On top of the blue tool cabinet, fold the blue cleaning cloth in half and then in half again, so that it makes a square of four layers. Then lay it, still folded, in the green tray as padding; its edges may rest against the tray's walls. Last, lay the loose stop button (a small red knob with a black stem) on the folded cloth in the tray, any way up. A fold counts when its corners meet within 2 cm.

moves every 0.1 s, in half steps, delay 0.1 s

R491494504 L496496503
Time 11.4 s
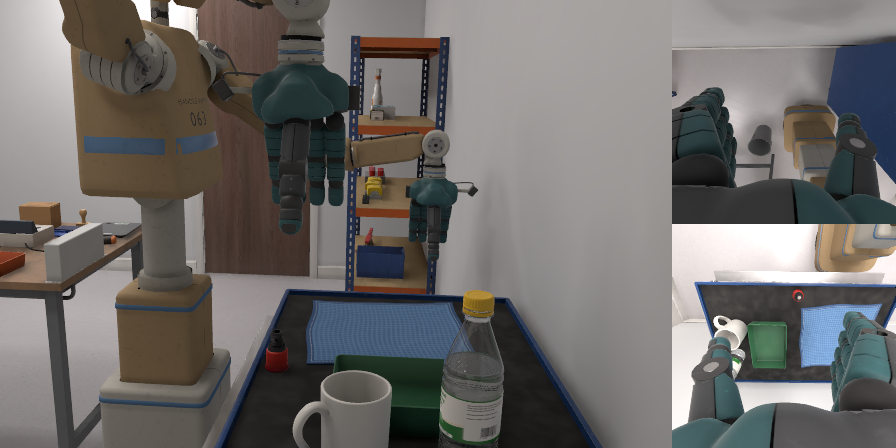C513 R490538451500600500507500600156t500404681i543593684m514593684r486593684l457593684e412441462 L568601644499600500493500400156t500597680i543407683m514407683r486407683l457407683e486541658

R492494512t500506500i500494500m500494500r500494500l500494500
R496494525t500511500i500489500m500489500r500489500l500489500
R498494539t500511500i500489500m500489500r500489500l500489500
R501494547t500510499i500489499m500489499r500489499l500489499
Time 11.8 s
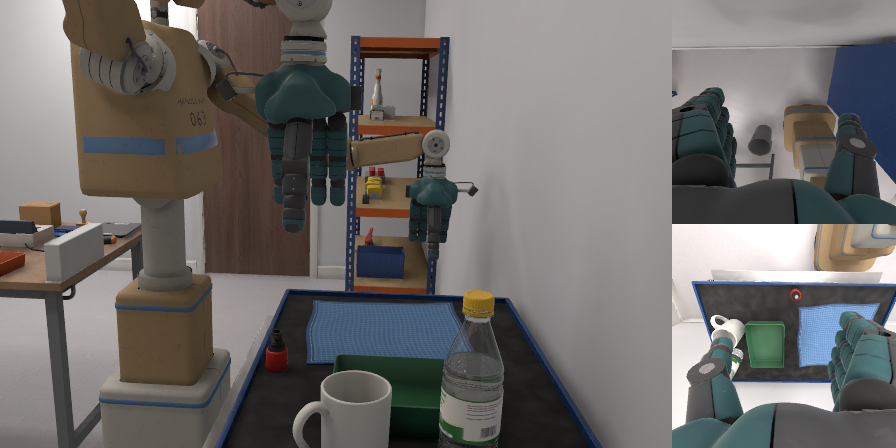C513 R491538454500600500507500600149t500410682i543585684m514585684r486585684l457585684e413439463 L568601644499600500493500400156t500597680i543407683m514407683r486407683l457407683e486540658

R498494535t500509499i500489500m500489500r500489500l500489500
R494496517t500510499i500489500m500489500r500489500l500489500
Rt500510499i500488500m500488500r500488500l500488500
Rt500510500i500489500m500489500r500489500l500489500
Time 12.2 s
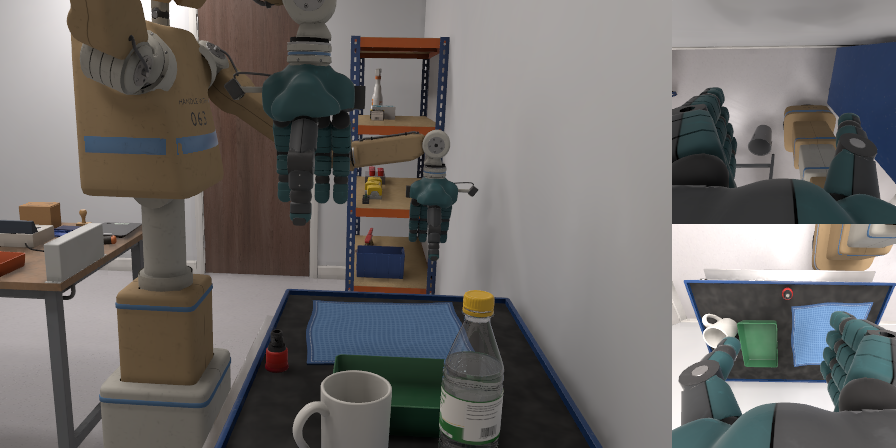C513 R492538460500600499507501600126t500421681i543573684m514573684r486573684l457573684e416435467 L568601645499600500493500400156t500597680i543407683m514407683r486407683l457407683e486540657

Rt500511500i500489500m500489500r500489500l500489500
Rt500511500i500489500m500489500r500489500l500489500
R493492505t500511500i500489500m500489500r500489500l500489500
R490490506t500511500i500489500m500489500r500489500l500489500
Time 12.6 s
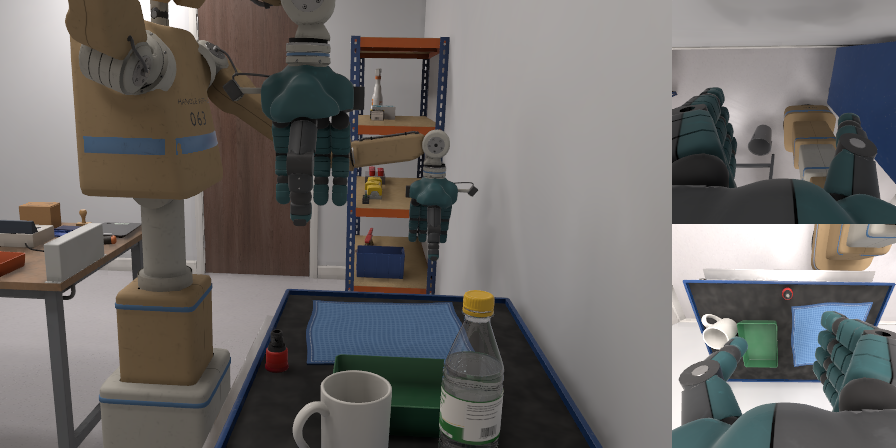C513 R492538460500600500507500600102t500432681i543560684m514560684r486560684l457560684e416435467 L568601644499600500493500400156t500597680i543407683m514407683r486407683l457407683e486540657

R487490507t500511500i500488500m500488500r500488500l500488500
R487492504t500511500i500495500m500495500r500495500l500495500
Rt500511500i500495500m500495500r500495500l500495500
Rt500503500i500498500m500498500r500498500l500498500
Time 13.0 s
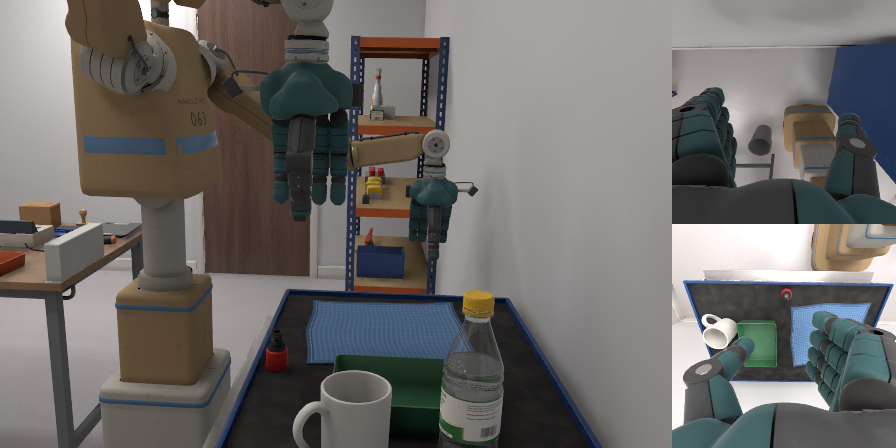C513 R491537461500600500507500600082t500442681i543549684m514549684r486549684l457549684e415436466 L568601644499600500493500400156t500597680i543407683m514407683r486407683l457407683e486540658

Rt500510499i500493499m500493499r500493499l500493499
Rt500503500i500498500m500498500r500498500l500498500
R492492503t500507499i500497499m500497499r500497499l500497499
R490482502t500501500i500501500m500501500r500501500l500501500e514480512 L495484502e507478495
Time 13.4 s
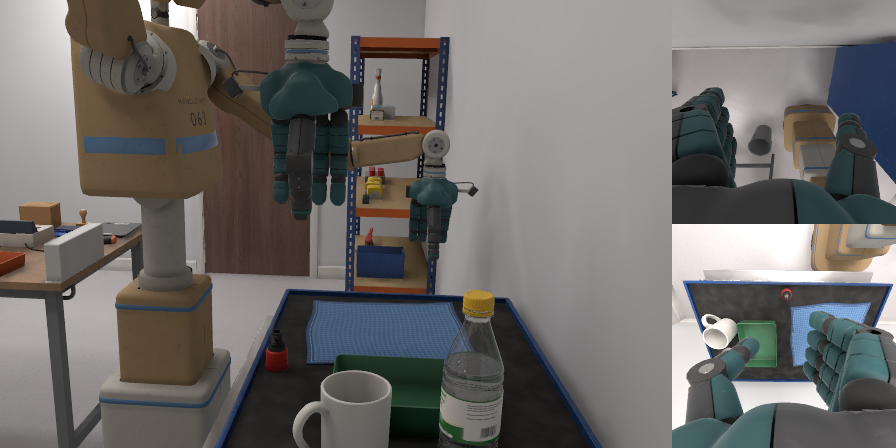C513 R491537461500600500507500600070t500449680i543545683m514545683r486545683l457545683e415436466 L568601644499600500493500400156t500597680i543407683m514407683r486407683l457407683e486540657

R490466502t500501500e514462512 L495468502e507460495
R489454504e516448513 L496452503e509446496
R489448504e517444515 L496450503e510444494
R491452504e517446515 L496454503e510446494
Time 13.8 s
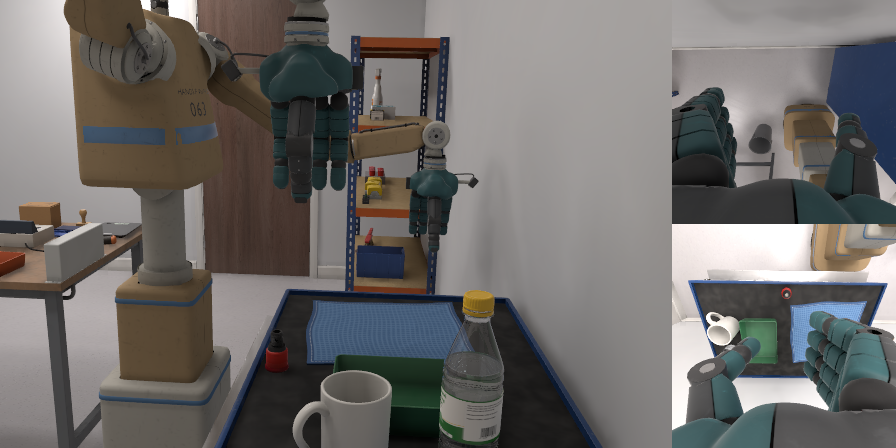C513 R491530461500600500507500600069t500451680i543546683m514546683r486546683l457546683e414431466 L568594644500600500493500400156t500597680i543407683m514407683r486407683l457407683e486536658

R492462503e522446518 L496466503e508448493
R492480503e523462516 L496482503e508464493
Re520480514 Le508480493
hold
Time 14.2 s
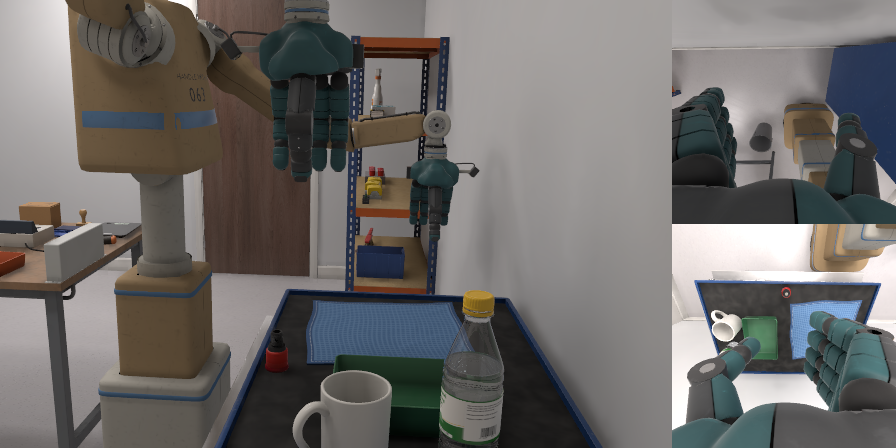C513 R491525461500600500507500600069t500450680i543546683m514546683r486546683l457546683e415423466 L568589645499600500493500400156t500597680i543407683m514407683r486407683l457407683e486528658

hold
hold
hold
R491496504501500498500
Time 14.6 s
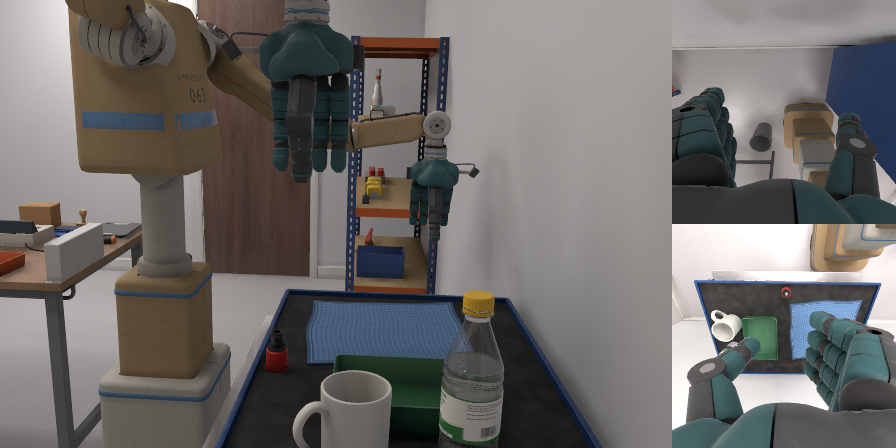C513 R491525461500600500507500600069t500450680i543546683m514546683r486546683l457546683e414423466 L568589644499600500493500400156t500597680i543407683m514407683r486407683l457407683e486528658

R495498511504502497500
R498502517509502496500
R500506527513504491500
R504508536519506489500
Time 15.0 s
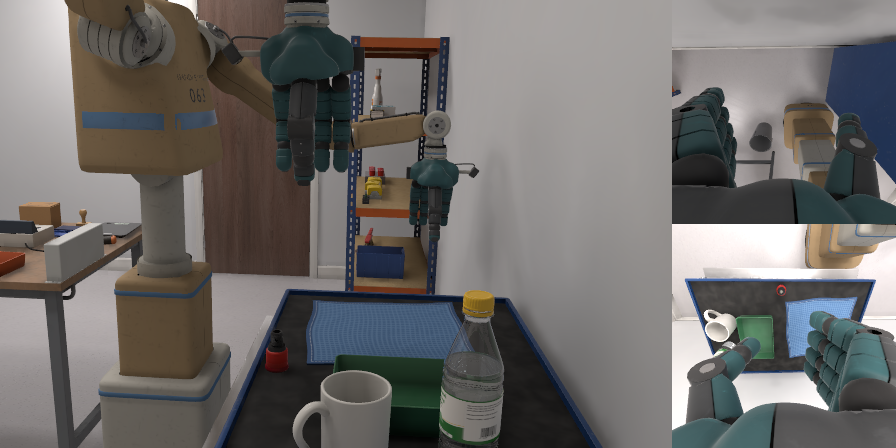C513 R492526463502600504508495600069t500450680i543546683m514546683r486546683l457546683e414424465 L568589645499600500493500400156t500597680i543407683m514407683r486407683l457407683e486528658

R509508545524508487500
R514508552529510483500
R517506560532514480500
R521502564538518479500
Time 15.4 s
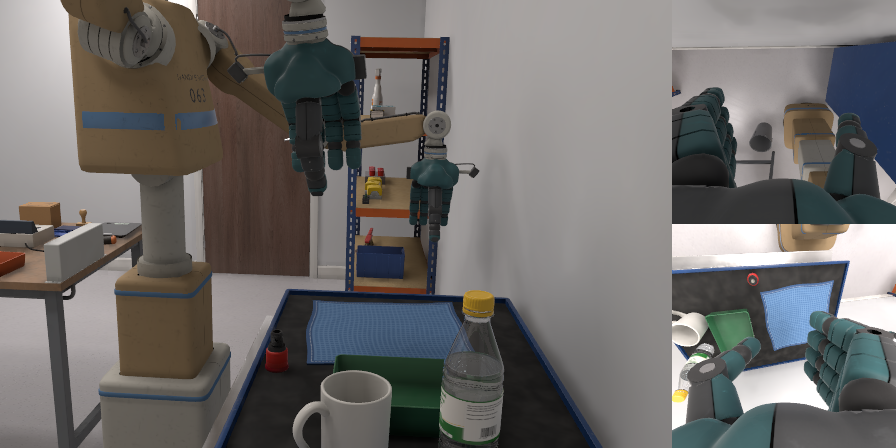C513 R497529473514596522513476596069t500450680i543546683m514546683r486546683l457546683e411429461 L568589644499600500493500400156t500597680i543407683m514407683r486407683l457407683e486528658

R528494565541520476500
R531486567544522475500
R535478564547526474500e481546475
R538470559551532474500e476558472
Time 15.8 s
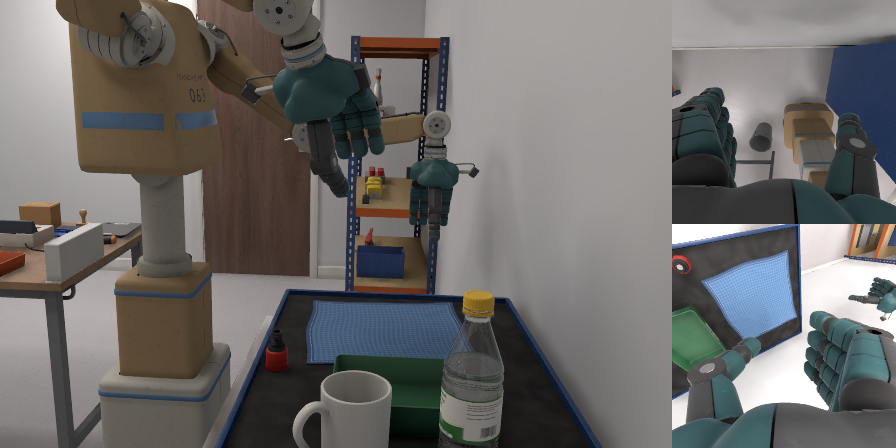C513 R507528487535582545521446582069t500451680i543546683m514546683r486546683l457546683e407438456 L568589644499600500493500400156t500597680i543407683m514407683r486407683l457407683e486528658

R538462550555536476500e470570470
R537456538556538477500e470580471
R536454527557542479500
R534454513557546484500
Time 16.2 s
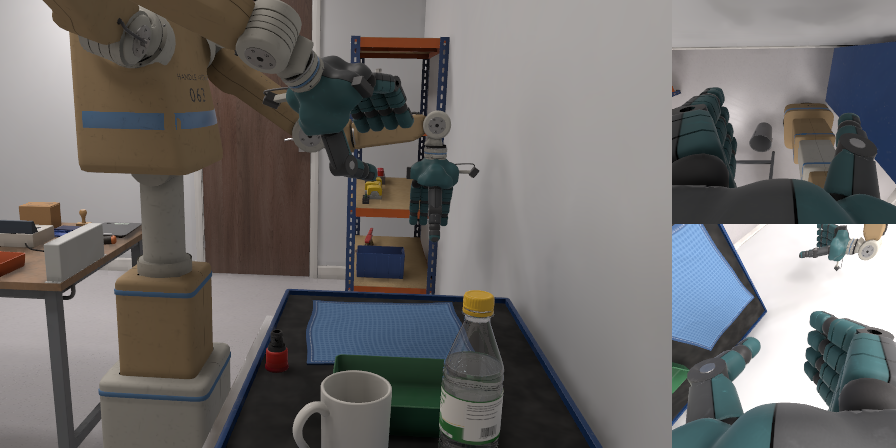C513 R519521497561553559527416547069t500451680i543546683m514546683r486546683l457546683e402451450 L568589644499600500493500400156t500597680i543407683m514407683r486407683l457407683e486528658

R531460500559548489500
R528470489562550493500
R527478478565552499500
R526486466561554508500
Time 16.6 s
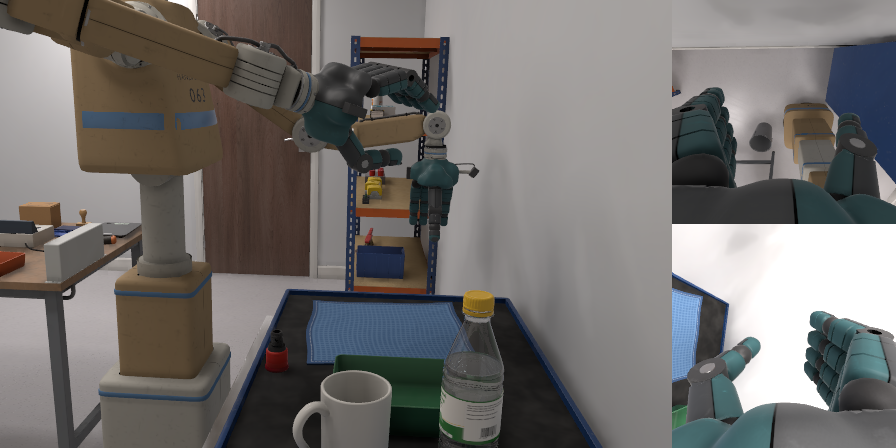C513 R528515496584524549530405496069t500451680i543546683m514546683r486546683l457546683e395471446 L568589644499600500493500400156t500597680i543407683m514407683r486407683l457407683e486528658

R525494459552554517500
R518504460539548524500
R507514468532542530500
R496526476527536536500
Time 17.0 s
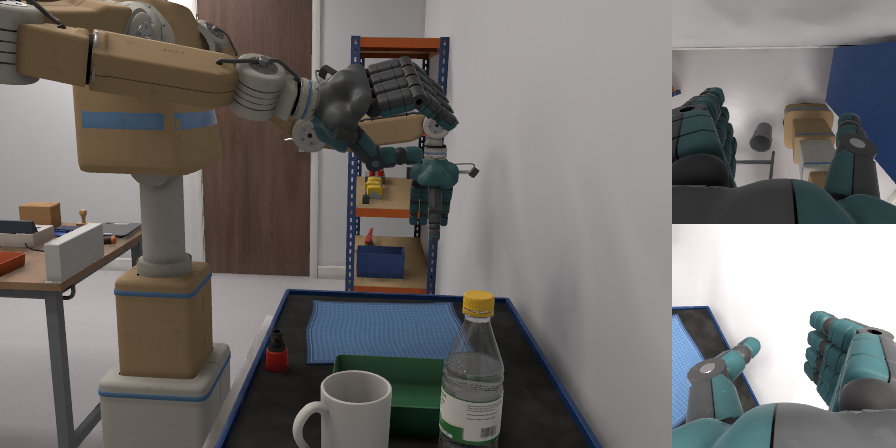C513 R536516487594524524533419452069t500451680i543546683m514546683r486546683l457546683e394487447 L568589644499600500493500400156t500597680i543407683m514407683r486407683l457407683e486528658

R483538485524532541500
R476548490523528543500
R470554492524528541500
R469560491527530540500
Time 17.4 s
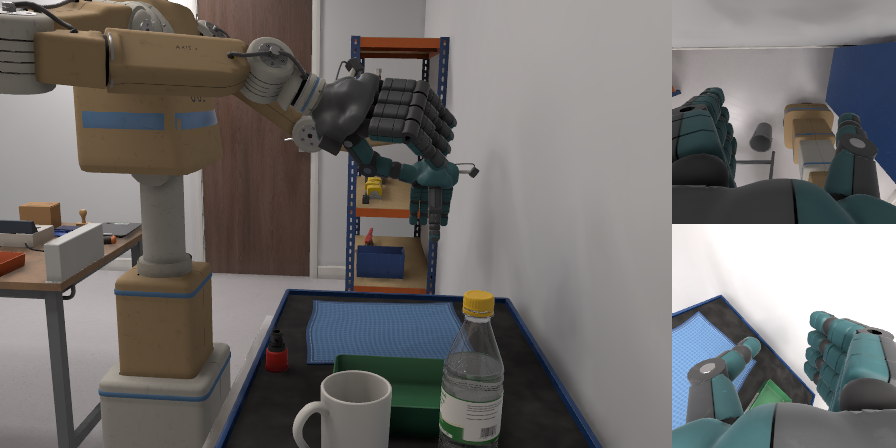C513 R534527483587548509540442429069t500451680i543546683m514546683r486546683l457546683e397490447 L568589644499600500493500400156t500597680i543407683m514407683r486407683l457407683e486528658

R469564491527530540500
R468568493527532540500
R464566500528532538500
R462562508526530538500
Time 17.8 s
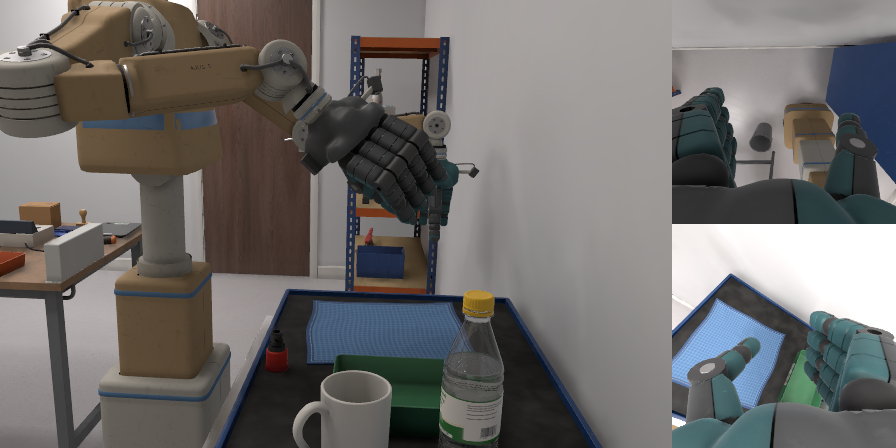C513 R527542481570571503534470411069t500451680i543546683m514546683r486546683l457546683e402503450 L568589644499600500493500400156t500597680i543407683m514407683r486407683l457407683e486528658

R462558517522526536500
R461552525520522537500
R460544531518520536500
R461538534517518533500
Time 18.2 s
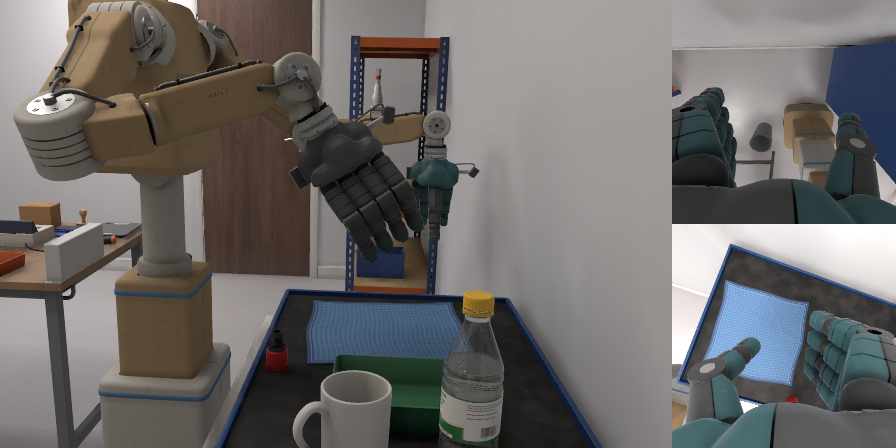C513 R519555485550587505521494402069t500451680i543546683m514546683r486546683l457546683e408517455 L568589644499600500493500400156t500597680i543407683m514407683r486407683l457407683e486528658

R462532537515514532500
R462526535513512531500
R465518534511508528500
R469514531508506524500
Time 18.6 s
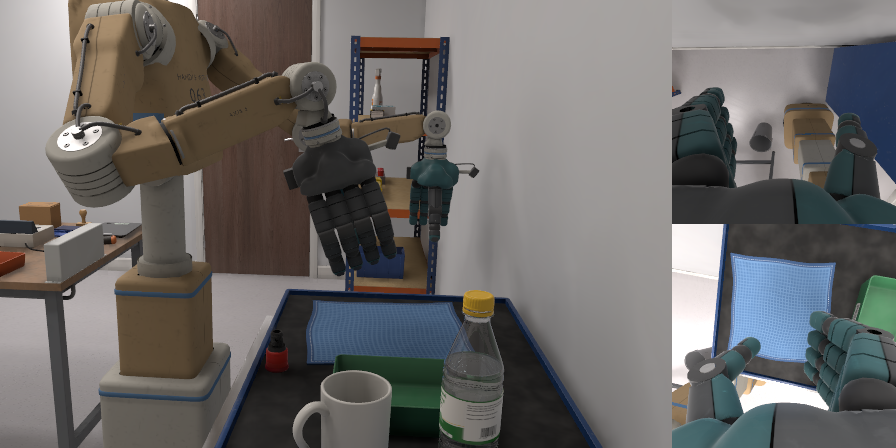C513 R511563492529595512510510401069t500451680i543546683m514546683r486546683l457546683e415527462 L568589644499600500493500400156t500597680i543407683m514407683r486407683l457407683e486528658

R472510529507506521500
R473506527506504519500
R478502522505504516500
R482500518503502513500
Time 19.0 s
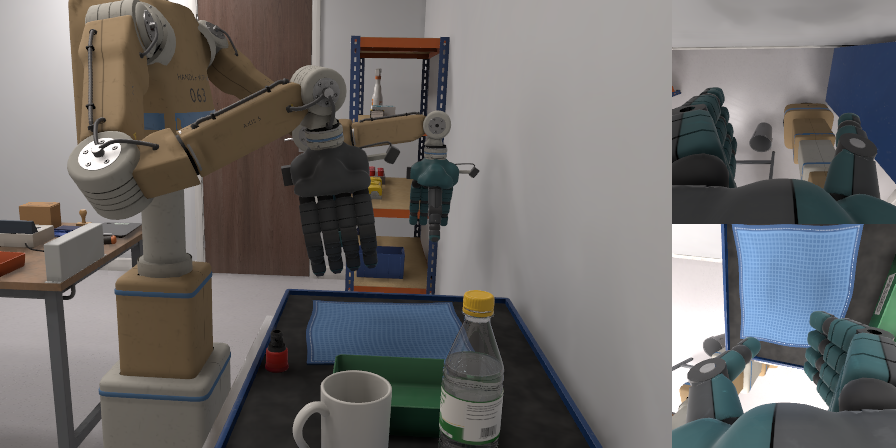C513 R505566498515597517505516401069t500451680i543546683m514546683r486546683l457546683e420532467 L568589644499600500493500400156t500597680i543407683m514407683r486407683l457407683e486528658

R487500513503500508500
R492498507502500505500
hold
hold
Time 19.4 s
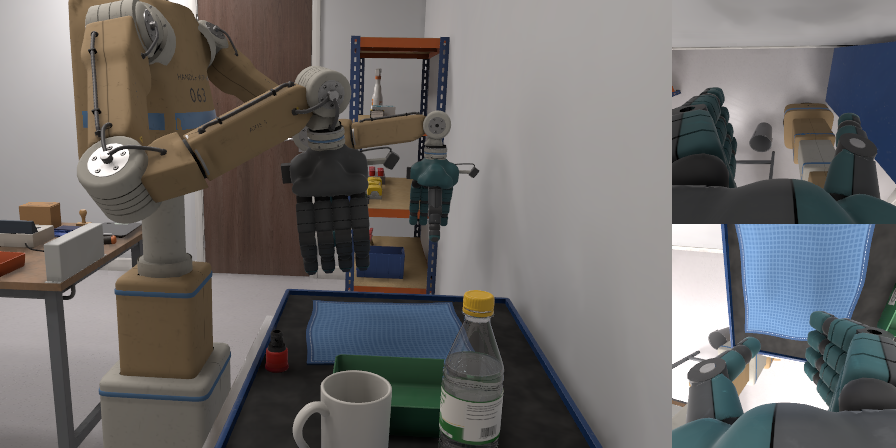C513 R503566500510598518503518402069t500451680i543546683m514546683r486546683l457546683e422534469 L568589644499600500493500400156t500597680i543407683m514407683r486407683l457407683e486528658

hold
R496496503
R496502503
R494518504496502500500
R491538504492502503500
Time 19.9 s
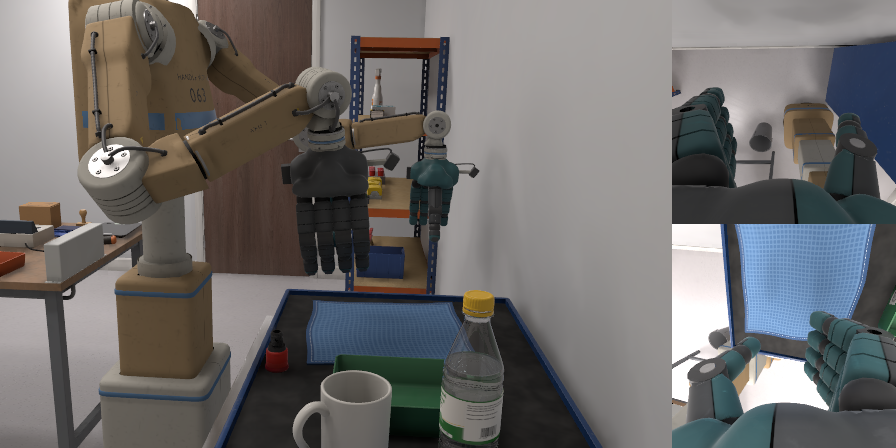C513 R503567500510598518502518402069t500451680i543546683m514546683r486546683l457546683e422535470 L568589644499600500493500400156t500597680i543407683m514407683r486407683l457407683e486528657

R488558505488502505500
R488570505486502506500
R487574504484502505500
R487566504484502505500
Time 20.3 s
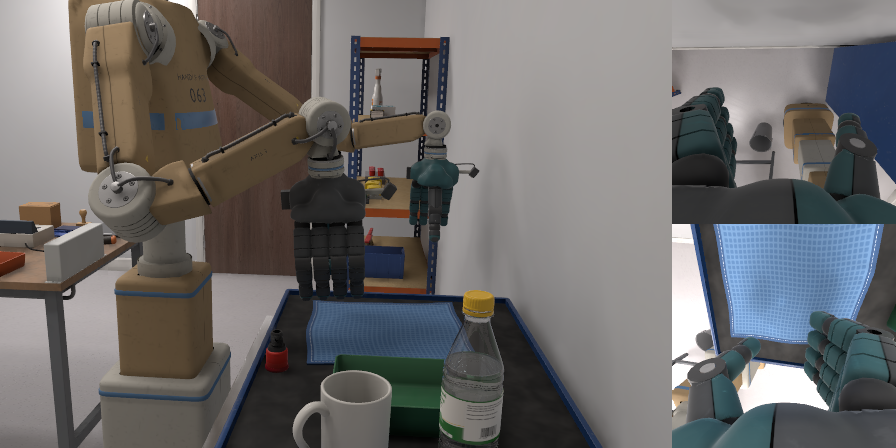C513 R501581501506599510501510400069t500451680i543546683m514546683r486546683l457546683e421545480 L568589645499600500493500400156t500597680i543407683m514407683r486407683l457407683e486528658

R489552504487502504500
R492534503490502502500
R495514502
hold
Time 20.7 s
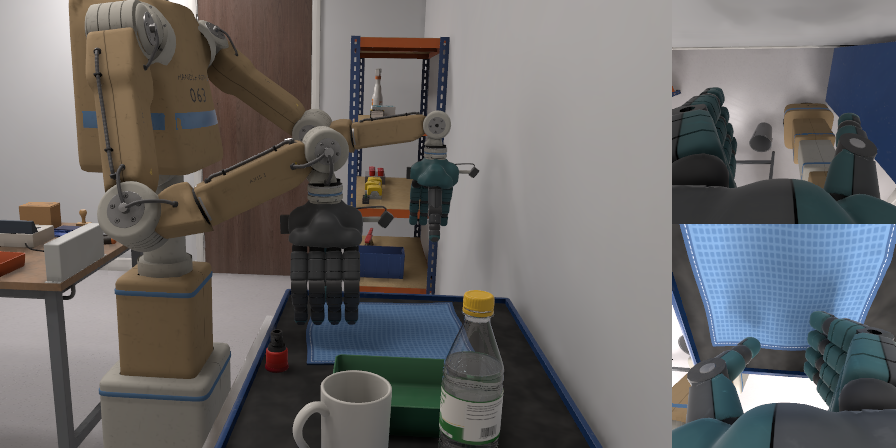C513 R499592501503600502499502400069t500451680i543546683m514546683r486546683l457546683e419554492 L568589645499600500493500400156t500597680i543407683m514407683r486407683l457407683e486528657

hold
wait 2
R499496502
R502498501
R503500499
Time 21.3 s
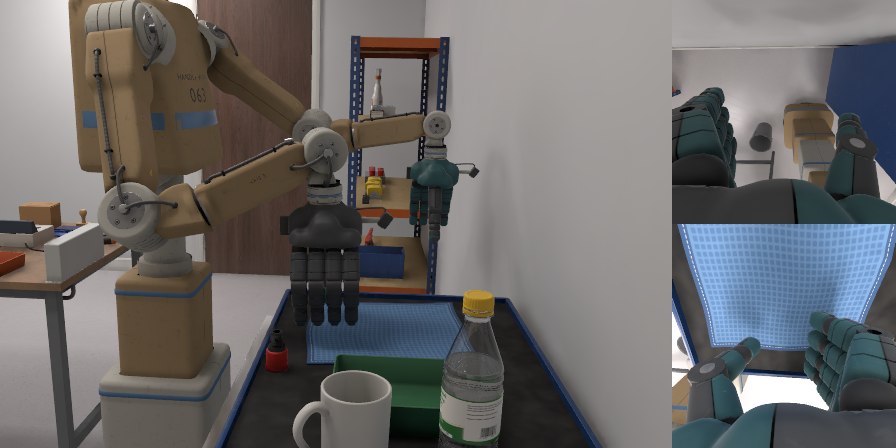C513 R499592501504600501499502400069t500451680i543546683m514546683r486546683l457546683e419554493 L568589644499600500493500400156t500597680i543407683m514407683r486407683l457407683e486528657

hold
hold
R496508503498500504500
R494522504497500505500
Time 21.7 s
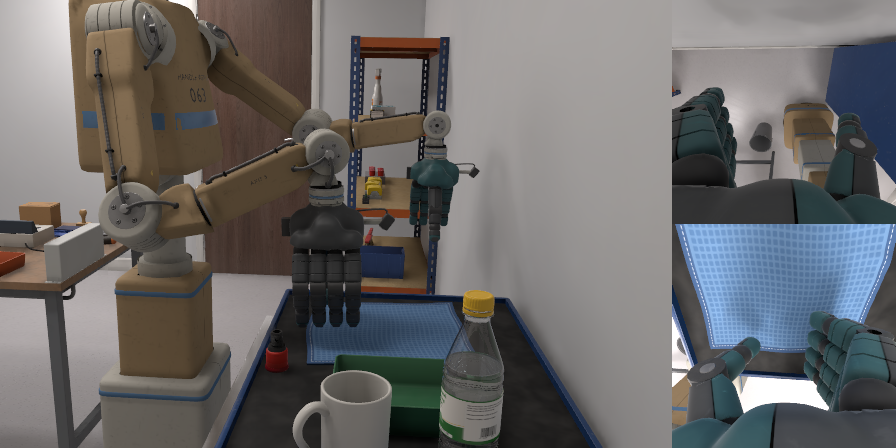C513 R500592500503600501499501400069t500451680i543546683m514546683r486546683l457546683e419554493 L568589644499600500493500400156t500597680i543407683m514407683r486407683l457407683e486528657

R496524504498500504500
R496518503
R497516501
R496514503
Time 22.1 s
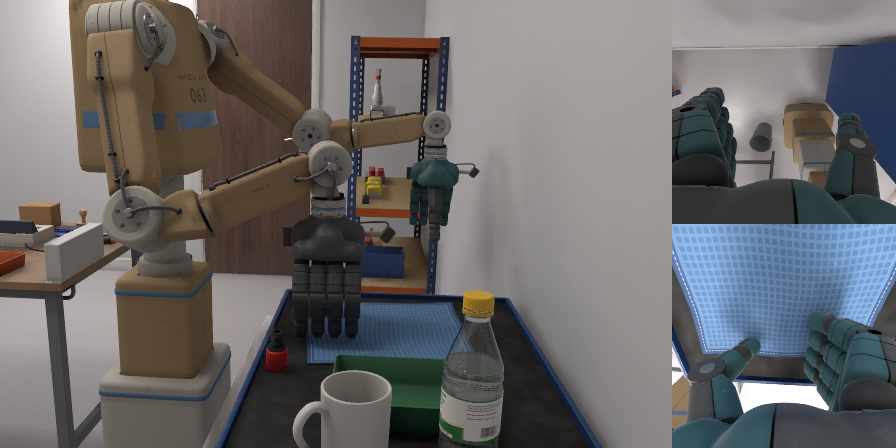C513 R500598501501600500499500400069t500451680i543546683m514546683r486546683l457546683e419556496 L568589645499600500493500400156t500597680i543407683m514407683r486407683l457407683e486528657

R498508504
hold
hold
R497502501t500503500i500497500m500497500r500497500l500497500
Rt500508500i500492500m500492500r500492500l500492500
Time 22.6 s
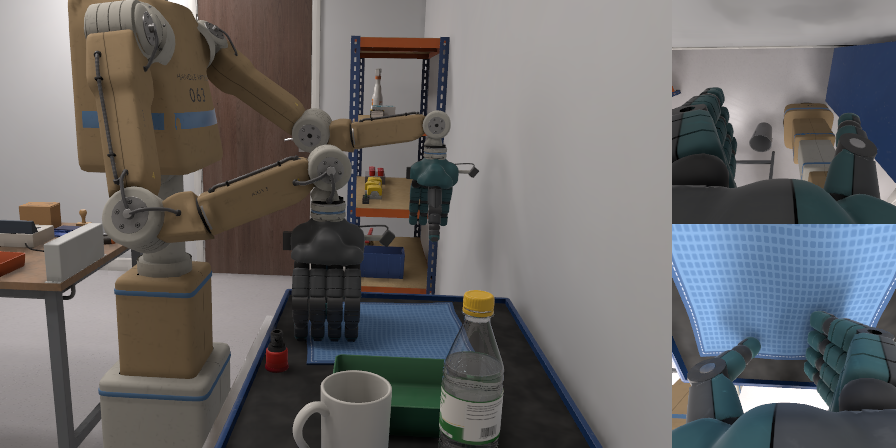C513 R500599501501600500499500400069t500451680i543546683m514546683r486546683l457546683e419556497 L568589645499600500493500400156t500597680i543407683m514407683r486407683l457407683e486528657

Rt500512500i500488500m500488500r500488500l500488500
Rt500512500i500488500m500488500r500488500l500488500
Rt500512500i500489500m500489500r500489500l500489500
R496502500t500505500i500495500m500495500r500495500l500495500
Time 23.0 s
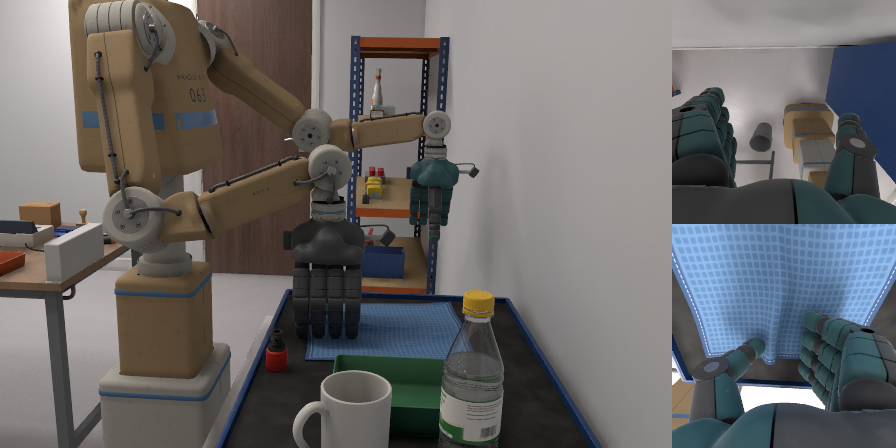C513 R500599501501600500499500400050t500459680i543535683m514535683r486535683l457535683e419556497 L568589645499600500493500400156t500597680i543407683m514407683r486407683l457407683e486528657

Rt500505500i500496500m500496500r500496500l500496500
Rt500505500
Rt500505499
Rt500515496i500494499m500494499r500494499l500494499
Rt500523492i500490497m500490497r500490497l500490497
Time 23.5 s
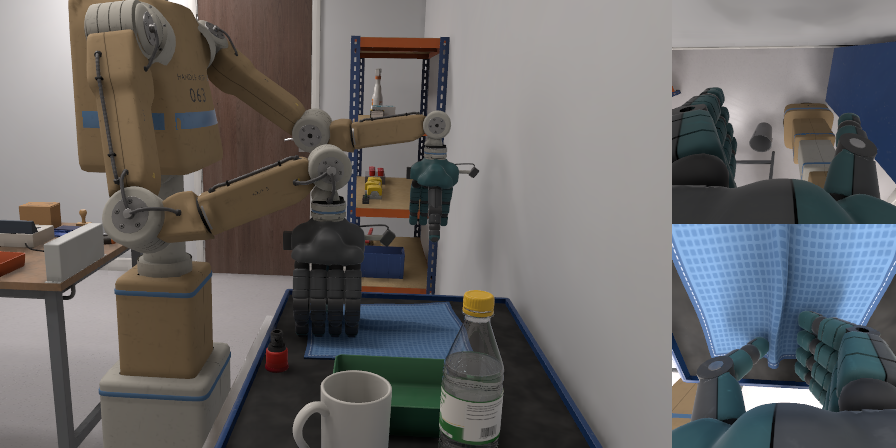C513 R500599501501600501499501400039t500465680i543530683m514530683r486530683l457530683e419556497 L568589645499600500493500400156t500597680i543407683m514407683r486407683l457407683e486528657

R496502503499500502500t500520494i500491498m500491498r500491498l500491498
R496500503t500512497
Rt500501501i500498501m500498501r500498501l500498501
Rt500496503
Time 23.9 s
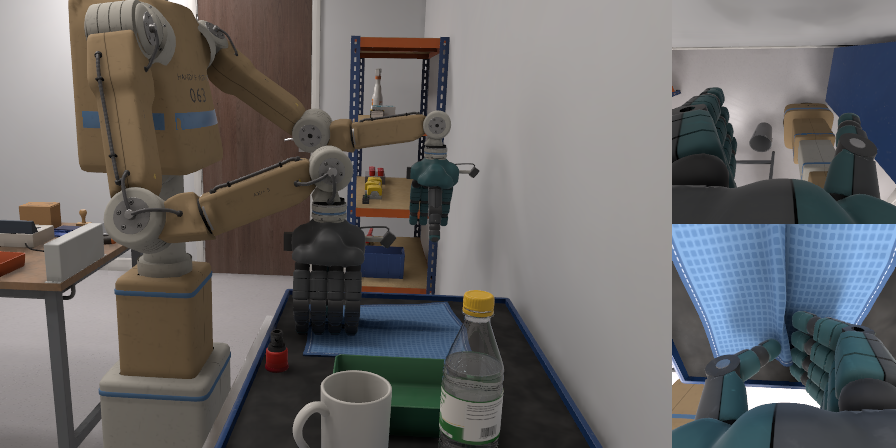C513 R500599501500600500499500400012t500483675i543521681m514521681r486521681l457521681e420556498 L568589644499600500493500400156t500597680i543407683m514407683r486407683l457407683e486528657

Rt500494504
Rt500494503i500500501m500500501r500500501l500500501
Rt500495502
Rt500496502
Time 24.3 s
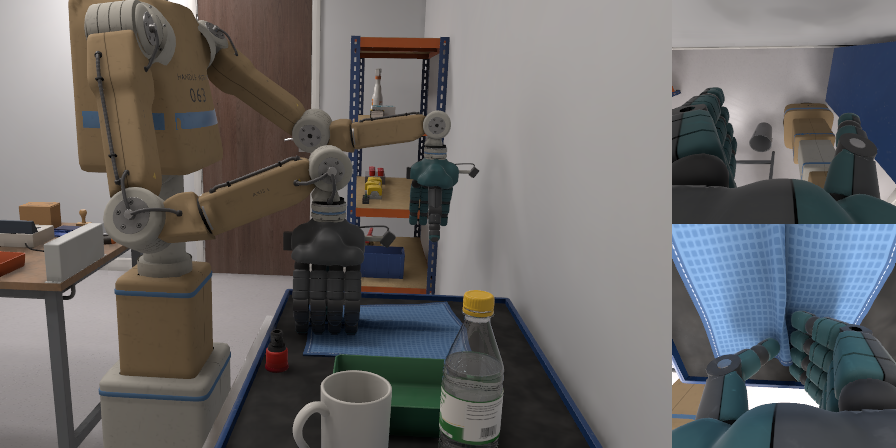C513 R500599501500600500499500400015t500479678i543520682m514520682r486520682l457520682e419556498 L568589645499600500493500400156t500597680i543407683m514407683r486407683l457407683e486528657

Rt500496502
hold
Rt500497501
hold
Rt500497501
Ri500501501m500501501r500501501l500501501
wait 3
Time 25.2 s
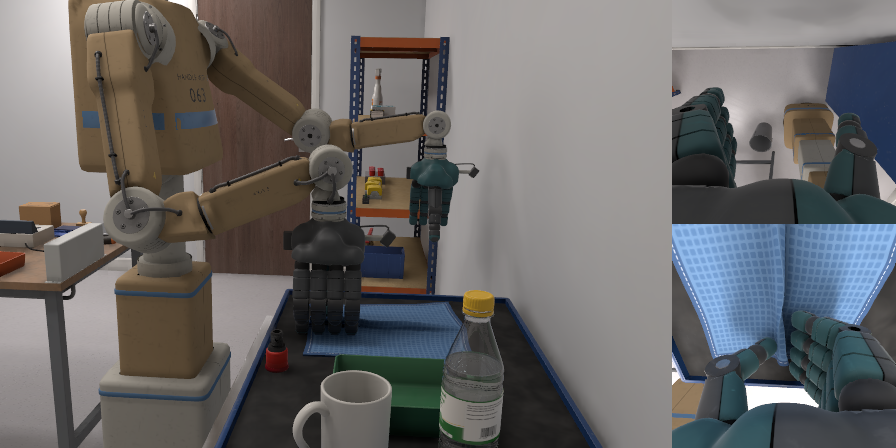C513 R500599501500600500499500400019t500476679i543521683m514521683r486521683l457521683e420556497 L568589645499600500493500400156t500597680i543407683m514407683r486407683l457407683e486528657

hold
Rt500497501i500501500m500501500r500501500l500501500
R497500501t500494501i500506500m500506500r500506500l500506500
Rt500490501i500510500m500510500r500510500l500510500
Ri500510500m500510500r500510500l500510500
Rt500490500i500509500r500509500
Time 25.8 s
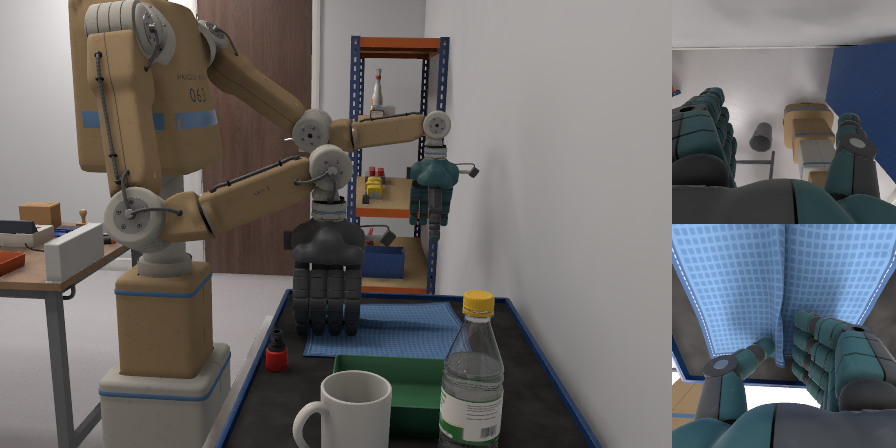C513 R500599501500600500499500400029t500472680i543527683m514527683r486527683l457527683e420556497 L568589645499600500493500400156t500597680i543407683m514407683r486407683l457407683e486528657

Rt500491500i500504500r500506500
Rt500492500
hold
Rt500495501
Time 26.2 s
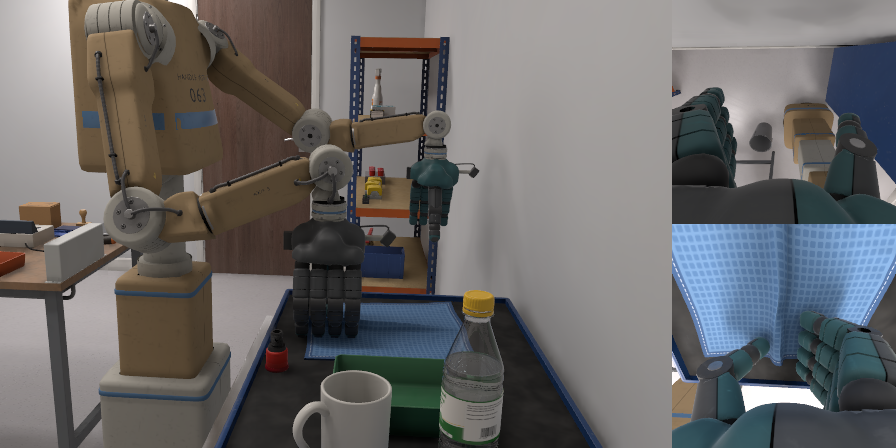C513 R500599501500600500499500400042t500464680i543532683m514532683r486532683l457532683e420556497 L568589645499600500493500400156t500597680i543407683m514407683r486407683l457407683e486528657

Rt500503500i500499500m500499500r500499500l500499500
Rt500510498i500497499m500497499r500497499l500497499
Rt500517496i500494499m500494499r500494499l500494499
Rt500517496i500494499m500494499r500494499l500494499
Rt500511497
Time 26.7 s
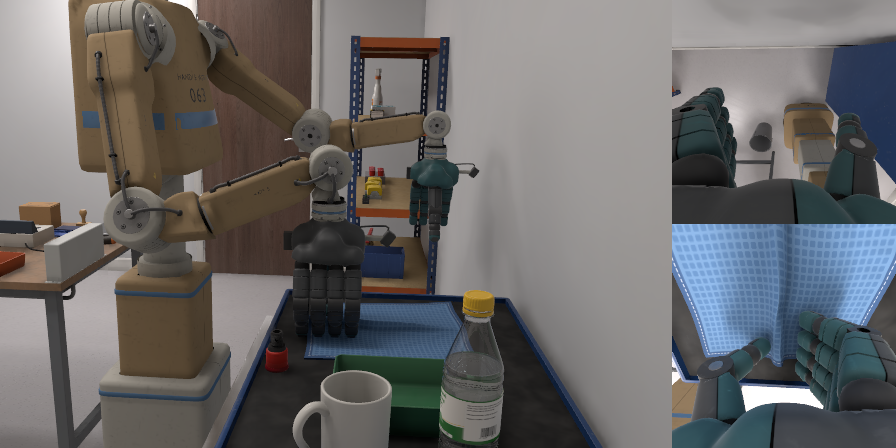C513 R500599501500600500499500400039t500466679i543531683m514531683r486531683l457531683e420556497 L568589645499600500493500400156t500597680i543407683m514407683r486407683l457407683e486528657

Rt500504500i500497500m500497500r500497500l500497500
Rt500499502
Rt500496503i500499501m500499501r500499501l500499501
Rt500496502
Rt500496502
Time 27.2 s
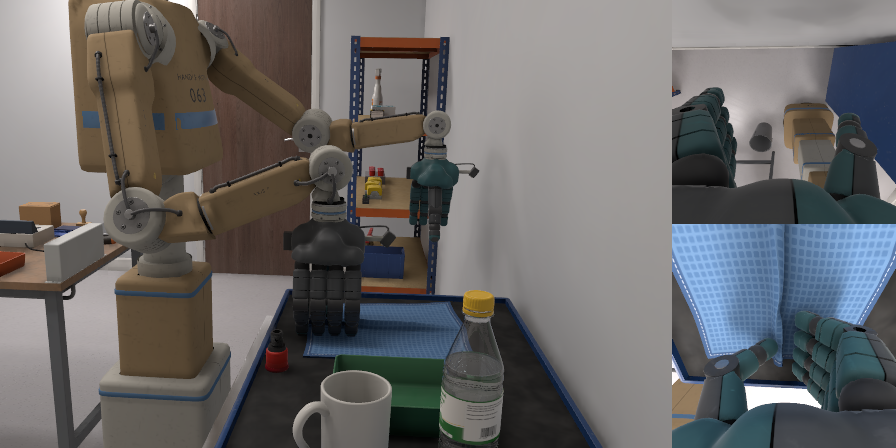C513 R500599501500600500499500400023t500476678i543525683m514525683r486525683l457525683e419556498 L568589644499600500493500400156t500597680i543407683m514407683r486407683l457407683e486528657

Rt500498501
Rt500498501
Rt500492501i500505500m500505500r500505500l500505500
Rt500486501i500511500m500511500r500511500l500511500
Rt500484501i500514500m500514500r500514500l500514500
Rt500484501i500512501r500512501
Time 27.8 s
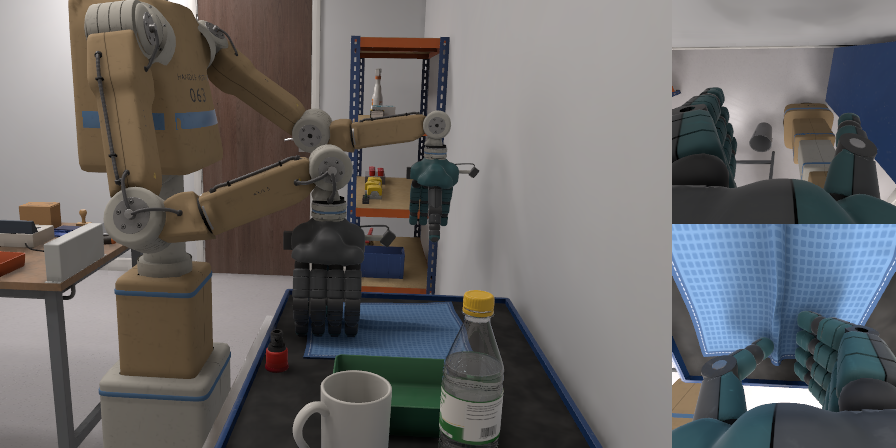C513 R500599501500600500499500400032t500471680i543529683m514529683r486529683l457529683e420556498 L568589645499600500493500400156t500597680i543407683m514407683r486407683l457407683e486528657

Rt500486500i500506500r500508500
Rt500488500r500503500
Rt500491500
hold
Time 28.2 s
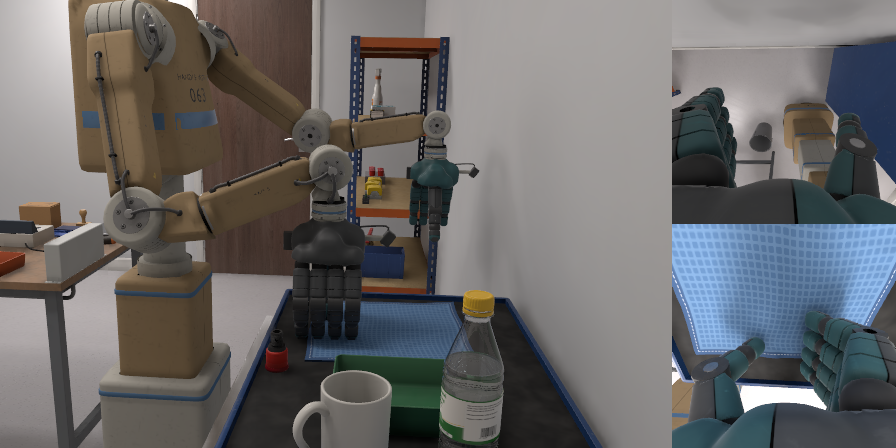C513 R500599501500600500499500400057t500456680i543539683m514539683r486539683l457539683e420556497 L568589645499600500493500400156t500597680i543407683m514407683r486407683l457407683e486528657

Rt500500501
Rt500508500i500498500m500498500r500498500l500498500
Rt500514499i500496500m500496500r500496500l500496500
Rt500517497i500494499m500494499r500494499l500494499
Ri500494499m500494499r500494499l500494499
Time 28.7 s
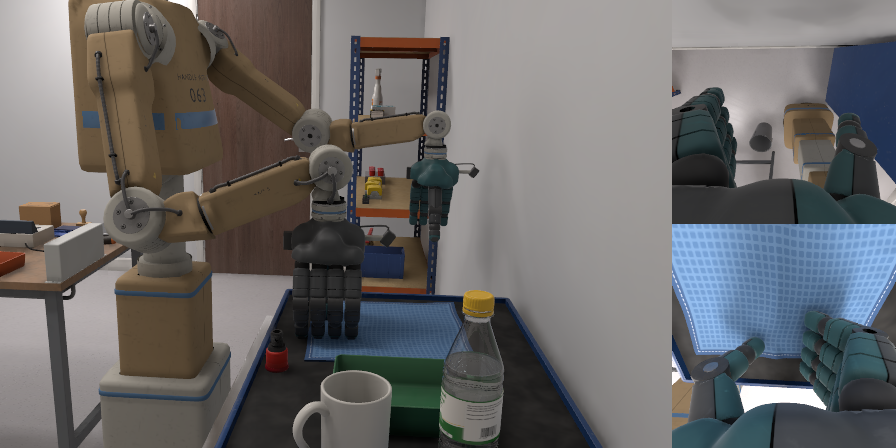C513 R500599501500600500499500400053t500459680i543538683m514538683r486538683l457538683e420556497 L568589645499600500493500400156t500597680i543407683m514407683r486407683l457407683e486528657

Ri500494499m500494499r500494499l500494499
Rt500504499i500496500m500496500r500496500l500496500
Rt500498501i500500501m500500501r500500501l500500501
Rt500492502i500504501m500504501r500504501l500504501
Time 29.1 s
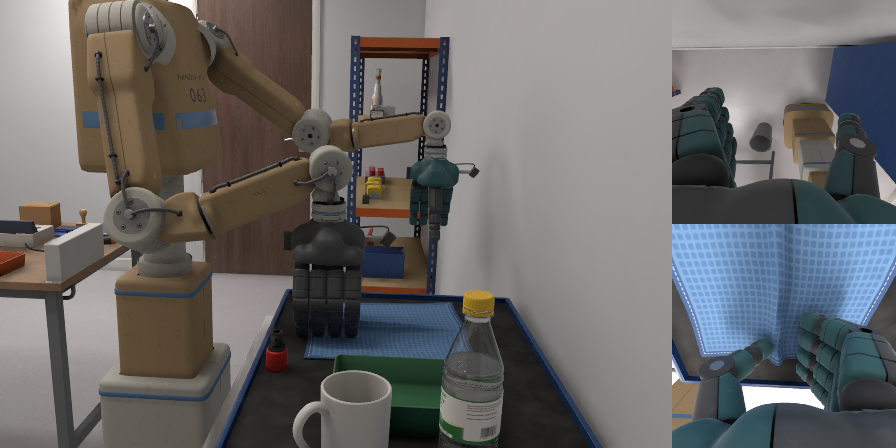C513 R500599501500600500499500400034t500471677i543531682m514531682r486531682l457531682e419556498 L568589644499600500493500400156t500597680i543407683m514407683r486407683l457407683e486528657

Rt500490503i500505501m500505501r500505501l500505501
Rt500491502i500505501m500505501r500505501
Ri500504501m500504501r500504501
Rt500494502i500503501m500502501r500503501
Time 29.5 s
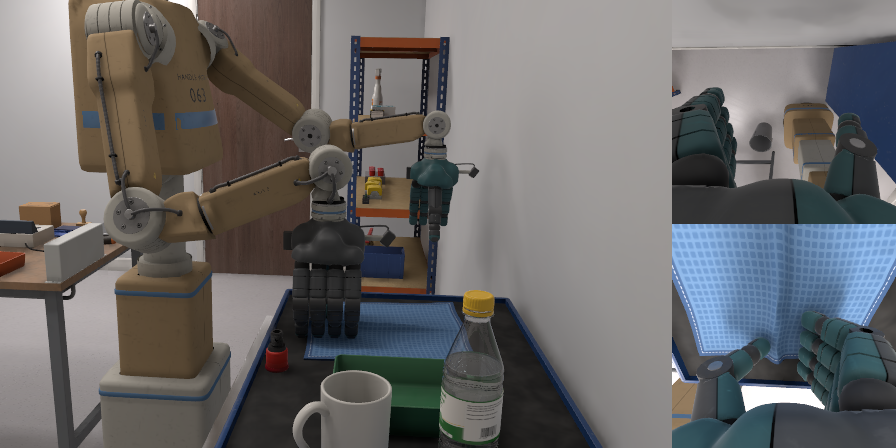C513 R500599501500600500499500400044t500465679i543535683m514535683r486535683l457535683e420556498 L568589645499600500493500400156t500597680i543407683m514407683r486407683l457407683e486528657

Rt500495501m500501500
Rt500495501i500503500r500503500
Ri500502500r500502500
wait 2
Rt500500501i500499500m500498500r500499500l500498500
Rt500504500i500495500m500495500r500495500l500495500
Rt500505500
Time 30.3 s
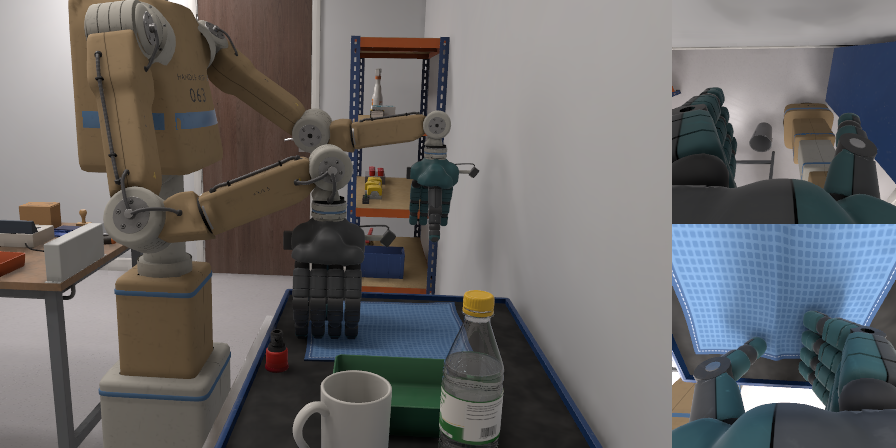C513 R500599501500600500499500400051t500460680i543537683m514537683r486537683l457537683e420556497 L568589645499600500493500400156t500597680i543407683m514407683r486407683l457407683e486528657

Rt500509498i500497499m500497499r500497499l500497499
Rt500519494i500493498m500493498r500493498l500493498
Rt500525493i500490498m500490498r500490498l500490498
Rt500518495i500492499m500492499r500492499l500492499
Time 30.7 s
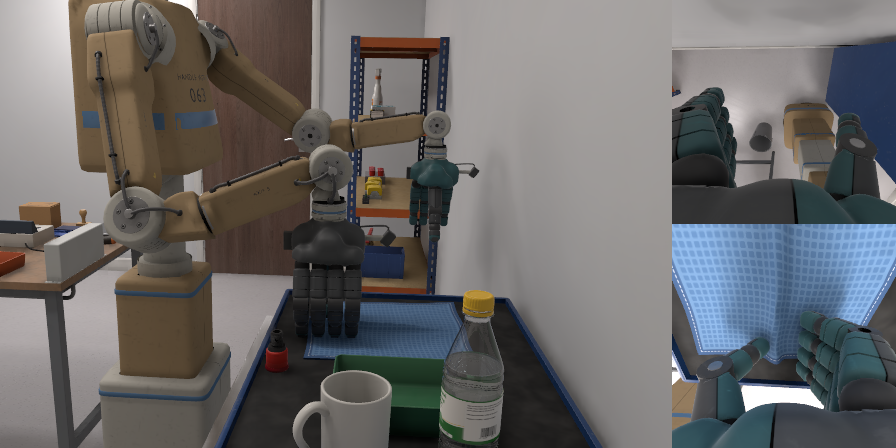C513 R500599501500600500499500400039t500467679i543532683m514532683r486532683l457532683e420556497 L568589645499600500493500400156t500597680i543407683m514407683r486407683l457407683e486528657

Rt500509498
Rt500500502i500498501m500498501r500498501l500498501
Rt500496503
Rt500494503i500500501m500500501r500500501l500500501
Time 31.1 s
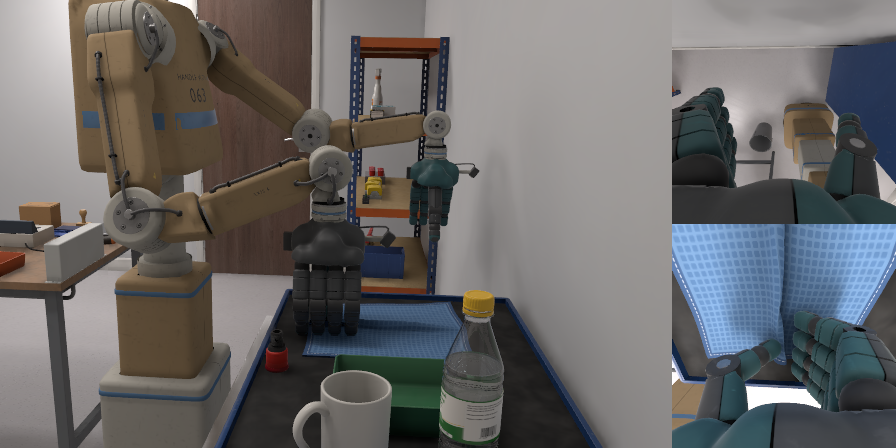C513 R500599501500600500499500400016t500482675i543524682m514524682r486524682l457524682e419556498 L568589644499600500493500400156t500597680i543407683m514407683r486407683l457407683e486528657

Rt500495503i500500501m500500501r500500501l500500501
hold
Rt500494502i500502501m500502501r500502501l500502501
Rt500490502i500507501m500507501r500507501l500507501
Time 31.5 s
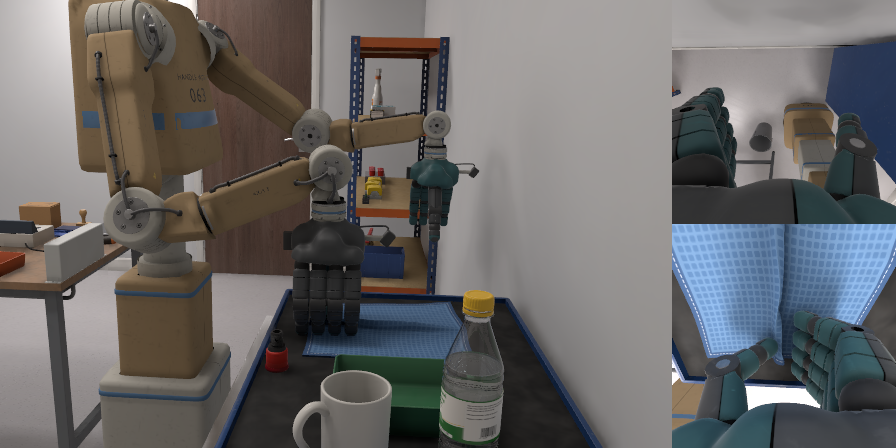C513 R500599501500600500499500400021t500477679i543524683m514524683r486524683l457524683e419556498 L568589645499600500493500400156t500597680i543407683m514407683r486407683l457407683e486528657

Rt500487501i500509500m500509500r500509500l500509500
Rt500488501i500509500m500509500r500509500
Rt500489501i500508500r500508500l500505500
Rt500490501
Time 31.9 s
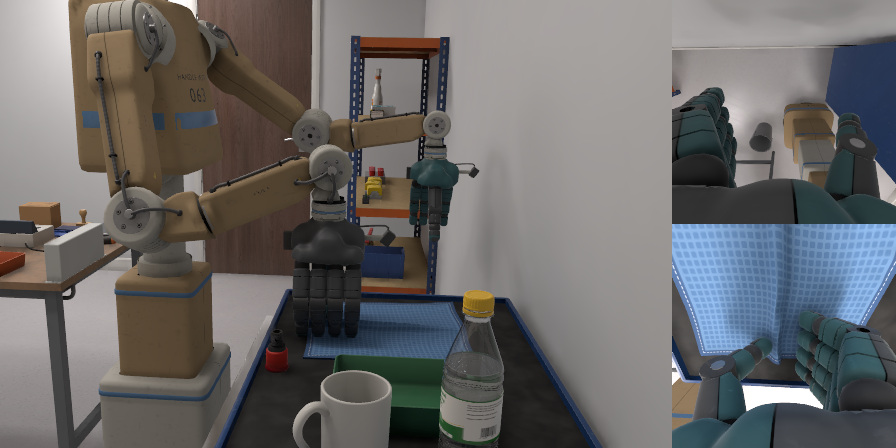C513 R500599501500600500499500400038t500468680i543532683m514532683r486532683l457532683e420556498 L568589645499600500493500400156t500597680i543407683m514407683r486407683l457407683e486528657

Ri500504500m500501500r500504500
Rt500493501
hold
Rt500502500i500499500m500499500r500499500
Rt500510498i500497499m500497499r500497499l500497499
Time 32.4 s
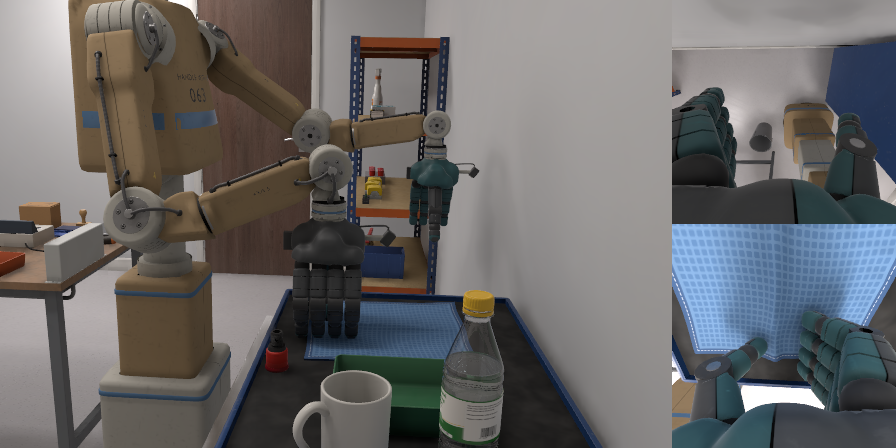C513 R500599501500600500499500400048t500461680i543535683m514535683r486535683l457535683e420556497 L568589645499600500493500400156t500597680i543407683m514407683r486407683l457407683e486528657

Rt500516496i500494499m500494499r500494499l500494499
Rt500517496i500493499m500493499r500493499l500493499
hold
Rt500507499i500496500m500496500r500496500l500496500
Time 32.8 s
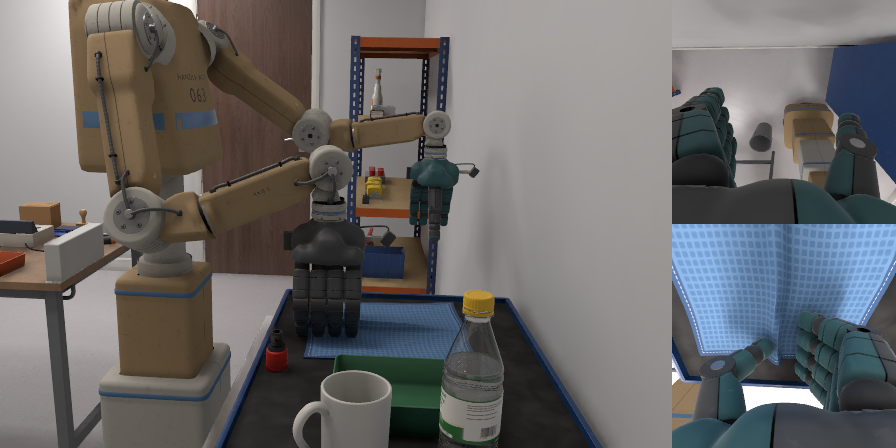C513 R500599501500600500499500400030t500473677i543529682m514529682r486529682l457529682e420556497 L568589644499600500493500400156t500597680i543407683m514407683r486407683l457407683e486528657

Rt500501501
Rt500498502
Rt500496502i500499501m500499501r500499501l500499501
Rt500496502i500500501m500500501r500500501l500500501
Rt500496502
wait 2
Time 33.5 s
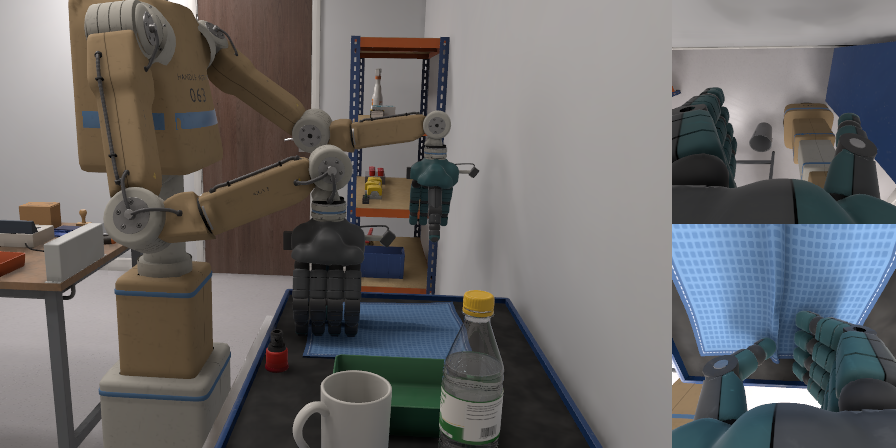C513 R500599501500600500499500400027t500473679i543526683m514526683r486526683l457526683e419556498 L568589645499600500493500400156t500597680i543407683m514407683r486407683l457407683e486528657

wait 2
R496498498505500498500
R498496495512500499500
R497496492515500501500
R497496492513500500500
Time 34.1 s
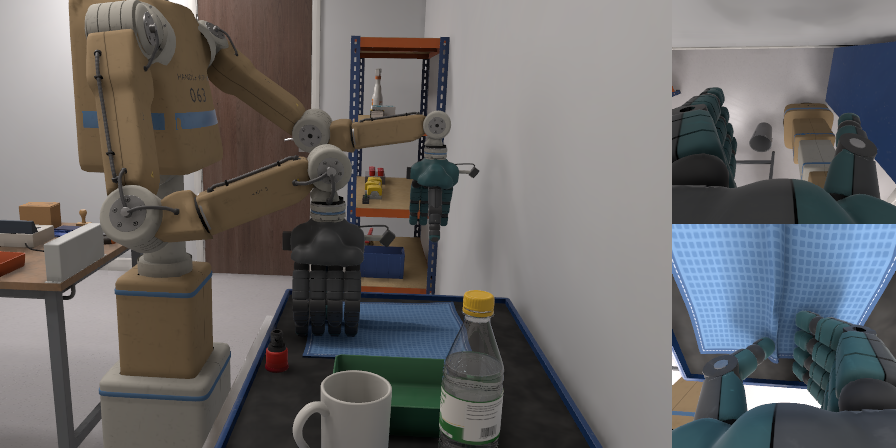C513 R500599501501600504499504400028t500472680i543526683m514526683r486526683l457526683e419555494 L568589645499600500493500400156t500597680i543407683m514407683r486407683l457407683e486528657

R497496496509500500500
hold
R497498501
Rt500499500
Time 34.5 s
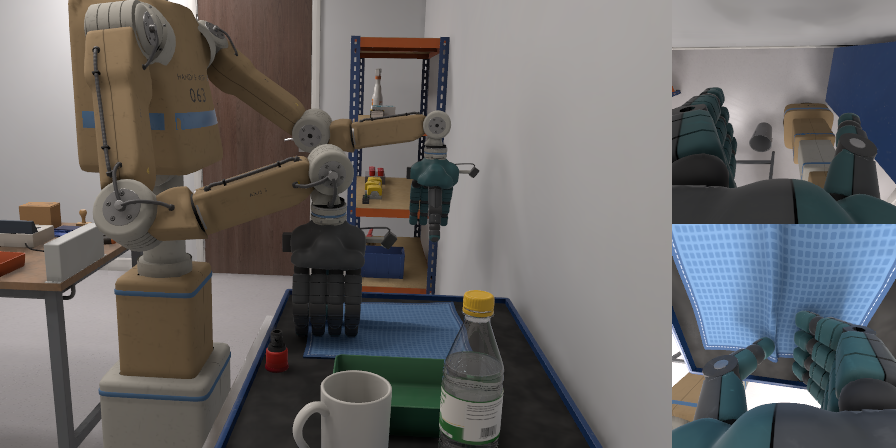C513 R500598499500599510499510401028t500472680i543526683m514526683r486526683l457526683e418552490 L568589644499600500493500400156t500597680i543407683m514407683r486407683l457407683e486528657

hold
R497498496
R496498494
R498492495
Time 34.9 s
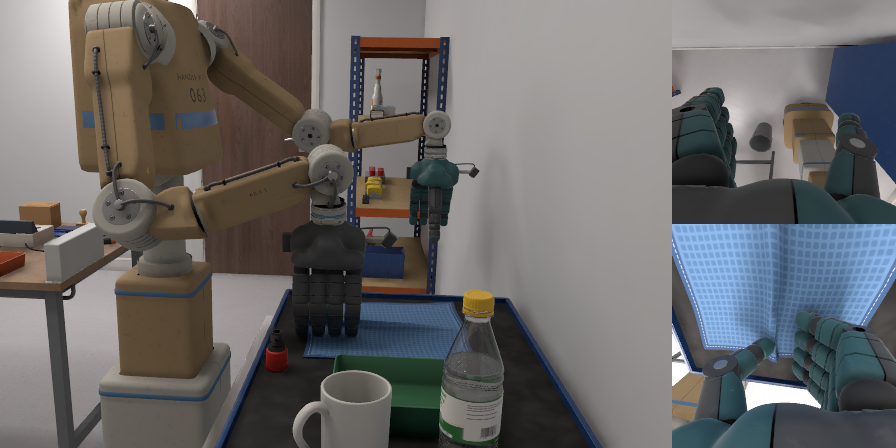C513 R500598499500599510499510401028t500472680i543526683m514526683r486526683l457526683e418552489 L568589645499600500493500400156t500597680i543407683m514407683r486407683l457407683e486528657

R496484498
R497476501
R499476502t500494500i500505500m500505500r500505500l500505500
R499482502t500492500i500507500m500507500r500507500l500507500
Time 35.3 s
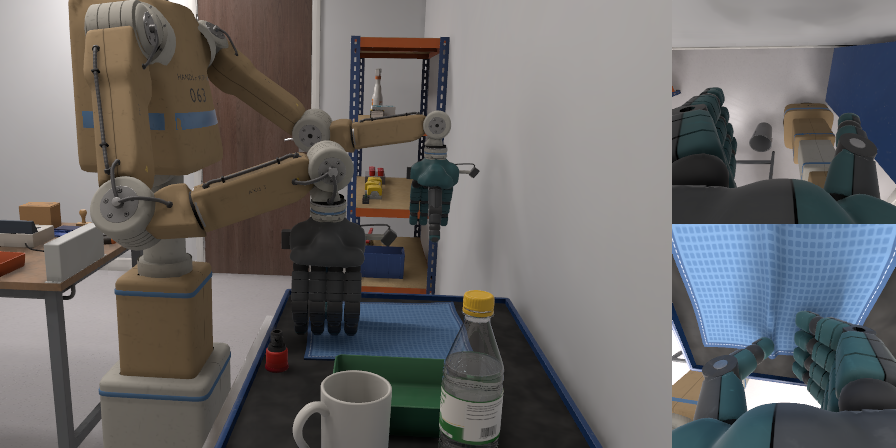C513 R499597498500599510499510401029t500472680i543526683m514526683r486526683l457526683e418551487 L568589644499600500493500400156t500597680i543407683m514407683r486407683l457407683e486528657

hold
hold
hold
R496488504498486499500t500498500i500502500m500502500r500502500l500502500
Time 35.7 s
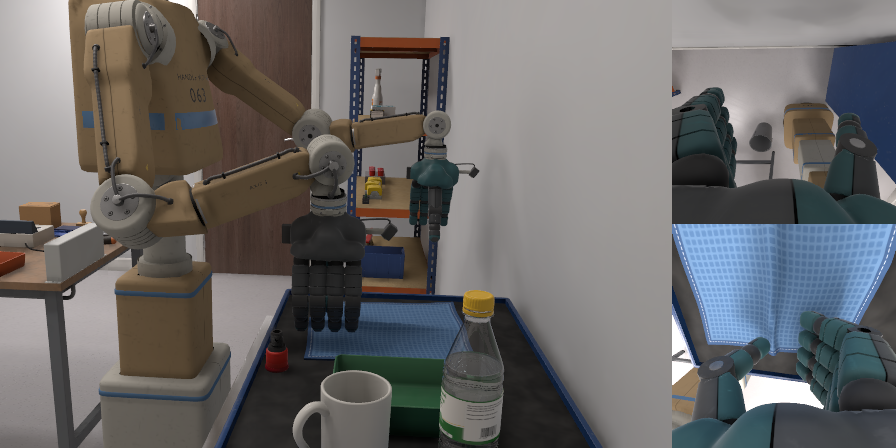C513 R500594498500599510499510401042t500465680i543533683m514533683r486533683l457533683e419550487 L568589644499600500493500400156t500597680i543407683m514407683r486407683l457407683e486528657

R495480506496472496500
R496478507494466495500i500501500m500501500r500501500l500501500
R495480506495464497500
R494486508496464496500
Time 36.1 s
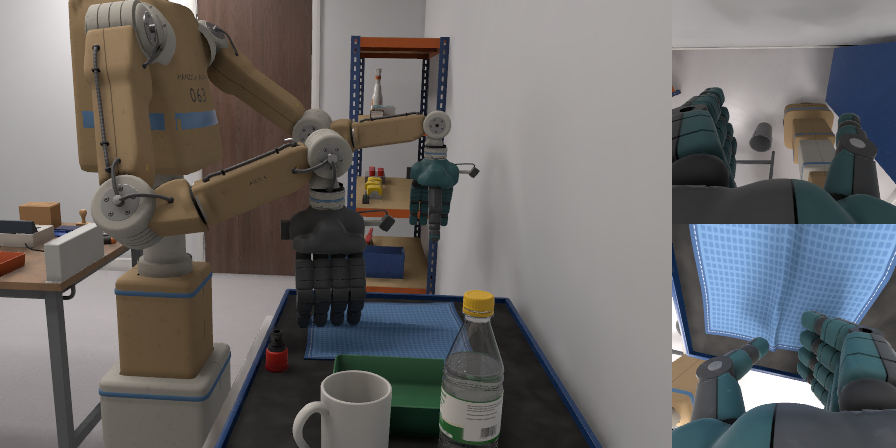C513 R499592499501600508516507402045t500463680i543534683m514534683r486534683l457534683e419551487 L568589644499600500493500400156t500597680i543407683m514407683r486407683l457407683e486528657

R493492505495464493500
R491496504493464492500
R492496507493464492500
R492498507492464494500
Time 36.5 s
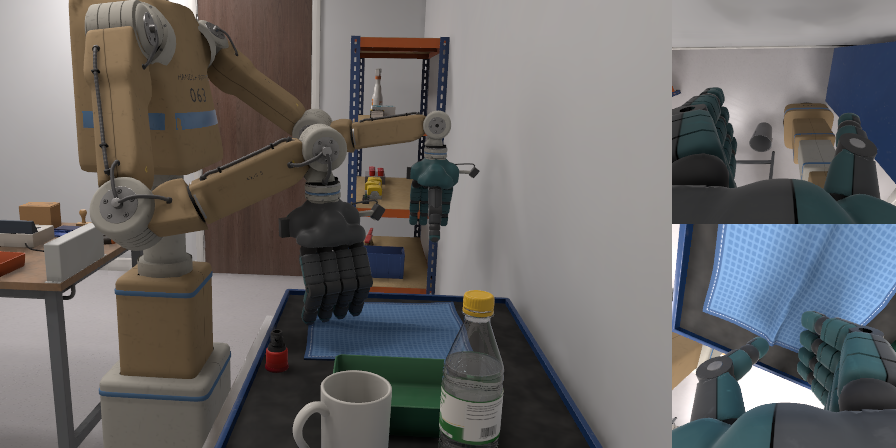C513 R498590499504600504543502410045t500463680i543534683m514534683r486534683l457534683e417552488 L568589644499600500493500400156t500597680i543407683m514407683r486407683l457407683e486528657

R494498508492464494500
R493496505495464493500
R493496505495464493500
R491498504495466493500
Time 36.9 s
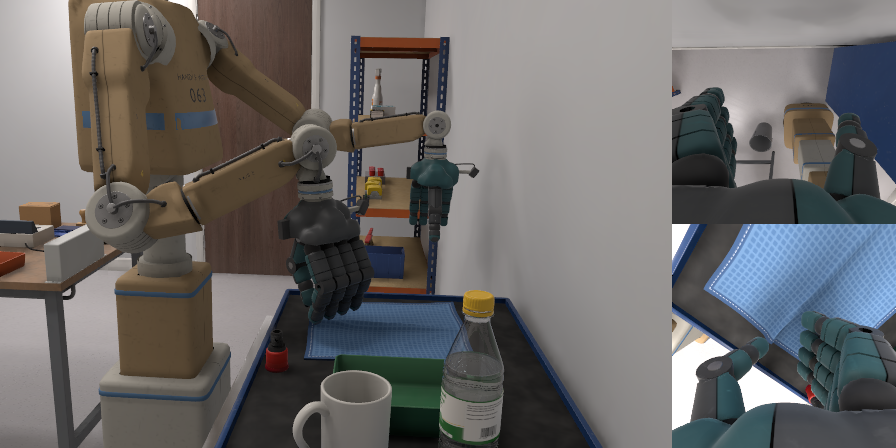C513 R497590501509600500566495425045t500463680i543534683m514534683r486534683l457534683e414554491 L568589645499600500493500400156t500597680i543407683m514407683r486407683l457407683e486528657

R492498507493466492500
R492498507493464492500
R494496508495464493500
R493496505495466493500
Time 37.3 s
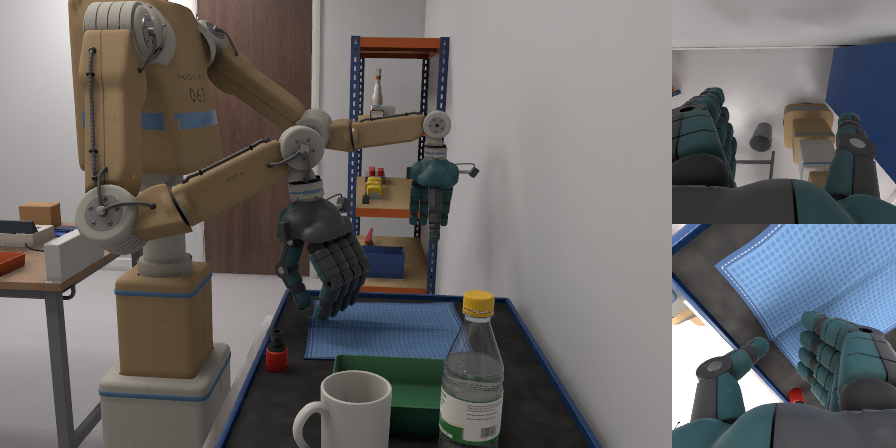C513 R496590502514599499583487446045t500463680i543534683m514534683r486534683l457534683e410555492 L568589644499600500493500400156t500597680i543407683m514407683r486407683l457407683e486528657

R494496504493466492500
R491498504493464492500
R492498507495464493500
R493496505495464493500
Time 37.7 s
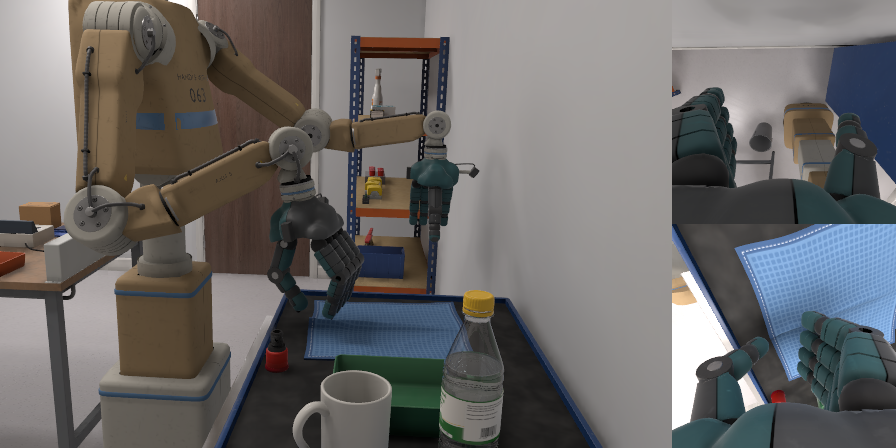C513 R495590502520598498593480470045t500463680i543534683m514534683r486534683l457534683e405556492 L568589644499600500493500400156t500597680i543407683m514407683r486407683l457407683e486528657

R494498504495466493500
R496510504495474493500
R498520504496484496500
R498526504
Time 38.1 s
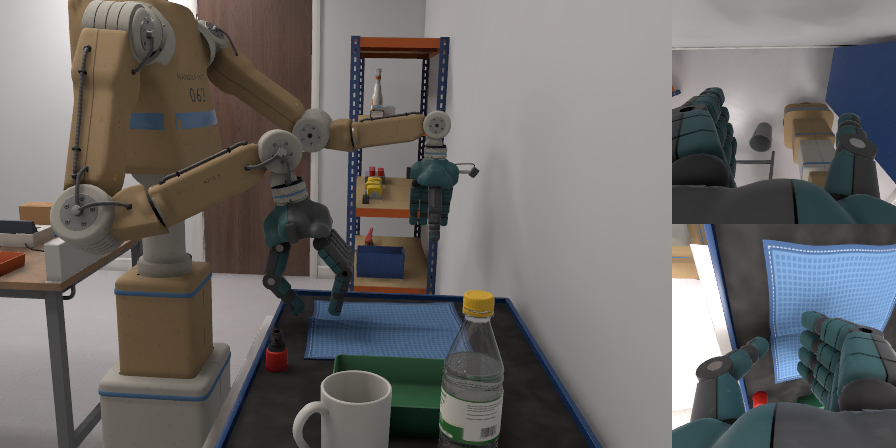C513 R495591503525597500597475495045t500463680i543534683m514534683r486534683l457534683e400555492 L568589644499600500493500400156t500597680i543407683m514407683r486407683l457407683e486528657

R501522503
R499514502
R499502502500500500500
hold
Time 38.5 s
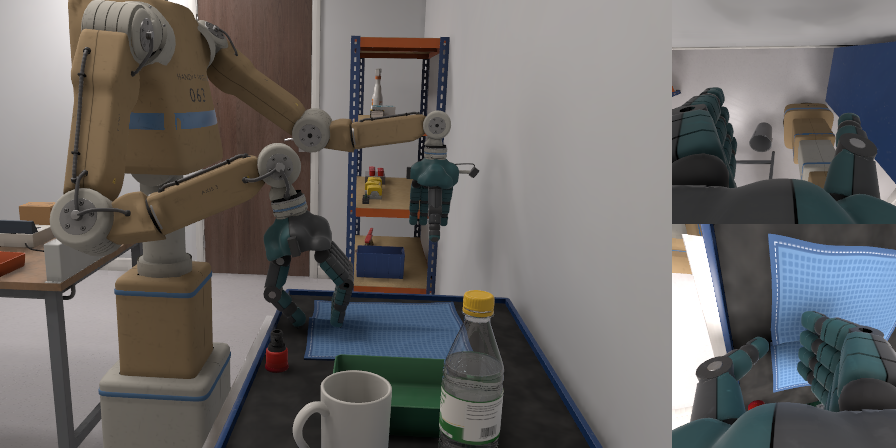C513 R495597503526597500597474498045t500463680i543534683m514534683r486534683l457534683e399557496 L568589645499600500493500400156t500597680i543407683m514407683r486407683l457407683e486528657

hold
R503498504
R509500504t500499500
R513500504
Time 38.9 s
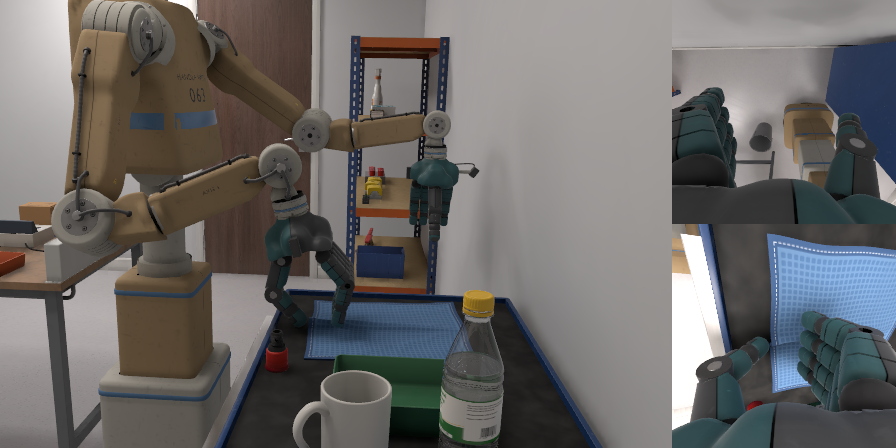C513 R496597503526597500597474498045t500463680i543534683m514534683r486534683l457534683e399557496 L568589644499600500493500400156t500597680i543407683m514407683r486407683l457407683e486528657

R514498503
R513498502t500499501
R510496503
R507494504
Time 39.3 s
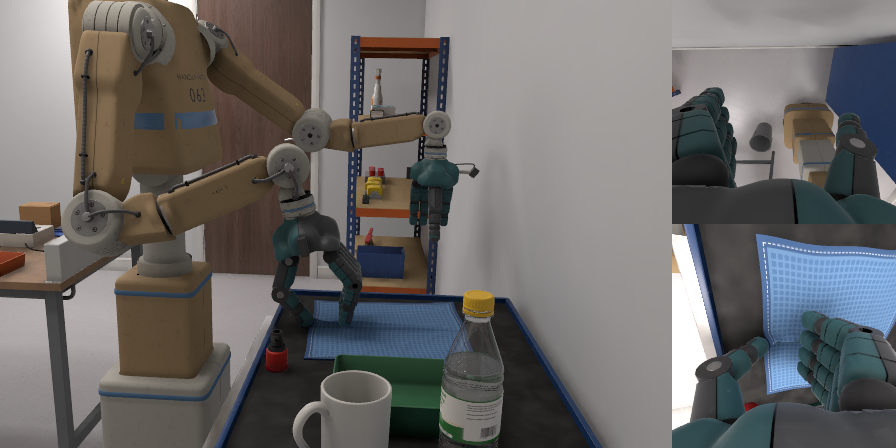C513 R499597504525597500597475498046t500463680i543534683m514534683r486534683l457534683e403558497 L568589645499600500493500400156t500597680i543407683m514407683r486407683l457407683e486528657

R505492503
hold
hold
R497496501
hold
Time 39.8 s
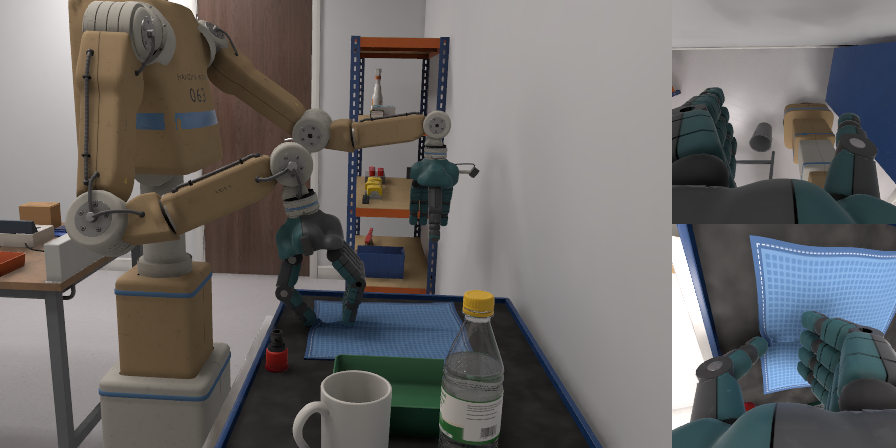C513 R500596504526597500597474498047t500462681i543534683m514534683r486534683l457534683e404558497 L568589644499600500493500400156t500597680i543407683m514407683r486407683l457407683e486528657

hold
R499498502499500506500
R502500501501500512500
R504500502502500514500
R502500501499500515500
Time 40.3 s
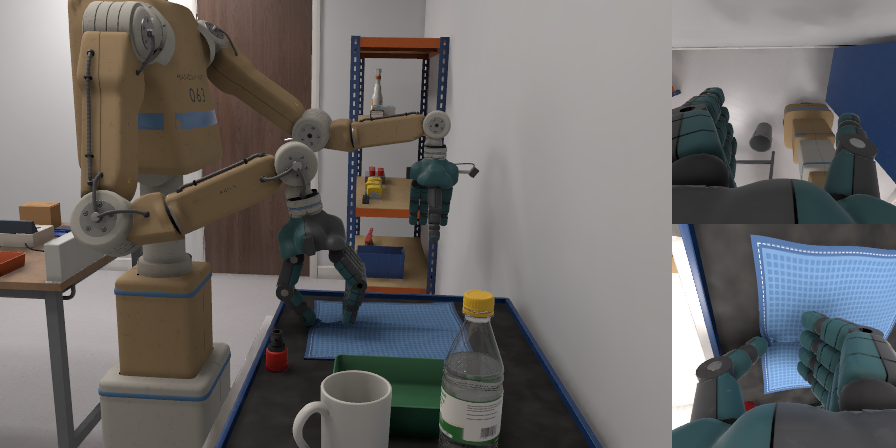C513 R500596504522598500598478498047t500462681i543534683m514534683r486534683l457534683e407558497 L568589645499600500493500400156t500597680i543407683m514407683r486407683l457407683e486528657

R501500503499500515500
R501500503499500515500
R501500503499500515500
R501500503500500513500
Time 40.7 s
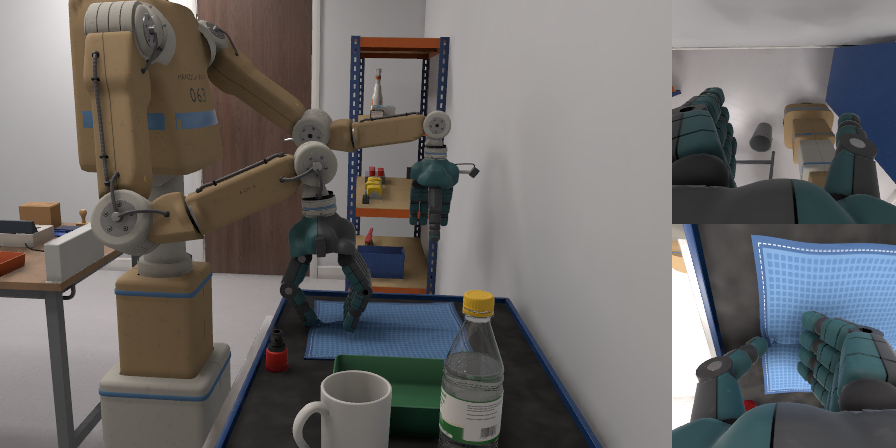C513 R501597503510599500599490498046t500462681i543534683m514534683r486534683l457534683e415557498 L568589644499600500493500400156t500597680i543407683m514407683r486407683l457407683e486528657

R499500502500500509500
hold
hold
hold
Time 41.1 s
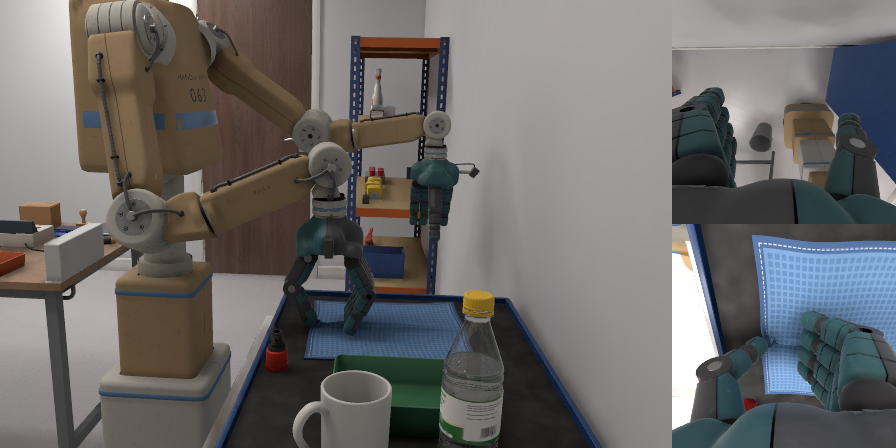C513 R501598504503600500600497498046t500462681i543534683m514534683r486534683l457534683e420557499 L568589644499600500493500400156t500597680i543407683m514407683r486407683l457407683e486528657

R495496502t500506499i500495500m500495500r500495500l500495500
R495496502
R493498501
R492498503t500505500i500495500m500495500r500495500l500495500
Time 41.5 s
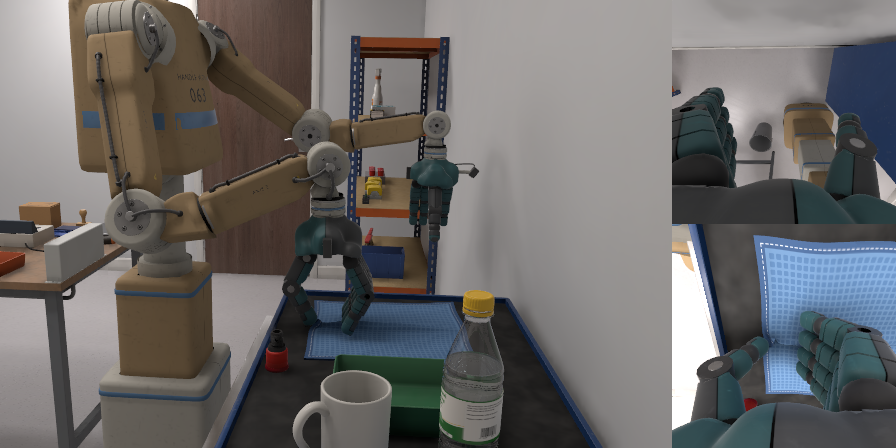C513 R501598504503600500600497498041t500464680i543531683m514531683r486531683l457531683e419557499 L568589645499600500493500400156t500597680i543407683m514407683r486407683l457407683e486528657

R492496503t500505500i500496500m500496500r500496500l500496500
R492496503i500496500m500496500r500496500l500496500
R493498501t500505500i500496500m500496500r500496500l500496500
R493498501t500505500i500496500m500496500r500496500l500496500
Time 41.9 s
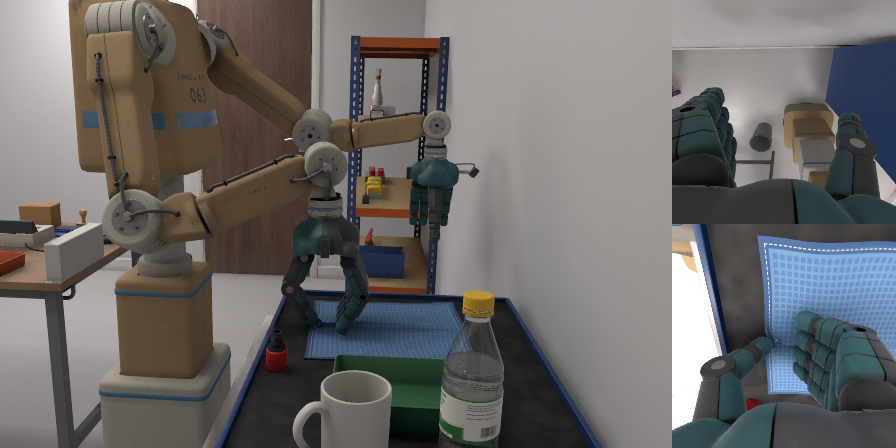C513 R500598504503600500600497498031t500469680i543526683m514526683r486526683l457526683e418557499 L568589644499600500493500400156t500597680i543407683m514407683r486407683l457407683e486528657

R493496501i500496500m500496500r500496500l500496500
R493496501t500505500i500496500m500496500r500496500l500496500
R493498501t500504500i500496500m500496500r500496500l500496500
R492498503t500504500i500496500m500496500r500496500l500496500
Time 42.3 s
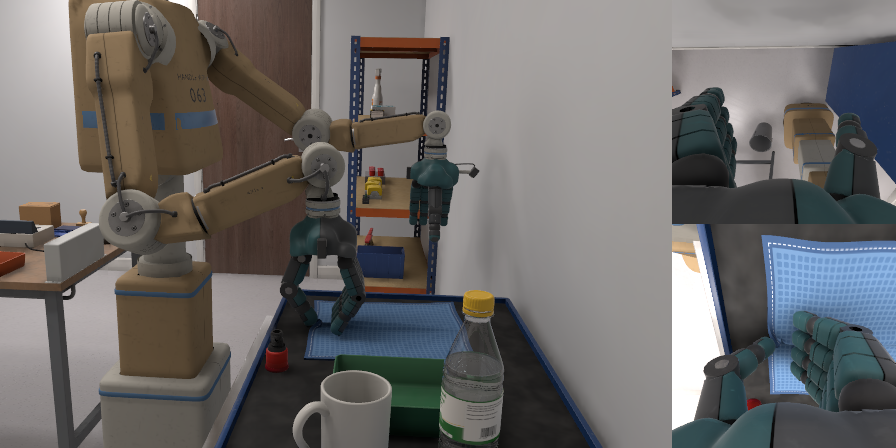C513 R499598504503600500600497498023t500474680i543522683m514522683r486522683l457522683e417557499 L568589644499600500493500400156t500597680i543407683m514407683r486407683l457407683e486528657

Rt500504500i500496500m500496500r500496500l500496500
R492498503t500504500i500496500m500496500r500496500l500496500
Rt500504500i500496500m500496500r500496500l500496500
R493498501501500503500t500504500i500496500m500496500r500496500l500496500
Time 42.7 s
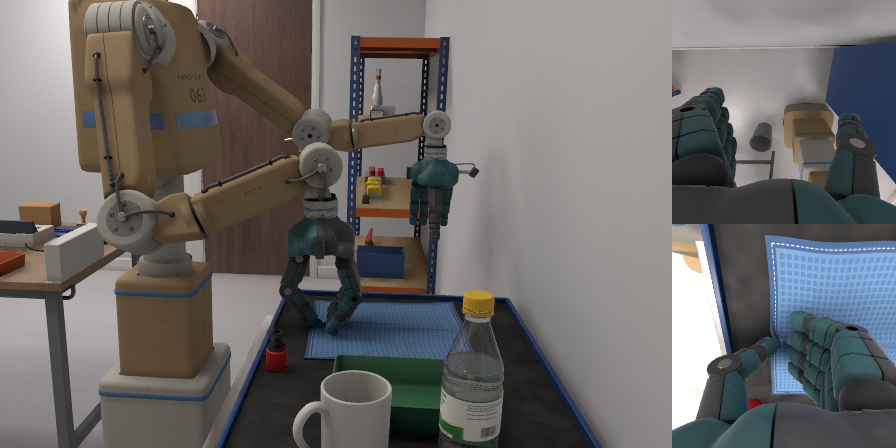C513 R497598504503600500600497498014t500478680i543517683m514517683r486517683l457517683e416558499 L568589645499600500493500400156t500597680i543407683m514407683r486407683l457407683e486528657

R493496501t500504500i500496500m500496500r500496500l500496500
R493496501500500500500t500504500i500496500m500496500r500496500l500496500
Rt500504500i500496500m500496500r500496500l500496500
Rt500504500i500496500m500496500r500496500l500496500
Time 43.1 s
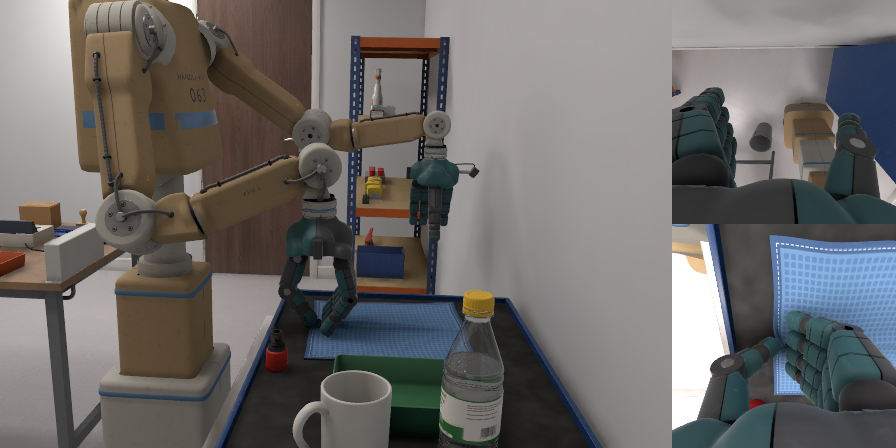C513 R496598504502600501600498498006t500481680i543513683m514513683r486513683l457513683e415558499 L568589644499600500493500400156t500597680i543407683m514407683r486407683l457407683e486528657

Rt500504500i500496500m500496500r500496500l500496500
Rt500504500i500496500m500496500r500496500l500496500
Rt500504500i500496500m500496500r500496500l500496500
Rt500504500i500496500m500496500r500496500l500496500
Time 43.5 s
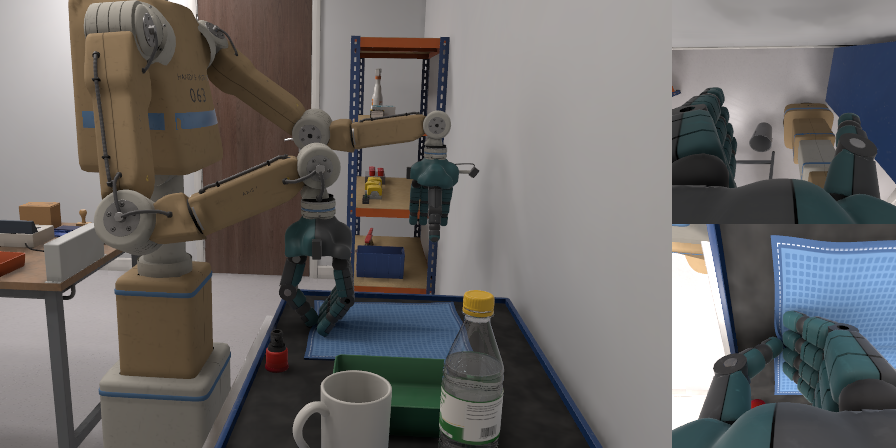C513 R496598504503600501600497498000t500485680i543508683m514508683r486508683l457508683e415558499 L568589645499600500493500400156t500597680i543407683m514407683r486407683l457407683e486528657

Rt500504500i500496500m500496500r500496500l500496500
Rt500505500
Rt500503500m500499500
Rt500506498m500498499
Rt500511495i500495498m500495498r500495498l500495498
Rt500515493i500493497m500493497r500493497l500493497
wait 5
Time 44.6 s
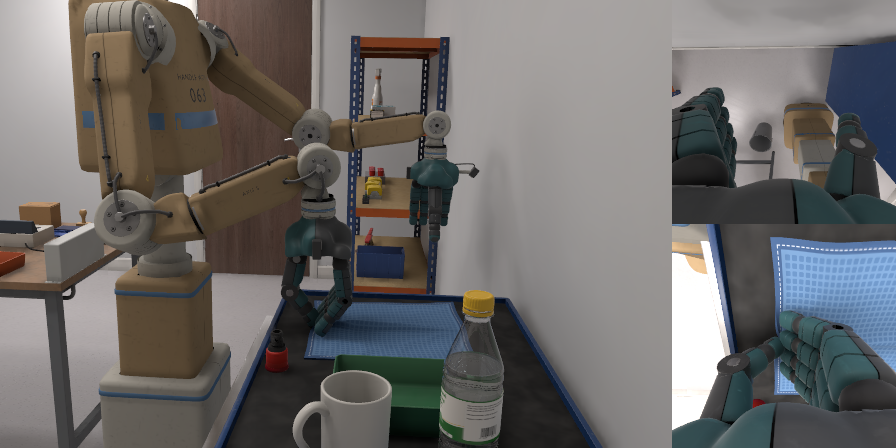C513 R496598504503600501600497498000t500489680i543504683m514504683r486504683l457504683e415558499 L568589644499600500493500400156t500597680i543407683m514407683r486407683l457407683e486528657

hold
R499494502
R505484503499500497500
R514474503499500493500
R521470502499500493500
R524474501500500496500
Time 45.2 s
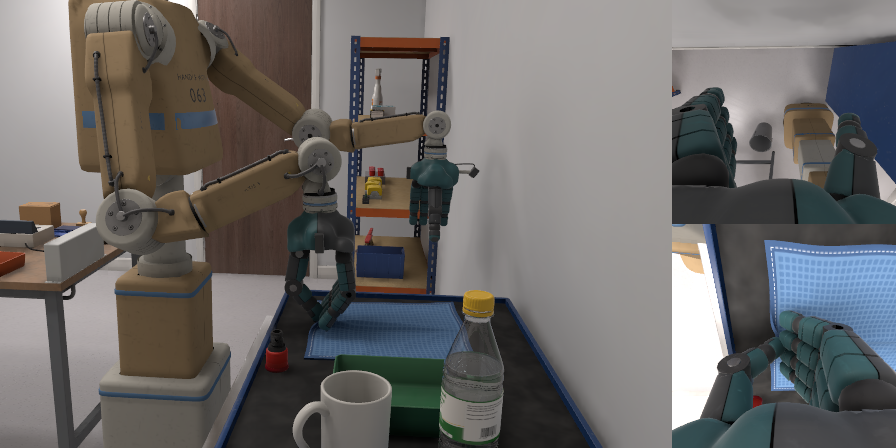C513 R499595504506600500600494498000t500489680i543504683m514504683r486504683l457504683e416557498 L568589644499600500493500400156t500597680i543407683m514407683r486407683l457407683e486528657

R515484501
hold
hold
hold
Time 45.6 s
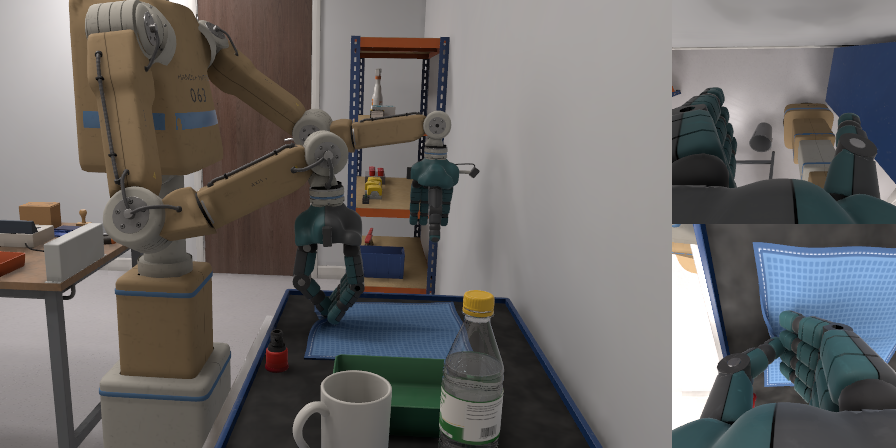C513 R502593504507600501600493498000t500489680i543504683m514504683r486504683l457504683e419556497 L568589644499600500493500400156t500597680i543407683m514407683r486407683l457407683e486528657

hold
hold
hold
R499496502
hold
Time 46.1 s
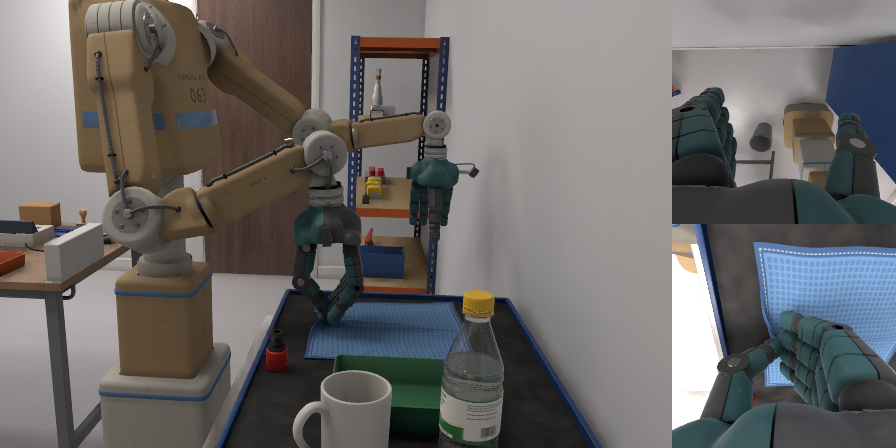C513 R502593504507600501600493498000t500489680i543504683m514504683r486504683l457504683e419556497 L568589644499600500493500400156t500597680i543407683m514407683r486407683l457407683e486528657

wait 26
R499488502
R501482503499500497500
hold
R497494501
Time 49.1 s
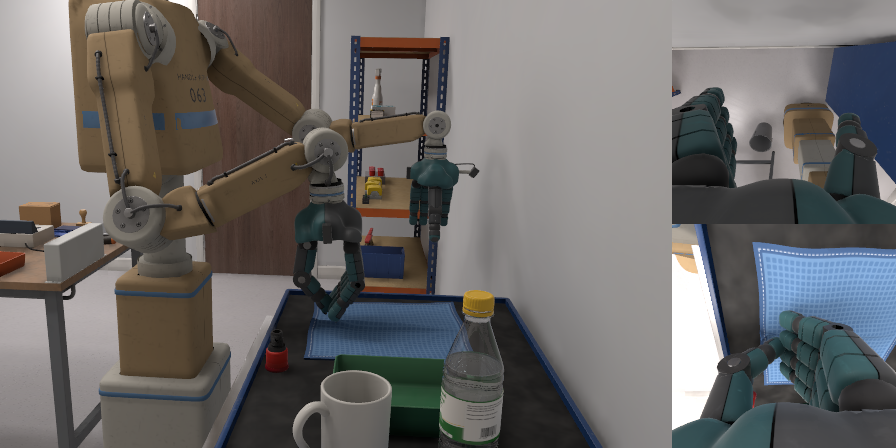C513 R502591504508600500600492498000t500489680i543504683m514504683r486504683l457504683e420556496 L568589644499600500493500400156t500597680i543407683m514407683r486407683l457407683e486528657

hold
Rt500501500i500503500m500503500r500503500l500503500
Rt500499500
Rm500503500r500503500
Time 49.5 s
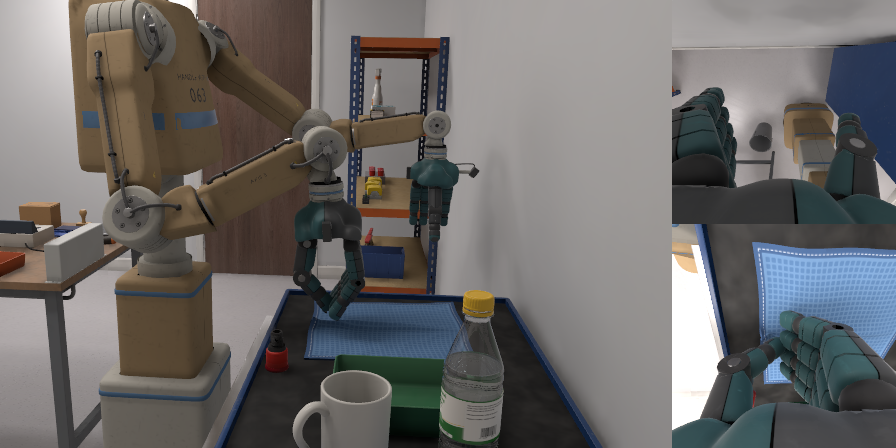C513 R502591504508600500600492498000t500489680i543504683m514505683r486505683l457504683e420556496 L568589644499600500493500400156t500597680i543407683m514407683r486407683l457407683e486528657

Rt500501500
Rt500502499i500499500
Rt500503499m500499500r500499500l500499500
hold
hold
hold
hold
Rt500502500
hold
hold
Rt500501500i500500499
Rm500500499r500500499l500500499
hold
hold
Rt500502499
Ri500499500m500499500r500499500l500499500
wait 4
R495496502
R493496501501500498500t500496500i500504500m500504500r500504500l500504500
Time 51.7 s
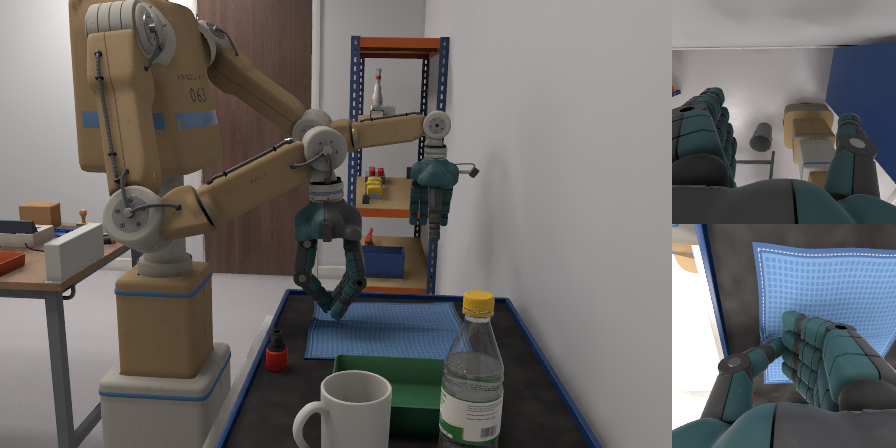C513 R502591504508600500600492498000t500489680i543507683m514507683r486507683l457507683e420556496 L568589644499600500493500400156t500597680i543407683m514407683r486407683l457407683e486528657

R490498502500500496500t500485501i500516501m500513501r500513501l500516501
R488498501t500479500i500523500m500518500r500518500l500523500
R488498501499500497500t500476500i500517500m500522500r500522500l500517500
R488498501500500496500i500516499m500516499r500516499l500516499
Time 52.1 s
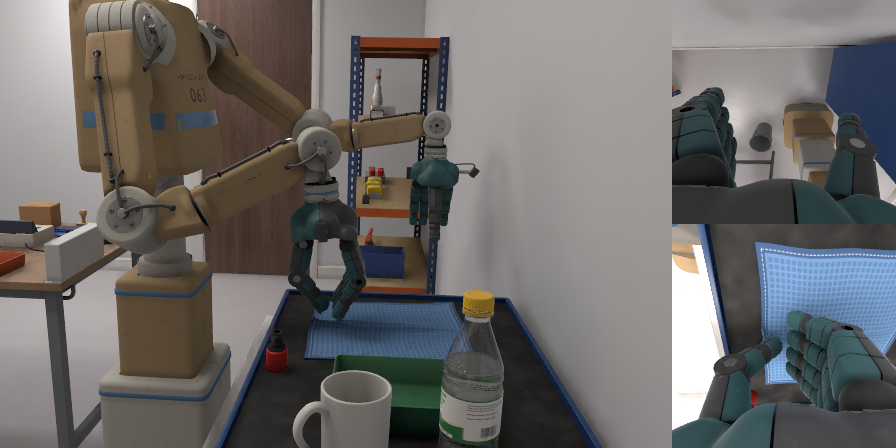C513 R501591504510600500600490498005t500484681i543514684m514514684r486514684l457514684e417556496 L568589644499600500493500400156t500597680i543407683m514407683r486407683l457407683e486528657

R488500501
R488500501501500498500
R490498502499500497500
R490496502499500497500
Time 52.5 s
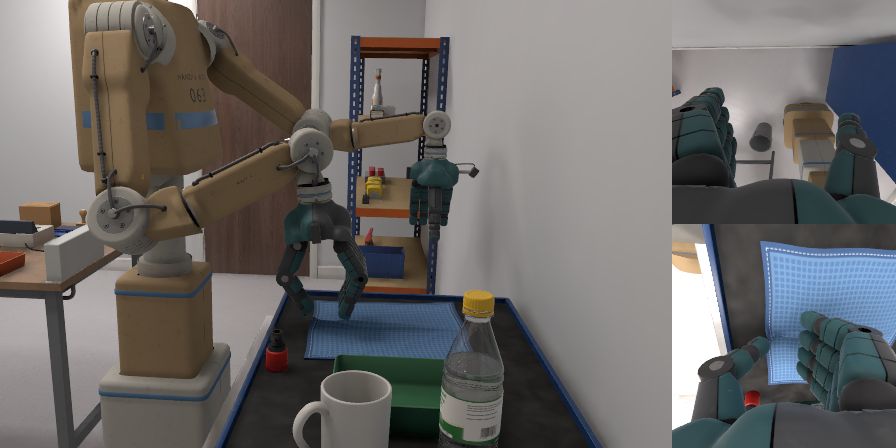C513 R499592504512599501599488498043t500464681i543533683m514533683r486533683l457533683e414556495 L568589644499600500493500400156t500597680i543407683m514407683r486407683l457407683e486528657

R490498502501500498500
R493500501501500498500
R495506502
R496512503
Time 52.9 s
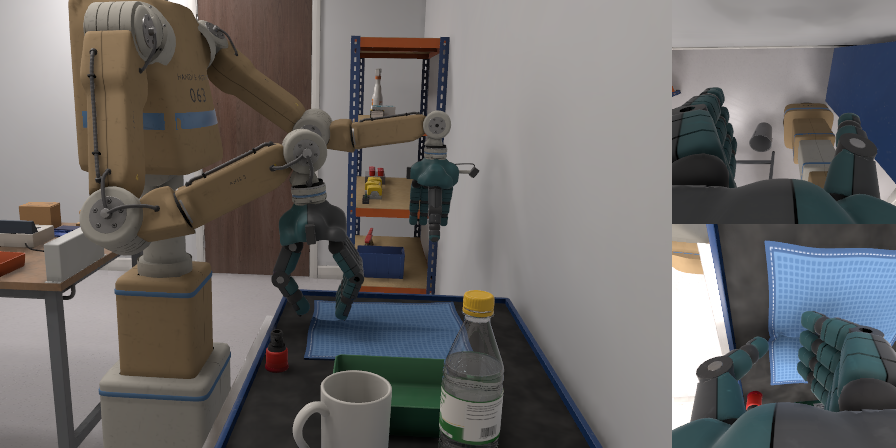C513 R497592503513599501599487498045t500463681i543534683m514534683r486534683l457534683e411556494 L568589644499600500493500400156t500597680i543407683m514407683r486407683l457407683e486528657

R499518502
R499518502
R499514502
R502508501
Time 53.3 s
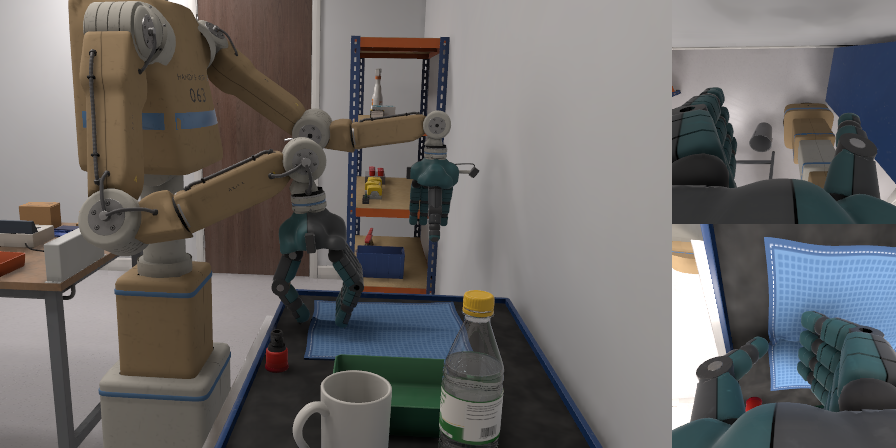C513 R497595503514599501599487498045t500463681i543534683m514534683r486534683l457534683e410557496 L568589644499600500493500400156t500597680i543407683m514407683r486407683l457407683e486528657

R506504501
R508500502
R510496503
R510492503
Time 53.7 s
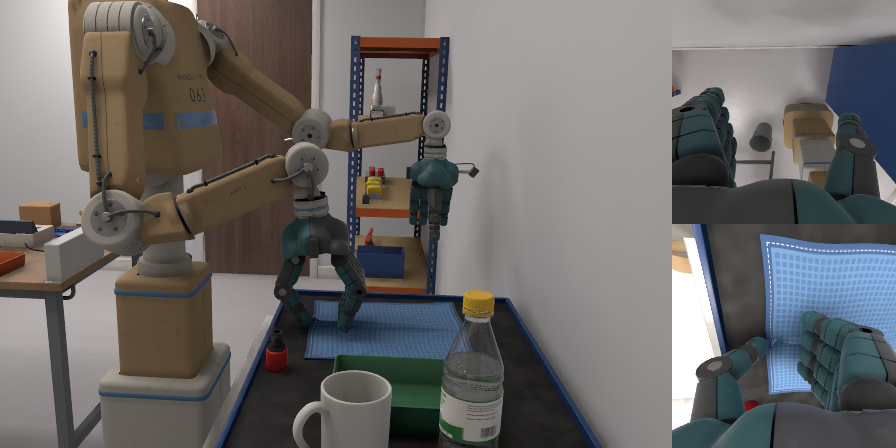C513 R498598503513599501599487498046t500462680i543534683m514534683r486534683l457534683e411558497 L568589645499600500493500400156t500597680i543407683m514407683r486407683l457407683e486528657

R508490502 L497496501
R506490501
R506492501
R506496501
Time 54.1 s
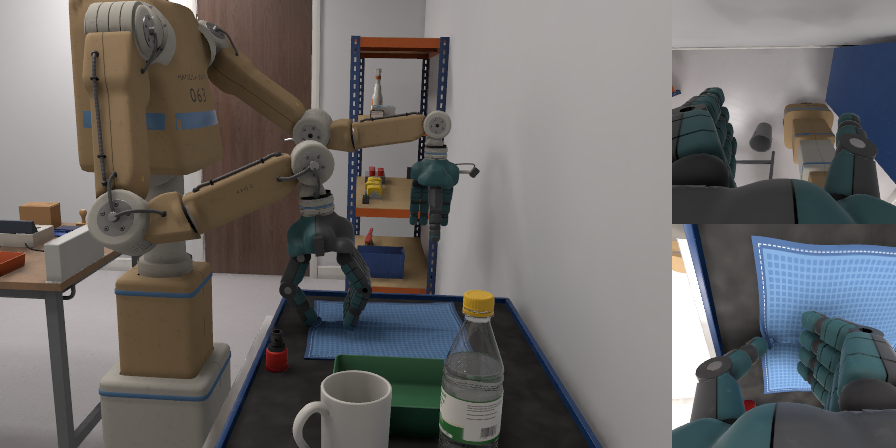C513 R501597503514599501599486498046t500462680i543534683m514534683r486534683l457534683e413557497 L568589644499600500493500400156t500597680i543407683m514407683r486407683l457407683e486528657

R506500501
R505502503
R504502502
R504502502
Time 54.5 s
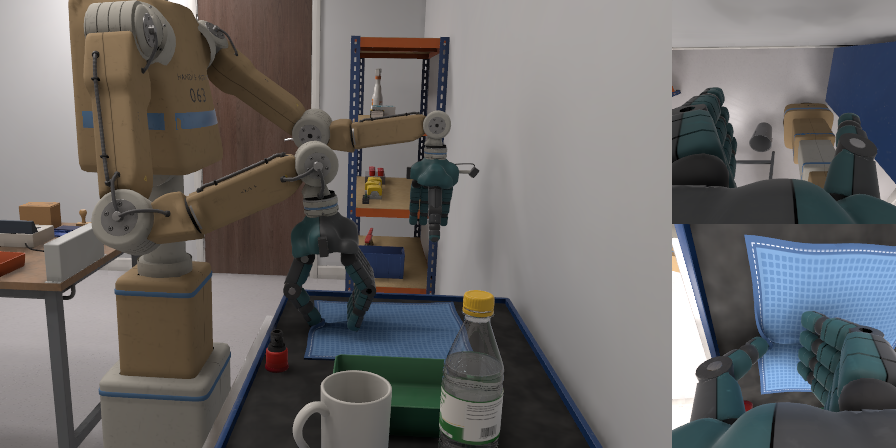C513 R503597503514599501599486498046t500462680i543534683m514534683r486534683l457534683e415557498 L568589644499600500493500400156t500597680i543407683m514407683r486407683l457407683e486528657

hold
hold
hold
R499502502501500503500
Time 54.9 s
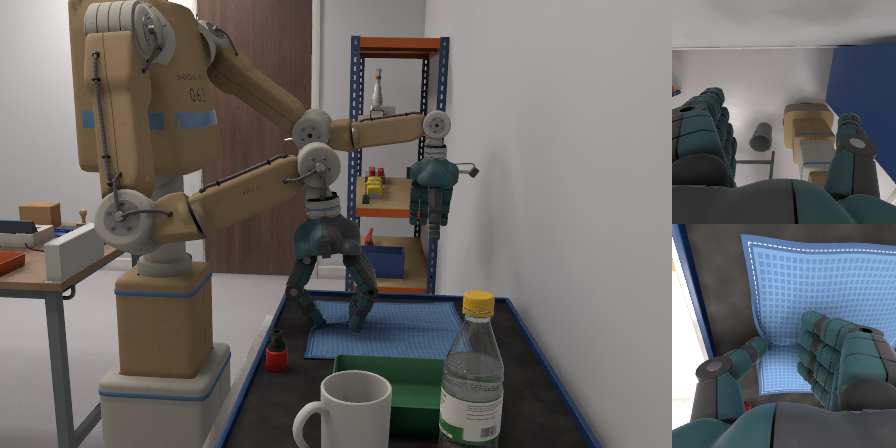C513 R503598503513599500599487498046t500462680i543534683m514534683r486534683l457534683e415557498 L568589644499600500493500400156t500597680i543407683m514407683r486407683l457407683e486528657

R499504502501500507500
R499504502500500509500
R499504502500500509500t500503500i500498500m500498500r500498500l500498500
R495504502t500505500i500496500m500496500r500496500l500496500
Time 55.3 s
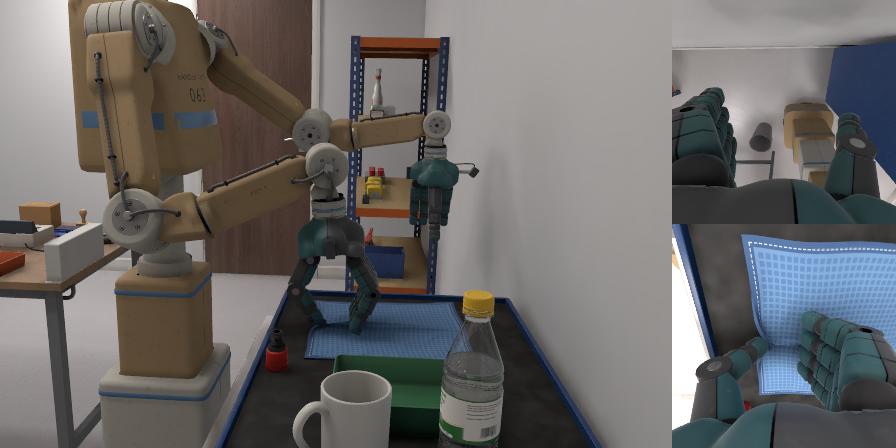C513 R504598503508600501600492498045t500463680i543534683m514534683r486534683l457534683e419557499 L568589645499600500493500400156t500597680i543407683m514407683r486407683l457407683e486528657

hold
R490502502t500505500i500496500m500496500r500496500l500496500
Rt500505500i500496500m500496500r500496500l500496500
R493502501500500500500i500496500m500496500r500496500l500496500
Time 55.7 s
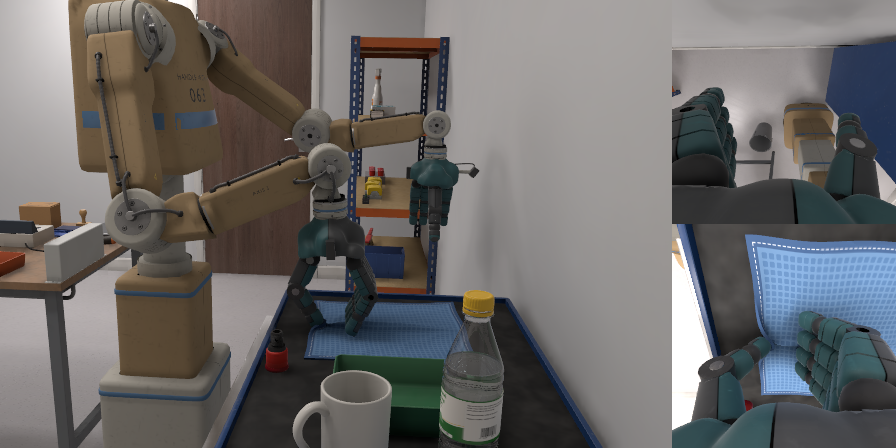C513 R503598503506600501600494498038t500466680i543530683m514530683r486530683l457530683e419557499 L568589645499600500493500400156t500597680i543407683m514407683r486407683l457407683e486528657

R492502503t500504500i500496500m500496500r500496500l500496500
R492502503t500504500i500496500m500496500r500496500l500496500
R492502503t500504500i500496500m500496500r500496500l500496500
R490502502t500504500i500496500m500496500r500496500l500496500
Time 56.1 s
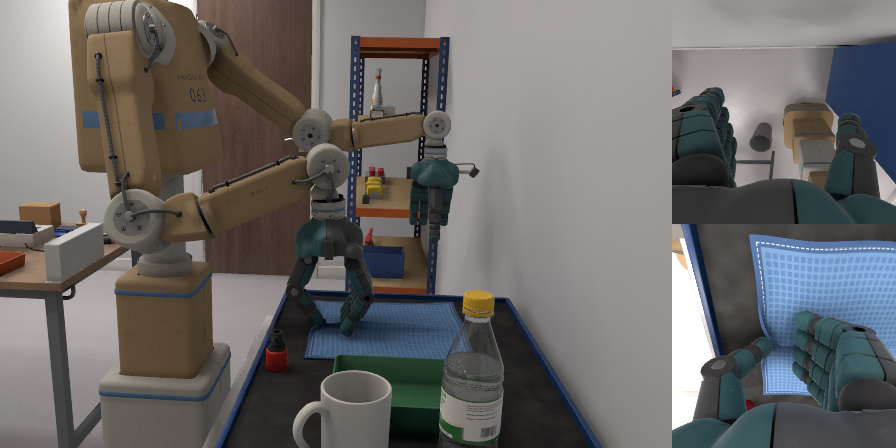C513 R502599503505600500600495498029t500470680i543525683m514525683r486525683l457525683e419557499 L568589644499600500493500400156t500597680i543407683m514407683r486407683l457407683e486528657

Rt500504500i500496500m500496500r500496500l500496500
R492500503i500496500m500496500r500496500l500496500
R492500503t500503501i500496501m500496501r500496501l500496501
R492500503t500503501i500496501m500496501r500496501l500496501
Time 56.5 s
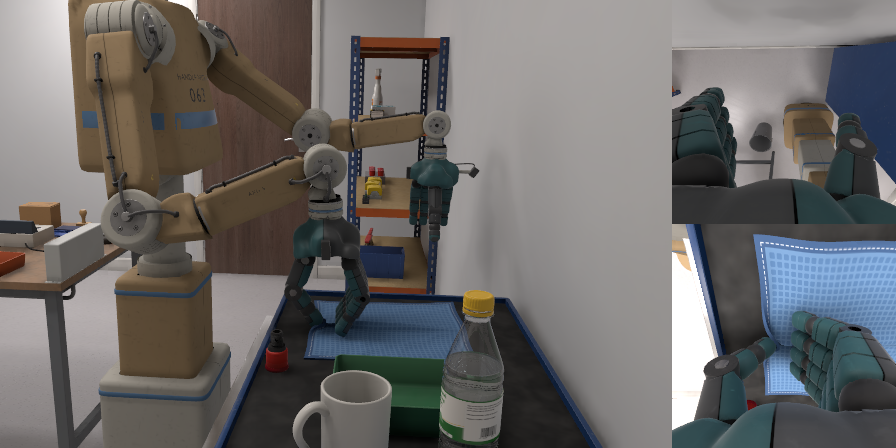C513 R501599503505600500600495498020t500474680i543521683m514521683r486521683l457521683e418557499 L568589644499600500493500400156t500597680i543407683m514407683r486407683l457407683e486528657

R490500502t500503501i500496500m500496500r500496500l500496500
Rt500504501i500495500m500495500r500495500l500495500
R492502503t500504501i500494500m500494500r500494500l500494500
R490502502t500504500
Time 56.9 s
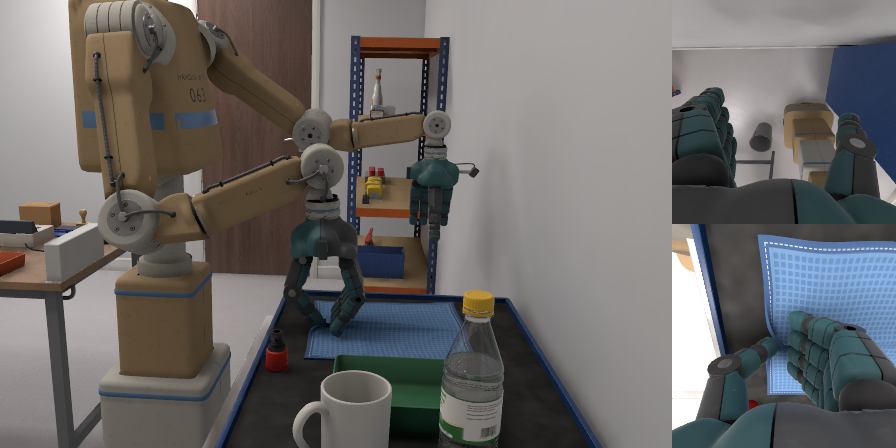C513 R500599503506600500600494498012t500478680i543516684m514516684r486516684l457516684e416558499 L568589645499600500493500400156t500597680i543407683m514407683r486407683l457407683e486528657

Rt500504500i500495500m500495500r500495500l500495500
R495502502t500504501i500494500m500494500r500494500l500494500
Rt500504501i500494500m500494500r500494500l500494500
Ri500494500m500494500r500494500l500494500
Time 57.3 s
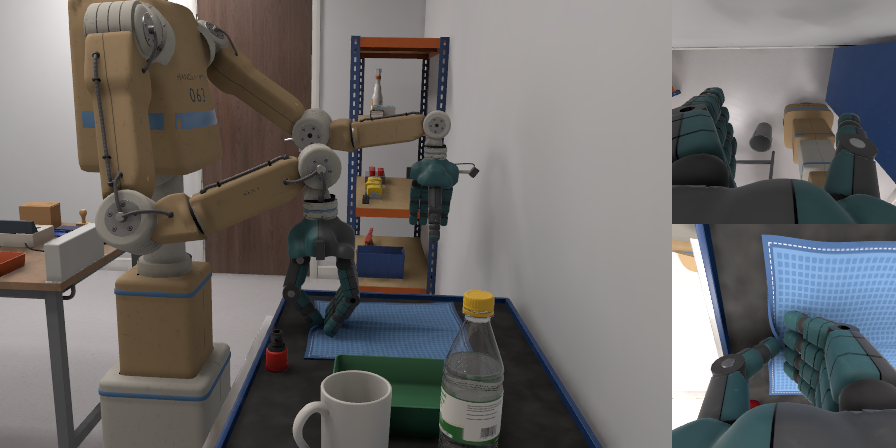C513 R498599503505600500600495498001t500482680i543510684m514510684r486510684l457510684e416558499 L568589645499600500493500400156t500597680i543407683m514407683r486407683l457407683e486528657

Rt500505500i500495500m500495500r500495500l500495500
R499502502t500506500
hold
Rt500504499i500498499m500498499r500498499l500498499
Rt500509496i500495498m500495498r500495498l500495498
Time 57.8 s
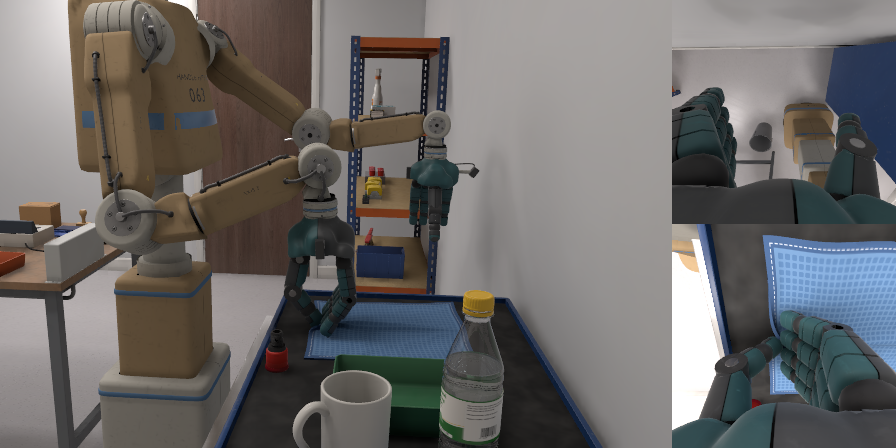C513 R498598503505600500600495498000t500485681i543505684m514505684r486505684l457505684e416558499 L568589645499600500493500400156t500597680i543407683m514407683r486407683l457407683e486528657

Rt500513494i500493497m500493497r500493497l500493497
Rt500515493i500493497m500493497r500493497l500493497
Rt500514494
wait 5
R499494502
R499484502
R502478501
R504476502
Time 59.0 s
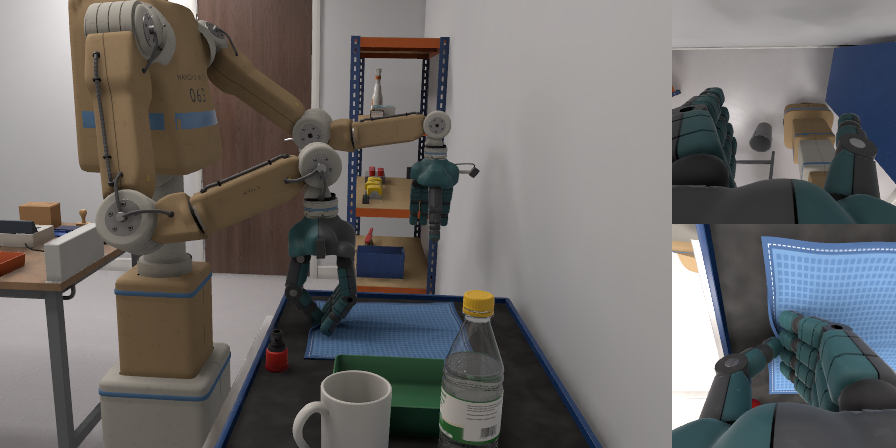C513 R499597504506600501600494498000t500486681i543504684m514504684r486504684l457504684e416557498 L568589644499600500493500400156t500597680i543407683m514407683r486407683l457407683e486528657

hold
R499492502
hold
hold
hold
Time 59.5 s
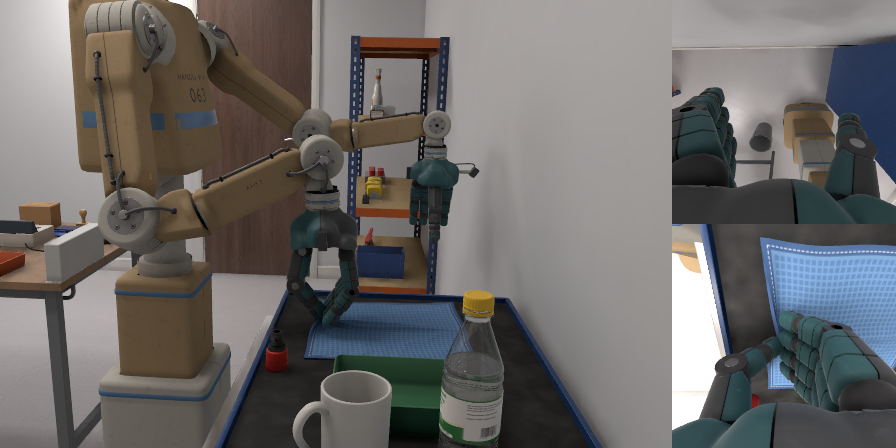C513 R500595503506600501600494498000t500486681i543504684m514504684r486504684l457504684e417557497 L568589644499600500493500400156t500597680i543407683m514407683r486407683l457407683e486528657

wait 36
R487482503499500497500
R481468502500500496500
R484462501501500494500
R493464501501500494500
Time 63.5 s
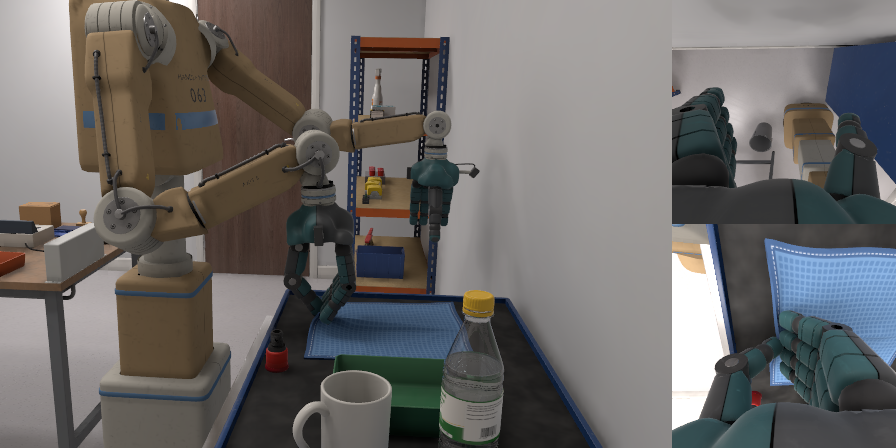C513 R498592504508600500600492498000t500486681i543504684m514504684r486504684l457504684e415556495 L568589644499600500493500400156t500597680i543407683m514407683r486407683l457407683e486528657

R517470502
R541480503
R553490502
R551496501499500502500
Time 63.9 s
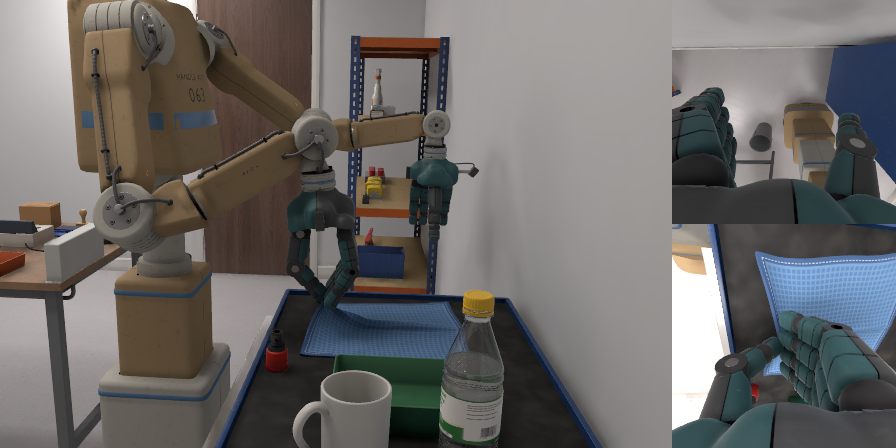C513 R500586504511599501599489498000t500486681i543504684m514504684r486504684l457504684e419554493 L568588644499600500493500400156t500597680i543407683m514407683r486407683l457407683e486528657

R546500503499500502500
R537500503
R520498501
hold
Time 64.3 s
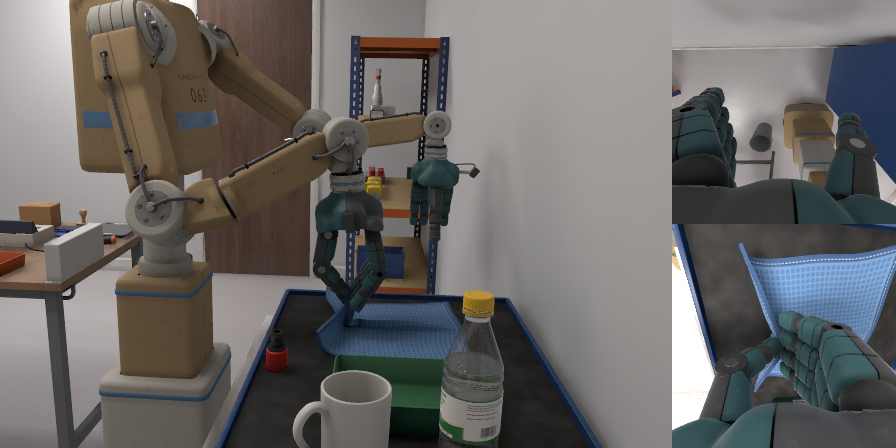C513 R512587503508600501600492498000t500486681i543504684m514504684r486504684l457504684e430553496 L568589644499600500493500400156t500597680i543407683m514407683r486407683l457407683e486528657

R496498503
hold
hold
hold
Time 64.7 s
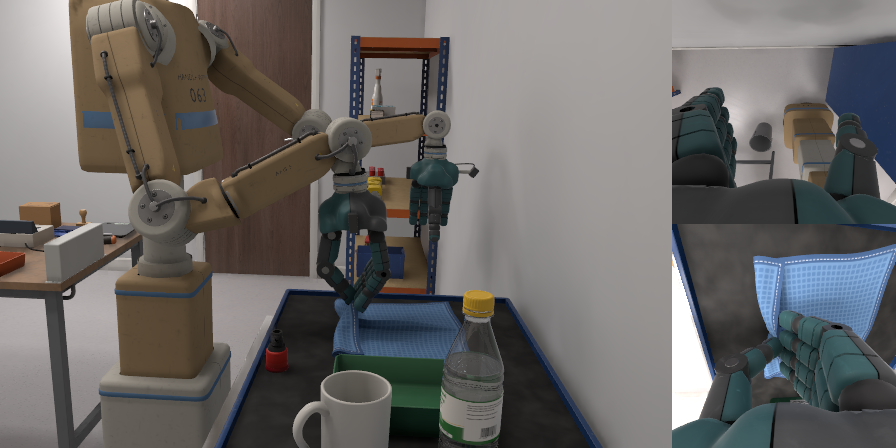C513 R513587503509600501600491498000t500486681i543504684m514504684r486504684l457504684e430553496 L568589644499600500493500400156t500597680i543407683m514407683r486407683l457407683e486528657

hold
R497496501
hold
hold
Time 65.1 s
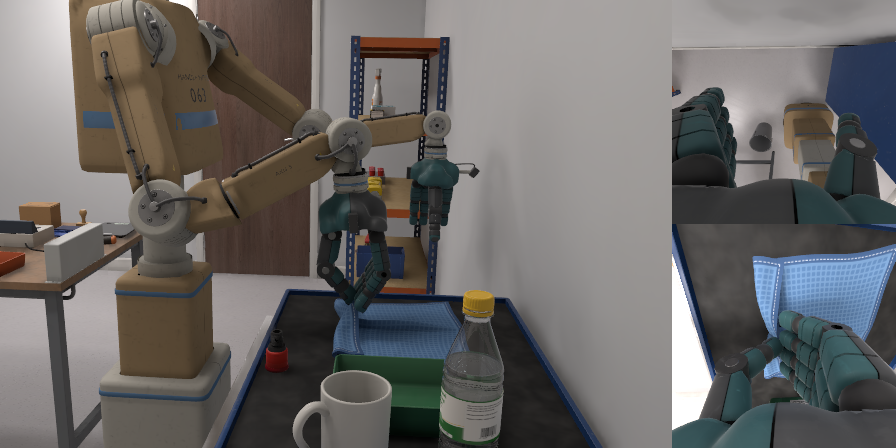C513 R513587503509600501600491498000t500486681i543504684m514504684r486504684l457504684e430553496 L568589644499600500493500400156t500597680i543407683m514407683r486407683l457407683e486528657

hold
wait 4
R517502502500500504500
R538508501499500506500
R552508504499500506500
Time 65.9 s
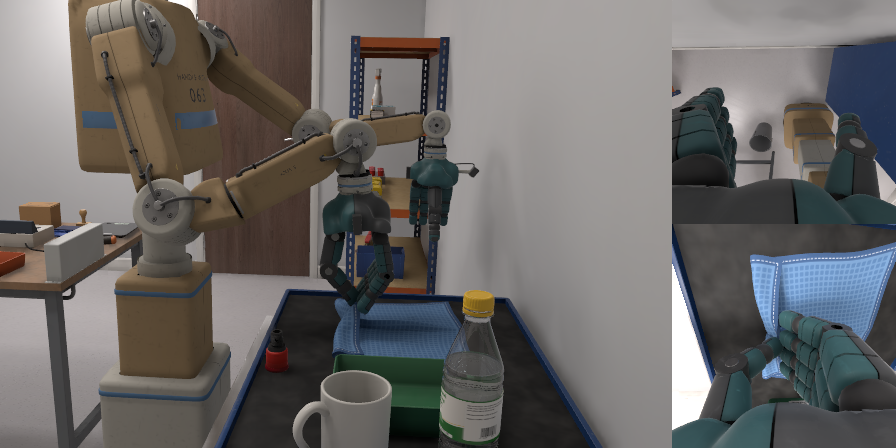C513 R516588503507600501600493498000t500486681i543504684m514504684r486504684l457504684e432552497 L568589644499600500493500400156t500597680i543407683m514407683r486407683l457407683e486528657

R552506504500500504500
R552504504499500502500
R548502502499500502500
R547500501499500502500
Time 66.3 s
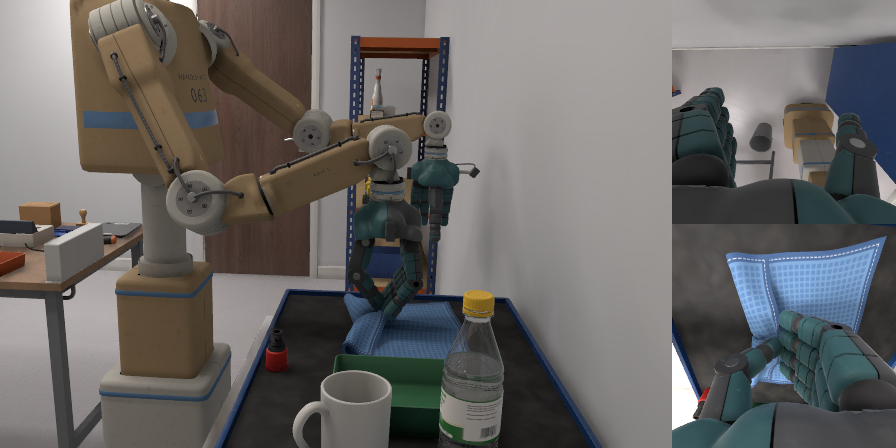C513 R527590503503600501600497498000t500486681i543504684m514504684r486504684l457504684e444549501 L568589644499600500493500400156t500597680i543407683m514407683r486407683l457407683e486528657

R540500500
R523498503500500500500
hold
hold
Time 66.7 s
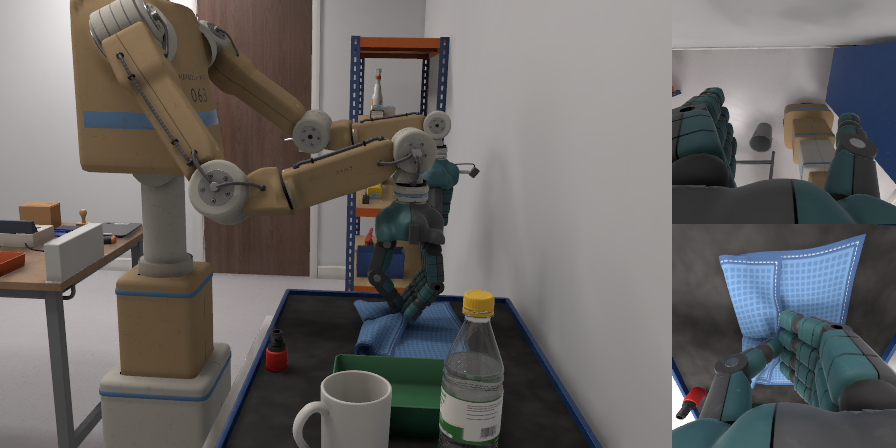C513 R535591503501600501600499498000t500486681i543504684m514504684r486504684l457504684e452545503 L568589644499600500493500400156t500597680i543407683m514407683r486407683l457407683e485529657

R496496500499500497500
hold
hold
hold
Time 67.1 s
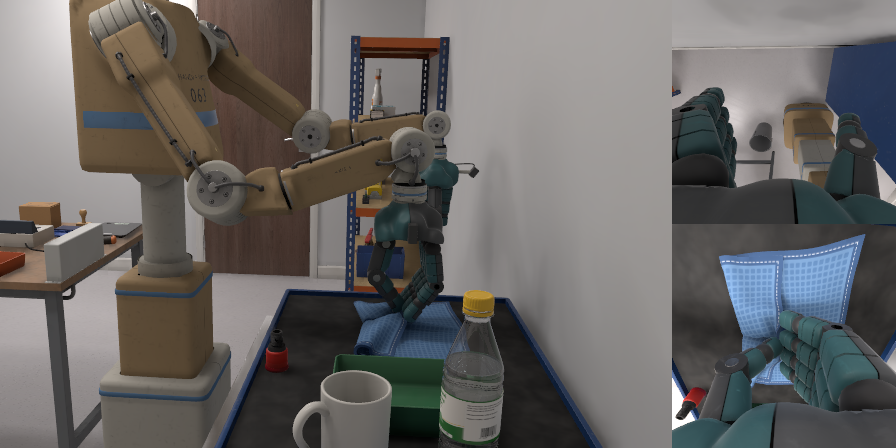C513 R535591503502600501600498498000t500486681i543504684m514504684r486504684l457504684e452545503 L568589645499600500493500400156t500597680i543407683m514407683r486407683l457407683e486529658

hold
hold
hold
hold
hold
hold
hold
hold
hold
hold
hold
hold
hold
hold
hold
R496496503
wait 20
R509486500500500496500
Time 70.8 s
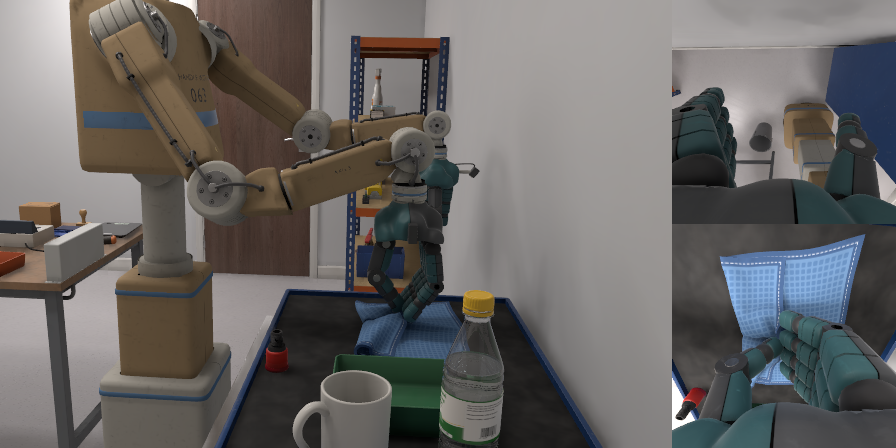C513 R535591503502600501600498498000t500486680i543504684m514504684r486504684l457504684e452545503 L568589644499600500493500400156t500597680i543407683m514407683r486407683l457407683e486528657

R520478501500500491500
R530480502499500488500
R535490502499500488500
R535498502499500488500
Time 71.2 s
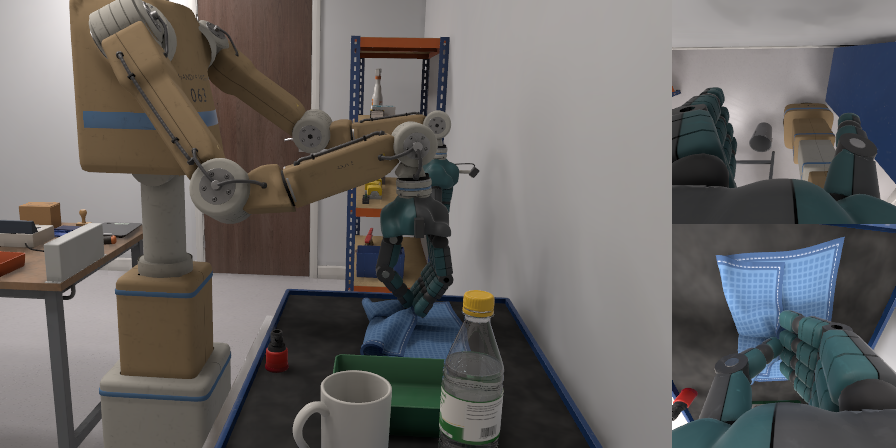C513 R540588503508600501600492498000t500486680i543504684m514504684r486504684l457504684e453544503 L568589644499600500493500400156t500597680i543407683m514407683r486407683l457407683e486528657

R529502501501500489500
R515500501
R504496502
hold
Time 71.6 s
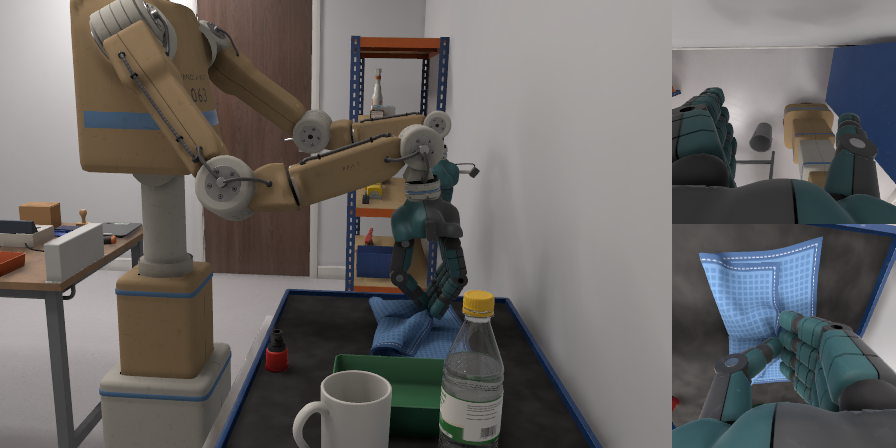C513 R546589502513599501599487498000t500486680i543504684m514504684r486504684l457504684e455543504 L568589644499600500493500400156t500597680i543407683m514407683r486407683l457407683e486529658

hold
R497496501498500499500
hold
hold
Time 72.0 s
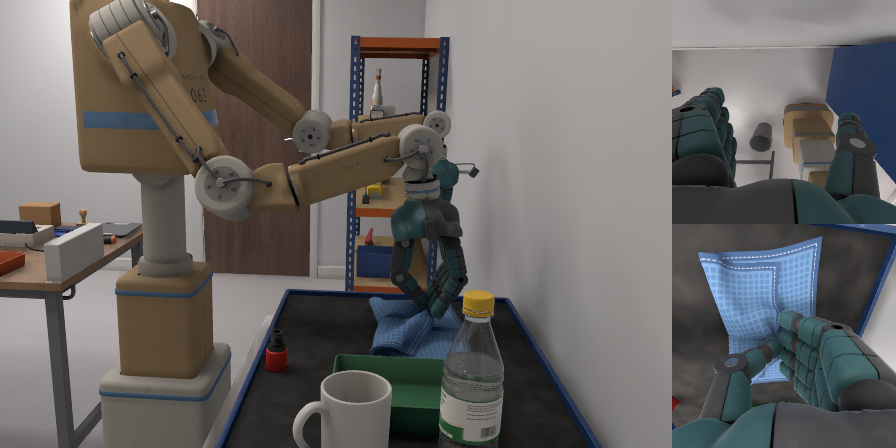C513 R546589502514599500599486498000t500486680i543504684m514504684r486504684l457504684e455543504 L568589644499600500493500400156t500597680i543407683m514407683r486407683l457407683e486529658

R496496503
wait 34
R511502501501500494500
R526508502500500487500
R532512503500500482500
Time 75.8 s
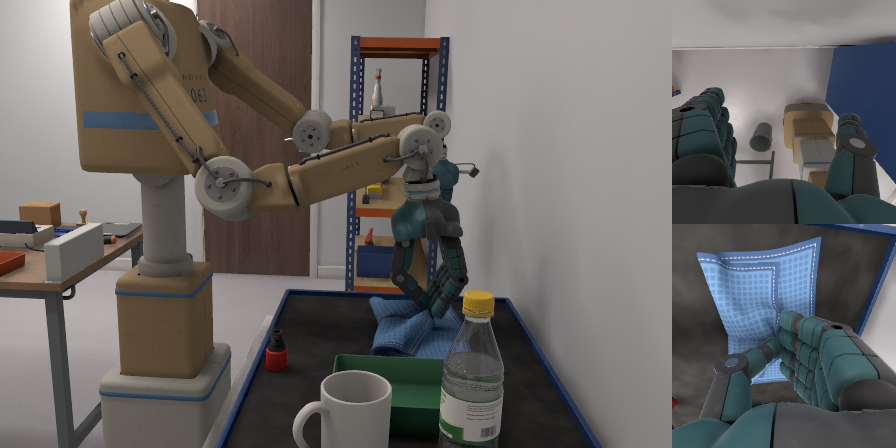C513 R547589503515599501599485498000t500486680i543504684m514504684r486504684l457504684e455543504 L568589644499600500493500400156t500597680i543407683m514407683r486407683l457407683e486529657

R532510503500500482500
R530510502
R530510502
R528508503499500502500
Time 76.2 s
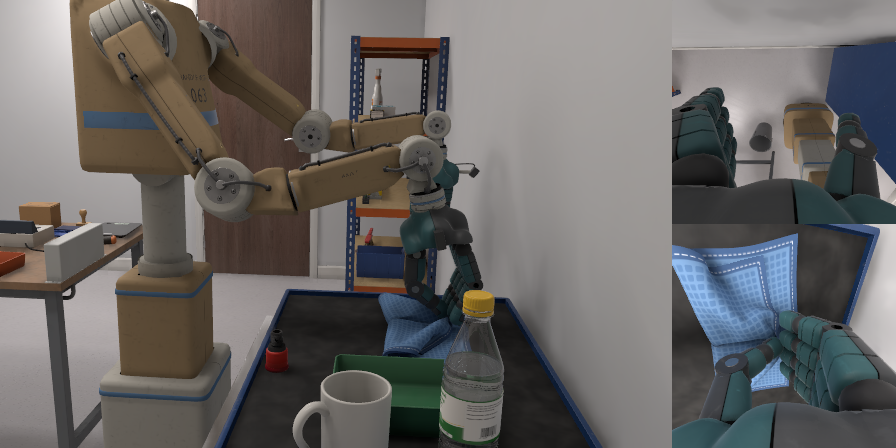C513 R554593503525597501597475498000t500486680i543504684m514504684r486504684l457504684e455543505 L568589644499600500493500400156t500597680i543407683m514407683r486407683l457407683e486529658

R525508504500500504500
R525508504499500506500
R521506502498500508500
R510502503
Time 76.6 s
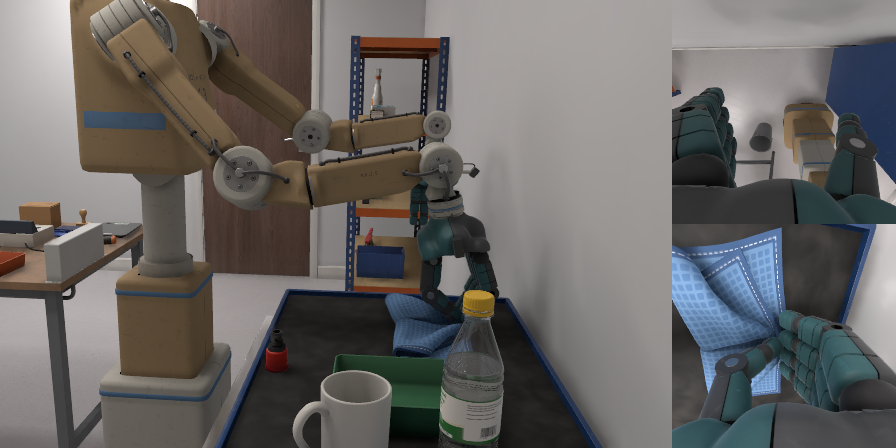C513 R561596503521598501598479498000t500486680i543504684m514504684r486504684l457504684e463538508 L568589644499600500493500400156t500597680i543407683m514407683r486407683l457407683e485529657

hold
hold
hold
hold
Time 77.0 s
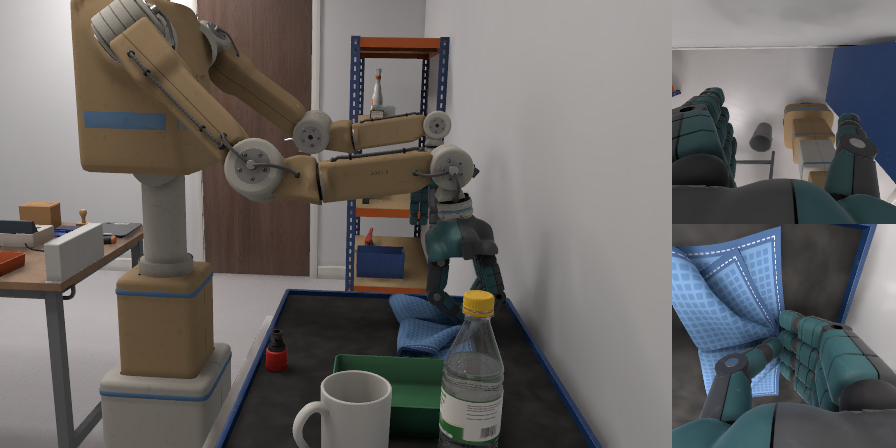C513 R563597503519598500598481498000t500486680i543504684m514504684r486504684l457504684e466536509 L568589644499600500493500400156t500597680i543407683m514407683r486407683l457407683e485529658

R497496501
hold
hold
hold
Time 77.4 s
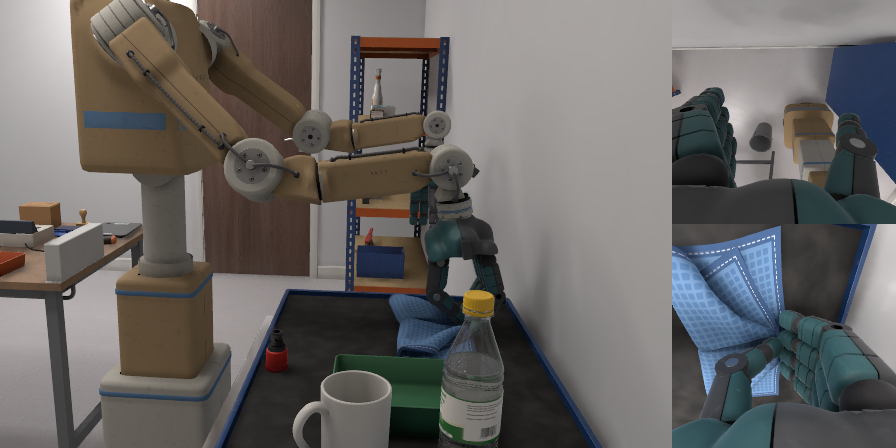C513 R563597503519598500598481498000t500486680i543504684m514504684r486504684l457504684e466535509 L568589644499600500493500400156t500597680i543407683m514407683r486407683l457407683e485529658

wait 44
Rt500511495i500496498m500496498r500496498l500496498
R499496502t500501497i500506499m500506499r500506499l500506499
R502494501t500490500i500512499m500510499r500510499l500512499
R504494502t500486500i500519500m500517500r500517500l500519500
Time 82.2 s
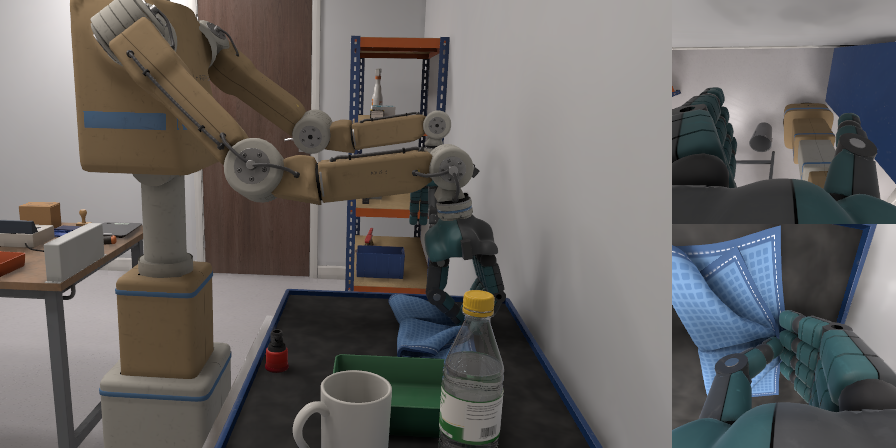C513 R563597503519598500598481498000t500486680i543505684m514505684r486505684l457505684e466535509 L568589645499600500493500400156t500597680i543407683m514407683r486407683l457407683e485529658

R504494502500500500500t500485501i500515500m500517500r500516500l500515500
R501494503t500491500i500511500r500512500l500511500
R501492503t500495500m500506500
R502494501t500498500
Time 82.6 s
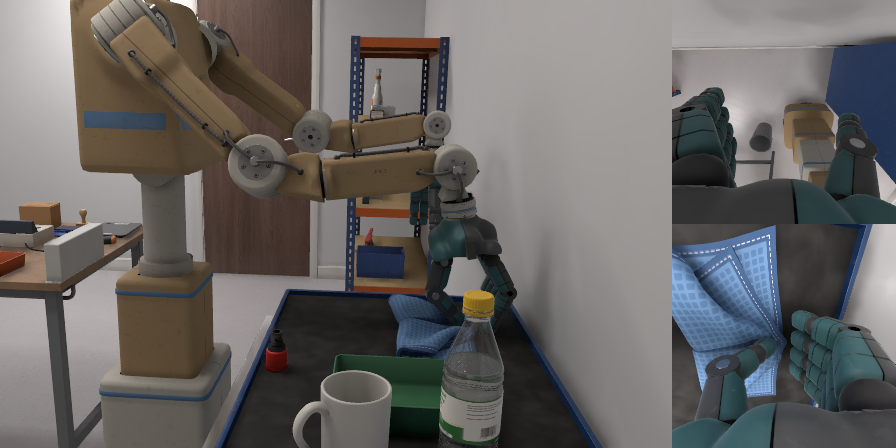C513 R564596503519598500598481498023t500474680i543522683m514522683r486522683l457522683e468534509 L568589645499600500493500400156t500597680i543407683m514407683r486407683l457407683e485529658

R502494501i500501500r500501500l500501500
hold
R497494501
hold
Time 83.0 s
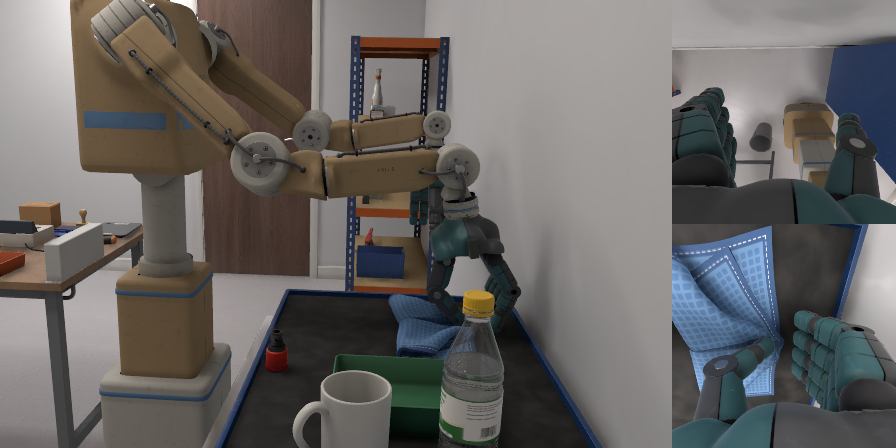C513 R566596503519598500598481498026t500472680i543525683m514525683r486525683l457525683e469533510 L568589644499600500493500400156t500597680i543407683m514407683r486407683l457407683e485529658

hold
R496496503
R496492503
R499472502500496500500
R501452503501488503500
R495446511503478504500
R482452522504470504500
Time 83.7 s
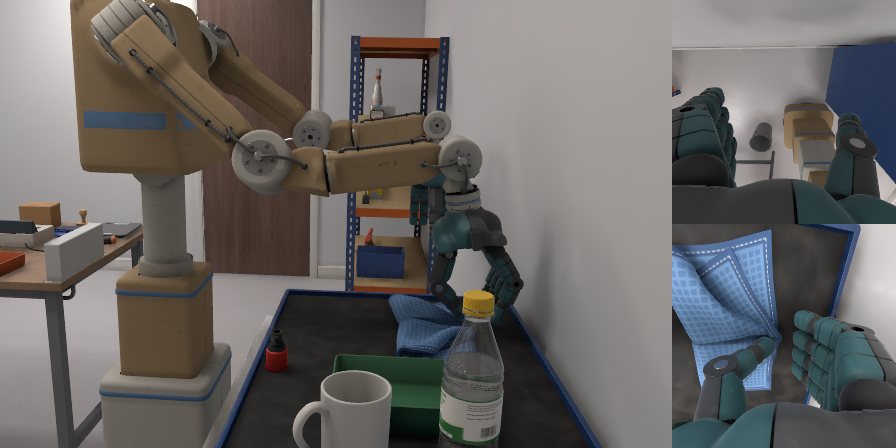C513 R566591503518598501598482502027t500472680i543525683m514525683r486525683l457525683e470531509 L568589644499600500493500400156t500597680i543407683m514407683r486407683l457407683e485529658

R469470531506466505500
R460486536506466505500
R456494538508464506500
R458494539508464506500
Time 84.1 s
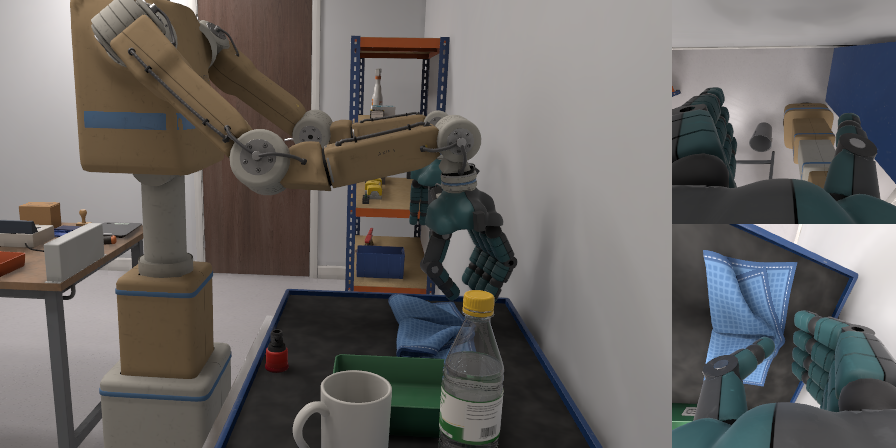C513 R561585509514599508596484525027t500472680i543525683m514525683r486525683l457525683e468532508 L568589644499600500493500400156t500597680i543407683m514407683r486407683l457407683e485529658

R458496539508464506500
R457496541508464506500
R457494541508464506500
R457494541508464506500
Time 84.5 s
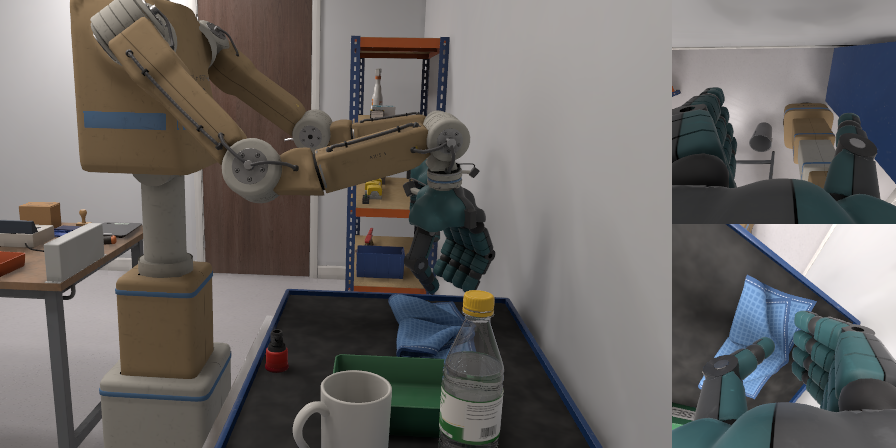C513 R552584517507598517586485549027t500472680i543525683m514525683r486525683l457525683e465536508 L568589645499600500493500400156t500597680i543407683m514407683r486407683l457407683e486529658

R458494539508464506500
R459494538508464506500
R462494537508468506500
R468494533506474505500
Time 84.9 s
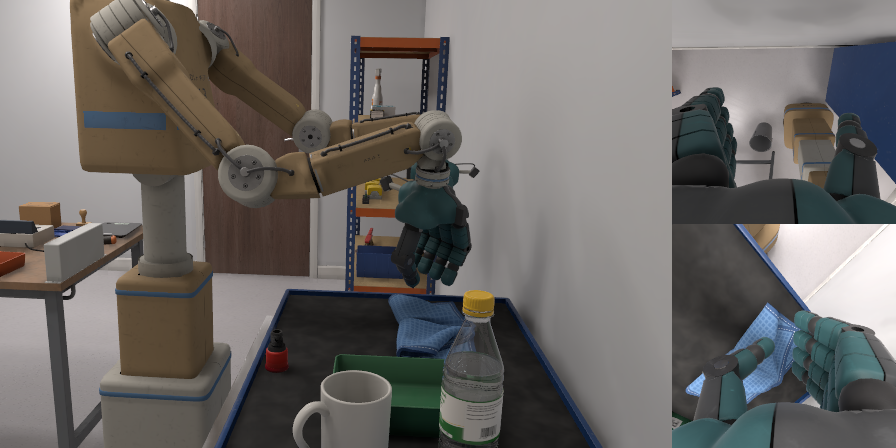C513 R544584525498597523570485570027t500472680i543525683m514525683r486525683l457525683e463539510 L568589645499600500493500400156t500597680i543407683m514407683r486407683l457407683e486529658

R479496519504484504500
hold
hold
hold
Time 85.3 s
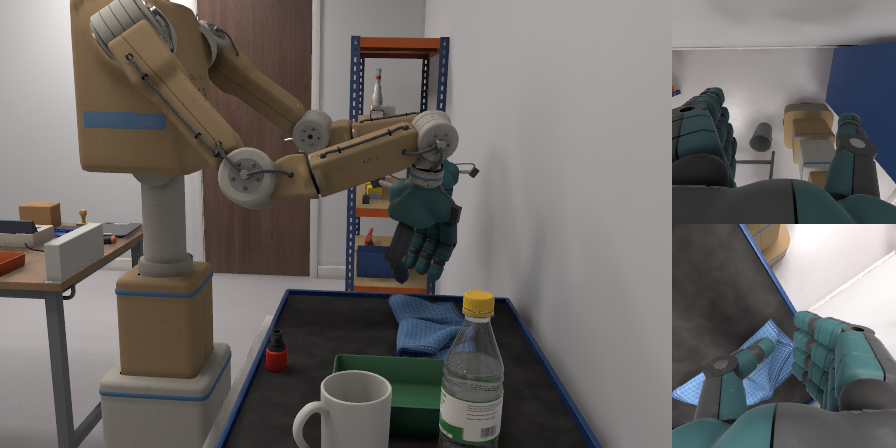C513 R540583530492596525561484578027t500472680i543525683m514525683r486525683l457525683e463540512 L568589645499600500493500400156t500597680i543407683m514407683r486407683l457407683e486529657

hold
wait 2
R495498502
hold
R496496500
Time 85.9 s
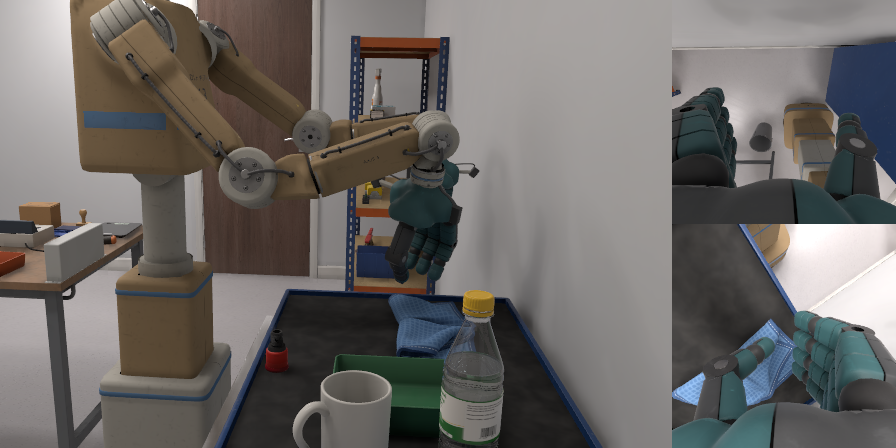C513 R540583530492596525561484578027t500472680i543525683m514525683r486525683l457525683e463540512 L568589645499600500493500400156t500597680i543407683m514407683r486407683l457407683e485529658

hold
hold
R496516503501502498500
R496536503499506497500
R494544504499508497500
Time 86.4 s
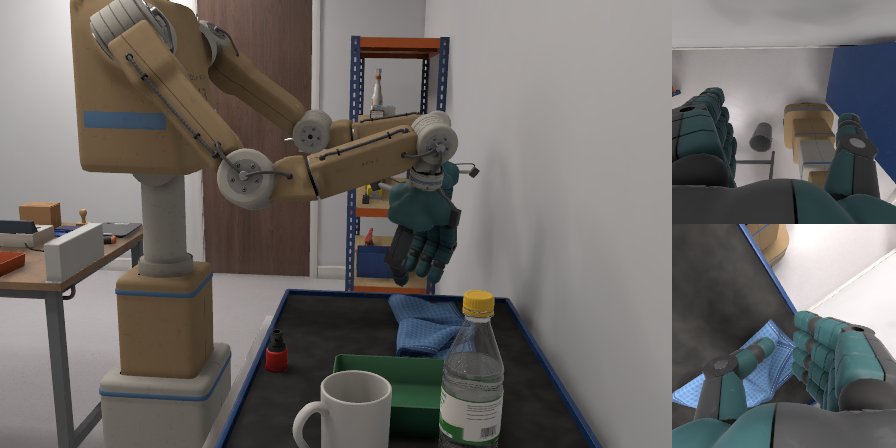C513 R539586530493596526562484577027t500472680i543525683m514525683r486525683l457525683e462540512 L568589645499600500493500400156t500597680i543407683m514407683r486407683l457407683e486529658

R495540502501506498500
R495532502501504498500
R496520500
R496516500
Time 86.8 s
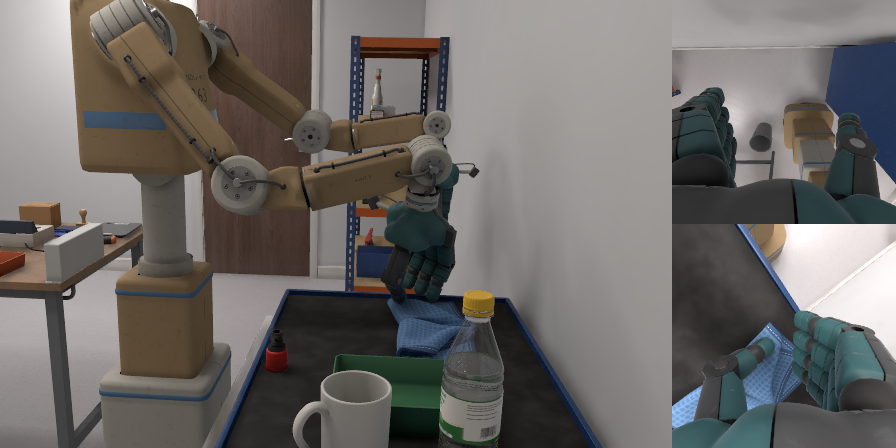C513 R539595530495596526565483574027t500472680i543525683m514525683r486525683l457525683e459543513 L568589645499600500493500400156t500597680i543407683m514407683r486407683l457407683e486529658

R497512501
R497506501
hold
hold
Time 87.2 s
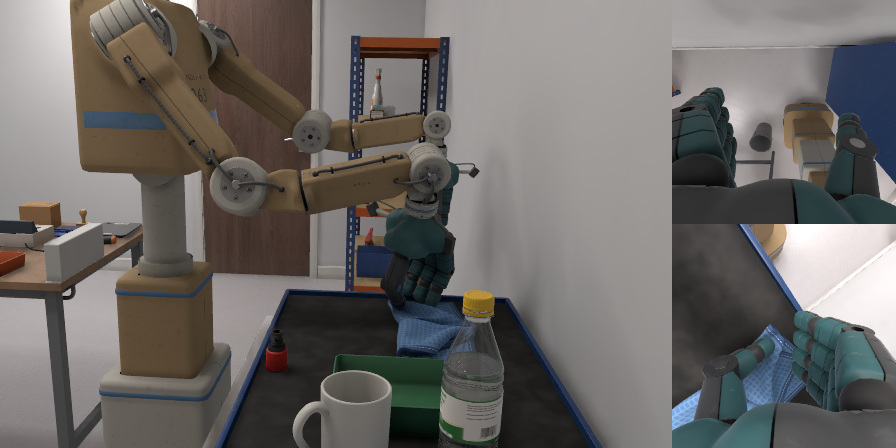C513 R539597530495596526565483574027t500472680i543525683m514525683r486525683l457525683e459544514 L568589645499600500493500400156t500597680i543407683m514407683r486407683l457407683e486529658

R497502501
R497504501
R497504501
Rt500499501
hold
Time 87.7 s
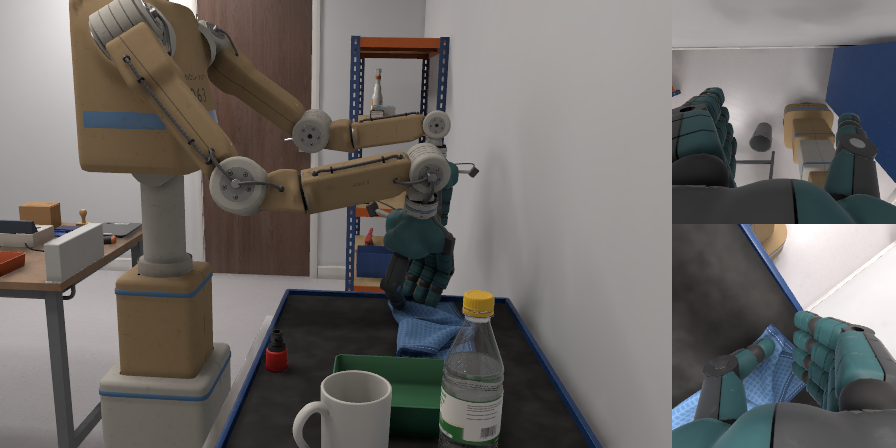C513 R539598530495597526565484574026t500473680i543525683m514525683r486525683l457525683e459544514 L568589645499600500493500400156t500597680i543407683m514407683r486407683l457407683e486528657

hold
R500502504500504500500t500495501i500503500m500503500r500503500l500503500
R502502505501508503500t500494501
R502502505501508503500t500491501i500505500m500505500r500505500l500505500
R503502504502508501500t500493501i500502500m500502500r500502500l500502500
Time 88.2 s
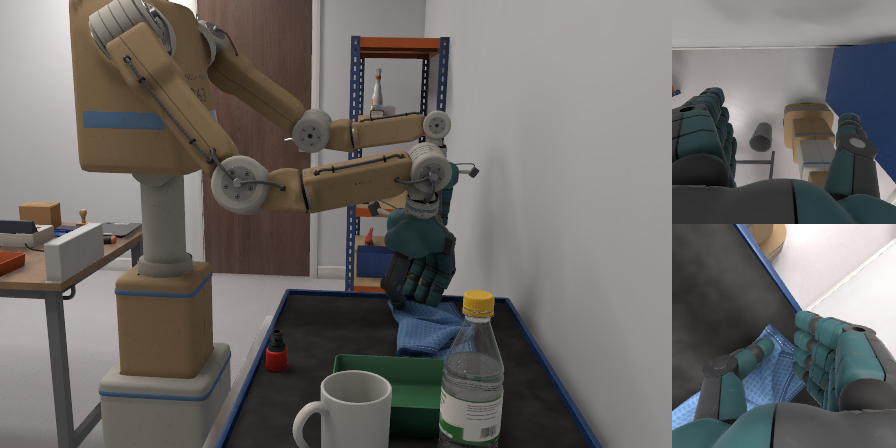C513 R539597530495597525567485573028t500472680i543526683m514526683r486526683l457526683e460543515 L568589645499600500493500400156t500597680i543407683m514407683r486407683l457407683e486528657

R503502504502508501500t500490501i500505500m500505500r500505500l500505500
R501502503501508503500i500503500m500503500r500503500l500503500
R501502503499508502500t500488500i500506500m500506500r500506500l500506500
R501502503500506500500t500491500i500502500m500502500r500502500l500502500
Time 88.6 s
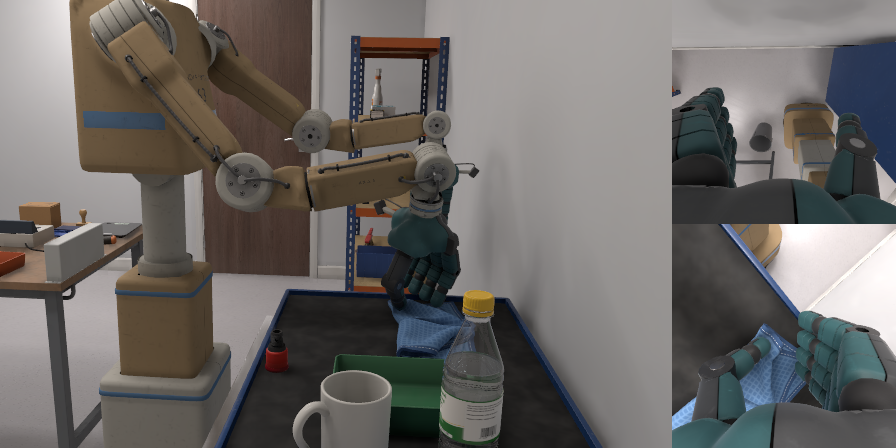C513 R541597531494596526572486568039t500466680i543531683m514531683r486531683l457531683e462542515 L568589645499600500493500400156t500597680i543407683m514407683r486407683l457407683e486528657

R499502502502506501500t500487500i500506500m500506500r500506500l500506500
R499502502502506501500i500503500m500503500r500503500l500503500
R499502502499506502500t500487500i500506500m500506500r500506500l500506500
R497502501499506502500
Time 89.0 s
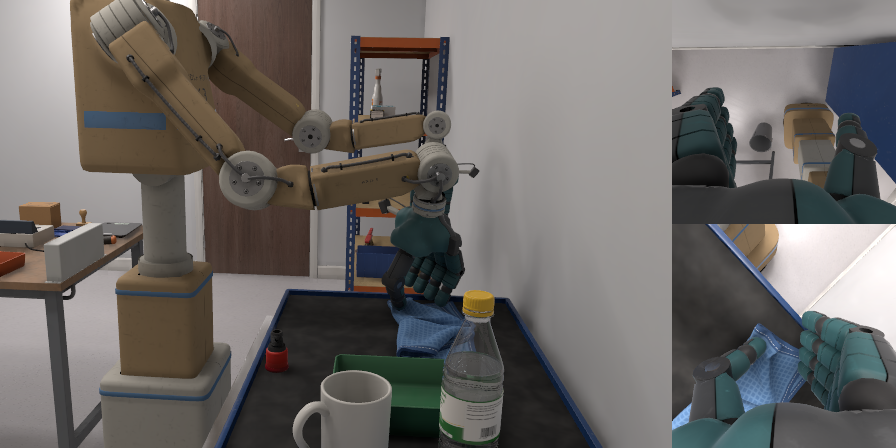C513 R543597532494596526575487565051t500459680i543536684m514536684r486536684l457536684e463541516 L568589645499600500493500400156t500597680i543407683m514407683r486407683l457407683e486529657

R497502501t500487500i500505500m500505500r500505500l500505500
R500502500502504501500i500504500m500504500r500504500l500504500
R500502500502506501500t500489500i500505500m500505500r500505500l500505500
R498502499t500490500i500505500m500505500r500505500l500505500
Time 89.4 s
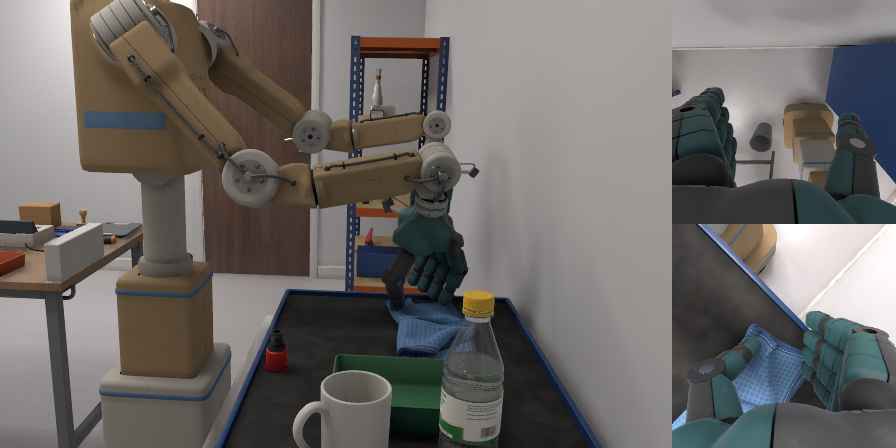C513 R544597532494597525577488563064t500451680i543541683m514541683r486541683l457541683e464540516 L568589645499600500493500400156t500597680i543407683m514407683r486407683l457407683e486529657

R498502499500504500500t500490501i500505500m500505500r500505500l500505500
R500502500499504502500t500491501i500505500m500505500r500505500l500505500
R500502500500504500500t500491501i500505500m500505500r500505500l500505500
R499500502502504501500t500493500i500503500m500503500r500503500l500503500
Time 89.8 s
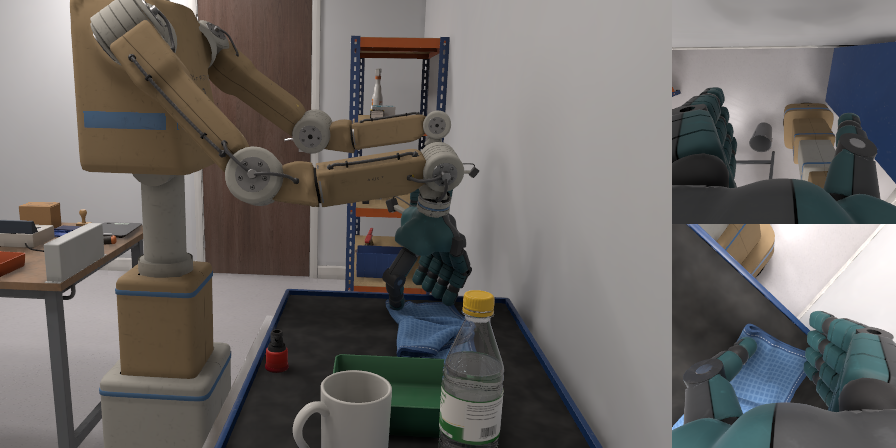C513 R545597533493597525579490560075t500445680i543546683m514546683r486546683l457546683e465539517 L568589645499600500493500400156t500597680i543407683m514407683r486407683l457407683e486529657

R496496500t500495500i500502500m500502500r500502500l500502500
R496488500t500502500i500498500m500498500r500498500l500498500
R496472498t500511500i500496500m500496500r500496500l500496500
R496456500t500517499i500494499m500494499r500494499l500494499
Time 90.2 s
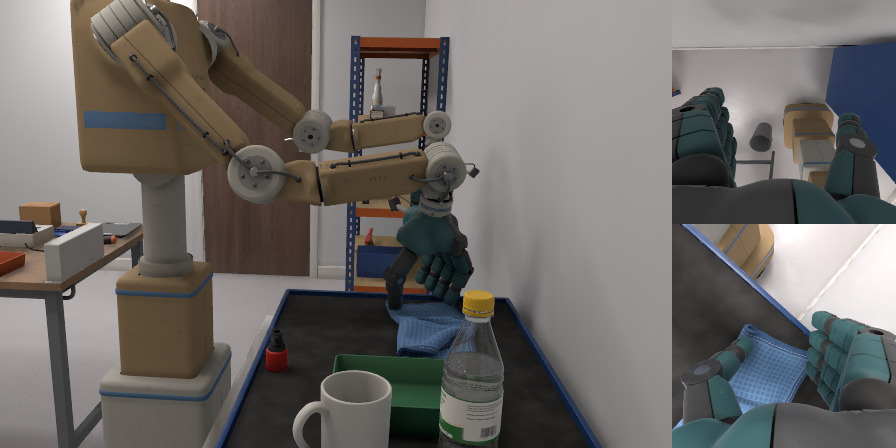C513 R545597533493596526580490559083t500440680i543548683m514548683r486548683l457548683e466539517 L568589645499600500493500400156t500597680i543407683m514407683r486407683l457407683e486529657

R496450500
R497454501t500501500i500504500m500504500r500504500l500504500
R499470502500500500500
hold
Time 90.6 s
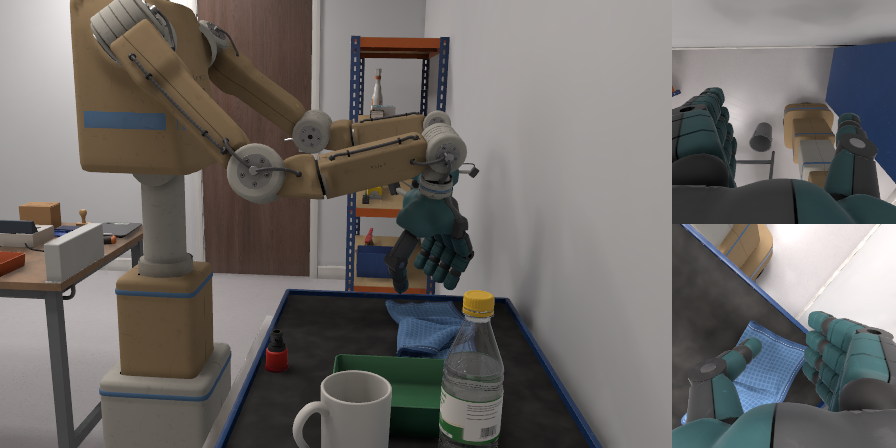C513 R545588533494596526580489558065t500453680i543544683m514544683r486544683l457544683e466538515 L568589645499600500493500400156t500597680i543407683m514407683r486407683l457407683e485529658

hold
hold
R498494481494510499500t500503500i500497500m500497500r500497500l500497500
R497490461488522496500t500509500i500491500m500491500r500491500l500491500
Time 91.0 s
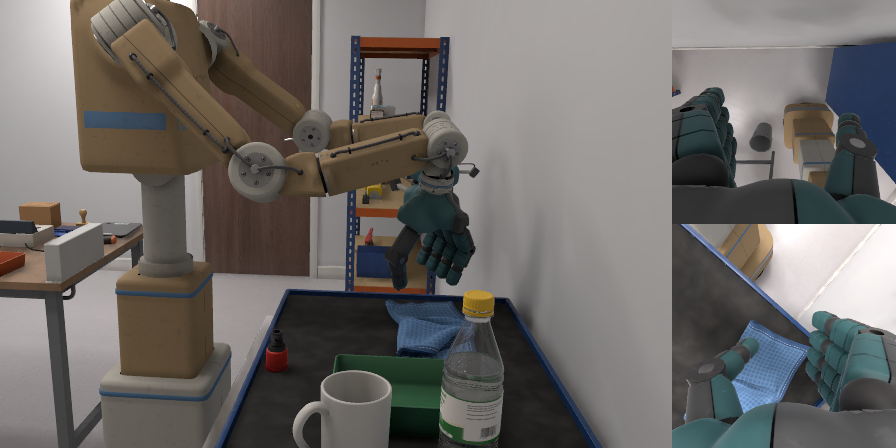C513 R545587533494596526580490559074t500449680i543549683m514549683r486549683l457549683e466537515 L568589645499600500493500400156t500597680i543407683m514407683r486407683l457407683e486529658

R496490449484530496500t500512500i500488500m500488500r500488500l500488500
R499490448484530496500t500507500i500494500m500494500r500494500l500494500
R501490449484530496500i500499500m500499500r500499500l500499500
R500492446484532496500t500502500i500498500m500498500r500498500l500498500
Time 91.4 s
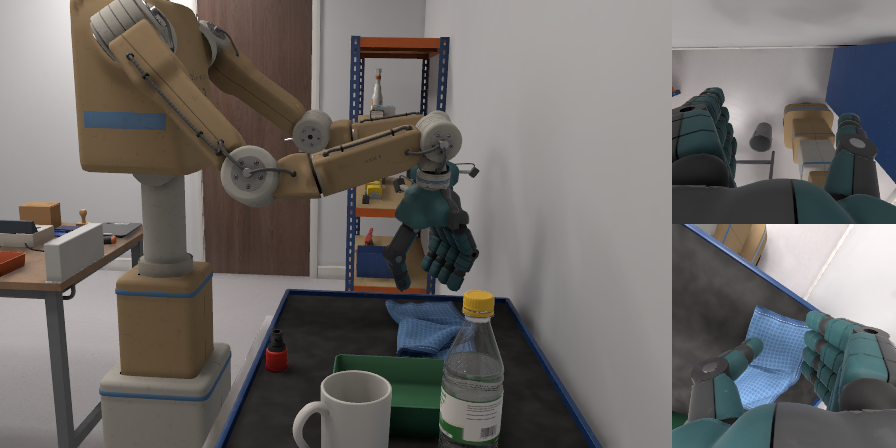C513 R546585523500599516590493543058t500456680i543540683m514540683r486540683l457540683e464539512 L568589645499600500493500400156t500597680i543407683m514407683r486407683l457407683e485529658

R502492447486532497500i500499500m500499500r500499500l500499500
R504492448487532498500t500506499i500497500m500497500r500497500l500497500
R504494448491534500500t500502500
R504496448493534501500t500502500i500499500m500499500r500499500l500499500
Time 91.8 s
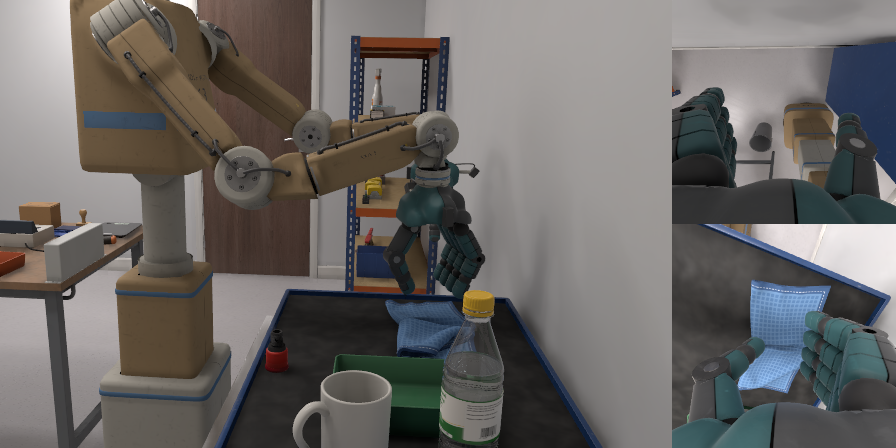C513 R547584511504600505598495520055t500458680i543539683m514539683r486539683l457539683e462539508 L568589645499600500493500400156t500597680i543407683m514407683r486407683l457407683e486529658

R503496450495534502500t500507499i500497500m500497500r500497500l500497500
R504496451497534501500t500501500i500499500m500499500r500499500l500499500
R504498451500536500500t500505499i500498500m500498500r500498500l500498500
R504500451499536502500t500499500
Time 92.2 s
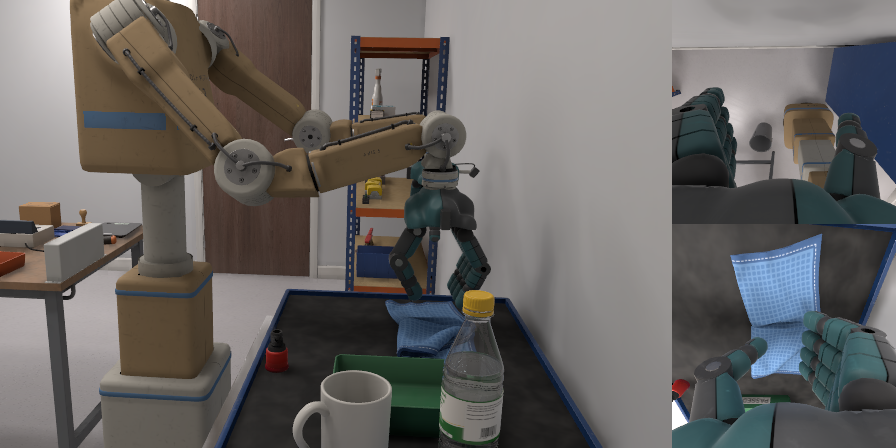C513 R548584500504600501600497494049t500462680i543537683m514537683r486537683l457537683e463535503 L568589644499600500493500400156t500597680i543407683m514407683r486407683l457407683e485529658

R506498452499534502500
R506496452500534500500t500499501i500499500m500499500r500499500l500499500
R504498453500534500500
R504498453500534500500
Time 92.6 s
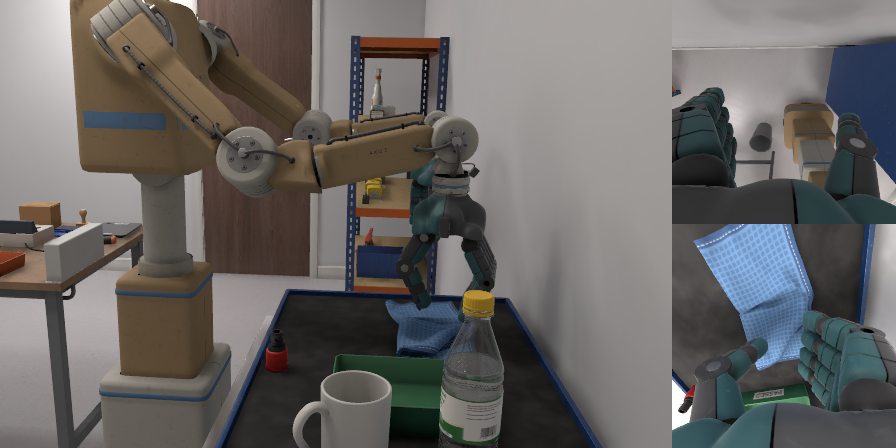C513 R550585488502600501595498468048t500462680i543536683m514536683r486536683l457536683e466530498 L568589644499600500493500400156t500597680i543407683m514407683r486407683l457407683e485529658

R505498453499536502500
R505498453499534502500
R503496459500532500500
R500496464498526499500
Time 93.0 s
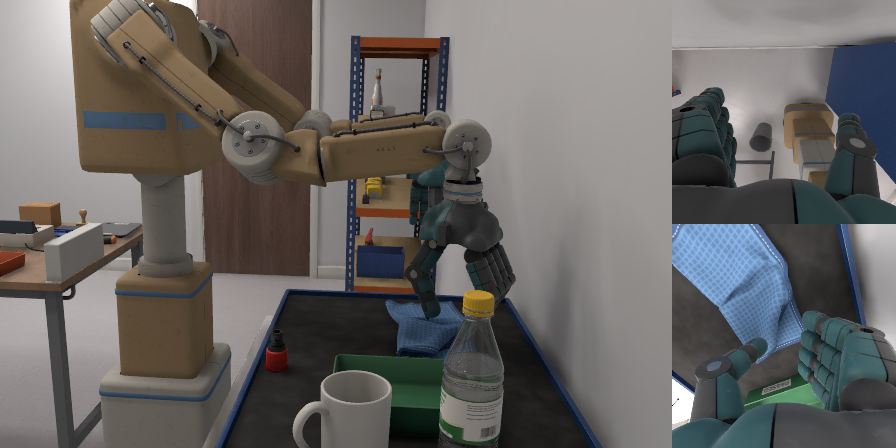C513 R552586478500600501583500444048t500461681i543536683m514536683r486536683l457536683e469523495 L568589644499600500493500400156t500597680i543407683m514407683r486407683l457407683e485529658

R498496481498516499500
R497494496
hold
hold
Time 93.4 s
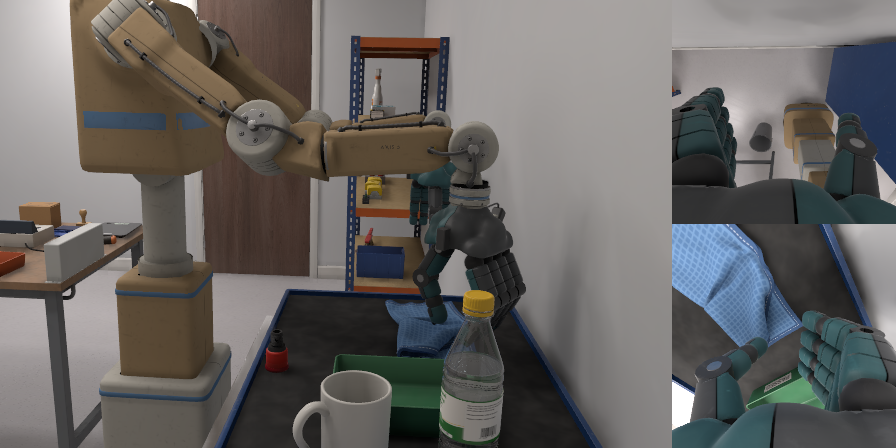C513 R552586472500600501575501434048t500461681i543536683m514536683r486536683l457536683e471520494 L568589644499600500493500400156t500597680i543407683m514407683r486407683l457407683e485529658

R487496509491508504500t500503500i500497500m500497500r500497500l500497500
R480498513482514509500t500509500i500492500m500492500r500492500l500492500
R479500516477518511500t500512500i500488500m500488500r500488500l500488500
R479500516477518511500t500512500i500488500m500488500r500488500l500488500
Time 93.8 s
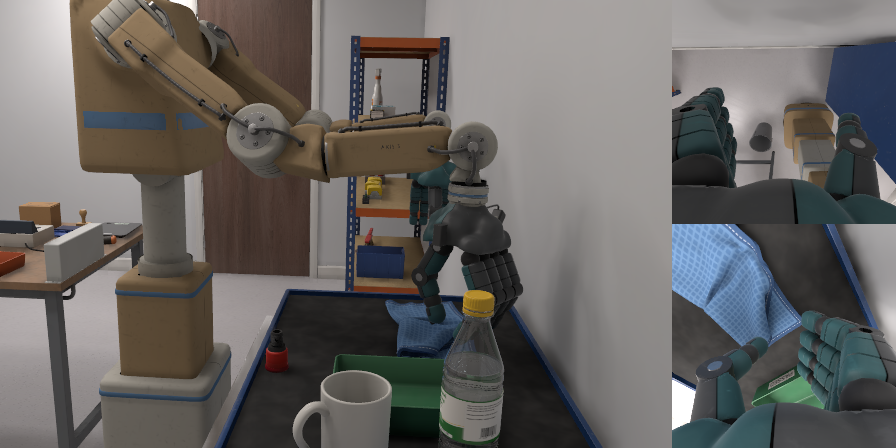C513 R551586473497600495571499430044t500463681i543533683m514533683r486533683l457533683e471522496 L568589644499600500493500400156t500597680i543407683m514407683r486407683l457407683e485529658

R479500516477518511500t500504499i500499500m500499500r500499500l500499500
R477500515477518511500t500502500i500499500m500499500r500499500l500499500
R479500516479518512500t500502500i500499500m500499500r500499500l500499500
R479502516479518512500t500506498i500496499m500496499r500496499l500496499
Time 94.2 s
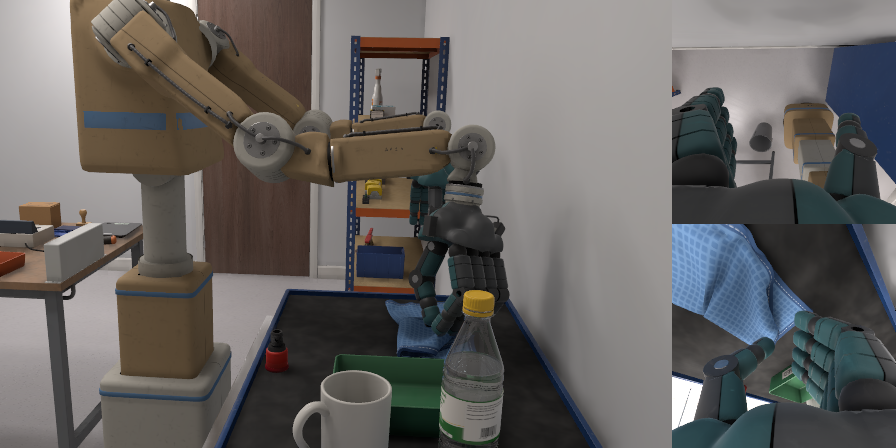C513 R547587475487597479561491422028t500472680i543526683m514526683r486526683l457526683e472525503 L568589644499600500493500400156t500597680i543407683m514407683r486407683l457407683e485529658

R477506515479518512500t500502500i500498500m500498500r500498500l500498500
R477512515479516510500t500503499
R482518513486510506500t500506499i500498500m500498500r500498500l500498500
R483524512t500500501i500501500m500501500r500501500l500501500
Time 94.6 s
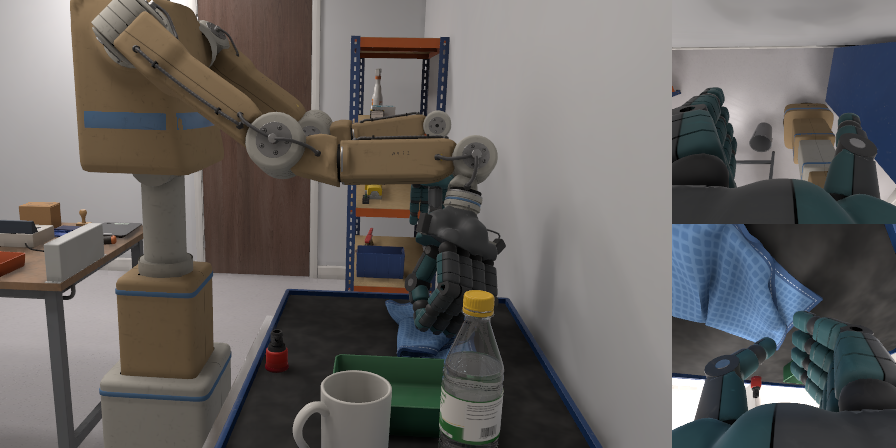C513 R543590478476591467551483416022t500475680i543523683m514523683r486523683l457523683e476525510 L568589644499600500493500400156t500597680i543407683m514407683r486407683l457407683e485529658

R482516513t500504499i500498500m500498500r500498500l500498500
R479504516t500498501i500499500m500499500r500499500l500499500
R479498521t500502500
R478496522t500498501
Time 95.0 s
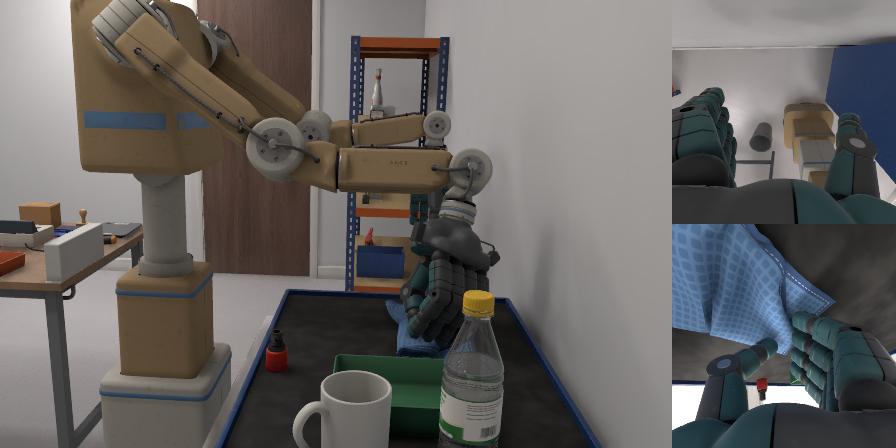C513 R541594480474590465550482415019t500477680i543522683m514522683r486522683l457522683e474528512 L568589644499600500493500400156t500597680i543407683m514407683r486407683l457407683e485529658

R479496521
R480498517
R487496512
hold
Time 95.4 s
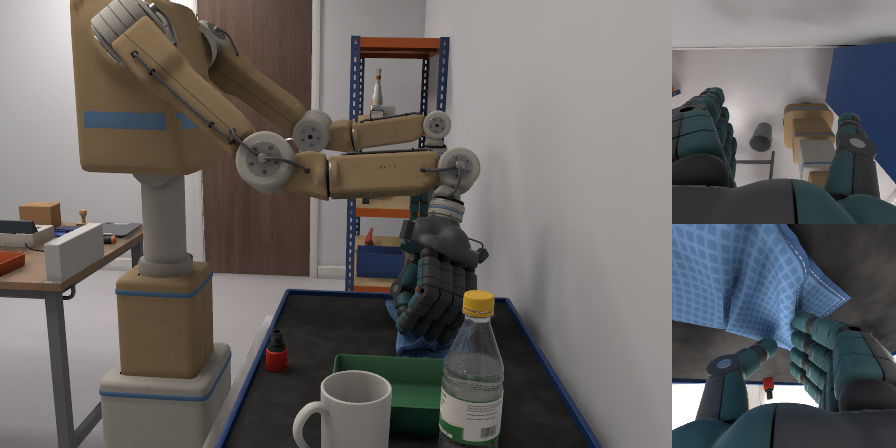C513 R537594484474590465550482416019t500476680i543521683m514521683r486521683l457521683e470533513 L568589645499600500493500400156t500597680i543407683m514407683r486407683l457407683e485529658

hold
hold
R495502502497504492500
R494508504494508486500
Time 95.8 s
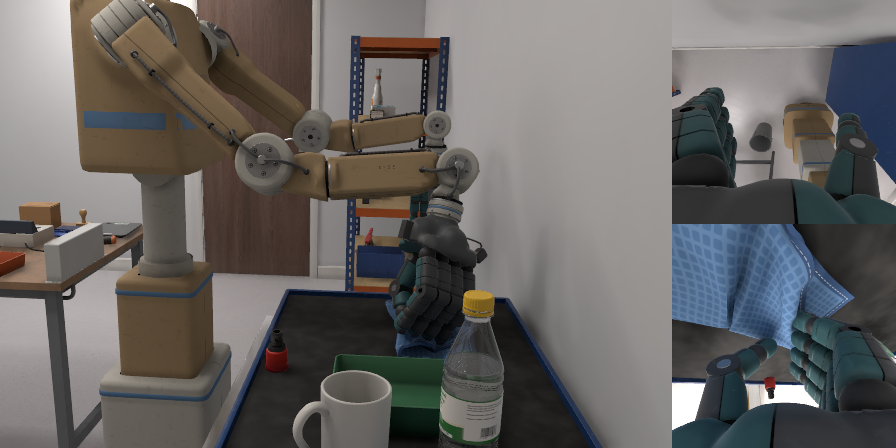C513 R537594485474590465550482415020t500476680i543521683m514521683r486521683l457521683e470533514 L568589644499600500493500400156t500597680i543407683m514407683r486407683l457407683e486529658

R490512506493510483500
R493508505493510483500
R494504504
hold
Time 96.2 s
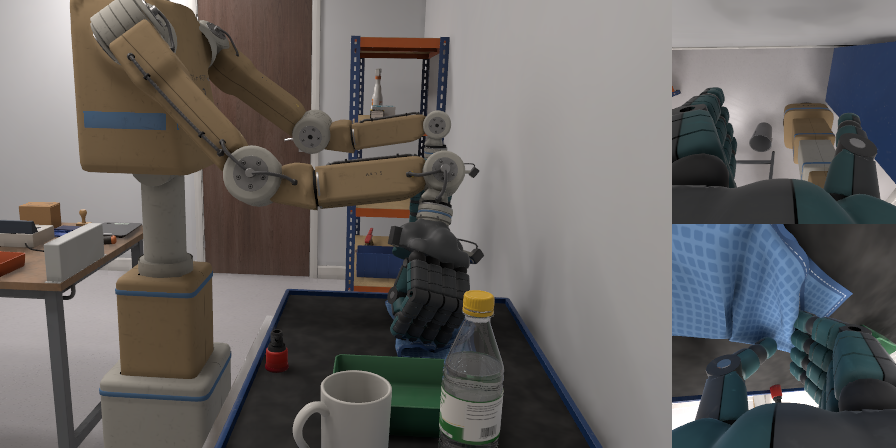C513 R536597486482591462542473413020t500476680i543521683m514521683r486521683l457521683e464539514 L568589645499600500493500400156t500597680i543407683m514407683r486407683l457407683e485529658

R497498501500500500500
hold
R496498500
R496502500
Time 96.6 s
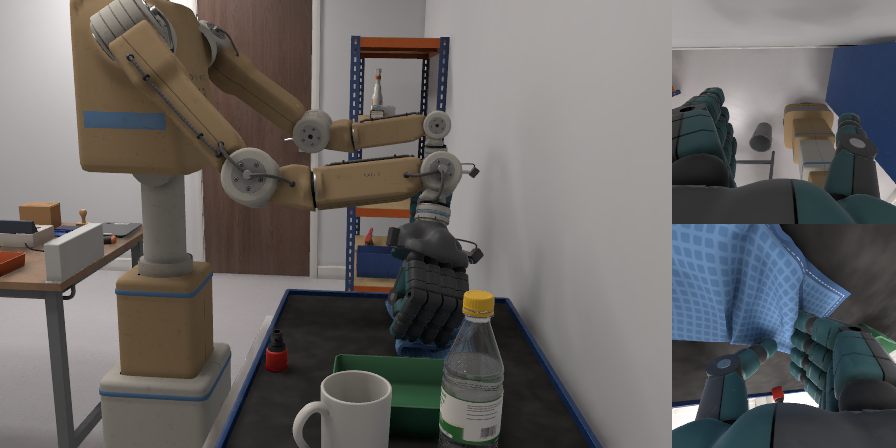C513 R536597486483591462541472413019t500476680i543521683m514521683r486521683l457521683e464540514 L568589645499600500493500400156t500597680i543407683m514407683r486407683l457407683e486528657

R496506500
R496506500
hold
Rt500498501
Rt500497501
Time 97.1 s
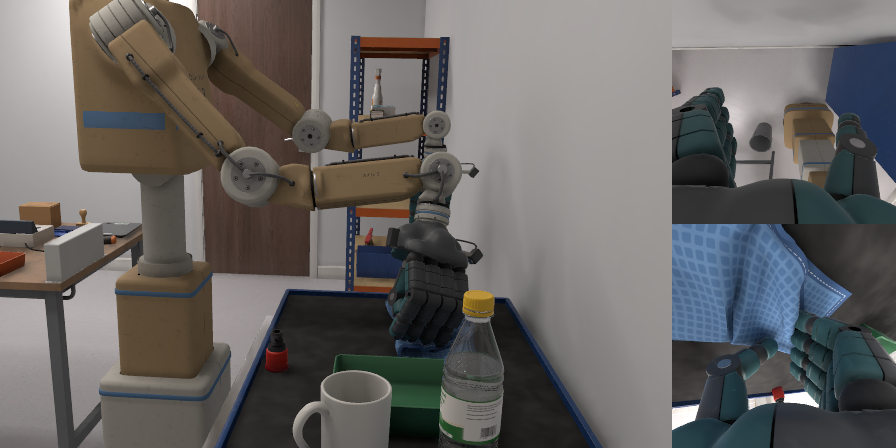C513 R536597486483591462541472413018t500477680i543521683m514521683r486521683l457521683e464540514 L568589645499600500493500400156t500597680i543407683m514407683r486407683l457407683e486528657

hold
R496504498501500503500
R496504498502498505500t500493501i500503500m500503500r500503500l500503500
R499502497502496505500i500504500
R500504496502494505500t500492501
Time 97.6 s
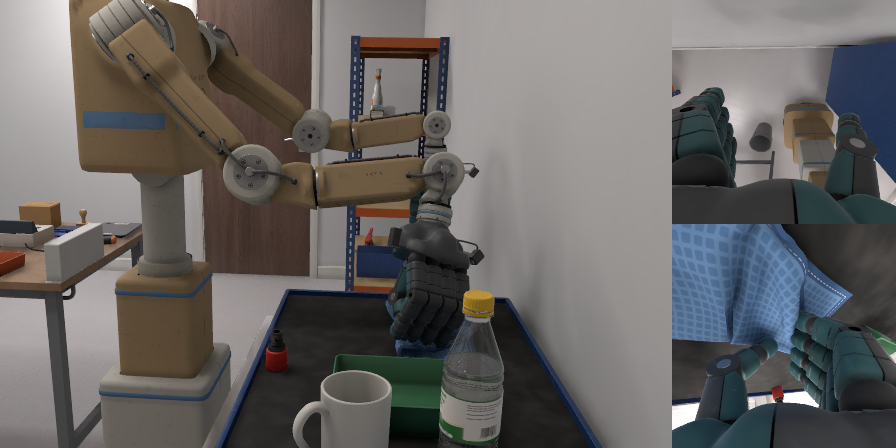C513 R536597486481591463542473413019t500476680i543521683m514521683r486521683l457521683e465538514 L568589645499600500493500400156t500597680i543407683m514407683r486407683l457407683e486528657

R500504496502492505500t500490502i500506501m500504501r500504501l500504501
R498504495503492504500t500490502i500506501
R498504495503492504500t500488501i500509501m500506501r500506501l500506501
R498504495502494505500m500503500r500503500l500503500
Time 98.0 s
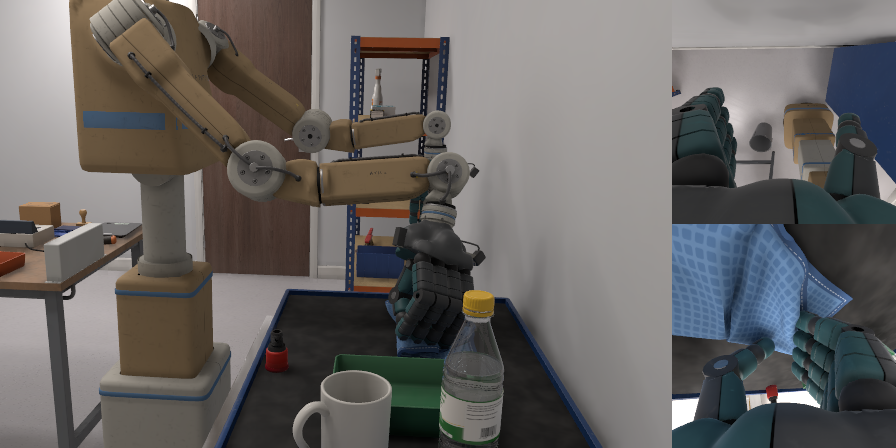C513 R538597485480591463547476415028t500472680i543525683m514525683r486525683l457525683e467537514 L568589645499600500493500400156t500597680i543407683m514407683r486407683l457407683e486528657

R497504496502494505500t500486501i500511500m500505500r500505500l500505500
R496504498503494504500t500489501i500508500m500502500r500502500l500502500
R496504498503496504500t500486501i500512500m500505500r500505500l500505500
R496504498503496504500m500502500r500502500l500502500
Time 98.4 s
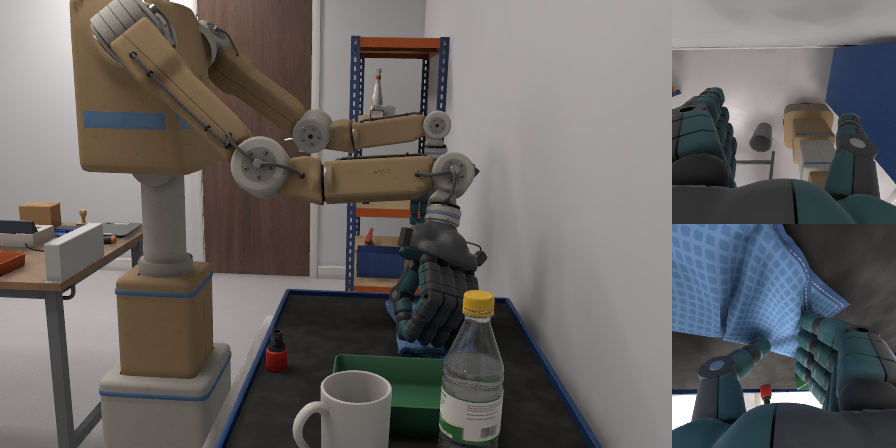C513 R539597484480591464552479417040t500465680i543531684m514531684r486531684l457531684e468535513 L568589645499600500493500400156t500597680i543407683m514407683r486407683l457407683e486528657

R496504498501496503500t500485500i500514499m500505500r500505500l500505500
R496506498501496503500
R496506500501496503500t500484500i500514499m500504500r500504500l500504500
R496504500501496503500t500485500i500506500m500502500r500502500l500502500
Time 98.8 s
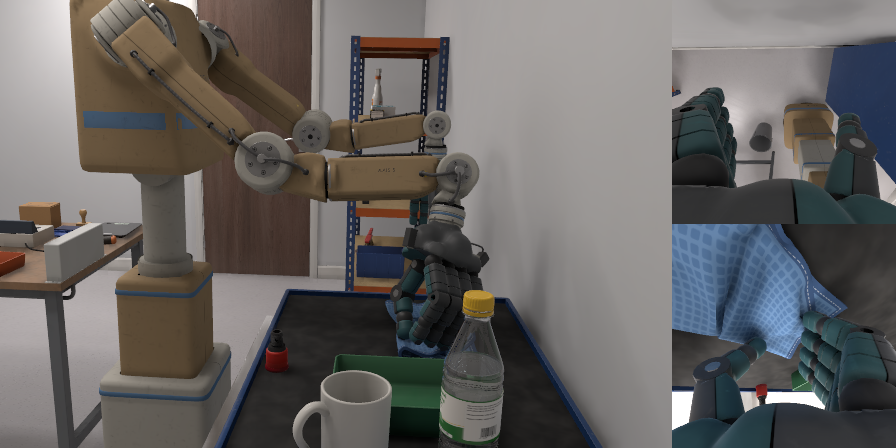C513 R540597482478591464555481418052t500459680i543537684m514537684r486537684l457537684e470533513 L568589645499600500493500400156t500597680i543407683m514407683r486407683l457407683e486529657

R496504500501496503500t500484500i500507500m500503500r500503500l500503500
R496504500502496501500t500485500i500508499m500503500r500503500l500503500
R496504500500496500500t500487500i500509499m500504500r500504500l500504500
R495504497499498502500t500487500i500511499m500505500r500505500l500505500
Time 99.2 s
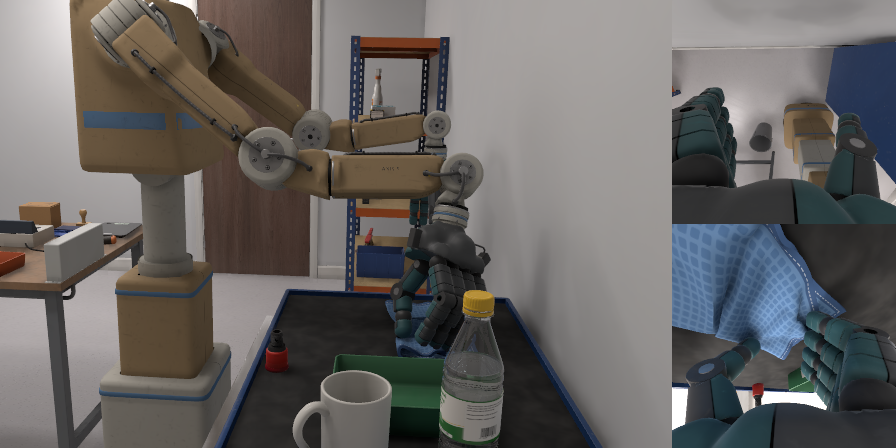C513 R541597482478591465557483420066t500450679i543542684m514542684r486542684l457542684e472531513 L568589645499600500493500400156t500597680i543407683m514407683r486407683l457407683e486529657

R494504499499498502500t500489501i500506500
R494504499500496500500t500489500m500504500r500504500l500504500
R496504500500496500500t500491501
R494504499499498502500t500490500i500504500m500504500r500504500l500504500
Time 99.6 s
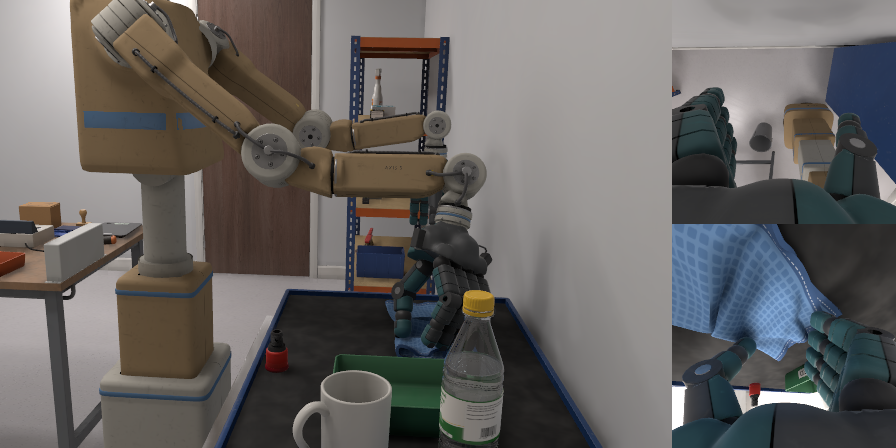C513 R542597481478591465559484421077t500444680i543547683m514547683r486547683l457547683e473530513 L568589645499600500493500400156t500597680i543407683m514407683r486407683l457407683e486529658

R494504499499498502500t500492501
R494504499500498500500t500491500i500505500m500505500r500505500l500505500
R494504499500498500500t500493500i500505500
R494504499t500492500i500507500m500505500r500505500l500505500
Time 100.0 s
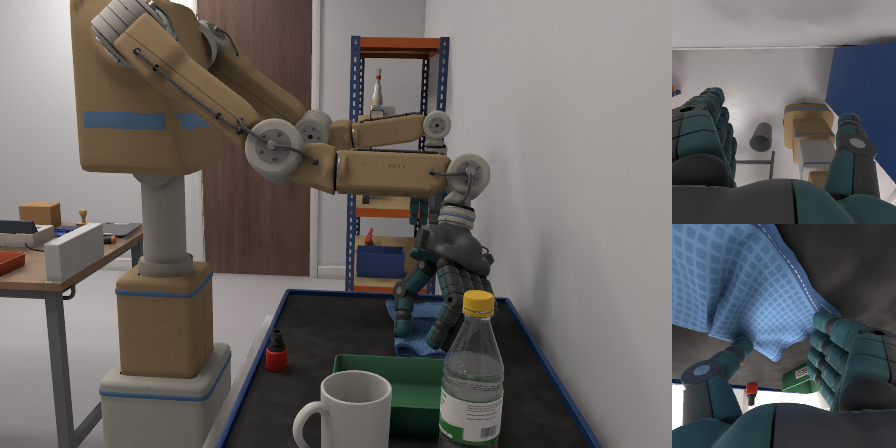C513 R542597480477591466561486422085t500439680i543550683m514550683r486550683l457550683e474527513 L568589645499600500493500400156t500597680i543407683m514407683r486407683l457407683e485529658

R496504500498498499500t500494500i500507500
R496502498500498500500t500493500i500509500m500505500r500505500l500505500
R495502497500498500500i500508500
R494502499498498499500t500496500i500507500
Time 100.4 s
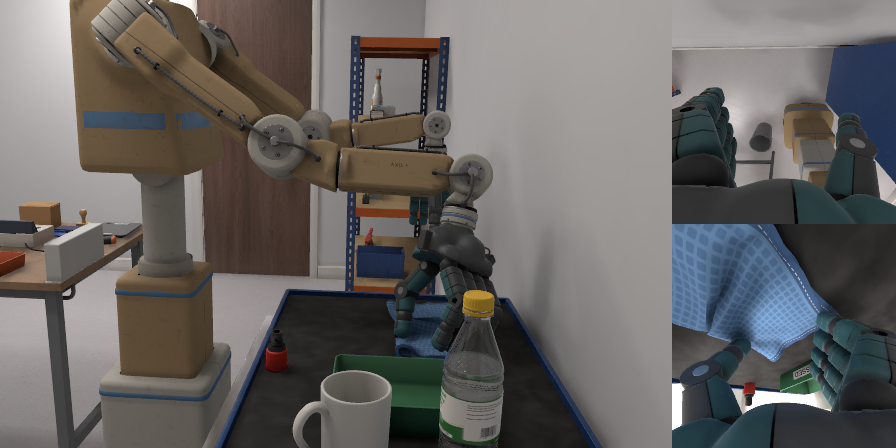C513 R543597480476591466562487423094t500436680i543556683m514556683r486556683l457556683e476525513 L568589645499600500493500400156t500597680i543407683m514407683r486407683l457407683e486529658

R493496501i500502500m500499500r500499500l500499500
R493486501t500506500i500497500m500496500r500496500l500496500
R493472501t500513500i500494500m500494500r500494500l500494500
R493458501t500516500i500493500m500493500r500493500l500493500
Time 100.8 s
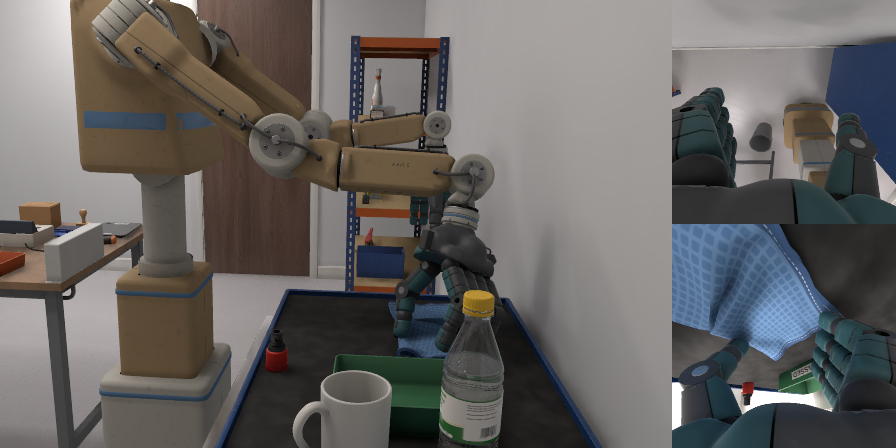C513 R544596479477591466563487423098t500433680i543558683m514558683r486558683l457558683e476525513 L568589644499600500493500400156t500597680i543407683m514407683r486407683l457407683e485529658

R493446501t500502500i500502500m500502500r500502500l500502500
R495442502t500498500
R496462503
hold
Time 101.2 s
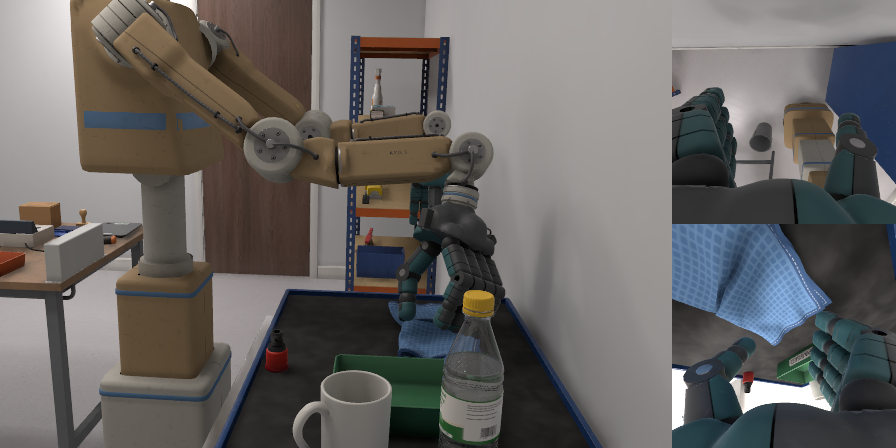C513 R543586479478591465563486423087t500442680i543555683m514555683r486555683l457555683e474527510 L568589644499600500493500400156t500597680i543407683m514407683r486407683l457407683e485529658

R495496502
hold
hold
hold
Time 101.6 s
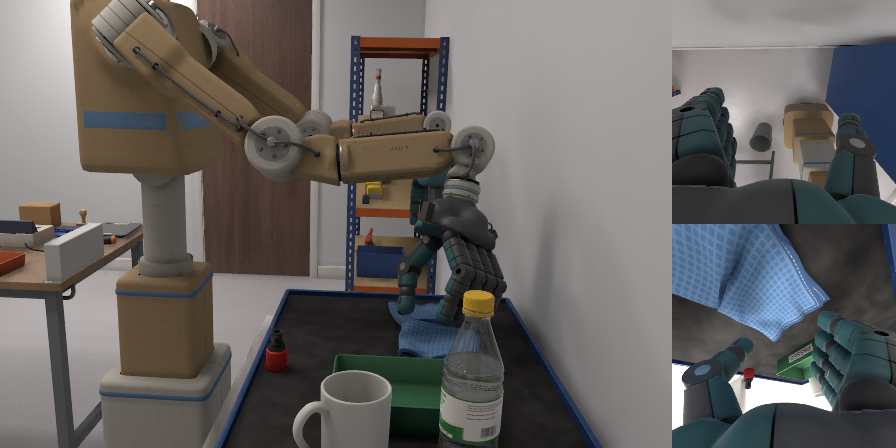C513 R543585479477591465563487423091t500440680i543557683m514557683r486557683l457557683e474526510 L568589644499600500493500400156t500597680i543407683m514407683r486407683l457407683e485529658

hold
R498496513504510496500t500506500i500494500m500494500r500494500l500494500
R504498524508520488500t500511500i500489500m500489500r500489500l500489500
R504498529509526487500t500512500i500488500m500488500r500488500l500488500
R501500530511526487500t500512500i500488500m500488500r500488500l500488500
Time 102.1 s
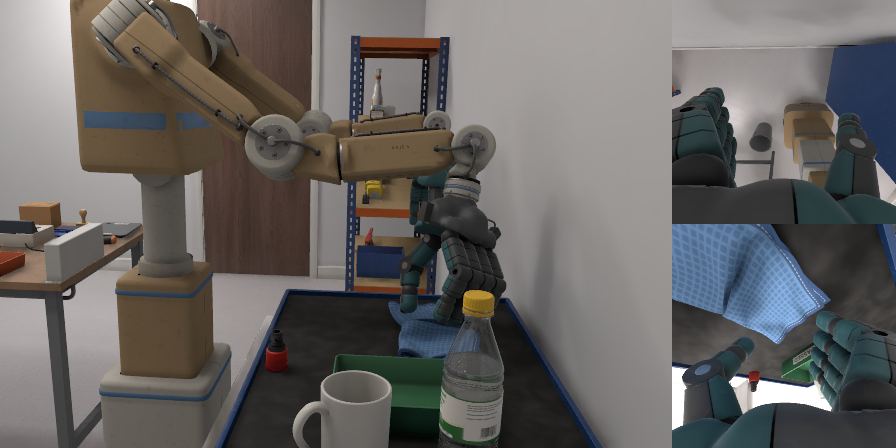C513 R544585481477592468558487420088t500441680i543555683m514555683r486555683l457555683e475526510 L568589644499600500493500400156t500597680i543407683m514407683r486407683l457407683e485529658

R503500530512526486500t500502500i500499500m500499500r500499500l500499500
R504500529512526486500t500506500i500498500m500498500r500498500l500498500
R502500528512526486500t500504500i500496500m500496500r500496500l500496500
R501500530512526486500t500505500
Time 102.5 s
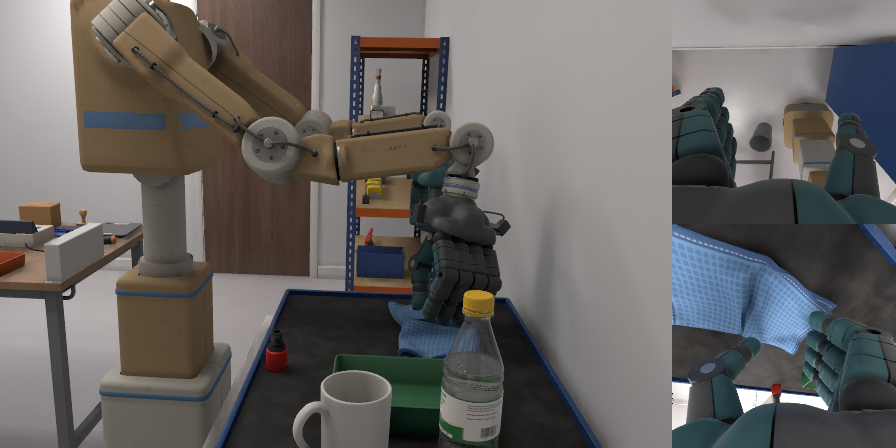C513 R546586488483597481538488408068t500451680i543545684m514545684r486545684l457545684e473527509 L568589644499600500493500400156t500597680i543407683m514407683r486407683l457407683e485529658

R501500530510526485500t500502500i500499500m500499500r500499500l500499500
R504500529510526485500t500508499i500497500m500497500r500497500l500497500
R503502530511526487500t500502500i500499500m500499500r500499500l500499500
R503500530511526487500t500506499i500497500m500497500r500497500l500497500
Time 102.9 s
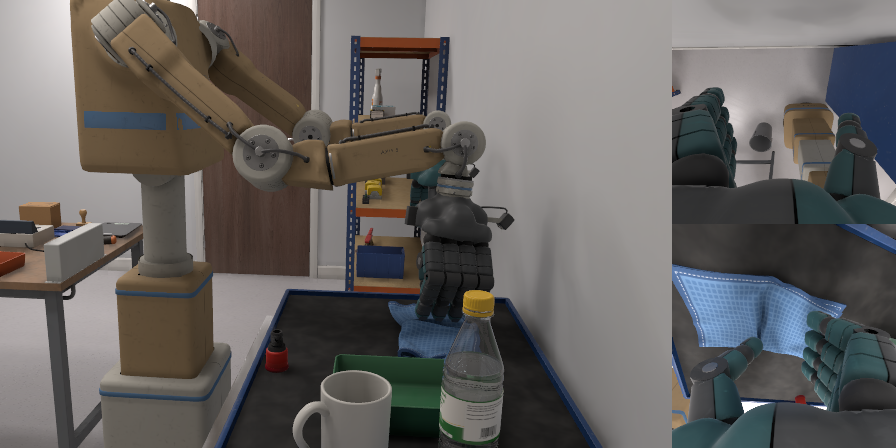C513 R548587494491599491518492402061t500455680i543542684m514542684r486542684l457542684e470530507 L568589644499600500493500400156t500597680i543407683m514407683r486407683l457407683e485529658

R502500528511524487500t500499500i500499500m500499500r500499500l500499500
R502500523511520487500t500499500
R499498515506512492500i500501500m500501500r500501500l500501500
R498496508
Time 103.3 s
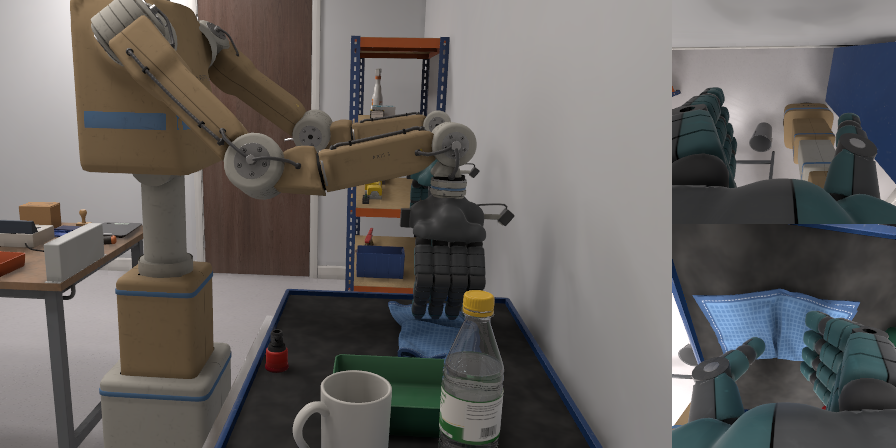C513 R549588500499600499500499400056t500458680i543540684m514540684r486540684l457540684e466534506 L568589644499600500493500400156t500597680i543407683m514407683r486407683l457407683e485529658

hold
hold
R496514500t500502500i500497500m500497500r500497500l500497500
R496530498i500499500m500499500r500499500l500499500
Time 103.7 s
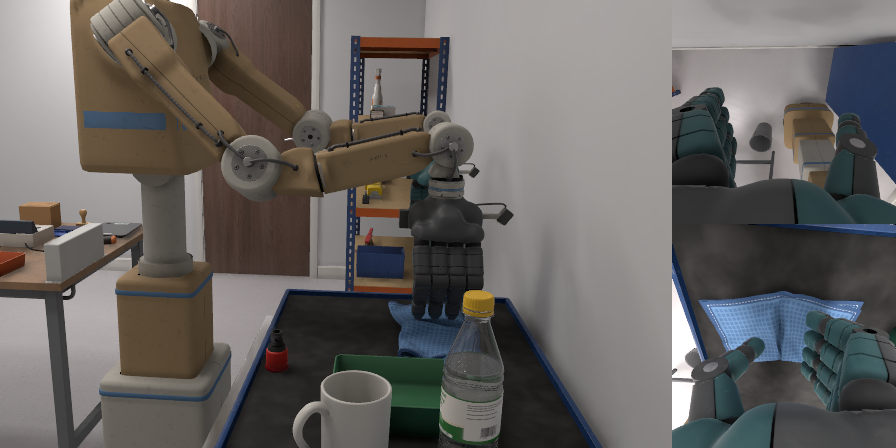C513 R549588500501600500498500400058t500457680i543540684m514540684r486540684l457540684e466534506 L568589644499600500493500400156t500597680i543407683m514407683r486407683l457407683e486529658

R496534498t500506499i500497499m500497499r500497499l500497499
R496524498t500501500i500499500m500499500r500499500l500499500
R496518500t500505500i500497500m500497500r500497500l500497500
R495514502t500500501i500499500m500499500r500499500l500499500
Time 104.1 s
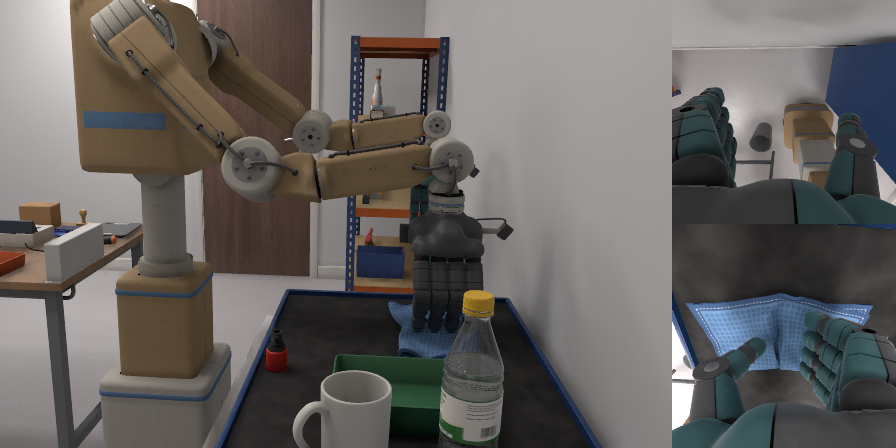C513 R550595500500600500498500400052t500460680i543538683m514538683r486538683l457538683e465535507 L568589644499600500493500400156t500597680i543407683m514407683r486407683l457407683e485529658

R496512503t500504500i500499500m500499500r500499500l500499500
R496512503t500499500
hold
hold
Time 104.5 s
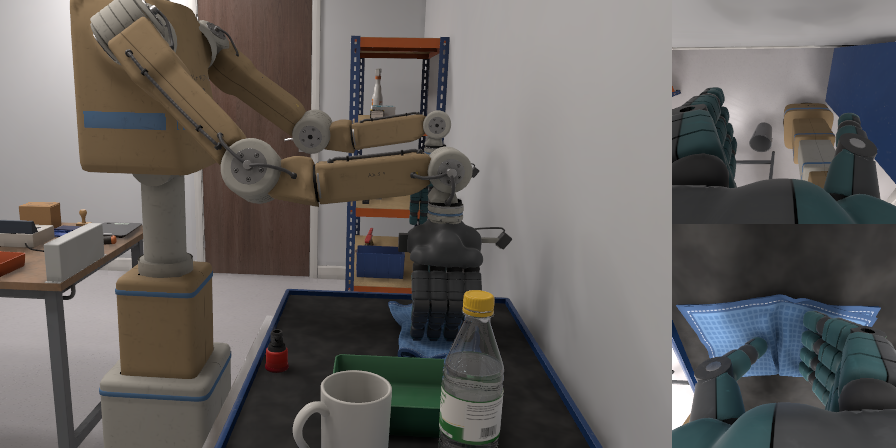C513 R549599500500600500498500400050t500461680i543537683m514537683r486537683l457537683e465535507 L568589645499600500493500400156t500597680i543407683m514407683r486407683l457407683e485529658

hold
R496502503t500504500i500495500m500495500r500495500l500495500
R497502505
R496502507
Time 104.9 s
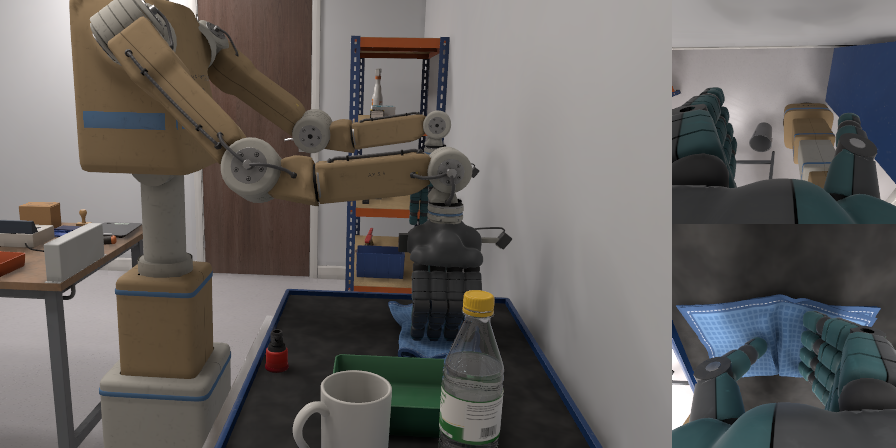C513 R550599500501600500498500400048t500462680i543535683m514535683r486535683l457535683e465535507 L568589645499600500493500400156t500597680i543407683m514407683r486407683l457407683e486528657

R496504507t500504500i500495500m500495500r500495500l500495500
R495504506t500504500i500496500m500496500r500496500l500496500
R494502508i500496500m500496500r500496500l500496500
R494502508t500504500i500496500m500496500r500496500l500496500
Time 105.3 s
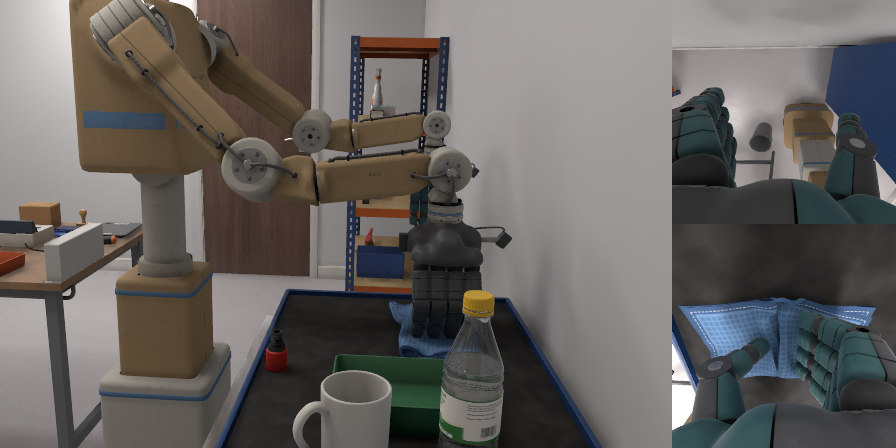C513 R550599501501600500498500400038t500465680i543530683m514530683r486530683l457530683e466535508 L568589645499600500493500400156t500597680i543407683m514407683r486407683l457407683e486528657

R495504506i500496500m500496500r500496500l500496500
R495502506t500504500i500496500m500496500r500496500l500496500
R495502506i500496500m500496500r500496500l500496500
R495502506i500496500m500496500r500496500l500496500
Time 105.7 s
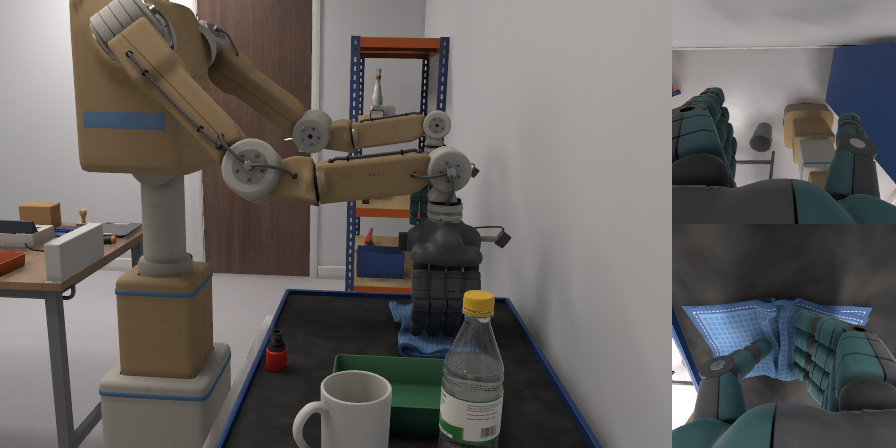C513 R550599502501600500498500400032t500469680i543526683m514526683r486526683l457526683e465536509 L568589645499600500493500400156t500597680i543407683m514407683r486407683l457407683e486528657

R495502506t500503500i500496500m500496500r500496500l500496500
R495502506t500503501i500496500m500496500r500496500l500496500
R494502508t500503501i500496500m500496500r500496500l500496500
R494502508t500503501i500496501m500496501r500496501l500496501
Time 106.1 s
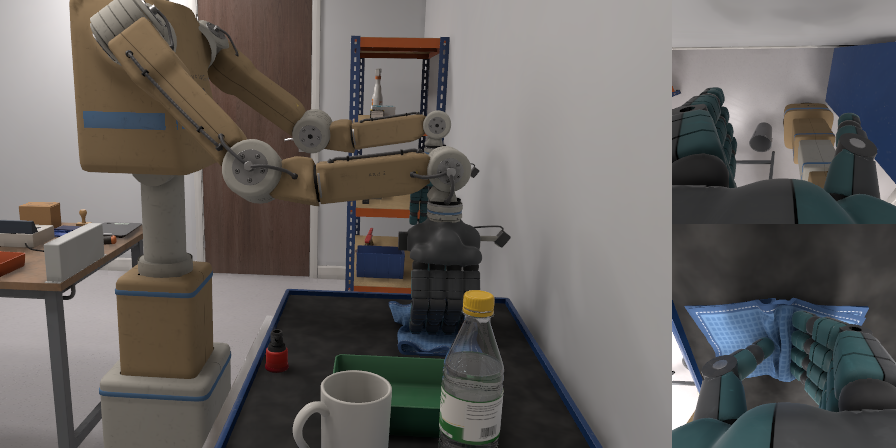C513 R550599503501600500498500400024t500472679i543522683m514522683r486522683l457522683e465536509 L568589645499600500493500400156t500597680i543407683m514407683r486407683l457407683e486528657

R495502506t500503501i500496501m500496501r500496501l500496501
R495504506t500503500i500496500m500496500r500496500l500496500
R495504506t500504501i500495500m500495500r500495500l500495500
R494504508t500504501
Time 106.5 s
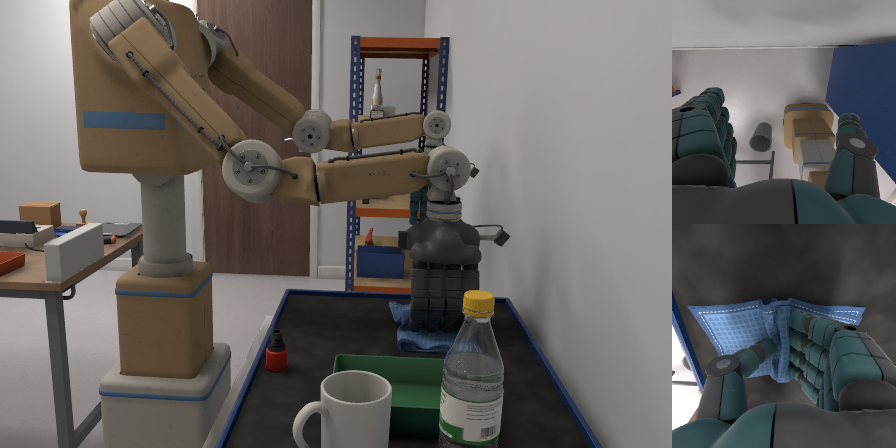C513 R550599504501600500498500400016t500476680i543517684m514517684r486517684l457517684e465536510 L568589645499600500493500400156t500597680i543407683m514407683r486407683l457407683e486528657

R494504508t500504500
R495504506t500504500
R495504506t500501500
R495504506t500502500i500499500m500499500r500499500l500499500
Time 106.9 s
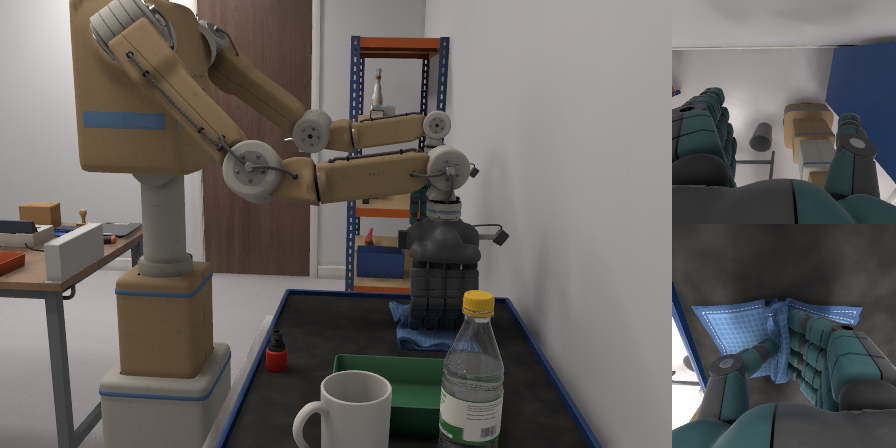C513 R550599505501600500498500400007t500480680i543514684m514514684r486514684l457514684e465537510 L568589645499600500493500400156t500597680i543407683m514407683r486407683l457407683e486528657

R495504506t500504498i500497499m500497499r500497499l500497499
Rt500506498
Ri500497499m500497499r500497499l500497499
hold
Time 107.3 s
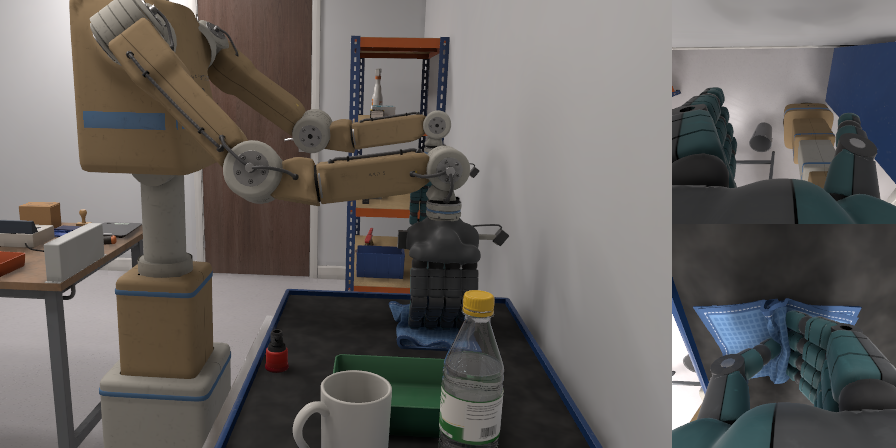C513 R550599505501600500498500400002t500484679i543511683m514511683r486511683l457511683e466537511 L568589645499600500493500400156t500597680i543407683m514407683r486407683l457407683e486528657

hold
hold
R495482502512506499500i500499500m500499500r500499500l500499500
R496462500523512498500
R500446496529514496500
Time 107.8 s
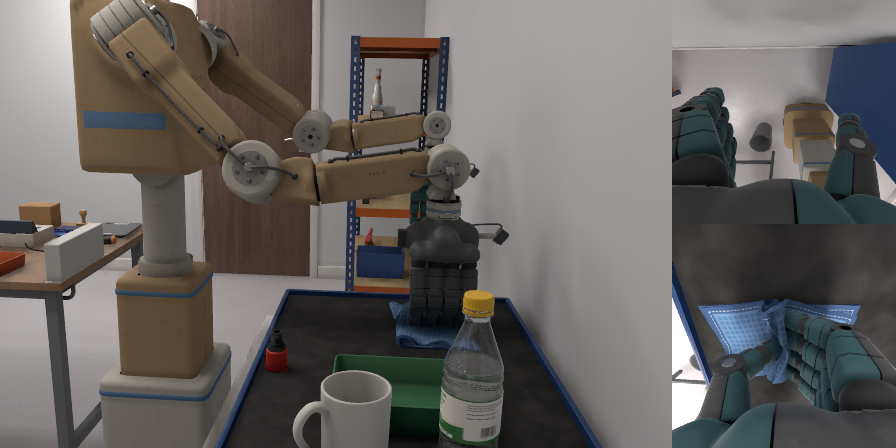C513 R550598506501600503496503400000t500485678i543511683m514511683r486511683l457511683e465537510 L568589645499600500493500400156t500597680i543407683m514407683r486407683l457407683e486529657

R500442496531516496500i500499500m500499500r500499500l500499500
R497442496531516496500
R496446498531518496500
R498450499530520495500i500499500m500499500r500499500l500499500
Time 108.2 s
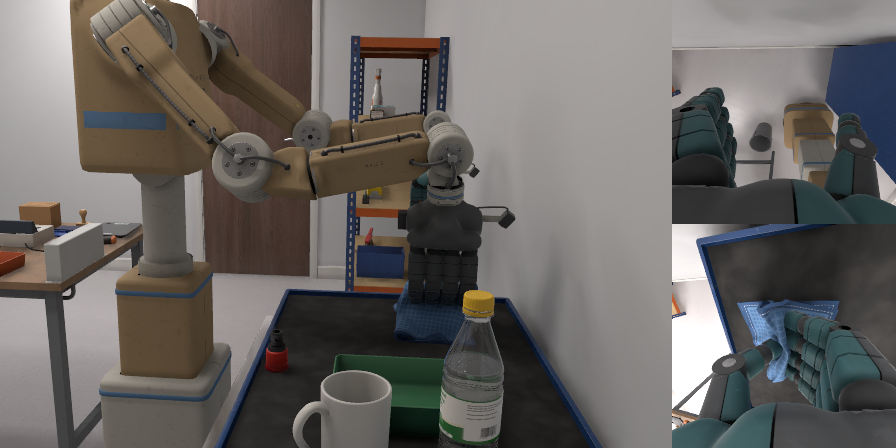C513 R550586505506596526485527405000t500485678i543510683m514510683r486510683l457510683e463533499 L568589644499600500493500400156t500597680i543407683m514407683r486407683l457407683e485529658

R500456500526522493500
R499464502522524491500
R499466502521526490500t500501500
R497468501521526490500
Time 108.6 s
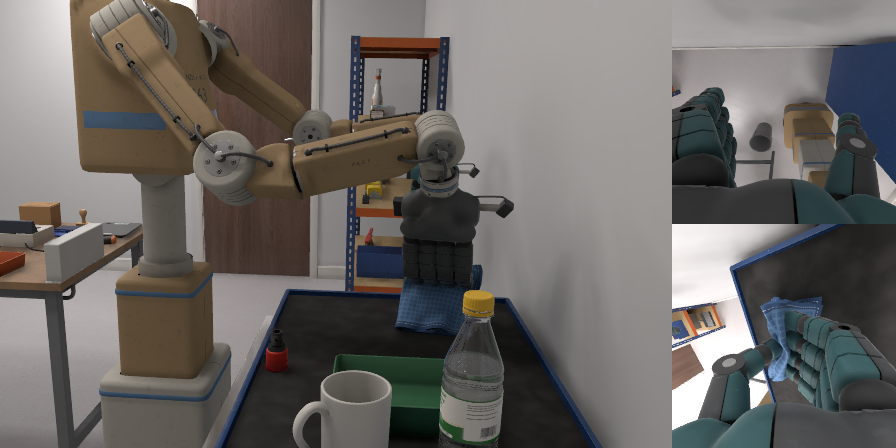C513 R551578505517590541471544415000t500485678i543510683m514510683r486510683l457510683e458532491 L568589644499600500493500400156t500597680i543407683m514407683r486407683l457407683e486529658

R498468504521524490500
R498468504521526490500t500500501
R498468504521526490500
R496472503521526490500t500499500
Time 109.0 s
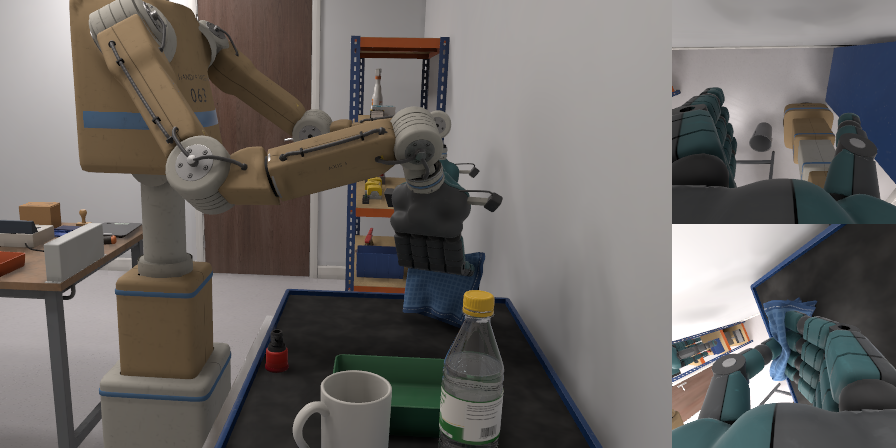C513 R551572505532581548460558429000t500484679i543510683m514510683r486510683l457510683e449534484 L568589644499600500493500400156t500597680i543407683m514407683r486407683l457407683e486529658

R498474504521526490500t500499500
R498478504517526488500
R497484505515528487500
R496490504513530488500i500501500m500501500r500501500l500501500
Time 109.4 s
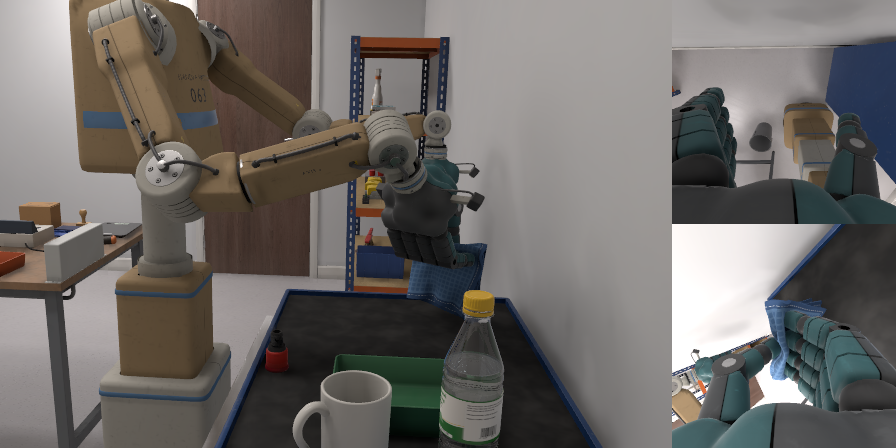C513 R552567506548572551452570447000t500483679i543510683m514510683r486510683l457510683e439537479 L568589644499600500493500400156t500597680i543407683m514407683r486407683l457407683e486528658

R495494506510530489500
R496494507508530488500
R496496507509530487500
R497496505508530488500t500501500i500499500m500499500r500499500l500499500
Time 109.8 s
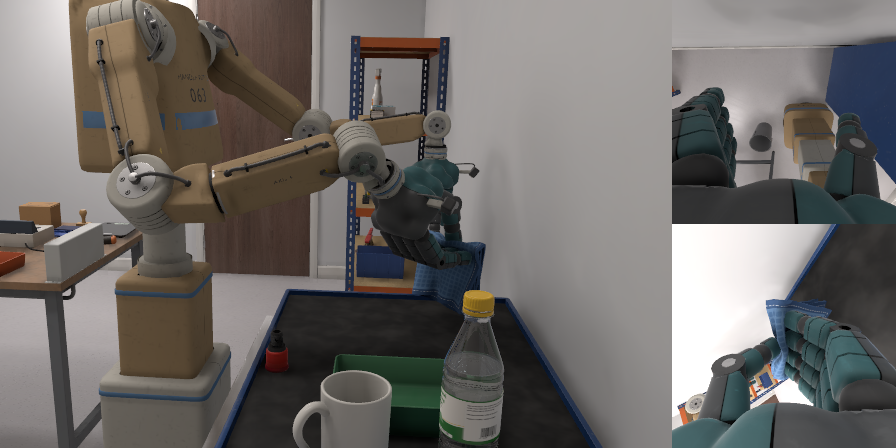C513 R552566507564563543448577464001t500483679i543511683m514511683r486511683l457511683e428541479 L568589644499600500493500400156t500597680i543407683m514407683r486407683l457407683e486528658

R497496505507526490500t500502500
R497494505504514493500
R496496503502504496500
hold
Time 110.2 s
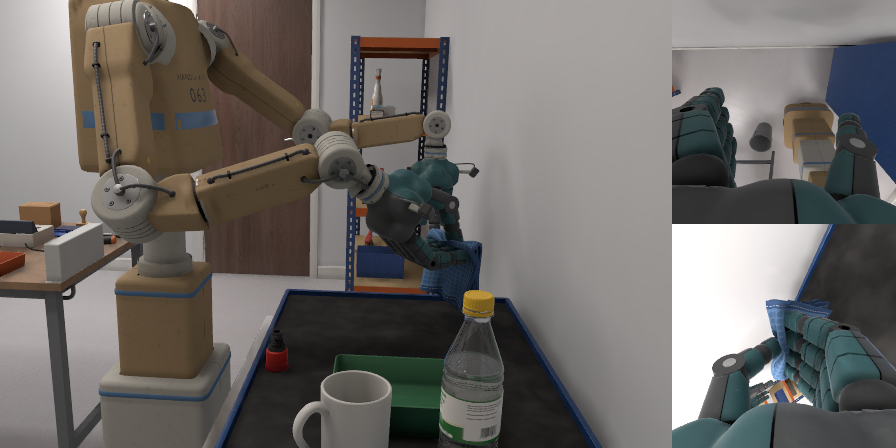C513 R552566507574558535448582475000t500484680i543510683m514510683r486510683l457510683e421546482 L568589644499600500493500400156t500597680i543407683m514407683r486407683l457407683e486528657

Rt500499500
hold
hold
hold
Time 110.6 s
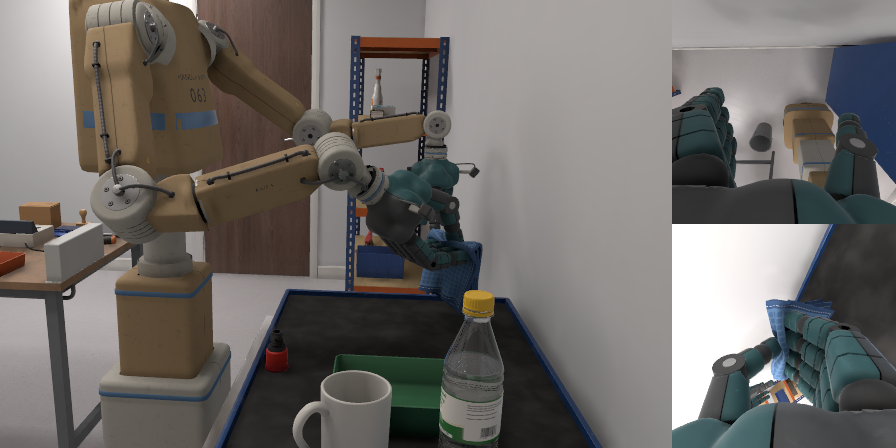C513 R552566507574557536448582475001t500484680i543510683m514510683r486510683l457510683e421546481 L568589644499600500493500400156t500597680i543407683m514407683r486407683l457407683e486528657

hold
hold
hold
hold
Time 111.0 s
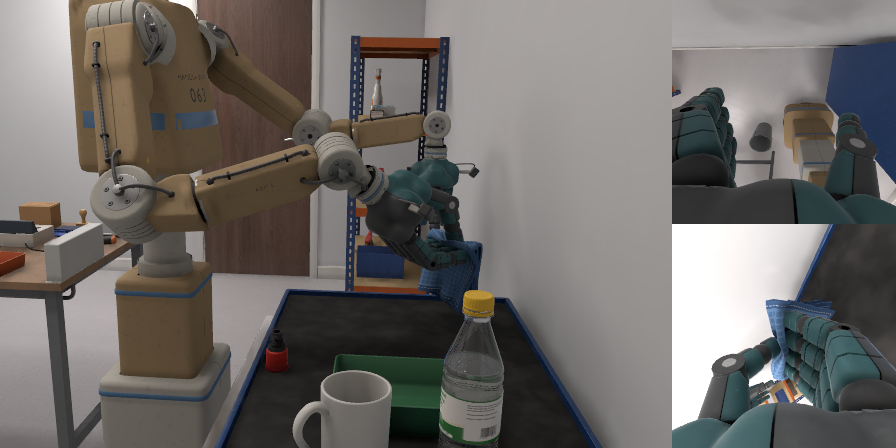C513 R552566507574557536449582475001t500483680i543510683m514510683r486510683l457510683e421546481 L568589644499600500493500400156t500597680i543407683m514407683r486407683l457407683e486528657

hold
hold
Rt500499500
hold
R496496503
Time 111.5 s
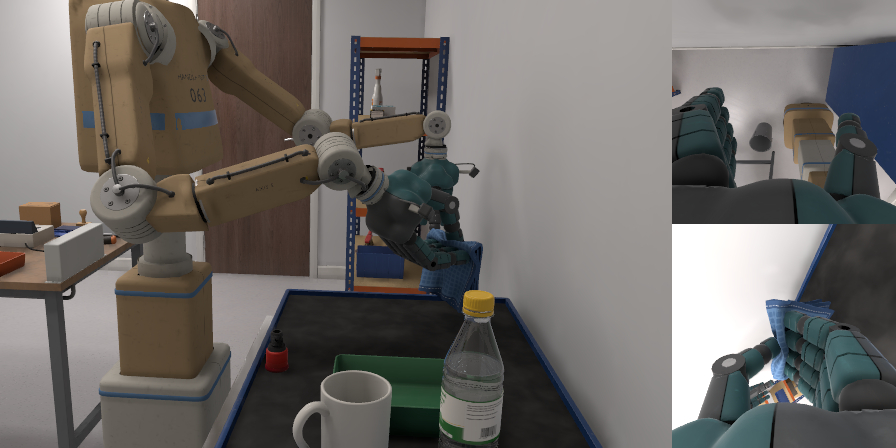C513 R552566507574557536449582475001t500483680i543510683m514510683r486510683l457510683e421546481 L568589644499600500493500400156t500597680i543407683m514407683r486407683l457407683e486528657

R484506496
R468516488
R458522481501502498500
R456524480t500501500
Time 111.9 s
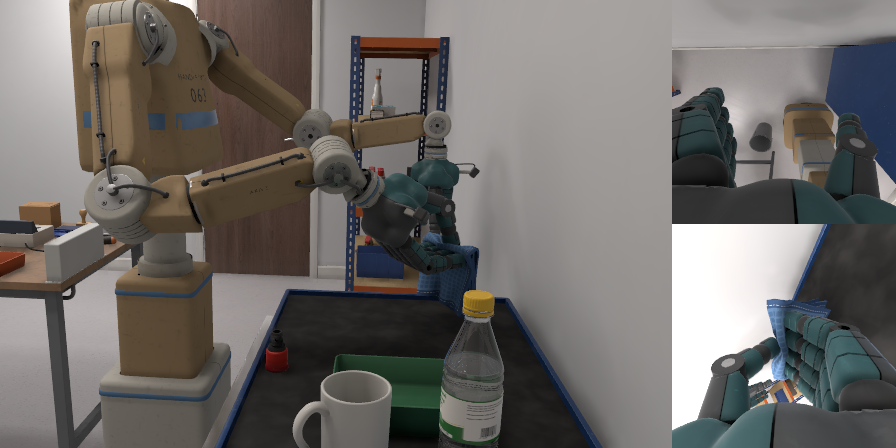C513 R549568506574557535448582475002t500482680i543510683m514510683r486510683l457510683e417546480 L568589644499600500493500400156t500597680i543407683m514407683r486407683l457407683e486528657

R455526482501500498500
R455526482
R456526480501500498500
R456526480502500496500
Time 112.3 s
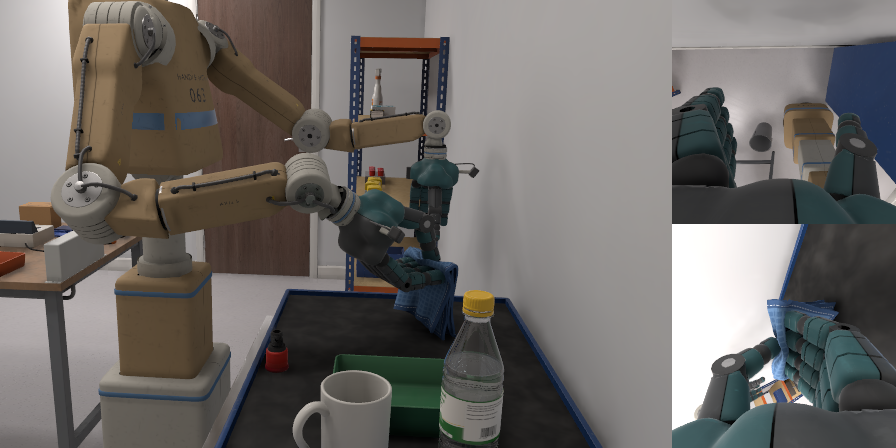C513 R540574501575556536449583476001t500483680i543510683m514510683r486510683l457510683e407545477 L568589644499600500493500400156t500597680i543407683m514407683r486407683l457407683e486528657

R454524479
R453526481499500497500
R453526481499500497500
R453526481501500498500
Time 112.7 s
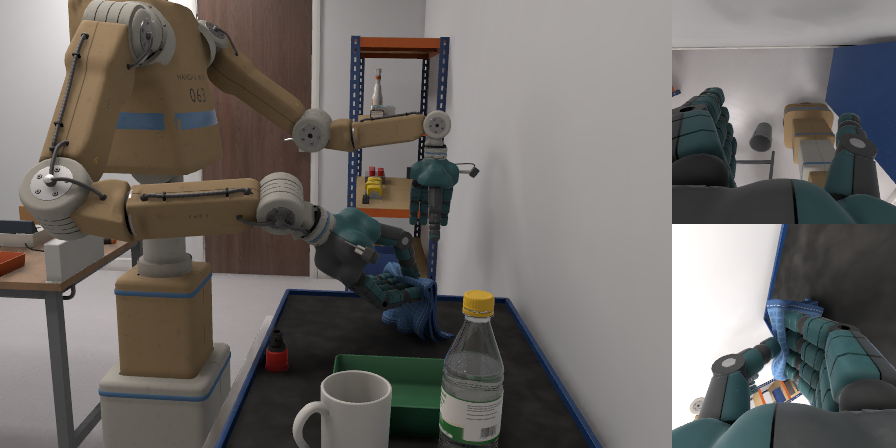C513 R530580497576554536451584476001t500483680i543510683m514510683r486510683l457510683e396543475 L568589644499600500493500400156t500597680i543407683m514407683r486407683l457407683e486528657

R456524480
R456524480501500498500
R454524479
R454524479
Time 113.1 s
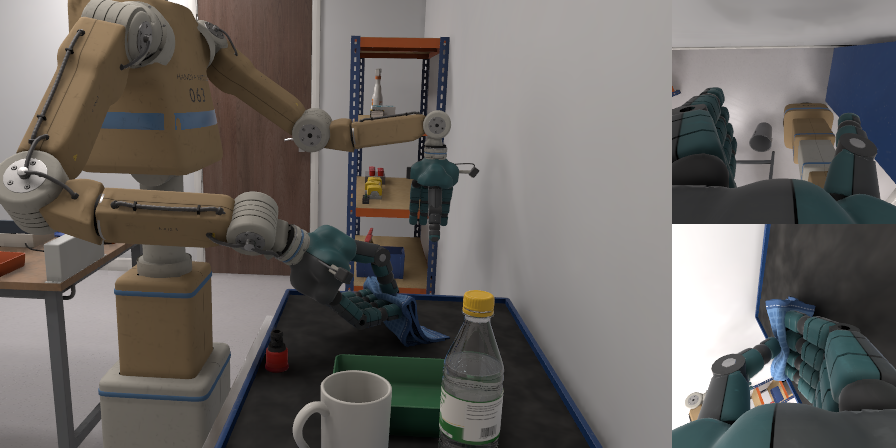C513 R521586492577553536452585477001t500483680i543510683m514510683r486510683l457510683e387540474 L568589644499600500493500400156t500597680i543407683m514407683r486407683l457407683e486528657

R459520484
R464518487
R478510491
hold
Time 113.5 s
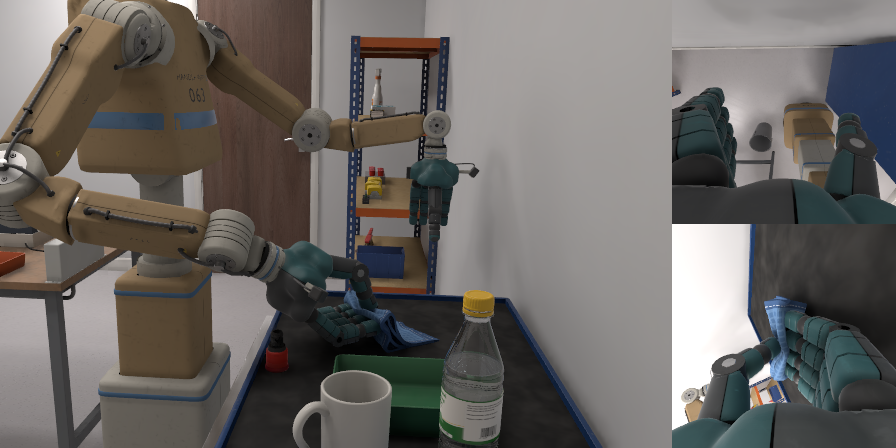C513 R512592488577553536452585477001t500483680i543510683m514510683r486510683l457510683e380538473 L568589644499600500493500400156t500597680i543407683m514407683r486407683l457407683e486528657

hold
hold
hold
hold
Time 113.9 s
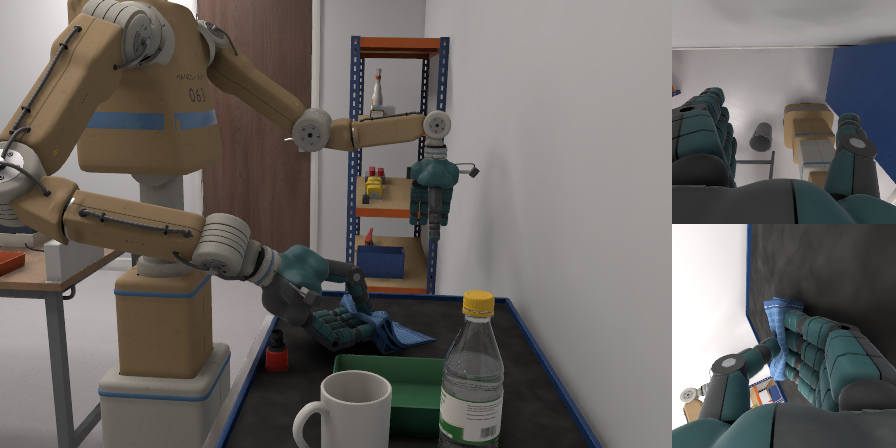C513 R512592488577553536452585477001t500483680i543510683m514510683r486510683l457510683e380538473 L568589644499600500493500400156t500597680i543407683m514407683r486407683l457407683e486528657

R498494504
hold
R498496504
hold
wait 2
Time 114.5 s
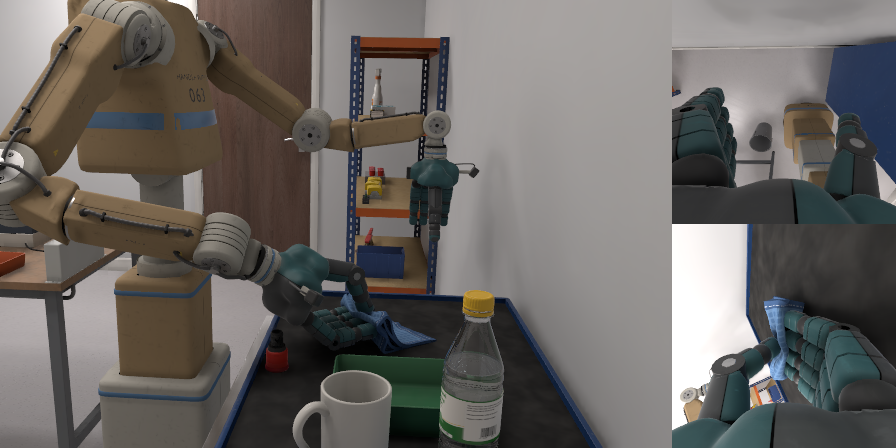C513 R512592488577553536452585477001t500483680i543510683m514510683r486510683l457510683e380538473 L568589644499600500493500400156t500597680i543407683m514407683r486407683l457407683e486528657

R496496503498500504500t500498501i500502501m500502501r500502501l500502501
R496498503496500507500t500493501i500509501m500509501r500509501l500509501
R499496502496500507500t500488501i500516501m500516501r500516501l500516501
R497496501496500509500t500487500i500515500m500515500r500515500l500515500
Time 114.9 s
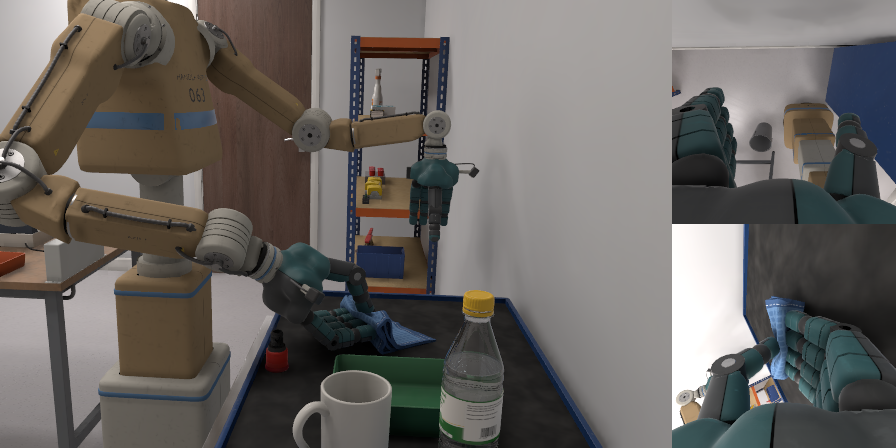C513 R512593488575556536449583476008t500480680i543514684m514514684r486514684l457514684e380537472 L568589644499600500493500400156t500597680i543407683m514407683r486407683l457407683e486528657

R493496501493500514500i500511500m500511500r500511500l500511500
R489494499489500521500
R483492498487500525500
R479490496487500525500
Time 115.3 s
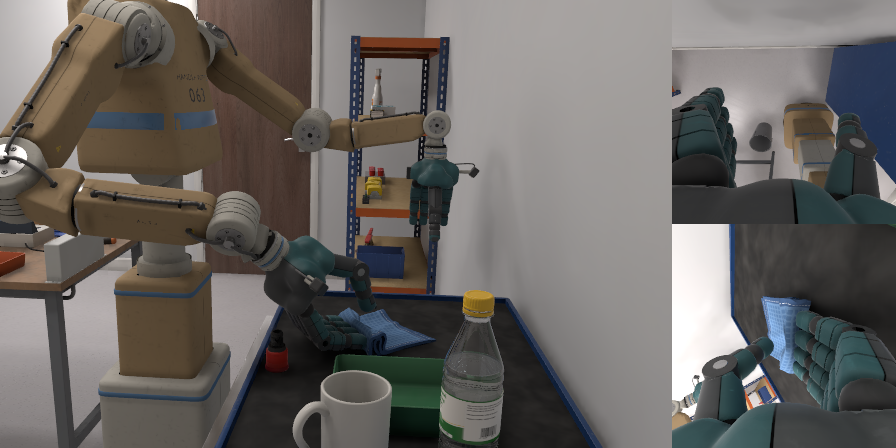C513 R510592488567567532439574471031t500470680i543527684m514527684r486527684l457527684e383536470 L568589644499600500493500400156t500597680i543407683m514407683r486407683l457407683e486528657

R478490496488498523500
R479490496488498523500t500498500i500502499m500502499r500502499l500502499
R483486498487500525500t500496500i500504499m500504499r500504499l500504499
R488480501487500525500
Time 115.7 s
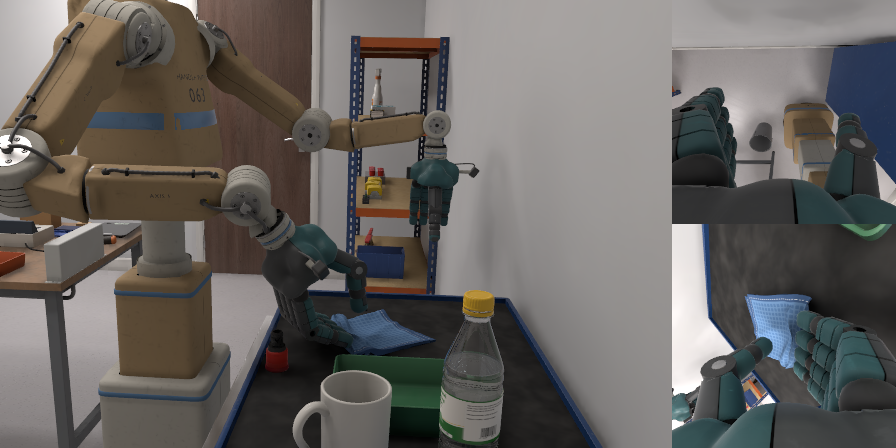C513 R506592486555579527429561466033t500469680i543528684m514528684r486528684l457528684e386532466 L568589644499600500493500400156t500597680i543407683m514407683r486407683l457407683e486528657

R496472503487500525500i500502500m500502500r500502500l500502500
R502468505487498525500
R507468508487498525500
R512474508487500525500t500497500i500503500m500503500r500503500l500503500
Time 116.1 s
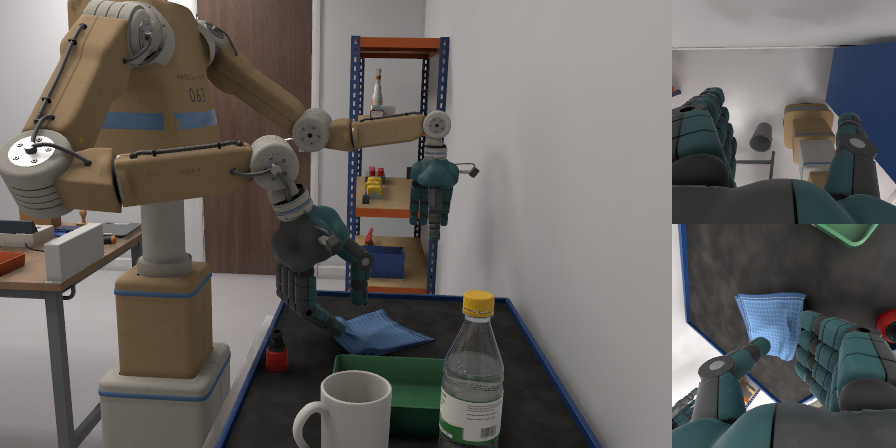C513 R505587486538591518418541460040t500466680i543531683m514531683r486531683l457531683e396532465 L568589644499600500493500400156t500597680i543407683m514407683r486407683l457407683e486528657

R521480511487500525500
R528484516487500525500
R533490519488498523500
R533496519489498521500
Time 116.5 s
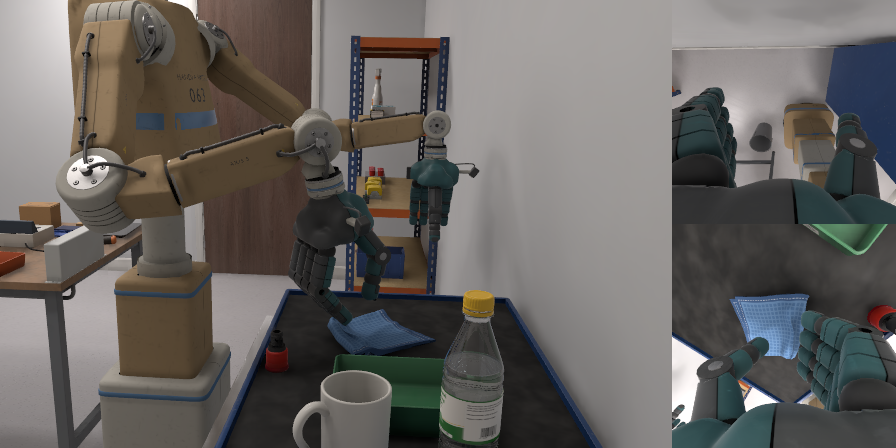C513 R510583487521597509412522458045t500463680i543534683m514534683r486534683l457534683e413539472 L568589644499600500493500400156t500597680i543407683m514407683r486407683l457407683e486528657

R520498514
R504496509497500505500
hold
hold
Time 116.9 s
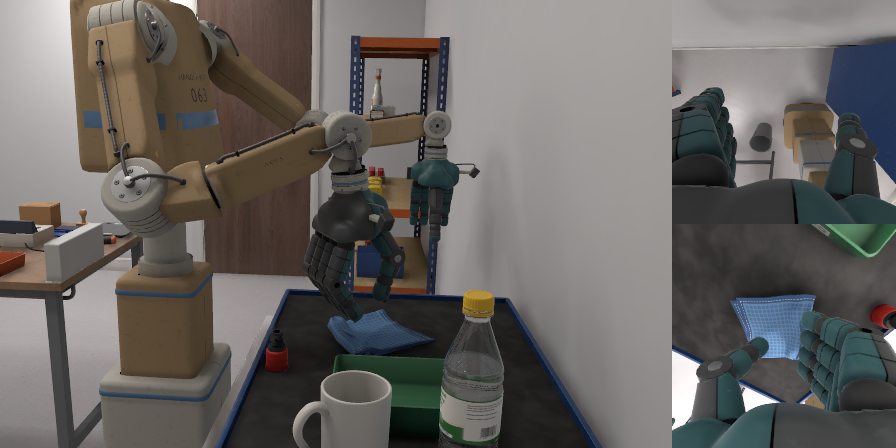C513 R514583489512599505411513457045t500463680i543534683m514534683r486534683l457534683e426543479 L568589644499600500493500400156t500597680i543407683m514407683r486407683l457407683e486528657

R487510500t500503500i500498500m500498500r500498500l500498500
R475526496499500502500t500505500i500495500m500495500r500495500l500495500
R467536495498500504500
R465536494t500501500i500501500m500501500r500501500l500501500
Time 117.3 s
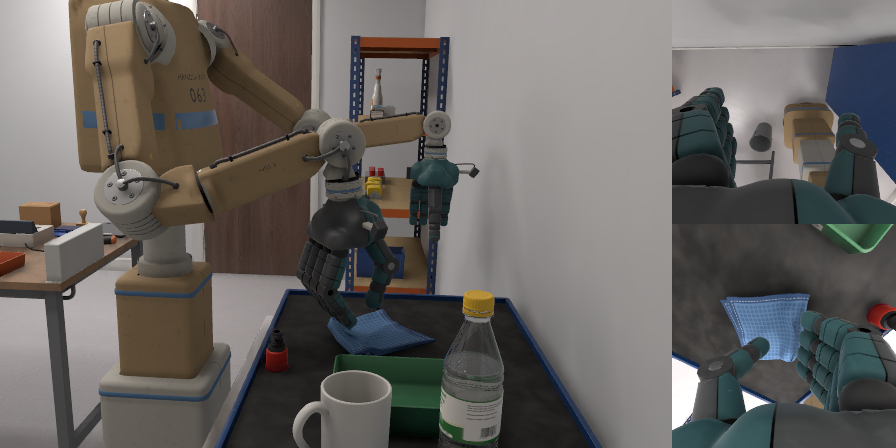C513 R510587488511599505411512457040t500465680i543532683m514532683r486532683l457532683e423544480 L568589644499600500493500400156t500597680i543407683m514407683r486407683l457407683e486528657

R473530496499500502500t500504499i500499500m500499500r500499500l500499500
R485522499t500502500i500498500m500498500r500498500l500498500
R493518501t500502499i500498500m500498500r500498500l500498500
R495518502t500504499i500498500m500498500r500498500l500498500
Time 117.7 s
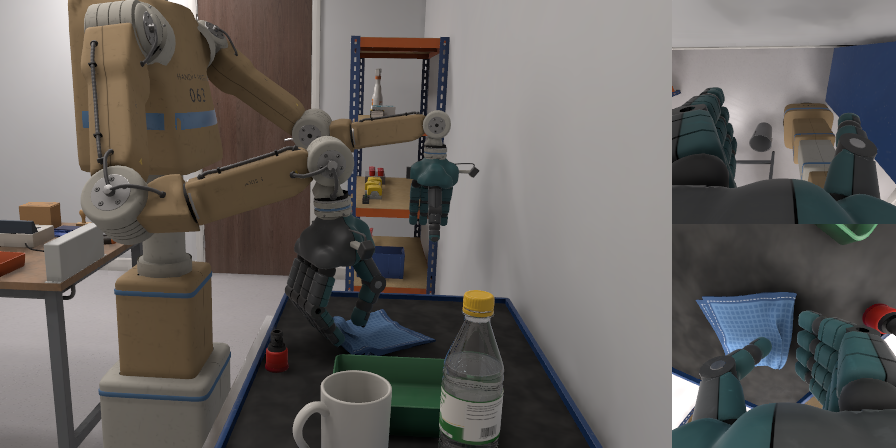C513 R506594487510599505410511457036t500468680i543530683m514530683r486530683l457530683e418546481 L568589644499600500493500400156t500597680i543407683m514407683r486407683l457407683e486528657

R497518501t500500501
R496518503t500500501
R496508503
hold
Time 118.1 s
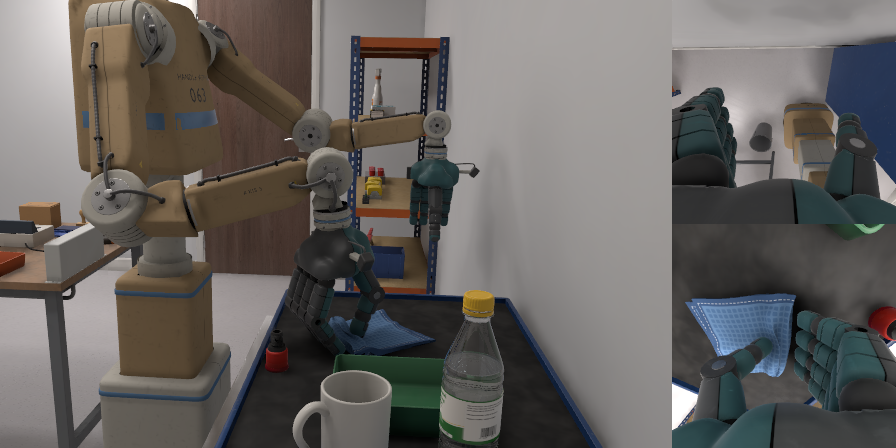C513 R506598487510599504410511457034t500469680i543528683m514528683r486528683l457528683e417548483 L568589644499600500493500400156t500597680i543407683m514407683r486407683l457407683e486528657

hold
hold
R499502502502500496500t500504500i500498501m500498501r500498501l500498501
R501502503503500495500t500506499i500496500m500496500r500496500l500496500
R503502504502500492500
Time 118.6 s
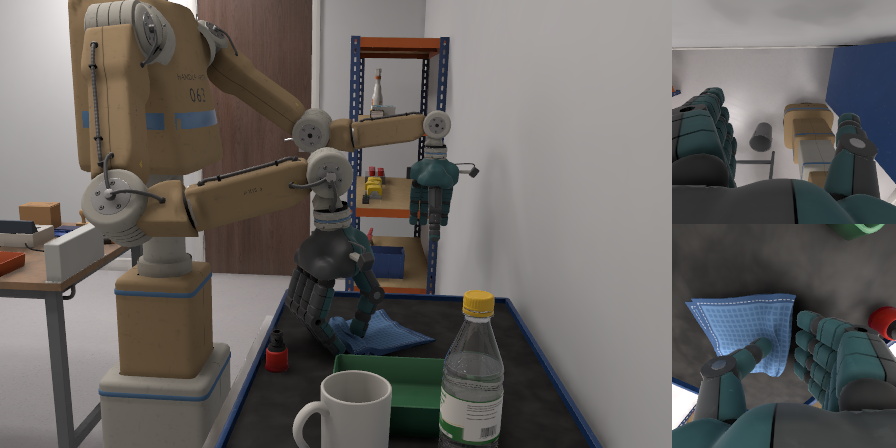C513 R506598487510599505411511457034t500469681i543528683m514528683r486528683l457528683e417548483 L568589644499600500493500400156t500597680i543407683m514407683r486407683l457407683e486528657

R504504504504500491500t500506500i500495500m500495500r500495500l500495500
R504504504504500493500t500505500i500496500m500496500r500496500l500496500
R504504506502500492500t500505500i500496500m500496500r500496500l500496500
R504504506504500493500t500505500i500496500m500496500r500496500l500496500
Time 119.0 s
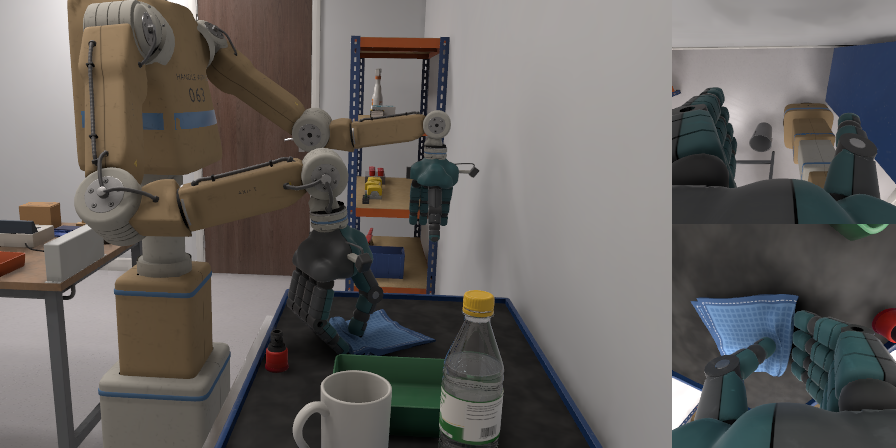C513 R506598487514599506411515457023t500475680i543523683m514523683r486523683l457523683e415547482 L568589644499600500493500400156t500597680i543407683m514407683r486407683l457407683e486528657

R504504506504502493500t500505500i500496500m500496500r500496500l500496500
R504504506502502492500t500505500
R502504505504500493500t500505500i500497501m500497501r500497501l500497501
R503502504504500493500i500497501m500497501r500497501l500497501
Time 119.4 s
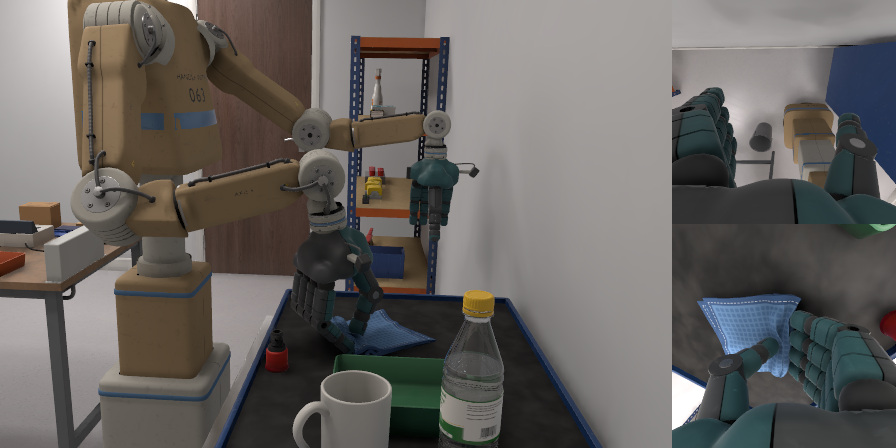C513 R508598488517598508412519457013t500479680i543518683m514518683r486518683l457518683e414547481 L568589644499600500493500400156t500597680i543407683m514407683r486407683l457407683e486528657

R503502504i500497501m500497501r500497501l500497501
Rt500501500i500501500m500501500r500501500l500501500
R500504504502500496500t500504499i500499500m500499500r500499500l500499500
Rt500506498
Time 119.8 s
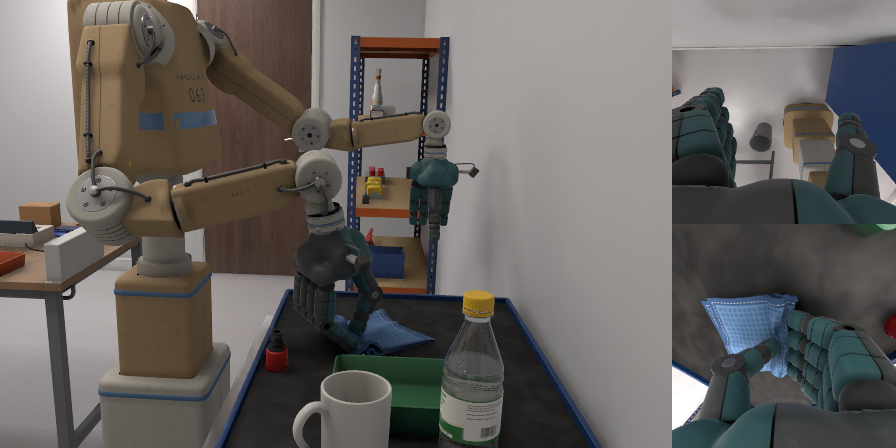C513 R508598488520598509412522457007t500483680i543515683m514515683r486515683l457515683e413547480 L568589644499600500493500400156t500597680i543407683m514407683r486407683l457407683e486528657

Rt500507498i500498500m500498500r500498500l500498500
R500502504t500506498
Ri500499500m500499500r500499500l500499500
Rt500504499i500499500m500499500r500499500l500499500
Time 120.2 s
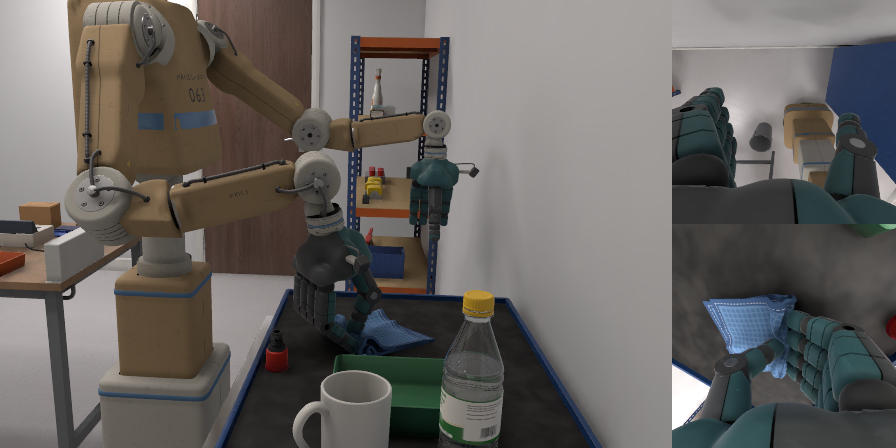C513 R508598488521597510413523457000t500488679i543514683m514514683r486514683l457514683e412547480 L568589644499600500493500400156t500597680i543407683m514407683r486407683l457407683e486528657

hold
R503488504501502494500i500499500m500499500r500499500l500499500
R508468506504502487500
R512450508509500482500t500501500
R509442509510498480500
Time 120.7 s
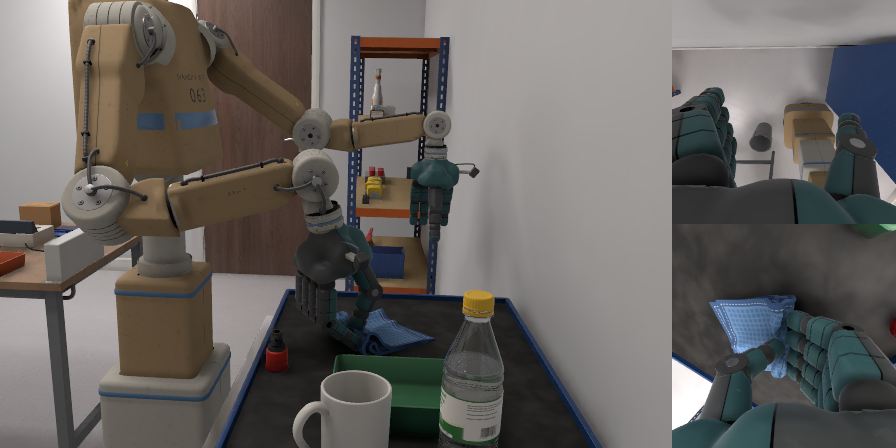C513 R510596489525596511413527458000t500489679i543514683m514514683r486514683l457514683e410546479 L568589644499600500493500400156t500597680i543407683m514407683r486407683l457407683e486528657

R510436507511500479500t500499500
R513434506512500477500
R515430505513498475500t500499500i500500501m500500501r500500501l500500501
R513426504513496473500
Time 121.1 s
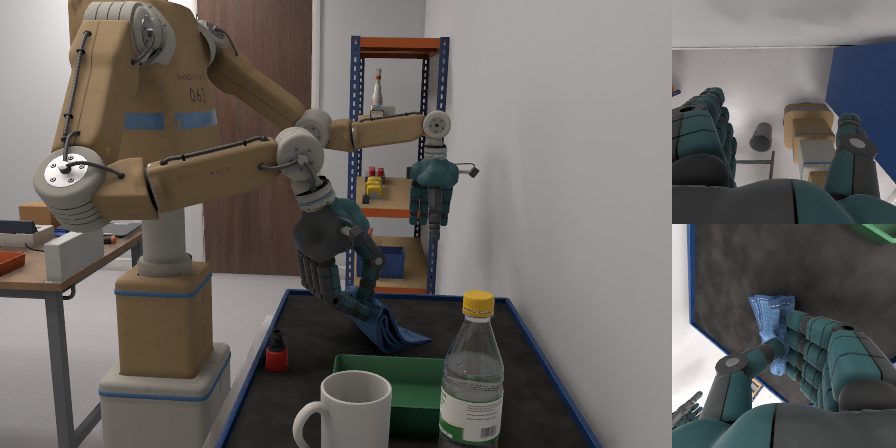C513 R513583490539590518419543461000t500488679i543513683m514513683r486513683l457513683e405537469 L568589644499600500493500400156t500597680i543407683m514407683r486407683l457407683e486528657

R514422503513496473500t500499500
R513422502516498472500t500499501
R513428502515498474500
R508440502511498479500t500497501
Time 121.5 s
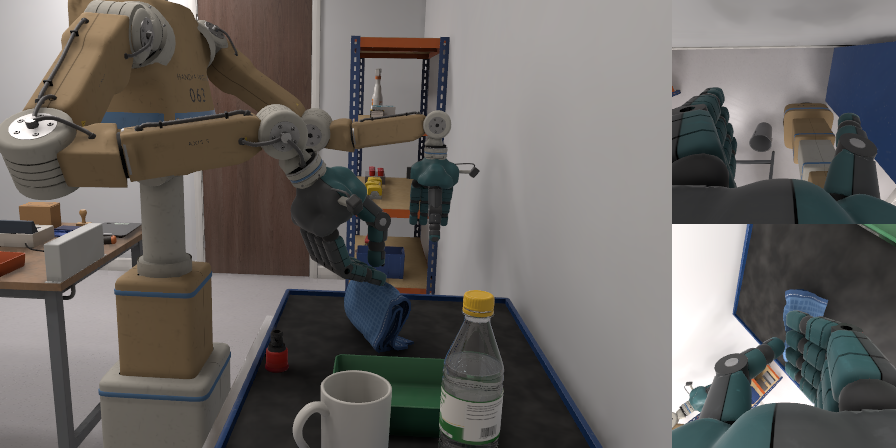C513 R516568491555579528430561464001t500487679i543514684m514514684r486514684l457514684e398522458 L568589644499600500493500400156t500597680i543407683m514407683r486407683l457407683e486528657

R506460501505498485500t500497501
R502480501
hold
hold
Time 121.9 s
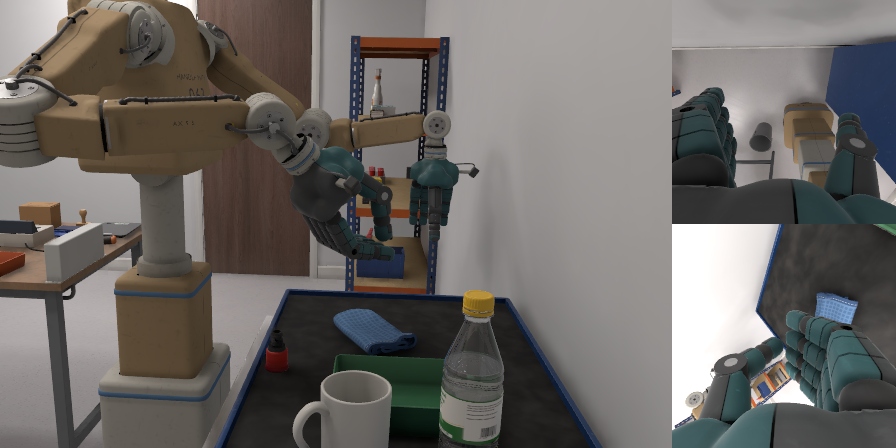C513 R518559491562571532437570467003t500485680i543513684m514513684r486513684l457513684e395512453 L568589644499600500493500400156t500597680i543407683m514407683r486407683l457407683e486528658

hold
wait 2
R495496502
hold
hold
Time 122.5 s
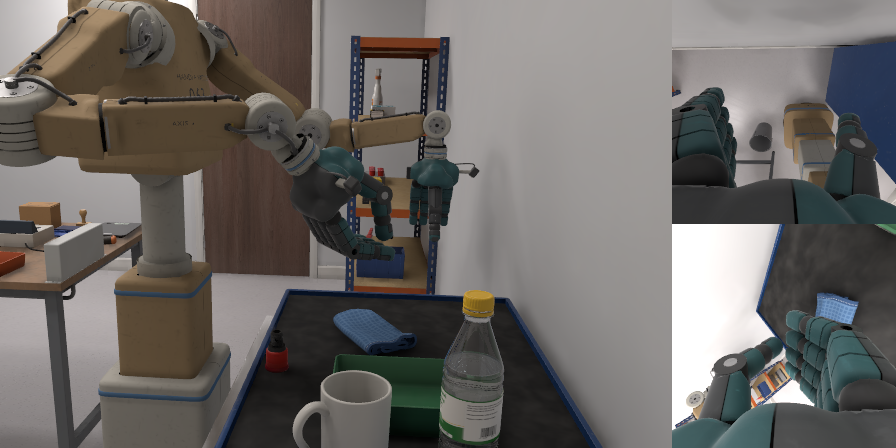C513 R518559491563571532437570467003t500484680i543513684m514513684r486513684l457513684e395512453 L568589644499600500493500400156t500597680i543407683m514407683r486407683l457407683e486528657

hold
R497494501
R497492501 L496492503
R497492501e508510506 Le507482495
hold
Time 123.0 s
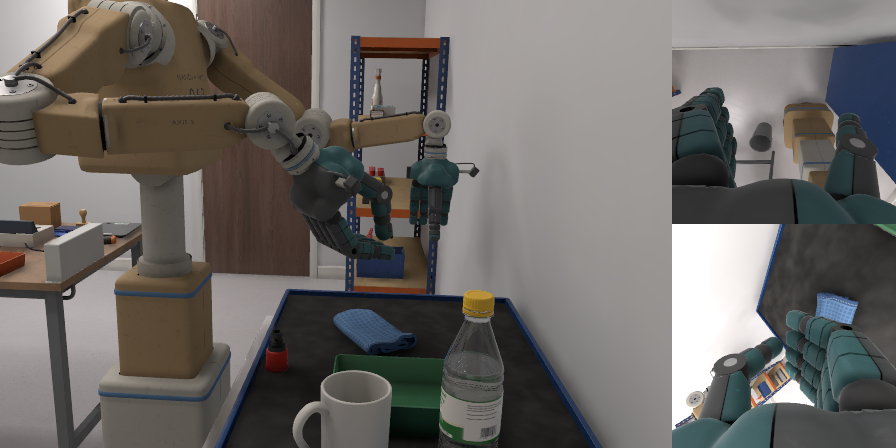C513 R518559491563571532437570467003t500484680i543513684m514513684r486513684l457513684e395512453 L568588644499600500493500400156t500597680i543407683m514407683r486407683l457407683e486528658

hold
hold
hold
R502510505495500511500t500498500i500501500m500501500r500501500l500501500
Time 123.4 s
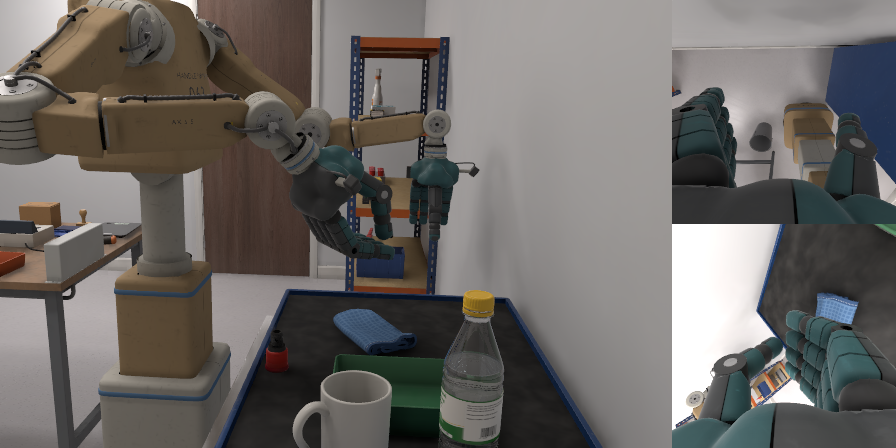C513 R518559491563571532437570467003t500484680i543513684m514513684r486513684l457513684e395512453 L568588644499600500493500400156t500597680i543407683m514407683r486407683l457407683e486527658

R506524510489500521500t500492500i500507500m500507500r500507500l500507500
R512530513487502527500t500487500i500513500m500513500r500513500l500513500
R512532513486502529500t500482500i500515500m500515500r500515500l500515500
R512532513485502530500t500480500i500516500m500516500r500516500l500516500
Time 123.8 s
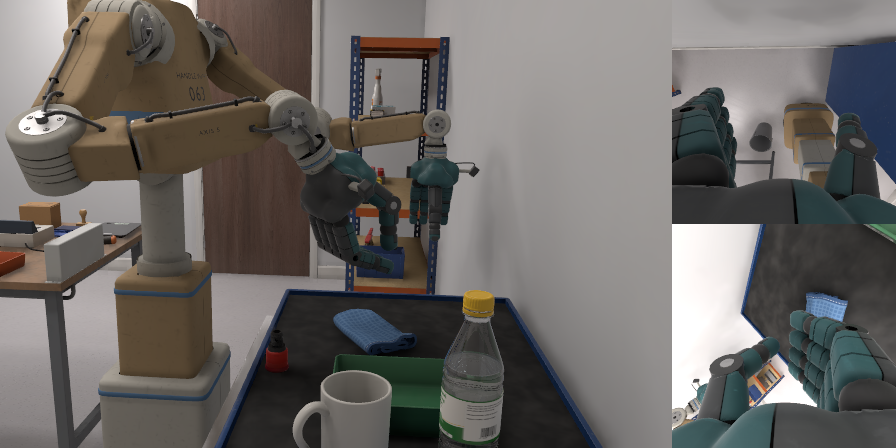C513 R520564492553580528429560463013t500480680i543519684m514519684r486519684l457519684e403523459 L568588644499600500493500400156t500597680i543407683m514407683r486407683l457407683e486527657

R510532512485502530500i500513500m500513500r500513500l500513500
R510532512483502530500
R510534512483502530500
R512534513485502530500
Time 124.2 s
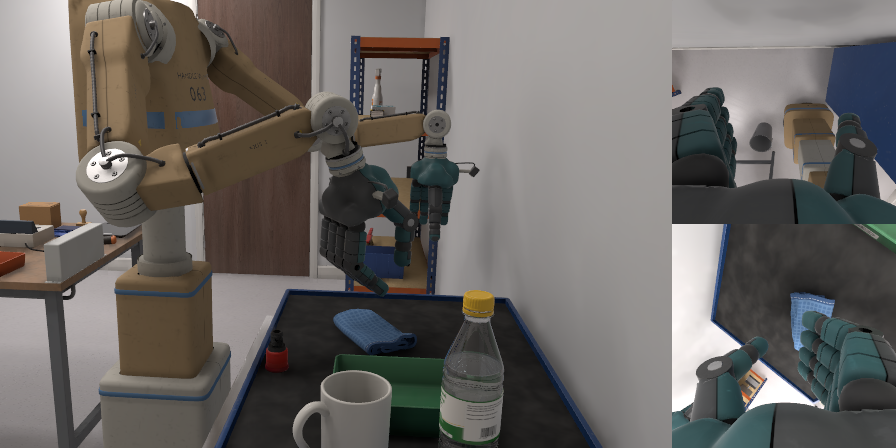C513 R523573494532593516417536458048t500462681i543536684m514536684r486536684l457536684e421536471 L568588644500600500493500400156t500597680i543407683m514407683r486407683l457407683e486528658

R512534513485502530500
R510534512483502530500
R509534513484500528500
R509532513485500526500
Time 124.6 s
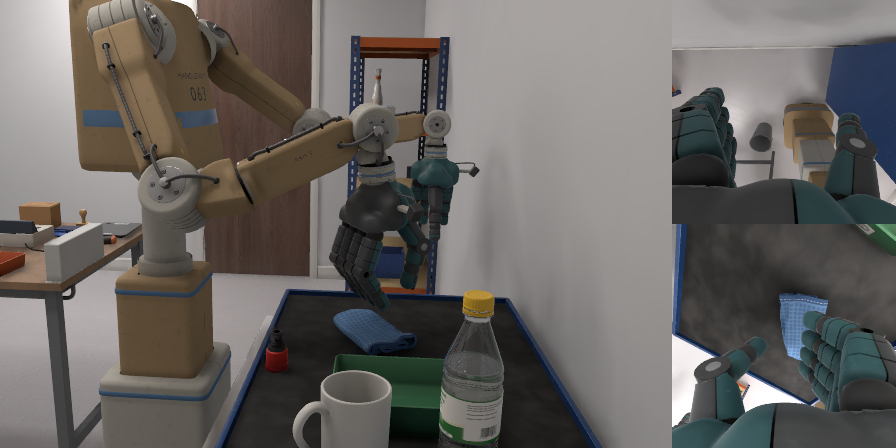C513 R525580495514599508411516457051t500460681i543537684m514537684r486537684l457537684e437543487 L568588644499600500493500400156t500597680i543407683m514407683r486407683l457407683e486528657

R508526511486502524500
R503514508490502515500
hold
R496498500
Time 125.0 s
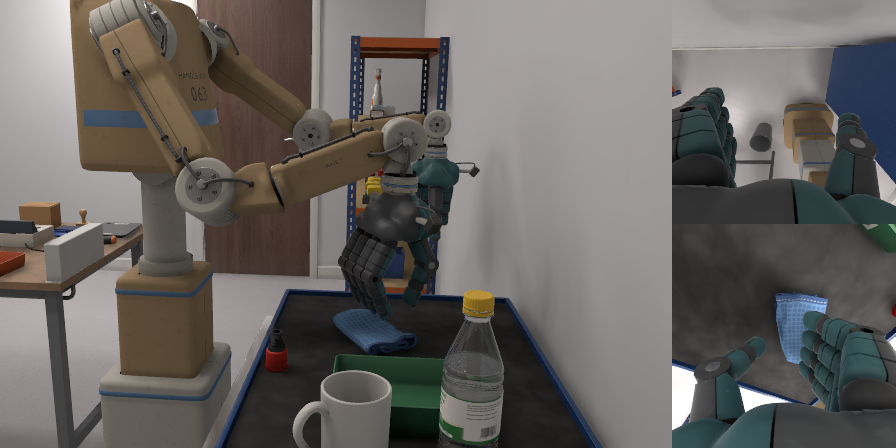C513 R527587497497600499410496457051t500460681i543537684m514537684r486537684l457537684e449544498 L568588645499600500493500400156t500597680i543407683m514407683r486407683l457407683e486528657

hold
hold
hold
hold
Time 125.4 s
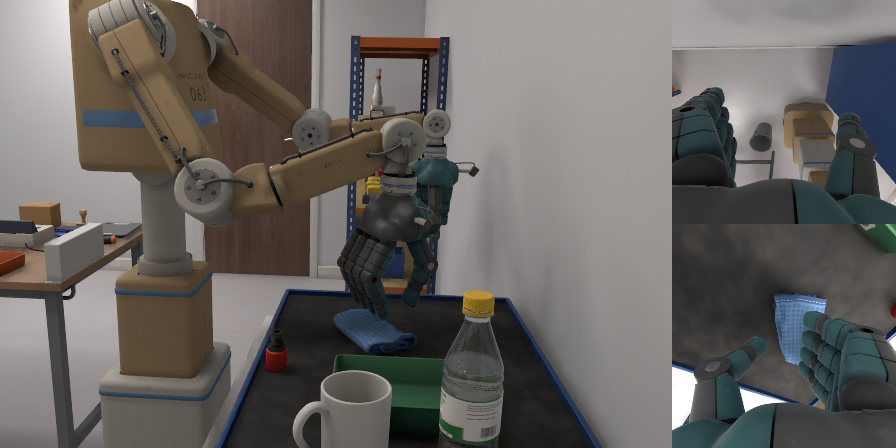C513 R527587496497600499410497457051t500460681i543537684m514537684r486537684l457537684e449544498 L568588644499600500493500400156t500597680i543407683m514407683r486407683l457407683e486528658

R499496502
R499496502
hold
hold
R501512503496500507500t500503500i500496500m500496500r500496500l500496500
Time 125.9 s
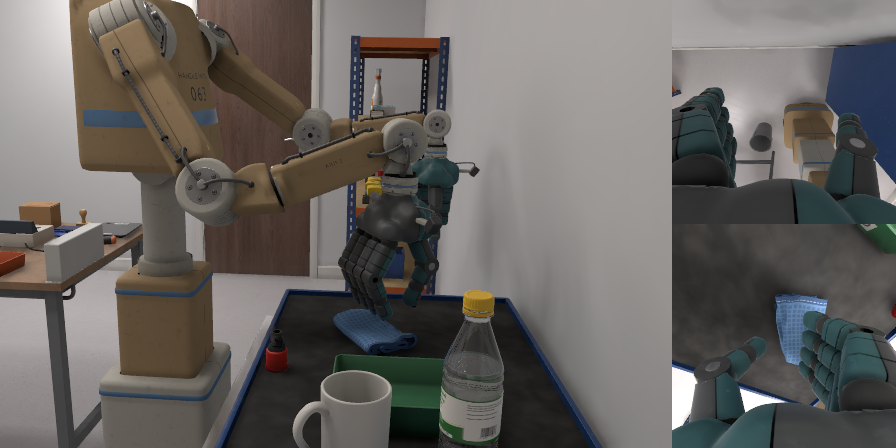C513 R527587496497600499410497457051t500460681i543537684m514537684r486537684l457537684e449544498 L568588644499600500493500400156t500597680i543407683m514407683r486407683l457407683e486528657

R503526504492500516500t500502499i500498499m500498499r500498499l500498499
R504530504490500520500t500505499i500497499m500497499r500497499l500497499
R502528505489498517500t500504500i500497500m500497500r500497500l500497500
R498522504491498513500t500502500i500499500m500499500r500499500l500499500
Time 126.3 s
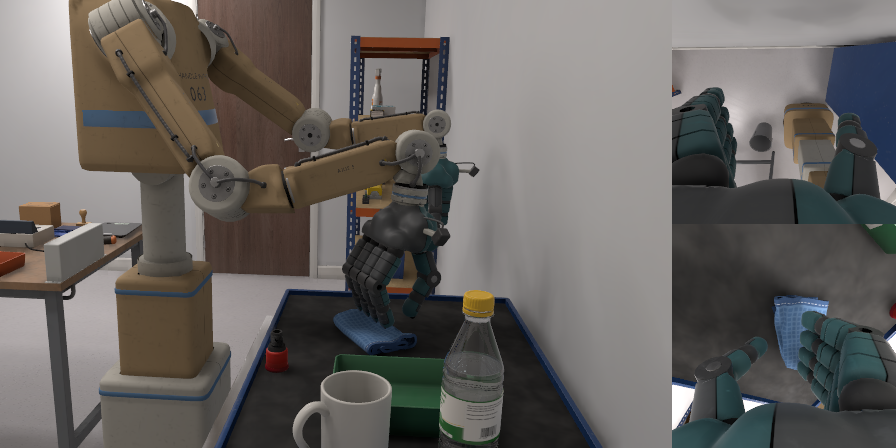C513 R528592496487599495411486457047t500461680i543534683m514534683r486534683l457534683e454542503 L568588644499600500493500400156t500597680i543407683m514407683r486407683l457407683e486528657

R495514502493500510500i500499500m500499500r500499500l500499500
R493512501495500506500t500502500i500499500m500499500r500499500l500499500
R495512502496500504500t500504500i500498500m500498500r500498500l500498500
R497506501498500504500t500501500i500499500m500499500r500499500l500499500
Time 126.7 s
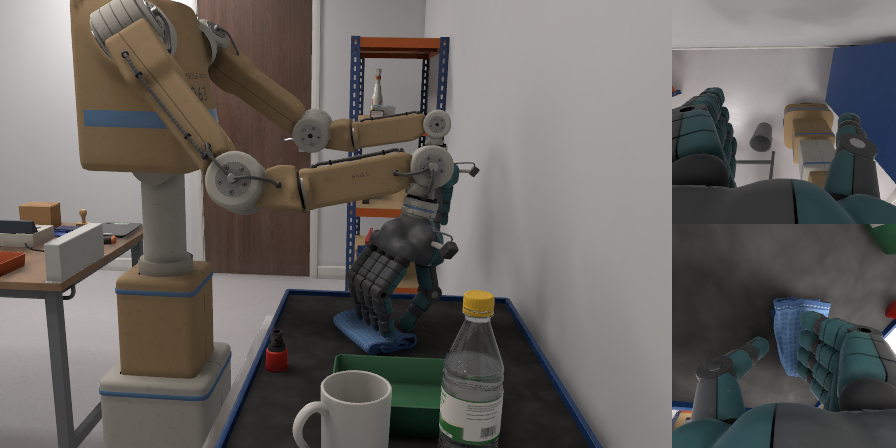C513 R528597497479597490413476458043t500464680i543533683m514533683r486533683l457533683e459541508 L568588645499600500493500400156t500597680i543407683m514407683r486407683l457407683e485528658

hold
hold
hold
R488498496504502491500t500498501
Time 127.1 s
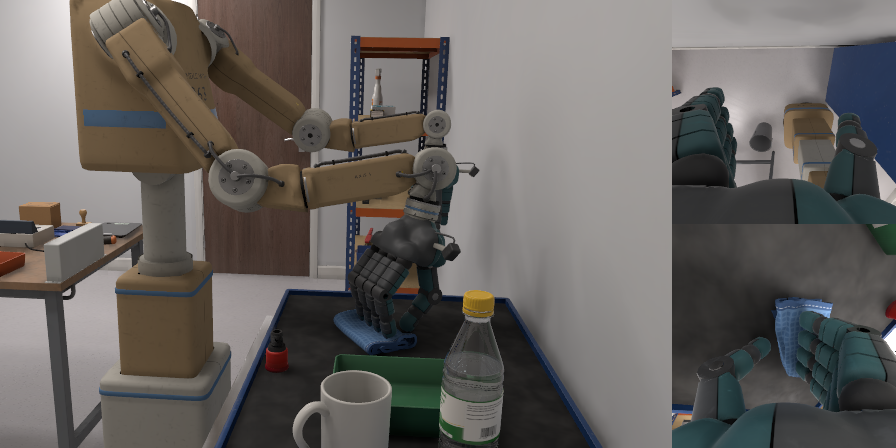C513 R529597497478597489413475458039t500466680i543532683m514532683r486532683l457532683e460540508 L568588645499600500493500400156t500597680i543407683m514407683r486407683l457407683e486528657

R487494496509502482500
R489494495507500486500t500498501
R492498498t500499500
R496498500501500498500
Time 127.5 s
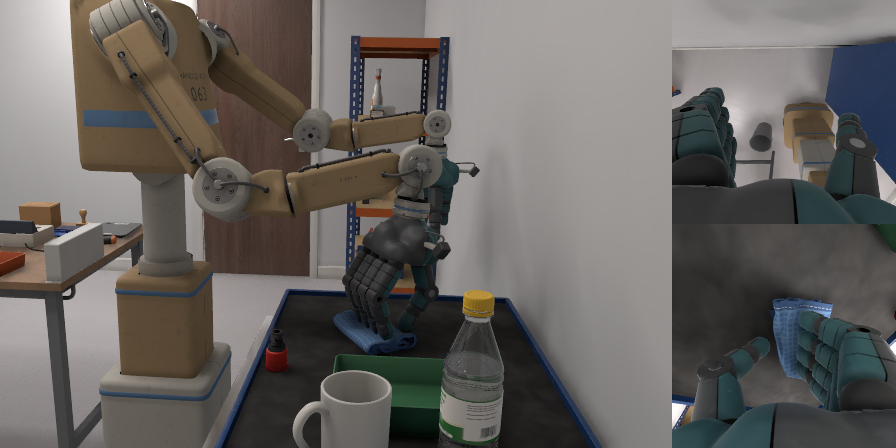C513 R527597496486599493411484457041t500465680i543532683m514532683r486532683l457532683e453544505 L568588644499600500493500400156t500597680i543407683m514407683r486407683l457407683e486528658

hold
R499496502
hold
R496496503
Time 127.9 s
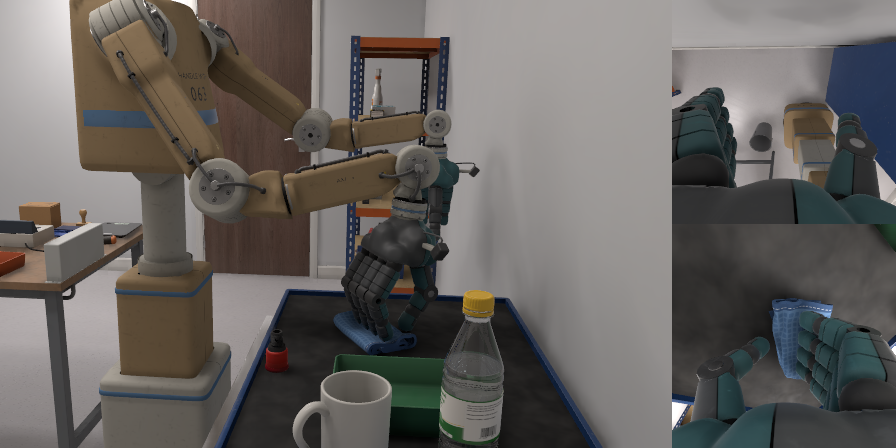C513 R527597496487599494411486457041t500464680i543532683m514532683r486532683l457532683e453544504 L568588645499600500493500400156t500597680i543407683m514407683r486407683l457407683e486528657

R496498503501500498500t500501500
R496502503
R497500501501500498500
hold
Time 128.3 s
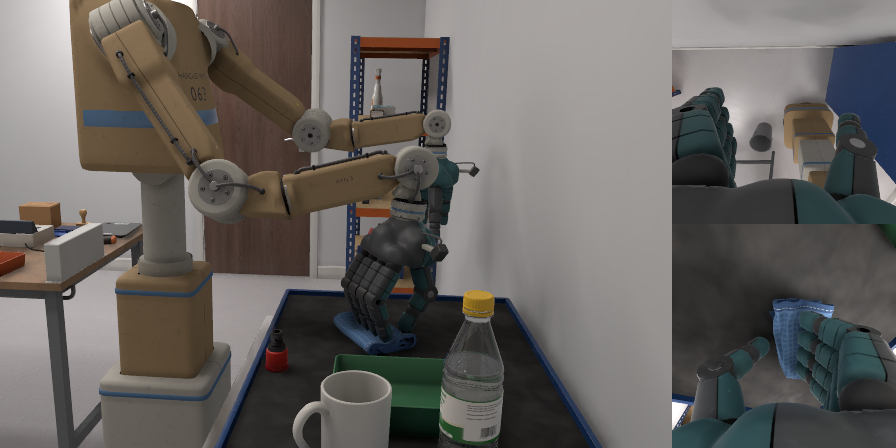C513 R527598496488599494411487457041t500465680i543532683m514532683r486532683l457532683e452544504 L568588644499600500493500400156t500597680i543407683m514407683r486407683l457407683e486528657

hold
R496500503
R498502504498500504500t500502500i500497500m500497500r500497500l500497500
R502502505497500505500t500505500i500495500m500495500r500495500l500495500
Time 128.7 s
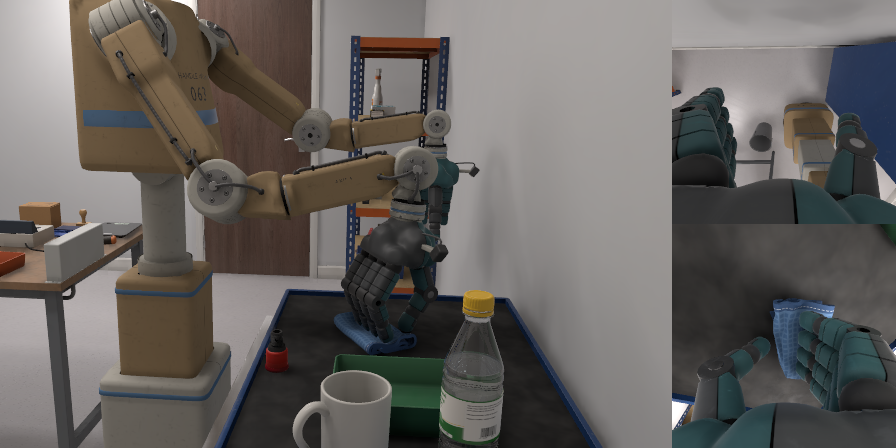C513 R527598496488599494411487457040t500465680i543532683m514532683r486532683l457532683e452544504 L568588645499600500493500400156t500597680i543407683m514407683r486407683l457407683e486528657

R504502506496500507500
R504502506496500507500t500504500i500495500m500495500r500495500l500495500
R502502505497500505500t500504500i500495500m500495500r500495500l500495500
R500502504497500505500t500503501i500495500m500495500r500495500l500495500
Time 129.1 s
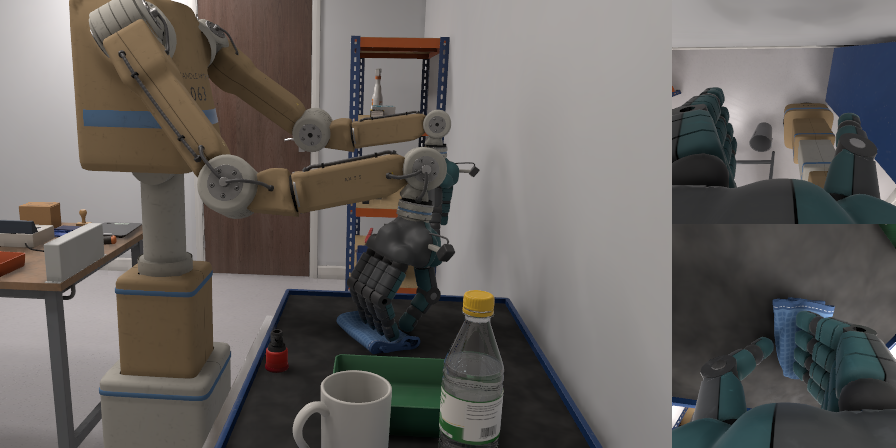C513 R529598497484598492411483457029t500471680i543526683m514526683r486526683l457526683e456543506 L568588645499600500493500400156t500597680i543407683m514407683r486407683l457407683e486528657

R500502504t500503501i500495500m500495500r500495500l500495500
R500502504497500505500t500503501i500495500m500495500r500495500l500495500
R500502504497500505500t500503501i500495500m500495500r500495500l500495500
R498502504497500505500t500503501i500495500m500495500r500495500l500495500
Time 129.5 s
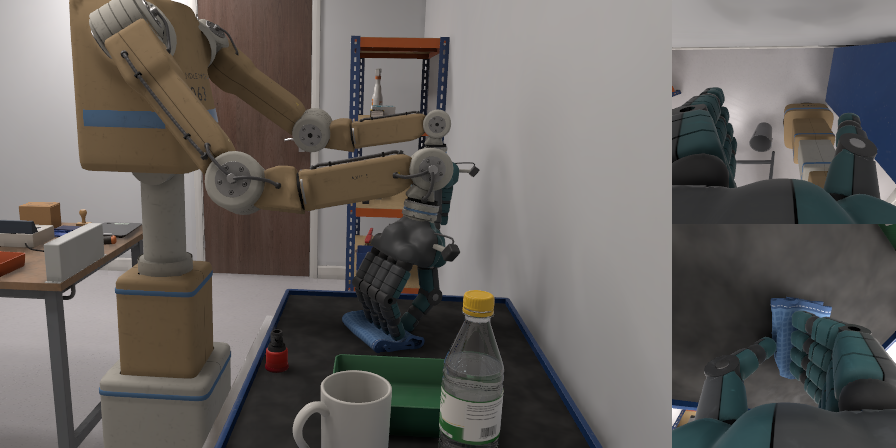C513 R530598498482598491412480458019t500475680i543520683m514520683r486520683l457520683e458541508 L568588645499600500493500400156t500597680i543407683m514407683r486407683l457407683e486528657

R498502504497500505500t500503501i500495500m500495500r500495500l500495500
R498502504t500504500i500495500m500495500r500495500l500495500
R498502504t500504500i500495500m500495500r500495500l500495500
R498500504500500500500t500504500i500495500m500495500r500495500l500495500
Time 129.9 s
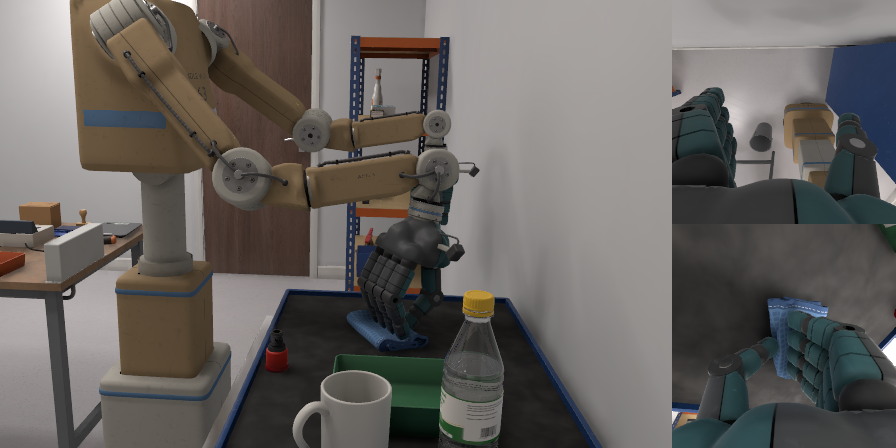C513 R531598498480597490412477458010t500479680i543515683m514515683r486515683l457515683e461540509 L568588645499600500493500400156t500597680i543407683m514407683r486407683l457407683e486528657

Ri500495500m500495500r500495500l500495500
R499498502t500503501i500495500m500495500r500495500l500495500
R503498504499500502500t500504501i500495500m500495500r500495500l500495500
R504498506497500505500i500495500m500495500r500495500l500495500
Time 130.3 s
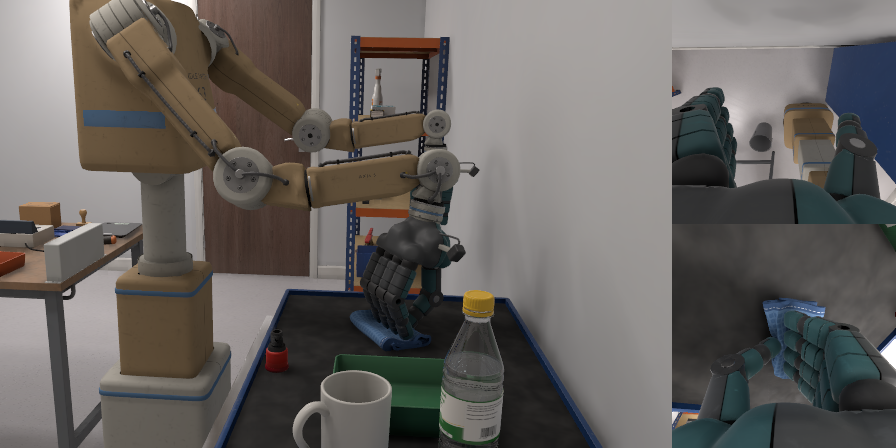C513 R532598498479597490412477458001t500482680i543510684m514510684r486510684l457510684e461539510 L568588645499600500493500400156t500597680i543407683m514407683r486407683l457407683e486528657

R502496505497500505500t500505500i500495500m500495500r500495500l500495500
R500496504498500504500t500505500i500495500m500495500r500495500l500495500
Rt500502499i500499499m500499499r500499499l500499499
Rt500507497i500496498m500496498r500496498l500496498
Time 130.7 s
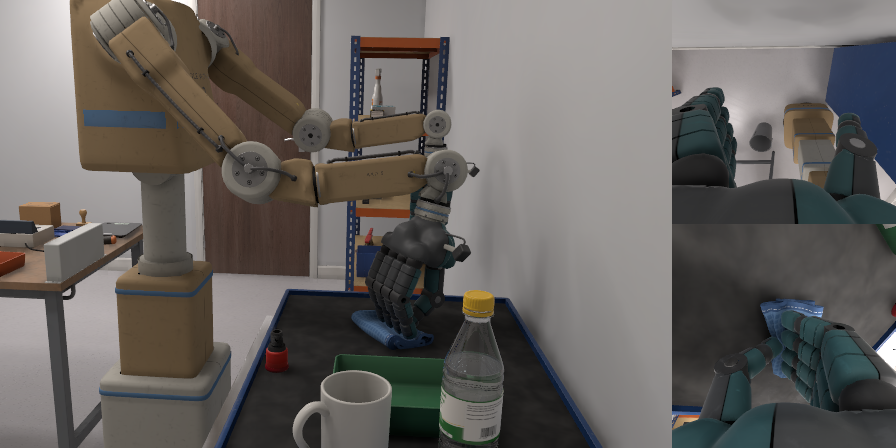C513 R533598499476596488413473459000t500484681i543507685m514507685r486507685l457507685e465537511 L568588645499600500493500400156t500597680i543407683m514407683r486407683l457407683e486528657

Rt500511495i500494497m500494497r500494497l500494497
Rt500513494i500493497m500493497r500493497l500493497
Rt500513495
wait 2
R496488500503500495500
R492474498508500484500
R485464495511500479500
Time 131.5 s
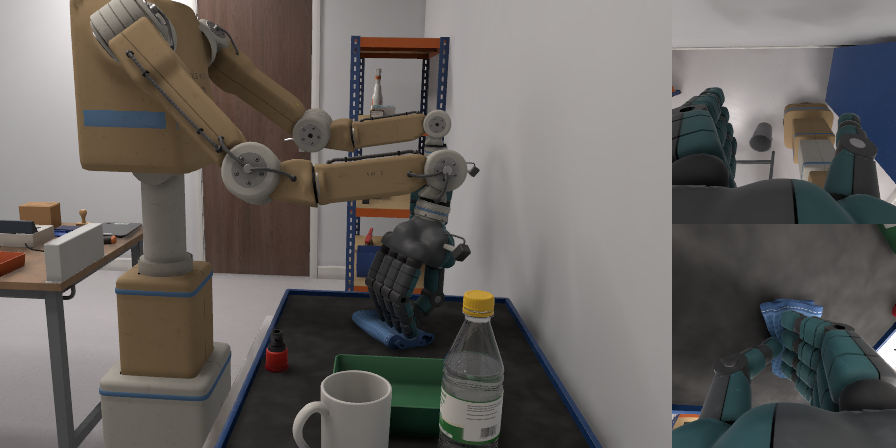C513 R533597499477597489413475458000t500485681i543506684m514506684r486506684l457506684e464538511 L568588645499600500493500400156t500597680i543407683m514407683r486407683l457407683e486528657

R481462493512500477500
R480464490513500479500
R477464488512500481500
R470466487510500485500
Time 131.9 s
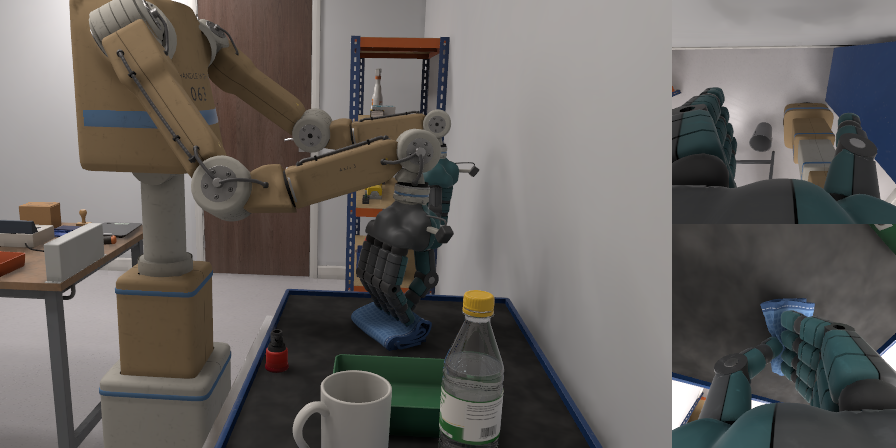C513 R530590497494600496410493457000t500485681i543506684m514506684r486506684l457506684e452543502 L568588645499600500493500400156t500597680i543407683m514407683r486407683l457407683e485528658

R467468486509500487500
R463472484508500488500
R462476483507498490500
R459482479504496491500l500494498 L495496502
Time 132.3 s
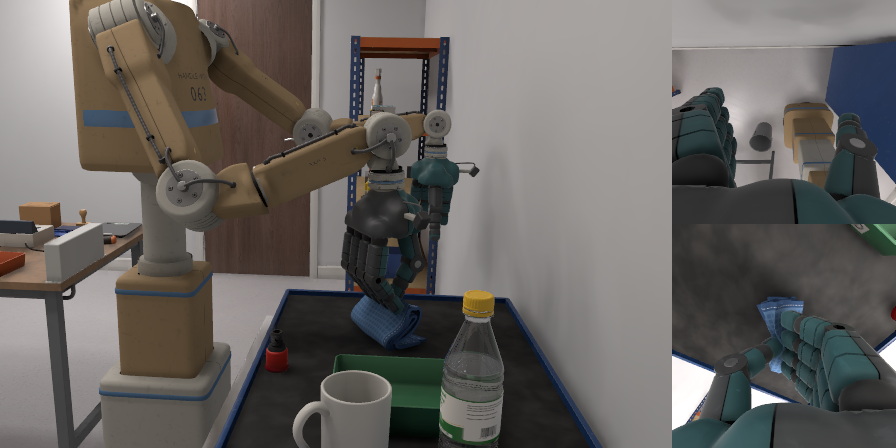C513 R524584494505600502410506457000t500485681i543506684m514506684r486506684l457506684e441544491 L568588644499600500493500400156t500597680i543407683m514407683r486407683l457407683e486528657

R459488479504496491500
R461494480505496494500
R463498484504494496500
R474498489
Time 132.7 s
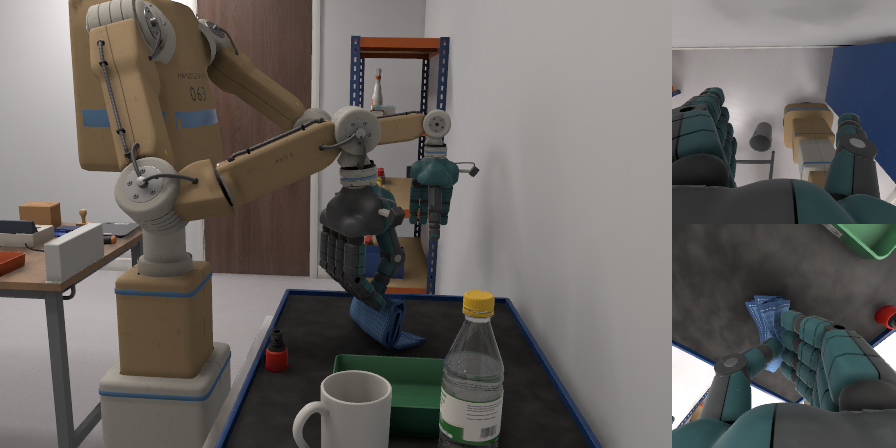C513 R516582490512599506412513454000t500485681i543506684m514506684r486506684l457506684e429543481 L568588644499600500493500400156t500597680i543407683m514407683r486407683l457407683e486528657

hold
hold
hold
hold
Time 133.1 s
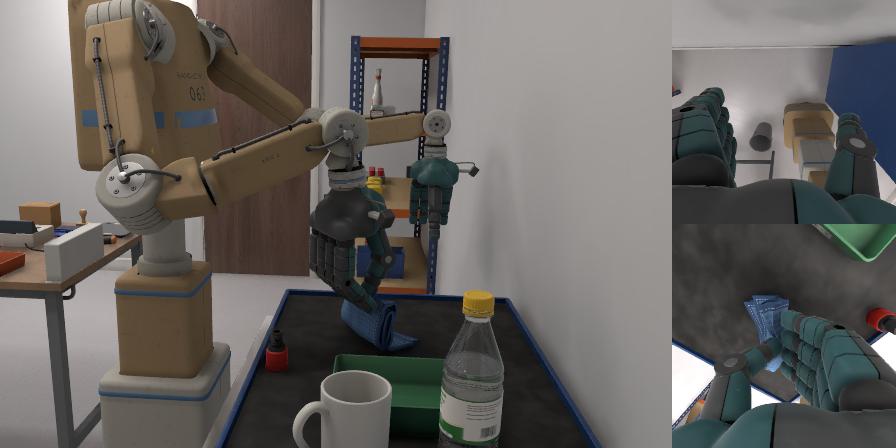C513 R513582489512599507413514453000t500485681i543506684m514506684r486506684l457506684e425541478 L568588644499600500493500400156t500597680i543407683m514407683r486407683l457407683e486527657

hold
hold
hold
hold
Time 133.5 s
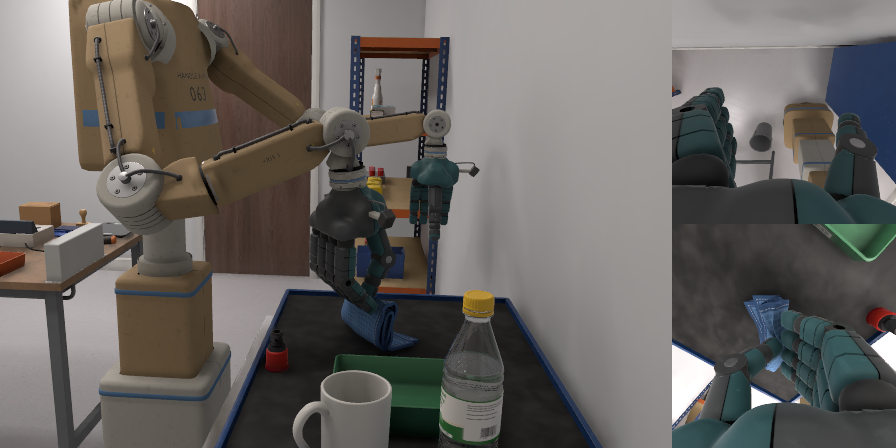C513 R513582489512599507413514453000t500485681i543506684m514506684r486506684l457506684e425541478 L568588644499600500493500400156t500597680i543407683m514407683r486407683l457407683e486528657

hold
hold
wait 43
R483506494502500496500
R469516487504502493500
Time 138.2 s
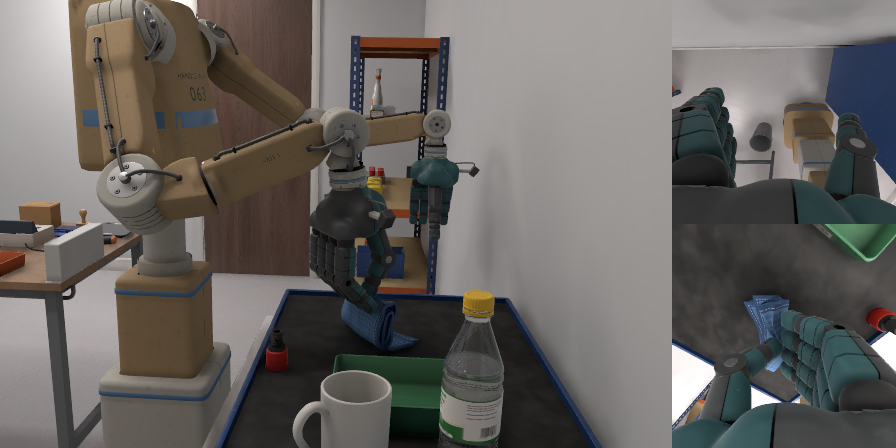C513 R513582489513599507413514453000t500485681i543506684m514506684r486506684l457506684e425541478 L568588644499600500493500400156t500597680i543407683m514407683r486407683l457407683e486528657

R458522481504502493500i500494498
R460522482504502493500
R467522486
R472522488502502496500
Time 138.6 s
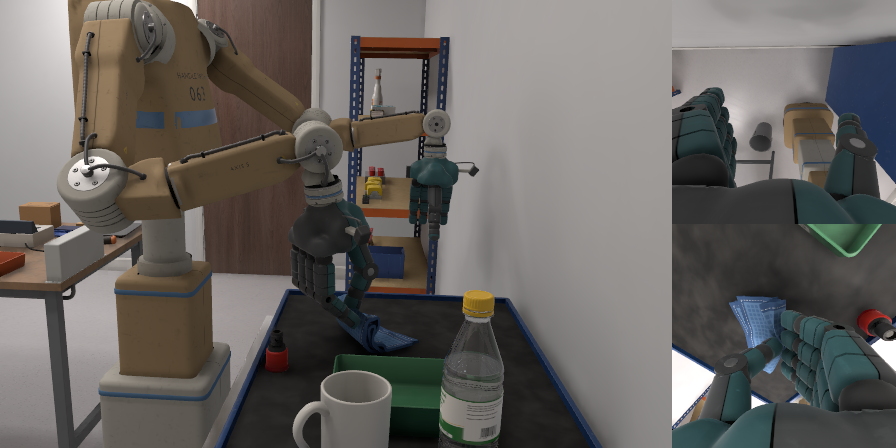C513 R505588485517598509413520454000t500484681i543506684m514506684r486506684l457506684e413539473 L568588644499600500493500400156t500597680i543407683m514407683r486407683l457407683e486528658

R477520493
R479520494
R479518492
R479518492
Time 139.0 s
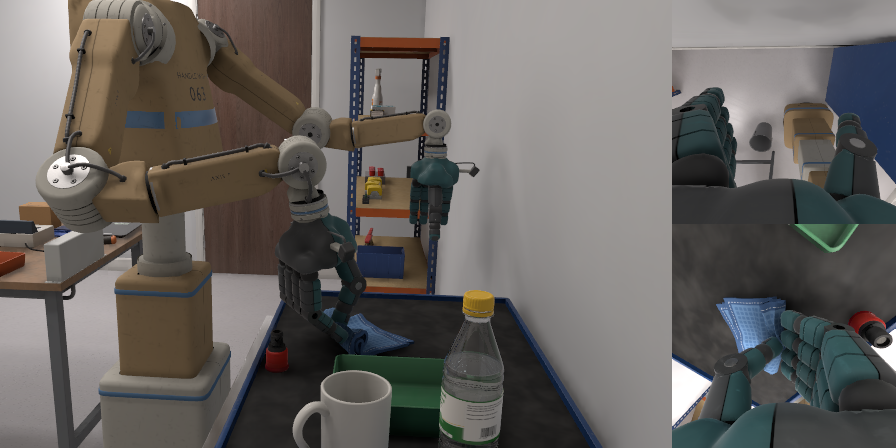C513 R501593483519598510413521455000t500484681i543506684m514506684r486506684l457506684e406539471 L568588644499600500493500400156t500597680i543407683m514407683r486407683l457407683e486527657

R480520495
R483518494
R488510496
hold
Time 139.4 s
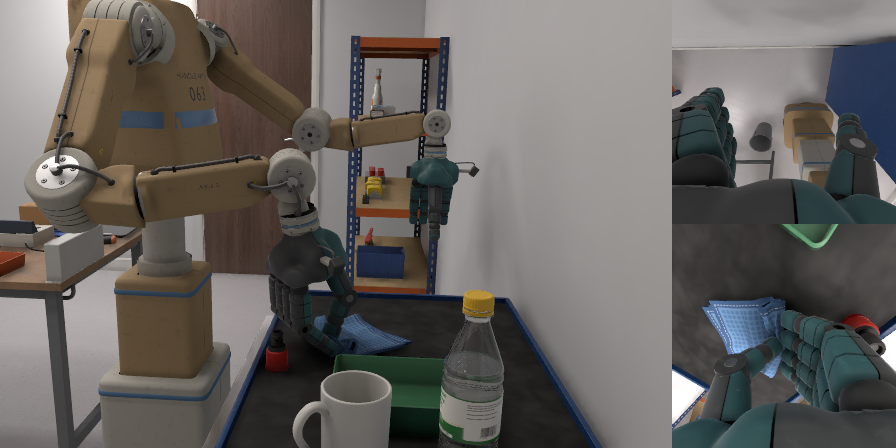C513 R497598481519598510413521455000t500484681i543506684m514506684r486506684l457506684e402539471 L568588644499600500493500400156t500597680i543407683m514407683r486407683l457407683e486527657

hold
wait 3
R496494503
hold
hold
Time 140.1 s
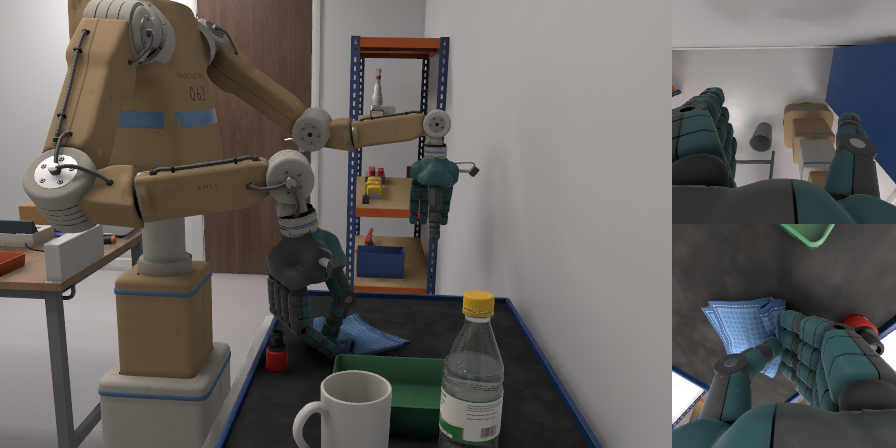C513 R497598481519598510413521455000t500484681i543506684m514506684r486506684l457506684e401539471 L568588644499600500493500400156t500597680i543407683m514407683r486407683l457407683e486527657

hold
R501496503t500510495i500497498m500497498r500497498l500497498
R503496504t500497498i500510500m500510500r500510500l500510500
R503496504t500483500i500517500m500517500r500517500l500517500
R503496504499500502500t500478500i500522500m500522500r500522500l500522500
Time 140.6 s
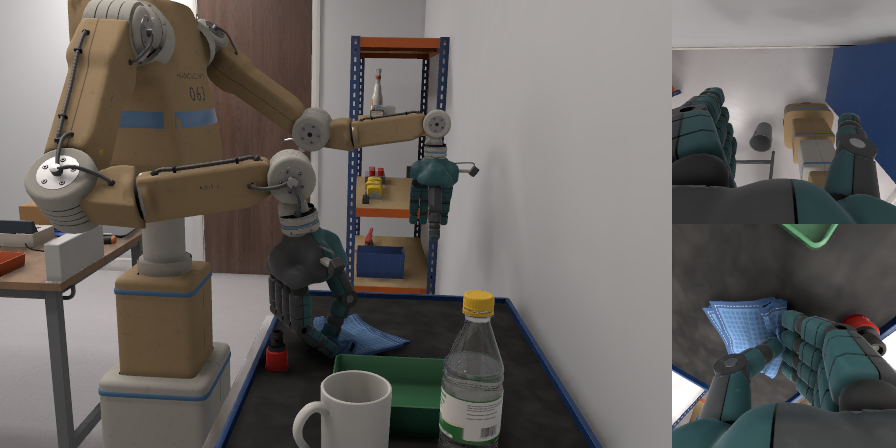C513 R497597481519598510413521455000t500485680i543507684m514507684r486507684l457507684e402539472 L568588644499600500493500400156t500597680i543407683m514407683r486407683l457407683e486527657

R504494504t500479501
R506492505t500487500i500514500m500514500r500514500l500514500
R507488504497500501500
R510486503496500503500
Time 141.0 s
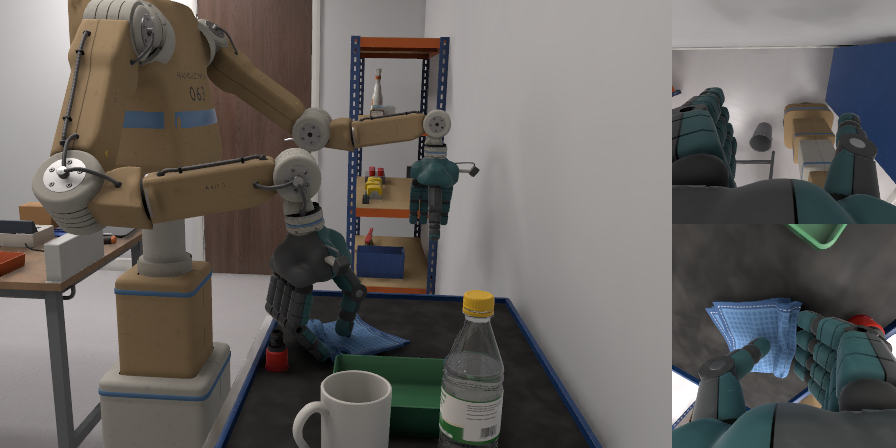C513 R499597482518598510413520455039t500465681i543530684m514530684r486530684l457530684e404540472 L568588644499600500493500400156t500597680i543407683m514407683r486407683l457407683e486527657

R513484502497500505500
R513482502496500507500
R517480502496500509500
R520480501495500511500
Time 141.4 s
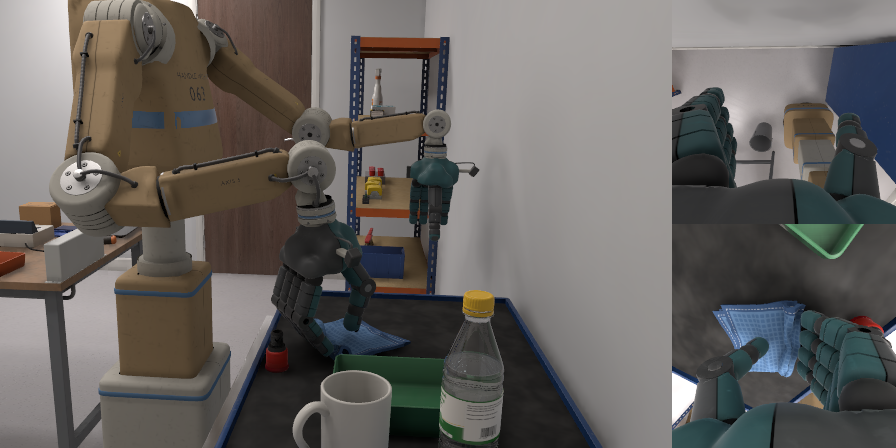C513 R502594481513599507412515454045t500463680i543534684m514534684r486534684l457534684e410541474 L568588644499600500493500400156t500597680i543407683m514407683r486407683l457407683e486527657

R521480499493500510500
R521482499493500510500
R518486500495500511500
R517488502496500509500
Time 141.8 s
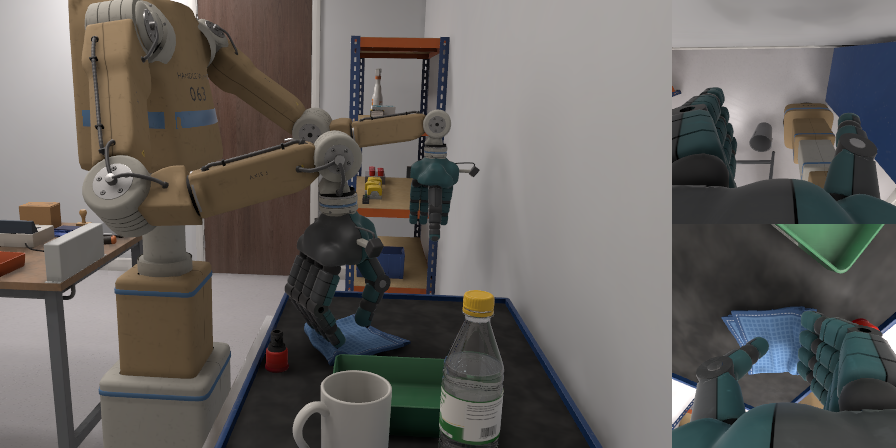C513 R506591481506600504412507454045t500463680i543534684m514534684r486534684l457534684e420542477 L568588644499600500493500400156t500597680i543407683m514407683r486407683l457407683e486528657

R512492504496500504500
R507494504496500503500
R503494504
hold
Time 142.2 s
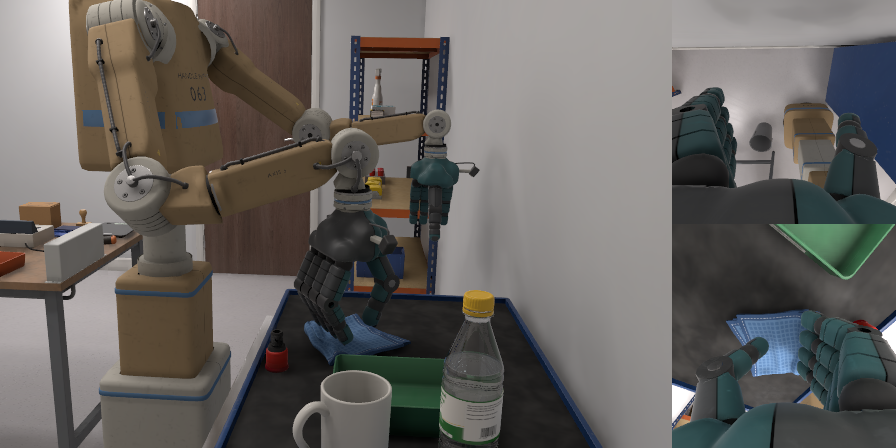C513 R510590481501600501411502454045t500463680i543534684m514534684r486534684l457534684e427543480 L568588644499600500493500400156t500597680i543407683m514407683r486407683l457407683e486528657

hold
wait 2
R494498504500504500500t500498500i500502500m500502500r500502500l500502500
R490500506500506500500t500492500i500508500m500508500r500508500l500508500
R491502504500504500500t500491500i500509500m500509500r500509500l500509500
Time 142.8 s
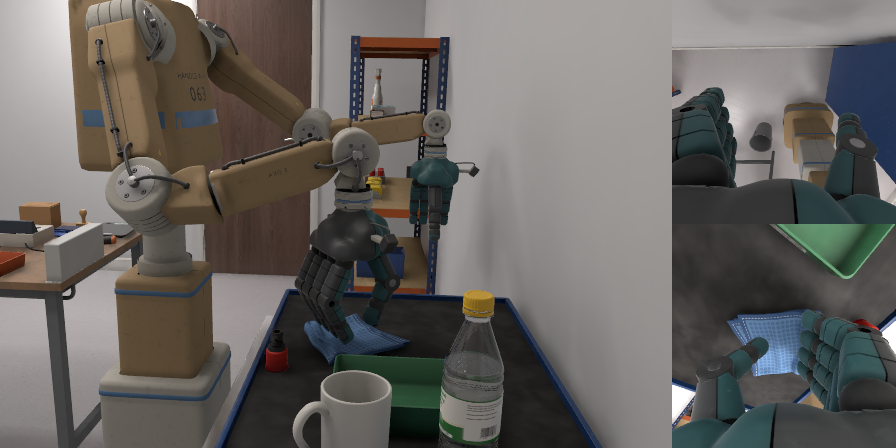C513 R510590481501600501411502455045t500463680i543534684m514534684r486534684l457534684e427543481 L568588644499600500493500400156t500597680i543407683m514407683r486407683l457407683e486528657

R492502503t500492500
R491506500
R492508498501500498500
R494510499
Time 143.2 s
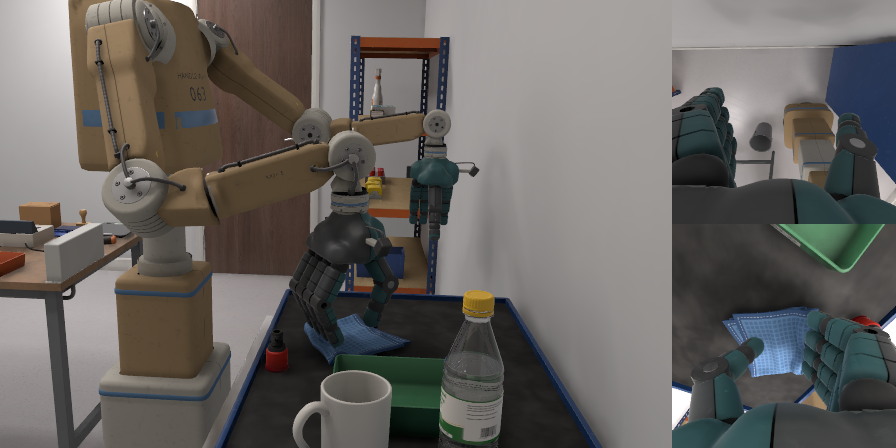C513 R508592481501600501410502456061t500455680i543542684m514542684r486542684l457542684e426544481 L568588644499600500493500400156t500597680i543407683m514407683r486407683l457407683e486528657

R494512499
R495512502
R496510503499500497500
R497508501
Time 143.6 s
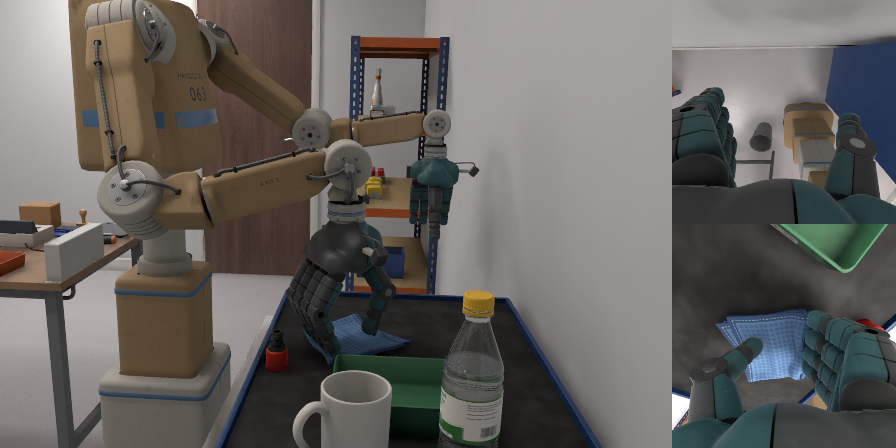C513 R507595481502600501410502456062t500454680i543543684m514543684r486543684l457543684e424544481 L568588644499600500493500400156t500597680i543407683m514407683r486407683l457407683e486528657

R497506501501500498500
R496504503
R496502503
R496502503
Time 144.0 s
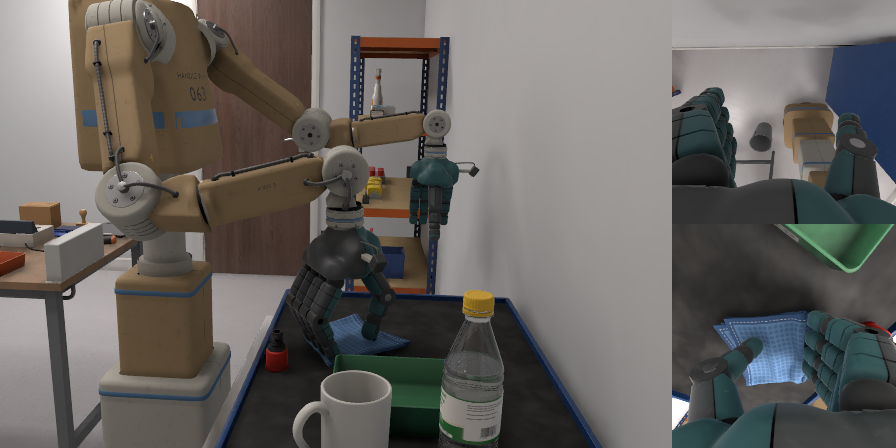C513 R507597481503600502410503456062t500454680i543543684m514543684r486543684l457543684e423545482 L568588644499600500493500400156t500597680i543407683m514407683r486407683l457407683e486528657

R499500502499500502500t500503500i500497500m500497500r500497500l500497500
R501496503t500505500i500494500m500494500r500494500l500494500
R504494506498500504500
R504494506496502503500t500505500i500494500m500494500r500494500l500494500
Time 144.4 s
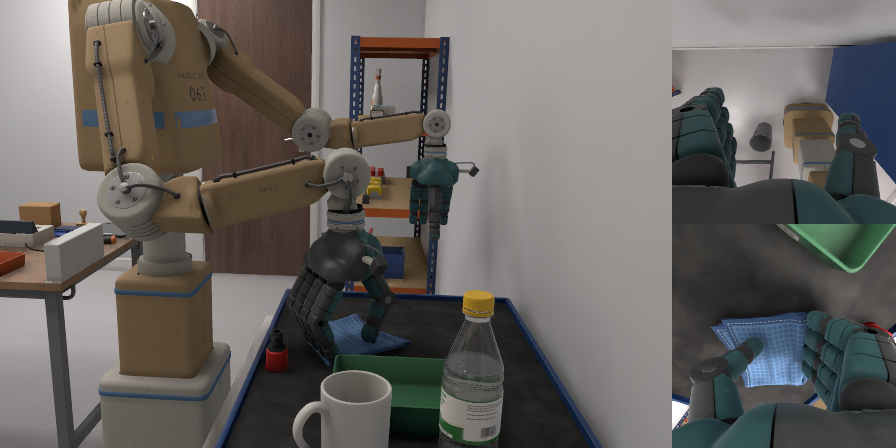C513 R507598481502600502410503456061t500455680i543542684m514542684r486542684l457542684e424545482 L568588644499600500493500400156t500597680i543407683m514407683r486407683l457407683e486528657

R504494506496500503500t500505500i500495500m500495500r500495500l500495500
R502494505498500504500t500501500i500499500m500499500r500499500l500499500
R503494504498500504500t500505499i500497499m500497499r500497499l500497499
R501494503498500504500t500509498i500496499m500496499r500496499l500496499
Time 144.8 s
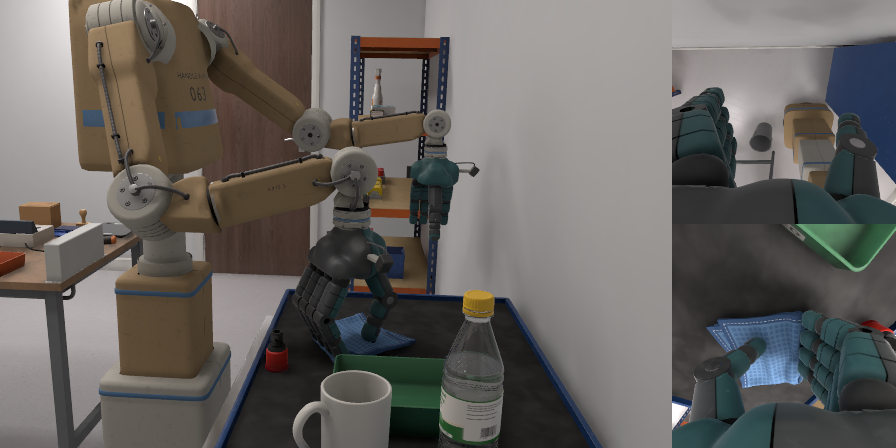C513 R509598482499600500410499457049t500460680i543535684m514535684r486535684l457535684e427546484 L568588644499600500493500400156t500597680i543407683m514407683r486407683l457407683e486528657

R501496503t500512498i500494499m500494499r500494499l500494499
R500496504t500510498
R498498504499500497500t500506499i500496500m500496500r500496500l500496500
R499498502501500494500i500497500m500497500r500497500l500497500
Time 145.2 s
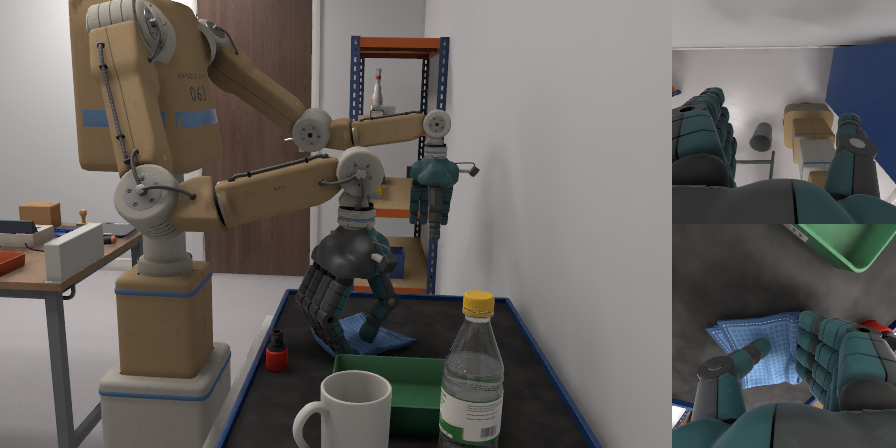C513 R509598482497600499410497457036t500468679i543530683m514530683r486530683l457530683e429546485 L568588644499600500493500400156t500597680i543407683m514407683r486407683l457407683e486528657

R497498501504500493500t500500501
Rt500499501
Rt500498501
hold
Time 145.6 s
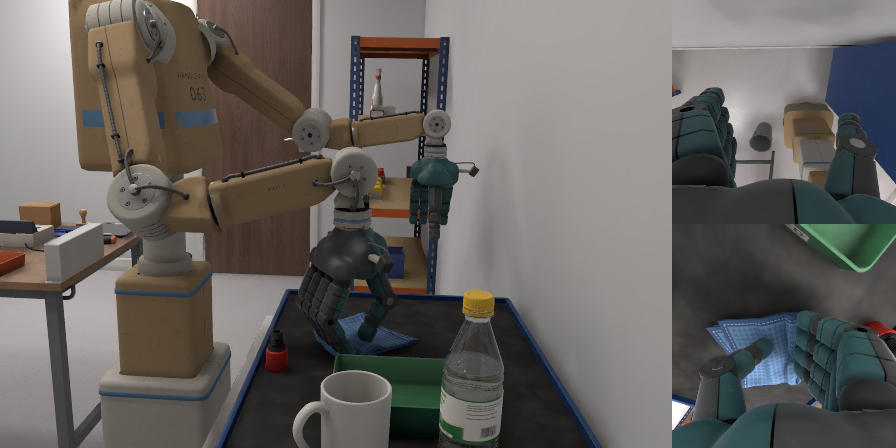C513 R509598482501600501410501456032t500470679i543528683m514528683r486528683l457528683e426546484 L568588644499600500493500400156t500597680i543407683m514407683r486407683l457407683e486528657

hold
R496498503499500502500
R497498501t500498500
R497498501498500504500t500498501
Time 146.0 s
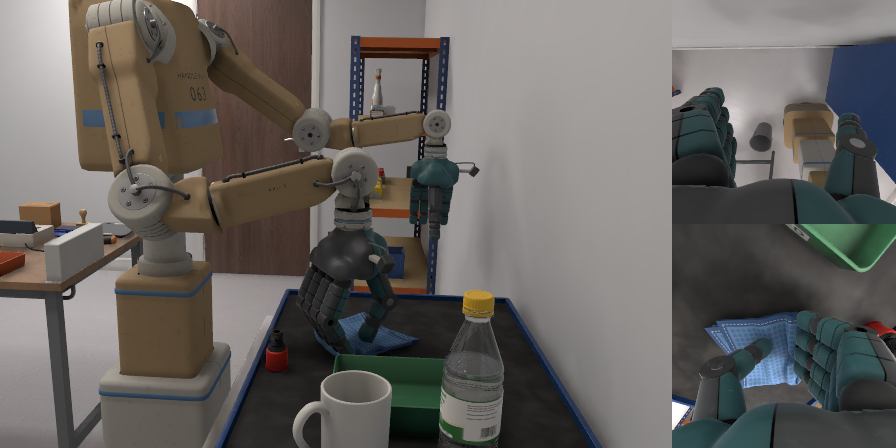C513 R510598482501600501410501456033t500469679i543528683m514528683r486528683l457528683e427546484 L568588644499600500493500400156t500597680i543407683m514407683r486407683l457407683e486528657

R497500501
R499498502497500501500
R497498501
hold
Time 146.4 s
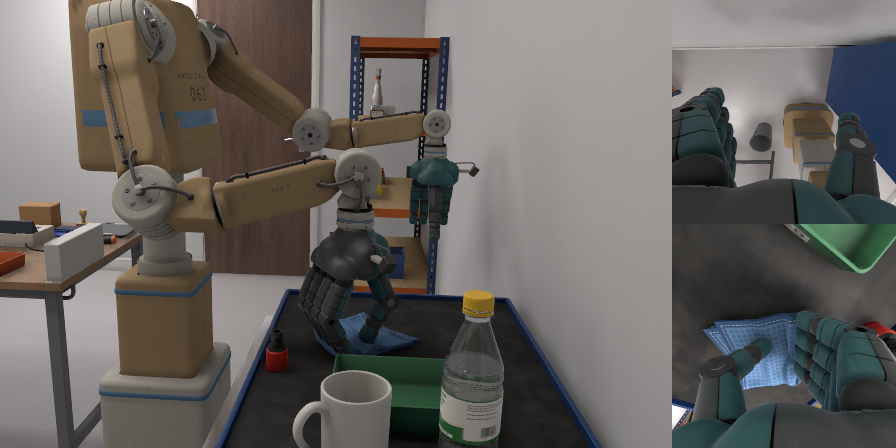C513 R510598482499600499410499456034t500468680i543527683m514527683r486527683l457527683e428546485 L568588644499600500493500400156t500597680i543407683m514407683r486407683l457407683e486528657

hold
R498498504498500504500
R502498505497500505500t500503499i500499500m500499500r500499500l500499500
R504496506496500507500
R504496506496500507500
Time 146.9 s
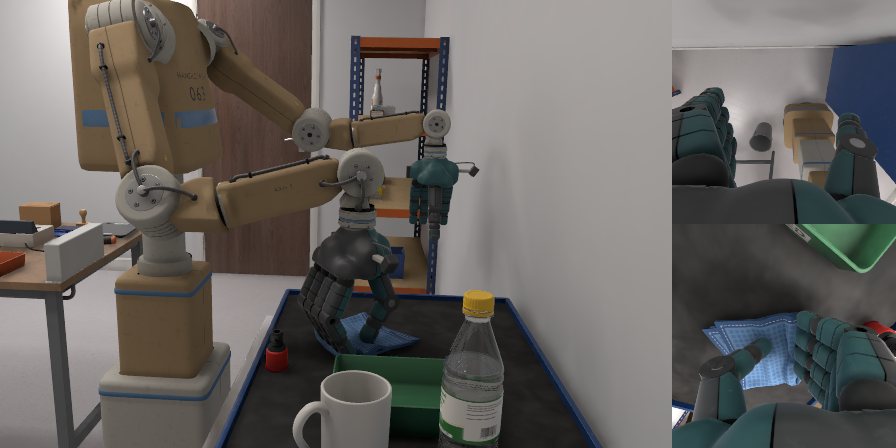C513 R510598482497600499410497456033t500468680i543527683m514527683r486527683l457527683e430546486 L568588644499600500493500400156t500597680i543407683m514407683r486407683l457407683e486528657

R502496505496500507500i500499500m500499500r500499500l500499500
R500496504497502505500
Rt500499501
R496496503499500502500t500498501
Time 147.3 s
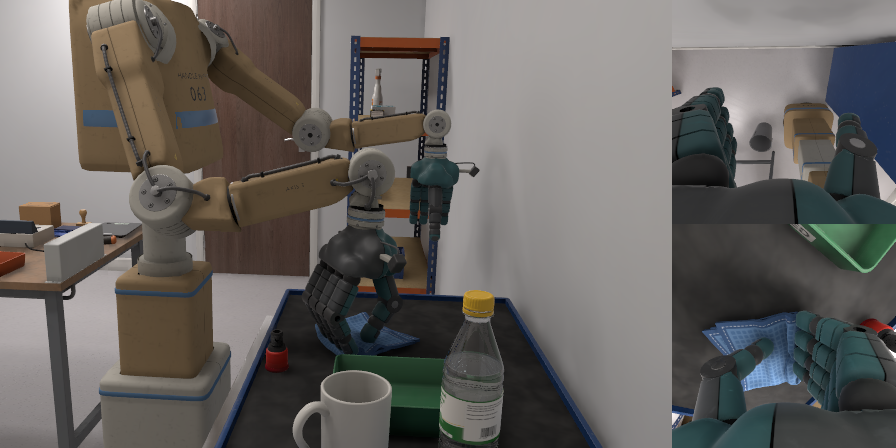C513 R511598482492600497410492457030t500471679i543526683m514526683r486526683l457526683e434546489 L568588644499600500493500400156t500597680i543407683m514407683r486407683l457407683e486528657

hold
hold
R499498502
R501498503t500503500i500499500m500499500r500499500l500499500
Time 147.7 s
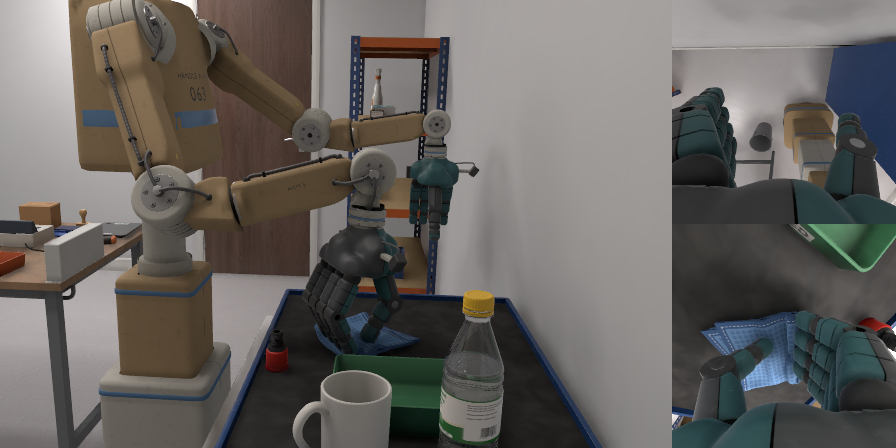C513 R511598482492600496410491457030t500470679i543526683m514526683r486526683l457526683e434546489 L568588644499600500493500400156t500597680i543407683m514407683r486407683l457407683e486528657

R500498504496500503500t500506499i500497500m500497500r500497500l500497500
R502498505496500504500t500508498i500496499m500496499r500496499l500496499
Rt500508498i500496499m500496499r500496499l500496499
R501496503499500502500i500496499m500496499r500496499l500496499
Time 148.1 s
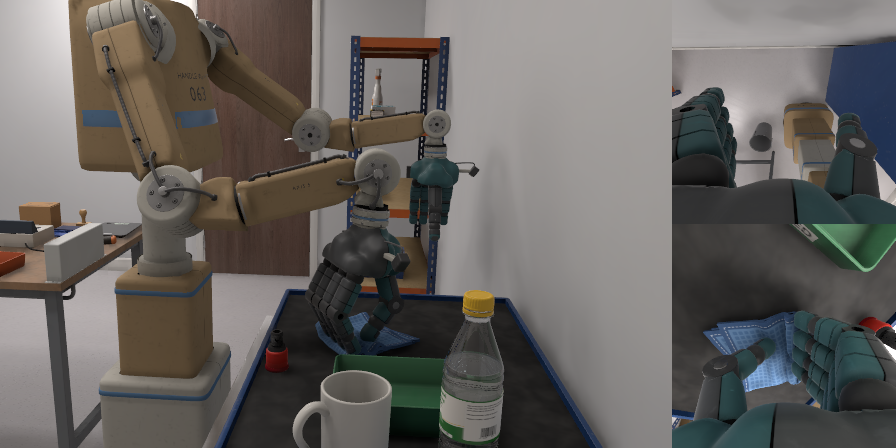C513 R512598483490599495410489457023t500475678i543524683m514524683r486524683l457524683e436546491 L568588644499600500493500400156t500597680i543407683m514407683r486407683l457407683e486528657

R499496502499500502500t500505499
Ri500497500m500497500r500497500l500497500
Rt500503499
Ri500498500m500498500r500498500l500498500
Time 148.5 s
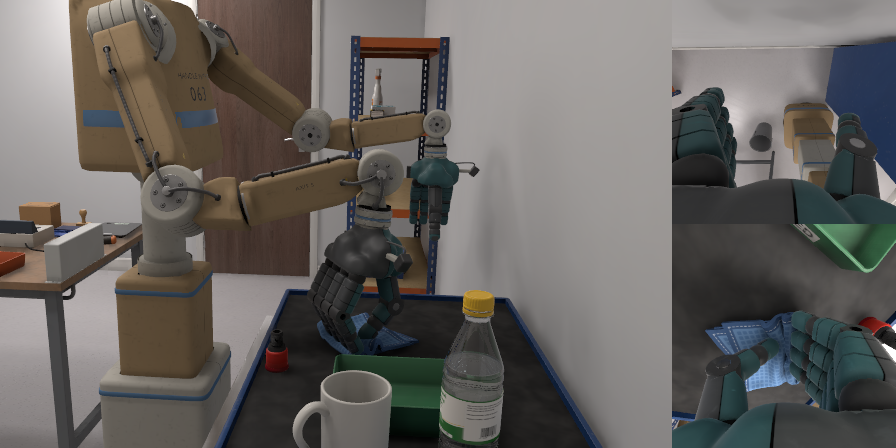C513 R512598483489599495411487457015t500480677i543520682m514520682r486520682l457520682e437546491 L568588644499600500493500400156t500597680i543407683m514407683r486407683l457407683e486528657

Rt500501500
Rt500499502i500500501m500500501r500500501l500500501
R497498501502500496500t500497502
R494500499504500491500t500496502i500501501m500501501r500501501l500501501
R492500498506500487500
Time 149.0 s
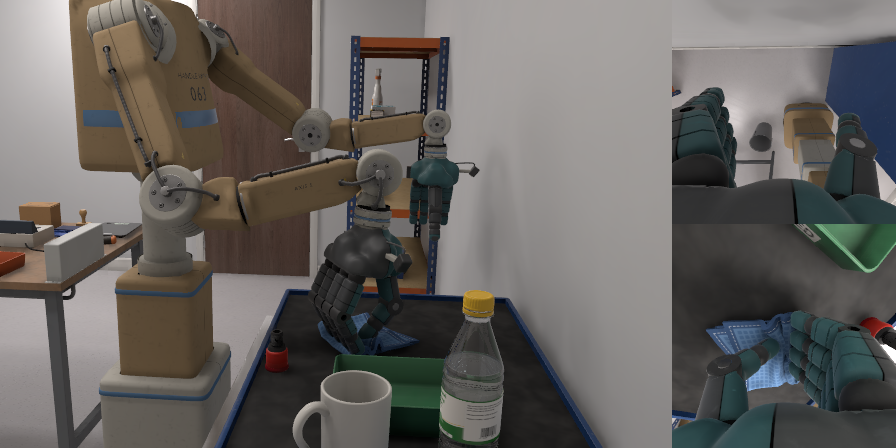C513 R512598483490599495410488457014t500480678i543520683m514520683r486520683l457520683e436546491 L568588644499600500493500400156t500597680i543407683m514407683r486407683l457407683e486528657

R494500499507500486500
R496500503506500487500t500496501i500501500m500501500r500501500l500501500
R498498504504500491500t500493502i500505501m500505501r500505501l500505501
R502496505t500490502i500509501m500509501r500509501l500509501
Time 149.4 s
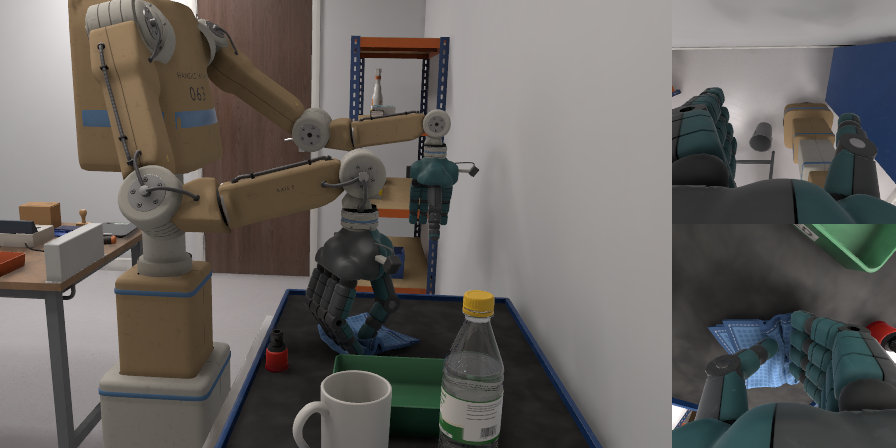C513 R511598483500600500410500457017t500477679i543520683m514520683r486520683l457520683e430546487 L568588644499600500493500400156t500597680i543407683m514407683r486407683l457407683e486528657

R504498504t500490501i500510500m500510500r500510500l500510500
R504498504t500491501i500509500m500507500r500509500l500509500
R502498505t500492500i500507500r500507500l500507500
R502498505t500493500i500504500
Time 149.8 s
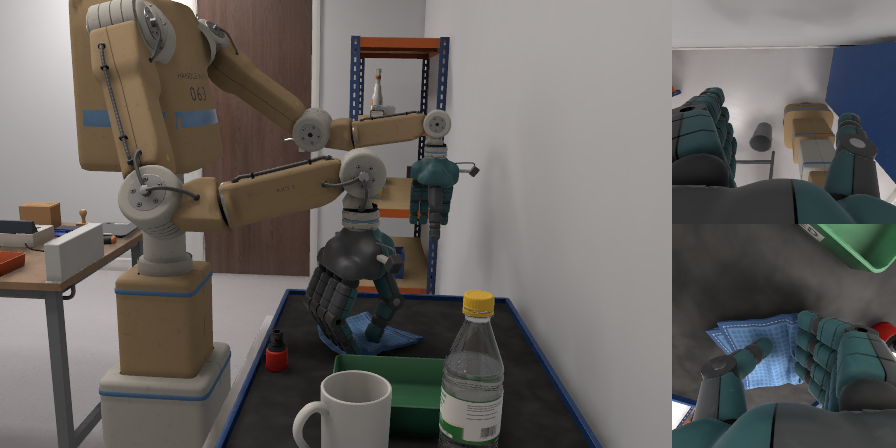C513 R513598483500600501410501457035t500469680i543530683m514530683r486530683l457530683e430546486 L568588644499600500493500400156t500597680i543407683m514407683r486407683l457407683e486527657

R502498505t500494500i500501500l500502500
R502498505
R502498505t500499500m500499500r500501500
Rt500506499i500498500m500498500r500498500l500498500
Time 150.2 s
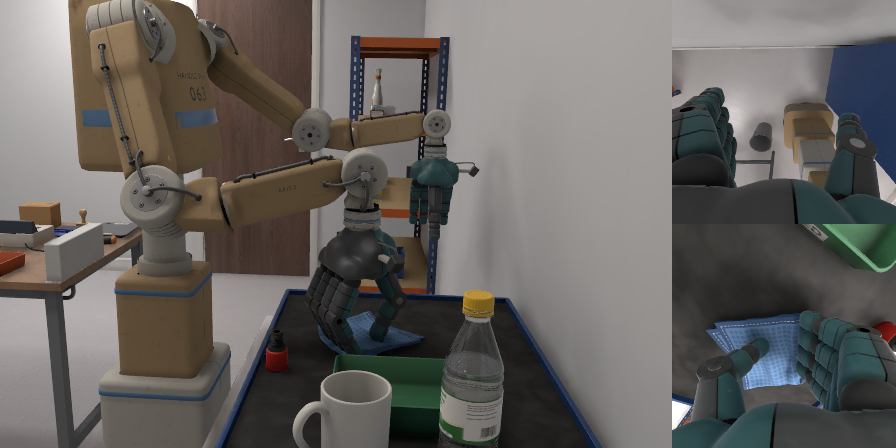C513 R513598484500600501410501457041t500464680i543532683m514532683r486532683l457532683e430546487 L568588644499600500493500400156t500597680i543407683m514407683r486407683l457407683e486528657

Rt500510498i500496499m500496499r500496499l500496499
R499498502t500512497m500495499
Ri500496499r500496499l500496499
Rt500505500
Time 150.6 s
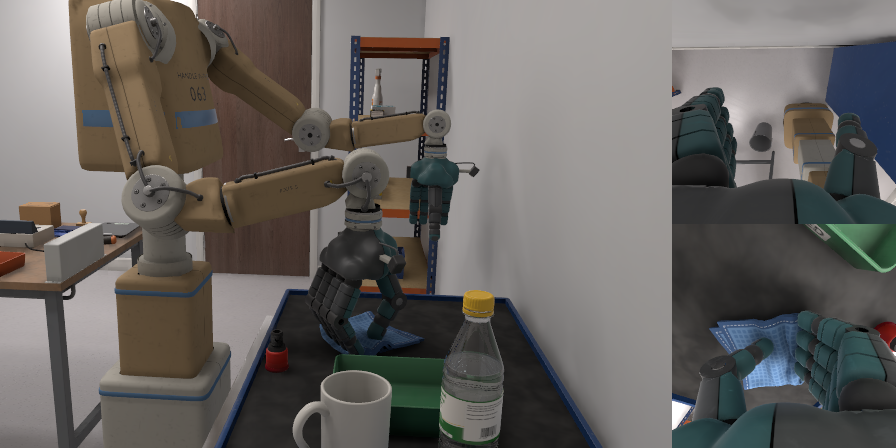C513 R514598484500600501410501456031t500472678i543529683m514529683r486529683l457529683e431546487 L568588644499600500493500400156t500597680i543407683m514407683r486407683l457407683e486528657

Rt500501501
Rt500498501i500499500r500499500l500499500
Rm500499501
Rt500497501i500500501m500500501r500500501l500500501
hold
R498498504501500498500t500494502i500503501m500503501r500503501l500503501
R498498504502500496500t500490501i500507500m500507500r500507500l500507500
R499498502t500488501i500509500m500509500r500509500l500509500
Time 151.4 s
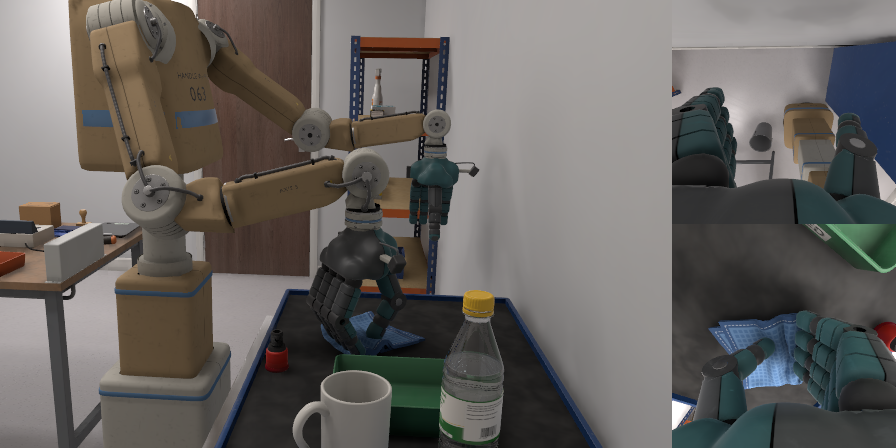C513 R514598484501600501410501456028t500473679i543527683m514527683r486527683l457527683e431546487 L568588644499600500493500400156t500597680i543407683m514407683r486407683l457407683e486528657

R501500503t500489501i500508500r500508500l500508500
R502500505t500491500i500507500r500507500l500507500
R500500504t500493500r500505500
R498500504t500494500i500504500l500504500
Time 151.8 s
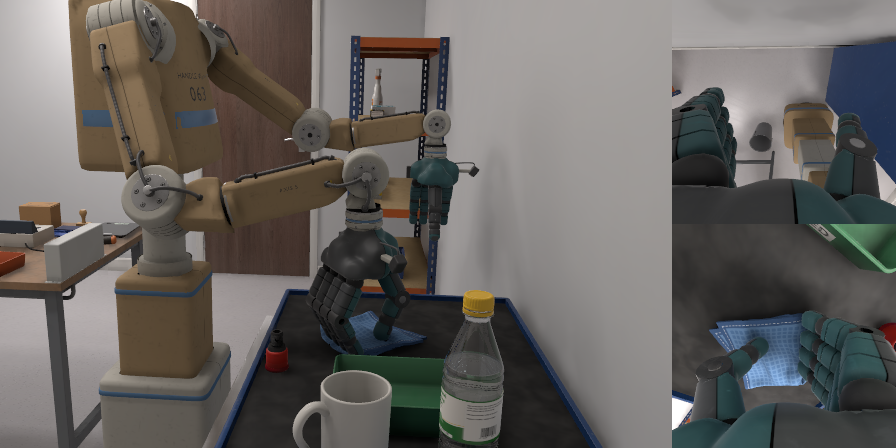C513 R515598484502600501410502456047t500462680i543535683m514535683r486535683l457535683e431546487 L568588644499600500493500400156t500597680i543407683m514407683r486407683l457407683e486528657

hold
Rt500501500i500501500r500501500l500501500
Rt500506499i500498500m500498500r500498500l500498500
Rt500511499i500496500m500496500r500496500l500496500
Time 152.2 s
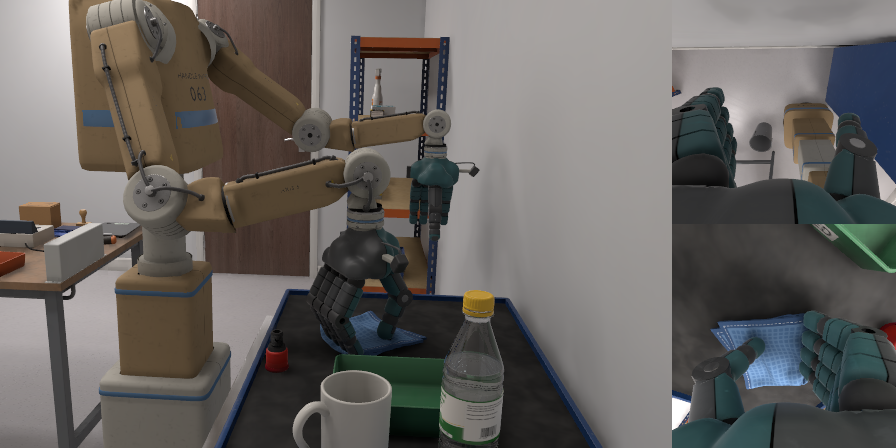C513 R515598484502600501410502456053t500458680i543537683m514537683r486537683l457537683e431546488 L568588644499600500493500400156t500597680i543407683m514407683r486407683l457407683e486528657

Rt500512498
Rt500510498i500496499m500496499r500496499l500496499
Rt500506499i500497500m500497500r500497500l500497500
Rt500502500
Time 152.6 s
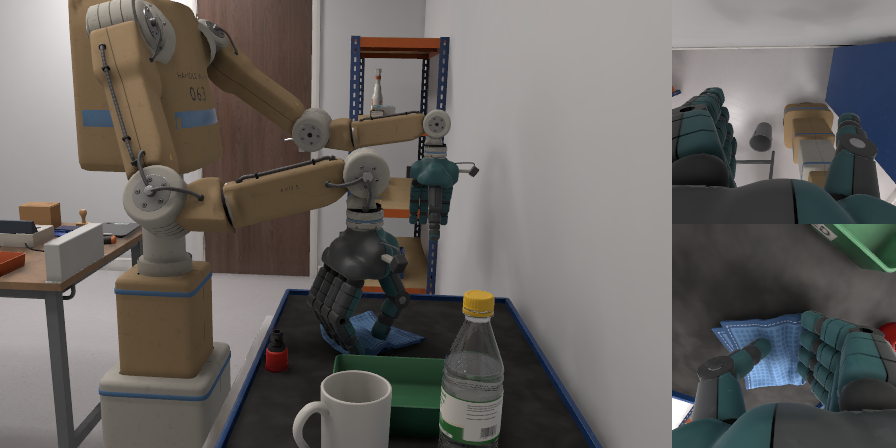C513 R515598484502600501410502456039t500468679i543533683m514533683r486533683l457533683e431546488 L568588644499600500493500400156t500597680i543407683m514407683r486407683l457407683e486528657

Rt500499501
R499498502t500498501
R499496502497500505500t500497501
R500492504494500513500
R500490504492500516500
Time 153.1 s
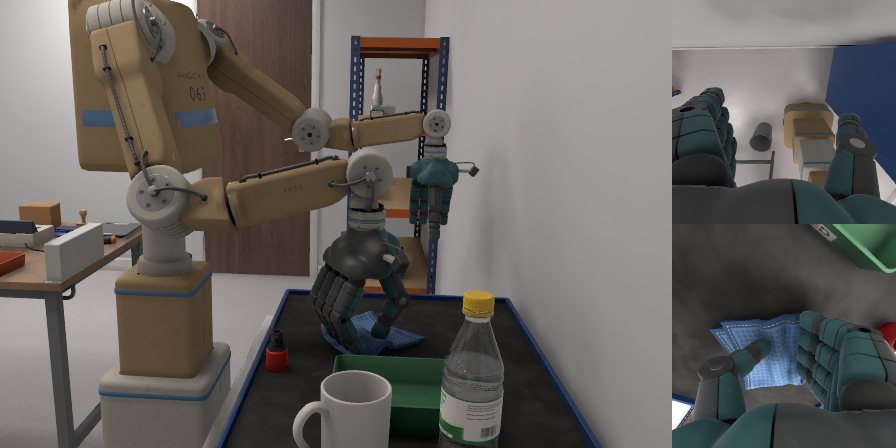C513 R515598484499600500410499456038t500468679i543532683m514532683r486532683l457532683e433546488 L568588644499600500493500400156t500597680i543407683m514407683r486407683l457407683e486528657

R500492504491500513500t500498501
R498494504494500508500t500495501i500503501m500503501r500503501l500503501
R496494504t500487501i500511501m500511501r500511501l500511501
Rt500481501i500517501m500517501r500517501l500517501
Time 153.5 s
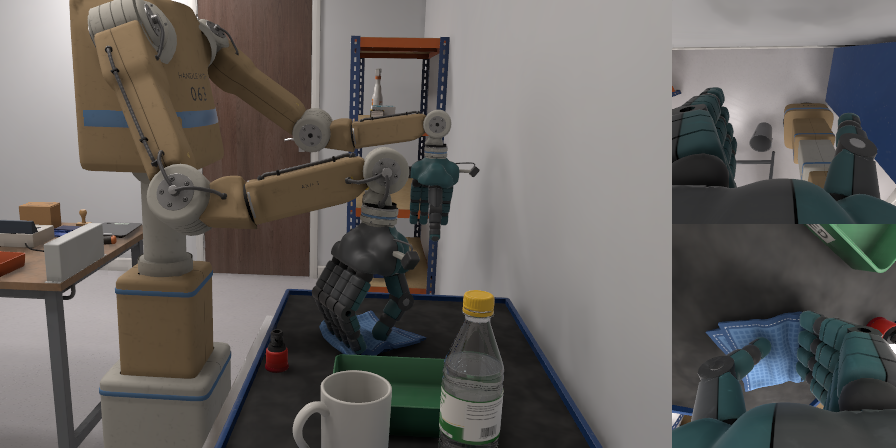C513 R515597485490599495410489457040t500466680i543533683m514533683r486533683l457533683e439546492 L568588644499600500493500400156t500597680i543407683m514407683r486407683l457407683e486528657

R496496504t500481501i500516500m500516500r500516500l500516500
Rt500482500
R497498505t500485499
R497498505501500498500t500488499
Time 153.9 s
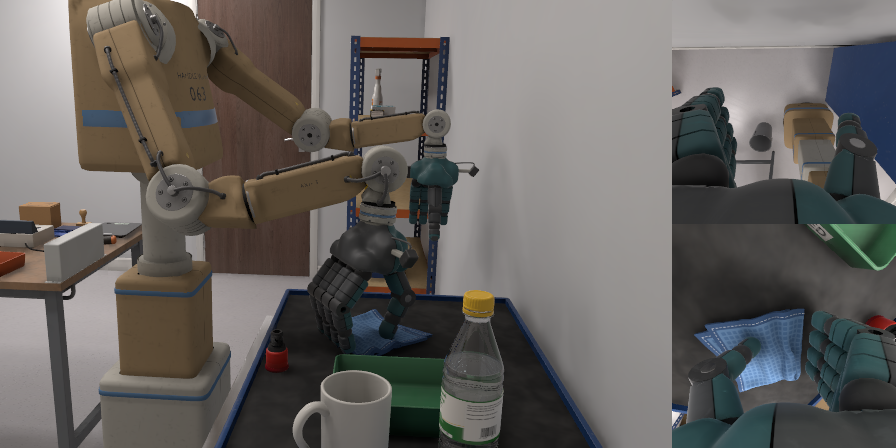C513 R515597485491599495410490457074t500450680i543549684m514549684r486549684l457549684e439546492 L568588644499600500493500400156t500597680i543407683m514407683r486407683l457407683e486528657

R497498505t500491499
R496498504
hold
R496496504t500499501
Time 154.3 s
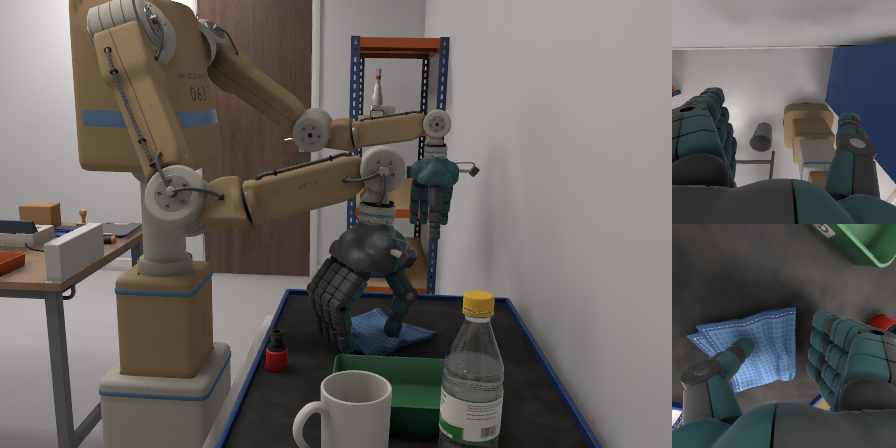C513 R515597486492600496410491457083t500441680i543550684m514550684r486550684l457550684e438547492 L568588644499600500493500400156t500597680i543407683m514407683r486407683l457407683e486528657

R497496505t500501501
R497496505t500502501
Rt500504501
R496498503500500500500t500504501
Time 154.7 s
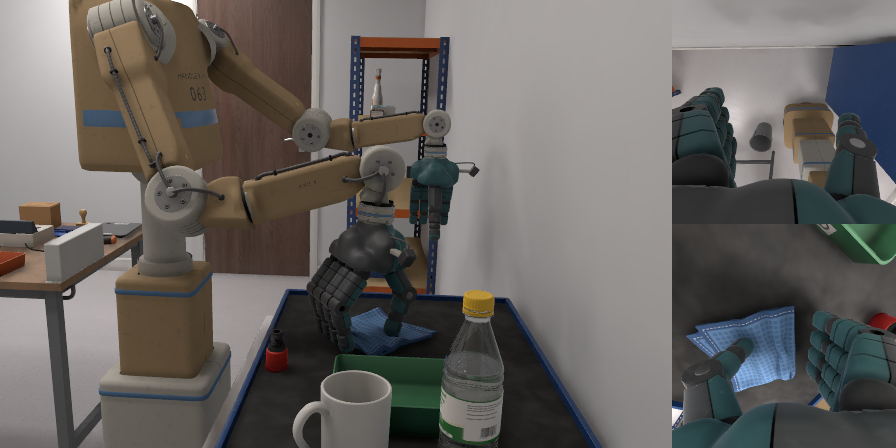C513 R515597486492600496410491457083t500441680i543550684m514550684r486550684l457550684e438547493 L568588644499600500493500400156t500597680i543407683m514407683r486407683l457407683e486528657

Rt500505501
hold
Rt500504500
Rt500504500
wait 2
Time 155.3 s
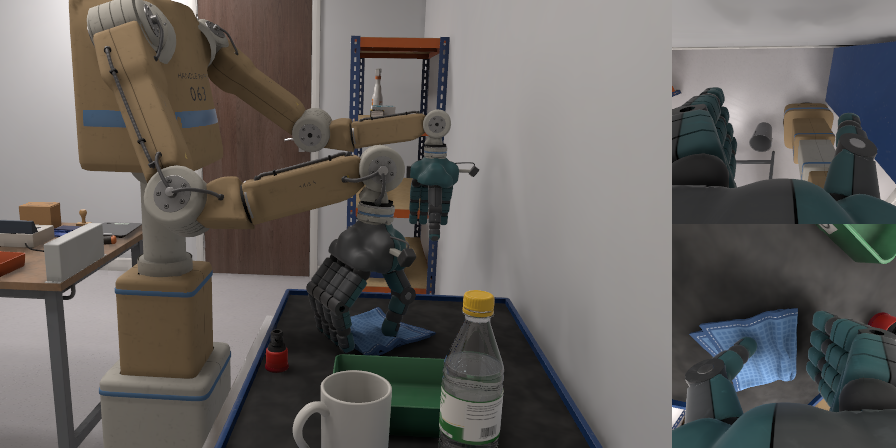C513 R515597486492600496410491457079t500446681i543550684m514550684r486550684l457550684e438547493 L568588644499600500493500400156t500597680i543407683m514407683r486407683l457407683e486528657

hold
R496496503t500502499
R496494503
R498494504
R502494505
R504496509t500499500
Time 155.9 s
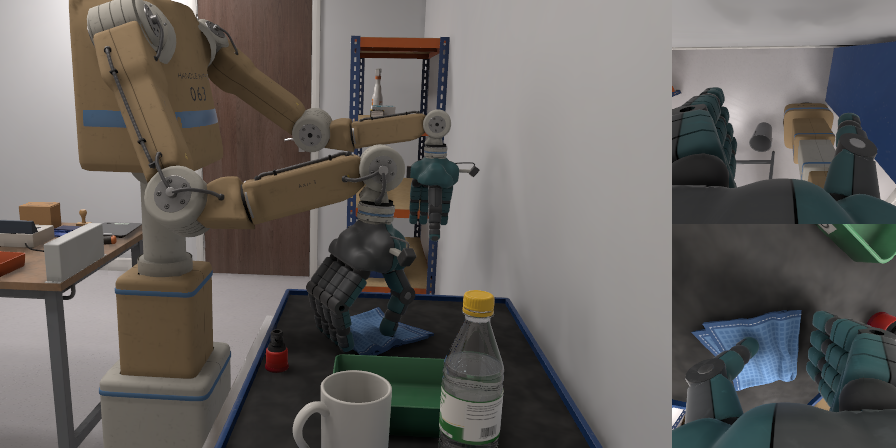C513 R515597487492600496410491457076t500448680i543550684m514550684r486550684l457550684e438547493 L568588644499600500493500400156t500597680i543407683m514407683r486407683l457407683e486528657

R506496510t500498500
R505494507
R505494507
hold
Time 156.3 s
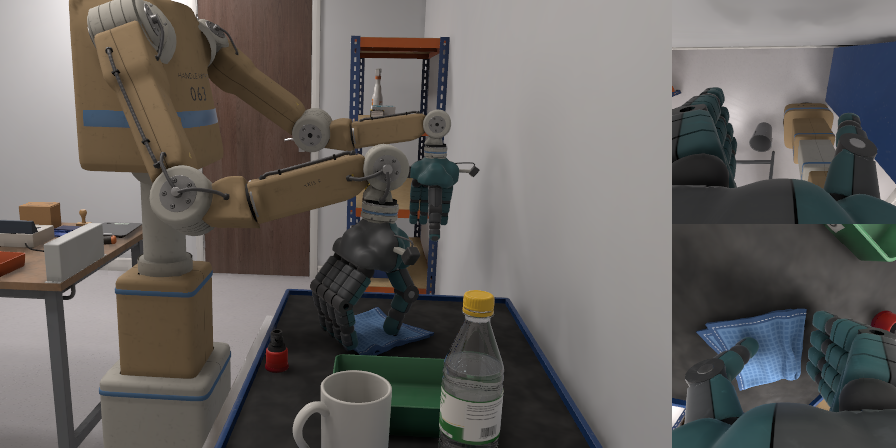C513 R516597488491600496410490457077t500448680i543550684m514550684r486550684l457550684e440547494 L568588644499600500493500400156t500597680i543407683m514407683r486407683l457407683e486528657

R499498506
hold
hold
hold
R497498501503500495500
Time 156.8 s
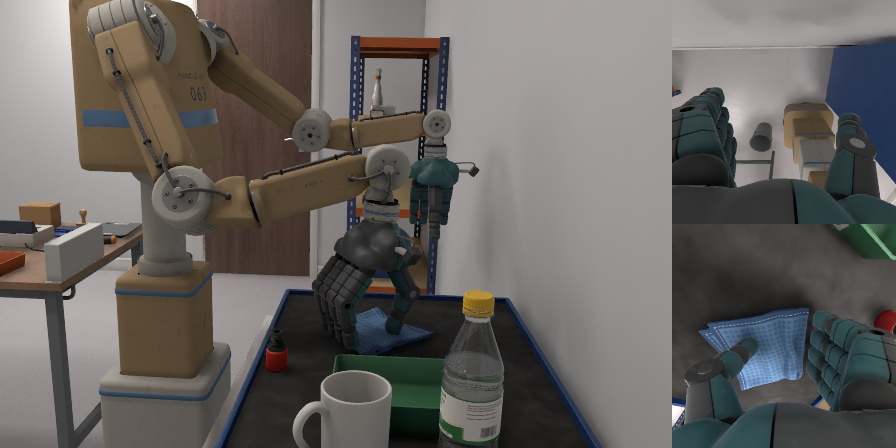C513 R517597489491600496410491457077t500447680i543550684m514550684r486550684l457550684e440547495 L568588644499600500493500400156t500597680i543407683m514407683r486407683l457407683e486528657

R497500501504500491500
R496502500505500489500
R496504500505500489500
R496504500505502489500
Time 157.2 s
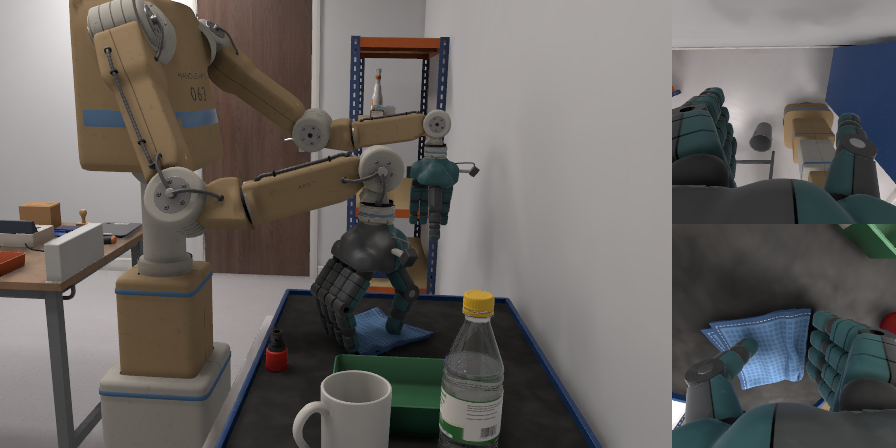C513 R517598489497600499410496456077t500447680i543550684m514550684r486550684l457550684e437547493 L568588644499600500493500400156t500597680i543407683m514407683r486407683l457407683e486528657

R496502503504500491500
hold
R499498502501500498500t500503501i500497500m500497500r500497500l500497500
Rt500505501i500495500m500495500r500495500l500495500
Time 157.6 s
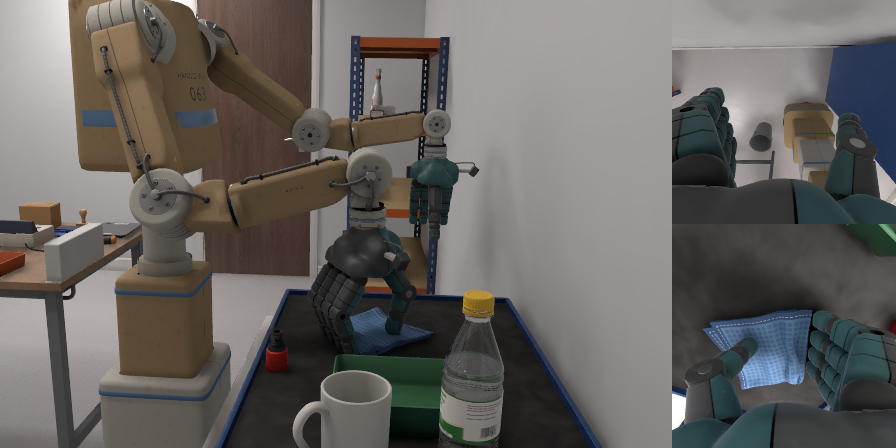C513 R517599488502600501410503456077t500447680i543550684m514550684r486550684l457550684e433548491 L568588644499600500493500400156t500597680i543407683m514407683r486407683l457407683e486528657

R501498503501500498500t500505500
R503498504t500505500i500495500m500495500r500495500l500495500
R502498505t500505500i500495500m500495500r500495500l500495500
R504498506t500505500i500495500m500495500r500495500l500495500
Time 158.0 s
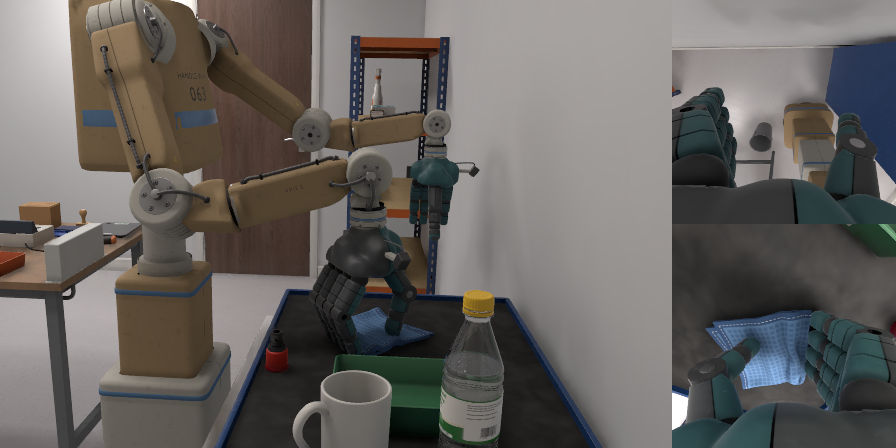C513 R517599488503600501410503457070t500450680i543547684m514547684r486547684l457547684e433548491 L568588644499600500493500400156t500597680i543407683m514407683r486407683l457407683e486528657

R504498506t500503500i500499500m500499500r500499500l500499500
R504498506t500507499i500497499m500497499r500497499l500497499
Rt500511498i500495499m500495499r500495499l500495499
R500498504501500498500t500511498
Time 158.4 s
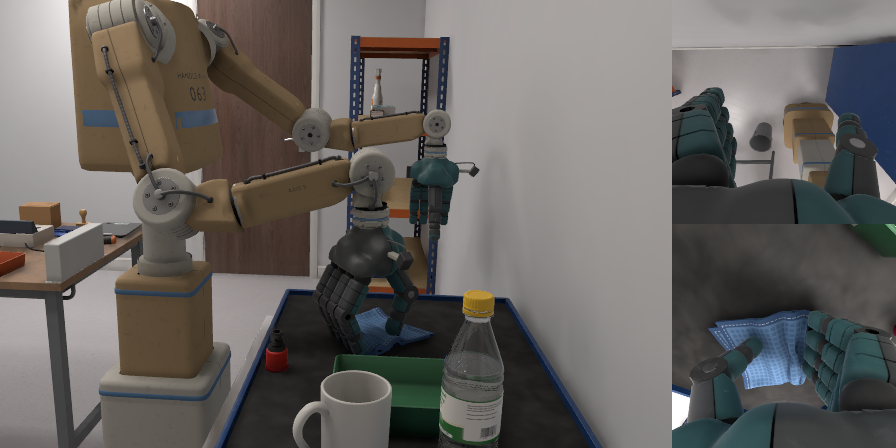C513 R518599489503600501410503457062t500455680i543543684m514543684r486543684l457543684e434548491 L568588644499600500493500400156t500597680i543407683m514407683r486407683l457407683e486528657

R498498504t500510499i500495500m500495500r500495500l500495500
Rt500505500i500496500m500496500r500496500l500496500
Rt500502500
Ri500497500m500497500r500497500l500497500
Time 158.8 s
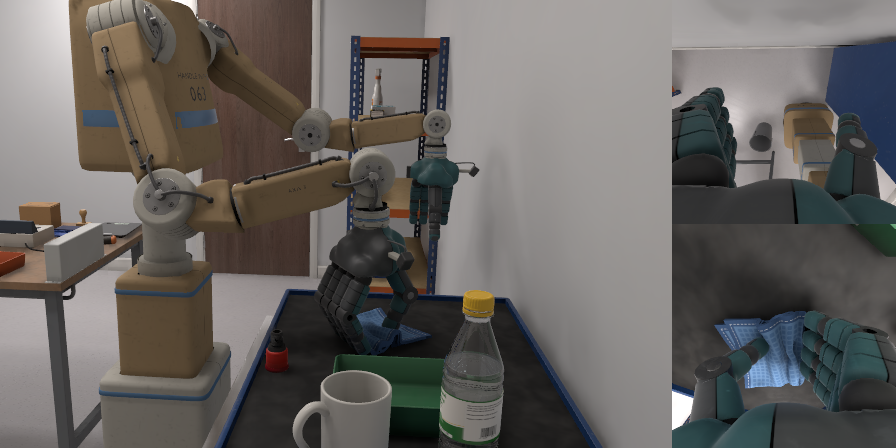C513 R519599489504600502410504457047t500465679i543538683m514538683r486538683l457538683e434548491 L568588644499600500493500400156t500597680i543407683m514407683r486407683l457407683e486528657

hold
Rt500499500
R497496501t500498501
R495494502501500498500t500495501i500502500m500502500r500502500l500502500
Rt500489502i500509501m500509501r500509501l500509501
R496494503500500500500t500487501i500511501m500511501r500511501l500511501
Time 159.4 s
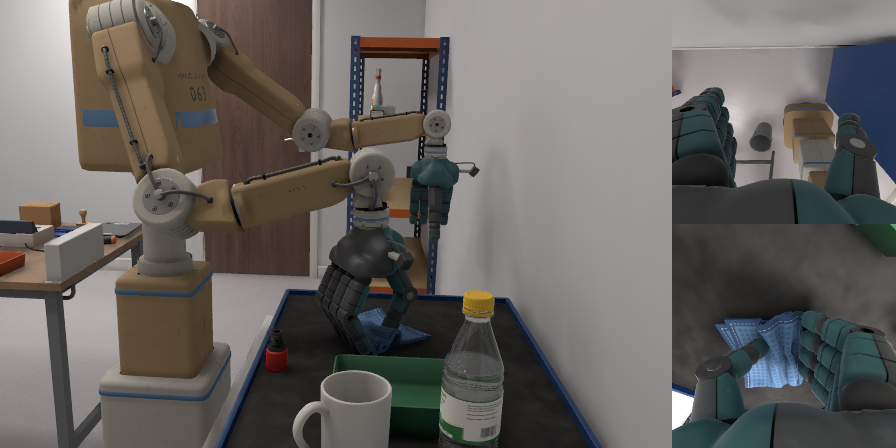C513 R518599489504600502410504457045t500464679i543535683m514535683r486535683l457535683e433548491 L568588644499600500493500400156t500597680i543407683m514407683r486407683l457407683e486528657

hold
R497496505499500502500m500505500r500505500l500505500
R496496507
R498496508
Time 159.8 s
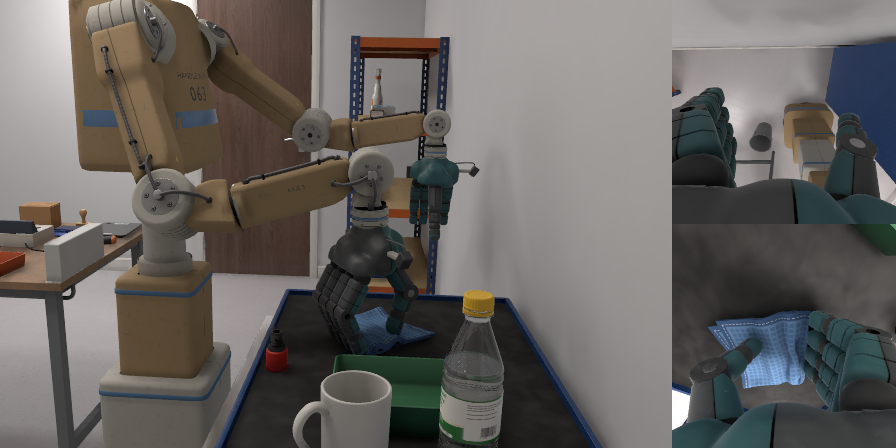C513 R518598490503600502410504457066t500453680i543545684m514545684r486545684l457545684e434548491 L568588644499600500493500400156t500597680i543407683m514407683r486407683l457407683e486528657

R496496509
R494496508
R494496508
R495496506
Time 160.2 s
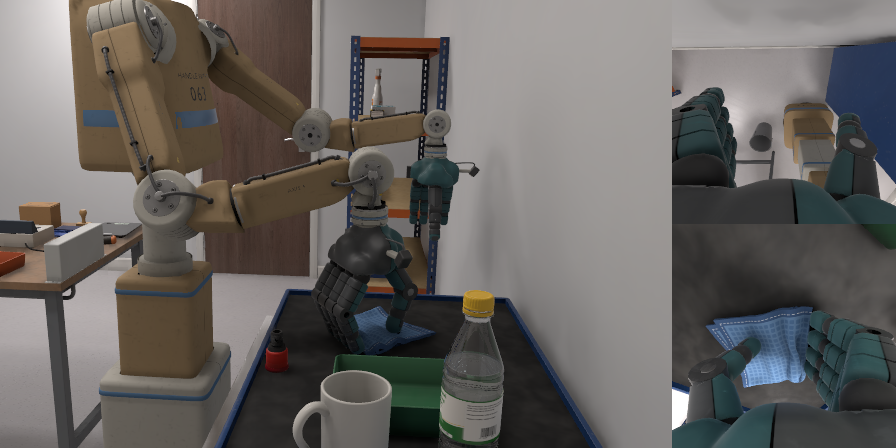C513 R518598491503600502410504457069t500451680i543546684m514546684r486546684l457546684e433549492 L568588644499600500493500400156t500597680i543407683m514407683r486407683l457407683e486528657

R495496506
hold
R497496505
hold
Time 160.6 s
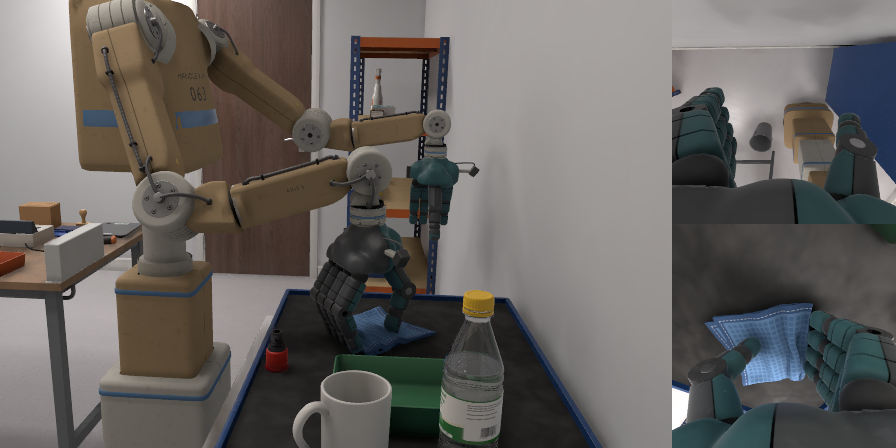C513 R517598492503600502410504457069t500451680i543546684m514546684r486546684l457546684e433549493 L568588644499600500493500400156t500597680i543407683m514407683r486407683l457407683e486528657

hold
hold
R498494499503500495500
R496490498505500489500t500503500i500497500m500497500r500497500l500497500
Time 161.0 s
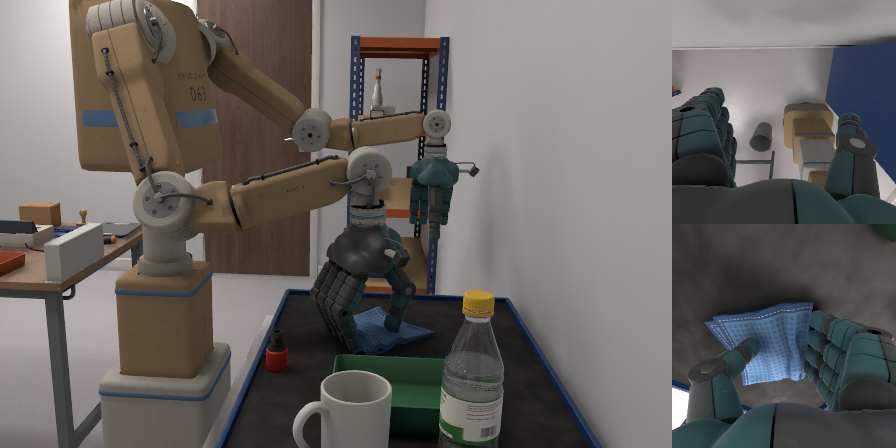C513 R517598492504600502410504457069t500451680i543546684m514546684r486546684l457546684e433549493 L568588644499600500493500400156t500597680i543407683m514407683r486407683l457407683e486528657

R493488496506500487500t500508500i500491500m500491500r500491500l500491500
R490488497506500487500t500502500i500499500m500499500r500499500l500499500
R490490497505500489500t500507499i500498499m500498499r500498499l500498499
R489492499504500493500t500504500i500496500m500496500r500496500l500496500
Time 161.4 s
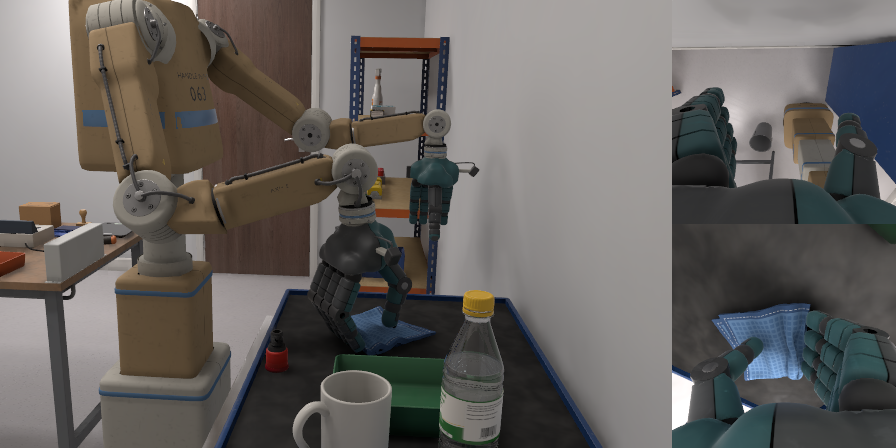C513 R516597491512599506411514457061t500455680i543542684m514542684r486542684l457542684e427548488 L568588644499600500493500400156t500597680i543407683m514407683r486407683l457407683e486528657

R491494500502500496500t500505500
R491496500501500498500t500505500i500495500m500495500r500495500l500495500
R492498498501500498500t500501500i500499500m500499500r500499500l500499500
R492498498t500505499i500498499m500498499r500498499l500498499
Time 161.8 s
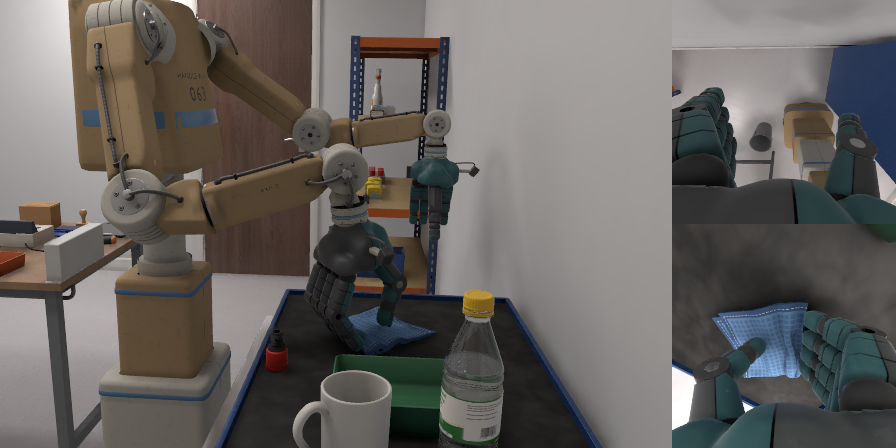C513 R515596491515599507411517457052t500460680i543538684m514538684r486538684l457538684e423548486 L568588644499600500493500400156t500597680i543407683m514407683r486407683l457407683e486528657

R492498498t500502500i500498500m500498500r500498500l500498500
R494498499t500503500
R494500499t500506499i500497500m500497500r500497500l500497500
R495500502499500502500t500501500i500499500m500499500r500499500l500499500
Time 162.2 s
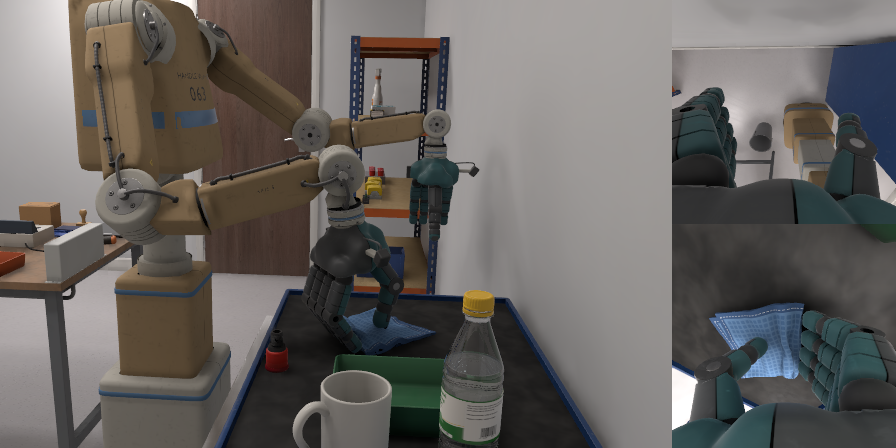C513 R514597490516598508411517457048t500462680i543536683m514536683r486536683l457536683e422548485 L568588644499600500493500400156t500597680i543407683m514407683r486407683l457407683e486528657

hold
Rt500498501
hold
hold
R496498500497500505500
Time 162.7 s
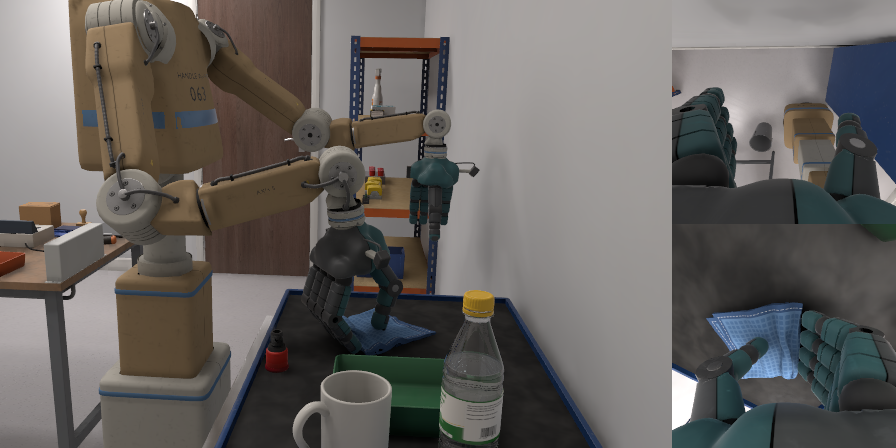C513 R514597490515599507411516457046t500463680i543535683m514535683r486535683l457535683e422548485 L568588644499600500493500400156t500597680i543407683m514407683r486407683l457407683e486528657

R494500499496500509500
R495502502495500511500
R495502502493500510500
R496502503496500509500
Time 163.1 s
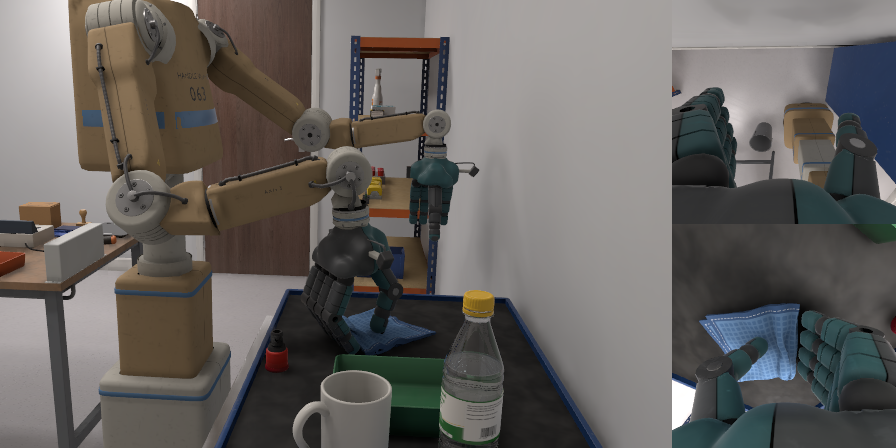C513 R513598490509599505410511457047t500462681i543535683m514535683r486535683l457535683e425548487 L568588644499600500493500400156t500597680i543407683m514407683r486407683l457407683e486528657

R496500503496500507500t500503500i500498500m500498500r500498500l500498500
R498500504t500505500i500495500m500495500r500495500l500495500
Rt500505500
R503498504t500506500i500496500m500496500r500496500l500496500
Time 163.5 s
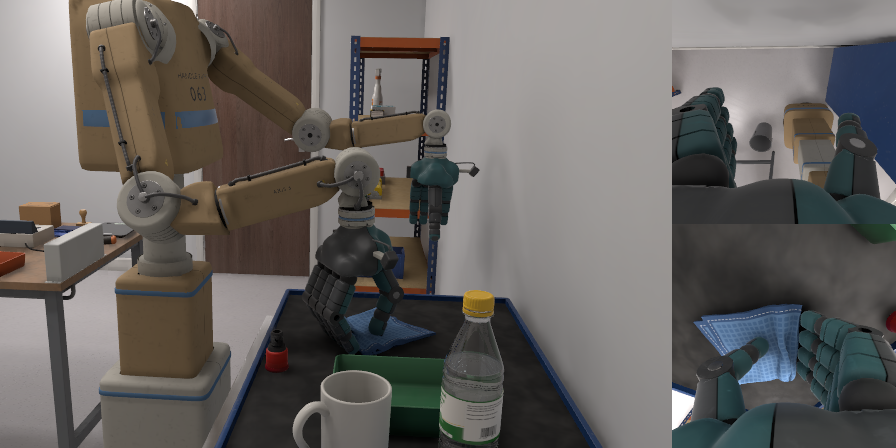C513 R513599490504600502410505457042t500464681i543532683m514532683r486532683l457532683e428549490 L568588644499600500493500400156t500597680i543407683m514407683r486407683l457407683e486528657

R504498504t500505500i500496500m500496500r500496500l500496500
R504498504t500505500i500496500m500496500r500496500l500496500
R503498504t500505500i500496500m500496500r500496500l500496500
R503498504t500505500i500496500m500496500r500496500l500496500
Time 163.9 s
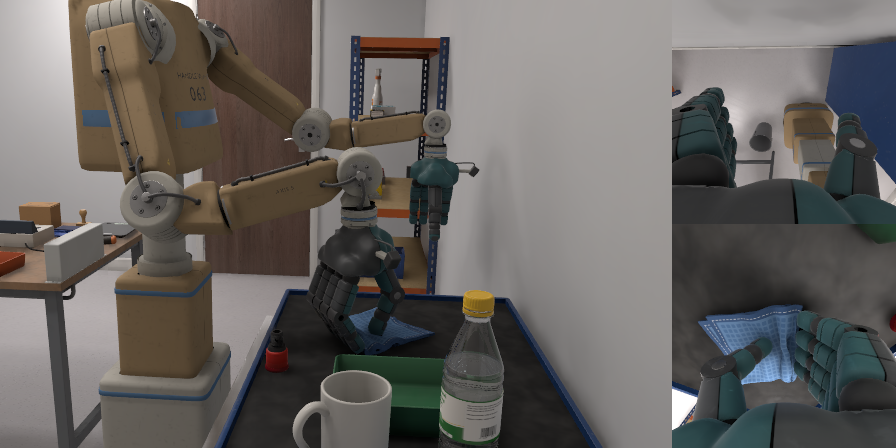C513 R514599490504600502410505457032t500469680i543528683m514528683r486528683l457528683e429549490 L568588644499600500493500400156t500597680i543407683m514407683r486407683l457407683e486528657

R503498504t500505500i500496500m500496500r500496500l500496500
R503498504499500502500t500505500i500496500m500496500r500496500l500496500
R503498504t500505500i500496500m500496500r500496500l500496500
R503498504t500505500i500496500m500496500r500496500l500496500
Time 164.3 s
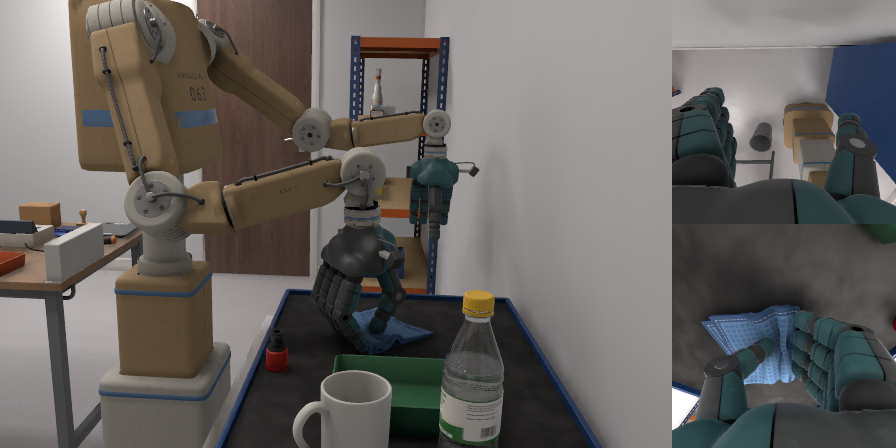C513 R515599491504600502410504456024t500474680i543523683m514523683r486523683l457523683e430549491 L568588644499600500493500400156t500597680i543407683m514407683r486407683l457407683e486528657

R502498505t500505500i500496500m500496500r500496500l500496500
R502498505t500505500i500496500m500496500r500496500l500496500
R501498503499500502500t500505500i500496500m500496500r500496500l500496500
R501498503i500496500m500496500r500496500l500496500
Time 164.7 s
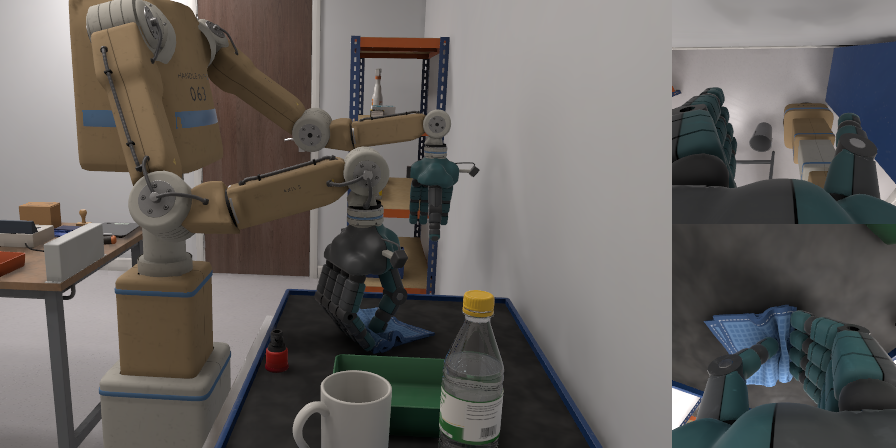C513 R516598491504600502410504456015t500479680i543519683m514519683r486519683l457519683e432549492 L568588644499600500493500400156t500597680i543407683m514407683r486407683l457407683e486528657

Rt500505500i500496500m500496500r500496500l500496500
R498498504i500496500m500496500r500496500l500496500
R498498504t500505500i500496500m500496500r500496500l500496500
Rt500505500i500496500m500496500r500496500l500496500
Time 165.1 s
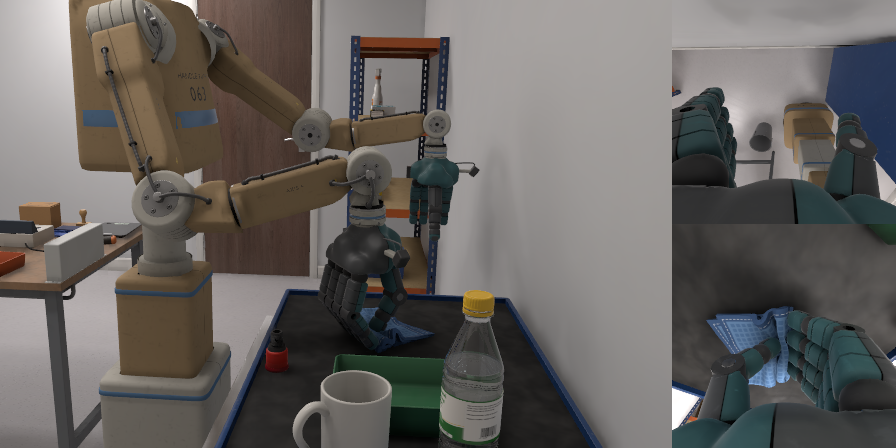C513 R517598492503600502410503456007t500482680i543515683m514515683r486515683l457515683e433549492 L568588644499600500493500400156t500597680i543407683m514407683r486407683l457407683e486528657

Rt500505500i500495500m500495500r500495500l500495500
Rt500505500i500495500m500495500r500495500l500495500
Rt500500499i500495500m500495500r500495500l500495500
Ri500494500m500494500r500494500l500495500
Ri500494500m500494500r500494500l500494500
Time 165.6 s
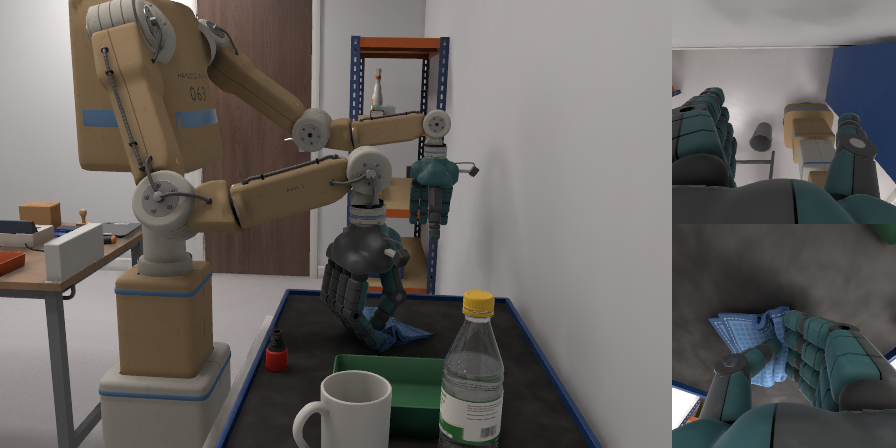C513 R517598492503600502410503456001t500484681i543511684m514511684r486511684l457511684e433549492 L568588644499600500493500400156t500597680i543407683m514407683r486407683l457407683e486528657

Rt500501499i500494499m500494499r500494499l500494499
Rt500506499i500498499m500498499r500498499l500498499
Rt500511497i500497498m500497498r500497498l500497498
Rt500515495i500496497m500496497r500496497l500496497
R501492503502502496500
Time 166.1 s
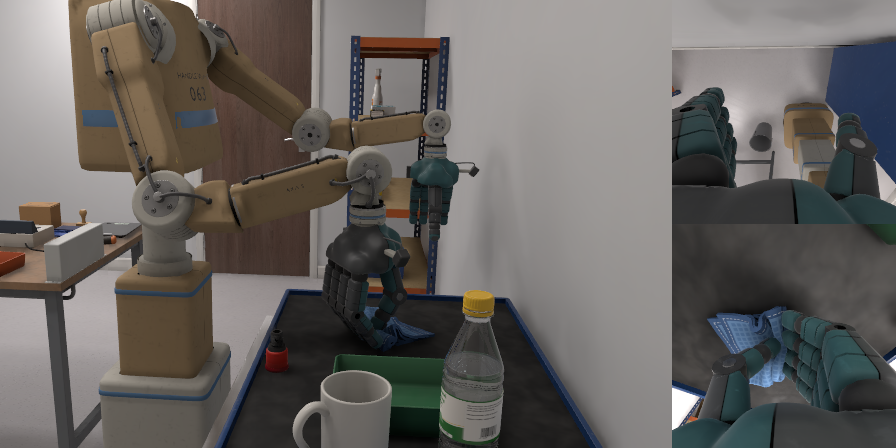C513 R517598492503600502410503456000t500483681i543507684m514507684r486507684l457507684e433549492 L568588644499600500493500400156t500597680i543407683m514407683r486407683l457407683e486528657

R502478505504502491500
R505466507506500487500m500496498r500496498
R506460510507498486500
R512458513507498486500
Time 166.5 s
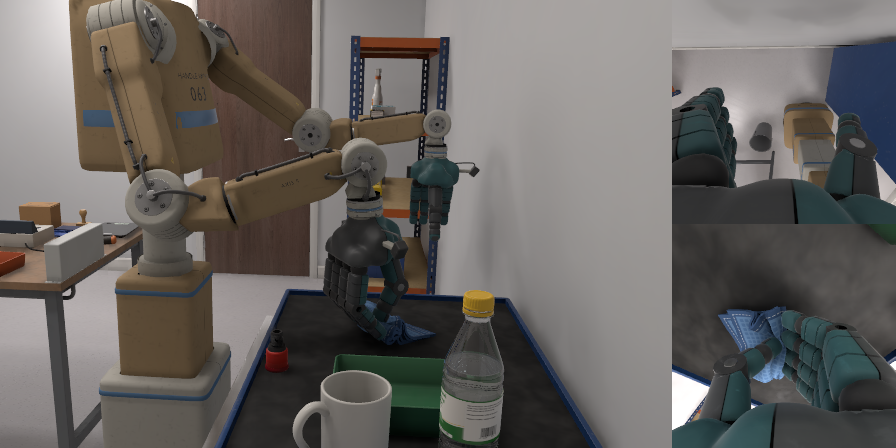C513 R518594493510599505410511457000t500484681i543507683m514507683r486507683l457507683e431548490 L568588644499600500493500400156t500597680i543407683m514407683r486407683l457407683e486528657

R516458517507498486500
R520456519507496486500
R521456520507496486500
R521458520507496486500
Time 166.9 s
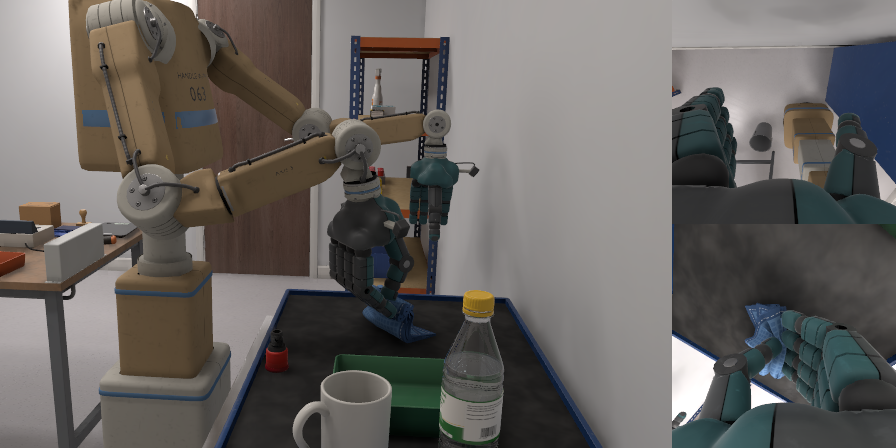C513 R523585496520597510413522456000t500484681i543507683m514507683r486507683l457507683e430546486 L568588644499600500493500400156t500597680i543407683m514407683r486407683l457407683e486528657

R520462519507496486500
R513472513505496489500
hold
R499494502
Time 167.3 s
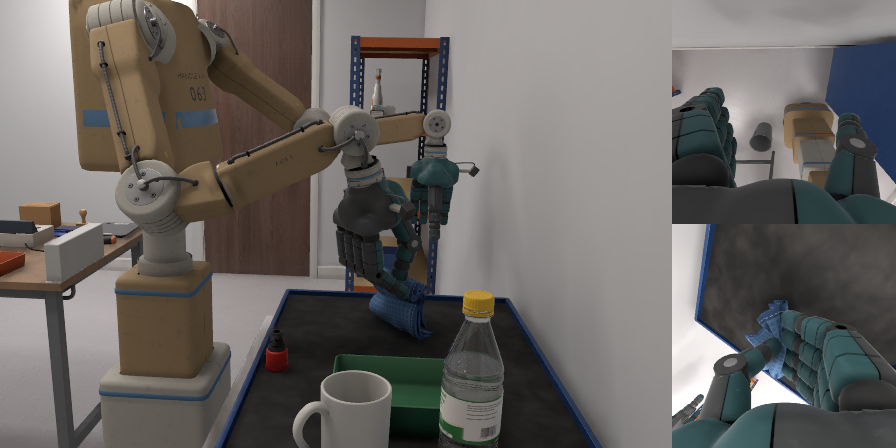C513 R527579499527595515417531454000t500484681i543507683m514507683r486507683l457507683e430544483 L568588644499600500493500400156t500597680i543407683m514407683r486407683l457407683e486528657

hold
hold
hold
R496496503
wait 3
R500480491501488498500
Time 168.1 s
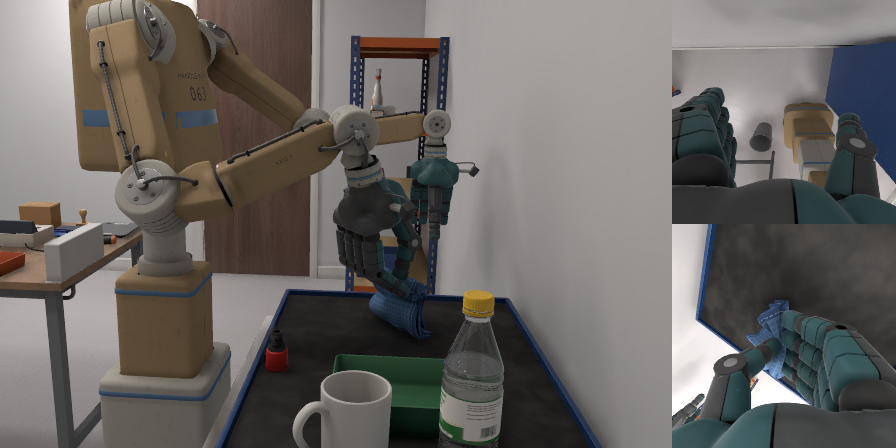C513 R527579499528595515417531454000t500484681i543507683m514507683r486507683l457507683e430544483 L568588644499600500493500400156t500597680i543407683m514407683r486407683l457407683e486528657

R501464480499474497500
R502458474497468496500
R501460476497468496500
R504462475497468496500
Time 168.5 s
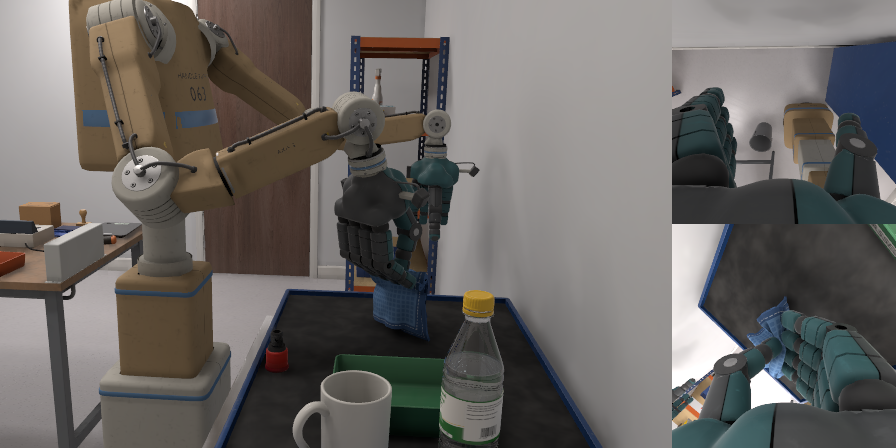C513 R527573495526595519427532440000t500484681i543507683m514507683r486507683l457507683e431539478 L568588644499600500493500400156t500597680i543407683m514407683r486407683l457407683e486528657

R504466475496468498500
R503472472494468499500
R502474470494470499500
R503478468492470498500
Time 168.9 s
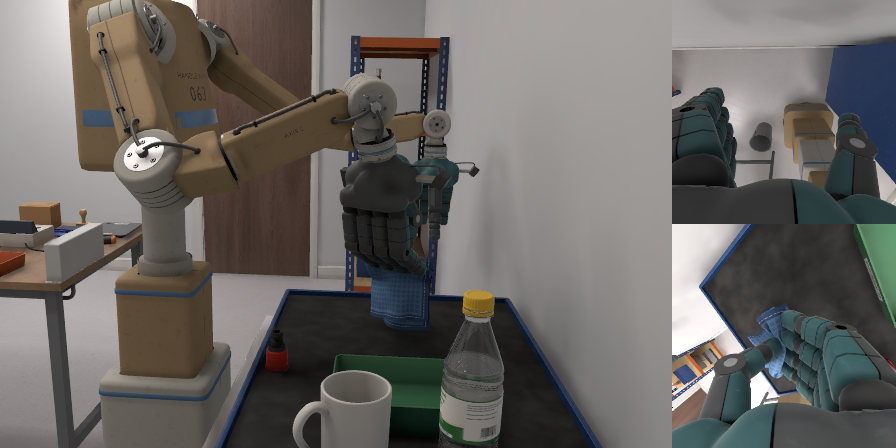C513 R528567488522595522444530423000t500484680i543507683m514507683r486507683l457507683e434532472 L568588644499600500493500400156t500597680i543407683m514407683r486407683l457407683e486528658

R503480468491470500500
R500482469491470500500
R502482470491468500500
R502482470489468499500
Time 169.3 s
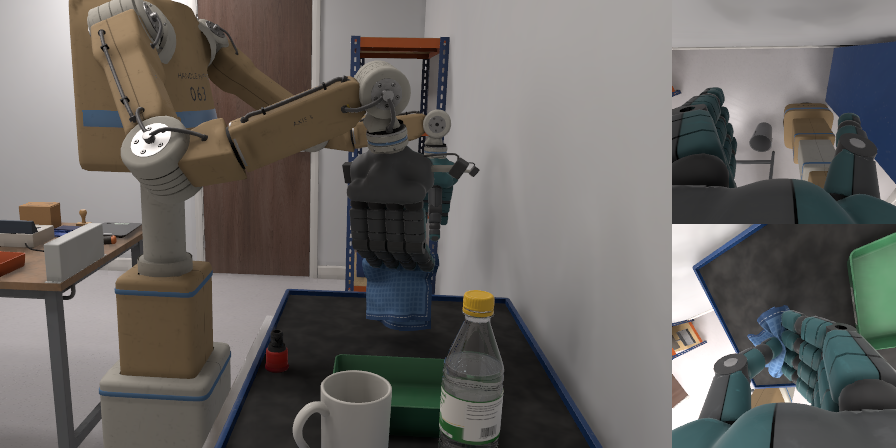C513 R529564481517596521464526410000t500484680i543507683m514507683r486507683l457507683e438527470 L568588644499600500493500400156t500597680i543407683m514407683r486407683l457407683e486528658

R503480468489470499500
R503482468489470499500
R500482469491470500500
R501482471491472500500
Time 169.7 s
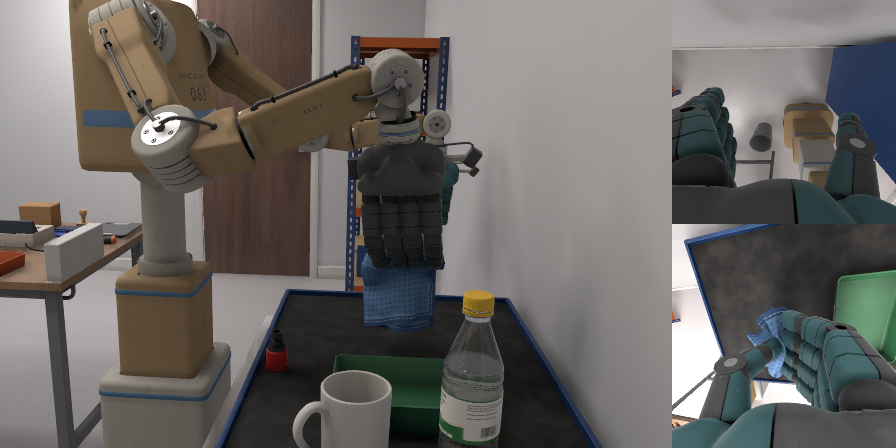C513 R530561474513598518486519403000t500485680i543507683m514507683r486507683l457507683e442523469 L568588644499600500493500400156t500597680i543407683m514407683r486407683l457407683e486528658

R500484473491474500500
R498488486494484499500
hold
hold
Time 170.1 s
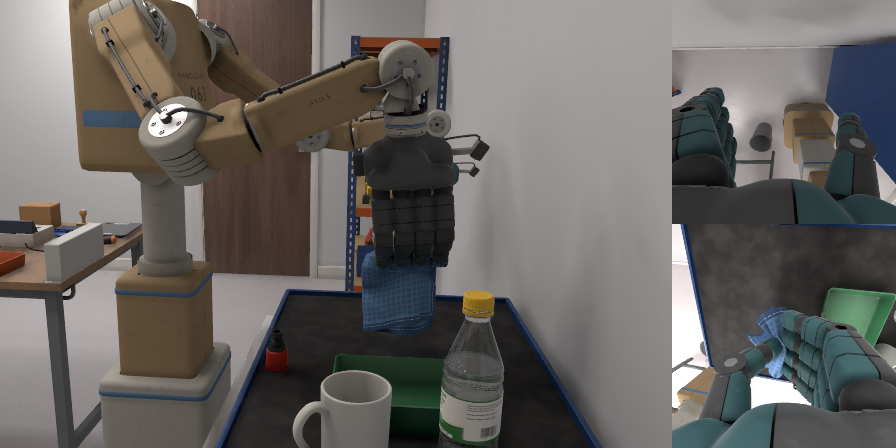C513 R531559469510598515501515401000t500485680i543507683m514507683r486507683l457507683e445520469 L568588644499600500493500400156t500597680i543407683m514407683r486407683l457407683e486528658

R496496503
hold
hold
hold
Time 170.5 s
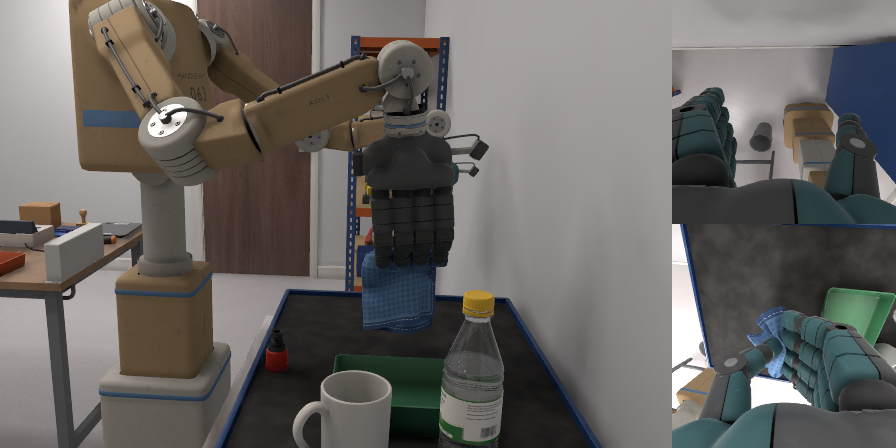C513 R531559469510598515501515401000t500485680i543507683m514507683r486507683l457507683e445520469 L568588644499600500493500400156t500597680i543407683m514407683r486407683l457407683e486528658

hold
hold
hold
hold
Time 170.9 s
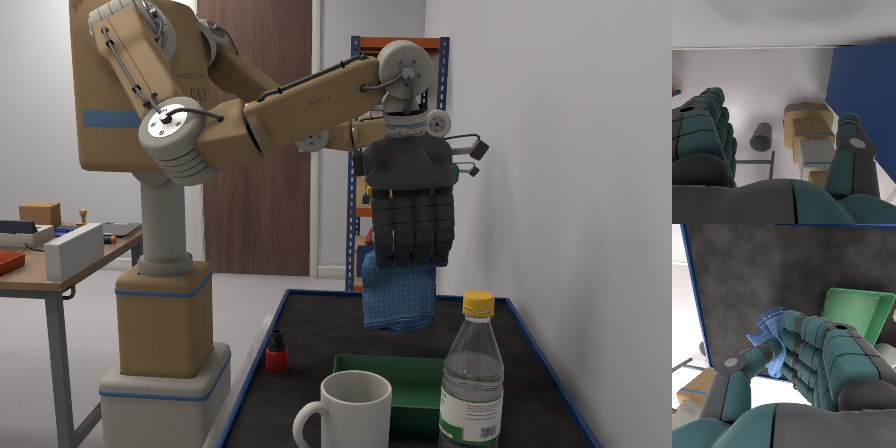C513 R531559469510598515501515401000t500485680i543507683m514507683r486507683l457507683e445520469 L568588644499600500493500400156t500597680i543407683m514407683r486407683l457407683e486528658

hold
hold
hold
hold
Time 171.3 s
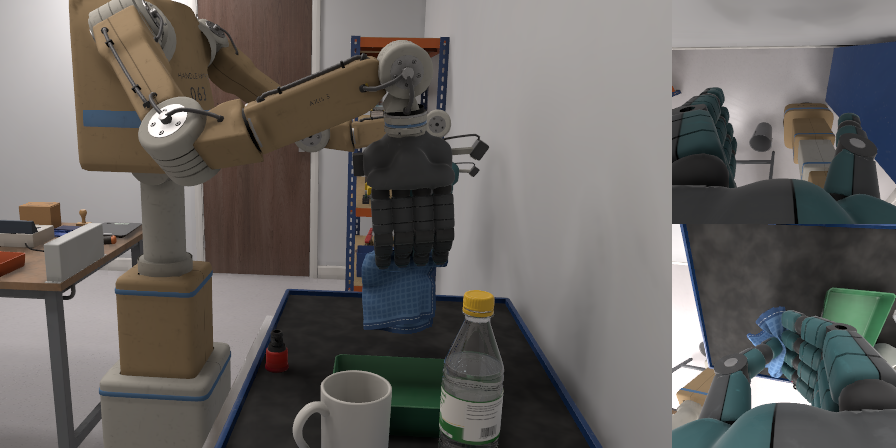C513 R531559469510598515501515401000t500485680i543507683m514507683r486507683l457507683e445520469 L568588644499600500493500400156t500597680i543407683m514407683r486407683l457407683e486528658

hold
hold
hold
hold
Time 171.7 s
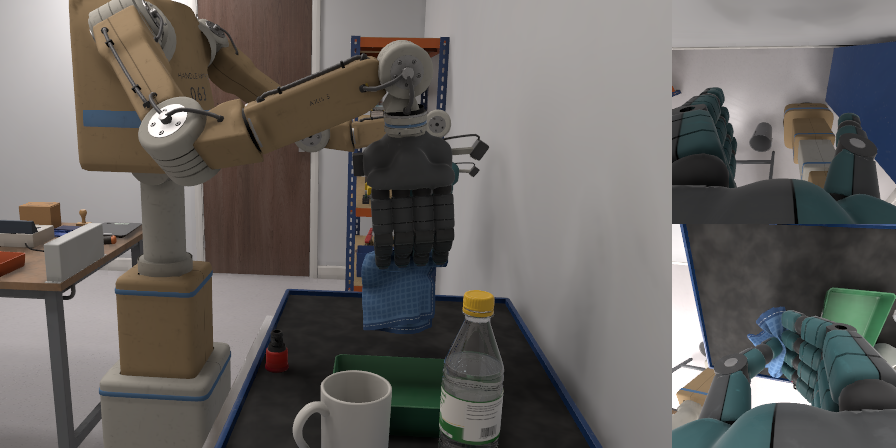C513 R531559469510598515501515401000t500485680i543507683m514507683r486507683l457507683e445520469 L568588644499600500493500400156t500597680i543407683m514407683r486407683l457407683e486528658

hold
R498506486497498501500
R497518470494498499500
R497524461492498498500
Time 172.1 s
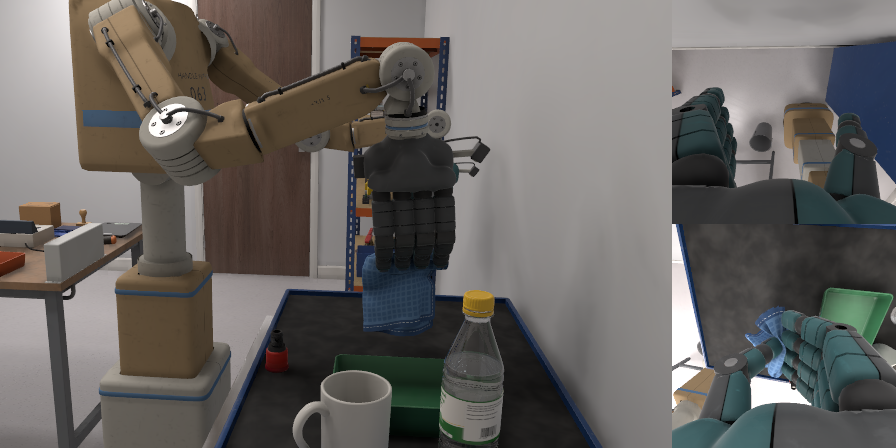C513 R531559467510599514502514401000t500485680i543507683m514507683r486507683l457507683e445520469 L568588644499600500493500400156t500597680i543407683m514407683r486407683l457407683e486528658

R496524455491496500500
R496524455489496499500
R498522459489498499500
R496518462489498499500
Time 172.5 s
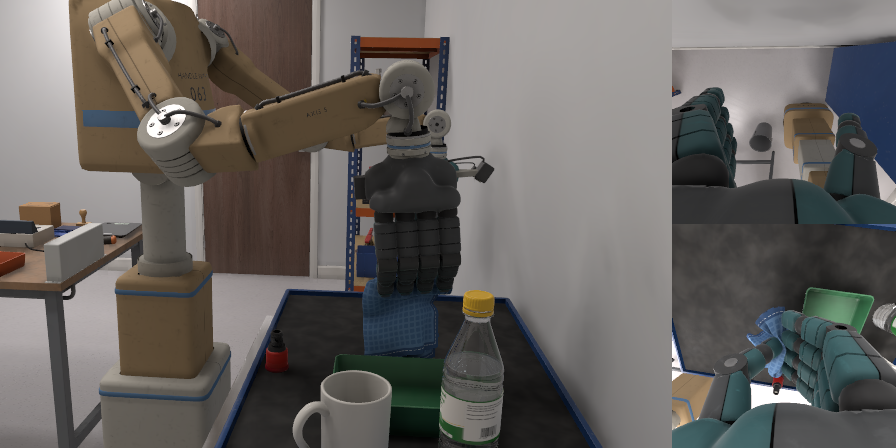C513 R531566456510599508504507400000t500485680i543507683m514507683r486507683l457507683e444520469 L568588644499600500493500400156t500597680i543407683m514407683r486407683l457407683e486528658

R497514465489498499500
R495512466489500499500
R496510464489500499500
R494512463489500499500
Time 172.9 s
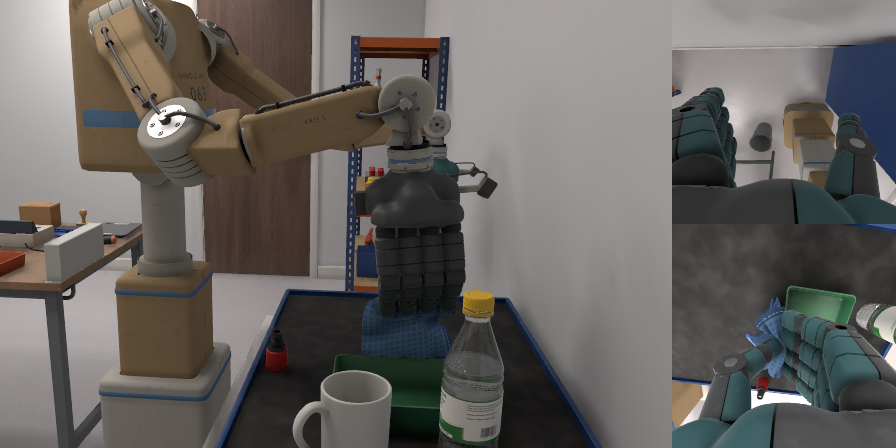C513 R531570448509600501505500400000t500485680i543507683m514507683r486507683l457507683e445520469 L568588644499600500493500400156t500597680i543407683m514407683r486407683l457407683e486528658

R495512466489498499500
R496512467487498500500
R497512470487500500500
R496514473489500499500
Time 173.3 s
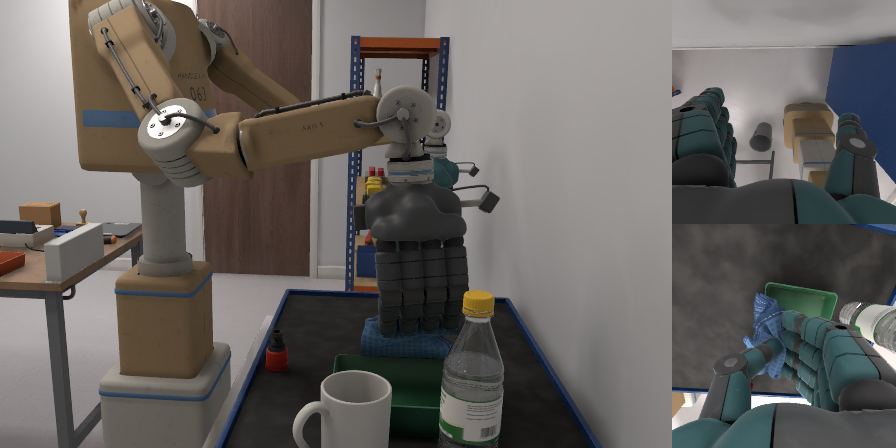C513 R530574440509599493507492401000t500485680i543507683m514507683r486507683l457507683e445520469 L568588644499600500493500400156t500597680i543407683m514407683r486407683l457407683e486528658

R495514475489500499500
R495514475489500499500
R495514475490500497500
R496514478490500497500
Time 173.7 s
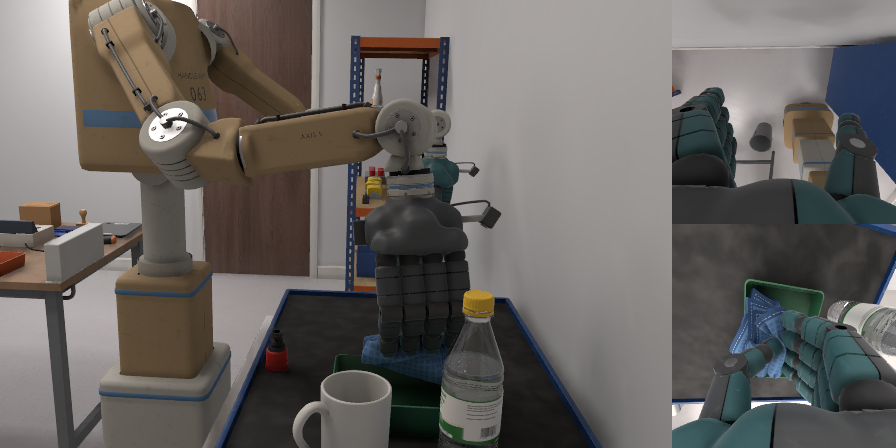C513 R530578433509599486507485401000t500485680i543507683m514507683r486507683l457507683e445521470 L568588644499600500493500400156t500597680i543407683m514407683r486407683l457407683e486528658

R496514478489500499500
R496514478489500499500
R495512479490500497500
R495504488494500499500
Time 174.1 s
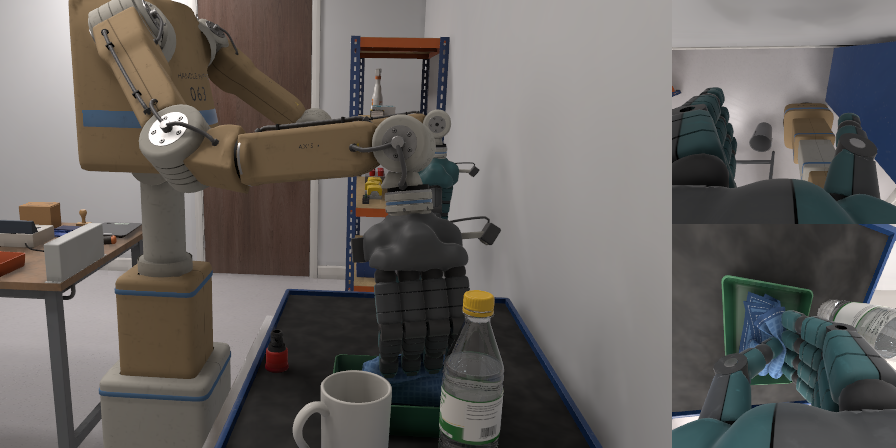C513 R530582427510597479506478403000t500485680i543507683m514507683r486507683l457507683e444522470 L568588644499600500493500400156t500597680i543407683m514407683r486407683l457407683e486528658

hold
hold
hold
hold
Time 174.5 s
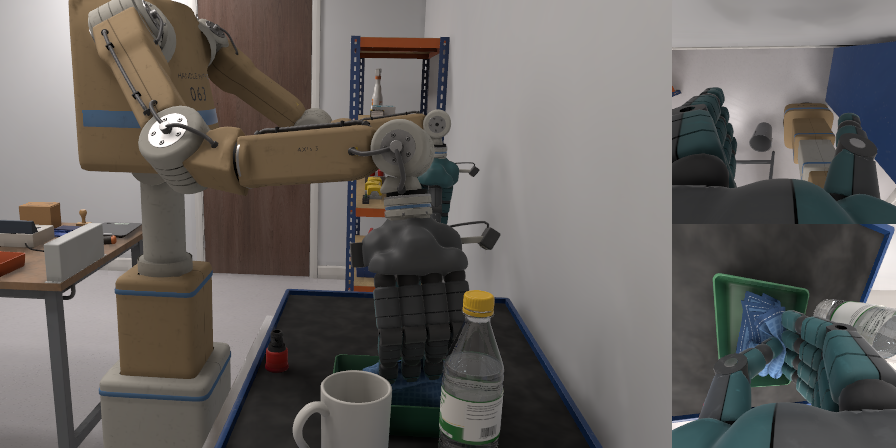C513 R530583426510597477507477403000t500485680i543507683m514507683r486507683l457507683e444523471 L568588644499600500493500400156t500597680i543407683m514407683r486407683l457407683e486528658

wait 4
R496476507503502499500
R496458513508502497500
R497446514512502499500
R495448515513502500500
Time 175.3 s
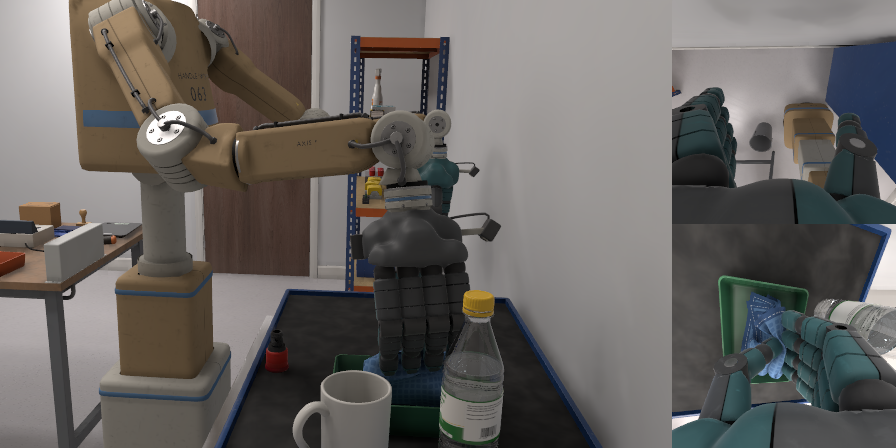C513 R530581427510597479506478403000t500485680i543507683m514507683r486507683l457507683e443522469 L568588644499600500493500400156t500597680i543407683m514407683r486407683l457407683e486528658

R497448519512504499500
R498450521512504499500
R499448529513504500500
R497448537515504501500
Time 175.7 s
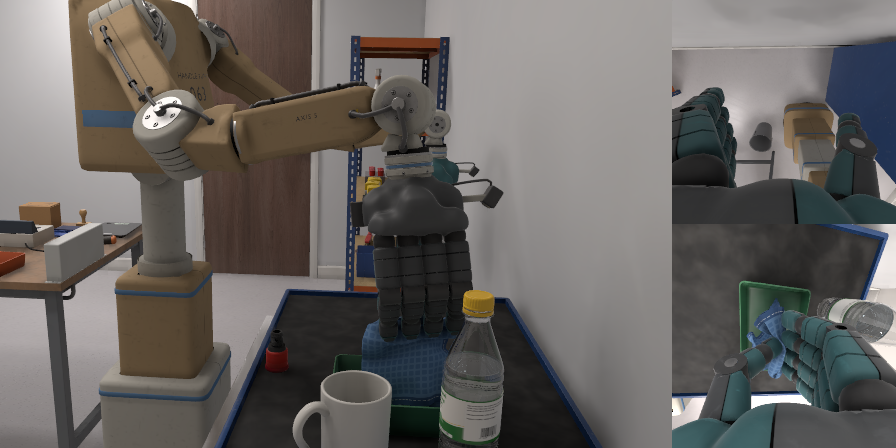C513 R530569431511599488503488401000t500485680i543507683m514507683r486507683l457507683e444517466 L568588644499600500493500400156t500597680i543407683m514407683r486407683l457407683e486528658

R497450546516504499500
R496454552516506499500
R497462559513506500500
R501472565513506500500
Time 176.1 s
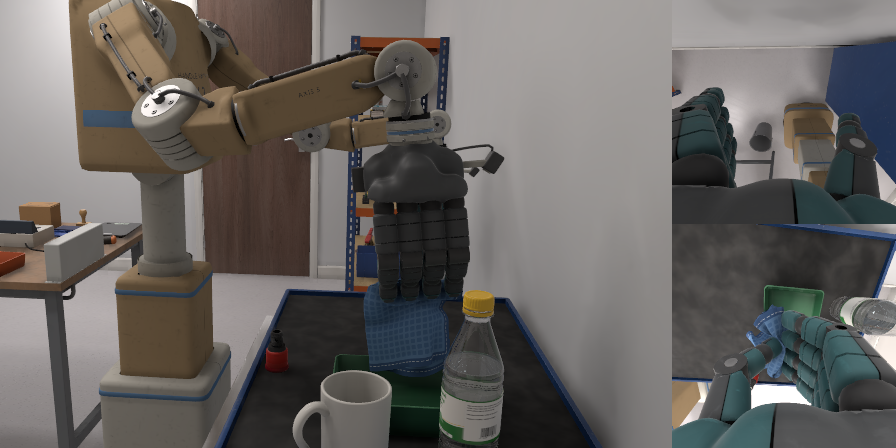C513 R530560440511599499500499400000t500485680i543507683m514507683r486507683l457507683e444513465 L568588644499600500493500400156t500597680i543407683m514407683r486407683l457407683e486528658

R503482575513506500500
R503492584513506500500
R504498587512506499500
R504500587510506498500
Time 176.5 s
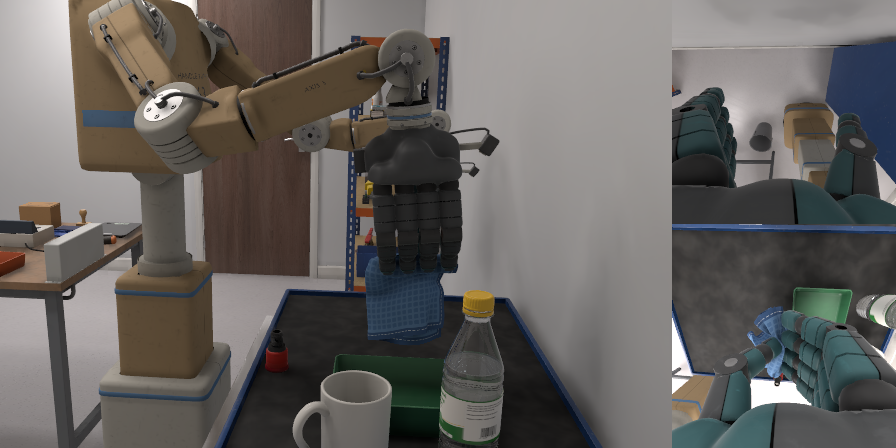C513 R531556456511599507495508400000t500485680i543507683m514507683r486507683l457507683e445515466 L568588644499600500493500400156t500597680i543407683m514407683r486407683l457407683e486528658

R504500587510506498500
R503502584510506498500
R502504581510504498500
R502506577510502498500
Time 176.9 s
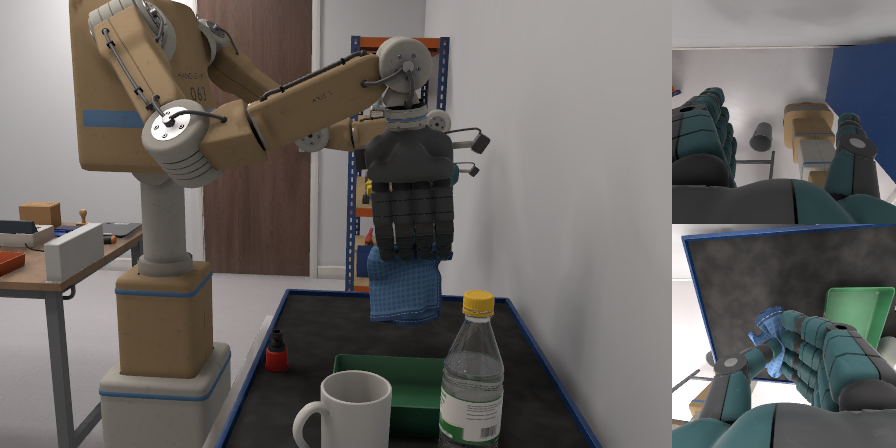C513 R533557474513598513490514401000t500485680i543507683m514507683r486507683l457507683e446522471 L568588644499600500493500400156t500597680i543407683m514407683r486407683l457407683e486528658

R502508572507502499500
R501512570506500501500
R500512567506500501500
R500512567505500498500
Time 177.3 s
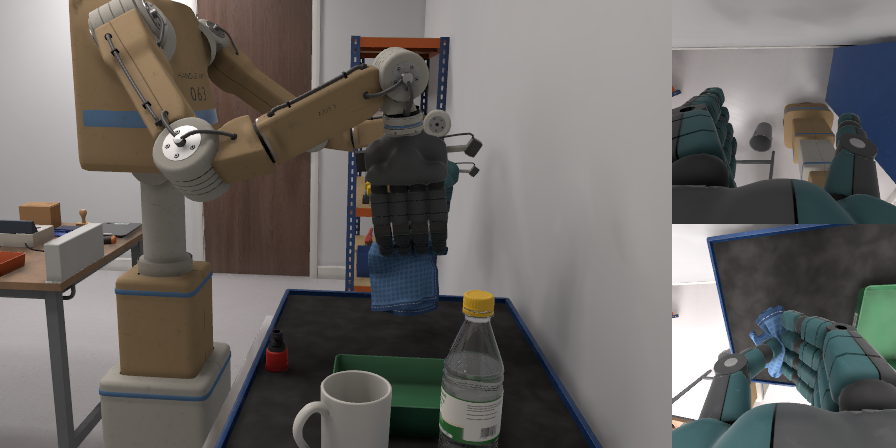C513 R534560489514597518489519402000t500485680i543507683m514507683r486507683l457507683e448528477 L568588644499600500493500400156t500597680i543407683m514407683r486407683l457407683e486528658

R500514563504500500500
R499516555
R499520533
R499524511498500499500
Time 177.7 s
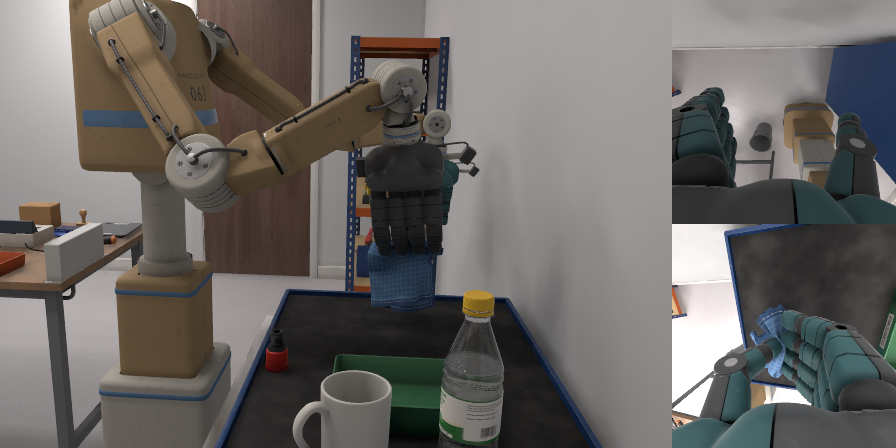C513 R535563501514597520489522403000t500485680i543507683m514507683r486507683l457507683e450534485 L568588644499600500493500400156t500597680i543407683m514407683r486407683l457407683e486528658

R496524494
R494522486496500500500
R495518479496500500500
R496514478496500500500
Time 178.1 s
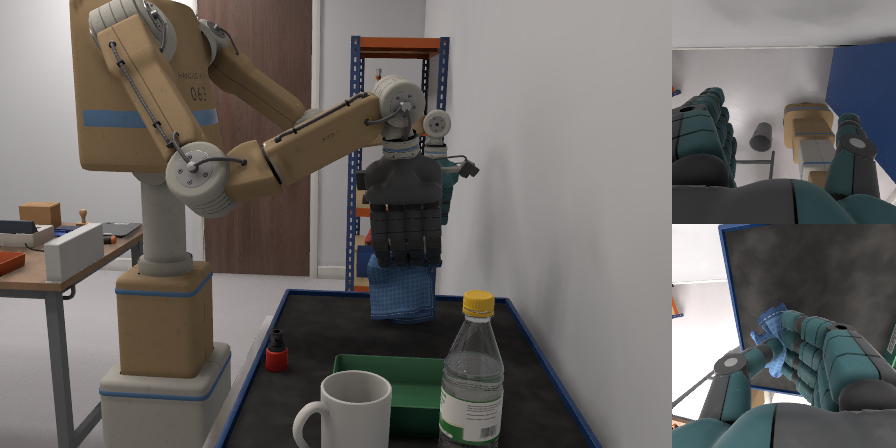C513 R535570502514597519489520403000t500485680i543507683m514507683r486507683l457507683e448537487 L568588644499600500493500400156t500597680i543407683m514407683r486407683l457407683e485528657

R496510476494500499500
R496508476494500499500
R496510476494500499500
R500514478493500501500
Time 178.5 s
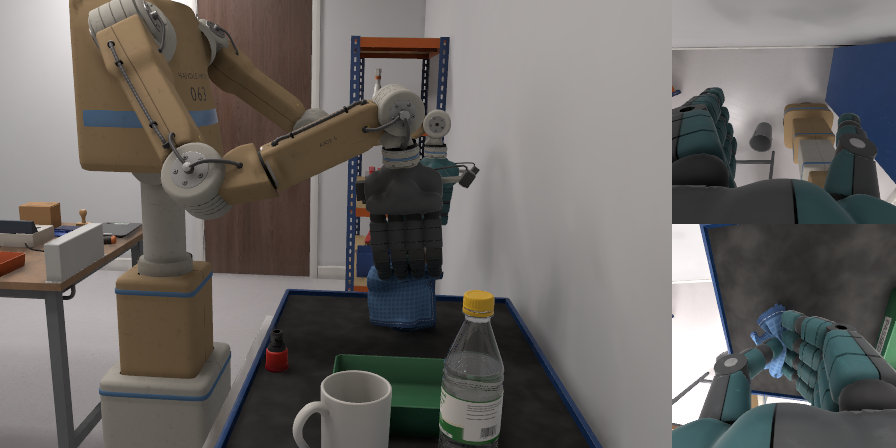C513 R534573497514598515489517402000t500485680i543507683m514507683r486507683l457507683e447537486 L568588644499600500493500400156t500597680i543407683m514407683r486407683l457407683e486528658

R504516484495500502500
R508516493495500502500
R509516496493500501500
R510516498493500501500
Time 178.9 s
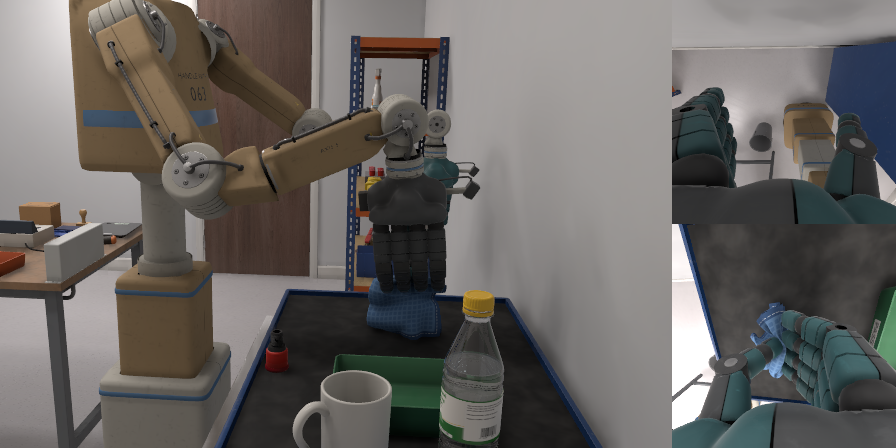C513 R536577492512599512489513401000t500485680i543507683m514507683r486507683l457507683e447537487 L568588644499600500493500400156t500597680i543407683m514407683r486407683l457407683e486528658

R510516498493500501500
R508516497495500502500
R504508497
R500500500498500499500
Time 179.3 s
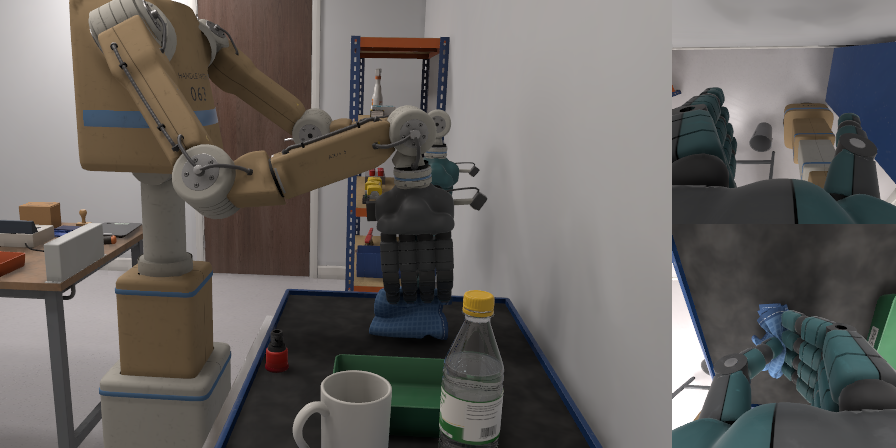C513 R538582491511599507489508401000t500485680i543507683m514507683r486507683l457507683e450538490 L568588644499600500493500400156t500597680i543407683m514407683r486407683l457407683e485528658

hold
hold
hold
R497496501
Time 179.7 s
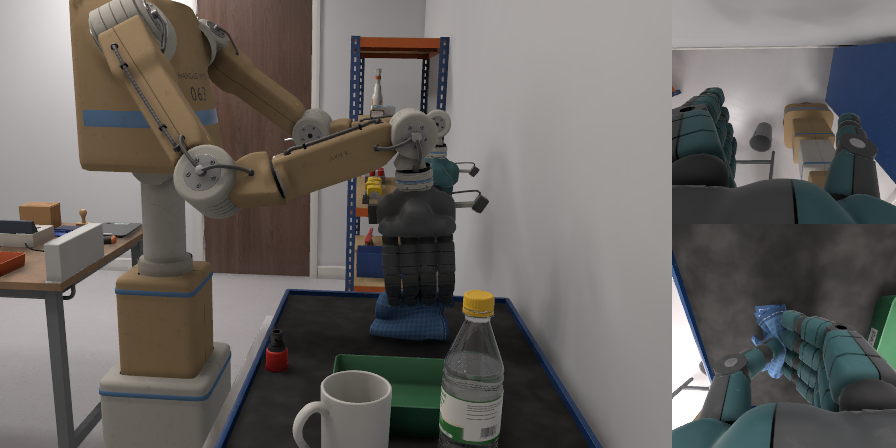C513 R539582491511599507489508401000t500485680i543507683m514507683r486507683l457507683e450538491 L568588644499600500493500400156t500597680i543407683m514407683r486407683l457407683e485528658

R498498490
R497502479502500501500
R496502473504500502500
R496502471504500500500
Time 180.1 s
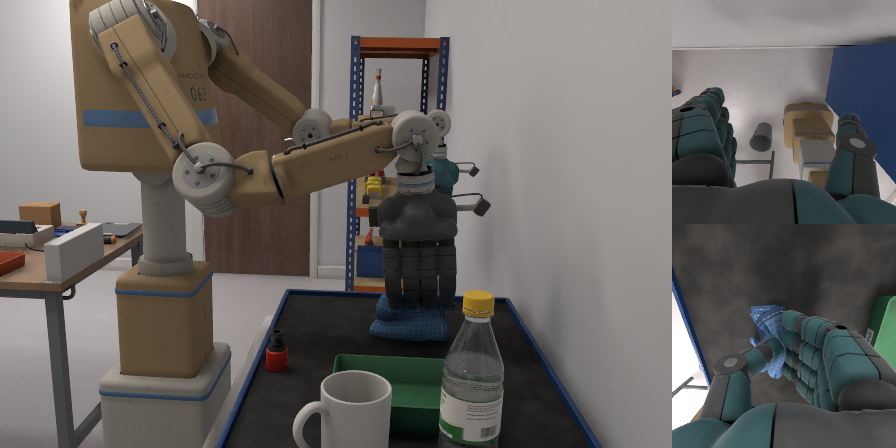C513 R538583488510599508489509401000t500485680i543507683m514507683r486507683l457507683e450537489 L568588644499600500493500400156t500597680i543407683m514407683r486407683l457407683e486528658

R496504473504500500500
R495506475
R496506476502500501500
R497510479504500502500
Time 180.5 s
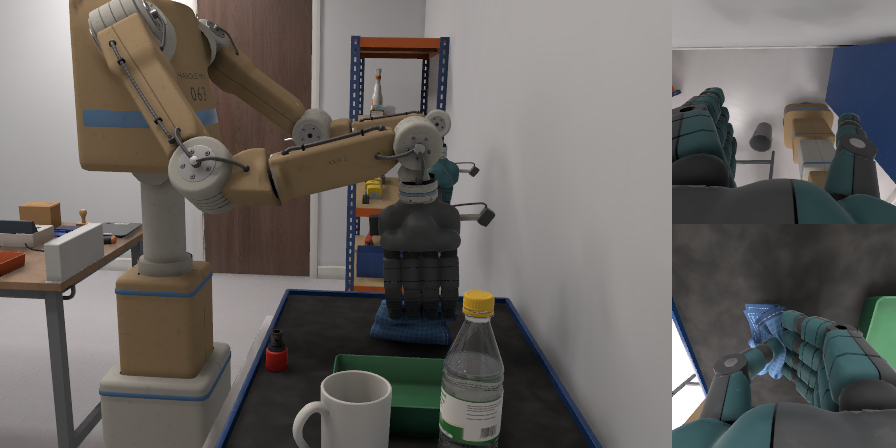C513 R538585481509599510489511401000t500485680i543507683m514507683r486507683l457507683e450535486 L568588644499600500493500400156t500597680i543407683m514407683r486407683l457407683e485528658

R496512478
R496512478502500501500
R494512477503500504500
R495510479
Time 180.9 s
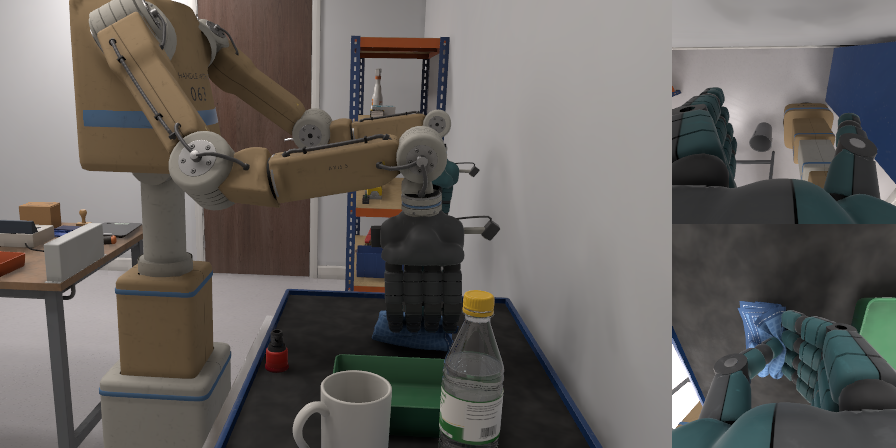C513 R538589476508599513489514402000t500485680i543507683m514507683r486507683l457507683e451532484 L568588644499600500493500400156t500597680i543407683m514407683r486407683l457407683e485528658

R496504489
hold
hold
R496500496497500501500
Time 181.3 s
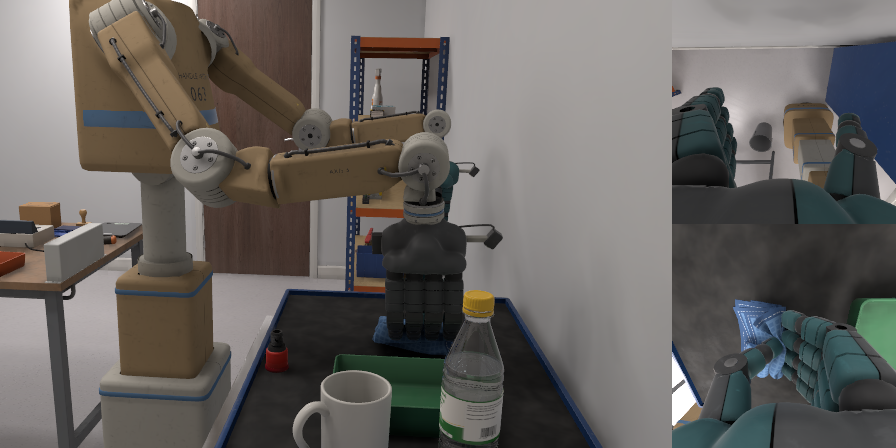C513 R538590474507599514489514402000t500485680i543507683m514507683r486507683l457507683e451531483 L568588644499600500493500400156t500597680i543407683m514407683r486407683l457407683e485528658

R498504486493500501500
R498506481492500503500
R497506483492500503500
R496506485492500503500
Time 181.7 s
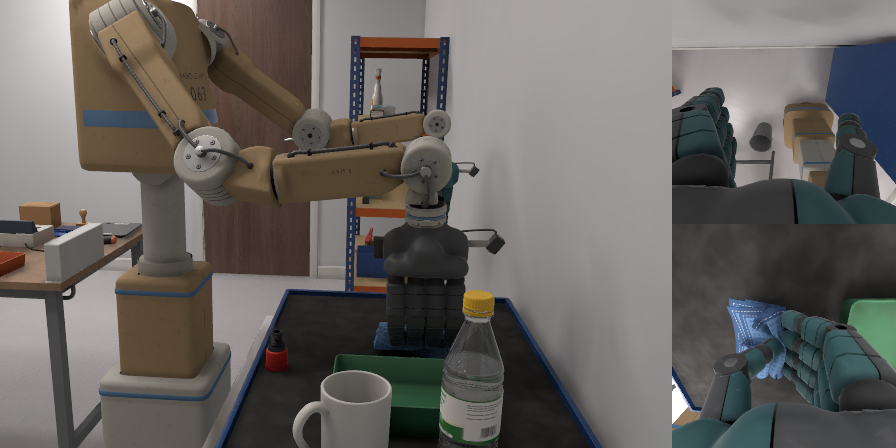C513 R538592470505599510489510401000t500485680i543507683m514507683r486507683l457507683e453531484 L568588644499600500493500400156t500597680i543407683m514407683r486407683l457407683e485528658

R498504486490500502500
R497504487492500503500
R497506487494500504500
R497506487493500505500
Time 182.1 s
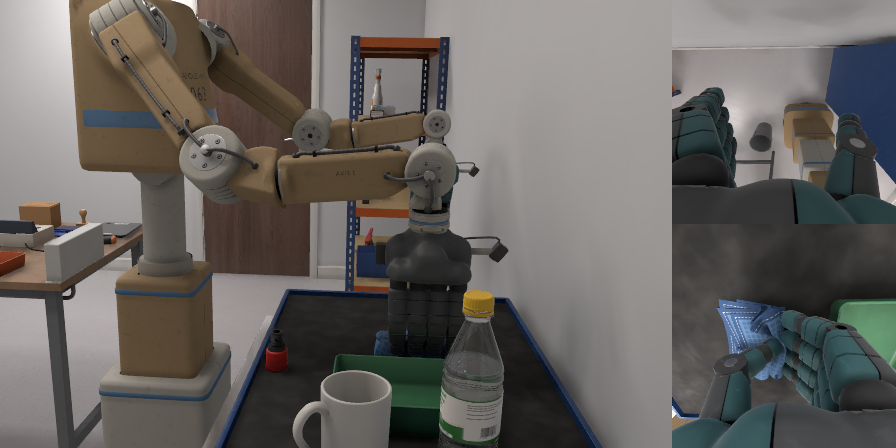C513 R538594466502600504489504401000t500485680i543507683m514507683r486507683l457507683e454530485 L568588644499600500493500400156t500597680i543407683m514407683r486407683l457407683e485528658

R496506489494500504500
R496500494495500502500
hold
hold
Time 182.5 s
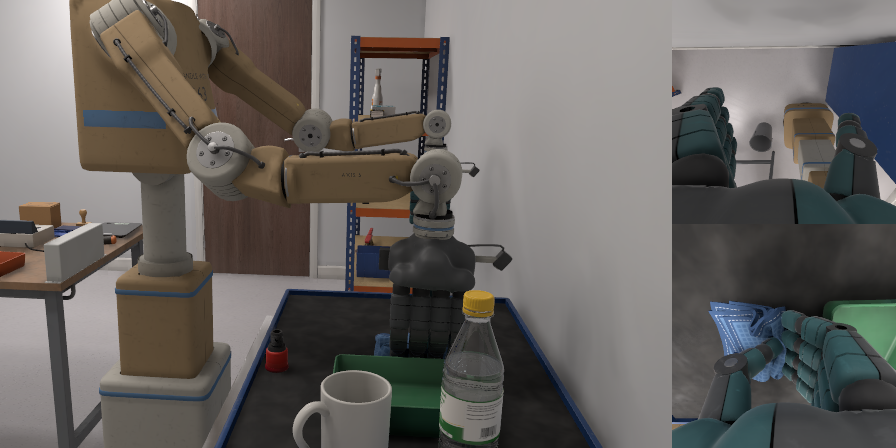C513 R538596464500600501489501401000t500485680i543507683m514507683r486507683l457507683e457529486 L568588644499600500493500400156t500597680i543407683m514407683r486407683l457407683e485528658

hold
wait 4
Rt500508496i500498499m500498499r500498499l500498499
Rt500501498i500505500m500505500r500505500l500505500
Rt500493500i500512500m500512500r500512500l500512500
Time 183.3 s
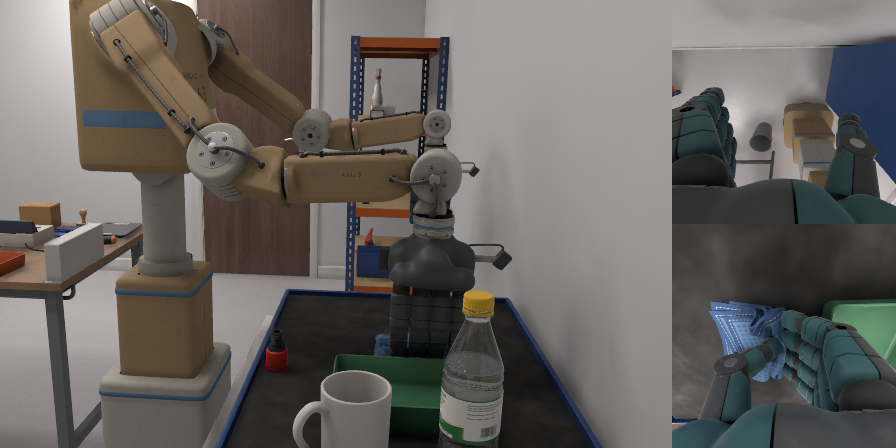C513 R538596464500600500489500401000t500485680i543507683m514507683r486507683l457507683e457529487 L568588644499600500493500400156t500597680i543407683m514407683r486407683l457407683e485528658

Rt500490500i500513500m500513500r500513500l500513500
Rt500490501m500511500r500511500
Rm500505500r500505500
hold
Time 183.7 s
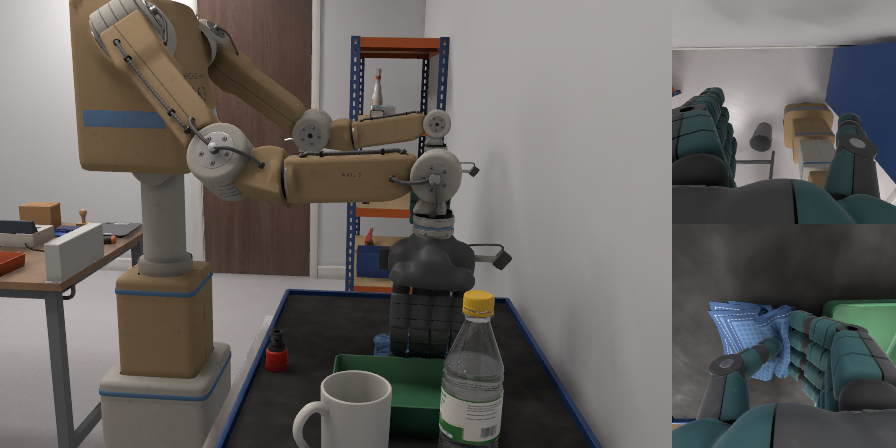C513 R538596464500600500489500401015t500479680i543519683m514519683r486519683l457519683e457529487 L568588644499600500493500400156t500597680i543407683m514407683r486407683l457407683e485528658

hold
R496488503497500501500t500494500i500506500m500506500r500506500l500506500
R496474498491500500500t500496500i500503500m500503500r500503500l500503500
R498464499488500501500t500494500i500506500m500506500r500506500l500506500
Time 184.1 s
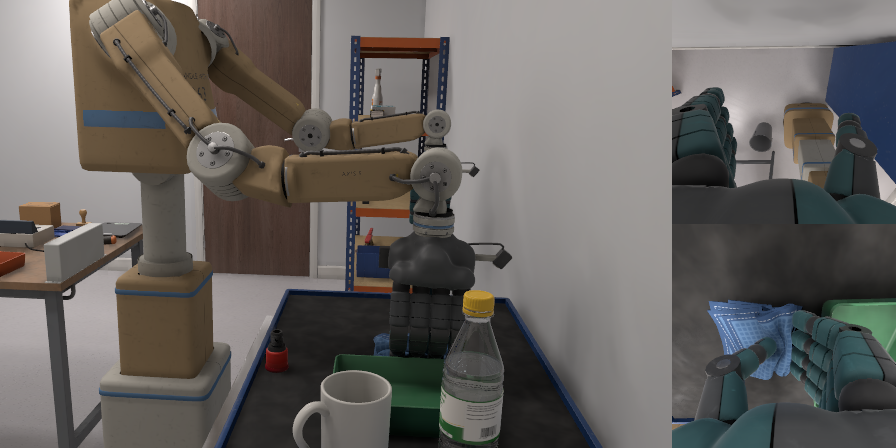C513 R538596464499600500489500401021t500475680i543522683m514522683r486522683l457522683e457529487 L568588644499600500493500400156t500597680i543407683m514407683r486407683l457407683e485528658

R497464501488502501500t500491500i500509500m500509500r500509500l500509500
R499462511493506501500
R502460519497510501500t500493500
R505460525500512500500
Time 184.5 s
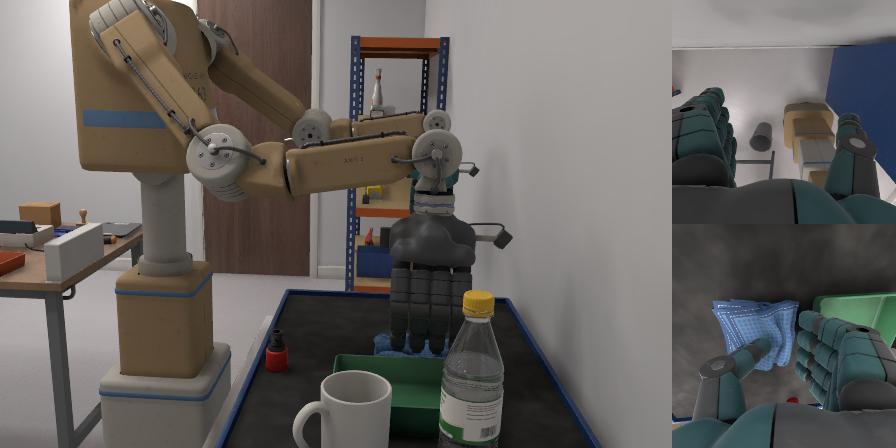C513 R538588464499600492486492401039t500467680i543532683m514532683r486532683l457532683e457530487 L568588644499600500493500400156t500597680i543407683m514407683r486407683l457407683e485528658

R504464527503512499500
R501474521504508500500
R497486510
R496494503500502500500
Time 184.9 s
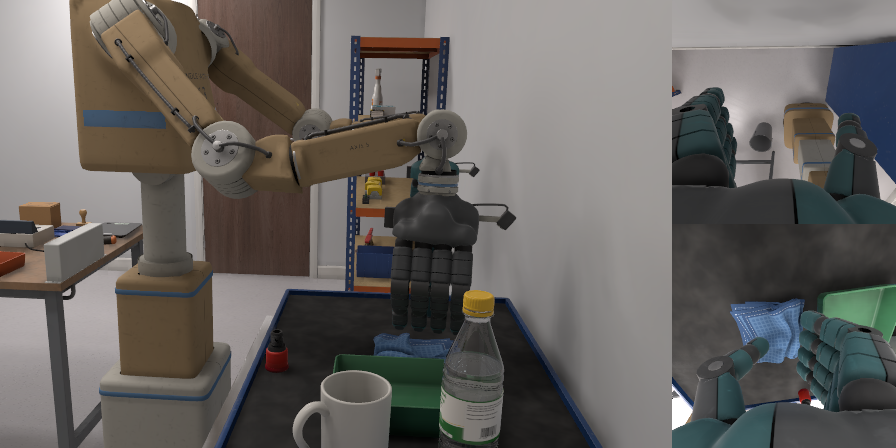C513 R540582468498600494479494402044t500464681i543533683m514533683r486533683l457533683e458528488 L568588644499600500493500400156t500597680i543407683m514407683r486407683l457407683e485528658

hold
hold
R487498504495502502500
R469504504482506504500
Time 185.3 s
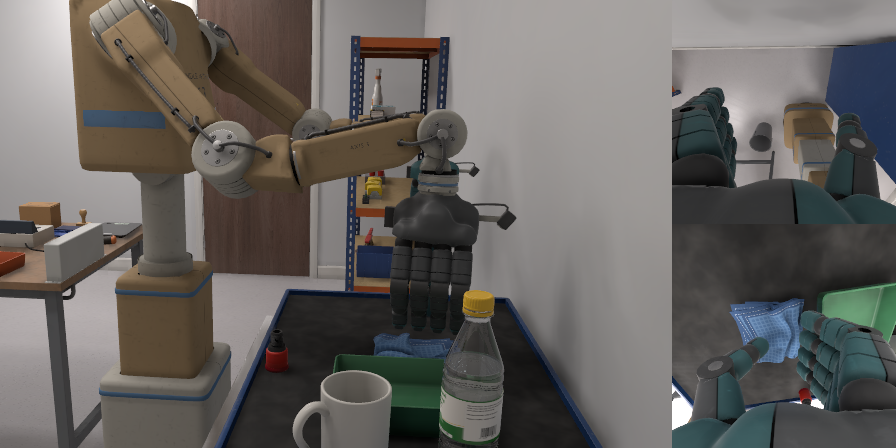C513 R539582468498600493478493403044t500464681i543533683m514533683r486533683l457533683e459528488 L568588644499600500493500400156t500597680i543407683m514407683r486407683l457407683e485528658

R455510504474508507500
R449512504471510508500
R451514504471510508500
R451516504471510508500
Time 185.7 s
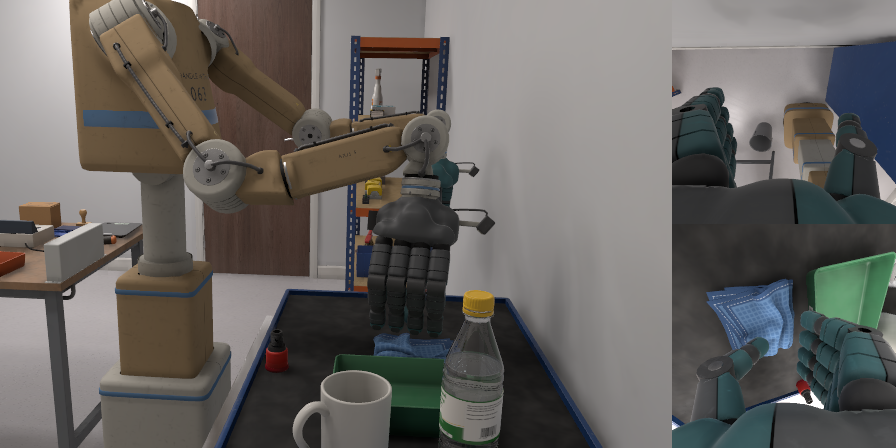C513 R530585468493597475473474407044t500463681i543533683m514533683r486533683l457533683e454536491 L568588645499600500493500400156t500597680i543407683m514407683r486407683l457407683e485528658

R460516504477508506500
R472518506487506504500
R484518505494502504500
R490520506
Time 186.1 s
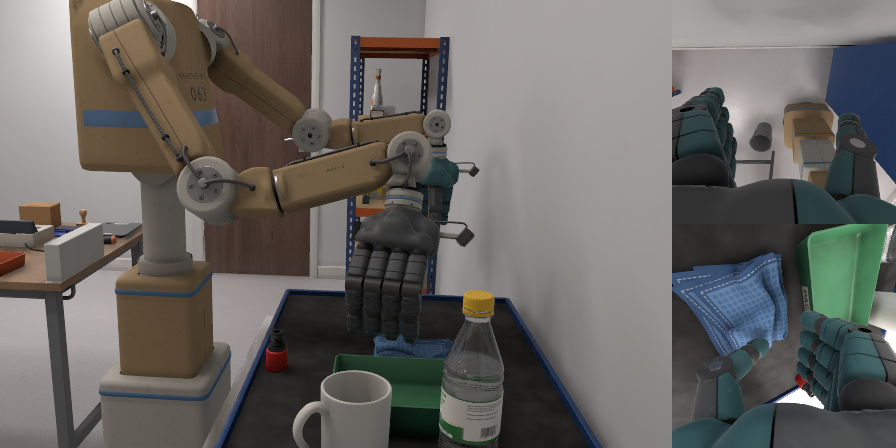C513 R523589469487592463469461413044t500463681i543533683m514533683r486533683l457533683e449543498 L568588644499600500493500400156t500597680i543407683m514407683r486407683l457407683e486528657

R494518508
R496512512
R500504518
R501500521
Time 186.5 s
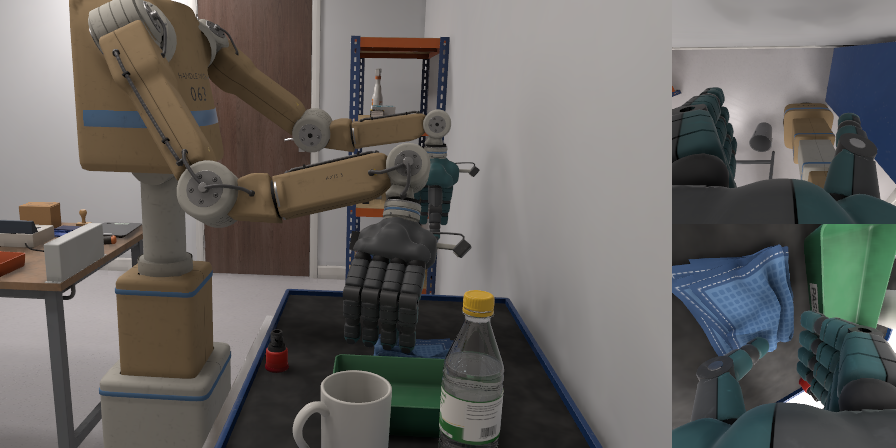C513 R523593471487592462470460413044t500463681i543533683m514533683r486533683l457533683e449545500 L568588644499600500493500400156t500597680i543407683m514407683r486407683l457407683e486528657

R504496520
R504496518
R504494520
R502492519
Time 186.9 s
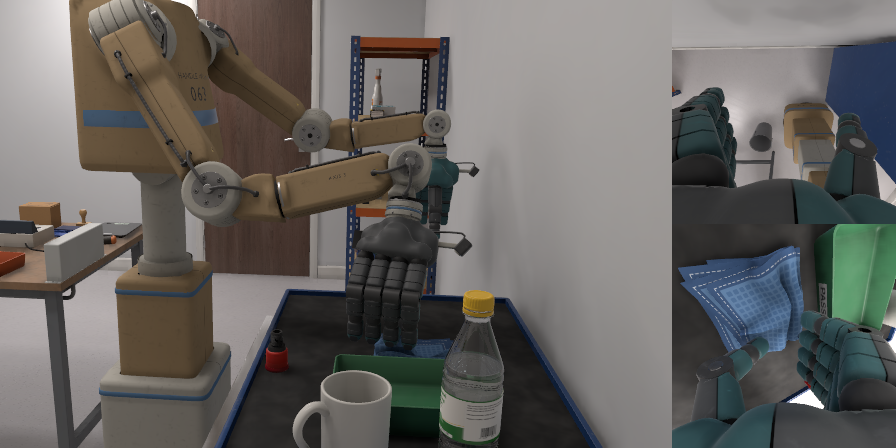C513 R524593474487592462470460413044t500463681i543533683m514533683r486533683l457533683e450545503 L568588644499600500493500400156t500597680i543407683m514407683r486407683l457407683e486528657

R504482513
R505472507
R511468501498504499500
R521472495500506500500
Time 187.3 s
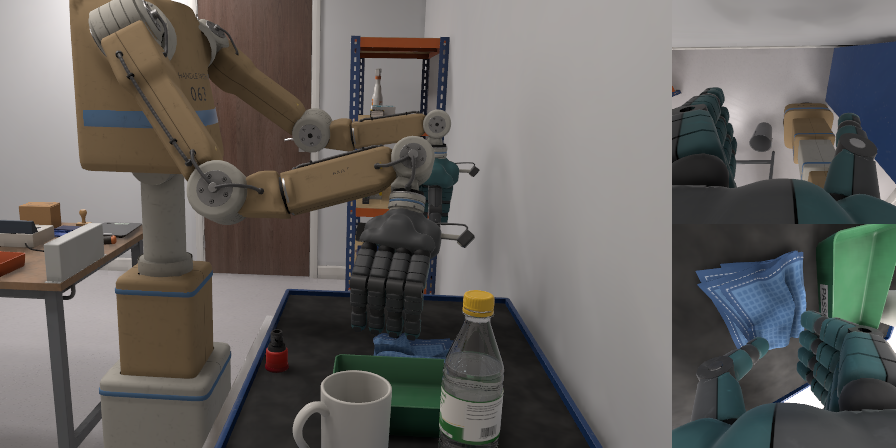C513 R526590477487592462470460413044t500463681i543533683m514533683r486533683l457533683e452545504 L568588644499600500493500400156t500597680i543407683m514407683r486407683l457407683e486528657

R534478490500510500500
R543484486500514500500
R543486486500514500500
R540486487498512499500
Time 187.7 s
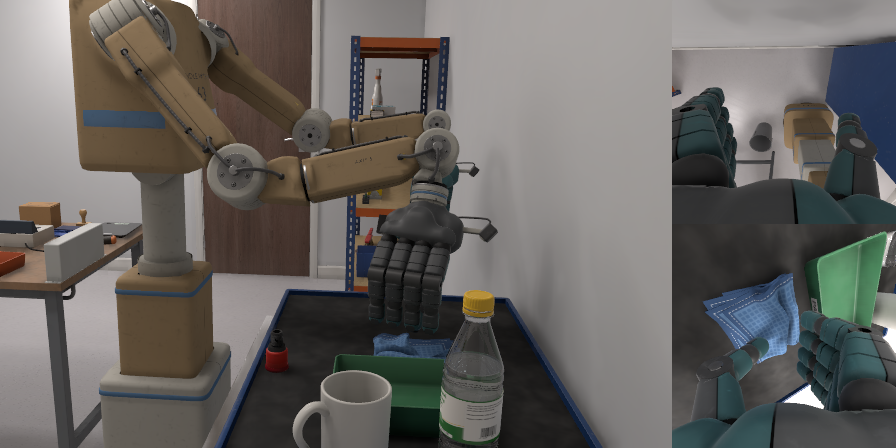C513 R534587473483592464462460416044t500463681i543533683m514533683r486533683l457533683e460538504 L568588644499600500493500400156t500597680i543407683m514407683r486407683l457407683e486528657

R527490491498508499500
R508492497499504497500
hold
hold
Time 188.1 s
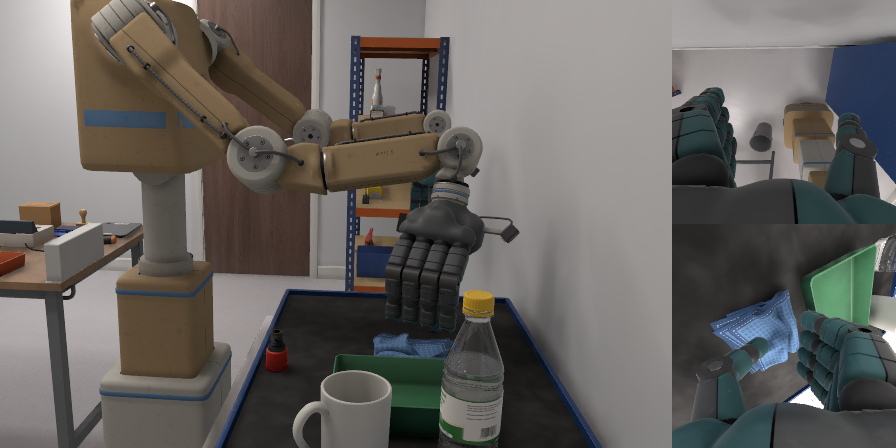C513 R539586472481591464458460419044t500463681i543533683m514533683r486533683l457533683e468530505 L568588644499600500493500400156t500597680i543407683m514407683r486407683l457407683e485528658

R493498501503500499500
R482502504512500495500
R467506508519498489500
R456508507524498487500
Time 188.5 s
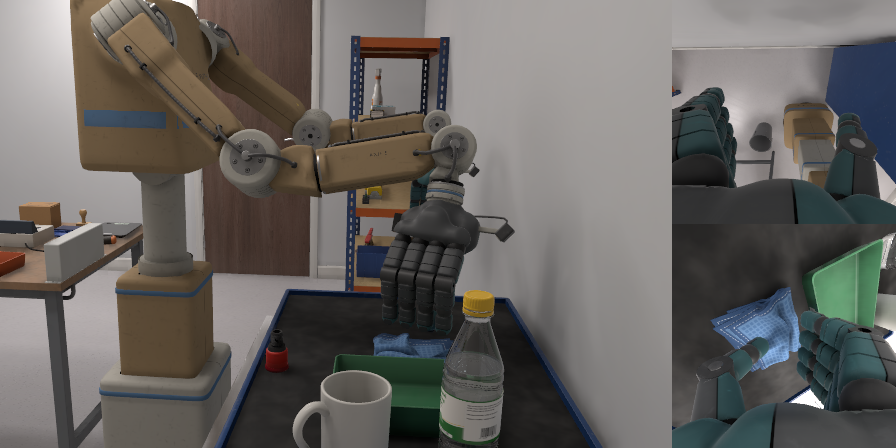C513 R537586472484594469457465417044t500463681i543533683m514533683r486533683l457533683e466532503 L568588645499600500493500400156t500597680i543407683m514407683r486407683l457407683e485528658

R454508506527500487500
R455508509529500487500
R457510510528500489500
R462512510525500490500
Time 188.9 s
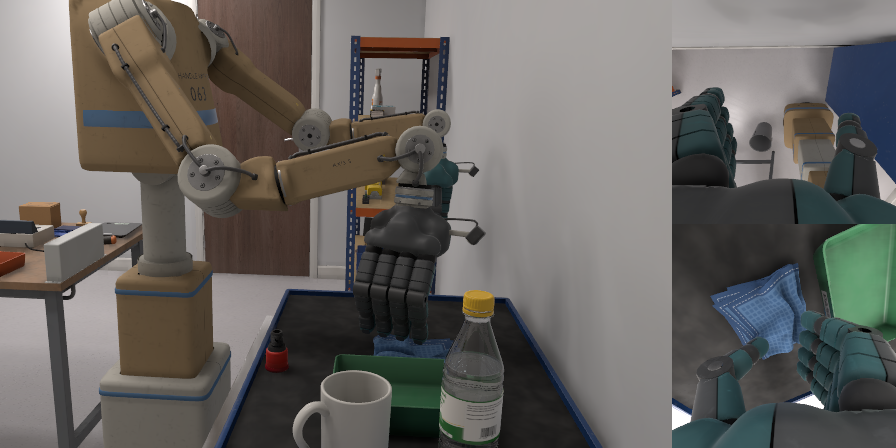C513 R528589474494599487456486412044t500463681i543533683m514533683r486533683l457533683e452538492 L568588644499600500493500400156t500597680i543407683m514407683r486407683l457407683e485528658

R467514508522498491500
R475514505514500494500
R483514503508500497500
R490516502
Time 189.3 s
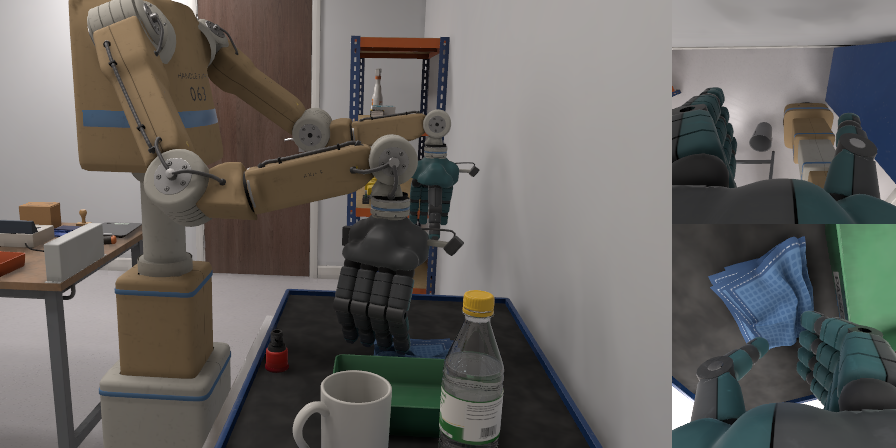C513 R523593475500600500455500410044t500463681i543533683m514533683r486533683l457533683e441540484 L568588644499600500493500400156t500597680i543407683m514407683r486407683l457407683e486528658

R493518501
R493516501
R492514503t500498500i500503500m500503500r500503500l500503500
R494508504
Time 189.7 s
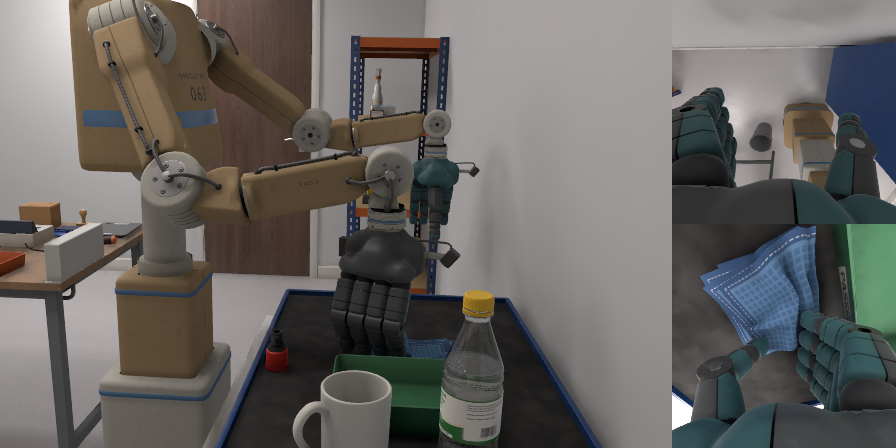C513 R522597475500600501456500410044t500463681i543533683m514533683r486533683l457533683e439541485 L568588644499600500493500400156t500597680i543407683m514407683r486407683l457407683e486528658

R496502504t500497500m500504500
R499498506t500496500i500505500m500505500r500504500l500504500
R499498506t500497500i500504500r500502500l500502500
R499498506t500493500i500507500m500508500r500505500l500505500
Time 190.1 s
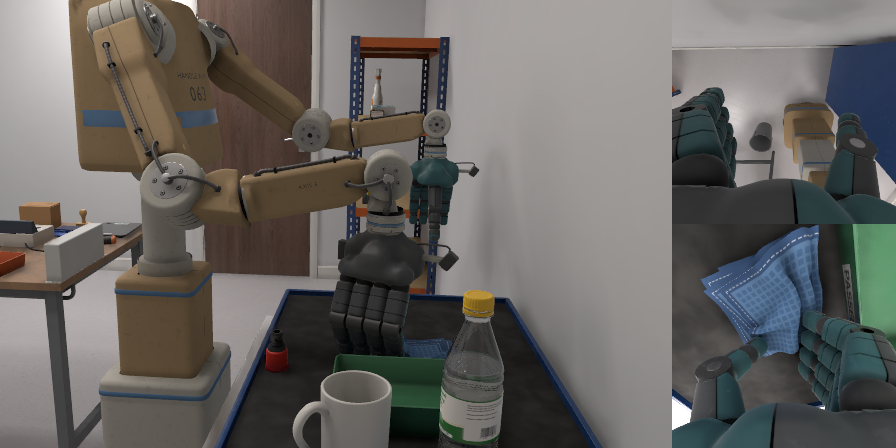C513 R522598476500600501456500410049t500461681i543536683m514536683r486536683l457536683e439541485 L568588644499600500493500400156t500597680i543407683m514407683r486407683l457407683e486528658

R499498506t500495500i500505500m500505500r500502500l500502500
R498498508t500491500i500509500m500509500r500505500l500505500
R499498506i500506500m500507500r500502500l500502500
R499498506t500490499i500510500m500511500r500505500l500505500
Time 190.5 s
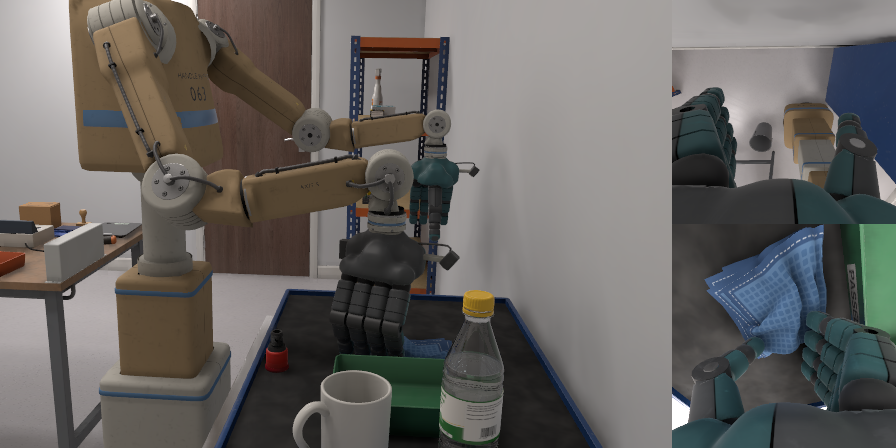C513 R522598477500600500456500410061t500456680i543542683m514542683r486542683l457542683e439542486 L568588644499600500493500400156t500597680i543407683m514407683r486407683l457407683e486528657

R499496506t500491499i500509500
R499496506t500496500m500509500
Rt500501500i500506500
R498486504
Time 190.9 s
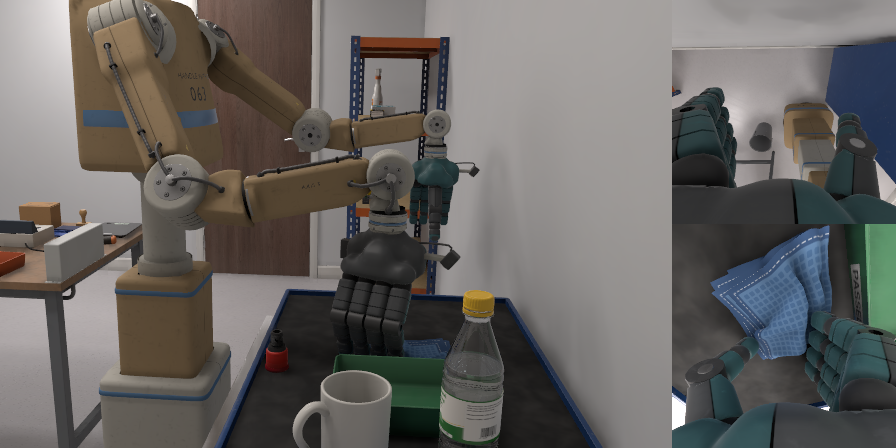C513 R523598478500600500456500410074t500448680i543548683m514548683r486548683l457548683e440542487 L568588644499600500493500400156t500597680i543407683m514407683r486407683l457407683e486528657

R498474504i500504500m500504500
R499468502501500498500i500501500m500502500
R497468501i500498500m500498500
R497470501
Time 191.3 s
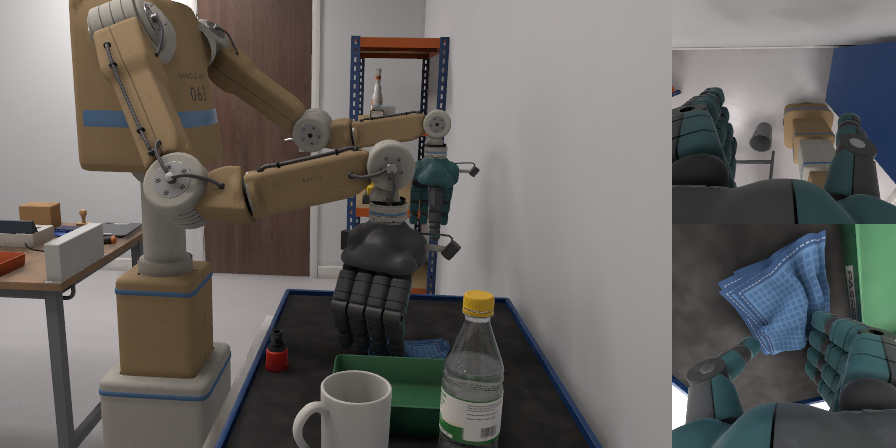C513 R523594478500600501456501410072t500450680i543548683m514548683r486548683l457548683e440541486 L568588644499600500493500400156t500597680i543407683m514407683r486407683l457407683e486528657

R498472504i500498500m500498500
R498482504
R497490501i500499500m500499500
hold
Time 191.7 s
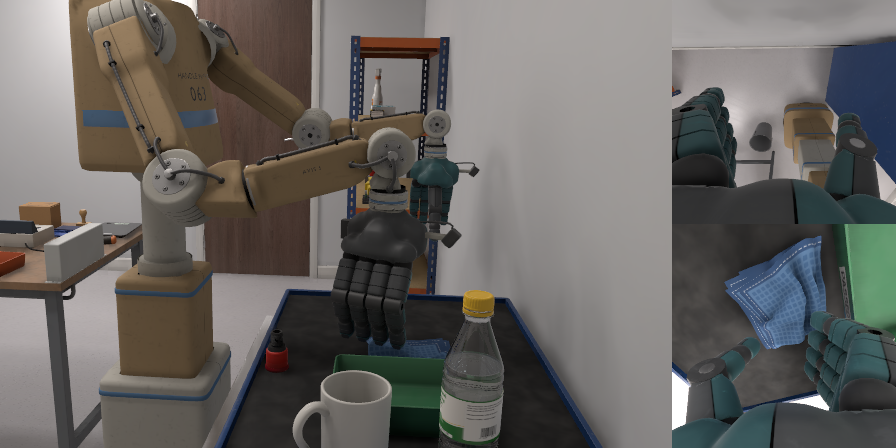C513 R523590478500600501456501410070t500450680i543547683m514547683r486547683l457547683e440540484 L568588644499600500493500400156t500597680i543407683m514407683r486407683l457407683e486528658

hold
R499498497t500503500i500497500m500497500r500497500l500497500
R499500493497498501500t500508500i500492500m500492500r500492500l500492500
R499502488t500512500i500488500m500488500r500488500l500488500
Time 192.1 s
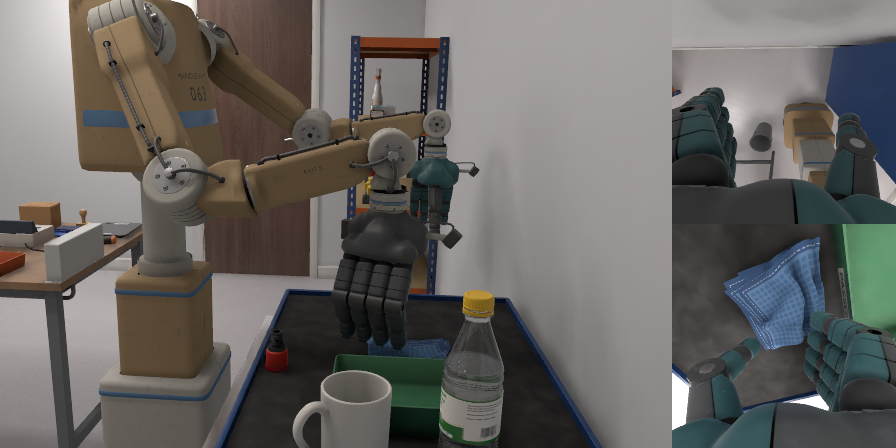C513 R523590477500600501456501410068t500451680i543545683m514545683r486545683l457545683e440539484 L568588644499600500493500400156t500597680i543407683m514407683r486407683l457407683e486528658

R499504488498498499500t500512500i500488500m500488500r500488500l500488500
R499502488498496499500t500502500i500499500m500499500r500499500l500499500
R498502490t500506499i500498500m500498500r500498500l500498500
R499504493t500504500i500498500m500498500r500498500l500498500
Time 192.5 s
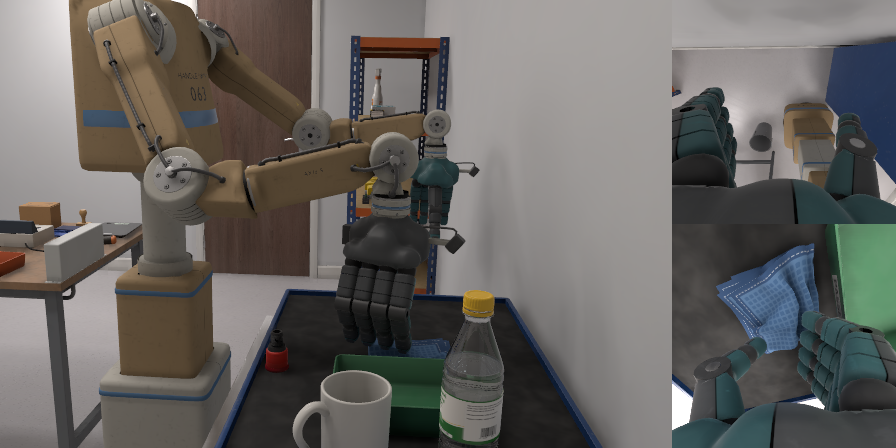C513 R523591474500600500458499409050t500460680i543536683m514536683r486536683l457536683e441539484 L568588644499600500493500400156t500597680i543407683m514407683r486407683l457407683e486528658

R497508496497498501500t500503500i500498500m500498500r500498500l500498500
R498510499t500506499i500497500m500497500r500497500l500497500
R497510501500500500500t500499500i500500501m500500501r500500501l500500501
R497510501t500504500i500498500m500498500r500498500l500498500
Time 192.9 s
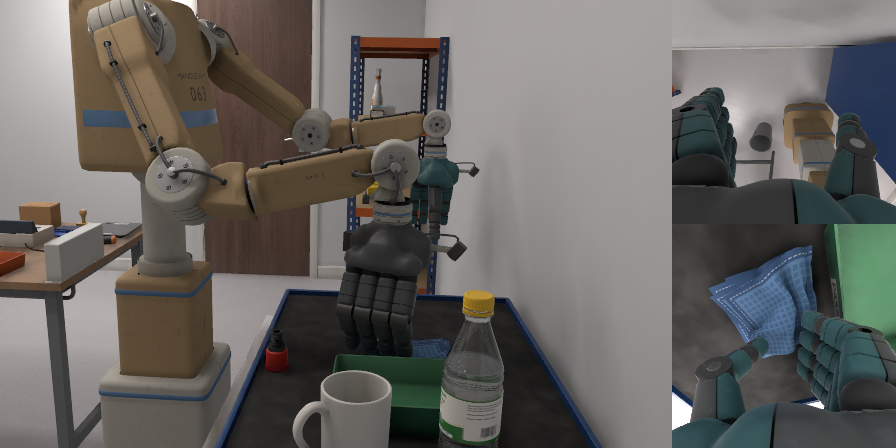C513 R523594473499600499459498409044t500464680i543534683m514534683r486534683l457534683e441539484 L568588644499600500493500400156t500597680i543407683m514407683r486407683l457407683e486528658

R496510503t500500501i500499500m500499500r500499500l500499500
R496510503t500503500i500498499m500498499r500498499l500498499
R496510503t500506499i500496499m500496499r500496499l500496499
R496504500t500511497i500495499m500495499r500495499l500495499
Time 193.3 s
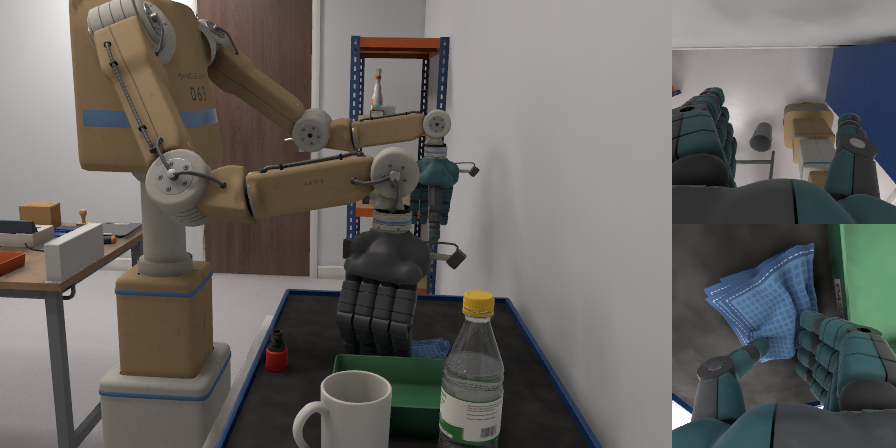C513 R523597473499600499459499409041t500465680i543532683m514532683r486532683l457532683e441540485 L568588644499600500493500400156t500597680i543407683m514407683r486407683l457407683e486528658

Ri500495499m500495499r500495499l500495499
R495496497t500509498i500496500m500496500r500496500l500496500
R495496497t500506499i500496500m500496500r500496500l500496500
R495496497
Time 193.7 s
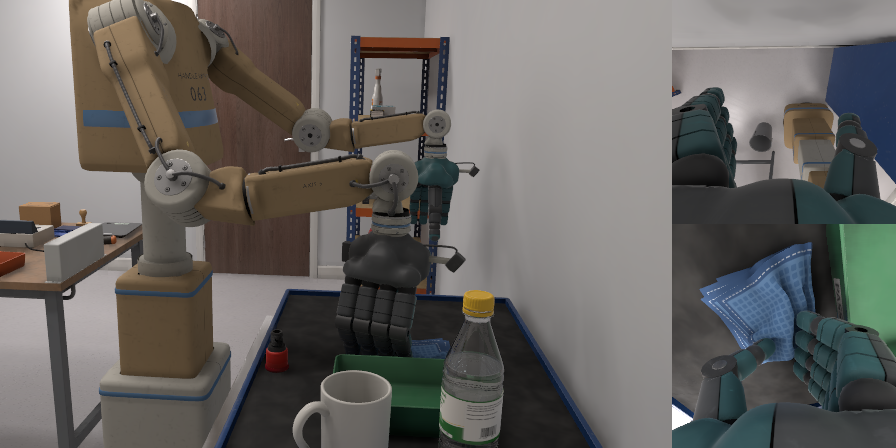C513 R523598472499600499459499409028t500474678i543528683m514528683r486528683l457528683e441540485 L568588644499600500493500400156t500597680i543407683m514407683r486407683l457407683e486528658

R495496497t500504500i500496500m500496500r500496500l500496500
R496496496498500499500t500504500
Rt500504500i500497500m500497500r500497500l500497500
R496496498t500504500i500497500m500497500r500497500l500497500
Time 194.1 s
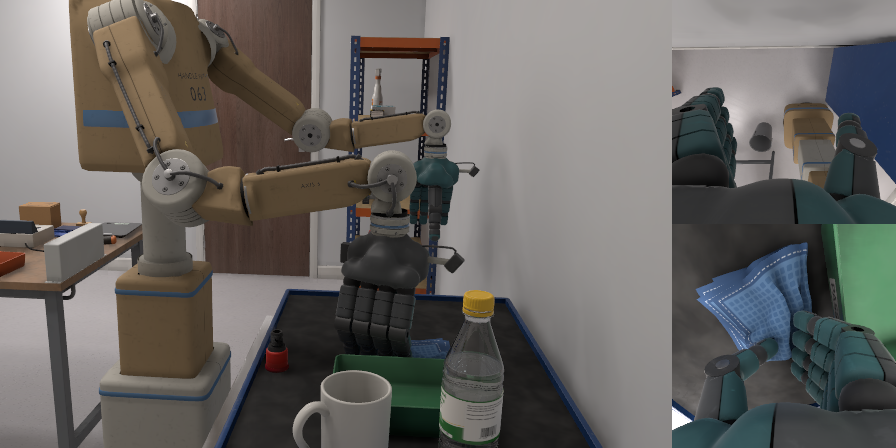C513 R523598471500600498459498409019t500478678i543523683m514523683r486523683l457523683e440540484 L568588644499600500493500400156t500597680i543407683m514407683r486407683l457407683e486528658

R495496497499500502500t500504500i500497500m500497500r500497500l500497500
R496496496i500497500m500497500r500497500l500497500
R496494496t500504500i500497500m500497500r500497500l500497500
R495496497498500499500i500497500m500497500r500497500l500497500
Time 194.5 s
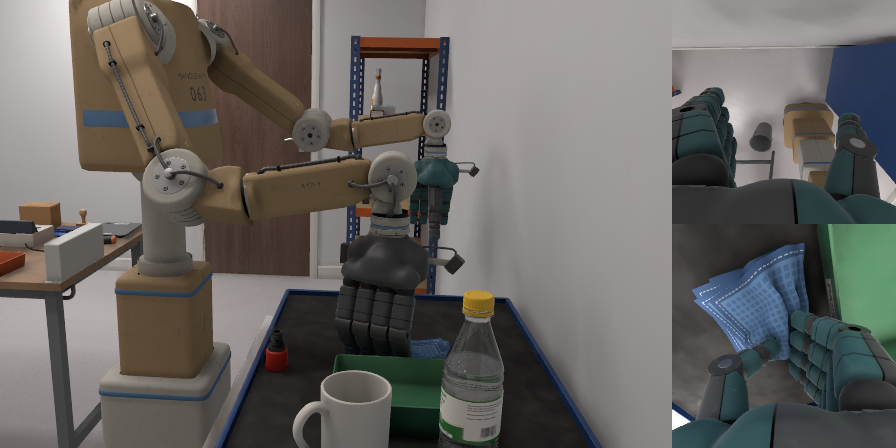C513 R522598470499600498459498409012t500482678i543520682m514520682r486520682l457520682e440539484 L568588644499600500493500400156t500597680i543407683m514407683r486407683l457407683e486528658

R495496497t500504499i500497499m500497499r500497499l500497499
R495496497t500504499i500497500m500497500r500497500l500497500
R495496497497500501500i500497500m500497500r500497500l500497500
R496496498
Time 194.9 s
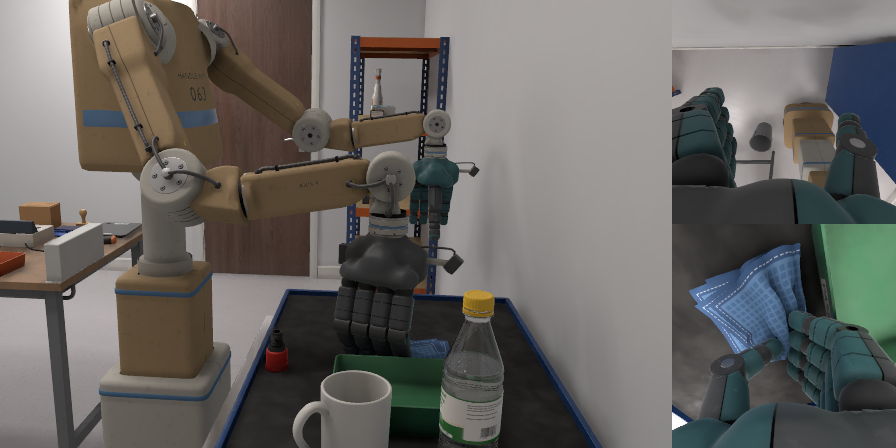C513 R522598469499600497459497409005t500485677i543516682m514516682r486516682l457516682e440539483 L568588644499600500493500400156t500597680i543407683m514407683r486407683l457407683e486528658

R497496501t500503500i500498500m500498500r500498500l500498500
R496494500i500498500m500498500r500498500l500498500
Rt500503500
Ri500498500m500498500r500498500l500498500
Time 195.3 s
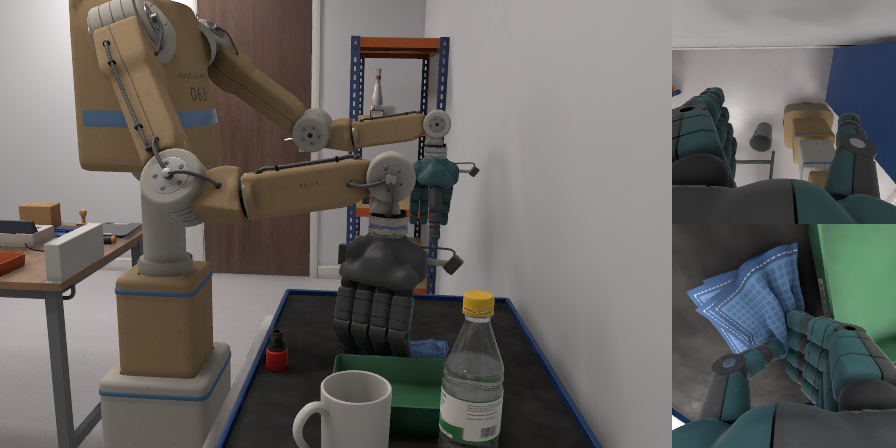C513 R521598468498600496459496409001t500487677i543514682m514514682r486514682l457514682e440539483 L568588644499600500493500400156t500597680i543407683m514407683r486407683l457407683e486528658

Rt500503499i500497499m500497499r500497499l500497499
Rt500503499
Rt500503499
Ri500498500m500498500r500498500l500498500
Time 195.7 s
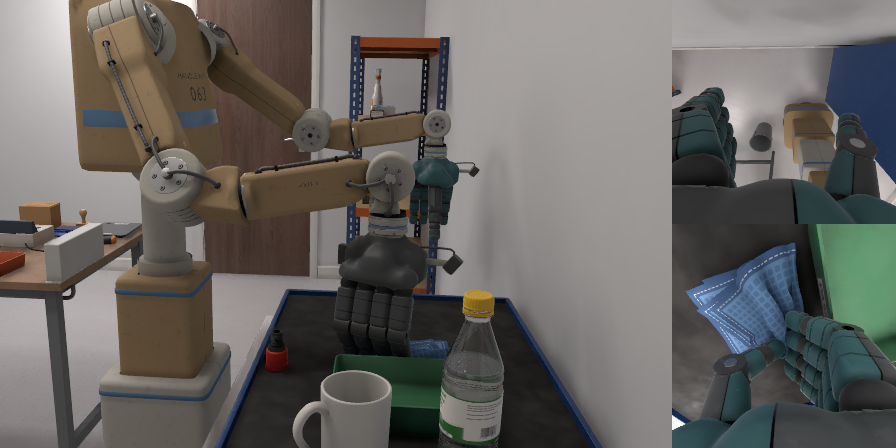C513 R521598468498600496459496409000t500489677i543512682m514512682r486512682l457512682e440539483 L568588644499600500493500400156t500597680i543407683m514407683r486407683l457407683e486528658

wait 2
R498486504
R499470502505502498500
R499458502508504497500t500503500
R497454501509504496500t500503499
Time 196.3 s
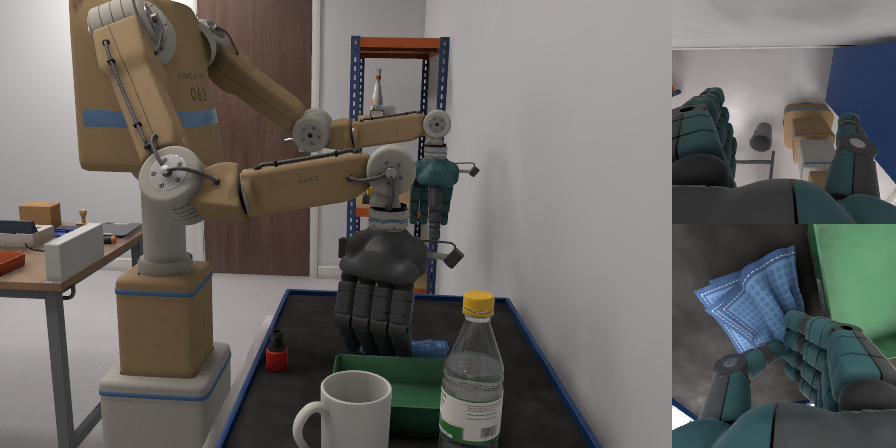C513 R522594468499600499458498409000t500489677i543512682m514512682r486512682l457512682e440538482 L568588644499600500493500400156t500597680i543407683m514407683r486407683l457407683e486528658

R499454502509504496500
R499454497509504496500t500504499i500498500m500498500r500498500l500498500
R501454494509506496500
R501452485508508497500
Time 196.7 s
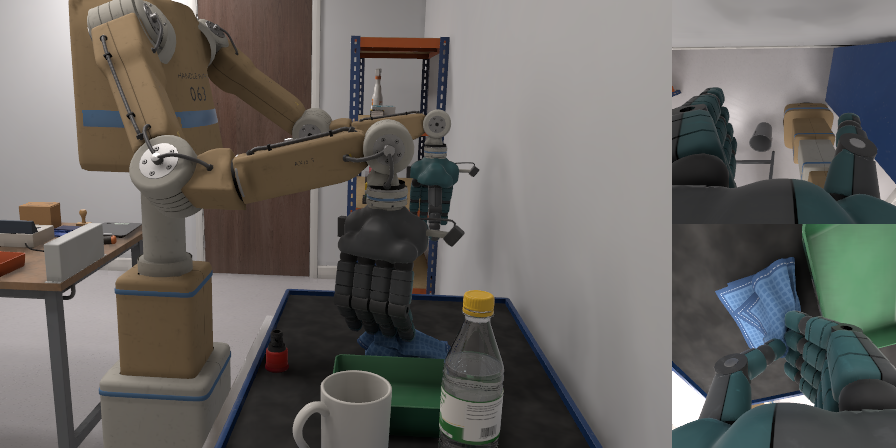C513 R522585468503600505456505411000t500489677i543512683m514512683r486512683l457512683e438534477 L568588644499600500493500400156t500597680i543407683m514407683r486407683l457407683e486528658

R501452476506512496500i500497499m500497499r500497499l500497499
R500454469506514496500
R498460463506516496500t500505498
R499466457507518495500i500497499m500497499r500497499l500497499
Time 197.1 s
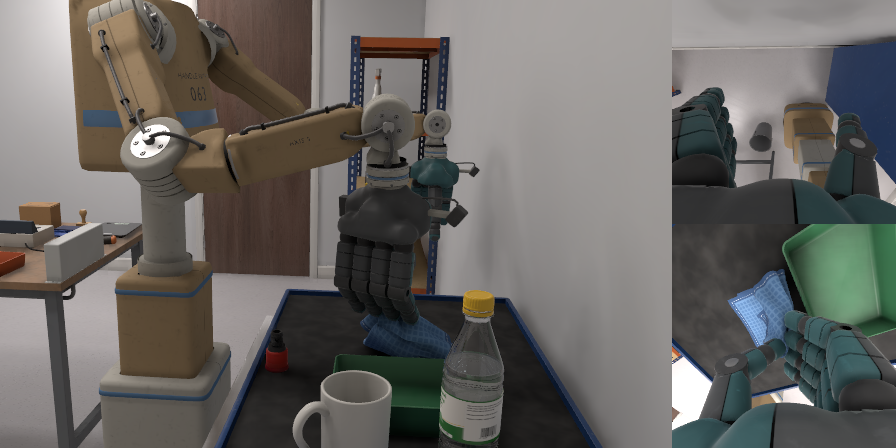C513 R523576462506599509448511415000t500489678i543511683m514511683r486511683l457511683e438527470 L568588644499600500493500400156t500597680i543407683m514407683r486407683l457407683e486528658

R498478454506518496500
R497490456504516496500
R496502458503514495500
R496510460502512496500
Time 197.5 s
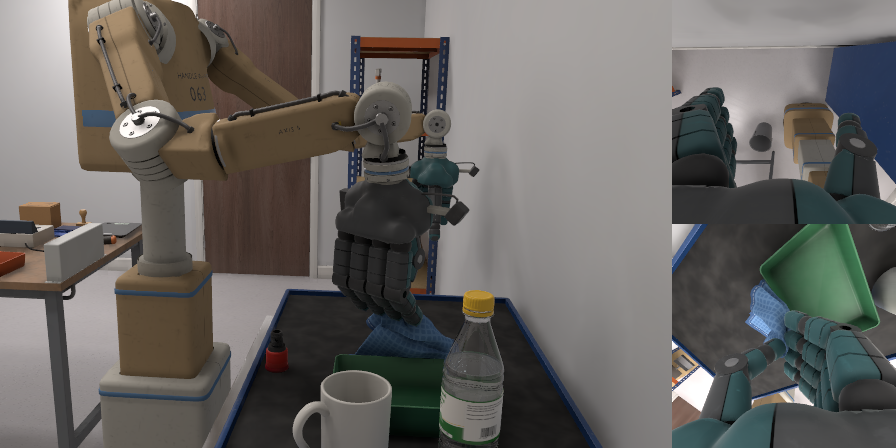C513 R523573452510599513438516423000t500489678i543511683m514511683r486511683l457511683e436521465 L568588644499600500493500400156t500597680i543407683m514407683r486407683l457407683e486528658

R495514462502512496500
R495514462502512496500
R494514463502510496500
R495512466502510496500
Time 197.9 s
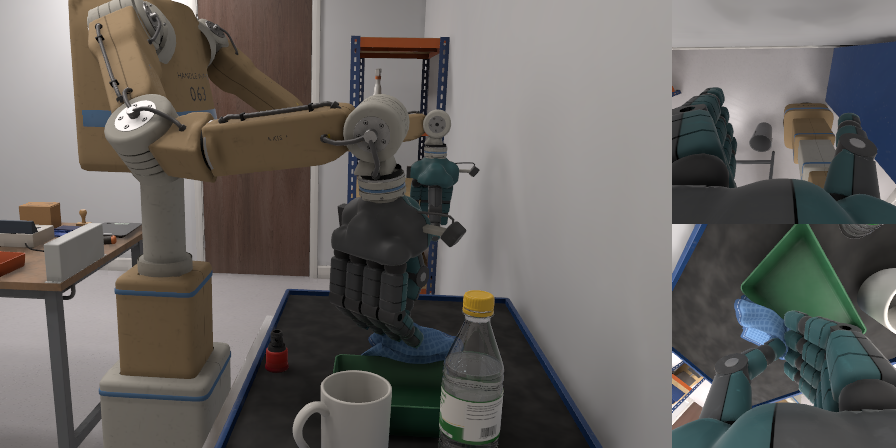C513 R522577443513598515432520429000t500489678i543511683m514511683r486511683l457511683e435519463 L568588644499600500493500400156t500597680i543407683m514407683r486407683l457407683e486528658

R496508478502508496500
hold
R495496502
hold
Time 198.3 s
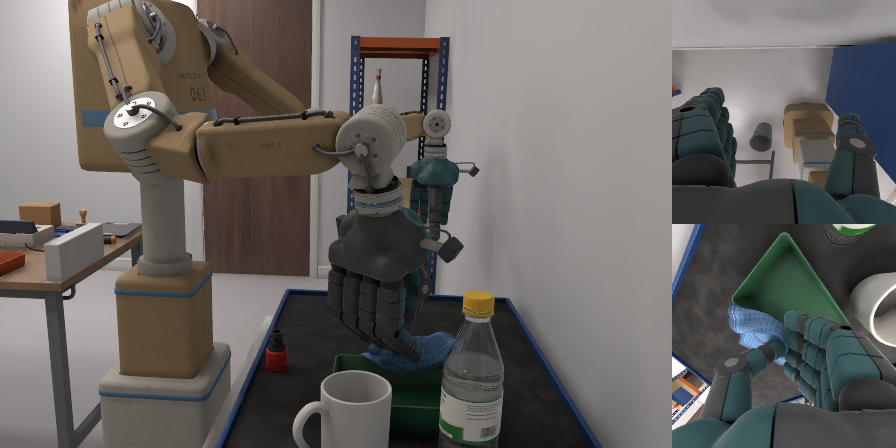C513 R522579439515598516429522433000t500489678i543511683m514511683r486511683l457511683e435518463 L568588644499600500493500400156t500597680i543407683m514407683r486407683l457407683e486528658

hold
hold
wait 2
R500476513499500497500
R502456523500498496500
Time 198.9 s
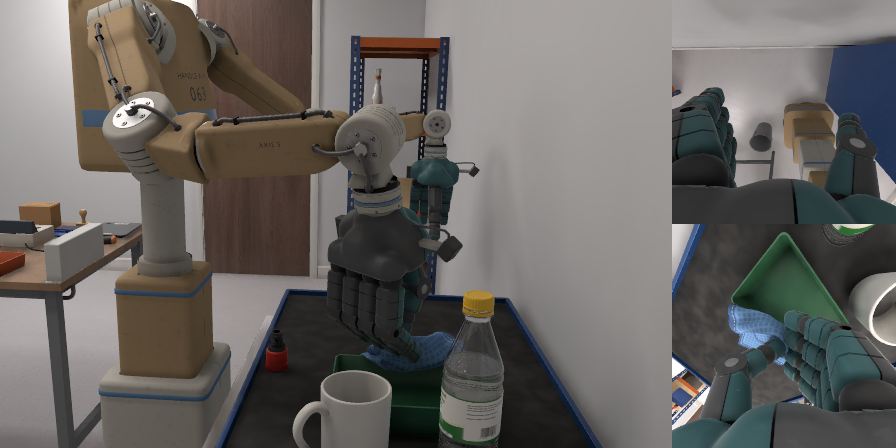C513 R522579439515598515429522433000t500489678i543511683m514511683r486511683l457511683e435518463 L568588644499600500493500400156t500597680i543407683m514407683r486407683l457407683e486528658

R502442528501496494500
R501442530504496493500
R504440529503498490500
R504440531503498490500
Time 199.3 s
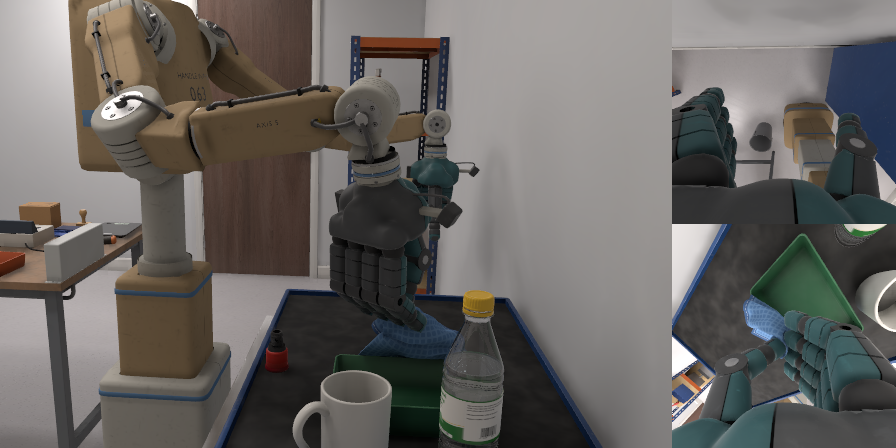C513 R523569444519597516432525431000t500489678i543511683m514511683r486511683l457511683e431515460 L568588644499600500493500400156t500597680i543407683m514407683r486407683l457407683e486528658

R505442534502496492500
R506444537504496493500
R508446542504496493500
R507446548502496492500
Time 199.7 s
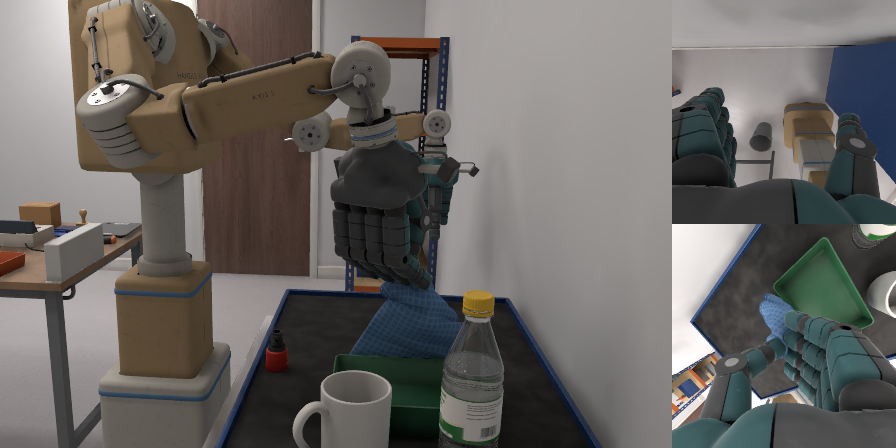C513 R525558451525595518435530430000t500489678i543511683m514511683r486511683l457511683e429511457 L568588644499600500493500400156t500597680i543407683m514407683r486407683l457407683e486528658

R507450553502496492500
R508452555504496493500
R510456561504496493500
R512458562502498492500
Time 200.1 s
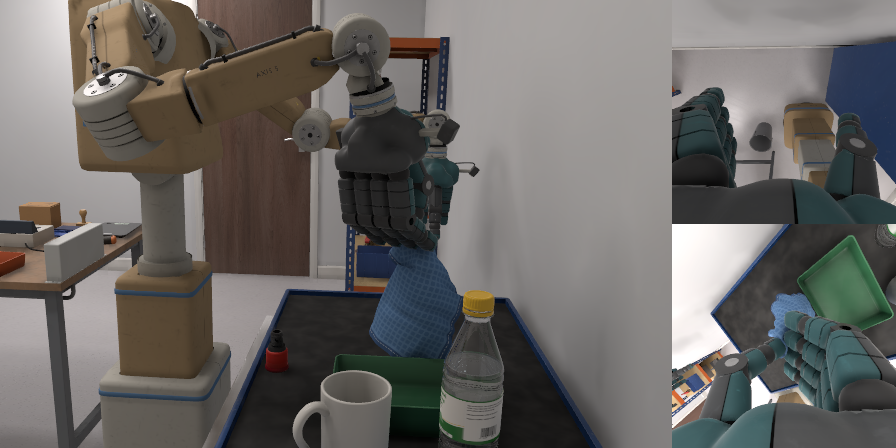C513 R528547462529594519439534429000t500489678i543511683m514511683r486511683l457511683e428509456 L568588644499600500493500400156t500597680i543407683m514407683r486407683l457407683e486528658

R512458562502496492500
R510456561502496492500
R510456561502496492500
R509458558501496494500
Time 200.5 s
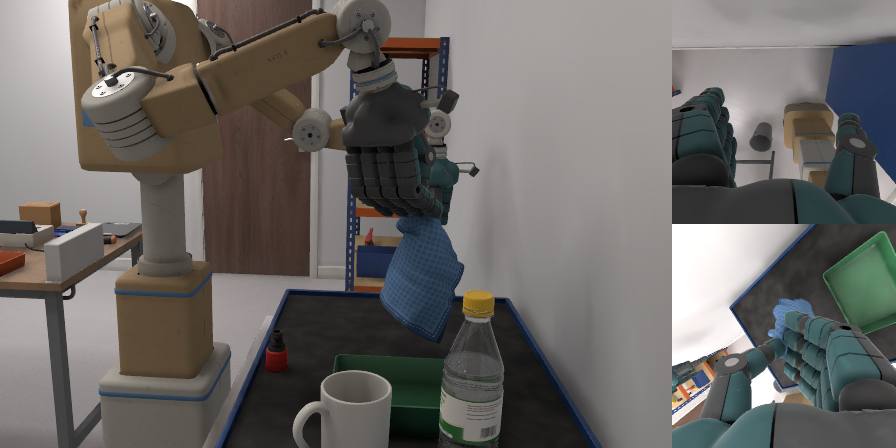C513 R531539475534592521443538427000t500489678i543511683m514511683r486511683l457511683e431510457 L568588644499600500493500400156t500597680i543407683m514407683r486407683l457407683e486528658

R508464551503496495500
R506472541
R502482523502498496500
hold
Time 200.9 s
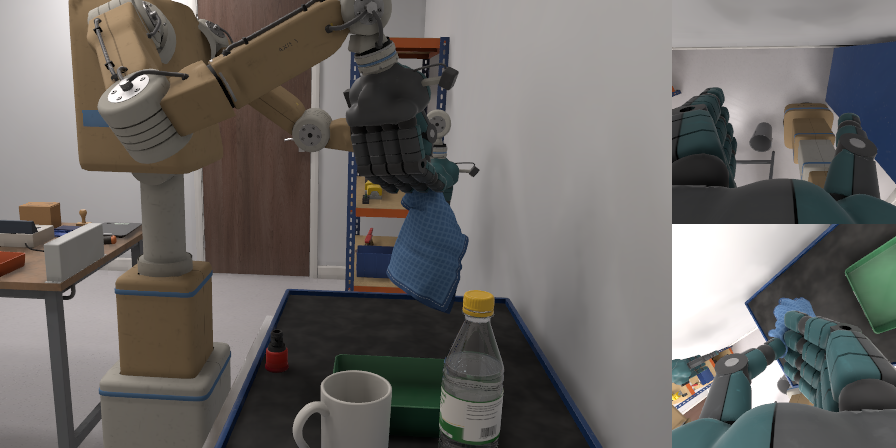C513 R534533484537590522445540427000t500489678i543511683m514511683r486511683l457511683e436511459 L568588644499600500493500400156t500597680i543407683m514407683r486407683l457407683e486528658

hold
hold
hold
hold
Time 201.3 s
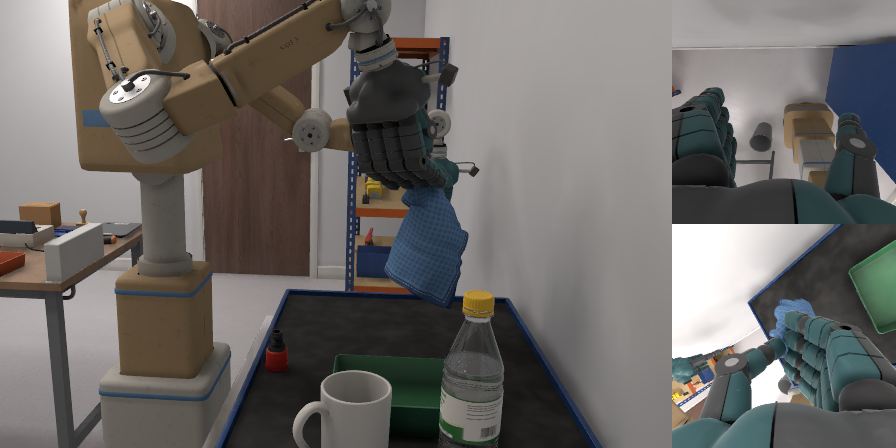C513 R534532486538590523446541426000t500489678i543511683m514511683r486511683l457511683e436510459 L568588644499600500493500400156t500597680i543407683m514407683r486407683l457407683e486528658

hold
hold
hold
hold
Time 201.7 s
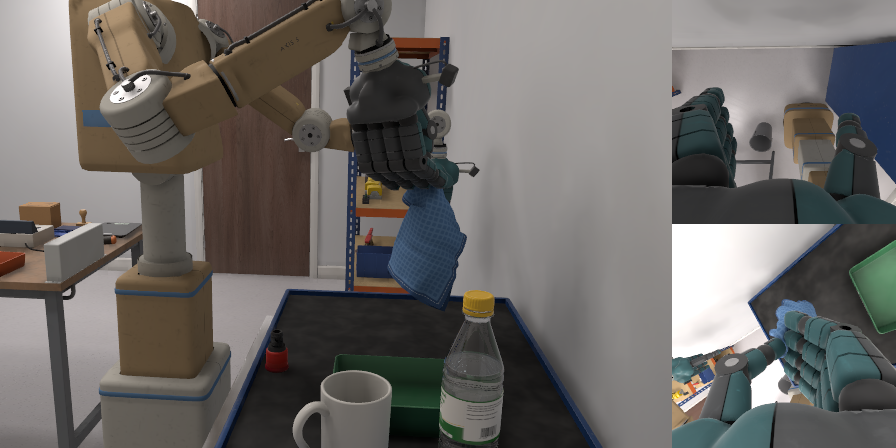C513 R534532486538590523446541426000t500489678i543511683m514511683r486511683l457511683e436510459 L568588644499600500493500400156t500597680i543407683m514407683r486407683l457407683e486528658

hold
hold
hold
hold
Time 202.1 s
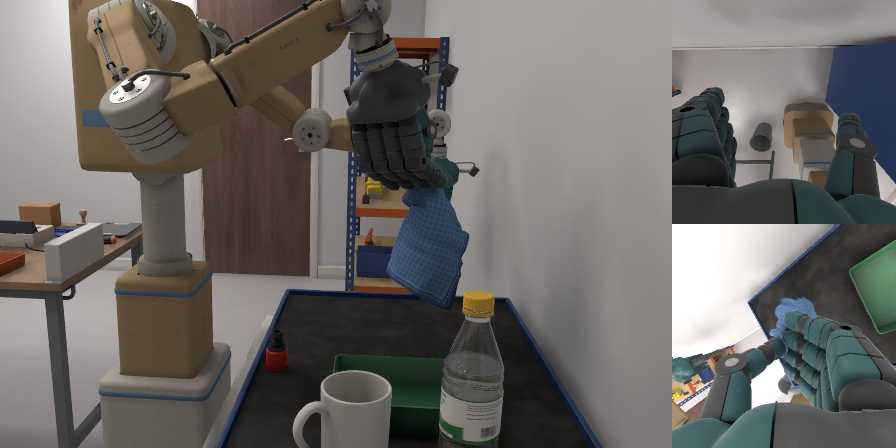C513 R534532486538590523446541426000t500489678i543511683m514511683r486511683l457511683e436510459 L568588644499600500493500400156t500597680i543407683m514407683r486407683l457407683e486528658

hold
hold
hold
hold
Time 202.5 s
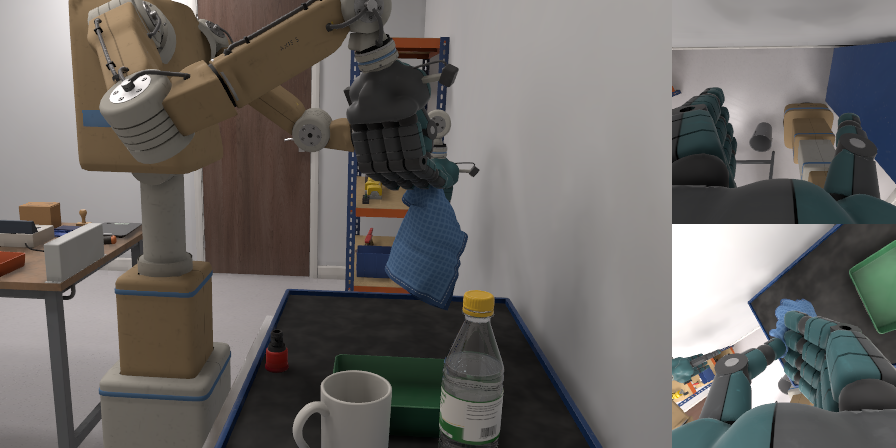C513 R534532486538590523446541426000t500489678i543511683m514511683r486511683l457511683e436510459 L568588644499600500493500400156t500597680i543407683m514407683r486407683l457407683e486528658

hold
hold
hold
hold
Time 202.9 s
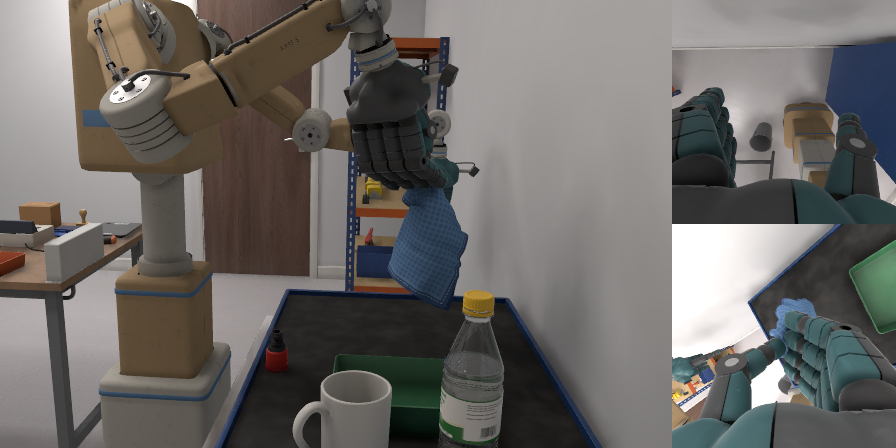C513 R534532486538590523446541426000t500489678i543511683m514511683r486511683l457511683e436510459 L568588644499600500493500400156t500597680i543407683m514407683r486407683l457407683e486528658

hold
hold
hold
hold
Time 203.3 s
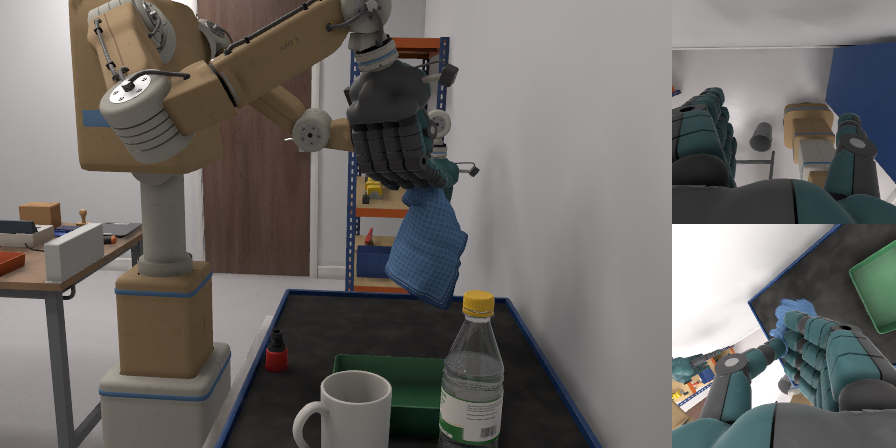C513 R534532486538590523446541426000t500489678i543511683m514511683r486511683l457511683e436510459 L568588644499600500493500400156t500597680i543407683m514407683r486407683l457407683e486528658

hold
hold
hold
hold
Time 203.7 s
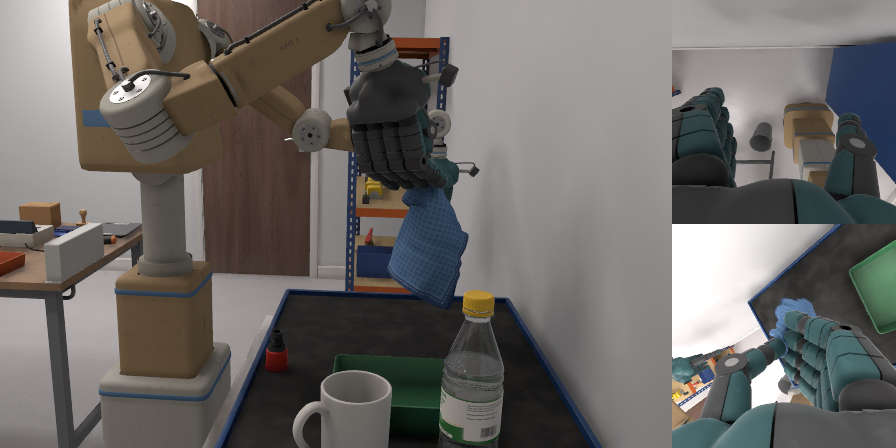C513 R534532486538590523446541426000t500489678i543511683m514511683r486511683l457511683e436510459 L568588644499600500493500400156t500597680i543407683m514407683r486407683l457407683e486528658

hold
hold
R504502524500498500500
R508510547499494502500
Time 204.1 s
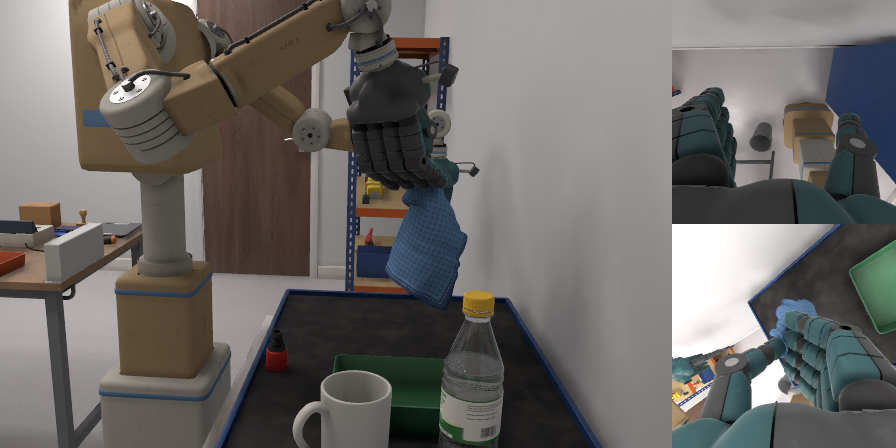C513 R534532486538590523446541426000t500489678i543511683m514511683r486511683l457511683e436510459 L568588644499600500493500400156t500597680i543407683m514407683r486407683l457407683e486528658

R513516563497492501500
R514516570497490501500
R515518572497490501500
R514518570497490501500
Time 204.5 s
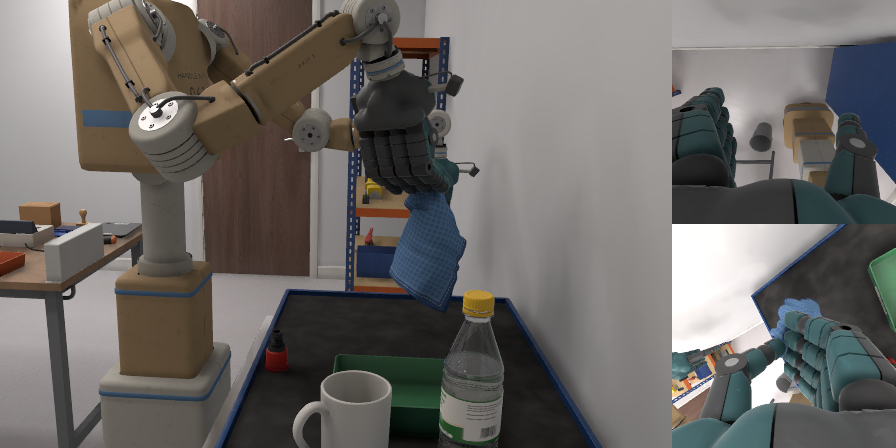C513 R537536497536590524450540423000t500489678i543511683m514511683r486511683l457511683e444519468 L568588644499600500493500400156t500597680i543407683m514407683r486407683l457407683e486528658

R513518567497490501500
R513518567498490499500
R512522562499492502500
R509526554499492502500
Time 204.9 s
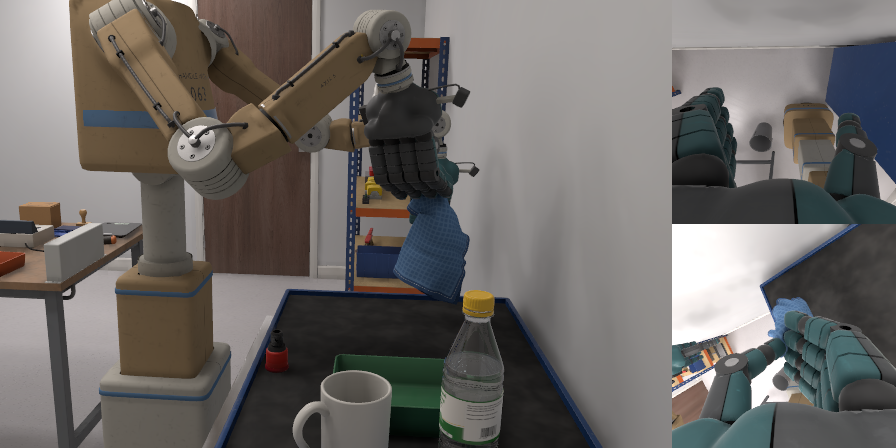C513 R541540510534591525455539419000t500489678i543511683m514511683r486511683l457511683e452528481 L568588644499600500493500400156t500597680i543407683m514407683r486407683l457407683e485528658

R502530528496494503500
R494536504496498503500
R488538487496500503500
R486538479496500503500
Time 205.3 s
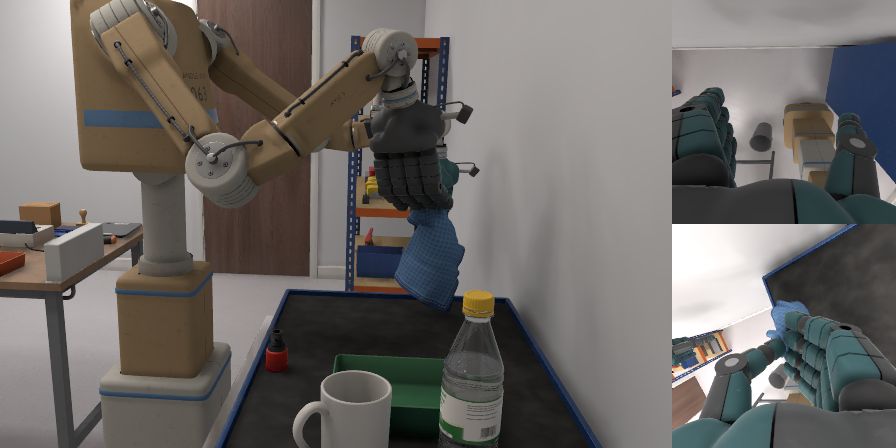C513 R543548518530592525459536416000t500489678i543511683m514511683r486511683l457511683e455534490 L568588645499600500493500400156t500597680i543407683m514407683r486407683l457407683e485528657

R484538474497498505500
R482538469496498507500
R480538468495500506500
R479538467495500506500
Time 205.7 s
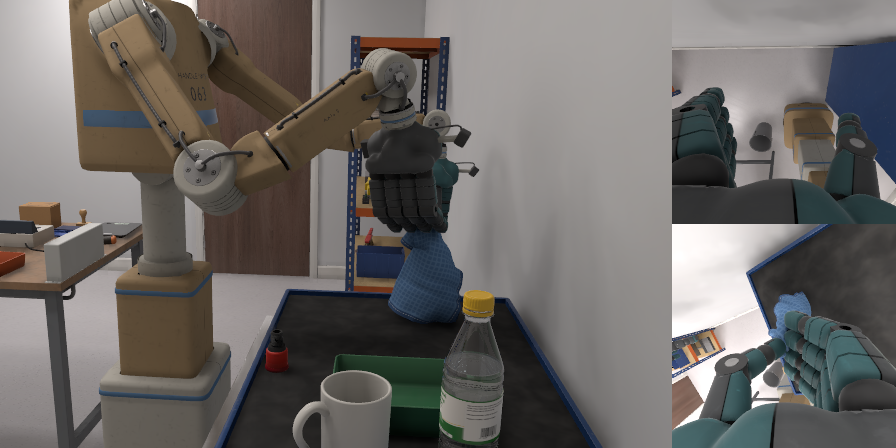C513 R540557513526594523458533415000t500489678i543511683m514511683r486511683l457511683e450536488 L568588644499600500493500400156t500597680i543407683m514407683r486407683l457407683e485528658

R478538464495498506500
R478538464495498506500
R479536465495500506500
R479536465495500506500
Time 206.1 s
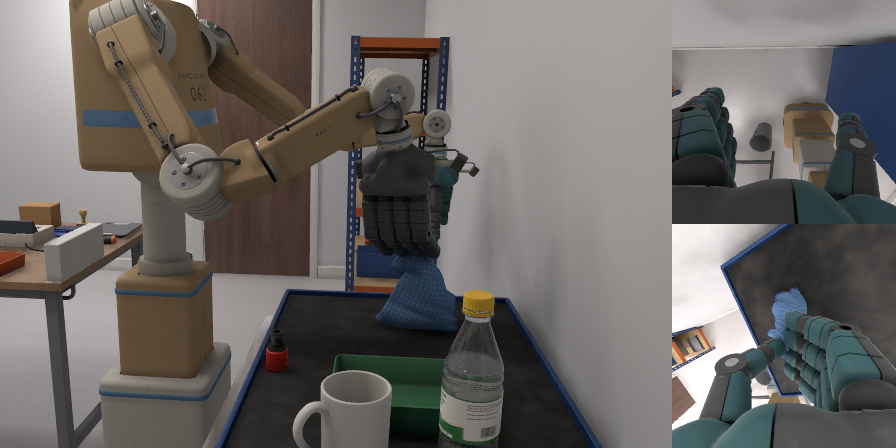C513 R535566505521596520458527414000t500489678i543511683m514511683r486511683l457511683e446538486 L568588644499600500493500400156t500597680i543407683m514407683r486407683l457407683e486528658

R479536462496500507500
R478536464497500505500
R478534464496500504500
R477532462496500504500
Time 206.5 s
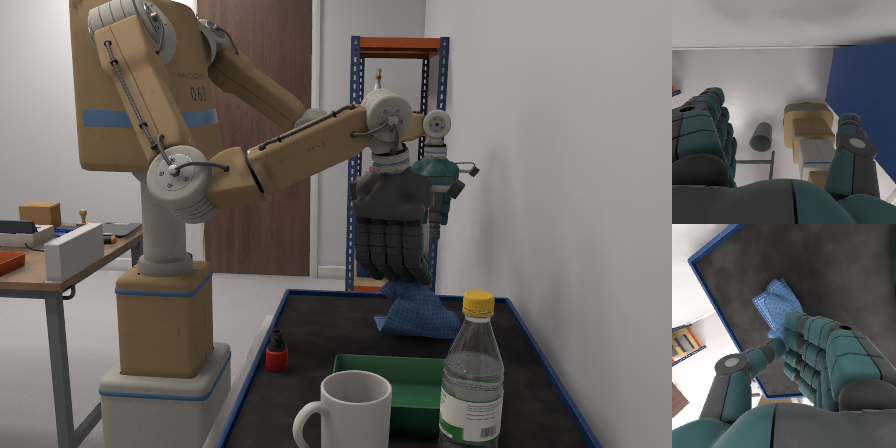C513 R531575496516597518457523413000t500489678i543511683m514511683r486511683l457511683e441538483 L568588644499600500493500400156t500597680i543407683m514407683r486407683l457407683e486528658

R477534462497498505500
R479534462497498505500
R478532464496500504500
R479528467496500503500
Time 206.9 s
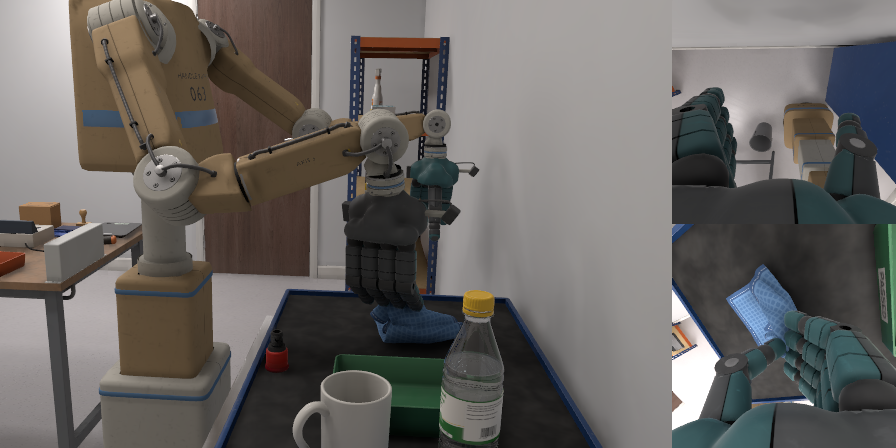C513 R527583488512598516457520412000t500489678i543511683m514511683r486511683l457511683e438538481 L568588644499600500493500400156t500597680i543407683m514407683r486407683l457407683e486528658

R479522470496500503500
R481518470498500504500
R481516470498500504500
R481516470498500504500
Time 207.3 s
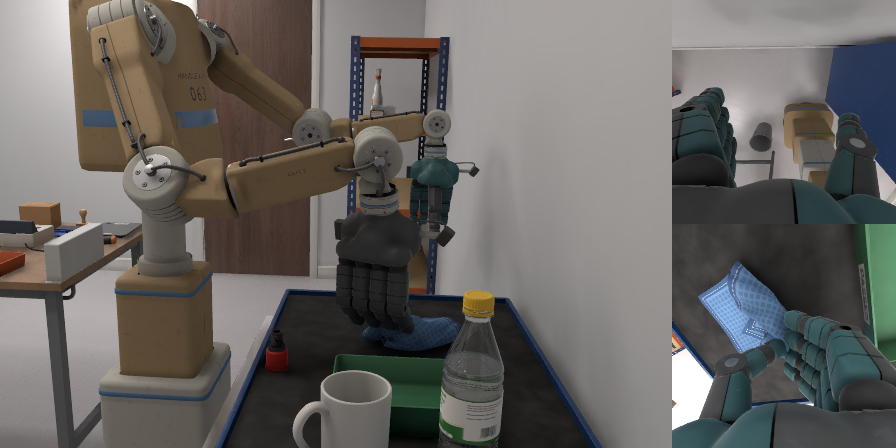C513 R523589480509599514456517412000t500489678i543511683m514511683r486511683l457511683e434538479 L568588644499600500493500400156t500597680i543407683m514407683r486407683l457407683e486528658

R482516473498500504500
R485512477498500504500
R489504486
hold
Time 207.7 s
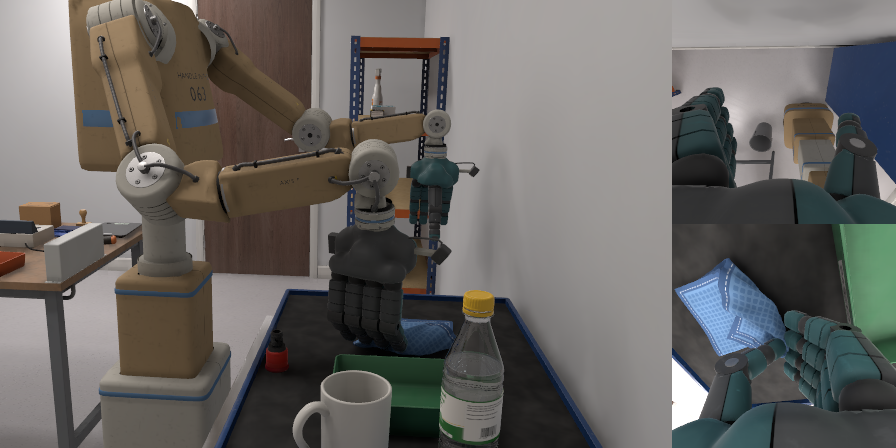C513 R520594474506599514456515411000t500489678i543511683m514511683r486511683l457511683e433537477 L568588644499600500493500400156t500597680i543407683m514407683r486407683l457407683e486528658

hold
hold
hold
hold
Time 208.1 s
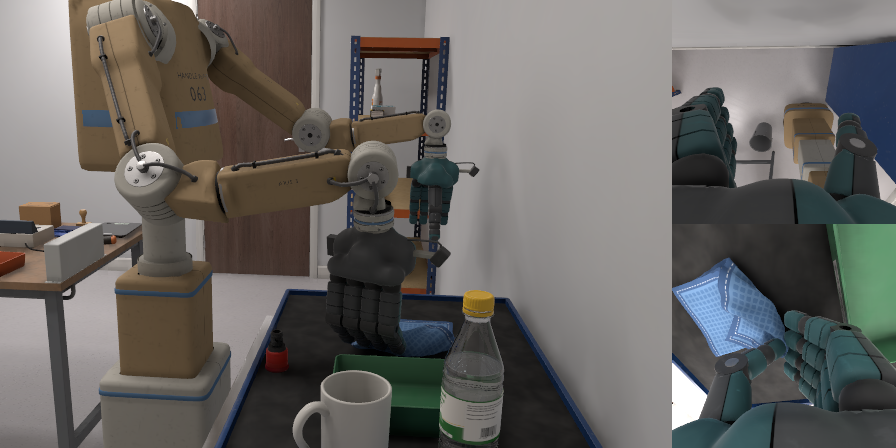C513 R519594473506599514456515411000t500489678i543511683m514511683r486511683l457511683e433537477 L568588644499600500493500400156t500597680i543407683m514407683r486407683l457407683e486528658

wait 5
Rt500504499
Rt500499500i500502500m500502500r500502500l500502500
Rt500490502i500508501m500508501r500508501l500508501
Rt500486503i500511501m500511501r500511501l500511501
Rt500486502
hold
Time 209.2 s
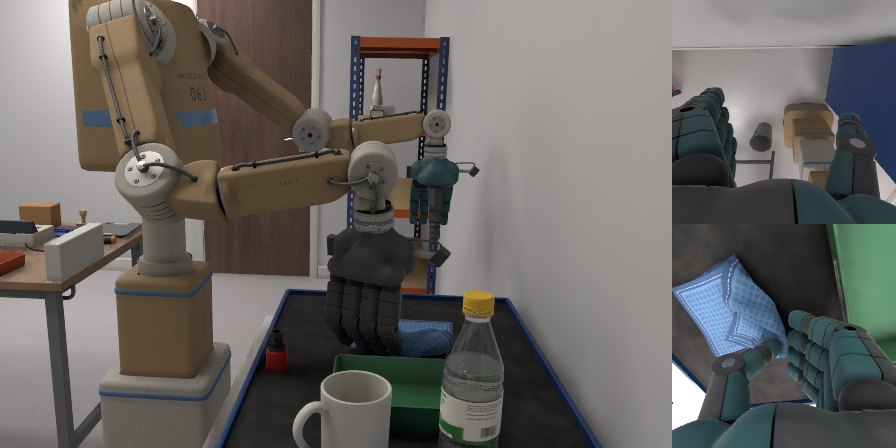C513 R519594473506599513456515411011t500482679i543519684m514519684r486519684l457519684e433537477 L568588644499600500493500400156t500597680i543407683m514407683r486407683l457407683e486528658

Rt500495501
hold
R497492501498500499500t500496501i500503500m500503500r500503500l500503500
R497478501496498500500t500492500i500507500m500507500r500507500l500507500
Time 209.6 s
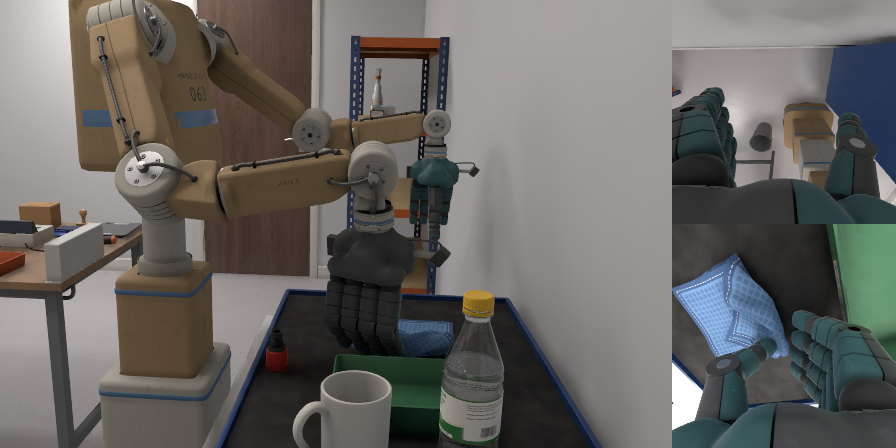C513 R519594473506599513456515411021t500475680i543522684m514522684r486522684l457522684e433537477 L568588644499600500493500400156t500597680i543407683m514407683r486407683l457407683e486528658

R498464504494496504500
R499456506494496504500
R504458511492496503500t500498500i500501500m500501500r500501500l500501500
R512462521489492504500t500494500i500505500m500505500r500505500l500505500
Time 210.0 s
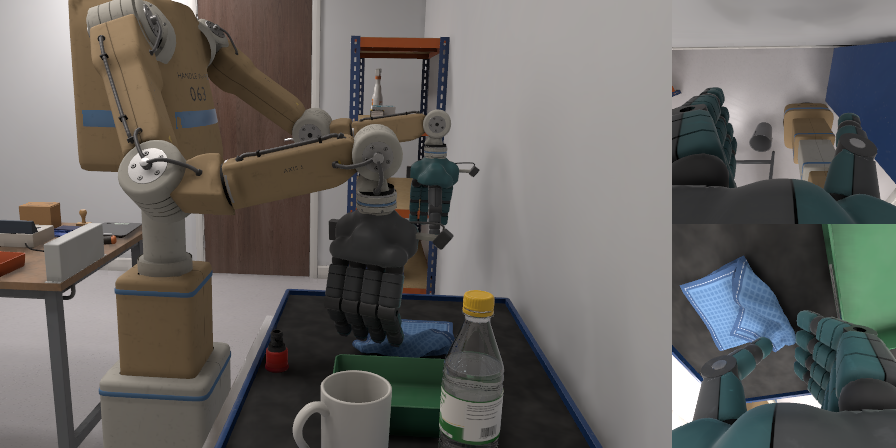C513 R519587474504599509458510410034t500469681i543529684m514529684r486529684l457529684e434536476 L568588644499600500493500400156t500597680i543407683m514407683r486407683l457407683e486528658

R524468537488490505500t500494500i500506500m500506500r500506500l500506500
R535474551488488505500
R540482563487486504500
R541484565485484504500
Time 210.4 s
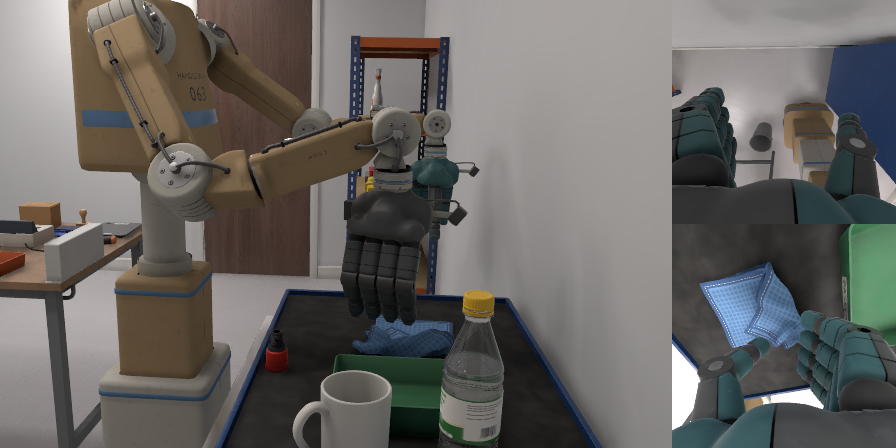C513 R526582481501600501465501406044t500464681i543534684m514534684r486534684l457534684e443537483 L568588644499600500493500400156t500597680i543407683m514407683r486407683l457407683e486528658

R539488564485484504500
R536494563487486504500
R532504561487488504500
R527510558487488503500
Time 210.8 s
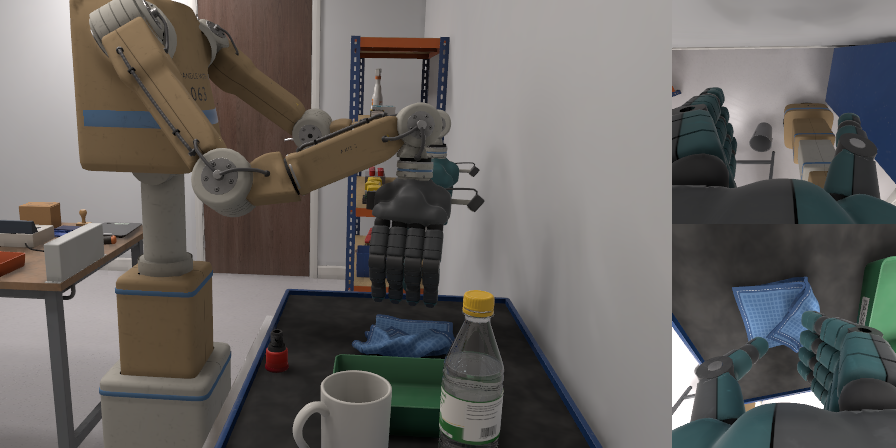C513 R534580493498600492475492404046t500463681i543535684m514535684r486535684l457535684e455540499 L568588644499600500493500400156t500597680i543407683m514407683r486407683l457407683e485528658

R522516558488488501500
R519518556487488500500
R516520553488488501500
R516518548488490501500
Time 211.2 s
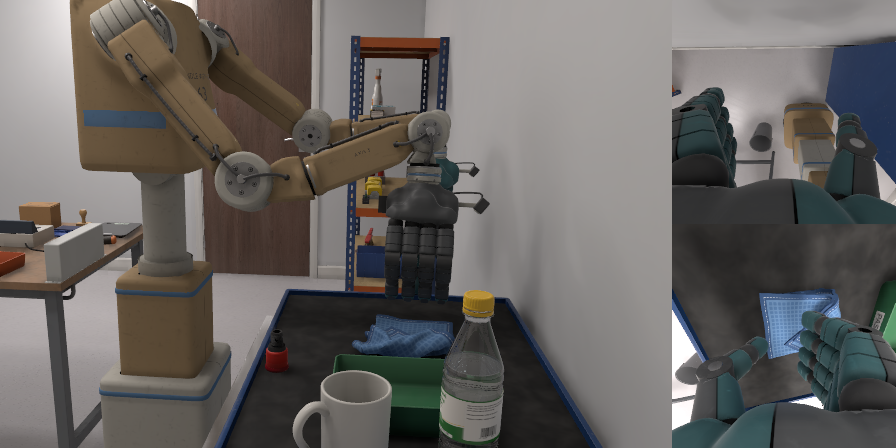C513 R540585506497598481485481403046t500463681i543535684m514535684r486535684l457535684e461541514 L568588645499600500493500400156t500597680i543407683m514407683r486407683l457407683e485528657

R511514537491492500500
R504506520
hold
hold
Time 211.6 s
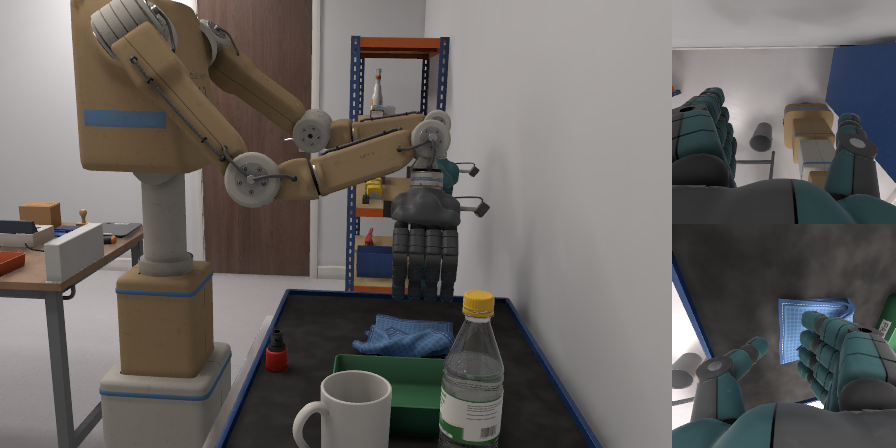C513 R543588512497597476489476404046t500462681i543535684m514535684r486535684l457535684e463542523 L568588645499600500493500400156t500597680i543407683m514407683r486407683l457407683e485528657

hold
hold
R498498499
hold
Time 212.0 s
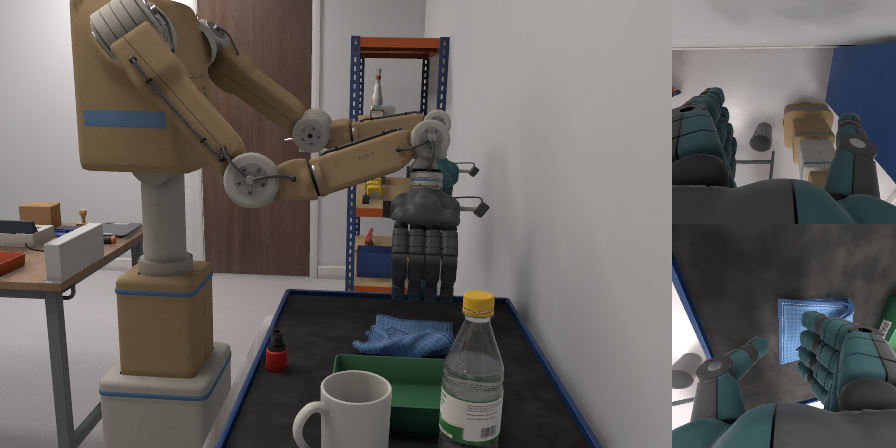C513 R543588512497597477489476403046t500462681i543535684m514535684r486535684l457535684e463542523 L568588645499600500493500400156t500597680i543407683m514407683r486407683l457407683e485528658

R498498499
hold
hold
R499508493503500499500
R501518485504500500500
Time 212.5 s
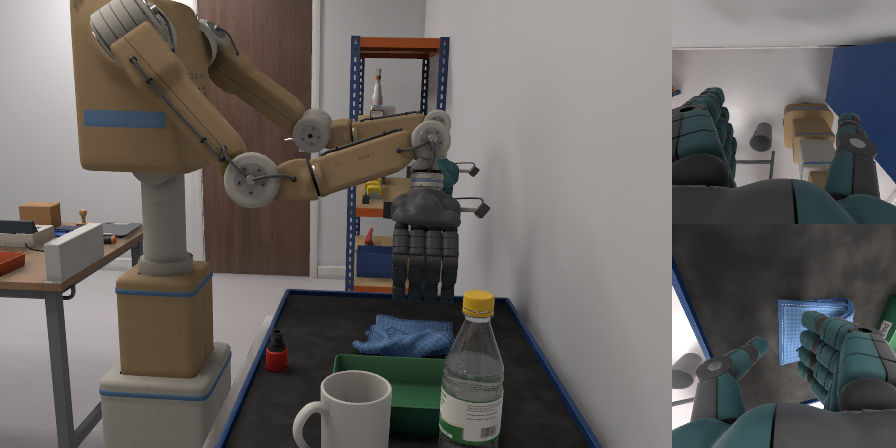C513 R543588512498597477489477403046t500462681i543535684m514535684r486535684l457535684e463542523 L568588645499600500493500400156t500597680i543407683m514407683r486407683l457407683e485528658

R502524479504500500500
R504524479505498498500
R501522485
R499516488
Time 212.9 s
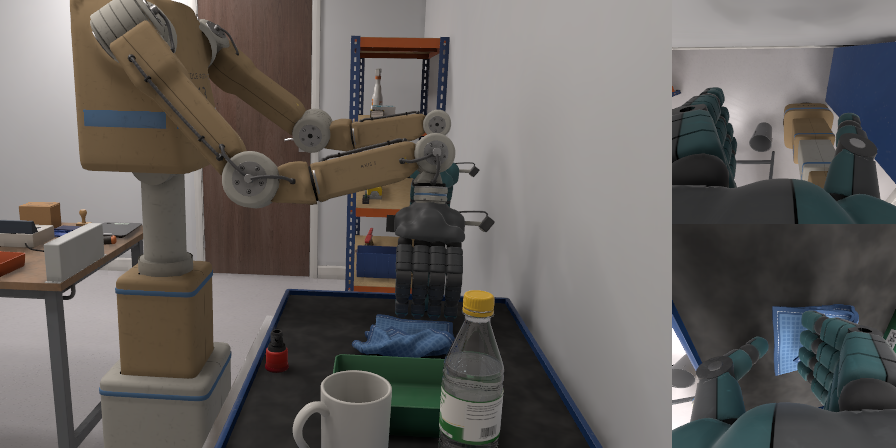C513 R544594508498598480490480402046t500462681i543535684m514535684r486535684l457535684e463541520 L568588645499600500493500400156t500597680i543407683m514407683r486407683l457407683e485528658

R498510490
R496508491
R495504488
R494502486
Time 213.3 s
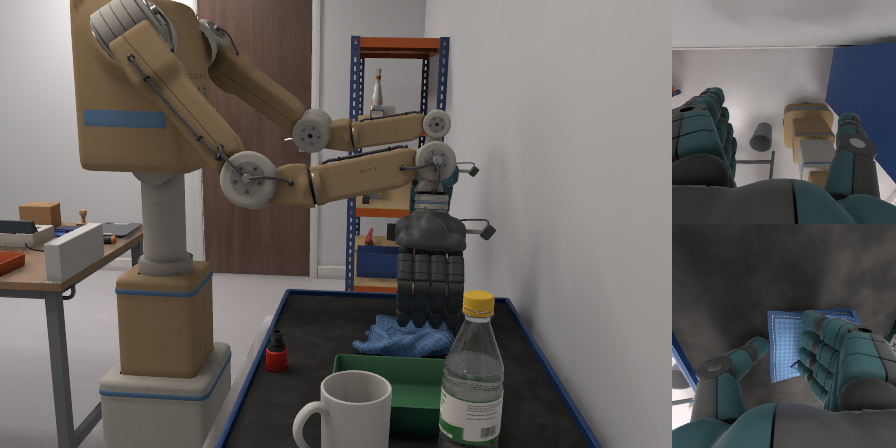C513 R545597506498598481490481402046t500463681i543535684m514535684r486535684l457535684e462541518 L568588645499600500493500400156t500597680i543407683m514407683r486407683l457407683e485528658

R495502484
R494502481
R494502481
R493502483
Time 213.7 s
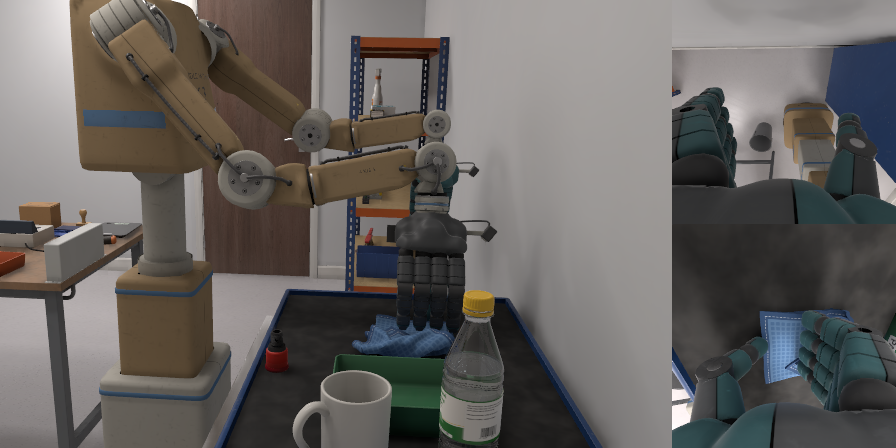C513 R544597503498598481490481402046t500462680i543535684m514535684r486535684l457535684e462541516 L568588645499600500493500400156t500597680i543407683m514407683r486407683l457407683e486528657

R495502488t500501500
hold
R495502497
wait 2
R495500497
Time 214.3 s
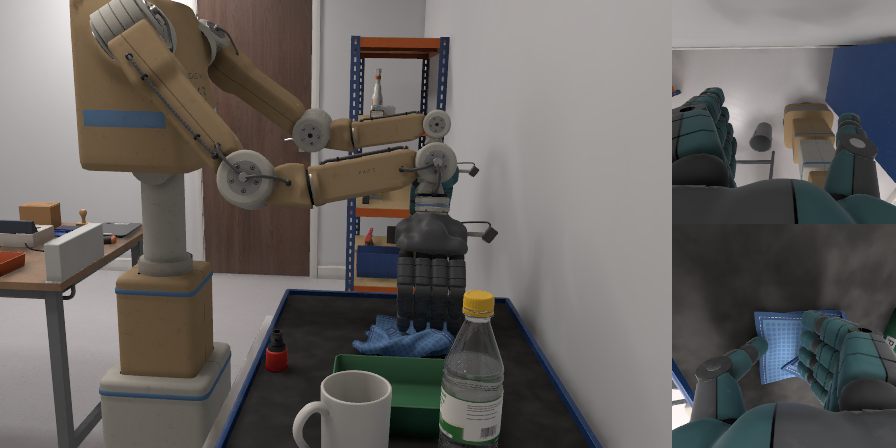C513 R544597501498598481490481402046t500462680i543535684m514535684r486535684l457535684e462541515 L568588645499600500493500400156t500597680i543407683m514407683r486407683l457407683e486528657

R494498495
R494498490
R494498486
R494498486t500501500
R494498486
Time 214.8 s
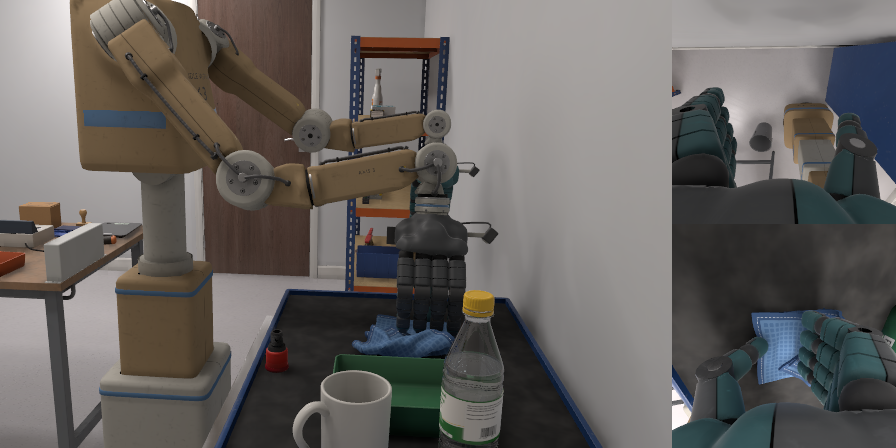C513 R544597499498598481490481402046t500462680i543535684m514535684r486535684l457535684e461541514 L568588645499600500493500400156t500597680i543407683m514407683r486407683l457407683e485528657

R496498491500500500500
hold
hold
hold
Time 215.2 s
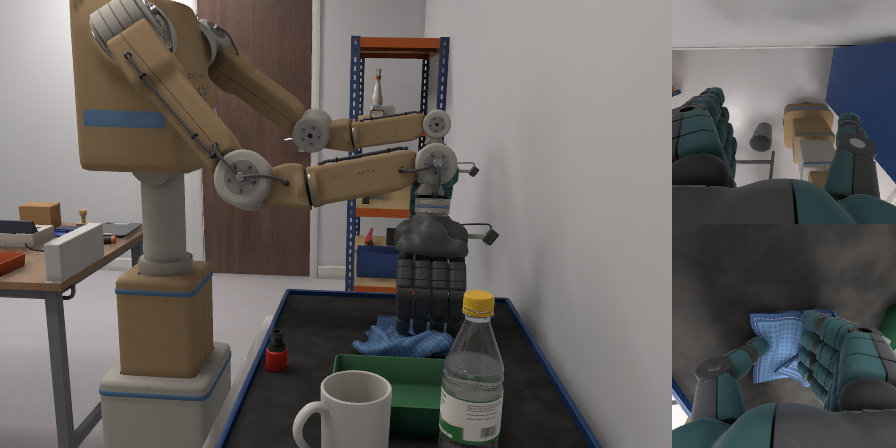C513 R544597497498598481490481402046t500463680i543535684m514535684r486535684l457535684e461541512 L568588645499600500493500400156t500597680i543407683m514407683r486407683l457407683e485528658

R496498503503500499500t500504500i500495500m500495500r500495500l500495500
R497498505507500499500t500505500i500494500m500494500r500494500l500494500
R497498505510500498500t500505500i500494499m500494499r500494499l500494499
R498498504513500500500t500505500i500494499m500494499r500494499l500494499
R496500503516502499500t500505500i500494500m500494500r500494500l500494500
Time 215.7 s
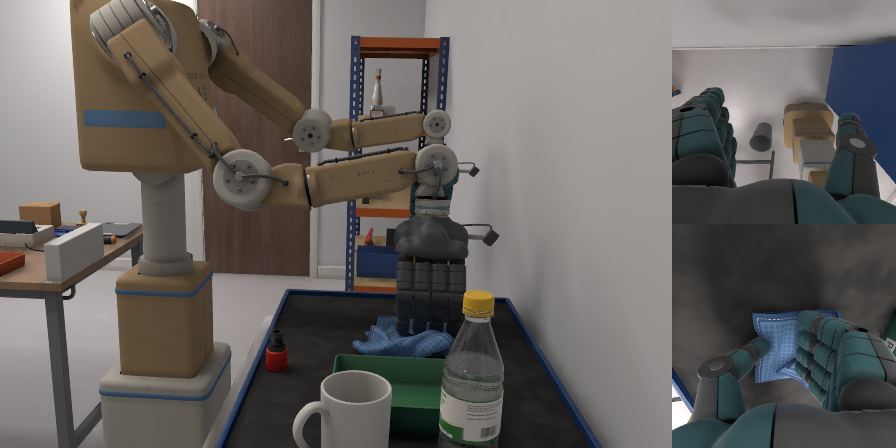C513 R544597498499599486490486402038t500466680i543530684m514530684r486530684l457530684e461540511 L568588644499600500493500400156t500597680i543407683m514407683r486407683l457407683e485528658

R496500503519502498500t500505500
R496502504519500498500t500505500i500495500m500495500r500495500l500495500
R498500504517500497500t500505500i500495500m500495500r500495500l500495500
R497498505513500497500t500505500i500494500m500494500r500494500l500494500
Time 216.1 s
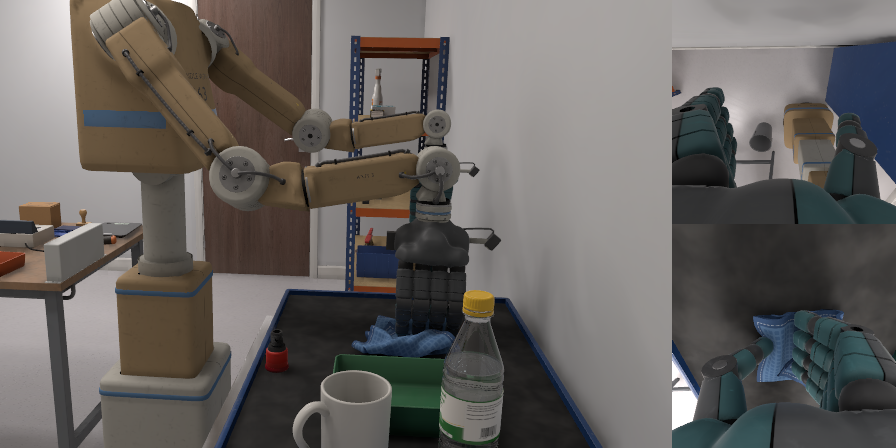C513 R544598498499600497489497401028t500470680i543524684m514524684r486524684l457524684e460539506 L568588645499600500493500400156t500597680i543407683m514407683r486407683l457407683e485528658

R496500507507500499500t500505500i500495500m500495500r500495500l500495500
R497500510504500500500t500505500i500495500m500495500r500495500l500495500
R497500510t500505500i500495500m500495500r500495500l500495500
R496500509503500499500t500505500i500495500m500495500r500495500l500495500
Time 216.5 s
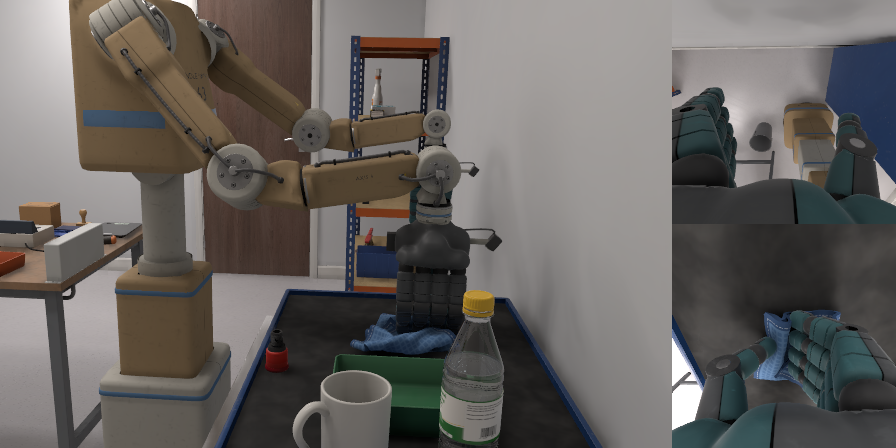C513 R544598499500600504489504401017t500475680i543518683m514518683r486518683l457518683e460538504 L568588644499600500493500400156t500597680i543407683m514407683r486407683l457407683e486528657

R496500509503500499500t500505500i500495500m500495500r500495500l500495500
R496500507503500499500t500505500i500495500m500495500r500495500l500495500
R496500507503500499500t500505500i500495500m500495500r500495500l500495500
R496500507504500500500t500505500i500495500m500495500r500495500l500495500
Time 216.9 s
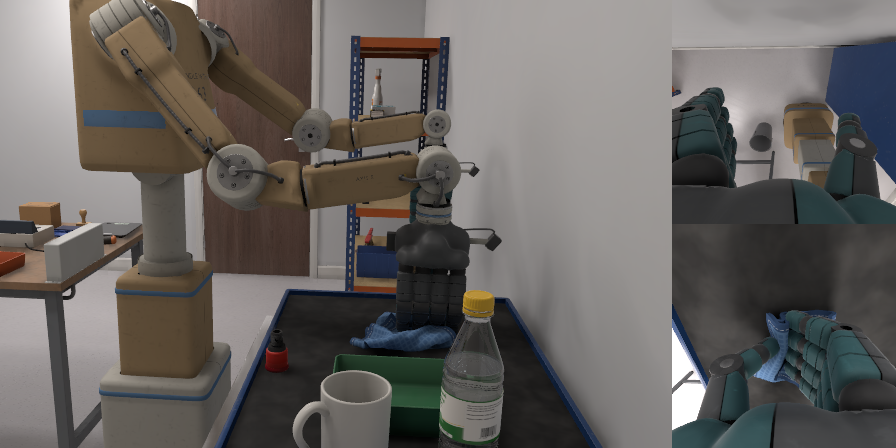C513 R544598500500600506490506401005t500481680i543512683m514512683r486512683l457512683e460538504 L568588644499600500493500400156t500597680i543407683m514407683r486407683l457407683e486528657

R496500507t500505500i500495500m500495500r500495500l500495500
Rt500505500i500496500m500496500r500496500l500496500
Rt500505500i500496500m500496500r500496500l500496500
R496500504t500503499i500499500m500499500r500499500l500499500
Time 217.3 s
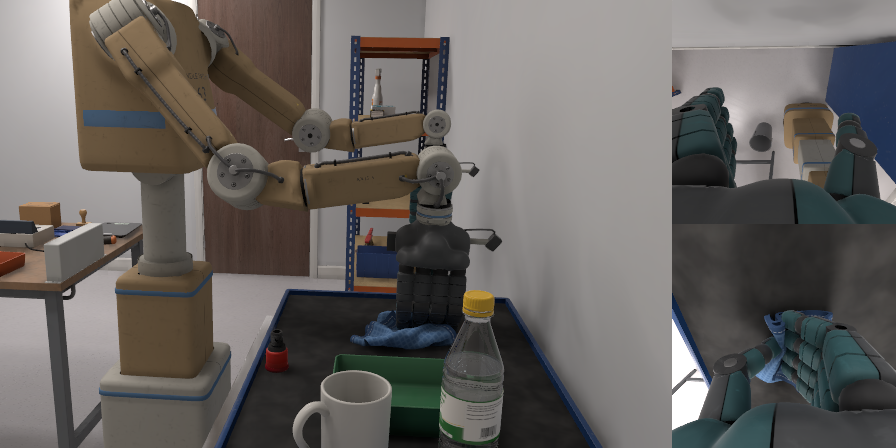C513 R544598501500600508490508401000t500484681i543507684m514507684r486507684l457507683e460538504 L568588644499600500493500400156t500597680i543407683m514407683r486407683l457407683e486528657

Rt500507497i500497499m500497499r500497499l500497499
Rt500512495i500495498m500495498r500495498l500495498
Rt500513495i500494498m500494498r500494498l500494498
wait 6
R496498503501500498500
R496482500504502497500
R496466496504502497500
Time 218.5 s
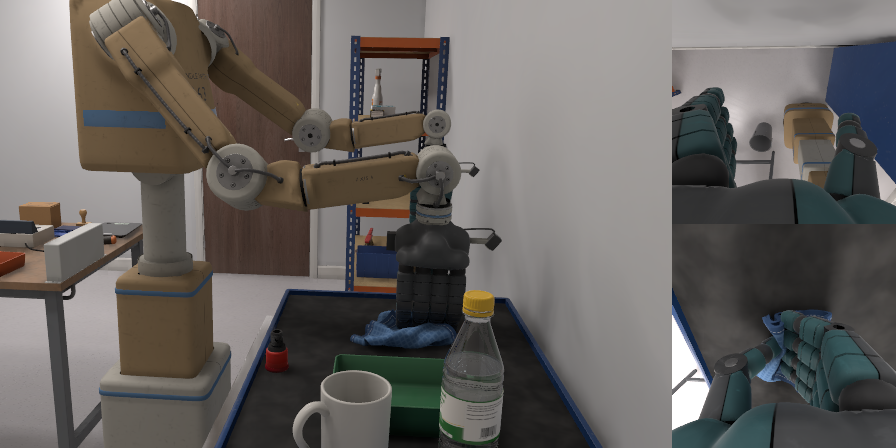C513 R544598502501600509490509401000t500484681i543506684m514506684r486506684l457506684e460538504 L568588644499600500493500400156t500597680i543407683m514407683r486407683l457407683e486528657

R496452494506502496500
R495448493506504496500
R495448493506504496500
R496450494508504497500
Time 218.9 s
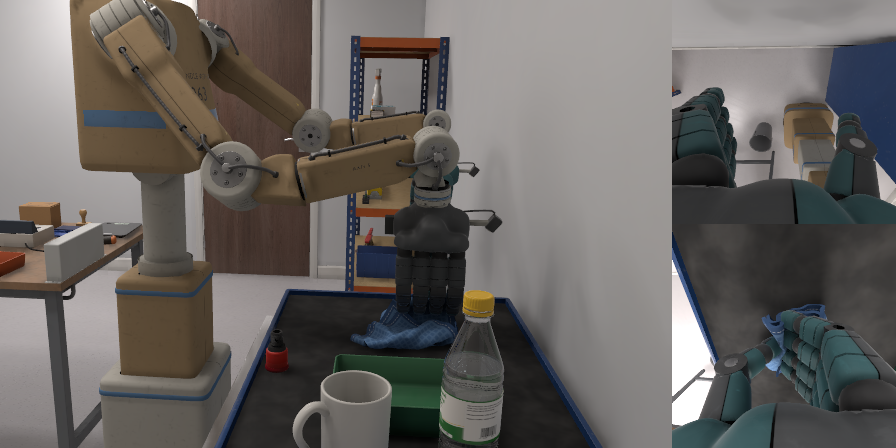C513 R544588500504599513487513402000t500484681i543506684m514506684r486506684l457506684e459537499 L568588644499600500493500400156t500597680i543407683m514407683r486407683l457407683e485528658

R496446494509504496500
R495440493509502496500
R493434487512502495500
R493428487514504494500
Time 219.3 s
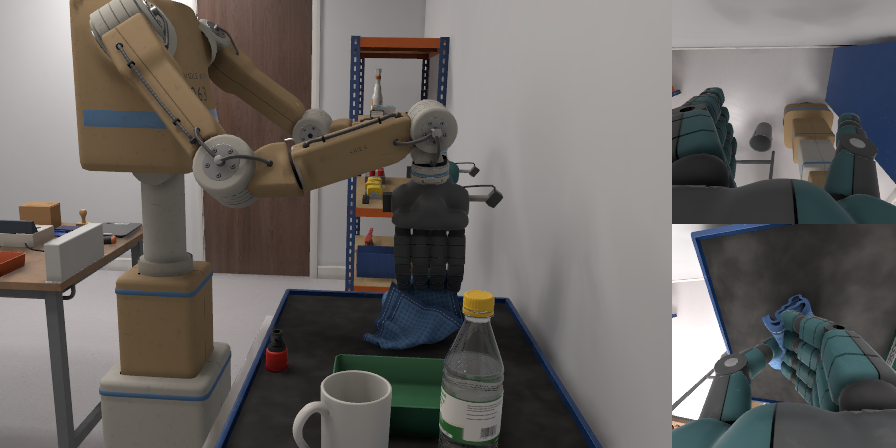C513 R543579498507598518486519403000t500484681i543506684m514506684r486506684l457506684e457534493 L568588644499600500493500400156t500597680i543407683m514407683r486407683l457407683e485528658

R491424487514506494500
R490424488513504493500
R494424495513504493500
R495426502513504493500
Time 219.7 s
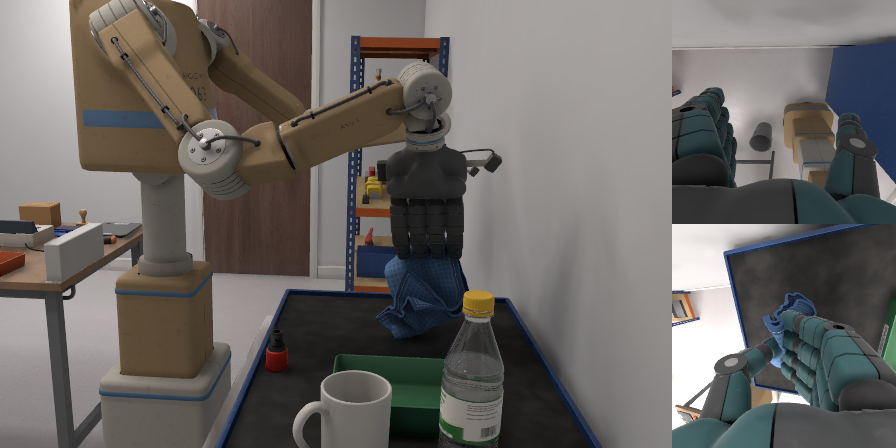C513 R542562495514595527484529406000t500484681i543506684m514506684r486506684l457506684e455528483 L568588644499600500493500400156t500597680i543407683m514407683r486407683l457407683e485528658

R497428510513502493500
R499430520512502495500
R501430525509502496500
R500430527507500495500
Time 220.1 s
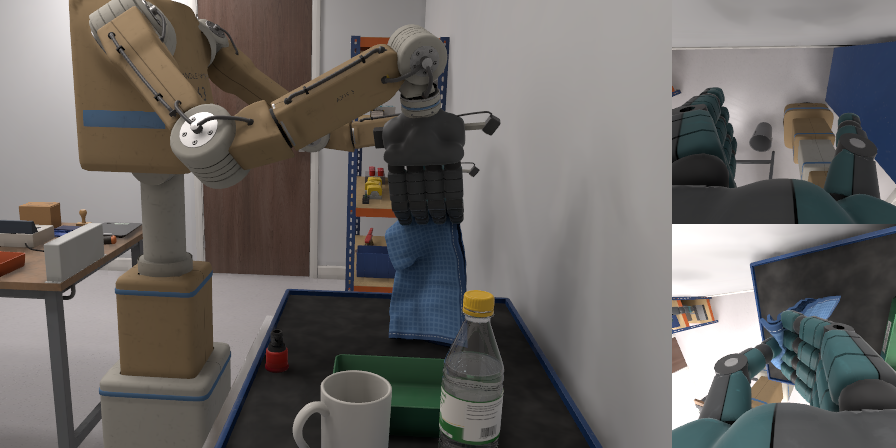C513 R542547498519592535484538409000t500484681i543506684m514506684r486506684l457506684e454522477 L568588644499600500493500400156t500597680i543407683m514407683r486407683l457407683e486528658

R499432529509500496500
R499434529509502496500
R499444524506502496500
R499454520505500498500
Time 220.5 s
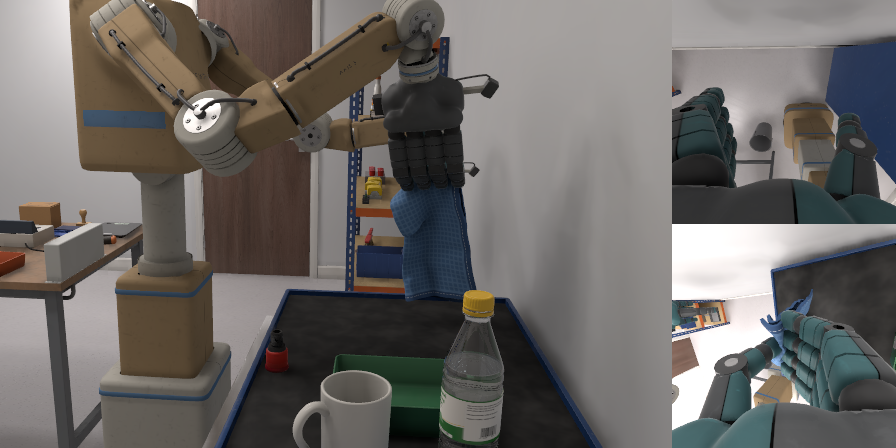C513 R543533503522589539484543411000t500484681i543506684m514506684r486506684l457506684e456517475 L568588644499600500493500400156t500597680i543407683m514407683r486407683l457407683e486528658

R498472513
R497488505503500499500
hold
hold
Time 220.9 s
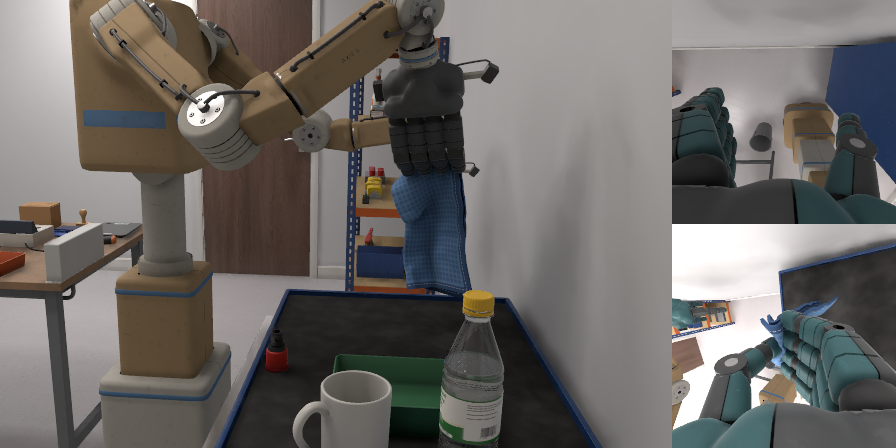C513 R543529505523588541484545412000t500484681i543506684m514506684r486506684l457506684e457515475 L568588644499600500493500400156t500597680i543407683m514407683r486407683l457407683e485528658

hold
hold
R497496505
hold
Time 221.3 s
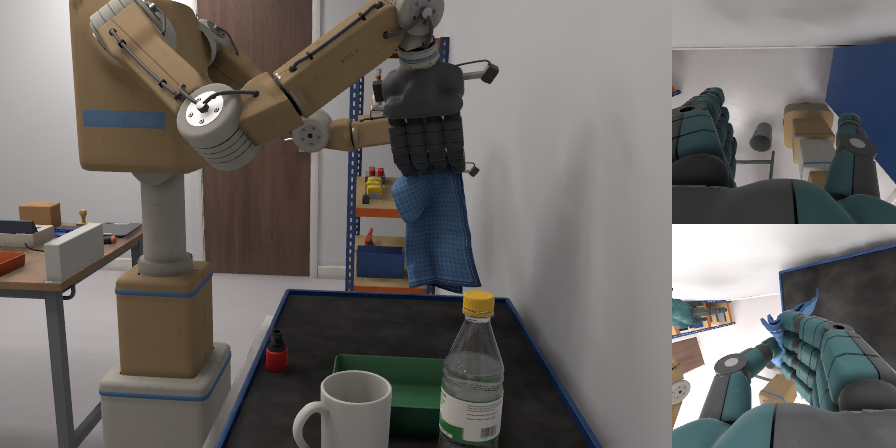C513 R543529505523588542484546412000t500484681i543506684m514506684r486506684l457506684e457515474 L568588644499600500493500400156t500597680i543407683m514407683r486407683l457407683e485528658

hold
hold
hold
hold
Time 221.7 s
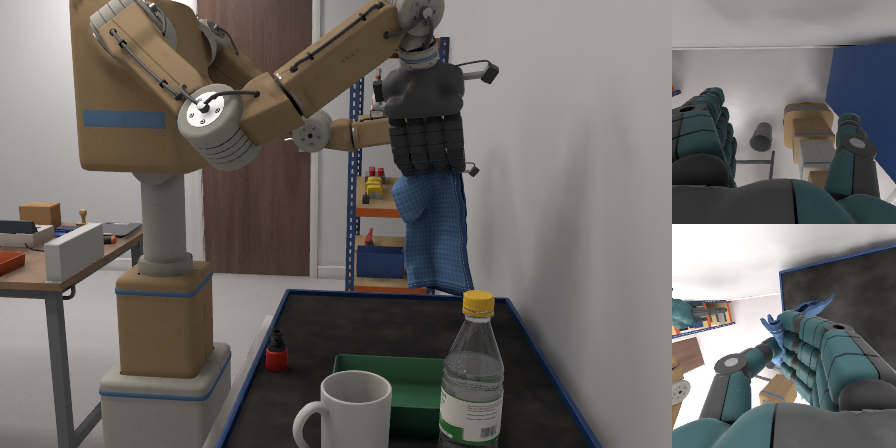C513 R543529505523588542484546412000t500484681i543506684m514506684r486506684l457506684e457515475 L568588644499600500493500400156t500597680i543407683m514407683r486407683l457407683e485528658

hold
hold
hold
hold
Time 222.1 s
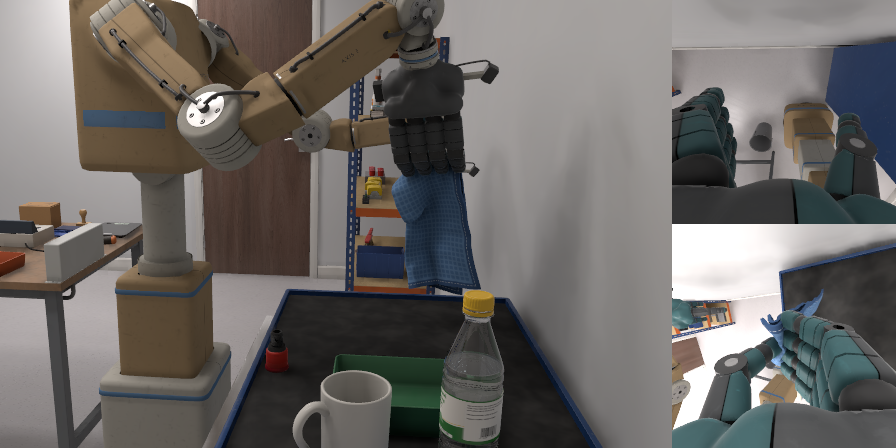C513 R543529505523588542484546412000t500484681i543506684m514506684r486506684l457506684e457515475 L568588644499600500493500400156t500597680i543407683m514407683r486407683l457407683e485528658

hold
hold
hold
hold
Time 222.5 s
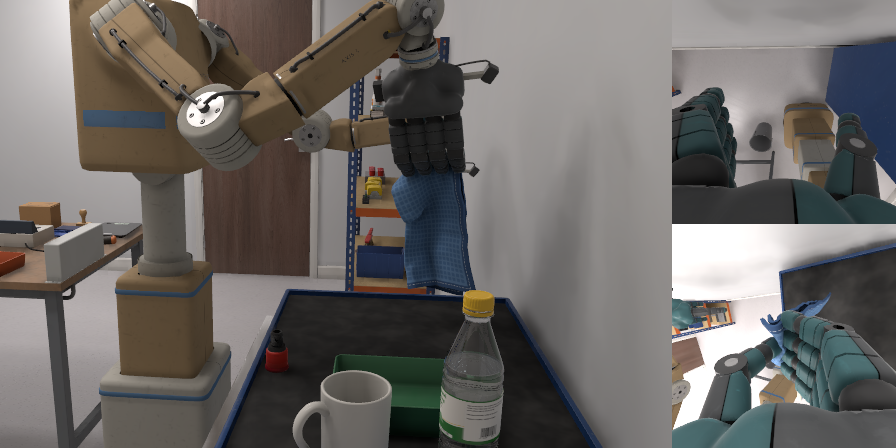C513 R543529505523588542484546412000t500484681i543506684m514506684r486506684l457506684e457515475 L568588644499600500493500400156t500597680i543407683m514407683r486407683l457407683e485528658

hold
hold
hold
hold
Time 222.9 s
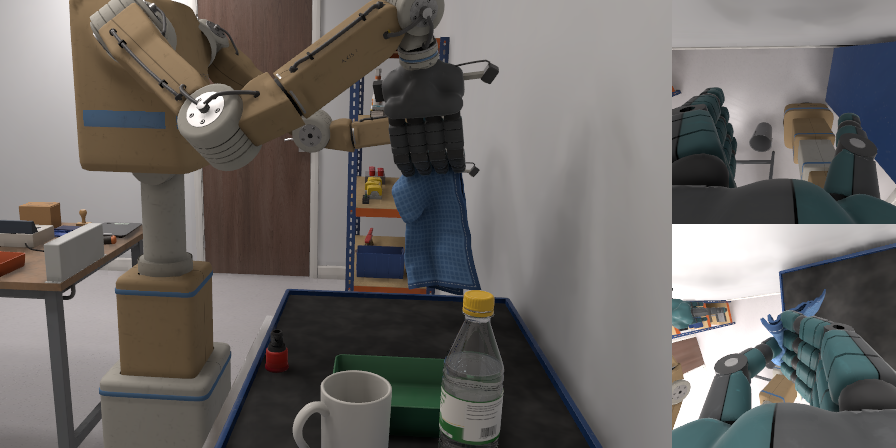C513 R543529505523588542484546412000t500484681i543506684m514506684r486506684l457506684e457515475 L568588644499600500493500400156t500597680i543407683m514407683r486407683l457407683e485528658

hold
hold
hold
hold
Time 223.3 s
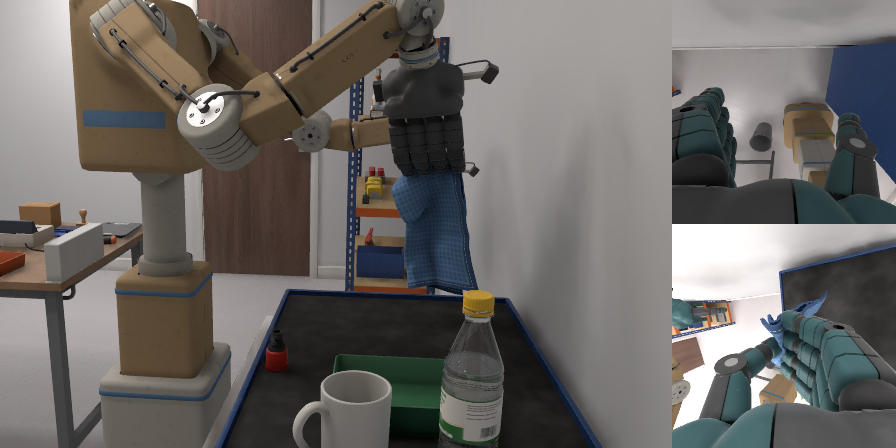C513 R543529505523588542484546412000t500484681i543506684m514506684r486506684l457506684e457515475 L568588644499600500493500400156t500597680i543407683m514407683r486407683l457407683e485528658

hold
hold
hold
hold
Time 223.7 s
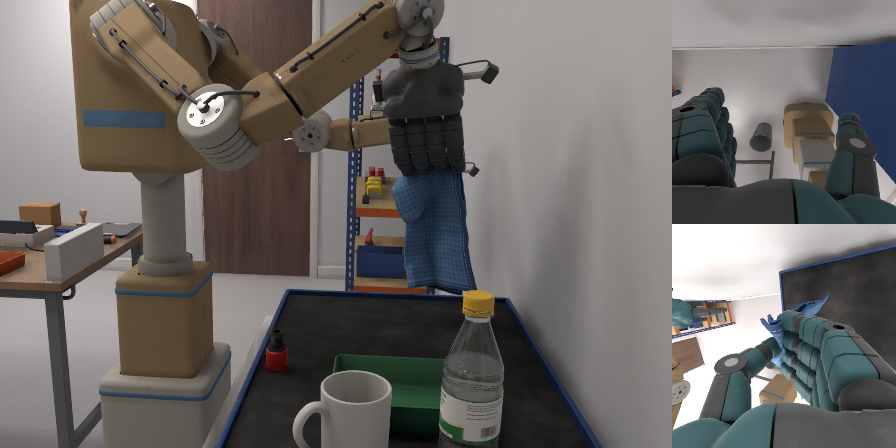C513 R543529505523588542484546412000t500484681i543506684m514506684r486506684l457506684e457515475 L568588644499600500493500400156t500597680i543407683m514407683r486407683l457407683e485528658

hold
hold
hold
R494504521
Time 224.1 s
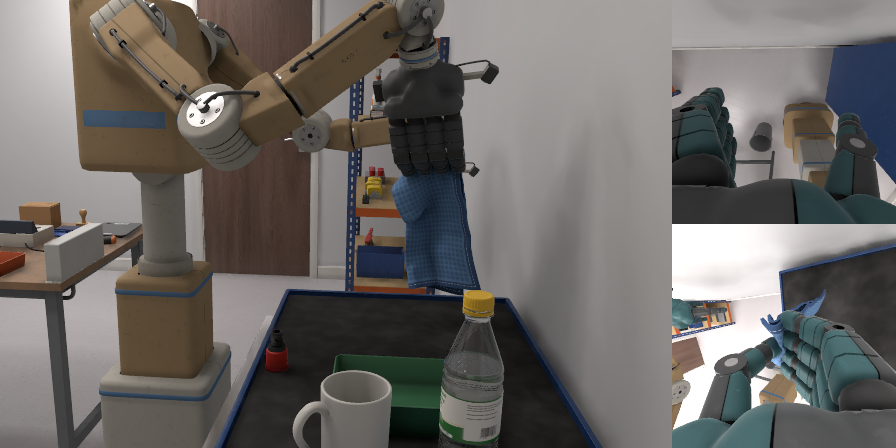C513 R543529505523588542484546412000t500484681i543506684m514506684r486506684l457506684e457515475 L568588644499600500493500400156t500597680i543407683m514407683r486407683l457407683e485528658

R492512543503500499500
R492518556505500498500
R491518558505500498500
R491518558505500498500
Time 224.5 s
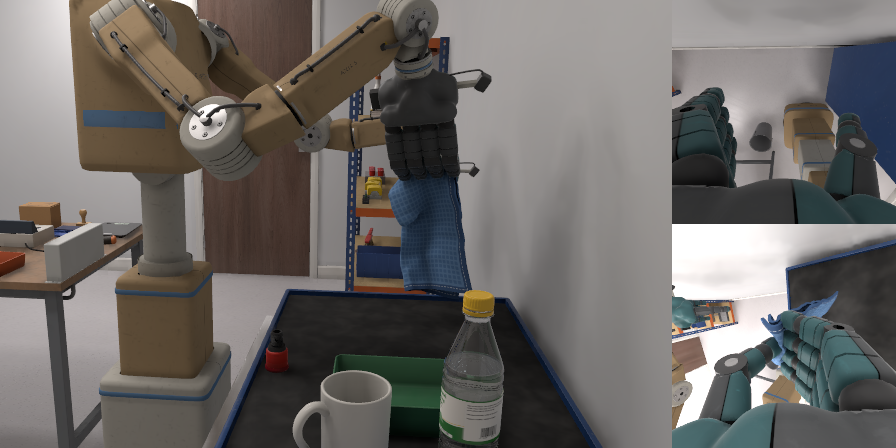C513 R542533514524587544484548413000t500484681i543506684m514506684r486506684l457506684e457519478 L568588644499600500493500400156t500597680i543407683m514407683r486407683l457407683e485528658

R491518558505500498500
R491520558507500499500
R491520554
R492526543
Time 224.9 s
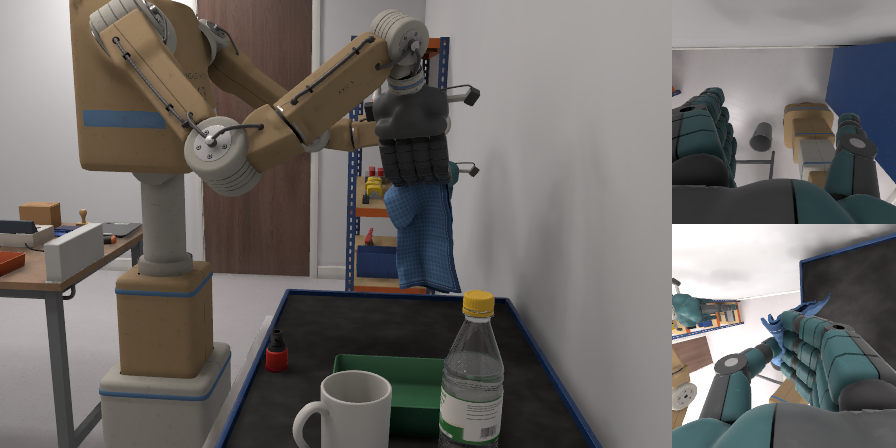C513 R541537526525585547485551416000t500484681i543506684m514506684r486506684l457506684e457527484 L568588644499600500493500400156t500597680i543407683m514407683r486407683l457407683e485528658

R493530528
R493532510
R492532494497500501500
R495532479495500502500
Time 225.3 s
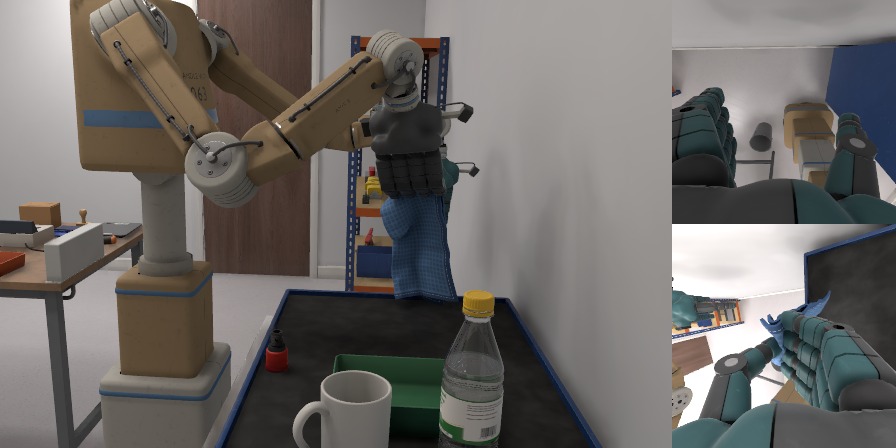C513 R541545531524585547485551415000t500484681i543506684m514506684r486506684l457506684e455533489 L568588645499600500493500400156t500597680i543407683m514407683r486407683l457407683e485528657

R494530472494498504500
R494528463491498504500
R493524456489498504500
R494524454489498504500
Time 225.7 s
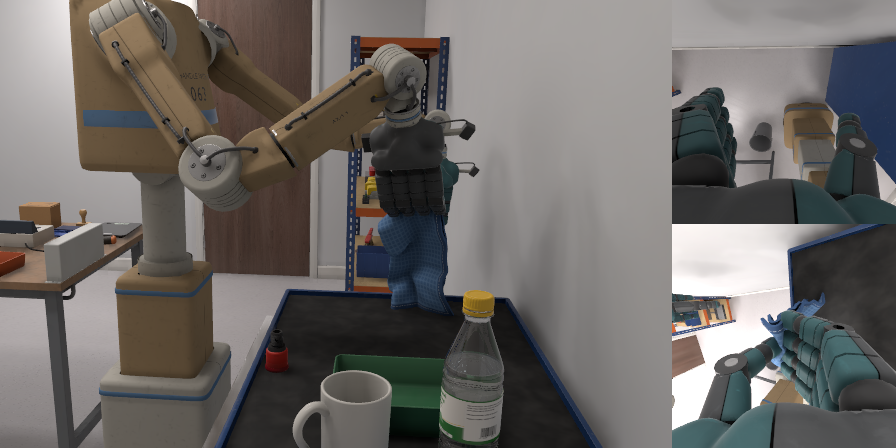C513 R540551525522587543484547413000t500484681i543506684m514506684r486506684l457506684e453534488 L568588644499600500493500400156t500597680i543407683m514407683r486407683l457407683e485528657

R492524453491500504500
R492526453491500504500
R492528453491500504500
R493528452491498504500
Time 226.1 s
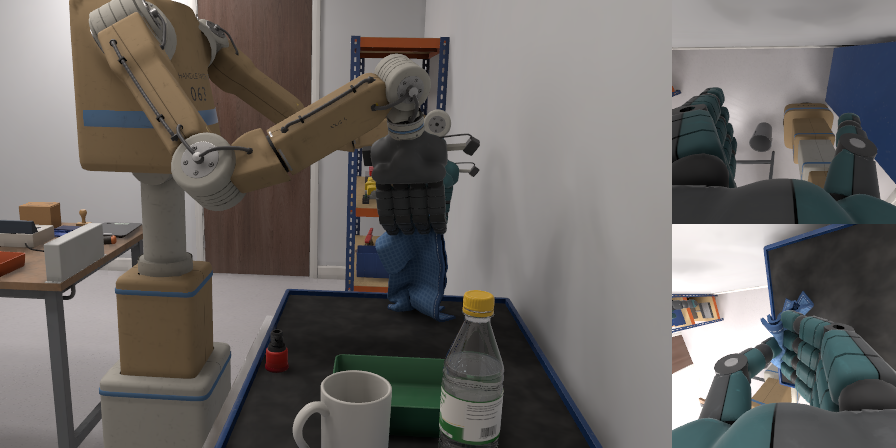C513 R539558513518591537484540410000t500484681i543506684m514506684r486506684l457506684e451533485 L568588644499600500493500400156t500597680i543407683m514407683r486407683l457407683e485528658

R493528452491498504500
R493530452491500504500
R492530453492500503500
R492528453492500503500
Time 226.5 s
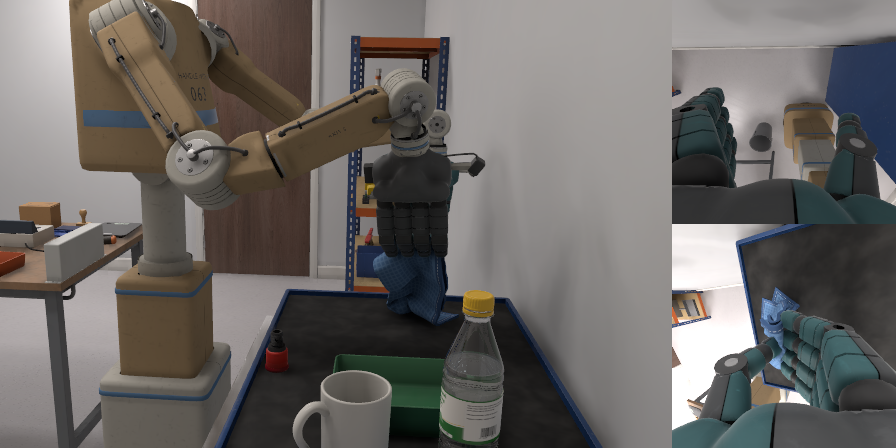C513 R538566502514594532483534407000t500484681i543506684m514506684r486506684l457506684e450532483 L568588644499600500493500400156t500597680i543407683m514407683r486407683l457407683e485528658

R492526453492500503500
R493524456492500503500
R494524459492500503500
R495522462494500504500
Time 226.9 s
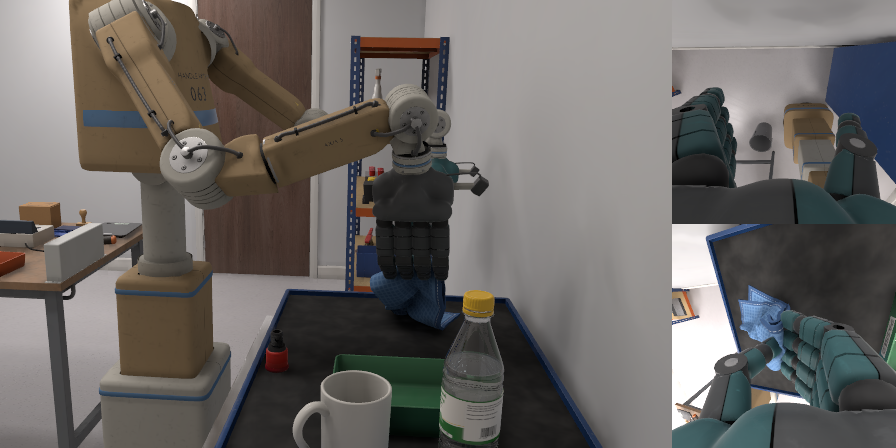C513 R536572491511595527483529406000t500484681i543506684m514506684r486506684l457506684e448531481 L568588644499600500493500400156t500597680i543407683m514407683r486407683l457407683e485528658

R494520463495500502500
R494520463495500502500
R492522462495500502500
R494520463495500502500
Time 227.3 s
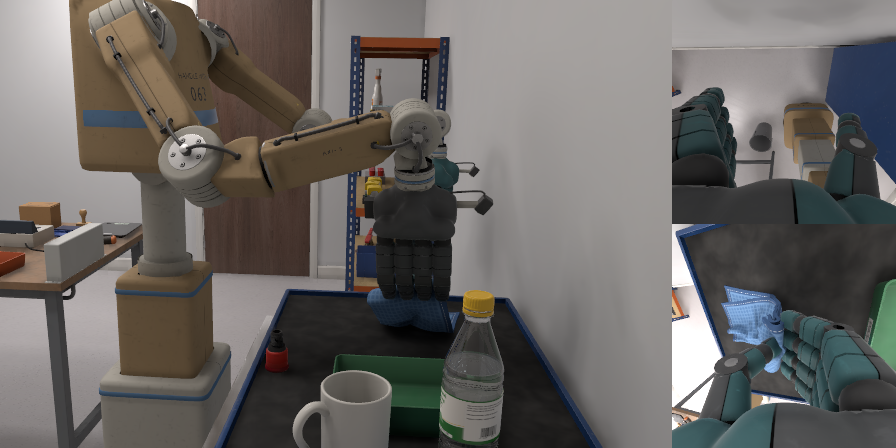C513 R536578484509596525483526405000t500484681i543506684m514506684r486506684l457506684e448530480 L568588644499600500493500400156t500597680i543407683m514407683r486407683l457407683e485528658

R494520463495500502500
R495518466495500502500
R495516470495500502500
R495508484496500500500
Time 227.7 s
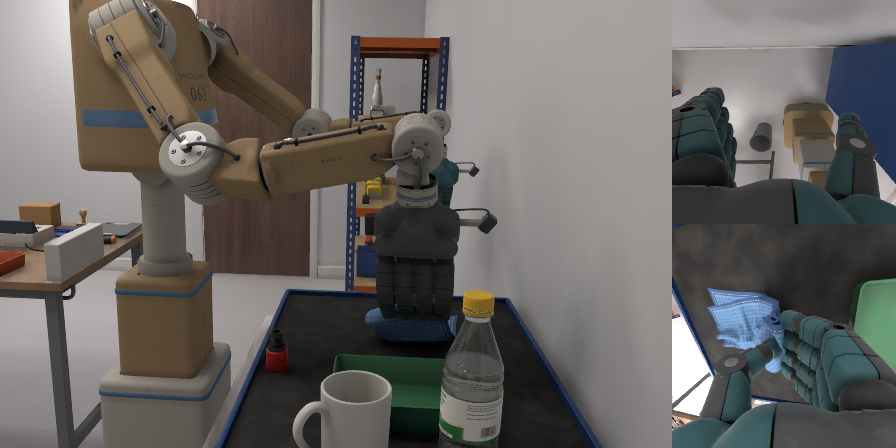C513 R535583475507597522483523404000t500484681i543506684m514506684r486506684l457506684e449529479 L568588644499600500493500400156t500597680i543407683m514407683r486407683l457407683e485528658

hold
hold
hold
hold
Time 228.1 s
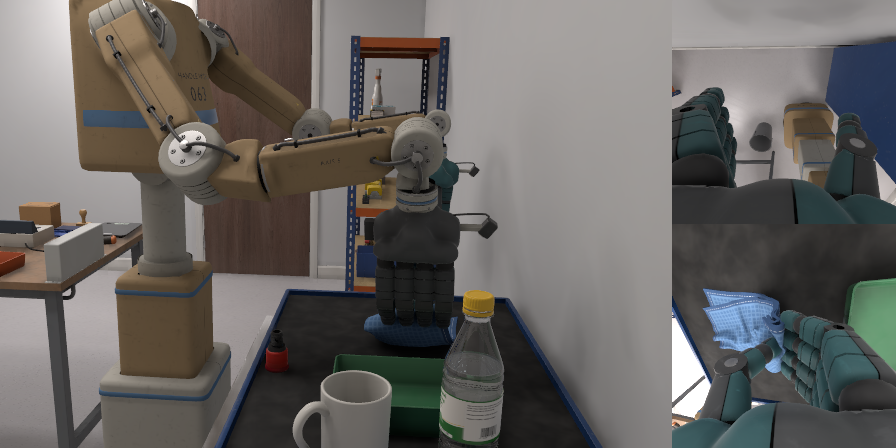C513 R535584473507598520483521404000t500484681i543506684m514506684r486506684l457506684e448529479 L568588644499600500493500400156t500597680i543407683m514407683r486407683l457407683e485528658

hold
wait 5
R497504496496500503500
R496512489494500504500
R496516487494498504500
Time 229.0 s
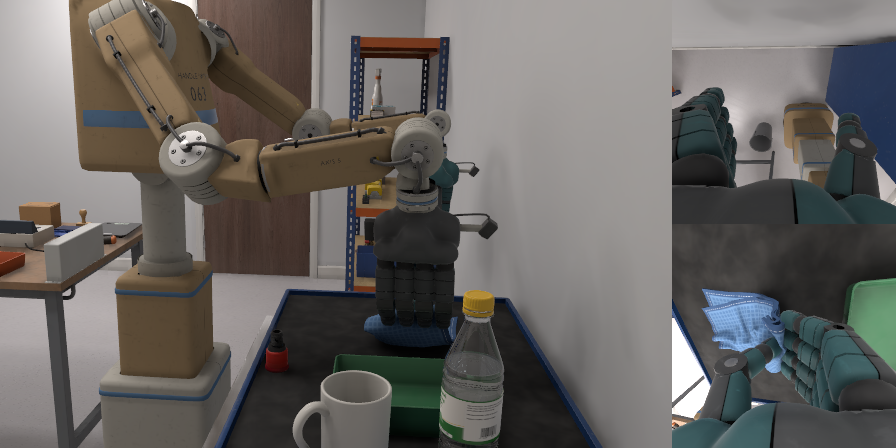C513 R535585472506598519483520404000t500484681i543506684m514506684r486506684l457506684e449529479 L568588644499600500493500400156t500597680i543407683m514407683r486407683l457407683e486528658

R496516485492498503500
R496516487492500503500
R496516487492500503500
R496514487492500503500
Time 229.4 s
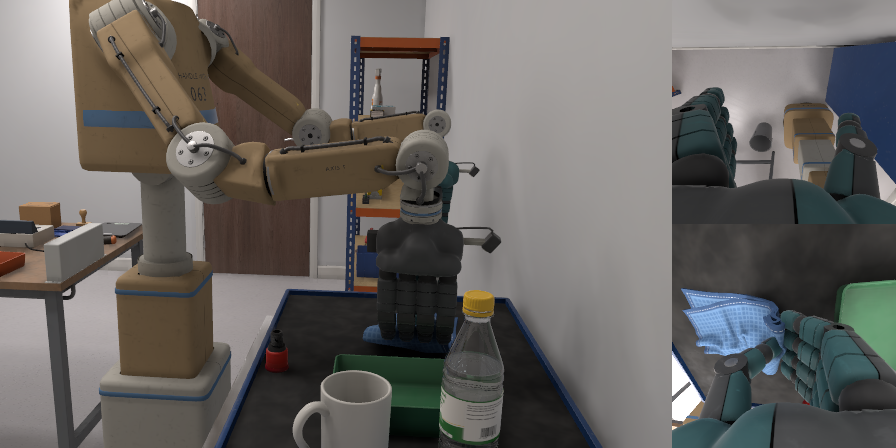C513 R535590469503599514483515403000t500484681i543506684m514506684r486506684l457506684e451529481 L568588644499600500493500400156t500597680i543407683m514407683r486407683l457407683e485528658

R496512489495500502500
R496508494t500507496i500500498m500500498r500500498l500500498
Rt500498498i500509499m500509499r500509499l500509499
R496494503498500499500t500491499i500513499m500513499r500513499l500513499
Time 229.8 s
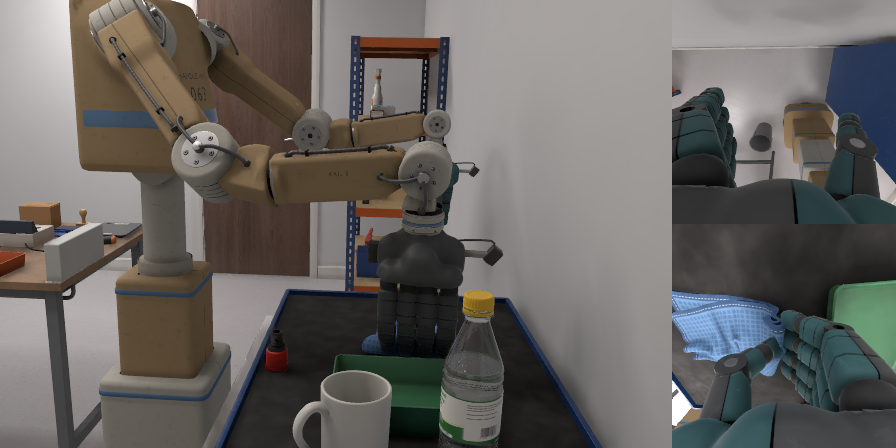C513 R534593466502599511483511402000t500484681i543506684m514506684r486506684l457506684e452529482 L568588644499600500493500400156t500597680i543407683m514407683r486407683l457407683e485528658

Rt500489500i500514500m500515500r500515500l500514500
hold
hold
Rm500502500r500502500
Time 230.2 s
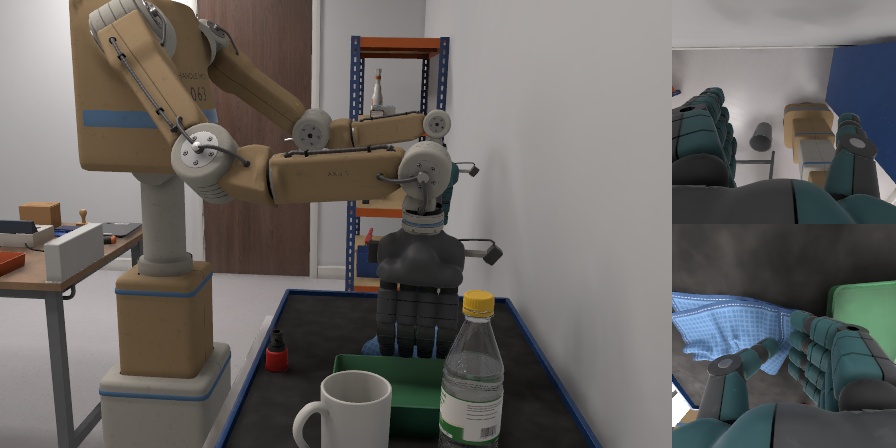C513 R534593466502599510483511402017t500477680i543520683m514520683r486520683l457520683e452529482 L568588644499600500493500400156t500597680i543407683m514407683r486407683l457407683e485528658

R496494503t500497500i500503500m500503500r500503500l500503500
R497478501497500501500t500493500i500507500m500507500r500507500l500507500
R497462501493500501500t500493500
R498454504491500500500
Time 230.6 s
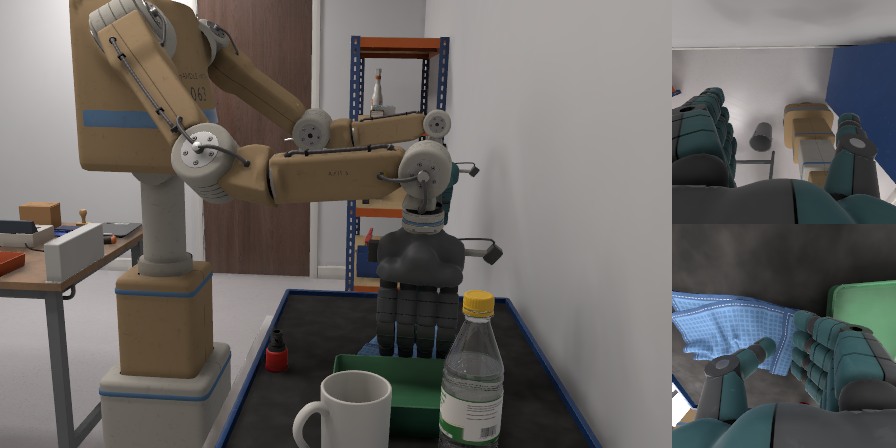C513 R534592465501600510483510402025t500473680i543524683m514524683r486524683l457524683e452529482 L568588644499600500493500400156t500597680i543407683m514407683r486407683l457407683e486528658

R496456507493500501500t500497500
R502460519494498499500t500494500i500505500m500505500r500505500l500505500
R506464537495494497500
R509474558495492497500
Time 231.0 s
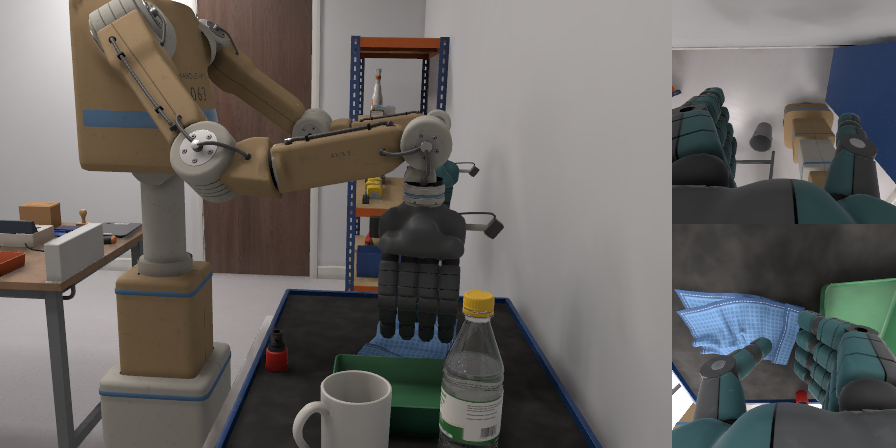C513 R535583467502600504483504401036t500468680i543530683m514530683r486530683l457530683e452529482 L568588644499600500493500400156t500597680i543407683m514407683r486407683l457407683e486528658

R513482572494490495500
R515490577494488495500
R515498577492488498500
R515506568488488501500
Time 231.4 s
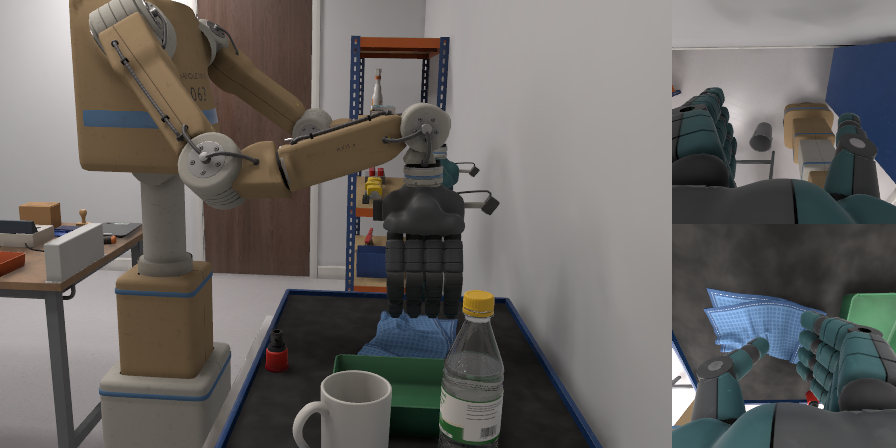C513 R538580480505600499491500400044t500464680i543533683m514533683r486533683l457533683e454534488 L568588644499600500493500400156t500597680i543407683m514407683r486407683l457407683e486528658

R514514561486488502500
R514520556485488504500
R515522555482488504500
R513522549481488506500
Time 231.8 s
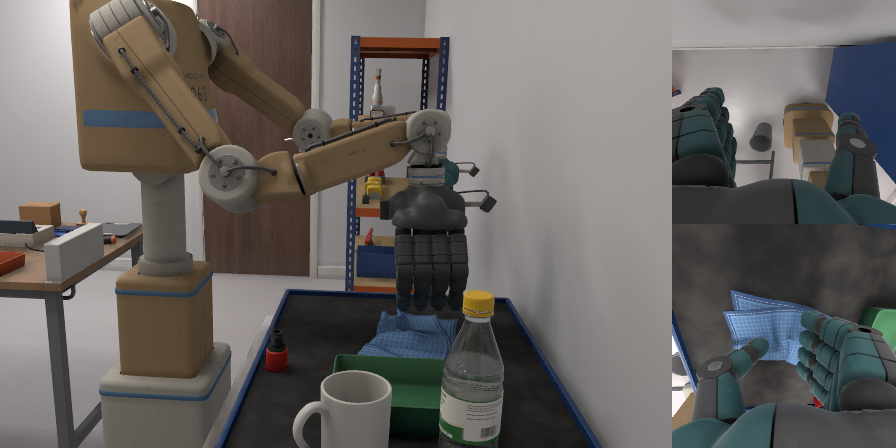C513 R542583492504600491498491400044t500463680i543533683m514533683r486533683l457533683e458539502 L568588644499600500493500400156t500597680i543407683m514407683r486407683l457407683e485528657

R511518541484490505500
R505508525490494502500
hold
hold
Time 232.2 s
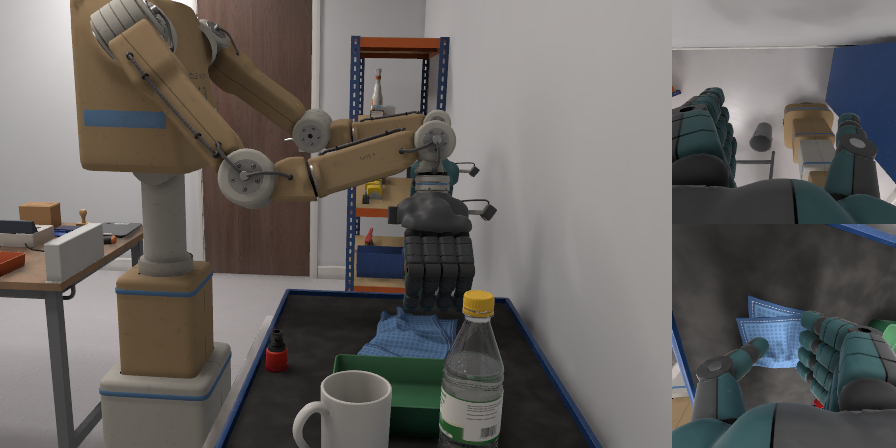C513 R545588501501598479507479402044t500463680i543533683m514533683r486533683l457533683e462540514 L568588645499600500493500400156t500597680i543407683m514407683r486407683l457407683e485528657

hold
R496498500
hold
R497498501
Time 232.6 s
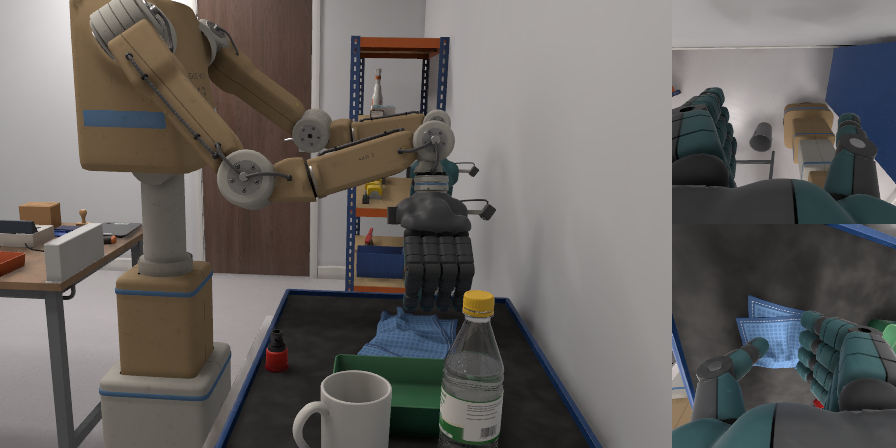C513 R545588501501598479507479402044t500463680i543533683m514533683r486533683l457533683e462541514 L568588644499600500493500400156t500597680i543407683m514407683r486407683l457407683e485528658

R497498501
R496498498
hold
hold
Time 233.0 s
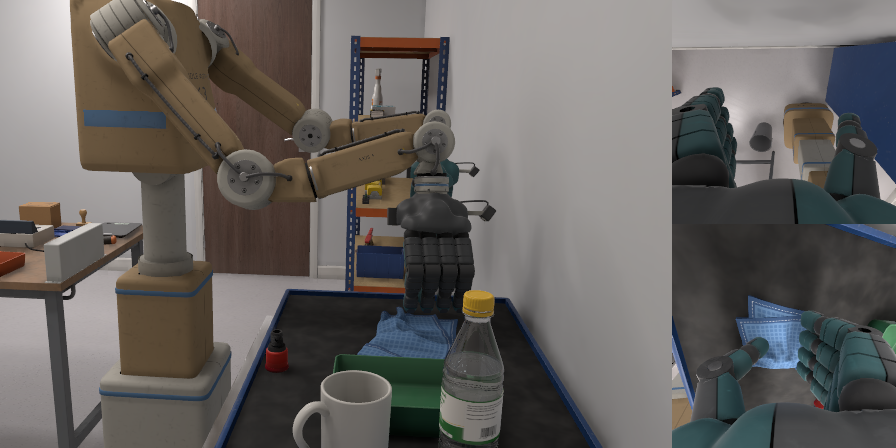C513 R545588501501598479507479402044t500463680i543533683m514533683r486533683l457533683e462541514 L568588645499600500493500400156t500597680i543407683m514407683r486407683l457407683e485528658

hold
R499508511496500500500
R500522518492500498500
R502526519492500498500
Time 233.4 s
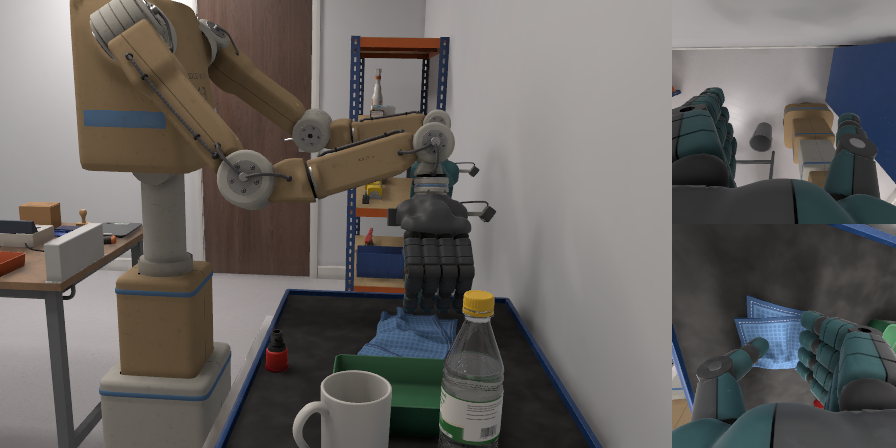C513 R545589501501598478507478403044t500463680i543533683m514533683r486533683l457533683e462541515 L568588644499600500493500400156t500597680i543407683m514407683r486407683l457407683e485528658

R500524513
R499518511498500499500
R497512505
R499504502
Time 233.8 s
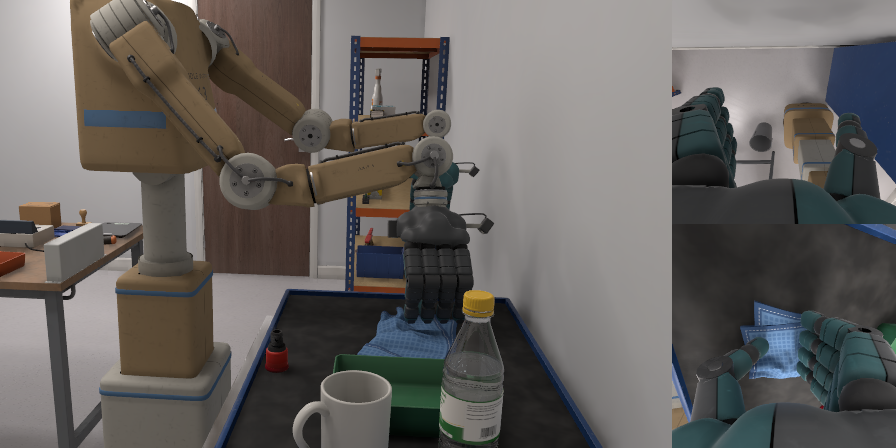C513 R546595504501597474507474404044t500463680i543533683m514533683r486533683l457533683e462542520 L568588645499600500493500400156t500597680i543407683m514407683r486407683l457407683e485528657

R501500498
R506498496
R513498493
R518498491
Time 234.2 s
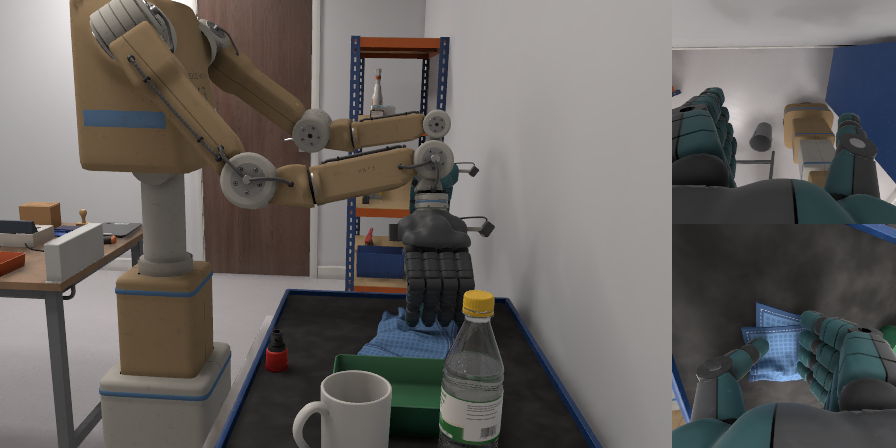C513 R547596504502597475507474404044t500464680i543533683m514533683r486533683l457533683e462542520 L568588645499600500493500400156t500597680i543407683m514407683r486407683l457407683e485528658

R519496489
R518496491
R518496491498500499500
R515496492
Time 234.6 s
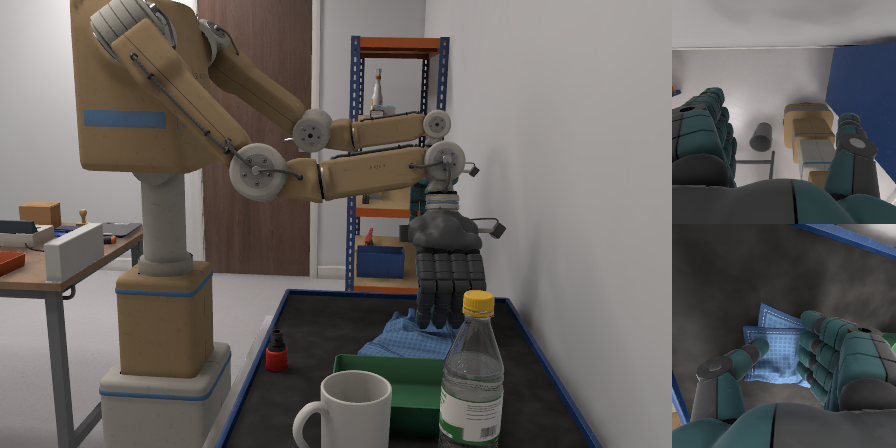C513 R551596502501597475507475404044t500464680i543533683m514533683r486533683l457533683e467537519 L568588645499600500493500400156t500597680i543407683m514407683r486407683l457407683e485528657

R512496495
R508496497
R504494497t500499501
R498486499501500498500
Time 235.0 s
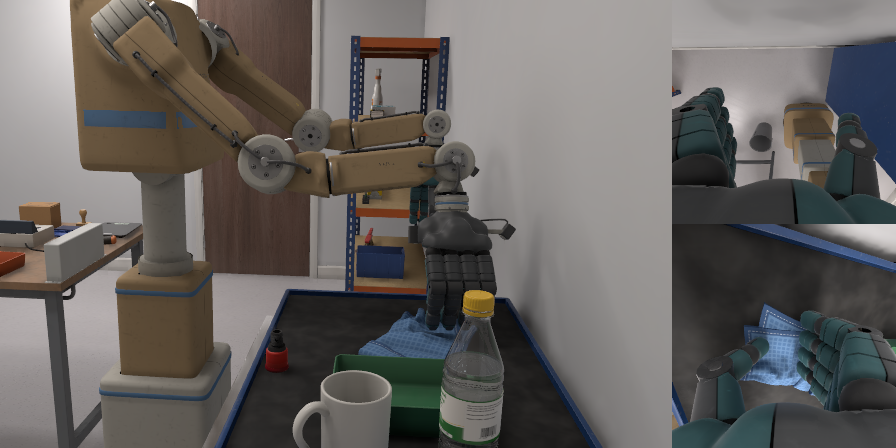C513 R555596501501597474507474404043t500464680i543533683m514533683r486533683l457533683e470534519 L568588645499600500493500400156t500597680i543407683m514407683r486407683l457407683e485528658

R496476504503500499500
R489470517504500500500
R486468533504500500500t500501500
R479476550504500500500
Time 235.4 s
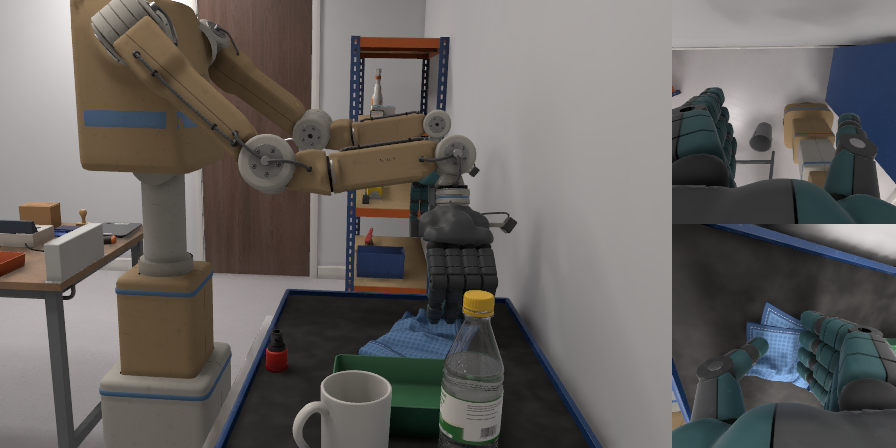C513 R555593501502597475507475403045t500463681i543533683m514533683r486533683l457533683e470534518 L568588645499600500493500400156t500597680i543407683m514407683r486407683l457407683e485528658

R478482554504500500500
R484492537504500502500
R493496514
hold
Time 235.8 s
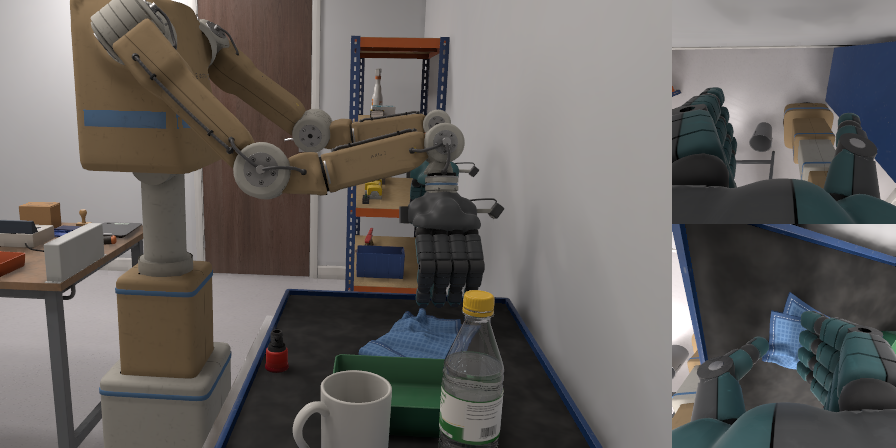C513 R552589511502598479507479403044t500463681i543533683m514533683r486533683l457533683e467538522 L568588645499600500493500400156t500597680i543407683m514407683r486407683l457407683e485528658

hold
hold
hold
R496494500
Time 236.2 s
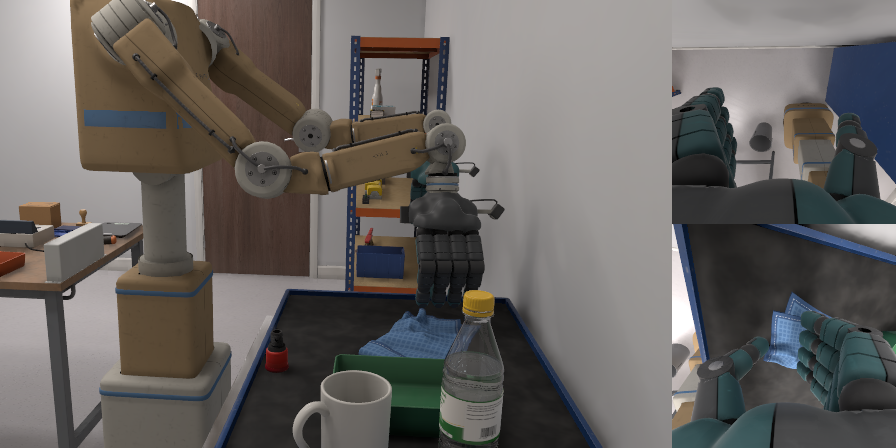C513 R552589511501598479507479402044t500463681i543533683m514533683r486533683l457533683e468537522 L568588645499600500493500400156t500597680i543407683m514407683r486407683l457407683e485528658

R496494500
hold
hold
R492498498496490504500t500504499i500497500m500497500r500497500l500497500
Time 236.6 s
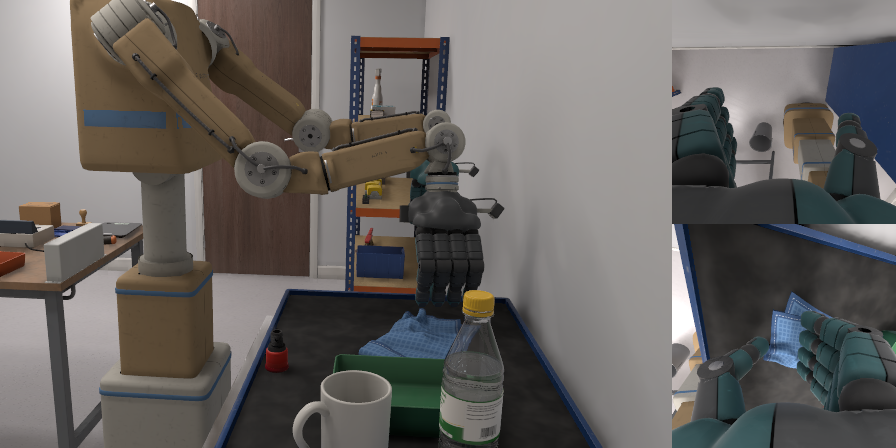C513 R552589511501598479507479402044t500463681i543533683m514533683r486533683l457533683e468537522 L568588645499600500493500400156t500597680i543407683m514407683r486407683l457407683e485528658

R486498497493478510500t500510499i500492500m500492500r500492500l500492500
R481500497492472512500t500502499i500499500m500499500r500499500l500499500
R480500495492472512500t500505499i500499500m500499500r500499500l500499500
R480502495492472512500t500503500i500497500m500497500r500497500l500497500
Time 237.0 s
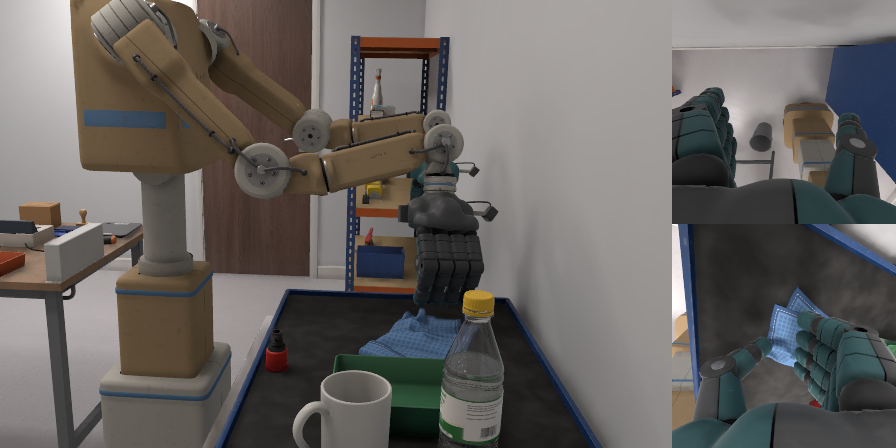C513 R549590511498597474524476406035t500468680i543529683m514529683r486529683l457529683e467538523 L568588645499600500493500400156t500597680i543407683m514407683r486407683l457407683e485528658

R482502496492472512500t500504500i500495500m500495500r500495500l500495500
R482502496490472511500t500504500i500495500m500495500r500495500l500495500
R482500496490474511500t500504500i500495500m500495500r500495500l500495500
R482500496492474512500t500502500i500499500m500499500r500499500l500499500
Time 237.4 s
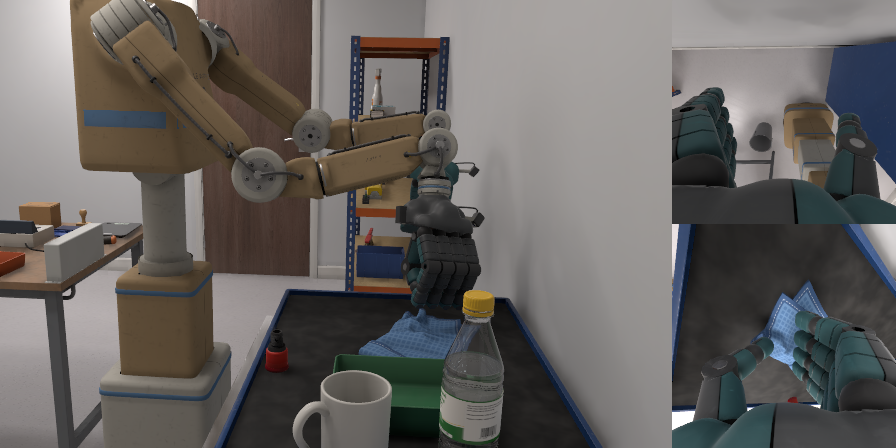C513 R546591509496595468545473415028t500471680i543525683m514525683r486525683l457525683e466540526 L568588645499600500493500400156t500597680i543407683m514407683r486407683l457407683e485528658

R484502496492476512500t500505498i500498499m500498499r500498499l500498499
R488512496498482508500t500499500i500499500m500499500r500499500l500499500
R491520496502490505500t500503500i500498500m500498500r500498500l500498500
R494520495t500506499i500497500m500497500r500497500l500497500
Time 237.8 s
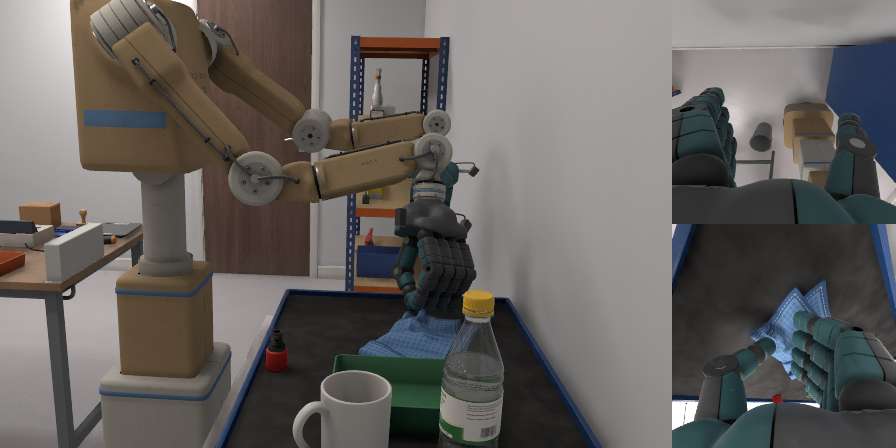C513 R544593508495593464560474424023t500474679i543523683m514523683r486523683l457523683e464542527 L568588645499600500493500400156t500597680i543407683m514407683r486407683l457407683e485528658

R496516498502498501500t500500501i500500501m500500501r500500501l500500501
R497510501i500501500m500501500r500501500l500501500
R496504500502500501500
R497500501
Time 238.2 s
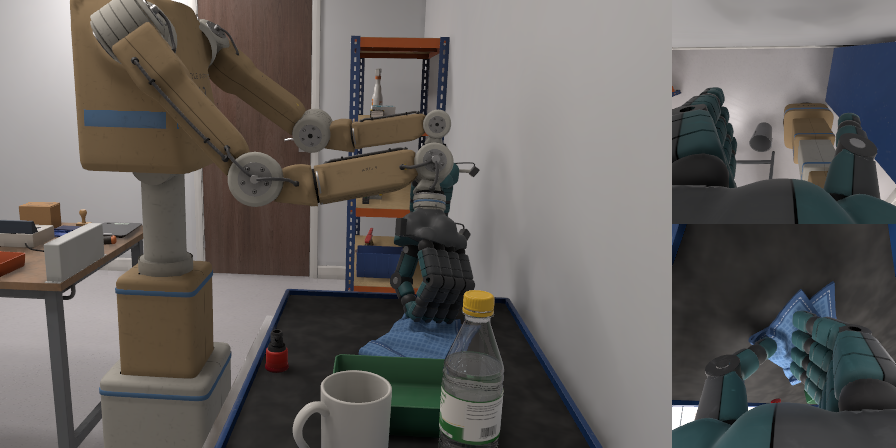C513 R544597508494594465561476425021t500475680i543522684m514522684r486522684l457522684e464542527 L568588645499600500493500400156t500597680i543407683m514407683r486407683l457407683e485528658

Rt500496500i500503500m500503500r500503500l500503500
R499496497502498501500
R500496496504496502500t500495500
R502496496505496503500t500494500i500503500m500503500r500503500l500503500
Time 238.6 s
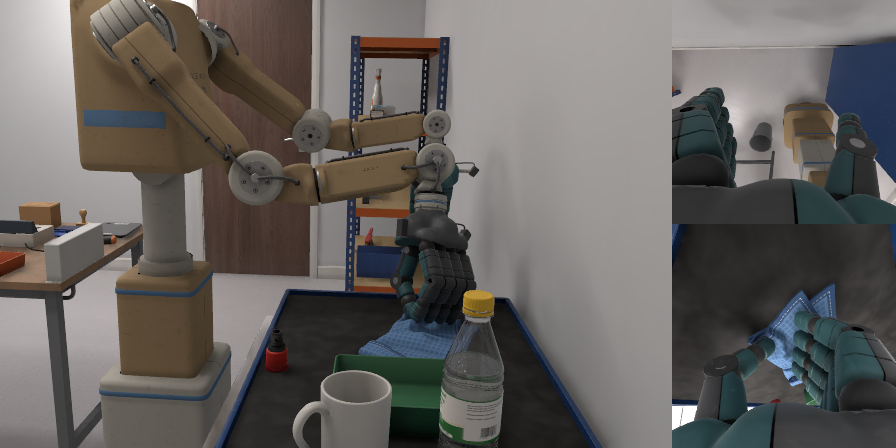C513 R544597508494594466562477425026t500473680i543525683m514525683r486525683l457525683e464541526 L568588645499600500493500400156t500597680i543407683m514407683r486407683l457407683e485528658

R502496496
R500496496504498502500t500493500i500504500m500504500r500504500l500504500
R500496496504496502500
R502496496503496504500t500492500i500505500m500505500r500505500l500505500
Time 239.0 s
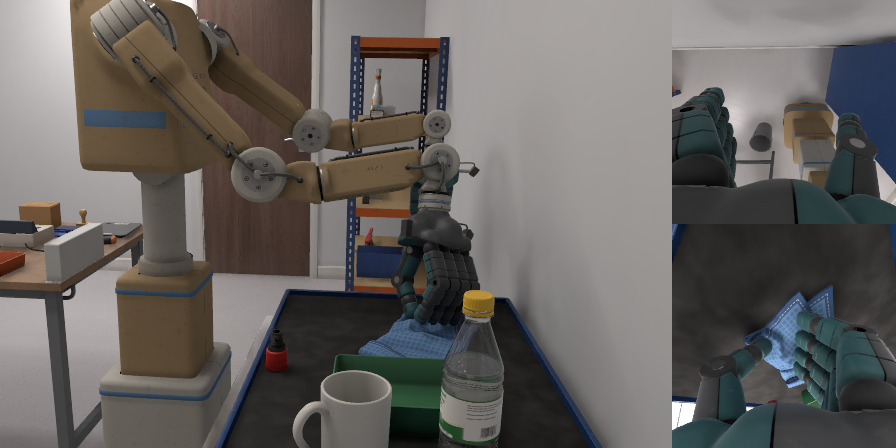C513 R545597507492595469564481426035t500468680i543528684m514528684r486528684l457528684e466540525 L568588645499600500493500400156t500597680i543407683m514407683r486407683l457407683e485528658

R501496498
R498496499502498501500t500494501
hold
Rt500498501
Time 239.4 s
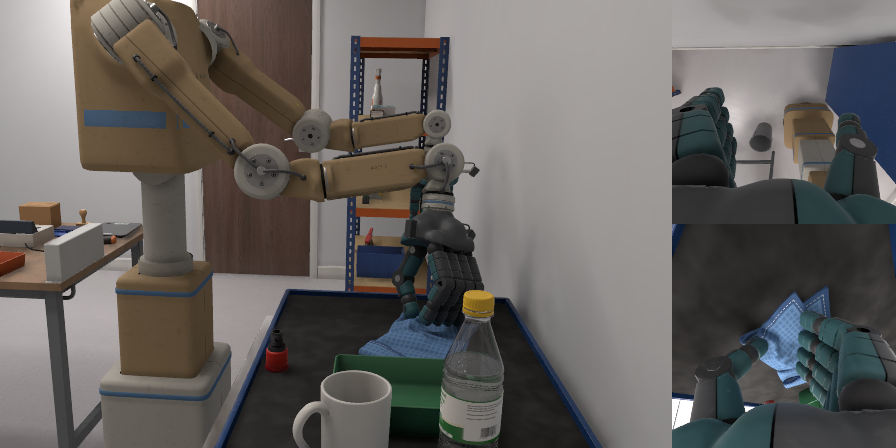C513 R546597506492595470566483427044t500462680i543532684m514532684r486532684l457532684e467538524 L568588645499600500493500400156t500597680i543407683m514407683r486407683l457407683e485528658

R496498500t500501500i500499500m500499500r500499500l500499500
Rt500506498i500497499m500497499r500497499l500497499
Rt500510498i500496499m500496499r500496499l500496499
R496496500496502498500t500511497i500495499m500495499r500495499l500495499
R492494503496504496500t500509498
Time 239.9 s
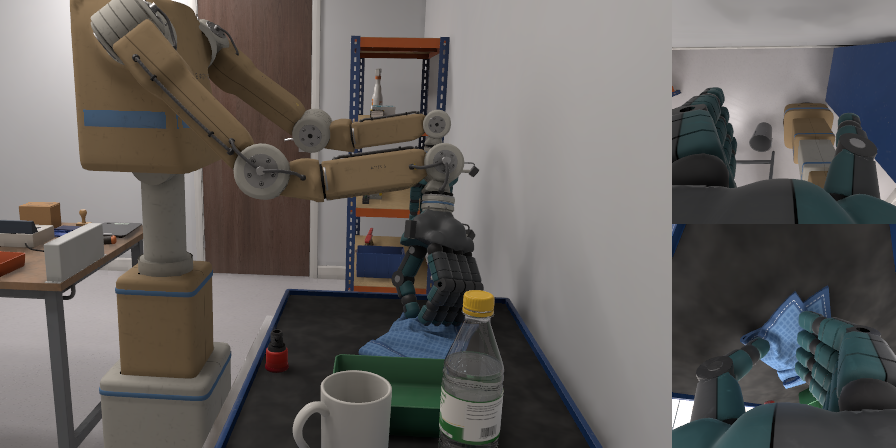C513 R546597506492595470566483426038t500466679i543530683m514530683r486530683l457530683e467538524 L568588645499600500493500400156t500597680i543407683m514407683r486407683l457407683e485528658

R490494506495504493500t500507499i500496500m500496500r500496500l500496500
R489496508492504494500t500506499i500496500m500496500r500496500l500496500
R490496506492504494500t500503500
R491496504494504495500t500499503i500499501m500499501r500499501l500499501
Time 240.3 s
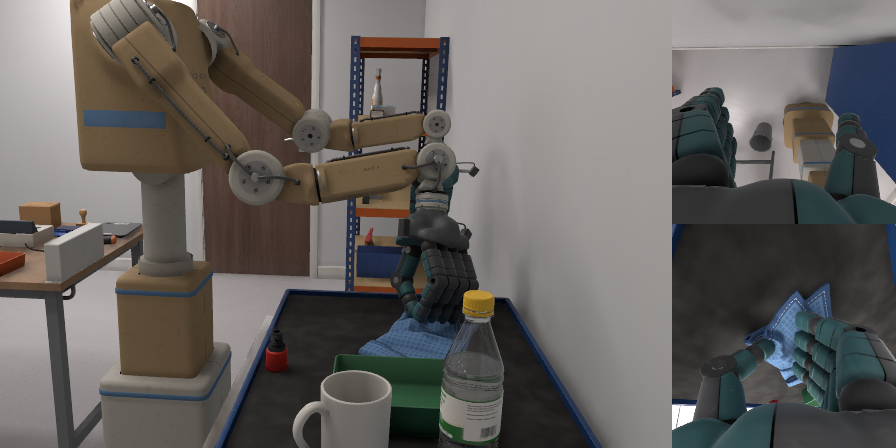C513 R544596507495594466562476425025t500474678i543525683m514525683r486525683l457525683e464541526 L568588645499600500493500400156t500597680i543407683m514407683r486407683l457407683e485528658

R493498505496504496500t500498502i500501501m500501501r500501501l500501501
R493496505496504498500t500497502i500500501m500500501r500500501l500500501
R494498504499504502500t500503501i500496500m500496500r500496500l500496500
R495498502504504504500t500501500i500499500m500499500r500499500l500499500
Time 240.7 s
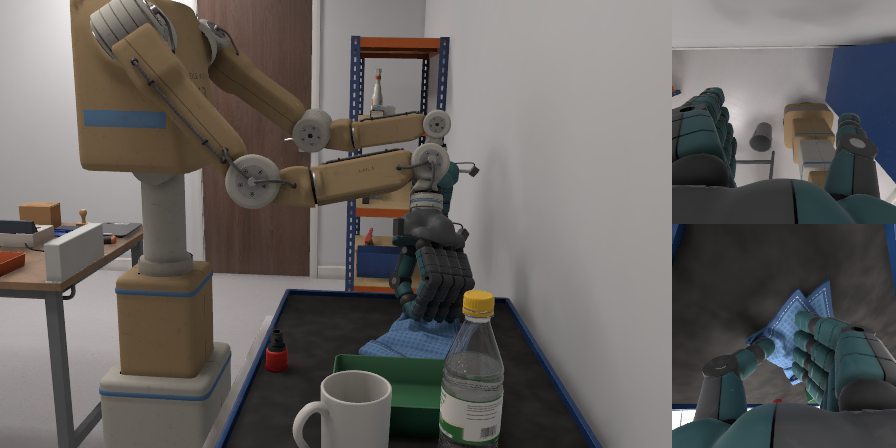C513 R543597508496593463559473424027t500472680i543525684m514525684r486525684l457525684e462543528 L568588645499600500493500400156t500597680i543407683m514407683r486407683l457407683e485528658

R496498500506504505500t500505499i500498499m500498499r500498499l500498499
R496498498509502504500t500502500i500498500m500498500r500498500l500498500
R496498498509500504500
R499496497504496504500t500500501i500499501m500499501r500499501l500499501
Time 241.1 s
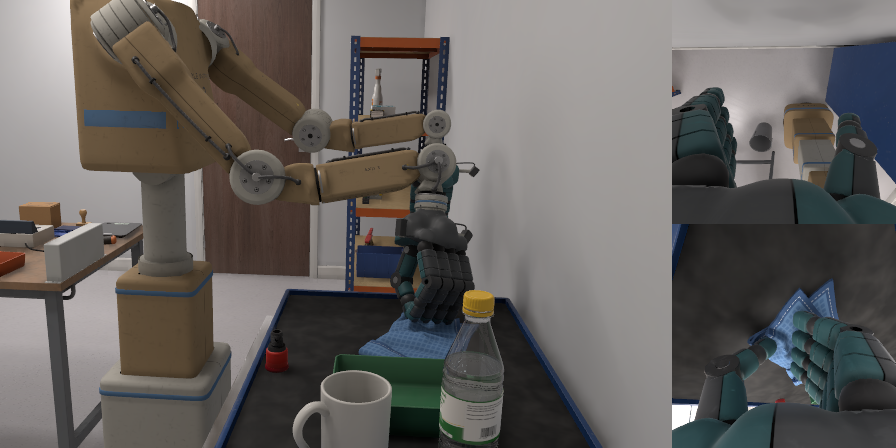C513 R543597508492594468559479422021t500475680i543522683m514522683r486522683l457522683e464541526 L568588645499600500493500400156t500597680i543407683m514407683r486407683l457407683e485528658

R502496496503494504500t500496500i500503500m500503500r500503500l500503500
R502496496504494502500t500496500i500504500m500504500r500504500l500504500
R500498496504494502500t500494500i500507500m500506500r500506500l500506500
R500498496504494502500i500506500
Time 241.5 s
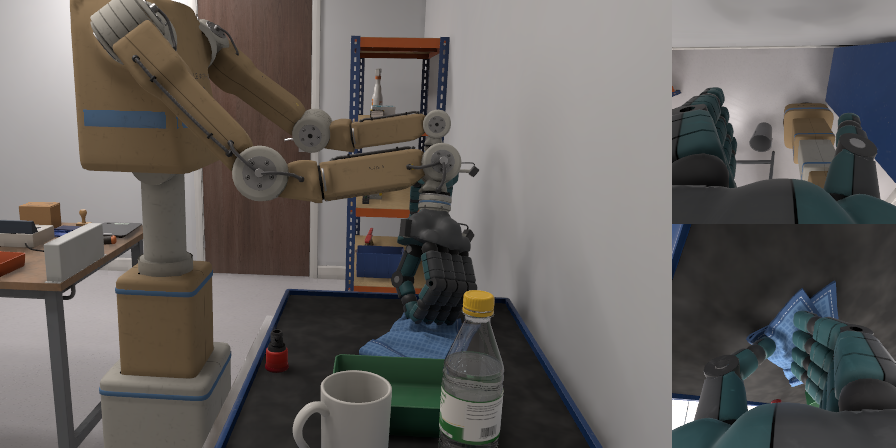C513 R544597508491595470562482424025t500473680i543524683m514524683r486524683l457524683e466539525 L568588645499600500493500400156t500597680i543407683m514407683r486407683l457407683e485528658

R502496496504496502500t500495500i500506500m500505500r500505500l500505500
R502496496503496504500t500495500i500506500m500504500r500504500l500504500
R502496496503496504500t500495500i500507500m500505500r500505500l500505500
R502496496502496501500t500495500i500507500
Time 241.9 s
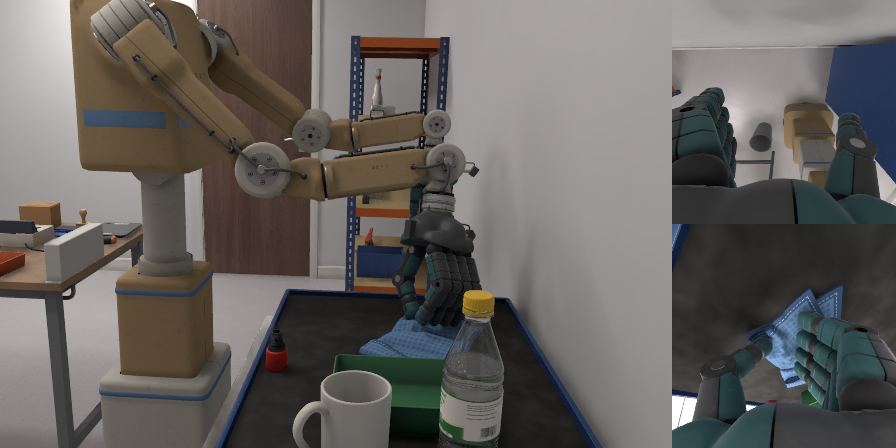C513 R545597507489595472565486426036t500468680i543530684m514530684r486530684l457530684e468538524 L568588645499600500493500400156t500597680i543407683m514407683r486407683l457407683e485528658

Ri500507500
R496498498500498500500
hold
R496496500
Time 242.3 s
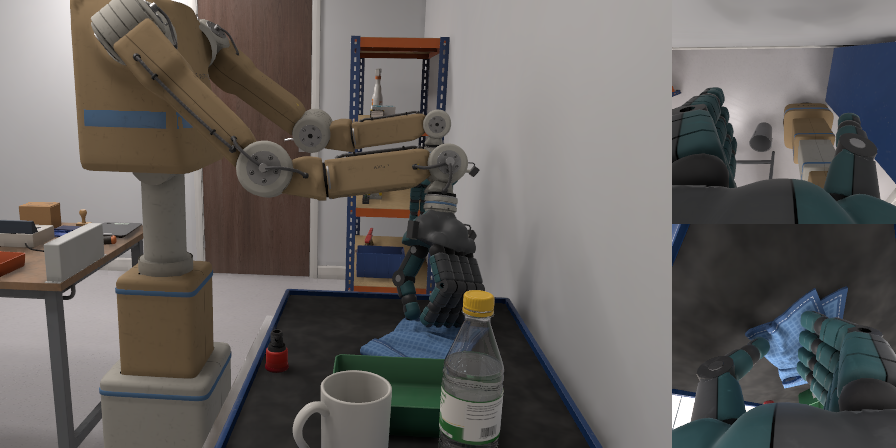C513 R546597506490596473567486427043t500464680i543533684m514533684r486533684l457533684e468537523 L568588645499600500493500400156t500597680i543407683m514407683r486407683l457407683e485528658

hold
R496494500
R497490501
R500486500502496501500i500502500
R504486502506488501500i500501500
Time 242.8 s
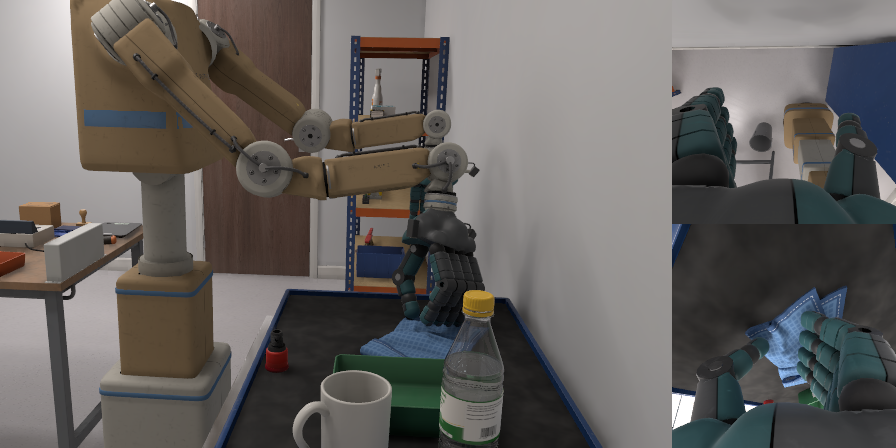C513 R546596506490596473567486427044t500464680i543533684m514533684r486533684l457533684e468537523 L568588645499600500493500400156t500597680i543407683m514407683r486407683l457407683e485528658

R506490505507480499500i500500499
R510494507507478499500i500499500
R510498507504478500500t500498500i500501500m500501500r500501500l500501500
R509500504504478497500
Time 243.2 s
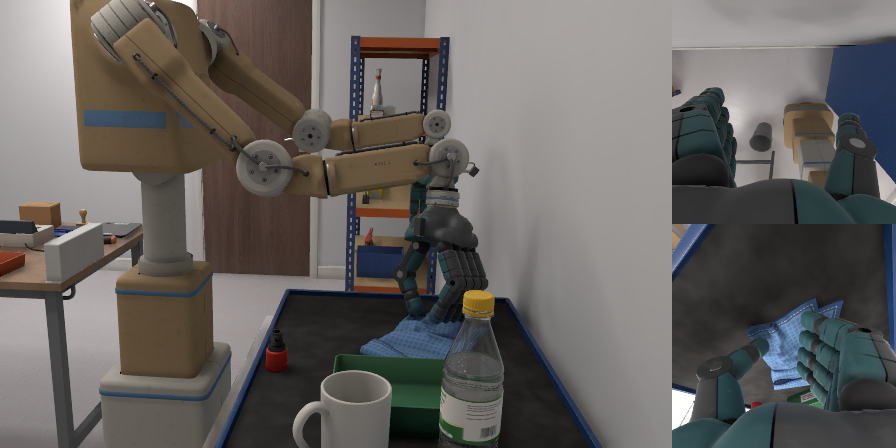C513 R548595507493597476577490437043t500464680i543533684m514533684r486533684l457533684e468536522 L568588645499600500493500400156t500597680i543407683m514407683r486407683l457407683e485528658

R504502504504482497500i500502500m500502500r500502500l500502500
R501502503503490499500
hold
hold
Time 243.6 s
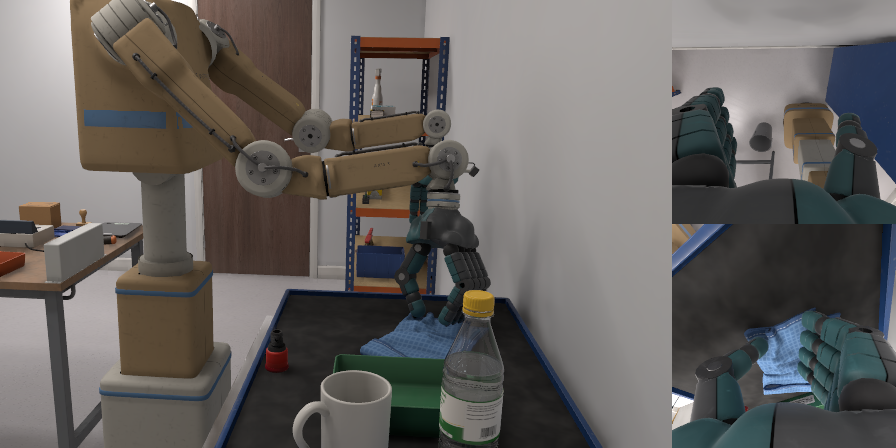C513 R550596508496597477583490445046t500463680i543535684m514535684r486535684l457535684e468537522 L568588645499600500493500400156t500597680i543407683m514407683r486407683l457407683e485528658

R496496500500500500500
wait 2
R496500500500502500500
R496502500500504500500
R496502498502504501500
R496500498
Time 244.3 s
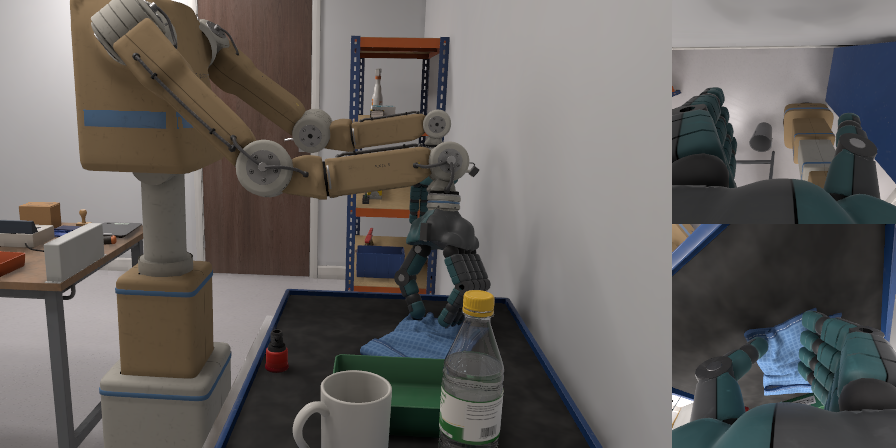C513 R550597508496597478582491444047t500462680i543535684m514535684r486535684l457535684e468536522 L568588645499600500493500400156t500597680i543407683m514407683r486407683l457407683e485528658

R496500500501500503500
R496500500t500497500i500503500m500502500r500502500l500502500
R498500499
R498500499502496501500i500504500m500503500r500503500l500503500
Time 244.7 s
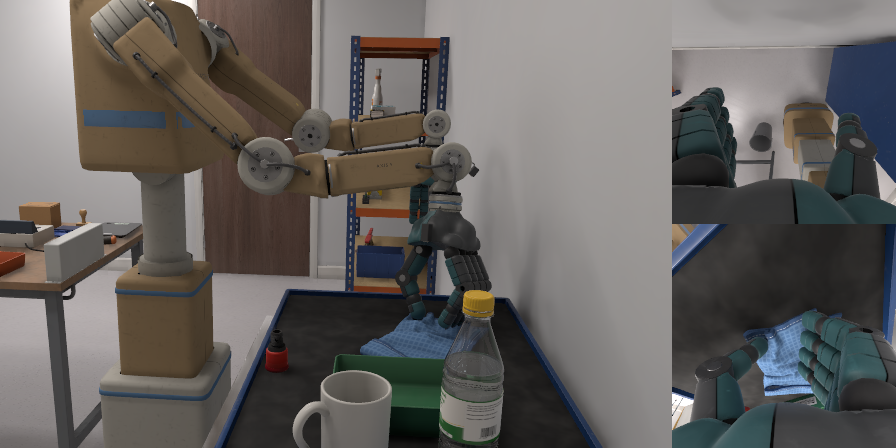C513 R550597508495597478582492443047t500462680i543535683m514535683r486535683l457535683e469535521 L568588645499600500493500400156t500597680i543407683m514407683r486407683l457407683e485528658

R501500498t500496500i500506500m500504500r500504500l500504500
R504500497499496502500t500497500m500503500r500503500l500503500
R504500497499496502500t500494500i500509500m500506500r500506500l500506500
R501500498501496503500i500509500
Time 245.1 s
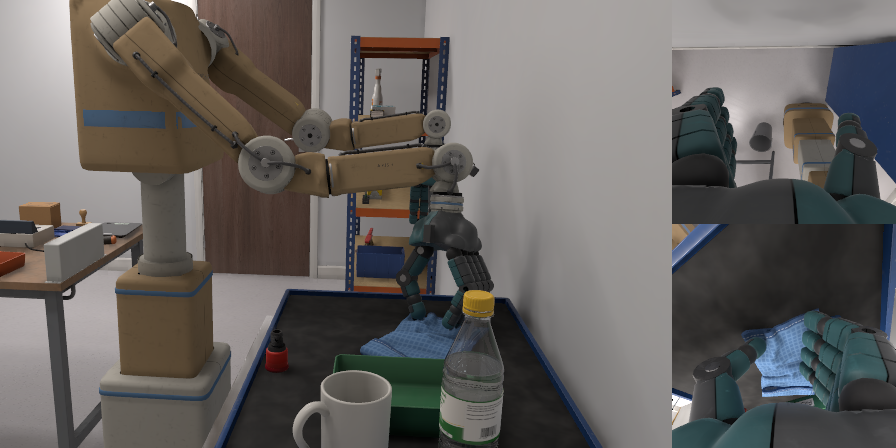C513 R551597507495598479583492445053t500459680i543538683m514538683r486538683l457538683e470534521 L568588645499600500493500400156t500597680i543407683m514407683r486407683l457407683e486528657

Ri500509500
hold
hold
hold
R496496498499500506500
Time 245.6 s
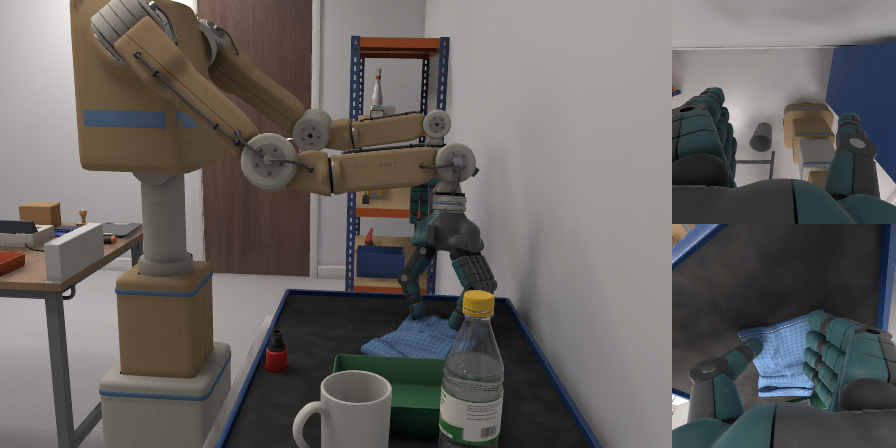C513 R552597507495598479584493447062t500455680i543543683m514543683r486543683l457543683e471534521 L568588645499600500493500400156t500597680i543407683m514407683r486407683l457407683e485528657

R499494497499500511500
R501494498498500513500
R501494498496498512500
R501496498
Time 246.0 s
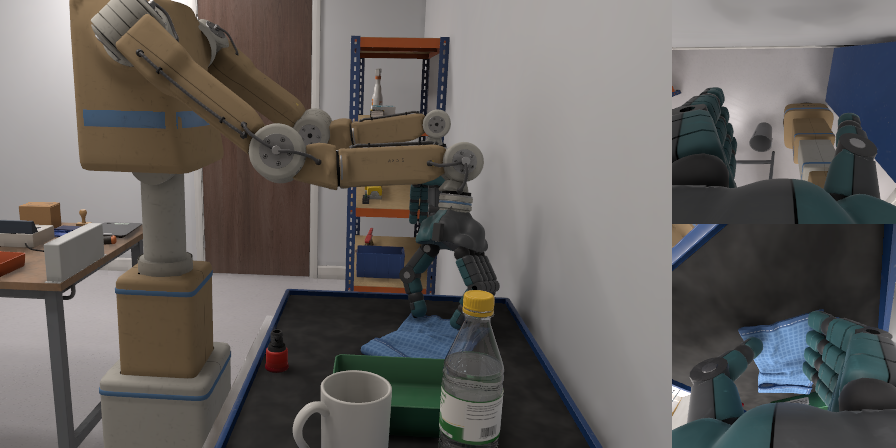C513 R553597507490597479585498447063t500455680i543543683m514543683r486543683l457543683e475528522 L568588645499600500493500400156t500597680i543407683m514407683r486407683l457407683e485528657

R502498496498500504500i500505501
R502498496
R500498496
Ri500504501
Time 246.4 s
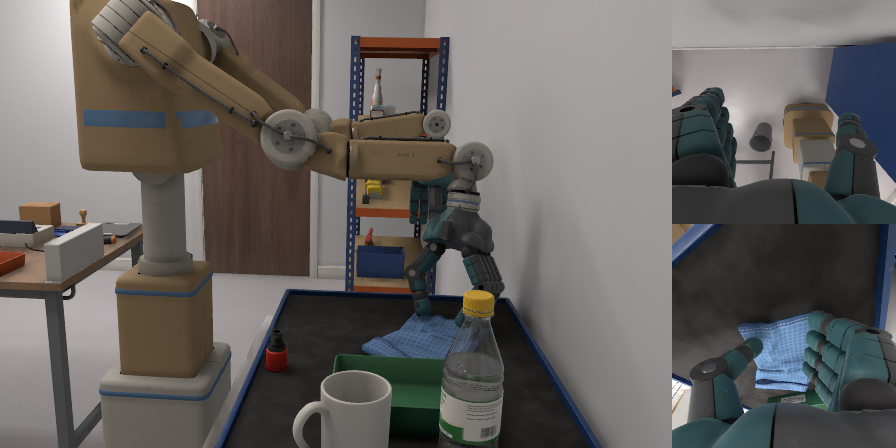C513 R555596506487597478585500448063t500455680i543543683m514543683r486543683l457543683e479523523 L568588645499600500493500400156t500597680i543407683m514407683r486407683l457407683e486528657

hold
hold
R491488500
R491478500500504500500t500503500i500500501m500497500r500497500l500497500
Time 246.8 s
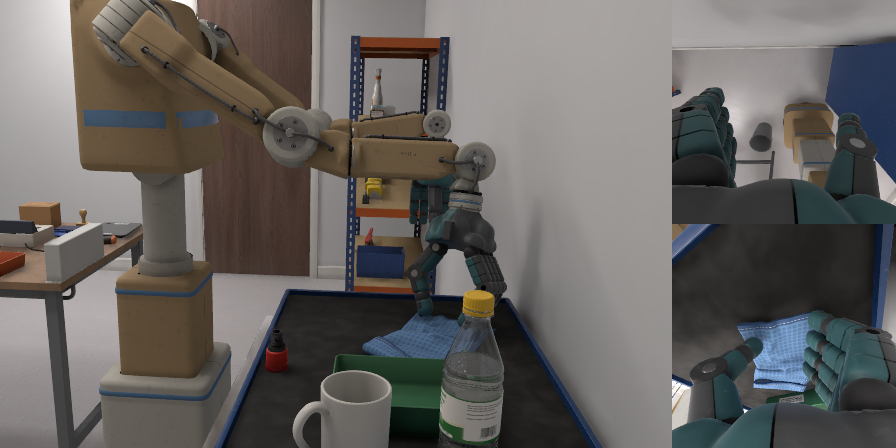C513 R555596506487597478585500448063t500455680i543543683m514543683r486543683l457543683e480522523 L568588645499600500493500400156t500597680i543407683m514407683r486407683l457407683e485528658

R494476504499514497500t500505500i500496500m500495500r500495500l500495500
R494482508497526492500i500495500
R494484513496532489500t500505500i500495500m500495500r500495500l500495500
R495486511497534487500t500501500i500499500m500499500r500499500l500499500
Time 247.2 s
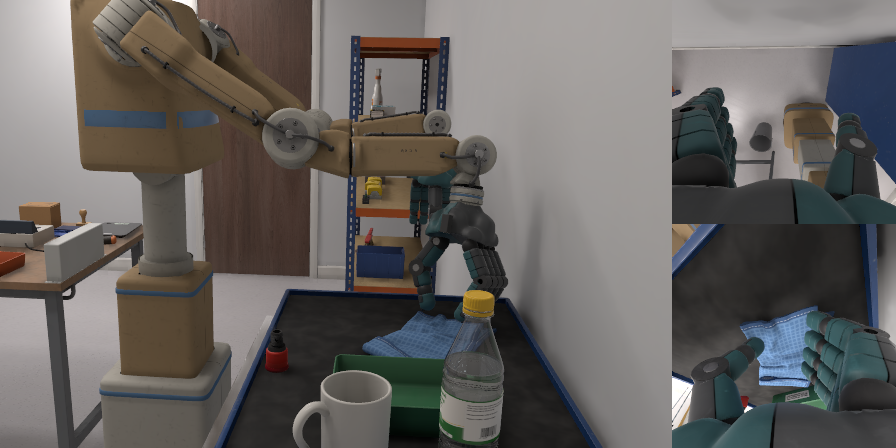C513 R555593507487597478579497439057t500457680i543540684m514540683r486540683l457540683e479523523 L568588645499600500493500400156t500597680i543407683m514407683r486407683l457407683e485528658

R497484510499534488500t500505500i500498500m500498500r500498500l500498500
R497486510499534488500t500501500i500499500m500499500r500499500l500499500
R497486510499534488500t500505500i500498500m500498500r500498500l500498500
R496488512499534488500t500501500
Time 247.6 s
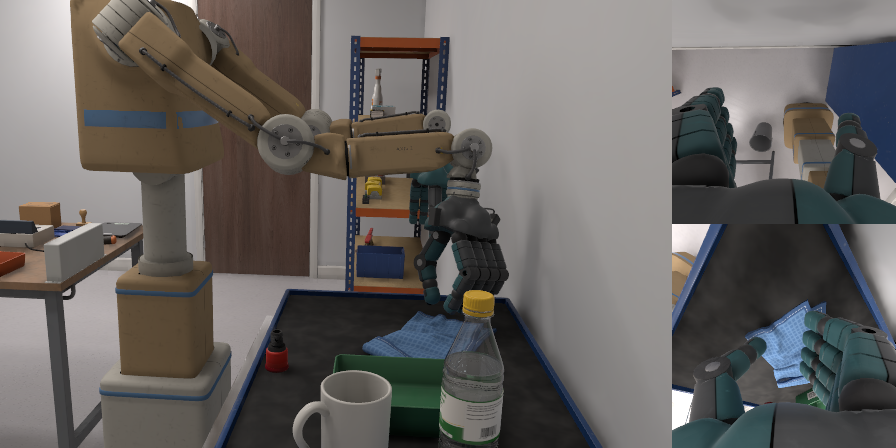C513 R556591509491597480560489421052t500460680i543538684m514538684r486538684l457538684e477526522 L568588645499600500493500400156t500597680i543407683m514407683r486407683l457407683e485528658

R497486510497534487500
R497486510496534489500t500499500
R496486512498534490500
R498486513499534488500
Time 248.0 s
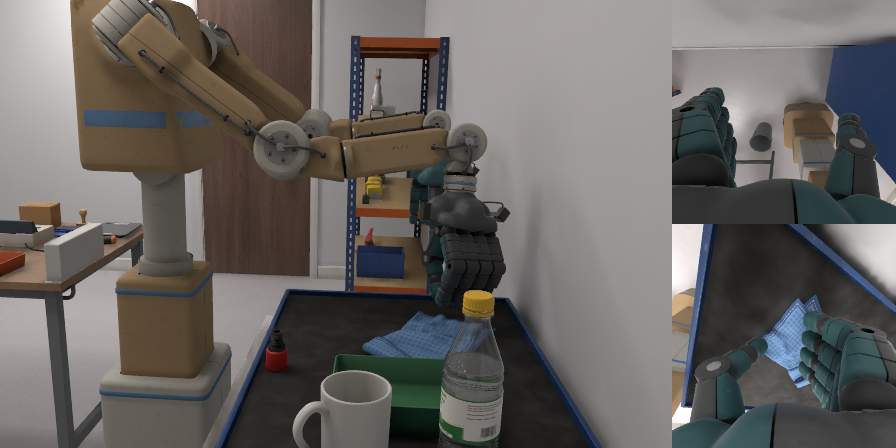C513 R556589511494598480537483408049t500462680i543537684m514537684r486537684l457537684e476528523 L568588645499600500493500400156t500597680i543407683m514407683r486407683l457407683e485528658

R497486510497534487500
R497486510497532487500
R497486510498530490500
R497490510497528492500
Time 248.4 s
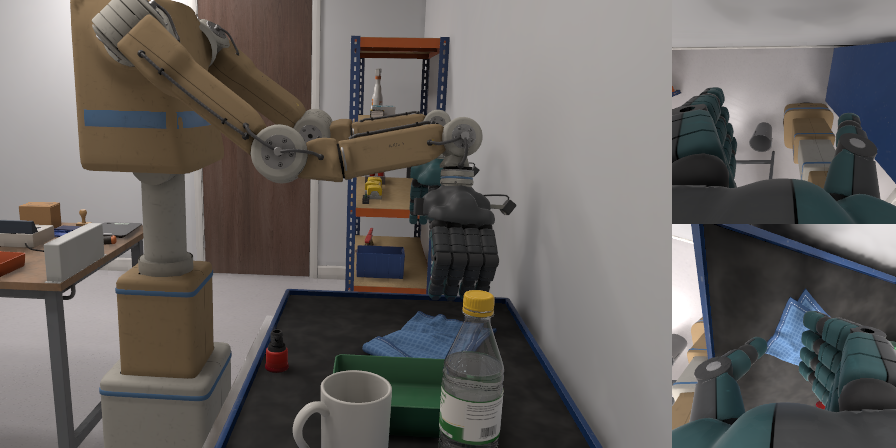C513 R557586513498598480510480403050t500461680i543537684m514537684r486537684l457537684e474530524 L568588645499600500493500400156t500597680i543407683m514407683r486407683l457407683e485528658

R497492505498518495500
hold
hold
hold
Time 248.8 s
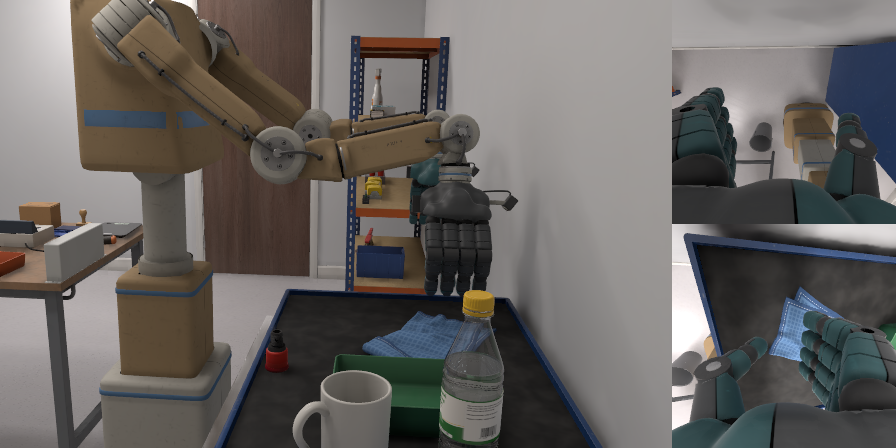C513 R557585515499598479496479402050t500461680i543537684m514537684r486537684l457537684e474531525 L568588645499600500493500400156t500597680i543407683m514407683r486407683l457407683e485528658

hold
R496498496501486503500t500497500i500502500m500502500r500502500l500502500
R496500491502472505500t500491500i500508500m500508500r500508500l500508500
R495502488502464505500t500486500i500514500m500514500r500514500l500514500
R495502488501464507500t500486500i500513500m500513500r500513500l500513500
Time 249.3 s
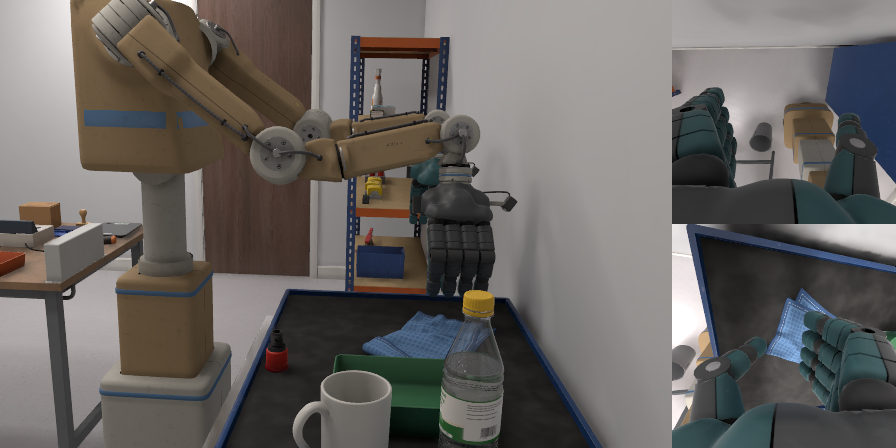C513 R557586514499598479507479402053t500459680i543539684m514539684r486539684l457539684e474531524 L568588645499600500493500400156t500597680i543407683m514407683r486407683l457407683e485528658

R493502487501464507500t500489500i500509500m500509500r500509500l500509500
R495500488501464507500
R495500488502464505500
R495500488502466505500
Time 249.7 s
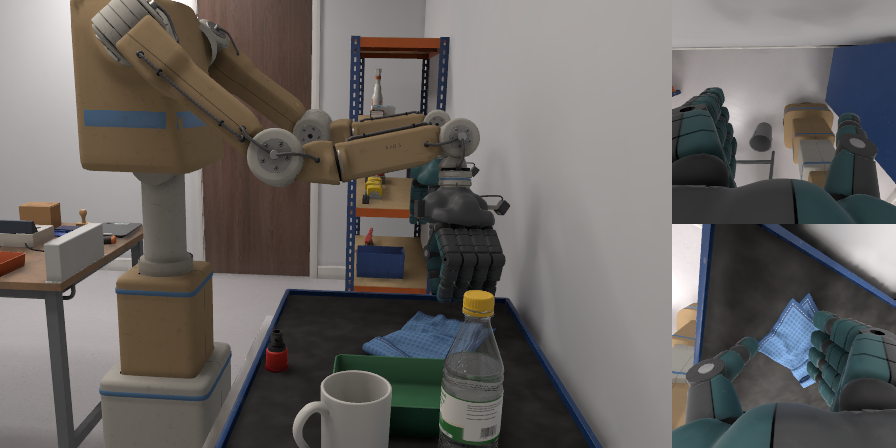C513 R556587511499598480531481407077t500448680i543551684m514551684r486551684l457551684e473531522 L568588645499600500493500400156t500597680i543407683m514407683r486407683l457407683e485528658

R493502487501466507500
R495504488501464507500
R495502488501464507500
R494502490501466507500
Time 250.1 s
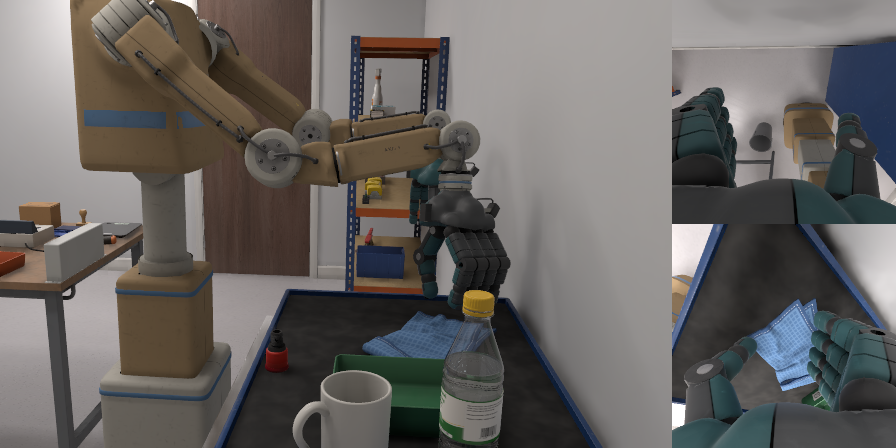C513 R556588508500598481558485420080t500445680i543551684m514551684r486551684l457551684e472532520 L568588645499600500493500400156t500597680i543407683m514407683r486407683l457407683e485528658

R494502490501466507500
R493502487501464507500
R493500487501464507500
R495500488501466507500
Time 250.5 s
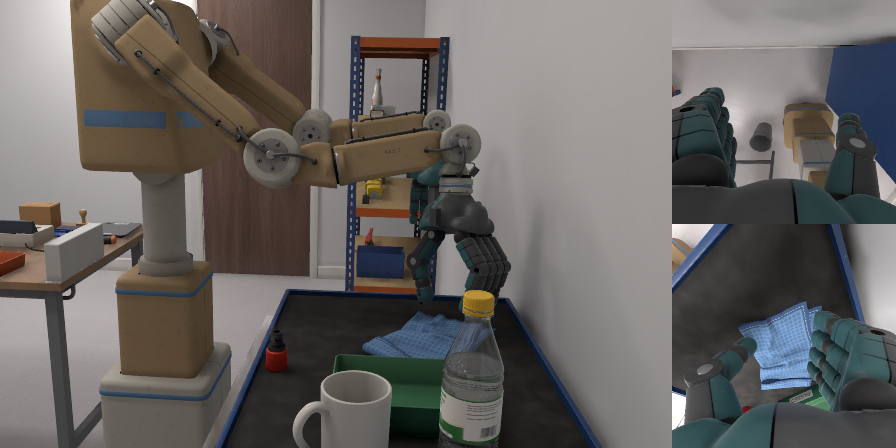C513 R556589506499598481578489439080t500445680i543551684m514551684r486551684l457551684e472531518 L568588645499600500493500400156t500597680i543407683m514407683r486407683l457407683e485528658

R495502488502466505500
R495502488502466505500
R494504490501466507500
R496506491498466508500
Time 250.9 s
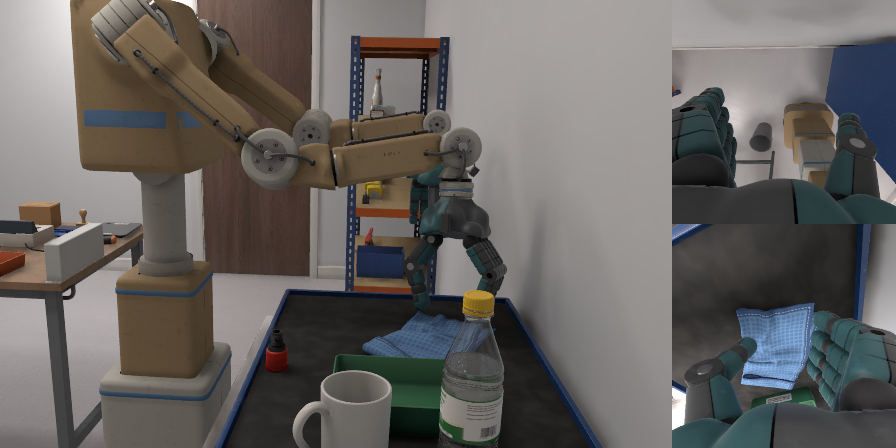C513 R555591503499598482592494462080t500445680i543551684m514551684r486551684l457551684e472531517 L568588645499600500493500400156t500597680i543407683m514407683r486407683l457407683e485528658

R495514493496470507500
R493520496496478504500
R494512499496488503500
hold
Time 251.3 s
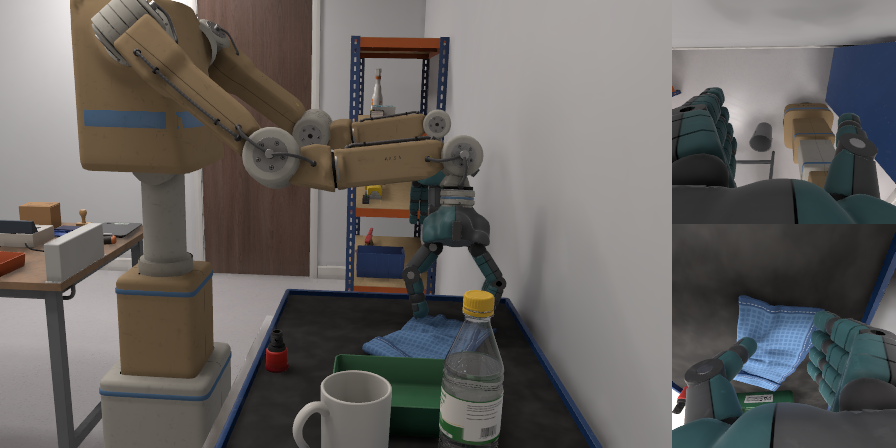C513 R555594501498598480599499483080t500445680i543551684m514551684r486551684l457551684e472531517 L568588645499600500493500400156t500597680i543407683m514407683r486407683l457407683e485528658

hold
R495496502
hold
hold
R496500500500500496500
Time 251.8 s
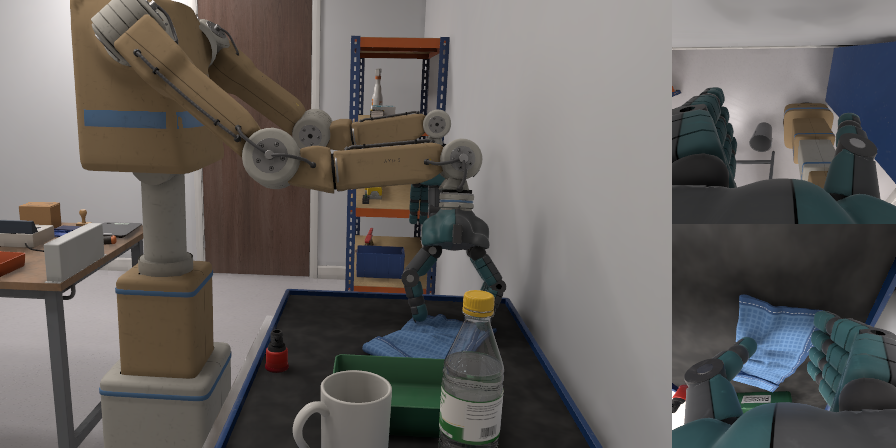C513 R555595501497598479599499485080t500445680i543551684m514551684r486551684l457551684e472531517 L568588645499600500493500400156t500597680i543407683m514407683r486407683l457407683e485528658

R495506502499500493500t500499500i500501500m500501500r500501500l500501500
R493508501499500493500
R493506501498498495500
R494504499t500499500i500501500m500501500r500501500l500501500
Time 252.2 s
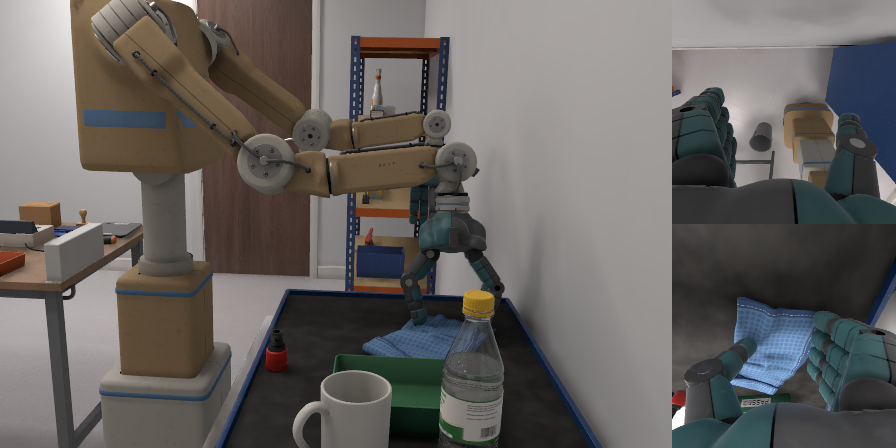C513 R555597501501598479599495485081t500445680i543552684m514552684r486552684l457552684e469534517 L568588645499600500493500400156t500597680i543407683m514407683r486407683l457407683e485528658

R497500501t500497500i500503500m500503500r500503500l500503500
R498500499500502500500
R501500498i500503500
R501498498499502502500t500496500i500506500m500504500r500504500l500504500
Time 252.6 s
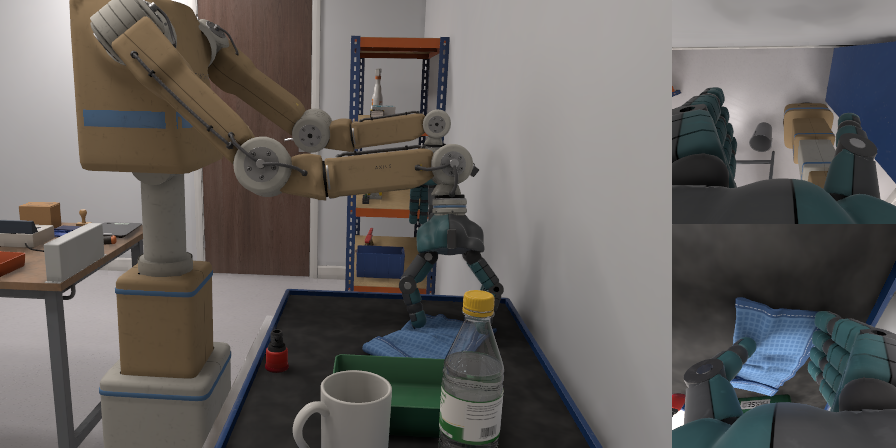C513 R555598501503598479599494485084t500444680i543553683m514553683r486553683l457553683e469535517 L568588645499600500493500400156t500597680i543407683m514407683r486407683l457407683e485528658

R501498498499504502500t500497500i500505500m500503500r500503500l500503500
R501498498t500495500i500508500m500505500r500505500l500505500
R499498497i500508500
R497498496499502502500
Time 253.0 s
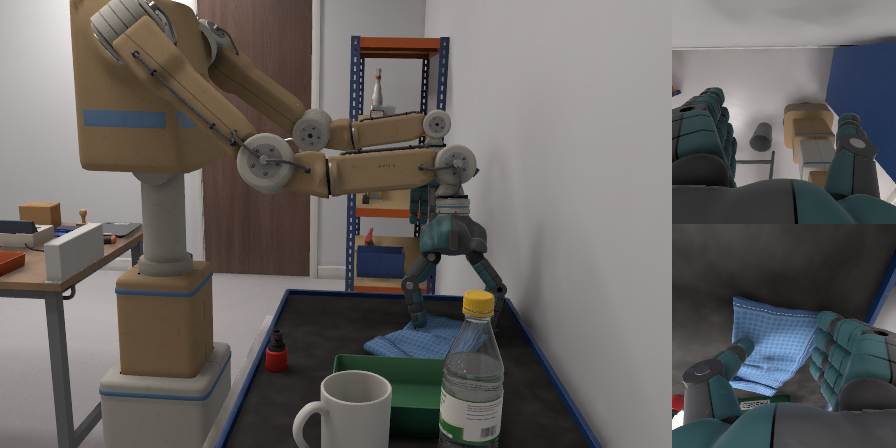C513 R556598501502598479598494483089t500441680i543557683m514557683r486557683l457557683e470533517 L568588645499600500493500400156t500597680i543407683m514407683r486407683l457407683e486528657

Ri500506500
hold
Ri500505500
R496496500
R496486500
R493476501501502503500t500503500i500499500m500497500r500497500l500497500
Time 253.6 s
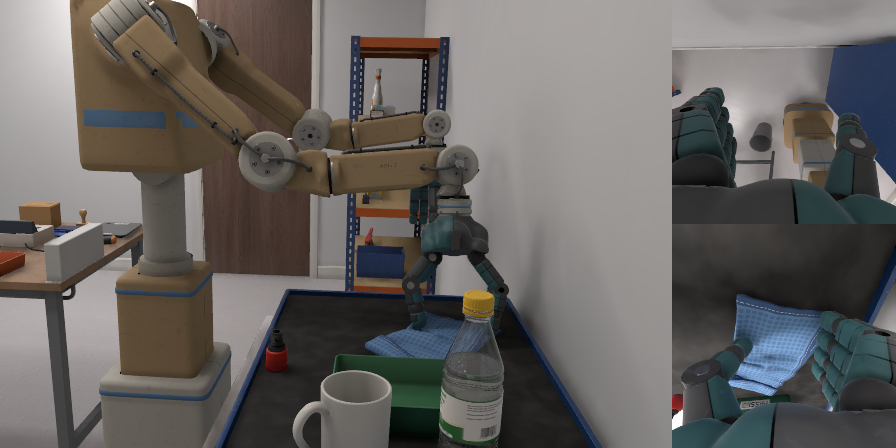C513 R556598500502598479598494483095t500439680i543560683m514560683r486560683l457560683e471533517 L568588645499600500493500400156t500597680i543407683m514407683r486407683l457407683e485528658

R480470504506506505500t500505500i500496500m500495500r500495500l500495500
R464474504510510507500t500508500i500492500m500492500r500492500l500492500
R454486502511512510500t500512500i500488500m500488500r500488500l500488500
R453496501511510510500t500512500i500488500m500488500r500488500l500488500
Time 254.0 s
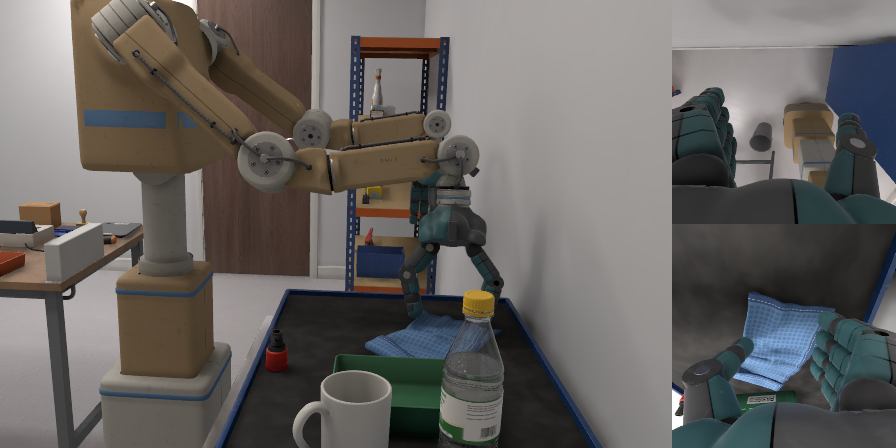C513 R553593501498598482598498479089t500442680i543556683m514556683r486556683l457556683e470533515 L568588645499600500493500400156t500597680i543407683m514407683r486407683l457407683e485528658

R457502501509508509500t500501500i500499500m500499500r500499500l500499500
R463506502507506508500t500504500i500499500m500499500r500499500l500499500
R478508500i500498500m500498500r500498500l500498500
R488512501t500505500i500495500m500495500r500495500l500495500
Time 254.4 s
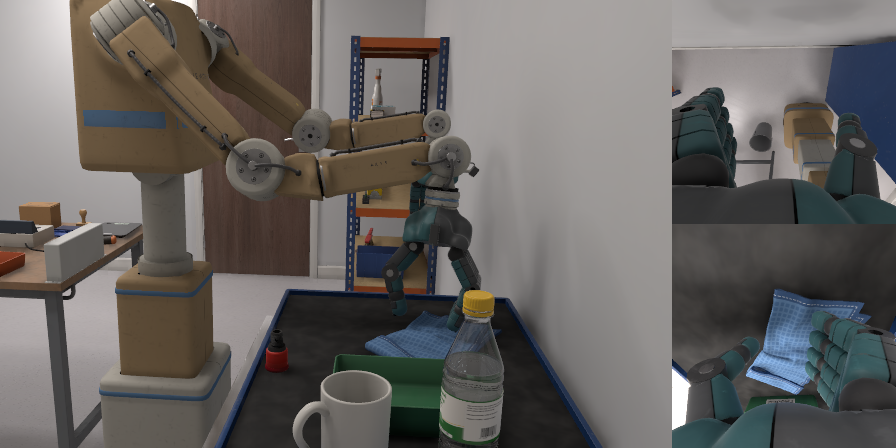C513 R544594501491599489596505473074t500449680i543549684m514549684r486549684l457549684e466536512 L568588644499600500493500400156t500597680i543407683m514407683r486407683l457407683e485528658

R493510501t500505500i500495500m500495500r500495500l500495500
R492504503t500501500i500499500m500499500r500499500l500499500
R489500504t500506500i500498500m500498500r500498500l500498500
R482498504500498500500t500502500i500498500m500498500r500498500l500498500
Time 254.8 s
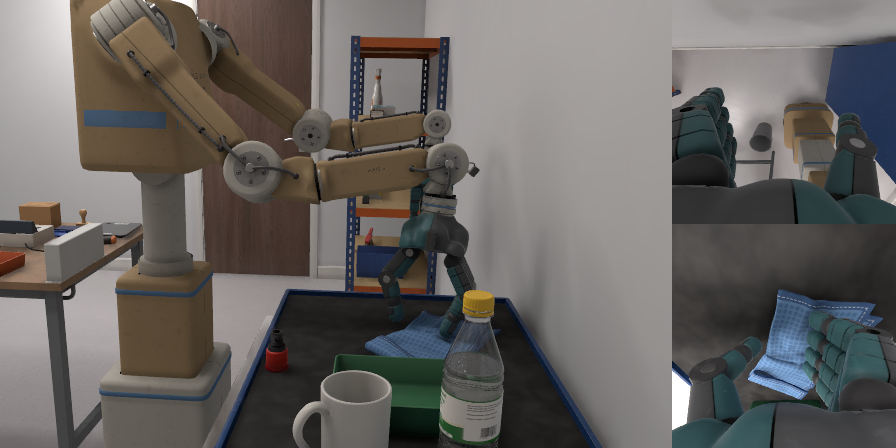C513 R543597501490599490596507473066t500452681i543545684m514545684r486545684l457545684e465537512 L568588645499600500493500400156t500597680i543407683m514407683r486407683l457407683e485528658

R473498504502496501500t500504500
R467498504502494501500t500501500i500498500m500498500r500498500l500498500
R462498504500492500500
R460498504499492502500
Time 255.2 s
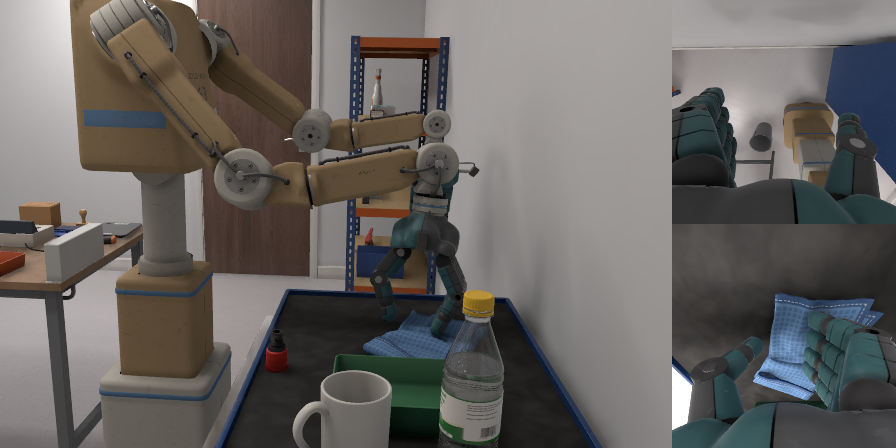C513 R538597502491599490597506475062t500455681i543543684m514543684r486543684l457543684e461541511 L568588645499600500493500400156t500597680i543407683m514407683r486407683l457407683e485528658

R462498505499492502500i500499500
R466498505499492502500
R473498504
R480496504501498503500t500502500i500497500m500498500r500498500l500498500
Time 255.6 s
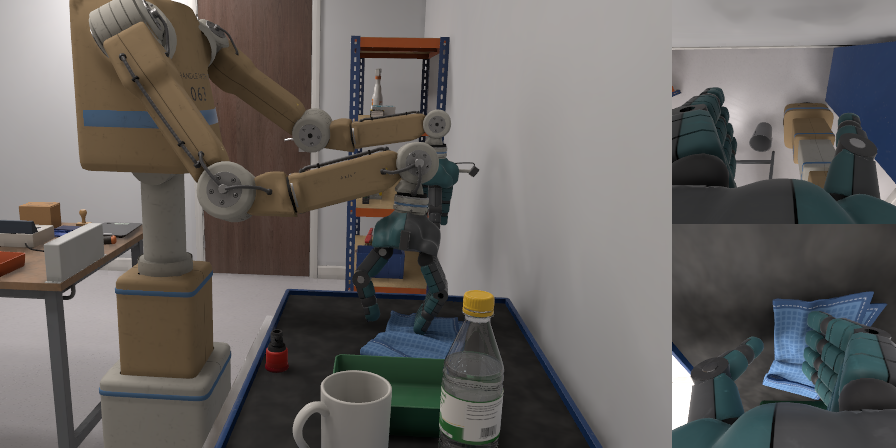C513 R531597503492599489598506481062t500455681i543543684m514543684r486543684l457543684e453546511 L568588645499600500493500400156t500597680i543407683m514407683r486407683l457407683e486528658

R492488503t500503500i500498500
R504478502501500503500i500498500m500498500r500498500l500498500
R521474506505500503500t500505500i500495500m500495500r500495500l500495500
R537478512509502500500t500508500i500492500m500492500r500492500l500492500
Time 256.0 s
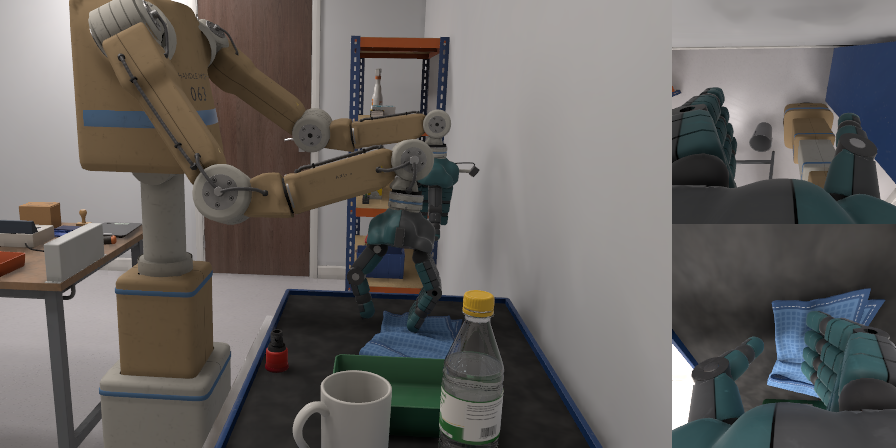C513 R529595503491599490598507482059t500456681i543541684m514541684r486541684l457541684e453546510 L568588644499600500493500400156t500597680i543407683m514407683r486407683l457407683e486528657

R549480518513504497500t500513500i500488500m500488500r500488500l500488500
R554480522515504492500t500513500i500487500m500487500r500487500l500487500
R556480530515504483500t500502500i500499500m500499500r500499500l500499500
R553482538517506475500t500505498i500498499m500498499r500498499l500498499
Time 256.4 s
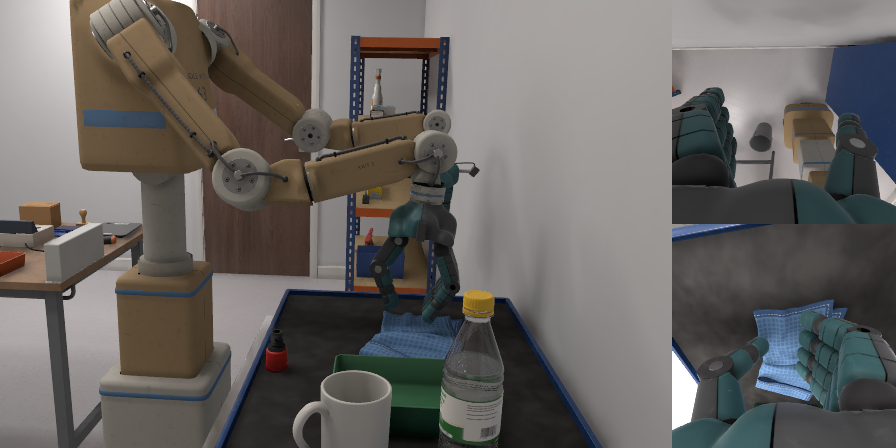C513 R540591506492600499598508481039t500466681i543530684m514530684r486530684l457530684e462539510 L568588644499600500493500400156t500597680i543407683m514407683r486407683l457407683e485528657

R550484543519506471500t500503500i500497500m500497500r500497500l500497500
R551486541518504473500t500503500i500498500m500498500r500498500l500498500
R545488536516504477500t500506499i500497500m500497500r500497500l500497500
R535490529513504479500t500510497i500496499m500496499r500496499l500496499
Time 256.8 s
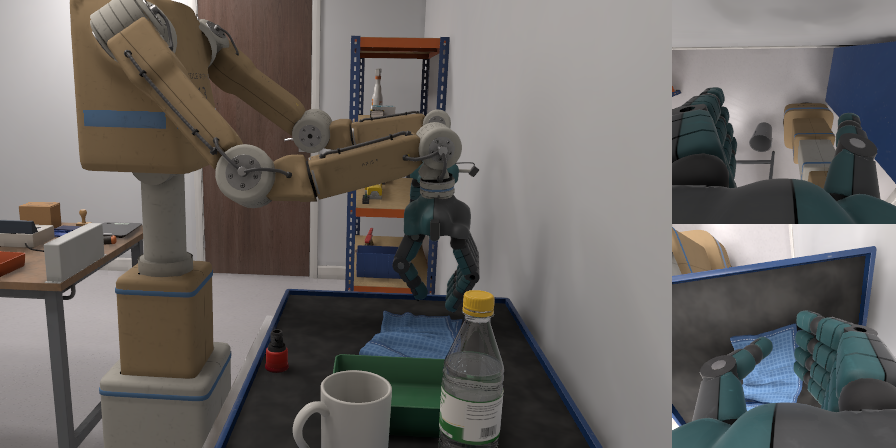C513 R552589515510599511597493478032t500469680i543527684m514527684r486527684l457527684e463538509 L568588645499600500493500400156t500597680i543407683m514407683r486407683l457407683e485528658

R517494515t500501500i500499500m500499500r500499500l500499500
R504496506503500495500t500503500i500498500m500498500r500498500l500498500
Rt500498501
Rt500501500
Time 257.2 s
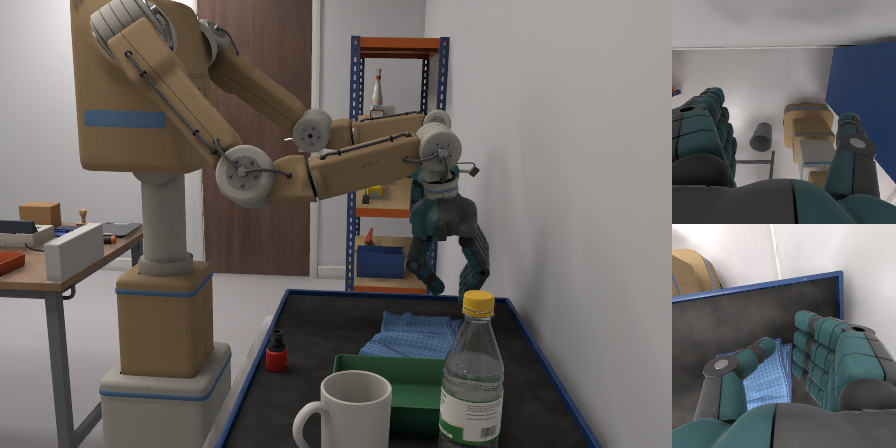C513 R558588518519597516596486476026t500474679i543525683m514525683r486525683l457525683e462539509 L568588645499600500493500400156t500597680i543407683m514407683r486407683l457407683e485528658

R496496500500498500500t500500501i500498500m500498500r500498500l500498500
R497498496496486498500i500499500m500499500r500499500l500499500
R501498494491474496500t500503500i500498500m500498500r500498500l500498500
R502498492488468496500t500499500i500501500m500501500r500501500l500501500
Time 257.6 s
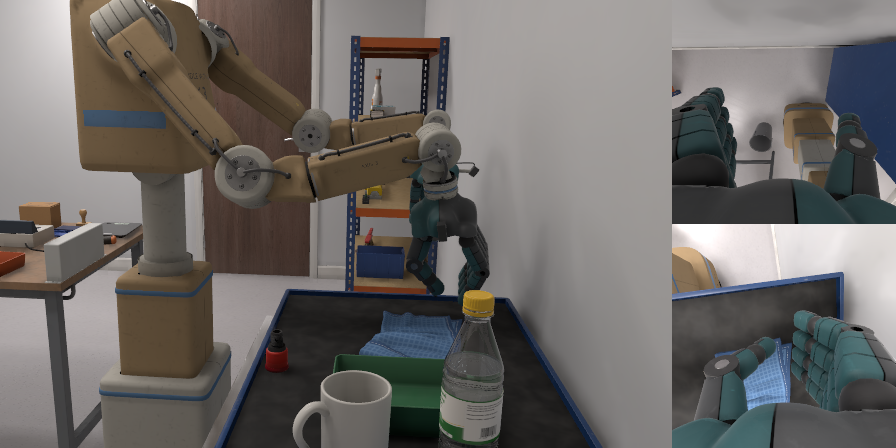C513 R557588518519597516597485480024t500474680i543524683m514524683r486524683l457524683e462538509 L568588645499600500493500400156t500597680i543407683m514407683r486407683l457407683e485528658

R502498492488468496500t500504499i500498500m500498500r500498500l500498500
R502498492489466495500t500501500
R500498491489466495500t500502500i500499500m500499500r500499500l500499500
R501498489487466496500t500506498i500498499m500498499r500498499l500498499
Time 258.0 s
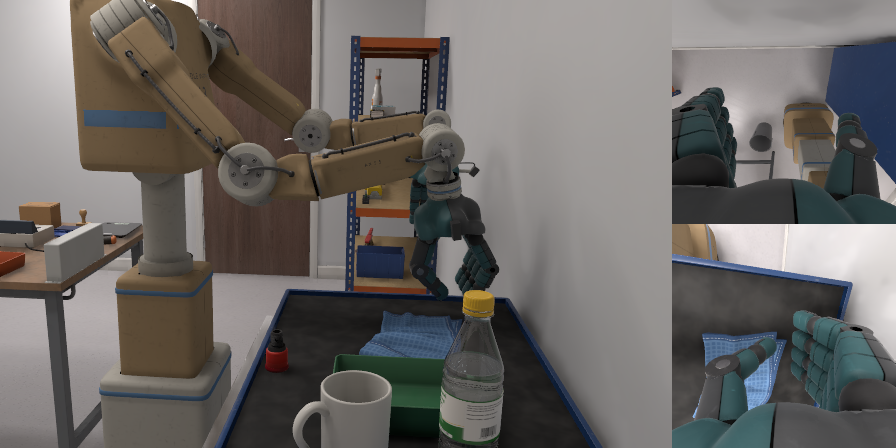C513 R559589516518597513598481506021t500475680i543523683m514523683r486523683l457523683e463538510 L568588645499600500493500400156t500597680i543407683m514407683r486407683l457407683e485528658

R503500490487466496500t500501500i500499500m500499500r500499500l500499500
R502500492489466495500t500504499i500498500m500498500r500498500l500498500
R502498492489466495500t500506498i500497499m500497499r500497499l500497499
R501498489489466495500t500499500i500501500m500501500r500501500l500501500
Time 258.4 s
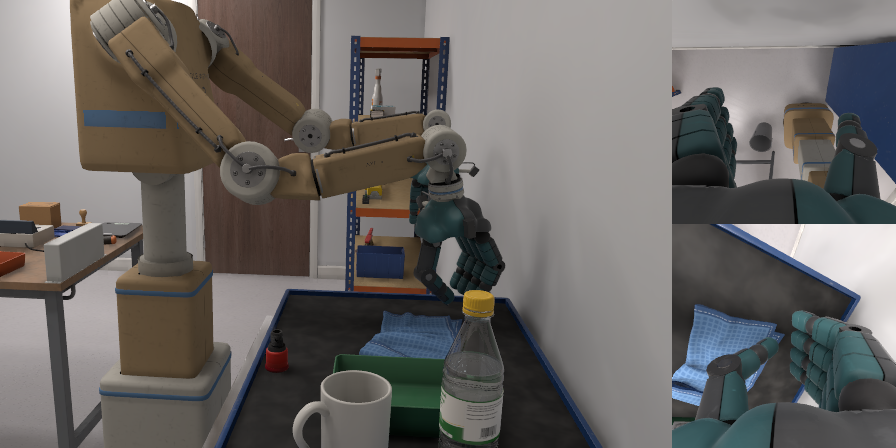C513 R559589514518598509594480529018t500478679i543521683m514521683r486521683l457521683e464537510 L568588645499600500493500400156t500597680i543407683m514407683r486407683l457407683e485528658

R502498492488468496500t500497501i500500501m500500501r500500501l500500501
R501500489487468496500i500501501m500501501r500501501l500501501
R502498492487466494500
R500498491489466495500t500498501
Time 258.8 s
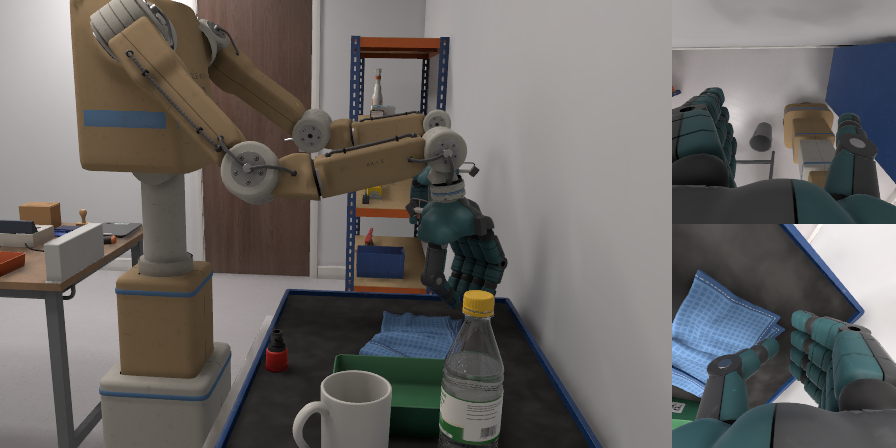C513 R561590511520598505580481556017t500478679i543521683m514521683r486521683l457521683e464537510 L568588644499600500493500400156t500597680i543407683m514407683r486407683l457407683e485528658

R501498489488466496500
R501500489488466496500
R502500492489468495500
R499506493491472496500
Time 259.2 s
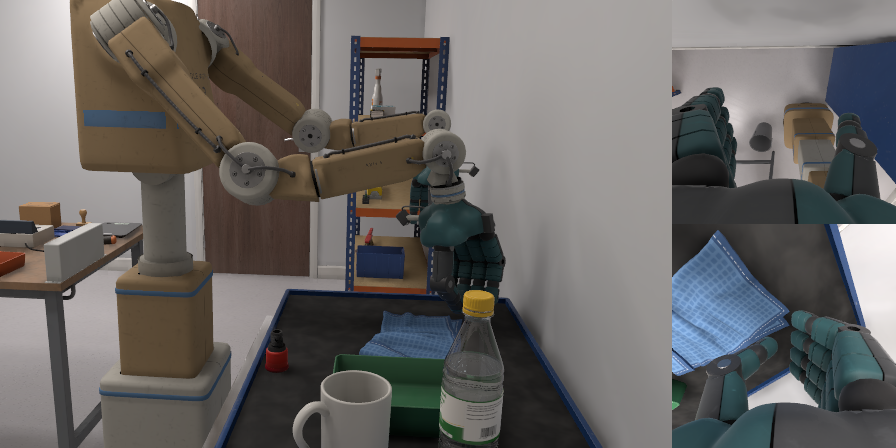C513 R562590509522598502562484577019t500476680i543521684m514521684r486521684l457521684e464537510 L568588644499600500493500400156t500597680i543407683m514407683r486407683l457407683e485528658

R499512493493476496500
R498518495495486497500
R496520498498494499500
R497514501
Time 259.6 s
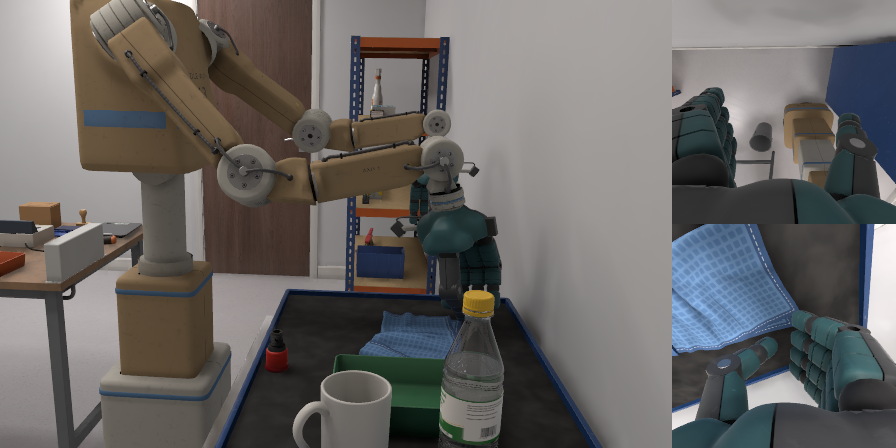C513 R562594507524597501548488587019t500476680i543521684m514521684r486521684l457521684e463538510 L568588645499600500493500400156t500597680i543407683m514407683r486407683l457407683e485528658

hold
hold
R495494502
hold
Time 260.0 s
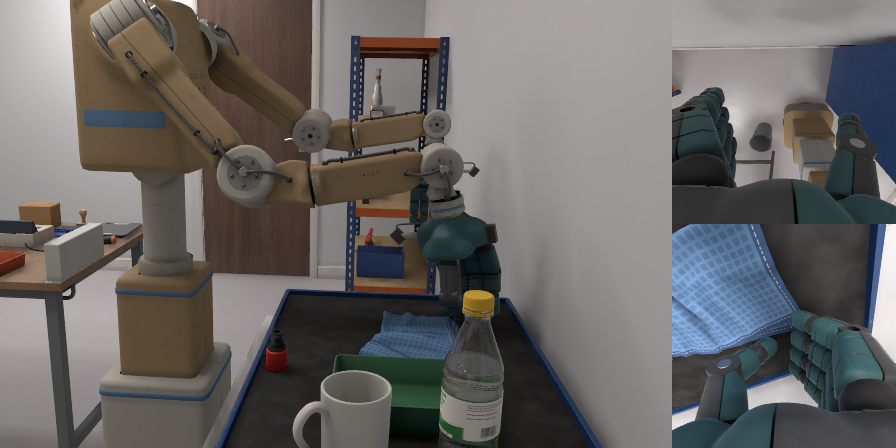C513 R562596507524597501547488588019t500476680i543521684m514521684r486521684l457521684e463538510 L568588645499600500493500400156t500597680i543407683m514407683r486407683l457407683e485528658

hold
R494498504504494497500t500502500i500498500m500498500r500498500l500498500
R491502504506490496500i500499500m500499500r500499500l500499500
R490506502506492496500i500498500m500498500r500498500l500498500
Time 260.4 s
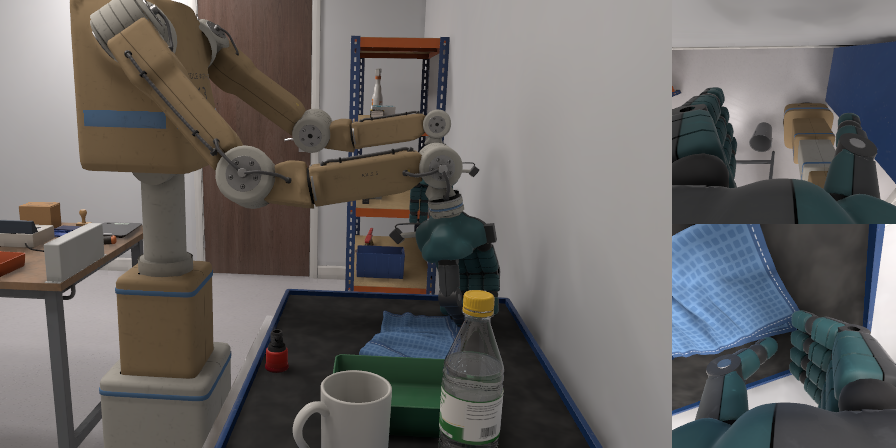C513 R562596507524597502545487588018t500476680i543521684m514521684r486521684l457521684e462539510 L568588645499600500493500400156t500597680i543407683m514407683r486407683l457407683e485528658

R494506499t500503499
R496504500t500499500i500499500m500499500r500499500l500499500
Rt500500501
R498502499500506500500
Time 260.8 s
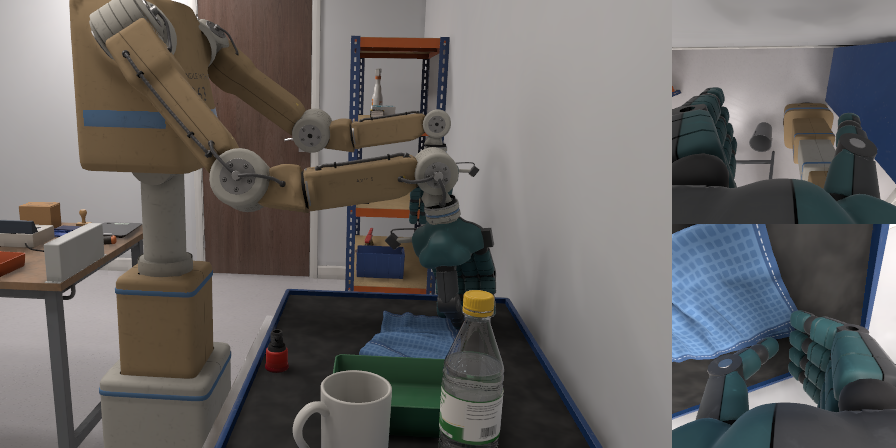C513 R561597507526596506542483589015t500478680i543519683m514519683r486519683l457519683e460540508 L568588644499600500493500400156t500597680i543407683m514407683r486407683l457407683e485528658

R498500499500512500500
R500500500498520499500
R502500501498526499500t500499500
R502500501500528500500
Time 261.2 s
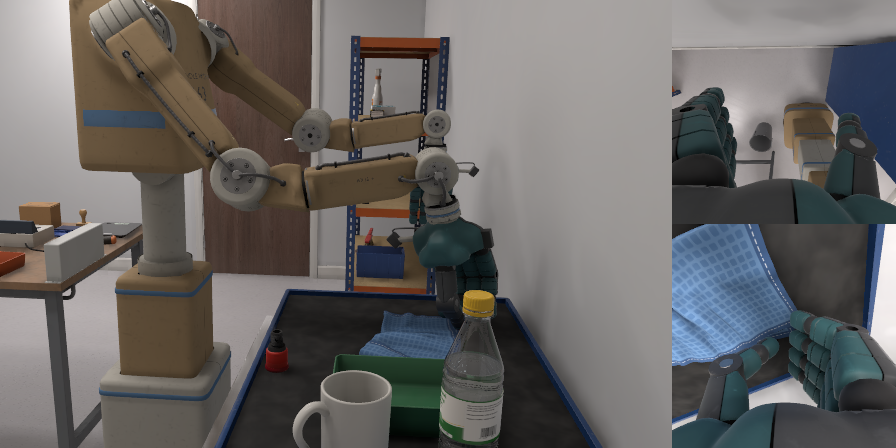C513 R561597507526597504549483586014t500479680i543519683m514519683r486519683l457519683e461540509 L568588645499600500493500400156t500597680i543407683m514407683r486407683l457407683e486528657

R503502499500528500500
R503500499498526499500
R500500500498524499500
hold
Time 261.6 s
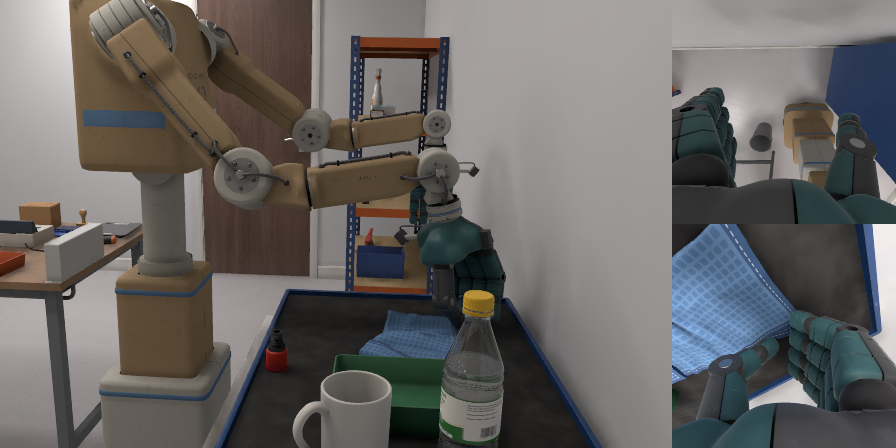C513 R562597506526597500563483576014t500478680i543519683m514519683r486519683l457519683e462540511 L568588645499600500493500400156t500597680i543407683m514407683r486407683l457407683e486528657

R497500501499506497500
hold
hold
R496502498500510500500
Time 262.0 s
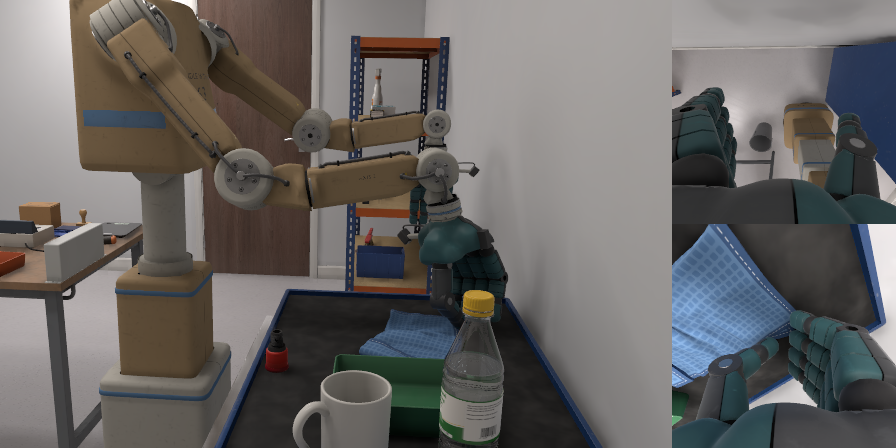C513 R563597506527596497570483570014t500478680i543518683m514518683r486518683l457518683e461540512 L568588645499600500493500400156t500597680i543407683m514407683r486407683l457407683e486528657

R496502496501520498500t500504499i500499500m500499500r500499500l500499500
R496500496502526496500t500508497i500497499m500497499r500497499l500497499
R494500495502528496500t500510497i500496499m500496499r500496499l500496499
R494500495502528496500t500509497i500496499m500496499r500496499l500496499
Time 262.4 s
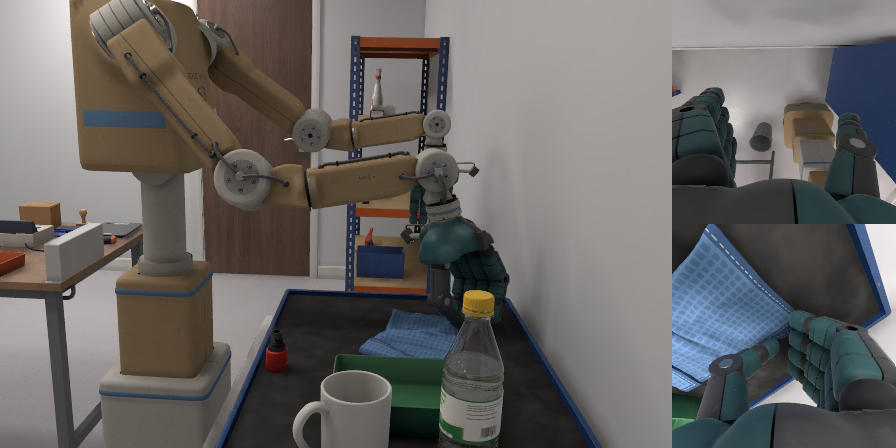C513 R563598506527596495577481561011t500480680i543518683m514518683r486518683l457518683e461541512 L568588645499600500493500400156t500597680i543407683m514407683r486407683l457407683e486528657

R494500495502528496500
R496500496500524496500t500505498i500497499m500497499r500497499l500497499
R498498499499516497500
R497498501498508499500i500498500m500498500r500498500l500498500
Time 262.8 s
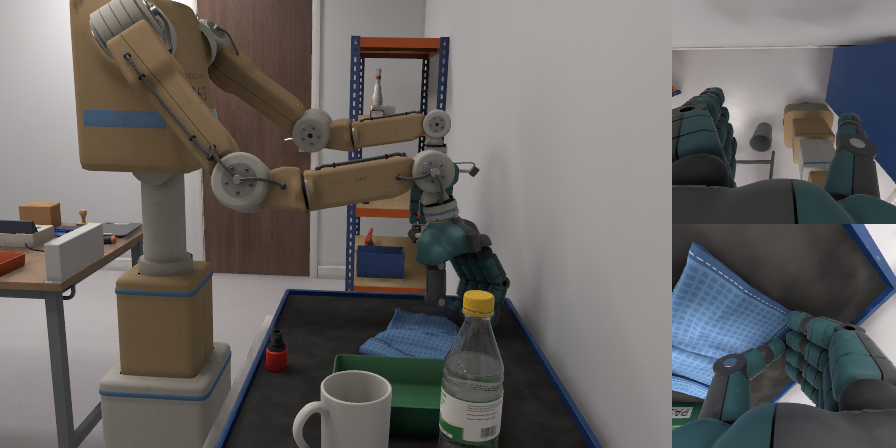C513 R562598504528596492587478544000t500488677i543514682m514514682r486514682l457514682e460542512 L568588645499600500493500400156t500597680i543407683m514407683r486407683l457407683e485528657

Rt500502500
hold
Rt500502500i500499500m500499500r500499500l500499500
R496498500
R496488500t500498501i500501500m500501500r500501500l500501500
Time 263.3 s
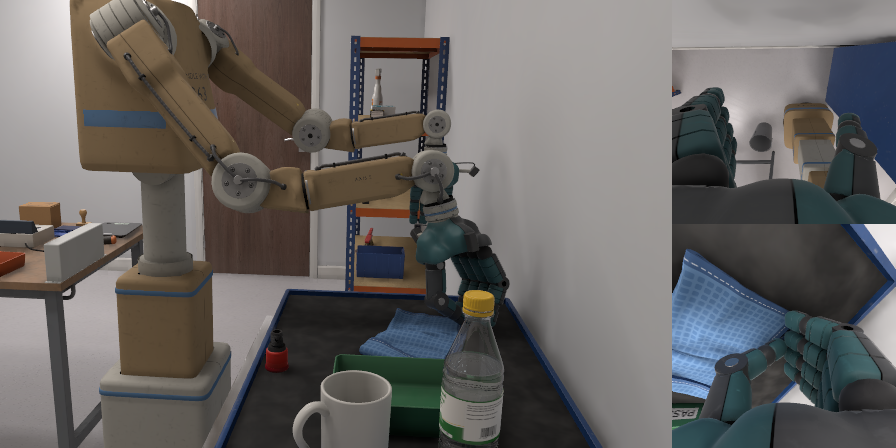C513 R563598504529595491588478541000t500491676i543512682m514512682r486512682l457512682e460542513 L568588645499600500493500400156t500597680i543407683m514407683r486407683l457407683e485528657

R495476502499502502500t500492503i500504501m500504501r500504501l500504501
R496466518503512504500t500483504i500511502m500511502r500511502l500511502
R492466534505522507500t500481503i500514501m500514501r500514501l500514501
R493464546506528510500
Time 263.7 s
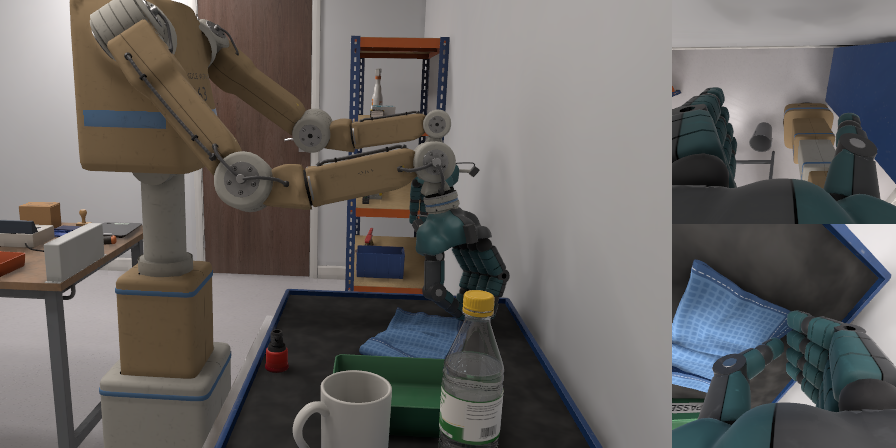C513 R562593507526596491591479536008t500483679i543517683m514517683r486517683l457517683e461541513 L568588644499600500493500400156t500597680i543407683m514407683r486407683l457407683e485528658

R492464547505532512500t500490501
R491466545506530510500
R491472536506524510500
R494482521
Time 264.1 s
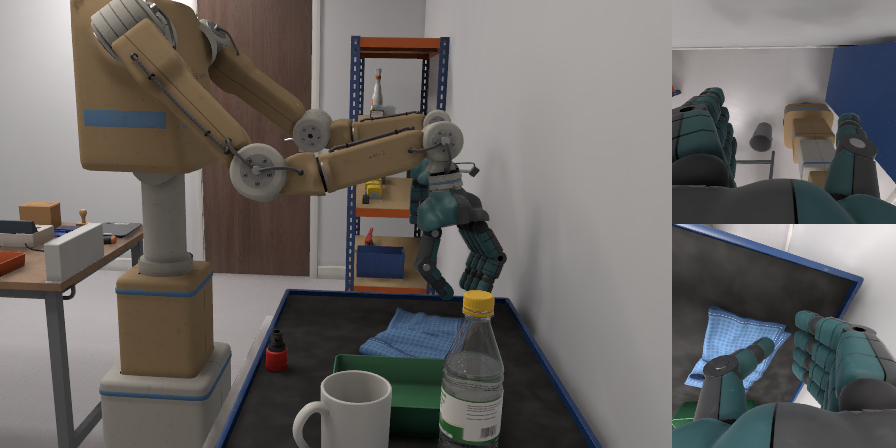C513 R561587516517598490598484514028t500472680i543526683m514526683r486526683l457526683e466538519 L568588645499600500493500400156t500597680i543407683m514407683r486407683l457407683e485528657

R496490507502504501500
hold
hold
hold
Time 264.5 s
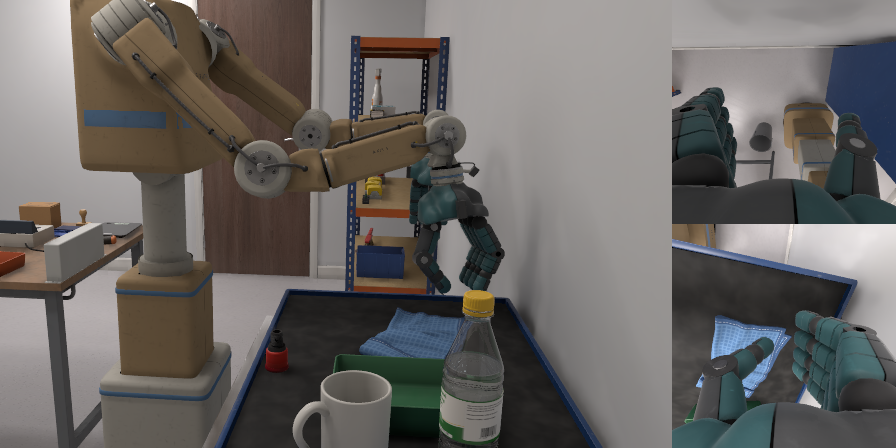C513 R561586518515598491598486510029t500471680i543526683m514526683r486526683l457526683e468537520 L568588645499600500493500400156t500597680i543407683m514407683r486407683l457407683e485528658

hold
R490500497500506504500t500493500i500506500m500506500r500506500l500506500
R483502494499514506500t500488500i500512500m500512500r500512500l500512500
R481502493498516508500t500483500i500516500m500516500r500516500l500516500
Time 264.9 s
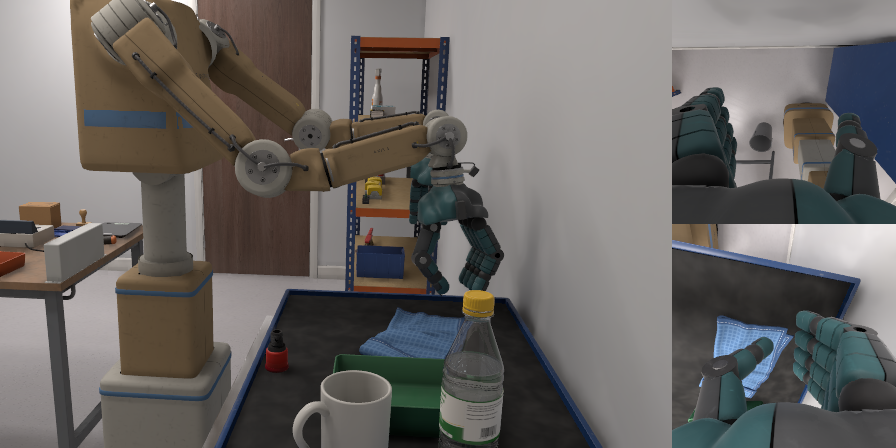C513 R560586517513599491599488507034t500469680i543529683m514529683r486529683l457529683e468536520 L568588645499600500493500400156t500597680i543407683m514407683r486407683l457407683e485528658

R481502493498516508500t500480500i500518500m500518500r500518500l500518500
R481502493498516508500t500481500i500517500m500517500r500517500l500517500
R479502492499516506500
R481502493499516506500
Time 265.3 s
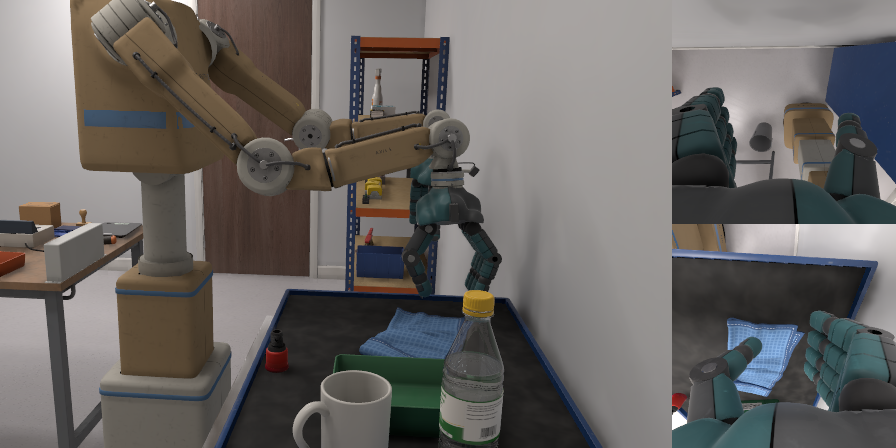C513 R556588515506599488600493495072t500451681i543548683m514548683r486548683l457548683e469536521 L568588645499600500493500400156t500597680i543407683m514407683r486407683l457407683e485528658

R481502493498516508500
R481502493498516508500t500497500
R481502493498516508500
R481502493498516508500
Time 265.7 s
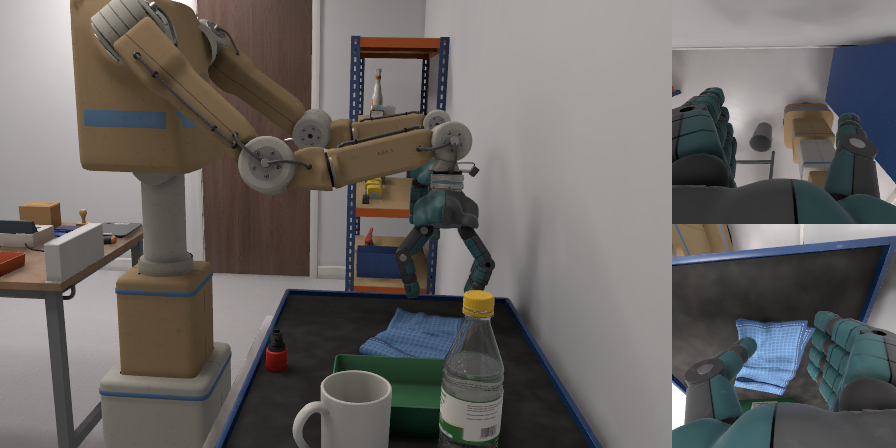C513 R553589514499599487598499482082t500445680i543552683m514552683r486552683l457552683e470535520 L568588645499600500493500400156t500597680i543407683m514407683r486407683l457407683e485528658

R481502493499516506500
R479502492501516507500
R479504492500514509500
R483506494498512508500
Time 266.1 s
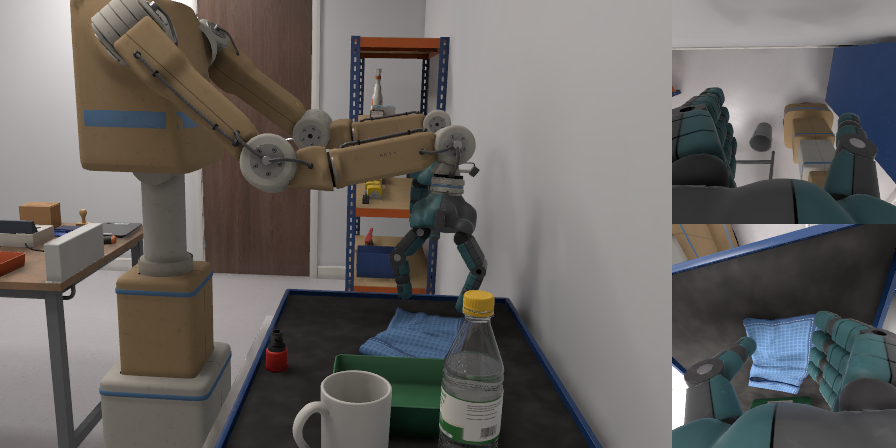C513 R549590512492599487595504470082t500444681i543552683m514552683r486552683l457552683e470534520 L568588645499600500493500400156t500597680i543407683m514407683r486407683l457407683e485528658

R484510496499512506500
R485512499499508506500
R487512498498506504500
hold
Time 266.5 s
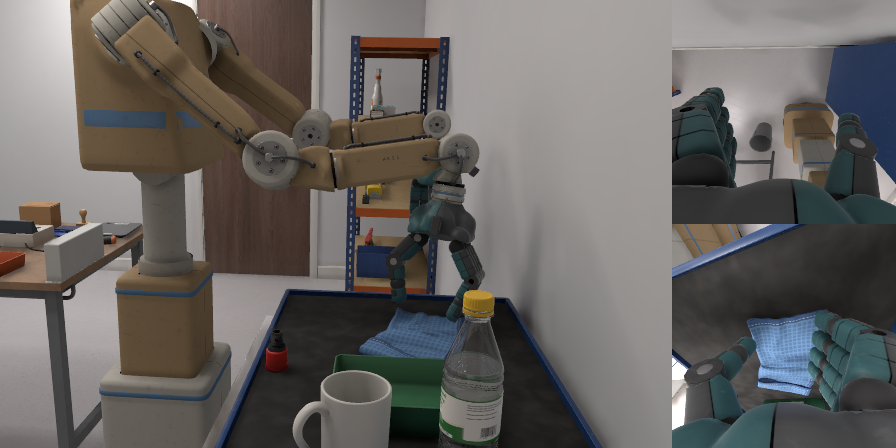C513 R546593511485598487593509463082t500444681i543552683m514552683r486552683l457552683e472532520 L568588645499600500493500400156t500597680i543407683m514407683r486407683l457407683e485528658

hold
R497496501500500500500
hold
hold
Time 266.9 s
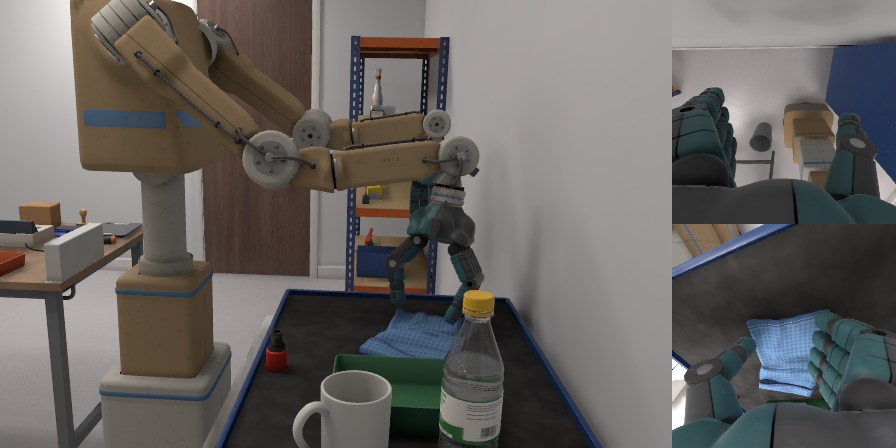C513 R546594511485598487592509462082t500444681i543552683m514552683r486552683l457552683e472532520 L568588645499600500493500400156t500597680i543407683m514407683r486407683l457407683e485528658

R495500502
R495506502
R496508500
R496504500t500497500i500503500m500503500r500503500l500503500
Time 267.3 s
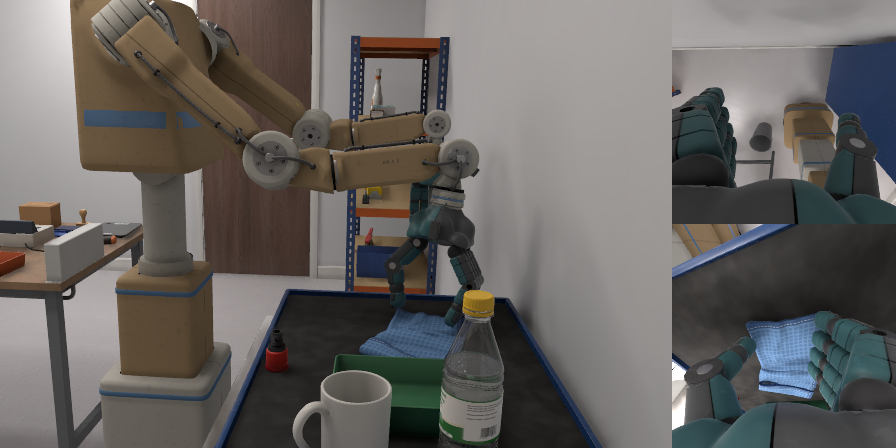C513 R546596511485598487592509462082t500444681i543552683m514552683r486552683l457552683e472532520 L568588645499600500493500400156t500597680i543407683m514407683r486407683l457407683e485528658

R496500500i500504500
R497502501499500497500
R498502499497500496500i500504500
R498502499498498495500
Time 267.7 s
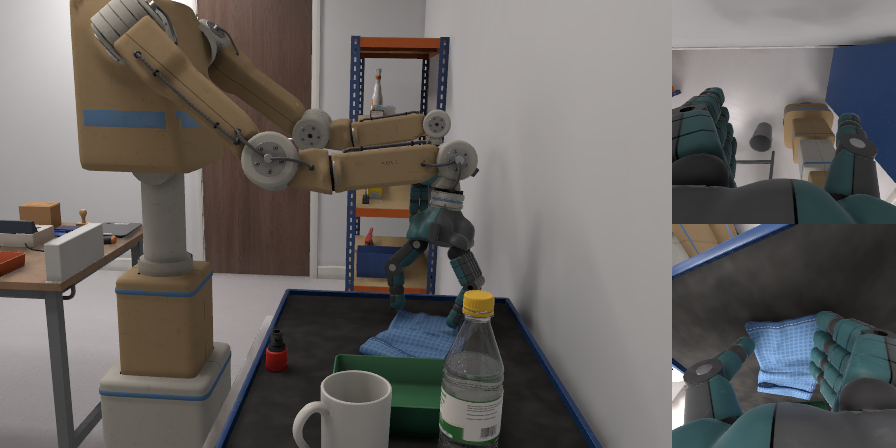C513 R547596511487598487592507462086t500442681i543554683m514554683r486554683l457554683e471533520 L568588645499600500493500400156t500597680i543407683m514407683r486407683l457407683e485528658

R501502498498498495500
R503502499496500494500
R503502499496500494500t500499500i500503501
R503502499498500495500
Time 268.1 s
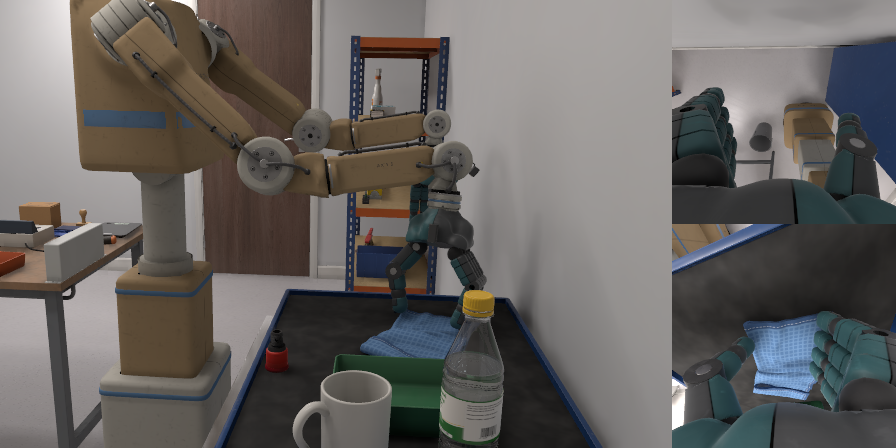C513 R548597511492599485593502463087t500442681i543555683m514555683r486555683l457555683e469535520 L568588645499600500493500400156t500597680i543407683m514407683r486407683l457407683e485528658

R504502497497500496500i500503501
R502502496496500496500i500503501
R501502498496500494500
R498502499
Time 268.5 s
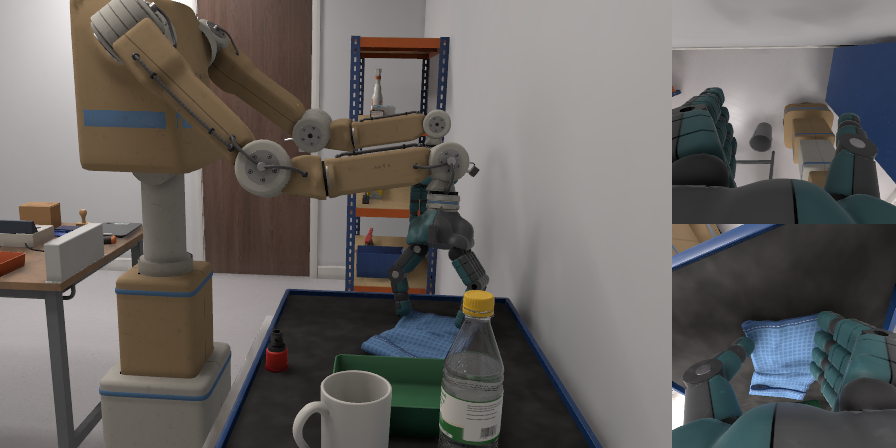C513 R549597510496598483593498463088t500442681i543556683m514556683r486556683l457556683e468536521 L568588645499600500493500400156t500597680i543407683m514407683r486407683l457407683e485528658

R498500499498500499500
R498500499
hold
R496500500500500500500
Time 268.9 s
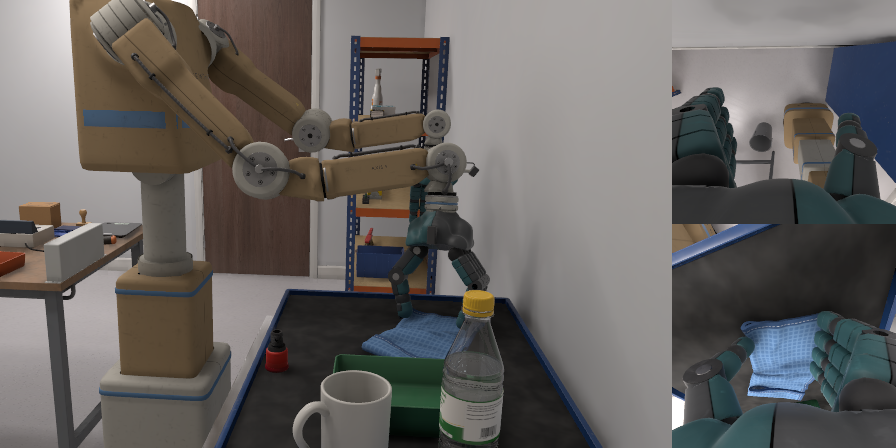C513 R550598510498598482593495463088t500442681i543556683m514556683r486556683l457556683e467537521 L568588645499600500493500400156t500597680i543407683m514407683r486407683l457407683e485528658

hold
hold
hold
R496486500
R496476500499502502500t500502500i500499501m500497500r500497500l500497500
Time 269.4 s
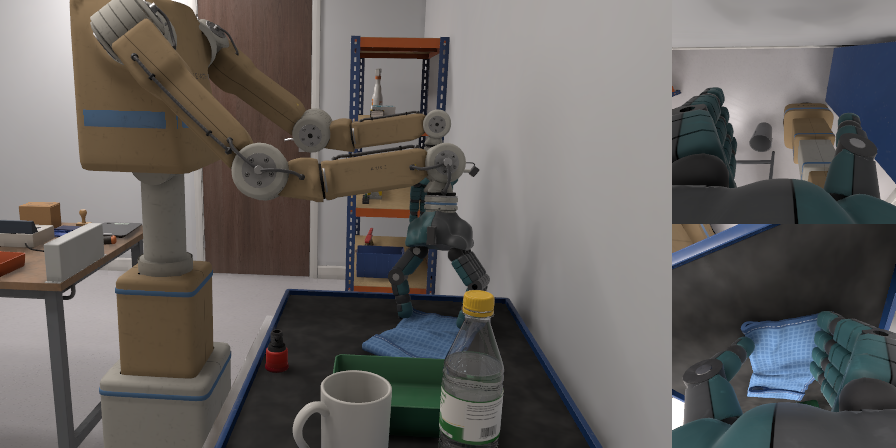C513 R550598510499598482593495463088t500442681i543556683m514556683r486556683l457556683e467538521 L568588645499600500493500400156t500597680i543407683m514407683r486407683l457407683e486528657

R499474502499514497500t500508500i500492500m500491500r500491500l500491500
R501478507501526494500t500512500i500488500m500488500r500488500l500488500
R503480508503532490500t500512500i500488500m500488500r500488500l500488500
R503480508503534490500t500504500i500499500m500499500r500499500l500499500
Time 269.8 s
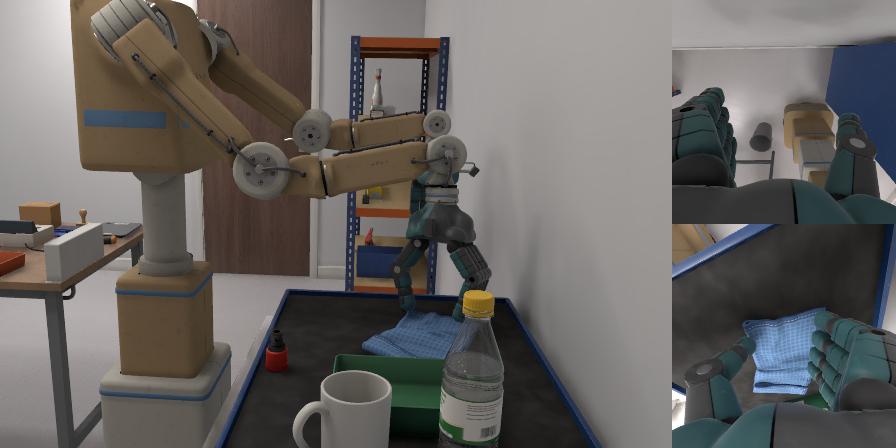C513 R550594511499598483588493454078t500446681i543550684m514550684r486550684l457550684e467537521 L568588645499600500493500400156t500597680i543407683m514407683r486407683l457407683e485528658

R501482507501534489500t500501500i500499500m500499500r500499500l500499500
R503482508501534489500t500501500i500499500m500499500r500499500l500499500
R502484510503534490500t500505499i500496500m500496500r500496500l500496500
R502482510503534490500t500502500i500498500m500498500r500498500l500498500
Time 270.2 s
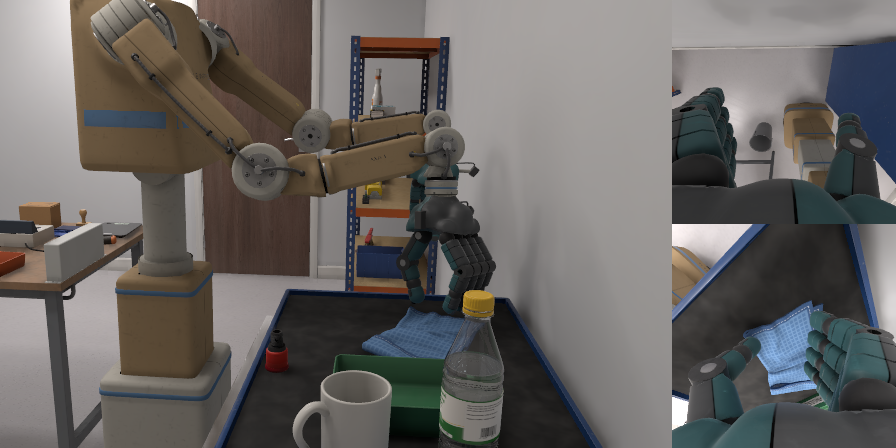C513 R552591512502599484573487433068t500451681i543546684m514546684r486546684l457546684e467538521 L568588645499600500493500400156t500597680i543407683m514407683r486407683l457407683e485528658

R501482507502534492500t500503500i500499500m500499500r500499500l500499500
R501482507502534492500t500507499i500497499m500497499r500497499l500497499
R503482508501530489500t500502500i500499500m500499500r500499500l500499500
R503484508500526491500t500501500
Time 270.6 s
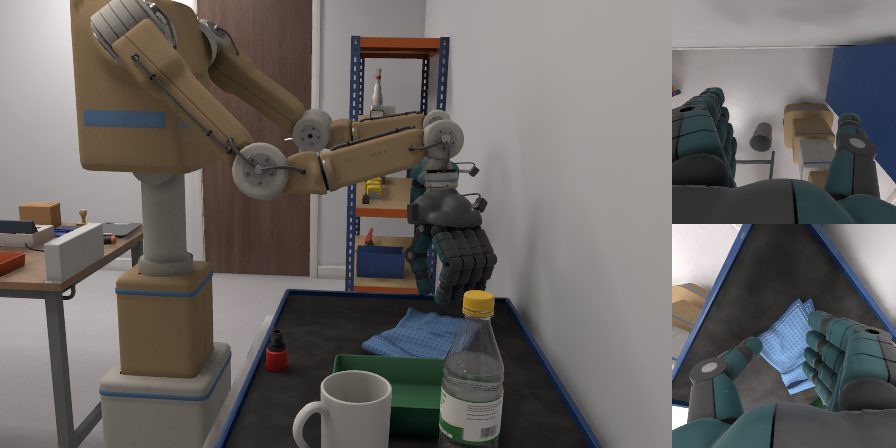C513 R553588514505599484552484416063t500454680i543543684m514543684r486543684l457543684e467538521 L568588645499600500493500400156t500597680i543407683m514407683r486407683l457407683e485528658

R500490504500516496500t500498500
R497494501501506498500
hold
hold
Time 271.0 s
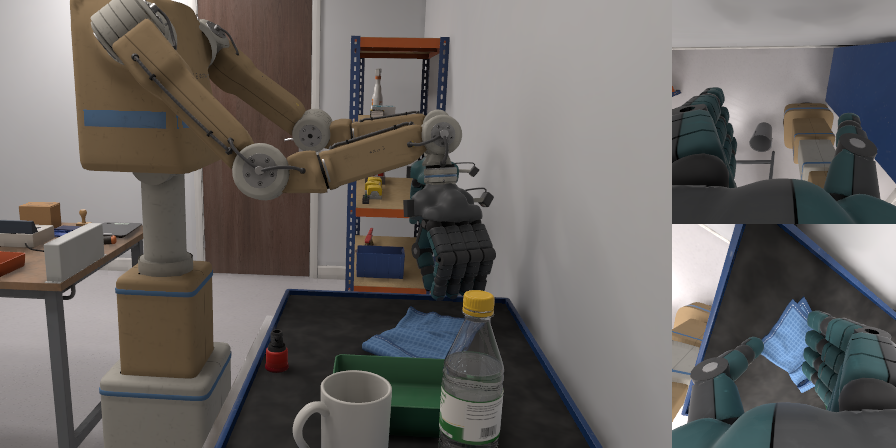C513 R554586515507598484540482410061t500455680i543543684m514543684r486543684l457543684e467538522 L568588645499600500493500400156t500597680i543407683m514407683r486407683l457407683e485528658

R496502496504514500500t500503500i500497500m500497500r500497500l500497500
R498508490506528501500t500505500i500492500m500492500r500492500l500492500
R500508487509534500500i500495500m500495500r500495500l500495500
R498506486509534500500t500505500i500495500m500495500r500495500l500495500
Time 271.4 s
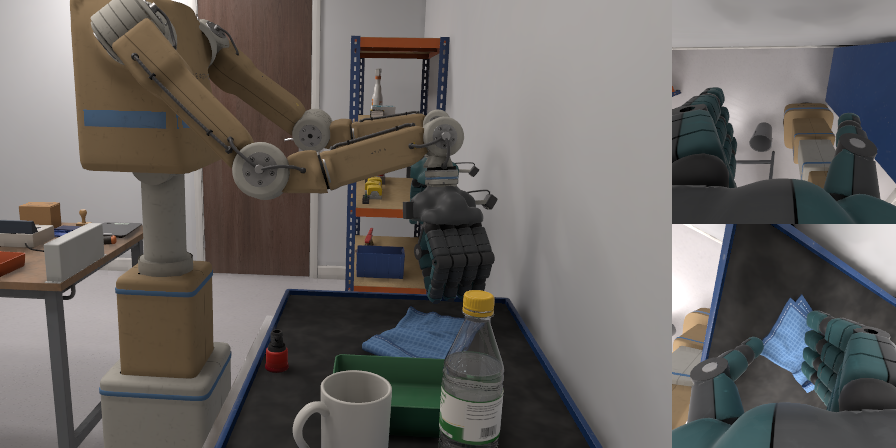C513 R554587514505599486530485406058t500456680i543540684m514540684r486540684l457540684e467537520 L568588645499600500493500400156t500597680i543407683m514407683r486407683l457407683e485528658

R496508485509536500500t500505500i500495500m500495500r500495500l500495500
R497508487509536500500t500505500
R497508487510534498500t500505500
R497508487510534498500t500502500i500499500m500499500r500499500l500499500
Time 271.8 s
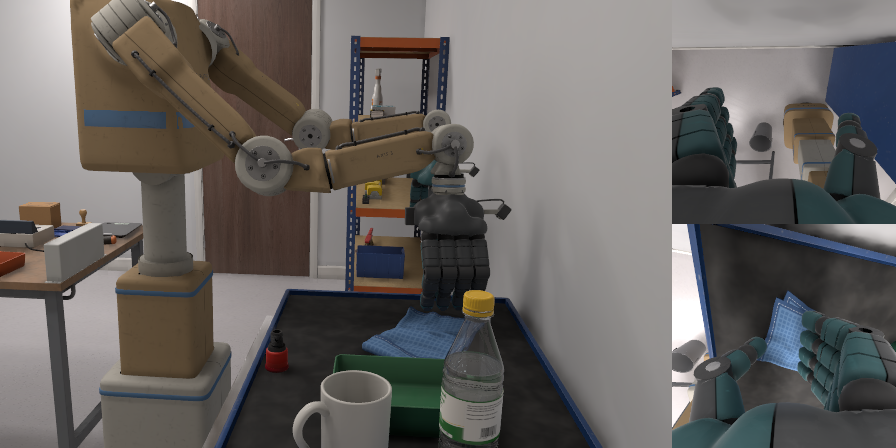C513 R554590511502600492504492400047t500461680i543534684m514534684r486534684l457534684e469534517 L568588645499600500493500400156t500597680i543407683m514407683r486407683l457407683e485528658

R496508487509536500500t500506499i500498500m500498500r500498500l500498500
R498508486509534500500t500501500i500499500m500499500r500499500l500499500
R497510487509530500500t500505499i500498499m500498499r500498499l500498499
R495514488507526499500t500500501i500501500m500501500r500501500l500501500
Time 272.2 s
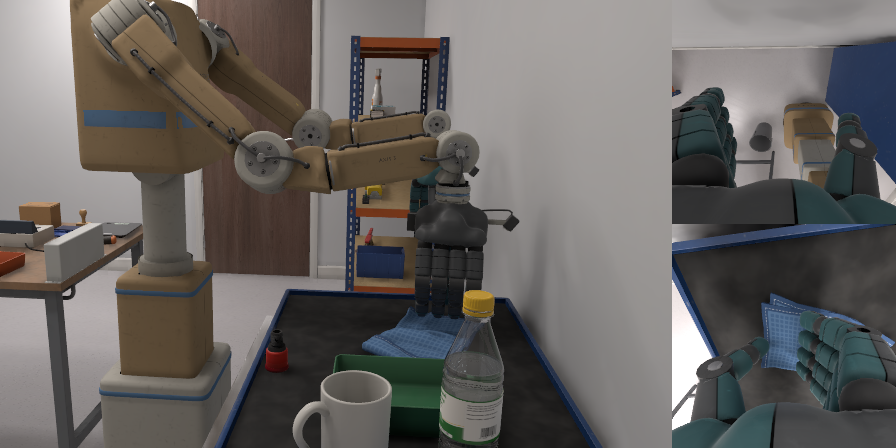C513 R554593508500600499478499403041t500465680i543532684m514532684r486532684l457532684e470532513 L568588645499600500493500400156t500597680i543407683m514407683r486407683l457407683e485528658

R495518493505516498500i500501500m500501500r500501500l500501500
R493520496
R494516499t500499500
R495510502
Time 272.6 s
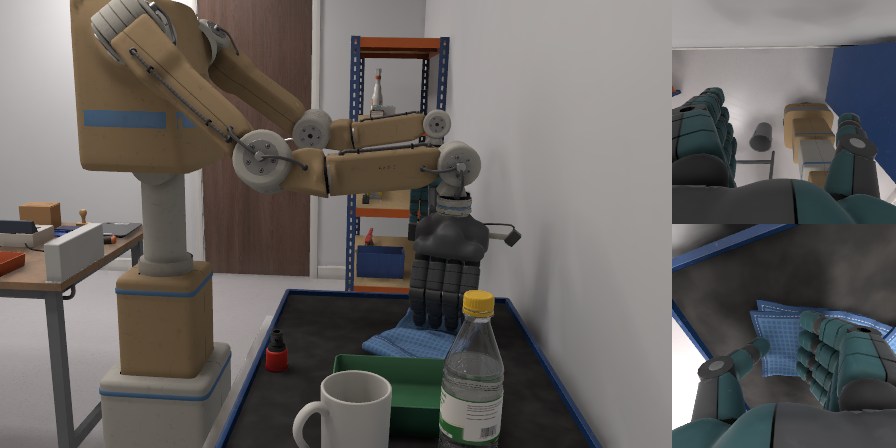C513 R554597506501600503465503406041t500465681i543532683m514532683r486532683l457532683e469532511 L568588644499600500493500400156t500597680i543407683m514407683r486407683l457407683e485528658

hold
hold
hold
R496500500t500502500
R495500497t500506499i500498500m500498500r500498500l500498500
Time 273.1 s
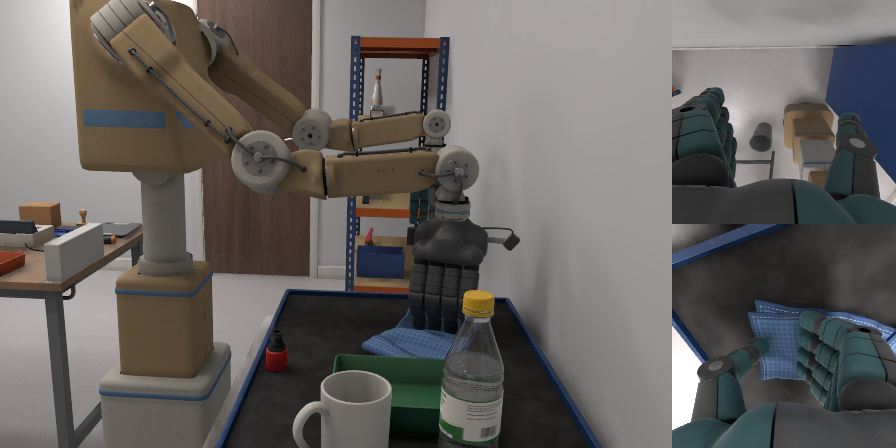C513 R554598506501600502466502406042t500464680i543532683m514532683r486532683l457532683e469532511 L568588645499600500493500400156t500597680i543407683m514407683r486407683l457407683e485528657

R494500499499500502500t500510497i500496499m500496499r500496499l500496499
R493500501496500503500t500511497i500495499m500495499r500495499l500495499
R496500504496500503500t500510497i500496499m500496499r500496499l500496499
R496498507i500496500m500496500r500496500l500496500
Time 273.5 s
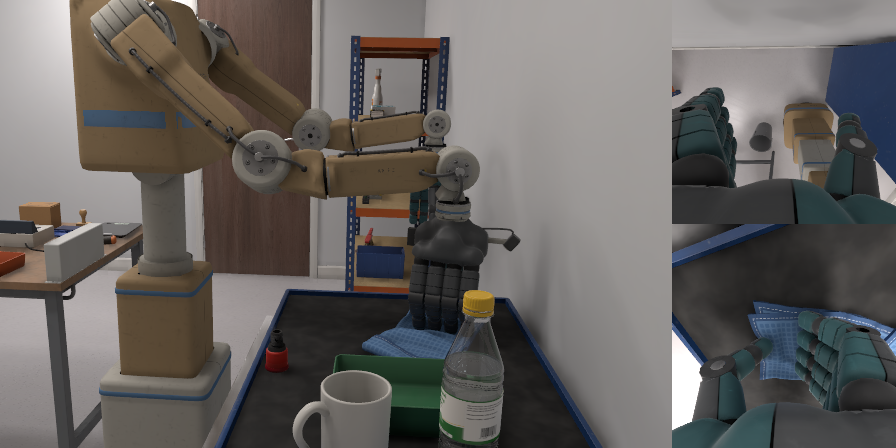C513 R554599505501600501465501406032t500471679i543529683m514529683r486529683l457529683e469532511 L568588645499600500493500400156t500597680i543407683m514407683r486407683l457407683e485528657

R497498510t500505499
R496498507t500504500i500497500m500497500r500497500l500497500
R496498507t500504500i500497500m500497500r500497500l500497500
R496498507i500497500m500497500r500497500l500497500
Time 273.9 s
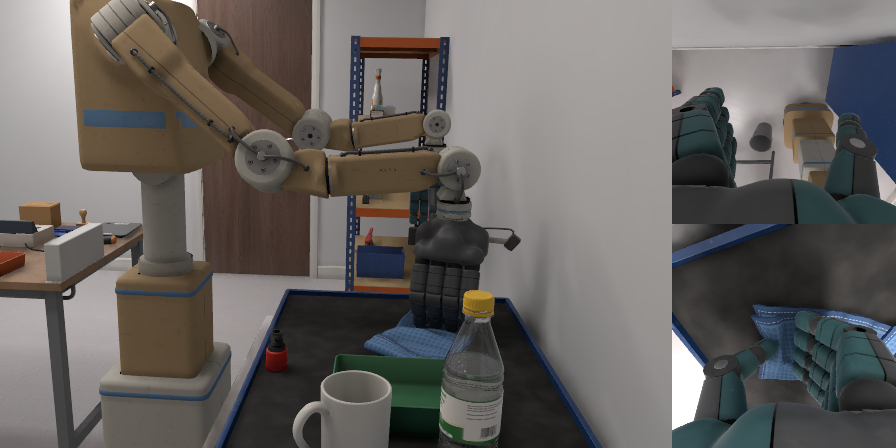C513 R554599506500600500465500406022t500477677i543526683m514526683r486526683l457526683e470532513 L568588645499600500493500400156t500597680i543407683m514407683r486407683l457407683e485528658

Rt500503500i500497500m500497500r500497500l500497500
Rt500503500i500497500m500497500r500497500l500497500
Rt500503500i500497500m500497500r500497500l500497500
Rt500503500
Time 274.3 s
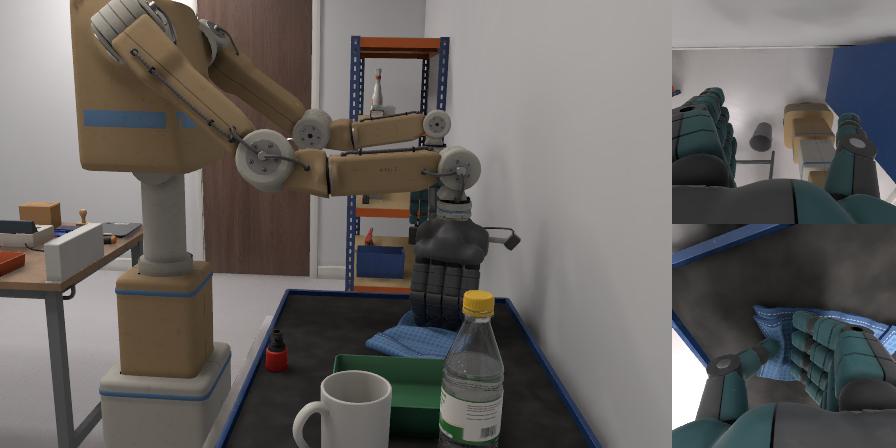C513 R554599507500600500465500406014t500481677i543521682m514521682r486521682l457521682e470532513 L568588645499600500493500400156t500597680i543407683m514407683r486407683l457407683e485528658

Rt500503500i500497500m500497500r500497500l500497500
hold
Rt500500501i500499500m500499500r500499500l500499500
Rt500498502
Rt500497502i500501501m500501501r500501501l500501501
Rt500499501i500500501m500500501r500500501l500500501
R496498503t500502499i500499500m500499500r500499500l500499500
R496498504t500505498i500497499m500497499r500497499l500497499
R497498505t500506498i500496499m500496499r500496499l500496499
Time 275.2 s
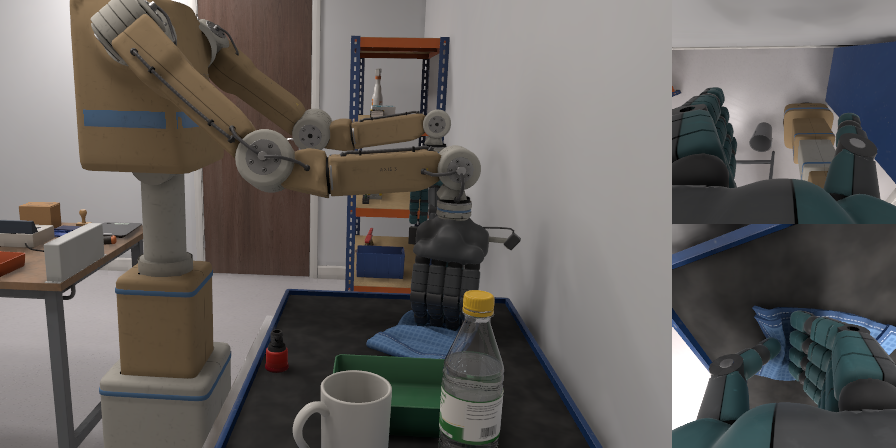C513 R555599507500600500465500406012t500482679i543519683m514519683r486519683l457519683e470532513 L568588645499600500493500400156t500597680i543407683m514407683r486407683l457407683e485528658

R496498507
R498498508t500504499
R496498507t500503499i500498500m500498500r500498500l500498500
R496496507t500503499
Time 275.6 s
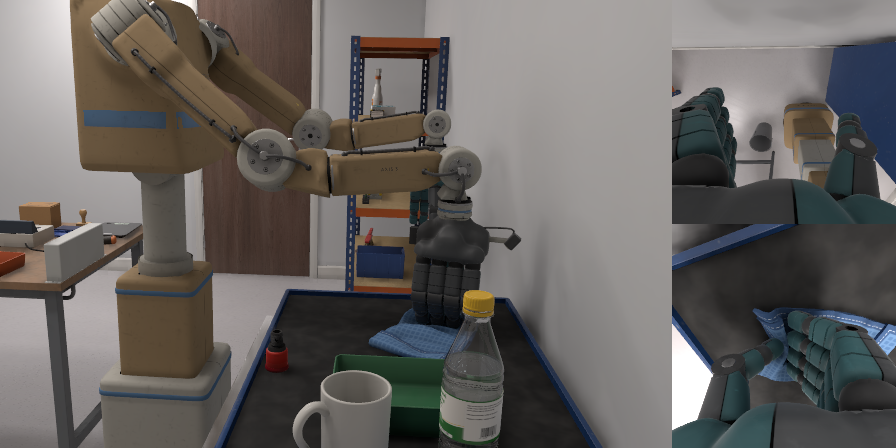C513 R555599508500600500465500406003t500486677i543516682m514516682r486516682l457516682e471532514 L568588645499600500493500400156t500597680i543407683m514407683r486407683l457407683e485528658

R495496506503500499500
Ri500499500m500499500r500499500l500499500
R496498500t500502500i500499500m500499500r500499500l500499500
hold
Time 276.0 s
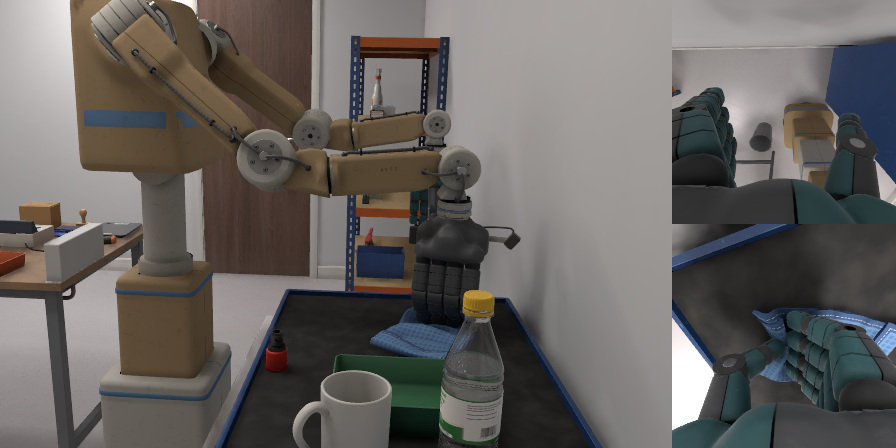C513 R555599509500600501465501406000t500488677i543514682m514514682r486514682l457514682e470532514 L568588645499600500493500400156t500597680i543407683m514407683r486407683l457407683e485528658

Ri500499500m500499500r500499500l500499500
Rt500502500
Ri500498500m500498500r500498500l500498500
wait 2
R492482503t500503499
R490468502i500498500m500498500r500498500l500498500
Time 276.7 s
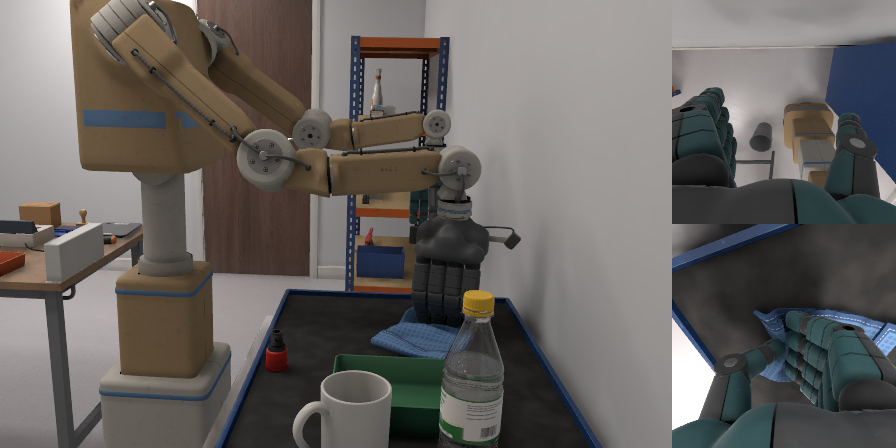C513 R555599509500600501465501406000t500489677i543513682m514513682r486513682l457513682e471532514 L568588645499600500493500400156t500597680i543407683m514407683r486407683l457407683e485528658

R490460502501498498500
R487460503504496497500
R484456505507492495500t500503499
R482452504511490492500
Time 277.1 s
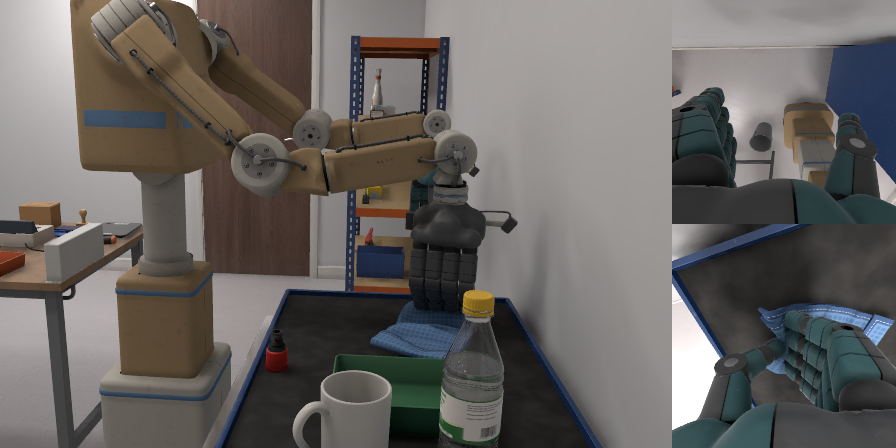C513 R553591510502600502467503406000t500489677i543512682m514512682r486512682l457512682e468534512 L568588645499600500493500400156t500597680i543407683m514407683r486407683l457407683e485528658

R481456506513488491500t500504499
R483462507513488491500
R490476506
Ri500498499m500498499r500498499l500498499
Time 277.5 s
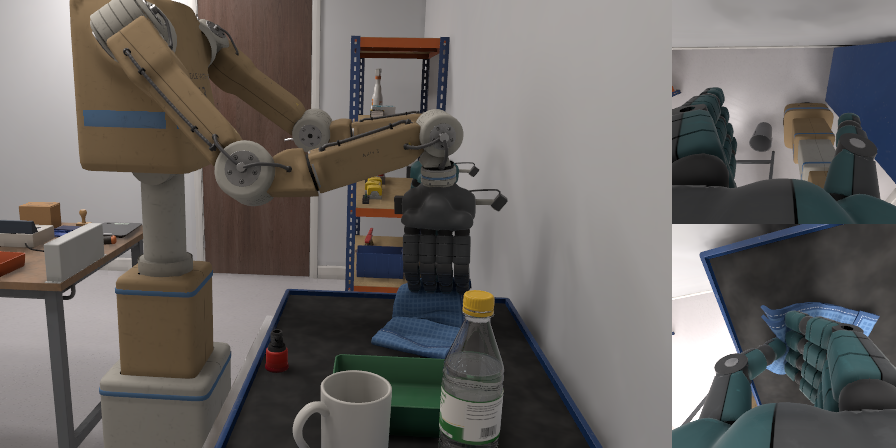C513 R550583511509599511476513404000t500489677i543512682m514512682r486512682l457512682e463537506 L568588644499600500493500400156t500597680i543407683m514407683r486407683l457407683e485528658

R499496502502500501500
hold
hold
hold
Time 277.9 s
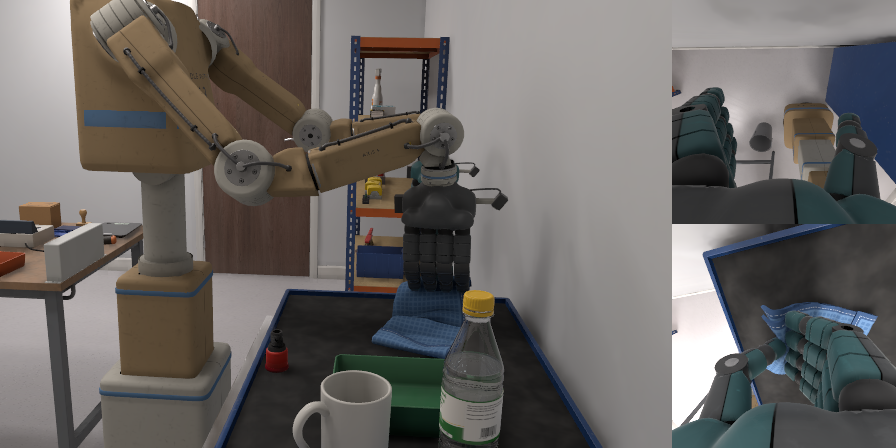C513 R550583511508599512476514404000t500489678i543512682m514512682r486512682l457512682e463536505 L568588644499600500493500400156t500597680i543407683m514407683r486407683l457407683e486528657

hold
hold
R496492503
R492472503506498496500
R487450503512496495500
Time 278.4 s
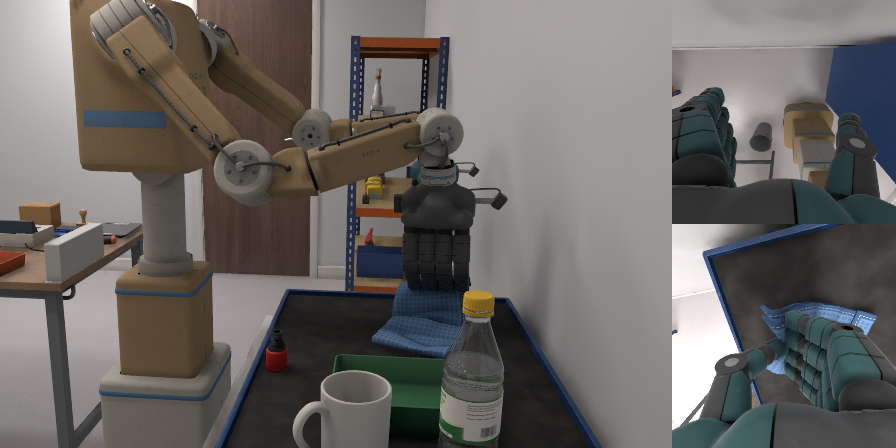C513 R550582511508599512476514404000t500489678i543512682m514512682r486512682l457512682e463536505 L568588644499600500493500400156t500597680i543407683m514407683r486407683l457407683e485528658

R482434500515496492500
R482424500516494490500
R481422502518494491500
R482422504520494492500
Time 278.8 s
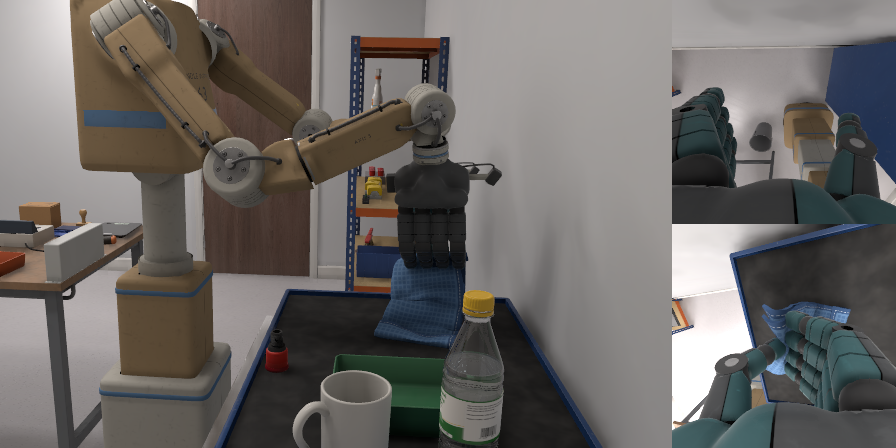C513 R547570511514597522480524405000t500489678i543512682m514512682r486512682l457512682e460535497 L568588644499600500493500400156t500597680i543407683m514407683r486407683l457407683e485528658

R483424507519494494500
R485424508516494495500
R487426512516494495500
R486426515515494496500
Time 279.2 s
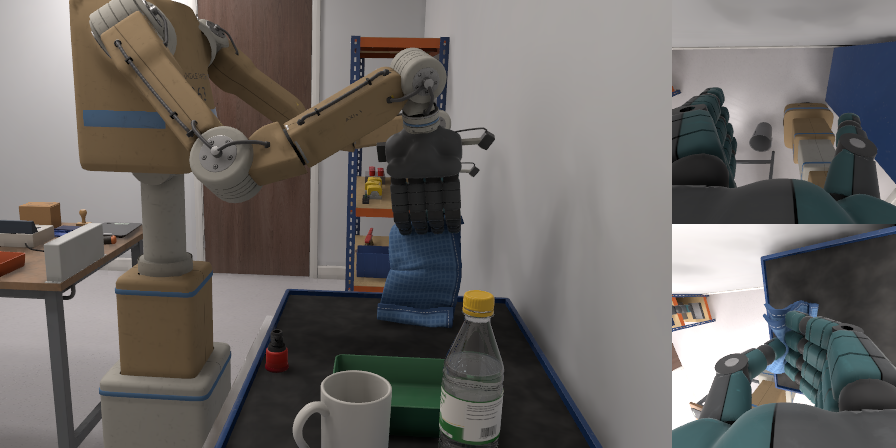C513 R544554513518592534486537408000t500489678i543512682m514512682r486512682l457512682e457530488 L568588644499600500493500400156t500597680i543407683m514407683r486407683l457407683e486528658

R486426515515494496500
R487428516515494496500
R488436514515494496500
R490448511513496497500
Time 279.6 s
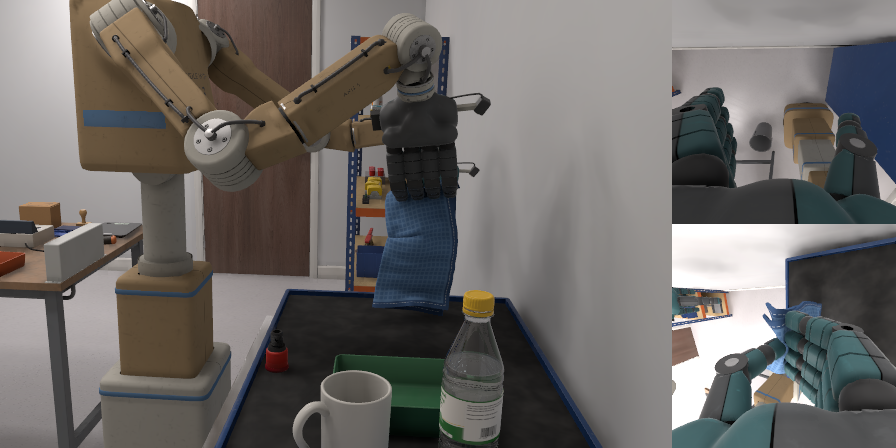C513 R542539516519588544491547412000t500489678i543512682m514512682r486512682l457512682e457524482 L568588644499600500493500400156t500597680i543407683m514407683r486407683l457407683e486528658

R492470507
hold
R498496504
hold
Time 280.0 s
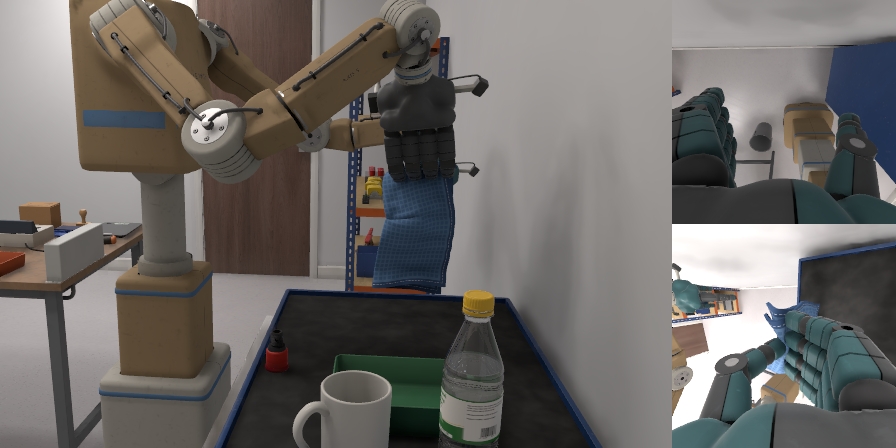C513 R541533517519585549494551414000t500489678i543512682m514512682r486512682l457512682e457521479 L568588644499600500493500400156t500597680i543407683m514407683r486407683l457407683e485528658

hold
hold
hold
R496496503
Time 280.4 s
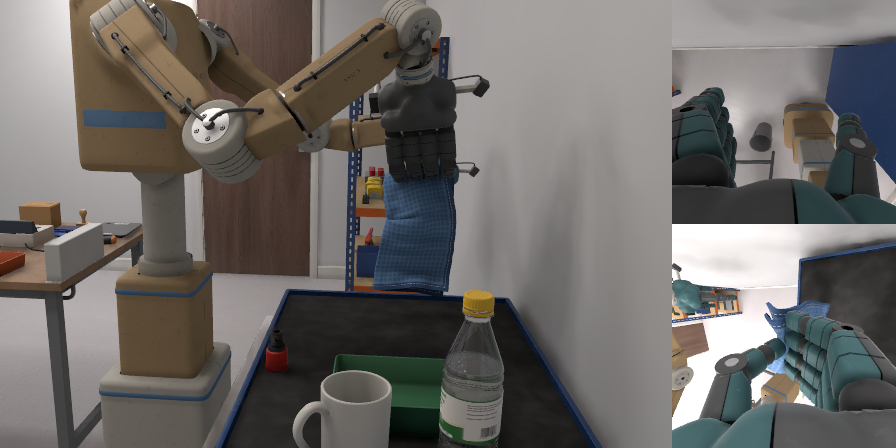C513 R541533517519585550494551414000t500489678i543512682m514512682r486512682l457512682e457521479 L568588644499600500493500400156t500597680i543407683m514407683r486407683l457407683e485528658

hold
hold
hold
hold
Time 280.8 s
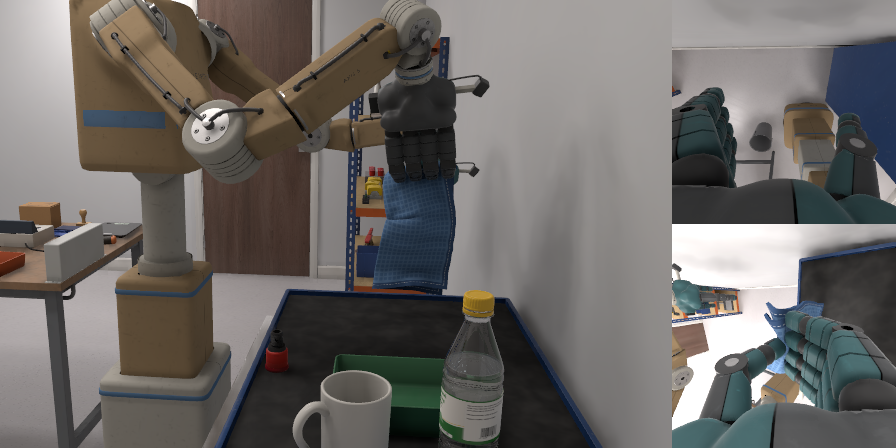C513 R541533517519585549494551414000t500489678i543512682m514512682r486512682l457512682e457521479 L568588644499600500493500400156t500597680i543407683m514407683r486407683l457407683e485528658

hold
hold
hold
hold
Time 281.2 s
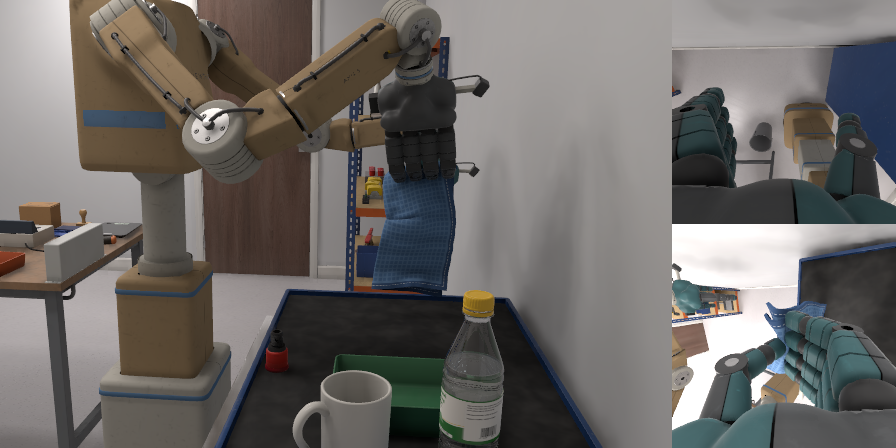C513 R541533517519585549494551414000t500489678i543512682m514512682r486512682l457512682e457521479 L568588644499600500493500400156t500597680i543407683m514407683r486407683l457407683e485528658

hold
hold
hold
hold
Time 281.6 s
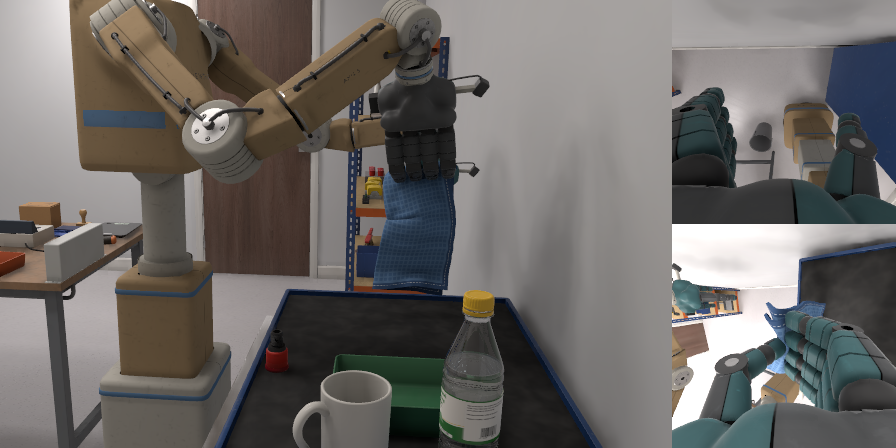C513 R541533517519585549494551414000t500489678i543512682m514512682r486512682l457512682e457521479 L568588644499600500493500400156t500597680i543407683m514407683r486407683l457407683e485528658

hold
hold
hold
hold
hold
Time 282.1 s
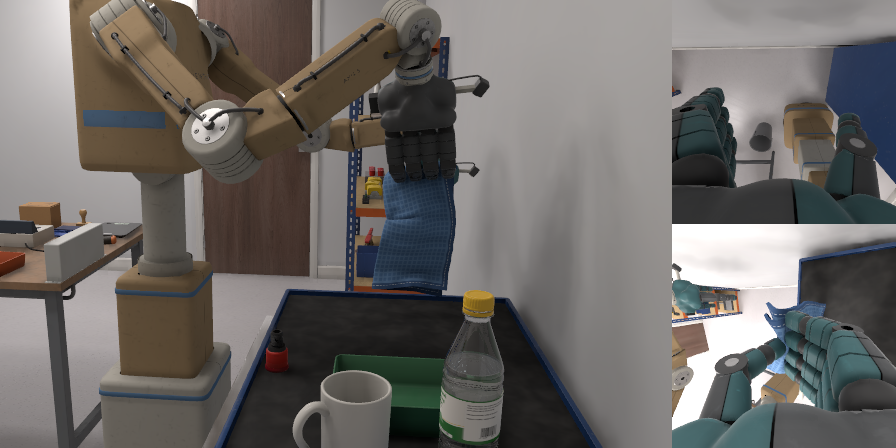C513 R541533517519585549494551414000t500489678i543512682m514512682r486512682l457512682e457521479 L568588644499600500493500400156t500597680i543407683m514407683r486407683l457407683e485528658

hold
R496504521
R496512538
R496516547
R497518546
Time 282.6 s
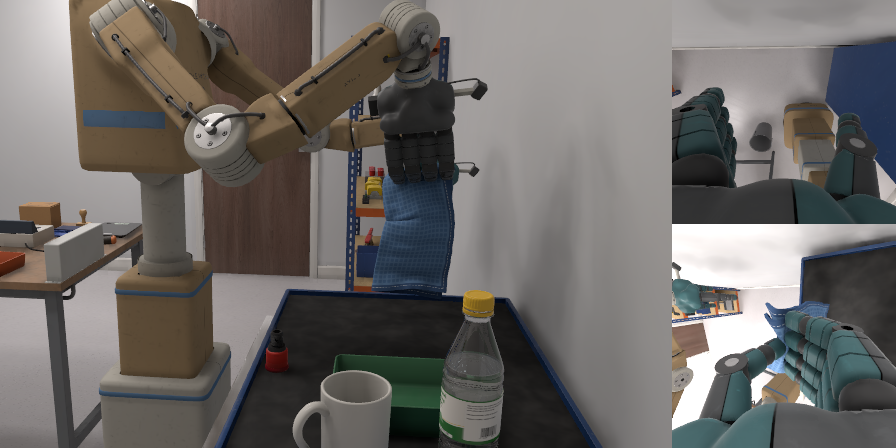C513 R541535521519585550494551415000t500489678i543512682m514512682r486512682l457512682e458523482 L568588644499600500493500400156t500597680i543407683m514407683r486407683l457407683e485528658

R496520538
R496524531498500499500
R495524520
R496524509497500501500
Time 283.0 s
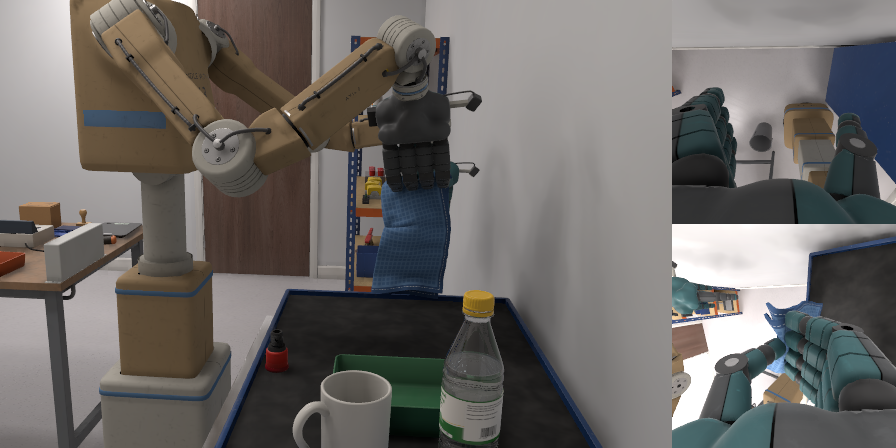C513 R541540529519585549494551414000t500489678i543512682m514512682r486512682l457512682e459529488 L568588645499600500493500400156t500597680i543407683m514407683r486407683l457407683e485528658

R495524493497498501500
R495522484497498501500
R493516474496500503500
R494512468496500503500
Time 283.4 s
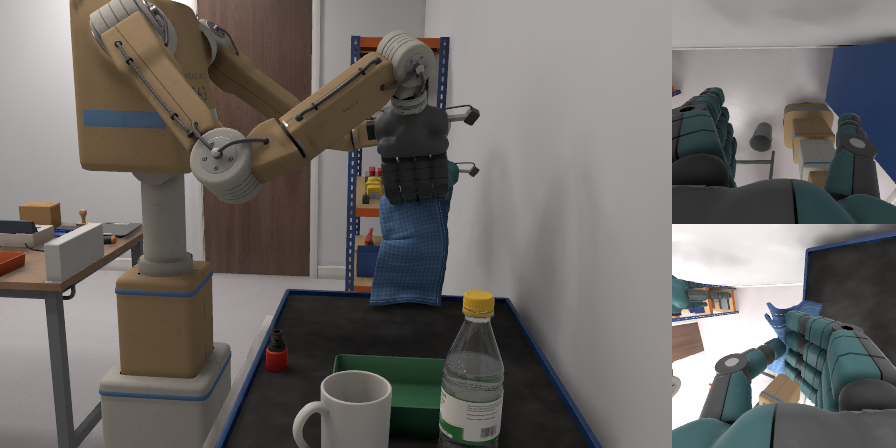C513 R541546528518586548494549413000t500489678i543512682m514512682r486512682l457512682e457531489 L568588644499600500493500400156t500597680i543407683m514407683r486407683l457407683e485528657

R495512462495498502500
R494512459493498501500
R492514458492500503500
R491516455492500503500
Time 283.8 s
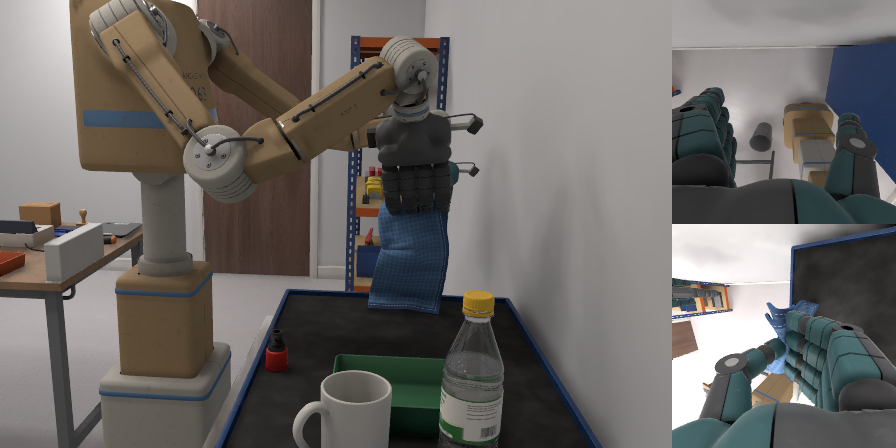C513 R540549520516588545494546411000t500489678i543512682m514512682r486512682l457512682e455530486 L568588644499600500493500400156t500597680i543407683m514407683r486407683l457407683e485528658

R492520453492500503500
R493526452492500503500
R493530452491498504500
R492532453491498504500
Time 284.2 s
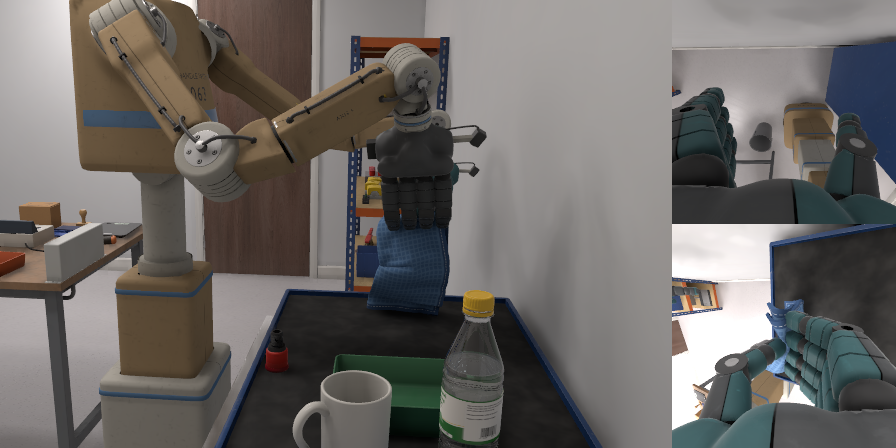C513 R539555509514591540493541409000t500489678i543512682m514512682r486512682l457512682e453529482 L568588644499600500493500400156t500597680i543407683m514407683r486407683l457407683e485528658

R494534454491498504500
R494534454489500504500
R493534456490500502500
R492536458490500502500
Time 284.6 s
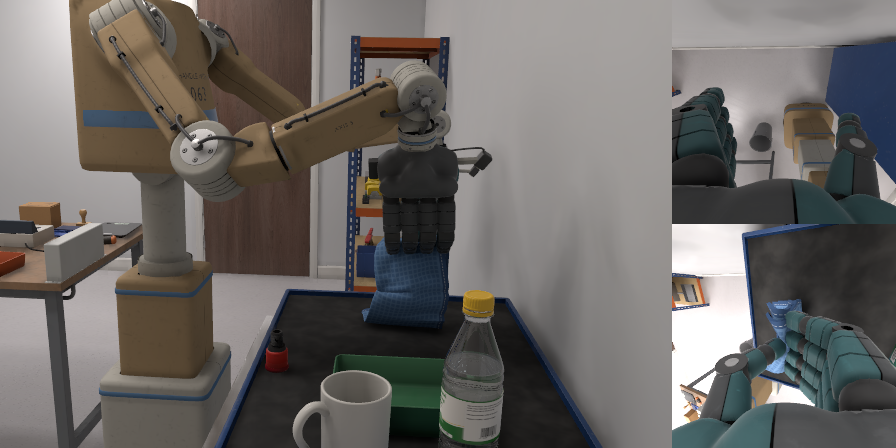C513 R538563499510593535493535407000t500489678i543512682m514512682r486512682l457512682e452528481 L568588644499600500493500400156t500597680i543407683m514407683r486407683l457407683e485528658

R491536455489500504500
R493536456489498504500
R494534459489498504500
R493532461489500504500
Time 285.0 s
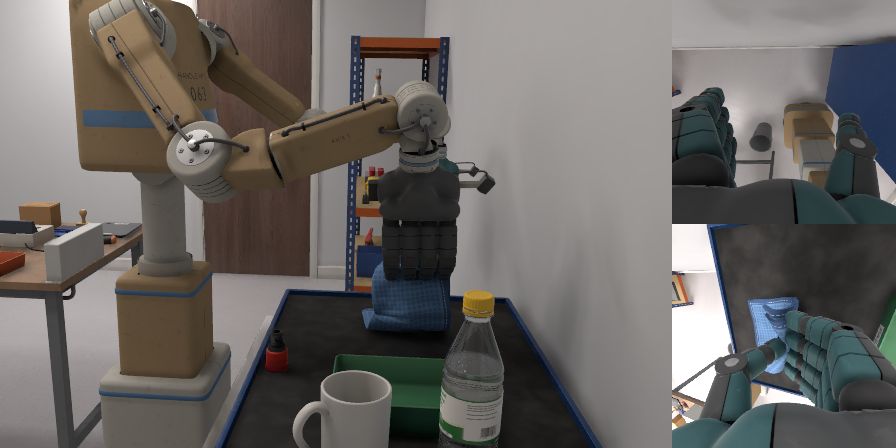C513 R537572488507596528493529405000t500489678i543512682m514512682r486512682l457512682e451529480 L568588644499600500493500400156t500597680i543407683m514407683r486407683l457407683e485528658

R493530461489500504500
R492530458491500504500
R492528462491500504500
R493522470491500504500
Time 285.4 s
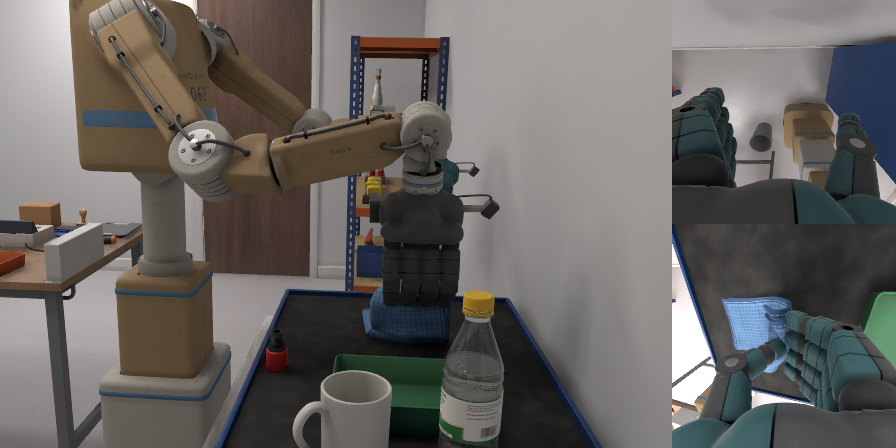C513 R536580479503597522493523403000t500489678i543512682m514512682r486512682l457512682e452528481 L568588644499600500493500400156t500597680i543407683m514407683r486407683l457407683e485528658

R496510485
R497500496
hold
hold
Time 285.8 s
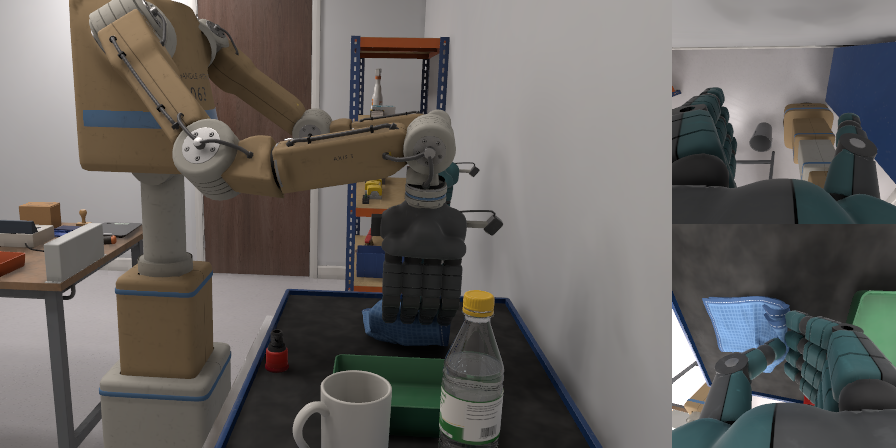C513 R535583474501598519493519402000t500489678i543512682m514512682r486512682l457512682e453528481 L568588644499600500493500400156t500597680i543407683m514407683r486407683l457407683e485528658

hold
hold
hold
R496492482494498499500
R494490463487498500500
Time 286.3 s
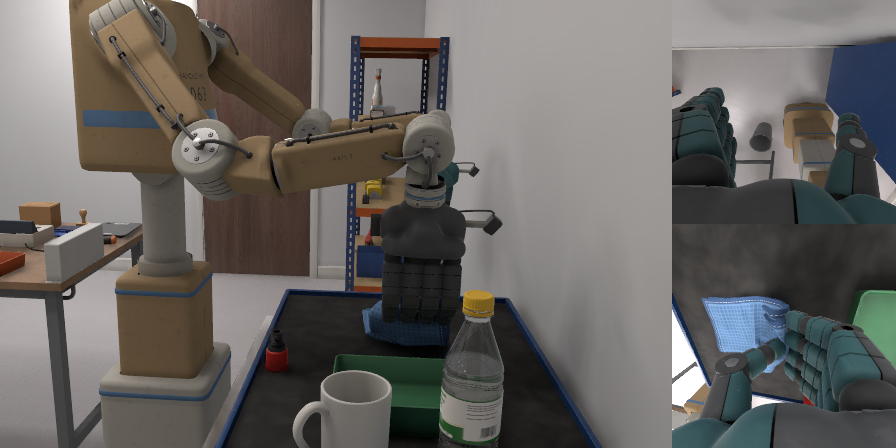C513 R535584474501598519493519402000t500489678i543512682m514512682r486512682l457512682e453528481 L568588644499600500493500400156t500597680i543407683m514407683r486407683l457407683e485528658

R493488452484500501500
R491490451484500501500
R491488451482500500500
R492486449483502498500
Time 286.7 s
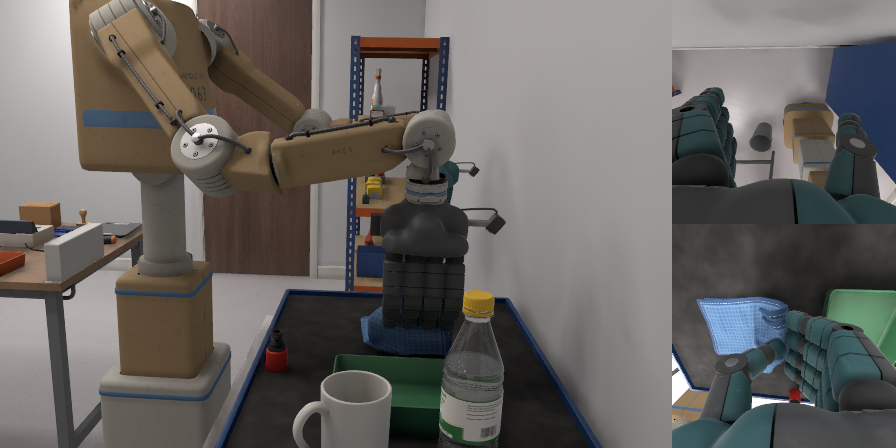C513 R534582464501600509493509401000t500489678i543512682m514512682r486512682l457512682e453526479 L568588644499600500493500400156t500597680i543407683m514407683r486407683l457407683e485528658

R492482449484500496500
R491482451484500496500
R492476458485500495500
R494472472487500494500
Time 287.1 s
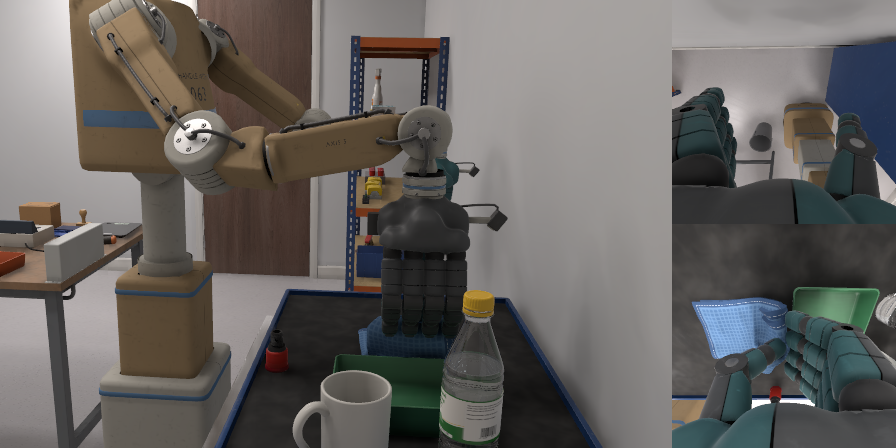C513 R533580453502600497493497400000t500489678i543512682m514512682r486512682l457512682e451524477 L568588644499600500493500400156t500597680i543407683m514407683r486407683l457407683e485528658

R496470504496500494500
R496474536504500496500
R498480553508500497500
R499490560512500499500
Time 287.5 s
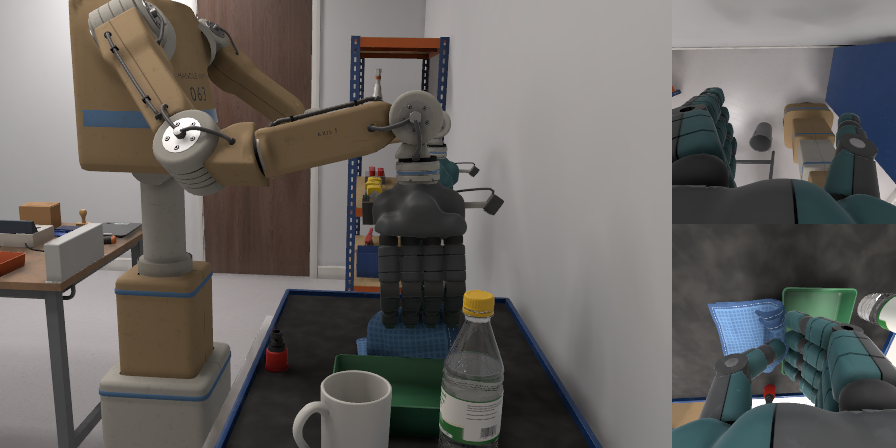C513 R533575452506600493493494400000t500490678i543512682m514512682r486512682l457512682e448524474 L568588644499600500493500400156t500597680i543407683m514407683r486407683l457407683e486528658

R499500560512500499500
R500508558511500501500
R499514555508500502500
R498518553505500503500
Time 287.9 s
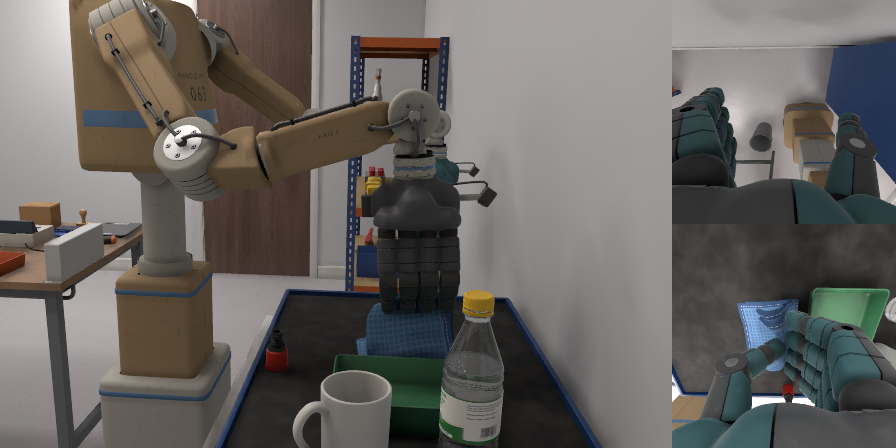C513 R533575464507600501493501400000t500490678i543512682m514512682r486512682l457512682e448528477 L568588644499600500493500400156t500597680i543407683m514407683r486407683l457407683e486528658

R497522550502500505500
R499524547499500506500
R500522540497500505500
R498520535
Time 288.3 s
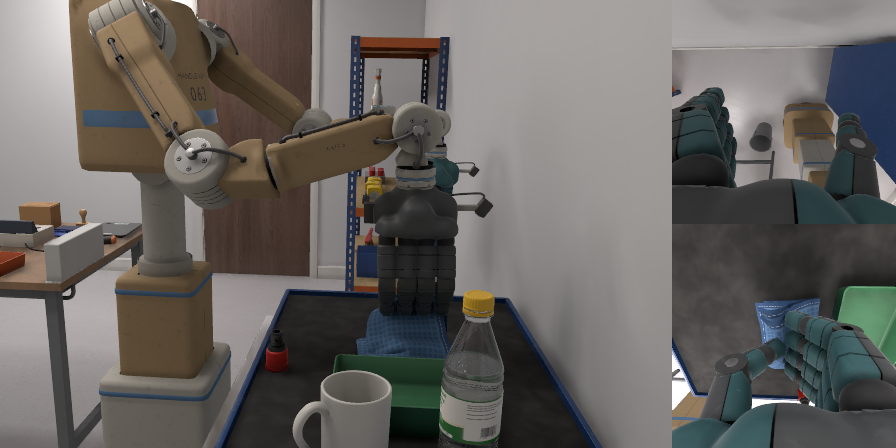C513 R534580474504600503493503400000t500489678i543512682m514512682r486512682l457512682e450532483 L568588644499600500493500400156t500597680i543407683m514407683r486407683l457407683e485528658

R496510521499500502500
R496500509
hold
hold
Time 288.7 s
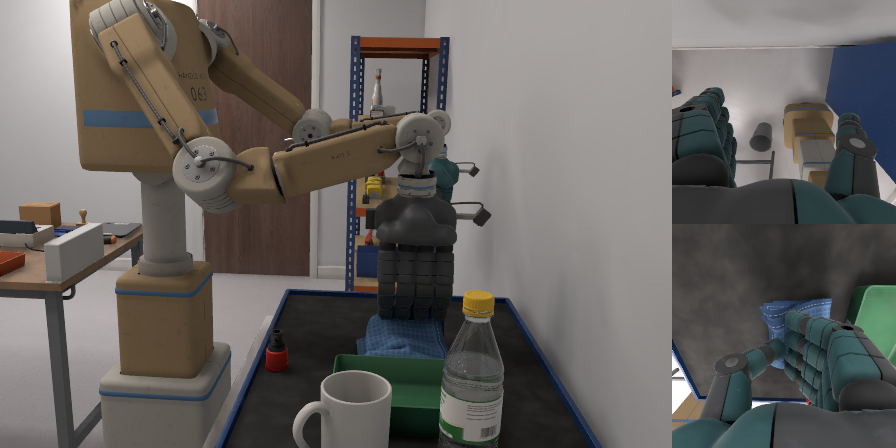C513 R534584479501600502493502400000t500490678i543512682m514512682r486512682l457512682e451535487 L568588644499600500493500400156t500597680i543407683m514407683r486407683l457407683e485528658

hold
hold
R496498503
R495512506497498501500
R493526510497496501500
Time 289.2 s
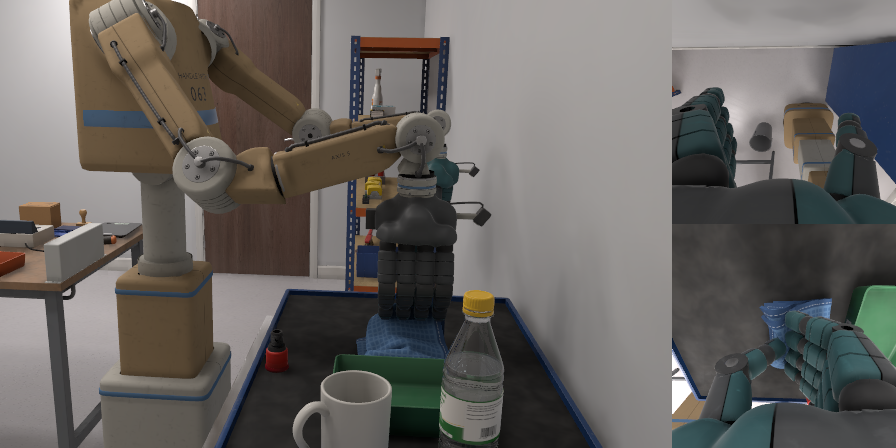C513 R534584479501600502493502400000t500490678i543512682m514512682r486512682l457512682e451535487 L568588644499600500493500400156t500597680i543407683m514407683r486407683l457407683e485528658

R492532512497496501500
R490530511499496502500
R492524507499496502500
R493520505
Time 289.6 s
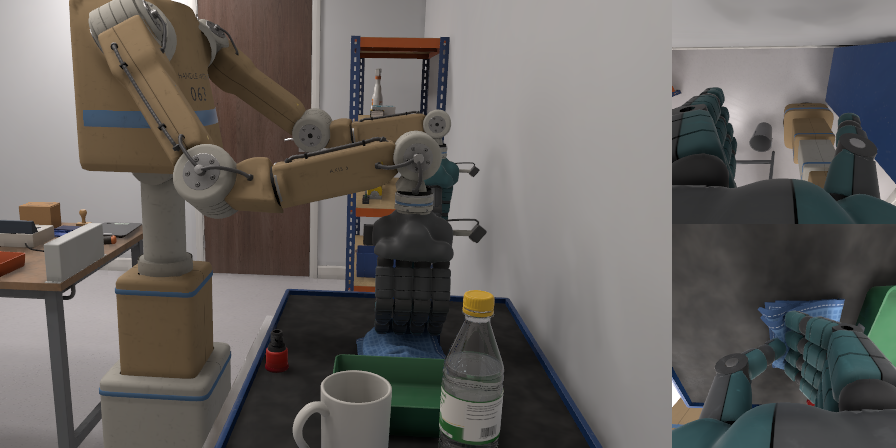C513 R533592481500600500496500400000t500490678i543512682m514512682r486512682l457512682e450538490 L568588644499600500493500400156t500597680i543407683m514407683r486407683l457407683e485528658

R494520504498498499500
R494518504498498499500
R495508502
hold
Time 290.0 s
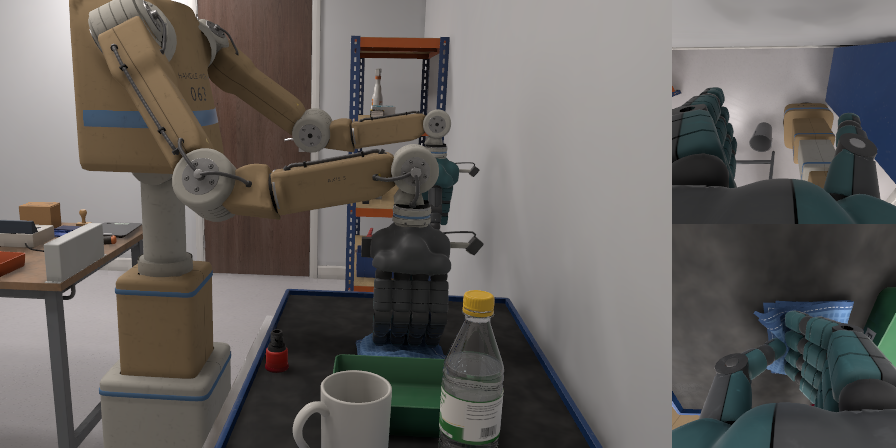C513 R532597481500600500498500400000t500490678i543512682m514512682r486512682l457512682e449539492 L568588644499600500493500400156t500597680i543407683m514407683r486407683l457407683e485528658

hold
hold
R498496504498500499500
R497500501488500501500
R499504497479500501500
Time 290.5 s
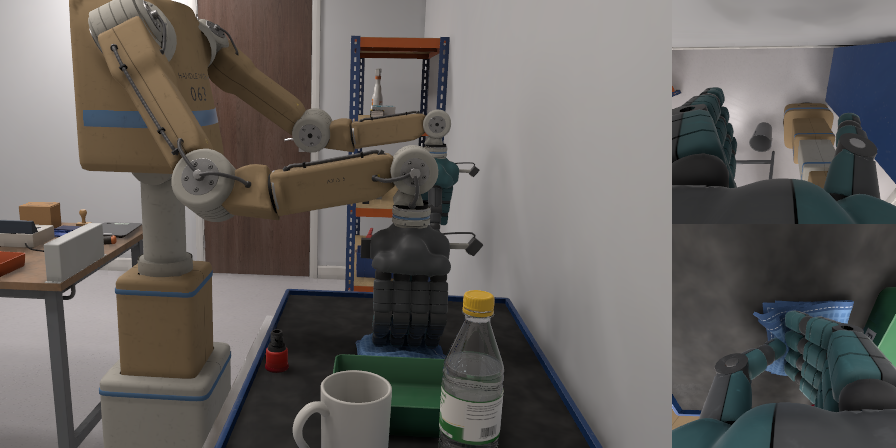C513 R532597481500600499498499400000t500490678i543512682m514512682r486512682l457512682e449540492 L568588644499600500493500400156t500597680i543407683m514407683r486407683l457407683e485528658

R499502497t500501500i500499500m500499500r500499500l500499500
R497498496498500499500t500495502i500502501m500502501r500502501l500503501
R496496494504500500500t500488502i500507501m500507501r500507501l500507501
R496496494504500500500t500490503i500504501m500505501r500505501l500504501
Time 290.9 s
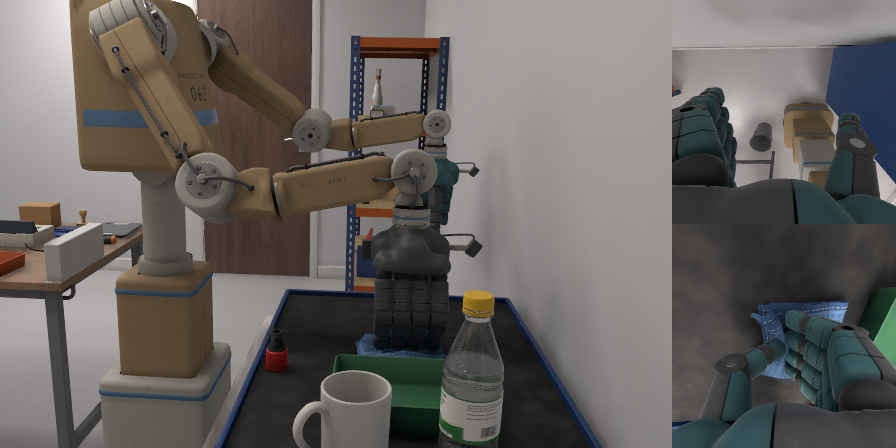C513 R532598480500600491498491400000t500489678i543513683m514513683r486513683l457513683e449541495 L568588645499600500493500400156t500597680i543407683m514407683r486407683l457407683e486528658

R496494494505500498500t500487502i500508501m500508501r500509501l500508501
R497494496505500498500t500495501i500502500m500502500r500502500l500502500
R497494496t500492500i500507500m500507500r500507500l500507500
R499494497t500493500
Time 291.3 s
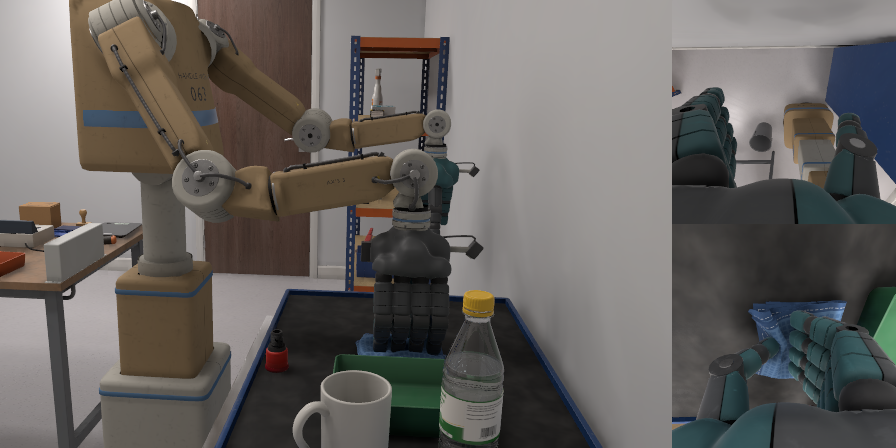C513 R532598478500600495498495400016t500478680i543520684m514520684r486520684l457520684e449540492 L568588644499600500493500400156t500597680i543407683m514407683r486407683l457407683e486528657

R496496498500500500500t500494500
hold
hold
Rt500499500
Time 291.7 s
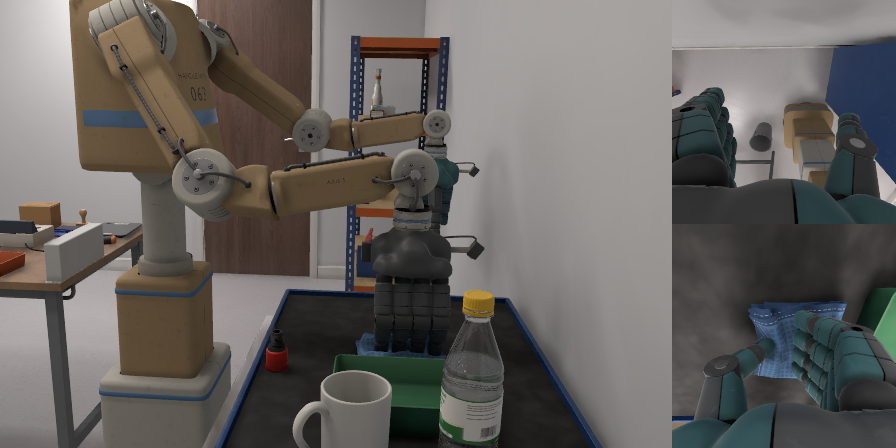C513 R532598478500600495498495400026t500472680i543524683m514524683r486524683l457524683e449540492 L568588644499600500493500400156t500597680i543407683m514407683r486407683l457407683e486528658

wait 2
R498498504i500501500m500501500r500501500l500501500
R497498501t500498500i500503500m500503500r500503500l500503500
R496498498t500499500i500501500m500501500r500501500l500501500
R497496496t500494500i500505500m500505500r500505500l500505500
R497496496t500498500i500501500m500501500r500501500l500501500
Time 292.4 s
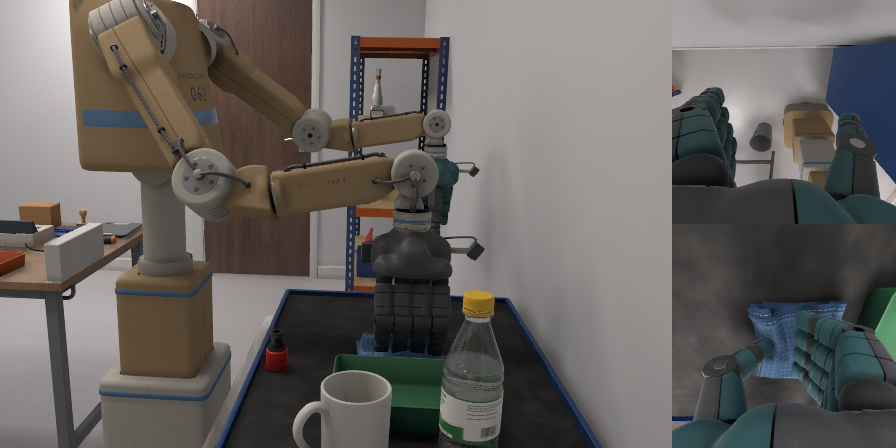C513 R532598477500600495498495400029t500471680i543526684m514526684r486526684l457526684e449539492 L568588644499600500493500400156t500597680i543407683m514407683r486407683l457407683e486528658

R497496496500500500500t500492500i500506500m500506500r500506500l500506500
R497496496t500496500i500501500m500501500r500501500l500501500
R497496496t500490500i500506500m500506500r500506500l500506500
R496496498503500499500t500491500
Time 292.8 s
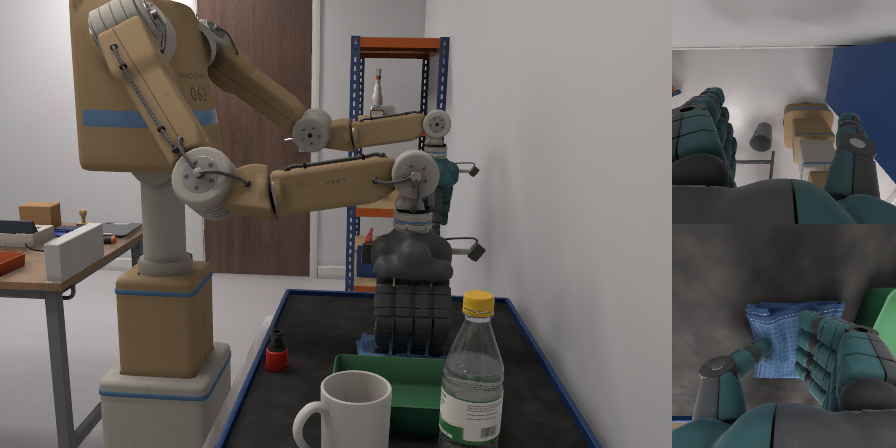C513 R532598476500600496498496400038t500466680i543530684m514530684r486530684l457530684e449539491 L568588644499600500493500400156t500597680i543407683m514407683r486407683l457407683e486528658

R496496498
R496498500500500500500
R496496503t500501500
Rt500501500i500499500m500499500r500499500l500499500
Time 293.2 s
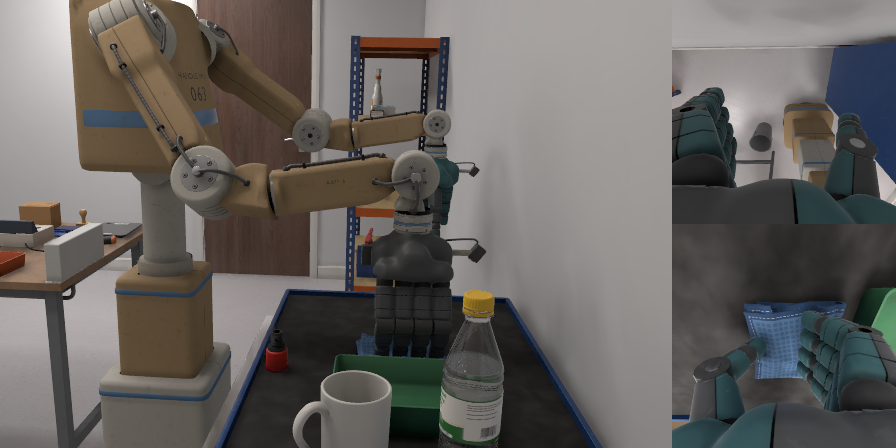C513 R532598475500600497498497400048t500460680i543534684m514534684r486534684l457534684e449538490 L568588644499600500493500400156t500597680i543407683m514407683r486407683l457407683e486528658

Rt500506499i500497499m500497499r500497499l500497499
Rt500509498i500496499m500496499r500496499l500496499
Rt500510498i500495499m500495499r500495499l500495499
Rt500507499i500497500m500497500r500497500l500497500
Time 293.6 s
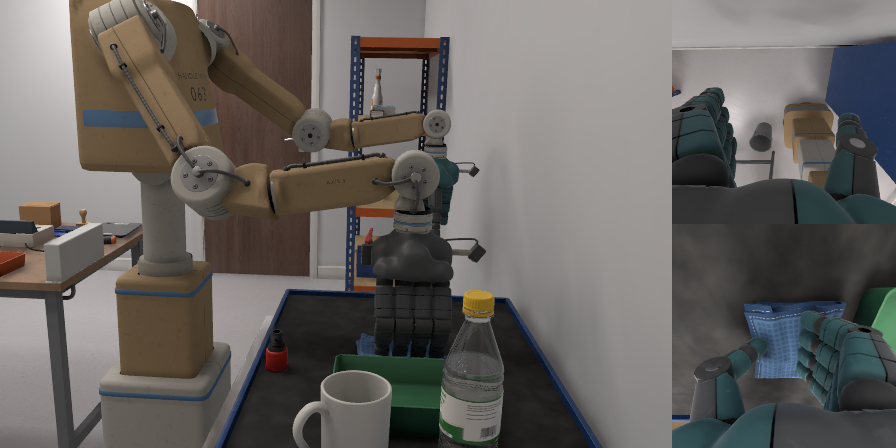C513 R532598475500600497498497400044t500462680i543532683m514532683r486532683l457532683e449538490 L568588644499600500493500400156t500597680i543407683m514407683r486407683l457407683e486528658

Rt500503500
Ri500499500m500499500r500499500l500499500
Rt500499501i500499500m500499500r500499500l500499500
R496492503t500498501
R496480503
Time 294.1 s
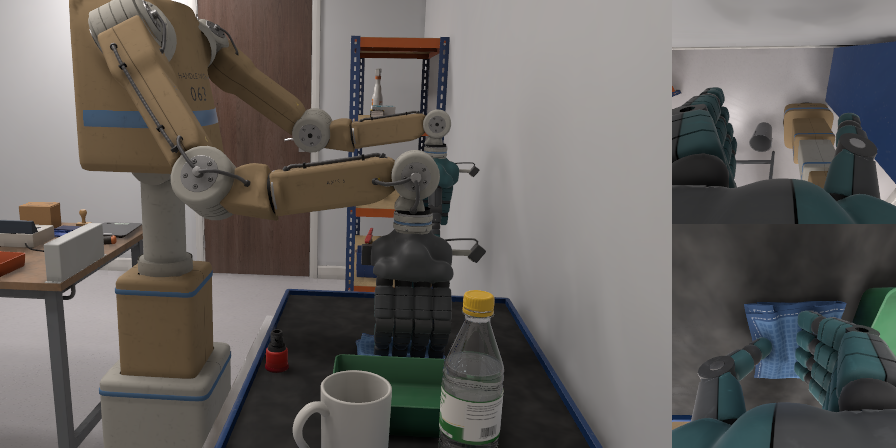C513 R532598475500600497498497400035t500468679i543529683m514529683r486529683l457529683e449538490 L568588644499600500493500400156t500597680i543407683m514407683r486407683l457407683e485528658

R500472504
R506474514i500501501m500501501r500501501l500501501
R515480523498500499500
R521486530496500500500t500503500i500499500m500499500r500499500l500499500
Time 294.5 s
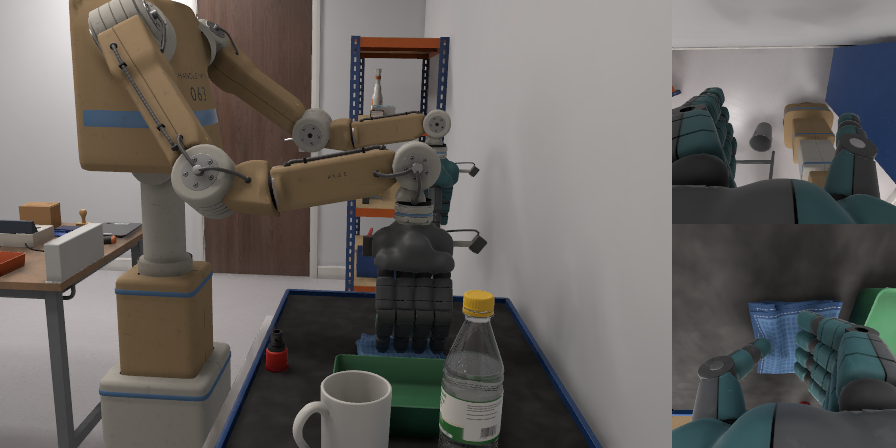C513 R533594476500600497498497400036t500467680i543529683m514529683r486529683l457529683e450538490 L568588644499600500493500400156t500597680i543407683m514407683r486407683l457407683e485528658

R522490531496500500500t500502501i500497500m500497500r500497500l500497500
R522496527496500500500t500501500i500499500m500499500r500499500l500499500
R522498522494500499500
R520500519491500500500t500504500i500497500m500497500r500497500l500497500
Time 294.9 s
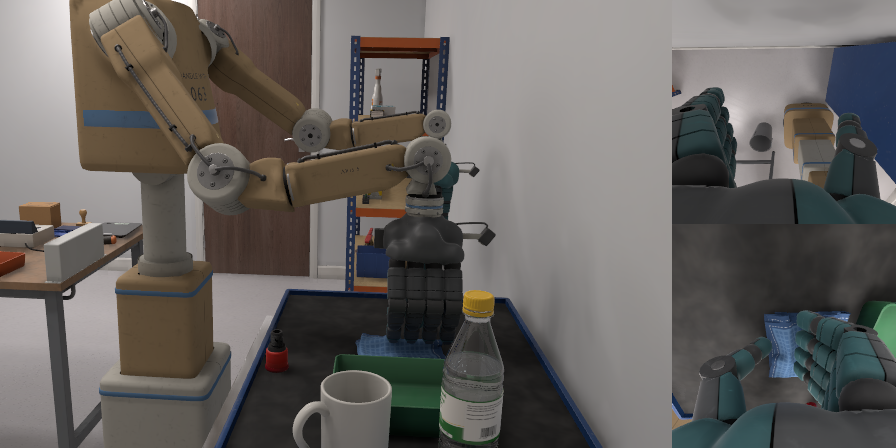C513 R538593482500600494498494400034t500468680i543528683m514528683r486528683l457528683e455537496 L568588644499600500493500400156t500597680i543407683m514407683r486407683l457407683e486528658

R515504519491500500500t500503500i500499500m500499500r500499500l500499500
R508508515491500500500t500500501
R503512513494500499500t500504500i500496500m500496500r500496500l500496500
R499512506496500498500t500501500i500499500m500499500r500499500l500499500
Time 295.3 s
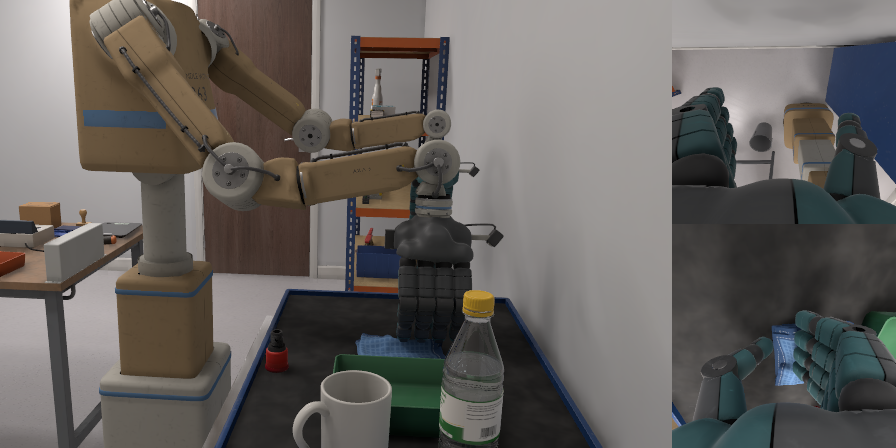C513 R542595485499599488498488401030t500470680i543526683m514526683r486526683l457526683e459537501 L568588644499600500493500400156t500597680i543407683m514407683r486407683l457407683e485528658

R496510503t500506498i500498499m500498499r500498499l500498499
R497506501t500503500i500498500m500498500r500498500l500498500
R497500501t500503499i500499500m500499500r500499500l500499500
Rt500505499i500497500m500497500r500497500l500497500
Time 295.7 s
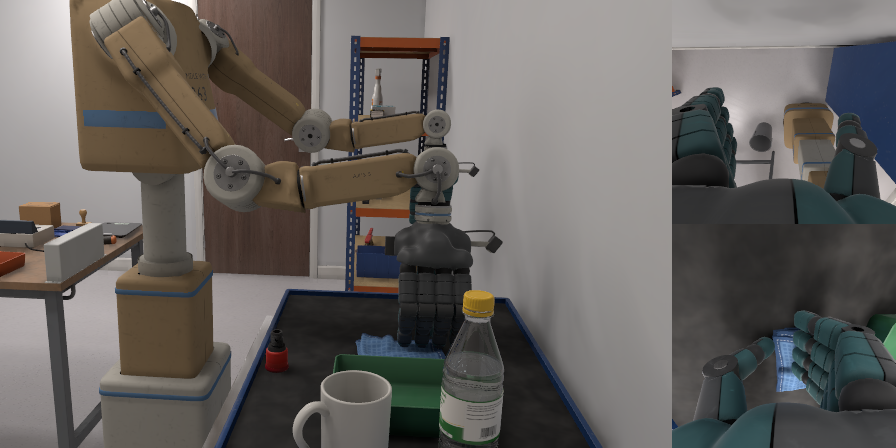C513 R542598486500599486498486401026t500472680i543524683m514524683r486524683l457524683e459538503 L568588644499600500493500400156t500597680i543407683m514407683r486407683l457407683e485528658

Rt500501500i500499500m500499500r500499500l500499500
Rt500502500
Rt500498501
Rt500501500
R496496496503500499500t500505499i500498500m500498500r500498500l500498500
R496496489504500500500t500509497i500496499m500496499r500496499l500496499
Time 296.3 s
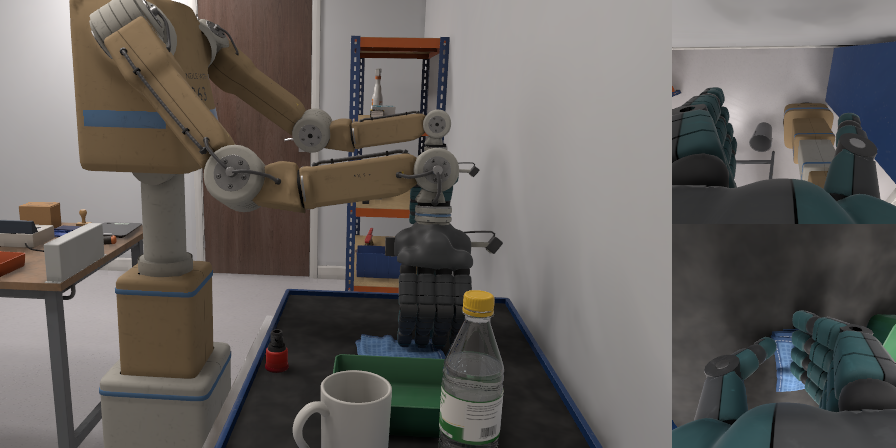C513 R543598485500599486498486401021t500475680i543522683m514522683r486522683l457522683e459538503 L568588644499600500493500400156t500597680i543407683m514407683r486407683l457407683e485528658

R496498487t500499501i500501501m500501501r500501501l500501501
R497498487i500501501m500501501r500501501l500502501
R497496487i500502501m500502501r500502501
R498494486
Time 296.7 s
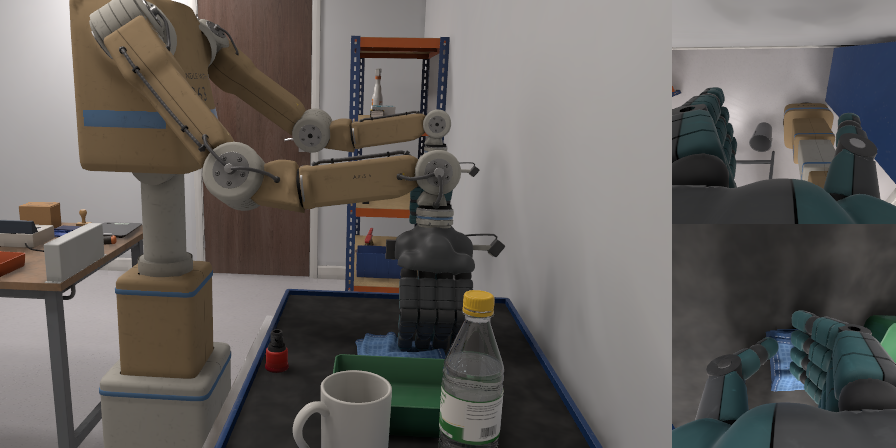C513 R543598482499599488498488401019t500477680i543522684m514522684r486522684l457522684e459537501 L568588644499600500493500400156t500597680i543407683m514407683r486407683l457407683e485528658

R496496485t500497501l500501500
R496496487
R496496491
R496498494
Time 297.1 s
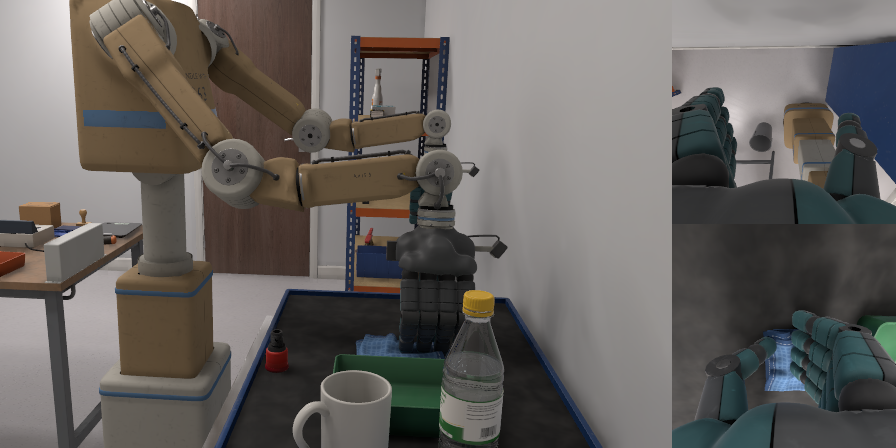C513 R542598479499599488498488401021t500475680i543522684m514522684r486522684l457522684e459536499 L568588644499600500493500400156t500597680i543407683m514407683r486407683l457407683e485528658

hold
hold
R497498496
R497498492
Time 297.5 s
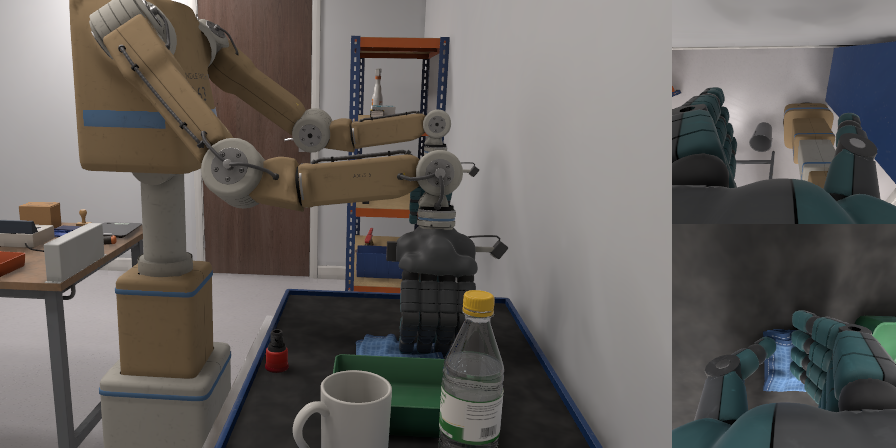C513 R542598478500599488498488401022t500474680i543522684m514522684r486522684l457522684e459535498 L568588644499600500493500400156t500597680i543407683m514407683r486407683l457407683e485528658

R495498488
R495498488
R495498488
R496498491500500500500
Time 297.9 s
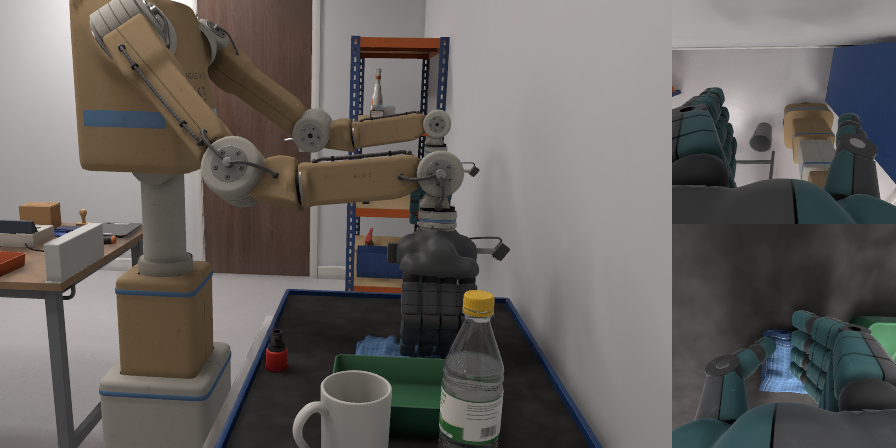C513 R542598475500599488498488401022t500474680i543522684m514522684r486522684l457522684e460535497 L568588644499600500493500400156t500597680i543407683m514407683r486407683l457407683e486528657

R496498491t500499500
R496498494
hold
hold
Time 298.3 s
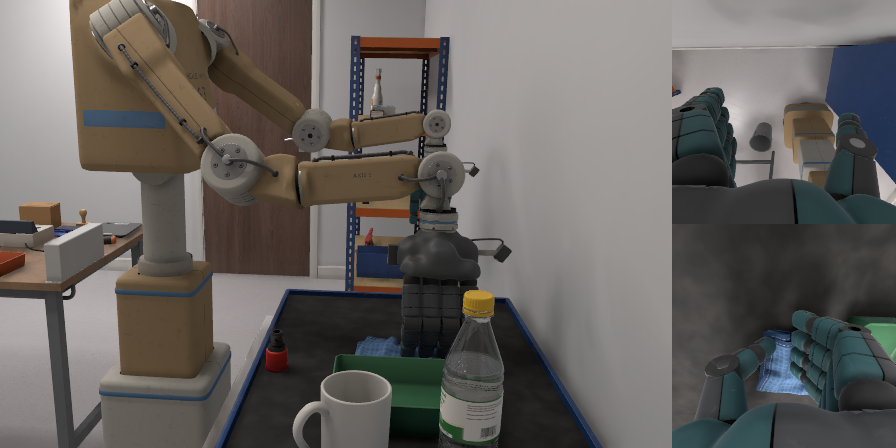C513 R542598474499599489498489401022t500474680i543522684m514522684r486522684l457522684e460534496 L568588644499600500493500400156t500597680i543407683m514407683r486407683l457407683e485528657

hold
R496486503
R494474504500502500500t500497500i500503500m500503500r500503500l500503500
R489470499507506499500
R483474494514512498500t500498500
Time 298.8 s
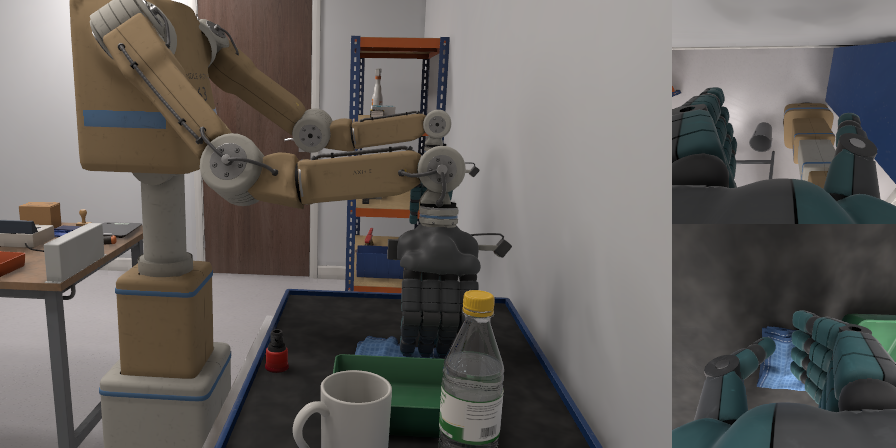C513 R542595474499599490497490401024t500473680i543523684m514523684r486523684l457523684e460533495 L568588644499600500493500400156t500597680i543407683m514407683r486407683l457407683e485528657

R478484487512516499500t500497500i500504500m500504500r500504500l500504500
R476492486507516499500t500498500i500502500m500502500r500502500l500502500
R479502487507516499500t500495500i500505500m500505500r500505500l500505500
R482508487504514500500
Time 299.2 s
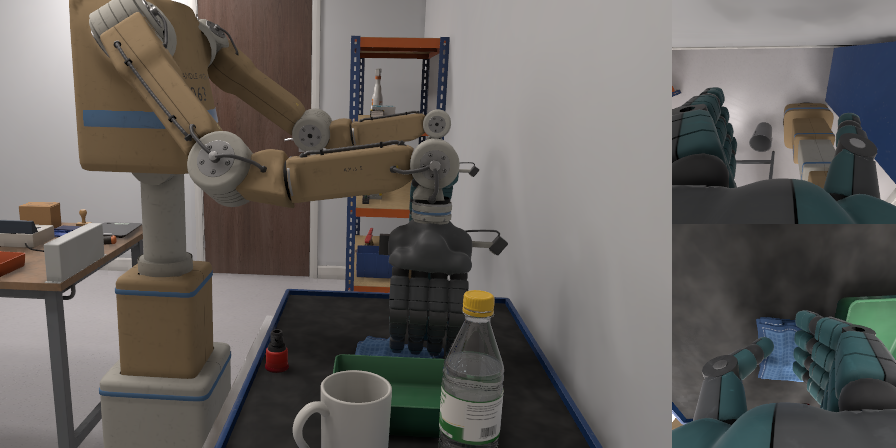C513 R538593471500600497486497401030t500470681i543527684m514527684r486527684l457527684e456532490 L568588644499600500493500400156t500597680i543407683m514407683r486407683l457407683e485528658

R487514491504508500500
R492514498
R495512502
R496508503
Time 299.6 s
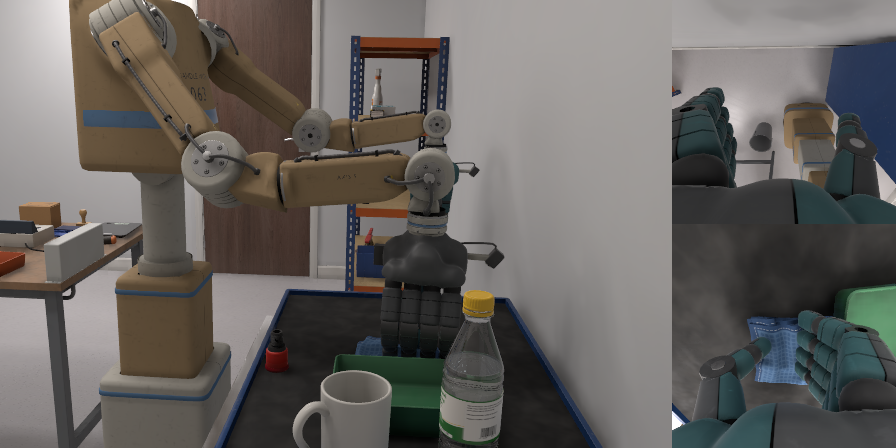C513 R536597469500600500481500402037t500467681i543530684m514530684r486530684l457530684e454532488 L568588644499600500493500400156t500597680i543407683m514407683r486407683l457407683e485528658

R496504503
R496502503
hold
hold
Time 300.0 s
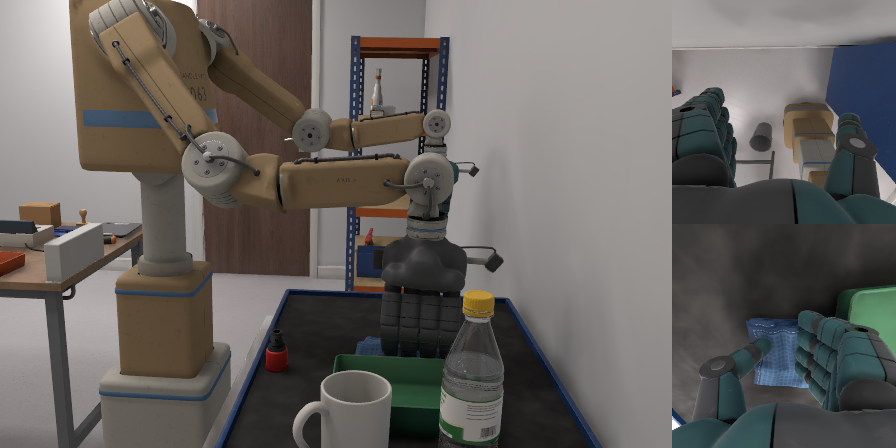C513 R536598469500600500481500402037t500467680i543530684m514530684r486530684l457530684e454533488 L568588644499600500493500400156t500597680i543407683m514407683r486407683l457407683e485528658

Rt500499500
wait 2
R496500503503502499500
R496502503505502498500t500502501i500498500m500498500r500498500l500498500
R496502503503500499500t500504499i500497499m500497499r500497499l500497499
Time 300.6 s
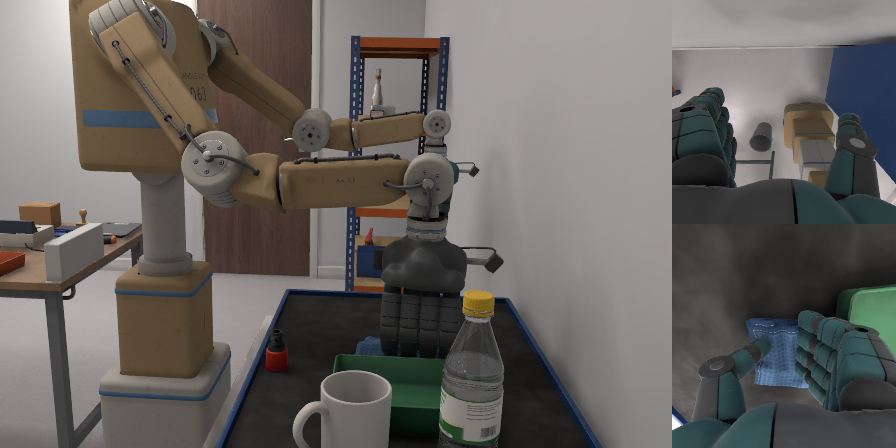C513 R536598469500600502481502402037t500467680i543530684m514530684r486530684l457530684e454532488 L568588644499600500493500400156t500597680i543407683m514407683r486407683l457407683e486528657

R496502507t500509498i500495499m500496499r500496499l500495499
R498502513t500513496i500494498m500494498r500494498l500494498
hold
R497500510t500509497i500495499m500495499r500495499l500495499
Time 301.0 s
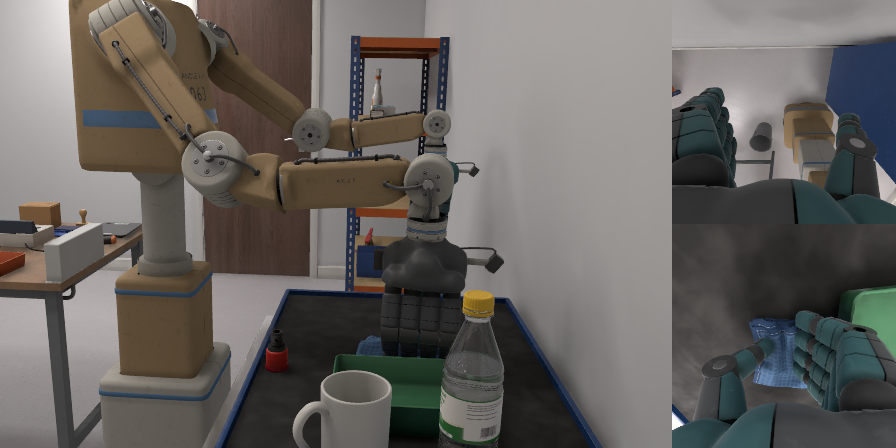C513 R537598470500600502481502402025t500474678i543525682m514525682r486525682l457525682e455532488 L568588644499600500493500400156t500597680i543407683m514407683r486407683l457407683e486528657

R496500509
R496498509503500499500t500504499i500497500m500497500r500497500l500497500
R496498509t500503500i500497500m500497500r500497500l500497500
R496498507t500503500
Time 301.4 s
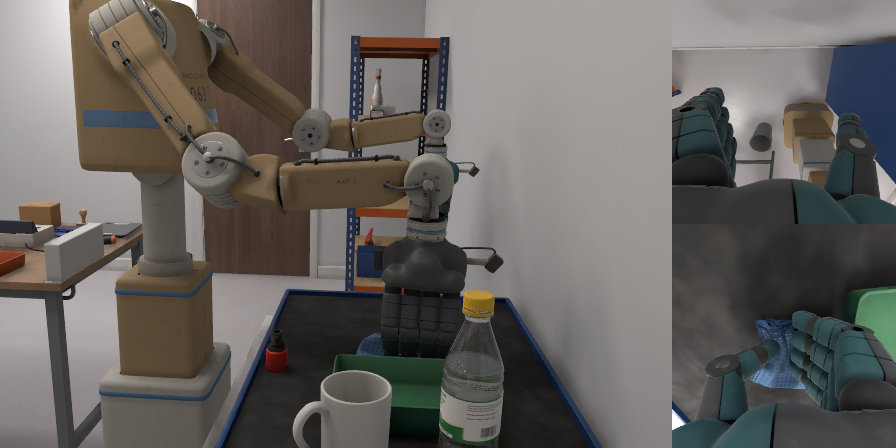C513 R537598471501600503481503402015t500481676i543521682m514521682r486521682l457521682e454533488 L568588644499600500493500400156t500597680i543407683m514407683r486407683l457407683e486528658

Rt500503500i500498500m500498500r500498500l500498500
Rt500503500i500498500m500498500r500498500l500498500
Rt500503500i500498500m500498500r500498500l500498500
Rt500503500i500497500m500497500r500497500l500497500
hold
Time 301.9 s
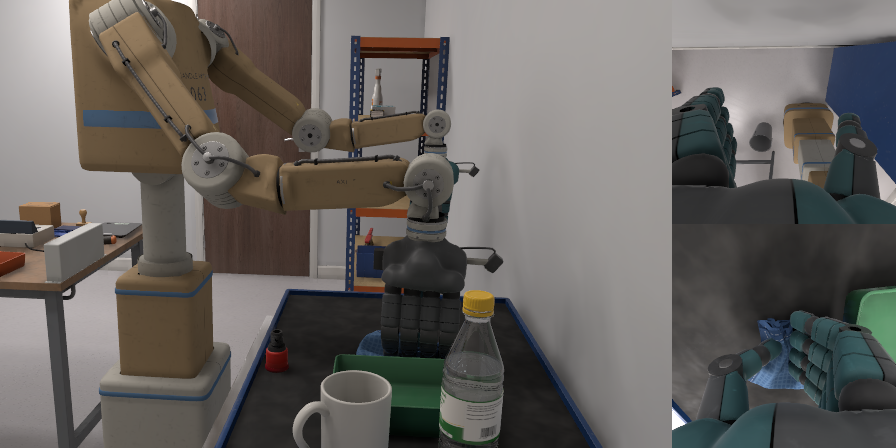C513 R537599471501600503481503402010t500483677i543519682m514519682r486519682l457519682e454533488 L568588644499600500493500400156t500597680i543407683m514407683r486407683l457407683e486528658

hold
Rt500502500i500498500m500498500r500498500l500498500
Rt500500501i500499501m500499501r500499501l500499501
R497498505t500505499i500497500m500497500r500497500l500497500
Rt500507497i500496499m500496499r500496499l500496499
R498498508t500508497i500495499m500495499r500495499l500495499
R498498508
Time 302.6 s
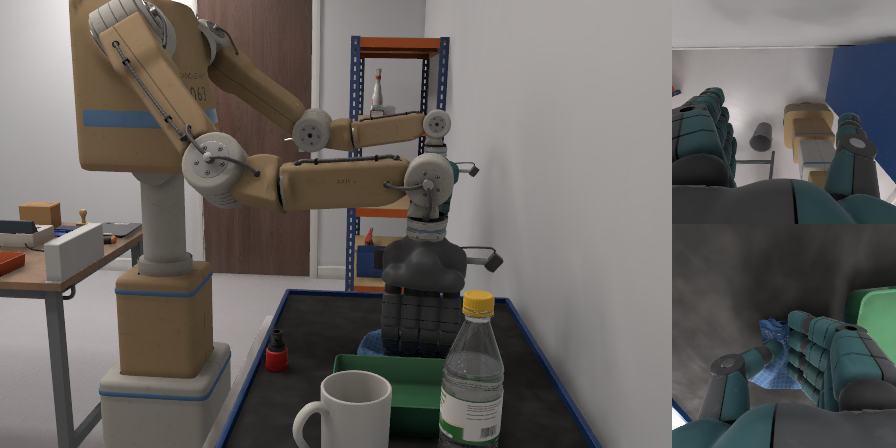C513 R537598471501600503481503402003t500486677i543515682m514515682r486515682l457515682e454533488 L568588644499600500493500400156t500597680i543407683m514407683r486407683l457407683e486528658

R498498508t500506498
R496496507i500497499m500497499r500497499l500497499
R496496507
Rt500506498i500496499m500496499r500496499l500496499
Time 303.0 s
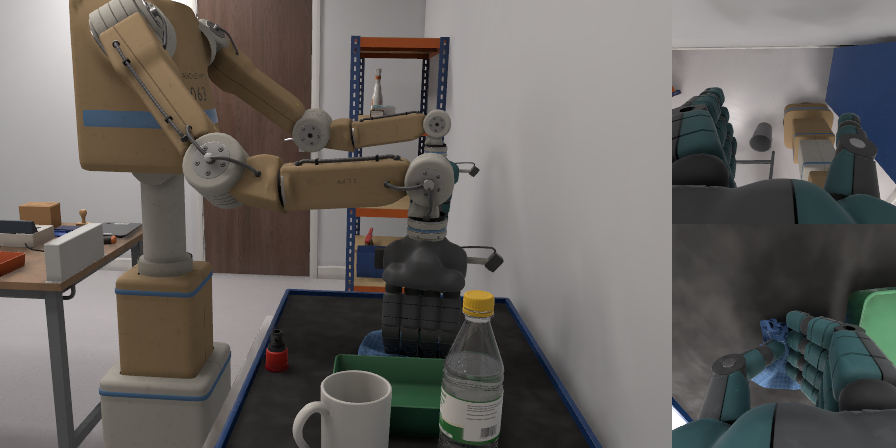C513 R537598472501600503481503402000t500488676i543514682m514514682r486514682l457514682e455533489 L568588644499600500493500400156t500597680i543407683m514407683r486407683l457407683e486528658

R497496505498500499500
hold
hold
Rt500507498
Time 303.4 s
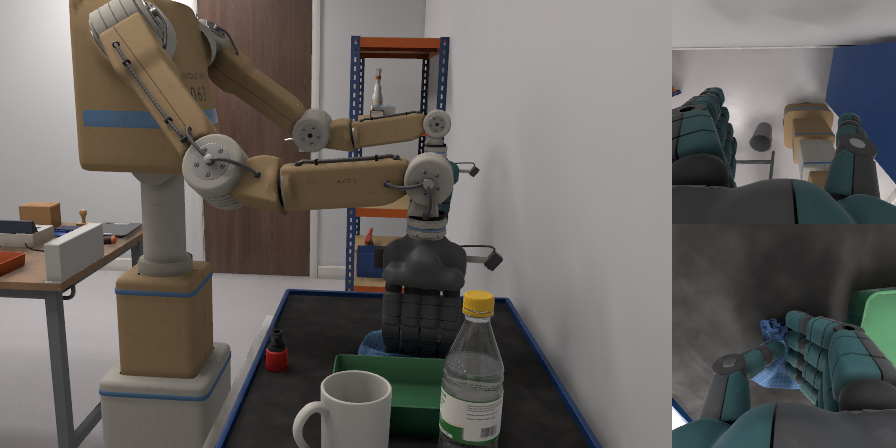C513 R537598472501600502481503402000t500488676i543513682m514513682r486513682l457513682e454534489 L568588644499600500493500400156t500597680i543407683m514407683r486407683l457407683e486528658

R496494503
R496482500
R496470498i500496499m500496499r500496499l500496499
R496464498t500507497
R497464496
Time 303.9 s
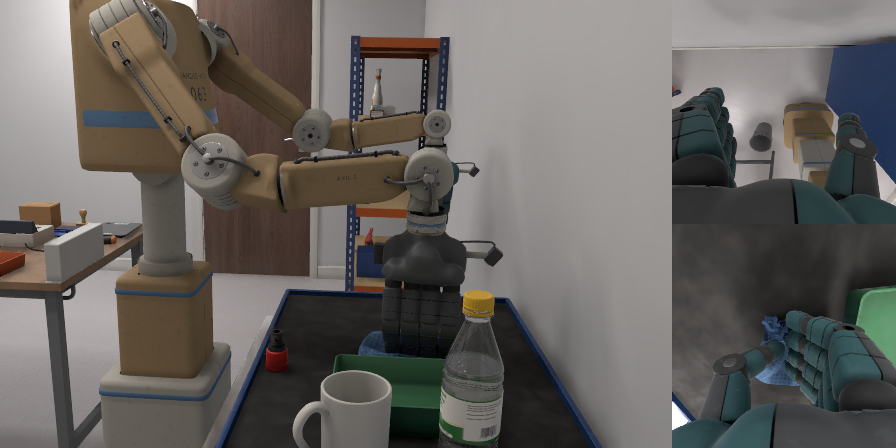C513 R537596472501600502481503402000t500488677i543513682m514513682r486513682l457513682e454533488 L568588644499600500493500400156t500597680i543407683m514407683r486407683l457407683e485528658

R497460492497496496500t500508497m500495499r500495499
R498458490496494496500i500495499l500495499
R495460488496494496500
R495468488496494496500
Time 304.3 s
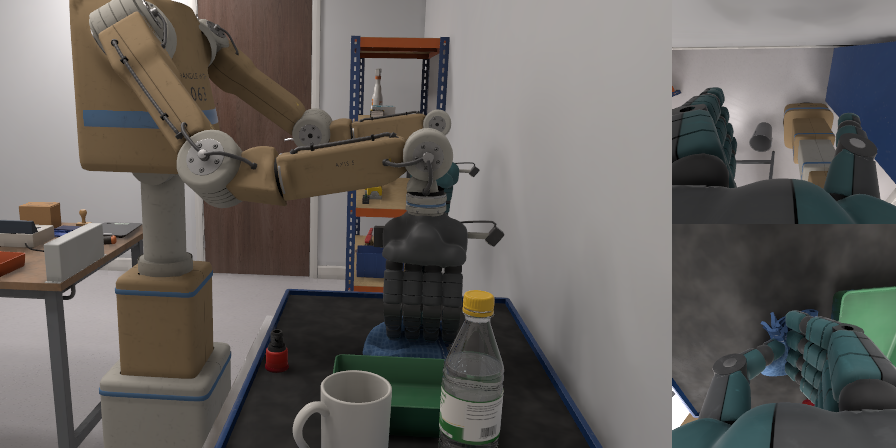C513 R537588470503600501483501401000t500488677i543513683m514513683r486513683l457513683e453532485 L568588644499600500493500400156t500597680i543407683m514407683r486407683l457407683e485528658

R496482494t500509497i500495498m500495498r500495498l500495498
hold
hold
hold
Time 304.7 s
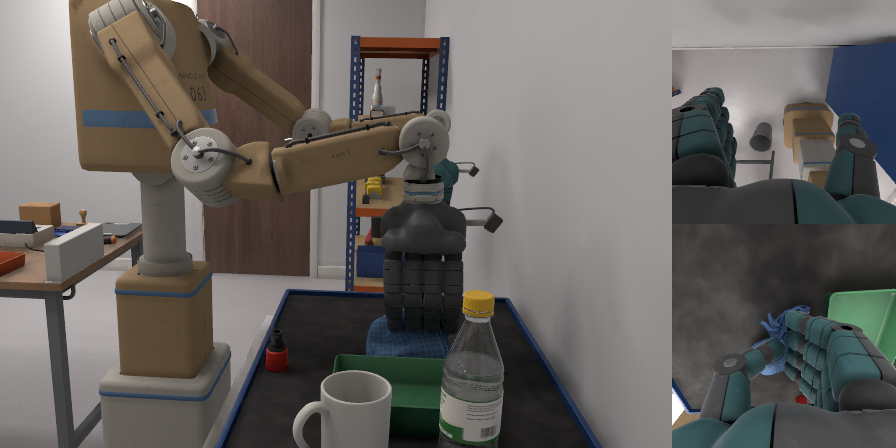C513 R537584468505600499486499401000t500488677i543512683m514512683r486512683l457512683e452531484 L568588644499600500493500400156t500597680i543407683m514407683r486407683l457407683e485528658

hold
R496494503
hold
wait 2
R498484499498498499500t500512495i500493498m500493498r500493498l500494498
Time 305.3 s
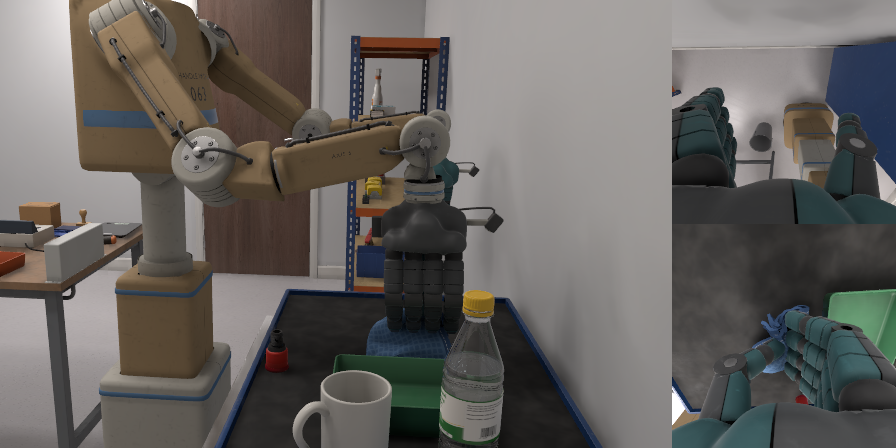C513 R537584468505600499486500401000t500488678i543512683m514512683r486512683l457512683e452531484 L568588644499600500493500400156t500597680i543407683m514407683r486407683l457407683e485528658

R498472495495498497500t500516492i500491497m500491497r500491497l500492497
R497464492493498496500t500517492l500491497
R496464491494498499500m500491496r500491496
R497466492494498499500t500518491i500491496
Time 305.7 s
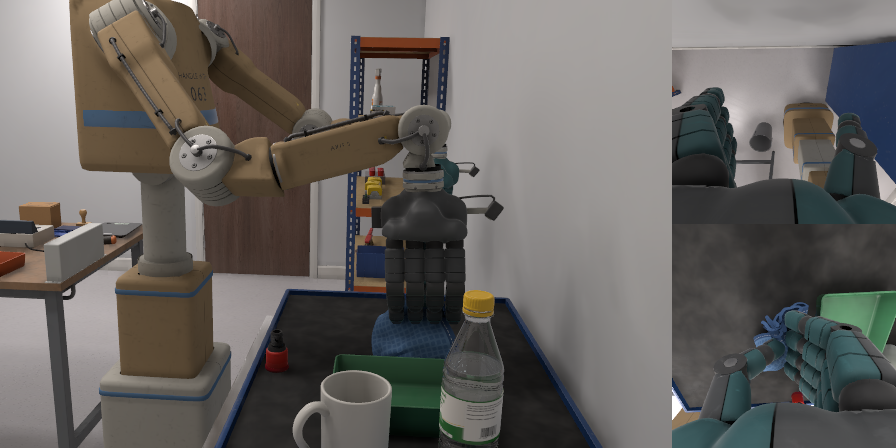C513 R537579467506600495487496401000t500488678i543512683m514512683r486512683l457511683e451530482 L568588644499600500493500400156t500597680i543407683m514407683r486407683l457407683e485528658

R499466493495498497500l500491496
R499468493495498497500
R499470493494498499500
R497480496
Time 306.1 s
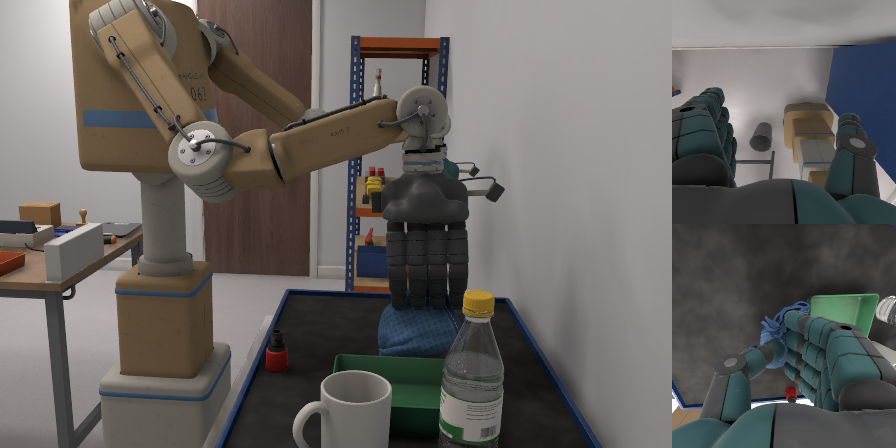C513 R537573465508599491489492401000t500488678i543511683m514511683r486511683l457511683e451529481 L568588644499600500493500400156t500597680i543407683m514407683r486407683l457407683e485528658

hold
hold
hold
hold
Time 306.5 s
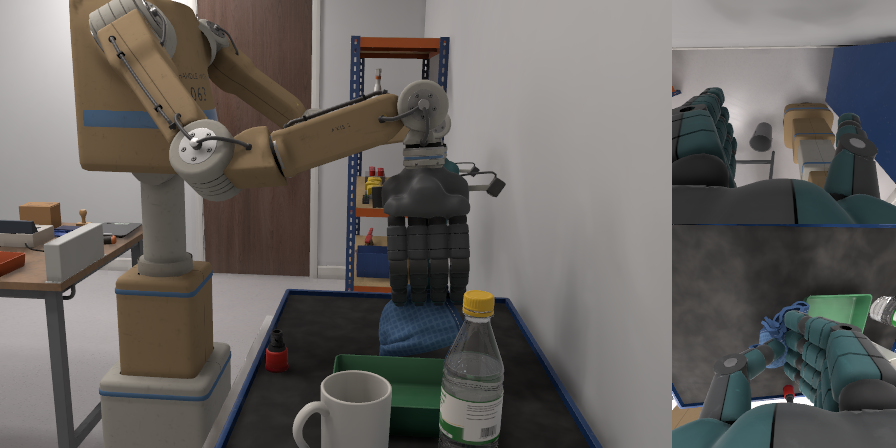C513 R537572464507599490489491401000t500488678i543511683m514511683r486511683l457511683e452528481 L568588644499600500493500400156t500597680i543407683m514407683r486407683l457407683e485528658

hold
hold
hold
hold
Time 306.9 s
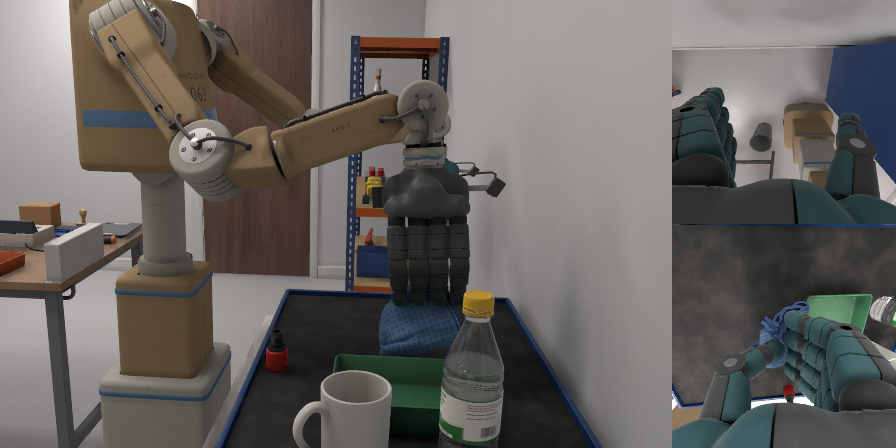C513 R537572464507599490489491401000t500488678i543511683m514511683r486511683l457511683e452528481 L568588644499600500493500400156t500597680i543407683m514407683r486407683l457407683e485528658

hold
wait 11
R495492502
R482480500500498500500
R468466497500496500500
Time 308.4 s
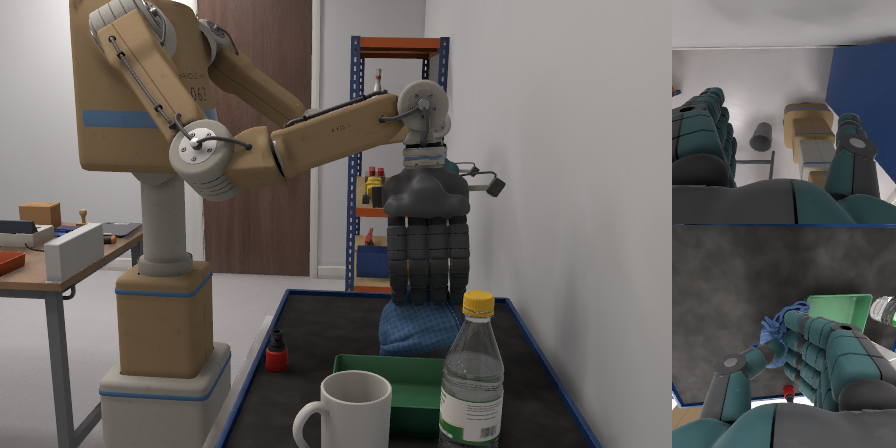C513 R537572464507599490489491401000t500488678i543511683m514511683r486511683l457511683e452528480 L568588644499600500493500400156t500597680i543407683m514407683r486407683l457407683e485528658

R456460494501496498500
R452460489
R446466482500498500500
R444472474
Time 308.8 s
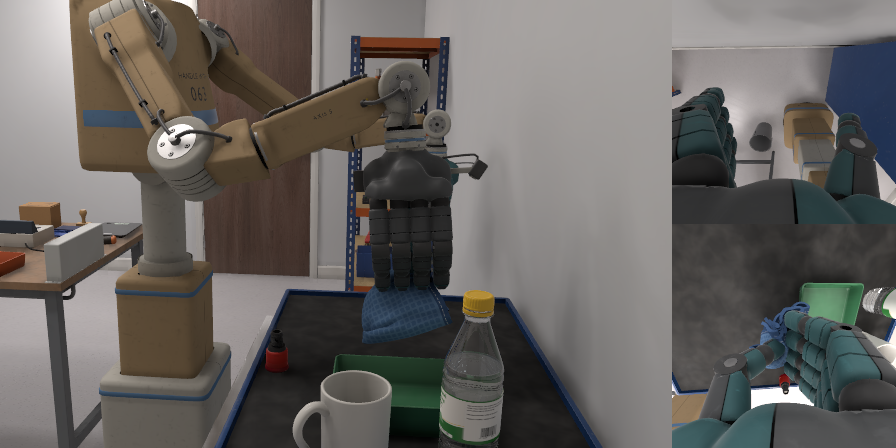C513 R529565463509599490492491401000t500488678i543511683m514511683r486511683l457511683e445526474 L568588644499600500493500400156t500597680i543407683m514407683r486407683l457407683e485528658

R443482467
R442490464502500501500
R441494462
R442494460
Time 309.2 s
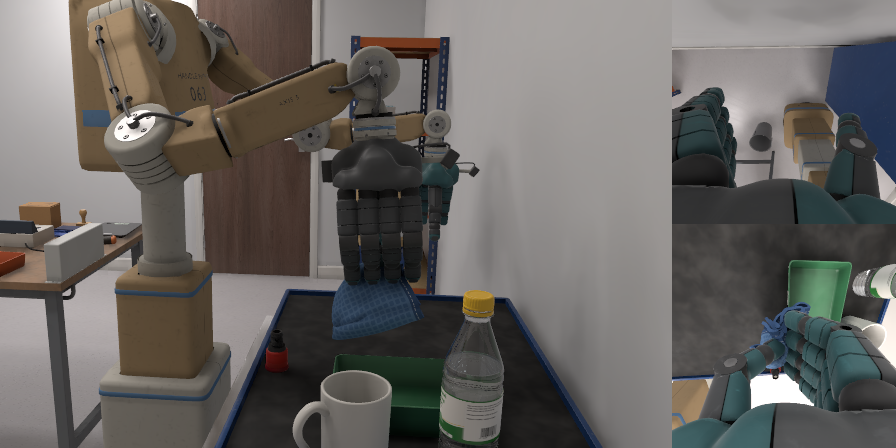C513 R518561456508599490493491401000t500488678i543511683m514511683r486511683l457511683e432521464 L568588644499600500493500400156t500597680i543407683m514407683r486407683l457407683e486528658

R447498458
R452504458
R460510455
R467516454
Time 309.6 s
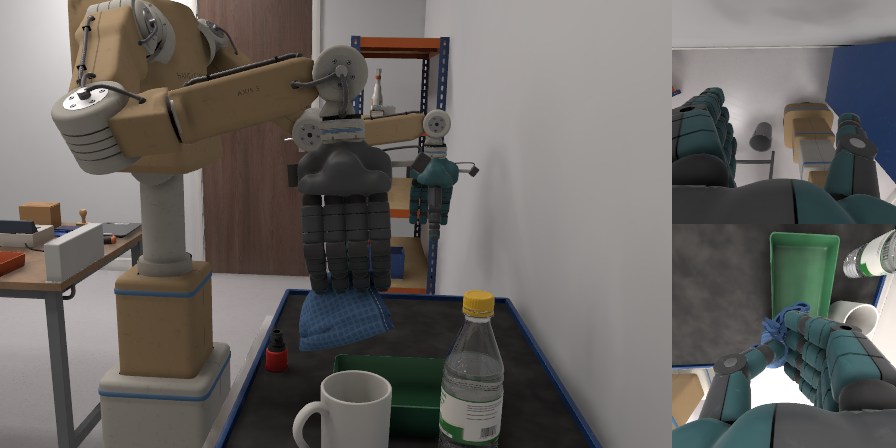C513 R507562447508599491493491401000t500488678i543511683m514511683r486511683l457511683e419513455 L568588644499600500493500400156t500597680i543407683m514407683r486407683l457407683e486528658

R479526462
R485532472
R494534486
R499532493
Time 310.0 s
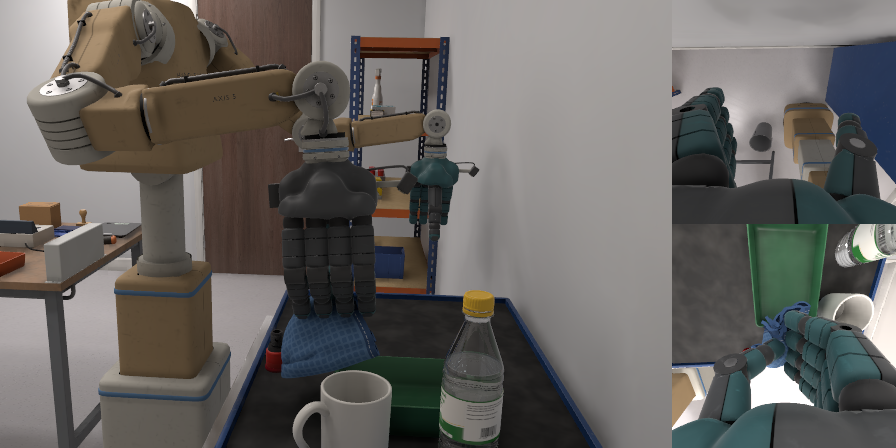C513 R502568438508599491493492401000t500488678i543511683m514511683r486511683l457511683e414511454 L568588644499600500493500400156t500597680i543407683m514407683r486407683l457407683e486527658

R500518500
hold
hold
hold
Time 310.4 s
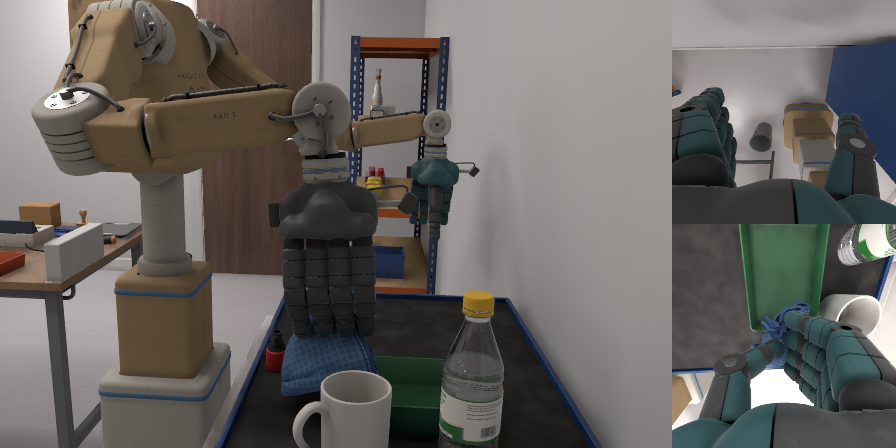C513 R502573437508599491493491401000t500488678i543511683m514511683r486511683l457511683e414515455 L568588644499600500493500400156t500597680i543407683m514407683r486407683l457407683e486528658

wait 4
R496496503
hold
hold
hold
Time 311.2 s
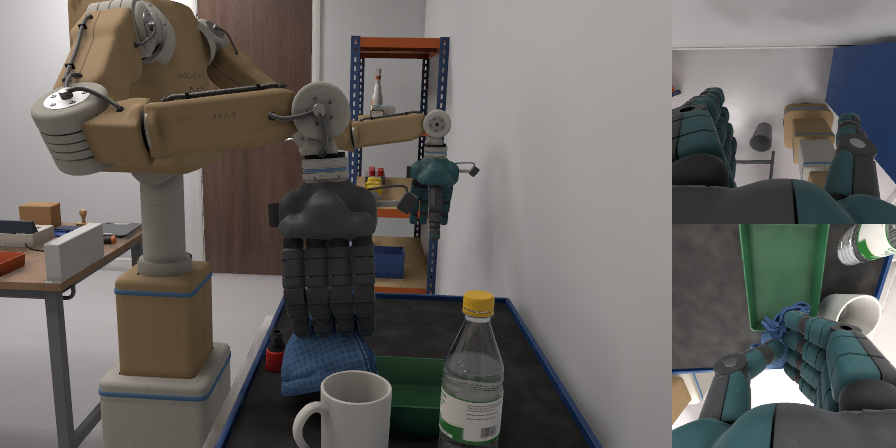C513 R502573437508599491493491401000t500488678i543511683m514511683r486511683l457511683e414515455 L568588644499600500493500400156t500597680i543407683m514407683r486407683l457407683e486528658

R511502501
R524510501502500501500
R530512502503500499500
R531512500
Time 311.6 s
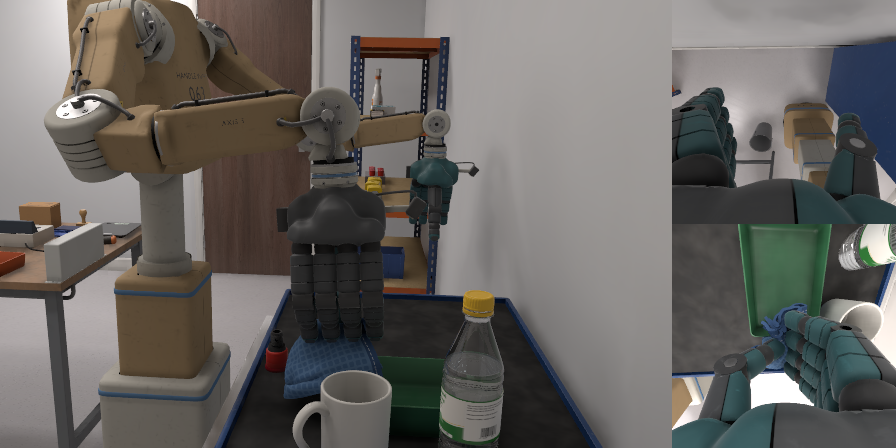C513 R506575437507599492493493401000t500488678i543511683m514511683r486511683l457511683e418517457 L568588644499600500493500400156t500597680i543407683m514407683r486407683l457407683e486528658

R530512499501500498500
R528512503
R526510502501500498500
R524508501
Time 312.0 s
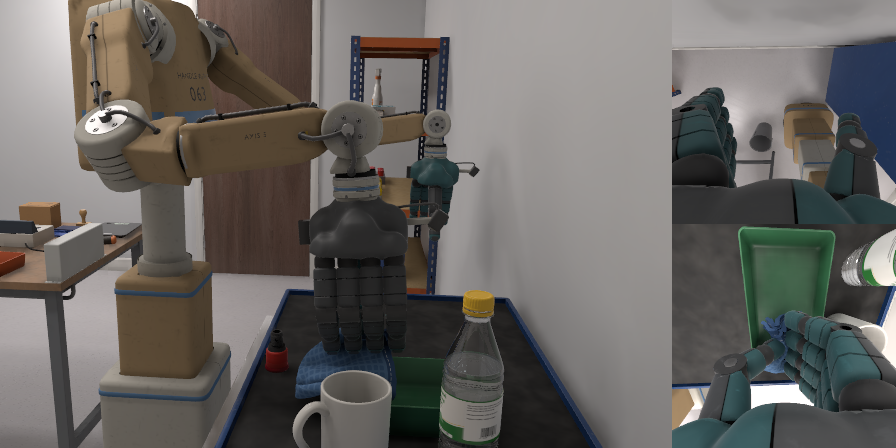C513 R513579437508599494493494400000t500488678i543511683m514511683r486511683l457511683e426521461 L568588644499600500493500400156t500597680i543407683m514407683r486407683l457407683e486528658

R515502501500500500500
R504498502
hold
hold
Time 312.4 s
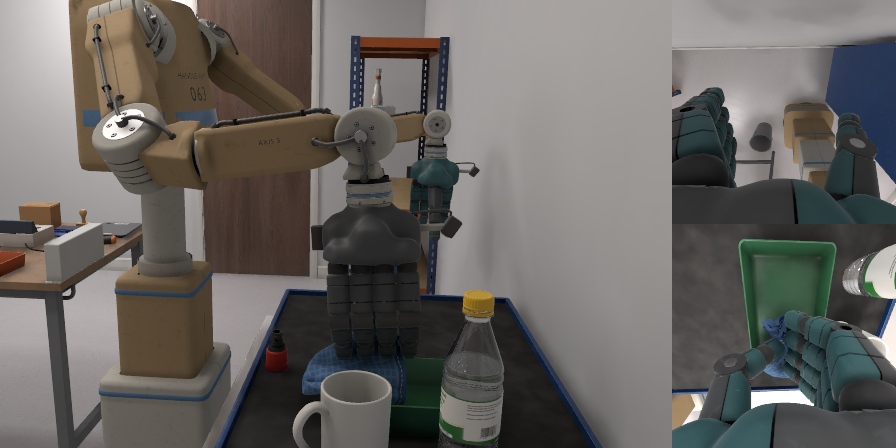C513 R516580436508600494493495400000t500488678i543511683m514511683r486511683l457511683e430522463 L568588644499600500493500400156t500597680i543407683m514407683r486407683l457407683e486528658

hold
hold
R498496490496500498500
R497496479494500499500
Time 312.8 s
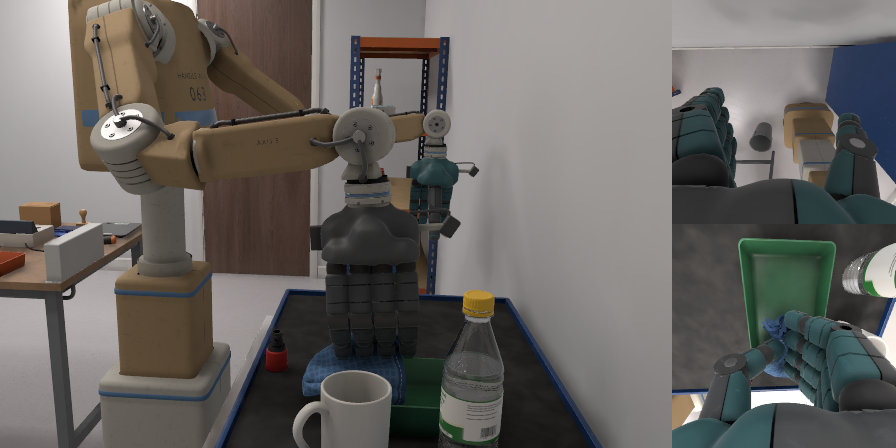C513 R516580436508599494493494400000t500488678i543511683m514511683r486511683l457511683e430522463 L568588644499600500493500400156t500597680i543407683m514407683r486407683l457407683e486528658

R496496473493500501500
R497496474491500500500
R496496476491500500500
R497496479491500500500
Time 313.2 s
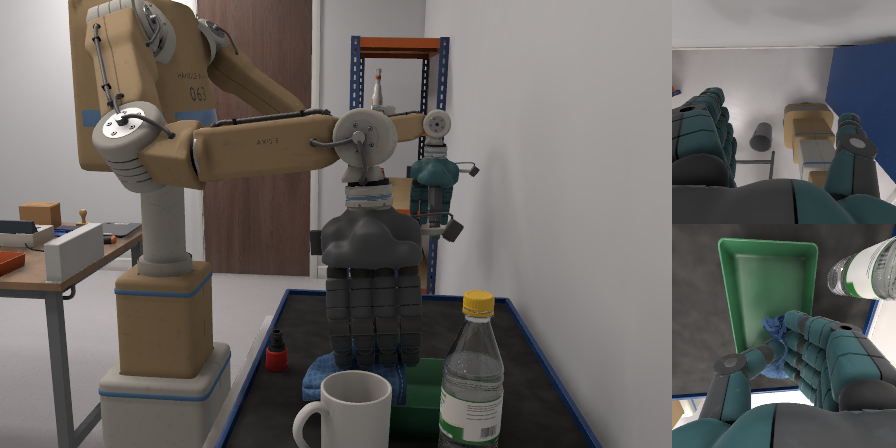C513 R516581430508599488493489401000t500488678i543511683m514511683r486511683l457511683e431521463 L568588644499600500493500400156t500597680i543407683m514407683r486407683l457407683e486528658

R497496487
hold
hold
hold
R496496521
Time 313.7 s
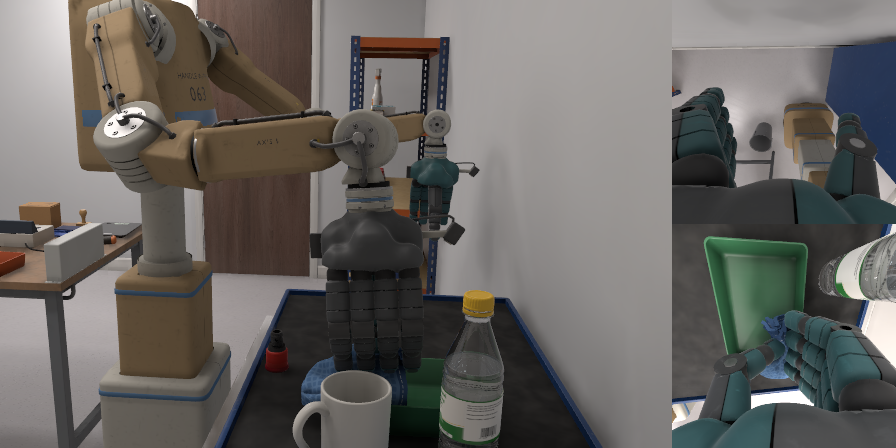C513 R516581427508599485493486401000t500488678i543511683m514511683r486511683l457511683e431521463 L568588644499600500493500400156t500597680i543407683m514407683r486407683l457407683e486528658

R498498539503500499500
R500500549
R498500548503500499500
R498502548
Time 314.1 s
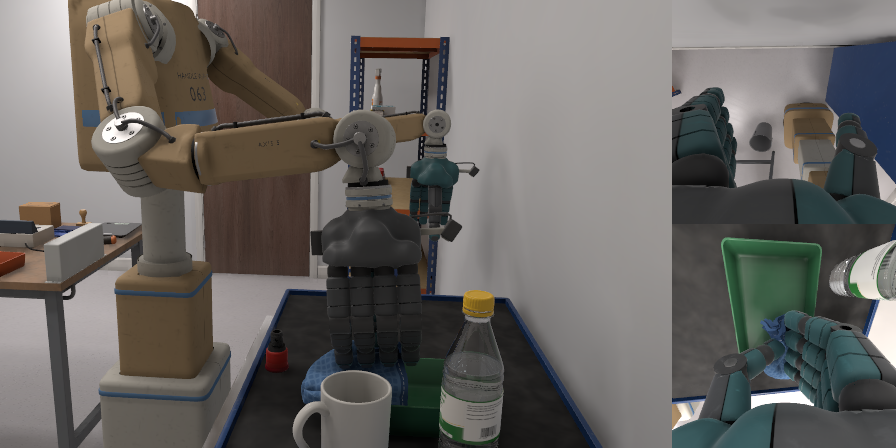C513 R516581433508599486493487401000t500488678i543511683m514511683r486511683l457511683e430524464 L568588644499600500493500400156t500597680i543407683m514407683r486407683l457407683e486528658

R498502548504500500500
R498500548
R498500548504500500500
R499500547
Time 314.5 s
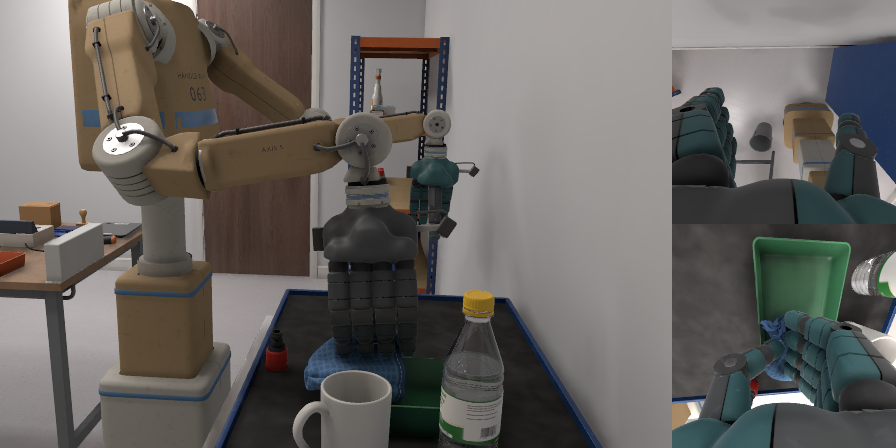C513 R517583443508599488493489401000t500488678i543511683m514511683r486511683l457511683e429527466 L568588644499600500493500400156t500597680i543407683m514407683r486407683l457407683e486528658

R498500539
R497498523502500501500
hold
hold
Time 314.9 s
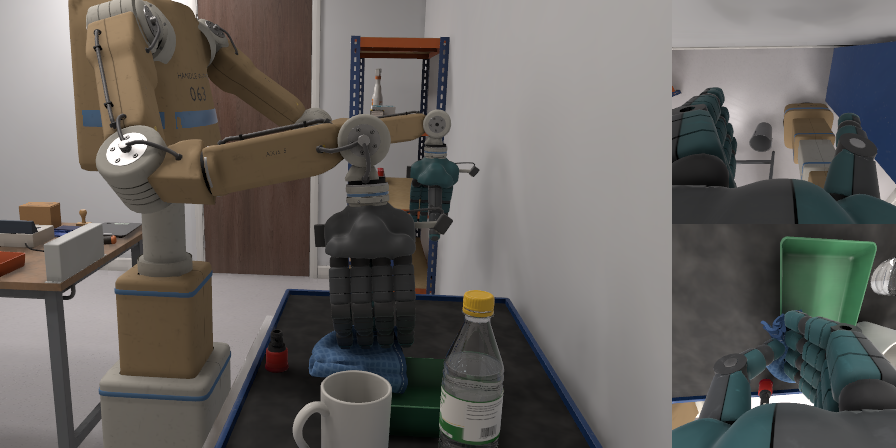C513 R517583451508599490493490401000t500488678i543511683m514511683r486511683l457511683e429530469 L568588644499600500493500400156t500597680i543407683m514407683r486407683l457407683e486528658

hold
R497476505500500496500
R497454510500500491500
R496444512499498488500
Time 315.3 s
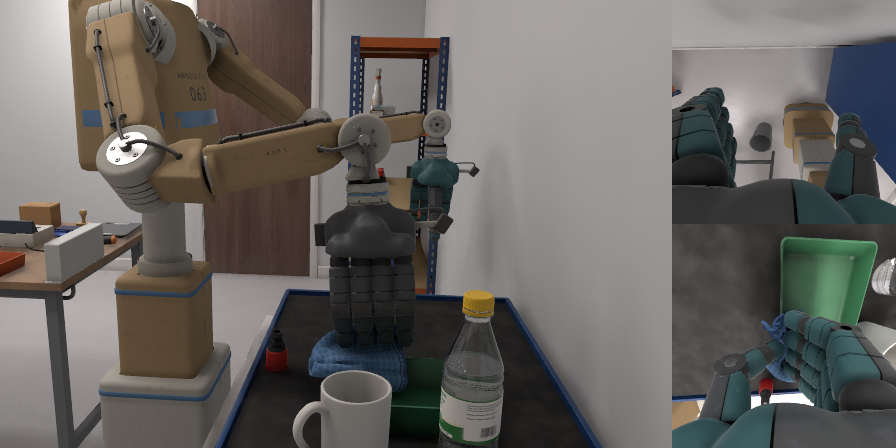C513 R517582451509599490493491401000t500488678i543511683m514511683r486511683l457511683e429530468 L568588644499600500493500400156t500597680i543407683m514407683r486407683l457407683e486528658

R496444512499498488500
R496450521501500489500
R498456535501500489500
R502466555501498489500
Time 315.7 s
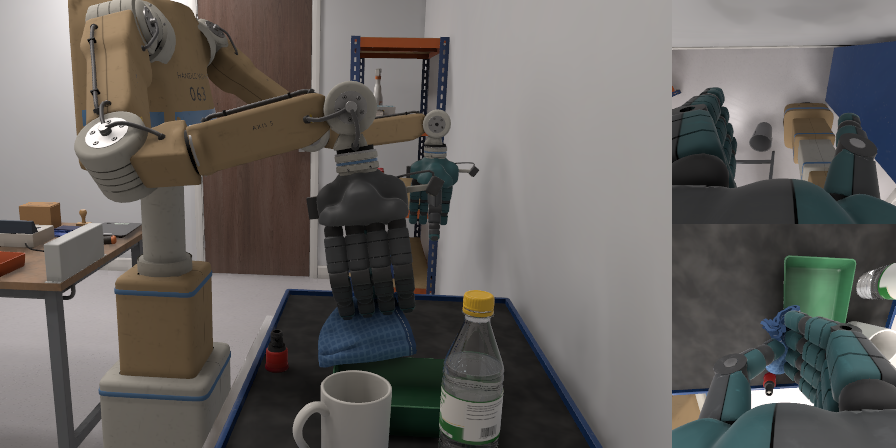C513 R517571454517598490493491401000t500488678i543511683m514511683r486511683l457511683e424525463 L568588644499600500493500400156t500597680i543407683m514407683r486407683l457407683e486528658

R504478573500498491500
R504488582499500493500
R504492587499500493500
R504496587502498492500
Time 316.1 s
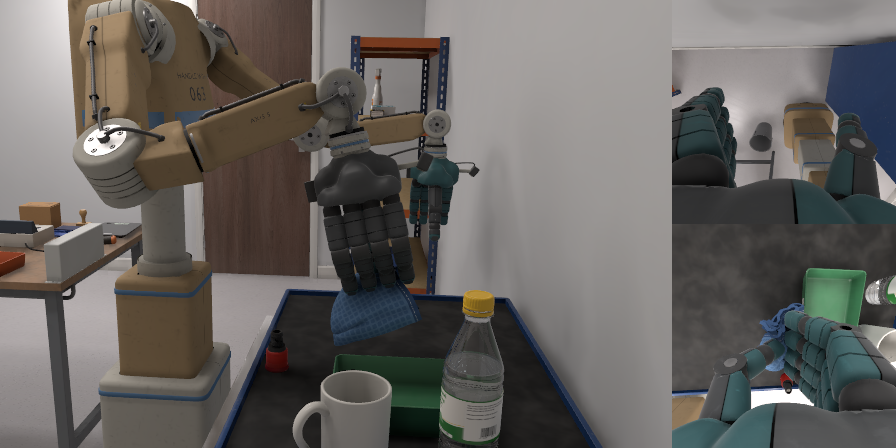C513 R518567468524596489493491401000t500488678i543511683m514511683r486511683l457511683e423529466 L568588644499600500493500400156t500597680i543407683m514407683r486407683l457407683e486528658

R503500584501498494500
R501504583500500496500
R501508583500500496500
R498514580
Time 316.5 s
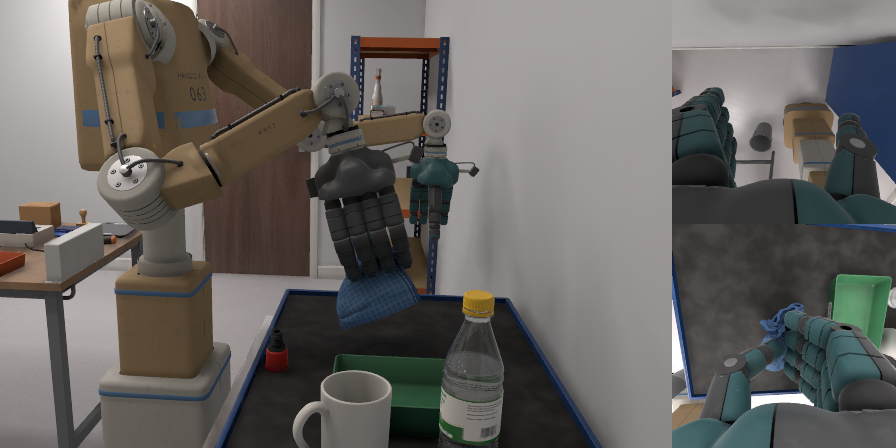C513 R520567486529595489493491401000t500488678i543511683m514511683r486511683l457511683e427541478 L568588644499600500493500400156t500597680i543407683m514407683r486407683l457407683e486528658

R497518572501500498500
R503526557500500500500
R508534542500500504500
R517536524502500510500
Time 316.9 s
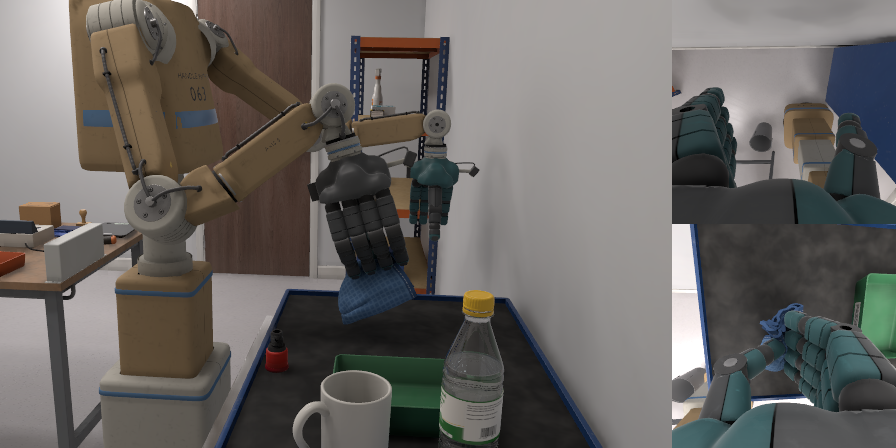C513 R520572501531595489492491401000t500488677i543511683m514511683r486511683l457511683e430552496 L568588645499600500493500400156t500597680i543407683m514407683r486407683l457407683e486528657

R524534510501500512500
R531530500504500511500
R535526497504500509500
R538522496504500509500
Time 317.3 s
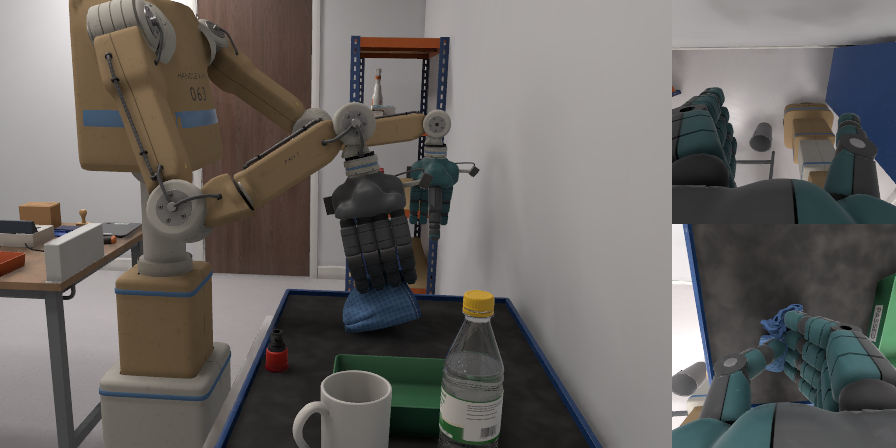C513 R526580504523597491493492401000t500488678i543511683m514511683r486511683l457511683e436553503 L568588644499600500493500400156t500597680i543407683m514407683r486407683l457407683e486528657

R537522498504500509500
R537520498504500506500
R538520496504502506500
R538518495504502506500
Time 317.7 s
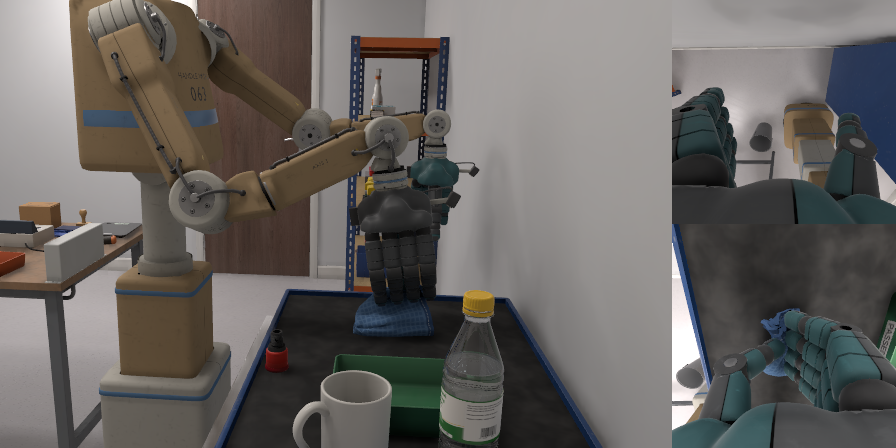C513 R534586503516598494493495400000t500488677i543511683m514511683r486511683l457511683e445549504 L568588644500600500493500400156t500597680i543407683m514407683r486407683l457407683e486528657

R537518494504500504500
R535516493503500504500
R531516491503500504500
R530514493504500502500
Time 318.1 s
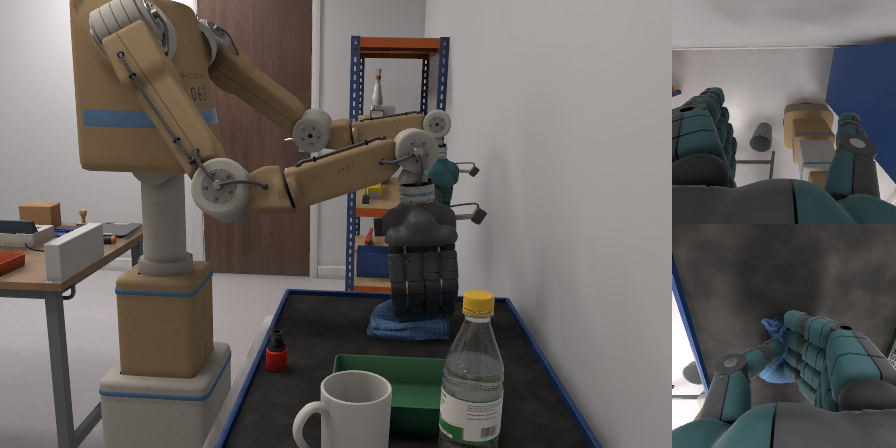C513 R543591501510599497493498400000t500488677i543511683m514511683r486511683l457511683e454543505 L568588644499600500493500400156t500597680i543407683m514407683r486407683l457407683e485528657

R528514494502500501500
R515506496
R502498501
hold
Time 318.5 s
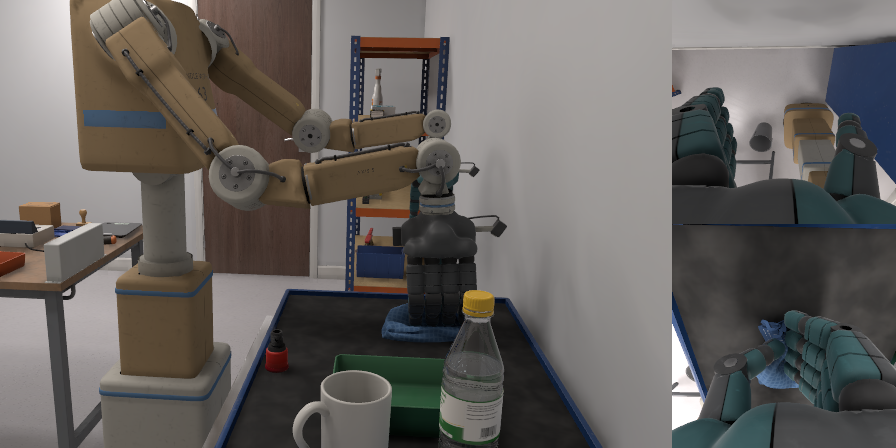C513 R549595500508600499493500400000t500488677i543511683m514511683r486511683l457511683e461538506 L568588644499600500493500400156t500597680i543407683m514407683r486407683l457407683e485528657

hold
hold
hold
R501494485
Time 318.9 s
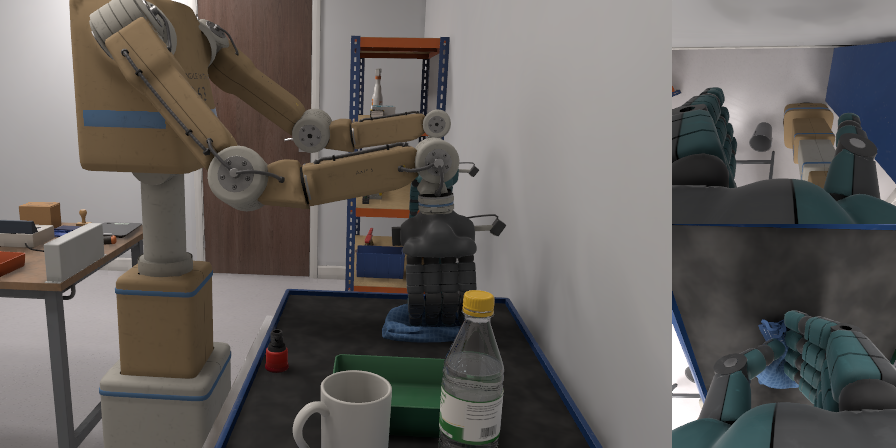C513 R549595500509600499493500400000t500488677i543511683m514511683r486511683l457511683e460539506 L568588644499600500493500400156t500597680i543407683m514407683r486407683l457407683e485528658

R502492470502500501500
R502492461501500503500
R501494462
R501492462
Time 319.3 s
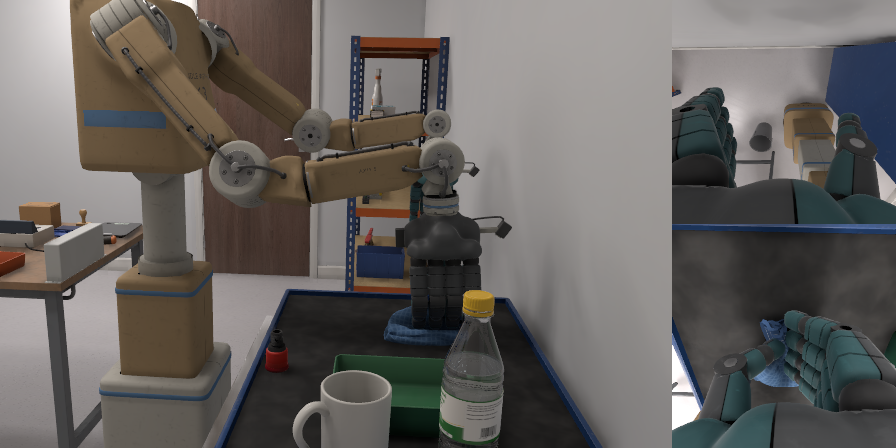C513 R550594494507600500493500400000t500488677i543511683m514511683r486511683l457511683e462536503 L568588644499600500493500400156t500597680i543407683m514407683r486407683l457407683e485528658

R498494463
R496496462
R496498462
R496496462
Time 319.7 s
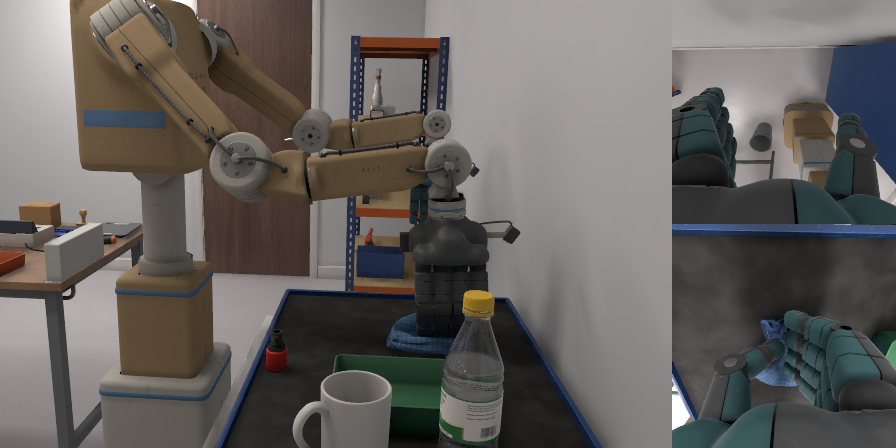C513 R551594486507600500493500400000t500488677i543511683m514511683r486511683l457511683e463533499 L568588644499600500493500400156t500597680i543407683m514407683r486407683l457407683e485528658

R496498469
R496496482
hold
hold
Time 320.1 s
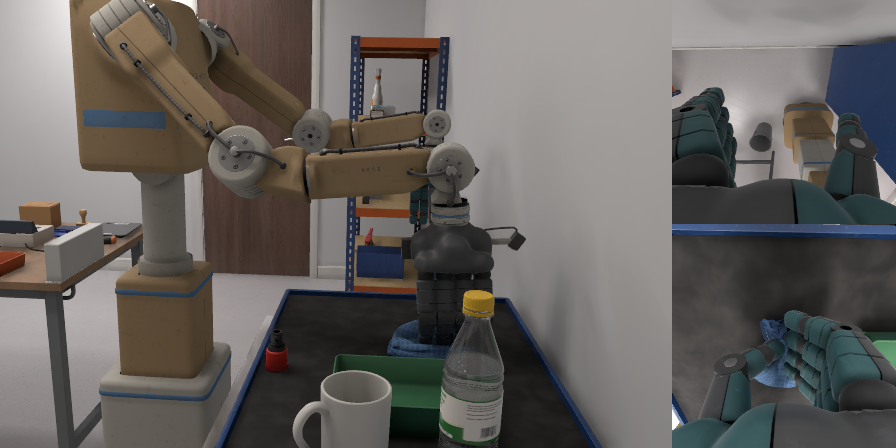C513 R550595479507600500493500400000t500488677i543511683m514511683r486511683l457511683e463530495 L568588644499600500493500400156t500597680i543407683m514407683r486407683l457407683e485528658

hold
R496500500500500504500
R497504496501500507500
R498506499501500507500
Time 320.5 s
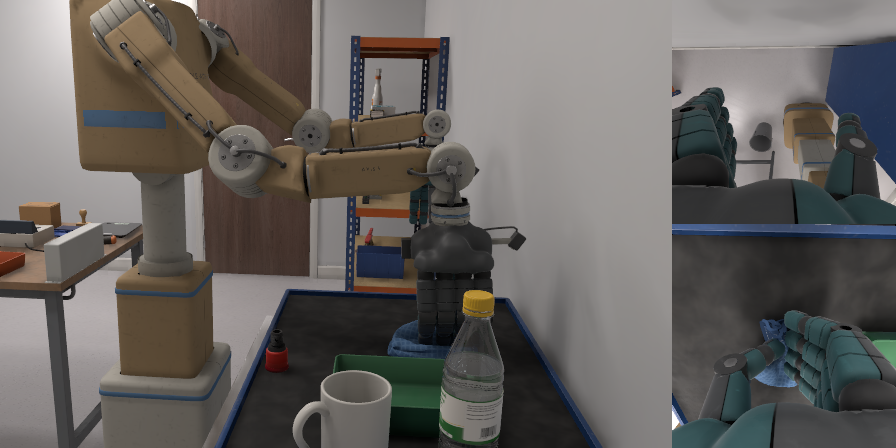C513 R550595478506600500493500400000t500488677i543511683m514511683r486511683l457511683e464529496 L568588644499600500493500400156t500597680i543407683m514407683r486407683l457407683e485528658

R496506503500500504500
R494502504500500504500
R495500502500500504500t500517492
R495498502t500512495i500495498m500495498r500495498l500495498
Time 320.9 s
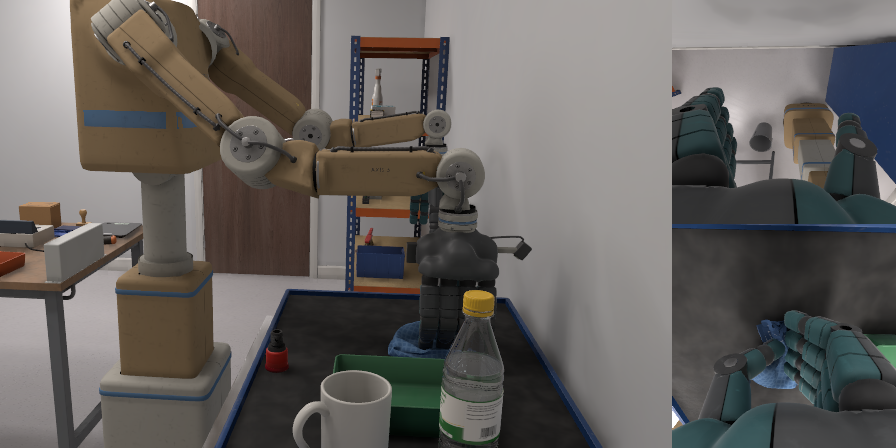C513 R551597478501600501493501400000t500488677i543511683m514511683r486511683l457511683e468526497 L568588644499600500493500400156t500597680i543407683m514407683r486407683l457407683e485528658

R494498499t500501500i500501500m500501500r500501500l500501500
R493498496t500492503i500506501m500506501r500506501l500506501
R493498496t500491503
R495496497t500487503i500507500m500509500r500509500l500507500
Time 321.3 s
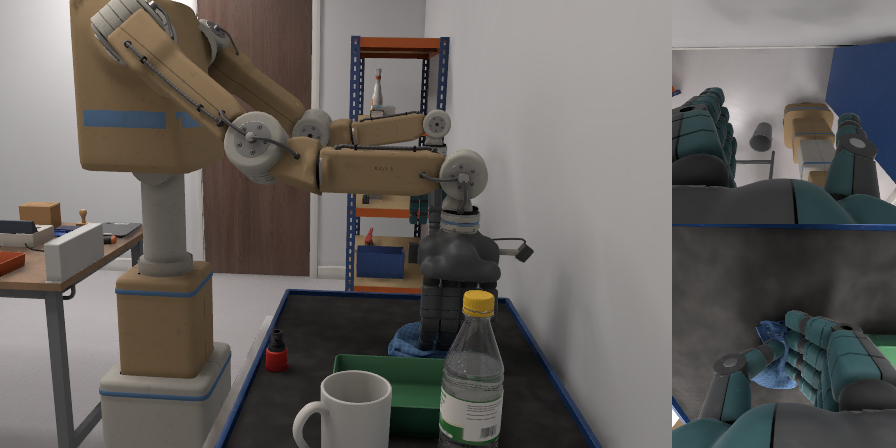C513 R551597477500600501493501400000t500487678i543513683m514513683r486513683l457513683e469525497 L568588644499600500493500400156t500597680i543407683m514407683r486407683l457407683e485528658

R495496497i500503500m500504500r500503500l500503500
R495496497t500486502i500506500m500508500r500506500l500506500
R494496499t500490501i500503500m500506500r500503500l500503500
R494498499t500488500i500506500m500510500r500506500l500506500
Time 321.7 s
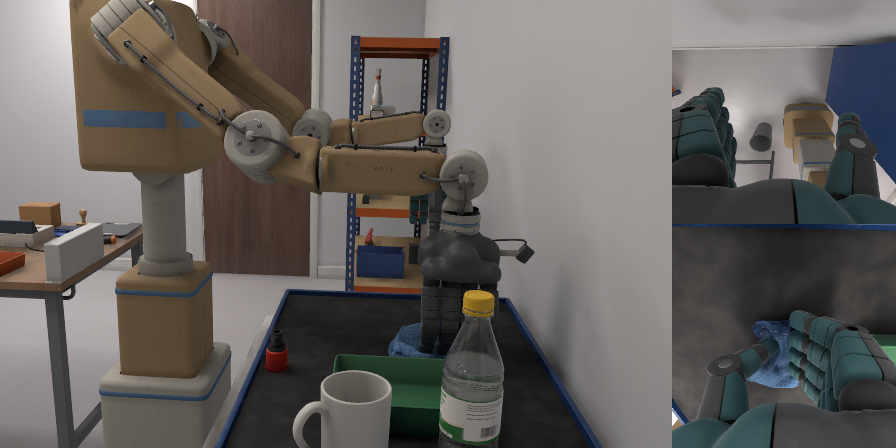C513 R551597476500600501493501400016t500477680i543519683m514519683r486519683l457519683e469524497 L568588644499600500493500400156t500597680i543407683m514407683r486407683l457407683e485528658

R495498497t500491500i500503500m500505500l500503500
R495496497t500490500i500505500m500505500r500507500l500505500
R494494499t500491500i500504500m500504500l500504500
R494494499t500492500i500504500m500504500l500504500
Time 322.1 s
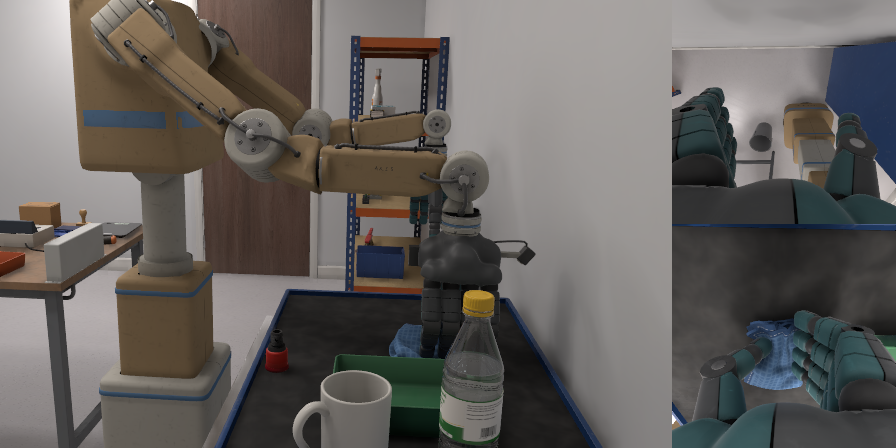C513 R551598475500600501493501400030t500468680i543524683m514524683r486524683l457524683e469523497 L568588644499600500493500400156t500597680i543407683m514407683r486407683l457407683e485528658

R494494499t500492500i500505500m500505500r500505500l500505500
R494494499t500495500
R495494497t500495499i500505500m500505500r500505500l500506500
R495496497t500500499l500506500
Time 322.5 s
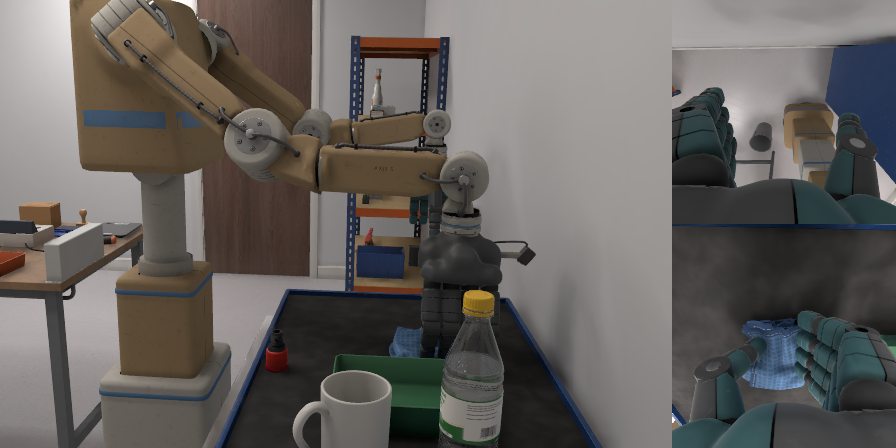C513 R550598474500600501493501400044t500460681i543530683m514530683r486530683l457530683e469523496 L568588644499600500493500400156t500597680i543407683m514407683r486407683l457407683e485528658

R494494499i500500501m500500501r500500501l500502500
R493494501t500507499i500496500m500496500r500496500l500497500
Rt500514498i500493499m500493499r500493499l500493499
Rt500521495i500490498m500490498r500490498l500490498
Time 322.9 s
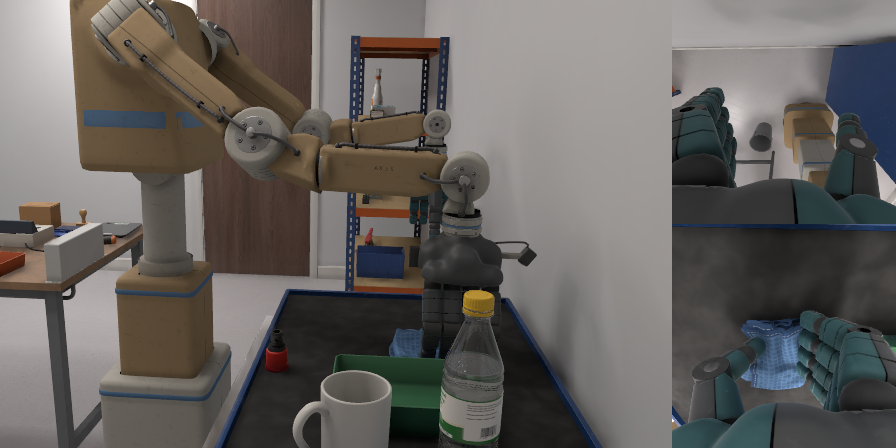C513 R550598473500600501493501400047t500459680i543532684m514532684r486532684l457532684e470523496 L568588644499600500493500400156t500597680i543407683m514407683r486407683l457407683e485528658

Rt500517496
Rt500509498
Rt500501501i500497500m500497500r500497500l500497500
Rt500497502i500499501m500499501r500499501l500499501
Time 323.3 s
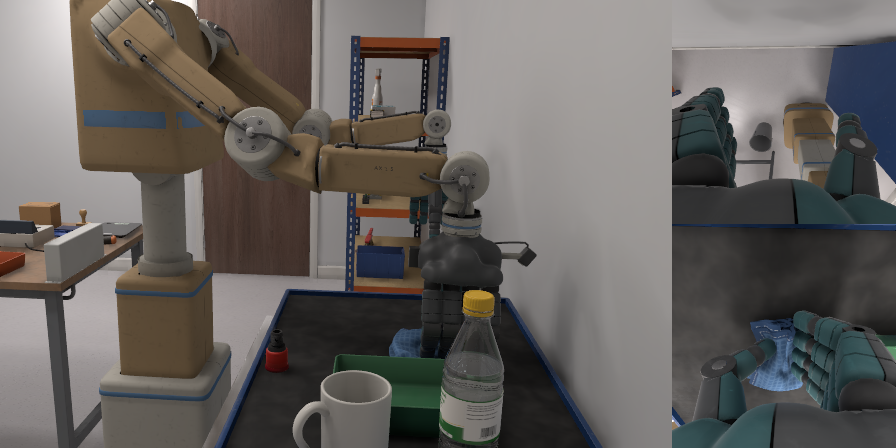C513 R550598473500600501493501400021t500476676i543523682m514523682r486523682l457523682e469523496 L568588644499600500493500400156t500597680i543407683m514407683r486407683l457407683e485528658

R492494503t500495502
Rt500496502
Rt500496502
hold
Rt500497501
hold
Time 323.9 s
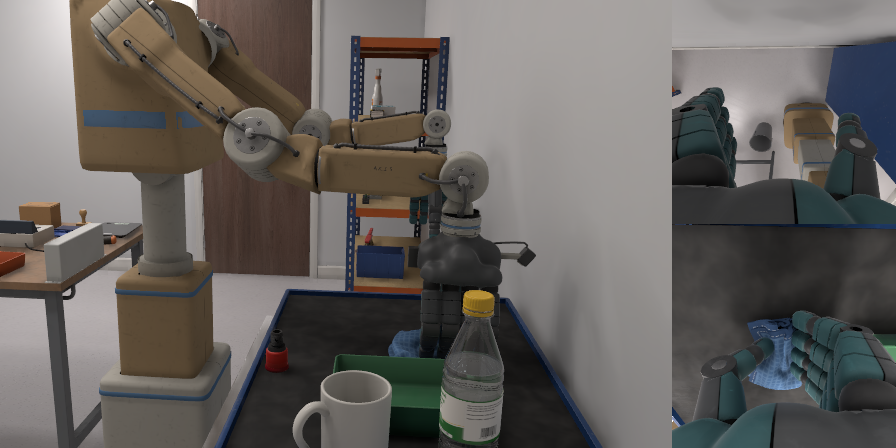C513 R550598473500600501493501400025t500471679i543522683m514522683r486522683l457522683e469523496 L568588644499600500493500400156t500597680i543407683m514407683r486407683l457407683e485528658

hold
R494492504
R494482504t500498501
R496470504
R496462504498500499500i500500501m500500501r500500501l500500501
R494460504i500506501m500506501r500506501l500506501
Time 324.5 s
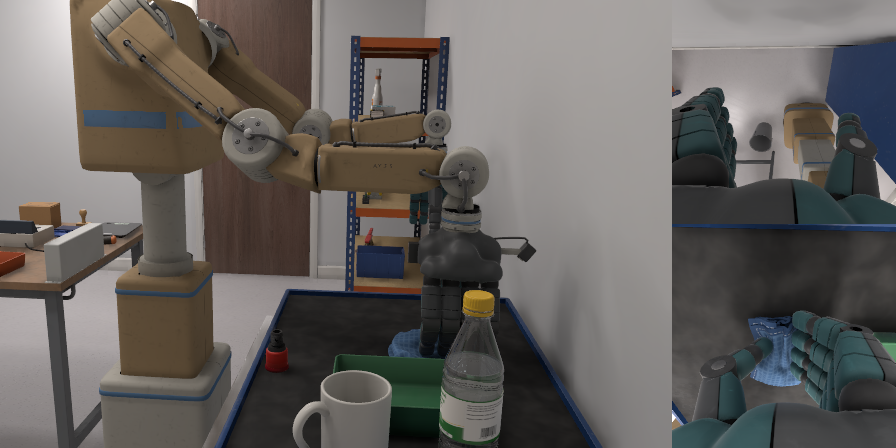C513 R550595473500600500493500400027t500469680i543522683m514522683r486522683l457522683e469523495 L568588644499600500493500400156t500597680i543407683m514407683r486407683l457407683e485528658

R491452500500500496500t500495501i500511501m500511501r500511501l500511501
R491444500501502494500t500495500
R488448501501502494500i500507500m500507500r500507500l500507500
R490454502500500496500
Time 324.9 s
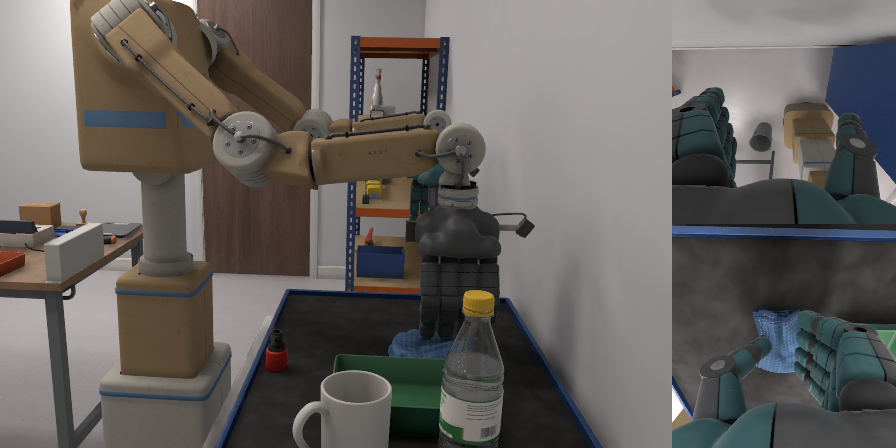C513 R549586473503600500493500400038t500467681i543531684m514531684r486530684l457530684e465525492 L568588644499600500493500400156t500597680i543407683m514407683r486407683l457407683e485528658

R494472504
hold
hold
hold
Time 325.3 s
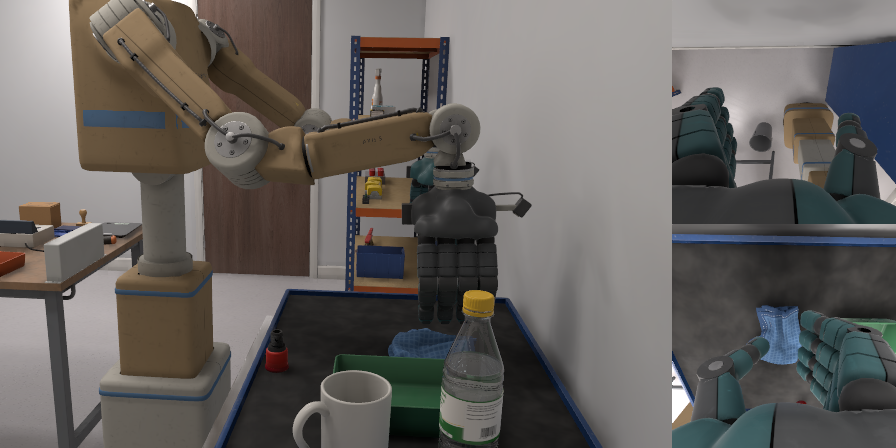C513 R549580473505600499493500400043t500464680i543533684m514533684r486533684l457533684e463525490 L568588644499600500493500400156t500597680i543407683m514407683r486407683l457407683e485528658

R504514504501500503500t500503500i500496500m500496500r500496500l500496500
R513532506503500504500t500505500i500494500m500494500r500494500l500494500
R517540511504500506500
R517538511502500505500t500505500i500494500m500494500r500494500l500494500
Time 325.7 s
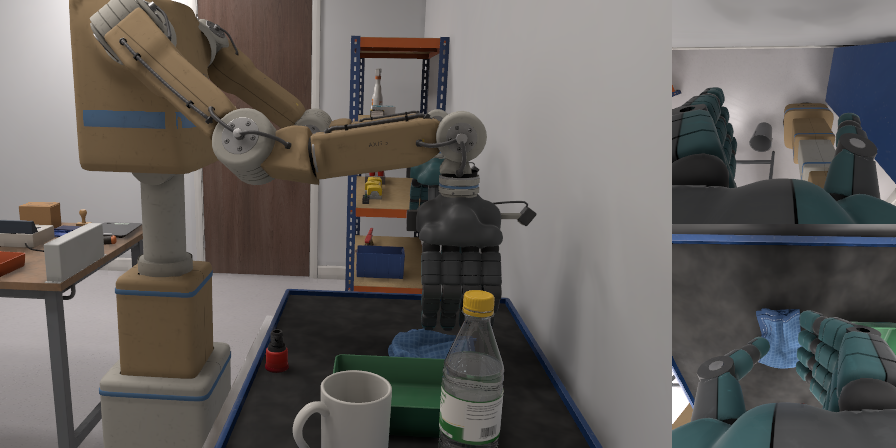C513 R550584473503600501493501400039t500465680i543531684m514531684r486531684l457531684e467523492 L568588644499600500493500400156t500597680i543407683m514407683r486407683l457407683e485528658

R509532509501500503500t500505500
R496528507t500502500i500498500m500498500r500498500l500498500
R491522504t500509498i500496499m500496499r500496499l500496499
R491520504t500501500i500499500m500499500r500499500l500499500
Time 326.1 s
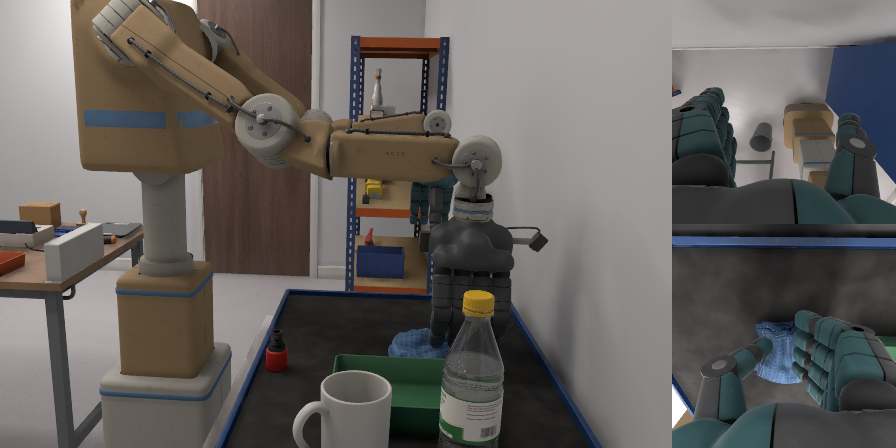C513 R554592474499600503493503400029t500470680i543525684m514525684r486525684l457525684e473518496 L568588644499600500493500400156t500597680i543407683m514407683r486407683l457407683e485528658

R494514504t500507498i500496499m500496499r500496499l500496499
R493510505t500499501i500501500m500501500r500501500l500501500
R493502505i500501500m500501500r500501500l500501500
hold
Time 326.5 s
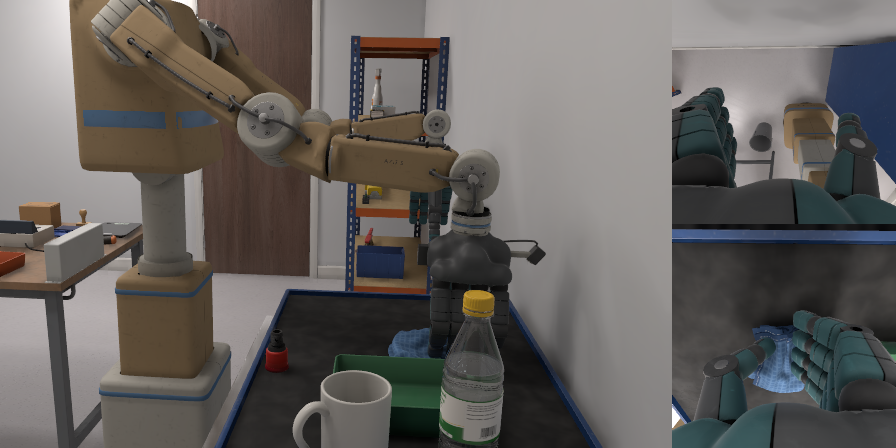C513 R554597474500600503493503400023t500474679i543523683m514523683r486523683l457523683e474517498 L568588644499600500493500400156t500597680i543407683m514407683r486407683l457407683e485528658

hold
hold
hold
R491496504
R490498506t500495500i500503500m500503500r500503500l500503500
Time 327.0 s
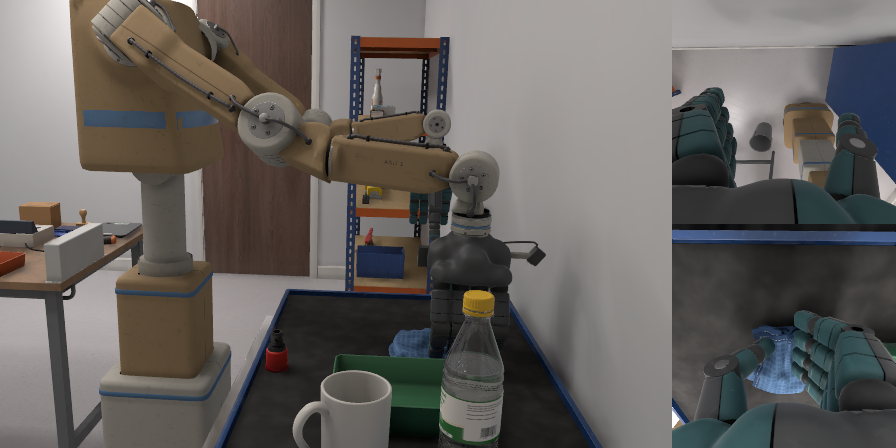C513 R554597474500600503493503400025t500473680i543524683m514524683r486524683l457524683e474517498 L568588644499600500493500400156t500597680i543407683m514407683r486407683l457407683e485528658

R490498506t500488500i500509500m500509500r500509500l500509500
Rt500483500i500512500m500512500r500512500l500512500
Rt500482500l500512500
Rt500485500
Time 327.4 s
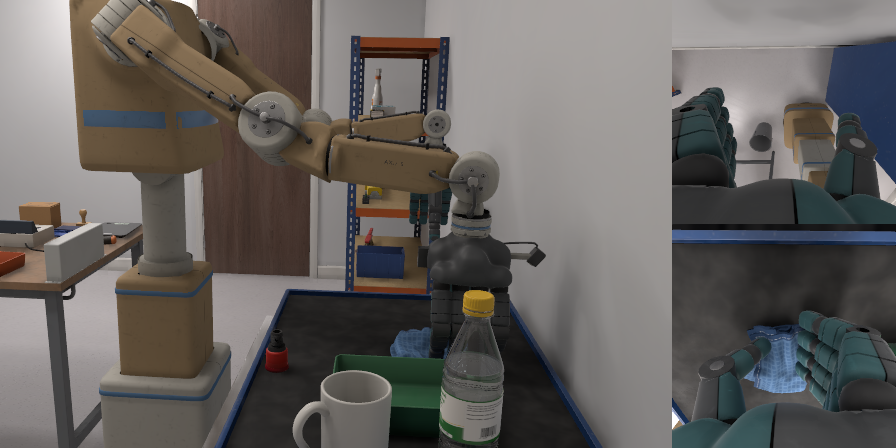C513 R554598474500600503493503400042t500465680i543533683m514533683r486533683l457533683e475517498 L568588644499600500493500400156t500597680i543407683m514407683r486407683l457407683e485528658

Rt500489500i500502500m500502500r500502500l500502500
hold
Rt500503500i500498500m500498500r500498500l500498500
Rt500514498i500495499m500495499r500495499l500495499
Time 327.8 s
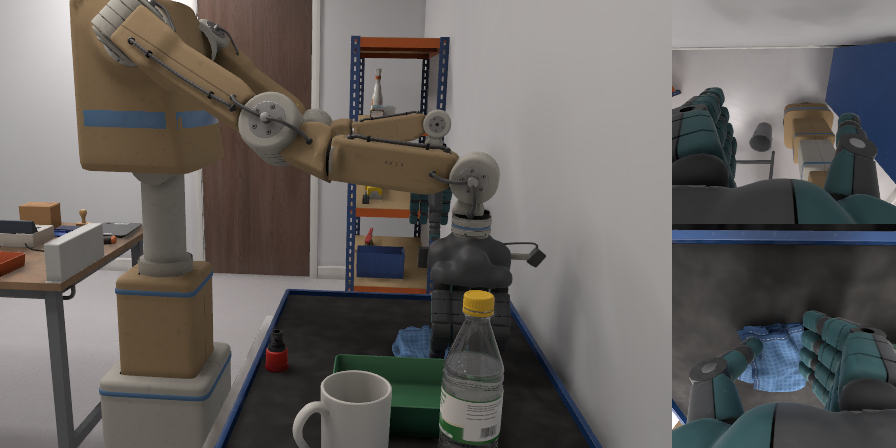C513 R554598474500600503493503400056t500454680i543537683m514537683r486537683l457537683e475517498 L568588644499600500493500400156t500597680i543407683m514407683r486407683l457407683e485528658

Rt500524495i500491498m500491498r500491498l500491498
Rt500526494i500491498m500491498r500491498l500491498
Rt500517496i500493499m500493499r500493499l500493499
Rt500508499i500495500m500495500r500495500l500495500
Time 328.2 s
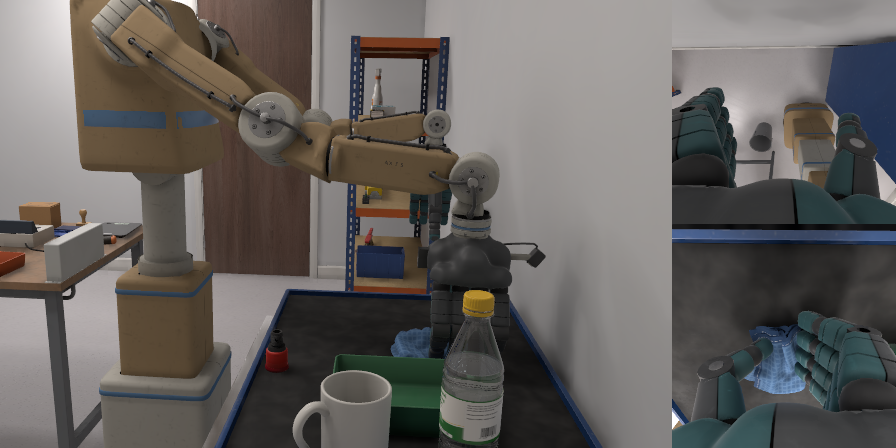C513 R554598474500600503493503400029t500474676i543528682m514528682r486528682l457528682e475517498 L568588644499600500493500400156t500597680i543407683m514407683r486407683l457407683e485528658

Rt500500502
Rt500496503i500498501m500498501r500498501l500498501
Rt500495503
Rt500495503
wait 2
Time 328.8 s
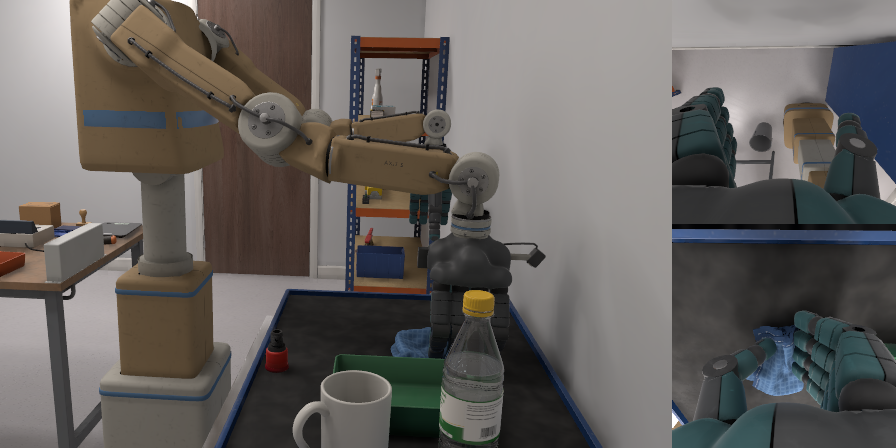C513 R554598474500600503493502400024t500474678i543525683m514525683r486525683l457525683e475517498 L568588644499600500493500400156t500597680i543407683m514407683r486407683l457407683e485528658

Rt500497501
Rt500497501i500500501m500500501r500500501l500500501
hold
Rt500497501
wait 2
R491478504
R491462504
R487452504i500501500m500501500r500501500l500501500
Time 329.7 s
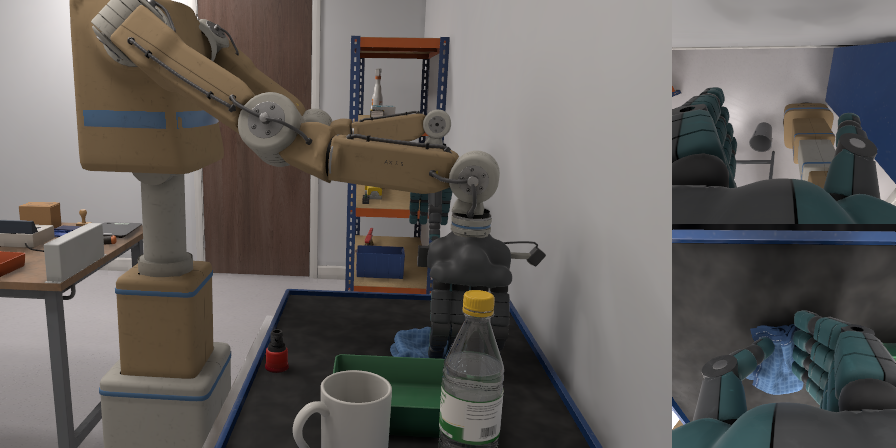C513 R554597474500600503493503400027t500472679i543525684m514525684r486525684l457525684e474517498 L568588644499600500493500400156t500597680i543407683m514407683r486407683l457407683e485528658

R478454504i500502500m500502500r500502500l500502500
R462468504i500503500m500503500r500503500l500503500
R448482505500500500500i500502500m500502500r500502500l500502500
R444490505499500502500
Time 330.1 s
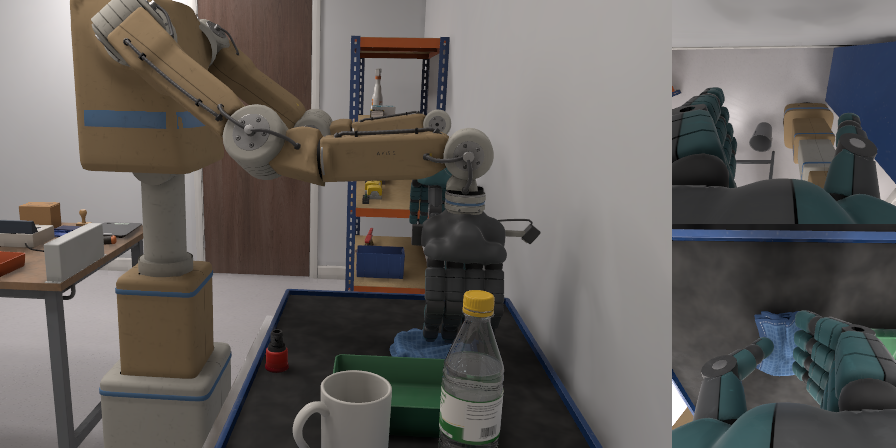C513 R550588474501600502493502400030t500471680i543526684m514526684r486526684l457526684e468523494 L568588644499600500493500400156t500597680i543407683m514407683r486407683l457407683e485528658

R452490507499500502500
R470492505
hold
hold
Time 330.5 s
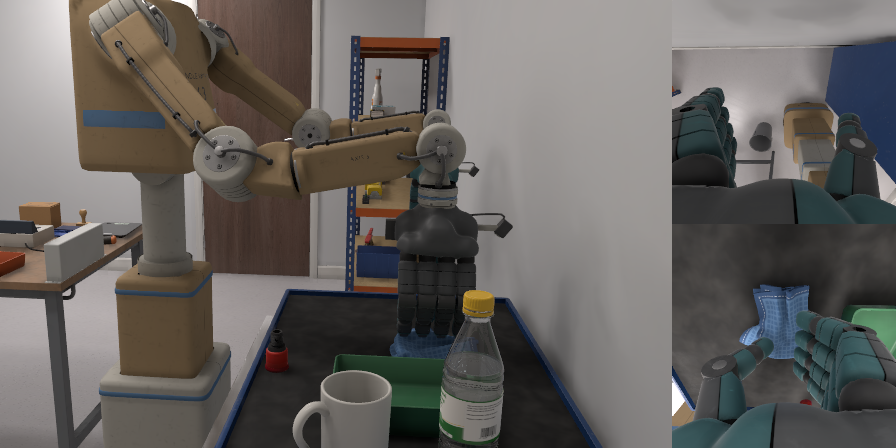C513 R541587475500600500493500400030t500471680i543527684m514527684r486527684l457527684e458531490 L568588644499600500493500400156t500597680i543407683m514407683r486407683l457407683e485528658

hold
hold
hold
R496512503
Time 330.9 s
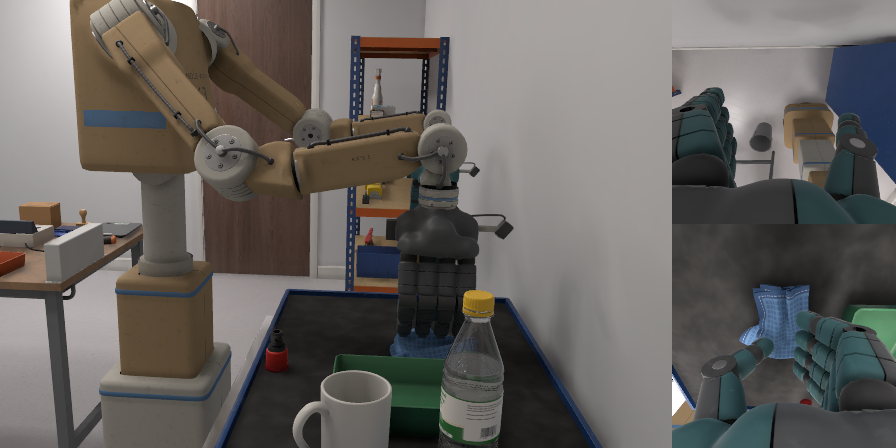C513 R541587475500600501493501400030t500471680i543527684m514527684r486527684l457527684e459530490 L568588644499600500493500400156t500597680i543407683m514407683r486407683l457407683e485528658

R497530505
R497534505
R496528503
R496520503
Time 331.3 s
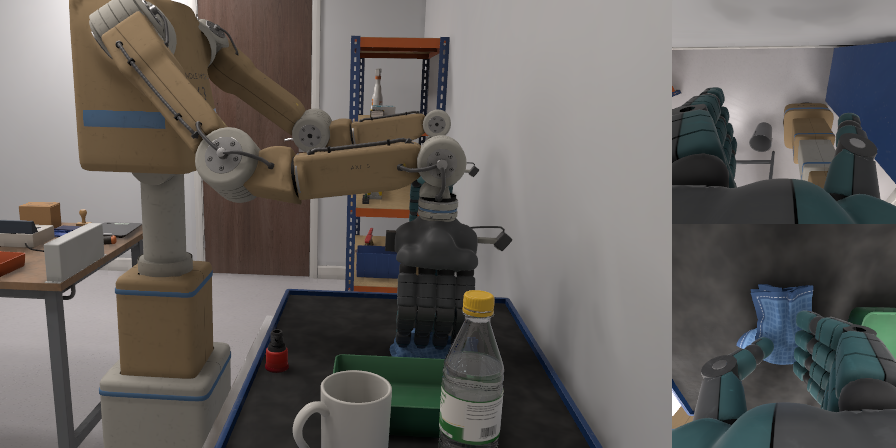C513 R541593475499600501493501400031t500471680i543527684m514527684r486527684l457527684e459531491 L568588644499600500493500400156t500597680i543407683m514407683r486407683l457407683e485528658

R496514504t500501501i500498500m500498500r500498500l500498500
R496506507501500498500t500503499i500498499m500498499r500498499l500498499
Rt500508498i500496499m500496499r500496499l500496499
R496496507t500512496i500494498m500494498r500494498l500494498
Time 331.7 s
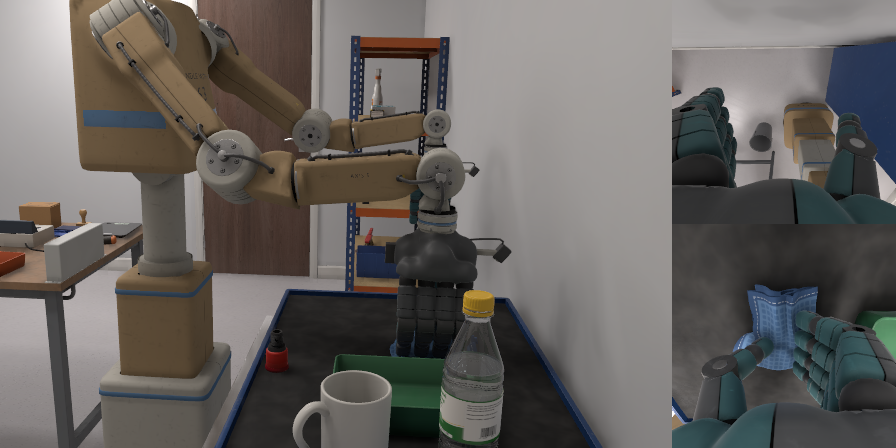C513 R541597476500600502493502400029t500471680i543526684m514526684r486526684l457526684e459532492 L568588644499600500493500400156t500597680i543407683m514407683r486407683l457407683e485528658

R498496508i500495499m500495499r500495499l500495499
R496496509t500508497i500496499m500496499r500496499l500496499
R496496507t500506499i500497500m500497500r500497500l500497500
R496496507i500497500m500497500r500497500l500497500
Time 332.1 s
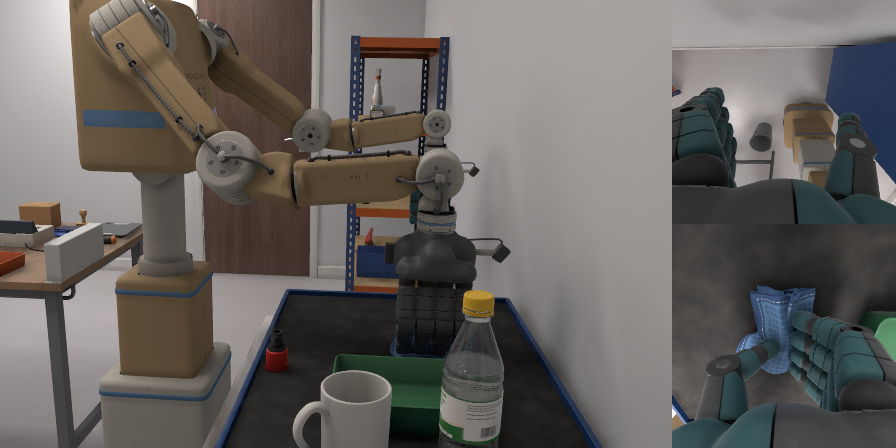C513 R541597477500600502493502400014t500481677i543521682m514521682r486521682l457521682e459533493 L568588644499600500493500400156t500597680i543407683m514407683r486407683l457407683e485528658

R498494508
R497496510496500500500t500503500i500497500m500497500r500497500l500497500
R497496510493500501500t500503500i500497500m500497500r500497500l500497500
R496496509494500499500t500503500
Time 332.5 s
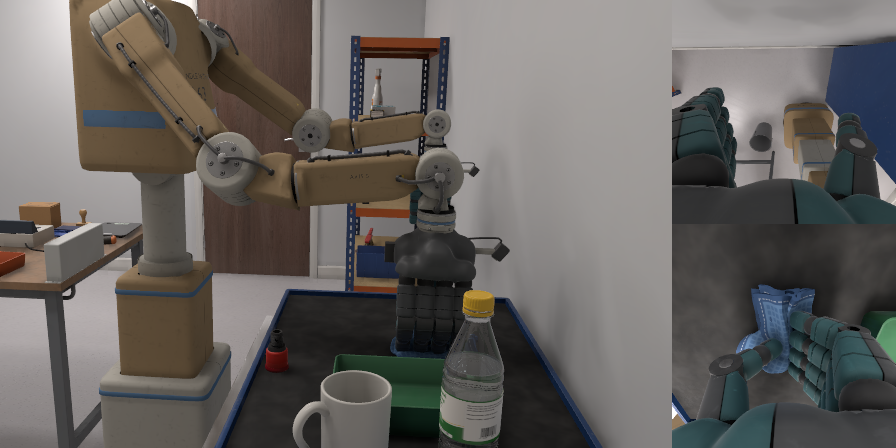C513 R541597478500600501493501400008t500484677i543518682m514518682r486518682l457518682e459533494 L568588644499600500493500400156t500597680i543407683m514407683r486407683l457407683e485528658

R498496508t500503500i500497500m500497500r500497500l500497500
Rt500503500
R497496505t500503500i500497500m500497500r500497500l500497500
Rt500504500
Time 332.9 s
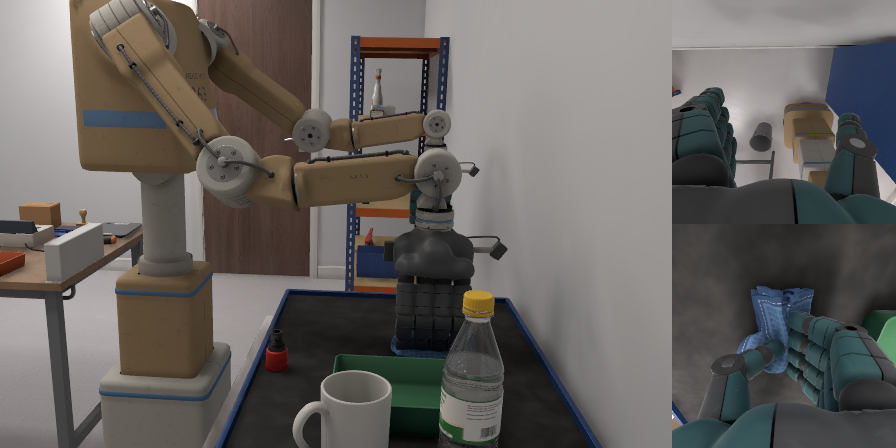C513 R541597479500600498493498400002t500487677i543515682m514515682r486515682l457515682e458534495 L568588644499600500493500400156t500597680i543407683m514407683r486407683l457407683e485528658

Rt500503499i500497499m500497499r500497499l500497499
Rt500504499
Ri500497500m500497500r500497500l500497500
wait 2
Rt500503499i500497499m500497499r500497499l500497499
Rt500504499
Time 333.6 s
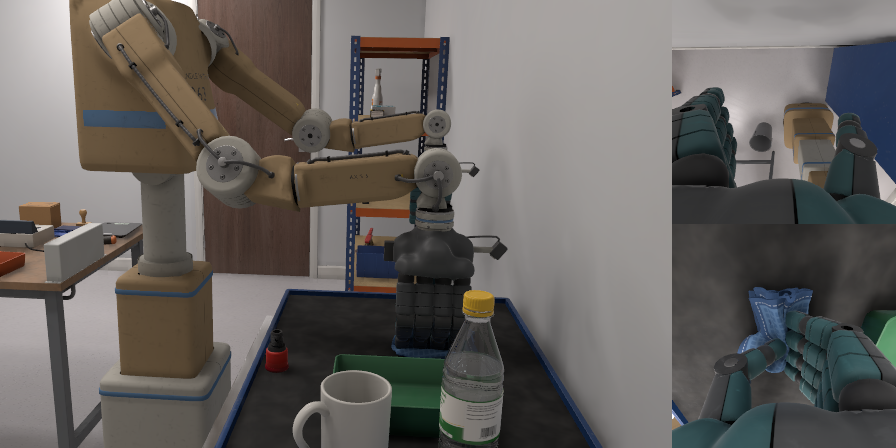C513 R541597479500600498493498400000t500490676i543512682m514512682r486512682l457512682e458534495 L568588644499600500493500400156t500597680i543407683m514407683r486407683l457407683e485528658

R497488501
R497472501505500498500
R497460501509500496500
R497458501509502496500
R496458500509502496500
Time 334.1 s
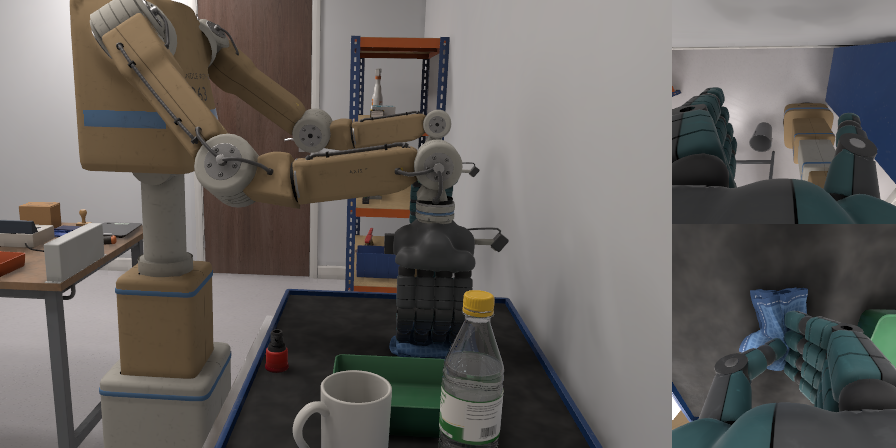C513 R542593479502600501493501400000t500490677i543511682m514512682r486512682l457511682e458533493 L568588644499600500493500400156t500597680i543407683m514407683r486407683l457407683e485528658

R496458503509500496500
R497458501509500496500
R499458502509500496500
R497458501509500496500
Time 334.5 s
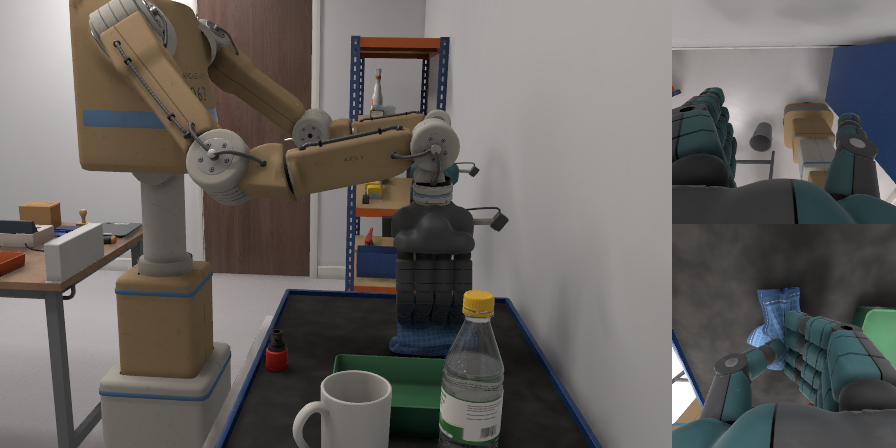C513 R541585479505600507493508401000t500490677i543511682m514512682r486512682l457511682e456531488 L568588644499600500493500400156t500597680i543407683m514407683r486407683l457407683e485528658

R497462501508500497500
R497470501505500498500
hold
hold
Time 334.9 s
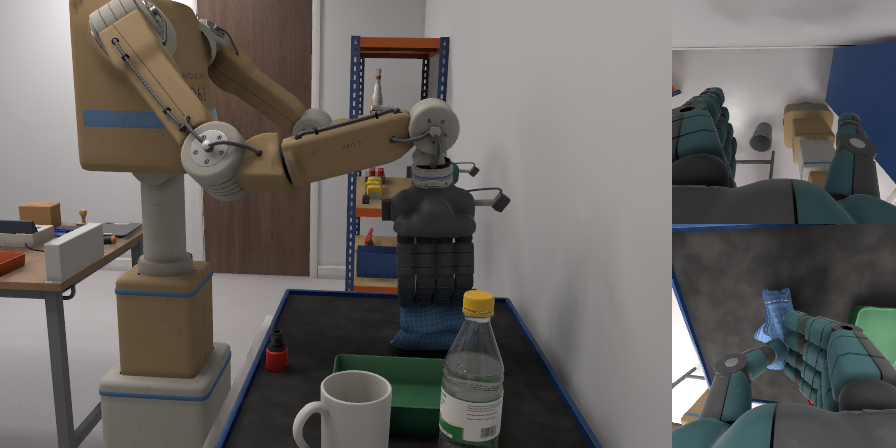C513 R542578479508599513493513401000t500490677i543511682m514512682r486512682l457511682e455528484 L568588644499600500493500400156t500597680i543407683m514407683r486407683l457407683e485528658

R496496503
hold
hold
hold
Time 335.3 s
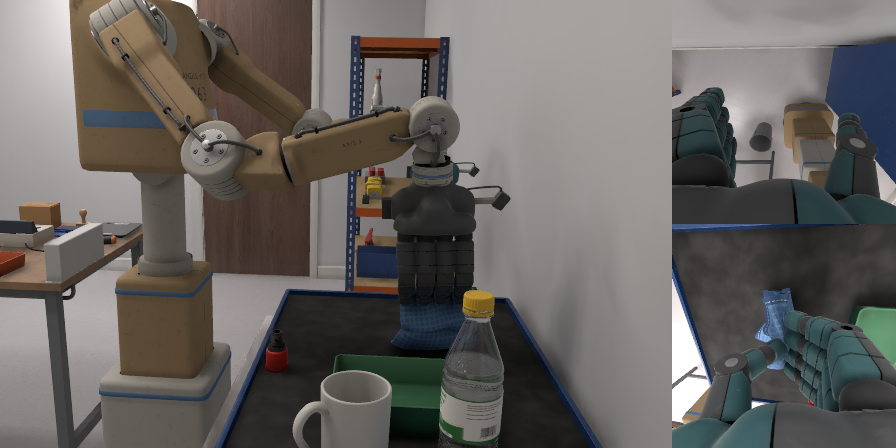C513 R542578479508599513493514401000t500490677i543511682m514512682r486512682l457511682e455528484 L568588644499600500493500400156t500597680i543407683m514407683r486407683l457407683e485528658

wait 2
R497492501501500498500
R497472501508502497500
R498450499514502494500
R500432500520502492500
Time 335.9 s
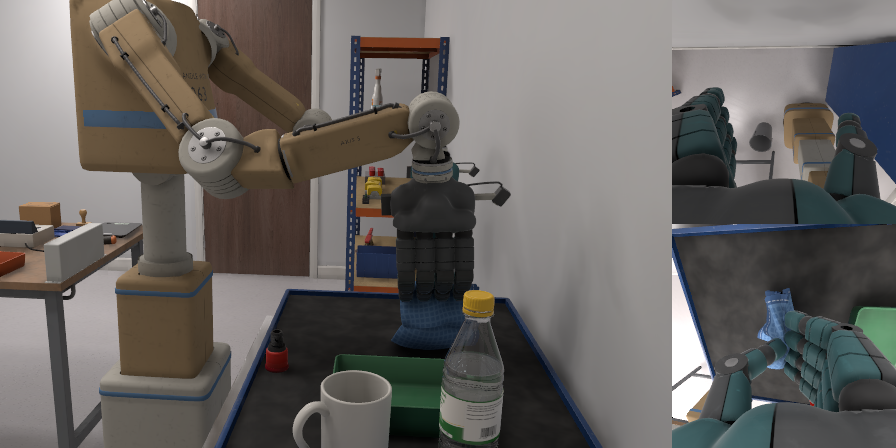C513 R542574479509598517493517402000t500490677i543511682m514512682r486512682l457511682e455527483 L568588644499600500493500400156t500597680i543407683m514407683r486407683l457407683e485528658

R498426499524502492500
R500422500524502492500
R502422501521502493500
R501422503521502495500
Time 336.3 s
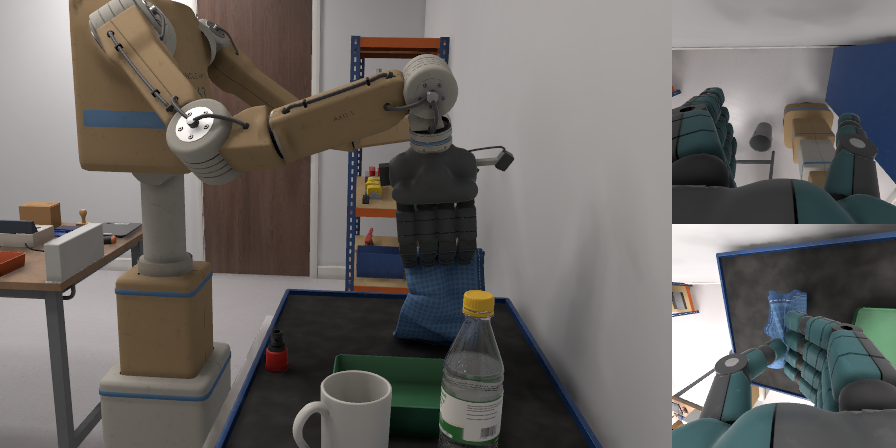C513 R542559479515594532493533406000t500490677i543511682m514511682r486511682l457511682e453520475 L568588644499600500493500400156t500597680i543407683m514407683r486407683l457407683e485528658

R501424503520500496500
R501424503517500497500
R500426504515500496500
R500434504513502497500
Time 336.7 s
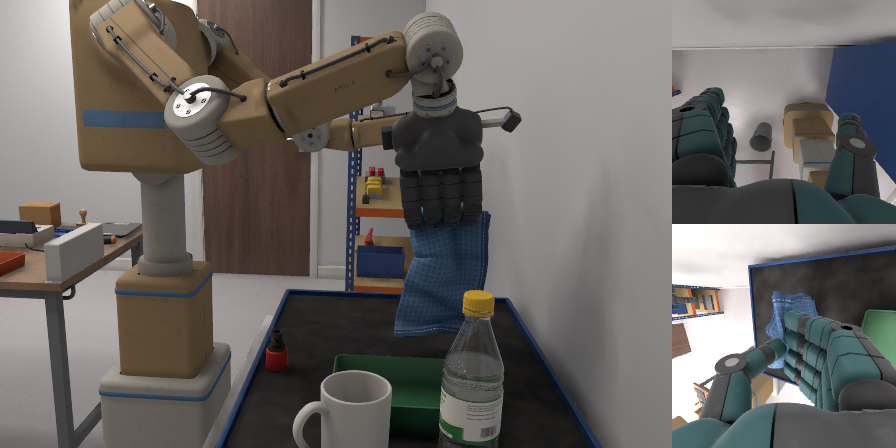C513 R543543479518588544494546411000t500490677i543511682m514511682r486511682l457511682e454512470 L568588644499600500493500400156t500597680i543407683m514407683r486407683l457407683e486528658

R500448504512502499500
R498470504507500499500
R496488504
R496496504
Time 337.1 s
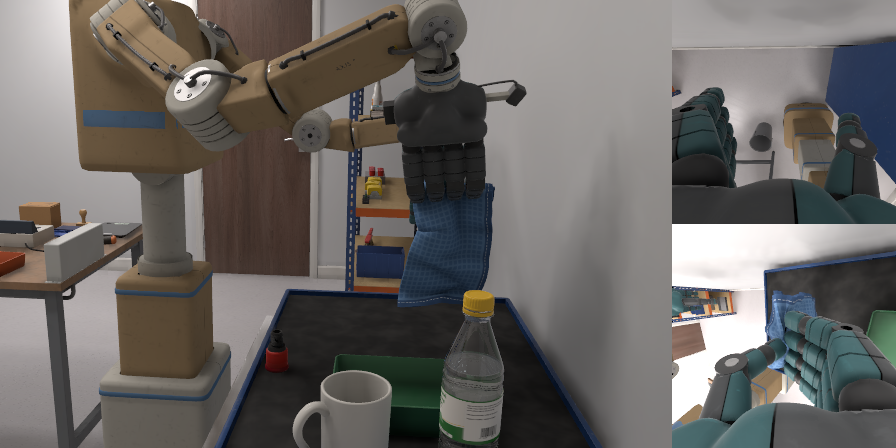C513 R544535479519585549494551414000t500490677i543511682m514511682r486511682l457511682e455507468 L568588644499600500493500400156t500597680i543407683m514407683r486407683l457407683e485528658

hold
hold
hold
hold
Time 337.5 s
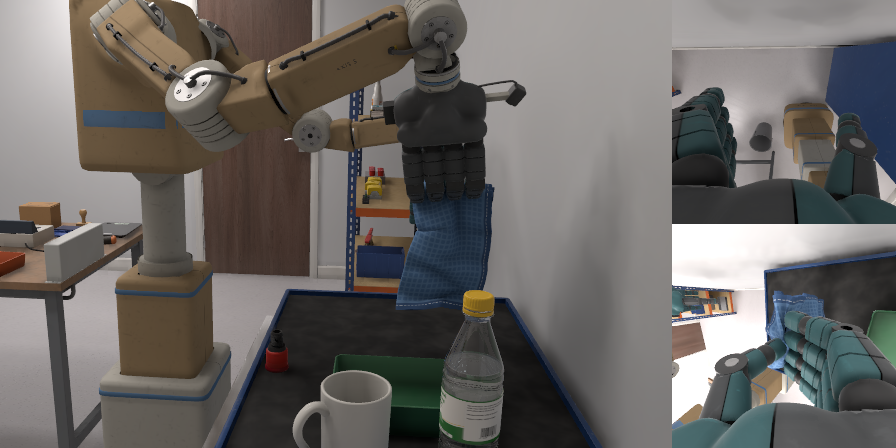C513 R544535480519585550494551414000t500490677i543511682m514511682r486511682l457511682e455507468 L568588644499600500493500400156t500597680i543407683m514407683r486407683l457407683e485528658

hold
hold
hold
hold
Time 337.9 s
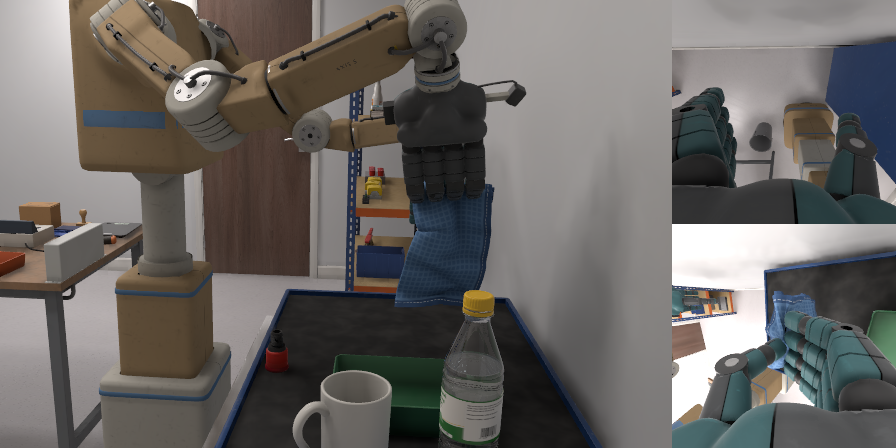C513 R544535480519585550494551414000t500490677i543511682m514511682r486511682l457511682e455507468 L568588644499600500493500400156t500597680i543407683m514407683r486407683l457407683e485528658

hold
hold
hold
hold
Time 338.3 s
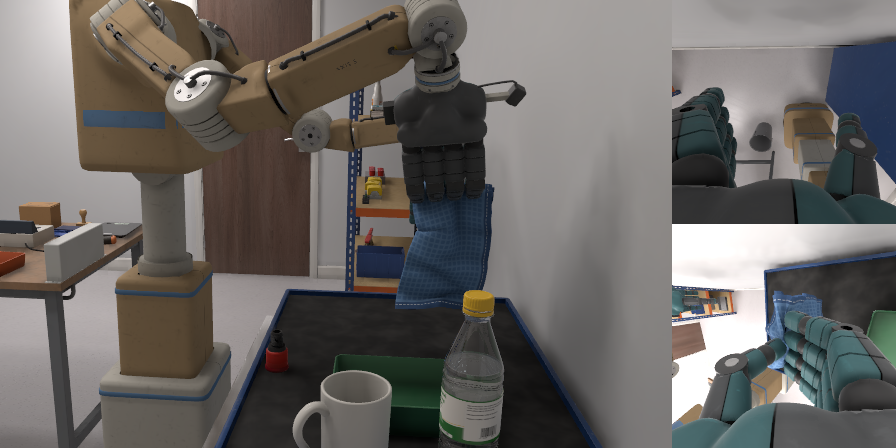C513 R544535480519585550494551414000t500490677i543511682m514511682r486511682l457511682e455507468 L568588644499600500493500400156t500597680i543407683m514407683r486407683l457407683e485528658

hold
hold
hold
hold
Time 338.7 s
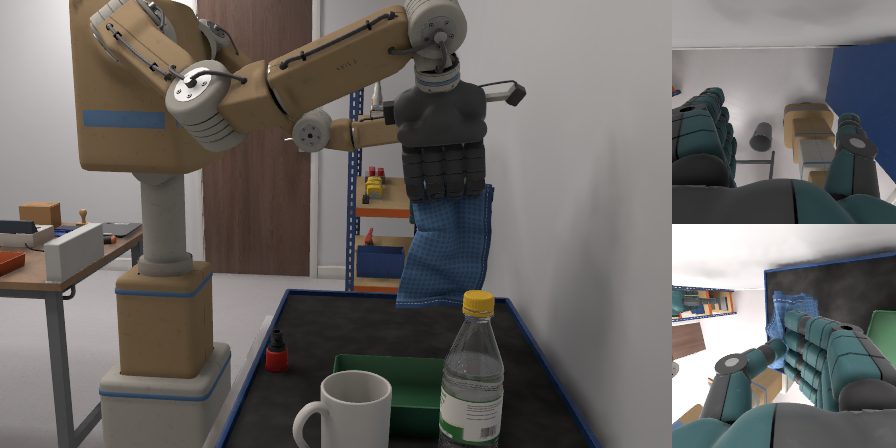C513 R544535480519585550494551414000t500490677i543511682m514511682r486511682l457511682e455507468 L568588644499600500493500400156t500597680i543407683m514407683r486407683l457407683e485528658

hold
hold
hold
hold
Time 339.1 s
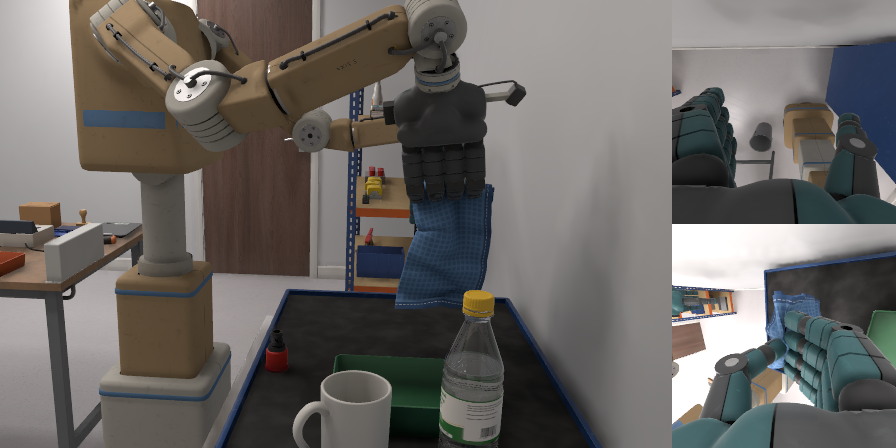C513 R544535480519585550494551414000t500490677i543511682m514511682r486511682l457511682e455507468 L568588644499600500493500400156t500597680i543407683m514407683r486407683l457407683e485528658

hold
hold
hold
hold
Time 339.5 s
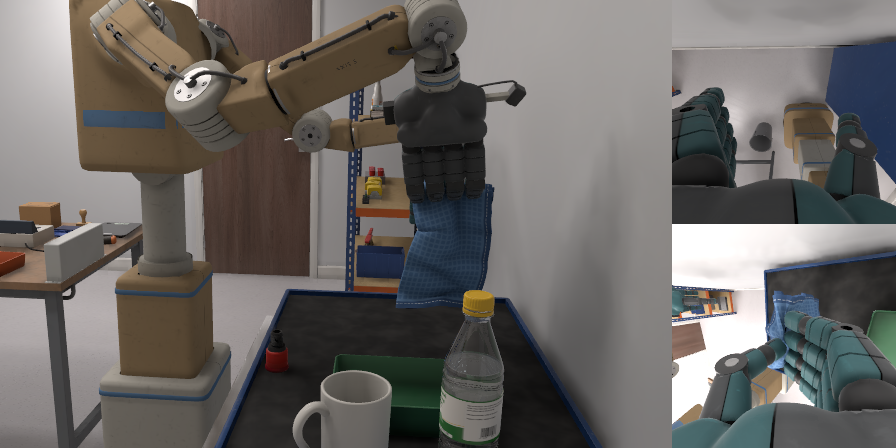C513 R544535480519585550494551414000t500490677i543511682m514511682r486511682l457511682e455507468 L568588644499600500493500400156t500597680i543407683m514407683r486407683l457407683e485528658

R496498525
R497500550499502497500
R499504569
R499504573
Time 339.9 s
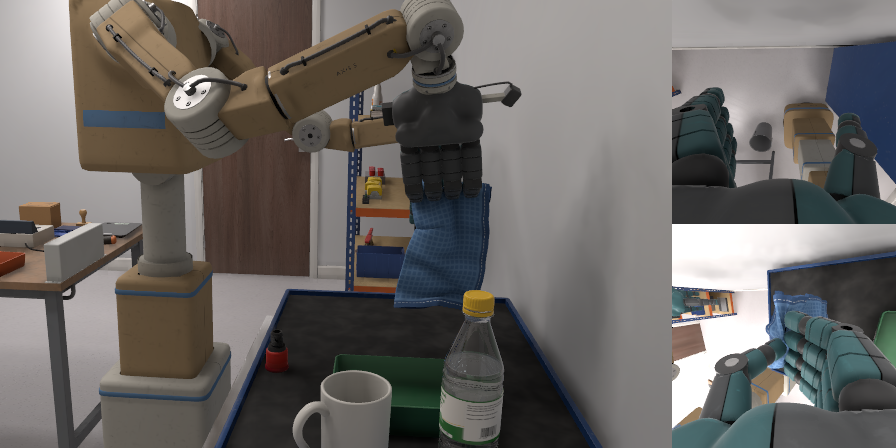C513 R544536486520585549494551414000t500490677i543511682m514511682r486511682l457511682e454509469 L568588644499600500493500400156t500597680i543407683m514407683r486407683l457407683e485528658

R500502576501500498500
R500504576502502496500
R499510573
R497516568501500498500
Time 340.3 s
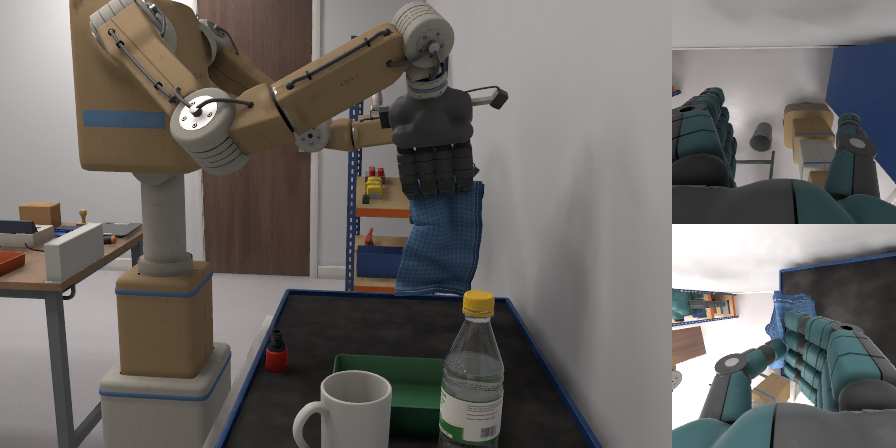C513 R545538502522585549493551414000t500490677i543511682m514511682r486511682l457511682e455516474 L568588644499600500493500400156t500597680i543407683m514407683r486407683l457407683e486528658

R497524555
R496532540
R494540521
R494546504
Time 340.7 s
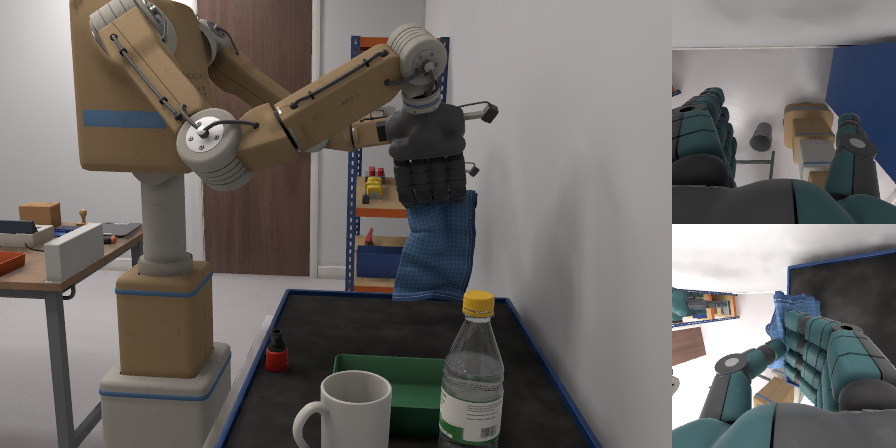C513 R545545513522584549494551414000t500490677i543511682m514511682r486511682l457511682e455524479 L568588644499600500493500400156t500597680i543407683m514407683r486407683l457407683e485528658

R493544483
R493538470499500502500
R493534461499498502500
R494532459499498502500
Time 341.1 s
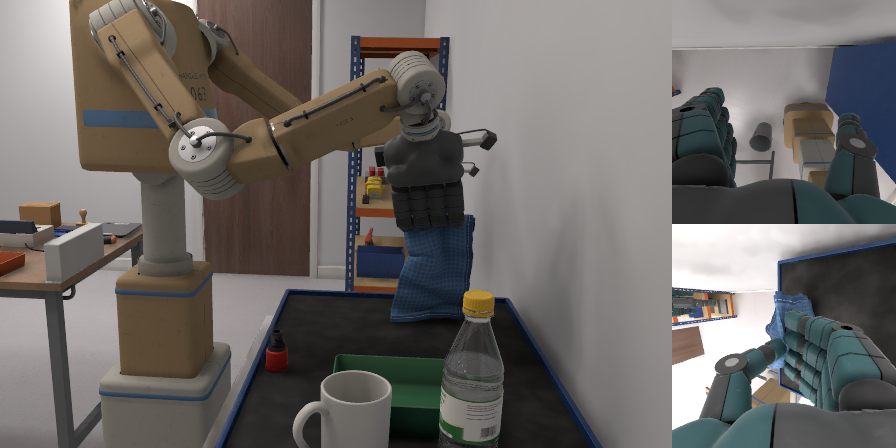C513 R544554508521585549494551414000t500490677i543511682m514511682r486511682l457511682e452527480 L568588644499600500493500400156t500597680i543407683m514407683r486407683l457407683e485528658

R492532458
R492530458499500502500
R493528456
R493526456499500502500
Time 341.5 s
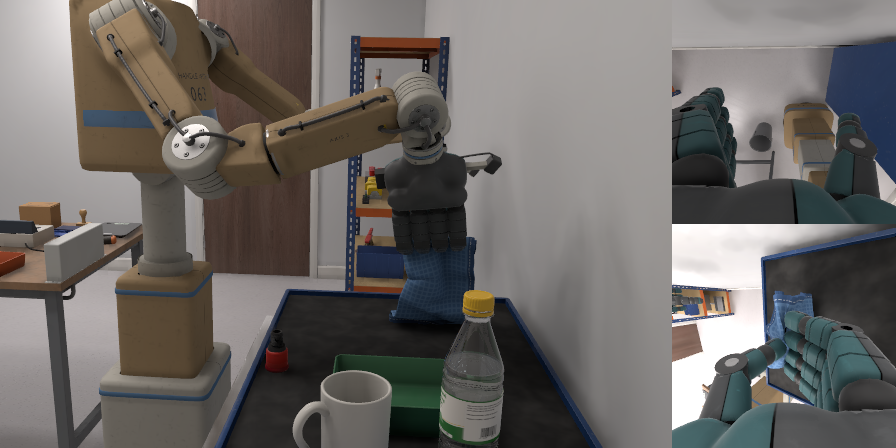C513 R543562498519585550494551414000t500490677i543511682m514511682r486511682l457511682e450527478 L568588644499600500493500400156t500597680i543407683m514407683r486407683l457407683e485528658

R492524453496500503500
R493522452495498502500
R495522453
R494522454496500503500
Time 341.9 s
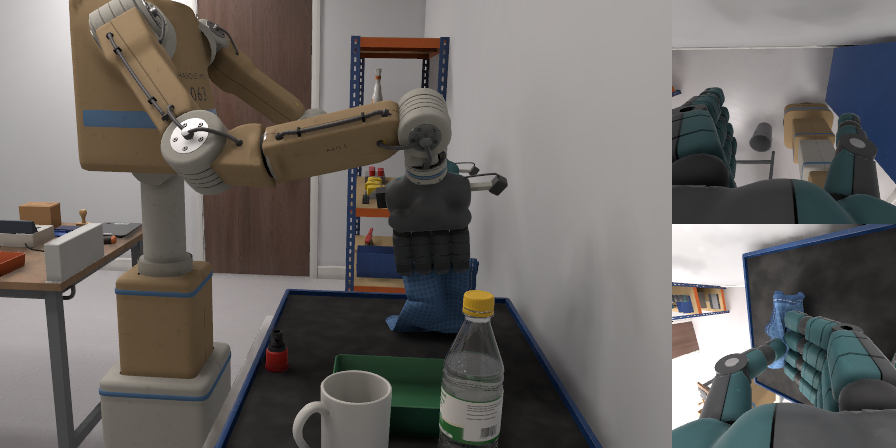C513 R542568487517586549494550414000t500490677i543511682m514511682r486511682l457511682e450524476 L568588644499600500493500400156t500597680i543407683m514407683r486407683l457407683e485528658

R492520453496500503500
R492520453496500503500
R492522453495500502500
R492520453
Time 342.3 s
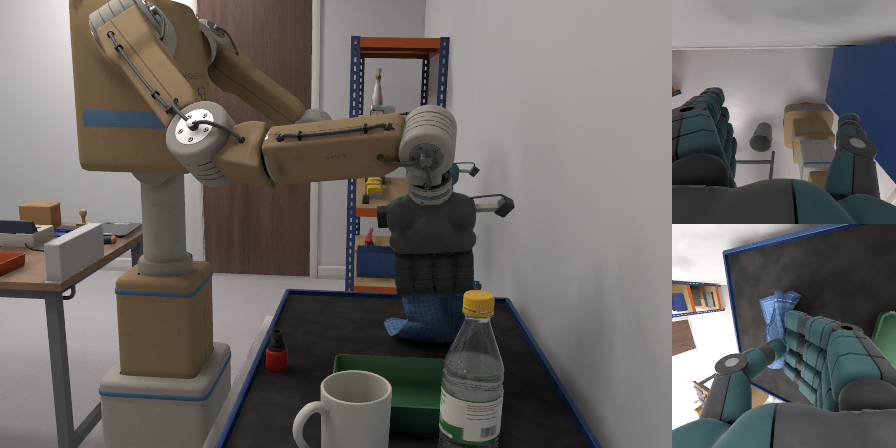C513 R542574477515587548494549413000t500490677i543511682m514511682r486511682l457511682e453521475 L568588644499600500493500400156t500597680i543407683m514407683r486407683l457407683e485528658

R492518458497500501500
R493514465496500503500
R493506483
hold
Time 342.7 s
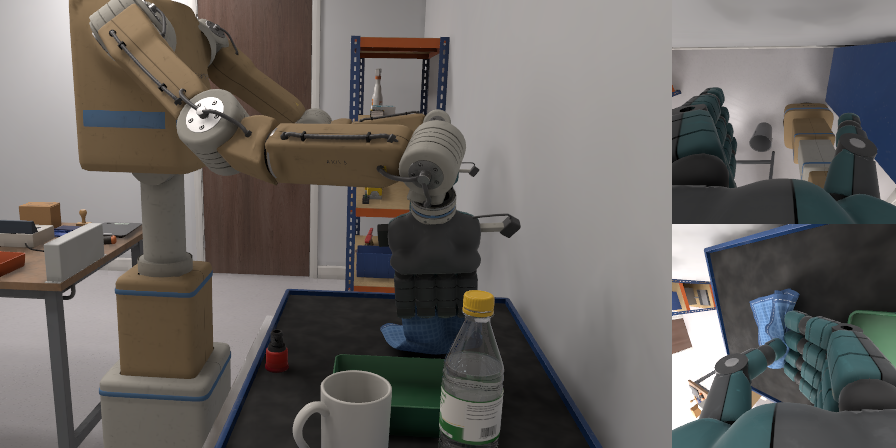C513 R541579467513587547493548412000t500490677i543511682m514511682r486511682l457511682e457517475 L568588644499600500493500400156t500597680i543407683m514407683r486407683l457407683e485528658

hold
R496494504498500499500
hold
hold
hold
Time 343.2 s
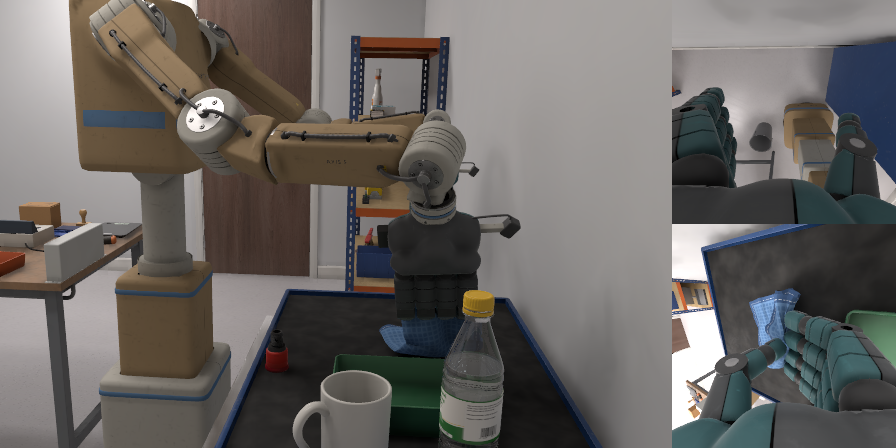C513 R541579467513588546494547412000t500490677i543511682m514511682r486511682l457511682e457517475 L568588644499600500493500400156t500597680i543407683m514407683r486407683l457407683e485528658

hold
R496498522493496501500
R495502542487492503500
R496504554486490502500
R496506552486488502500
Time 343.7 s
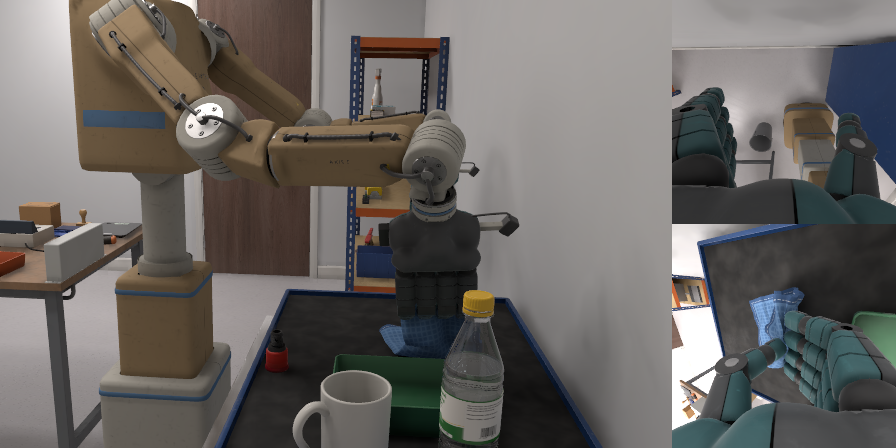C513 R541580471511590542496543410000t500490677i543511682m514511682r486511682l457511682e456520477 L568588644499600500493500400156t500597680i543407683m514407683r486407683l457407683e485528658

R495510551487488504500
R495510551487490503500
R494512548487490503500
R493512546487490503500
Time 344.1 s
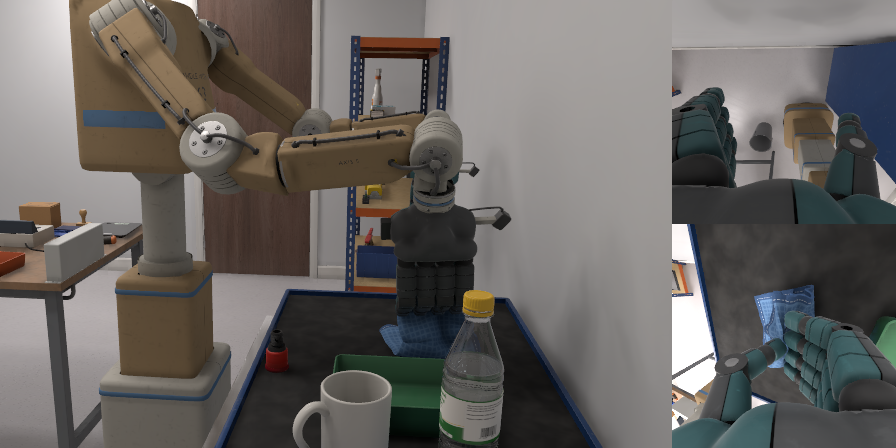C513 R541582480506594534502534406000t500490677i543511682m514511682r486511682l457511682e455526482 L568588645499600500493500400156t500597680i543407683m514407683r486407683l457407683e486528658

R495512547490492502500
R495514547490492502500
R495514542490492502500
R493512537490492502500
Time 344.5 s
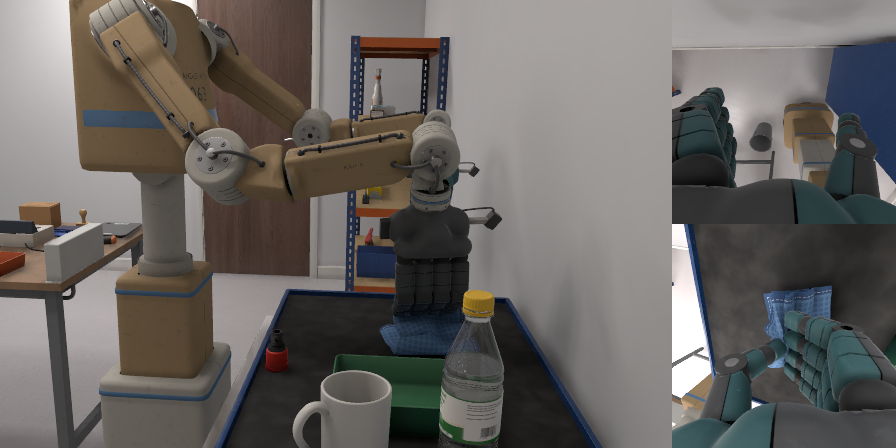C513 R540586490503597526507526404000t500490677i543511682m514511682r486511682l457511682e456532489 L568588644499600500493500400156t500597680i543407683m514407683r486407683l457407683e485528658

R494506521
R497498510
hold
hold
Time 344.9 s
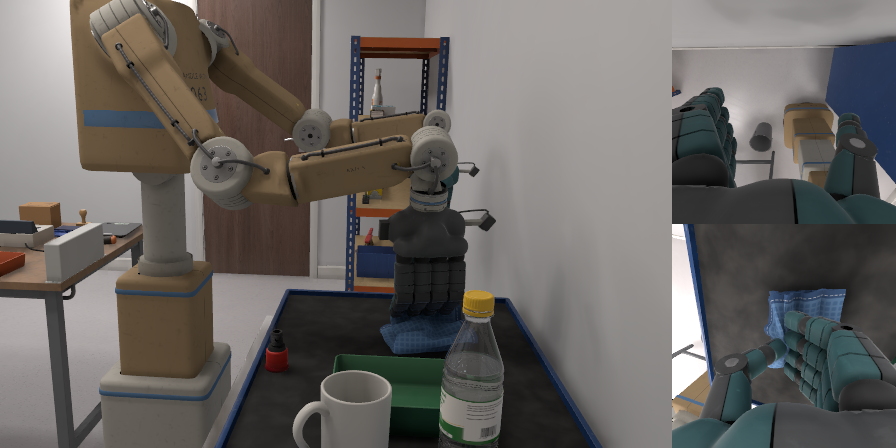C513 R540589496501598521511520403000t500490677i543511682m514511682r486511682l457511682e456535493 L568588645499600500493500400156t500597680i543407683m514407683r486407683l457407683e485528658

hold
hold
hold
R499496502
hold
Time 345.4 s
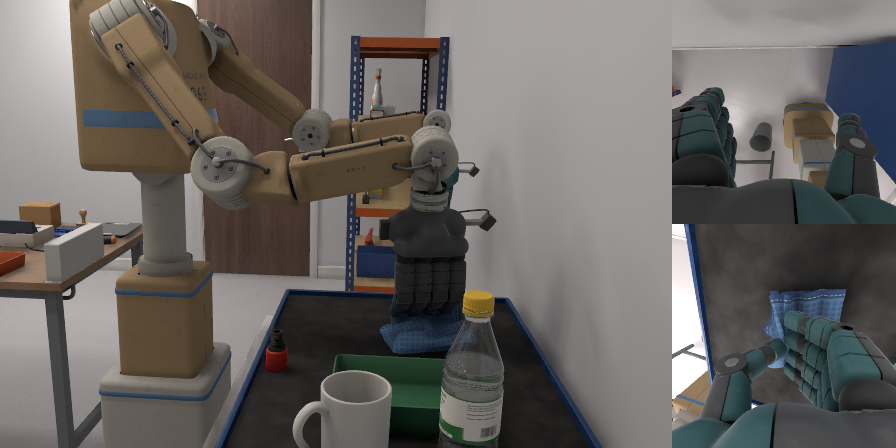C513 R540589495501598521511521403000t500490677i543511682m514511682r486511682l457511682e456535493 L568588644499600500493500400156t500597680i543407683m514407683r486407683l457407683e485528658

hold
R496496503
hold
R496502503496498498500
R496510503493498501500
R495518502488498501500
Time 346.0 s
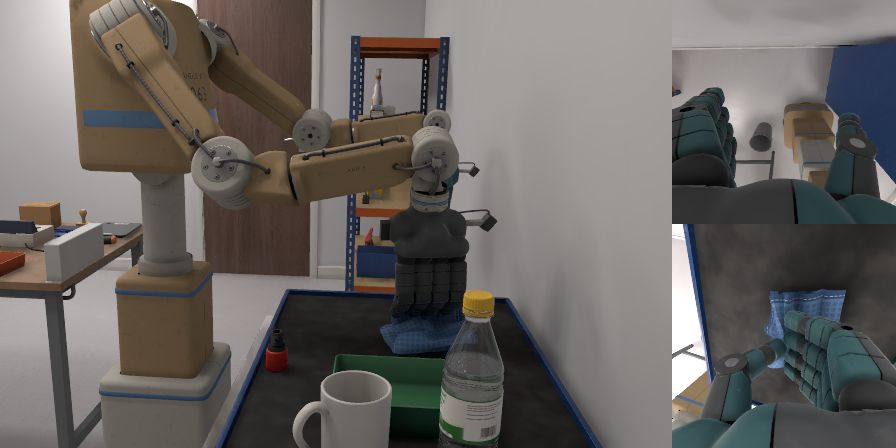C513 R540589495501598520512520403000t500490677i543511682m514511682r486511682l457511682e457535493 L568588644499600500493500400156t500597680i543407683m514407683r486407683l457407683e485528658

R497518501487498500500
R496518498485498499500
R497512496482498500500
R496510496482498500500
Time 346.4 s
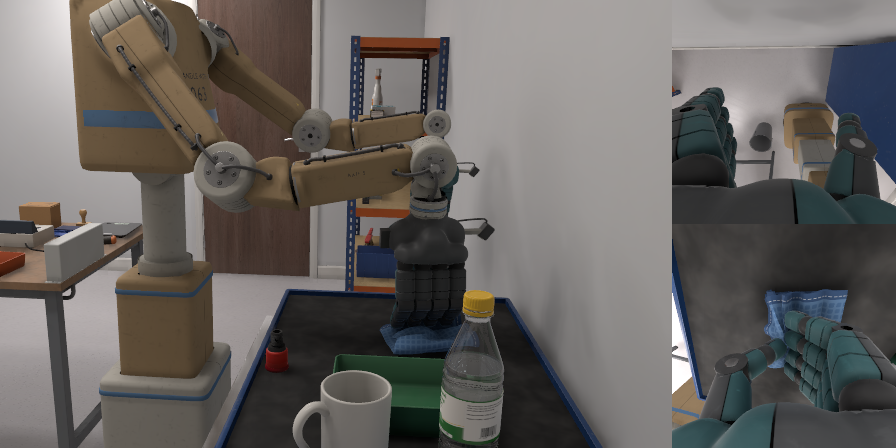C513 R540594495500599511513511401000t500490677i543511682m514511682r486511682l457511682e457537497 L568588644499600500493500400156t500597680i543407683m514407683r486407683l457407683e485528658

R496510494482500500500
R496508496487500498500t500503499i500498500m500498500r500498500l500498500
R497502496496500500500t500498501i500501500m500501500r500501500l500501500
R497500496t500491503i500505501m500505501r500505501l500505501
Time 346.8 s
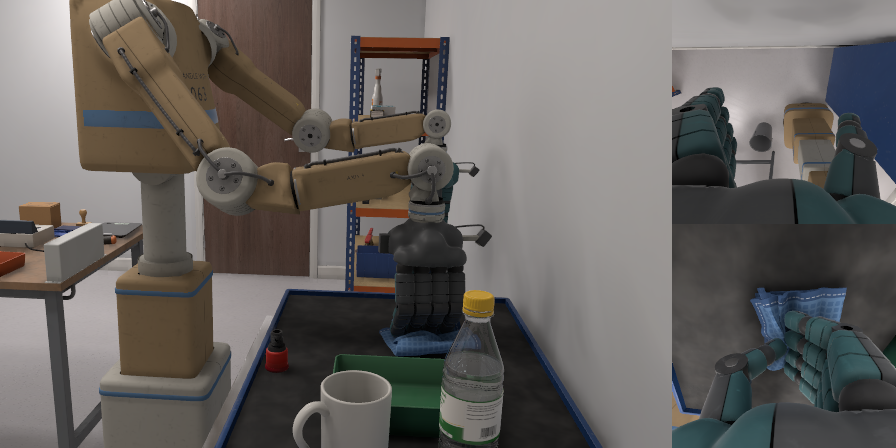C513 R540597493500600499514499401000t500490677i543512682m514512682r486512682l457511682e456540501 L568588644499600500493500400156t500597680i543407683m514407683r486407683l457407683e485528657

R500498496t500489503i500506501m500506501r500506501l500506501
R497496496t500488503i500507501m500507501r500507501l500507501
R497494496501500498500t500491502i500505501m500506501r500506501l500505501
R497496496t500493501i500505500m500505500r500505500l500505500
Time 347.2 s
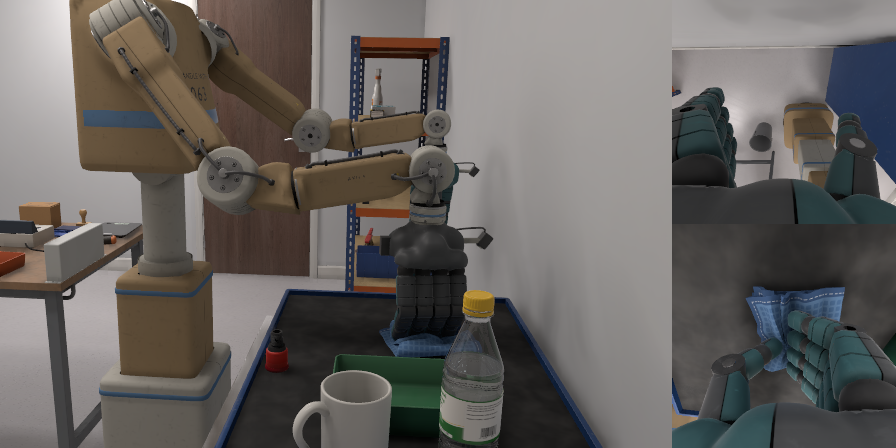C513 R540597492500600500514500401008t500483679i543517683m514517683r486517683l457517683e457539500 L568588644499600500493500400156t500597680i543407683m514407683r486407683l457407683e485528657

R499496497t500494501i500504500m500504500r500504500l500504500
R499496497t500494500i500504500m500504500r500504500l500504500
R497494496t500495500i500504500m500504500r500504500l500504500
R497494496t500495500i500504500m500504500r500504500l500504500
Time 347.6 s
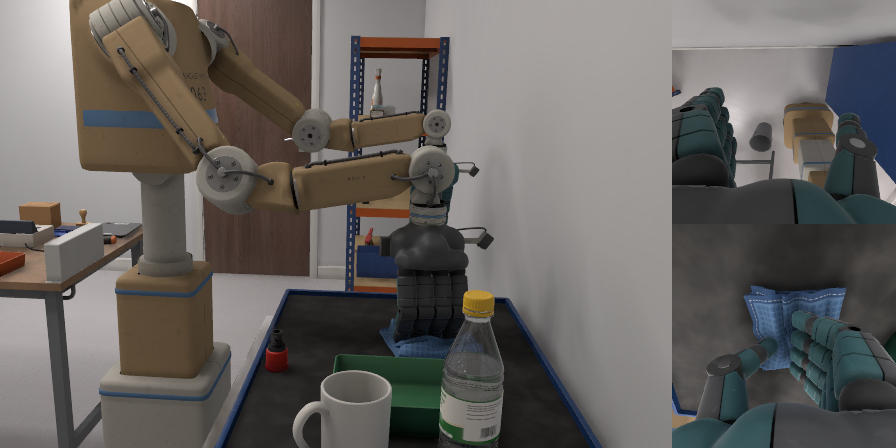C513 R540597491500600500514500401020t500476680i543522683m514522683r486522683l457522683e457539500 L568588644499600500493500400156t500597680i543407683m514407683r486407683l457407683e485528658

R496496498t500495500i500504500m500504500r500504500l500504500
R498496499t500495500i500504500m500504500r500504500l500504500
R497496496t500495500i500504500m500504500r500504500l500504500
R497496496t500495500i500504500m500504500r500504500l500504500
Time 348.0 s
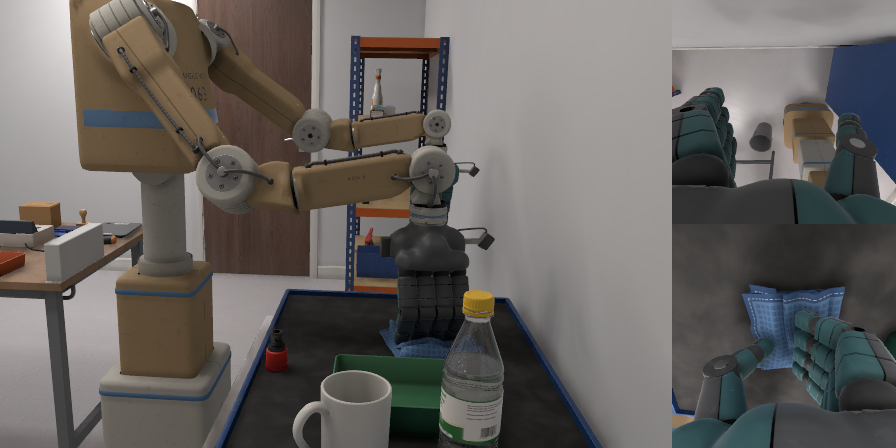C513 R540597490500600500514500401029t500471680i543526684m514526684r486526684l457526684e457538499 L568588644499600500493500400156t500597680i543407683m514407683r486407683l457407683e485528658

R497496496t500496500i500504500m500504500r500504500l500504500
Rt500495500i500504500m500504500r500504500l500504500
R499496497i500504500m500504500r500504500l500504500
hold
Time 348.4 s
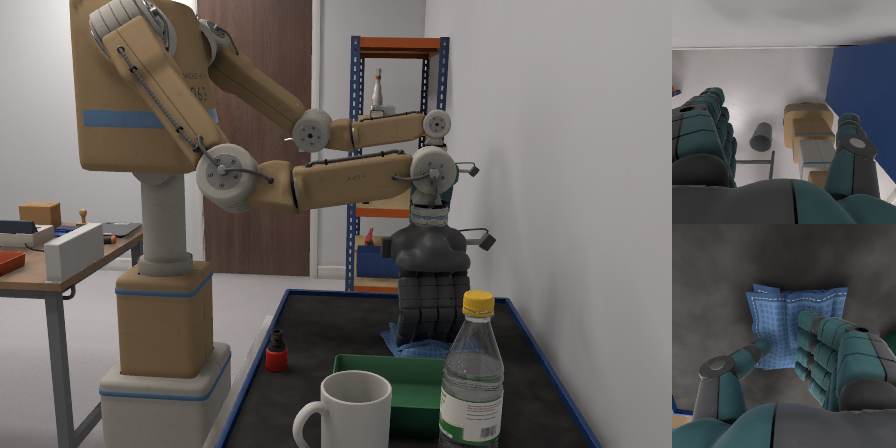C513 R541597488500600500514500401037t500467680i543530684m514530684r486530684l457530684e457538498 L568588644499600500493500400156t500597680i543407683m514407683r486407683l457407683e485528658

Rt500498500
hold
hold
R496492500506500501500
R496490498514500503500
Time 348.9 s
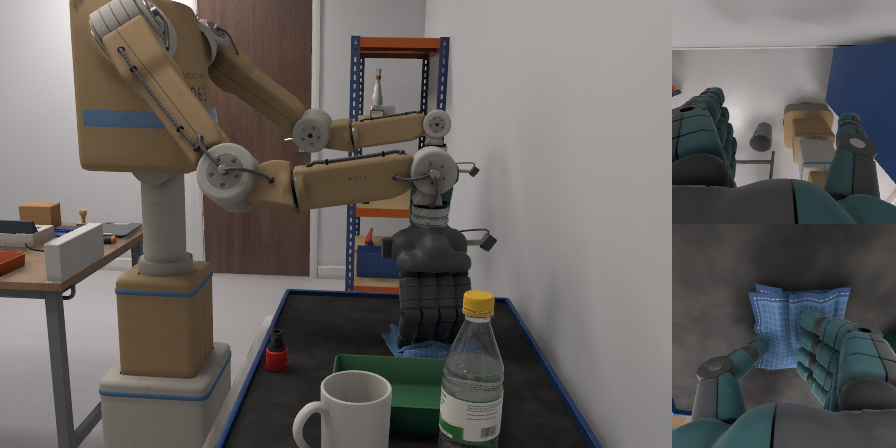C513 R541597488500600500514500401044t500464681i543533684m514533684r486533684l457533684e457537498 L568588644499600500493500400156t500597680i543407683m514407683r486407683l457407683e485528658

R497488496519500503500
R497490496519502503500
R494490495513502502500
R490492493504500500500
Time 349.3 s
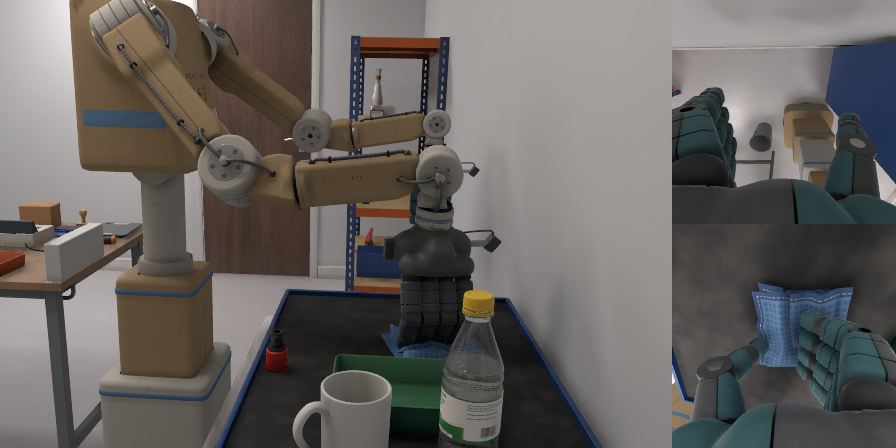C513 R541596487498599510514511402044t500463681i543533684m514533684r486533684l457533684e459533494 L568588644499600500493500400156t500597680i543407683m514407683r486407683l457407683e485528658

R487496494
R487496491
R487496491
R488494492
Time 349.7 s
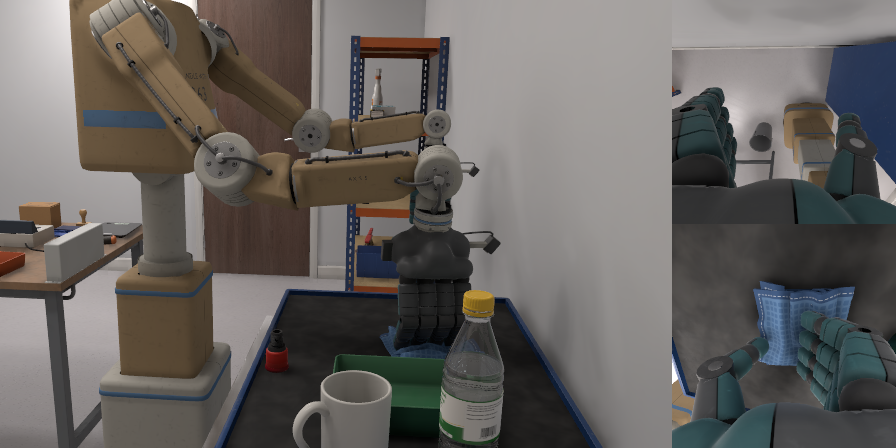C513 R539596485498599514514514402044t500463681i543533684m514533684r486533684l457533684e458533492 L568588644499600500493500400156t500597680i543407683m514407683r486407683l457407683e485528658

R493496496
hold
hold
hold
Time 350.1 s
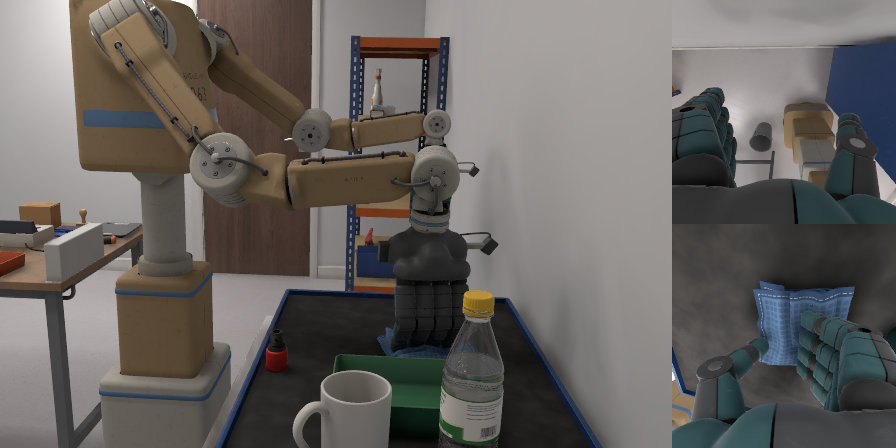C513 R538596484498599514514514402044t500463681i543533684m514533684r486533684l457533684e457533491 L568588644499600500493500400156t500597680i543407683m514407683r486407683l457407683e485528658

R496478503t500498500i500502500m500502500r500502500l500502500
R500462504
R517464511494500499500t500497500i500503500m500503500r500503500l500503500
R537476521489498499500
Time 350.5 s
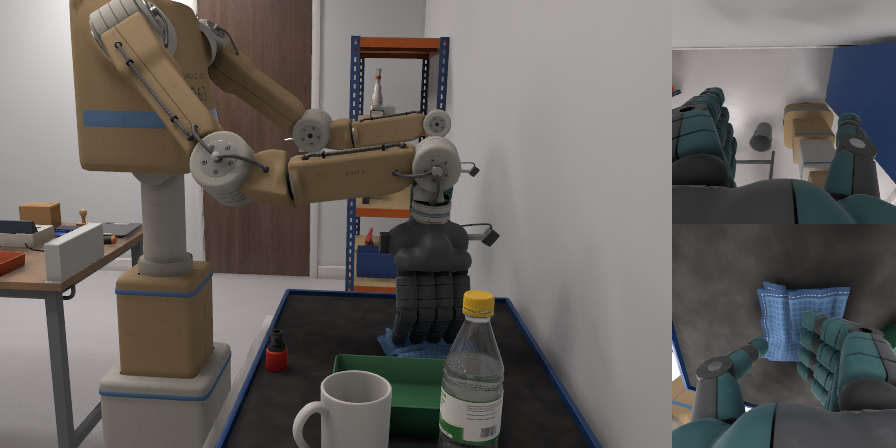C513 R539592484498599513514514402047t500462681i543535684m514535684r486535684l457535684e457532491 L568588644499600500493500400156t500597680i543407683m514407683r486407683l457407683e485528658

R553488529486498497500
R556498530484498496500
R547508526486498497500
R535512520487498498500
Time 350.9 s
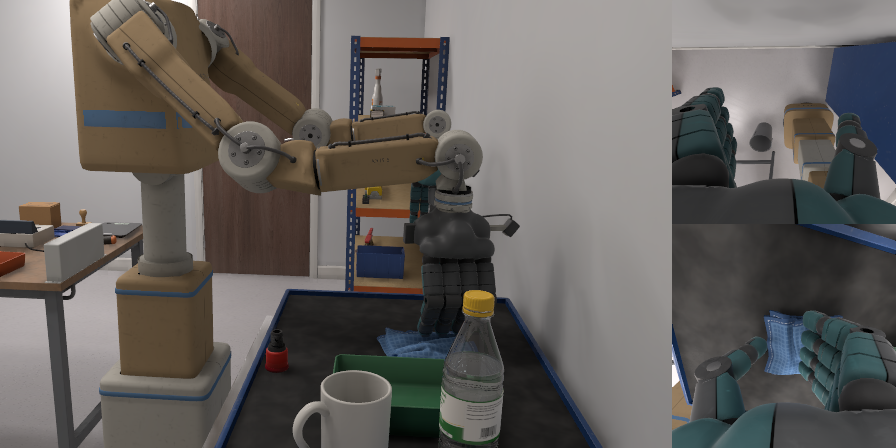C513 R549591488499600505515505401050t500461681i543536684m514536684r486536684l457536684e466529499 L568588644499600500493500400156t500597680i543407683m514407683r486407683l457407683e486528658

R515518510
R502524505
R495522502
R494514504499500497500t500502500i500498500m500498500r500498500l500498500
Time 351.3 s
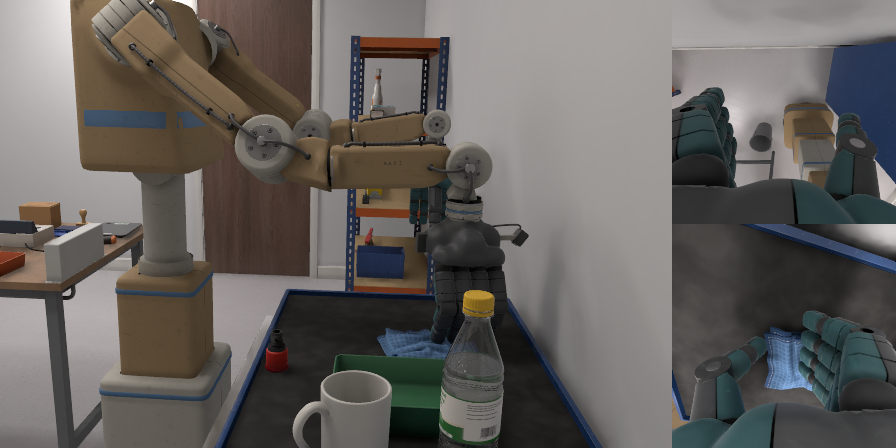C513 R554596490499600500516500401050t500461681i543536684m514536684r486536684l457536684e472526504 L568588644499600500493500400156t500597680i543407683m514407683r486407683l457407683e485528658

R495506502t500504500
R496500500t500503500
R496494498498500499500
R495494497t500506498i500497499m500497499r500497499l500497499
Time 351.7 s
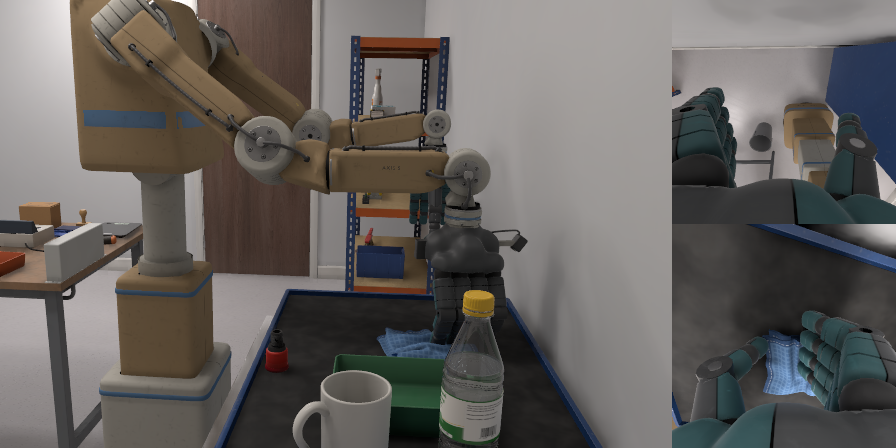C513 R555598490500600499516499401046t500463681i543535684m514535684r486535684l457535684e471526505 L568588644499600500493500400156t500597680i543407683m514407683r486407683l457407683e485528658

R495496497t500503500i500496500m500496500r500496500l500496500
R495496497t500504499i500498500m500498500r500498500l500498500
R496494498498500499500t500501500i500499500m500499500r500499500l500499500
R496494498t500504500i500495500m500495500r500495500l500495500
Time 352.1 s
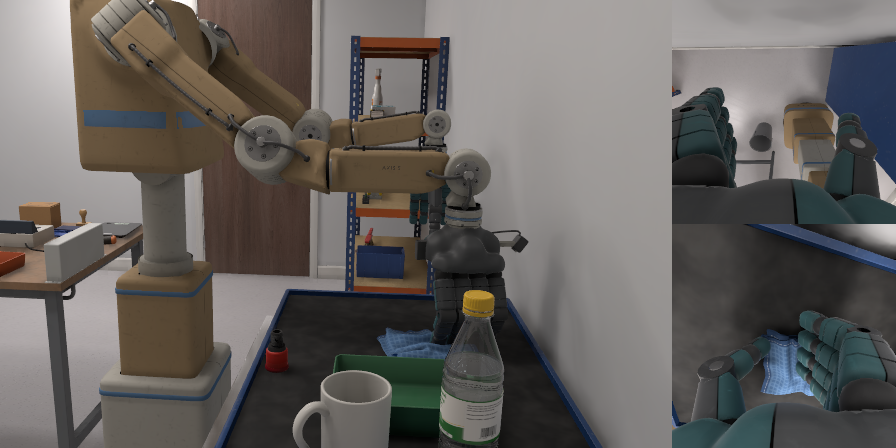C513 R555598489500600499516499401040t500466680i543532683m514532683r486532683l457532683e472526504 L568588644499600500493500400156t500597680i543407683m514407683r486407683l457407683e485528658

R496496500498500499500
R494496499
Ri500499500m500499500r500499500l500499500
R495494502t500507498i500498499m500498499r500498499l500498499
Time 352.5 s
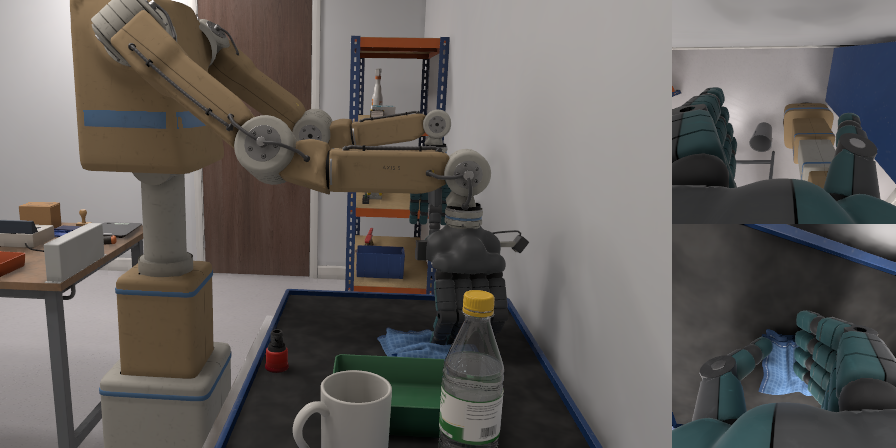C513 R555598488500600497516497401032t500469680i543527683m514527683r486527683l457527683e472526504 L568588644499600500493500400156t500597680i543407683m514407683r486407683l457407683e485528658

Rt500512497i500496499m500496499r500496499l500496499
Ri500495499m500495499r500495499l500495499
Rt500509497
Rt500505499i500497500m500497500r500497500l500497500
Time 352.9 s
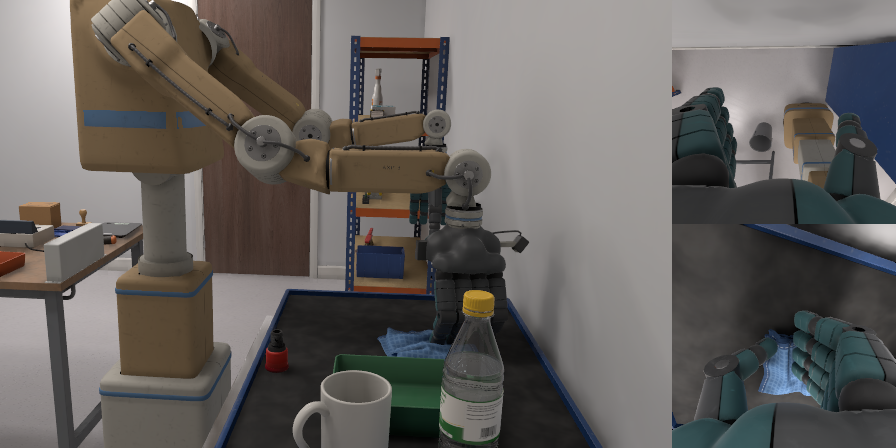C513 R555598488500600498516498401020t500478678i543524682m514524682r486524682l457524682e472526504 L568588644499600500493500400156t500597680i543407683m514407683r486407683l457407683e485528658

Rt500501500
Rt500498502i500500501m500500501r500500501l500500501
Rt500497503
Rt500496502
R492494503
Rt500498501i500499500m500499500r500499500l500499500
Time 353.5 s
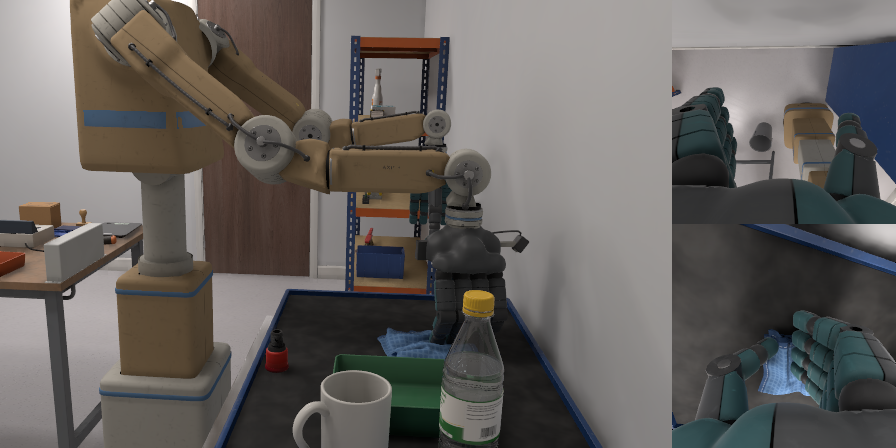C513 R555598488500600498516498401019t500478679i543523683m514523683r486523683l457523683e472526504 L568588644499600500493500400156t500597680i543407683m514407683r486407683l457407683e485528658

hold
Rt500498501
R496488503
R496474503
R496462503
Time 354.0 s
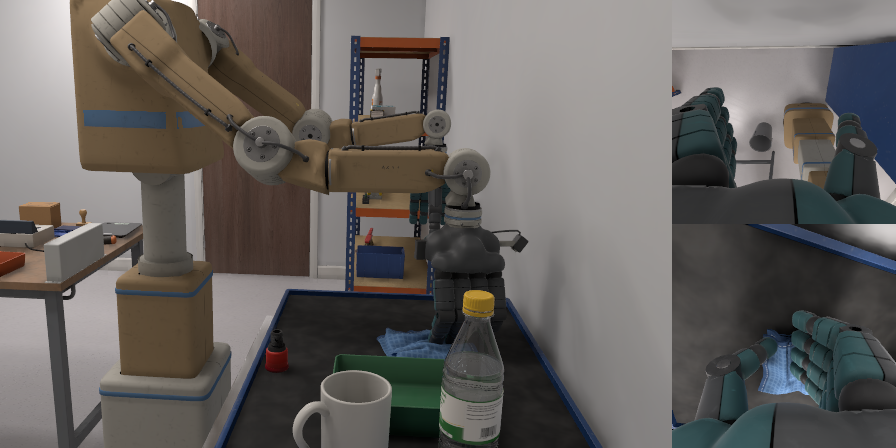C513 R554598488500600498516498401020t500476680i543522683m514522683r486522683l457522683e471526504 L568588644499600500493500400156t500597680i543407683m514407683r486407683l457407683e485528658

R495458502t500496500i500503500m500503500r500503500l500503500
R495460502t500495500i500504500m500504500r500504500l500504500
R495462502
R496470503
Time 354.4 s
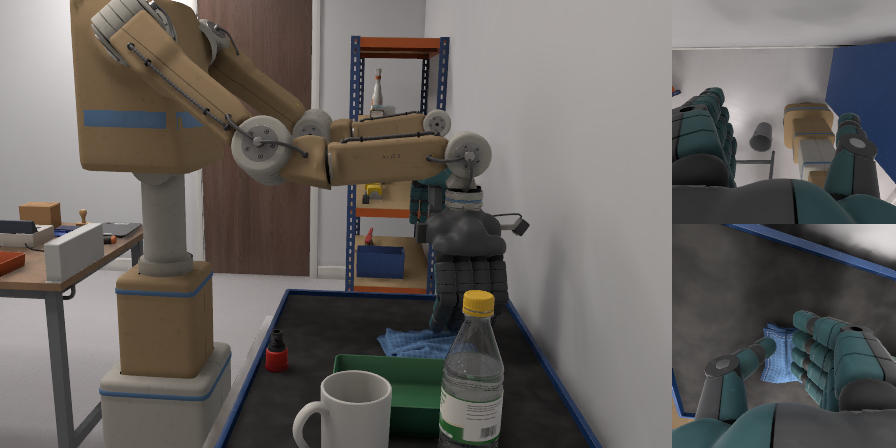C513 R555590488501600497516497401024t500474680i543524683m514524683r486524683l457524683e471526503 L568588644499600500493500400156t500597680i543407683m514407683r486407683l457407683e485528658

hold
hold
hold
hold
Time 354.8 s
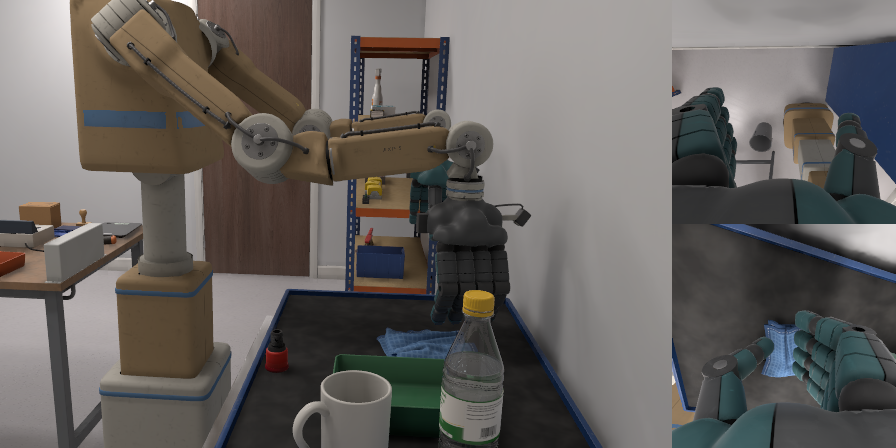C513 R555587488500600497516497401029t500471680i543526683m514526683r486526683l457526683e471525502 L568588644499600500493500400156t500597680i543407683m514407683r486407683l457407683e485528658

R474496503500510500500t500496500i500504500m500504500r500504500l500504500
R454498502500518500500t500491500i500509500m500509500r500509500l500509500
R440502499503524499500t500486500i500514500m500514500r500514500l500514500
R436502499504528500500t500487500i500512500m500512500r500512500l500512500
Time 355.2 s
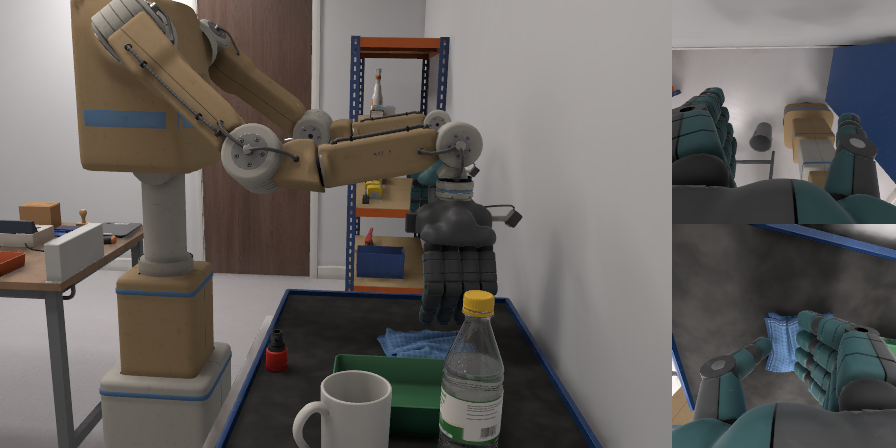C513 R550587488500600497509497400034t500469680i543529683m514529683r486529683l457529683e467529500 L568588644499600500493500400156t500597680i543407683m514407683r486407683l457407683e485528658

R431502499504528500500i500508500m500508500r500508500l500508500
R435502501504528502500
R436504502504528502500
R442506500504524502500
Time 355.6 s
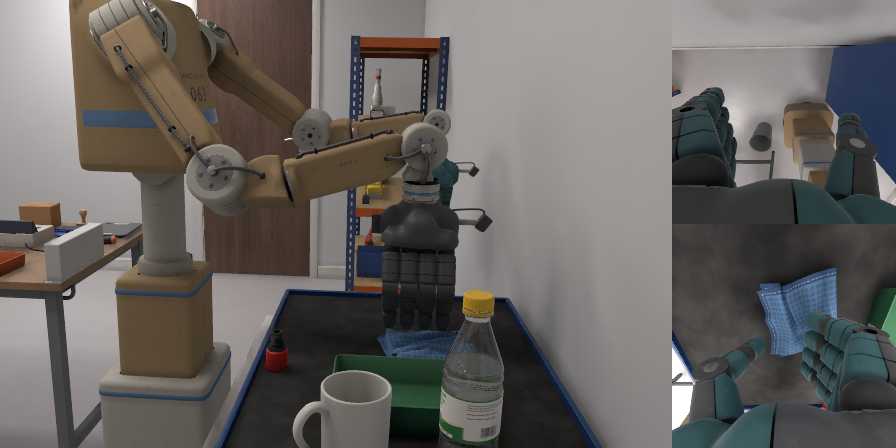C513 R535588488501600500487500401058t500457680i543541683m514541683r486541683l457541683e454538495 L568588644499600500493500400156t500597680i543407683m514407683r486407683l457407683e485528658

R458514499502516501500
R475522501502510501500
R487528503
R496526503
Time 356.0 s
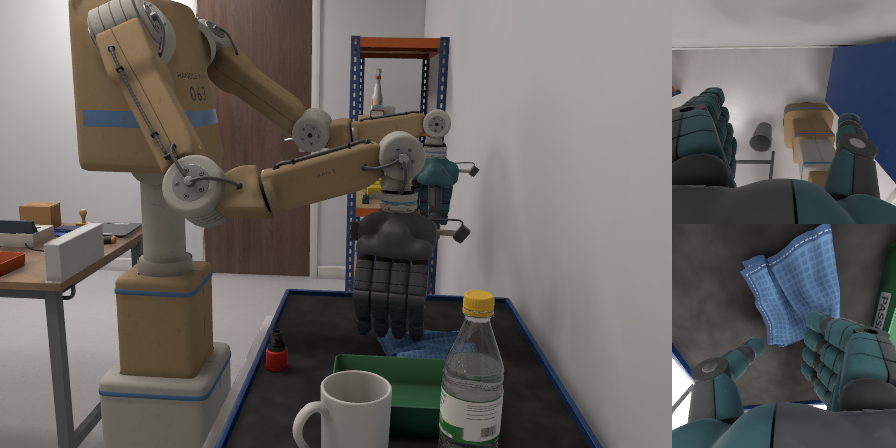C513 R528593488501600501476501403059t500456680i543541683m514541683r486541683l457541683e446542492 L568588644499600500493500400156t500597680i543407683m514407683r486407683l457407683e486528658

R496520503
R497514501t500501500i500498500m500498500r500498500l500498500
Rt500503500i500499500m500499500r500499500l500499500
R496498498t500502500i500498500m500498500r500498500l500498500
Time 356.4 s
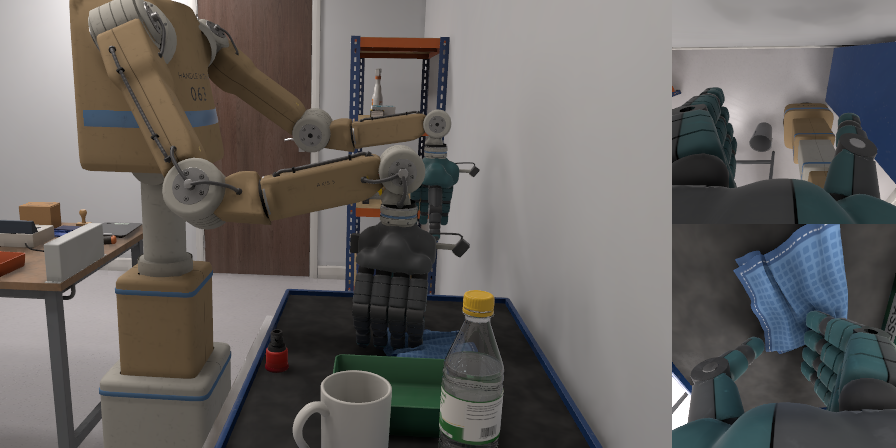C513 R528597488500600502476502403059t500456680i543541683m514541683r486541683l457541683e445543493 L568588644499600500493500400156t500597680i543407683m514407683r486407683l457407683e486528657

R495496497i500499500m500499500r500499500l500499500
R495496497t500505499i500498500m500498500r500498500l500498500
R496496498t500504500i500496500m500496500r500496500l500496500
R497496496t500503500i500499500m500499500r500499500l500499500
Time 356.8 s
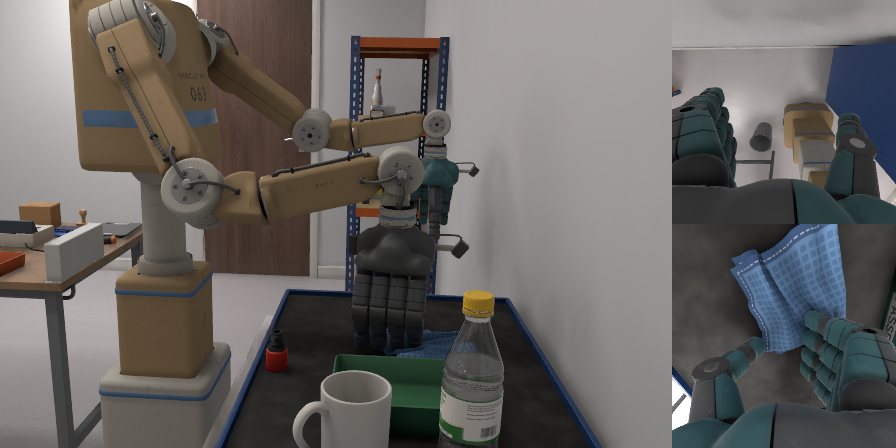C513 R527598487500600502476502403054t500459680i543539683m514539683r486539683l457539683e444543493 L568588644499600500493500400156t500597680i543407683m514407683r486407683l457407683e486528657

R497496496i500498500m500498500r500498500l500498500
R496496498t500504500i500495500m500495500r500495500l500495500
R496496498
R496496498t500504500
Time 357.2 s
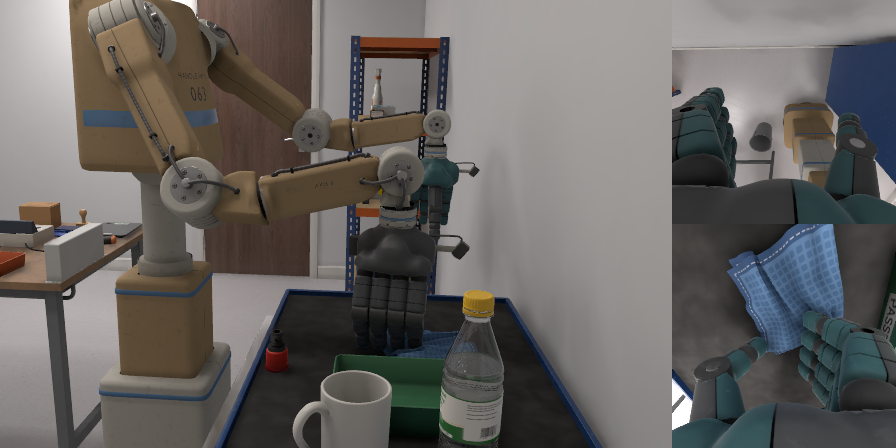C513 R527598486500600502476502403049t500461680i543536683m514536683r486536683l457536683e444543492 L568588644499600500493500400156t500597680i543407683m514407683r486407683l457407683e486528657

R496496498t500504500i500495500m500495500r500495500l500495500
R496496498t500504500
R496496498t500504500i500496500m500496500r500496500l500496500
R496496498t500501500i500501500m500501500r500501500l500501500
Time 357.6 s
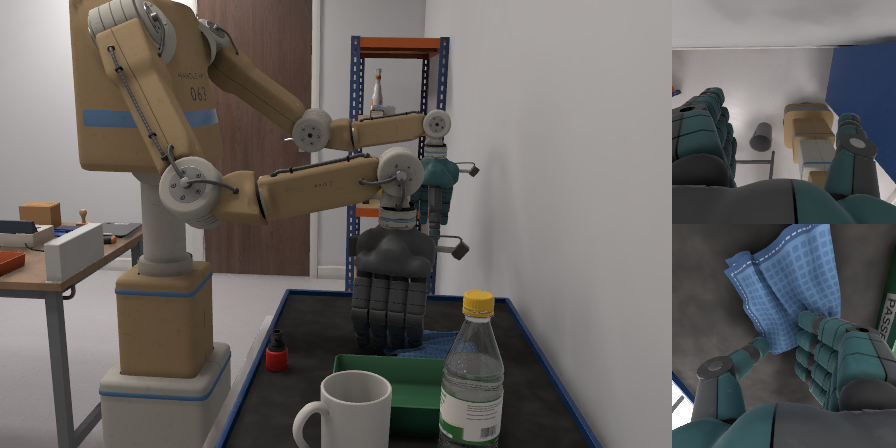C513 R527598485500600502476502403039t500465680i543530683m514530683r486530683l457530683e444543492 L568588644499600500493500400156t500597680i543407683m514407683r486407683l457407683e486528657

Rt500504500i500498500m500498500r500498500l500498500
Rt500509498i500496499m500496499r500496499l500496499
R497494501t500512497i500494499m500494499r500494499l500494499
Rt500511497i500495499m500495499r500495499l500495499
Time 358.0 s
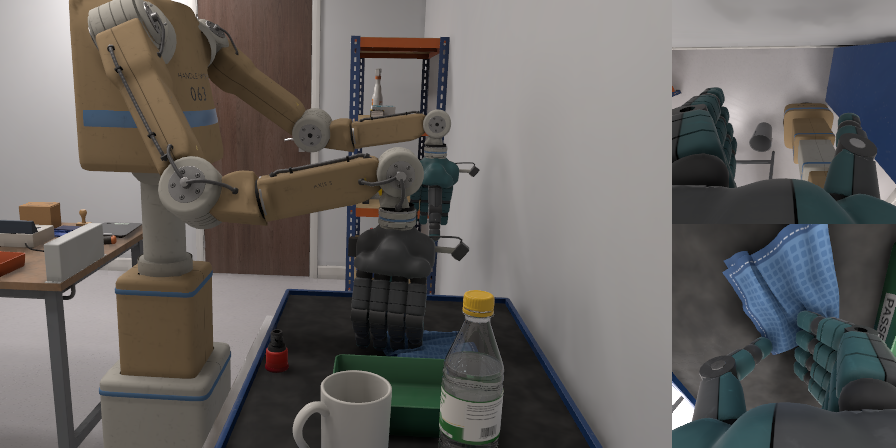C513 R527598485500600502476502403031t500470679i543527683m514527683r486527683l457527683e444543492 L568588644499600500493500400156t500597680i543407683m514407683r486407683l457407683e486528657

Ri500496499m500496499r500496499l500496499
Rt500502500i500498500m500498500r500498500l500498500
Rt500499501
Rt500497502i500500501m500500501r500500501l500500501
Rt500496502
R499496502
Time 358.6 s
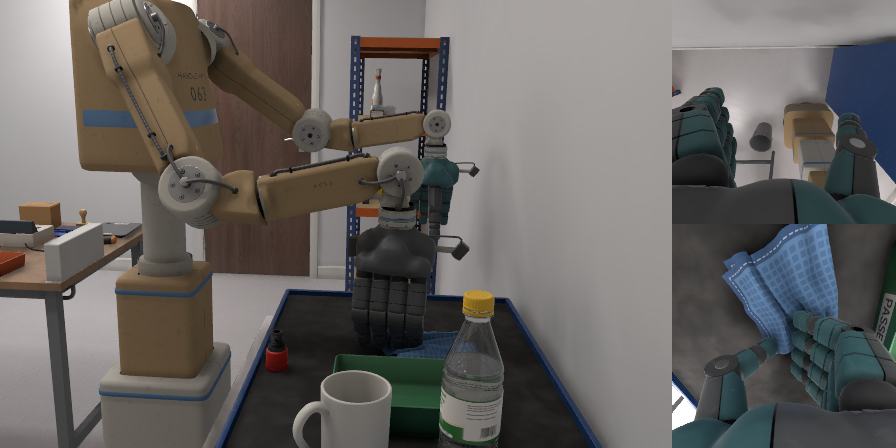C513 R527598484500600502476502403020t500477678i543523682m514523682r486523682l457523682e444543491 L568588644499600500493500400156t500597680i543407683m514407683r486407683l457407683e486528657

hold
Rt500498501
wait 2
R498492504490500502500t500498500
R497488505482500504500i500501500m500501500r500501500l500501500
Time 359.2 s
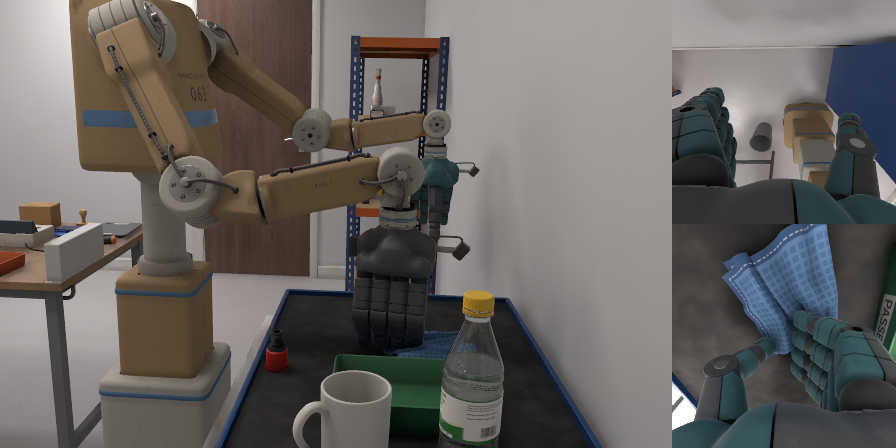C513 R527598484500600502476502403024t500474680i543523683m514523683r486523683l457523683e444543491 L568588644499600500493500400156t500597680i543407683m514407683r486407683l457407683e486528658

R498488508475500505500t500499500
R498490508471500508500
R497490510474500507500
R498488508478500504500t500498500i500502500m500502500r500502500l500502500
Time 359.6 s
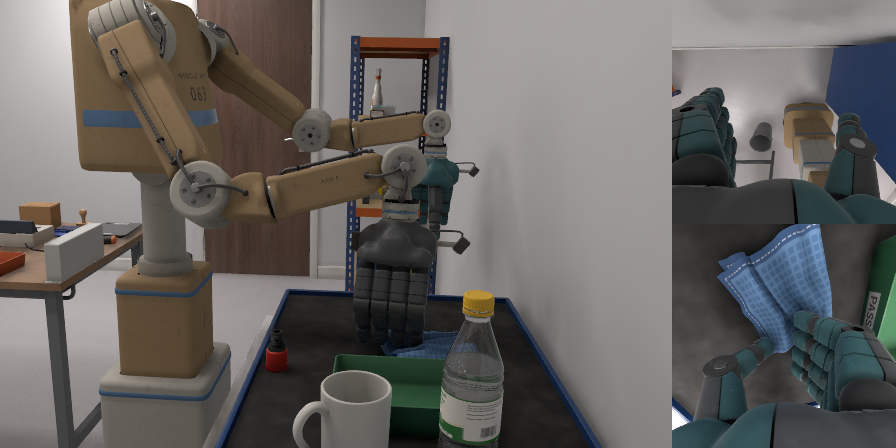C513 R527596485496599485476485404026t500473680i543524683m514524683r486524683l457524683e447545499 L568588644499600500493500400156t500597680i543407683m514407683r486407683l457407683e486528657

R498476504486500502500
R498460504495498502500t500496500i500504500m500504500r500504500l500504500
R500450500500494500500t500491500i500509500m500509500r500509500l500509500
R501452498504490502500t500489500i500510500m500510500r500510500l500510500
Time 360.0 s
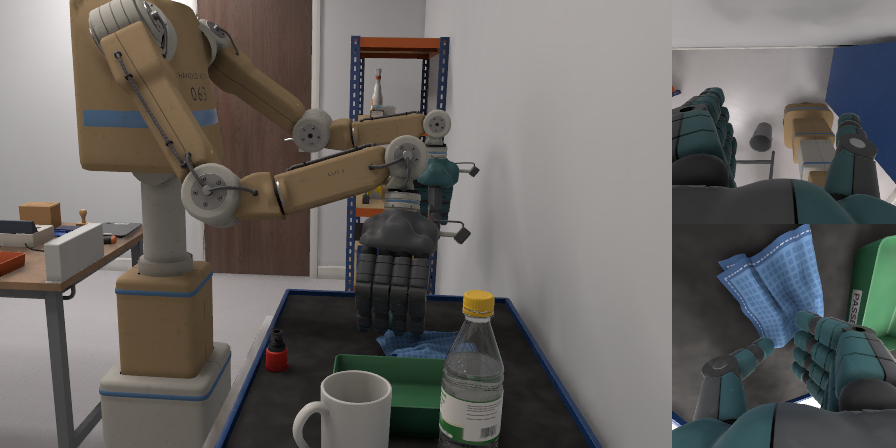C513 R527592485494597475477474406029t500471680i543526683m514526683r486526683l457526683e450546504 L568588644499600500493500400156t500597680i543407683m514407683r486407683l457407683e486528657

R505466498506480501500
R512480499509472500500
R511488496511468501500
R513488497511466501500
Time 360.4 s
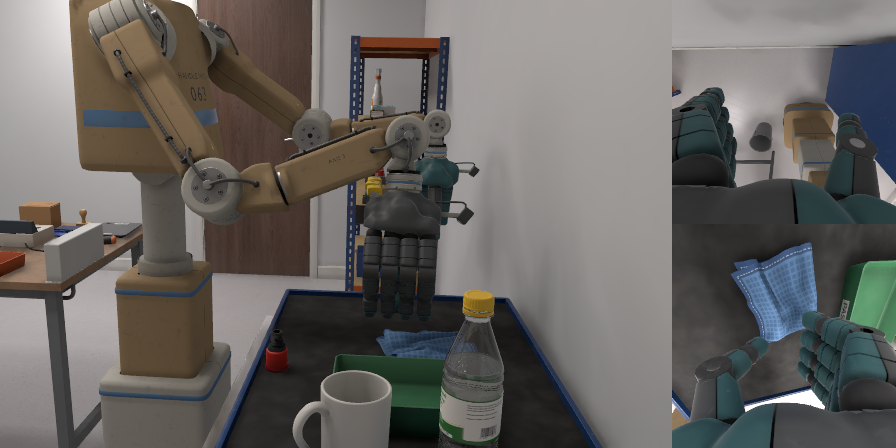C513 R529585485497598478490478403048t500462680i543536683m514536683r486536683l457536683e451543500 L568588644499600500493500400156t500597680i543407683m514407683r486407683l457407683e486528657

R511488496509466500500
R512490499509466500500
R513490497509468500500
R513488497512468499500
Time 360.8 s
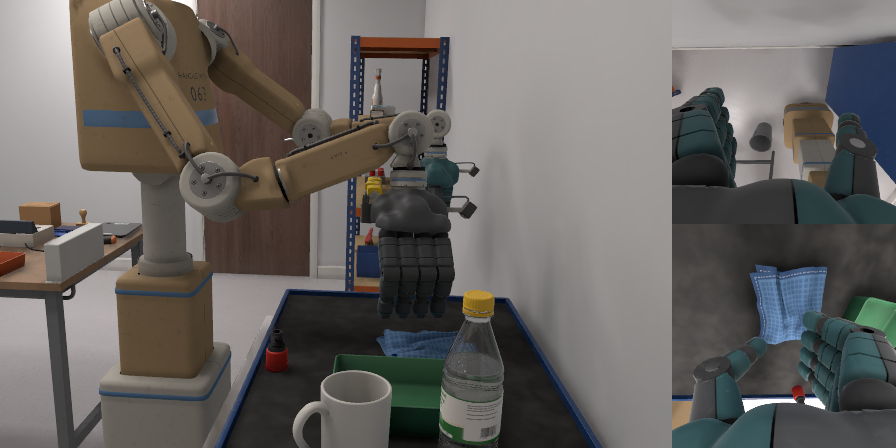C513 R533583484501599485516485402050t500460680i543536683m514536683r486536683l457536683e451541496 L568588644499600500493500400156t500597680i543407683m514407683r486407683l457407683e486528658

R511488496512466499500
R511488496509466500500
R512490499509468500500
R512490499510468498500
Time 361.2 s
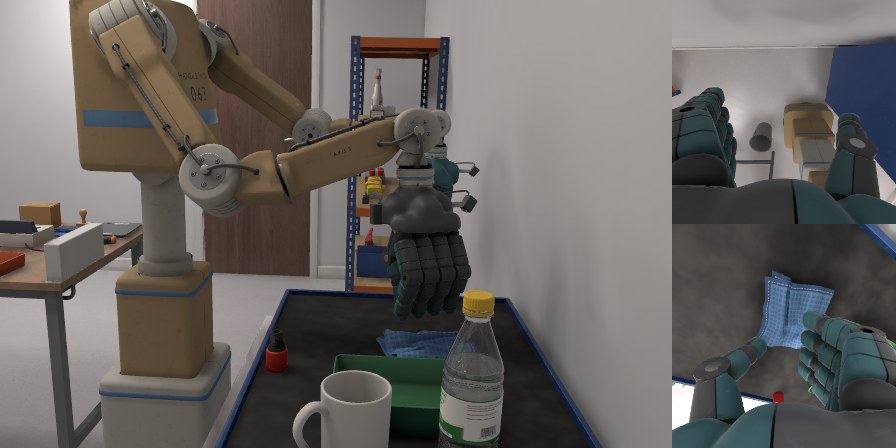C513 R536582483503600493540492409050t500460680i543536683m514536683r486536683l457536683e452537492 L568588644499600500493500400156t500597680i543407683m514407683r486407683l457407683e485528658

R510490498509468500500
R510490498507466499500t500497500i500503500m500503500r500503500l500503500
R507492499504466500500
R504494500503466499500
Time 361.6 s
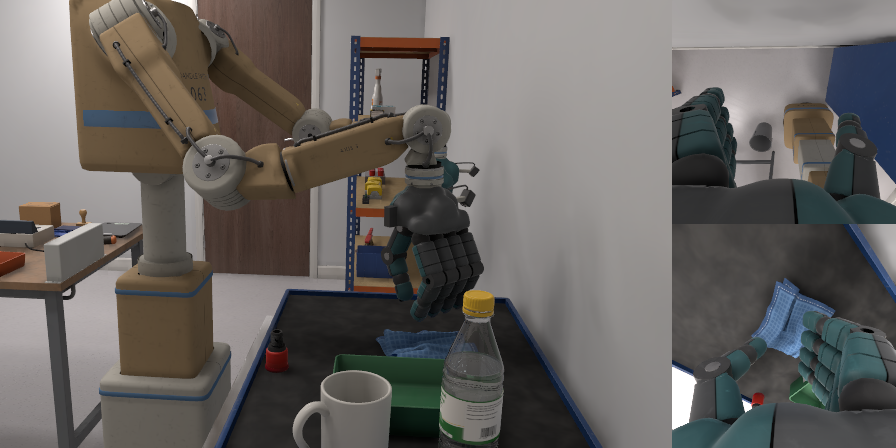C513 R539581482504600501562498422050t500460680i543536683m514536683r486536683l457536683e455534489 L568588644499600500493500400156t500597680i543407683m514407683r486407683l457407683e485528658

R502494501502466501500
R500498500499466502500
R500498500498466499500
R499500502498466499500
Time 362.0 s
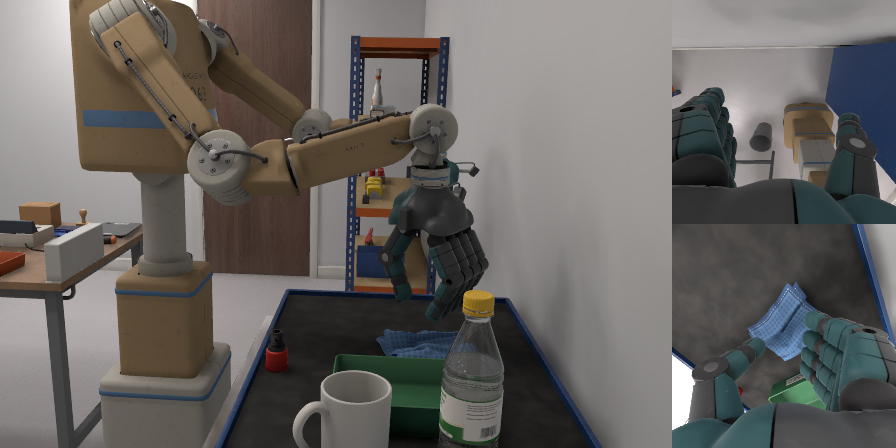C513 R540581482503600503580500440055t500458680i543539683m514539683r486539683l457539683e457532489 L568588644499600500493500400156t500597680i543407683m514407683r486407683l457407683e485528658

R497498501497466501500
R497498501497466501500
R499498502498466499500
R499498502498466499500
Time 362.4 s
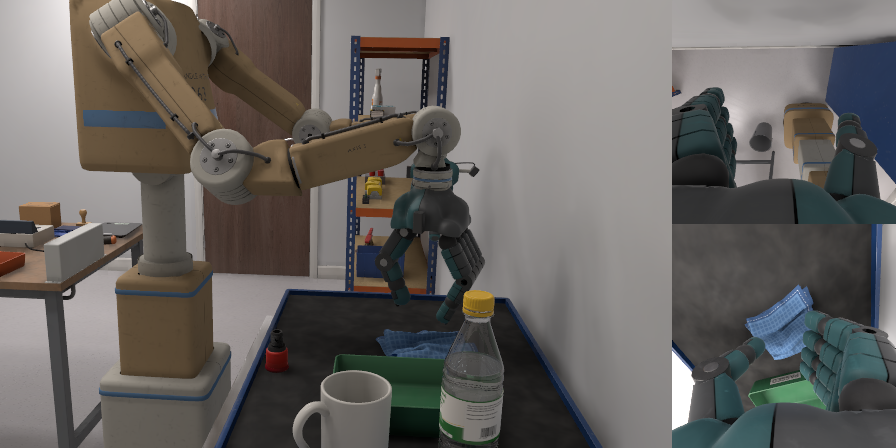C513 R540581481502600502593499463055t500458680i543539683m514539683r486539683l457539683e457532490 L568588644499600500493500400156t500597680i543407683m514407683r486407683l457407683e485528658

R500498500497466501500
R500498500497466501500
R499500502497466501500
R497498501498466499500
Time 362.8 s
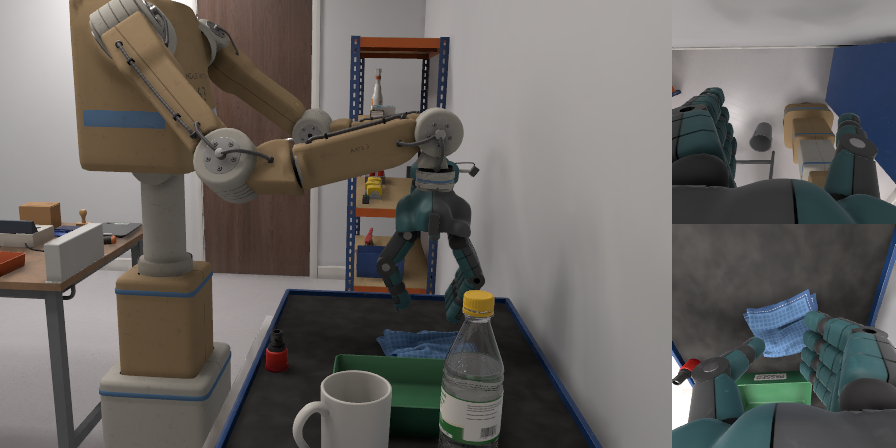C513 R541582481501600501599499489055t500458680i543539683m514539683r486539683l457539683e458531491 L568588644499600500493500400156t500597680i543407683m514407683r486407683l457407683e485528658

R497498501498468499500
R497498501498472499500
R497498501499484502500
R497496501
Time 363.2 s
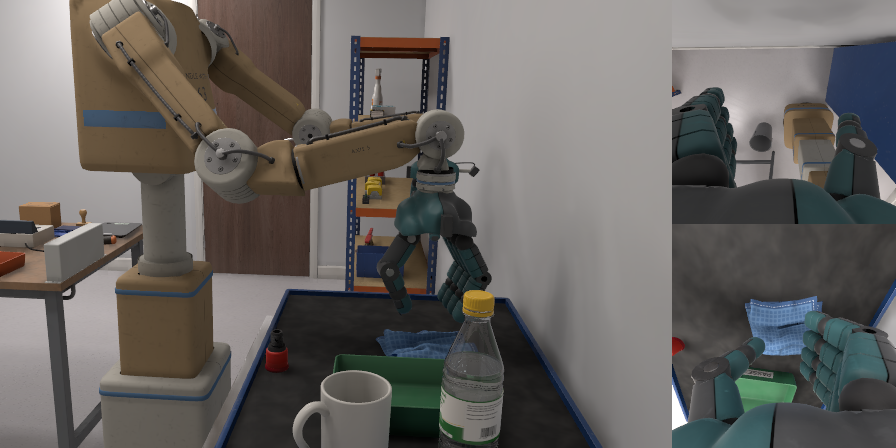C513 R541583481501600500599499513055t500458680i543539683m514539683r486539683l457539683e459531491 L568588644499600500493500400156t500597680i543407683m514407683r486407683l457407683e485528658

R498496504500500500500
hold
R496494503
hold
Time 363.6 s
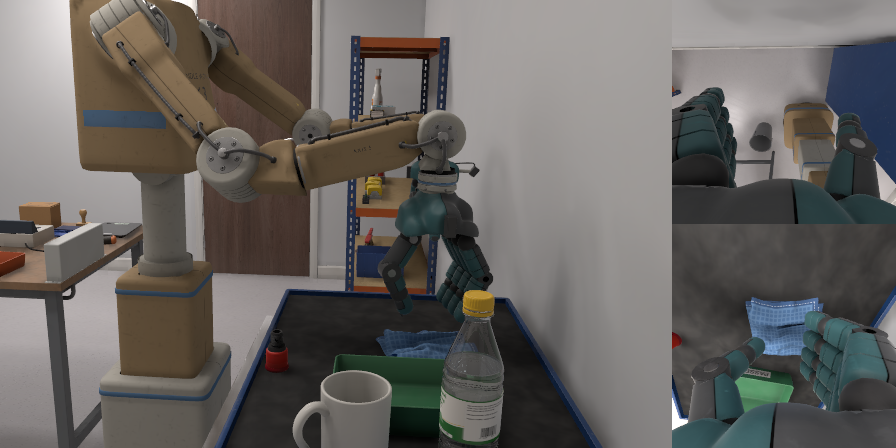C513 R541583481500600500599500516055t500458680i543539683m514539683r486539683l457539683e459531491 L568588644499600500493500400156t500597680i543407683m514407683r486407683l457407683e485528658

hold
R495494502
hold
hold
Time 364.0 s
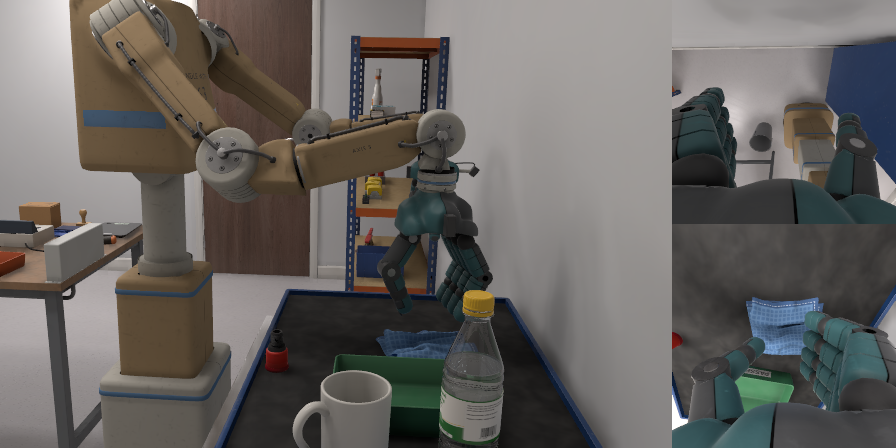C513 R541582481500600500599500515055t500458680i543539683m514539683r486539683l457539683e459531491 L568588644499600500493500400156t500597680i543407683m514407683r486407683l457407683e485528658

hold
R497516501t500501500
R496536498499502502500t500504500i500499500m500499500r500499500l500499500
R496546498499504502500t500501500i500499500m500499500r500499500l500499500
R499542497499504502500t500504500i500498500m500498500r500498500l500498500
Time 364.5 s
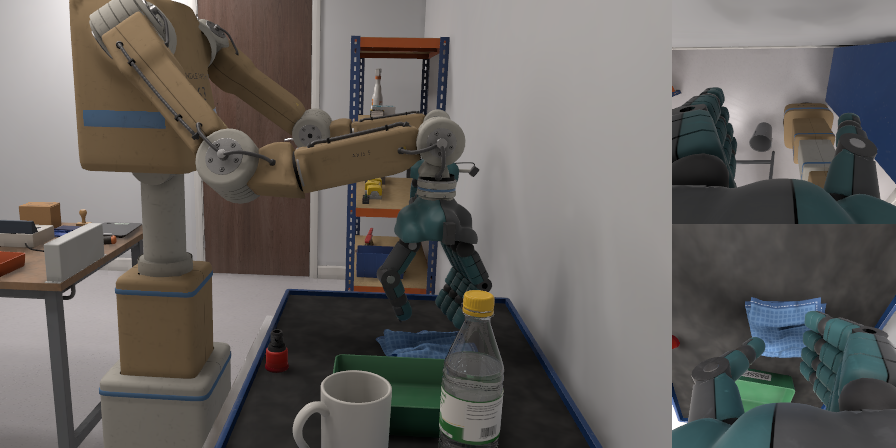C513 R541587480499600500599501515055t500458680i543539683m514539683r486539683l457539683e459532492 L568588644499600500493500400156t500597680i543407683m514407683r486407683l457407683e485528658

R496534498499504502500t500499500i500500501m500500501r500500501l500500501
R496524500
R496518503i500501500m500501500r500501500l500501500
R496514503
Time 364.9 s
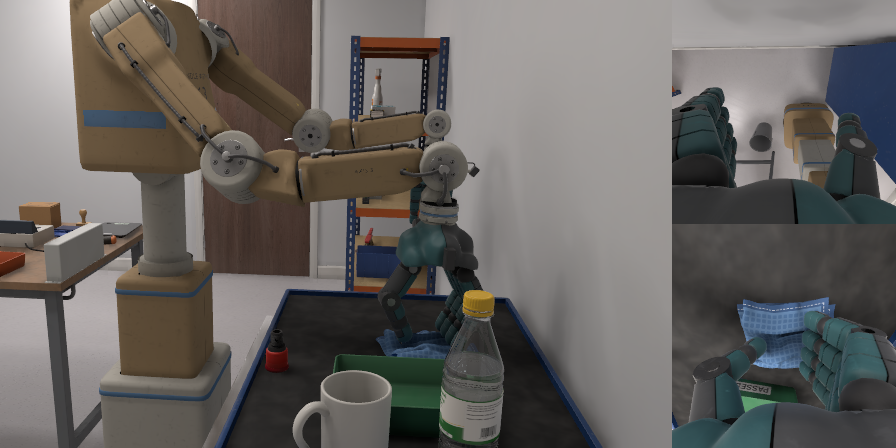C513 R541595479497600500599503512052t500460680i543538684m514538684r486538684l457538684e460532494 L568588644499600500493500400156t500597680i543407683m514407683r486407683l457407683e485528658

R496506503
hold
hold
R495500502t500502500i500498500m500498500r500498500l500498500
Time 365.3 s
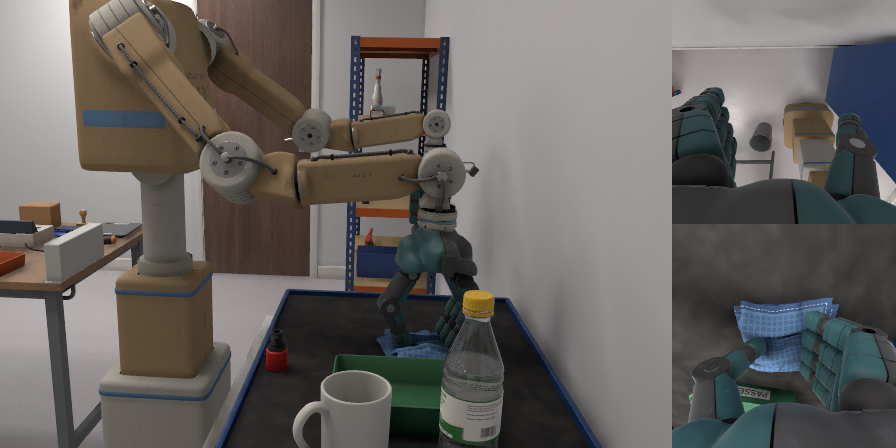C513 R541597479498600500599502512053t500459680i543538683m514538683r486538683l457538683e460533495 L568588644499600500493500400156t500597680i543407683m514407683r486407683l457407683e485528658

R492496503t500504500
R490496502t500509499i500497500m500497500r500497500l500497500
R490496502t500513497i500495499m500495499r500495499l500495499
R490496502t500512497i500494499m500494499r500494499l500494499
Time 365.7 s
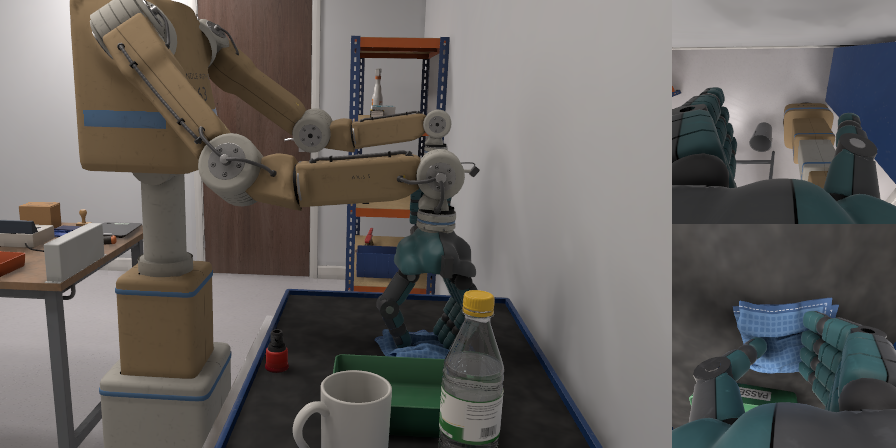C513 R541598479498600500599502512049t500461680i543536683m514536683r486536683l457536683e459534495 L568588644499600500493500400156t500597680i543407683m514407683r486407683l457407683e485528658

R490496502t500510498i500494499m500494499r500494499l500494499
R493496501499500502500t500507499i500495500m500495500r500495500l500495500
R493496501t500506500i500495500m500495500r500495500l500495500
R492494503t500506500i500495500m500495500r500495500l500495500
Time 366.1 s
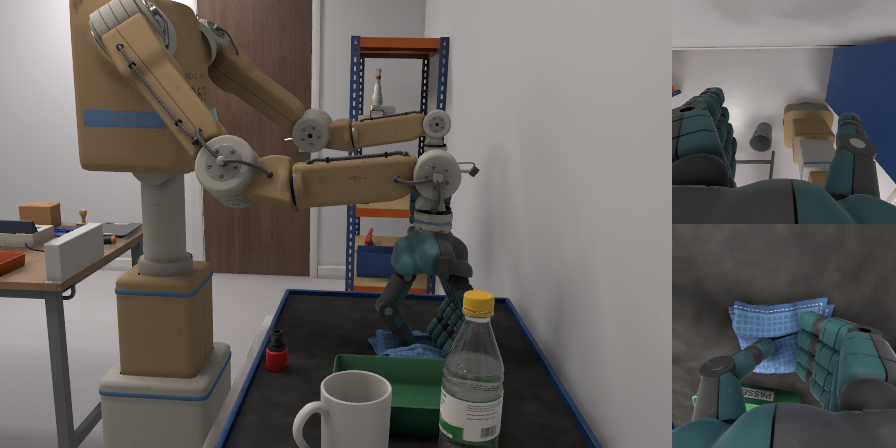C513 R539598479498600500599502512032t500472678i543530682m514530682r486530682l457530682e458534494 L568588644499600500493500400156t500597680i543407683m514407683r486407683l457407683e485528658

R490494502i500495500m500495500r500495500l500495500
R490496502t500505499i500495500m500495500r500495500l500495500
R490496502t500505499i500496500m500496500r500496500l500496500
R492496503t500505499i500496500m500496500r500496500l500496500
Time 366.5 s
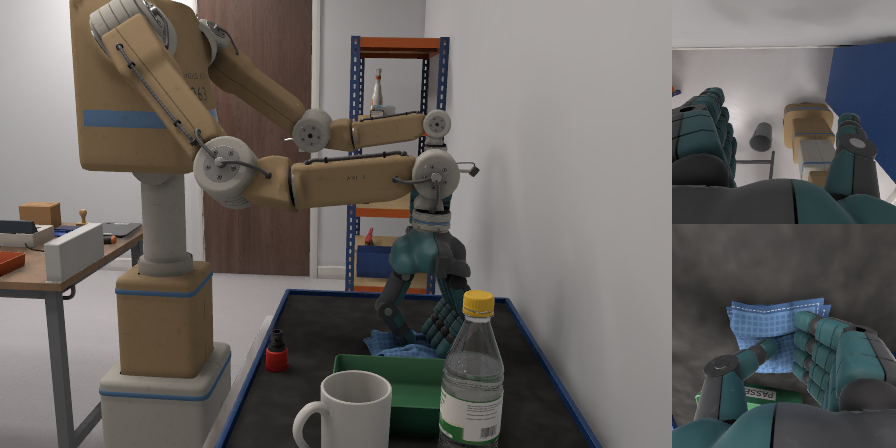C513 R538598479497600500599503512021t500478677i543525682m514525682r486525682l457525682e457535494 L568588644499600500493500400156t500597680i543407683m514407683r486407683l457407683e485528658

R492496503t500505499i500496499m500496499r500496499l500496499
R492496503501500498500
R491496500t500504500i500497500m500497500r500497500l500497500
R491496500499500497500
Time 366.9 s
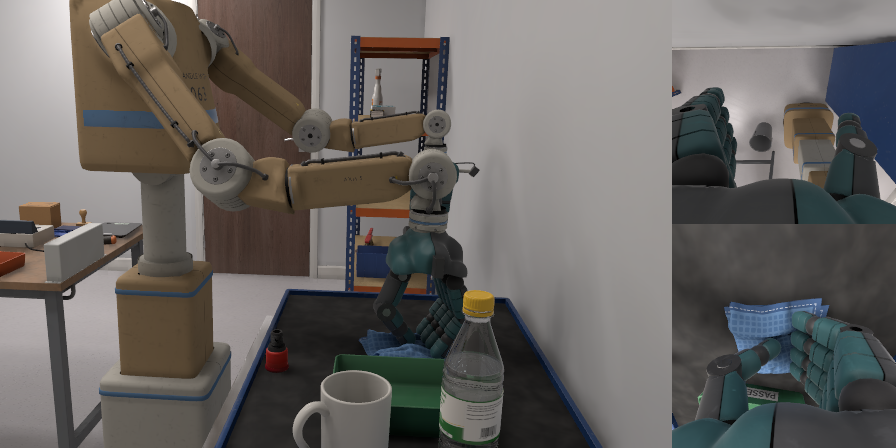C513 R537598479498600500599502512013t500482677i543521682m514521682r486521682l457521682e456536493 L568588644499600500493500400156t500597680i543407683m514407683r486407683l457407683e485528658

R493496501t500503500i500498500m500498500r500498500l500498500
R492498503501500498500t500503500i500497500m500497500r500497500l500497500
R492496503t500503500
R491496500499500497500t500503500i500497500m500497500r500497500l500497500
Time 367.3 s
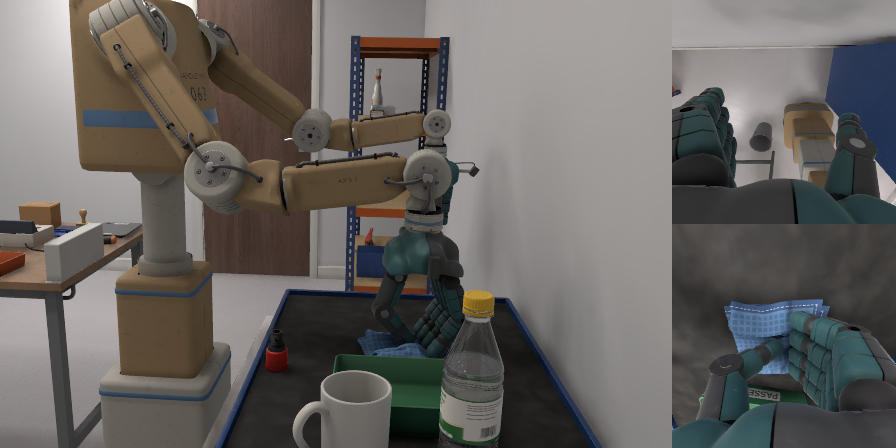C513 R536598479499600500599501512008t500485677i543518682m514518682r486518682l457518682e454537492 L568588644499600500493500400156t500597680i543407683m514407683r486407683l457407683e485528658

R493496501500500496500t500503500i500497500m500497500r500497500l500497500
Rt500503500i500497500m500497500r500497500l500497500
Rt500503500i500497500m500497500r500497500l500497500
Rt500503500i500497500m500497500r500497500l500497500
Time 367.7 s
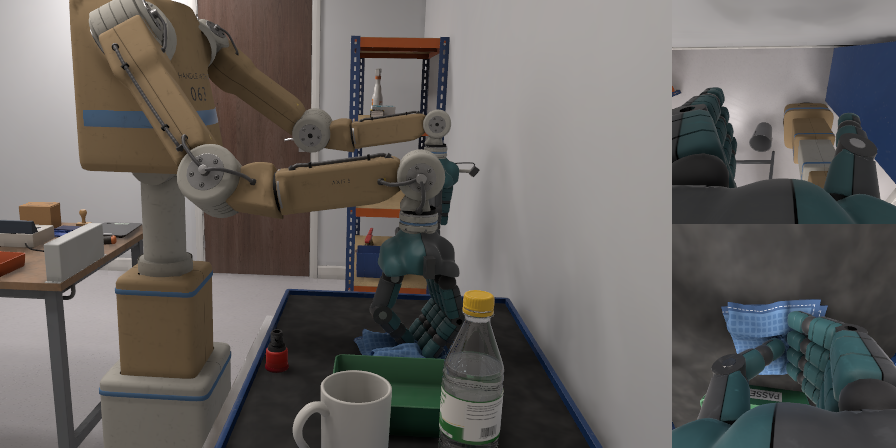C513 R535598478501600500599499513002t500487677i543516682m514516682r486516682l457516682e451538491 L568588644499600500493500400156t500597680i543407683m514407683r486407683l457407683e485528658

Rt500504499
Ri500497500m500497500r500497500l500497500
Rt500504499
Ri500497499m500497499r500497499l500497499
hold
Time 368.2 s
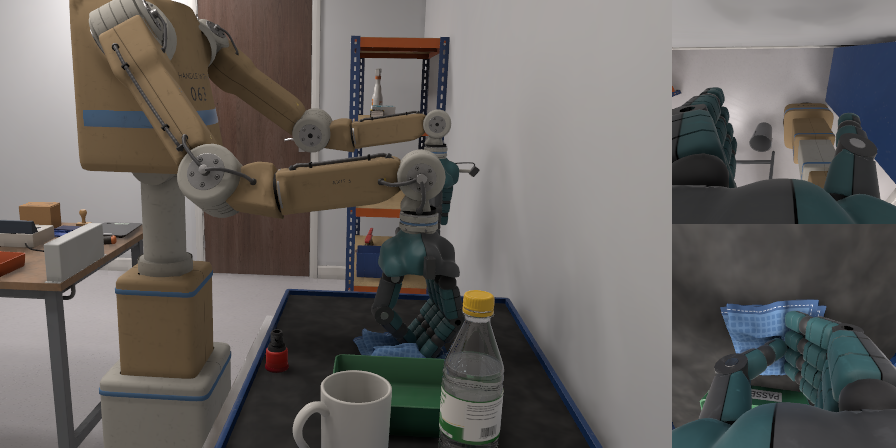C513 R535598478501600500599499513000t500491676i543512682m514512682r486512682l457512682e452538491 L568588644499600500493500400156t500597680i543407683m514407683r486407683l457407683e486528658

Rt500504499i500497499m500497499r500497499l500497499
R496498503
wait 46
R497494501
R497490501t500501500i500499500m500499500r500499500l500499500
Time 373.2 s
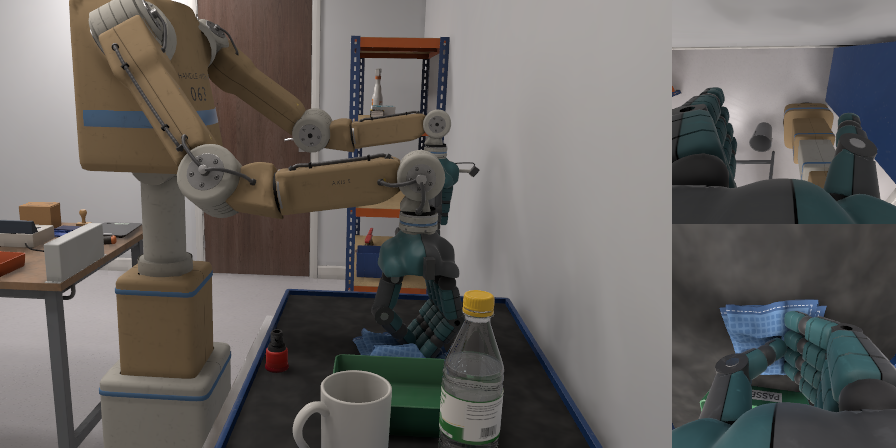C513 R535598478501600500599499512000t500491677i543511682m514511682r486511682l457511682e451538492 L568588644499600500493500400156t500597680i543407683m514407683r486407683l457407683e485528658

R498488504t500493502i500504501m500504501r500504501l500504501
R498488504t500490503i500505501m500505501r500505501l500505501
R498486504t500486503i500508501m500508501r500508501l500508501
R497480501t500492503i500503501m500503501r500504501l500503501
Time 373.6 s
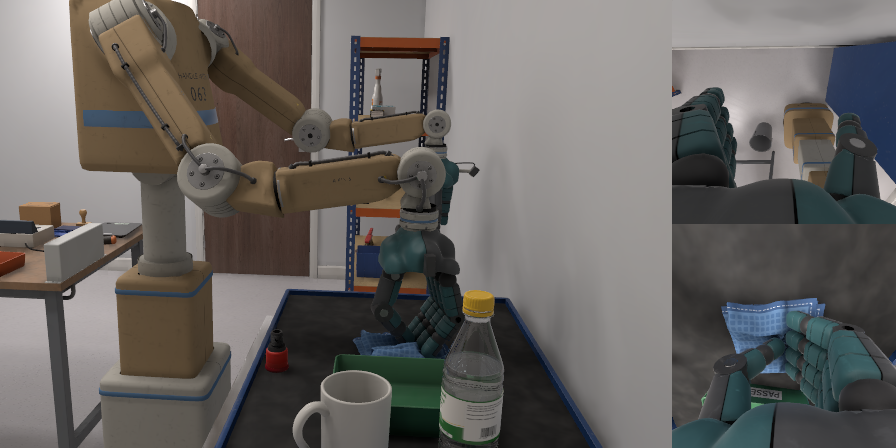C513 R535597478501600500599499512003t500486678i543515683m514515683r486515683l457515683e452537491 L568588644499600500493500400156t500597680i543407683m514407683r486407683l457407683e485528658

R497466501t500490501i500507500m500507500r500507500l500507500
R496456503t500496501i500503500m500503500r500503500l500503500
R496456503500490500500t500491500i500508500m500508500r500508500l500508500
R496464500500478500500t500488500i500511500m500511500r500511500l500511500
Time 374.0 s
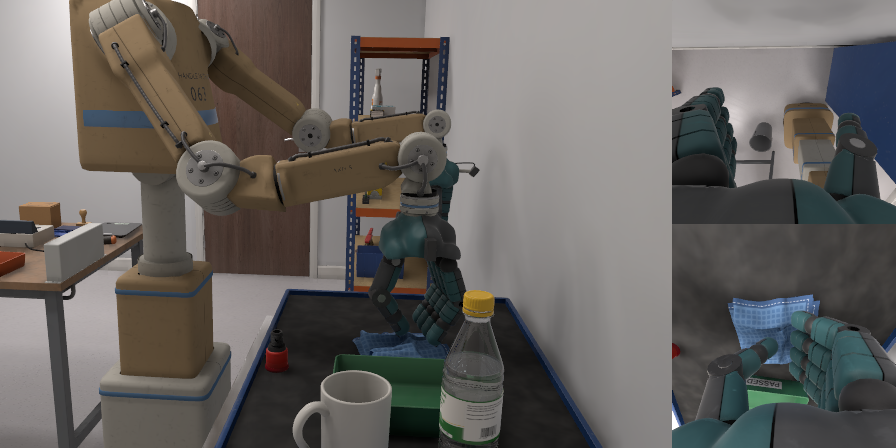C513 R535590479501600500599499513018t500477680i543521683m514521683r486521683l457521683e452536490 L568588644499600500493500400156t500597680i543407683m514407683r486407683l457407683e485528658

R496476500498470499500t500483500i500516500m500516500r500516500l500516500
R496486500498466499500t500481500i500518500m500518500r500518500l500518500
R495492502498466499500t500479500i500519500m500519500r500519500l500519500
R496492500498466499500t500481500i500516500m500516500r500516500l500516500
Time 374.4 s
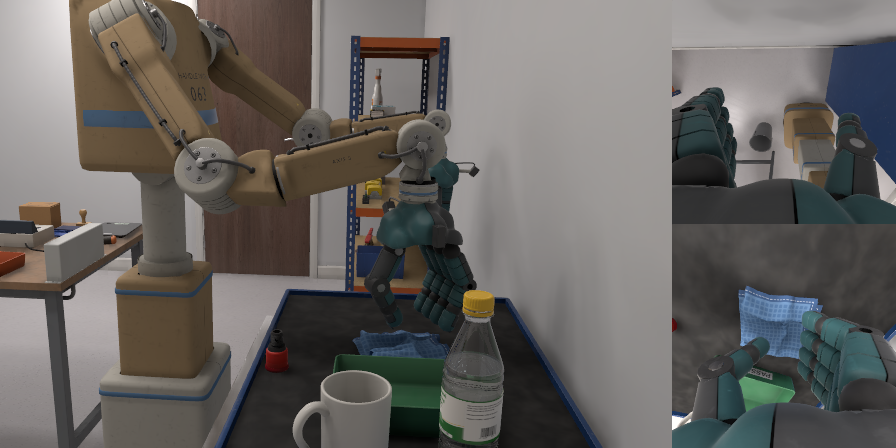C513 R535586478502600500593498536050t500462681i543538684m514538684r486538684l457538684e451535488 L568588644499600500493500400156t500597680i543407683m514407683r486407683l457407683e485528658

R496494500498464499500
R496494500499464497500
R493492501499464497500
R494492499499466497500
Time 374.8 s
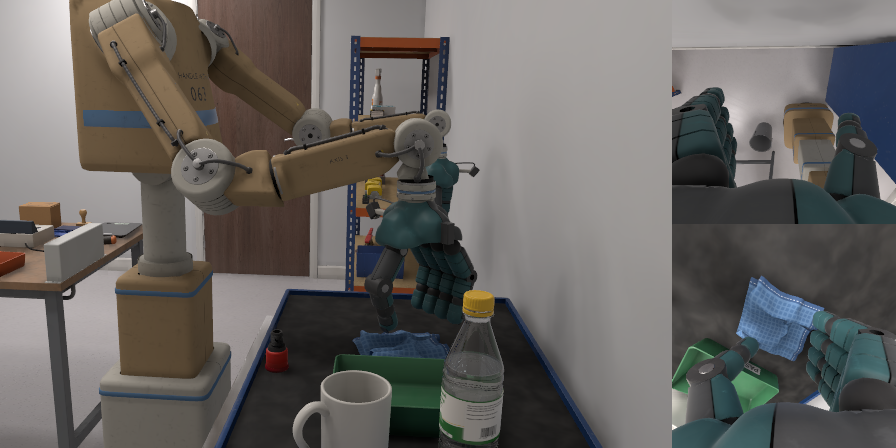C513 R535586478504600499580498560077t500447681i543550684m514550684r486550684l457550684e450536487 L568588644499600500493500400156t500597680i543407683m514407683r486407683l457407683e486528658

R496492500498466499500i500501500m500501500r500501500l500501500
R496492500498464499500
R496492503499464497500
R495492502499466497500
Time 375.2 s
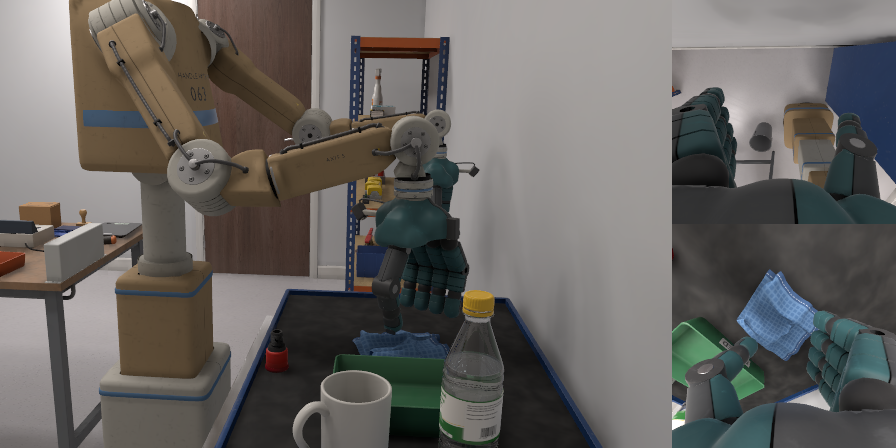C513 R534585477505600499561498579079t500446681i543551684m514551684r486551684l457551684e449536486 L568588644499600500493500400156t500597680i543407683m514407683r486407683l457407683e485528658

R493492501496466498500
R494492499496464498500
R496494500499464497500
R496492500499466497500
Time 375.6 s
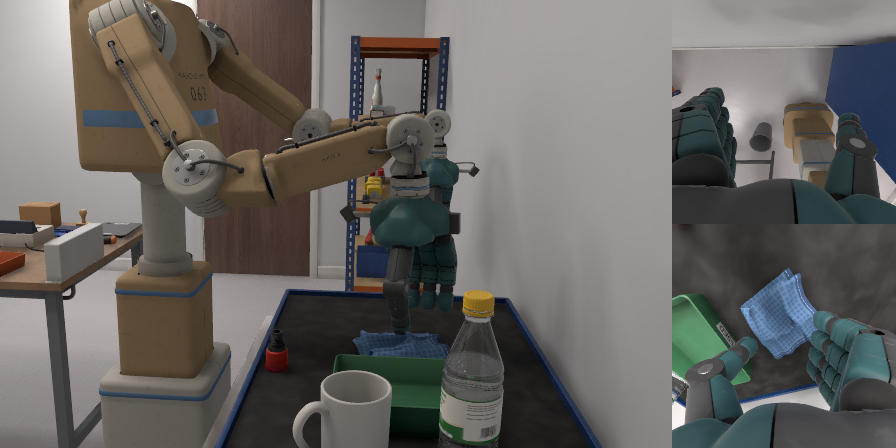C513 R533584477506600499538498593079t500446681i543551684m514551684r486551684l457551684e448536485 L568588644499600500493500400156t500597680i543407683m514407683r486407683l457407683e486528658

R496492500498466499500
R496492500498464499500
R496492500499464497500
R496492500499466497500
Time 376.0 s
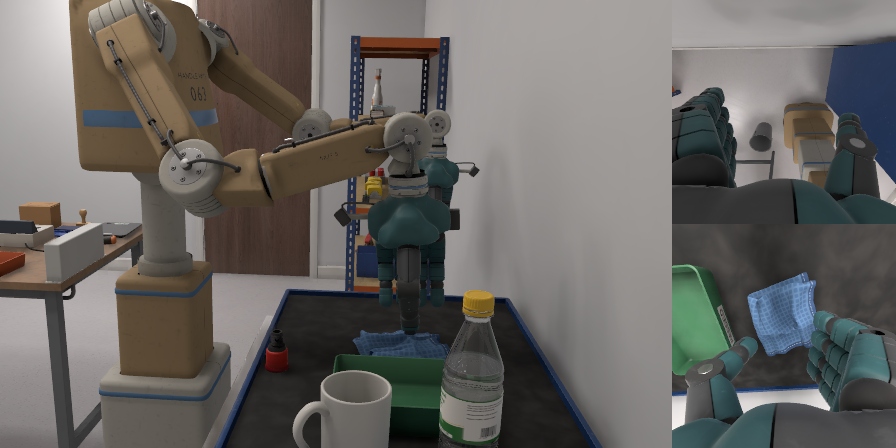C513 R533583477508600500511499599079t500446681i543551684m514551684r486551684l457551684e447536484 L568588644499600500493500400156t500597680i543407683m514407683r486407683l457407683e486528658

R495492502498468499500
R495494502498472499500
R497494501498484499500
R497496501
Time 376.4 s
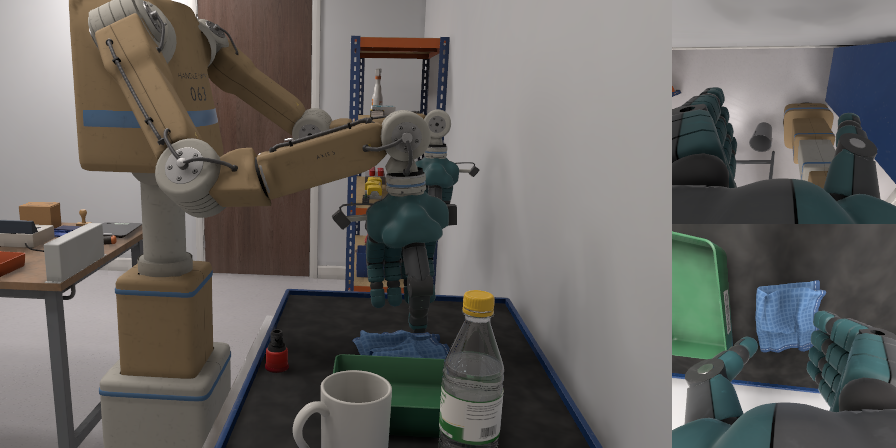C513 R533583476508600501489500599079t500446681i543551684m514551684r486551684l457551684e446535483 L568588644499600500493500400156t500597680i543407683m514407683r486407683l457407683e486528658

R496496503500500500500
hold
R496498503t500497500i500503500m500503500r500503500l500503500
R496512498500502504500t500494500i500505500m500505500r500505500l500505500
R495528497500502509500i500505500m500505500r500505500l500505500
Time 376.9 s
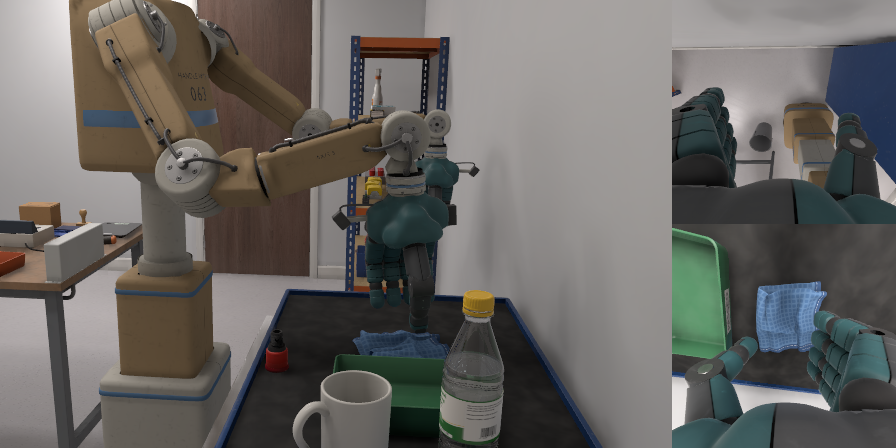C513 R533583476508600501488500599081t500445681i543552684m514552684r486552684l457552684e446535483 L568588644499600500493500400156t500597680i543407683m514407683r486407683l457407683e486528658

R495536497499502511500t500496500
R495534497500502509500
R496530500499502506500
R496524500
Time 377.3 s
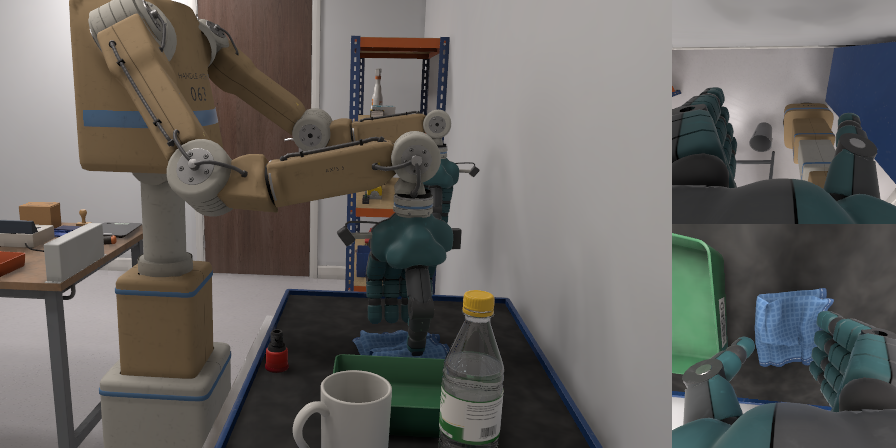C513 R532592475500600502490498599088t500441681i543556684m514556684r486556684l457556684e449536486 L568588644499600500493500400156t500597680i543407683m514407683r486407683l457407683e486528658

R495520502
R496518503
R496516503
R497510501
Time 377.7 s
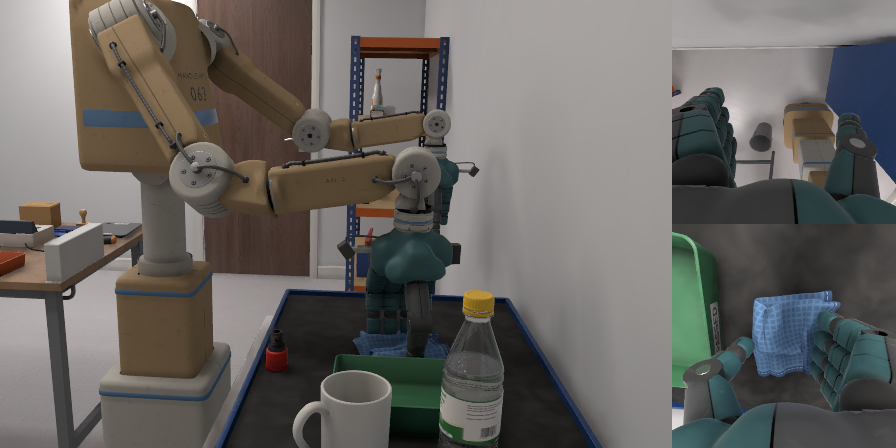C513 R532597475500600501490499599089t500441681i543556684m514556684r486556684l457556684e449537488 L568588644499600500493500400156t500597680i543407683m514407683r486407683l457407683e485528658

hold
hold
R496496503
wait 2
Rt500505500i500498500m500498500r500498500l500498500
R498498504t500510500i500496500m500496500r500496500l500496500
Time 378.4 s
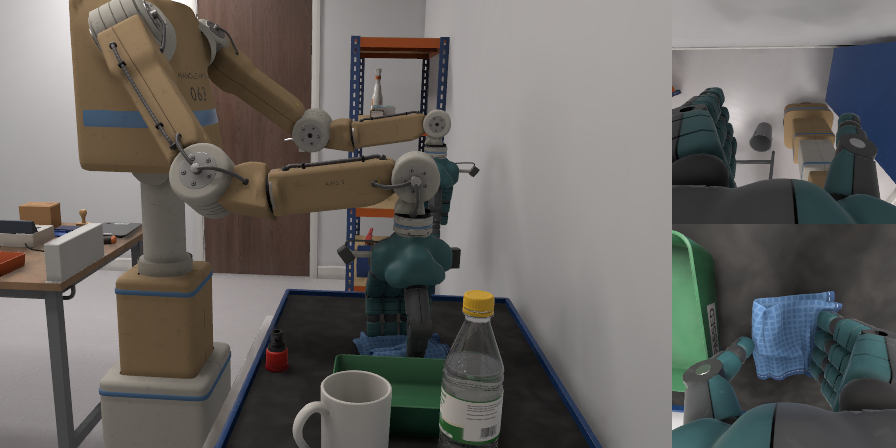C513 R532598475500600501490499599089t500441681i543556684m514556684r486556684l457556684e449537489 L568588644499600500493500400156t500597680i543407683m514407683r486407683l457407683e486528658

Rt500514499i500494500m500494500r500494500l500494500
Rt500513499i500493500m500493500r500493500l500493500
Rt500512498i500492499m500492499r500492499l500492499
Rt500511498i500491499m500491499r500491499l500491499
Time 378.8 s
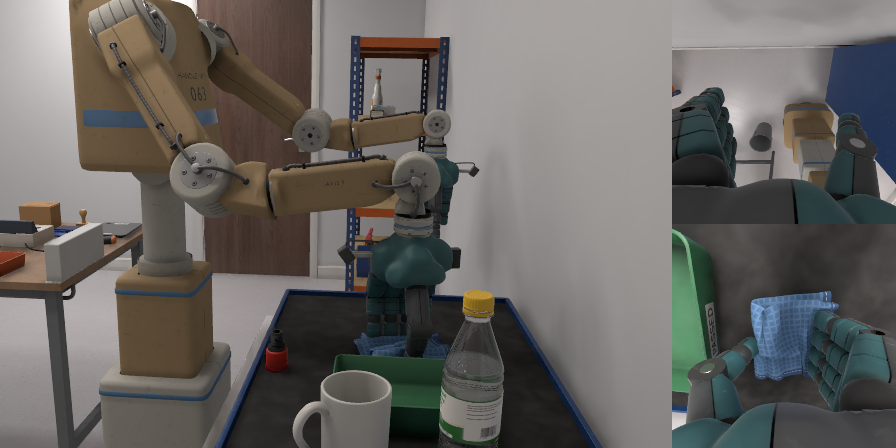C513 R532598475500600501490499599074t500451680i543551684m514551684r486551684l457551684e449537489 L568588644499600500493500400156t500597680i543407683m514407683r486407683l457407683e486528658

R496498500t500511498i500491499m500491499r500491499l500491499
Rt500510499i500492500m500492500r500492500l500492500
Rt500509499i500492500m500492500r500492500l500492500
Rt500508499i500493500m500493500r500493500l500493500
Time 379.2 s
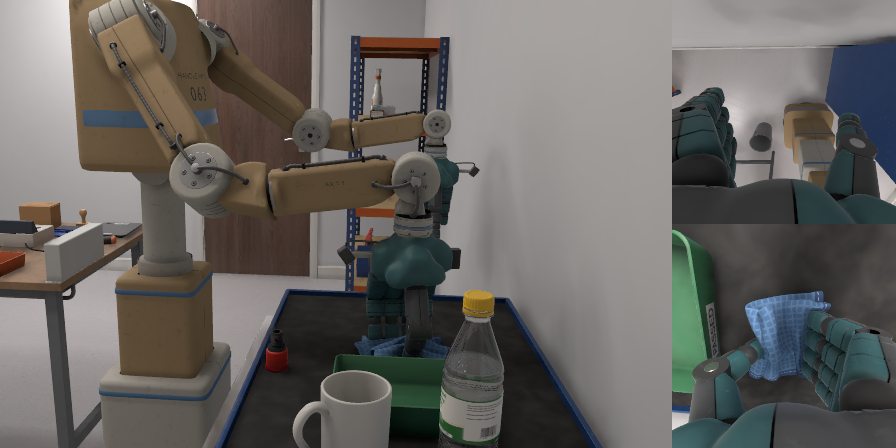C513 R532598475500600501490499599052t500463678i543541683m514541683r486541683l457541683e449537489 L568588644499600500493500400156t500597680i543407683m514407683r486407683l457407683e486528657

Rt500507499i500493500m500493500r500493500l500493500
Rt500507500i500494500m500494500r500494500l500494500
Rt500507500i500494500m500494500r500494500l500494500
Rt500505500i500495500m500495500r500495500l500495500
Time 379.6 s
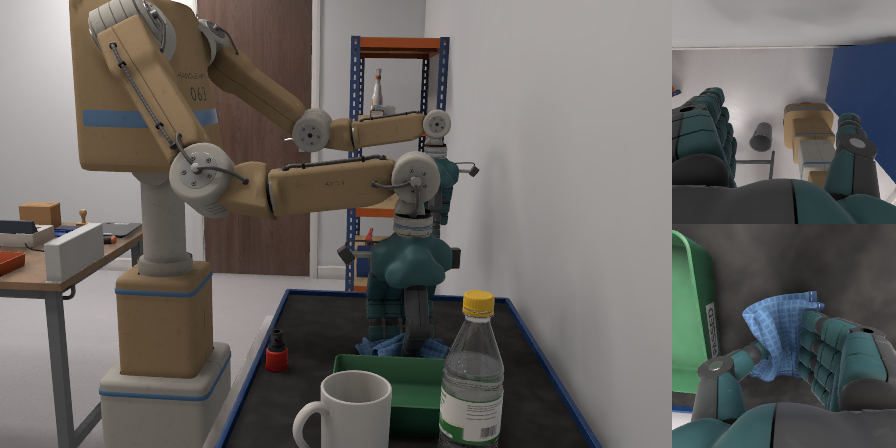C513 R532598475500600501490499599038t500470678i543534683m514534683r486534683l457534683e449537489 L568588644499600500493500400156t500597680i543407683m514407683r486407683l457407683e486528657

Rt500502501
Rt500500501i500497500m500497500r500497500l500497500
Rt500498501
Rt500498501
Rt500498501
Rt500498501
Rt500497502i500501501m500501501r500501501l500501501
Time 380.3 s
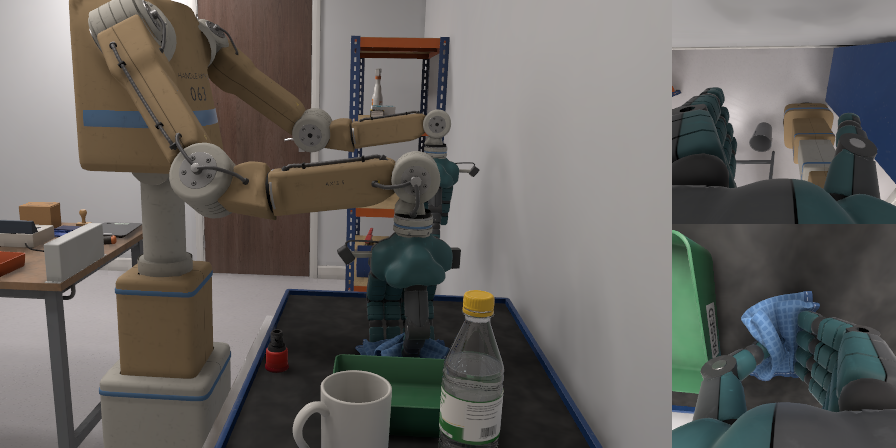C513 R532598475500600501490499599032t500471679i543529683m514529683r486529683l457529683e449537489 L568588644499600500493500400156t500597680i543407683m514407683r486407683l457407683e486528657

Rt500498501i500502501m500502501r500502501l500502501
Rt500504499i500499500m500499500r500499500l500499500
Rt500511497i500496499m500496499r500496499l500496499
Rt500514496i500494499m500494499r500494499l500494499
R496498503500500500500t500512496
R497498501504500500500t500509497i500495499m500495499r500495499l500495499
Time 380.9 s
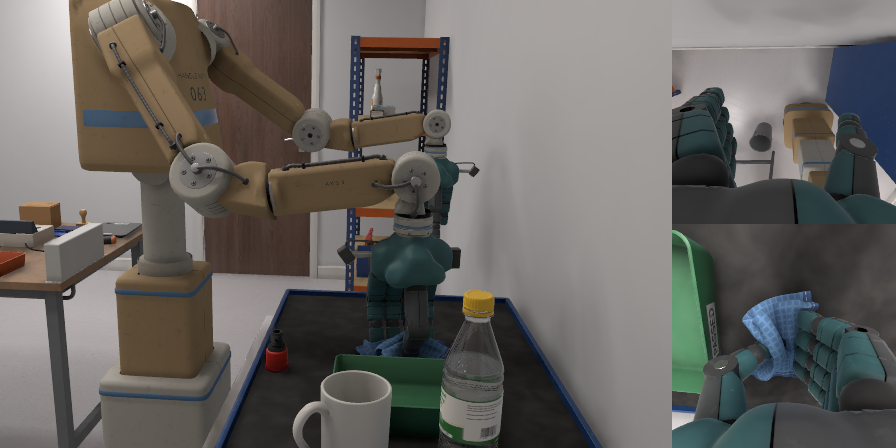C513 R532598475500600501490499599025t500476678i543527683m514527683r486527683l457527683e449537489 L568588644499600500493500400156t500597680i543407683m514407683r486407683l457407683e486528657

R497498501506500501500t500507498i500496499m500496499r500496499l500496499
R497496501t500506499i500496500m500496500r500496500l500496500
hold
R496496503i500497500m500497500r500497500l500497500
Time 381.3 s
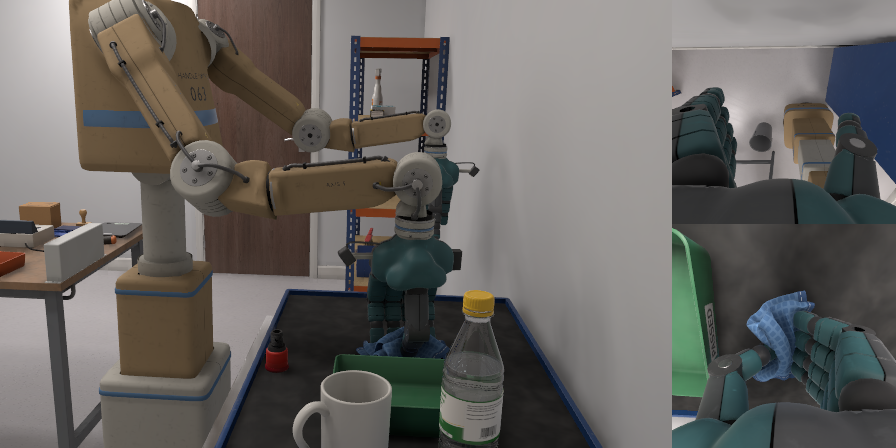C513 R532599475499600505490495599013t500484676i543523682m514523682r486523682l457523682e450536488 L568588644499600500493500400156t500597680i543407683m514407683r486407683l457407683e486528657

Rt500504499i500496499m500496499r500496499l500496499
Rt500504499
Rt500505499
Ri500497500m500497500r500497500l500497500
hold
Ri500497500m500497500r500497500l500497500
Rt500505499i500496499m500496499r500496499l500496499
hold
R497494501
R497490501t500506498i500496499m500496499r500496499l500496499
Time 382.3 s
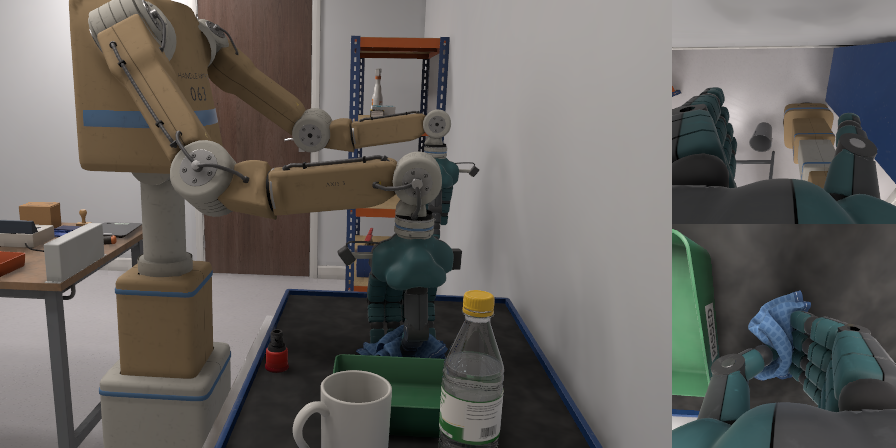C513 R532598475499600505490495599006t500487677i543519682m514519682r486519682l457519682e450536488 L568588644499600500493500400156t500597680i543407683m514407683r486407683l457407683e486528657

R496486503
R498482504
R498476504
R496470503
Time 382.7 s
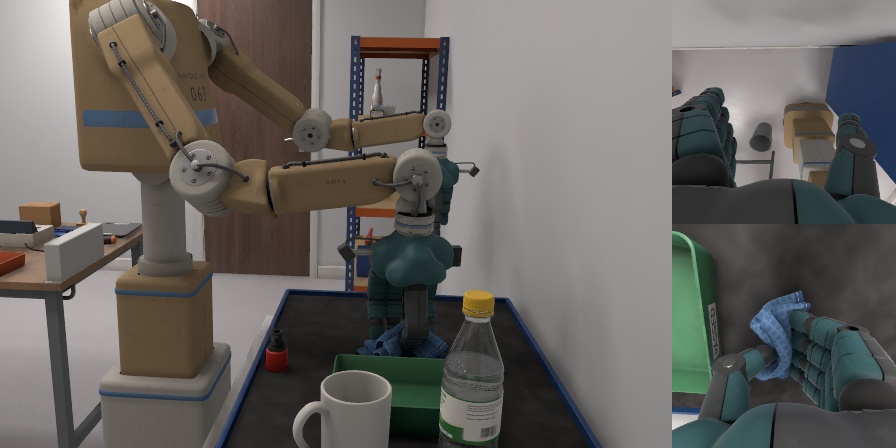C513 R532597475499600504490495599005t500487677i543518682m514518682r486518682l457518682e450536487 L568588644499600500493500400156t500597680i543407683m514407683r486407683l457407683e486528658

R496466503
R497464501
R499464502
R499466502
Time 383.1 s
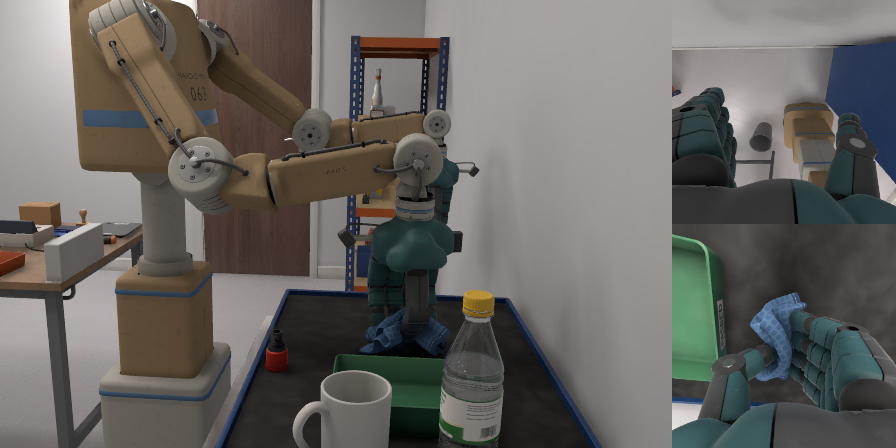C513 R532591475499600504490496599004t500487677i543517682m514517682r486517682l457517682e450535486 L568588644499600500493500400156t500597680i543407683m514407683r486407683l457407683e485528658

R496466503
R496466503
R496476503
R496488503
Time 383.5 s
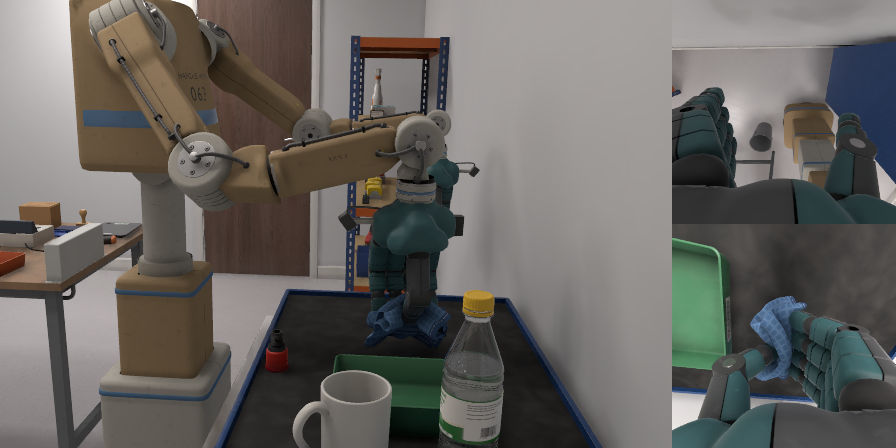C513 R532584475500600504490496599004t500487677i543517682m514517682r486517682l457517682e450533484 L568588644499600500493500400156t500597680i543407683m514407683r486407683l457407683e486528658

hold
hold
hold
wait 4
R495496484498506499500
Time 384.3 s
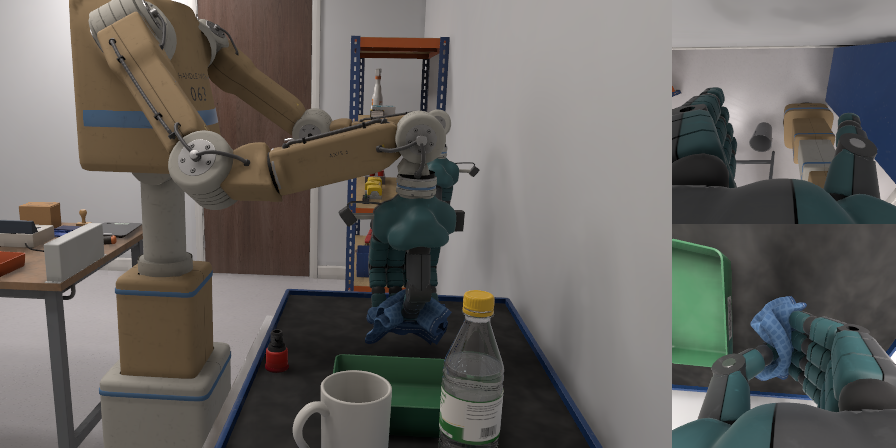C513 R532583475499600504490496599004t500487677i543517682m514517682r486517682l457517682e451532484 L568588644499600500493500400156t500597680i543407683m514407683r486407683l457407683e485528658

R493496465497512496500
R489496454496514496500
R489496454497514496500
R491496455497514496500
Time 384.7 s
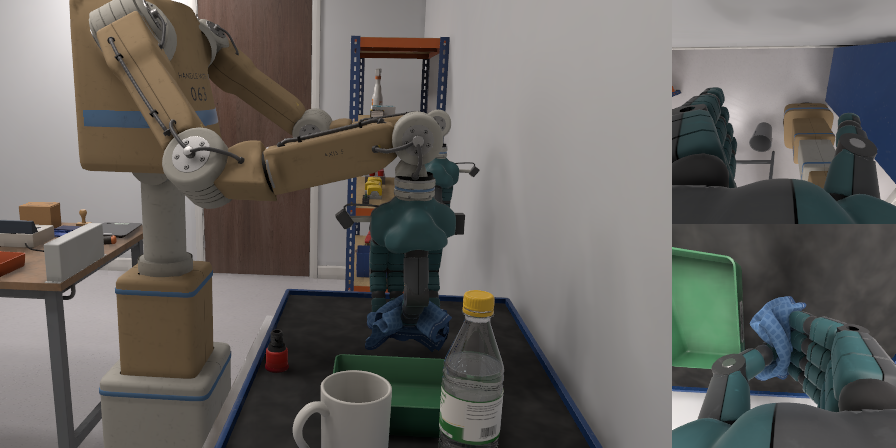C513 R531583468501600503497497600004t500487677i543517682m514517682r486517682l457517682e448531481 L568588644499600500493500400156t500597680i543407683m514407683r486407683l457407683e485528658

R493496456497512496500
R491498460496510498500
R492496462496506498500
R494496463
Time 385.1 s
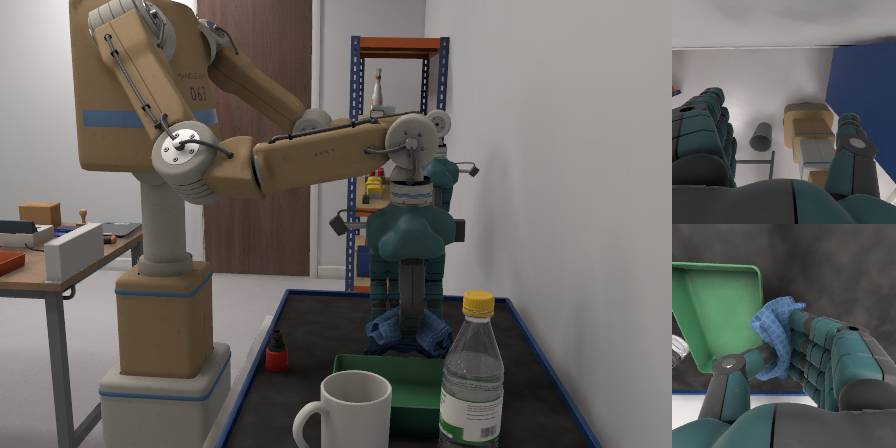C513 R530584458503600501506499600004t500487677i543517682m514517682r486517682l457517682e446528477 L568588644499600500493500400156t500597680i543407683m514407683r486407683l457407683e486528658

R492496462498502499500
R493498465
R493496465
R493496465
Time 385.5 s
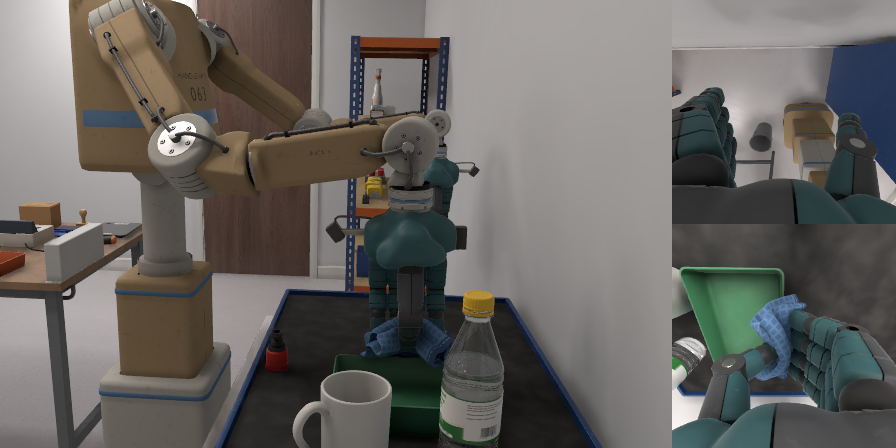C513 R529584450503600500507500600004t500487677i543517682m514517682r486517682l457517682e446525474 L568588644499600500493500400156t500597680i543407683m514407683r486407683l457407683e486528658

R493496465
R493498465
R491496469
R493496483
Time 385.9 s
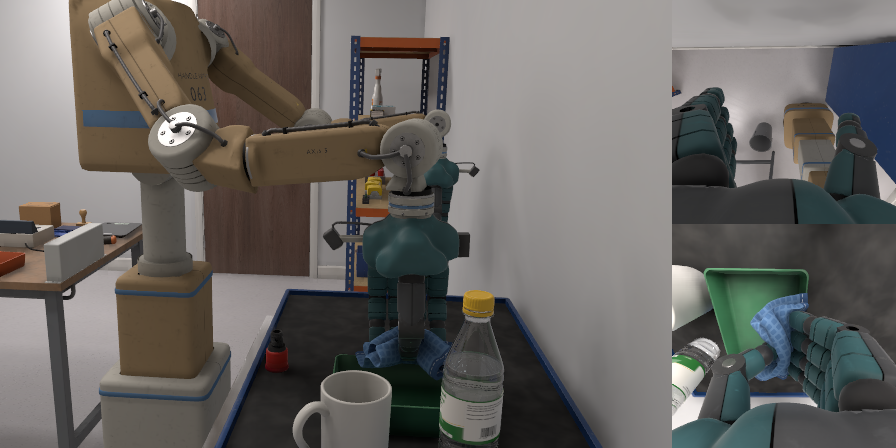C513 R528584443503600500507500600004t500487677i543517682m514517682r486517682l457517682e447522472 L568588644499600500493500400156t500597680i543407683m514407683r486407683l457407683e486528658

hold
hold
hold
R496494503
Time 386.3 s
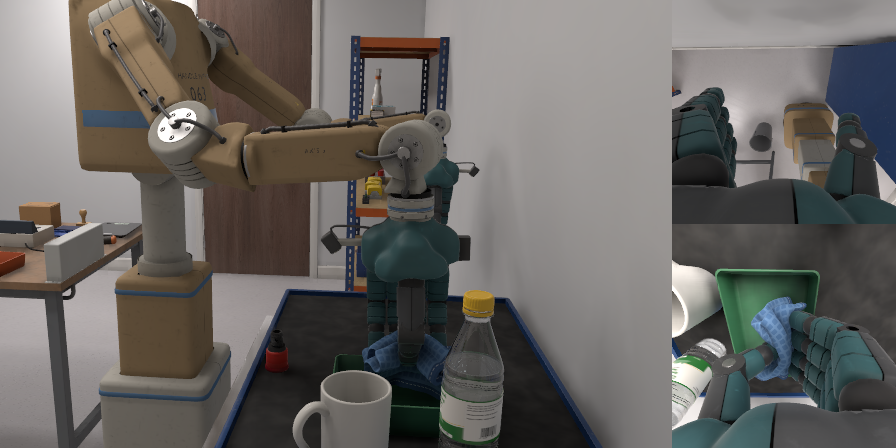C513 R528585439503600500507500600004t500487677i543517682m514517682r486517682l457517682e447521471 L568588644499600500493500400156t500597680i543407683m514407683r486407683l457407683e485528658

hold
hold
hold
hold
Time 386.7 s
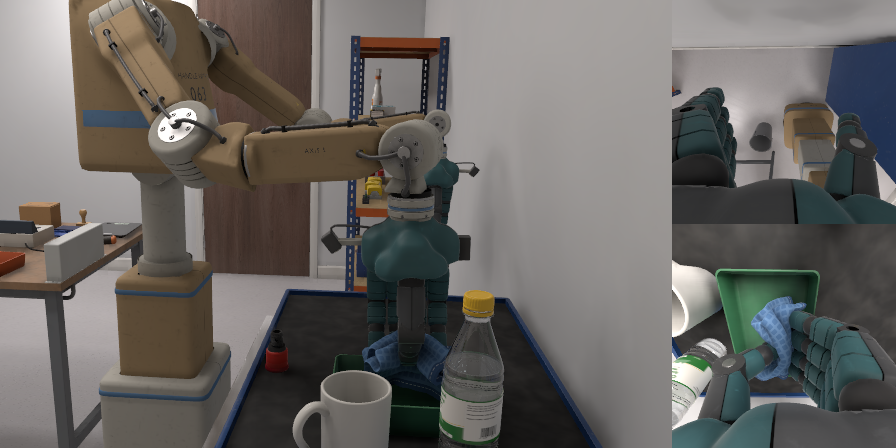C513 R528584439503600500507500600004t500487677i543517682m514517682r486517682l457517682e447521471 L568588644499600500493500400156t500597680i543407683m514407683r486407683l457407683e486528658

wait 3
R496504504
R497514505
R496518504
R496516498
R495514493498500499500
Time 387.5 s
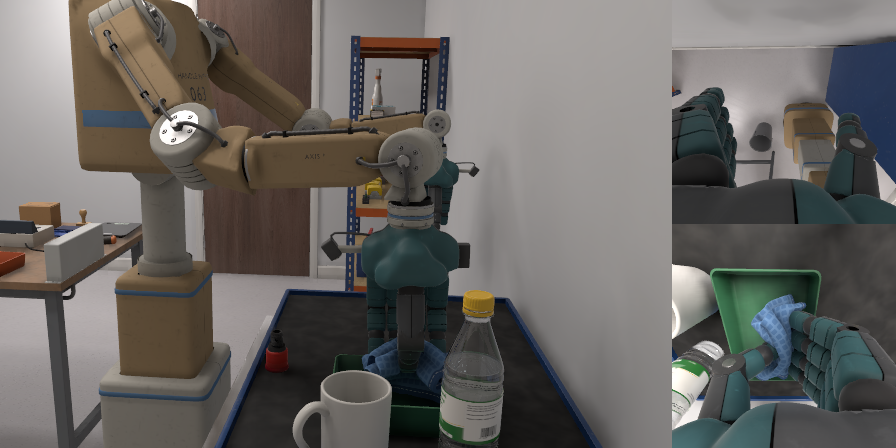C513 R528588439503600500507500600004t500487677i543517682m514517682r486517682l457517682e448522472 L568588644499600500493500400156t500597680i543407683m514407683r486407683l457407683e486528658

R495510488
R494508486496500500500
R495506484
R496508487496500500500
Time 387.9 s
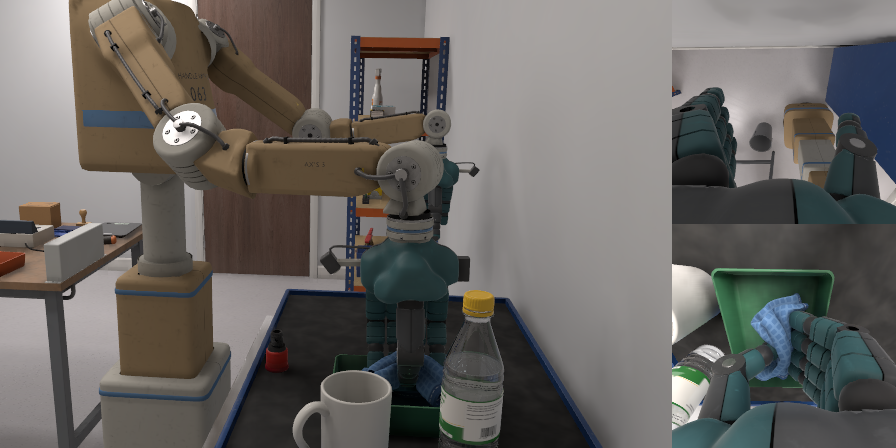C513 R527591436503600499507501600004t500487677i543517682m514517682r486517682l457517682e449522473 L568588644499600500493500400156t500597680i543407683m514407683r486407683l457407683e485528658

R495506488494500499500
R496506491494500499500
R496506489494500499500
R496506491494500499500
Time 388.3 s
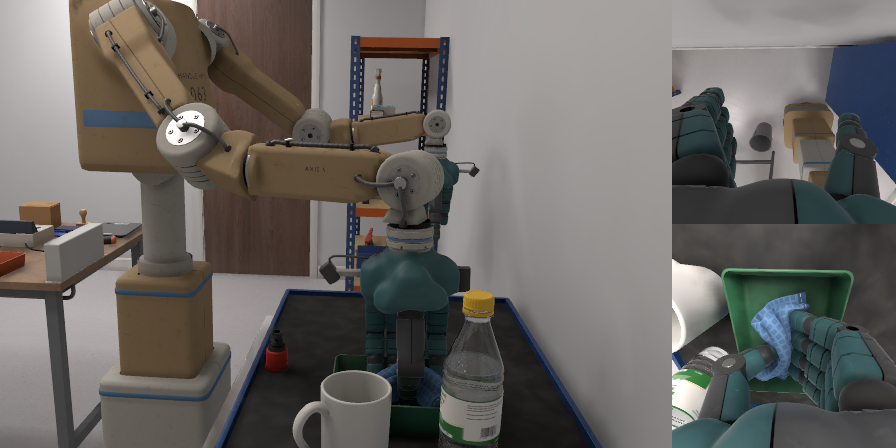C513 R527594433503600495507505600004t500487677i543517682m514517682r486517682l457517682e450522474 L568588644499600500493500400156t500597680i543407683m514407683r486407683l457407683e485528658

R496504491494500499500
R494502495
hold
hold
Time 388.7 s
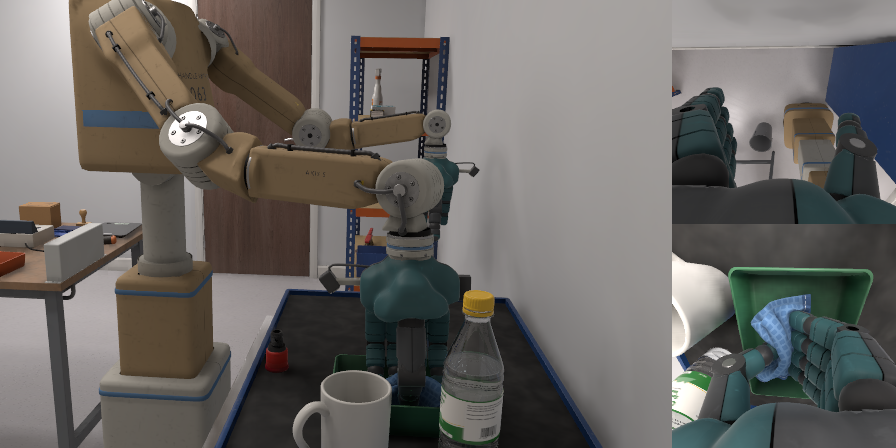C513 R527596430503600492507508599004t500487677i543517682m514517682r486517682l457517682e450522474 L568588644499600500493500400156t500597680i543407683m514407683r486407683l457407683e485528658

hold
R496494504
hold
R496494504
hold
R496494504
hold
R496494504
hold
R496498504502500501500
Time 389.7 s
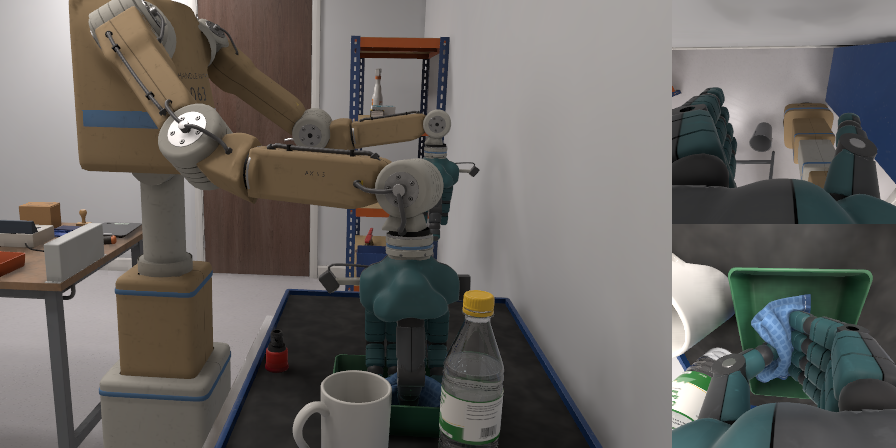C513 R527596430503600492507508599004t500487677i543517682m514517682r486517682l457517682e450522474 L568588644499600500493500400156t500597680i543407683m514407683r486407683l457407683e486528658

R495502506
R496500507502502501500t500499500i500501500m500501500r500501500l500501500
Rt500488503i500508501m500508501r500508501l500508501
R496494507500500500500t500481503i500512501m500512501r500512501l500512501
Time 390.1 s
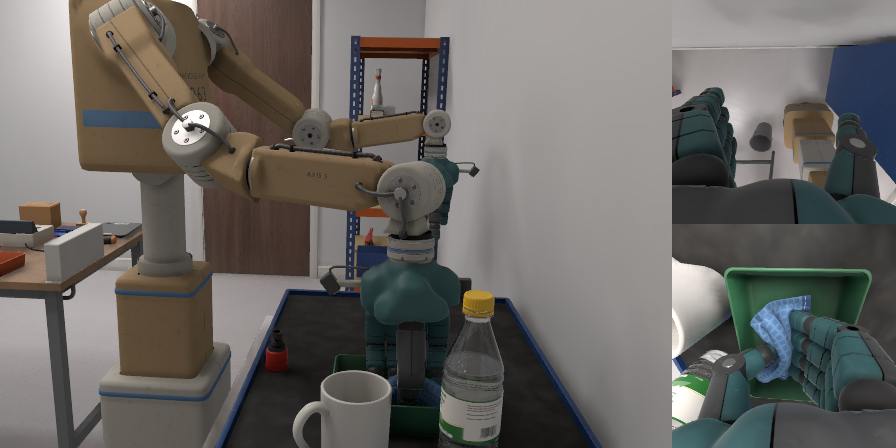C513 R527597431502600493507507600005t500487677i543517682m514517682r486517682l457517682e451522475 L568588644499600500493500400156t500597680i543407683m514407683r486407683l457407683e486528658

R495494511t500480503i500512501m500512501r500512501l500511501
R495496511t500485502i500510501m500510501
R496496509t500492501i500507500m500507500
R496498509503500499500i500506500m500506500r500501500
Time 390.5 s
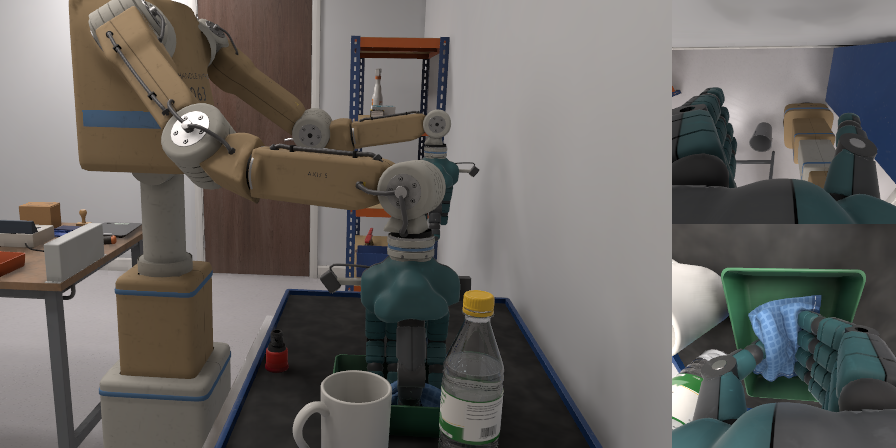C513 R527597432502600493507506600035t500469680i543530683m514530683r486530683l457530683e451522475 L568588644499600500493500400156t500597680i543407683m514407683r486407683l457407683e486528658

R496498509
R496496509
R497496510i500503501m500503501
R497496510
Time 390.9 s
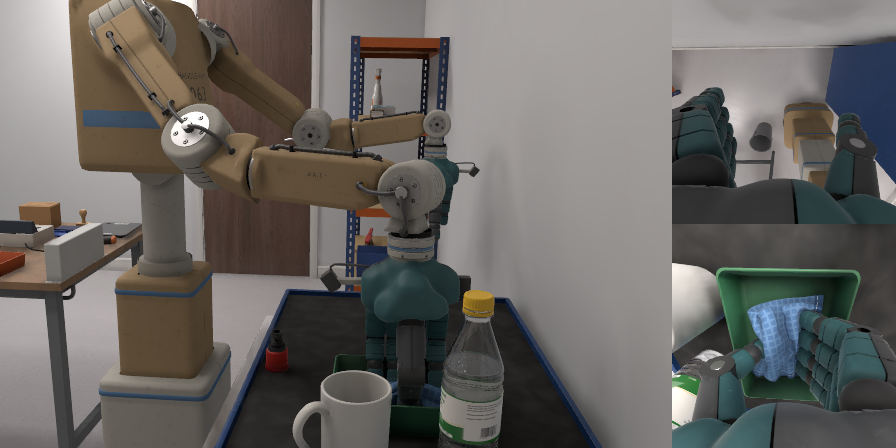C513 R527597433502600495507505600038t500467680i543532683m514532683r486531683l457531683e451522475 L568588644499600500493500400156t500597680i543407683m514407683r486407683l457407683e486528658

R496496509
R495498506i500502501m500502501
hold
hold
R496494503t500493500i500508500m500508500r500505500l500505500
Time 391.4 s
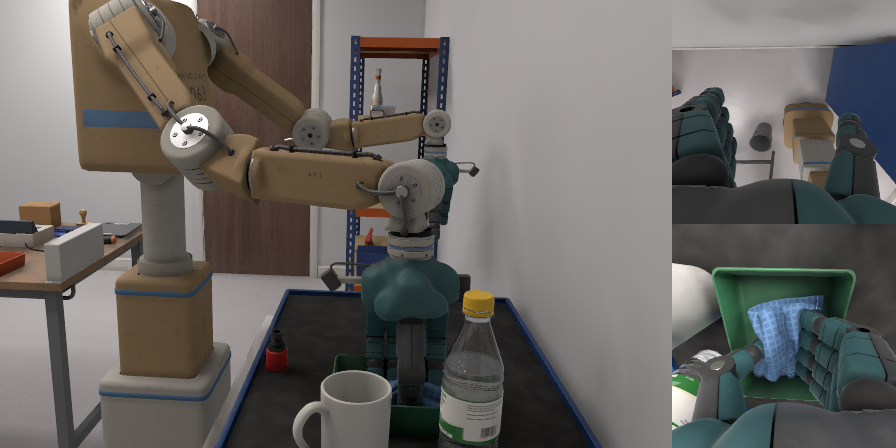C513 R527597434502600495507505600038t500467680i543531684m514531684r486531684l457531684e451523475 L568588644499600500493500400156t500597680i543407683m514407683r486407683l457407683e486528658

R495490502i500509500m500509500r500506500
R496486498t500494500i500510500m500510500r500505500
R496482496i500504500m500503500r500501500
R495476497i500499500m500499500
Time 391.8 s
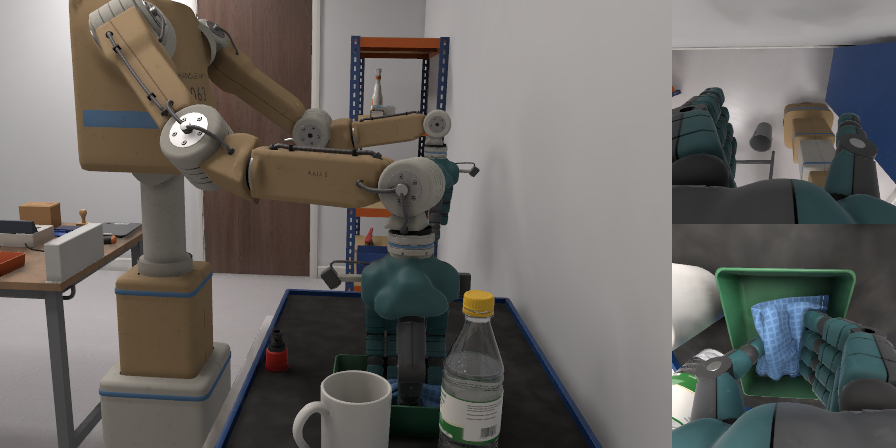C513 R527595433502600495507505600051t500462680i543538684m514538684r486538684l457538684e451522475 L568588644499600500493500400156t500597680i543407683m514407683r486407683l457407683e486528658

R494472499
R496468500501500498500
R495464502
R493458505499500497500
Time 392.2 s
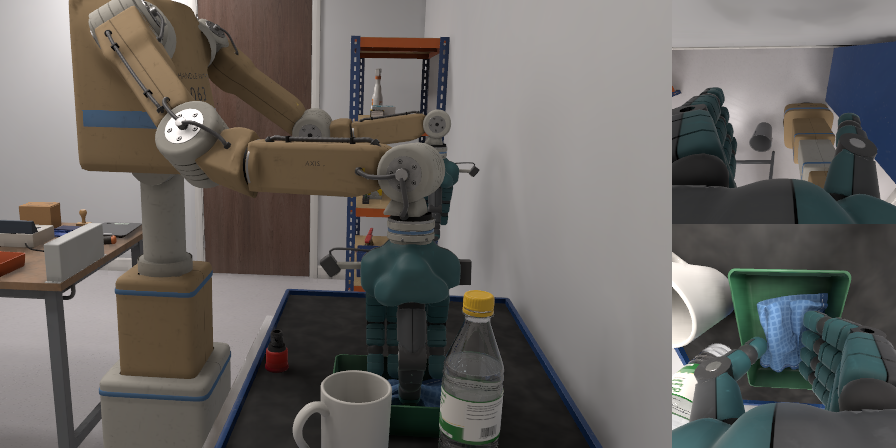C513 R527590433503600495507505600050t500461680i543537684m514537684r486537684l457537684e450521473 L568588644499600500493500400156t500597680i543407683m514407683r486407683l457407683e486528658

R491452509500500496500
R490452511500500496500
R491454509500502496500
R494466508
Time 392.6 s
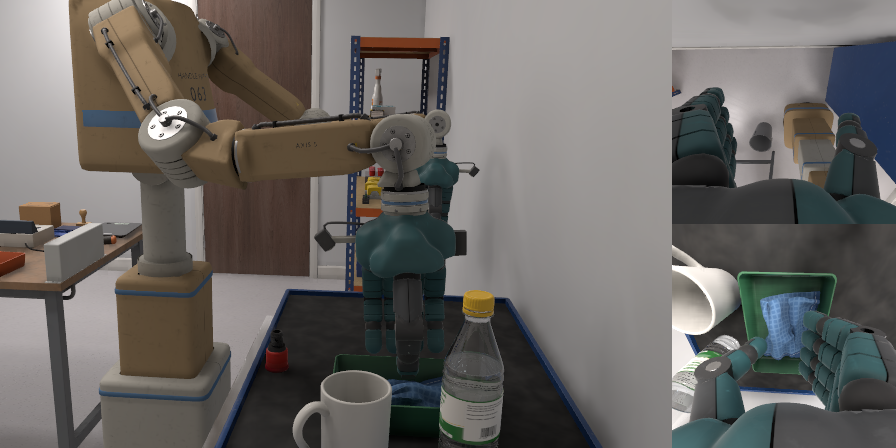C513 R526581434506600494507505600050t500461680i543537684m514537684r486537684l457537684e445520469 L568588644499600500493500400156t500597680i543407683m514407683r486407683l457407683e486528658

R496474504501500498500
hold
hold
R496496503
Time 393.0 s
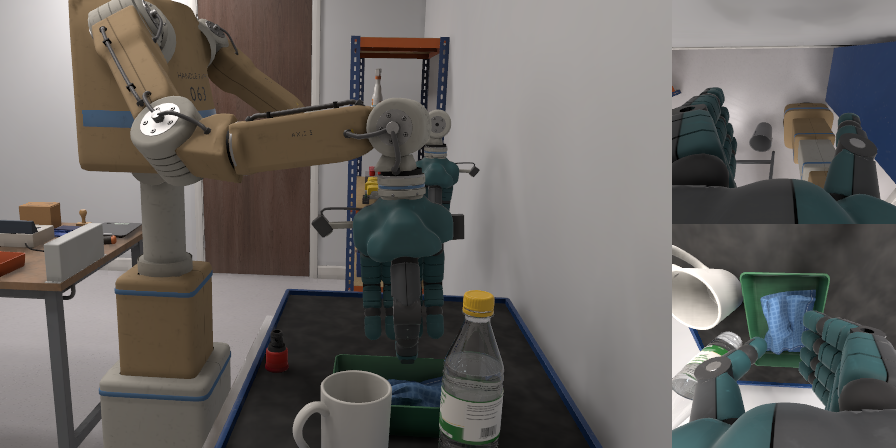C513 R526578435507600495507505600050t500461680i543537684m514537684r486537684l457537684e443519467 L568588644499600500493500400156t500597680i543407683m514407683r486407683l457407683e486528658

hold
Rt500503500i500497500m500497500r500497500l500497500
R496498504495500502500t500505500i500495500m500495500r500495500l500495500
R495502506490500502500i500495500m500495500r500495500l500495500
R496504509488500501500t500505500i500495500m500495500r500495500l500495500
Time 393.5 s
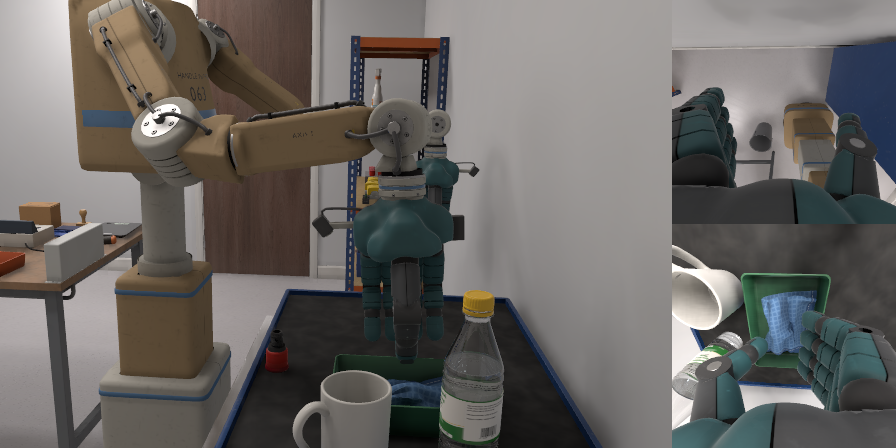C513 R526578435506600493507507600045t500463680i543534684m514534684r486534684l457534684e443520468 L568588644499600500493500400156t500597680i543407683m514407683r486407683l457407683e486528658

R496504509487500503500t500505500i500495500m500495500r500495500l500495500
R495504506487502503500t500505500i500495500m500495500r500495500l500495500
R495504506487502503500t500505500i500495500m500495500r500495500l500495500
R495504506487500503500t500505500i500495500m500495500r500495500l500495500
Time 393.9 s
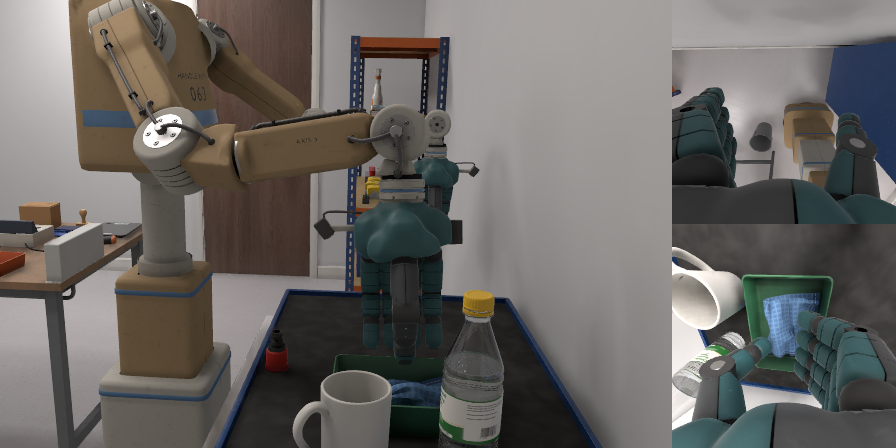C513 R525580436504599484508516598034t500468680i543528684m514528684r486528684l457528684e442523470 L568588644499600500493500400156t500597680i543407683m514407683r486407683l457407683e486528658

R496504509487500503500t500504500i500495500m500495500r500495500l500495500
R496504509487500503500t500504500i500495500m500495500r500495500l500495500
R496504507487500503500t500504500i500495500m500495500r500495500l500495500
R496506507490500502500t500504500i500495500m500495500r500495500l500495500
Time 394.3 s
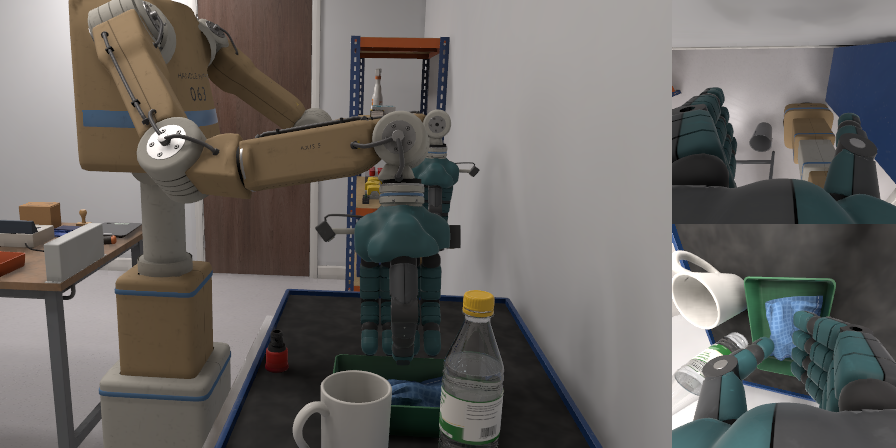C513 R525581436502597476507524597026t500472680i543523684m514523684r486523684l457523684e443527473 L568588644499600500493500400156t500597680i543407683m514407683r486407683l457407683e486528658

R494506508490500502500t500504500i500495500m500495500r500495500l500495500
R495504506487500503500t500504500i500495500m500495500r500495500l500495500
R495504506487500503500t500504500i500495500m500495500r500495500l500495500
R496506504490502502500t500504500i500495500m500495500r500495500l500495500
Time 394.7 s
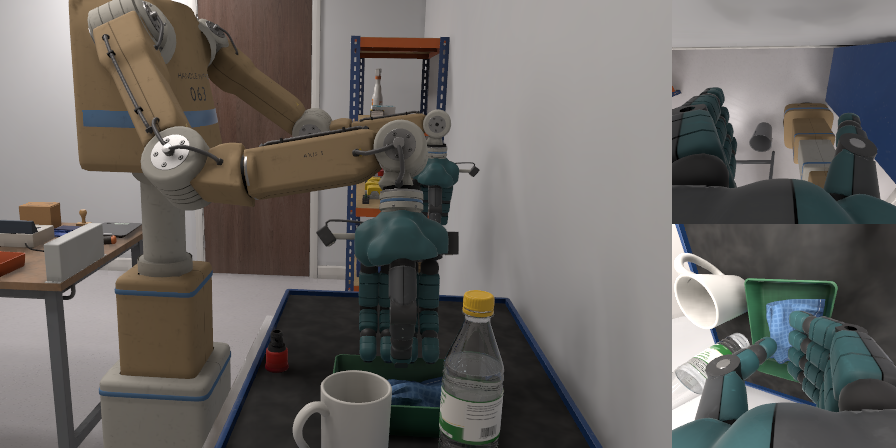C513 R525584437500594467506533594015t500476680i543517683m514517683r486517683l457517683e443531476 L568588644499600500493500400156t500597680i543407683m514407683r486407683l457407683e486528658

R495508502491502500500t500504500i500495500m500495500r500495500l500495500
R495510497493500501500t500504500i500495500m500495500r500495500l500495500
R496514496493500501500t500504500i500495500m500495500r500495500l500495500
R496514494t500504500i500495500m500495500r500495500l500495500
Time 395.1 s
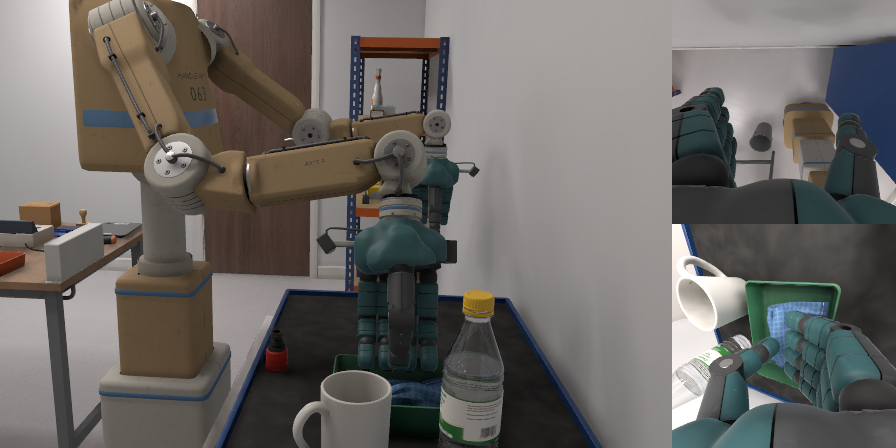C513 R524586436499592461507539592005t500480680i543511684m514511684r486511684l457511684e443533479 L568588644499600500493500400156t500597680i543407683m514407683r486407683l457407683e486528658

R495514493496500500500t500504500i500497500m500497500r500497500l500497500
R494512490t500504500
R496512491t500504500
R495510488498500499500t500504500i500497500m500497500r500497500l500497500
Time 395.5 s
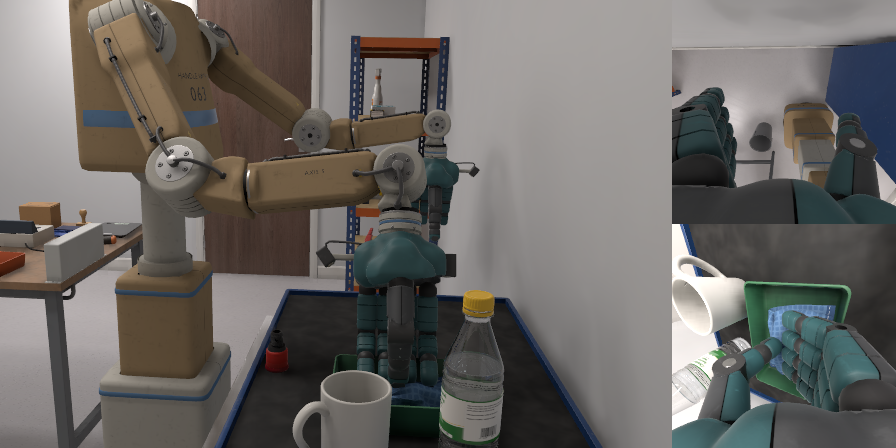C513 R524591434498591459507541591000t500484680i543508683m514508683r486508683l457508683e443535480 L568588644499600500493500400156t500597680i543407683m514407683r486407683l457407683e486528658

R496508489t500504500i500496500m500496500r500496500l500496500
R495508488t500504500
R496506489498500499500t500504500
R496502489t500505500
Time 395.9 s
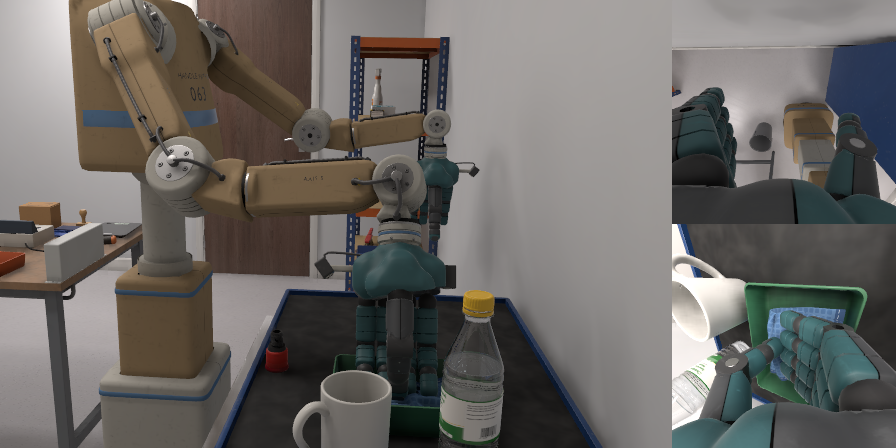C513 R524594431498591458507542591000t500486680i543505684m514505684r486505684l457505684e443534480 L568588644499600500493500400156t500597680i543407683m514407683r486407683l457407683e486528658

R496502489496500500500t500505500
R496500489t500506500
R496502491496500500500t500504498i500498499m500498499r500498499l500498499
R496500491496500500500t500509496i500495498m500495498r500495498l500495498
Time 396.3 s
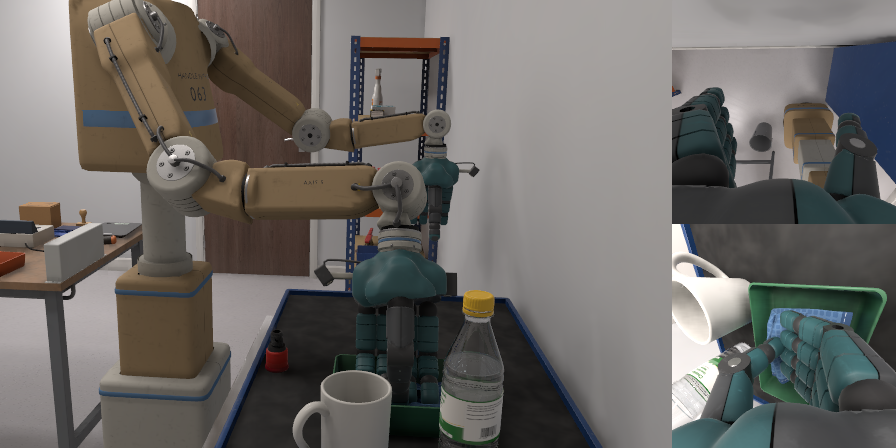C513 R523595429498590456507544590000t500488681i543505684m514505684r486505684l457505684e443534480 L568588644499600500493500400156t500597680i543407683m514407683r486407683l457407683e486528658

R496498494496500500500t500514493i500493497m500493497r500493497l500493497
R496496498t500516493i500492497m500492497r500492497l500492497
R496496503498500499500t500515493
R496496503
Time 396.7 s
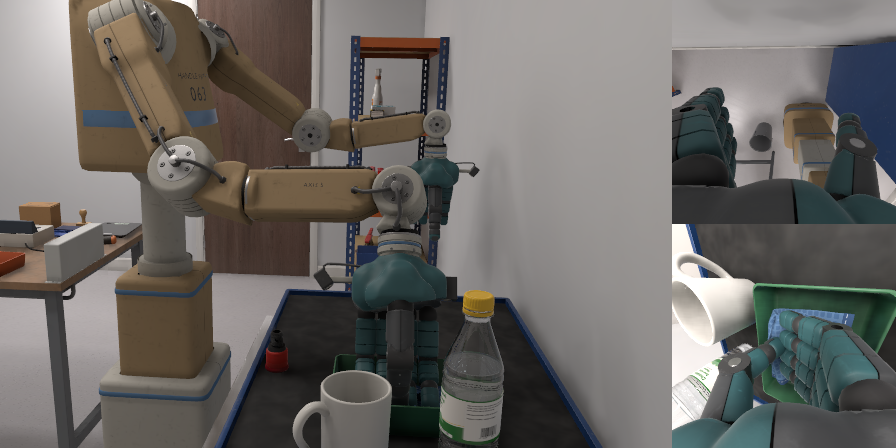C513 R523596427498589454506546589000t500489681i543504684m514504684r486504684l457504684e444534481 L568588644499600500493500400156t500597680i543407683m514407683r486407683l457407683e486528658

hold
hold
hold
R497496501
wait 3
R496496503
R496500503
R496502503
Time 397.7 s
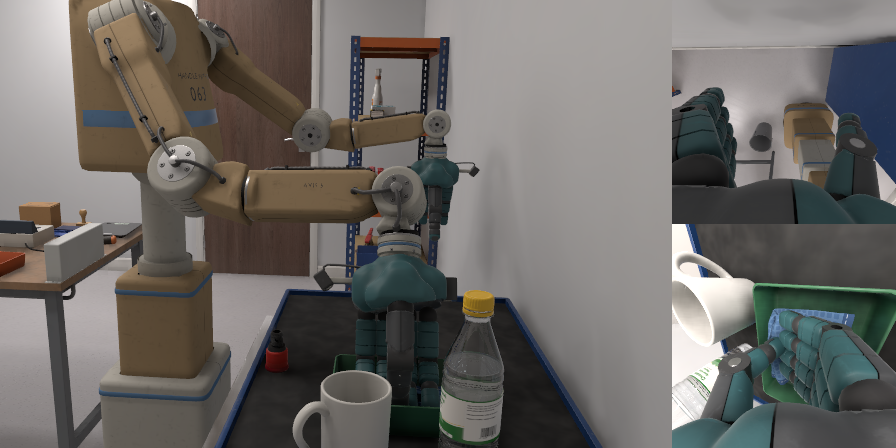C513 R523596427498589454506546588000t500489681i543504684m514504684r486504684l457504684e444535481 L568588644499600500493500400156t500597680i543407683m514407683r486407683l457407683e486528658

R498500504
hold
hold
R496490503
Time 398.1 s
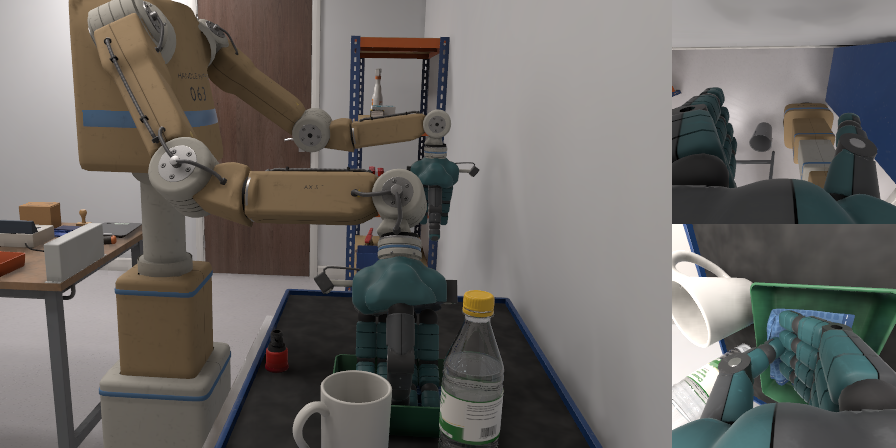C513 R524597427498589454507546588000t500489681i543504684m514504684r486504684l457504684e444535481 L568588644499600500493500400156t500597680i543407683m514407683r486407683l457407683e486528658

R496484503
R496478503
R496472504
R496468504
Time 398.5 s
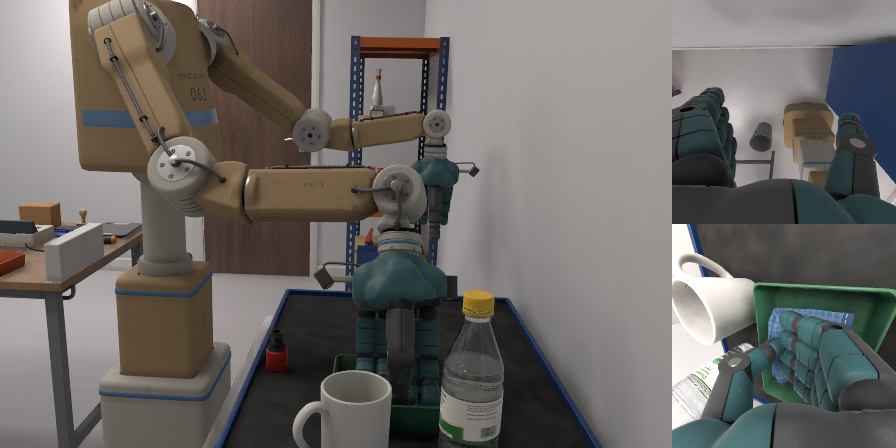C513 R523595427498589454506546588000t500489681i543504684m514504684r486504684l457504684e443534480 L568588644499600500493500400156t500597680i543407683m514407683r486407683l457407683e486528658

R496468504503500499500i500494497m500494497r500494497l500494497
R495466511509498496500t500507495i500501498m500501498r500501498l500501498
R490462515516498495500t500492499i500513500m500512500r500512500l500513500
R488458519521498495500t500482500i500520500m500518501r500518501l500520500
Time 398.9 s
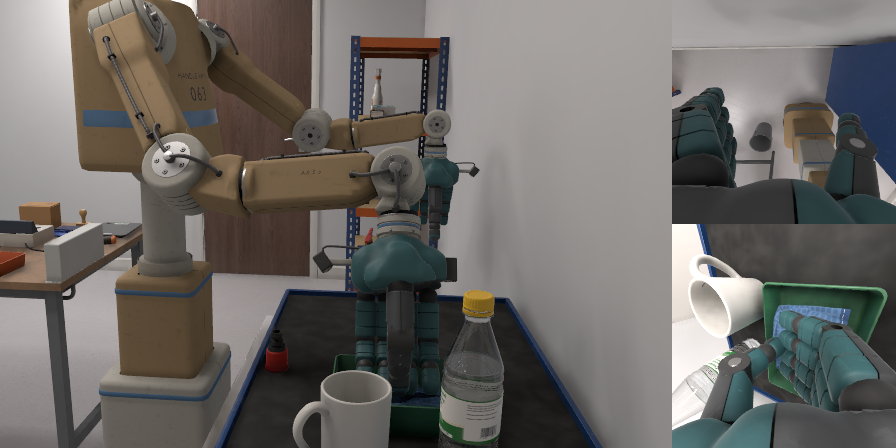C513 R523589428499589455506545589000t500489681i543504684m514504684r486504684l457504684e442533478 L568588644499600500493500400156t500597680i543407683m514407683r486407683l457407683e486528658

R487458521523498494500t500481501i500518500m500514500r500514500l500518500
R489462521522498491500i500513500m500513500r500513500l500513500
R490468520519500494500
R494478513513500497500
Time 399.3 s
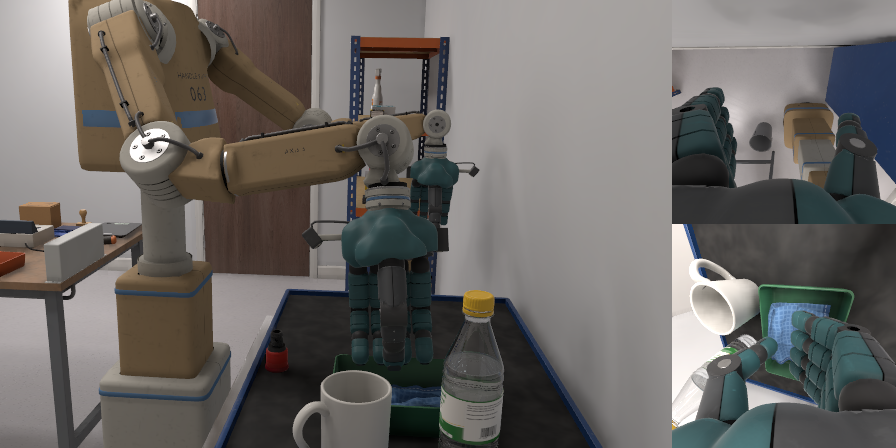C513 R521581432506595470507529595021t500475680i543522684m514522684r486522684l457522684e436528470 L568588644499600500493500400156t500597680i543407683m514407683r486407683l457407683e486528658

Ri500502500m500502500r500502500l500502500
hold
hold
R478490513504500500500t500498500i500502500m500502500r500502500l500502500
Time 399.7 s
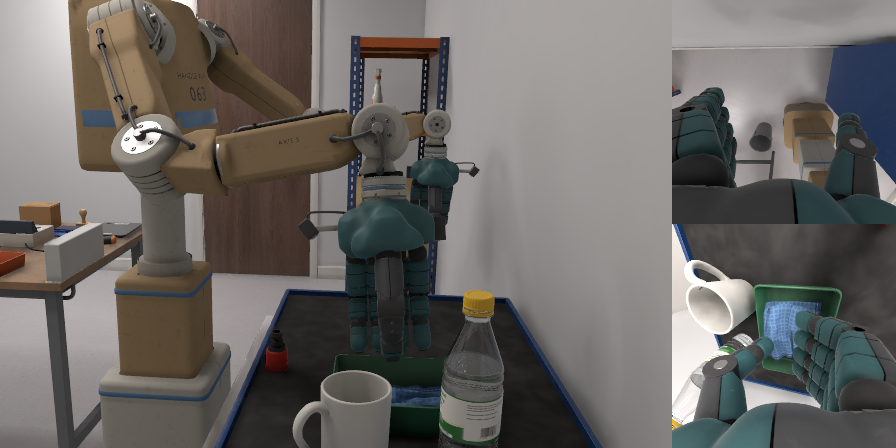C513 R521579434507597476507524597029t500471681i543526684m514526684r486526684l457526684e435526468 L568588644499600500493500400156t500597680i543407683m514407683r486407683l457407683e486528658

R455482527511500501500t500494500i500506500m500506500r500506500l500506500
R435476537513502502500
R427476544516502504500
R424482549516502504500
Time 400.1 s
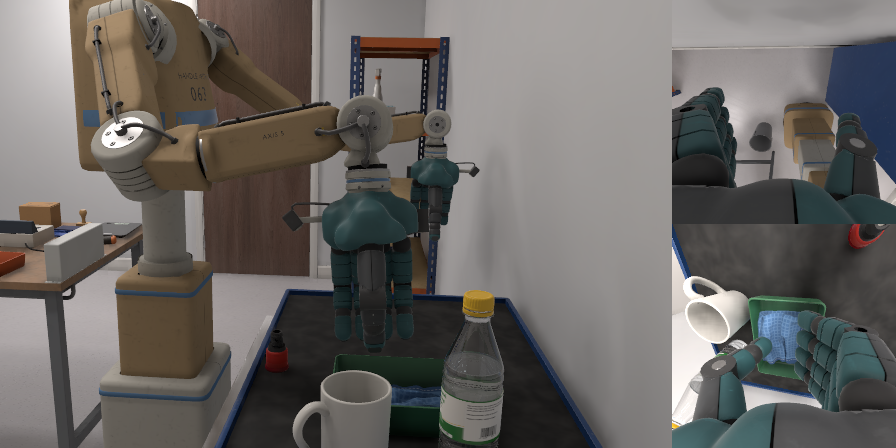C513 R514576439506598481507519598037t500467681i543530684m514530684r486530684l457530684e427524464 L568588644499600500493500400156t500597680i543407683m514407683r486407683l457407683e486528658

R426490550516500504500
R425498552515500505500
R427504553513502504500
R427508553513502506500
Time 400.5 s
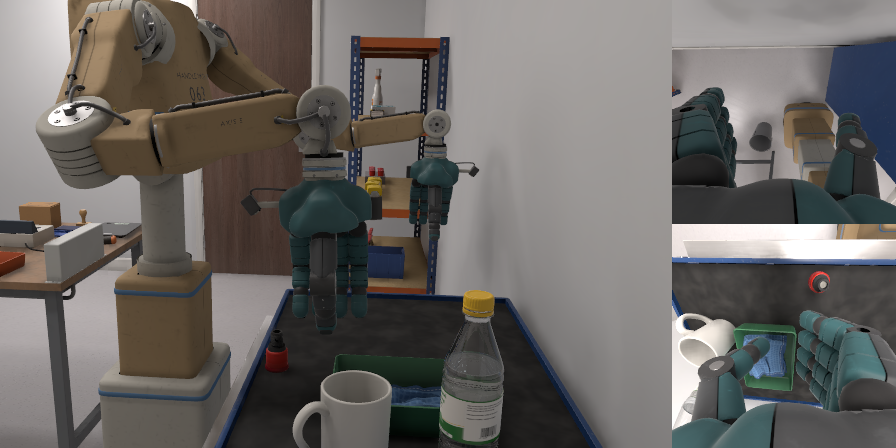C513 R498575450504600491507508599041t500465681i543532684m514532684r486532684l457532684e412519457 L568588644499600500493500400156t500597680i543407683m514407683r486407683l457407683e486527658

R429508552511500505500
R440506544509500504500
R454504533507500504500
R473502518505500503500
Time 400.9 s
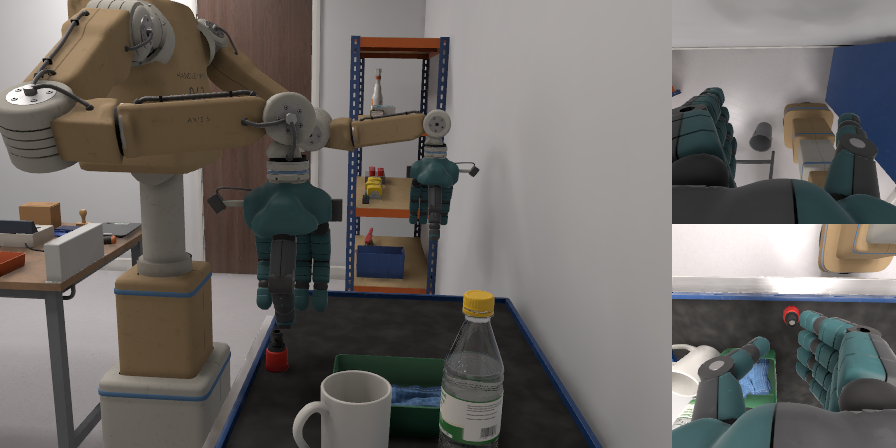C513 R484577460501600498507502600041t500465681i543532684m514532684r486532684l457532684e401514454 L568588644499600500493500400156t500597680i543407683m514407683r486407683l457407683e486527658

hold
hold
hold
R516490490498500499500t500503500i500497500m500497500r500497500l500497500
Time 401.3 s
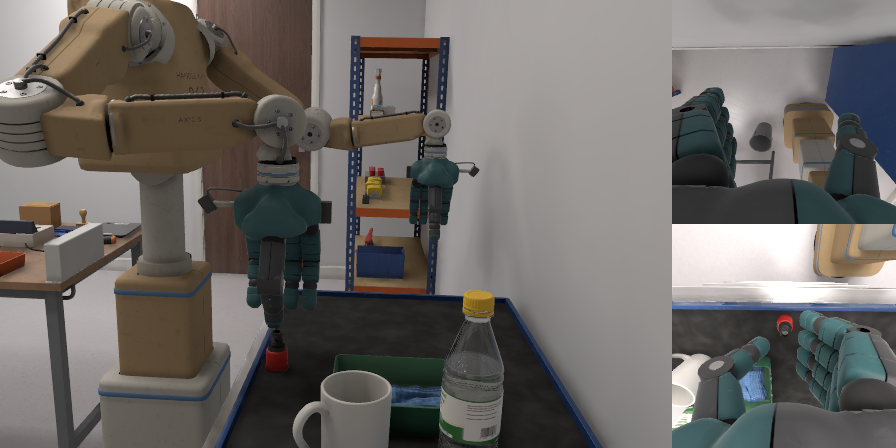C513 R481578462500600500507500600041t500465681i543532684m514532684r486532684l457532684e398512453 L568588644499600500493500400156t500597680i543407683m514407683r486407683l457407683e486527657

R538484477496500498500t500509500i500491500m500491500r500491500l500491500
R554482469495500497500t500513500i500487500m500487500r500487500l500487500
R558482464495500497500t500513500i500488500m500488500r500488500l500488500
R561484463493500496500t500504499i500499499m500499499r500499499l500499499
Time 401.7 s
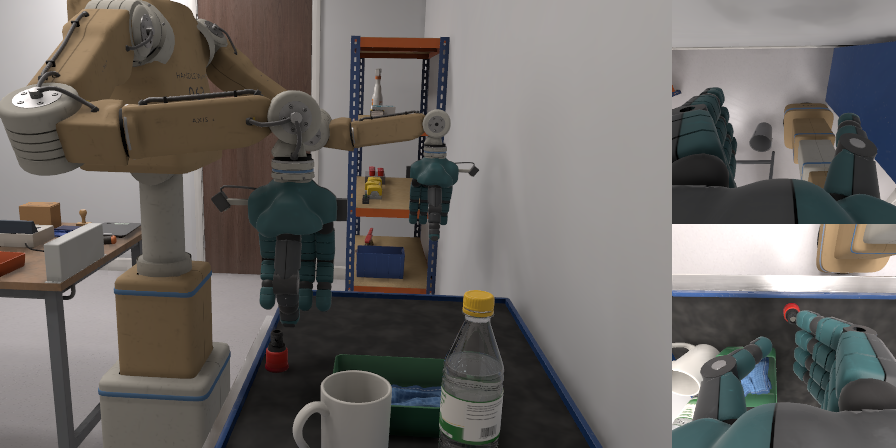C513 R489576458501600498507502600029t500470681i543525684m514525684r486525684l457525684e405516455 L568588644499600500493500400156t500597680i543407683m514407683r486407683l457407683e486527658

R561486463493500496500t500508498i500497499m500497499r500497499l500497499
R558492464492500498500t500504500i500498500m500498500r500498500l500498500
R557498466t500506499i500496500m500496500r500496500l500496500
R555504470494500499500t500509497i500495499m500495499r500495499l500495499
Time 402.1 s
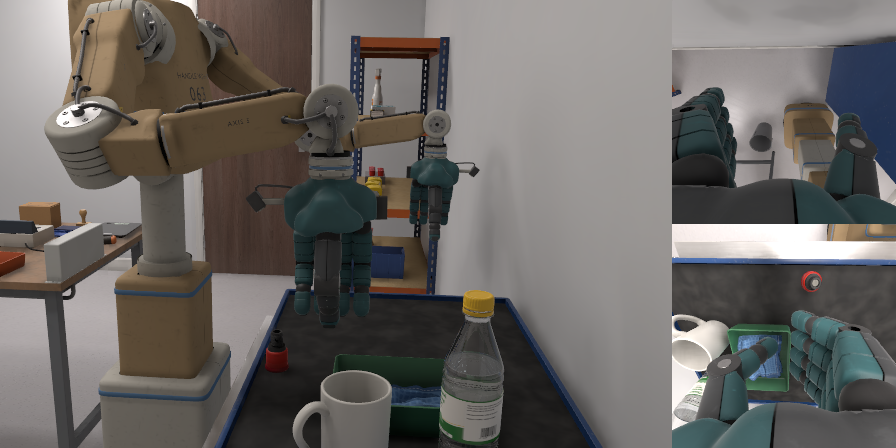C513 R503574449502600495507505600016t500478680i543520683m514520683r486520683l457520683e419520459 L568588644499600500493500400156t500597680i543407683m514407683r486407683l457407683e486528658

R555508470494500499500t500501500i500499500m500499500r500499500l500499500
R555512470493500501500t500499501
R555514470
R555516471494500499500
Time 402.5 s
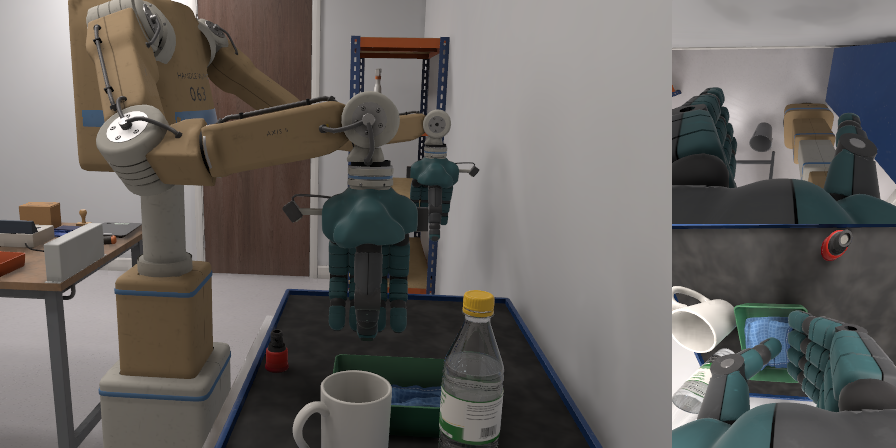C513 R515577441501600493507507599009t500482679i543517683m514517683r486517683l457517683e434523465 L568588644500600500493500400156t500597680i543407683m514407683r486407683l457407683e486528658

R553516470494500499500
R550518471493500501500
R547518474
R530520484496500500500
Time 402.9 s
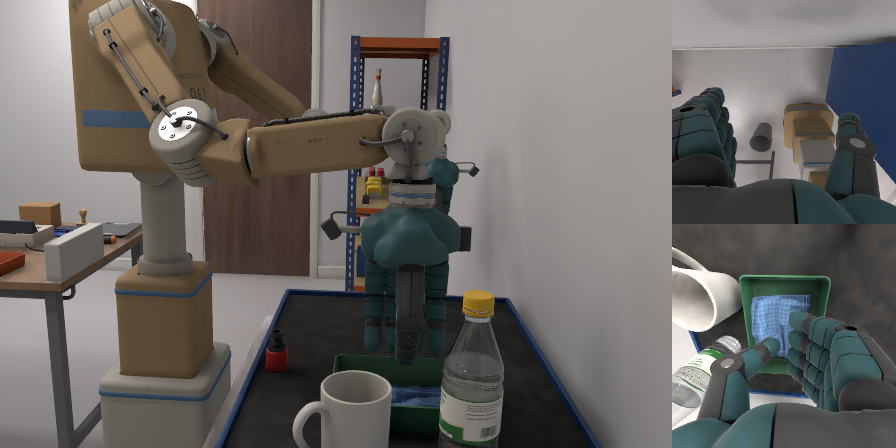C513 R528581434499600491507509599011t500480680i543517683m514517683r486517683l457517683e450520472 L568588644500600500493500400156t500597680i543407683m514407683r486407683l457407683e485528658

R515520492
R504522497
R498520499
R496520500496500498500
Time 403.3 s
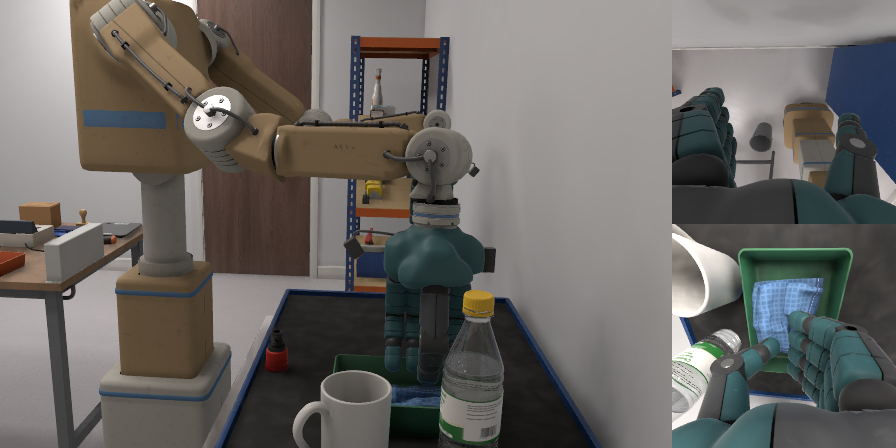C513 R533586431498599490507510599011t500480680i543517683m514517683r486517683l457517683e459516477 L568588644499600500493500400156t500597680i543407683m514407683r486407683l457407683e485528658

R495520502
R495510506
R495498506
hold
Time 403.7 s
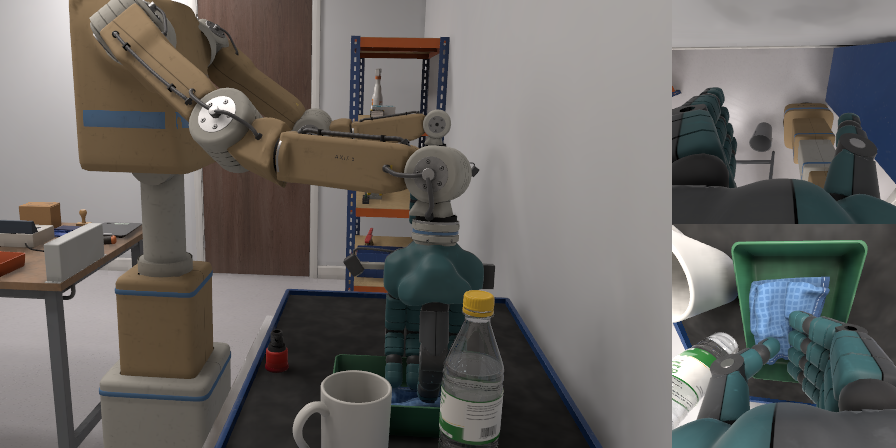C513 R533592431499599489507512599011t500480680i543517683m514517683r486517683l457517683e460516479 L568588644499600500493500400156t500597680i543407683m514407683r486407683l457407683e485528658

hold
hold
hold
R493494505
hold
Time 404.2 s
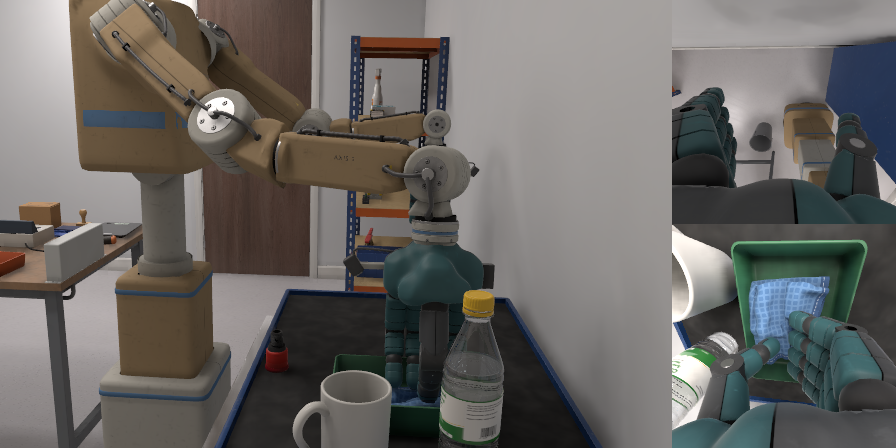C513 R533592431499599488507512599011t500480680i543517683m514517683r486517683l457517683e460517478 L568588644499600500493500400156t500597680i543407683m514407683r486407683l457407683e485528658

hold
hold
R493500505
R492506507498500499500
R492508507
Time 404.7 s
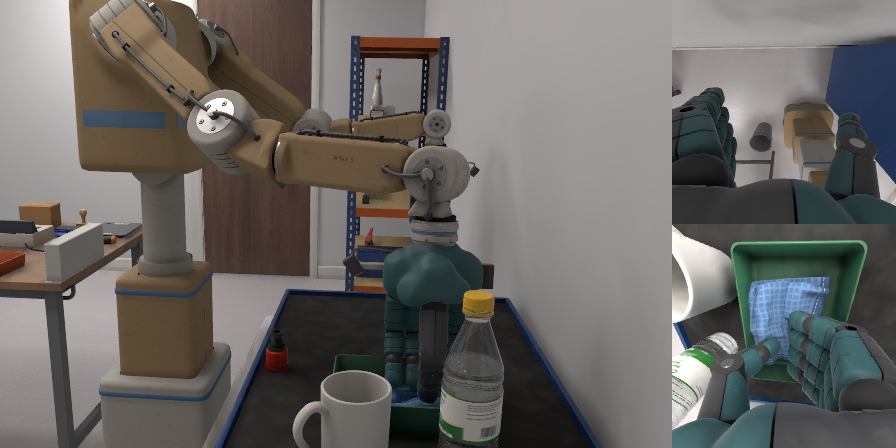C513 R533592431499599488507512599011t500480680i543517683m514517683r486517683l457517683e460517478 L568588644499600500493500400156t500597680i543407683m514407683r486407683l457407683e485528658

R492506507497500501500
R487502507
R481500506498500499500
R476496504
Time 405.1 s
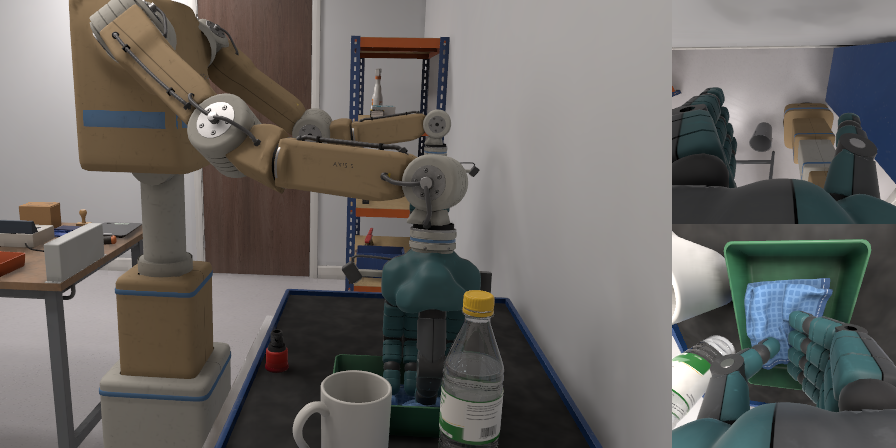C513 R532595431498599487507513599011t500480680i543517683m514517683r486517683l457517683e459519479 L568588644499600500493500400156t500597680i543407683m514407683r486407683l457407683e485528658

R473496504
R476494504
R478496504
R478494504
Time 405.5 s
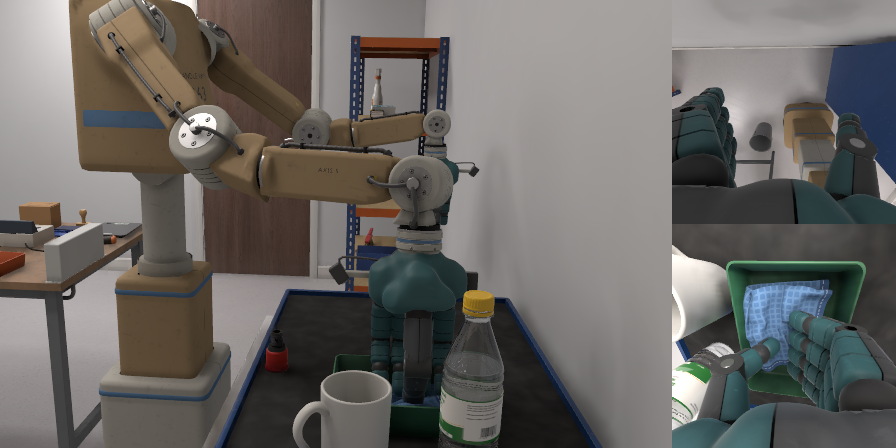C513 R528595432499599486507514599011t500480680i543517683m514517683r486517683l457517683e453523477 L568588644499600500493500400156t500597680i543407683m514407683r486407683l457407683e485528658

R477496506
hold
R492496503
R496494503
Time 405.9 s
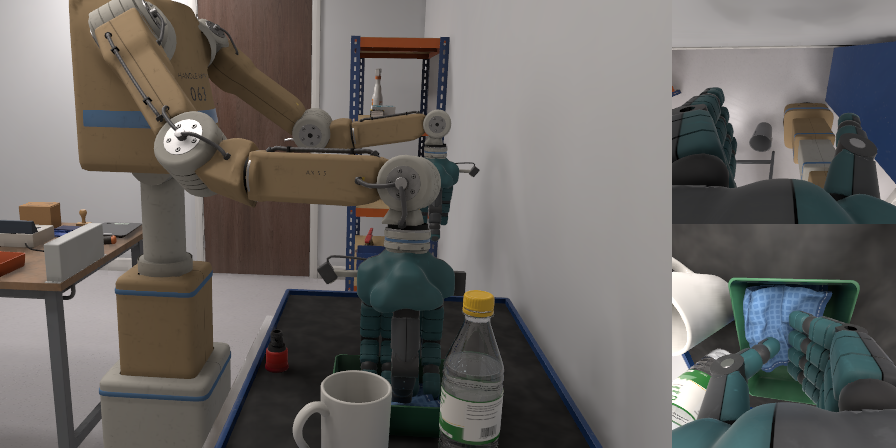C513 R525595432499599486507514599011t500480680i543517683m514517683r486517683l457517683e448525475 L568588644499600500493500400156t500597680i543407683m514407683r486407683l457407683e486528658

hold
hold
R490494502
R486494502
R483496503
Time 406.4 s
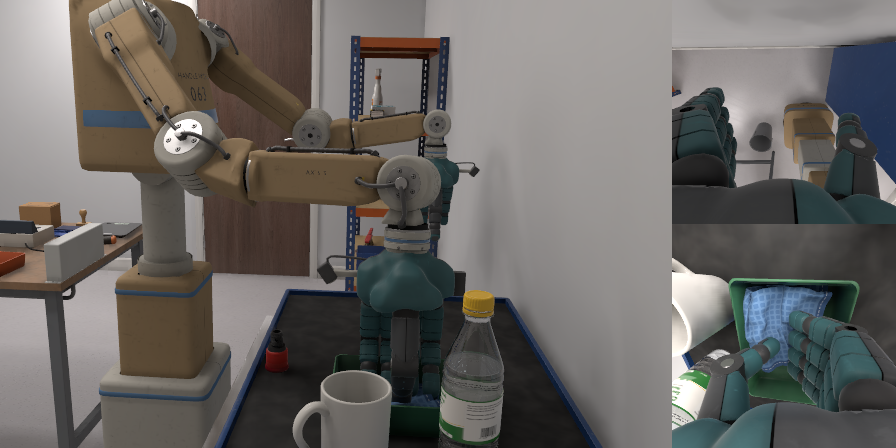C513 R525595432499599487507513599011t500480680i543517683m514517683r486517683l457517683e448525475 L568588644499600500493500400156t500597680i543407683m514407683r486407683l457407683e486528658

R485496504
hold
hold
hold
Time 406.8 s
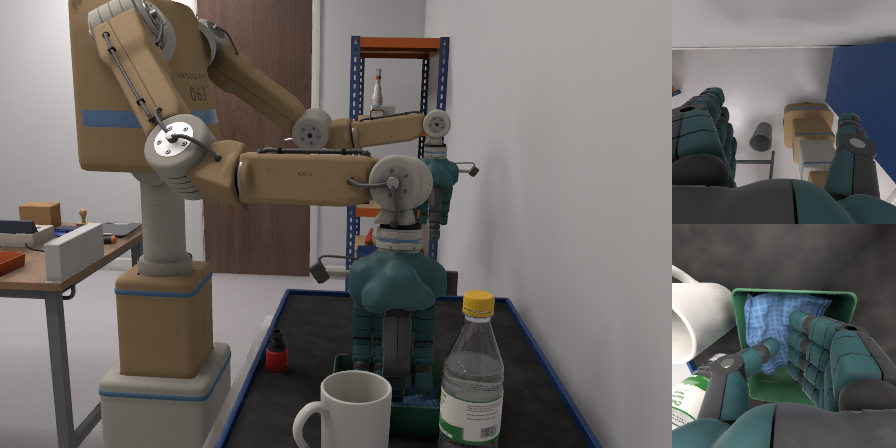C513 R522595432499599486507514599011t500480680i543517683m514517683r486517683l457517683e445526474 L568588644499600500493500400156t500597680i543407683m514407683r486407683l457407683e486528658

hold
hold
R496496503
hold
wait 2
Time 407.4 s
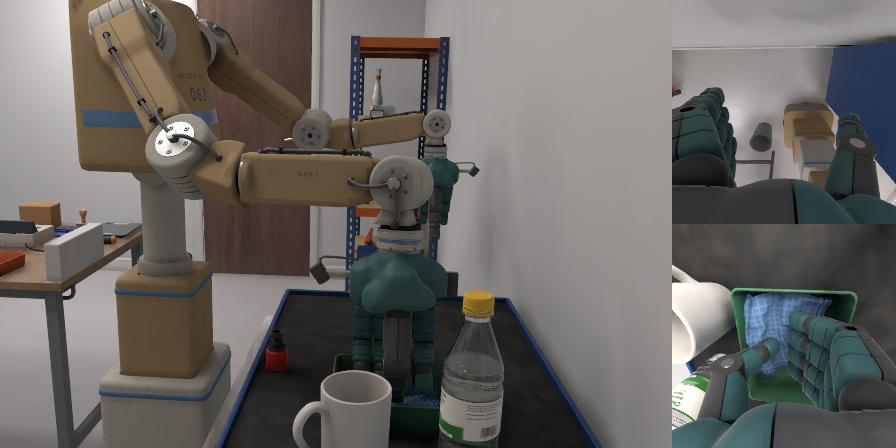C513 R522595432499599487507513599011t500480680i543517683m514517683r486517683l457517683e445526474 L568588644499600500493500400156t500597680i543407683m514407683r486407683l457407683e486528658

R496484503
R496472503t500497500i500503500m500503500r500503500l500503500
R496466503t500495500i500504500m500504500r500504500l500504500
R499468506
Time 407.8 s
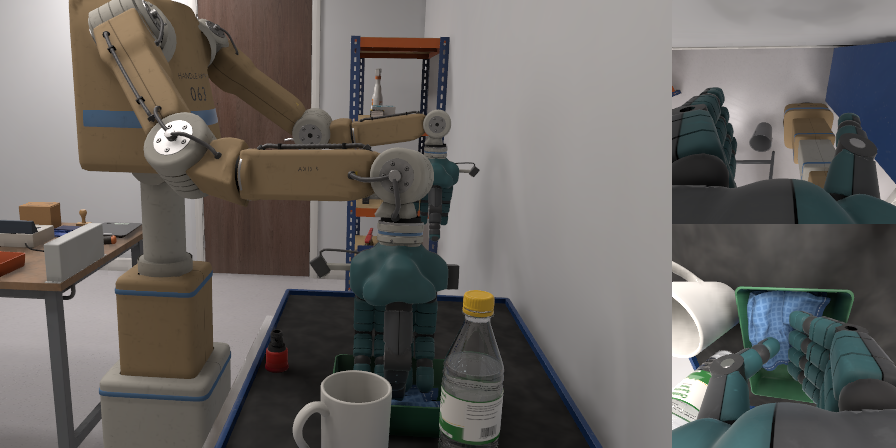C513 R523592432499599487507514599013t500480680i543518683m514518683r486518683l457518683e445525473 L568588644499600500493500400156t500597680i543407683m514407683r486407683l457407683e486528658

R504462509502502496500
R509452513503500495500
R510446516503500495500
R511446519503500495500
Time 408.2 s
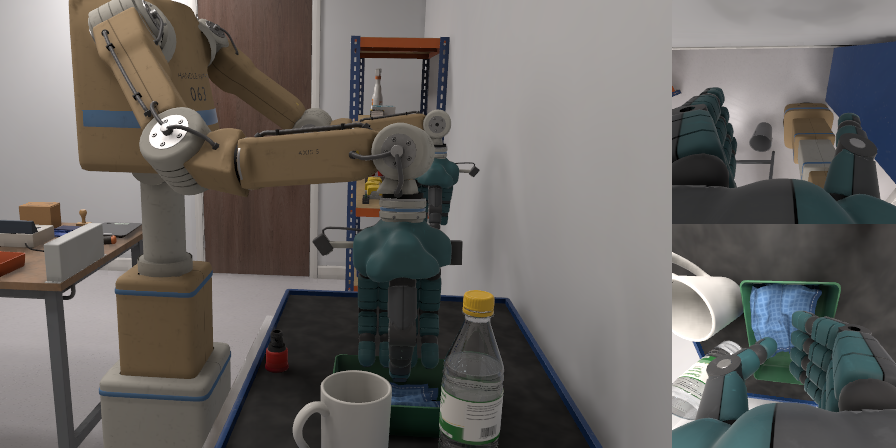C513 R524584434501599487507512599019t500476680i543521683m514521683r486521683l457521683e444523471 L568588644499600500493500400156t500597680i543407683m514407683r486407683l457407683e486528658

R510452516503500495500
R507462513504500497500
R503476508
hold
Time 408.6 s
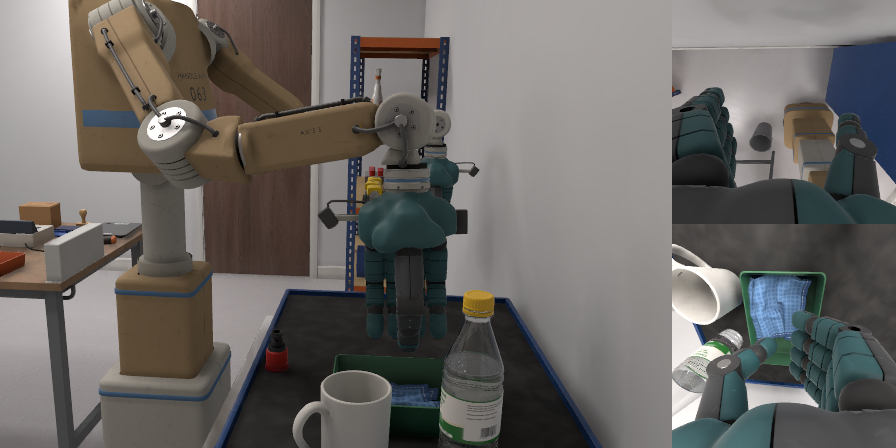C513 R527576437504599490507510599020t500476680i543521683m514521683r486521683l457521683e444521469 L568588644499600500493500400156t500597680i543407683m514407683r486407683l457407683e486528658

hold
hold
R473494513t500497500i500503500m500503500r500503500l500503500
R449492526503500499500t500492500i500509500m500509500r500509500l500509500
R426492537504500500500t500489500i500511500m500511500r500511500l500511500
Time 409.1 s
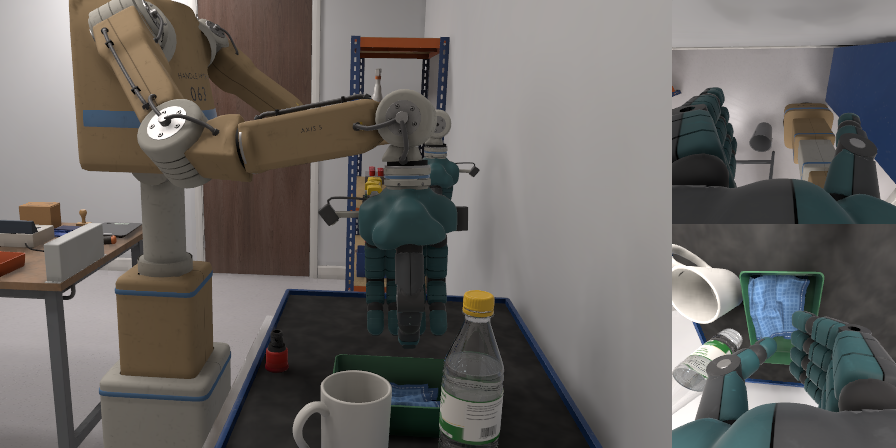C513 R525575438504599490507510599020t500475680i543521683m514521683r486521683l457521683e443521468 L568588644499600500493500400156t500597680i543407683m514407683r486407683l457407683e486528658

R414490542506500501500
R408494546508500502500
R412498546508500502500
R417506546507500504500
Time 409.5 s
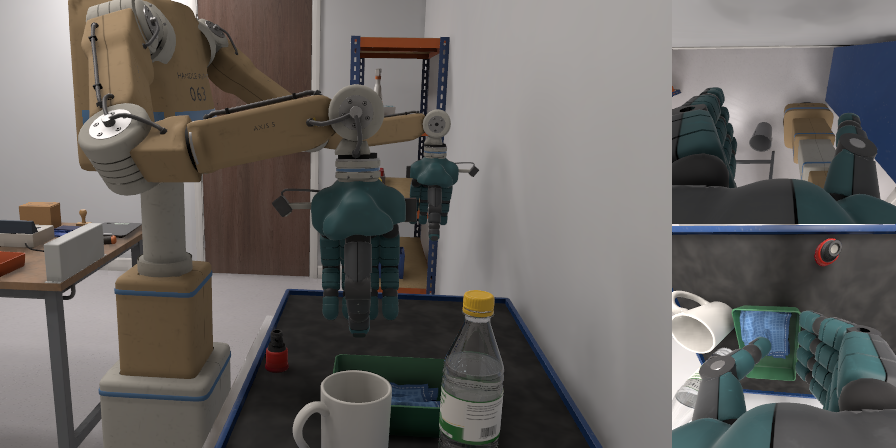C513 R509574446504600493507507600040t500466681i543532683m514532683r486532683l457532683e424522461 L568588644499600500493500400156t500597680i543407683m514407683r486407683l457407683e486528658

R419508546509502504500
R421512546509502504500
R422512544507500504500
R434510538505500503500
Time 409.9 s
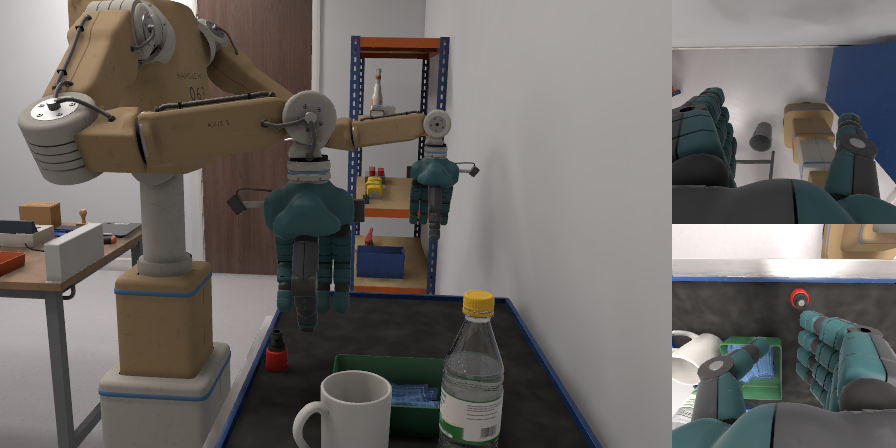C513 R492577456502600497507503600042t500465681i543532683m514532683r486532683l457532683e407518456 L568588644499600500493500400156t500597680i543407683m514407683r486407683l457407683e486527658

R450506529505500503500
R472502515
R490498506
hold
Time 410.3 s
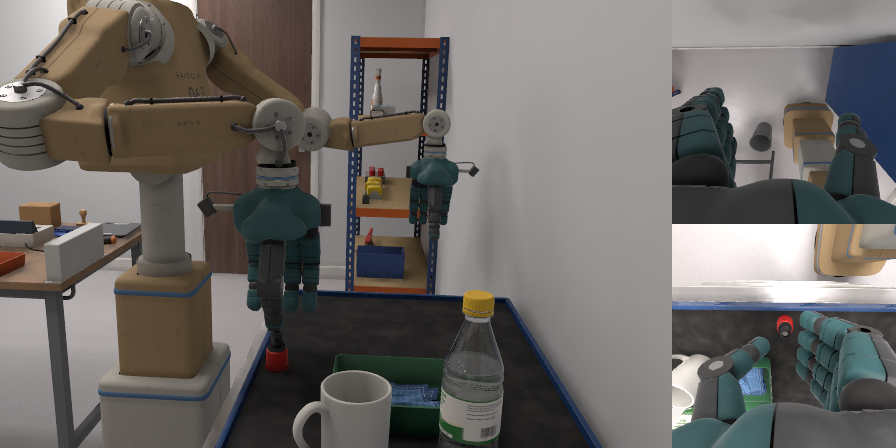C513 R481579463501600500507500600042t500464681i543532683m514532683r486532683l457532683e398513454 L568588644499600500493500400156t500597680i543407683m514407683r486407683l457407683e486527658

hold
hold
hold
hold
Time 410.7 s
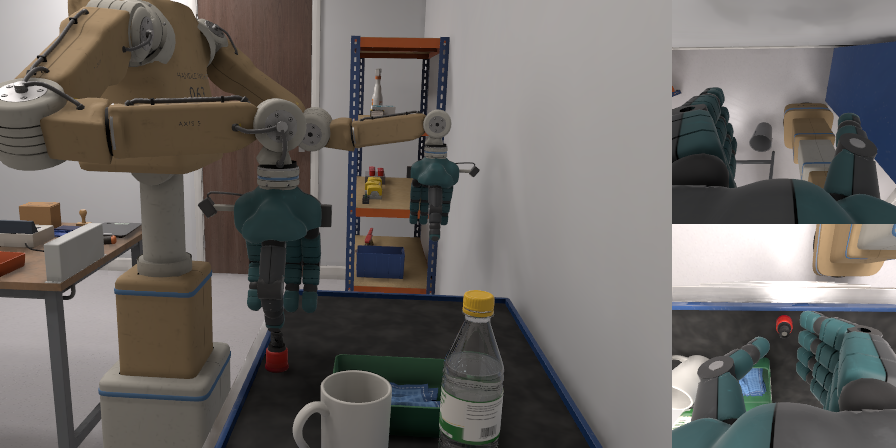C513 R482579463500600500507499600042t500464681i543532683m514532683r486532683l457532683e398513454 L568588644499600500493500400156t500597680i543407683m514407683r486407683l457407683e486527657

R496496500
hold
hold
hold
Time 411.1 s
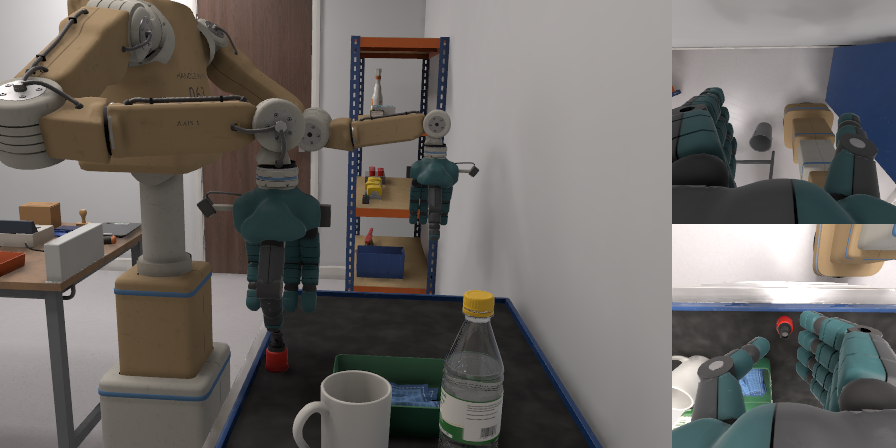C513 R481579462500600501507499600042t500464681i543532683m514532683r486532683l457532683e398513454 L568588644499600500493500400156t500597680i543407683m514407683r486407683l457407683e486527658

R496514503t500501500
R496532504t500503499i500499500m500499500r500499500l500499500
R496536504t500503500i500498500m500498500r500498500l500498500
R496528503t500505500i500495500m500495500r500495500l500495500
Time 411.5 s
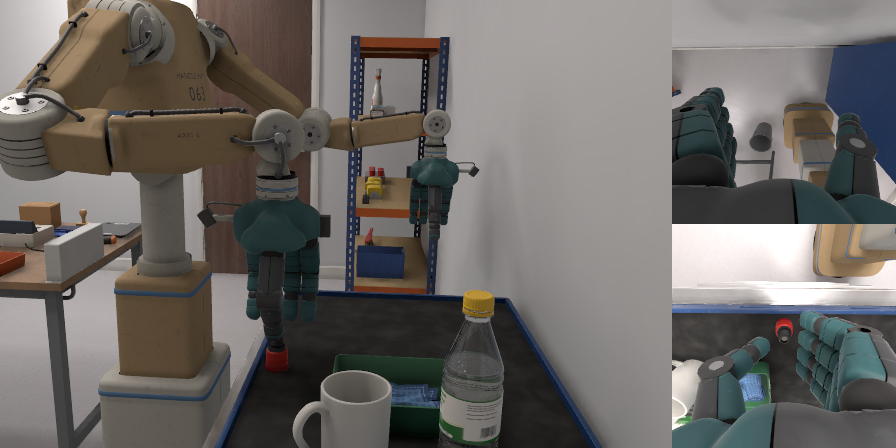C513 R481584463500600501507499600041t500465680i543532683m514532683r486532683l457532683e398517456 L568588644499600500493500400156t500597680i543407683m514407683r486407683l457407683e486527658

R496522503t500505500
R496518504t500501500i500501500m500501500r500501500l500501500
R496510503t500505499i500499500m500499500r500499500l500499500
Rt500502500i500498500m500498500r500498500l500498500
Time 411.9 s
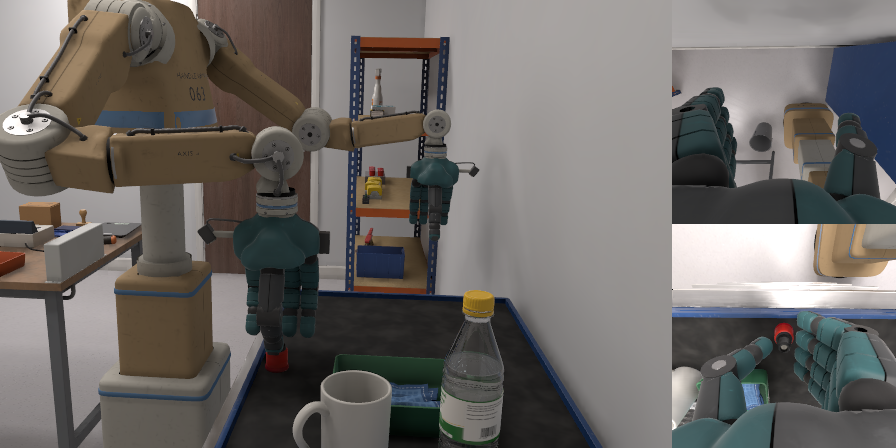C513 R481590463500600501507499600034t500469680i543529683m514529683r486529683l457529683e397523459 L568588644499600500493500400156t500597680i543407683m514407683r486407683l457407683e486527658

Rt500503499i500498500m500498500r500498500l500498500
Rt500501500
Rt500504500i500496500m500496500r500496500l500496500
hold
Ri500495500m500495500r500495500l500495500
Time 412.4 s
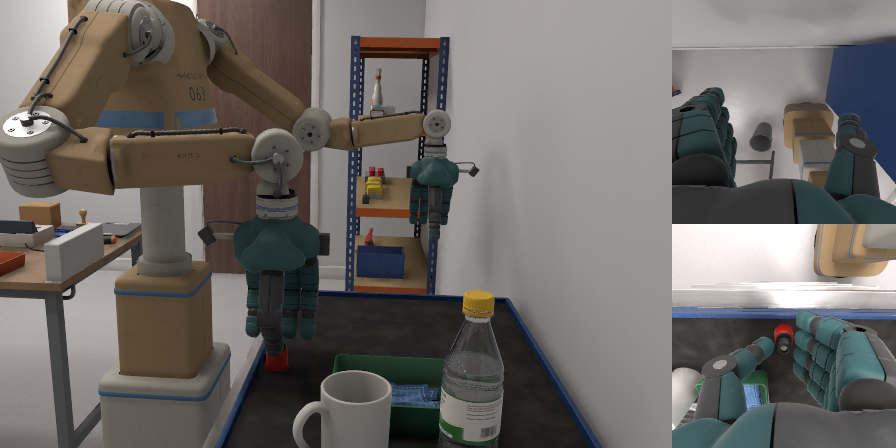C513 R481590463500600501507499600028t500472680i543526683m514526683r486526683l457526683e397523459 L568588644499600500493500400156t500597680i543407683m514407683r486407683l457407683e486527658

Rt500504500i500496500m500496500r500496500l500496500
Rt500504500i500496500m500496500r500496500l500496500
Rt500504500i500496500m500496500r500496500l500496500
Rt500504500i500496500m500496500r500496500l500496500
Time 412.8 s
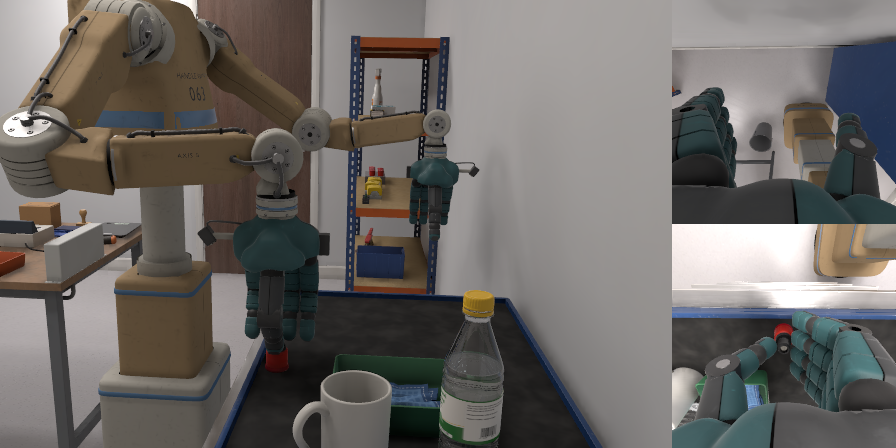C513 R481590463500600501507499600019t500476680i543521683m514521683r486521683l457521683e397523459 L568588644499600500493500400156t500597680i543407683m514407683r486407683l457407683e486527658

Rt500504500i500496500m500496500r500496500l500496500
Rt500504500i500496500m500496500r500496500l500496500
Rt500504500i500496500m500496500r500496500l500496500
Rt500501500i500496500m500496500r500496500l500496500
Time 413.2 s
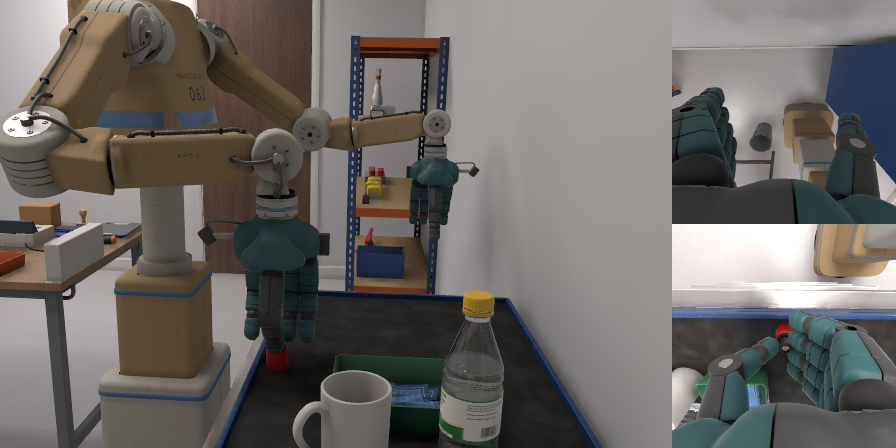C513 R481590463500600500507499600011t500479680i543517683m514517683r486517683l457517683e397523459 L568588644499600500493500400156t500597680i543407683m514407683r486407683l457407683e486527658

Rt500499500i500495500m500501500r500495500l500495500
R497496501i500495500r500501500l500495500
Ri500495500r500501500l500495500
Ri500495500l500495500
hold
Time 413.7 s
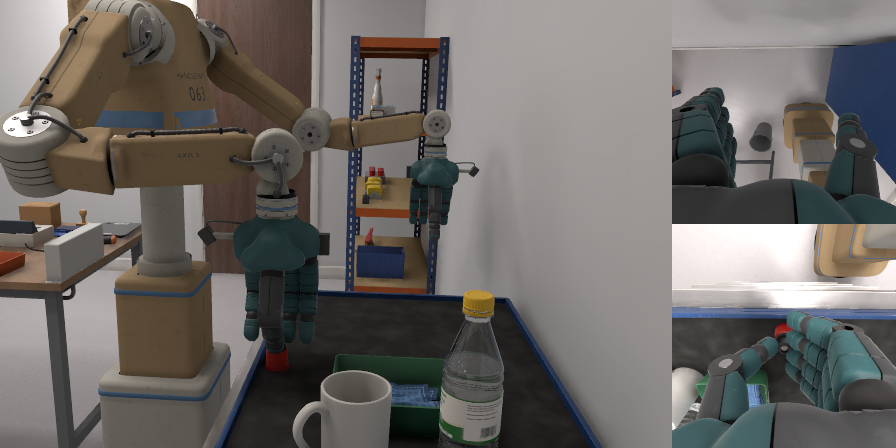C513 R481590463500600501507499600010t500478680i543514684m514514684r486514684l457514684e397523459 L568588644499600500493500400156t500597680i543407683m514407683r486407683l457407683e486527658

hold
Ri500494500l500494500
hold
hold
Rt500504499i500498499m500498499r500498499l500498499
Rt500508497i500496498m500497498r500497498l500496498
Rt500511496i500495498m500495498r500495498l500495498
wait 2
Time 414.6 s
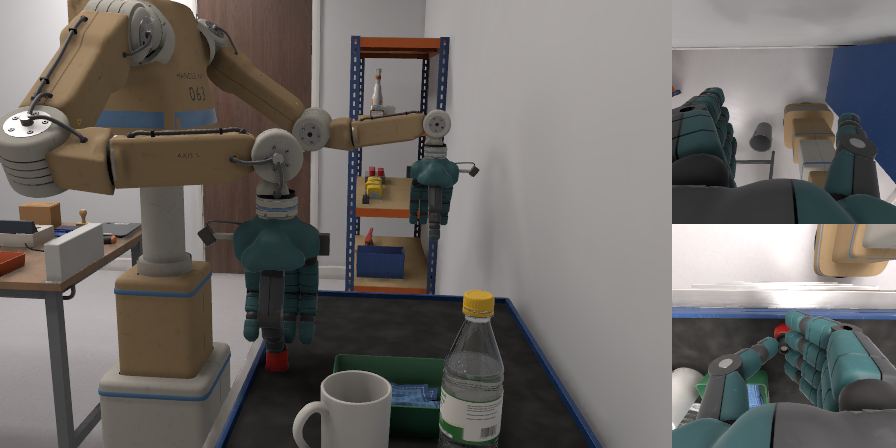C513 R481590463500600501507499600007t500479680i543512683m514513683r486512683l457512683e397523459 L568588644499600500493500400156t500597680i543407683m514407683r486407683l457407683e486527657

Rt500508497i500497499m500497499r500497499l500497499
Rt500506498
hold
hold
R500472500
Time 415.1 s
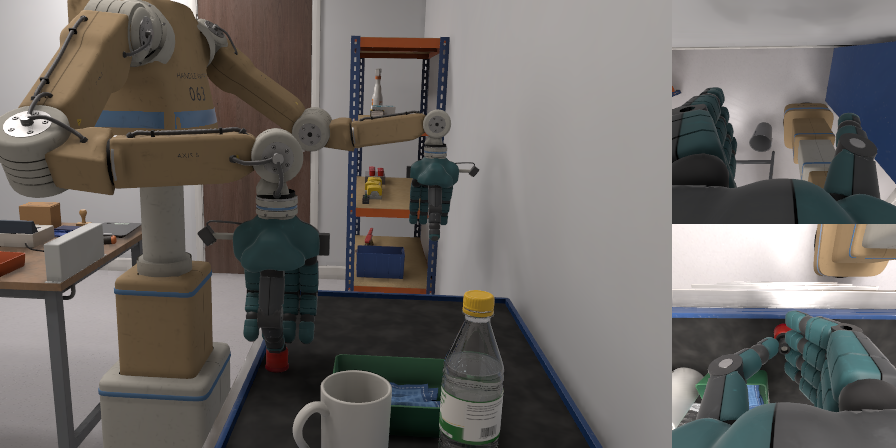C513 R481590463500600501507499600007t500479680i543513683m514513683r486513683l457512683e397523459 L568588644499600500493500400156t500597680i543407683m514407683r486407683l457407683e486527658

R503446499
R509426496
R519422489
R542434474
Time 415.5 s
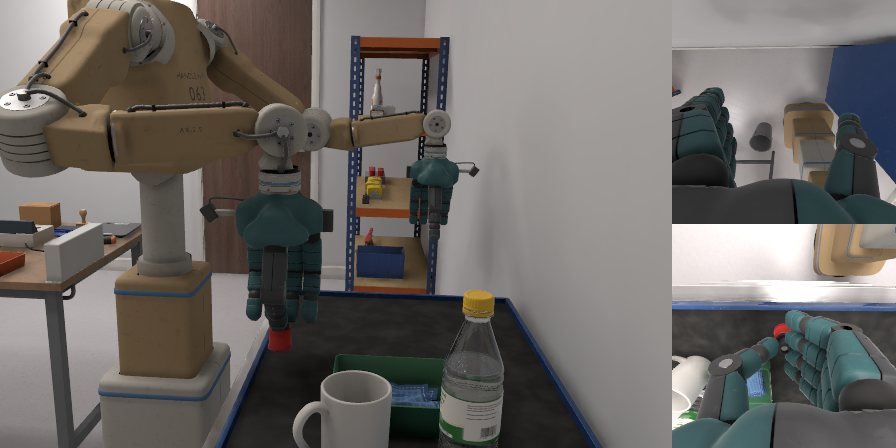C513 R483579462500600500507500600007t500479680i543513683m514513683r486513683l457513683e399516455 L568588644499600500493500400156t500597680i543407683m514407683r486407683l457407683e486527658

R562454462t500508498
R573476456t500509497i500496499m500496499r500496499l500496499
R577492454
R579498454
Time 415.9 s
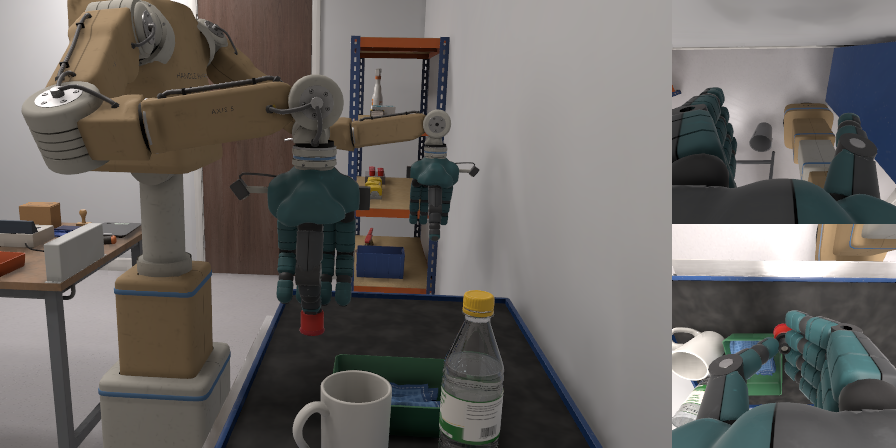C513 R497571453500600501507499600007t500480680i543513683m514513683r486513683l457513683e411514455 L568588644499600500493500400156t500597680i543407683m514407683r486407683l457407683e486527657

R579498454497500496500m500496498r500496498
R579498454
R574502454
R563514464
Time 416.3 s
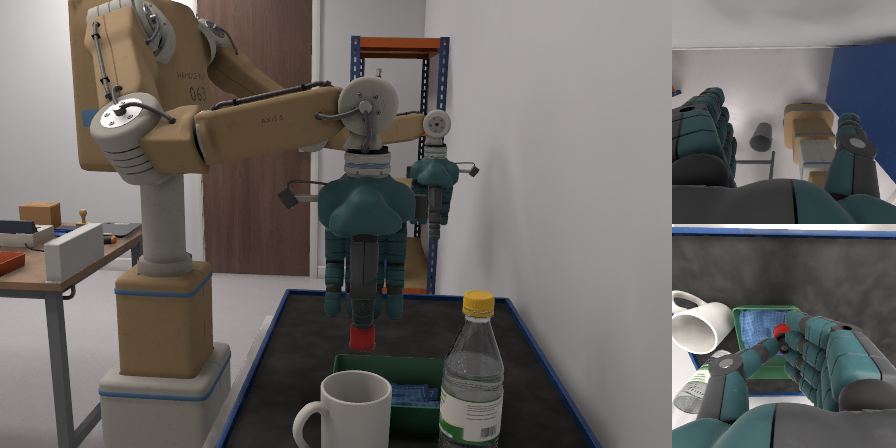C513 R514571442501600502507498600007t500480680i543512684m514512684r486512684l457512683e431518461 L568588644500600500493500400156t500597680i543407683m514407683r486407683l457407683e486528658

R546530476
R524542487496500500500
R508548497
R499540502
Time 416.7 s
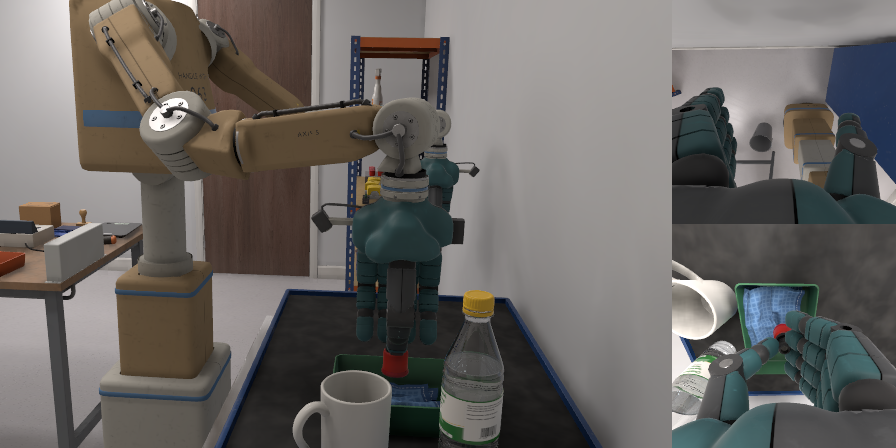C513 R523578436500600502507498600007t500480680i543512683m514512683r486512683l457512683e446518468 L568588644499600500493500400156t500597680i543407683m514407683r486407683l457407683e485528658

R496528503497500501500
R496520503
R497516505t500508497
R496508503t500507498i500497499l500497499
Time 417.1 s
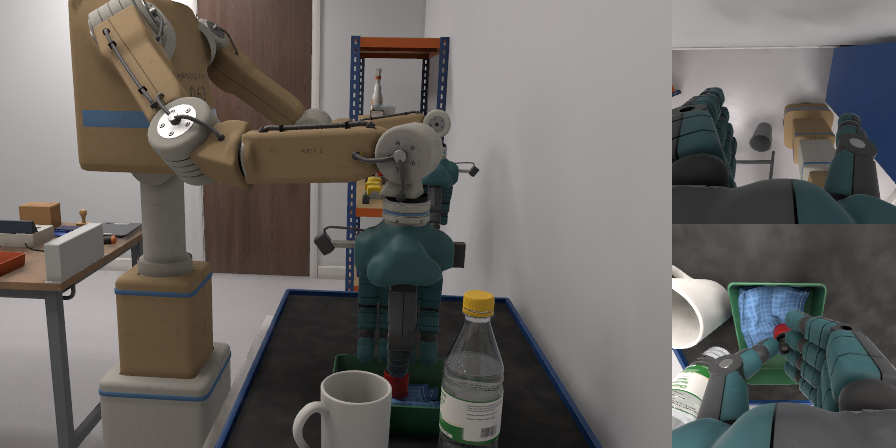C513 R524586436499600501507499600007t500480680i543512683m514512683r486512683l457512683e448520471 L568588644499600500493500400156t500597680i543407683m514407683r486407683l457407683e485528658

Rt500506498m500497499r500497499
hold
hold
Rt500504499i500498499m500498499r500498499l500498499
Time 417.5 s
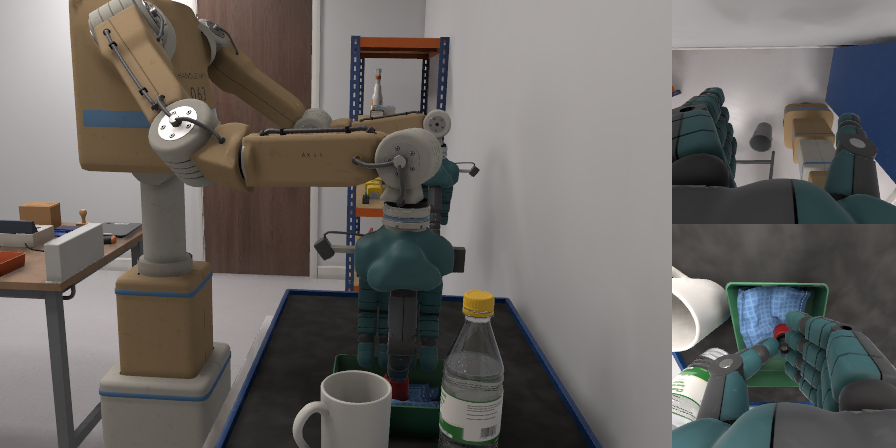C513 R524587436499600500507500600007t500479680i543513684m514513684r486513684l457513684e448520471 L568588644499600500493500400156t500597680i543407683m514407683r486407683l457407683e486528658

Rt500501500i500499500m500499500r500499500l500499500
Rt500499500i500501500m500501500r500501500l500501500
Rt500499500i500501500m500501500r500501500l500501500
Rt500498500i500502500m500502500r500502500l500502500
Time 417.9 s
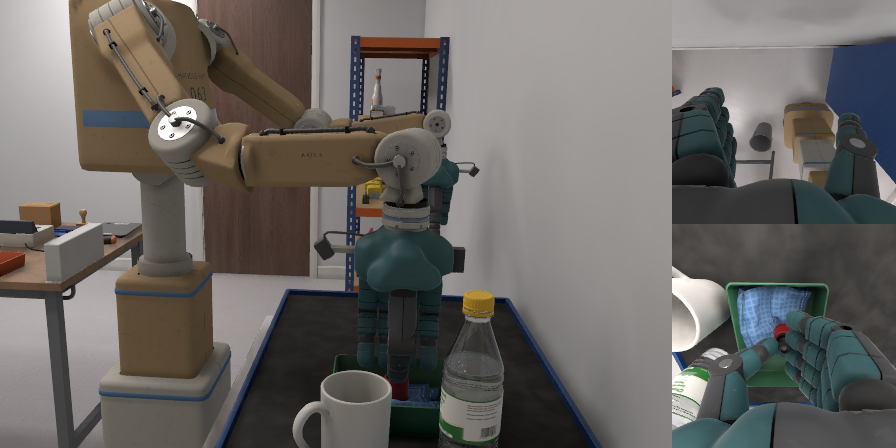C513 R524587436499600500507500600009t500478680i543513684m514513684r486513684l457513684e448520471 L568588644499600500493500400156t500597680i543407683m514407683r486407683l457407683e486528658

Rt500498500i500503500m500503500r500503500l500503500
Rt500494500i500507500m500508500r500508500l500507500
Rt500488500i500513500m500515500r500515500l500513500
Rt500490500m500512500r500512500
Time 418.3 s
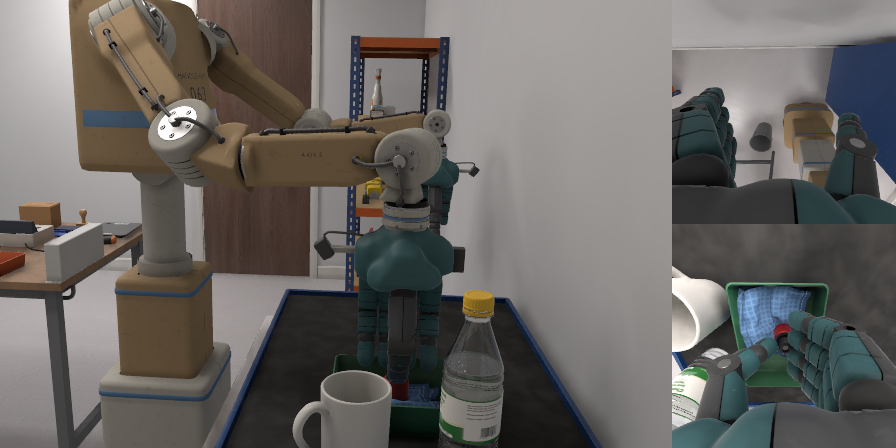C513 R524587436499600500507500600017t500475680i543518684m514518684r486518684l457518684e448520471 L568588644499600500493500400156t500597680i543407683m514407683r486407683l457407683e486528658

Rt500494500
Rt500499500
hold
R496492503t500498500i500503500m500503500r500503500l500503500
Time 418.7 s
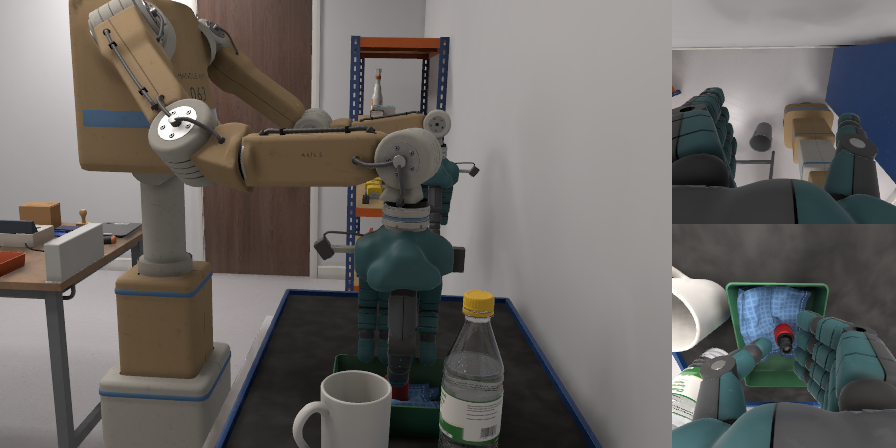C513 R524587436499600500507500600034t500468680i543528684m514528684r486528684l457528684e448520471 L568588644499600500493500400156t500597680i543407683m514407683r486407683l457407683e486528658

R496472503t500495500i500505500m500505500r500505500l500505500
R496450504
R496436504
R494434513501500498500t500498500
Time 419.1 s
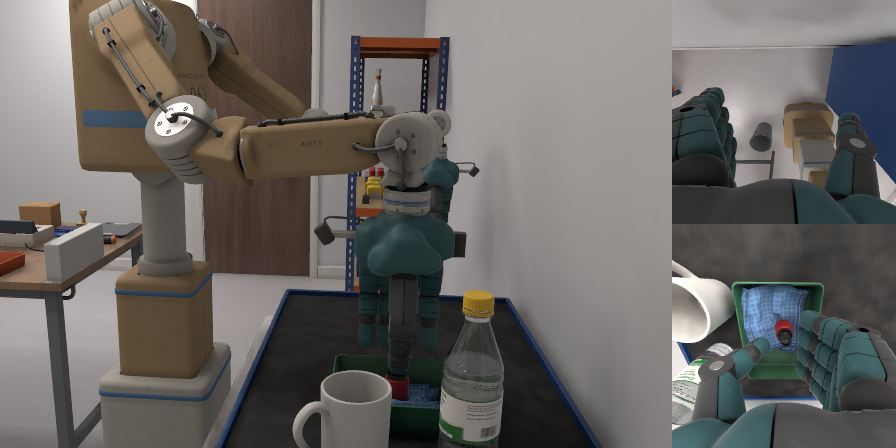C513 R524580436499600500507500600041t500465680i543532684m514532684r486532684l457532684e447519470 L568588644499600500493500400156t500597680i543407683m514407683r486407683l457407683e486528658

R487438534500500496500t500494500i500506500m500506500r500506500l500506500
R479450559499500493500t500492500i500509500m500509500r500509500l500509500
R475462581500500491500t500492500
R470468597501500489500
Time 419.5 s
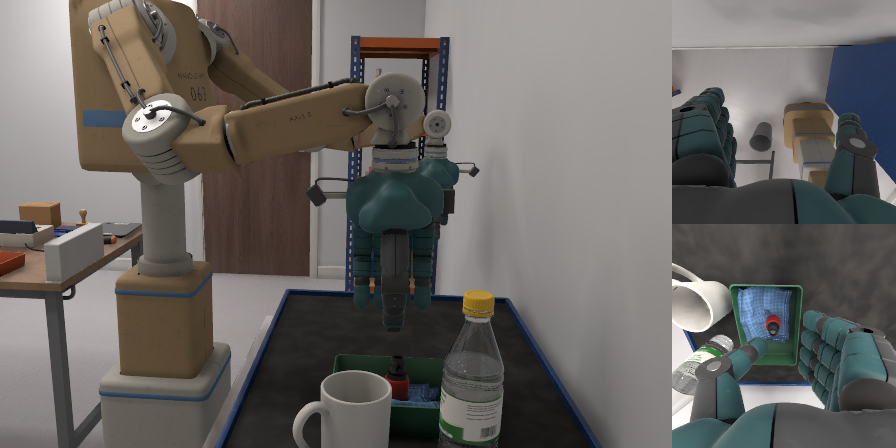C513 R522569445504600499507501600052t500460681i543538684m514538684r486538684l457538684e440519466 L568588644499600500493500400156t500597680i543407683m514407683r486407683l457407683e486528658

R468472600501500489500
R470474595503500490500
R478478576504500493500
R484484555503500495500
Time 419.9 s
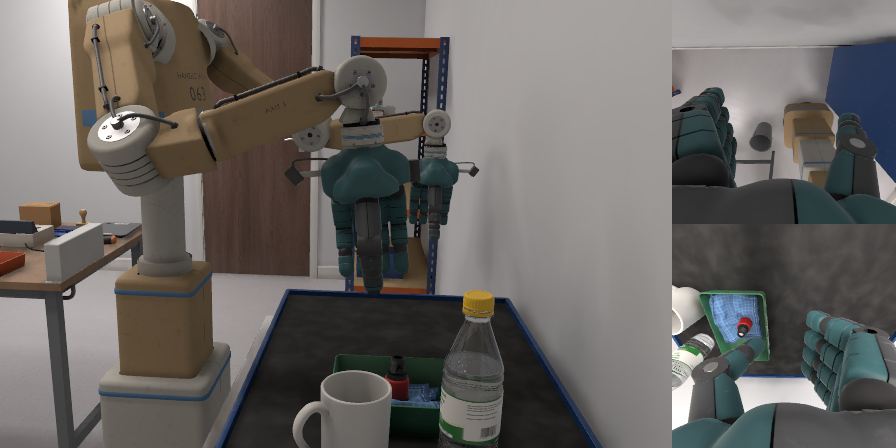C513 R516564465512599498507501600059t500456680i543541684m514541684r486541684l457541684e429523463 L568588645499600500493500400156t500597680i543407683m514407683r486407683l457407683e486528658

R492490530504500497500
hold
hold
hold
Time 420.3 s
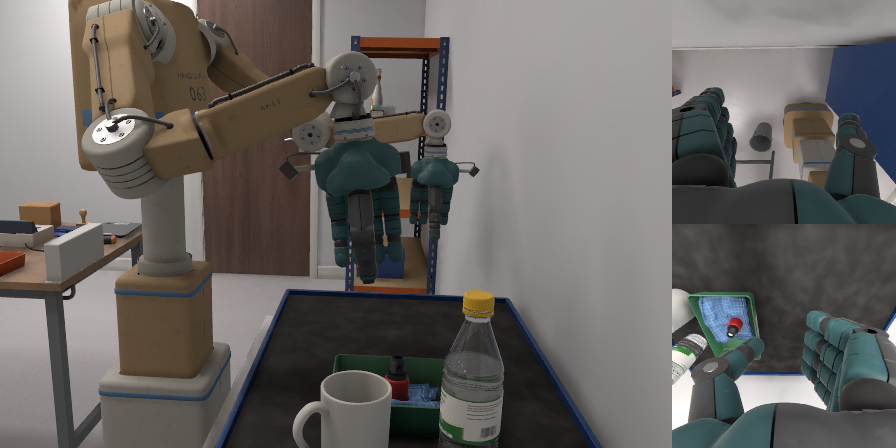C513 R515563470514599499507500600060t500456680i543542684m514542684r486542684l457542684e427524463 L568588644499600500493500400156t500597680i543407683m514407683r486407683l457407683e486528657

R496496503
hold
hold
hold
hold
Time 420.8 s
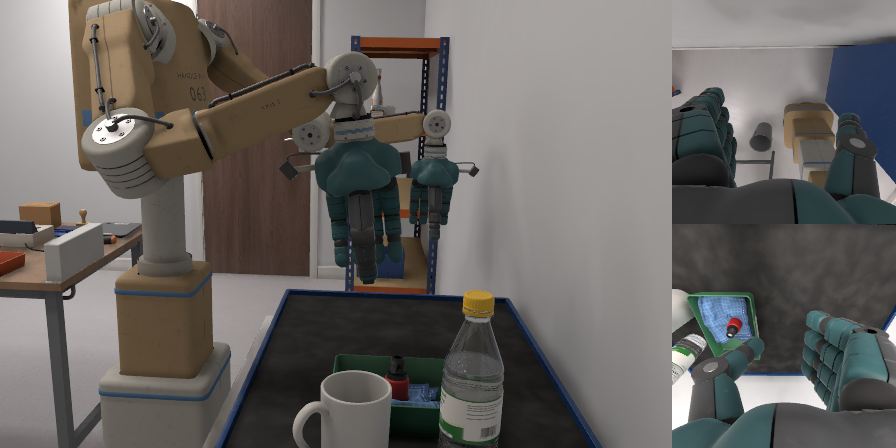C513 R515563470514599499507500600060t500456680i543542684m514542684r486542684l457542684e427524463 L568588644499600500493500400156t500597680i543407683m514407683r486407683l457407683e486528658

hold
hold
hold
hold
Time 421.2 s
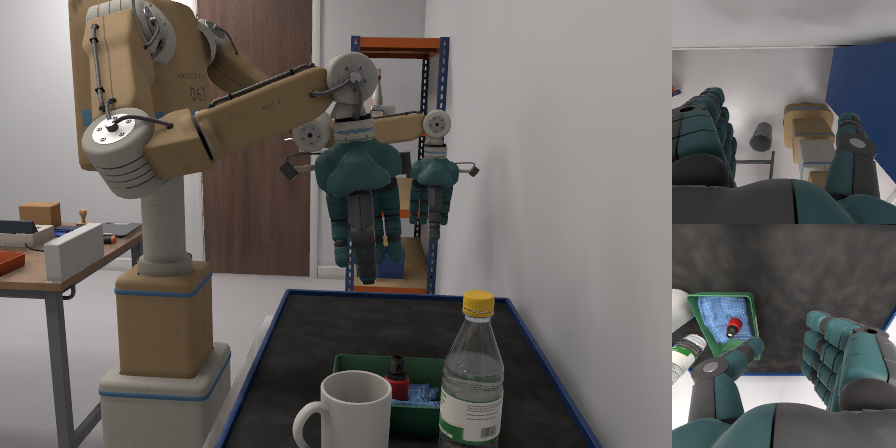C513 R515563470514599500507499600060t500456680i543542684m514542684r486542684l457542684e427524463 L568588644499600500493500400156t500597680i543407683m514407683r486407683l457407683e486528658

hold
hold
hold
hold
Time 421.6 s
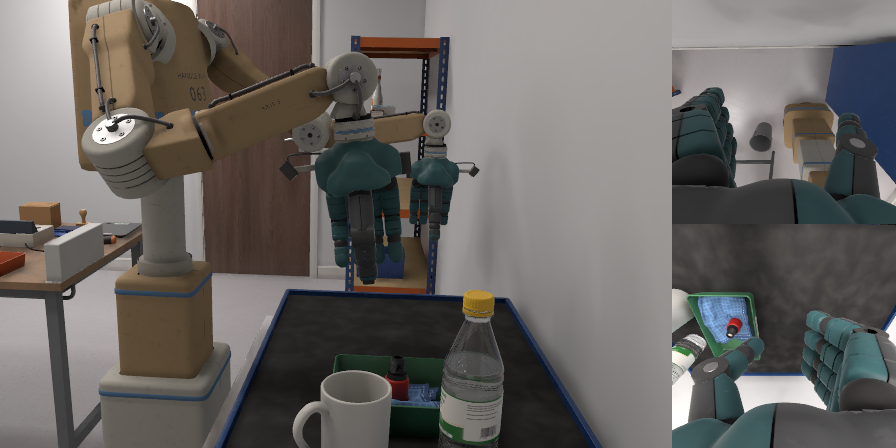C513 R515563470514599500507499600060t500456680i543542684m514542684r486542684l457542684e427524463 L568588644499600500493500400156t500597680i543407683m514407683r486407683l457407683e486528658

done
